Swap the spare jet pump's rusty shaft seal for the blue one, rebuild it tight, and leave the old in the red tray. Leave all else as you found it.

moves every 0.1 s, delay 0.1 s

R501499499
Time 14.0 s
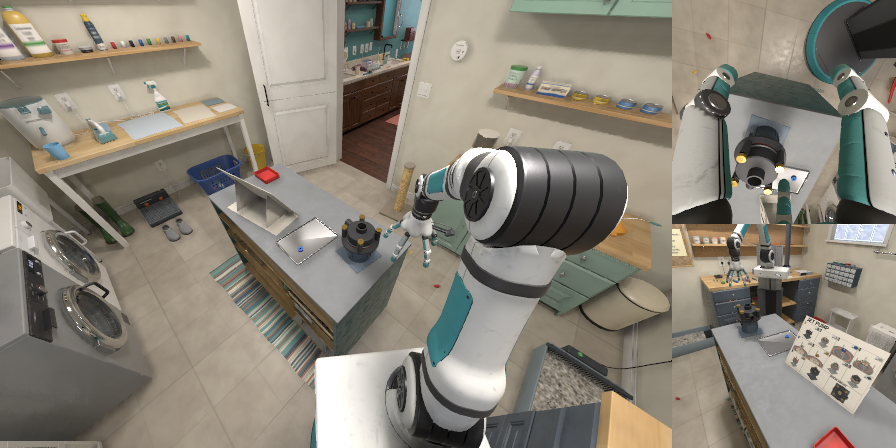C546 R567658376500600500400500491158t500410647i585472647m553573647r447573647l415472647e551538293

B502497503
B508488511
B516477521
B524467531
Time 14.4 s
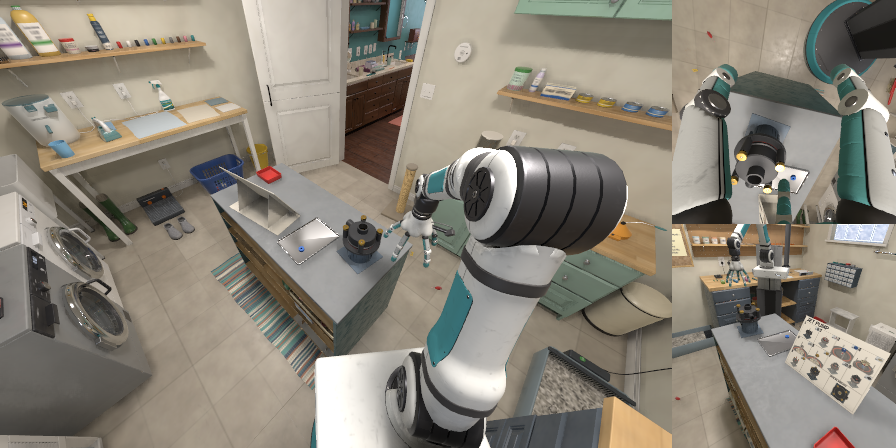C546 R568657377501600500400501491158t500410647i585472647m553573647r447573647l415472647e551538294

R503501502 B530459538
B534453543
B536451546
B536452546
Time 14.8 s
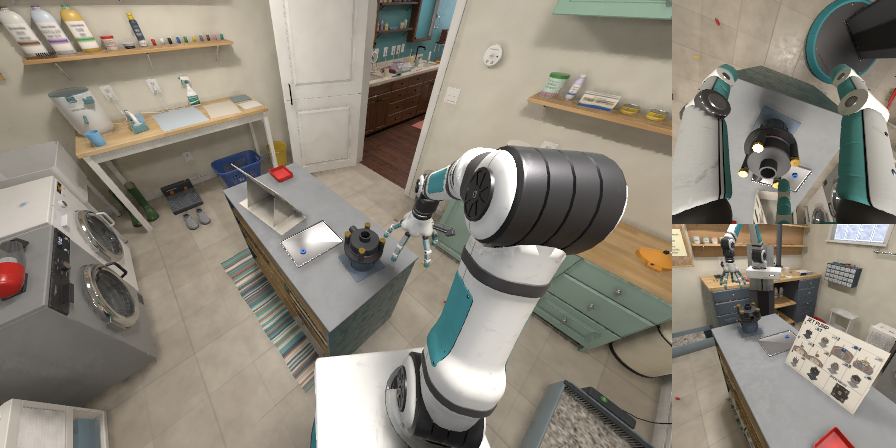C546 R568658376500600500400500491158t500410647i585472647m553573647r447573647l415472647e549538292

B534455543
B529461538
B523469530
B515479520
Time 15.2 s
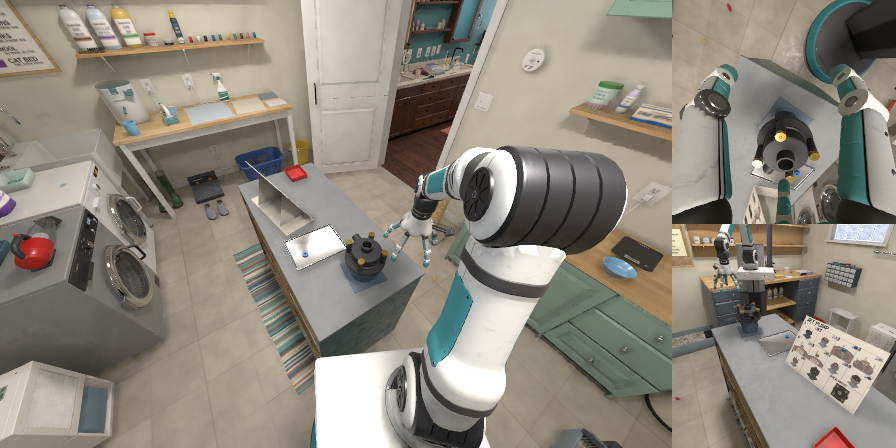C546 R567658376500600500400500491158t500410647i585472647m553573647r447573647l415472647e549538291

B507490509
hold
hold
hold
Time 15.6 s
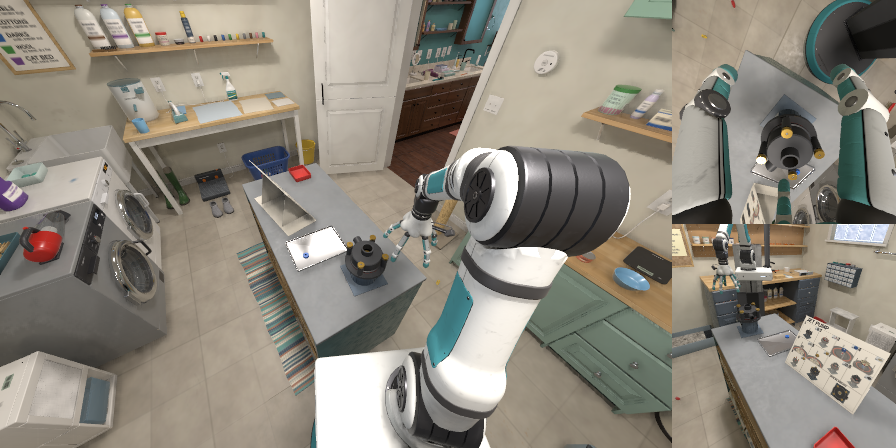C546 R567658376500600500400500491158t500410647i585472647m553573647r447573647l415472647e550538293

hold
hold
hold
hold
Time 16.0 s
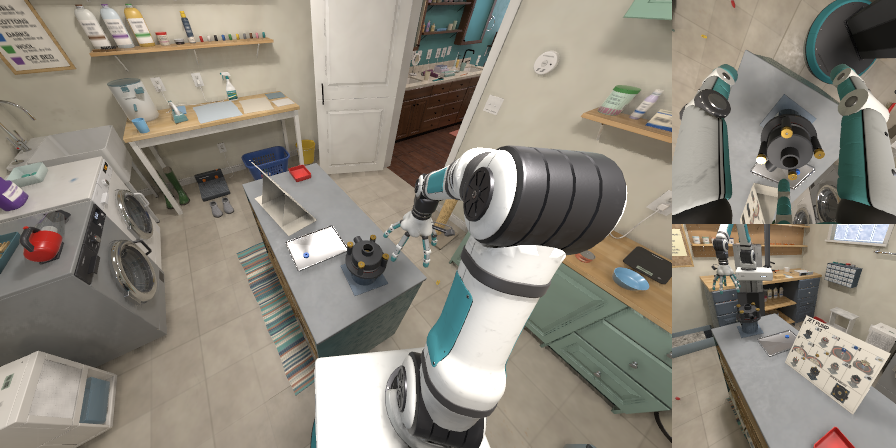C546 R567658376500600500400500491158t500410647i585472647m553573647r447573647l415472647e551538293

R494502498500512500500t500501500i499500500m499499500r501499500l501500500
R488504498500525500500t500504500i496501500m497496500r503496500l504501500
R486505498500535500500t500508500i493503500m495494500r505494500l507503500
R486505498500542500500t500510500i491503500m494492500r506492500l509503500
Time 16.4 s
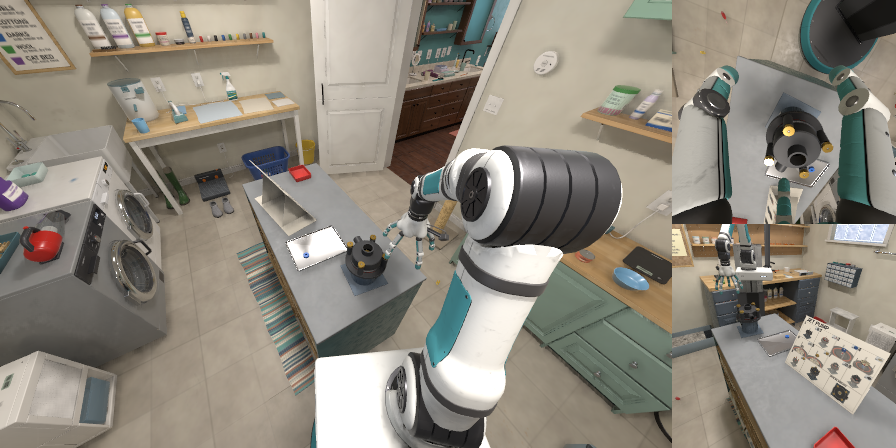C546 R565659376500600500400500509158t500412647i584472647m552571647r448571647l416472647e550538294

R485505498501545500500t500510500i490503500m494492500r506492500l510503500
R486504498501546500500t500508500i490503500m494492500r506492500l510503500
R486504498500546500500t500506500i490503500m494491500r506491500l510503500
R485504498500547501500t500505500i490504500m494491500r506491500l510504500
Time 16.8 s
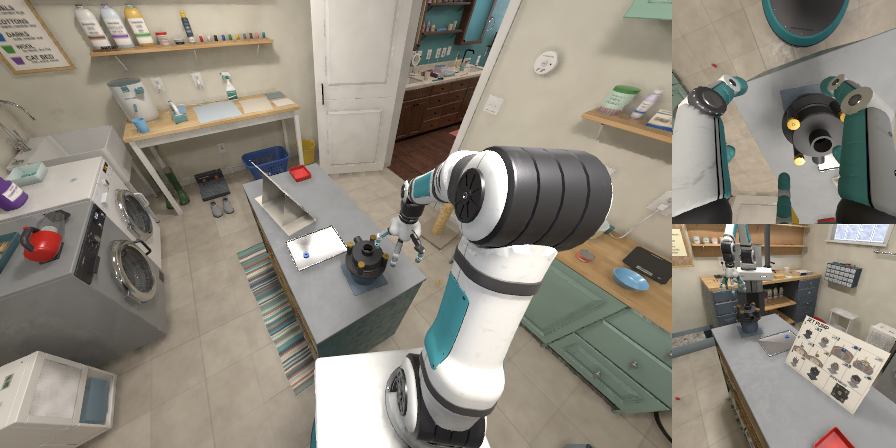C546 R557662376501600500433500574133t500425647i571477647m543560647r457560647l429477647e548538294

R485504498500547501500t500506500i490504500m494491500r506491500l510504500
R486504498500547500500t500507500i490503500m494491500r506491500l510503500
R486504498500547500500t500508500i489503500m493491500r507491500l511503500
R486504498500547500500t500508500i489503500m493491500r507491500l511503500
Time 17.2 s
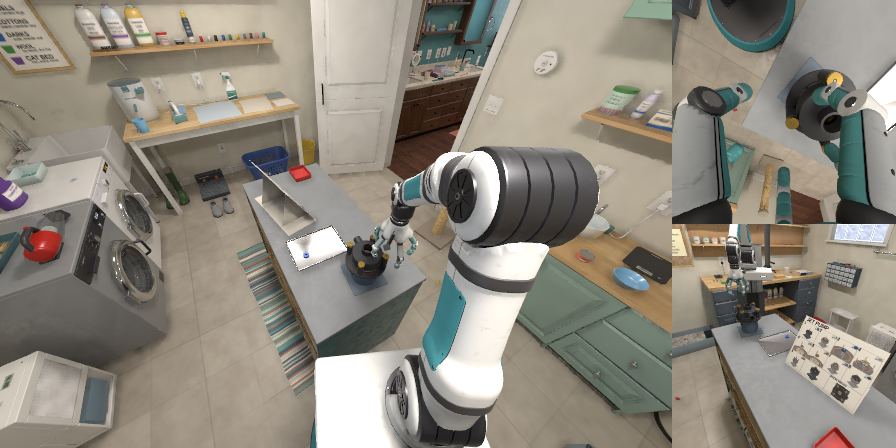C546 R551664375500600500498500600111t500432647i559481647m536549647r464549647l441481647e547538295

R486503498500547500500t500508500i489504500m493491500r507491500l511504500
R486503498501547500500t500508500i489504500m493491500r507491500l511504500
R486504498501547500500t500508500i489504500m493490500r507490500l511504500
R485504498500547501500t500509500i489504500m493490500r507490500l511504500
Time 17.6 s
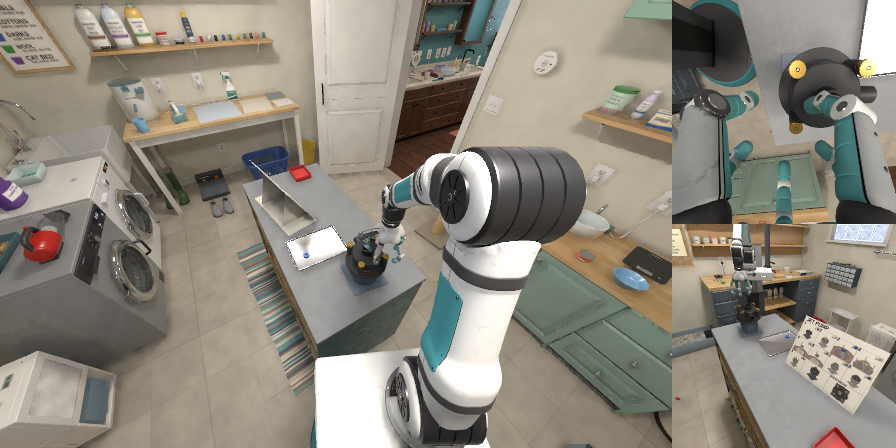C546 R544666375501600500563500577087t500442647i546485647m528539647r472539647l454485647e545539296

R486503499500548501500t500510500i488504500m493490500r507490500l512504500
R486503499500548500500t500511500i488504500m493490500r507490500l512504500
R486503498501547500500t500511500i488503500m493490500r507490500l512503500
R485504498501547500500t500512499i494502499m496495499r504495499l506502499
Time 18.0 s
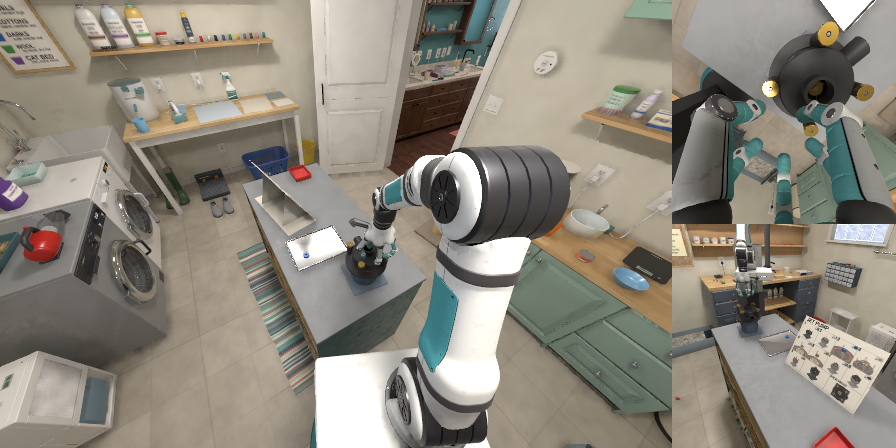C546 R538668375500600499599500517060t500455647i533490647m520528647r480528647l467490647e543539297

R486504498500547500500t500511499i494502499m496495499r504495499l506502499
R486504498500546501500t500511500
R486504498501546501500t500508500i499500500m500499500r500499500l501500500
R486504497500546500500t500508497i487504495m492489495r508489495l513504495
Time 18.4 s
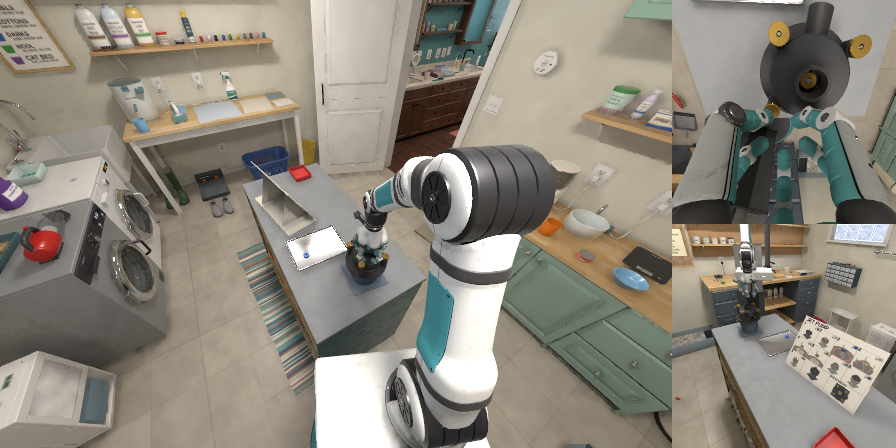C546 R531670374500600500586500449041t500468647i526492646m516522646r484522646l474492646e541540298

R486505498500546500500t500501500i499500500m500499500r500499500l501500500
R488504499500543500500t500502501
R493502498500527500500t500507497i492502496m495494496r505494496l508503496
R499500498t500500501i502499501m501502501r499502501l498499501
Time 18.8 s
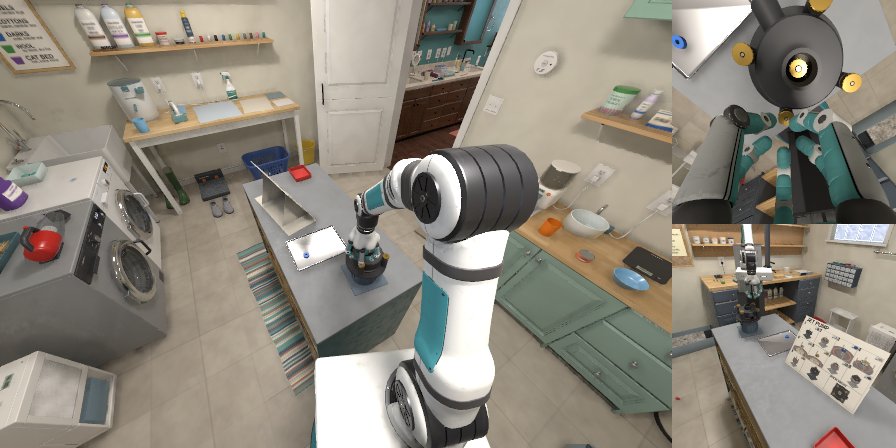C546 R525672374500600500539499408035t500472646i523492646m514519646r486519646l477492646e538541300

Rt500501500i500500501m500500501r500500501l500500501
Rt500497502i506498503m504505503r496505503l494498503
hold
hold
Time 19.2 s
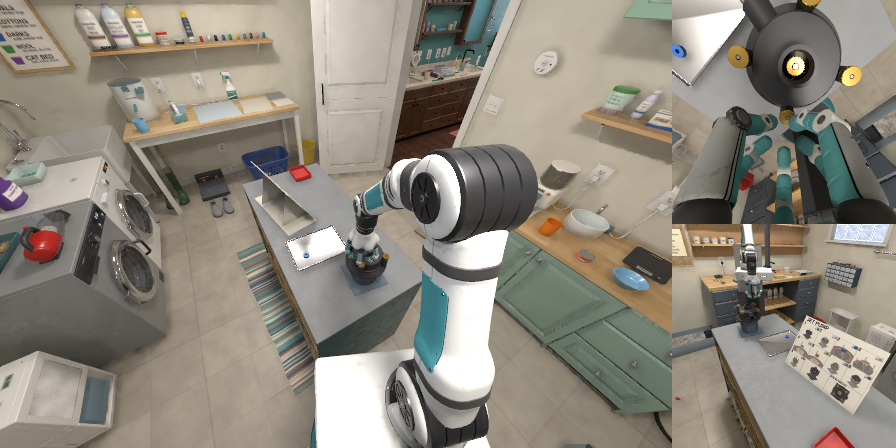C546 R525672374500600500536500407033t500474646i523492646m514519646r486519646l477493646e538541300

hold
R502499498
hold
hold
hold
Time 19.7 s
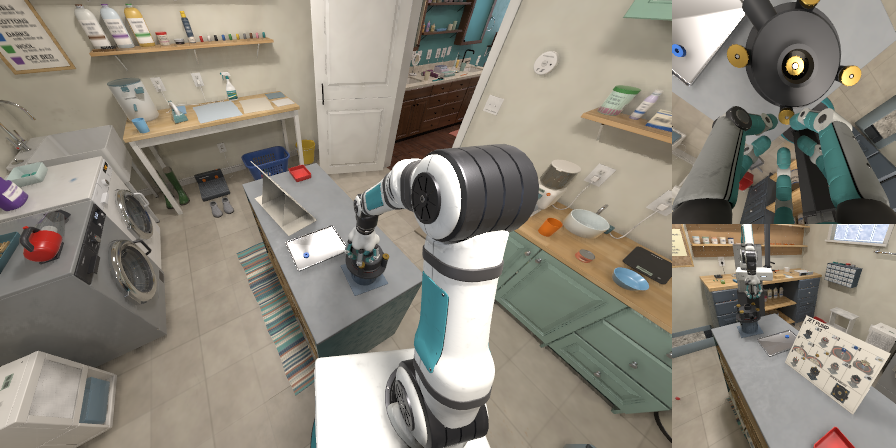C546 R525672374500600500536500407036t500474646i524492646m515520646r485520646l476492646e538541300

R503509499
R505519499
R505525499
R503524499
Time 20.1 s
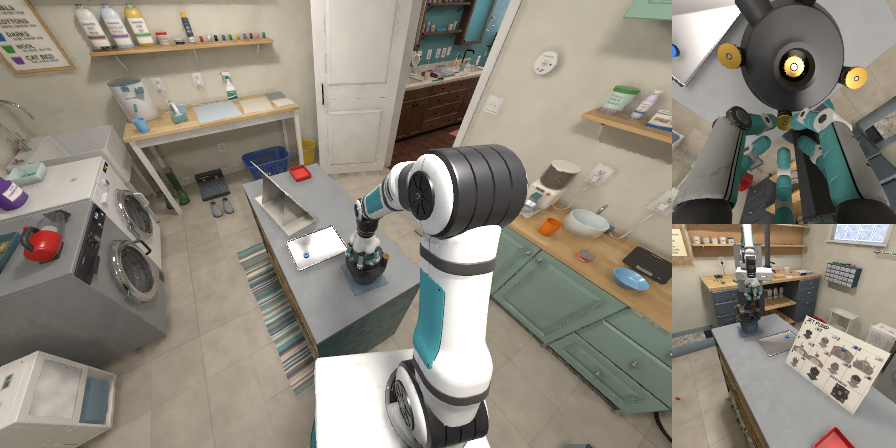C546 R526678374500600499536499407036t500474646i524492646m515521646r485520646l476492646e538542303

R502519499
R501512499
R501505499
hold
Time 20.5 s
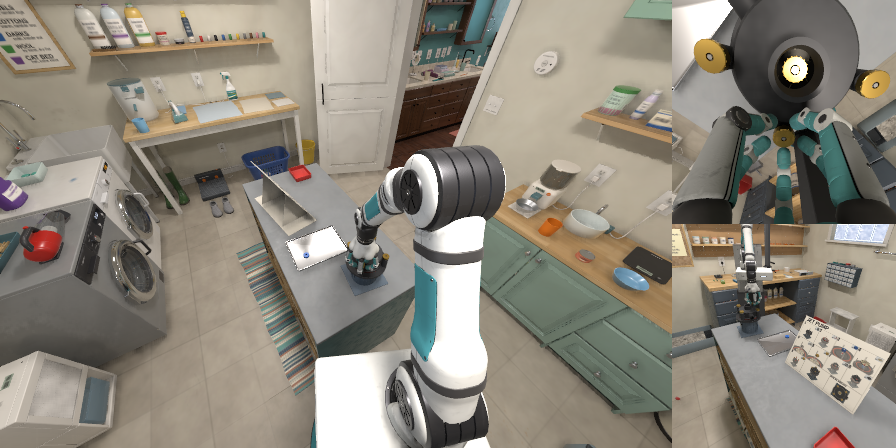C546 R526685374500600499536499407036t500474646i524492646m515521646r485520646l476492646e537545308

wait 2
Rt500501500i499501500m499499500r501499500l501500500
Rt500504500i496502500m497496500r503496500l504501500
hold
Rt500504500i496501500m497496500r503496500l504502500
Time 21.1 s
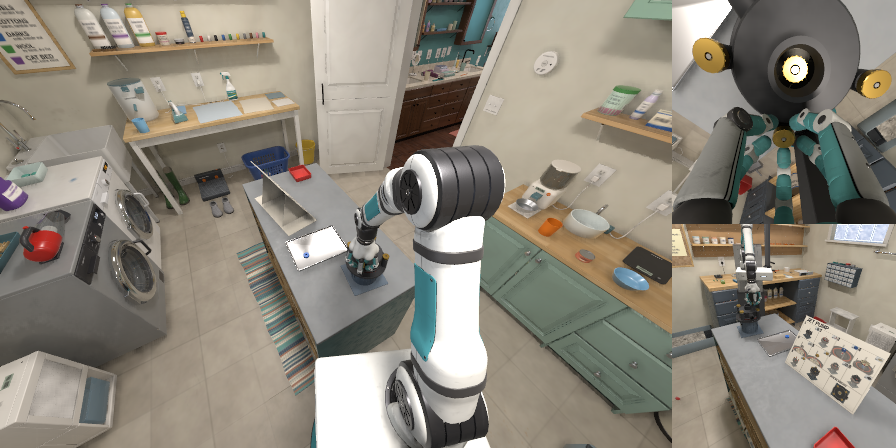C546 R526685374500600500536500407031t500476646i522493647m514519647r486519647l478492646e537545308

R501499499500498500500t500504500i495501500m497496500r503496500l504502500
R501499499500496500500t500504500l504501500
R501499499500492500500t500502499i497501498m498497498r502497498l503501498
R501500499500485501500t500505497i491503495m495492495r506493495l508503495
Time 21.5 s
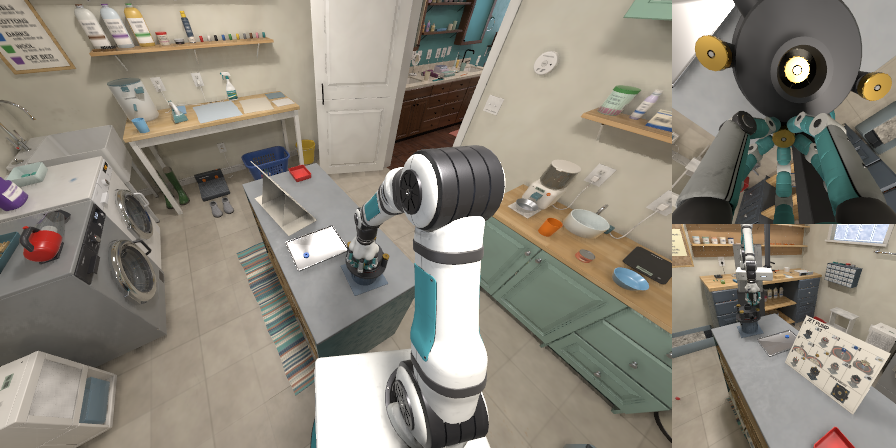C546 R526685374500600500540499408024t500479647i519494647m511516647r488516647l481494647e537545308

R501500499500470501500t500509494i486504491m491488491r509488491l514505491
R501499499501456500500t500510494i485504491m491487491r510488491
R501498500501449500500i486504492l513505492
R501498500500448500500t500510495i484504491m491487491r510488491l514506492
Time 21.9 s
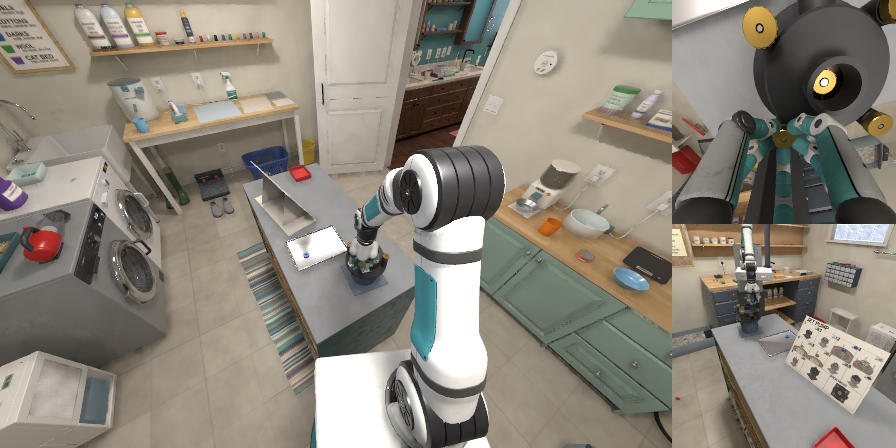C546 R526686373500600500580500440020t500481645i518495645m510514645r489514645l483494645e537545308

R500498500500448500500t500510495
R500498499500448500500i484503491
R500498499500448500500
R500498499500448501500
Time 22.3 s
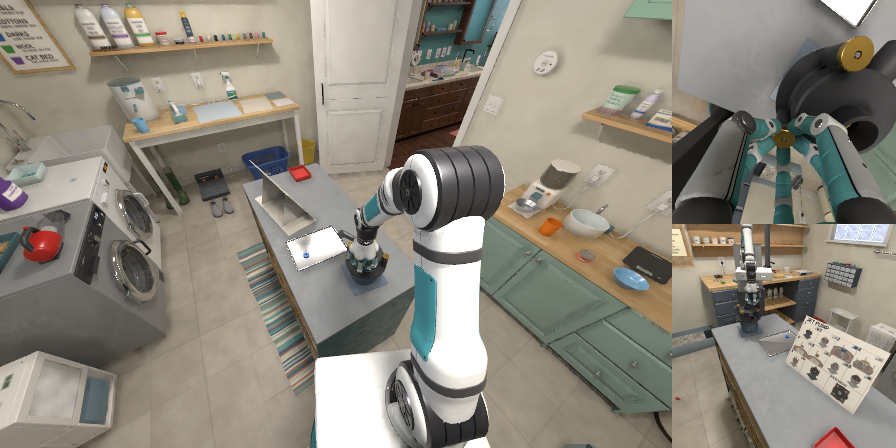C546 R526686374501600500599499513021t500481645i518496645m510515645r489514645l483494645e537545308

R500498499500448501500
R500498499500448500500
R500498498500448500500
R500498498500448500500
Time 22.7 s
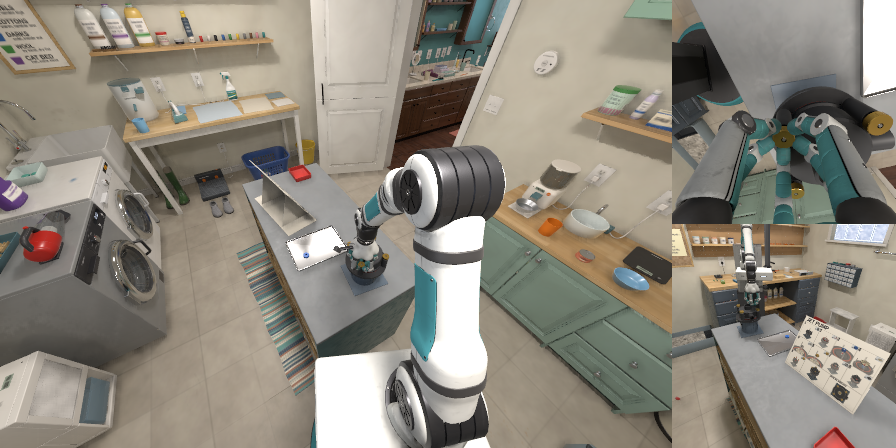C546 R526686374500600500561500579021t500481645i518495645m510515645r489514645l483494645e537545308

R500498498500448500500
R501498498500448500500
R501498498499448500500i484502491r511487491l515507491
R501498498499448500500
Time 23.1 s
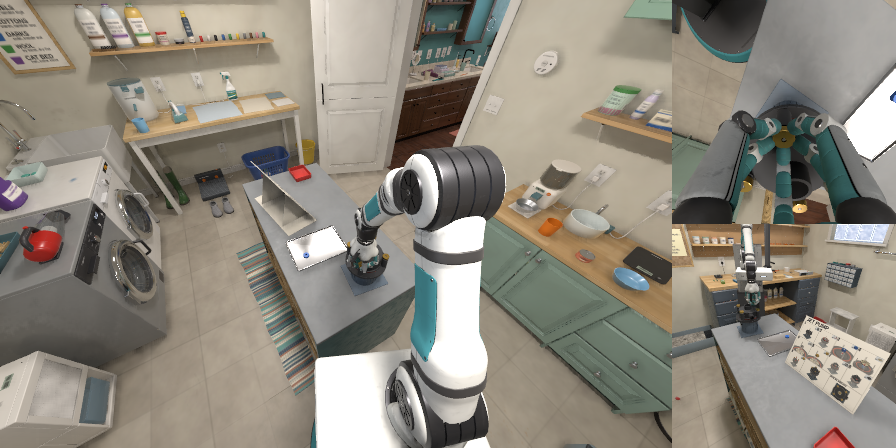C546 R526685374500600500488500599021t500481645i518495645m510515645r489514645l483494645e537545308

R501498498500448500500
R501498498500448500500
R501498498500448500500
R502499498500448500500
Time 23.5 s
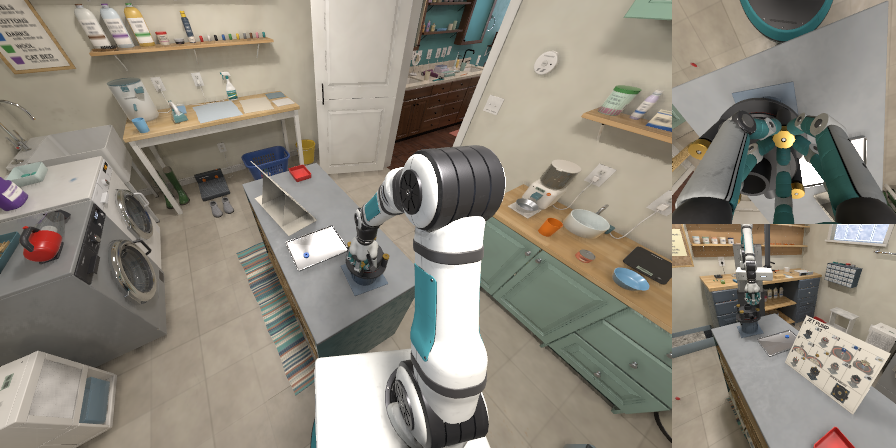C546 R526685374500600500421500562021t500481645i518495645m510515645r489514646l483494645e537545308

R502499498500448500500
R502498498499448500500
R502499499499448500500
R502499499500448500500
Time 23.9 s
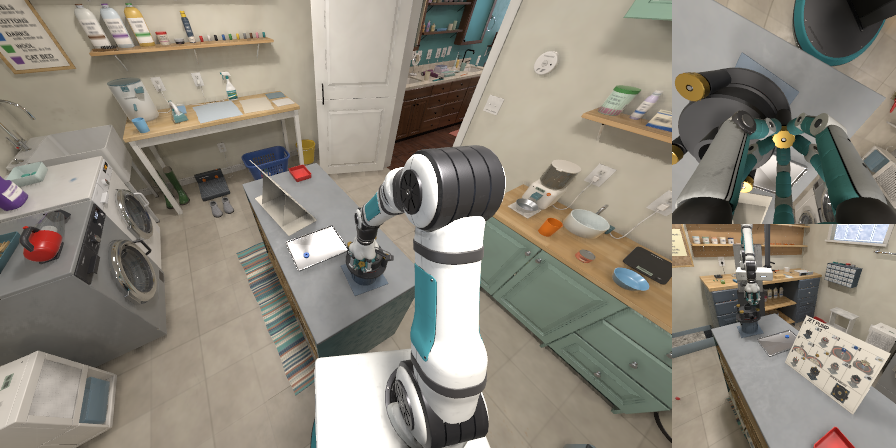C546 R526685374500600500401500488021t500481645i518495645m510515645r489514646l483494645e538545308

R502498499500448500500
R502499499500448500500
R502499499500448500500
R502498499500448500500
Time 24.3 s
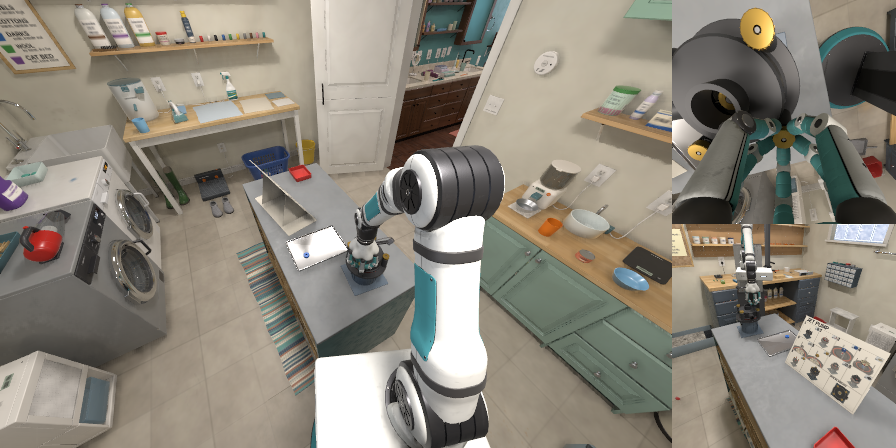C546 R526685374500600500438500422021t500481645i518495645m510515645r489514646l483494645e537545308

R502499499500448500500
R502499499500462500500
R502499499500483500500
hold
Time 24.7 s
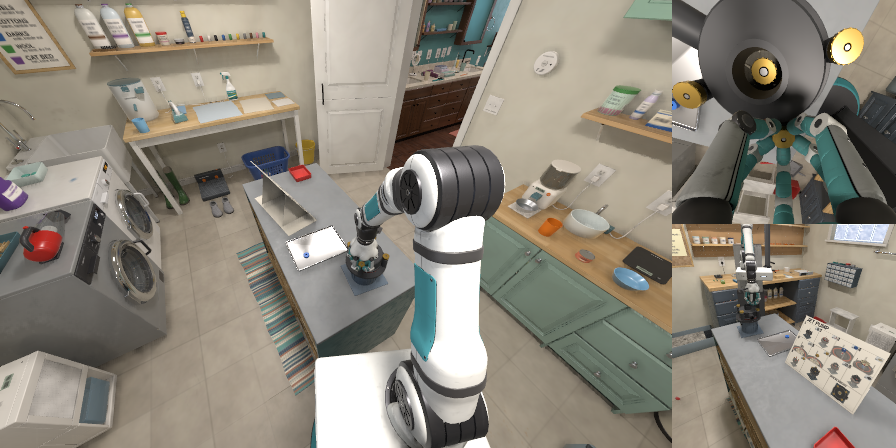C546 R526685374500600500496500400021t500481645i518495645m510515645r489514646l482494645e537545308

hold
Rt500507497i488501494m494490494r508491494l511505494
R501498500501503500500t500502499i496500498m498497498r503497498l503502498
R501498500501509500500t500499500i501500500m500501500r500501500l499500500
R502499500500516500500
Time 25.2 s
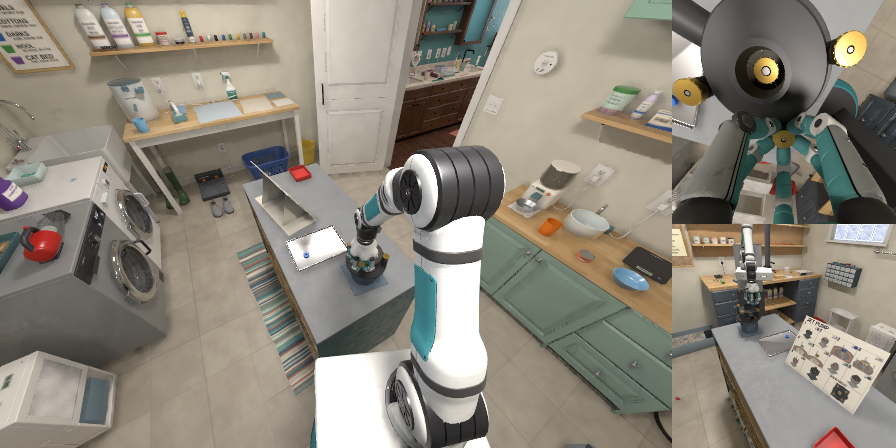C546 R526685374500600500497500400021t500480645i518495645m510515646r489514646l482494645e537545308

R502499499500531500500t500499500m500500499r499500500
R501499499500545500500i501500500m500500499l500499500
R501499499500551500500t500498500i502499500m500501500r499500500l499498500
R501499499500552500500m500502500r499501499l499498499
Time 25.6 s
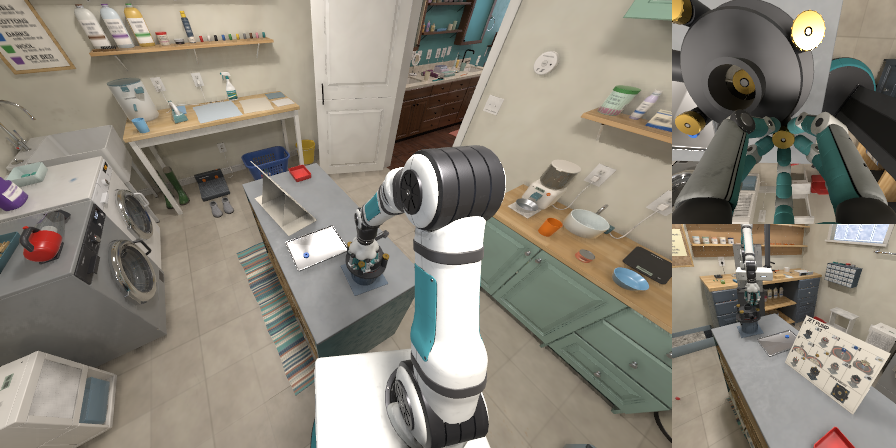C546 R526685374500600500453500412025t500479646i520494646m512516646r488516646l480494646e537545308

R501499499500552500500t500499500
R501499499500552500500m500501500
R501499499500552500500i501500500m502502500r499502500l499500500
R501499499501552500500t500499500r499502501l499500501
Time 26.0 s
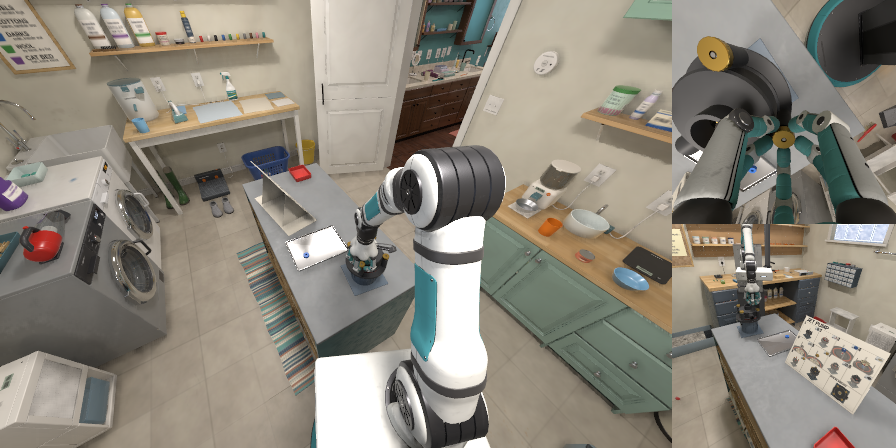C546 R526685374500600500408500461028t500477646i521494646m512518646r487517645l479493645e537545308

R501499499501552500500i502499501m502502501r499502501l498500502
R501499499500552500500t500498501l498500501
R501500499500552500500
R501500499500552500500r499501500l499500500
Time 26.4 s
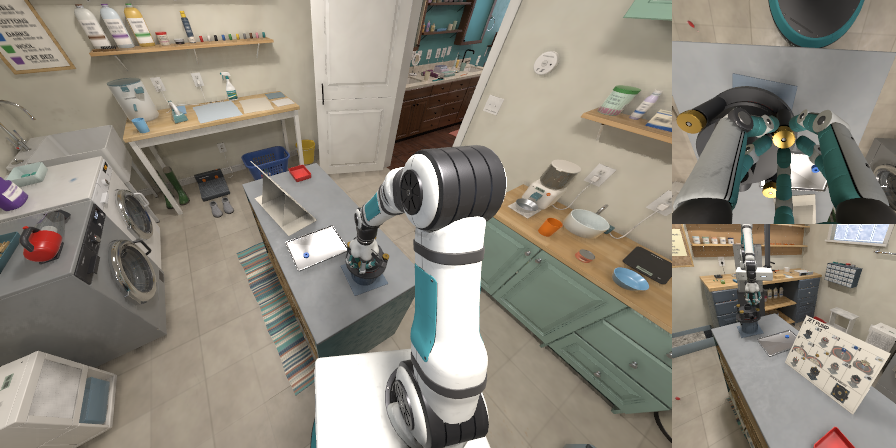C546 R526685374500600500411500546032t500476646i523493646m514520646r486519646l477493646e537545308

R501499499500552501500
R501499499500552501500
R502499499500552500500
R502499499500552500500
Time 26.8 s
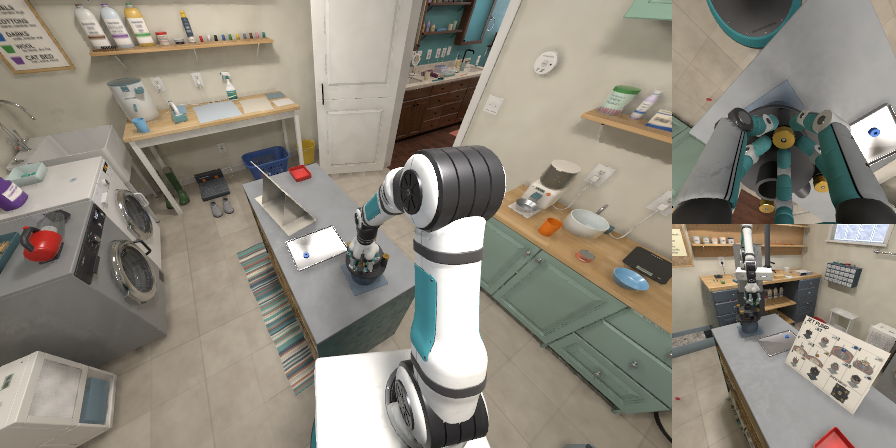C546 R526685374500600500470500595034t500475647i523493647m514520647r485520646l477493646e537545308

R501499499500552500500
R501499499500553500500
R501499499500552500500
R501499499500552500500
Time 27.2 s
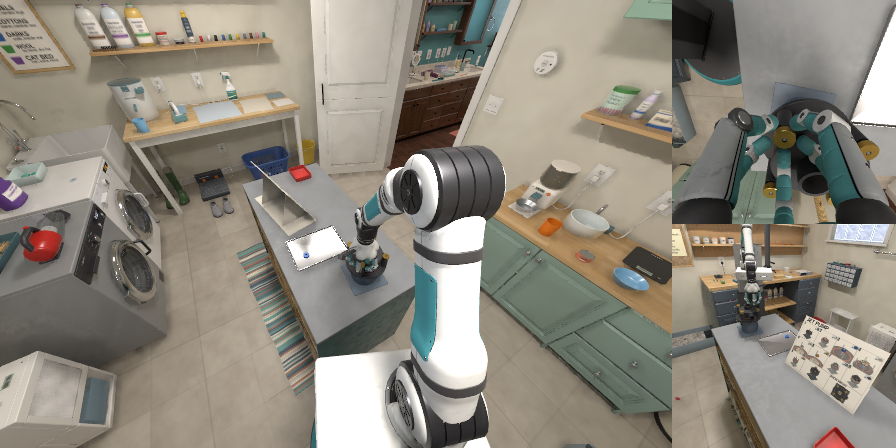C546 R526685374500600500546500589034t500475647i523493647m514520647r485520646l477493646e537545308

R501499499500552500500
R501499499501552500500
R501499499501552500500
R501499499500552500500
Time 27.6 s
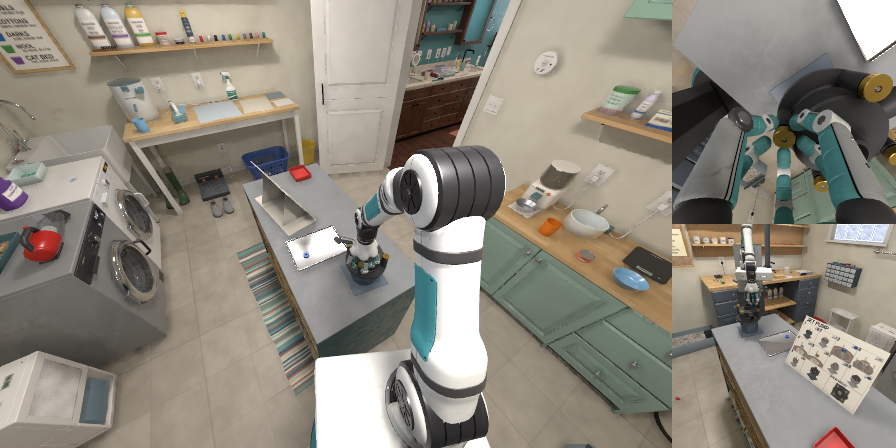C546 R526685374500600500595500530034t500475647i523493647m514520647r485520646l477493646e537545308

R501499499500552500500
R501500499500552500500
R501499499500552500500
R501499499500552500500
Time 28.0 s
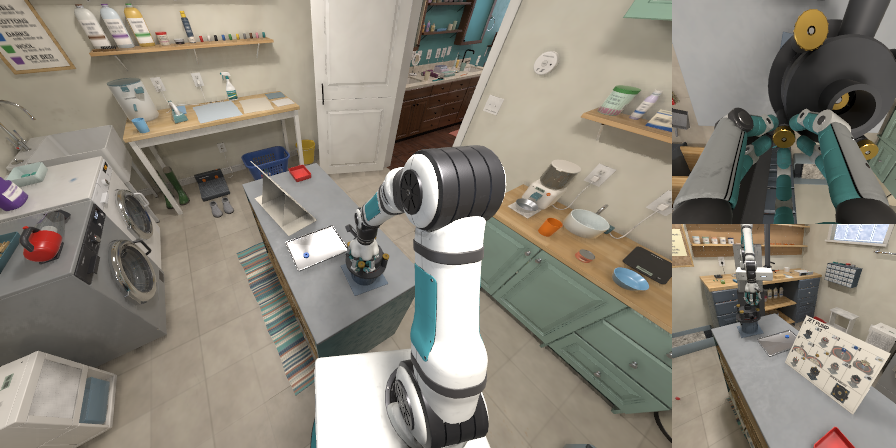C546 R526685374500600500589500454034t500475647i523493647m514520647r485520646l477493646e537545308

R501499499501552500500
R501499499500539500500
R501499499500517500500
R501500499500504500500
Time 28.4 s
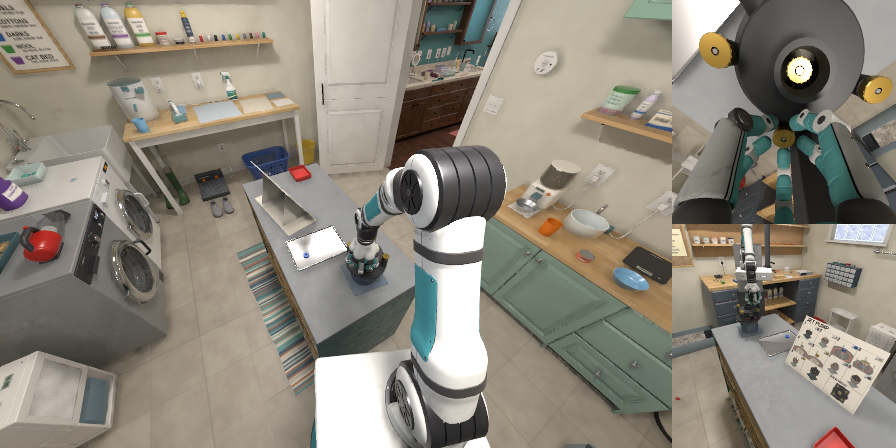C546 R526685374500600500542500409034t500475647i523493647m514520647r485520646l477493646e537545308

hold
hold
Rt500504500i496501500m498497500r502498500l503501500
Rt500505500i495501500m497496500r503497500l504501500
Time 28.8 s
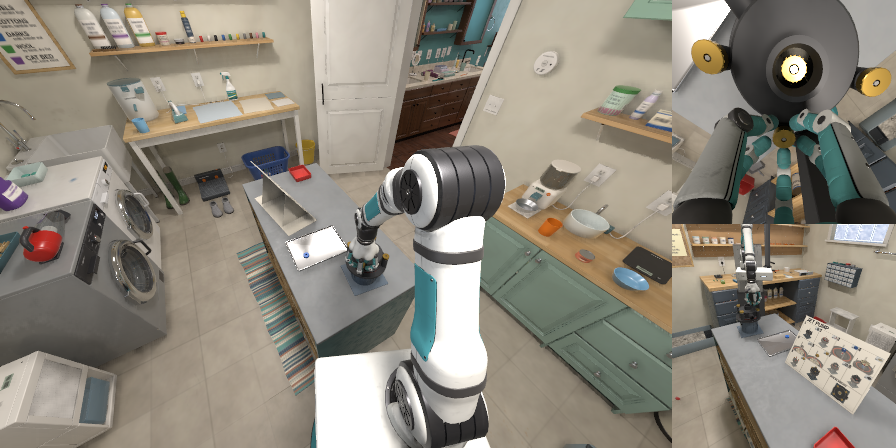C546 R526685374500600500534500406034t500475647i523493647m514520647r485520646l477493646e537545308

R501499500500499500500t500505500m497496500l504501500
R501499500500498500500t500504500i496501500m497496500r503496500l504501500
R501499499500494500500t500501499i498501499m499498499r500499499l501500499
R501499499500488500500t500504497i493502496m496494496r503495497l505502497
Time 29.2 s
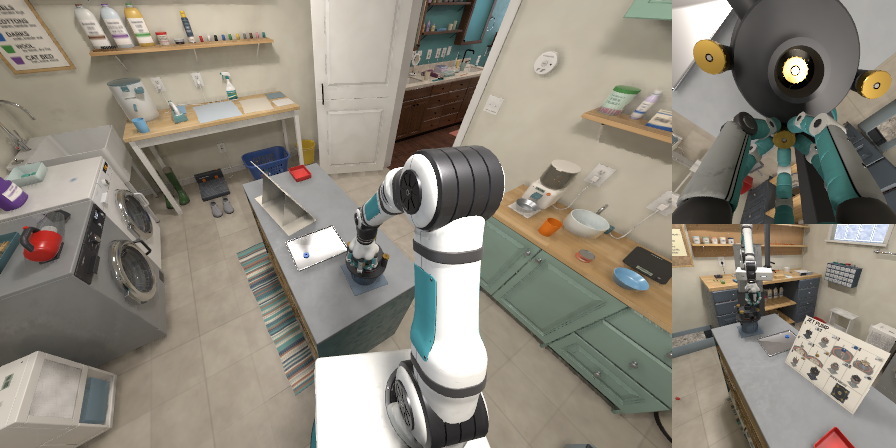C546 R526685374500600500536500407025t500480647i519494647m512517647r488517646l480494646e537545308

R501499499500475500500t500508496i488503494m494490494r506492495l510503495
R501499499500460500500t500509496i487503494m494490494r507492495l510504495
R501498499500451501500t500509496i487503493m493489493r507491494l511504494
R501498499500448501500t500510494i485503491m493488492r508490493l513505492
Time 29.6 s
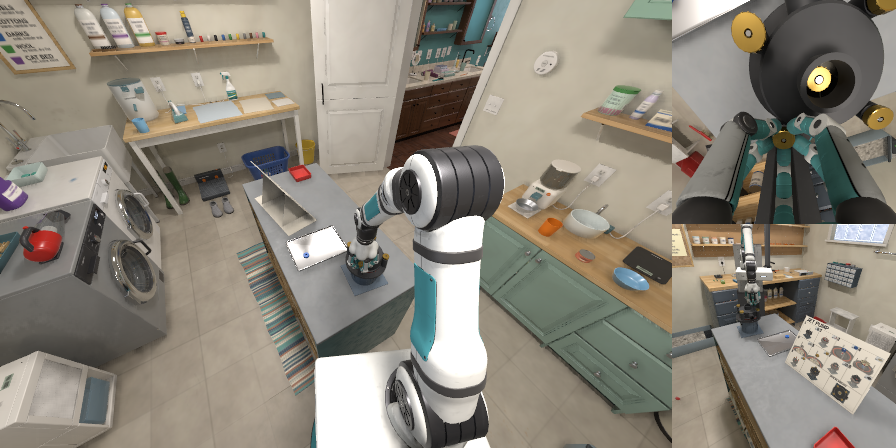C546 R526685374501600500574499433022t500481646i518495646m510515646r489516645l482494646e537545308

R501498498500448500500t500512494i483504490m491486491r509488492l515506492
R501498498500448500500i483503490
R501498499500448500500t500511494l514506492
R501498499500448501500
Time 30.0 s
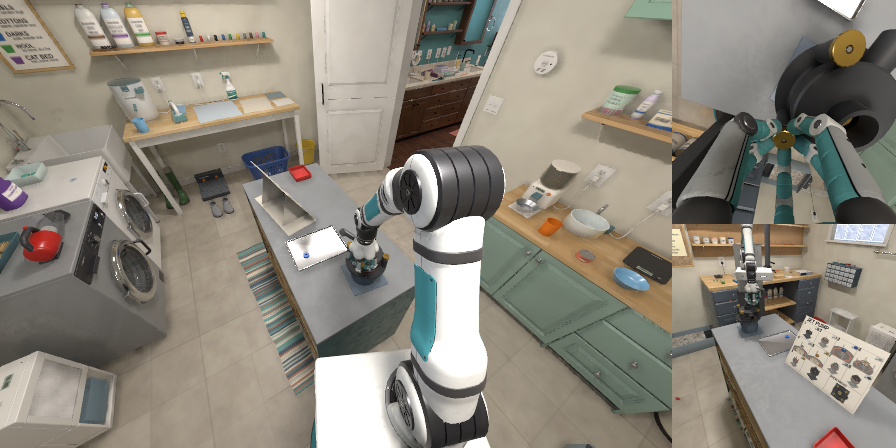C546 R526685374500600500600500495021t500482646i518495646m510515646r489516645l482494645e537545308

R501498499500448501500
R501498499500448500500
R501498499500448500500
R501498499500448500500
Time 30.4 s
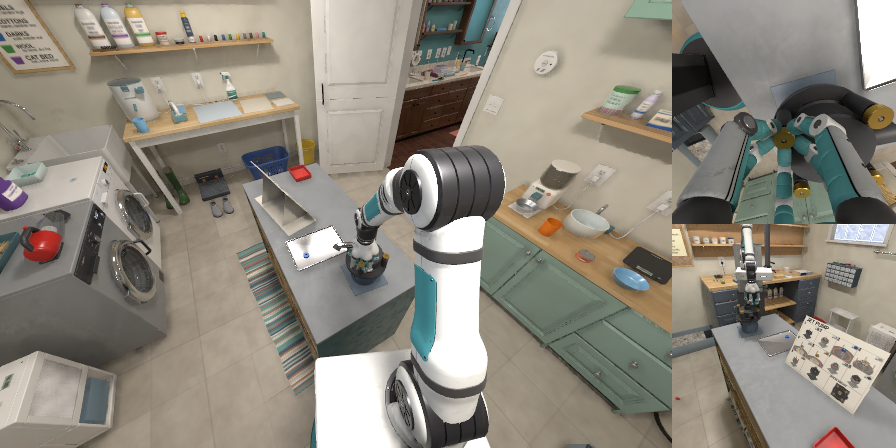C546 R526685374500600500568500574021t500482646i518495646m510515646r489516645l482494645e537545308

R501498499500448500500
R501498499500447500500
R501498499500447500500
R501498499500448500500i483502490m492485491l514506491
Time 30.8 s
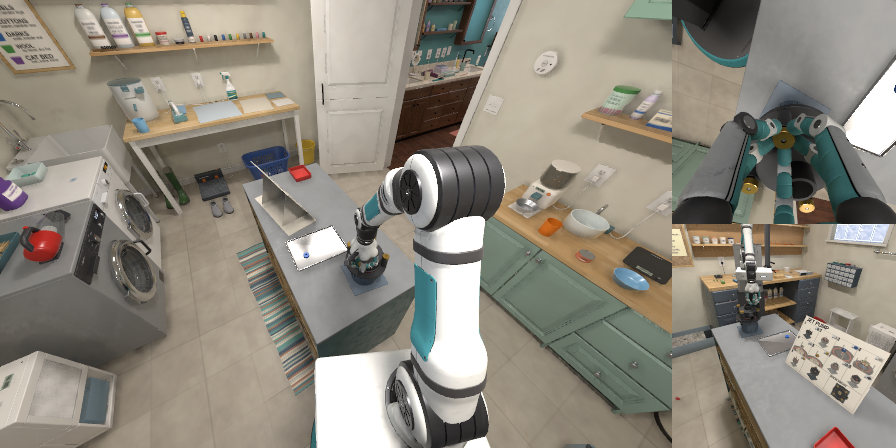C546 R526685374500600500496500600021t500482646i518495646m510515646r489516645l482494645e537545308

R501498499500448500500
R501498499500448500500
R501498499500448500500
R501498499500448500500
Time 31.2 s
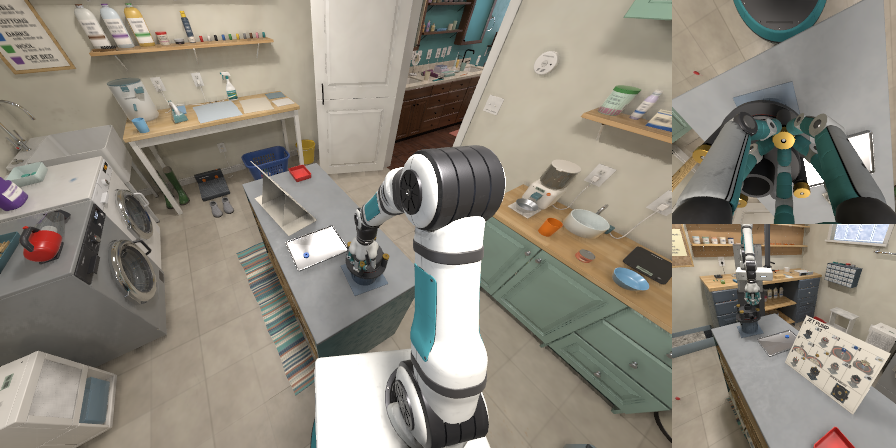C546 R526685374500600500427500568021t500481646i517495646m510515646r489516645l482494645e537545308

R501498499500448500500
R501498499500448500500
R501498499500448500500
R501498499500448500500
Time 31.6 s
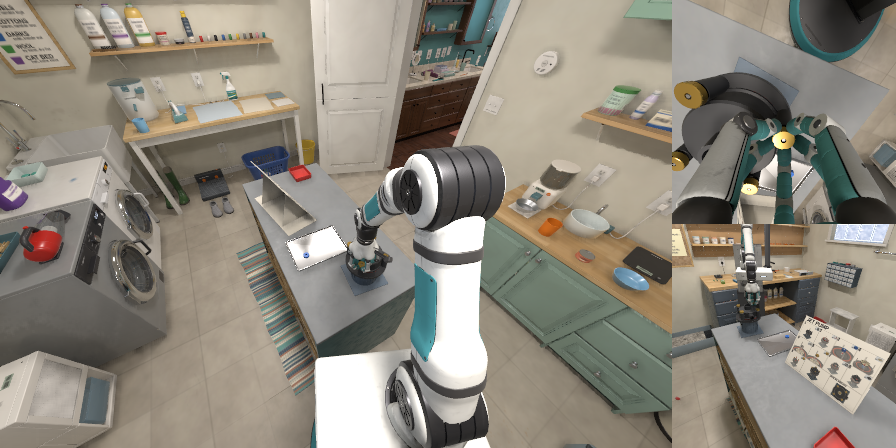C546 R526685374500600500400500496021t500481646i517495646m510515646r489515645l482494645e537545308

R501498499500448500500
R501498499500448500500t500512494i482502491r508488493l514506492
R501498499500448500500
R501498499500448500500
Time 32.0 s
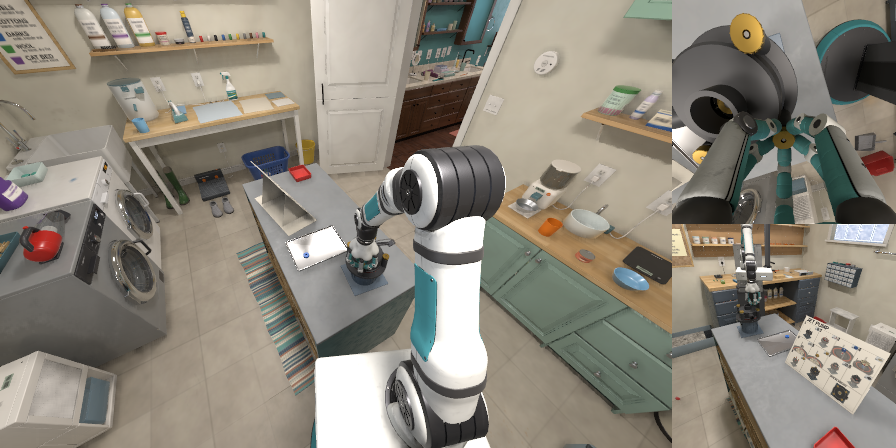C546 R526685374500600500432500427021t500481646i518494646m511515646r490515645l482494645e537545308

R501498499500448500500
R501498499500454501500
R501498499500473501500
hold
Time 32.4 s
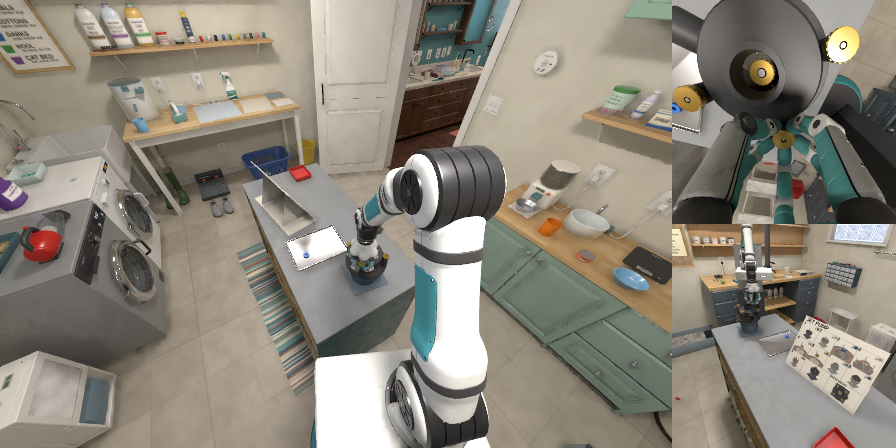C546 R526685374500600500495500400021t500481646i518494646m511514646r490515645l482494645e537545308

Rt500510495i485501492m494490494r505491495l511505494
Rt500508496i487500493m495491495r504493496l509504496
hold
Rr504492496l509504495
Ri487501493
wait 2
R500497499500501500500t500506497i491501496m496494497r503495497l506502497
R501497499500503500500t500501499i498500499m499499499r501499499l502501499
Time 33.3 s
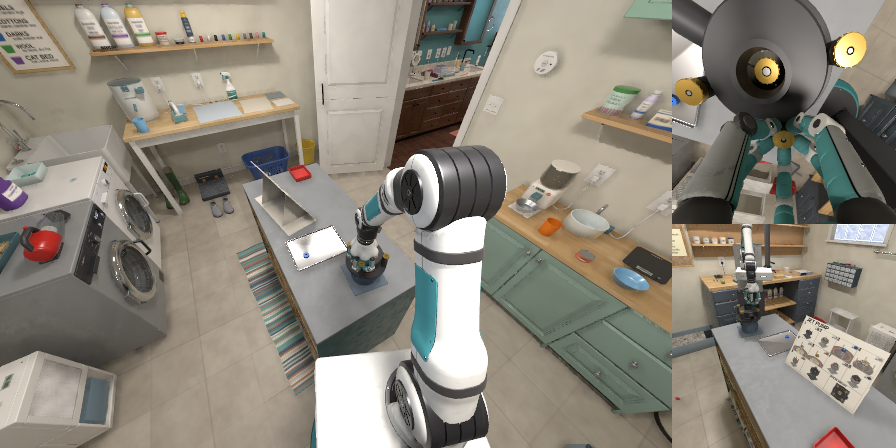C546 R526685374500600500497500400022t500481646i518494646m511515646r489516646l482494646e537545308

R501498499500508500500t500499500i501500500m500501500r500501500l499500500
R501498499500516500500r499500500
R501498499500531500500t500499500m500501500r499500500l499499500
R501499499500544500500i501500500r499501500l499499500
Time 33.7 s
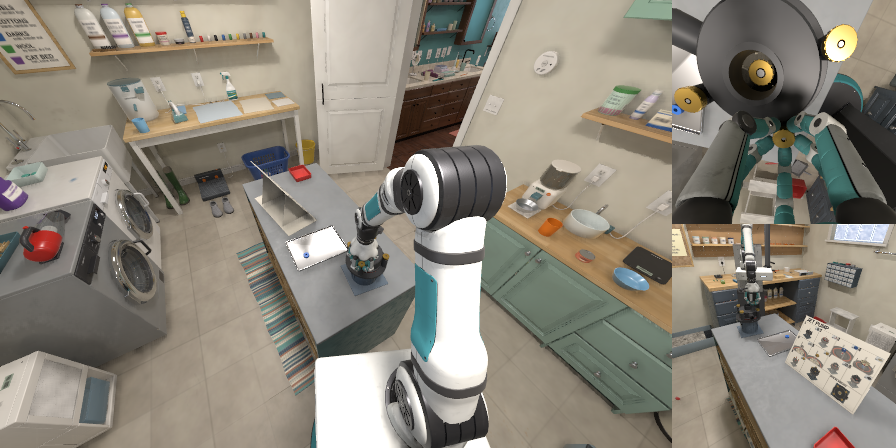C546 R526685374500600500484500401025t500479647i519493647m512516647r489517646l480494646e537545308

R501499499500550500500t500497500i503499500m501502500r498502500l497499500
R501500499500552500500t500498500m501502500
R501499499500552500500r499501500l499500500
R501499499500552500500t500499500m501501500
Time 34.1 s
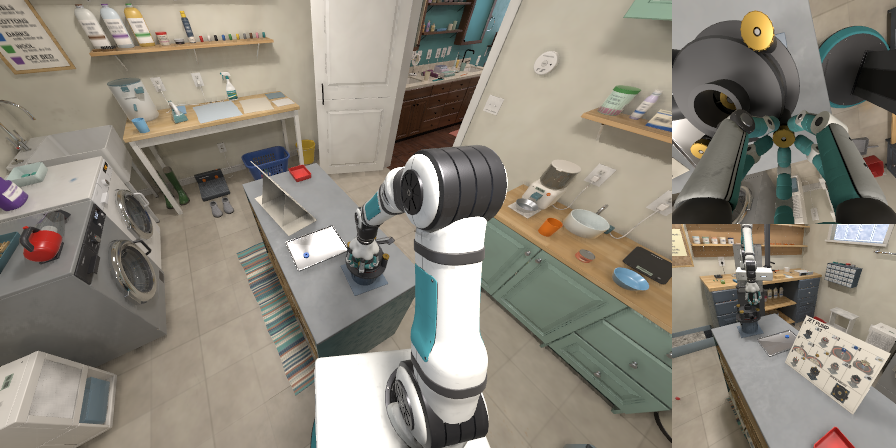C546 R526685374500600500423500436029t500477647i521492647m513518647r487518646l478493646e537545308

R501499499500552500500i501500500m501501500r499501500l499500500
R501499499500552500500m501501500
R501499499500552500500m501501500
R501499499500552500500r499501501
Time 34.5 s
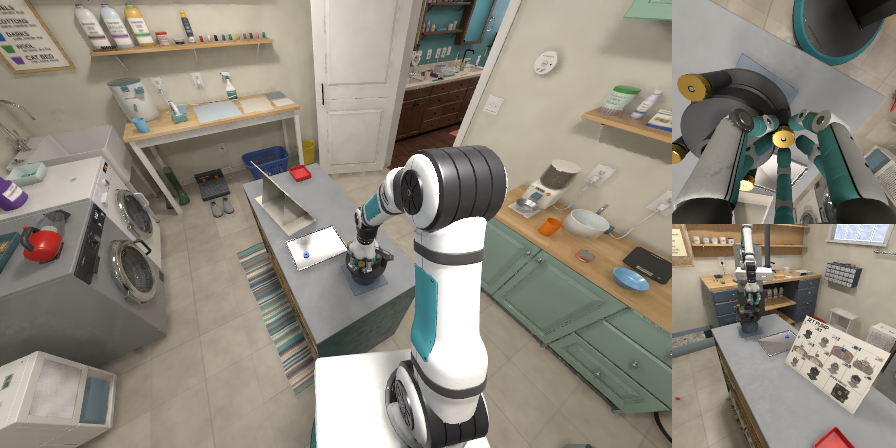C546 R526685374500600500400500509031t500476647i523492647m514519647r486519646l478493646e537545308

R501499499500552500500
R501499499500552500500
R501499499500552500500
R501500499500552500500
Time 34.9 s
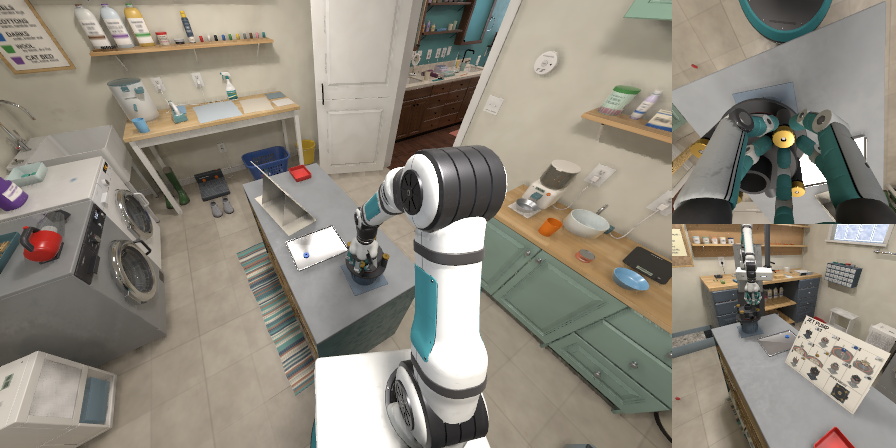C546 R526685374500600500436500576033t500476647i523492647m514519647r485520647l477493646e537545308

R501500499500553500500
R501499499500552500500
R501498499501552500500
R501499499501552500500
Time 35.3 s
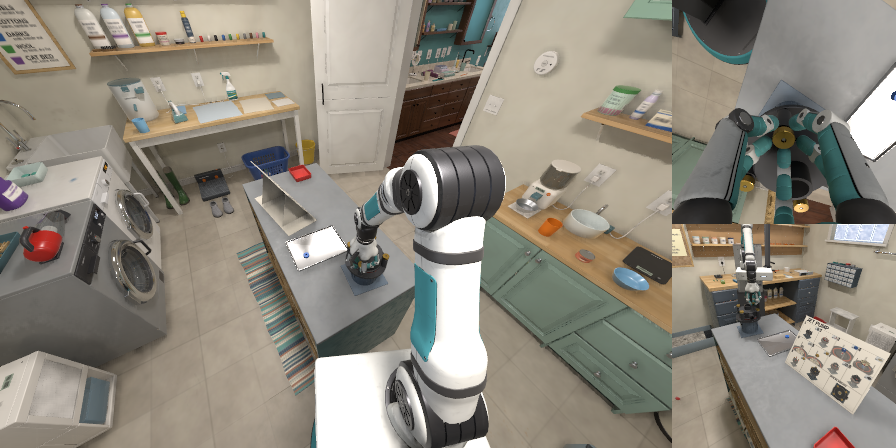C546 R526685374500600499509501600033t500476647i523492647m514519647r485520647l477493646e537545308

R501499499500552500500
R501499499500552501500
R502499499500552500500
R502499499500552500500
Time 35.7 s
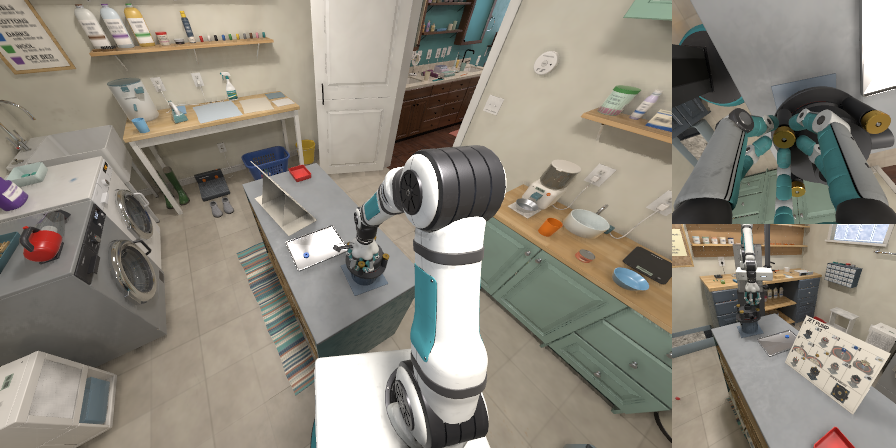C546 R526685374500600500576500565033t500476647i523492647m514519647r485520647l477493646e537545308

R501499499501552500500
R501499499501552500500
R501499499500552500500
R501499499500552500500
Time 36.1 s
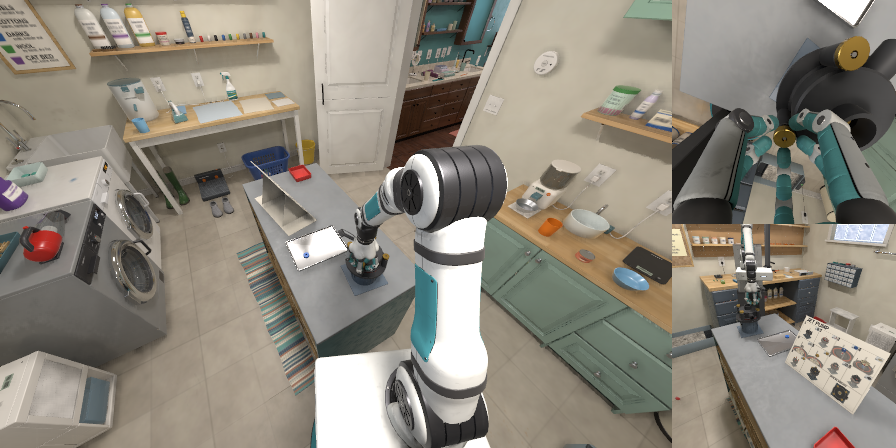C546 R526685374500600500600500492033t500476647i523492647m514519647r485520647l477493646e537545308

R501500499500552500500
R501499499500552500500
R501499499500552500500
R501499499501539500500
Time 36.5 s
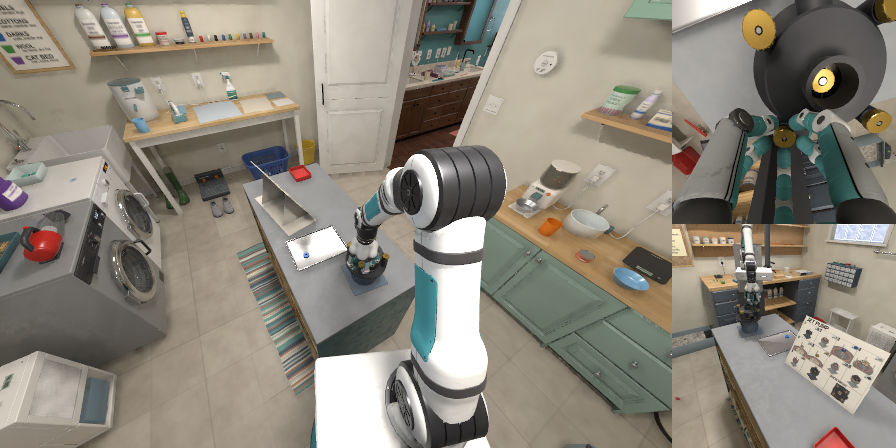C546 R526685374500600500572500431033t500476647i523492647m514519647r485520647l477493646e537545308

R501499499501518500500
R501499499
hold
hold
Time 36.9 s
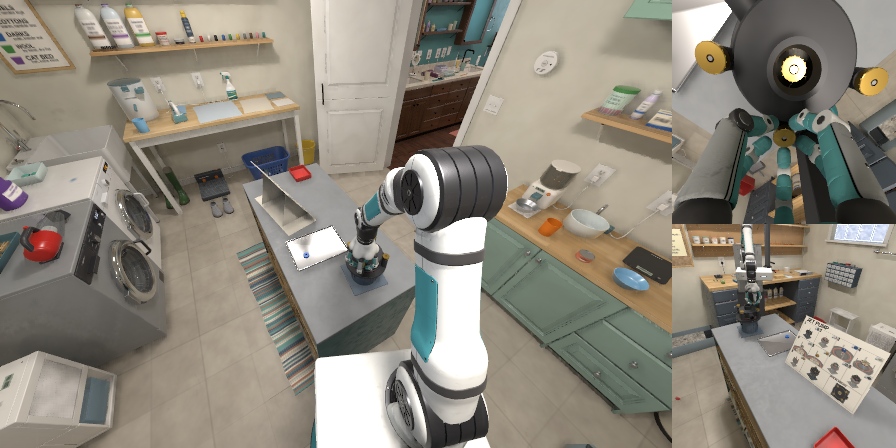C546 R526685374500600500534500406033t500476647i523492647m514519647r485520647l477493646e537545308

hold
hold
R501500499
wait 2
Ri499501500r501499500l499499501
Rt500504500i496502500m498497500r503496500l503500501
R502499499500499500500t500505500i495502500m497496500r503495500l504501501
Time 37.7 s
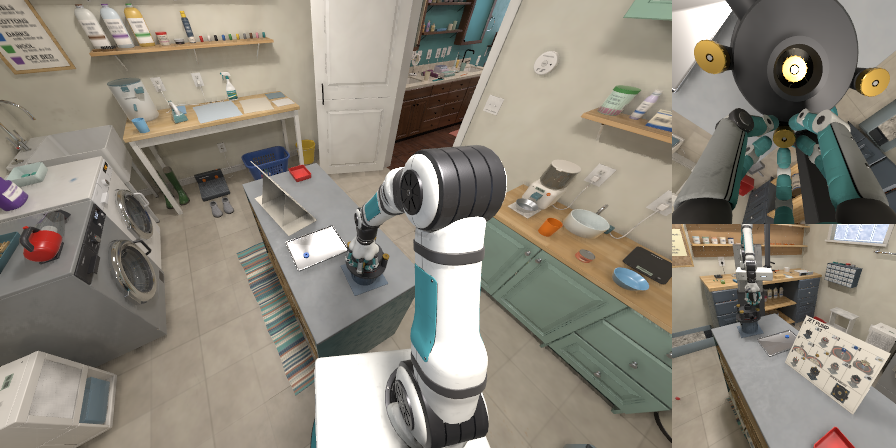C546 R526685374500600500535500406033t500476647i523492647m514519647r485520647l477493646e537545308

R502499499500498500500t500505500i495502500m497496500r503495500l505502500
R501499499500497500500t500501499i497501499m498498499r502498499l503501499
R501500499500492500500t500505496i492502495m496494495r505494495l508503495
R501500499500484500500t500509495i487504492m492490493r508489492l512504493
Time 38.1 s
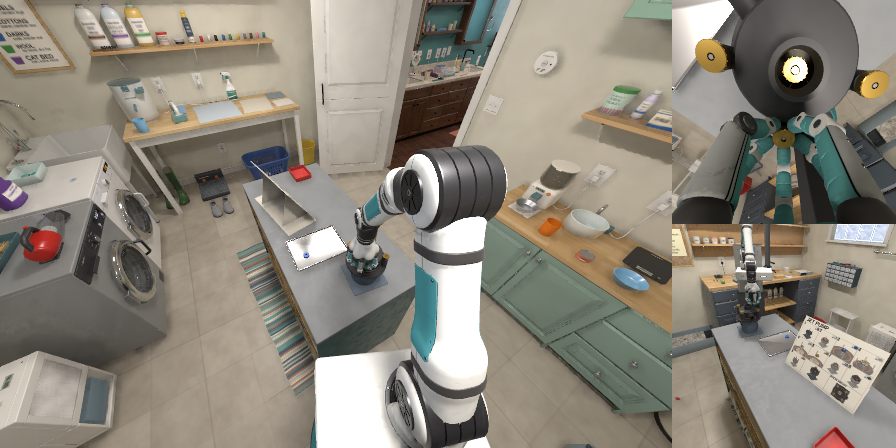C546 R526685374500600500537500407025t500479647i519494647m512516647r488516647l480494647e537545308

R501499499500470500500t500511494i485504491m492489492r509488491l513505492
R501498499500456500500t500510495
R501498499500449500500t500510495i484503491m493489493r510489492l513505492
R501498499500448500500t500511495m492488493r510488492l514505492
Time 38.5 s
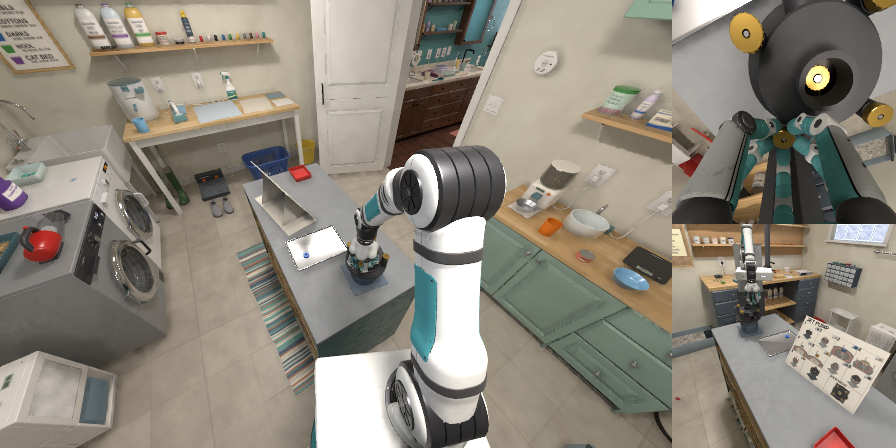C546 R526685374500600500573500431021t500481645i518495646m511515645r488514645l482494645e537545308

R501498499500448501500m492488492
R501498499499448501500
R501498499500448500500i483503490r511488491l513505492
R501498499500448500500
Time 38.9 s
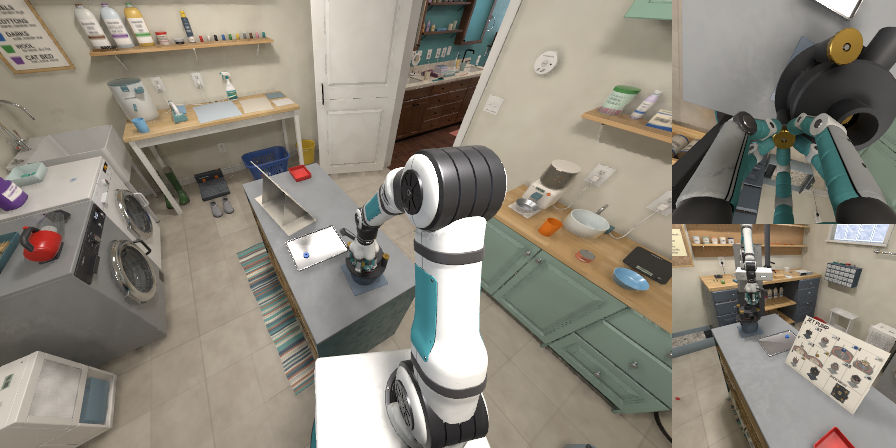C546 R526685374500600500600500502021t500481646i518495646m511515645r489515646l483494645e537545308

R501498499500448500500
R501498499500448500500
R501498499500447500500
R501498499500447500500
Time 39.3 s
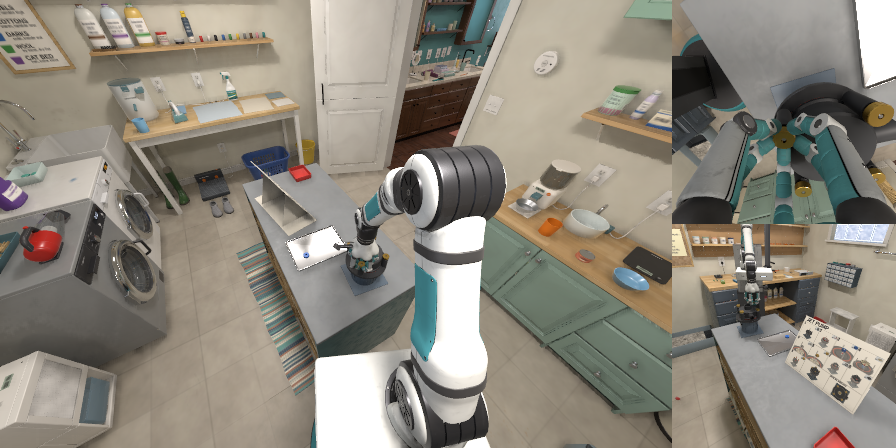C546 R526685374500600500569500572021t500481646i518495646m511515645r489515646l483494645e537545308

R501498499500448500500
R501498499500448500500
R501498499500448500500
R501498498500448500500
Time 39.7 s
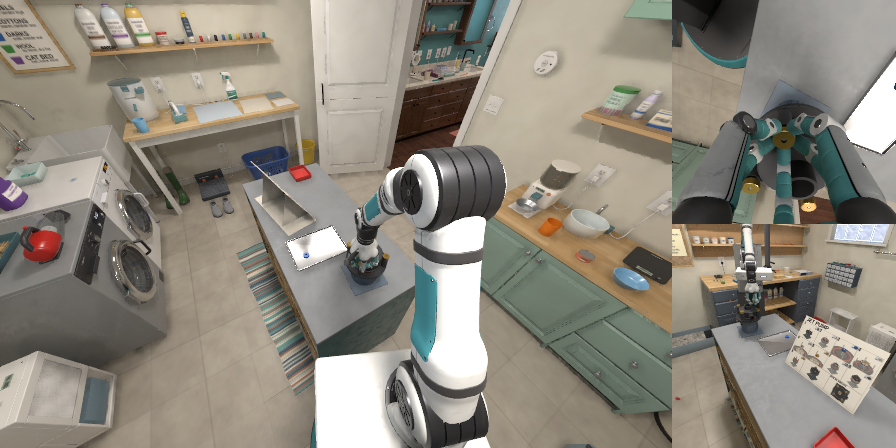C546 R526685374500600500498500600021t500481646i518495646m511515645r489515646l483494645e537545308

R501498498500448500500
R501498499500448500500i483502491l513505493
R501498499500448500500
R501498499500448500500
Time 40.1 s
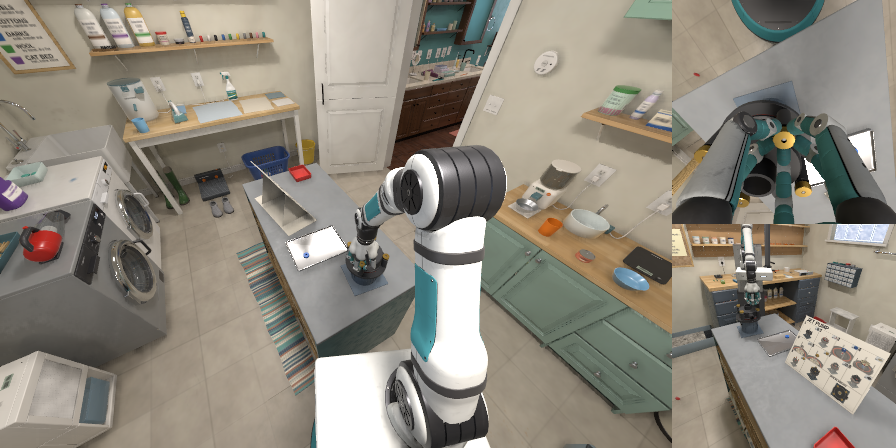C546 R526685374500600500428500569021t500481646i518495645m511515645r489515646l482494645e537545308

R501498499500448500500
R501498499500448500500
R501498499500448500500
R501498499500448500500
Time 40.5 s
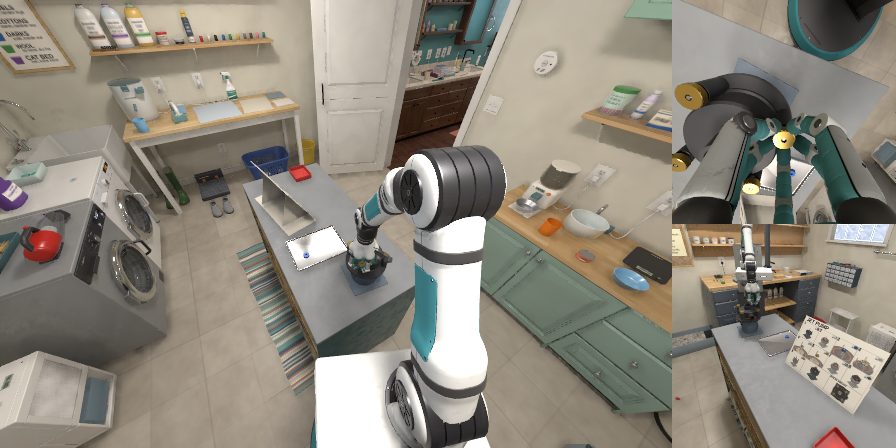C546 R526685374500600500400500498021t500481646i518495646m511515645r489515646l482494645e537545308

R501498499500448500500
R501498499500448500500
R501498499500448500500
R502498499500448500500
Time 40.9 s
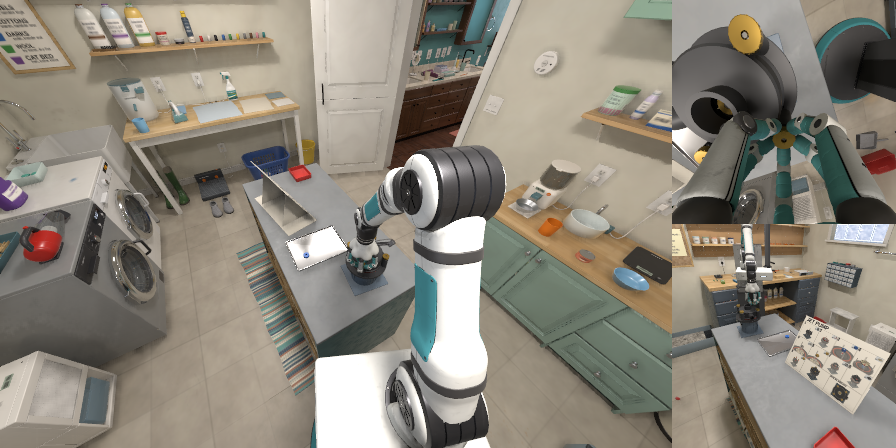C546 R526685374500600500430500428021t500481646i518495646m511515645r489515646l482494645e537545308

R502498499500448501500
R501498499500461501500
R501498499500482500500t500511493i483502490m493488492r511489491
Rt500509495i485501492m494490494r510491493l510504494
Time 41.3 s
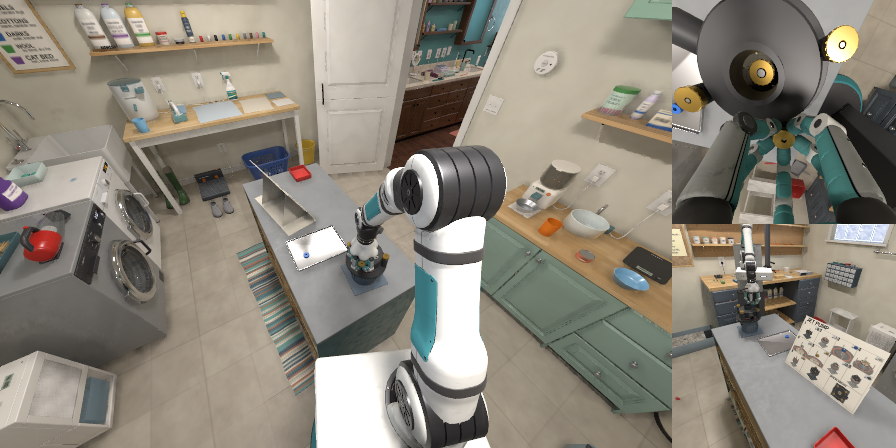C546 R526685374500600500493500400021t500481646i518495646m511515645r489515646l482494645e537545308

hold
hold
Rr509490493
hold
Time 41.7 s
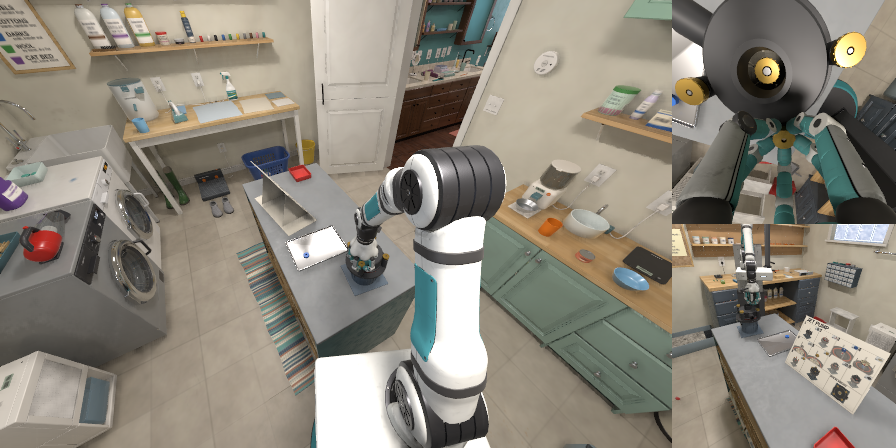C546 R526685374500600500497500400022t500481646i518494646m512514645r490515646l482495645e537545308

R501497499t500510495i485503492m493490494r509489493l511503494
hold
Rt500511494i484503491m492490493r509488492l512502494
Ri483504490m491489493r510487491l513503493
hold
Rt500508496i488503493m494492495r507491494l509502495
R502497499500501500500t500502499i496501499m498498499r502497499l503501499
R502497499500503500500t500499500i501500500m500501500r500501500l499500500
R501498499500509500500m501501500r500501500
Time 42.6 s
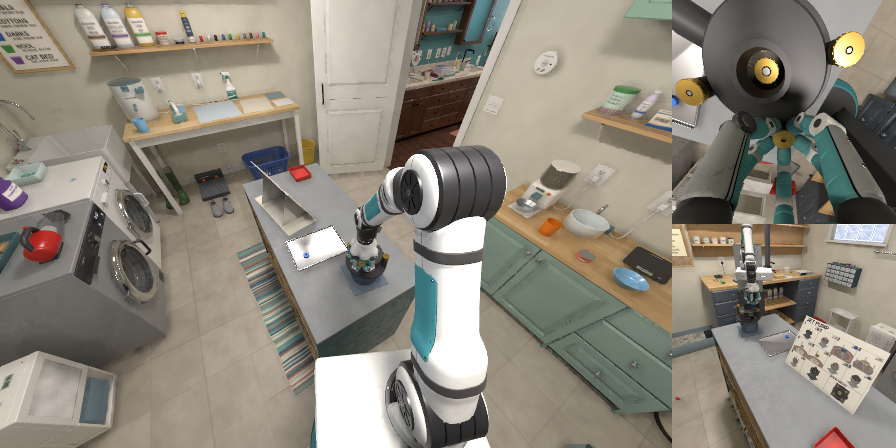C546 R526685374500600500496500400023t500480646i518494646m512515646r489515646l481494646e537545308

R501498499500517500500t500499499i501500499r500501499l500500499
R501499499500532500500i501500499m500501499r499500499l500499499
R501499499501545500500t500498500i502499500m501501500r499501500l499499500
R501499499501550500500m501501500r499501500l499499500
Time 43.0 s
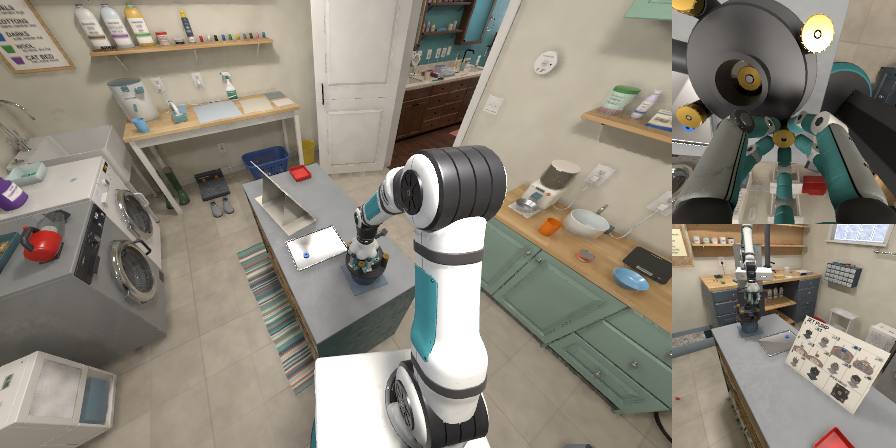C546 R526685374500600500460500408026t500479645i520493646m513516645r488517646l480494645e537545308

R501499499500551500500t500499500
R501500499500552500500t500499500i501500500m500501500r499502500l498499500
R501500499500552500500i501500500m500502500
R501499499500551500500t500499501i502500501m500502501r498502501l498499501
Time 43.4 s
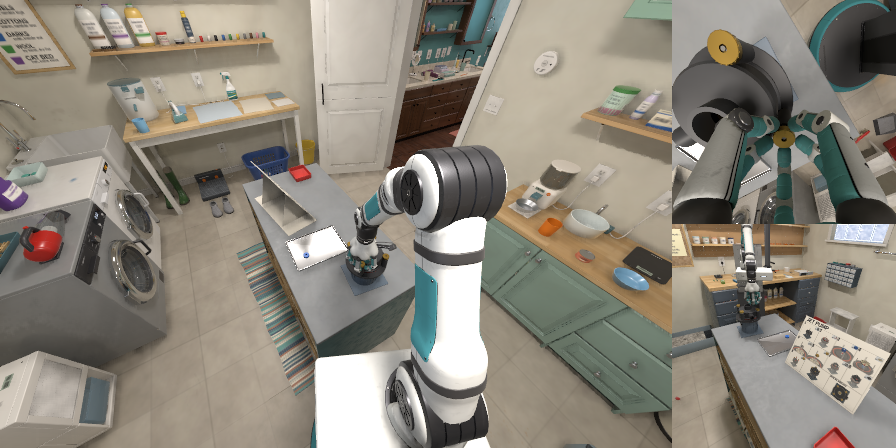C546 R526685374501600500408501462029t500477646i521493646m514517646r487518646l479493646e537545308

R501499499500551500500t500499501
R501499499500551500500m501502501
R501499499500551500500
R501499499501551500500
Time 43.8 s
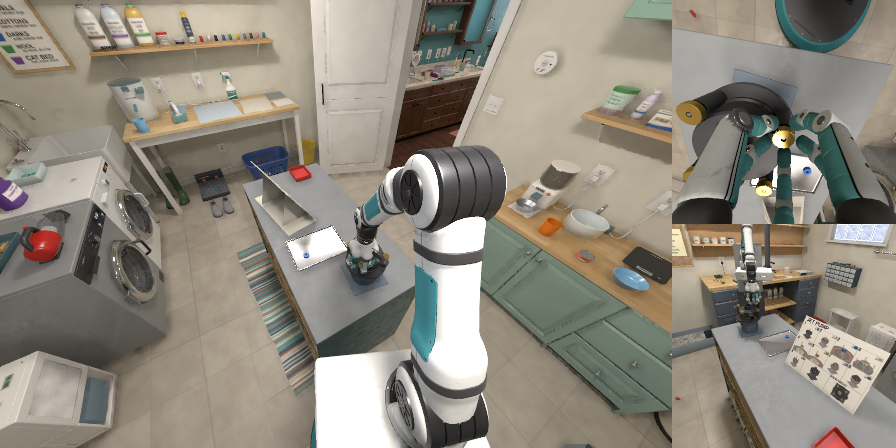C546 R526685374501600500404501528032t500476646i523493647m514519647r486520647l477493646e537545308

R501499499501552500500
R501499499500552501500
R501499499500551501500
R502499499500551500500
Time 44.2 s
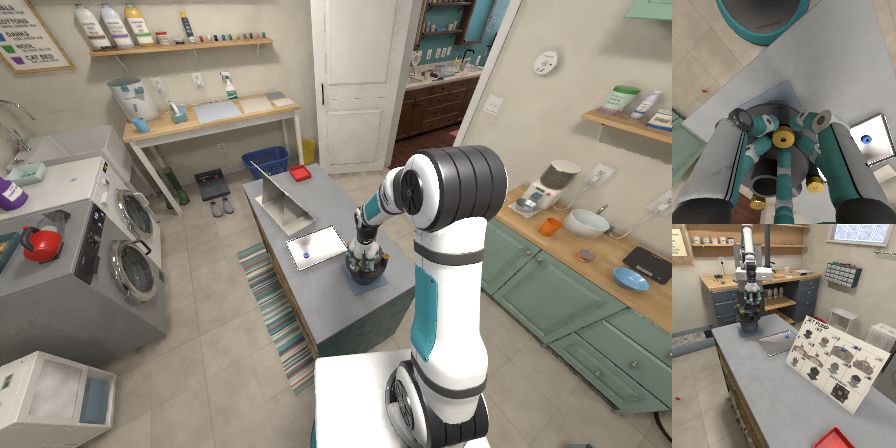C546 R526684374500600500451500587033t500476647i523493647m515520647r486520647l477493647e537545308

R501499499500546500500
R501499499500528500500
hold
hold
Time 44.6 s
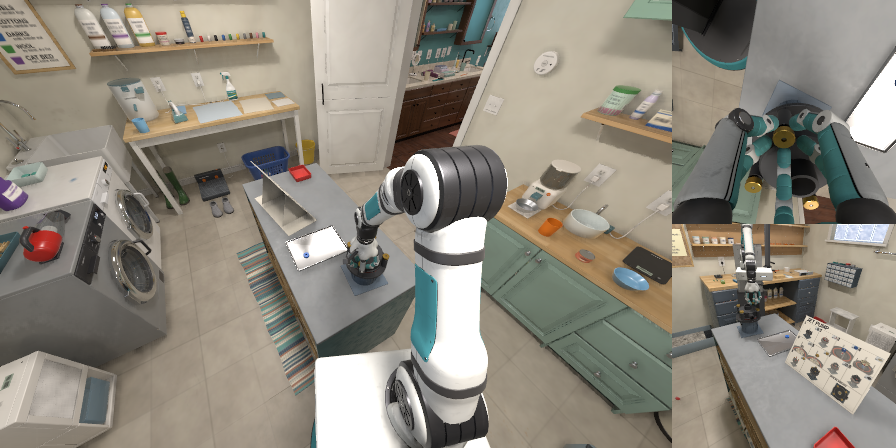C546 R526684374500600500512500599033t500476647i523493647m515520647r486520647l477493647e537545308

hold
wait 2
R501500499
hold
hold
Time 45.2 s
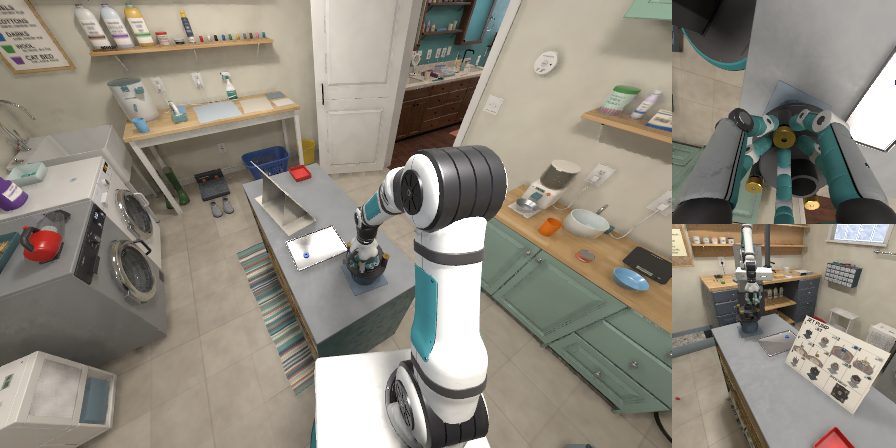C546 R526685374500600500511500599033t500476647i523493647m515520647r486520647l477493647e537545308

Ri499500500r500499500
Rt500504500i496501500m497497500r502497500l504501500
Rt500505500i495502500m497496500r503496500l505501500
R501499499500499500500t500505500i495502500m497496500r503496500l505502500
R501499499500497500500t500501500i497501499m499498499r502498499l502501499
R501499499500492500500t500505497i491503495m495493495r505493495l508503495
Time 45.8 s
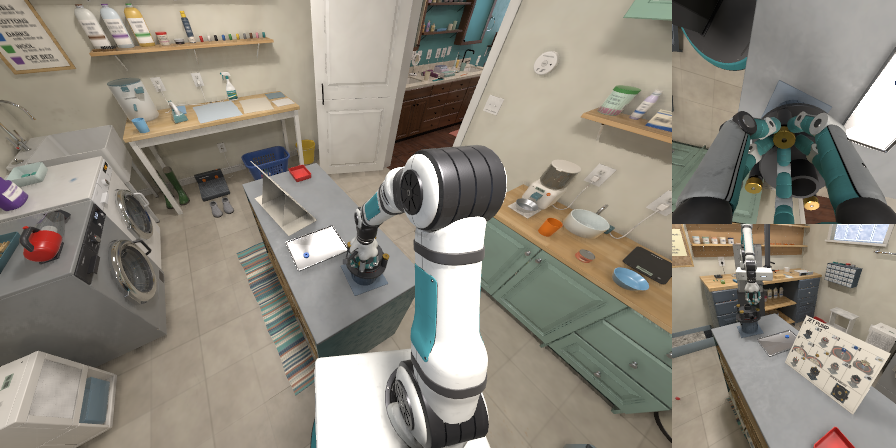C546 R526685374500600500511500599025t500480647i519494647m512517647r488517647l481493647e537545308

R501499499500484500500t500510494i485505491m491487491r509487491l514505491
R501499499500470500500t500512493i483505489m489485490r511485489l517506490
R501498499500456501500i483504490m490486491r511486490l516505491
R501498500500450501500i484504491r512487491
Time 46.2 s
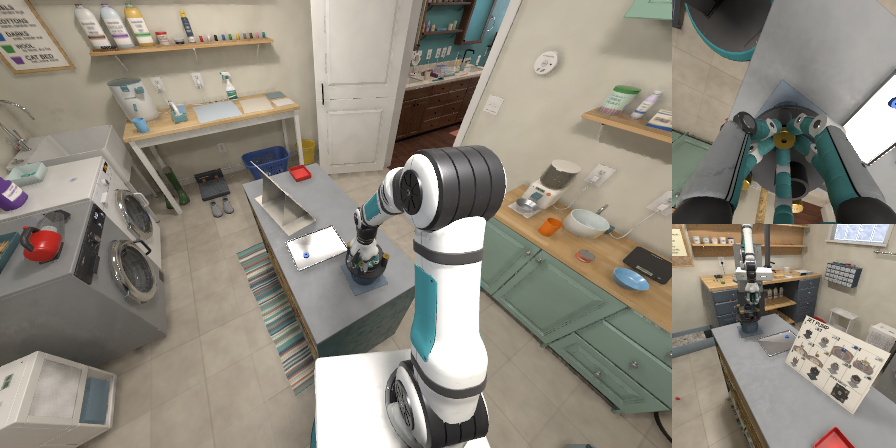C546 R526685374501600500485501599022t500482645i517495646m511515645r488515646l482494645e537545308

R501498500500449500500m491487492
R501498499501449500500
R501498499500448500500
R501498499500448500500
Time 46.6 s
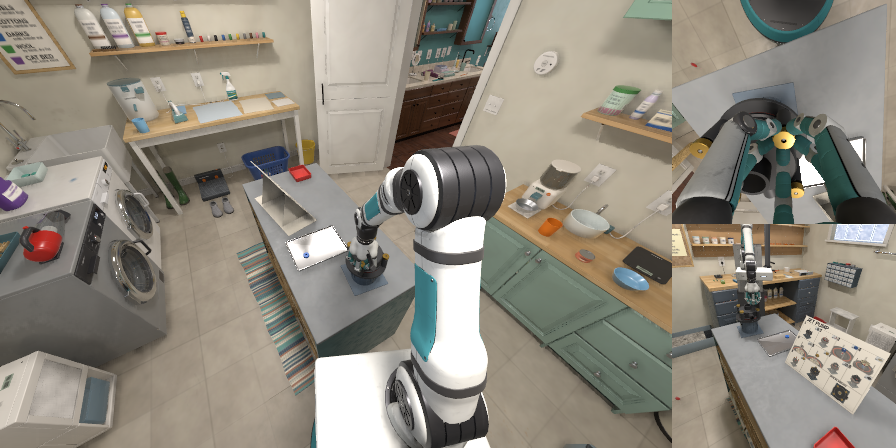C546 R526685374500600500421500561021t500482645i517495646m511515645r488515646l482494645e537545308

R501498499500449500500
R501498499500449500500
R501498499500449500500
R501499499500449500500
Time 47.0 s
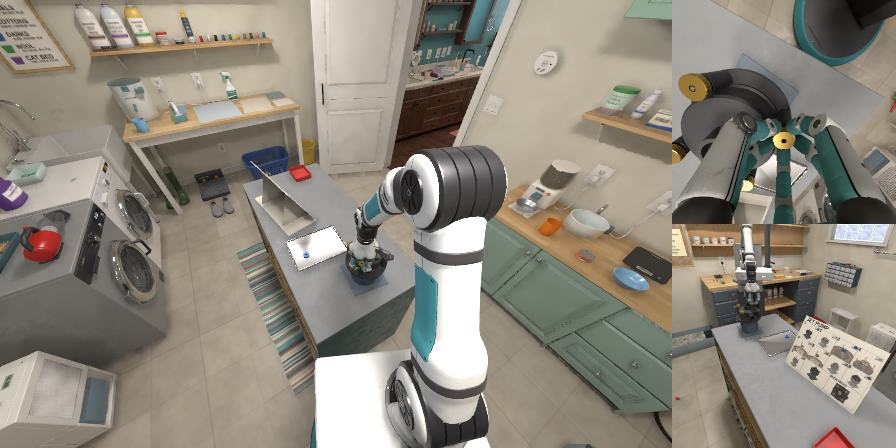C546 R526685374500600500401500488021t500482645i517494646m511515646r489515646l482494645e537545308

R501499499500448500500
R501499499500448500500
R501499499500449500500
R501499499500449501500m489489492
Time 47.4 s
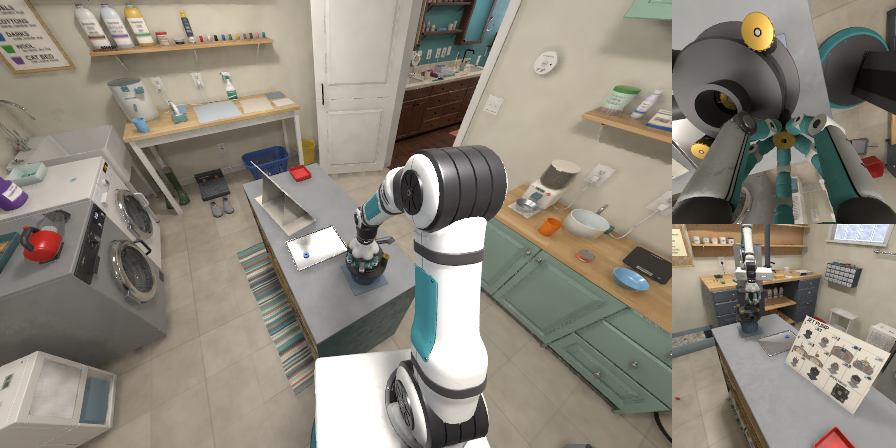C546 R526684374501600500437500422021t500482645i517494646m512515646r489515646l482494645e537545308

R501498499500452501500
R501495499500470500500
R501491498
R501485499
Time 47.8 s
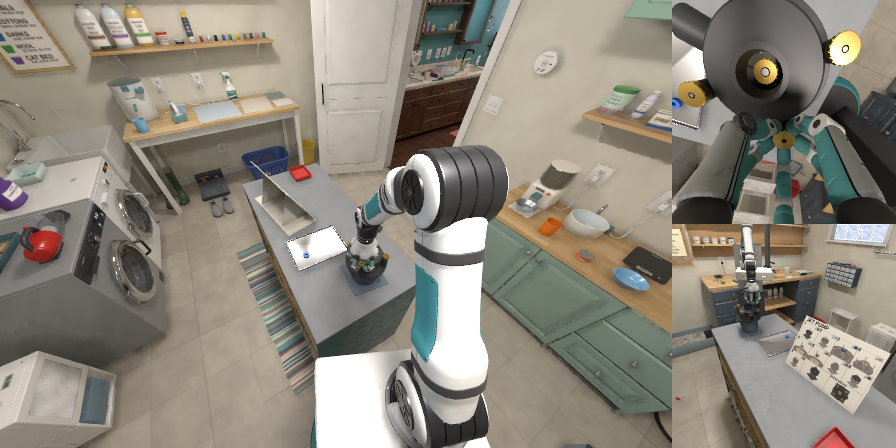C546 R526684374500600500496500400021t500482645i517494646m511515646r489515646l482494645e537545307

R501479499500500500500
R501478499
R501482499
R501490499
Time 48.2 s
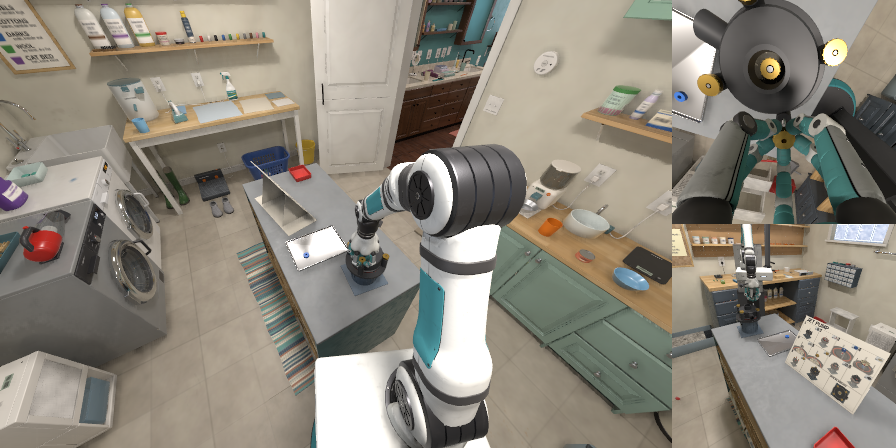C546 R526676374500600500497500400021t500482645i517494646m511515646r489515646l482494645e538542302

hold
R501499499l516503492
hold
R500498500500502500500
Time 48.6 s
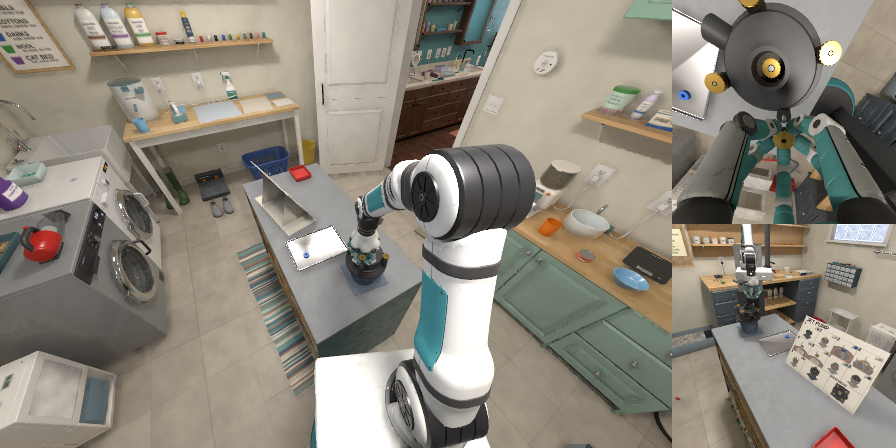C546 R526674374500600500497500400021t500482645i517494646m511515646r489515646l482494645e538541301

R494496508500511500500
R485493517500522500500
R473492530500533500500
R463494540500540500500
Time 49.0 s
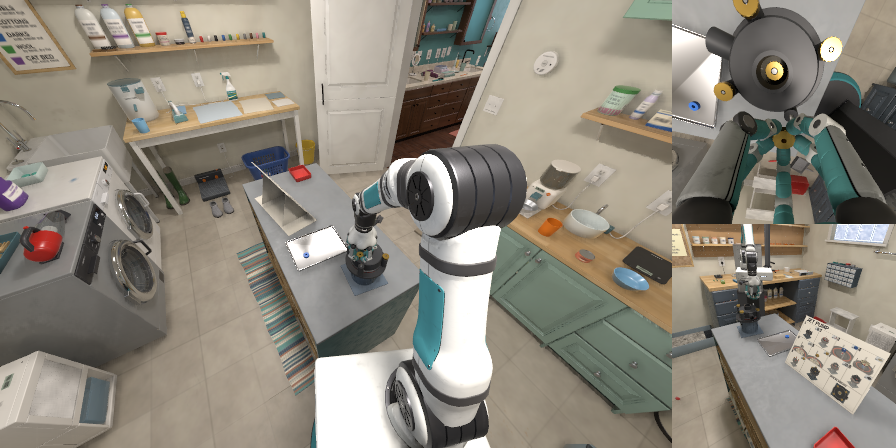C546 R523672378500600500480500402021t500482645i517495646m511515646r488515646l483494646e537542303

R458500545501543500500
R458506545501545500500
R459515543501545501500
R460524542501546501500i484503491r512487490l515505491
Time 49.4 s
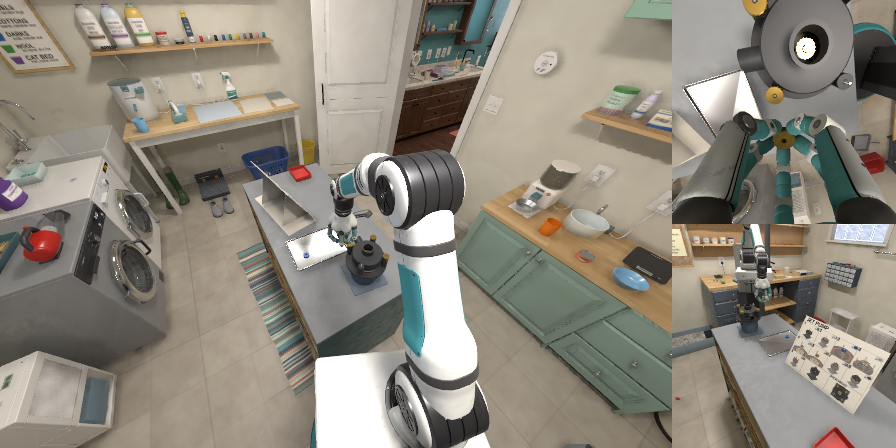C546 R508672394501600500432500426021t500482645i517495646m511515646r488515646l483494646e529552316

R463534539501547501500
R467543535501548501500
R474552528501549500500
R480559522501549500500
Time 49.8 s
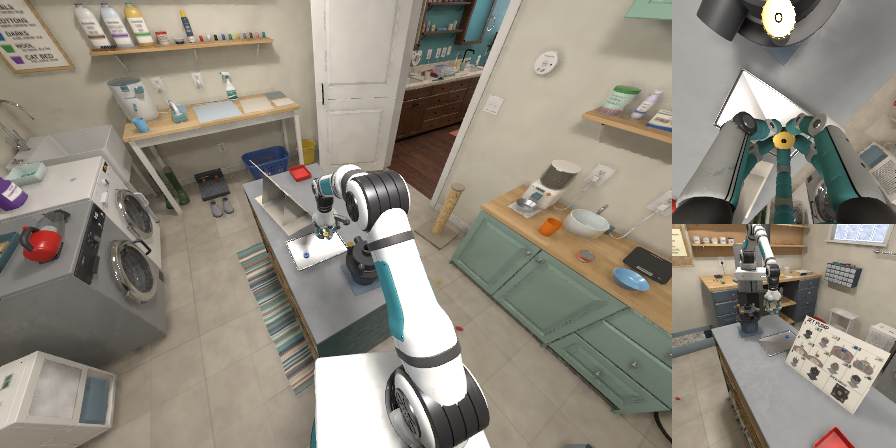C546 R489687414500600499400500496021t500482645i517494646m511515646r489515646l482494646e519572332

R486563516501548501500
R492564510501548501500
R497556505501547500500
R499545502502546500500
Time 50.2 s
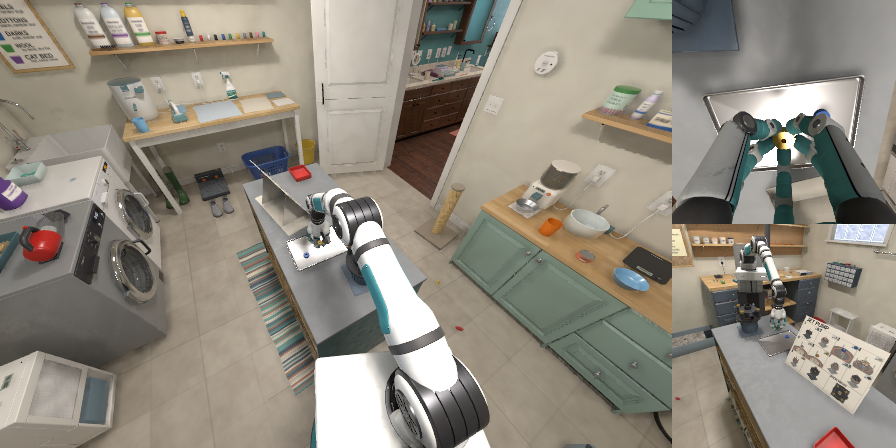C546 R482714421501600499423501564021t500482645i517494646m511515646r489515646l482494646e514596342

R501530500502544501500i484505491m488489491l516503491
R501519499501541501500
R501508500501527500500
R501503499500511500500
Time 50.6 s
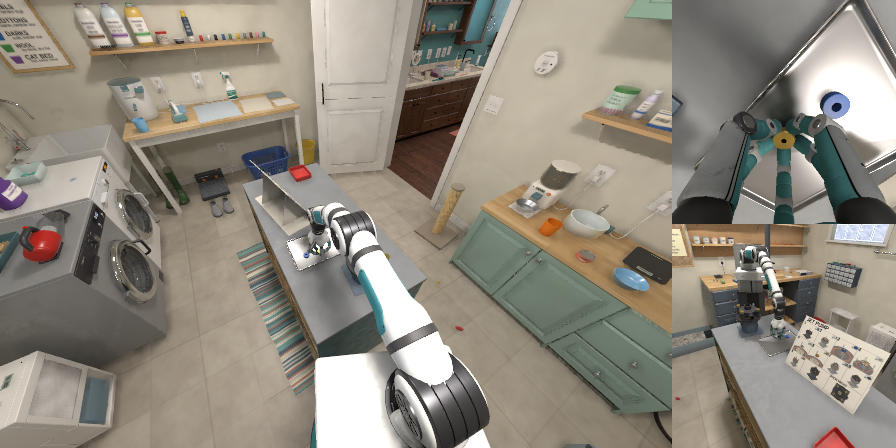C546 R481729422500600500478500598021t500482645i517494646m511515646r489515646l482494646e513608344

hold
hold
Rt500507496i490503495m493493495r507492494l510502495
R502500498500499500500t500501499i498500499m499499499r501499499l502500499
Rt500499500i501500500m500501500r500501500l499500500
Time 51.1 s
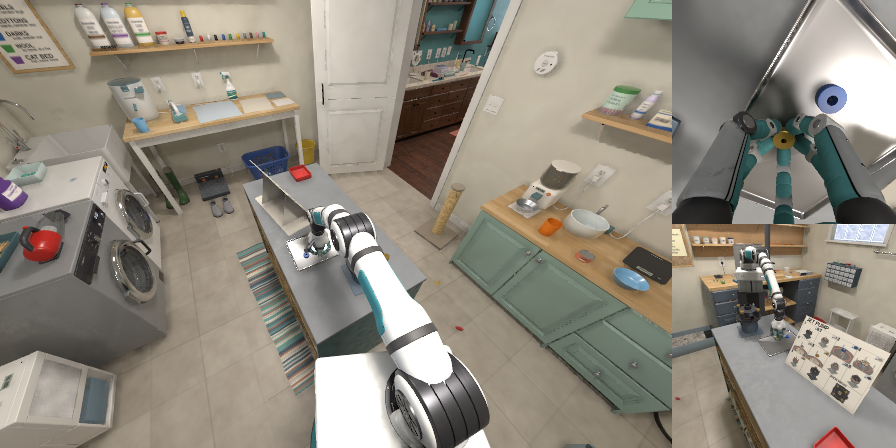C546 R481730422500600500488500599022t500481645i517494646m511515646r488515646l482494646e512609344

hold
Rt500499500i501500500m500501500r500501500l499500500
R501499499500501500500t500499500i501499500m500501500
R501493499500508500500t500496500i504498500m502503500r498503500l497498500
R502484499500518500500m502503500r498503500l496498500
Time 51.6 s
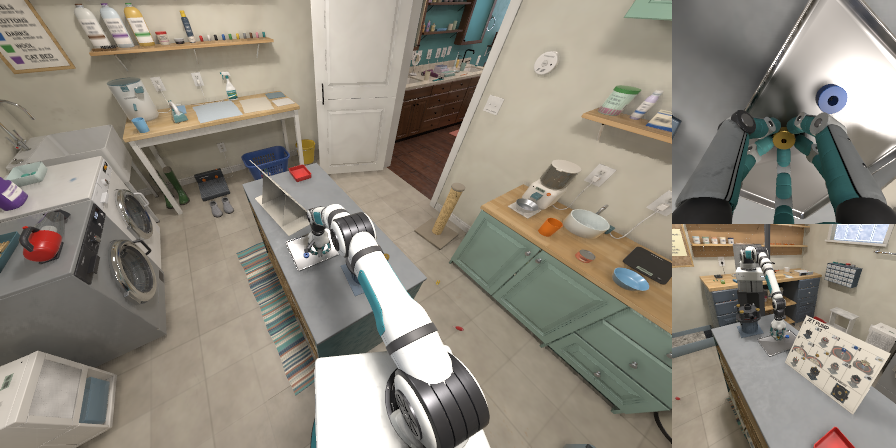C546 R481730422500600500488500599026t500479646i519494646m512517646r487517646l480493646e512609344

R502467499500530500500t500498500l497499500
R503454498500541500500t500499500i503499500r499502500l498500500
R506442498500546500500t500499500m501501500l498500500
R512437497500548500500t500498501i502500501m501501501r499501501
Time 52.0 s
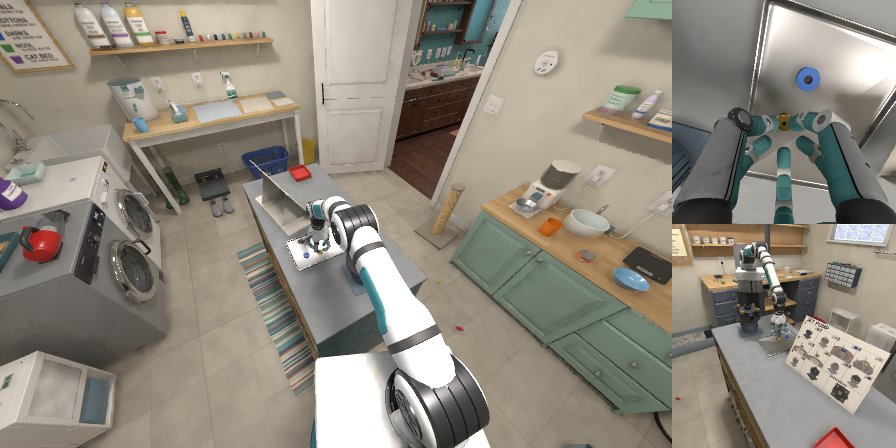C546 R481720422500600500522500598032t500476646i522492646m514519646r486519646l477492646e513599342

R520436496500549500500l499500501
R527439494500549500500
R536445492499550500500m500501500
R544452489499550500500
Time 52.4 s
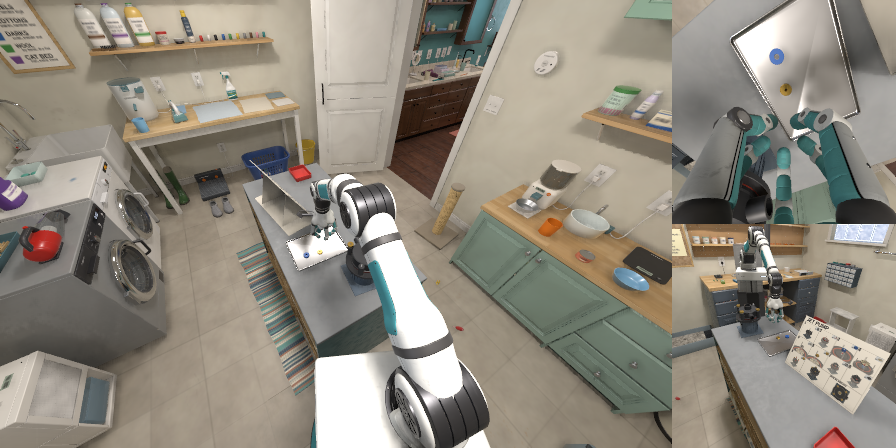C546 R489691421500600501586500551035t500474647i525492647m515521647r485521647l475492647e519578336

R551462487500550500500
R556470485500550500500
R561480485499550500500
R562488486499549500500
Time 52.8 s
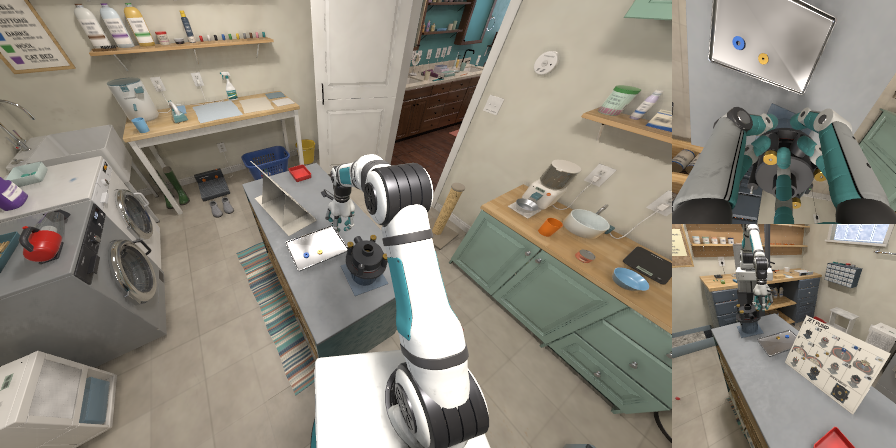C546 R510674416499600501598501478036t500474647i525492647m515521647r485521647l476492647e530562327

R560496487499548499500
R554500488499548499500
R541502490500546499500
R527502493500542499500
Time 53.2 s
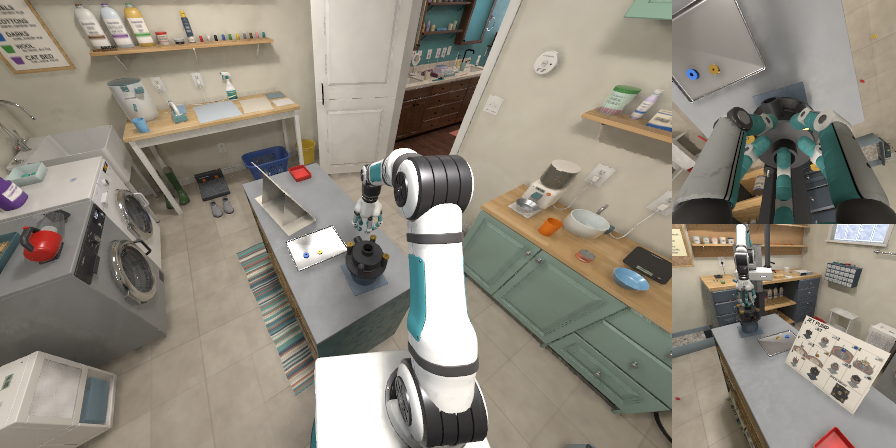C546 R535671410500600500557500418036t500474647i525492647m515521647r485521647l476492647e541556323

R513501496500526500500
R504500499500509500500
hold
hold
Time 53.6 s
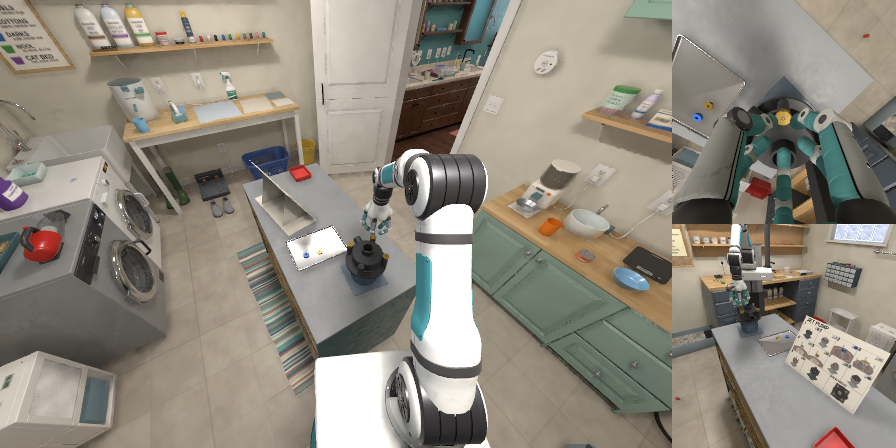C546 R542672409500600500520500402036t500474647i525492647m515521647r485521647l476492647e544555322

R501510498
R501520498
R500525499
R500524499
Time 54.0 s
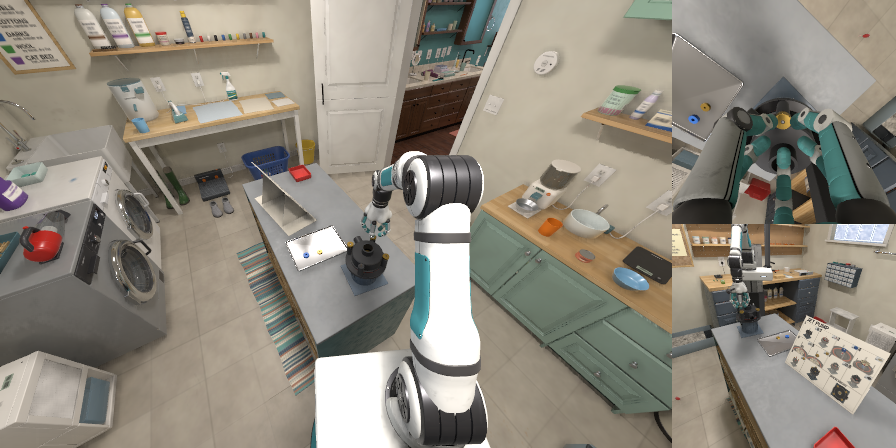C546 R542676409500600500521500402036t500474647i525492647m515521647r485521647l476492647e544557324

R500519499
R501512499
R501505499
Rr500501500
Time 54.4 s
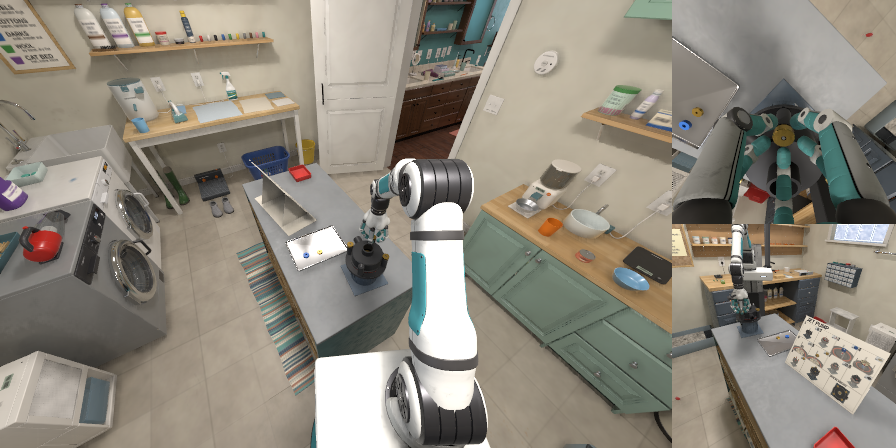C546 R542685409500600500521500402036t500474647i525492647m515521647r485520647l476492647e544560327

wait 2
Rt500504500i496501500m498497500r502498500l504501500
Rt500505500i495502500m497496500r503497500l505502500
Rt500505500i495502500m497496500r503496500l505502500
R500499499500499500500t500505500i495502500m497495500r503496500l505502500
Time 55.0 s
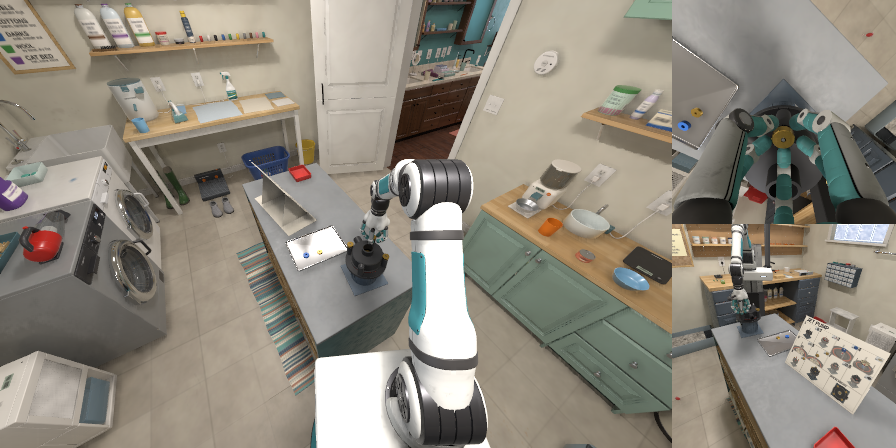C546 R542686409500600500521500402031t500477647i522493647m514520647r487519646l478493647e544561328

R500499499500498500500t500502499i496501499m498497499r501498499l504501499
R501499499500497500500t500506497i491502495m496493496r504494496l509503495
R501499499501492500500t500509495i486504492m493490493r507490493l513504492
R501499499501484500500t500511494i485505491m492489492r508489492l515505491
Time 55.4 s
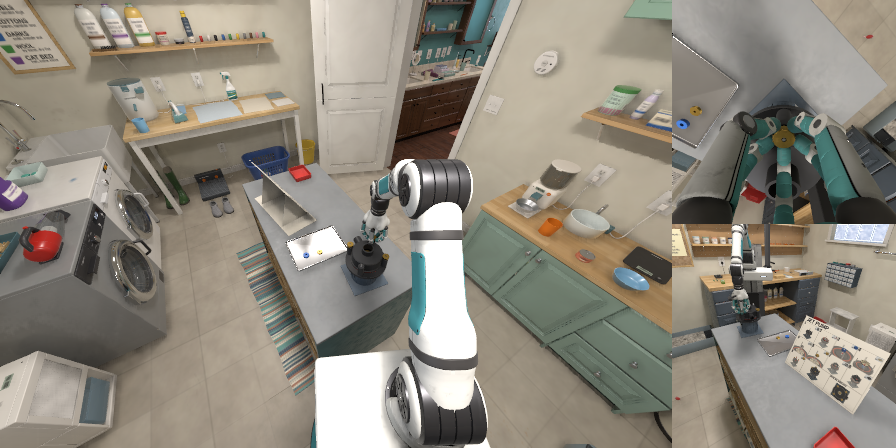C546 R542686409500600500523500403023t500480647i519494647m511516646r489515646l481494647e544561328

R501498499500469500500
R501498499500456500500m493489493l514504492
R501498499500450500500i487504492m494489493r508491494l514504492
R501498499500448500500t500510495i486504491m494488493r508490493l515504491
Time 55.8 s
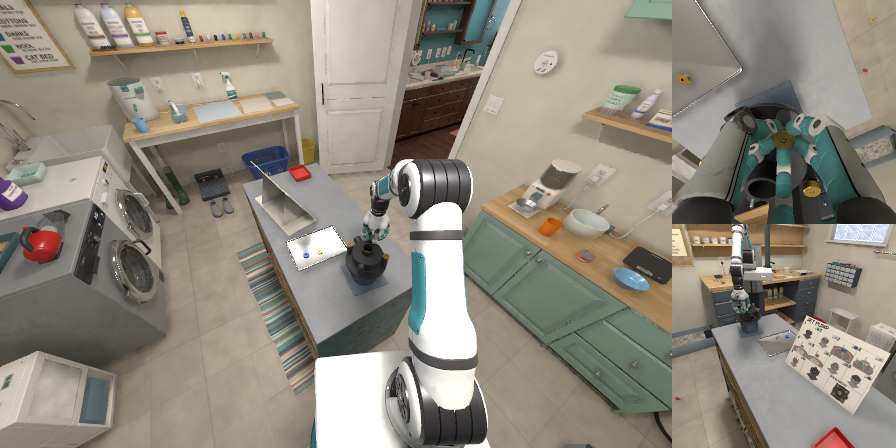C546 R542686408500600500562500422019t500482645i517495645m509515645r490514644l483495645e544561327

R501498499500448500500i487504492
R501498499500448500500l514503492
R500498499500448500500m495489493
R500498499500448500500
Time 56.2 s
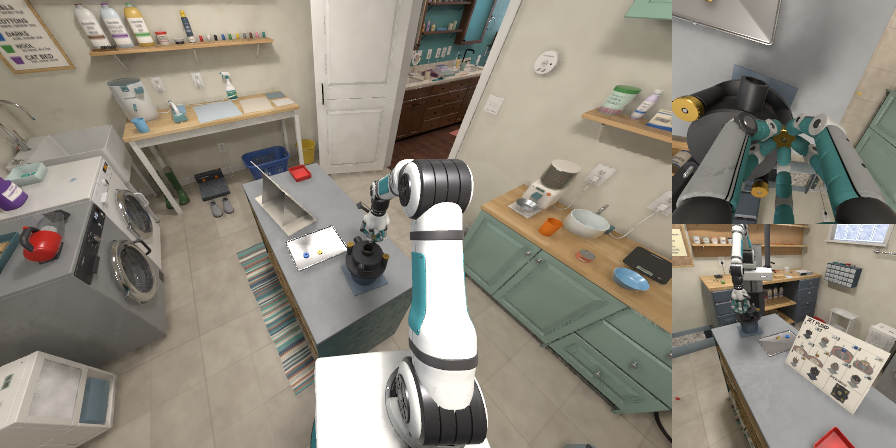C546 R542686409500600500599500488018t500482645i517494645m509514645r490513644l484495645e544561327

R501499499500448500500
R501499499500447500500
R500499499499447500500
R500499499499448500500
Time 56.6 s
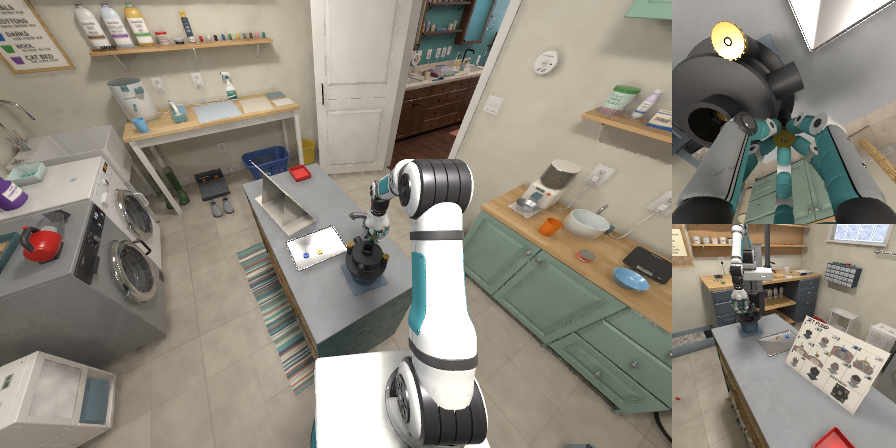C546 R542685409500600500579500562021t500481646i518494646m510516645r490515645l483496646e544560327

R501499499500448500500t500511494i484506491m494486492l516501491
R501499498500448500500
R500499498500448500500
R500499499500448500500
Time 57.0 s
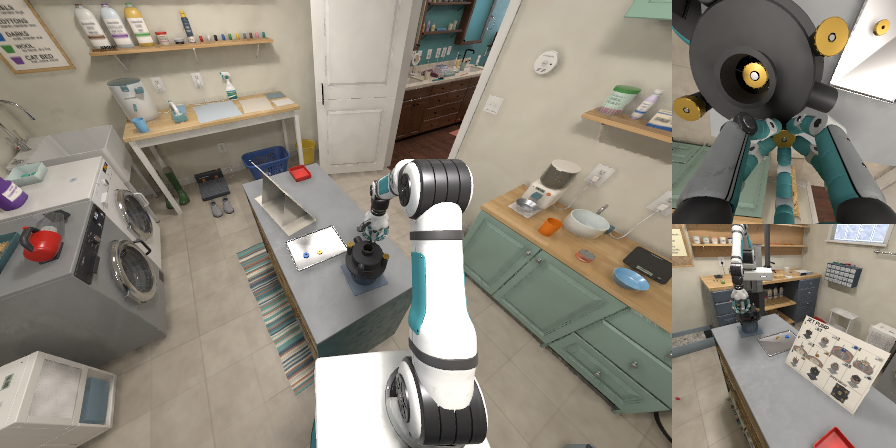C546 R542685409500600500512500599021t500481646i518494646m510516645r490515645l483496646e544561327

R501499498500448500500
R501499498500448500500
R501499498500448500500
R501499498500448500500
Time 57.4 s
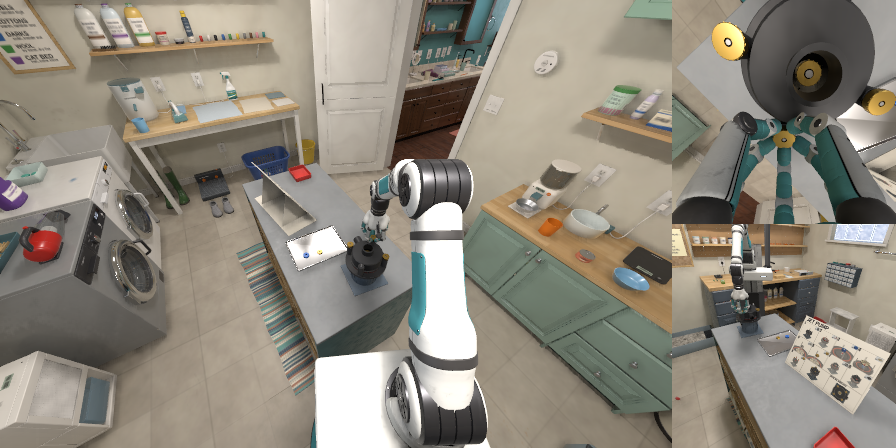C546 R542685409500600500439500579021t500481646i518494646m510516645r490515645l483495646e544560327

R501499498500448500500
R501499498500448500500i485506491m495486492l516501491
R501499498500448500500
R501499498500448500500
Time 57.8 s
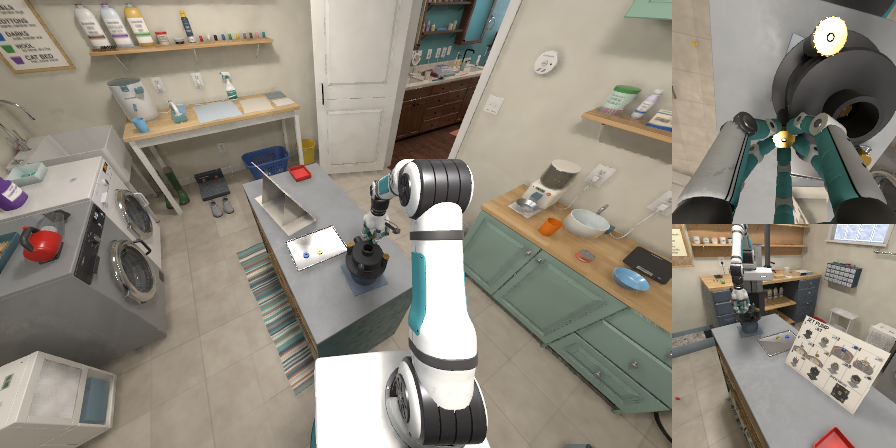C546 R542685409500600500401500513021t500481646i518494646m510516645r489515645l482495646e544560327

R501499499500448500500
R501499499500448500500
R502499499500448500500
R502499499500448500500
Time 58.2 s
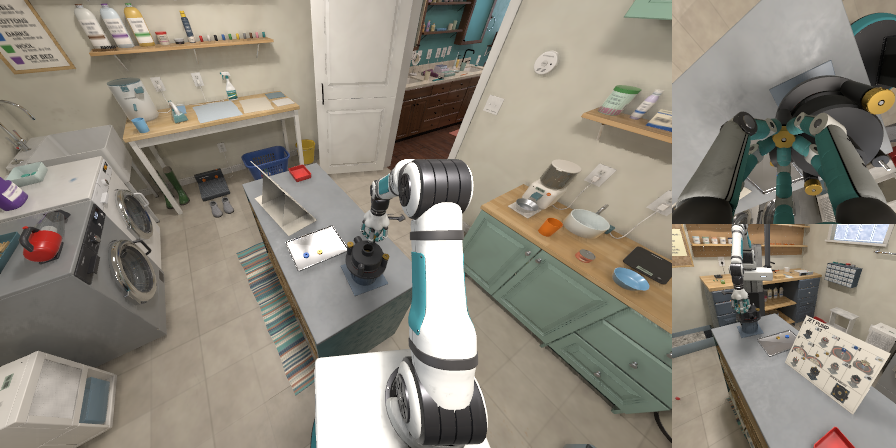C546 R542685409500600500421500439021t500481646i518494646m510515645r489514645l483495646e544561327

R502499499500448500500t500512493m496485492r508489493
R502499499500461500500
R501499499500482500500
hold
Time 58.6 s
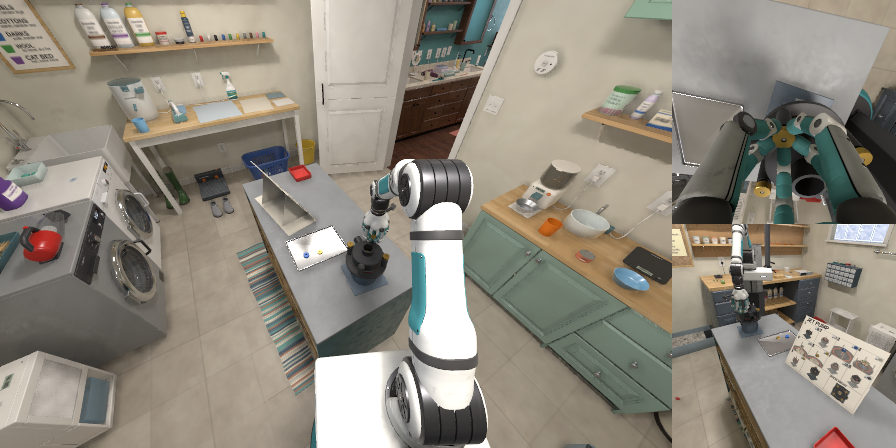C546 R542685409500600500479500402021t500481646i518494646m510515645r489514645l482495646e544561328

hold
R502499499500502500500t500509495i489505494m497490495r505492495l512500494
R502499499500503500500t500503499i497502499m499497499r502498499l504500499
R501499499500508500500t500499500i501500500m500501500r500501500l500499500
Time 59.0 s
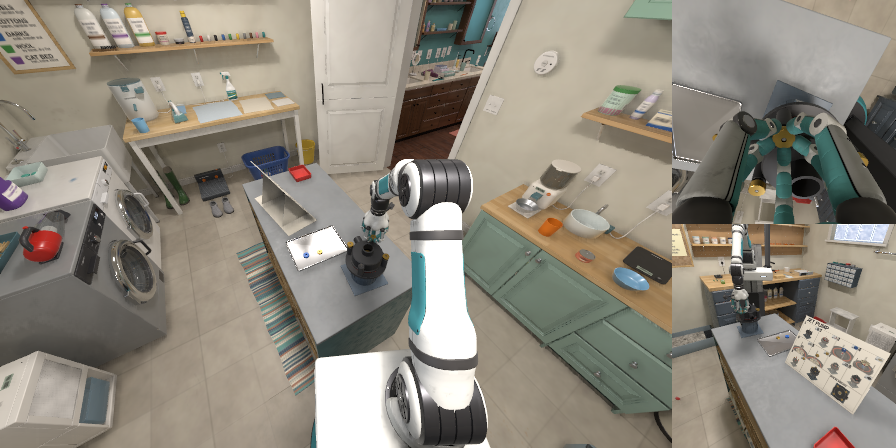C546 R542685409500600500482500402021t500481646i518494646m510515645r489514645l482495646e544561328

R501499499500516500500
R502500499501531500500t500499499i501500499m501500499r499500499l500499499
R502500499501545500500m501500499r499500499l499499499
R501499499500551500500t500498500i502500500m502501500r498501500
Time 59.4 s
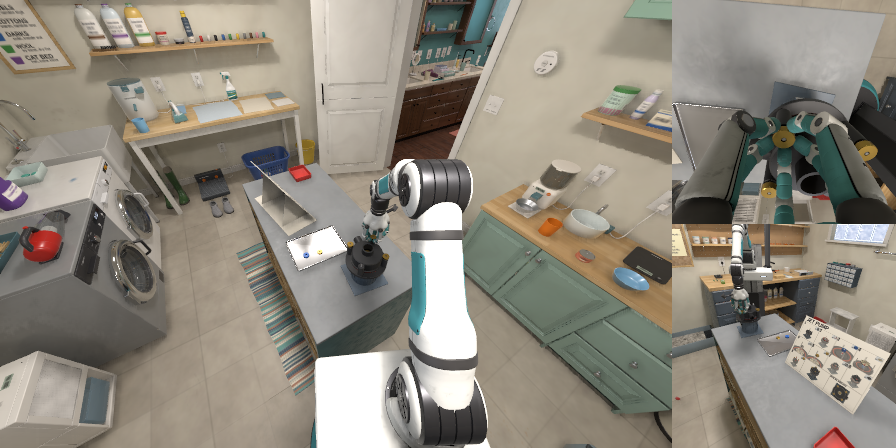C546 R542685409500600500457500410024t500479646i519493646m511517645r489516645l480495646e544561327

R501499499500552500500l499499499
R501499499500552500500
R501499499500552500500m500501500
R501499499500552500500m499500500
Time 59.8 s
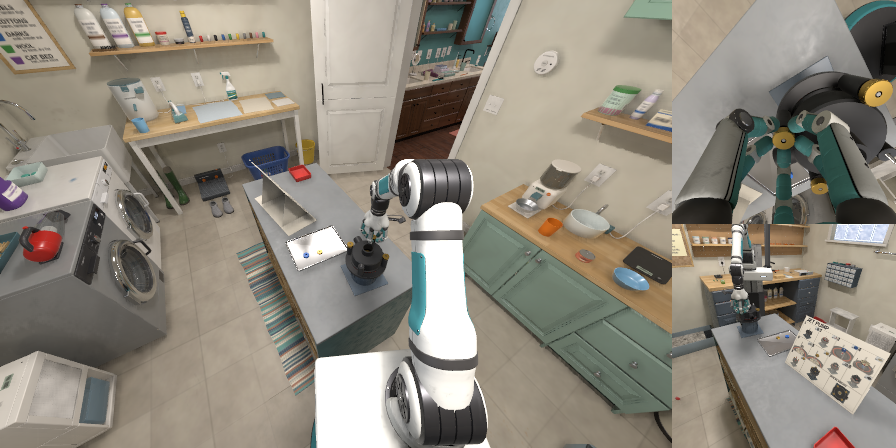C546 R542685409500600500406500465028t500478646i521493646m513517645r487517645l479494645e544560327

R501499499500552500500l500500501
R501499499500552500500
R501499499500552500500r501500500
R501499499500552500500l501500500
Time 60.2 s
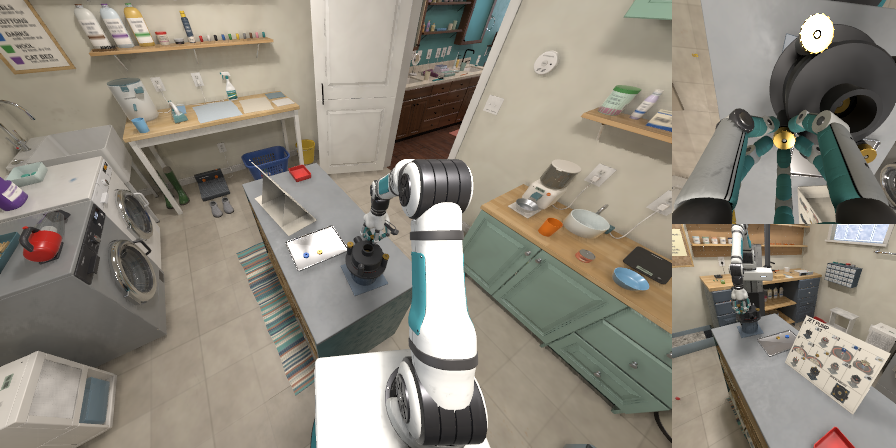C546 R542685409500600500409501542028t500477646i521493646m512518645r487518645l478494646e544561328

R500499499501552500500
R500499500501552500500
R501499499500552500500r500499500
R501499499500552501500t500499500i501500500m501501500r499500500l499499500
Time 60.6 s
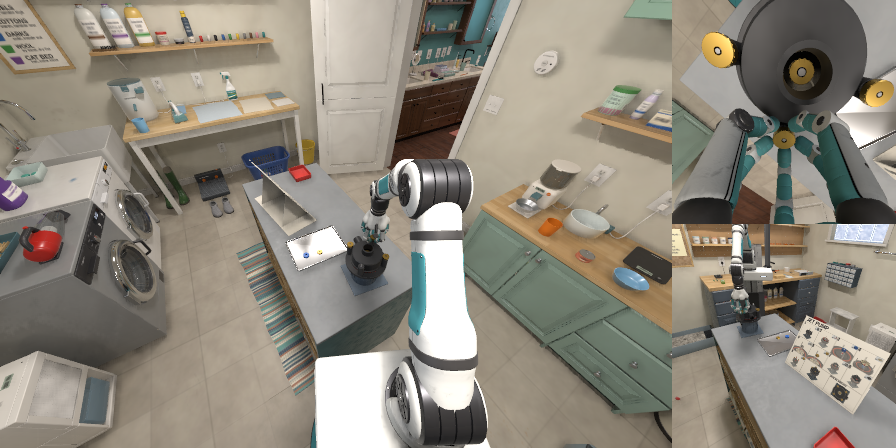C546 R542685409500600500465500594028t500477646i521493646m512518645r488518645l479494646e543560327

R501499499500552500500m502501501r499501501l498499501
R501499499500552500500i501499501
R501499499500552500500t500499501i501499501m502501501r499502501
R501499499500552500500i501499501
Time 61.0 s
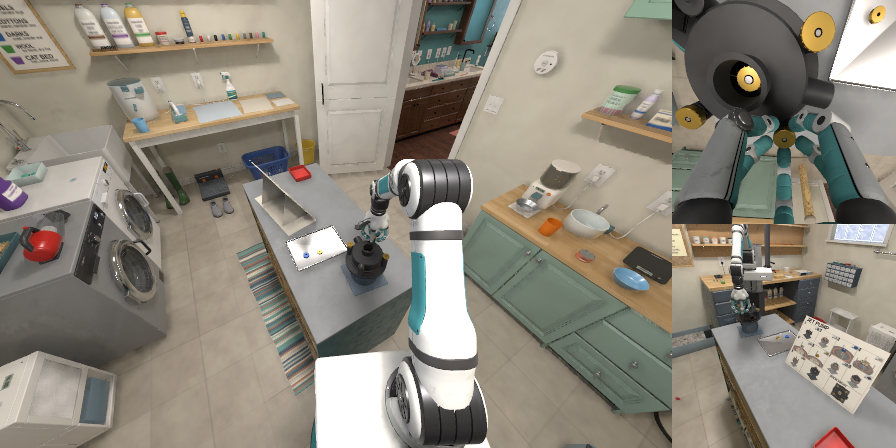C546 R542685409500600500541500591030t500477646i522493646m513518646r487518646l478493647e544561328

R501499499501552500500i501500500
R501499499501552500500
R500499499500552500500
R500499499500552500500m500501500r499501500
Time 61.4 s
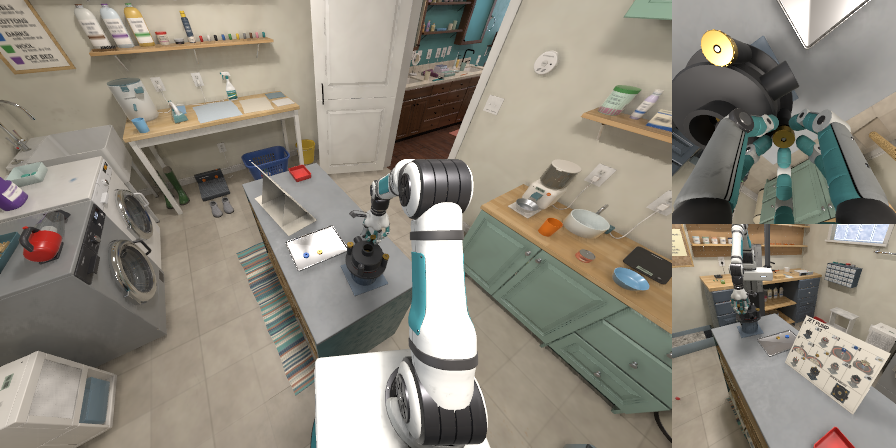C546 R542685409500600500590500544032t500476647i523492647m514519646r486519646l478493647e544560327

R501499499500552500500
R501499499500552500500
R501500499501552500500
R501500499501552500500
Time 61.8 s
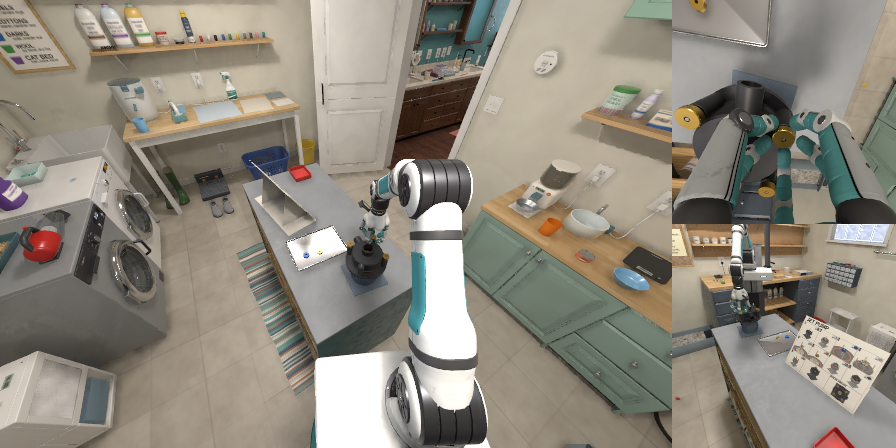C546 R542685409500600499591500459033t500476647i523493647m514520646r486520646l478493647e544561328

R501499498500552500500
R501499498500552500500l499499500
R501499499500539500500
R501499499500518500500
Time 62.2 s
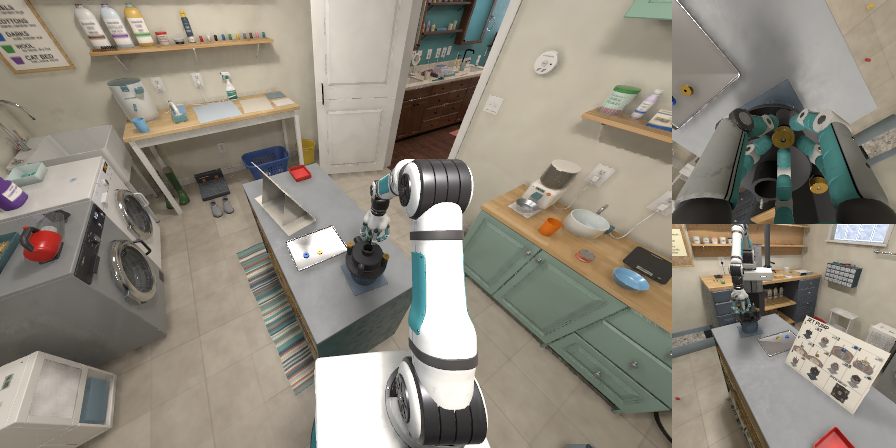C546 R542685409500600500536500407033t500476647i523493647m514520646r485520646l477493647e544561327

hold
R500499499
Rr500500501
hold
Rt500503500i498500500m499499500r500499501l502501500
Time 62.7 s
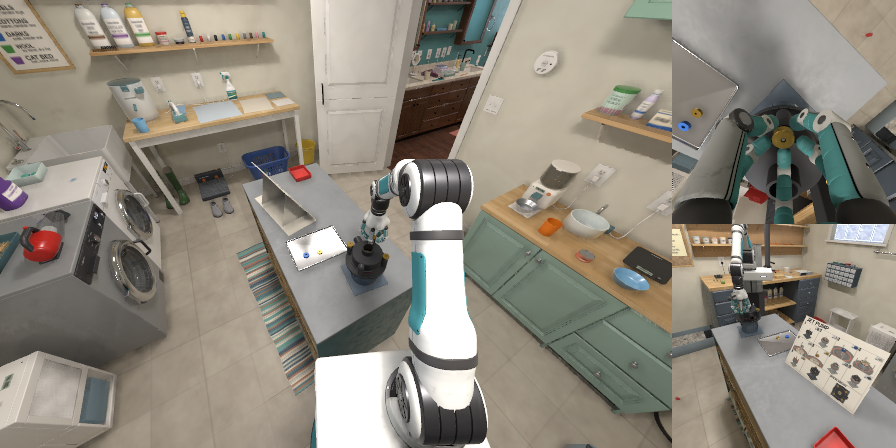C546 R542685409500600500521500402033t500476647i523493647m514520646r486520647l477492647e544561328

Rt500506500i495501500m498497500r502496500l505502500
Rr503495500
R501499499500498500500t500504500i495502500m498496501r504495500l505502500
R501499499500496500500t500502499i499501500m500499500r501499499l502501499
R501499499500491500500t500507496i493502496m496495496r505494495l508502495
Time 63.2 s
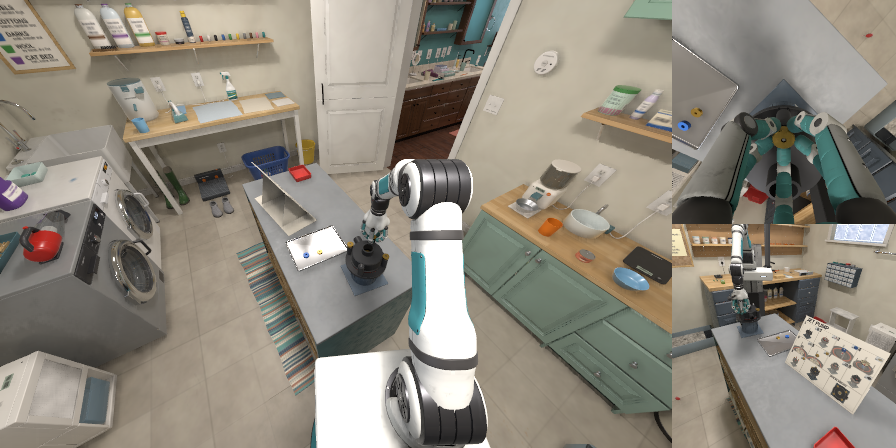C546 R542685409500600500521500402026t500480647i519493647m513518646r488517647l480494647e544561328

R501500499500483500500t500511494i487504493m492490493r508489492l513504492
R501499499500468500500t500511494i487504492m493490493r509489492l513504492
R501498498500455500500t500513493i485504491m492488492r511487491l516505491
R501498498500449501500i484503491m492488492
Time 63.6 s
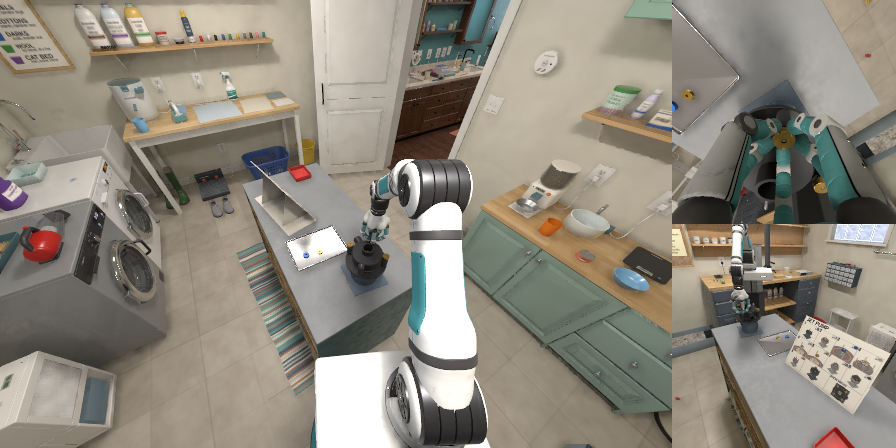C546 R542686409500600500548499412022t500481646i518495646m511515645r488515646l482494646e544561328

R502498499500448501500l515506491
R502498499500448500500
R501498499500448500500
R501498499500448500500
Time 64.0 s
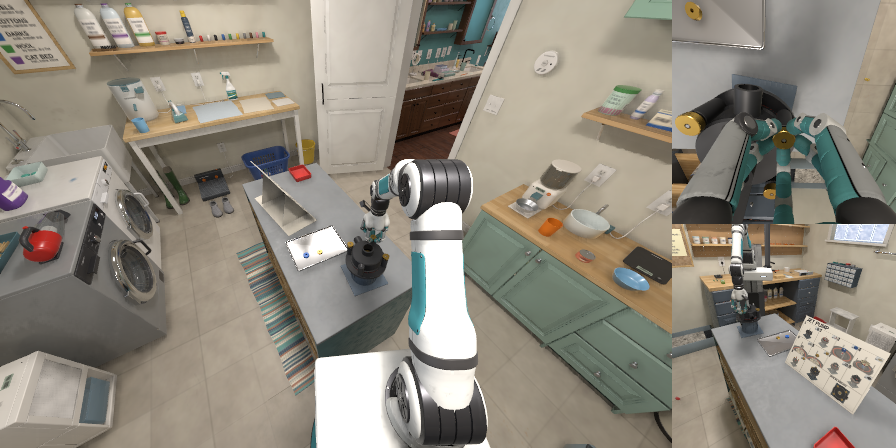C546 R542686409500600500596500471021t500481646i518495646m511515645r489515646l483494645e544561327

R502498499500448500500
R501498499500448500500
R501498499500448500500
R502498499500447500500
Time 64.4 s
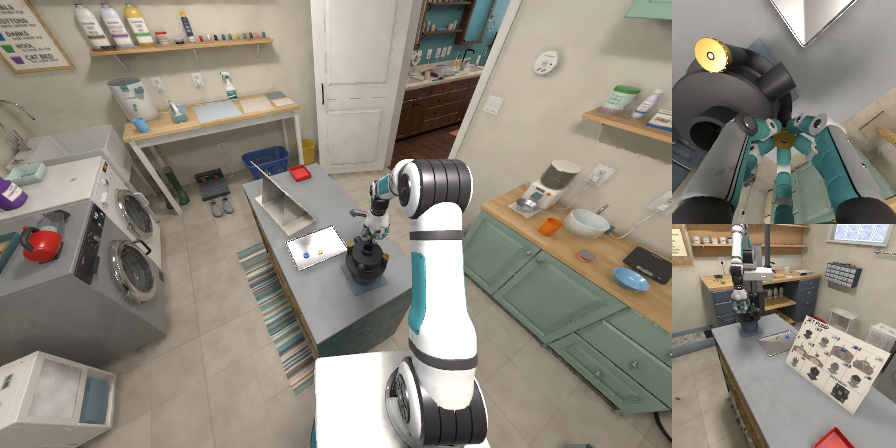C546 R542685409500600500589500547021t500482646i518495646m512515645r489515646l483495645e544561327

R502498499500447500500
R501498499500448500500i485505491m491489492r509488491l514504492
R501498499500448500500
R501498499500448500500
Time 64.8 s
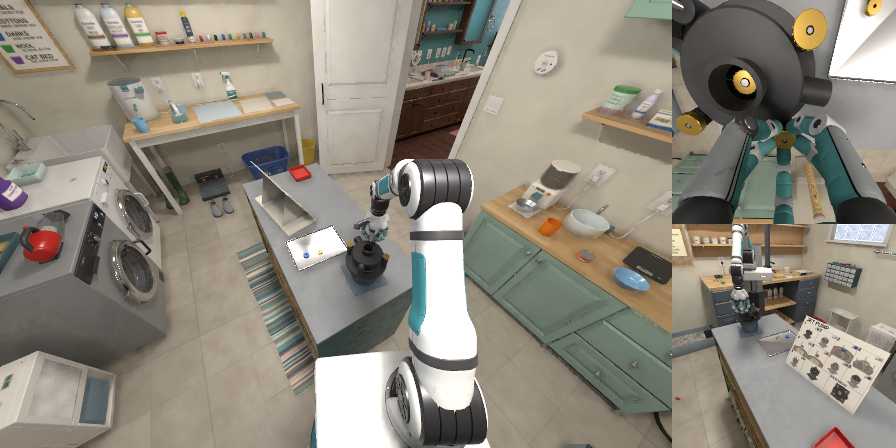C546 R542685409500600500529500596020t500483646i517495645m512514645r489514645l484495645e544560327

R501498499500448500500
R501498499500448500500
R501498499500448500500i483502490r512488490l515506491
R501498499500448500500
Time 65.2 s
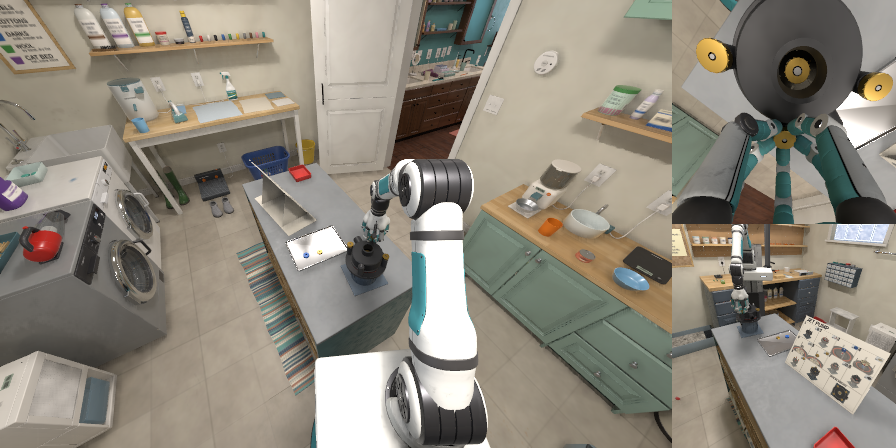C546 R542685409500600500453500589021t500482646i518496646m511515645r488514646l483494645e544560327

R501498499500448500500
R500498499500448500500
R500498499500448500500
R500498498500448500500
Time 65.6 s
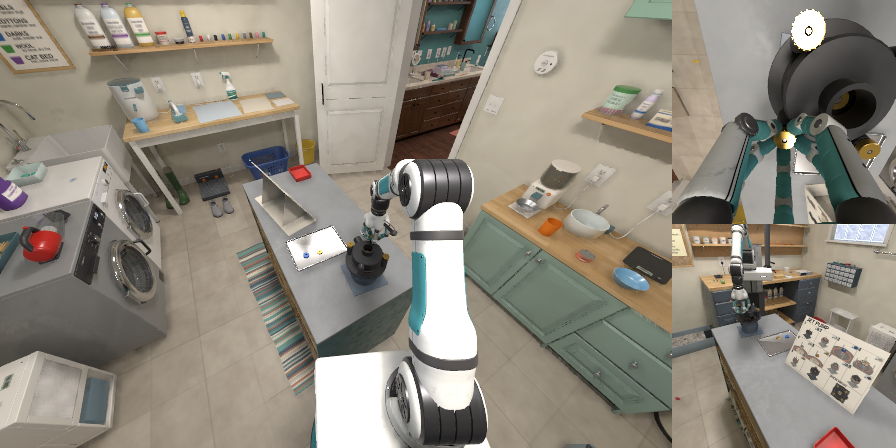C546 R542685409500600500405500530021t500482646i518495645m512515645r488515645l483495645e544560327

R500498498500448500500
R501498498500448500500
R501498498500448500500
R501498498500448500500r513488491
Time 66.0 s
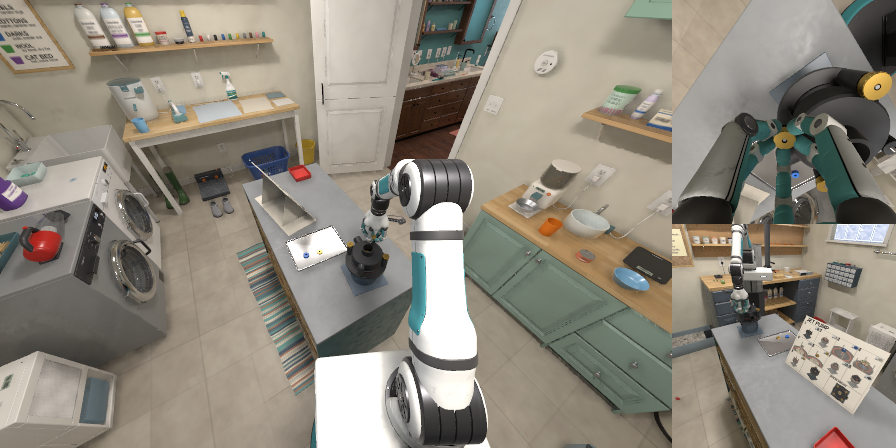C546 R542685409500600500411500454021t500482646i518495645m512515645r488515645l483495645e544560327

R501498498500447500500
R501498498500448500500
R501498498500463500500
hold
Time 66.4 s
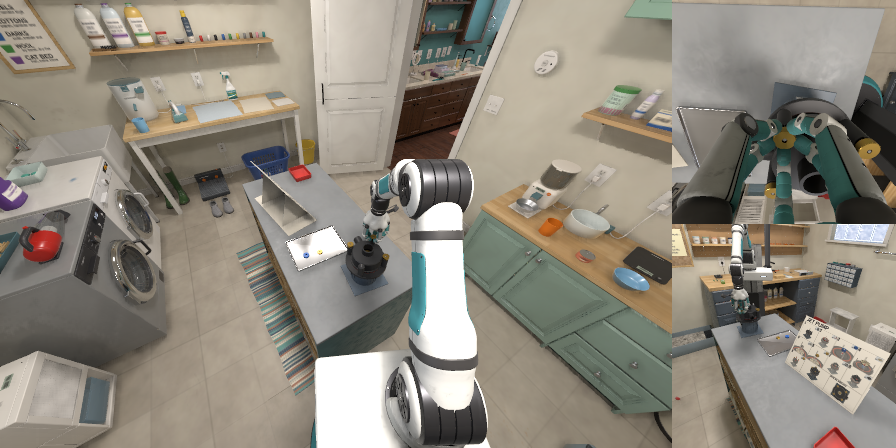C546 R542685409500600500469500405021t500482646i518495645m512515645r489515646l483495645e544560327

R501499498500497500500
hold
Rt500511494i484502492m491489492r511489492l514505492
R502498498500501500500t500505498i493501497m496495497r505495497l506502497
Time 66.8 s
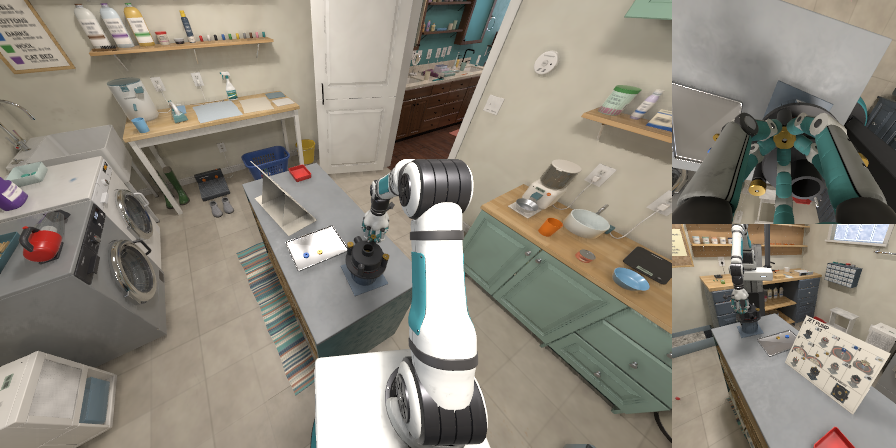C546 R542685409500600500483500401021t500482646i518495645m512515645r489515646l483495645e544560327

R502498498500503500500t500499500i500501500m500500501r500500501l500500501
R501499498500507500500i501500500m500501500r500501500l499500500
R501499498500513500500r500501499
R501499498500526500500t500500499i501500499m500501499r500501499l500500499
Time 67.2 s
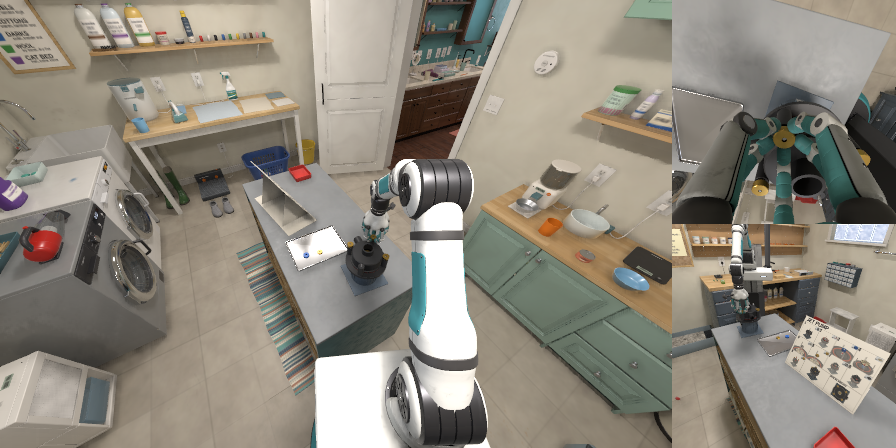C546 R542685409500600500476500403025t500480647i520494646m513516646r488516646l481495646e544560327

R501499499500542500500t500499499i502500499m501502499r499501499l499499499
R501499499500550500500t500498499i503499499m502503500r498502500l498498499
R501500499500552500500m501502500
R501500499500552500500i501500500m500500501r499501500l499499500
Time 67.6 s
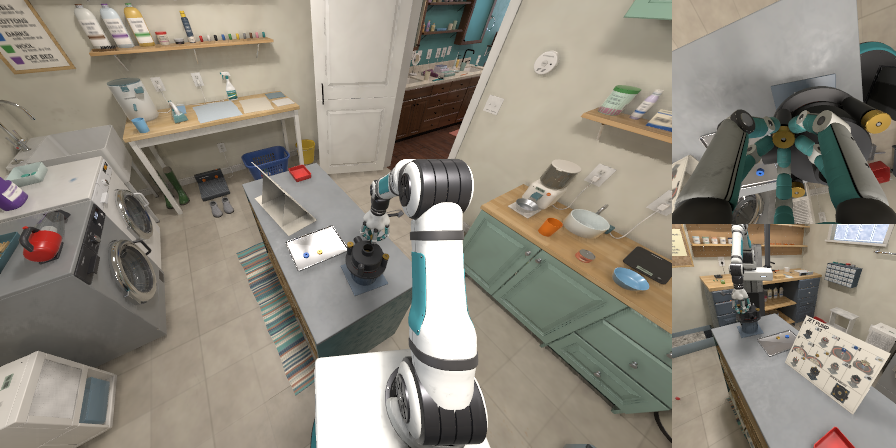C546 R542685409500600500424500435028t500478646i522494645m514518645r487518646l479494645e544560327

R501499499500552500500i499500500m499498500
R501499499500552500500t500499501i500500501m499500501l499500501
R501499499500552500500t500498501m500501501r499501501
R501499499500552500500i501499501l499499501
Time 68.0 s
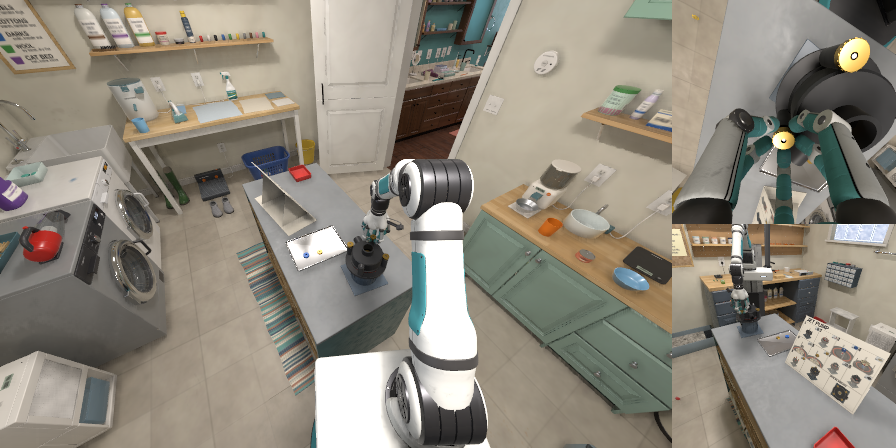C546 R542685409500600500400500508029t500477646i522493646m513518646r487518645l478493646e544560327

R501499499500552500500m501502501
R501499499500552500500l499499500
R501499499500552500500r500501500l499500500
R500499499500552500500
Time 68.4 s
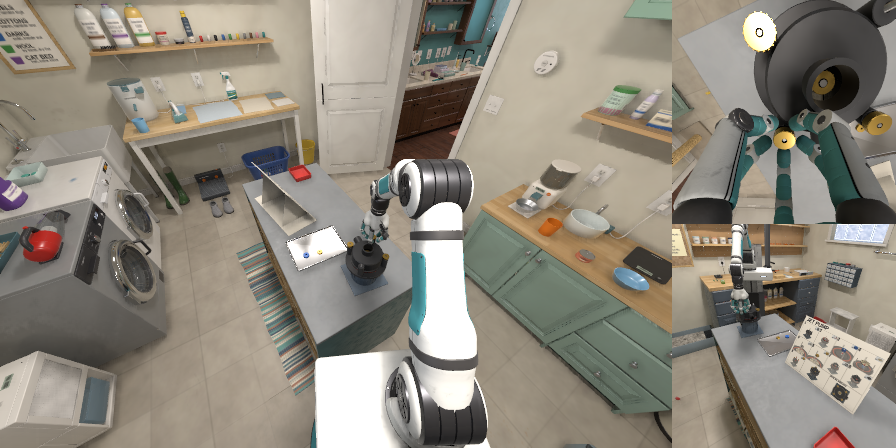C546 R542685409500600500428501569032t500476647i522493646m514519647r486519646l477492646e544560327

R500499499501552500500
R501499499501552500500
R501499499500552500500
R501499499500552500500
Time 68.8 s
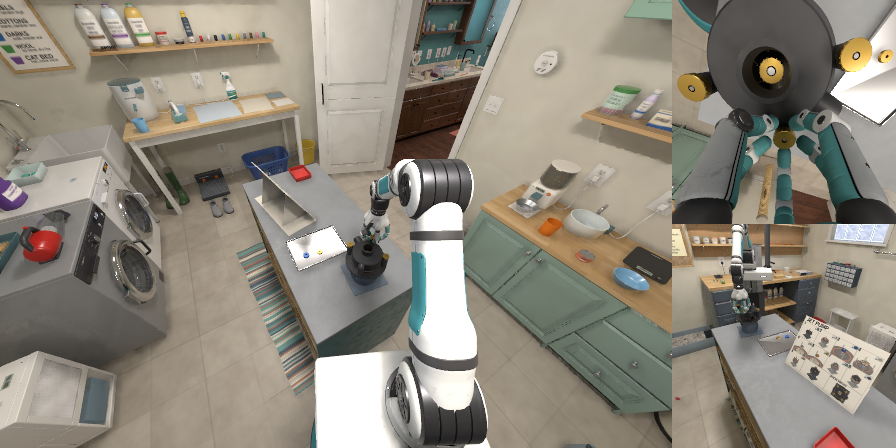C546 R542685409500600500507500600033t500476647i523493646m514520647r486520646l477493646e544560327

R501499499500552500500
R501499499500552501500
R501499499501552500500
R501499499500552500500
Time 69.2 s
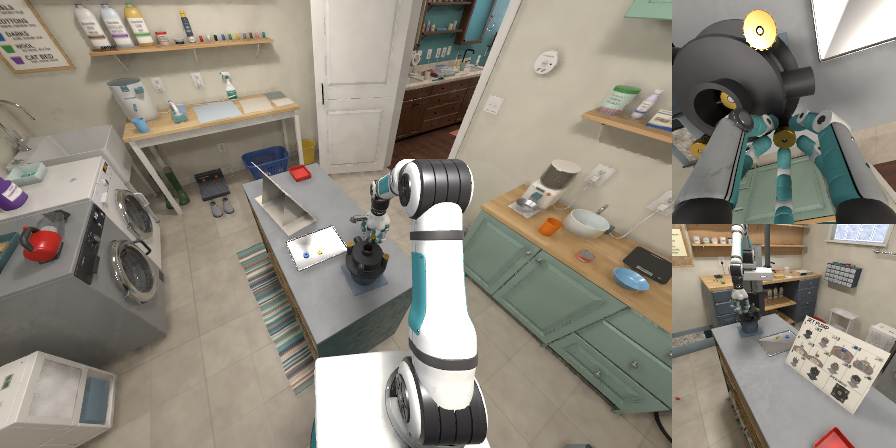C546 R542685409500600500569500573033t500476647i523493646m514520647r486520646l477493646e544561327

R500499499500552500500
R501499499500552500500
R501499499501552500500
R501499499501552500500
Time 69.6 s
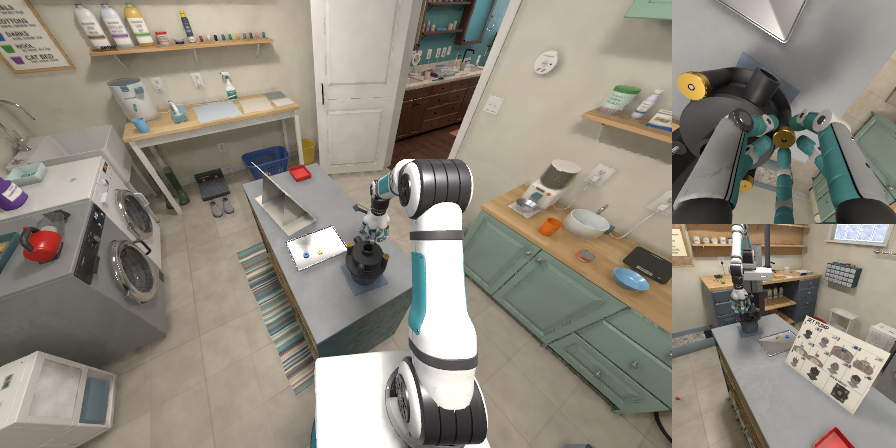C546 R542685409500600500600500493033t500476647i523493646m514520647r486520646l477493646e544561327

R501499499500552500500
R501499499500552500500
R501499499500552500500
R500499499500552500500
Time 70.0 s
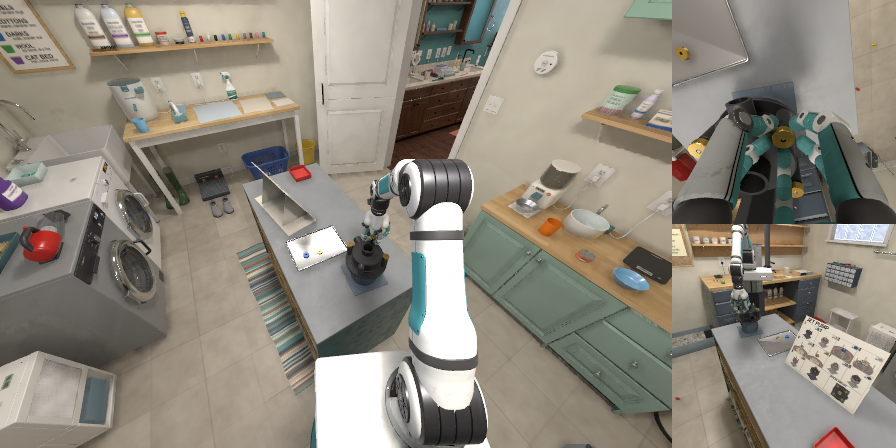C546 R542685409500600500566500425033t500476647i523493646m514520647r486520646l477493646e544560327

R501499499500544500500
R501499499500524500500
hold
R500499499500501500500
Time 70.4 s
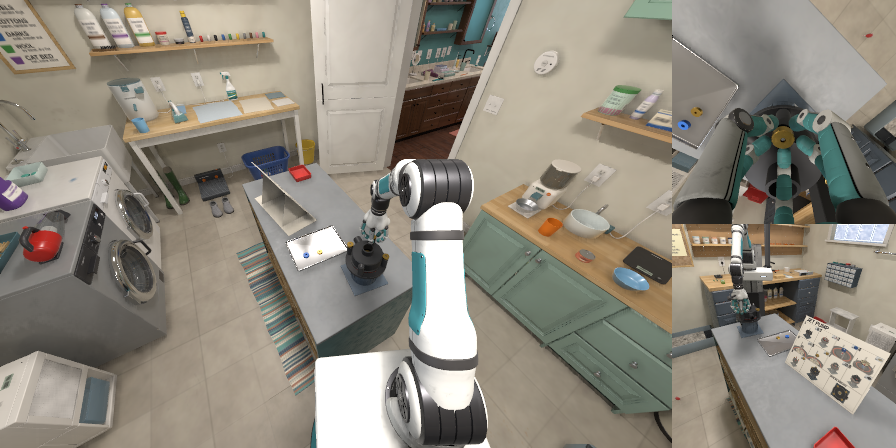C546 R542685409500600500521500402033t500476647i523493646m514520647r486520646l477493646e544561327

hold
hold
Rt500503500i498501500m498497500r501498500l502501500
Rt500505500i496501500m497496500r502496500l504501500
R501499499501498500500t500505500m497496500l504501500
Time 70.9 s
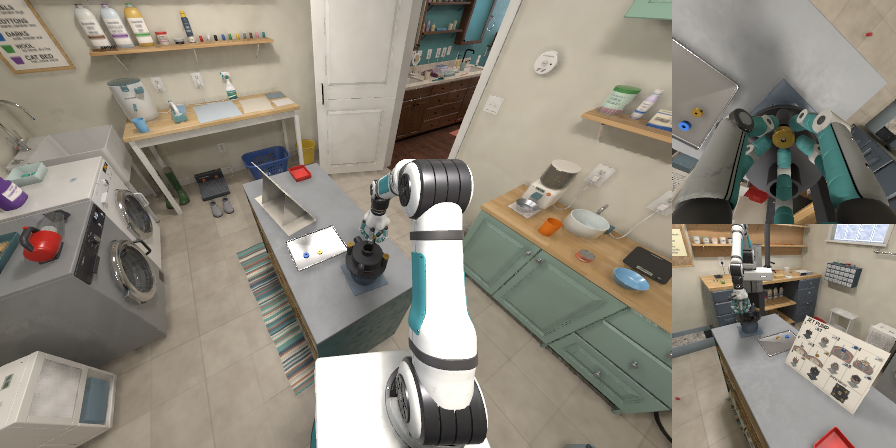C546 R542685409500600500520500402031t500477647i522493646m514519647r486519646l477493646e544561327

R501499499501496500500t500504500i496501500m497496500r503496500l505501500
R501499499500492500500t500503498i497501498m497496497r502497498l503501498
R501500499500485500500t500507496i492503495m494492494r505493495l508503495
R501500499500469500500t500511494i487504492m491488491r508489492l513505492
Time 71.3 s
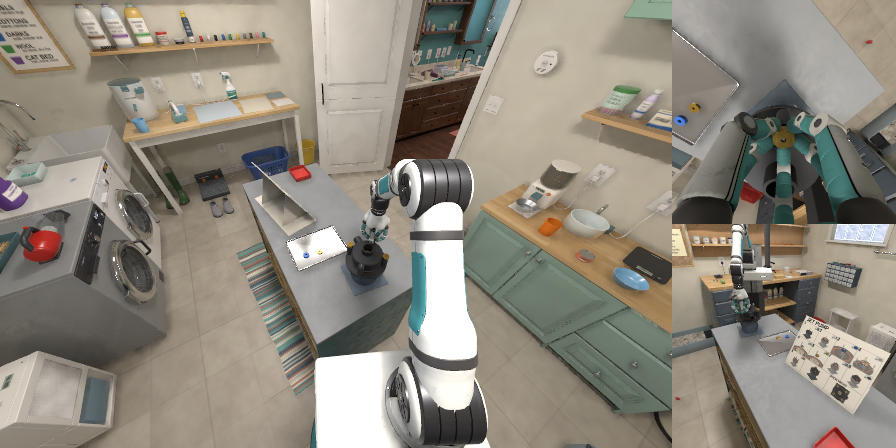C546 R542685409500600500527500404024t500480647i519494646m511516647r488516647l481493647e544560327

R501499499500455500500r509490493
R501498499500449500500m492488493r509490493l513505493
R501498498500448500500t500511494i487504493m491486492r510488492l515505492
R501498498500448500500m491487491
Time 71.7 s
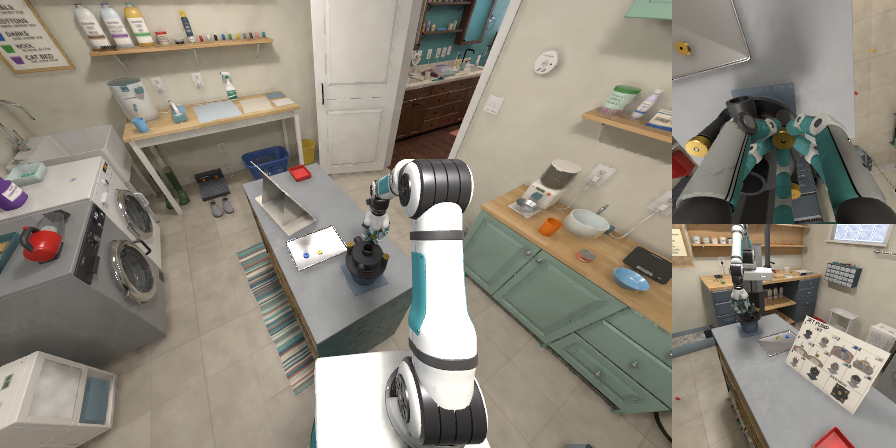C546 R542685409500600500582500443022t500481646i517495645m511515646r488515645l482494645e544560327

R501498498500448500500r510489492
R501498498500448500500l514505492
R501498499499448500500
R501498499499448500500
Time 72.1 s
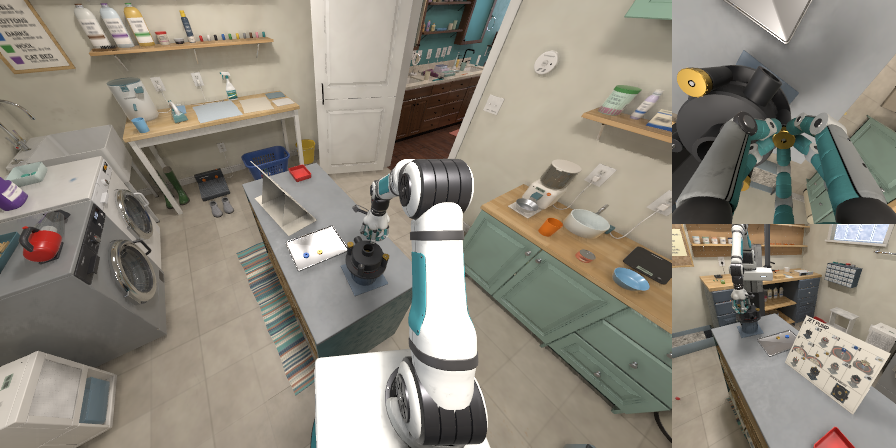C546 R542685408500600500599500517021t500481646i518495645m511515646r489515645l482494645e544560327

R501498499500448500500
R501498499500448500500
R501498499500448500500i486503492m490487491
R501498499500448500500
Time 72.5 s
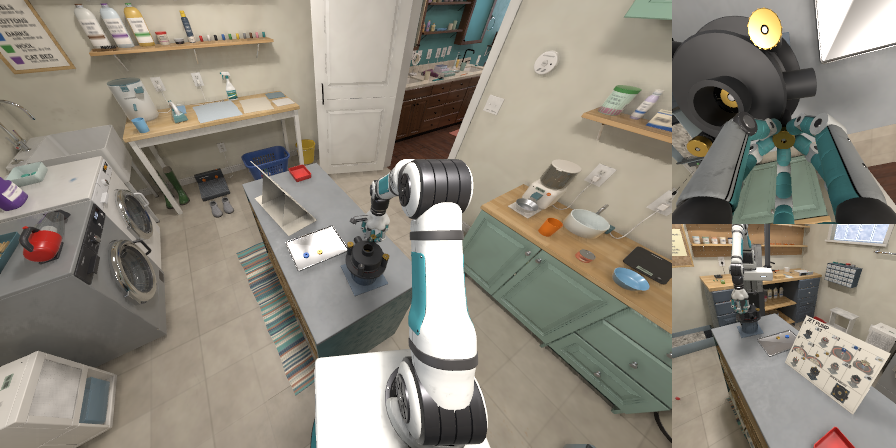C546 R542685409500600500558500582021t500481646i517495645m511515646r489515645l482494645e544560327

R502498499500448500500
R502498499500448500500
R502498499500448500500
R501498499500448500500
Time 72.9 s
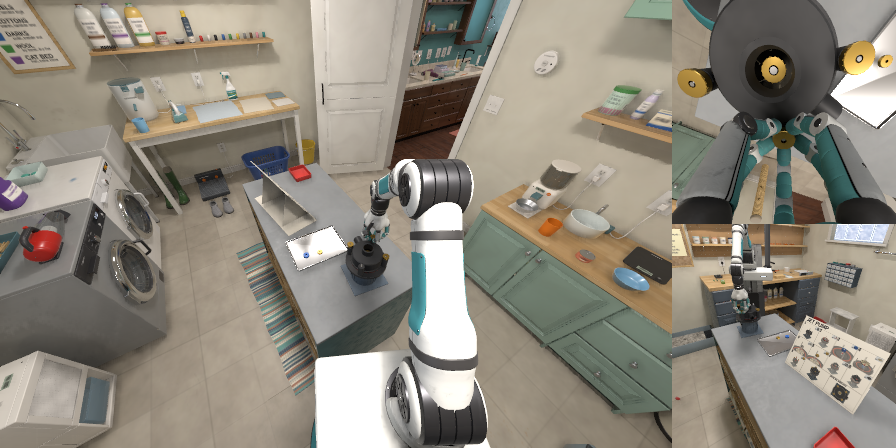C546 R542685409500600500484500599021t500481646i517494645m511514646r489515645l482495645e544560327

R501498499500447500500
R501498499500447500500
R501498499500448500500t500512494m489488491r509488492l514503492
R501498499500448500500
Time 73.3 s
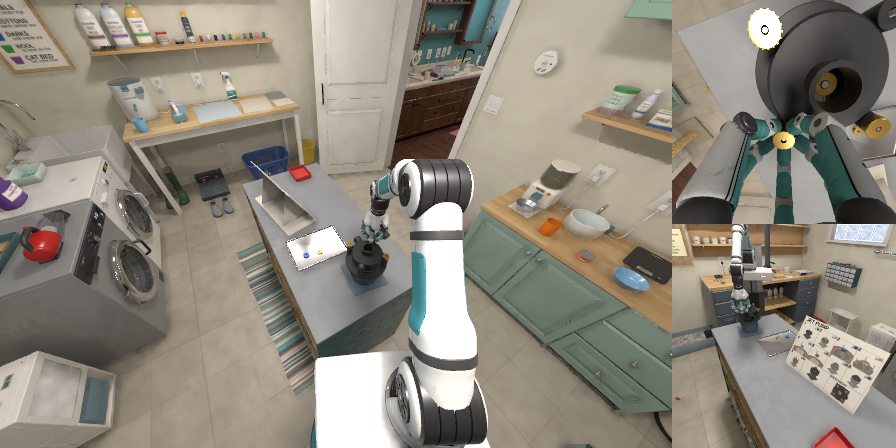C546 R542685409500600500418500558021t500481646i517494645m511514646r489515645l482495645e544560327

R501498499500448500500
R501498499500448500500
R501498499500448500500
R501498499500448500500
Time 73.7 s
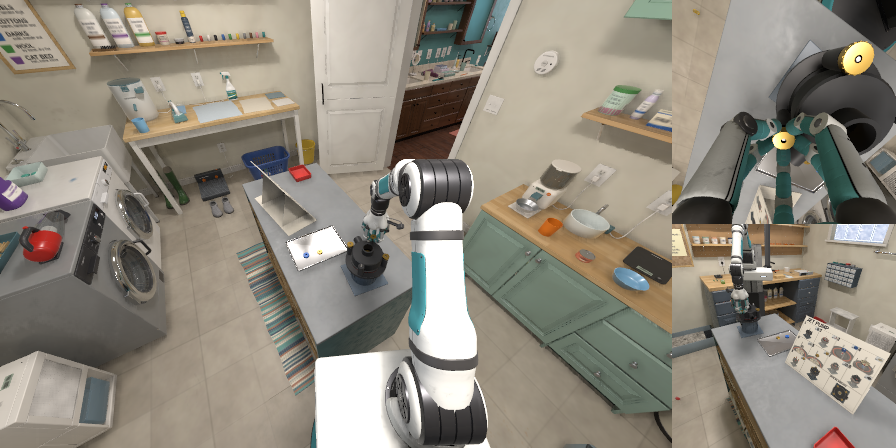C546 R542685409500600500401500484021t500481646i517494645m511515646r488515645l482494645e544560327

R501498499500448500500
R501498499500448500500
R501498499500448500500
R501498499500448501500
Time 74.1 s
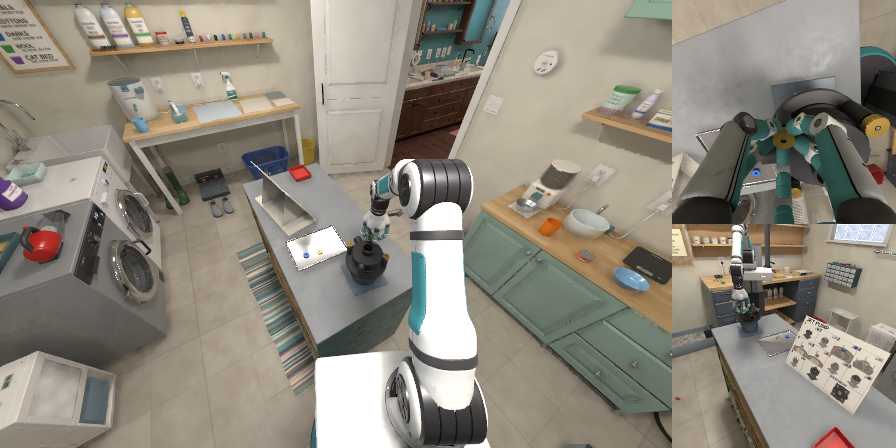C546 R542685409501600500442500419021t500481646i517494645m511515646r488515645l482494645e544561327

R501498499500461501500
R501498499500482500500
Rt500510495i490502495m492489493r508491494l512503494
Rt500508495i492501496m494491494r507494495l509503495
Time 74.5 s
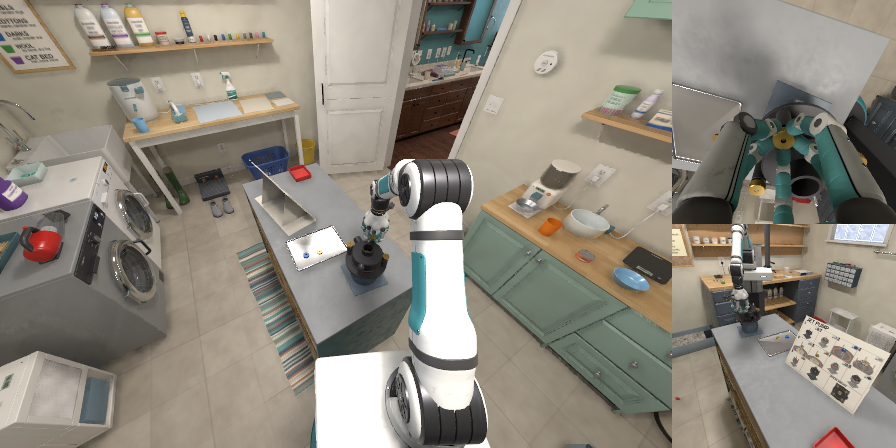C546 R542685409500600500483500401021t500481646i517494645m511515646r488515645l482494645e544561327

hold
Rr507493495
hold
hold
R500497499
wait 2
R501497499501501500500t500506497i494502497m494494496r505494496l508502496
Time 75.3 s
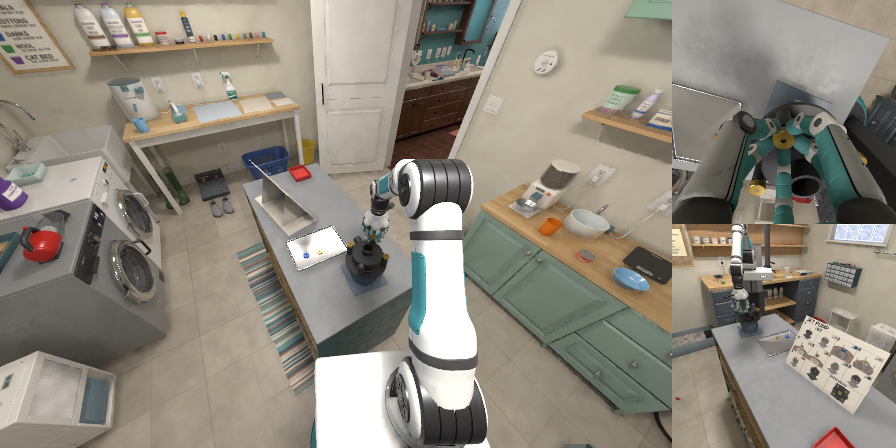C546 R542685409500600499483500402022t500481646i517494645m511515646r489515645l482494645e543560327

R501497499501503500500t500502499i498500499m498498499r501498499l502500499
R501497499500508500500t500499500i501500500m500501500r500501500l499500500
R501498499500516500500
R501498499500530500500t500499500i501500500m500501500r499501500
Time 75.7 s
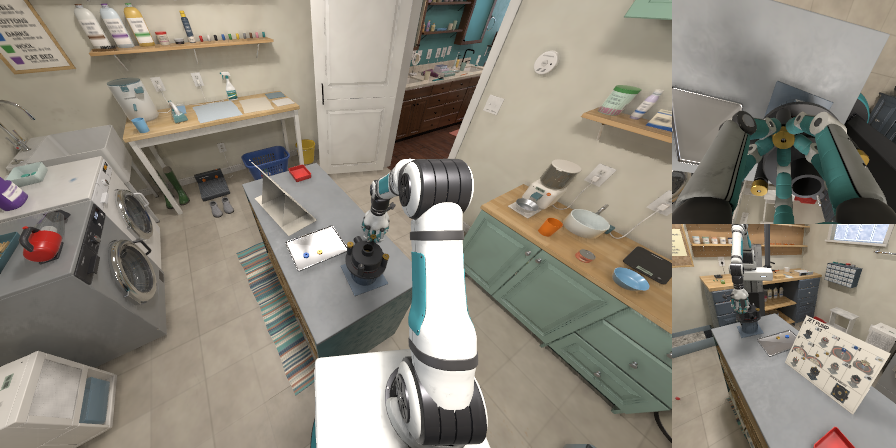C546 R542685409500600500477500403024t500480646i518493645m512515646r488516646l480494646e544560327

R501499499500544500500t500499500i501500500m500501500l500499500
R501499499500550500500t500498500i502500500m501501500r498501500l499499500
R501500499500551500500
R501499499500551500500i501500500
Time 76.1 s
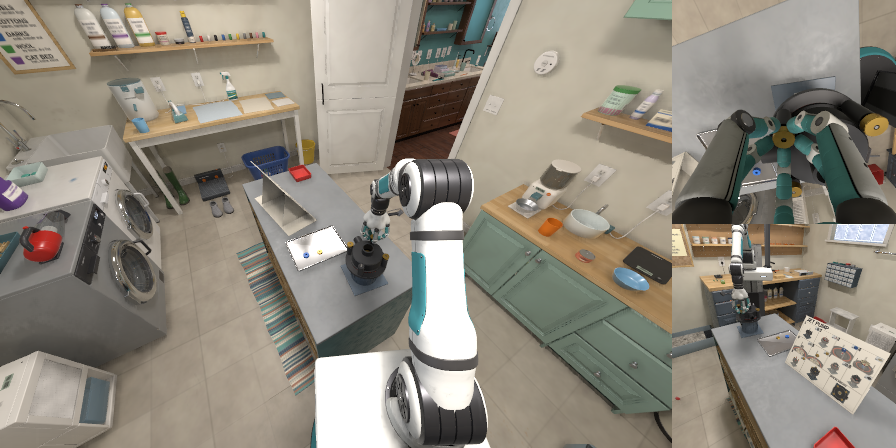C546 R542685409500600500427500432027t500479646i520493645m513517646r487517646l479494646e544560327

R500499499500551500500t500499500i501500500m501502500l499499500
R500499499500551500500t500498500i502499500r499501500l498499500
R501500499500551500500i502499501m501502500
R501500499500551500500r499502500
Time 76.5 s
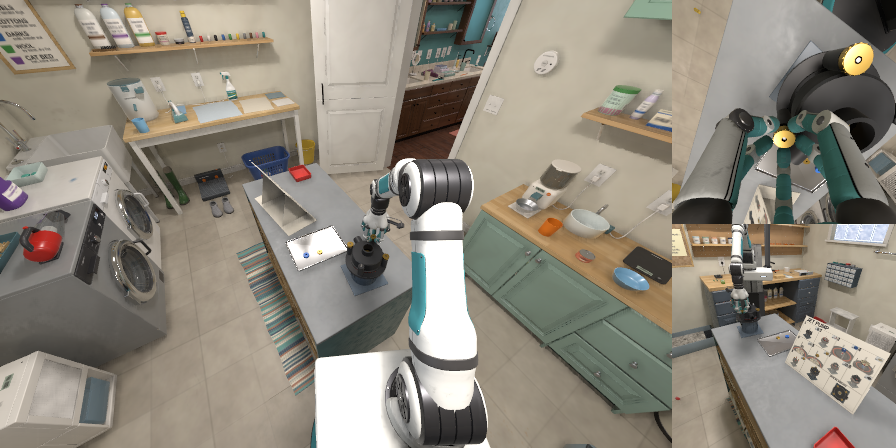C546 R542684409500600500400500502030t500477646i521493645m514518646r486518646l478493646e544560327

R501499499501551500500t500499501i502500501m501501500r500501501l499500501
R500499499501551500500r500501501
R501499499500551500500
R501499499500551500500m500501500
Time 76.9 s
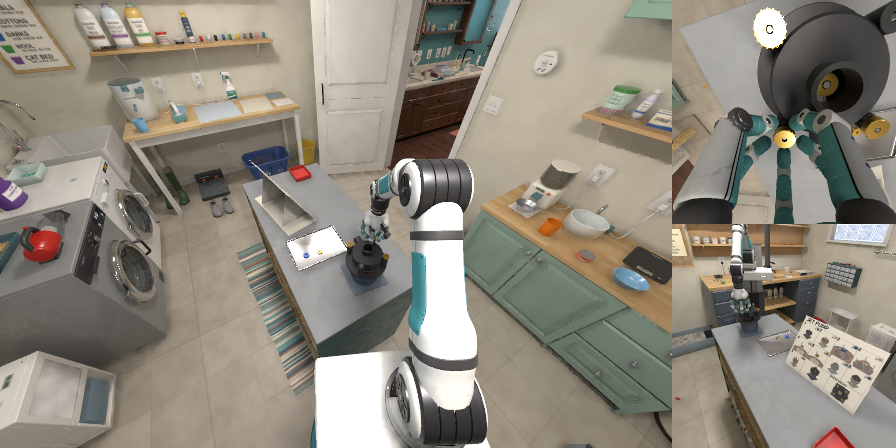C546 R542685409500600500429500571033t500475647i523492646m515519646r485520647l476492647e544560327

R501499499500552500500
R500499498500552500500
R501499499500547500500
R501499499500529501500
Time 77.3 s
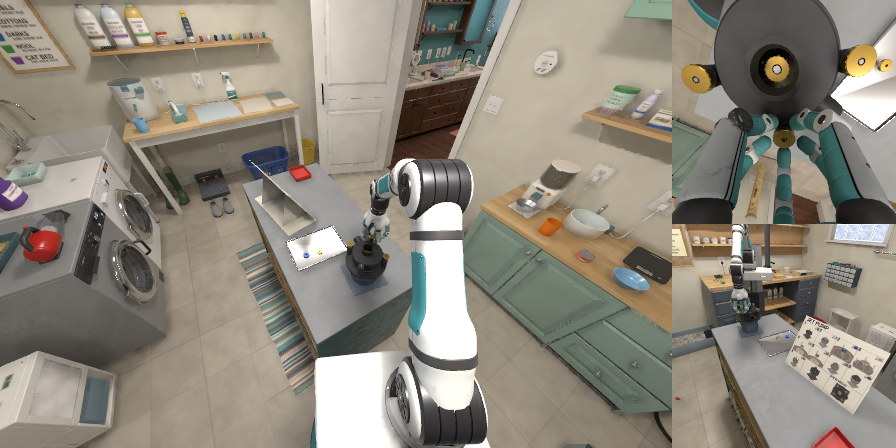C546 R542685409501600500499500600034t500475647i523493646m515520646r485520647l476493647e543560327

R501499499500511501500
hold
hold
Rt500502500i499500500m499499500r501498500l502501500
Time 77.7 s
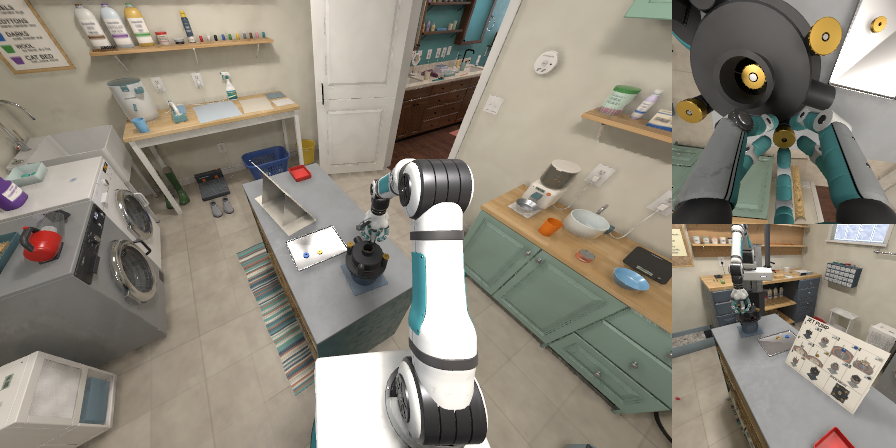C546 R542685409500600499525501597034t500475647i523493646m515520646r485520647l476493647e544560327

R501499499501499500500t500506500i496501500m498496500r503496500l505502500
R501499499501498500500r503496500l505502500
R500499499500497500500t500505500i495501500m497496500r503496500l505501500
R500499499500492500500t500501499i499500500m499500500r501499499l502500499
R501499499500484500500t500505497i495502497m497496497r504495496l506502496
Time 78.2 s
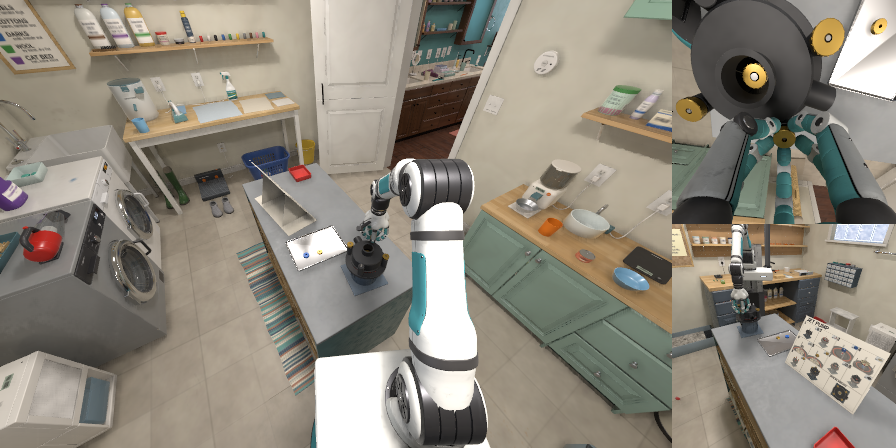C546 R542685409500600500523500597025t500480647i520493647m513517647r488517647l481494647e544560327

R501499499500470500500t500509495i490503494m494491494r507491493l512504493
R500499500500457500500t500511494i486504492m492487492r510488492l515505492
R500498500500450500500t500511494i486504492m492487492r510488492l515506492
R500497499500449500500t500512494i485504492m492487492r511487491l515506491
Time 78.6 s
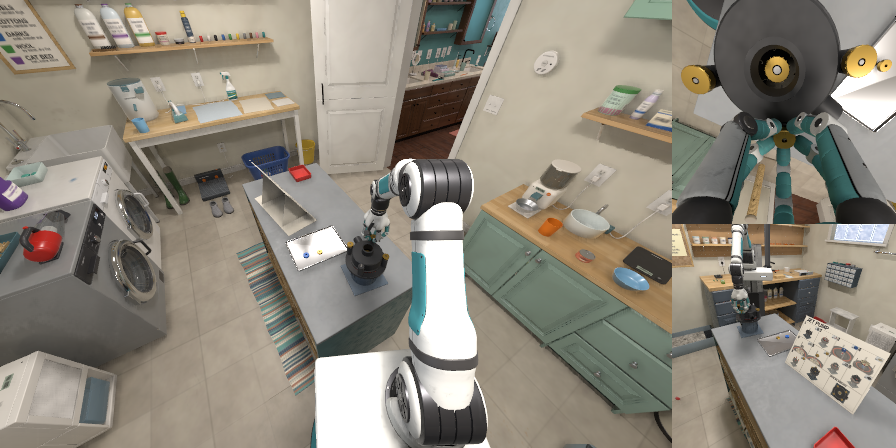C546 R542685409500600500480500598022t500481646i518494645m511516645r488515645l483494646e544560327

R500497499500449500500
R500498499500449500500r511488491
R500498499500448500500l515506491
R500497499500448500500
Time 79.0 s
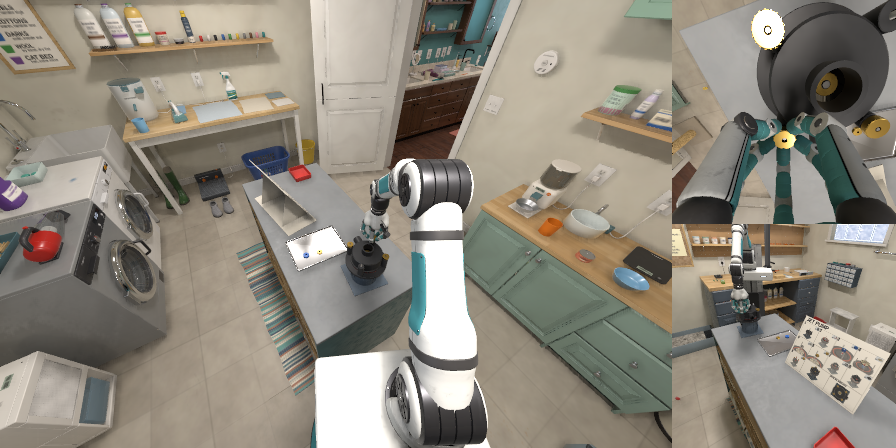C546 R542685409500600500418501557021t500482646i518494645m511515645r488514645l483494646e543560327

R500497499500449501500
R500497499500449501500
R501498498500449500500
R501500498500449500500
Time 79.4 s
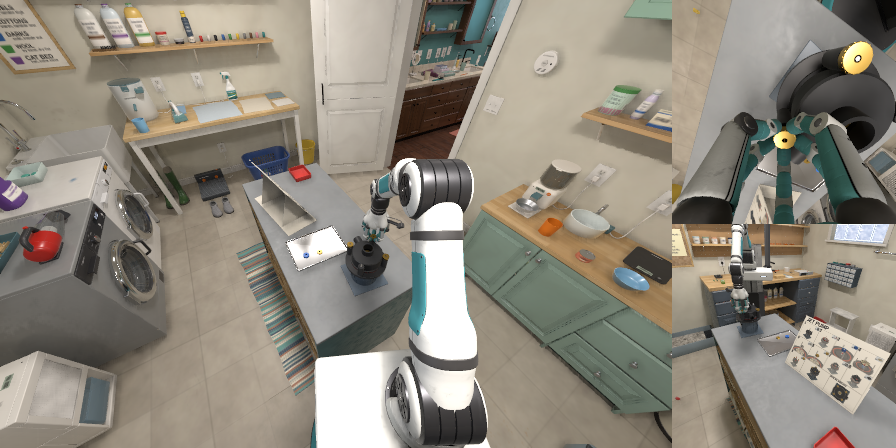C546 R542684409500600500401500483021t500482646i518494645m512515645r489515645l483495646e544560327

R501500499500449500500
R501499499500449500500
R500499498500449500500
R500498498500452500500m489488492
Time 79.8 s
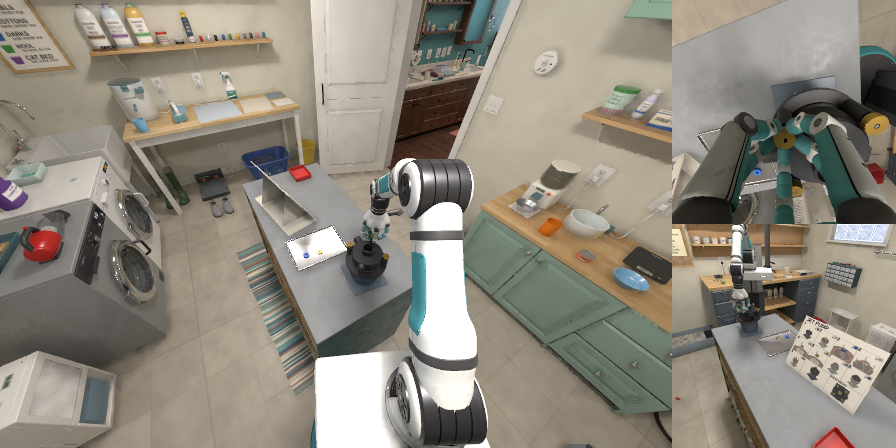C546 R542684409500600500441500419022t500482646i518494645m513515645r489515645l483495646e544560327

R501495499500470501500
R501491499
R501484499500499500500t500510495i488504493m491490493r508489493l512503493
R501478499t500508496i491503495m492492494r507492495l510502495
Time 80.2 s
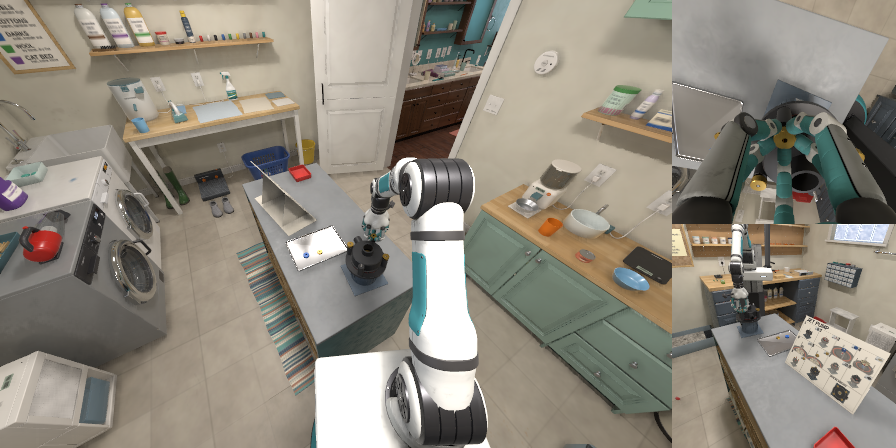C546 R542683409500600500482500402022t500482646i518494645m512515646r489515645l483495646e544560326

R501478499
R501482499
R501489500i490503495
hold
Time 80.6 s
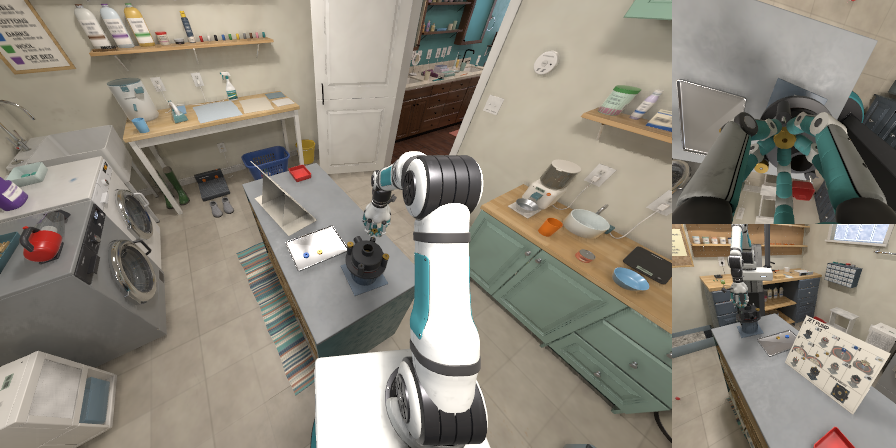C546 R542674409500600500482500402022t500482646i518494645m512516646r489515646l483495646e544556323

hold
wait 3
R501500499
hold
hold
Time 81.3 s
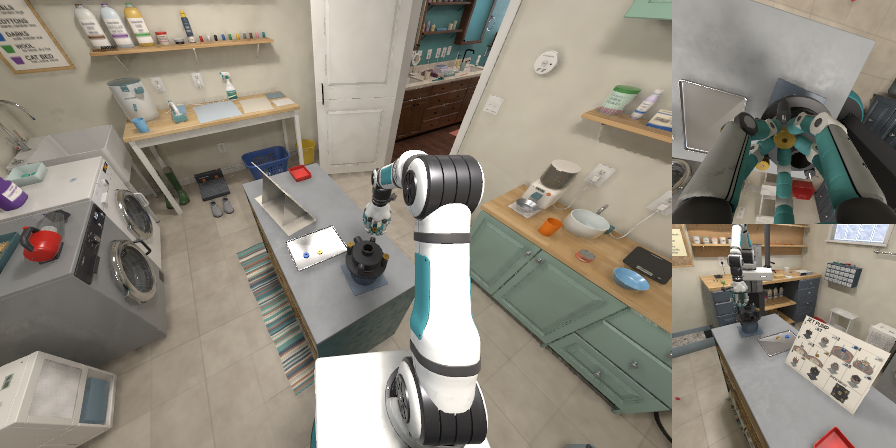C546 R542674409500600500482500402022t500482646i518494645m512516645r489515646l483495646e544556323

hold
R507498504501513500500
R514497509501528500500
R518498512500539500500r508491494
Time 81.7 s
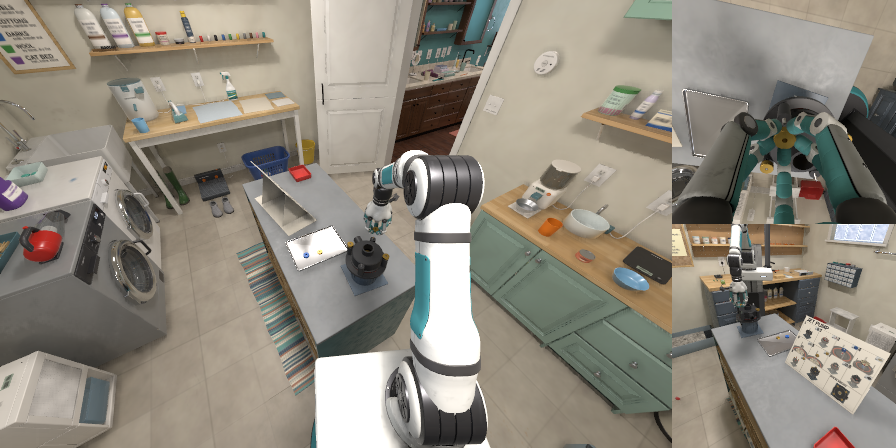C546 R544674410500600500469500405022t500482646i518494645m512516645r489515646l483495646e544556323

R518499513500545500500t500510494i488504493m491489492r509489493l512504493
R517500513500549500500t500511494i486505492m490488491r510488492l514504492
R517501512500550500500t500512494i485505492m489487491r510487491
R517503512501551500500
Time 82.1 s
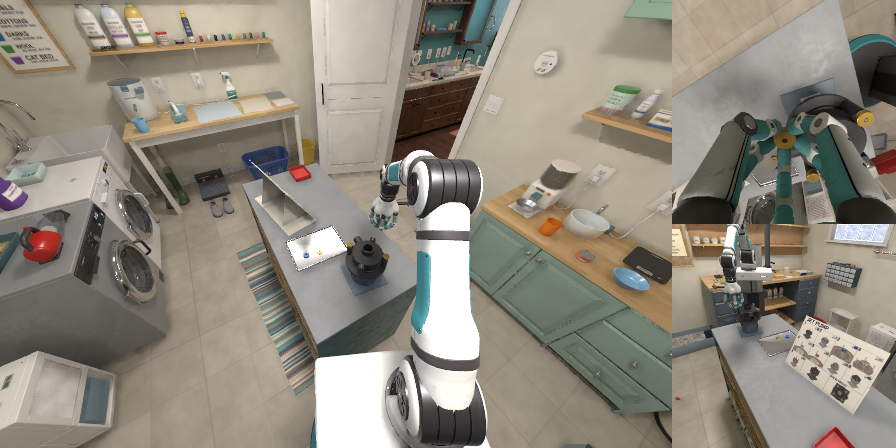C546 R551674416500600500416500446022t500482646i518494645m512516645r489515646l483495646e547560327

R516505511501551500500
R516508511500552500500
R515510511500552500500
R514513510500552500500
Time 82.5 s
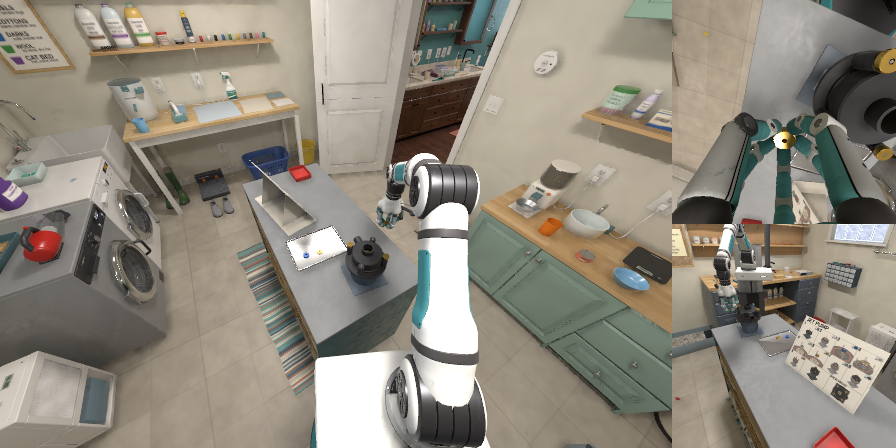C546 R558677422500600500402500520022t500482646i518495645m512516645r489515646l483495646e550565331

R512514508501552500500
R510516506501552500500
R508517505500552500500
R506518504500552500500
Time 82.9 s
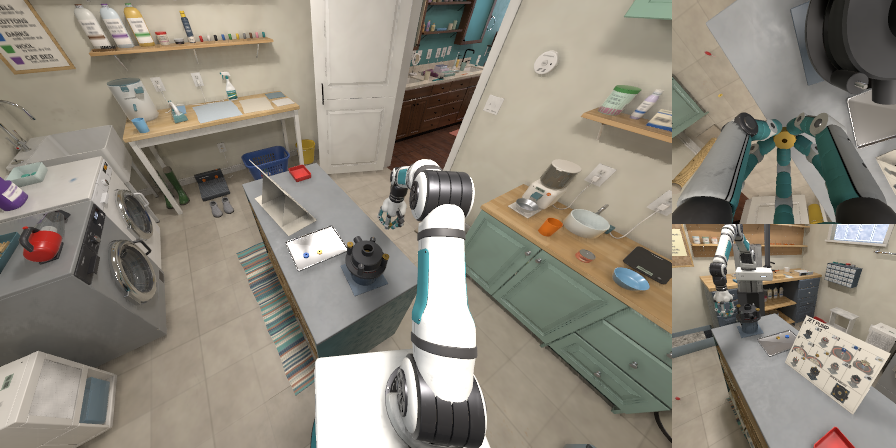C546 R563684425500600500445500583022t500482646i518495645m512516645r489515646l483495646e553571336

R504519502500552500500i485503492m490487491r512488491l514505492
R503520500501551500500
R503520500501550500500
R502520500500550500500
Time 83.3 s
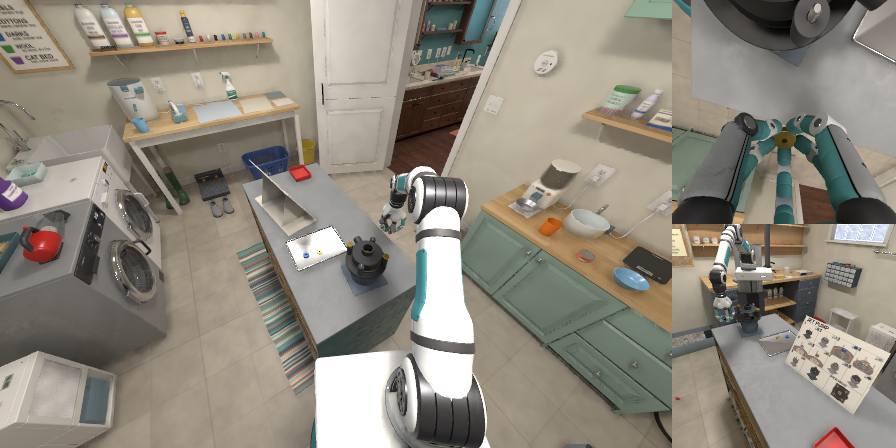C546 R564693427500600500519500598022t500482646i518494645m512515645r489516646l483495646e554577339

R501521500500548500500
R500521499501539500500
R500520498501527500500i486505492m488488491r510487491l515503492
R500520499500514500500
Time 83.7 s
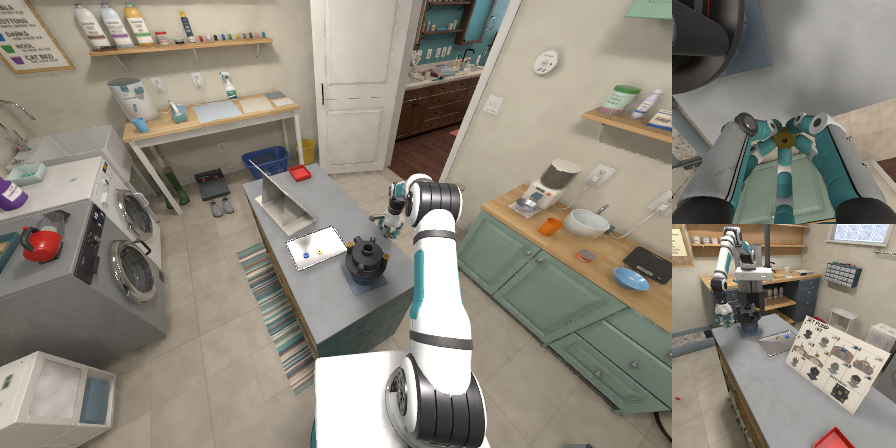C546 R564702427500600500574500568022t500482646i517493645m512515645r490516646l483496646e554582342

R501521499500505500500
R500521499t501510495i489504494m490490493r509489493l512503494
R500520499t501508496i491503496m492492495r507491495l509502496
R500520499i491503495l509502495
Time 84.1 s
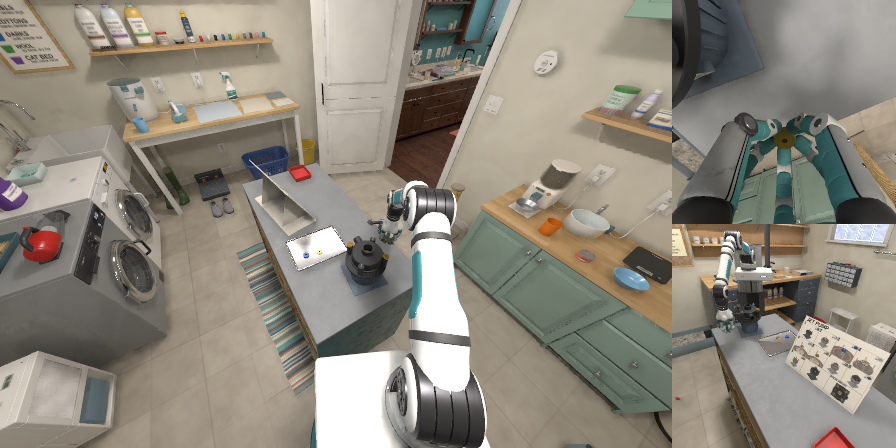C546 R564711427500600500579500561022t500482646i518494645m512516645r489515646l483495646e554588344

R500520499r508491494
R500520499l510503495
R501520499
R501521498
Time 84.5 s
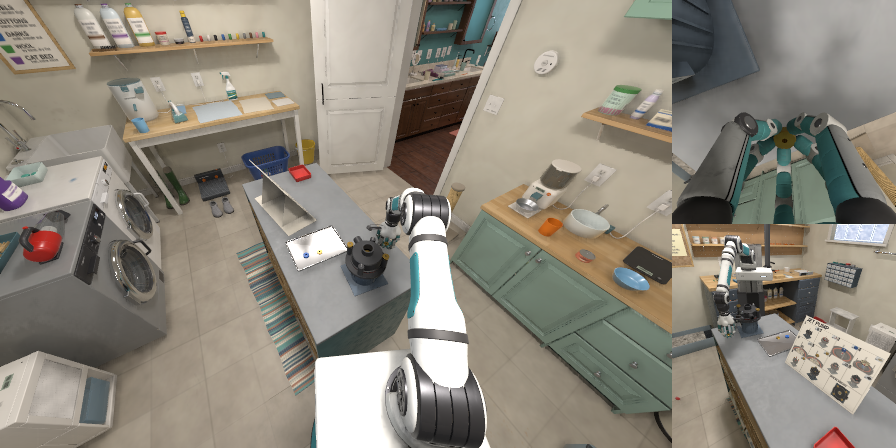C546 R564720427500600500579500561022t500482646i518495645m512516646r489515646l483495646e555595346

R500520499
R500517500
R500513499
R500506499
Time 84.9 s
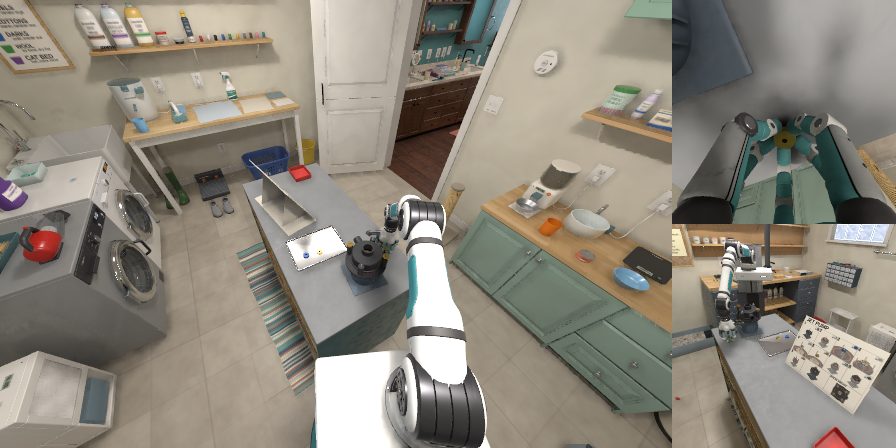C546 R564730427500600500579500561022t500482646i518495645m512516646r489515646l483495646e555601348

hold
Rm492491494l509503495
Rt501509495i489503494m491489493r510490493l511504494
Rt500507496i491502495m493491494r508492494l509503495
Rt500502499i497501499m498497499r503497499l503501499
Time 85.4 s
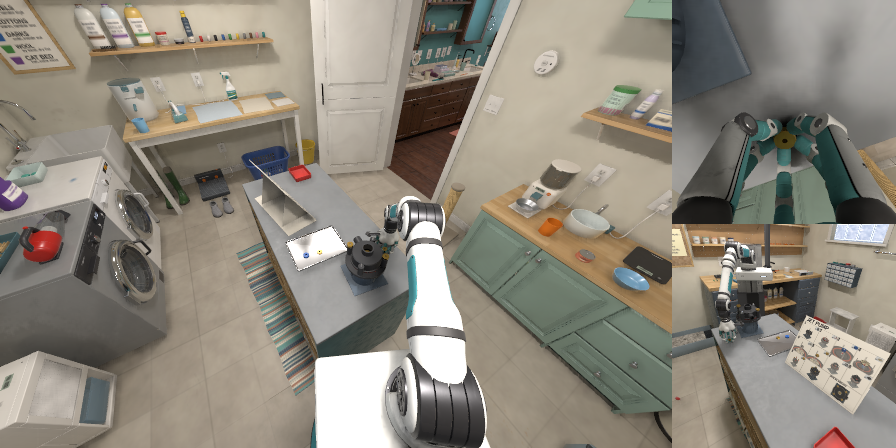C546 R564731427500600500579500561022t500482646i518495645m512516646r489515646l483495646e555603349

Rt500499500i501500500m500501500r499500500l500499500
Rm500501500r499501500l499500500
Rt500499500i501500500m500501500l499500500
Rt500499500i501500500m500501500r499501500l499500500
Rt500497500i503499500m502503500r498503500l497499500
R501494499t500495500i504499500m503504500r497504500l495498500
R501485499t500494500i503499500r497504500l494498500
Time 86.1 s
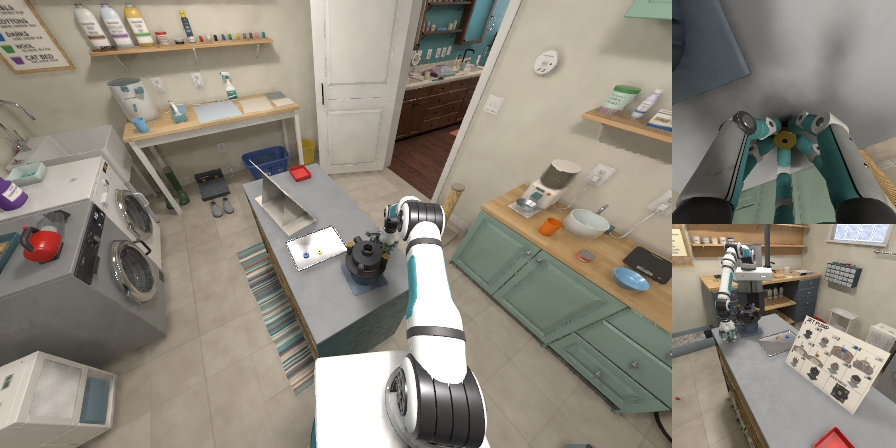C546 R564731427500600500579500561026t500480646i520494646m513518646r487517646l481495646e555603349

R501470499m501502500l496498500
R500458499
R500447499t500499501i501499501
R499441499499503500500l500500501
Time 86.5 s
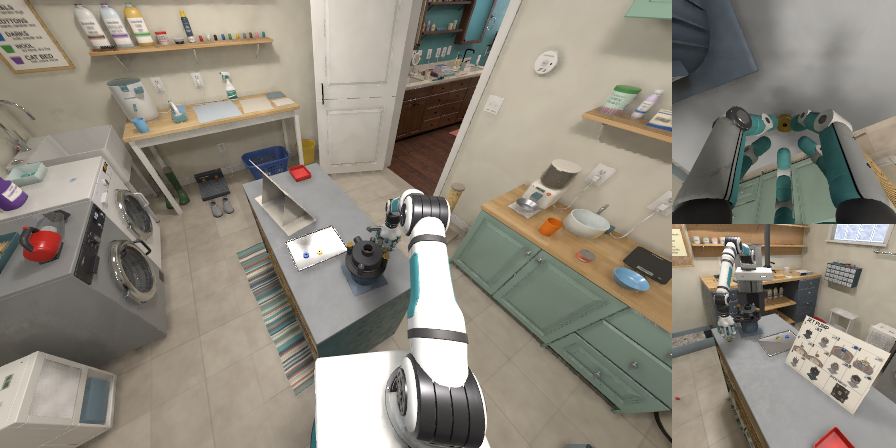C546 R564719427500600501579500561036t500474646i523493646m515521646r484521646l476492646e555594346

R500439499499516500500i501499501
R500440497500530500500
R498441488500540500500m500500501
R495444478500546501500
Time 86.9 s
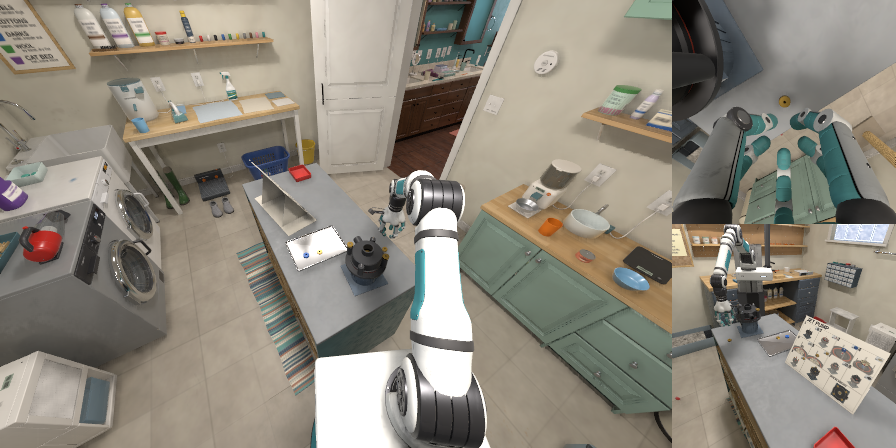C546 R564694426500600500591499542037t500474647i524492647m515521646r484521646l475492647e554578339

R491453466499548501500
R487463456499549500500
R485475448499549500500
R484485444499549500500
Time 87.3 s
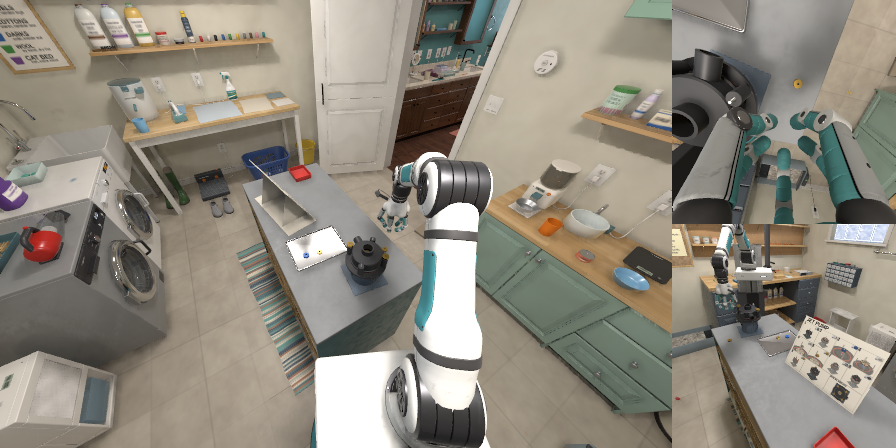C546 R560673413500600500596500472037t500474647i524492647m515521647r484521646l476492647e551559325

R484494445499548500500
R486501449500548500500
R489505461500548500500
R493505474499545501500
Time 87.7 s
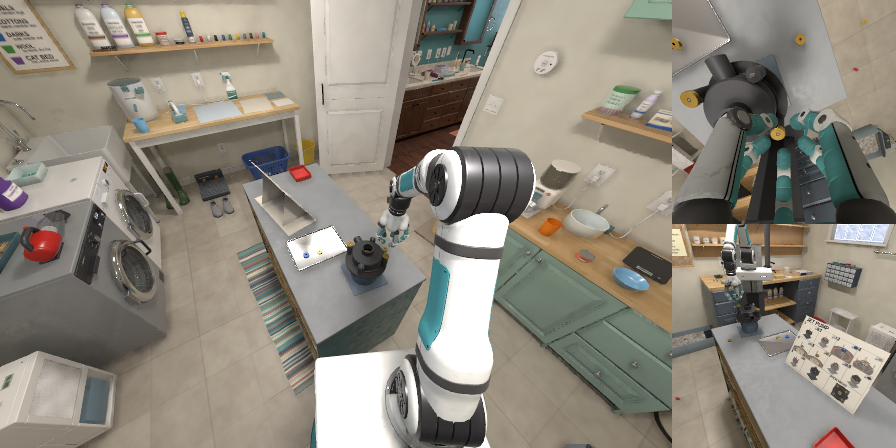C546 R554670390500600501553500415037t500474647i524492647m515521647r484521646l476492647e548545309

R497503487499528501500
hold
hold
R501500499500500500500
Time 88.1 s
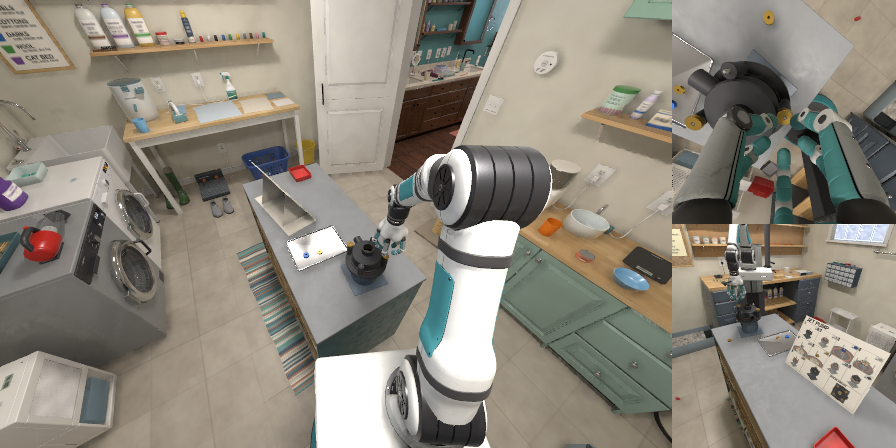C546 R551672384500600500513500401037t500474647i524492647m515521647r484521646l476492647e547543306

hold
hold
R501509499
R501520499
R501526499
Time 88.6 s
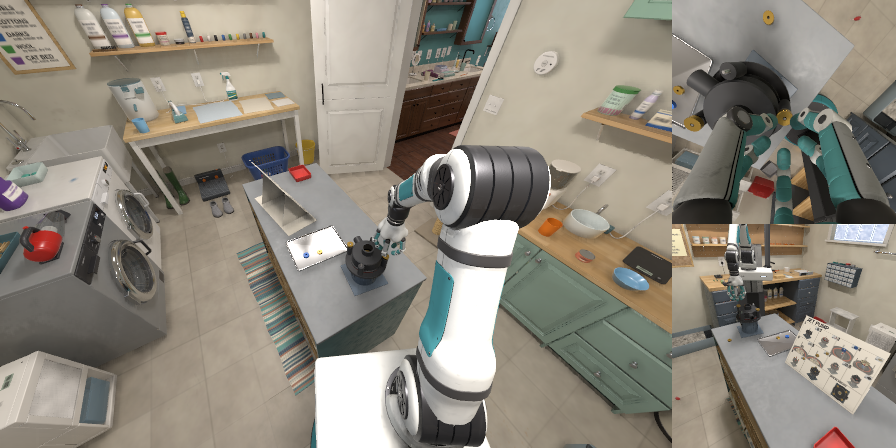C546 R551673384500600500513500401037t500474647i524492647m515521647r484521646l476492647e547544307

R501525499
R501519499
R500512499
R500505499
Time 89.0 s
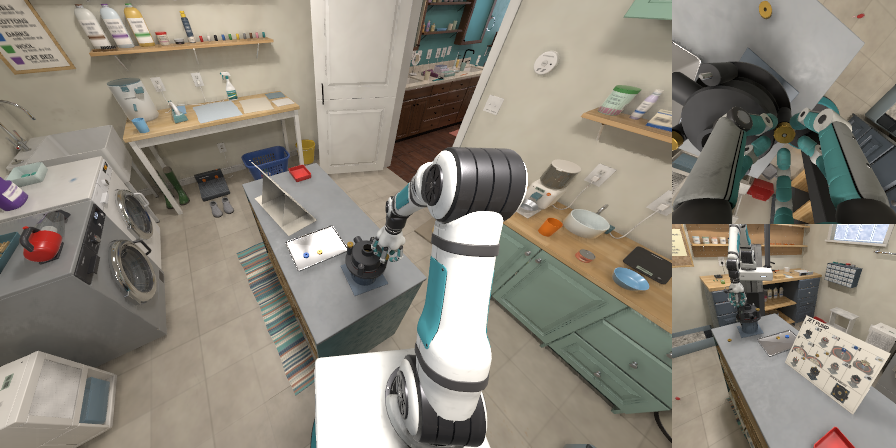C546 R551684383500600500513500401037t500474647i524492647m515521647r484521646l476492647e548548313

hold
hold
Rt500504500i496501500m498496500r502498501l504501500
Rt500506500i495502500m497495500r502497501l505501500
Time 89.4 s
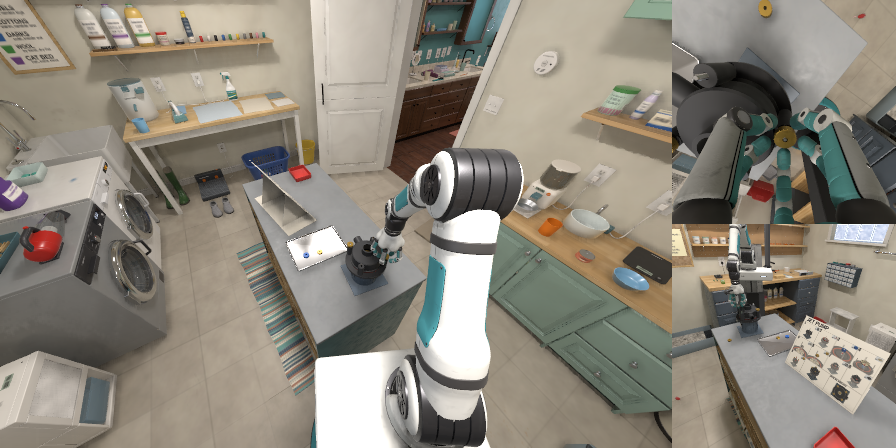C546 R551685384500600500513500401037t500474647i524492647m515521647r484521646l476493647e548548314

Ri495502500l505501500
R502500498500499500500t500505500i495502500m496495500r504495500l505501500
R502500499500498500500t500501499i498501499m499498499r501498499l501500499
R501500499500497500500t500504497i493502496m496494496r504494496l506502496
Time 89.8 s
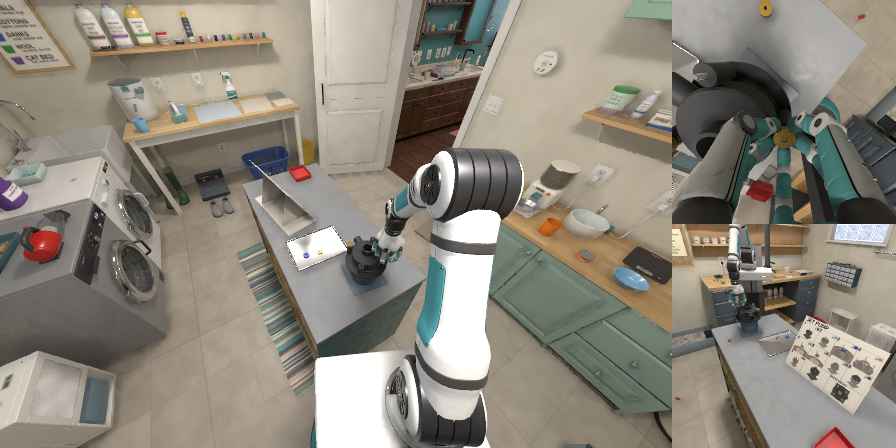C546 R552685384500600500514500401026t500480647i520494647m512517648r487517647l481494647e548548314

R501500499500492500500t500509495i487504492m492489492r507490493l513504492
R501499499500484500500t500512493i483506489m489485489r510487490l517506490
R501499499500469500500t500509496i487504493m492489493r508490494l513504493
R500498499500456500500t500506497i491503495m495491495r506493496l510503495
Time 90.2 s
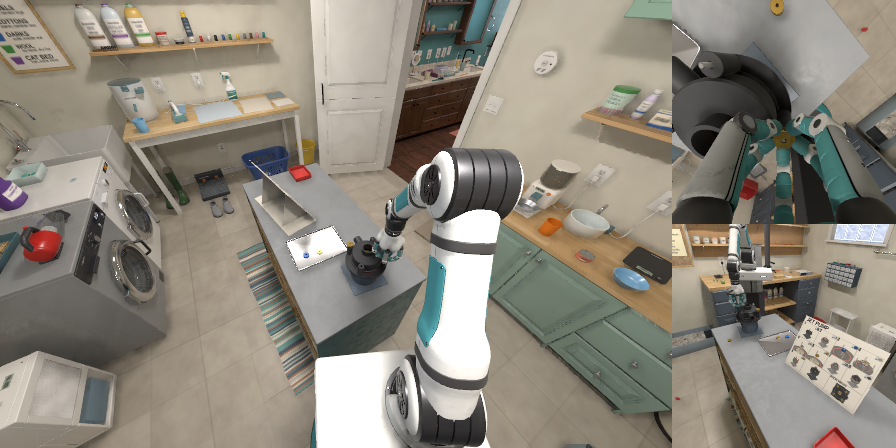C546 R552686383500600500532500405020t500482645i516495645m509515645r489514645l483495645e548549314

R500498499500450500500t500507497i490503495m495490495l511503495
R501499499500448500500t500509495i487504492m493487492r508490493l514504492
R501499499500448500500t500511494i484505491m492485490r510488491l516505490
R501499499500448500500
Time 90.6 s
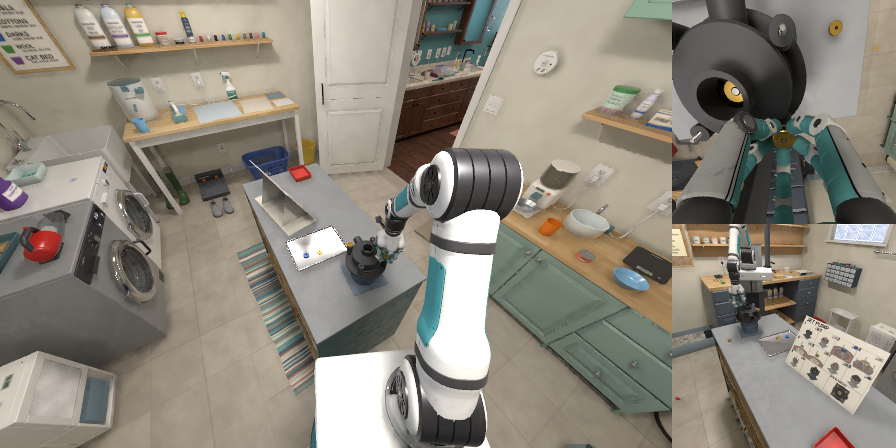C546 R552686383500600500583500445021t500481646i517494645m510516646r488515645l482494646e548549314

R501499499500448500500r509489492l516505491
R501499499500448500500l516504491
R501499499500447500500
R501499499500447501500
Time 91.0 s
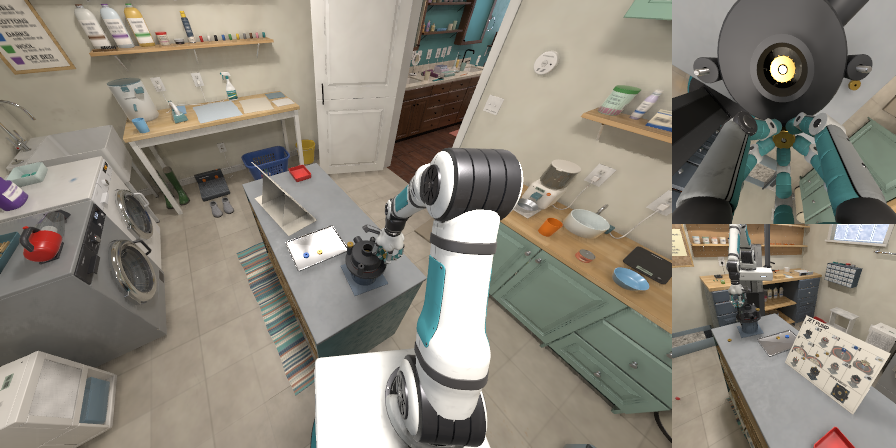C546 R552686383500600500596500529021t500482646i517494645m510516646r489515645l482495645e548549314

R501499499500448501500
R501499499500448500500
R500498499500448500500
R500498499500448500500
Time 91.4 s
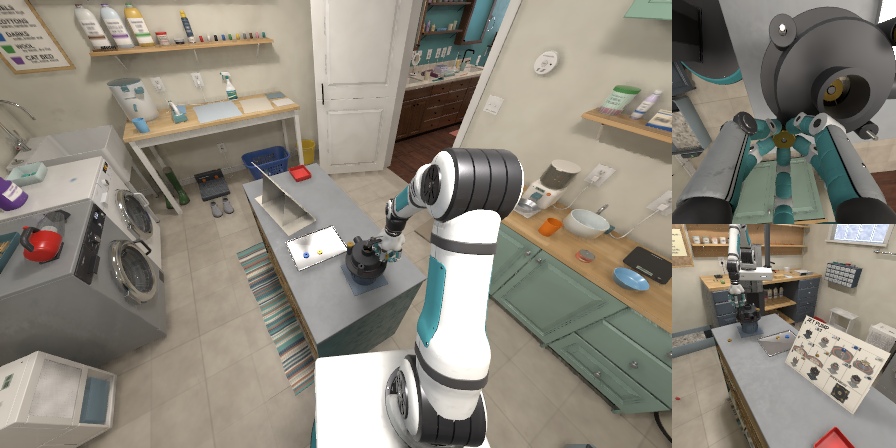C546 R552686383500600500547500588021t500482646i517494645m510516646r489515645l482495645e548548314

R500499499500448500500
R500499499500448500500
R500499499500448500500i485506491m493485491
R500499499500448500500
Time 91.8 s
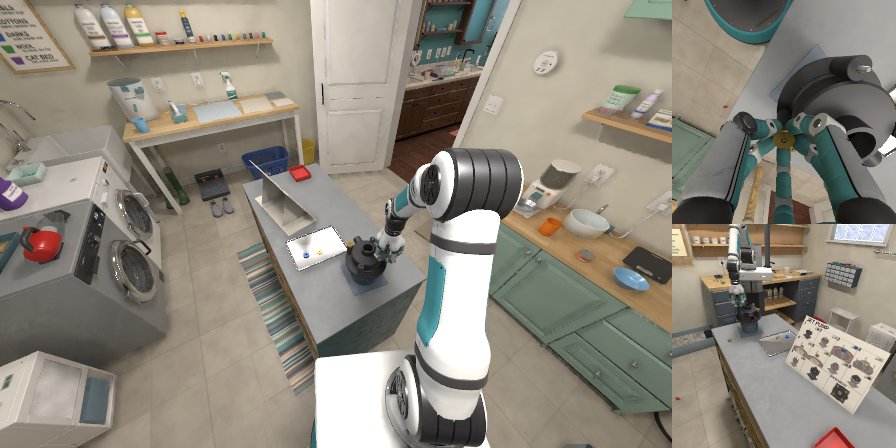C546 R552686383500600500471500596021t500482646i517494645m510516646r489515645l482495645e548549314

R500499499500448500500
R501499499500448500500
R501499499500448500500
R501499499500448500500
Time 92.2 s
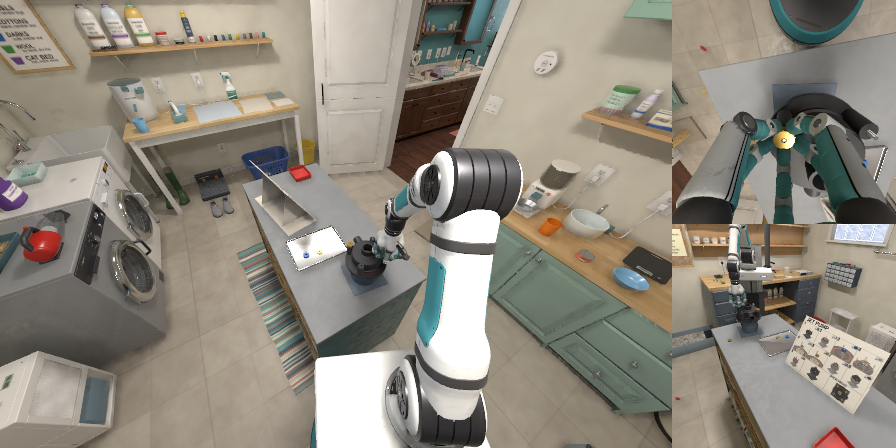C546 R552686383500600500417500556021t500482646i517494645m510515646r489515645l482495645e548549314

R501499499500448500500m493484491l517503491
R501499499500448500500
R500499499500448501500
R500499499500448501500
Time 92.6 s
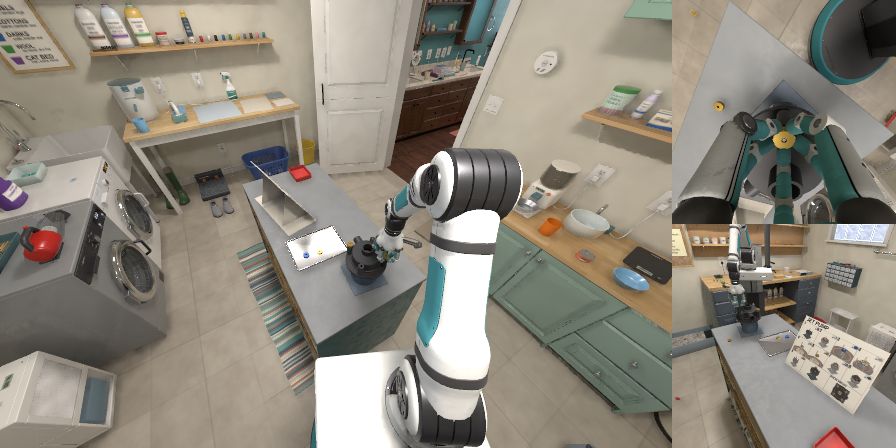C546 R552685384501600500404500472021t500482646i517494645m510515646r489514645l482494645e548549314

R501499499500448500500
R501499499501448500500
R501499498501448500500
R501499498500461500500
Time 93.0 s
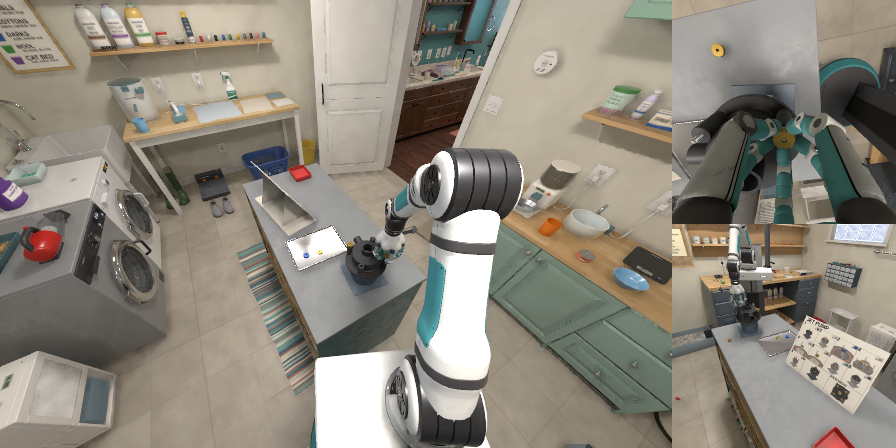C546 R552685384500600500451500413021t500482646i517494645m510515646r489515645l483494645e548548314

R501499499500482500500
Rt500510495i488506493m495486493r507492495l514503493
Rt500508496i490505495m497488494r505494496l512502494
Ri491505495m496489494l511502494
Rt500504498i495502497m498495497r502497498l506501497
R501499499500502500500t500500499i499500500m499500500r500499500l501500500
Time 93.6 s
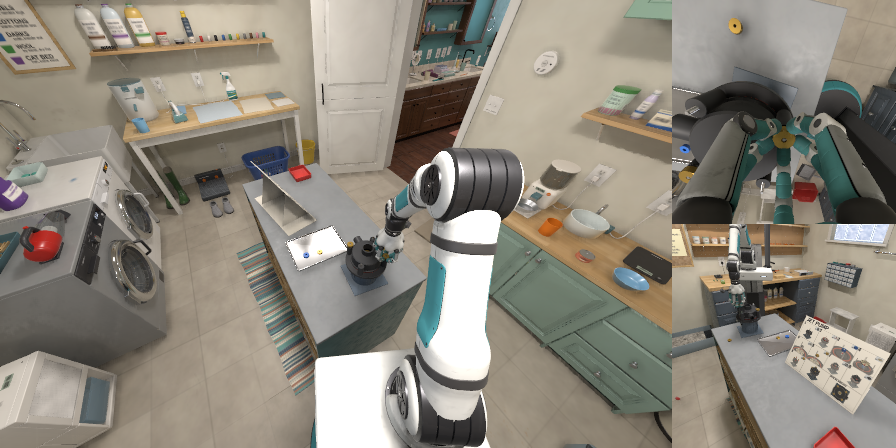C546 R552685383500600500475500403022t500481646i518494646m511515646r489515645l482494646e548548313

R501499499500506500500t500499500i500499500m500501500r500500499l499500500
R501499499500512500500i501500500r500500499
R501499499500524500500t500499500m501500500r500500499
R500499499500540500500t500499500i502500500m501501500r499501500l499499500
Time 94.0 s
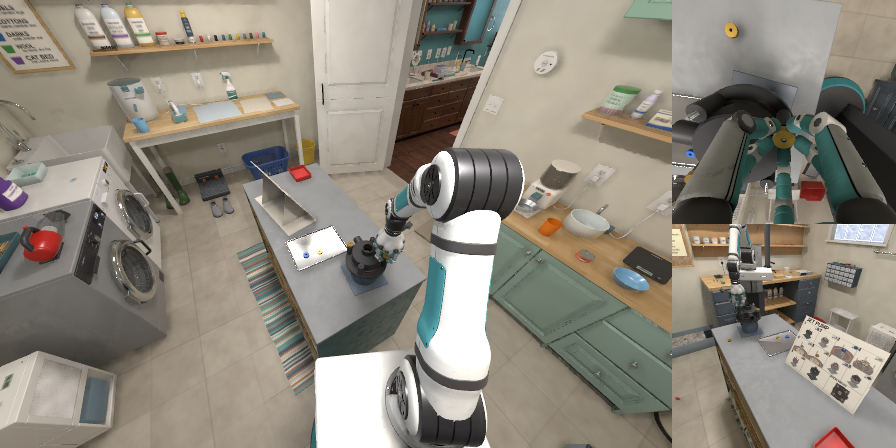C546 R552685384500600500466500406025t500480646i519493646m511517646r488516645l480494646e548548313

R500499499500549500500t500498499i502500499r498501500l499499499
R501499499500552500500
R501500499500552500500t500499500r499500500l499499500
R501500499500552500500t500499501i501500501m501502500r500500501l499499501
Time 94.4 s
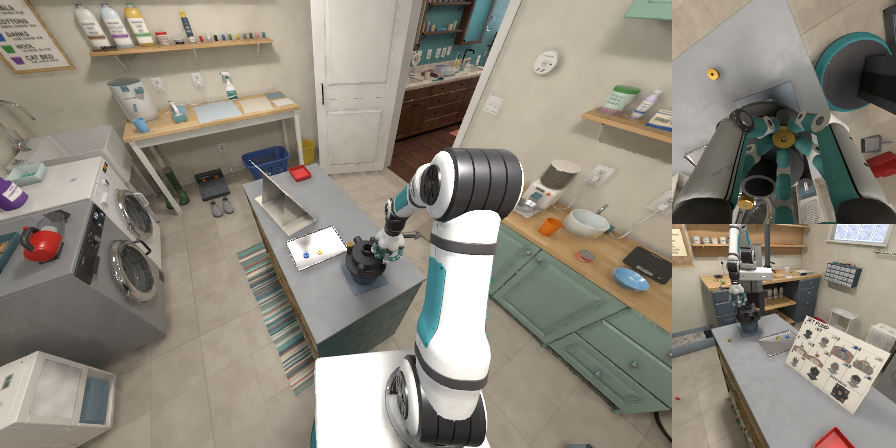C546 R552685383501600500415500448028t500478645i521493645m512518646r487517645l480493645e548548313

R501499499500552500500t500499501i502500501m502502500r500501501l498500501
R501499499501552500500t500499501r500502501l498500501
R500499499501552500500t500499500
R500499499500552500500t500499500
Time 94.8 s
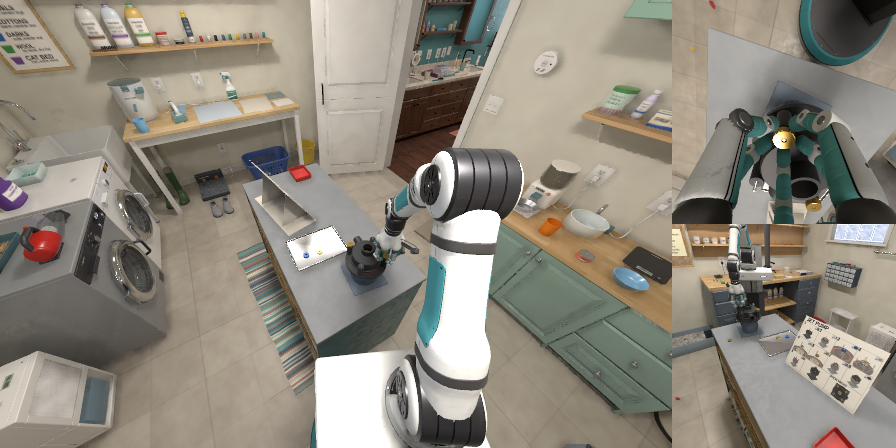C546 R552685383501600500403500523030t500477646i522493646m514519646r486518646l478493646e548548313

R501499499500552500500t500499500
R501500499500552500500
R501500499500552501500
R500499499500552501500
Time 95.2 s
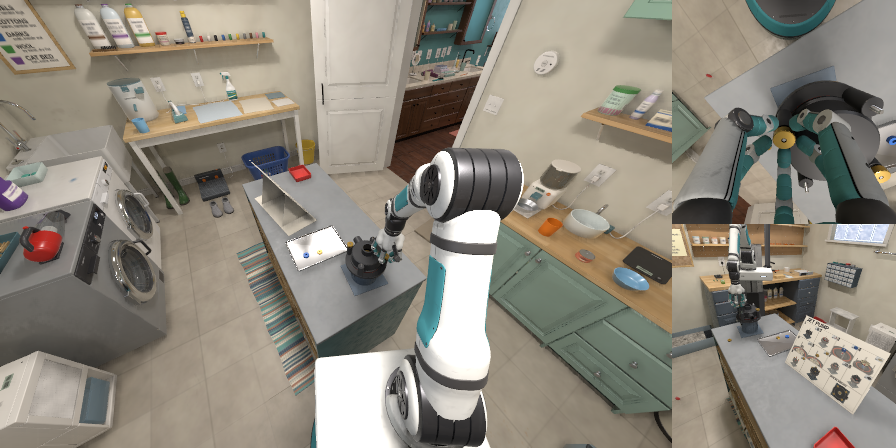C546 R552685383501600500447501585032t500476646i523493646m514520646r486519646l477493647e548548314

R501499499500552500500
R501499499500552500500
R500499499500552500500
R500499499500552500500
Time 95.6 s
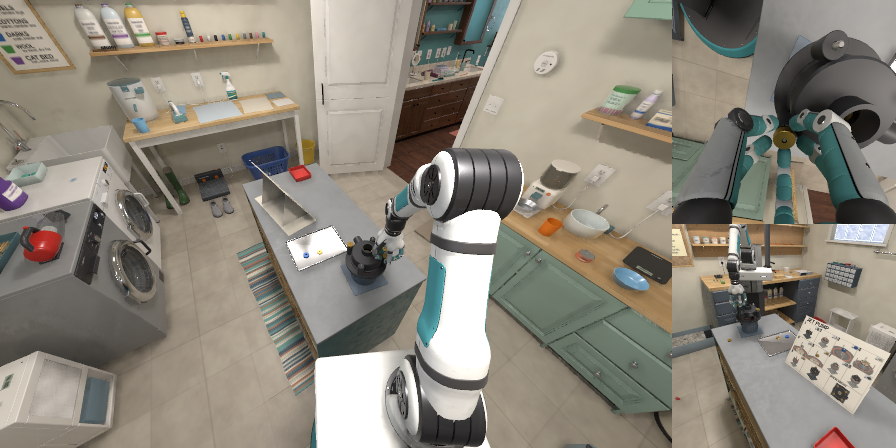C546 R552685383500600500523500597032t500476646i523493646m514520646r486519646l477493647e548548314

R501499499500552500500
R501499499501553500500
R501499499501553500500
R501499499500552500500
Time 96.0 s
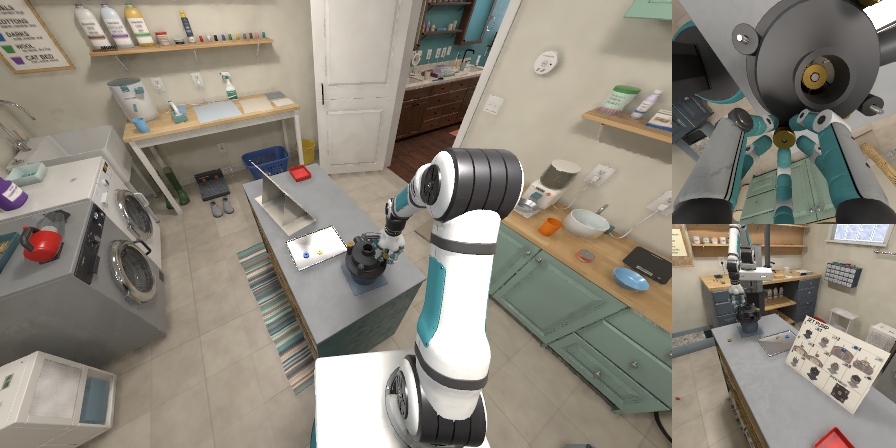C546 R552685383500600500585500553032t500476646i523493646m514520646r486519646l477493647e548548313

R501499499500552500500
R501500499500552500500
R500499499500552500500
R500499499500552500500
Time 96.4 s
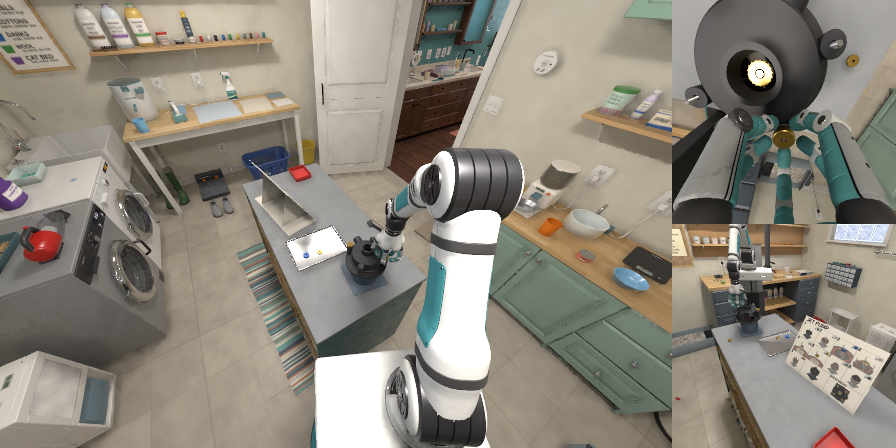C546 R552685383500600500597500477032t500476646i523493646m514520646r486519646l477493647e548548314

R501499499500552500500
R501499499500552500500
R501499499500552500500
R500499499500545500500
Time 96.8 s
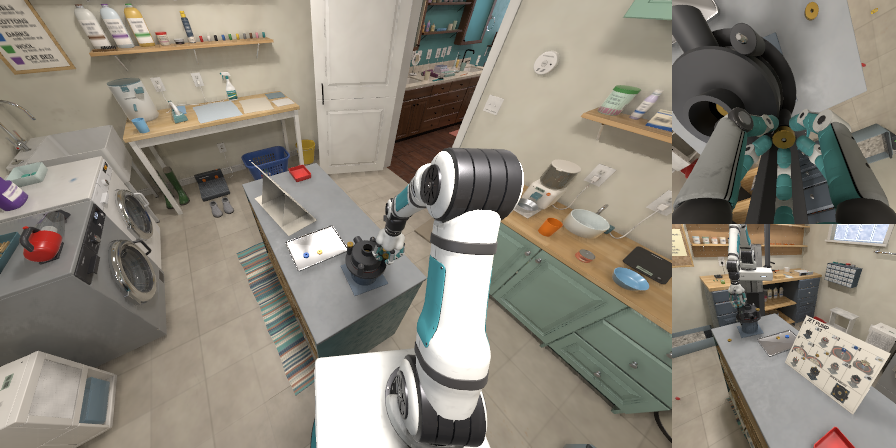C546 R552685383500600500553500415032t500476646i523493646m514520646r486519646l477493647e548548314

R501499499500526500500
hold
hold
R500500499l501500500
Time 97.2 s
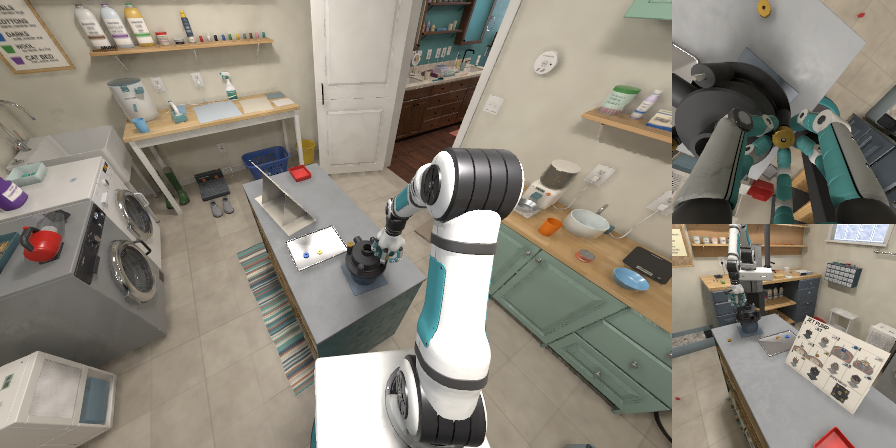C546 R552685383500600500513500401032t500476646i523493646m514520646r486519646l477493647e548548314

Rt500504500i497501500m498497500r502497500l504501500
R500499499500499500500i496501500m497496500l505502500
R501499499500497500500t500504500l505502500
R501499499501491500500m499498500l501501500
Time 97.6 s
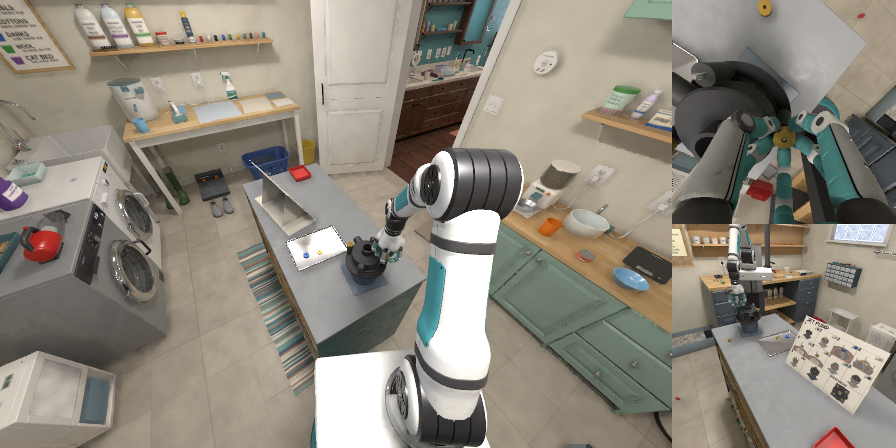C546 R551685383500600500514500401026t500479646i521493646m512517647r488517646l481494647e548548314

R501499499501484500500t500504498i494502497m496495497r503495497l507502496
R501499499500470500500t500508495i488504493m493489493r507490493l513504492
R501499499500456500500t500512493i484505490m490485489r510486490l517506489
R501499499500449500500t500511494m491486491r510488492l516506490
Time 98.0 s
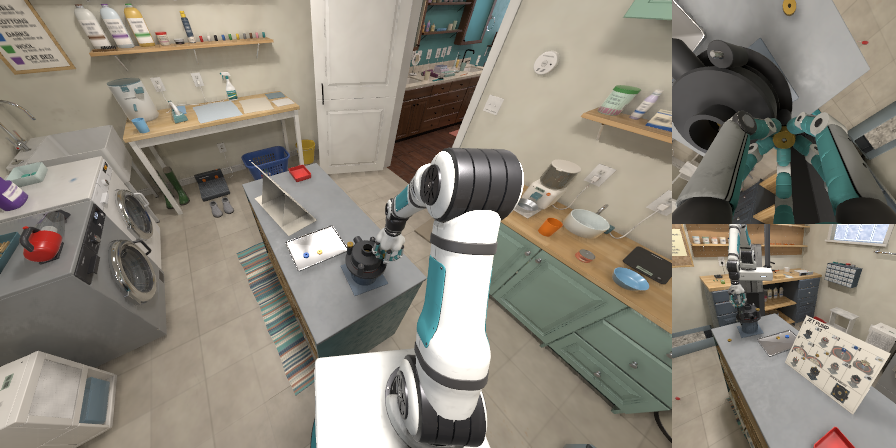C546 R552685383500600500547500412022t500481645i518494645m511516646r489515645l482494646e548548314

R501498499500448500500t500510495i485504492
R501498499500448500500m493487492r509489493
R501498499500448500500
R501498499500447500500i486505492
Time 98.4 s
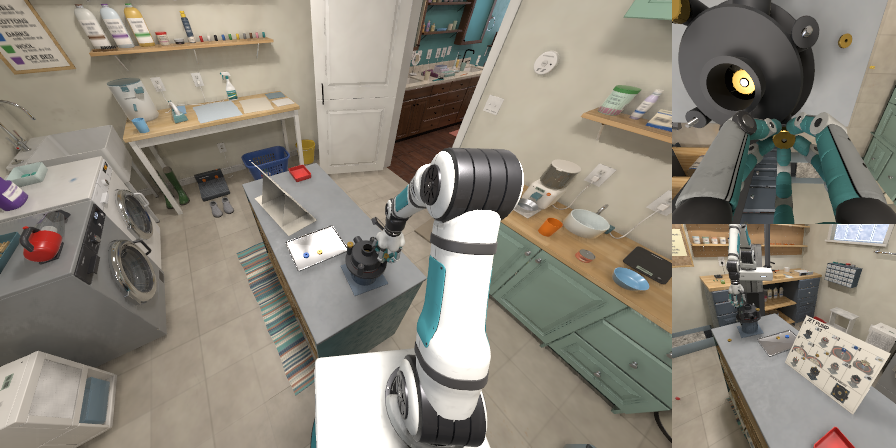C546 R552686383500600500596500471021t500481645i518494645m510516645r489514645l483494646e548548314

R501498499500447500500
R501498499500448500500
R500498499500448500500
R500498499500448500500
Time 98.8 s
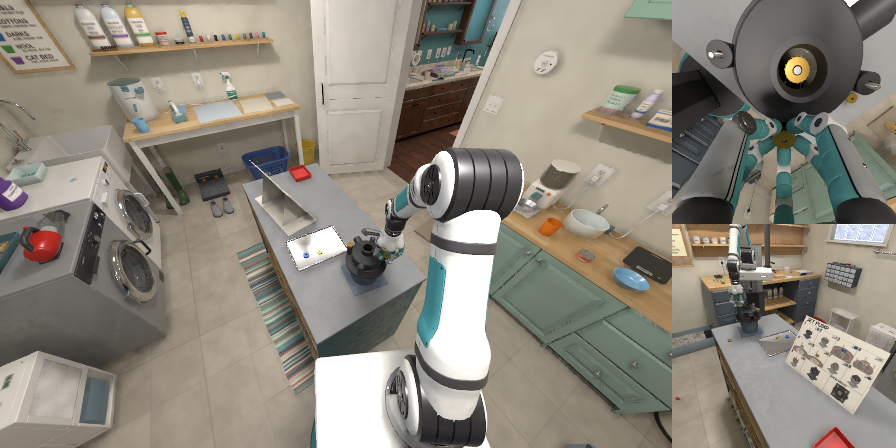C546 R552685383500600500588500547021t500481645i518494645m510516645r489515645l483495645e548548313

R501498499500448500500
R501498499500448500500
R500498499500448500500l515504492
R500498499499448500500
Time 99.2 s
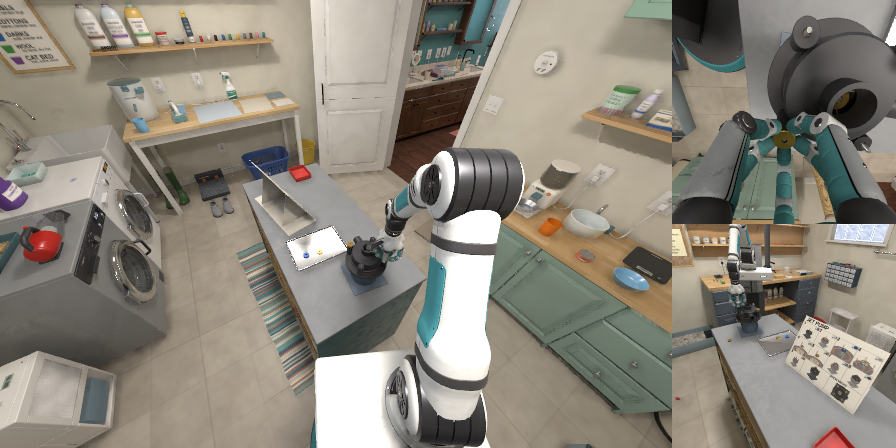C546 R552685383500600500529500596021t500481645i518494645m510516645r489515645l483495645e548548313

R500498499499448500500
R500498498500448500500
R500498498500448500500
R500498498500448500500
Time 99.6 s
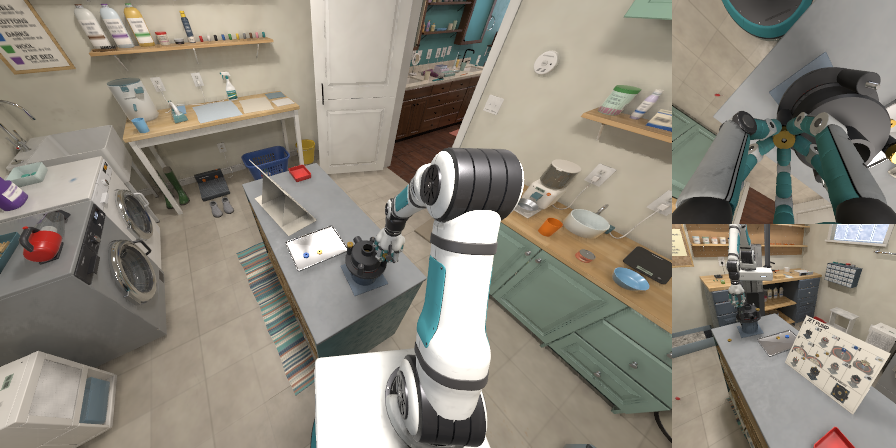C546 R552685383500600500454500589021t500481645i518494645m510516645r489515645l482494646e548548313

R500498498500448500500
R500498498500448500500
R500498499500447500500
R501498499500447500500
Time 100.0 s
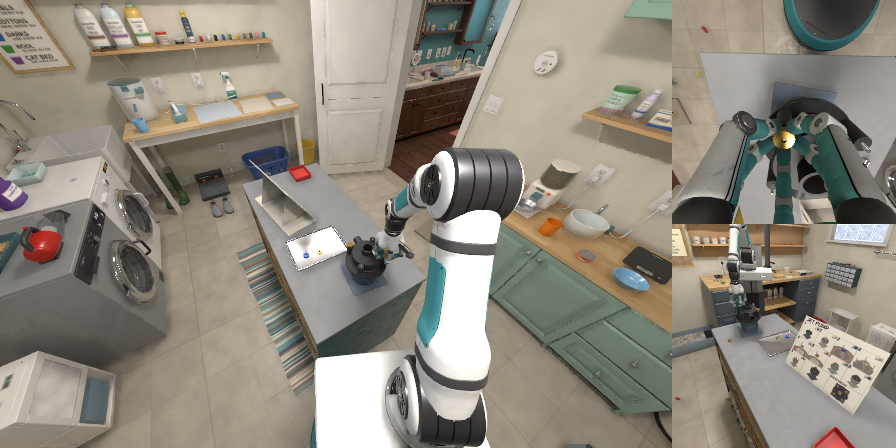C546 R552685383500600500405500530021t500481645i518494645m510516645r489514645l482494646e547548313

R501498498500448500500
R501498498500448500500
R501498499500448500500i486504492m494486492r509489492l516505491
R501498499500448500500
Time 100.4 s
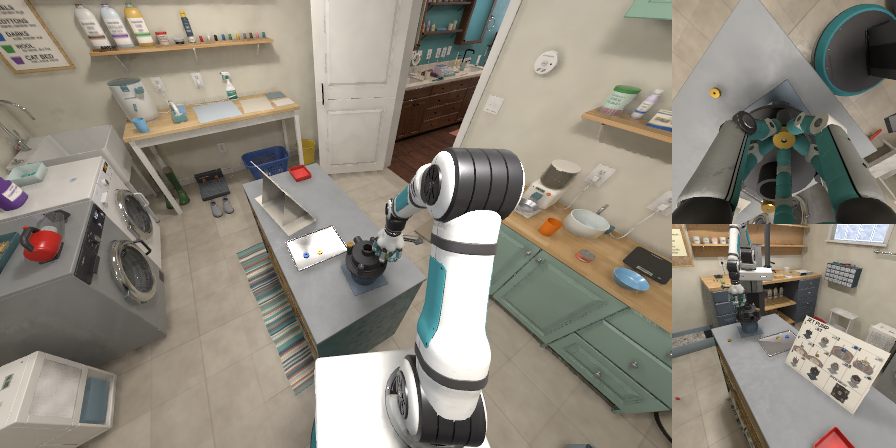C546 R552685383500600500411500454021t500481645i518494645m510516645r489514645l482494646e548548313

R501498499500448500500
R501498499500448500500
R501498499500462500500
R501498499500483500500
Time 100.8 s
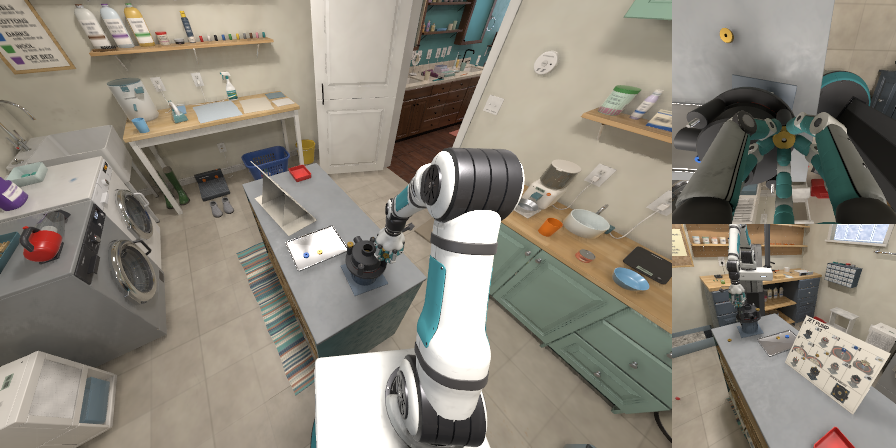C546 R552685383500600500461500408021t500481645i518494645m511515645r489515645l482494646e548548313

R501498499500496500500t500508496i488504494m495489494r507491494l513503493
Rt500506496i491504495m496491495r505493495l510502494
R501498499500500500500
hold
Rt500507497l511503495
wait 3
R501498499500501500500t500505498i493503497m497494497r504495497l508502496
R501498499500503500500t500501499i498501499m499498499r501498499l502501499
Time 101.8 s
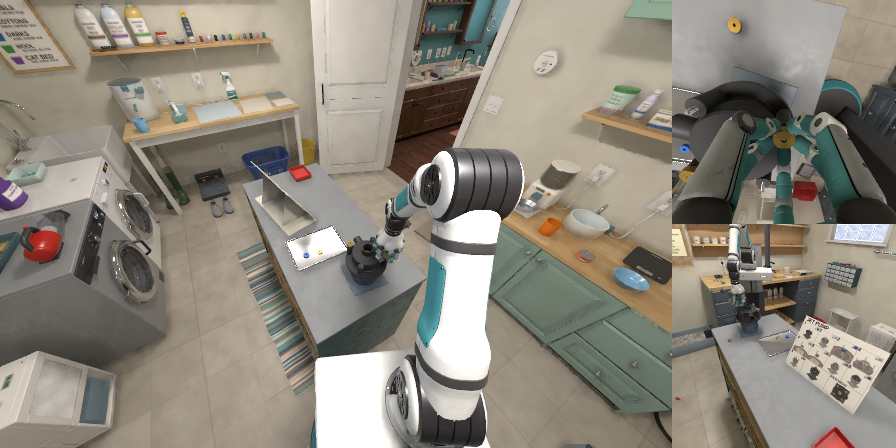C546 R552685383500600500475500403022t500481645i518494645m511515645r489515645l482494646e548548313

R501498499500508500500t500499500i501500500m500501500r499500500l499500500
R501498499500516500500r499500500
R501498499500531500500t500499500m500501500r499500500l499499500
R501499499500544500500t500499500i501500500m501501500r499501500
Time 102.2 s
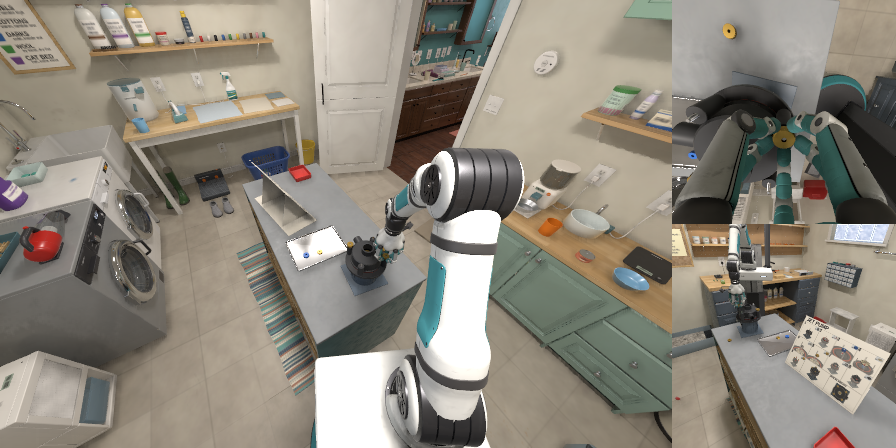C546 R552685383500600500463500407025t500479646i520493646m512517646r488516645l480494647e548548313

R501499499500551500500t500498500i502499500l498499500
R501499499500552500500i502499500
R501499499500552500500
R501500499500552500500
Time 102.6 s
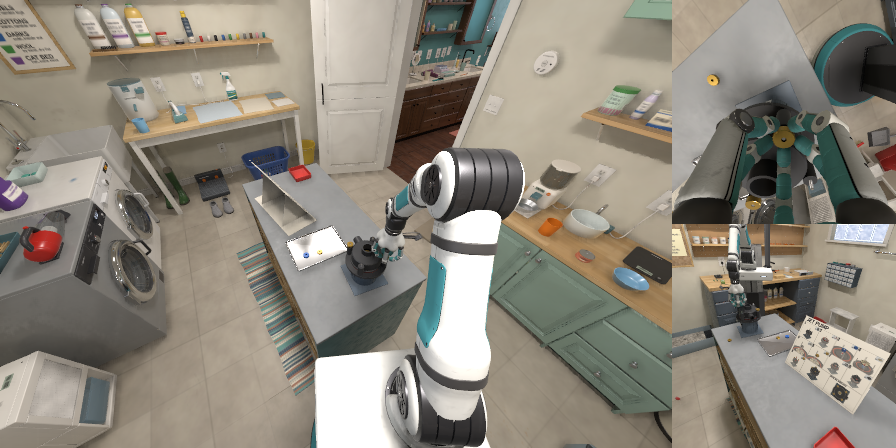C546 R552685383500600500411500455028t500478646i521493646m512518646r487517646l479493646e548548313

R500500499500552500500m501501500
R500499499500552500500
R501499499500552500500r500501500l499499500
R501499499500552500500t500499500i501500500m501501500r499502500l498499500
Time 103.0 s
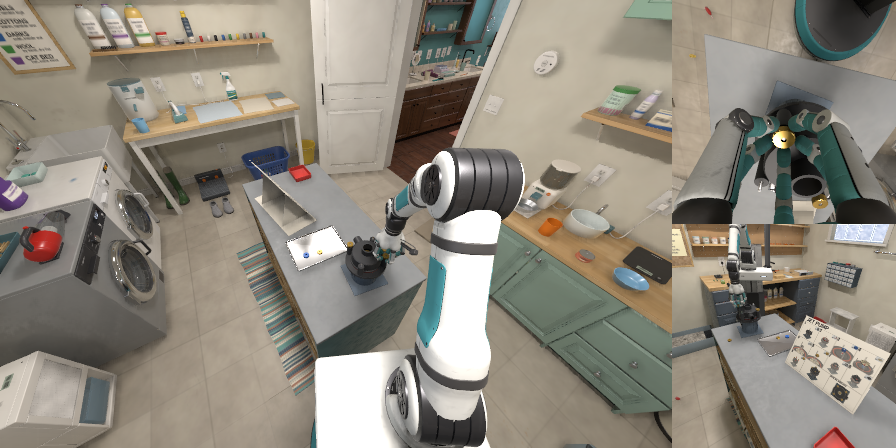C546 R552685383500600500405500531028t500477646i522492646m513518646r487517646l478493647e548548313

R501500499500552500500t500498501i502500501m501502501r498502501
R500499499500552500500r498502501
R500499499500552500500l499500500
R501499499500552500500t500499500m501501500
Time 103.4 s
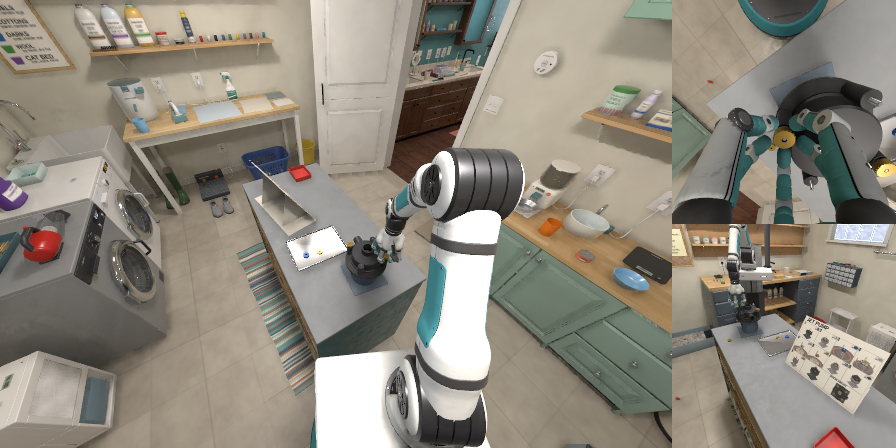C546 R552685383500600500454500589032t500476646i523492646m514520647r486519646l477492647e548548313

R501499499500552500500
R501499499500552500500r500501500
R501499499500552500500
R501500499500552500500
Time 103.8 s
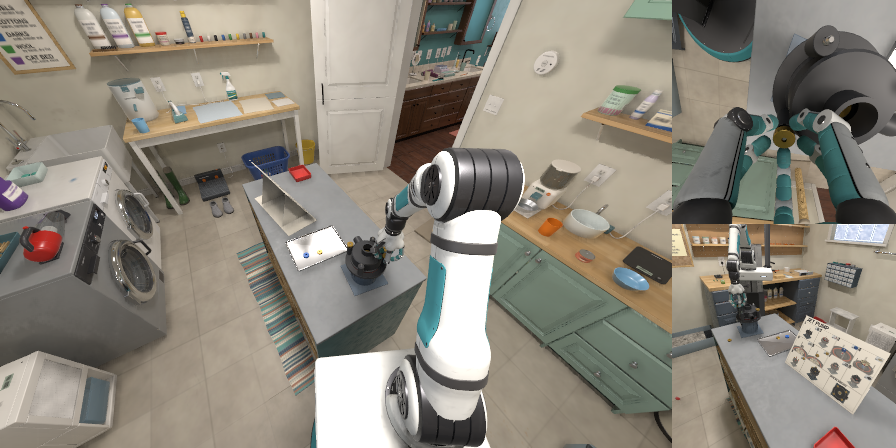C546 R552685383500600500530500595034t500475646i523492647m515520647r485520646l476492647e548548313

R501500499500552500500
R501499499501552500500
R501499499501552500500
R500499499500552500500
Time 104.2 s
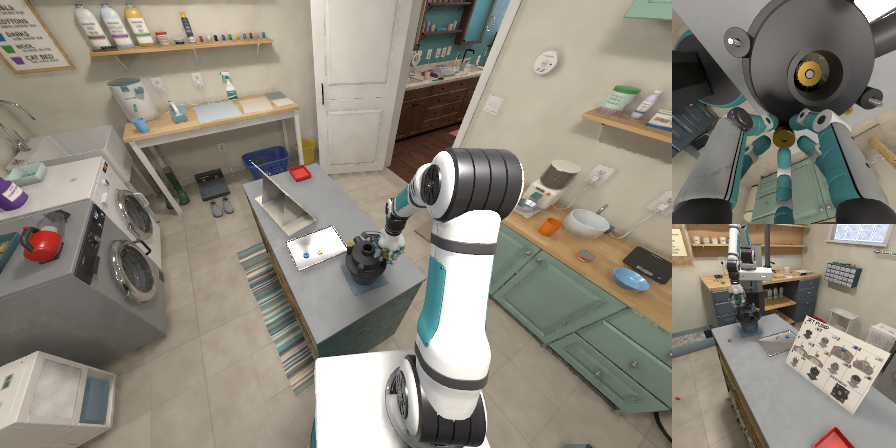C546 R552685383500600500589500546035t500475646i523492647m515521647r485520646l476492647e548548313

R500499499500552500500
R501499499500552500500
R501499499500552500500
R501499499500553500500
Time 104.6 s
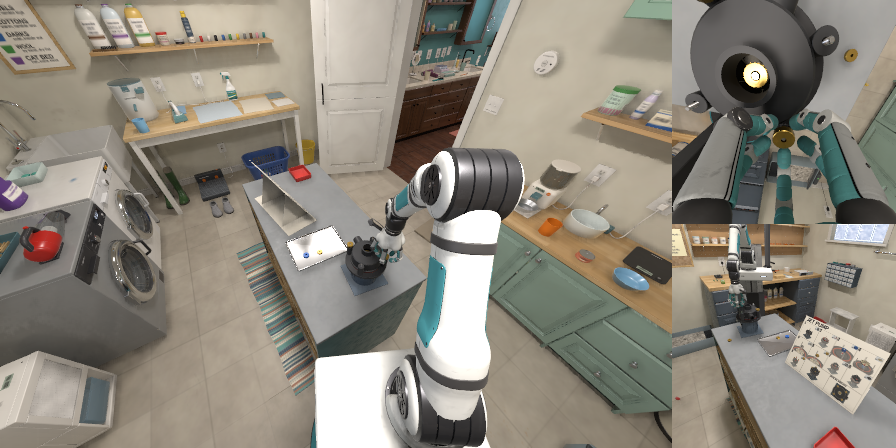C546 R552685383500600500595500470035t500475646i523492647m515521647r485520646l476492647e548548313

R500499499500552500500
R500499499500552500500
R501499499500552500500
R501499499501538500500
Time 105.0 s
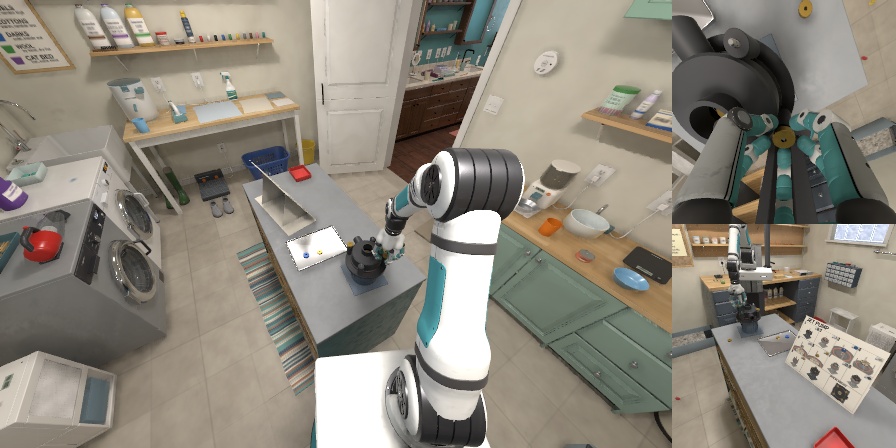C546 R552685383500600500546500411035t500475646i523492647m515521647r485520646l476492647e548548313

R501499499501517500500
R500499499500504500500
hold
Ri499500500
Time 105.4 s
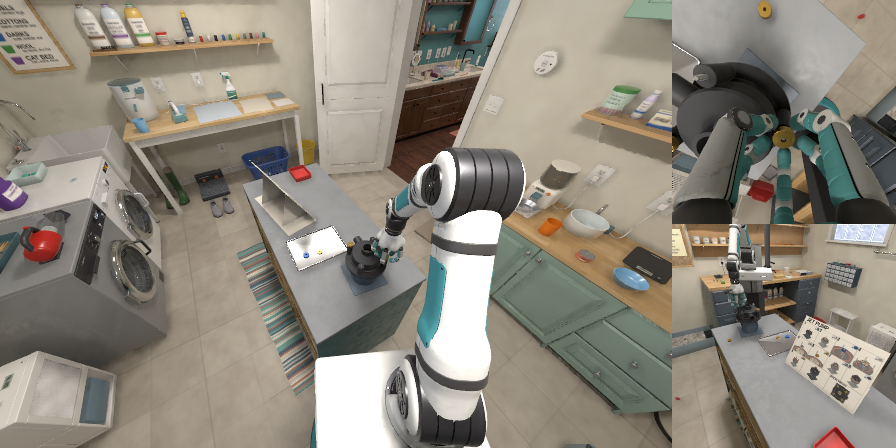C546 R552685384500600500513500401035t500475646i523492647m515521647r485520646l476492647e548548313

Rt500503500i496501500m498497500r502497500l503501500
Rt500505500i495502500m497496500r502496500l504502500
R501499499500499500500i495502500m497496500r502496500l505502500
R501499499500498500500t500505500i496501500m497496500r503496500l505502500
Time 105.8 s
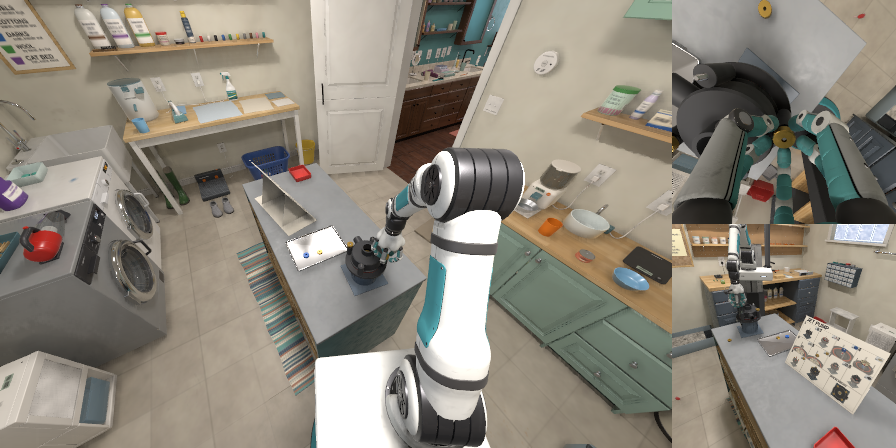C546 R552685384500600500513500401030t500477646i521493647m514519647r487519646l478493647e548548313

R501499499500494500500t500501499i497501498m498497498r502498498l503501498
R501499499500488500500t500504497i491503495m495493496r505494496l508502496
R501500499500476500500t500507495i487504492m493490493r507491493l512504493
R501499499500460500500i488504493m494491494
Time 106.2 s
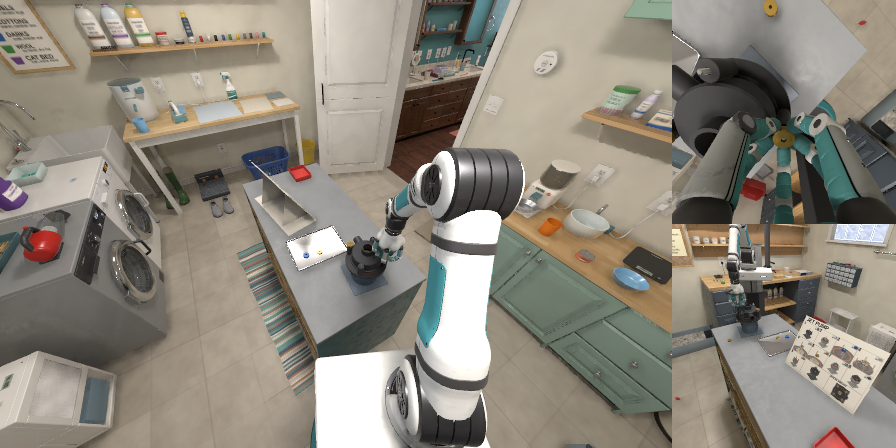C546 R552685383500600500523500403024t500480646i518494646m511516646r488516646l481493646e548548313

R500498499500451500500t500507497i488504493m494490494r507491494l512505493
R500498499500448500500t500508496i486504492m494489493r508490493l513506492
R501498499500448500500t500510495i484505491m492487492r509488492l515507491
R501498499500448500500
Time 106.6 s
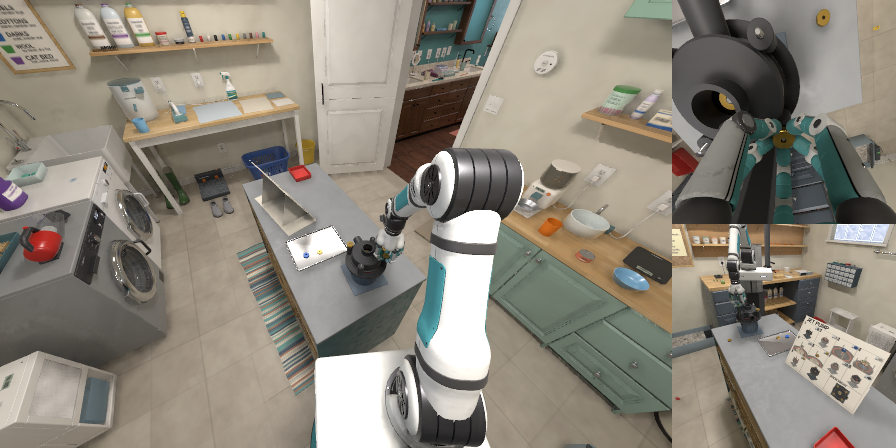C546 R552685383500600500579499438022t500481645i517494646m510515645r489515645l482493646e548548313

R501498499500448501500
R501498499500448501500
R501498498500448500500
R501498498500448500500
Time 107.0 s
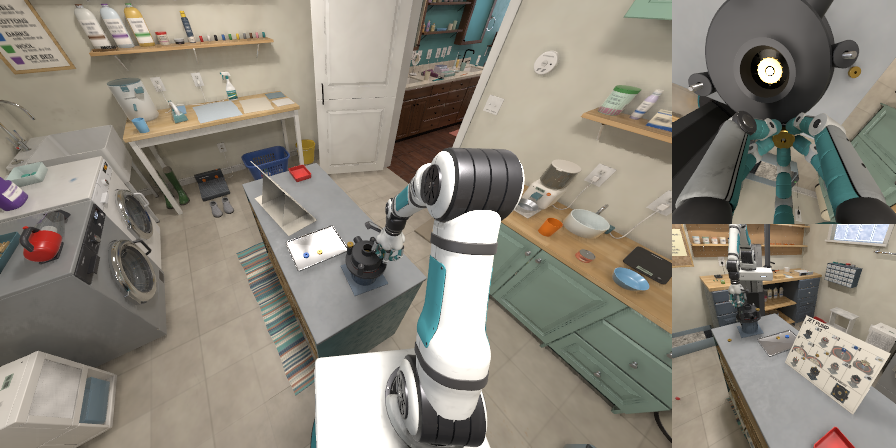C546 R552685383500600500599500511021t500481645i517494646m510515645r489515645l482494646e548548313

R501498499500448500500
R501498499500448500500
R501498499500447500500
R501498499500448500500
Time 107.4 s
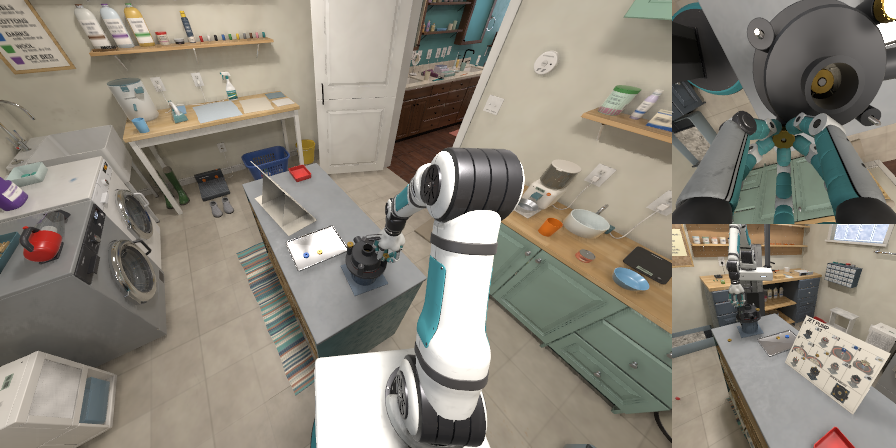C546 R552685383500600500562500578021t500481645i517494646m510515645r489515645l482494645e548548313

R501498499500448500500
R501498499500448500500
R501498499500448500500m493487492r508488493
R501498499500448500500
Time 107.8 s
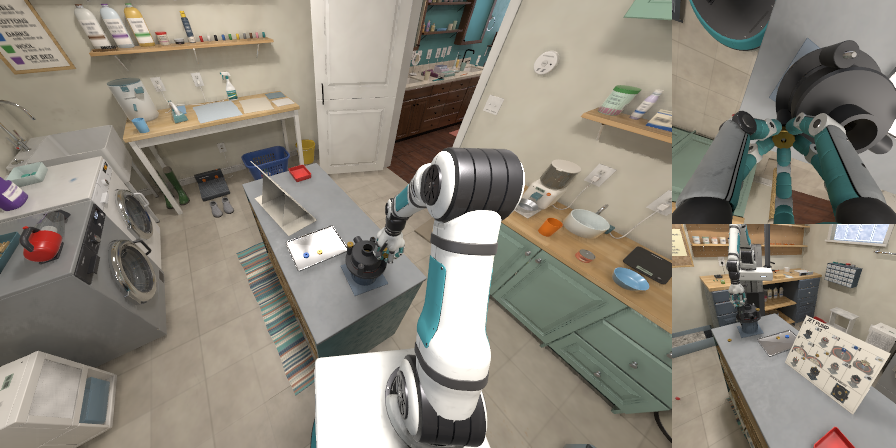C546 R552685383500600500489500599021t500482645i517494646m510515645r489515645l482494645e548548313

R501498499500448500500
R501498499500448500500
R501498499500448500500
R501498499500448500500
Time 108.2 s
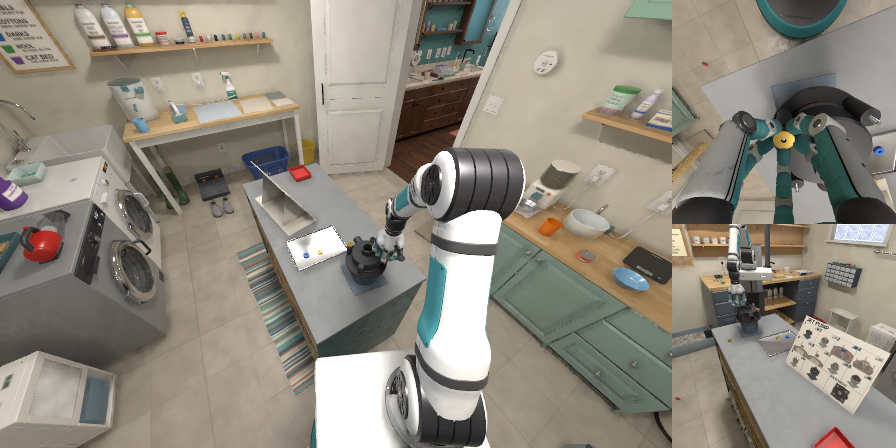C546 R552685383500600500422500563021t500482645i517494646m511515645r489515645l482494645e548548313

R501498499500447500500
R501498499500447500500
R501498499500448500500
R501498499500448500500
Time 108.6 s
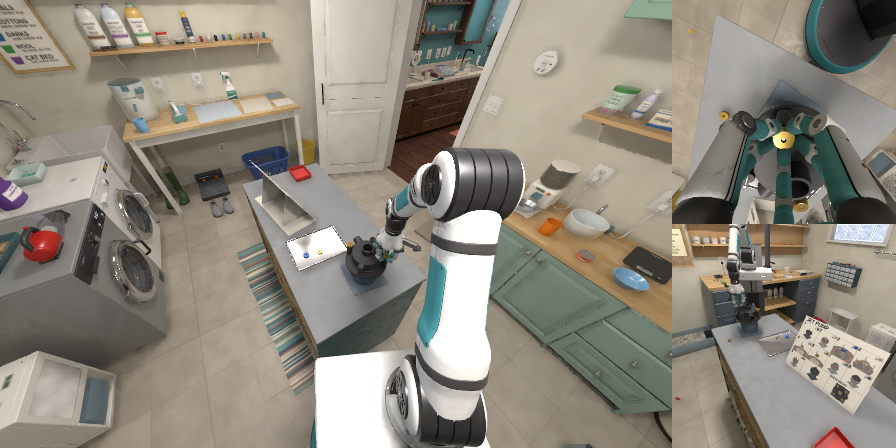C546 R552685383500600500401500489021t500482645i517494646m511515645r489515645l482494645e548548313

R501498499500448500500
R500498499500448500500
R500498499500448500500
R500498499501454500500
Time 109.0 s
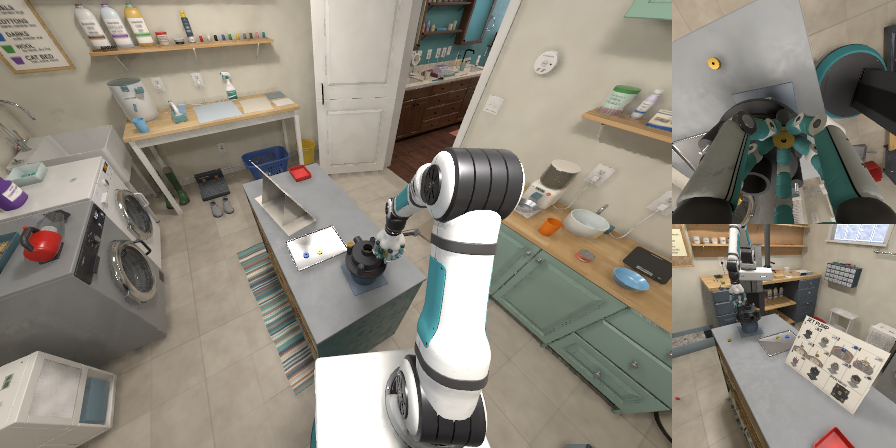C546 R552685383500600499437500422021t500481645i517494646m511515645r489515645l482494645e548548313

R500498499501474500500
R501498499500492500500
hold
Rm493486491l515507491
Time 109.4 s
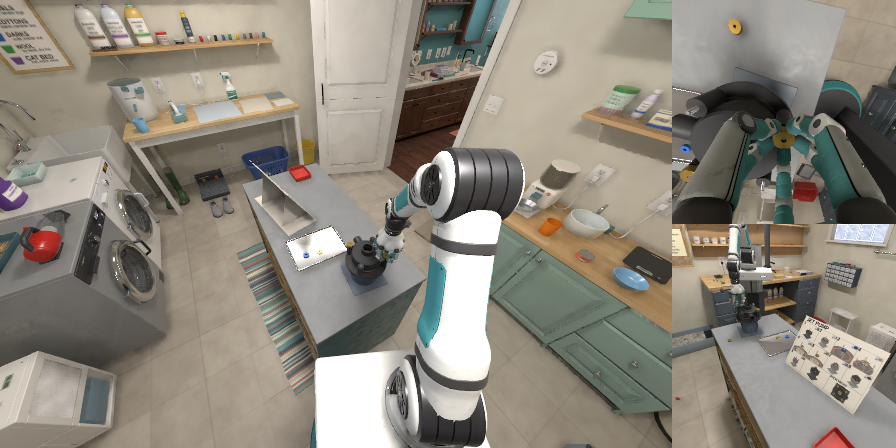C546 R552685383500600500475500403021t500482645i517494646m511515645r489515645l482494645e548548313

Rt500506497i490504495m496491495r505492495l510505495
R500498499500501500500t500501499i497501499m499498499r501498499l502501499
R500498499500504500500t500499500i501500500m500501500r500501500l500499500
R501499499500510500500l499500500
R501499499500518500500t500499500m500501500r499500500
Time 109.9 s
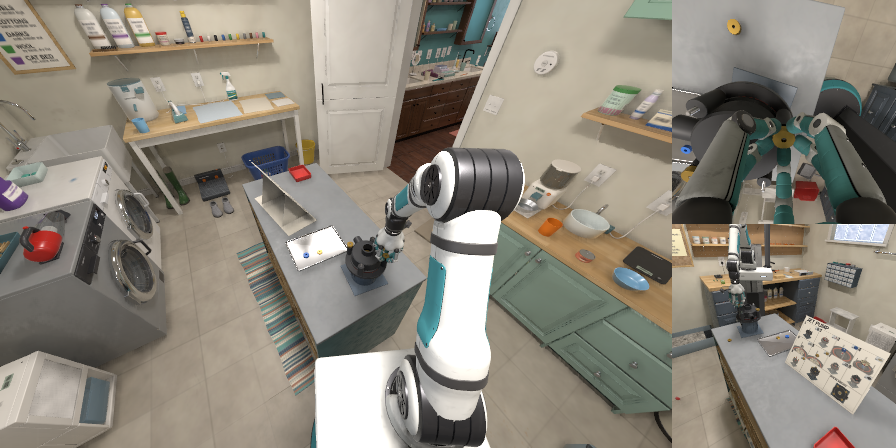C546 R552685383500600500473500404024t500480645i519493647m512516646r488516646l481494646e547548313

R501499499500533500500i501500499r499500499l499500499
R500499499501546500500t500498499m501501499r498501499l499499499
R500499499501550500500i502500500
R501499499500551500500t500499500i501500500l499499500
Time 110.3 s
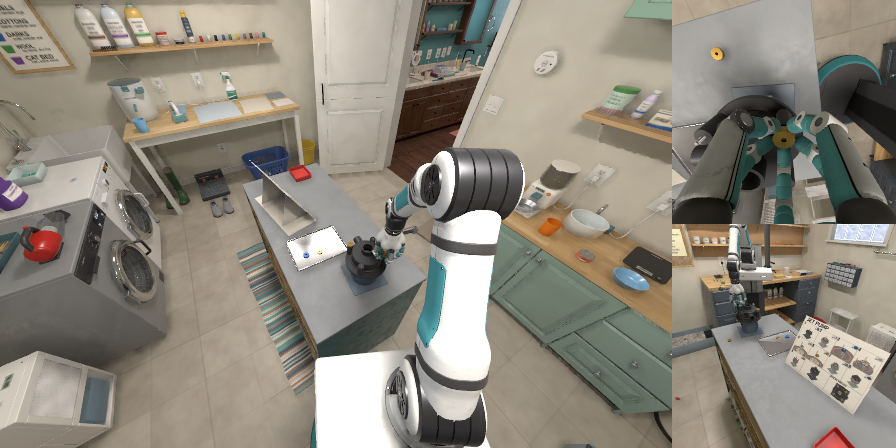C546 R552685383500600500432500426026t500479645i519493646m512517646r488517645l480494645e548548313

R501499499500551500500t500501500m500501500
R501500499500551500500t500500501i502499500m501502501r500501501l499500501
R500499499500551500500t500499501
R501499499500551500500t500498501i502499501r499501501l498500501
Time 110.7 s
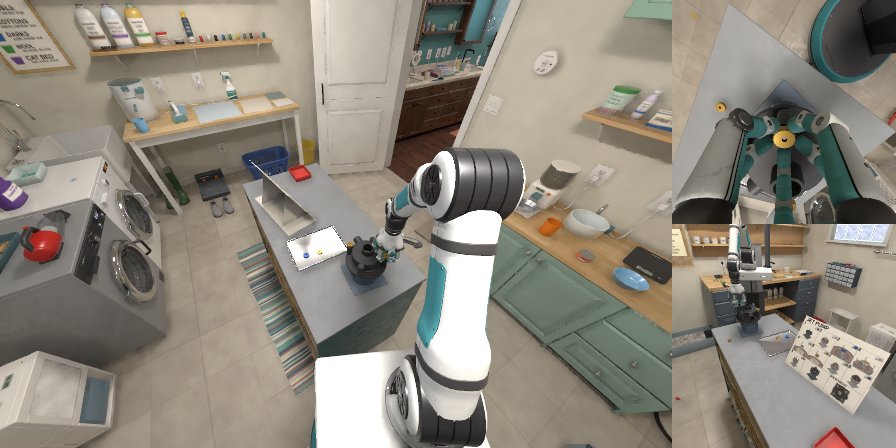C546 R552685384500600500400500494028t500478645i521493646m513518645r487518645l479493645e548548313

R501499499500551500500t500498501i502500501m501501501r499501501
R501500499500552500500t500498501
R500499499500552500500
R500499499501551500500m501501500
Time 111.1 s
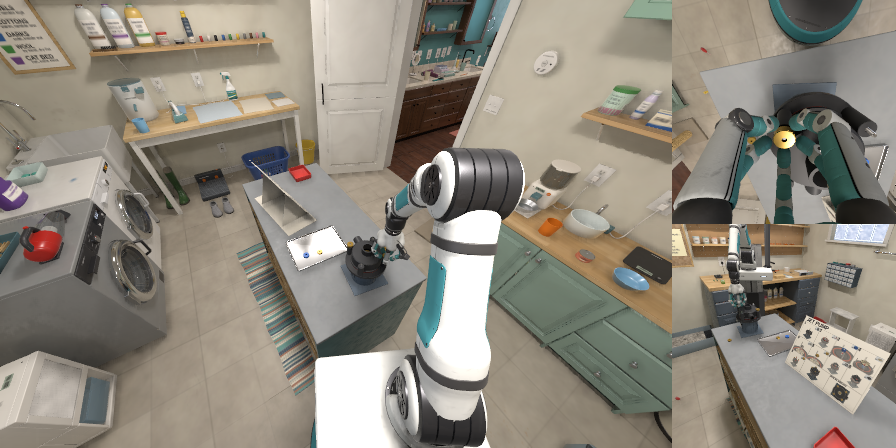C546 R552685383500600500418501557031t500477646i523492647m514519646r486519646l477493646e548548313

R501499499501551500500
R501499499500551500500
R501499499500551501500
R501499499500545500500
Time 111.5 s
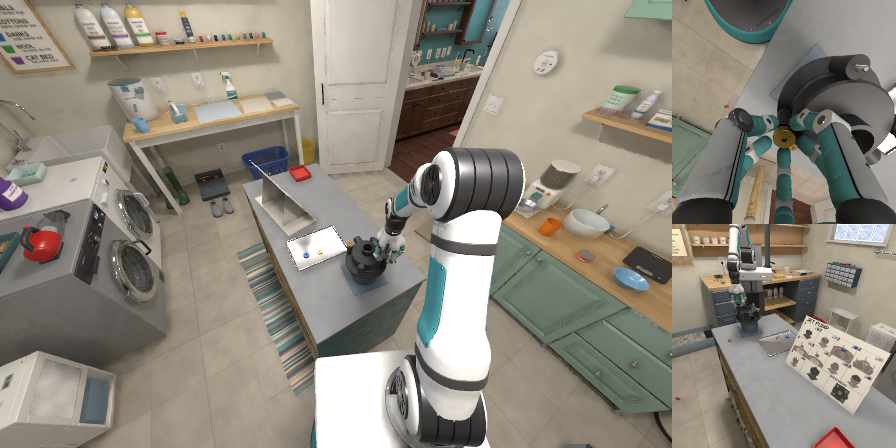C546 R552685384501600500491500600033t500476647i523493647m515520646r486519646l477493646e548548313

R501499499500526500500
hold
hold
hold
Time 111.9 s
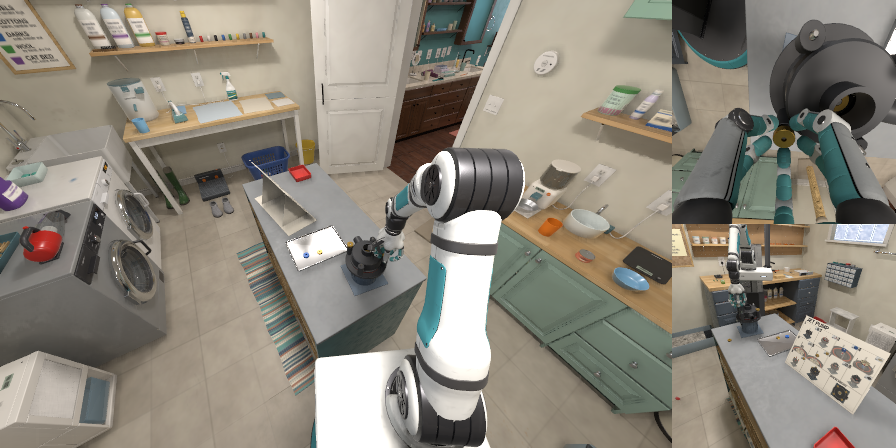C546 R552685384500600500533500595033t500476647i523493647m515520646r486519646l477493646e548548313

hold
R500500499
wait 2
Rt500501500i499500500
Rt500504500i496501500m498497500r502497500l503501500
R501499499500499500500t500505500i495501500m497496500r503496500l504501500
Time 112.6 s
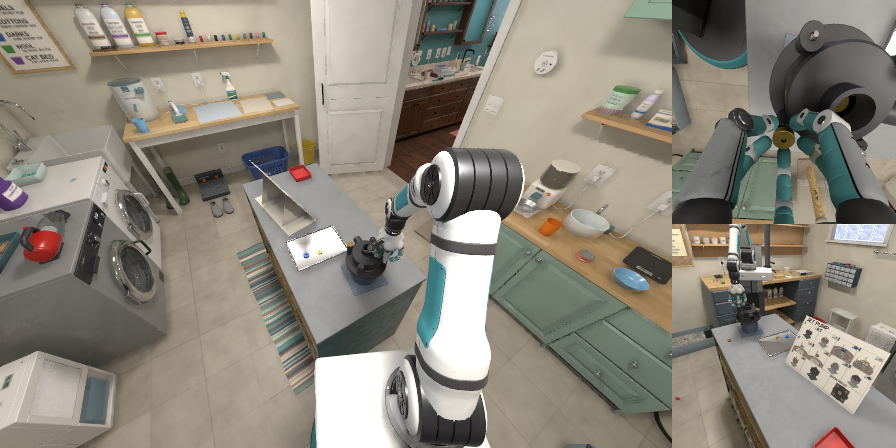C546 R552685383500600500532500595033t500476647i523493647m515520646r486519646l477493646e548548313

R501499499500497500500t500505500i495502500l504501500
R500499499500491500500i496501500m497496500r503497500l504501500
R500499499500484500500t500503498i495502497m498497498r503497498l504501498
R501499499500470500500t500507496i489503494m494492495r507491494l510504494
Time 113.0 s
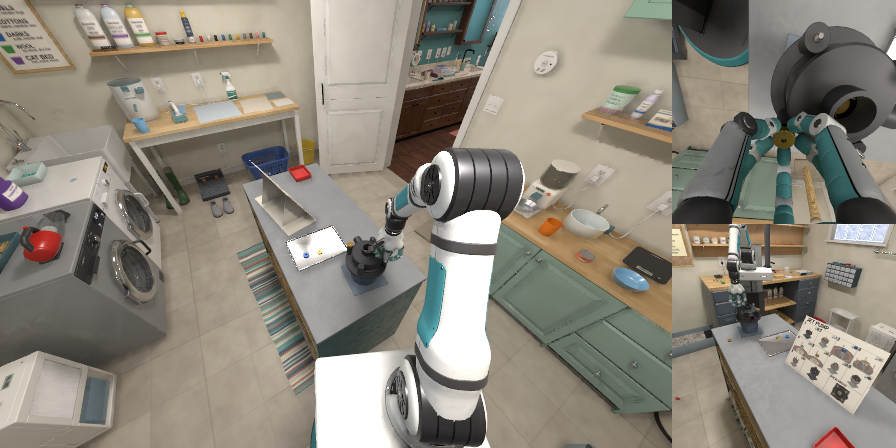C546 R552685383500600499526500597025t500480647i519494647m512517647r488517647l480493647e548548313

R501500499500456500500t500508495i489503493m494491494r508490493l512504493
R501499499500450500500t500508496i488503494m494490494r508490493
R501498499500449501500t500509495i487504492m493489493r509489492l513505493
R501498499500449501500t500510495i485505492m492488492r509487491l514506492
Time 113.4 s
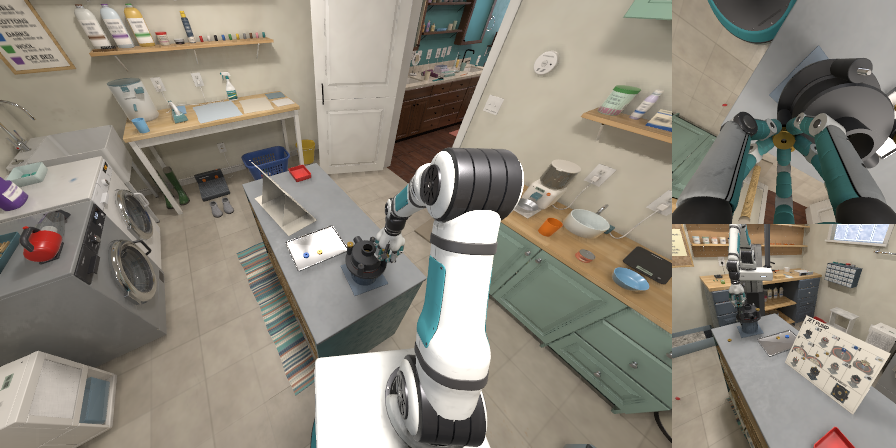C546 R552685383501600500469501595022t500482646i517494646m511516646r489515646l482494646e548548313

R500498499500449500500t500511494i484505491m492487491r510486490l515506491
R500498499501449500500
R500498499500449500500r510487491l515507491
R501498499500449500500i485505491m492488492
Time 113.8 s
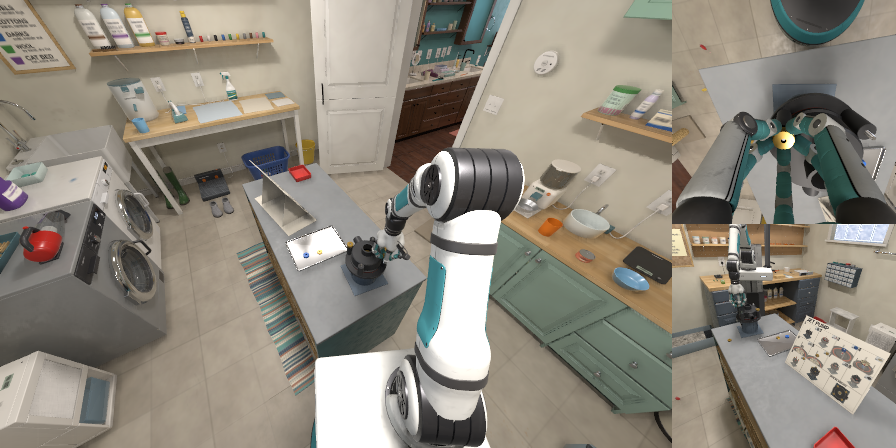C546 R552685383500600500412500547021t500482646i517494646m511515645r489515646l482494646e548548313

R501498499500449500500
R500499499500449500500
R500499499500449500500
R501499499500449500500i485506491r508486491l515506491
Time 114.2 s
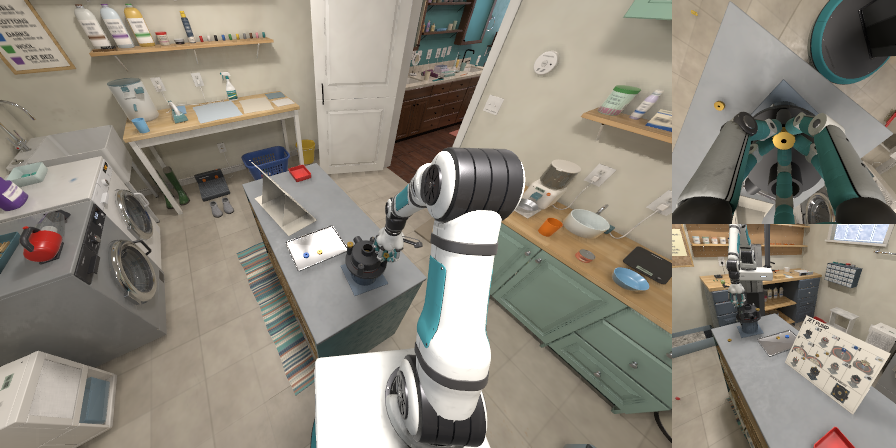C546 R552685383500600500404500472021t500482646i517494646m511515645r490515646l482494646e548548313

R500499499500449500500
R500499499500448501500
R501499499500452501500
R501496499500470500500
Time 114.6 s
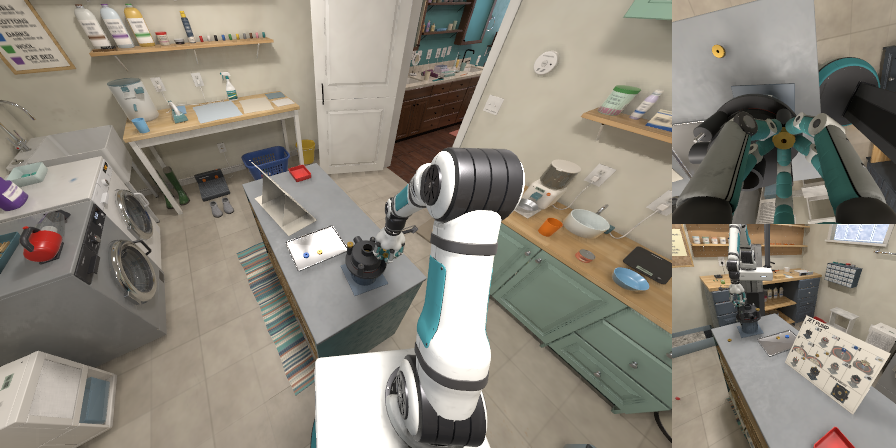C546 R551685384501600500442500418021t500482646i517494646m511515645r489515645l482494645e548548313

R500491499
R500484499
R501478499
R501478499
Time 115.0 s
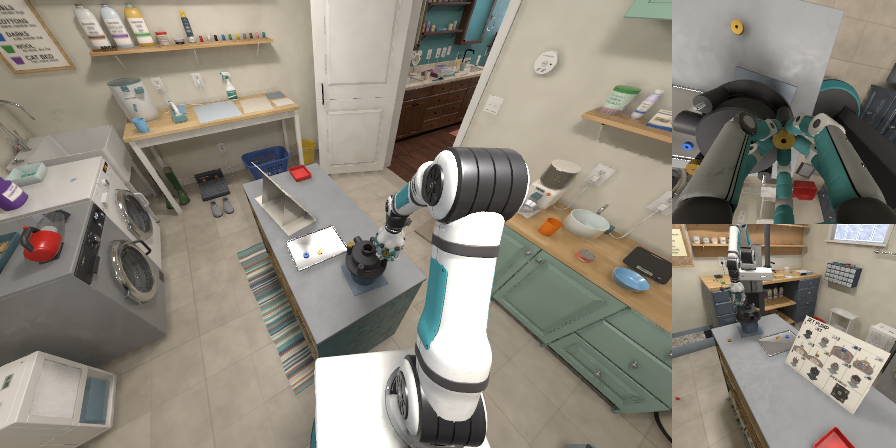C546 R551681383500600500475500403021t500482646i517494646m511515645r489515646l482494645e547547311

R501482499
R501490499
R501496499
hold
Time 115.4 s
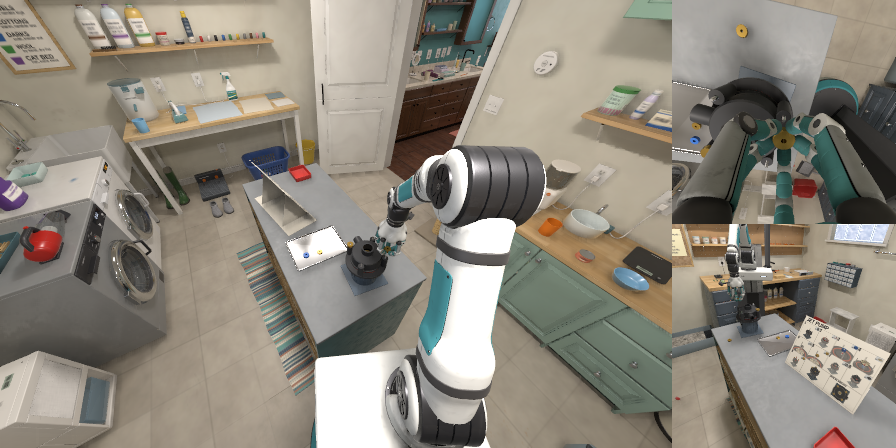C546 R552674384500600500475500403021t500482646i517494646m511515645r489515646l482494645e547544307

Ri485507491r508485491l515505491
R502499499500502500500
R510496502500514500500
R520494506500527500500
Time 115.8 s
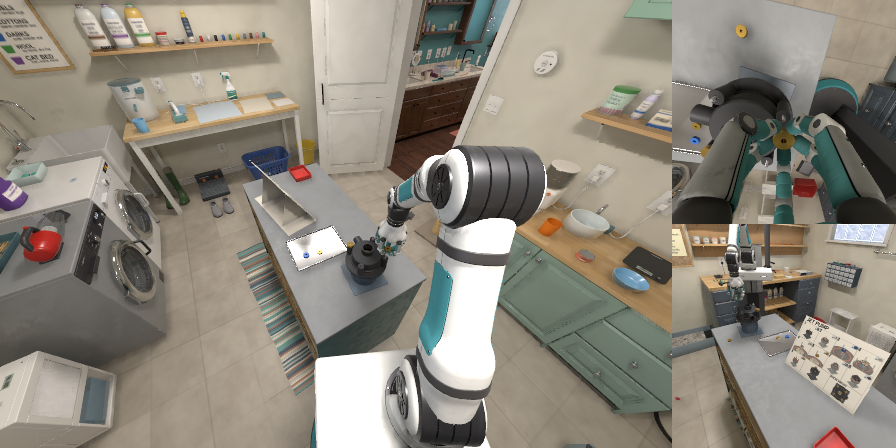C546 R552674383500600500475500403021t500482646i517494646m511515645r489515646l482494645e547544307

R526496508501539500500
R528499509500547500500
R529502510500550500500m493488493l515507491
R529506509500551500500
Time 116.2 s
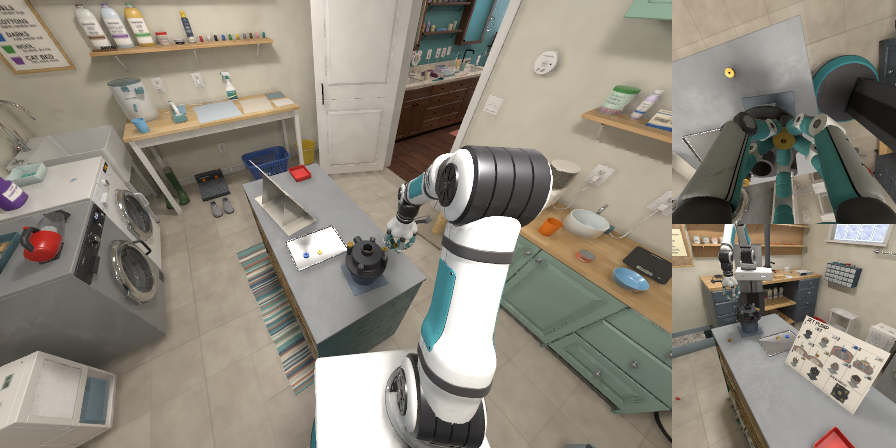C546 R562673387500600500428500431021t500482646i517494646m510515645r489515646l482493645e551546309

R528509508500551500500
R526512509500551499500
R523516507500552499500
R521520506501552499500
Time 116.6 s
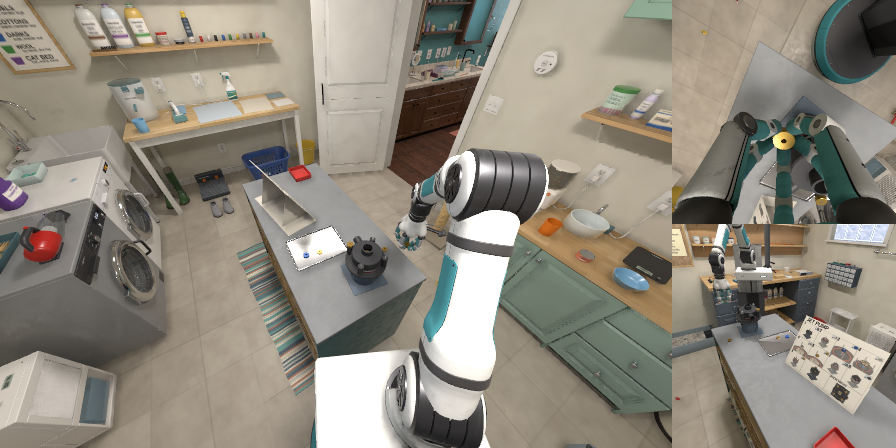C546 R573677392500600499400500501021t500482646i517494646m511515645r489515646l482494645e556550314

R517523505501551499500
R514526504500551500500
R510528503500551500500
R506529501501551500500
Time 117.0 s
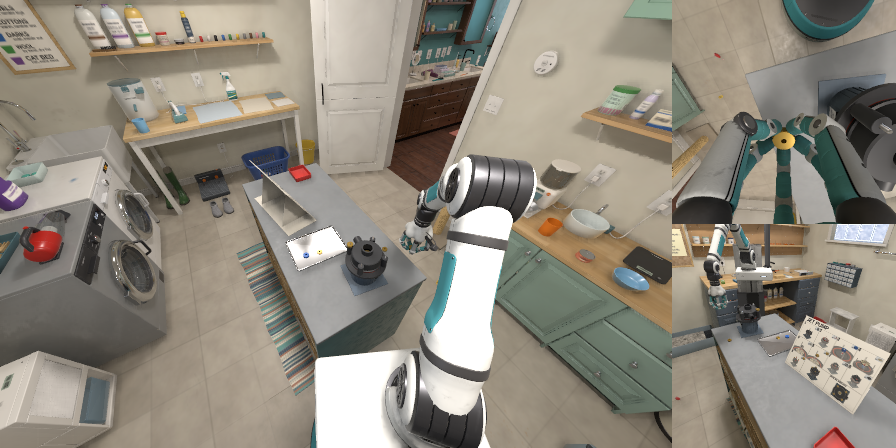C546 R580685394500600500423500564021t500482646i517494646m511515645r489515646l482494645e561556321

R503529500501551499500
R501529499500548500500
R500529499500533500500
R500529499501516500500
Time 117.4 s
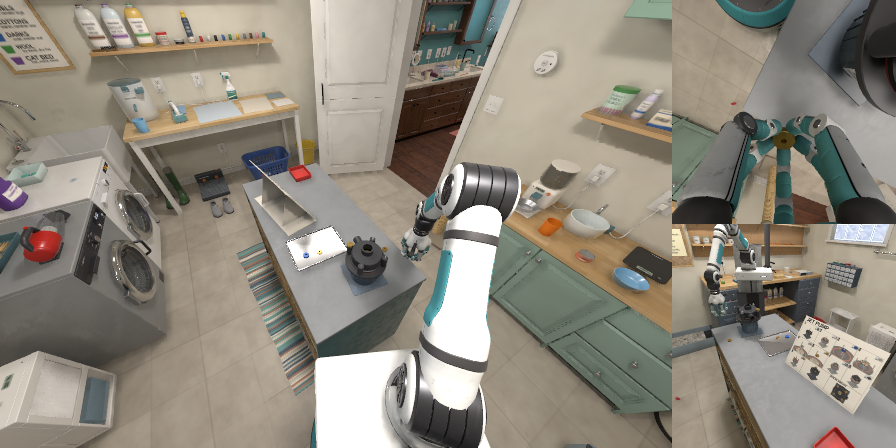C546 R583700395500600499497501600021t500482646i517494646m511515645r489515646l482494645e563564327

R500529498501506500500i485506491r509486491l515508491
R500529498
R500529499
R500529499
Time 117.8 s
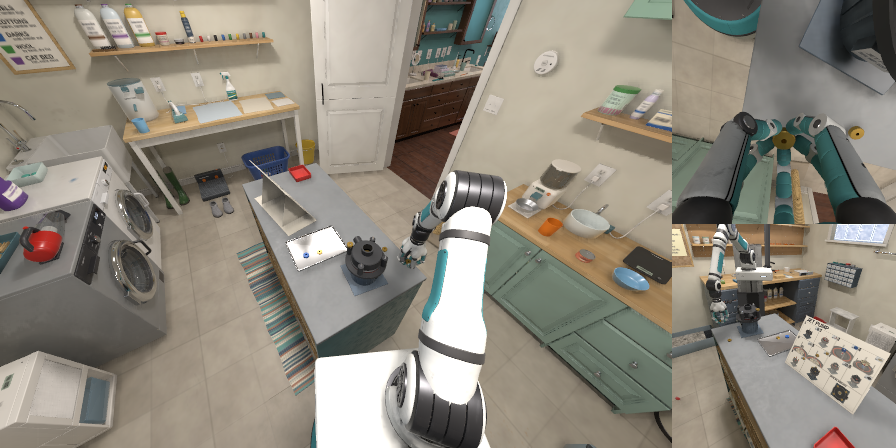C546 R583713394500600500512500599021t500482645i517494646m511515645r489515646l482495645e565571333

R500529500
R500528499
R500522499
R501514499
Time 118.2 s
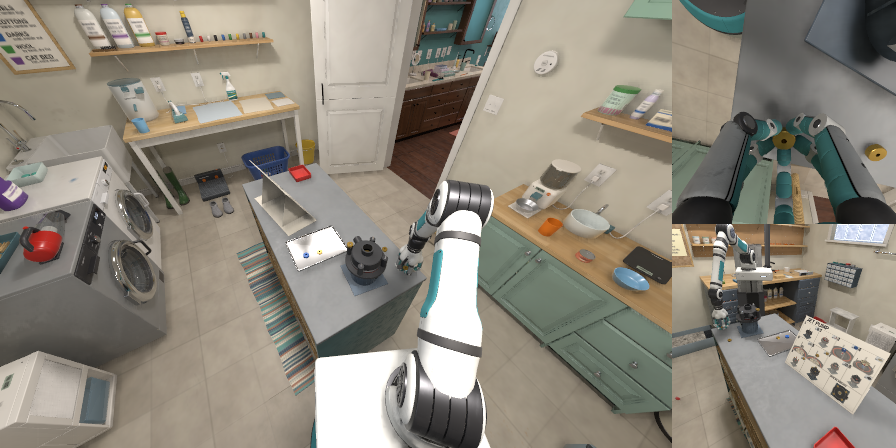C546 R583727394500600500512500599021t500482645i517494646m511515645r489515646l482495645e567580338

R500507499
hold
hold
hold
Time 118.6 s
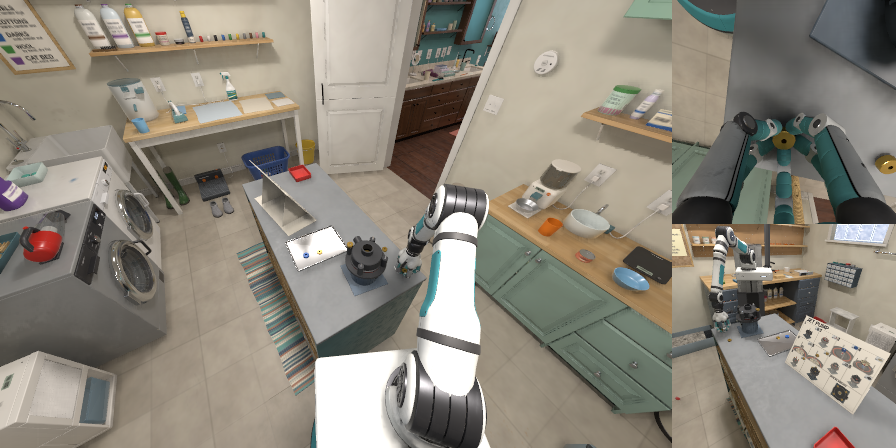C546 R583731395500600500512500599021t500482645i517494646m511515645r489515646l482495645e567583340

hold
Rt500505498i492503496m496494497r505492496l508503496
Rt500499500i499500500m500499500r500499500l501500500
Ri501500500m500501500r500501500l499500500
Rm500501500r499501500
Rt500500499i501500499m500501499l499500499
R500499499t500499500i501500500m501501500r499501500
R500493499t500496500i504499500m503503500r497503500l496499500
R500485499t500496500r497504500
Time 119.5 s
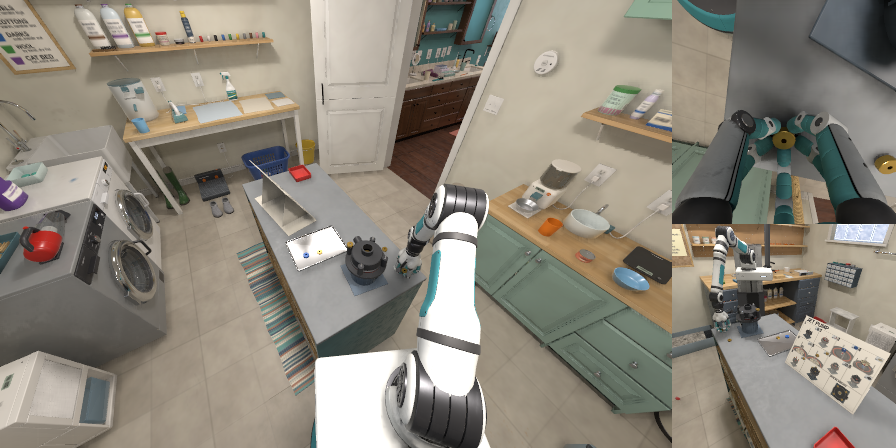C546 R583730394500600500512500599026t500480646i519493646m512518646r488517646l480494645e567583340

R501471499t500497500m501502500r498502500
R501459499t500498500i503499500m501501500r499502500
R501452499t500498501
R500450499499502500500i502500501m501501501l499499501
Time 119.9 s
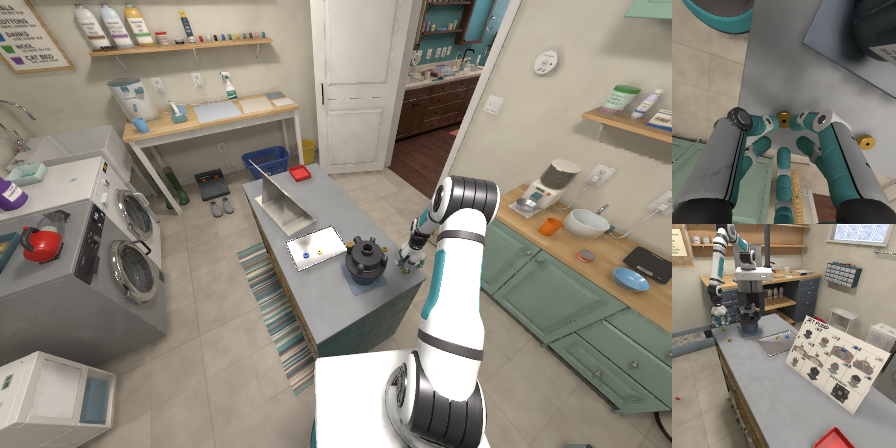C546 R583717394500600500512500599033t500476646i523492646m514520646r485520646l476493646e566575335

R500449499499510500500i501500501r500501501
R499449499500519500500
R495450500500529500500
R489452500500536500500
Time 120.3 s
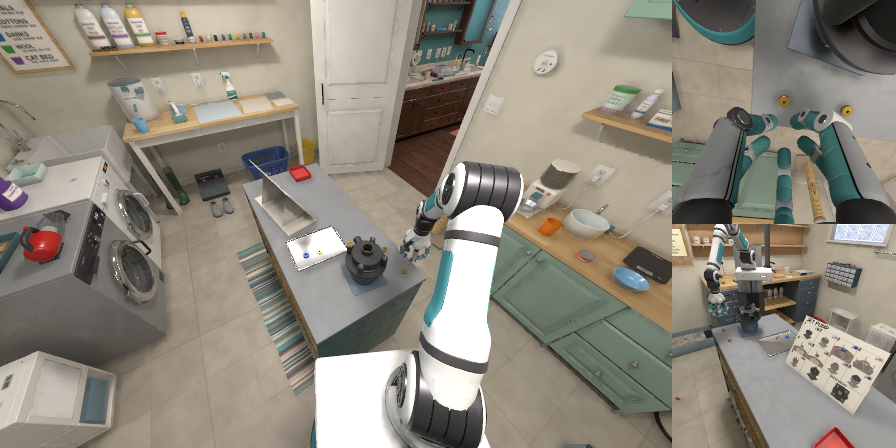C546 R583695394500600500532500595036t500474647i525492647m515521647r485521647l475492647e563562326

R480455501500540500500
R471460501499541501500
R463468502499541501500
R458475503500541500500
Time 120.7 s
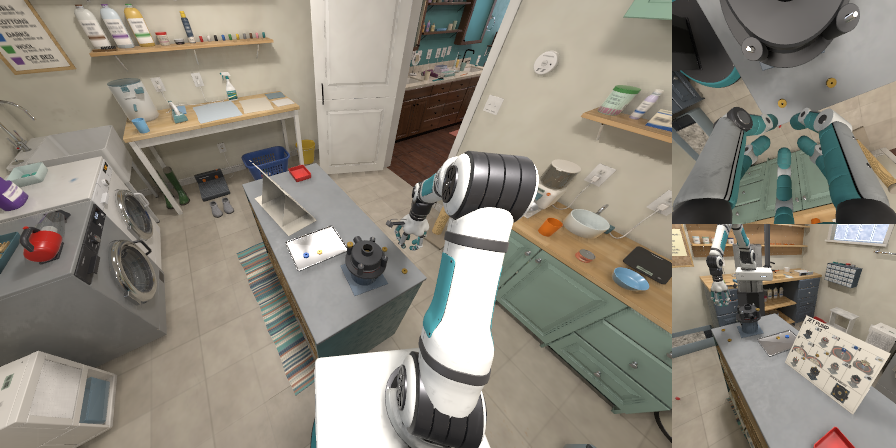C546 R573677395500600500580500561036t500474647i524492647m515521647r485521647l475492647e557552317

R454481502500541500500
R452485502500542500500
R452490502500542501500
R451494503500542501500
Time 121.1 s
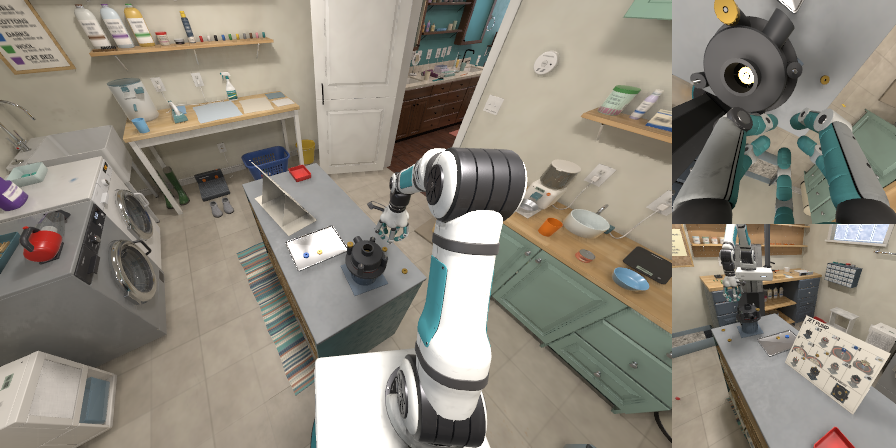C546 R552669397501600500600499503036t500474647i524492647m515521647r485521647l475492647e548548313

R450498502500542500500
R450502502500541500500
R452505502501541501500
R456506502501541501500
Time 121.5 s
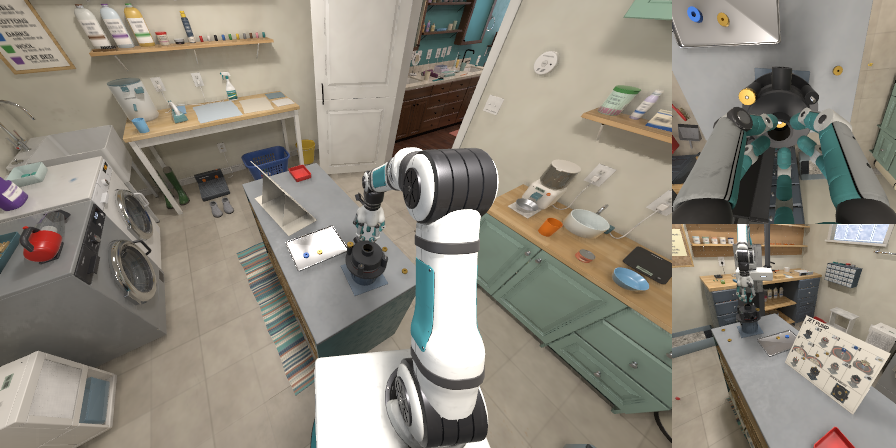C546 R531669398501600500583499444036t500474647i524492647m515521647r485521647l475492647e540549314

R465506501500540501500
R476505500500536500500
R489503500500523500500
R498500499
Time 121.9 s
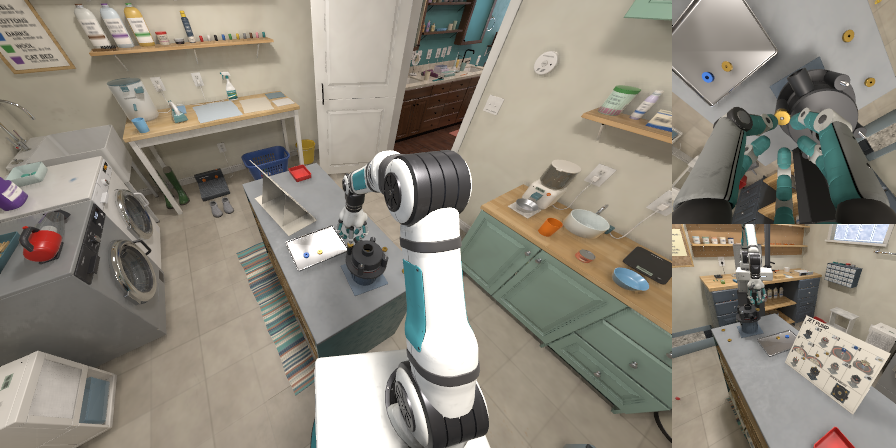C546 R517672399501600500541499409036t500474647i524492647m515521647r485521647l475492647e534551316

hold
hold
R501510499
R501520499
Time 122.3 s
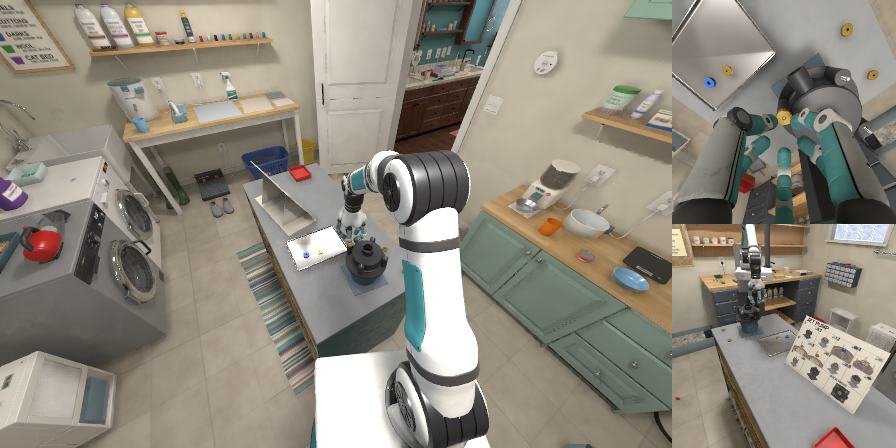C546 R516672399500600500538500408036t500474647i524492647m515521647r485521647l475492647e534552317

R501525499
R501524499
R501519499
R501512498
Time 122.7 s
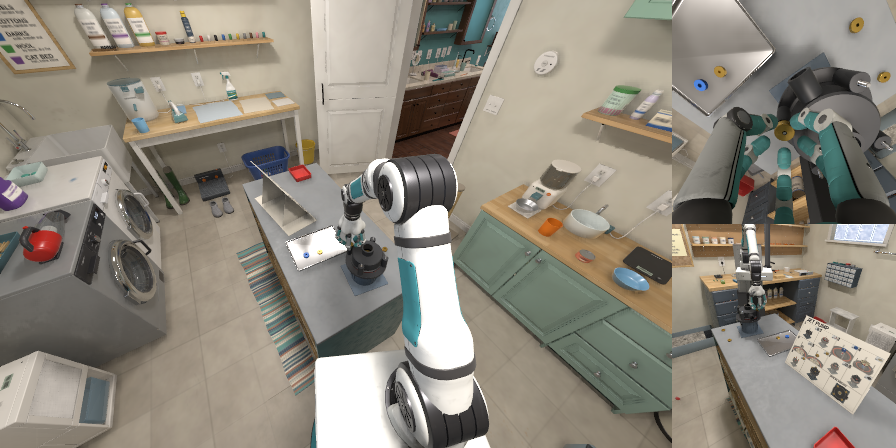C546 R516683399500600499539499408036t500474647i524492647m515521647r485521647l475492647e533555321

R501505499
hold
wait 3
Rt500504500i496501500m498497500r502496500l504501500
Rt500505500i495502500m497496500r503495500l505502500
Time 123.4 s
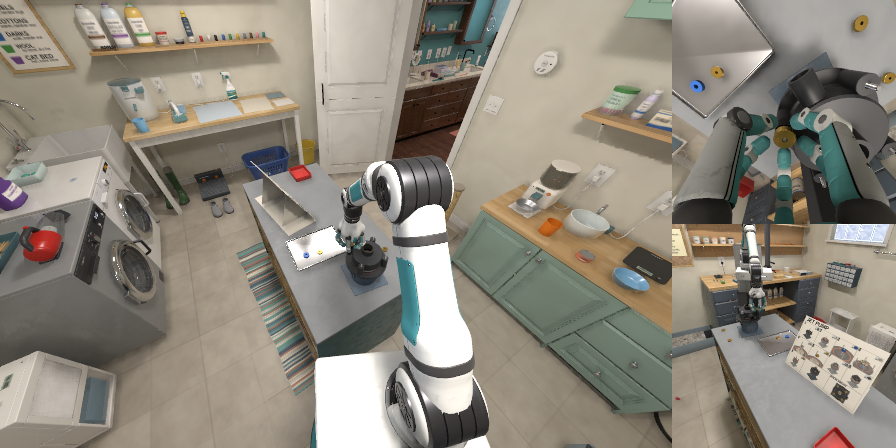C546 R516685399500600500539499408036t500474647i524492647m515521647r485521647l475492647e532557323

Rt500505500i495502500m497496500l505502500
R501500499t500505500i495502500m497495500r503495500l505502500
R501500499500498500500t500503499i495501498m497496498r503495498l505502498
R501500499500496500500t500507496i490503494m494491494r506491494l510503494
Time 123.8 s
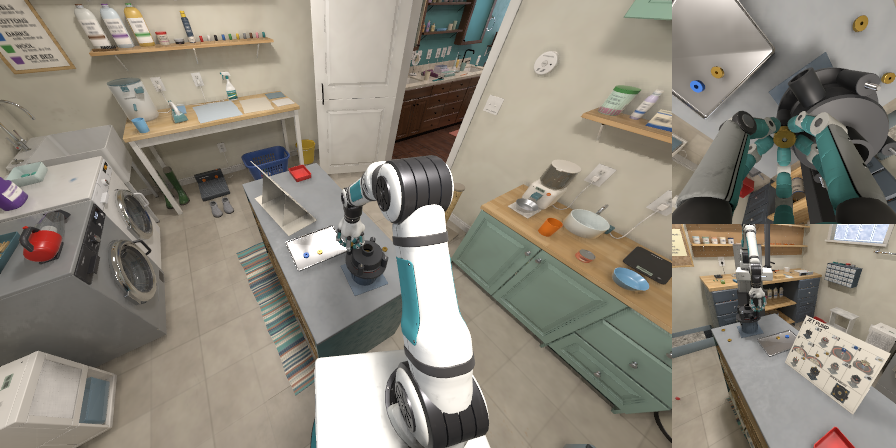C546 R516685399500600500539499408026t500479647i520494647m513517647r488517647l480493647e532557323

R501500499500492501500t500511493i484505490m491487490r510487490l515505490
R501499499501485501500t500508496i488504494m493491494r508491494l510503495
R501498499501470500500i488503494r508492494
R501498499500455500500m494491495l509504495
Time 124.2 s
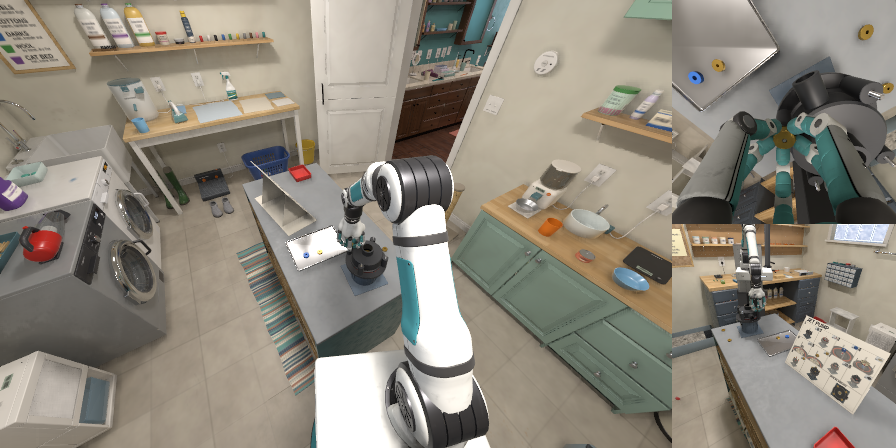C546 R516686399500600500550500414021t500481646i519495646m511516645r488514646l483494645e532557323

R501498499500449500500t500508496i487502493m494490494r509492494
R501498500500448500500t500510495i485503492m492487492r511490492l512505493
R501499500500448500500t500511494i483504490m491486491r512488491l514506492
R501498500500448501500
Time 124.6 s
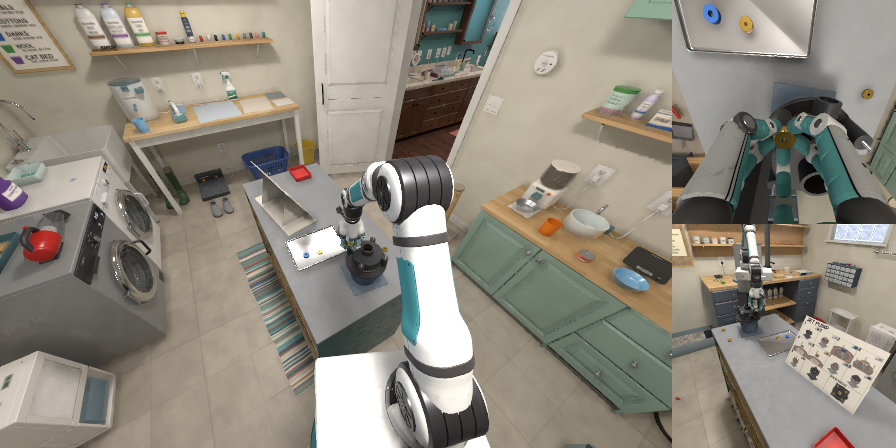C546 R517686399500600500595500468022t500481646i518495646m511516646r488514646l483494646e532557323

R501498500500448501500l514505492
R501499500500448500500
R501499500500448500500
R501498500500448500500
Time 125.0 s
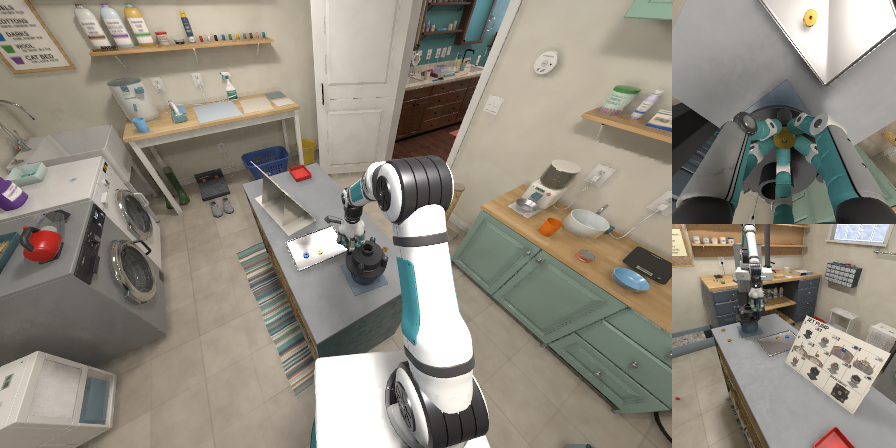C546 R517686399500600500590500544021t500482646i518495646m511515646r488514646l483494645e532557323

R501498499500448500500
R501499499500447501500
R500499500500447501500i483503491r513489491
R500498499500448500500
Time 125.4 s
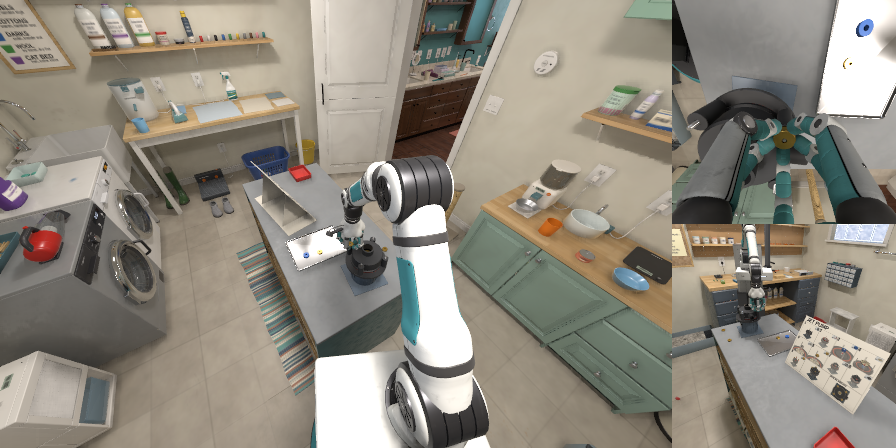C546 R517686399500600500532500595021t500482646i518495646m511515646r488514646l483494645e533557323

R500499499500448500500
R500499499500448500500
R500498499500448500500
R500498499500448500500
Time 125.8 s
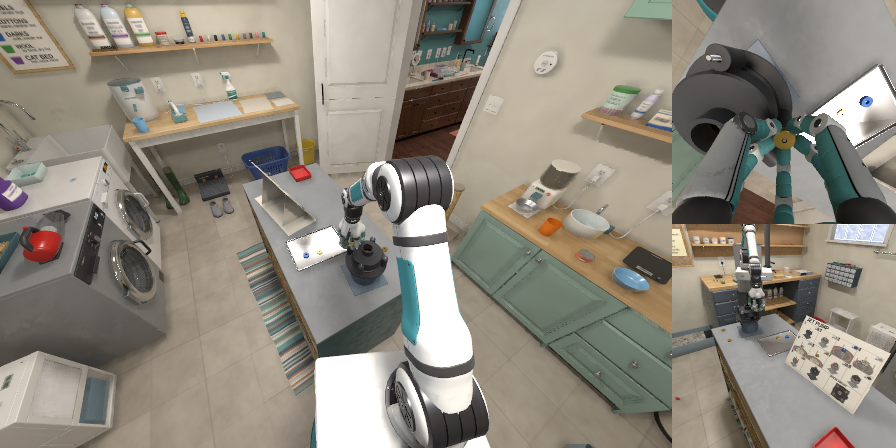C546 R517686399500600500456500590021t500482646i518494646m511515646r489515646l483494645e532557323

R500498499500448500500
R500498499500448500500
R500498499500448500500
R500498498500448500500
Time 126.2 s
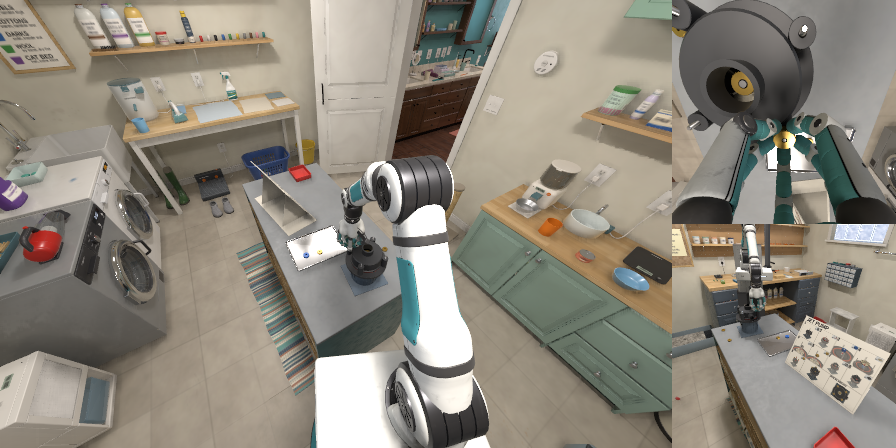C546 R517686399500600500406500533021t500481646i518494646m511515646r489515646l483494645e532557323

R500498498500448500500
R501499499500448500500
R501499499500448500500
R501498498500448500500
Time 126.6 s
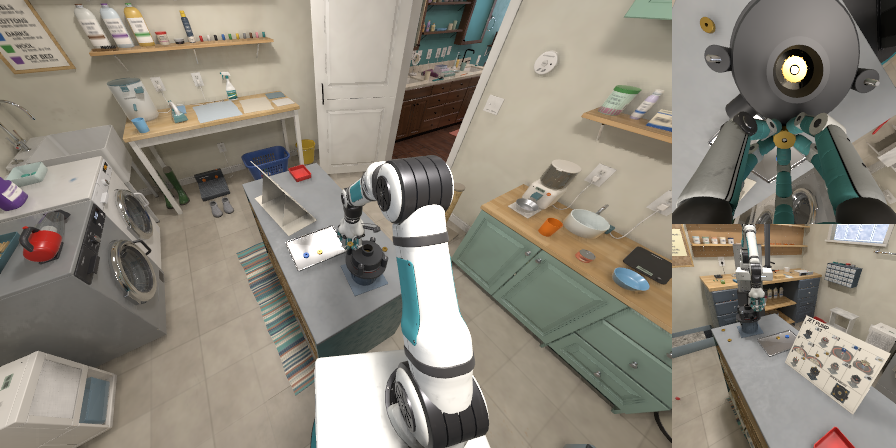C546 R516686399500600500410500457021t500481646i518494646m512515646r489515646l483494645e532557322

R501498499500447500500
R501498499500447500500
R501498499500448500500
R501499499500462500500
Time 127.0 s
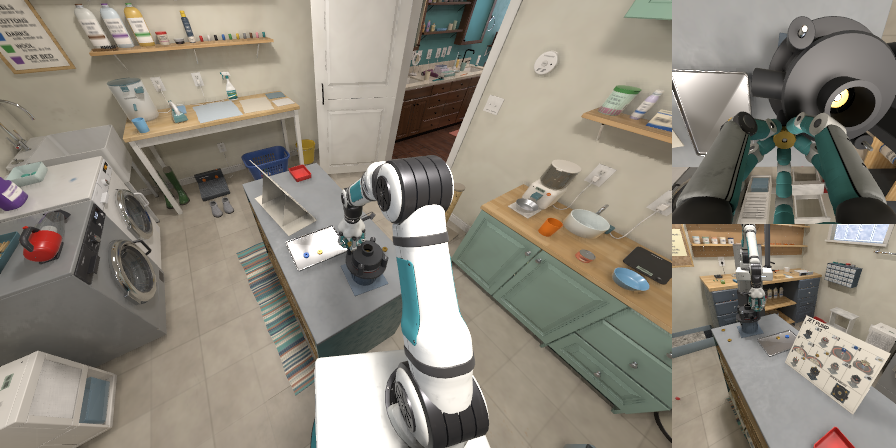C546 R516685399500600500467500406021t500481646i518494646m512515646r489515646l483495645e532557322

R501499499500483500500
Rt500509495i486504492m492490493r511491493l511503494
Rt500507496i488503494m493492495r509493494l508502496
R502498499500500501500i489503494
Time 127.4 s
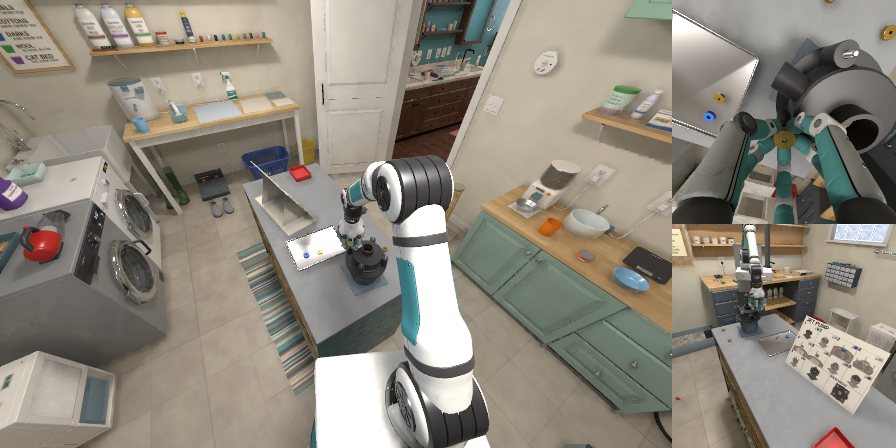C546 R516686399501600500501500400021t500481646i518494646m512515646r489515646l483495645e532557323

Rt500503498i494501497m497496497r504497497l504501498
R502499499500502500500t500501500i499500500m500499500r500499500l501500500
R501499499500506500500t500499500i501500500m501500500r499500500l499500500
R501499499500512500500i501500500
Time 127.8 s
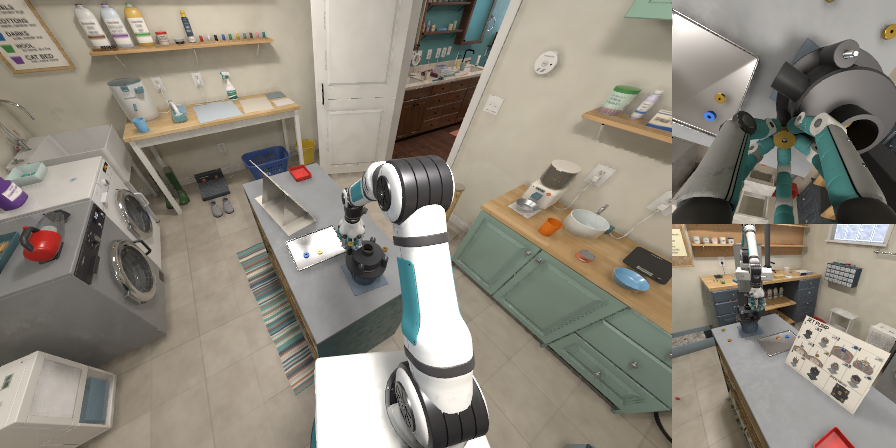C546 R517685399500600500501500400023t500481646i519494646m512516646r489515646l483494646e533557322

R501499499500525500500t500499499m500501499r500501499l499500499
R501499499500540500500t500499499i501500499m500501499r500501499l499499499
R501499499500549500500t500498500i502499500m501502500r499502500l498499500
R501499499500552500500m501502500l499499500
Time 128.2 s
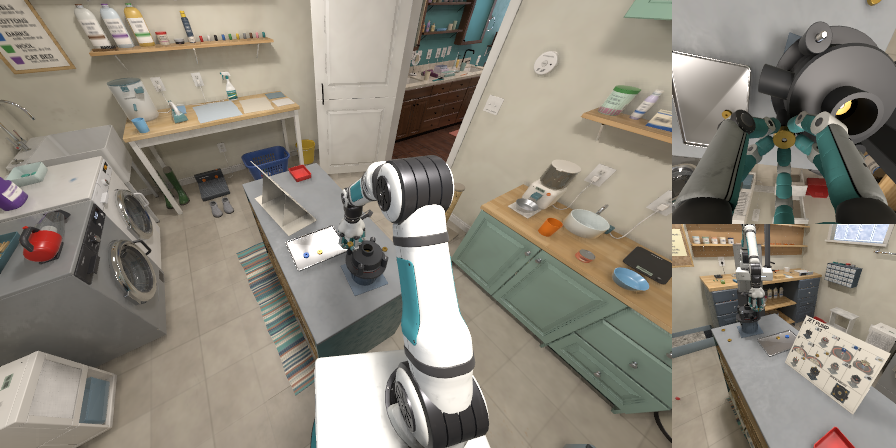C546 R516685399500600500464500407026t500479645i520493646m513517646r488517646l480494646e533557323

R501499499500552500500m500501500l499499500
R501499499500552500500i501500500m500501500r499502500l498499500
R501499499500552500500t500498501m500501501r498502501l498499501
R501499499500552500500i501500500
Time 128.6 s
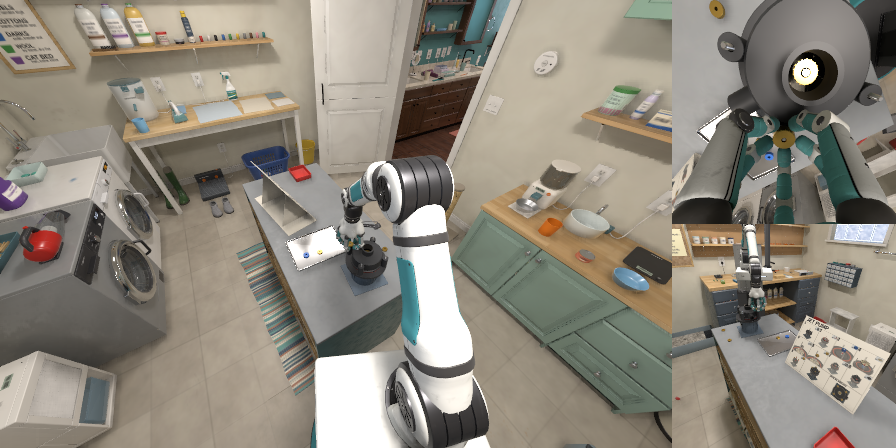C546 R516685399500600500409500459029t500478646i522493646m514518646r487518646l479493645e533557323

R501499499500552500500m501501501l498500501
R501499499500552500500
R501499499500552500500l499500500
R501499499500552500500i501500500
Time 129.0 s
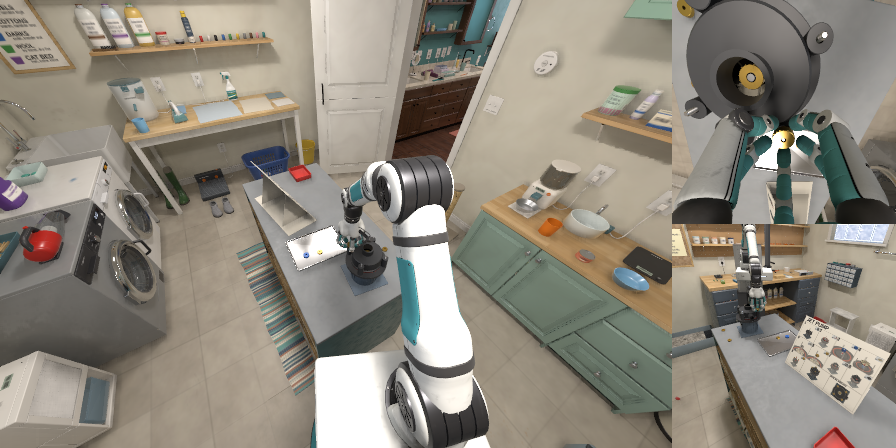C546 R516685399500600500407500536032t500476647i523493646m514519647r486520647l477493647e532557323

R501499499500552500500
R501499499500552500500
R501499499500552500500
R502499499500552500500
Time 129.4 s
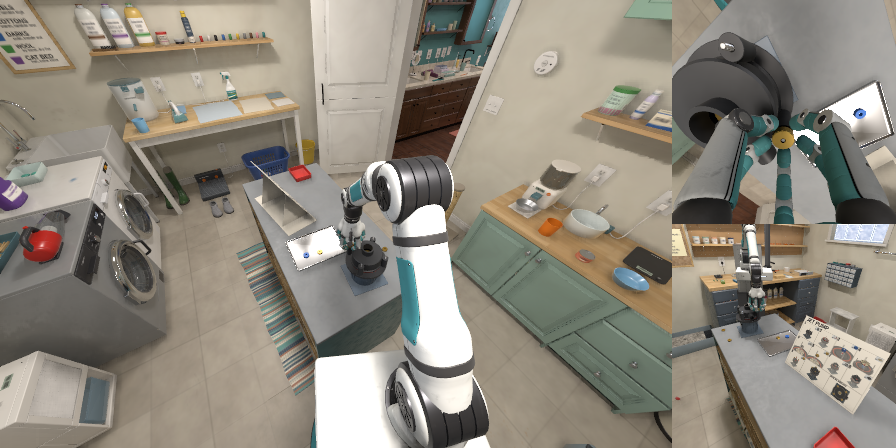C546 R516685399500600500459501591032t500476647i523493646m514519647r486520647l477493646e532557323

R502499499501552500500
R501499499501552500500
R501499499500552500500
R501499499500552500500
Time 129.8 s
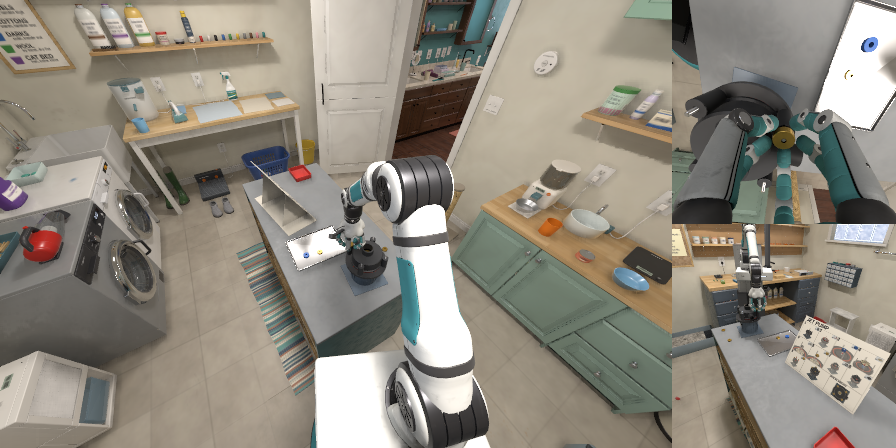C546 R517685399500600500535500594032t500476647i523493646m514519647r486520647l477493646e532557323

R501499499500552500500
R501499499500552500500
R501499499501552500500
R501499499501552500500
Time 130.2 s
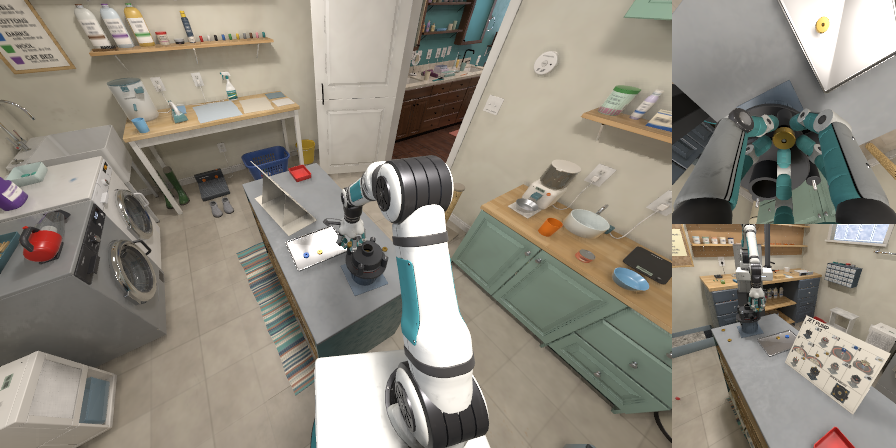C546 R516685399500600499591500541032t500476647i523493646m514519647r486520647l477493646e532557323

R501499499500552500500
R501499499500552500500
R501499499501552500500
R501499499501552500500
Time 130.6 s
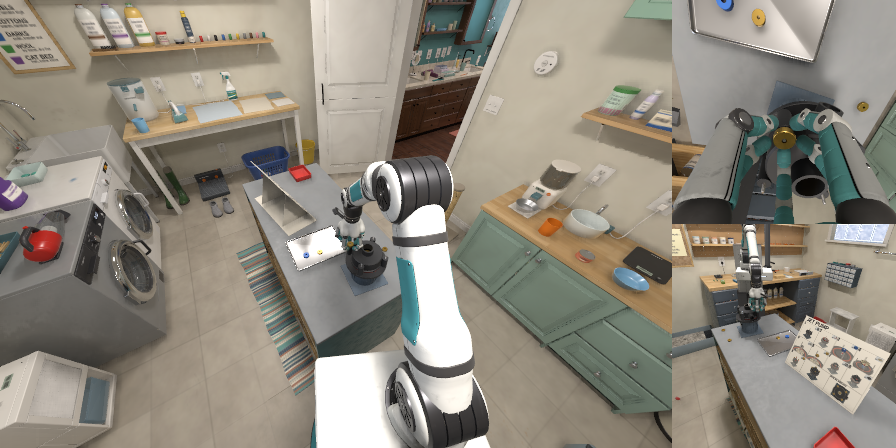C546 R516685399500600499594499465032t500476647i523493646m514519647r486520647l477493646e532557323

R501499499500552500500
R501499499500546500500
R501499499500526500500
hold
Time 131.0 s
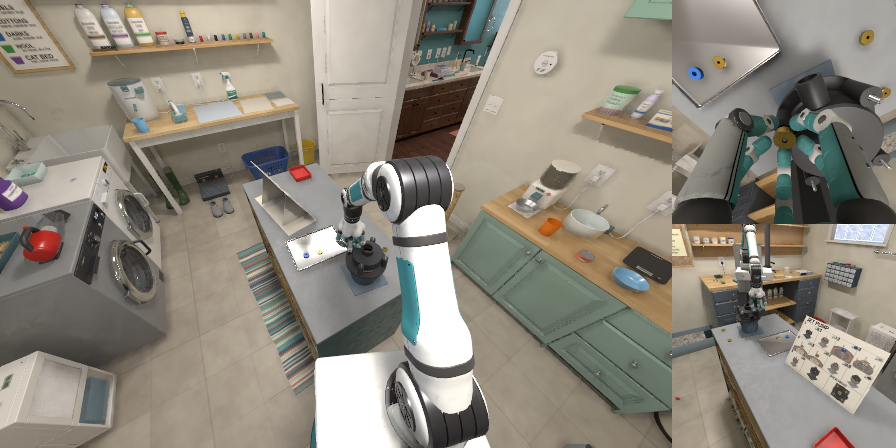C546 R516685399500600500545500411032t500476647i523493646m514519647r486520647l477493646e532557323

R502499499500501500500
hold
R501499499
Rt500503500i498500500m498498500r502498500l502500500
Rt500505500i496501500m497496500r503496500l504501500
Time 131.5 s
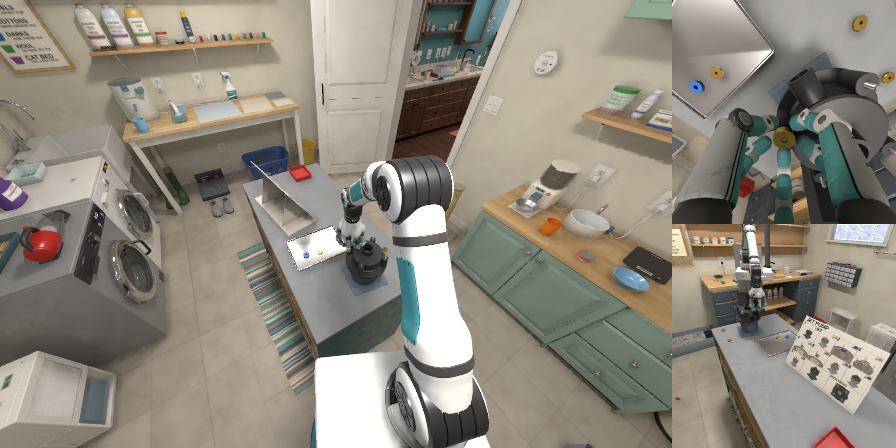C546 R516685399500600500538499408032t500476647i523493646m514519647r486520647l477493646e532557323

Rt500505500r503495500l504501500
R501499499501498501500t500504500i496501500m497497500r503496500l505501500
R501499499501495501500t500502499i499500499m498498499r501498499l502500499
R501500499500491500500t500506497i492502496m494492495r505493495l507502496
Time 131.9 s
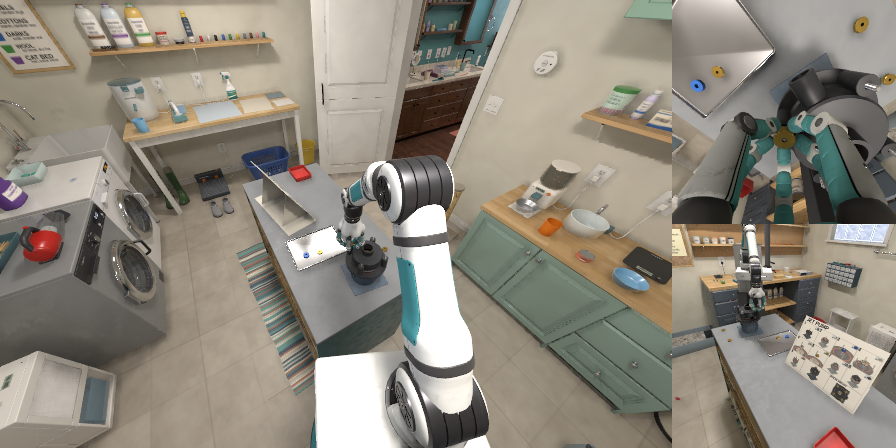C546 R516685399500600500540500408025t500480647i520494647m512517647r488516647l481494647e532557323

R501500499500482500500t500511494i487504492m491487491r509488491l513505492
R501499499500466500500t500509495i489503494m493489493r508491493l510504494
R501498499500454500500i490503495r508492494l508504495
R501498499500449500500t500509495m493489493r509492494l509504495
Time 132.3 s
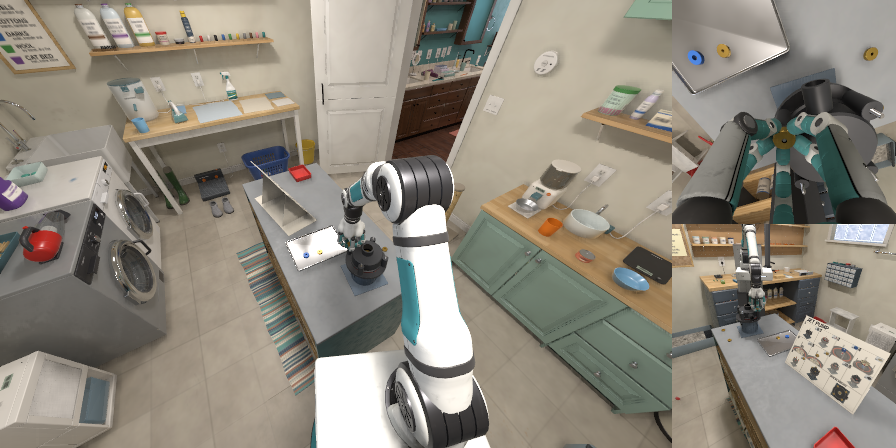C546 R517686399500600500572500430022t500481646i518494645m511516646r488514646l483494645e532557323

R501498499500448500500t500511494i487503493m492487491r510489492l511505493
R501498499500448500500t500512493i485504492m491485490r511488490l513505492
R501498499500448501500
R501498499500448501500r511488491l513505493
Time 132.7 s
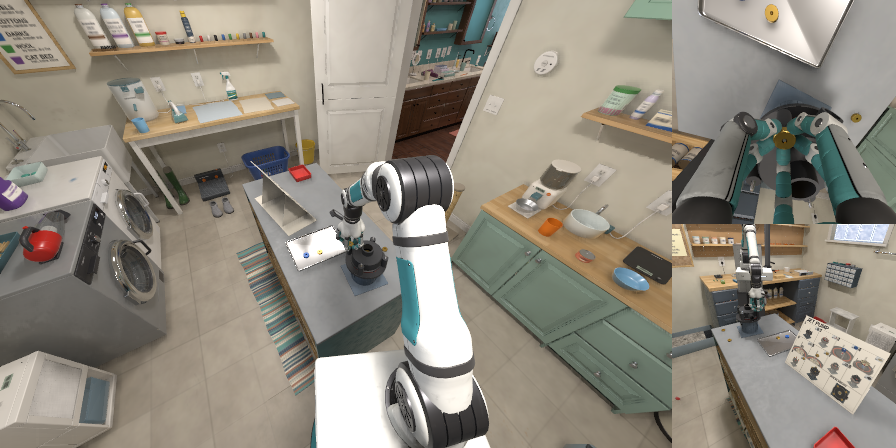C546 R517686399500600500600500500021t500482646i518495645m511515646r489514646l483494645e532557322

R501498500500448500500i486503492
R501498499500447500500
R501498499500447500500
R501498499500448500500
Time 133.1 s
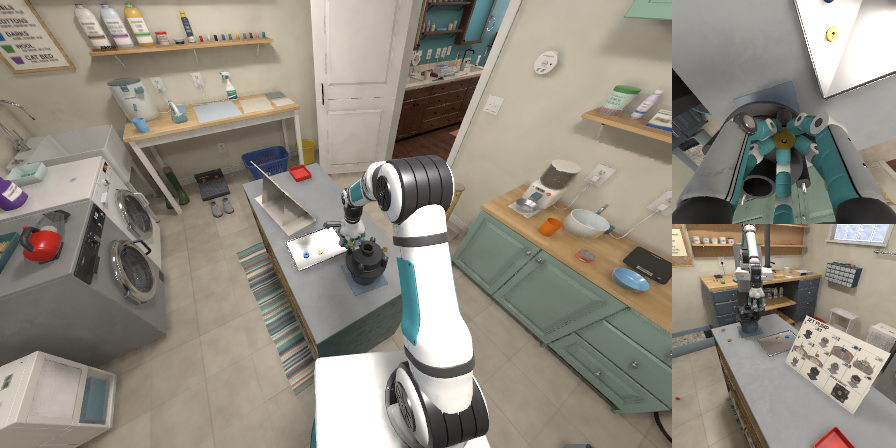C546 R517686399500600500570500571021t500482646i518494645m511515646r489514646l483494645e532557322

R500498499500448500500
R500498499500448500500
R500498499500448500500
R500498499500448500500
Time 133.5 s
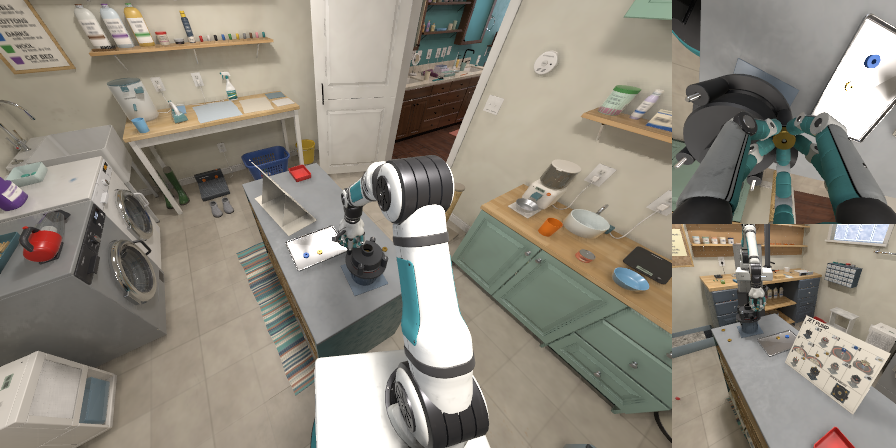C546 R517686399500600500500500600021t500481646i518494645m511515646r489514646l483494645e532557322

R500498499500448500500i487503493r512488491
R500498499500448500500
R500498499500448500500
R501498499500448500500
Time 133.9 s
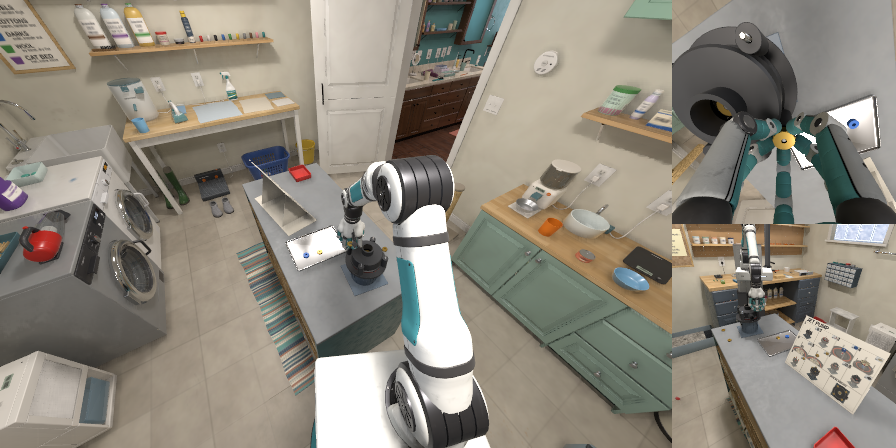C546 R517686399500600500429500571021t500481646i518494645m511515646r489515646l483494645e532557322

R501498499500448500500
R500498499500448500500
R500498499500448500500
R501498499500448500500
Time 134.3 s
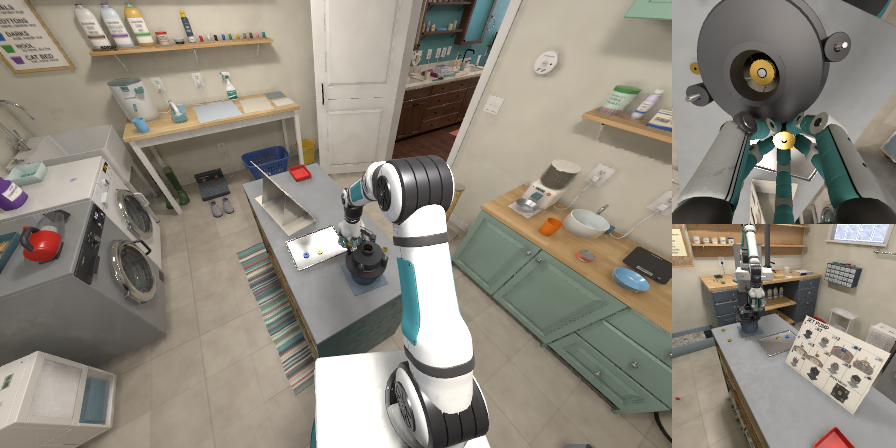C546 R517685399500600500400500501021t500481646i518494645m512515646r489514645l483494645e532557322

R501498499500447500500i487504493m489487491r512489492l513504493
R501498499500447500500
R501498499500448500500
R501498499500448500500
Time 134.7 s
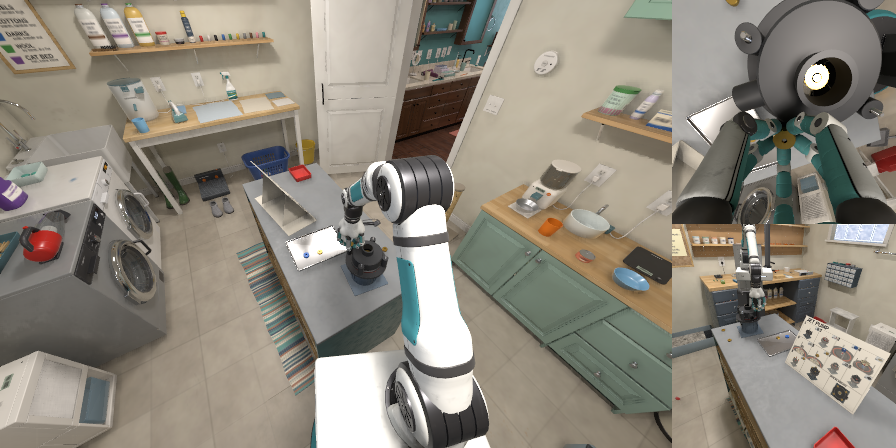C546 R517685399500600500429500429021t500481646i518494645m511515646r489515646l483494645e533557322

R501498499500448500500
R501498499500450500500
R501498499500466500500
R501498499500486500500
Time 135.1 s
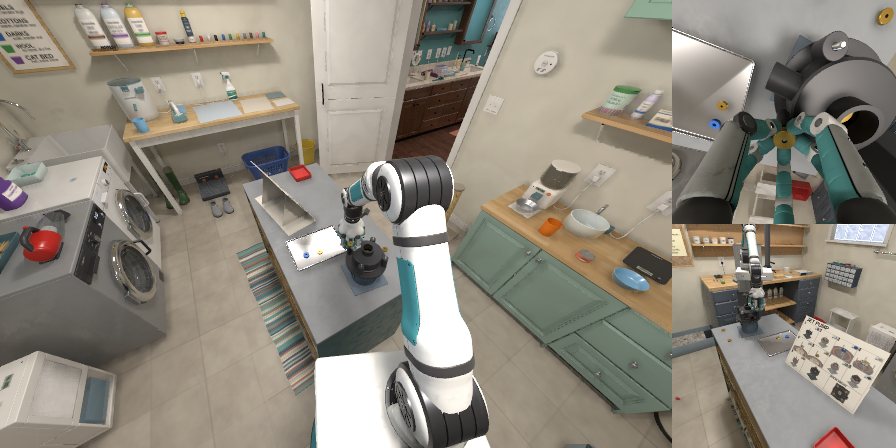C546 R517685399500600500495500400021t500481646i518494645m511515646r489515646l483494645e532557323

Rt500511494i488503494m490487491r511490492l511503494
Rt500509496i491502496m492490494r509493494l507502497
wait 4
R502498499
hold
hold
R501498499t500506497i495501497m495493496r506495496l505501497
R501498499500503500500t500501500i499500500m499499500r501499500l501500500
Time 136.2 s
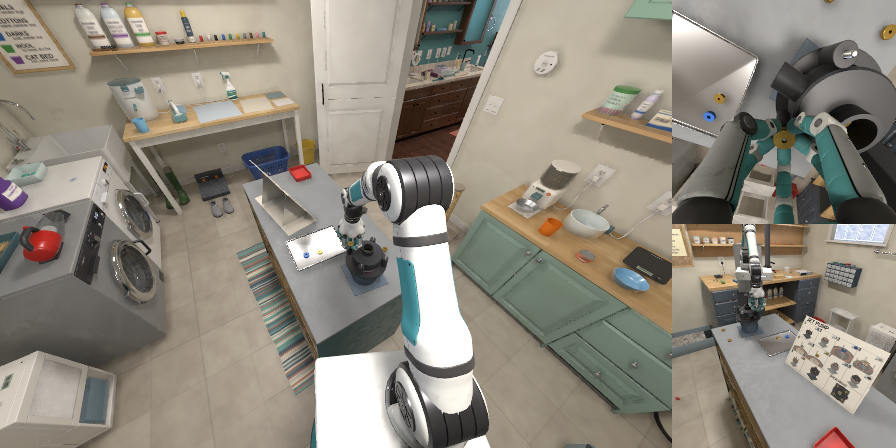C546 R517685399500600500501500400022t500481646i518494645m511516646r489515646l482494646e533557322

R501498499500508500500t500499500i501500500m500501500r500501500l499500500
R502498499500516500500m500501500r500501500
R502499499500531500500t500499499i501500499m500501499r500501499l499499499
R501499499500544500500m500501499r499500499
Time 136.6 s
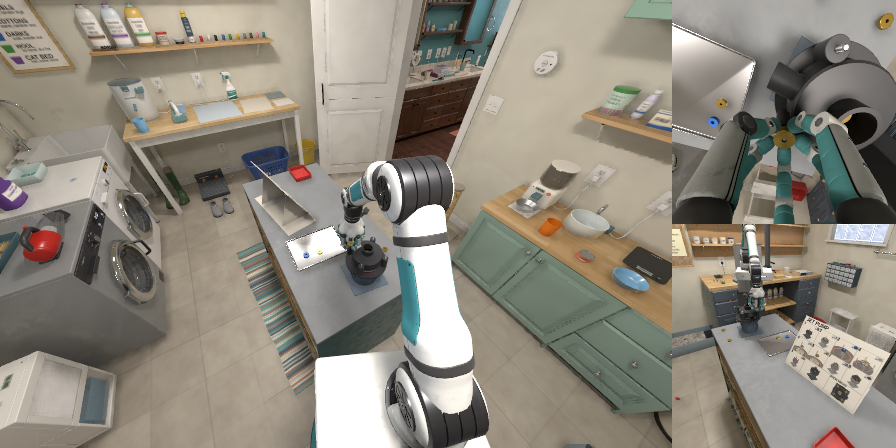C546 R517685399500600500488500401025t500480647i520494646m513517647r488517647l481494646e533557322

R501499499500550500500t500497500i503499500m502502500r498501500l498498500
R501499499501552500500r498501500l498499500
R501499499501553500500i501500500m501501500
R501499499500552500500t500499500i500500501m501501500r499502500l499500500
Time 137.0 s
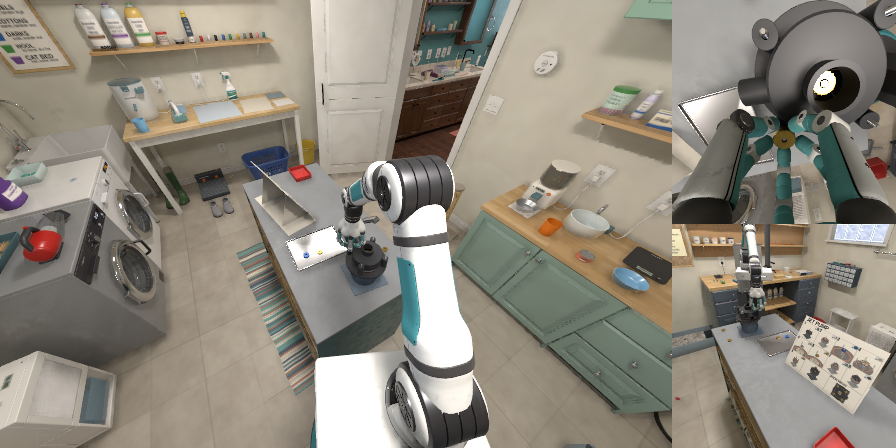C546 R517685399500600500426500433029t500477646i522493645m514518646r487518646l479493646e533557322

R501499499500552500500t500499500i501500501l499500501
R501499499500552500500l499500501
R501499499500552500500m500501500l499500501
R501499499500552500500
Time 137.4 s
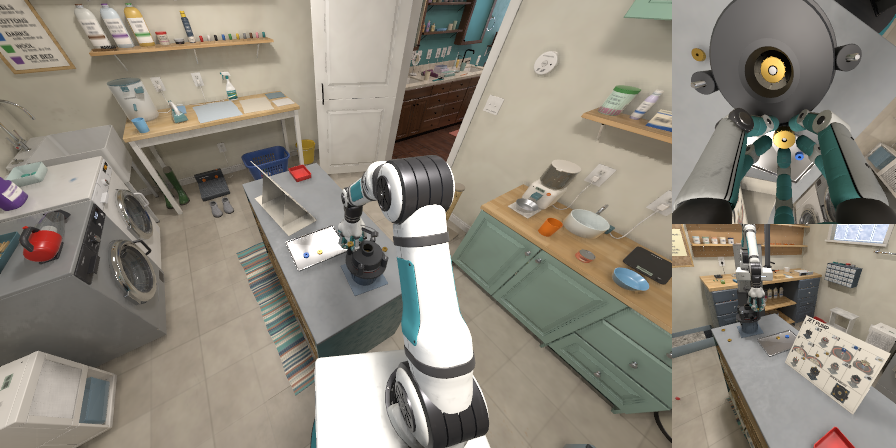C546 R517685399501600500400501505032t500476646i522493646m514519646r486519646l478492646e533557322

R501499499500552500500l499500500
R501499499500552500500
R501499499500552500500
R501499499501552500500
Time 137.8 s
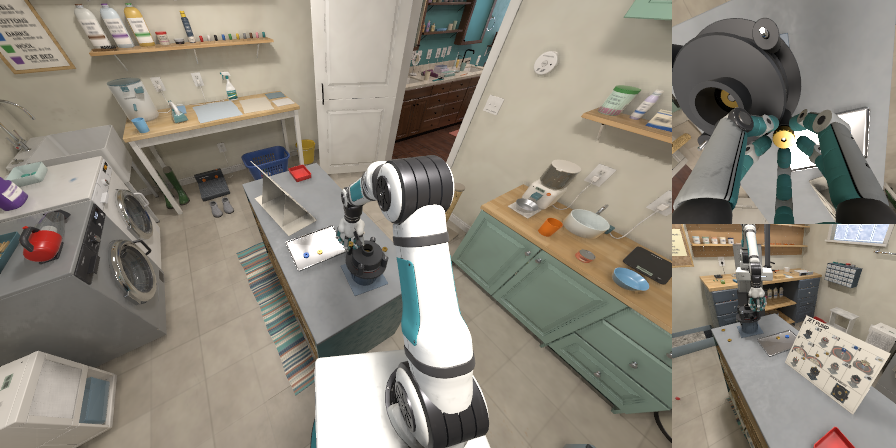C546 R517685399501600500426501567032t500476646i523493646m514520646r486520646l477493647e532557323

R502499499501552500500
R502499499500552501500
R501499499500552501500
R501499499500552500500
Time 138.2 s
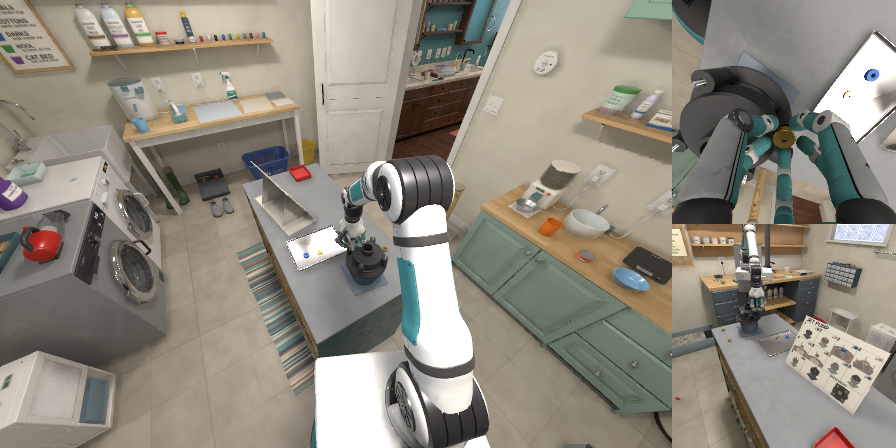C546 R517685399500600500505500600032t500476646i523493646m514520646r486520646l477492646e533557323

R501499499500552500500
R501499499500552500500
R501499499500552500500
R501499499500552500500
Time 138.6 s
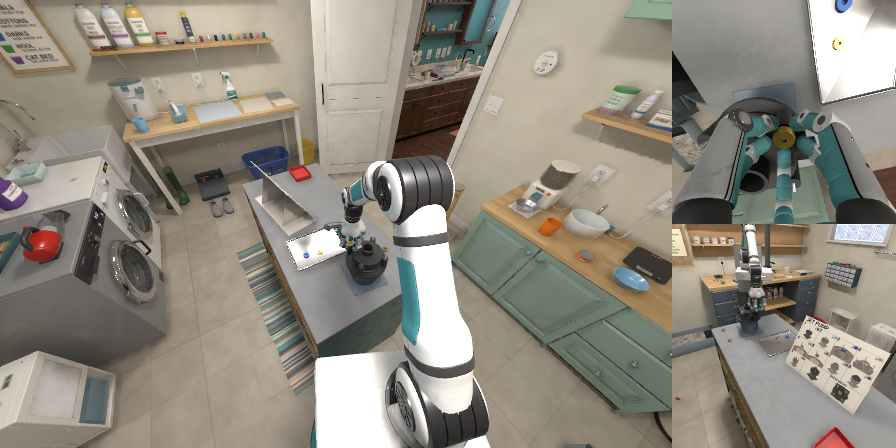C546 R517685399500600500574500568032t500476646i523493646m514520646r486520646l477493646e533557323

R501499499501552500500
R501499499501552500500
R501499499500552500500
R501499499500552500500
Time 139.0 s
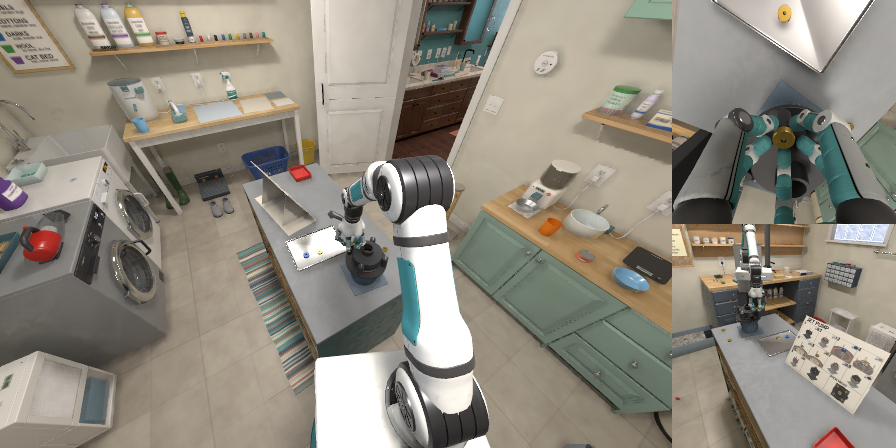C546 R517685399500600500600500496032t500476646i523493646m514520646r486520646l477493646e533557322

R501499499500552500500
R501498499500552500500
R501499499500552500500
R501499499500539500500
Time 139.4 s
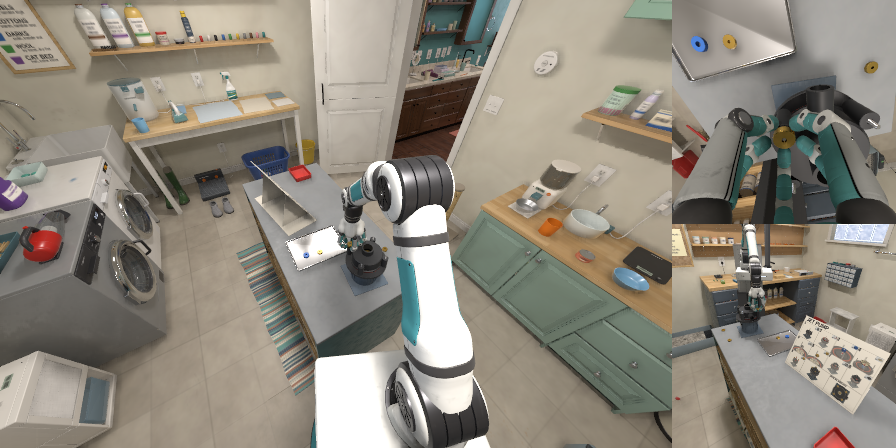C546 R517685399500600500568500427032t500476646i523493646m514520646r486520646l477493646e533557322

R501499499500518500500
hold
hold
Rt500502500i498500500m499499500r501499500l502500500
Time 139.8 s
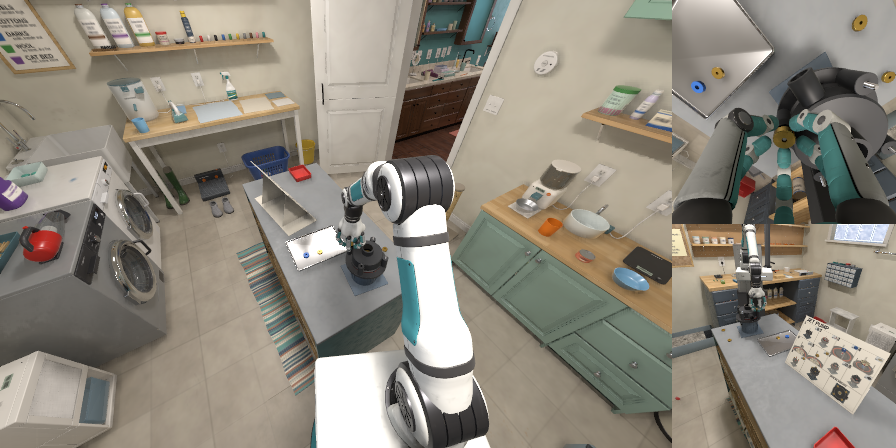C546 R517685399500600500538500407032t500476646i523493646m514520646r486520646l477493646e533557323

Rt500504500i496501500m498496500r502496500l504501500
R501499499500498500500t500504500l504501500
R501499499500496500500t500504500i496501500m497496500r502496500l504502500
R501499499500492500500t500501499i498501499m499498499r501499499l502501499
R501499499501485500500t500504497i493502496m496494496r504495496l507502496
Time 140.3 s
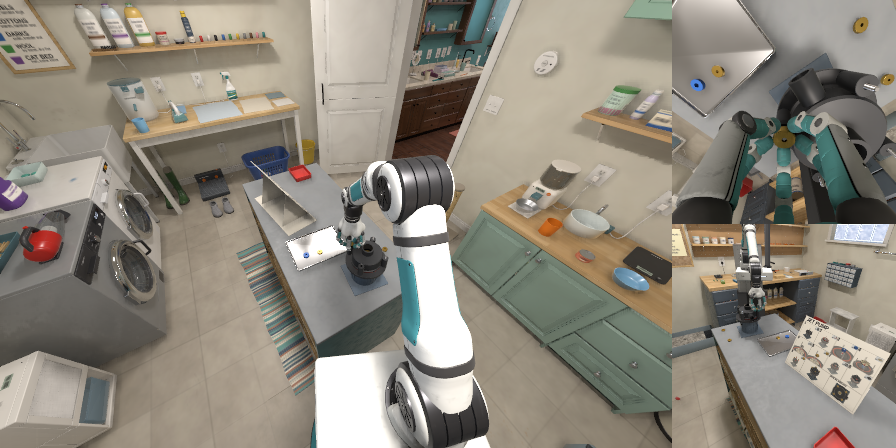C546 R517685399500600500541499409025t500480646i519494647m512517647r488516647l480493647e533557323

R501499499501469500500t500508496i489503494m493490494r507491494l511503494
R501499499500455500500i489503494m493490494r508491494l511504494
R501498499500449500500t500508496i488503494m493490494
R501498499500448501500t500509495i486504492m492488492r509489493l513505493
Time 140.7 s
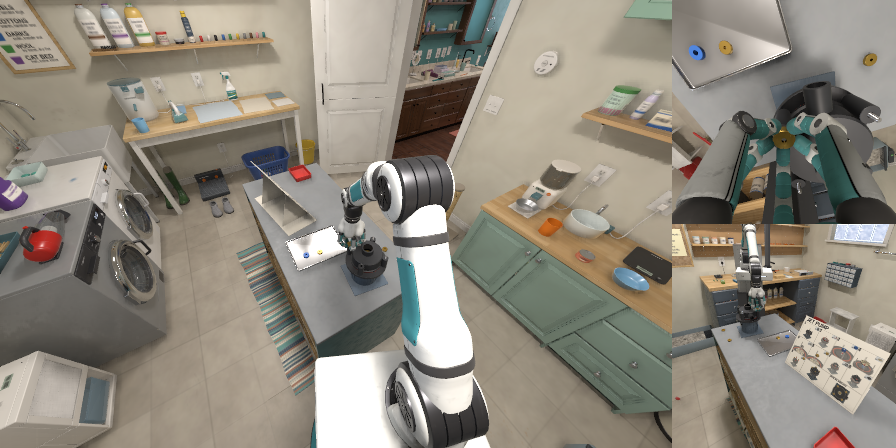C546 R517685399500600500575500434022t500481646i518495646m511516646r488515645l482494645e532557322

R501498499500448500500t500511494i484504491m491487491r511488491l515505491
R501498499500448500500
R501498499500448500500l514505492
R501498499500448500500t500510495
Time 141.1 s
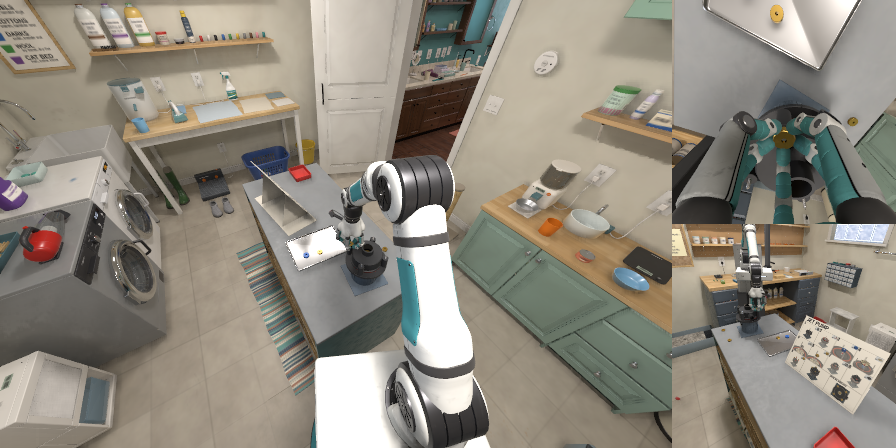C546 R517685399500600500600500507022t500482645i517495645m511515645r488515645l482494645e533556322

R501498499500448500500
R501498499500448500500
R501498499500448500500
R501498499500448500500
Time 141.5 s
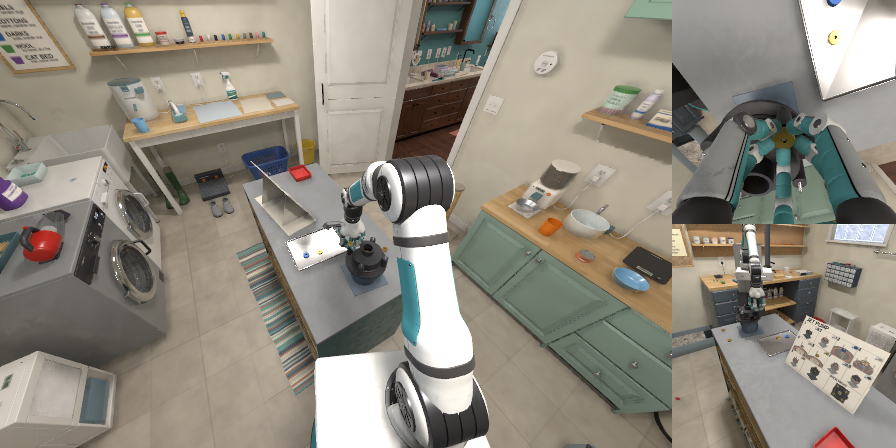C546 R517685399500600500573500568022t500482645i517494645m511515645r488515645l482495645e533556322

R501498499499448500500
R501498499499448500500
R501498499500447500500
R501498499500447500500
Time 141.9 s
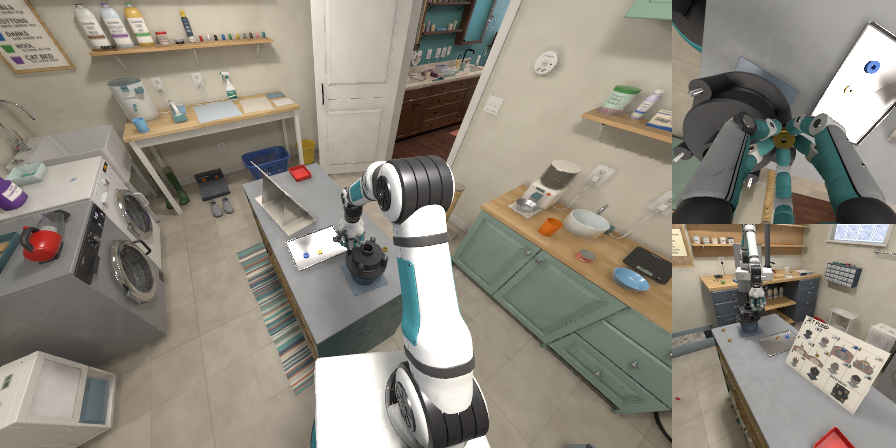C546 R517685399500600499494501600021t500482645i517494645m511515645r488515645l482495645e532557322

R501498499500448500500
R501498499500448501500
R501498499500448501500i485504492r511488492l515504492
R501498499500448500500
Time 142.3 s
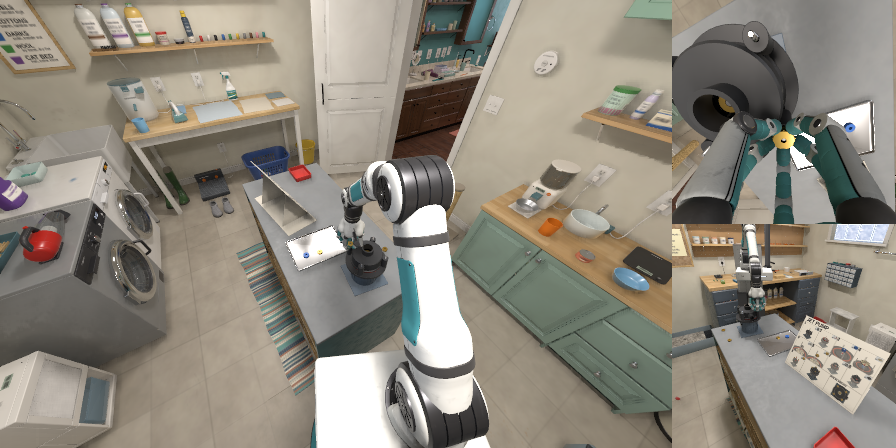C546 R517685399500600500425500566021t500481645i517494645m511515645r488515645l482495645e533557322

R501498499500448500500
R501498499500448500500
R501498499500448500500
R501498499500448500500
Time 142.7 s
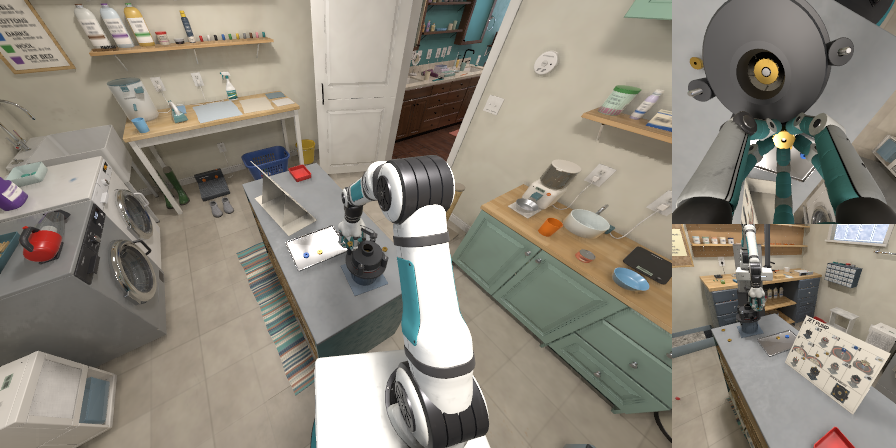C546 R517685399500600500400500494021t500481646i517494646m511515645r489515645l482494645e533557322

R501498499500448500500
R501498499500448501500
R501498499500448501500
R501498499501448500500
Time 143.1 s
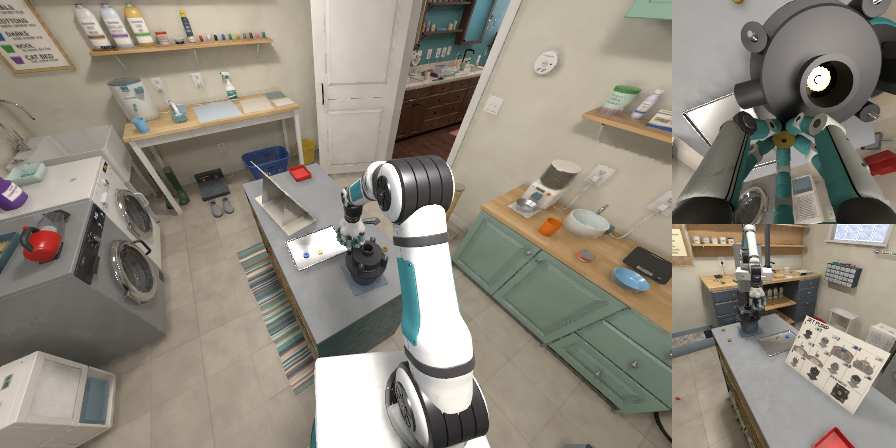C546 R517685399500600499433500426021t500481646i517494646m512515645r489514645l482494645e533557322

R501498499501448500500t500511494i485505491m490489492l514504492
R501498499500461500500
R501499499500482500500
Rt500509495i487504493m492491494r509491493l512503494
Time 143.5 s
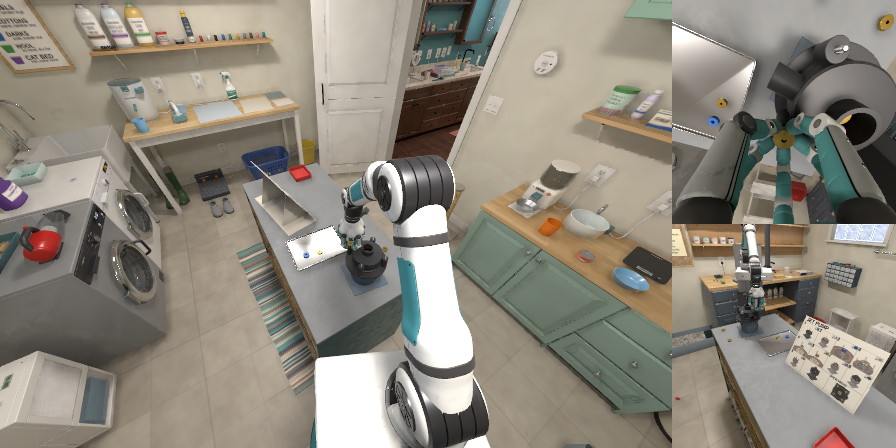C546 R517685399500600500493500400021t500481646i517494646m511515645r489515645l482494645e533556322

Rt500507497i490502495m494493496r508493495l509502496
hold
R501498499500501500500t500503499i495501498m497496498r504497498l504501498
R501499499500502500500t500500499i500501500m500500499r500499500l500500499
R501499499500506500500i500500499r499500500
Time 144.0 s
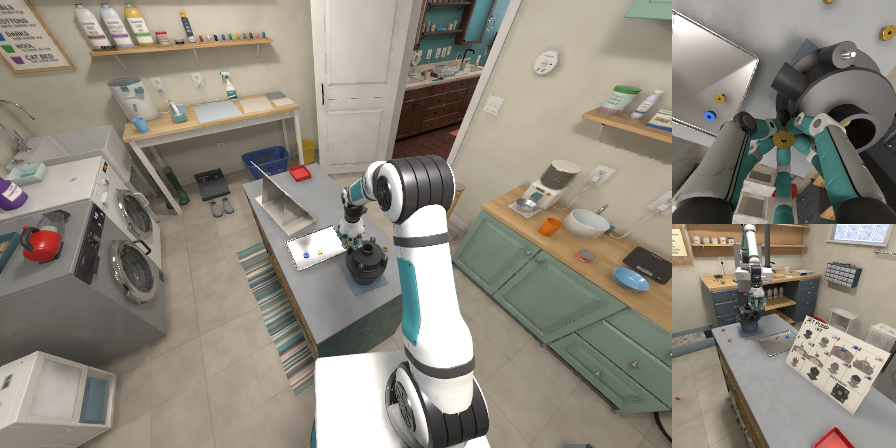C546 R517685399500600500501500400022t500481646i518494646m511516646r488515646l482494646e533556322

R501499499500512500500t500499500i500500499m500500499l499500500
R501499499500524500500t500499500i501500500m500501500r500501500
R501499499500539500500t500498500i501500500m500501500r499501500l499499500
R501499499500548500500i502500500m501502500r499501499l499499500
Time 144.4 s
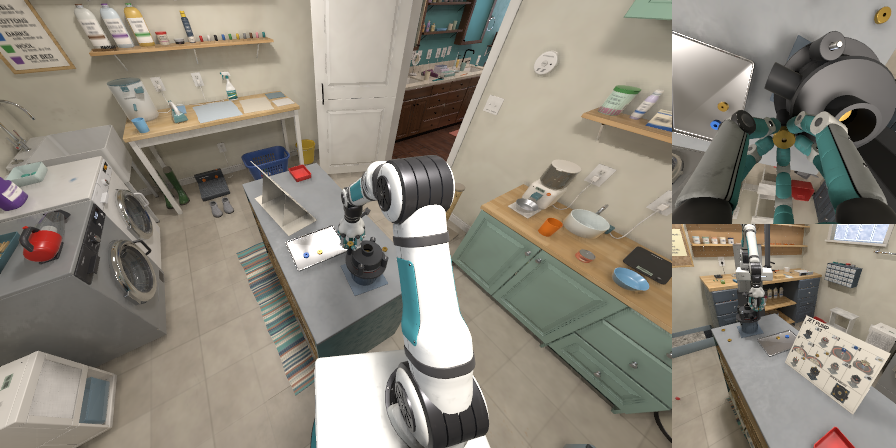C546 R517685399501600500480500402025t500479646i519493646m513517645r487516646l480494646e533557322

R501499499500551500500m501501500r499501499
R501499499500551500500
R501499499500551500500t500499500i502500500r499502500l498500500
R502499499501551500500t500498501m501501501r499502501
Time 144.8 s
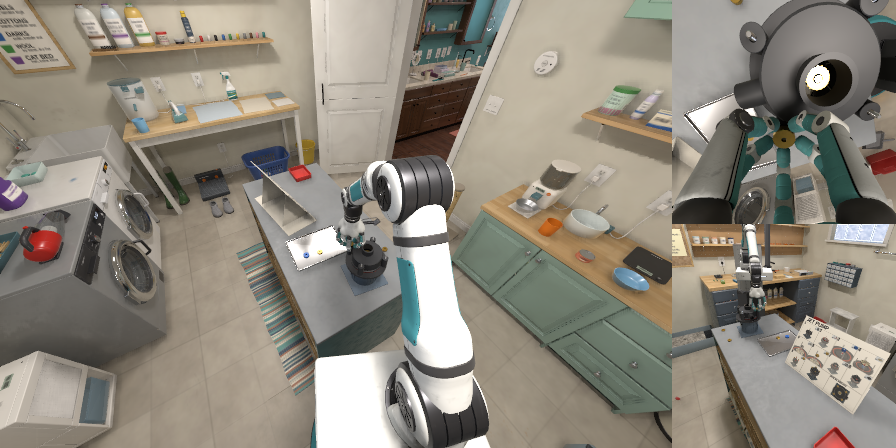C546 R517685399500600500419500441028t500478646i521493646m513518646r487517645l479493646e533557322

R502499499501551500500i502499501l498499501
R501499499500551500500m501502501
R501499499500552500500
R501499499500551500500
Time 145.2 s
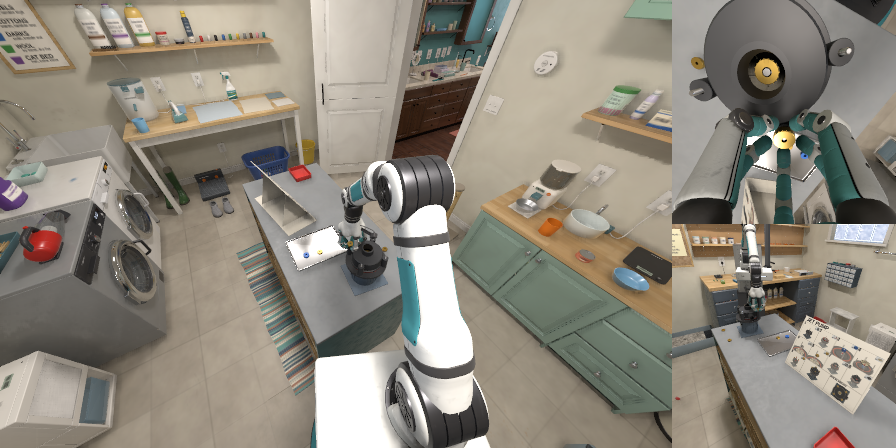C546 R517685399501600500401501514032t500476647i523493646m514519646r486519646l477493646e533557322

R501499499500551501500r500501500
R501499499500551501500
R501499499500551500500
R501499499500551500500
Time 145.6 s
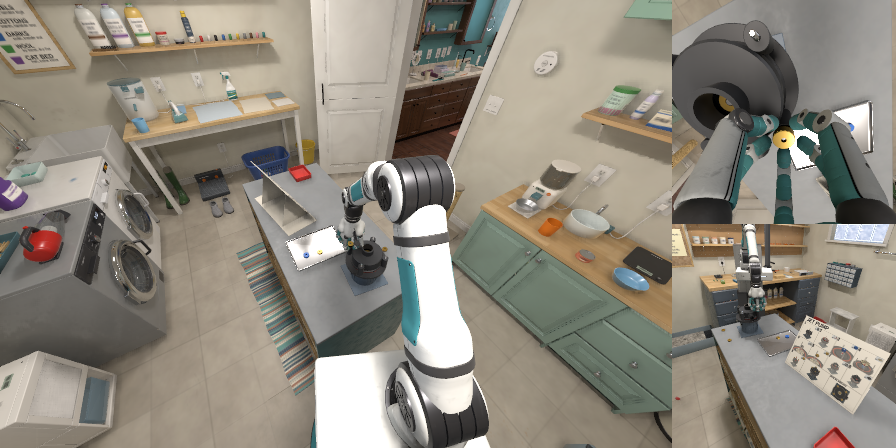C546 R517685399500600500431500573032t500476647i523492647m514520647r486519646l477492647e533557322

R501499499500551500500
R502499499500538500500
R501499499500517500500
R501499499500504500500
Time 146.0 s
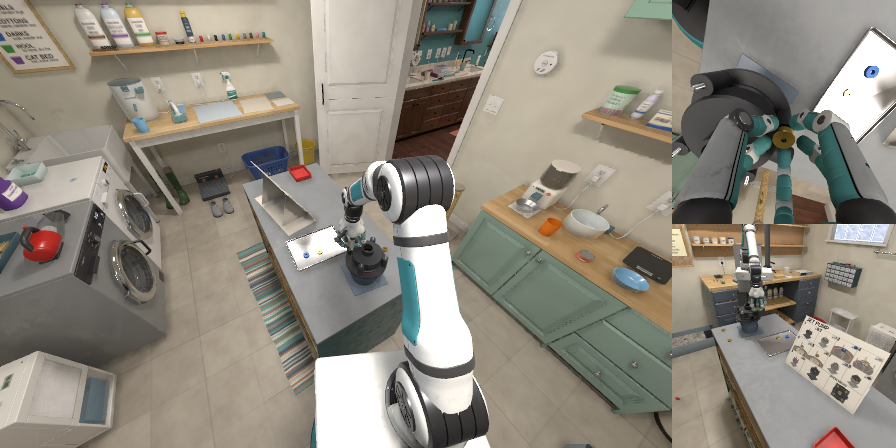C546 R517685399500600500503500600033t500476647i523492647m514520647r486520646l477492647e533557322

hold
Ri499500500
Rt500504500i496501500m498497500r502497500l504502500
Rt500505500i495502500m497496500l505502500
R501499499500499500500t500505500i495502500m497496500r502496500l505502500
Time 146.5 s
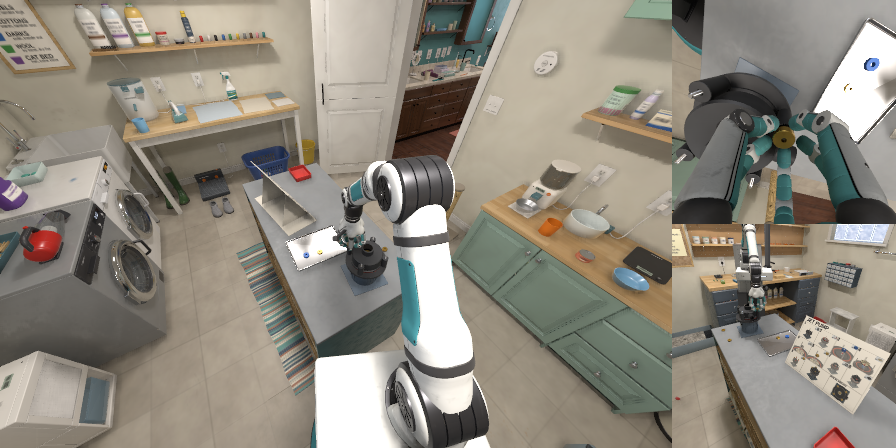C546 R517685399500600500507500600032t500477647i522493647m514520647r486520646l478492647e533557322

R501499499500498500500t500503500m497496500r503496500l504501500
R501499499501494500500t500503498i495502497m497496497r502497498l505502497
R501499500501488500500t500508495i489503493m493491493r506492494l511504493
R501499500500476500500t500512493i484505490m491486490r509488491l516506490
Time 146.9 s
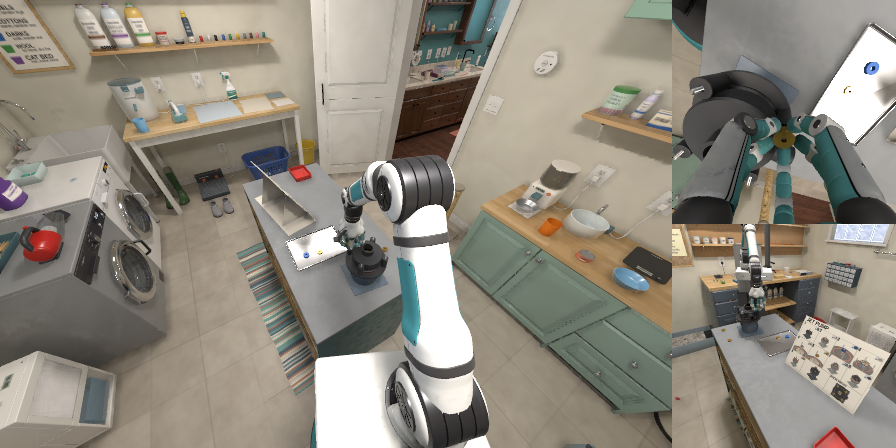C546 R517685399500600500502500600024t500480647i519494647m512516647r488516647l481494647e533556322

R501498500500461500500
R502497500500452500500i484504491r510489492l516506490
R502497500500449500500
R501497500500448501500m491487491
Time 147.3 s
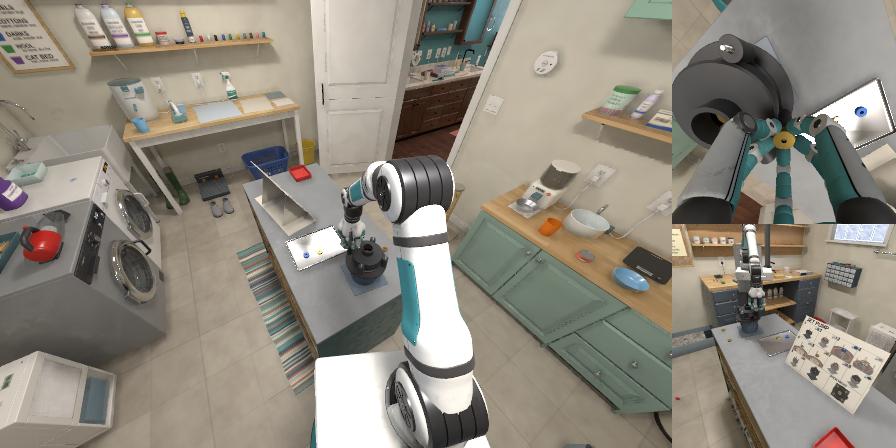C546 R517685399501600500444501583022t500481646i517495646m511515645r489515645l482494646e533557322

R501497500500449501500
R501497499500449500500
R501497499501449500500
R501497499500449500500t500511494m490488491l516504491
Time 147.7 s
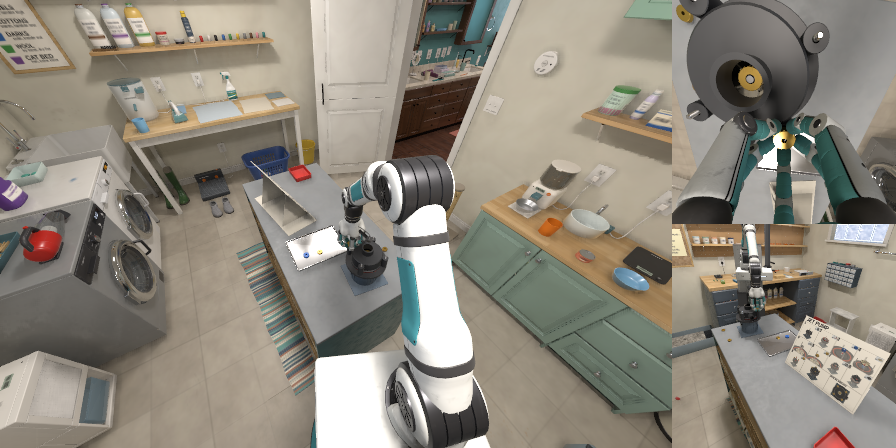C546 R517685399500600500402500520022t500481646i517494646m512515645r489515645l482495646e533557322

R501498499500449500500
R501500499500448500500
R501500499500449500500
R501499499500449500500
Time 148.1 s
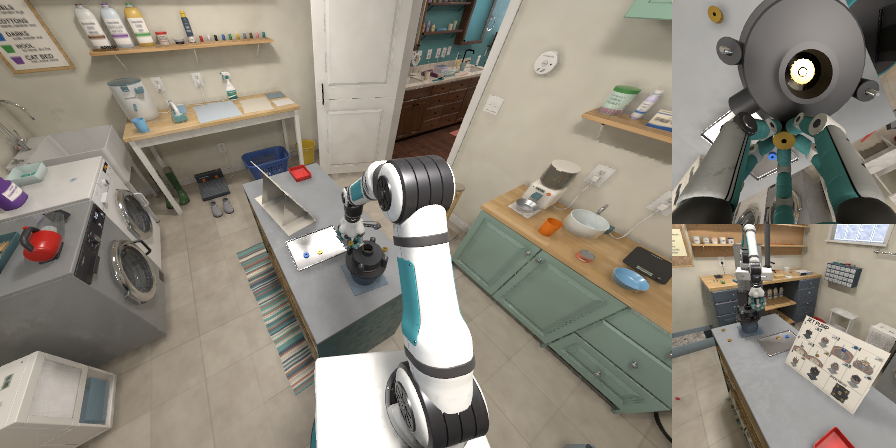C546 R517684399500600500411500455021t500482646i517494646m512515645r489515645l482495646e533556322

R501499499500449500500
R501498499500449500500
R501498499500449500500m489489492r508488493l517503491
R501496499500462501500
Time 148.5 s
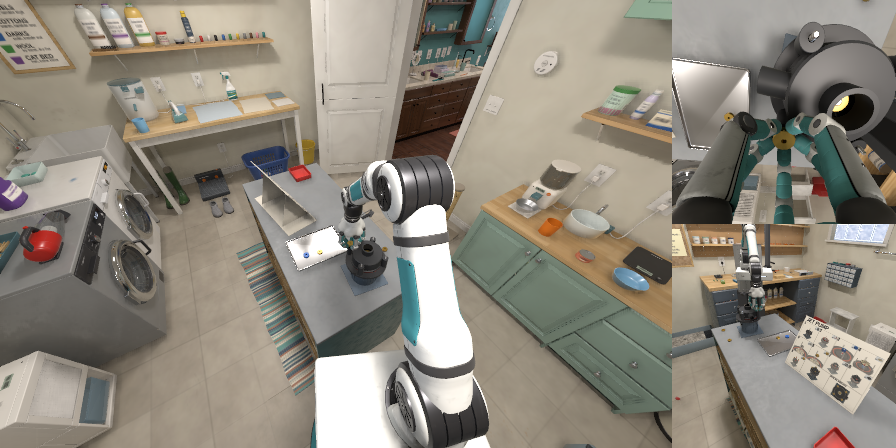C546 R517684399501600500476500403021t500482646i517494646m512515645r489515645l482495646e533557322

R501493499500483501500
R502487499
R501480499t500510495i487503493m492490494r508491494l514503492
R501477499t500508496i490502495m493492495r506493495l512502494
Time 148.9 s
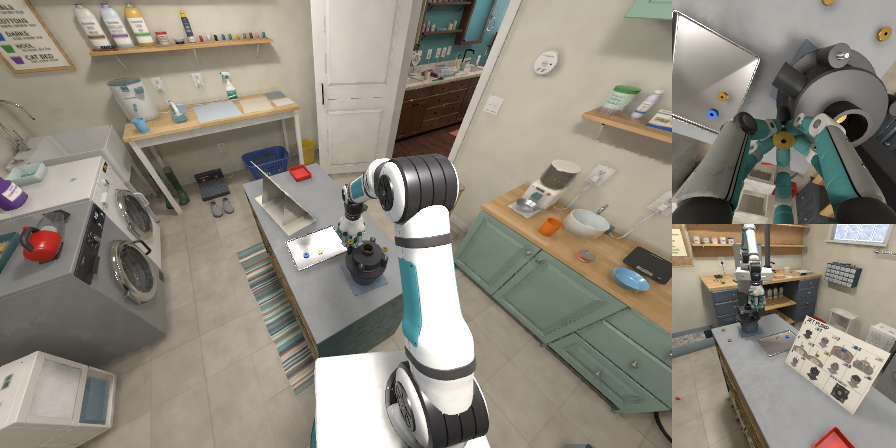C546 R517682399500600500501500400022t500482646i517495646m511515645r488515645l482494646e533555321

R501480499500500500500
R501486499
hold
hold
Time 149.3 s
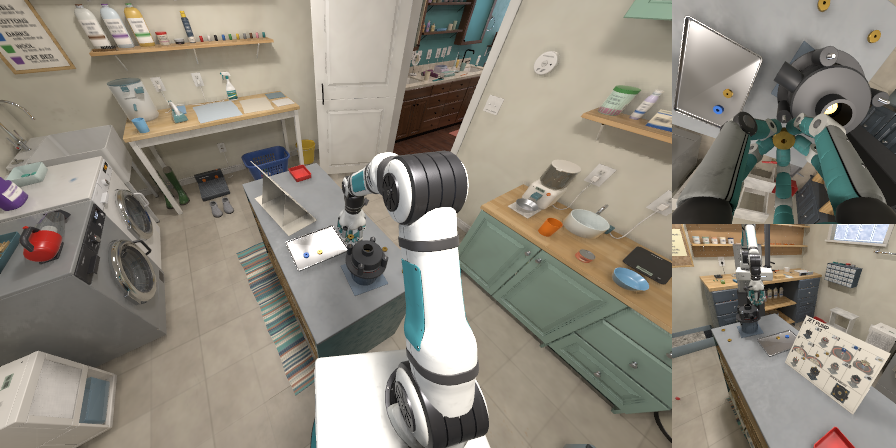C546 R517674399500600500501500400022t500481646i517495646m511516646r488515645l482494646e534552318

hold
hold
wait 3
R491498495500511500500
R478497490500523500500
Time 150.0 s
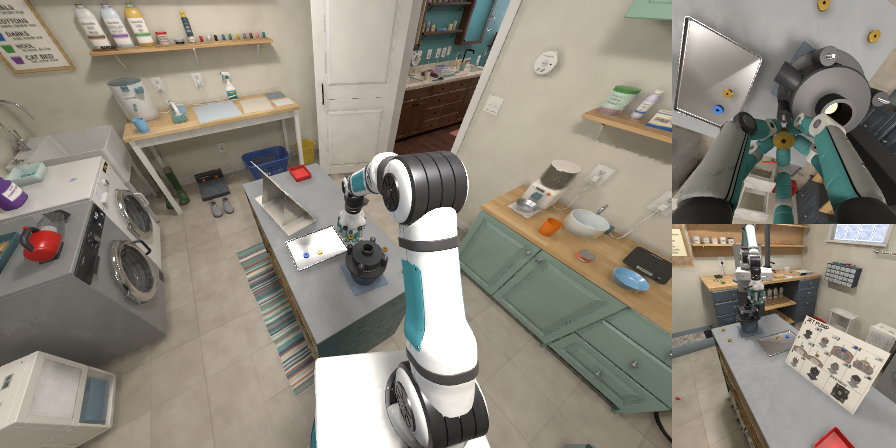C546 R516674399500600500499500400022t500481646i517495646m511516646r488515645l482494646e534552317

R465499486500532500500i489502494m493491494r507492495l513503493
R457504483500538500500t500510495i487502493m492490493r509491494l515504492
R454512482500541500500t500511494i485503492m491488492r510489493l516505491
R455518482500542500500m490488492r510489492l517505490
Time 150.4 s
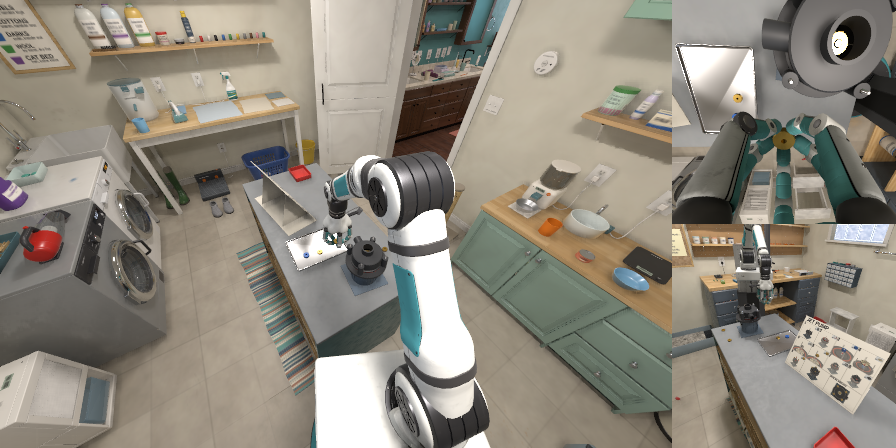C546 R502674394500600500458500409022t500481646i517494646m511515646r488515645l482494646e528552315

R458525483500543500500l517504490
R462531484500543501500
R470539487500542501500
R478544491500541501500
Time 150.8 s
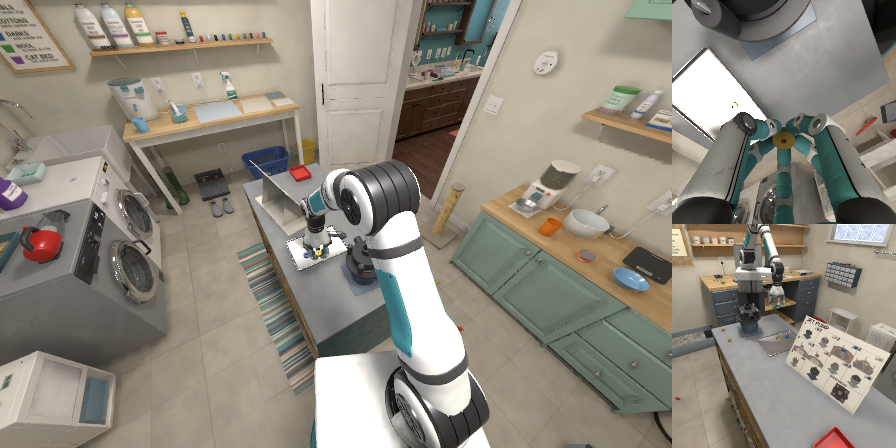C546 R482687386500600500409500459021t500482646i517494646m511515645r489515645l482495646e518556317

R489548495500535500500
R497550497501526500500
R502552498501515501500
R502550499
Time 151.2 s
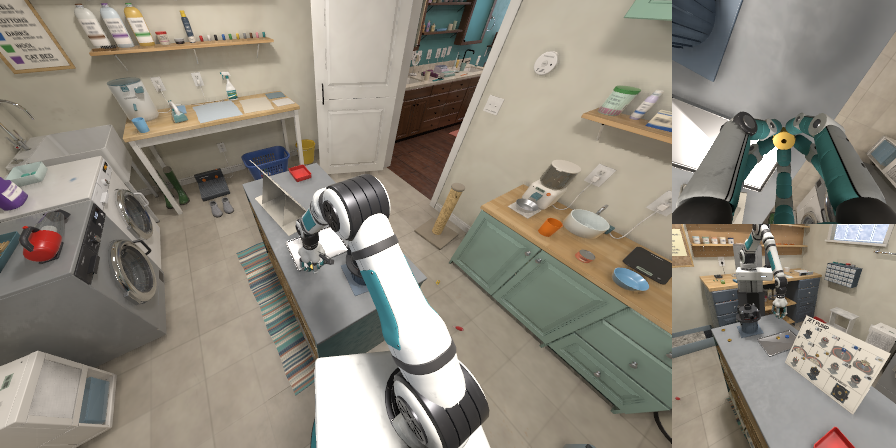C546 R477709385501600500400501505021t500482646i517494646m511515645r489515645l482495646e511568325

R502544499
R501536499i485504492r508488493l517503491
R501525498
R501515499
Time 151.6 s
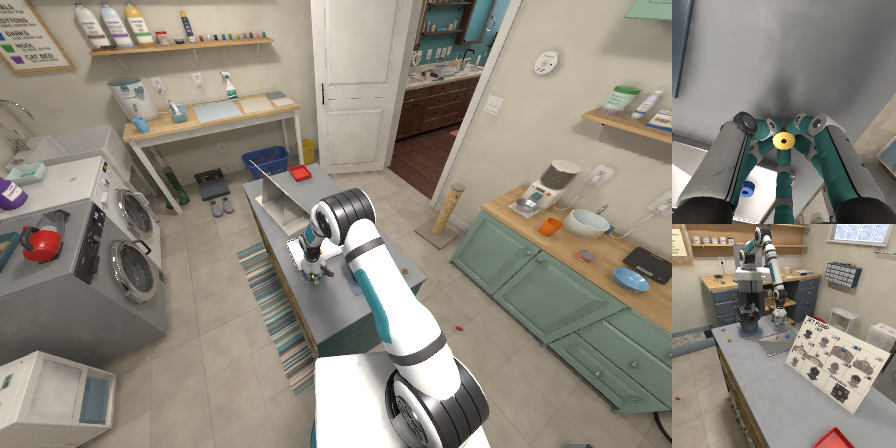C546 R478728384500600500400500507021t500482646i517494646m511515645r489515645l482494646e507581332

R502506499t500510495i488504494m491491494r507491494l515502492
Rt500508496i491503495m493493495r506493495l513501493
Ri489503495m492492495r507492495l513502493
Ri490502495m493492495r506493495l512502494
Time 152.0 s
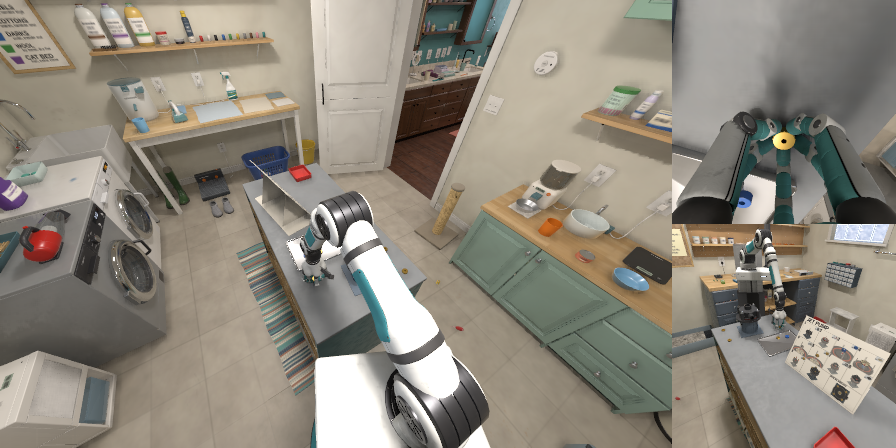C546 R478731385500600500400500506022t500482646i517495646m511516646r488515645l482494646e506584333

Rt500506497i492501496m495494496r505494496l509501495
Rt500502499i497500499m498498499r502498499l503501499
Rt500499500i501500500m500501500r500501500l499500500
R501500499
Rt500499500i501500500m501501500r500501500
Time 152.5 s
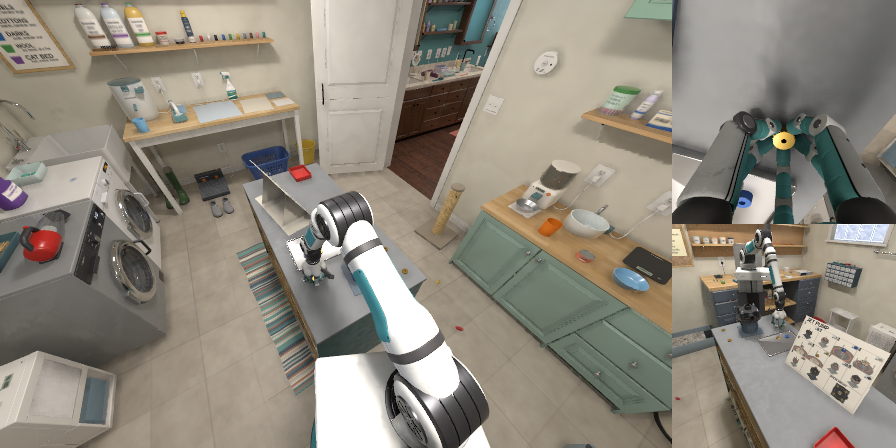C546 R478731385500600500400500506024t500481646i518494646m511516646r488516646l481494646e506584333

Rt500499500i501500500r499501500l499499500
R501499499t500497500i503499500m502503500r498502500l497499500
R501493499t500492500i509497500m505507500r495506500l492497500
R501483500t500488500i513495500m507510500r494509500l488496500
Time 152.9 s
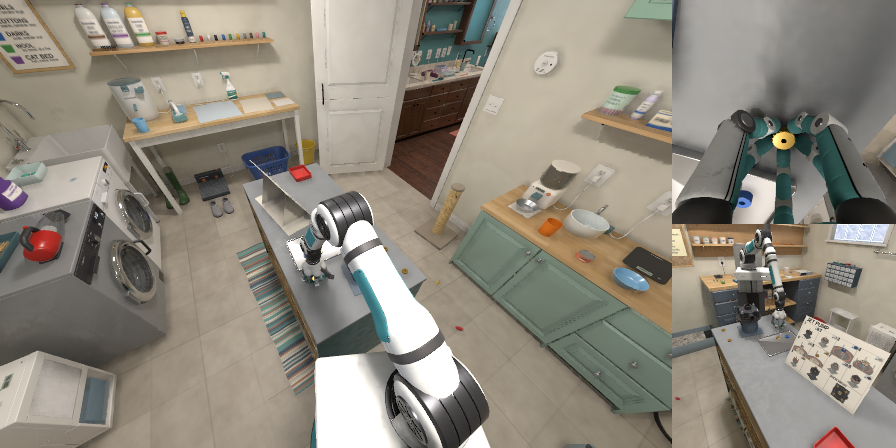C546 R478730384500600500400500506028t500478646i520494646m513518646r486518646l479493646e506584333

R501467500t500491501i510496501m505507501r496507501l491497501
R501453499i505498501
R501442499
R501436499500501500500
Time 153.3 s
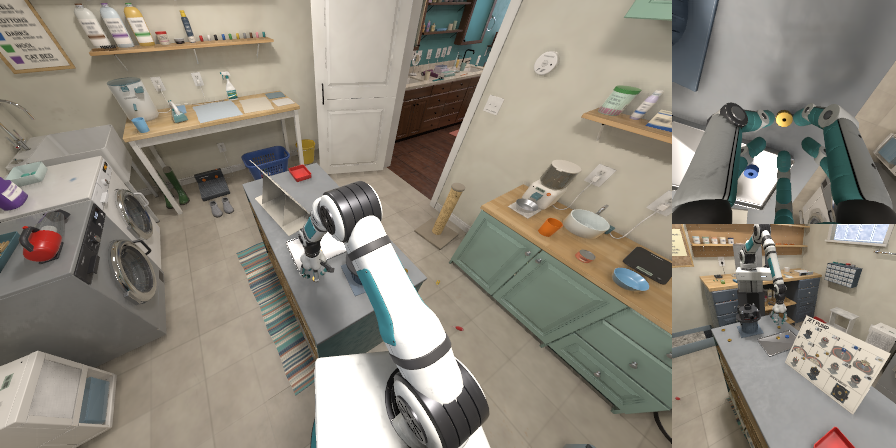C546 R478715384500600500400500507047t500468647i530490647m518526647r481525647l470490647e509575329

R506434500499503500500
R514436501499506499500
R528444503500509499500
R542452504500511500500
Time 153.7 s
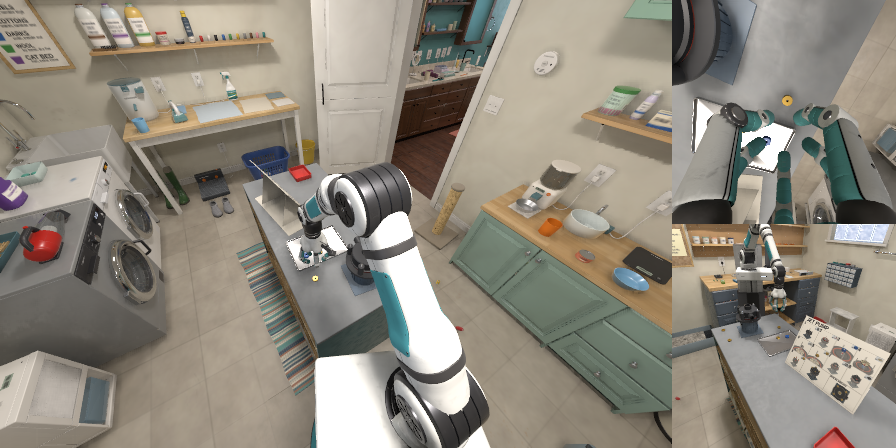C546 R482687385500600501401500513048t500468647i530490647m518526647r481526647l469490647e516558318

R553461507499514500500
R558469508499516500500
R562479507499516500500
R563487507500515499500
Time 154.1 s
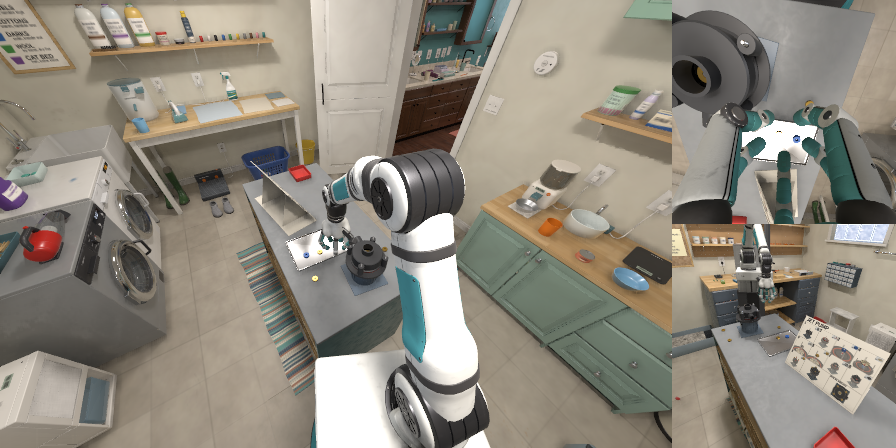C546 R504672388499600500406499534048t500468647i530490647m518526647r481526647l469490647e528548311

R561496506500514499500
R556502506500512499500
R543505504500509499500
R528505501500506500500
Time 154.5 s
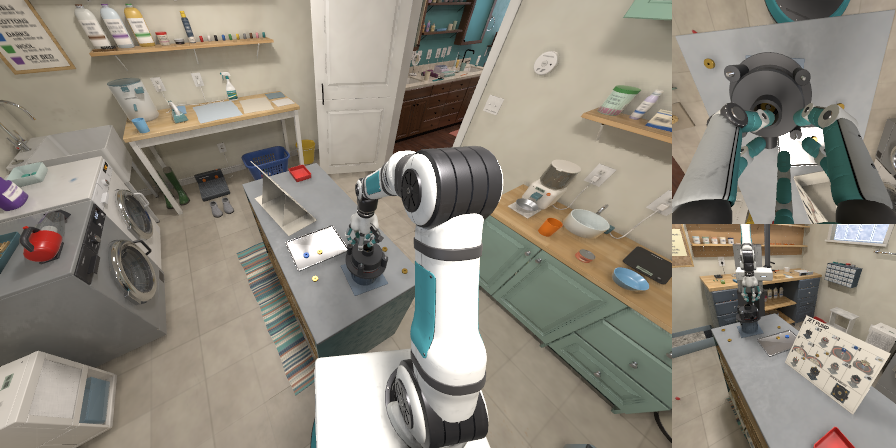C546 R529671391500600500414500551048t500468647i530490647m518526647r481526647l469490647e538546310

R513503499
R505501499
hold
hold
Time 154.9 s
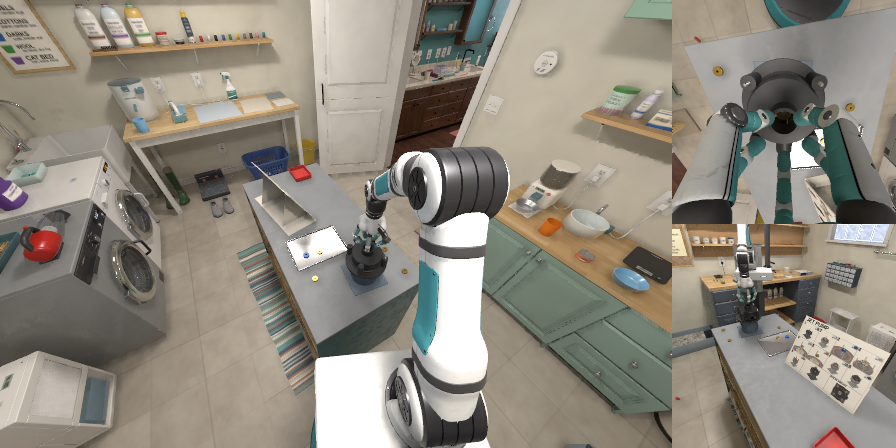C546 R534672391500600500416500555048t500468647i530490647m518526647r481526647l469490647e541547311

R500508499t500499500i501500500m501501500r499501500l499500500
R501517499t500495500i505499500m503504500r497504500l496499500
R501522499t500492500i508498500m505506500r495507500l493498500
R501522499
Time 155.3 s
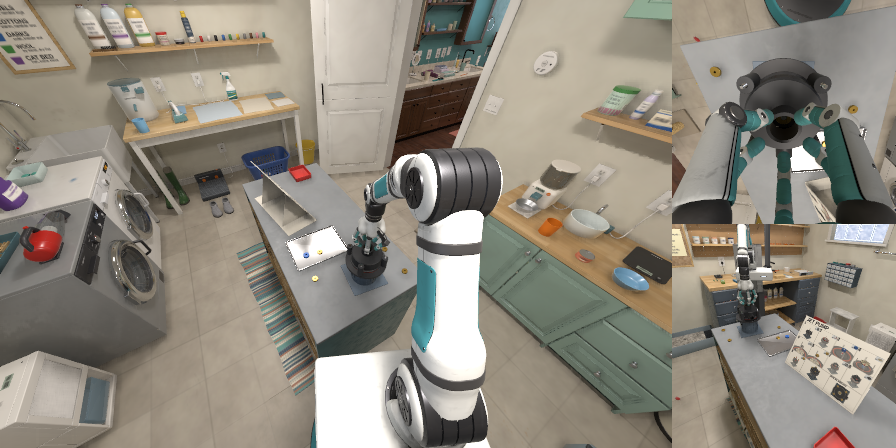C546 R534677391500600500416500555053t500465647i533490647m520528647r480527647l468490647e541548313

R501519499
R501514498
R501507499
hold
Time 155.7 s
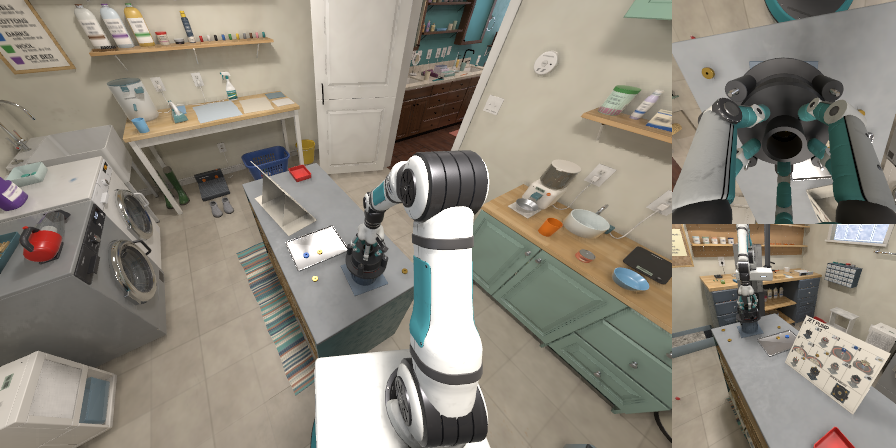C546 R534685391500600499416500555064t500460647i538488647m523532647r476532647l463488647e540551318

hold
hold
Rt500504500i496501500m498497500r502497500l504501500
Rt500506500i495501500m497495500r503496500l505502500
Ri495501500r503496500l505502500
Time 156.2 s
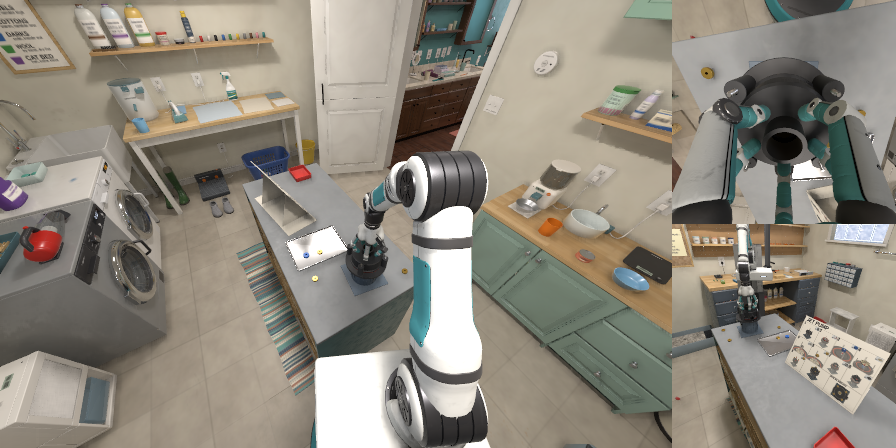C546 R534685391500600500416500555061t500462647i537488647m523531647r477531647l464488647e540552318

Rt500506500i495502500m497495500r503496500l505502500
Rt500506500i495502500m496496500r503496500l505502500
Rt500506500i495502500m496496500r503496500l505501500
Rt500506500i495502500m496495500r503496500l506501500
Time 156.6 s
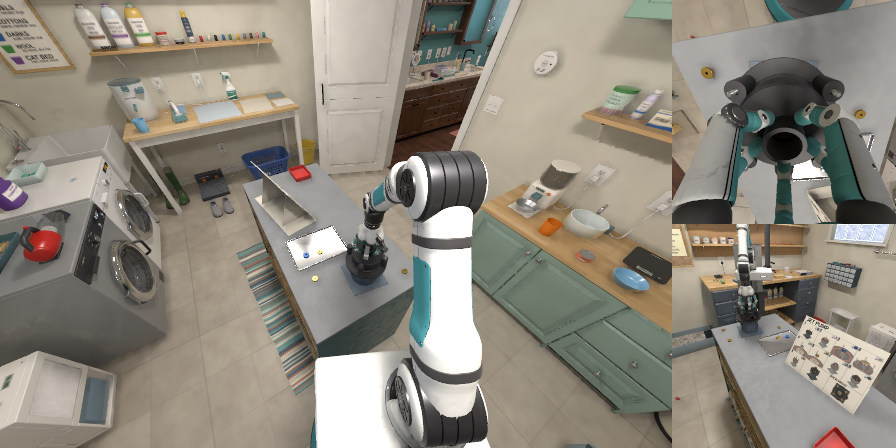C546 R534685391500600500416500555048t500469647i531490647m519526647r481527647l470491647e540552318

Rt500500499i499500500m499499500r502498500l501500500
Rt500506497i492502497m495493496r505494497l508502497
Rt500511495i486504494m490487493r509488494l514505493
Rt500515494i481506491m487483490r512484491l520506490
Rl519506491
Rt500514494
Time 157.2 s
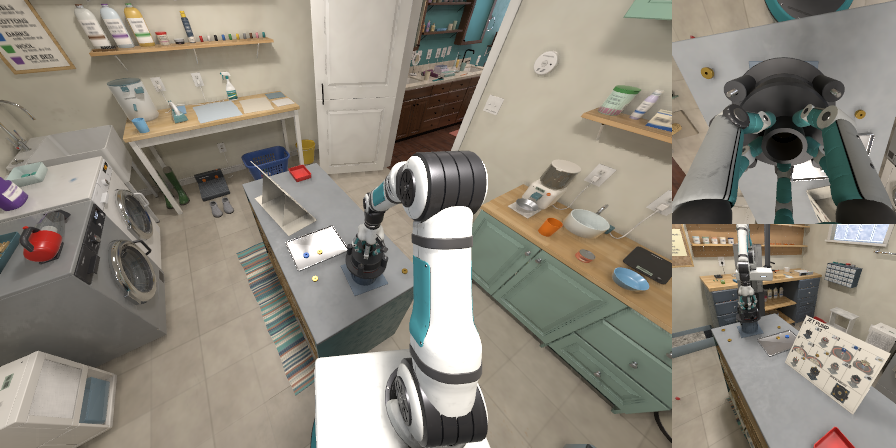C546 R534685391500600500416500555044t500471647i528491647m518525647r482525647l472491647e540552318

R501498499
R501495499m488484491
R501489499
R501480499
R501472499
R501465500
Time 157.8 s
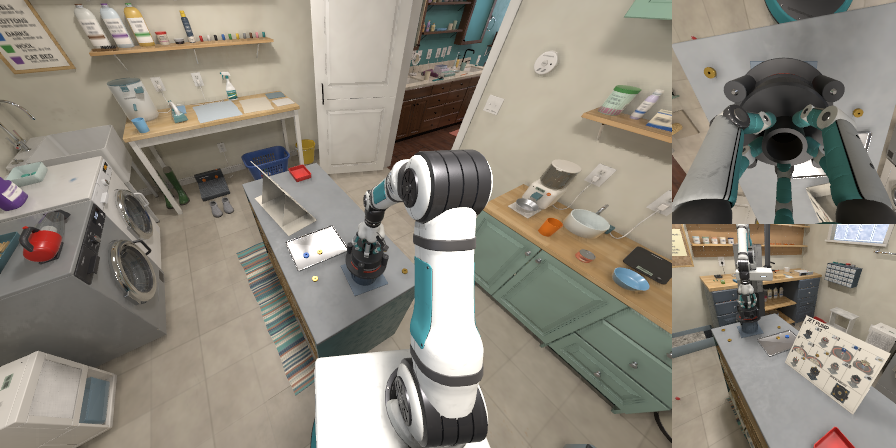C546 R534681391500600500416500555044t500471647i528491647m518525647r482525647l472491647e541550315

R501464499
R501470499
R501479499
R501488499
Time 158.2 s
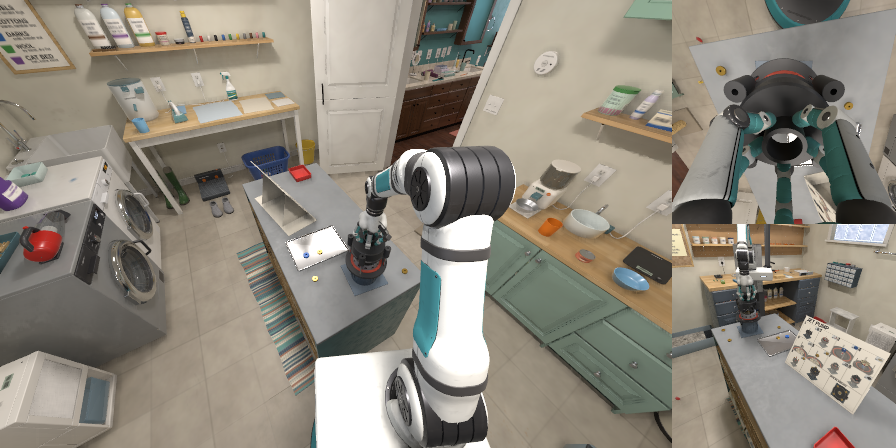C546 R534668391500600500416500555044t500471647i528491647m518525647r482525647l472491647e541545309

hold
hold
hold
R493497492
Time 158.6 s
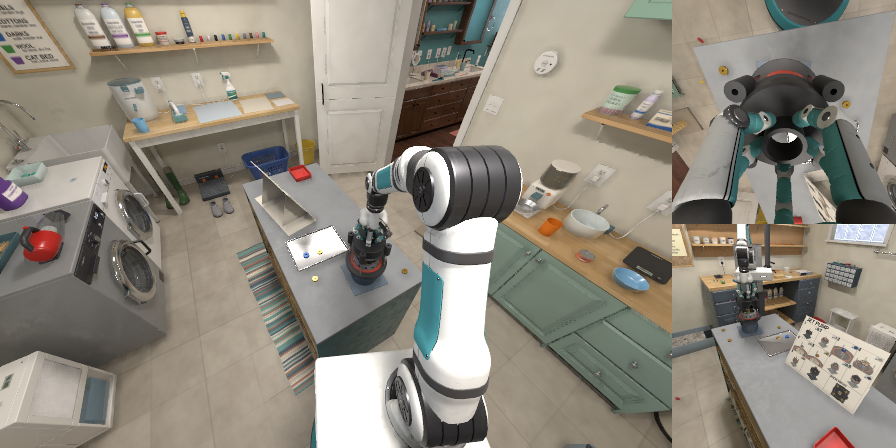C546 R534665391500600500416500555044t500471647i528491647m518525647r482525647l472491647e541545307

R483495484
R471490475
R462485469
R457481464
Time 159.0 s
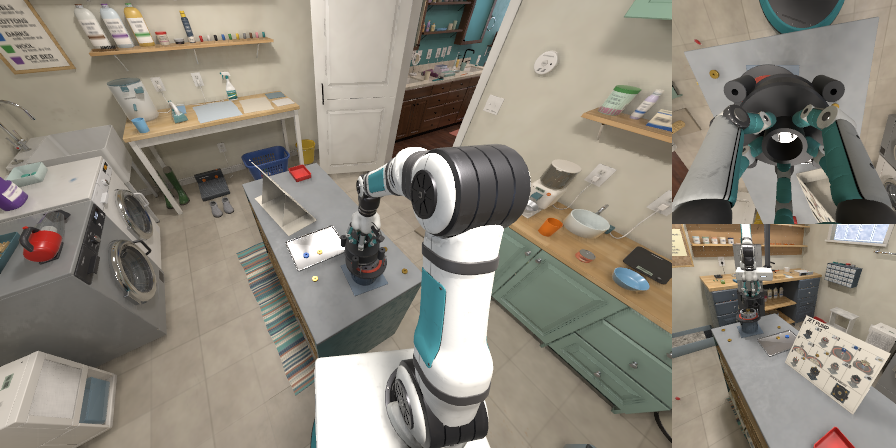C546 R525663384500600500416500555044t500471647i528491647m518525647r482525647l472491647e539542302

R455482462
R456490462
R458502464
R464520469
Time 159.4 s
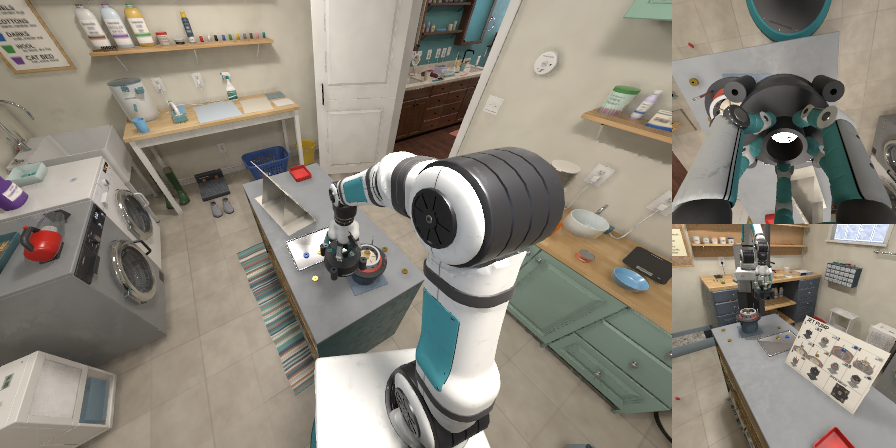C546 R507658370500600500416500555044t500471647i528491647m518525647r482525647l472491647e535537290

R471537475l517507491
R480550481
R487556486
R492560491
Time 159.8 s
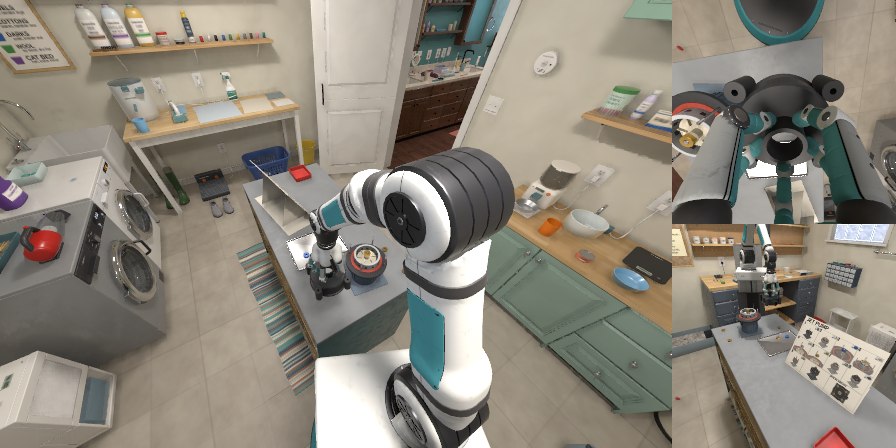C546 R493675358500600500416500555044t500471647i528491647m518524647r482525647l472491646e529539294

R495561494
R498560496
R499557498
R501547499
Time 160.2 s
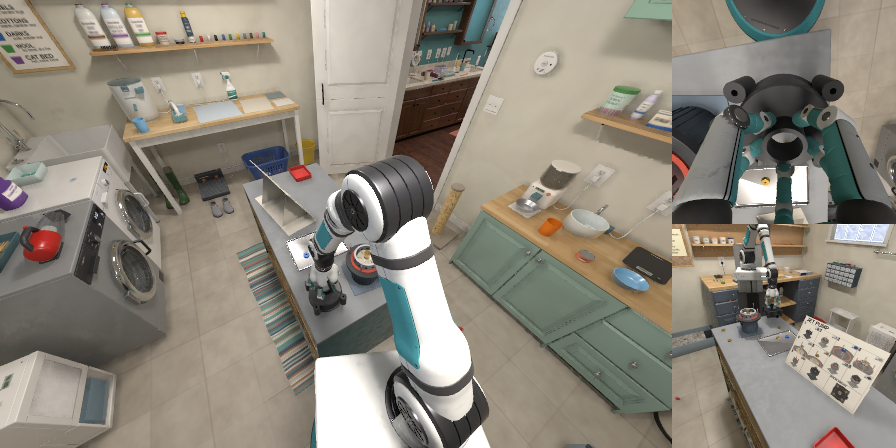C546 R491702356500600499416501555044t500471647i528491647m519524647r482525647l472492646e519550309

R501535499
R502522498i483507491m486485491l517505492
R501513498
R501505499
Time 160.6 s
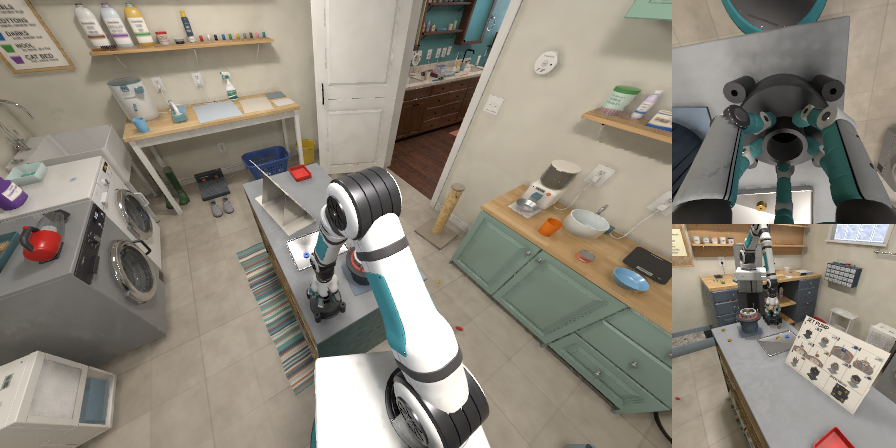C546 R491717356500600499416500555044t500471646i528491646m518525647r482525647l472491646e513561319

hold
hold
R501500500500501500500t500510496i487505494m490488494r509489494l513505494
Rt500503498i495502498m496496498r503496498l505502498
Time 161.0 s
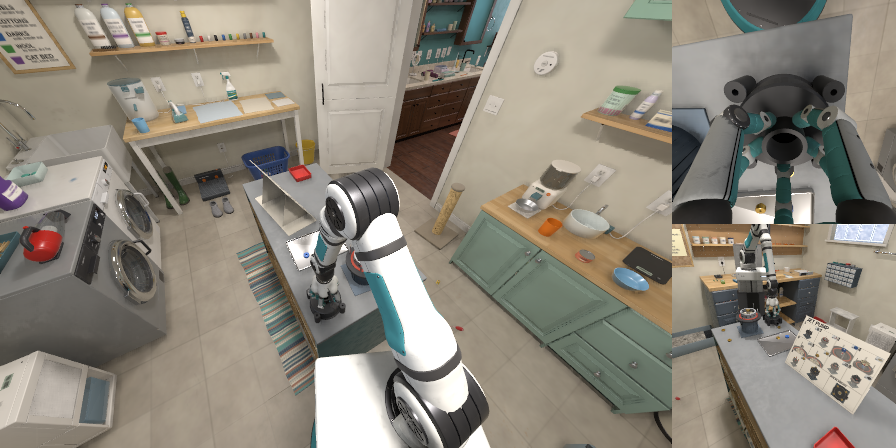C546 R491717356500600500416500555044t500471646i528491646m518525647r482524647l472491646e512562320

Rt500499500i501500500m500501500r499500500l499500500
hold
Rt500499500m500501500r500501500
R501499499i501500500m500501500r500501500l499500500
R501493499t500497500i502499500m501502500r498503500l497499500
R501484499t500493500i507498500m504505500r496506500l493498500
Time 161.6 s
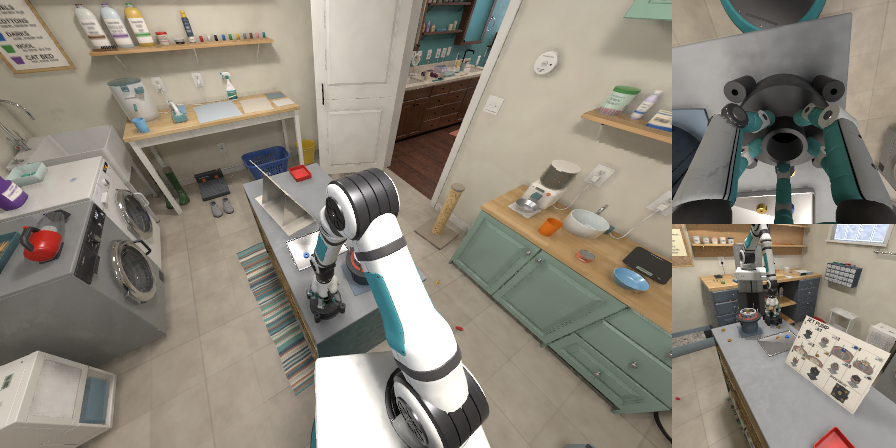C546 R491717356500600500417500555049t500469647i530490647m519526647r480526647l470490647e512562320

R501469500500504500500t500490500i509497500m505507500r495508500l491497500
R502455500500510500500t500489500i511496500m506508500r494509500l490496500
R506443503500518500500t500489500i511496500m506509500r494509500l489496500
R511438507500526500500t500489500i511496500m507509499r493509500l489496500
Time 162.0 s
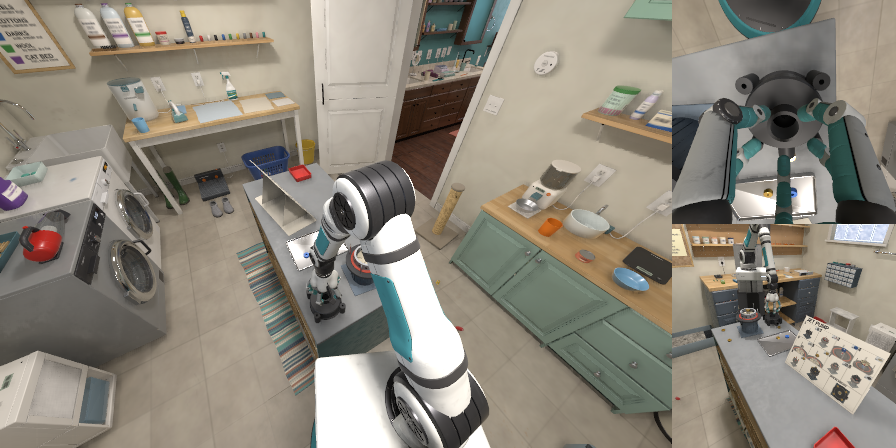C546 R491705356500600500421500561066t500459647i539488647m524533647r476533647l462488647e516554313

R520440514500533500500t500489500i511496500m507510499r493509500l488496500
R529446522499539500500t500489500i511496500m507510500r493510500l489496500
R539457531499542500500t500489500i512496500m507510500r493510500l488496500
R547470537499544499500t500489500i512496500m507510500r493510500l489497500
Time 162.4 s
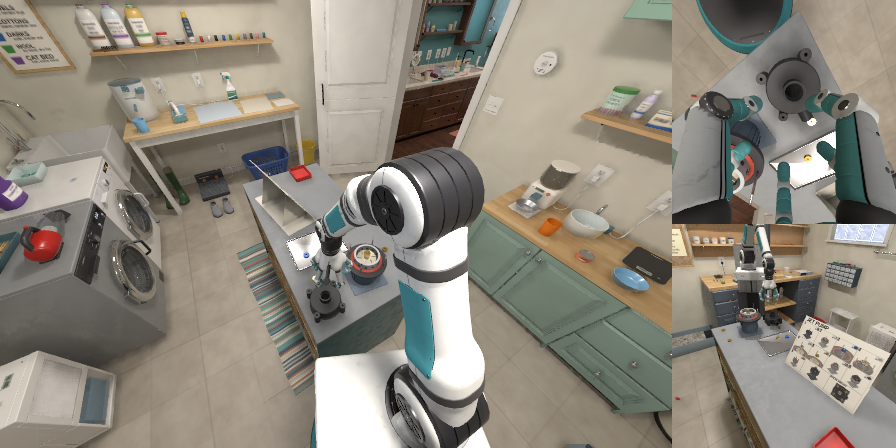C546 R498680363499600500457499590092t500446647i551483647m532544647r468544647l449483647e528542300

R551485540500543499500t500489500i511497500m507509500r493510500l489497500
R552497540500541499500r496506500
R549506538500537500500
R545511534500531500500
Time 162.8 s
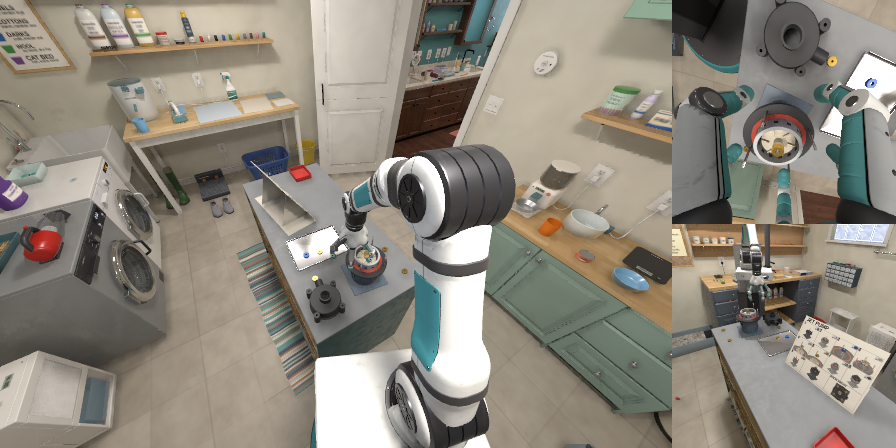C546 R519672379500600500520500598119t500433647i564479647m540554647r460555647l437479647e536543304

R534512525501522499500
R522510515501514499500
R511505506501507499500
R504502501
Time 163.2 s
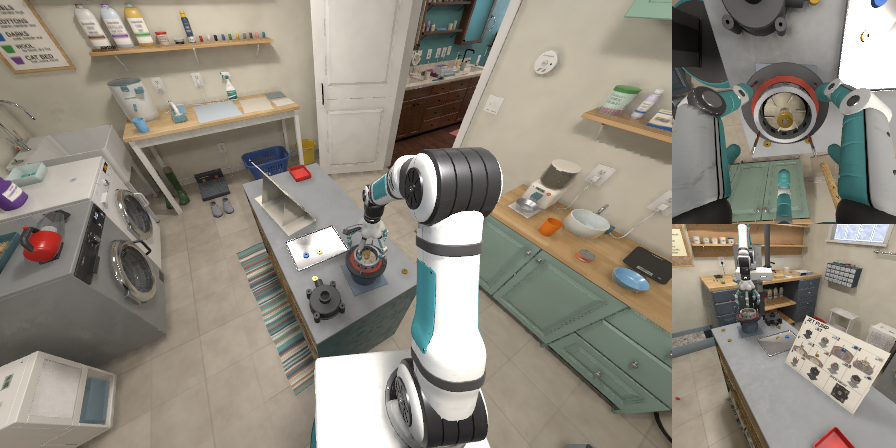C546 R534677391500600499553501585121t500431647i565479647m540555647r460555647l435479647e540548313

hold
hold
hold
hold
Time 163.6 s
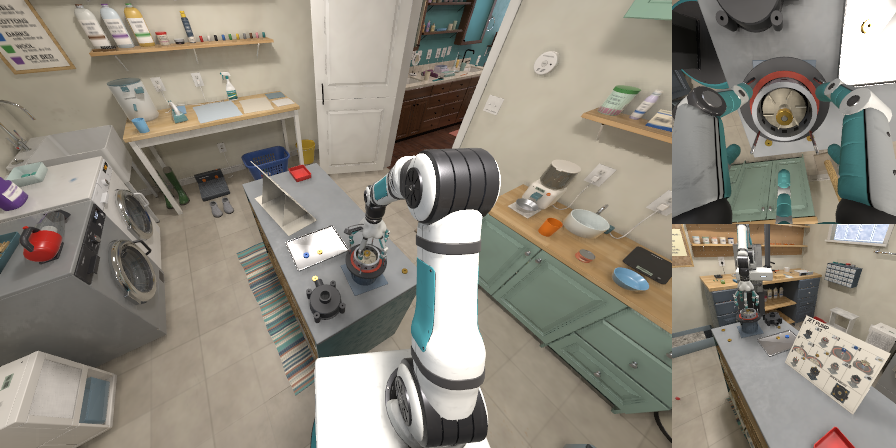C546 R535678391500600500555500584121t500431647i565479647m540555647r460555647l435479647e541549314

R500511500
R500524500
R501533499
R501533499
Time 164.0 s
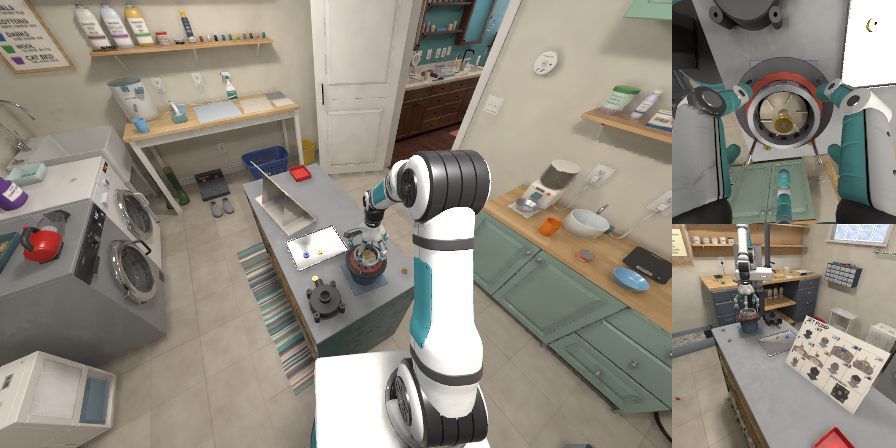C546 R534685392500600500555500584121t500431647i565479647m541555647r460555647l435479647e540551317

R501525498
R500515499
R501506499
R501501499
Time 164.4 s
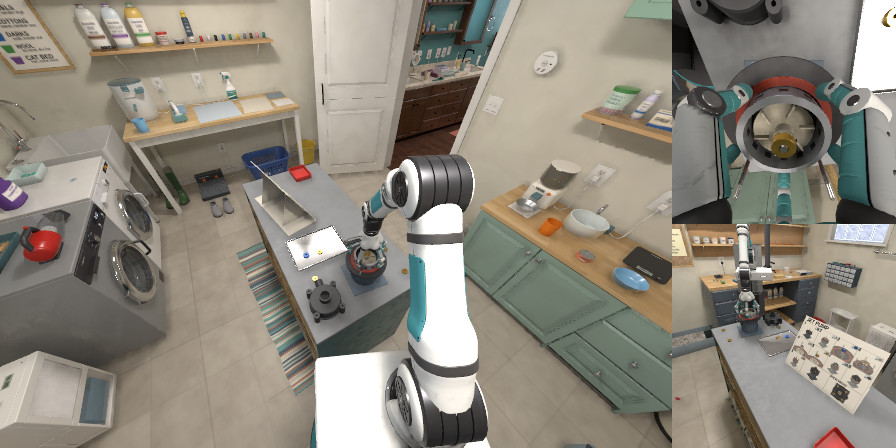C546 R534695391500600500555500584121t500431647i565479647m541555647r460555647l435479647e540556323

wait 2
Rt500505500i499500500m499500500l501500500
Rt500508500i496501500m497497500r502497500l504501500
Rt500507500
Rt500502500i496502500m498497500l504501500
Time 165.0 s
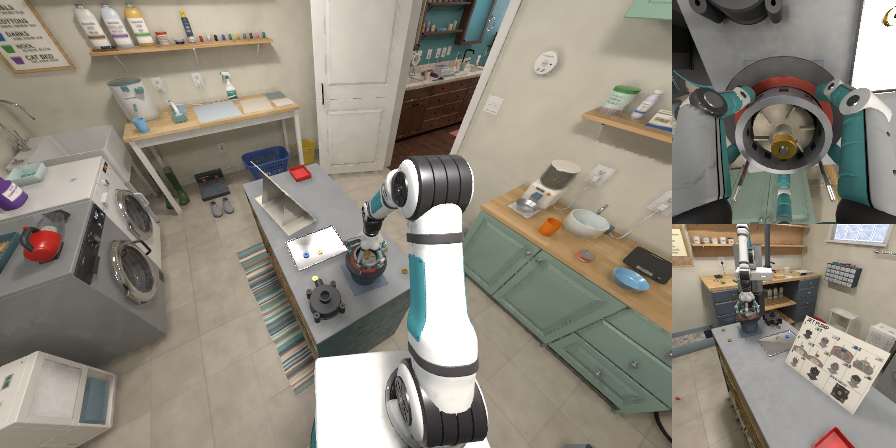C546 R534695391500600500555500584115t500437647i564479647m539554647r461554647l437479647e540556323

Ri496502500m498497500r502497500l504501500
Ri496502500m498496500r502497500l504501500
Rt500501500i496501500m498496500l504502500
Rt500502500i495501500m497496500r502497500l504502500
Rt500503500i495501500m500501500r502497500l499500500
Ri501500500r500500499l499500500
Rt500503500i493503500m496494500r504494500l507502500
Rt500508500i485505499m491487499r509488499l516505499
R501495499t500513499i478507497m487482497r513482498l522507497
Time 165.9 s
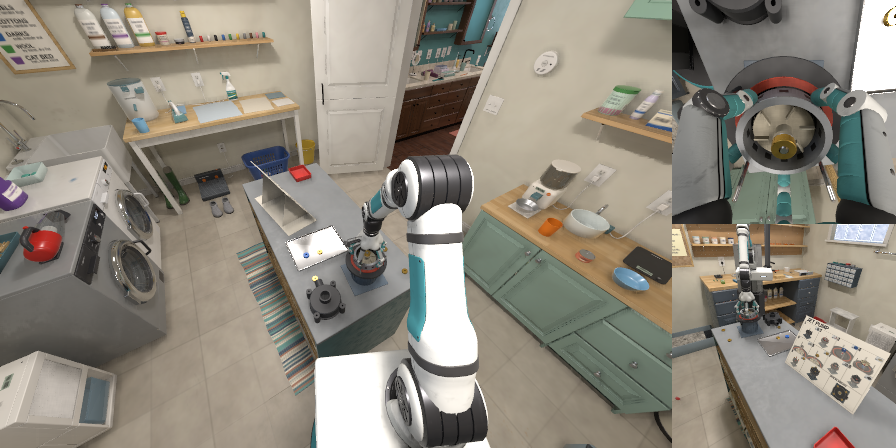C546 R534695391500600500555500584108t500439647i558481647m536550647r463551647l441481647e540556323

R501489499l520507497
R501479499
R500470499
R501464499
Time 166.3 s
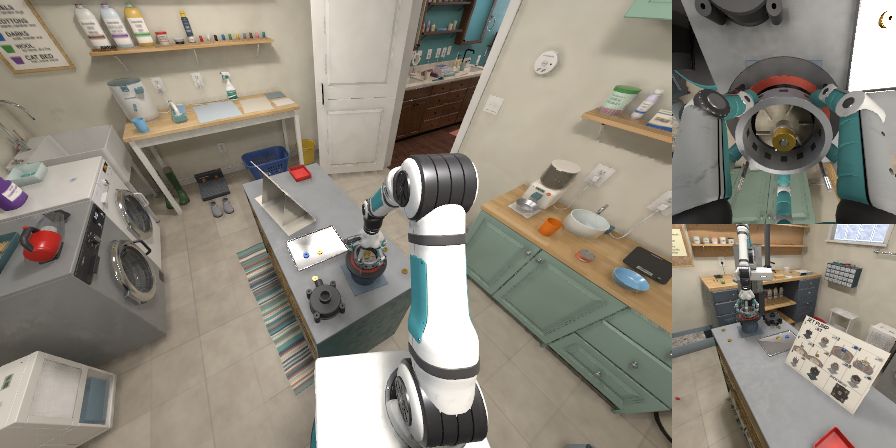C546 R534690391500600500555500584105t500440647i557481647m535548647r464549647l443481647e540554320

R502462499
R502468499
R501477499
R501488500
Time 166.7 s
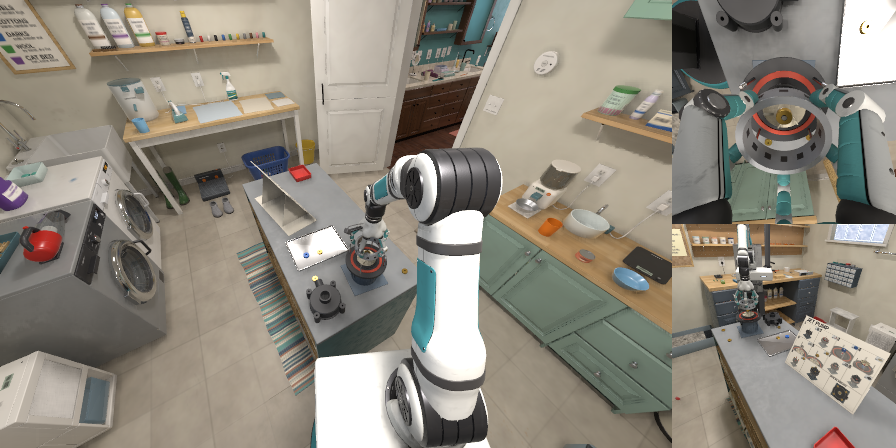C546 R534676391500600500555499584105t500440647i557481647m535548647r464549647l443481647e541548313

hold
hold
hold
R503495509
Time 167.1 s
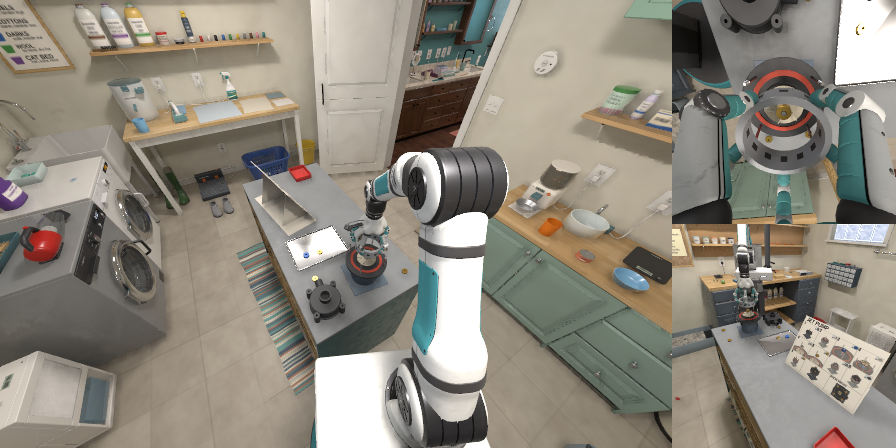C546 R534673391500600500555500584105t500440647i557481647m535548647r464549647l443481647e541547311

R506491521
R510488536
R514487548
R516492555
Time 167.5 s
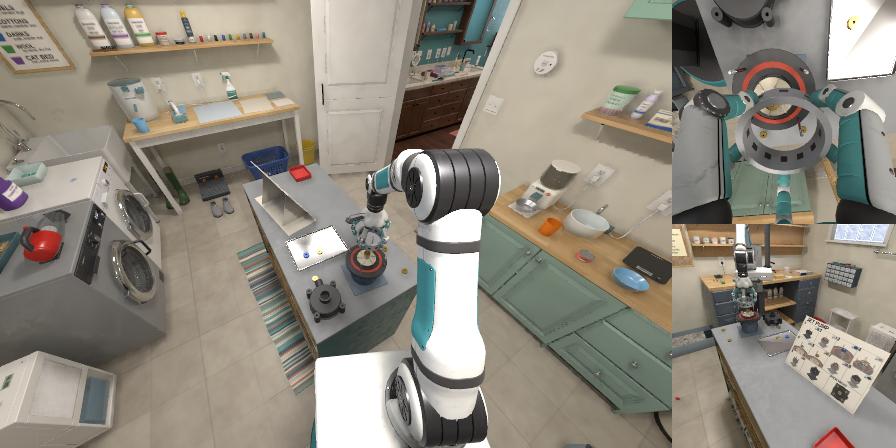C546 R537670401500600500555500584105t500440647i557481647m535548647r464549647l443481647e542550316

R516500557
R516514555
R515529551
R512544539
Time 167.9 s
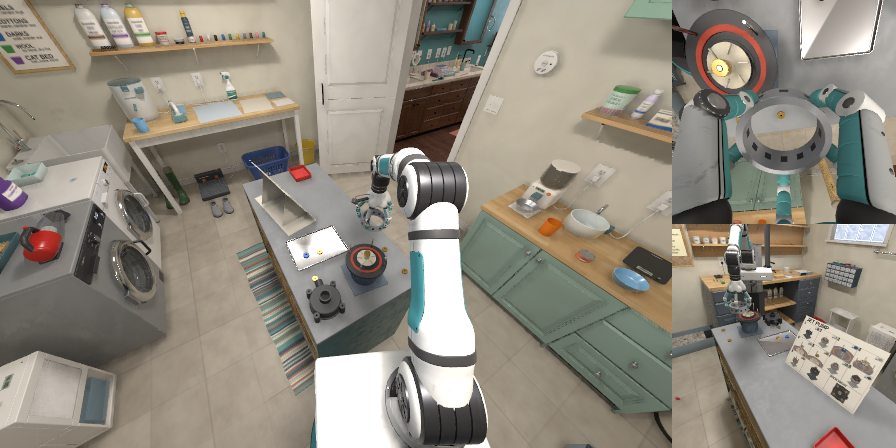C546 R543670425500600499555501584105t500440647i557481647m535548647r464549647l443481647e544566332

R509554527
R505560515
R502562506
R500562501i480506497m487485497r514484497l519508497
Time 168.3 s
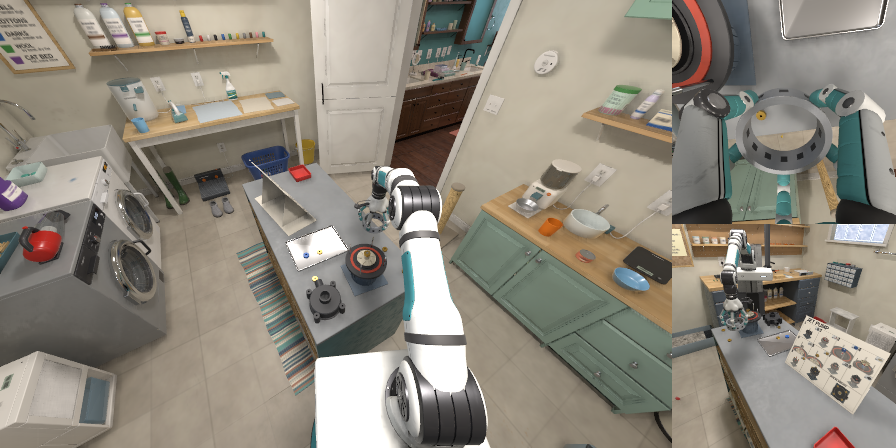C546 R547693438500600499555501584105t500440647i557481647m535548647r464549647l443481647e546589345

R500559499
R500549498
R500537498
R500524498
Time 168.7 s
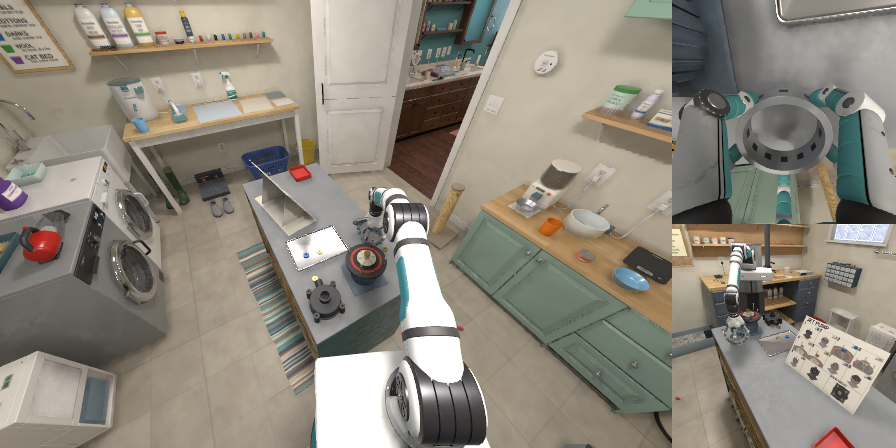C546 R547718438500600499555500584104t500440647i557481647m536548647r464549647l443481647e546605349

R500515498
R500506499
hold
hold
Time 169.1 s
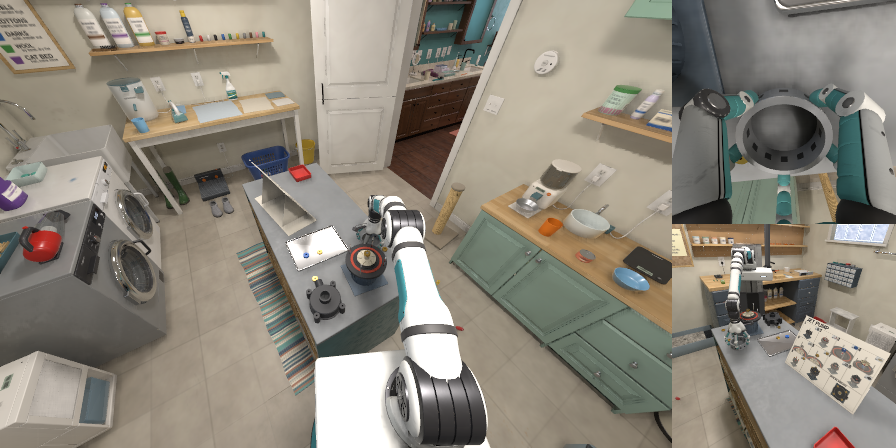C546 R547726438500600500555500584104t500440647i557481647m536548647r464549647l443481647e546611350

R501499499
Rt500509499i485505498m490489499r510488499l515506498
Rt500503500i495502500m497496500r503496500l505502500
R501499499500499500500t500499500i501500500m500501500r500501500l499500500
hold
Rt500499500m500501500r500501500l499500500
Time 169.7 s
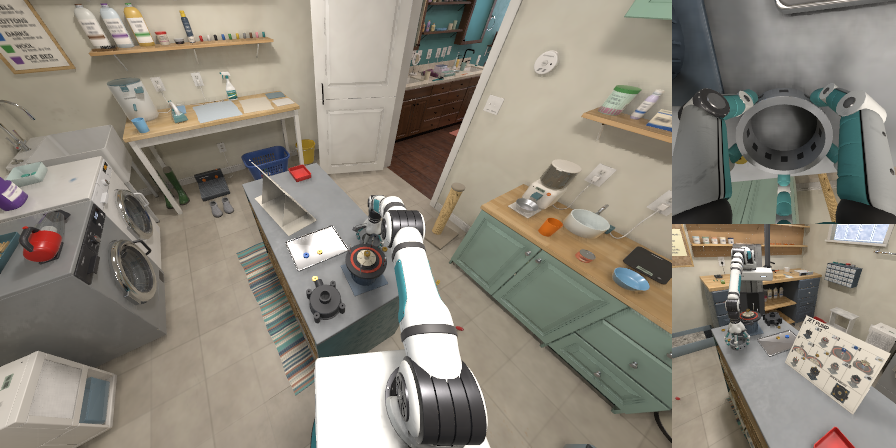C546 R547726439500600500554500584107t500439647i558481647m537550647r463550647l442481647e546611351

Rt500499500i501500500
R500498499t500497500i502499500m502502500r498502500l497499500
R500493499t500493500i507498500m504506500r496505500l493498500
R501486499i507498500m504506500r496506500
R501475499r498503500
R501466499m501501500
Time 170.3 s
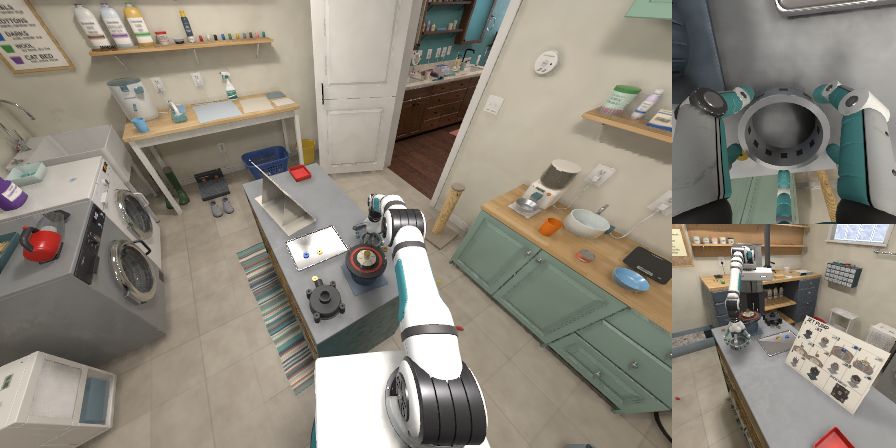C546 R547723438500600500554500584119t500433647i564479647m540555647r460555647l436479647e546609350

R500459499
R500457499
R500464499
R500476499
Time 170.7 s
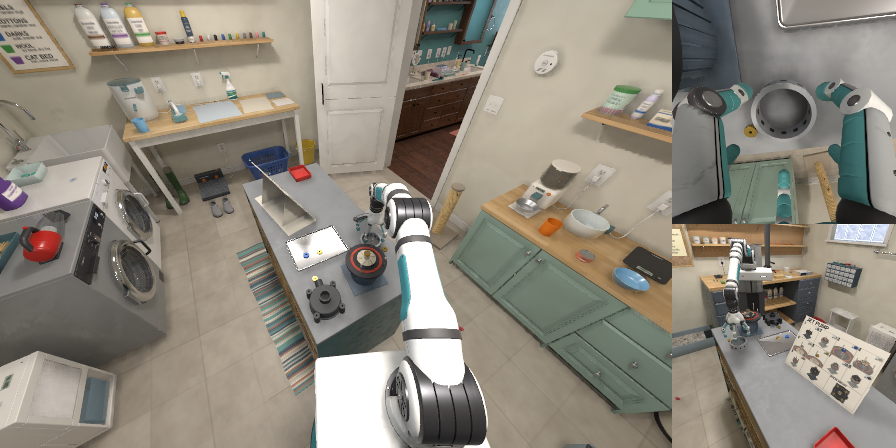C546 R547707439500600500554500584122t500431647i566479647m541556647r460556647l434479647e546597348

R501488499
hold
hold
hold
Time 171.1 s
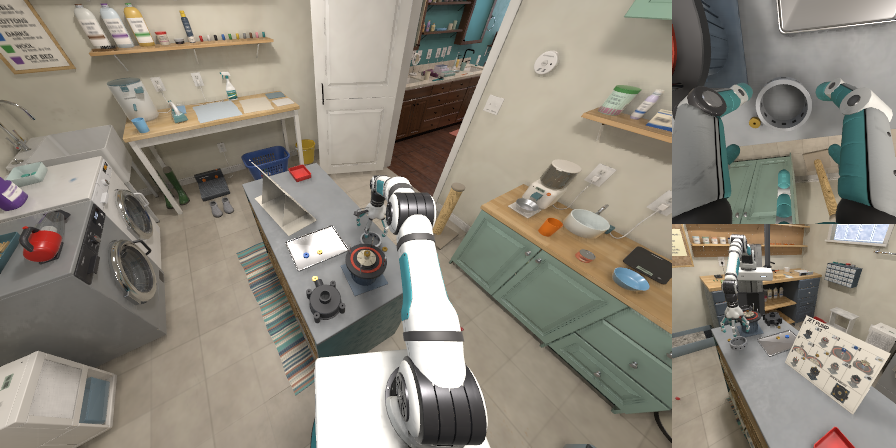C546 R547701439500600500554500584122t500431647i566479647m541556647r460556647l434479647e546593347

R500487498500507500500t500503500i499501500m499499500r501499500l501500500
R500474497500516500500t500506500i495502500m497496500r503496500l505502500
R499463493500525500500t500509500i492503500m495494500r505493500l508503500
R498459488500532500500t500510500i490503500m494492500r506492500l510503500
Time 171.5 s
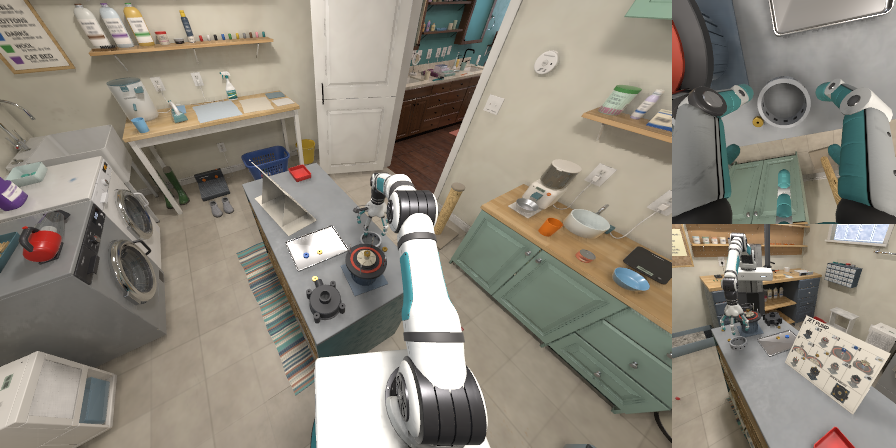C546 R547696438500600500563500577119t500434647i565479647m540555647r460555647l435479647e546590345

R496460481500538500500i489503500m493491500r506491500l511503500
R495464475500542501500t500505500i489503500m493491500r507491500l511503500
R493470469500545501500t500503500i489504500m493490500r507490500l511504500
R492475464500547500500t500505500i489504500m493490500r507490500l511504500
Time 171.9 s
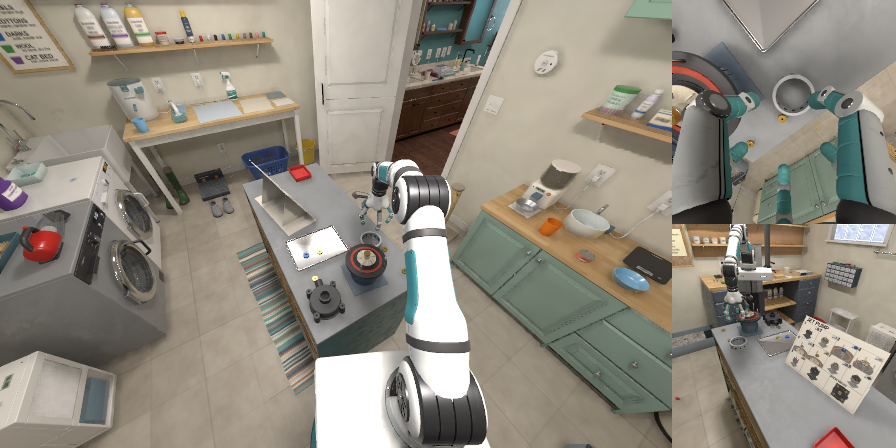C546 R545679431500600500594500533096t500444647i553483647m533545647r467545647l448483647e545574338

R490482460499548500500t500508500i489504500m493490500r507490500l511504500
R490488459499548500500t500510500i488504500m493490500r507490500l512504500
R489496458499547500500t500511500i488504500m493490500r507490500l512504500
R489501457500546500500t500511500i488504500m493490500r507490500l512504500
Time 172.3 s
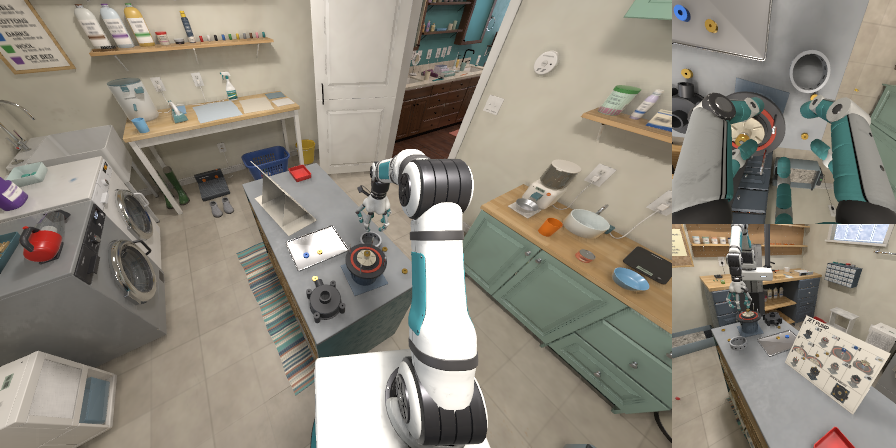C546 R541671415500600500593500463072t500451647i540487647m525534647r476533647l460487647e543559326

R490507458500543500500t500511500i488504500m493490500r507490500l511504500
R491511460499539500500t500511500i494502500m496495500r504495500l506502500
R492512468499534501500t500511500i495501500m496496500r503496500l505501500
R495510477500528500500t500503498i495501498m497496498r503496498l505501498
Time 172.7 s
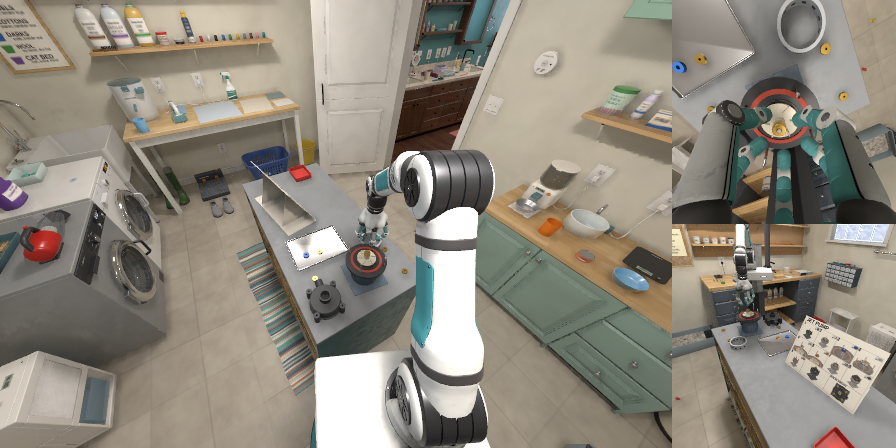C546 R536674397500600500552500414046t500465647i527491647m517523647r483523647l473491647e541550316

R498506487500517500500t500506497i489503496m493490496r507491496l511503496
Rt500503500i499500500m500499500r501500500l501500500
Rt500503500i497501499m498498499r502498499l503501499
Rt500506498i493502497m496494497r504494497l507503497
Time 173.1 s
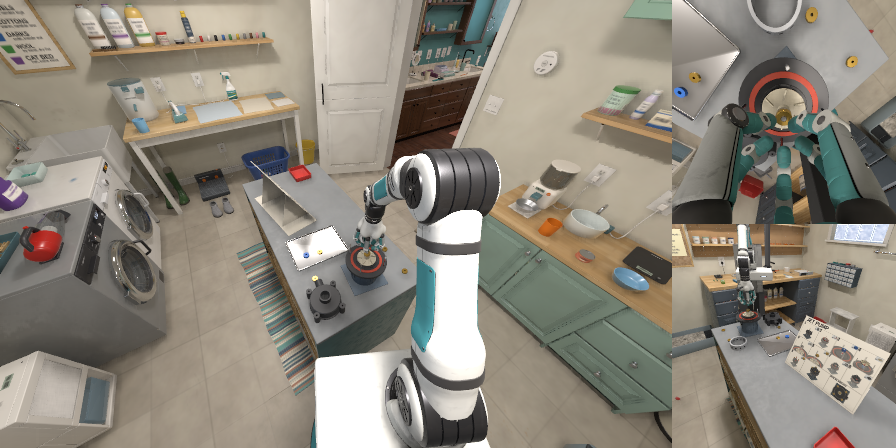C546 R534677391500600500527500404030t500473645i520493645m512517645r488517645l480493645e541548314

R501501499t500500501i503499501m502503501r498503501l497499501
R501509499t500500501r497504502
R501518500t500498502i507498503
R501522500l496499501
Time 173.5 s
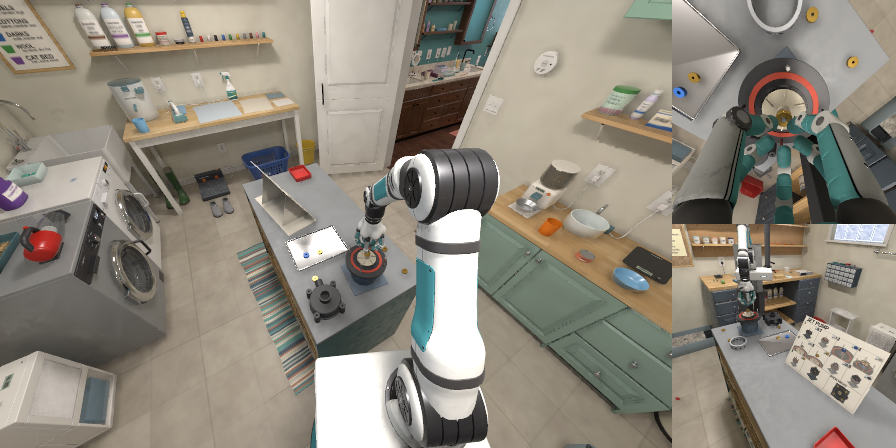C546 R534679391500600500527500404031t500474646i521493645m513518645r487518645l479493645e541549315

R501521499
R501517498
R501511498
R501505499
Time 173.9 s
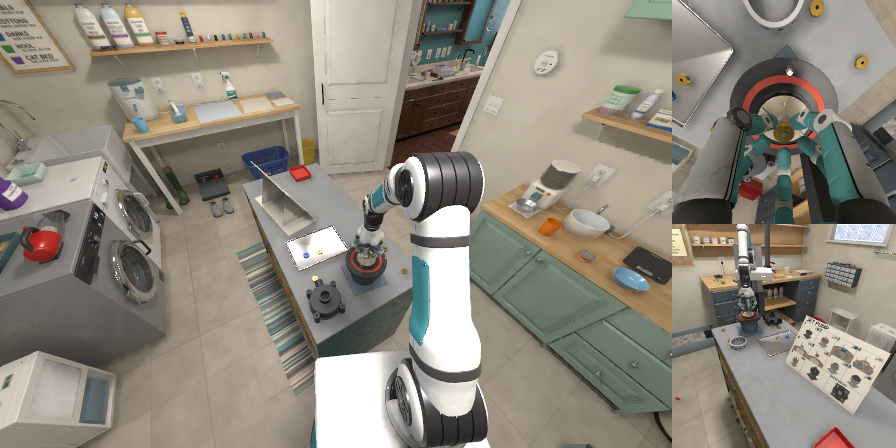C546 R534688391500600500527500404036t500474647i524492647m515521646r485521647l475492646e540553319

hold
R501499499
hold
Rt500502500i498501500m499499500r501498500l501500500
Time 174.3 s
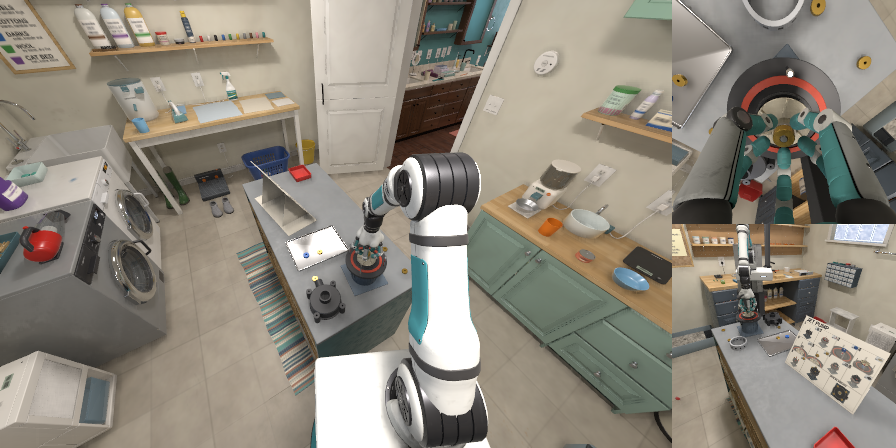C546 R534690391500600500527500404036t500474647i524492647m515521646r485521647l475492646e540554320

Rt500505500i495502500m497496500r503496500l504501500
R501499500t500505500
Rt500505500i495502500m497496500r503496500l504501500
R501499499500499500500t500504500i496501500m497496500r502496500l504502500
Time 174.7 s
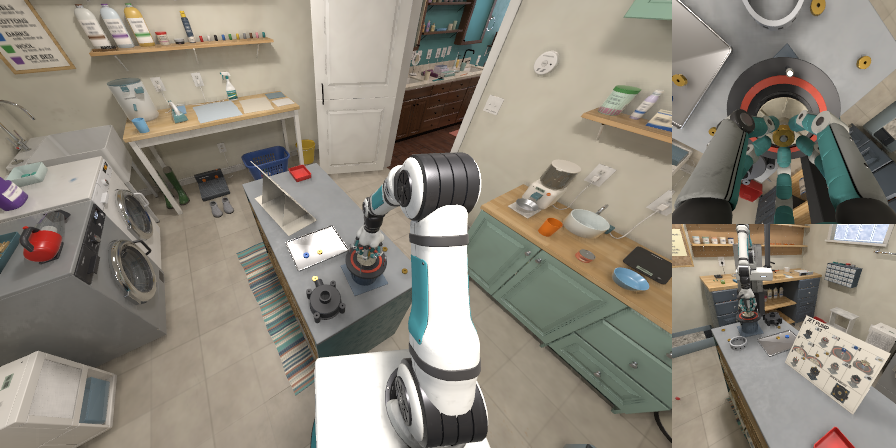C546 R534690391500600500527500404029t500478647i521493647m513518647r487518647l478493646e540554320

Rr502497500l504502500
R501500499500497500500t500504497i494502496m497495497r504495496l505502497
R501500499500492500500t500509495i488504492m493490493r508489492l511503493
R501499499500484500500t500511494i485505491m491488491r510487491l513504492
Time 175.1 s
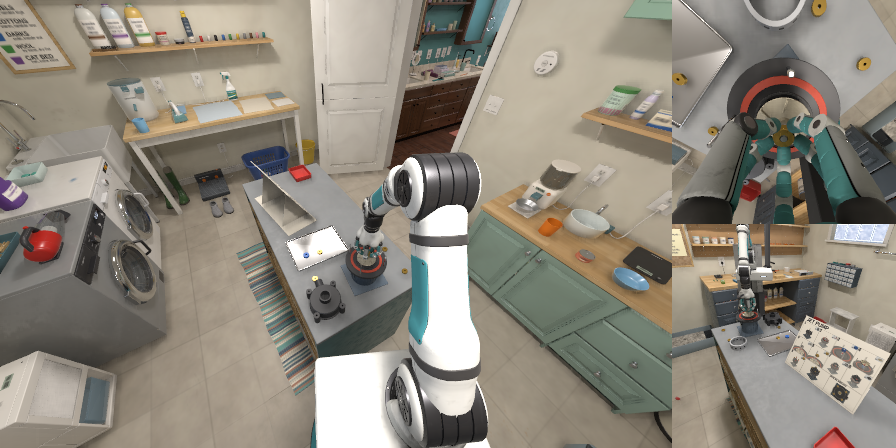C546 R534690391500600500529500404024t500480647i518494647m512516647r488516647l481494647e540554321

R501499499500469500500t500511494i485505491m491488491r511487491l514505492
R500498499500455500500t500512494i484504492r512487491l514505492
R500498499500449500500m492488492
R501498499500448501500i484504491m491488492r512487490
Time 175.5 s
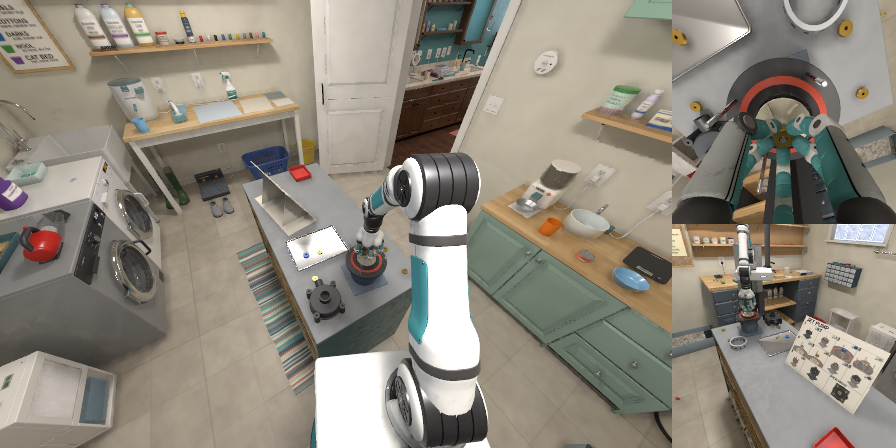C546 R534690391500600500567500426021t500481646i517495645m511515645r488515646l482494645e540554320

R501498498500448501500t500511494
R501498498500448500500
R501498499500448500500
R501498499500448500500
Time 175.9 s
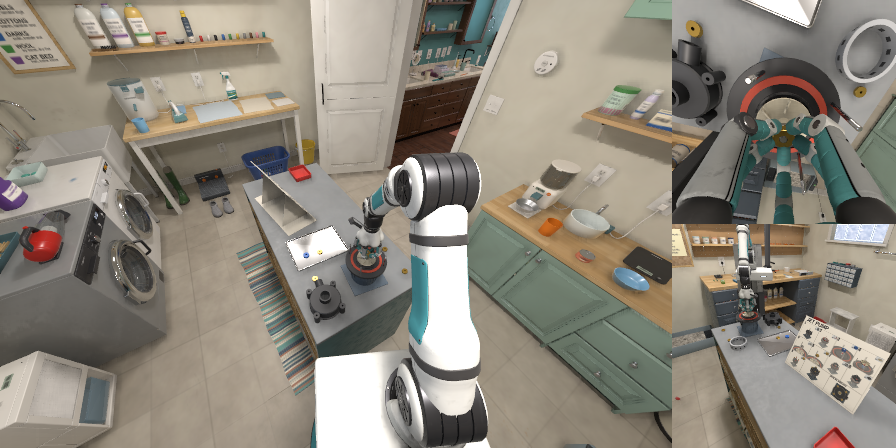C546 R534690391500600500600500495021t500482646i517494646m511515645r489515646l482494645e540554320

R501498498500448500500
R501498499500448500500
R502498499500448500500
R502498499500448500500
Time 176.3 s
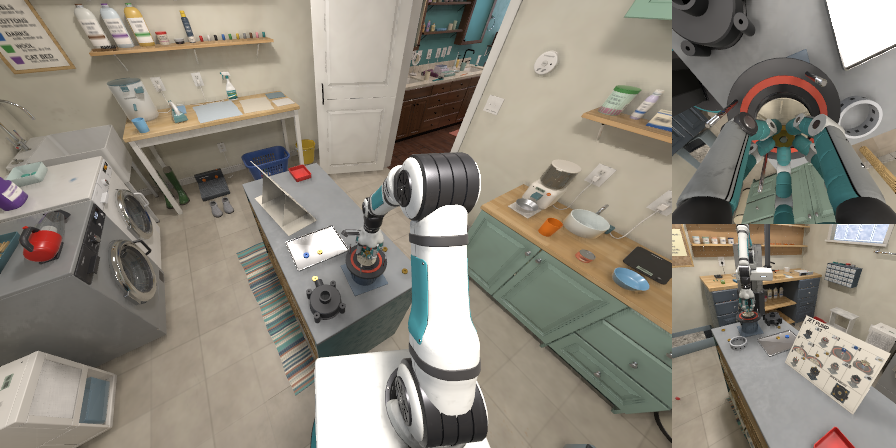C546 R534690391500600500575500567021t500482646i517494646m511515645r489515646l482494645e540554320

R502499499500448500500
R502498499500448500500
R501498499500448500500
R501498499500448500500
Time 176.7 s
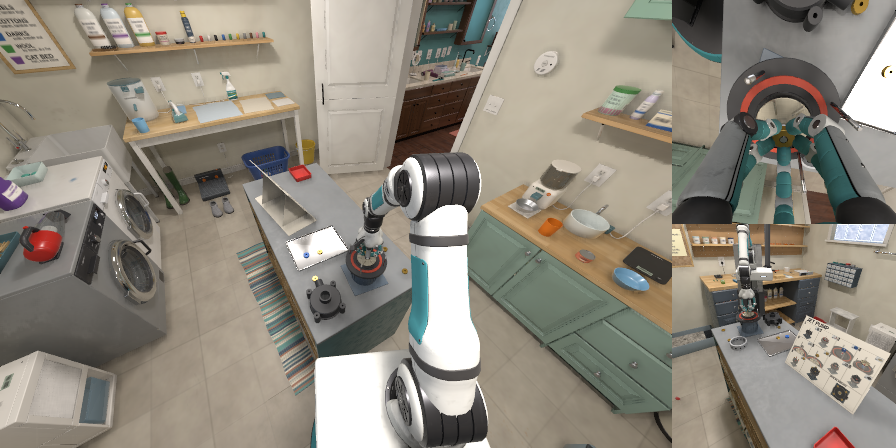C546 R534690391500600500506500600021t500482646i517494646m511515645r489515646l482494645e540554320

R502498500500448500500
R501498500500448500500
R501498499500448500500m490489492l514503493
R501498500500447500500
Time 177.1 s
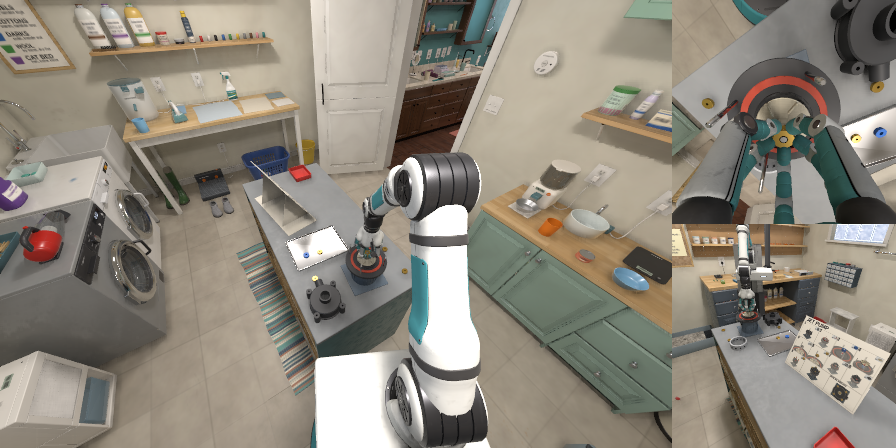C546 R534690391500600500434500575021t500482646i517494646m511515645r489515646l482494645e540554320

R501498500500447500500
R501498500500448500500
R501498500501448500500
R501498500501448500500
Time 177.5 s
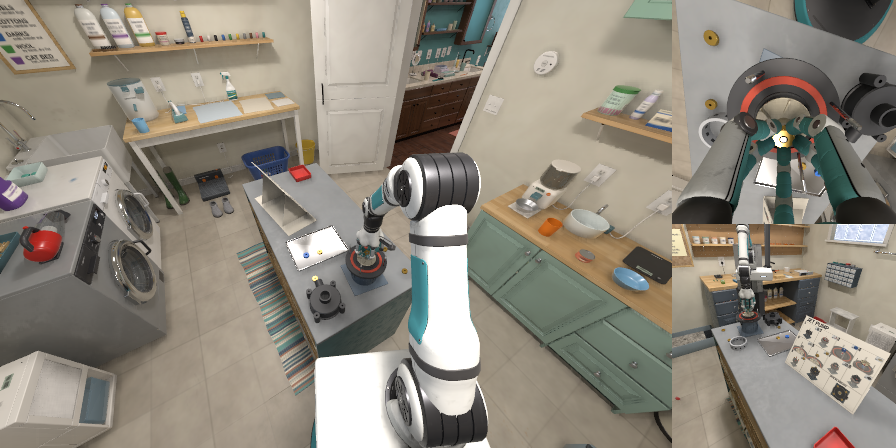C546 R534690391500600499400500506021t500482646i517494646m511515645r489515646l482494645e540554321

R501498500500448500500
R501498500500448500500
R501498499500448501500
R501498499500448501500
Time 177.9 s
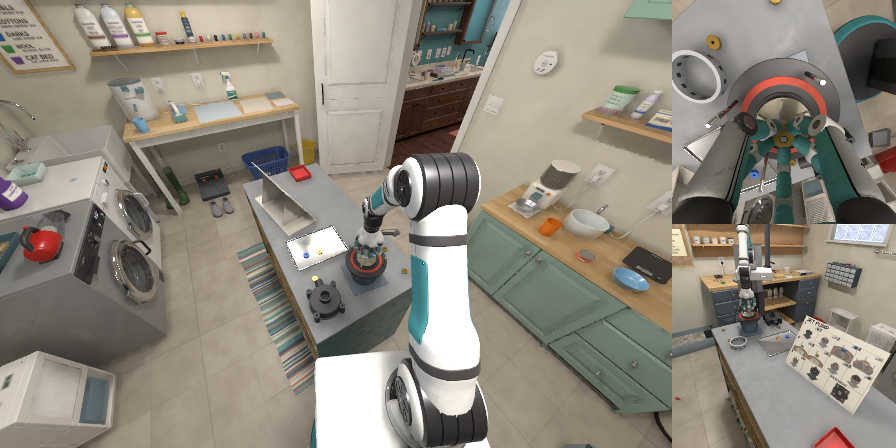C546 R534690391500600500425500434021t500482646i517495646m511515645r489515646l482494645e540554320

R501498499500448500500
R500498499500461500500
R500499499500483500500
hold
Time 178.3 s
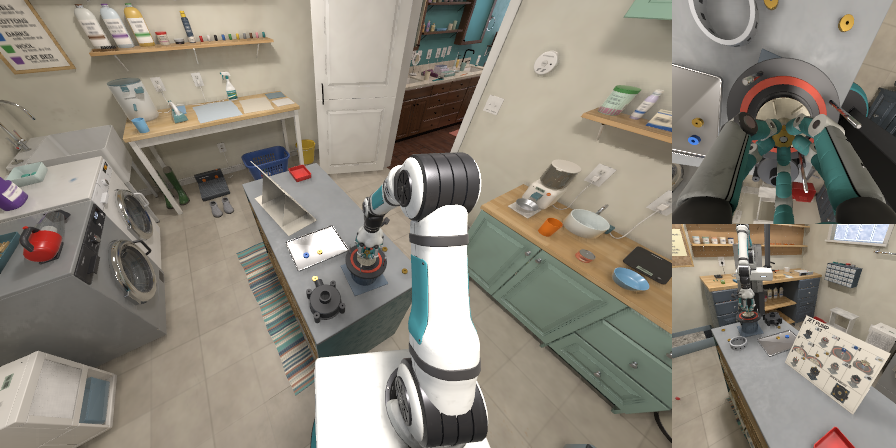C546 R534690391500600500486500401021t500482646i517495646m511515645r489515646l482494645e540554320

hold
Rt500508496i489504494m493492495r509491494l510502495
R501498499500503500500t500502499i497501499m498498499r503497499l503501499
R501498499500508500500t500499500i501500500m500501500r499500500l499500500
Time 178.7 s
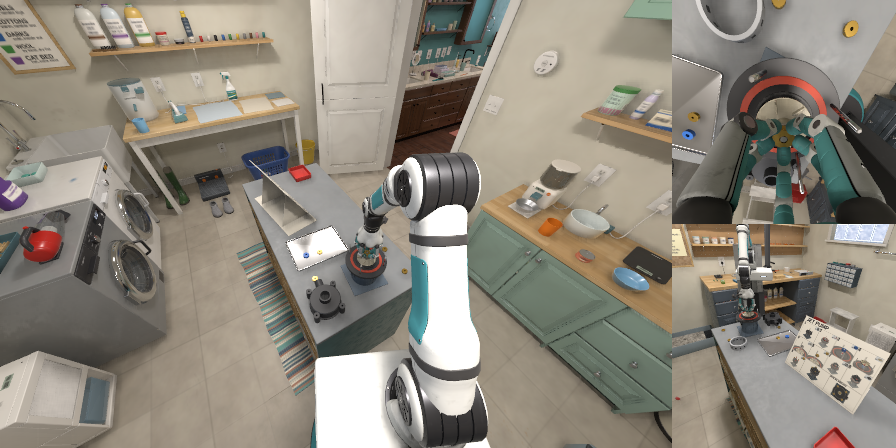C546 R534690391500600500488500401022t500482646i517495646m511515646r489515646l482494646e540554320

R501499499500516500500r499500500
R501499499500531500500m500501499r499500499
R501499499501545500500t500499499i501500499r499500499l499499499
R501499499501551500500t500497499i502499499m501502499r499502499l498498499
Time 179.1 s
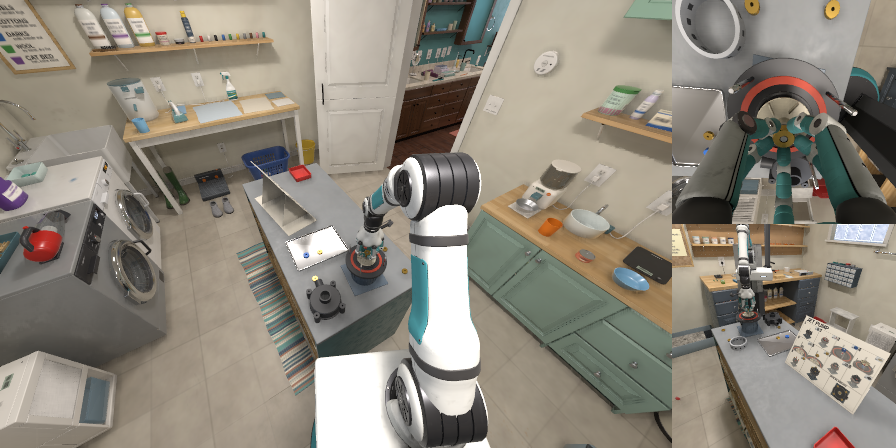C546 R534689391500600500454500411025t500480646i519494646m512517646r487517646l480494646e540554320

R500499499500552500500t500497500m501502500l498499500
R500499499500552500500
R501499499500552500500i502500501
R501499499500552500500i502500501
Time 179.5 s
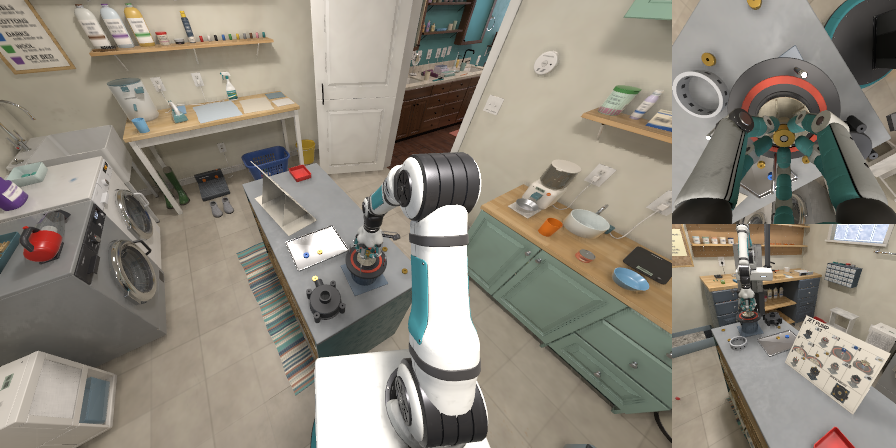C546 R534689391500600500405500469030t500477646i520493645m513518645r487518646l478493646e540554320

R501499499500552500500t500499501m501501501r499501501
R501500499500552500500l499500501
R501499499500552500500i501499500m501501501
R501499499500552500500
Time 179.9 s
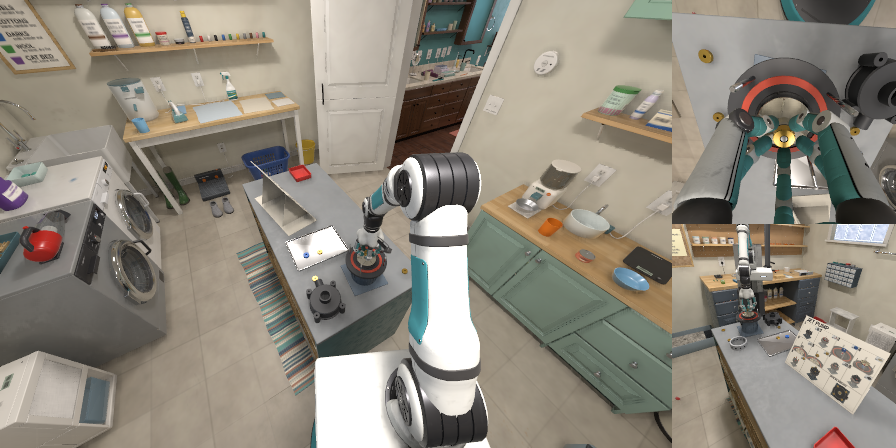C546 R534690391500600500411501545032t500476647i522493646m514519646r486519646l477493646e540554320

R501499499501552500500
R501499499501552500500i501500500
R501499499500552500500
R501499499500552501500
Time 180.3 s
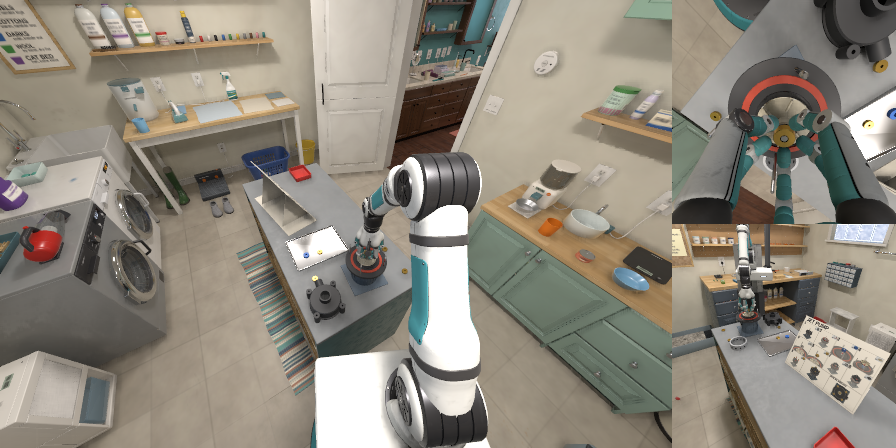C546 R534689391501600500468500595032t500476647i523492646m514519646r486519647l477493647e540554320

R501499499500552501500
R501499499500552500500
R501499499500552500500
R500499499500552500500
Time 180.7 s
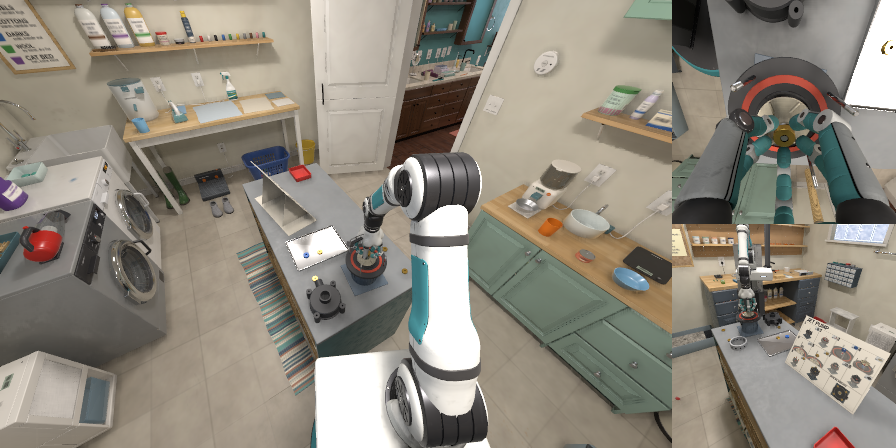C546 R534689391500600500536500593032t500476647i523492646m514519646r486519647l477493647e540554320

R501499499500552500500
R501499499500552500500
R501499499500552500500
R501499499500552500500
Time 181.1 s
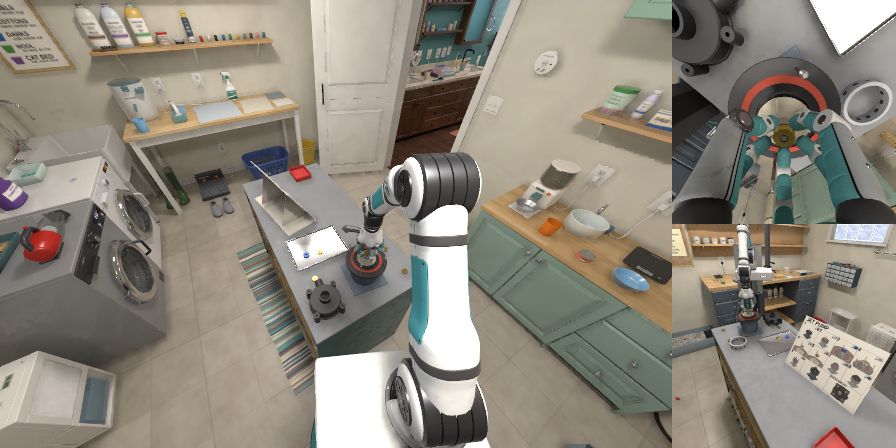C546 R534689391500600499595500532032t500476647i523492646m514519646r486519647l477493647e540554320

R501500499501552500500
R501500499501552500500
R501499499500552500500
R501498499500552500500
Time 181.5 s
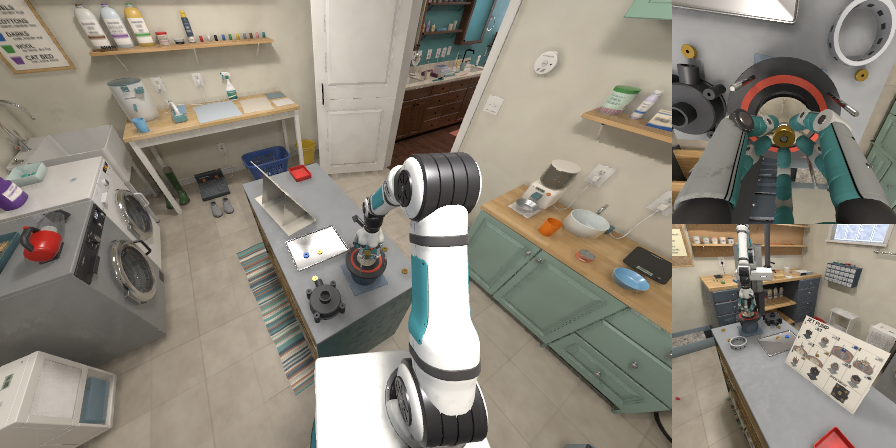C546 R534690391500600500590500456032t500476647i523492646m514519646r486519647l477493647e540554320

R501499499500552500500
R501499499500552500500
R501499500500539500500
R501499500500517500500
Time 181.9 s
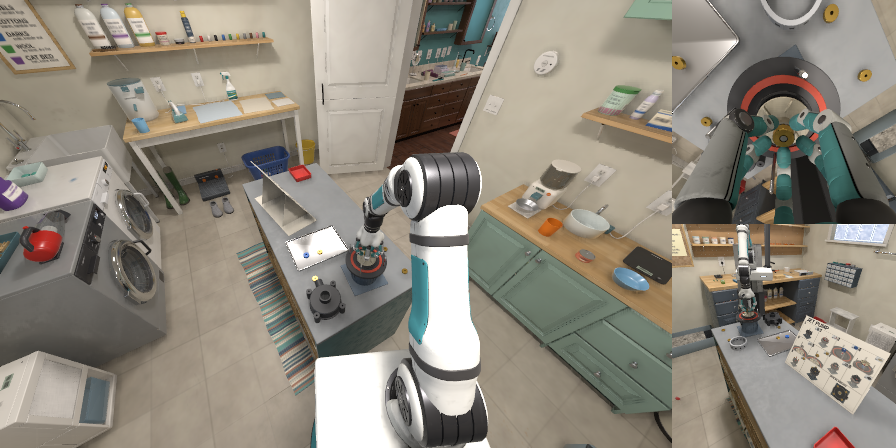C546 R534689391500600500534500406032t500476647i523492646m514519646r486519647l477493647e540554320

R501499499500504500500
hold
Rt500501500
Rt500504500i497501500m498497500r502497500l504501500
Rt500506500i496501500m497496500r503496500l505501500
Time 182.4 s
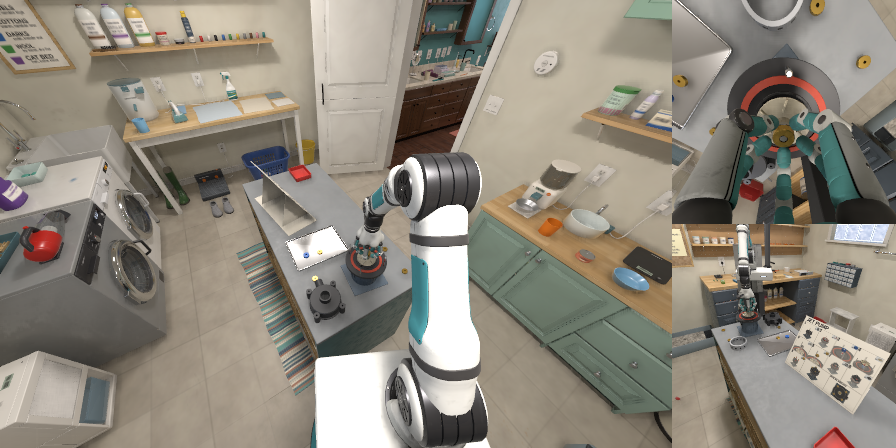C546 R534689391500600500526500404032t500476647i523492646m514519646r486519647l477493647e540554320

R501499499500499500500
R501499499500497500500i496501500m498497500r503497500l504501500
R501500499500494500500t500504497i496501498m497496497r503496497l505502497
R501500499500488500500t500509495i491503495m493491494r507491494l511504494
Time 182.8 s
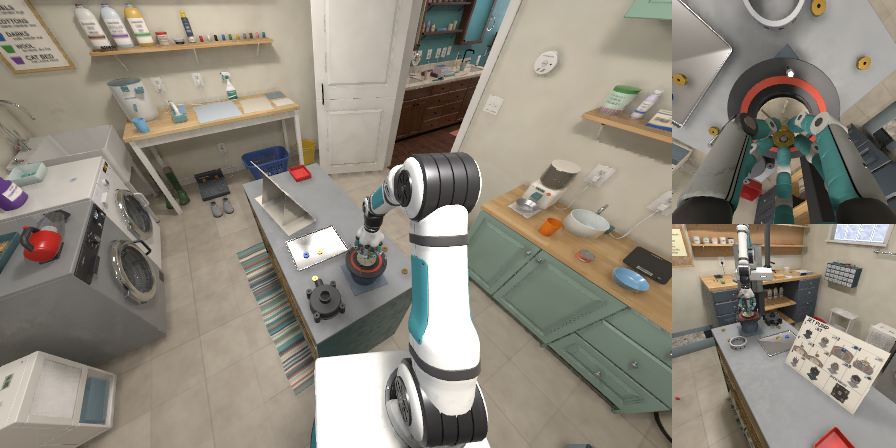C546 R534689391500600500528500404025t500480647i519494646m512516647r488517647l480493647e540554320

R501499499500476500500t500512493i487504492m491487491r509487491l515505491
R501499499500460500500r510487491l515505491
R501498499500451500500t500512493i487504492m490487491r511487490l516506490
R501498499500448500500
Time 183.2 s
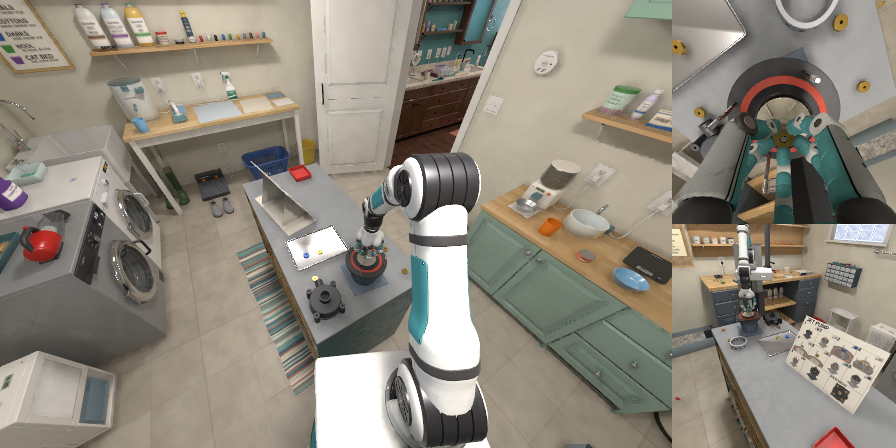C546 R534690391500600500561500421022t500482646i517494645m511515646r488515646l482494646e540554320

R501498499500448501500l516505491
R501498499500448501500t500512494i487504493
R501498499500448500500
R501498499500448500500
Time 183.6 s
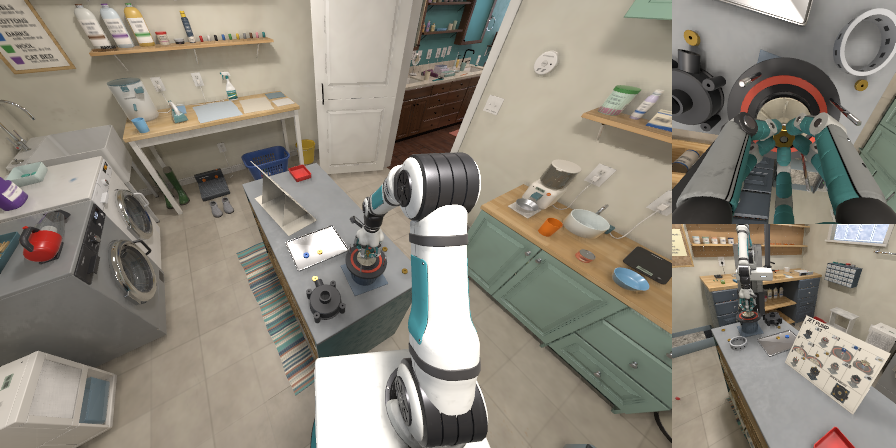C546 R534690391500600500599500486021t500482646i517494645m511515646r489515646l482494646e540554320

R501498499500448500500
R502498499500448500500
R502498499500448501500
R501498499500448501500
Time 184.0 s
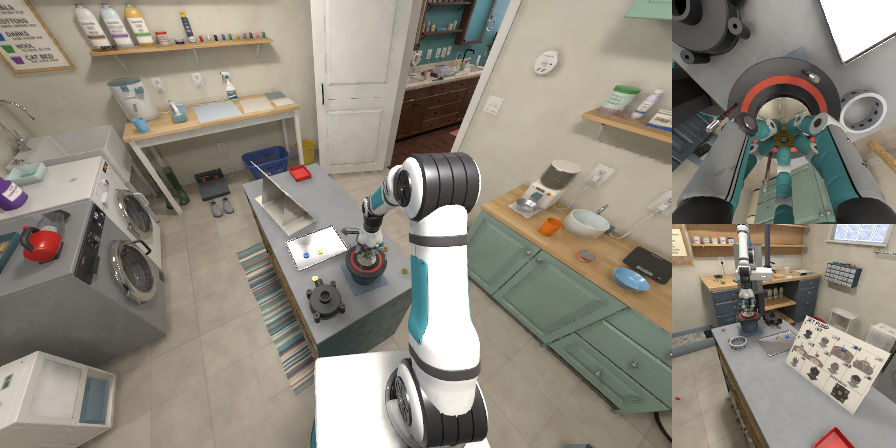C546 R534690391501600500580500560021t500482646i517494645m511515646r489515646l482494646e540554320

R501498499500448500500
R501498499500447500500
R501498499500447500500
R501498499500448500500
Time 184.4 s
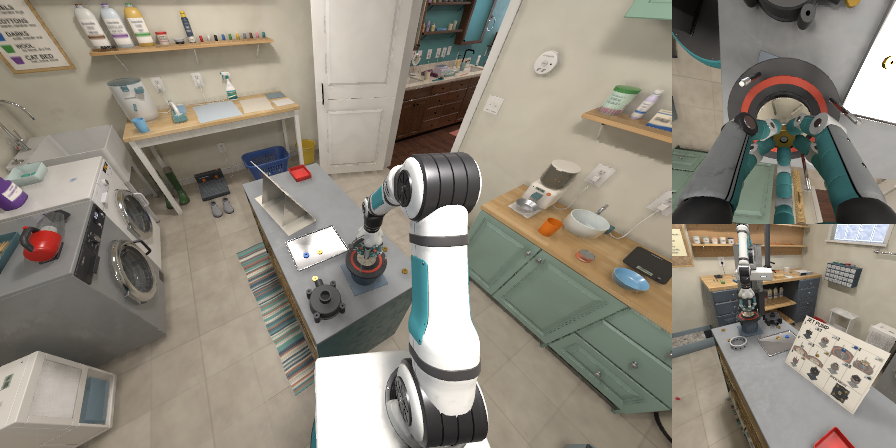C546 R534690391500600500514500599021t500482646i517494645m511515646r489515646l482494646e540554320

R501498499500448500500
R501498500500448500500
R501498500500448500500
R501498499500448500500
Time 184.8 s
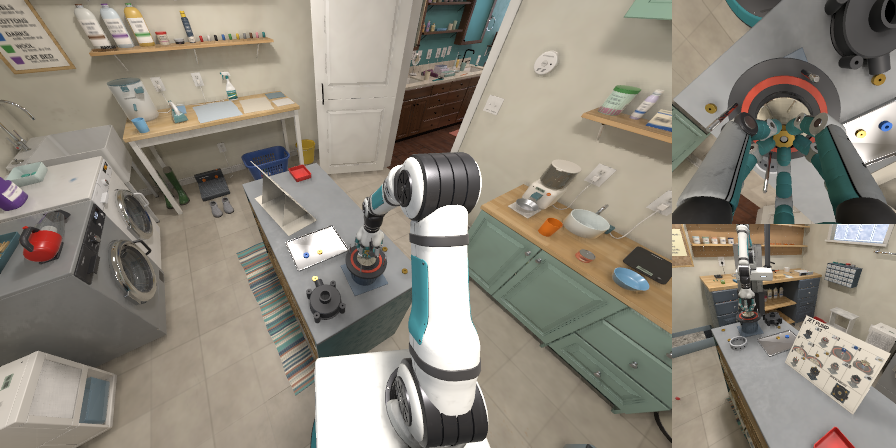C546 R534690391500600500440500580021t500482646i517494645m511515646r489515645l482494646e540554320

R501498499500448500500
R501498499500448500500
R501498499500448500500
R501498499500448501500
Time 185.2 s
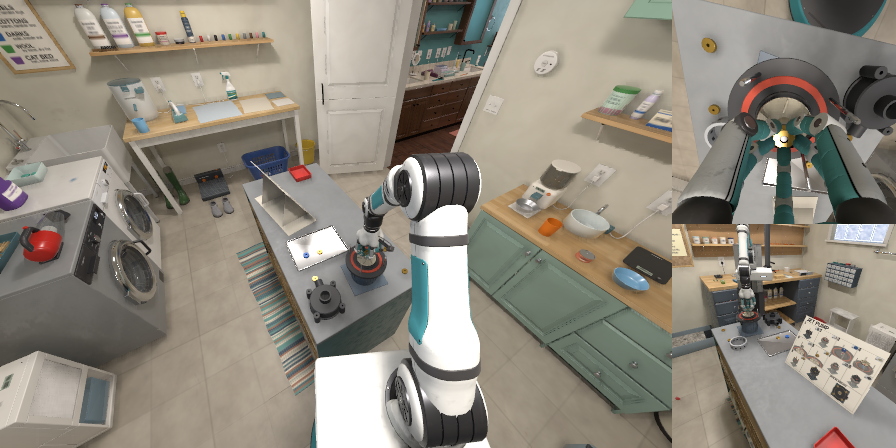C546 R534689391501600500401501514021t500482646i517494645m511515646r489515645l482494646e540554320

R501498499500448501500
R501498499500448500500
R501498499500447500500
R501498499500447500500i488504493m488488491r510487491l516504491
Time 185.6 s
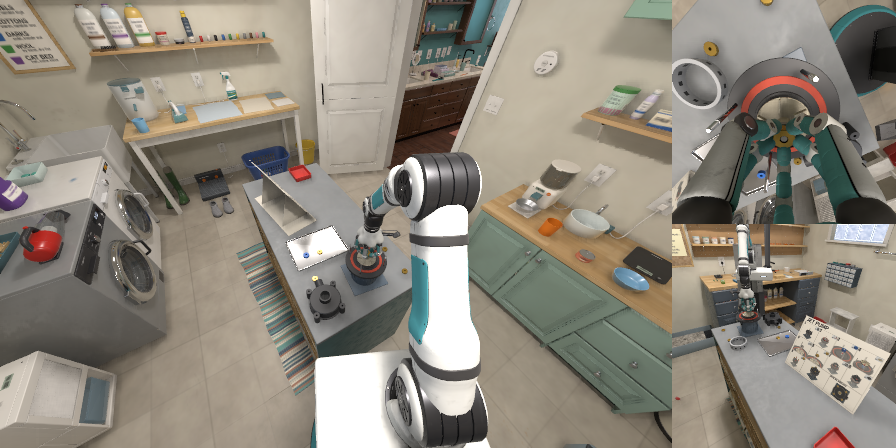C546 R534689391500600500420500441021t500482646i517494645m511515646r489515646l482494646e540554320

R501498499500448500500
R501498499500455500500
R501498499500474501500
hold
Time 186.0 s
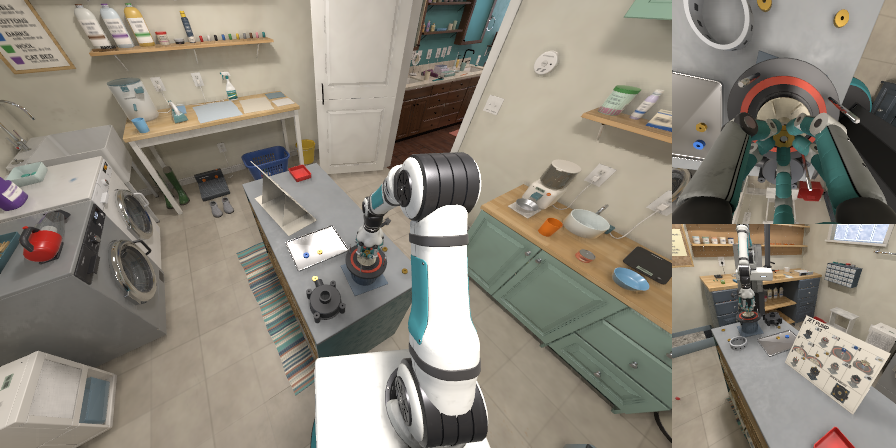C546 R534689391501600500482500402021t500482646i517495645m511515646r488515646l482494646e540554320

Rt500510495i491502496m492490493r509490494l512504494
Rt500509496i493501497m493491495r508492495l510503495
Rm493491494
Rt500508496i493501497m493492495r507492495l510503495
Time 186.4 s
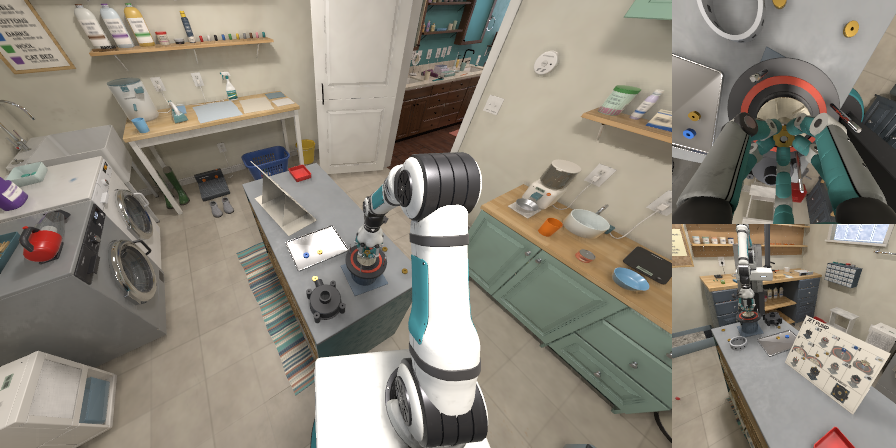C546 R534689391500600500489500401022t500482646i518495645m511515646r488515646l482494646e540554320

Rt500504498i497501499m497496498r503496498l505502498
R500499499500502500500t500500499i500501500m499500500r499500500l500499500
R500499499500507500500t500499500i501500500m500501500
R501499499500512500500r499501500l499500500
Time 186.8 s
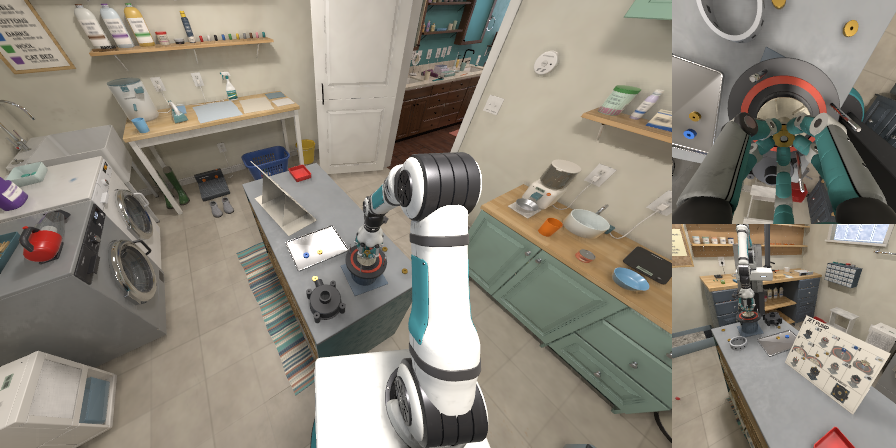C546 R534689391500600500487500401023t500481647i518494646m512516646r488516646l482494646e540554320

R501499499501525500500t500499499i501500499m500501499l499500499
R501499499501541500500t500498499i502500499m501501499r499502499l498499499
R501499499500550500500t500497499i503499499m501502499r498502499l497499499
R501499499500552500500t500498500r499502500l498499500
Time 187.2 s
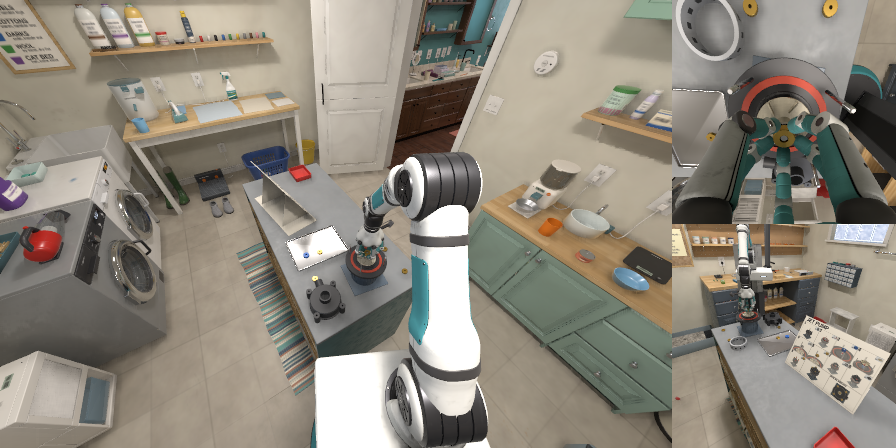C546 R534689391500600500451500413026t500479646i520494645m512517646r487517646l480493646e540553320

R501499499500552500500t500498501i502499501m501502501
R501499499500552500500m501501501l499500501
R501499499500552500500m501501501
R501499499500552500500t500499500i500500501r500501500
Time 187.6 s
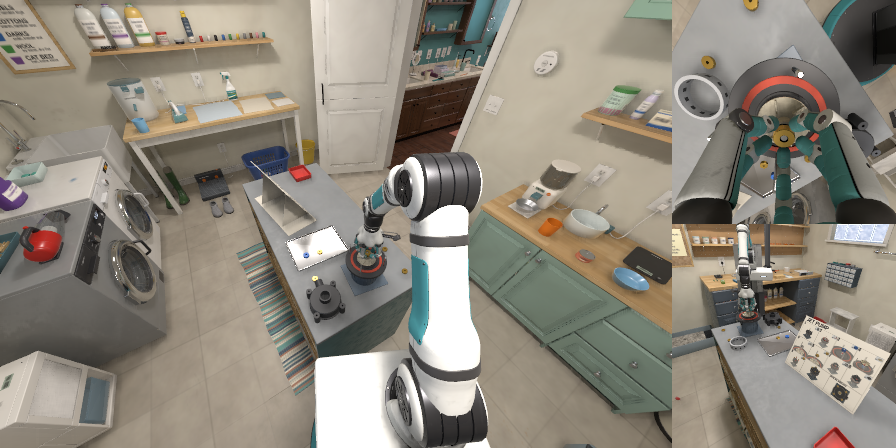C546 R534689391500600500404500472032t500476646i523493646m514519646r486519646l478492646e540553320

R500499499500552500500
R500499499500552500500
R501499499500552500500
R501499499500552500500
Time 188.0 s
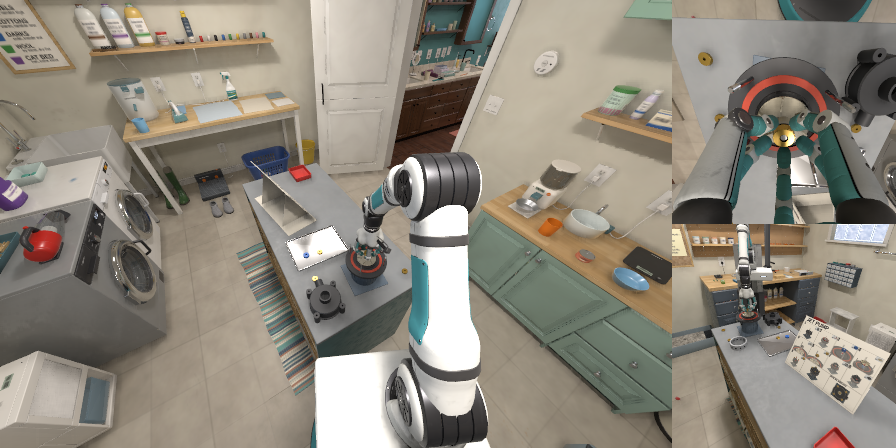C546 R534689391500600500412500548033t500475646i523493646m514520646r486520646l477492647e540554320

R501499499500552500500i501500500
R501499499500552500500
R501499499500552500500
R501500499501552500500
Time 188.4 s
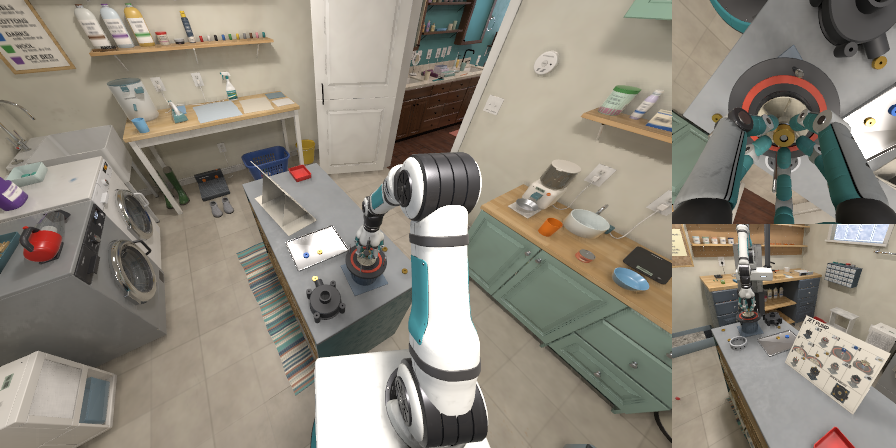C546 R534689391500600499472501596033t500475646i523493647m514520646r486520646l477492647e540554320

R501500499501552500500
R501499499500552500500
R501499500500552501500
R501499500500552500500
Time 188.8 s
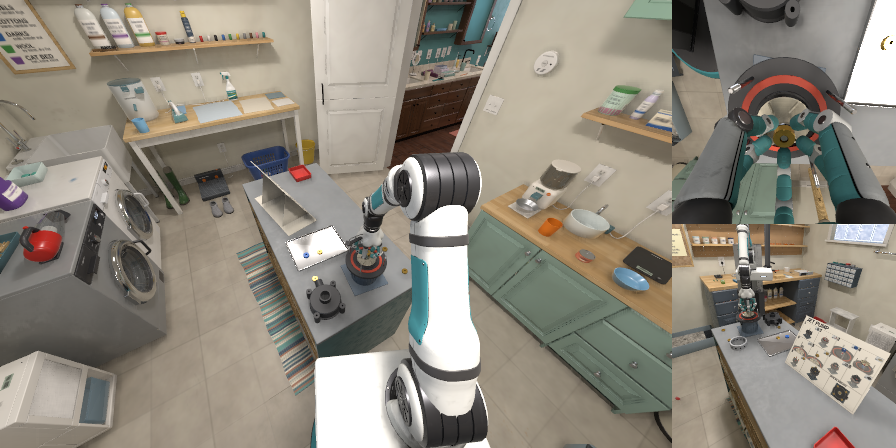C546 R534689391501600500548500588033t500475646i524493647m514520646r486520646l477492647e540554320

R501499499500552500500
R501499498501552500500
R501499498501553500500
R501499499500552500500
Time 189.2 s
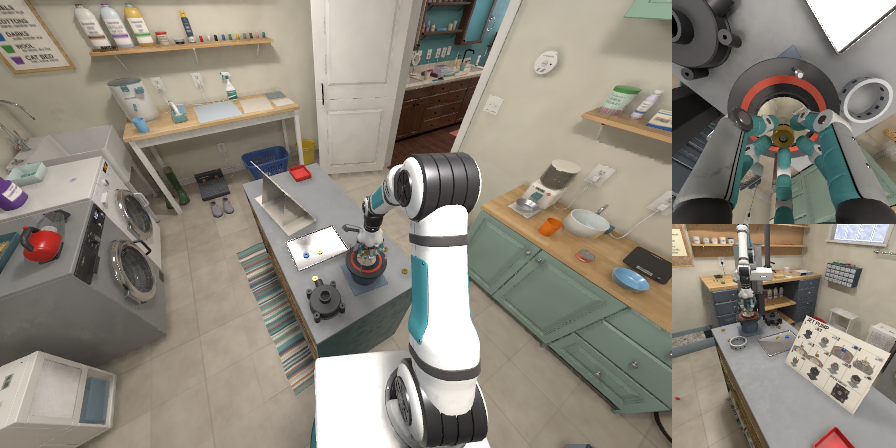C546 R534689391500600500593500538033t500475646i524493647m514520646r486520646l477492647e540554320

R501499500500552500500
R501499499500552500500
R501499499500552500500
R501499499500552500500
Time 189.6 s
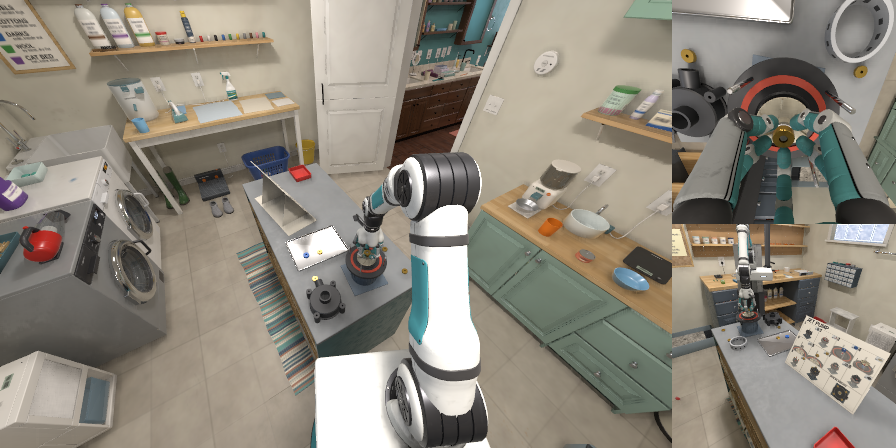C546 R534689391500600500588500452033t500475646i524493647m514520646r486520646l477492647e540554320

R501499499500552500500
R501499499501544500500
R501499499501524500500
R501499499500507500500
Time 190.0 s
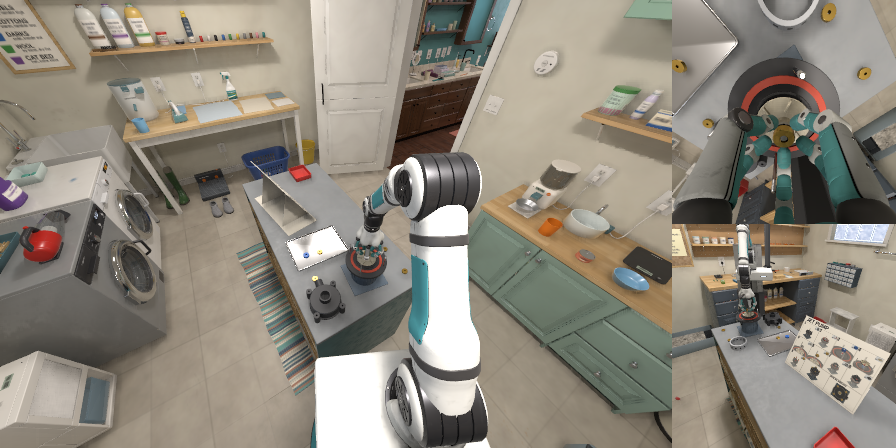C546 R534689391500600500533500406033t500475646i524493647m514520646r486520646l477492647e540554320

hold
hold
Rt500503500i497500500m499498500r501498500l502501500
Rt500505500i495501500m497496500r502496500l504502500
R501499499500498500500l505502500
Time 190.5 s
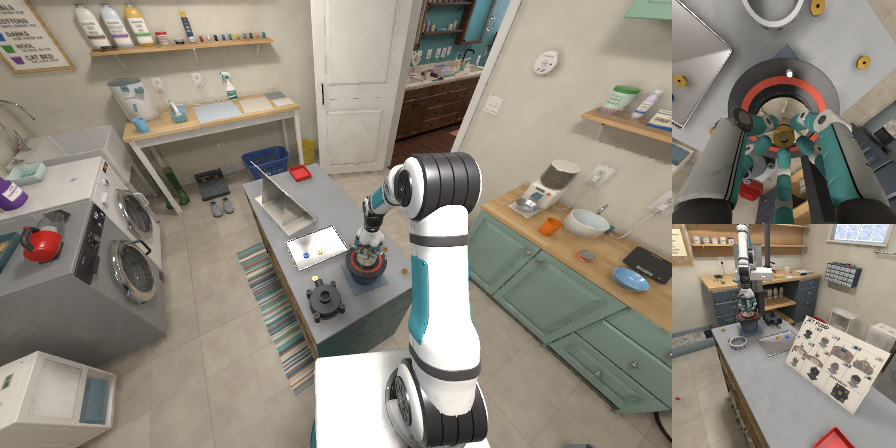C546 R534689391500600500527500404032t500476646i523493647m514519646r486520646l477492647e540554320

R501499499500497500500t500504500i495502500m497496500r503496500l505502500
R501499499500492500500t500501499i498501499m499498499r501499499l502501499
R501499499500484500500t500504497i494502496m496494496r504495496l507502496
R501499499500469500500t500507496i490503494m493490493r507491494l511504493
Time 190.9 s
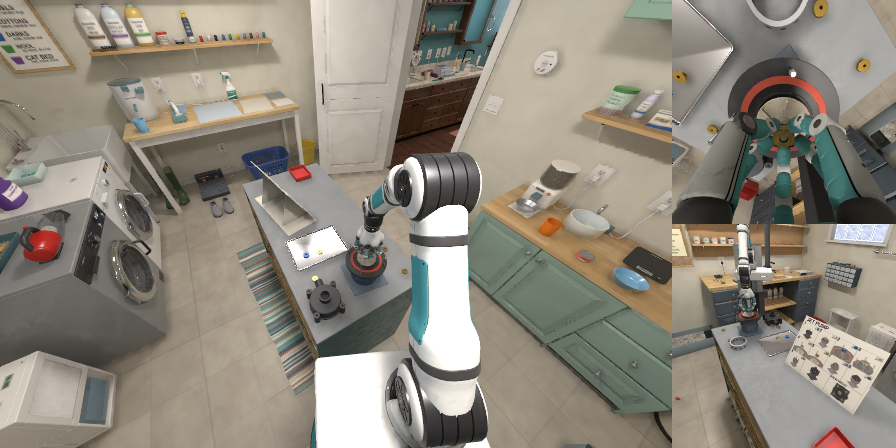C546 R534689391500600500533500406025t500480647i519494647m512517647r487516647l481494647e540554320

R501499499500456500500t500508496i489503494r507491494l512504493
R501498499500449500500t500508496m493490493r507491494l512505493
R501498499500448501500t500510495i487503493m492488492r509490493l514505492
R501498499500448501500t500511495i485504492m491487491r510488492l516506491
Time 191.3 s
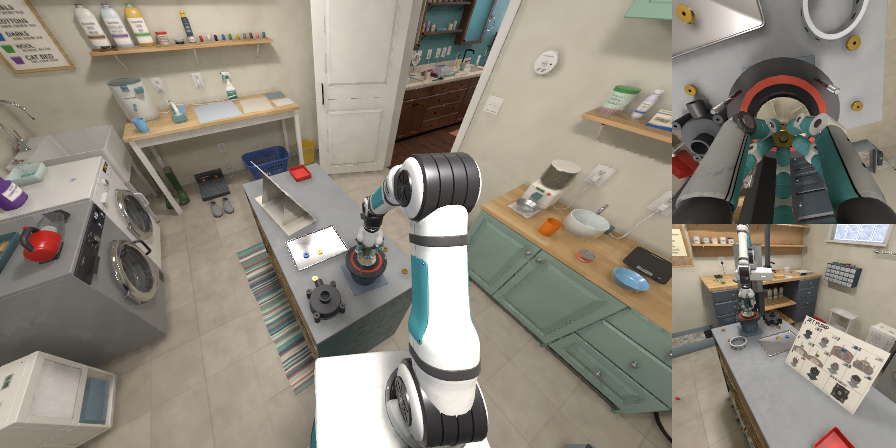C546 R534689391501600500580499440022t500481645i517495645m511515646r488515645l482494646e540554320

R501498498500448500500
R501498499500448500500i486504492
R501498499500448500500t500511494
R501498499500448500500
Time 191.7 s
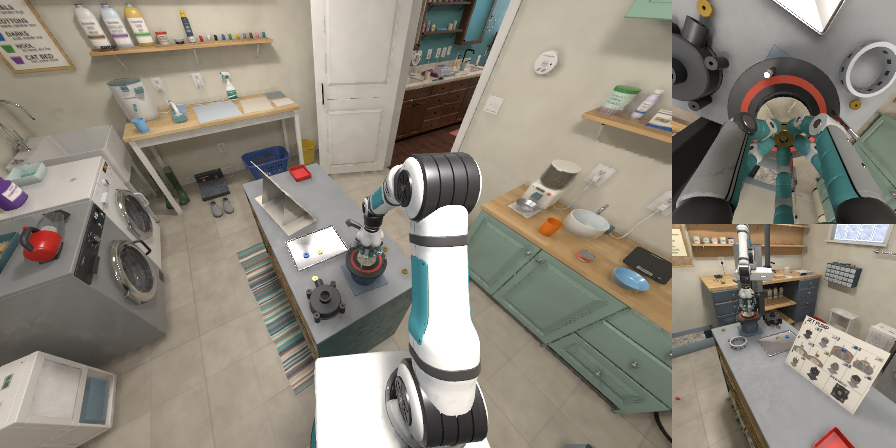C546 R534689391500600500599500514021t500482646i517494645m511515645r488515645l482494646e540554320

R501498499500448500500
R502498499500448500500
R502498499500447500500
R501498499500447500500
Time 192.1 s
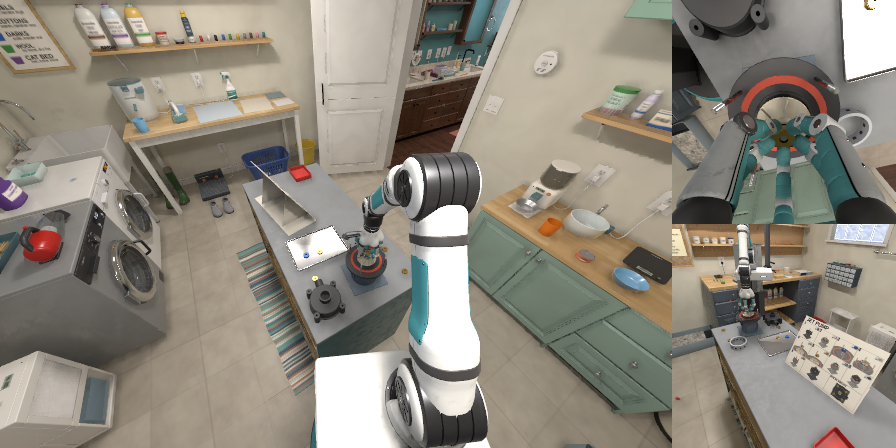C546 R534689391500600500561500579021t500482646i517494645m511515645r488515645l482494646e540553320

R501498499500448500500m489488492
R501498499500448500500
R502498499500448500500
R502498499500448500500
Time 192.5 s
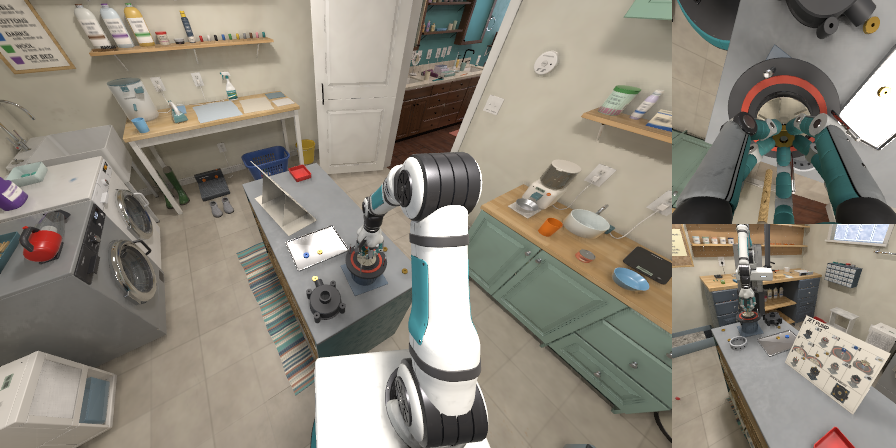C546 R534689391500600500486500599021t500482646i517495645m511515646r488515645l482494646e540553320

R501498499500448500500
R501498500500448500500
R502498500500448500500
R502498500500448500500
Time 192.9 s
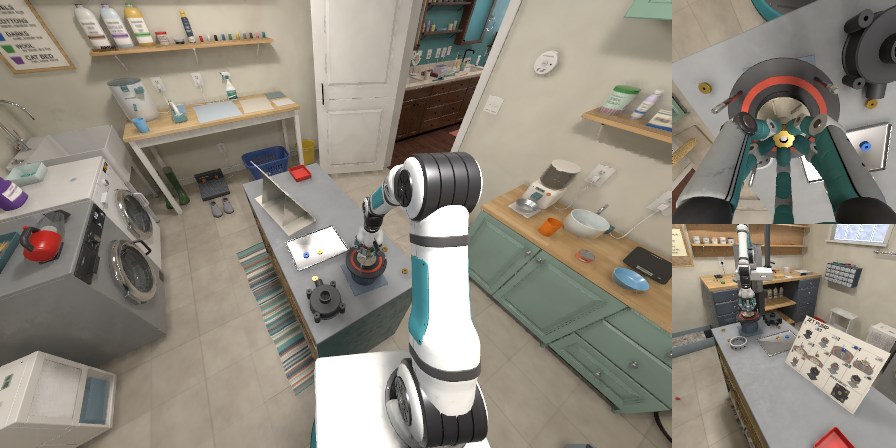C546 R534689391500600500421500561021t500482646i517495645m511515646r488515645l482494646e540553320

R501498500500448500500
R501498499500448500500
R501498499500448500500
R501498499500448500500
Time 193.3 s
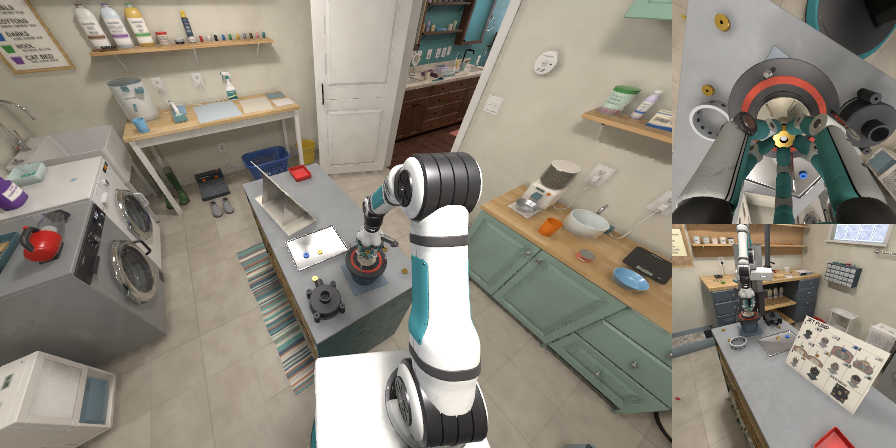C546 R534689391500600500401500487021t500482645i517495645m511515646r488515645l482494646e540553320

R501498499500448500500
R501498499500448500500
R501498499500447500500
R501498499500448500500
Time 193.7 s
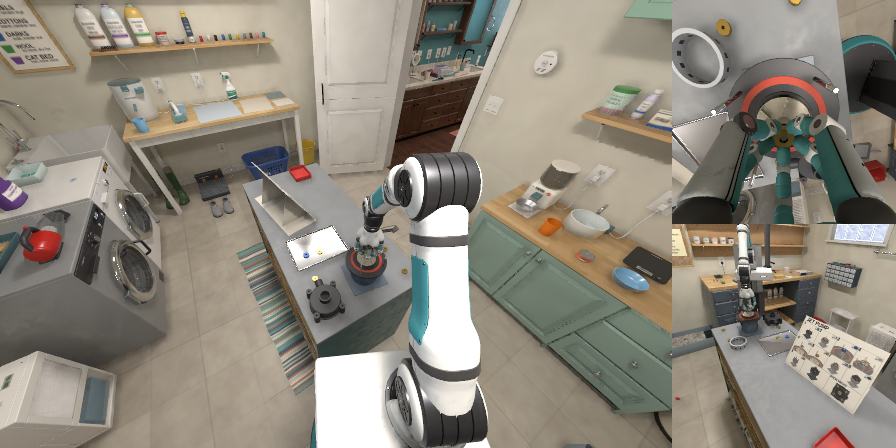C546 R534689391500600500439500421021t500482646i517495645m511515646r488515645l482494646e540553320

R501498499500462500500
R501498499500482501500
Rt500509495i488502494m491490492r509491493l513504492
Rt500507496i491501495m492492494r507493495l511503494
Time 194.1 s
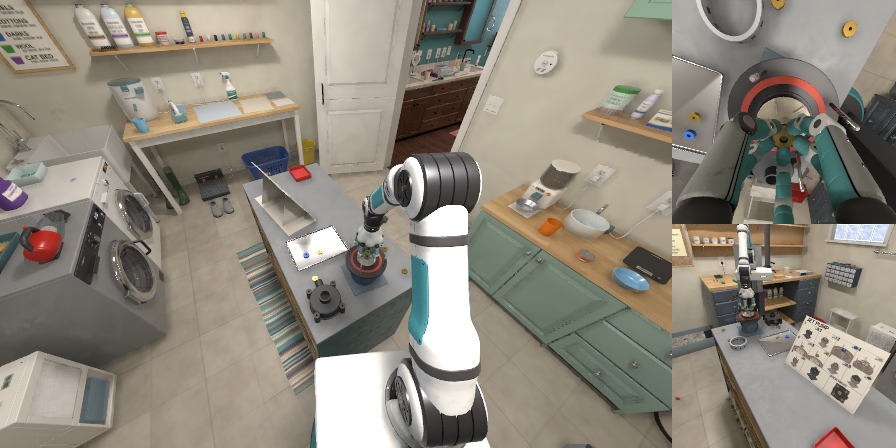C546 R534689391500600500489500401021t500482646i517495645m511515646r488515645l482494646e540553320

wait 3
R500498499
hold
hold
R500498499500501500500t500506498i493501497m494494496r505494497l508503496
R500498499500503500500t500502499i498500499m498498499r502498499l502501499
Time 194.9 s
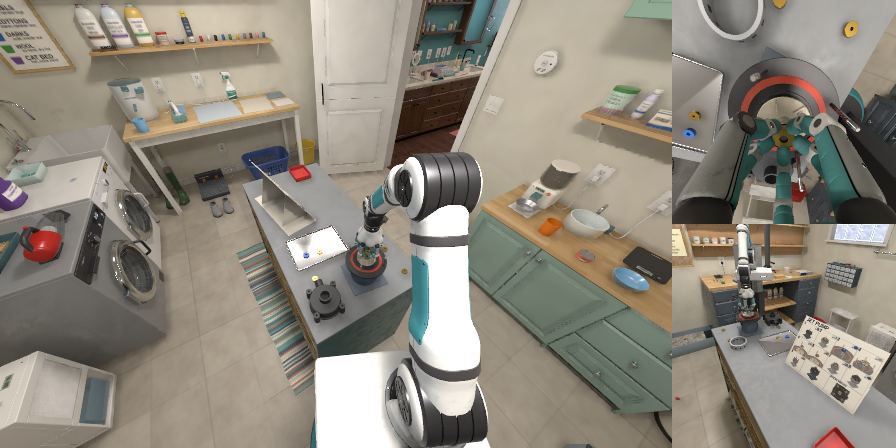C546 R534689391500600500489500401022t500481645i517494645m511515646r488515645l482494646e540553320

R500498499501508500500t500499500i501500500m500501500r500501500l499500500
R501498499501516500500
R501498499500530500500t500499500m500501500r499500500l499499500
R501499499500544500500t500499500i501500500r499501500
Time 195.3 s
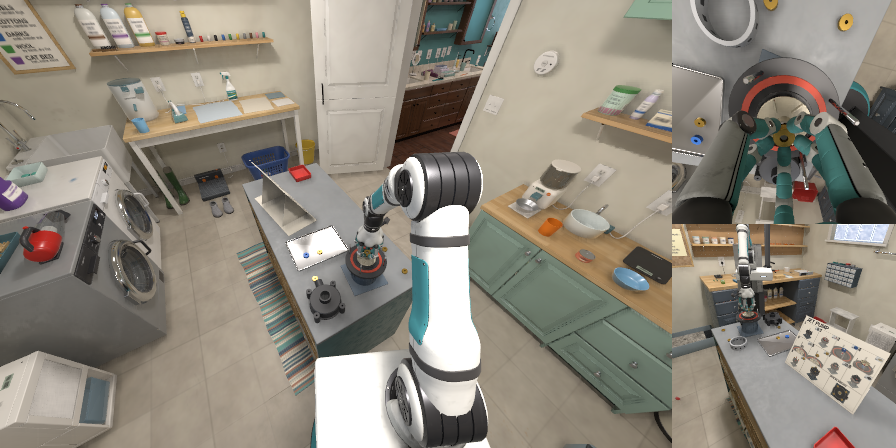C546 R534689391500600500476500403025t500480646i519493646m512517646r488517646l480494646e540553320

R501499499500550500500t500498500m501501500r498501500l498499500
R501499499500551500500i502500499m501502499r498501499
R501499499500551500500i501500499m501501499r499500499
R500500499500551500500
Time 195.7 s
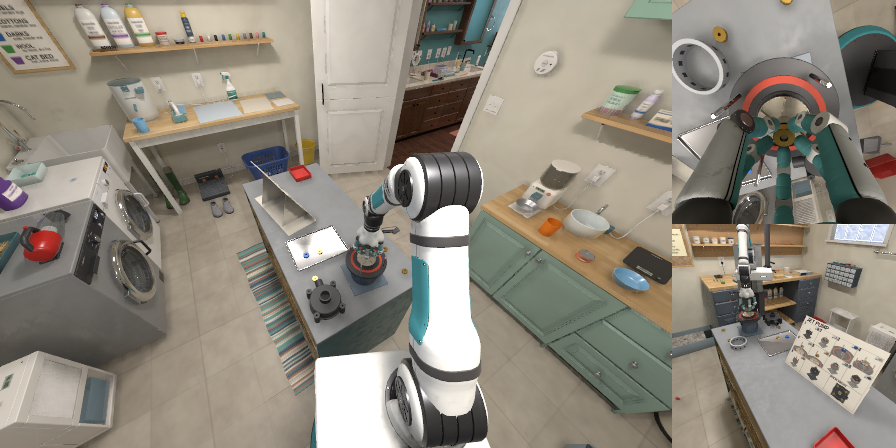C546 R534688391500600500419500442028t500478646i520493646m513517646r487518646l479493646e540553320

R500500499500551500500t500499500i502499501m501501501r500501501
R501499499500551500500l499500500
R501499499500551500500t500498500m501501501r499502501
R501499499500551500500m501501500
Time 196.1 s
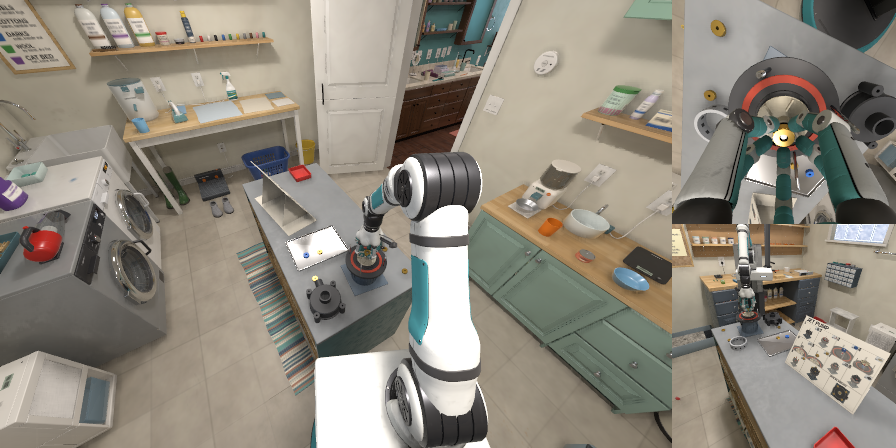C546 R534689391500600500400500505030t500477646i521493645m513519646r486518646l478493646e540553320

R501499499500551500500i501500500
R501499499500551500500
R501499499500551500500
R501499499500552500500
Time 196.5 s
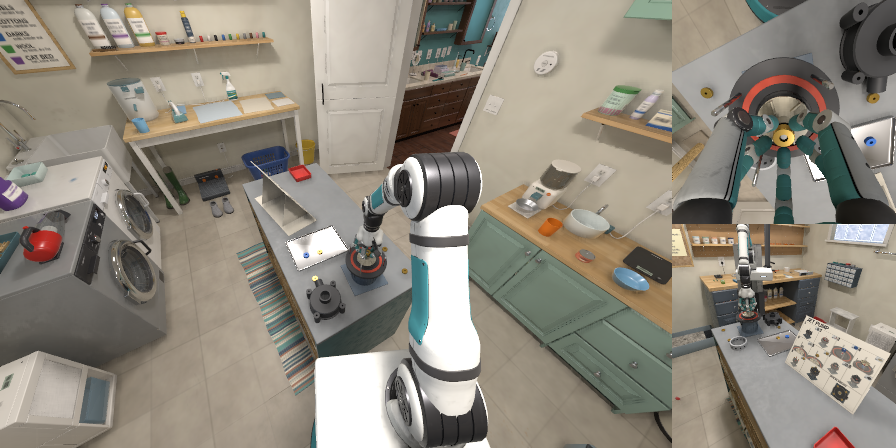C546 R534689391501600500439501579033t500476646i523493646m514520646r485519646l477493646e540553320

R501499499501552500500
R501499499501548500500
R501499499500529501500
R501499499500510501500
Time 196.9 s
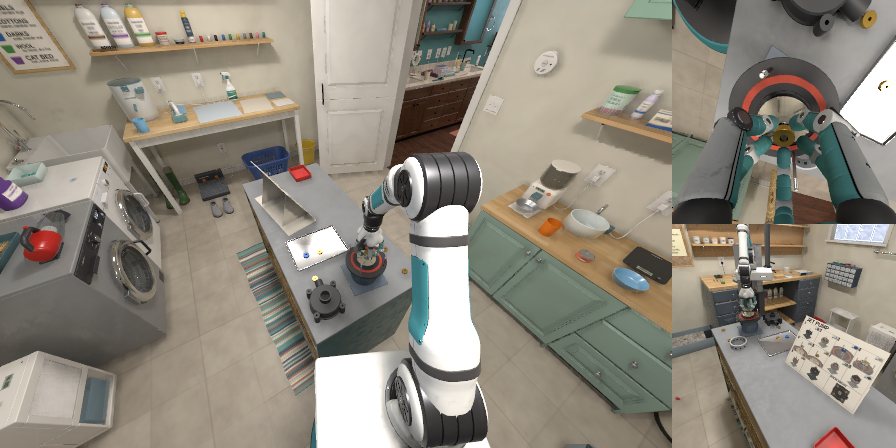C546 R534689391501600500510500600033t500476646i523493646m514520646r485520646l477493646e540553320

hold
hold
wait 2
R501500499
hold
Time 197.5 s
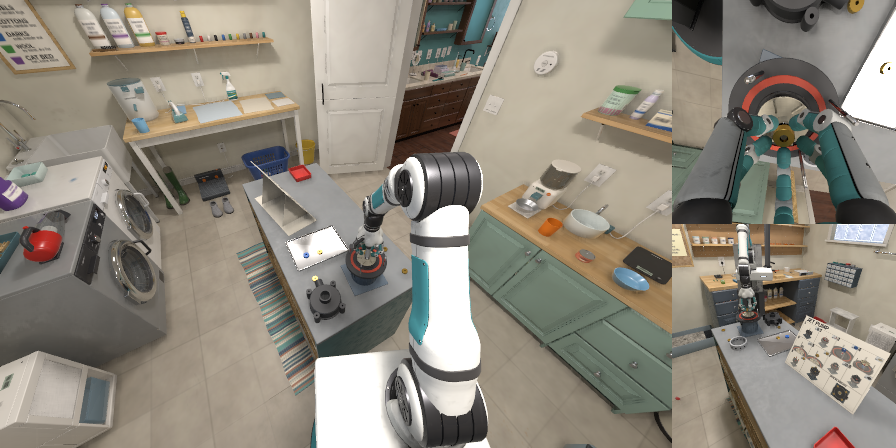C546 R534689391500600500519500598033t500476646i523493646m514520646r485520646l477493646e540553320

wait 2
Rt500502500i498501500m498498500r502498500l503501500
Rt500504500i497501500m497497500r503497500l504501500
R501499499500499500500m497497500l504501500
R501499499500497500500t500504500i496501500m497496500r503497500l504501500
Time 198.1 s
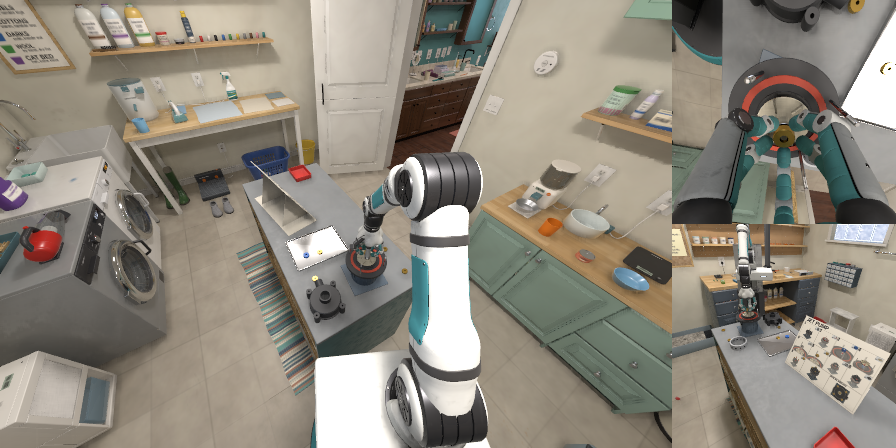C546 R534689391500600500519500598030t500477646i522493646m513519646r487518646l479493646e540553320

R501499499500492500500t500503500r502497500
R501499499500484500500t500501499i498501499m498497498r502497498l504501498
R501499499500470500500t500504497i493502496m495493495r505493495l509503495
R501499499500456500500t500507496i489503494m493489493r507490493l512505493
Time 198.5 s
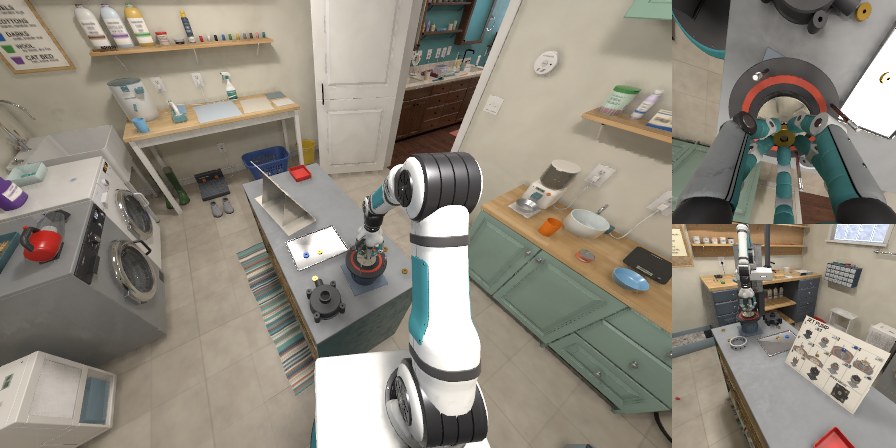C546 R534689391500600500506500600024t500480646i519494646m511517647r488516647l481493647e540553320

R501499499500450500500t500508496i489503494m493489493r508491494l512505493
R501498499500449500500t500509495i488503493m493488492r509490493l513506492
R501498499500449500500t500510495i486504492m492487491r510489492l515506491
R501498499500449500500m491486491r510488492
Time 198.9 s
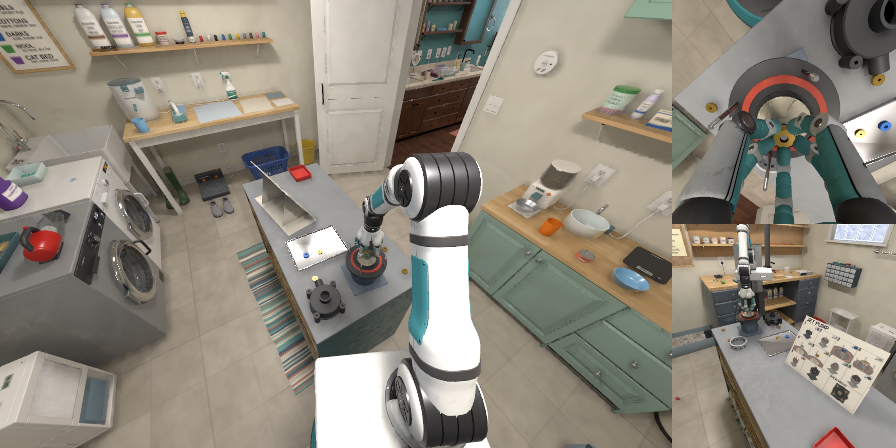C546 R534689391500600500440500580022t500481645i518494645m511516646r489515645l482494646e540553320

R501498499500449500500
R501498499500449500500
R501498499500449500500
R501498499500448501500
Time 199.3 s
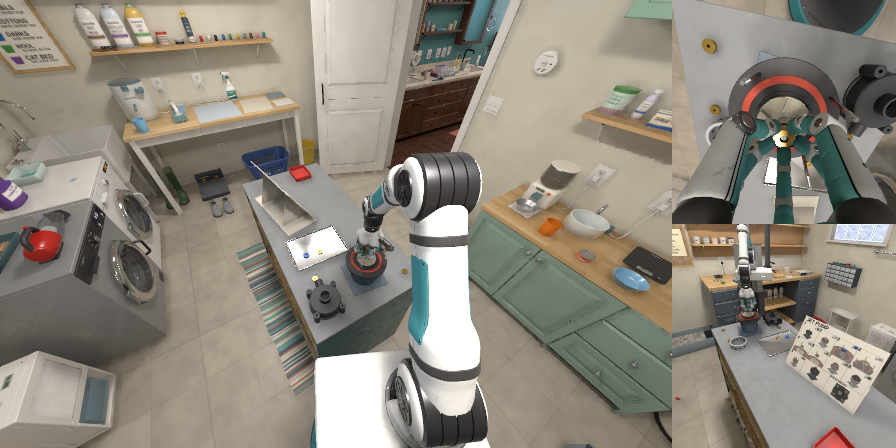C546 R534689391501600500401501516022t500481645i518494645m511515645r489515645l483494646e540553320

R501498499500448501500
R501499499500449500500
R501499499500449500500
R501499499500449500500
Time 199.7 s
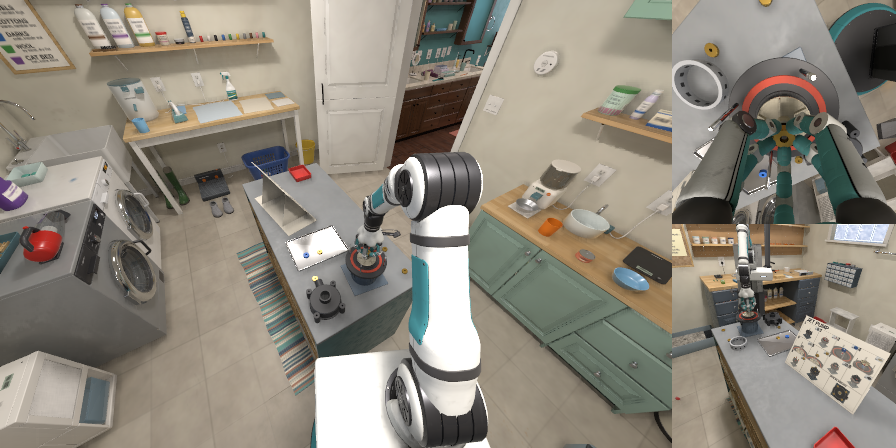C546 R534689391500600500418500442021t500481645i518494645m511515645r490515645l482495646e540553320

R501499499500449500500m490487491l516504491
R501498499500452500500
R501495499500470500500
R501491499
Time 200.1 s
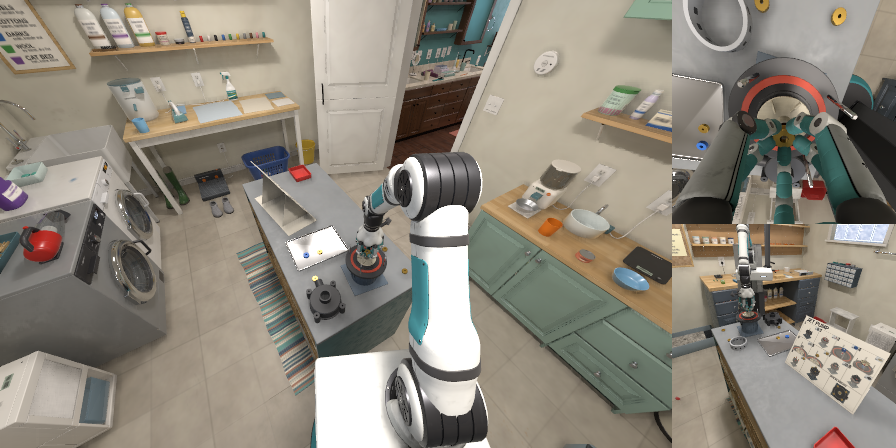C546 R534688391500600499480500402021t500481645i518494645m511515645r490515645l483494646e540553320

R501484499t500508496i489505494m492490493r507490494l513503493
R501478499t500506497i492504495m493492495r505493495l511502494
R501477499
R501482499
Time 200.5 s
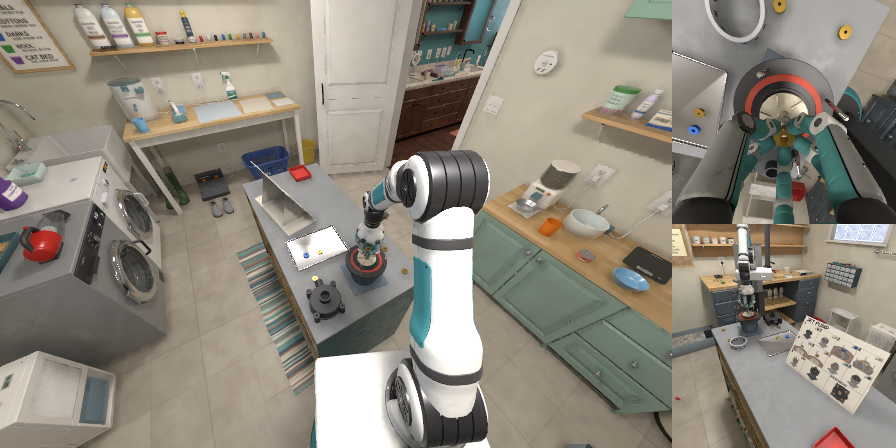C546 R534682391501600500489500401022t500481645i518494645m511516645r489515645l483494646e540551316

R501489499m494491495
hold
hold
hold
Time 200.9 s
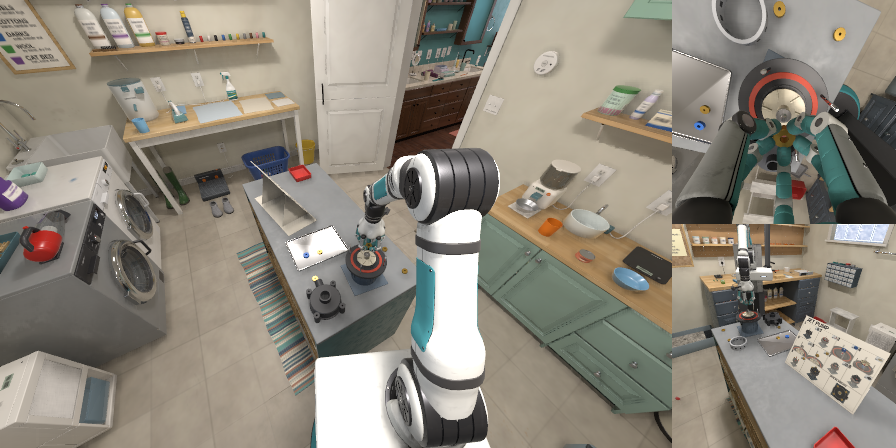C546 R534677391501600500489500401022t500481645i518494645m511516646r489515645l483494646e541549314

R494496507500505501500
R485493517500512501500
R474493528500521500500
R467495537500530500500t500507496i490503495m493490494r507492495l511504494
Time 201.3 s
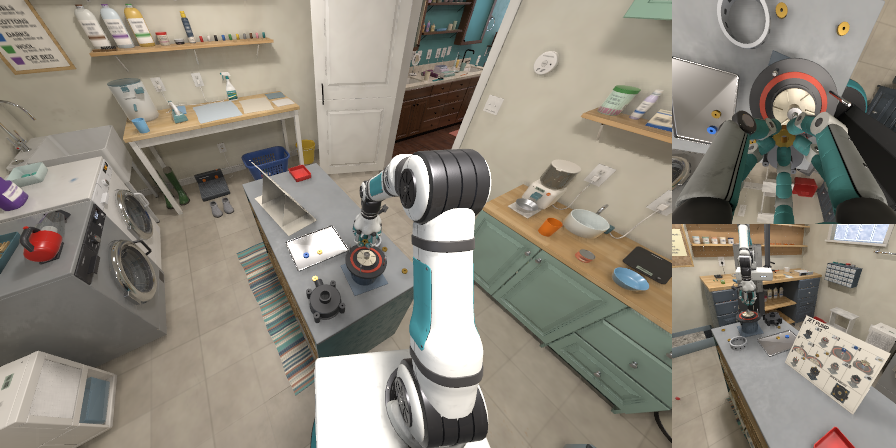C546 R531676395500600500480500402022t500481645i518494645m511516646r489515645l483494646e539550316

R462500542501536500500t500508496i488504494m492489493r508491494l513504493
R460507544501540500500t500510495i486504493m491487492r509489493l514505492
R460516543500542500500i486505492m490486491l515504491
R462525541500542500500
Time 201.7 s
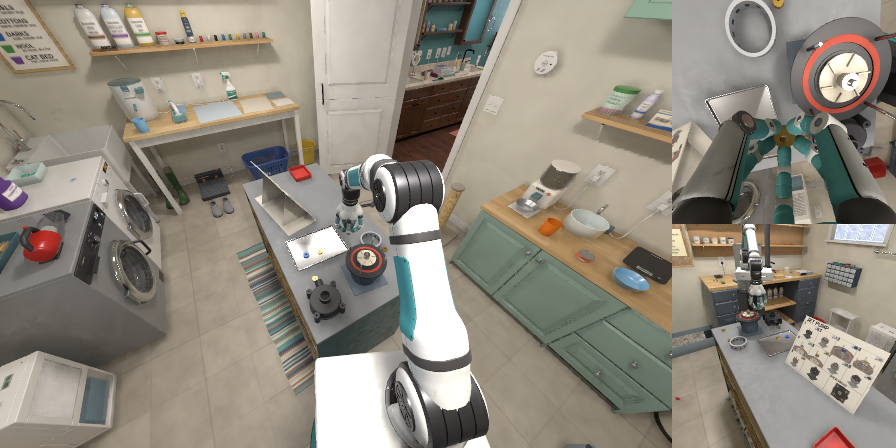C546 R513677415500600499429500430022t500481645i518494645m511515646r490515645l483495646e532561327

R466535537501540500500l516504491
R472543531501538500500
R483551520501533501500
R493557510502526501500
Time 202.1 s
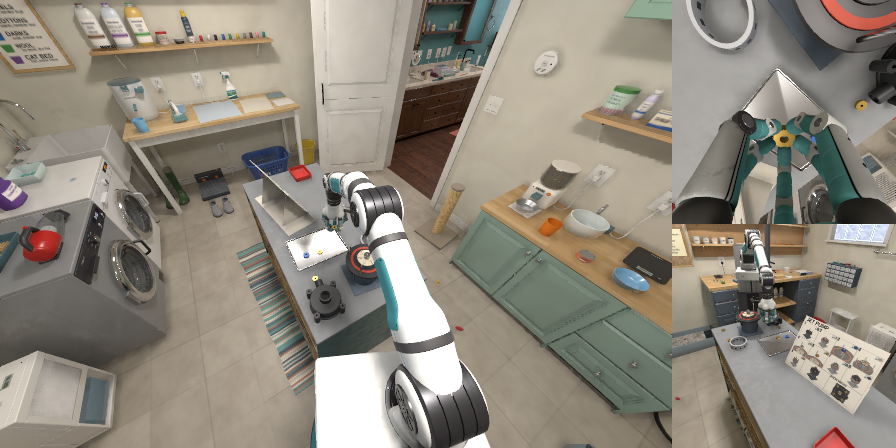C546 R499694430501600499402501481021t500481645i518494645m511515646r490515645l483495645e524585340

R499560503502515501500
R500559499
R501549498
R501537498
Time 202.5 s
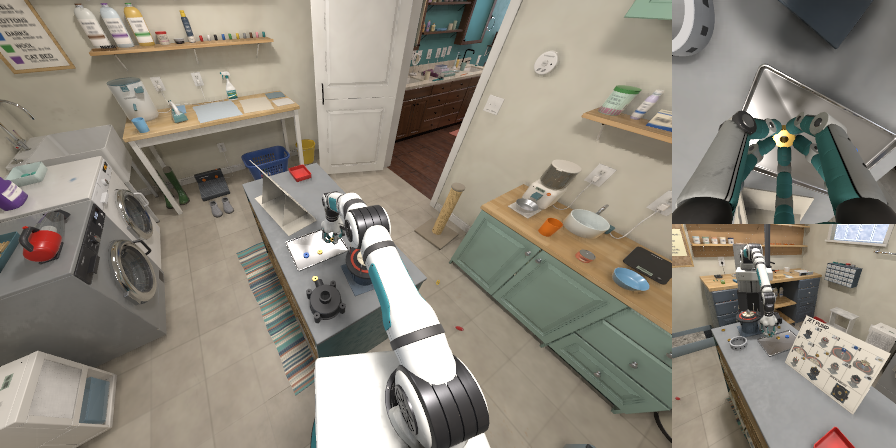C546 R497720432500600499400500500021t500481645i518494645m511515646r490515645l483495645e522604346

R501524499501500500500
R502514499t500508496i489505494m492489493r507491494l513502493
R502506499t500506497i492504496m493492495r505493496l510501495
hold
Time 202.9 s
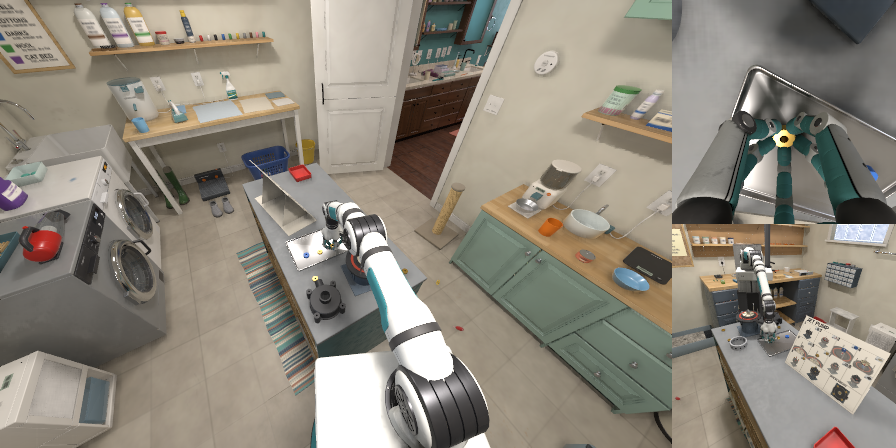C546 R497730432500600500400500500022t500481645i518494645m511515646r490515645l483494645e521614347

R501499499t500507496i490504494m493491494r505492495l511502494
Ri491504495r505493496l511502495
Rt500505497i493503496m495494496r504495497l508501496
Rt500502499i498501499m498498499r502498499l503501499
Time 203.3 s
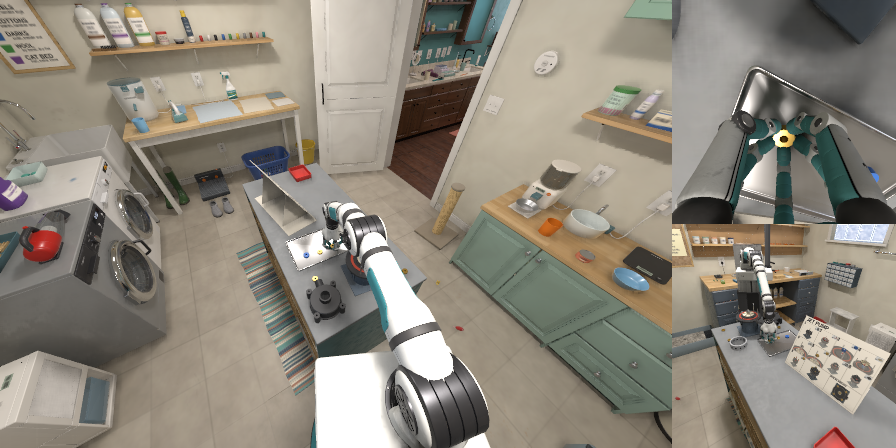C546 R497730432500600500400500500022t500481645i518494645m511515646r489515645l482494646e521614348

Rt500499500i501500500m500501500r500501500l499500500
hold
Rt500499500i501500500m501501500r500501500l499500500
Rt500499500i501500500r500501500l499500500
Rt500497500i503499500m502502500r498502500l497499500
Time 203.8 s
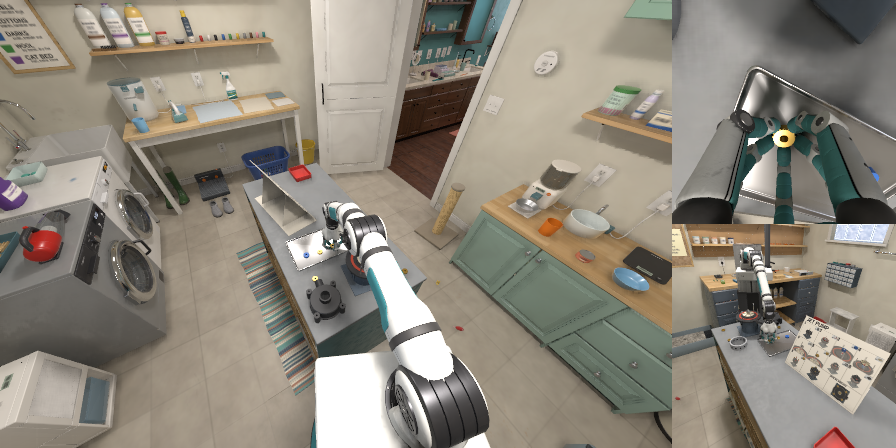C546 R497730432500600500400500500025t500479645i520493645m512517646r488516646l481493646e521614348

R501494499m502503500r498503500
R501486499t500499500m502503500l496499500
R501471499t500499500r498502500
R501460498t500499501i502500501m501502501r499502501l497499501
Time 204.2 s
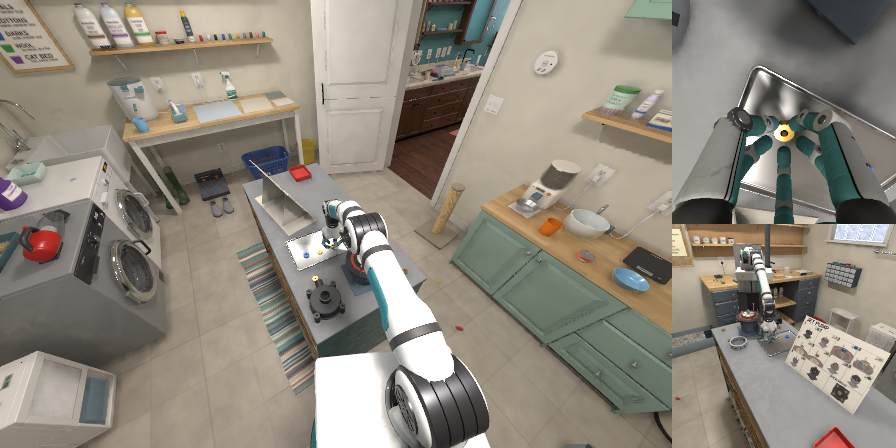C546 R497726432500600500400500500031t500476645i522493645m514519646r486519646l478493646e521612347

R500448499t500498501m501501501r499502501
R500441498i502499501m501501501
R504438495r499501500
R510440489
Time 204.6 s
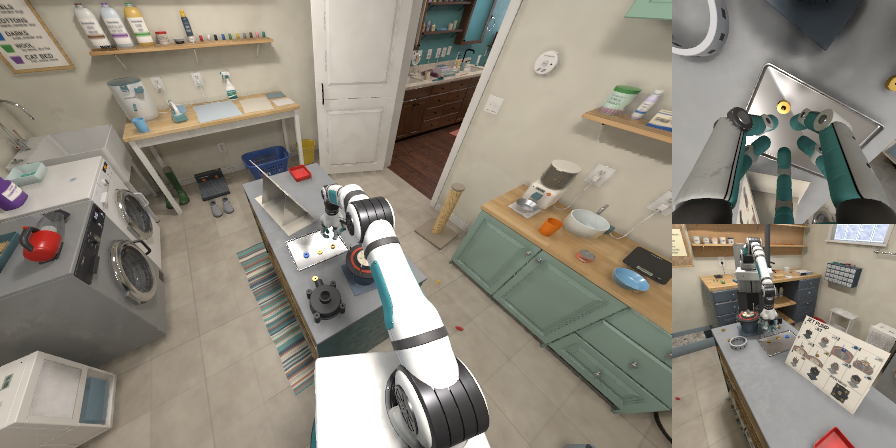C546 R497703432500600501400500500035t500475646i524492646m515521647r485520646l476492647e522596344

R520446479
R529453469
R537463461
R540473457
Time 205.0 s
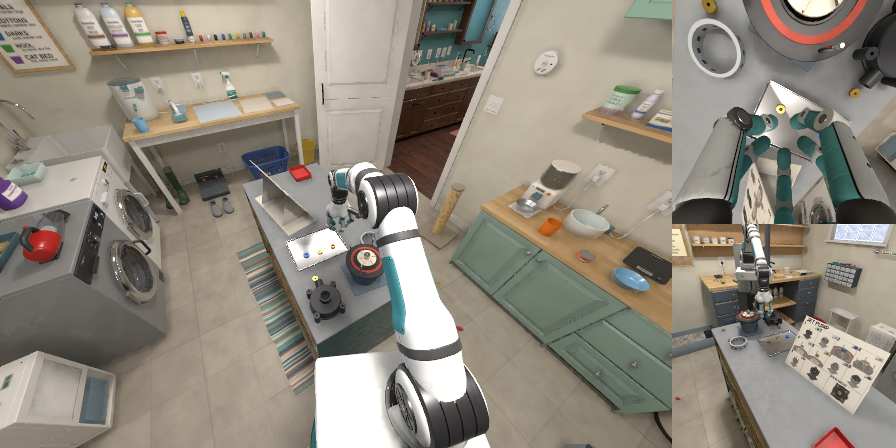C546 R506681421500600501400500500035t500475646i524492646m515521647r485521646l476492647e527573335

R542483455
R543490454
R541498456
R536503461
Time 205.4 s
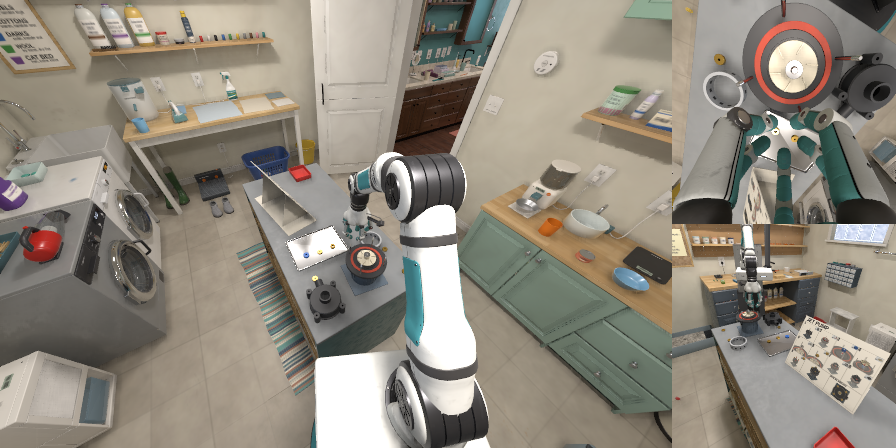C546 R524675402500600501400500500035t500475646i524492646m515521647r485521646l476492647e536555321

R527506471
R518506481
R509503490
R503500496
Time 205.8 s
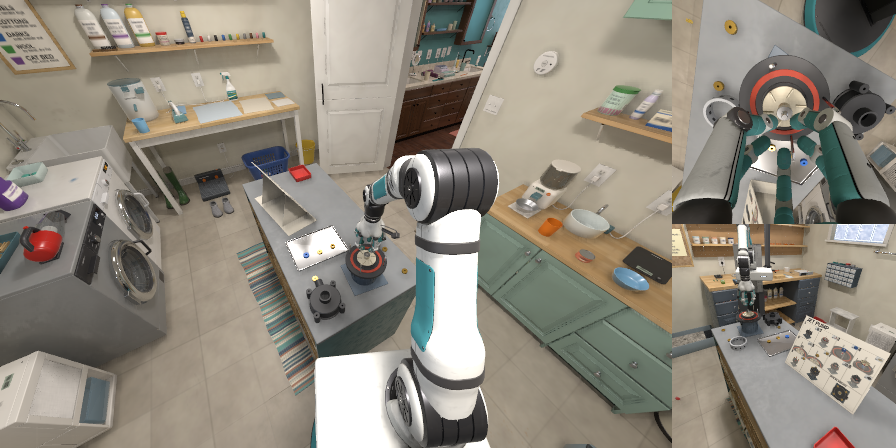C546 R534678392500600500400500500035t500475646i524492646m515521647r485521646l476492647e540549314

R501499499
hold
R501501499
R501510499
R501521499
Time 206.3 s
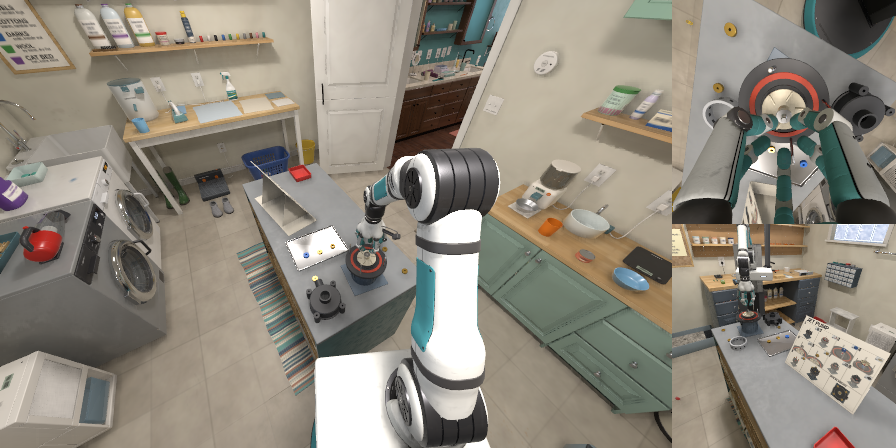C546 R534678391500600500400500500035t500475646i524492646m515521647r485521646l476492647e541549314

R501527500
R501527500
R501521499
R501514498
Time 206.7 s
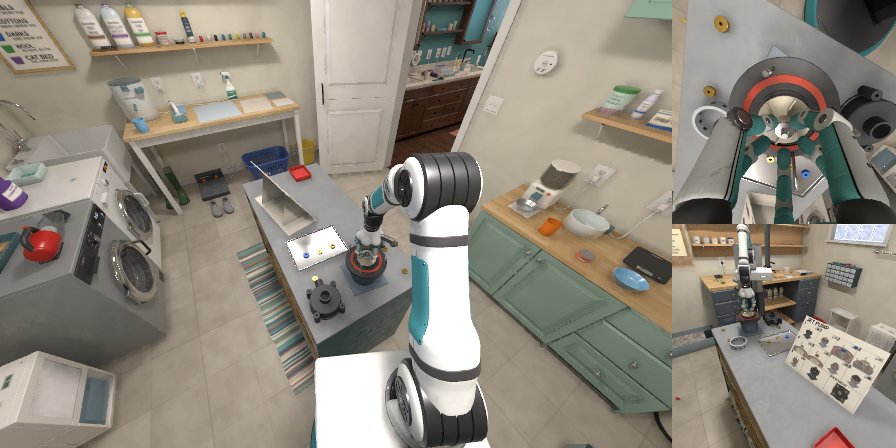C546 R534690391500600500400500500035t500475646i524492646m515521647r485521646l476492647e540553320

hold
R501501498
R501499499
hold
Rt500501500i499501500m499498500r501499500l502501500
Rt500505500i496502500m497496500r503496500l505502500
hold
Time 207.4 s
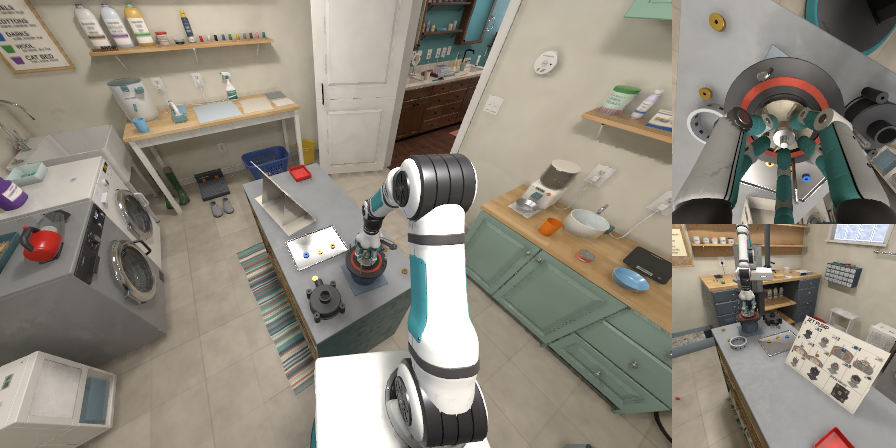C546 R534692391500600500400500500035t500475646i524492646m515521647r485521646l476492647e540555322

Rt500505500i495501500m497496500r503496500l505502500
Rt500505500i495501500m497496500r503496500l505502500
Rt500504500i495501500m497496500r503496500l505502500
Rt500499500i499500500m499499500r503496500l501500500
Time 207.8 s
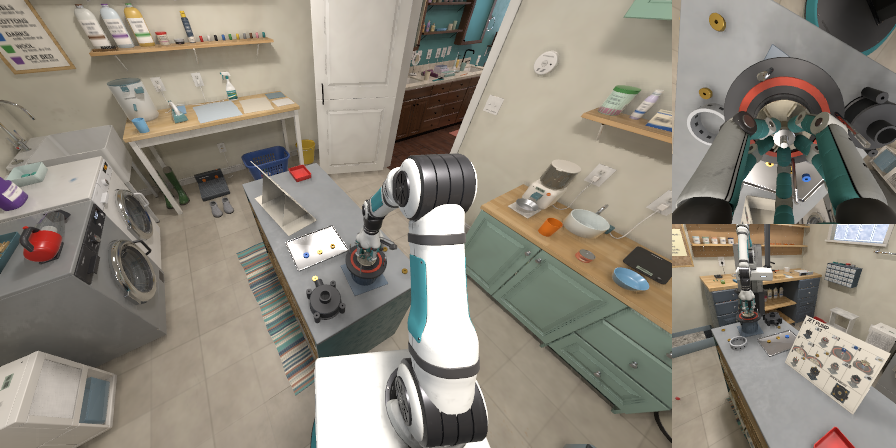C546 R534692391500600500400500500024t500480647i520493647m512516647r488517647l481494647e540555322

Rt500503498i496502497m497496497r502497498l505501497
Rt500507496i490503494m493491494r505492495l511503494
Rt500512494i484505491m490487491r508489491l516505491
R501498499r509489492l516505491
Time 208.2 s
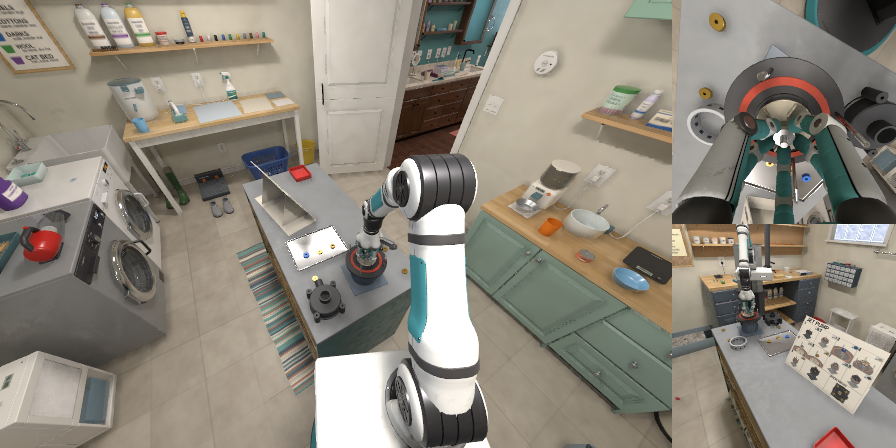C546 R534692391500600500400500500022t500481646i519494646m511515647r489515647l482494647e540555322

R501494499
R501488499
R501478499
R501469499
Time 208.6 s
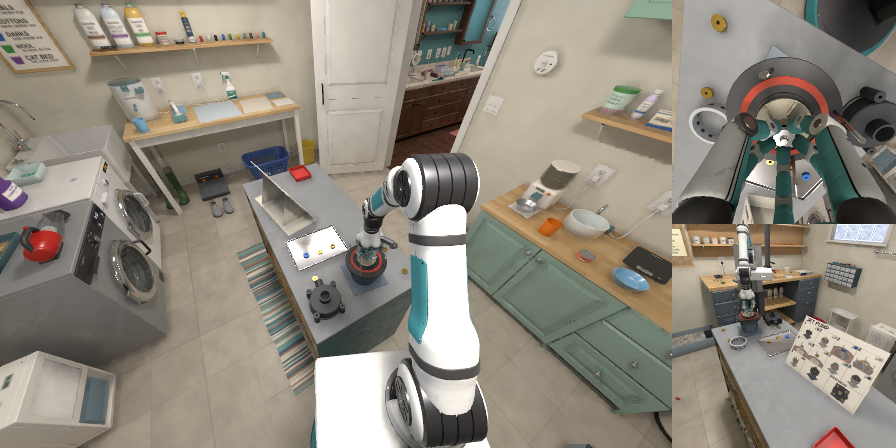C546 R534690391500600500400500500020t500482646i518494646m511515646r489514646l483495647e540554320

R501469499
R501476499
R501487500
hold
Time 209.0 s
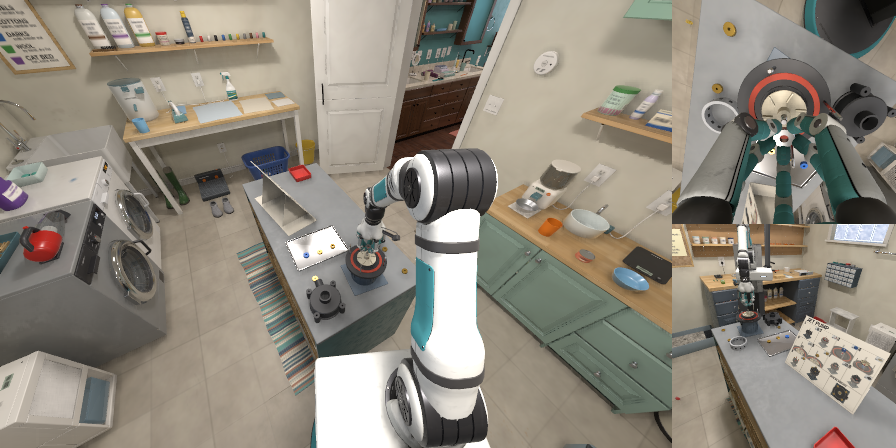C546 R534678391500600500400500500020t500482646i518494646m511515646r489514646l483495647e541549314

hold
hold
R493495508i485503493r510490493l516503492
R483492519
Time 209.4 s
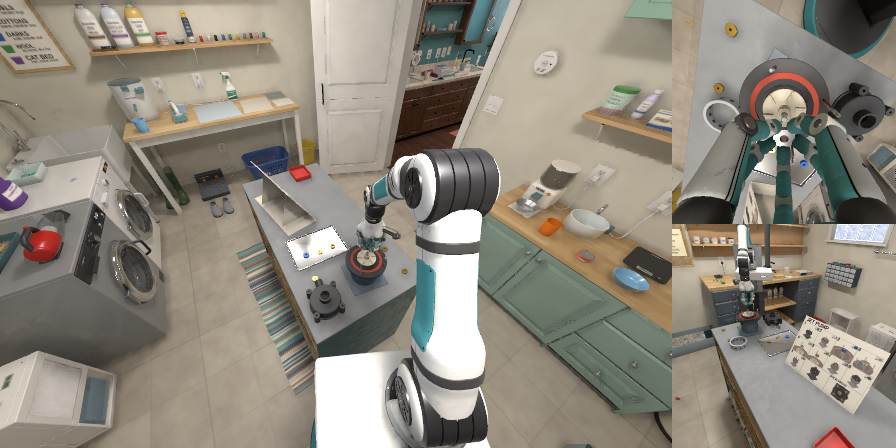C546 R534678391500600500400500500020t500482646i518494646m511515646r489514646l483495647e541549314

R471493531
R463496540
R458503546
R457512547
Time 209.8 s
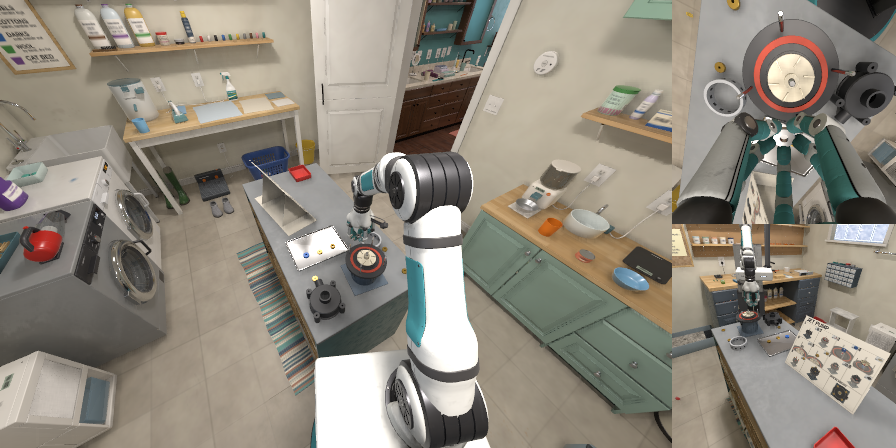C546 R523675404500600500400500500020t500482646i518494647m511514646r490514646l483495647e536555321

R458522545
R461531542
R469544535
R477553526i485504491r509490493l516502491
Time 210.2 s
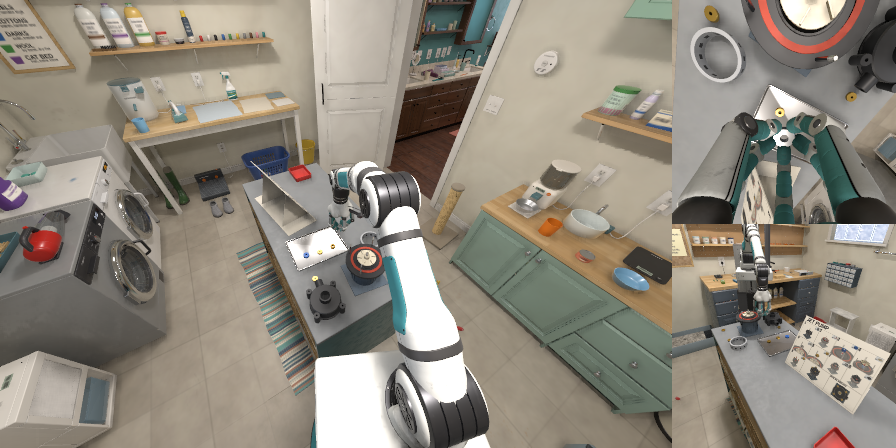C546 R504684424501600499400501500020t500482646i518494647m511514646r490514646l483495647e526575336

R489557514
R497555504
R501544499
R501530499
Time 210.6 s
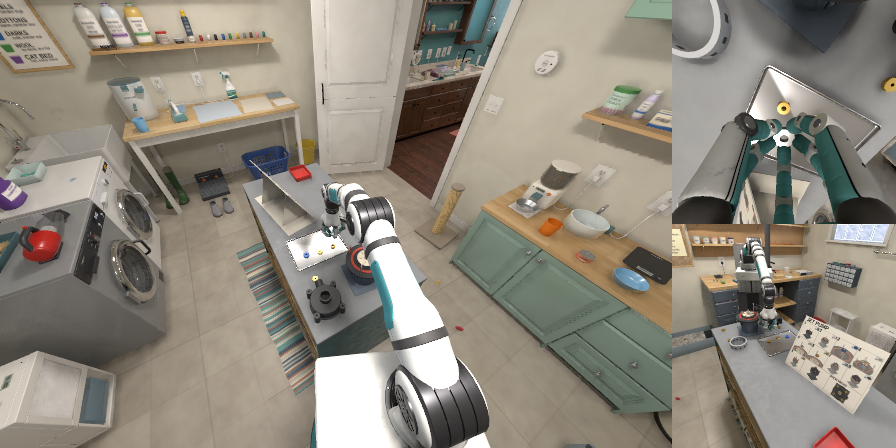C546 R498708432501600499400501500020t500482646i518494646m511514646r490514646l483495647e522598345

R501514499
R501504499
hold
hold
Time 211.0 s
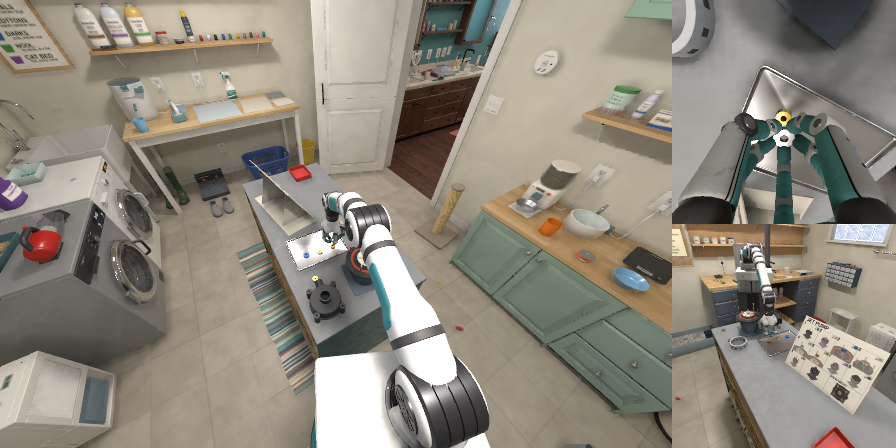C546 R497717432500600500400500500020t500482646i518494646m511514646r490514646l483495647e522603346

R501508499
R501518500
R501522500
R501520499l516501491
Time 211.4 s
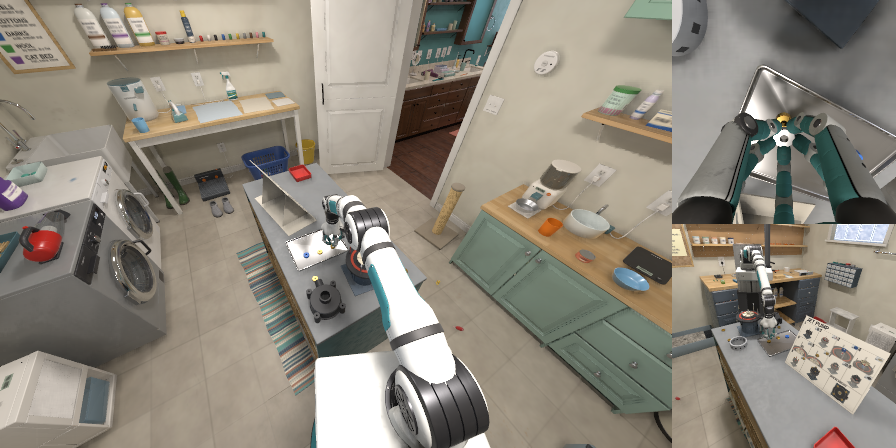C546 R497722432500600500400500500020t500482646i518494646m511514646r490514646l483495647e521606347

R501516498
R501511499
hold
R501501499
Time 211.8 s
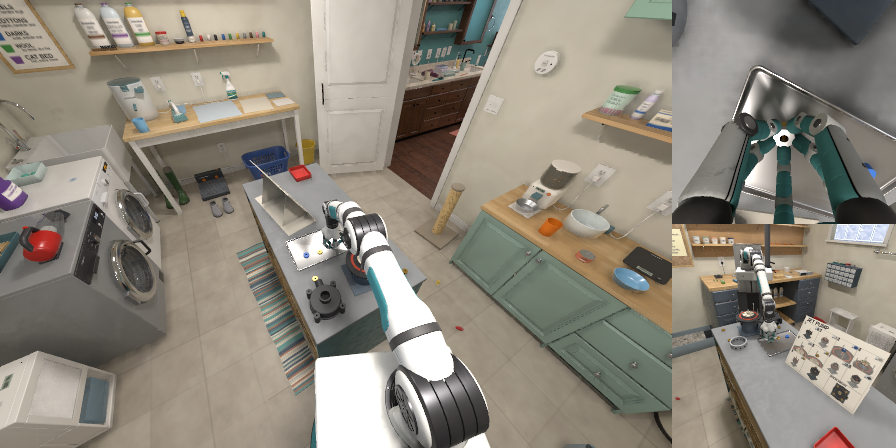C546 R497728432500600500400500500020t500482646i518494646m511514646r490514646l483494646e521613347

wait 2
Rt500508496i488502494m493492494r507493495l512501494
Rt500503498i496501498m497497498r502498498l504500498
R501500499500501500500t500499500i501500500m500501500r500501500l499500500
hold
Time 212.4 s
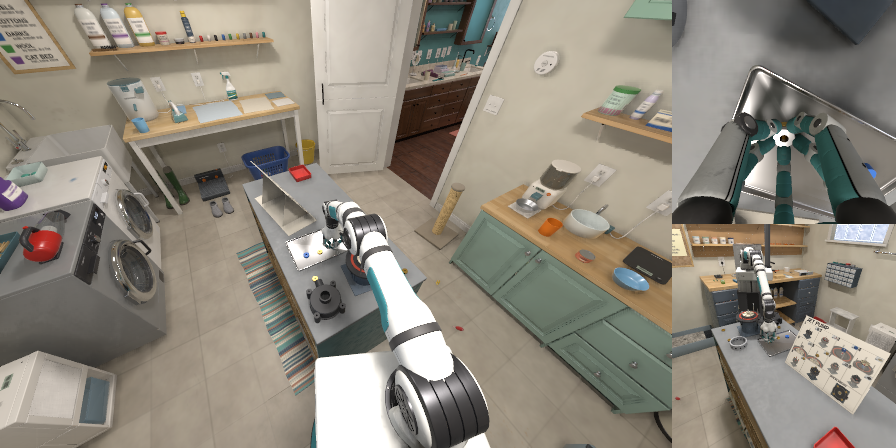C546 R497728432500600500400500500021t500482646i519494646m511515646r489514646l483494646e521613348

Rt500499500m500501500r500501500
Rt500499500i501500500m500501500r499501500l499499500
R501494498t500497500i503499500m502502500r498502500l497499500
R501486498t500493500i507498500m505506500r496506500l492497500
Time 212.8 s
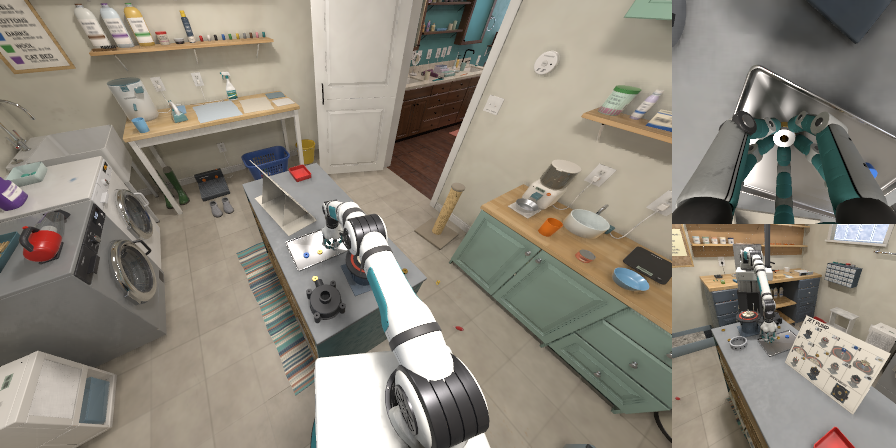C546 R497728432500600500400500501024t500480646i521493647m512516647r488516646l481494647e521613348

R501472499t500493500m505506500
R501460499i504499500m503505500l495498500
R501448499
R502441498
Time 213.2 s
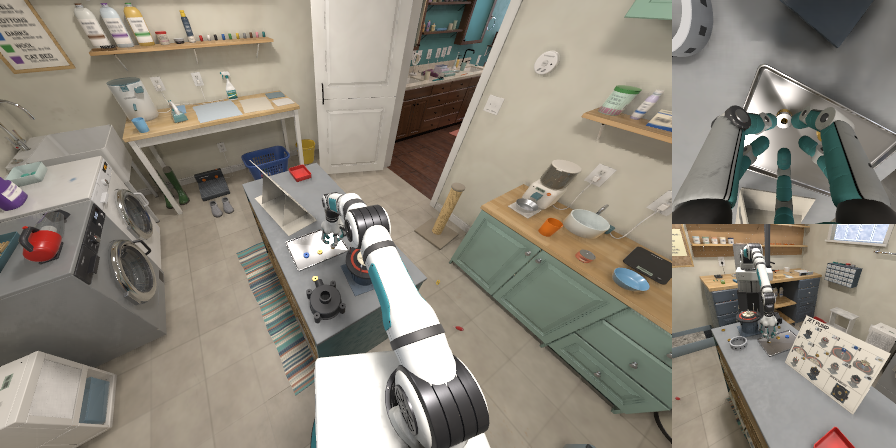C546 R497715432500600500400500501038t500473646i526492647m516522646r485521646l474491647e521604346

R506438495499502500500
R512440489499505500500
R520447478500508500500
R528456468500510500500
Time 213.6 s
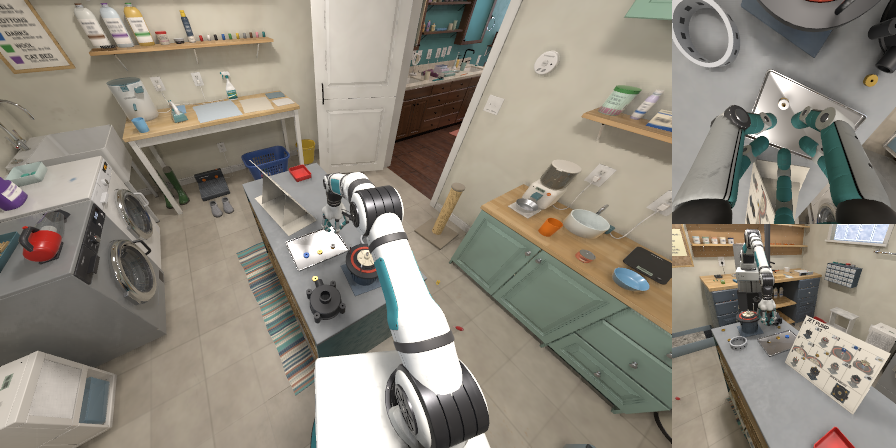C546 R500689429500600500400500506039t500472646i526492647m516522646r484522646l474491647e524585341

R535466461499511500500
R539475457499512500500
R542484455499512500500
R543491454499512500500
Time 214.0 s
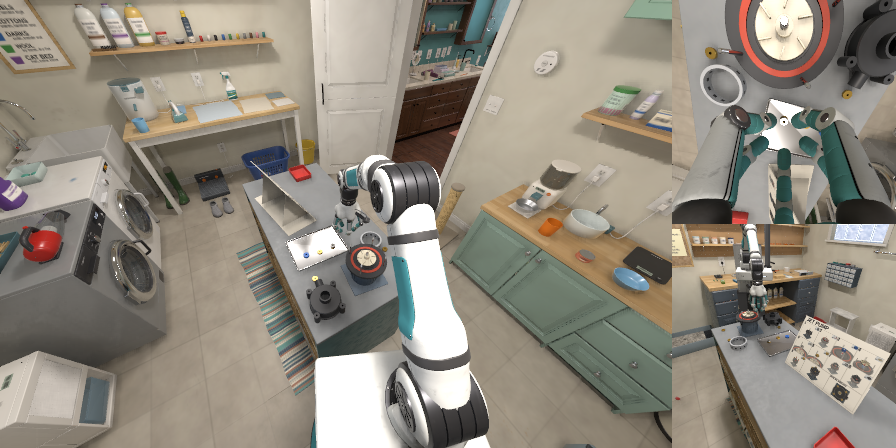C546 R515676412500600501403500522039t500472646i526492647m516522646r484522646l474491647e531562328

R541499457499511500500
R536504462499509500500
R527507471499507499500
R518506480500504499500
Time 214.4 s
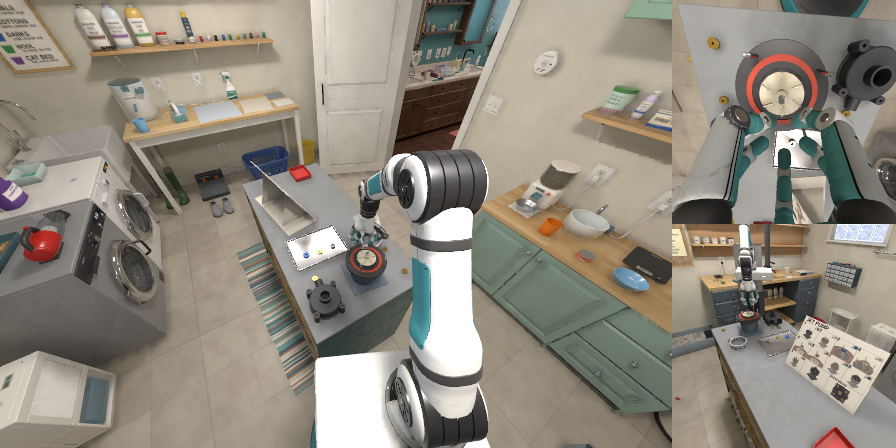C546 R531676395500600500407499537039t500472646i526492647m516522646r484522646l474491647e539551316

R509503490500502500500
hold
hold
hold
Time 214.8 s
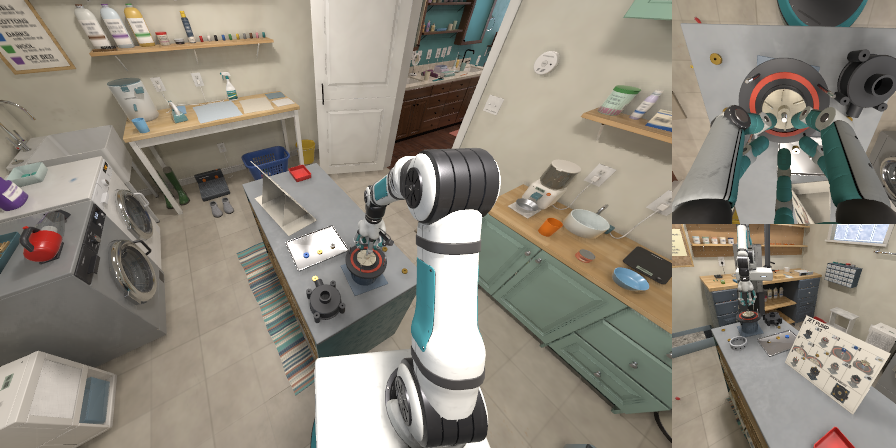C546 R534678391500600500408500540039t500472646i526492647m516522646r484522646l474491647e541549314

R501511499t500501500i498500500m499499500r500499500l502501500
R501523499i497501499m498498499r501498499l503501499
R501530499t500505498i492502497m495494497r504494497l508503497
R501529499t500502500i499500500m499499500r501499500l501501500
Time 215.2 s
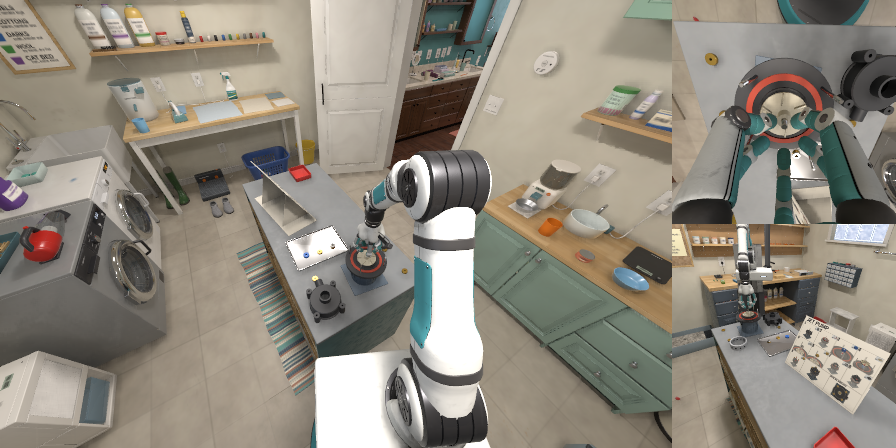C546 R534684392500600500408500539037t500473646i525492646m515521646r485521646l476492646e540551317

R501523498t500503499i496501499m498497499r502498499l504501499
R501515498t500498501i503499502m502502502r498503502l497499502
Rt500499501l498499501
R501501499
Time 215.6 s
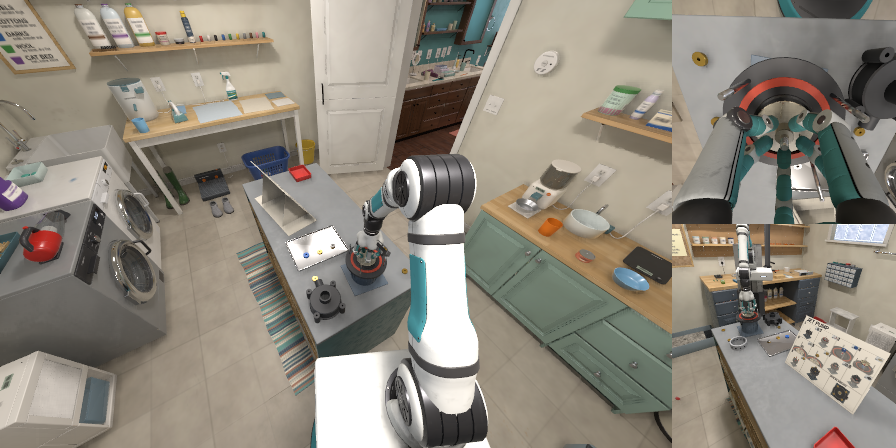C546 R534694391500600500408500539033t500475646i522493646m514519646r486519645l478493646e540555322

hold
hold
hold
R501500500t500503500i496501500m498497500r502498500l503501500
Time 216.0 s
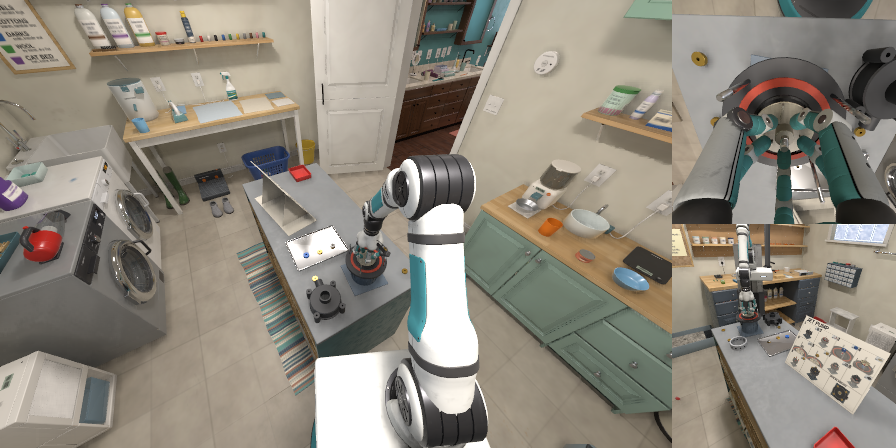C546 R534694391500600500408500539035t500474647i524492647m515520646r485521646l476492647e540556323

R501501500t500505500i495502500m497496500r502496500l505502500
R501501499t500505500i495502500r502496500
Rt500505500i500501499m497496500r502496500l505502500
Rt500505500m497496500r502497500l505502500
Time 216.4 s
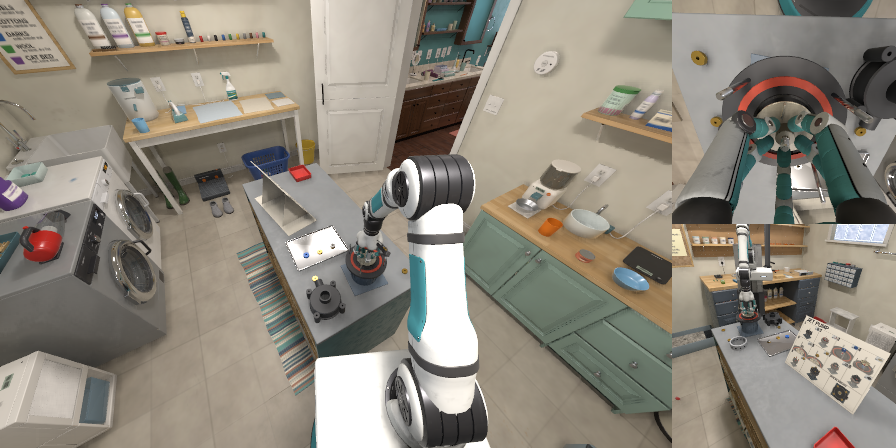C546 R534694392500600500408500539027t500479647i520493647m512517647r487518646l480494647e540556323

Rt500505500m497496500r503497500l505502500
Rt500501500m500500499r502497501l505502500
Rm500501499r503497500l501500499
Rr503496500
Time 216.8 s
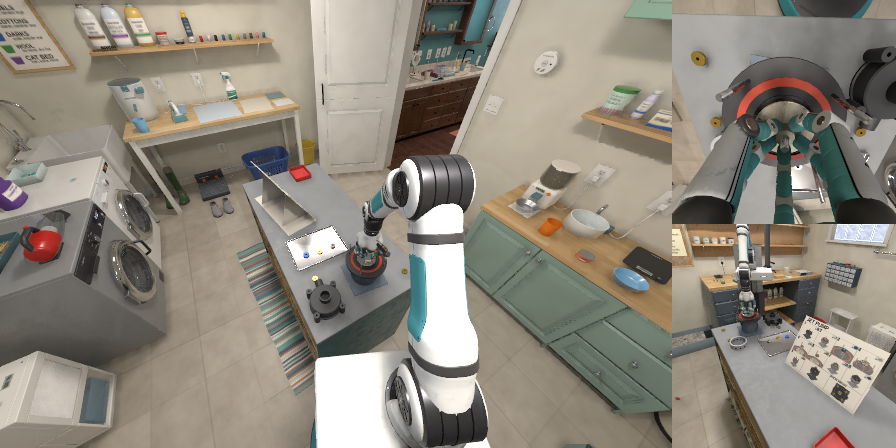C546 R534694391500600500408500539021t500482647i522493646m511516647r489515647l484495648e540556323

R500499499t500507497i495502498m495493497r503495497l508502496
R500496499t500512494i488504494m491487493r506490493l514505492
R501491498t500515492i483505491m488483490r510486489l519507489
R501482498
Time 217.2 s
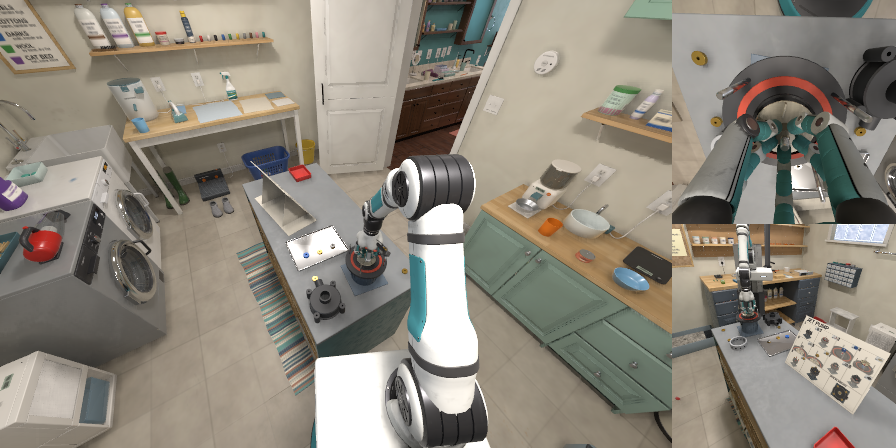C546 R534693391500600500408500539018t500483647i518494645m510515646r491513646l486495646e540556322

R501474498i488504493
R501469499m490484489
R501467499
R501472499
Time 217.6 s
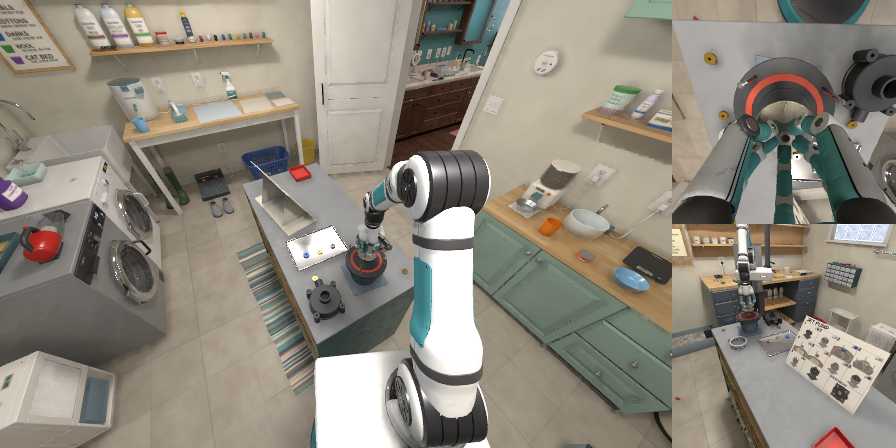C546 R534682391500600500408500539017t500484646i518495644m510515646r491513646l486495646e540551317

R501480500t500510495i493502496m493488493r505491494l511505494
R501490500l511506494
Ri492502496
hold
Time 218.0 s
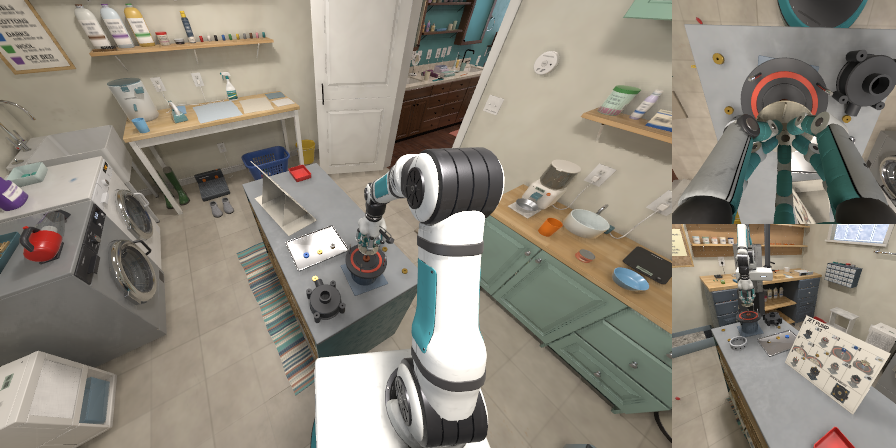C546 R534675392500600500408500539018t500483647i518494644m510514646r491513646l486495646e541548313

hold
R509494503
R520488509
R533485516
R544486521
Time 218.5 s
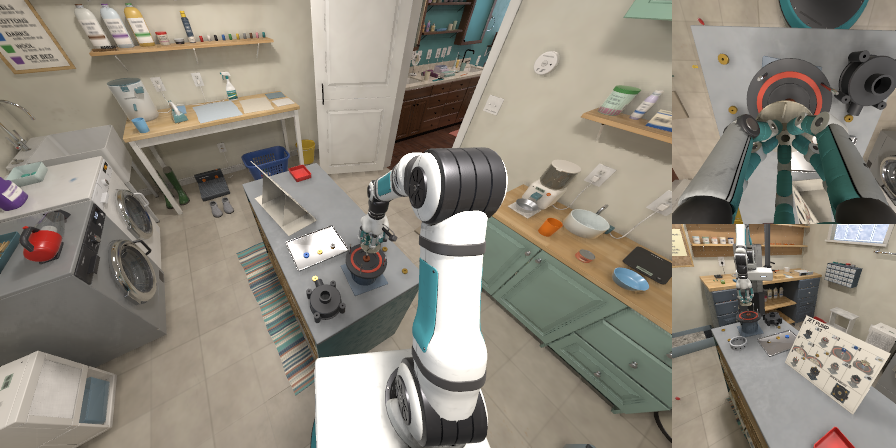C546 R538673393500600500408500539018t500483647i518494644m510514646r491513646l486495646e543548313

R552495524
R554505526
R551520525m493487492r505490494l512506493
R546532523i491503496
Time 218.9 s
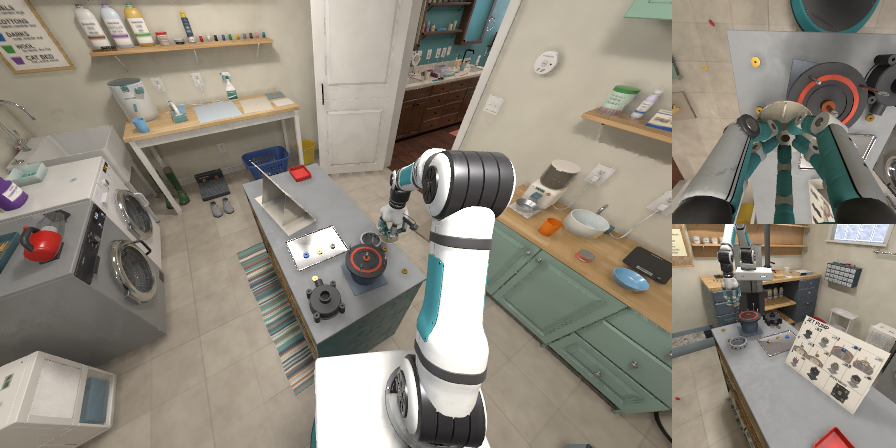C546 R556671402499600500408500539018t500483647i518494644m510514646r491513646l486495646e550553319

R537544518t500512494i489503495m492485491r506488493l514507492
R527552512t500513492i488504493m490484489r507487491l515508490
R516559506t500514493i487504493m490483489r508486491l516508490
R507561502
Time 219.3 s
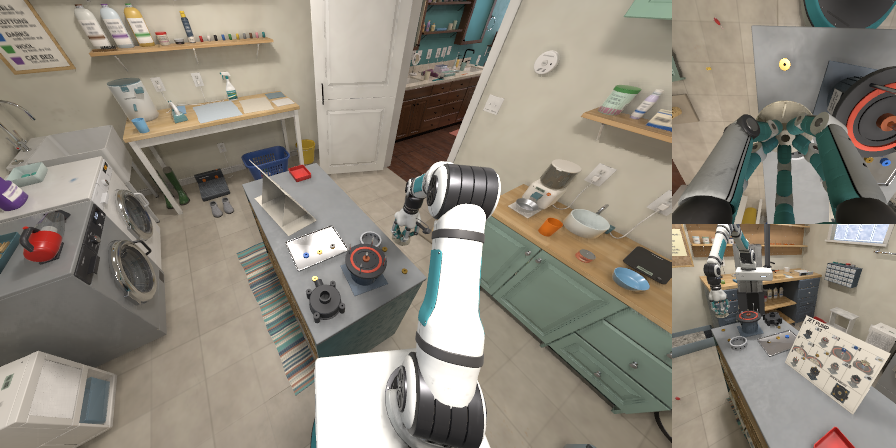C546 R575689412499600499408500540018t500483647i518494645m511514646r491513646l486495646e559567331

R502561500i487504493
R500558500
R499549499
R498537499
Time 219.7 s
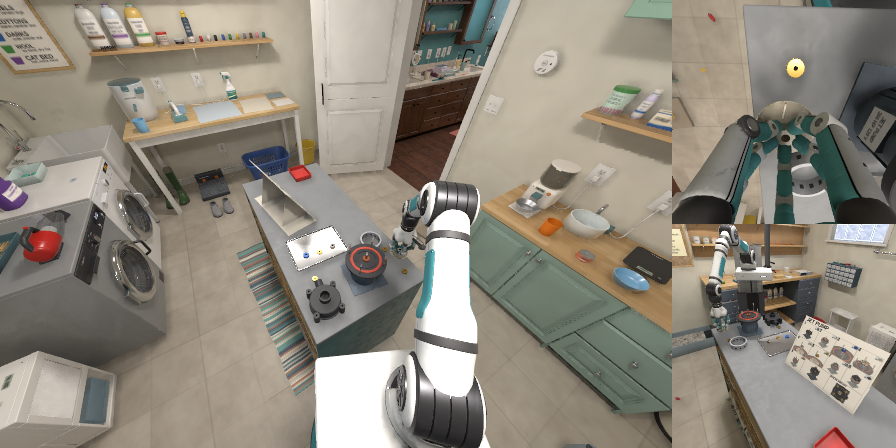C546 R577716413500600499408500539017t500484647i518494645m511514646r491513646l486496646e562583341

R498524499
R499515499
R500506499t500510495i492503496m493488493r504490495l510506494
hold
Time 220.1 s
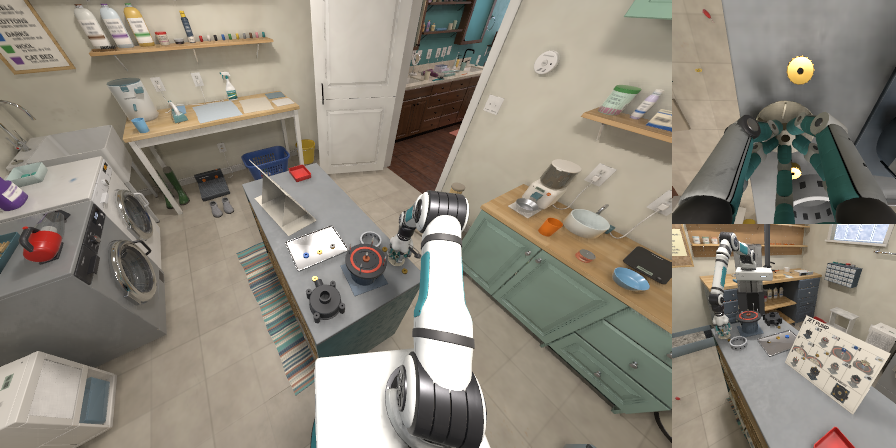C546 R577728413500600500408500539017t500484647i518494645m511514646r491513646l486496646e562591344

Rt500511494i491503495m493487492r504489493l511506493
Rt500510495i492503496r504489494l510506494
hold
Rr504490494
hold
R499500499
hold
Rt500511494i491503495m492486492r505489494l511506494
Rt500512493i489504494m491485491r506488493l513507492
Rt500511494i491503495m492486492r505489494l511506493
Rt500505497i495502498m496493496r502494497l506503497
Rt500500501i500500501m500499500r500499500l500500501
R500500499500501500500t500499500i501500500m501500500r500501500l499500500
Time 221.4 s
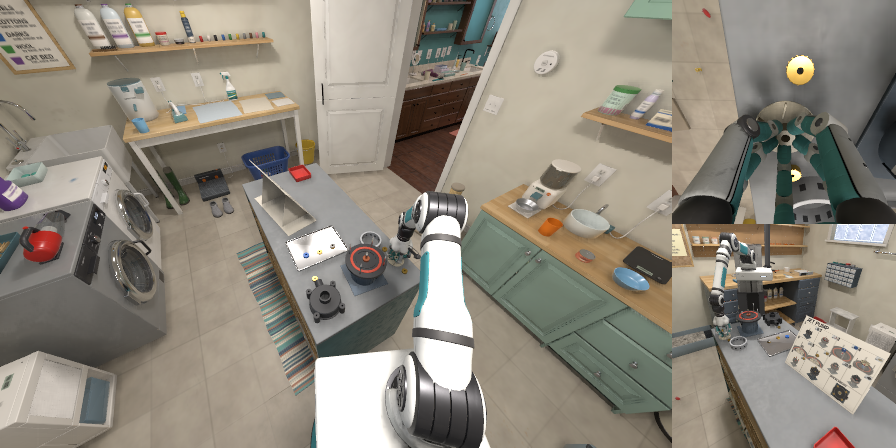C546 R576729413500600500408500539018t500483647i518495645m511515647r491513646l486496647e562592344

Rm500501500r499501500
Rt500499499i501500499m501501499l499500499
Ri501500500m501501500r499501500
R500496499t500495500i505498500m503504500r497504500l495499500
R500489499t500490500i510497501m506508501r493508500l489497500
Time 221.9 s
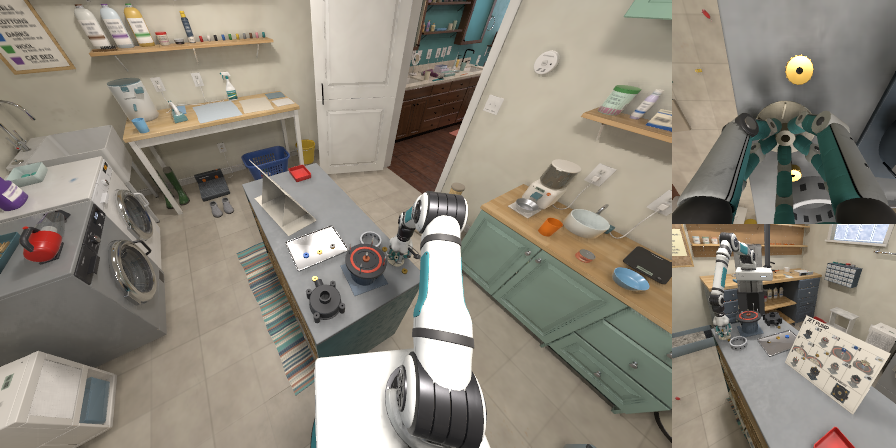C546 R576729413500600500408500540022t500481647i520494645m511516646r490515646l484495647e562592344

R500476499t500492500i509497501m505507500r494507500l490497500
R500461499m503503500l494498500
R500446499i502499501r499501501
R501436499i499500501m499499500
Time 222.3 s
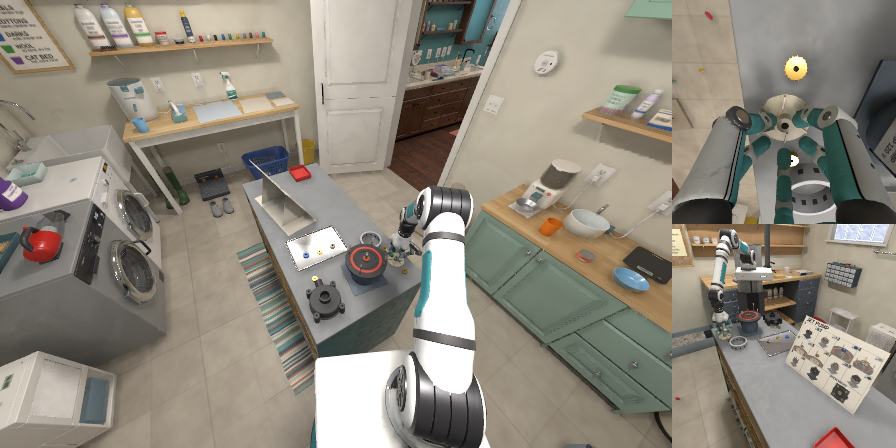C546 R576719413500600500408500540039t500472647i529491646m516522646r484522646l475492647e561584341

R496432496t500501499
R487433492t500501500i497501500
R475439487i497501500
R463449481
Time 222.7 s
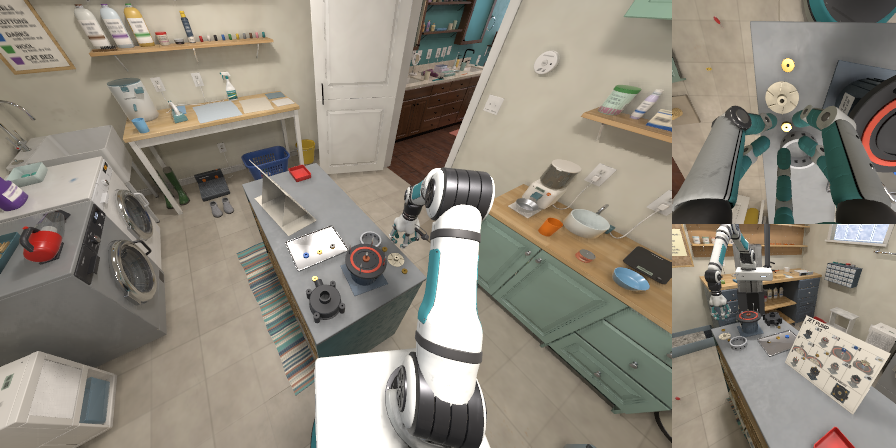C546 R574691411500600501408500540038t500473646i528491647m516522646r484522647l475492647e558566331

R453461475
R446474471
R444488470
R446501471
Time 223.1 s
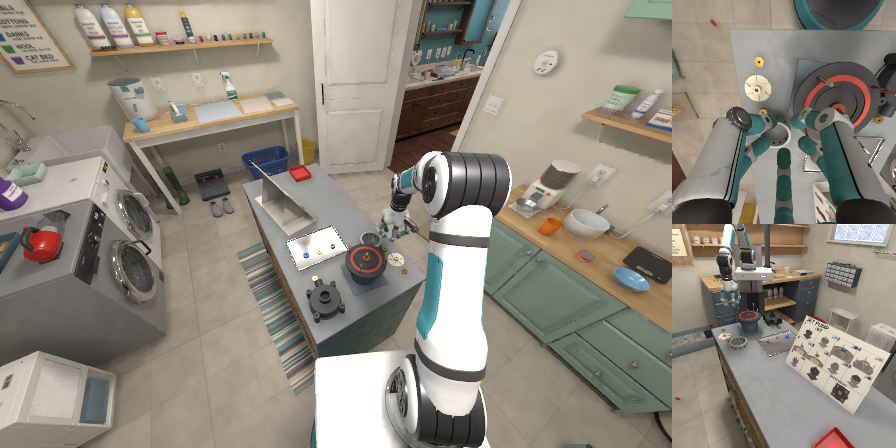C546 R555674402500600501408500540037t500473647i526492647m516522646r484522647l475492647e549552318

R455510476
R469513483
R484509490
R495504495
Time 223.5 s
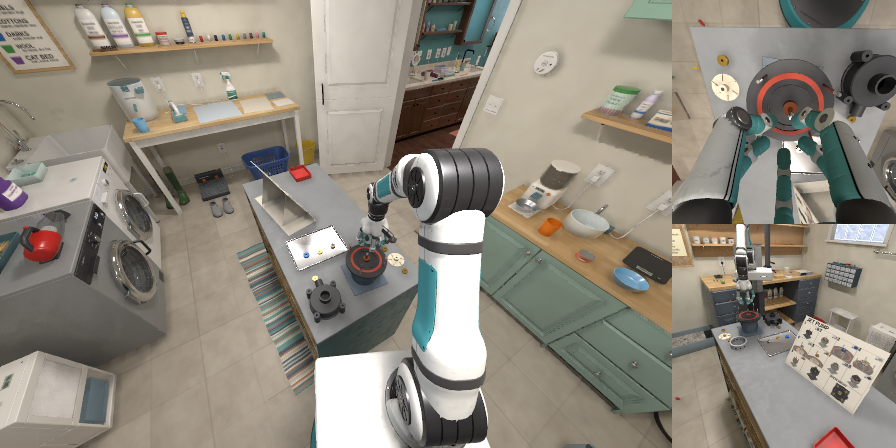C546 R536676392501600500408500540037t500473647i526492647m516522646r484522647l475492647e541548314

hold
R501499499500499500500
hold
hold
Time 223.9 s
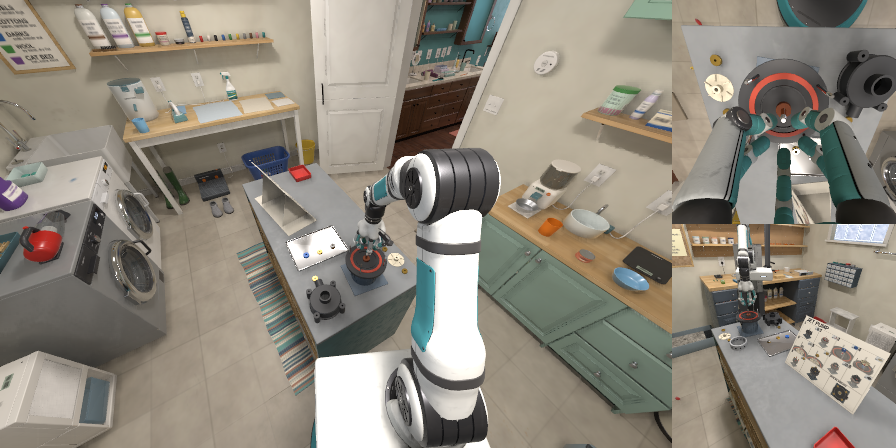C546 R534678391500600500408500540037t500473647i526492647m516522646r484522647l475492647e540549314

R501509500
R501520500
R501531500
R501536499
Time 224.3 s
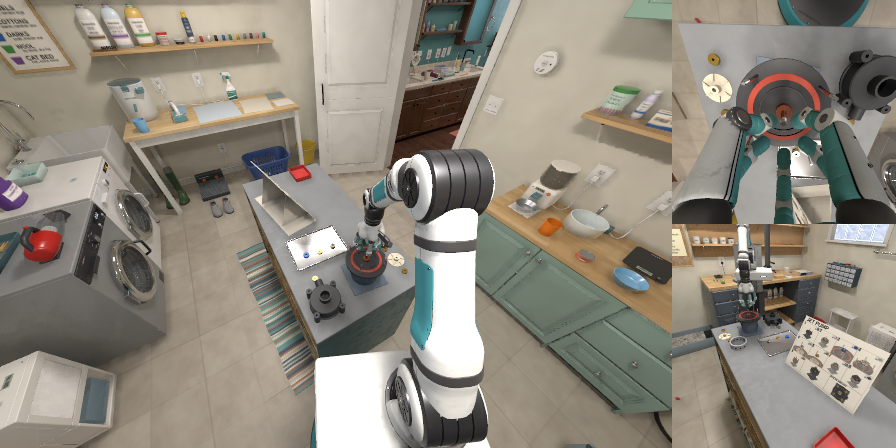C546 R534682391500600500408500540037t500473647i526492647m516522646r484522647l475492647e540550316

R501533498
R502525498
R501517499
R501512499
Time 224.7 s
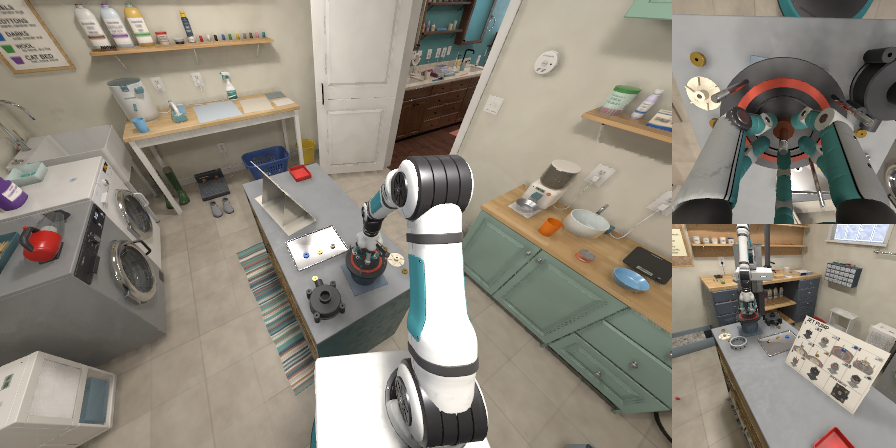C546 R534696391500600500408501540037t500473647i526492647m516522646r484522647l475492647e540557324

hold
R501501499
hold
Rr500501500
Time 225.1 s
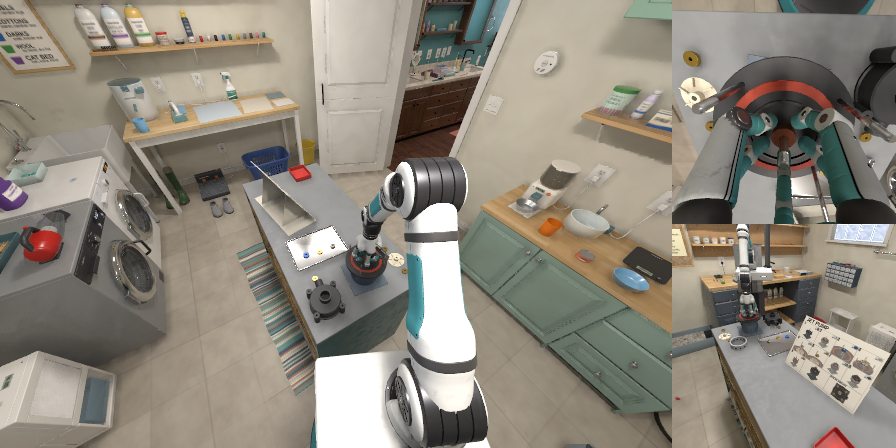C546 R534699391500600500408500540037t500473647i526492647m516522646r484521647l475492647e540559326

Rt500502500i498500500m499499500r501499500l502500500
Rt500506500i495501500m497496500r503496500l505501500
hold
Rt500506500i495502500m497496500r503496500l505502500
Rt500506500i495502500m497496500r503496500l505502500
Rt500501500i495502500m500499500r503496500l505502500
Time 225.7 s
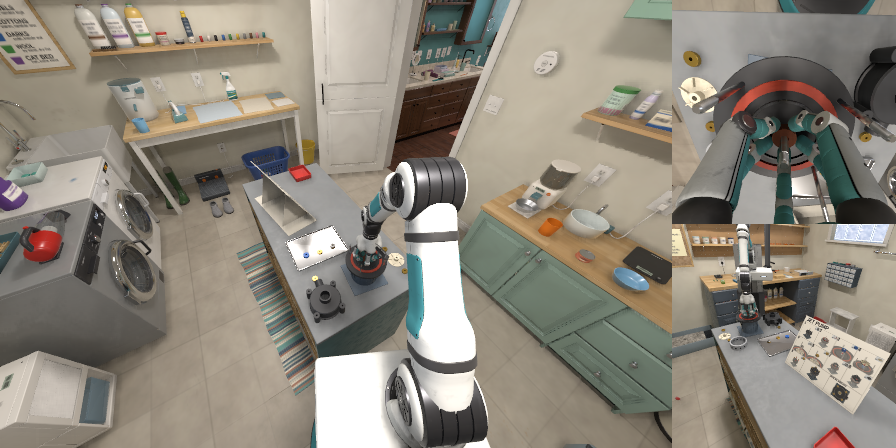C546 R534699391500600500408500540028t500479647i521493647m513518647r487518647l479493647e540559326

Rt500503498i496501498m498496498r502496498l504501498
Rt500508495i490503494m493490494r506491494l510503494
Rt500513493i483506490m489485490r510486490l516505490
Rt500514492i482506489m488485489r511485489l518506489
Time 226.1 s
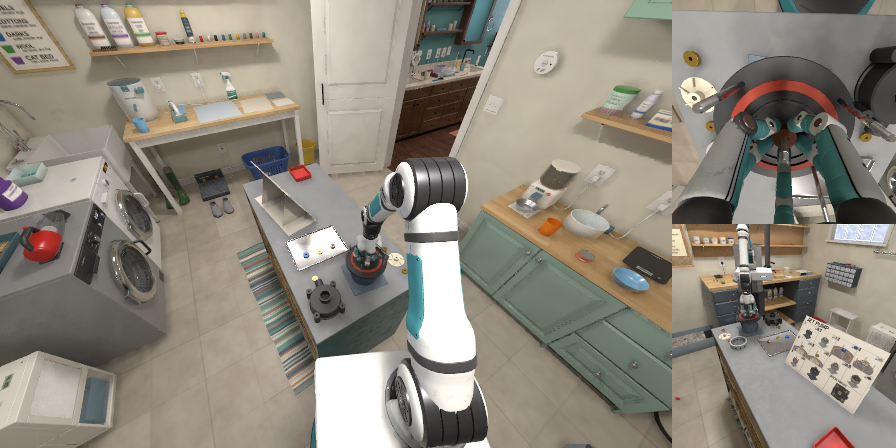C546 R534699391500600500408500540025t500480647i519493647m512517647r488517647l481493647e540559326

R501499499t500513493m489485490l517506490
R501495499i483506490r510485490
R500489499
R500480499
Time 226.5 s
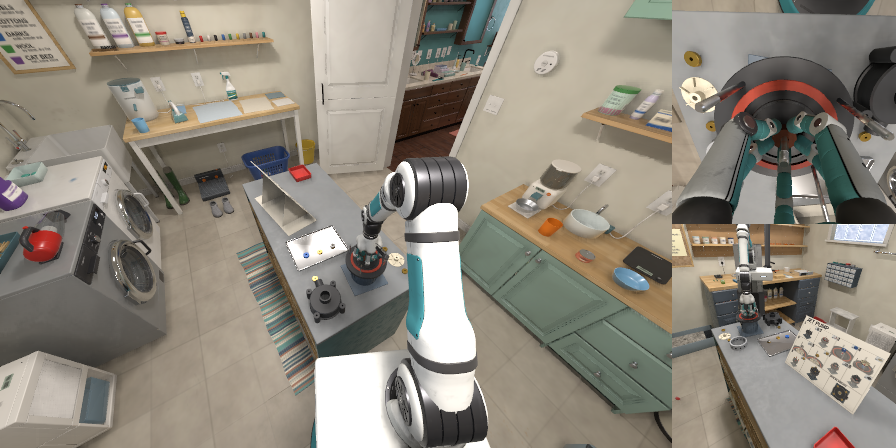C546 R534699391500600500408500540024t500481646i519493646m512517646r488517646l482493646e540558325

R500471499
R500464499
R500462499
R500469499
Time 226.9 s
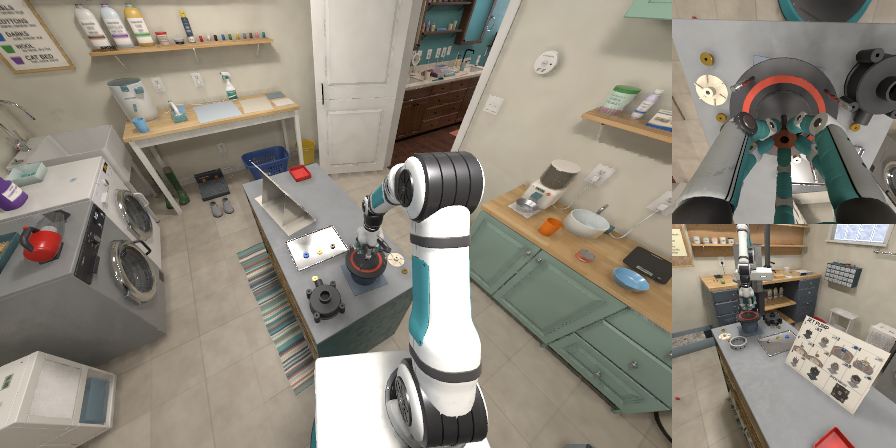C546 R534685391500600500408500540024t500481646i519493646m512517646r488517646l482493646e540553319

R501478500
R501488500
Ri484507490m490485490l516507490
hold
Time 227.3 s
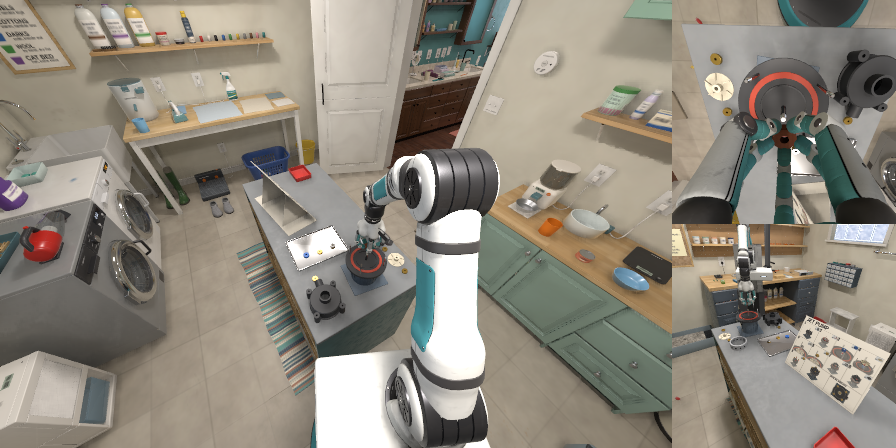C546 R534678391500600500408500540024t500481646i519494646m512517646r488517646l482493646e540549314

hold
hold
hold
R502499499
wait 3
R502490490
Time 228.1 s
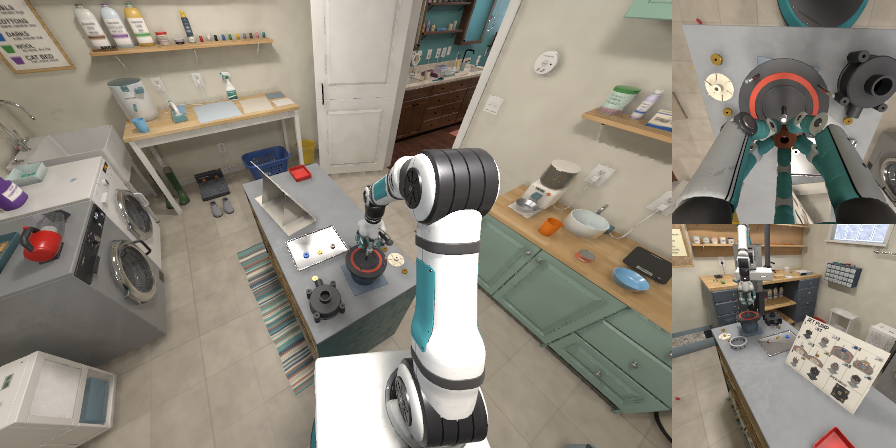C546 R534678391500600500408500540024t500481646i519494646m512517646r488517646l482494646e541549314

R503479479
R504468467
R504464461
R503470466
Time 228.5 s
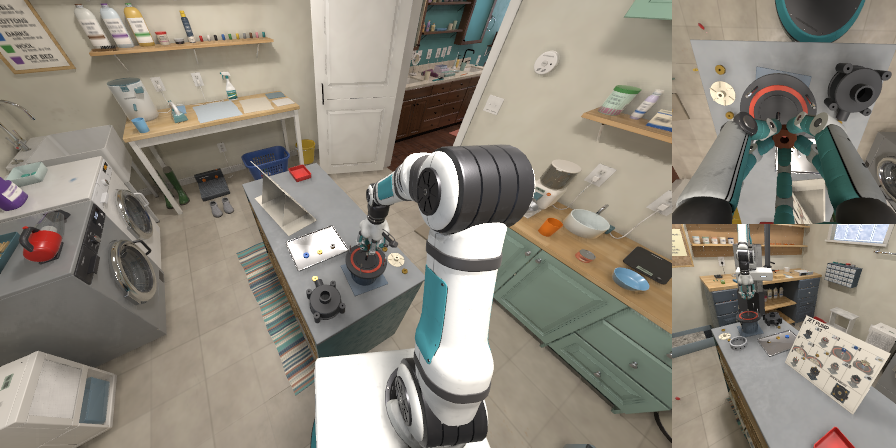C546 R535670383500600500408500540024t500481646i519494646m512517646r488517646l482494646e541543304

R503480476
R502490488
Rt500512494i484507491m490484490r509484490l516508491
R501499500
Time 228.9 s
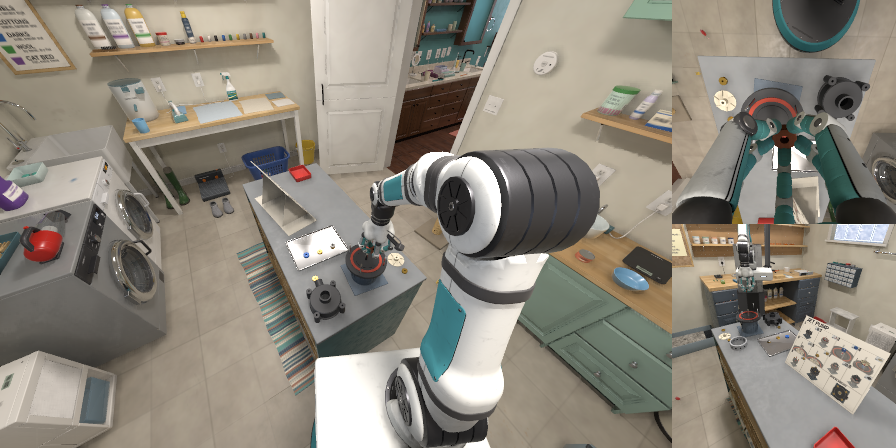C546 R536660373500600500408500540024t500481646i519494646m512517646r488517646l482494646e542537291

hold
hold
B499503498
B496508493
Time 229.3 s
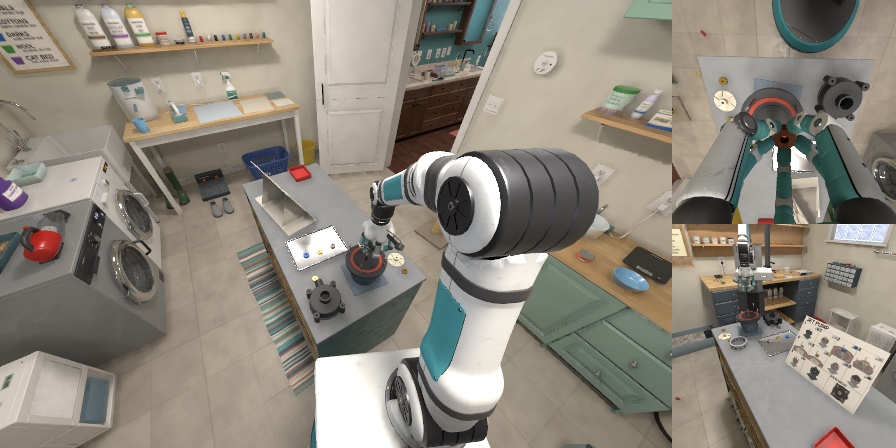C546 R536661373500600500408500540024t500481646i519494646m512517646r488517646l481494646e542537291

B493515488
B490521484
R499499498500501500500 B488526480
R499499499 B486531476
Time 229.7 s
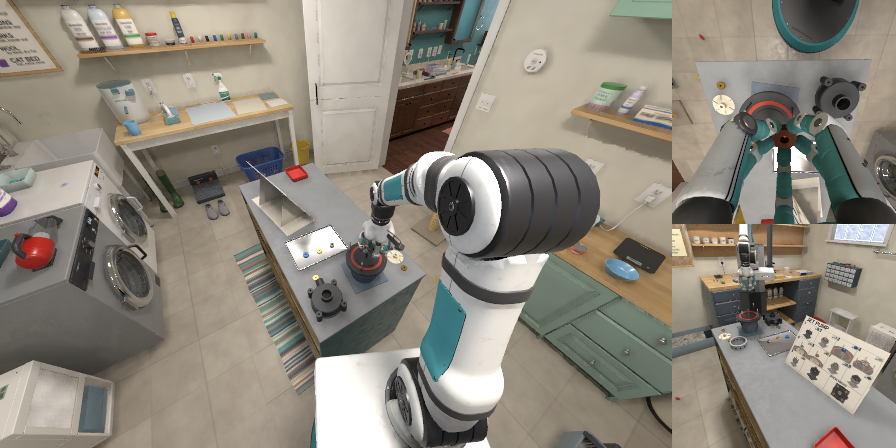C546 R535661373500600500408500540024t500481646i519494646m512517646r488517646l481494646e543537292

R500499500500500500500 B484536472
B482540469
B480543466
B479546464
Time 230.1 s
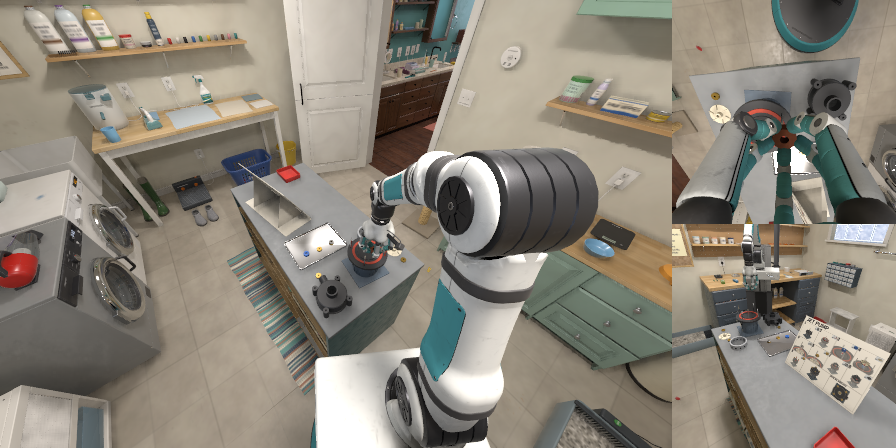C546 R536660373500600500408500540024t500481646i519494646m512517646r488517646l481494646e544537293

B478549462
B478551460
B478552459
B477552459
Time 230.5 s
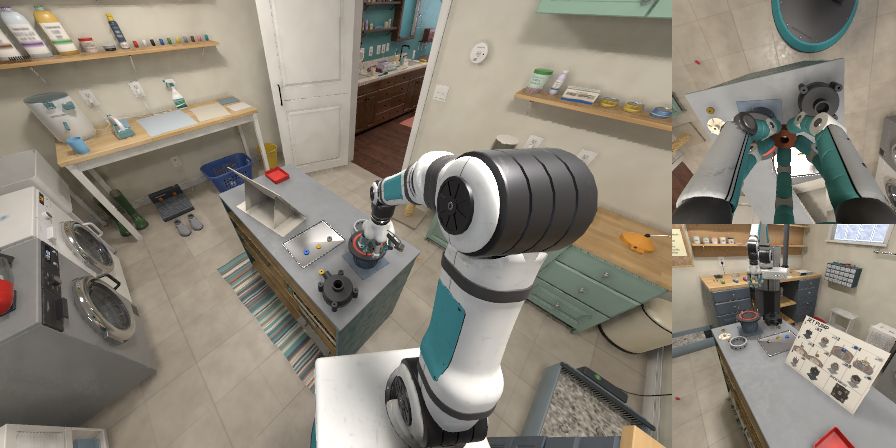C546 R536660373500600500408500540024t500481646i519494646m512517646r488517646l481494646e544537293

B477551460
R501499498 B478550461
B479548463
B480546465
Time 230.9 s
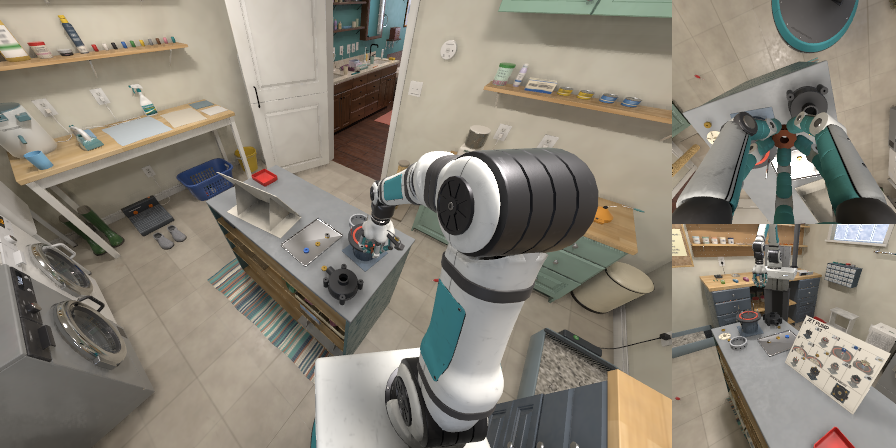C546 R536660373500600500408500540024t500481646i519494646m512517646r488517646l481494646e544537293

Ri484508491l516508490 B481542467
B483538470
B485533474
B487528477
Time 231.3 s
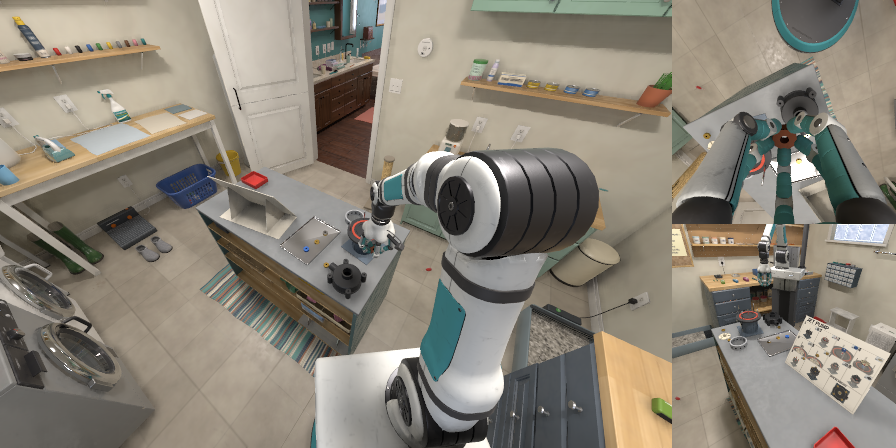C546 R536660373500600500408500540024t500481646i519494646m512517646r488517646l481494646e544537293

B489523481
B492518486
B495512491
B497505496
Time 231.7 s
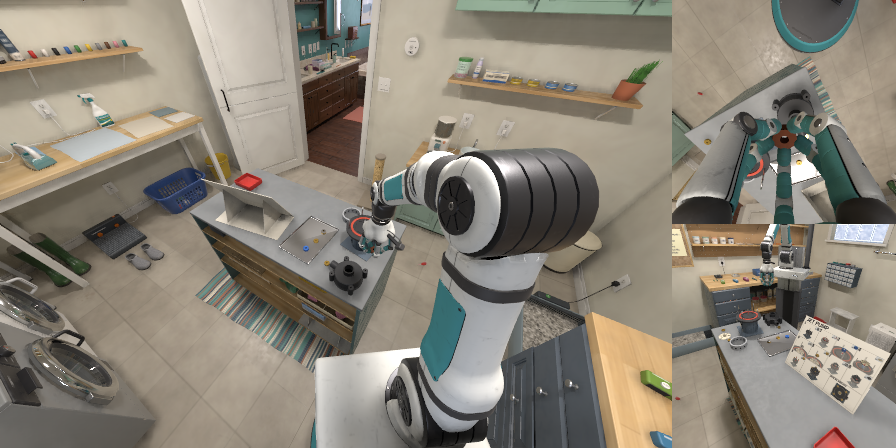C546 R536660373500600500408500540024t500481646i519494646m512517646r488517646l481494646e543537292

hold
hold
hold
hold
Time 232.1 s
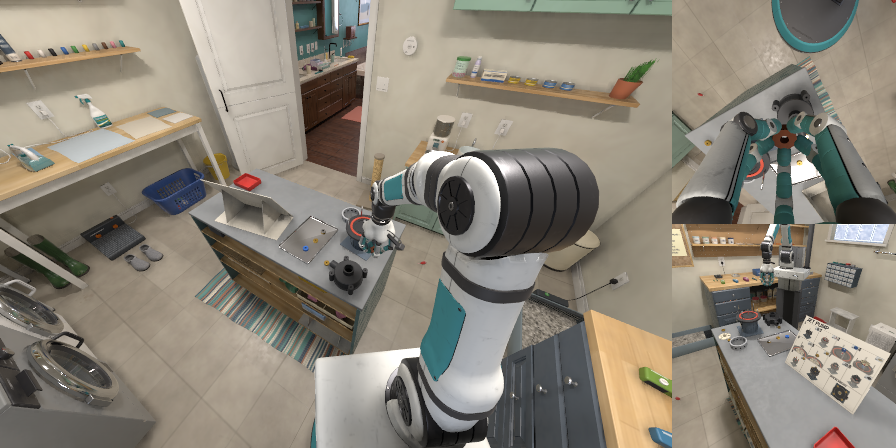C546 R536660373500600500408500540024t500481646i519494646m512517646r488517646l481494646e542537291

hold
hold
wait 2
B502504499
B504511497
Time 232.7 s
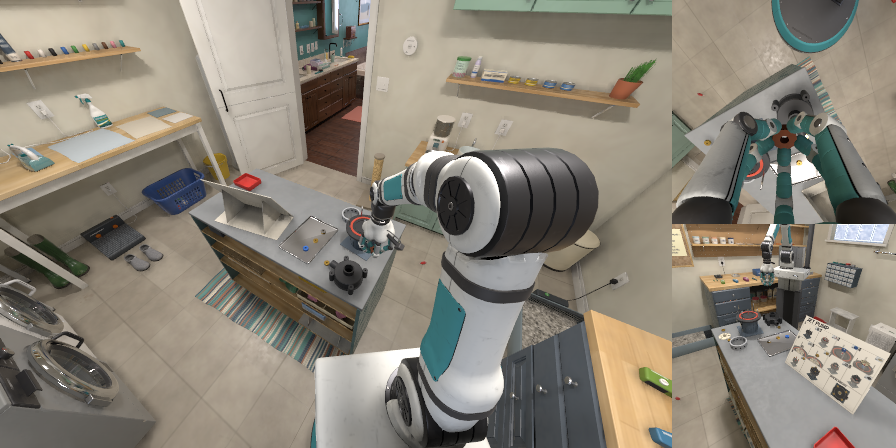C546 R536660373500600500408500540024t500481646i519494646m512517646r488517646l481494646e542537291

B506518495
B508524494
B511530493
B513536491
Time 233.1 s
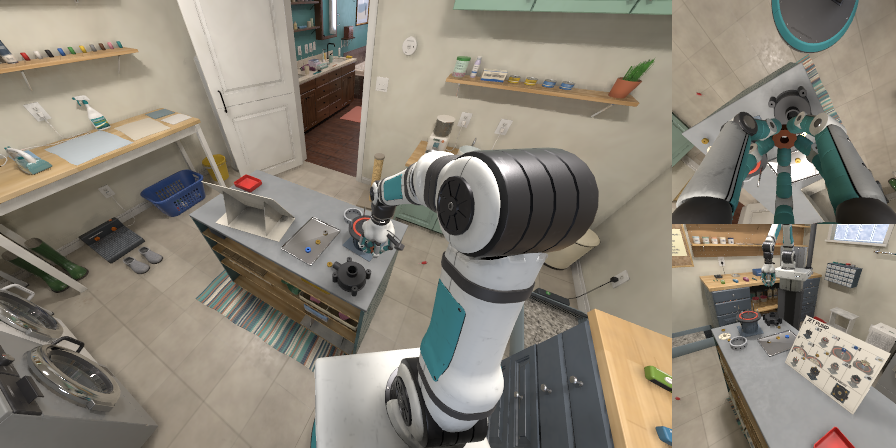C546 R535660373500600500408500540024t500481646i519494646m512517646r488517646l481494646e542537292

B515541489
B517546488
B519551487
B521555485
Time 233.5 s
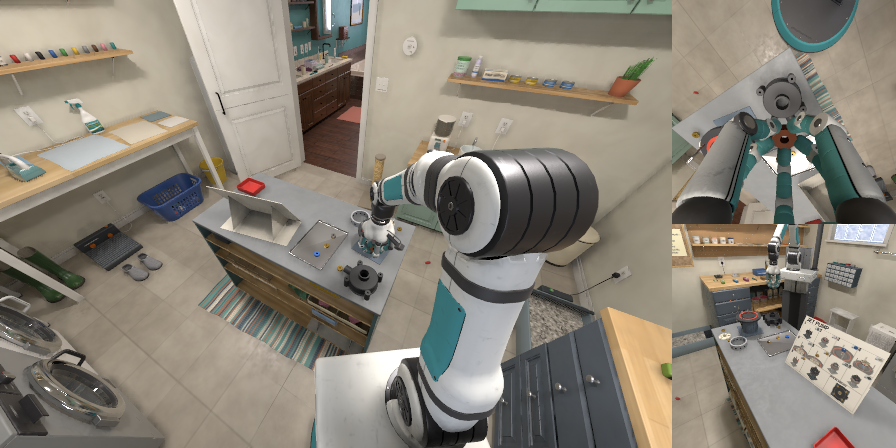C546 R535660373500600500408500540024t500481646i519494646m512517646r488517646l481494646e539537292

B522559484
B523562484
B524565484
B525566483
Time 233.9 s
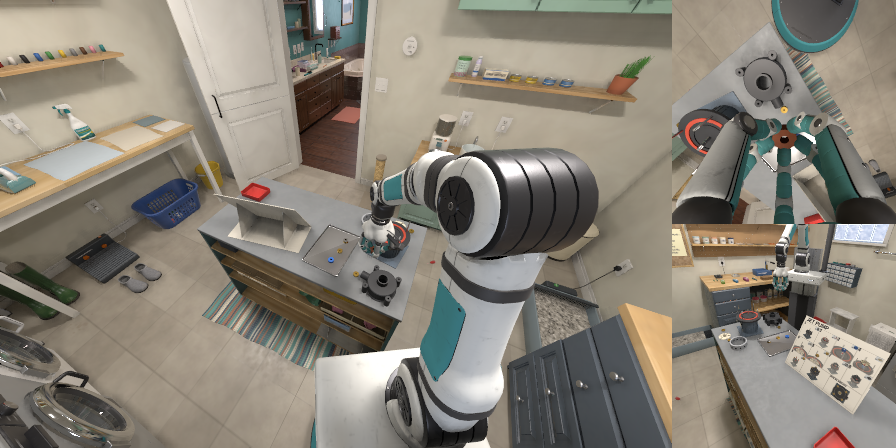C546 R536660373500600500408500540024t500481646i519494646m512517646r488517646l481494646e542537292

B526567482
B526568482
B525568482
B525567483
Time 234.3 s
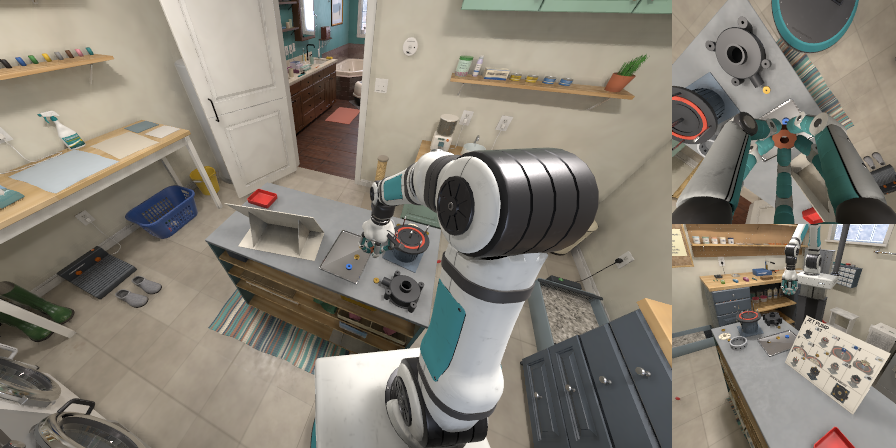C546 R536660373500600500408500540024t500481646i519494646m512517646r488517646l481494646e542537291

B525566483
B524564483
B522561484
B521558485
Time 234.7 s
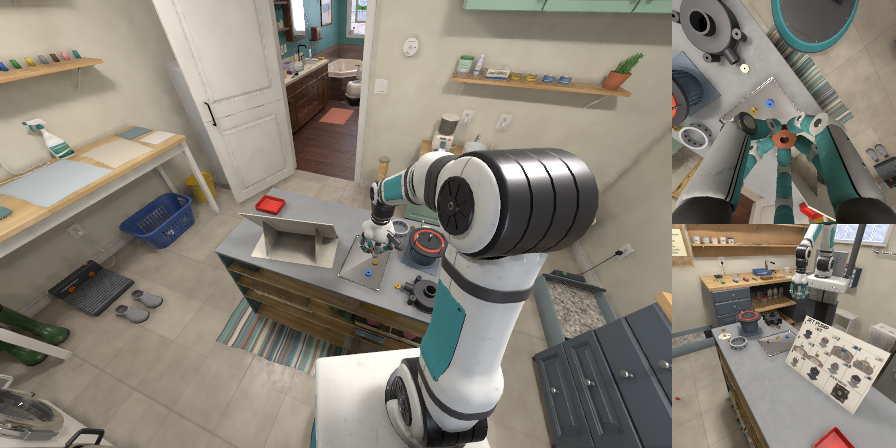C546 R536660373500600500408500540024t500481646i519494646m512517646r488517646l481494646e543537291

B520554486
B519550487
B517545489
B515539490
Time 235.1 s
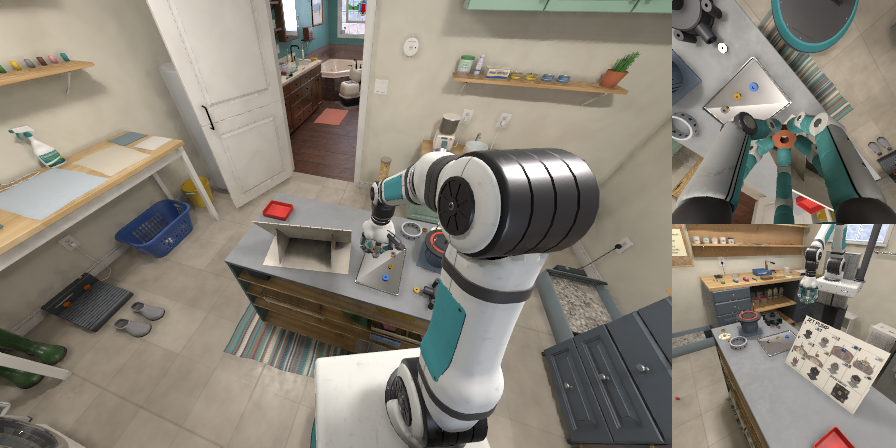C546 R536660373500600500408500540024t500481646i519494646m512517646r488517646l481494646e543537291

B512534491
B510528492
B508522494
B506515496
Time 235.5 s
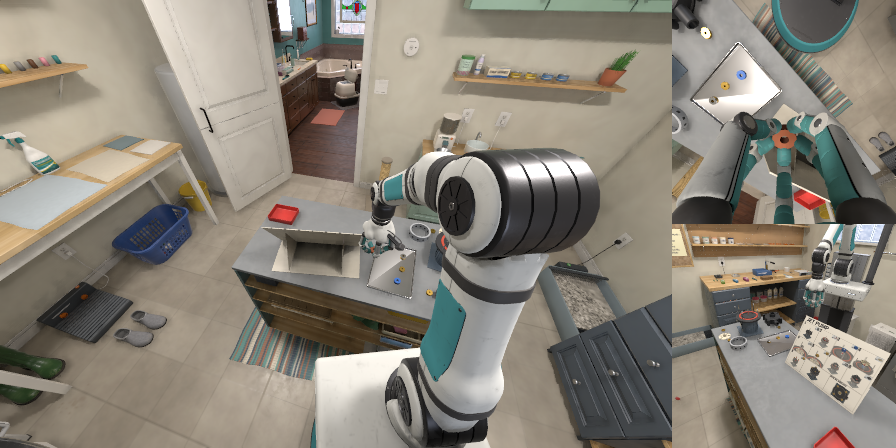C546 R536660373500600500408500540024t500481646i519494646m512517646r488517646l481494646e543537291

B503509498
hold
Ri484509490l516509490
hold
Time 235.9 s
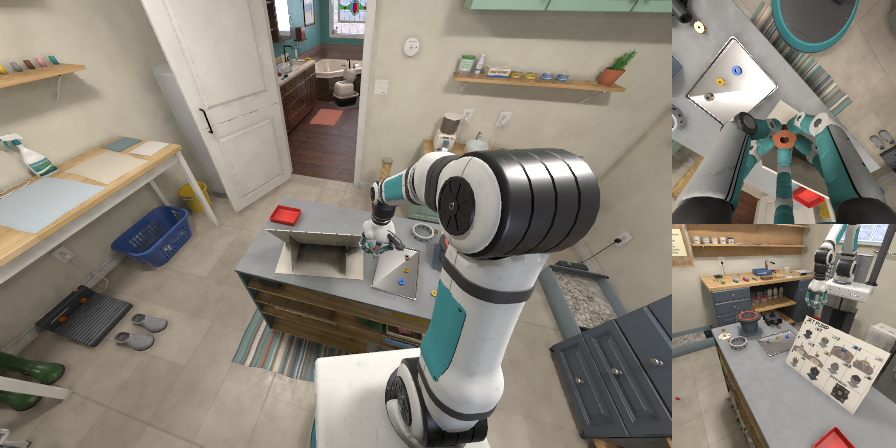C546 R536660373500600500408500540024t500481646i519494646m512517646r488517646l481494646e543537291

hold
hold
hold
B500503499
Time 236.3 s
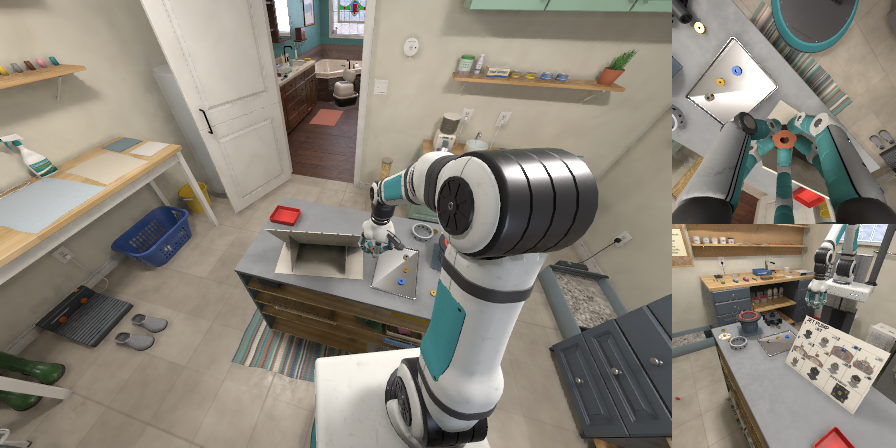C546 R536660373500600500408500540024t500481646i519494646m512517646r488517646l481494646e542537291

B500507497
B501512495
B501516493
B502520492
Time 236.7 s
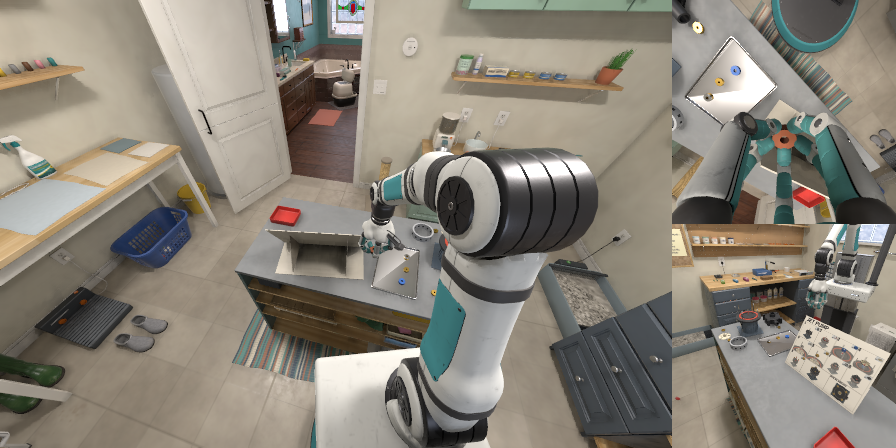C546 R535660373500600500408500540024t500481646i519494646m512517646r488517646l481494646e542537292

B502523490
B502527488
B502532486
B503536485
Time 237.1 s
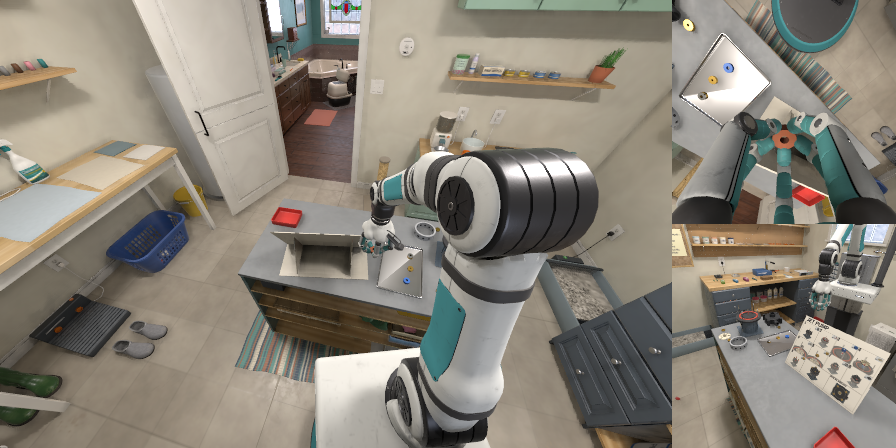C546 R535661373500600500408500540024t500481646i519494646m512517646r488517646l481494646e542537291

B503539484
B503542482
B503545480
B504549479
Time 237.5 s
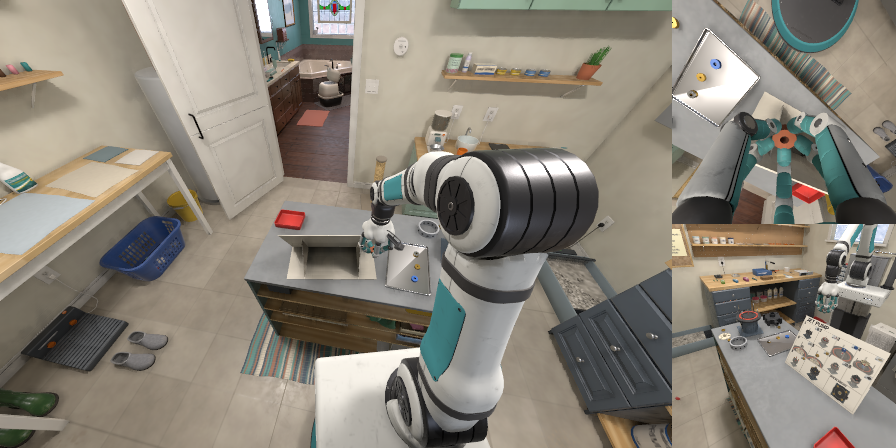C546 R536660373500600500408500540024t500481646i519494646m512517646r488517646l481494646e542537291

B504552478
B505555477
B505557476
B505560475
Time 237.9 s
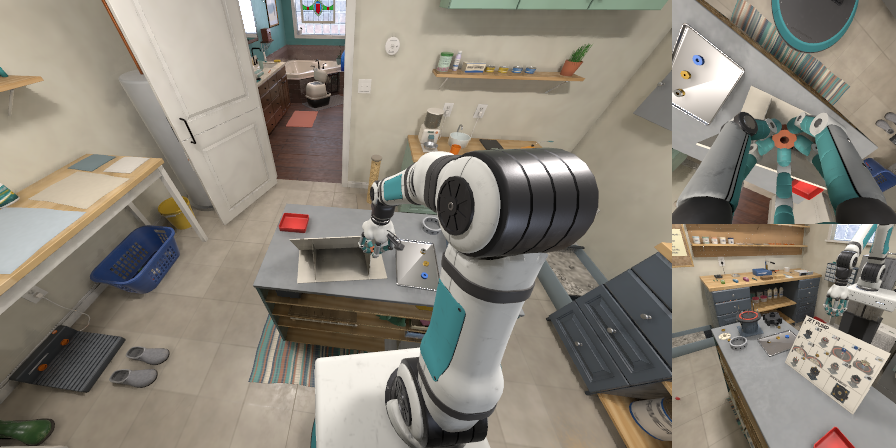C546 R536660373500600500408500540024t500481646i519494646m512517646r488517646l481494646e542537292

B505562473
B506564472
B506566472
B506568472
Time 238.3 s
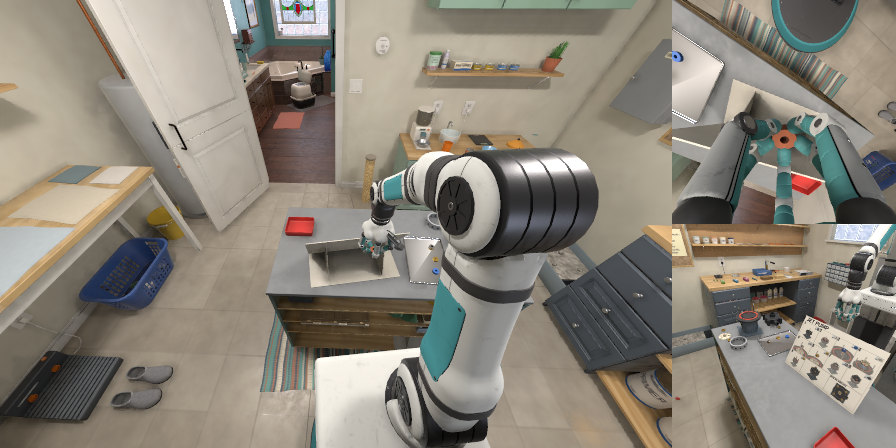C546 R536660373500600500408500540024t500481646i519494646m512517646r488517646l481494646e542537292

B506569471
B506570470
B506571469
B507572469
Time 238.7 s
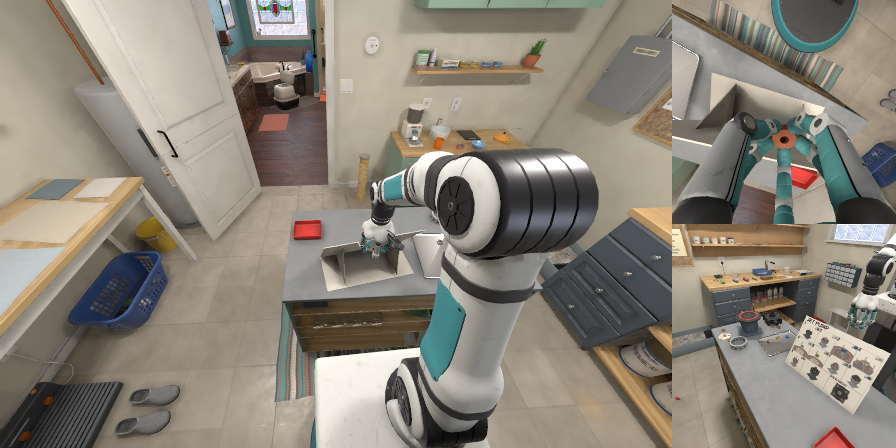C546 R536660373500600500408500540024t500481646i519494646m512517646r488517646l481494646e542537292

B507572469
B507572469
B506572469
B506572470
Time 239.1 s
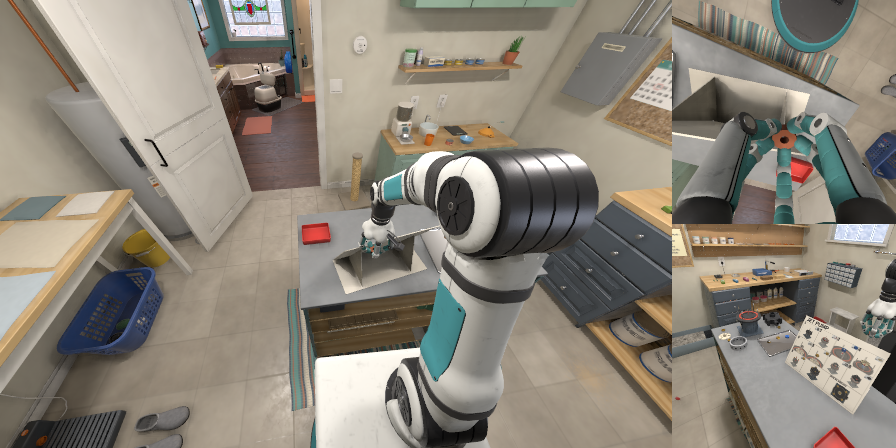C546 R536660373500600500408500540024t500481646i519494646m512517646r488517646l481494646e542537292

Rt500511495i483507490r510484490 B506571470
B507570470
B506570470
B506569471
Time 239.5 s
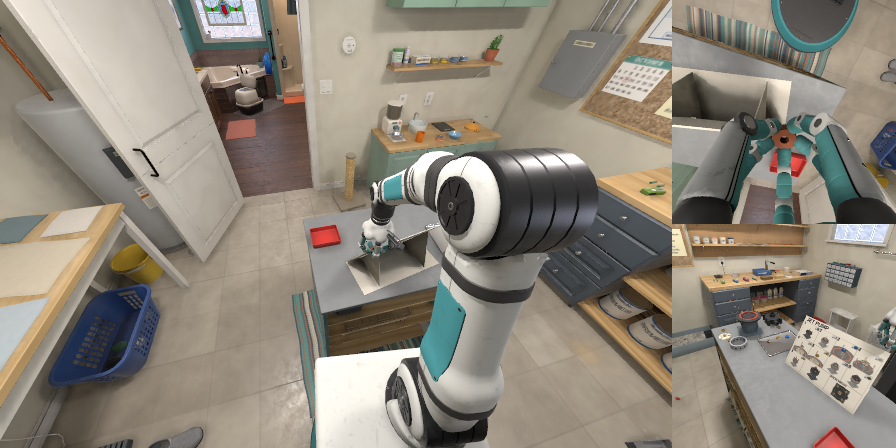C546 R536660373500600500408500540024t500481646i519494646m512517646r488517646l481494646e543537292

B506567472
B506564472
B505562473
B505561474
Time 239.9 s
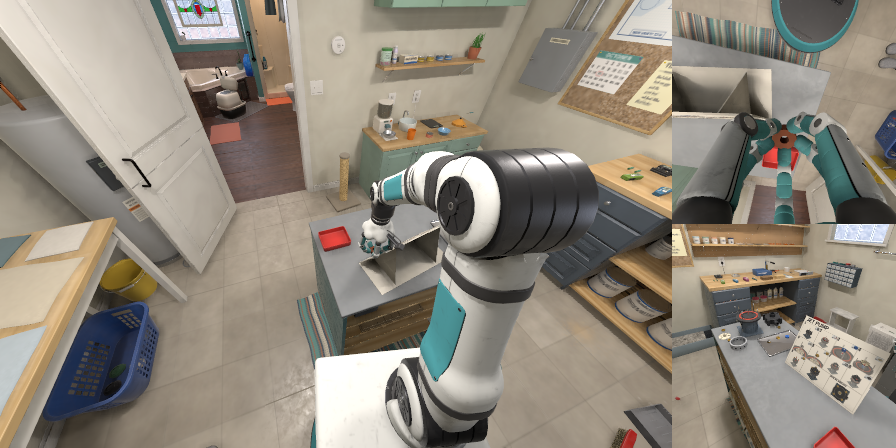C546 R536660373500600500408500540024t500481647i519494646m512517646r488517646l481494646e540537292

B505559475
B505556476
B504553477
B504550479
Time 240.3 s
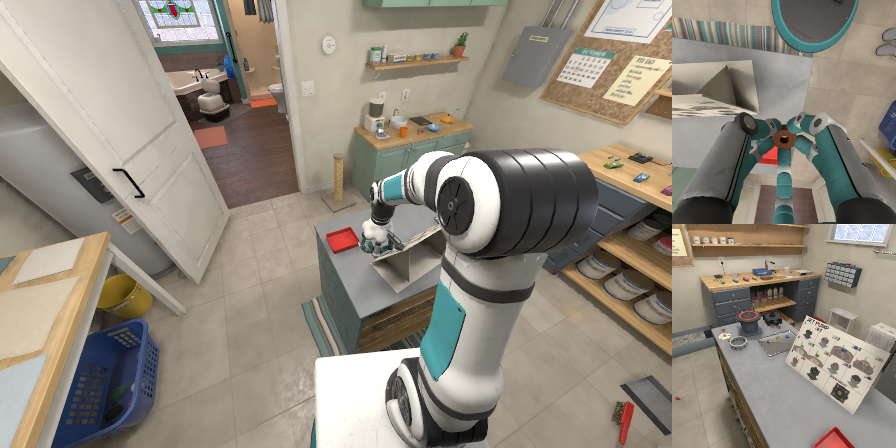C546 R536660373500600500408500540024t500481647i519494646m512517646r488517646l481494646e543537292

Ri484509490m489485490l516508491 B504547480
B504544481
B503540483
B503536485
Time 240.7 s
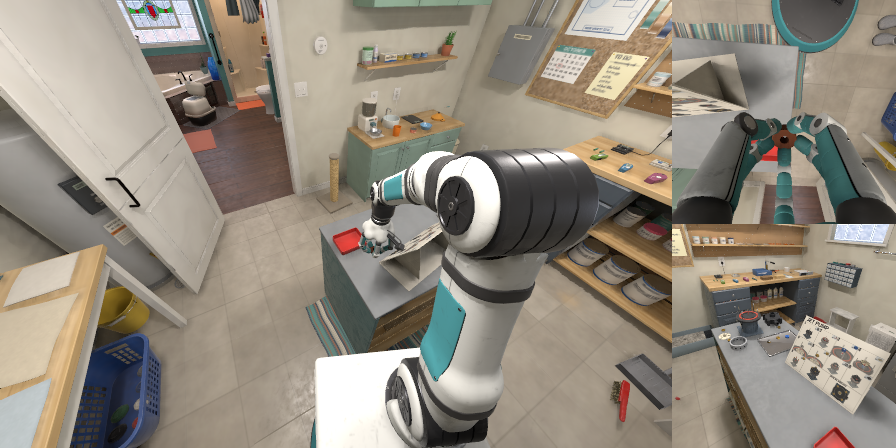C546 R536660373500600500408500540024t500481647i519494646m512517646r488517646l481494646e543537292

B502533486
R502499499 B502529487
B502525489
B502521491
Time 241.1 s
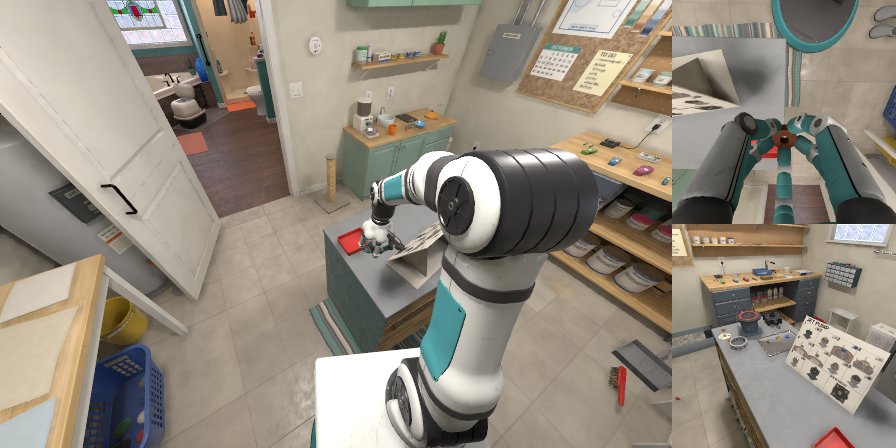C546 R536660373500600500408500540024t500481647i519494646m512517646r488517646l481494646e543537291

B501518493
B501513495
B500509496
hold
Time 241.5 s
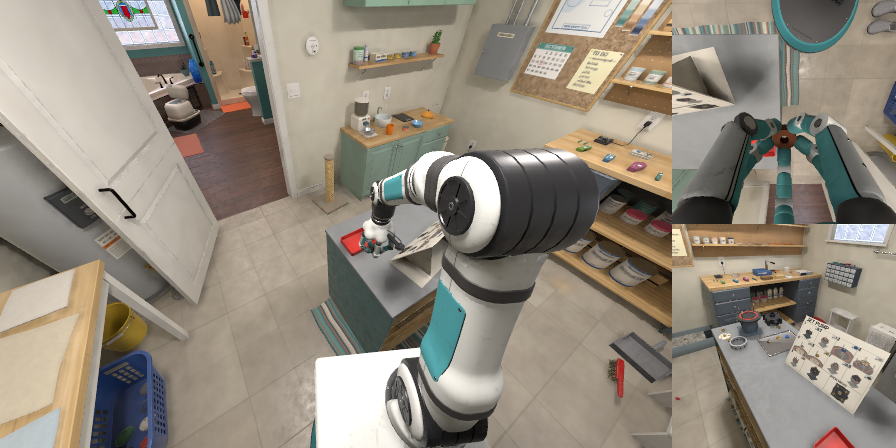C546 R536660373500600500408500540024t500481647i519494646m512517646r488517646l481494646e543537291

hold
hold
hold
hold
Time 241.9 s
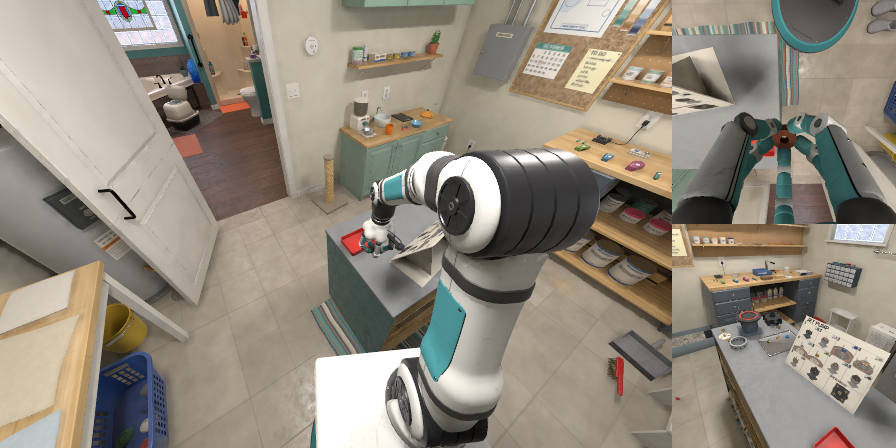C546 R536660373500600500408500540024t500481647i519494646m512517646r488517646l481494646e542537291

R500507508
R499516519500501500500
R499526533500503500500
R498533544500504500500
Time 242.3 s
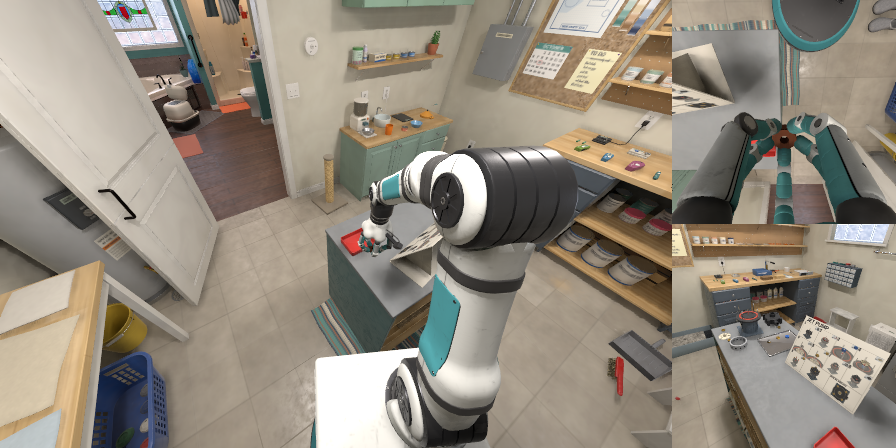C546 R535664377500600499409501541024t500481647i519494646m512517646r488517646l481494646e542539297

R498537550500506500500
R497538553501507500500
R497538554501508500500
R497538554501508500500
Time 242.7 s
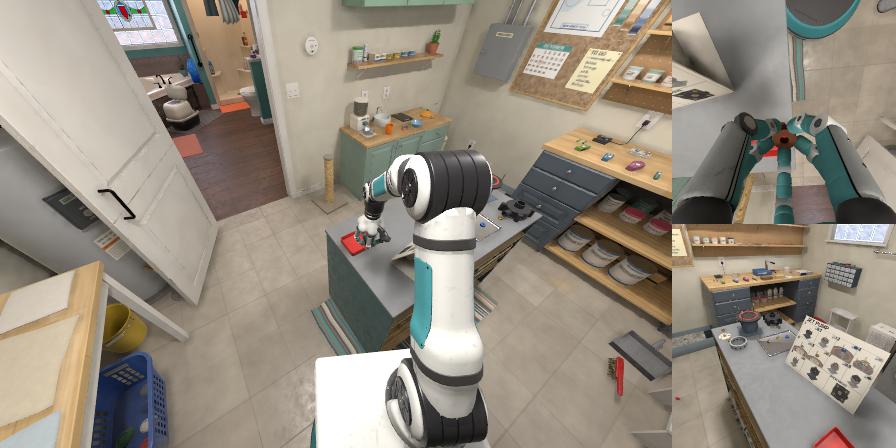C546 R534679398501600499412501548024t500481647i519494646m512517646r488517646l481494646e540553319

R497539554502508501500
R498539553502508501500
R498537550501507500500
R497534545501506500500
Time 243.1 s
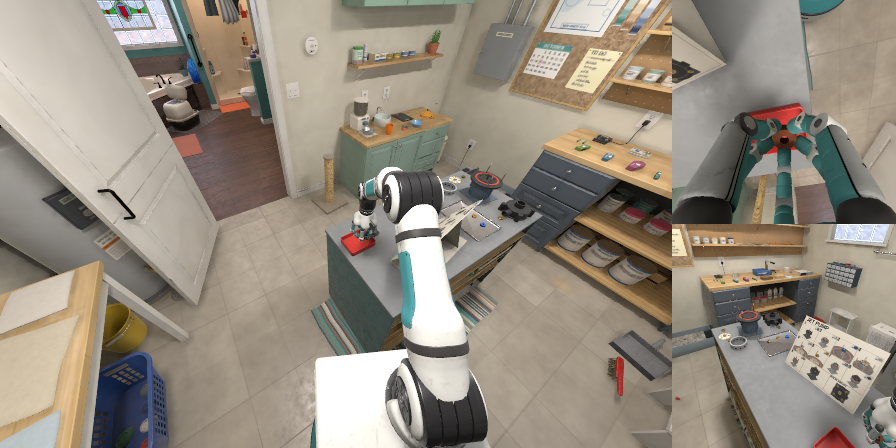C546 R532697421500600499419501558024t500481647i519494646m512517646r488517646l481494646e539576338

R498526534502505500500
R499517522502503500500t500511494i484507491m490484490l516509490
R500507511
hold
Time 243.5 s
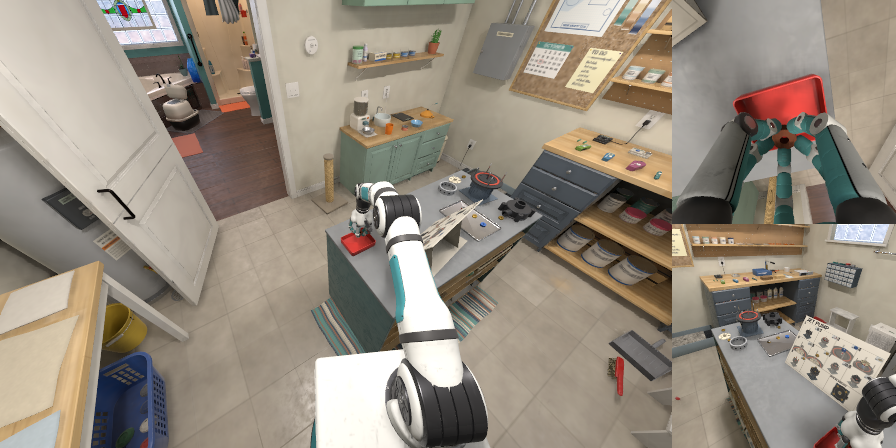C546 R531709437500600499423501564024t500481646i519494646m512517646r488517646l481494646e538597347

hold
hold
R501509499
R501520499
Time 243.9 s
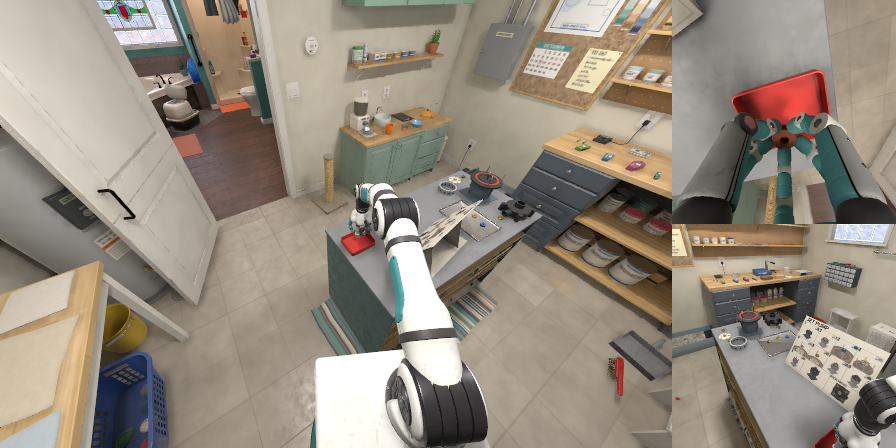C546 R531709438500600500423500564024t500481646i519494646m512517646r488517646l481494646e538598348

R500530498
R500533498
R501530498
R501523499
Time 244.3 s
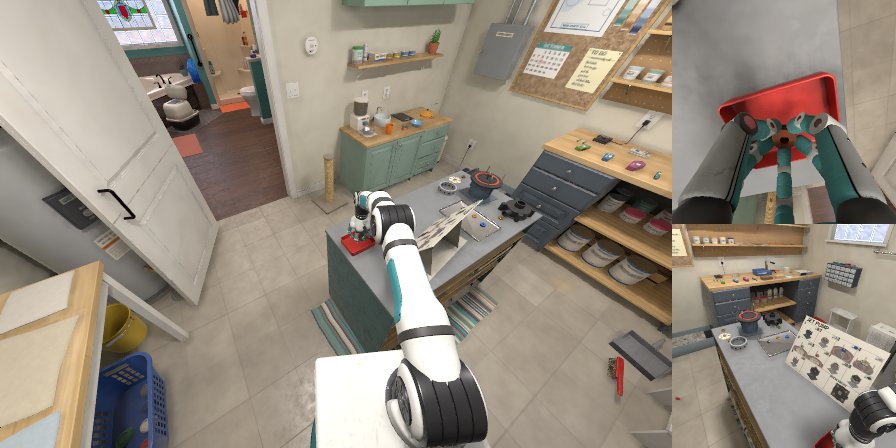C546 R531721438500600500423500564024t500481646i519494646m512517646r488517646l481494646e538607350

R501516499
R501511499
hold
hold
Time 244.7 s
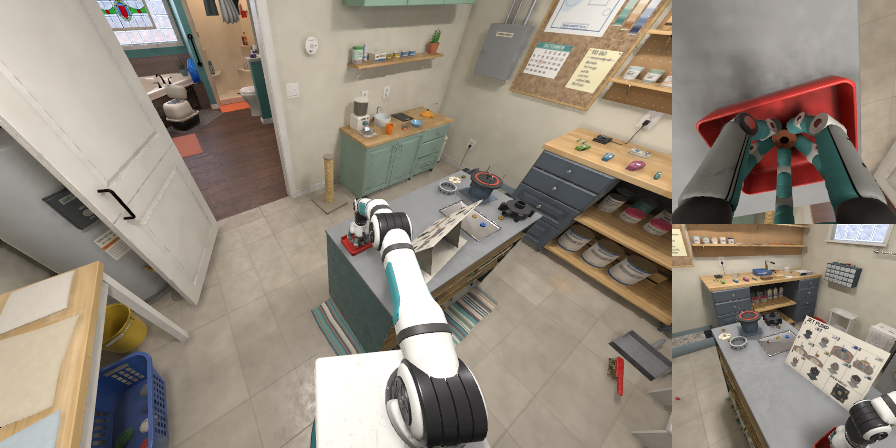C546 R531730438500600500423500564024t500481646i519494646m512517646r488517646l481494646e538613351

R501501499500501500500t500508496i488506493m492488493r507487493l512506493
Rt500503499i496502498m497496498r502495498l504502498
Rt500499500i501500500m500501500r499500500l499500500
Rr500501500
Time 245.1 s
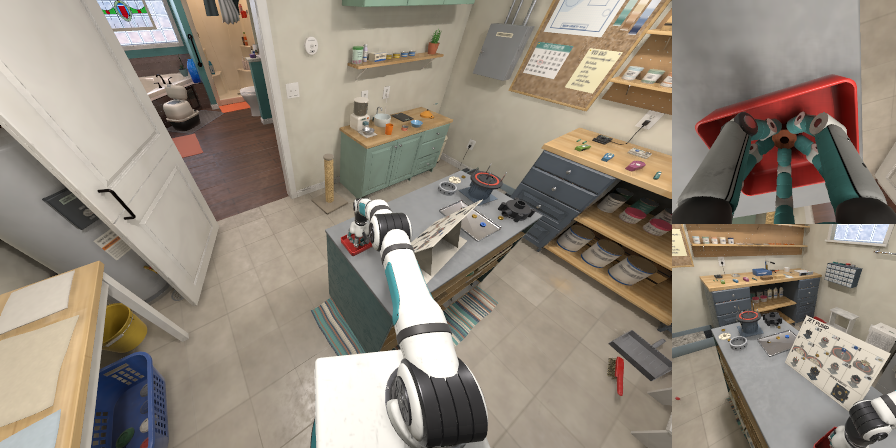C546 R531730438500600500424500564025t500481646i519494646m512517646r488517646l481494646e538614351

R501501498t500499500m500501500r500501500l499500500
R501500498t500499500i501500500m501501500r499501500
R501495498t500497500i503499500m502502500r498502500l497499500
R501487499t500493500i505498500m504504500r496504500l495499500
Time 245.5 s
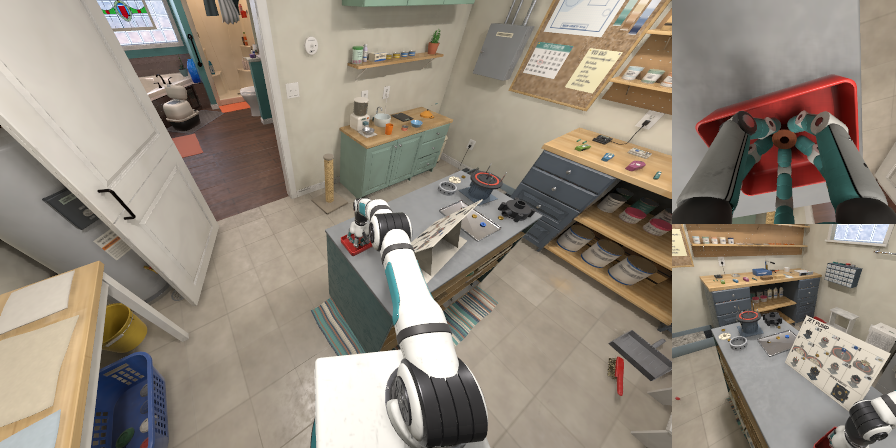C546 R531729438500600500424500564029t500479647i521493646m513519647r487519647l479493647e538613351

R501474498t500494500l495499500
R501465493t500497500i503499500m501502500r498502500l497499500
R502460481
R503459468r500499500
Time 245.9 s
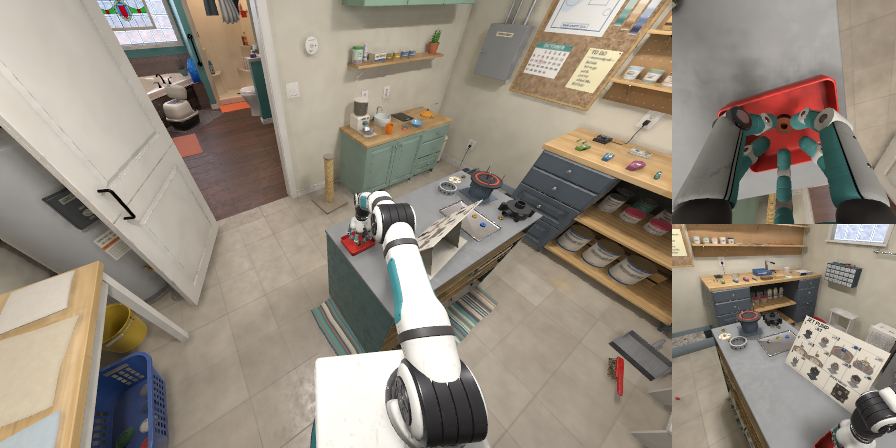C546 R531718436500600500424500564038t500473647i525492646m516522646r484522647l475492647e538604349

R504457458
R505455453
R505455451
R505455450
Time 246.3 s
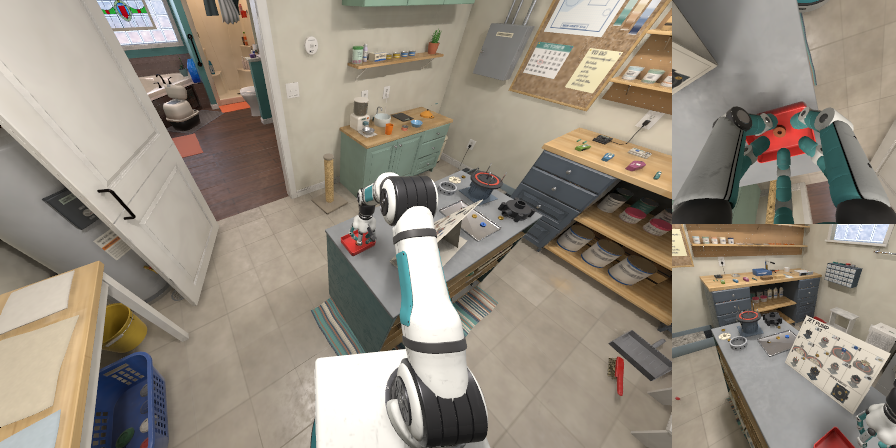C546 R533700418500600501424500564037t500474647i525492646m516522646r484521646l475492647e539577339

R505455449
R505455449
R505456449
R505456450
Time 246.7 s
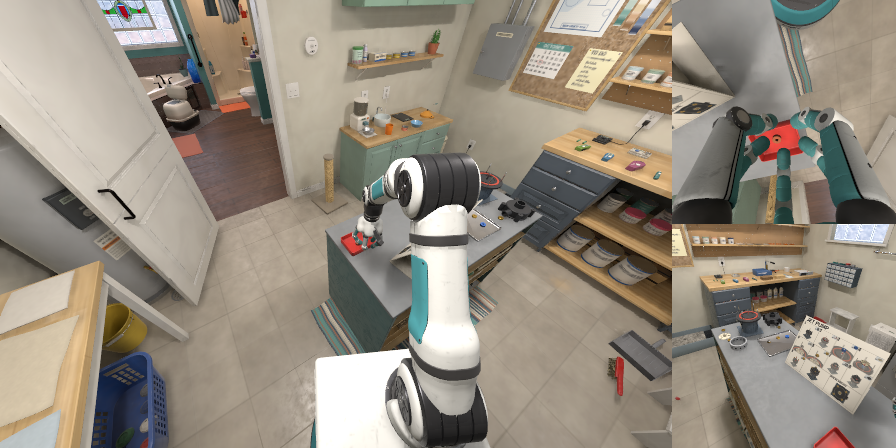C546 R534681396500600501424500564037t500474647i525492646m516522646r484521646l475492647e540554321

R505458452
R504463457
R503472467
R503481479
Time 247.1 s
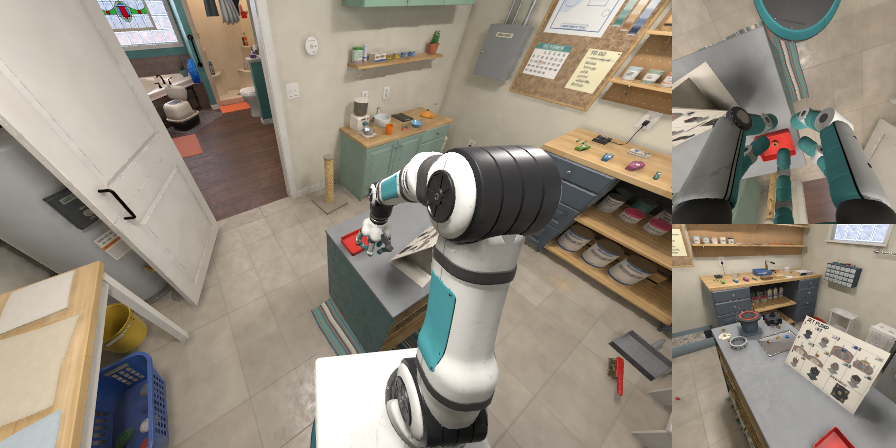C546 R536664377500600501424500564037t500474647i525492646m516522646r484521646l475492647e542540299

R502491490
R501497496
hold
hold
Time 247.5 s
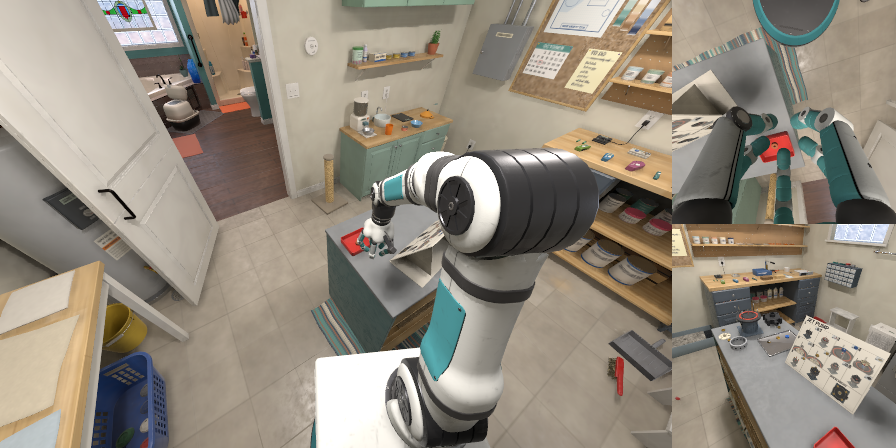C546 R536661373500600500424500564037t500474647i525492646m516522646r484521646l475492647e543537291

B500499501
B499494504
B498488508
B498481512
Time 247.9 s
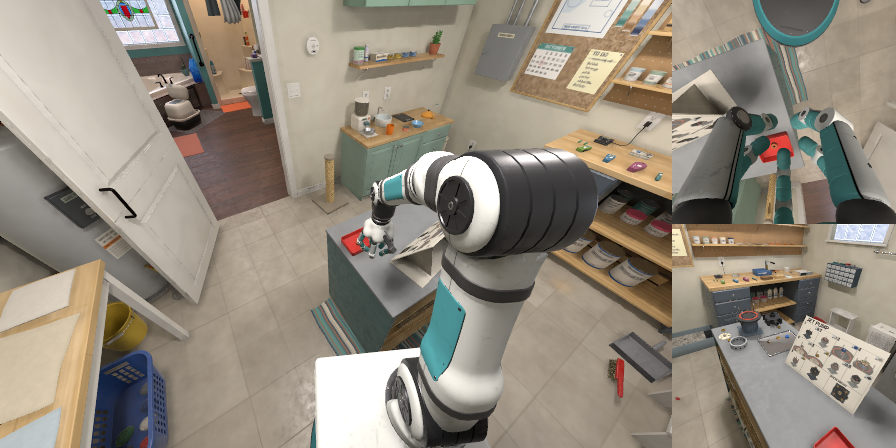C546 R537661373501600500424501564037t500474647i525492646m516522646r484521646l475492647e543537292

B497475516
B497469520
B496464523
B496459527
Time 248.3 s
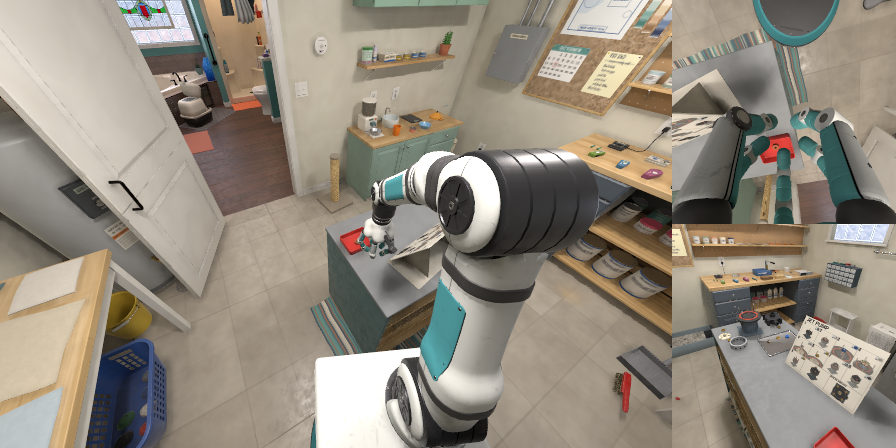C546 R537661373500600500424500564037t500474647i525492646m516522646r484521646l475492647e542537292

B495454530
B495449533
B495444536
B495441539
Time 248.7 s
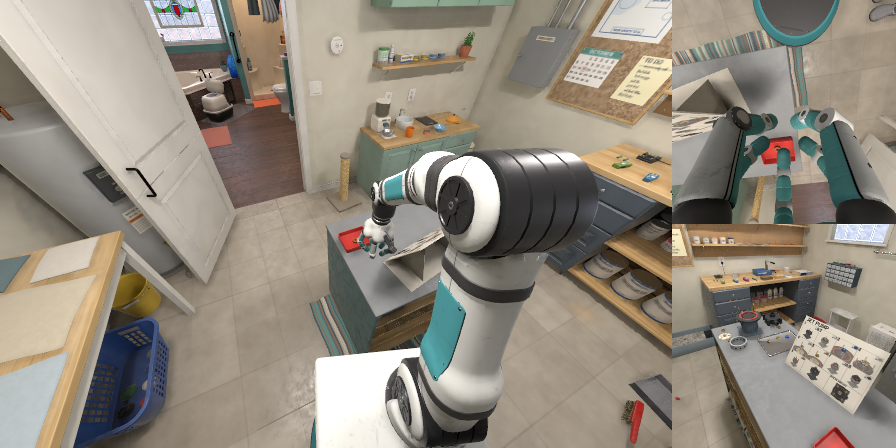C546 R537661373500600500424500564037t500474647i525492646m516522646r484521646l475492647e541537292

B494438541
B494435543
B494432544
B494431545
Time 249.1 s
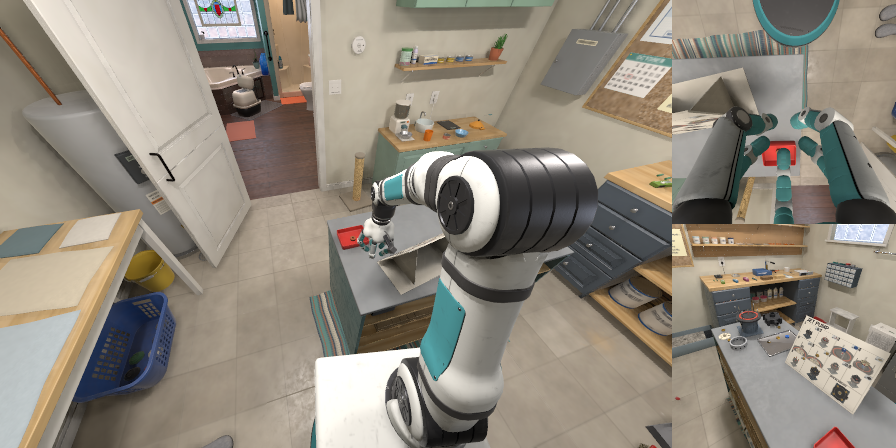C546 R536661373500600500424500564037t500474647i525492646m516522646r484521646l475492647e540537292

B494431545
B494430545
B494430545
B494431545
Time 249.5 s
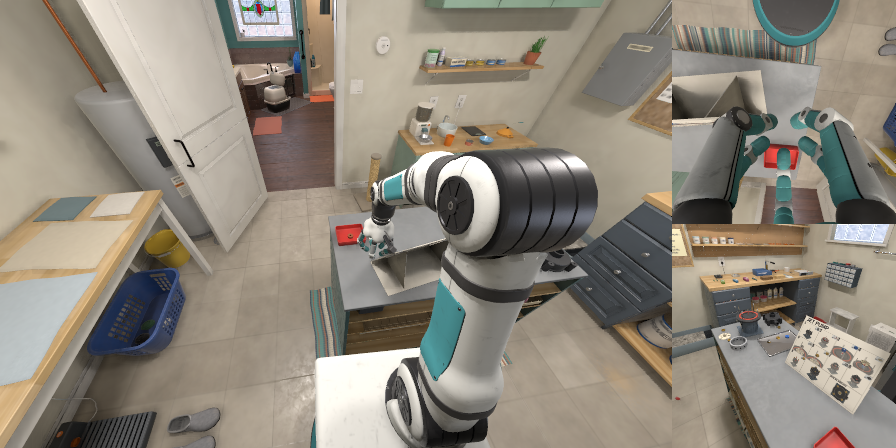C546 R536661373500600500424500564037t500474647i525492646m516522646r484521646l475492647e540537292

B494433544
B495435543
B495437541
B494440539
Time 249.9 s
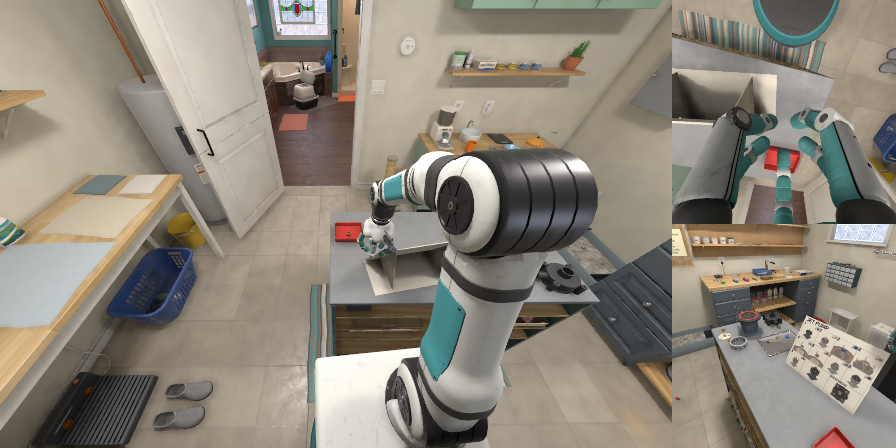C546 R536661373500600500424500564037t500474647i525492646m516522646r484521646l475492647e540537292

B494444537
B495448534
B496452531
B496457528
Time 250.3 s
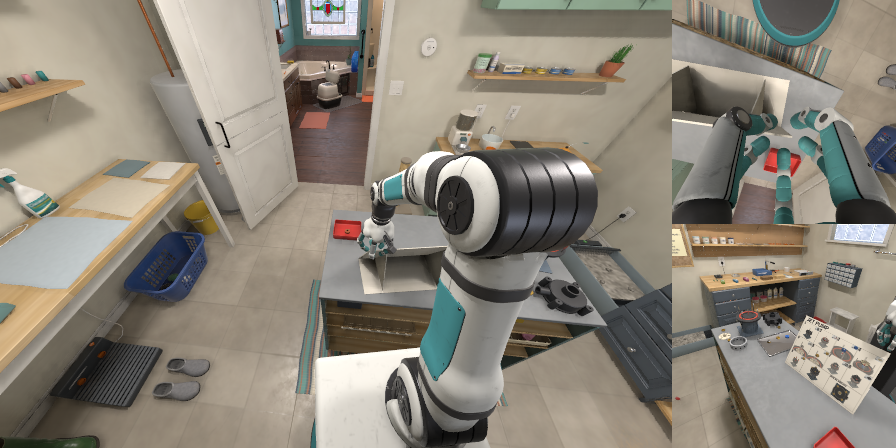C546 R536661373500600500424500564037t500474647i525492646m516522646r484521646l475492647e540537292

B496463525
B496469521
B497474517
B498480513
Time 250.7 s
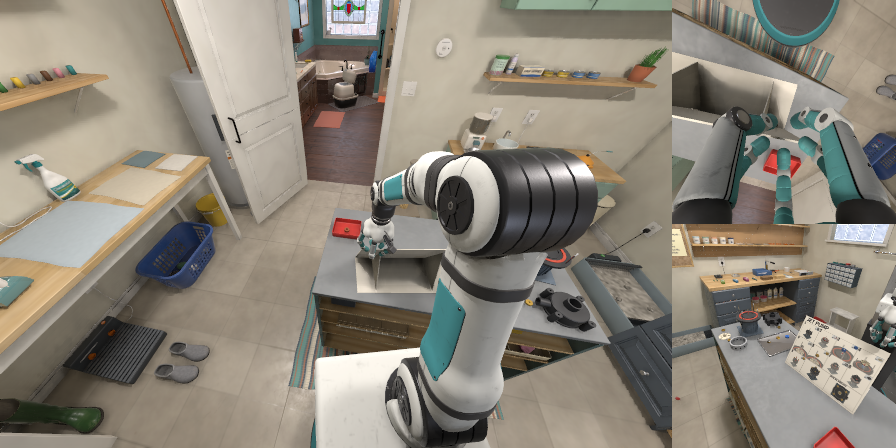C546 R536661373500600500424500564037t500474647i525492646m516522646r484521646l475492647e541537292

B498486509
B499493505
hold
hold
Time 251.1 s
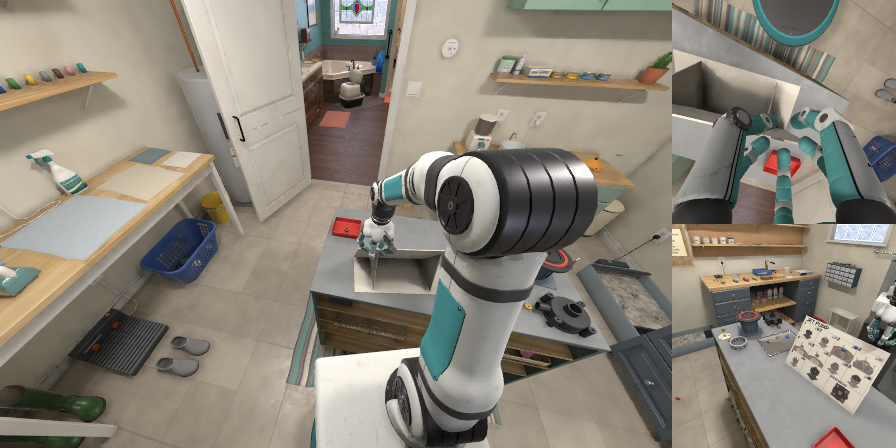C546 R536661373500600500424500564037t500474647i525492646m516522646r484521646l475492647e542537292

hold
hold
R502499499
hold
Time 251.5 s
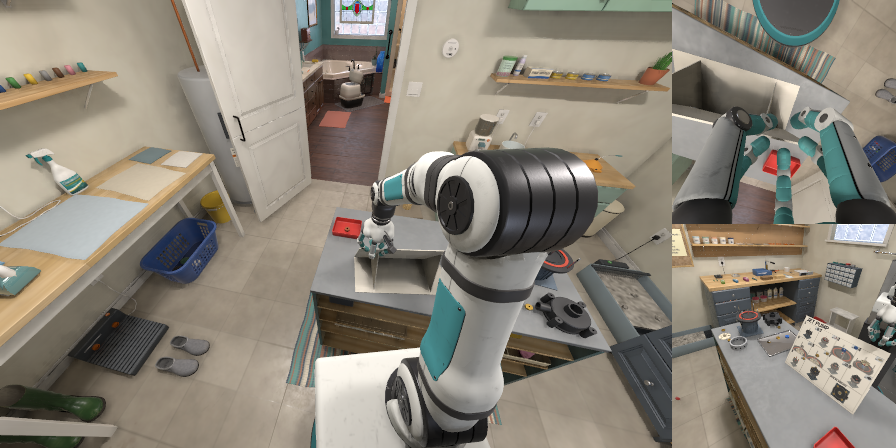C546 R536661373500600500424500564037t500474647i525492646m516522646r484521646l475492647e543537292

hold
hold
B500499500
B499496500
B498492500
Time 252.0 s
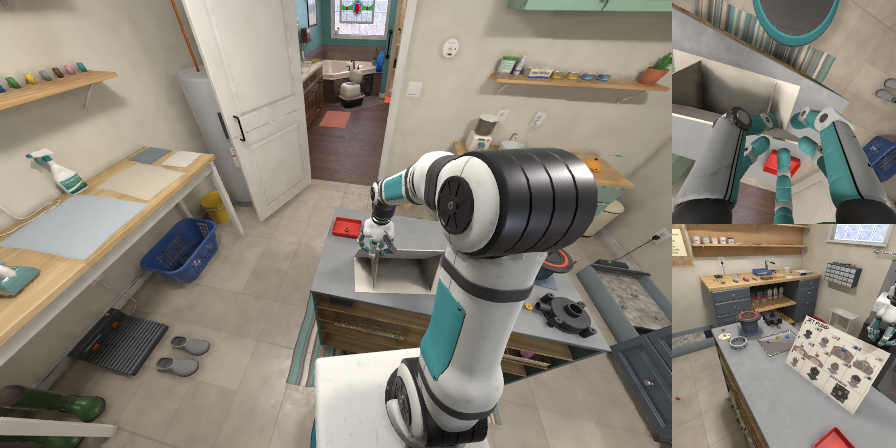C546 R536661373500600500424500564037t500474647i525492646m516522646r484521646l475492647e543537292

B497488500
B496484500
B495480501
B493476501
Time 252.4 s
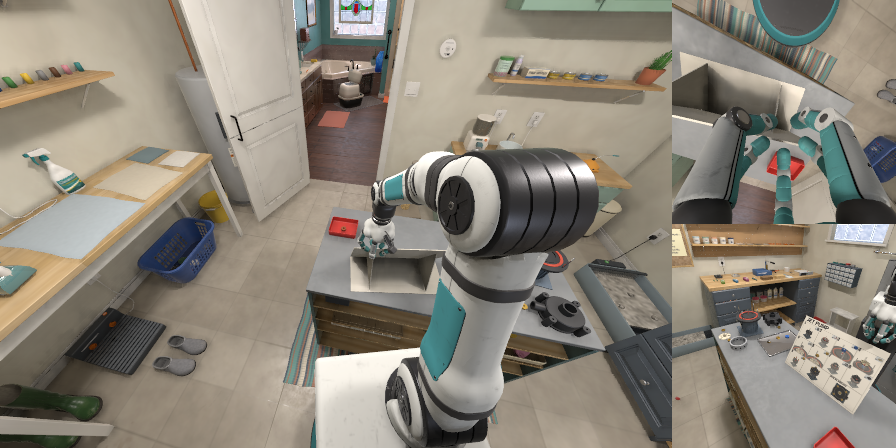C546 R537661373500600500424500564037t500474647i525492646m516522646r484521646l475492647e542537292

B492472500
B492468500
B491465501
B490462501
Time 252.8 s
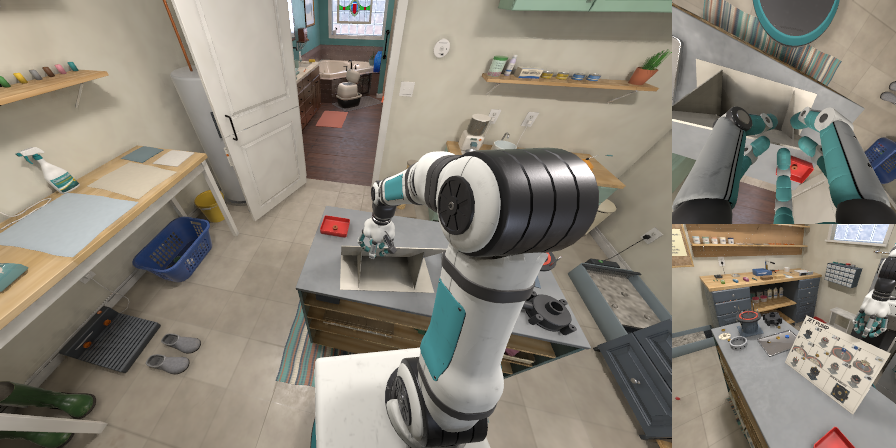C546 R537661373500600500424500564037t500474647i525492646m516522646r484521646l475492647e541537292

B489458500
B488454500
B487452501
B487449501
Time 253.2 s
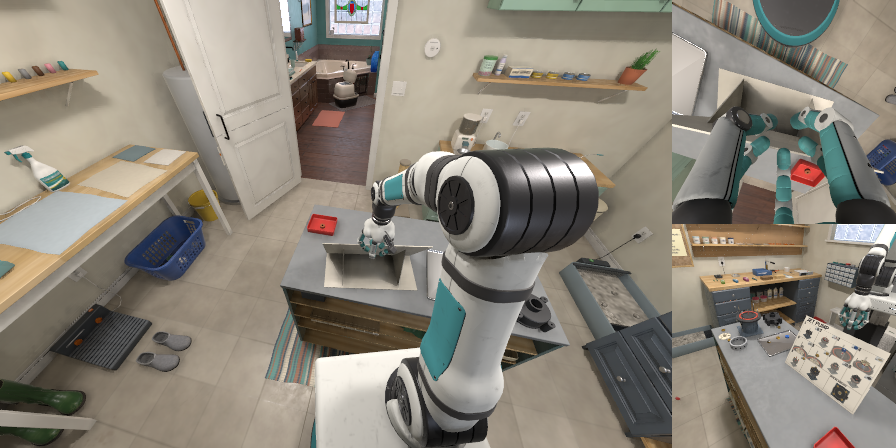C546 R537661373500600500424500564037t500474647i525492646m516522646r484521646l475492647e543537292

B486446501
B485444501
B485442501
B484440501
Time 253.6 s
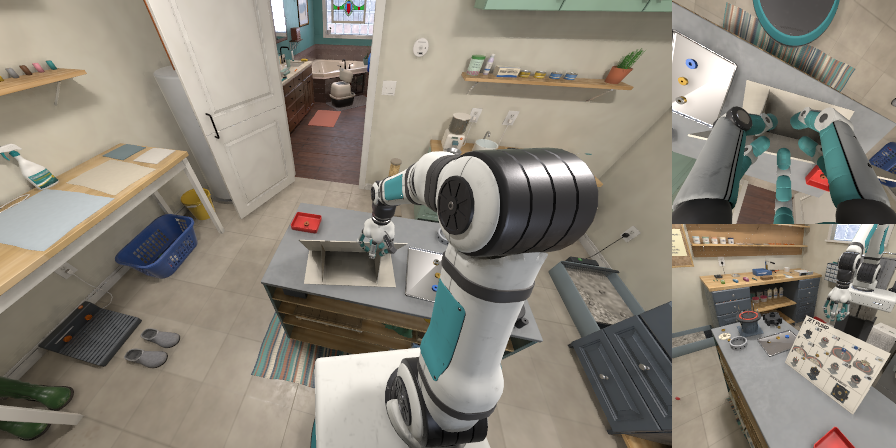C546 R536661373500600500424500564037t500474647i525492646m516522646r484521646l475492647e540537292

B484438501
B483437501
B483436501
B483434501
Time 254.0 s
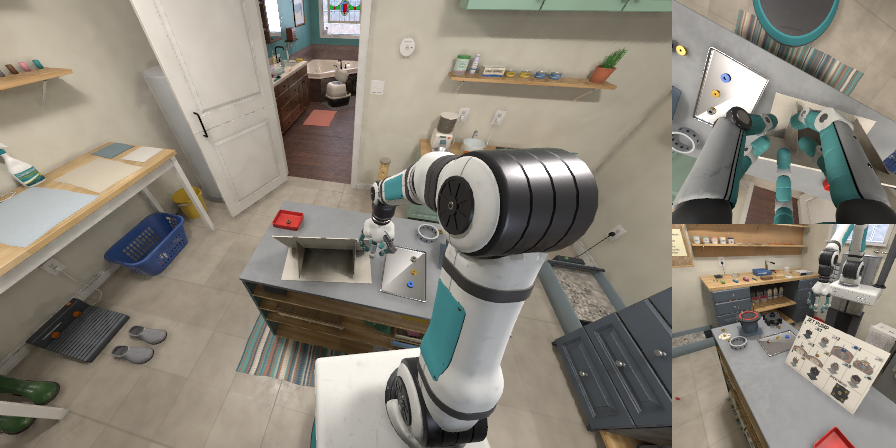C546 R536661373500600500424500564037t500474647i525492646m516522646r484521646l475492647e539537292

B483433501
B483433501
B482433501
B482433501
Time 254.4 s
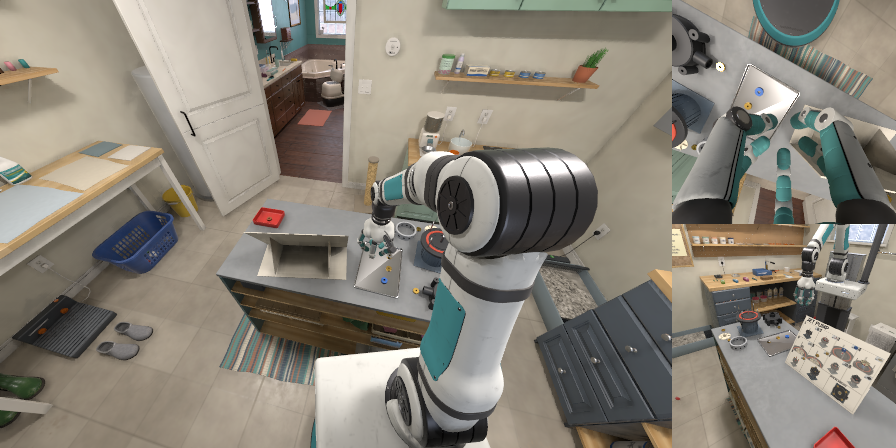C546 R536661373500600500424500564037t500474647i525492646m516522646r484521646l475492647e539537292

B482434501
B483434501
B483435501
B483436501
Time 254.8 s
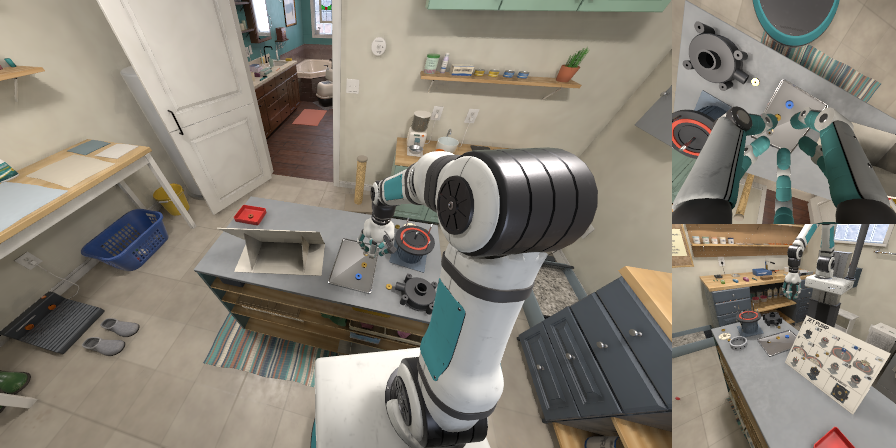C546 R536661373500600500424500564037t500474647i525492646m516522646r484521646l475492647e543537292

B484437501
B484438501
B484440501
B485443501
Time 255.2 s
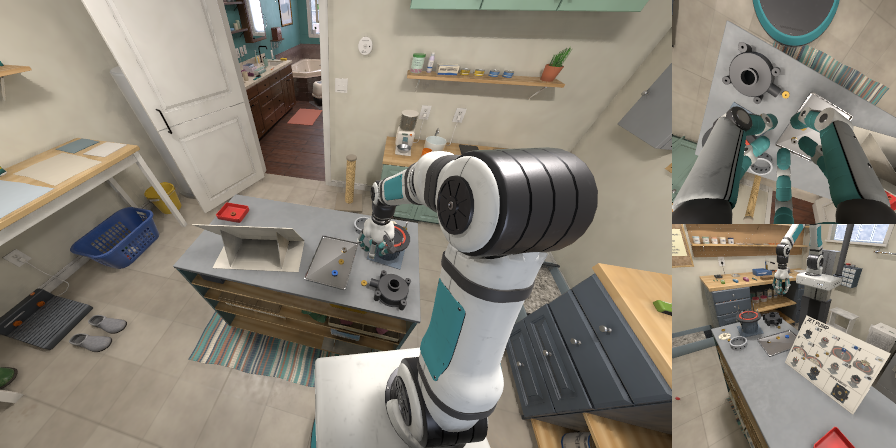C546 R536661373500600500424500564037t500474647i525492646m516522646r484521646l475492647e539537292

B486445501
B486447500
B487450500
B488453501
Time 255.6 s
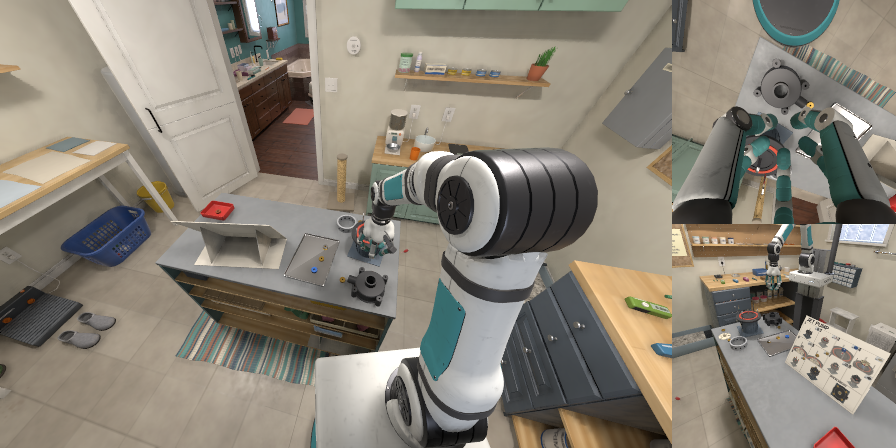C546 R536661373500600500424500564037t500474647i525492646m516522646r484521646l475492647e540537292

B488456501
B489459501
B490462500
B491465500
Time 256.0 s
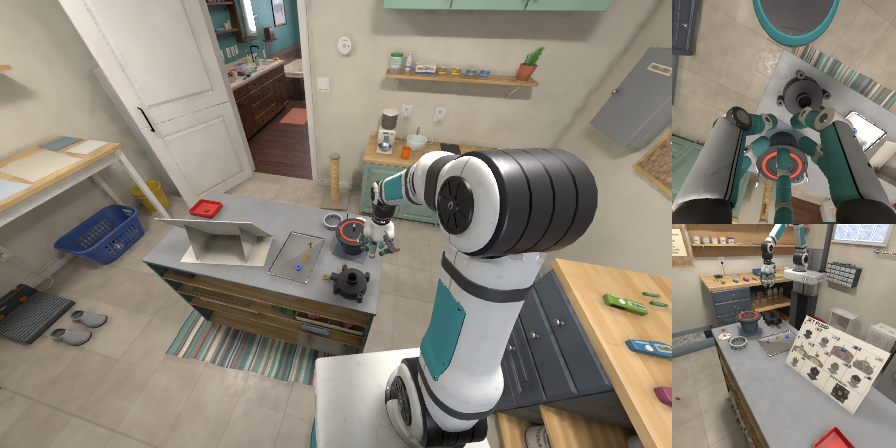C546 R536661373500600500424500564037t500474647i525492646m516522646r484521646l475492647e540537292

B492469501
B493474501
B494478500
B495481500
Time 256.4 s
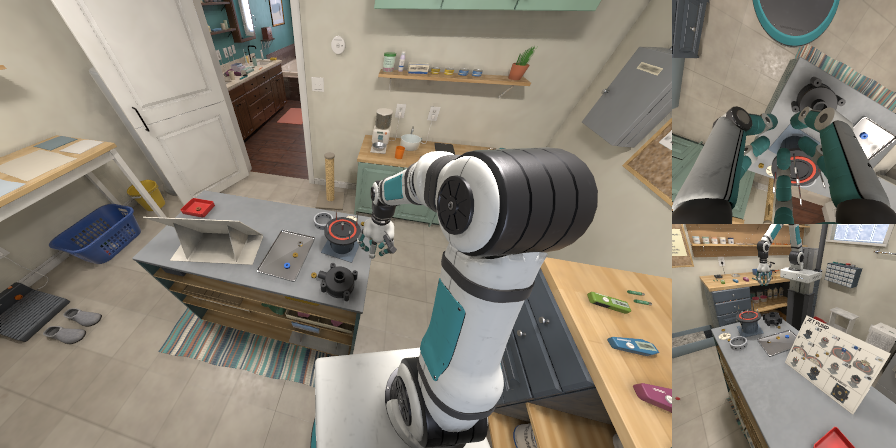C546 R536661373500600500424500564037t500474647i525492646m516522646r484521646l475492647e541537292

B496485500
B497489500
B498493500
hold
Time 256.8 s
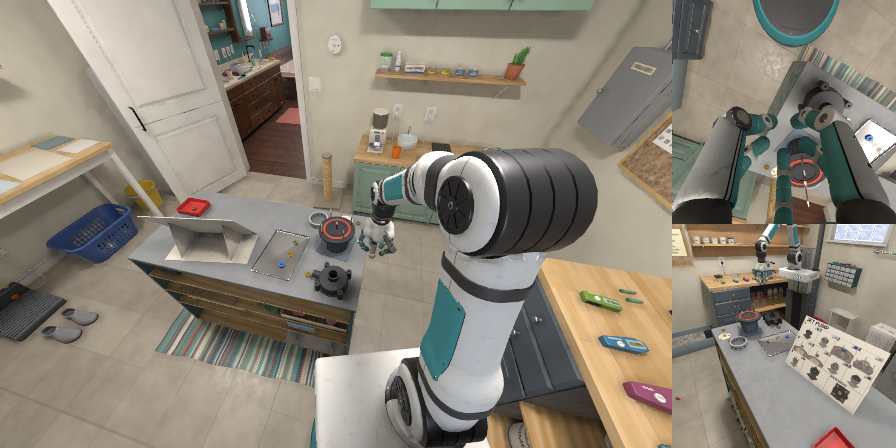C546 R536661373500600500424500564037t500474647i525492646m516522646r484521646l475492647e542537292

hold
hold
B501498502
B503493507
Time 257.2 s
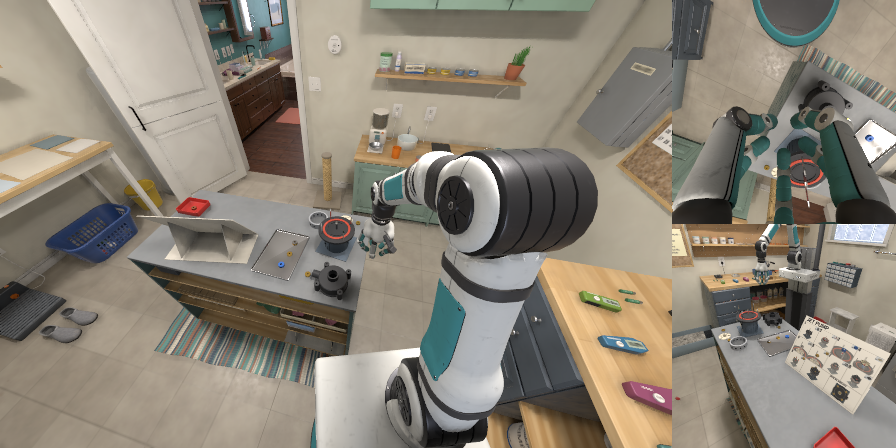C546 R536661373500600500424500564037t500474647i525492646m516522646r484521646l475492647e543537292

B507486515
B512478523
B516470531
B520464538
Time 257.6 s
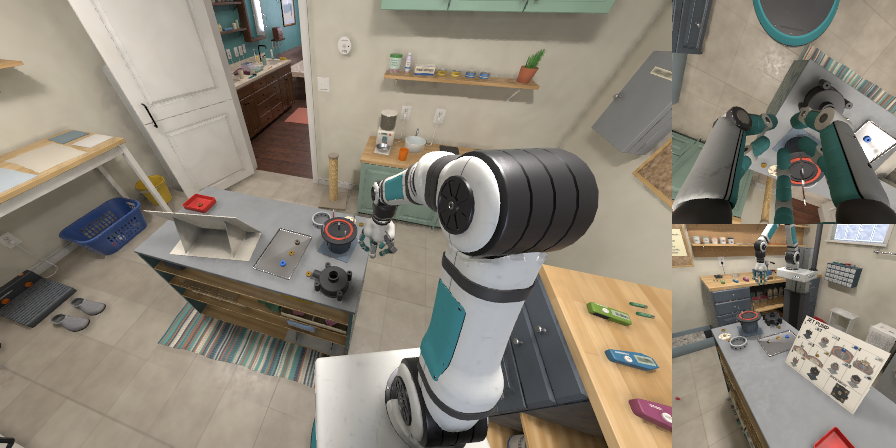C546 R537660374500600500424500564037t500474647i525492646m516522646r484521646l475492647e542537291

B523458545
B526453550
B529449555
B532446560
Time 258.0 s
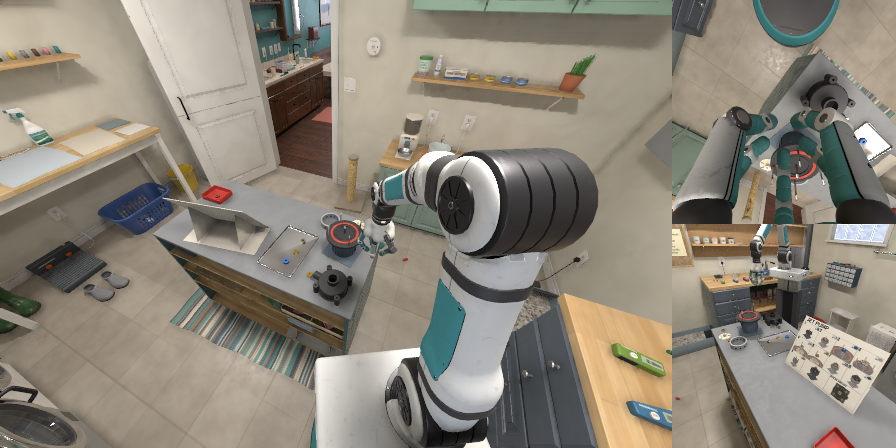C546 R537660374500600500424500564037t500474647i525492646m516522646r484521646l475492647e541537291

B533443563
B534440565
B535439566
B536439567
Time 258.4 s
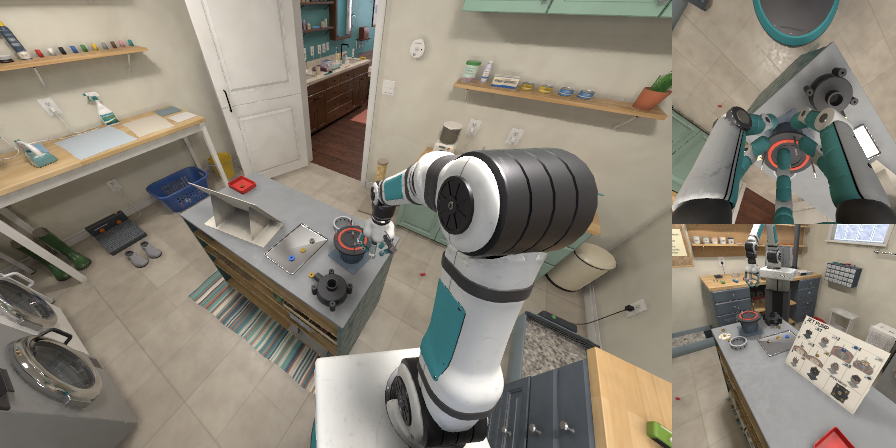C546 R536661374500600500424500564037t500474647i525492646m516522646r484521646l475492647e540537290

B536440566
B534441564
B532444561
B530448557
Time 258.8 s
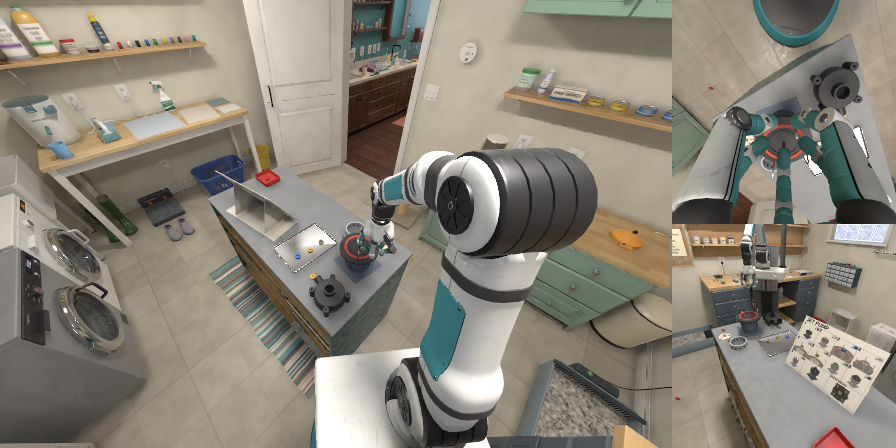C546 R536661373500600500424500564037t500474647i525492646m516522646r484521646l475492647e540537290

B528452552
B524456547
B521462541
B517468534
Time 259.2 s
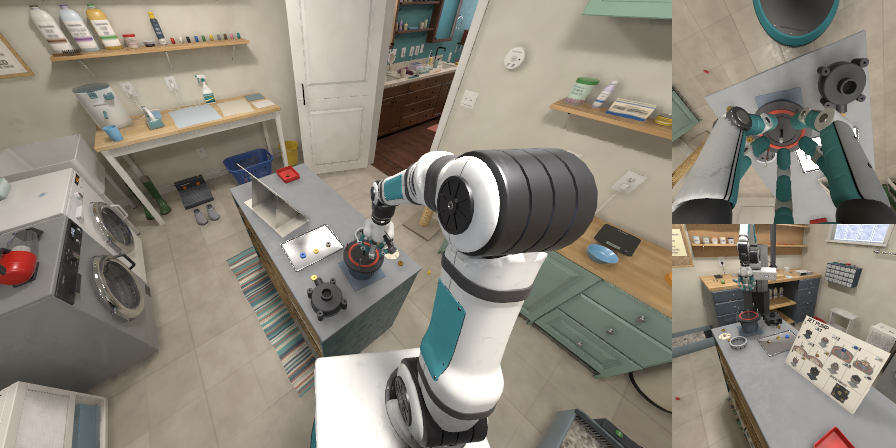C546 R536661373500600500424500564037t500474647i525492646m516522646r484521646l475492647e541537290

B513475527
B509483519
B506490511
hold
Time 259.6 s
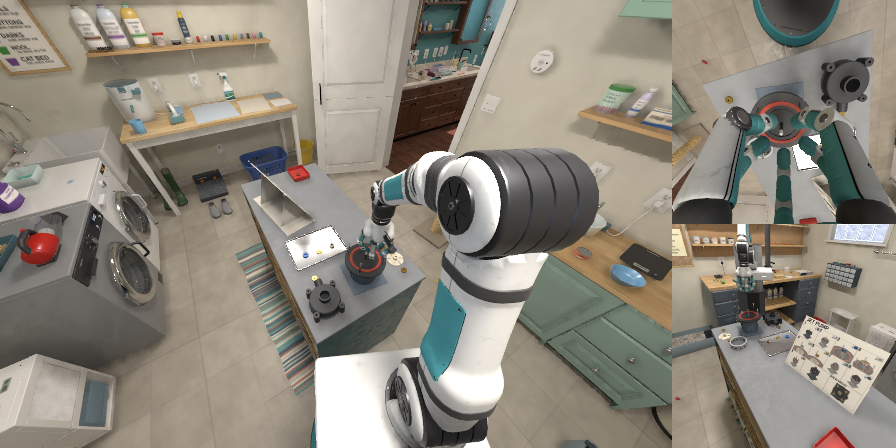C546 R536661373500600500424500564037t500474647i525492646m516522646r484521646l475492647e542537291

hold
hold
hold
hold
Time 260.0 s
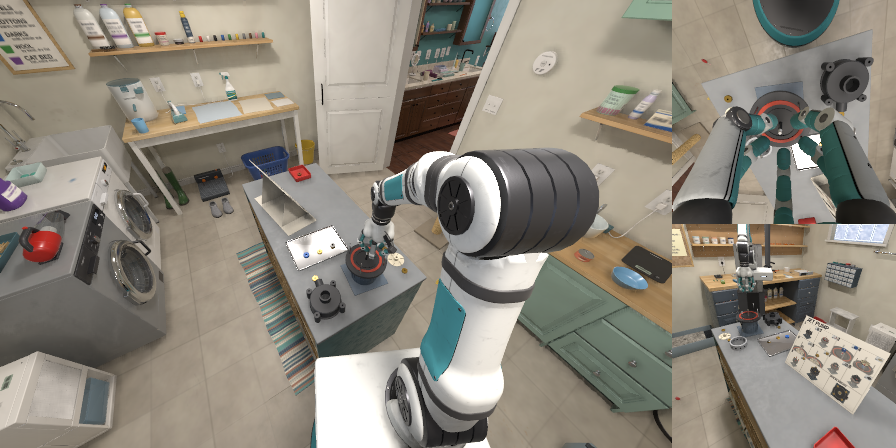C546 R536660373500600500424500564037t500474647i525492646m516522646r484521646l475492647e543537292

R492501505
R481504511
R468509519
R459514526
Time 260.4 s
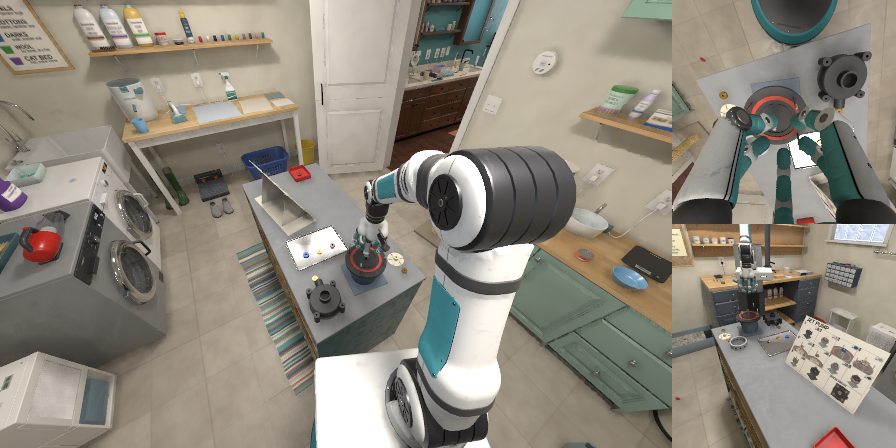C546 R530662377501600500424500565037t500474647i525492646m516522646r484521646l475492647e541538295

R453519529
R452523529
R452527528
R454531527
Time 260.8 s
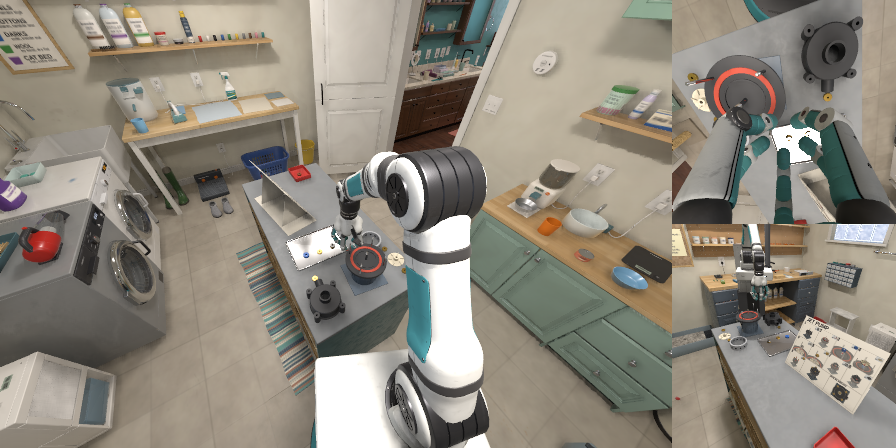C546 R510671390501600499424501564037t500474647i525492646m516522646r484521646l475492647e533546309

R455535527
R457538526
R459540525
R461541524
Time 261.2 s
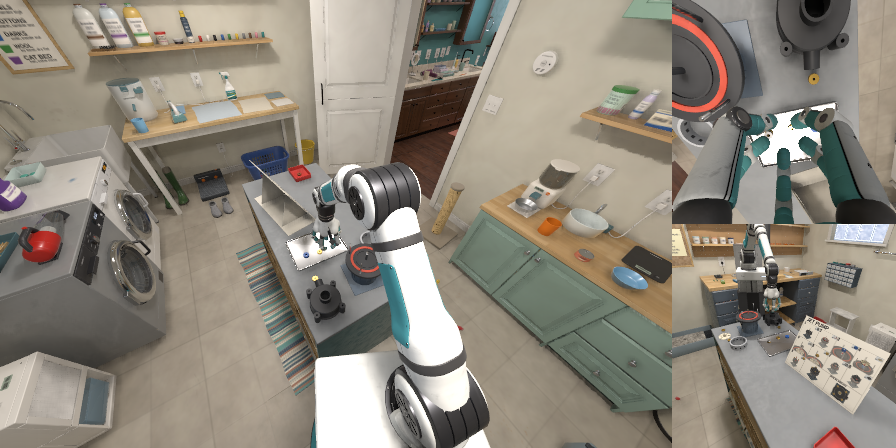C546 R490687401501600499424501564037t500474647i525492646m516522646r484521646l475492647e522561324

R462543523
R463544522
R466542521
R469537519
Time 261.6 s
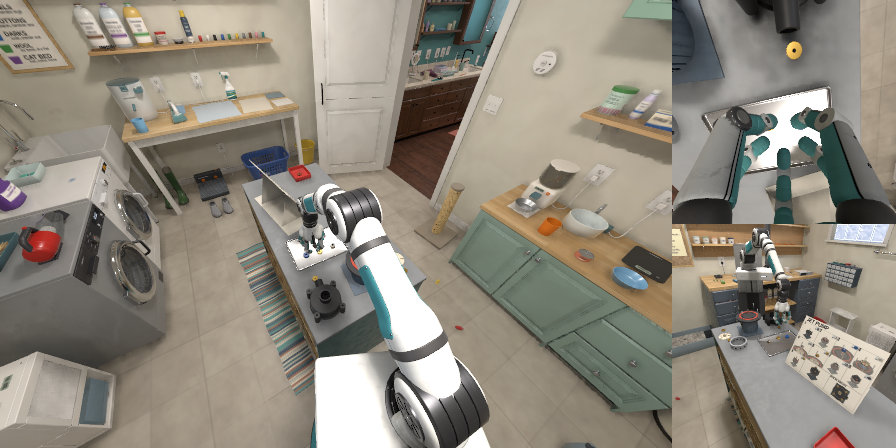C546 R473706411501600499424502564037t500474647i525492646m516522646r484521646l475492647e511583335

R477527514
R486518509
R494508505
hold
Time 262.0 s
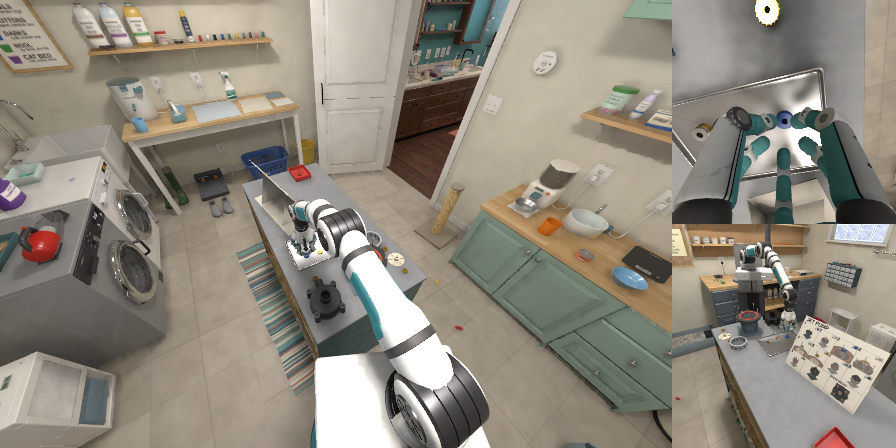C546 R465717417501600499424501564037t500474647i525492646m516522646r484521646l475492647e505601339

hold
hold
hold
R502508500
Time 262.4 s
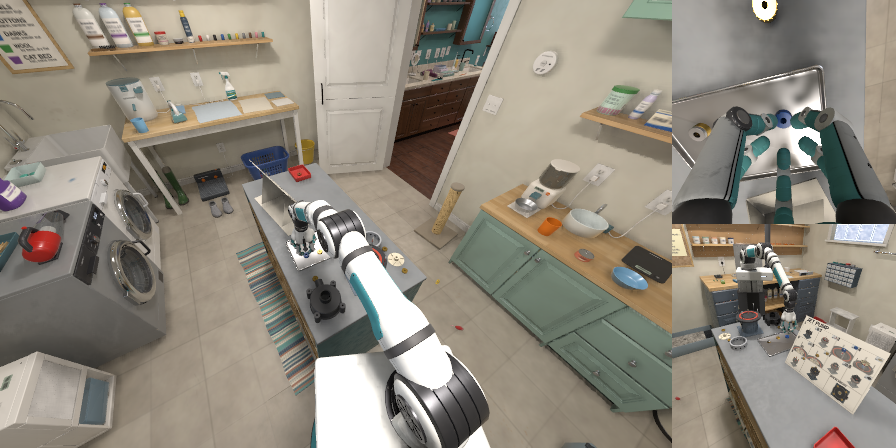C546 R464718417500600500424500564037t500474647i525492646m516522646r484521646l475492647e505603339

R502518500
R502523500
R502520500
R502516499
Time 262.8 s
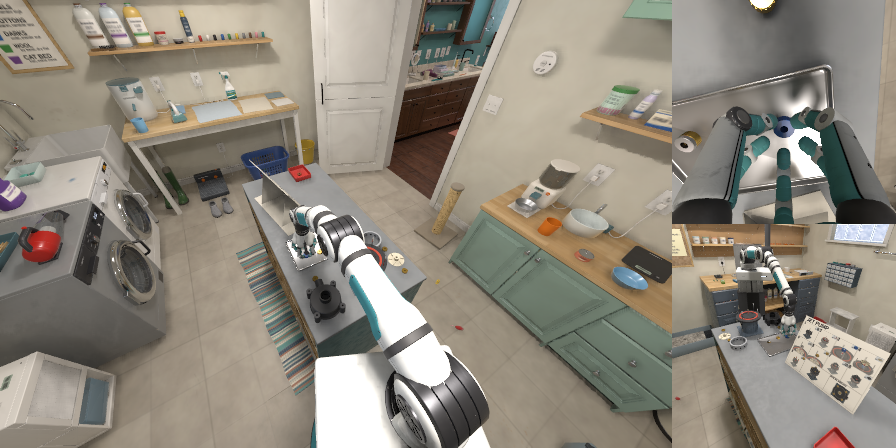C546 R464725418501600500424501564037t500474647i525492646m516522646r484521646l475492647e505608340

R501510499
R501505499
hold
hold
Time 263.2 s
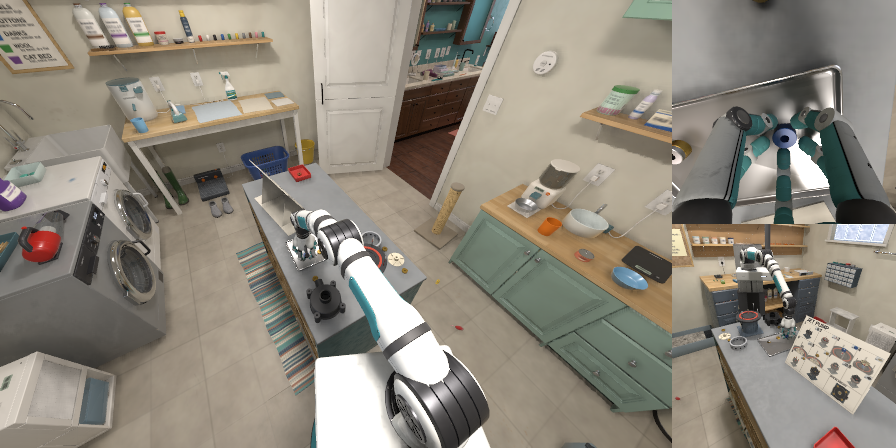C546 R464729418500600500424500564037t500474647i525492646m516522646r484521646l475492646e505612341

Rt500503500i497501500m498498500r502498500l503501500
Rt500505500i496502500m498496500r503497500l504501500
Rl504501500
Rt500505500i496502500m498496500r503496500l505501500
Rt500505500i496501500m497496500r503496500l505502500
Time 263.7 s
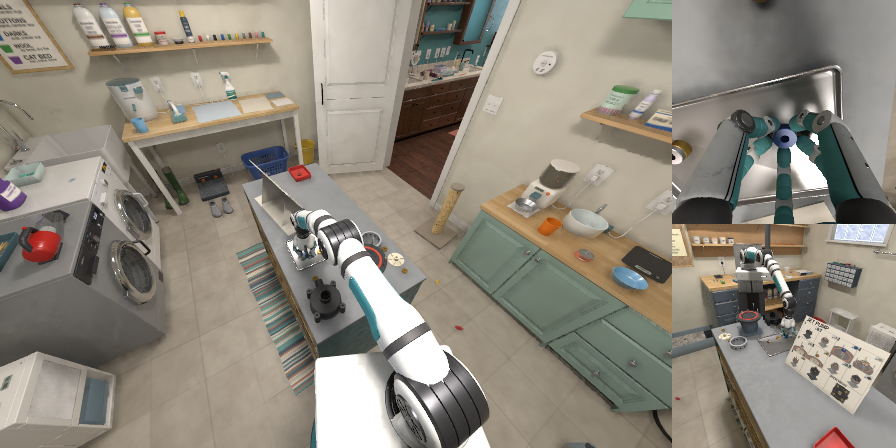C546 R464729418500600500424500564029t500478647i522493646m514519646r487518646l478493646e505612341

Rt500501500i495501500m500501500r503496500
R501500499t500501499i498500499m499499499r501499499l501501499
Rt500506497i492503496m495493496r505493496l508502496
Rt500512494i486505492m490487492r509488492l514504492
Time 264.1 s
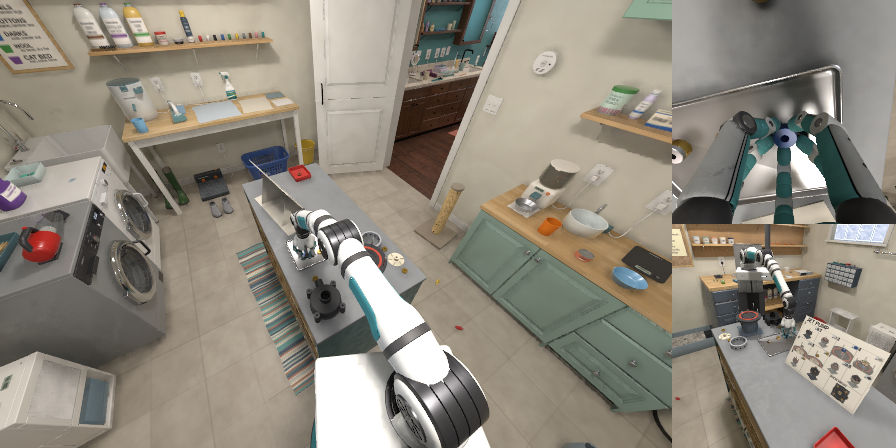C546 R464729418500600500424500564028t500479647i520493647m514519647r488517647l480494647e504612341

R501499499t500514493i482506490m489484490r511485490l518506490
R501495498r511485490
R501490499l517505490
R501482499
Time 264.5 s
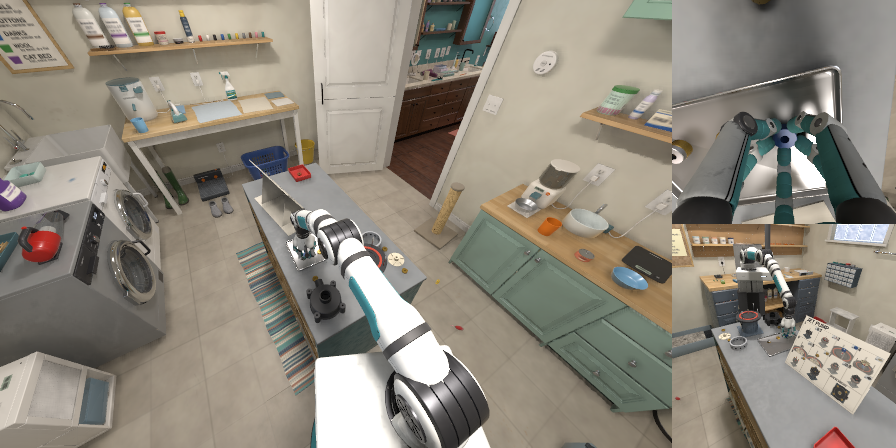C546 R465729418500600500424500564024t500481646i519494646m512517646r488516646l482494646e505612341

R501476499
R501476499
R501481499
R501489499
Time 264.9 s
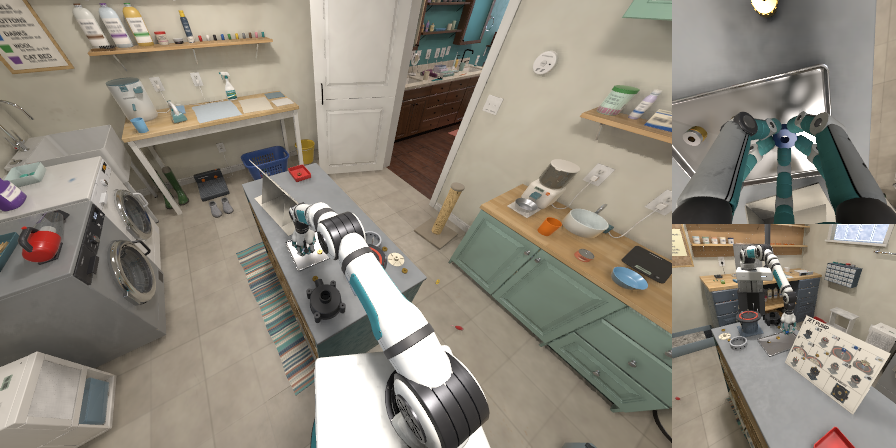C546 R464720418500600500424500564024t500481646i519494646m512517646r489516646l482494646e505605340

hold
hold
R507489497i484507490r510485490l516504491
R514477494
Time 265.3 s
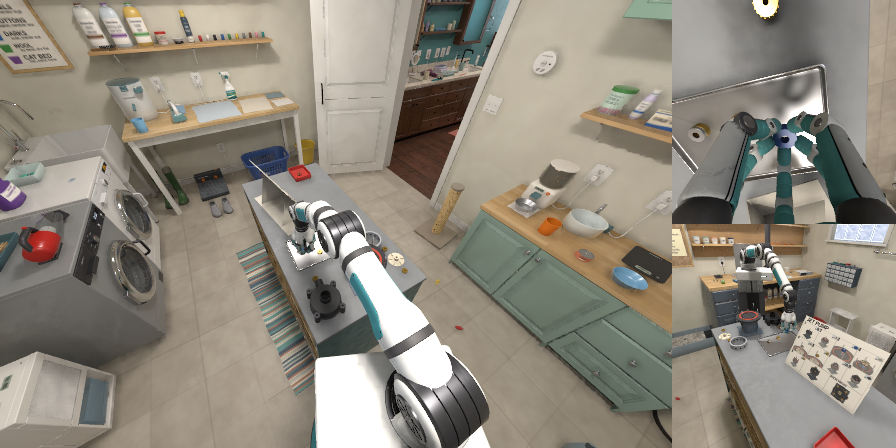C546 R465718418500600500424500564024t500481646i519494646m512517646r489516646l482494646e505603340

R522463491
R530455488
R536450486
R540450485
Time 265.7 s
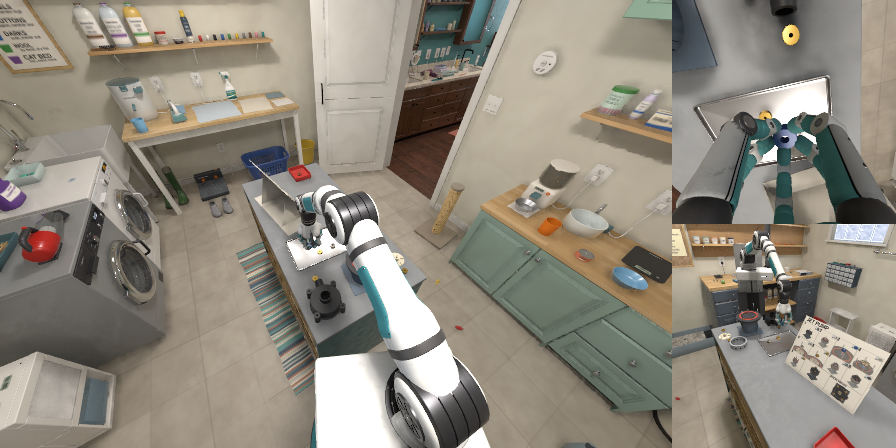C546 R473705415500600500424500564024t500481646i519494646m512517646r488516646l482494646e510586336

R543452483
R547456482
R552464481
R556473479
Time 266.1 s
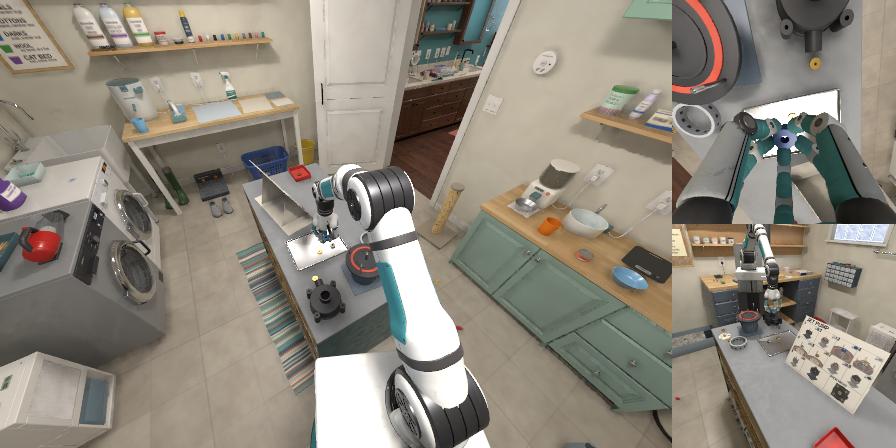C546 R494682407500600501424499564024t500481646i519494646m512517646r488516646l482494646e521565327

R560484478m491485491l516504491
R562493477
R559499478
R553501480
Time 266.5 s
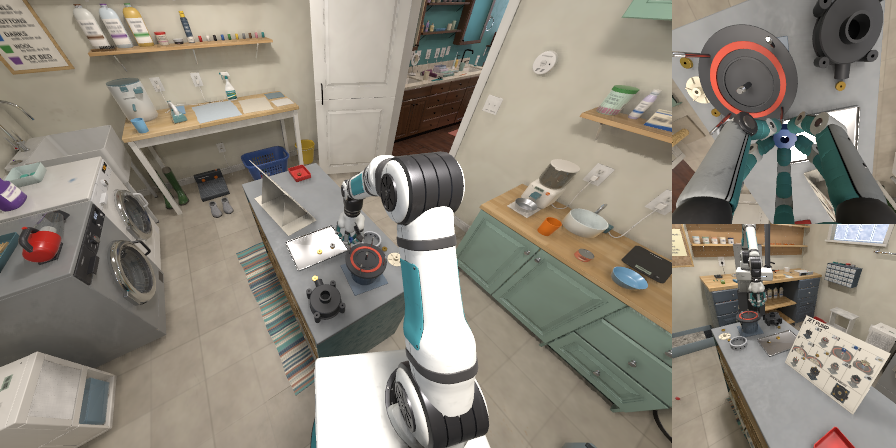C546 R519677398500600500424500564024t500481646i519494646m512517646r488516646l482494646e533553318

R540501484
R527500489
R513499494
hold
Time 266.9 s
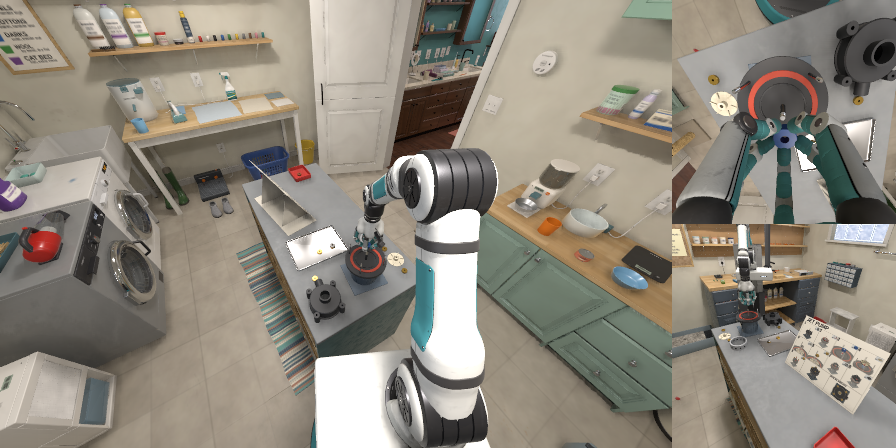C546 R534678392500600500424500564024t500481646i519494646m512517646r488516646l482494646e540549314

R501499499
hold
R501500499
R501505499
R501510499
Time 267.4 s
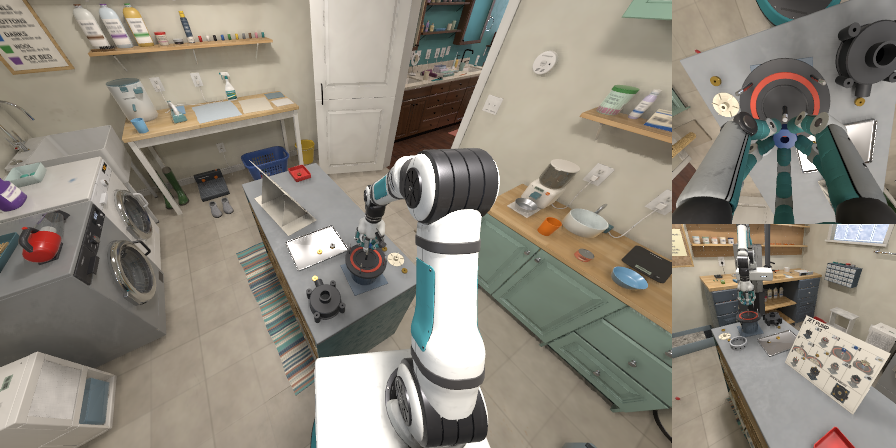C546 R534678392500600500424500564024t500481646i519494646m512517646r488516646l482494646e541549314

R501513499
R501513499
R501509499
R501506499
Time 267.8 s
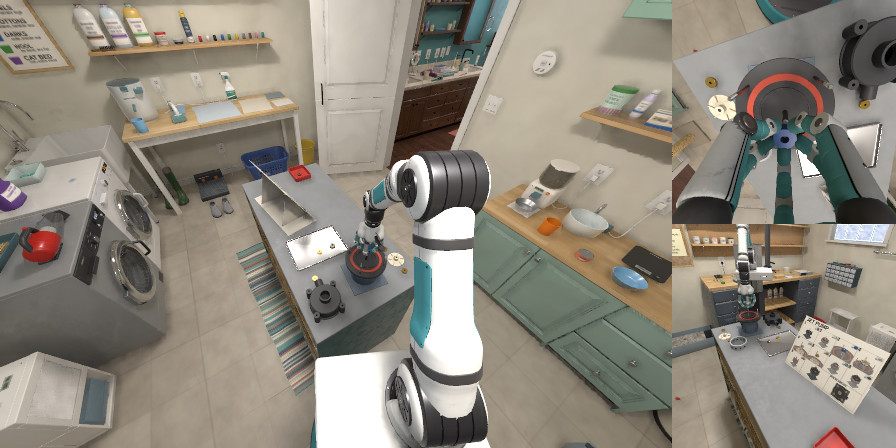C546 R534684392500600500424500564024t500481646i519494646m512517646r488516646l482494646e540551317

R501505498
R501504498500501500500
R501503499500504500500
R501502500500507500500
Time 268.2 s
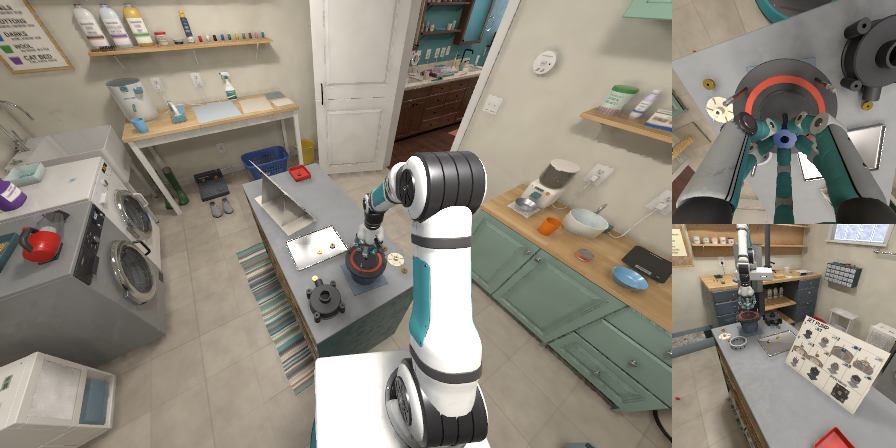C546 R534686391500600500424501566024t500481646i519494646m512517646r488516646l482494646e540552318

R501501499500511501500
R501501499501515501500
R501501498501518500500
R501500498500518500500
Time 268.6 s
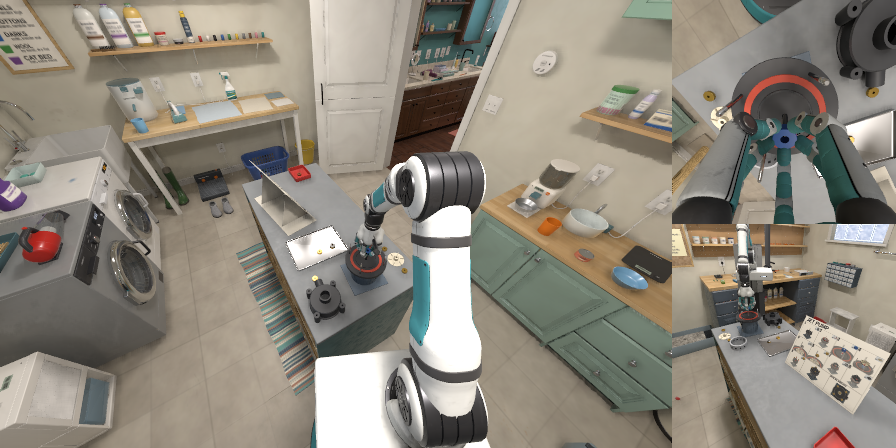C546 R534687392500600500438500578024t500481646i519494646m512517646r488516646l482494646e540553319

R501499499500518500500i484508491m492484491
R501500500500518500500
R501501500500518500500
R501501499500516500500
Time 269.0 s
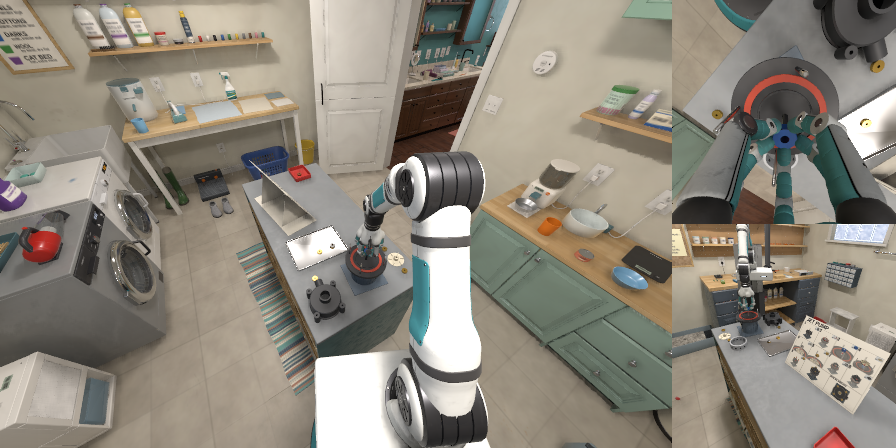C546 R534687392500600500462500592024t500481646i519494646m513517646r488516646l482494646e540553319

R501500498500510500500
hold
Ri484508490m490485491
hold
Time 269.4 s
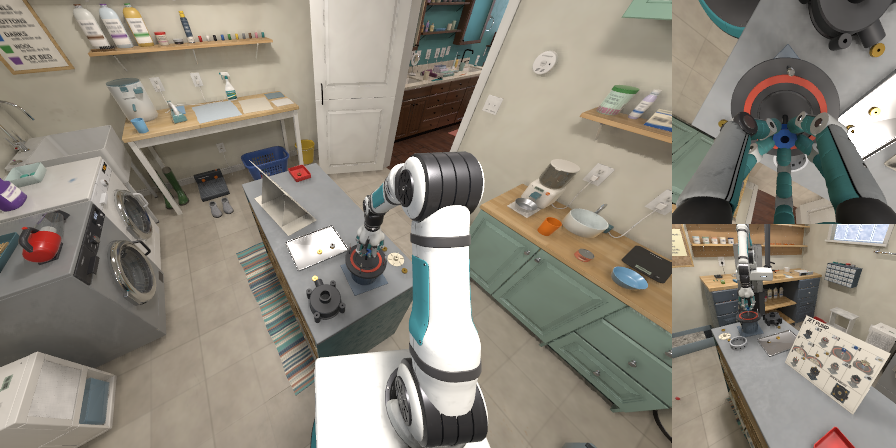C546 R535688391500600500473500596024t500481646i519494646m513517646r488516646l482494646e540553319

R501501499
R501508499
R501516499
R501520499
R501521499
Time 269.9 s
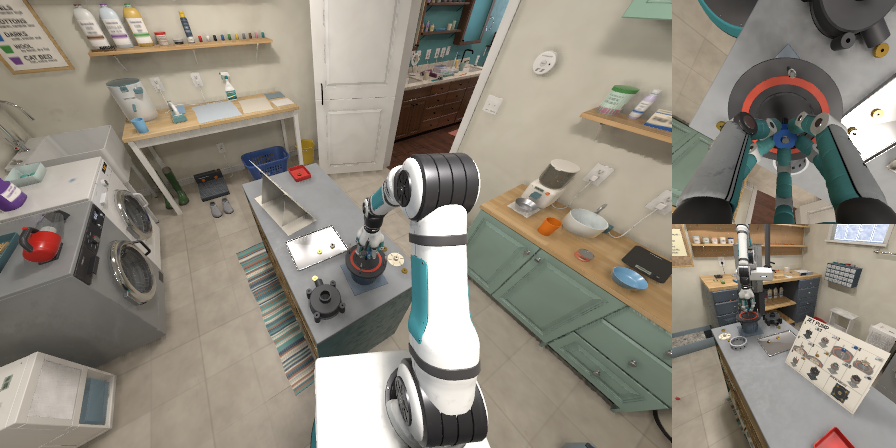C546 R534691391500600500473500596024t500481646i519494646m513517646r488516646l482494646e540555321

R501517499
R501511499
R501504499
hold
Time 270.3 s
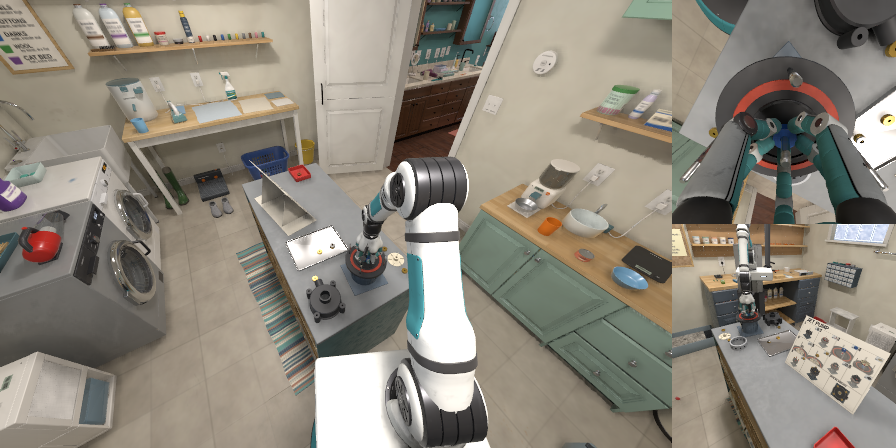C546 R534699391500600500473500596024t500481646i519494646m513517646r488516646l482494646e540559325

hold
R501500499t500506497i492504496m495492496r505492496l508502496
R501500499500501500500t500499500i499500500m500499500r500499500l501500500
Ri501500500m500501500r500501500l499500500
Rm500501500r500501500
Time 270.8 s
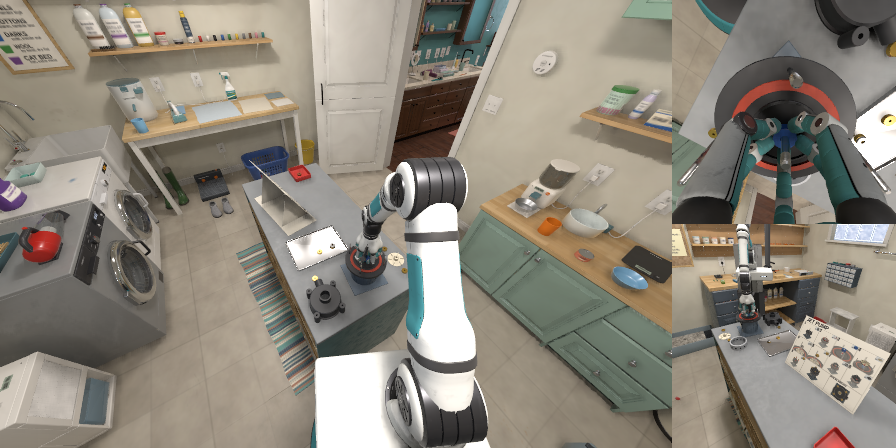C546 R534699392500600500474500597025t500480646i520494646m513517646r488517646l481493646e540559326

Rt500500499i501500500m501501500r500501500
R501499499t500499500r499501500l499500500
R501493499t500495500i505499500m503504500r497504500l495498500
R501484499t500493500i506498500m504505500r496505500l493498500
R501470499t500495500m503504500r497504500l495498500
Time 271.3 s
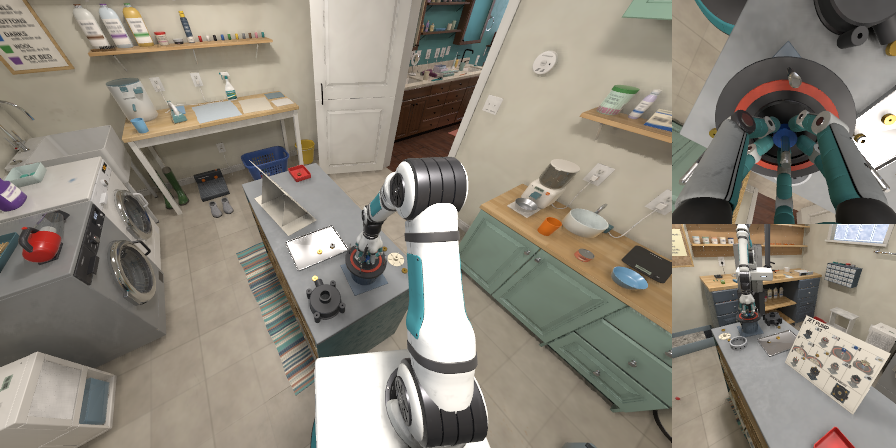C546 R534698391500600500474500597031t500478646i522493647m515520647r487519647l479493646e540558325

R501459499500499500500i502499500m501502500
R501456500500497500500m499500500l499500500
R504461502500494500500m499499500
R516470508500488500500
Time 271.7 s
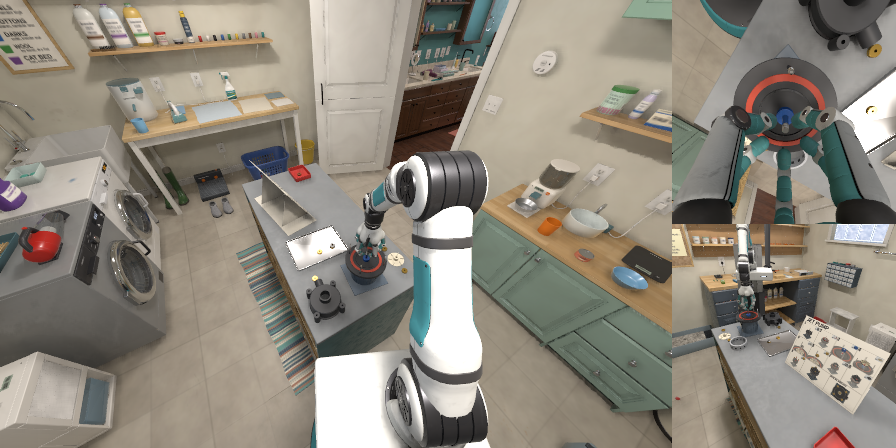C546 R535683392500600500472500596040t500473646i527492647m517523647r484523647l474491646e540551317

R531479514499483500500
R545488521499478500500
R553494526500475500500
R556504527500473500500
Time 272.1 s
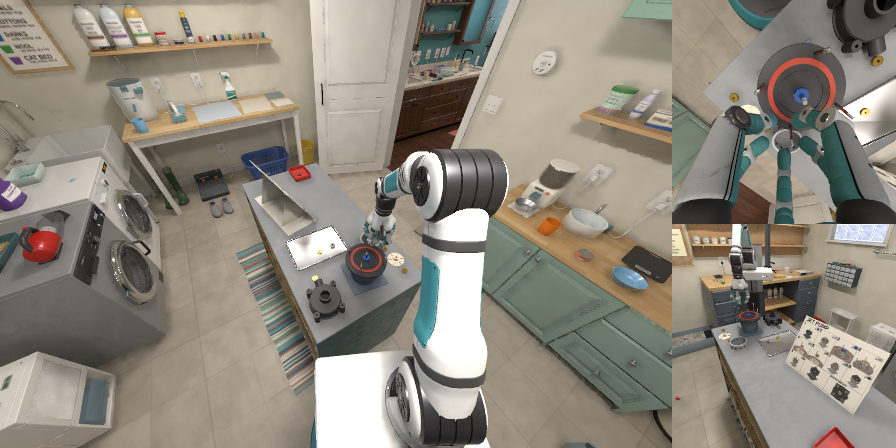C546 R546673398500600500450500586039t500473646i527492647m516522647r484523647l474492646e546550316

R554514526500473500500
R547529523500474500500
R539542519501476500500
R526553513501480499500
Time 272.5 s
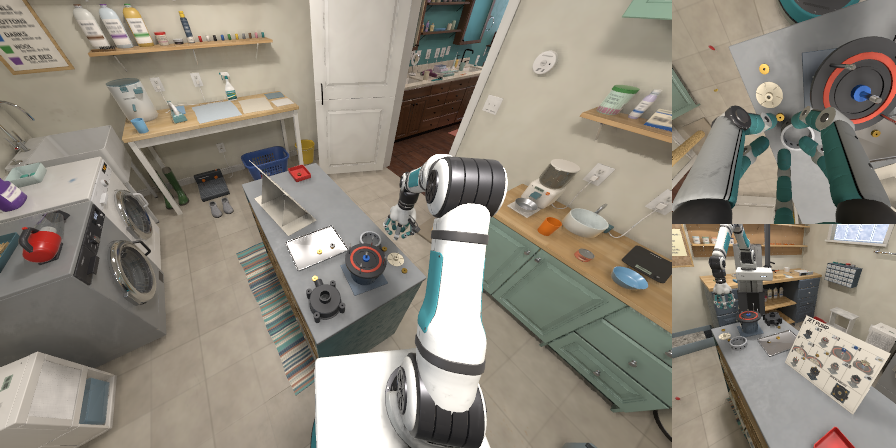C546 R568680409499600499420500560039t500473646i526492647m516522647r484523647l474492646e555560326

R514558507501485499500
R505557502501491499500
R501552499
R500540498
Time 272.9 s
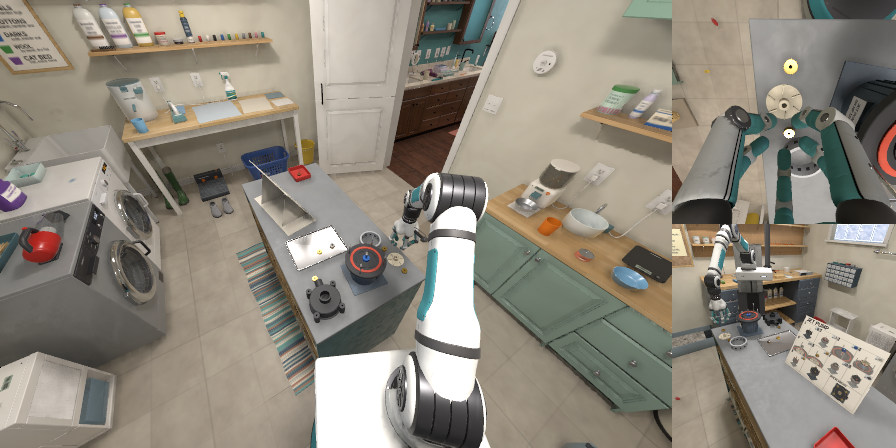C546 R576704413500600499408500540039t500473646i526492647m516522647r484523647l474492646e560575337

R499527499501500500500
R499513499
hold
hold
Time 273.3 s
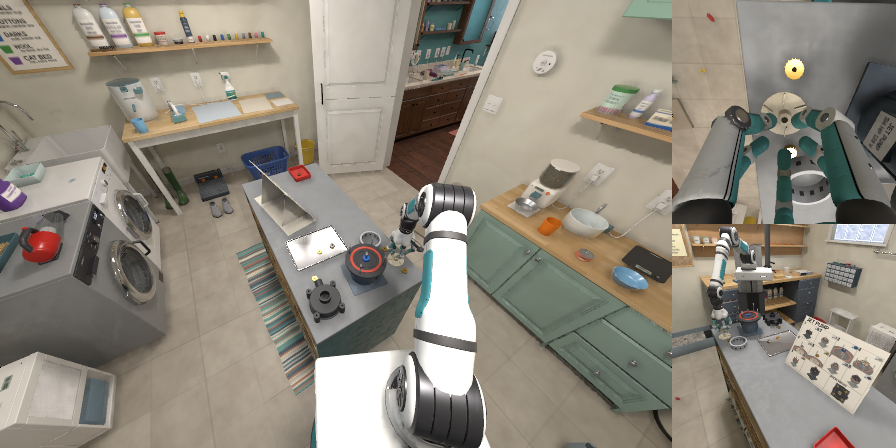C546 R576717413500600499408500539039t500473646i526492647m516522647r484523647l474492646e561583341

hold
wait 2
R499499499
hold
hold
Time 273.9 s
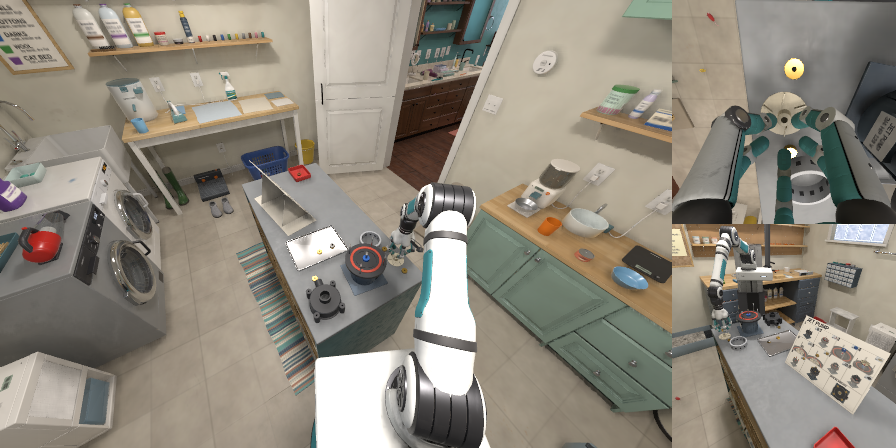C546 R576717413500600500408500540039t500473646i526492647m516522647r484523647l474492646e561583341

hold
R500508499i499500500r500499500l501500500
R500517499t500504499i494502498m496495498r504495498l506502498
R500521499t500501500i499500500m499499500r501499500l501500500
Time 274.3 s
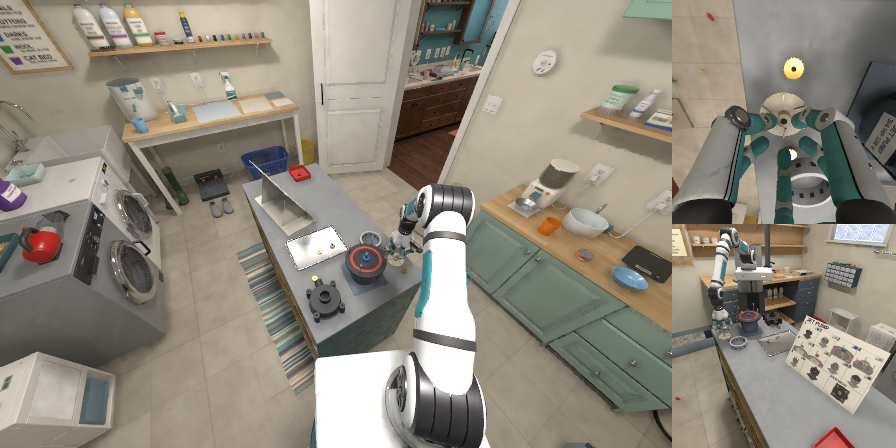C546 R576719413500600499408500540039t500473646i526492646m516522646r484522647l474492646e561584342

R500519500t500502499i497501499m498497499r502497499l503501499
R500515499t500506497i491503496m495493496r505492496l508503496
R500510498t500501500i499500500m499499500r501498500l501500500
R500504499t500504499i495502498m497495498r503495498l505502498
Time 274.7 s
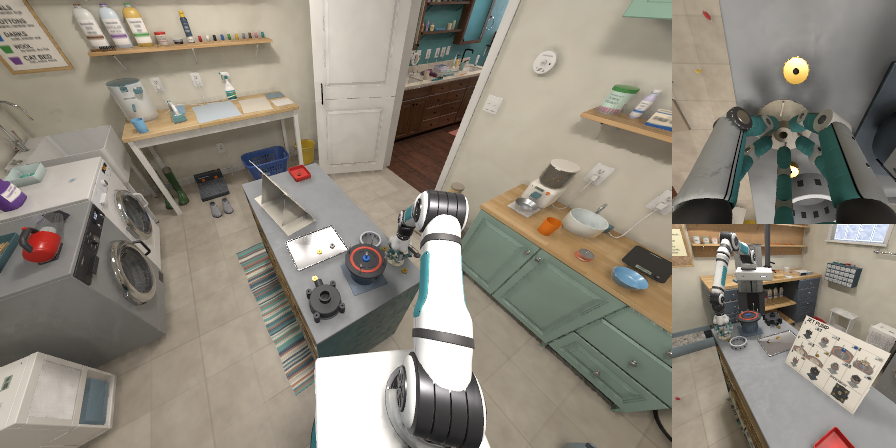C546 R576727413500600499408500540027t500478645i520494644m512517644r488517644l480494644e562590344

Rt500496502i505498503m503504503r497505503l495498503
Rm503504502
hold
Rt500500501i500500501m500500501r500500501l500500501
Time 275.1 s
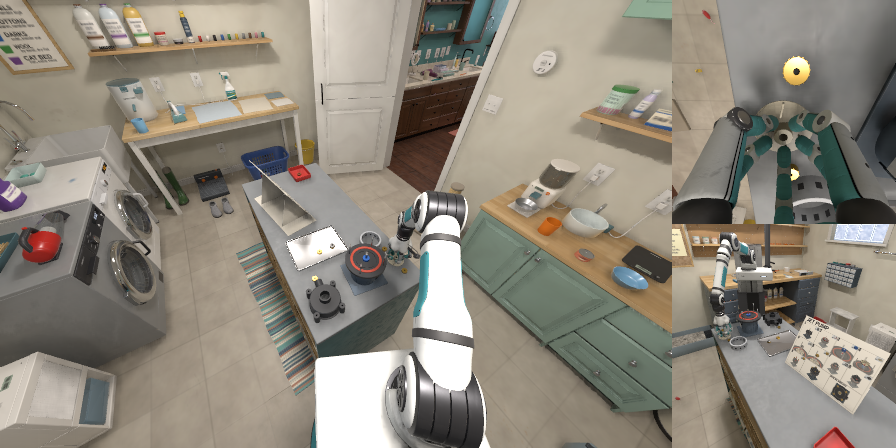C546 R576728413500600500408500540032t500475646i523493646m514519646r486519646l477492646e562591344

R500500499t500504500i496502500m497497500r503496500l504502500
R501501499t500505500i495502500m497496500
Rt500505500i495502500m497496500r503495500l505502500
Rt500505500i495501500m497496500r503496500l505501500
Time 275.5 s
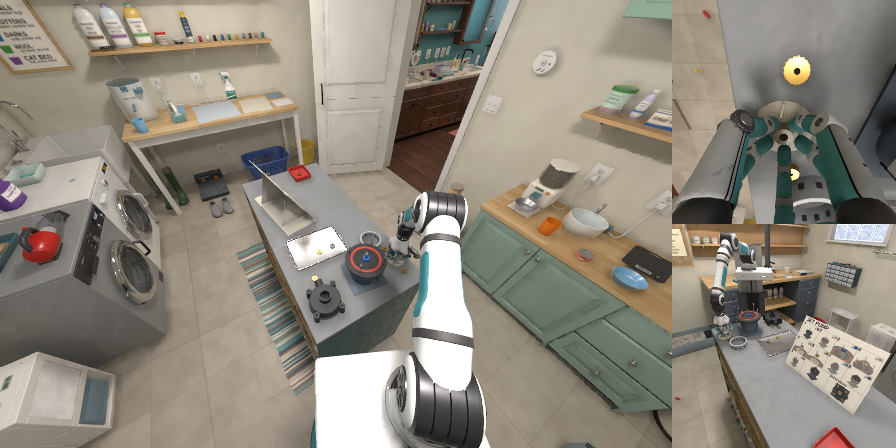C546 R576728413500600500408500540027t500478646i520494647m513518647r488517647l479494647e562591344

Rt500505500i495501500m497496500r503496500l505501500
Rt500505500i494502500m497496500r502497500l505501500
Rt500502499i496501498m498497498r502496498l504501498
Rt500507496i489504494m494491494r507491494l510503494
Rt500512493i483505489m490486489r511485489l517506489
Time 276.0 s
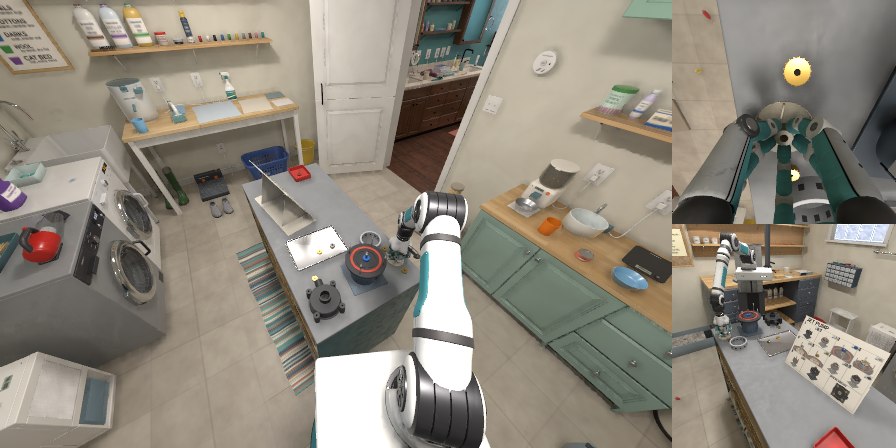C546 R576728413500600500408500540020t500482648i517495648m510515648r490514648l483494648e562591344

R500499499t500513492i482506488m489485489r511484488l518506489
R500495499m490485490
R500490499r510485489l517506490
R500482500m491485490
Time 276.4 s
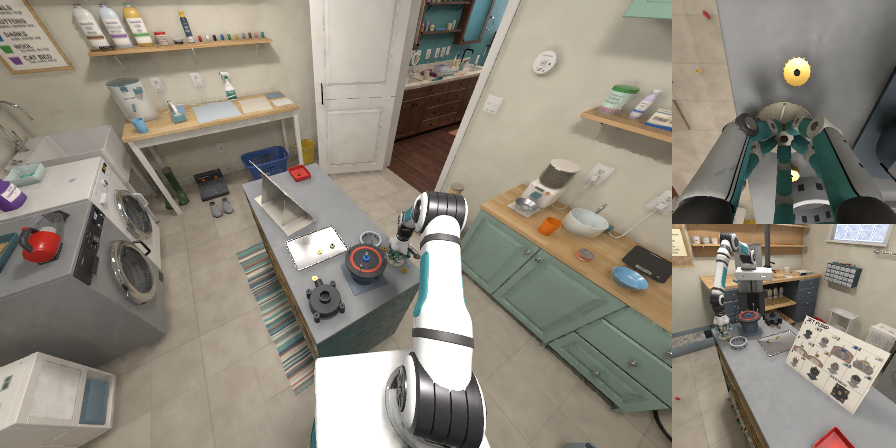C546 R576728413500600500408500540018t500483646i516495647m509514646r491513646l484494646e562591344

R500476500l516507490
R500476500
R500481499
R500489499
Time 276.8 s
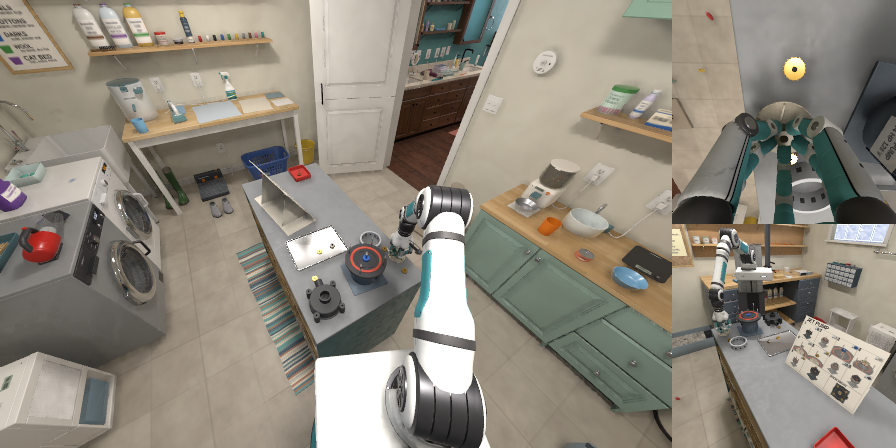C546 R576719413500600500408500540018t500483646i516495646m509514646r491513646l484495646e561585342

hold
hold
hold
R500486499
R501471499
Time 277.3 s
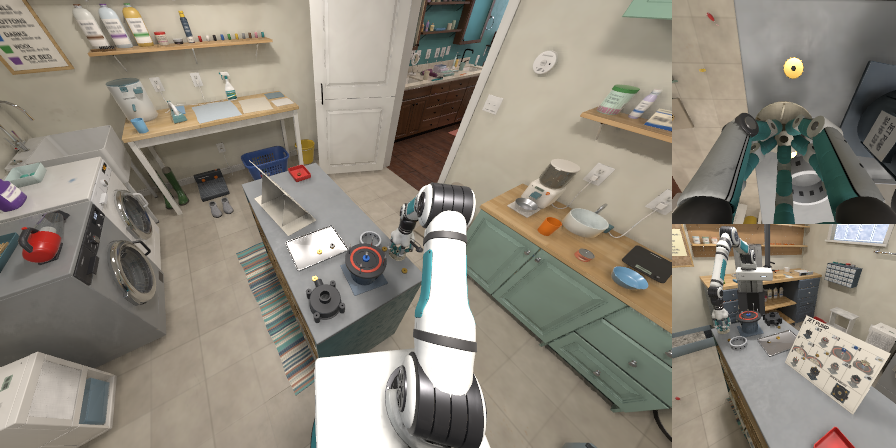C546 R576717413500600500408500540018t500483646i516495646m509514646r491513646l484495646e561583341

R500454499
R498442498m492485490
R492435495
R483435490
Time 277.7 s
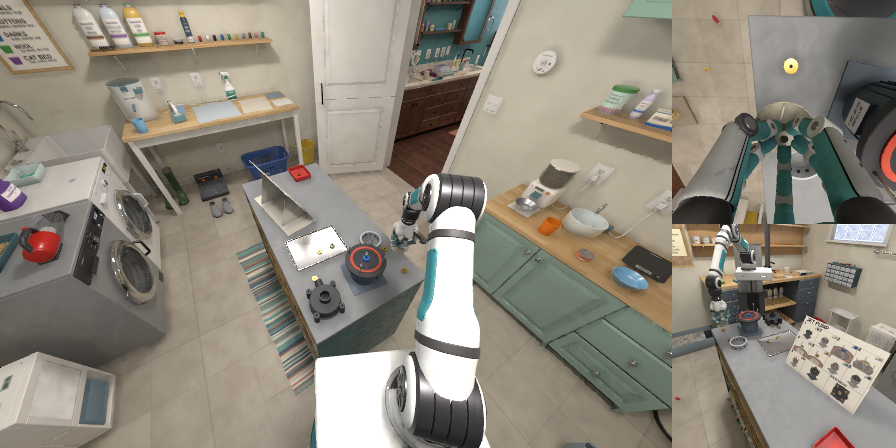C546 R576699413500600500408500540018t500483646i516495646m509514646r491513646l484495646e559572335

R470443483
R459453478
R449468473
R443483470
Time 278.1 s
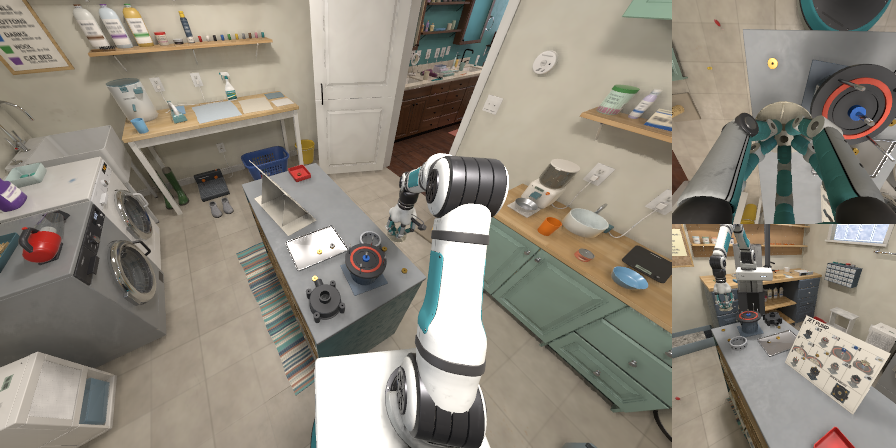C546 R564675407500600500408500540018t500482646i516495646m509514646r491513646l484495646e552556322

R444499471
R449510474
R462514480
R477512486
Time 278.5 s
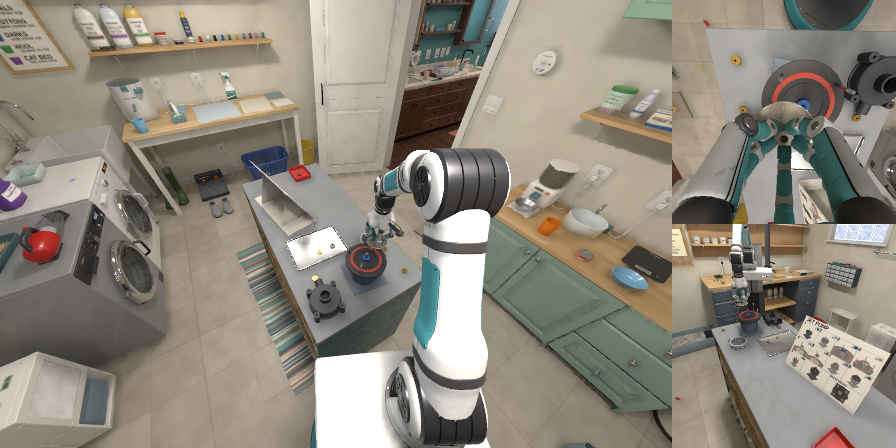C546 R540673395501600500408501540018t500482646i516495646m510514646r491513646l484495646e543548314

R490507492r509484489
hold
hold
hold
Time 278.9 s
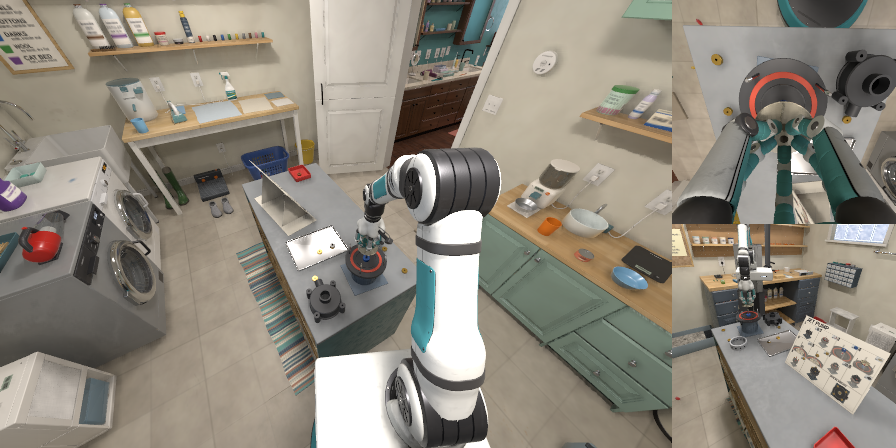C546 R534676391500600500408500540017t500482646i516495646m509514646r491513646l484495646e540548313

hold
hold
R502499499
hold
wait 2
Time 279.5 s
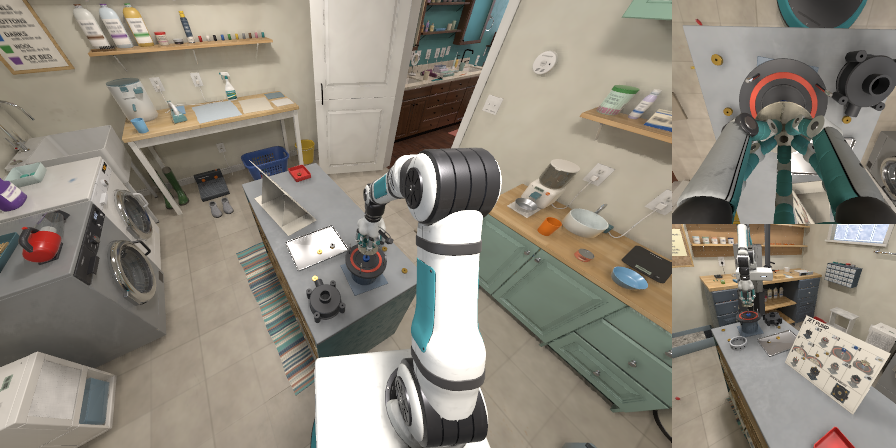C546 R534676391500600500408500540017t500482646i516495646m509514646r491513646l484495646e541548313

R501504499
R501510500m493485491r508484490
R501513500
R501512500
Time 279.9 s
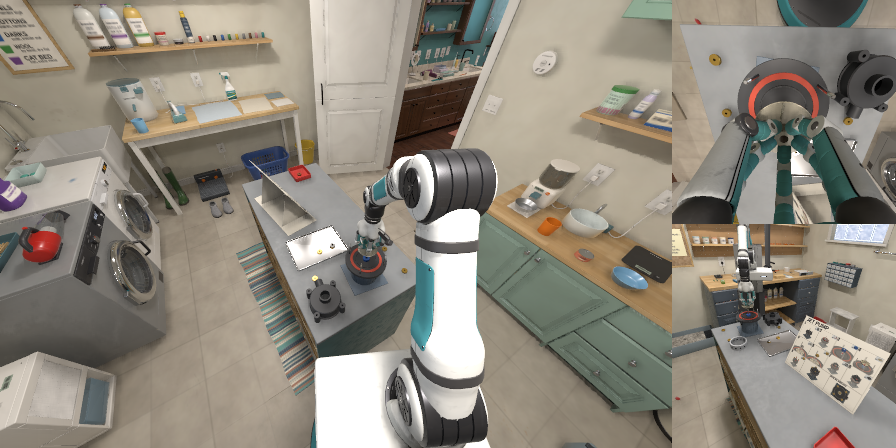C546 R534679392500600500408500540018t500482646i516495646m510513646r491513646l484495646e540549315

R501508499
R501504499
R501504499
R501504499501501500500
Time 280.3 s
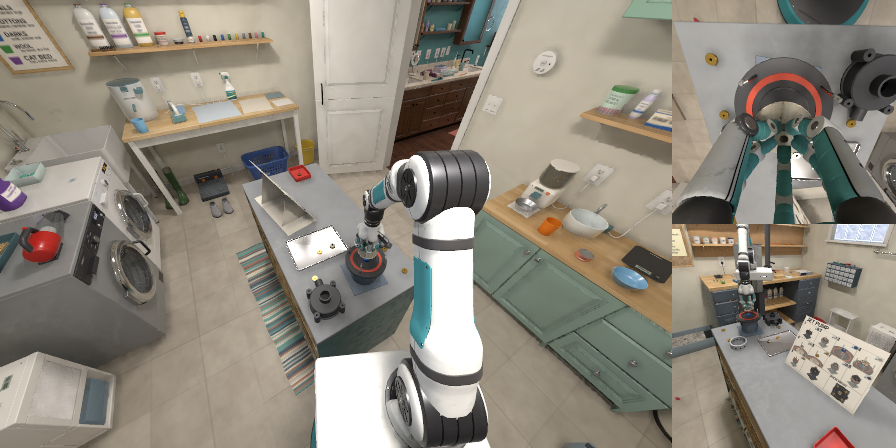C546 R534683392500600500408500540018t500482646i516495646m510513646r491513646l484495646e540551317

R501503499501504500500
R501502499500507500500
R501501499500511500500
R501501499500515500500
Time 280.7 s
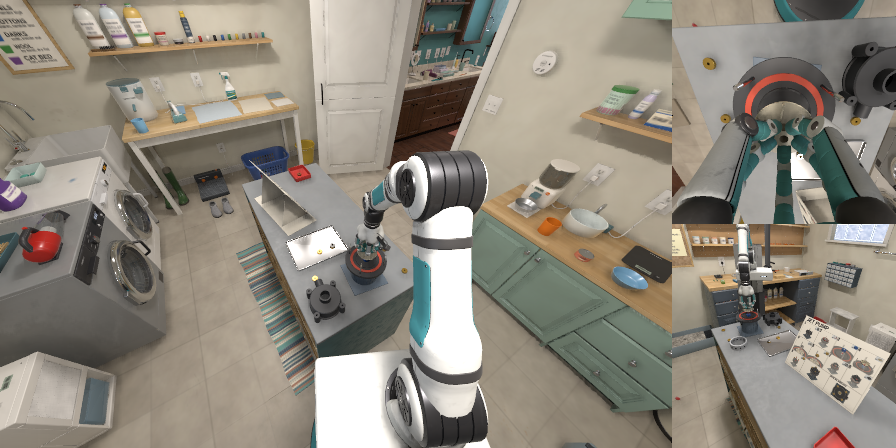C546 R534684392500600500411500545018t500482646i516495646m510513646r491513646l484495646e540552318

R501500499500518500500
R501500500500518500500
R501500500500518500500
R501500499500518501500
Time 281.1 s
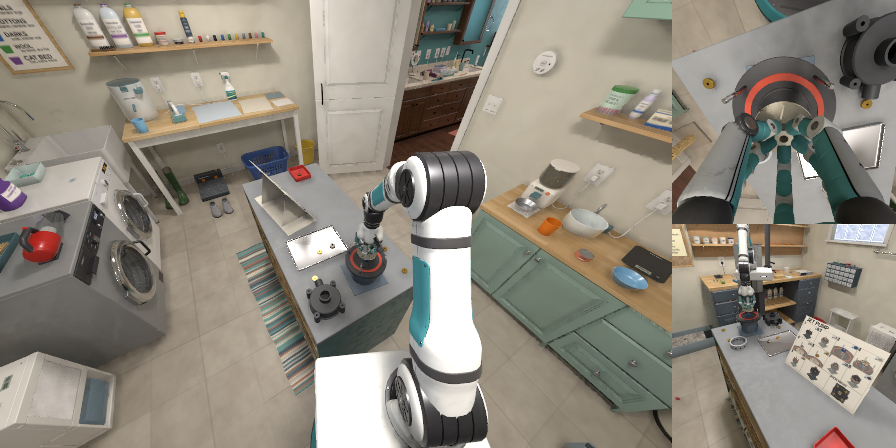C546 R534685392500600500427500568018t500482646i516495646m510513646r491513646l484495646e540552318

R501501499500518501500
R502501499500516500500
R501500499500510500500
hold
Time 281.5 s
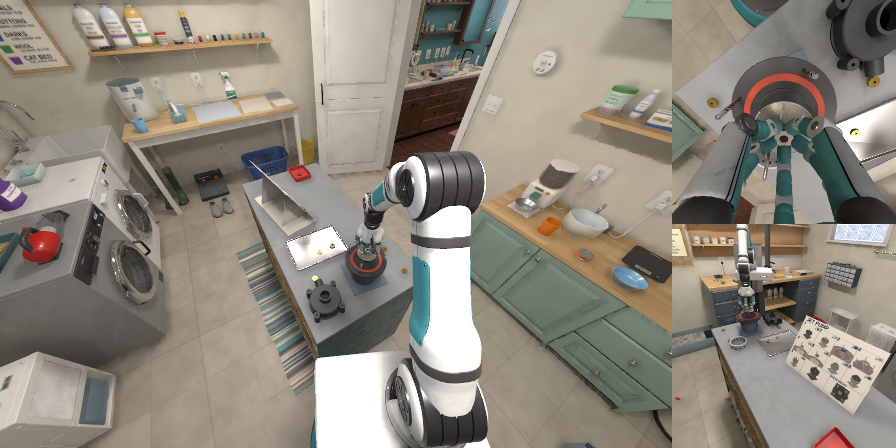C546 R534686392500600500446500584018t500482646i516495646m510513646r491513646l484495646e540552319

hold
hold
R501506498
R501513498
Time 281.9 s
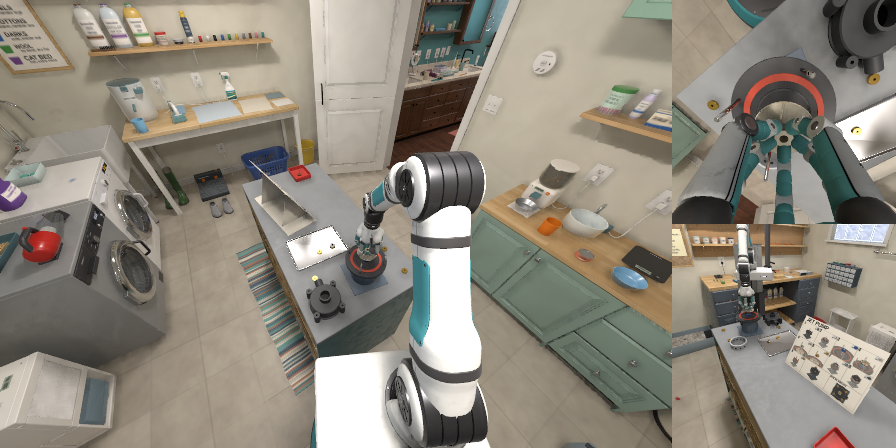C546 R534686392500600500447500585018t500482646i516495646m510513646r491513646l484495646e540552319

R501516499
R501515500
R501511499
R501507499
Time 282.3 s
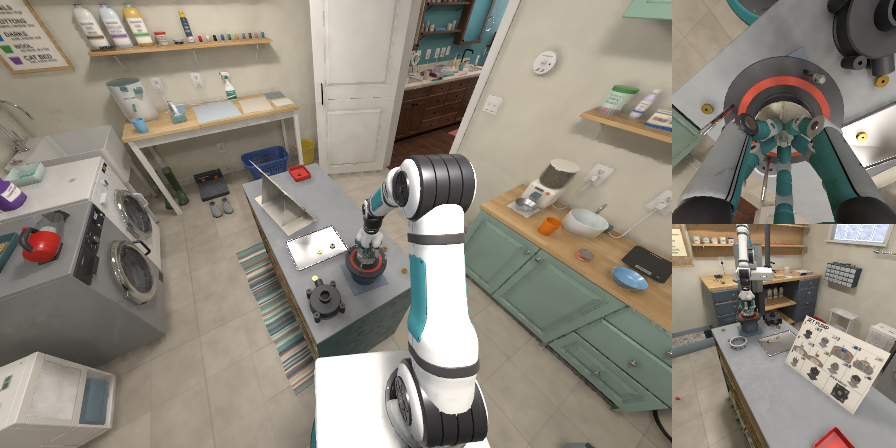C546 R534693392500600499447500585018t500482646i516495646m510513646r491513646l484495646e540555322

R501503499
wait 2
R501500499t500506497i491504495m496492496r504492495l509504495
Rt500500501i499500500m500499500r500499500l501500500
Rt500499500i501500500m500501500r500501500l499500500
Rm500501500
Rt500499499i500500499m501501499r499501499l499500499
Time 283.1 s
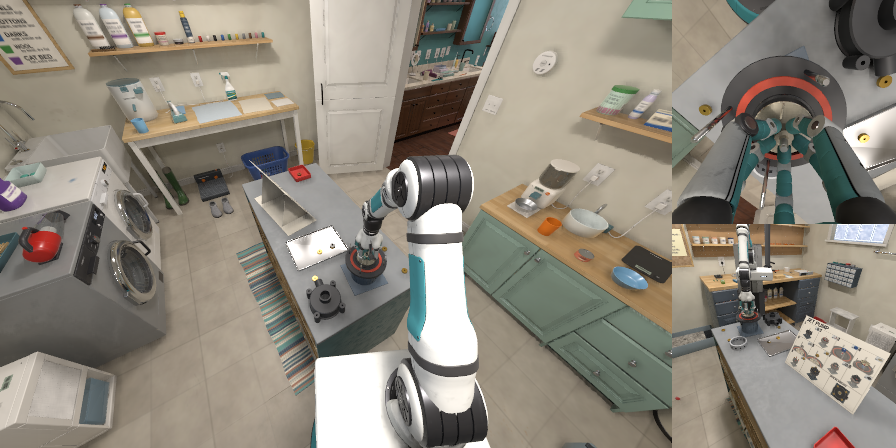C546 R534694392500600500447500585020t500481647i517494647m510515647r490514647l483494647e540556323

R501499499i501500500
R501493499t500495500i505498500m504504500r496504500l495499500
R501485499t500493500i509497500m505507500r494507500l492498500
R502472499t500494500m504505500l493498500
R501462500t500498500i504499500r497504500l496499500
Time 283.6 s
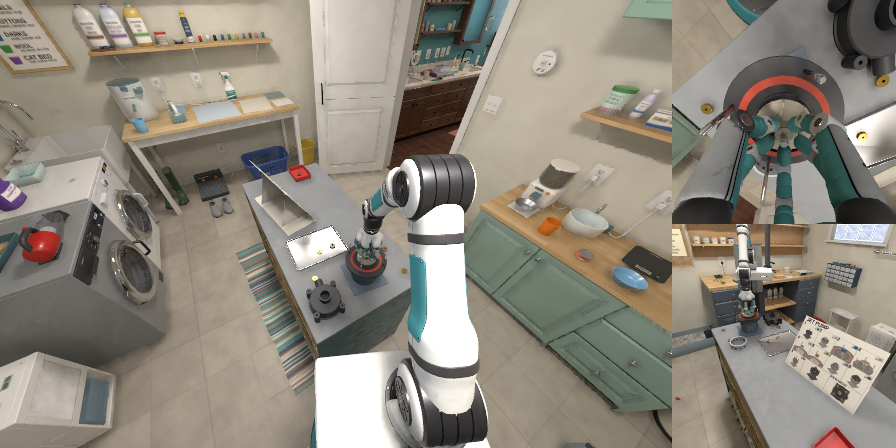C546 R534692392500600500447500585029t500476646i521493647m513518646r487518646l479493646e540555321

R498463503m501501501r499501501
R492471508
R481481520
R471487533
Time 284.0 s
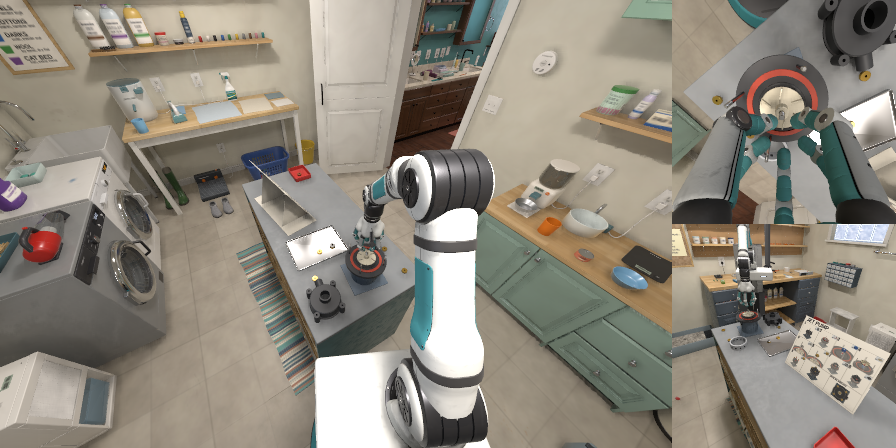C546 R532677394500600500447500585037t500474646i525492647m516521646r484521647l475492646e540550316

R463494541
R459499544
R458506544
R460514543
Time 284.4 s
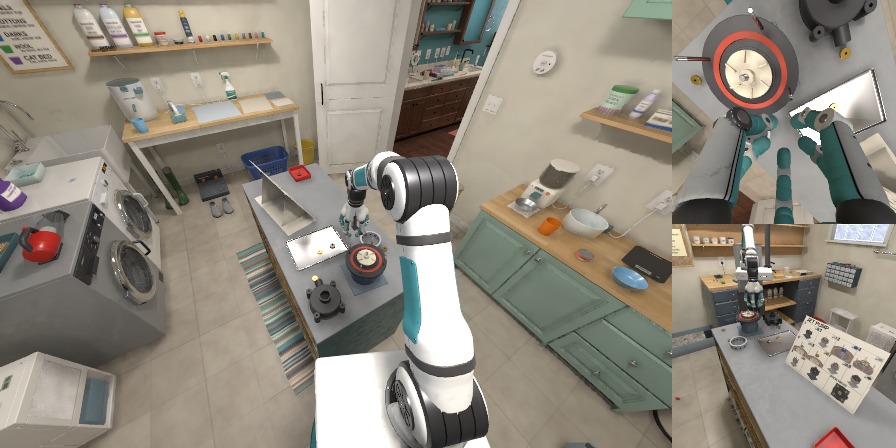C546 R517674411500600499447501585036t500474646i525492647m516521647r484521647l475492646e533559325

R463526539
R468537534
R477548525
R487555516
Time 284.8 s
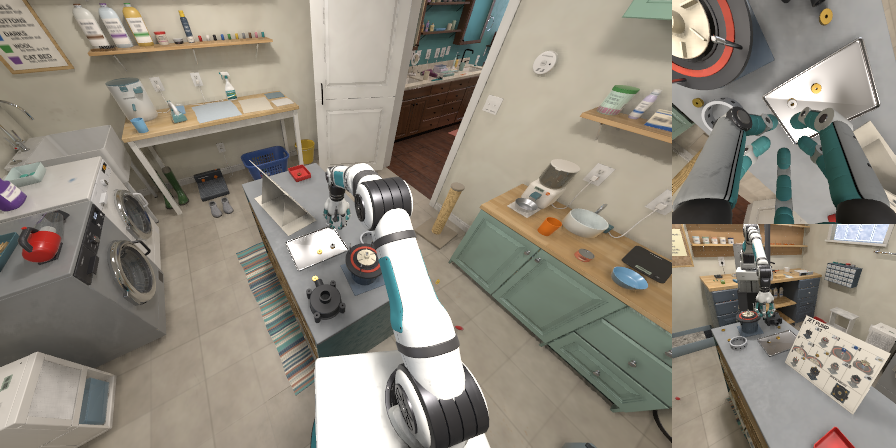C546 R501685428500600499447501585036t500474646i525492647m516521647r484521647l475492646e525580338

R495556507
R500551501
R502539498
R502525498
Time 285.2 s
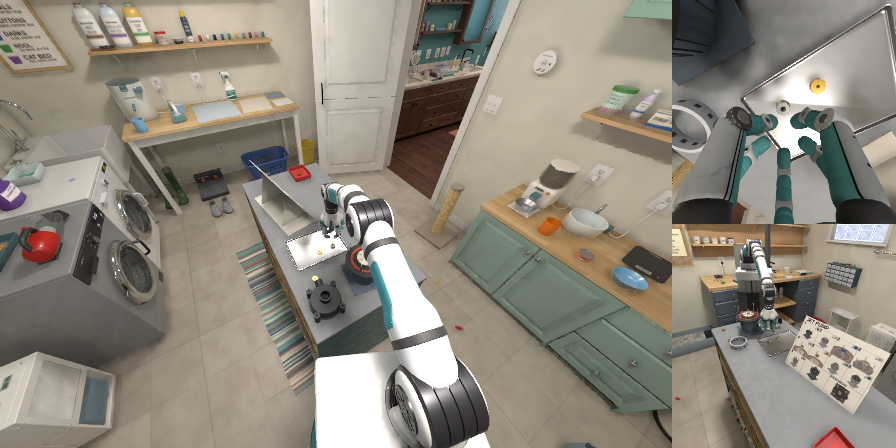C546 R497708432500600499447501585036t500474646i525492647m516521647r484521647l475492646e522599345

R502512498
hold
hold
hold
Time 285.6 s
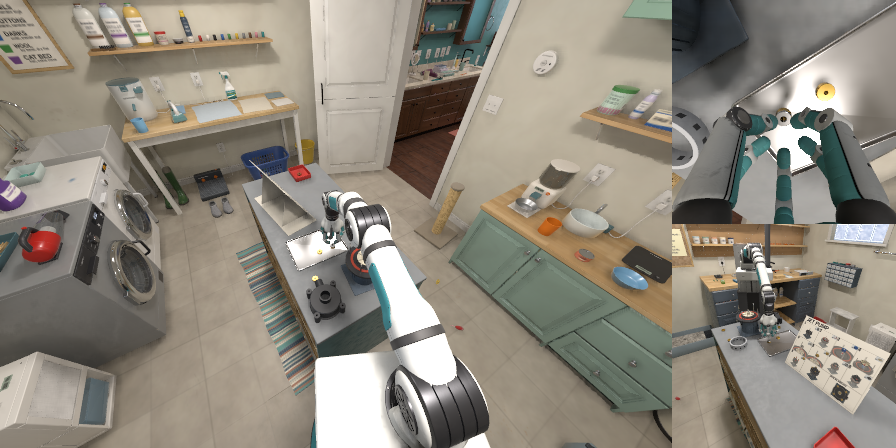C546 R497716432500600500447500585036t500474646i525492647m516521647r484521647l475492646e522603346

hold
R501509499
R501518499
R501523499
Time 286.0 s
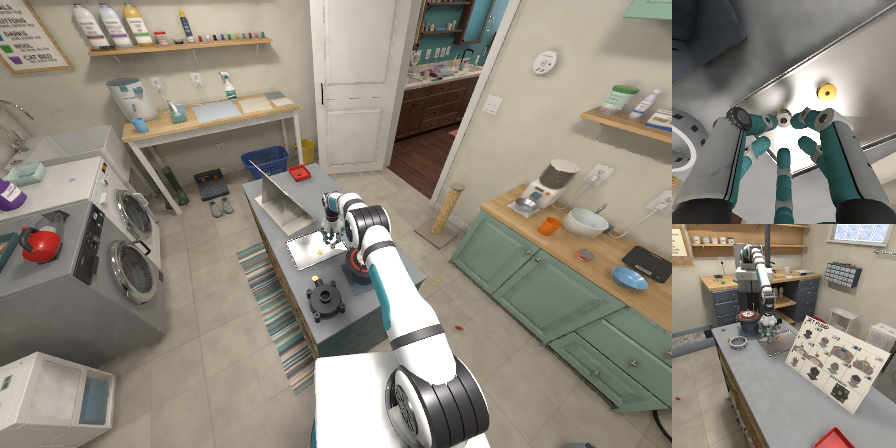C546 R497718432500600500447500585036t500474646i525492647m516521647r484521647l475492646e522604347

R501520500
R502517499
R501511499
R501505499
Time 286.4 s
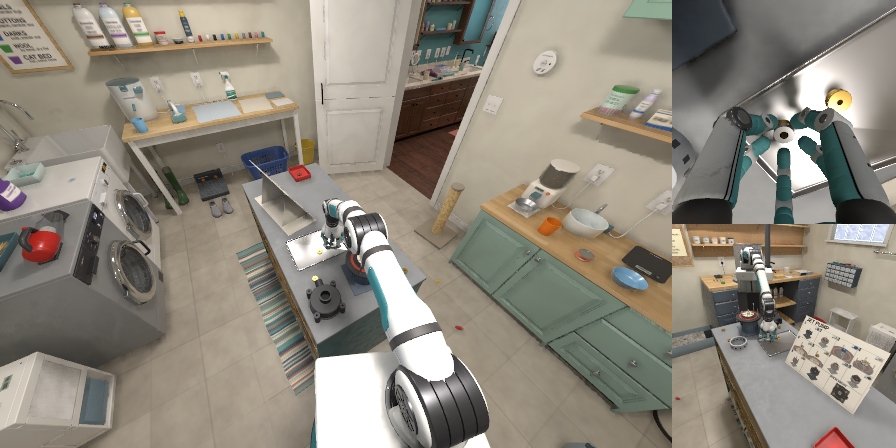C546 R497727432500600499447500585036t500474646i525492647m516521647r484521647l475492646e521612347

hold
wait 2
Rt500501500i499501500m499498500r502498500l501500500
Rt500504500i495502500m497496500r503496500l504501500
Rr503495500
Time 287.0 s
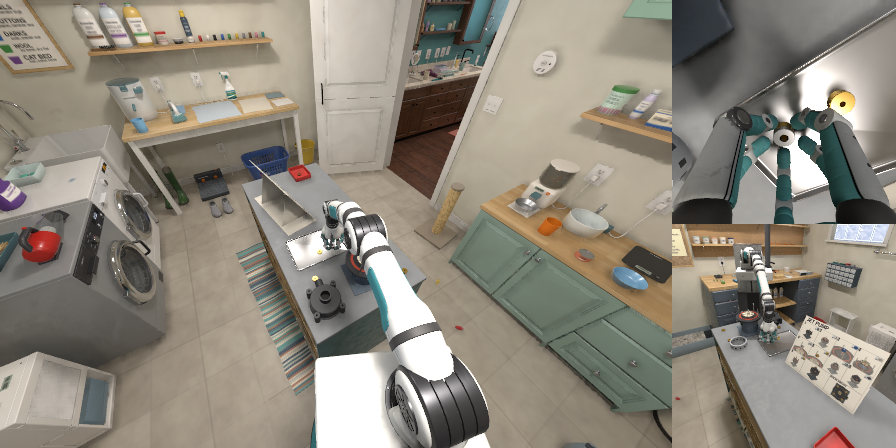C546 R497728432500600500447500585035t500475646i525492647m515520647r485520647l476492646e521613348

Rt500504501i495501500m496496500r503495500
Rt500504501i495501500m496496500r504495500l504501501
Rt500505500i495501500m497496500r504495500l504501501
Ri495502499m497495499r504495499l504501500
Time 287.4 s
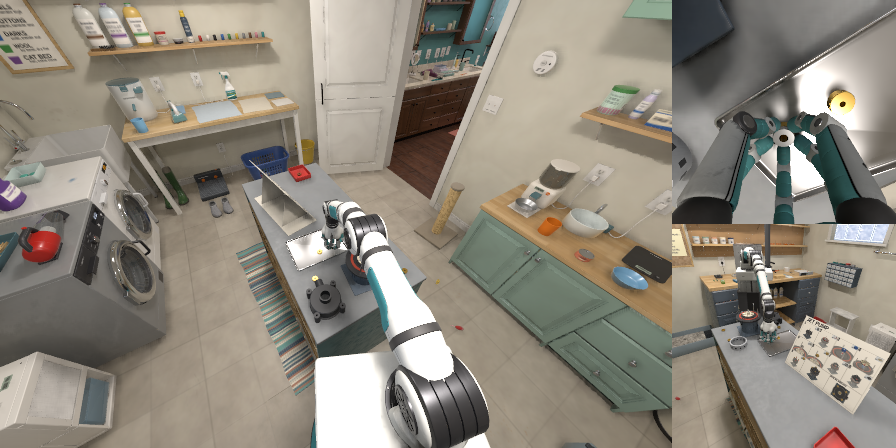C546 R497728432500600500447500585024t500479647i519494647m511516647r489515647l480493647e521613348

Rt500503499i498501499m499497499r502498499l502501499
Rt500507497i493503496m495493496r505493495l507502496
R501499499t500511495i487504493m491488493r509488492l513504493
R501495499t500513493i484505491m489486490r511486490l516505491
R501490499l515505492
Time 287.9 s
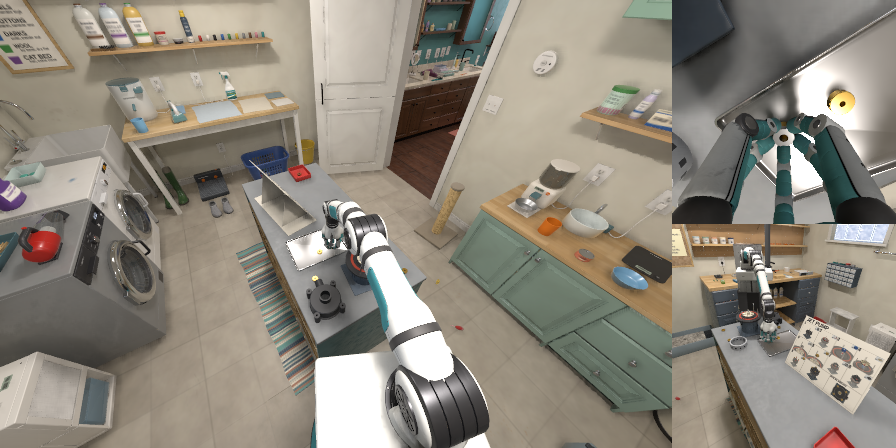C546 R497728432500600500447500585021t500481647i518494647m511515647r490514647l482494647e521613348

R501482499
R501476499
R500476499
R500481499
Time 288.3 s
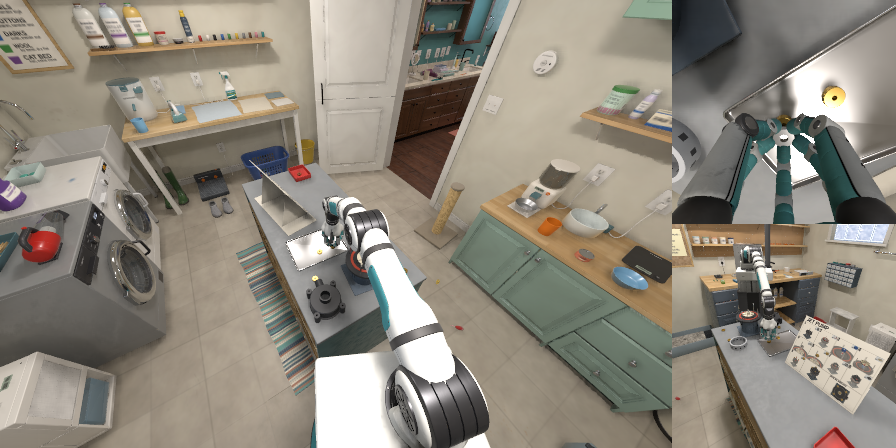C546 R497721432500600500447500585020t500482647i518495646m511515647r490514647l482494646e521607347

R501489499
R501496499
hold
hold
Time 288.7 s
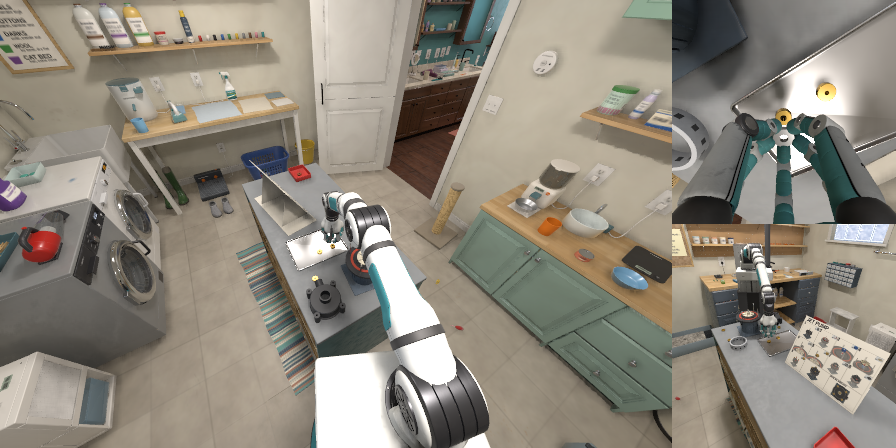C546 R497717432500600500447500585020t500481647i518495646m511515647r490514647l482494646e522604346

R501486499i485503492l514506492
R501471499
R502453498
R504443495
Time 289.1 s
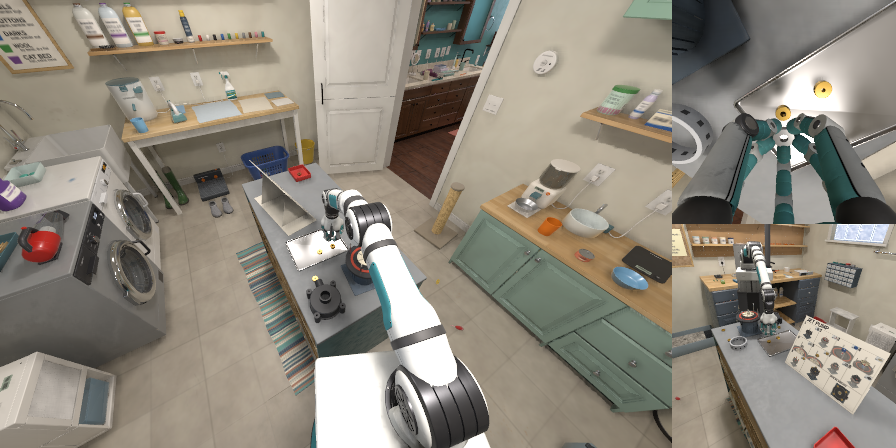C546 R497711432500600500447500585020t500481647i518495646m511515647r490514647l482494646e522600345

R513440486
R524444475
R534453465
R541463457
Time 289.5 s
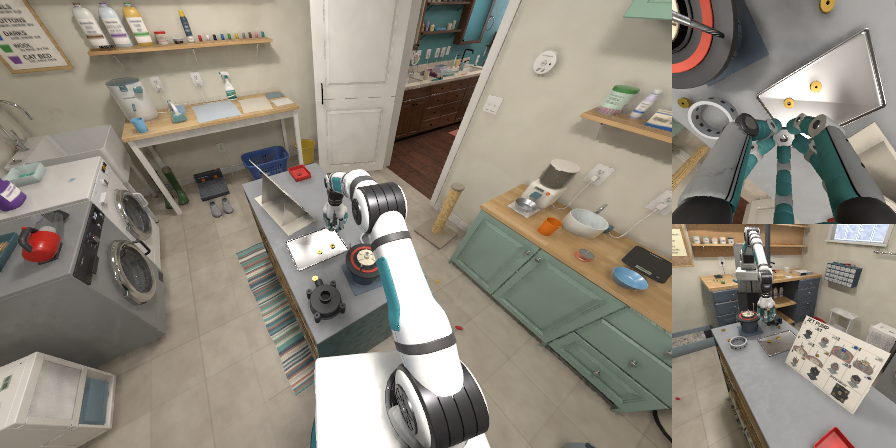C546 R502687427500600500447499585020t500481647i517495646m511515647r490514647l482494646e526578338

R545475452
R546484450
R545494451i485502492
R542501455
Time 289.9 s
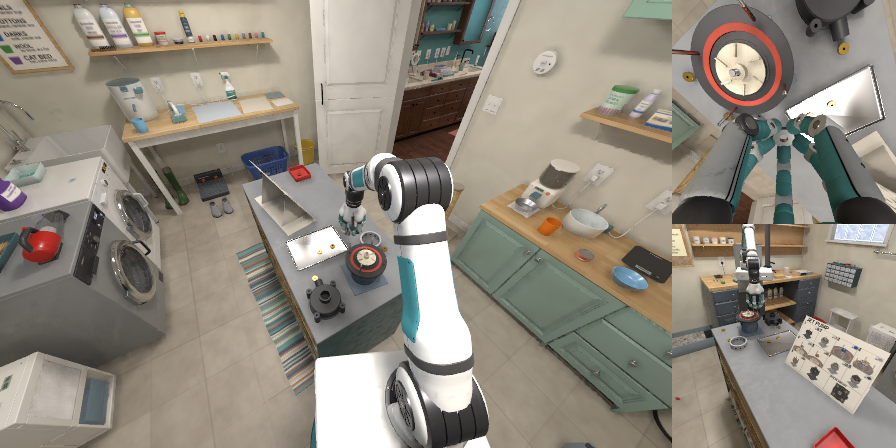C546 R520675407499600501447499585020t500482647i517495646m511515647r490514647l482494646e535556323

R533506466
R521507478
R511504489
R504501495
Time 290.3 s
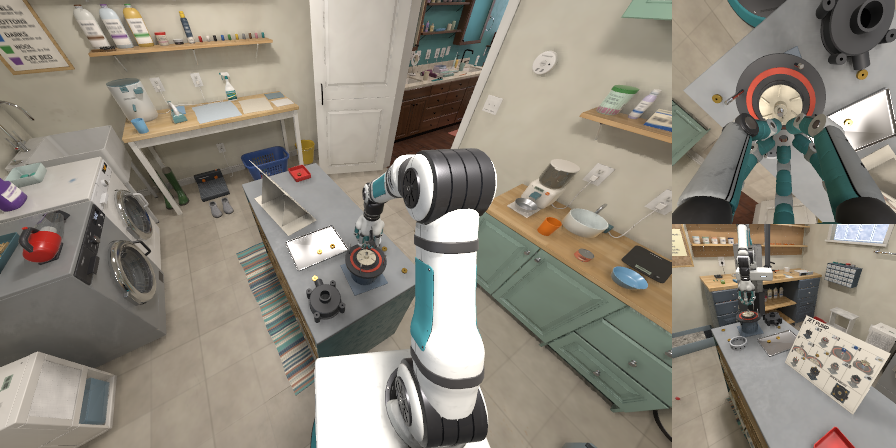C546 R533677393499600500447499585020t500481647i517494646m511514647r490514647l482494646e540549315

Rm488488490r511487490
hold
R501500499
R500506500
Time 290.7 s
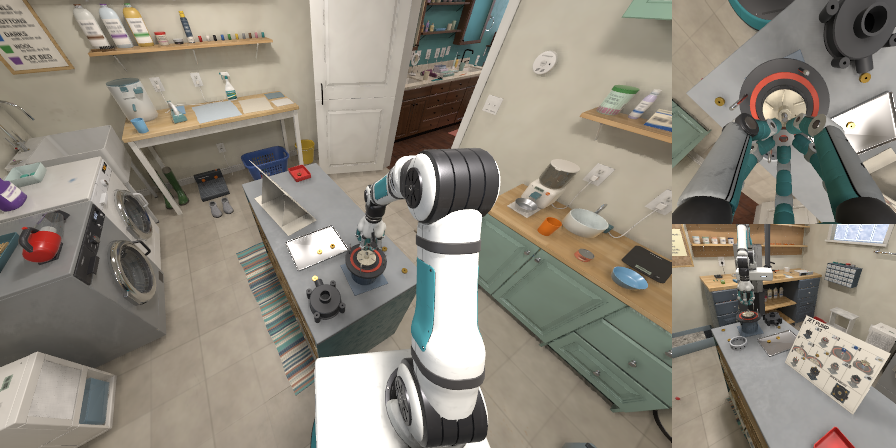C546 R534678392500600500447500585020t500481647i517494646m511515647r490514647l482494646e541549314

R500512500
R500515499
R501514499
R501511499
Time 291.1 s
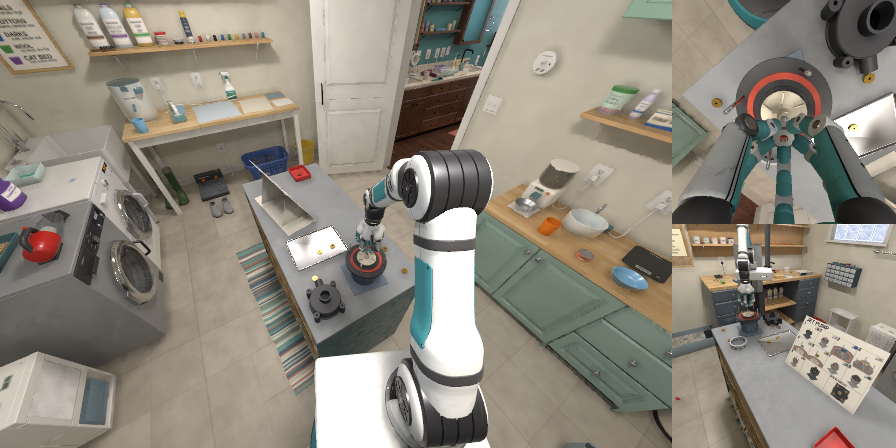C546 R534682392500600500447500585020t500481647i517494646m510515647r490514647l482494646e540551317

R501508499
R501506499
R500505499
R500503499501497500500
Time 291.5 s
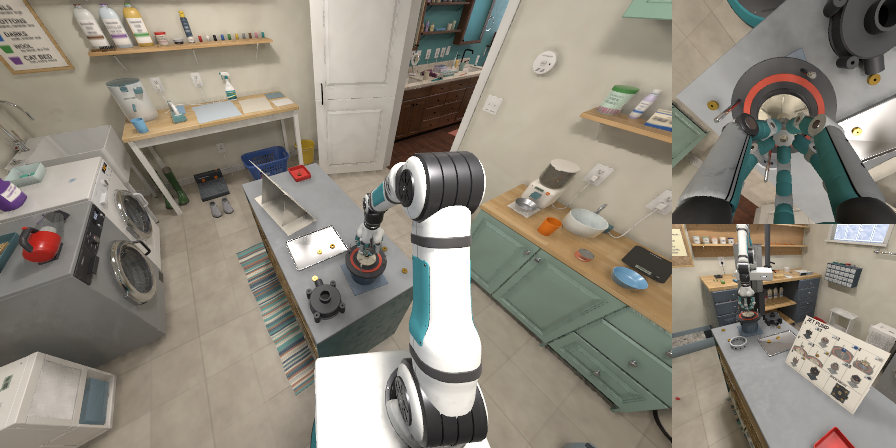C546 R534686392500600500447500585020t500481647i517494646m510515647r490514647l482494646e540553319

R501502499501493500500
R501501499500488500500
R501501499500485500500
R501500499500483500500
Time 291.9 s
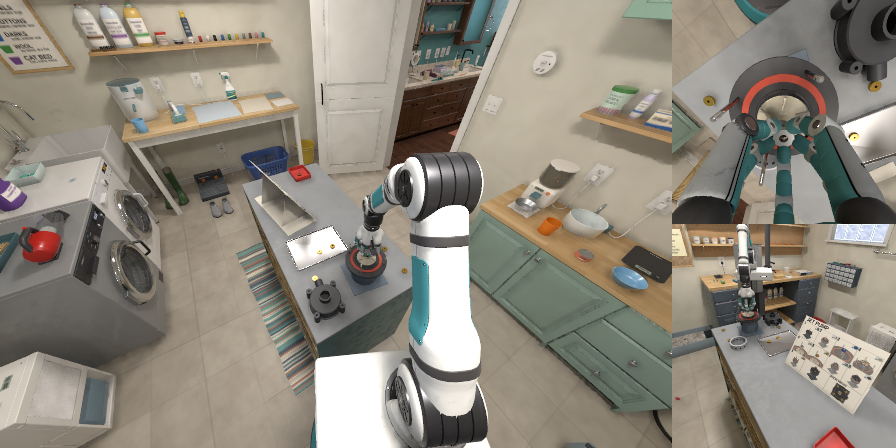C546 R534688392500600500438500579020t500481647i517494646m510515647r490514647l482494646e540553320

R501500498500482500500
R501500499500482500500
R501500499500482500500
R501500499500482500500
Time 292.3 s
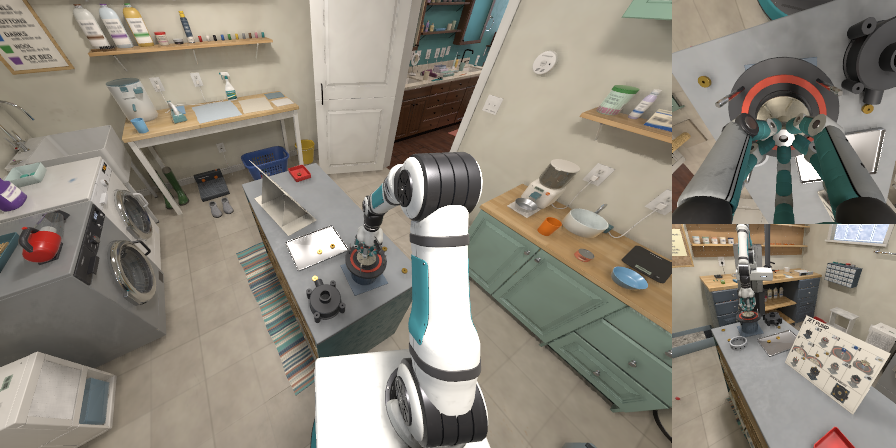C546 R534689392500600500420500560020t500481647i517494646m510515647r490514647l482494646e540553320

R501501499500484500500
R501501499500490500500
hold
hold
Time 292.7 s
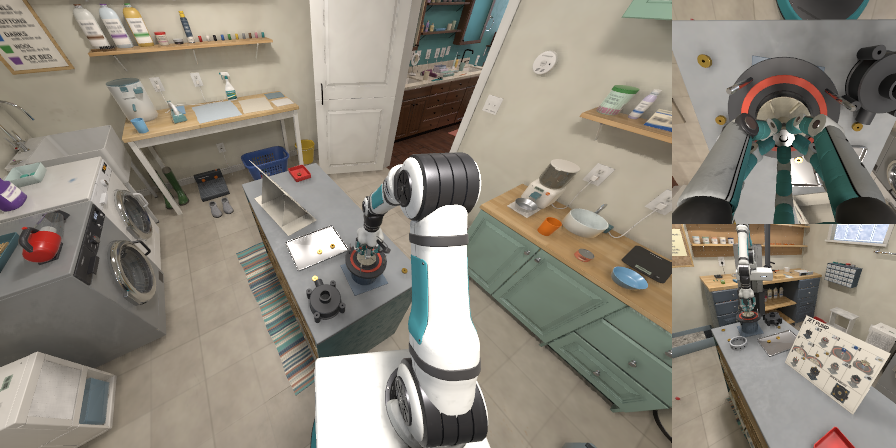C546 R534689392500600500409500541020t500481647i517494646m510515647r490514647l482494646e540554320

R501503499
R501507499
R501508499
R501506499
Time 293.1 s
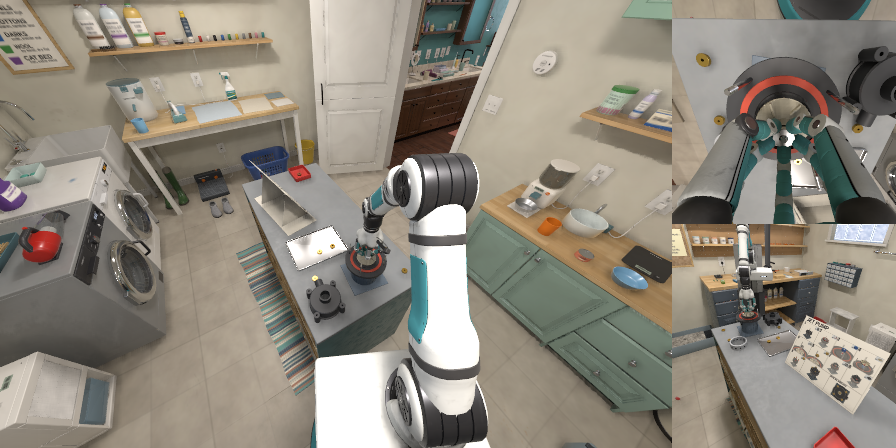C546 R534691392500600500408500540020t500481647i517494646m510515647r490514647l482494646e540555321

hold
hold
hold
Rt500509495i488502494m492490493r507490493l510504494
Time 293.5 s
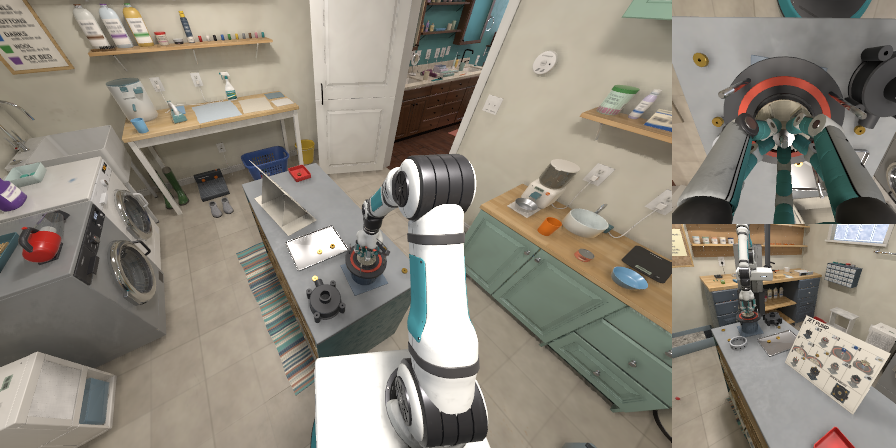C546 R534693392500600500408500540020t500481647i517494646m510515647r490514647l482494646e540555322

R500500499t500503498i496501498m497497498r503496498l504501498
Rt500499500i501500500m500501500r500501500l499500500
R501499499
Rt500499500i501500500m500501500r500501500l499500500
R501499499i501499500m500501500
R501493499t500497500i503499500m502502500r498502500l497499500
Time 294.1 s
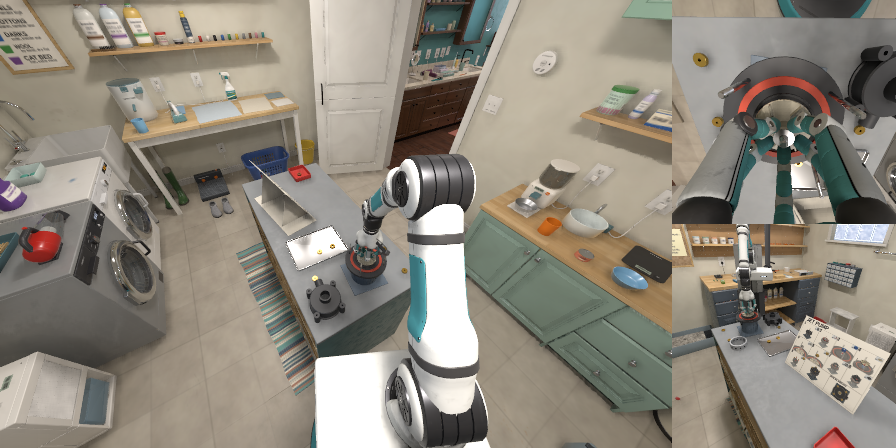C546 R534693392500600500408500540024t500479647i519494647m512516647r489515647l480493647e540555322

R501484499t500494499i506498499m504505499r495507499l494498499
R501472499i505498500r496506500l495498500
R500464500500499500500t500497500r497504500l497499500
R496467505500496500500m501501500
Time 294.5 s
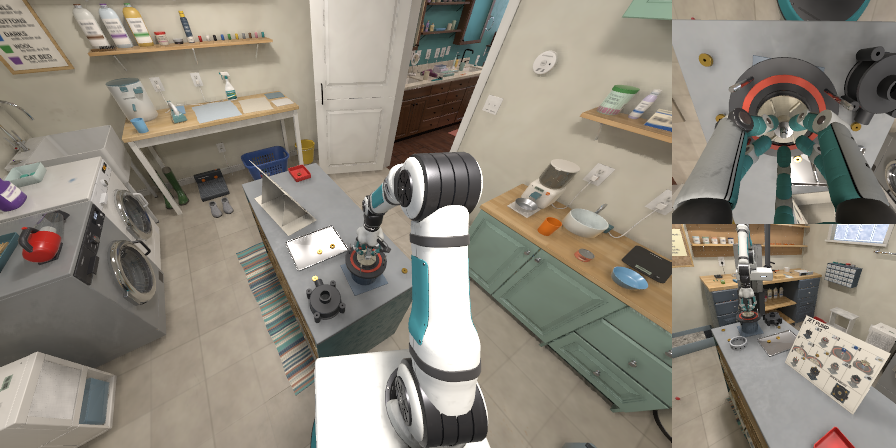C546 R534686392500600500409500540034t500474646i523492646m514520646r486520647l476492646e540552318

R489475512500494500500
R478483525500491500500
R468489536500489500500
R461495543500487500500
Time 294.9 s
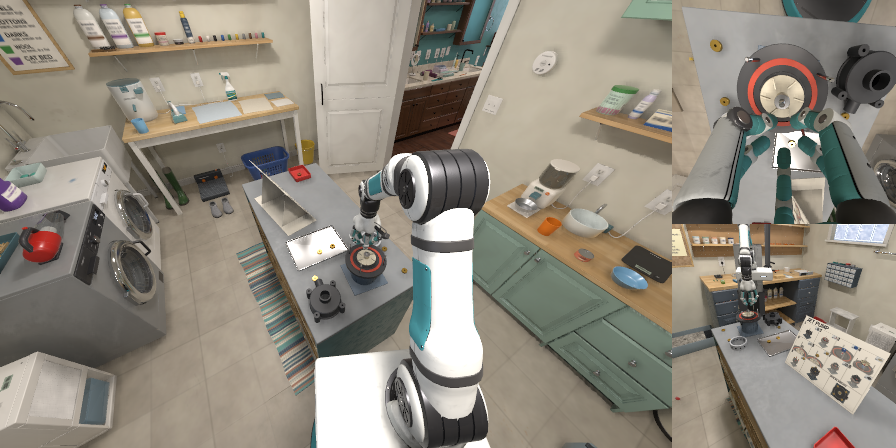C546 R529675398500600500405500532036t500474647i525492647m515521646r485521647l475492646e538551317

R459501545500486500500
R460508544500485501500
R461516542501486501500
R465528538501487501500
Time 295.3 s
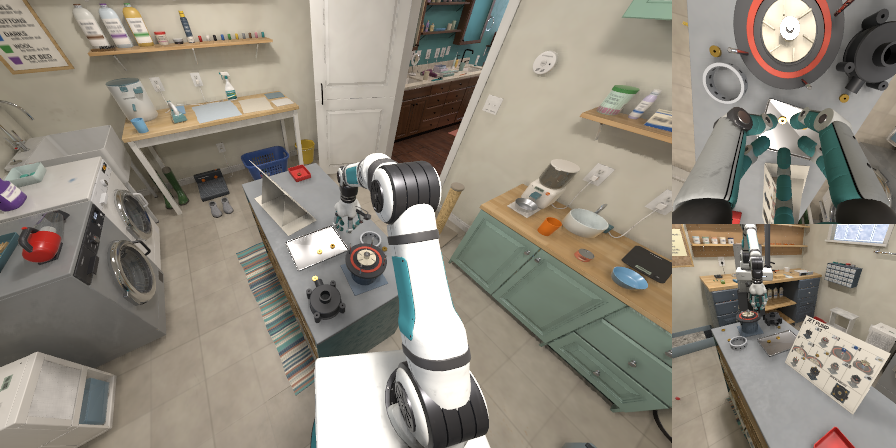C546 R511675417501600499401501512036t500474647i525492647m515521646r485521647l475492646e530564329

R471540532501488501500
R481552521501490501500
R490558511501493500500
R497557504501496500500
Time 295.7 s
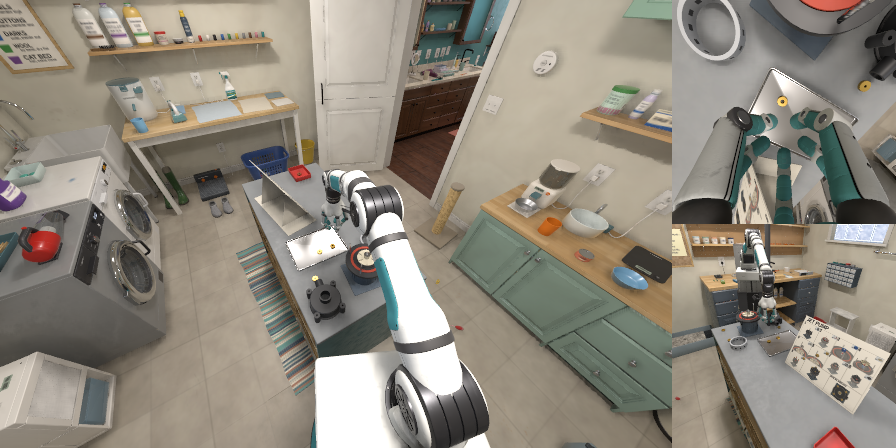C546 R498692431500600499400500494036t500474647i525492647m515521646r485521647l475492646e523587341

R500552501
R502540499
R502526499501500501500
R501512499
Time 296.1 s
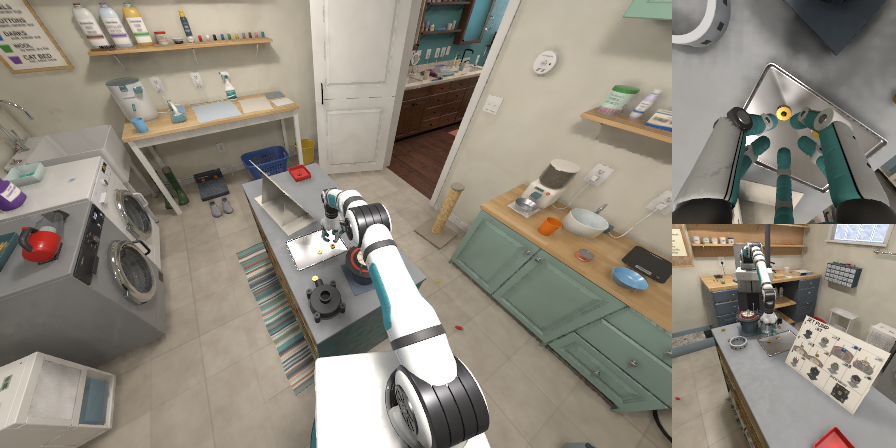C546 R497713432501600499401501490036t500474647i525492647m515521646r485521647l475492646e521603346

hold
hold
hold
hold
R502508499
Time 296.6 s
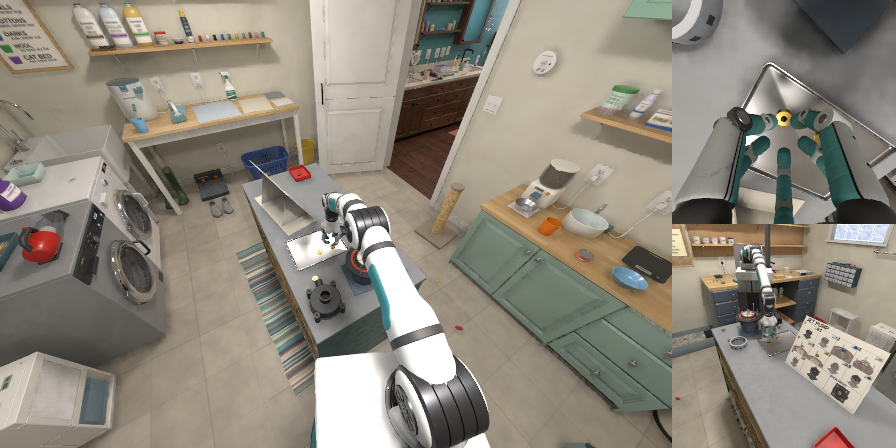C546 R497718432500600500401500490036t500474647i525492647m515521646r485521647l475492646e521605346

R502517499
R501522499
R500520499
R501516499
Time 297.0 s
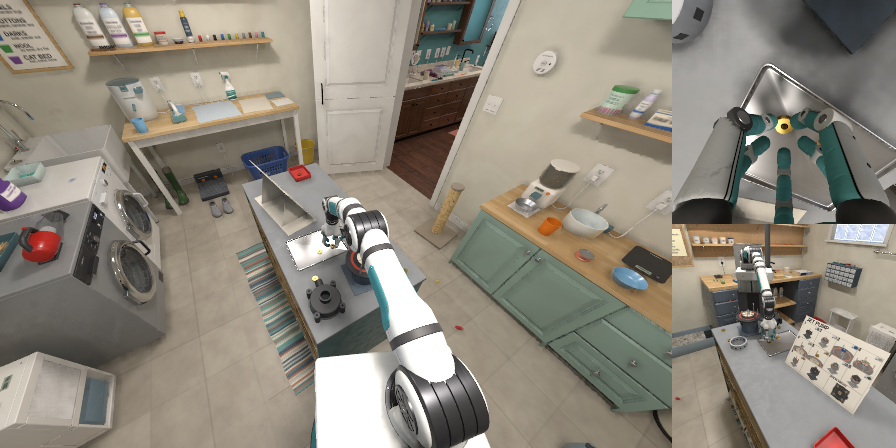C546 R497724432500600500401500490036t500474647i525492647m515521646r485521647l475492646e521610347

R501510499
R501505499
hold
R501500499
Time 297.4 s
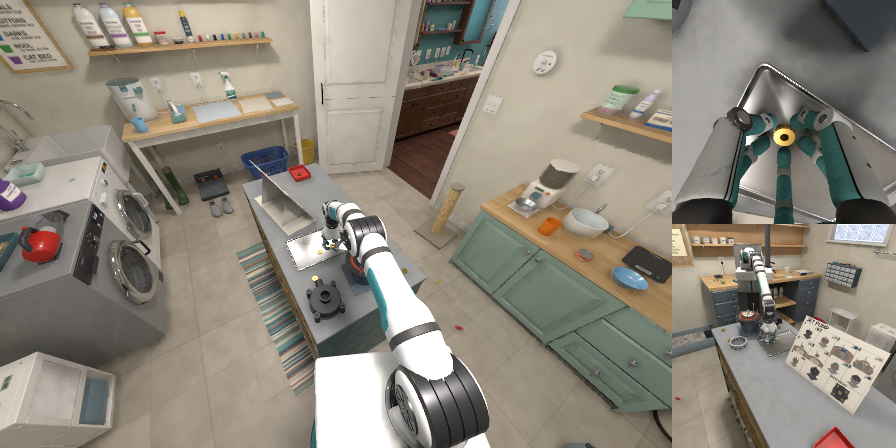C546 R497729433500600500401500490036t500474647i525492647m515521646r485521647l475492646e521615348

hold
Rt500502500i498501500r501498500l501501501
Rt500506500i495502500m498497500r503496500l504502500
Rl505502500
Rt500506500i495502500r503495500l505502500
Rt500506500i495502500m497496500r503495500l505501500
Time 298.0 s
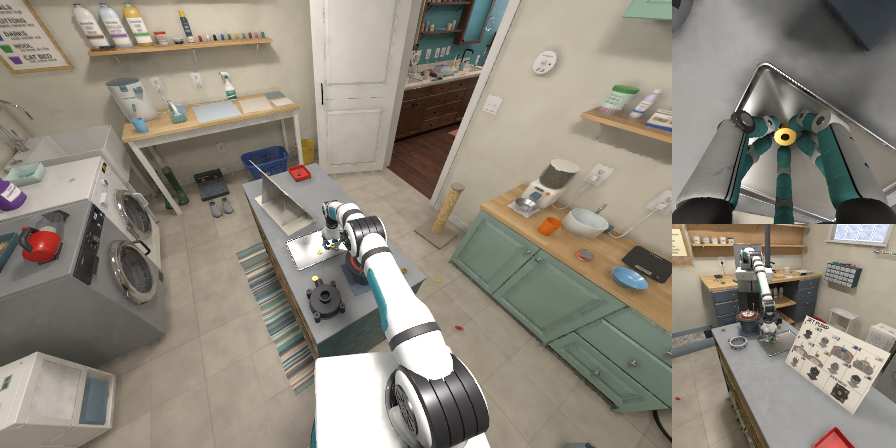C546 R497729433500600500401500490029t500478647i522493647m514519646r487518647l478493647e521615348

R501500498t500506500i495502500r503496500l505501500
Rt500500499i499500499m497496500r501499499l506502499
Rm500501500l503501500
Rt500508496i491503495m496494496r506492495l507502496
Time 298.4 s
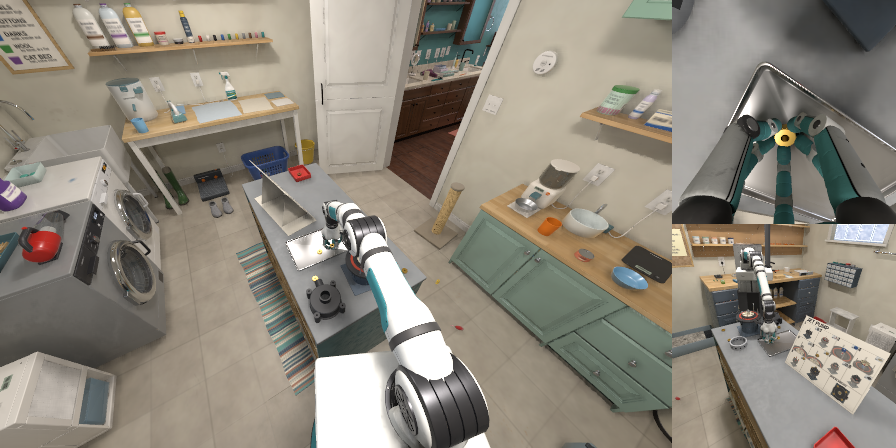C546 R497729433500600500401500490024t500482648i519494648m513517647r488516648l482494647e521615348

Rt500513494i484505492m492489492r510487492l513504492
Rt500516493i479507489m488484489r513483489l517506489
R501496498i480506489
R501491498
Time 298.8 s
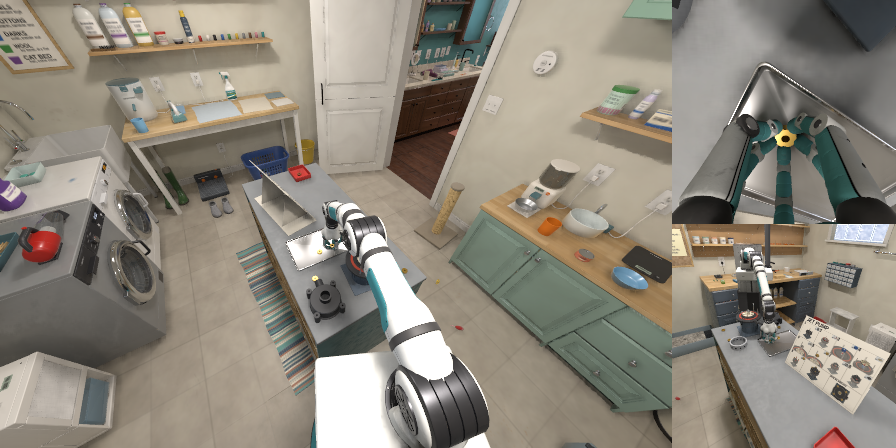C546 R497729433500600500401500490022t500483646i519495647m512517646r489515647l484495646e521615348

R501482499i480505489
R501476499m489484490
R501476499
R501481499
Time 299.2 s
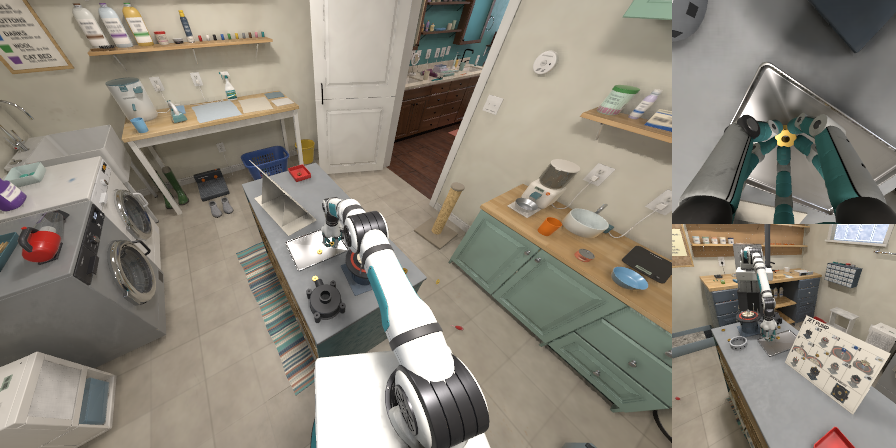C546 R497723432500600500401500490021t500483647i518495647m512517646r489515647l484495646e521609347

R501489499
hold
R501498499
hold
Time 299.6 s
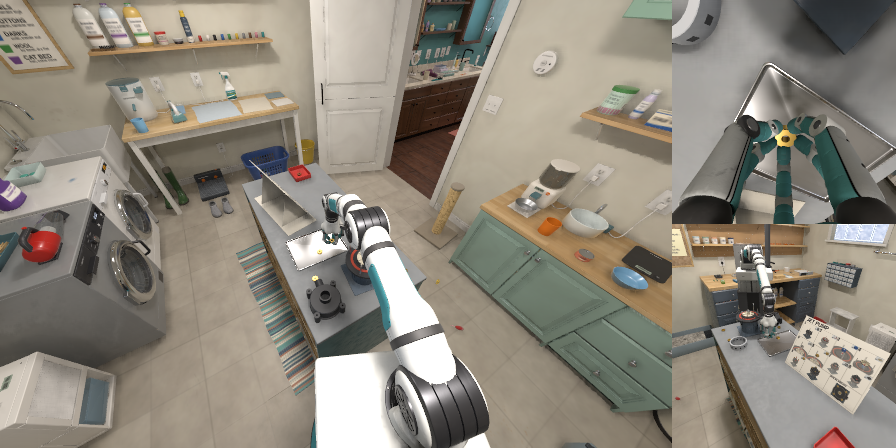C546 R497719432500600500401500490021t500483647i518495647m512517646r489515647l484495646e521605347

hold
hold
R501486499i480504489r514485489
R501470499
R501452499
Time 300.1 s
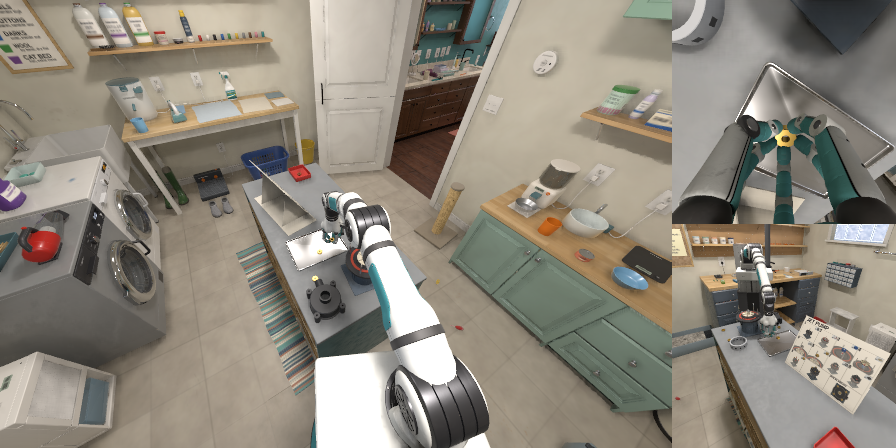C546 R497715432500600500401500490021t500483647i518495647m512516646r489515647l484495646e522604346

R503442496500499500500
R512438487500497500500
R523441476500495500500
R533450466500493500500
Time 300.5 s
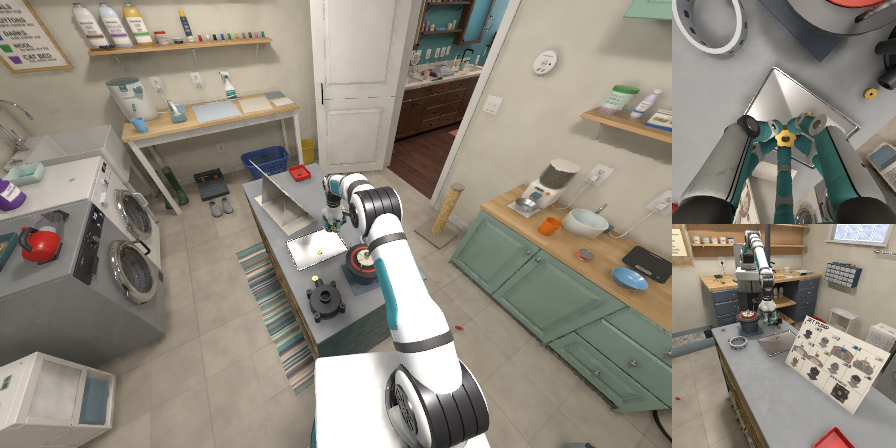C546 R500691429500600501401500487021t500483647i518495647m513516646r489515647l484495646e524586341

R540462458499492500500
R545474452499491500500
R548484448499491500500m487485489
R547494449499492499500
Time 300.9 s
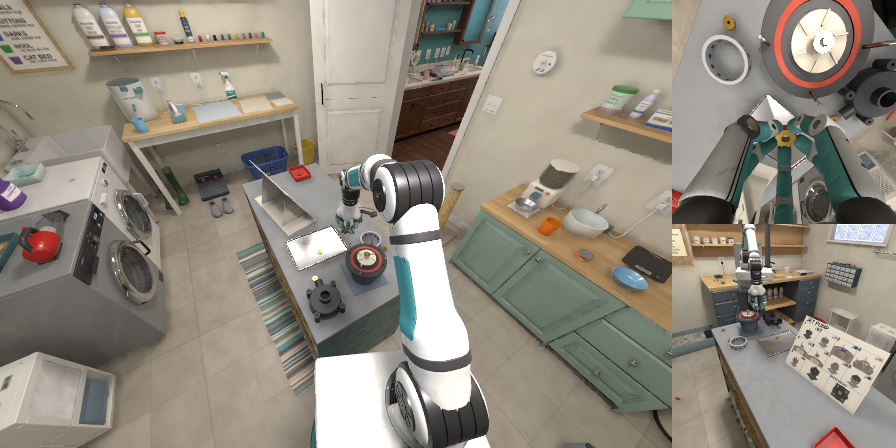C546 R517676411499600501403500475021t500483647i518495647m513516646r489515647l484495646e532561327

R543502453499493499500
R532506464499494500500
R522506476
R511503489499498499500
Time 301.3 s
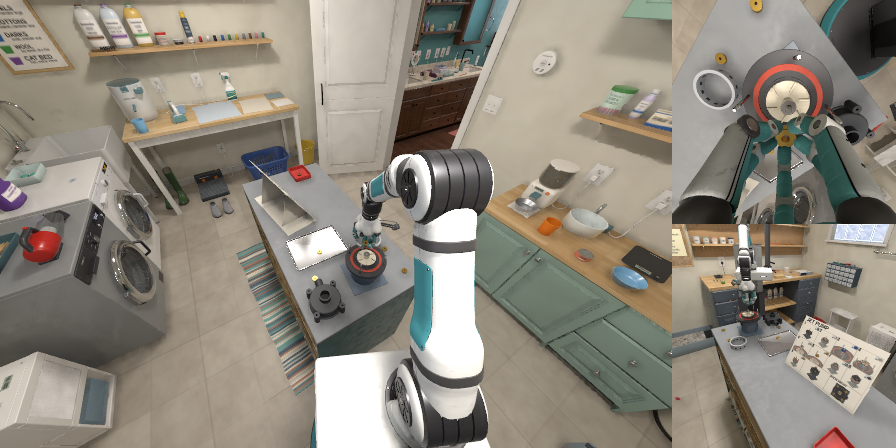C546 R532677393499600501406500466021t500483647i518495647m512516646r489515647l484495646e540550315

R504501496
R501500499500500500500
hold
hold
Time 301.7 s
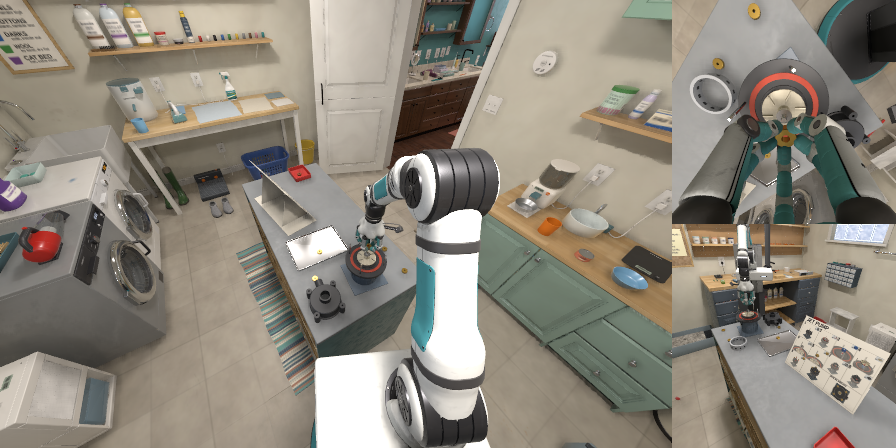C546 R534678391500600500406500465021t500483647i518495647m512516646r489515647l484495646e541549314

R501504499
R500510500
R500513500
R501512500t501514493i480505489l515504491
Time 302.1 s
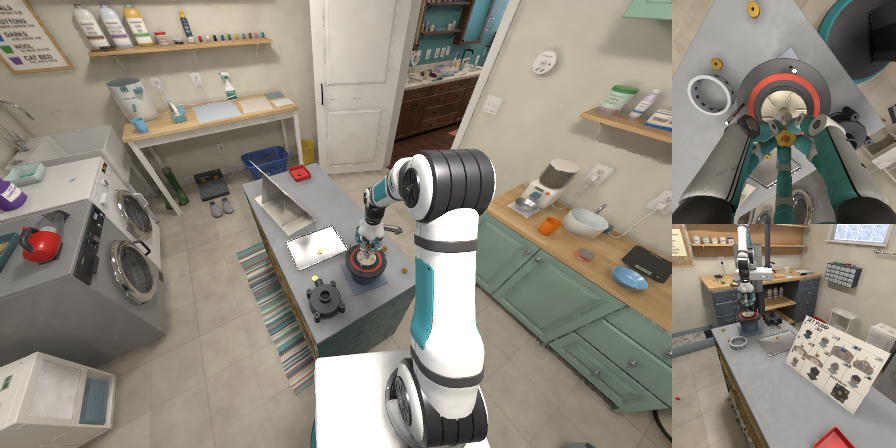C546 R534681392500600500406500465021t500483647i518495647m512516646r489515647l484495646e541550315

R502509500
R501506500
R501505500
R501504500500499500500
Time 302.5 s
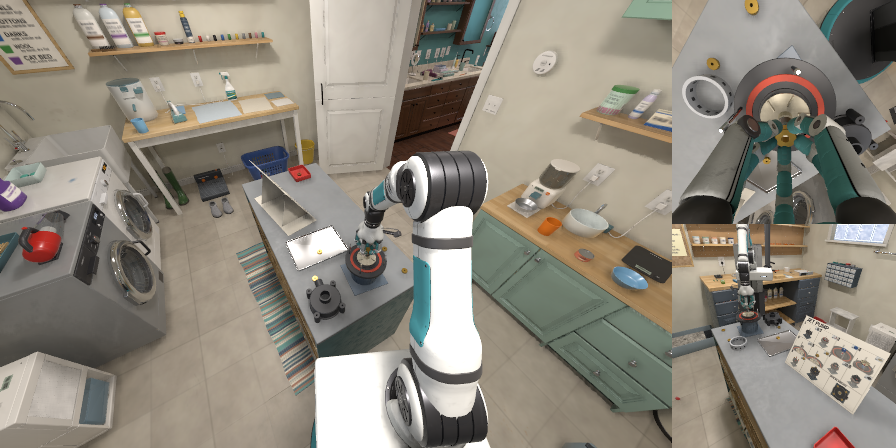C546 R534685392500600500406500465021t500483647i518495647m512516646r489515647l484495646e540552318

R501503499500494500500
R501502499500487500500
R500501499500478500500
R500501500501472500500
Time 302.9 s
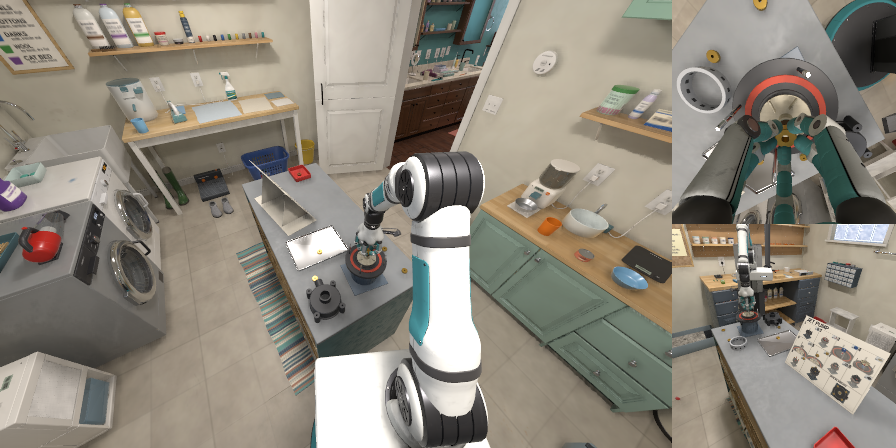C546 R534686392500600500412500452021t500483647i518495647m512516646r489515647l484495646e540553319

R500501499501468500500
R500500498500467500500
R501501498500467500500
R501501499500467500500t501514492
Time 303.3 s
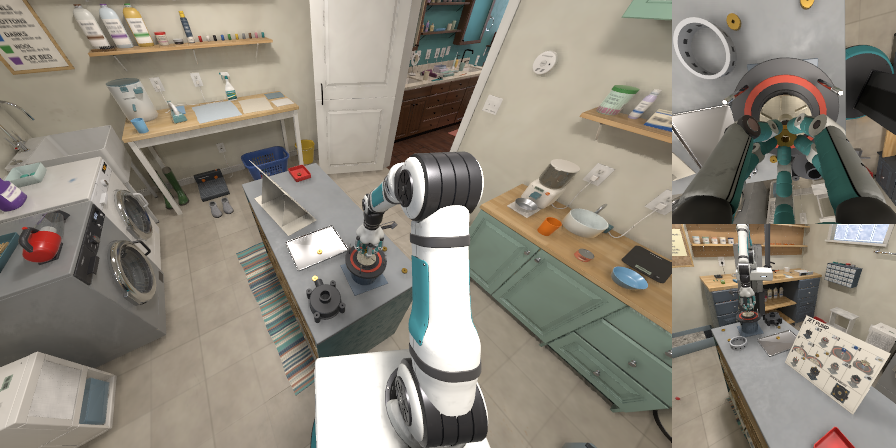C546 R534687392500600500439500421021t500483647i518495647m512516646r489515647l484495646e540553319

R500501499500467500500
R500501499500470500500
R500500499500481500500
Rt501514492
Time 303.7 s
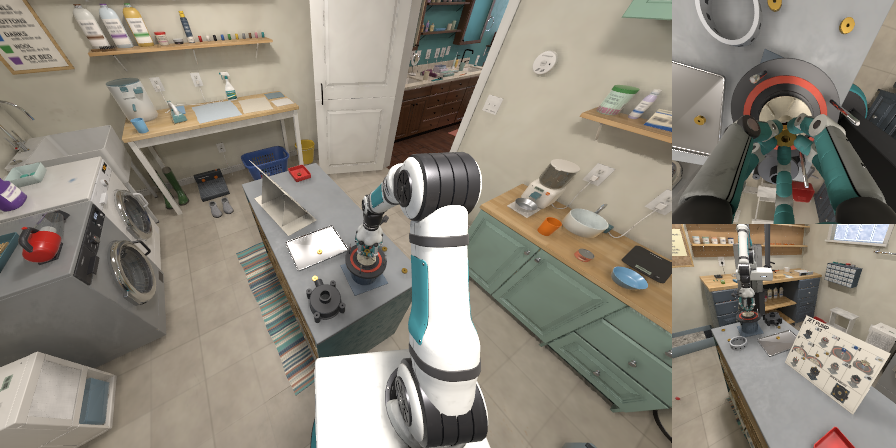C546 R534688392500600500486500401021t500483647i518495647m512516646r489515647l484495646e540553320

Rt501514493
Rt501514493
R501499499t501514493
R501501499t501514492m487484488
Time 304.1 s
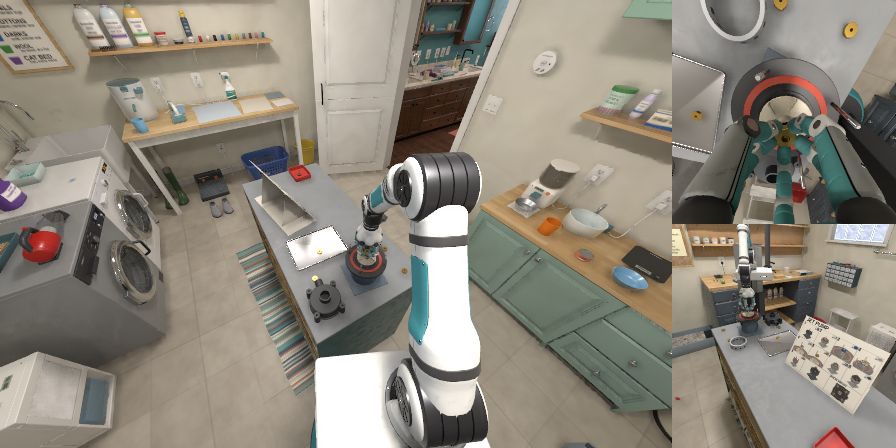C546 R534688392500600500489500401021t500483647i518495647m512516646r489515647l484495646e540553320

R502503498500504501500t501514492
R502502498500522501500t501514492l515505492
R501500498500541500500t501514493
R501500498500551500500t501514493m487485489
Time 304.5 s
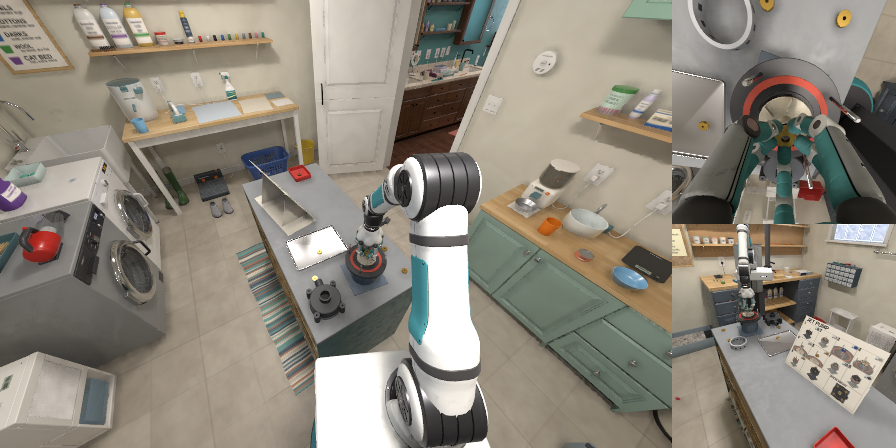C546 R534689392500600500467500406021t500483647i518495647m512516646r489515647l484495646e540554320

R501500498500553500500t501514492
R501501498500553500500t502514492
R500501498499552500500t502514492
R500500498499552500500t502514492m486485488l515504491
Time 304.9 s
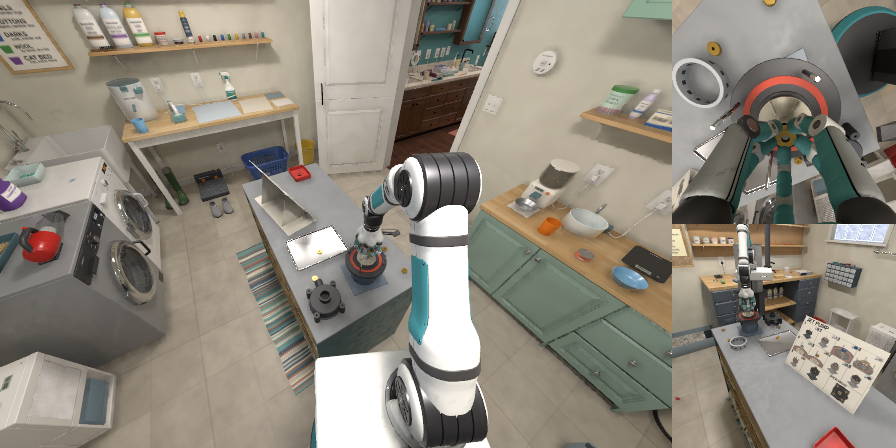C546 R534689392500600501410500456021t500483647i518495647m512516646r489515647l484495646e540553320

R500501498500552500500t502514492
R499501499500552500500t502514492
R499500499500552501500t502514492m487485489
R499500499500553501500t502515492i480506488r513486490
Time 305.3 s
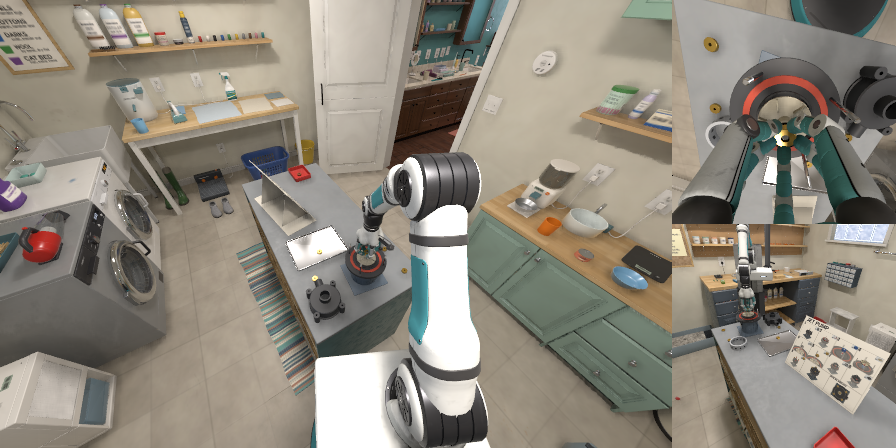C546 R534689392501600500405501532021t500483647i518494647m512516646r489515647l484494646e540554320

R499500499500553500500t502515492
R499500499500552500500t502515492
R499500500501552500500t502515492l515505491
R499500500501553500500t502515492
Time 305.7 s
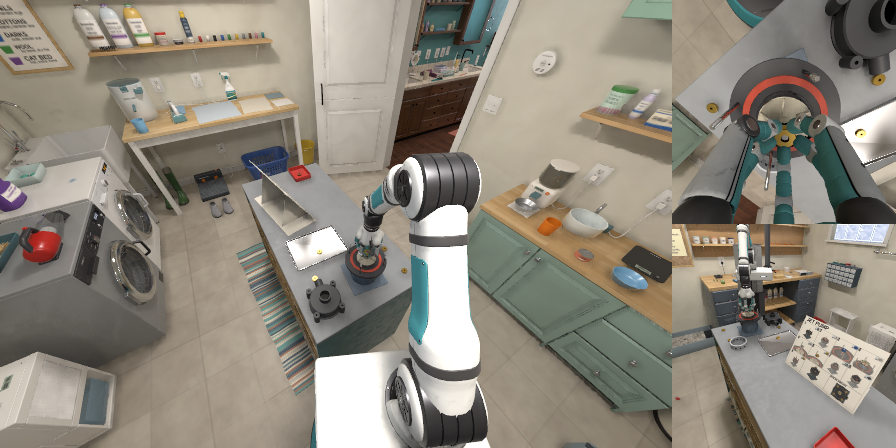C546 R534689392500600500456501590021t500483647i518495647m512516646r489515647l484494646e540554320

R500500500500552501500t502515492
R500500500500552501500t502515492
R500500501501553500500t502515492l515506491
R500500501501552500500t502515492
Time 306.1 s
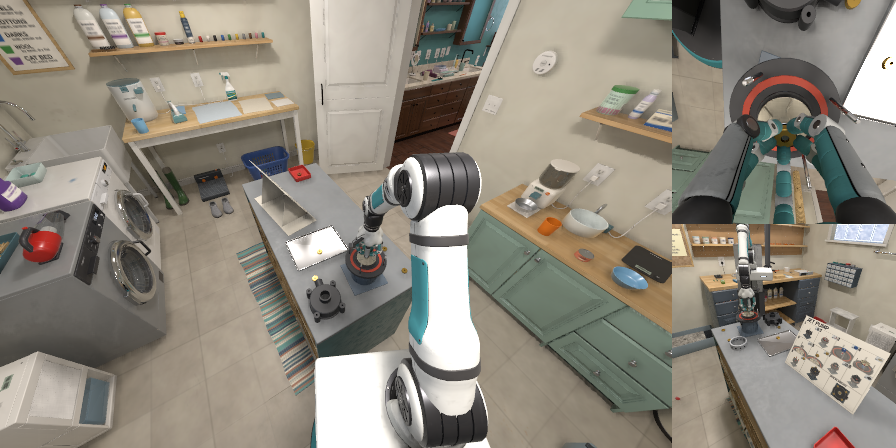C546 R534689392500600499533501594021t500483647i518495647m511516646r489515647l484494646e540554321

R500500501501552500500t502515492
R501500501501553500500t502515492i480505489
R501500501501552500500t502515492r514486489
R501500501500552500500t502515492
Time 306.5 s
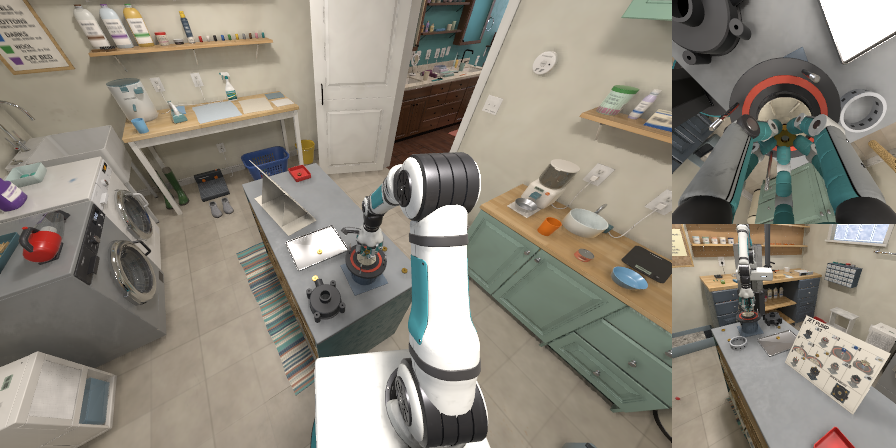C546 R534689392500600500585500552021t500483647i518495647m511516646r489515647l484495646e540554321

R501500500500552500500t502515492
R502500500501553500500t502515492l515505491
R502500500501553500500t502515492
R502500500501552500500t502515492
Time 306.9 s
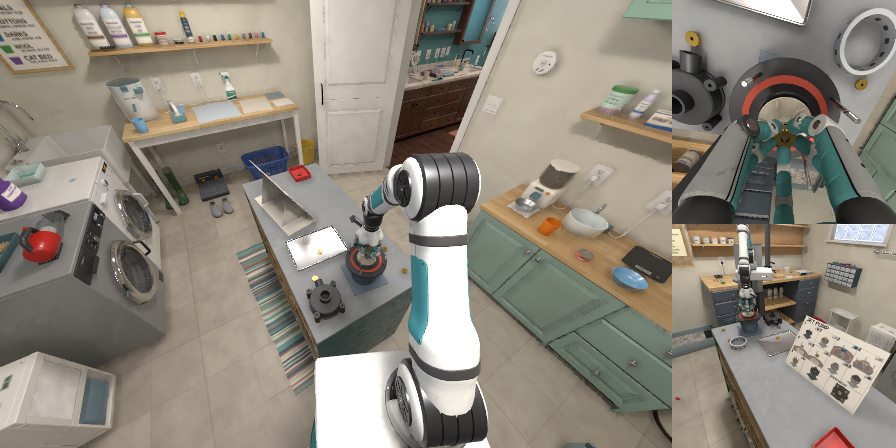C546 R534689392500600500594500467021t500483647i518495647m512516646r489515647l484495646e540554320

R502500500500552500500t502515492
R502500499500552500500t502515492
R502500499500549500500t502515492
R502500498500531500500t502515492
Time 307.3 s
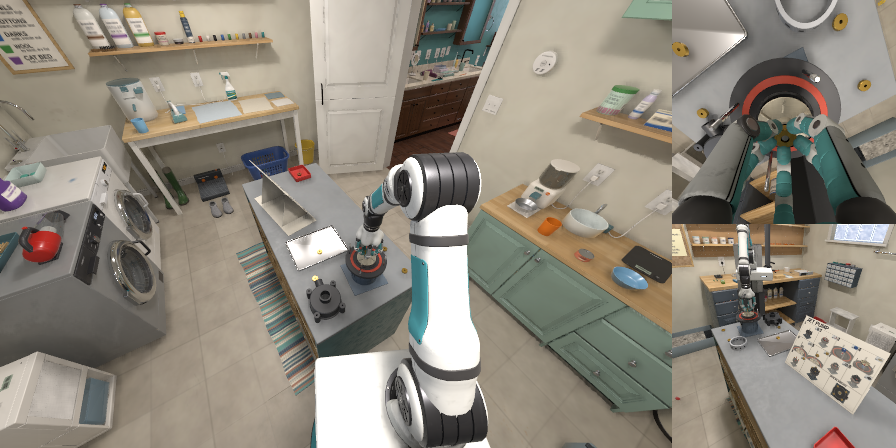C546 R534689392500600500544500410021t500483647i518495647m512516646r489515647l484495646e540554320

Rt502515492
R502500498t502515492
Rt502515492
Rt501511495i485504492m490489493r511489493l511504494
Rt500504498i495501498m497496498r504496498l504501498
R502500498500497500500t500499500i501500500m500501500r500501500l499500500
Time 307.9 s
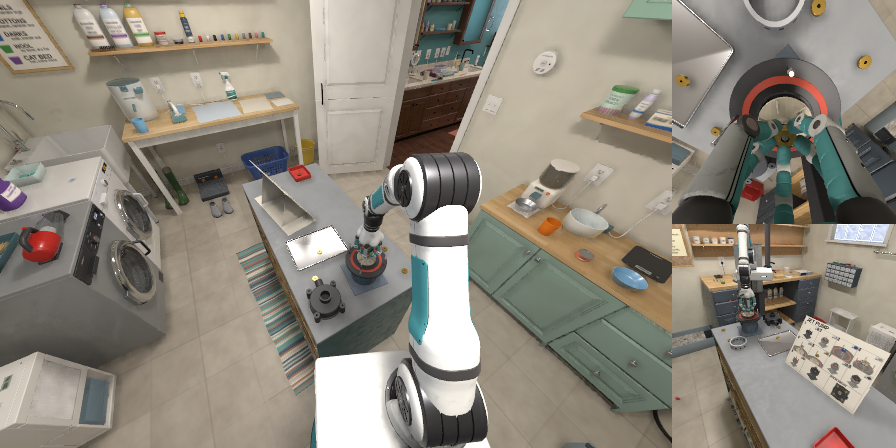C546 R534689392500600500527500404022t500483647i518495647m512516646r489515647l483495646e540554320

R502500498500491500500
R502500499500483500500m500501500r500501500
R502501499500468500500t500500499i500500499m501501499l500500499
R501500499500455500500t500498499i502499499m502502499r499502499l498500499
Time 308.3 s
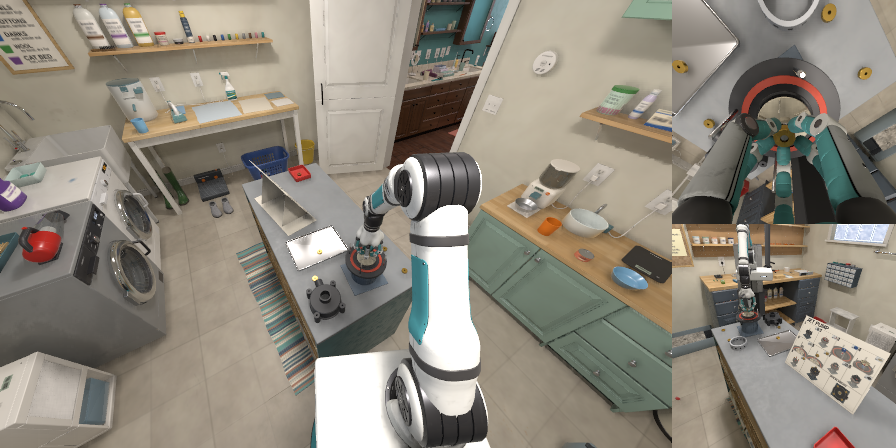C546 R534689392500600500544500410025t500481648i520495647m512518646r487517648l481493647e540554320

R501499498500449500500t500493499i505497500m504504500r497504499l495499499
R501499499500448500500i504498500r498504499l494499500
R501499499500448500500t500496500i502499500m502502501r499502500l496499501
R501499499500448500500t500499500l499500501
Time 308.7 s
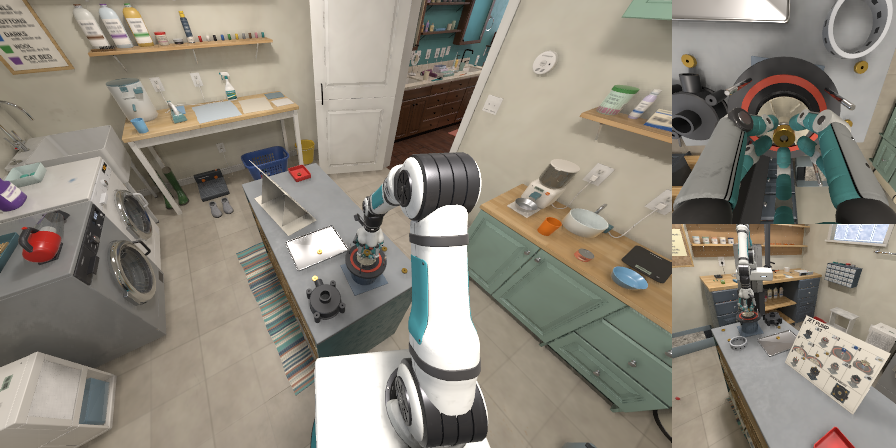C546 R534689392500600500594500466035t500475647i523493647m515521646r485520647l477492646e540554320

R501499499500448500500t500501500m499499500
R501499500500448500500
R501499500500448500500m499499500
R501499499500448501500
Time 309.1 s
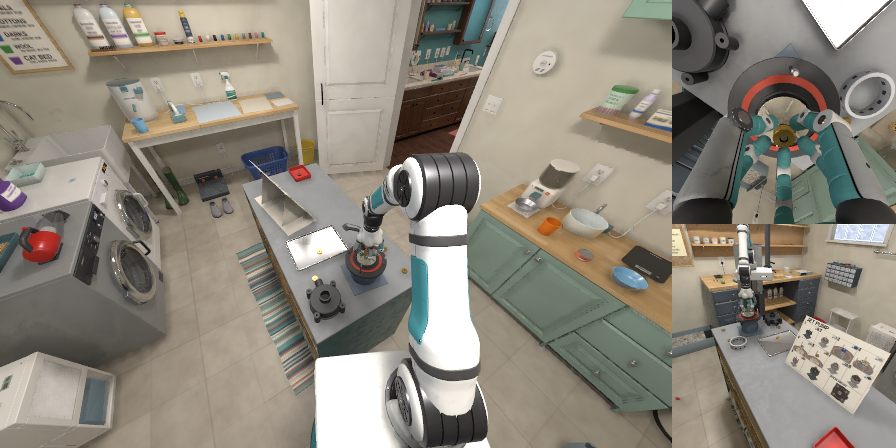C546 R534689392500600500591500542034t500475647i523493646m515520646r486520647l477492647e540554320

R501499499500448501500
R501499499500448500500
R501499499500448500500
R501500499500448500500
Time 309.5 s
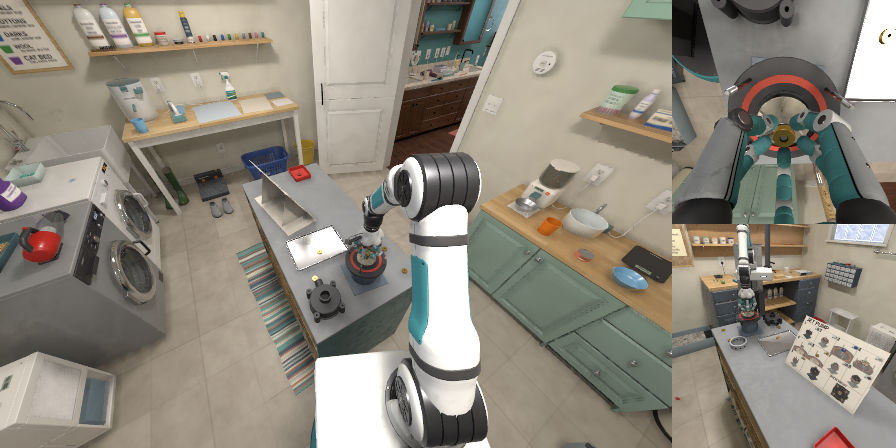C546 R534689392500600500544500590034t500475647i523493646m515520646r486520647l477492647e540554320

R501500499500448500500
R501499499500448500500
R501498499500448500500
R501499499500448500500
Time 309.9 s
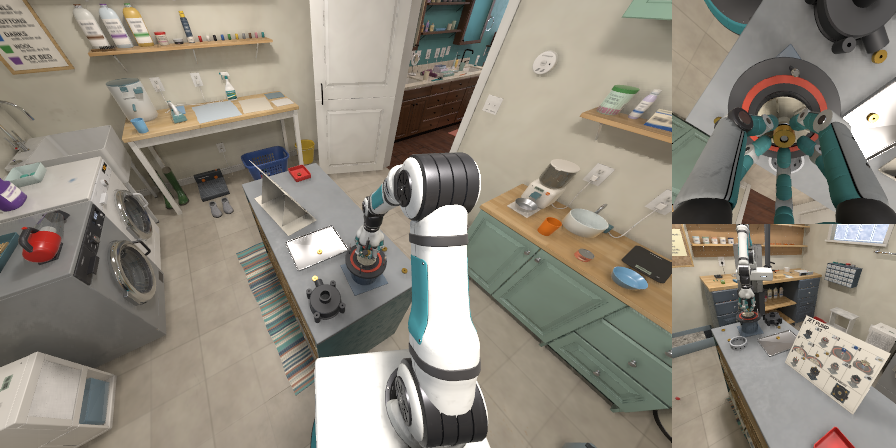C546 R534689392500600500458500591034t500475647i523493646m515520646r486520647l477492647e540554320

R501499499500448500500
R501499499500448500500
R501499499500448500500
R500499499500448500500
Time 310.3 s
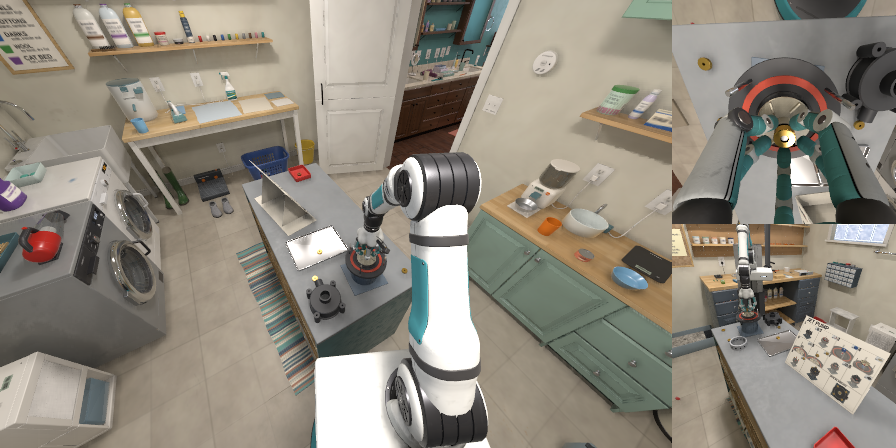C546 R534689392500600500406500535034t500475647i523493646m515520646r486520647l477492647e540554320

R500499499500448500500
R501499499500448500500
R501499499500448500500
R501499499500448501500
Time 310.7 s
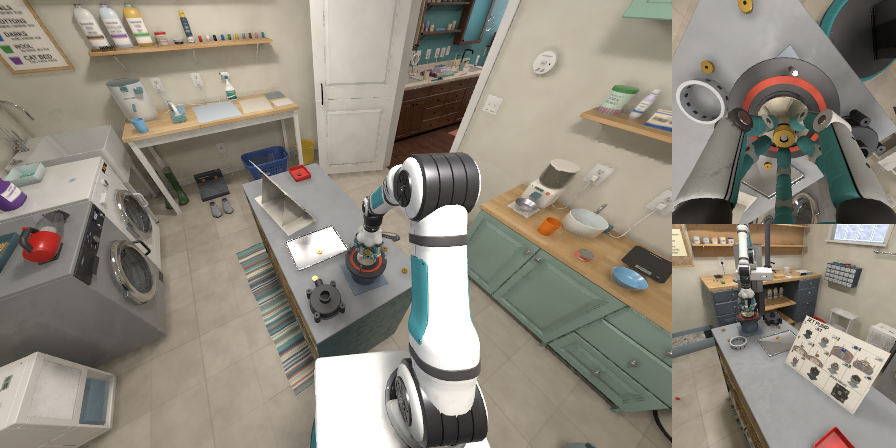C546 R534689392500600500405500468034t500475647i523493646m515520646r486520647l477492647e540554320

R501499499500448501500
R501499499500448500500
R501499499500448500500
R501500499500462500500
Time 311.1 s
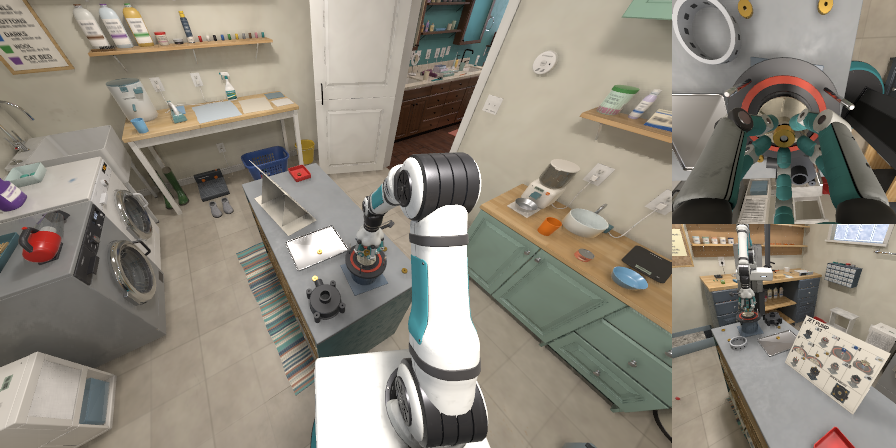C546 R534689392500600500465500407034t500475647i523493646m515520646r486520647l477492647e540554320

R501500499501483500500
R501499499
hold
R501499499500500500500l501500500
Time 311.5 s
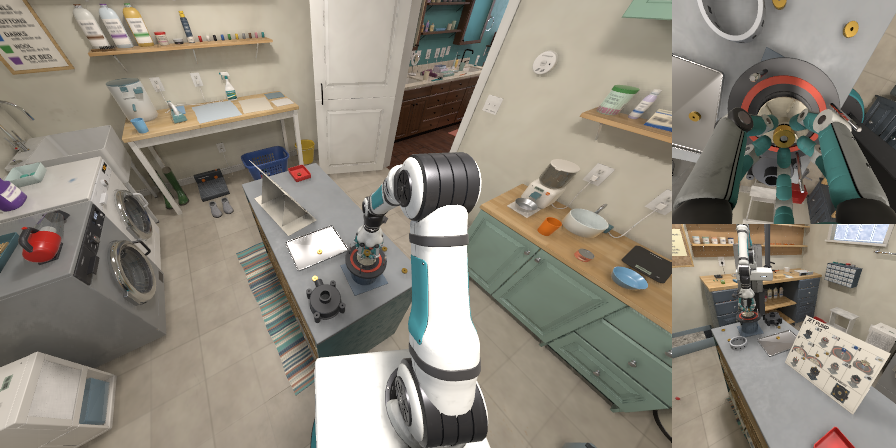C546 R534689392500600500489500401034t500475647i523493646m515520646r486520647l477492647e540554320

Rt500504500i497501500m498498500r502497500l504501500
Rt500505500i496501500m498497500r503496500l505502500
R501499499500501500500t500505500i496501500m498497500r503496500l505502500
R501499499500502500500t500504500i495501500m498496500r503496500
R501499499500506500500m497496500l501500499
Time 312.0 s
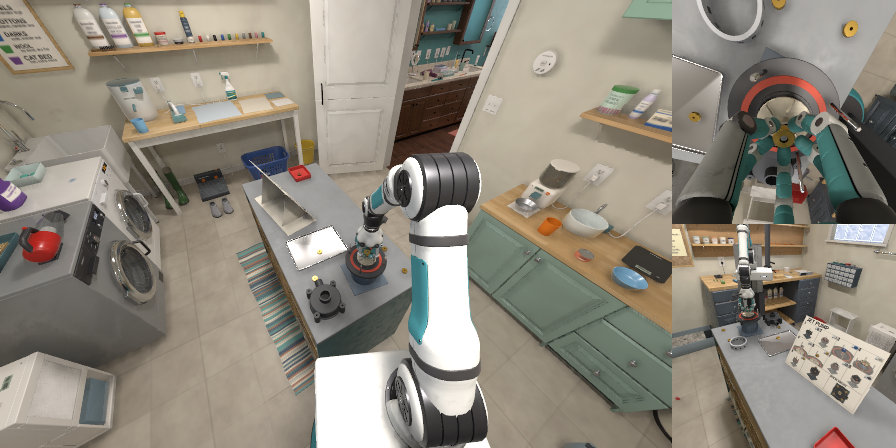C546 R534689392500600500488500401026t500480647i520494647m513518646r488517647l481494647e540554320

R501499499500512500500t500503498i495502498m497497498r504495497l507502497
R501499499500525501500t500507496i491503495m495494496r506491494l511503494
R501499499500540501500i490504494m495493495r506489493l512504494
R501499499500549500500t500508496i489504494m494493495r506489493l512503494
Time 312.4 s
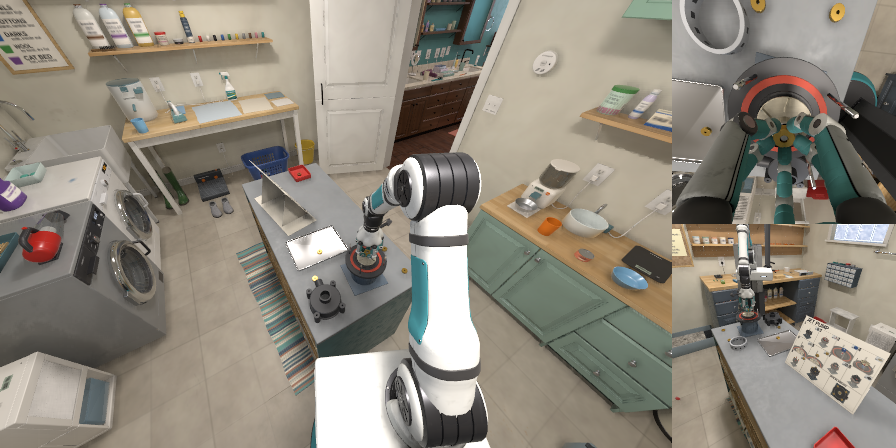C546 R534689392500600500461500408022t500481646i518494647m512515646r489516647l482494647e540554320

R501499499500552500500t500510495i487505492m492491493r508487492l515504492
R501499499500552500500t500512494i484506490m491488492r509485490l517505490
R502498499500552500500m491489492
R501498499500552500500r509484490
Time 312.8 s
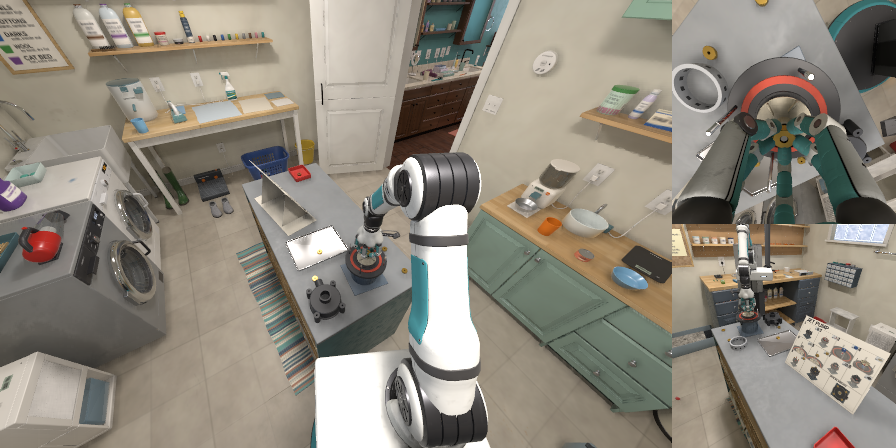C546 R534689392500600500408500462021t500482646i518495646m511515645r490516646l483494646e540554320

R501498499500552500500i484504491
R501498499500552500500
R501498499500552500500
R501498499500552500500
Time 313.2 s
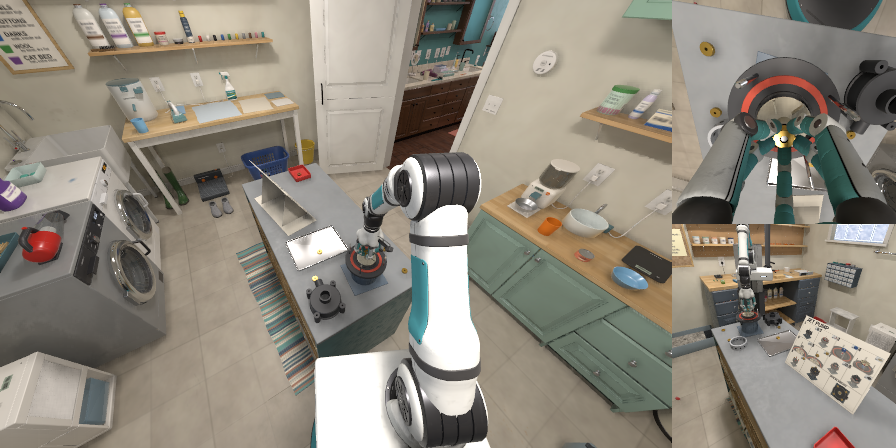C546 R534689392500600500407500538021t500482646i518495646m511515645r490515646l483494646e540554320

R501498499500552500500
R501498499500552500500
R501498499500552500500
R501498499500552501500
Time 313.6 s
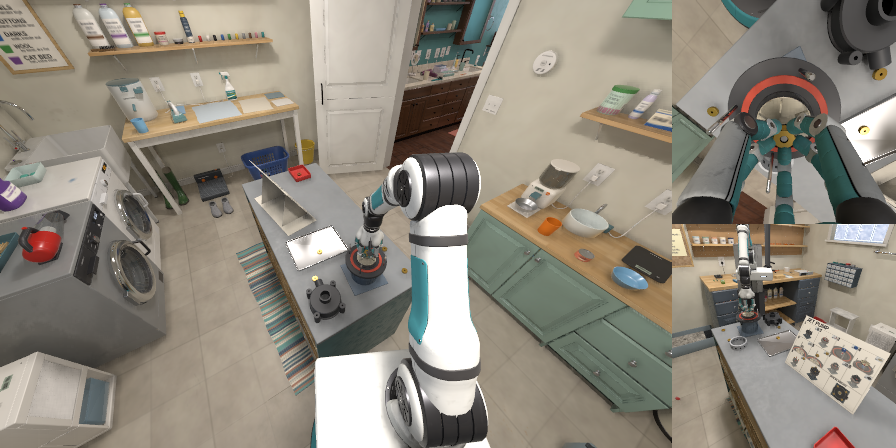C546 R534690391501600500461500592021t500482646i518495646m511515645r490515646l483494646e540554320

R501498499500552501500
R501498499500553500500
R501498499500553500500
R501498499500552500500
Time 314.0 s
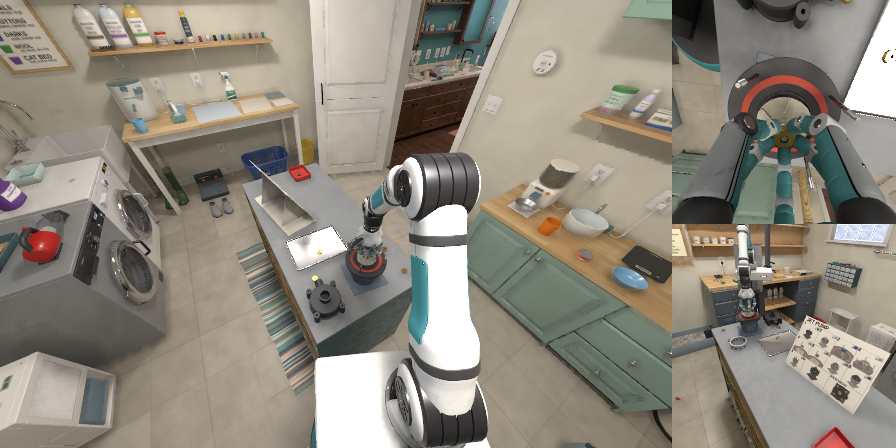C546 R534690391500600500538500593021t500482646i518494646m511515645r490515646l483494646e540554320

R501498499500552500500
R501498499501552500500t500512493i484504490r508483489l516506490
R501498499501552500500
R501498499500552500500
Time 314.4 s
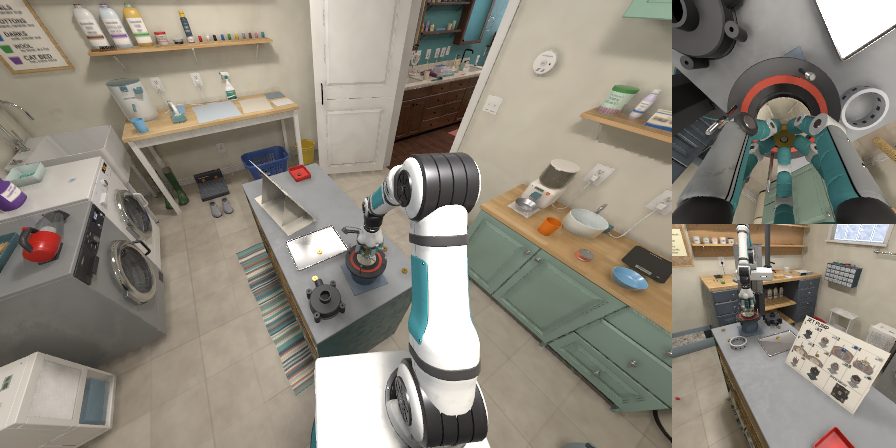C546 R534690391500600500592500539021t500482646i518494646m511515645r489515646l483494646e540554320

R501498499500552500500
R501498499500552500500
R501498499500552500500
R501498499500552500500
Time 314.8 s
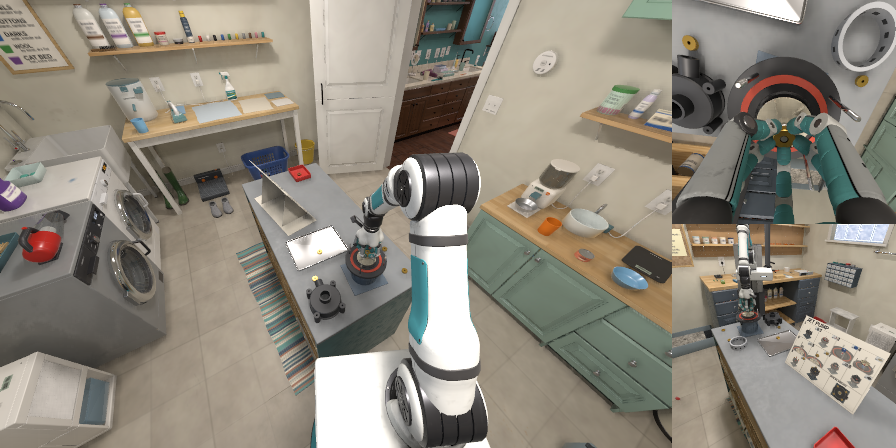C546 R534690391500600500593500463021t500482646i518494646m511515645r489515646l483494646e540554320

R501498499501552500500
R501498499501552500500
R501498500500546500500
R501498500500527500500
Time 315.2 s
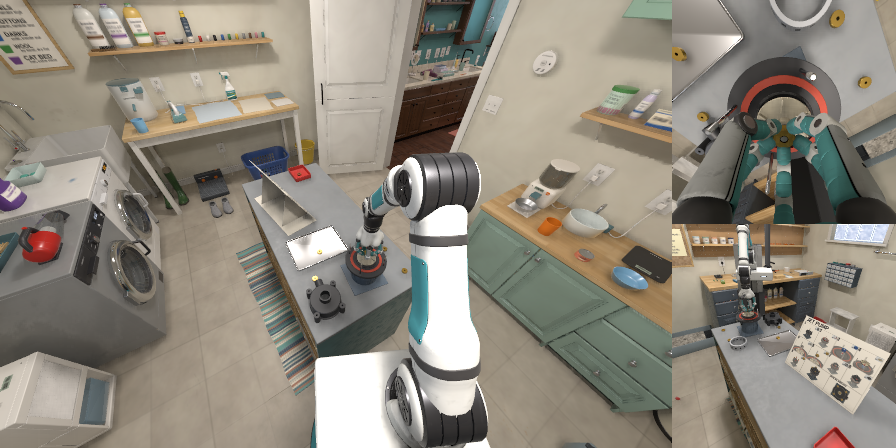C546 R534690391500600500541500409021t500482646i518494646m511515645r489515646l483494646e540554320

hold
hold
R501498499500498500500t500509495i487502493m494492495r507487492l512504493
R501498499500497500500t500504498i494501497m497496498r503494497l506502497
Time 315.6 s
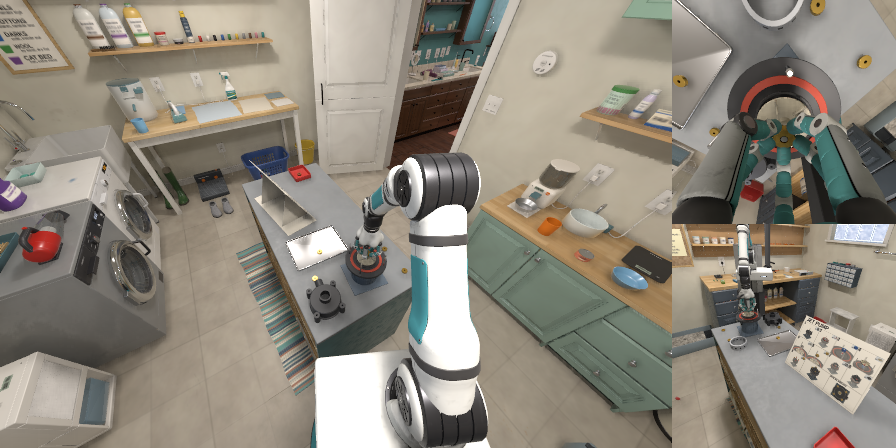C546 R534690392500600500527500404021t500482646i518494646m511515645r489515646l483495646e540554321

R501498499500492500500t500499500i499500500m501500500r500500501l500501500
R501498499500484500500i501500500r500501500l499500500
R501498499500469500500m501500500
R501499499500455500500t500499500m500500499r500500499
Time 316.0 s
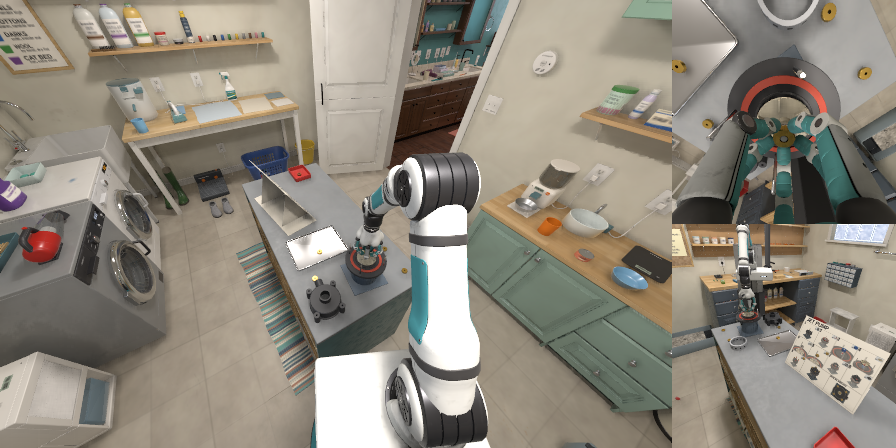C546 R534690392500600500539500408024t500480646i519494646m512516646r488516647l481494647e540554320

R501499499500449500500t500498499i502499499m501501499r499501499l499500499
R501499499500448500500t500497499m502502499r498502499l498500499
R501499499500448500500t500498500i502499500
R501500499500448500500m501501500r499501500l498500500
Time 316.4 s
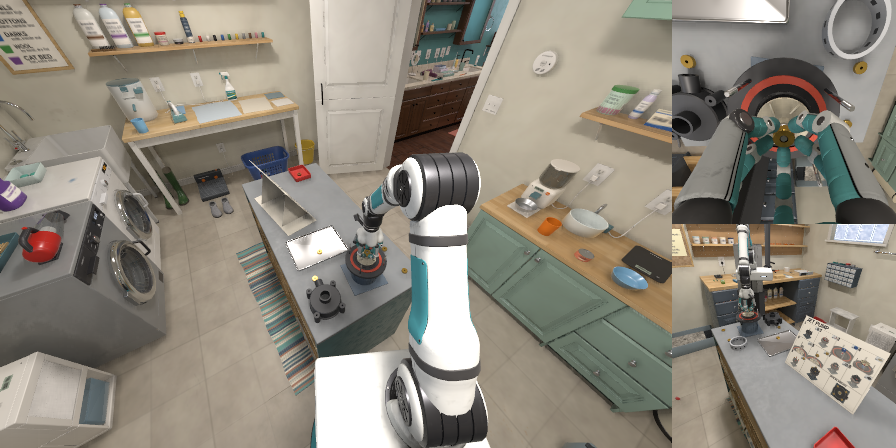C546 R534689392500600500594500466028t500478645i521494645m513518645r487518646l480493646e540554320

R501500499500448501500m500500501r499501501
R501499499500448501500t500499501i501499501m500501502r500501501l498499501
R502499499500448500500
R501499499500448500500r500501500
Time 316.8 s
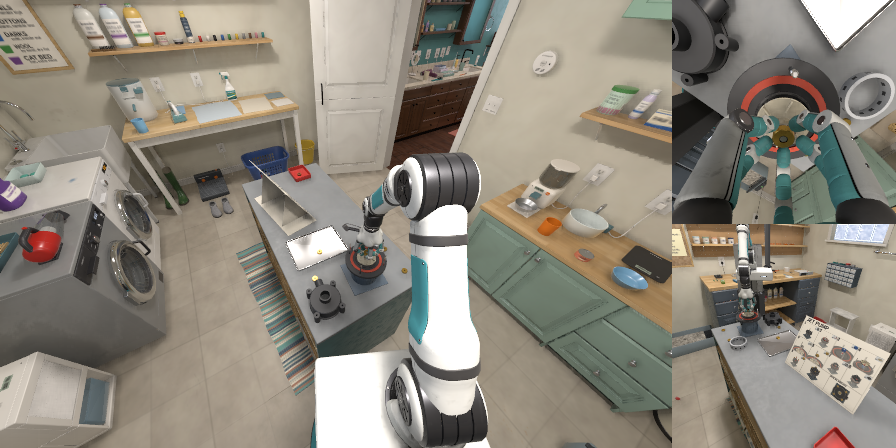C546 R534689392500600500591500542031t500477646i522493646m514519646r486519647l478493646e540554320

R501499499500448500500i501500500
R501499499500448500500i501500500
R501499499500448500500
R501499499500448500500
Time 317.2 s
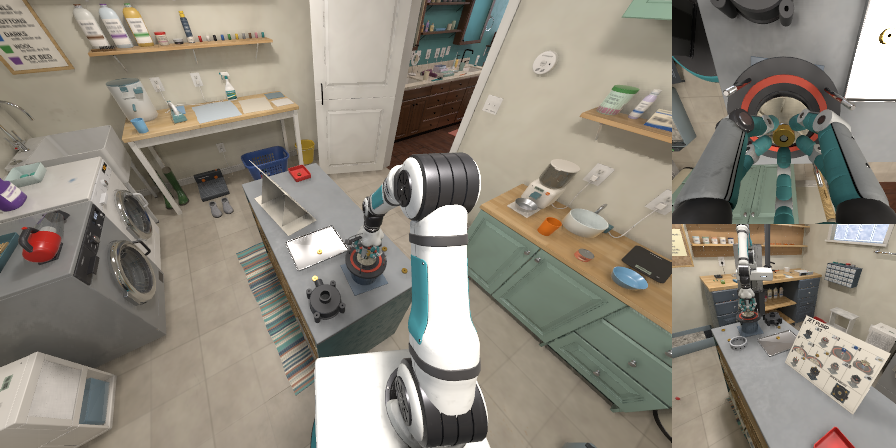C546 R534689392500600500544500590032t500476647i523493646m514519647r486520647l477493647e540554320

R501499499500448500500
R501499499500448500500
R501499499500448500500
R501499499500448500500
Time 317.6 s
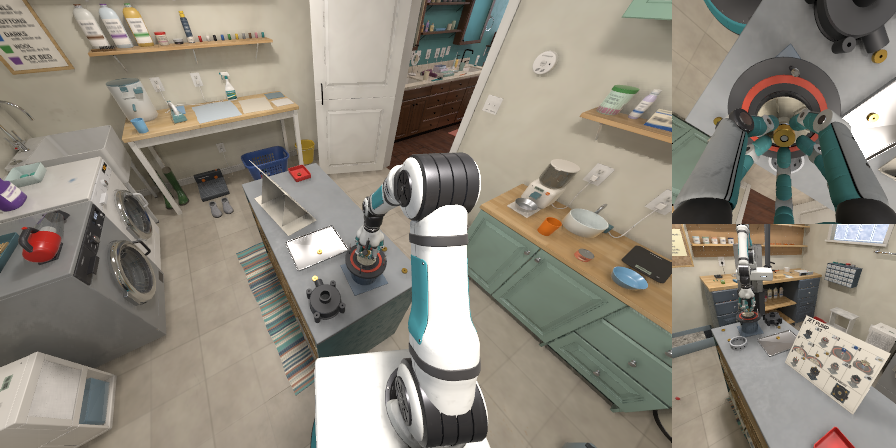C546 R534689392500600500459500591032t500476647i523492646m514519647r486520647l477492647e540554320

R501499499500448500500
R501499499500448500500
R501499499500448500500
R500499499500448500500
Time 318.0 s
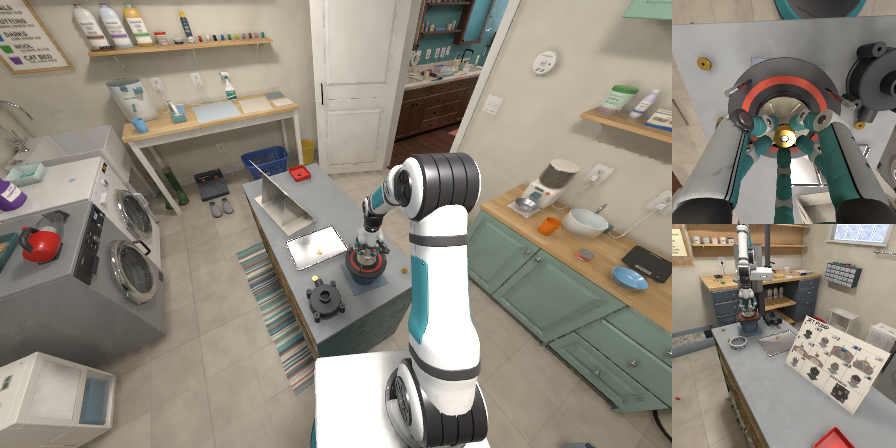C546 R534689392500600500406500535032t500476647i523492646m514519647r486520647l477492647e540554320

R500499499500448500500
R501499499500448500500
R501499499500448500500
R501499499500448500500
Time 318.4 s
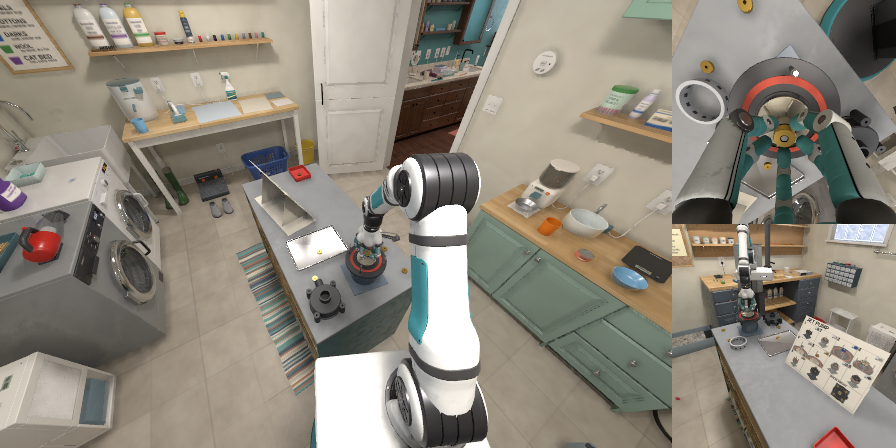C546 R534689392500600500409500459032t500476647i523492646m514519647r486520647l477492647e540554320

R501500499500448500500
R501499499500448500500
R501499499500448501500
R501499499500461501500
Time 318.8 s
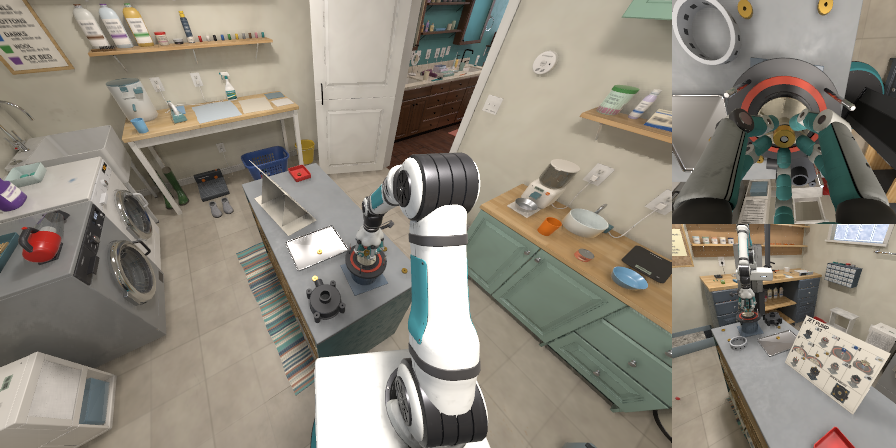C546 R534689392500600500464500407032t500476647i523492646m514519647r486520647l477492647e540554321

R501499499500483500500
hold
hold
Rt500502500i499500500m498498500r501498500l502501500
Rt500505500i496501500m497496500r503496500l505502500
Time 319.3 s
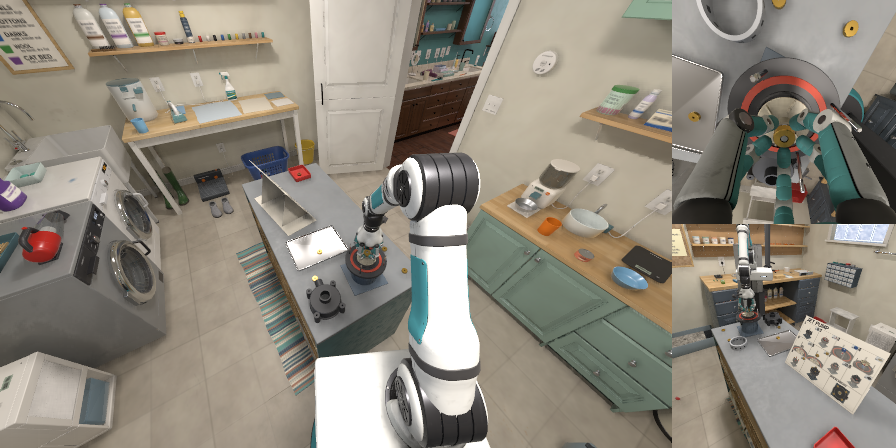C546 R534689392500600500489500401032t500476647i523492646m514519647r486520647l477492647e540554321

R501499499501501500500t500505500m497495500r503496500
R501499499501503500500t500504500i496502500r503496500l505501500
R501499499500508500500t500501499i499500499m499498499r501499499l502500499
R501499499500516500500t500506496i493502496m494493495r505493495l508503495
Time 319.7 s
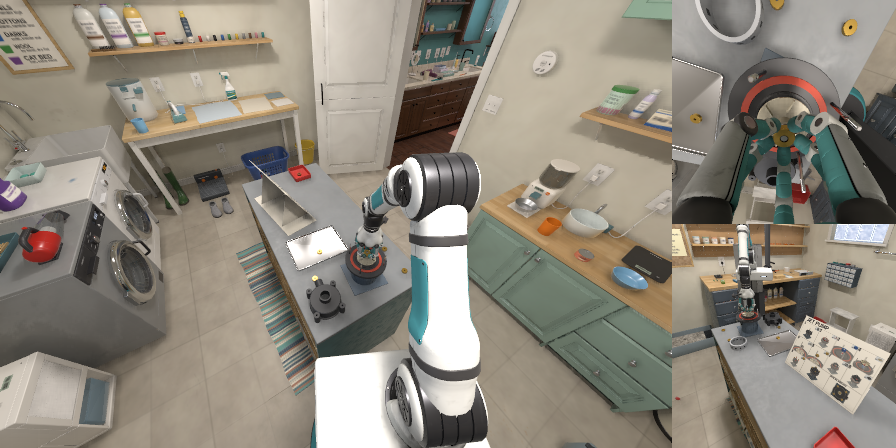C546 R534689392500600500486500401025t500480647i520493647m512516648r488517647l481494647e540554320

R501500499500531500500t500510494i488504493m490488491r508488492l514505492
R501499499500544501500t500513493i485505491m488486489r510485490l517505490
R501498499500551501500
R501498499500552500500
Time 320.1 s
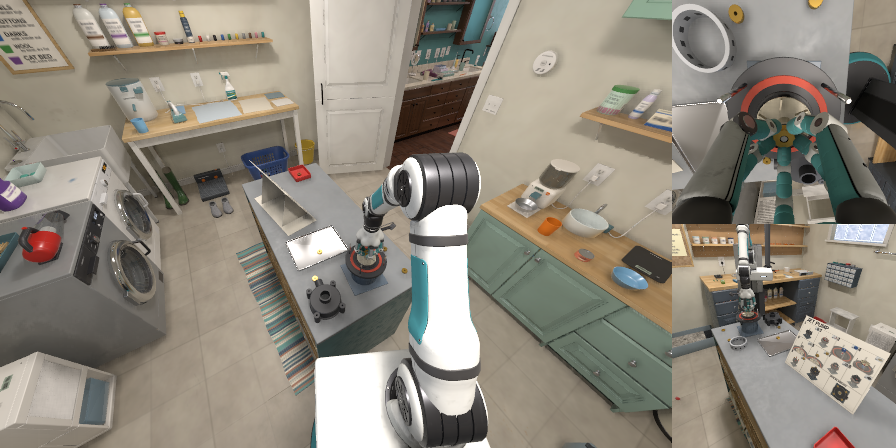C546 R534690392500600500446500416021t500481646i518494645m512515646r489515646l483494646e540554320

R501498499500552500500
R501498499500552500500
R501498499500552500500
R501498499500552500500
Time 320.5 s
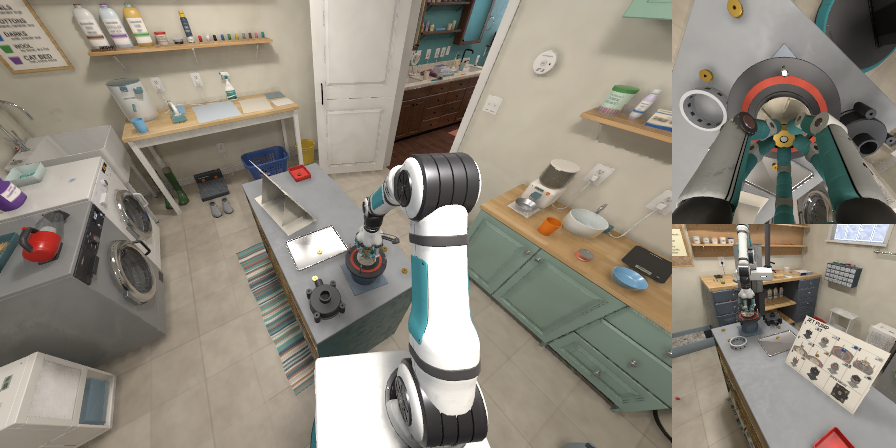C546 R534690392500600500401500488021t500481646i518494645m511514646r489515646l483494646e540554320

R501498499500552500500
R501499499500552500500
R501499499500552500500
R501498499500552500500
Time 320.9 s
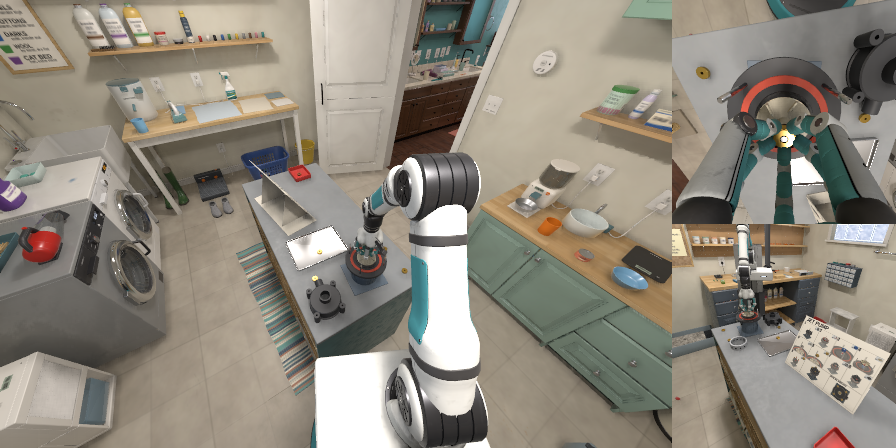C546 R534690392500600500421500561021t500481646i518494645m511514646r489515646l483494646e540554320

R501498499500553500500
R501499499500553500500
R501499499500552501500
R501498499500552501500
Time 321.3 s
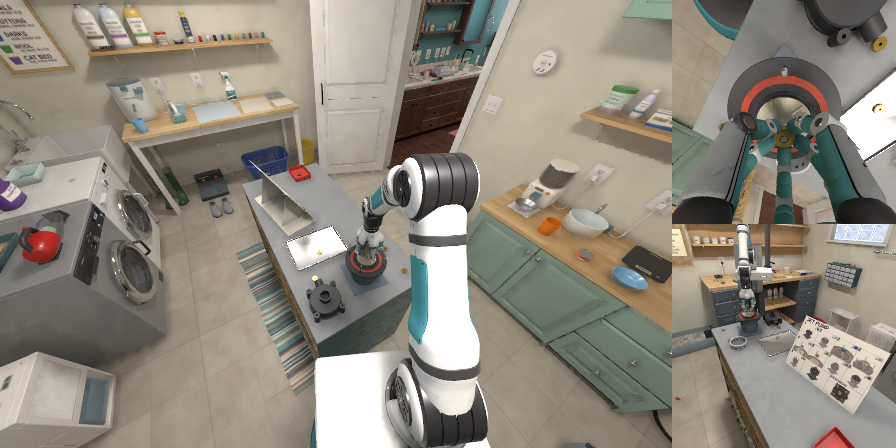C546 R534690392500600500488500599021t500481646i518494645m511514646r489515646l483494646e540554321

R501498499500552500500
R501498499500552500500
R501498499500552500500i486504493r508486491
R501498499500552500500
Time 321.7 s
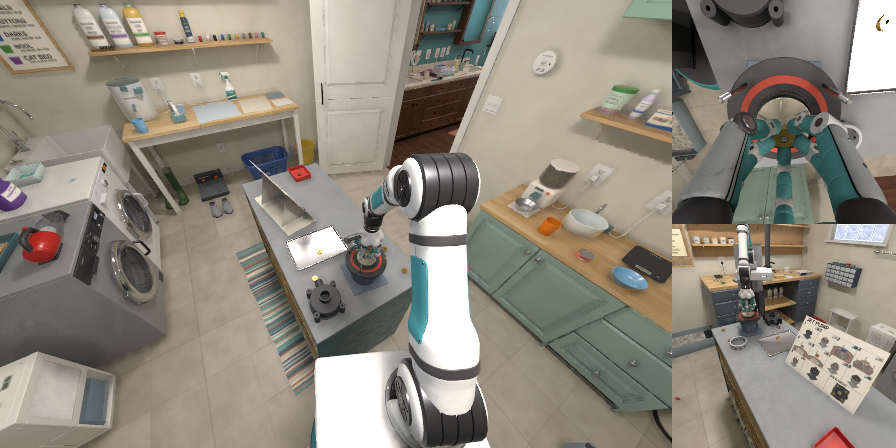C546 R534690391500600500553500585021t500481646i518494645m511514646r489515646l483494646e540554321

R501498499501552500500
R501498499501552500500
R501498499500552500500
R501498499500552500500
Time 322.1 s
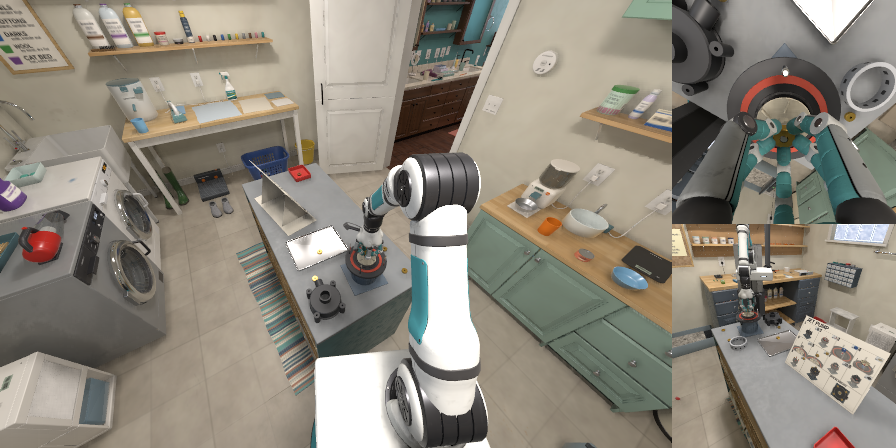C546 R534690391500600500599500513021t500481646i518494645m511514646r489515646l483494646e540554320

R501498499500552500500i486503493m488488491
R501498499500552500500
R501498499500552500500
R501498499500552500500
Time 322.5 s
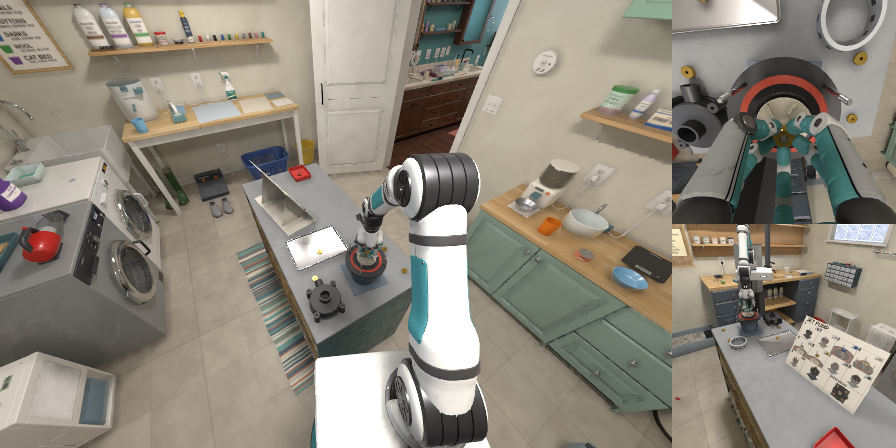C546 R534690391500600500585500447021t500481646i518494645m511515646r489515646l483494646e540554321

R501498499500552500500
R501498499500539500500
R501498499500518500500
hold
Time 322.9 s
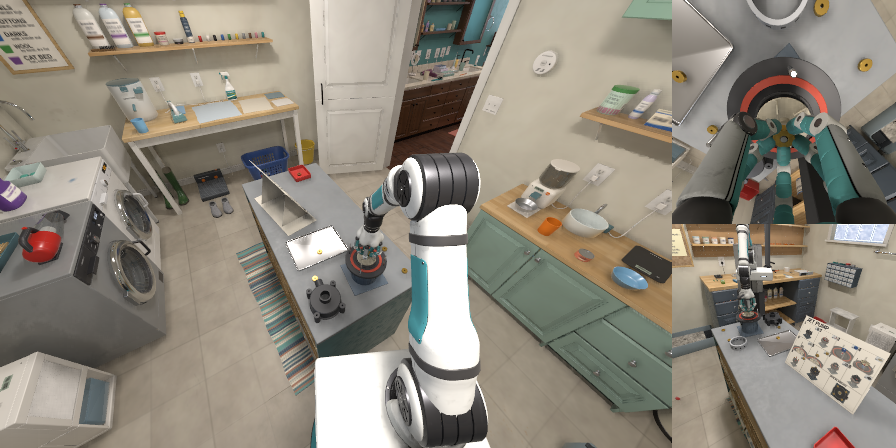C546 R534690391500600500528500404021t500481646i518494645m511515646r489515646l483494646e540554321

hold
hold
Rl516506490
hold
R501497499
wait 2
R501497499501499500500t500509496i490502495m492491494r506490494l512505494
R501497499501497500500t500503499i497501499m498497499r502497499l504501499
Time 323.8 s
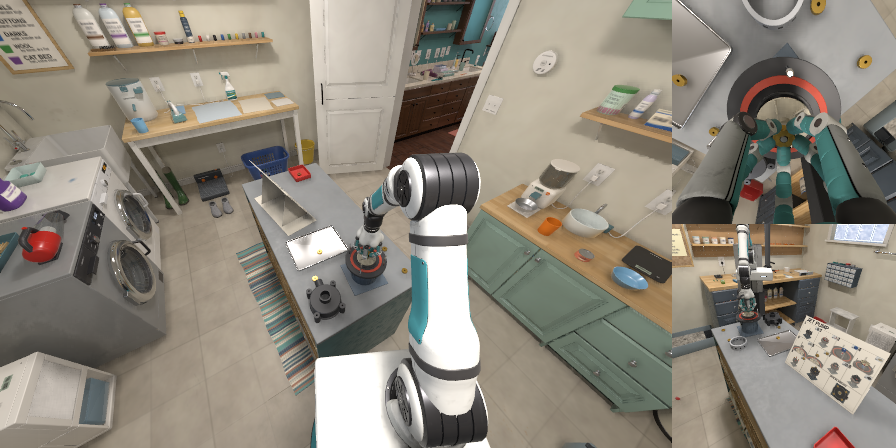C546 R534690391500600500527500404021t500481646i518494645m511515646r489515646l483494646e540554320

R501498499500492500500t500499500i501500500m500501500r500501500l499500500
R501498499500485500500
R501498499500470500500t500499499m501500499r500501499
R501499499500457500500i501499499m501500499r500501499l499500499
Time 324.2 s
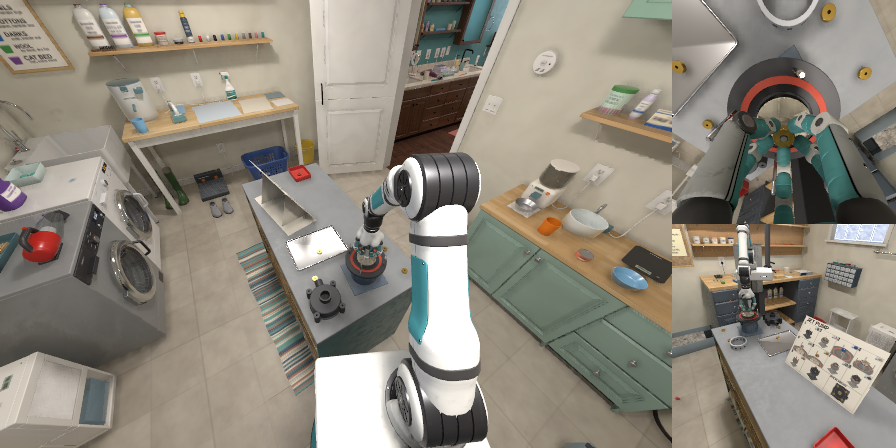C546 R534690392500600500544500410025t500480646i520494646m511517647r488516646l481493647e540554320

R501499499500452500500t500498499i502499499m502501499r498502499l498500499
R501499499500451500500t500498500i502499500r498502500
R501499499500450500500m501501500r499501500
R501499499500450500500m501502501
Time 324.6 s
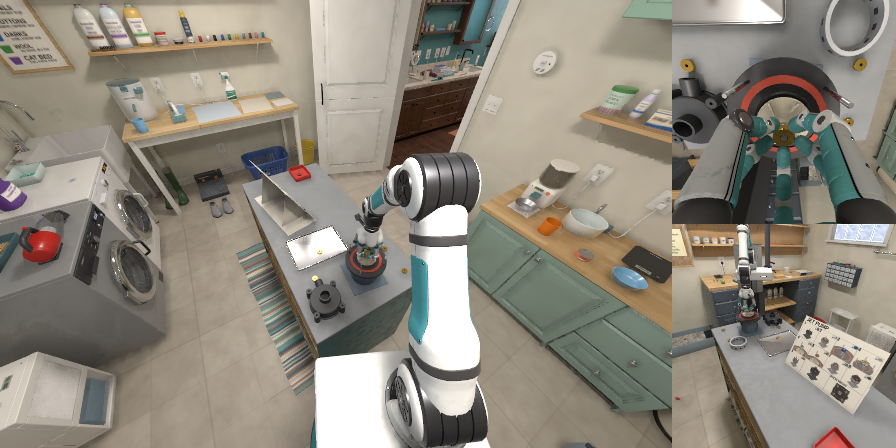C546 R534689392500600500592500462029t500478646i521493645m513517646r486518645l479493646e540554320

R501499499500450500500t500499501i501499501m501502501r500501501l498500501
R501499499500450500500
R501499499500451500500t500499501i501500501
R501499499500451500500t500499500
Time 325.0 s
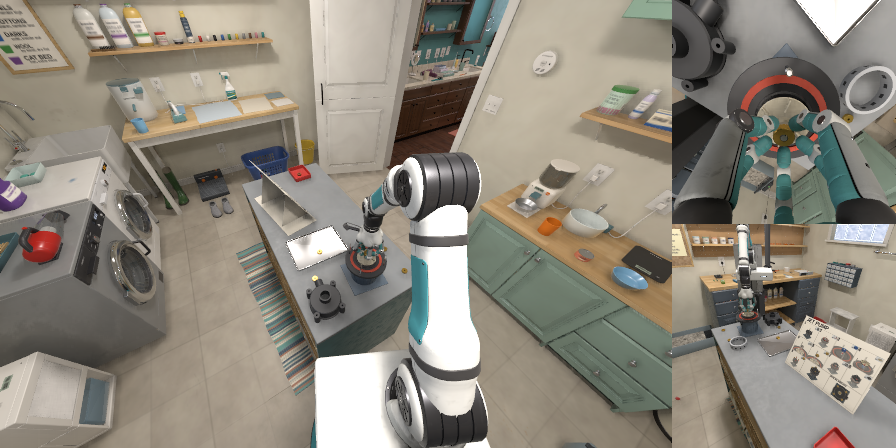C546 R534689392500600500594500535031t500477647i522492646m514519646r486519646l478493646e540554320

R501499499500450500500i501500500r500501500
R501499499500453500500
R501499499500471500500
hold
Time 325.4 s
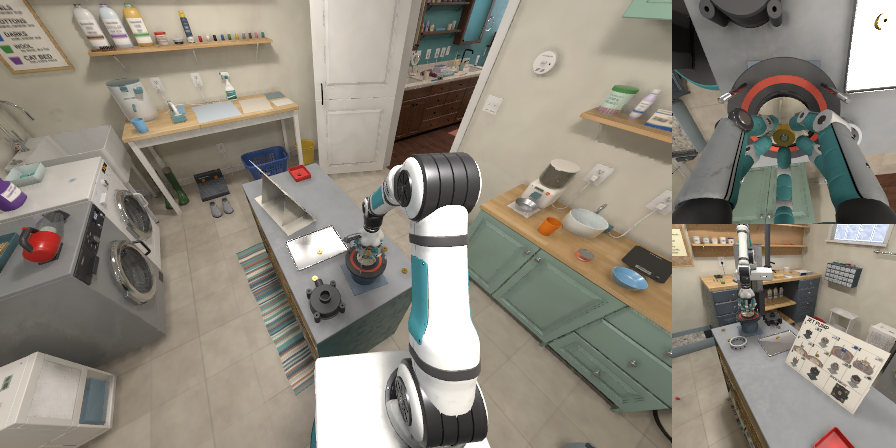C546 R534689392500600500550500587032t500476646i523493646m514519646r486520646l477493646e540554320

hold
R501499500500500500500
hold
Rt500501500i499500500m499499500r500499500l501500500
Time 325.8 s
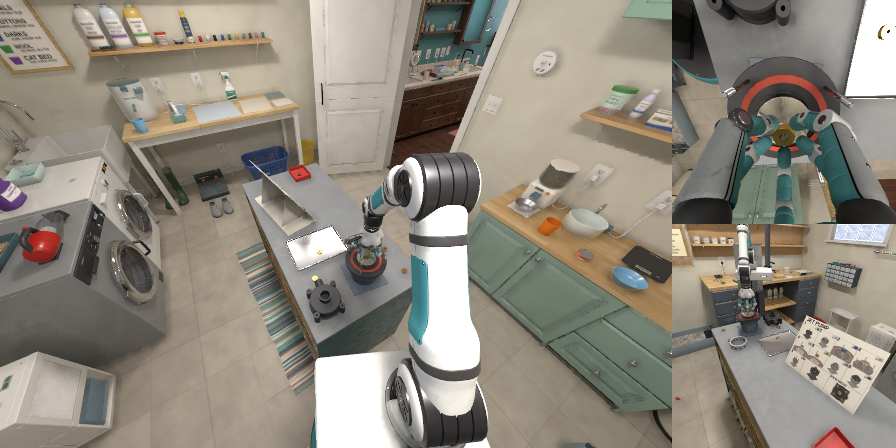C546 R534689392500600500547500588032t500476646i523493646m514519646r486520646l477493646e540554320

Rt500505500i496501500m497496500r502496500l504501500
hold
R501499498500501500500t500505500i496501500m497496500r503496500l505501500
R501499499500503500500t500501500i499500500m500499500r501500500l501500500
R501500499500509500500t500505498i494502497m495494496r504495497l507502497
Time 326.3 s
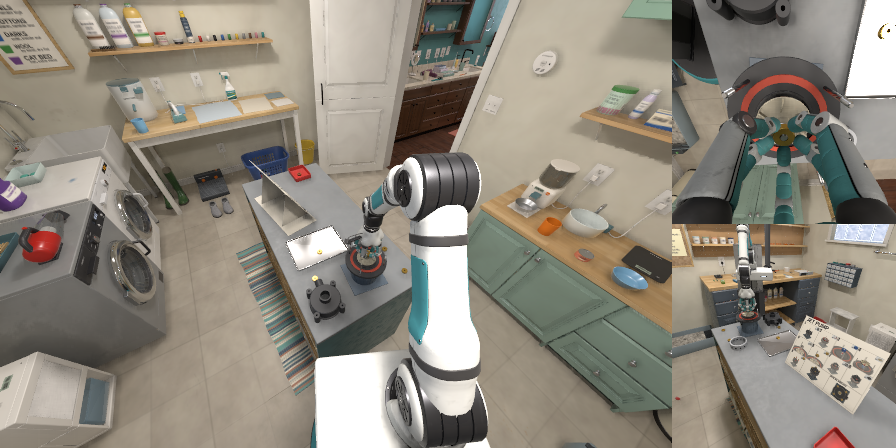C546 R534689392500600500547500588025t500480647i520493646m512517647r488517646l480494647e540554320

R501500499500516501500t500509495i488504493m491488492r508490493l513504493
R501499499500529501500i489504494m492490493r506491494l512503493
R501499499500543500500
R501499499500549500500m492490493
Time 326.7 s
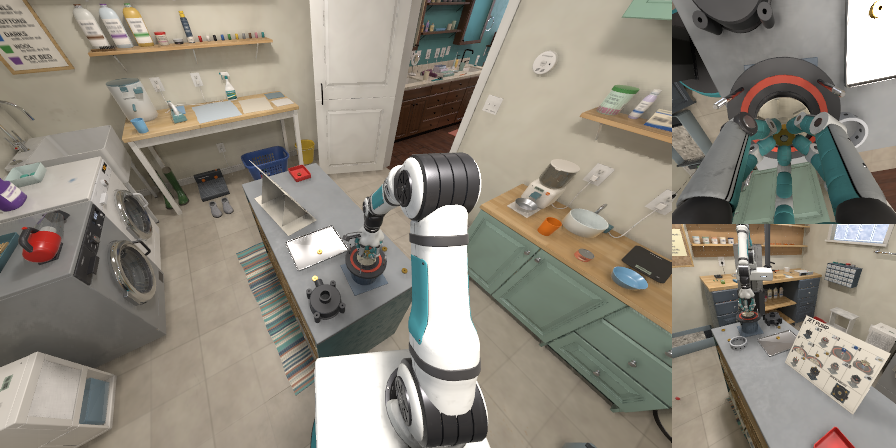C546 R534690392500600500568500573022t500481646i518493645m511515646r490515645l482495646e540554320

R501499499500549500500t500509495i488505493m491488492r506490494l513502493
R501499499500549500500t500511494i487506492m490487491r508489493l515503492
R500498499500550500500i486506492m490486491r508488492l516503491
R501498499500550500500
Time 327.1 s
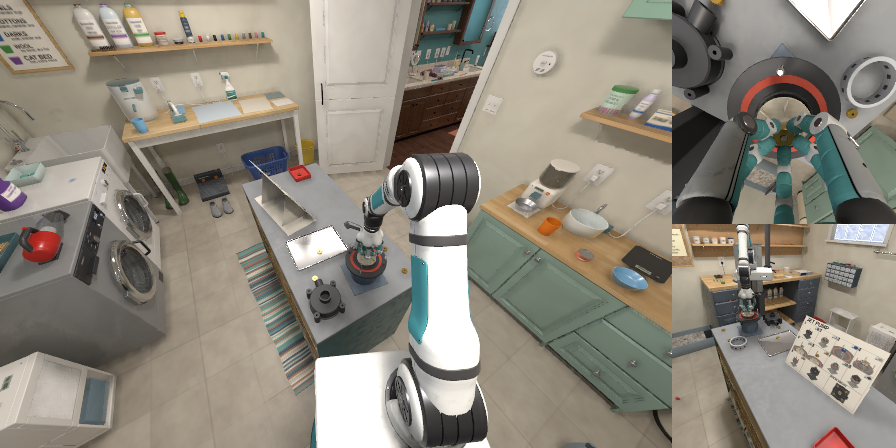C546 R534690392500600500598500518021t500481646i518494645m511515646r489515645l482495646e540554321

R501499499500550500500
R501499499500550500500
R501498500500550500500
R501498500500549500500t500509495i489506494m492489492r506491494l514502493
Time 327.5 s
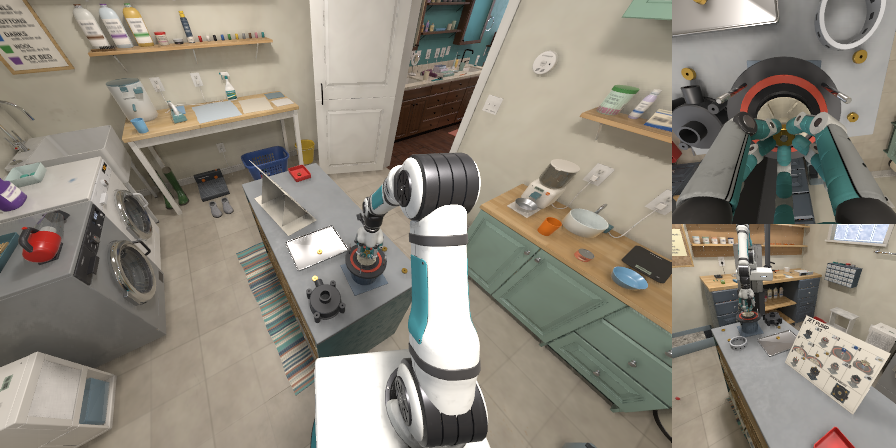C546 R534690391500600500578500438021t500481646i518493645m511515646r490515645l482495646e540554321

R501498500501546500500t500507496i492505496m493491494r504492496l511500495
R501498500501529500500t500508496i490507495m491490493r504490495l513500494
R501498499500511500500t500510495i489508493m488489491r504488493l515500492
Rt500511494i487509491m487488490r505485492l517501491
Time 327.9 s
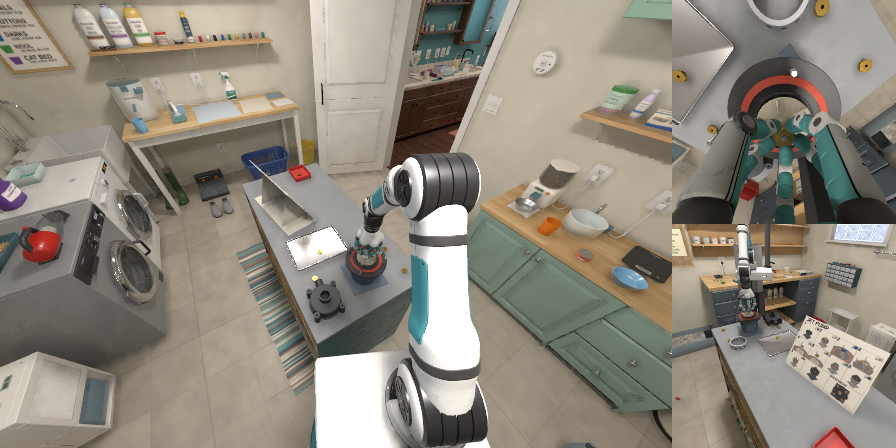C546 R534690392500600500529500404022t500481646i518492645m513514646r491516645l482495646e540554321

Ri487510491
Rt500508496i490507494m490491493r504489495l513500494
Rt500503499i497503498m496497498r501496498l504500498
Rt500499500i501500500m500501500r500501500l499500500
Rm500501500
Rt500499500i501500500m500501500r499500500l499500500
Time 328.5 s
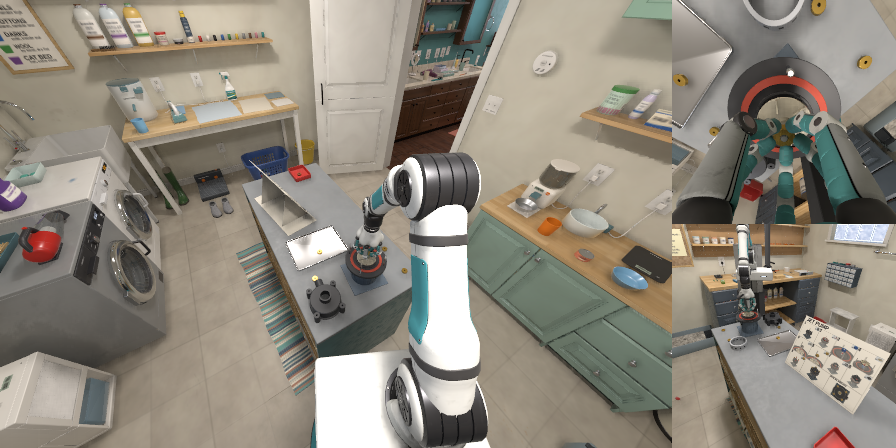C546 R534690392500600500527500404023t500481646i518492646m513514646r491517646l481495646e540554320

Rt500499500i501500500m500501500r499500500
R501498499t500497500i503499500m502502500r498502500l498499500
R501492499t500492500i507499500m504506500r494506500l493497500
R501484499500498500500t500490500i510498500m505509500r492508500l490496500
R501473499500490500500t500488501i513497501m506511501r490509501l488495501
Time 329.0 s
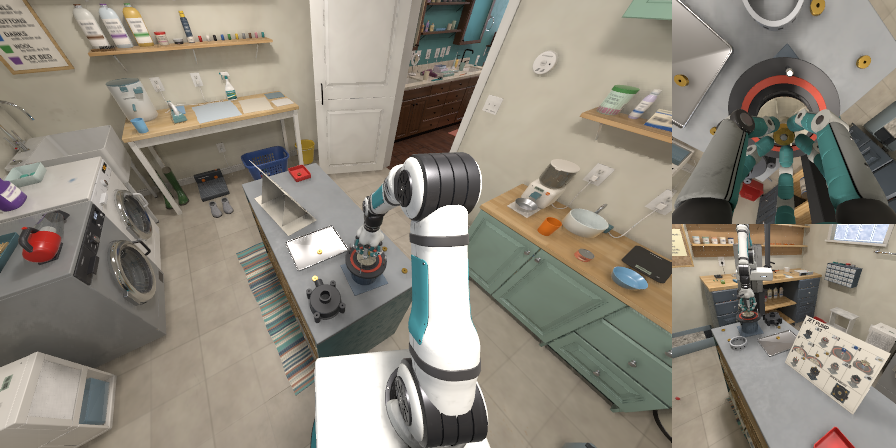C546 R534689392500600500527500404028t500478646i521491646m514516646r490519646l479495646e540553320

R502466501500480500500t500488501i513497501m507512501r491510501l488495501
R505464513500470500500t500488500i513497501m507511500r491510501l488495500
R508465526500464500500t500488500i512497500m507511500r492510500l488496500
R512467540500460500500t500489500i512496500m507510500r492510500l488496500
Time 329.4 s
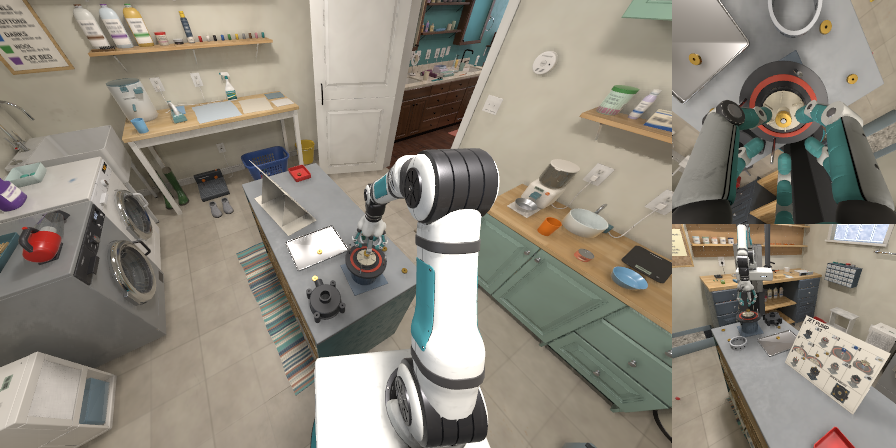C546 R535675394500600500552500415060t500462647i536488647m522530647r478531647l465489647e541549315

R514470549500457500500t500489500i512496500m507510500r493510500l488496500
R516479556500455500500t500489500i512496500m507510500r493510500l488496500
R517490557500454500500t500488500i512496500m507510500r493510500l488496500
R516508552500453500500t500488500i512496500m507510500r493510500l488496500
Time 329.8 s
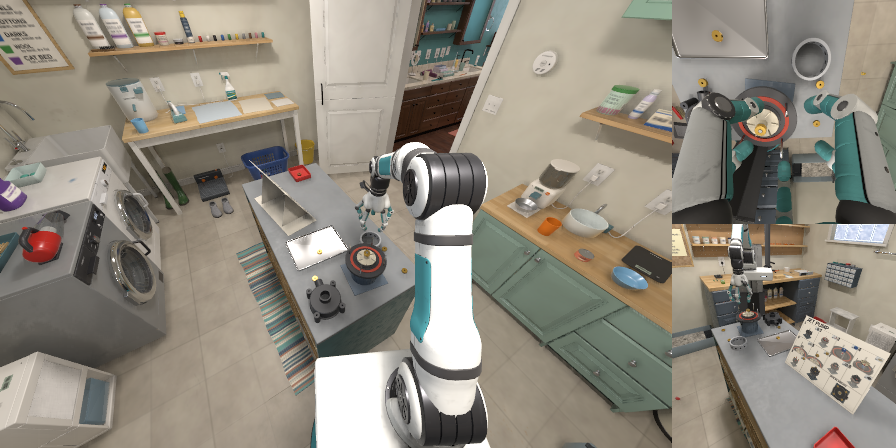C546 R540663415500600500593500463088t500448647i550484647m530541647r470542647l451484647e543556323

R513526544501453500500t500488500i511496500m507510500r493510500l489496500
R510544534501455500500t500491500i509497500m506508500r494508500l490497500
R507555525501456500500l494498500
R504561515501458500500
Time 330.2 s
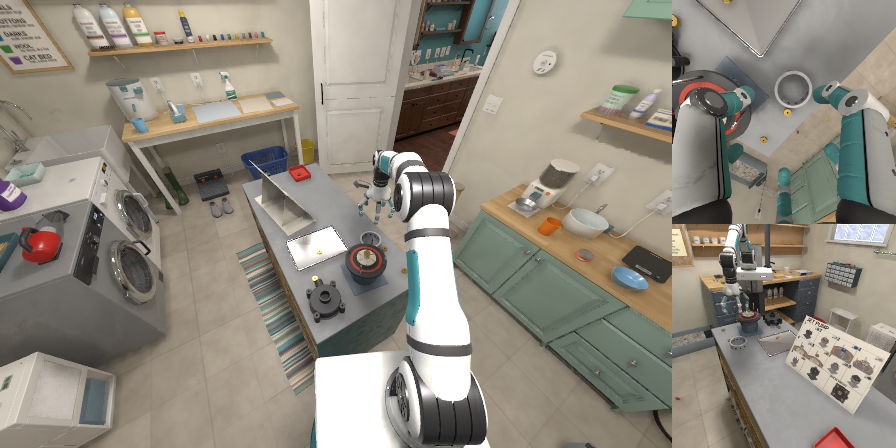C546 R546673434500600499595500531116t500434647i563479647m538553647r461554647l438480647e545575339

R503562507501462500500
R502559502502469500500
R501553500501476500500
R500540500501487500500
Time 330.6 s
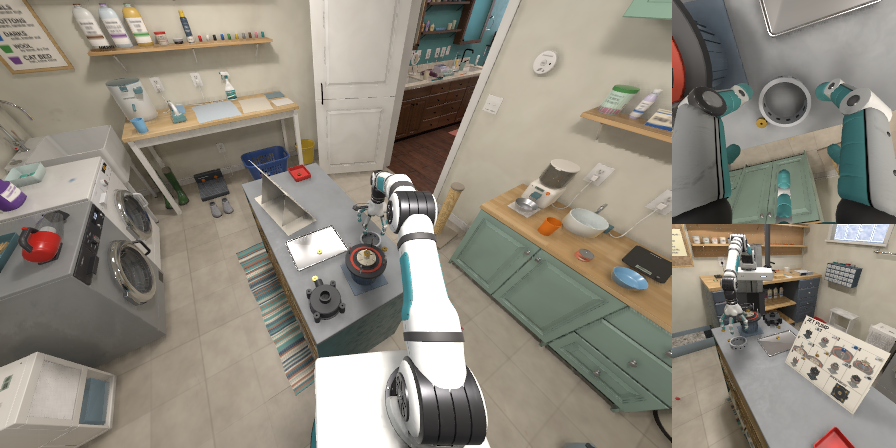C546 R547700439500600499564500577121t500432647i565479647m540555647r460556647l435479647e546593347

R500527499
R500512499
hold
hold
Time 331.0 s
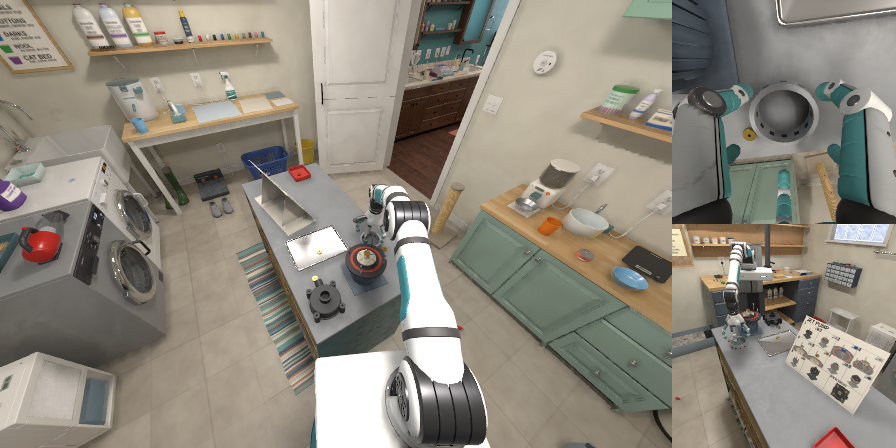C546 R547713439500600500554500584121t500432647i565479647m540555647r460556647l435479647e546602349

hold
hold
hold
R500500499
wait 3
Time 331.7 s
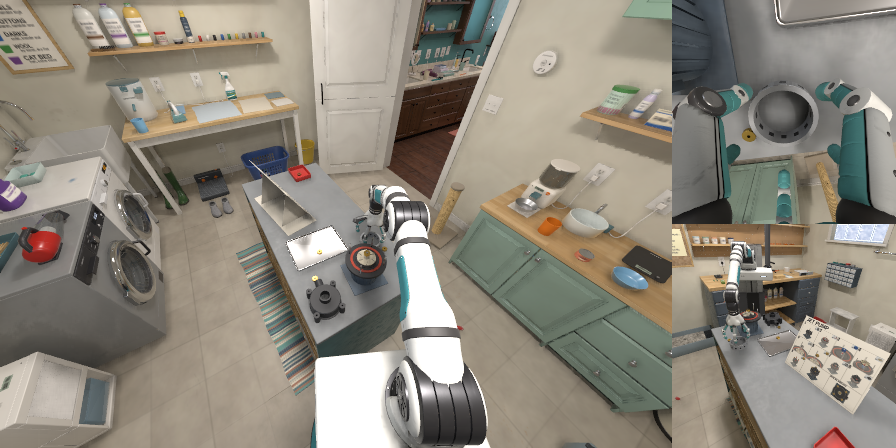C546 R547713439500600500555500584121t500432647i565479647m540555647r460556647l435479647e546602349

R501509498
R501519498
R501525498
R500523499
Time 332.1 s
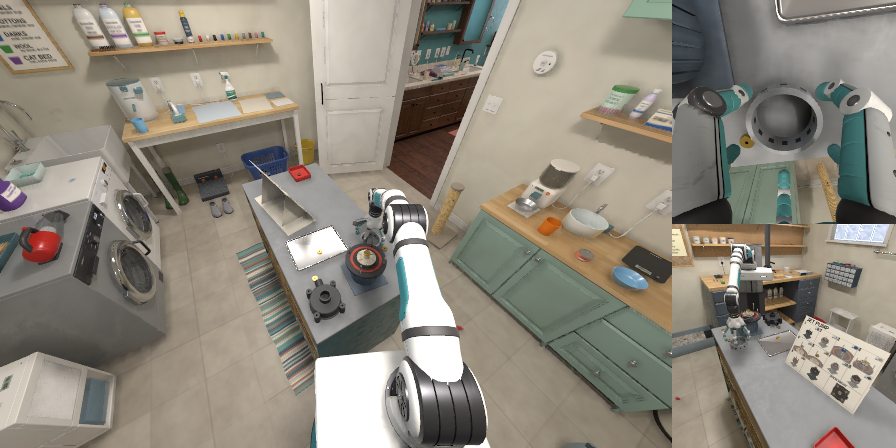C546 R547718439500600500555500584121t500432647i565479647m540555647r460556647l435479647e546605350

R500518498
R500511499
R501505499
hold
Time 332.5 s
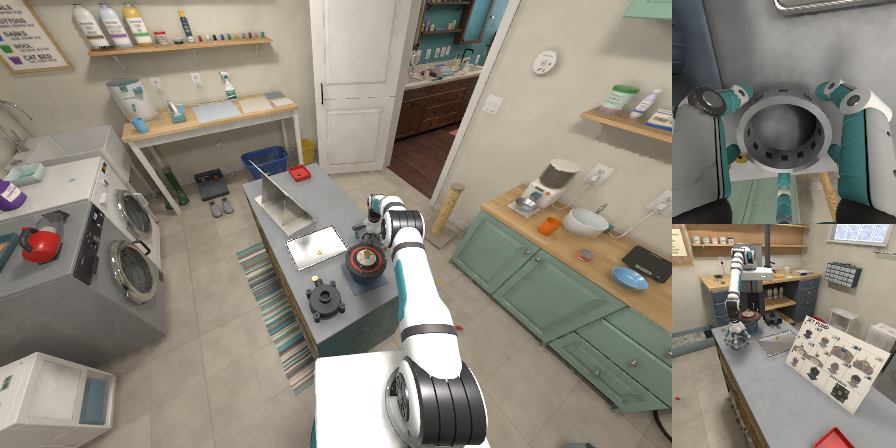C546 R547726439500600500555500584121t500432647i565479647m540555647r460556647l435479647e546611351

hold
hold
R500499499500499500500t500505500i497501500m499498500r501498500l503501500
Rt500507500i496502500m498497500r502496500l504501500
hold
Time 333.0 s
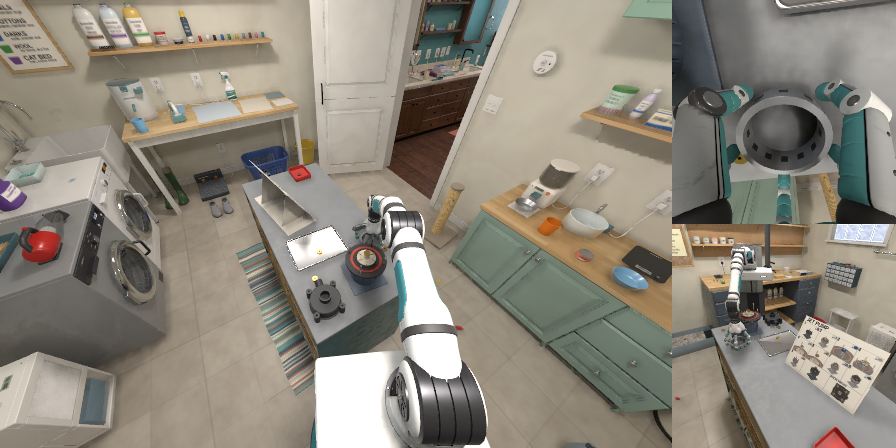C546 R547726439500600500554500584119t500434647i564479647m540555647r460555647l436479647e546611351

Rt500502500i496502500m497497500r503497500l504501500
Ri495501500m497497500r503497500l504501500
Rm497497500r503497500l504502500
Rt500501500i495501500m498497500r502496500l504502500
Rt500502500i495502500m498496500r499500500l504502500
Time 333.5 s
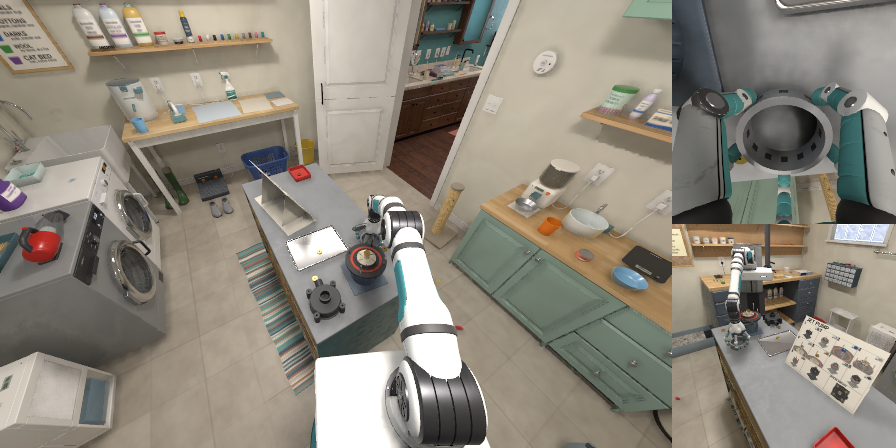C546 R547726439500600500554500584109t500438647i558481647m536550647r463551647l441481647e546612351

Rt500503500i500501500m501500500r499500500l499500500
Rt500503500i501500500
Rt500501500i496501500m498497500r503496500l504501500
R501498499t500506499i487504499m492489499r508489499l512504499
R501495499t500512499i480506498m488483498r513483498l520506498
R501490499t500514498i480507497m487483497r513483497l520507497
R501482499
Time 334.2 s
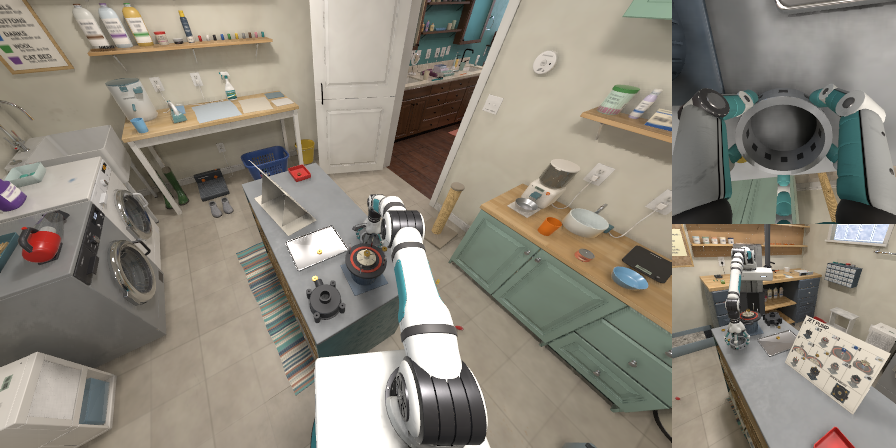C546 R547725439500600500554500584105t500440647i557481647m536548647r464549647l442481647e546611350

R500476499r512484498
R500476499
R500482499
R501489499
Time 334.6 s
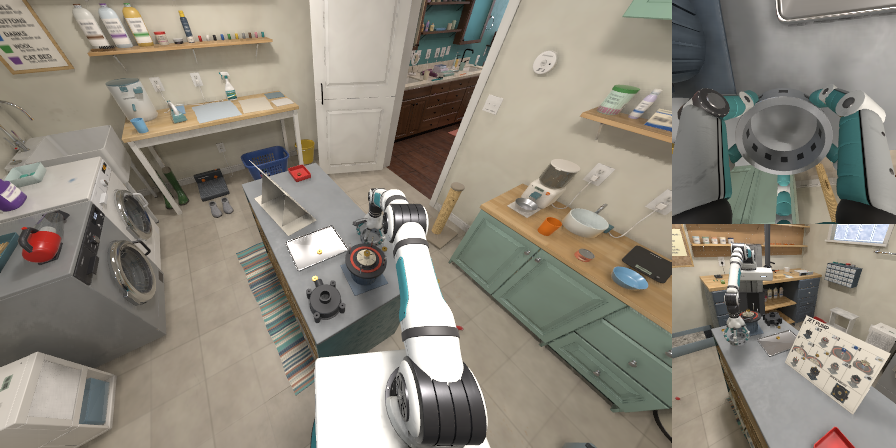C546 R547716439500600500554500584104t500440647i556481647m536548647r464549647l443481647e546604350

hold
hold
hold
R500488499
R500476499
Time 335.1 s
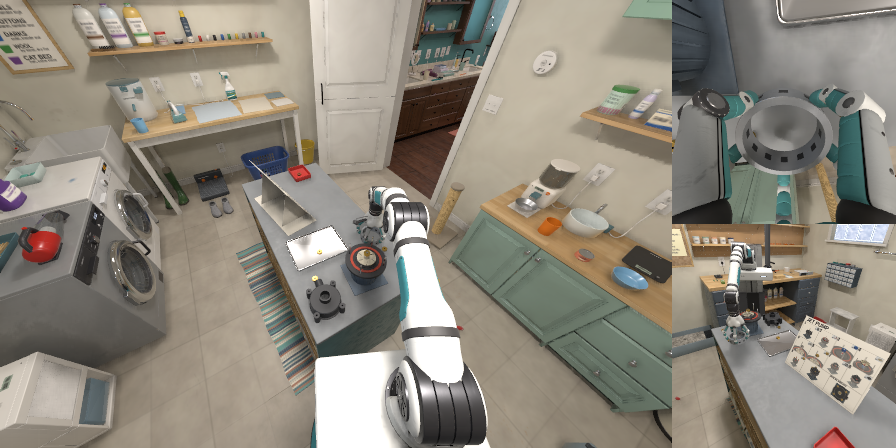C546 R547715439500600500554500584104t500440647i556481647m536548647r464549647l443481647e546603349

R500461498
R501450497
R500441495
R499440491
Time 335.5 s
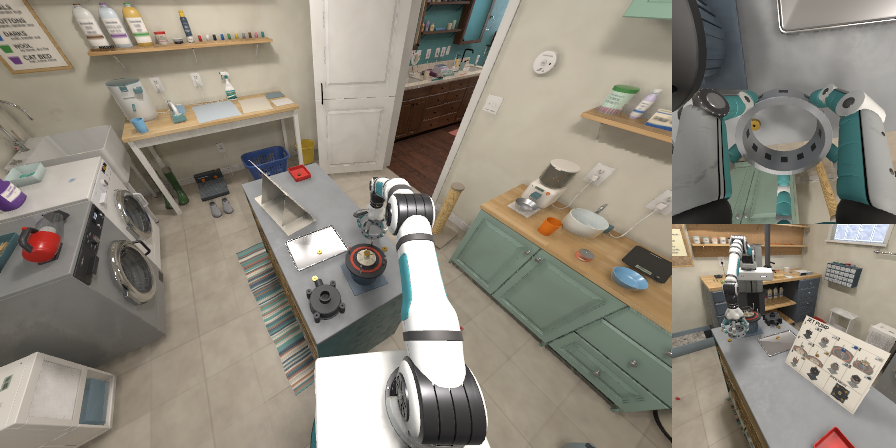C546 R547700439500600500554500584104t500440647i556481647m536548647r464549647l443481647e546592346

R496443481
R494448470
R490459458
R487472449
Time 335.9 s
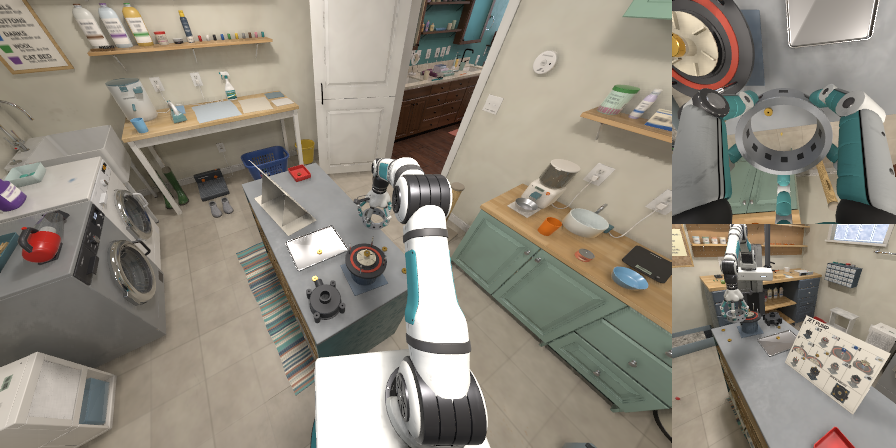C546 R545676431500600501554499584104t500440647i556481647m536548647r464549647l443481646e545572336

R486487444
R485498442
R486507445
R488511452499501501500
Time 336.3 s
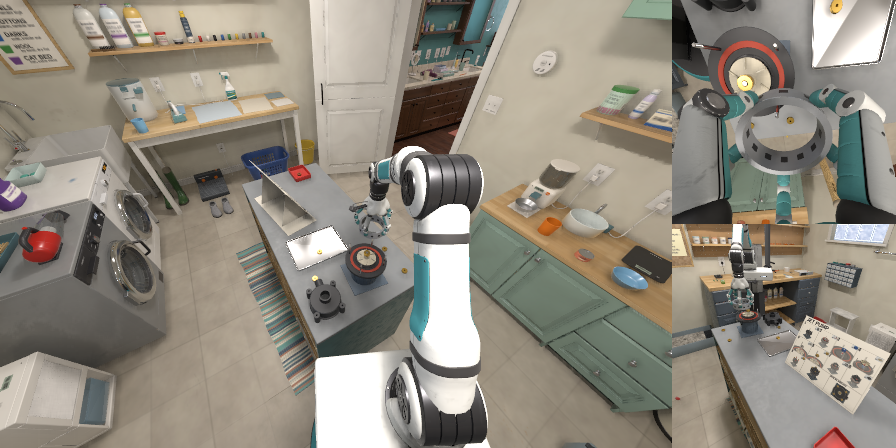C546 R539669408501600501554499584104t500441647i556481647m536548647r464549647l443481646e542554320

R492510464
R495507476t500512499i481508497m487485497r513484498
R498503488
R500501495
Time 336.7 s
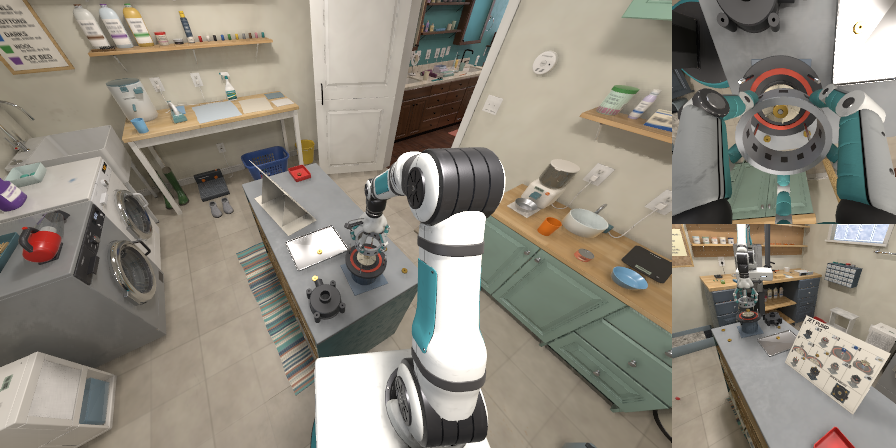C546 R534673393500600500555500584104t500441647i556481647m536548647r464549647l443481646e541547312

hold
hold
R501508499
R500518499
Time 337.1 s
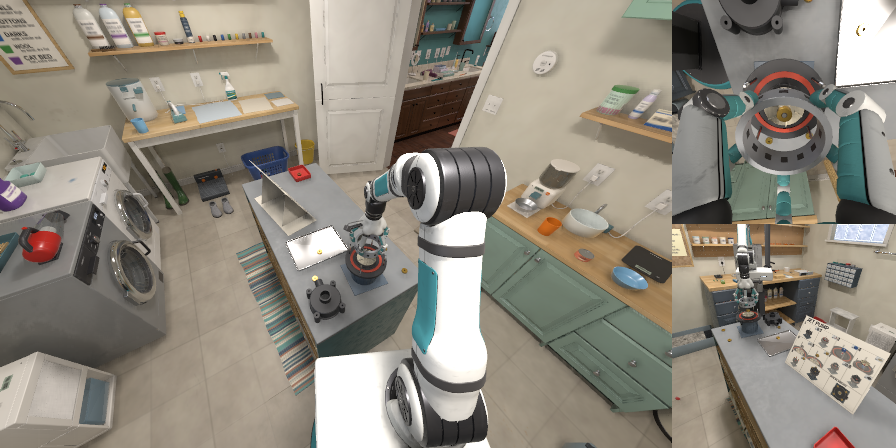C546 R534674391500600500555500584105t500441647i556482647m536549647r464549647l443481646e541547312

R500526499
R500528499
R501527499
R501524499
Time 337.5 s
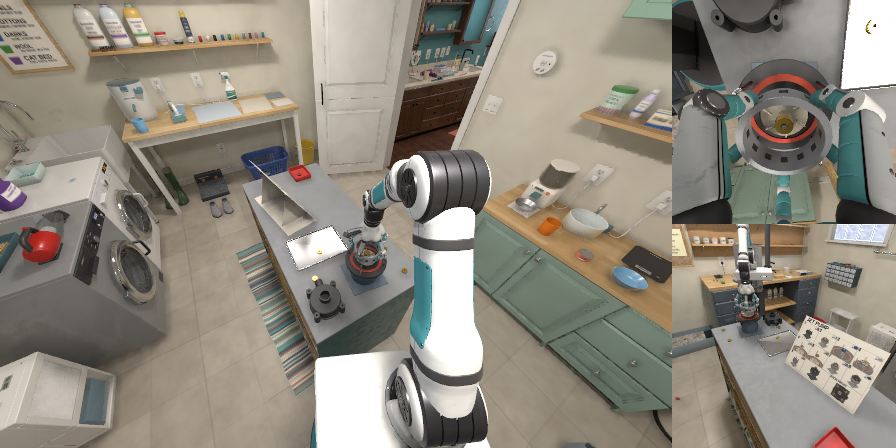C546 R534684391500600500555501584105t500441647i556482647m536549647r464549647l443481646e540551317

R501517499
R501511499
R501507499
R501506499r514484498l519508498
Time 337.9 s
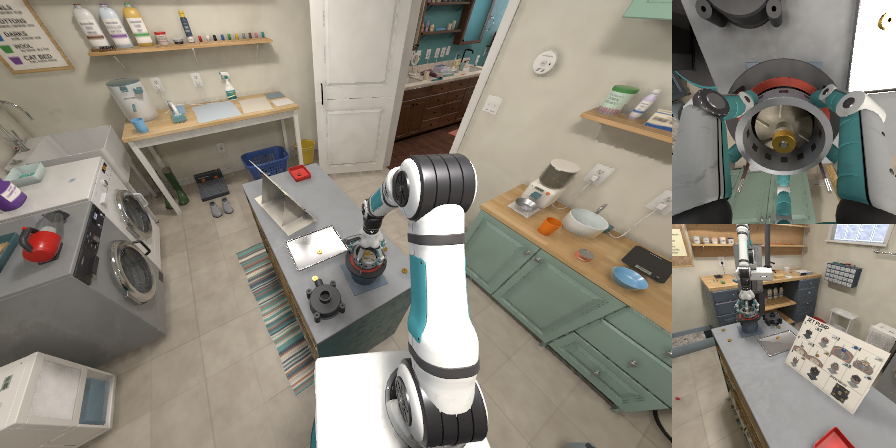C546 R534693391500600500555500584105t500441647i556482647m536549647r464549647l443481646e540555322

R501503499
hold
hold
R501499499t500509500i485506499m490488499r511488499l514506499
Rt500503500i495502500m496496500r504496500l505502500
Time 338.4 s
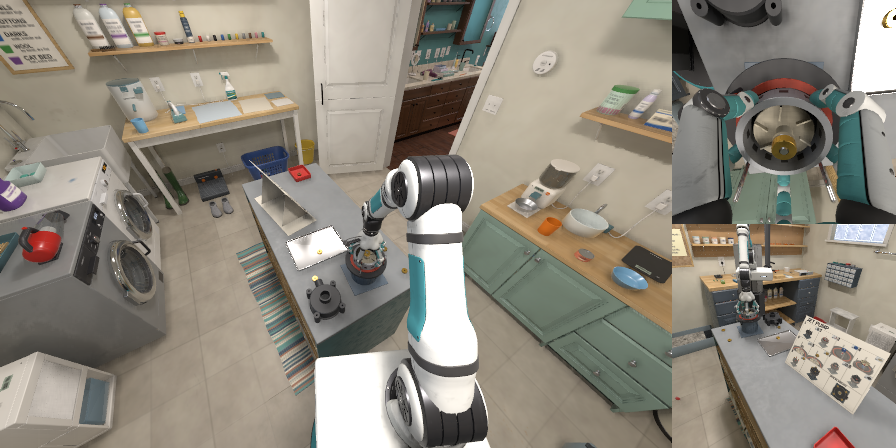C546 R534695391500600500555500584105t500441647i557482647m536549647r464550647l443482647e540556323

Rt500499500i501500500m500501500r499500500l499500500
hold
Rt500499500i501500500m500501500r500501500l499500500
R501498499t500499500r500501500
R501494499t500497500i503499500m502502500r499502500l498499500
R501487499t500493500i507498500m504505500r496505500l494498500
R501477499t500493500m505506500r496506500l493497500
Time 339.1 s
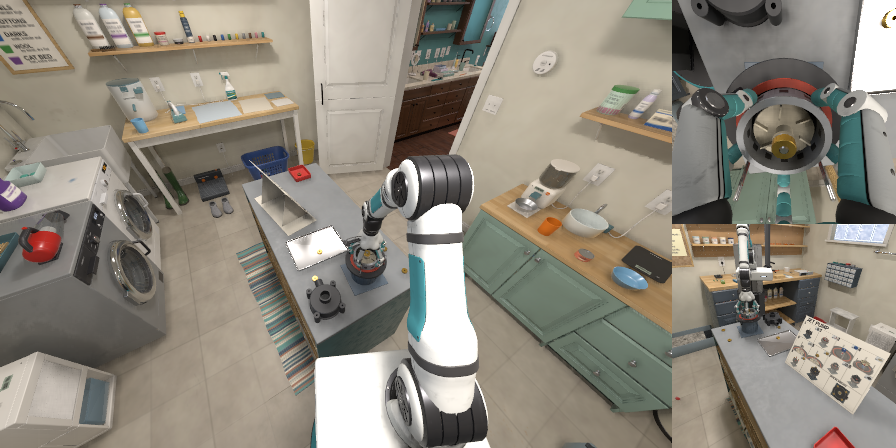C546 R534694391500600500555500584110t500438647i559481647m537551647r462552647l440481647e540556323

R501470499i505498500m503504500r498504500l495498500
R501471499r500501500
R501478499
R501488499
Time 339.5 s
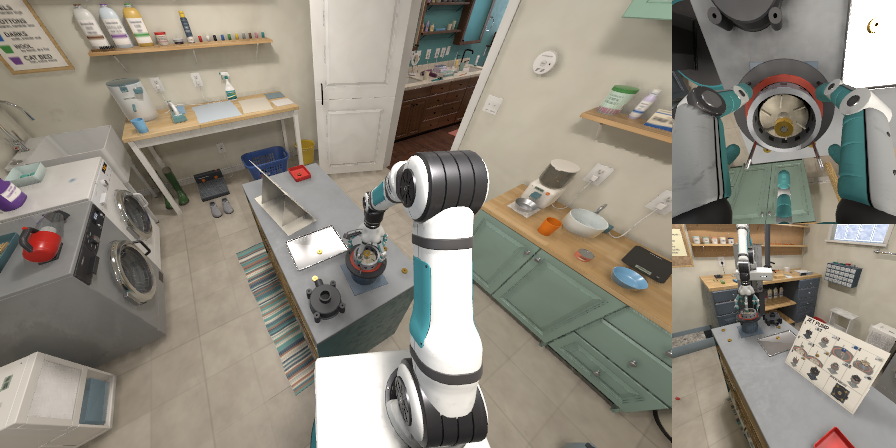C546 R534683392500600500555500584123t500431647i565479647m541556647r459557647l434479647e540551317

hold
hold
hold
hold
R496490496500497500500t500503500i499500500m499499500r501499500l501501500
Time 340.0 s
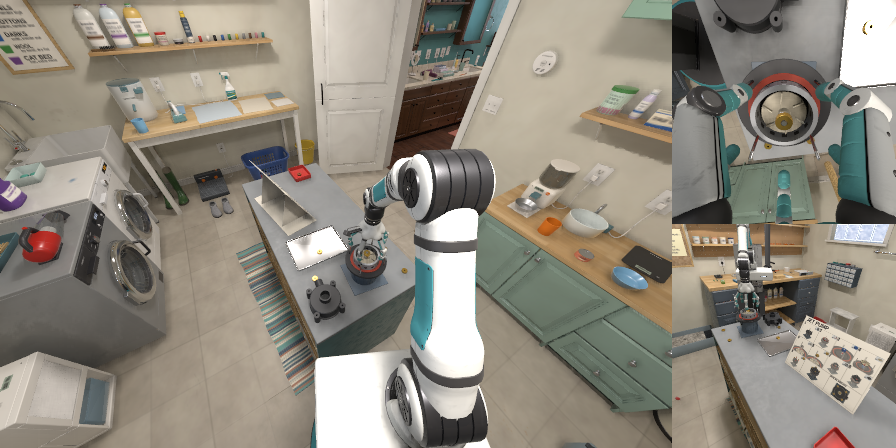C546 R534680391500600500555500584123t500431647i565479647m541556647r459556647l434479647e540550315

R490481491500493500500t500507500i496501500m497497500r503496500l505502500
R478478480500485500500t500510500i492503500m495494500r505493500l508503500
R466480470500477500500t500510500i490503500m494492500r506491500l510503500
R456485463500469500500i489504500m493491500r506491500l511503500
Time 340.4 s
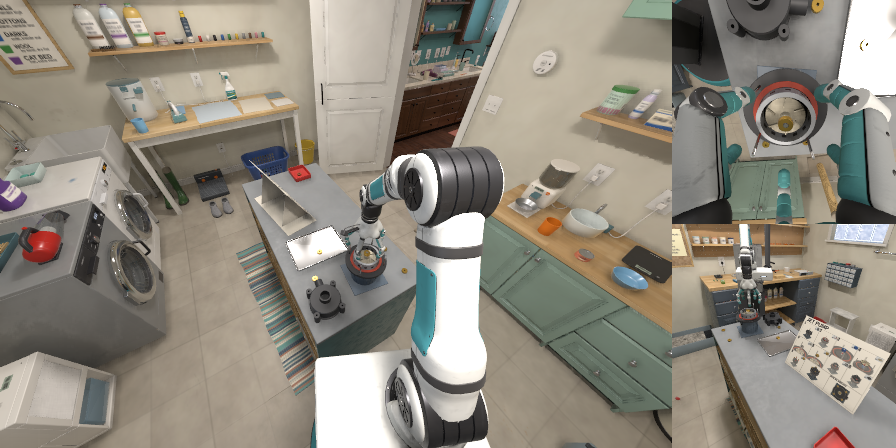C546 R530675389500600500548500588117t500436647i564479647m540554647r461554647l437480647e539546309

R452493459500462500500t500504500i489504500m493490500r507491500l511503500
R452506459500457500500t500503500i489504500m493490500r507491500l511504500
R455518461499455501500t500505500i489504500m493490500r507490500l511504500
R460533466499455501500t500508500i489503500m493490500r507490500l511504500
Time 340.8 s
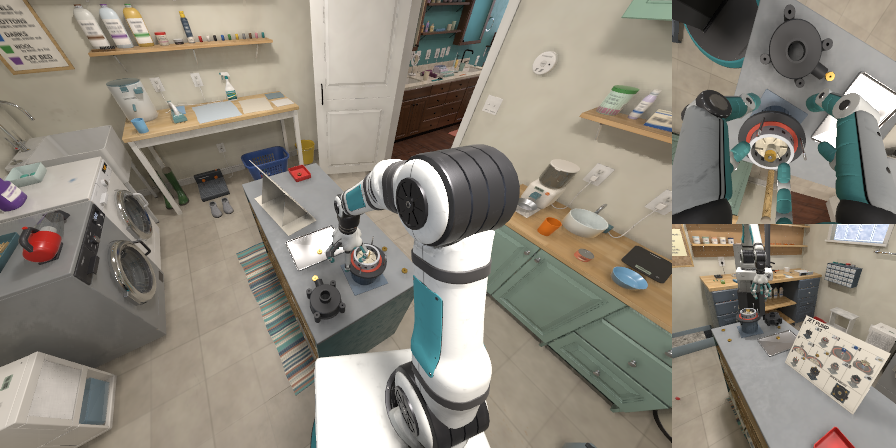C546 R508671371501600501491499600091t500444647i549484647m531543647r469543647l451484647e533541299

R467544471499457501500t500510500i495501500m497496500r503496500l505501500
R476550478500462500500t500511500i495501500m497496500r503496500l505501500
R484550485500467501500t500502499i495501499m497496499r503496499l504501499
R492540491500476501500t500505498i488504497m493490497r507490497l512504497
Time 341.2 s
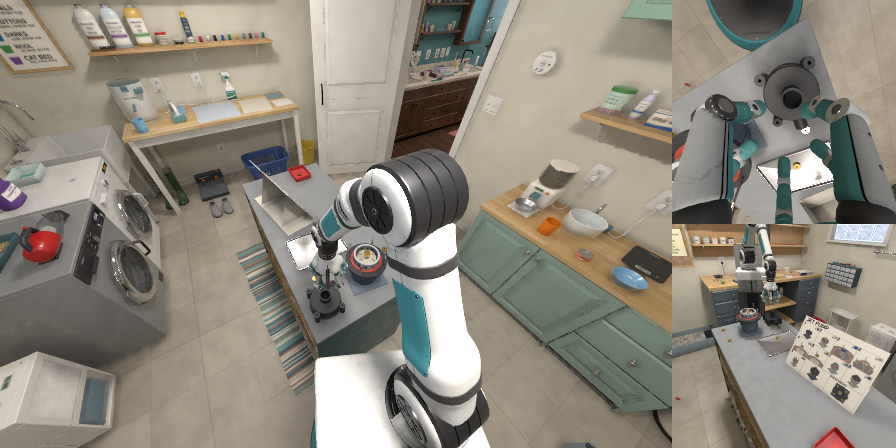C546 R493689359501600500433501575072t500455647i541487647m525535647r475535647l459487647e523546304

R497526495500485501500t500503500i499501500m499499500r501499500l501501500
R499512497500492501500t500504500i498501500m498498500r501498500l502501500
Rt500508499i493502498m496494498r504494498l507502498
Rt500501501i503499501m502502501r498502501l497499501
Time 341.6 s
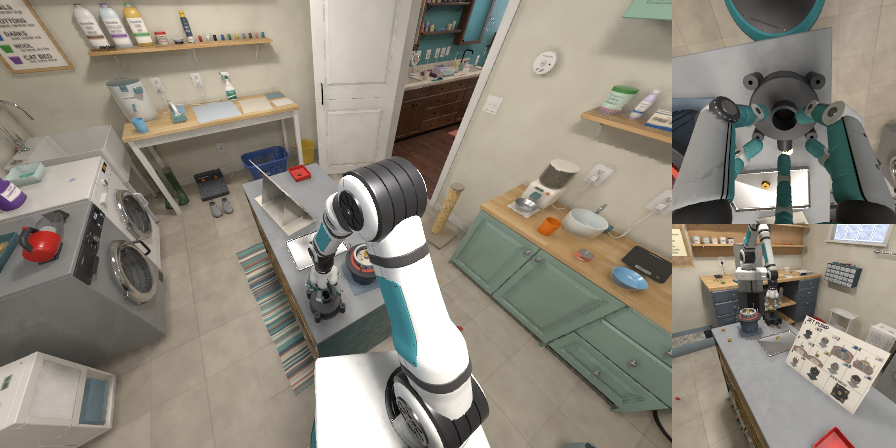C546 R491702356500600500416500554061t500459646i535489646m522530646r478530646l465489646e517552311

R501499500t500499501
R501501500
R501511499
R501521499
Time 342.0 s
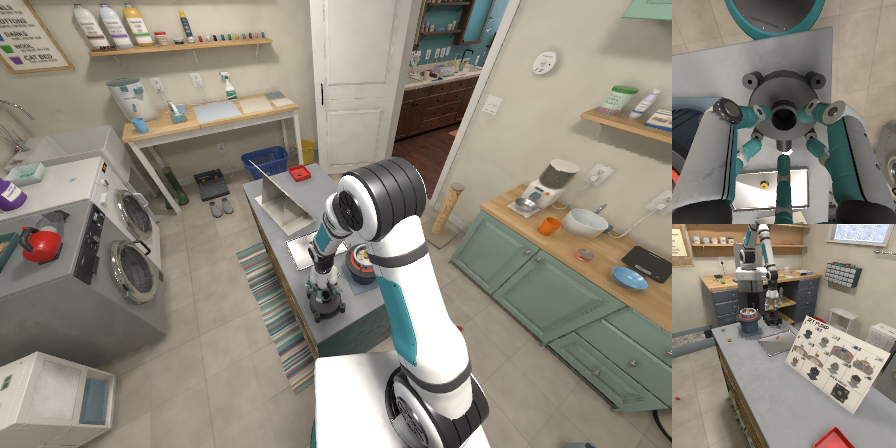C546 R491702356500600500416500554062t500461647i537488647m523531647r477531647l463488647e517552311

R500528500
R500528500
R501522499
R501513499
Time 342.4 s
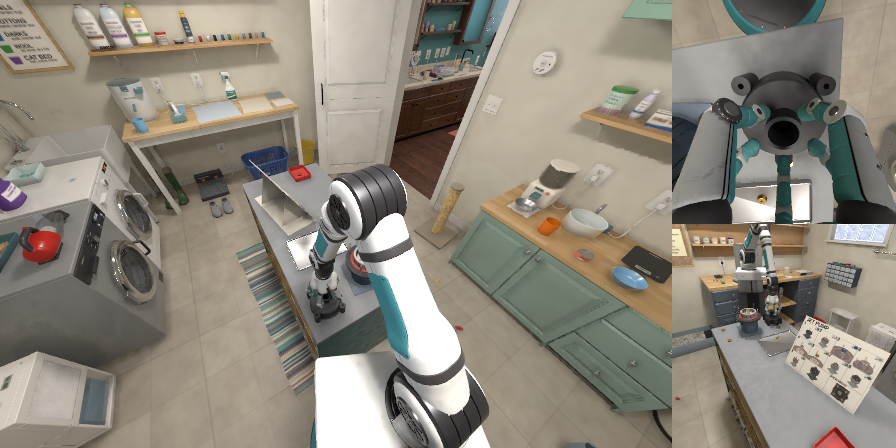C546 R490714356500600499416500554063t500460647i538488647m523532647r477532647l462488647e513559318

R501506499
hold
hold
hold
R501499499500501500500t500504500i496501500m497497500r503497500l504501500
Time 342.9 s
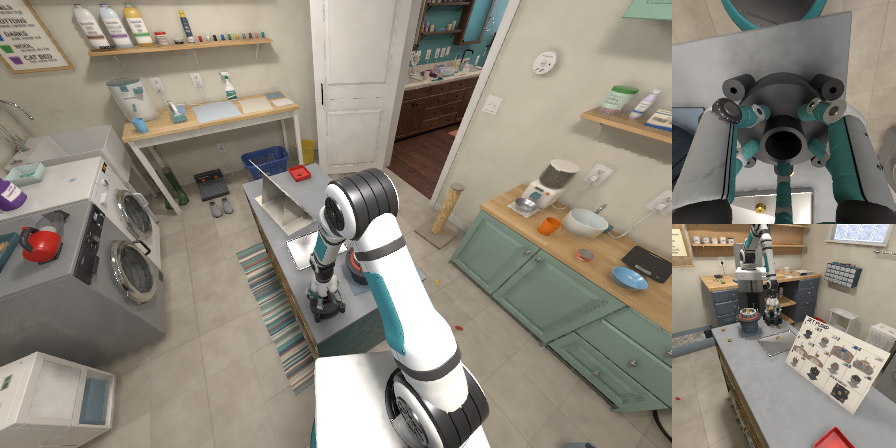C546 R490717357500600500416500554063t500460647i538488647m523532647r477532647l462488647e512562320

Rt500505500i495502500m496495500r503496500l505502500
Rt500506500i495502500r503496500l505502500
Rt500505500i494502500m497495500r503495500l505502500
Rt500505500i494502500m497495500r503495500l505502500
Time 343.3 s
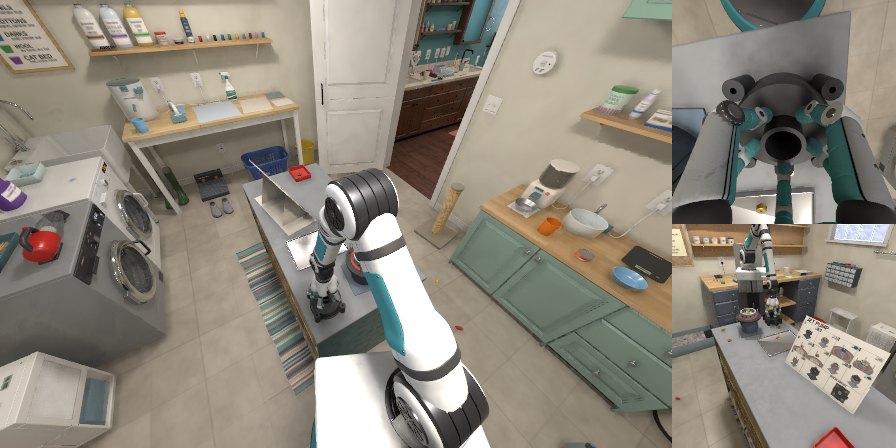C546 R490717356500600500417500555054t500465647i534489647m520528647r479529647l466489647e512562320

Rt500505500i494502500m497495500r503495500l505502500
Rt500500499i499500500m496495500r504495500l506502500
Rt500502499i497501499m498498499r502499499l502500499
Rt500507497i490503496m494493496r505493496l509502496
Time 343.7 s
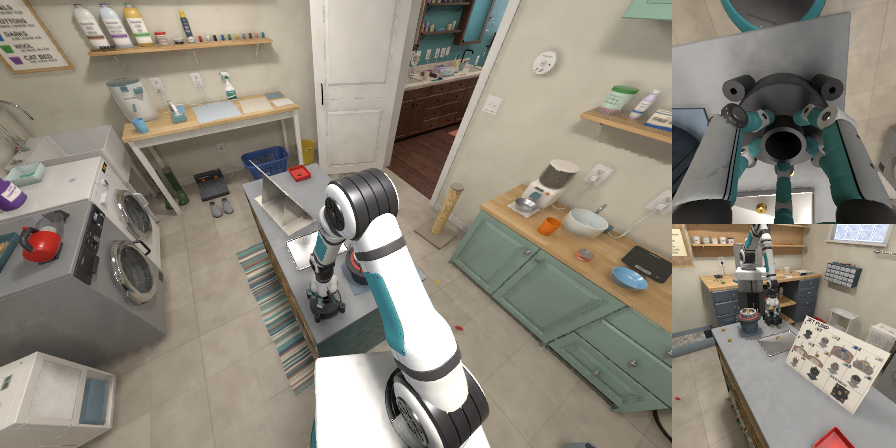C546 R490717357500600500417500555046t500467647i531490648m518524648r482524648l470490648e512562320

Rt500513496i483506493m490488493r509488493l515505493
Rt500516494i479507490m488484490r511484491l519507491
hold
Rt500514494i481506491l519506491
R501498499m489484491
R501494499i481505491
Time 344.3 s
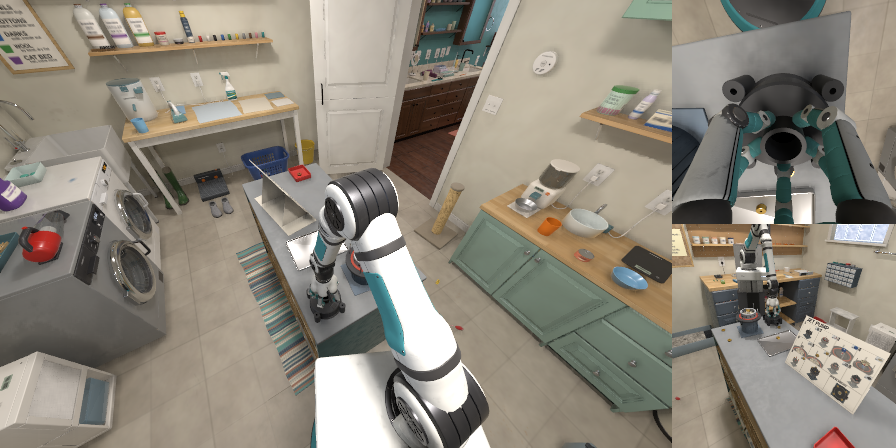C546 R490718356500600500417500555044t500469647i529491647m517524647r482524646l471491647e512562320

R501489499
R501482499
R501475499
R501475499
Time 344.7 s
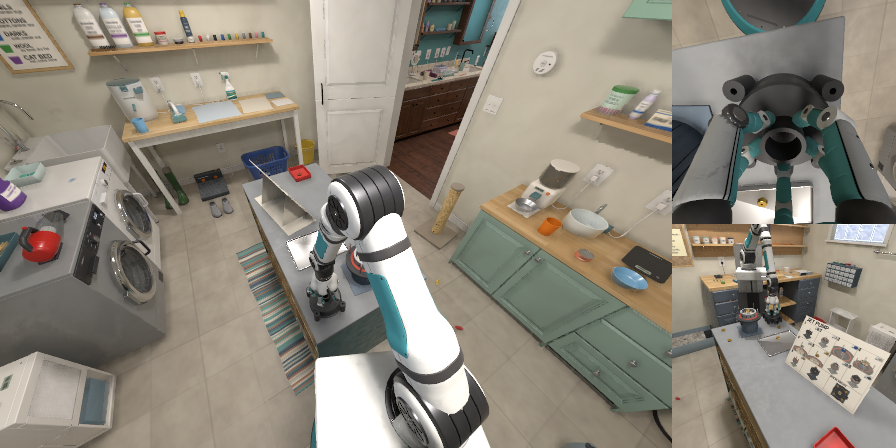C546 R490713356500600500417500555044t500469647i529491647m517524647r482524646l471491647e513559318

R501480499
R501489499
hold
hold
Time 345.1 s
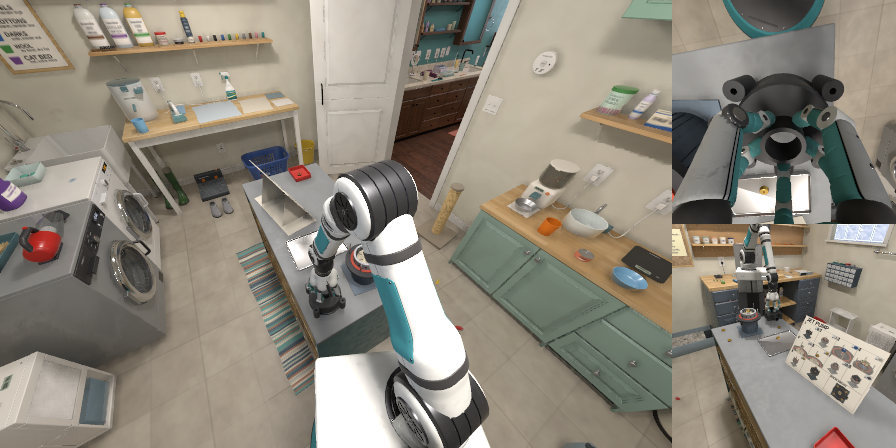C546 R490706356500600500417500555044t500469647i529491647m517524647r482524646l471491647e516554313

hold
R501485500
R502470500
R503452501
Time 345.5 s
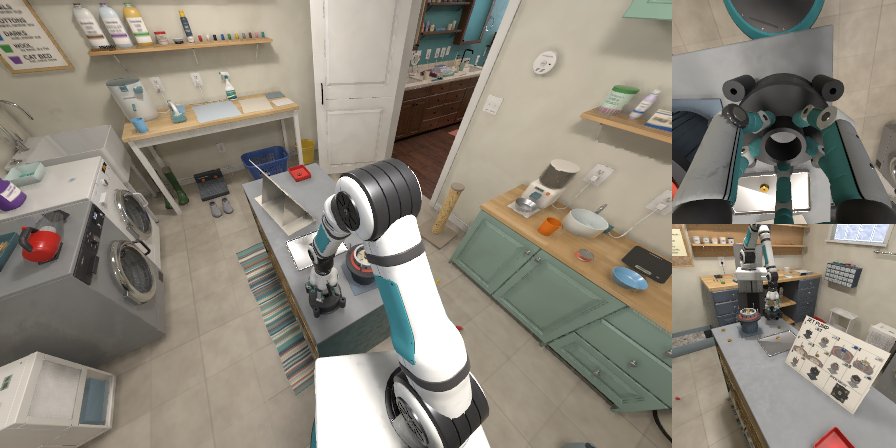C546 R490702356500600500417500555044t500469647i529491647m517524647r482524646l471491647e517553312

R505441502
R509434505
R513433509
R519435516
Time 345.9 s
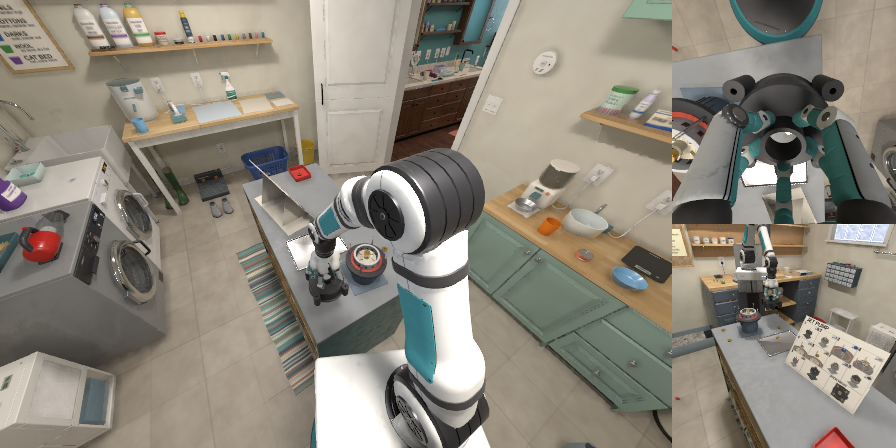C546 R493677358500600500417500555044t500469647i528491647m517524647r482524646l471491647e526542298

R527440521
R536453529
R544469536
R550489540500499499500
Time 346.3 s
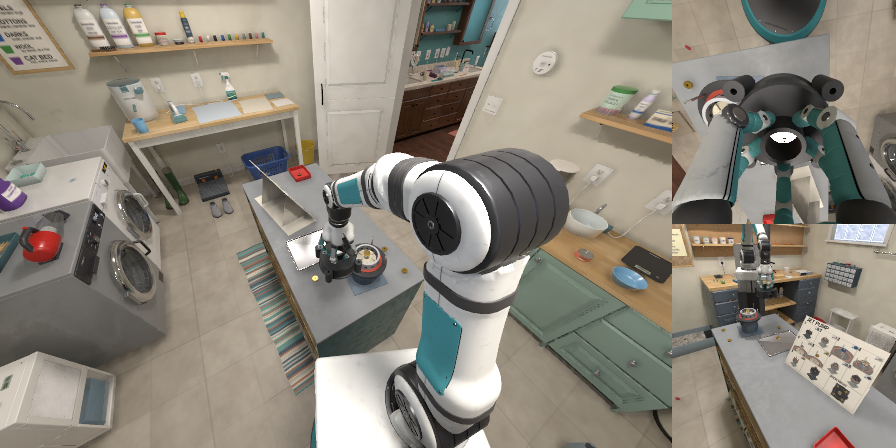C546 R505655369500600500417500555044t500469647i528491647m517523647r482524646l471491647e535537289

R553506541
R550518538
R543524533
R532522524
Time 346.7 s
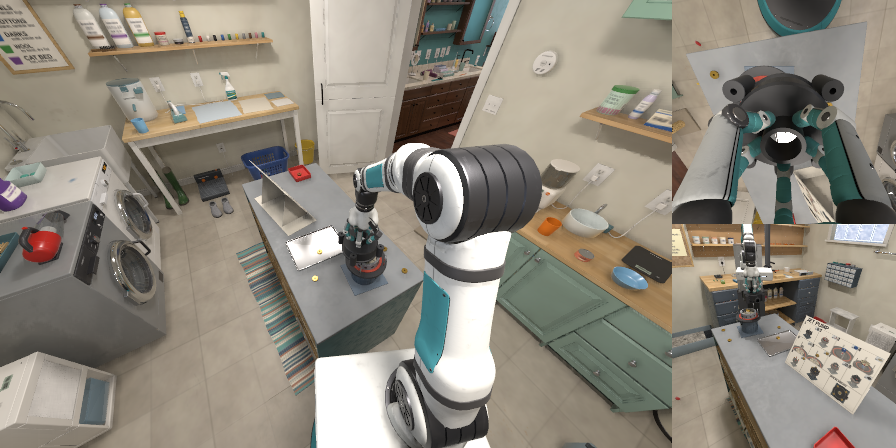C546 R526659386500600499416501554044t500469647i528491647m517523647r482524646l471491647e539540299

R521515515
R511507506m489484491l518507491
hold
hold
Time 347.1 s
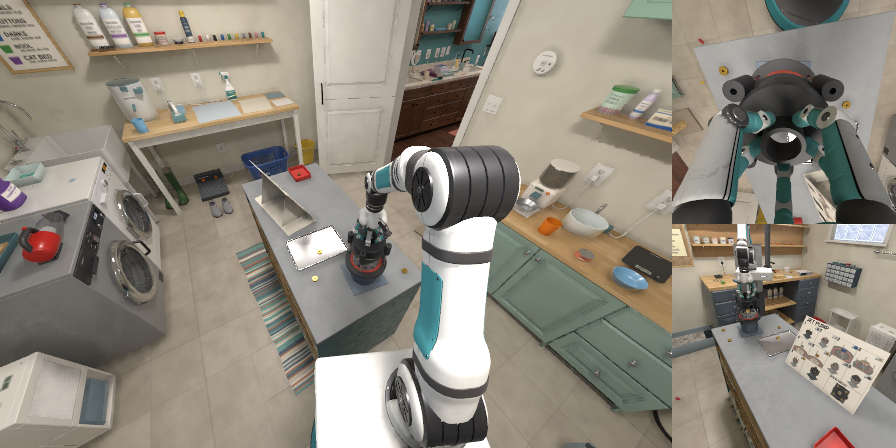C546 R534665392500600499416501554044t500469647i528491647m517523647r482524646l471491647e541545308

hold
R500502499
R501505499
R501506499
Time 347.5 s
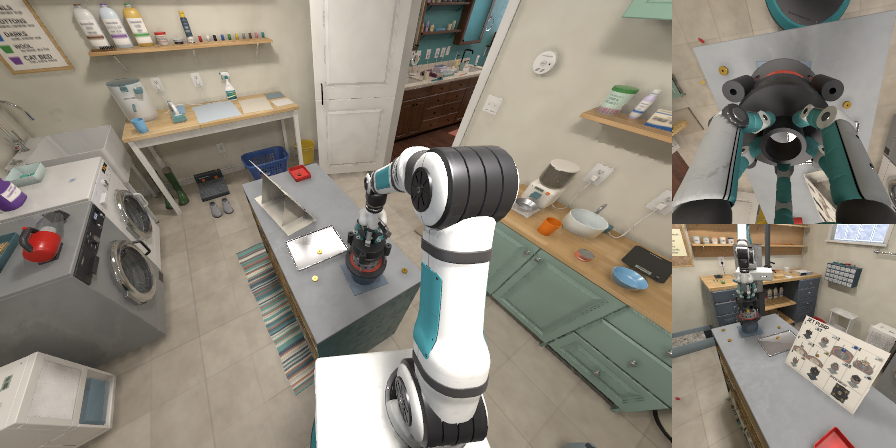C546 R534666392500600500416501554044t500469647i528491647m518523647r482524646l471491647e541545308

R501504499501501501500
R501502499
R501500499500500500500
R501500499
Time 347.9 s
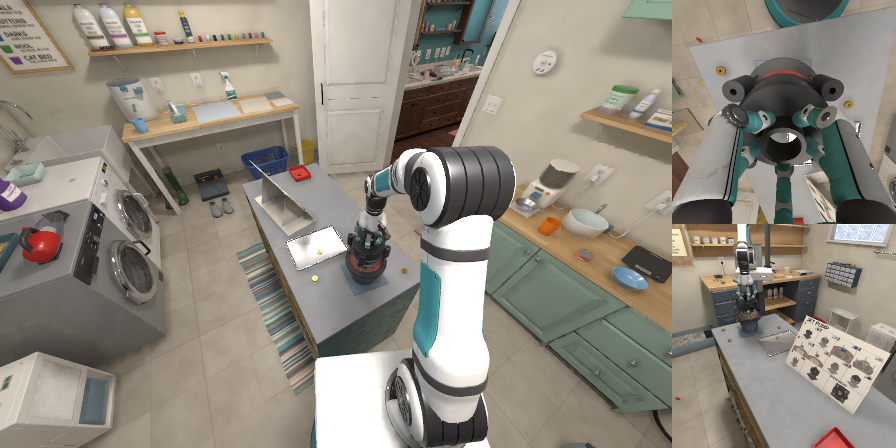C546 R534668392500600500417500555044t500469647i528491647m518523647r482524646l471491647e541546309

R500500499
R501499499
R502499499
R502499499
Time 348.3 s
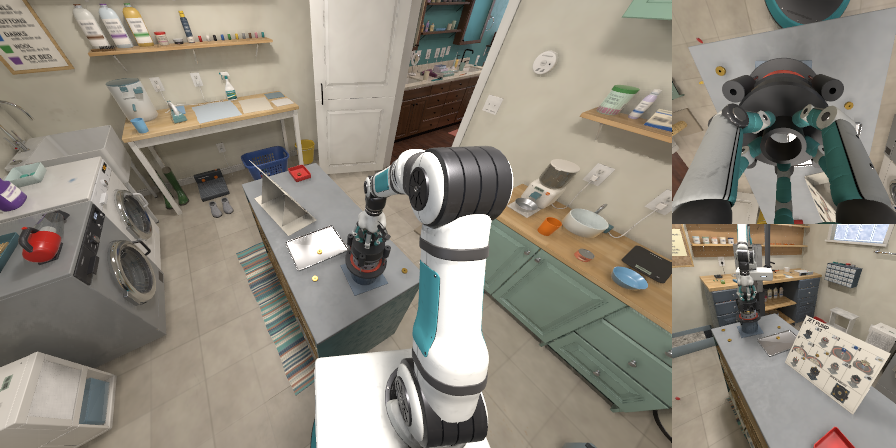C546 R534669392500600500416500555044t500469647i528491647m518523647r482524646l471491647e541546310

R501499499
R500500499
hold
R501499499
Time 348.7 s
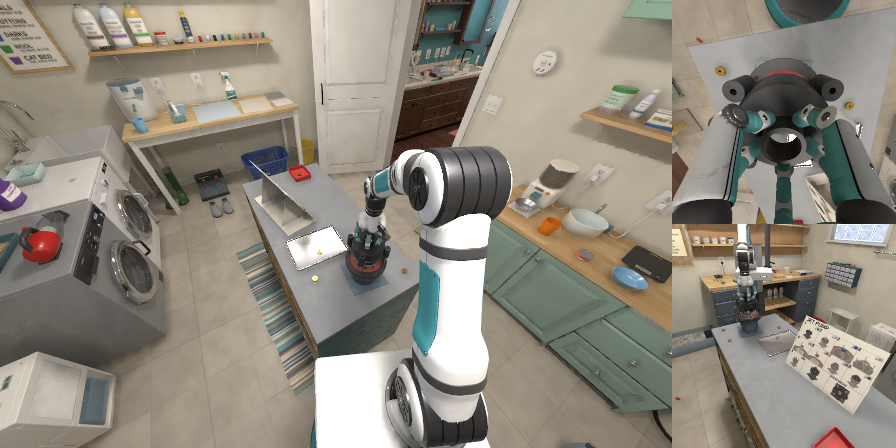C546 R534670392500600500416500555044t500469647i528491647m518523647r482524646l471491647e541546310

hold
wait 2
R501506499
R501515499
R501520499
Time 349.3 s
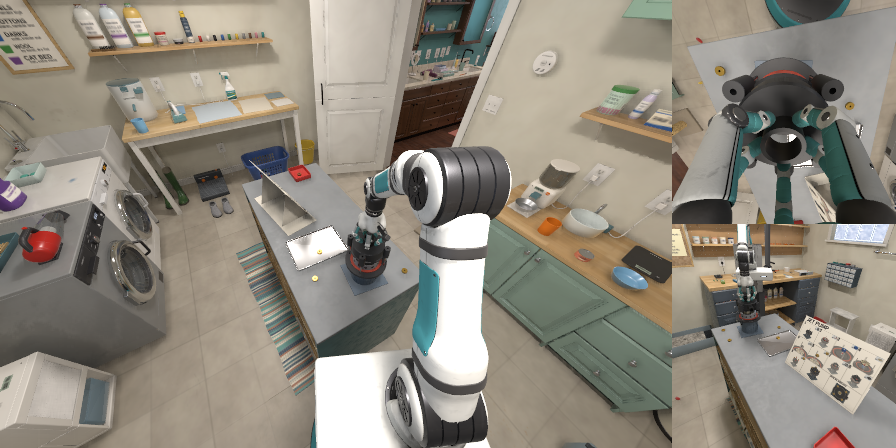C546 R534671392500600500416500555044t500469647i528491647m518523647r482524646l471491647e541547311

R501520499
R501519498
R501517498
R501513499i482506491m488485491r511484491
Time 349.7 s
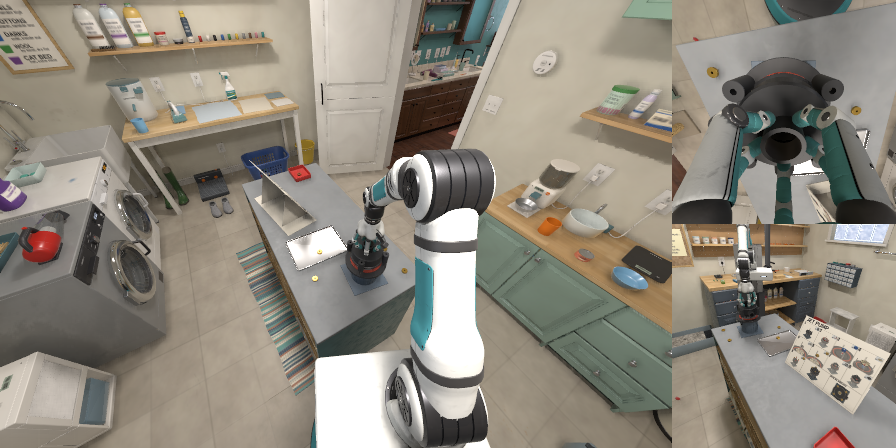C546 R534681392500600500416500555044t500469647i528491647m518523647r482524646l471491647e540550316

R501508499
R501503499
hold
hold
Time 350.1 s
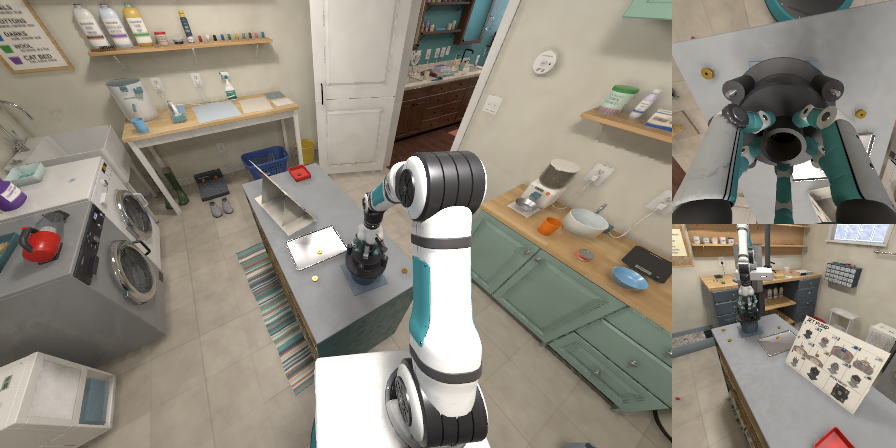C546 R534685392500600500416500555044t500470647i528491647m517523647r482524646l471491646e540552318

R501499499t500507497i491503496m494492496r506491496l510504496
Rt500499500i499500500m500499500r500499500l501500500
Ri501500500m500501500r500501500l499500500
Rm500501500r500501500
Rt500499500m500501500r500501500l499500500
R501499499i501500500r499501500
R501493499t500495499i505498499m503504499r497504499l496499499
R501485499t500492499i509497499m506508499r495507499l492497499
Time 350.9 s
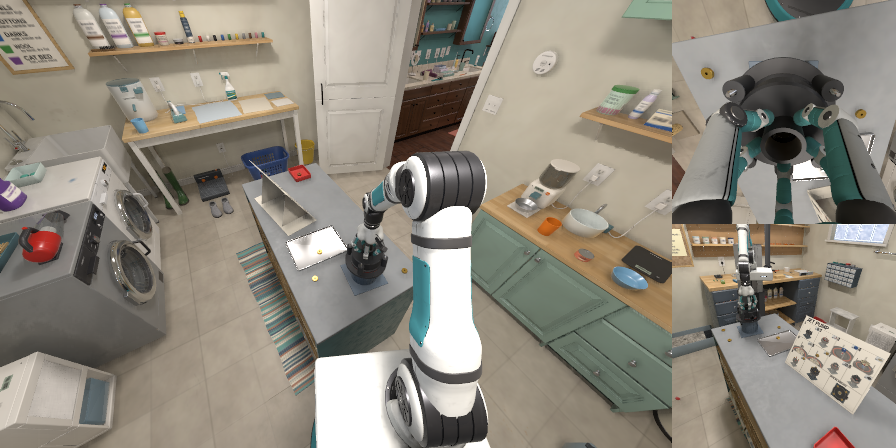C546 R534685392500600500416500555049t500467647i531490647m519526647r481526647l469490647e540552318

R501479499t500494500i507497500r496506500l494498500
R500479499m503504500
R500486499
hold
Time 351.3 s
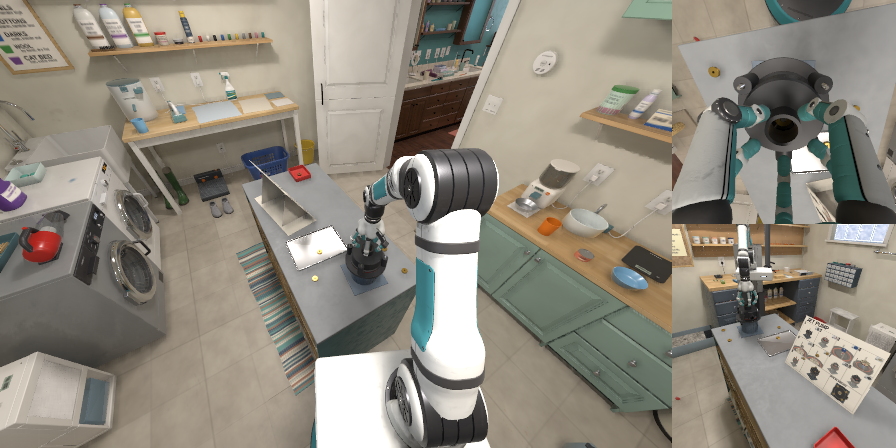C546 R534677392500600500416500555064t500460647i538487647m524533646r477532647l462488647e540549314

hold
hold
R496490502t500502500i498501500m499499500r501498500l502501500
R489482506500498500500t500505500i495502500m497496500r503495500l505502500
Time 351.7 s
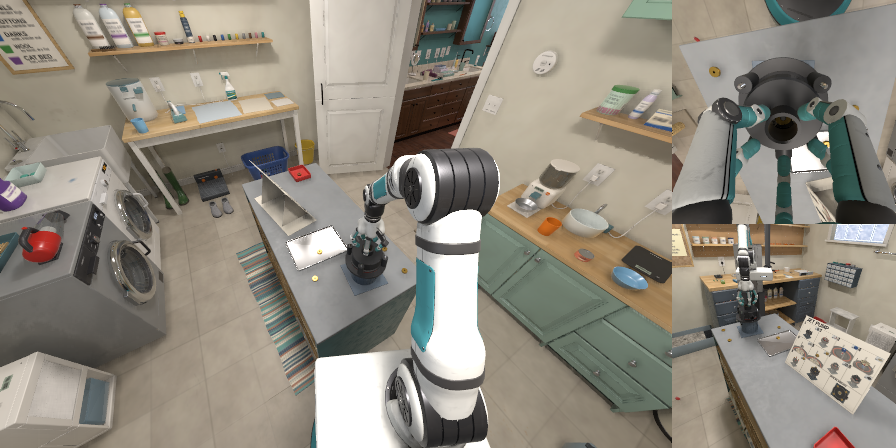C546 R533677392500600500416500555064t500460647i538487647m524532646r476532647l462488647e540549314

R475480515500494500500t500508500i492503500m495494500r505493500l509503500
R461484523500491500500t500510500i490504500m494492500r507491500l511503500
R449492529500487500500t500505500i495502500m494492500r504496500l506501500
R445501531500484500500t500505500i494502500m497496500r504495500l506502500
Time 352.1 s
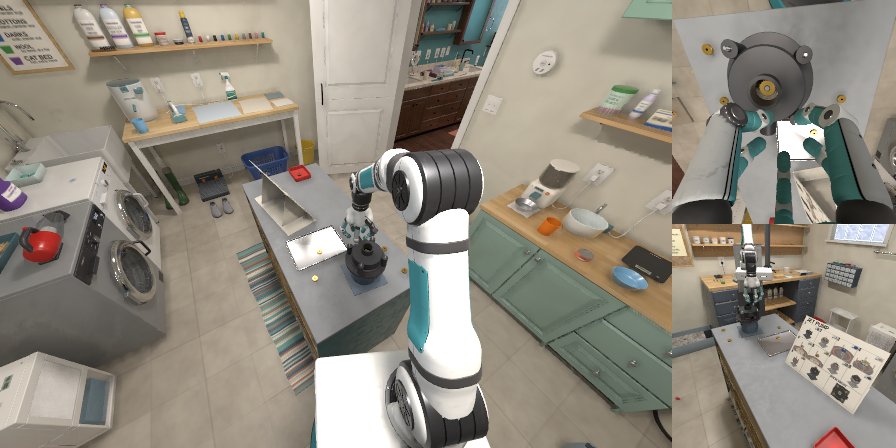C546 R520669400501600500411501546046t500469647i530490647m519526646r482525647l471491647e536550315

R446513530500483501500t500504500i496501500m497496500
R449524529500481501500t500504499i494502498m498497499r504495498l506502498
R455536526501480501500t500501500i498500500m500499500r501499500l501500500
R461545523501480501500t500501500i499500500m500499500
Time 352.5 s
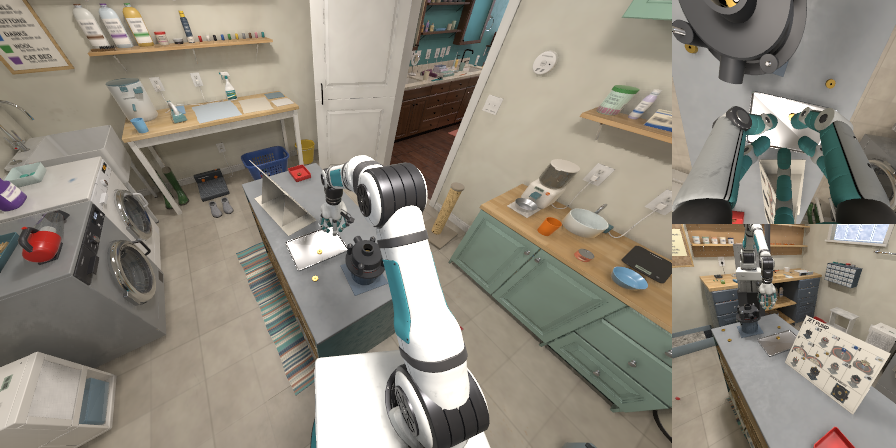C546 R497677413501600499402501520036t500474646i525492646m515521646r485521646l476492646e525563327

R468553518501481501500
R475558513501482501500l499500500
R484558509501484501500
R490554506501487501500
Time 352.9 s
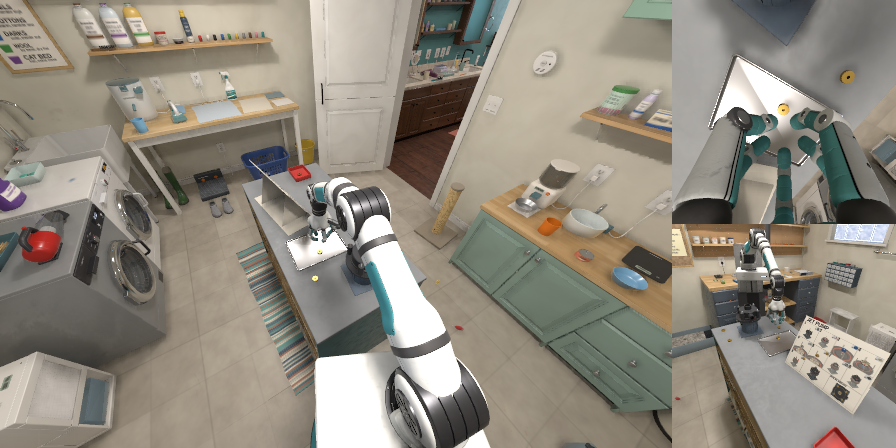C546 R483700421501600499400501492036t500474646i525492647m516521646r485521647l475492647e516584338

R495542504501491501500
R498528502501494501500
R500513500
R501504499501499500500
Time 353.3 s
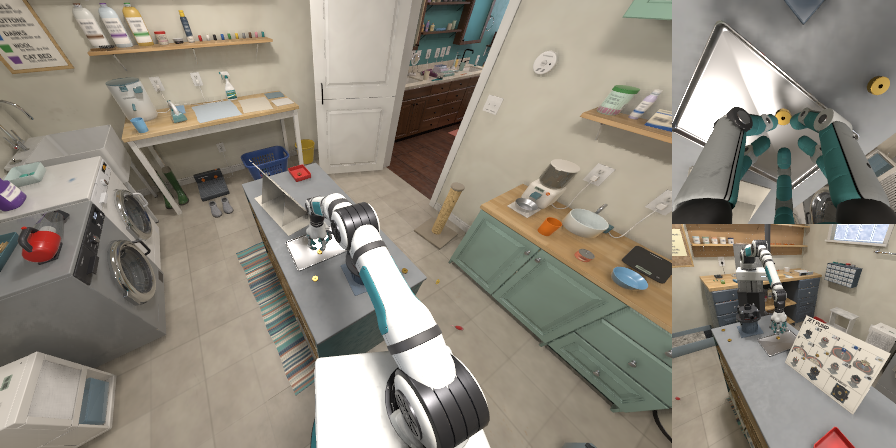C546 R481717422500600499402500480036t500474646i525492647m516521646r485521647l475492647e513599342

hold
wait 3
R502498499
hold
hold
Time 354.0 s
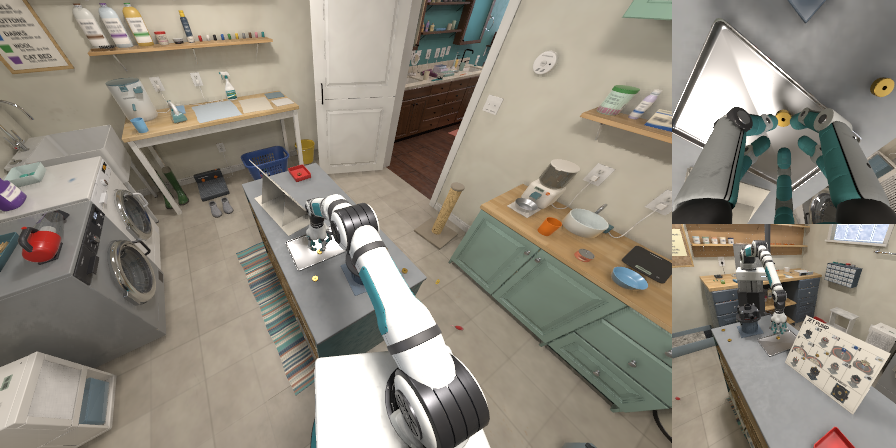C546 R481717422500600500402500479036t500474646i525492647m516521646r485521647l475492647e513599342

hold
R501508499
R502518499
R502523499
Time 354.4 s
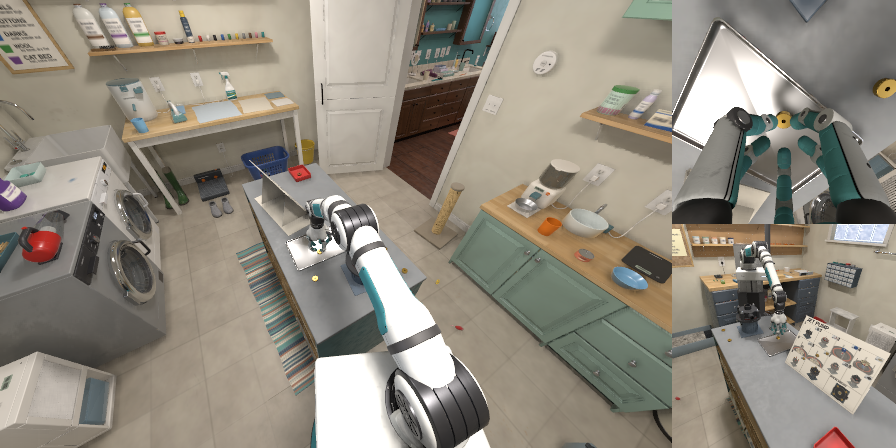C546 R481720423500600500402500479036t500474646i525492647m516521646r485521647l475492647e513600343

R501521500
R501516500
R501511500
R501505499
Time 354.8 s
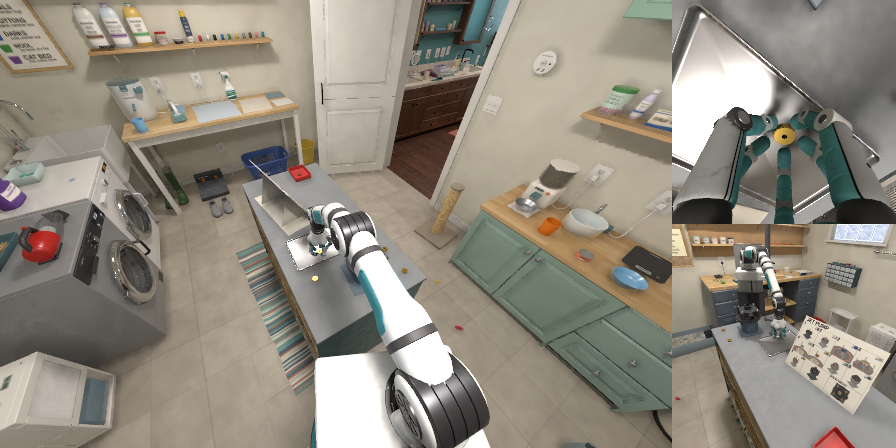C546 R481728423500600500402500479036t500474646i525492647m516521646r485521647l475492647e513608344

hold
hold
Rt500503500i497501500m498498500r502497500l503501500
Rt500505500i495502500m497497500r503495500l505501500
Rm497497500
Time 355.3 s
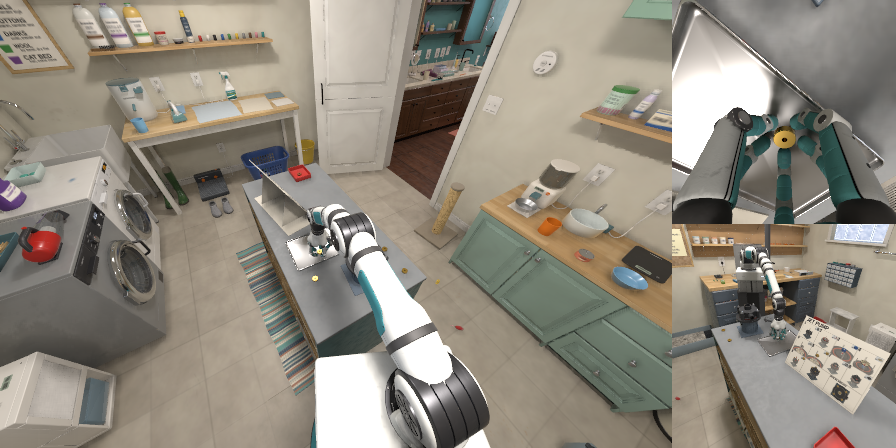C546 R481729423500600500402500479033t500476647i524492647m515520646r486520647l476492647e513609344

R501499499t500505500i495502500m497496500r503495500l505502500
Rt500505500i495502500m497496500r503495500l505502500
Rt500505500i499500500m497496500r503495500l505502500
Rt500500499m500499500r500500499l505502500
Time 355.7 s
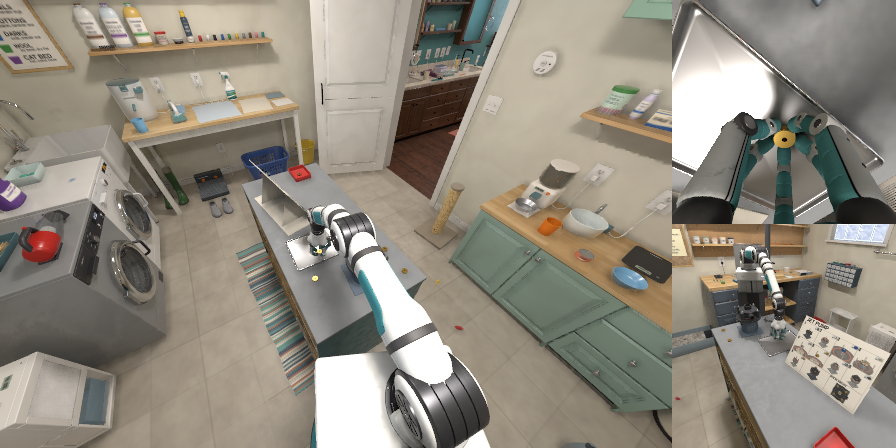C546 R481729423500600500402500479024t500481647i520494648m512517647r488516648l481494647e513609344

Rt500504497i493502496m497495497r504494496l505502497
Rt500509495i485505492m493490493r508489492l511504493
Rt500513494i481506490m489486490r511484490l516505490
R501495499r511485490
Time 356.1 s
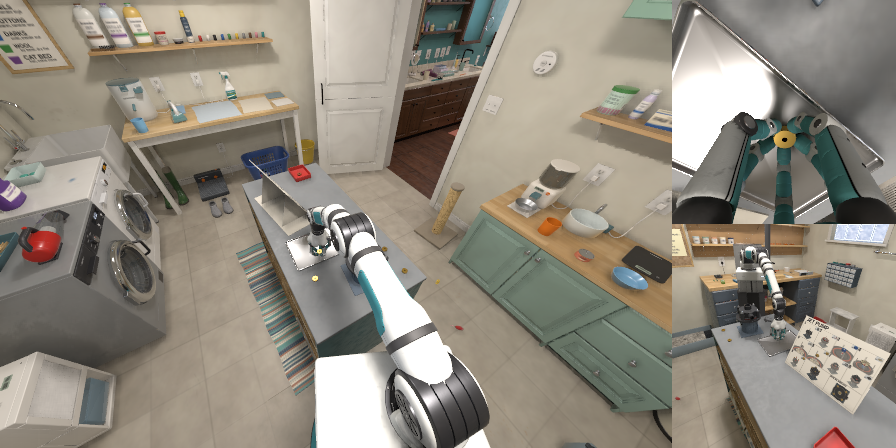C546 R481729423500600500402500479022t500481646i519494647m512516646r489515647l483495646e513609344

R501490499t500512494
R501482499i482505490m490486491l516505491
R501476499r512486490l516505490
R501476499
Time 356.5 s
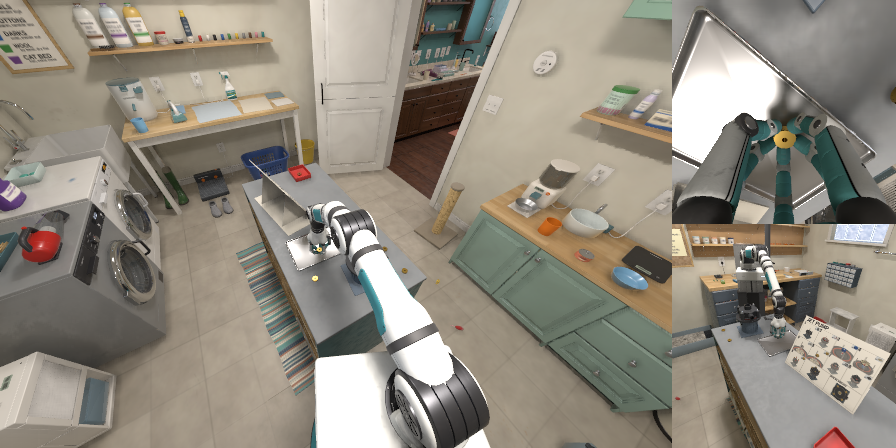C546 R481724423500600500402500479021t500482646i518495647m511515646r489514646l483495646e513606344

R501481499t500513493i481505489m489486490r513486490l517505490
R501489500
R501496499l516505490
Rm488486490
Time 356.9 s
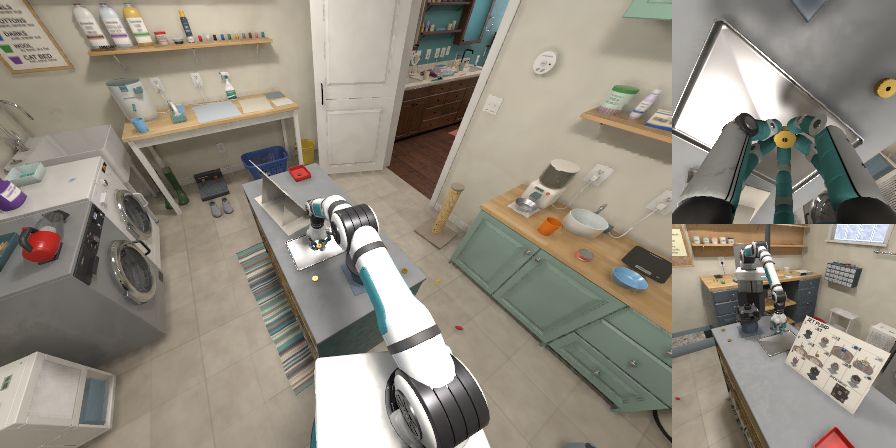C546 R481718423500600500402500479021t500482646i519494647m512515646r489515646l484495646e513600343

hold
R501496499
R503487497
R505474495
R508459492500499500500
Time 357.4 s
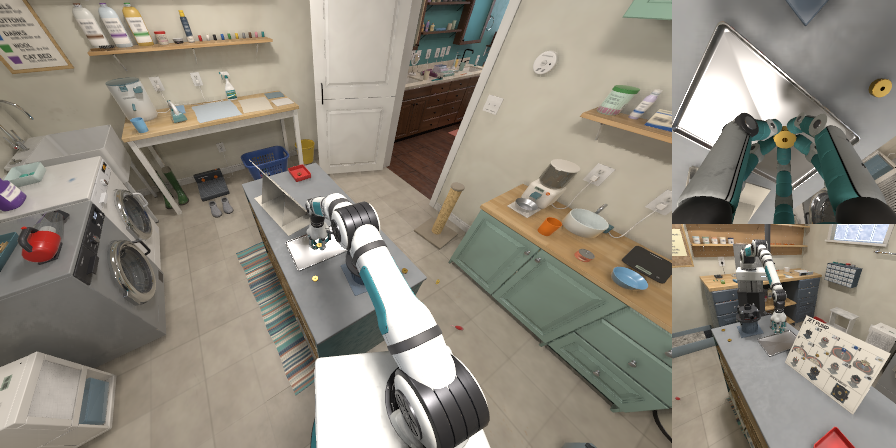C546 R482715422500600500402500479021t500482646i519494647m512515646r489515647l484495646e513598342

R512447488500497500500
R517442482500496500500
R521442477500495500500
R527447472499494500500
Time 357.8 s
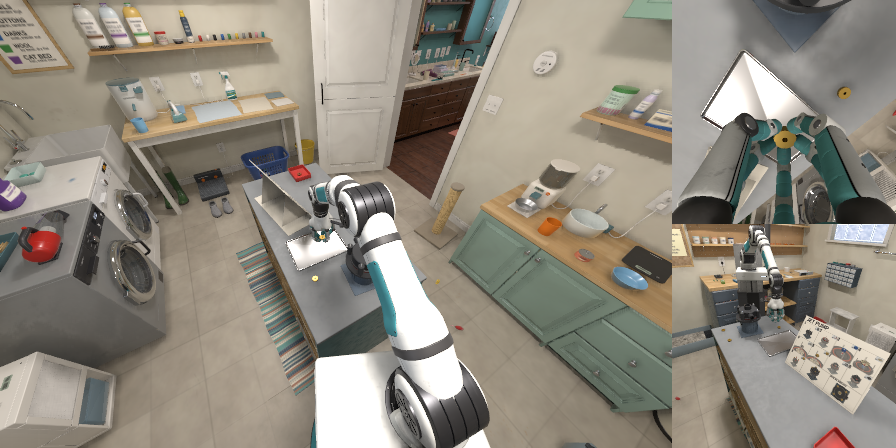C546 R487693416500600501403500475021t500482646i518494647m512515646r489515647l484495646e517579336

R532454467499494500500
R538465461499494500500
R542474455499494500500
R545485453499495500500
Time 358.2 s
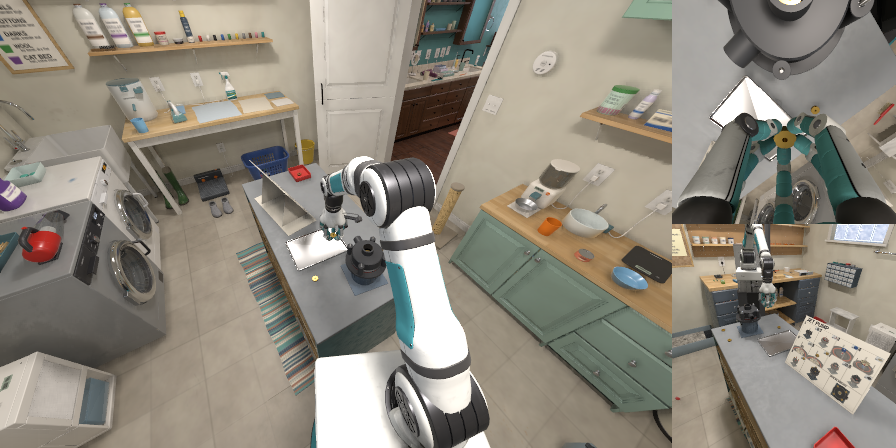C546 R499676404500600501405500467021t500482646i518494647m512515646r489515647l484495646e526558322

R545493452499495499500
R543500454499495499500
R539503458499496499500
R530504467500497500500
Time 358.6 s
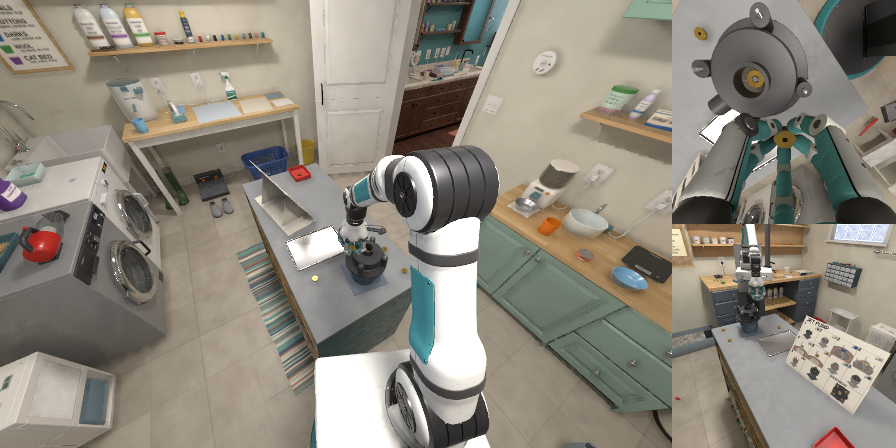C546 R519673382500600500409500460021t500482646i518494647m512515646r489515647l484495646e535545307

R520504478500498500500
R510502489
R504500496
hold
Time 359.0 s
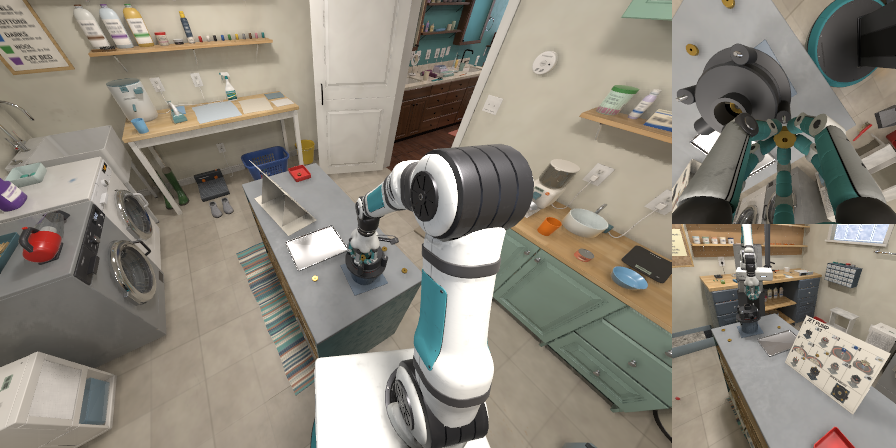C546 R526675374500600500410500457021t500482646i518494647m512515646r489515647l484495646e538541301

Ri480505489r513486490l516504491
R501500499
R501504499
R501509500
R501511500
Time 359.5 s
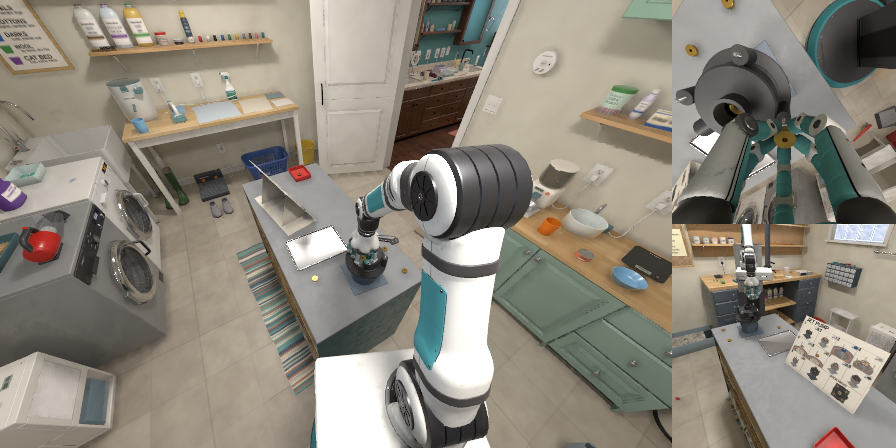C546 R526675374500600500410500457021t500482646i518494647m512515646r489515647l484495646e538542302

R501511500
R501508499
R501505499500499500500
R501503499500494500500
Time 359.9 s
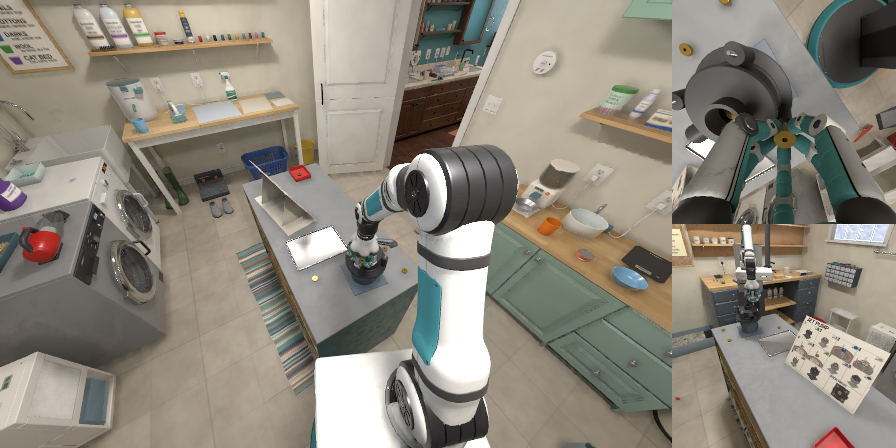C546 R526680374500600500410500457021t500482646i518494647m512515646r489515647l484495646e538543305

R501502500500487500500
R501501499500478500500
R501500499500472500500
R501500499500468500500
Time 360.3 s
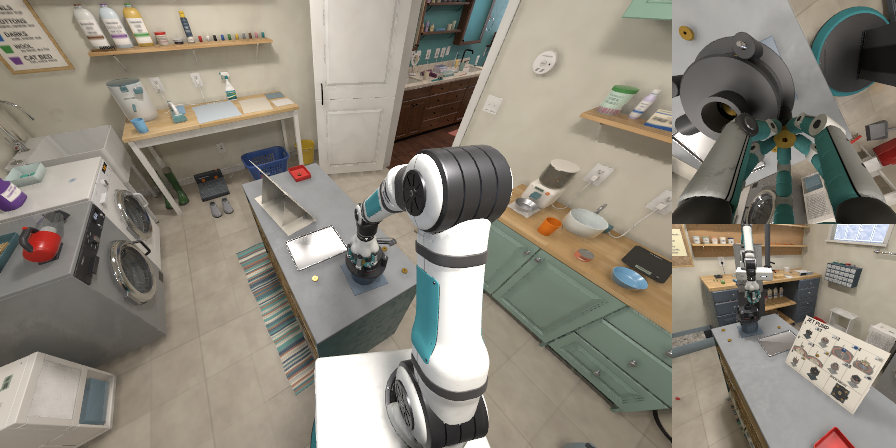C546 R526682375500600500419500441021t500482646i518494647m512515646r489515647l484495646e538544306

R501500498500467500500
R501500498500467501500t501513493m487486490r514487490
R501500499500467501500
R501501500501467500500
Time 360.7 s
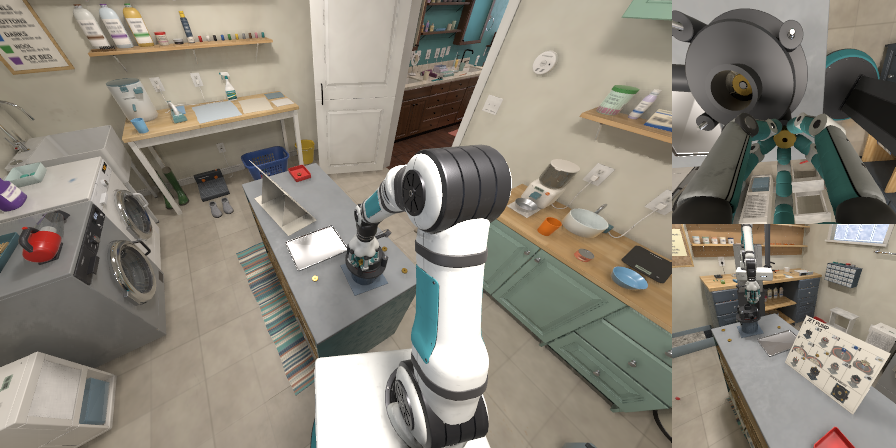C546 R526682374500600500457500410021t500482646i518494647m512515646r489515647l484495646e538544307

R501501499501470500500
R501500499500481500500
hold
hold
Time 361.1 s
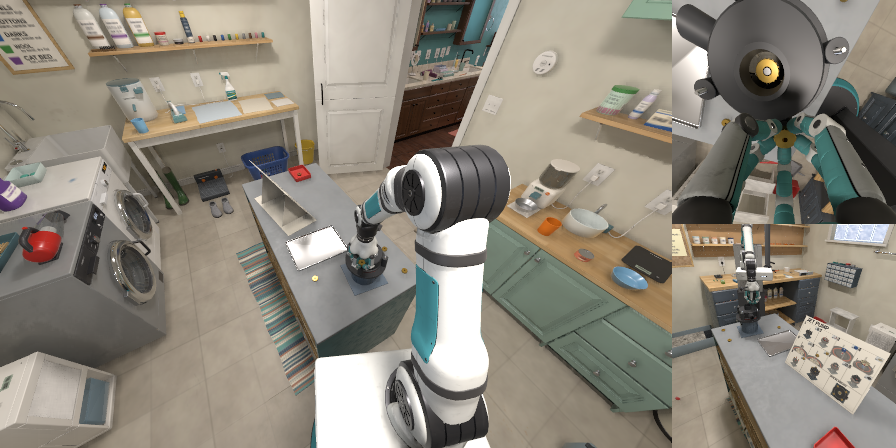C546 R526683374500600500496500400021t500482646i518494647m512516646r490515647l484495646e538544307

hold
R501503499
R502506498500504500500
R502505499500522500500
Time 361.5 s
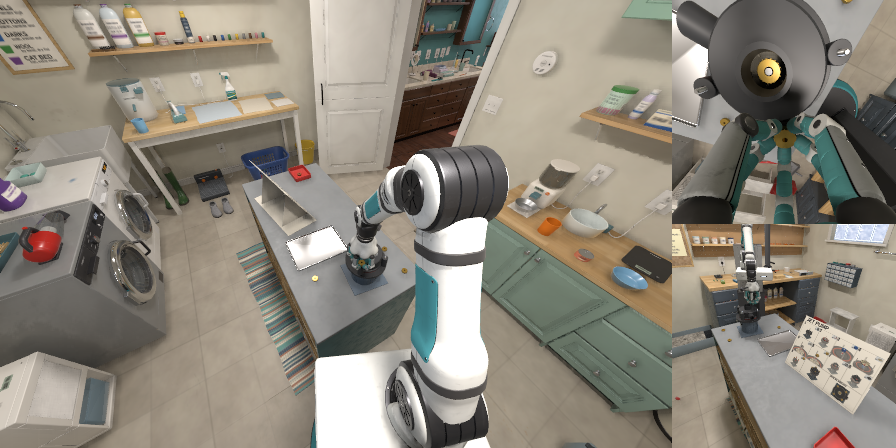C546 R526684374500600500496500400021t500482646i518494647m512516646r490515647l484495646e537545307

R501501499500541500500
R502499499500550500500
R501499499500553500500
R501499499500553500500
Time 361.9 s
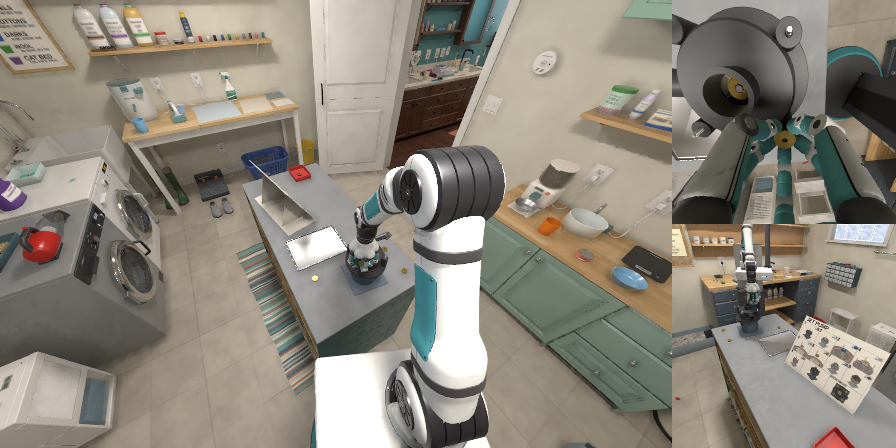C546 R526685374500600500449500414021t500482646i518494647m511516646r490515647l483495646e537545308

R501500499501552500500
R501500499501552500500
R501499499500552500500
R501499499500552500500
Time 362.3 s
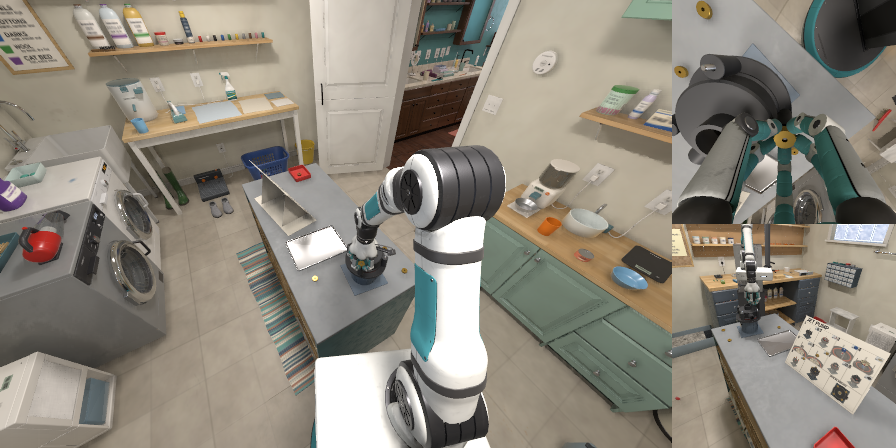C546 R526685374500600500401500486021t500482646i518494647m512515646r490515647l483495646e537545308

R500500499500552500500
R500499499500553500500t501513493m486486489r513486489l516503491
R500499499500553501500t501513493i481506489
R500499499500552501500t501513493
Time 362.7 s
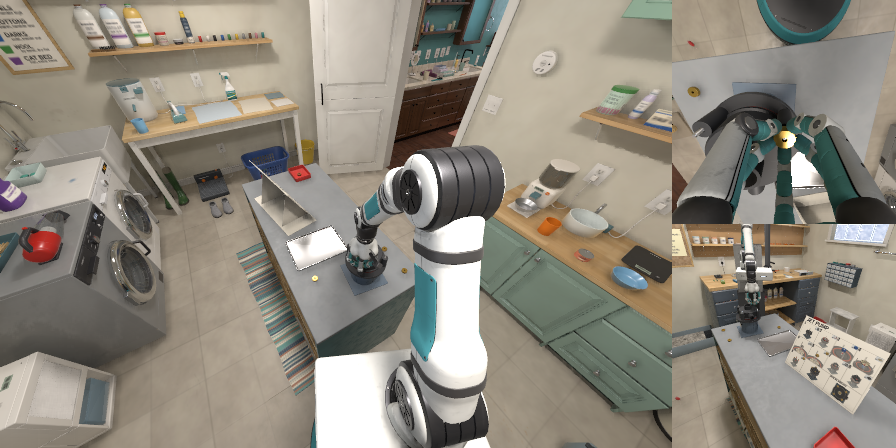C546 R526685374500600500420501560021t500482646i518494647m511515646r490515647l483495646e537545308

R500499499500552500500t501513493m487486489
R500499499500552500500t501513493
R500499500500552500500t501513493
R500499500500553500500t501513493
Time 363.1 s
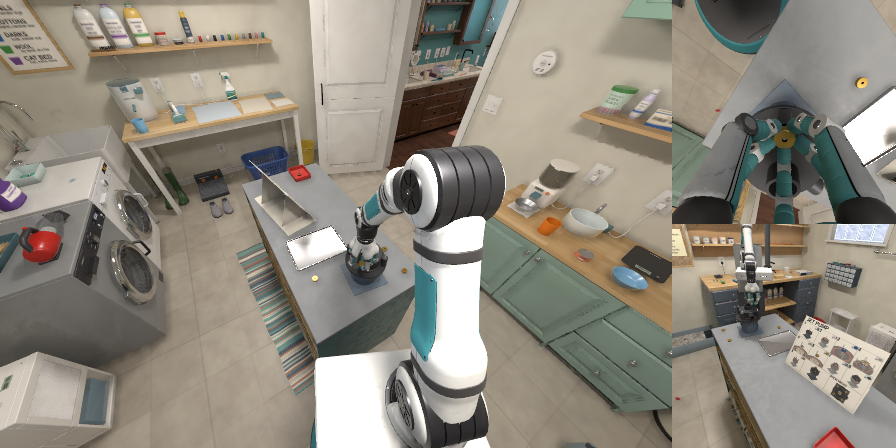C546 R526685374500600500485500599021t500482646i518495647m511515646r489515647l483494646e537545308

R500499500501553500500t501513493
R501499500501552500500t501513493l516504491
R501499500500552500500t501513493
R501499500500553500500t501513493
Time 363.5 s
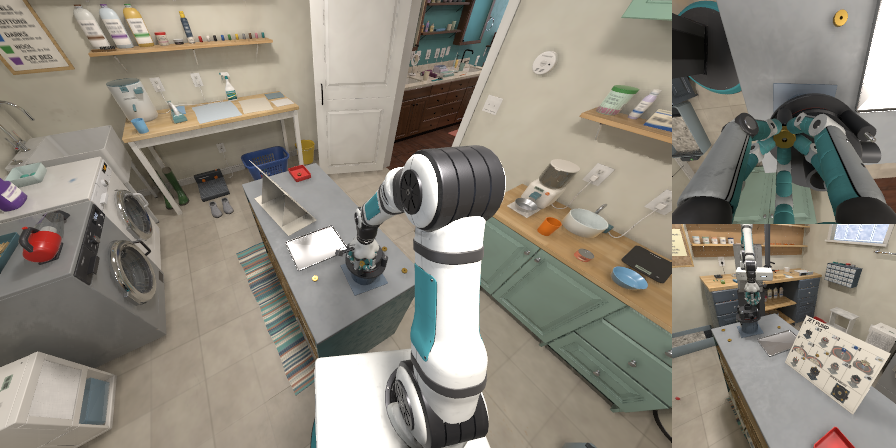C546 R526685374500600500560500580021t500482646i518495647m511515646r489515647l484494646e537545308

R501499500501553500500t501513493
R501499500501552500500t501513493
R501499500500552500500t501513493
R501499500500552500500t501513493
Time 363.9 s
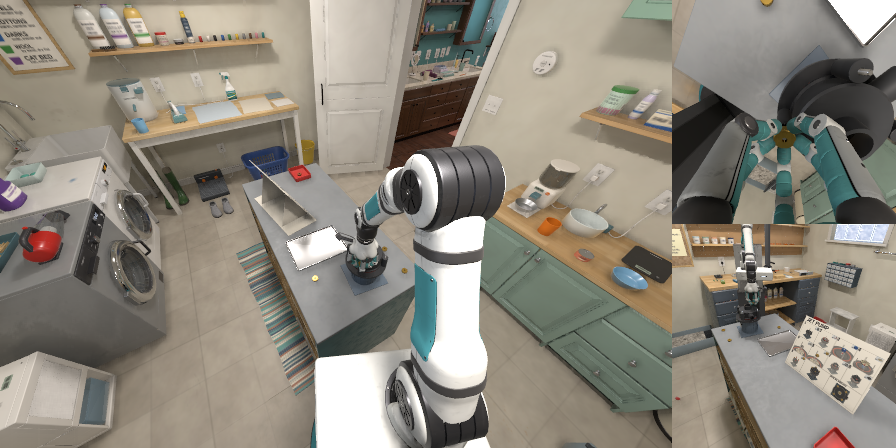C546 R526685374500600500599500514021t500482646i518495647m511515646r489515647l483494646e537545308

R501499500501552500500t501513493
R501499500501553500500t501513493
R502499500500553500500t501513493i480505488
R502499500500552500500t501513493l516505491
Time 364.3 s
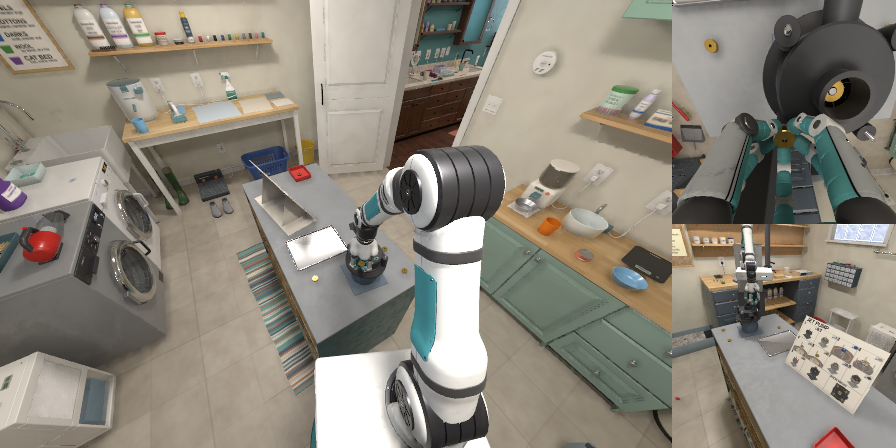C546 R526685374500600500580500439021t500482646i518495647m511515646r489515647l483494646e537545308

R502499500500548500500t501513493i480505489
R502499499501531500500t501513493i481505489
Rt501513493l516504491
Rt501513493
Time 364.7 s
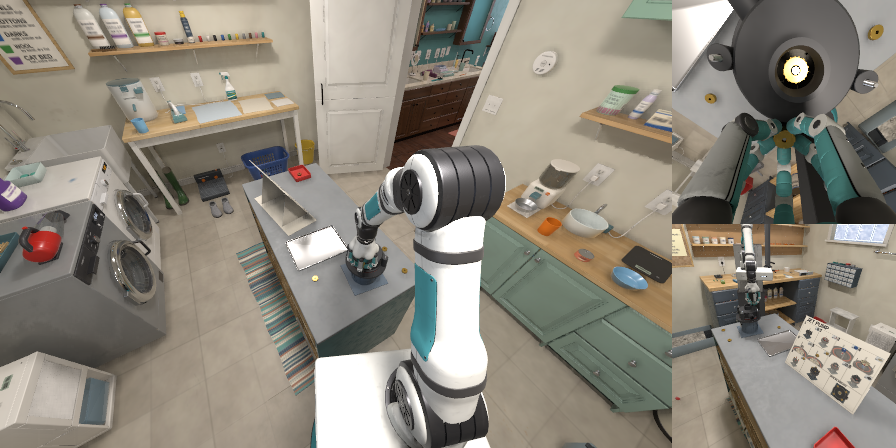C546 R526685374500600500536500407021t500482646i518495647m511516646r489515647l483495646e538545308

Rt501513493r513486489
Rt501510495i485504492m490489492r510489492l512503493
R502499499500499500500t500503499i495501498m497496498r504496498l504501498
R502499499500497500500t500499500i501500500m500501500r500501500l499500500
R502499499500491500500
R502500499500483500500m501501500r500501500
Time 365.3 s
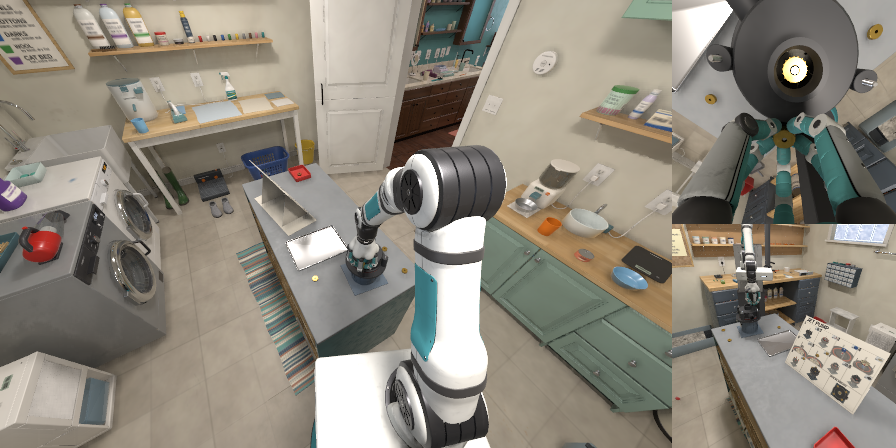C546 R526685374500600500536500407023t500481647i519494647m511516646r488516647l482494647e538545308

R501500499500469500500t500499499i501499499l500500499
R501500499500456500500t500497499i503498499m502502499r499502499l498500499
R501499499500449500500t500495500i504498500m502503500r498504499l496500499
R501499499500448500500t500497500r498503499
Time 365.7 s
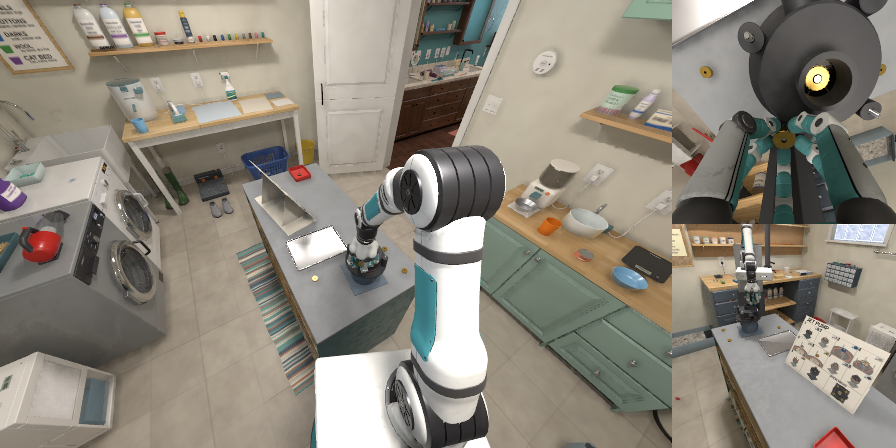C546 R526685374500600500572500431026t500479646i520494646m512518646r487517647l481493646e537545308

R501499499500448500500m501501500
R501499499500448500500m501500500
R501499499500448500500l499500501
R501499499500448500500
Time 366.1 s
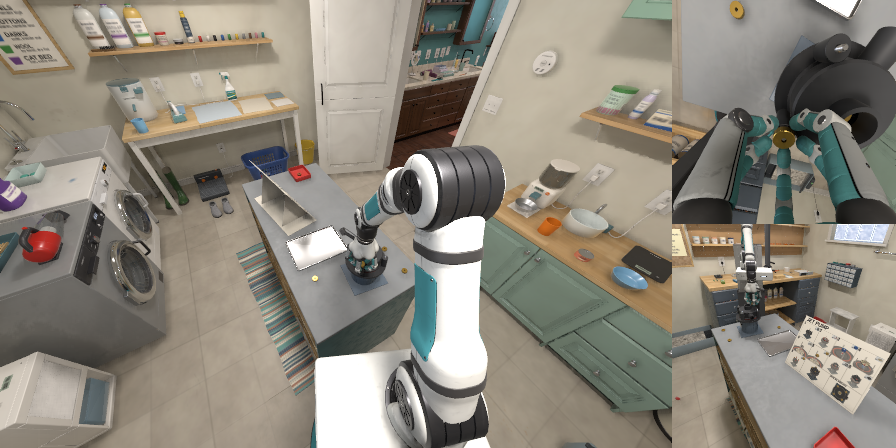C546 R526685374500600500600500502032t500476646i523493647m514519646r486520646l477493646e537545308

R501499499500448500500
R501499499500448500500
R501499499500448500500
R501500500500448500500
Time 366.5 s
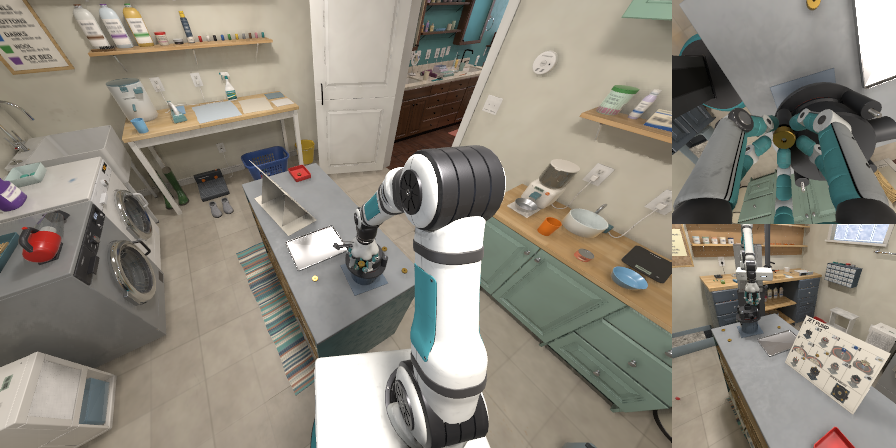C546 R526685374500600500569500572032t500476646i523493647m514519646r486520646l476493647e537545308

R502500500500448500500
R502499499500448500500
R501499499500448500500
R501499499500448500500
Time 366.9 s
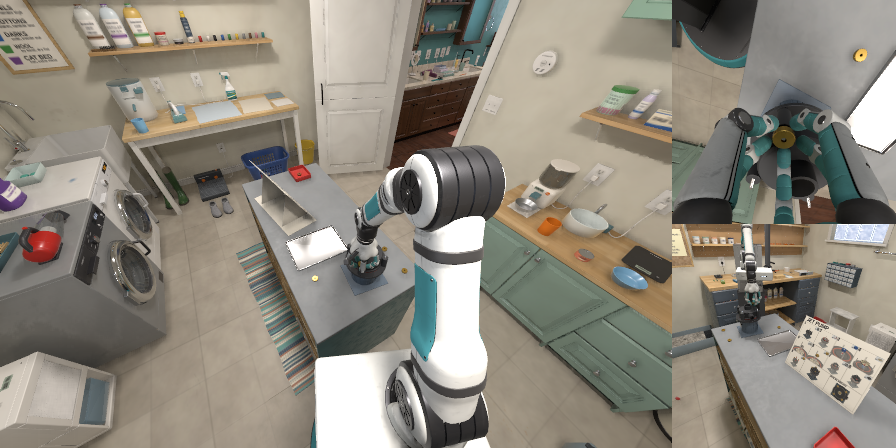C546 R526685374500600500498500600032t500476646i523493647m514519646r485520646l476493647e537545308

R501499499500448500500
R501499499500448500500
R501499499500448500500
R501499499500448500500
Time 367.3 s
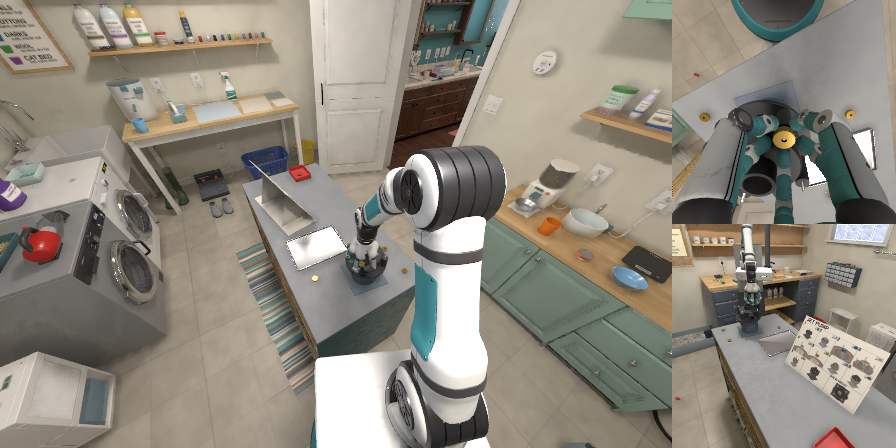C546 R526685374500600500428500570032t500476646i523493647m514519646r486520646l476493647e537545308

R501499499500448500500
R501499499500448500500
R501499499500448500500
R501499499500448500500
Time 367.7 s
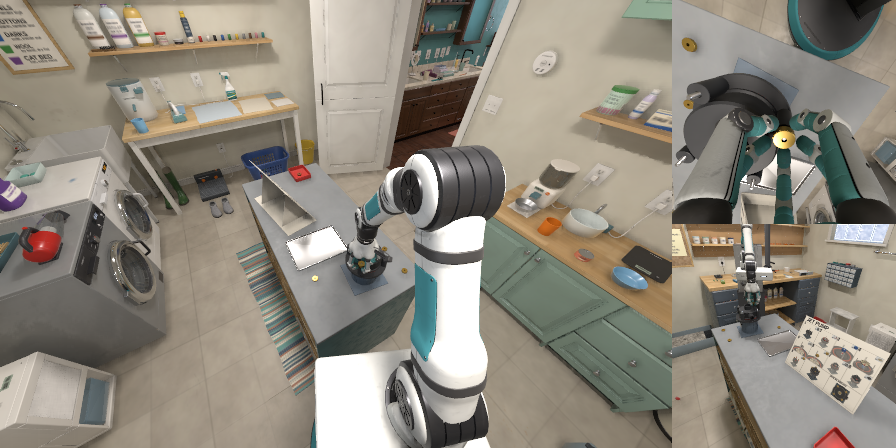C546 R526685374500600500400500499032t500476646i523493647m514519646r485520646l476493647e537545308

R501499499500448500500
R501499499500448500500
R501500499500448500500
R501500499500448500500
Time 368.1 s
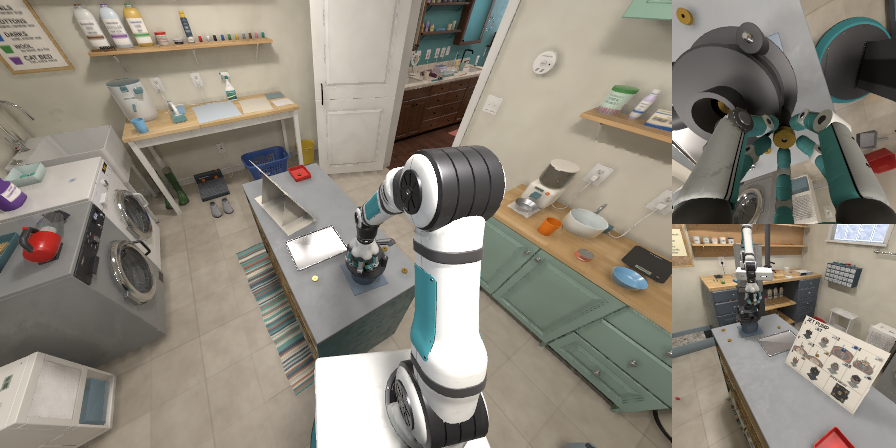C546 R526685374500600500430500428032t500476646i523493647m514519646r485520646l476493647e537545308

R501499499501448500500
R501499499501461500500
R501499499500482500500
hold
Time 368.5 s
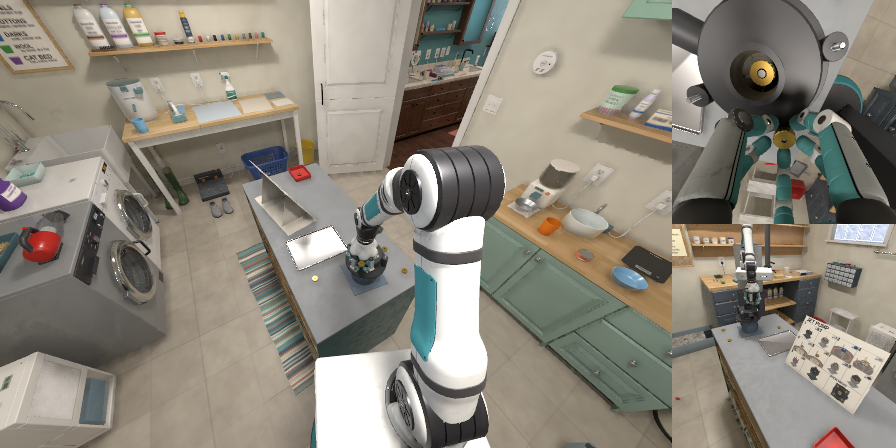C546 R526685374500600500494500400032t500476646i523493647m514519646r486520646l476493647e537545308

hold
Rl501500500
R502499499t500503500i496501500m498498500r502497500l504501500
R502499499500501500500t500504500i495501500m498497500r503496500l505501500
R501499499500502500500m498497500l506501500
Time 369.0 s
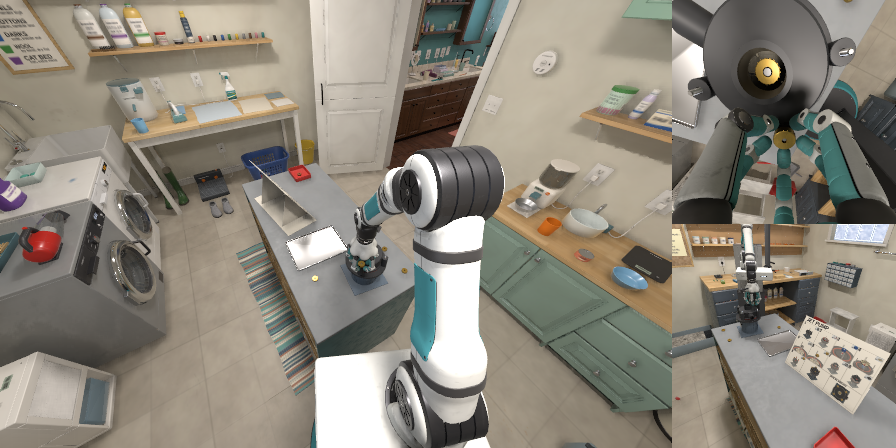C546 R526685374500600500497500400032t500477646i523493647m514519646r486519646l477493647e537545308

R501499499500503501500t500504501i496501500m497497501r503496500
R501499499500508501500t500501499i497501498m499498499r502498498l503501498
R501499499500516500500t500504497i492503495m495494496r505493495l508503495
R501499499500531500500t500508494i487505492m492490492r508488492l514504491
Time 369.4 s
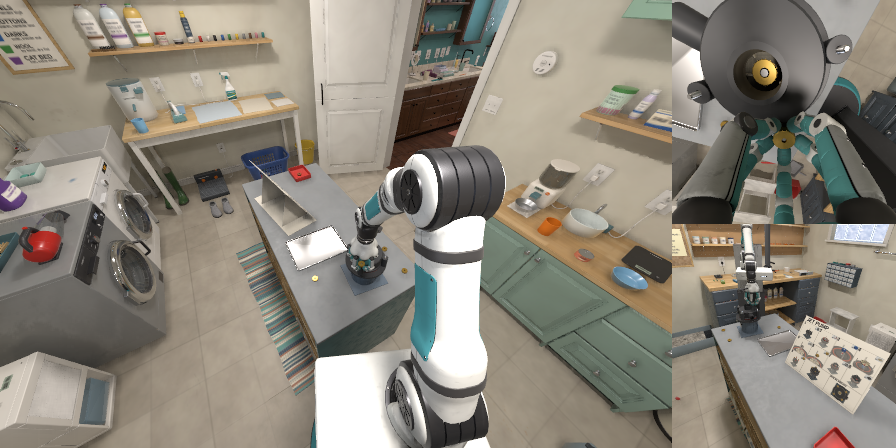C546 R526685374500600500491500400024t500480647i519493647m512516647r488517647l481494647e538545308

R501499499500544500500t500509495i486505492m491490492r508488492l515504491
R501498499500551500500t500509495i486505492m491489492r508487492
R501498499500552500500t500510495i484505491m491489492r508487491l516505491
R501498499500552500500r508487492
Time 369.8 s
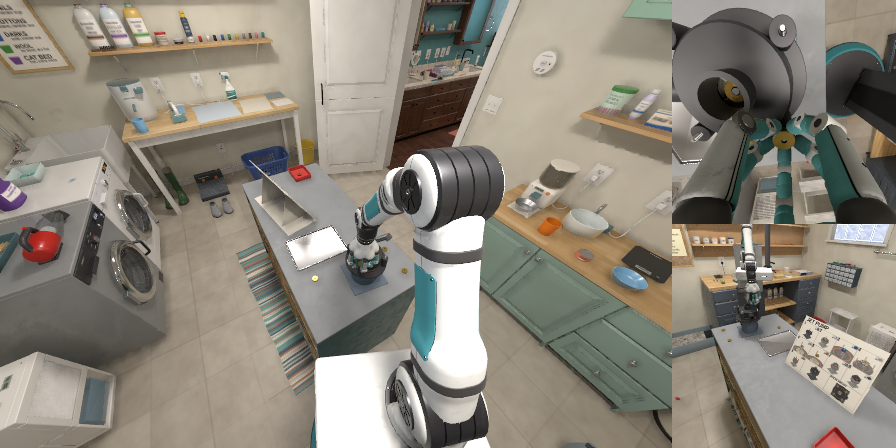C546 R526685374500600500437500423022t500481645i518494646m511515645r489516645l483494646e537545308

R501498499500552500500
R501498499500552500500
R501498499500552500500
R501498499500552500500
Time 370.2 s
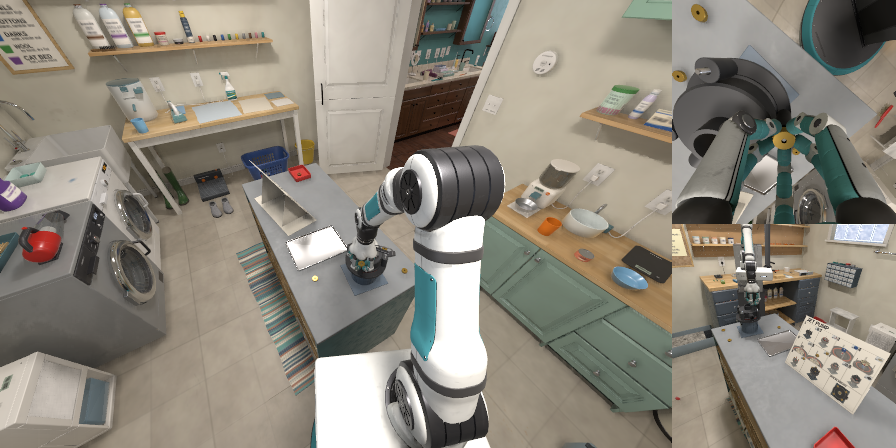C546 R526685374500600500401500490021t500481645i518494646m511515645r489515645l483494646e537545308

R501498499500552500500
R501498499500552500500
R501498500500552500500
R501498500500553500500
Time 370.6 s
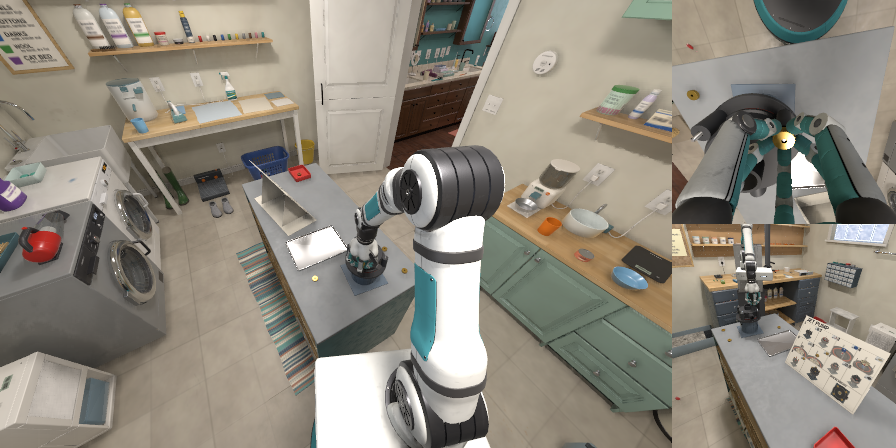C546 R526685374500600500422500563021t500481645i518494646m511515645r489515645l483494646e537545308

R501498499500553500500
R501498499500552500500
R501498499500552500500
R501497499501552500500
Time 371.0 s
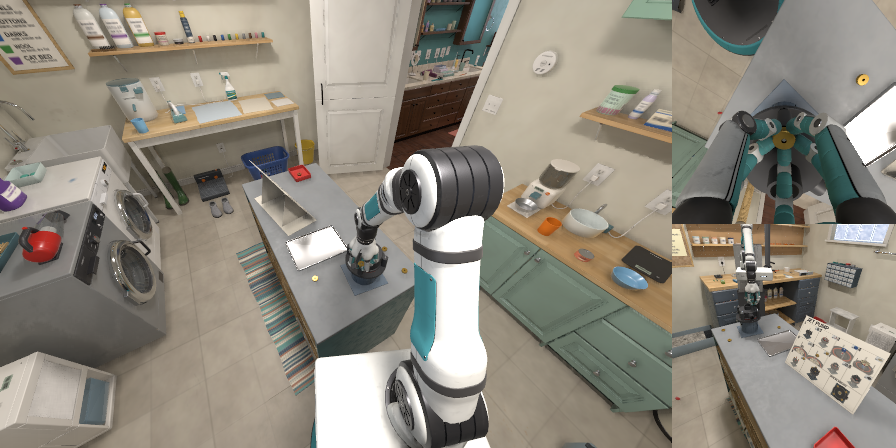C546 R526685374500600500489500599021t500481645i518494646m511515645r489515645l483494646e537545309

R501497499501552500500
R501498499500552500500
R501498499500552501500
R501498499500552500500m490489492r507486492l516504491
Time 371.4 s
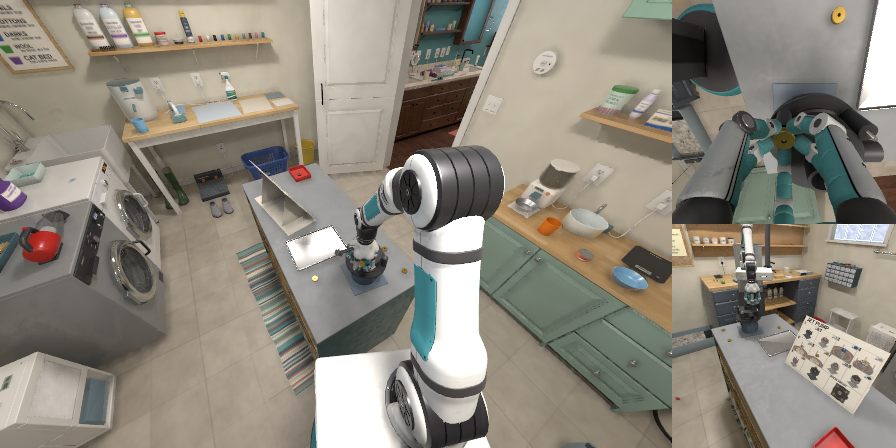C546 R526685374500600500563500578021t500481645i518494646m511515645r489515645l483494646e537545308

R501498499500552500500
R501498499500552500500
R501498499501552500500
R501498499501552500500
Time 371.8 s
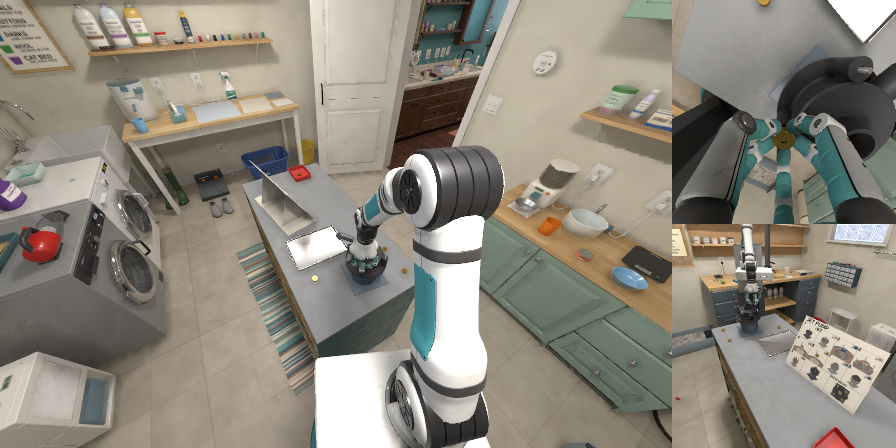C546 R526685374500600500599500511021t500481645i518494645m511515645r488515645l483494646e537545309

R501497499500552500500
R501498500500553500500
R501498500500553500500
R501497499500552500500
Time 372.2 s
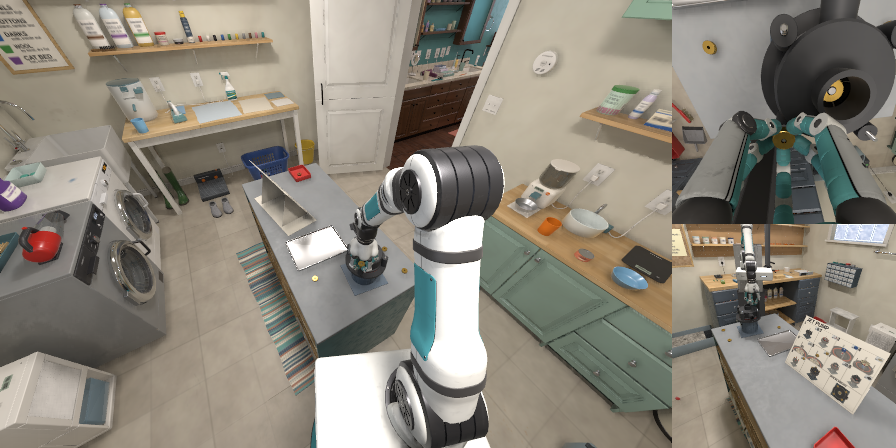C546 R526686374500600500578500438021t500481645i518494645m511515645r488515645l483493646e537545309

R501498499500538500500i484503491r509487491l515506491
R501498499501517500500
R501497499501504500500
hold
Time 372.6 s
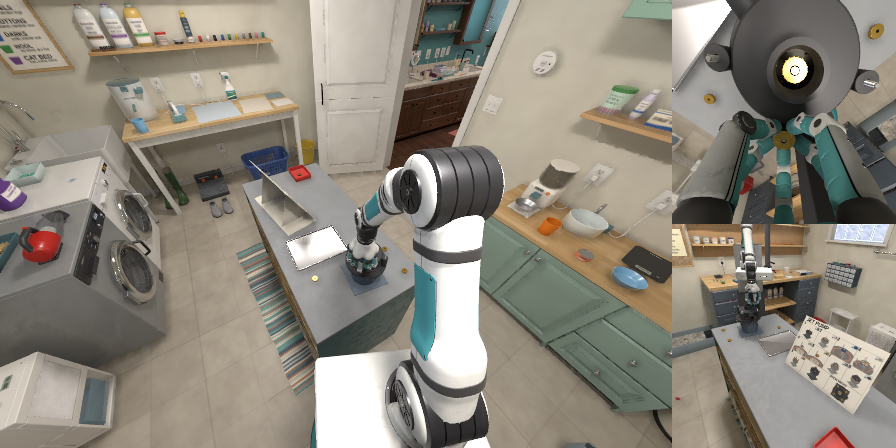C546 R526686374500600500535500406021t500481645i518494645m511515645r489515645l483494646e537545308

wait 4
R501496499
hold
hold
R501496500500499500500t500507496i489503494m494492495r506491494l511503494
R501496500500497500500t500502499i497501499m498498499r502497499l503501499
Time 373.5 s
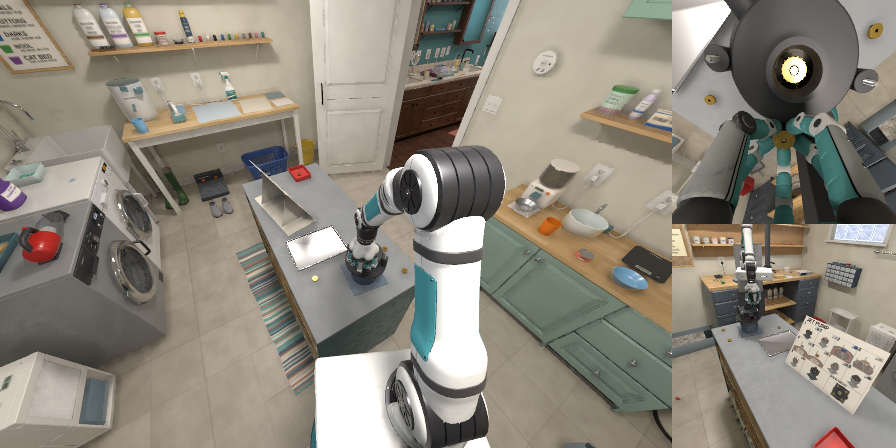C546 R526685374500600500535500406021t500481645i518494646m511515645r489515645l483494646e537545308

R501497499500492500500t500499500i501500500m500501500r500501500l499500500
R501497499500484500500
R501497499500469500500t500499499i500499499m501500499r500500499
R501498499500456500500t500499499i500499499m501500499r500500499l499500499
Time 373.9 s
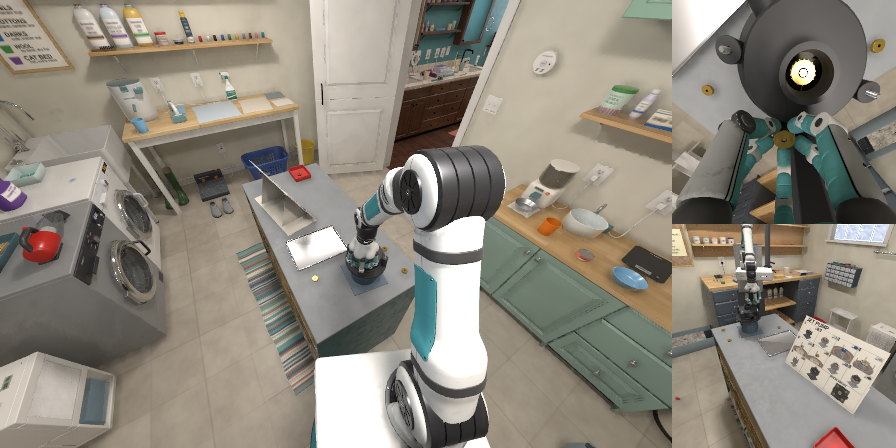C546 R526685374500600500552500415025t500480645i519494646m511517646r488517646l481493646e537545308

R501500499500450500500t500498500i502499500m502500499r499501499l498500499
R501500499500448500500
R502500499500448500500l499500500
R502499499500448500500
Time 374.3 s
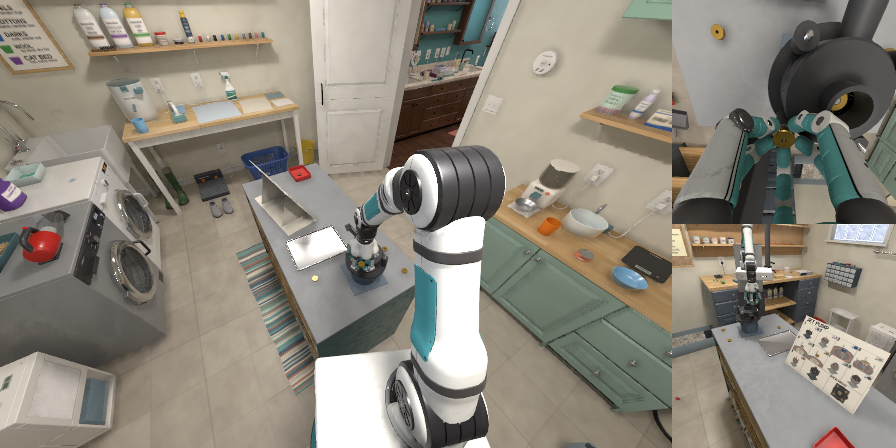C546 R526685374500600500596500473028t500478645i521493646m513517645r487518645l479493645e537545308

R501499499499448500500
R501499499499448500500t500499501i501500500m500501501r500501501l498499501
R501500499500448501500t500498501i502500500m500502501r499501501
R501500498500448501500t500498501m501502501r499502501
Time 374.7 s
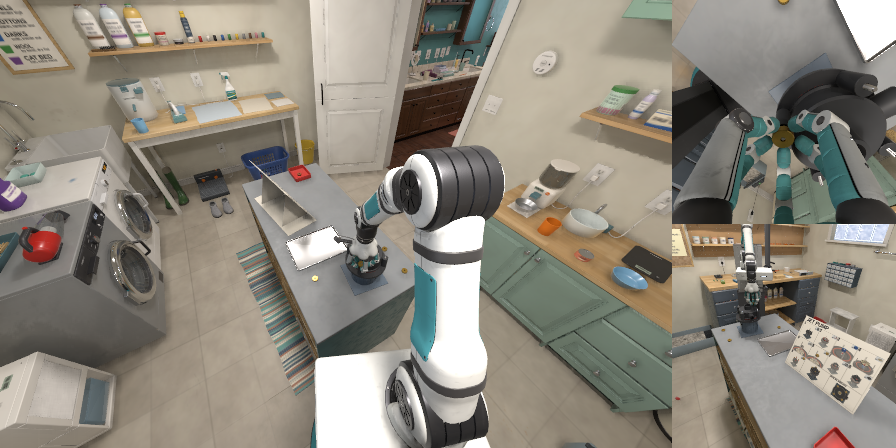C546 R526685374500600500587500549029t500478646i521493646m514518645r486518646l478493646e537545308

R501499498500448500500i502499501
R501498499500448500500m501501501l499500500
R501499500500448500500
R501499500500448500500t500499500
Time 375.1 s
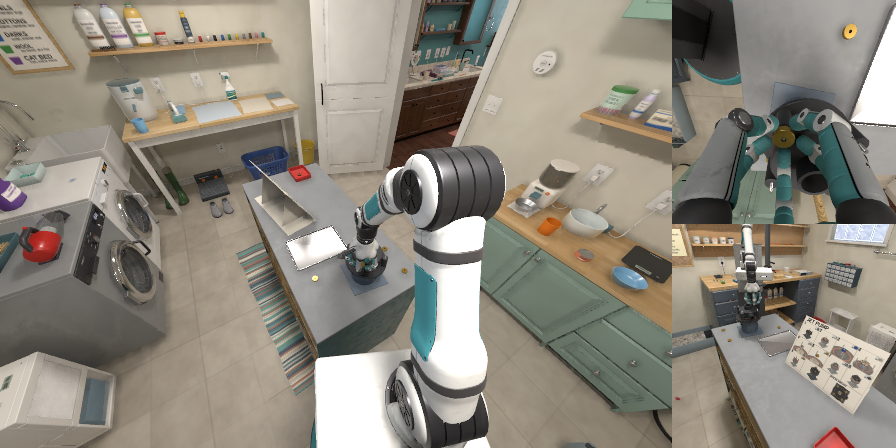C546 R526685374500600500527500596032t500476646i523492647m514520646r486520646l477492646e537545308

R501499499500448500500
R501499499500448500500
R501499498500448500500
R501499499500448500500
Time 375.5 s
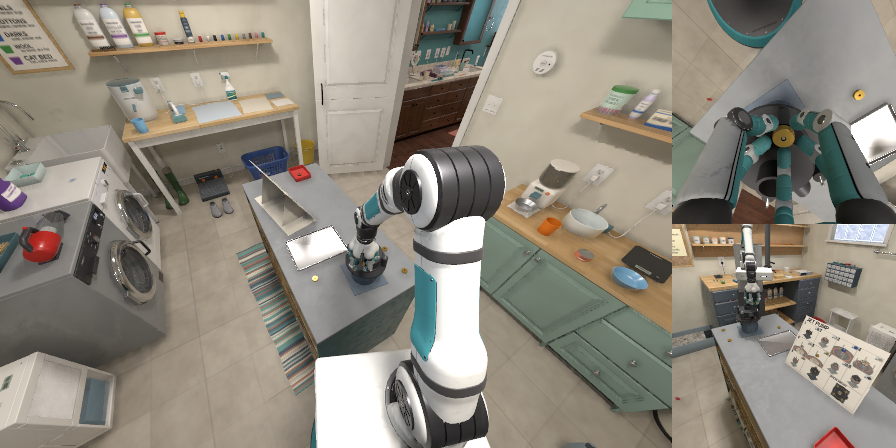C546 R526685374500600500452500588033t500475646i524492647m515520647r486520646l477492646e537545308

R501499499500448500500
R501499499500447500500
R501499499500447500500
R501499499500448500500
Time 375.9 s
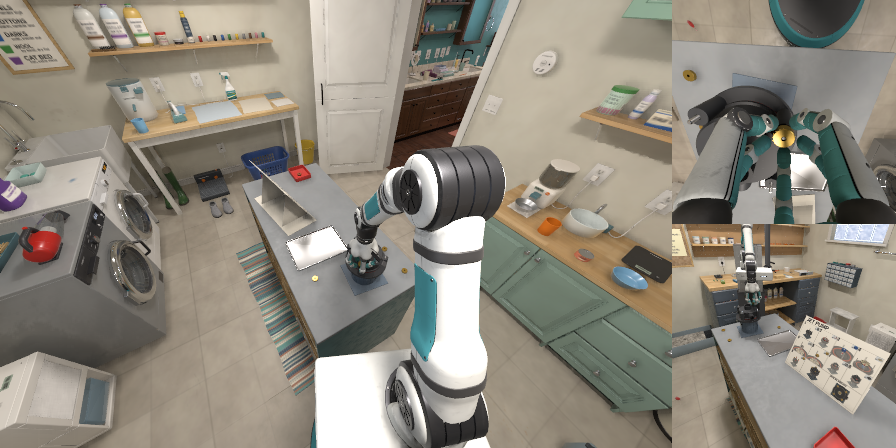C546 R526685374500600500404500527033t500475646i524492647m515520647r486520646l477492646e537545308

R501499499500448500500
R501499499500448500500
R501499499500448500500
R501499499500448500500
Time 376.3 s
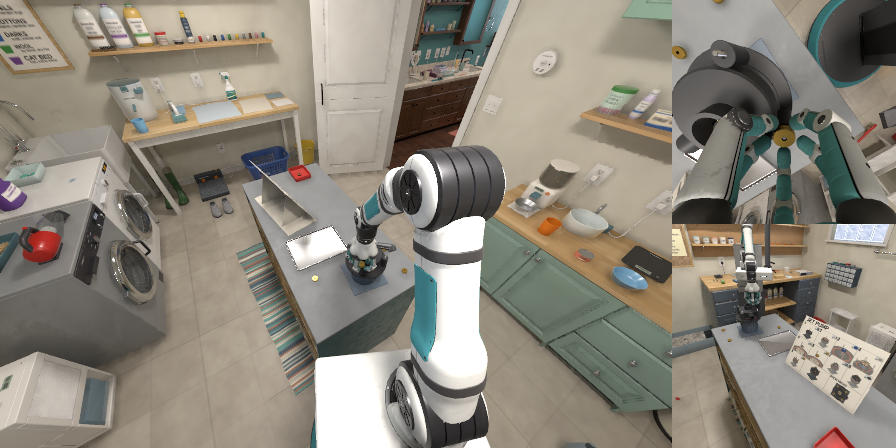C546 R526685374500600500413500451033t500475646i524492647m515520647r486520646l477492646e537545308

R501499499500448501500
R502499499500448501500
R502499499500449500500
R501499499500462500500
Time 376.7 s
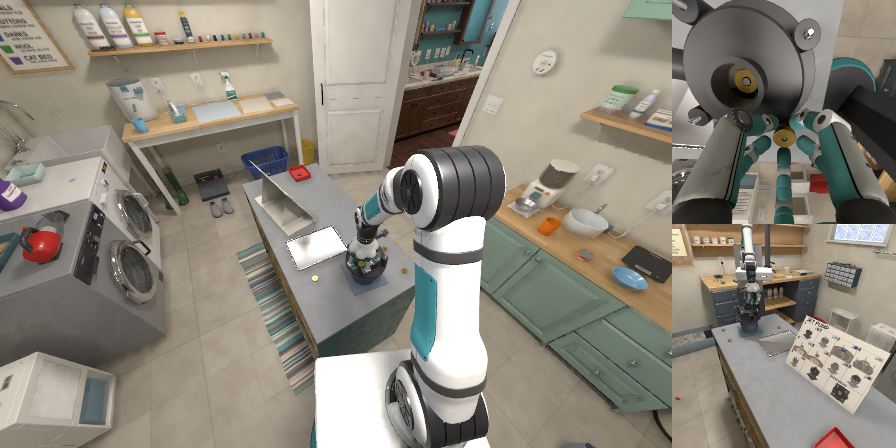C546 R526685374500600500472500404033t500475646i524492647m515520647r486520646l477492646e537545308

R501499499500482500500
hold
hold
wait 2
R501500499
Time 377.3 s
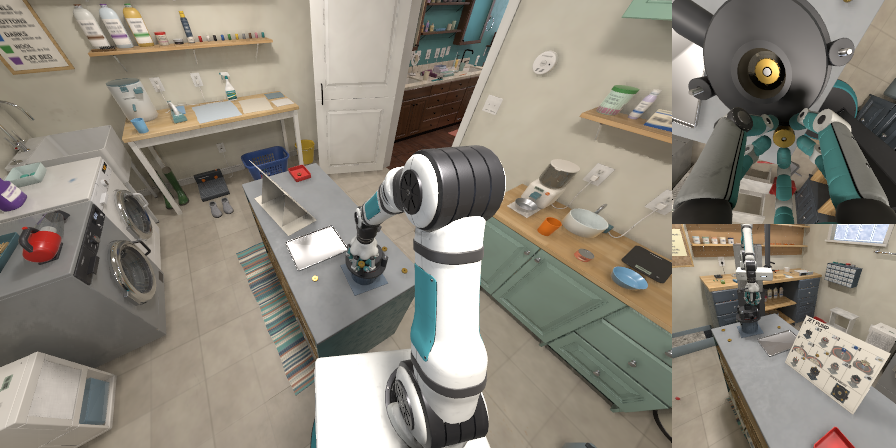C546 R526685374500600500497500400033t500475646i524492647m515520647r486520646l477492646e537545308

R501501499
R501501499
hold
hold
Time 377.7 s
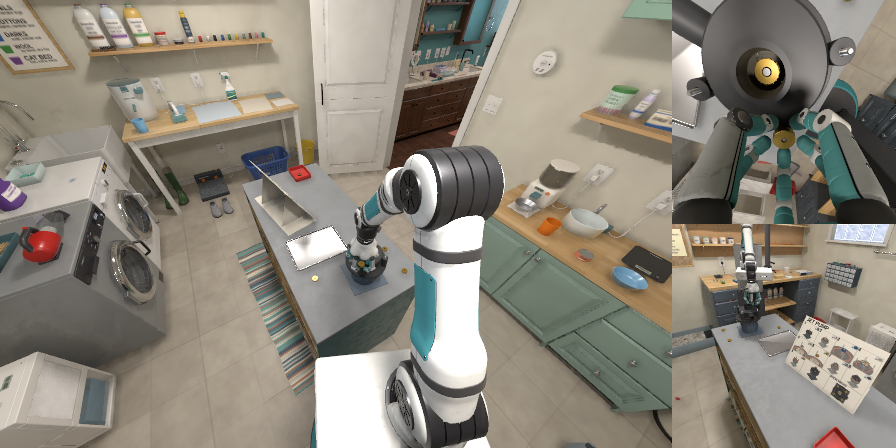C546 R526685374500600500497500400033t500475646i524492647m515520647r486520646l477492646e537545309

Rt500501500i498501500m499498500r501499500l502501500
Rt500504500i495502500m497496500r502497500l504502500
R501499499501502500500m497496500
R501499499501504500500t500504500i495502500m497496500r502497500l505501500
R501499499500508500500t500504500r503497500l504501500
R501499499500515500500t500502499i495502497m497496497r502497498l504501498
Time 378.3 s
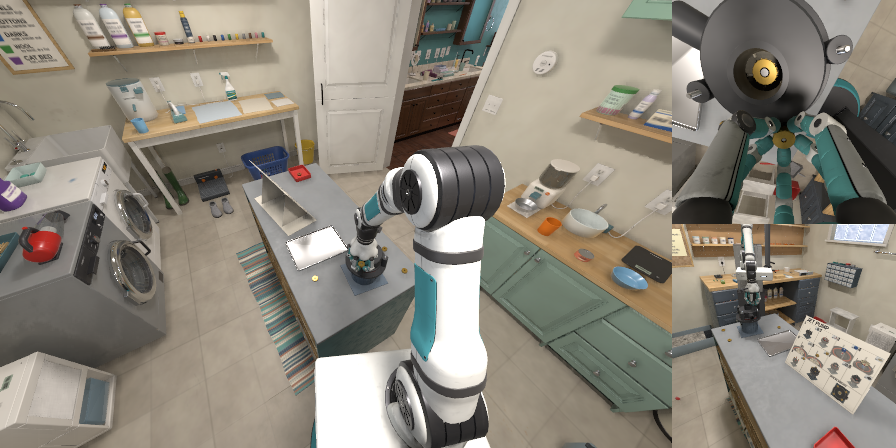C546 R526685374500600500493500400025t500479646i519494647m512516647r488517646l480494647e537545308

R501500499500530500500t500505497i490504494m494492494r505493495l509503494
R501500499500544501500t500507495i487505492m492490492r506490493l512503492
R501499499500551501500
R501498500500552500500t500509495i485505491m491489492r507489493l514504492
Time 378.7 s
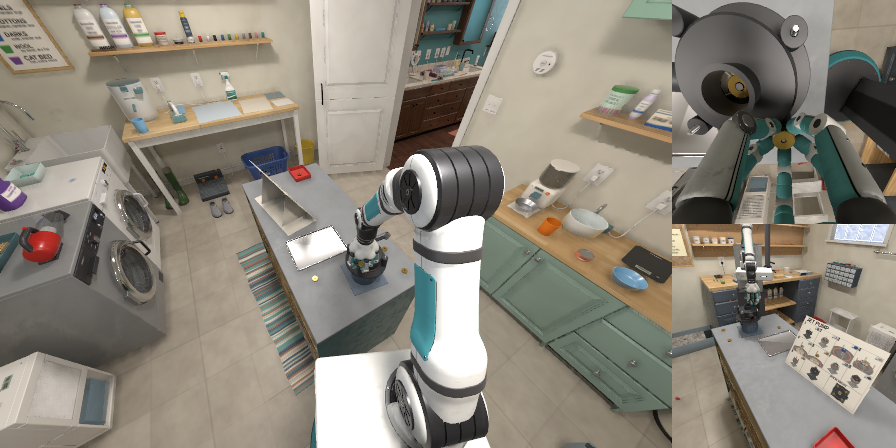C546 R526686374500600500445500417022t500481645i518494646m511514645r489516645l482494645e537545308

R501498500500552500500t500510495i484506490m490488491r508488492l516505491
R501498500500552500500
R501498500500553500500
R501498499500553500500i484505491r508487492
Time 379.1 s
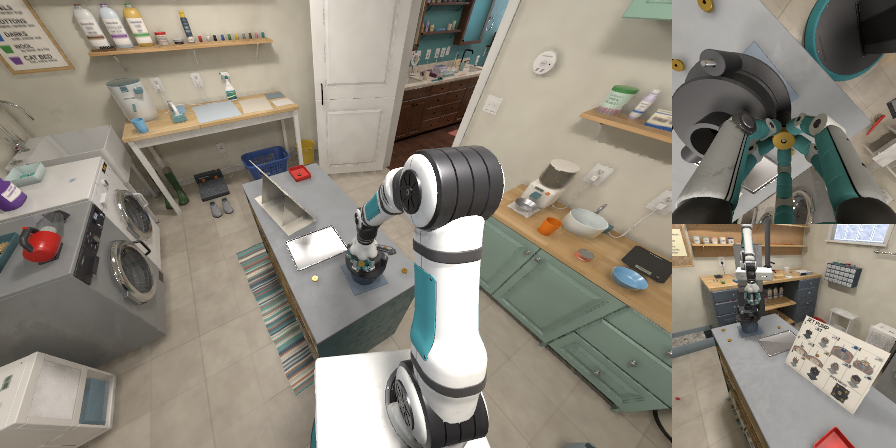C546 R526686374500600500402500480021t500481645i518494646m511515645r489516645l482494645e537545309

R501498499500552500500
R501498499500552500500
R501498499500552500500
R501498499500552500500
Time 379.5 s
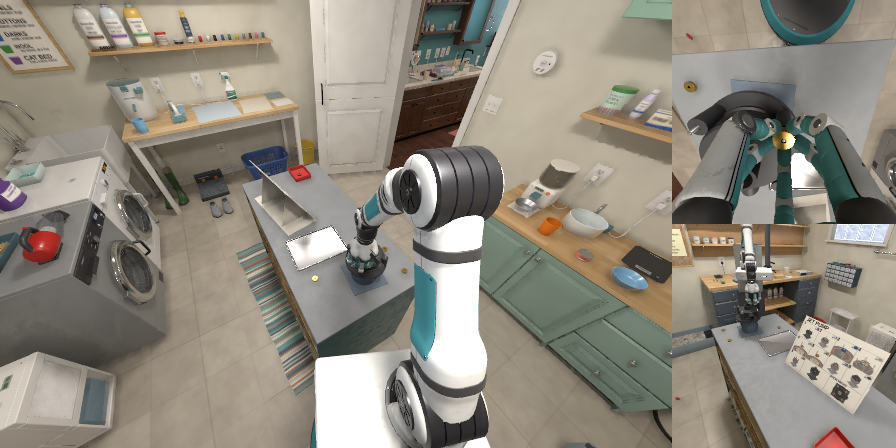C546 R526686374500600500417500555021t500481645i518494646m511515645r489515645l482494645e537545309

R501498499500552500500
R501498499500552500500
R501498499500552500500
R501498499500552500500
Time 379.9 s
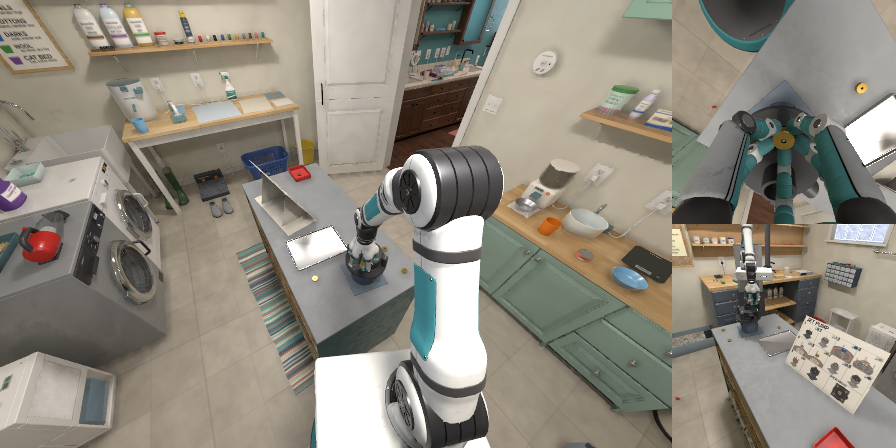C546 R526686374500600500479500598021t500481645i518494646m511514645r489515645l482494645e537545309

R501498499501552500500
R501498499501552500500
R501498499500552500500
R501498499500553500500
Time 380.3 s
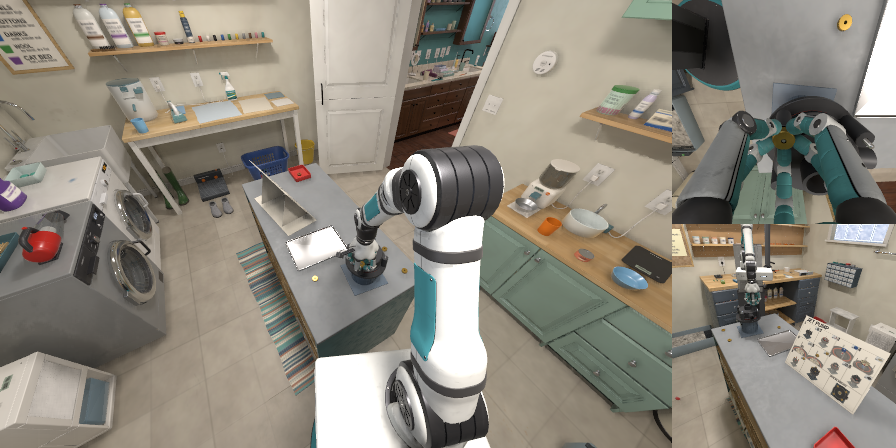C546 R526686374500600500554500584021t500481645i517494646m511515645r489515645l482494645e537545308

R501498499500553500500
R501498499500552500500m491488492r507487492
R501498499500552500500
R501498499501552500500
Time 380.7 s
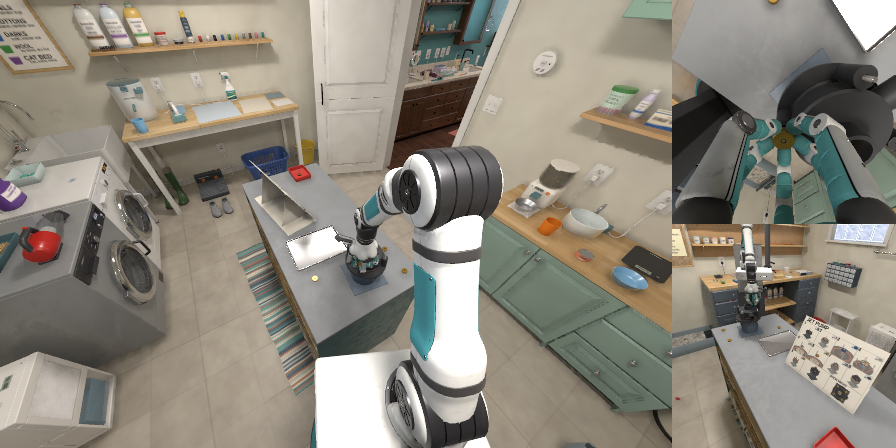C546 R526686374500600500595500530021t500481645i517494646m511515645r489515645l482494645e537546309

R501498499501552500500
R501498499500552500500
R501498499500552500500
R501498499500552500500
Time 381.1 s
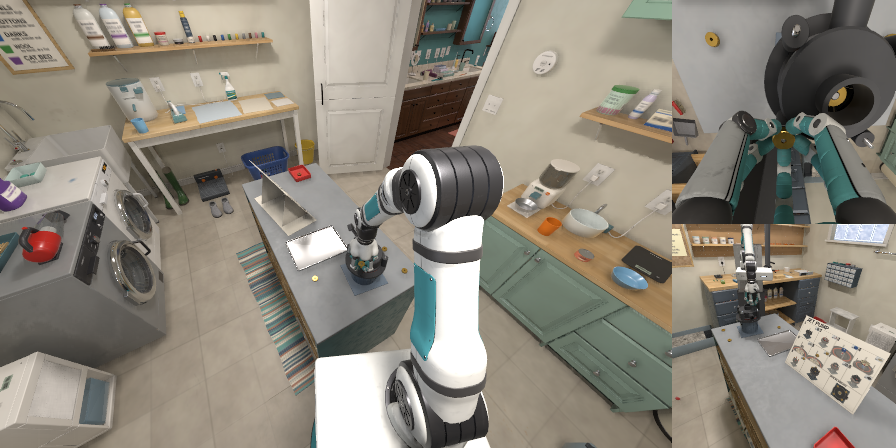C546 R526686374500600500584500446021t500481645i517494646m511515645r489515645l482494645e537546309

R500498499500552500500
R500498499500539500500
R501498499500518500500
Ri485506491r507486492l515506492
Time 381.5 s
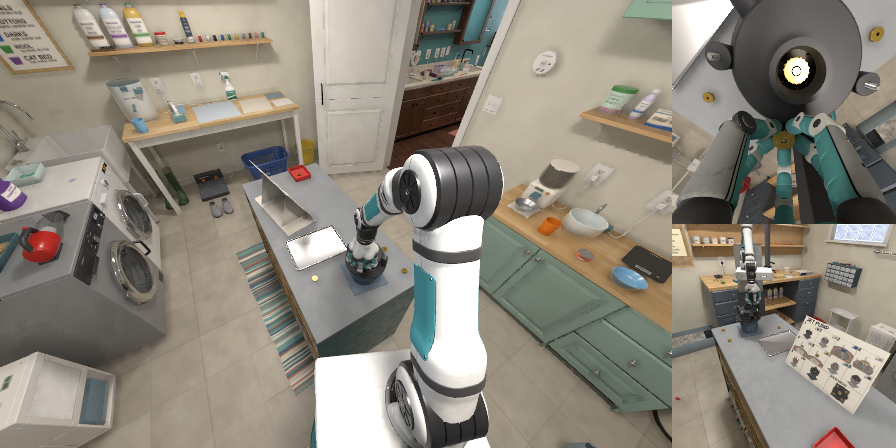C546 R526686374500600500535500406021t500481645i517494646m511515645r489515645l482494645e537546309

Rt500508496i487505493m493490494r505488493l512505493
Rt500506497i489505494m494491495r504489495l511504494
Ri490504495m494492496r503490495l510504495
R500498499m494492495
hold
R500497499i489504494m493491494r505489494l511504494
Rt500508496i487505493m492489493r506488493l513505493
Rt500509495i485505491m491488492r507487492l515505492
Rt500510495i484505491m491487491r508486491l515505491
Rt500507496i489504494m493491494r505490494l511504494
R500498499501499501500t500502499i497501498m498497498r501497498l503501498
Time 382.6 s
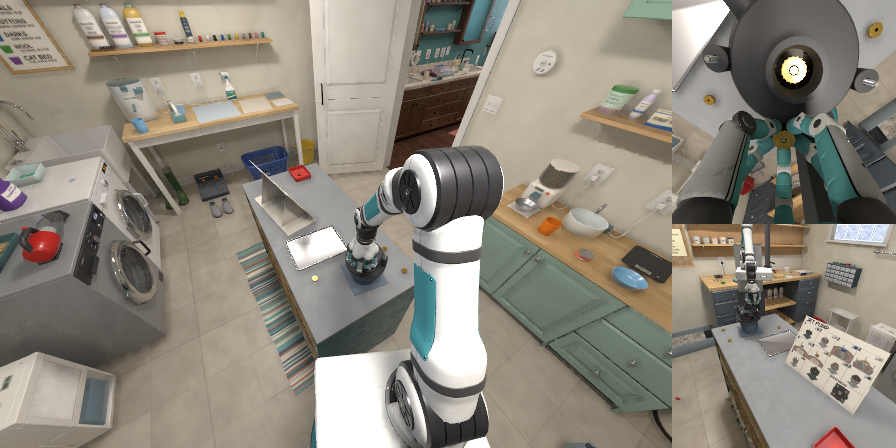C546 R526686374500600500535499406021t500481645i518494646m511515646r489515645l482494646e537545309

R501498499501496501500t500499500i501500500m500501500r499500500l499500500
R501498499500491500500m500501500r499501500
R501498499500484500500t500499500m500501500l499500500
R501498499500471500500t500499500i501499500m501500500r499501500
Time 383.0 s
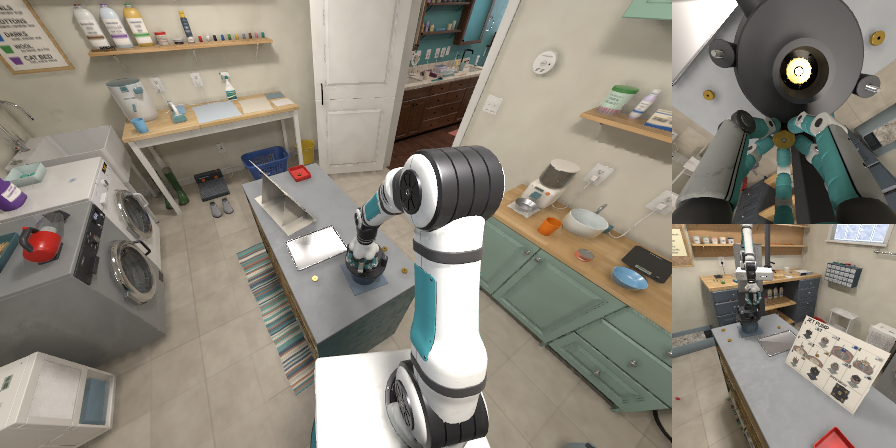C546 R526685374500600500544500410025t500480645i520494646m512517646r487517646l481493646e537545308

R501499499500459500500t500498500i501499500m502501500r499501500l498500500
R501499499500454500500m502501499
R501500499500454500500
R501499499500454500500i502499500m501502500r500501500l498499500
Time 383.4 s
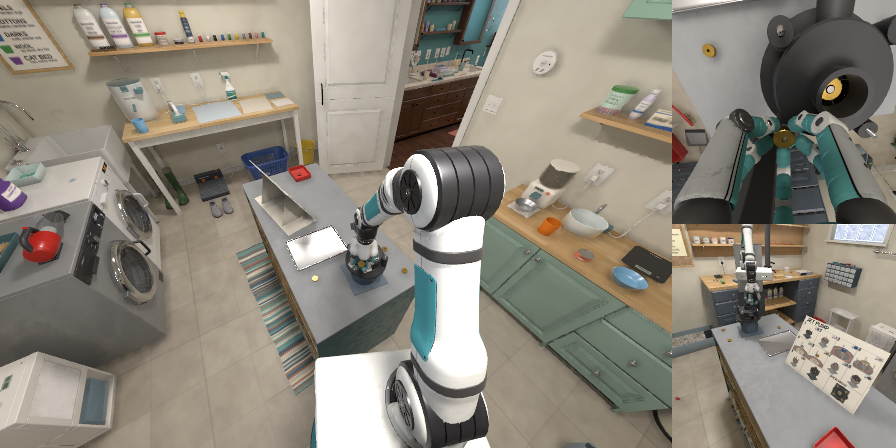C546 R526685374500600500587500451028t500478645i521493646m513518646r487517646l479493646e537545308

R501499499500454500500t500499501r499502501
R501499499500454500500t500498501i502499500
R501499499500454500500
R501499499500454500500i501500500l499500500
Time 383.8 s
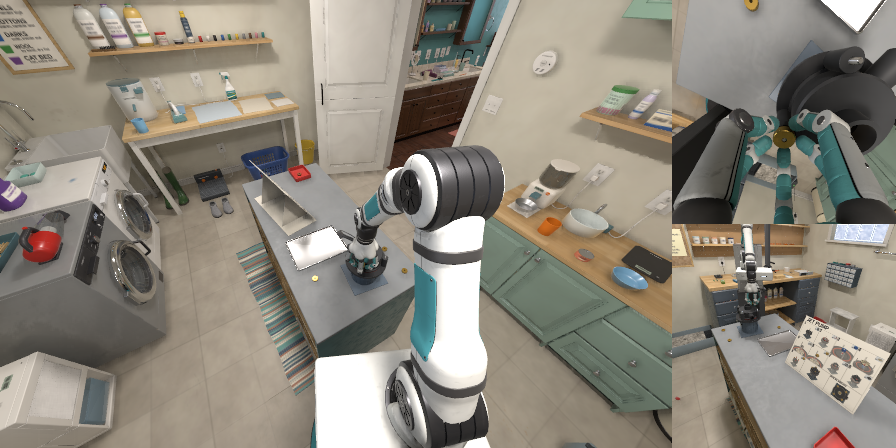C546 R526685374500600500598500518031t500477646i522493646m514519646r486519646l478493646e537545308

R502499500500458500500
R502499500500475500500r500501500
R501499499
R501499499500499501500
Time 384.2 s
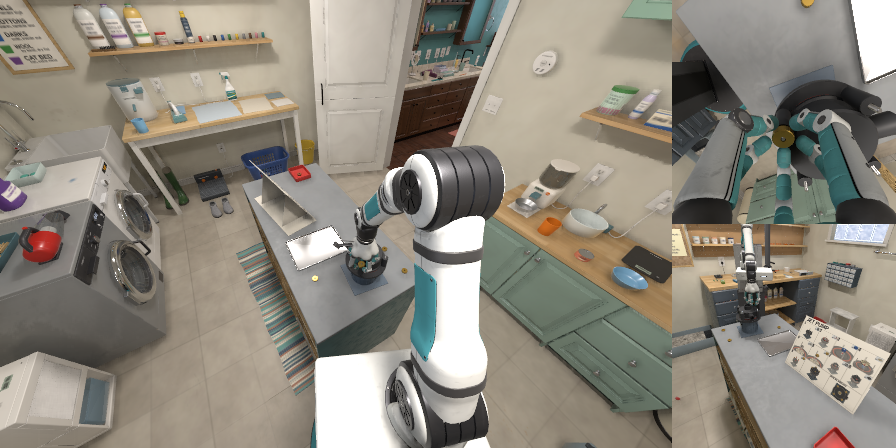C546 R526685374500600500579500561032t500476646i523493646m514519646r486519646l477493646e537545308

hold
hold
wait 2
R501500499
hold
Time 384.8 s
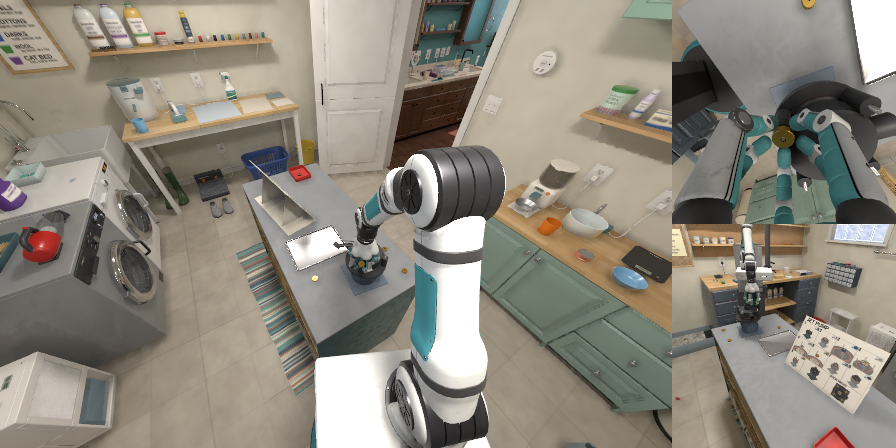C546 R526685374500600500579500562032t500476646i523493646m514519646r486520646l477493646e537545308

R501500499
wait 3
Rt500504500i497501500m498498500r502497500l503501500
Rt500505500i495501500m498497500r503496500l504501500
R501499499500502500500t500505500
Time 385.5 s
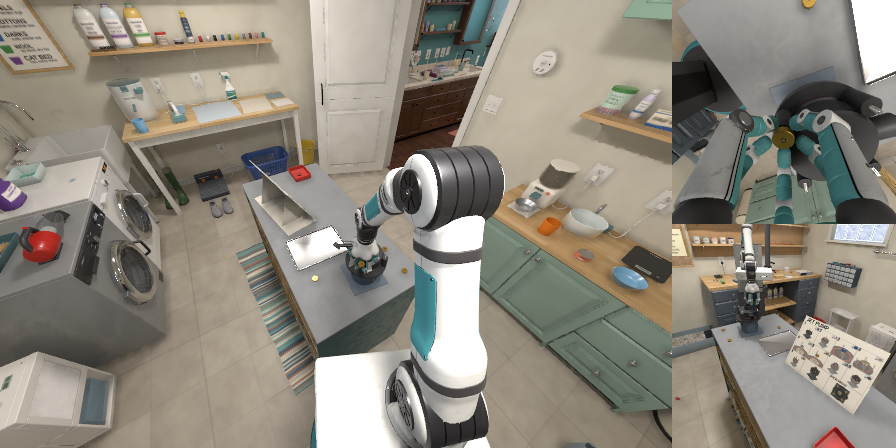C546 R526686374500600500579500561030t500478647i522493647m513519646r486519647l478493646e537545309

R501499499500504500500t500504500i496501500m498497500r503496500l504501500
R501499499500508500500t500502499i497501499m498498499r502497499l503501499
R501499499500515500500t500507496i491503495m494492495r506491495l509503495
R501499499500528500500t500511493i485505490m491487491r509486490l515504491
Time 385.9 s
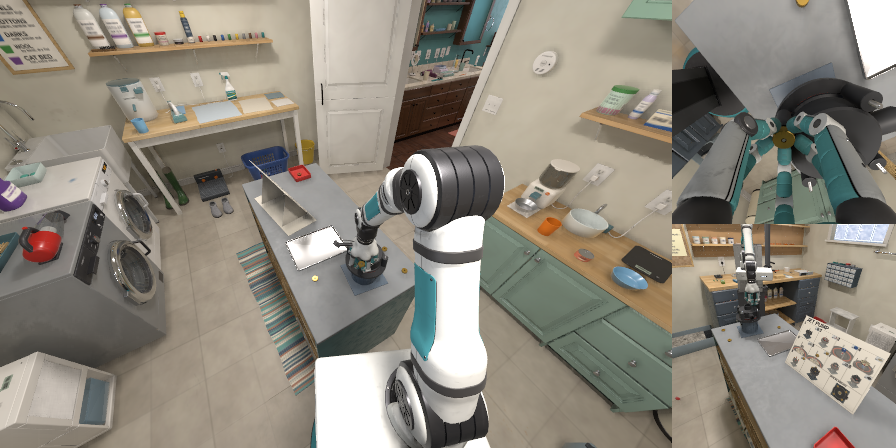C546 R526685374500600500583500556024t500480647i519493647m512516647r489517647l480494647e537545309

R502499499500540500500t500512493i484506490m490487491r509485490l516504491
R502499499500545500500r509486490
R501498499500546500500l515503492
R501498499500546500500i486506492
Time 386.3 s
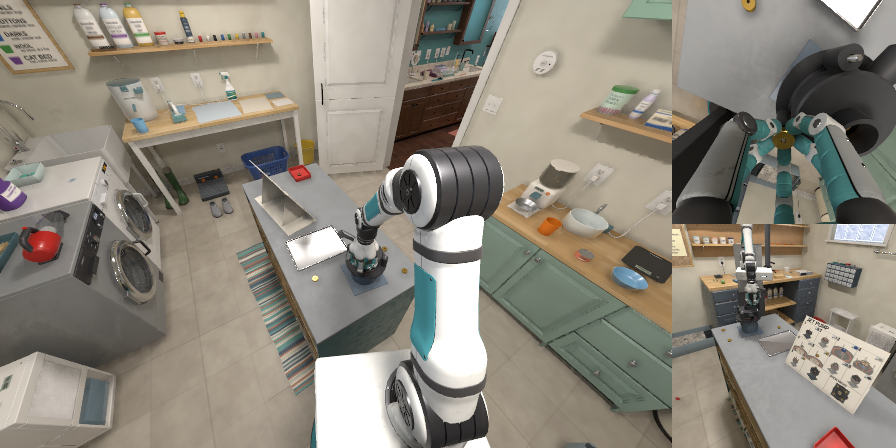C546 R526686374500600500600500498021t500481646i517494645m511515645r489515646l482495645e537546309

R501498499500546500500
R501498499500546500500
R501498499500546500500
R501498499501546500500
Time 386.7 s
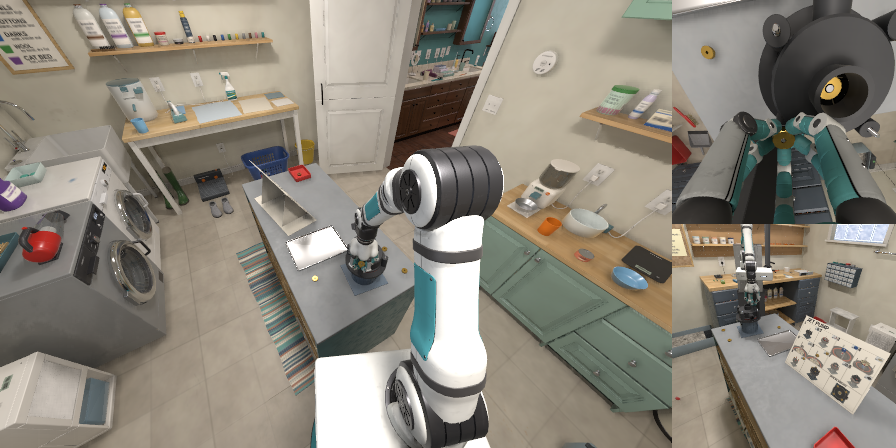C546 R526686374500600500576500434021t500481646i517494645m511515645r490515646l482495645e537546309

R501498499501543500500
R501498499500527500500
R501498499500510500500
hold
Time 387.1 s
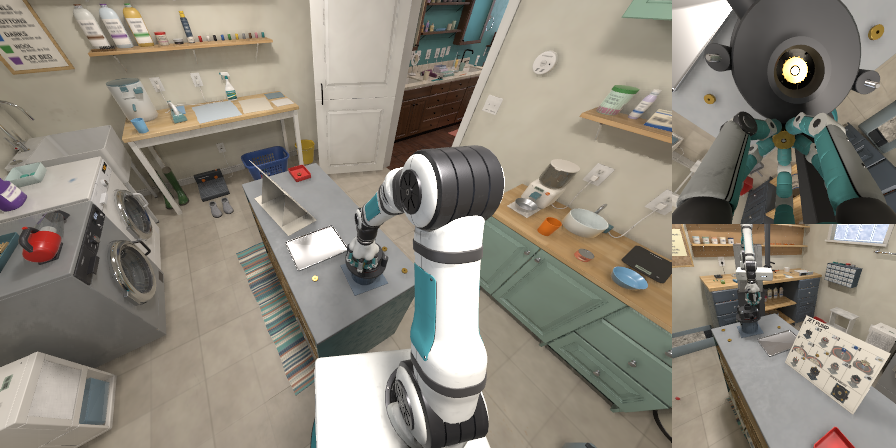C546 R526686374500600500535500406021t500482646i517494646m512515645r490515646l482495645e537545309

hold
Rm489489492r508486491l515502492
hold
hold
R501497499
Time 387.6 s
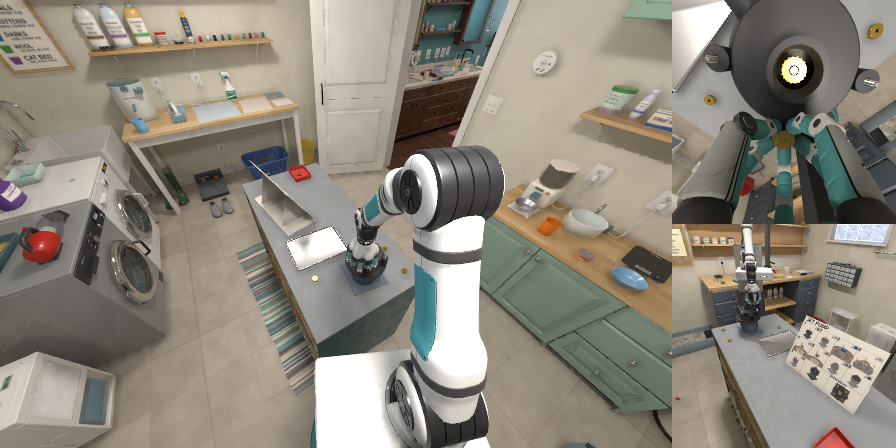C546 R526686374500600500535500406021t500481646i517494646m511515645r490515646l482495645e537545308

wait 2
Rt500506497i493504496m495494496r504493496l508501496
Rt500499500i499500500m500499500r501500500l501500500
Ri501500500m500501500r500501500l499500500
Rm500501500
Rt500500499i501500499m500501499r499500499l499500499
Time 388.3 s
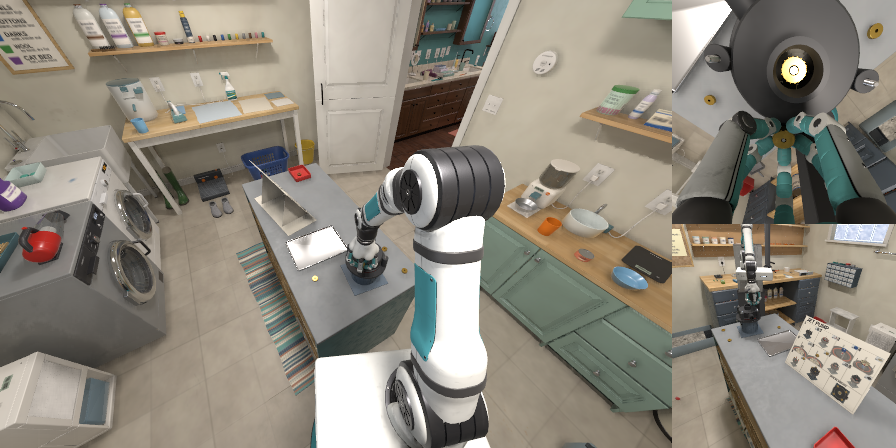C546 R526685374500600500535500406024t500480646i519493646m512516646r489516646l481494646e537545308

R501497499t500499499r499500499
R501491499t500496500i503499500m502503500r498503500l497499500
R501483499500498500500i503499500m502503500
R502472500500491500500i503499500r498503500
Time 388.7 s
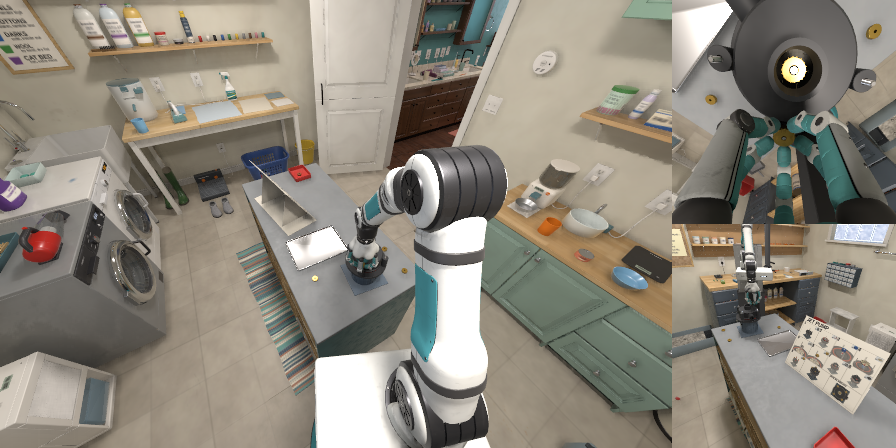C546 R526684374500600501535500406027t500478645i520493646m513517645r488517646l479494645e538545307

R505464505500483500500i503499500r498502500
R515465518499475500500t500499501i502500501m501501501l498499501
R525472532499468500500i502500501m501501501r499501501
R533483545500463500500
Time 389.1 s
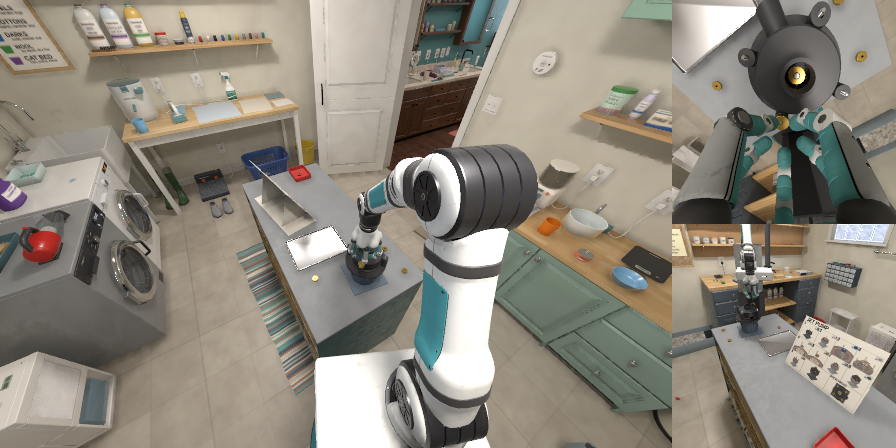C546 R529670378500600500556500417033t500475646i523492646m514520646r485520646l477493646e540541302

R538492552500459500500t500499500
R539500553500457500500
R538505552500456500500
R538514550501456500500
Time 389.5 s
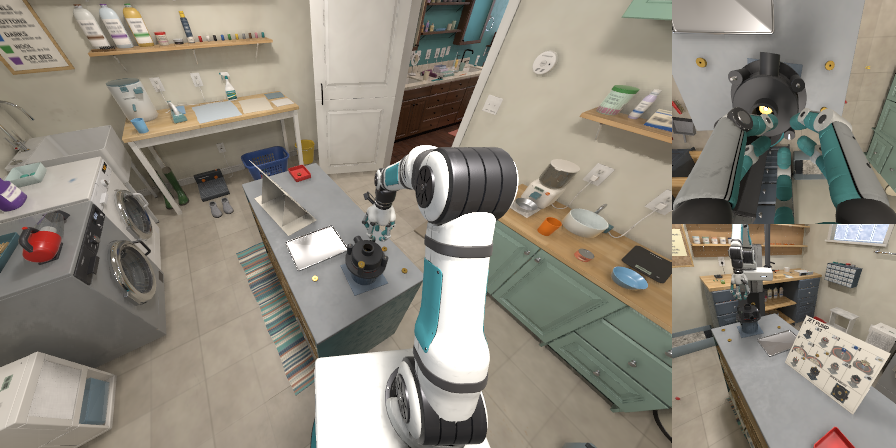C546 R544666399500600500593500463035t500474647i524492646m515521646r485521647l476492647e545548314

R537523549501457500500
R533535544501459500500
R527547537501462500500
R517558524501468499500
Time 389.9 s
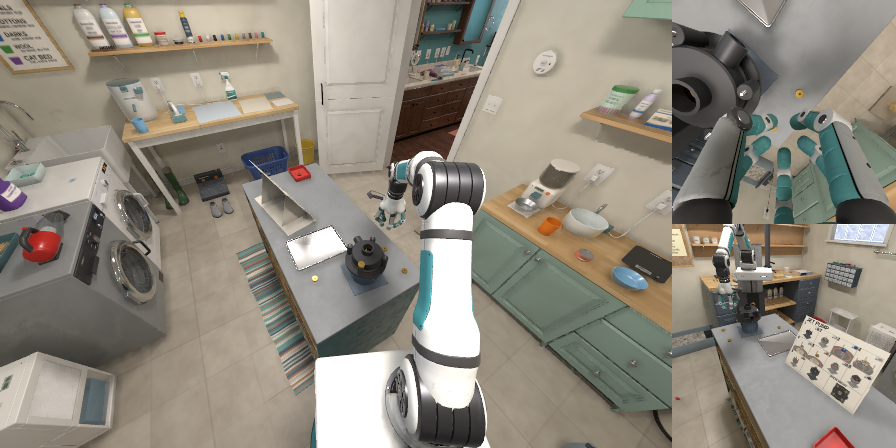C546 R559676420499600499597501526036t500474647i524492646m515521646r485521647l476492647e551565331

R508564512502475499500
R503563503502484500500
R501559499501493500500
R500547498501498500500
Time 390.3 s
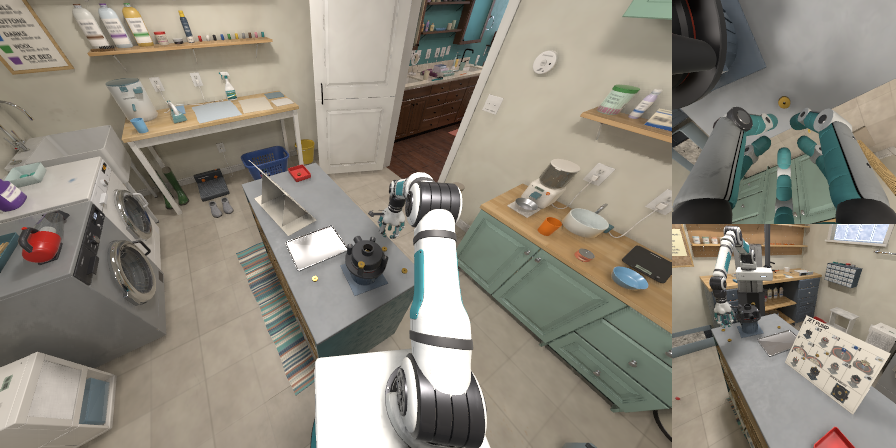C546 R564702428500600499580501560036t500474647i524492646m515521646r485521647l476492647e554584343

R499533499
R500516499
hold
hold
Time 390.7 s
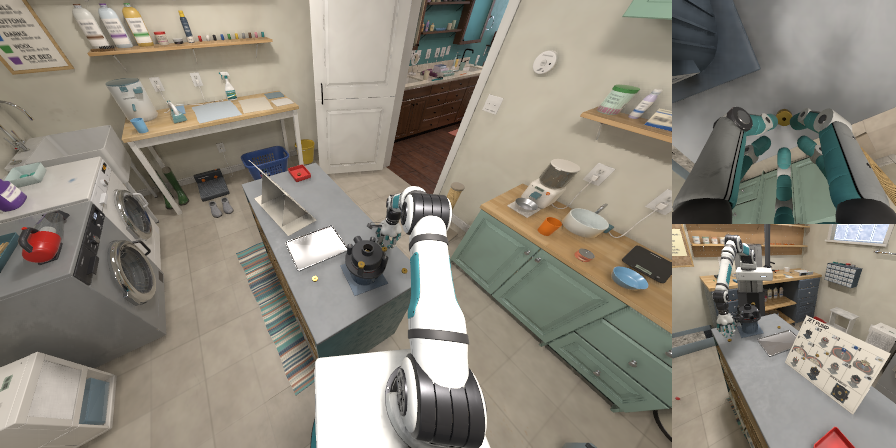C546 R564718427500600500579500561036t500474647i524492646m515521646r485521647l476492647e555594346

hold
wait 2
R500500499
R499500499
hold
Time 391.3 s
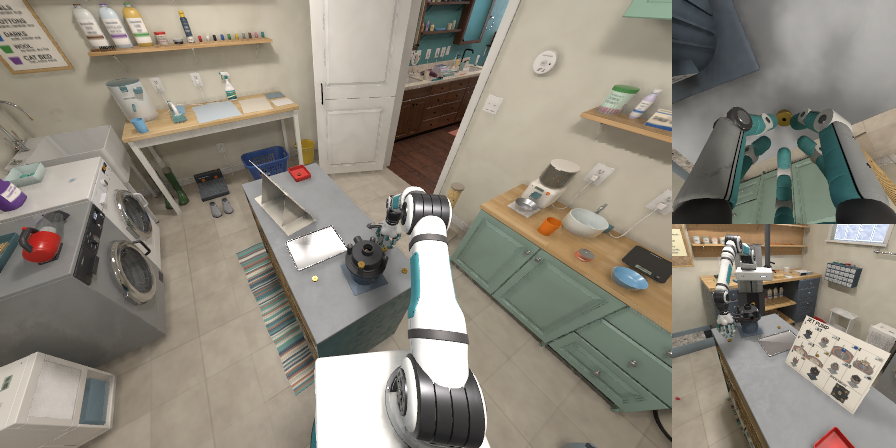C546 R564718428500600500579500561036t500474647i524492646m515521646r485521647l476492647e555594346

hold
hold
R501509499
R501519499
R500523500
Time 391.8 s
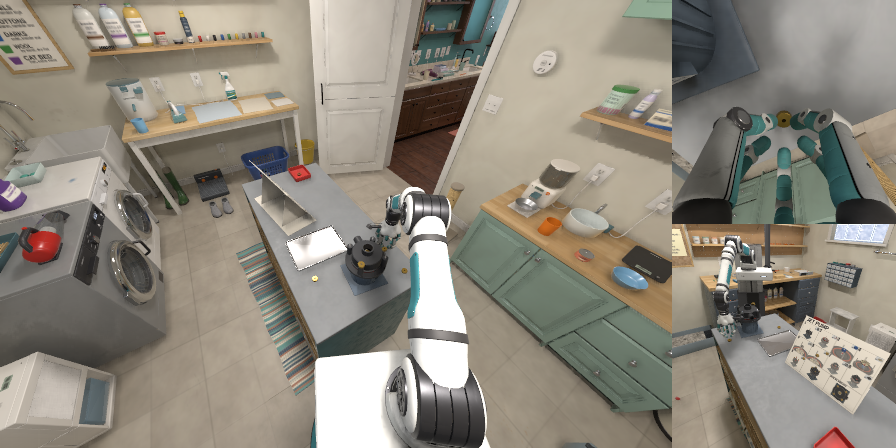C546 R564720428500600500579500561036t500474647i524492646m515521646r485521647l476492647e555595347

R500521500
R500516499
R501511499
R501505499
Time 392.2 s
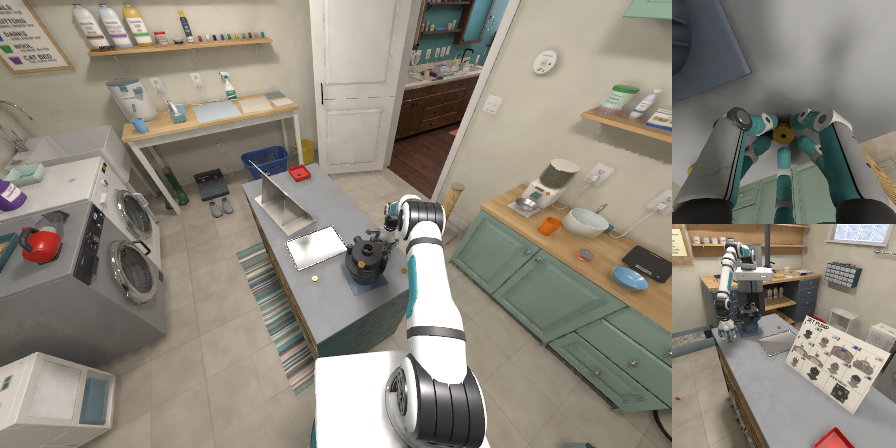C546 R564729428500600500579500561036t500474647i524492646m515521646r485521647l476492647e555602348

hold
hold
Rt500504500i497501500m498498500r502497500l503501500
Rt500505500i496501500m497496500r503496500l505501500
Rt500505500i495502500r503496500
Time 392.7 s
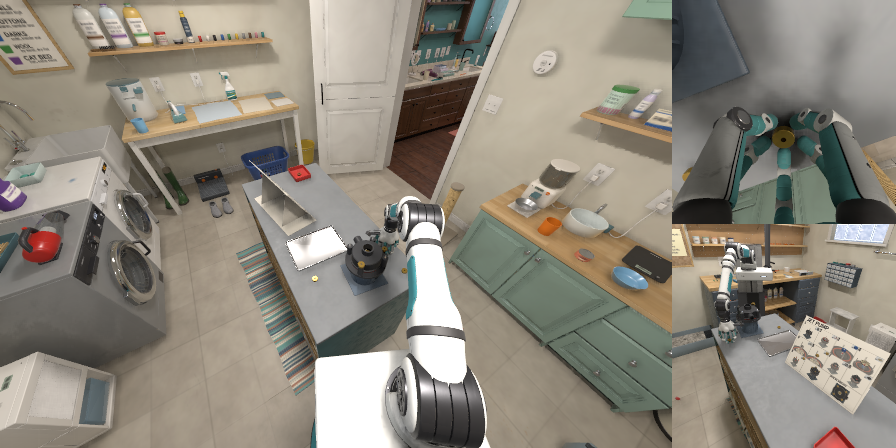C546 R564730428500600500579500561035t500475647i524492647m515520646r485520647l476493647e555603349

Rt500505500i495502500m497496500r503496500l505501500
Rt500505500i495502500m497496500r503496500l505502500
Rt500503500i495502500m497496500r503496500l505502500
Rt500503498i496501498m498497498r503496498l504501498
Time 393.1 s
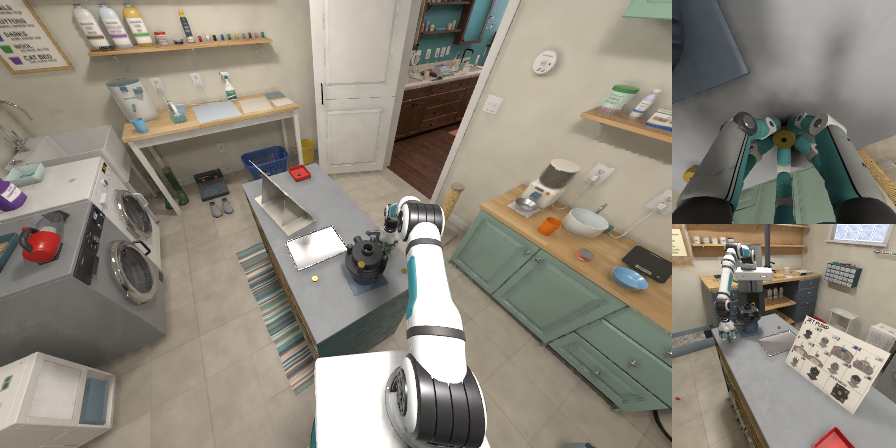C546 R564730428500600500579500561025t500480647i519494647m512517647r488517647l481494647e555603349

Rt500508495i489503493m493491493r507491493l511503493
R500501499t500513492i483505489m490486489r511485489l517505489
R500499499t500513493i482506489m489485489r511485489l518506489
R500495499i483505490m489486490l517505490
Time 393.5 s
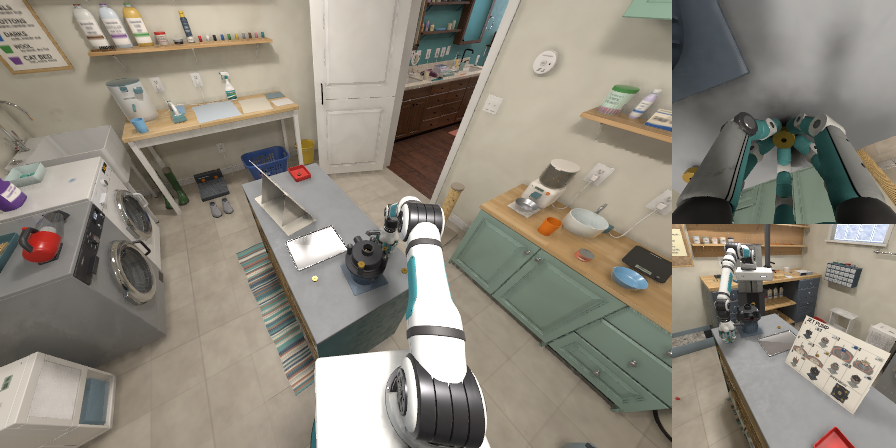C546 R564731428500600500579500561022t500481646i518494646m511515646r489515646l482494646e555604349

R500490499
R500482499
R500477499m489487491
R500477499
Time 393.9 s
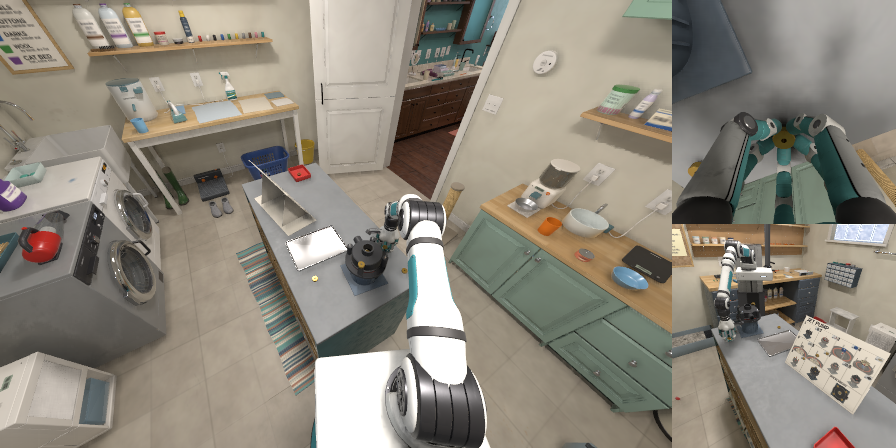C546 R564727428500600500579500561021t500481646i517494646m511515646r489515646l482494646e555600348

R500482499
R501489499
hold
hold
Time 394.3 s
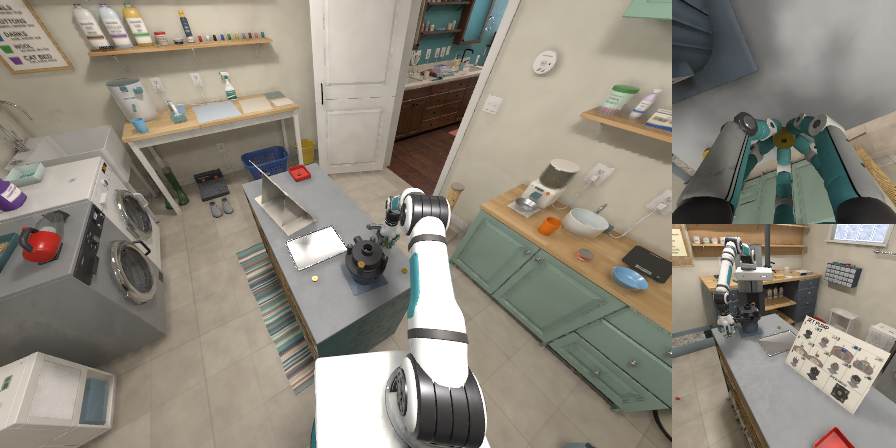C546 R564720428500600500579500561021t500481646i517494646m511515646r489515646l482494646e555595347

R500499499
R500497499
R500488499
R500477499
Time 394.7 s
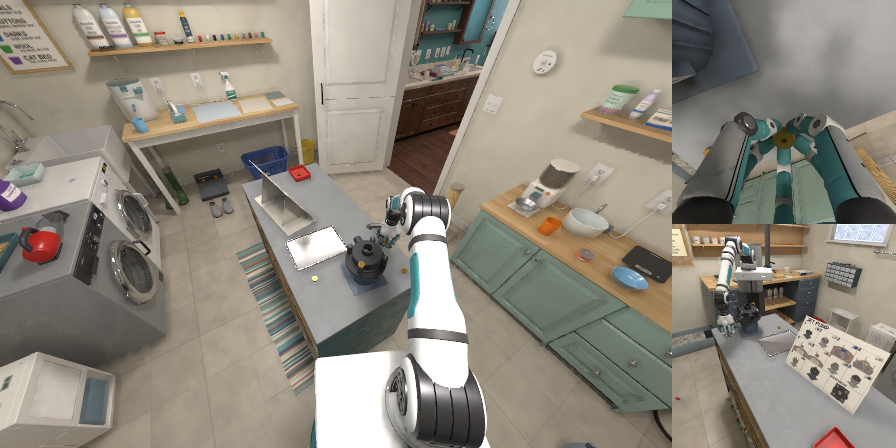C546 R564719428500600500579500561021t500481646i517494646m511515646r489515646l482494646e555595346

R500470499
R501467499500499500500
R501466499500493500500
R500467498499484500500
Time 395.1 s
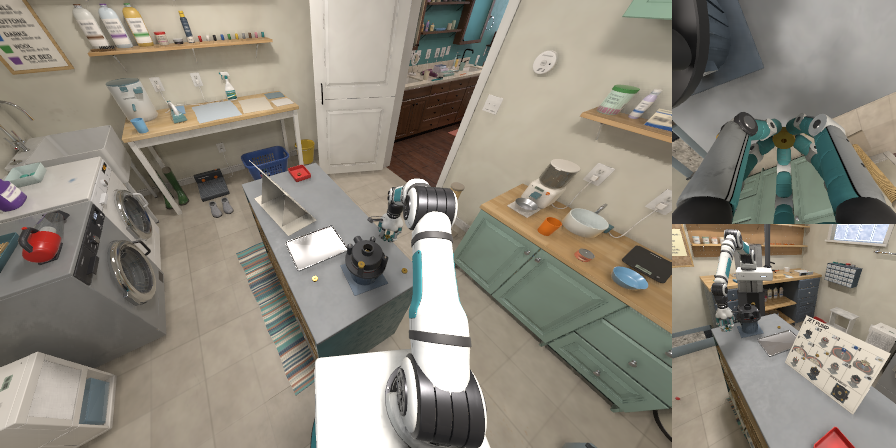C546 R564706428500600500578500563021t500481646i517494646m511515646r489515646l482494646e554587344

R500468499499470500500
R499467499500458500500
R498467497500452500500
R495468494500450500500
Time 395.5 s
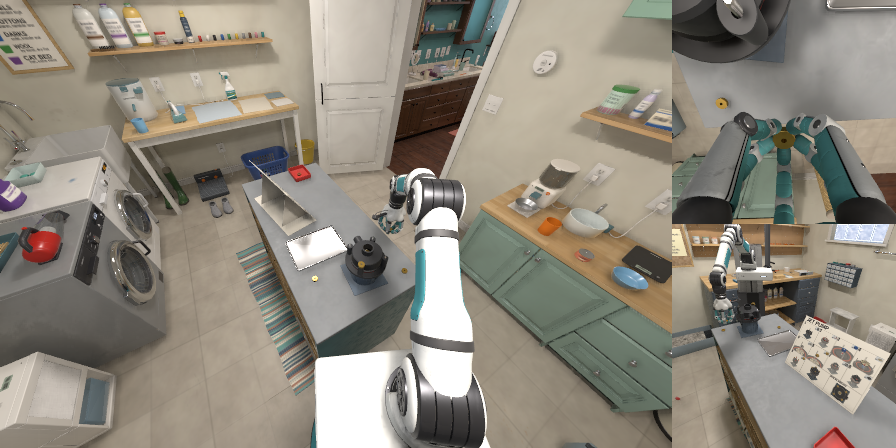C546 R564692428500600500538500592021t500481646i517494646m511515646r489515646l482494646e554579340

R492470492500449500500
R489471489500449500500
R485475486499448500500
R482479483499448500500
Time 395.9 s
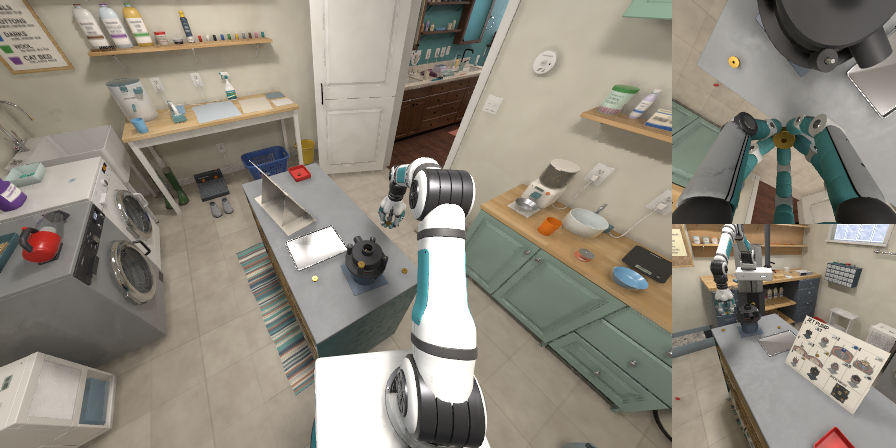C546 R560679424500600500464500593021t500481646i517494646m511515646r489515646l482494646e552570335

R480484481500449500500
R478488480500449500500
R476493479500449500500
R477498480500450500500m489488491r512486490l518504490
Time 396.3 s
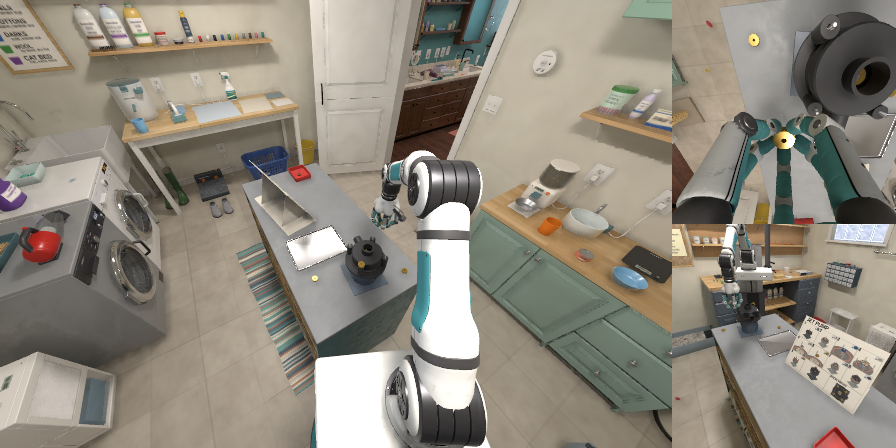C546 R551673416500600500409500541021t500481646i517494646m511515646r489515646l482494646e548561328

R480502482499451500500
R484503485499455500500
R491502491500472501500
hold
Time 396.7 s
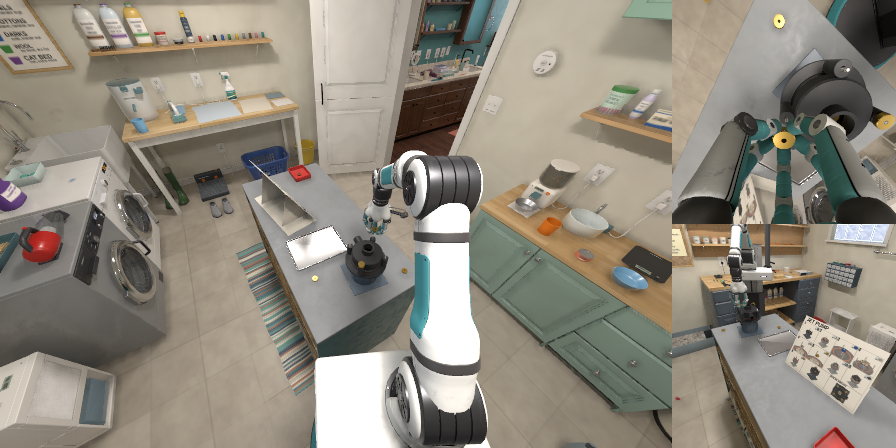C546 R542674410500600500403500474021t500481646i517495646m511515646r489515646l483494646e544557324

R501499499500499500500
R501499499
hold
hold
hold
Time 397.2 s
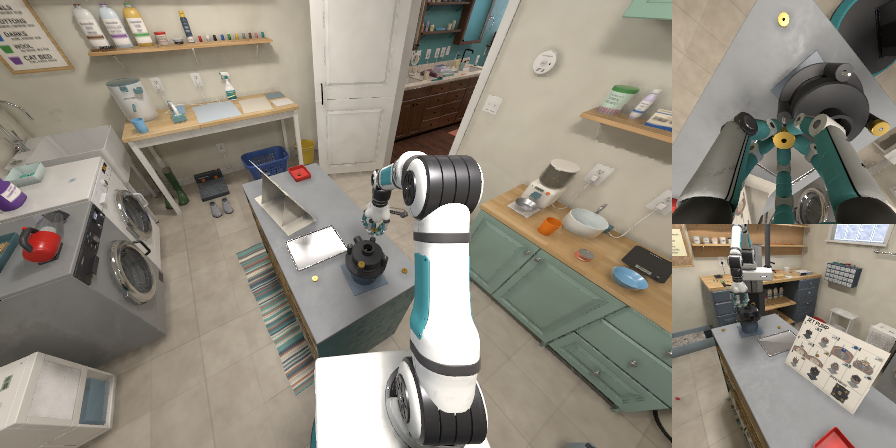C546 R542675409500600500404500471021t500481646i517495646m511515646r489515646l483494646e544556323

R501505499
R500511499
R500512500
R501510500
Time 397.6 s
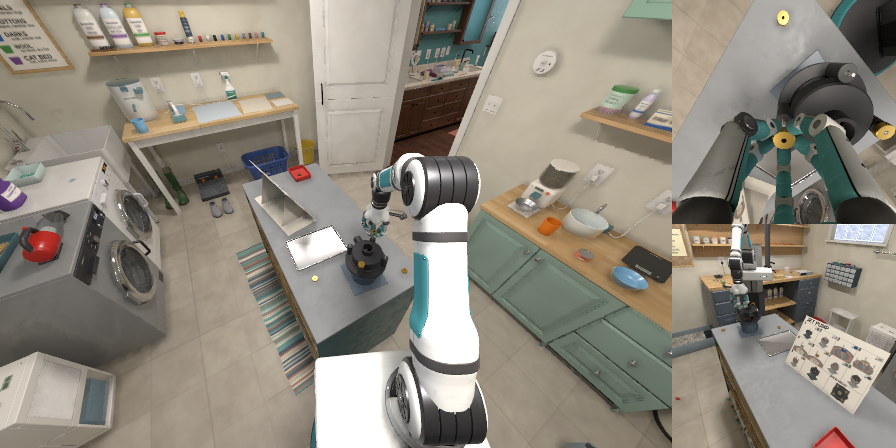C546 R542678409500600500404500471021t500481646i517495646m511515646r489515646l483494646e544557324

R501507499
R501505498500499500500
R500503499500494500500
R501502499500487500500
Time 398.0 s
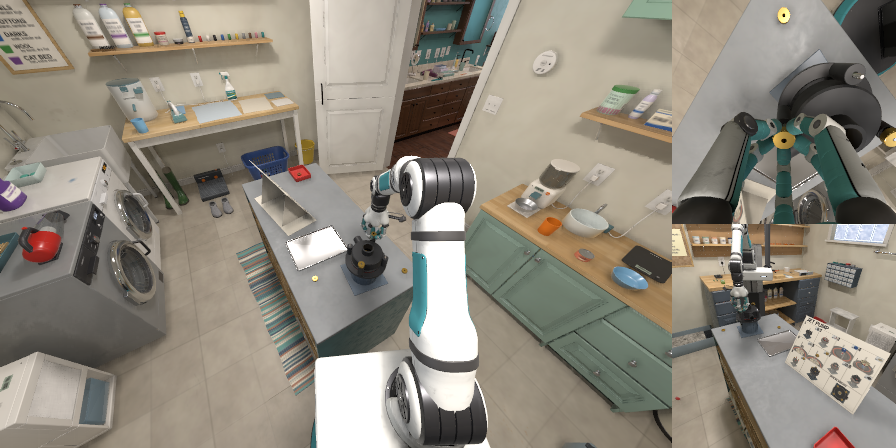C546 R542681409500600500405500469021t500481646i517495646m511515646r489515646l483494646e544559326

R501501499501478500500
R501501499501471500500
R501500499500468500500i483504491r513487490l517506490
R501500499500467500500
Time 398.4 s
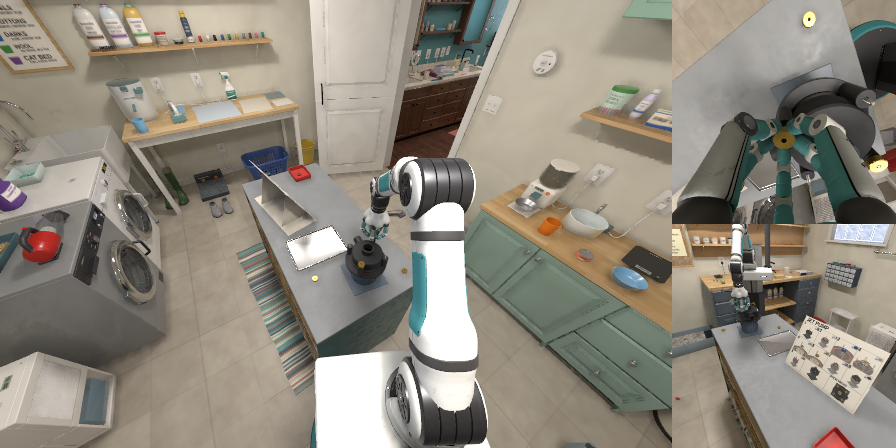C546 R542682409500600500422501438021t500481646i517495646m511515646r489515646l483494646e543559326

R501500499500467500500
R500500500500467500500
R500500500500467500500
R501501499500470500500i483505490l518504490
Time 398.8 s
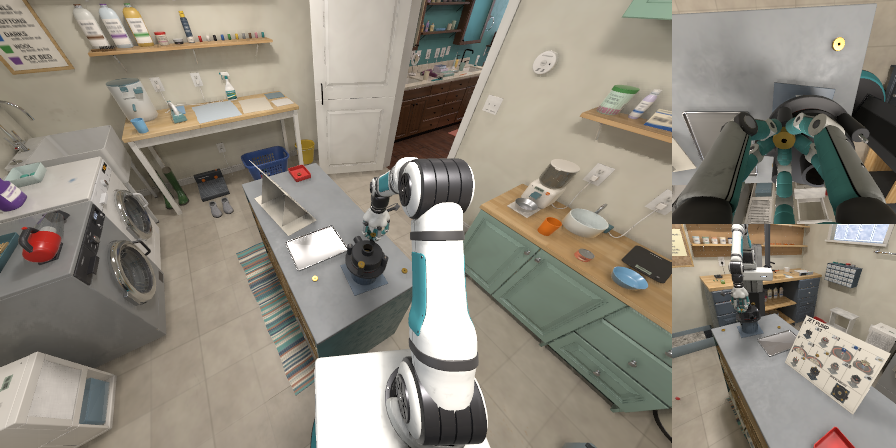C546 R542683410500600500461500408021t500482646i517494646m512515646r490516646l482495646e543560327

R501501499500482500500
R501500499500494501500
Rm488488491r511485490l518503490
R501498499500500500500
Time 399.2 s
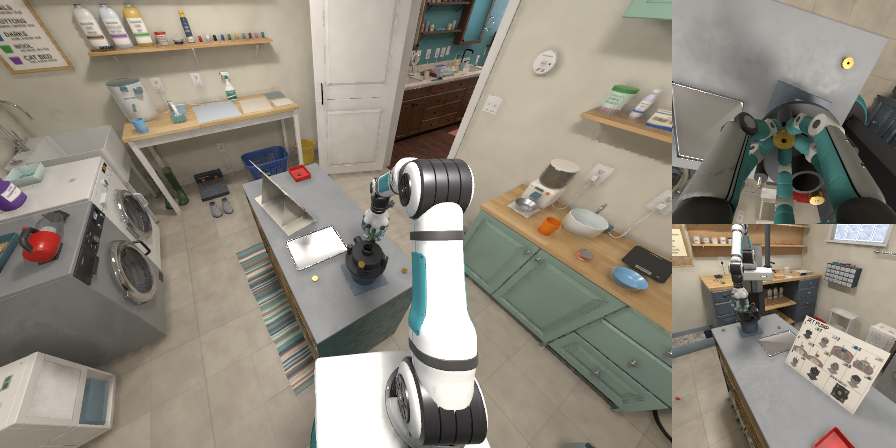C546 R542683409500600500482500402021t500482646i517494646m511515646r490516646l483495646e544560327

hold
hold
R500503499
R500506499500504500500
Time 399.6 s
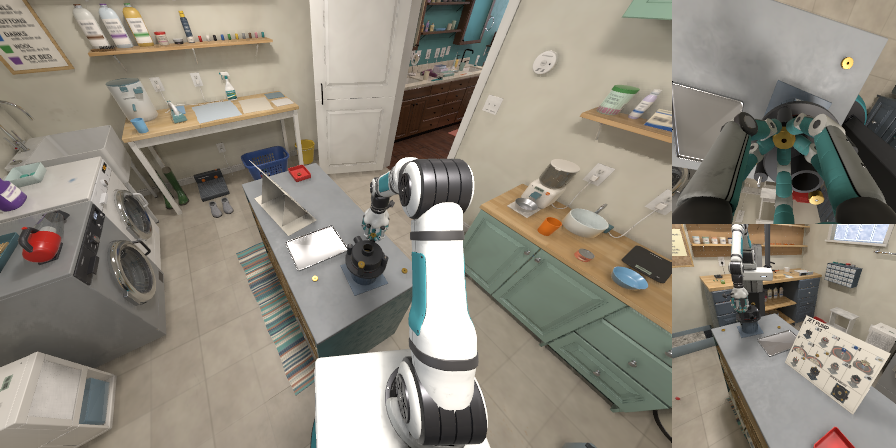C546 R542683409500600500483500402021t500482646i517495646m511515646r489515646l483494646e544560327

R501505499500522500500
R501501499501541500500
R500500499501550500500
R500500499500552500500
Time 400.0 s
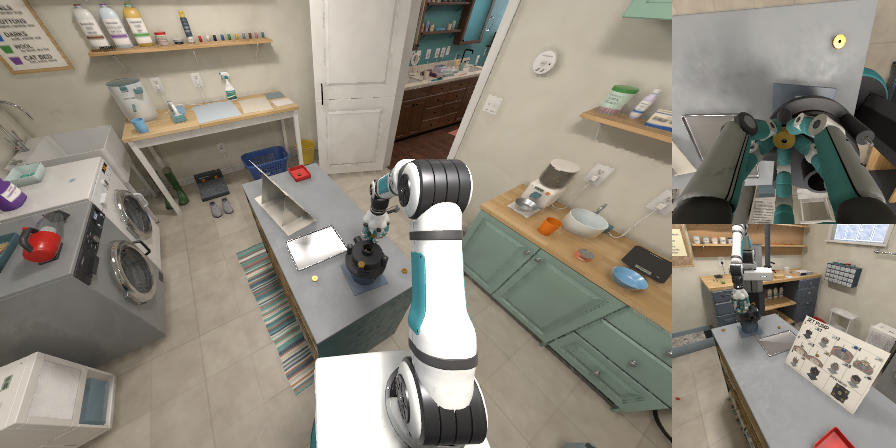C546 R542685409500600500445500417021t500482646i517495646m511515646r489515646l483494646e543561328

R500500500500553500500
R500500500500553500500
R501499499500552500500
R501500499500552500500
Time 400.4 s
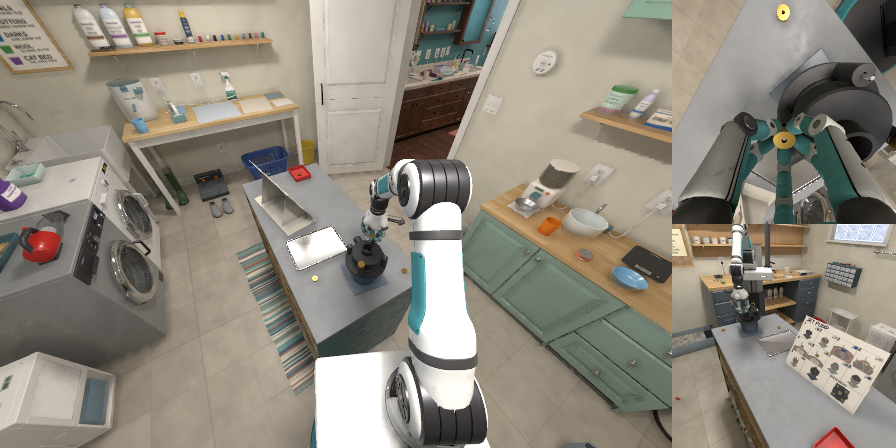C546 R542685409500600500404500471021t500482646i517494646m511515646r489515646l483494646e543561328

R500500499500553500500
R500500499500553500500
R500500500500552500500
R500500500501552500500
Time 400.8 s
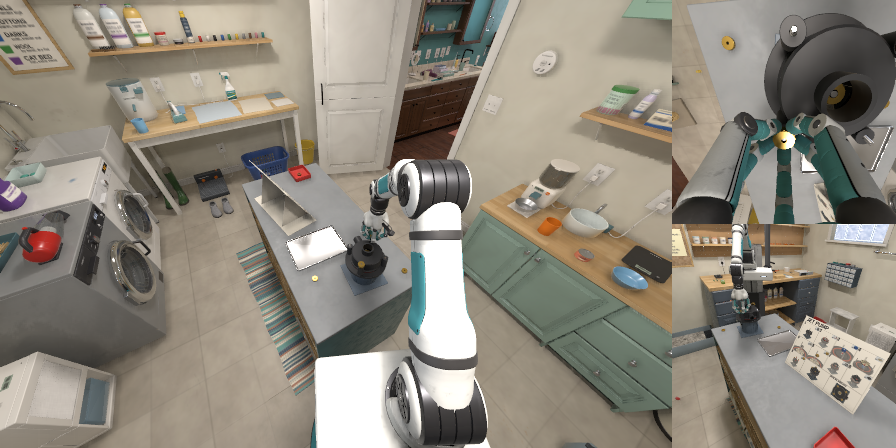C546 R542685409500600500417501556021t500481646i517494646m511515646r489515646l483494646e543561328

R500499499501552500500i483506490r512486490l517505490
R500499500500552501500
R500500500500552501500
R500500500500553500500
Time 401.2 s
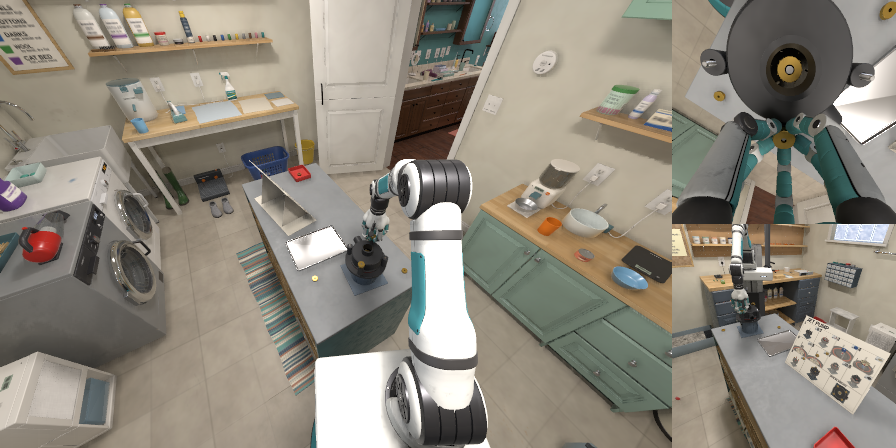C546 R542685409500600500481500598021t500481646i517494646m511515646r489515646l483494646e543561328

R500500500500553500500
R500500500501552500500
R500500500501552500500
R500500500500552500500
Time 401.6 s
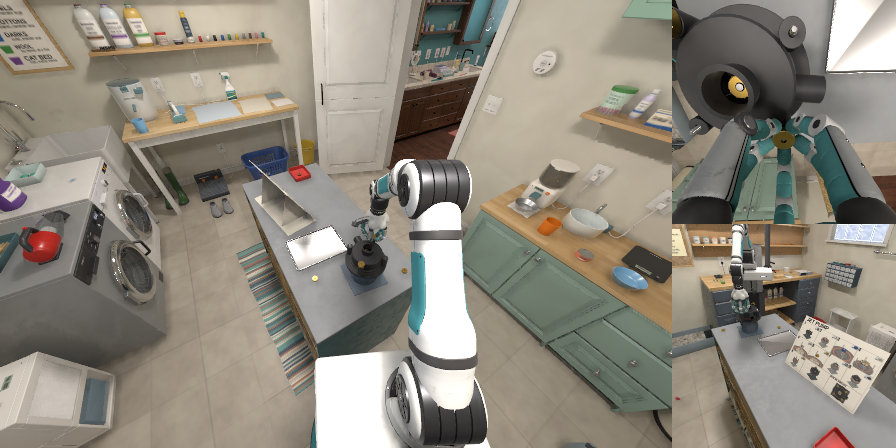C546 R542685409500600500556500583021t500481646i517494646m511515646r489515646l482495646e543561328

R501500500500553500500
R501500499501553500500i484506490m488489491l518503489
R500500499501552500500
R500500499500552500500
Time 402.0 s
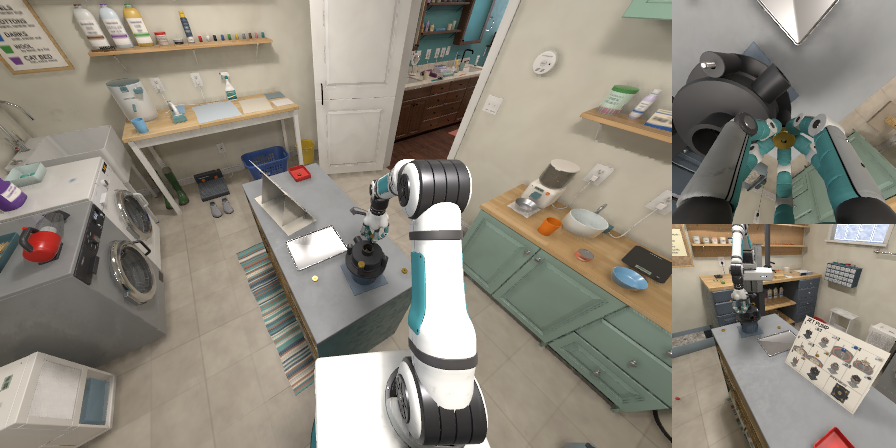C546 R542685409500600500598500519021t500482646i517494646m511515646r489515646l482495646e543561328

R501500499500552500500
R501500499500552500500
R501500499501553500500
R501500499501553500500
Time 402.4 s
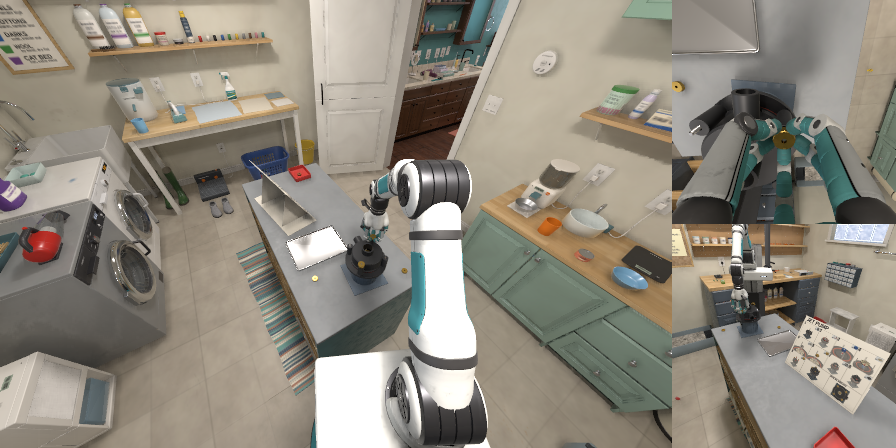C546 R542685409500600500583500444021t500482646i517495646m511515646r489515646l483494646e543561328

R500499499500552500500
R500500499500548500500
R500500499500531500500
hold
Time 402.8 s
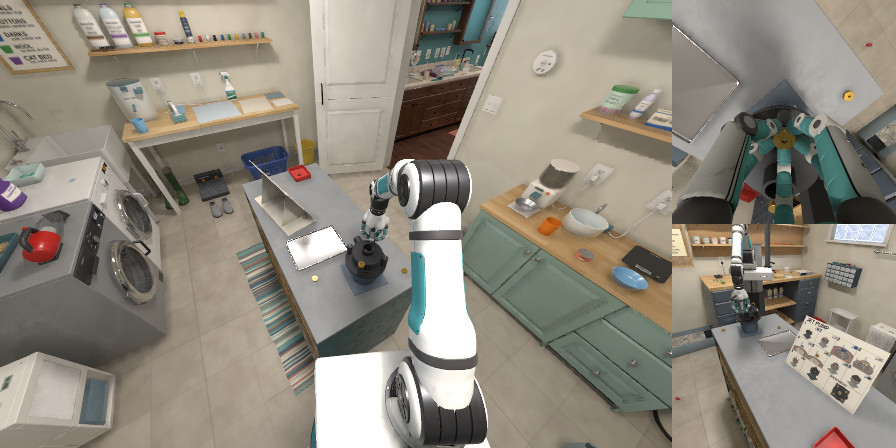C546 R542685409500600500525500403021t500482646i517495646m511515646r489515646l483494645e543561328

hold
Rr512485489l517504491
Rt500509495i487504493m491491493r509489492l513503493
R501499499500499500500t500503499i495501498m497497498r503496498l504501498
R501499499500497500500t500499500i501500500m500501500r500501500l499500500
R501500499501491500500
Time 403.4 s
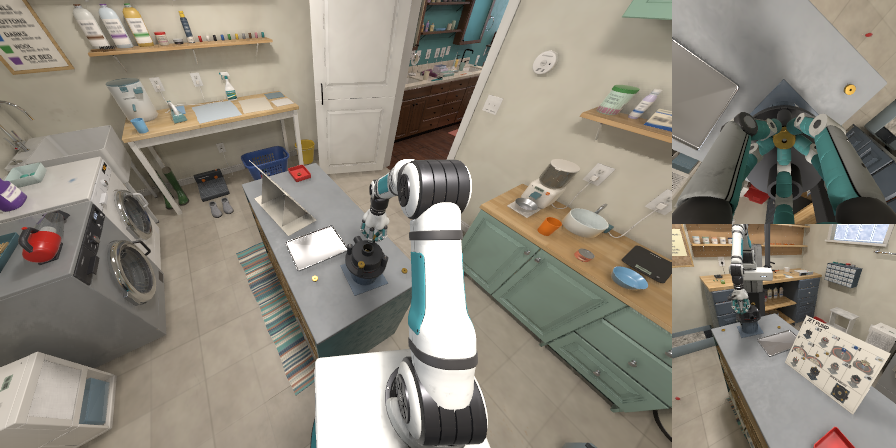C546 R542685409500600500521500402022t500481646i518495646m511516646r489515646l482494646e543561328

R501500499501484501500t500499500m501500500r500501500
R501500499500470501500i501499500m501500500l499500500
R501500499500456500500t500497500i502498500m502502500r499502500l497499500
R500499499500449500500i503498499r499503499l497499499
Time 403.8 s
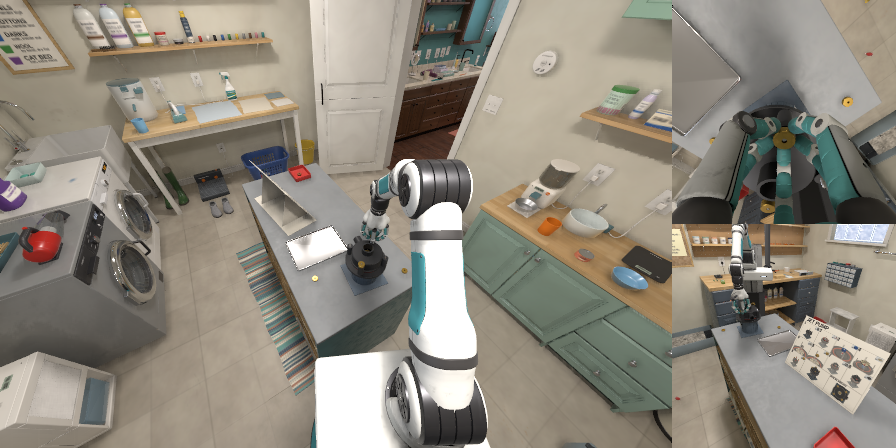C546 R542685409500600500546500411026t500480646i520495646m512517646r488517647l481493646e544561328

R500499499500448500500i502499499
R501499499500448500500i502499500r499502500l499500500
R501499499500448500500t500499500l499500501
R501499499500448500500t500499500l499500501
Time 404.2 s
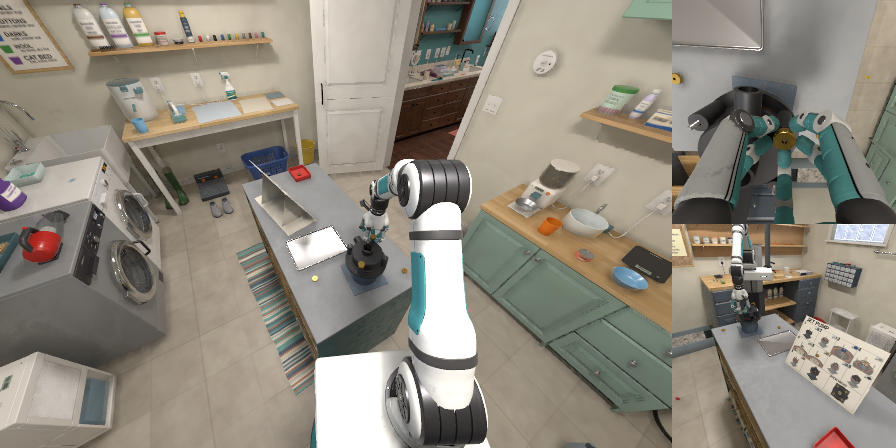C546 R542685409500600500595500468031t500477646i522493646m514519646r487519646l478493645e543561328

R501499499500447500500m501501500
R501499499500447500500t500499500r499500500
R501499499500448500500
R501499499500448501500
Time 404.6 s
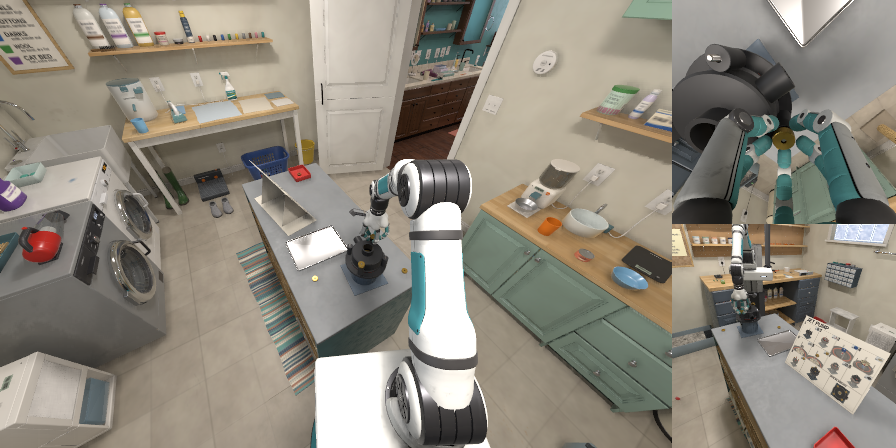C546 R542685409500600500589500545032t500476646i523493646m514520646r486520646l478493646e543561328

R501499499500448501500l499500500
R501499499500448500500
R501499499500448500500
R500499499500448500500
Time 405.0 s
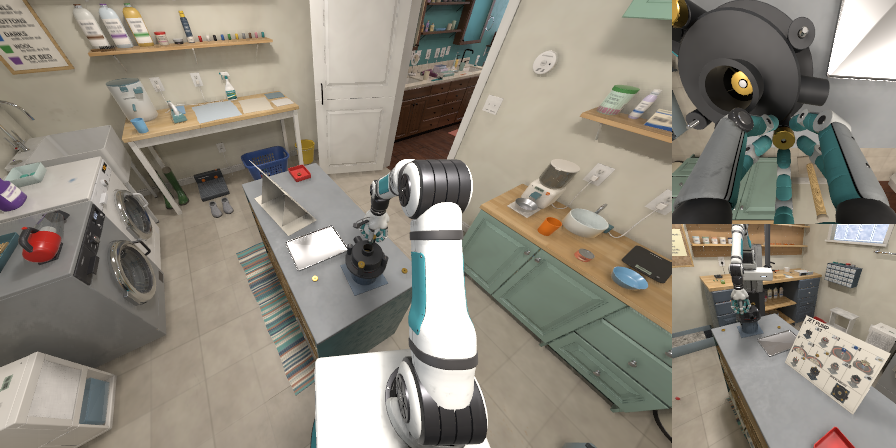C546 R542685409500600500531500595033t500476646i523493646m515520646r486520646l477493646e543561328

R501500499500448500500
R501499499500448500500
R501499499500448500500
R500499499500448500500
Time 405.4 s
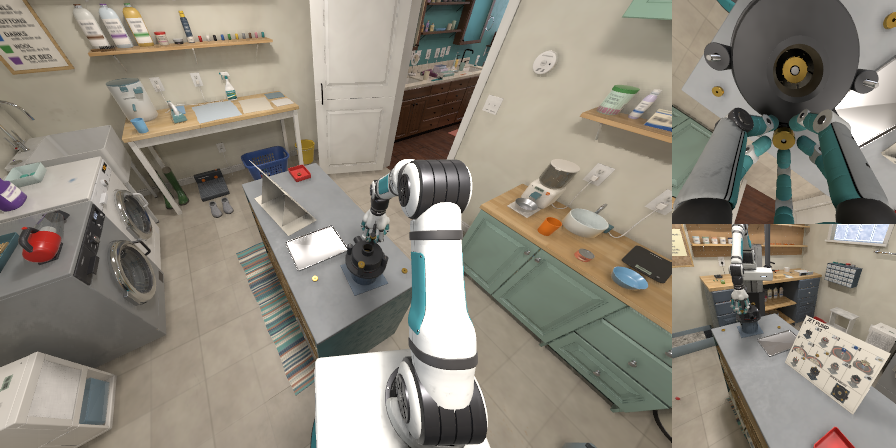C546 R542685409500600500455500589033t500476646i523493646m515520646r485520646l477493646e544561328

R500499499500448500500
R501499499500448500500
R501499499500448500500
R501499499500448500500
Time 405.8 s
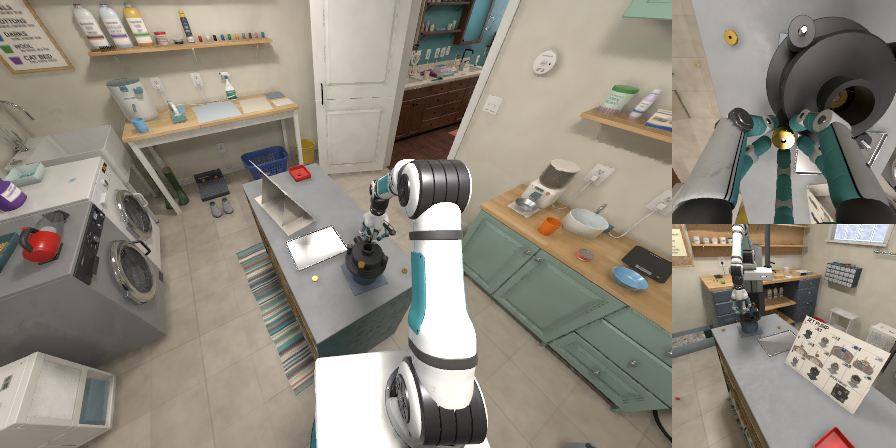C546 R542685409500600500405500532033t500476646i523493646m515520646r485520646l477493646e543561328

R501499499500448500500
R501499499500448500500
R501499499500448501500
R500499499500448501500
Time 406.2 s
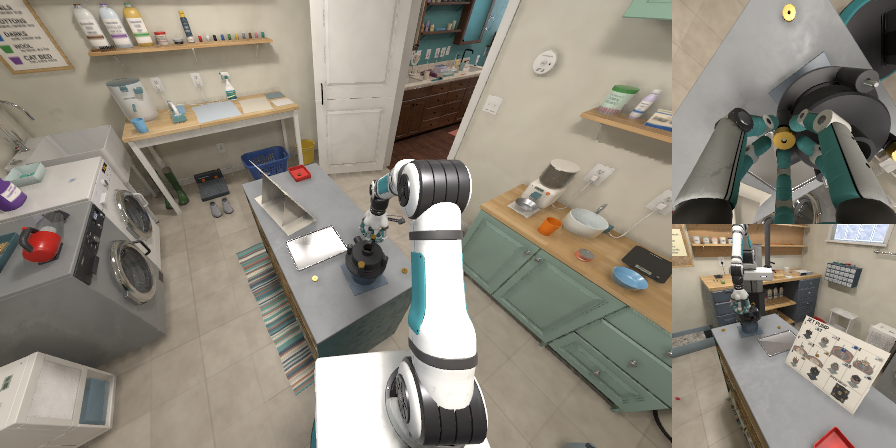C546 R542685409501600500410500456033t500476646i523493646m515520646r485520646l477493646e543561328

R501499499501448500500
R501499499501448500500
R501499499500462500500
R501500499500483500500
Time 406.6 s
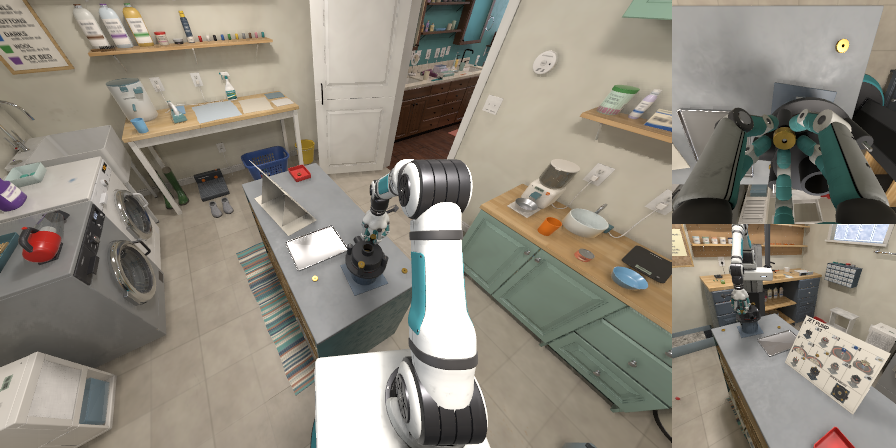C546 R542685409500600500468500405033t500476646i523493646m515520646r485520646l477493646e543561328

hold
R500499499
R500499499500500500500
Rt500503500i498501500m498497500r502498500l503501500
R501499499t500505500i496501500r503497500l504501500
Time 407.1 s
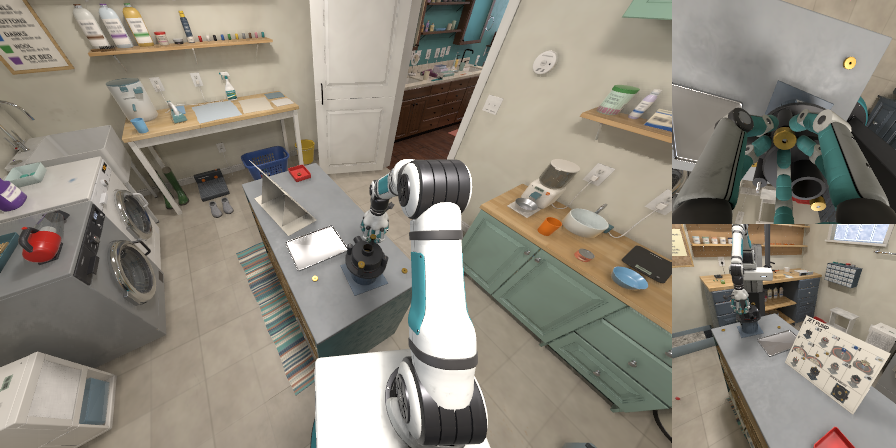C546 R541685409500600500483500401033t500476646i523493646m514520646r486520646l477493646e543561328

R501499499500501500500m497496500r503497500
R501499499500502500500t500504500i496501500m497496500r503496500l504501500
R501499499500506500500t500501499i498501499m498498499r501498499l502501499
R501499499500512500500t500505497i493502496m496494496r504494496l506502496
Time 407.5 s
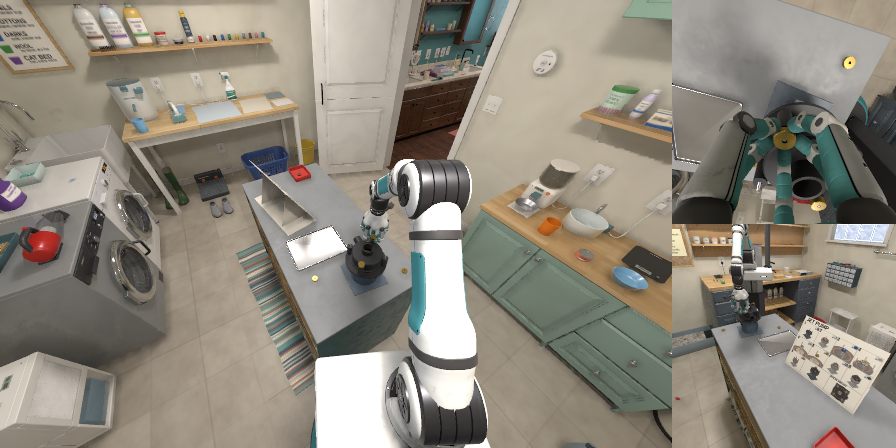C546 R542685409500600500482500402025t500480647i520494646m512517647r488517647l480494646e543561328

R501499499500525500500t500508495i489504493m493491493r506491493l510503494
R501499499501540500500r506491494
R501498499501549500500t500508496m493491494l510503495
R500498499500552500500t500509496i488504494m492490494r507490494l511503495
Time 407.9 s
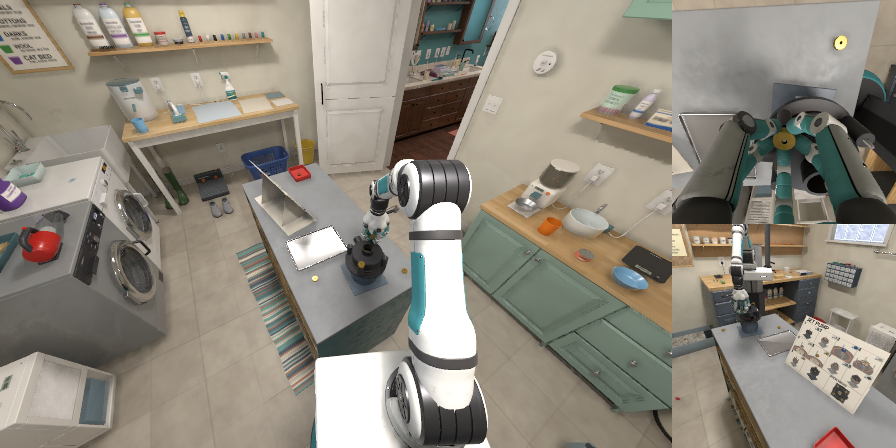C546 R542686409500600500455500411022t500481646i518494645m512515645r489515645l482494645e543561328

R500498499500552501500t500511495i486505492m490488492r509488492l514504493
R500498499500552500500t500511494
R501498499500552500500
R500498499500552500500
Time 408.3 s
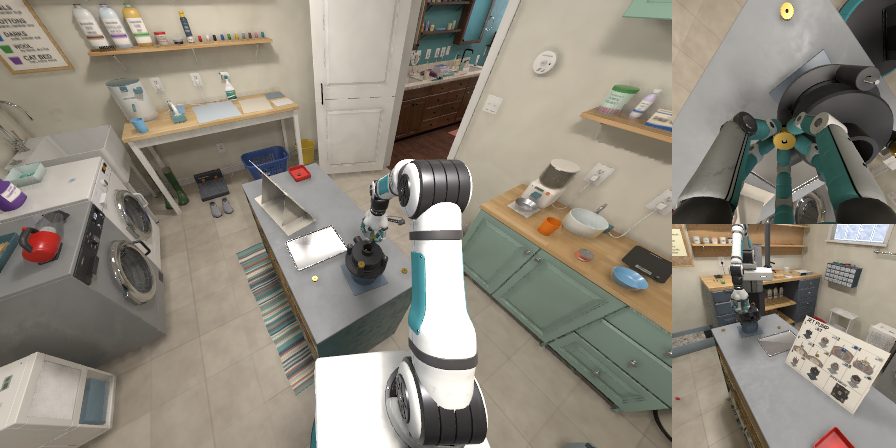C546 R542686409500600500403500477021t500481646i518494645m511515645r489515645l483494645e543561328

R500498499500552500500
R500498499500552500500
R500498499500552500500
R500498499501552500500
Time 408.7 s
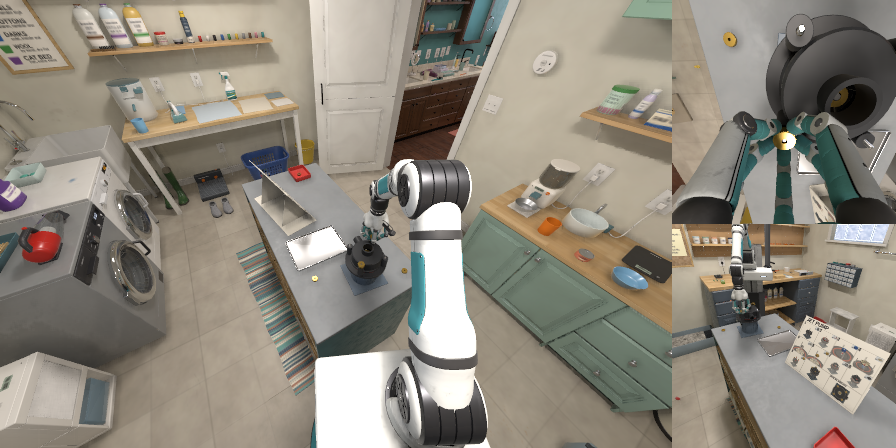C546 R542686409500600500415501552021t500481646i518494645m511515645r489515645l483494645e543561328

R500497499501552500500
R500497499500552501500
R500498499500553501500
R500498499500553500500
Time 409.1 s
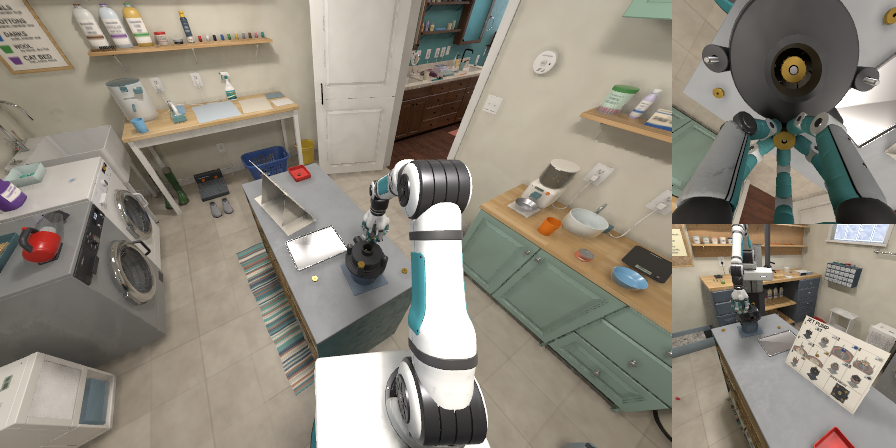C546 R542686409500600500476500597021t500481645i518494645m511515645r489515645l483494645e543561328

R500498499500552500500i485504492r510490492l513503492
R500498500500552500500
R500497500501552500500
R500497500501552500500
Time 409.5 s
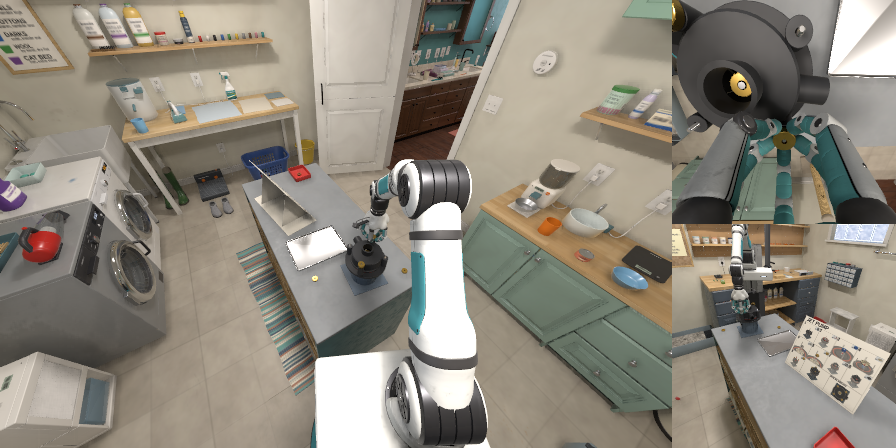C546 R542686409500600499552501585021t500482645i518494645m511515645r489515645l483494645e543561328

R500498500500552500500
R501497500500552500500
R501497500501552500500
R501497500501552500500
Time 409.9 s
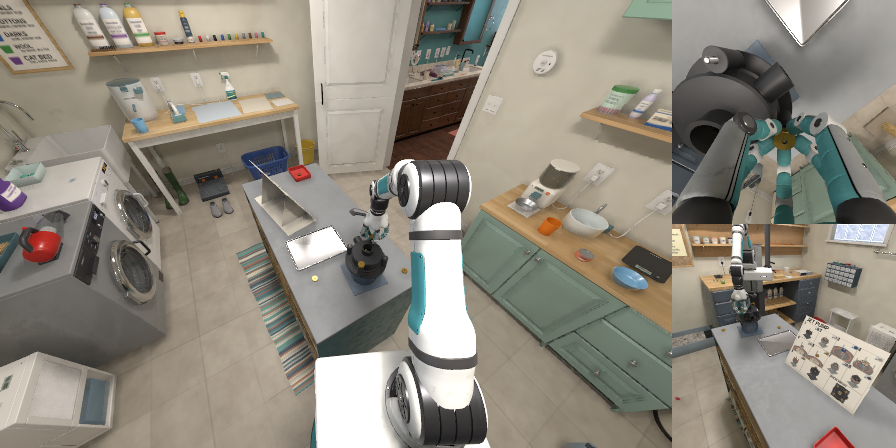C546 R542686409500600499597500524022t500482645i518494645m511515645r489515645l483494645e543561328

R501497499500552500500
R501497499500553500500
R501497499500553500500
R501497499501552500500
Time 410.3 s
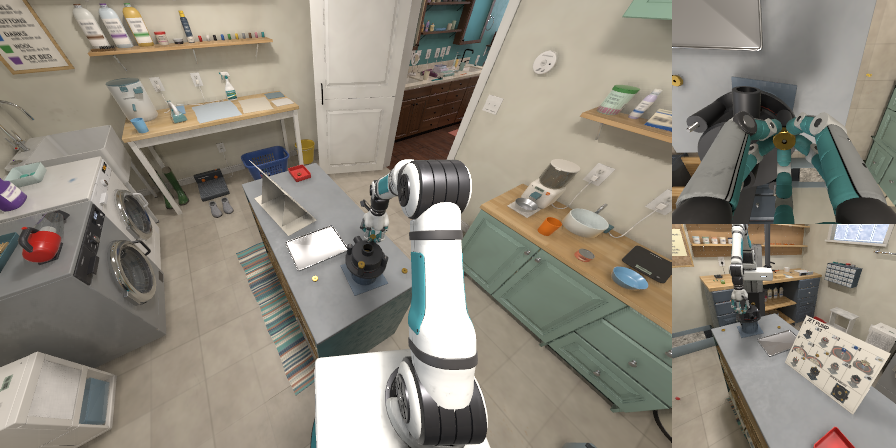C546 R542686409500600500586500448022t500482645i518494645m511515645r489515645l483494645e544561328

R501497499501552500500
R501497499500545500500
R501497499500526500500
hold
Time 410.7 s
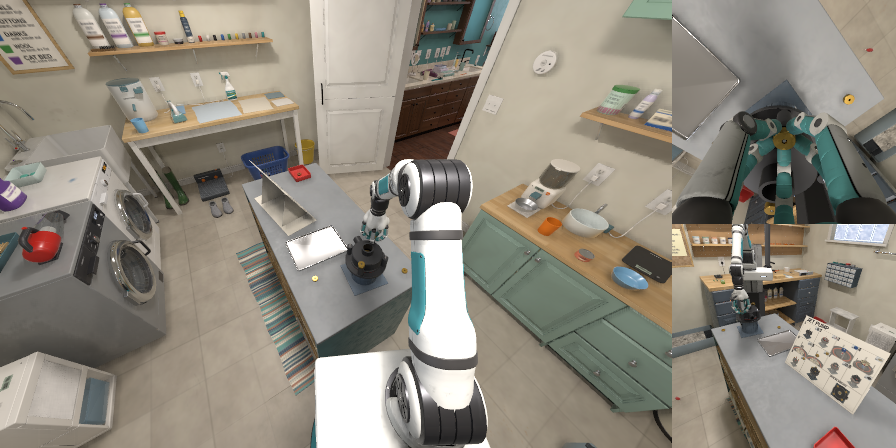C546 R542686409500600500528500404022t500482645i518494645m511515645r489515645l483494645e544561328

R501497499500501500500t500508496i489503494m492491493r508492494l510501495
Rt500507496i491503495m493492494r507493495l508501496
Rt500504498i494502497m495495497r504496497l505501498
R501497499500499500500t500501499i498501499m499499499r501499499l501500499
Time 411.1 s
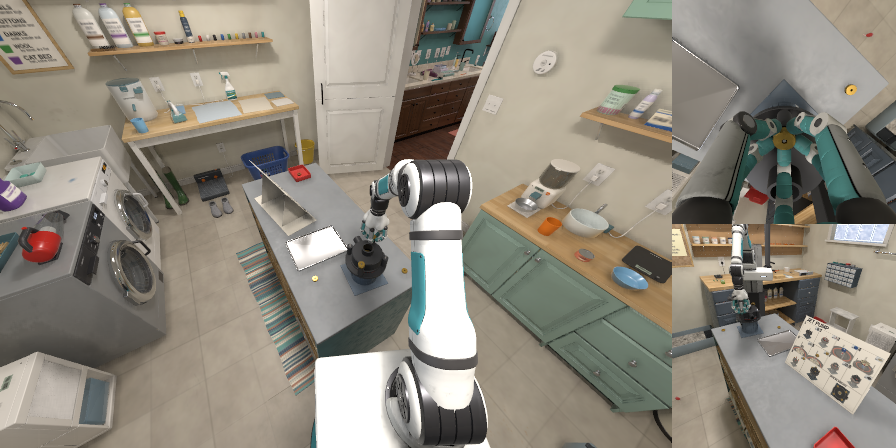C546 R542686409500600500521500402022t500481645i518494645m512516645r489516645l483494645e544561328

R501497499500496500500t500500499i500500499m501500500r500500499l500500499
R501498499500490500500t500500499i501500500r500500499l500500499
R501498499500481500500t500499500m500500499r500500499l500500499
R501498499500466500500i501499500m500501500r500501500l499500500
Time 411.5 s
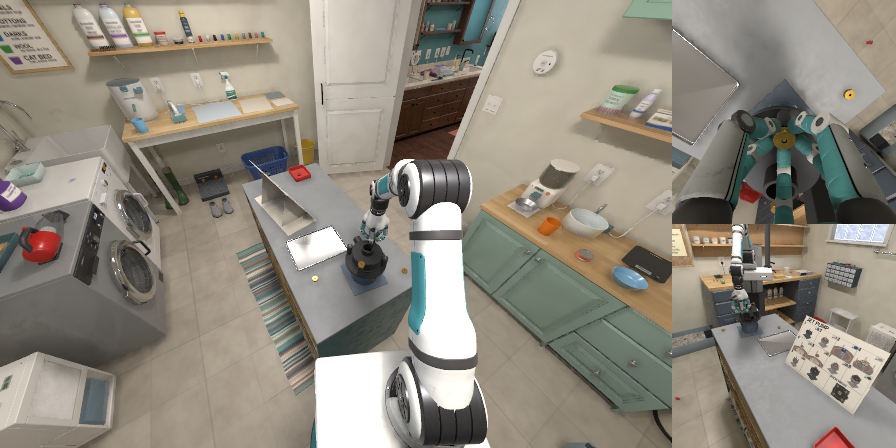C546 R542685409500600500531500405025t500480645i520494646m513517646r488517645l481494645e543561328

R500499499500454500500t500498500i502499500m501502500r499501500l498500500
R500500499500449500500i501499500
R501500499500448500500r500501500l499500500
R501499499500448500500
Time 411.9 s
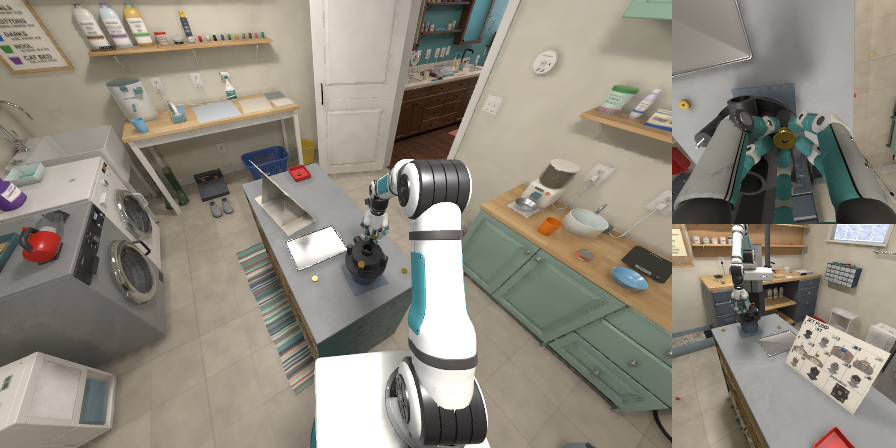C546 R542685409500600500584500446028t500478645i521493646m513518646r487518645l479493645e543561328

R501499498500448501500t500499500i501500500
R501499498500448501500t500498501i502500501m501501501r499501501l498499501
R501499499500448500500
R501499499500448500500t500498501i502499501r499501501l498499501
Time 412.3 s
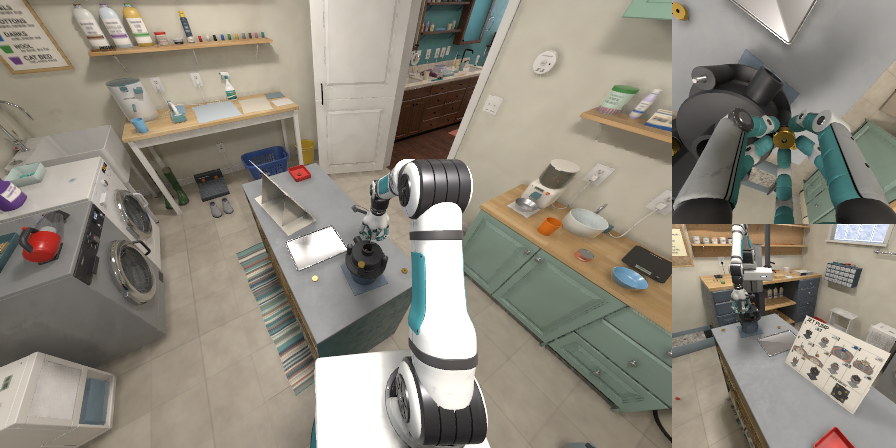C546 R542685409500600500598500521030t500477646i522493646m514519646r487519646l479493645e544561328

R501500499500448500500m501501500r499501501
R501499499500448500500l499500501
R501499499500448500500
R501499499500448500500
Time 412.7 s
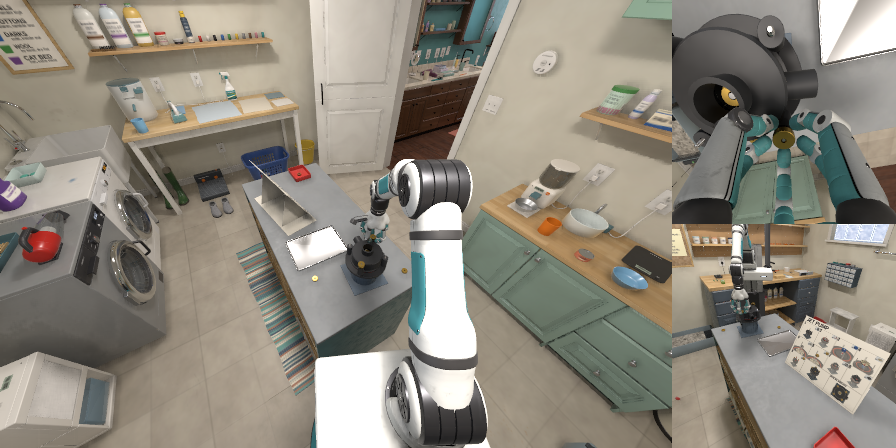C546 R542685409500600500554500584033t500476646i523492647m515520646r486520647l477492646e543561328

R501499499500448500500
R500499499500448500500
R500499499500448500500
R501499499500448500500
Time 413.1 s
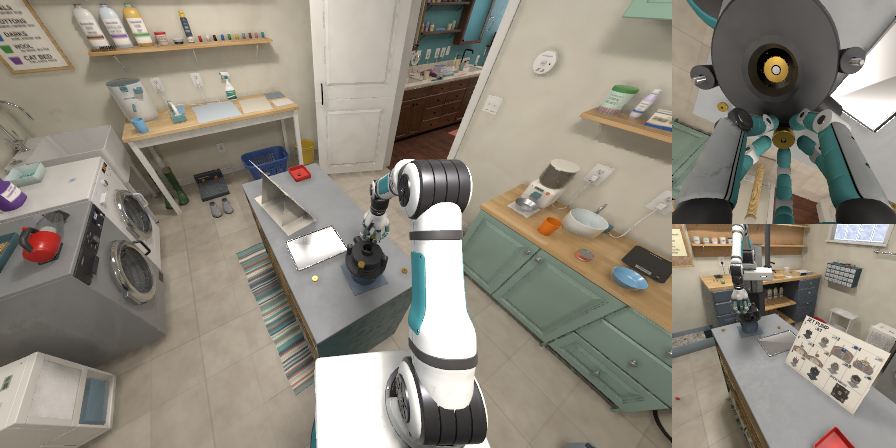C546 R542685409500600500479500598033t500475646i523492647m515520646r486520647l477493647e543561328

R501499499500448500500
R501499500500448500500
R501499500500448500500
R501499499500448500500
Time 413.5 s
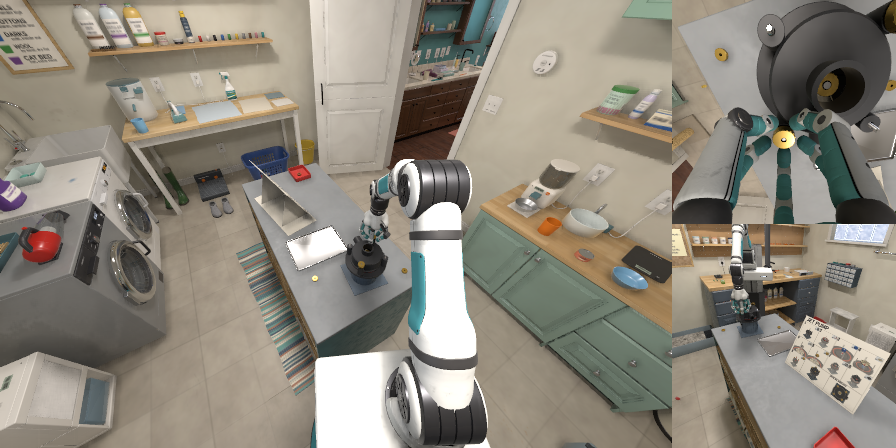C546 R542685409500600500416500555033t500475646i523492647m515520646r486520647l477493647e543561328

R500499499500448500500
R500498499500448500500
R501499499500448500500
R501499499501448500500
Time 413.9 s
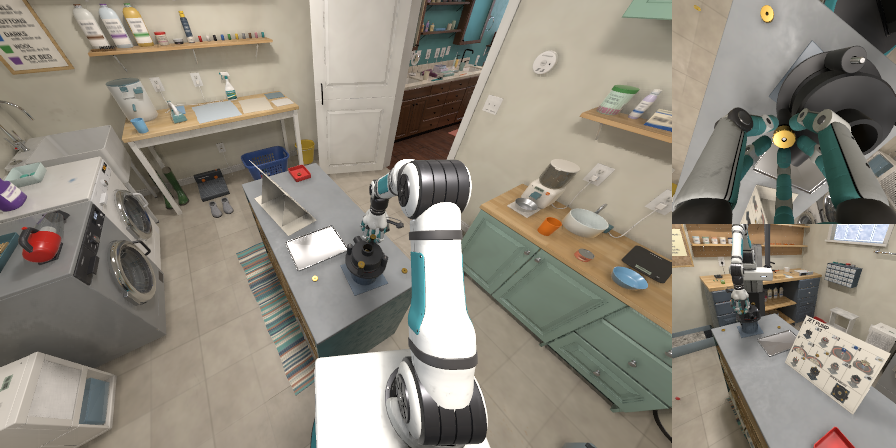C546 R542685409500600500402500480033t500475646i523492647m515520646r486520647l477493647e543561328

R501499499500448500500
R501499499500448500500
R501500499500448501500
R501499499500449501500
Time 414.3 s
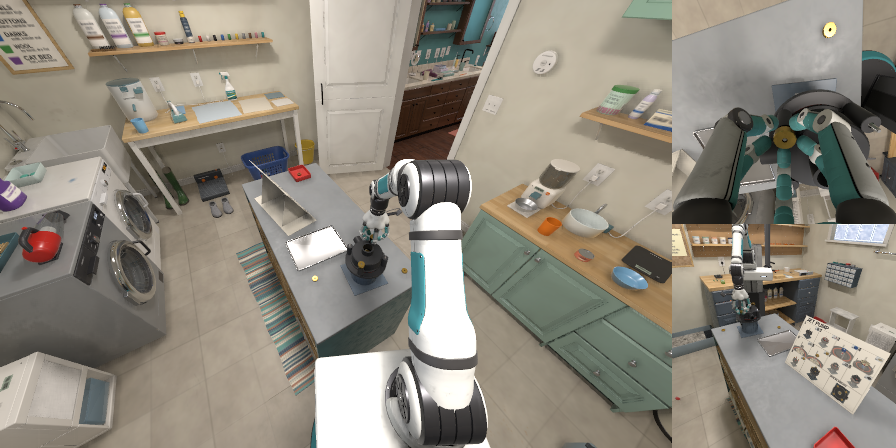C546 R542685409500600500445500417033t500475646i523492647m515520646r486520647l477493647e543561328

R501499499500465500500
hold
hold
R501499499500500500500
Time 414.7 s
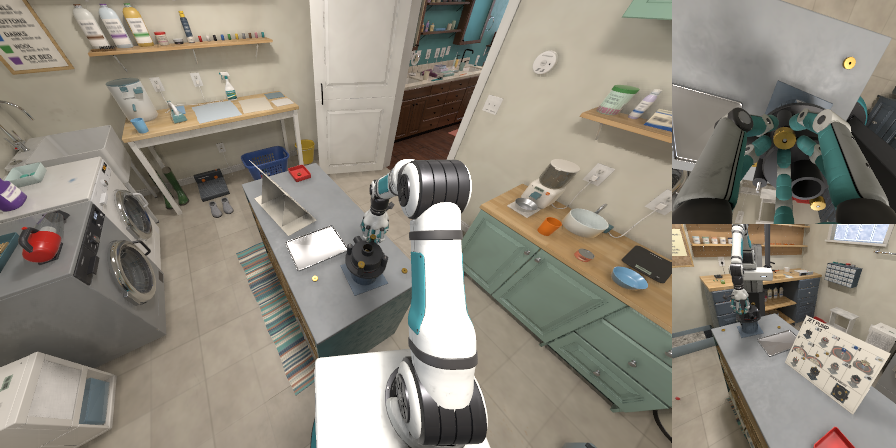C546 R542685409500600500483500401033t500475646i523492647m515520646r486520647l477493647e543561328

hold
Ri499500500m499500500r501499500l501500500
Rt500504500i496502500m497497500r503496500l505501500
Ri495502500m497496500
R500499499501501500500t500504500i495502500r503496500l505502500
R500499499501503500500t500501500i499500499m500499499r501499499l502501499
R501499499500507500500t500503498i494502496m497495497r504494496l506502496
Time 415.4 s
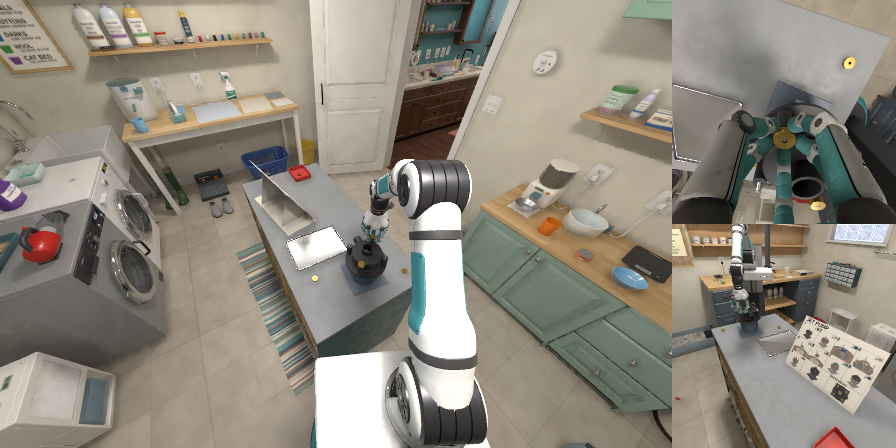C546 R542685409500600500482500402026t500479646i520494647m512517647r488517647l481494647e543561328

R501499499500513500500t500507496i488504493m493490494r508489493l512504493
R501499499500528500500t500509495i485505492m491488492r509487491l514505492
R501498499500543500500t500506497i489504494m493492494r507490494l511503494
R501498499500550500500t500507497i488505493m492491494r507489493l512503494
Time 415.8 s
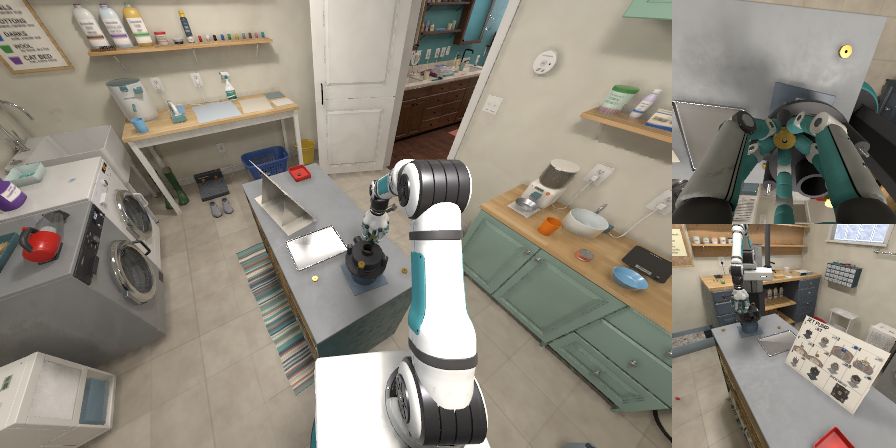C546 R542686409500600500460500409022t500481645i518493646m512515645r489515646l483495645e543561328

R501498499500552500500t500508496i486505492m491490493r508488492l513504492
R501498499500552500500t500510495i484506491m490489492r509486491l515505491
R501498499500552500500
R500498499501552500500
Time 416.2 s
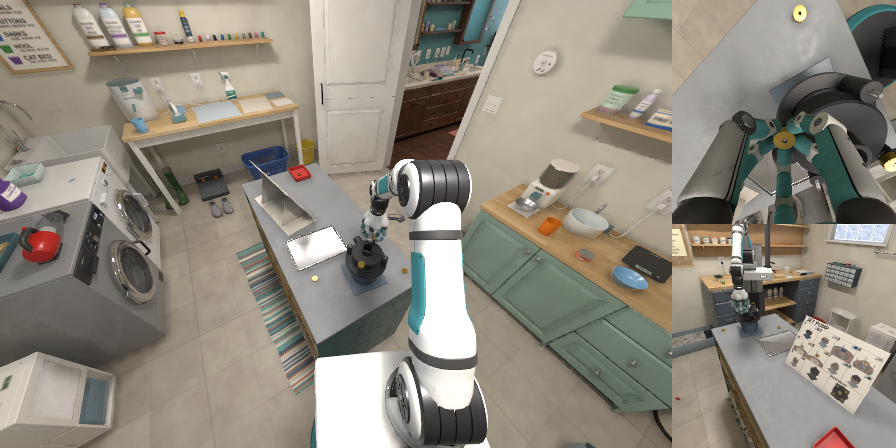C546 R542686409500600500407500462022t500481645i518493646m512515645r489515646l483495645e543561328

R500498498501552500500t500509495r510487491l515504491
R500498498500552500500
R500498499500552501500
R500498499500552500500
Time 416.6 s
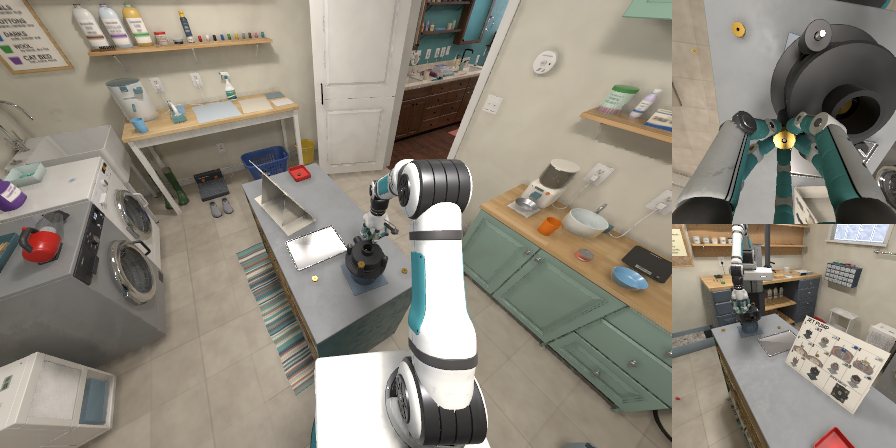C546 R542686409500600500408500538021t500481645i518494646m512515645r489515646l483494645e543561328

R500498499500552500500
R500498499500552500500
R500498499500552501500
R500498499500552500500
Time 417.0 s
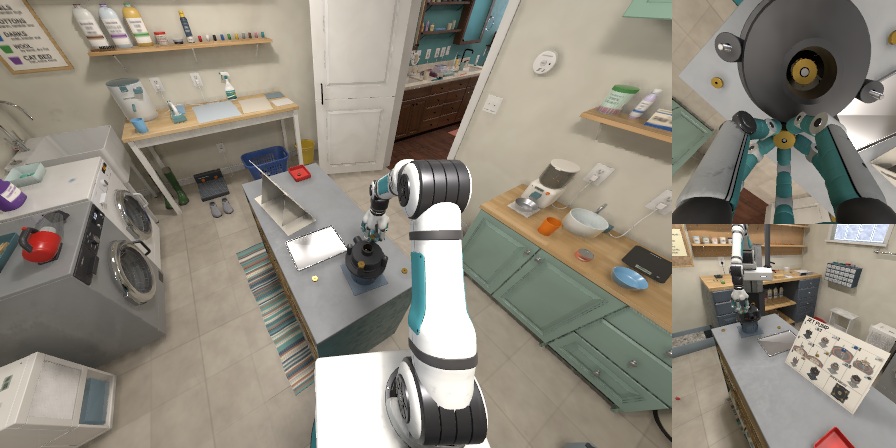C546 R542686409500600500461500592021t500481645i518494646m512515645r489515646l483494645e543561328

R500498499500553500500
R500498499501553500500
R500498499501552500500
R500498499500552500500
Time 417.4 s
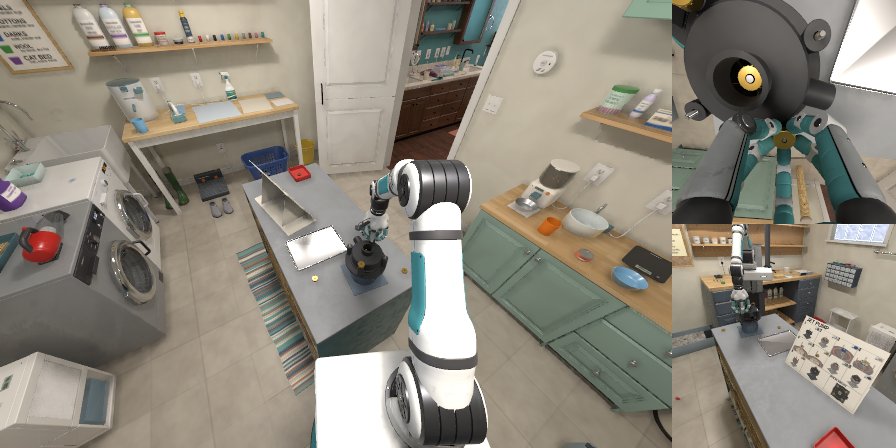C546 R542686409500600500538500592021t500481645i518494645m512515645r489515646l483494645e543561328

R500498500500552500500
R500498500500552500500
R500498500501552500500
R500498500501552500500
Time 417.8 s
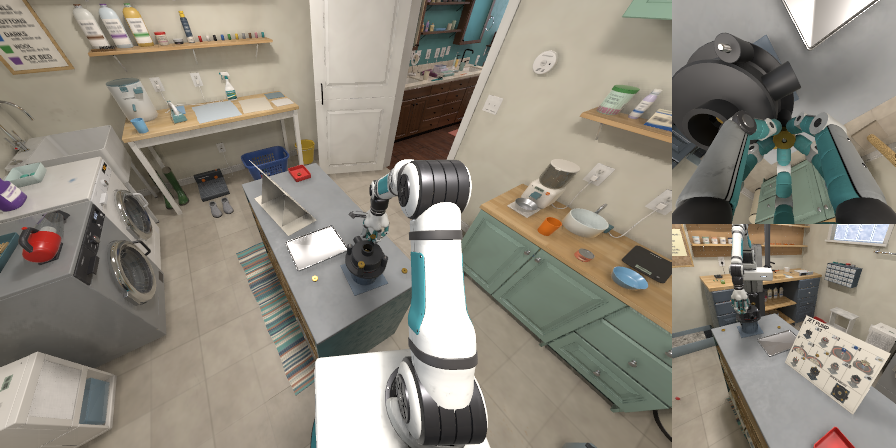C546 R542686409500600499592500539021t500481645i518494645m512515645r489515646l483494645e543561328

R500498500501552500500
R500498500500552500500i484505491m489489492
R500498500500552500500
R500498500501553500500
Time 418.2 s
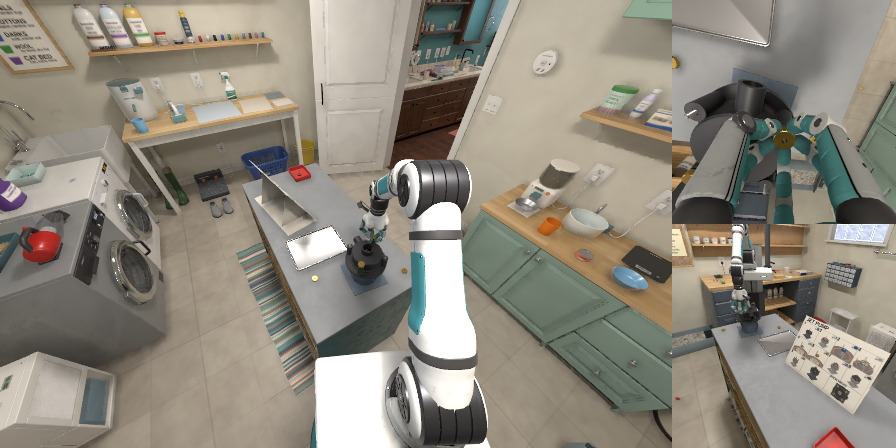C546 R542686409500600500593500463021t500481645i518494645m512515645r489515646l483495645e543561328

R501498500501553500500
R501498500501552500500
R501498500500542500500
R501498500500522500500
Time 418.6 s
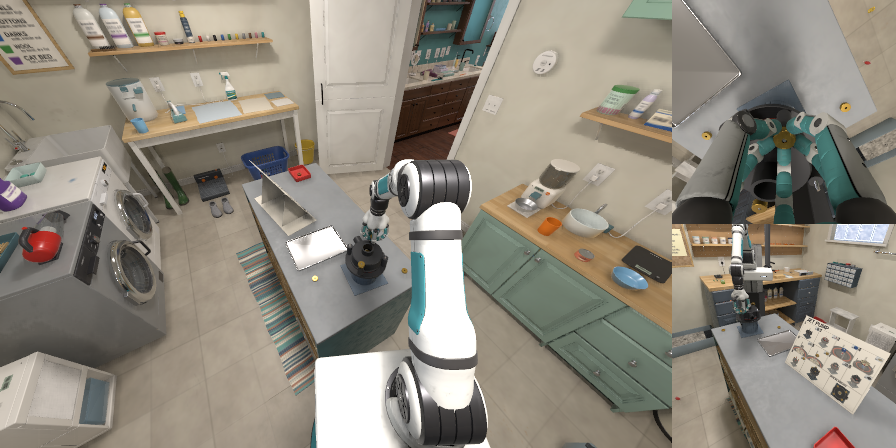C546 R542686409500600500539500408021t500481645i518494646m512515645r489515646l483495645e543561328

hold
hold
R501498499501498500500t500507496i487504493m491491493r508489493l512503493
R501498499501496500500t500503499i495502498m496497498r503496498l505501498
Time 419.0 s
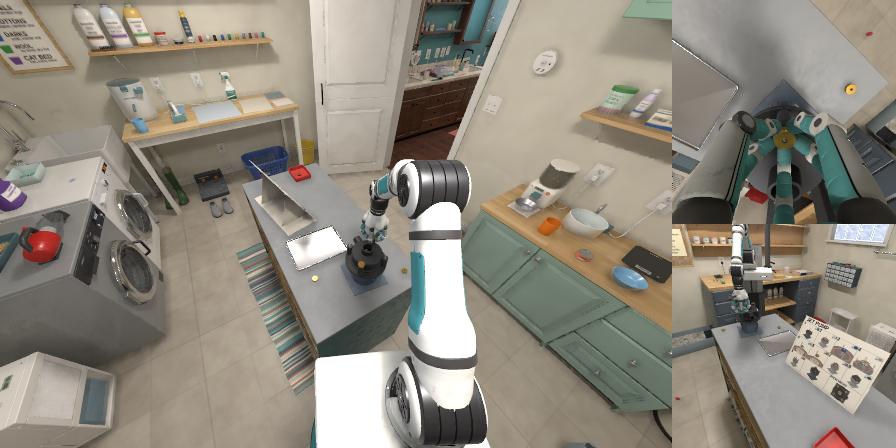C546 R542686409500600500520499402021t500481645i518494646m512515645r489515646l483495645e543561328

R501498499500492500500t500499500i501500500m501500500r500501500l499500500
R501498499500484500500m501500500
R501499499500469500500m501500500r500501500
R501499499500456500500t500499499i500499499m501500499l499500499
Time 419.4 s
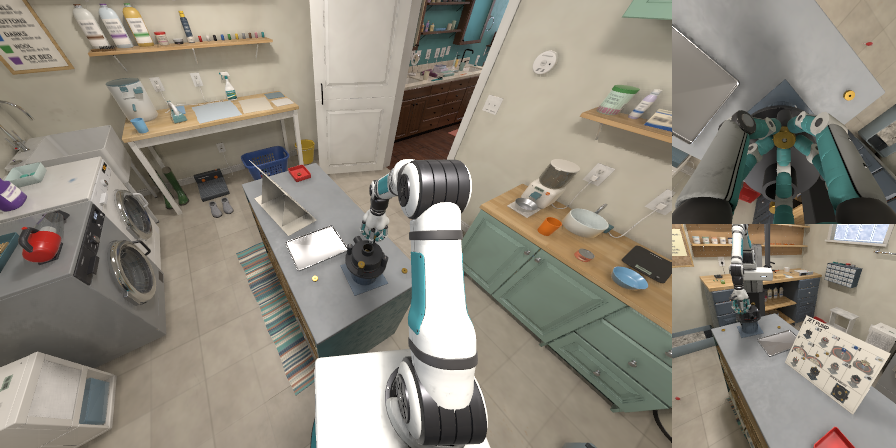C546 R542686409500600500533500406025t500480645i520494646m512517646r488516646l482494646e543561328

R501499499500450500500t500498499i501499499m501501499r500501499l499500499
R501499499500448500500t500498500i502499500l499500499
R501499499500448501500r500501499l499500500
R501500499500449501500
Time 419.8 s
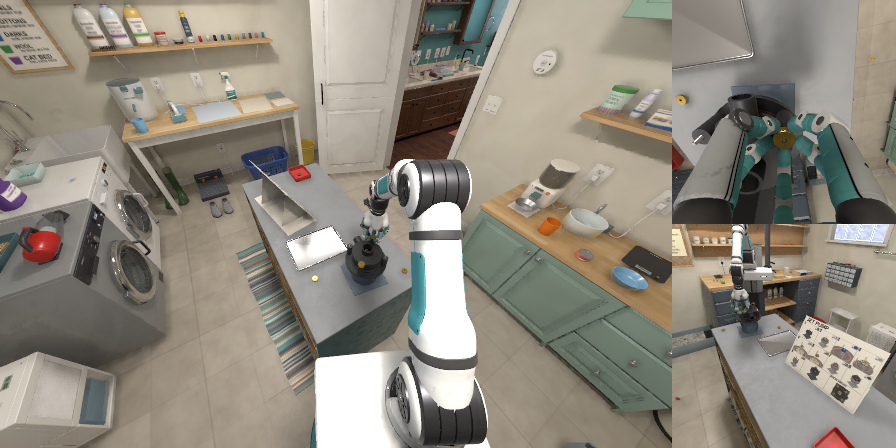C546 R542685409500600500587500450027t500478644i520493645m513517645r487517646l480493645e543561328

R501500499500449500500
R501499499500448500500t500501500
R501499499500448500500
R501499499500449500500
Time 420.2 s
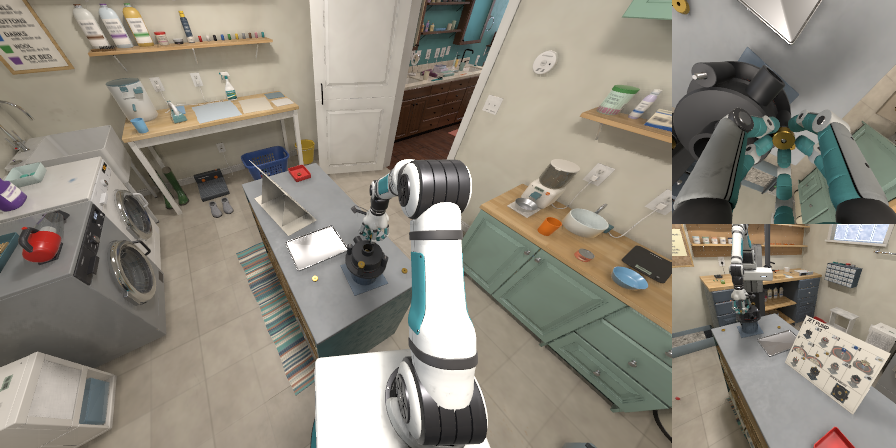C546 R542686409500600500597500525028t500478645i521493646m514518645r487518645l480493645e543561328

R501499499500449500500
R501498499500448500500
R501499499500448500500
R501499499500449500500
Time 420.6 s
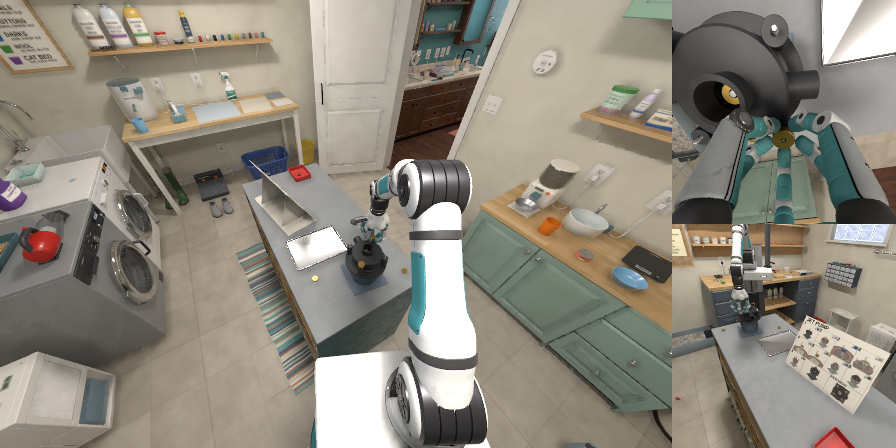C546 R542685409500600500551500586028t500479645i521493646m514518645r487518645l480493645e543561328

R501499499500449500500
R501499499500448500500
R500499499500455500500
R500499499500474500500
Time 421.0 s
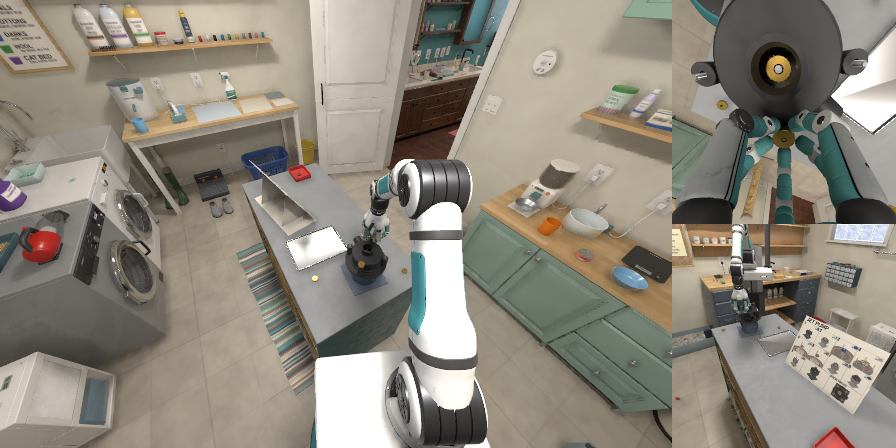C546 R542685409500600500486500599028t500479645i521493646m514518645r487518645l480493645e544561328

hold
hold
Rt500497501i502500501m501503501r499501501l498499501
Rt500501501i498501501m499500501r501499501l501501501
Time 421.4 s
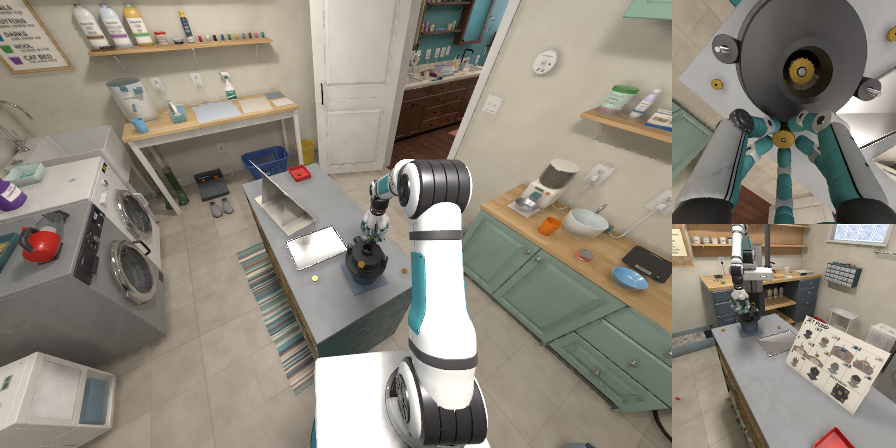C546 R542685409500600500455500589028t500479645i521493646m514518645r487518645l480493645e543561328

R501499499500501500500i497501501r501498501l502501501
R501499499500503500500t500503501i496501500m498498501r502497501l503501501
R501499499500509500500t500504501i496501500m498497501r502497500l504501500
R501499499500516500500t500501501i499500500m498497501l500500499
R501500499500530500500t500502498i495502497m498497498r502496497l505501497
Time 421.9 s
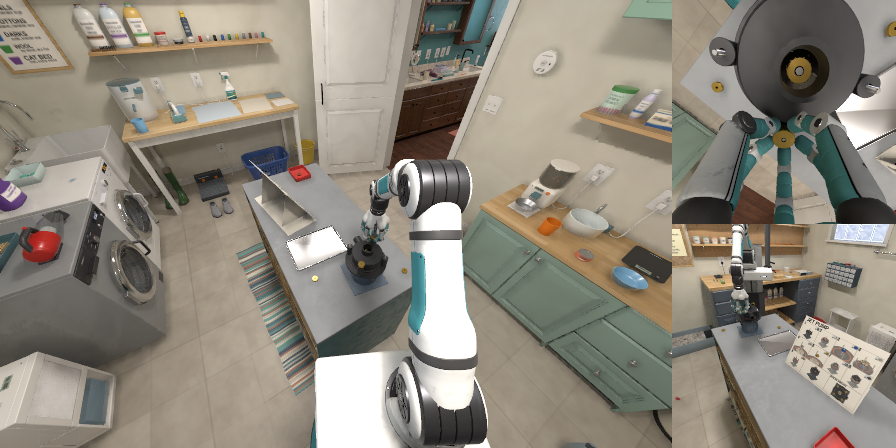C546 R542685409500600500461500592025t500480647i520493647m512517647r489517647l480494647e543561328

R500500499500544500500t500506496i489504494m495493495r505490494l510503495
R500500499500550500500t500509495i487505493m494491493r507488493l513504494
R501499499501552500500t500512494i484506491m492488492r509485491l516505492
R501498499501552500500t500512494i483506490m492488492r509484490l517505491
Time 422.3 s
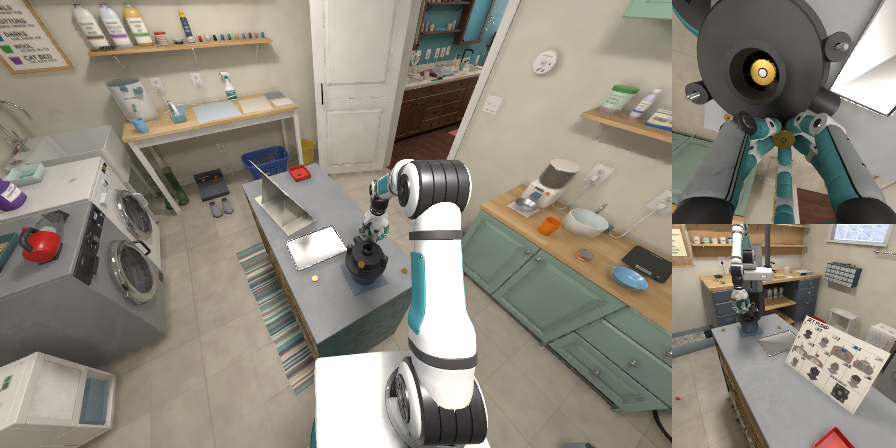C546 R542686409500600499518501598022t500481646i518494646m511515645r490516646l482494646e543561328

R500499499500552500500
R500499499500551501500m492490493r508486491
R500498499501551500500
R500499499501552500500
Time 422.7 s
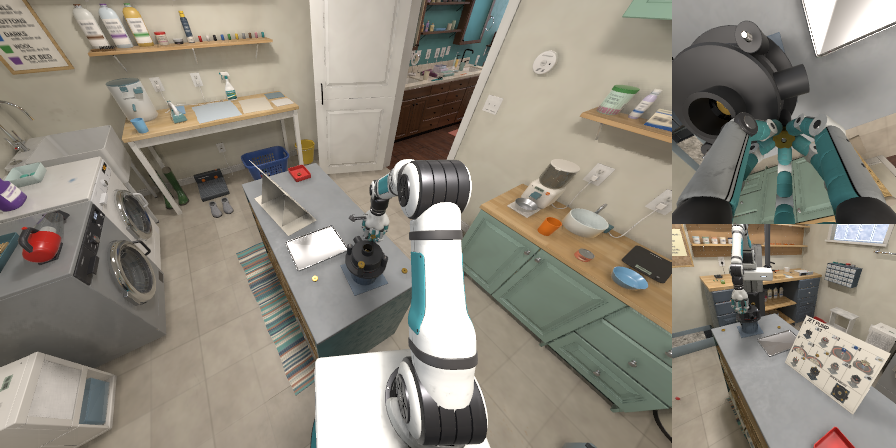C546 R542686409500600499582500558019t500482645i517495645m510514645r491515645l483494646e543561328

R500499499500552500500
R501499499500552500500i483503491l516506491
R501499499500551500500
R500499499501551500500r508484490l516507490
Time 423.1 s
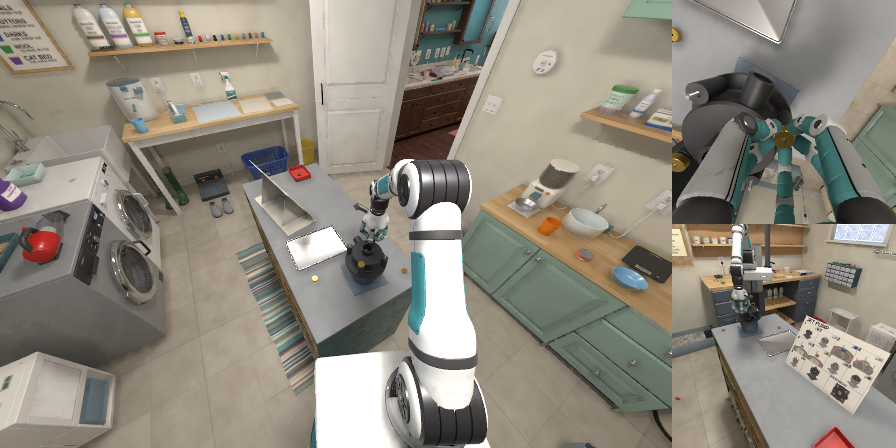C546 R542686409500600500599500484021t500482646i518495646m511515645r490516646l483494646e543561328

R500499499501552500500
R500499499500552500500i483504490r506483490l516506490
R501499499500552500500
R501499499500545500500
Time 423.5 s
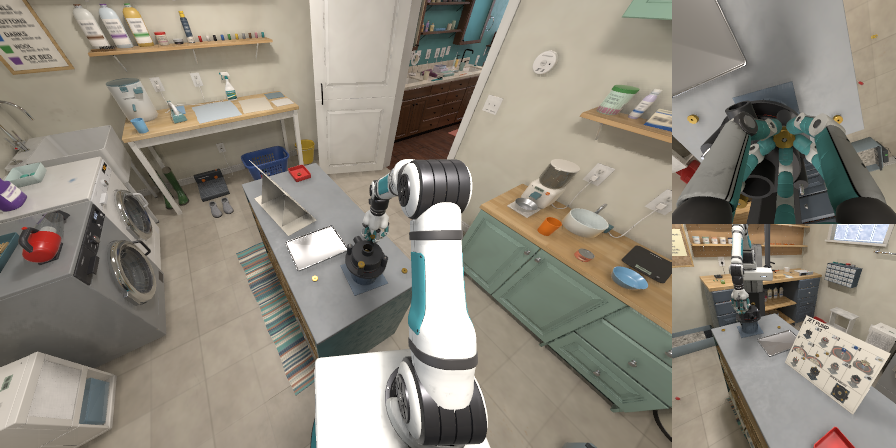C546 R542686409500600500559500420021t500482646i518494646m512514645r491516646l483495646e543561328

R501499499500526500500t500511493i483506490m489491493r506482490l516503491
R501499499500509500500i484508490m487493493r505482490l517500491
hold
Ri485510490m486494493l518498491
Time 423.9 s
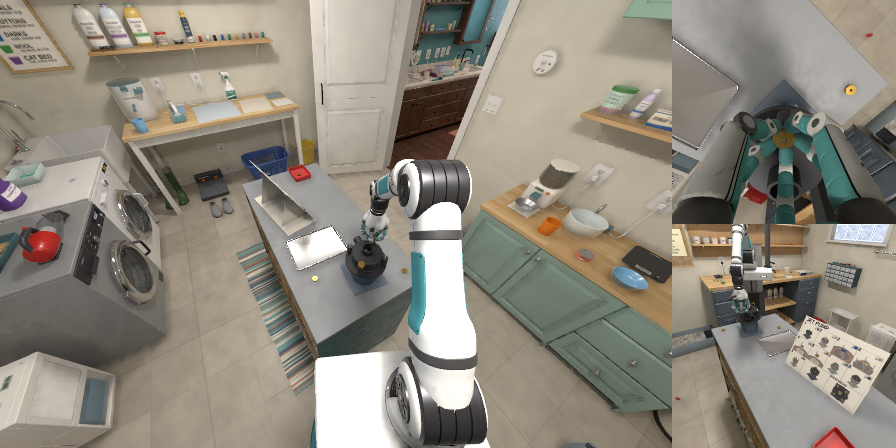C546 R542686409500600500521500402021t500482645i516492646m514513645r491516646l482498646e543561328

Rt500507496i490507494m492495496r504489494l512500494
Rt500502499i497501499m498499499r501497499l503500499
Rt500499500i500499500m501500500r500501500l500501500
Ri500499500l499500500
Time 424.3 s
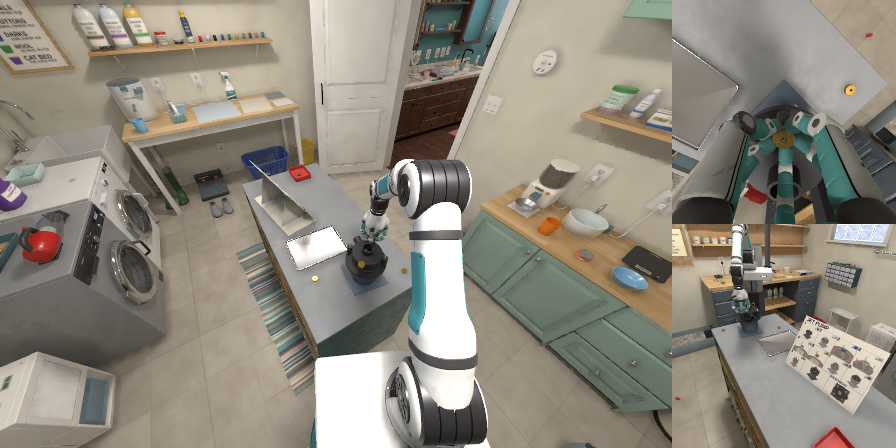C546 R542686409500600500521500402022t500481645i517492646m514513645r491517646l482497646e543561328

Rt500499500i501500500m500501500r499500500
Rr499500499l499499499
R501497499t500497499i504499499m502504499r497502499l497499499
R501491499i504499499r497503499l496498499
R501482499500494500500t500498500i503499500m502503500r498502500l497499500
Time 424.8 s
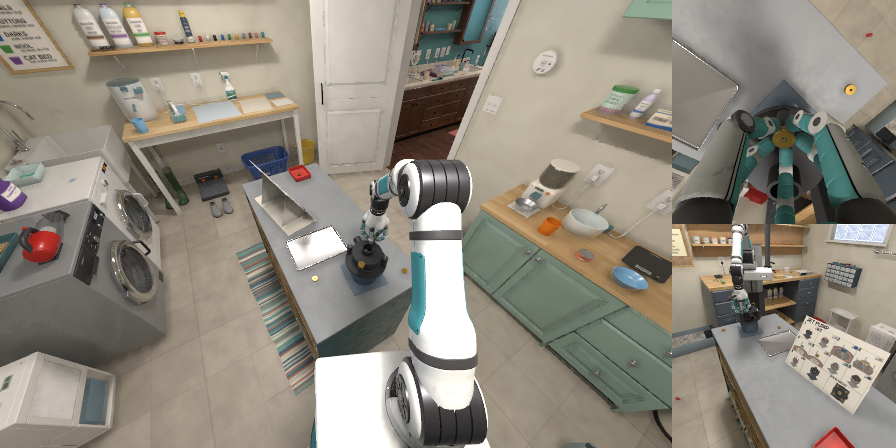C546 R542685409500600500521500402026t500479646i519491646m515515645r490518646l479497646e543561328

R502472498500478500500t500498501i503500501m500502501r498502501l497498501
R507467497500463500500t500498501i503501501m499503501r498501501l498497501
R519474493500456500500t500498501m499503501r498501501l499497501
R531484490500455500500i502501500m499502501r498500501
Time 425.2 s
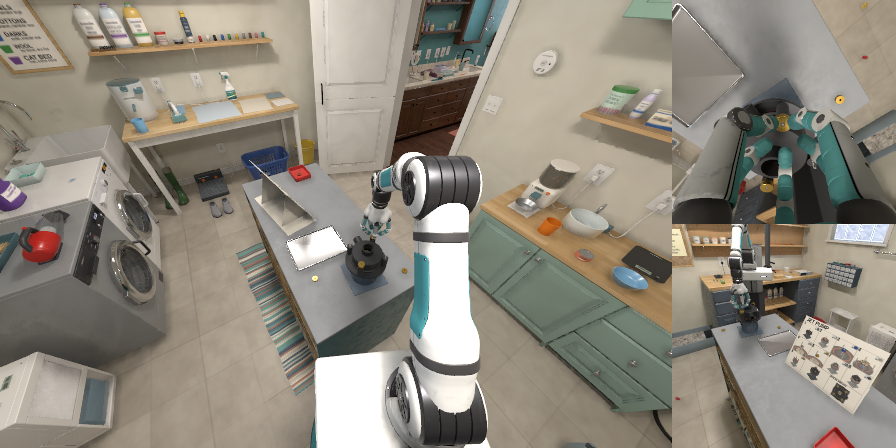C546 R542676409500600500542500409032t500476646i522490646m517518645r487521646l476495646e544556323

R536493488500455501500i501501500
R537499488499456500500r499500500l500499500
R537504488500456500500
R536508488500456500500
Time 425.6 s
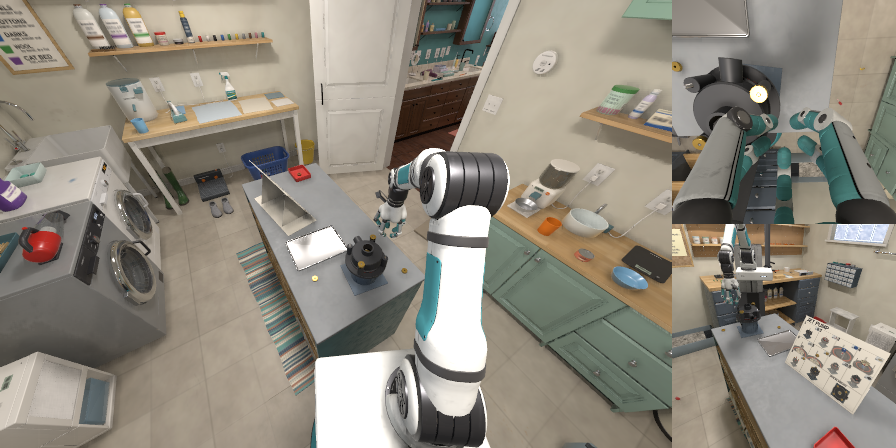C546 R557671404500600500593500462035t500475646i524492646m515521646r485521647l475493646e549553319

R535513487500456500500
R534517487500455499500m500501500
R531522488500454499500
R527525490500454500500
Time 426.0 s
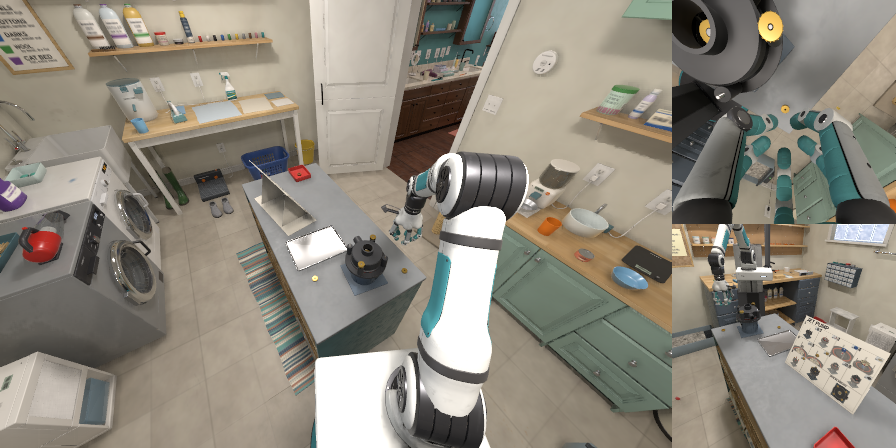C546 R572677399500600500596500528035t500475646i524492646m515521647r485521646l476492646e556553319

R522530492500453500500
R517536493500453500500
R510540495500454500500
R504541497501456499500
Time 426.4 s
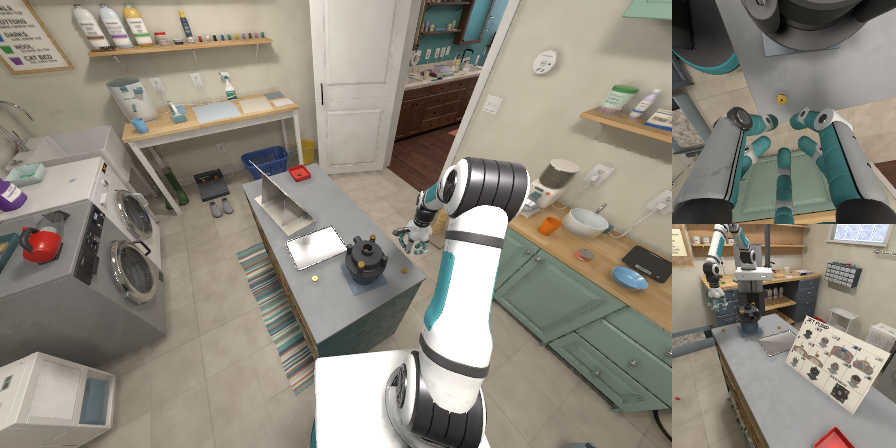C546 R582690396499600500555501583036t500475646i524492646m515521647r485521646l476492646e562559324

R501541498501467499500
R500541499500484500500
R501538500
R501531499
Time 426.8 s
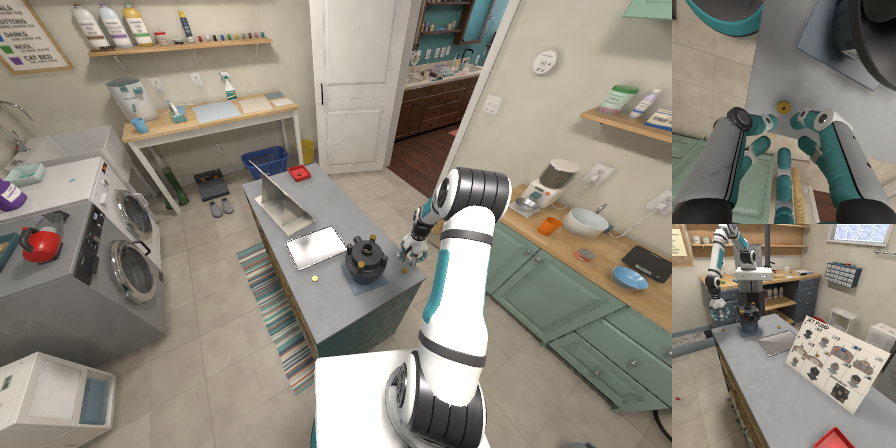C546 R583709396500600500511500599036t500475646i524492646m515521647r485521646l476492646e564569332

R500520499
hold
hold
hold
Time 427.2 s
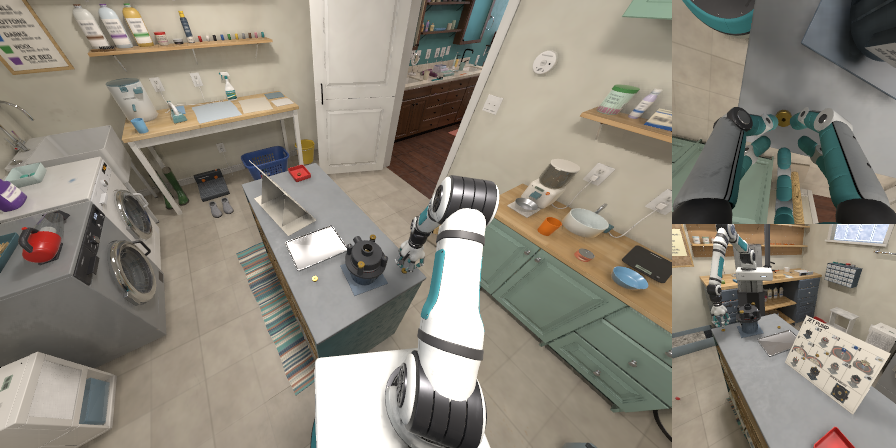C546 R583718395500600500511501599036t500475646i524492646m515521647r485521646l476492646e566575335

R500499499
R500505499
R500514499
R500520499
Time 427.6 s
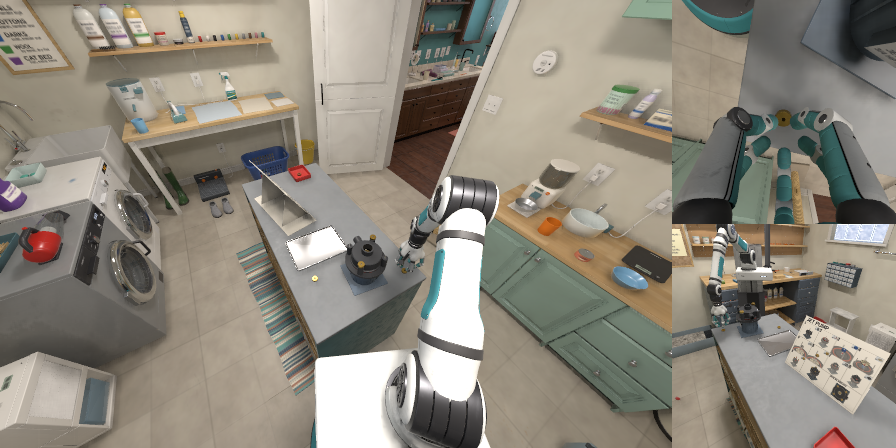C546 R583718396500600500511500599036t500475646i524492646m515521647r485521646l476492646e566575336

R500522499
R500519498
R500514498
R500508499
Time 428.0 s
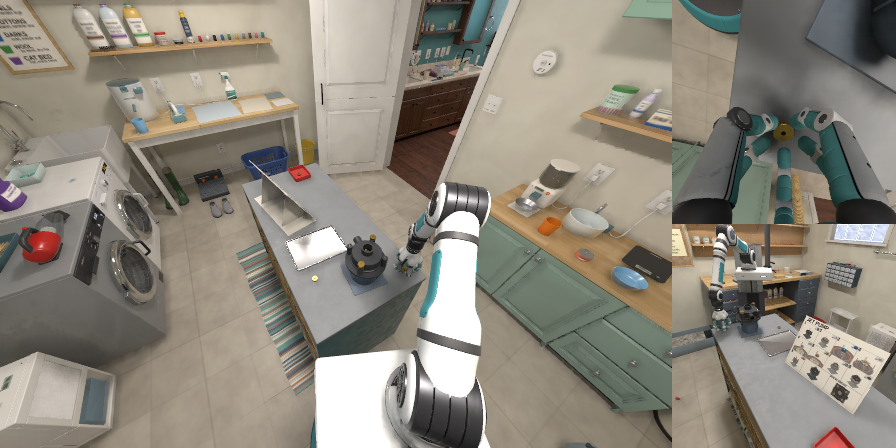C546 R583728395500600499511501599036t500475646i524492646m515521647r485521646l476492646e567582339

R500503499
hold
R500500499
hold
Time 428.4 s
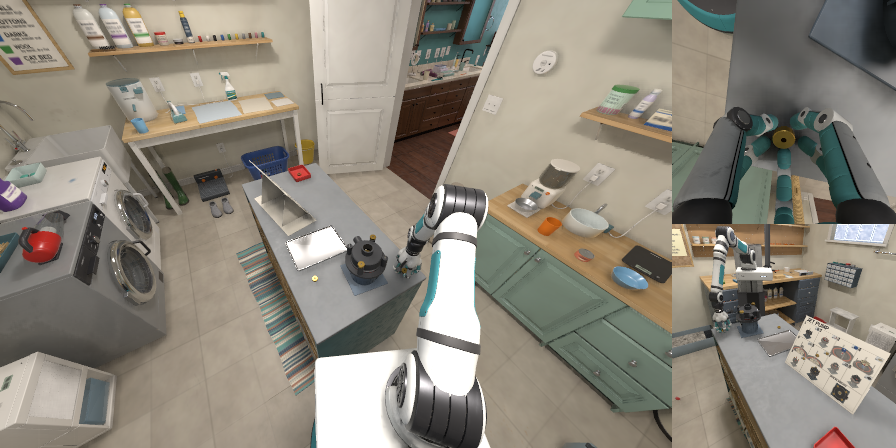C546 R583731395500600500511500599036t500475646i524492646m515521646r485521646l476492646e567584340

Rt500503500i497501500m498497500r502498500l503501500
Rt500504500i496502500m497496500r502496500l504501500
Rt500505500i496502500
Rt500505500i496502500m497496500r503496500l504501500
Rt500505500i495501500m497496500r503496500l504501500
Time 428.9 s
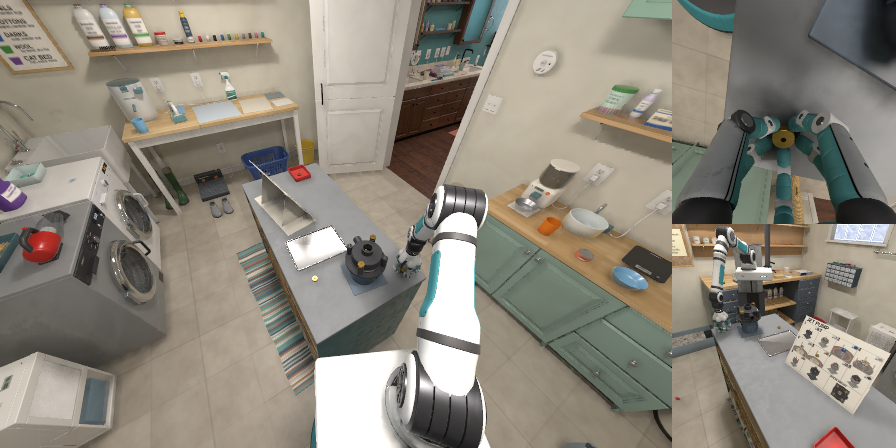C546 R583731395500600500511500599028t500479646i521493646m513518646r487518646l479493646e567584340

Rt500505500i495501500m497496500l504501500
Rt500499500i495501500m500499500r500501500l502501500
R500500499t500505497i494502496m496494496r504494496l506502496
Rt500510494i488504492m492489492r508488492l513504492
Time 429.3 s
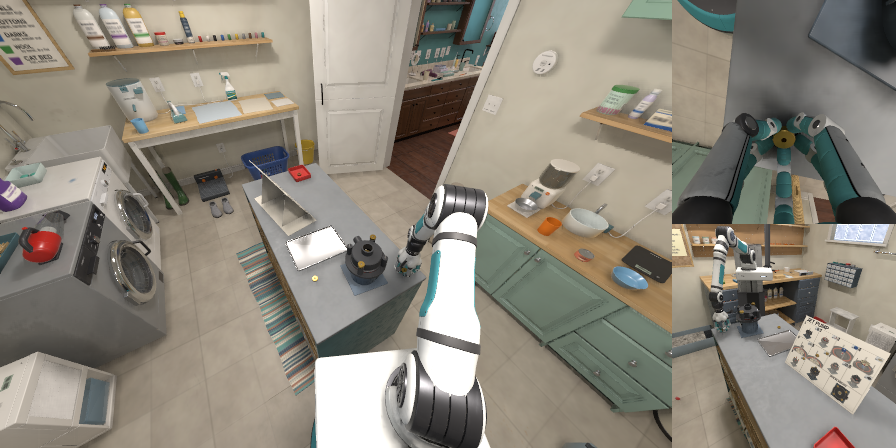C546 R583730395500600500511500599025t500480647i518494647m512516647r488517647l481494647e567584340

Rt500514493i483506489m489484489r512484489l518506489
R500497499m490485490r511485490
R500493499
R500486499l516506491
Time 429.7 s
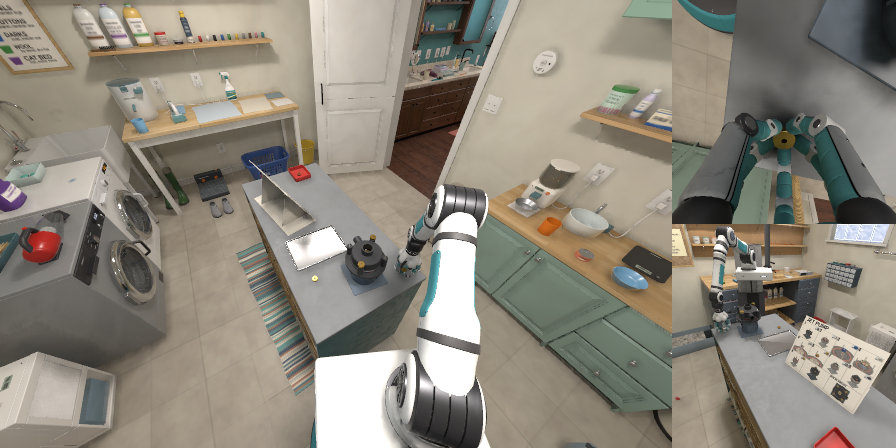C546 R583730395500600500511500599021t500482646i517494646m511515646r489516646l482494646e567583340

R501479499
R501476500
R500480499
R500486499
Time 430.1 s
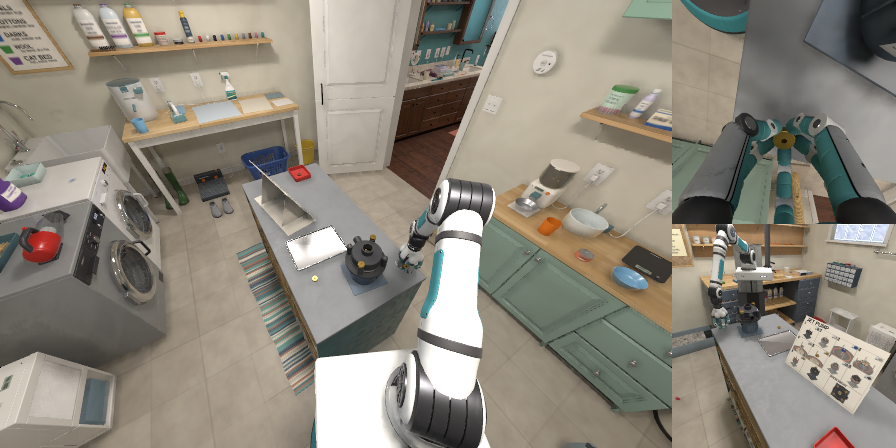C546 R583722395500600500511500599021t500482646i517494646m511515646r489516646l482494646e566578337

hold
hold
hold
hold
R500487499i485507491r509484490
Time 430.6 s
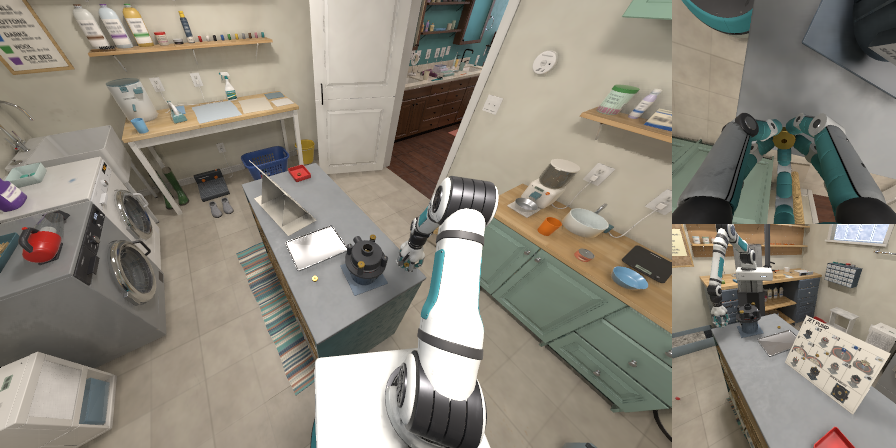C546 R583720395500600500511500599021t500482646i517494646m511515646r489516646l482494646e566576336

R500473499
R500459499500499500500
R500450499500494500500
R499445499500478500500
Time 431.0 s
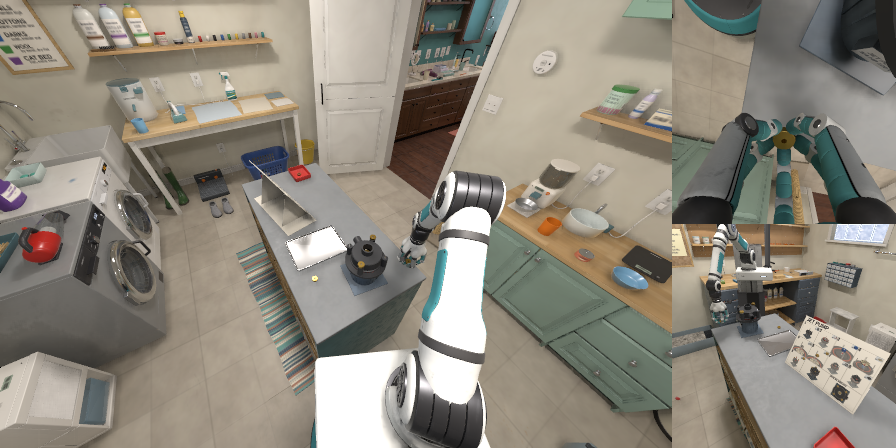C546 R583710395500600500511500599021t500482646i517495646m511515646r489515646l482494646e565569331

R496445498500460500500
R487448494500452500500
R477452490500450500500
R466461486499449500500t500512493l515507491
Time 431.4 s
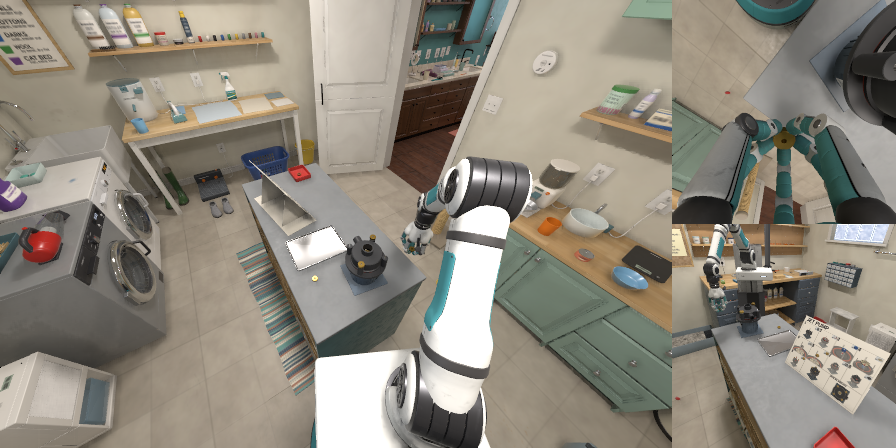C546 R580686394500600500461500592021t500482646i517495646m511515646r489515646l482494646e560556320

R457471484499450500500
R452484483500450500500
R453494483500450500500
R463500486499450500500
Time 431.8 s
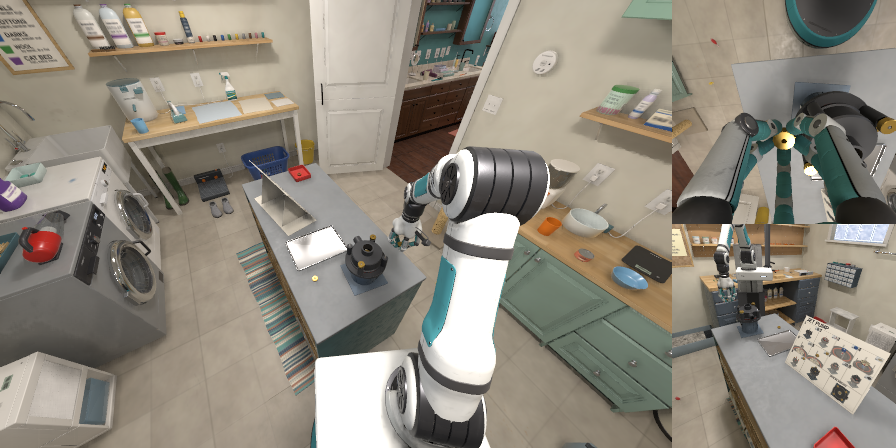C546 R563674388500600500408500540021t500482646i517495646m511515646r489515646l482494646e551546310

R476503490499454501500
R489503494500471501500
hold
hold
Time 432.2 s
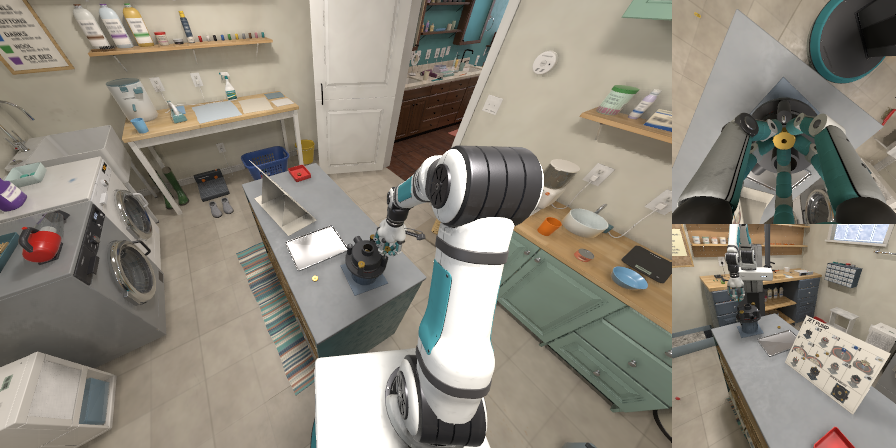C546 R551675384500600500402500479021t500482646i517495646m511515646r489515646l482494646e547544307

hold
hold
R501505499
R502511499
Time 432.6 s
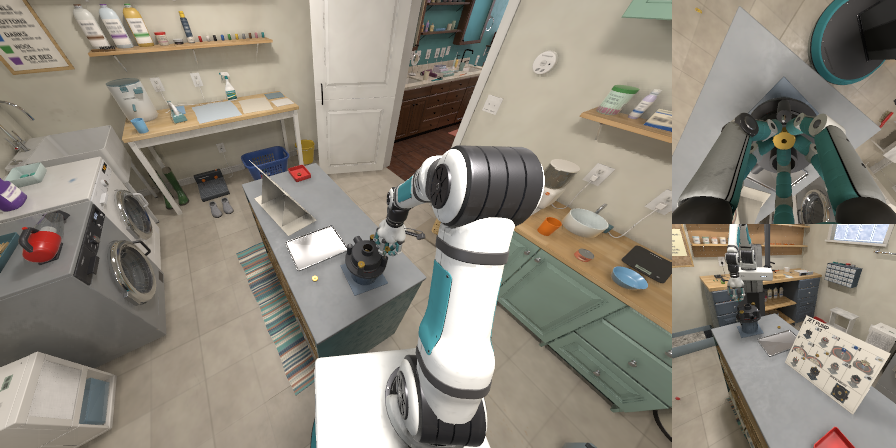C546 R551675384500600500402500478021t500482646i517495646m511515646r489515646l482494646e547544307

R502513499
R502511500
R501507499
R501505499500499500500l515508491
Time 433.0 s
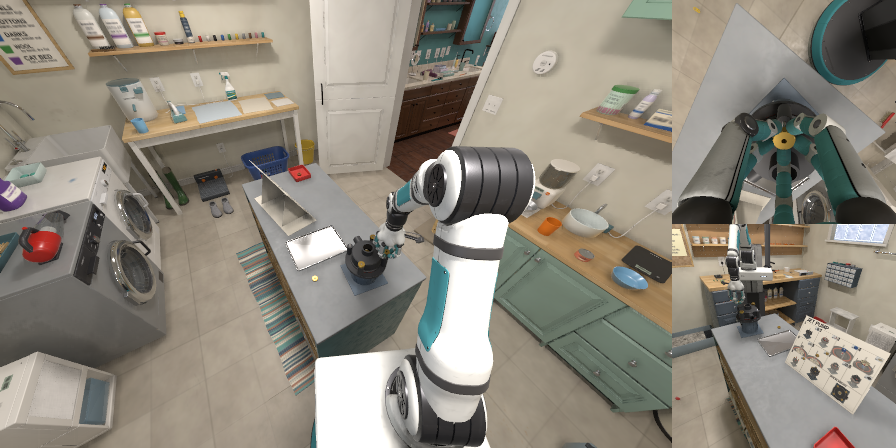C546 R552680384500600500402500478021t500482646i517495646m511515646r489515646l482494646e547546310

R501503499500494500500
R501502500500487500500
R501501500500478500500
R501501500501471500500
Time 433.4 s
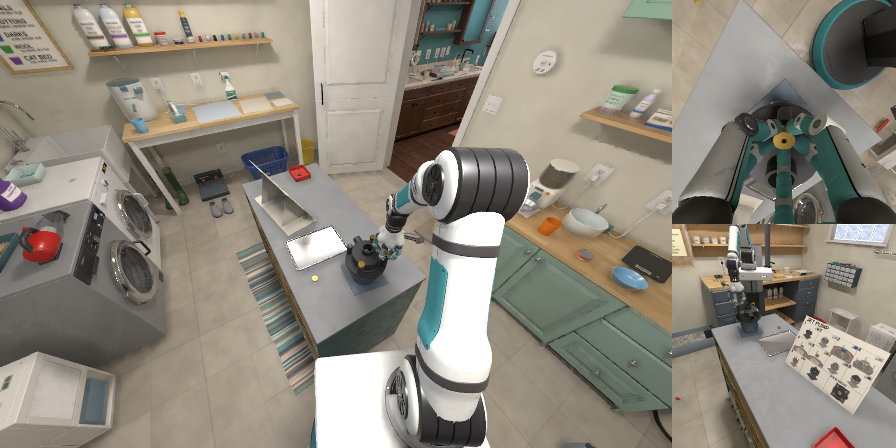C546 R552682384500600500404500472021t500483646i517495646m511515646r489515646l482494646e548547312

R500501499501468500500
R500500498500467500500
R500501498500467500500
R501501499500467500500
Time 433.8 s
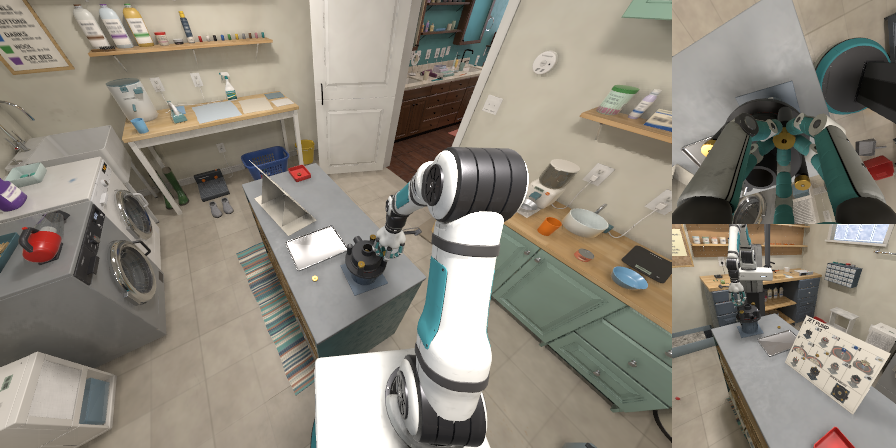C546 R552682384500600500425500434021t500483646i517495646m511515646r489515646l482494646e548547312

R501501499500467500500
R501501499500470500500
R501500499500482500500
hold
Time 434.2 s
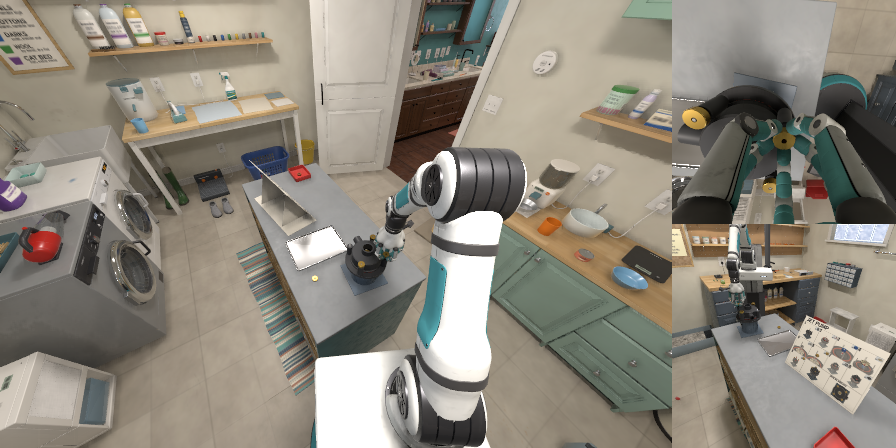C546 R552683384500600500470500405021t500483646i517495646m511515646r489515646l482494646e548548313

R501499499500499500500
hold
hold
R500503499
R500506499500504500500
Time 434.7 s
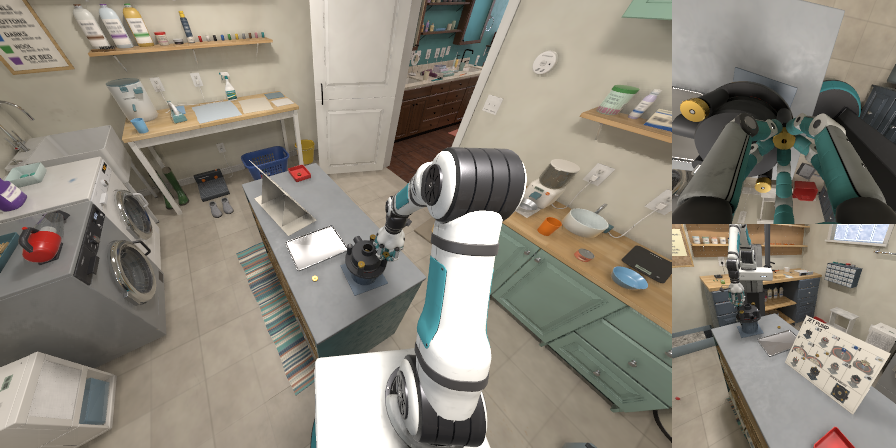C546 R552683384500600500475500403021t500483646i517495646m511515646r489515646l482494646e548548313

R500504499500522500500
R501500499501541500500
R500500499501551500500i485508491l515506491
R500500499500553501500
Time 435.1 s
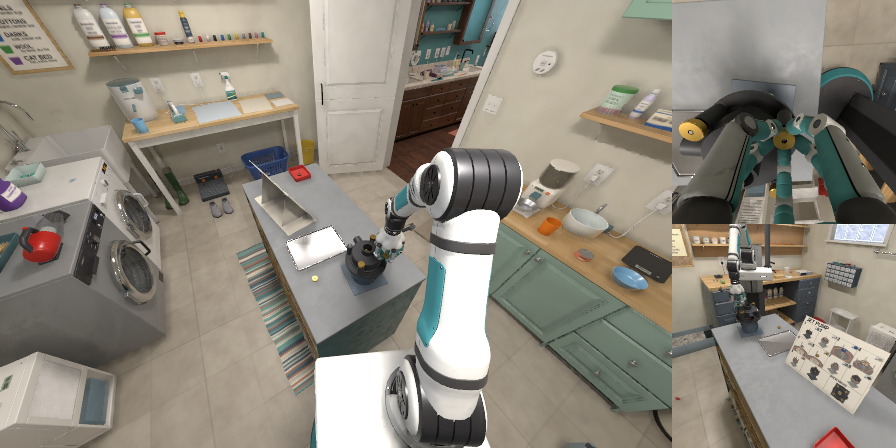C546 R552685384500600500446500416021t500483646i517494646m511515646r489516646l482495646e548548314

R500500499500552501500
R500500499500552500500
R500500499500552500500
R500500500500552500500
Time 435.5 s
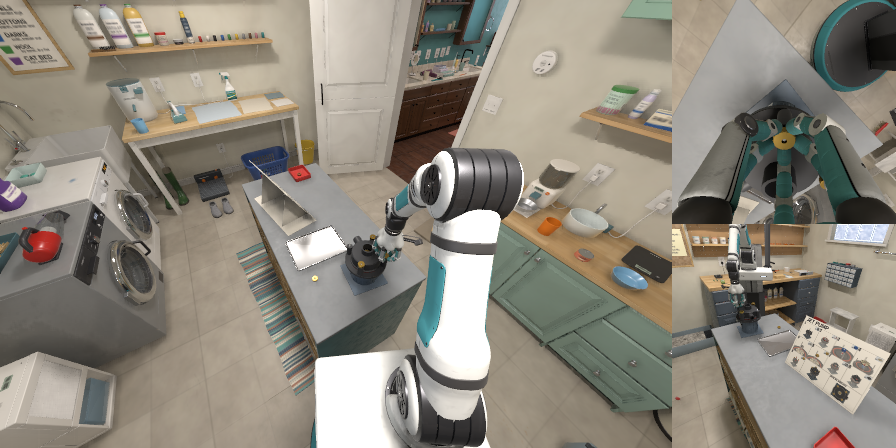C546 R552685384500600500402500479021t500483646i517494646m511515646r489516646l482494646e548548314

R500500500500553500500
R500500500500553500500
R500500500500552500500
R500500500500552500500
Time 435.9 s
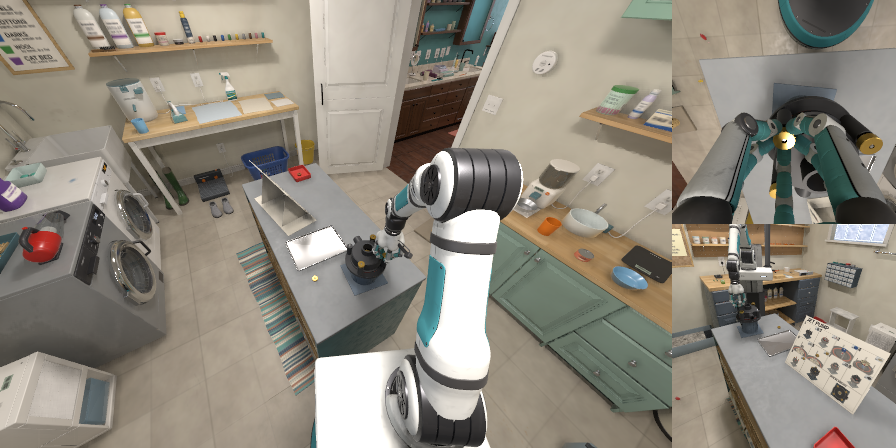C546 R552685384500600500416500554021t500482646i517494646m511515646r489515646l482494646e548549314

R500500500500552500500
R500500500501553500500
R500500500501553500500
R501500500500552500500i486509491m489485490r509484490
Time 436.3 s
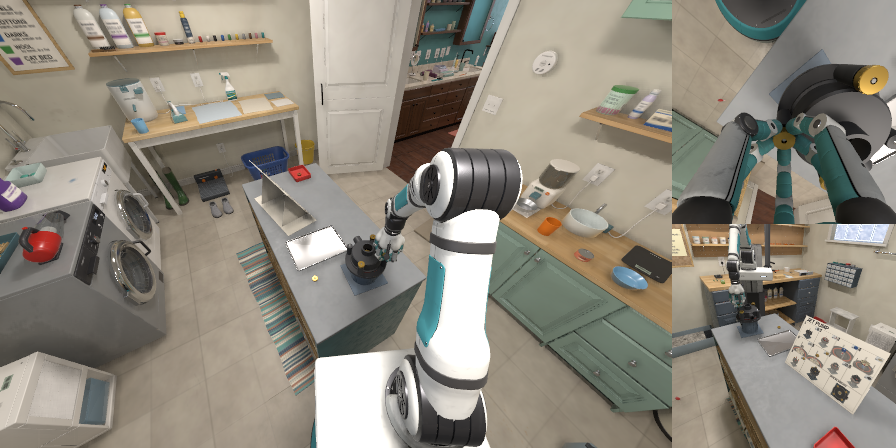C546 R551685384500600500479500598021t500482646i517494646m511515646r489515646l482494646e547549314

R501500500500552500500
R501500500500552500500
R501500500501552500500
R501500500501553500500
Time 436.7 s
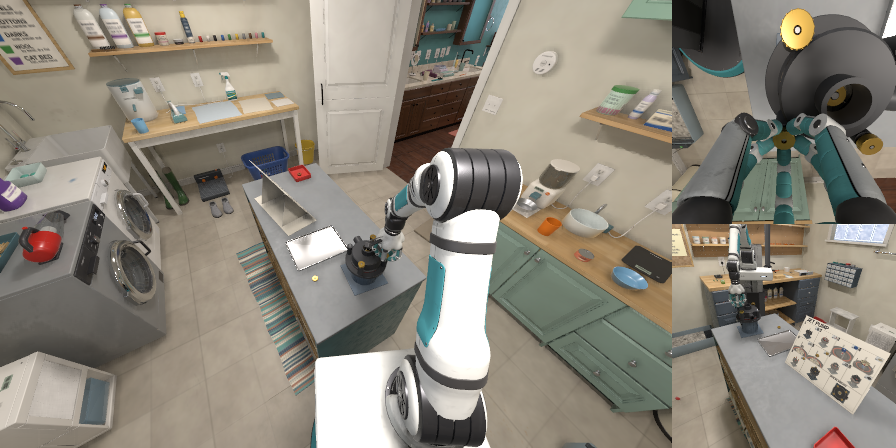C546 R552685384500600499554500584021t500482646i517495646m511515646r489515646l482494646e548549314

R501500499500553500500
R501500499500552500500
R501500499500552500500
R501500499501552500500l514508492
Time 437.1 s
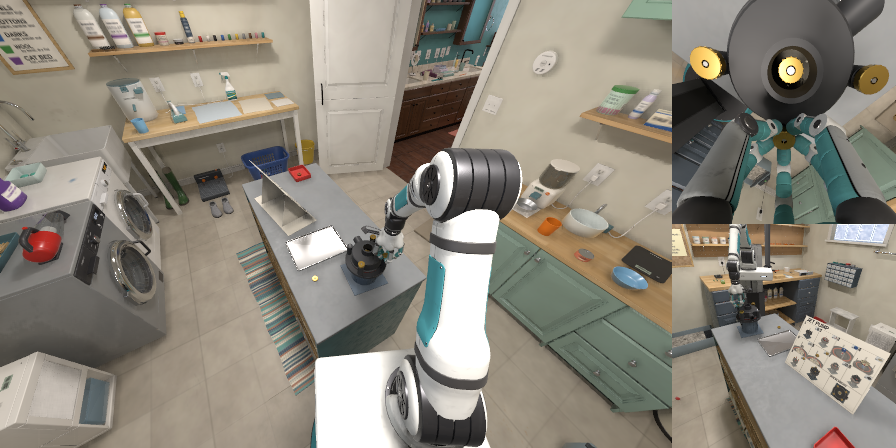C546 R551685384500600500598500521021t500483646i517495646m511516646r489515646l482494646e548549314

R501500499501552500500
R501500499500553500500
R501500499500553500500
R501500499500552500500
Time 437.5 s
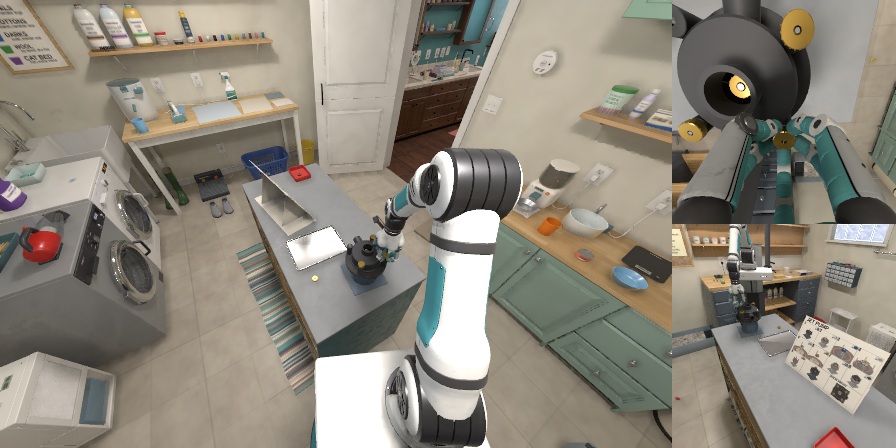C546 R551685384500600500584500445021t500483646i517495646m511516646r489515646l482494646e548549314

R501500498500552500500
R501500498500549500500
R501500498500531500500
hold
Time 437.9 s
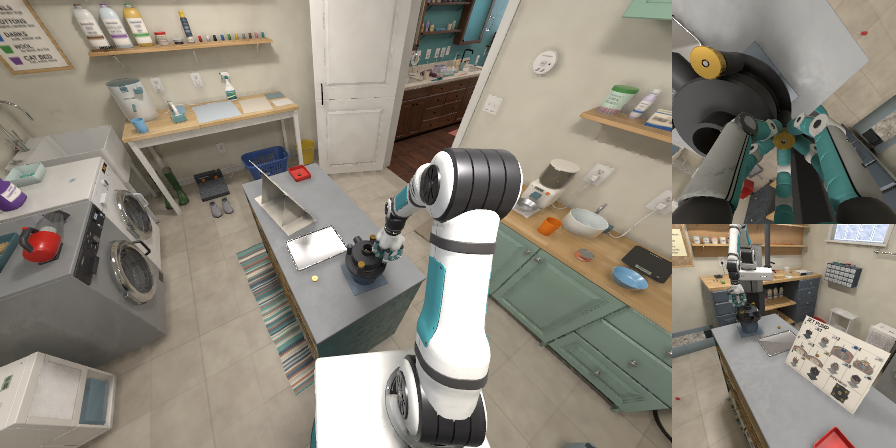C546 R552685384500600500523500403021t500483646i517495646m511516646r489515646l482494646e548549314

hold
hold
R500500499t500506497i493504496m495492495r505492495l508504496
R500500499500497500500t500501500i499500500m500499500r500499500l501500500
R500500498500491500500t500499500i501500500m500501500r499500500l499500500
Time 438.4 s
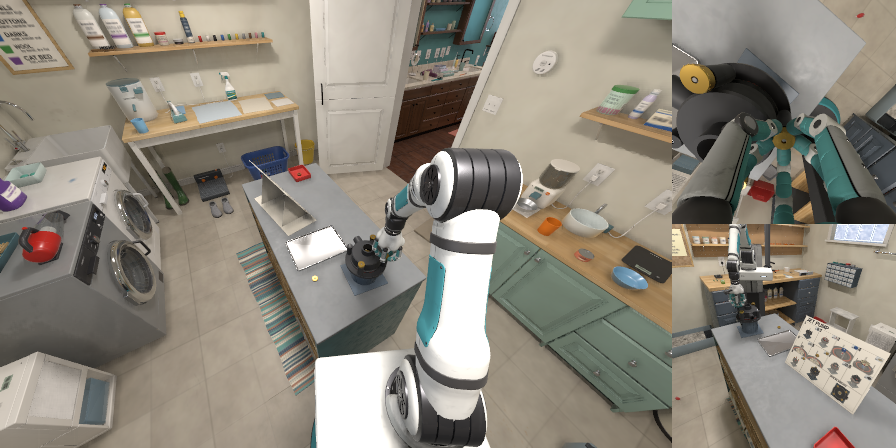C546 R552685384500600500513500401021t500482646i517495646m511516646r489515646l482494646e548549314

R500500498500483500500r499500500
R500500499500468500500t500499499i501500499m500500499r500501499l499500499
R500500499500455500500m501500500r500501500l499500500
R501500499500449501500t500497500i503499500m503502500r499503500l497499500
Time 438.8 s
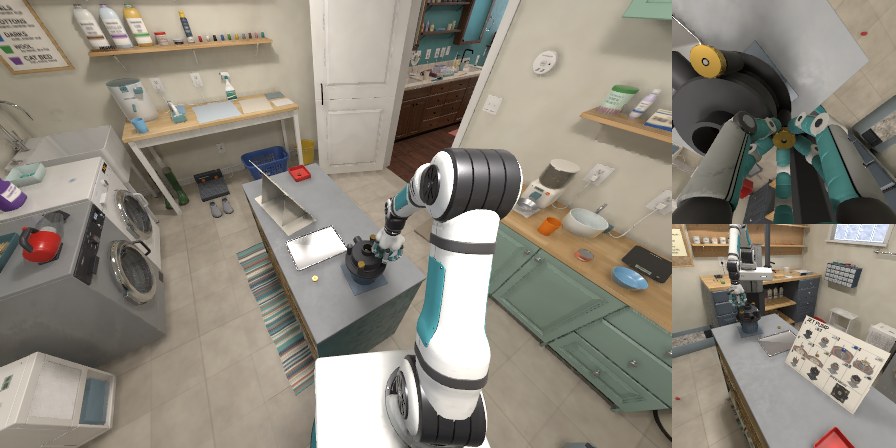C546 R551685384500600500539500408025t500480646i520495646m511517646r487516646l480494646e547549314

R501499499500448501500t500497500
R501499499501448500500t500498500i502499500l498500500
R500499499501448500500t500499500i501499500l499500500
R500499499500448500500t500499500
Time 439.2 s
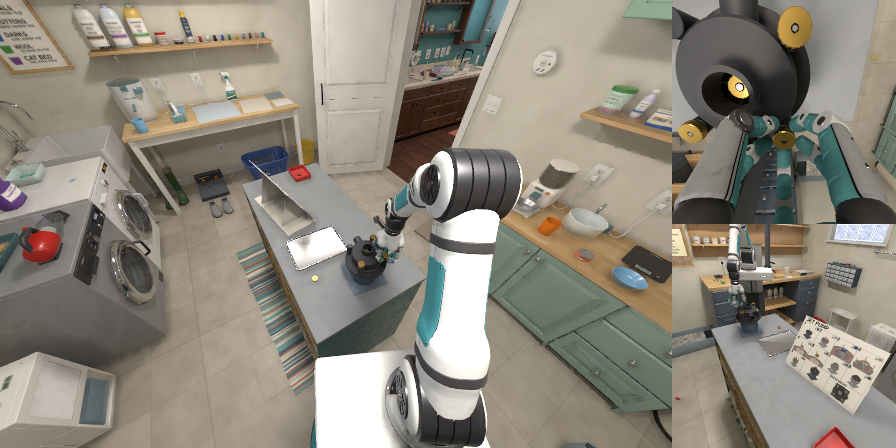C546 R551685384500600500592500461030t500477646i522494646m514519646r486519646l478493646e548549314

R501499499500448500500
R501499499500448500500l499499500
R501499499500448500500
R501499499500448500500r499501500
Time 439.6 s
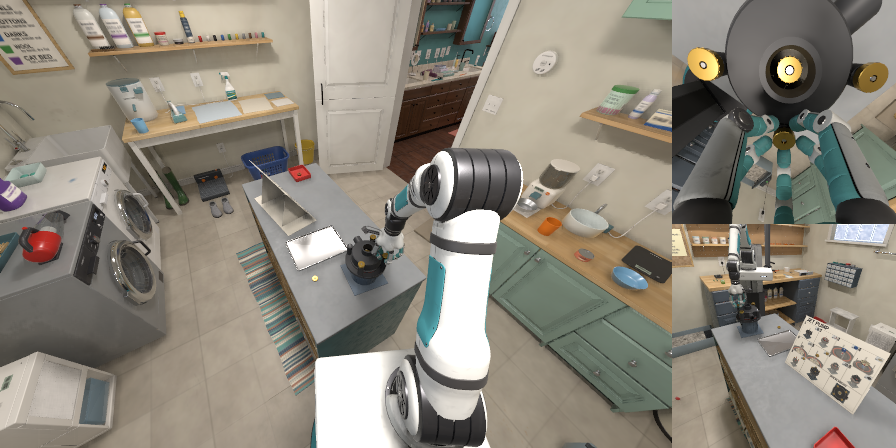C546 R551685384500600500593500538031t500476646i522493646m514519646r486519646l478493646e548549314

R501499499500448500500
R501499499500448500500
R501499499500448500500
R500499499500448500500
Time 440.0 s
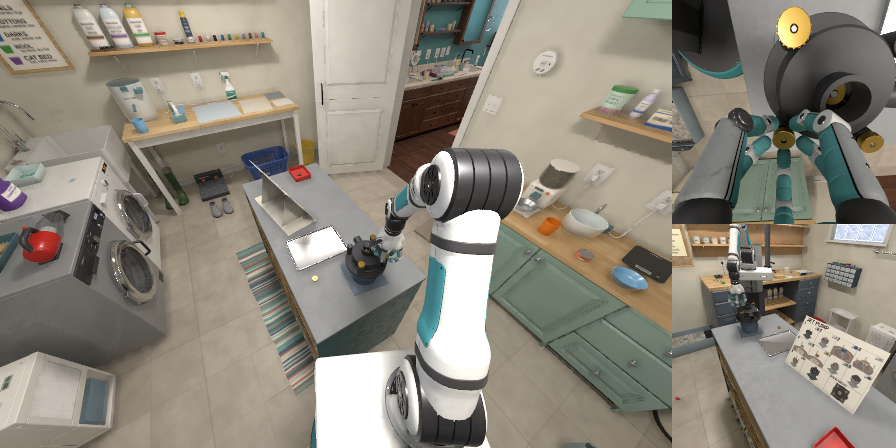C546 R552685384500600500539500592032t500476646i522493646m514519646r485520646l477492646e548548314

R500500499500448500500
R500500499500448500500
R501499499500448500500
R501499499500447500500
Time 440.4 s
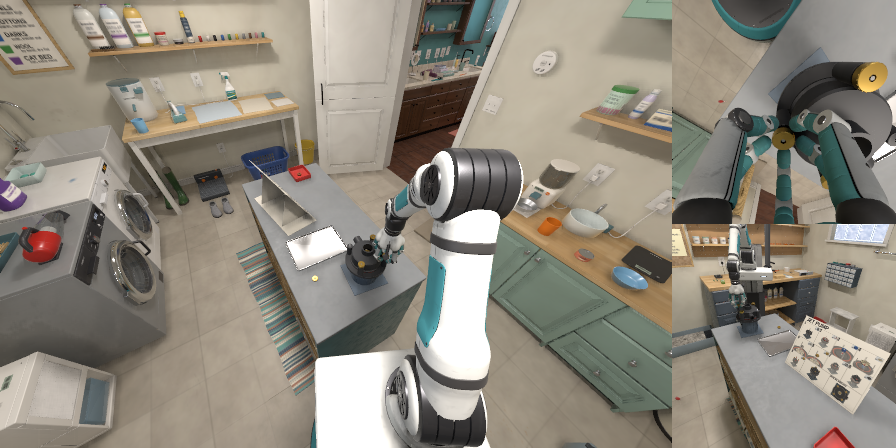C546 R551685384500600500463500593032t500476646i522493646m514519646r485520646l477492646e548549314

R501499499500447500500t500499501i501499501
R501499499500448500500
R501499499500448500500
R501499499500448500500
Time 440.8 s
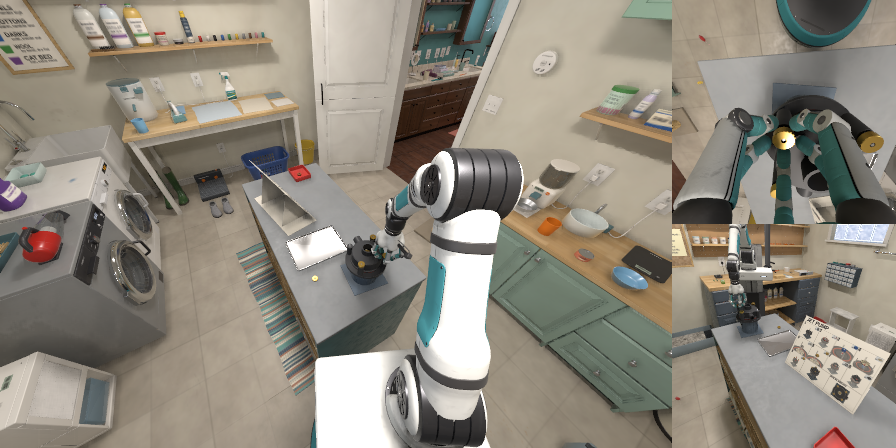C546 R552685384500600500408500539033t500475647i523493647m514519646r485520646l477492646e548549314

R501499499500448500500
R500499499501448500500
R500499500501448500500
R501499499500448500500
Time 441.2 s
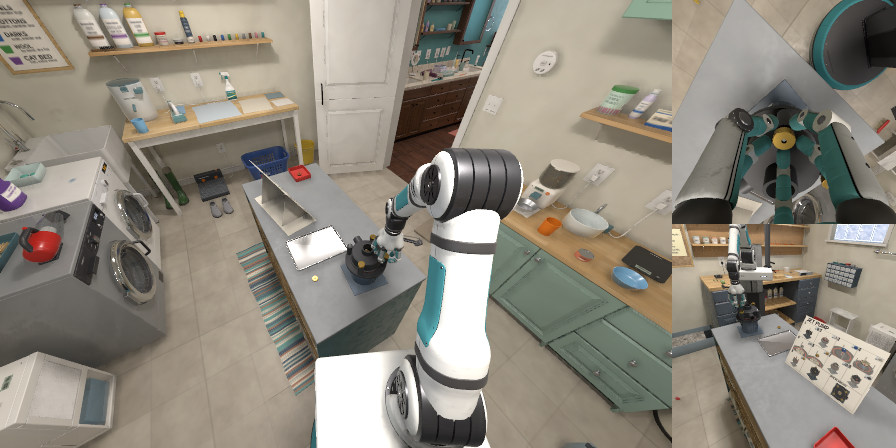C546 R551685384500600500407500463033t500475647i523492647m514519646r485520646l477492646e548549314

R501500499500448500500
R501500499500448500500
R500499499500462500500
R500499499500483500500
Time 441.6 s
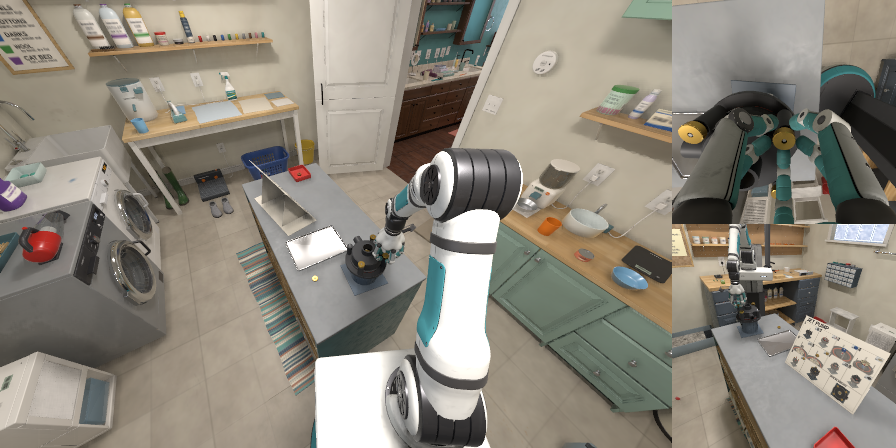C546 R552685384500600500461500408033t500475647i523492647m514519646r485520646l477492646e548549314

R501499499
hold
hold
hold
Rt500503500i497501500m499499501r501499501l501501501
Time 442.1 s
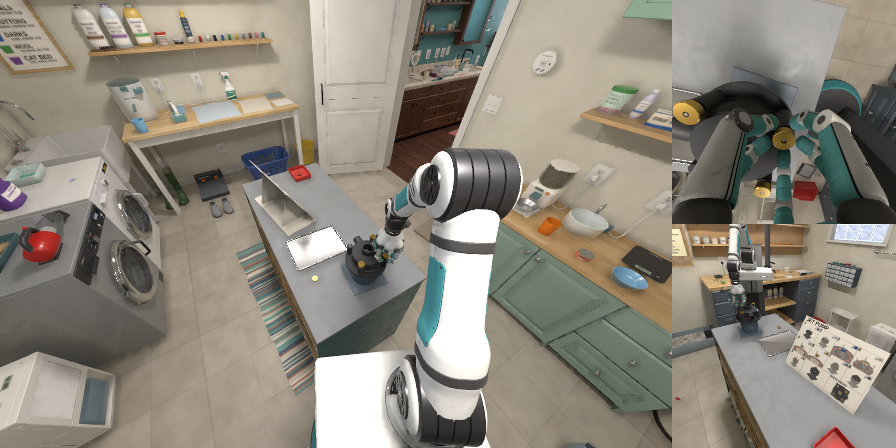C546 R552685384500600500475500403033t500475647i523492647m514519646r485520646l477492646e548549314

Rt500506500i495502500m498497501r503497501l504501501
R500499499501501500500m497496500r503497500l504502500
R500499499501503500500t500504500i495501500m497496500r504495500l505502500
R501500499500508500500t500504498i494502497m497495497r503495497l505502497
R501500499500516500500t500508496i489504494m494491494r506492495l510503495
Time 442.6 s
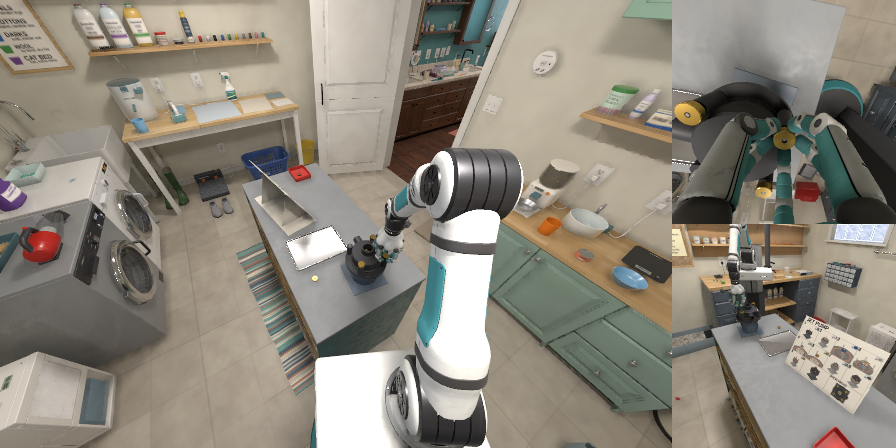C546 R551685384500600500473501404025t500480647i520494647m512517647r488517647l480494647e547548314

R501500499500531500500t500508495i489504493m493491493r506491494l510503494
R500499499500544500500i490504494m494491495
R500498499500550500500t500508496i489505494m493490494r506490494l510503495
R500498499500552500500t500511495i486506492m491488492r508488492l513504493
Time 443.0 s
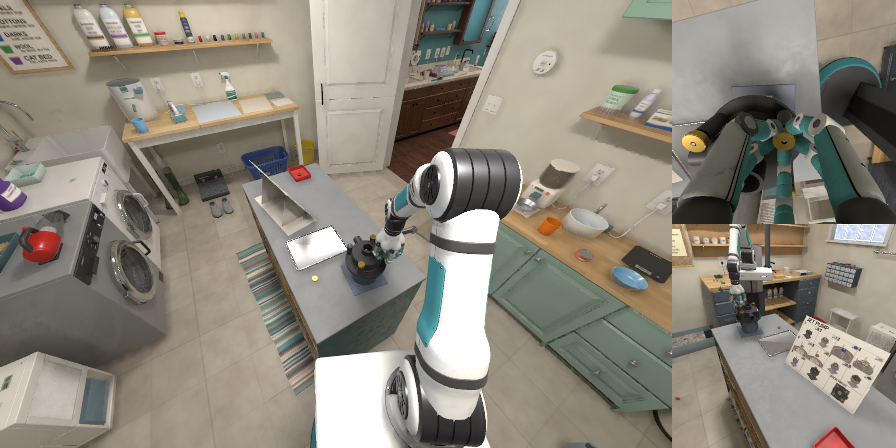C546 R552686384500600500435500424021t500482646i517494646m511515646r489515646l483494645e548549314

R500498499500553500500t500512494i483507491m489486491r509486491l515505492
R500498499500552500500t500513493i483508490
R500498499501552500500l515506491
R500499499501552500500
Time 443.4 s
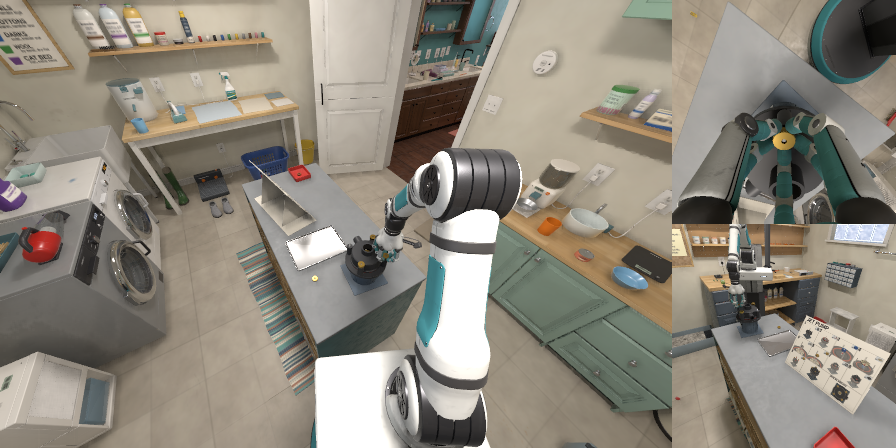C546 R551686384500600500400500492021t500482646i517493646m511515646r489515646l483494646e547549314

R500498499500552501500
R501498500500552501500
R501498500500552500500t500511494i486507491m492487491r508487492l513505492
R500498500500552500500
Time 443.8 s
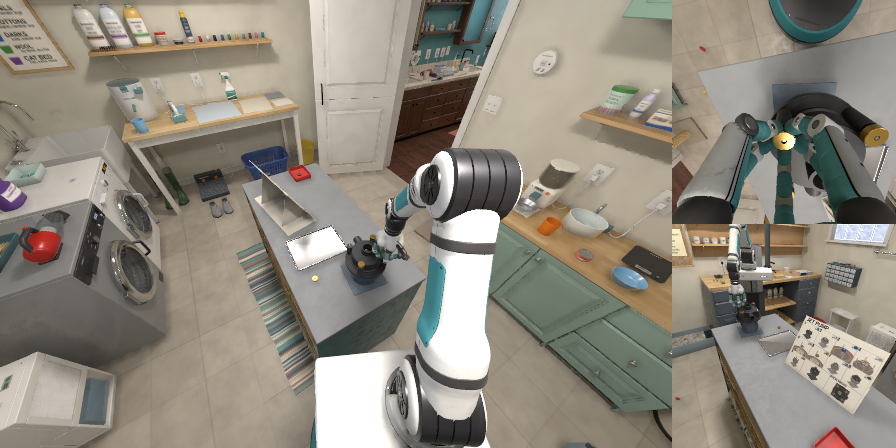C546 R551686384500600500424500565019t500483646i516494646m510515646r490515645l484494645e548549314

R500499500500553500500
R501499500500553500500t500511495i486508492m492487492r507487492l513506493
R501498500500552500500
R501498500500552500500t500512494i485509491m491486491r508486492
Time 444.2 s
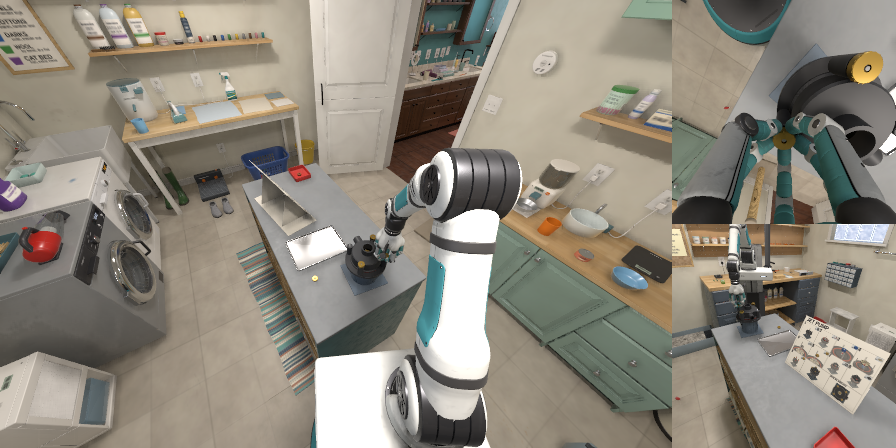C546 R551686384500600500482500598021t500482646i517493646m510515646r489515646l483493645e548549314

R501499500501552500500t500511494i486509491m492487492r507487492l513506493
R501499500501552500500t500510494i488508492m493488493r506488493l511506494
R501498500500552500500i489508493m494489494r506489494
R501498500500552500500t500509495r506489494l510506494
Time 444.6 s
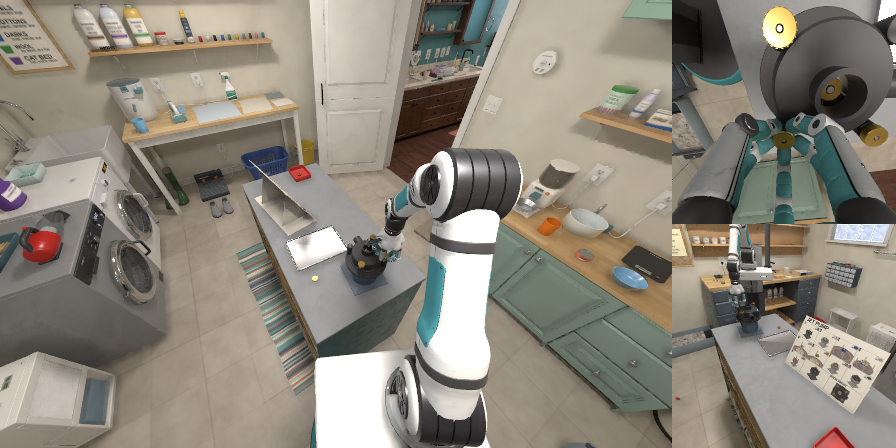C546 R552685384500600500564500576021t500482647i517494646m510515646r489515646l482493646e548549314

R501498500501552500500t500511494i487508492m493487492r507487492l512506493
R501498499501552500500m493486491r508486491l513507492
R501498499500552500500i486508491
R501498499500552500500m492486491
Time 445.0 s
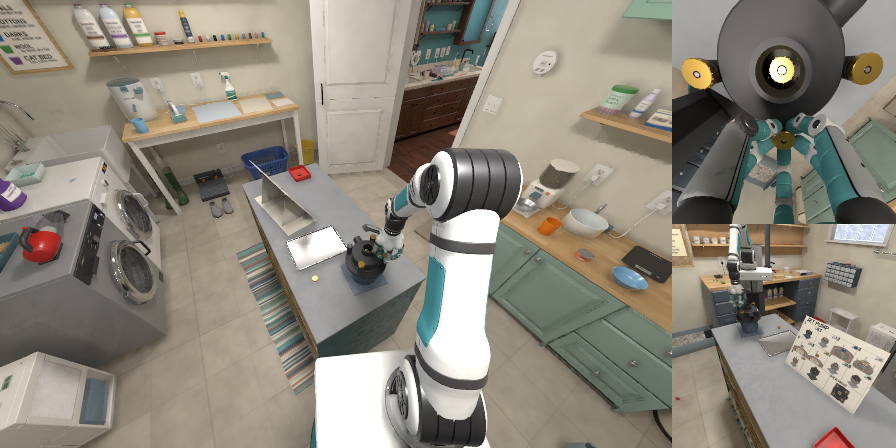C546 R551685384500600500600500509021t500482646i517494646m510515646r489515646l482494646e548549314

R501498499500552500500t500512494r508485491l514507492
R501498499500552500500m492485491
R501498499500553500500i485509491
R501498499501553500500i486509491
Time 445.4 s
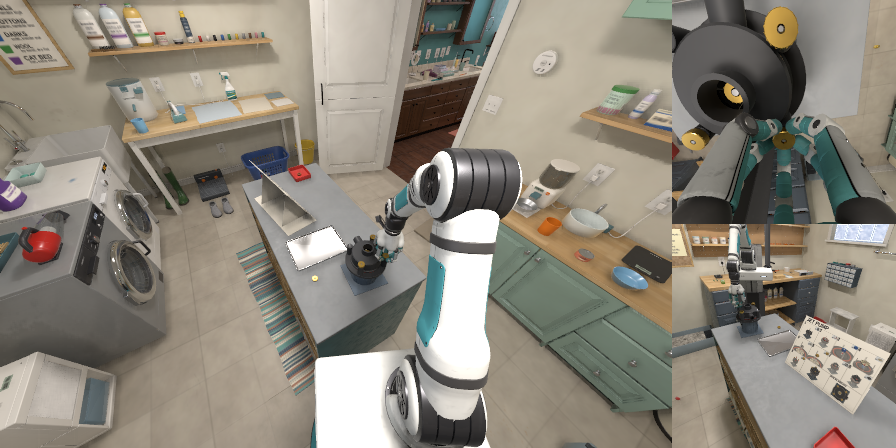C546 R551685384500600499577500436021t500482646i517494646m510515646r489515646l482494646e548549314

R501498499501552500500
R500498499500538500500t500511494i487508492m493486492r507486492l512507493
R500498499500517500500
R500498499500504500500t500508496i489507494m494488494r505488494l509506495
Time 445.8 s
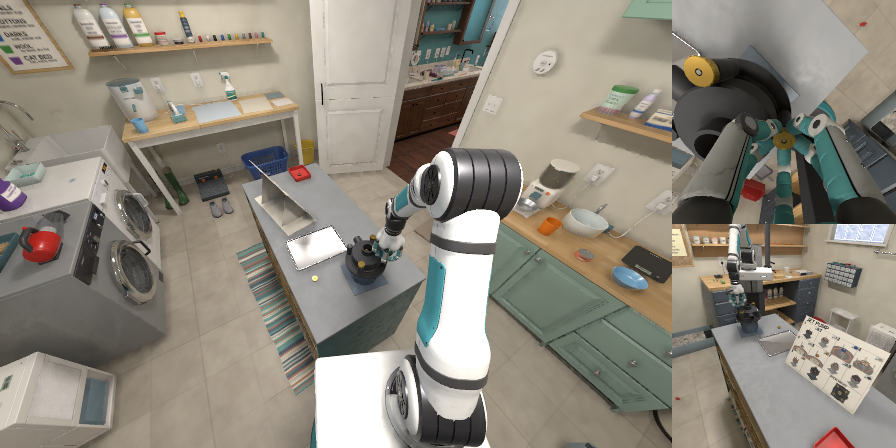C546 R551685384500600500517500401021t500482646i517494646m511516646r489516646l482494646e548549314

Rt500507496i491507494m495489494r504490494l508505495
Ri492507495m496490495r504490495l507505496
Rt500507497
Rt500505498i494504497m497493497r503493497l505503498
R500498498500499500500t500501499i498501499m499498499r501498499l501501499
R500498498500496500500t500499500i500499500m500501500r500501500l499500500
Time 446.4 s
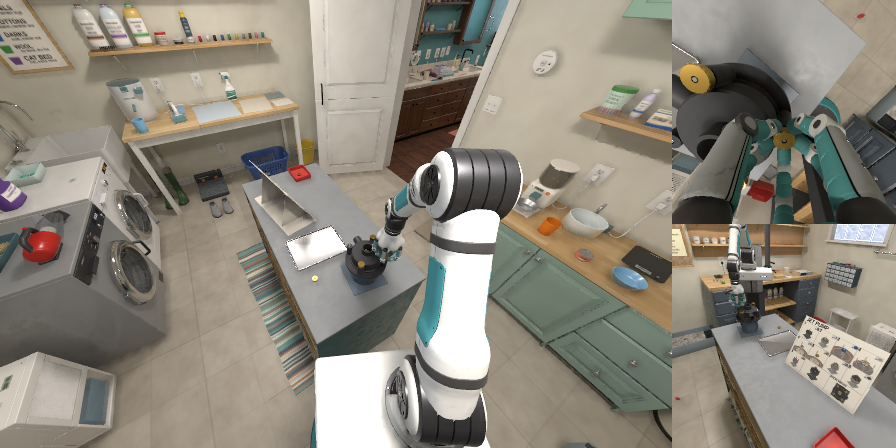C546 R551685384500600500513500401022t500482646i518495646m511516647r489516646l482494646e548549314

R501499499500491500500
R501499499500483500500i501500500m501500500r499501500
R501499499500468500500t500499499i501500499m501500499l499500499
R500499499500455500500t500497499i503499499m503502499r498503499l497499499
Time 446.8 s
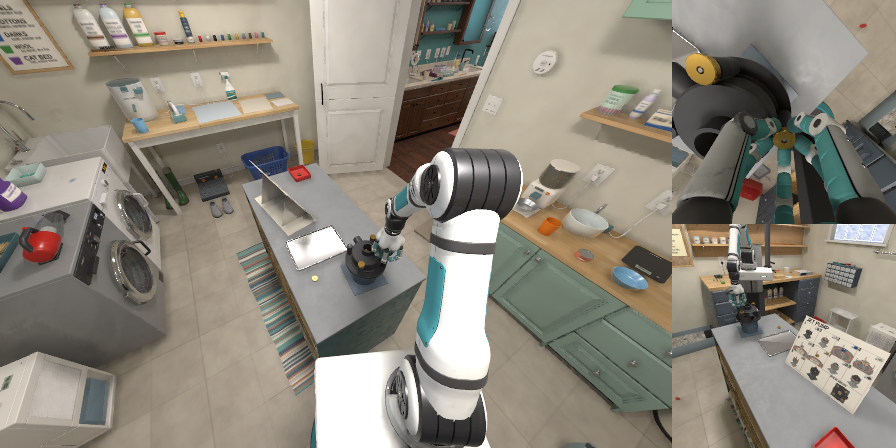C546 R552685384500600500527500404025t500480647i519494647m511518647r488517647l480493646e548549314

R500499499500449500500t500496499m503503499l496499499
R501500499500448500500t500497500i503499500m502502500r498502500l497499500
R501500499500448501500r499501501l499500501
R501499499500448501500
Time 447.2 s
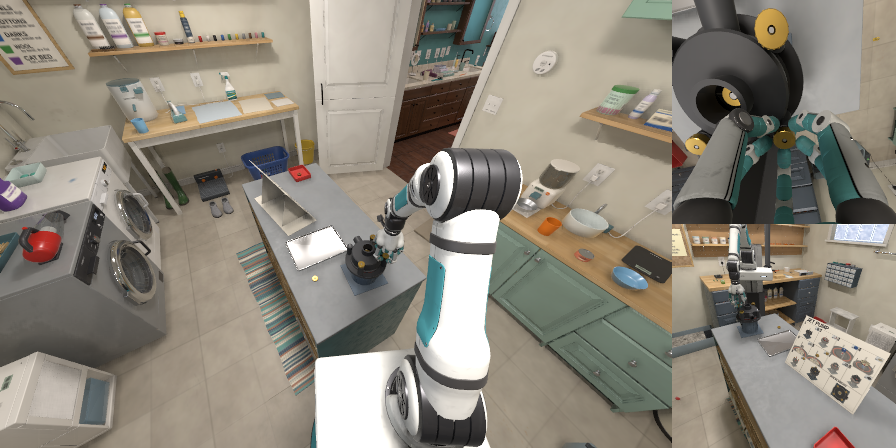C546 R551685384500600500584500446032t500477646i522493646m514520646r486520646l477493645e548549314

R501499499500448500500l500500501
R501499499500448500500t500499500
R501499499500448500500
R501499499500448500500
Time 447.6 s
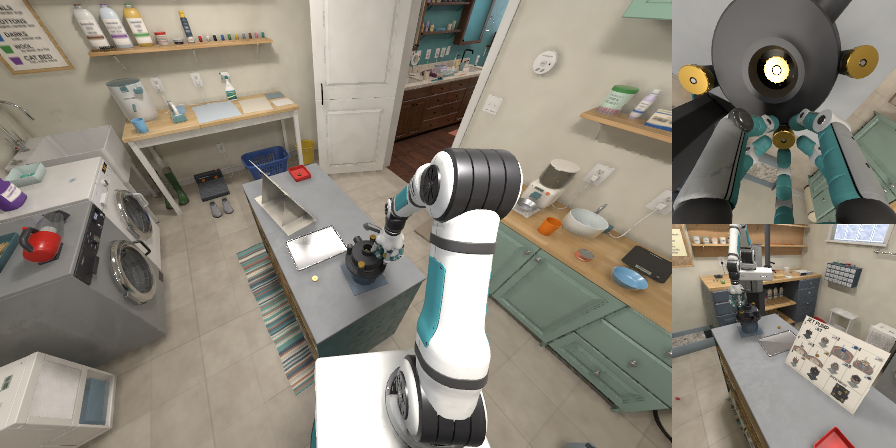C546 R551685384500600500598500521033t500476646i523492646m514520647r485520647l477493646e548549314

R500499499500448500500
R500499499500448500500
R500499499500448500500
R501499499500448500500
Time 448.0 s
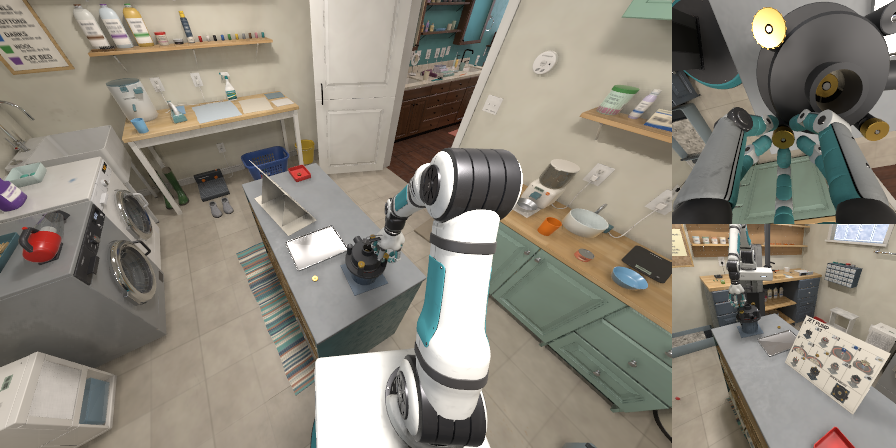C546 R551685384500600500554500584033t500475646i523493646m514520647r485520647l477492647e547549314

R501499499500448500500
R501499499500448500500
R501499499500448500500
R501499499500448500500
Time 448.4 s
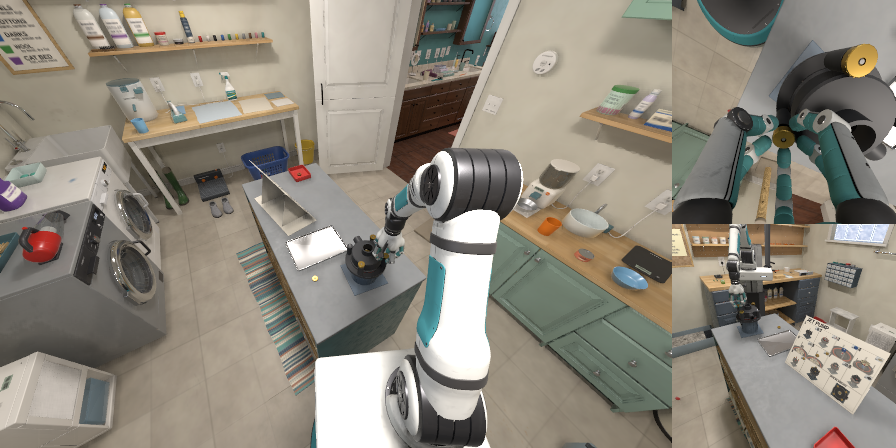C546 R551685384500600500479500598033t500475646i523493646m514520647r485520647l477492647e548548314

R501499499500448500500
R500500499500448500500
R500500499500448500500
R500499499500448500500
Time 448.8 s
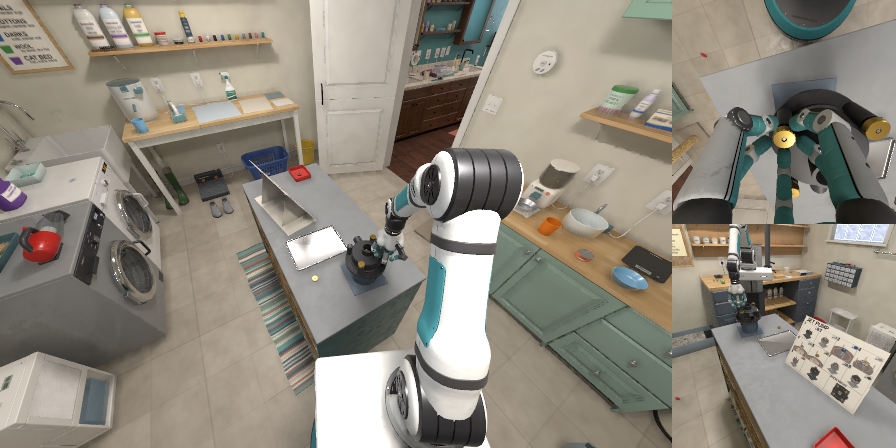C546 R552685384500600500416500555033t500475646i523493646m514520646r485520647l477492647e548549314

R501499499500448500500
R501499499500448500500
R501499499500448500500
R501499499500448500500
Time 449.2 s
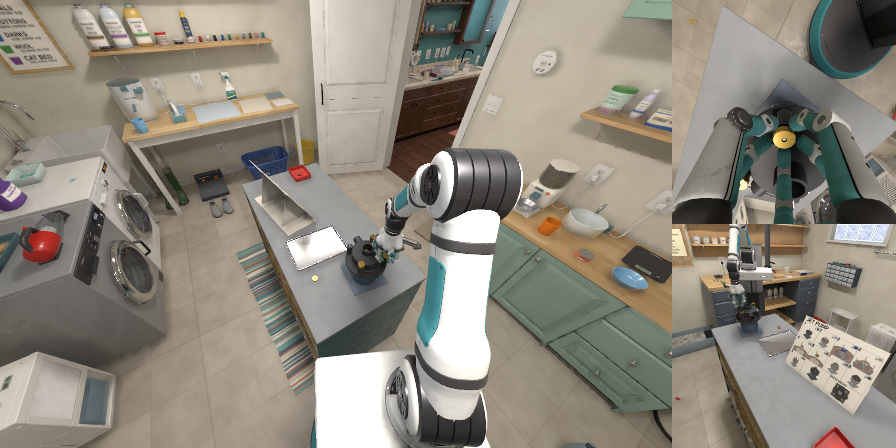C546 R551685384500600500402500480033t500475646i523493646m514520646r485520647l477492647e548549314

R500499499500447500500
R500499499500447500500
R501499499500449500500
R501499499501464500500
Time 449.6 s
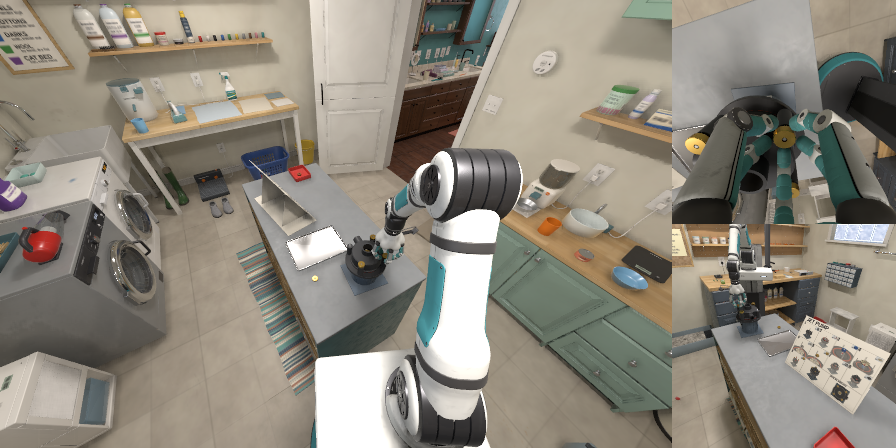C546 R551685384500600500446500416033t500475646i523493646m514520646r486520647l477492647e548549314

R501499499501484500500
hold
hold
Rt500501500i498500500m499498500r502498500l502501500
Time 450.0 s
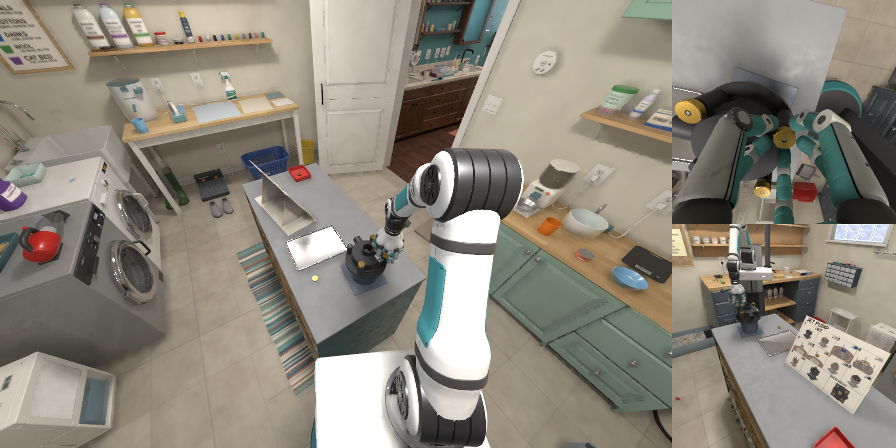C546 R551685384500600500476500403033t500475646i523493646m514520646r486520647l477492647e548548314

R501500499500501500500t500504500i496501500m497496500r503496500l505502500
R501499499500502500500
R501499499500503500500t500504501i496502500m497496500r503496500l505501500
R500499499500508500500t500504501m499499500l503501500
R500499499500516500500t500502499i496501498m497496497r503495497l505501497
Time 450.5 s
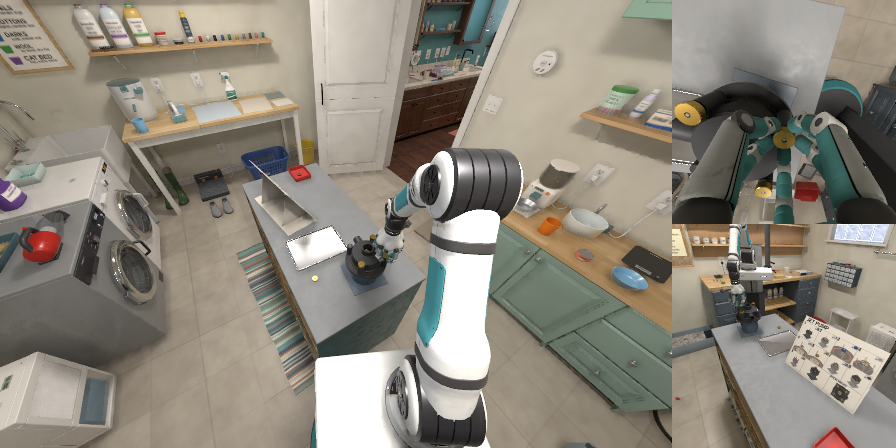C546 R552685384500600500473500404025t500479646i519493646m512517647r488517647l481494647e548549314

R501499499500531500500t500506496i490504494m493490493r507490493l512504493
R501500499500545501500m493491494l511503494
R501499499500551500500
R501498499500552500500t500508495i487506492m491489492r507488492l514504492
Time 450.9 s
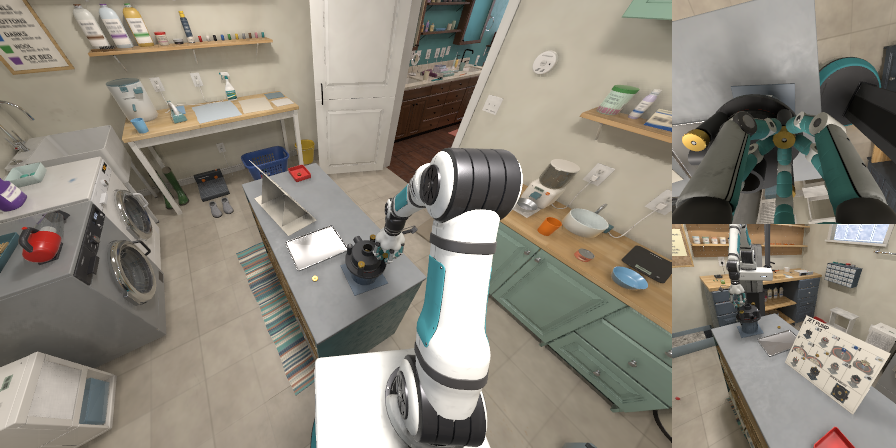C546 R551685384500600500435500424022t500481646i518493646m512515646r490515646l482494646e548549314

R501499499500552500500t500510494i485507491m490487491r509486490l517505490
R501498499500552500500r509486491
R501498499500552500500t500509495
R501498499500552500500
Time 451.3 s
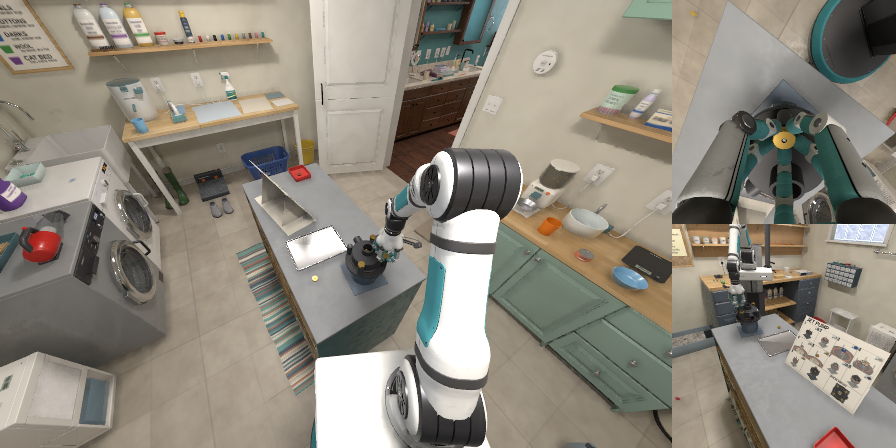C546 R552685384500600500400500492021t500481645i518493645m511515646r490515646l482494646e548549314

R501498499500552500500
R500498499500552500500
R500498499500552500500
R500498499500552500500
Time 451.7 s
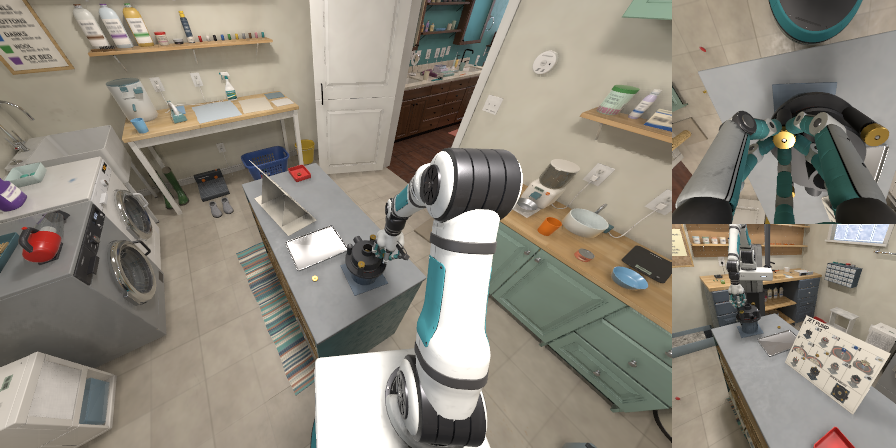C546 R552686384500600500424500565021t500481645i518493645m511515645r490515646l482494646e548549314

R500498499500552500500
R500498499500552500500
R500498499500552500500
R500498499500552500500
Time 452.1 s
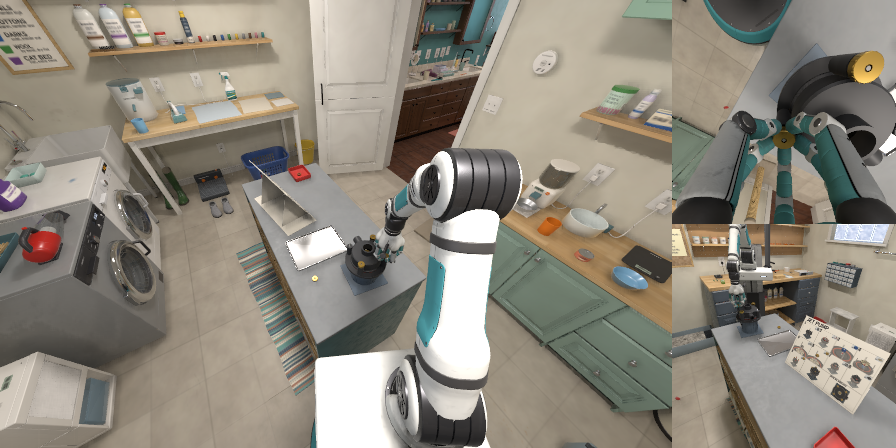C546 R551686384500600500491500600021t500481645i518493645m511515645r490515646l482494646e547549314

R500498499501552500500
R500498499501553500500i485508491m491487492r508485491l517504490
R500498499500553500500
R500498500500552500500
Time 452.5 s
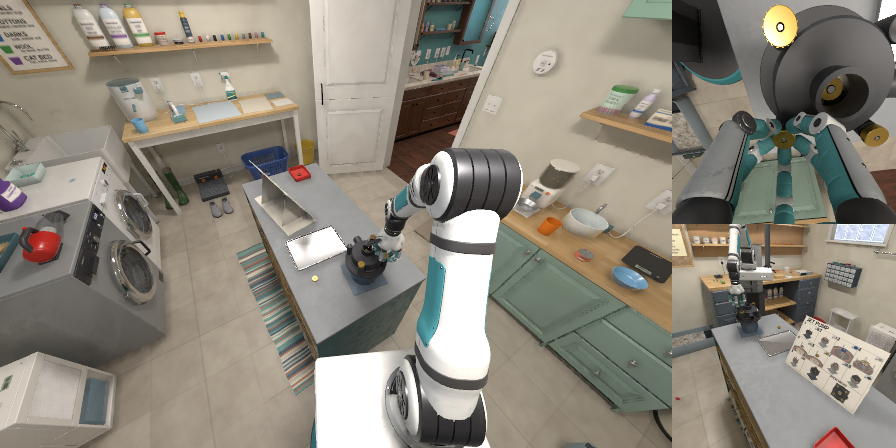C546 R551686384500600500565500576021t500481645i518493645m511515646r490515646l482494646e547549314

R500498499500552500500
R500498499500552500500
R500498499501552500500
R500498499501552500500
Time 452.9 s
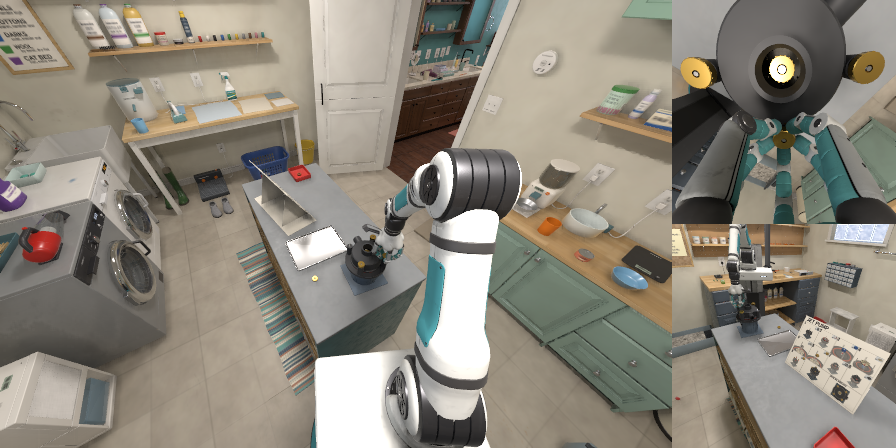C546 R551686384500600499600500509021t500481645i518494645m511515646r489515646l482494646e547549314

R501498499500552501500
R501498499500552501500
R501498500500552500500
R500498500500552499500m492486491l516506490
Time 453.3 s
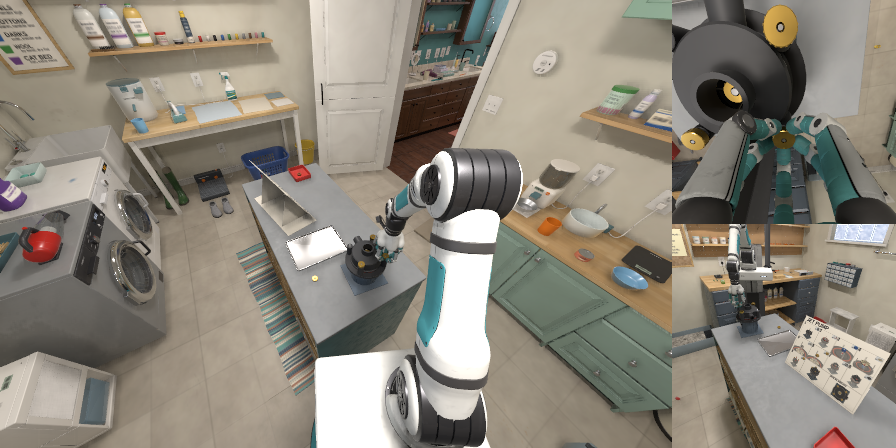C546 R552686384500600500577500436021t500481645i518494645m511515646r489515646l482494646e548549314

R500498500500552500500
R501498499501539500500r509487491l515507491
R501498499501518500500t500508496i485506491m493486492
R500499499500504500500
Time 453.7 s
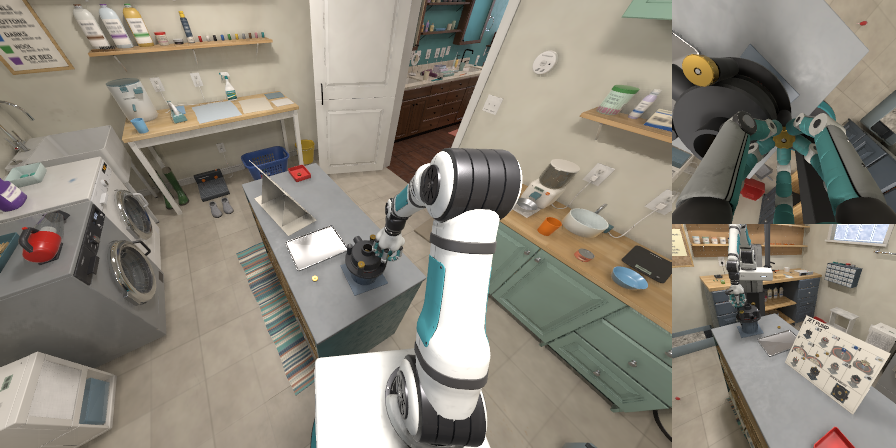C546 R551686384500600500517500401020t500482644i517494645m510515645r489514646l483493645e548549314

Rt500506497i487506492m494488493r508488492l513506492
Rt500505498i490506495m495490495r506490495l510505495
R501499499500499500500t500502499i495503498m498495498r503495498l505503498
R501499499500498500500t500501500i499500500m499500500r500499500l501500500
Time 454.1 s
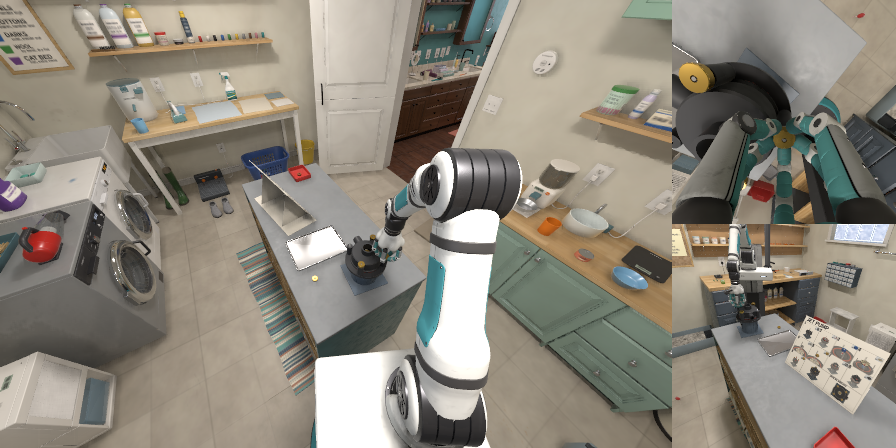C546 R551686384500600500513500401021t500481645i518494646m511515646r490515646l483493646e548549314

R501499499500494500500t500500499i500500499m500500499r500500499l500500499
R501500499500488500500t500499499i500500499m500500499r500500499l500500499
R501500499500476500500t500499499i501500499m501500499r500501499l500500499
R501499499500461500500t500499500i501499500m501501500r500501500l499500500
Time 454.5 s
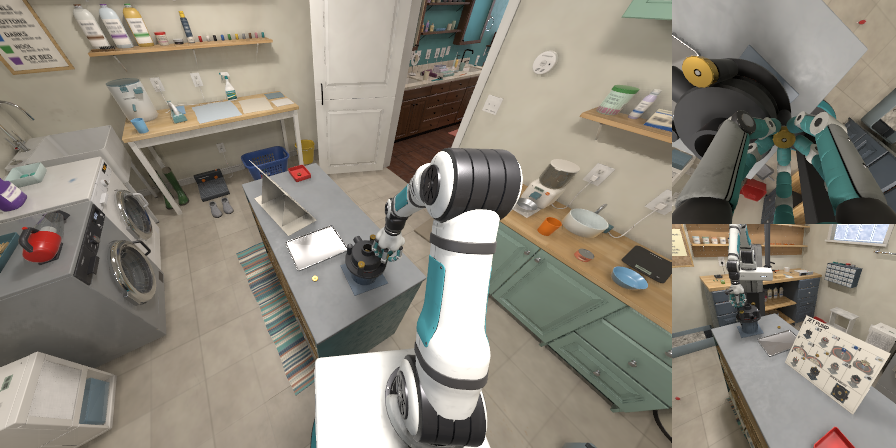C546 R552685384500600500523500403024t500480645i519493646m511517646r488516646l481492646e548549314

R500499499500451500500t500498500i502499500m502501500r499502500l498500500
R500499499500449501500i501499500
R501499499500449501500t500499500
R501499499500448500500t500501500
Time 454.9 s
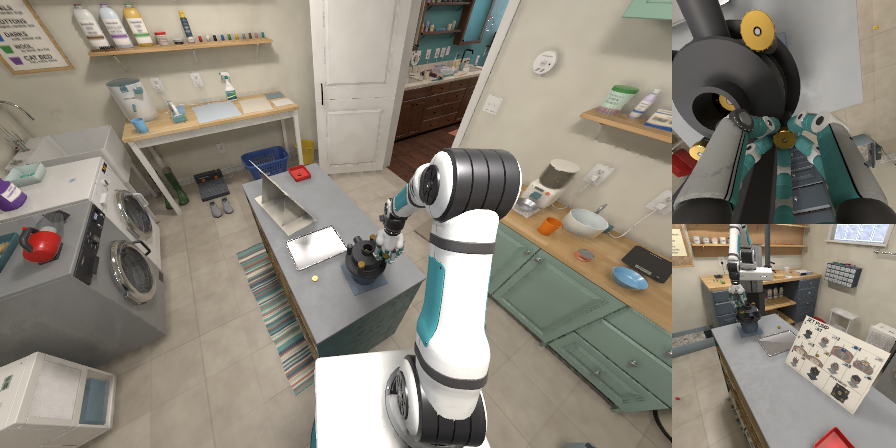C546 R551685384500600500578500437028t500478645i521493646m513518646r487518646l480492646e548549314

R501500499501448500500t500500501i501500500m501501500r499501500l498500500
R501500499500449500500t500499501i502500500
R501499499500449500500t500498501i502500501r499501500
R500499499500449500500t500498501i502500501m500501500
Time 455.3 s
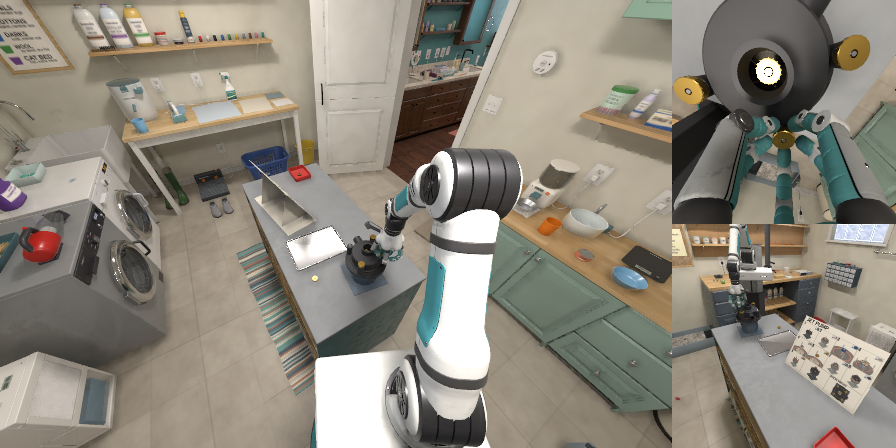C546 R552686384500600500600500510030t500478646i521492646m514519646r487519646l478492646e548549314

R501499499500449500500l499500501
R501499499500448500500
R501499499500448500500
R501499499500449500500
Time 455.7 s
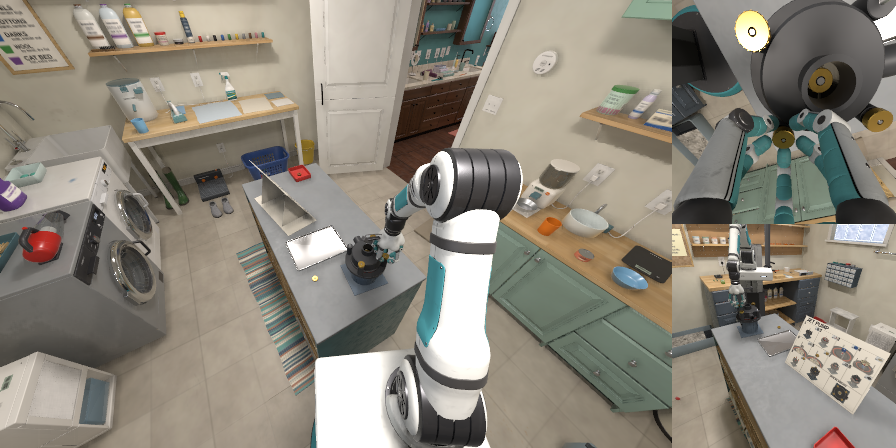C546 R552685384500600500564500577032t500476647i523493646m514519646r486519646l477492647e548549314

R500499499500449500500
R500499499500448500500
R501499499500450500500
R501499499500466500500
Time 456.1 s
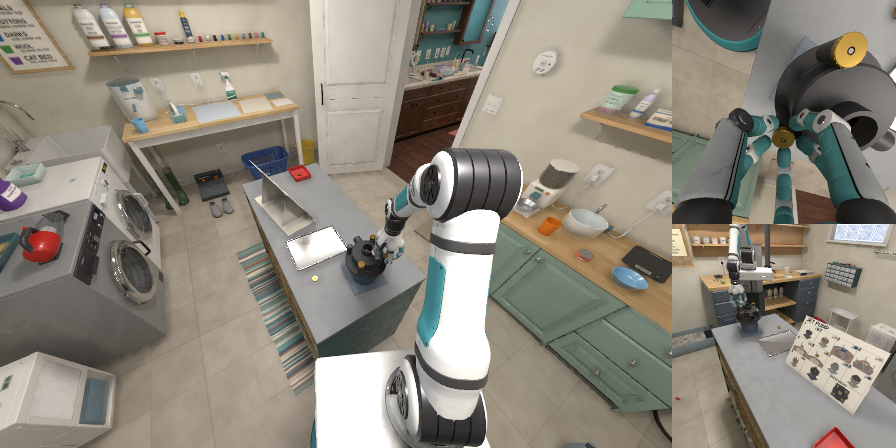C546 R551685384500600500492500600032t500476647i523493646m514519646r486519646l477492647e548549314

R501499499500486500500
hold
hold
Rt500501500i499500500l502501499
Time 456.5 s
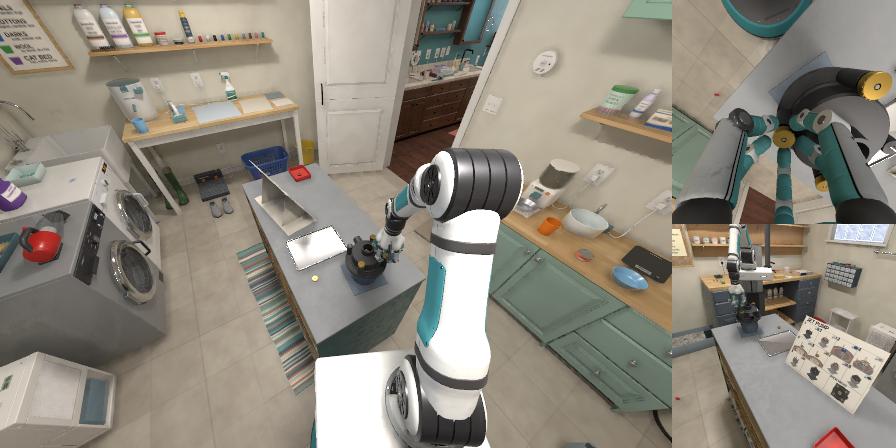C546 R552685384500600500462500593032t500476647i523493646m514519646r486519646l477492647e548549314

R500499499500501500500t500504500i496501500m498497500r502497500l505502499
R500500499500502500500t500505500r503496500
R501500499500503500500t500505500i495502500l504502500
R501499499500508500500t500501500m498497500r502497500l499500500
R500499499500516500500t500503498i495502498m498497498r502496498l505501498
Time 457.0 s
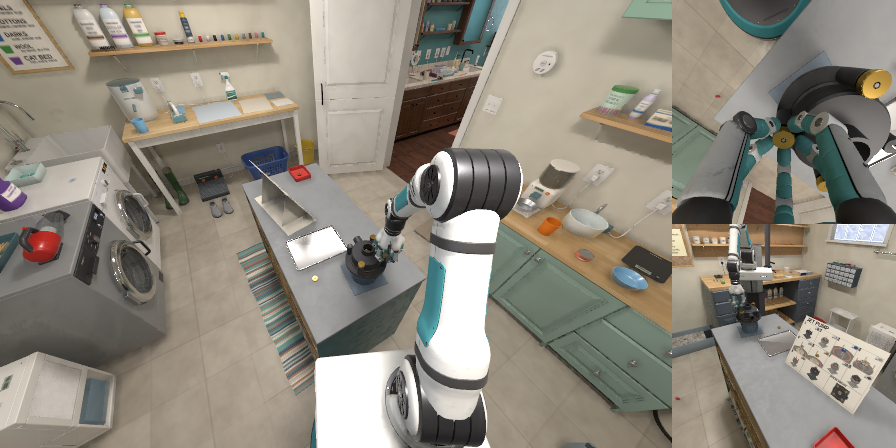C546 R552686384500600500465500594025t500480647i520494647m512517646r488517647l480494646e548549314

R500499499500530500500t500506496i491503495m495493496r505492495l510502495
R501499499500544500500t500511495i486505492m492489493r508488492l515504493
R501499499500550500500
R501499499500551500500t500511495i485505492m491488493r509487492l516505492
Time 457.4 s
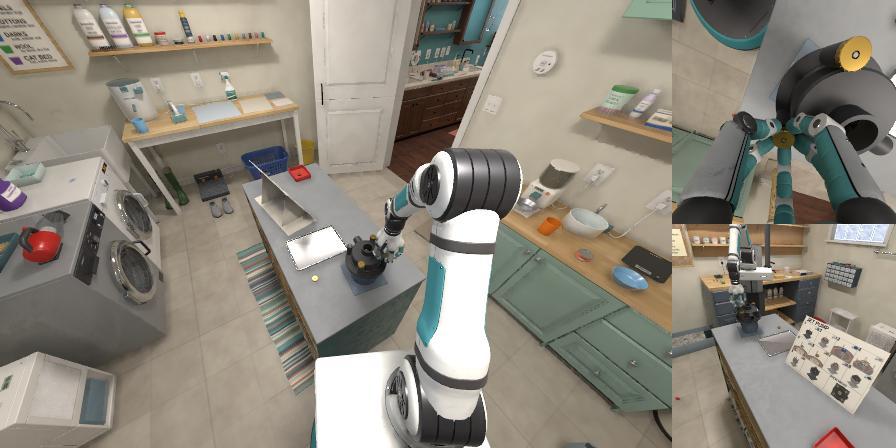C546 R551685384500600500507500600022t500481646i518494646m511515645r490515646l481494646e547549314

R501499499500552500500t500512494i483506490m490487491r510485490l517505490
R501499499501552500500r509485490
R501499499501551500500i483507490
R501499499500551500500
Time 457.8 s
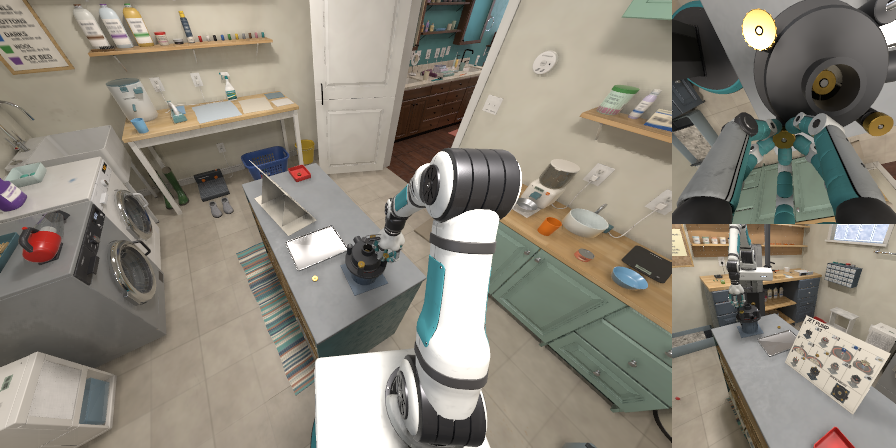C546 R552686384500600500575500566021t500482646i517493646m511515645r490516646l482495646e548549314

R501499499500552500500
R501499499500552500500
R501498499501551500500i485508491l515506491
R501499499501551500500
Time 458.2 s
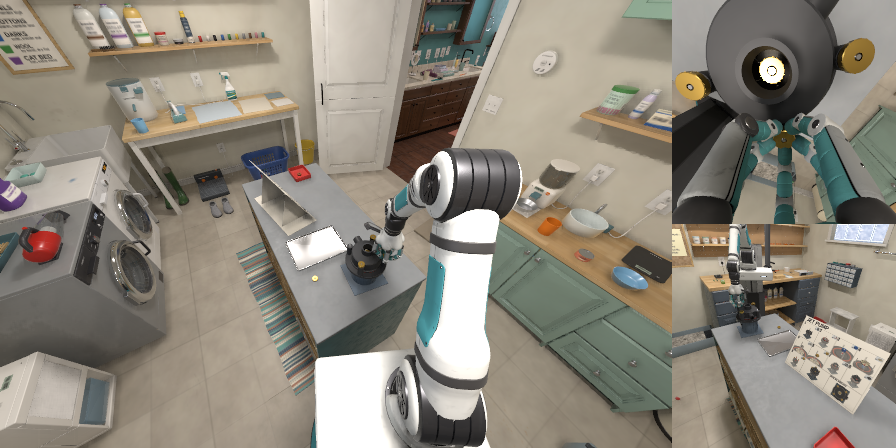C546 R552686384500600500600500495019t500483646i516493646m510514645r491515645l483494645e548549314

R501499499500551500500
R501499499500552500500m491486491r508485491
R501499499500552500500
R501499499500551500500
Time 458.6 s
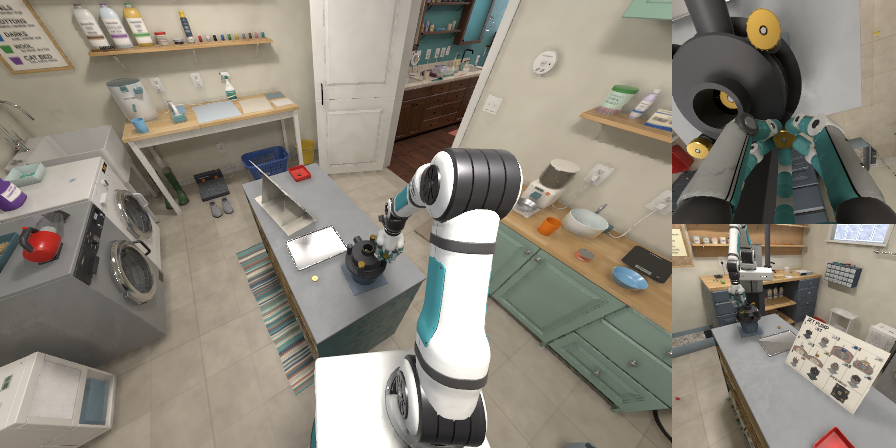C546 R552686384500600500568500427021t500482646i517493646m511515645r490516646l483494646e548549314

R501499499500545500500t500508496i490508493m494490494r504488494l511505494
R501499499500526500500r503487494l511504494
R501499499500509500500t500509495i489510492m492490493r504485493l513504493
Rt500511494i486511491m490489492r504484492l515503492
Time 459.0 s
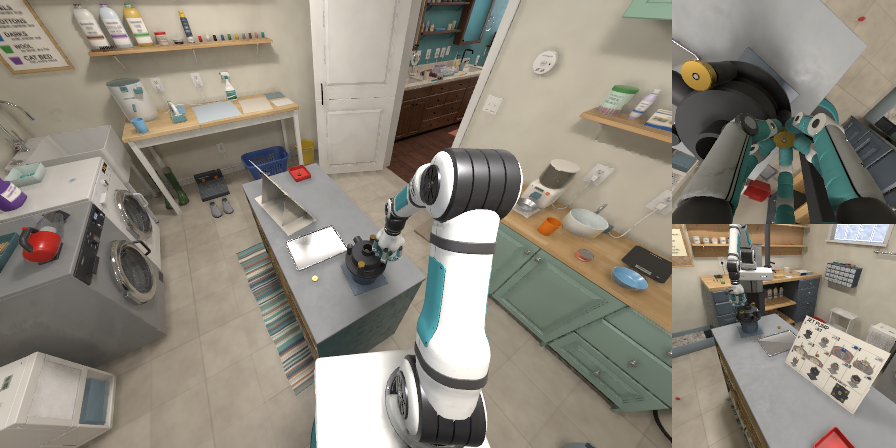C546 R552685384500600500514500401021t500482646i517493646m512515646r491517646l482496646e548549314

Rt500512494i485511490m489487491r505482491l516504491
Rt500508496i489507494m493491494r504488494l511503494
Rt500502499i497501499m498498499r501497499l503501499
Rt500499500i500499500m501500500r500501500l499500500
R501499499500500500500i501500500m501500500
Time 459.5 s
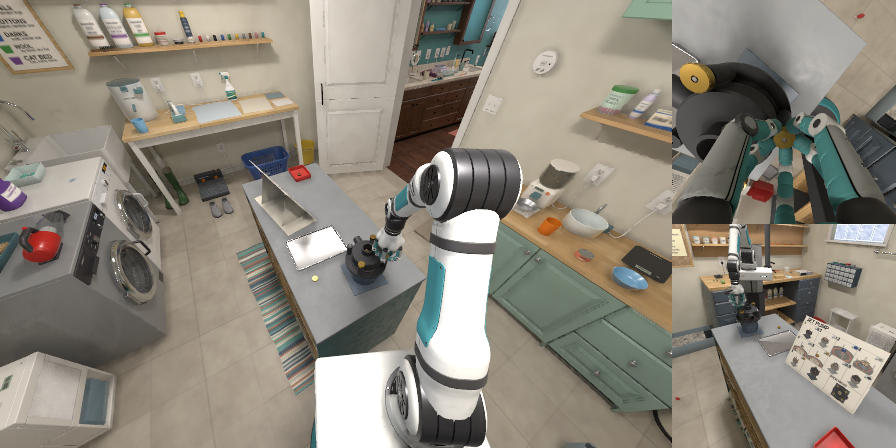C546 R552685384500600500513500401022t500482646i518493646m512515646r491517646l482496646e548549314

Rt500499500m501500500r499500500l499500500
Rt500499500i501500500m501501500r499500500
R501498499t500496499i504499499m502503499r497503499l497499499
R500491499t500493500i506499500m503505500r495504500l494498500
R500482499500494500500t500495500i505500500m502505500r495503500l495497500
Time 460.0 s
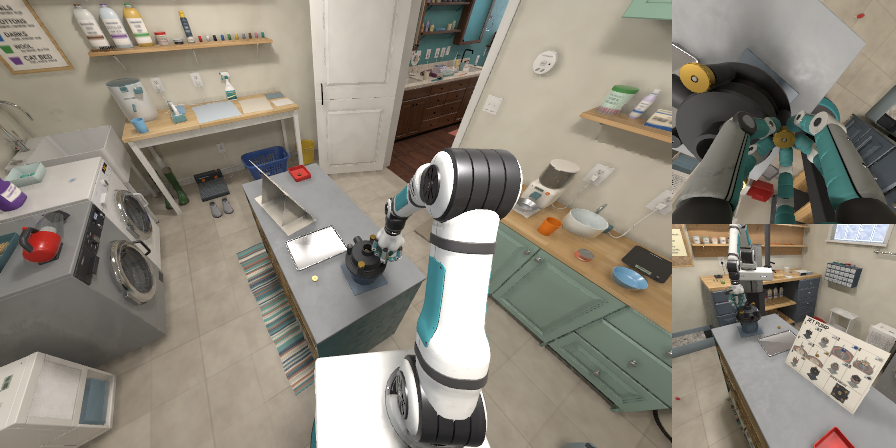C546 R552685384500600500513500401027t500479647i520492647m514517646r490519646l480495646e548549314

R499473499500476500500m501503501r497501501l497498501
R494470499500460500500
R479476499500452500500
R464485500500450500500
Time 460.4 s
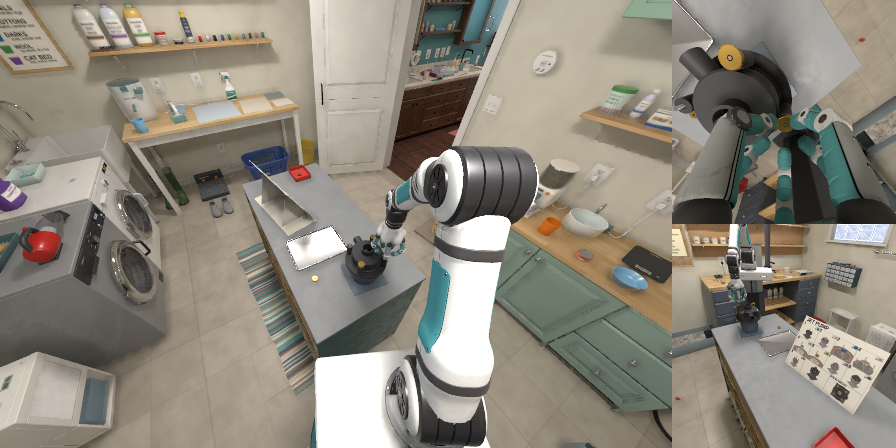C546 R550675384500600500544500410036t500474647i525492647m516521646r485521647l475493646e547545308

R453491500500449500500
R448494500500449501500
R447496499499449501500l500499500
R447499500499449501500
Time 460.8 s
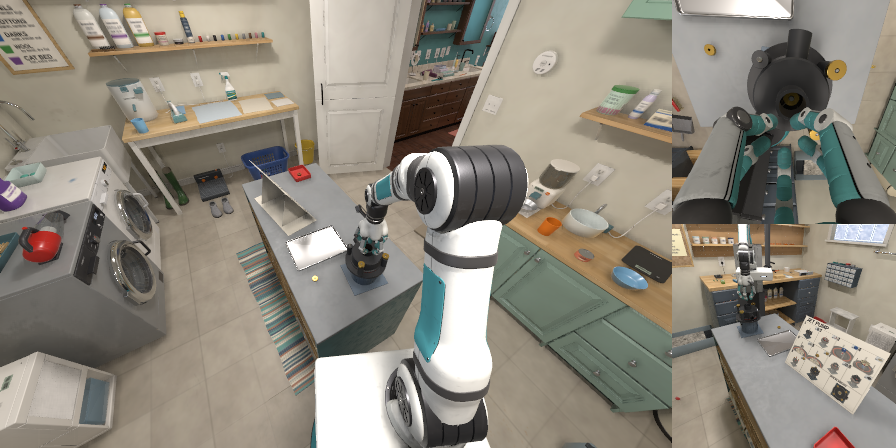C546 R531671384500600500594500466036t500474647i525492647m516521646r485521647l475493647e540543306

R447502500500449501500
R447505499500449501500
R448508499500449501500
R450512499500449501500
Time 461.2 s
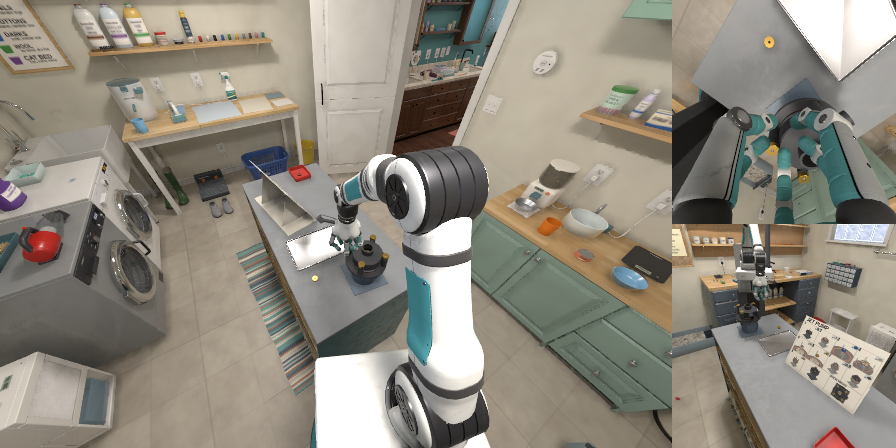C546 R508672385501600500591500542036t500474647i525492647m516521646r485521647l475492647e531546308

R453519499500449501500
R456526499500449501500
R463534500500449501500
R472541500500449501500
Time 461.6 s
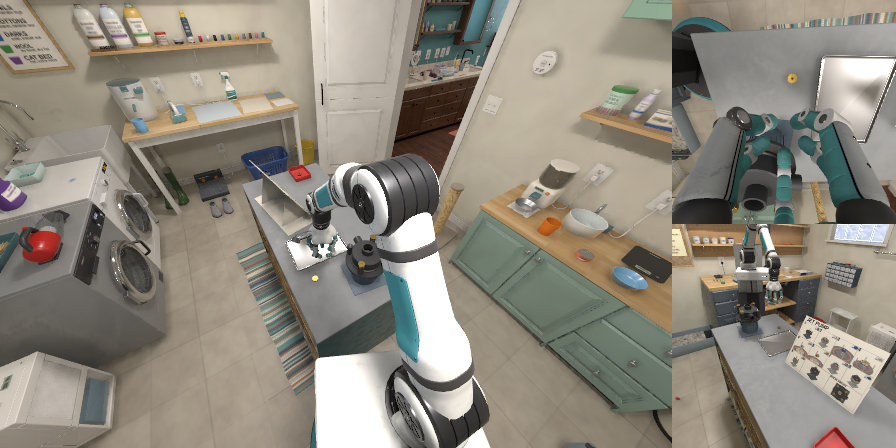C546 R487680385501600499536500593036t500474647i525492647m516521646r485521647l475492647e521553314

R483548499500450501500
R492551499501455501500
R498552499501470501500
R500547499501485501500
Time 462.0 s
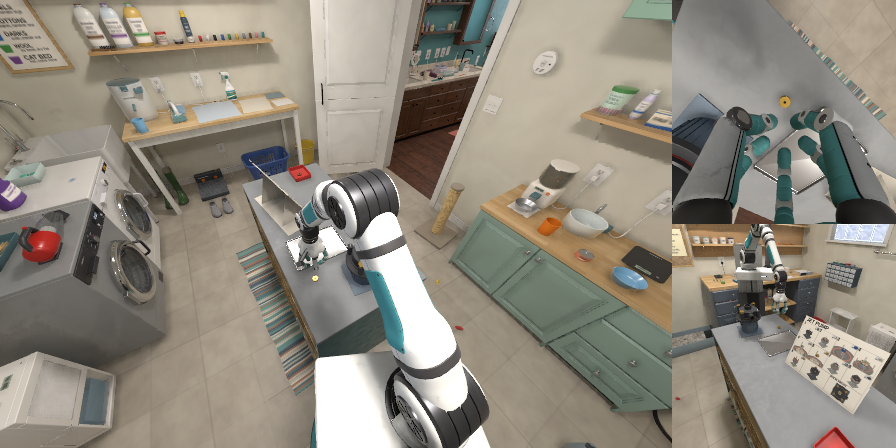C546 R478700385501600499464501593036t500474647i525492647m516521646r485521647l475492647e512565323

R501536499500494501500
R501523498
R501510499501500500500
R501502499
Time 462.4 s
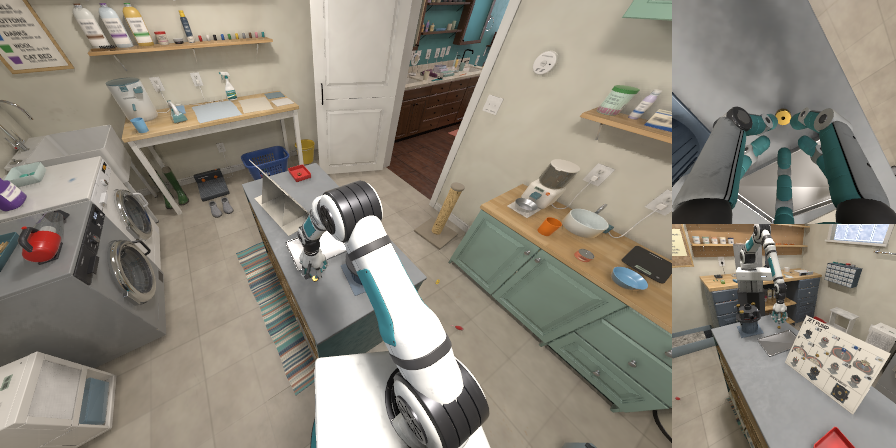C546 R477717385500600499451501587036t500474647i525492647m516521646r485521647l475492647e509575329

hold
hold
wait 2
R502498499
hold
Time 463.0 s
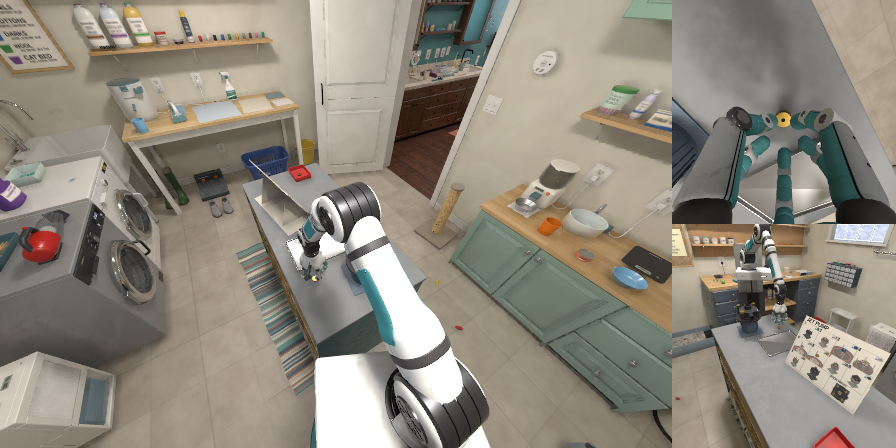C546 R477718385500600500452500587036t500474647i525492647m516521646r485521647l475492647e508575329

hold
R501509500
R500519500
R501523499
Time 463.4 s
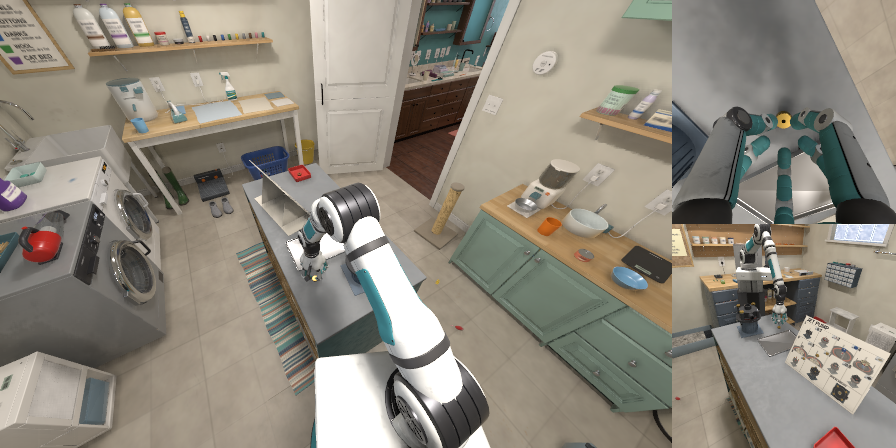C546 R477721385500600500452500587036t500474647i525492647m516521646r485521647l475492647e508576330

R501521499
R501516499
R501511499
R501505499
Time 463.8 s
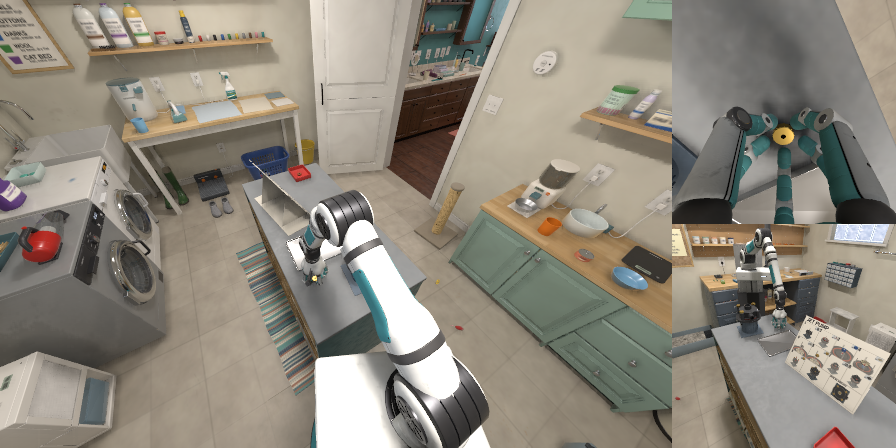C546 R477729385500600500452500587036t500474647i525492647m516521646r485521647l475492647e506583333

hold
hold
Rt500502500i498501500m499499500r501498500l502501500
Rt500505500i495502500m497497500r503496500l505502500
Rr503495500
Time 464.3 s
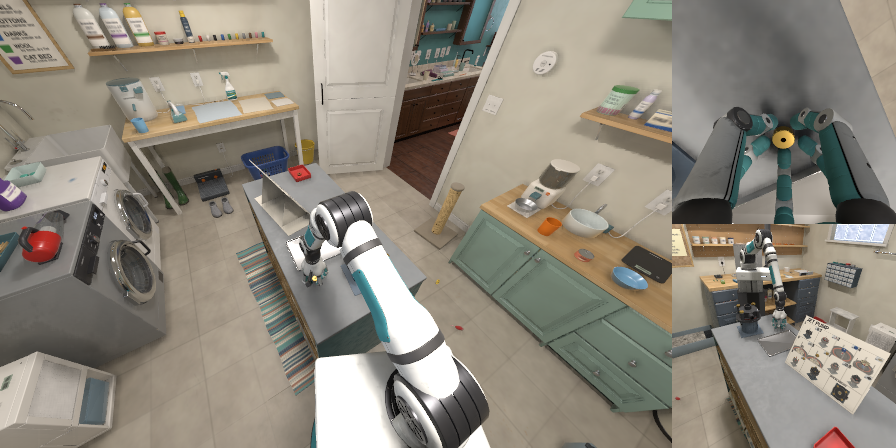C546 R477730385500600500452500587035t500475647i524492647m516521646r486520647l476492647e506584333

Rt500505500i495501500m497496500r503495500l505502500
Rt500505500i495501500m497496500r503495500l505502500
Rt500503500i495501500m497496500r503495500l505502500
Rt500499500i499500500m497496500r500499500l501500500
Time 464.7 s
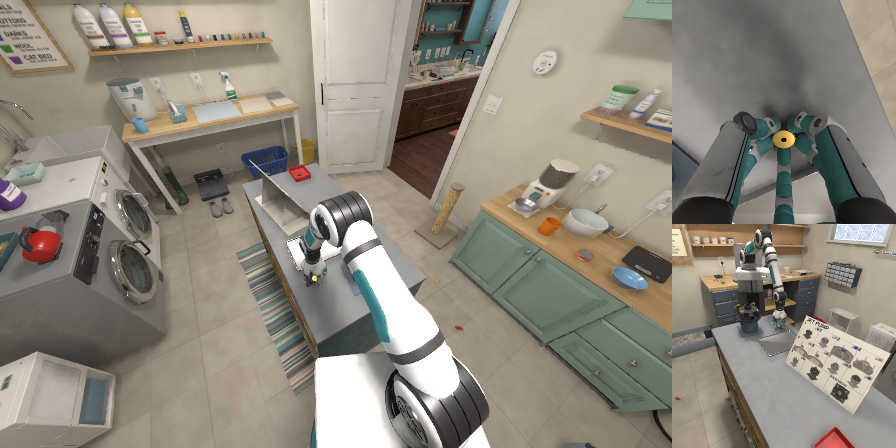C546 R477730385500600500452500587025t500480647i519494647m512517647r488516648l481494647e506584333

Rt500504499i496501498m498497499r503496498l504501498
Rt500509496i489504494m494492495r507490494l511503494
R501499499t500514493i483506490m491487491r511485490l518506490
R501496499t500515492i481506489m489485489r512483488l520506488
R501490500l519506489
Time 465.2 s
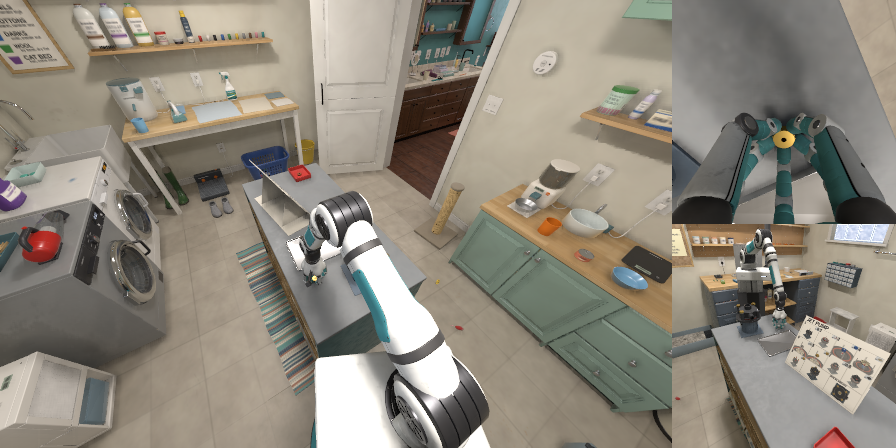C546 R477730385500600500452500587021t500481647i518495647m511515647r489515647l482494647e506584333

R501482500
R502477499m489486490
R501477499
R500481499
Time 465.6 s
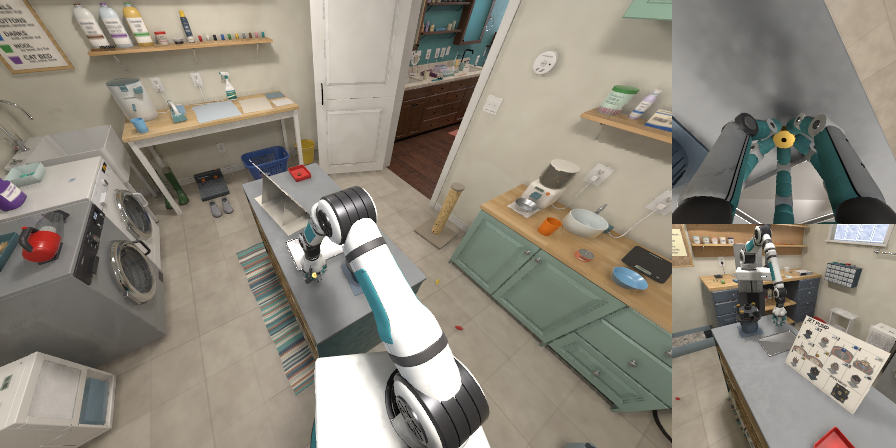C546 R478723385500600500452500587021t500481647i518495647m511515646r489515647l483494647e507579331

R500489499
hold
hold
R501488499
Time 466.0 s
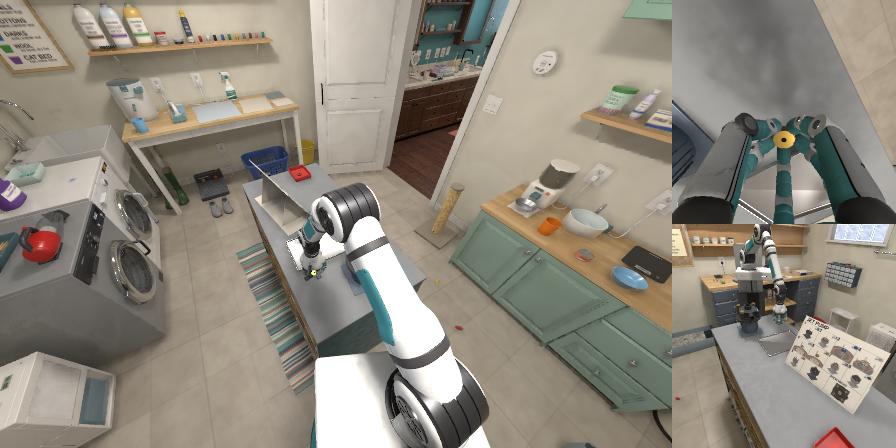C546 R477719385500600500452500587021t500481647i518495647m511515646r489515647l483494647e508576330

R501475499500499500500
R501458499500497500500
R502447499500492500500
R506440501500480500500
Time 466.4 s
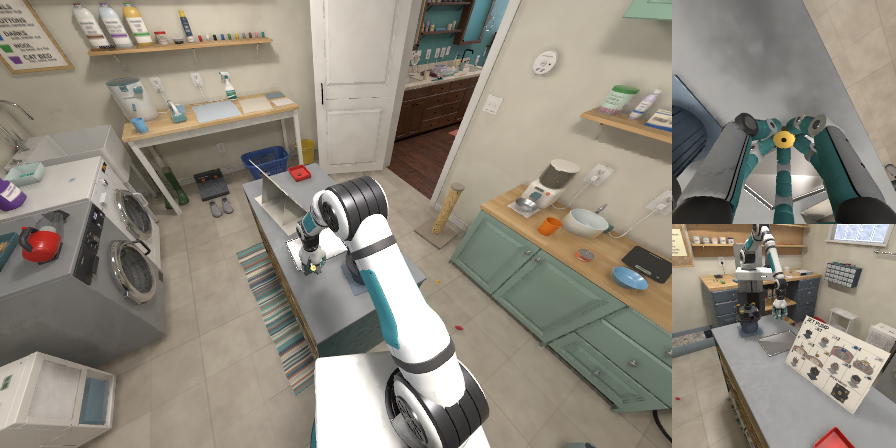C546 R477706385500600500448500586021t500481647i518495647m511515646r489515647l483494647e510569326

R512439503499468500500
R525445508499462500500i482504490r513485489
R538454513500460500500
R548466517500460500500
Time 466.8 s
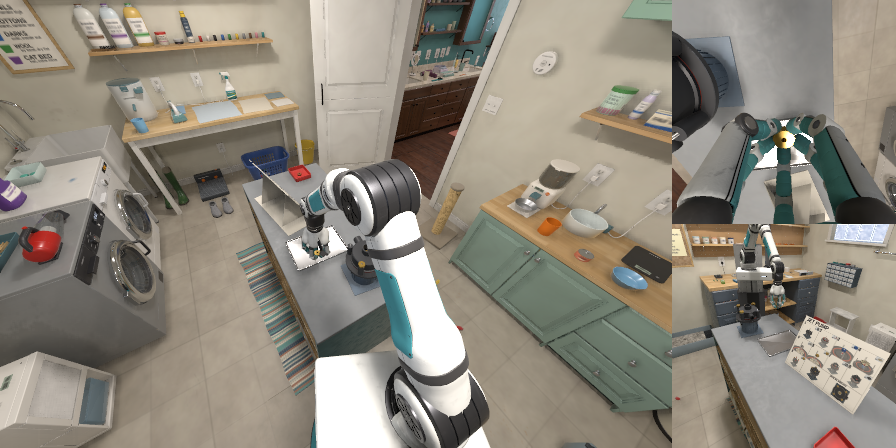C546 R485682388500600500415500552021t500481647i517494647m511515646r489515647l483495647e518556317

R553476518500460500500
R554487519500460499500
R551495518500460499500m487487490r511484489l518504490
R540501513500461499500
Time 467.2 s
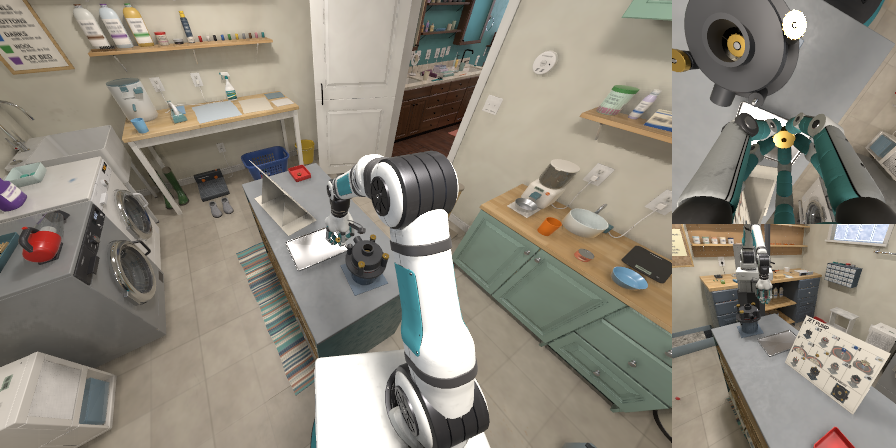C546 R507673396500600500400500495021t500481647i517493647m512514646r490515647l482495647e529551315

R527502509500464500500
R514501504500476500500
hold
R501499499501499499500
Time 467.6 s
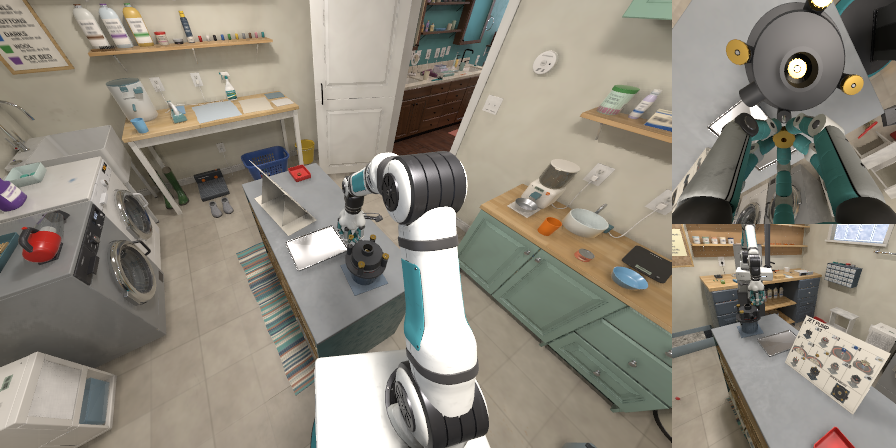C546 R516674399500600499411499454021t500481647i517494647m511515646r489515647l483494647e534553318

hold
hold
R501505499
R501510499
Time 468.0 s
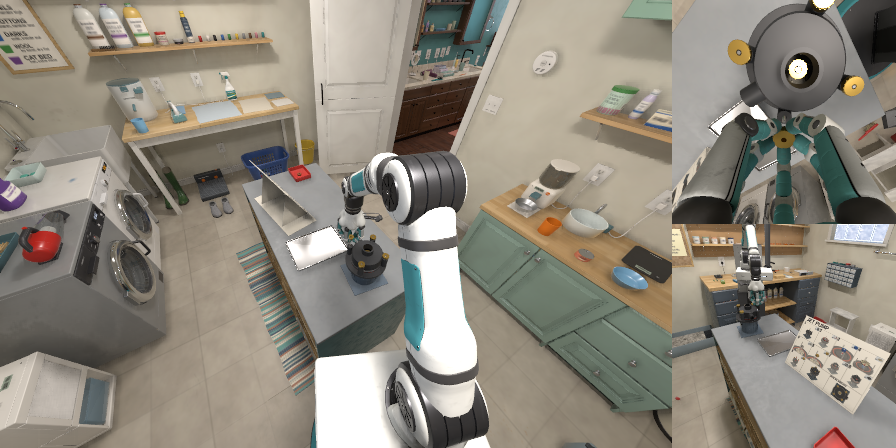C546 R517674399500600500411500454021t500481647i517494647m511515646r489515647l483494647e534552318

R501512499
R501510499
R501507499
R501505499500499500500
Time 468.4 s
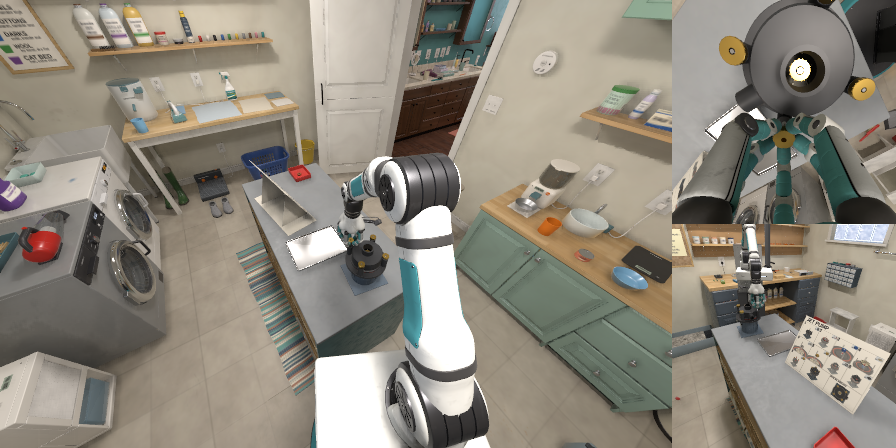C546 R517680399500600500411500454021t500481647i517494647m511515646r489515647l483494647e533554320

R501503499500494500500
R501502499500487501500
R501501499500478501500
R501501498500471500500
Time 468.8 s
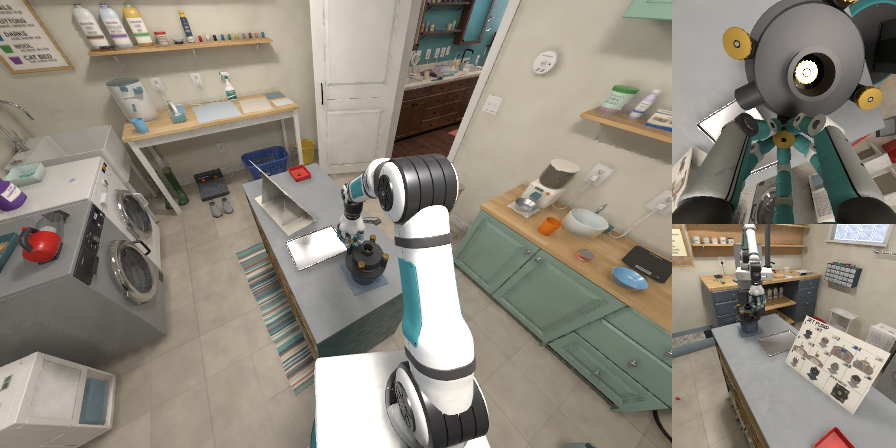C546 R516682399500600500419500442021t500481647i517494647m511515646r489515647l483494647e533555321

R502500499501468500500
R502500499501467500500
R502500500500467500500
R501500500500467500500
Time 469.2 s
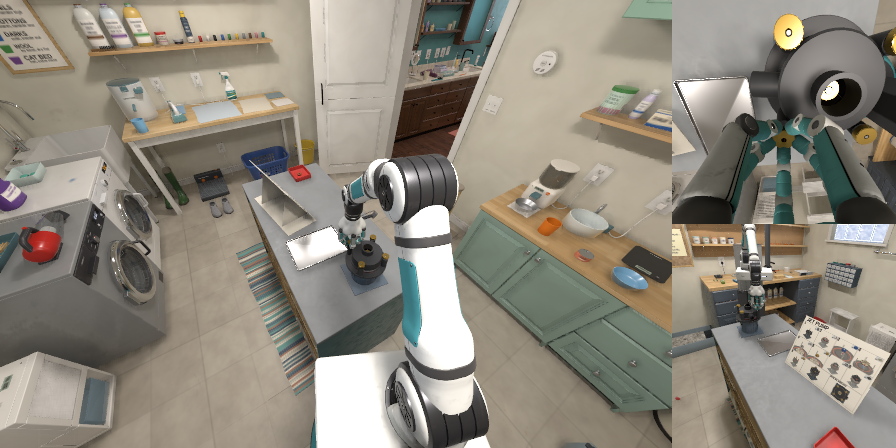C546 R517682399500600500455500411018t500483646i516494646m510514646r489513646l484494646e533555321

R501500500500467500500
R501500499500470500500m489487490r513487490
R501500499500482500500
hold
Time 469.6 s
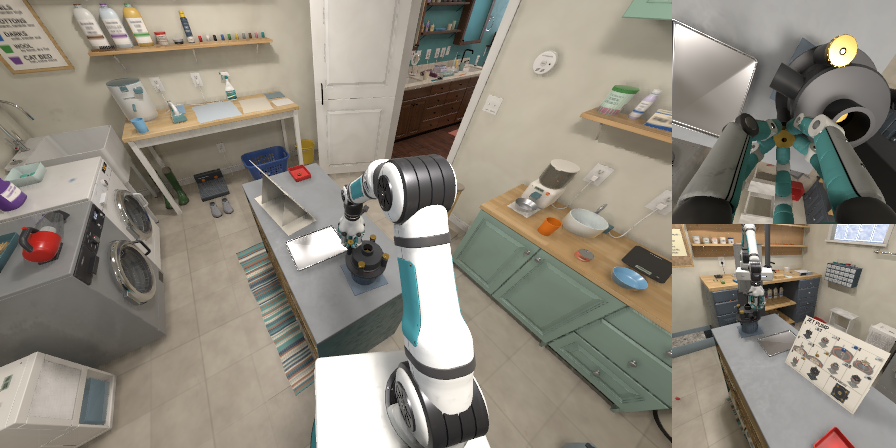C546 R517683400500600500499500400020t500482647i518495647m511515646r489514647l483494647e533556322

R501499499500499500500
hold
hold
R501503499
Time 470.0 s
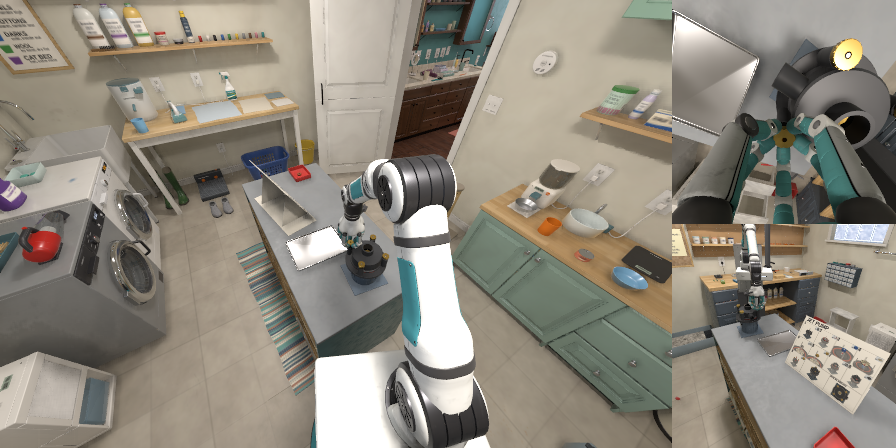C546 R517683399500600500501500400021t500482647i518495647m511515646r489514647l483494647e533556322

R502506498500504501500
R501504499500522501500i481503490m488485489r514486489l516506490
R501501499500541500500
R502500499500550500500
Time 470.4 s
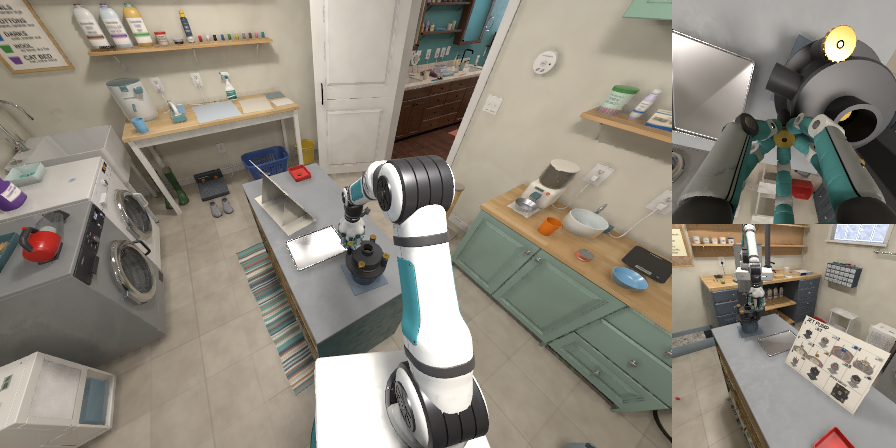C546 R516685399500600500479500402021t500482647i517494647m512515646r489515647l483495647e533557322

R501500499500552500500
R501500499500553500500i482506489m485487488l518503490
R501500499500553500500
R501500499500552500500i483507489r511484489l518501490
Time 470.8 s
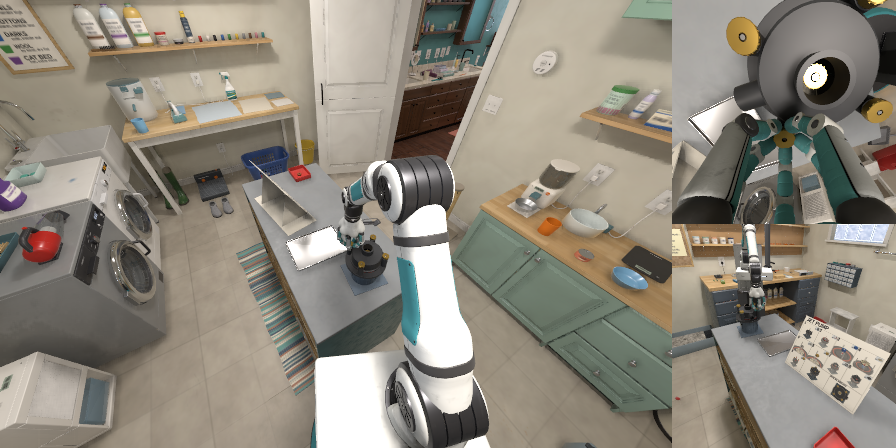C546 R516685400500600500422500438021t500482647i517492647m513514646r491516647l483496646e533557323

R501500499500552500500
R501499499500552500500
R501499499500553500500
R501500499500553500500
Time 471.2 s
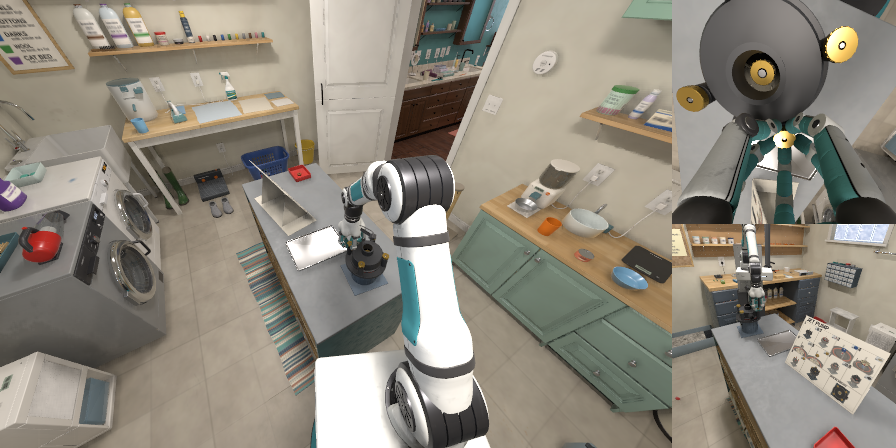C546 R517685400500600500402500521021t500482647i517493646m512514646r490515647l483495646e533557322

R501500499500552500500i483507490m485488489
R501499499500552500500
R501499500500552501500
R501499500500552501500
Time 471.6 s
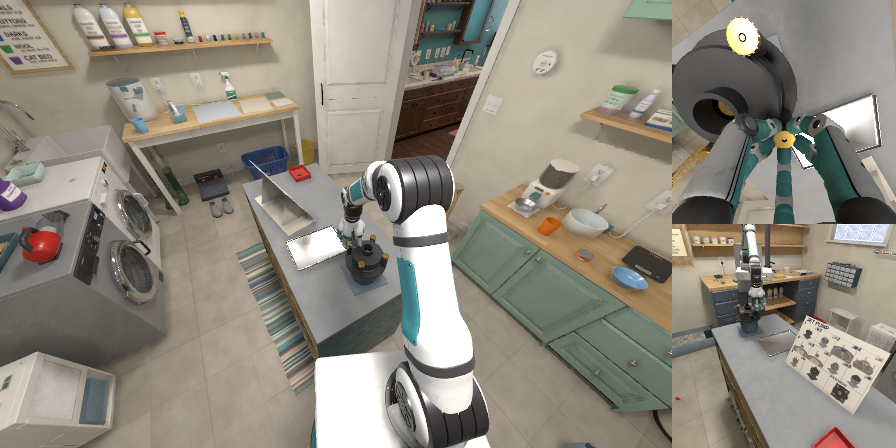C546 R517685399500600500446500584021t500482647i518495646m511515646r489515647l483494646e532557323

R501499500500553500500
R501499500500553500500
R501499499501552500500i482504490m487486489r514486489l517506490
R501500499501552500500
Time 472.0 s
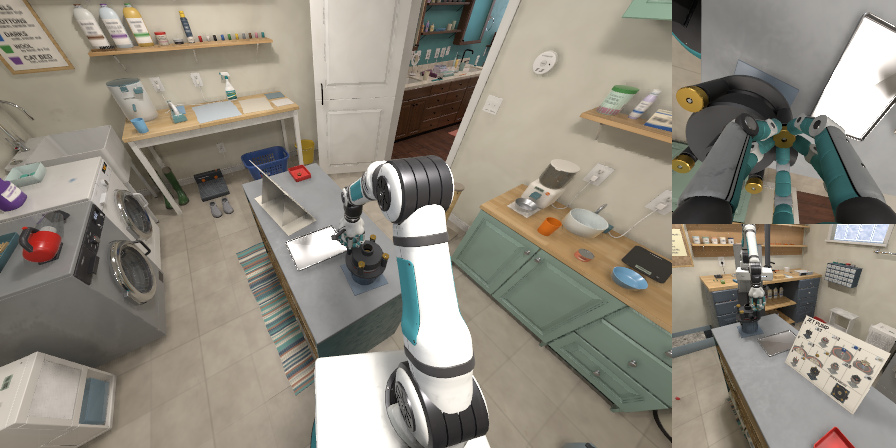C546 R517685399500600500521500598021t500482647i518495646m510516646r488514647l483493646e533557323

R501500500500552500500
R501499500500553501500
R501500500500553501500i482503490m488485489r515487489l517506490
R501500500500552500500
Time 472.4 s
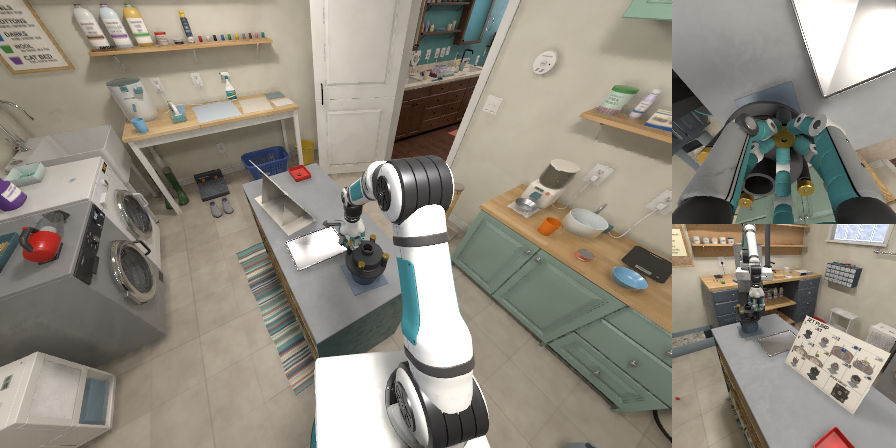C546 R516685399500600500584500554021t500482647i518495646m510516646r488514647l483494646e533557323

R501500500500552500500
R502500499501552500500
R502500499501553500500
R502500499500553500500
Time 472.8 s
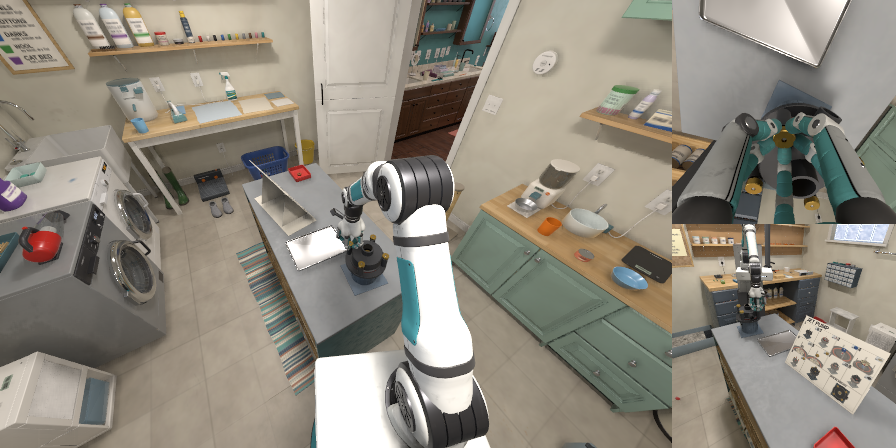C546 R517685400500600500598500479021t500482647i517493646m512514646r490516647l483496646e533557323

R502500499500552500500
R501500499500552500500i483507490m485488489r512484489l518502490
R501500499500549500500
R502500499500531500500
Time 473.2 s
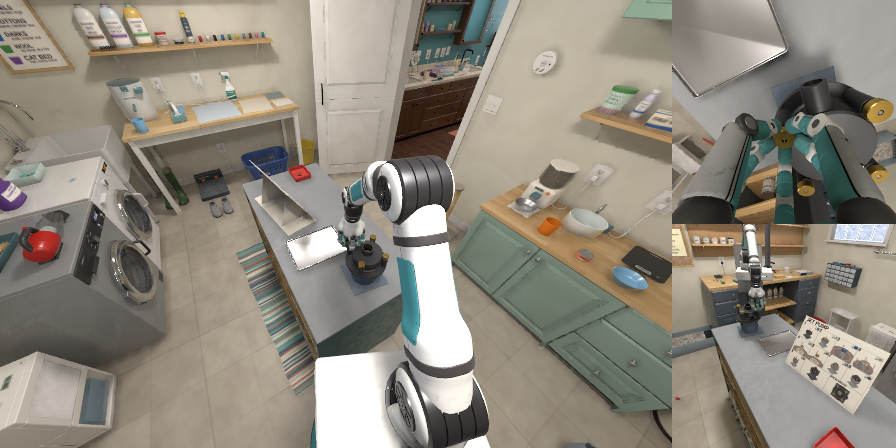C546 R516685400500600500554500416021t500482647i517493646m512514646r490516647l483496646e533557323

hold
hold
hold
Rt500507496i491503495m493493495r507492495l509501495
R501500499500497500500t500501500i499500500m500499500r501500500l501500500
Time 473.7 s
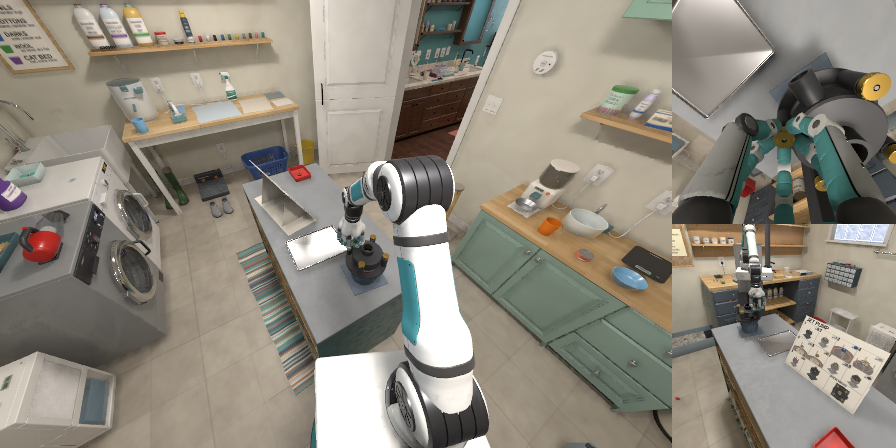C546 R517685400500600500538500408021t500482647i517494646m511515646r489515647l483495646e533557323

R501500499500491500500t500499500i501500500m500501500r500501500l499500500
R502500499500483500500m500501500
R502500499500468500500t500499499i500499499m500500499r500500499
R501500499500455500500i501499499m501500499r500501499l499500499
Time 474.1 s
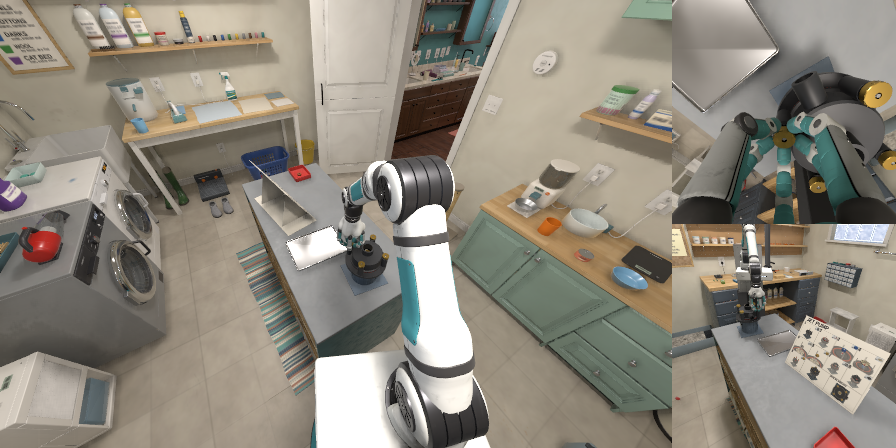C546 R516685400500600500550500413025t500480647i519494647m512517646r488517648l481494647e533557323

R501499499500449500500t500495500i504498500m503503500r498504500l496499500
R501499499500448500500i505498500m503504500r497504499l495499499
R501499499501448500500t500497500i503499501m503504501r498503500
R501499499501447500500m501502501r499501500l499499500
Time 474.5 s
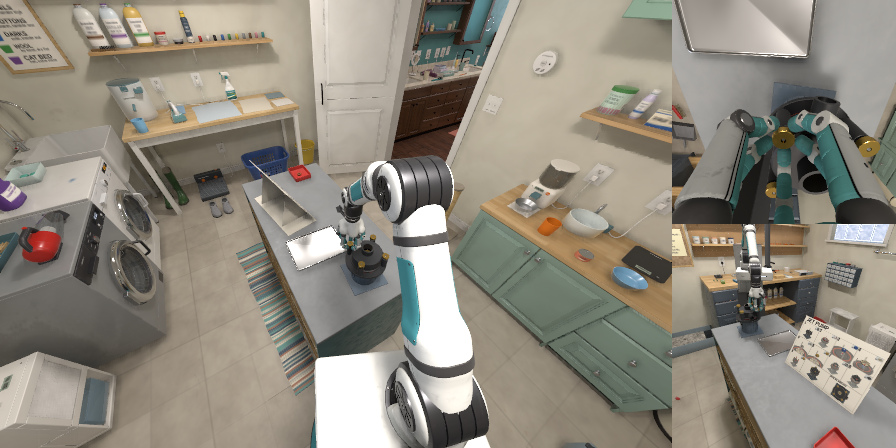C546 R517685399500600500595500467031t500476647i522492646m514519646r486519647l478493647e533557323

R501499499500447500500m500500501
R501499499500448500500m499499500
R501499499500448500500
R501499499500448500500
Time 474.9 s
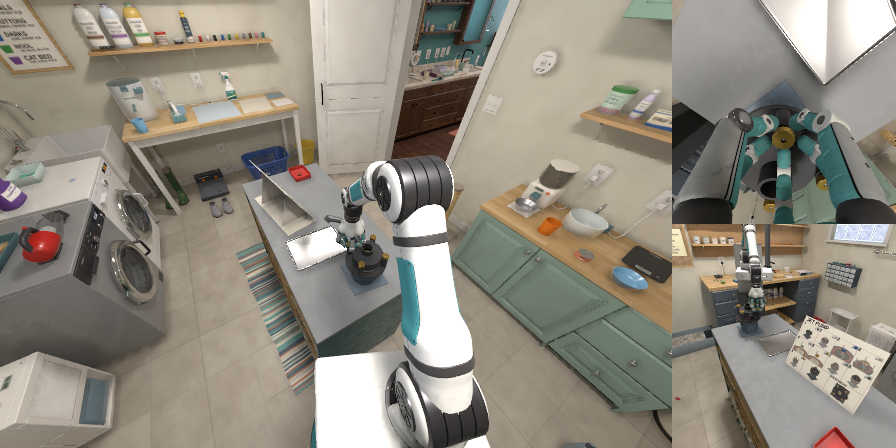C546 R517685399500600500590500544034t500476646i523492647m515520647r485520647l477492647e533557323

R501499499500448500500
R501499499500448500500
R501499499500448500500
R501499499500448500500
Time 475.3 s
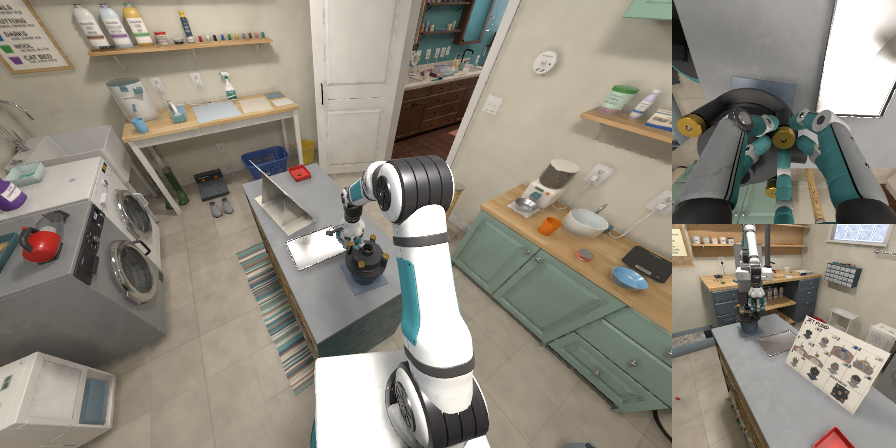C546 R517685399500600500532500595033t500476646i523492647m515520647r485520647l477492647e533557322

R501499499500448500500
R502499499500448500500
R502499499500448500500
R501499499500448500500
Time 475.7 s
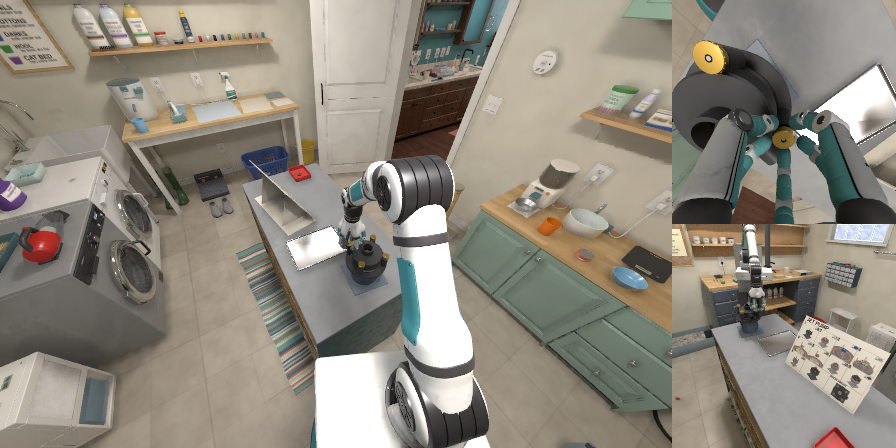C546 R517685399500600500456500590033t500476646i523492647m514520647r485520647l477492647e533557322

R500499499500448500500
R501499499500448500500
R501499499500448500500
R501499499500448500500
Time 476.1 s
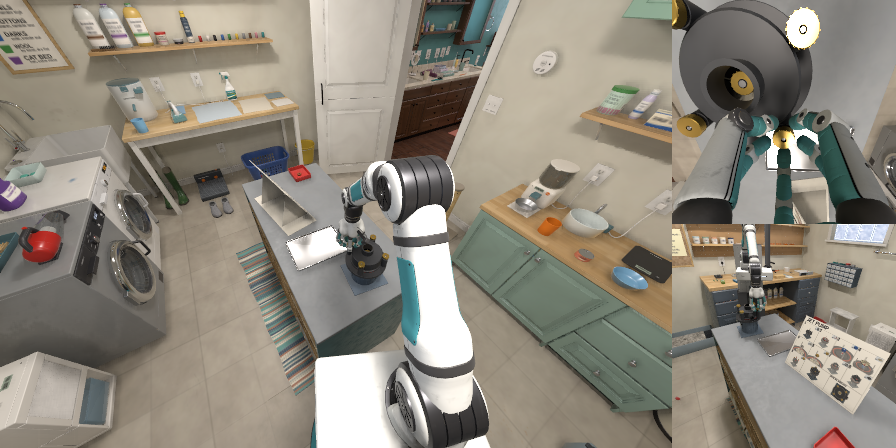C546 R516685399500600500409500542033t500476646i523492647m514520647r485520647l477492647e533557323

R501499499500448500500
R501499499500448500500
R501499499500448500500
R501499499500448500500
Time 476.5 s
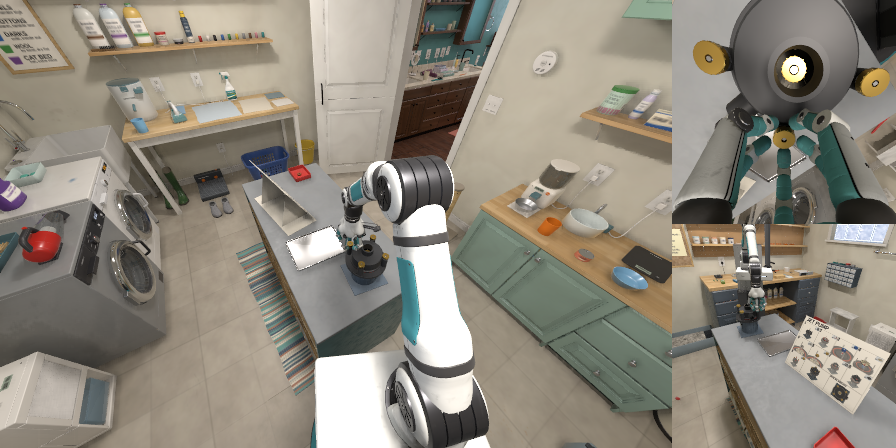C546 R516685399500600500410500456033t500476646i523492647m514520647r485520647l477492647e533557323

R502499499501448500500
R502499499501448500500
R502499499500448500500
R501499500500462500500
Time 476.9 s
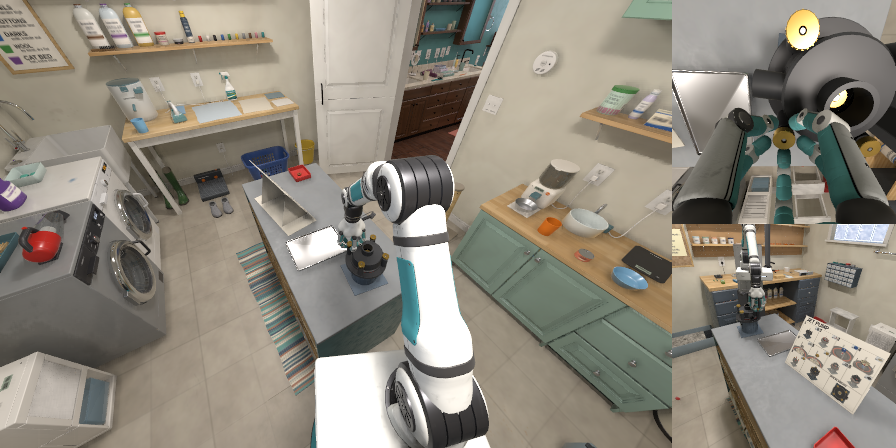C546 R517685399500600500467500406033t500476646i523492647m514520647r485520647l477492647e533557323

R501499499500483500500
hold
hold
Ri499501500r501499500
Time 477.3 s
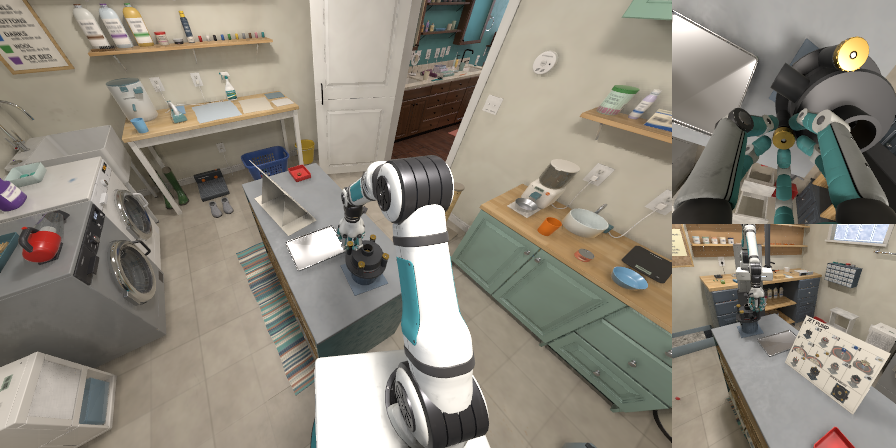C546 R517685399500600500501500400033t500476646i523492647m514520647r485520647l477492647e533557323

Rt500504500i496502500m498497500r503496500l504501500
Rt500505500i495502500m497496500r503495500l505502500
R501499499500501500500i495502500m497496500r504495500
R501499499500503500500t500501500i497501499m499499499r502498499l502501499
R501499499500508501500t500505497i492503495m496494496r505493495l507502496
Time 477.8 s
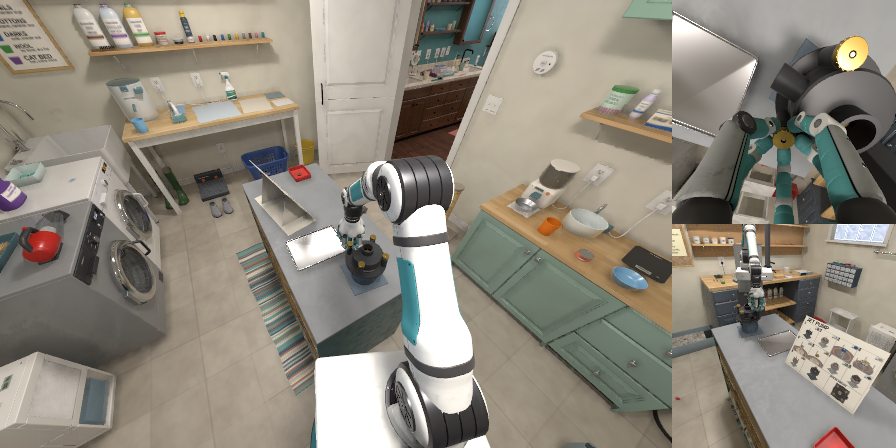C546 R517685399500600500500500400025t500480647i519494647m512517647r488517647l480494647e533557323

R501499499500516501500t500508496i488504493m493490494r507489493l512504494
R501499499500531500500t500508496i488504493m492490494r507489493l512503494
R501498499500545500500m493492495
R501498500500551500500t500508496i488505493m492492494r507489493l512503494
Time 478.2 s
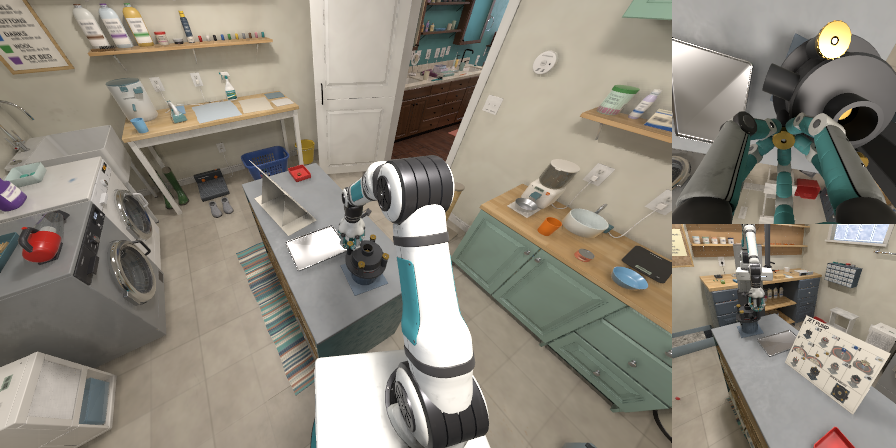C546 R517685399500600500474500403022t500481646i517494646m512515646r489516646l482495646e533557323

R501498500500552500500t500510495i486506492m491490493r508487492l515503492
R501498500500552500500t500511494i484506490m489488491r509485490l516504490
R501498499500552500500l516504491
R501498499500552500500
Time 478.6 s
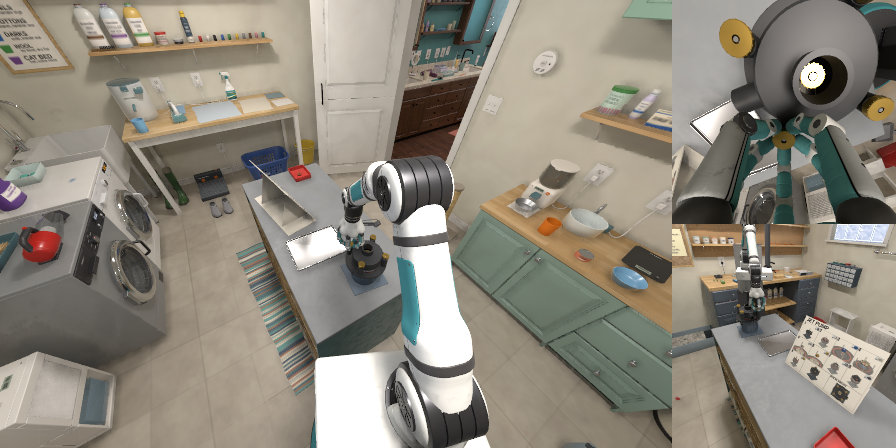C546 R517685399500600500414500449022t500482646i517494646m512515646r489515646l482495646e533557323

R501498500500552500500i484506491
R501498500500552500500
R501498500500552500500
R501498500500552500500
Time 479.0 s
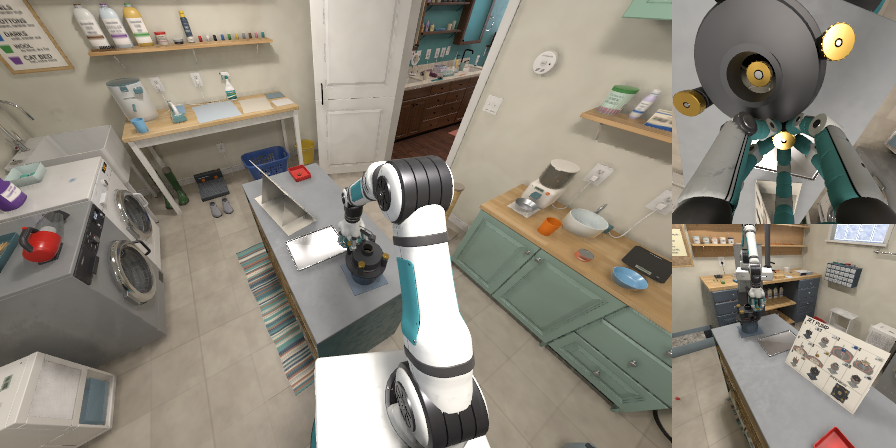C546 R517685399500600500403500524021t500482646i517494646m512515645r489515646l482495645e533557323

R501498500500552500500
R501498500500552500500
R501498499500552500500r509486491l516503491
R501498499501552500500
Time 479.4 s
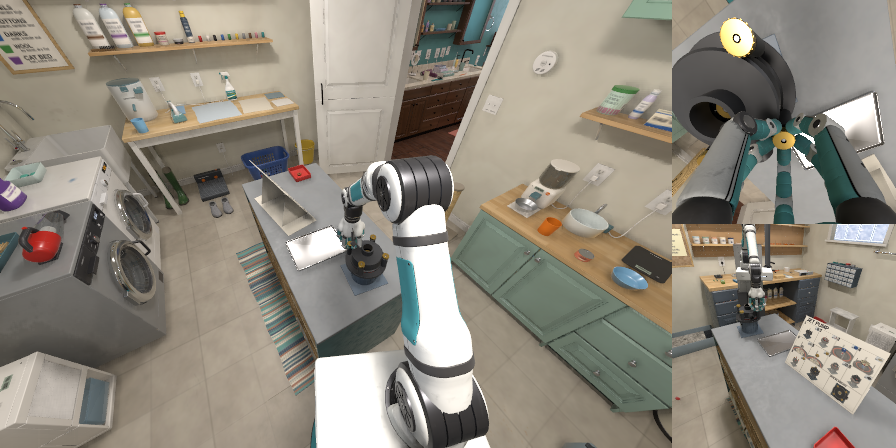C546 R517685399500600499448500586021t500481646i517494646m511515645r489515646l482495646e533557323

R501498500501552500500
R502498500500552500500
R502498499500553500500
R501498499500553500500
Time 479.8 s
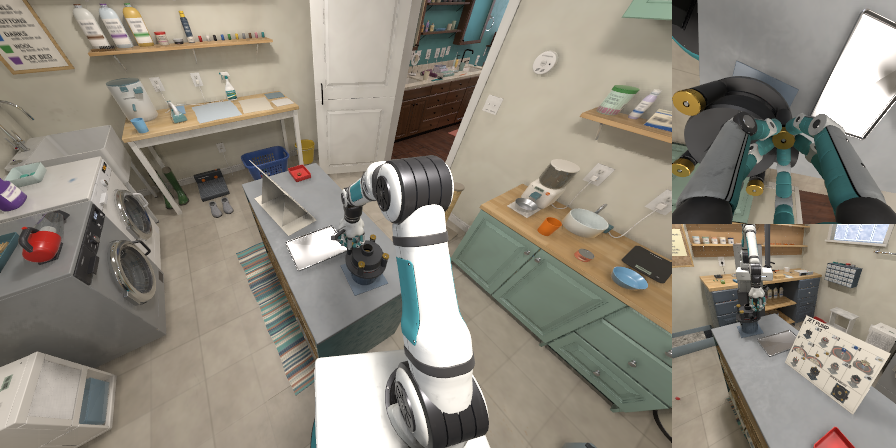C546 R517685399500600500524500597021t500481646i517494646m511515645r489515646l482494646e533557323

R501497499500552500500
R501497499500552500500
R501498499501552500500
R501498499501552500500
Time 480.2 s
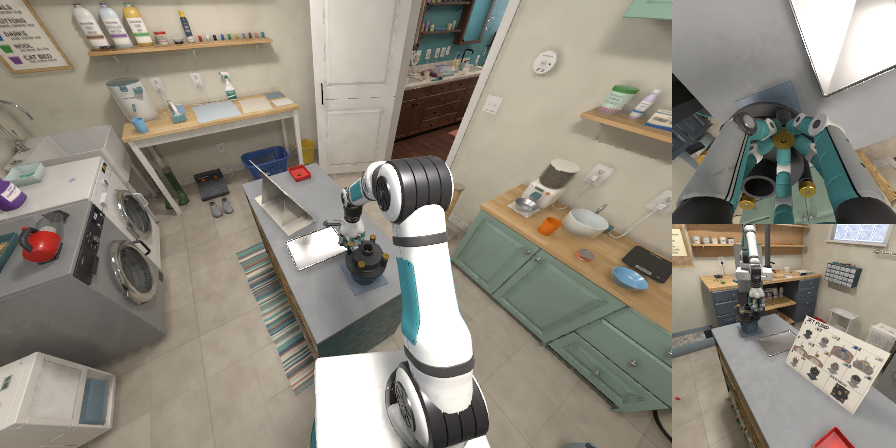C546 R516685399500600499586500552021t500481646i517494646m511515645r489515646l482494646e532557323

R501497499500552500500
R501497499500552500500
R501498499500552500500m489489492r510486491l517503491
R501498499501552500500
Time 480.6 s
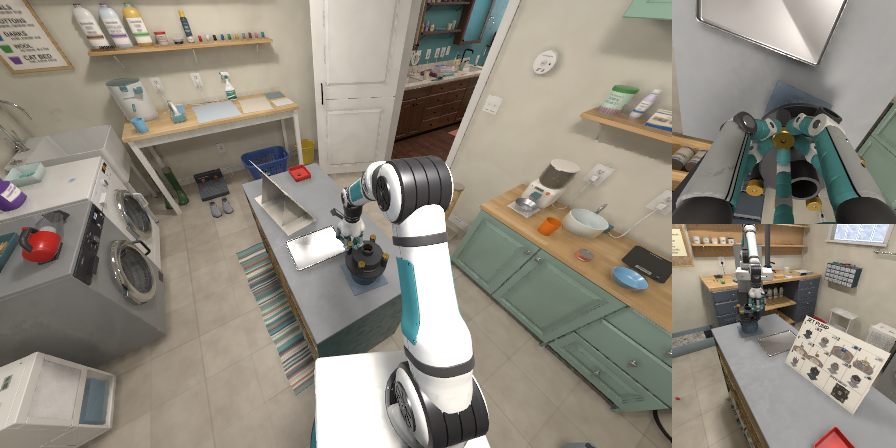C546 R516685399500600500599500486021t500481646i517494646m511515645r488515646l482494646e532557323

R501497499501552500500
R501498499500552500500
R501498499500539501500
R501497499500518500500
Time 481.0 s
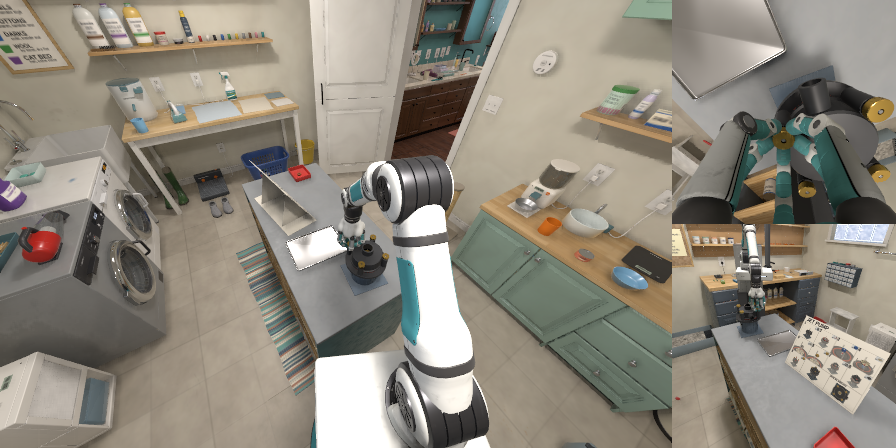C546 R517685399500600500552500415021t500482646i517495646m511515645r488515646l482494646e532557323

R501498499500504500500
Rt500507496i490503494m493493495r508491494l512502494
hold
R501498499500499500500t500504498i495502497m497496497r504495497l506501497
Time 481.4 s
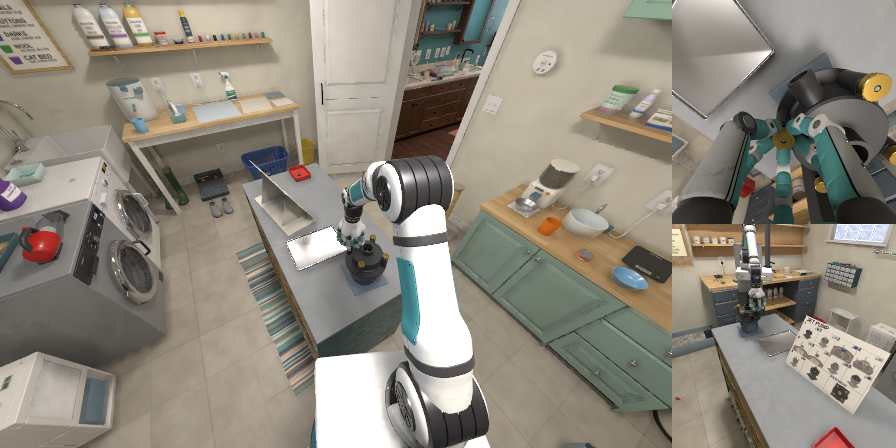C546 R517685399500600500538500408022t500481646i517495646m511515645r488515646l482494646e533557323

R501498499500498500500t500501500i499500500m500499500r500499500l500501500
R501498499500494500500t500499500i501500500m500501500r499500500l499500500
R501498499500488500500r499500500
R501499499500476500500t500499499m500500499r500501499l499500499
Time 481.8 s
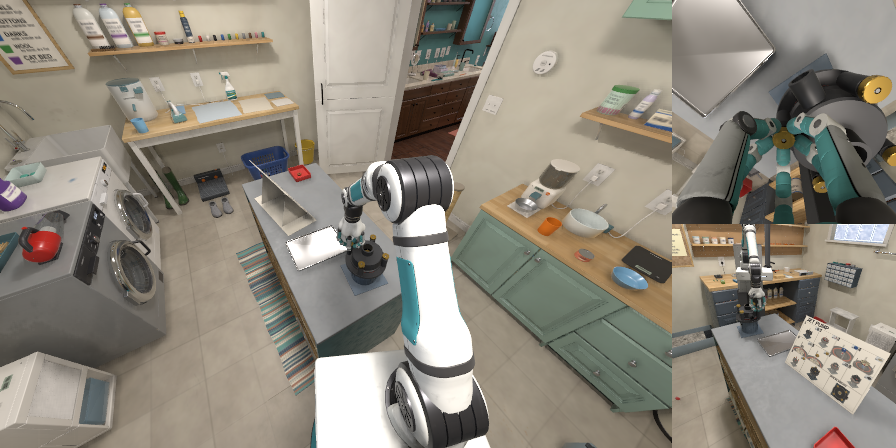C546 R517685399500600500542500409024t500480646i518494646m512516646r487516647l481493646e533557323

R501499499500460500500t500499499i501499499m501501499r500501499l499500499
R501499499500451500500t500498500i502499500m502501500r500502500l498499500
R501499499500448501500m502502500r499502500l498499500
R501499499500448501500m501501500
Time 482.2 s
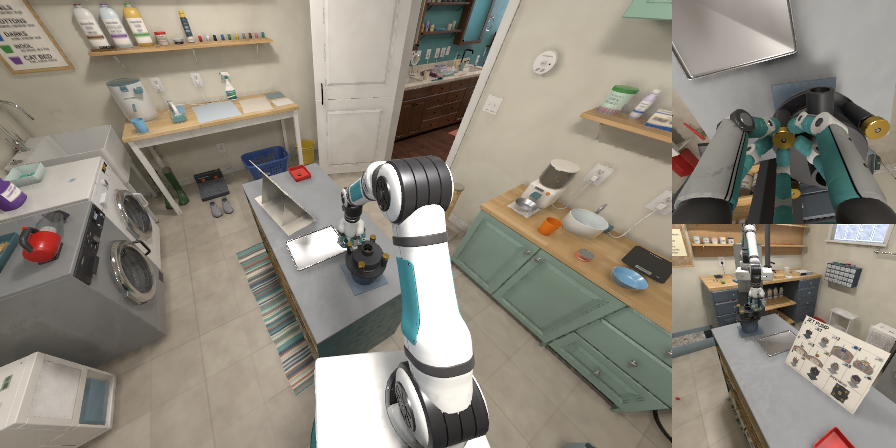C546 R517685400500600500582499443027t500479645i520494646m512518645r487517646l479493646e532557323

R502499499500448500500i501499500
R501499499500448500500t500499500i502499500r500501500
R501499498500448500500t500498501m501501501r500501500l499500501
R501499498500448500500
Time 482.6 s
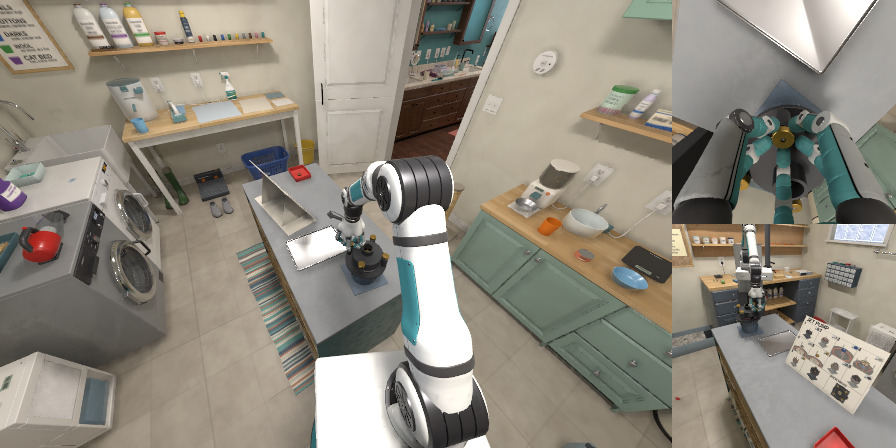C546 R517685400500600500598500518030t500478646i521493646m513518645r486519646l478492646e532557323

R501499499500448500500
R501499500500448501500
R501499499500448501500
R501499499500448500500
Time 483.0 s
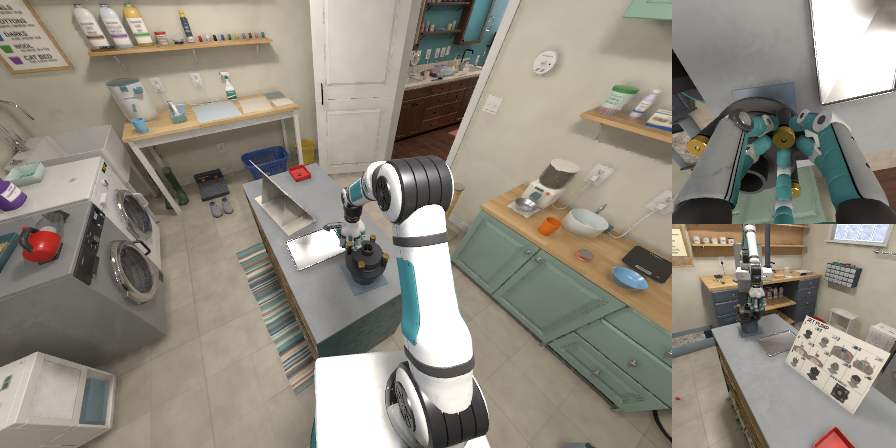C546 R516685399500600500565500576032t500476647i523493646m514519646r486519646l477492647e533557323

R501499499500448500500
R501499499500448500500
R502499499500448500500
R502499499500448500500
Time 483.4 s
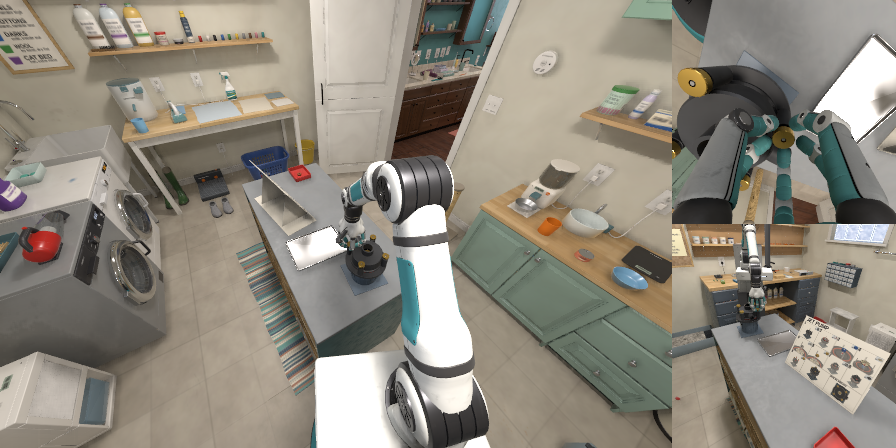C546 R516685399500600500482500598032t500476647i523493646m514519646r486519646l477492647e533557323

R501499499500448500500
R501499499500448500500
R501499499500448500500
R501499499500448500500
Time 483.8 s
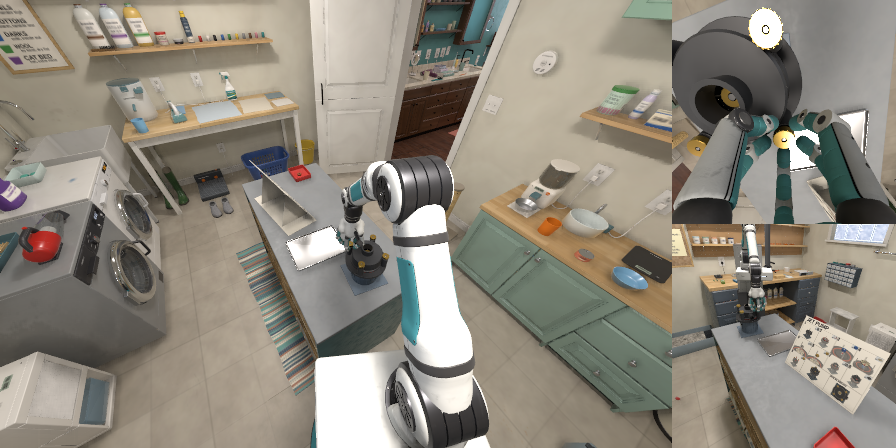C546 R517685399500600500418500557032t500476647i523493646m514519646r486519646l477492647e533557323

R501499499500448500500
R501499499500448500500
R501499499500448500500
R501499499500448501500
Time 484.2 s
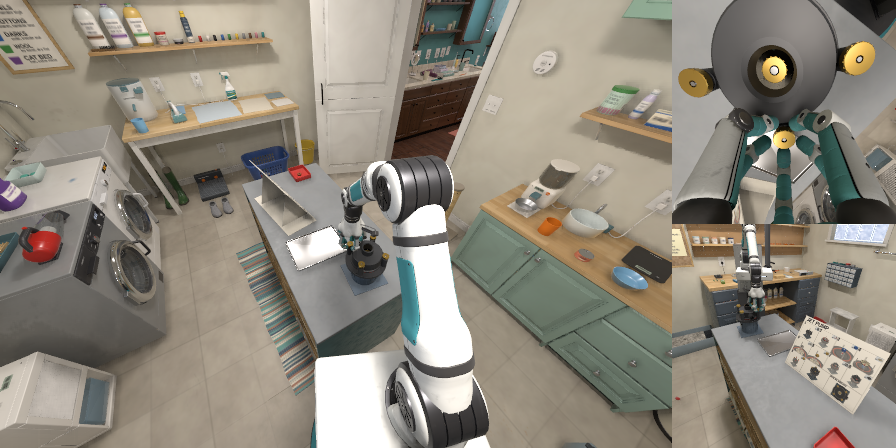C546 R517685399500600500401500483032t500476647i523493646m514519646r486519646l477492647e532557323

R501499499500448501500
R501499499500448500500
R501499499501448500500
R501499499501448500500
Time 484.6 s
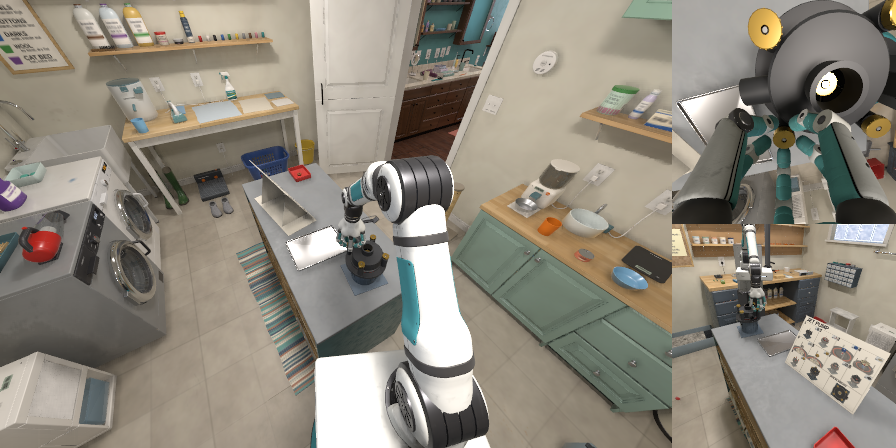C546 R516685399500600500442500418032t500476647i523493646m514519646r486519646l477492647e532557323

R502498499500454500500
R501499499500474500500
R501499499500492500500
R501499499
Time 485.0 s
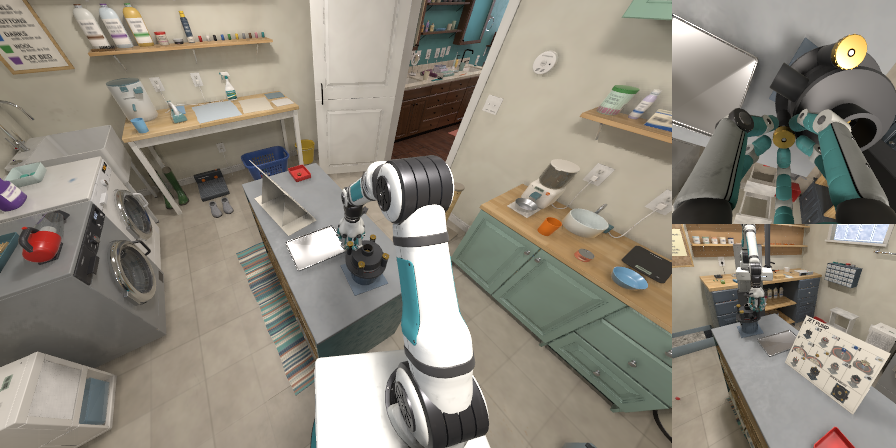C546 R517685399500600500500500400032t500476647i523493646m514519646r486519646l477492647e533557323

hold
Rt500502500i499500500m499499500r501499500l502501500
Rt500505500i496501500m497496500r503497500l505502500
hold
R501499499500501500500t500504500i496501500m497496500r503496500l505502500
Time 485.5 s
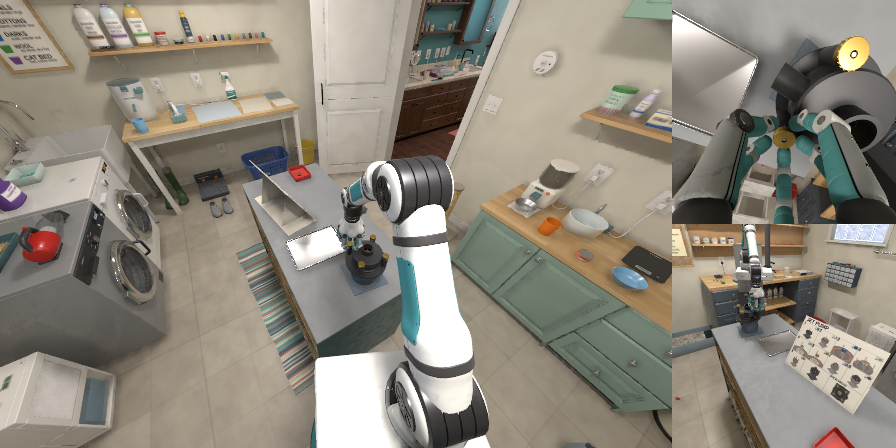C546 R516685399500600500501500400031t500477647i522493646m514519646r486519646l478493647e532557323

R501499499500504500500t500501499i499500499m499499499r501499499l502501499
R501499499500510501500t500506496i493502496m495493495r505493495l508503495
R502499499500519501500t500511494i487505492m491488491r508488491l515504491
R502499499500534500500t500512494i484506491m489486490r509486491l517505490
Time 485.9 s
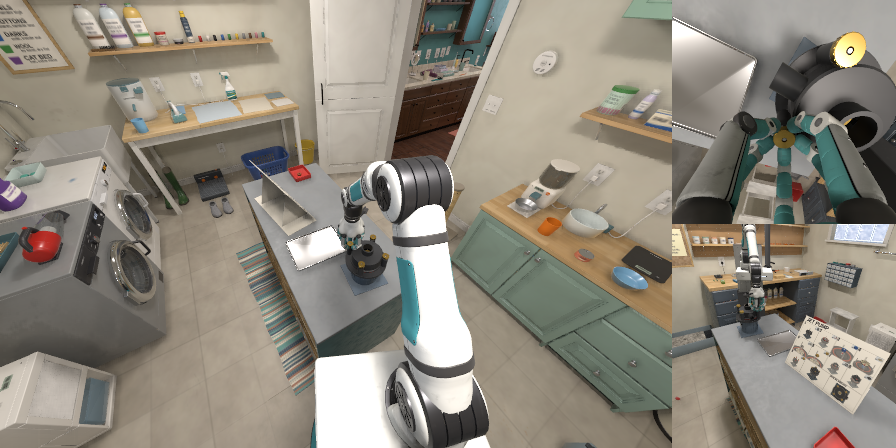C546 R516685399500600500494500400024t500480646i519493646m512516646r489517646l482494646e533557323

R501498499500546500500i486506492m489487491l516504491
R501498499500551500500i486505492
R501498499500552500500
R501498499500552500500t500511494
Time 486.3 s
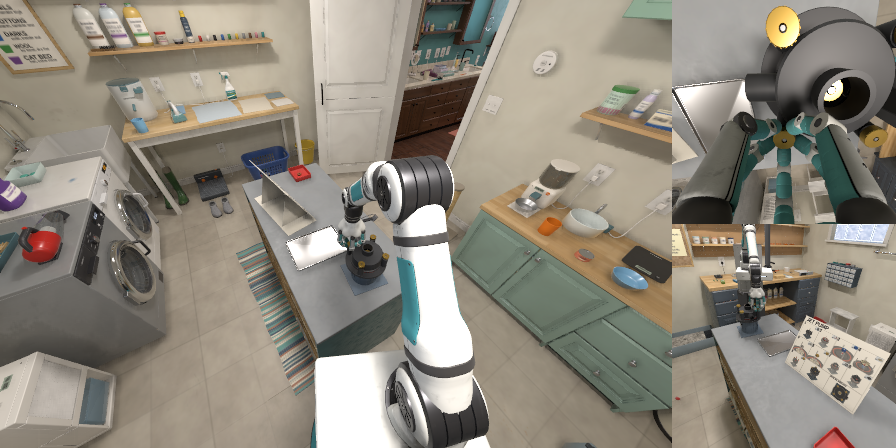C546 R517685399500600500437500422022t500482646i518494645m512515645r489515645l483495646e533557323

R501498499500552500500
R501498499500552500500
R501498499500552500500
R501498499500552500500
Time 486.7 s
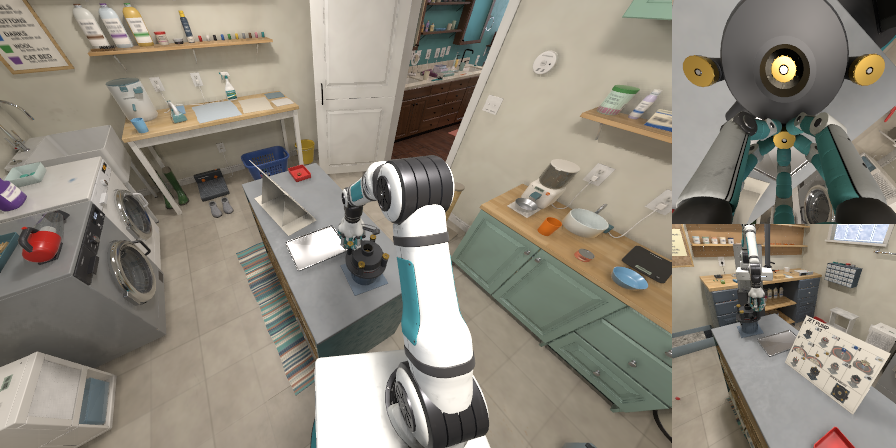C546 R517685399500600500401500489022t500482646i518494645m512515645r489515645l483495646e533557323

R501498499500552500500
R501498499500552500500
R501498499500552500500
R501498499500552500500
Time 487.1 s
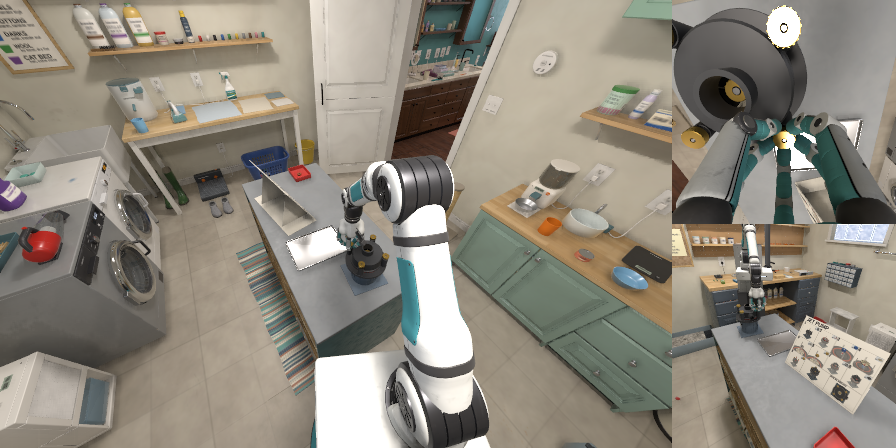C546 R517685399500600500422500562022t500482646i518494645m512515645r489515645l483495646e533557323

R501498500500552500500m488488491r509488492l516503491
R501498500500553500500
R501498499501553500500
R501498499501552500500
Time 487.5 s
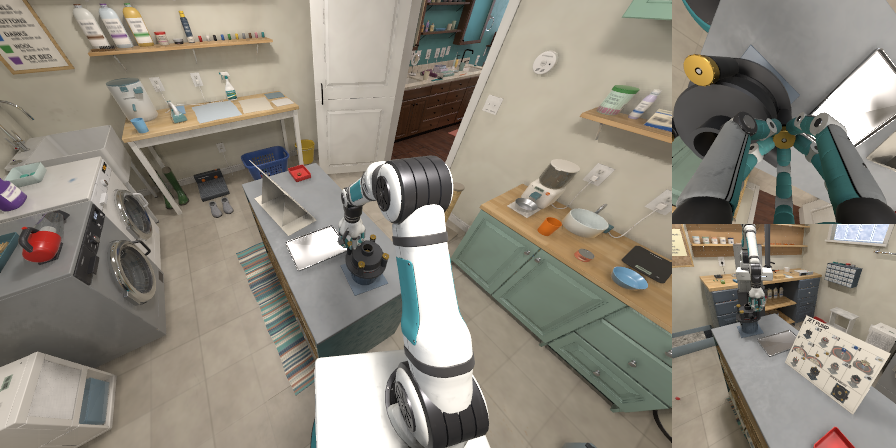C546 R517685399500600499479501598021t500481646i518494645m511515645r489515645l483494646e532557323

R501498500500552501500
R501498500500552501500
R501498499500552500500
R501498499500552500500i486504493r510489493
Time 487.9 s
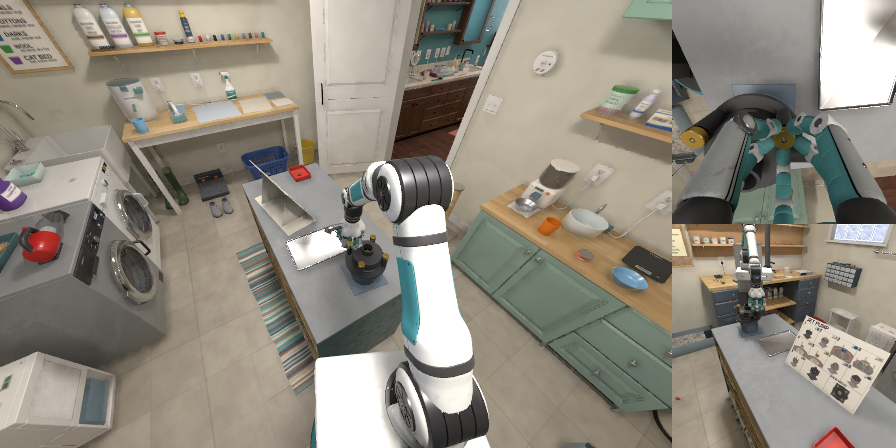C546 R517685399500600500562500578021t500481646i518494645m511515645r488515645l483494646e533557323

R501498500501552500500
R502498499501552500500
R502498499500552500500
R502498500500552500500
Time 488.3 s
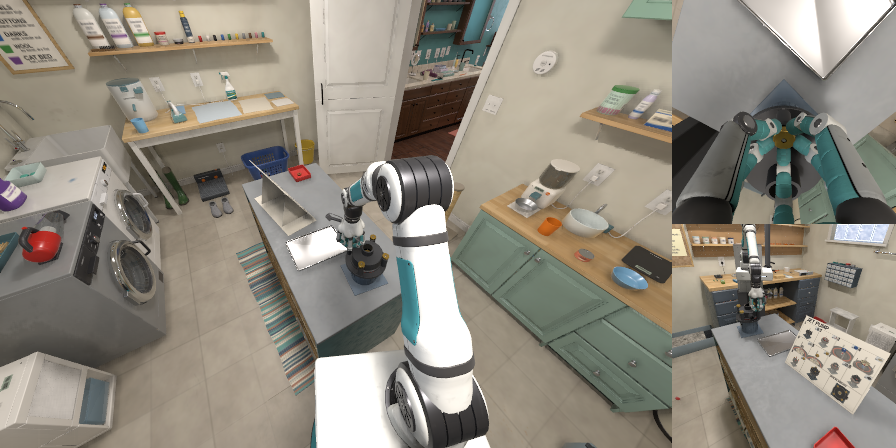C546 R516685399500600500598500521021t500481646i518494645m511515645r488515646l483494646e533557323

R501498500500552500500i486504492m490488491r511489492
R501498499500552500500
R501499499500553500500
R501499499500551500500
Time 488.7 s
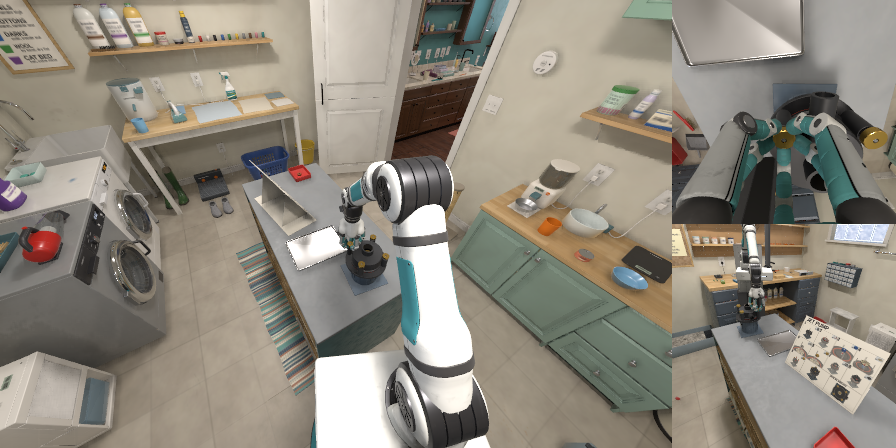C546 R517685399500600500579500438021t500481646i517494645m511515645r489515646l483494646e533557323

R501498499501534500500
R502498499501514500500
R501498499500503500500
hold
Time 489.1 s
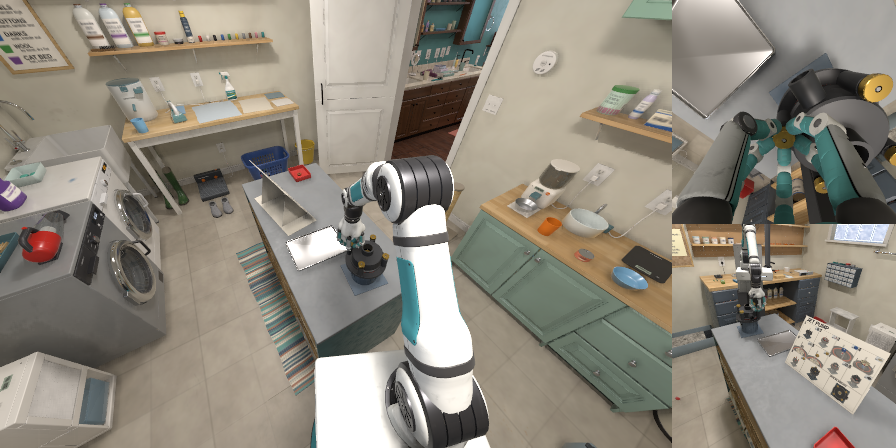C546 R517685399500600500539500408022t500481646i517494645m511515645r489515646l483494646e533557323

Rt500510495i488504494m490490493r509490493l514503493
R501498499500499500500t500504498i495502497m496496497r504496497l506501497
R501498499500497500500t500499500i500499500m501500500r499500500l499500500
R501498499500493500500
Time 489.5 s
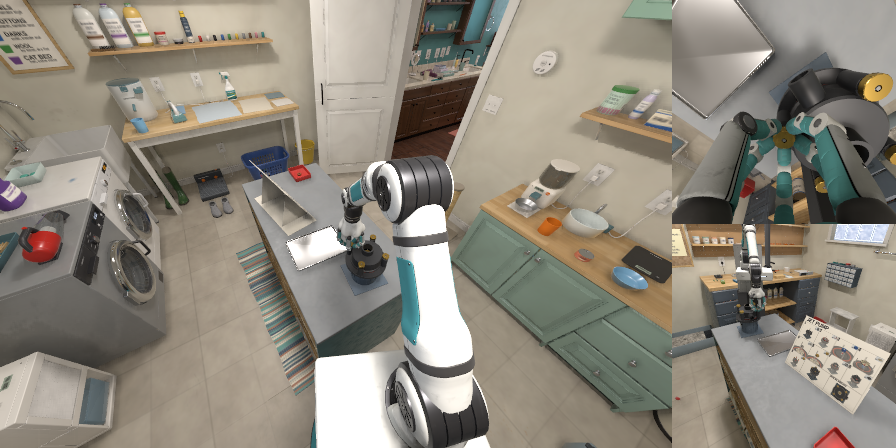C546 R516685399500600500538500408022t500481646i518494645m512515646r489516646l483494646e533557323

R502499499500487500500t500499500i500499500m500500499r500501500l499500500
R501499499500473500500i501500500m500500499r500501500
R501499499500458500500t500498500i502499500m501502500r500502500l498499500
R501499499500450500500i502499499r500502499l498500499
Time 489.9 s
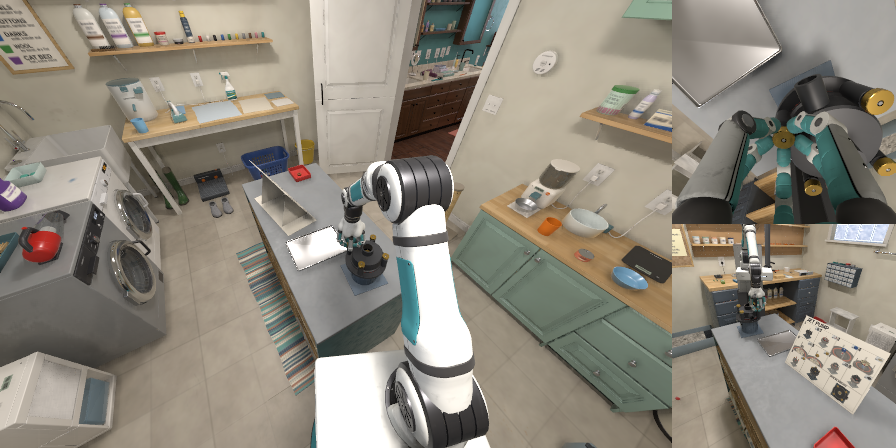C546 R516685399500600500559500419026t500480646i519493646m512516645r487517646l480493646e532557323

R501499499500449500500
R501499499500449501500i501500500r499501500l499500500
R502499499500448501500t500499500i501500501l498499501
R502499499500448500500t500498500i502500501m501501501
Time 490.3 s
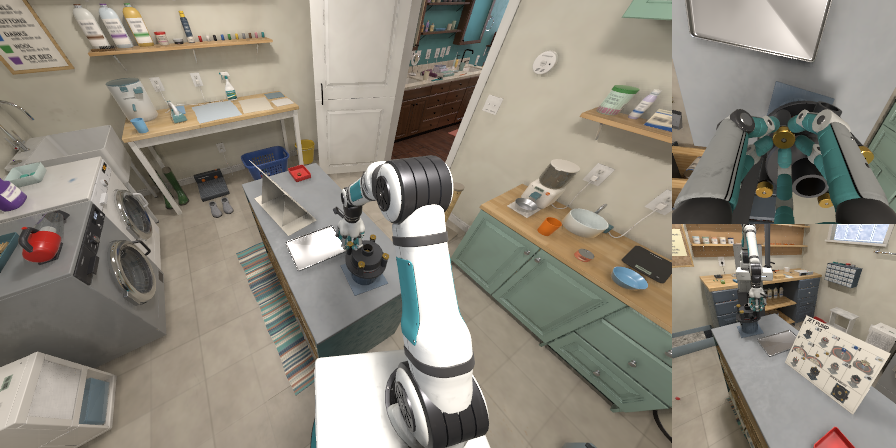C546 R516685399500600500598500482029t500478646i521493645m513518646r487519645l479493646e533557323

R501499499500449500500m501502501r499501501
R501499499500449500500
R501499499500449500500
R501499499500449500500
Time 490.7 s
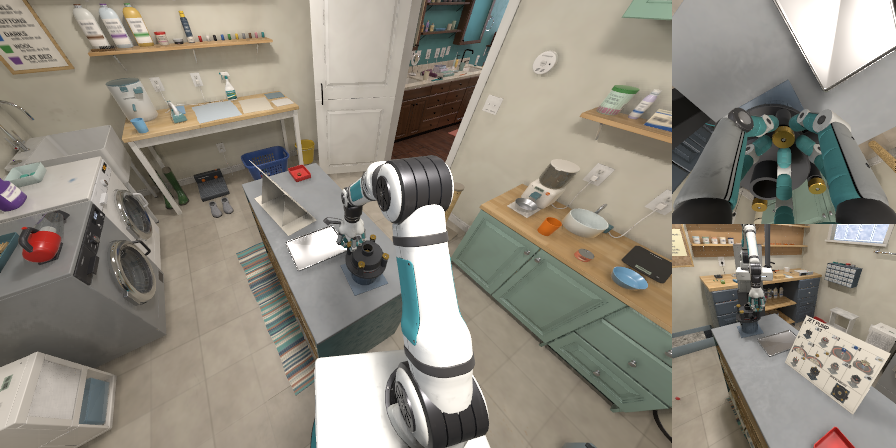C546 R517685399500600500583500556032t500476646i523493646m514519647r486519646l477493646e533557323

R501499499500449500500
R501499499500449500500
R501499499500448500500
R501499499500448500500
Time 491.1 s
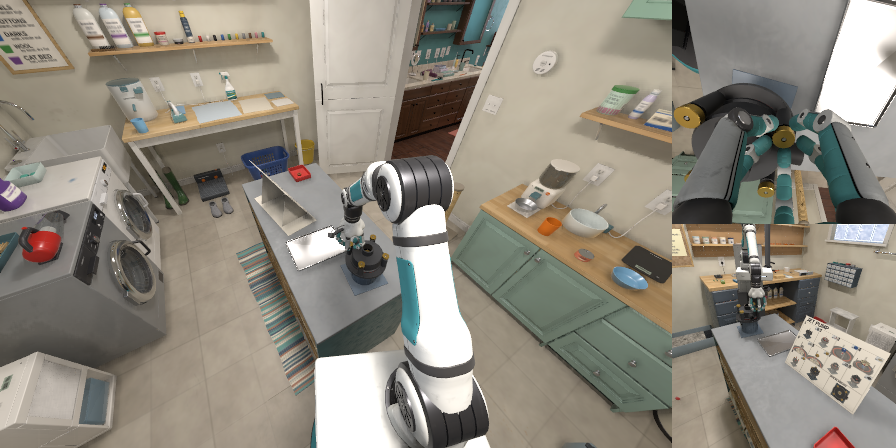C546 R517685399500600500521500598032t500476646i523493646m514520647r486520647l477493646e532557323

R501499499500449500500
R502499499500452500500
R502499499500470500500
hold
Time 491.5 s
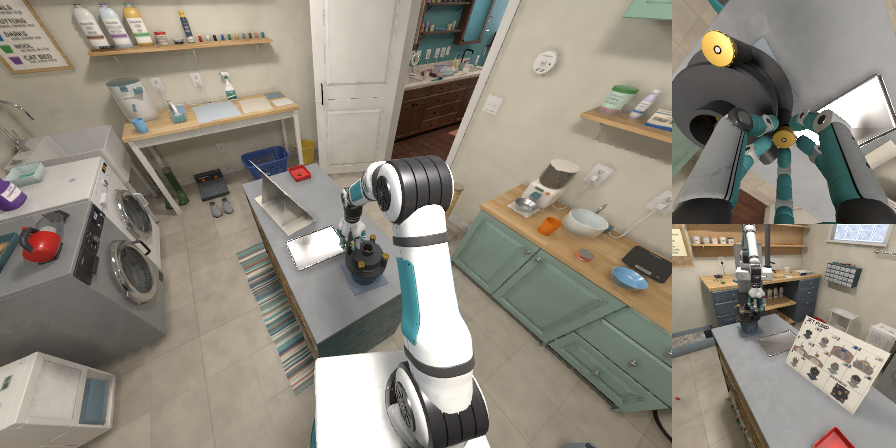C546 R517685399500600500455500590032t500476646i523493646m514520647r486520647l477493646e533557323

R501499499500499500500
hold
Rt500501500i499500500m499498500r501498500l501501500
Rt500504500i496501500m497496500r503496500l504502500
hold
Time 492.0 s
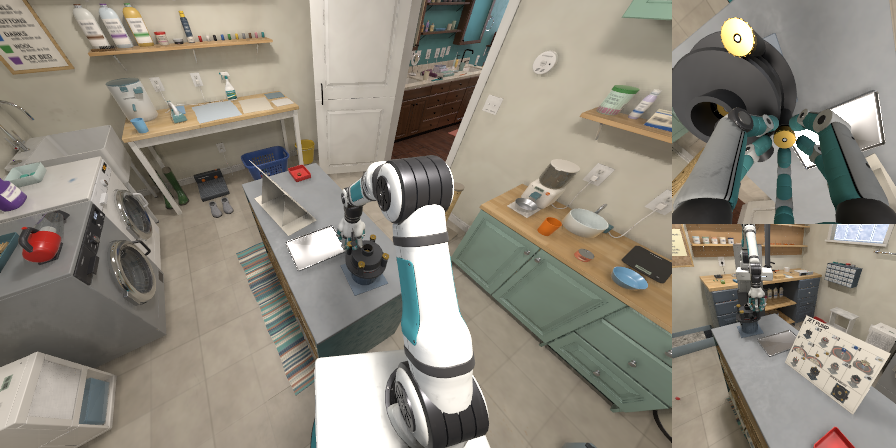C546 R517685399500600500440500580031t500476646i523493646m514519647r486519647l478493647e533557323

R501499499500501500500t500504500i496501500m497496500r503496500l505501500
R501499499500503500500t500499500i499500500m499498499r501498499l501500499
R501499499500508501500t500503498i494502497m496494496r504494496l506502497
R501499499500516501500t500507496i489504494m492490493r507490493l511503494
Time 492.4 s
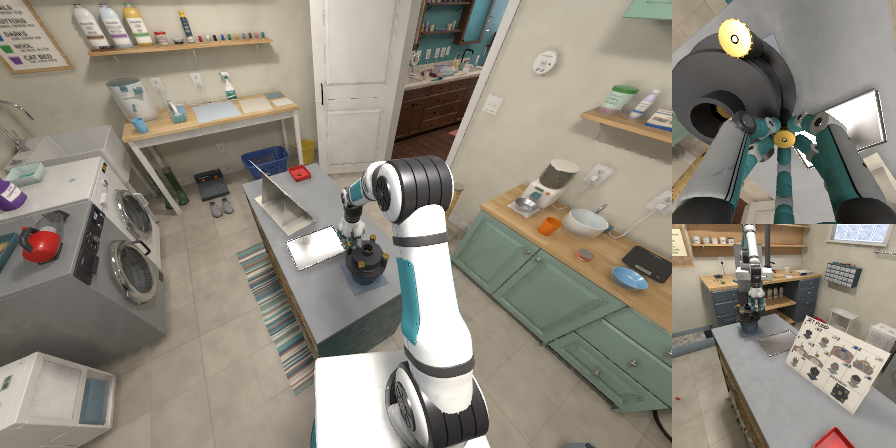C546 R517685399500600500443500582025t500479646i520493647m512516647r489516647l481494647e533557323

R501499499500531500500t500508496m492490493r507489493l512504493
R501499499500544500500l511503494
R501498499500550500500i489505494l511503494
R501498499500551500500t500509496i487505492m491488492r508487492l514504492
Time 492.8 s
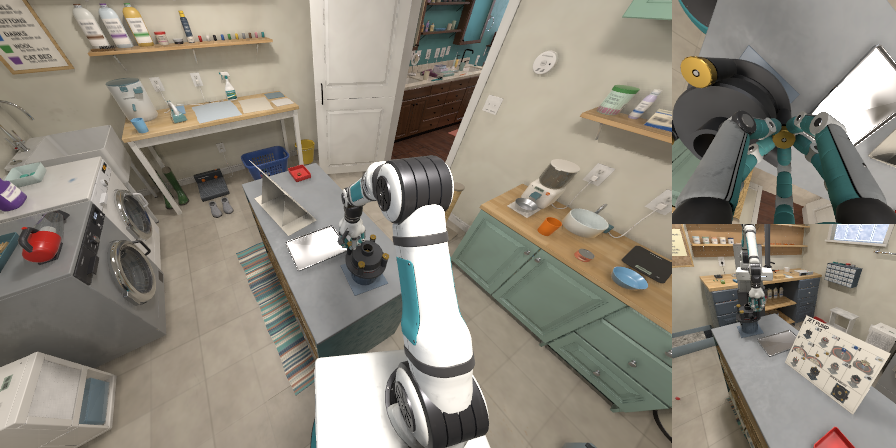C546 R517686399500600500491500600022t500481645i518493646m511515646r490515646l482494646e533557323

R501498499500551500500t500510495i485506491m489487491r509486491l515505491
R501498499500552500500
R501498499500552500500
R501498499501551500500m490487491
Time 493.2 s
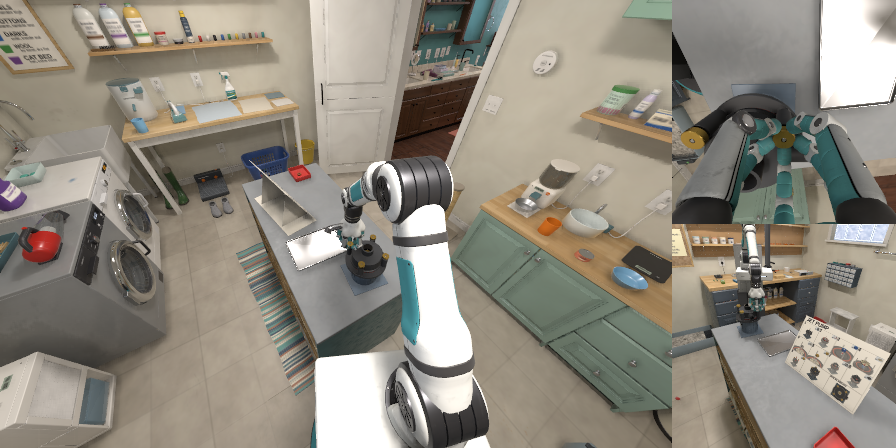C546 R517686399500600499563500577021t500481645i518493645m511514646r490515646l482494646e532557323

R501498499501551500500
R501498499500551500500
R501498499500551500500
R501498499501552500500
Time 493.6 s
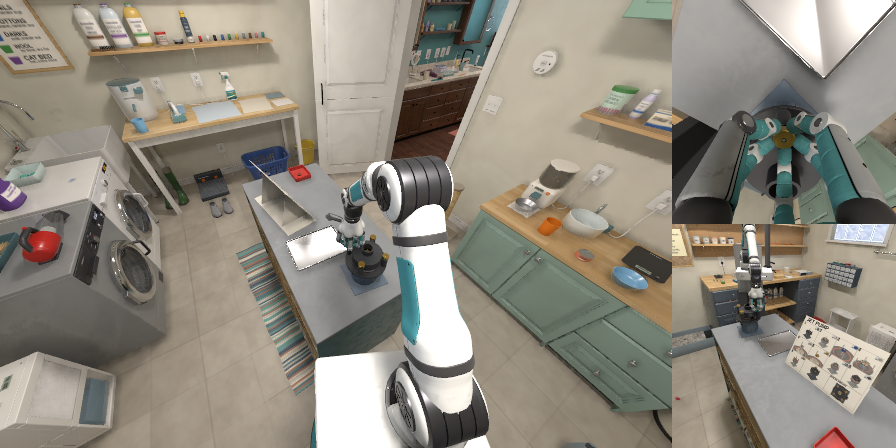C546 R517686399500600499599500512021t500481645i518493645m511514646r490515646l482494645e532557323

R501498499501552500500
R501498500500551500500
R501498500500551500500t500507497i490504495m492492494r505489494l511503494
R501498500500552500500m491492494
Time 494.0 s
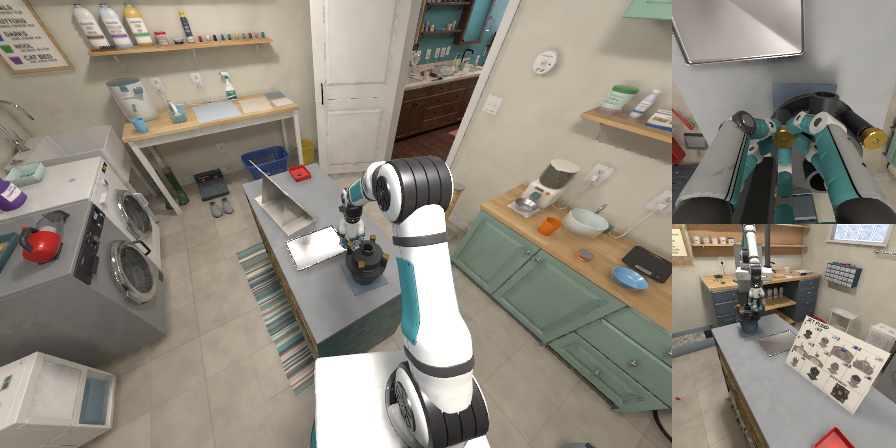C546 R517686399500600500579499439021t500481645i518493645m512514646r490515646l482496645e533557323

R501498499501545500500t500509495i488506493m489490492r506487492l514502492
R501498499501526500500t500510495i487508492m487489491r507485491l516501492
R501498499t500510494i488510492m485490491r506484490l517499491
Rm485491491l517498491
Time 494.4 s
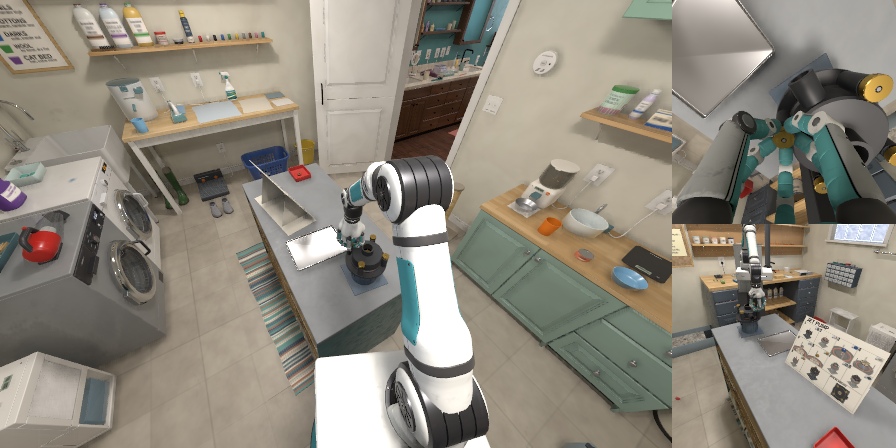C546 R517686399500600500540500408021t500481645i517491645m514512645r491516646l482498645e532557323

Ri489511492m484492491r505483491
hold
R501498500500501500500i489511492m484492491l517497491
R501498499
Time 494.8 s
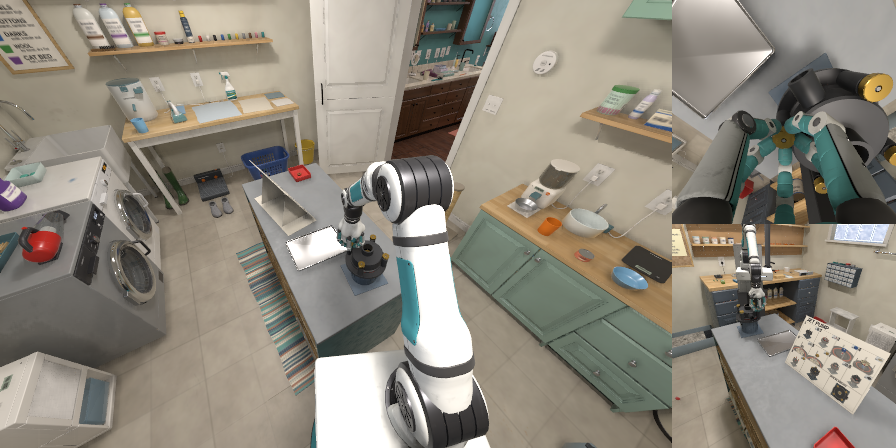C546 R517686399500600500539500408021t500481645i517492645m513513645r491516646l482497645e532557323

R501497499
Ri489511493m484492491l518497491
hold
hold
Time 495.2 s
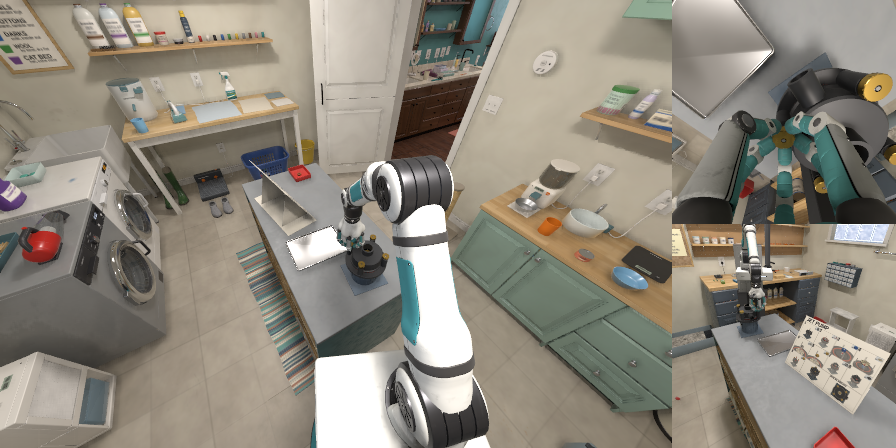C546 R517686399500600500539500408021t500481645i517493645m512513646r490515646l482496645e532557323

Rt500507496i492506495m491493494r504489494l512500494
Rt500502499i498501499m498499499r501497499l503500499
Rt500499500i500499500m501500500r500501500l499500500
Ri501500500m500501500
Rt500499500r499500500
R501497499i501500499m500501499r499500499l500499499
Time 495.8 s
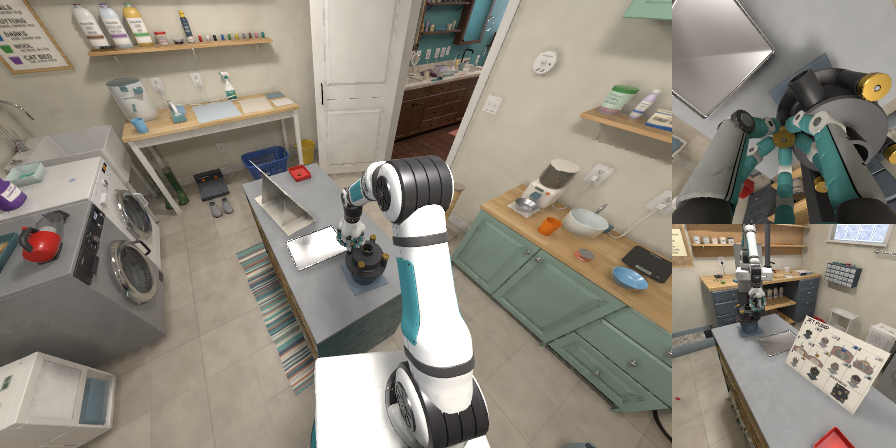C546 R516685399500600500539500408025t500479645i518491646m514514646r490517646l480496646e532557323

R501492499t500497499i503499499m501503499r498502499l498498499
R502484499500497500500r498502499l497498499
R502476498500481500500t500499500i502500500l497499500
R502471496500464501500t500499501i502500501m501503501r498502501l497498501
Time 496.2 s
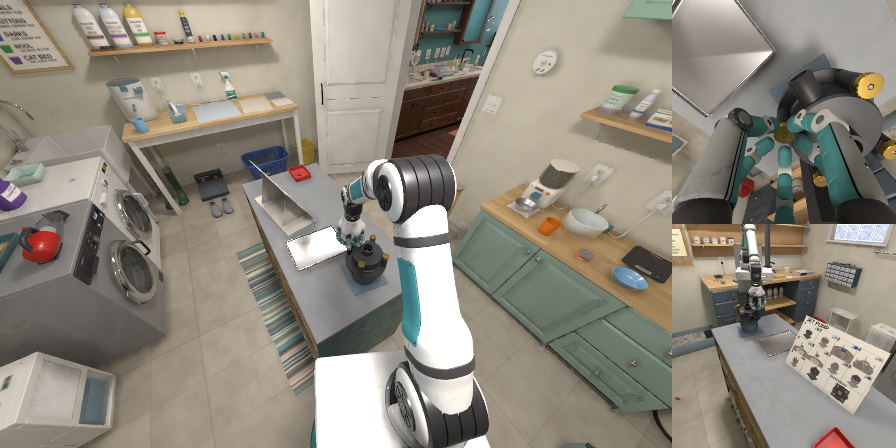C546 R517682399500600500540500408029t500477645i520491645m515517645r488519645l479495645e533555321

R506477487499454500500t500498501i503501501m501503501r498502501
R511487477500450500500t500498501i503501501l498498501
R513496469500449500500t500498501m500502501l499499501
R514500467500449500500l499499501
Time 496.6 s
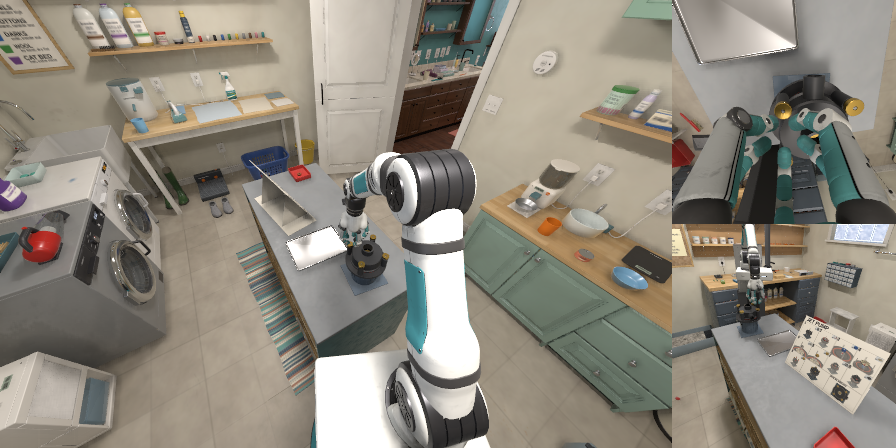C546 R519673394500600500587500450034t500475646i523492646m515519646r486520646l476493646e535549314

R514503466499449500500i501500501
R514503468499450500500r499500500
R512503472500450500500
R510503476500454500500
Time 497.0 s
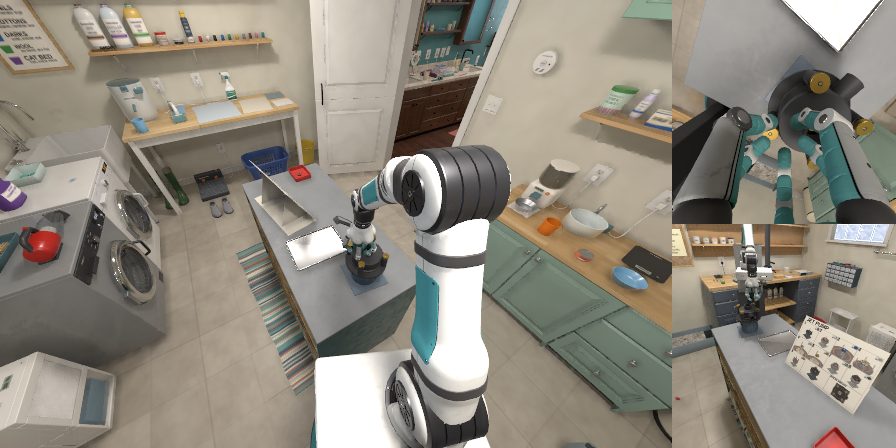C546 R523674382500600500599500515035t500474646i525492646m515521647r486521646l475492647e537543305

R506501486500471500500
R503500495
hold
hold
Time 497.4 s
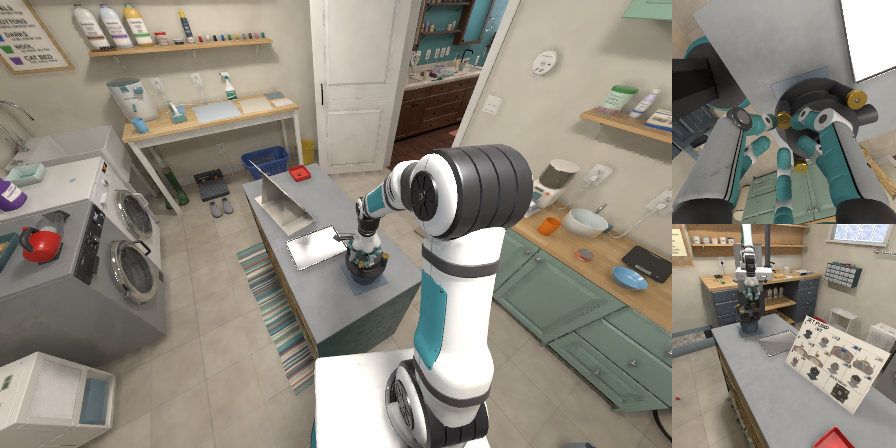C546 R527675374500600501577500563036t500474646i525492647m515521647r485521646l475492647e539541302

hold
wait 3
R501500499
hold
hold
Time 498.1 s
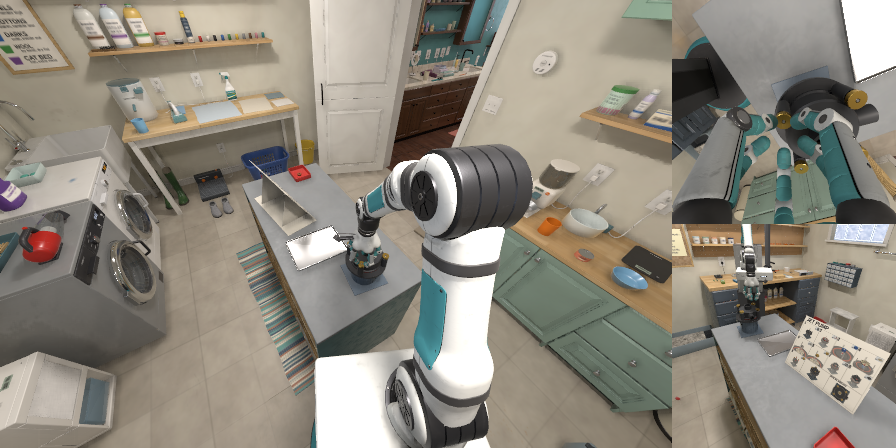C546 R527675374500600500578500563036t500474646i525492647m515521647r485521646l475492647e539542302

hold
R501507499
R501516499
R501519499
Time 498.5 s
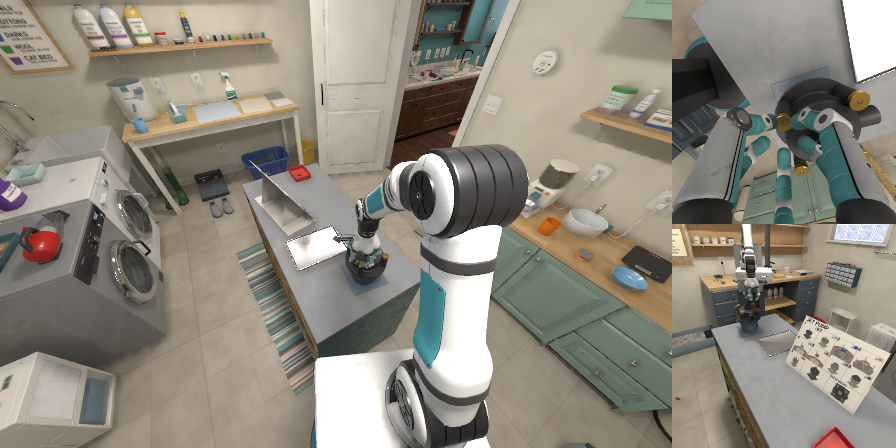C546 R526678374500600500578500563036t500474646i525492647m515521647r485521646l475492647e538542303

R501517499
R501513498
R501509498
R501505499
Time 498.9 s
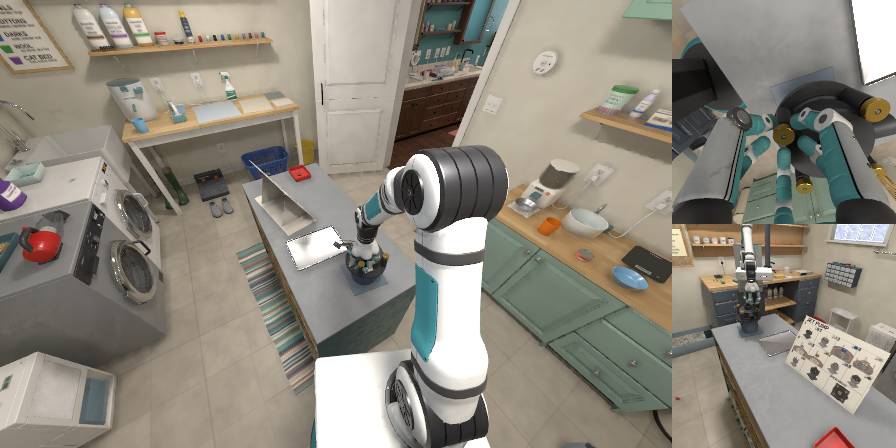C546 R526685374500600500578500563036t500474646i525492647m515521647r485521646l475492647e538545307

hold
Rm500501500
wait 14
Rt500502500i497501500m499499500r501499500l502501500
Rt500505500i495501500m498497500r503497500l505501500
Ri495502500
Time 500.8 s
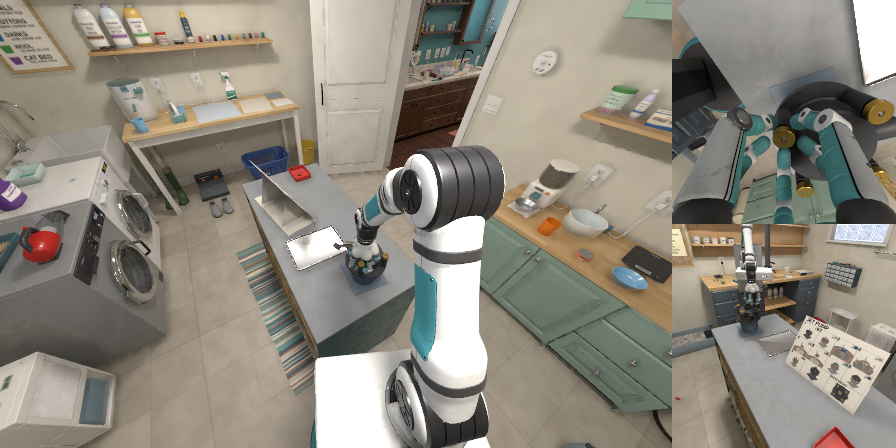C546 R526686374500600500578500563034t500475646i524492647m514520646r485520646l476492647e537545308

Rt500505500i495502500m498497500r503496500l505501500
R501499499500502500500t500504500i496501500m497496500r502496500l505502500
R501499499500504500500t500502500i498500499m499498500r501498500l502501499
R501499499500508500500t500504498i493502497m497495498r503495498l506502497
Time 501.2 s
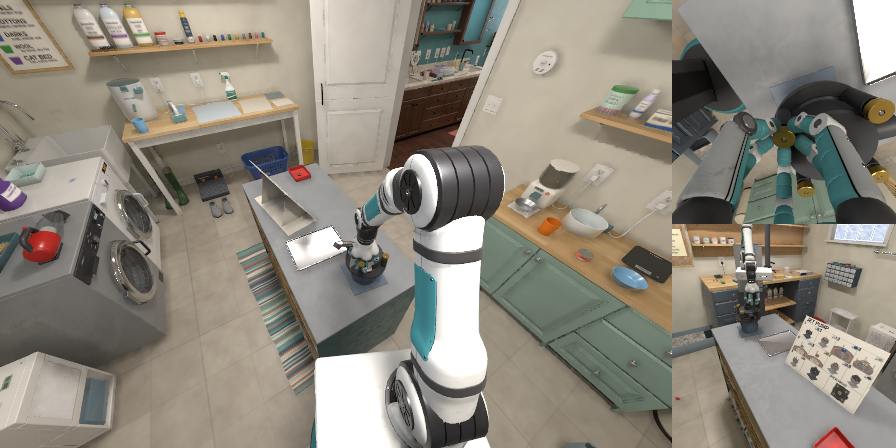C546 R526685374500600500579500561024t500480647i519494647m512516646r488517647l481494647e537545308

R501499499500515500500t500508496i488504493m494491494r507491494l511504493
R501499499500528500500t500512494i483506491m490487491r510487491l516505491
R501499499500540500500r509487491
R501498499500545500500t500512494i482506490m489487491r509486491l517505491
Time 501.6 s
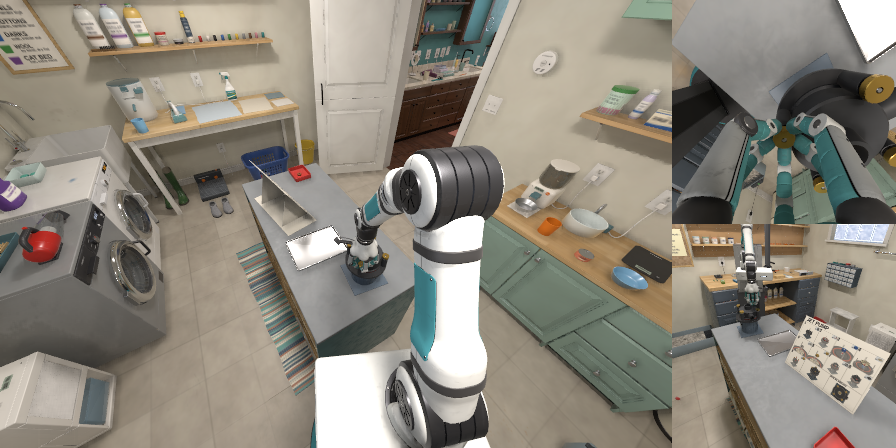C546 R526686374500600500594500533021t500482646i518494646m512515646r490515646l483495646e537545309

R502498499500547500500
R502498499500547500500
R501499499501547500500m490489492r509488492
R501499499501547500500r509489492l515504491
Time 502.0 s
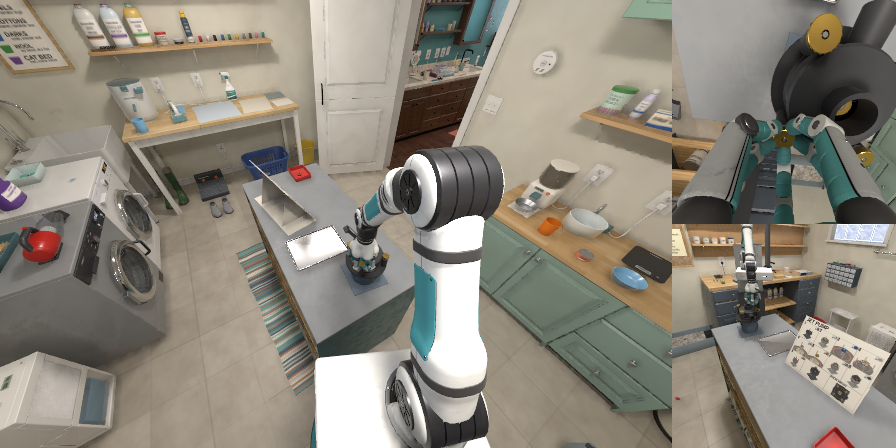C546 R526686374500600500596500473019t500483646i516495646m511514645r490514645l484495645e537545309

R502499499500547500500t500510494i484505491m490490492r508489493l515503492
R502499499500547500500i485506491m488491492r506488493l515501492
R502499499500543500500t500510494i486509491m487493493l516498492
R501499498500527500500t500511494i486511491m486493493r504486493l518496492
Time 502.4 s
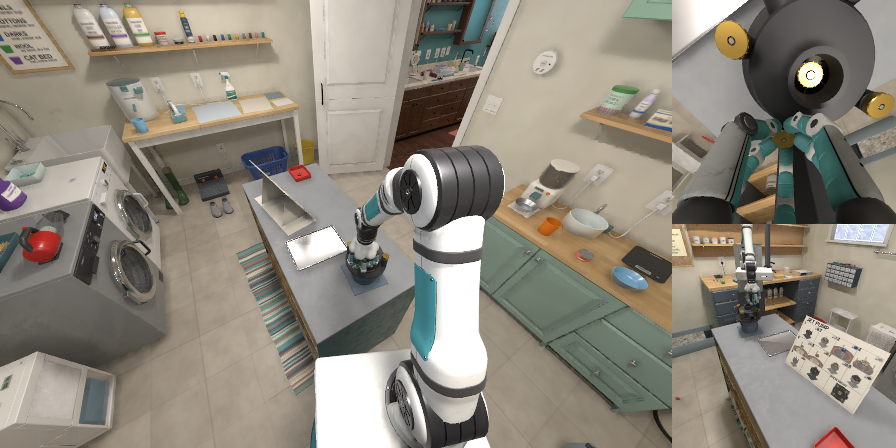C546 R526685374500600500549500413021t500482646i516491646m514512645r492516646l482498646e537545308

R501499498500510500500t500512494i485512490m484493492r504484492l520495491
Rt500513493i485513489m483493491l520495490
R501499499500501500500i485514489r504483491l521494489
Rl521494489
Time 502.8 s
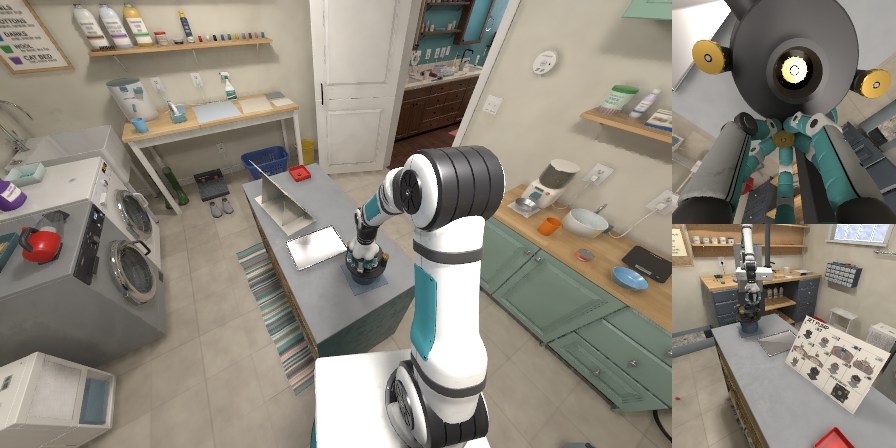C546 R526685374500600500535500406021t500482646i516491646m513513646r491516646l482498646e537545308

Rt500510495i488511492m487494494r504489494l515499493
Rt500503499i496503498m496498498r501496498l506499498
Rt500499500i500499500m501500500r500501500l500501500
Ri501499500l500499500
R501499499500500500500t500499500m500501500r499500500l499499500
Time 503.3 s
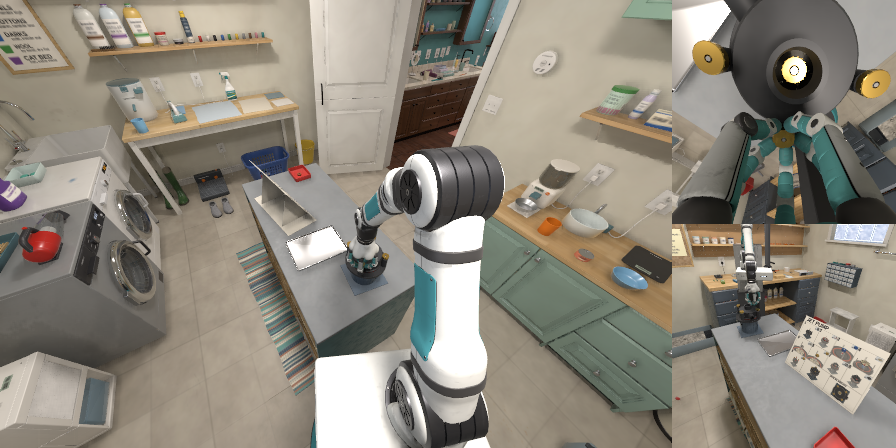C546 R526685374500600500535500406023t500481647i517491647m514513646r491517646l481498646e537545308

Ri501501500r499500500
Rt500497499i503500499m501503499r498502499l497498499
R502494499t500493500i508499500m503508500r494505500l493495500
R502486499t500489500i512499500m504511500r492507501l491494500
R501474498t500489500i513499500m505512501r491509501l489494501
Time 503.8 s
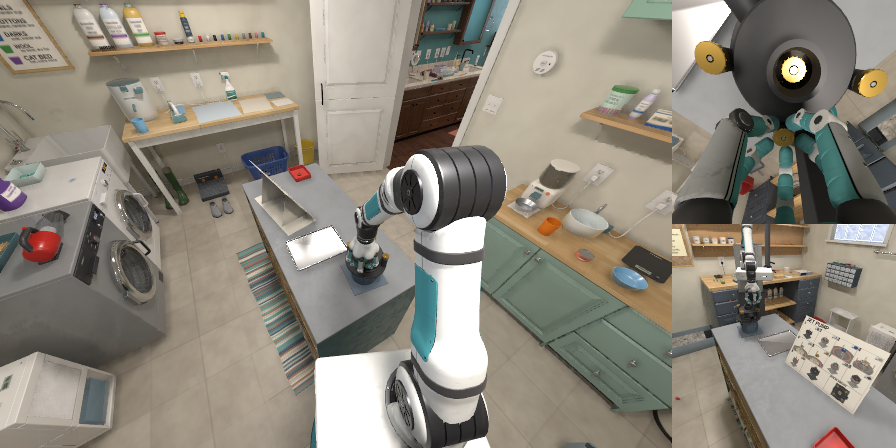C546 R526685374500600500535500406029t500477646i520490646m516516645r489519645l478496646e537545308

R501465496t500489500i512498500m506511501r492510501l489495500
R503460486500499500500t500489500i512498500m506510500r492510500l489495500
R505460475500498500500t500489500i512497500m507510500r492510500l489495500
R506462468500497500500t500489500i512497500m507510500r492510500l489496500
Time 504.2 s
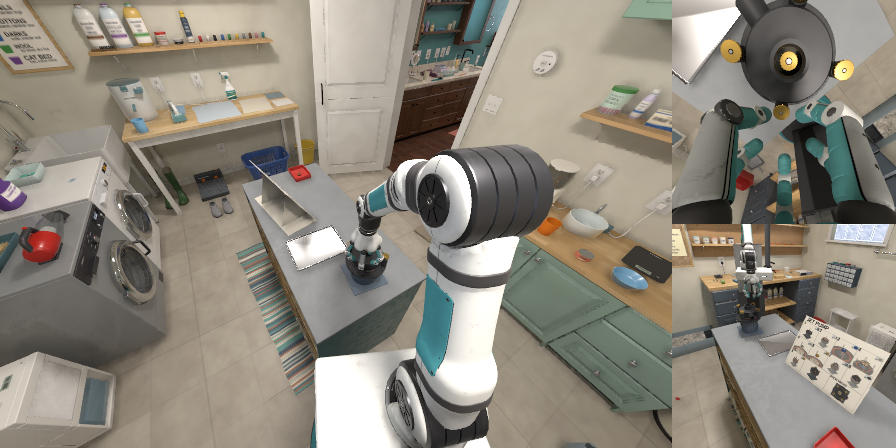C546 R527669370500600500536500407061t500461647i536488646m523531646r478531647l464489646e539539297

R506466466t500489500i511496500m507510500r492510500l488496500
R505474472499498500500t500488500i511496500m507510500r493510500l488496500
R504482481t500489500i510497500m506509500r493509500l489496500
R503491491t500493500r496505500
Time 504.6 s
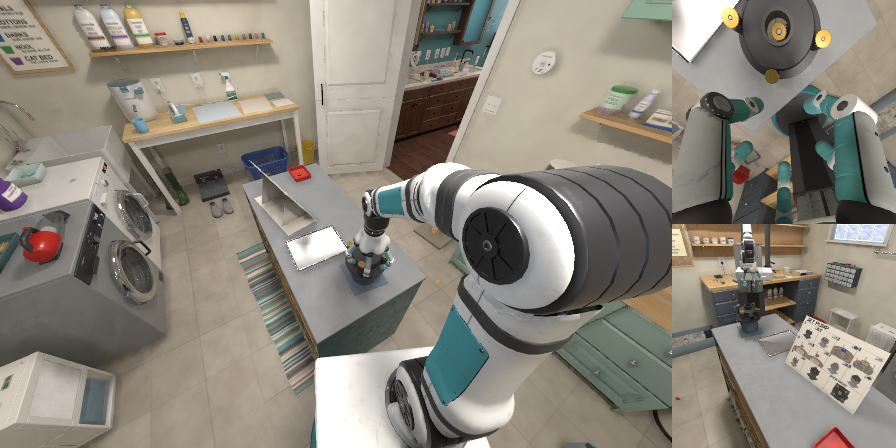C546 R529656358500600501539501408089t500447647i549484647m531542646r469543647l450484647e542534278

Rr498503500
Ri502499500
hold
hold
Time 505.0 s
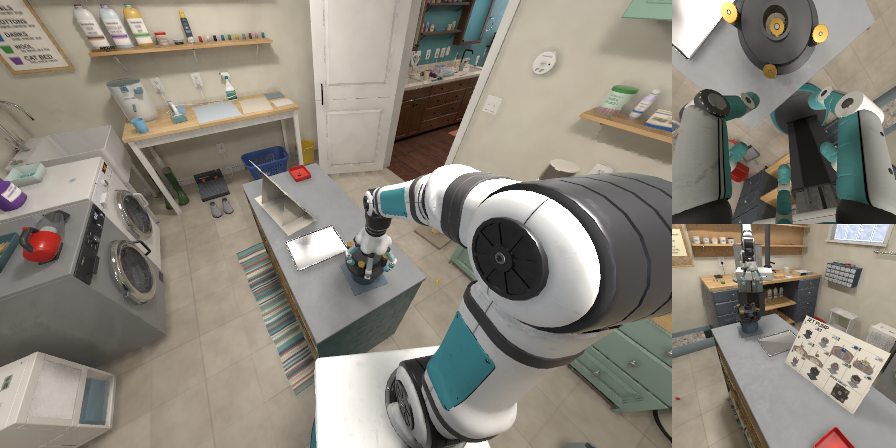C546 R529654357500600500539500408099t500442647i554482647m534547646r466547647l445482647e543533274

hold
hold
hold
hold
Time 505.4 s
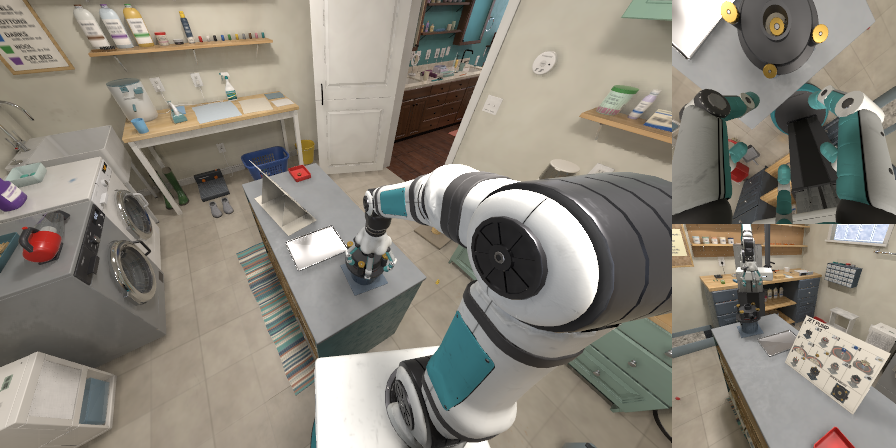C546 R529655357500600500539500408099t500442647i555482647m534547646r466547647l445482647e543533275

hold
hold
hold
hold
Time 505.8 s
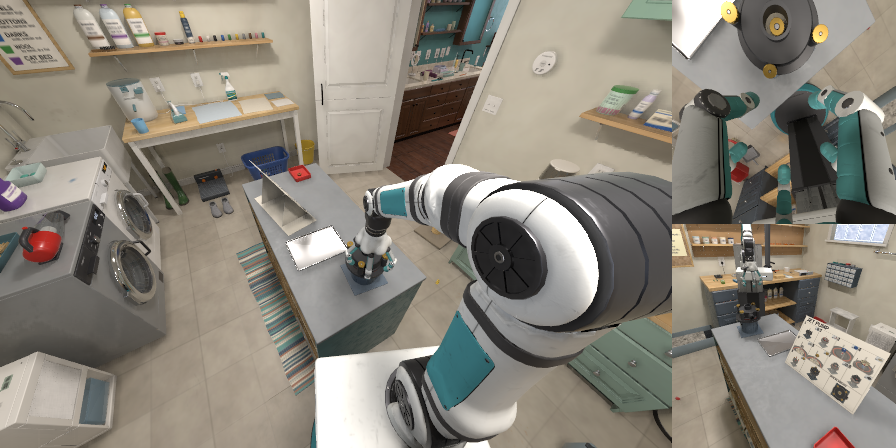C546 R529655357500600500539500408099t500442647i555482647m534547646r466547647l445482647e543533275

done
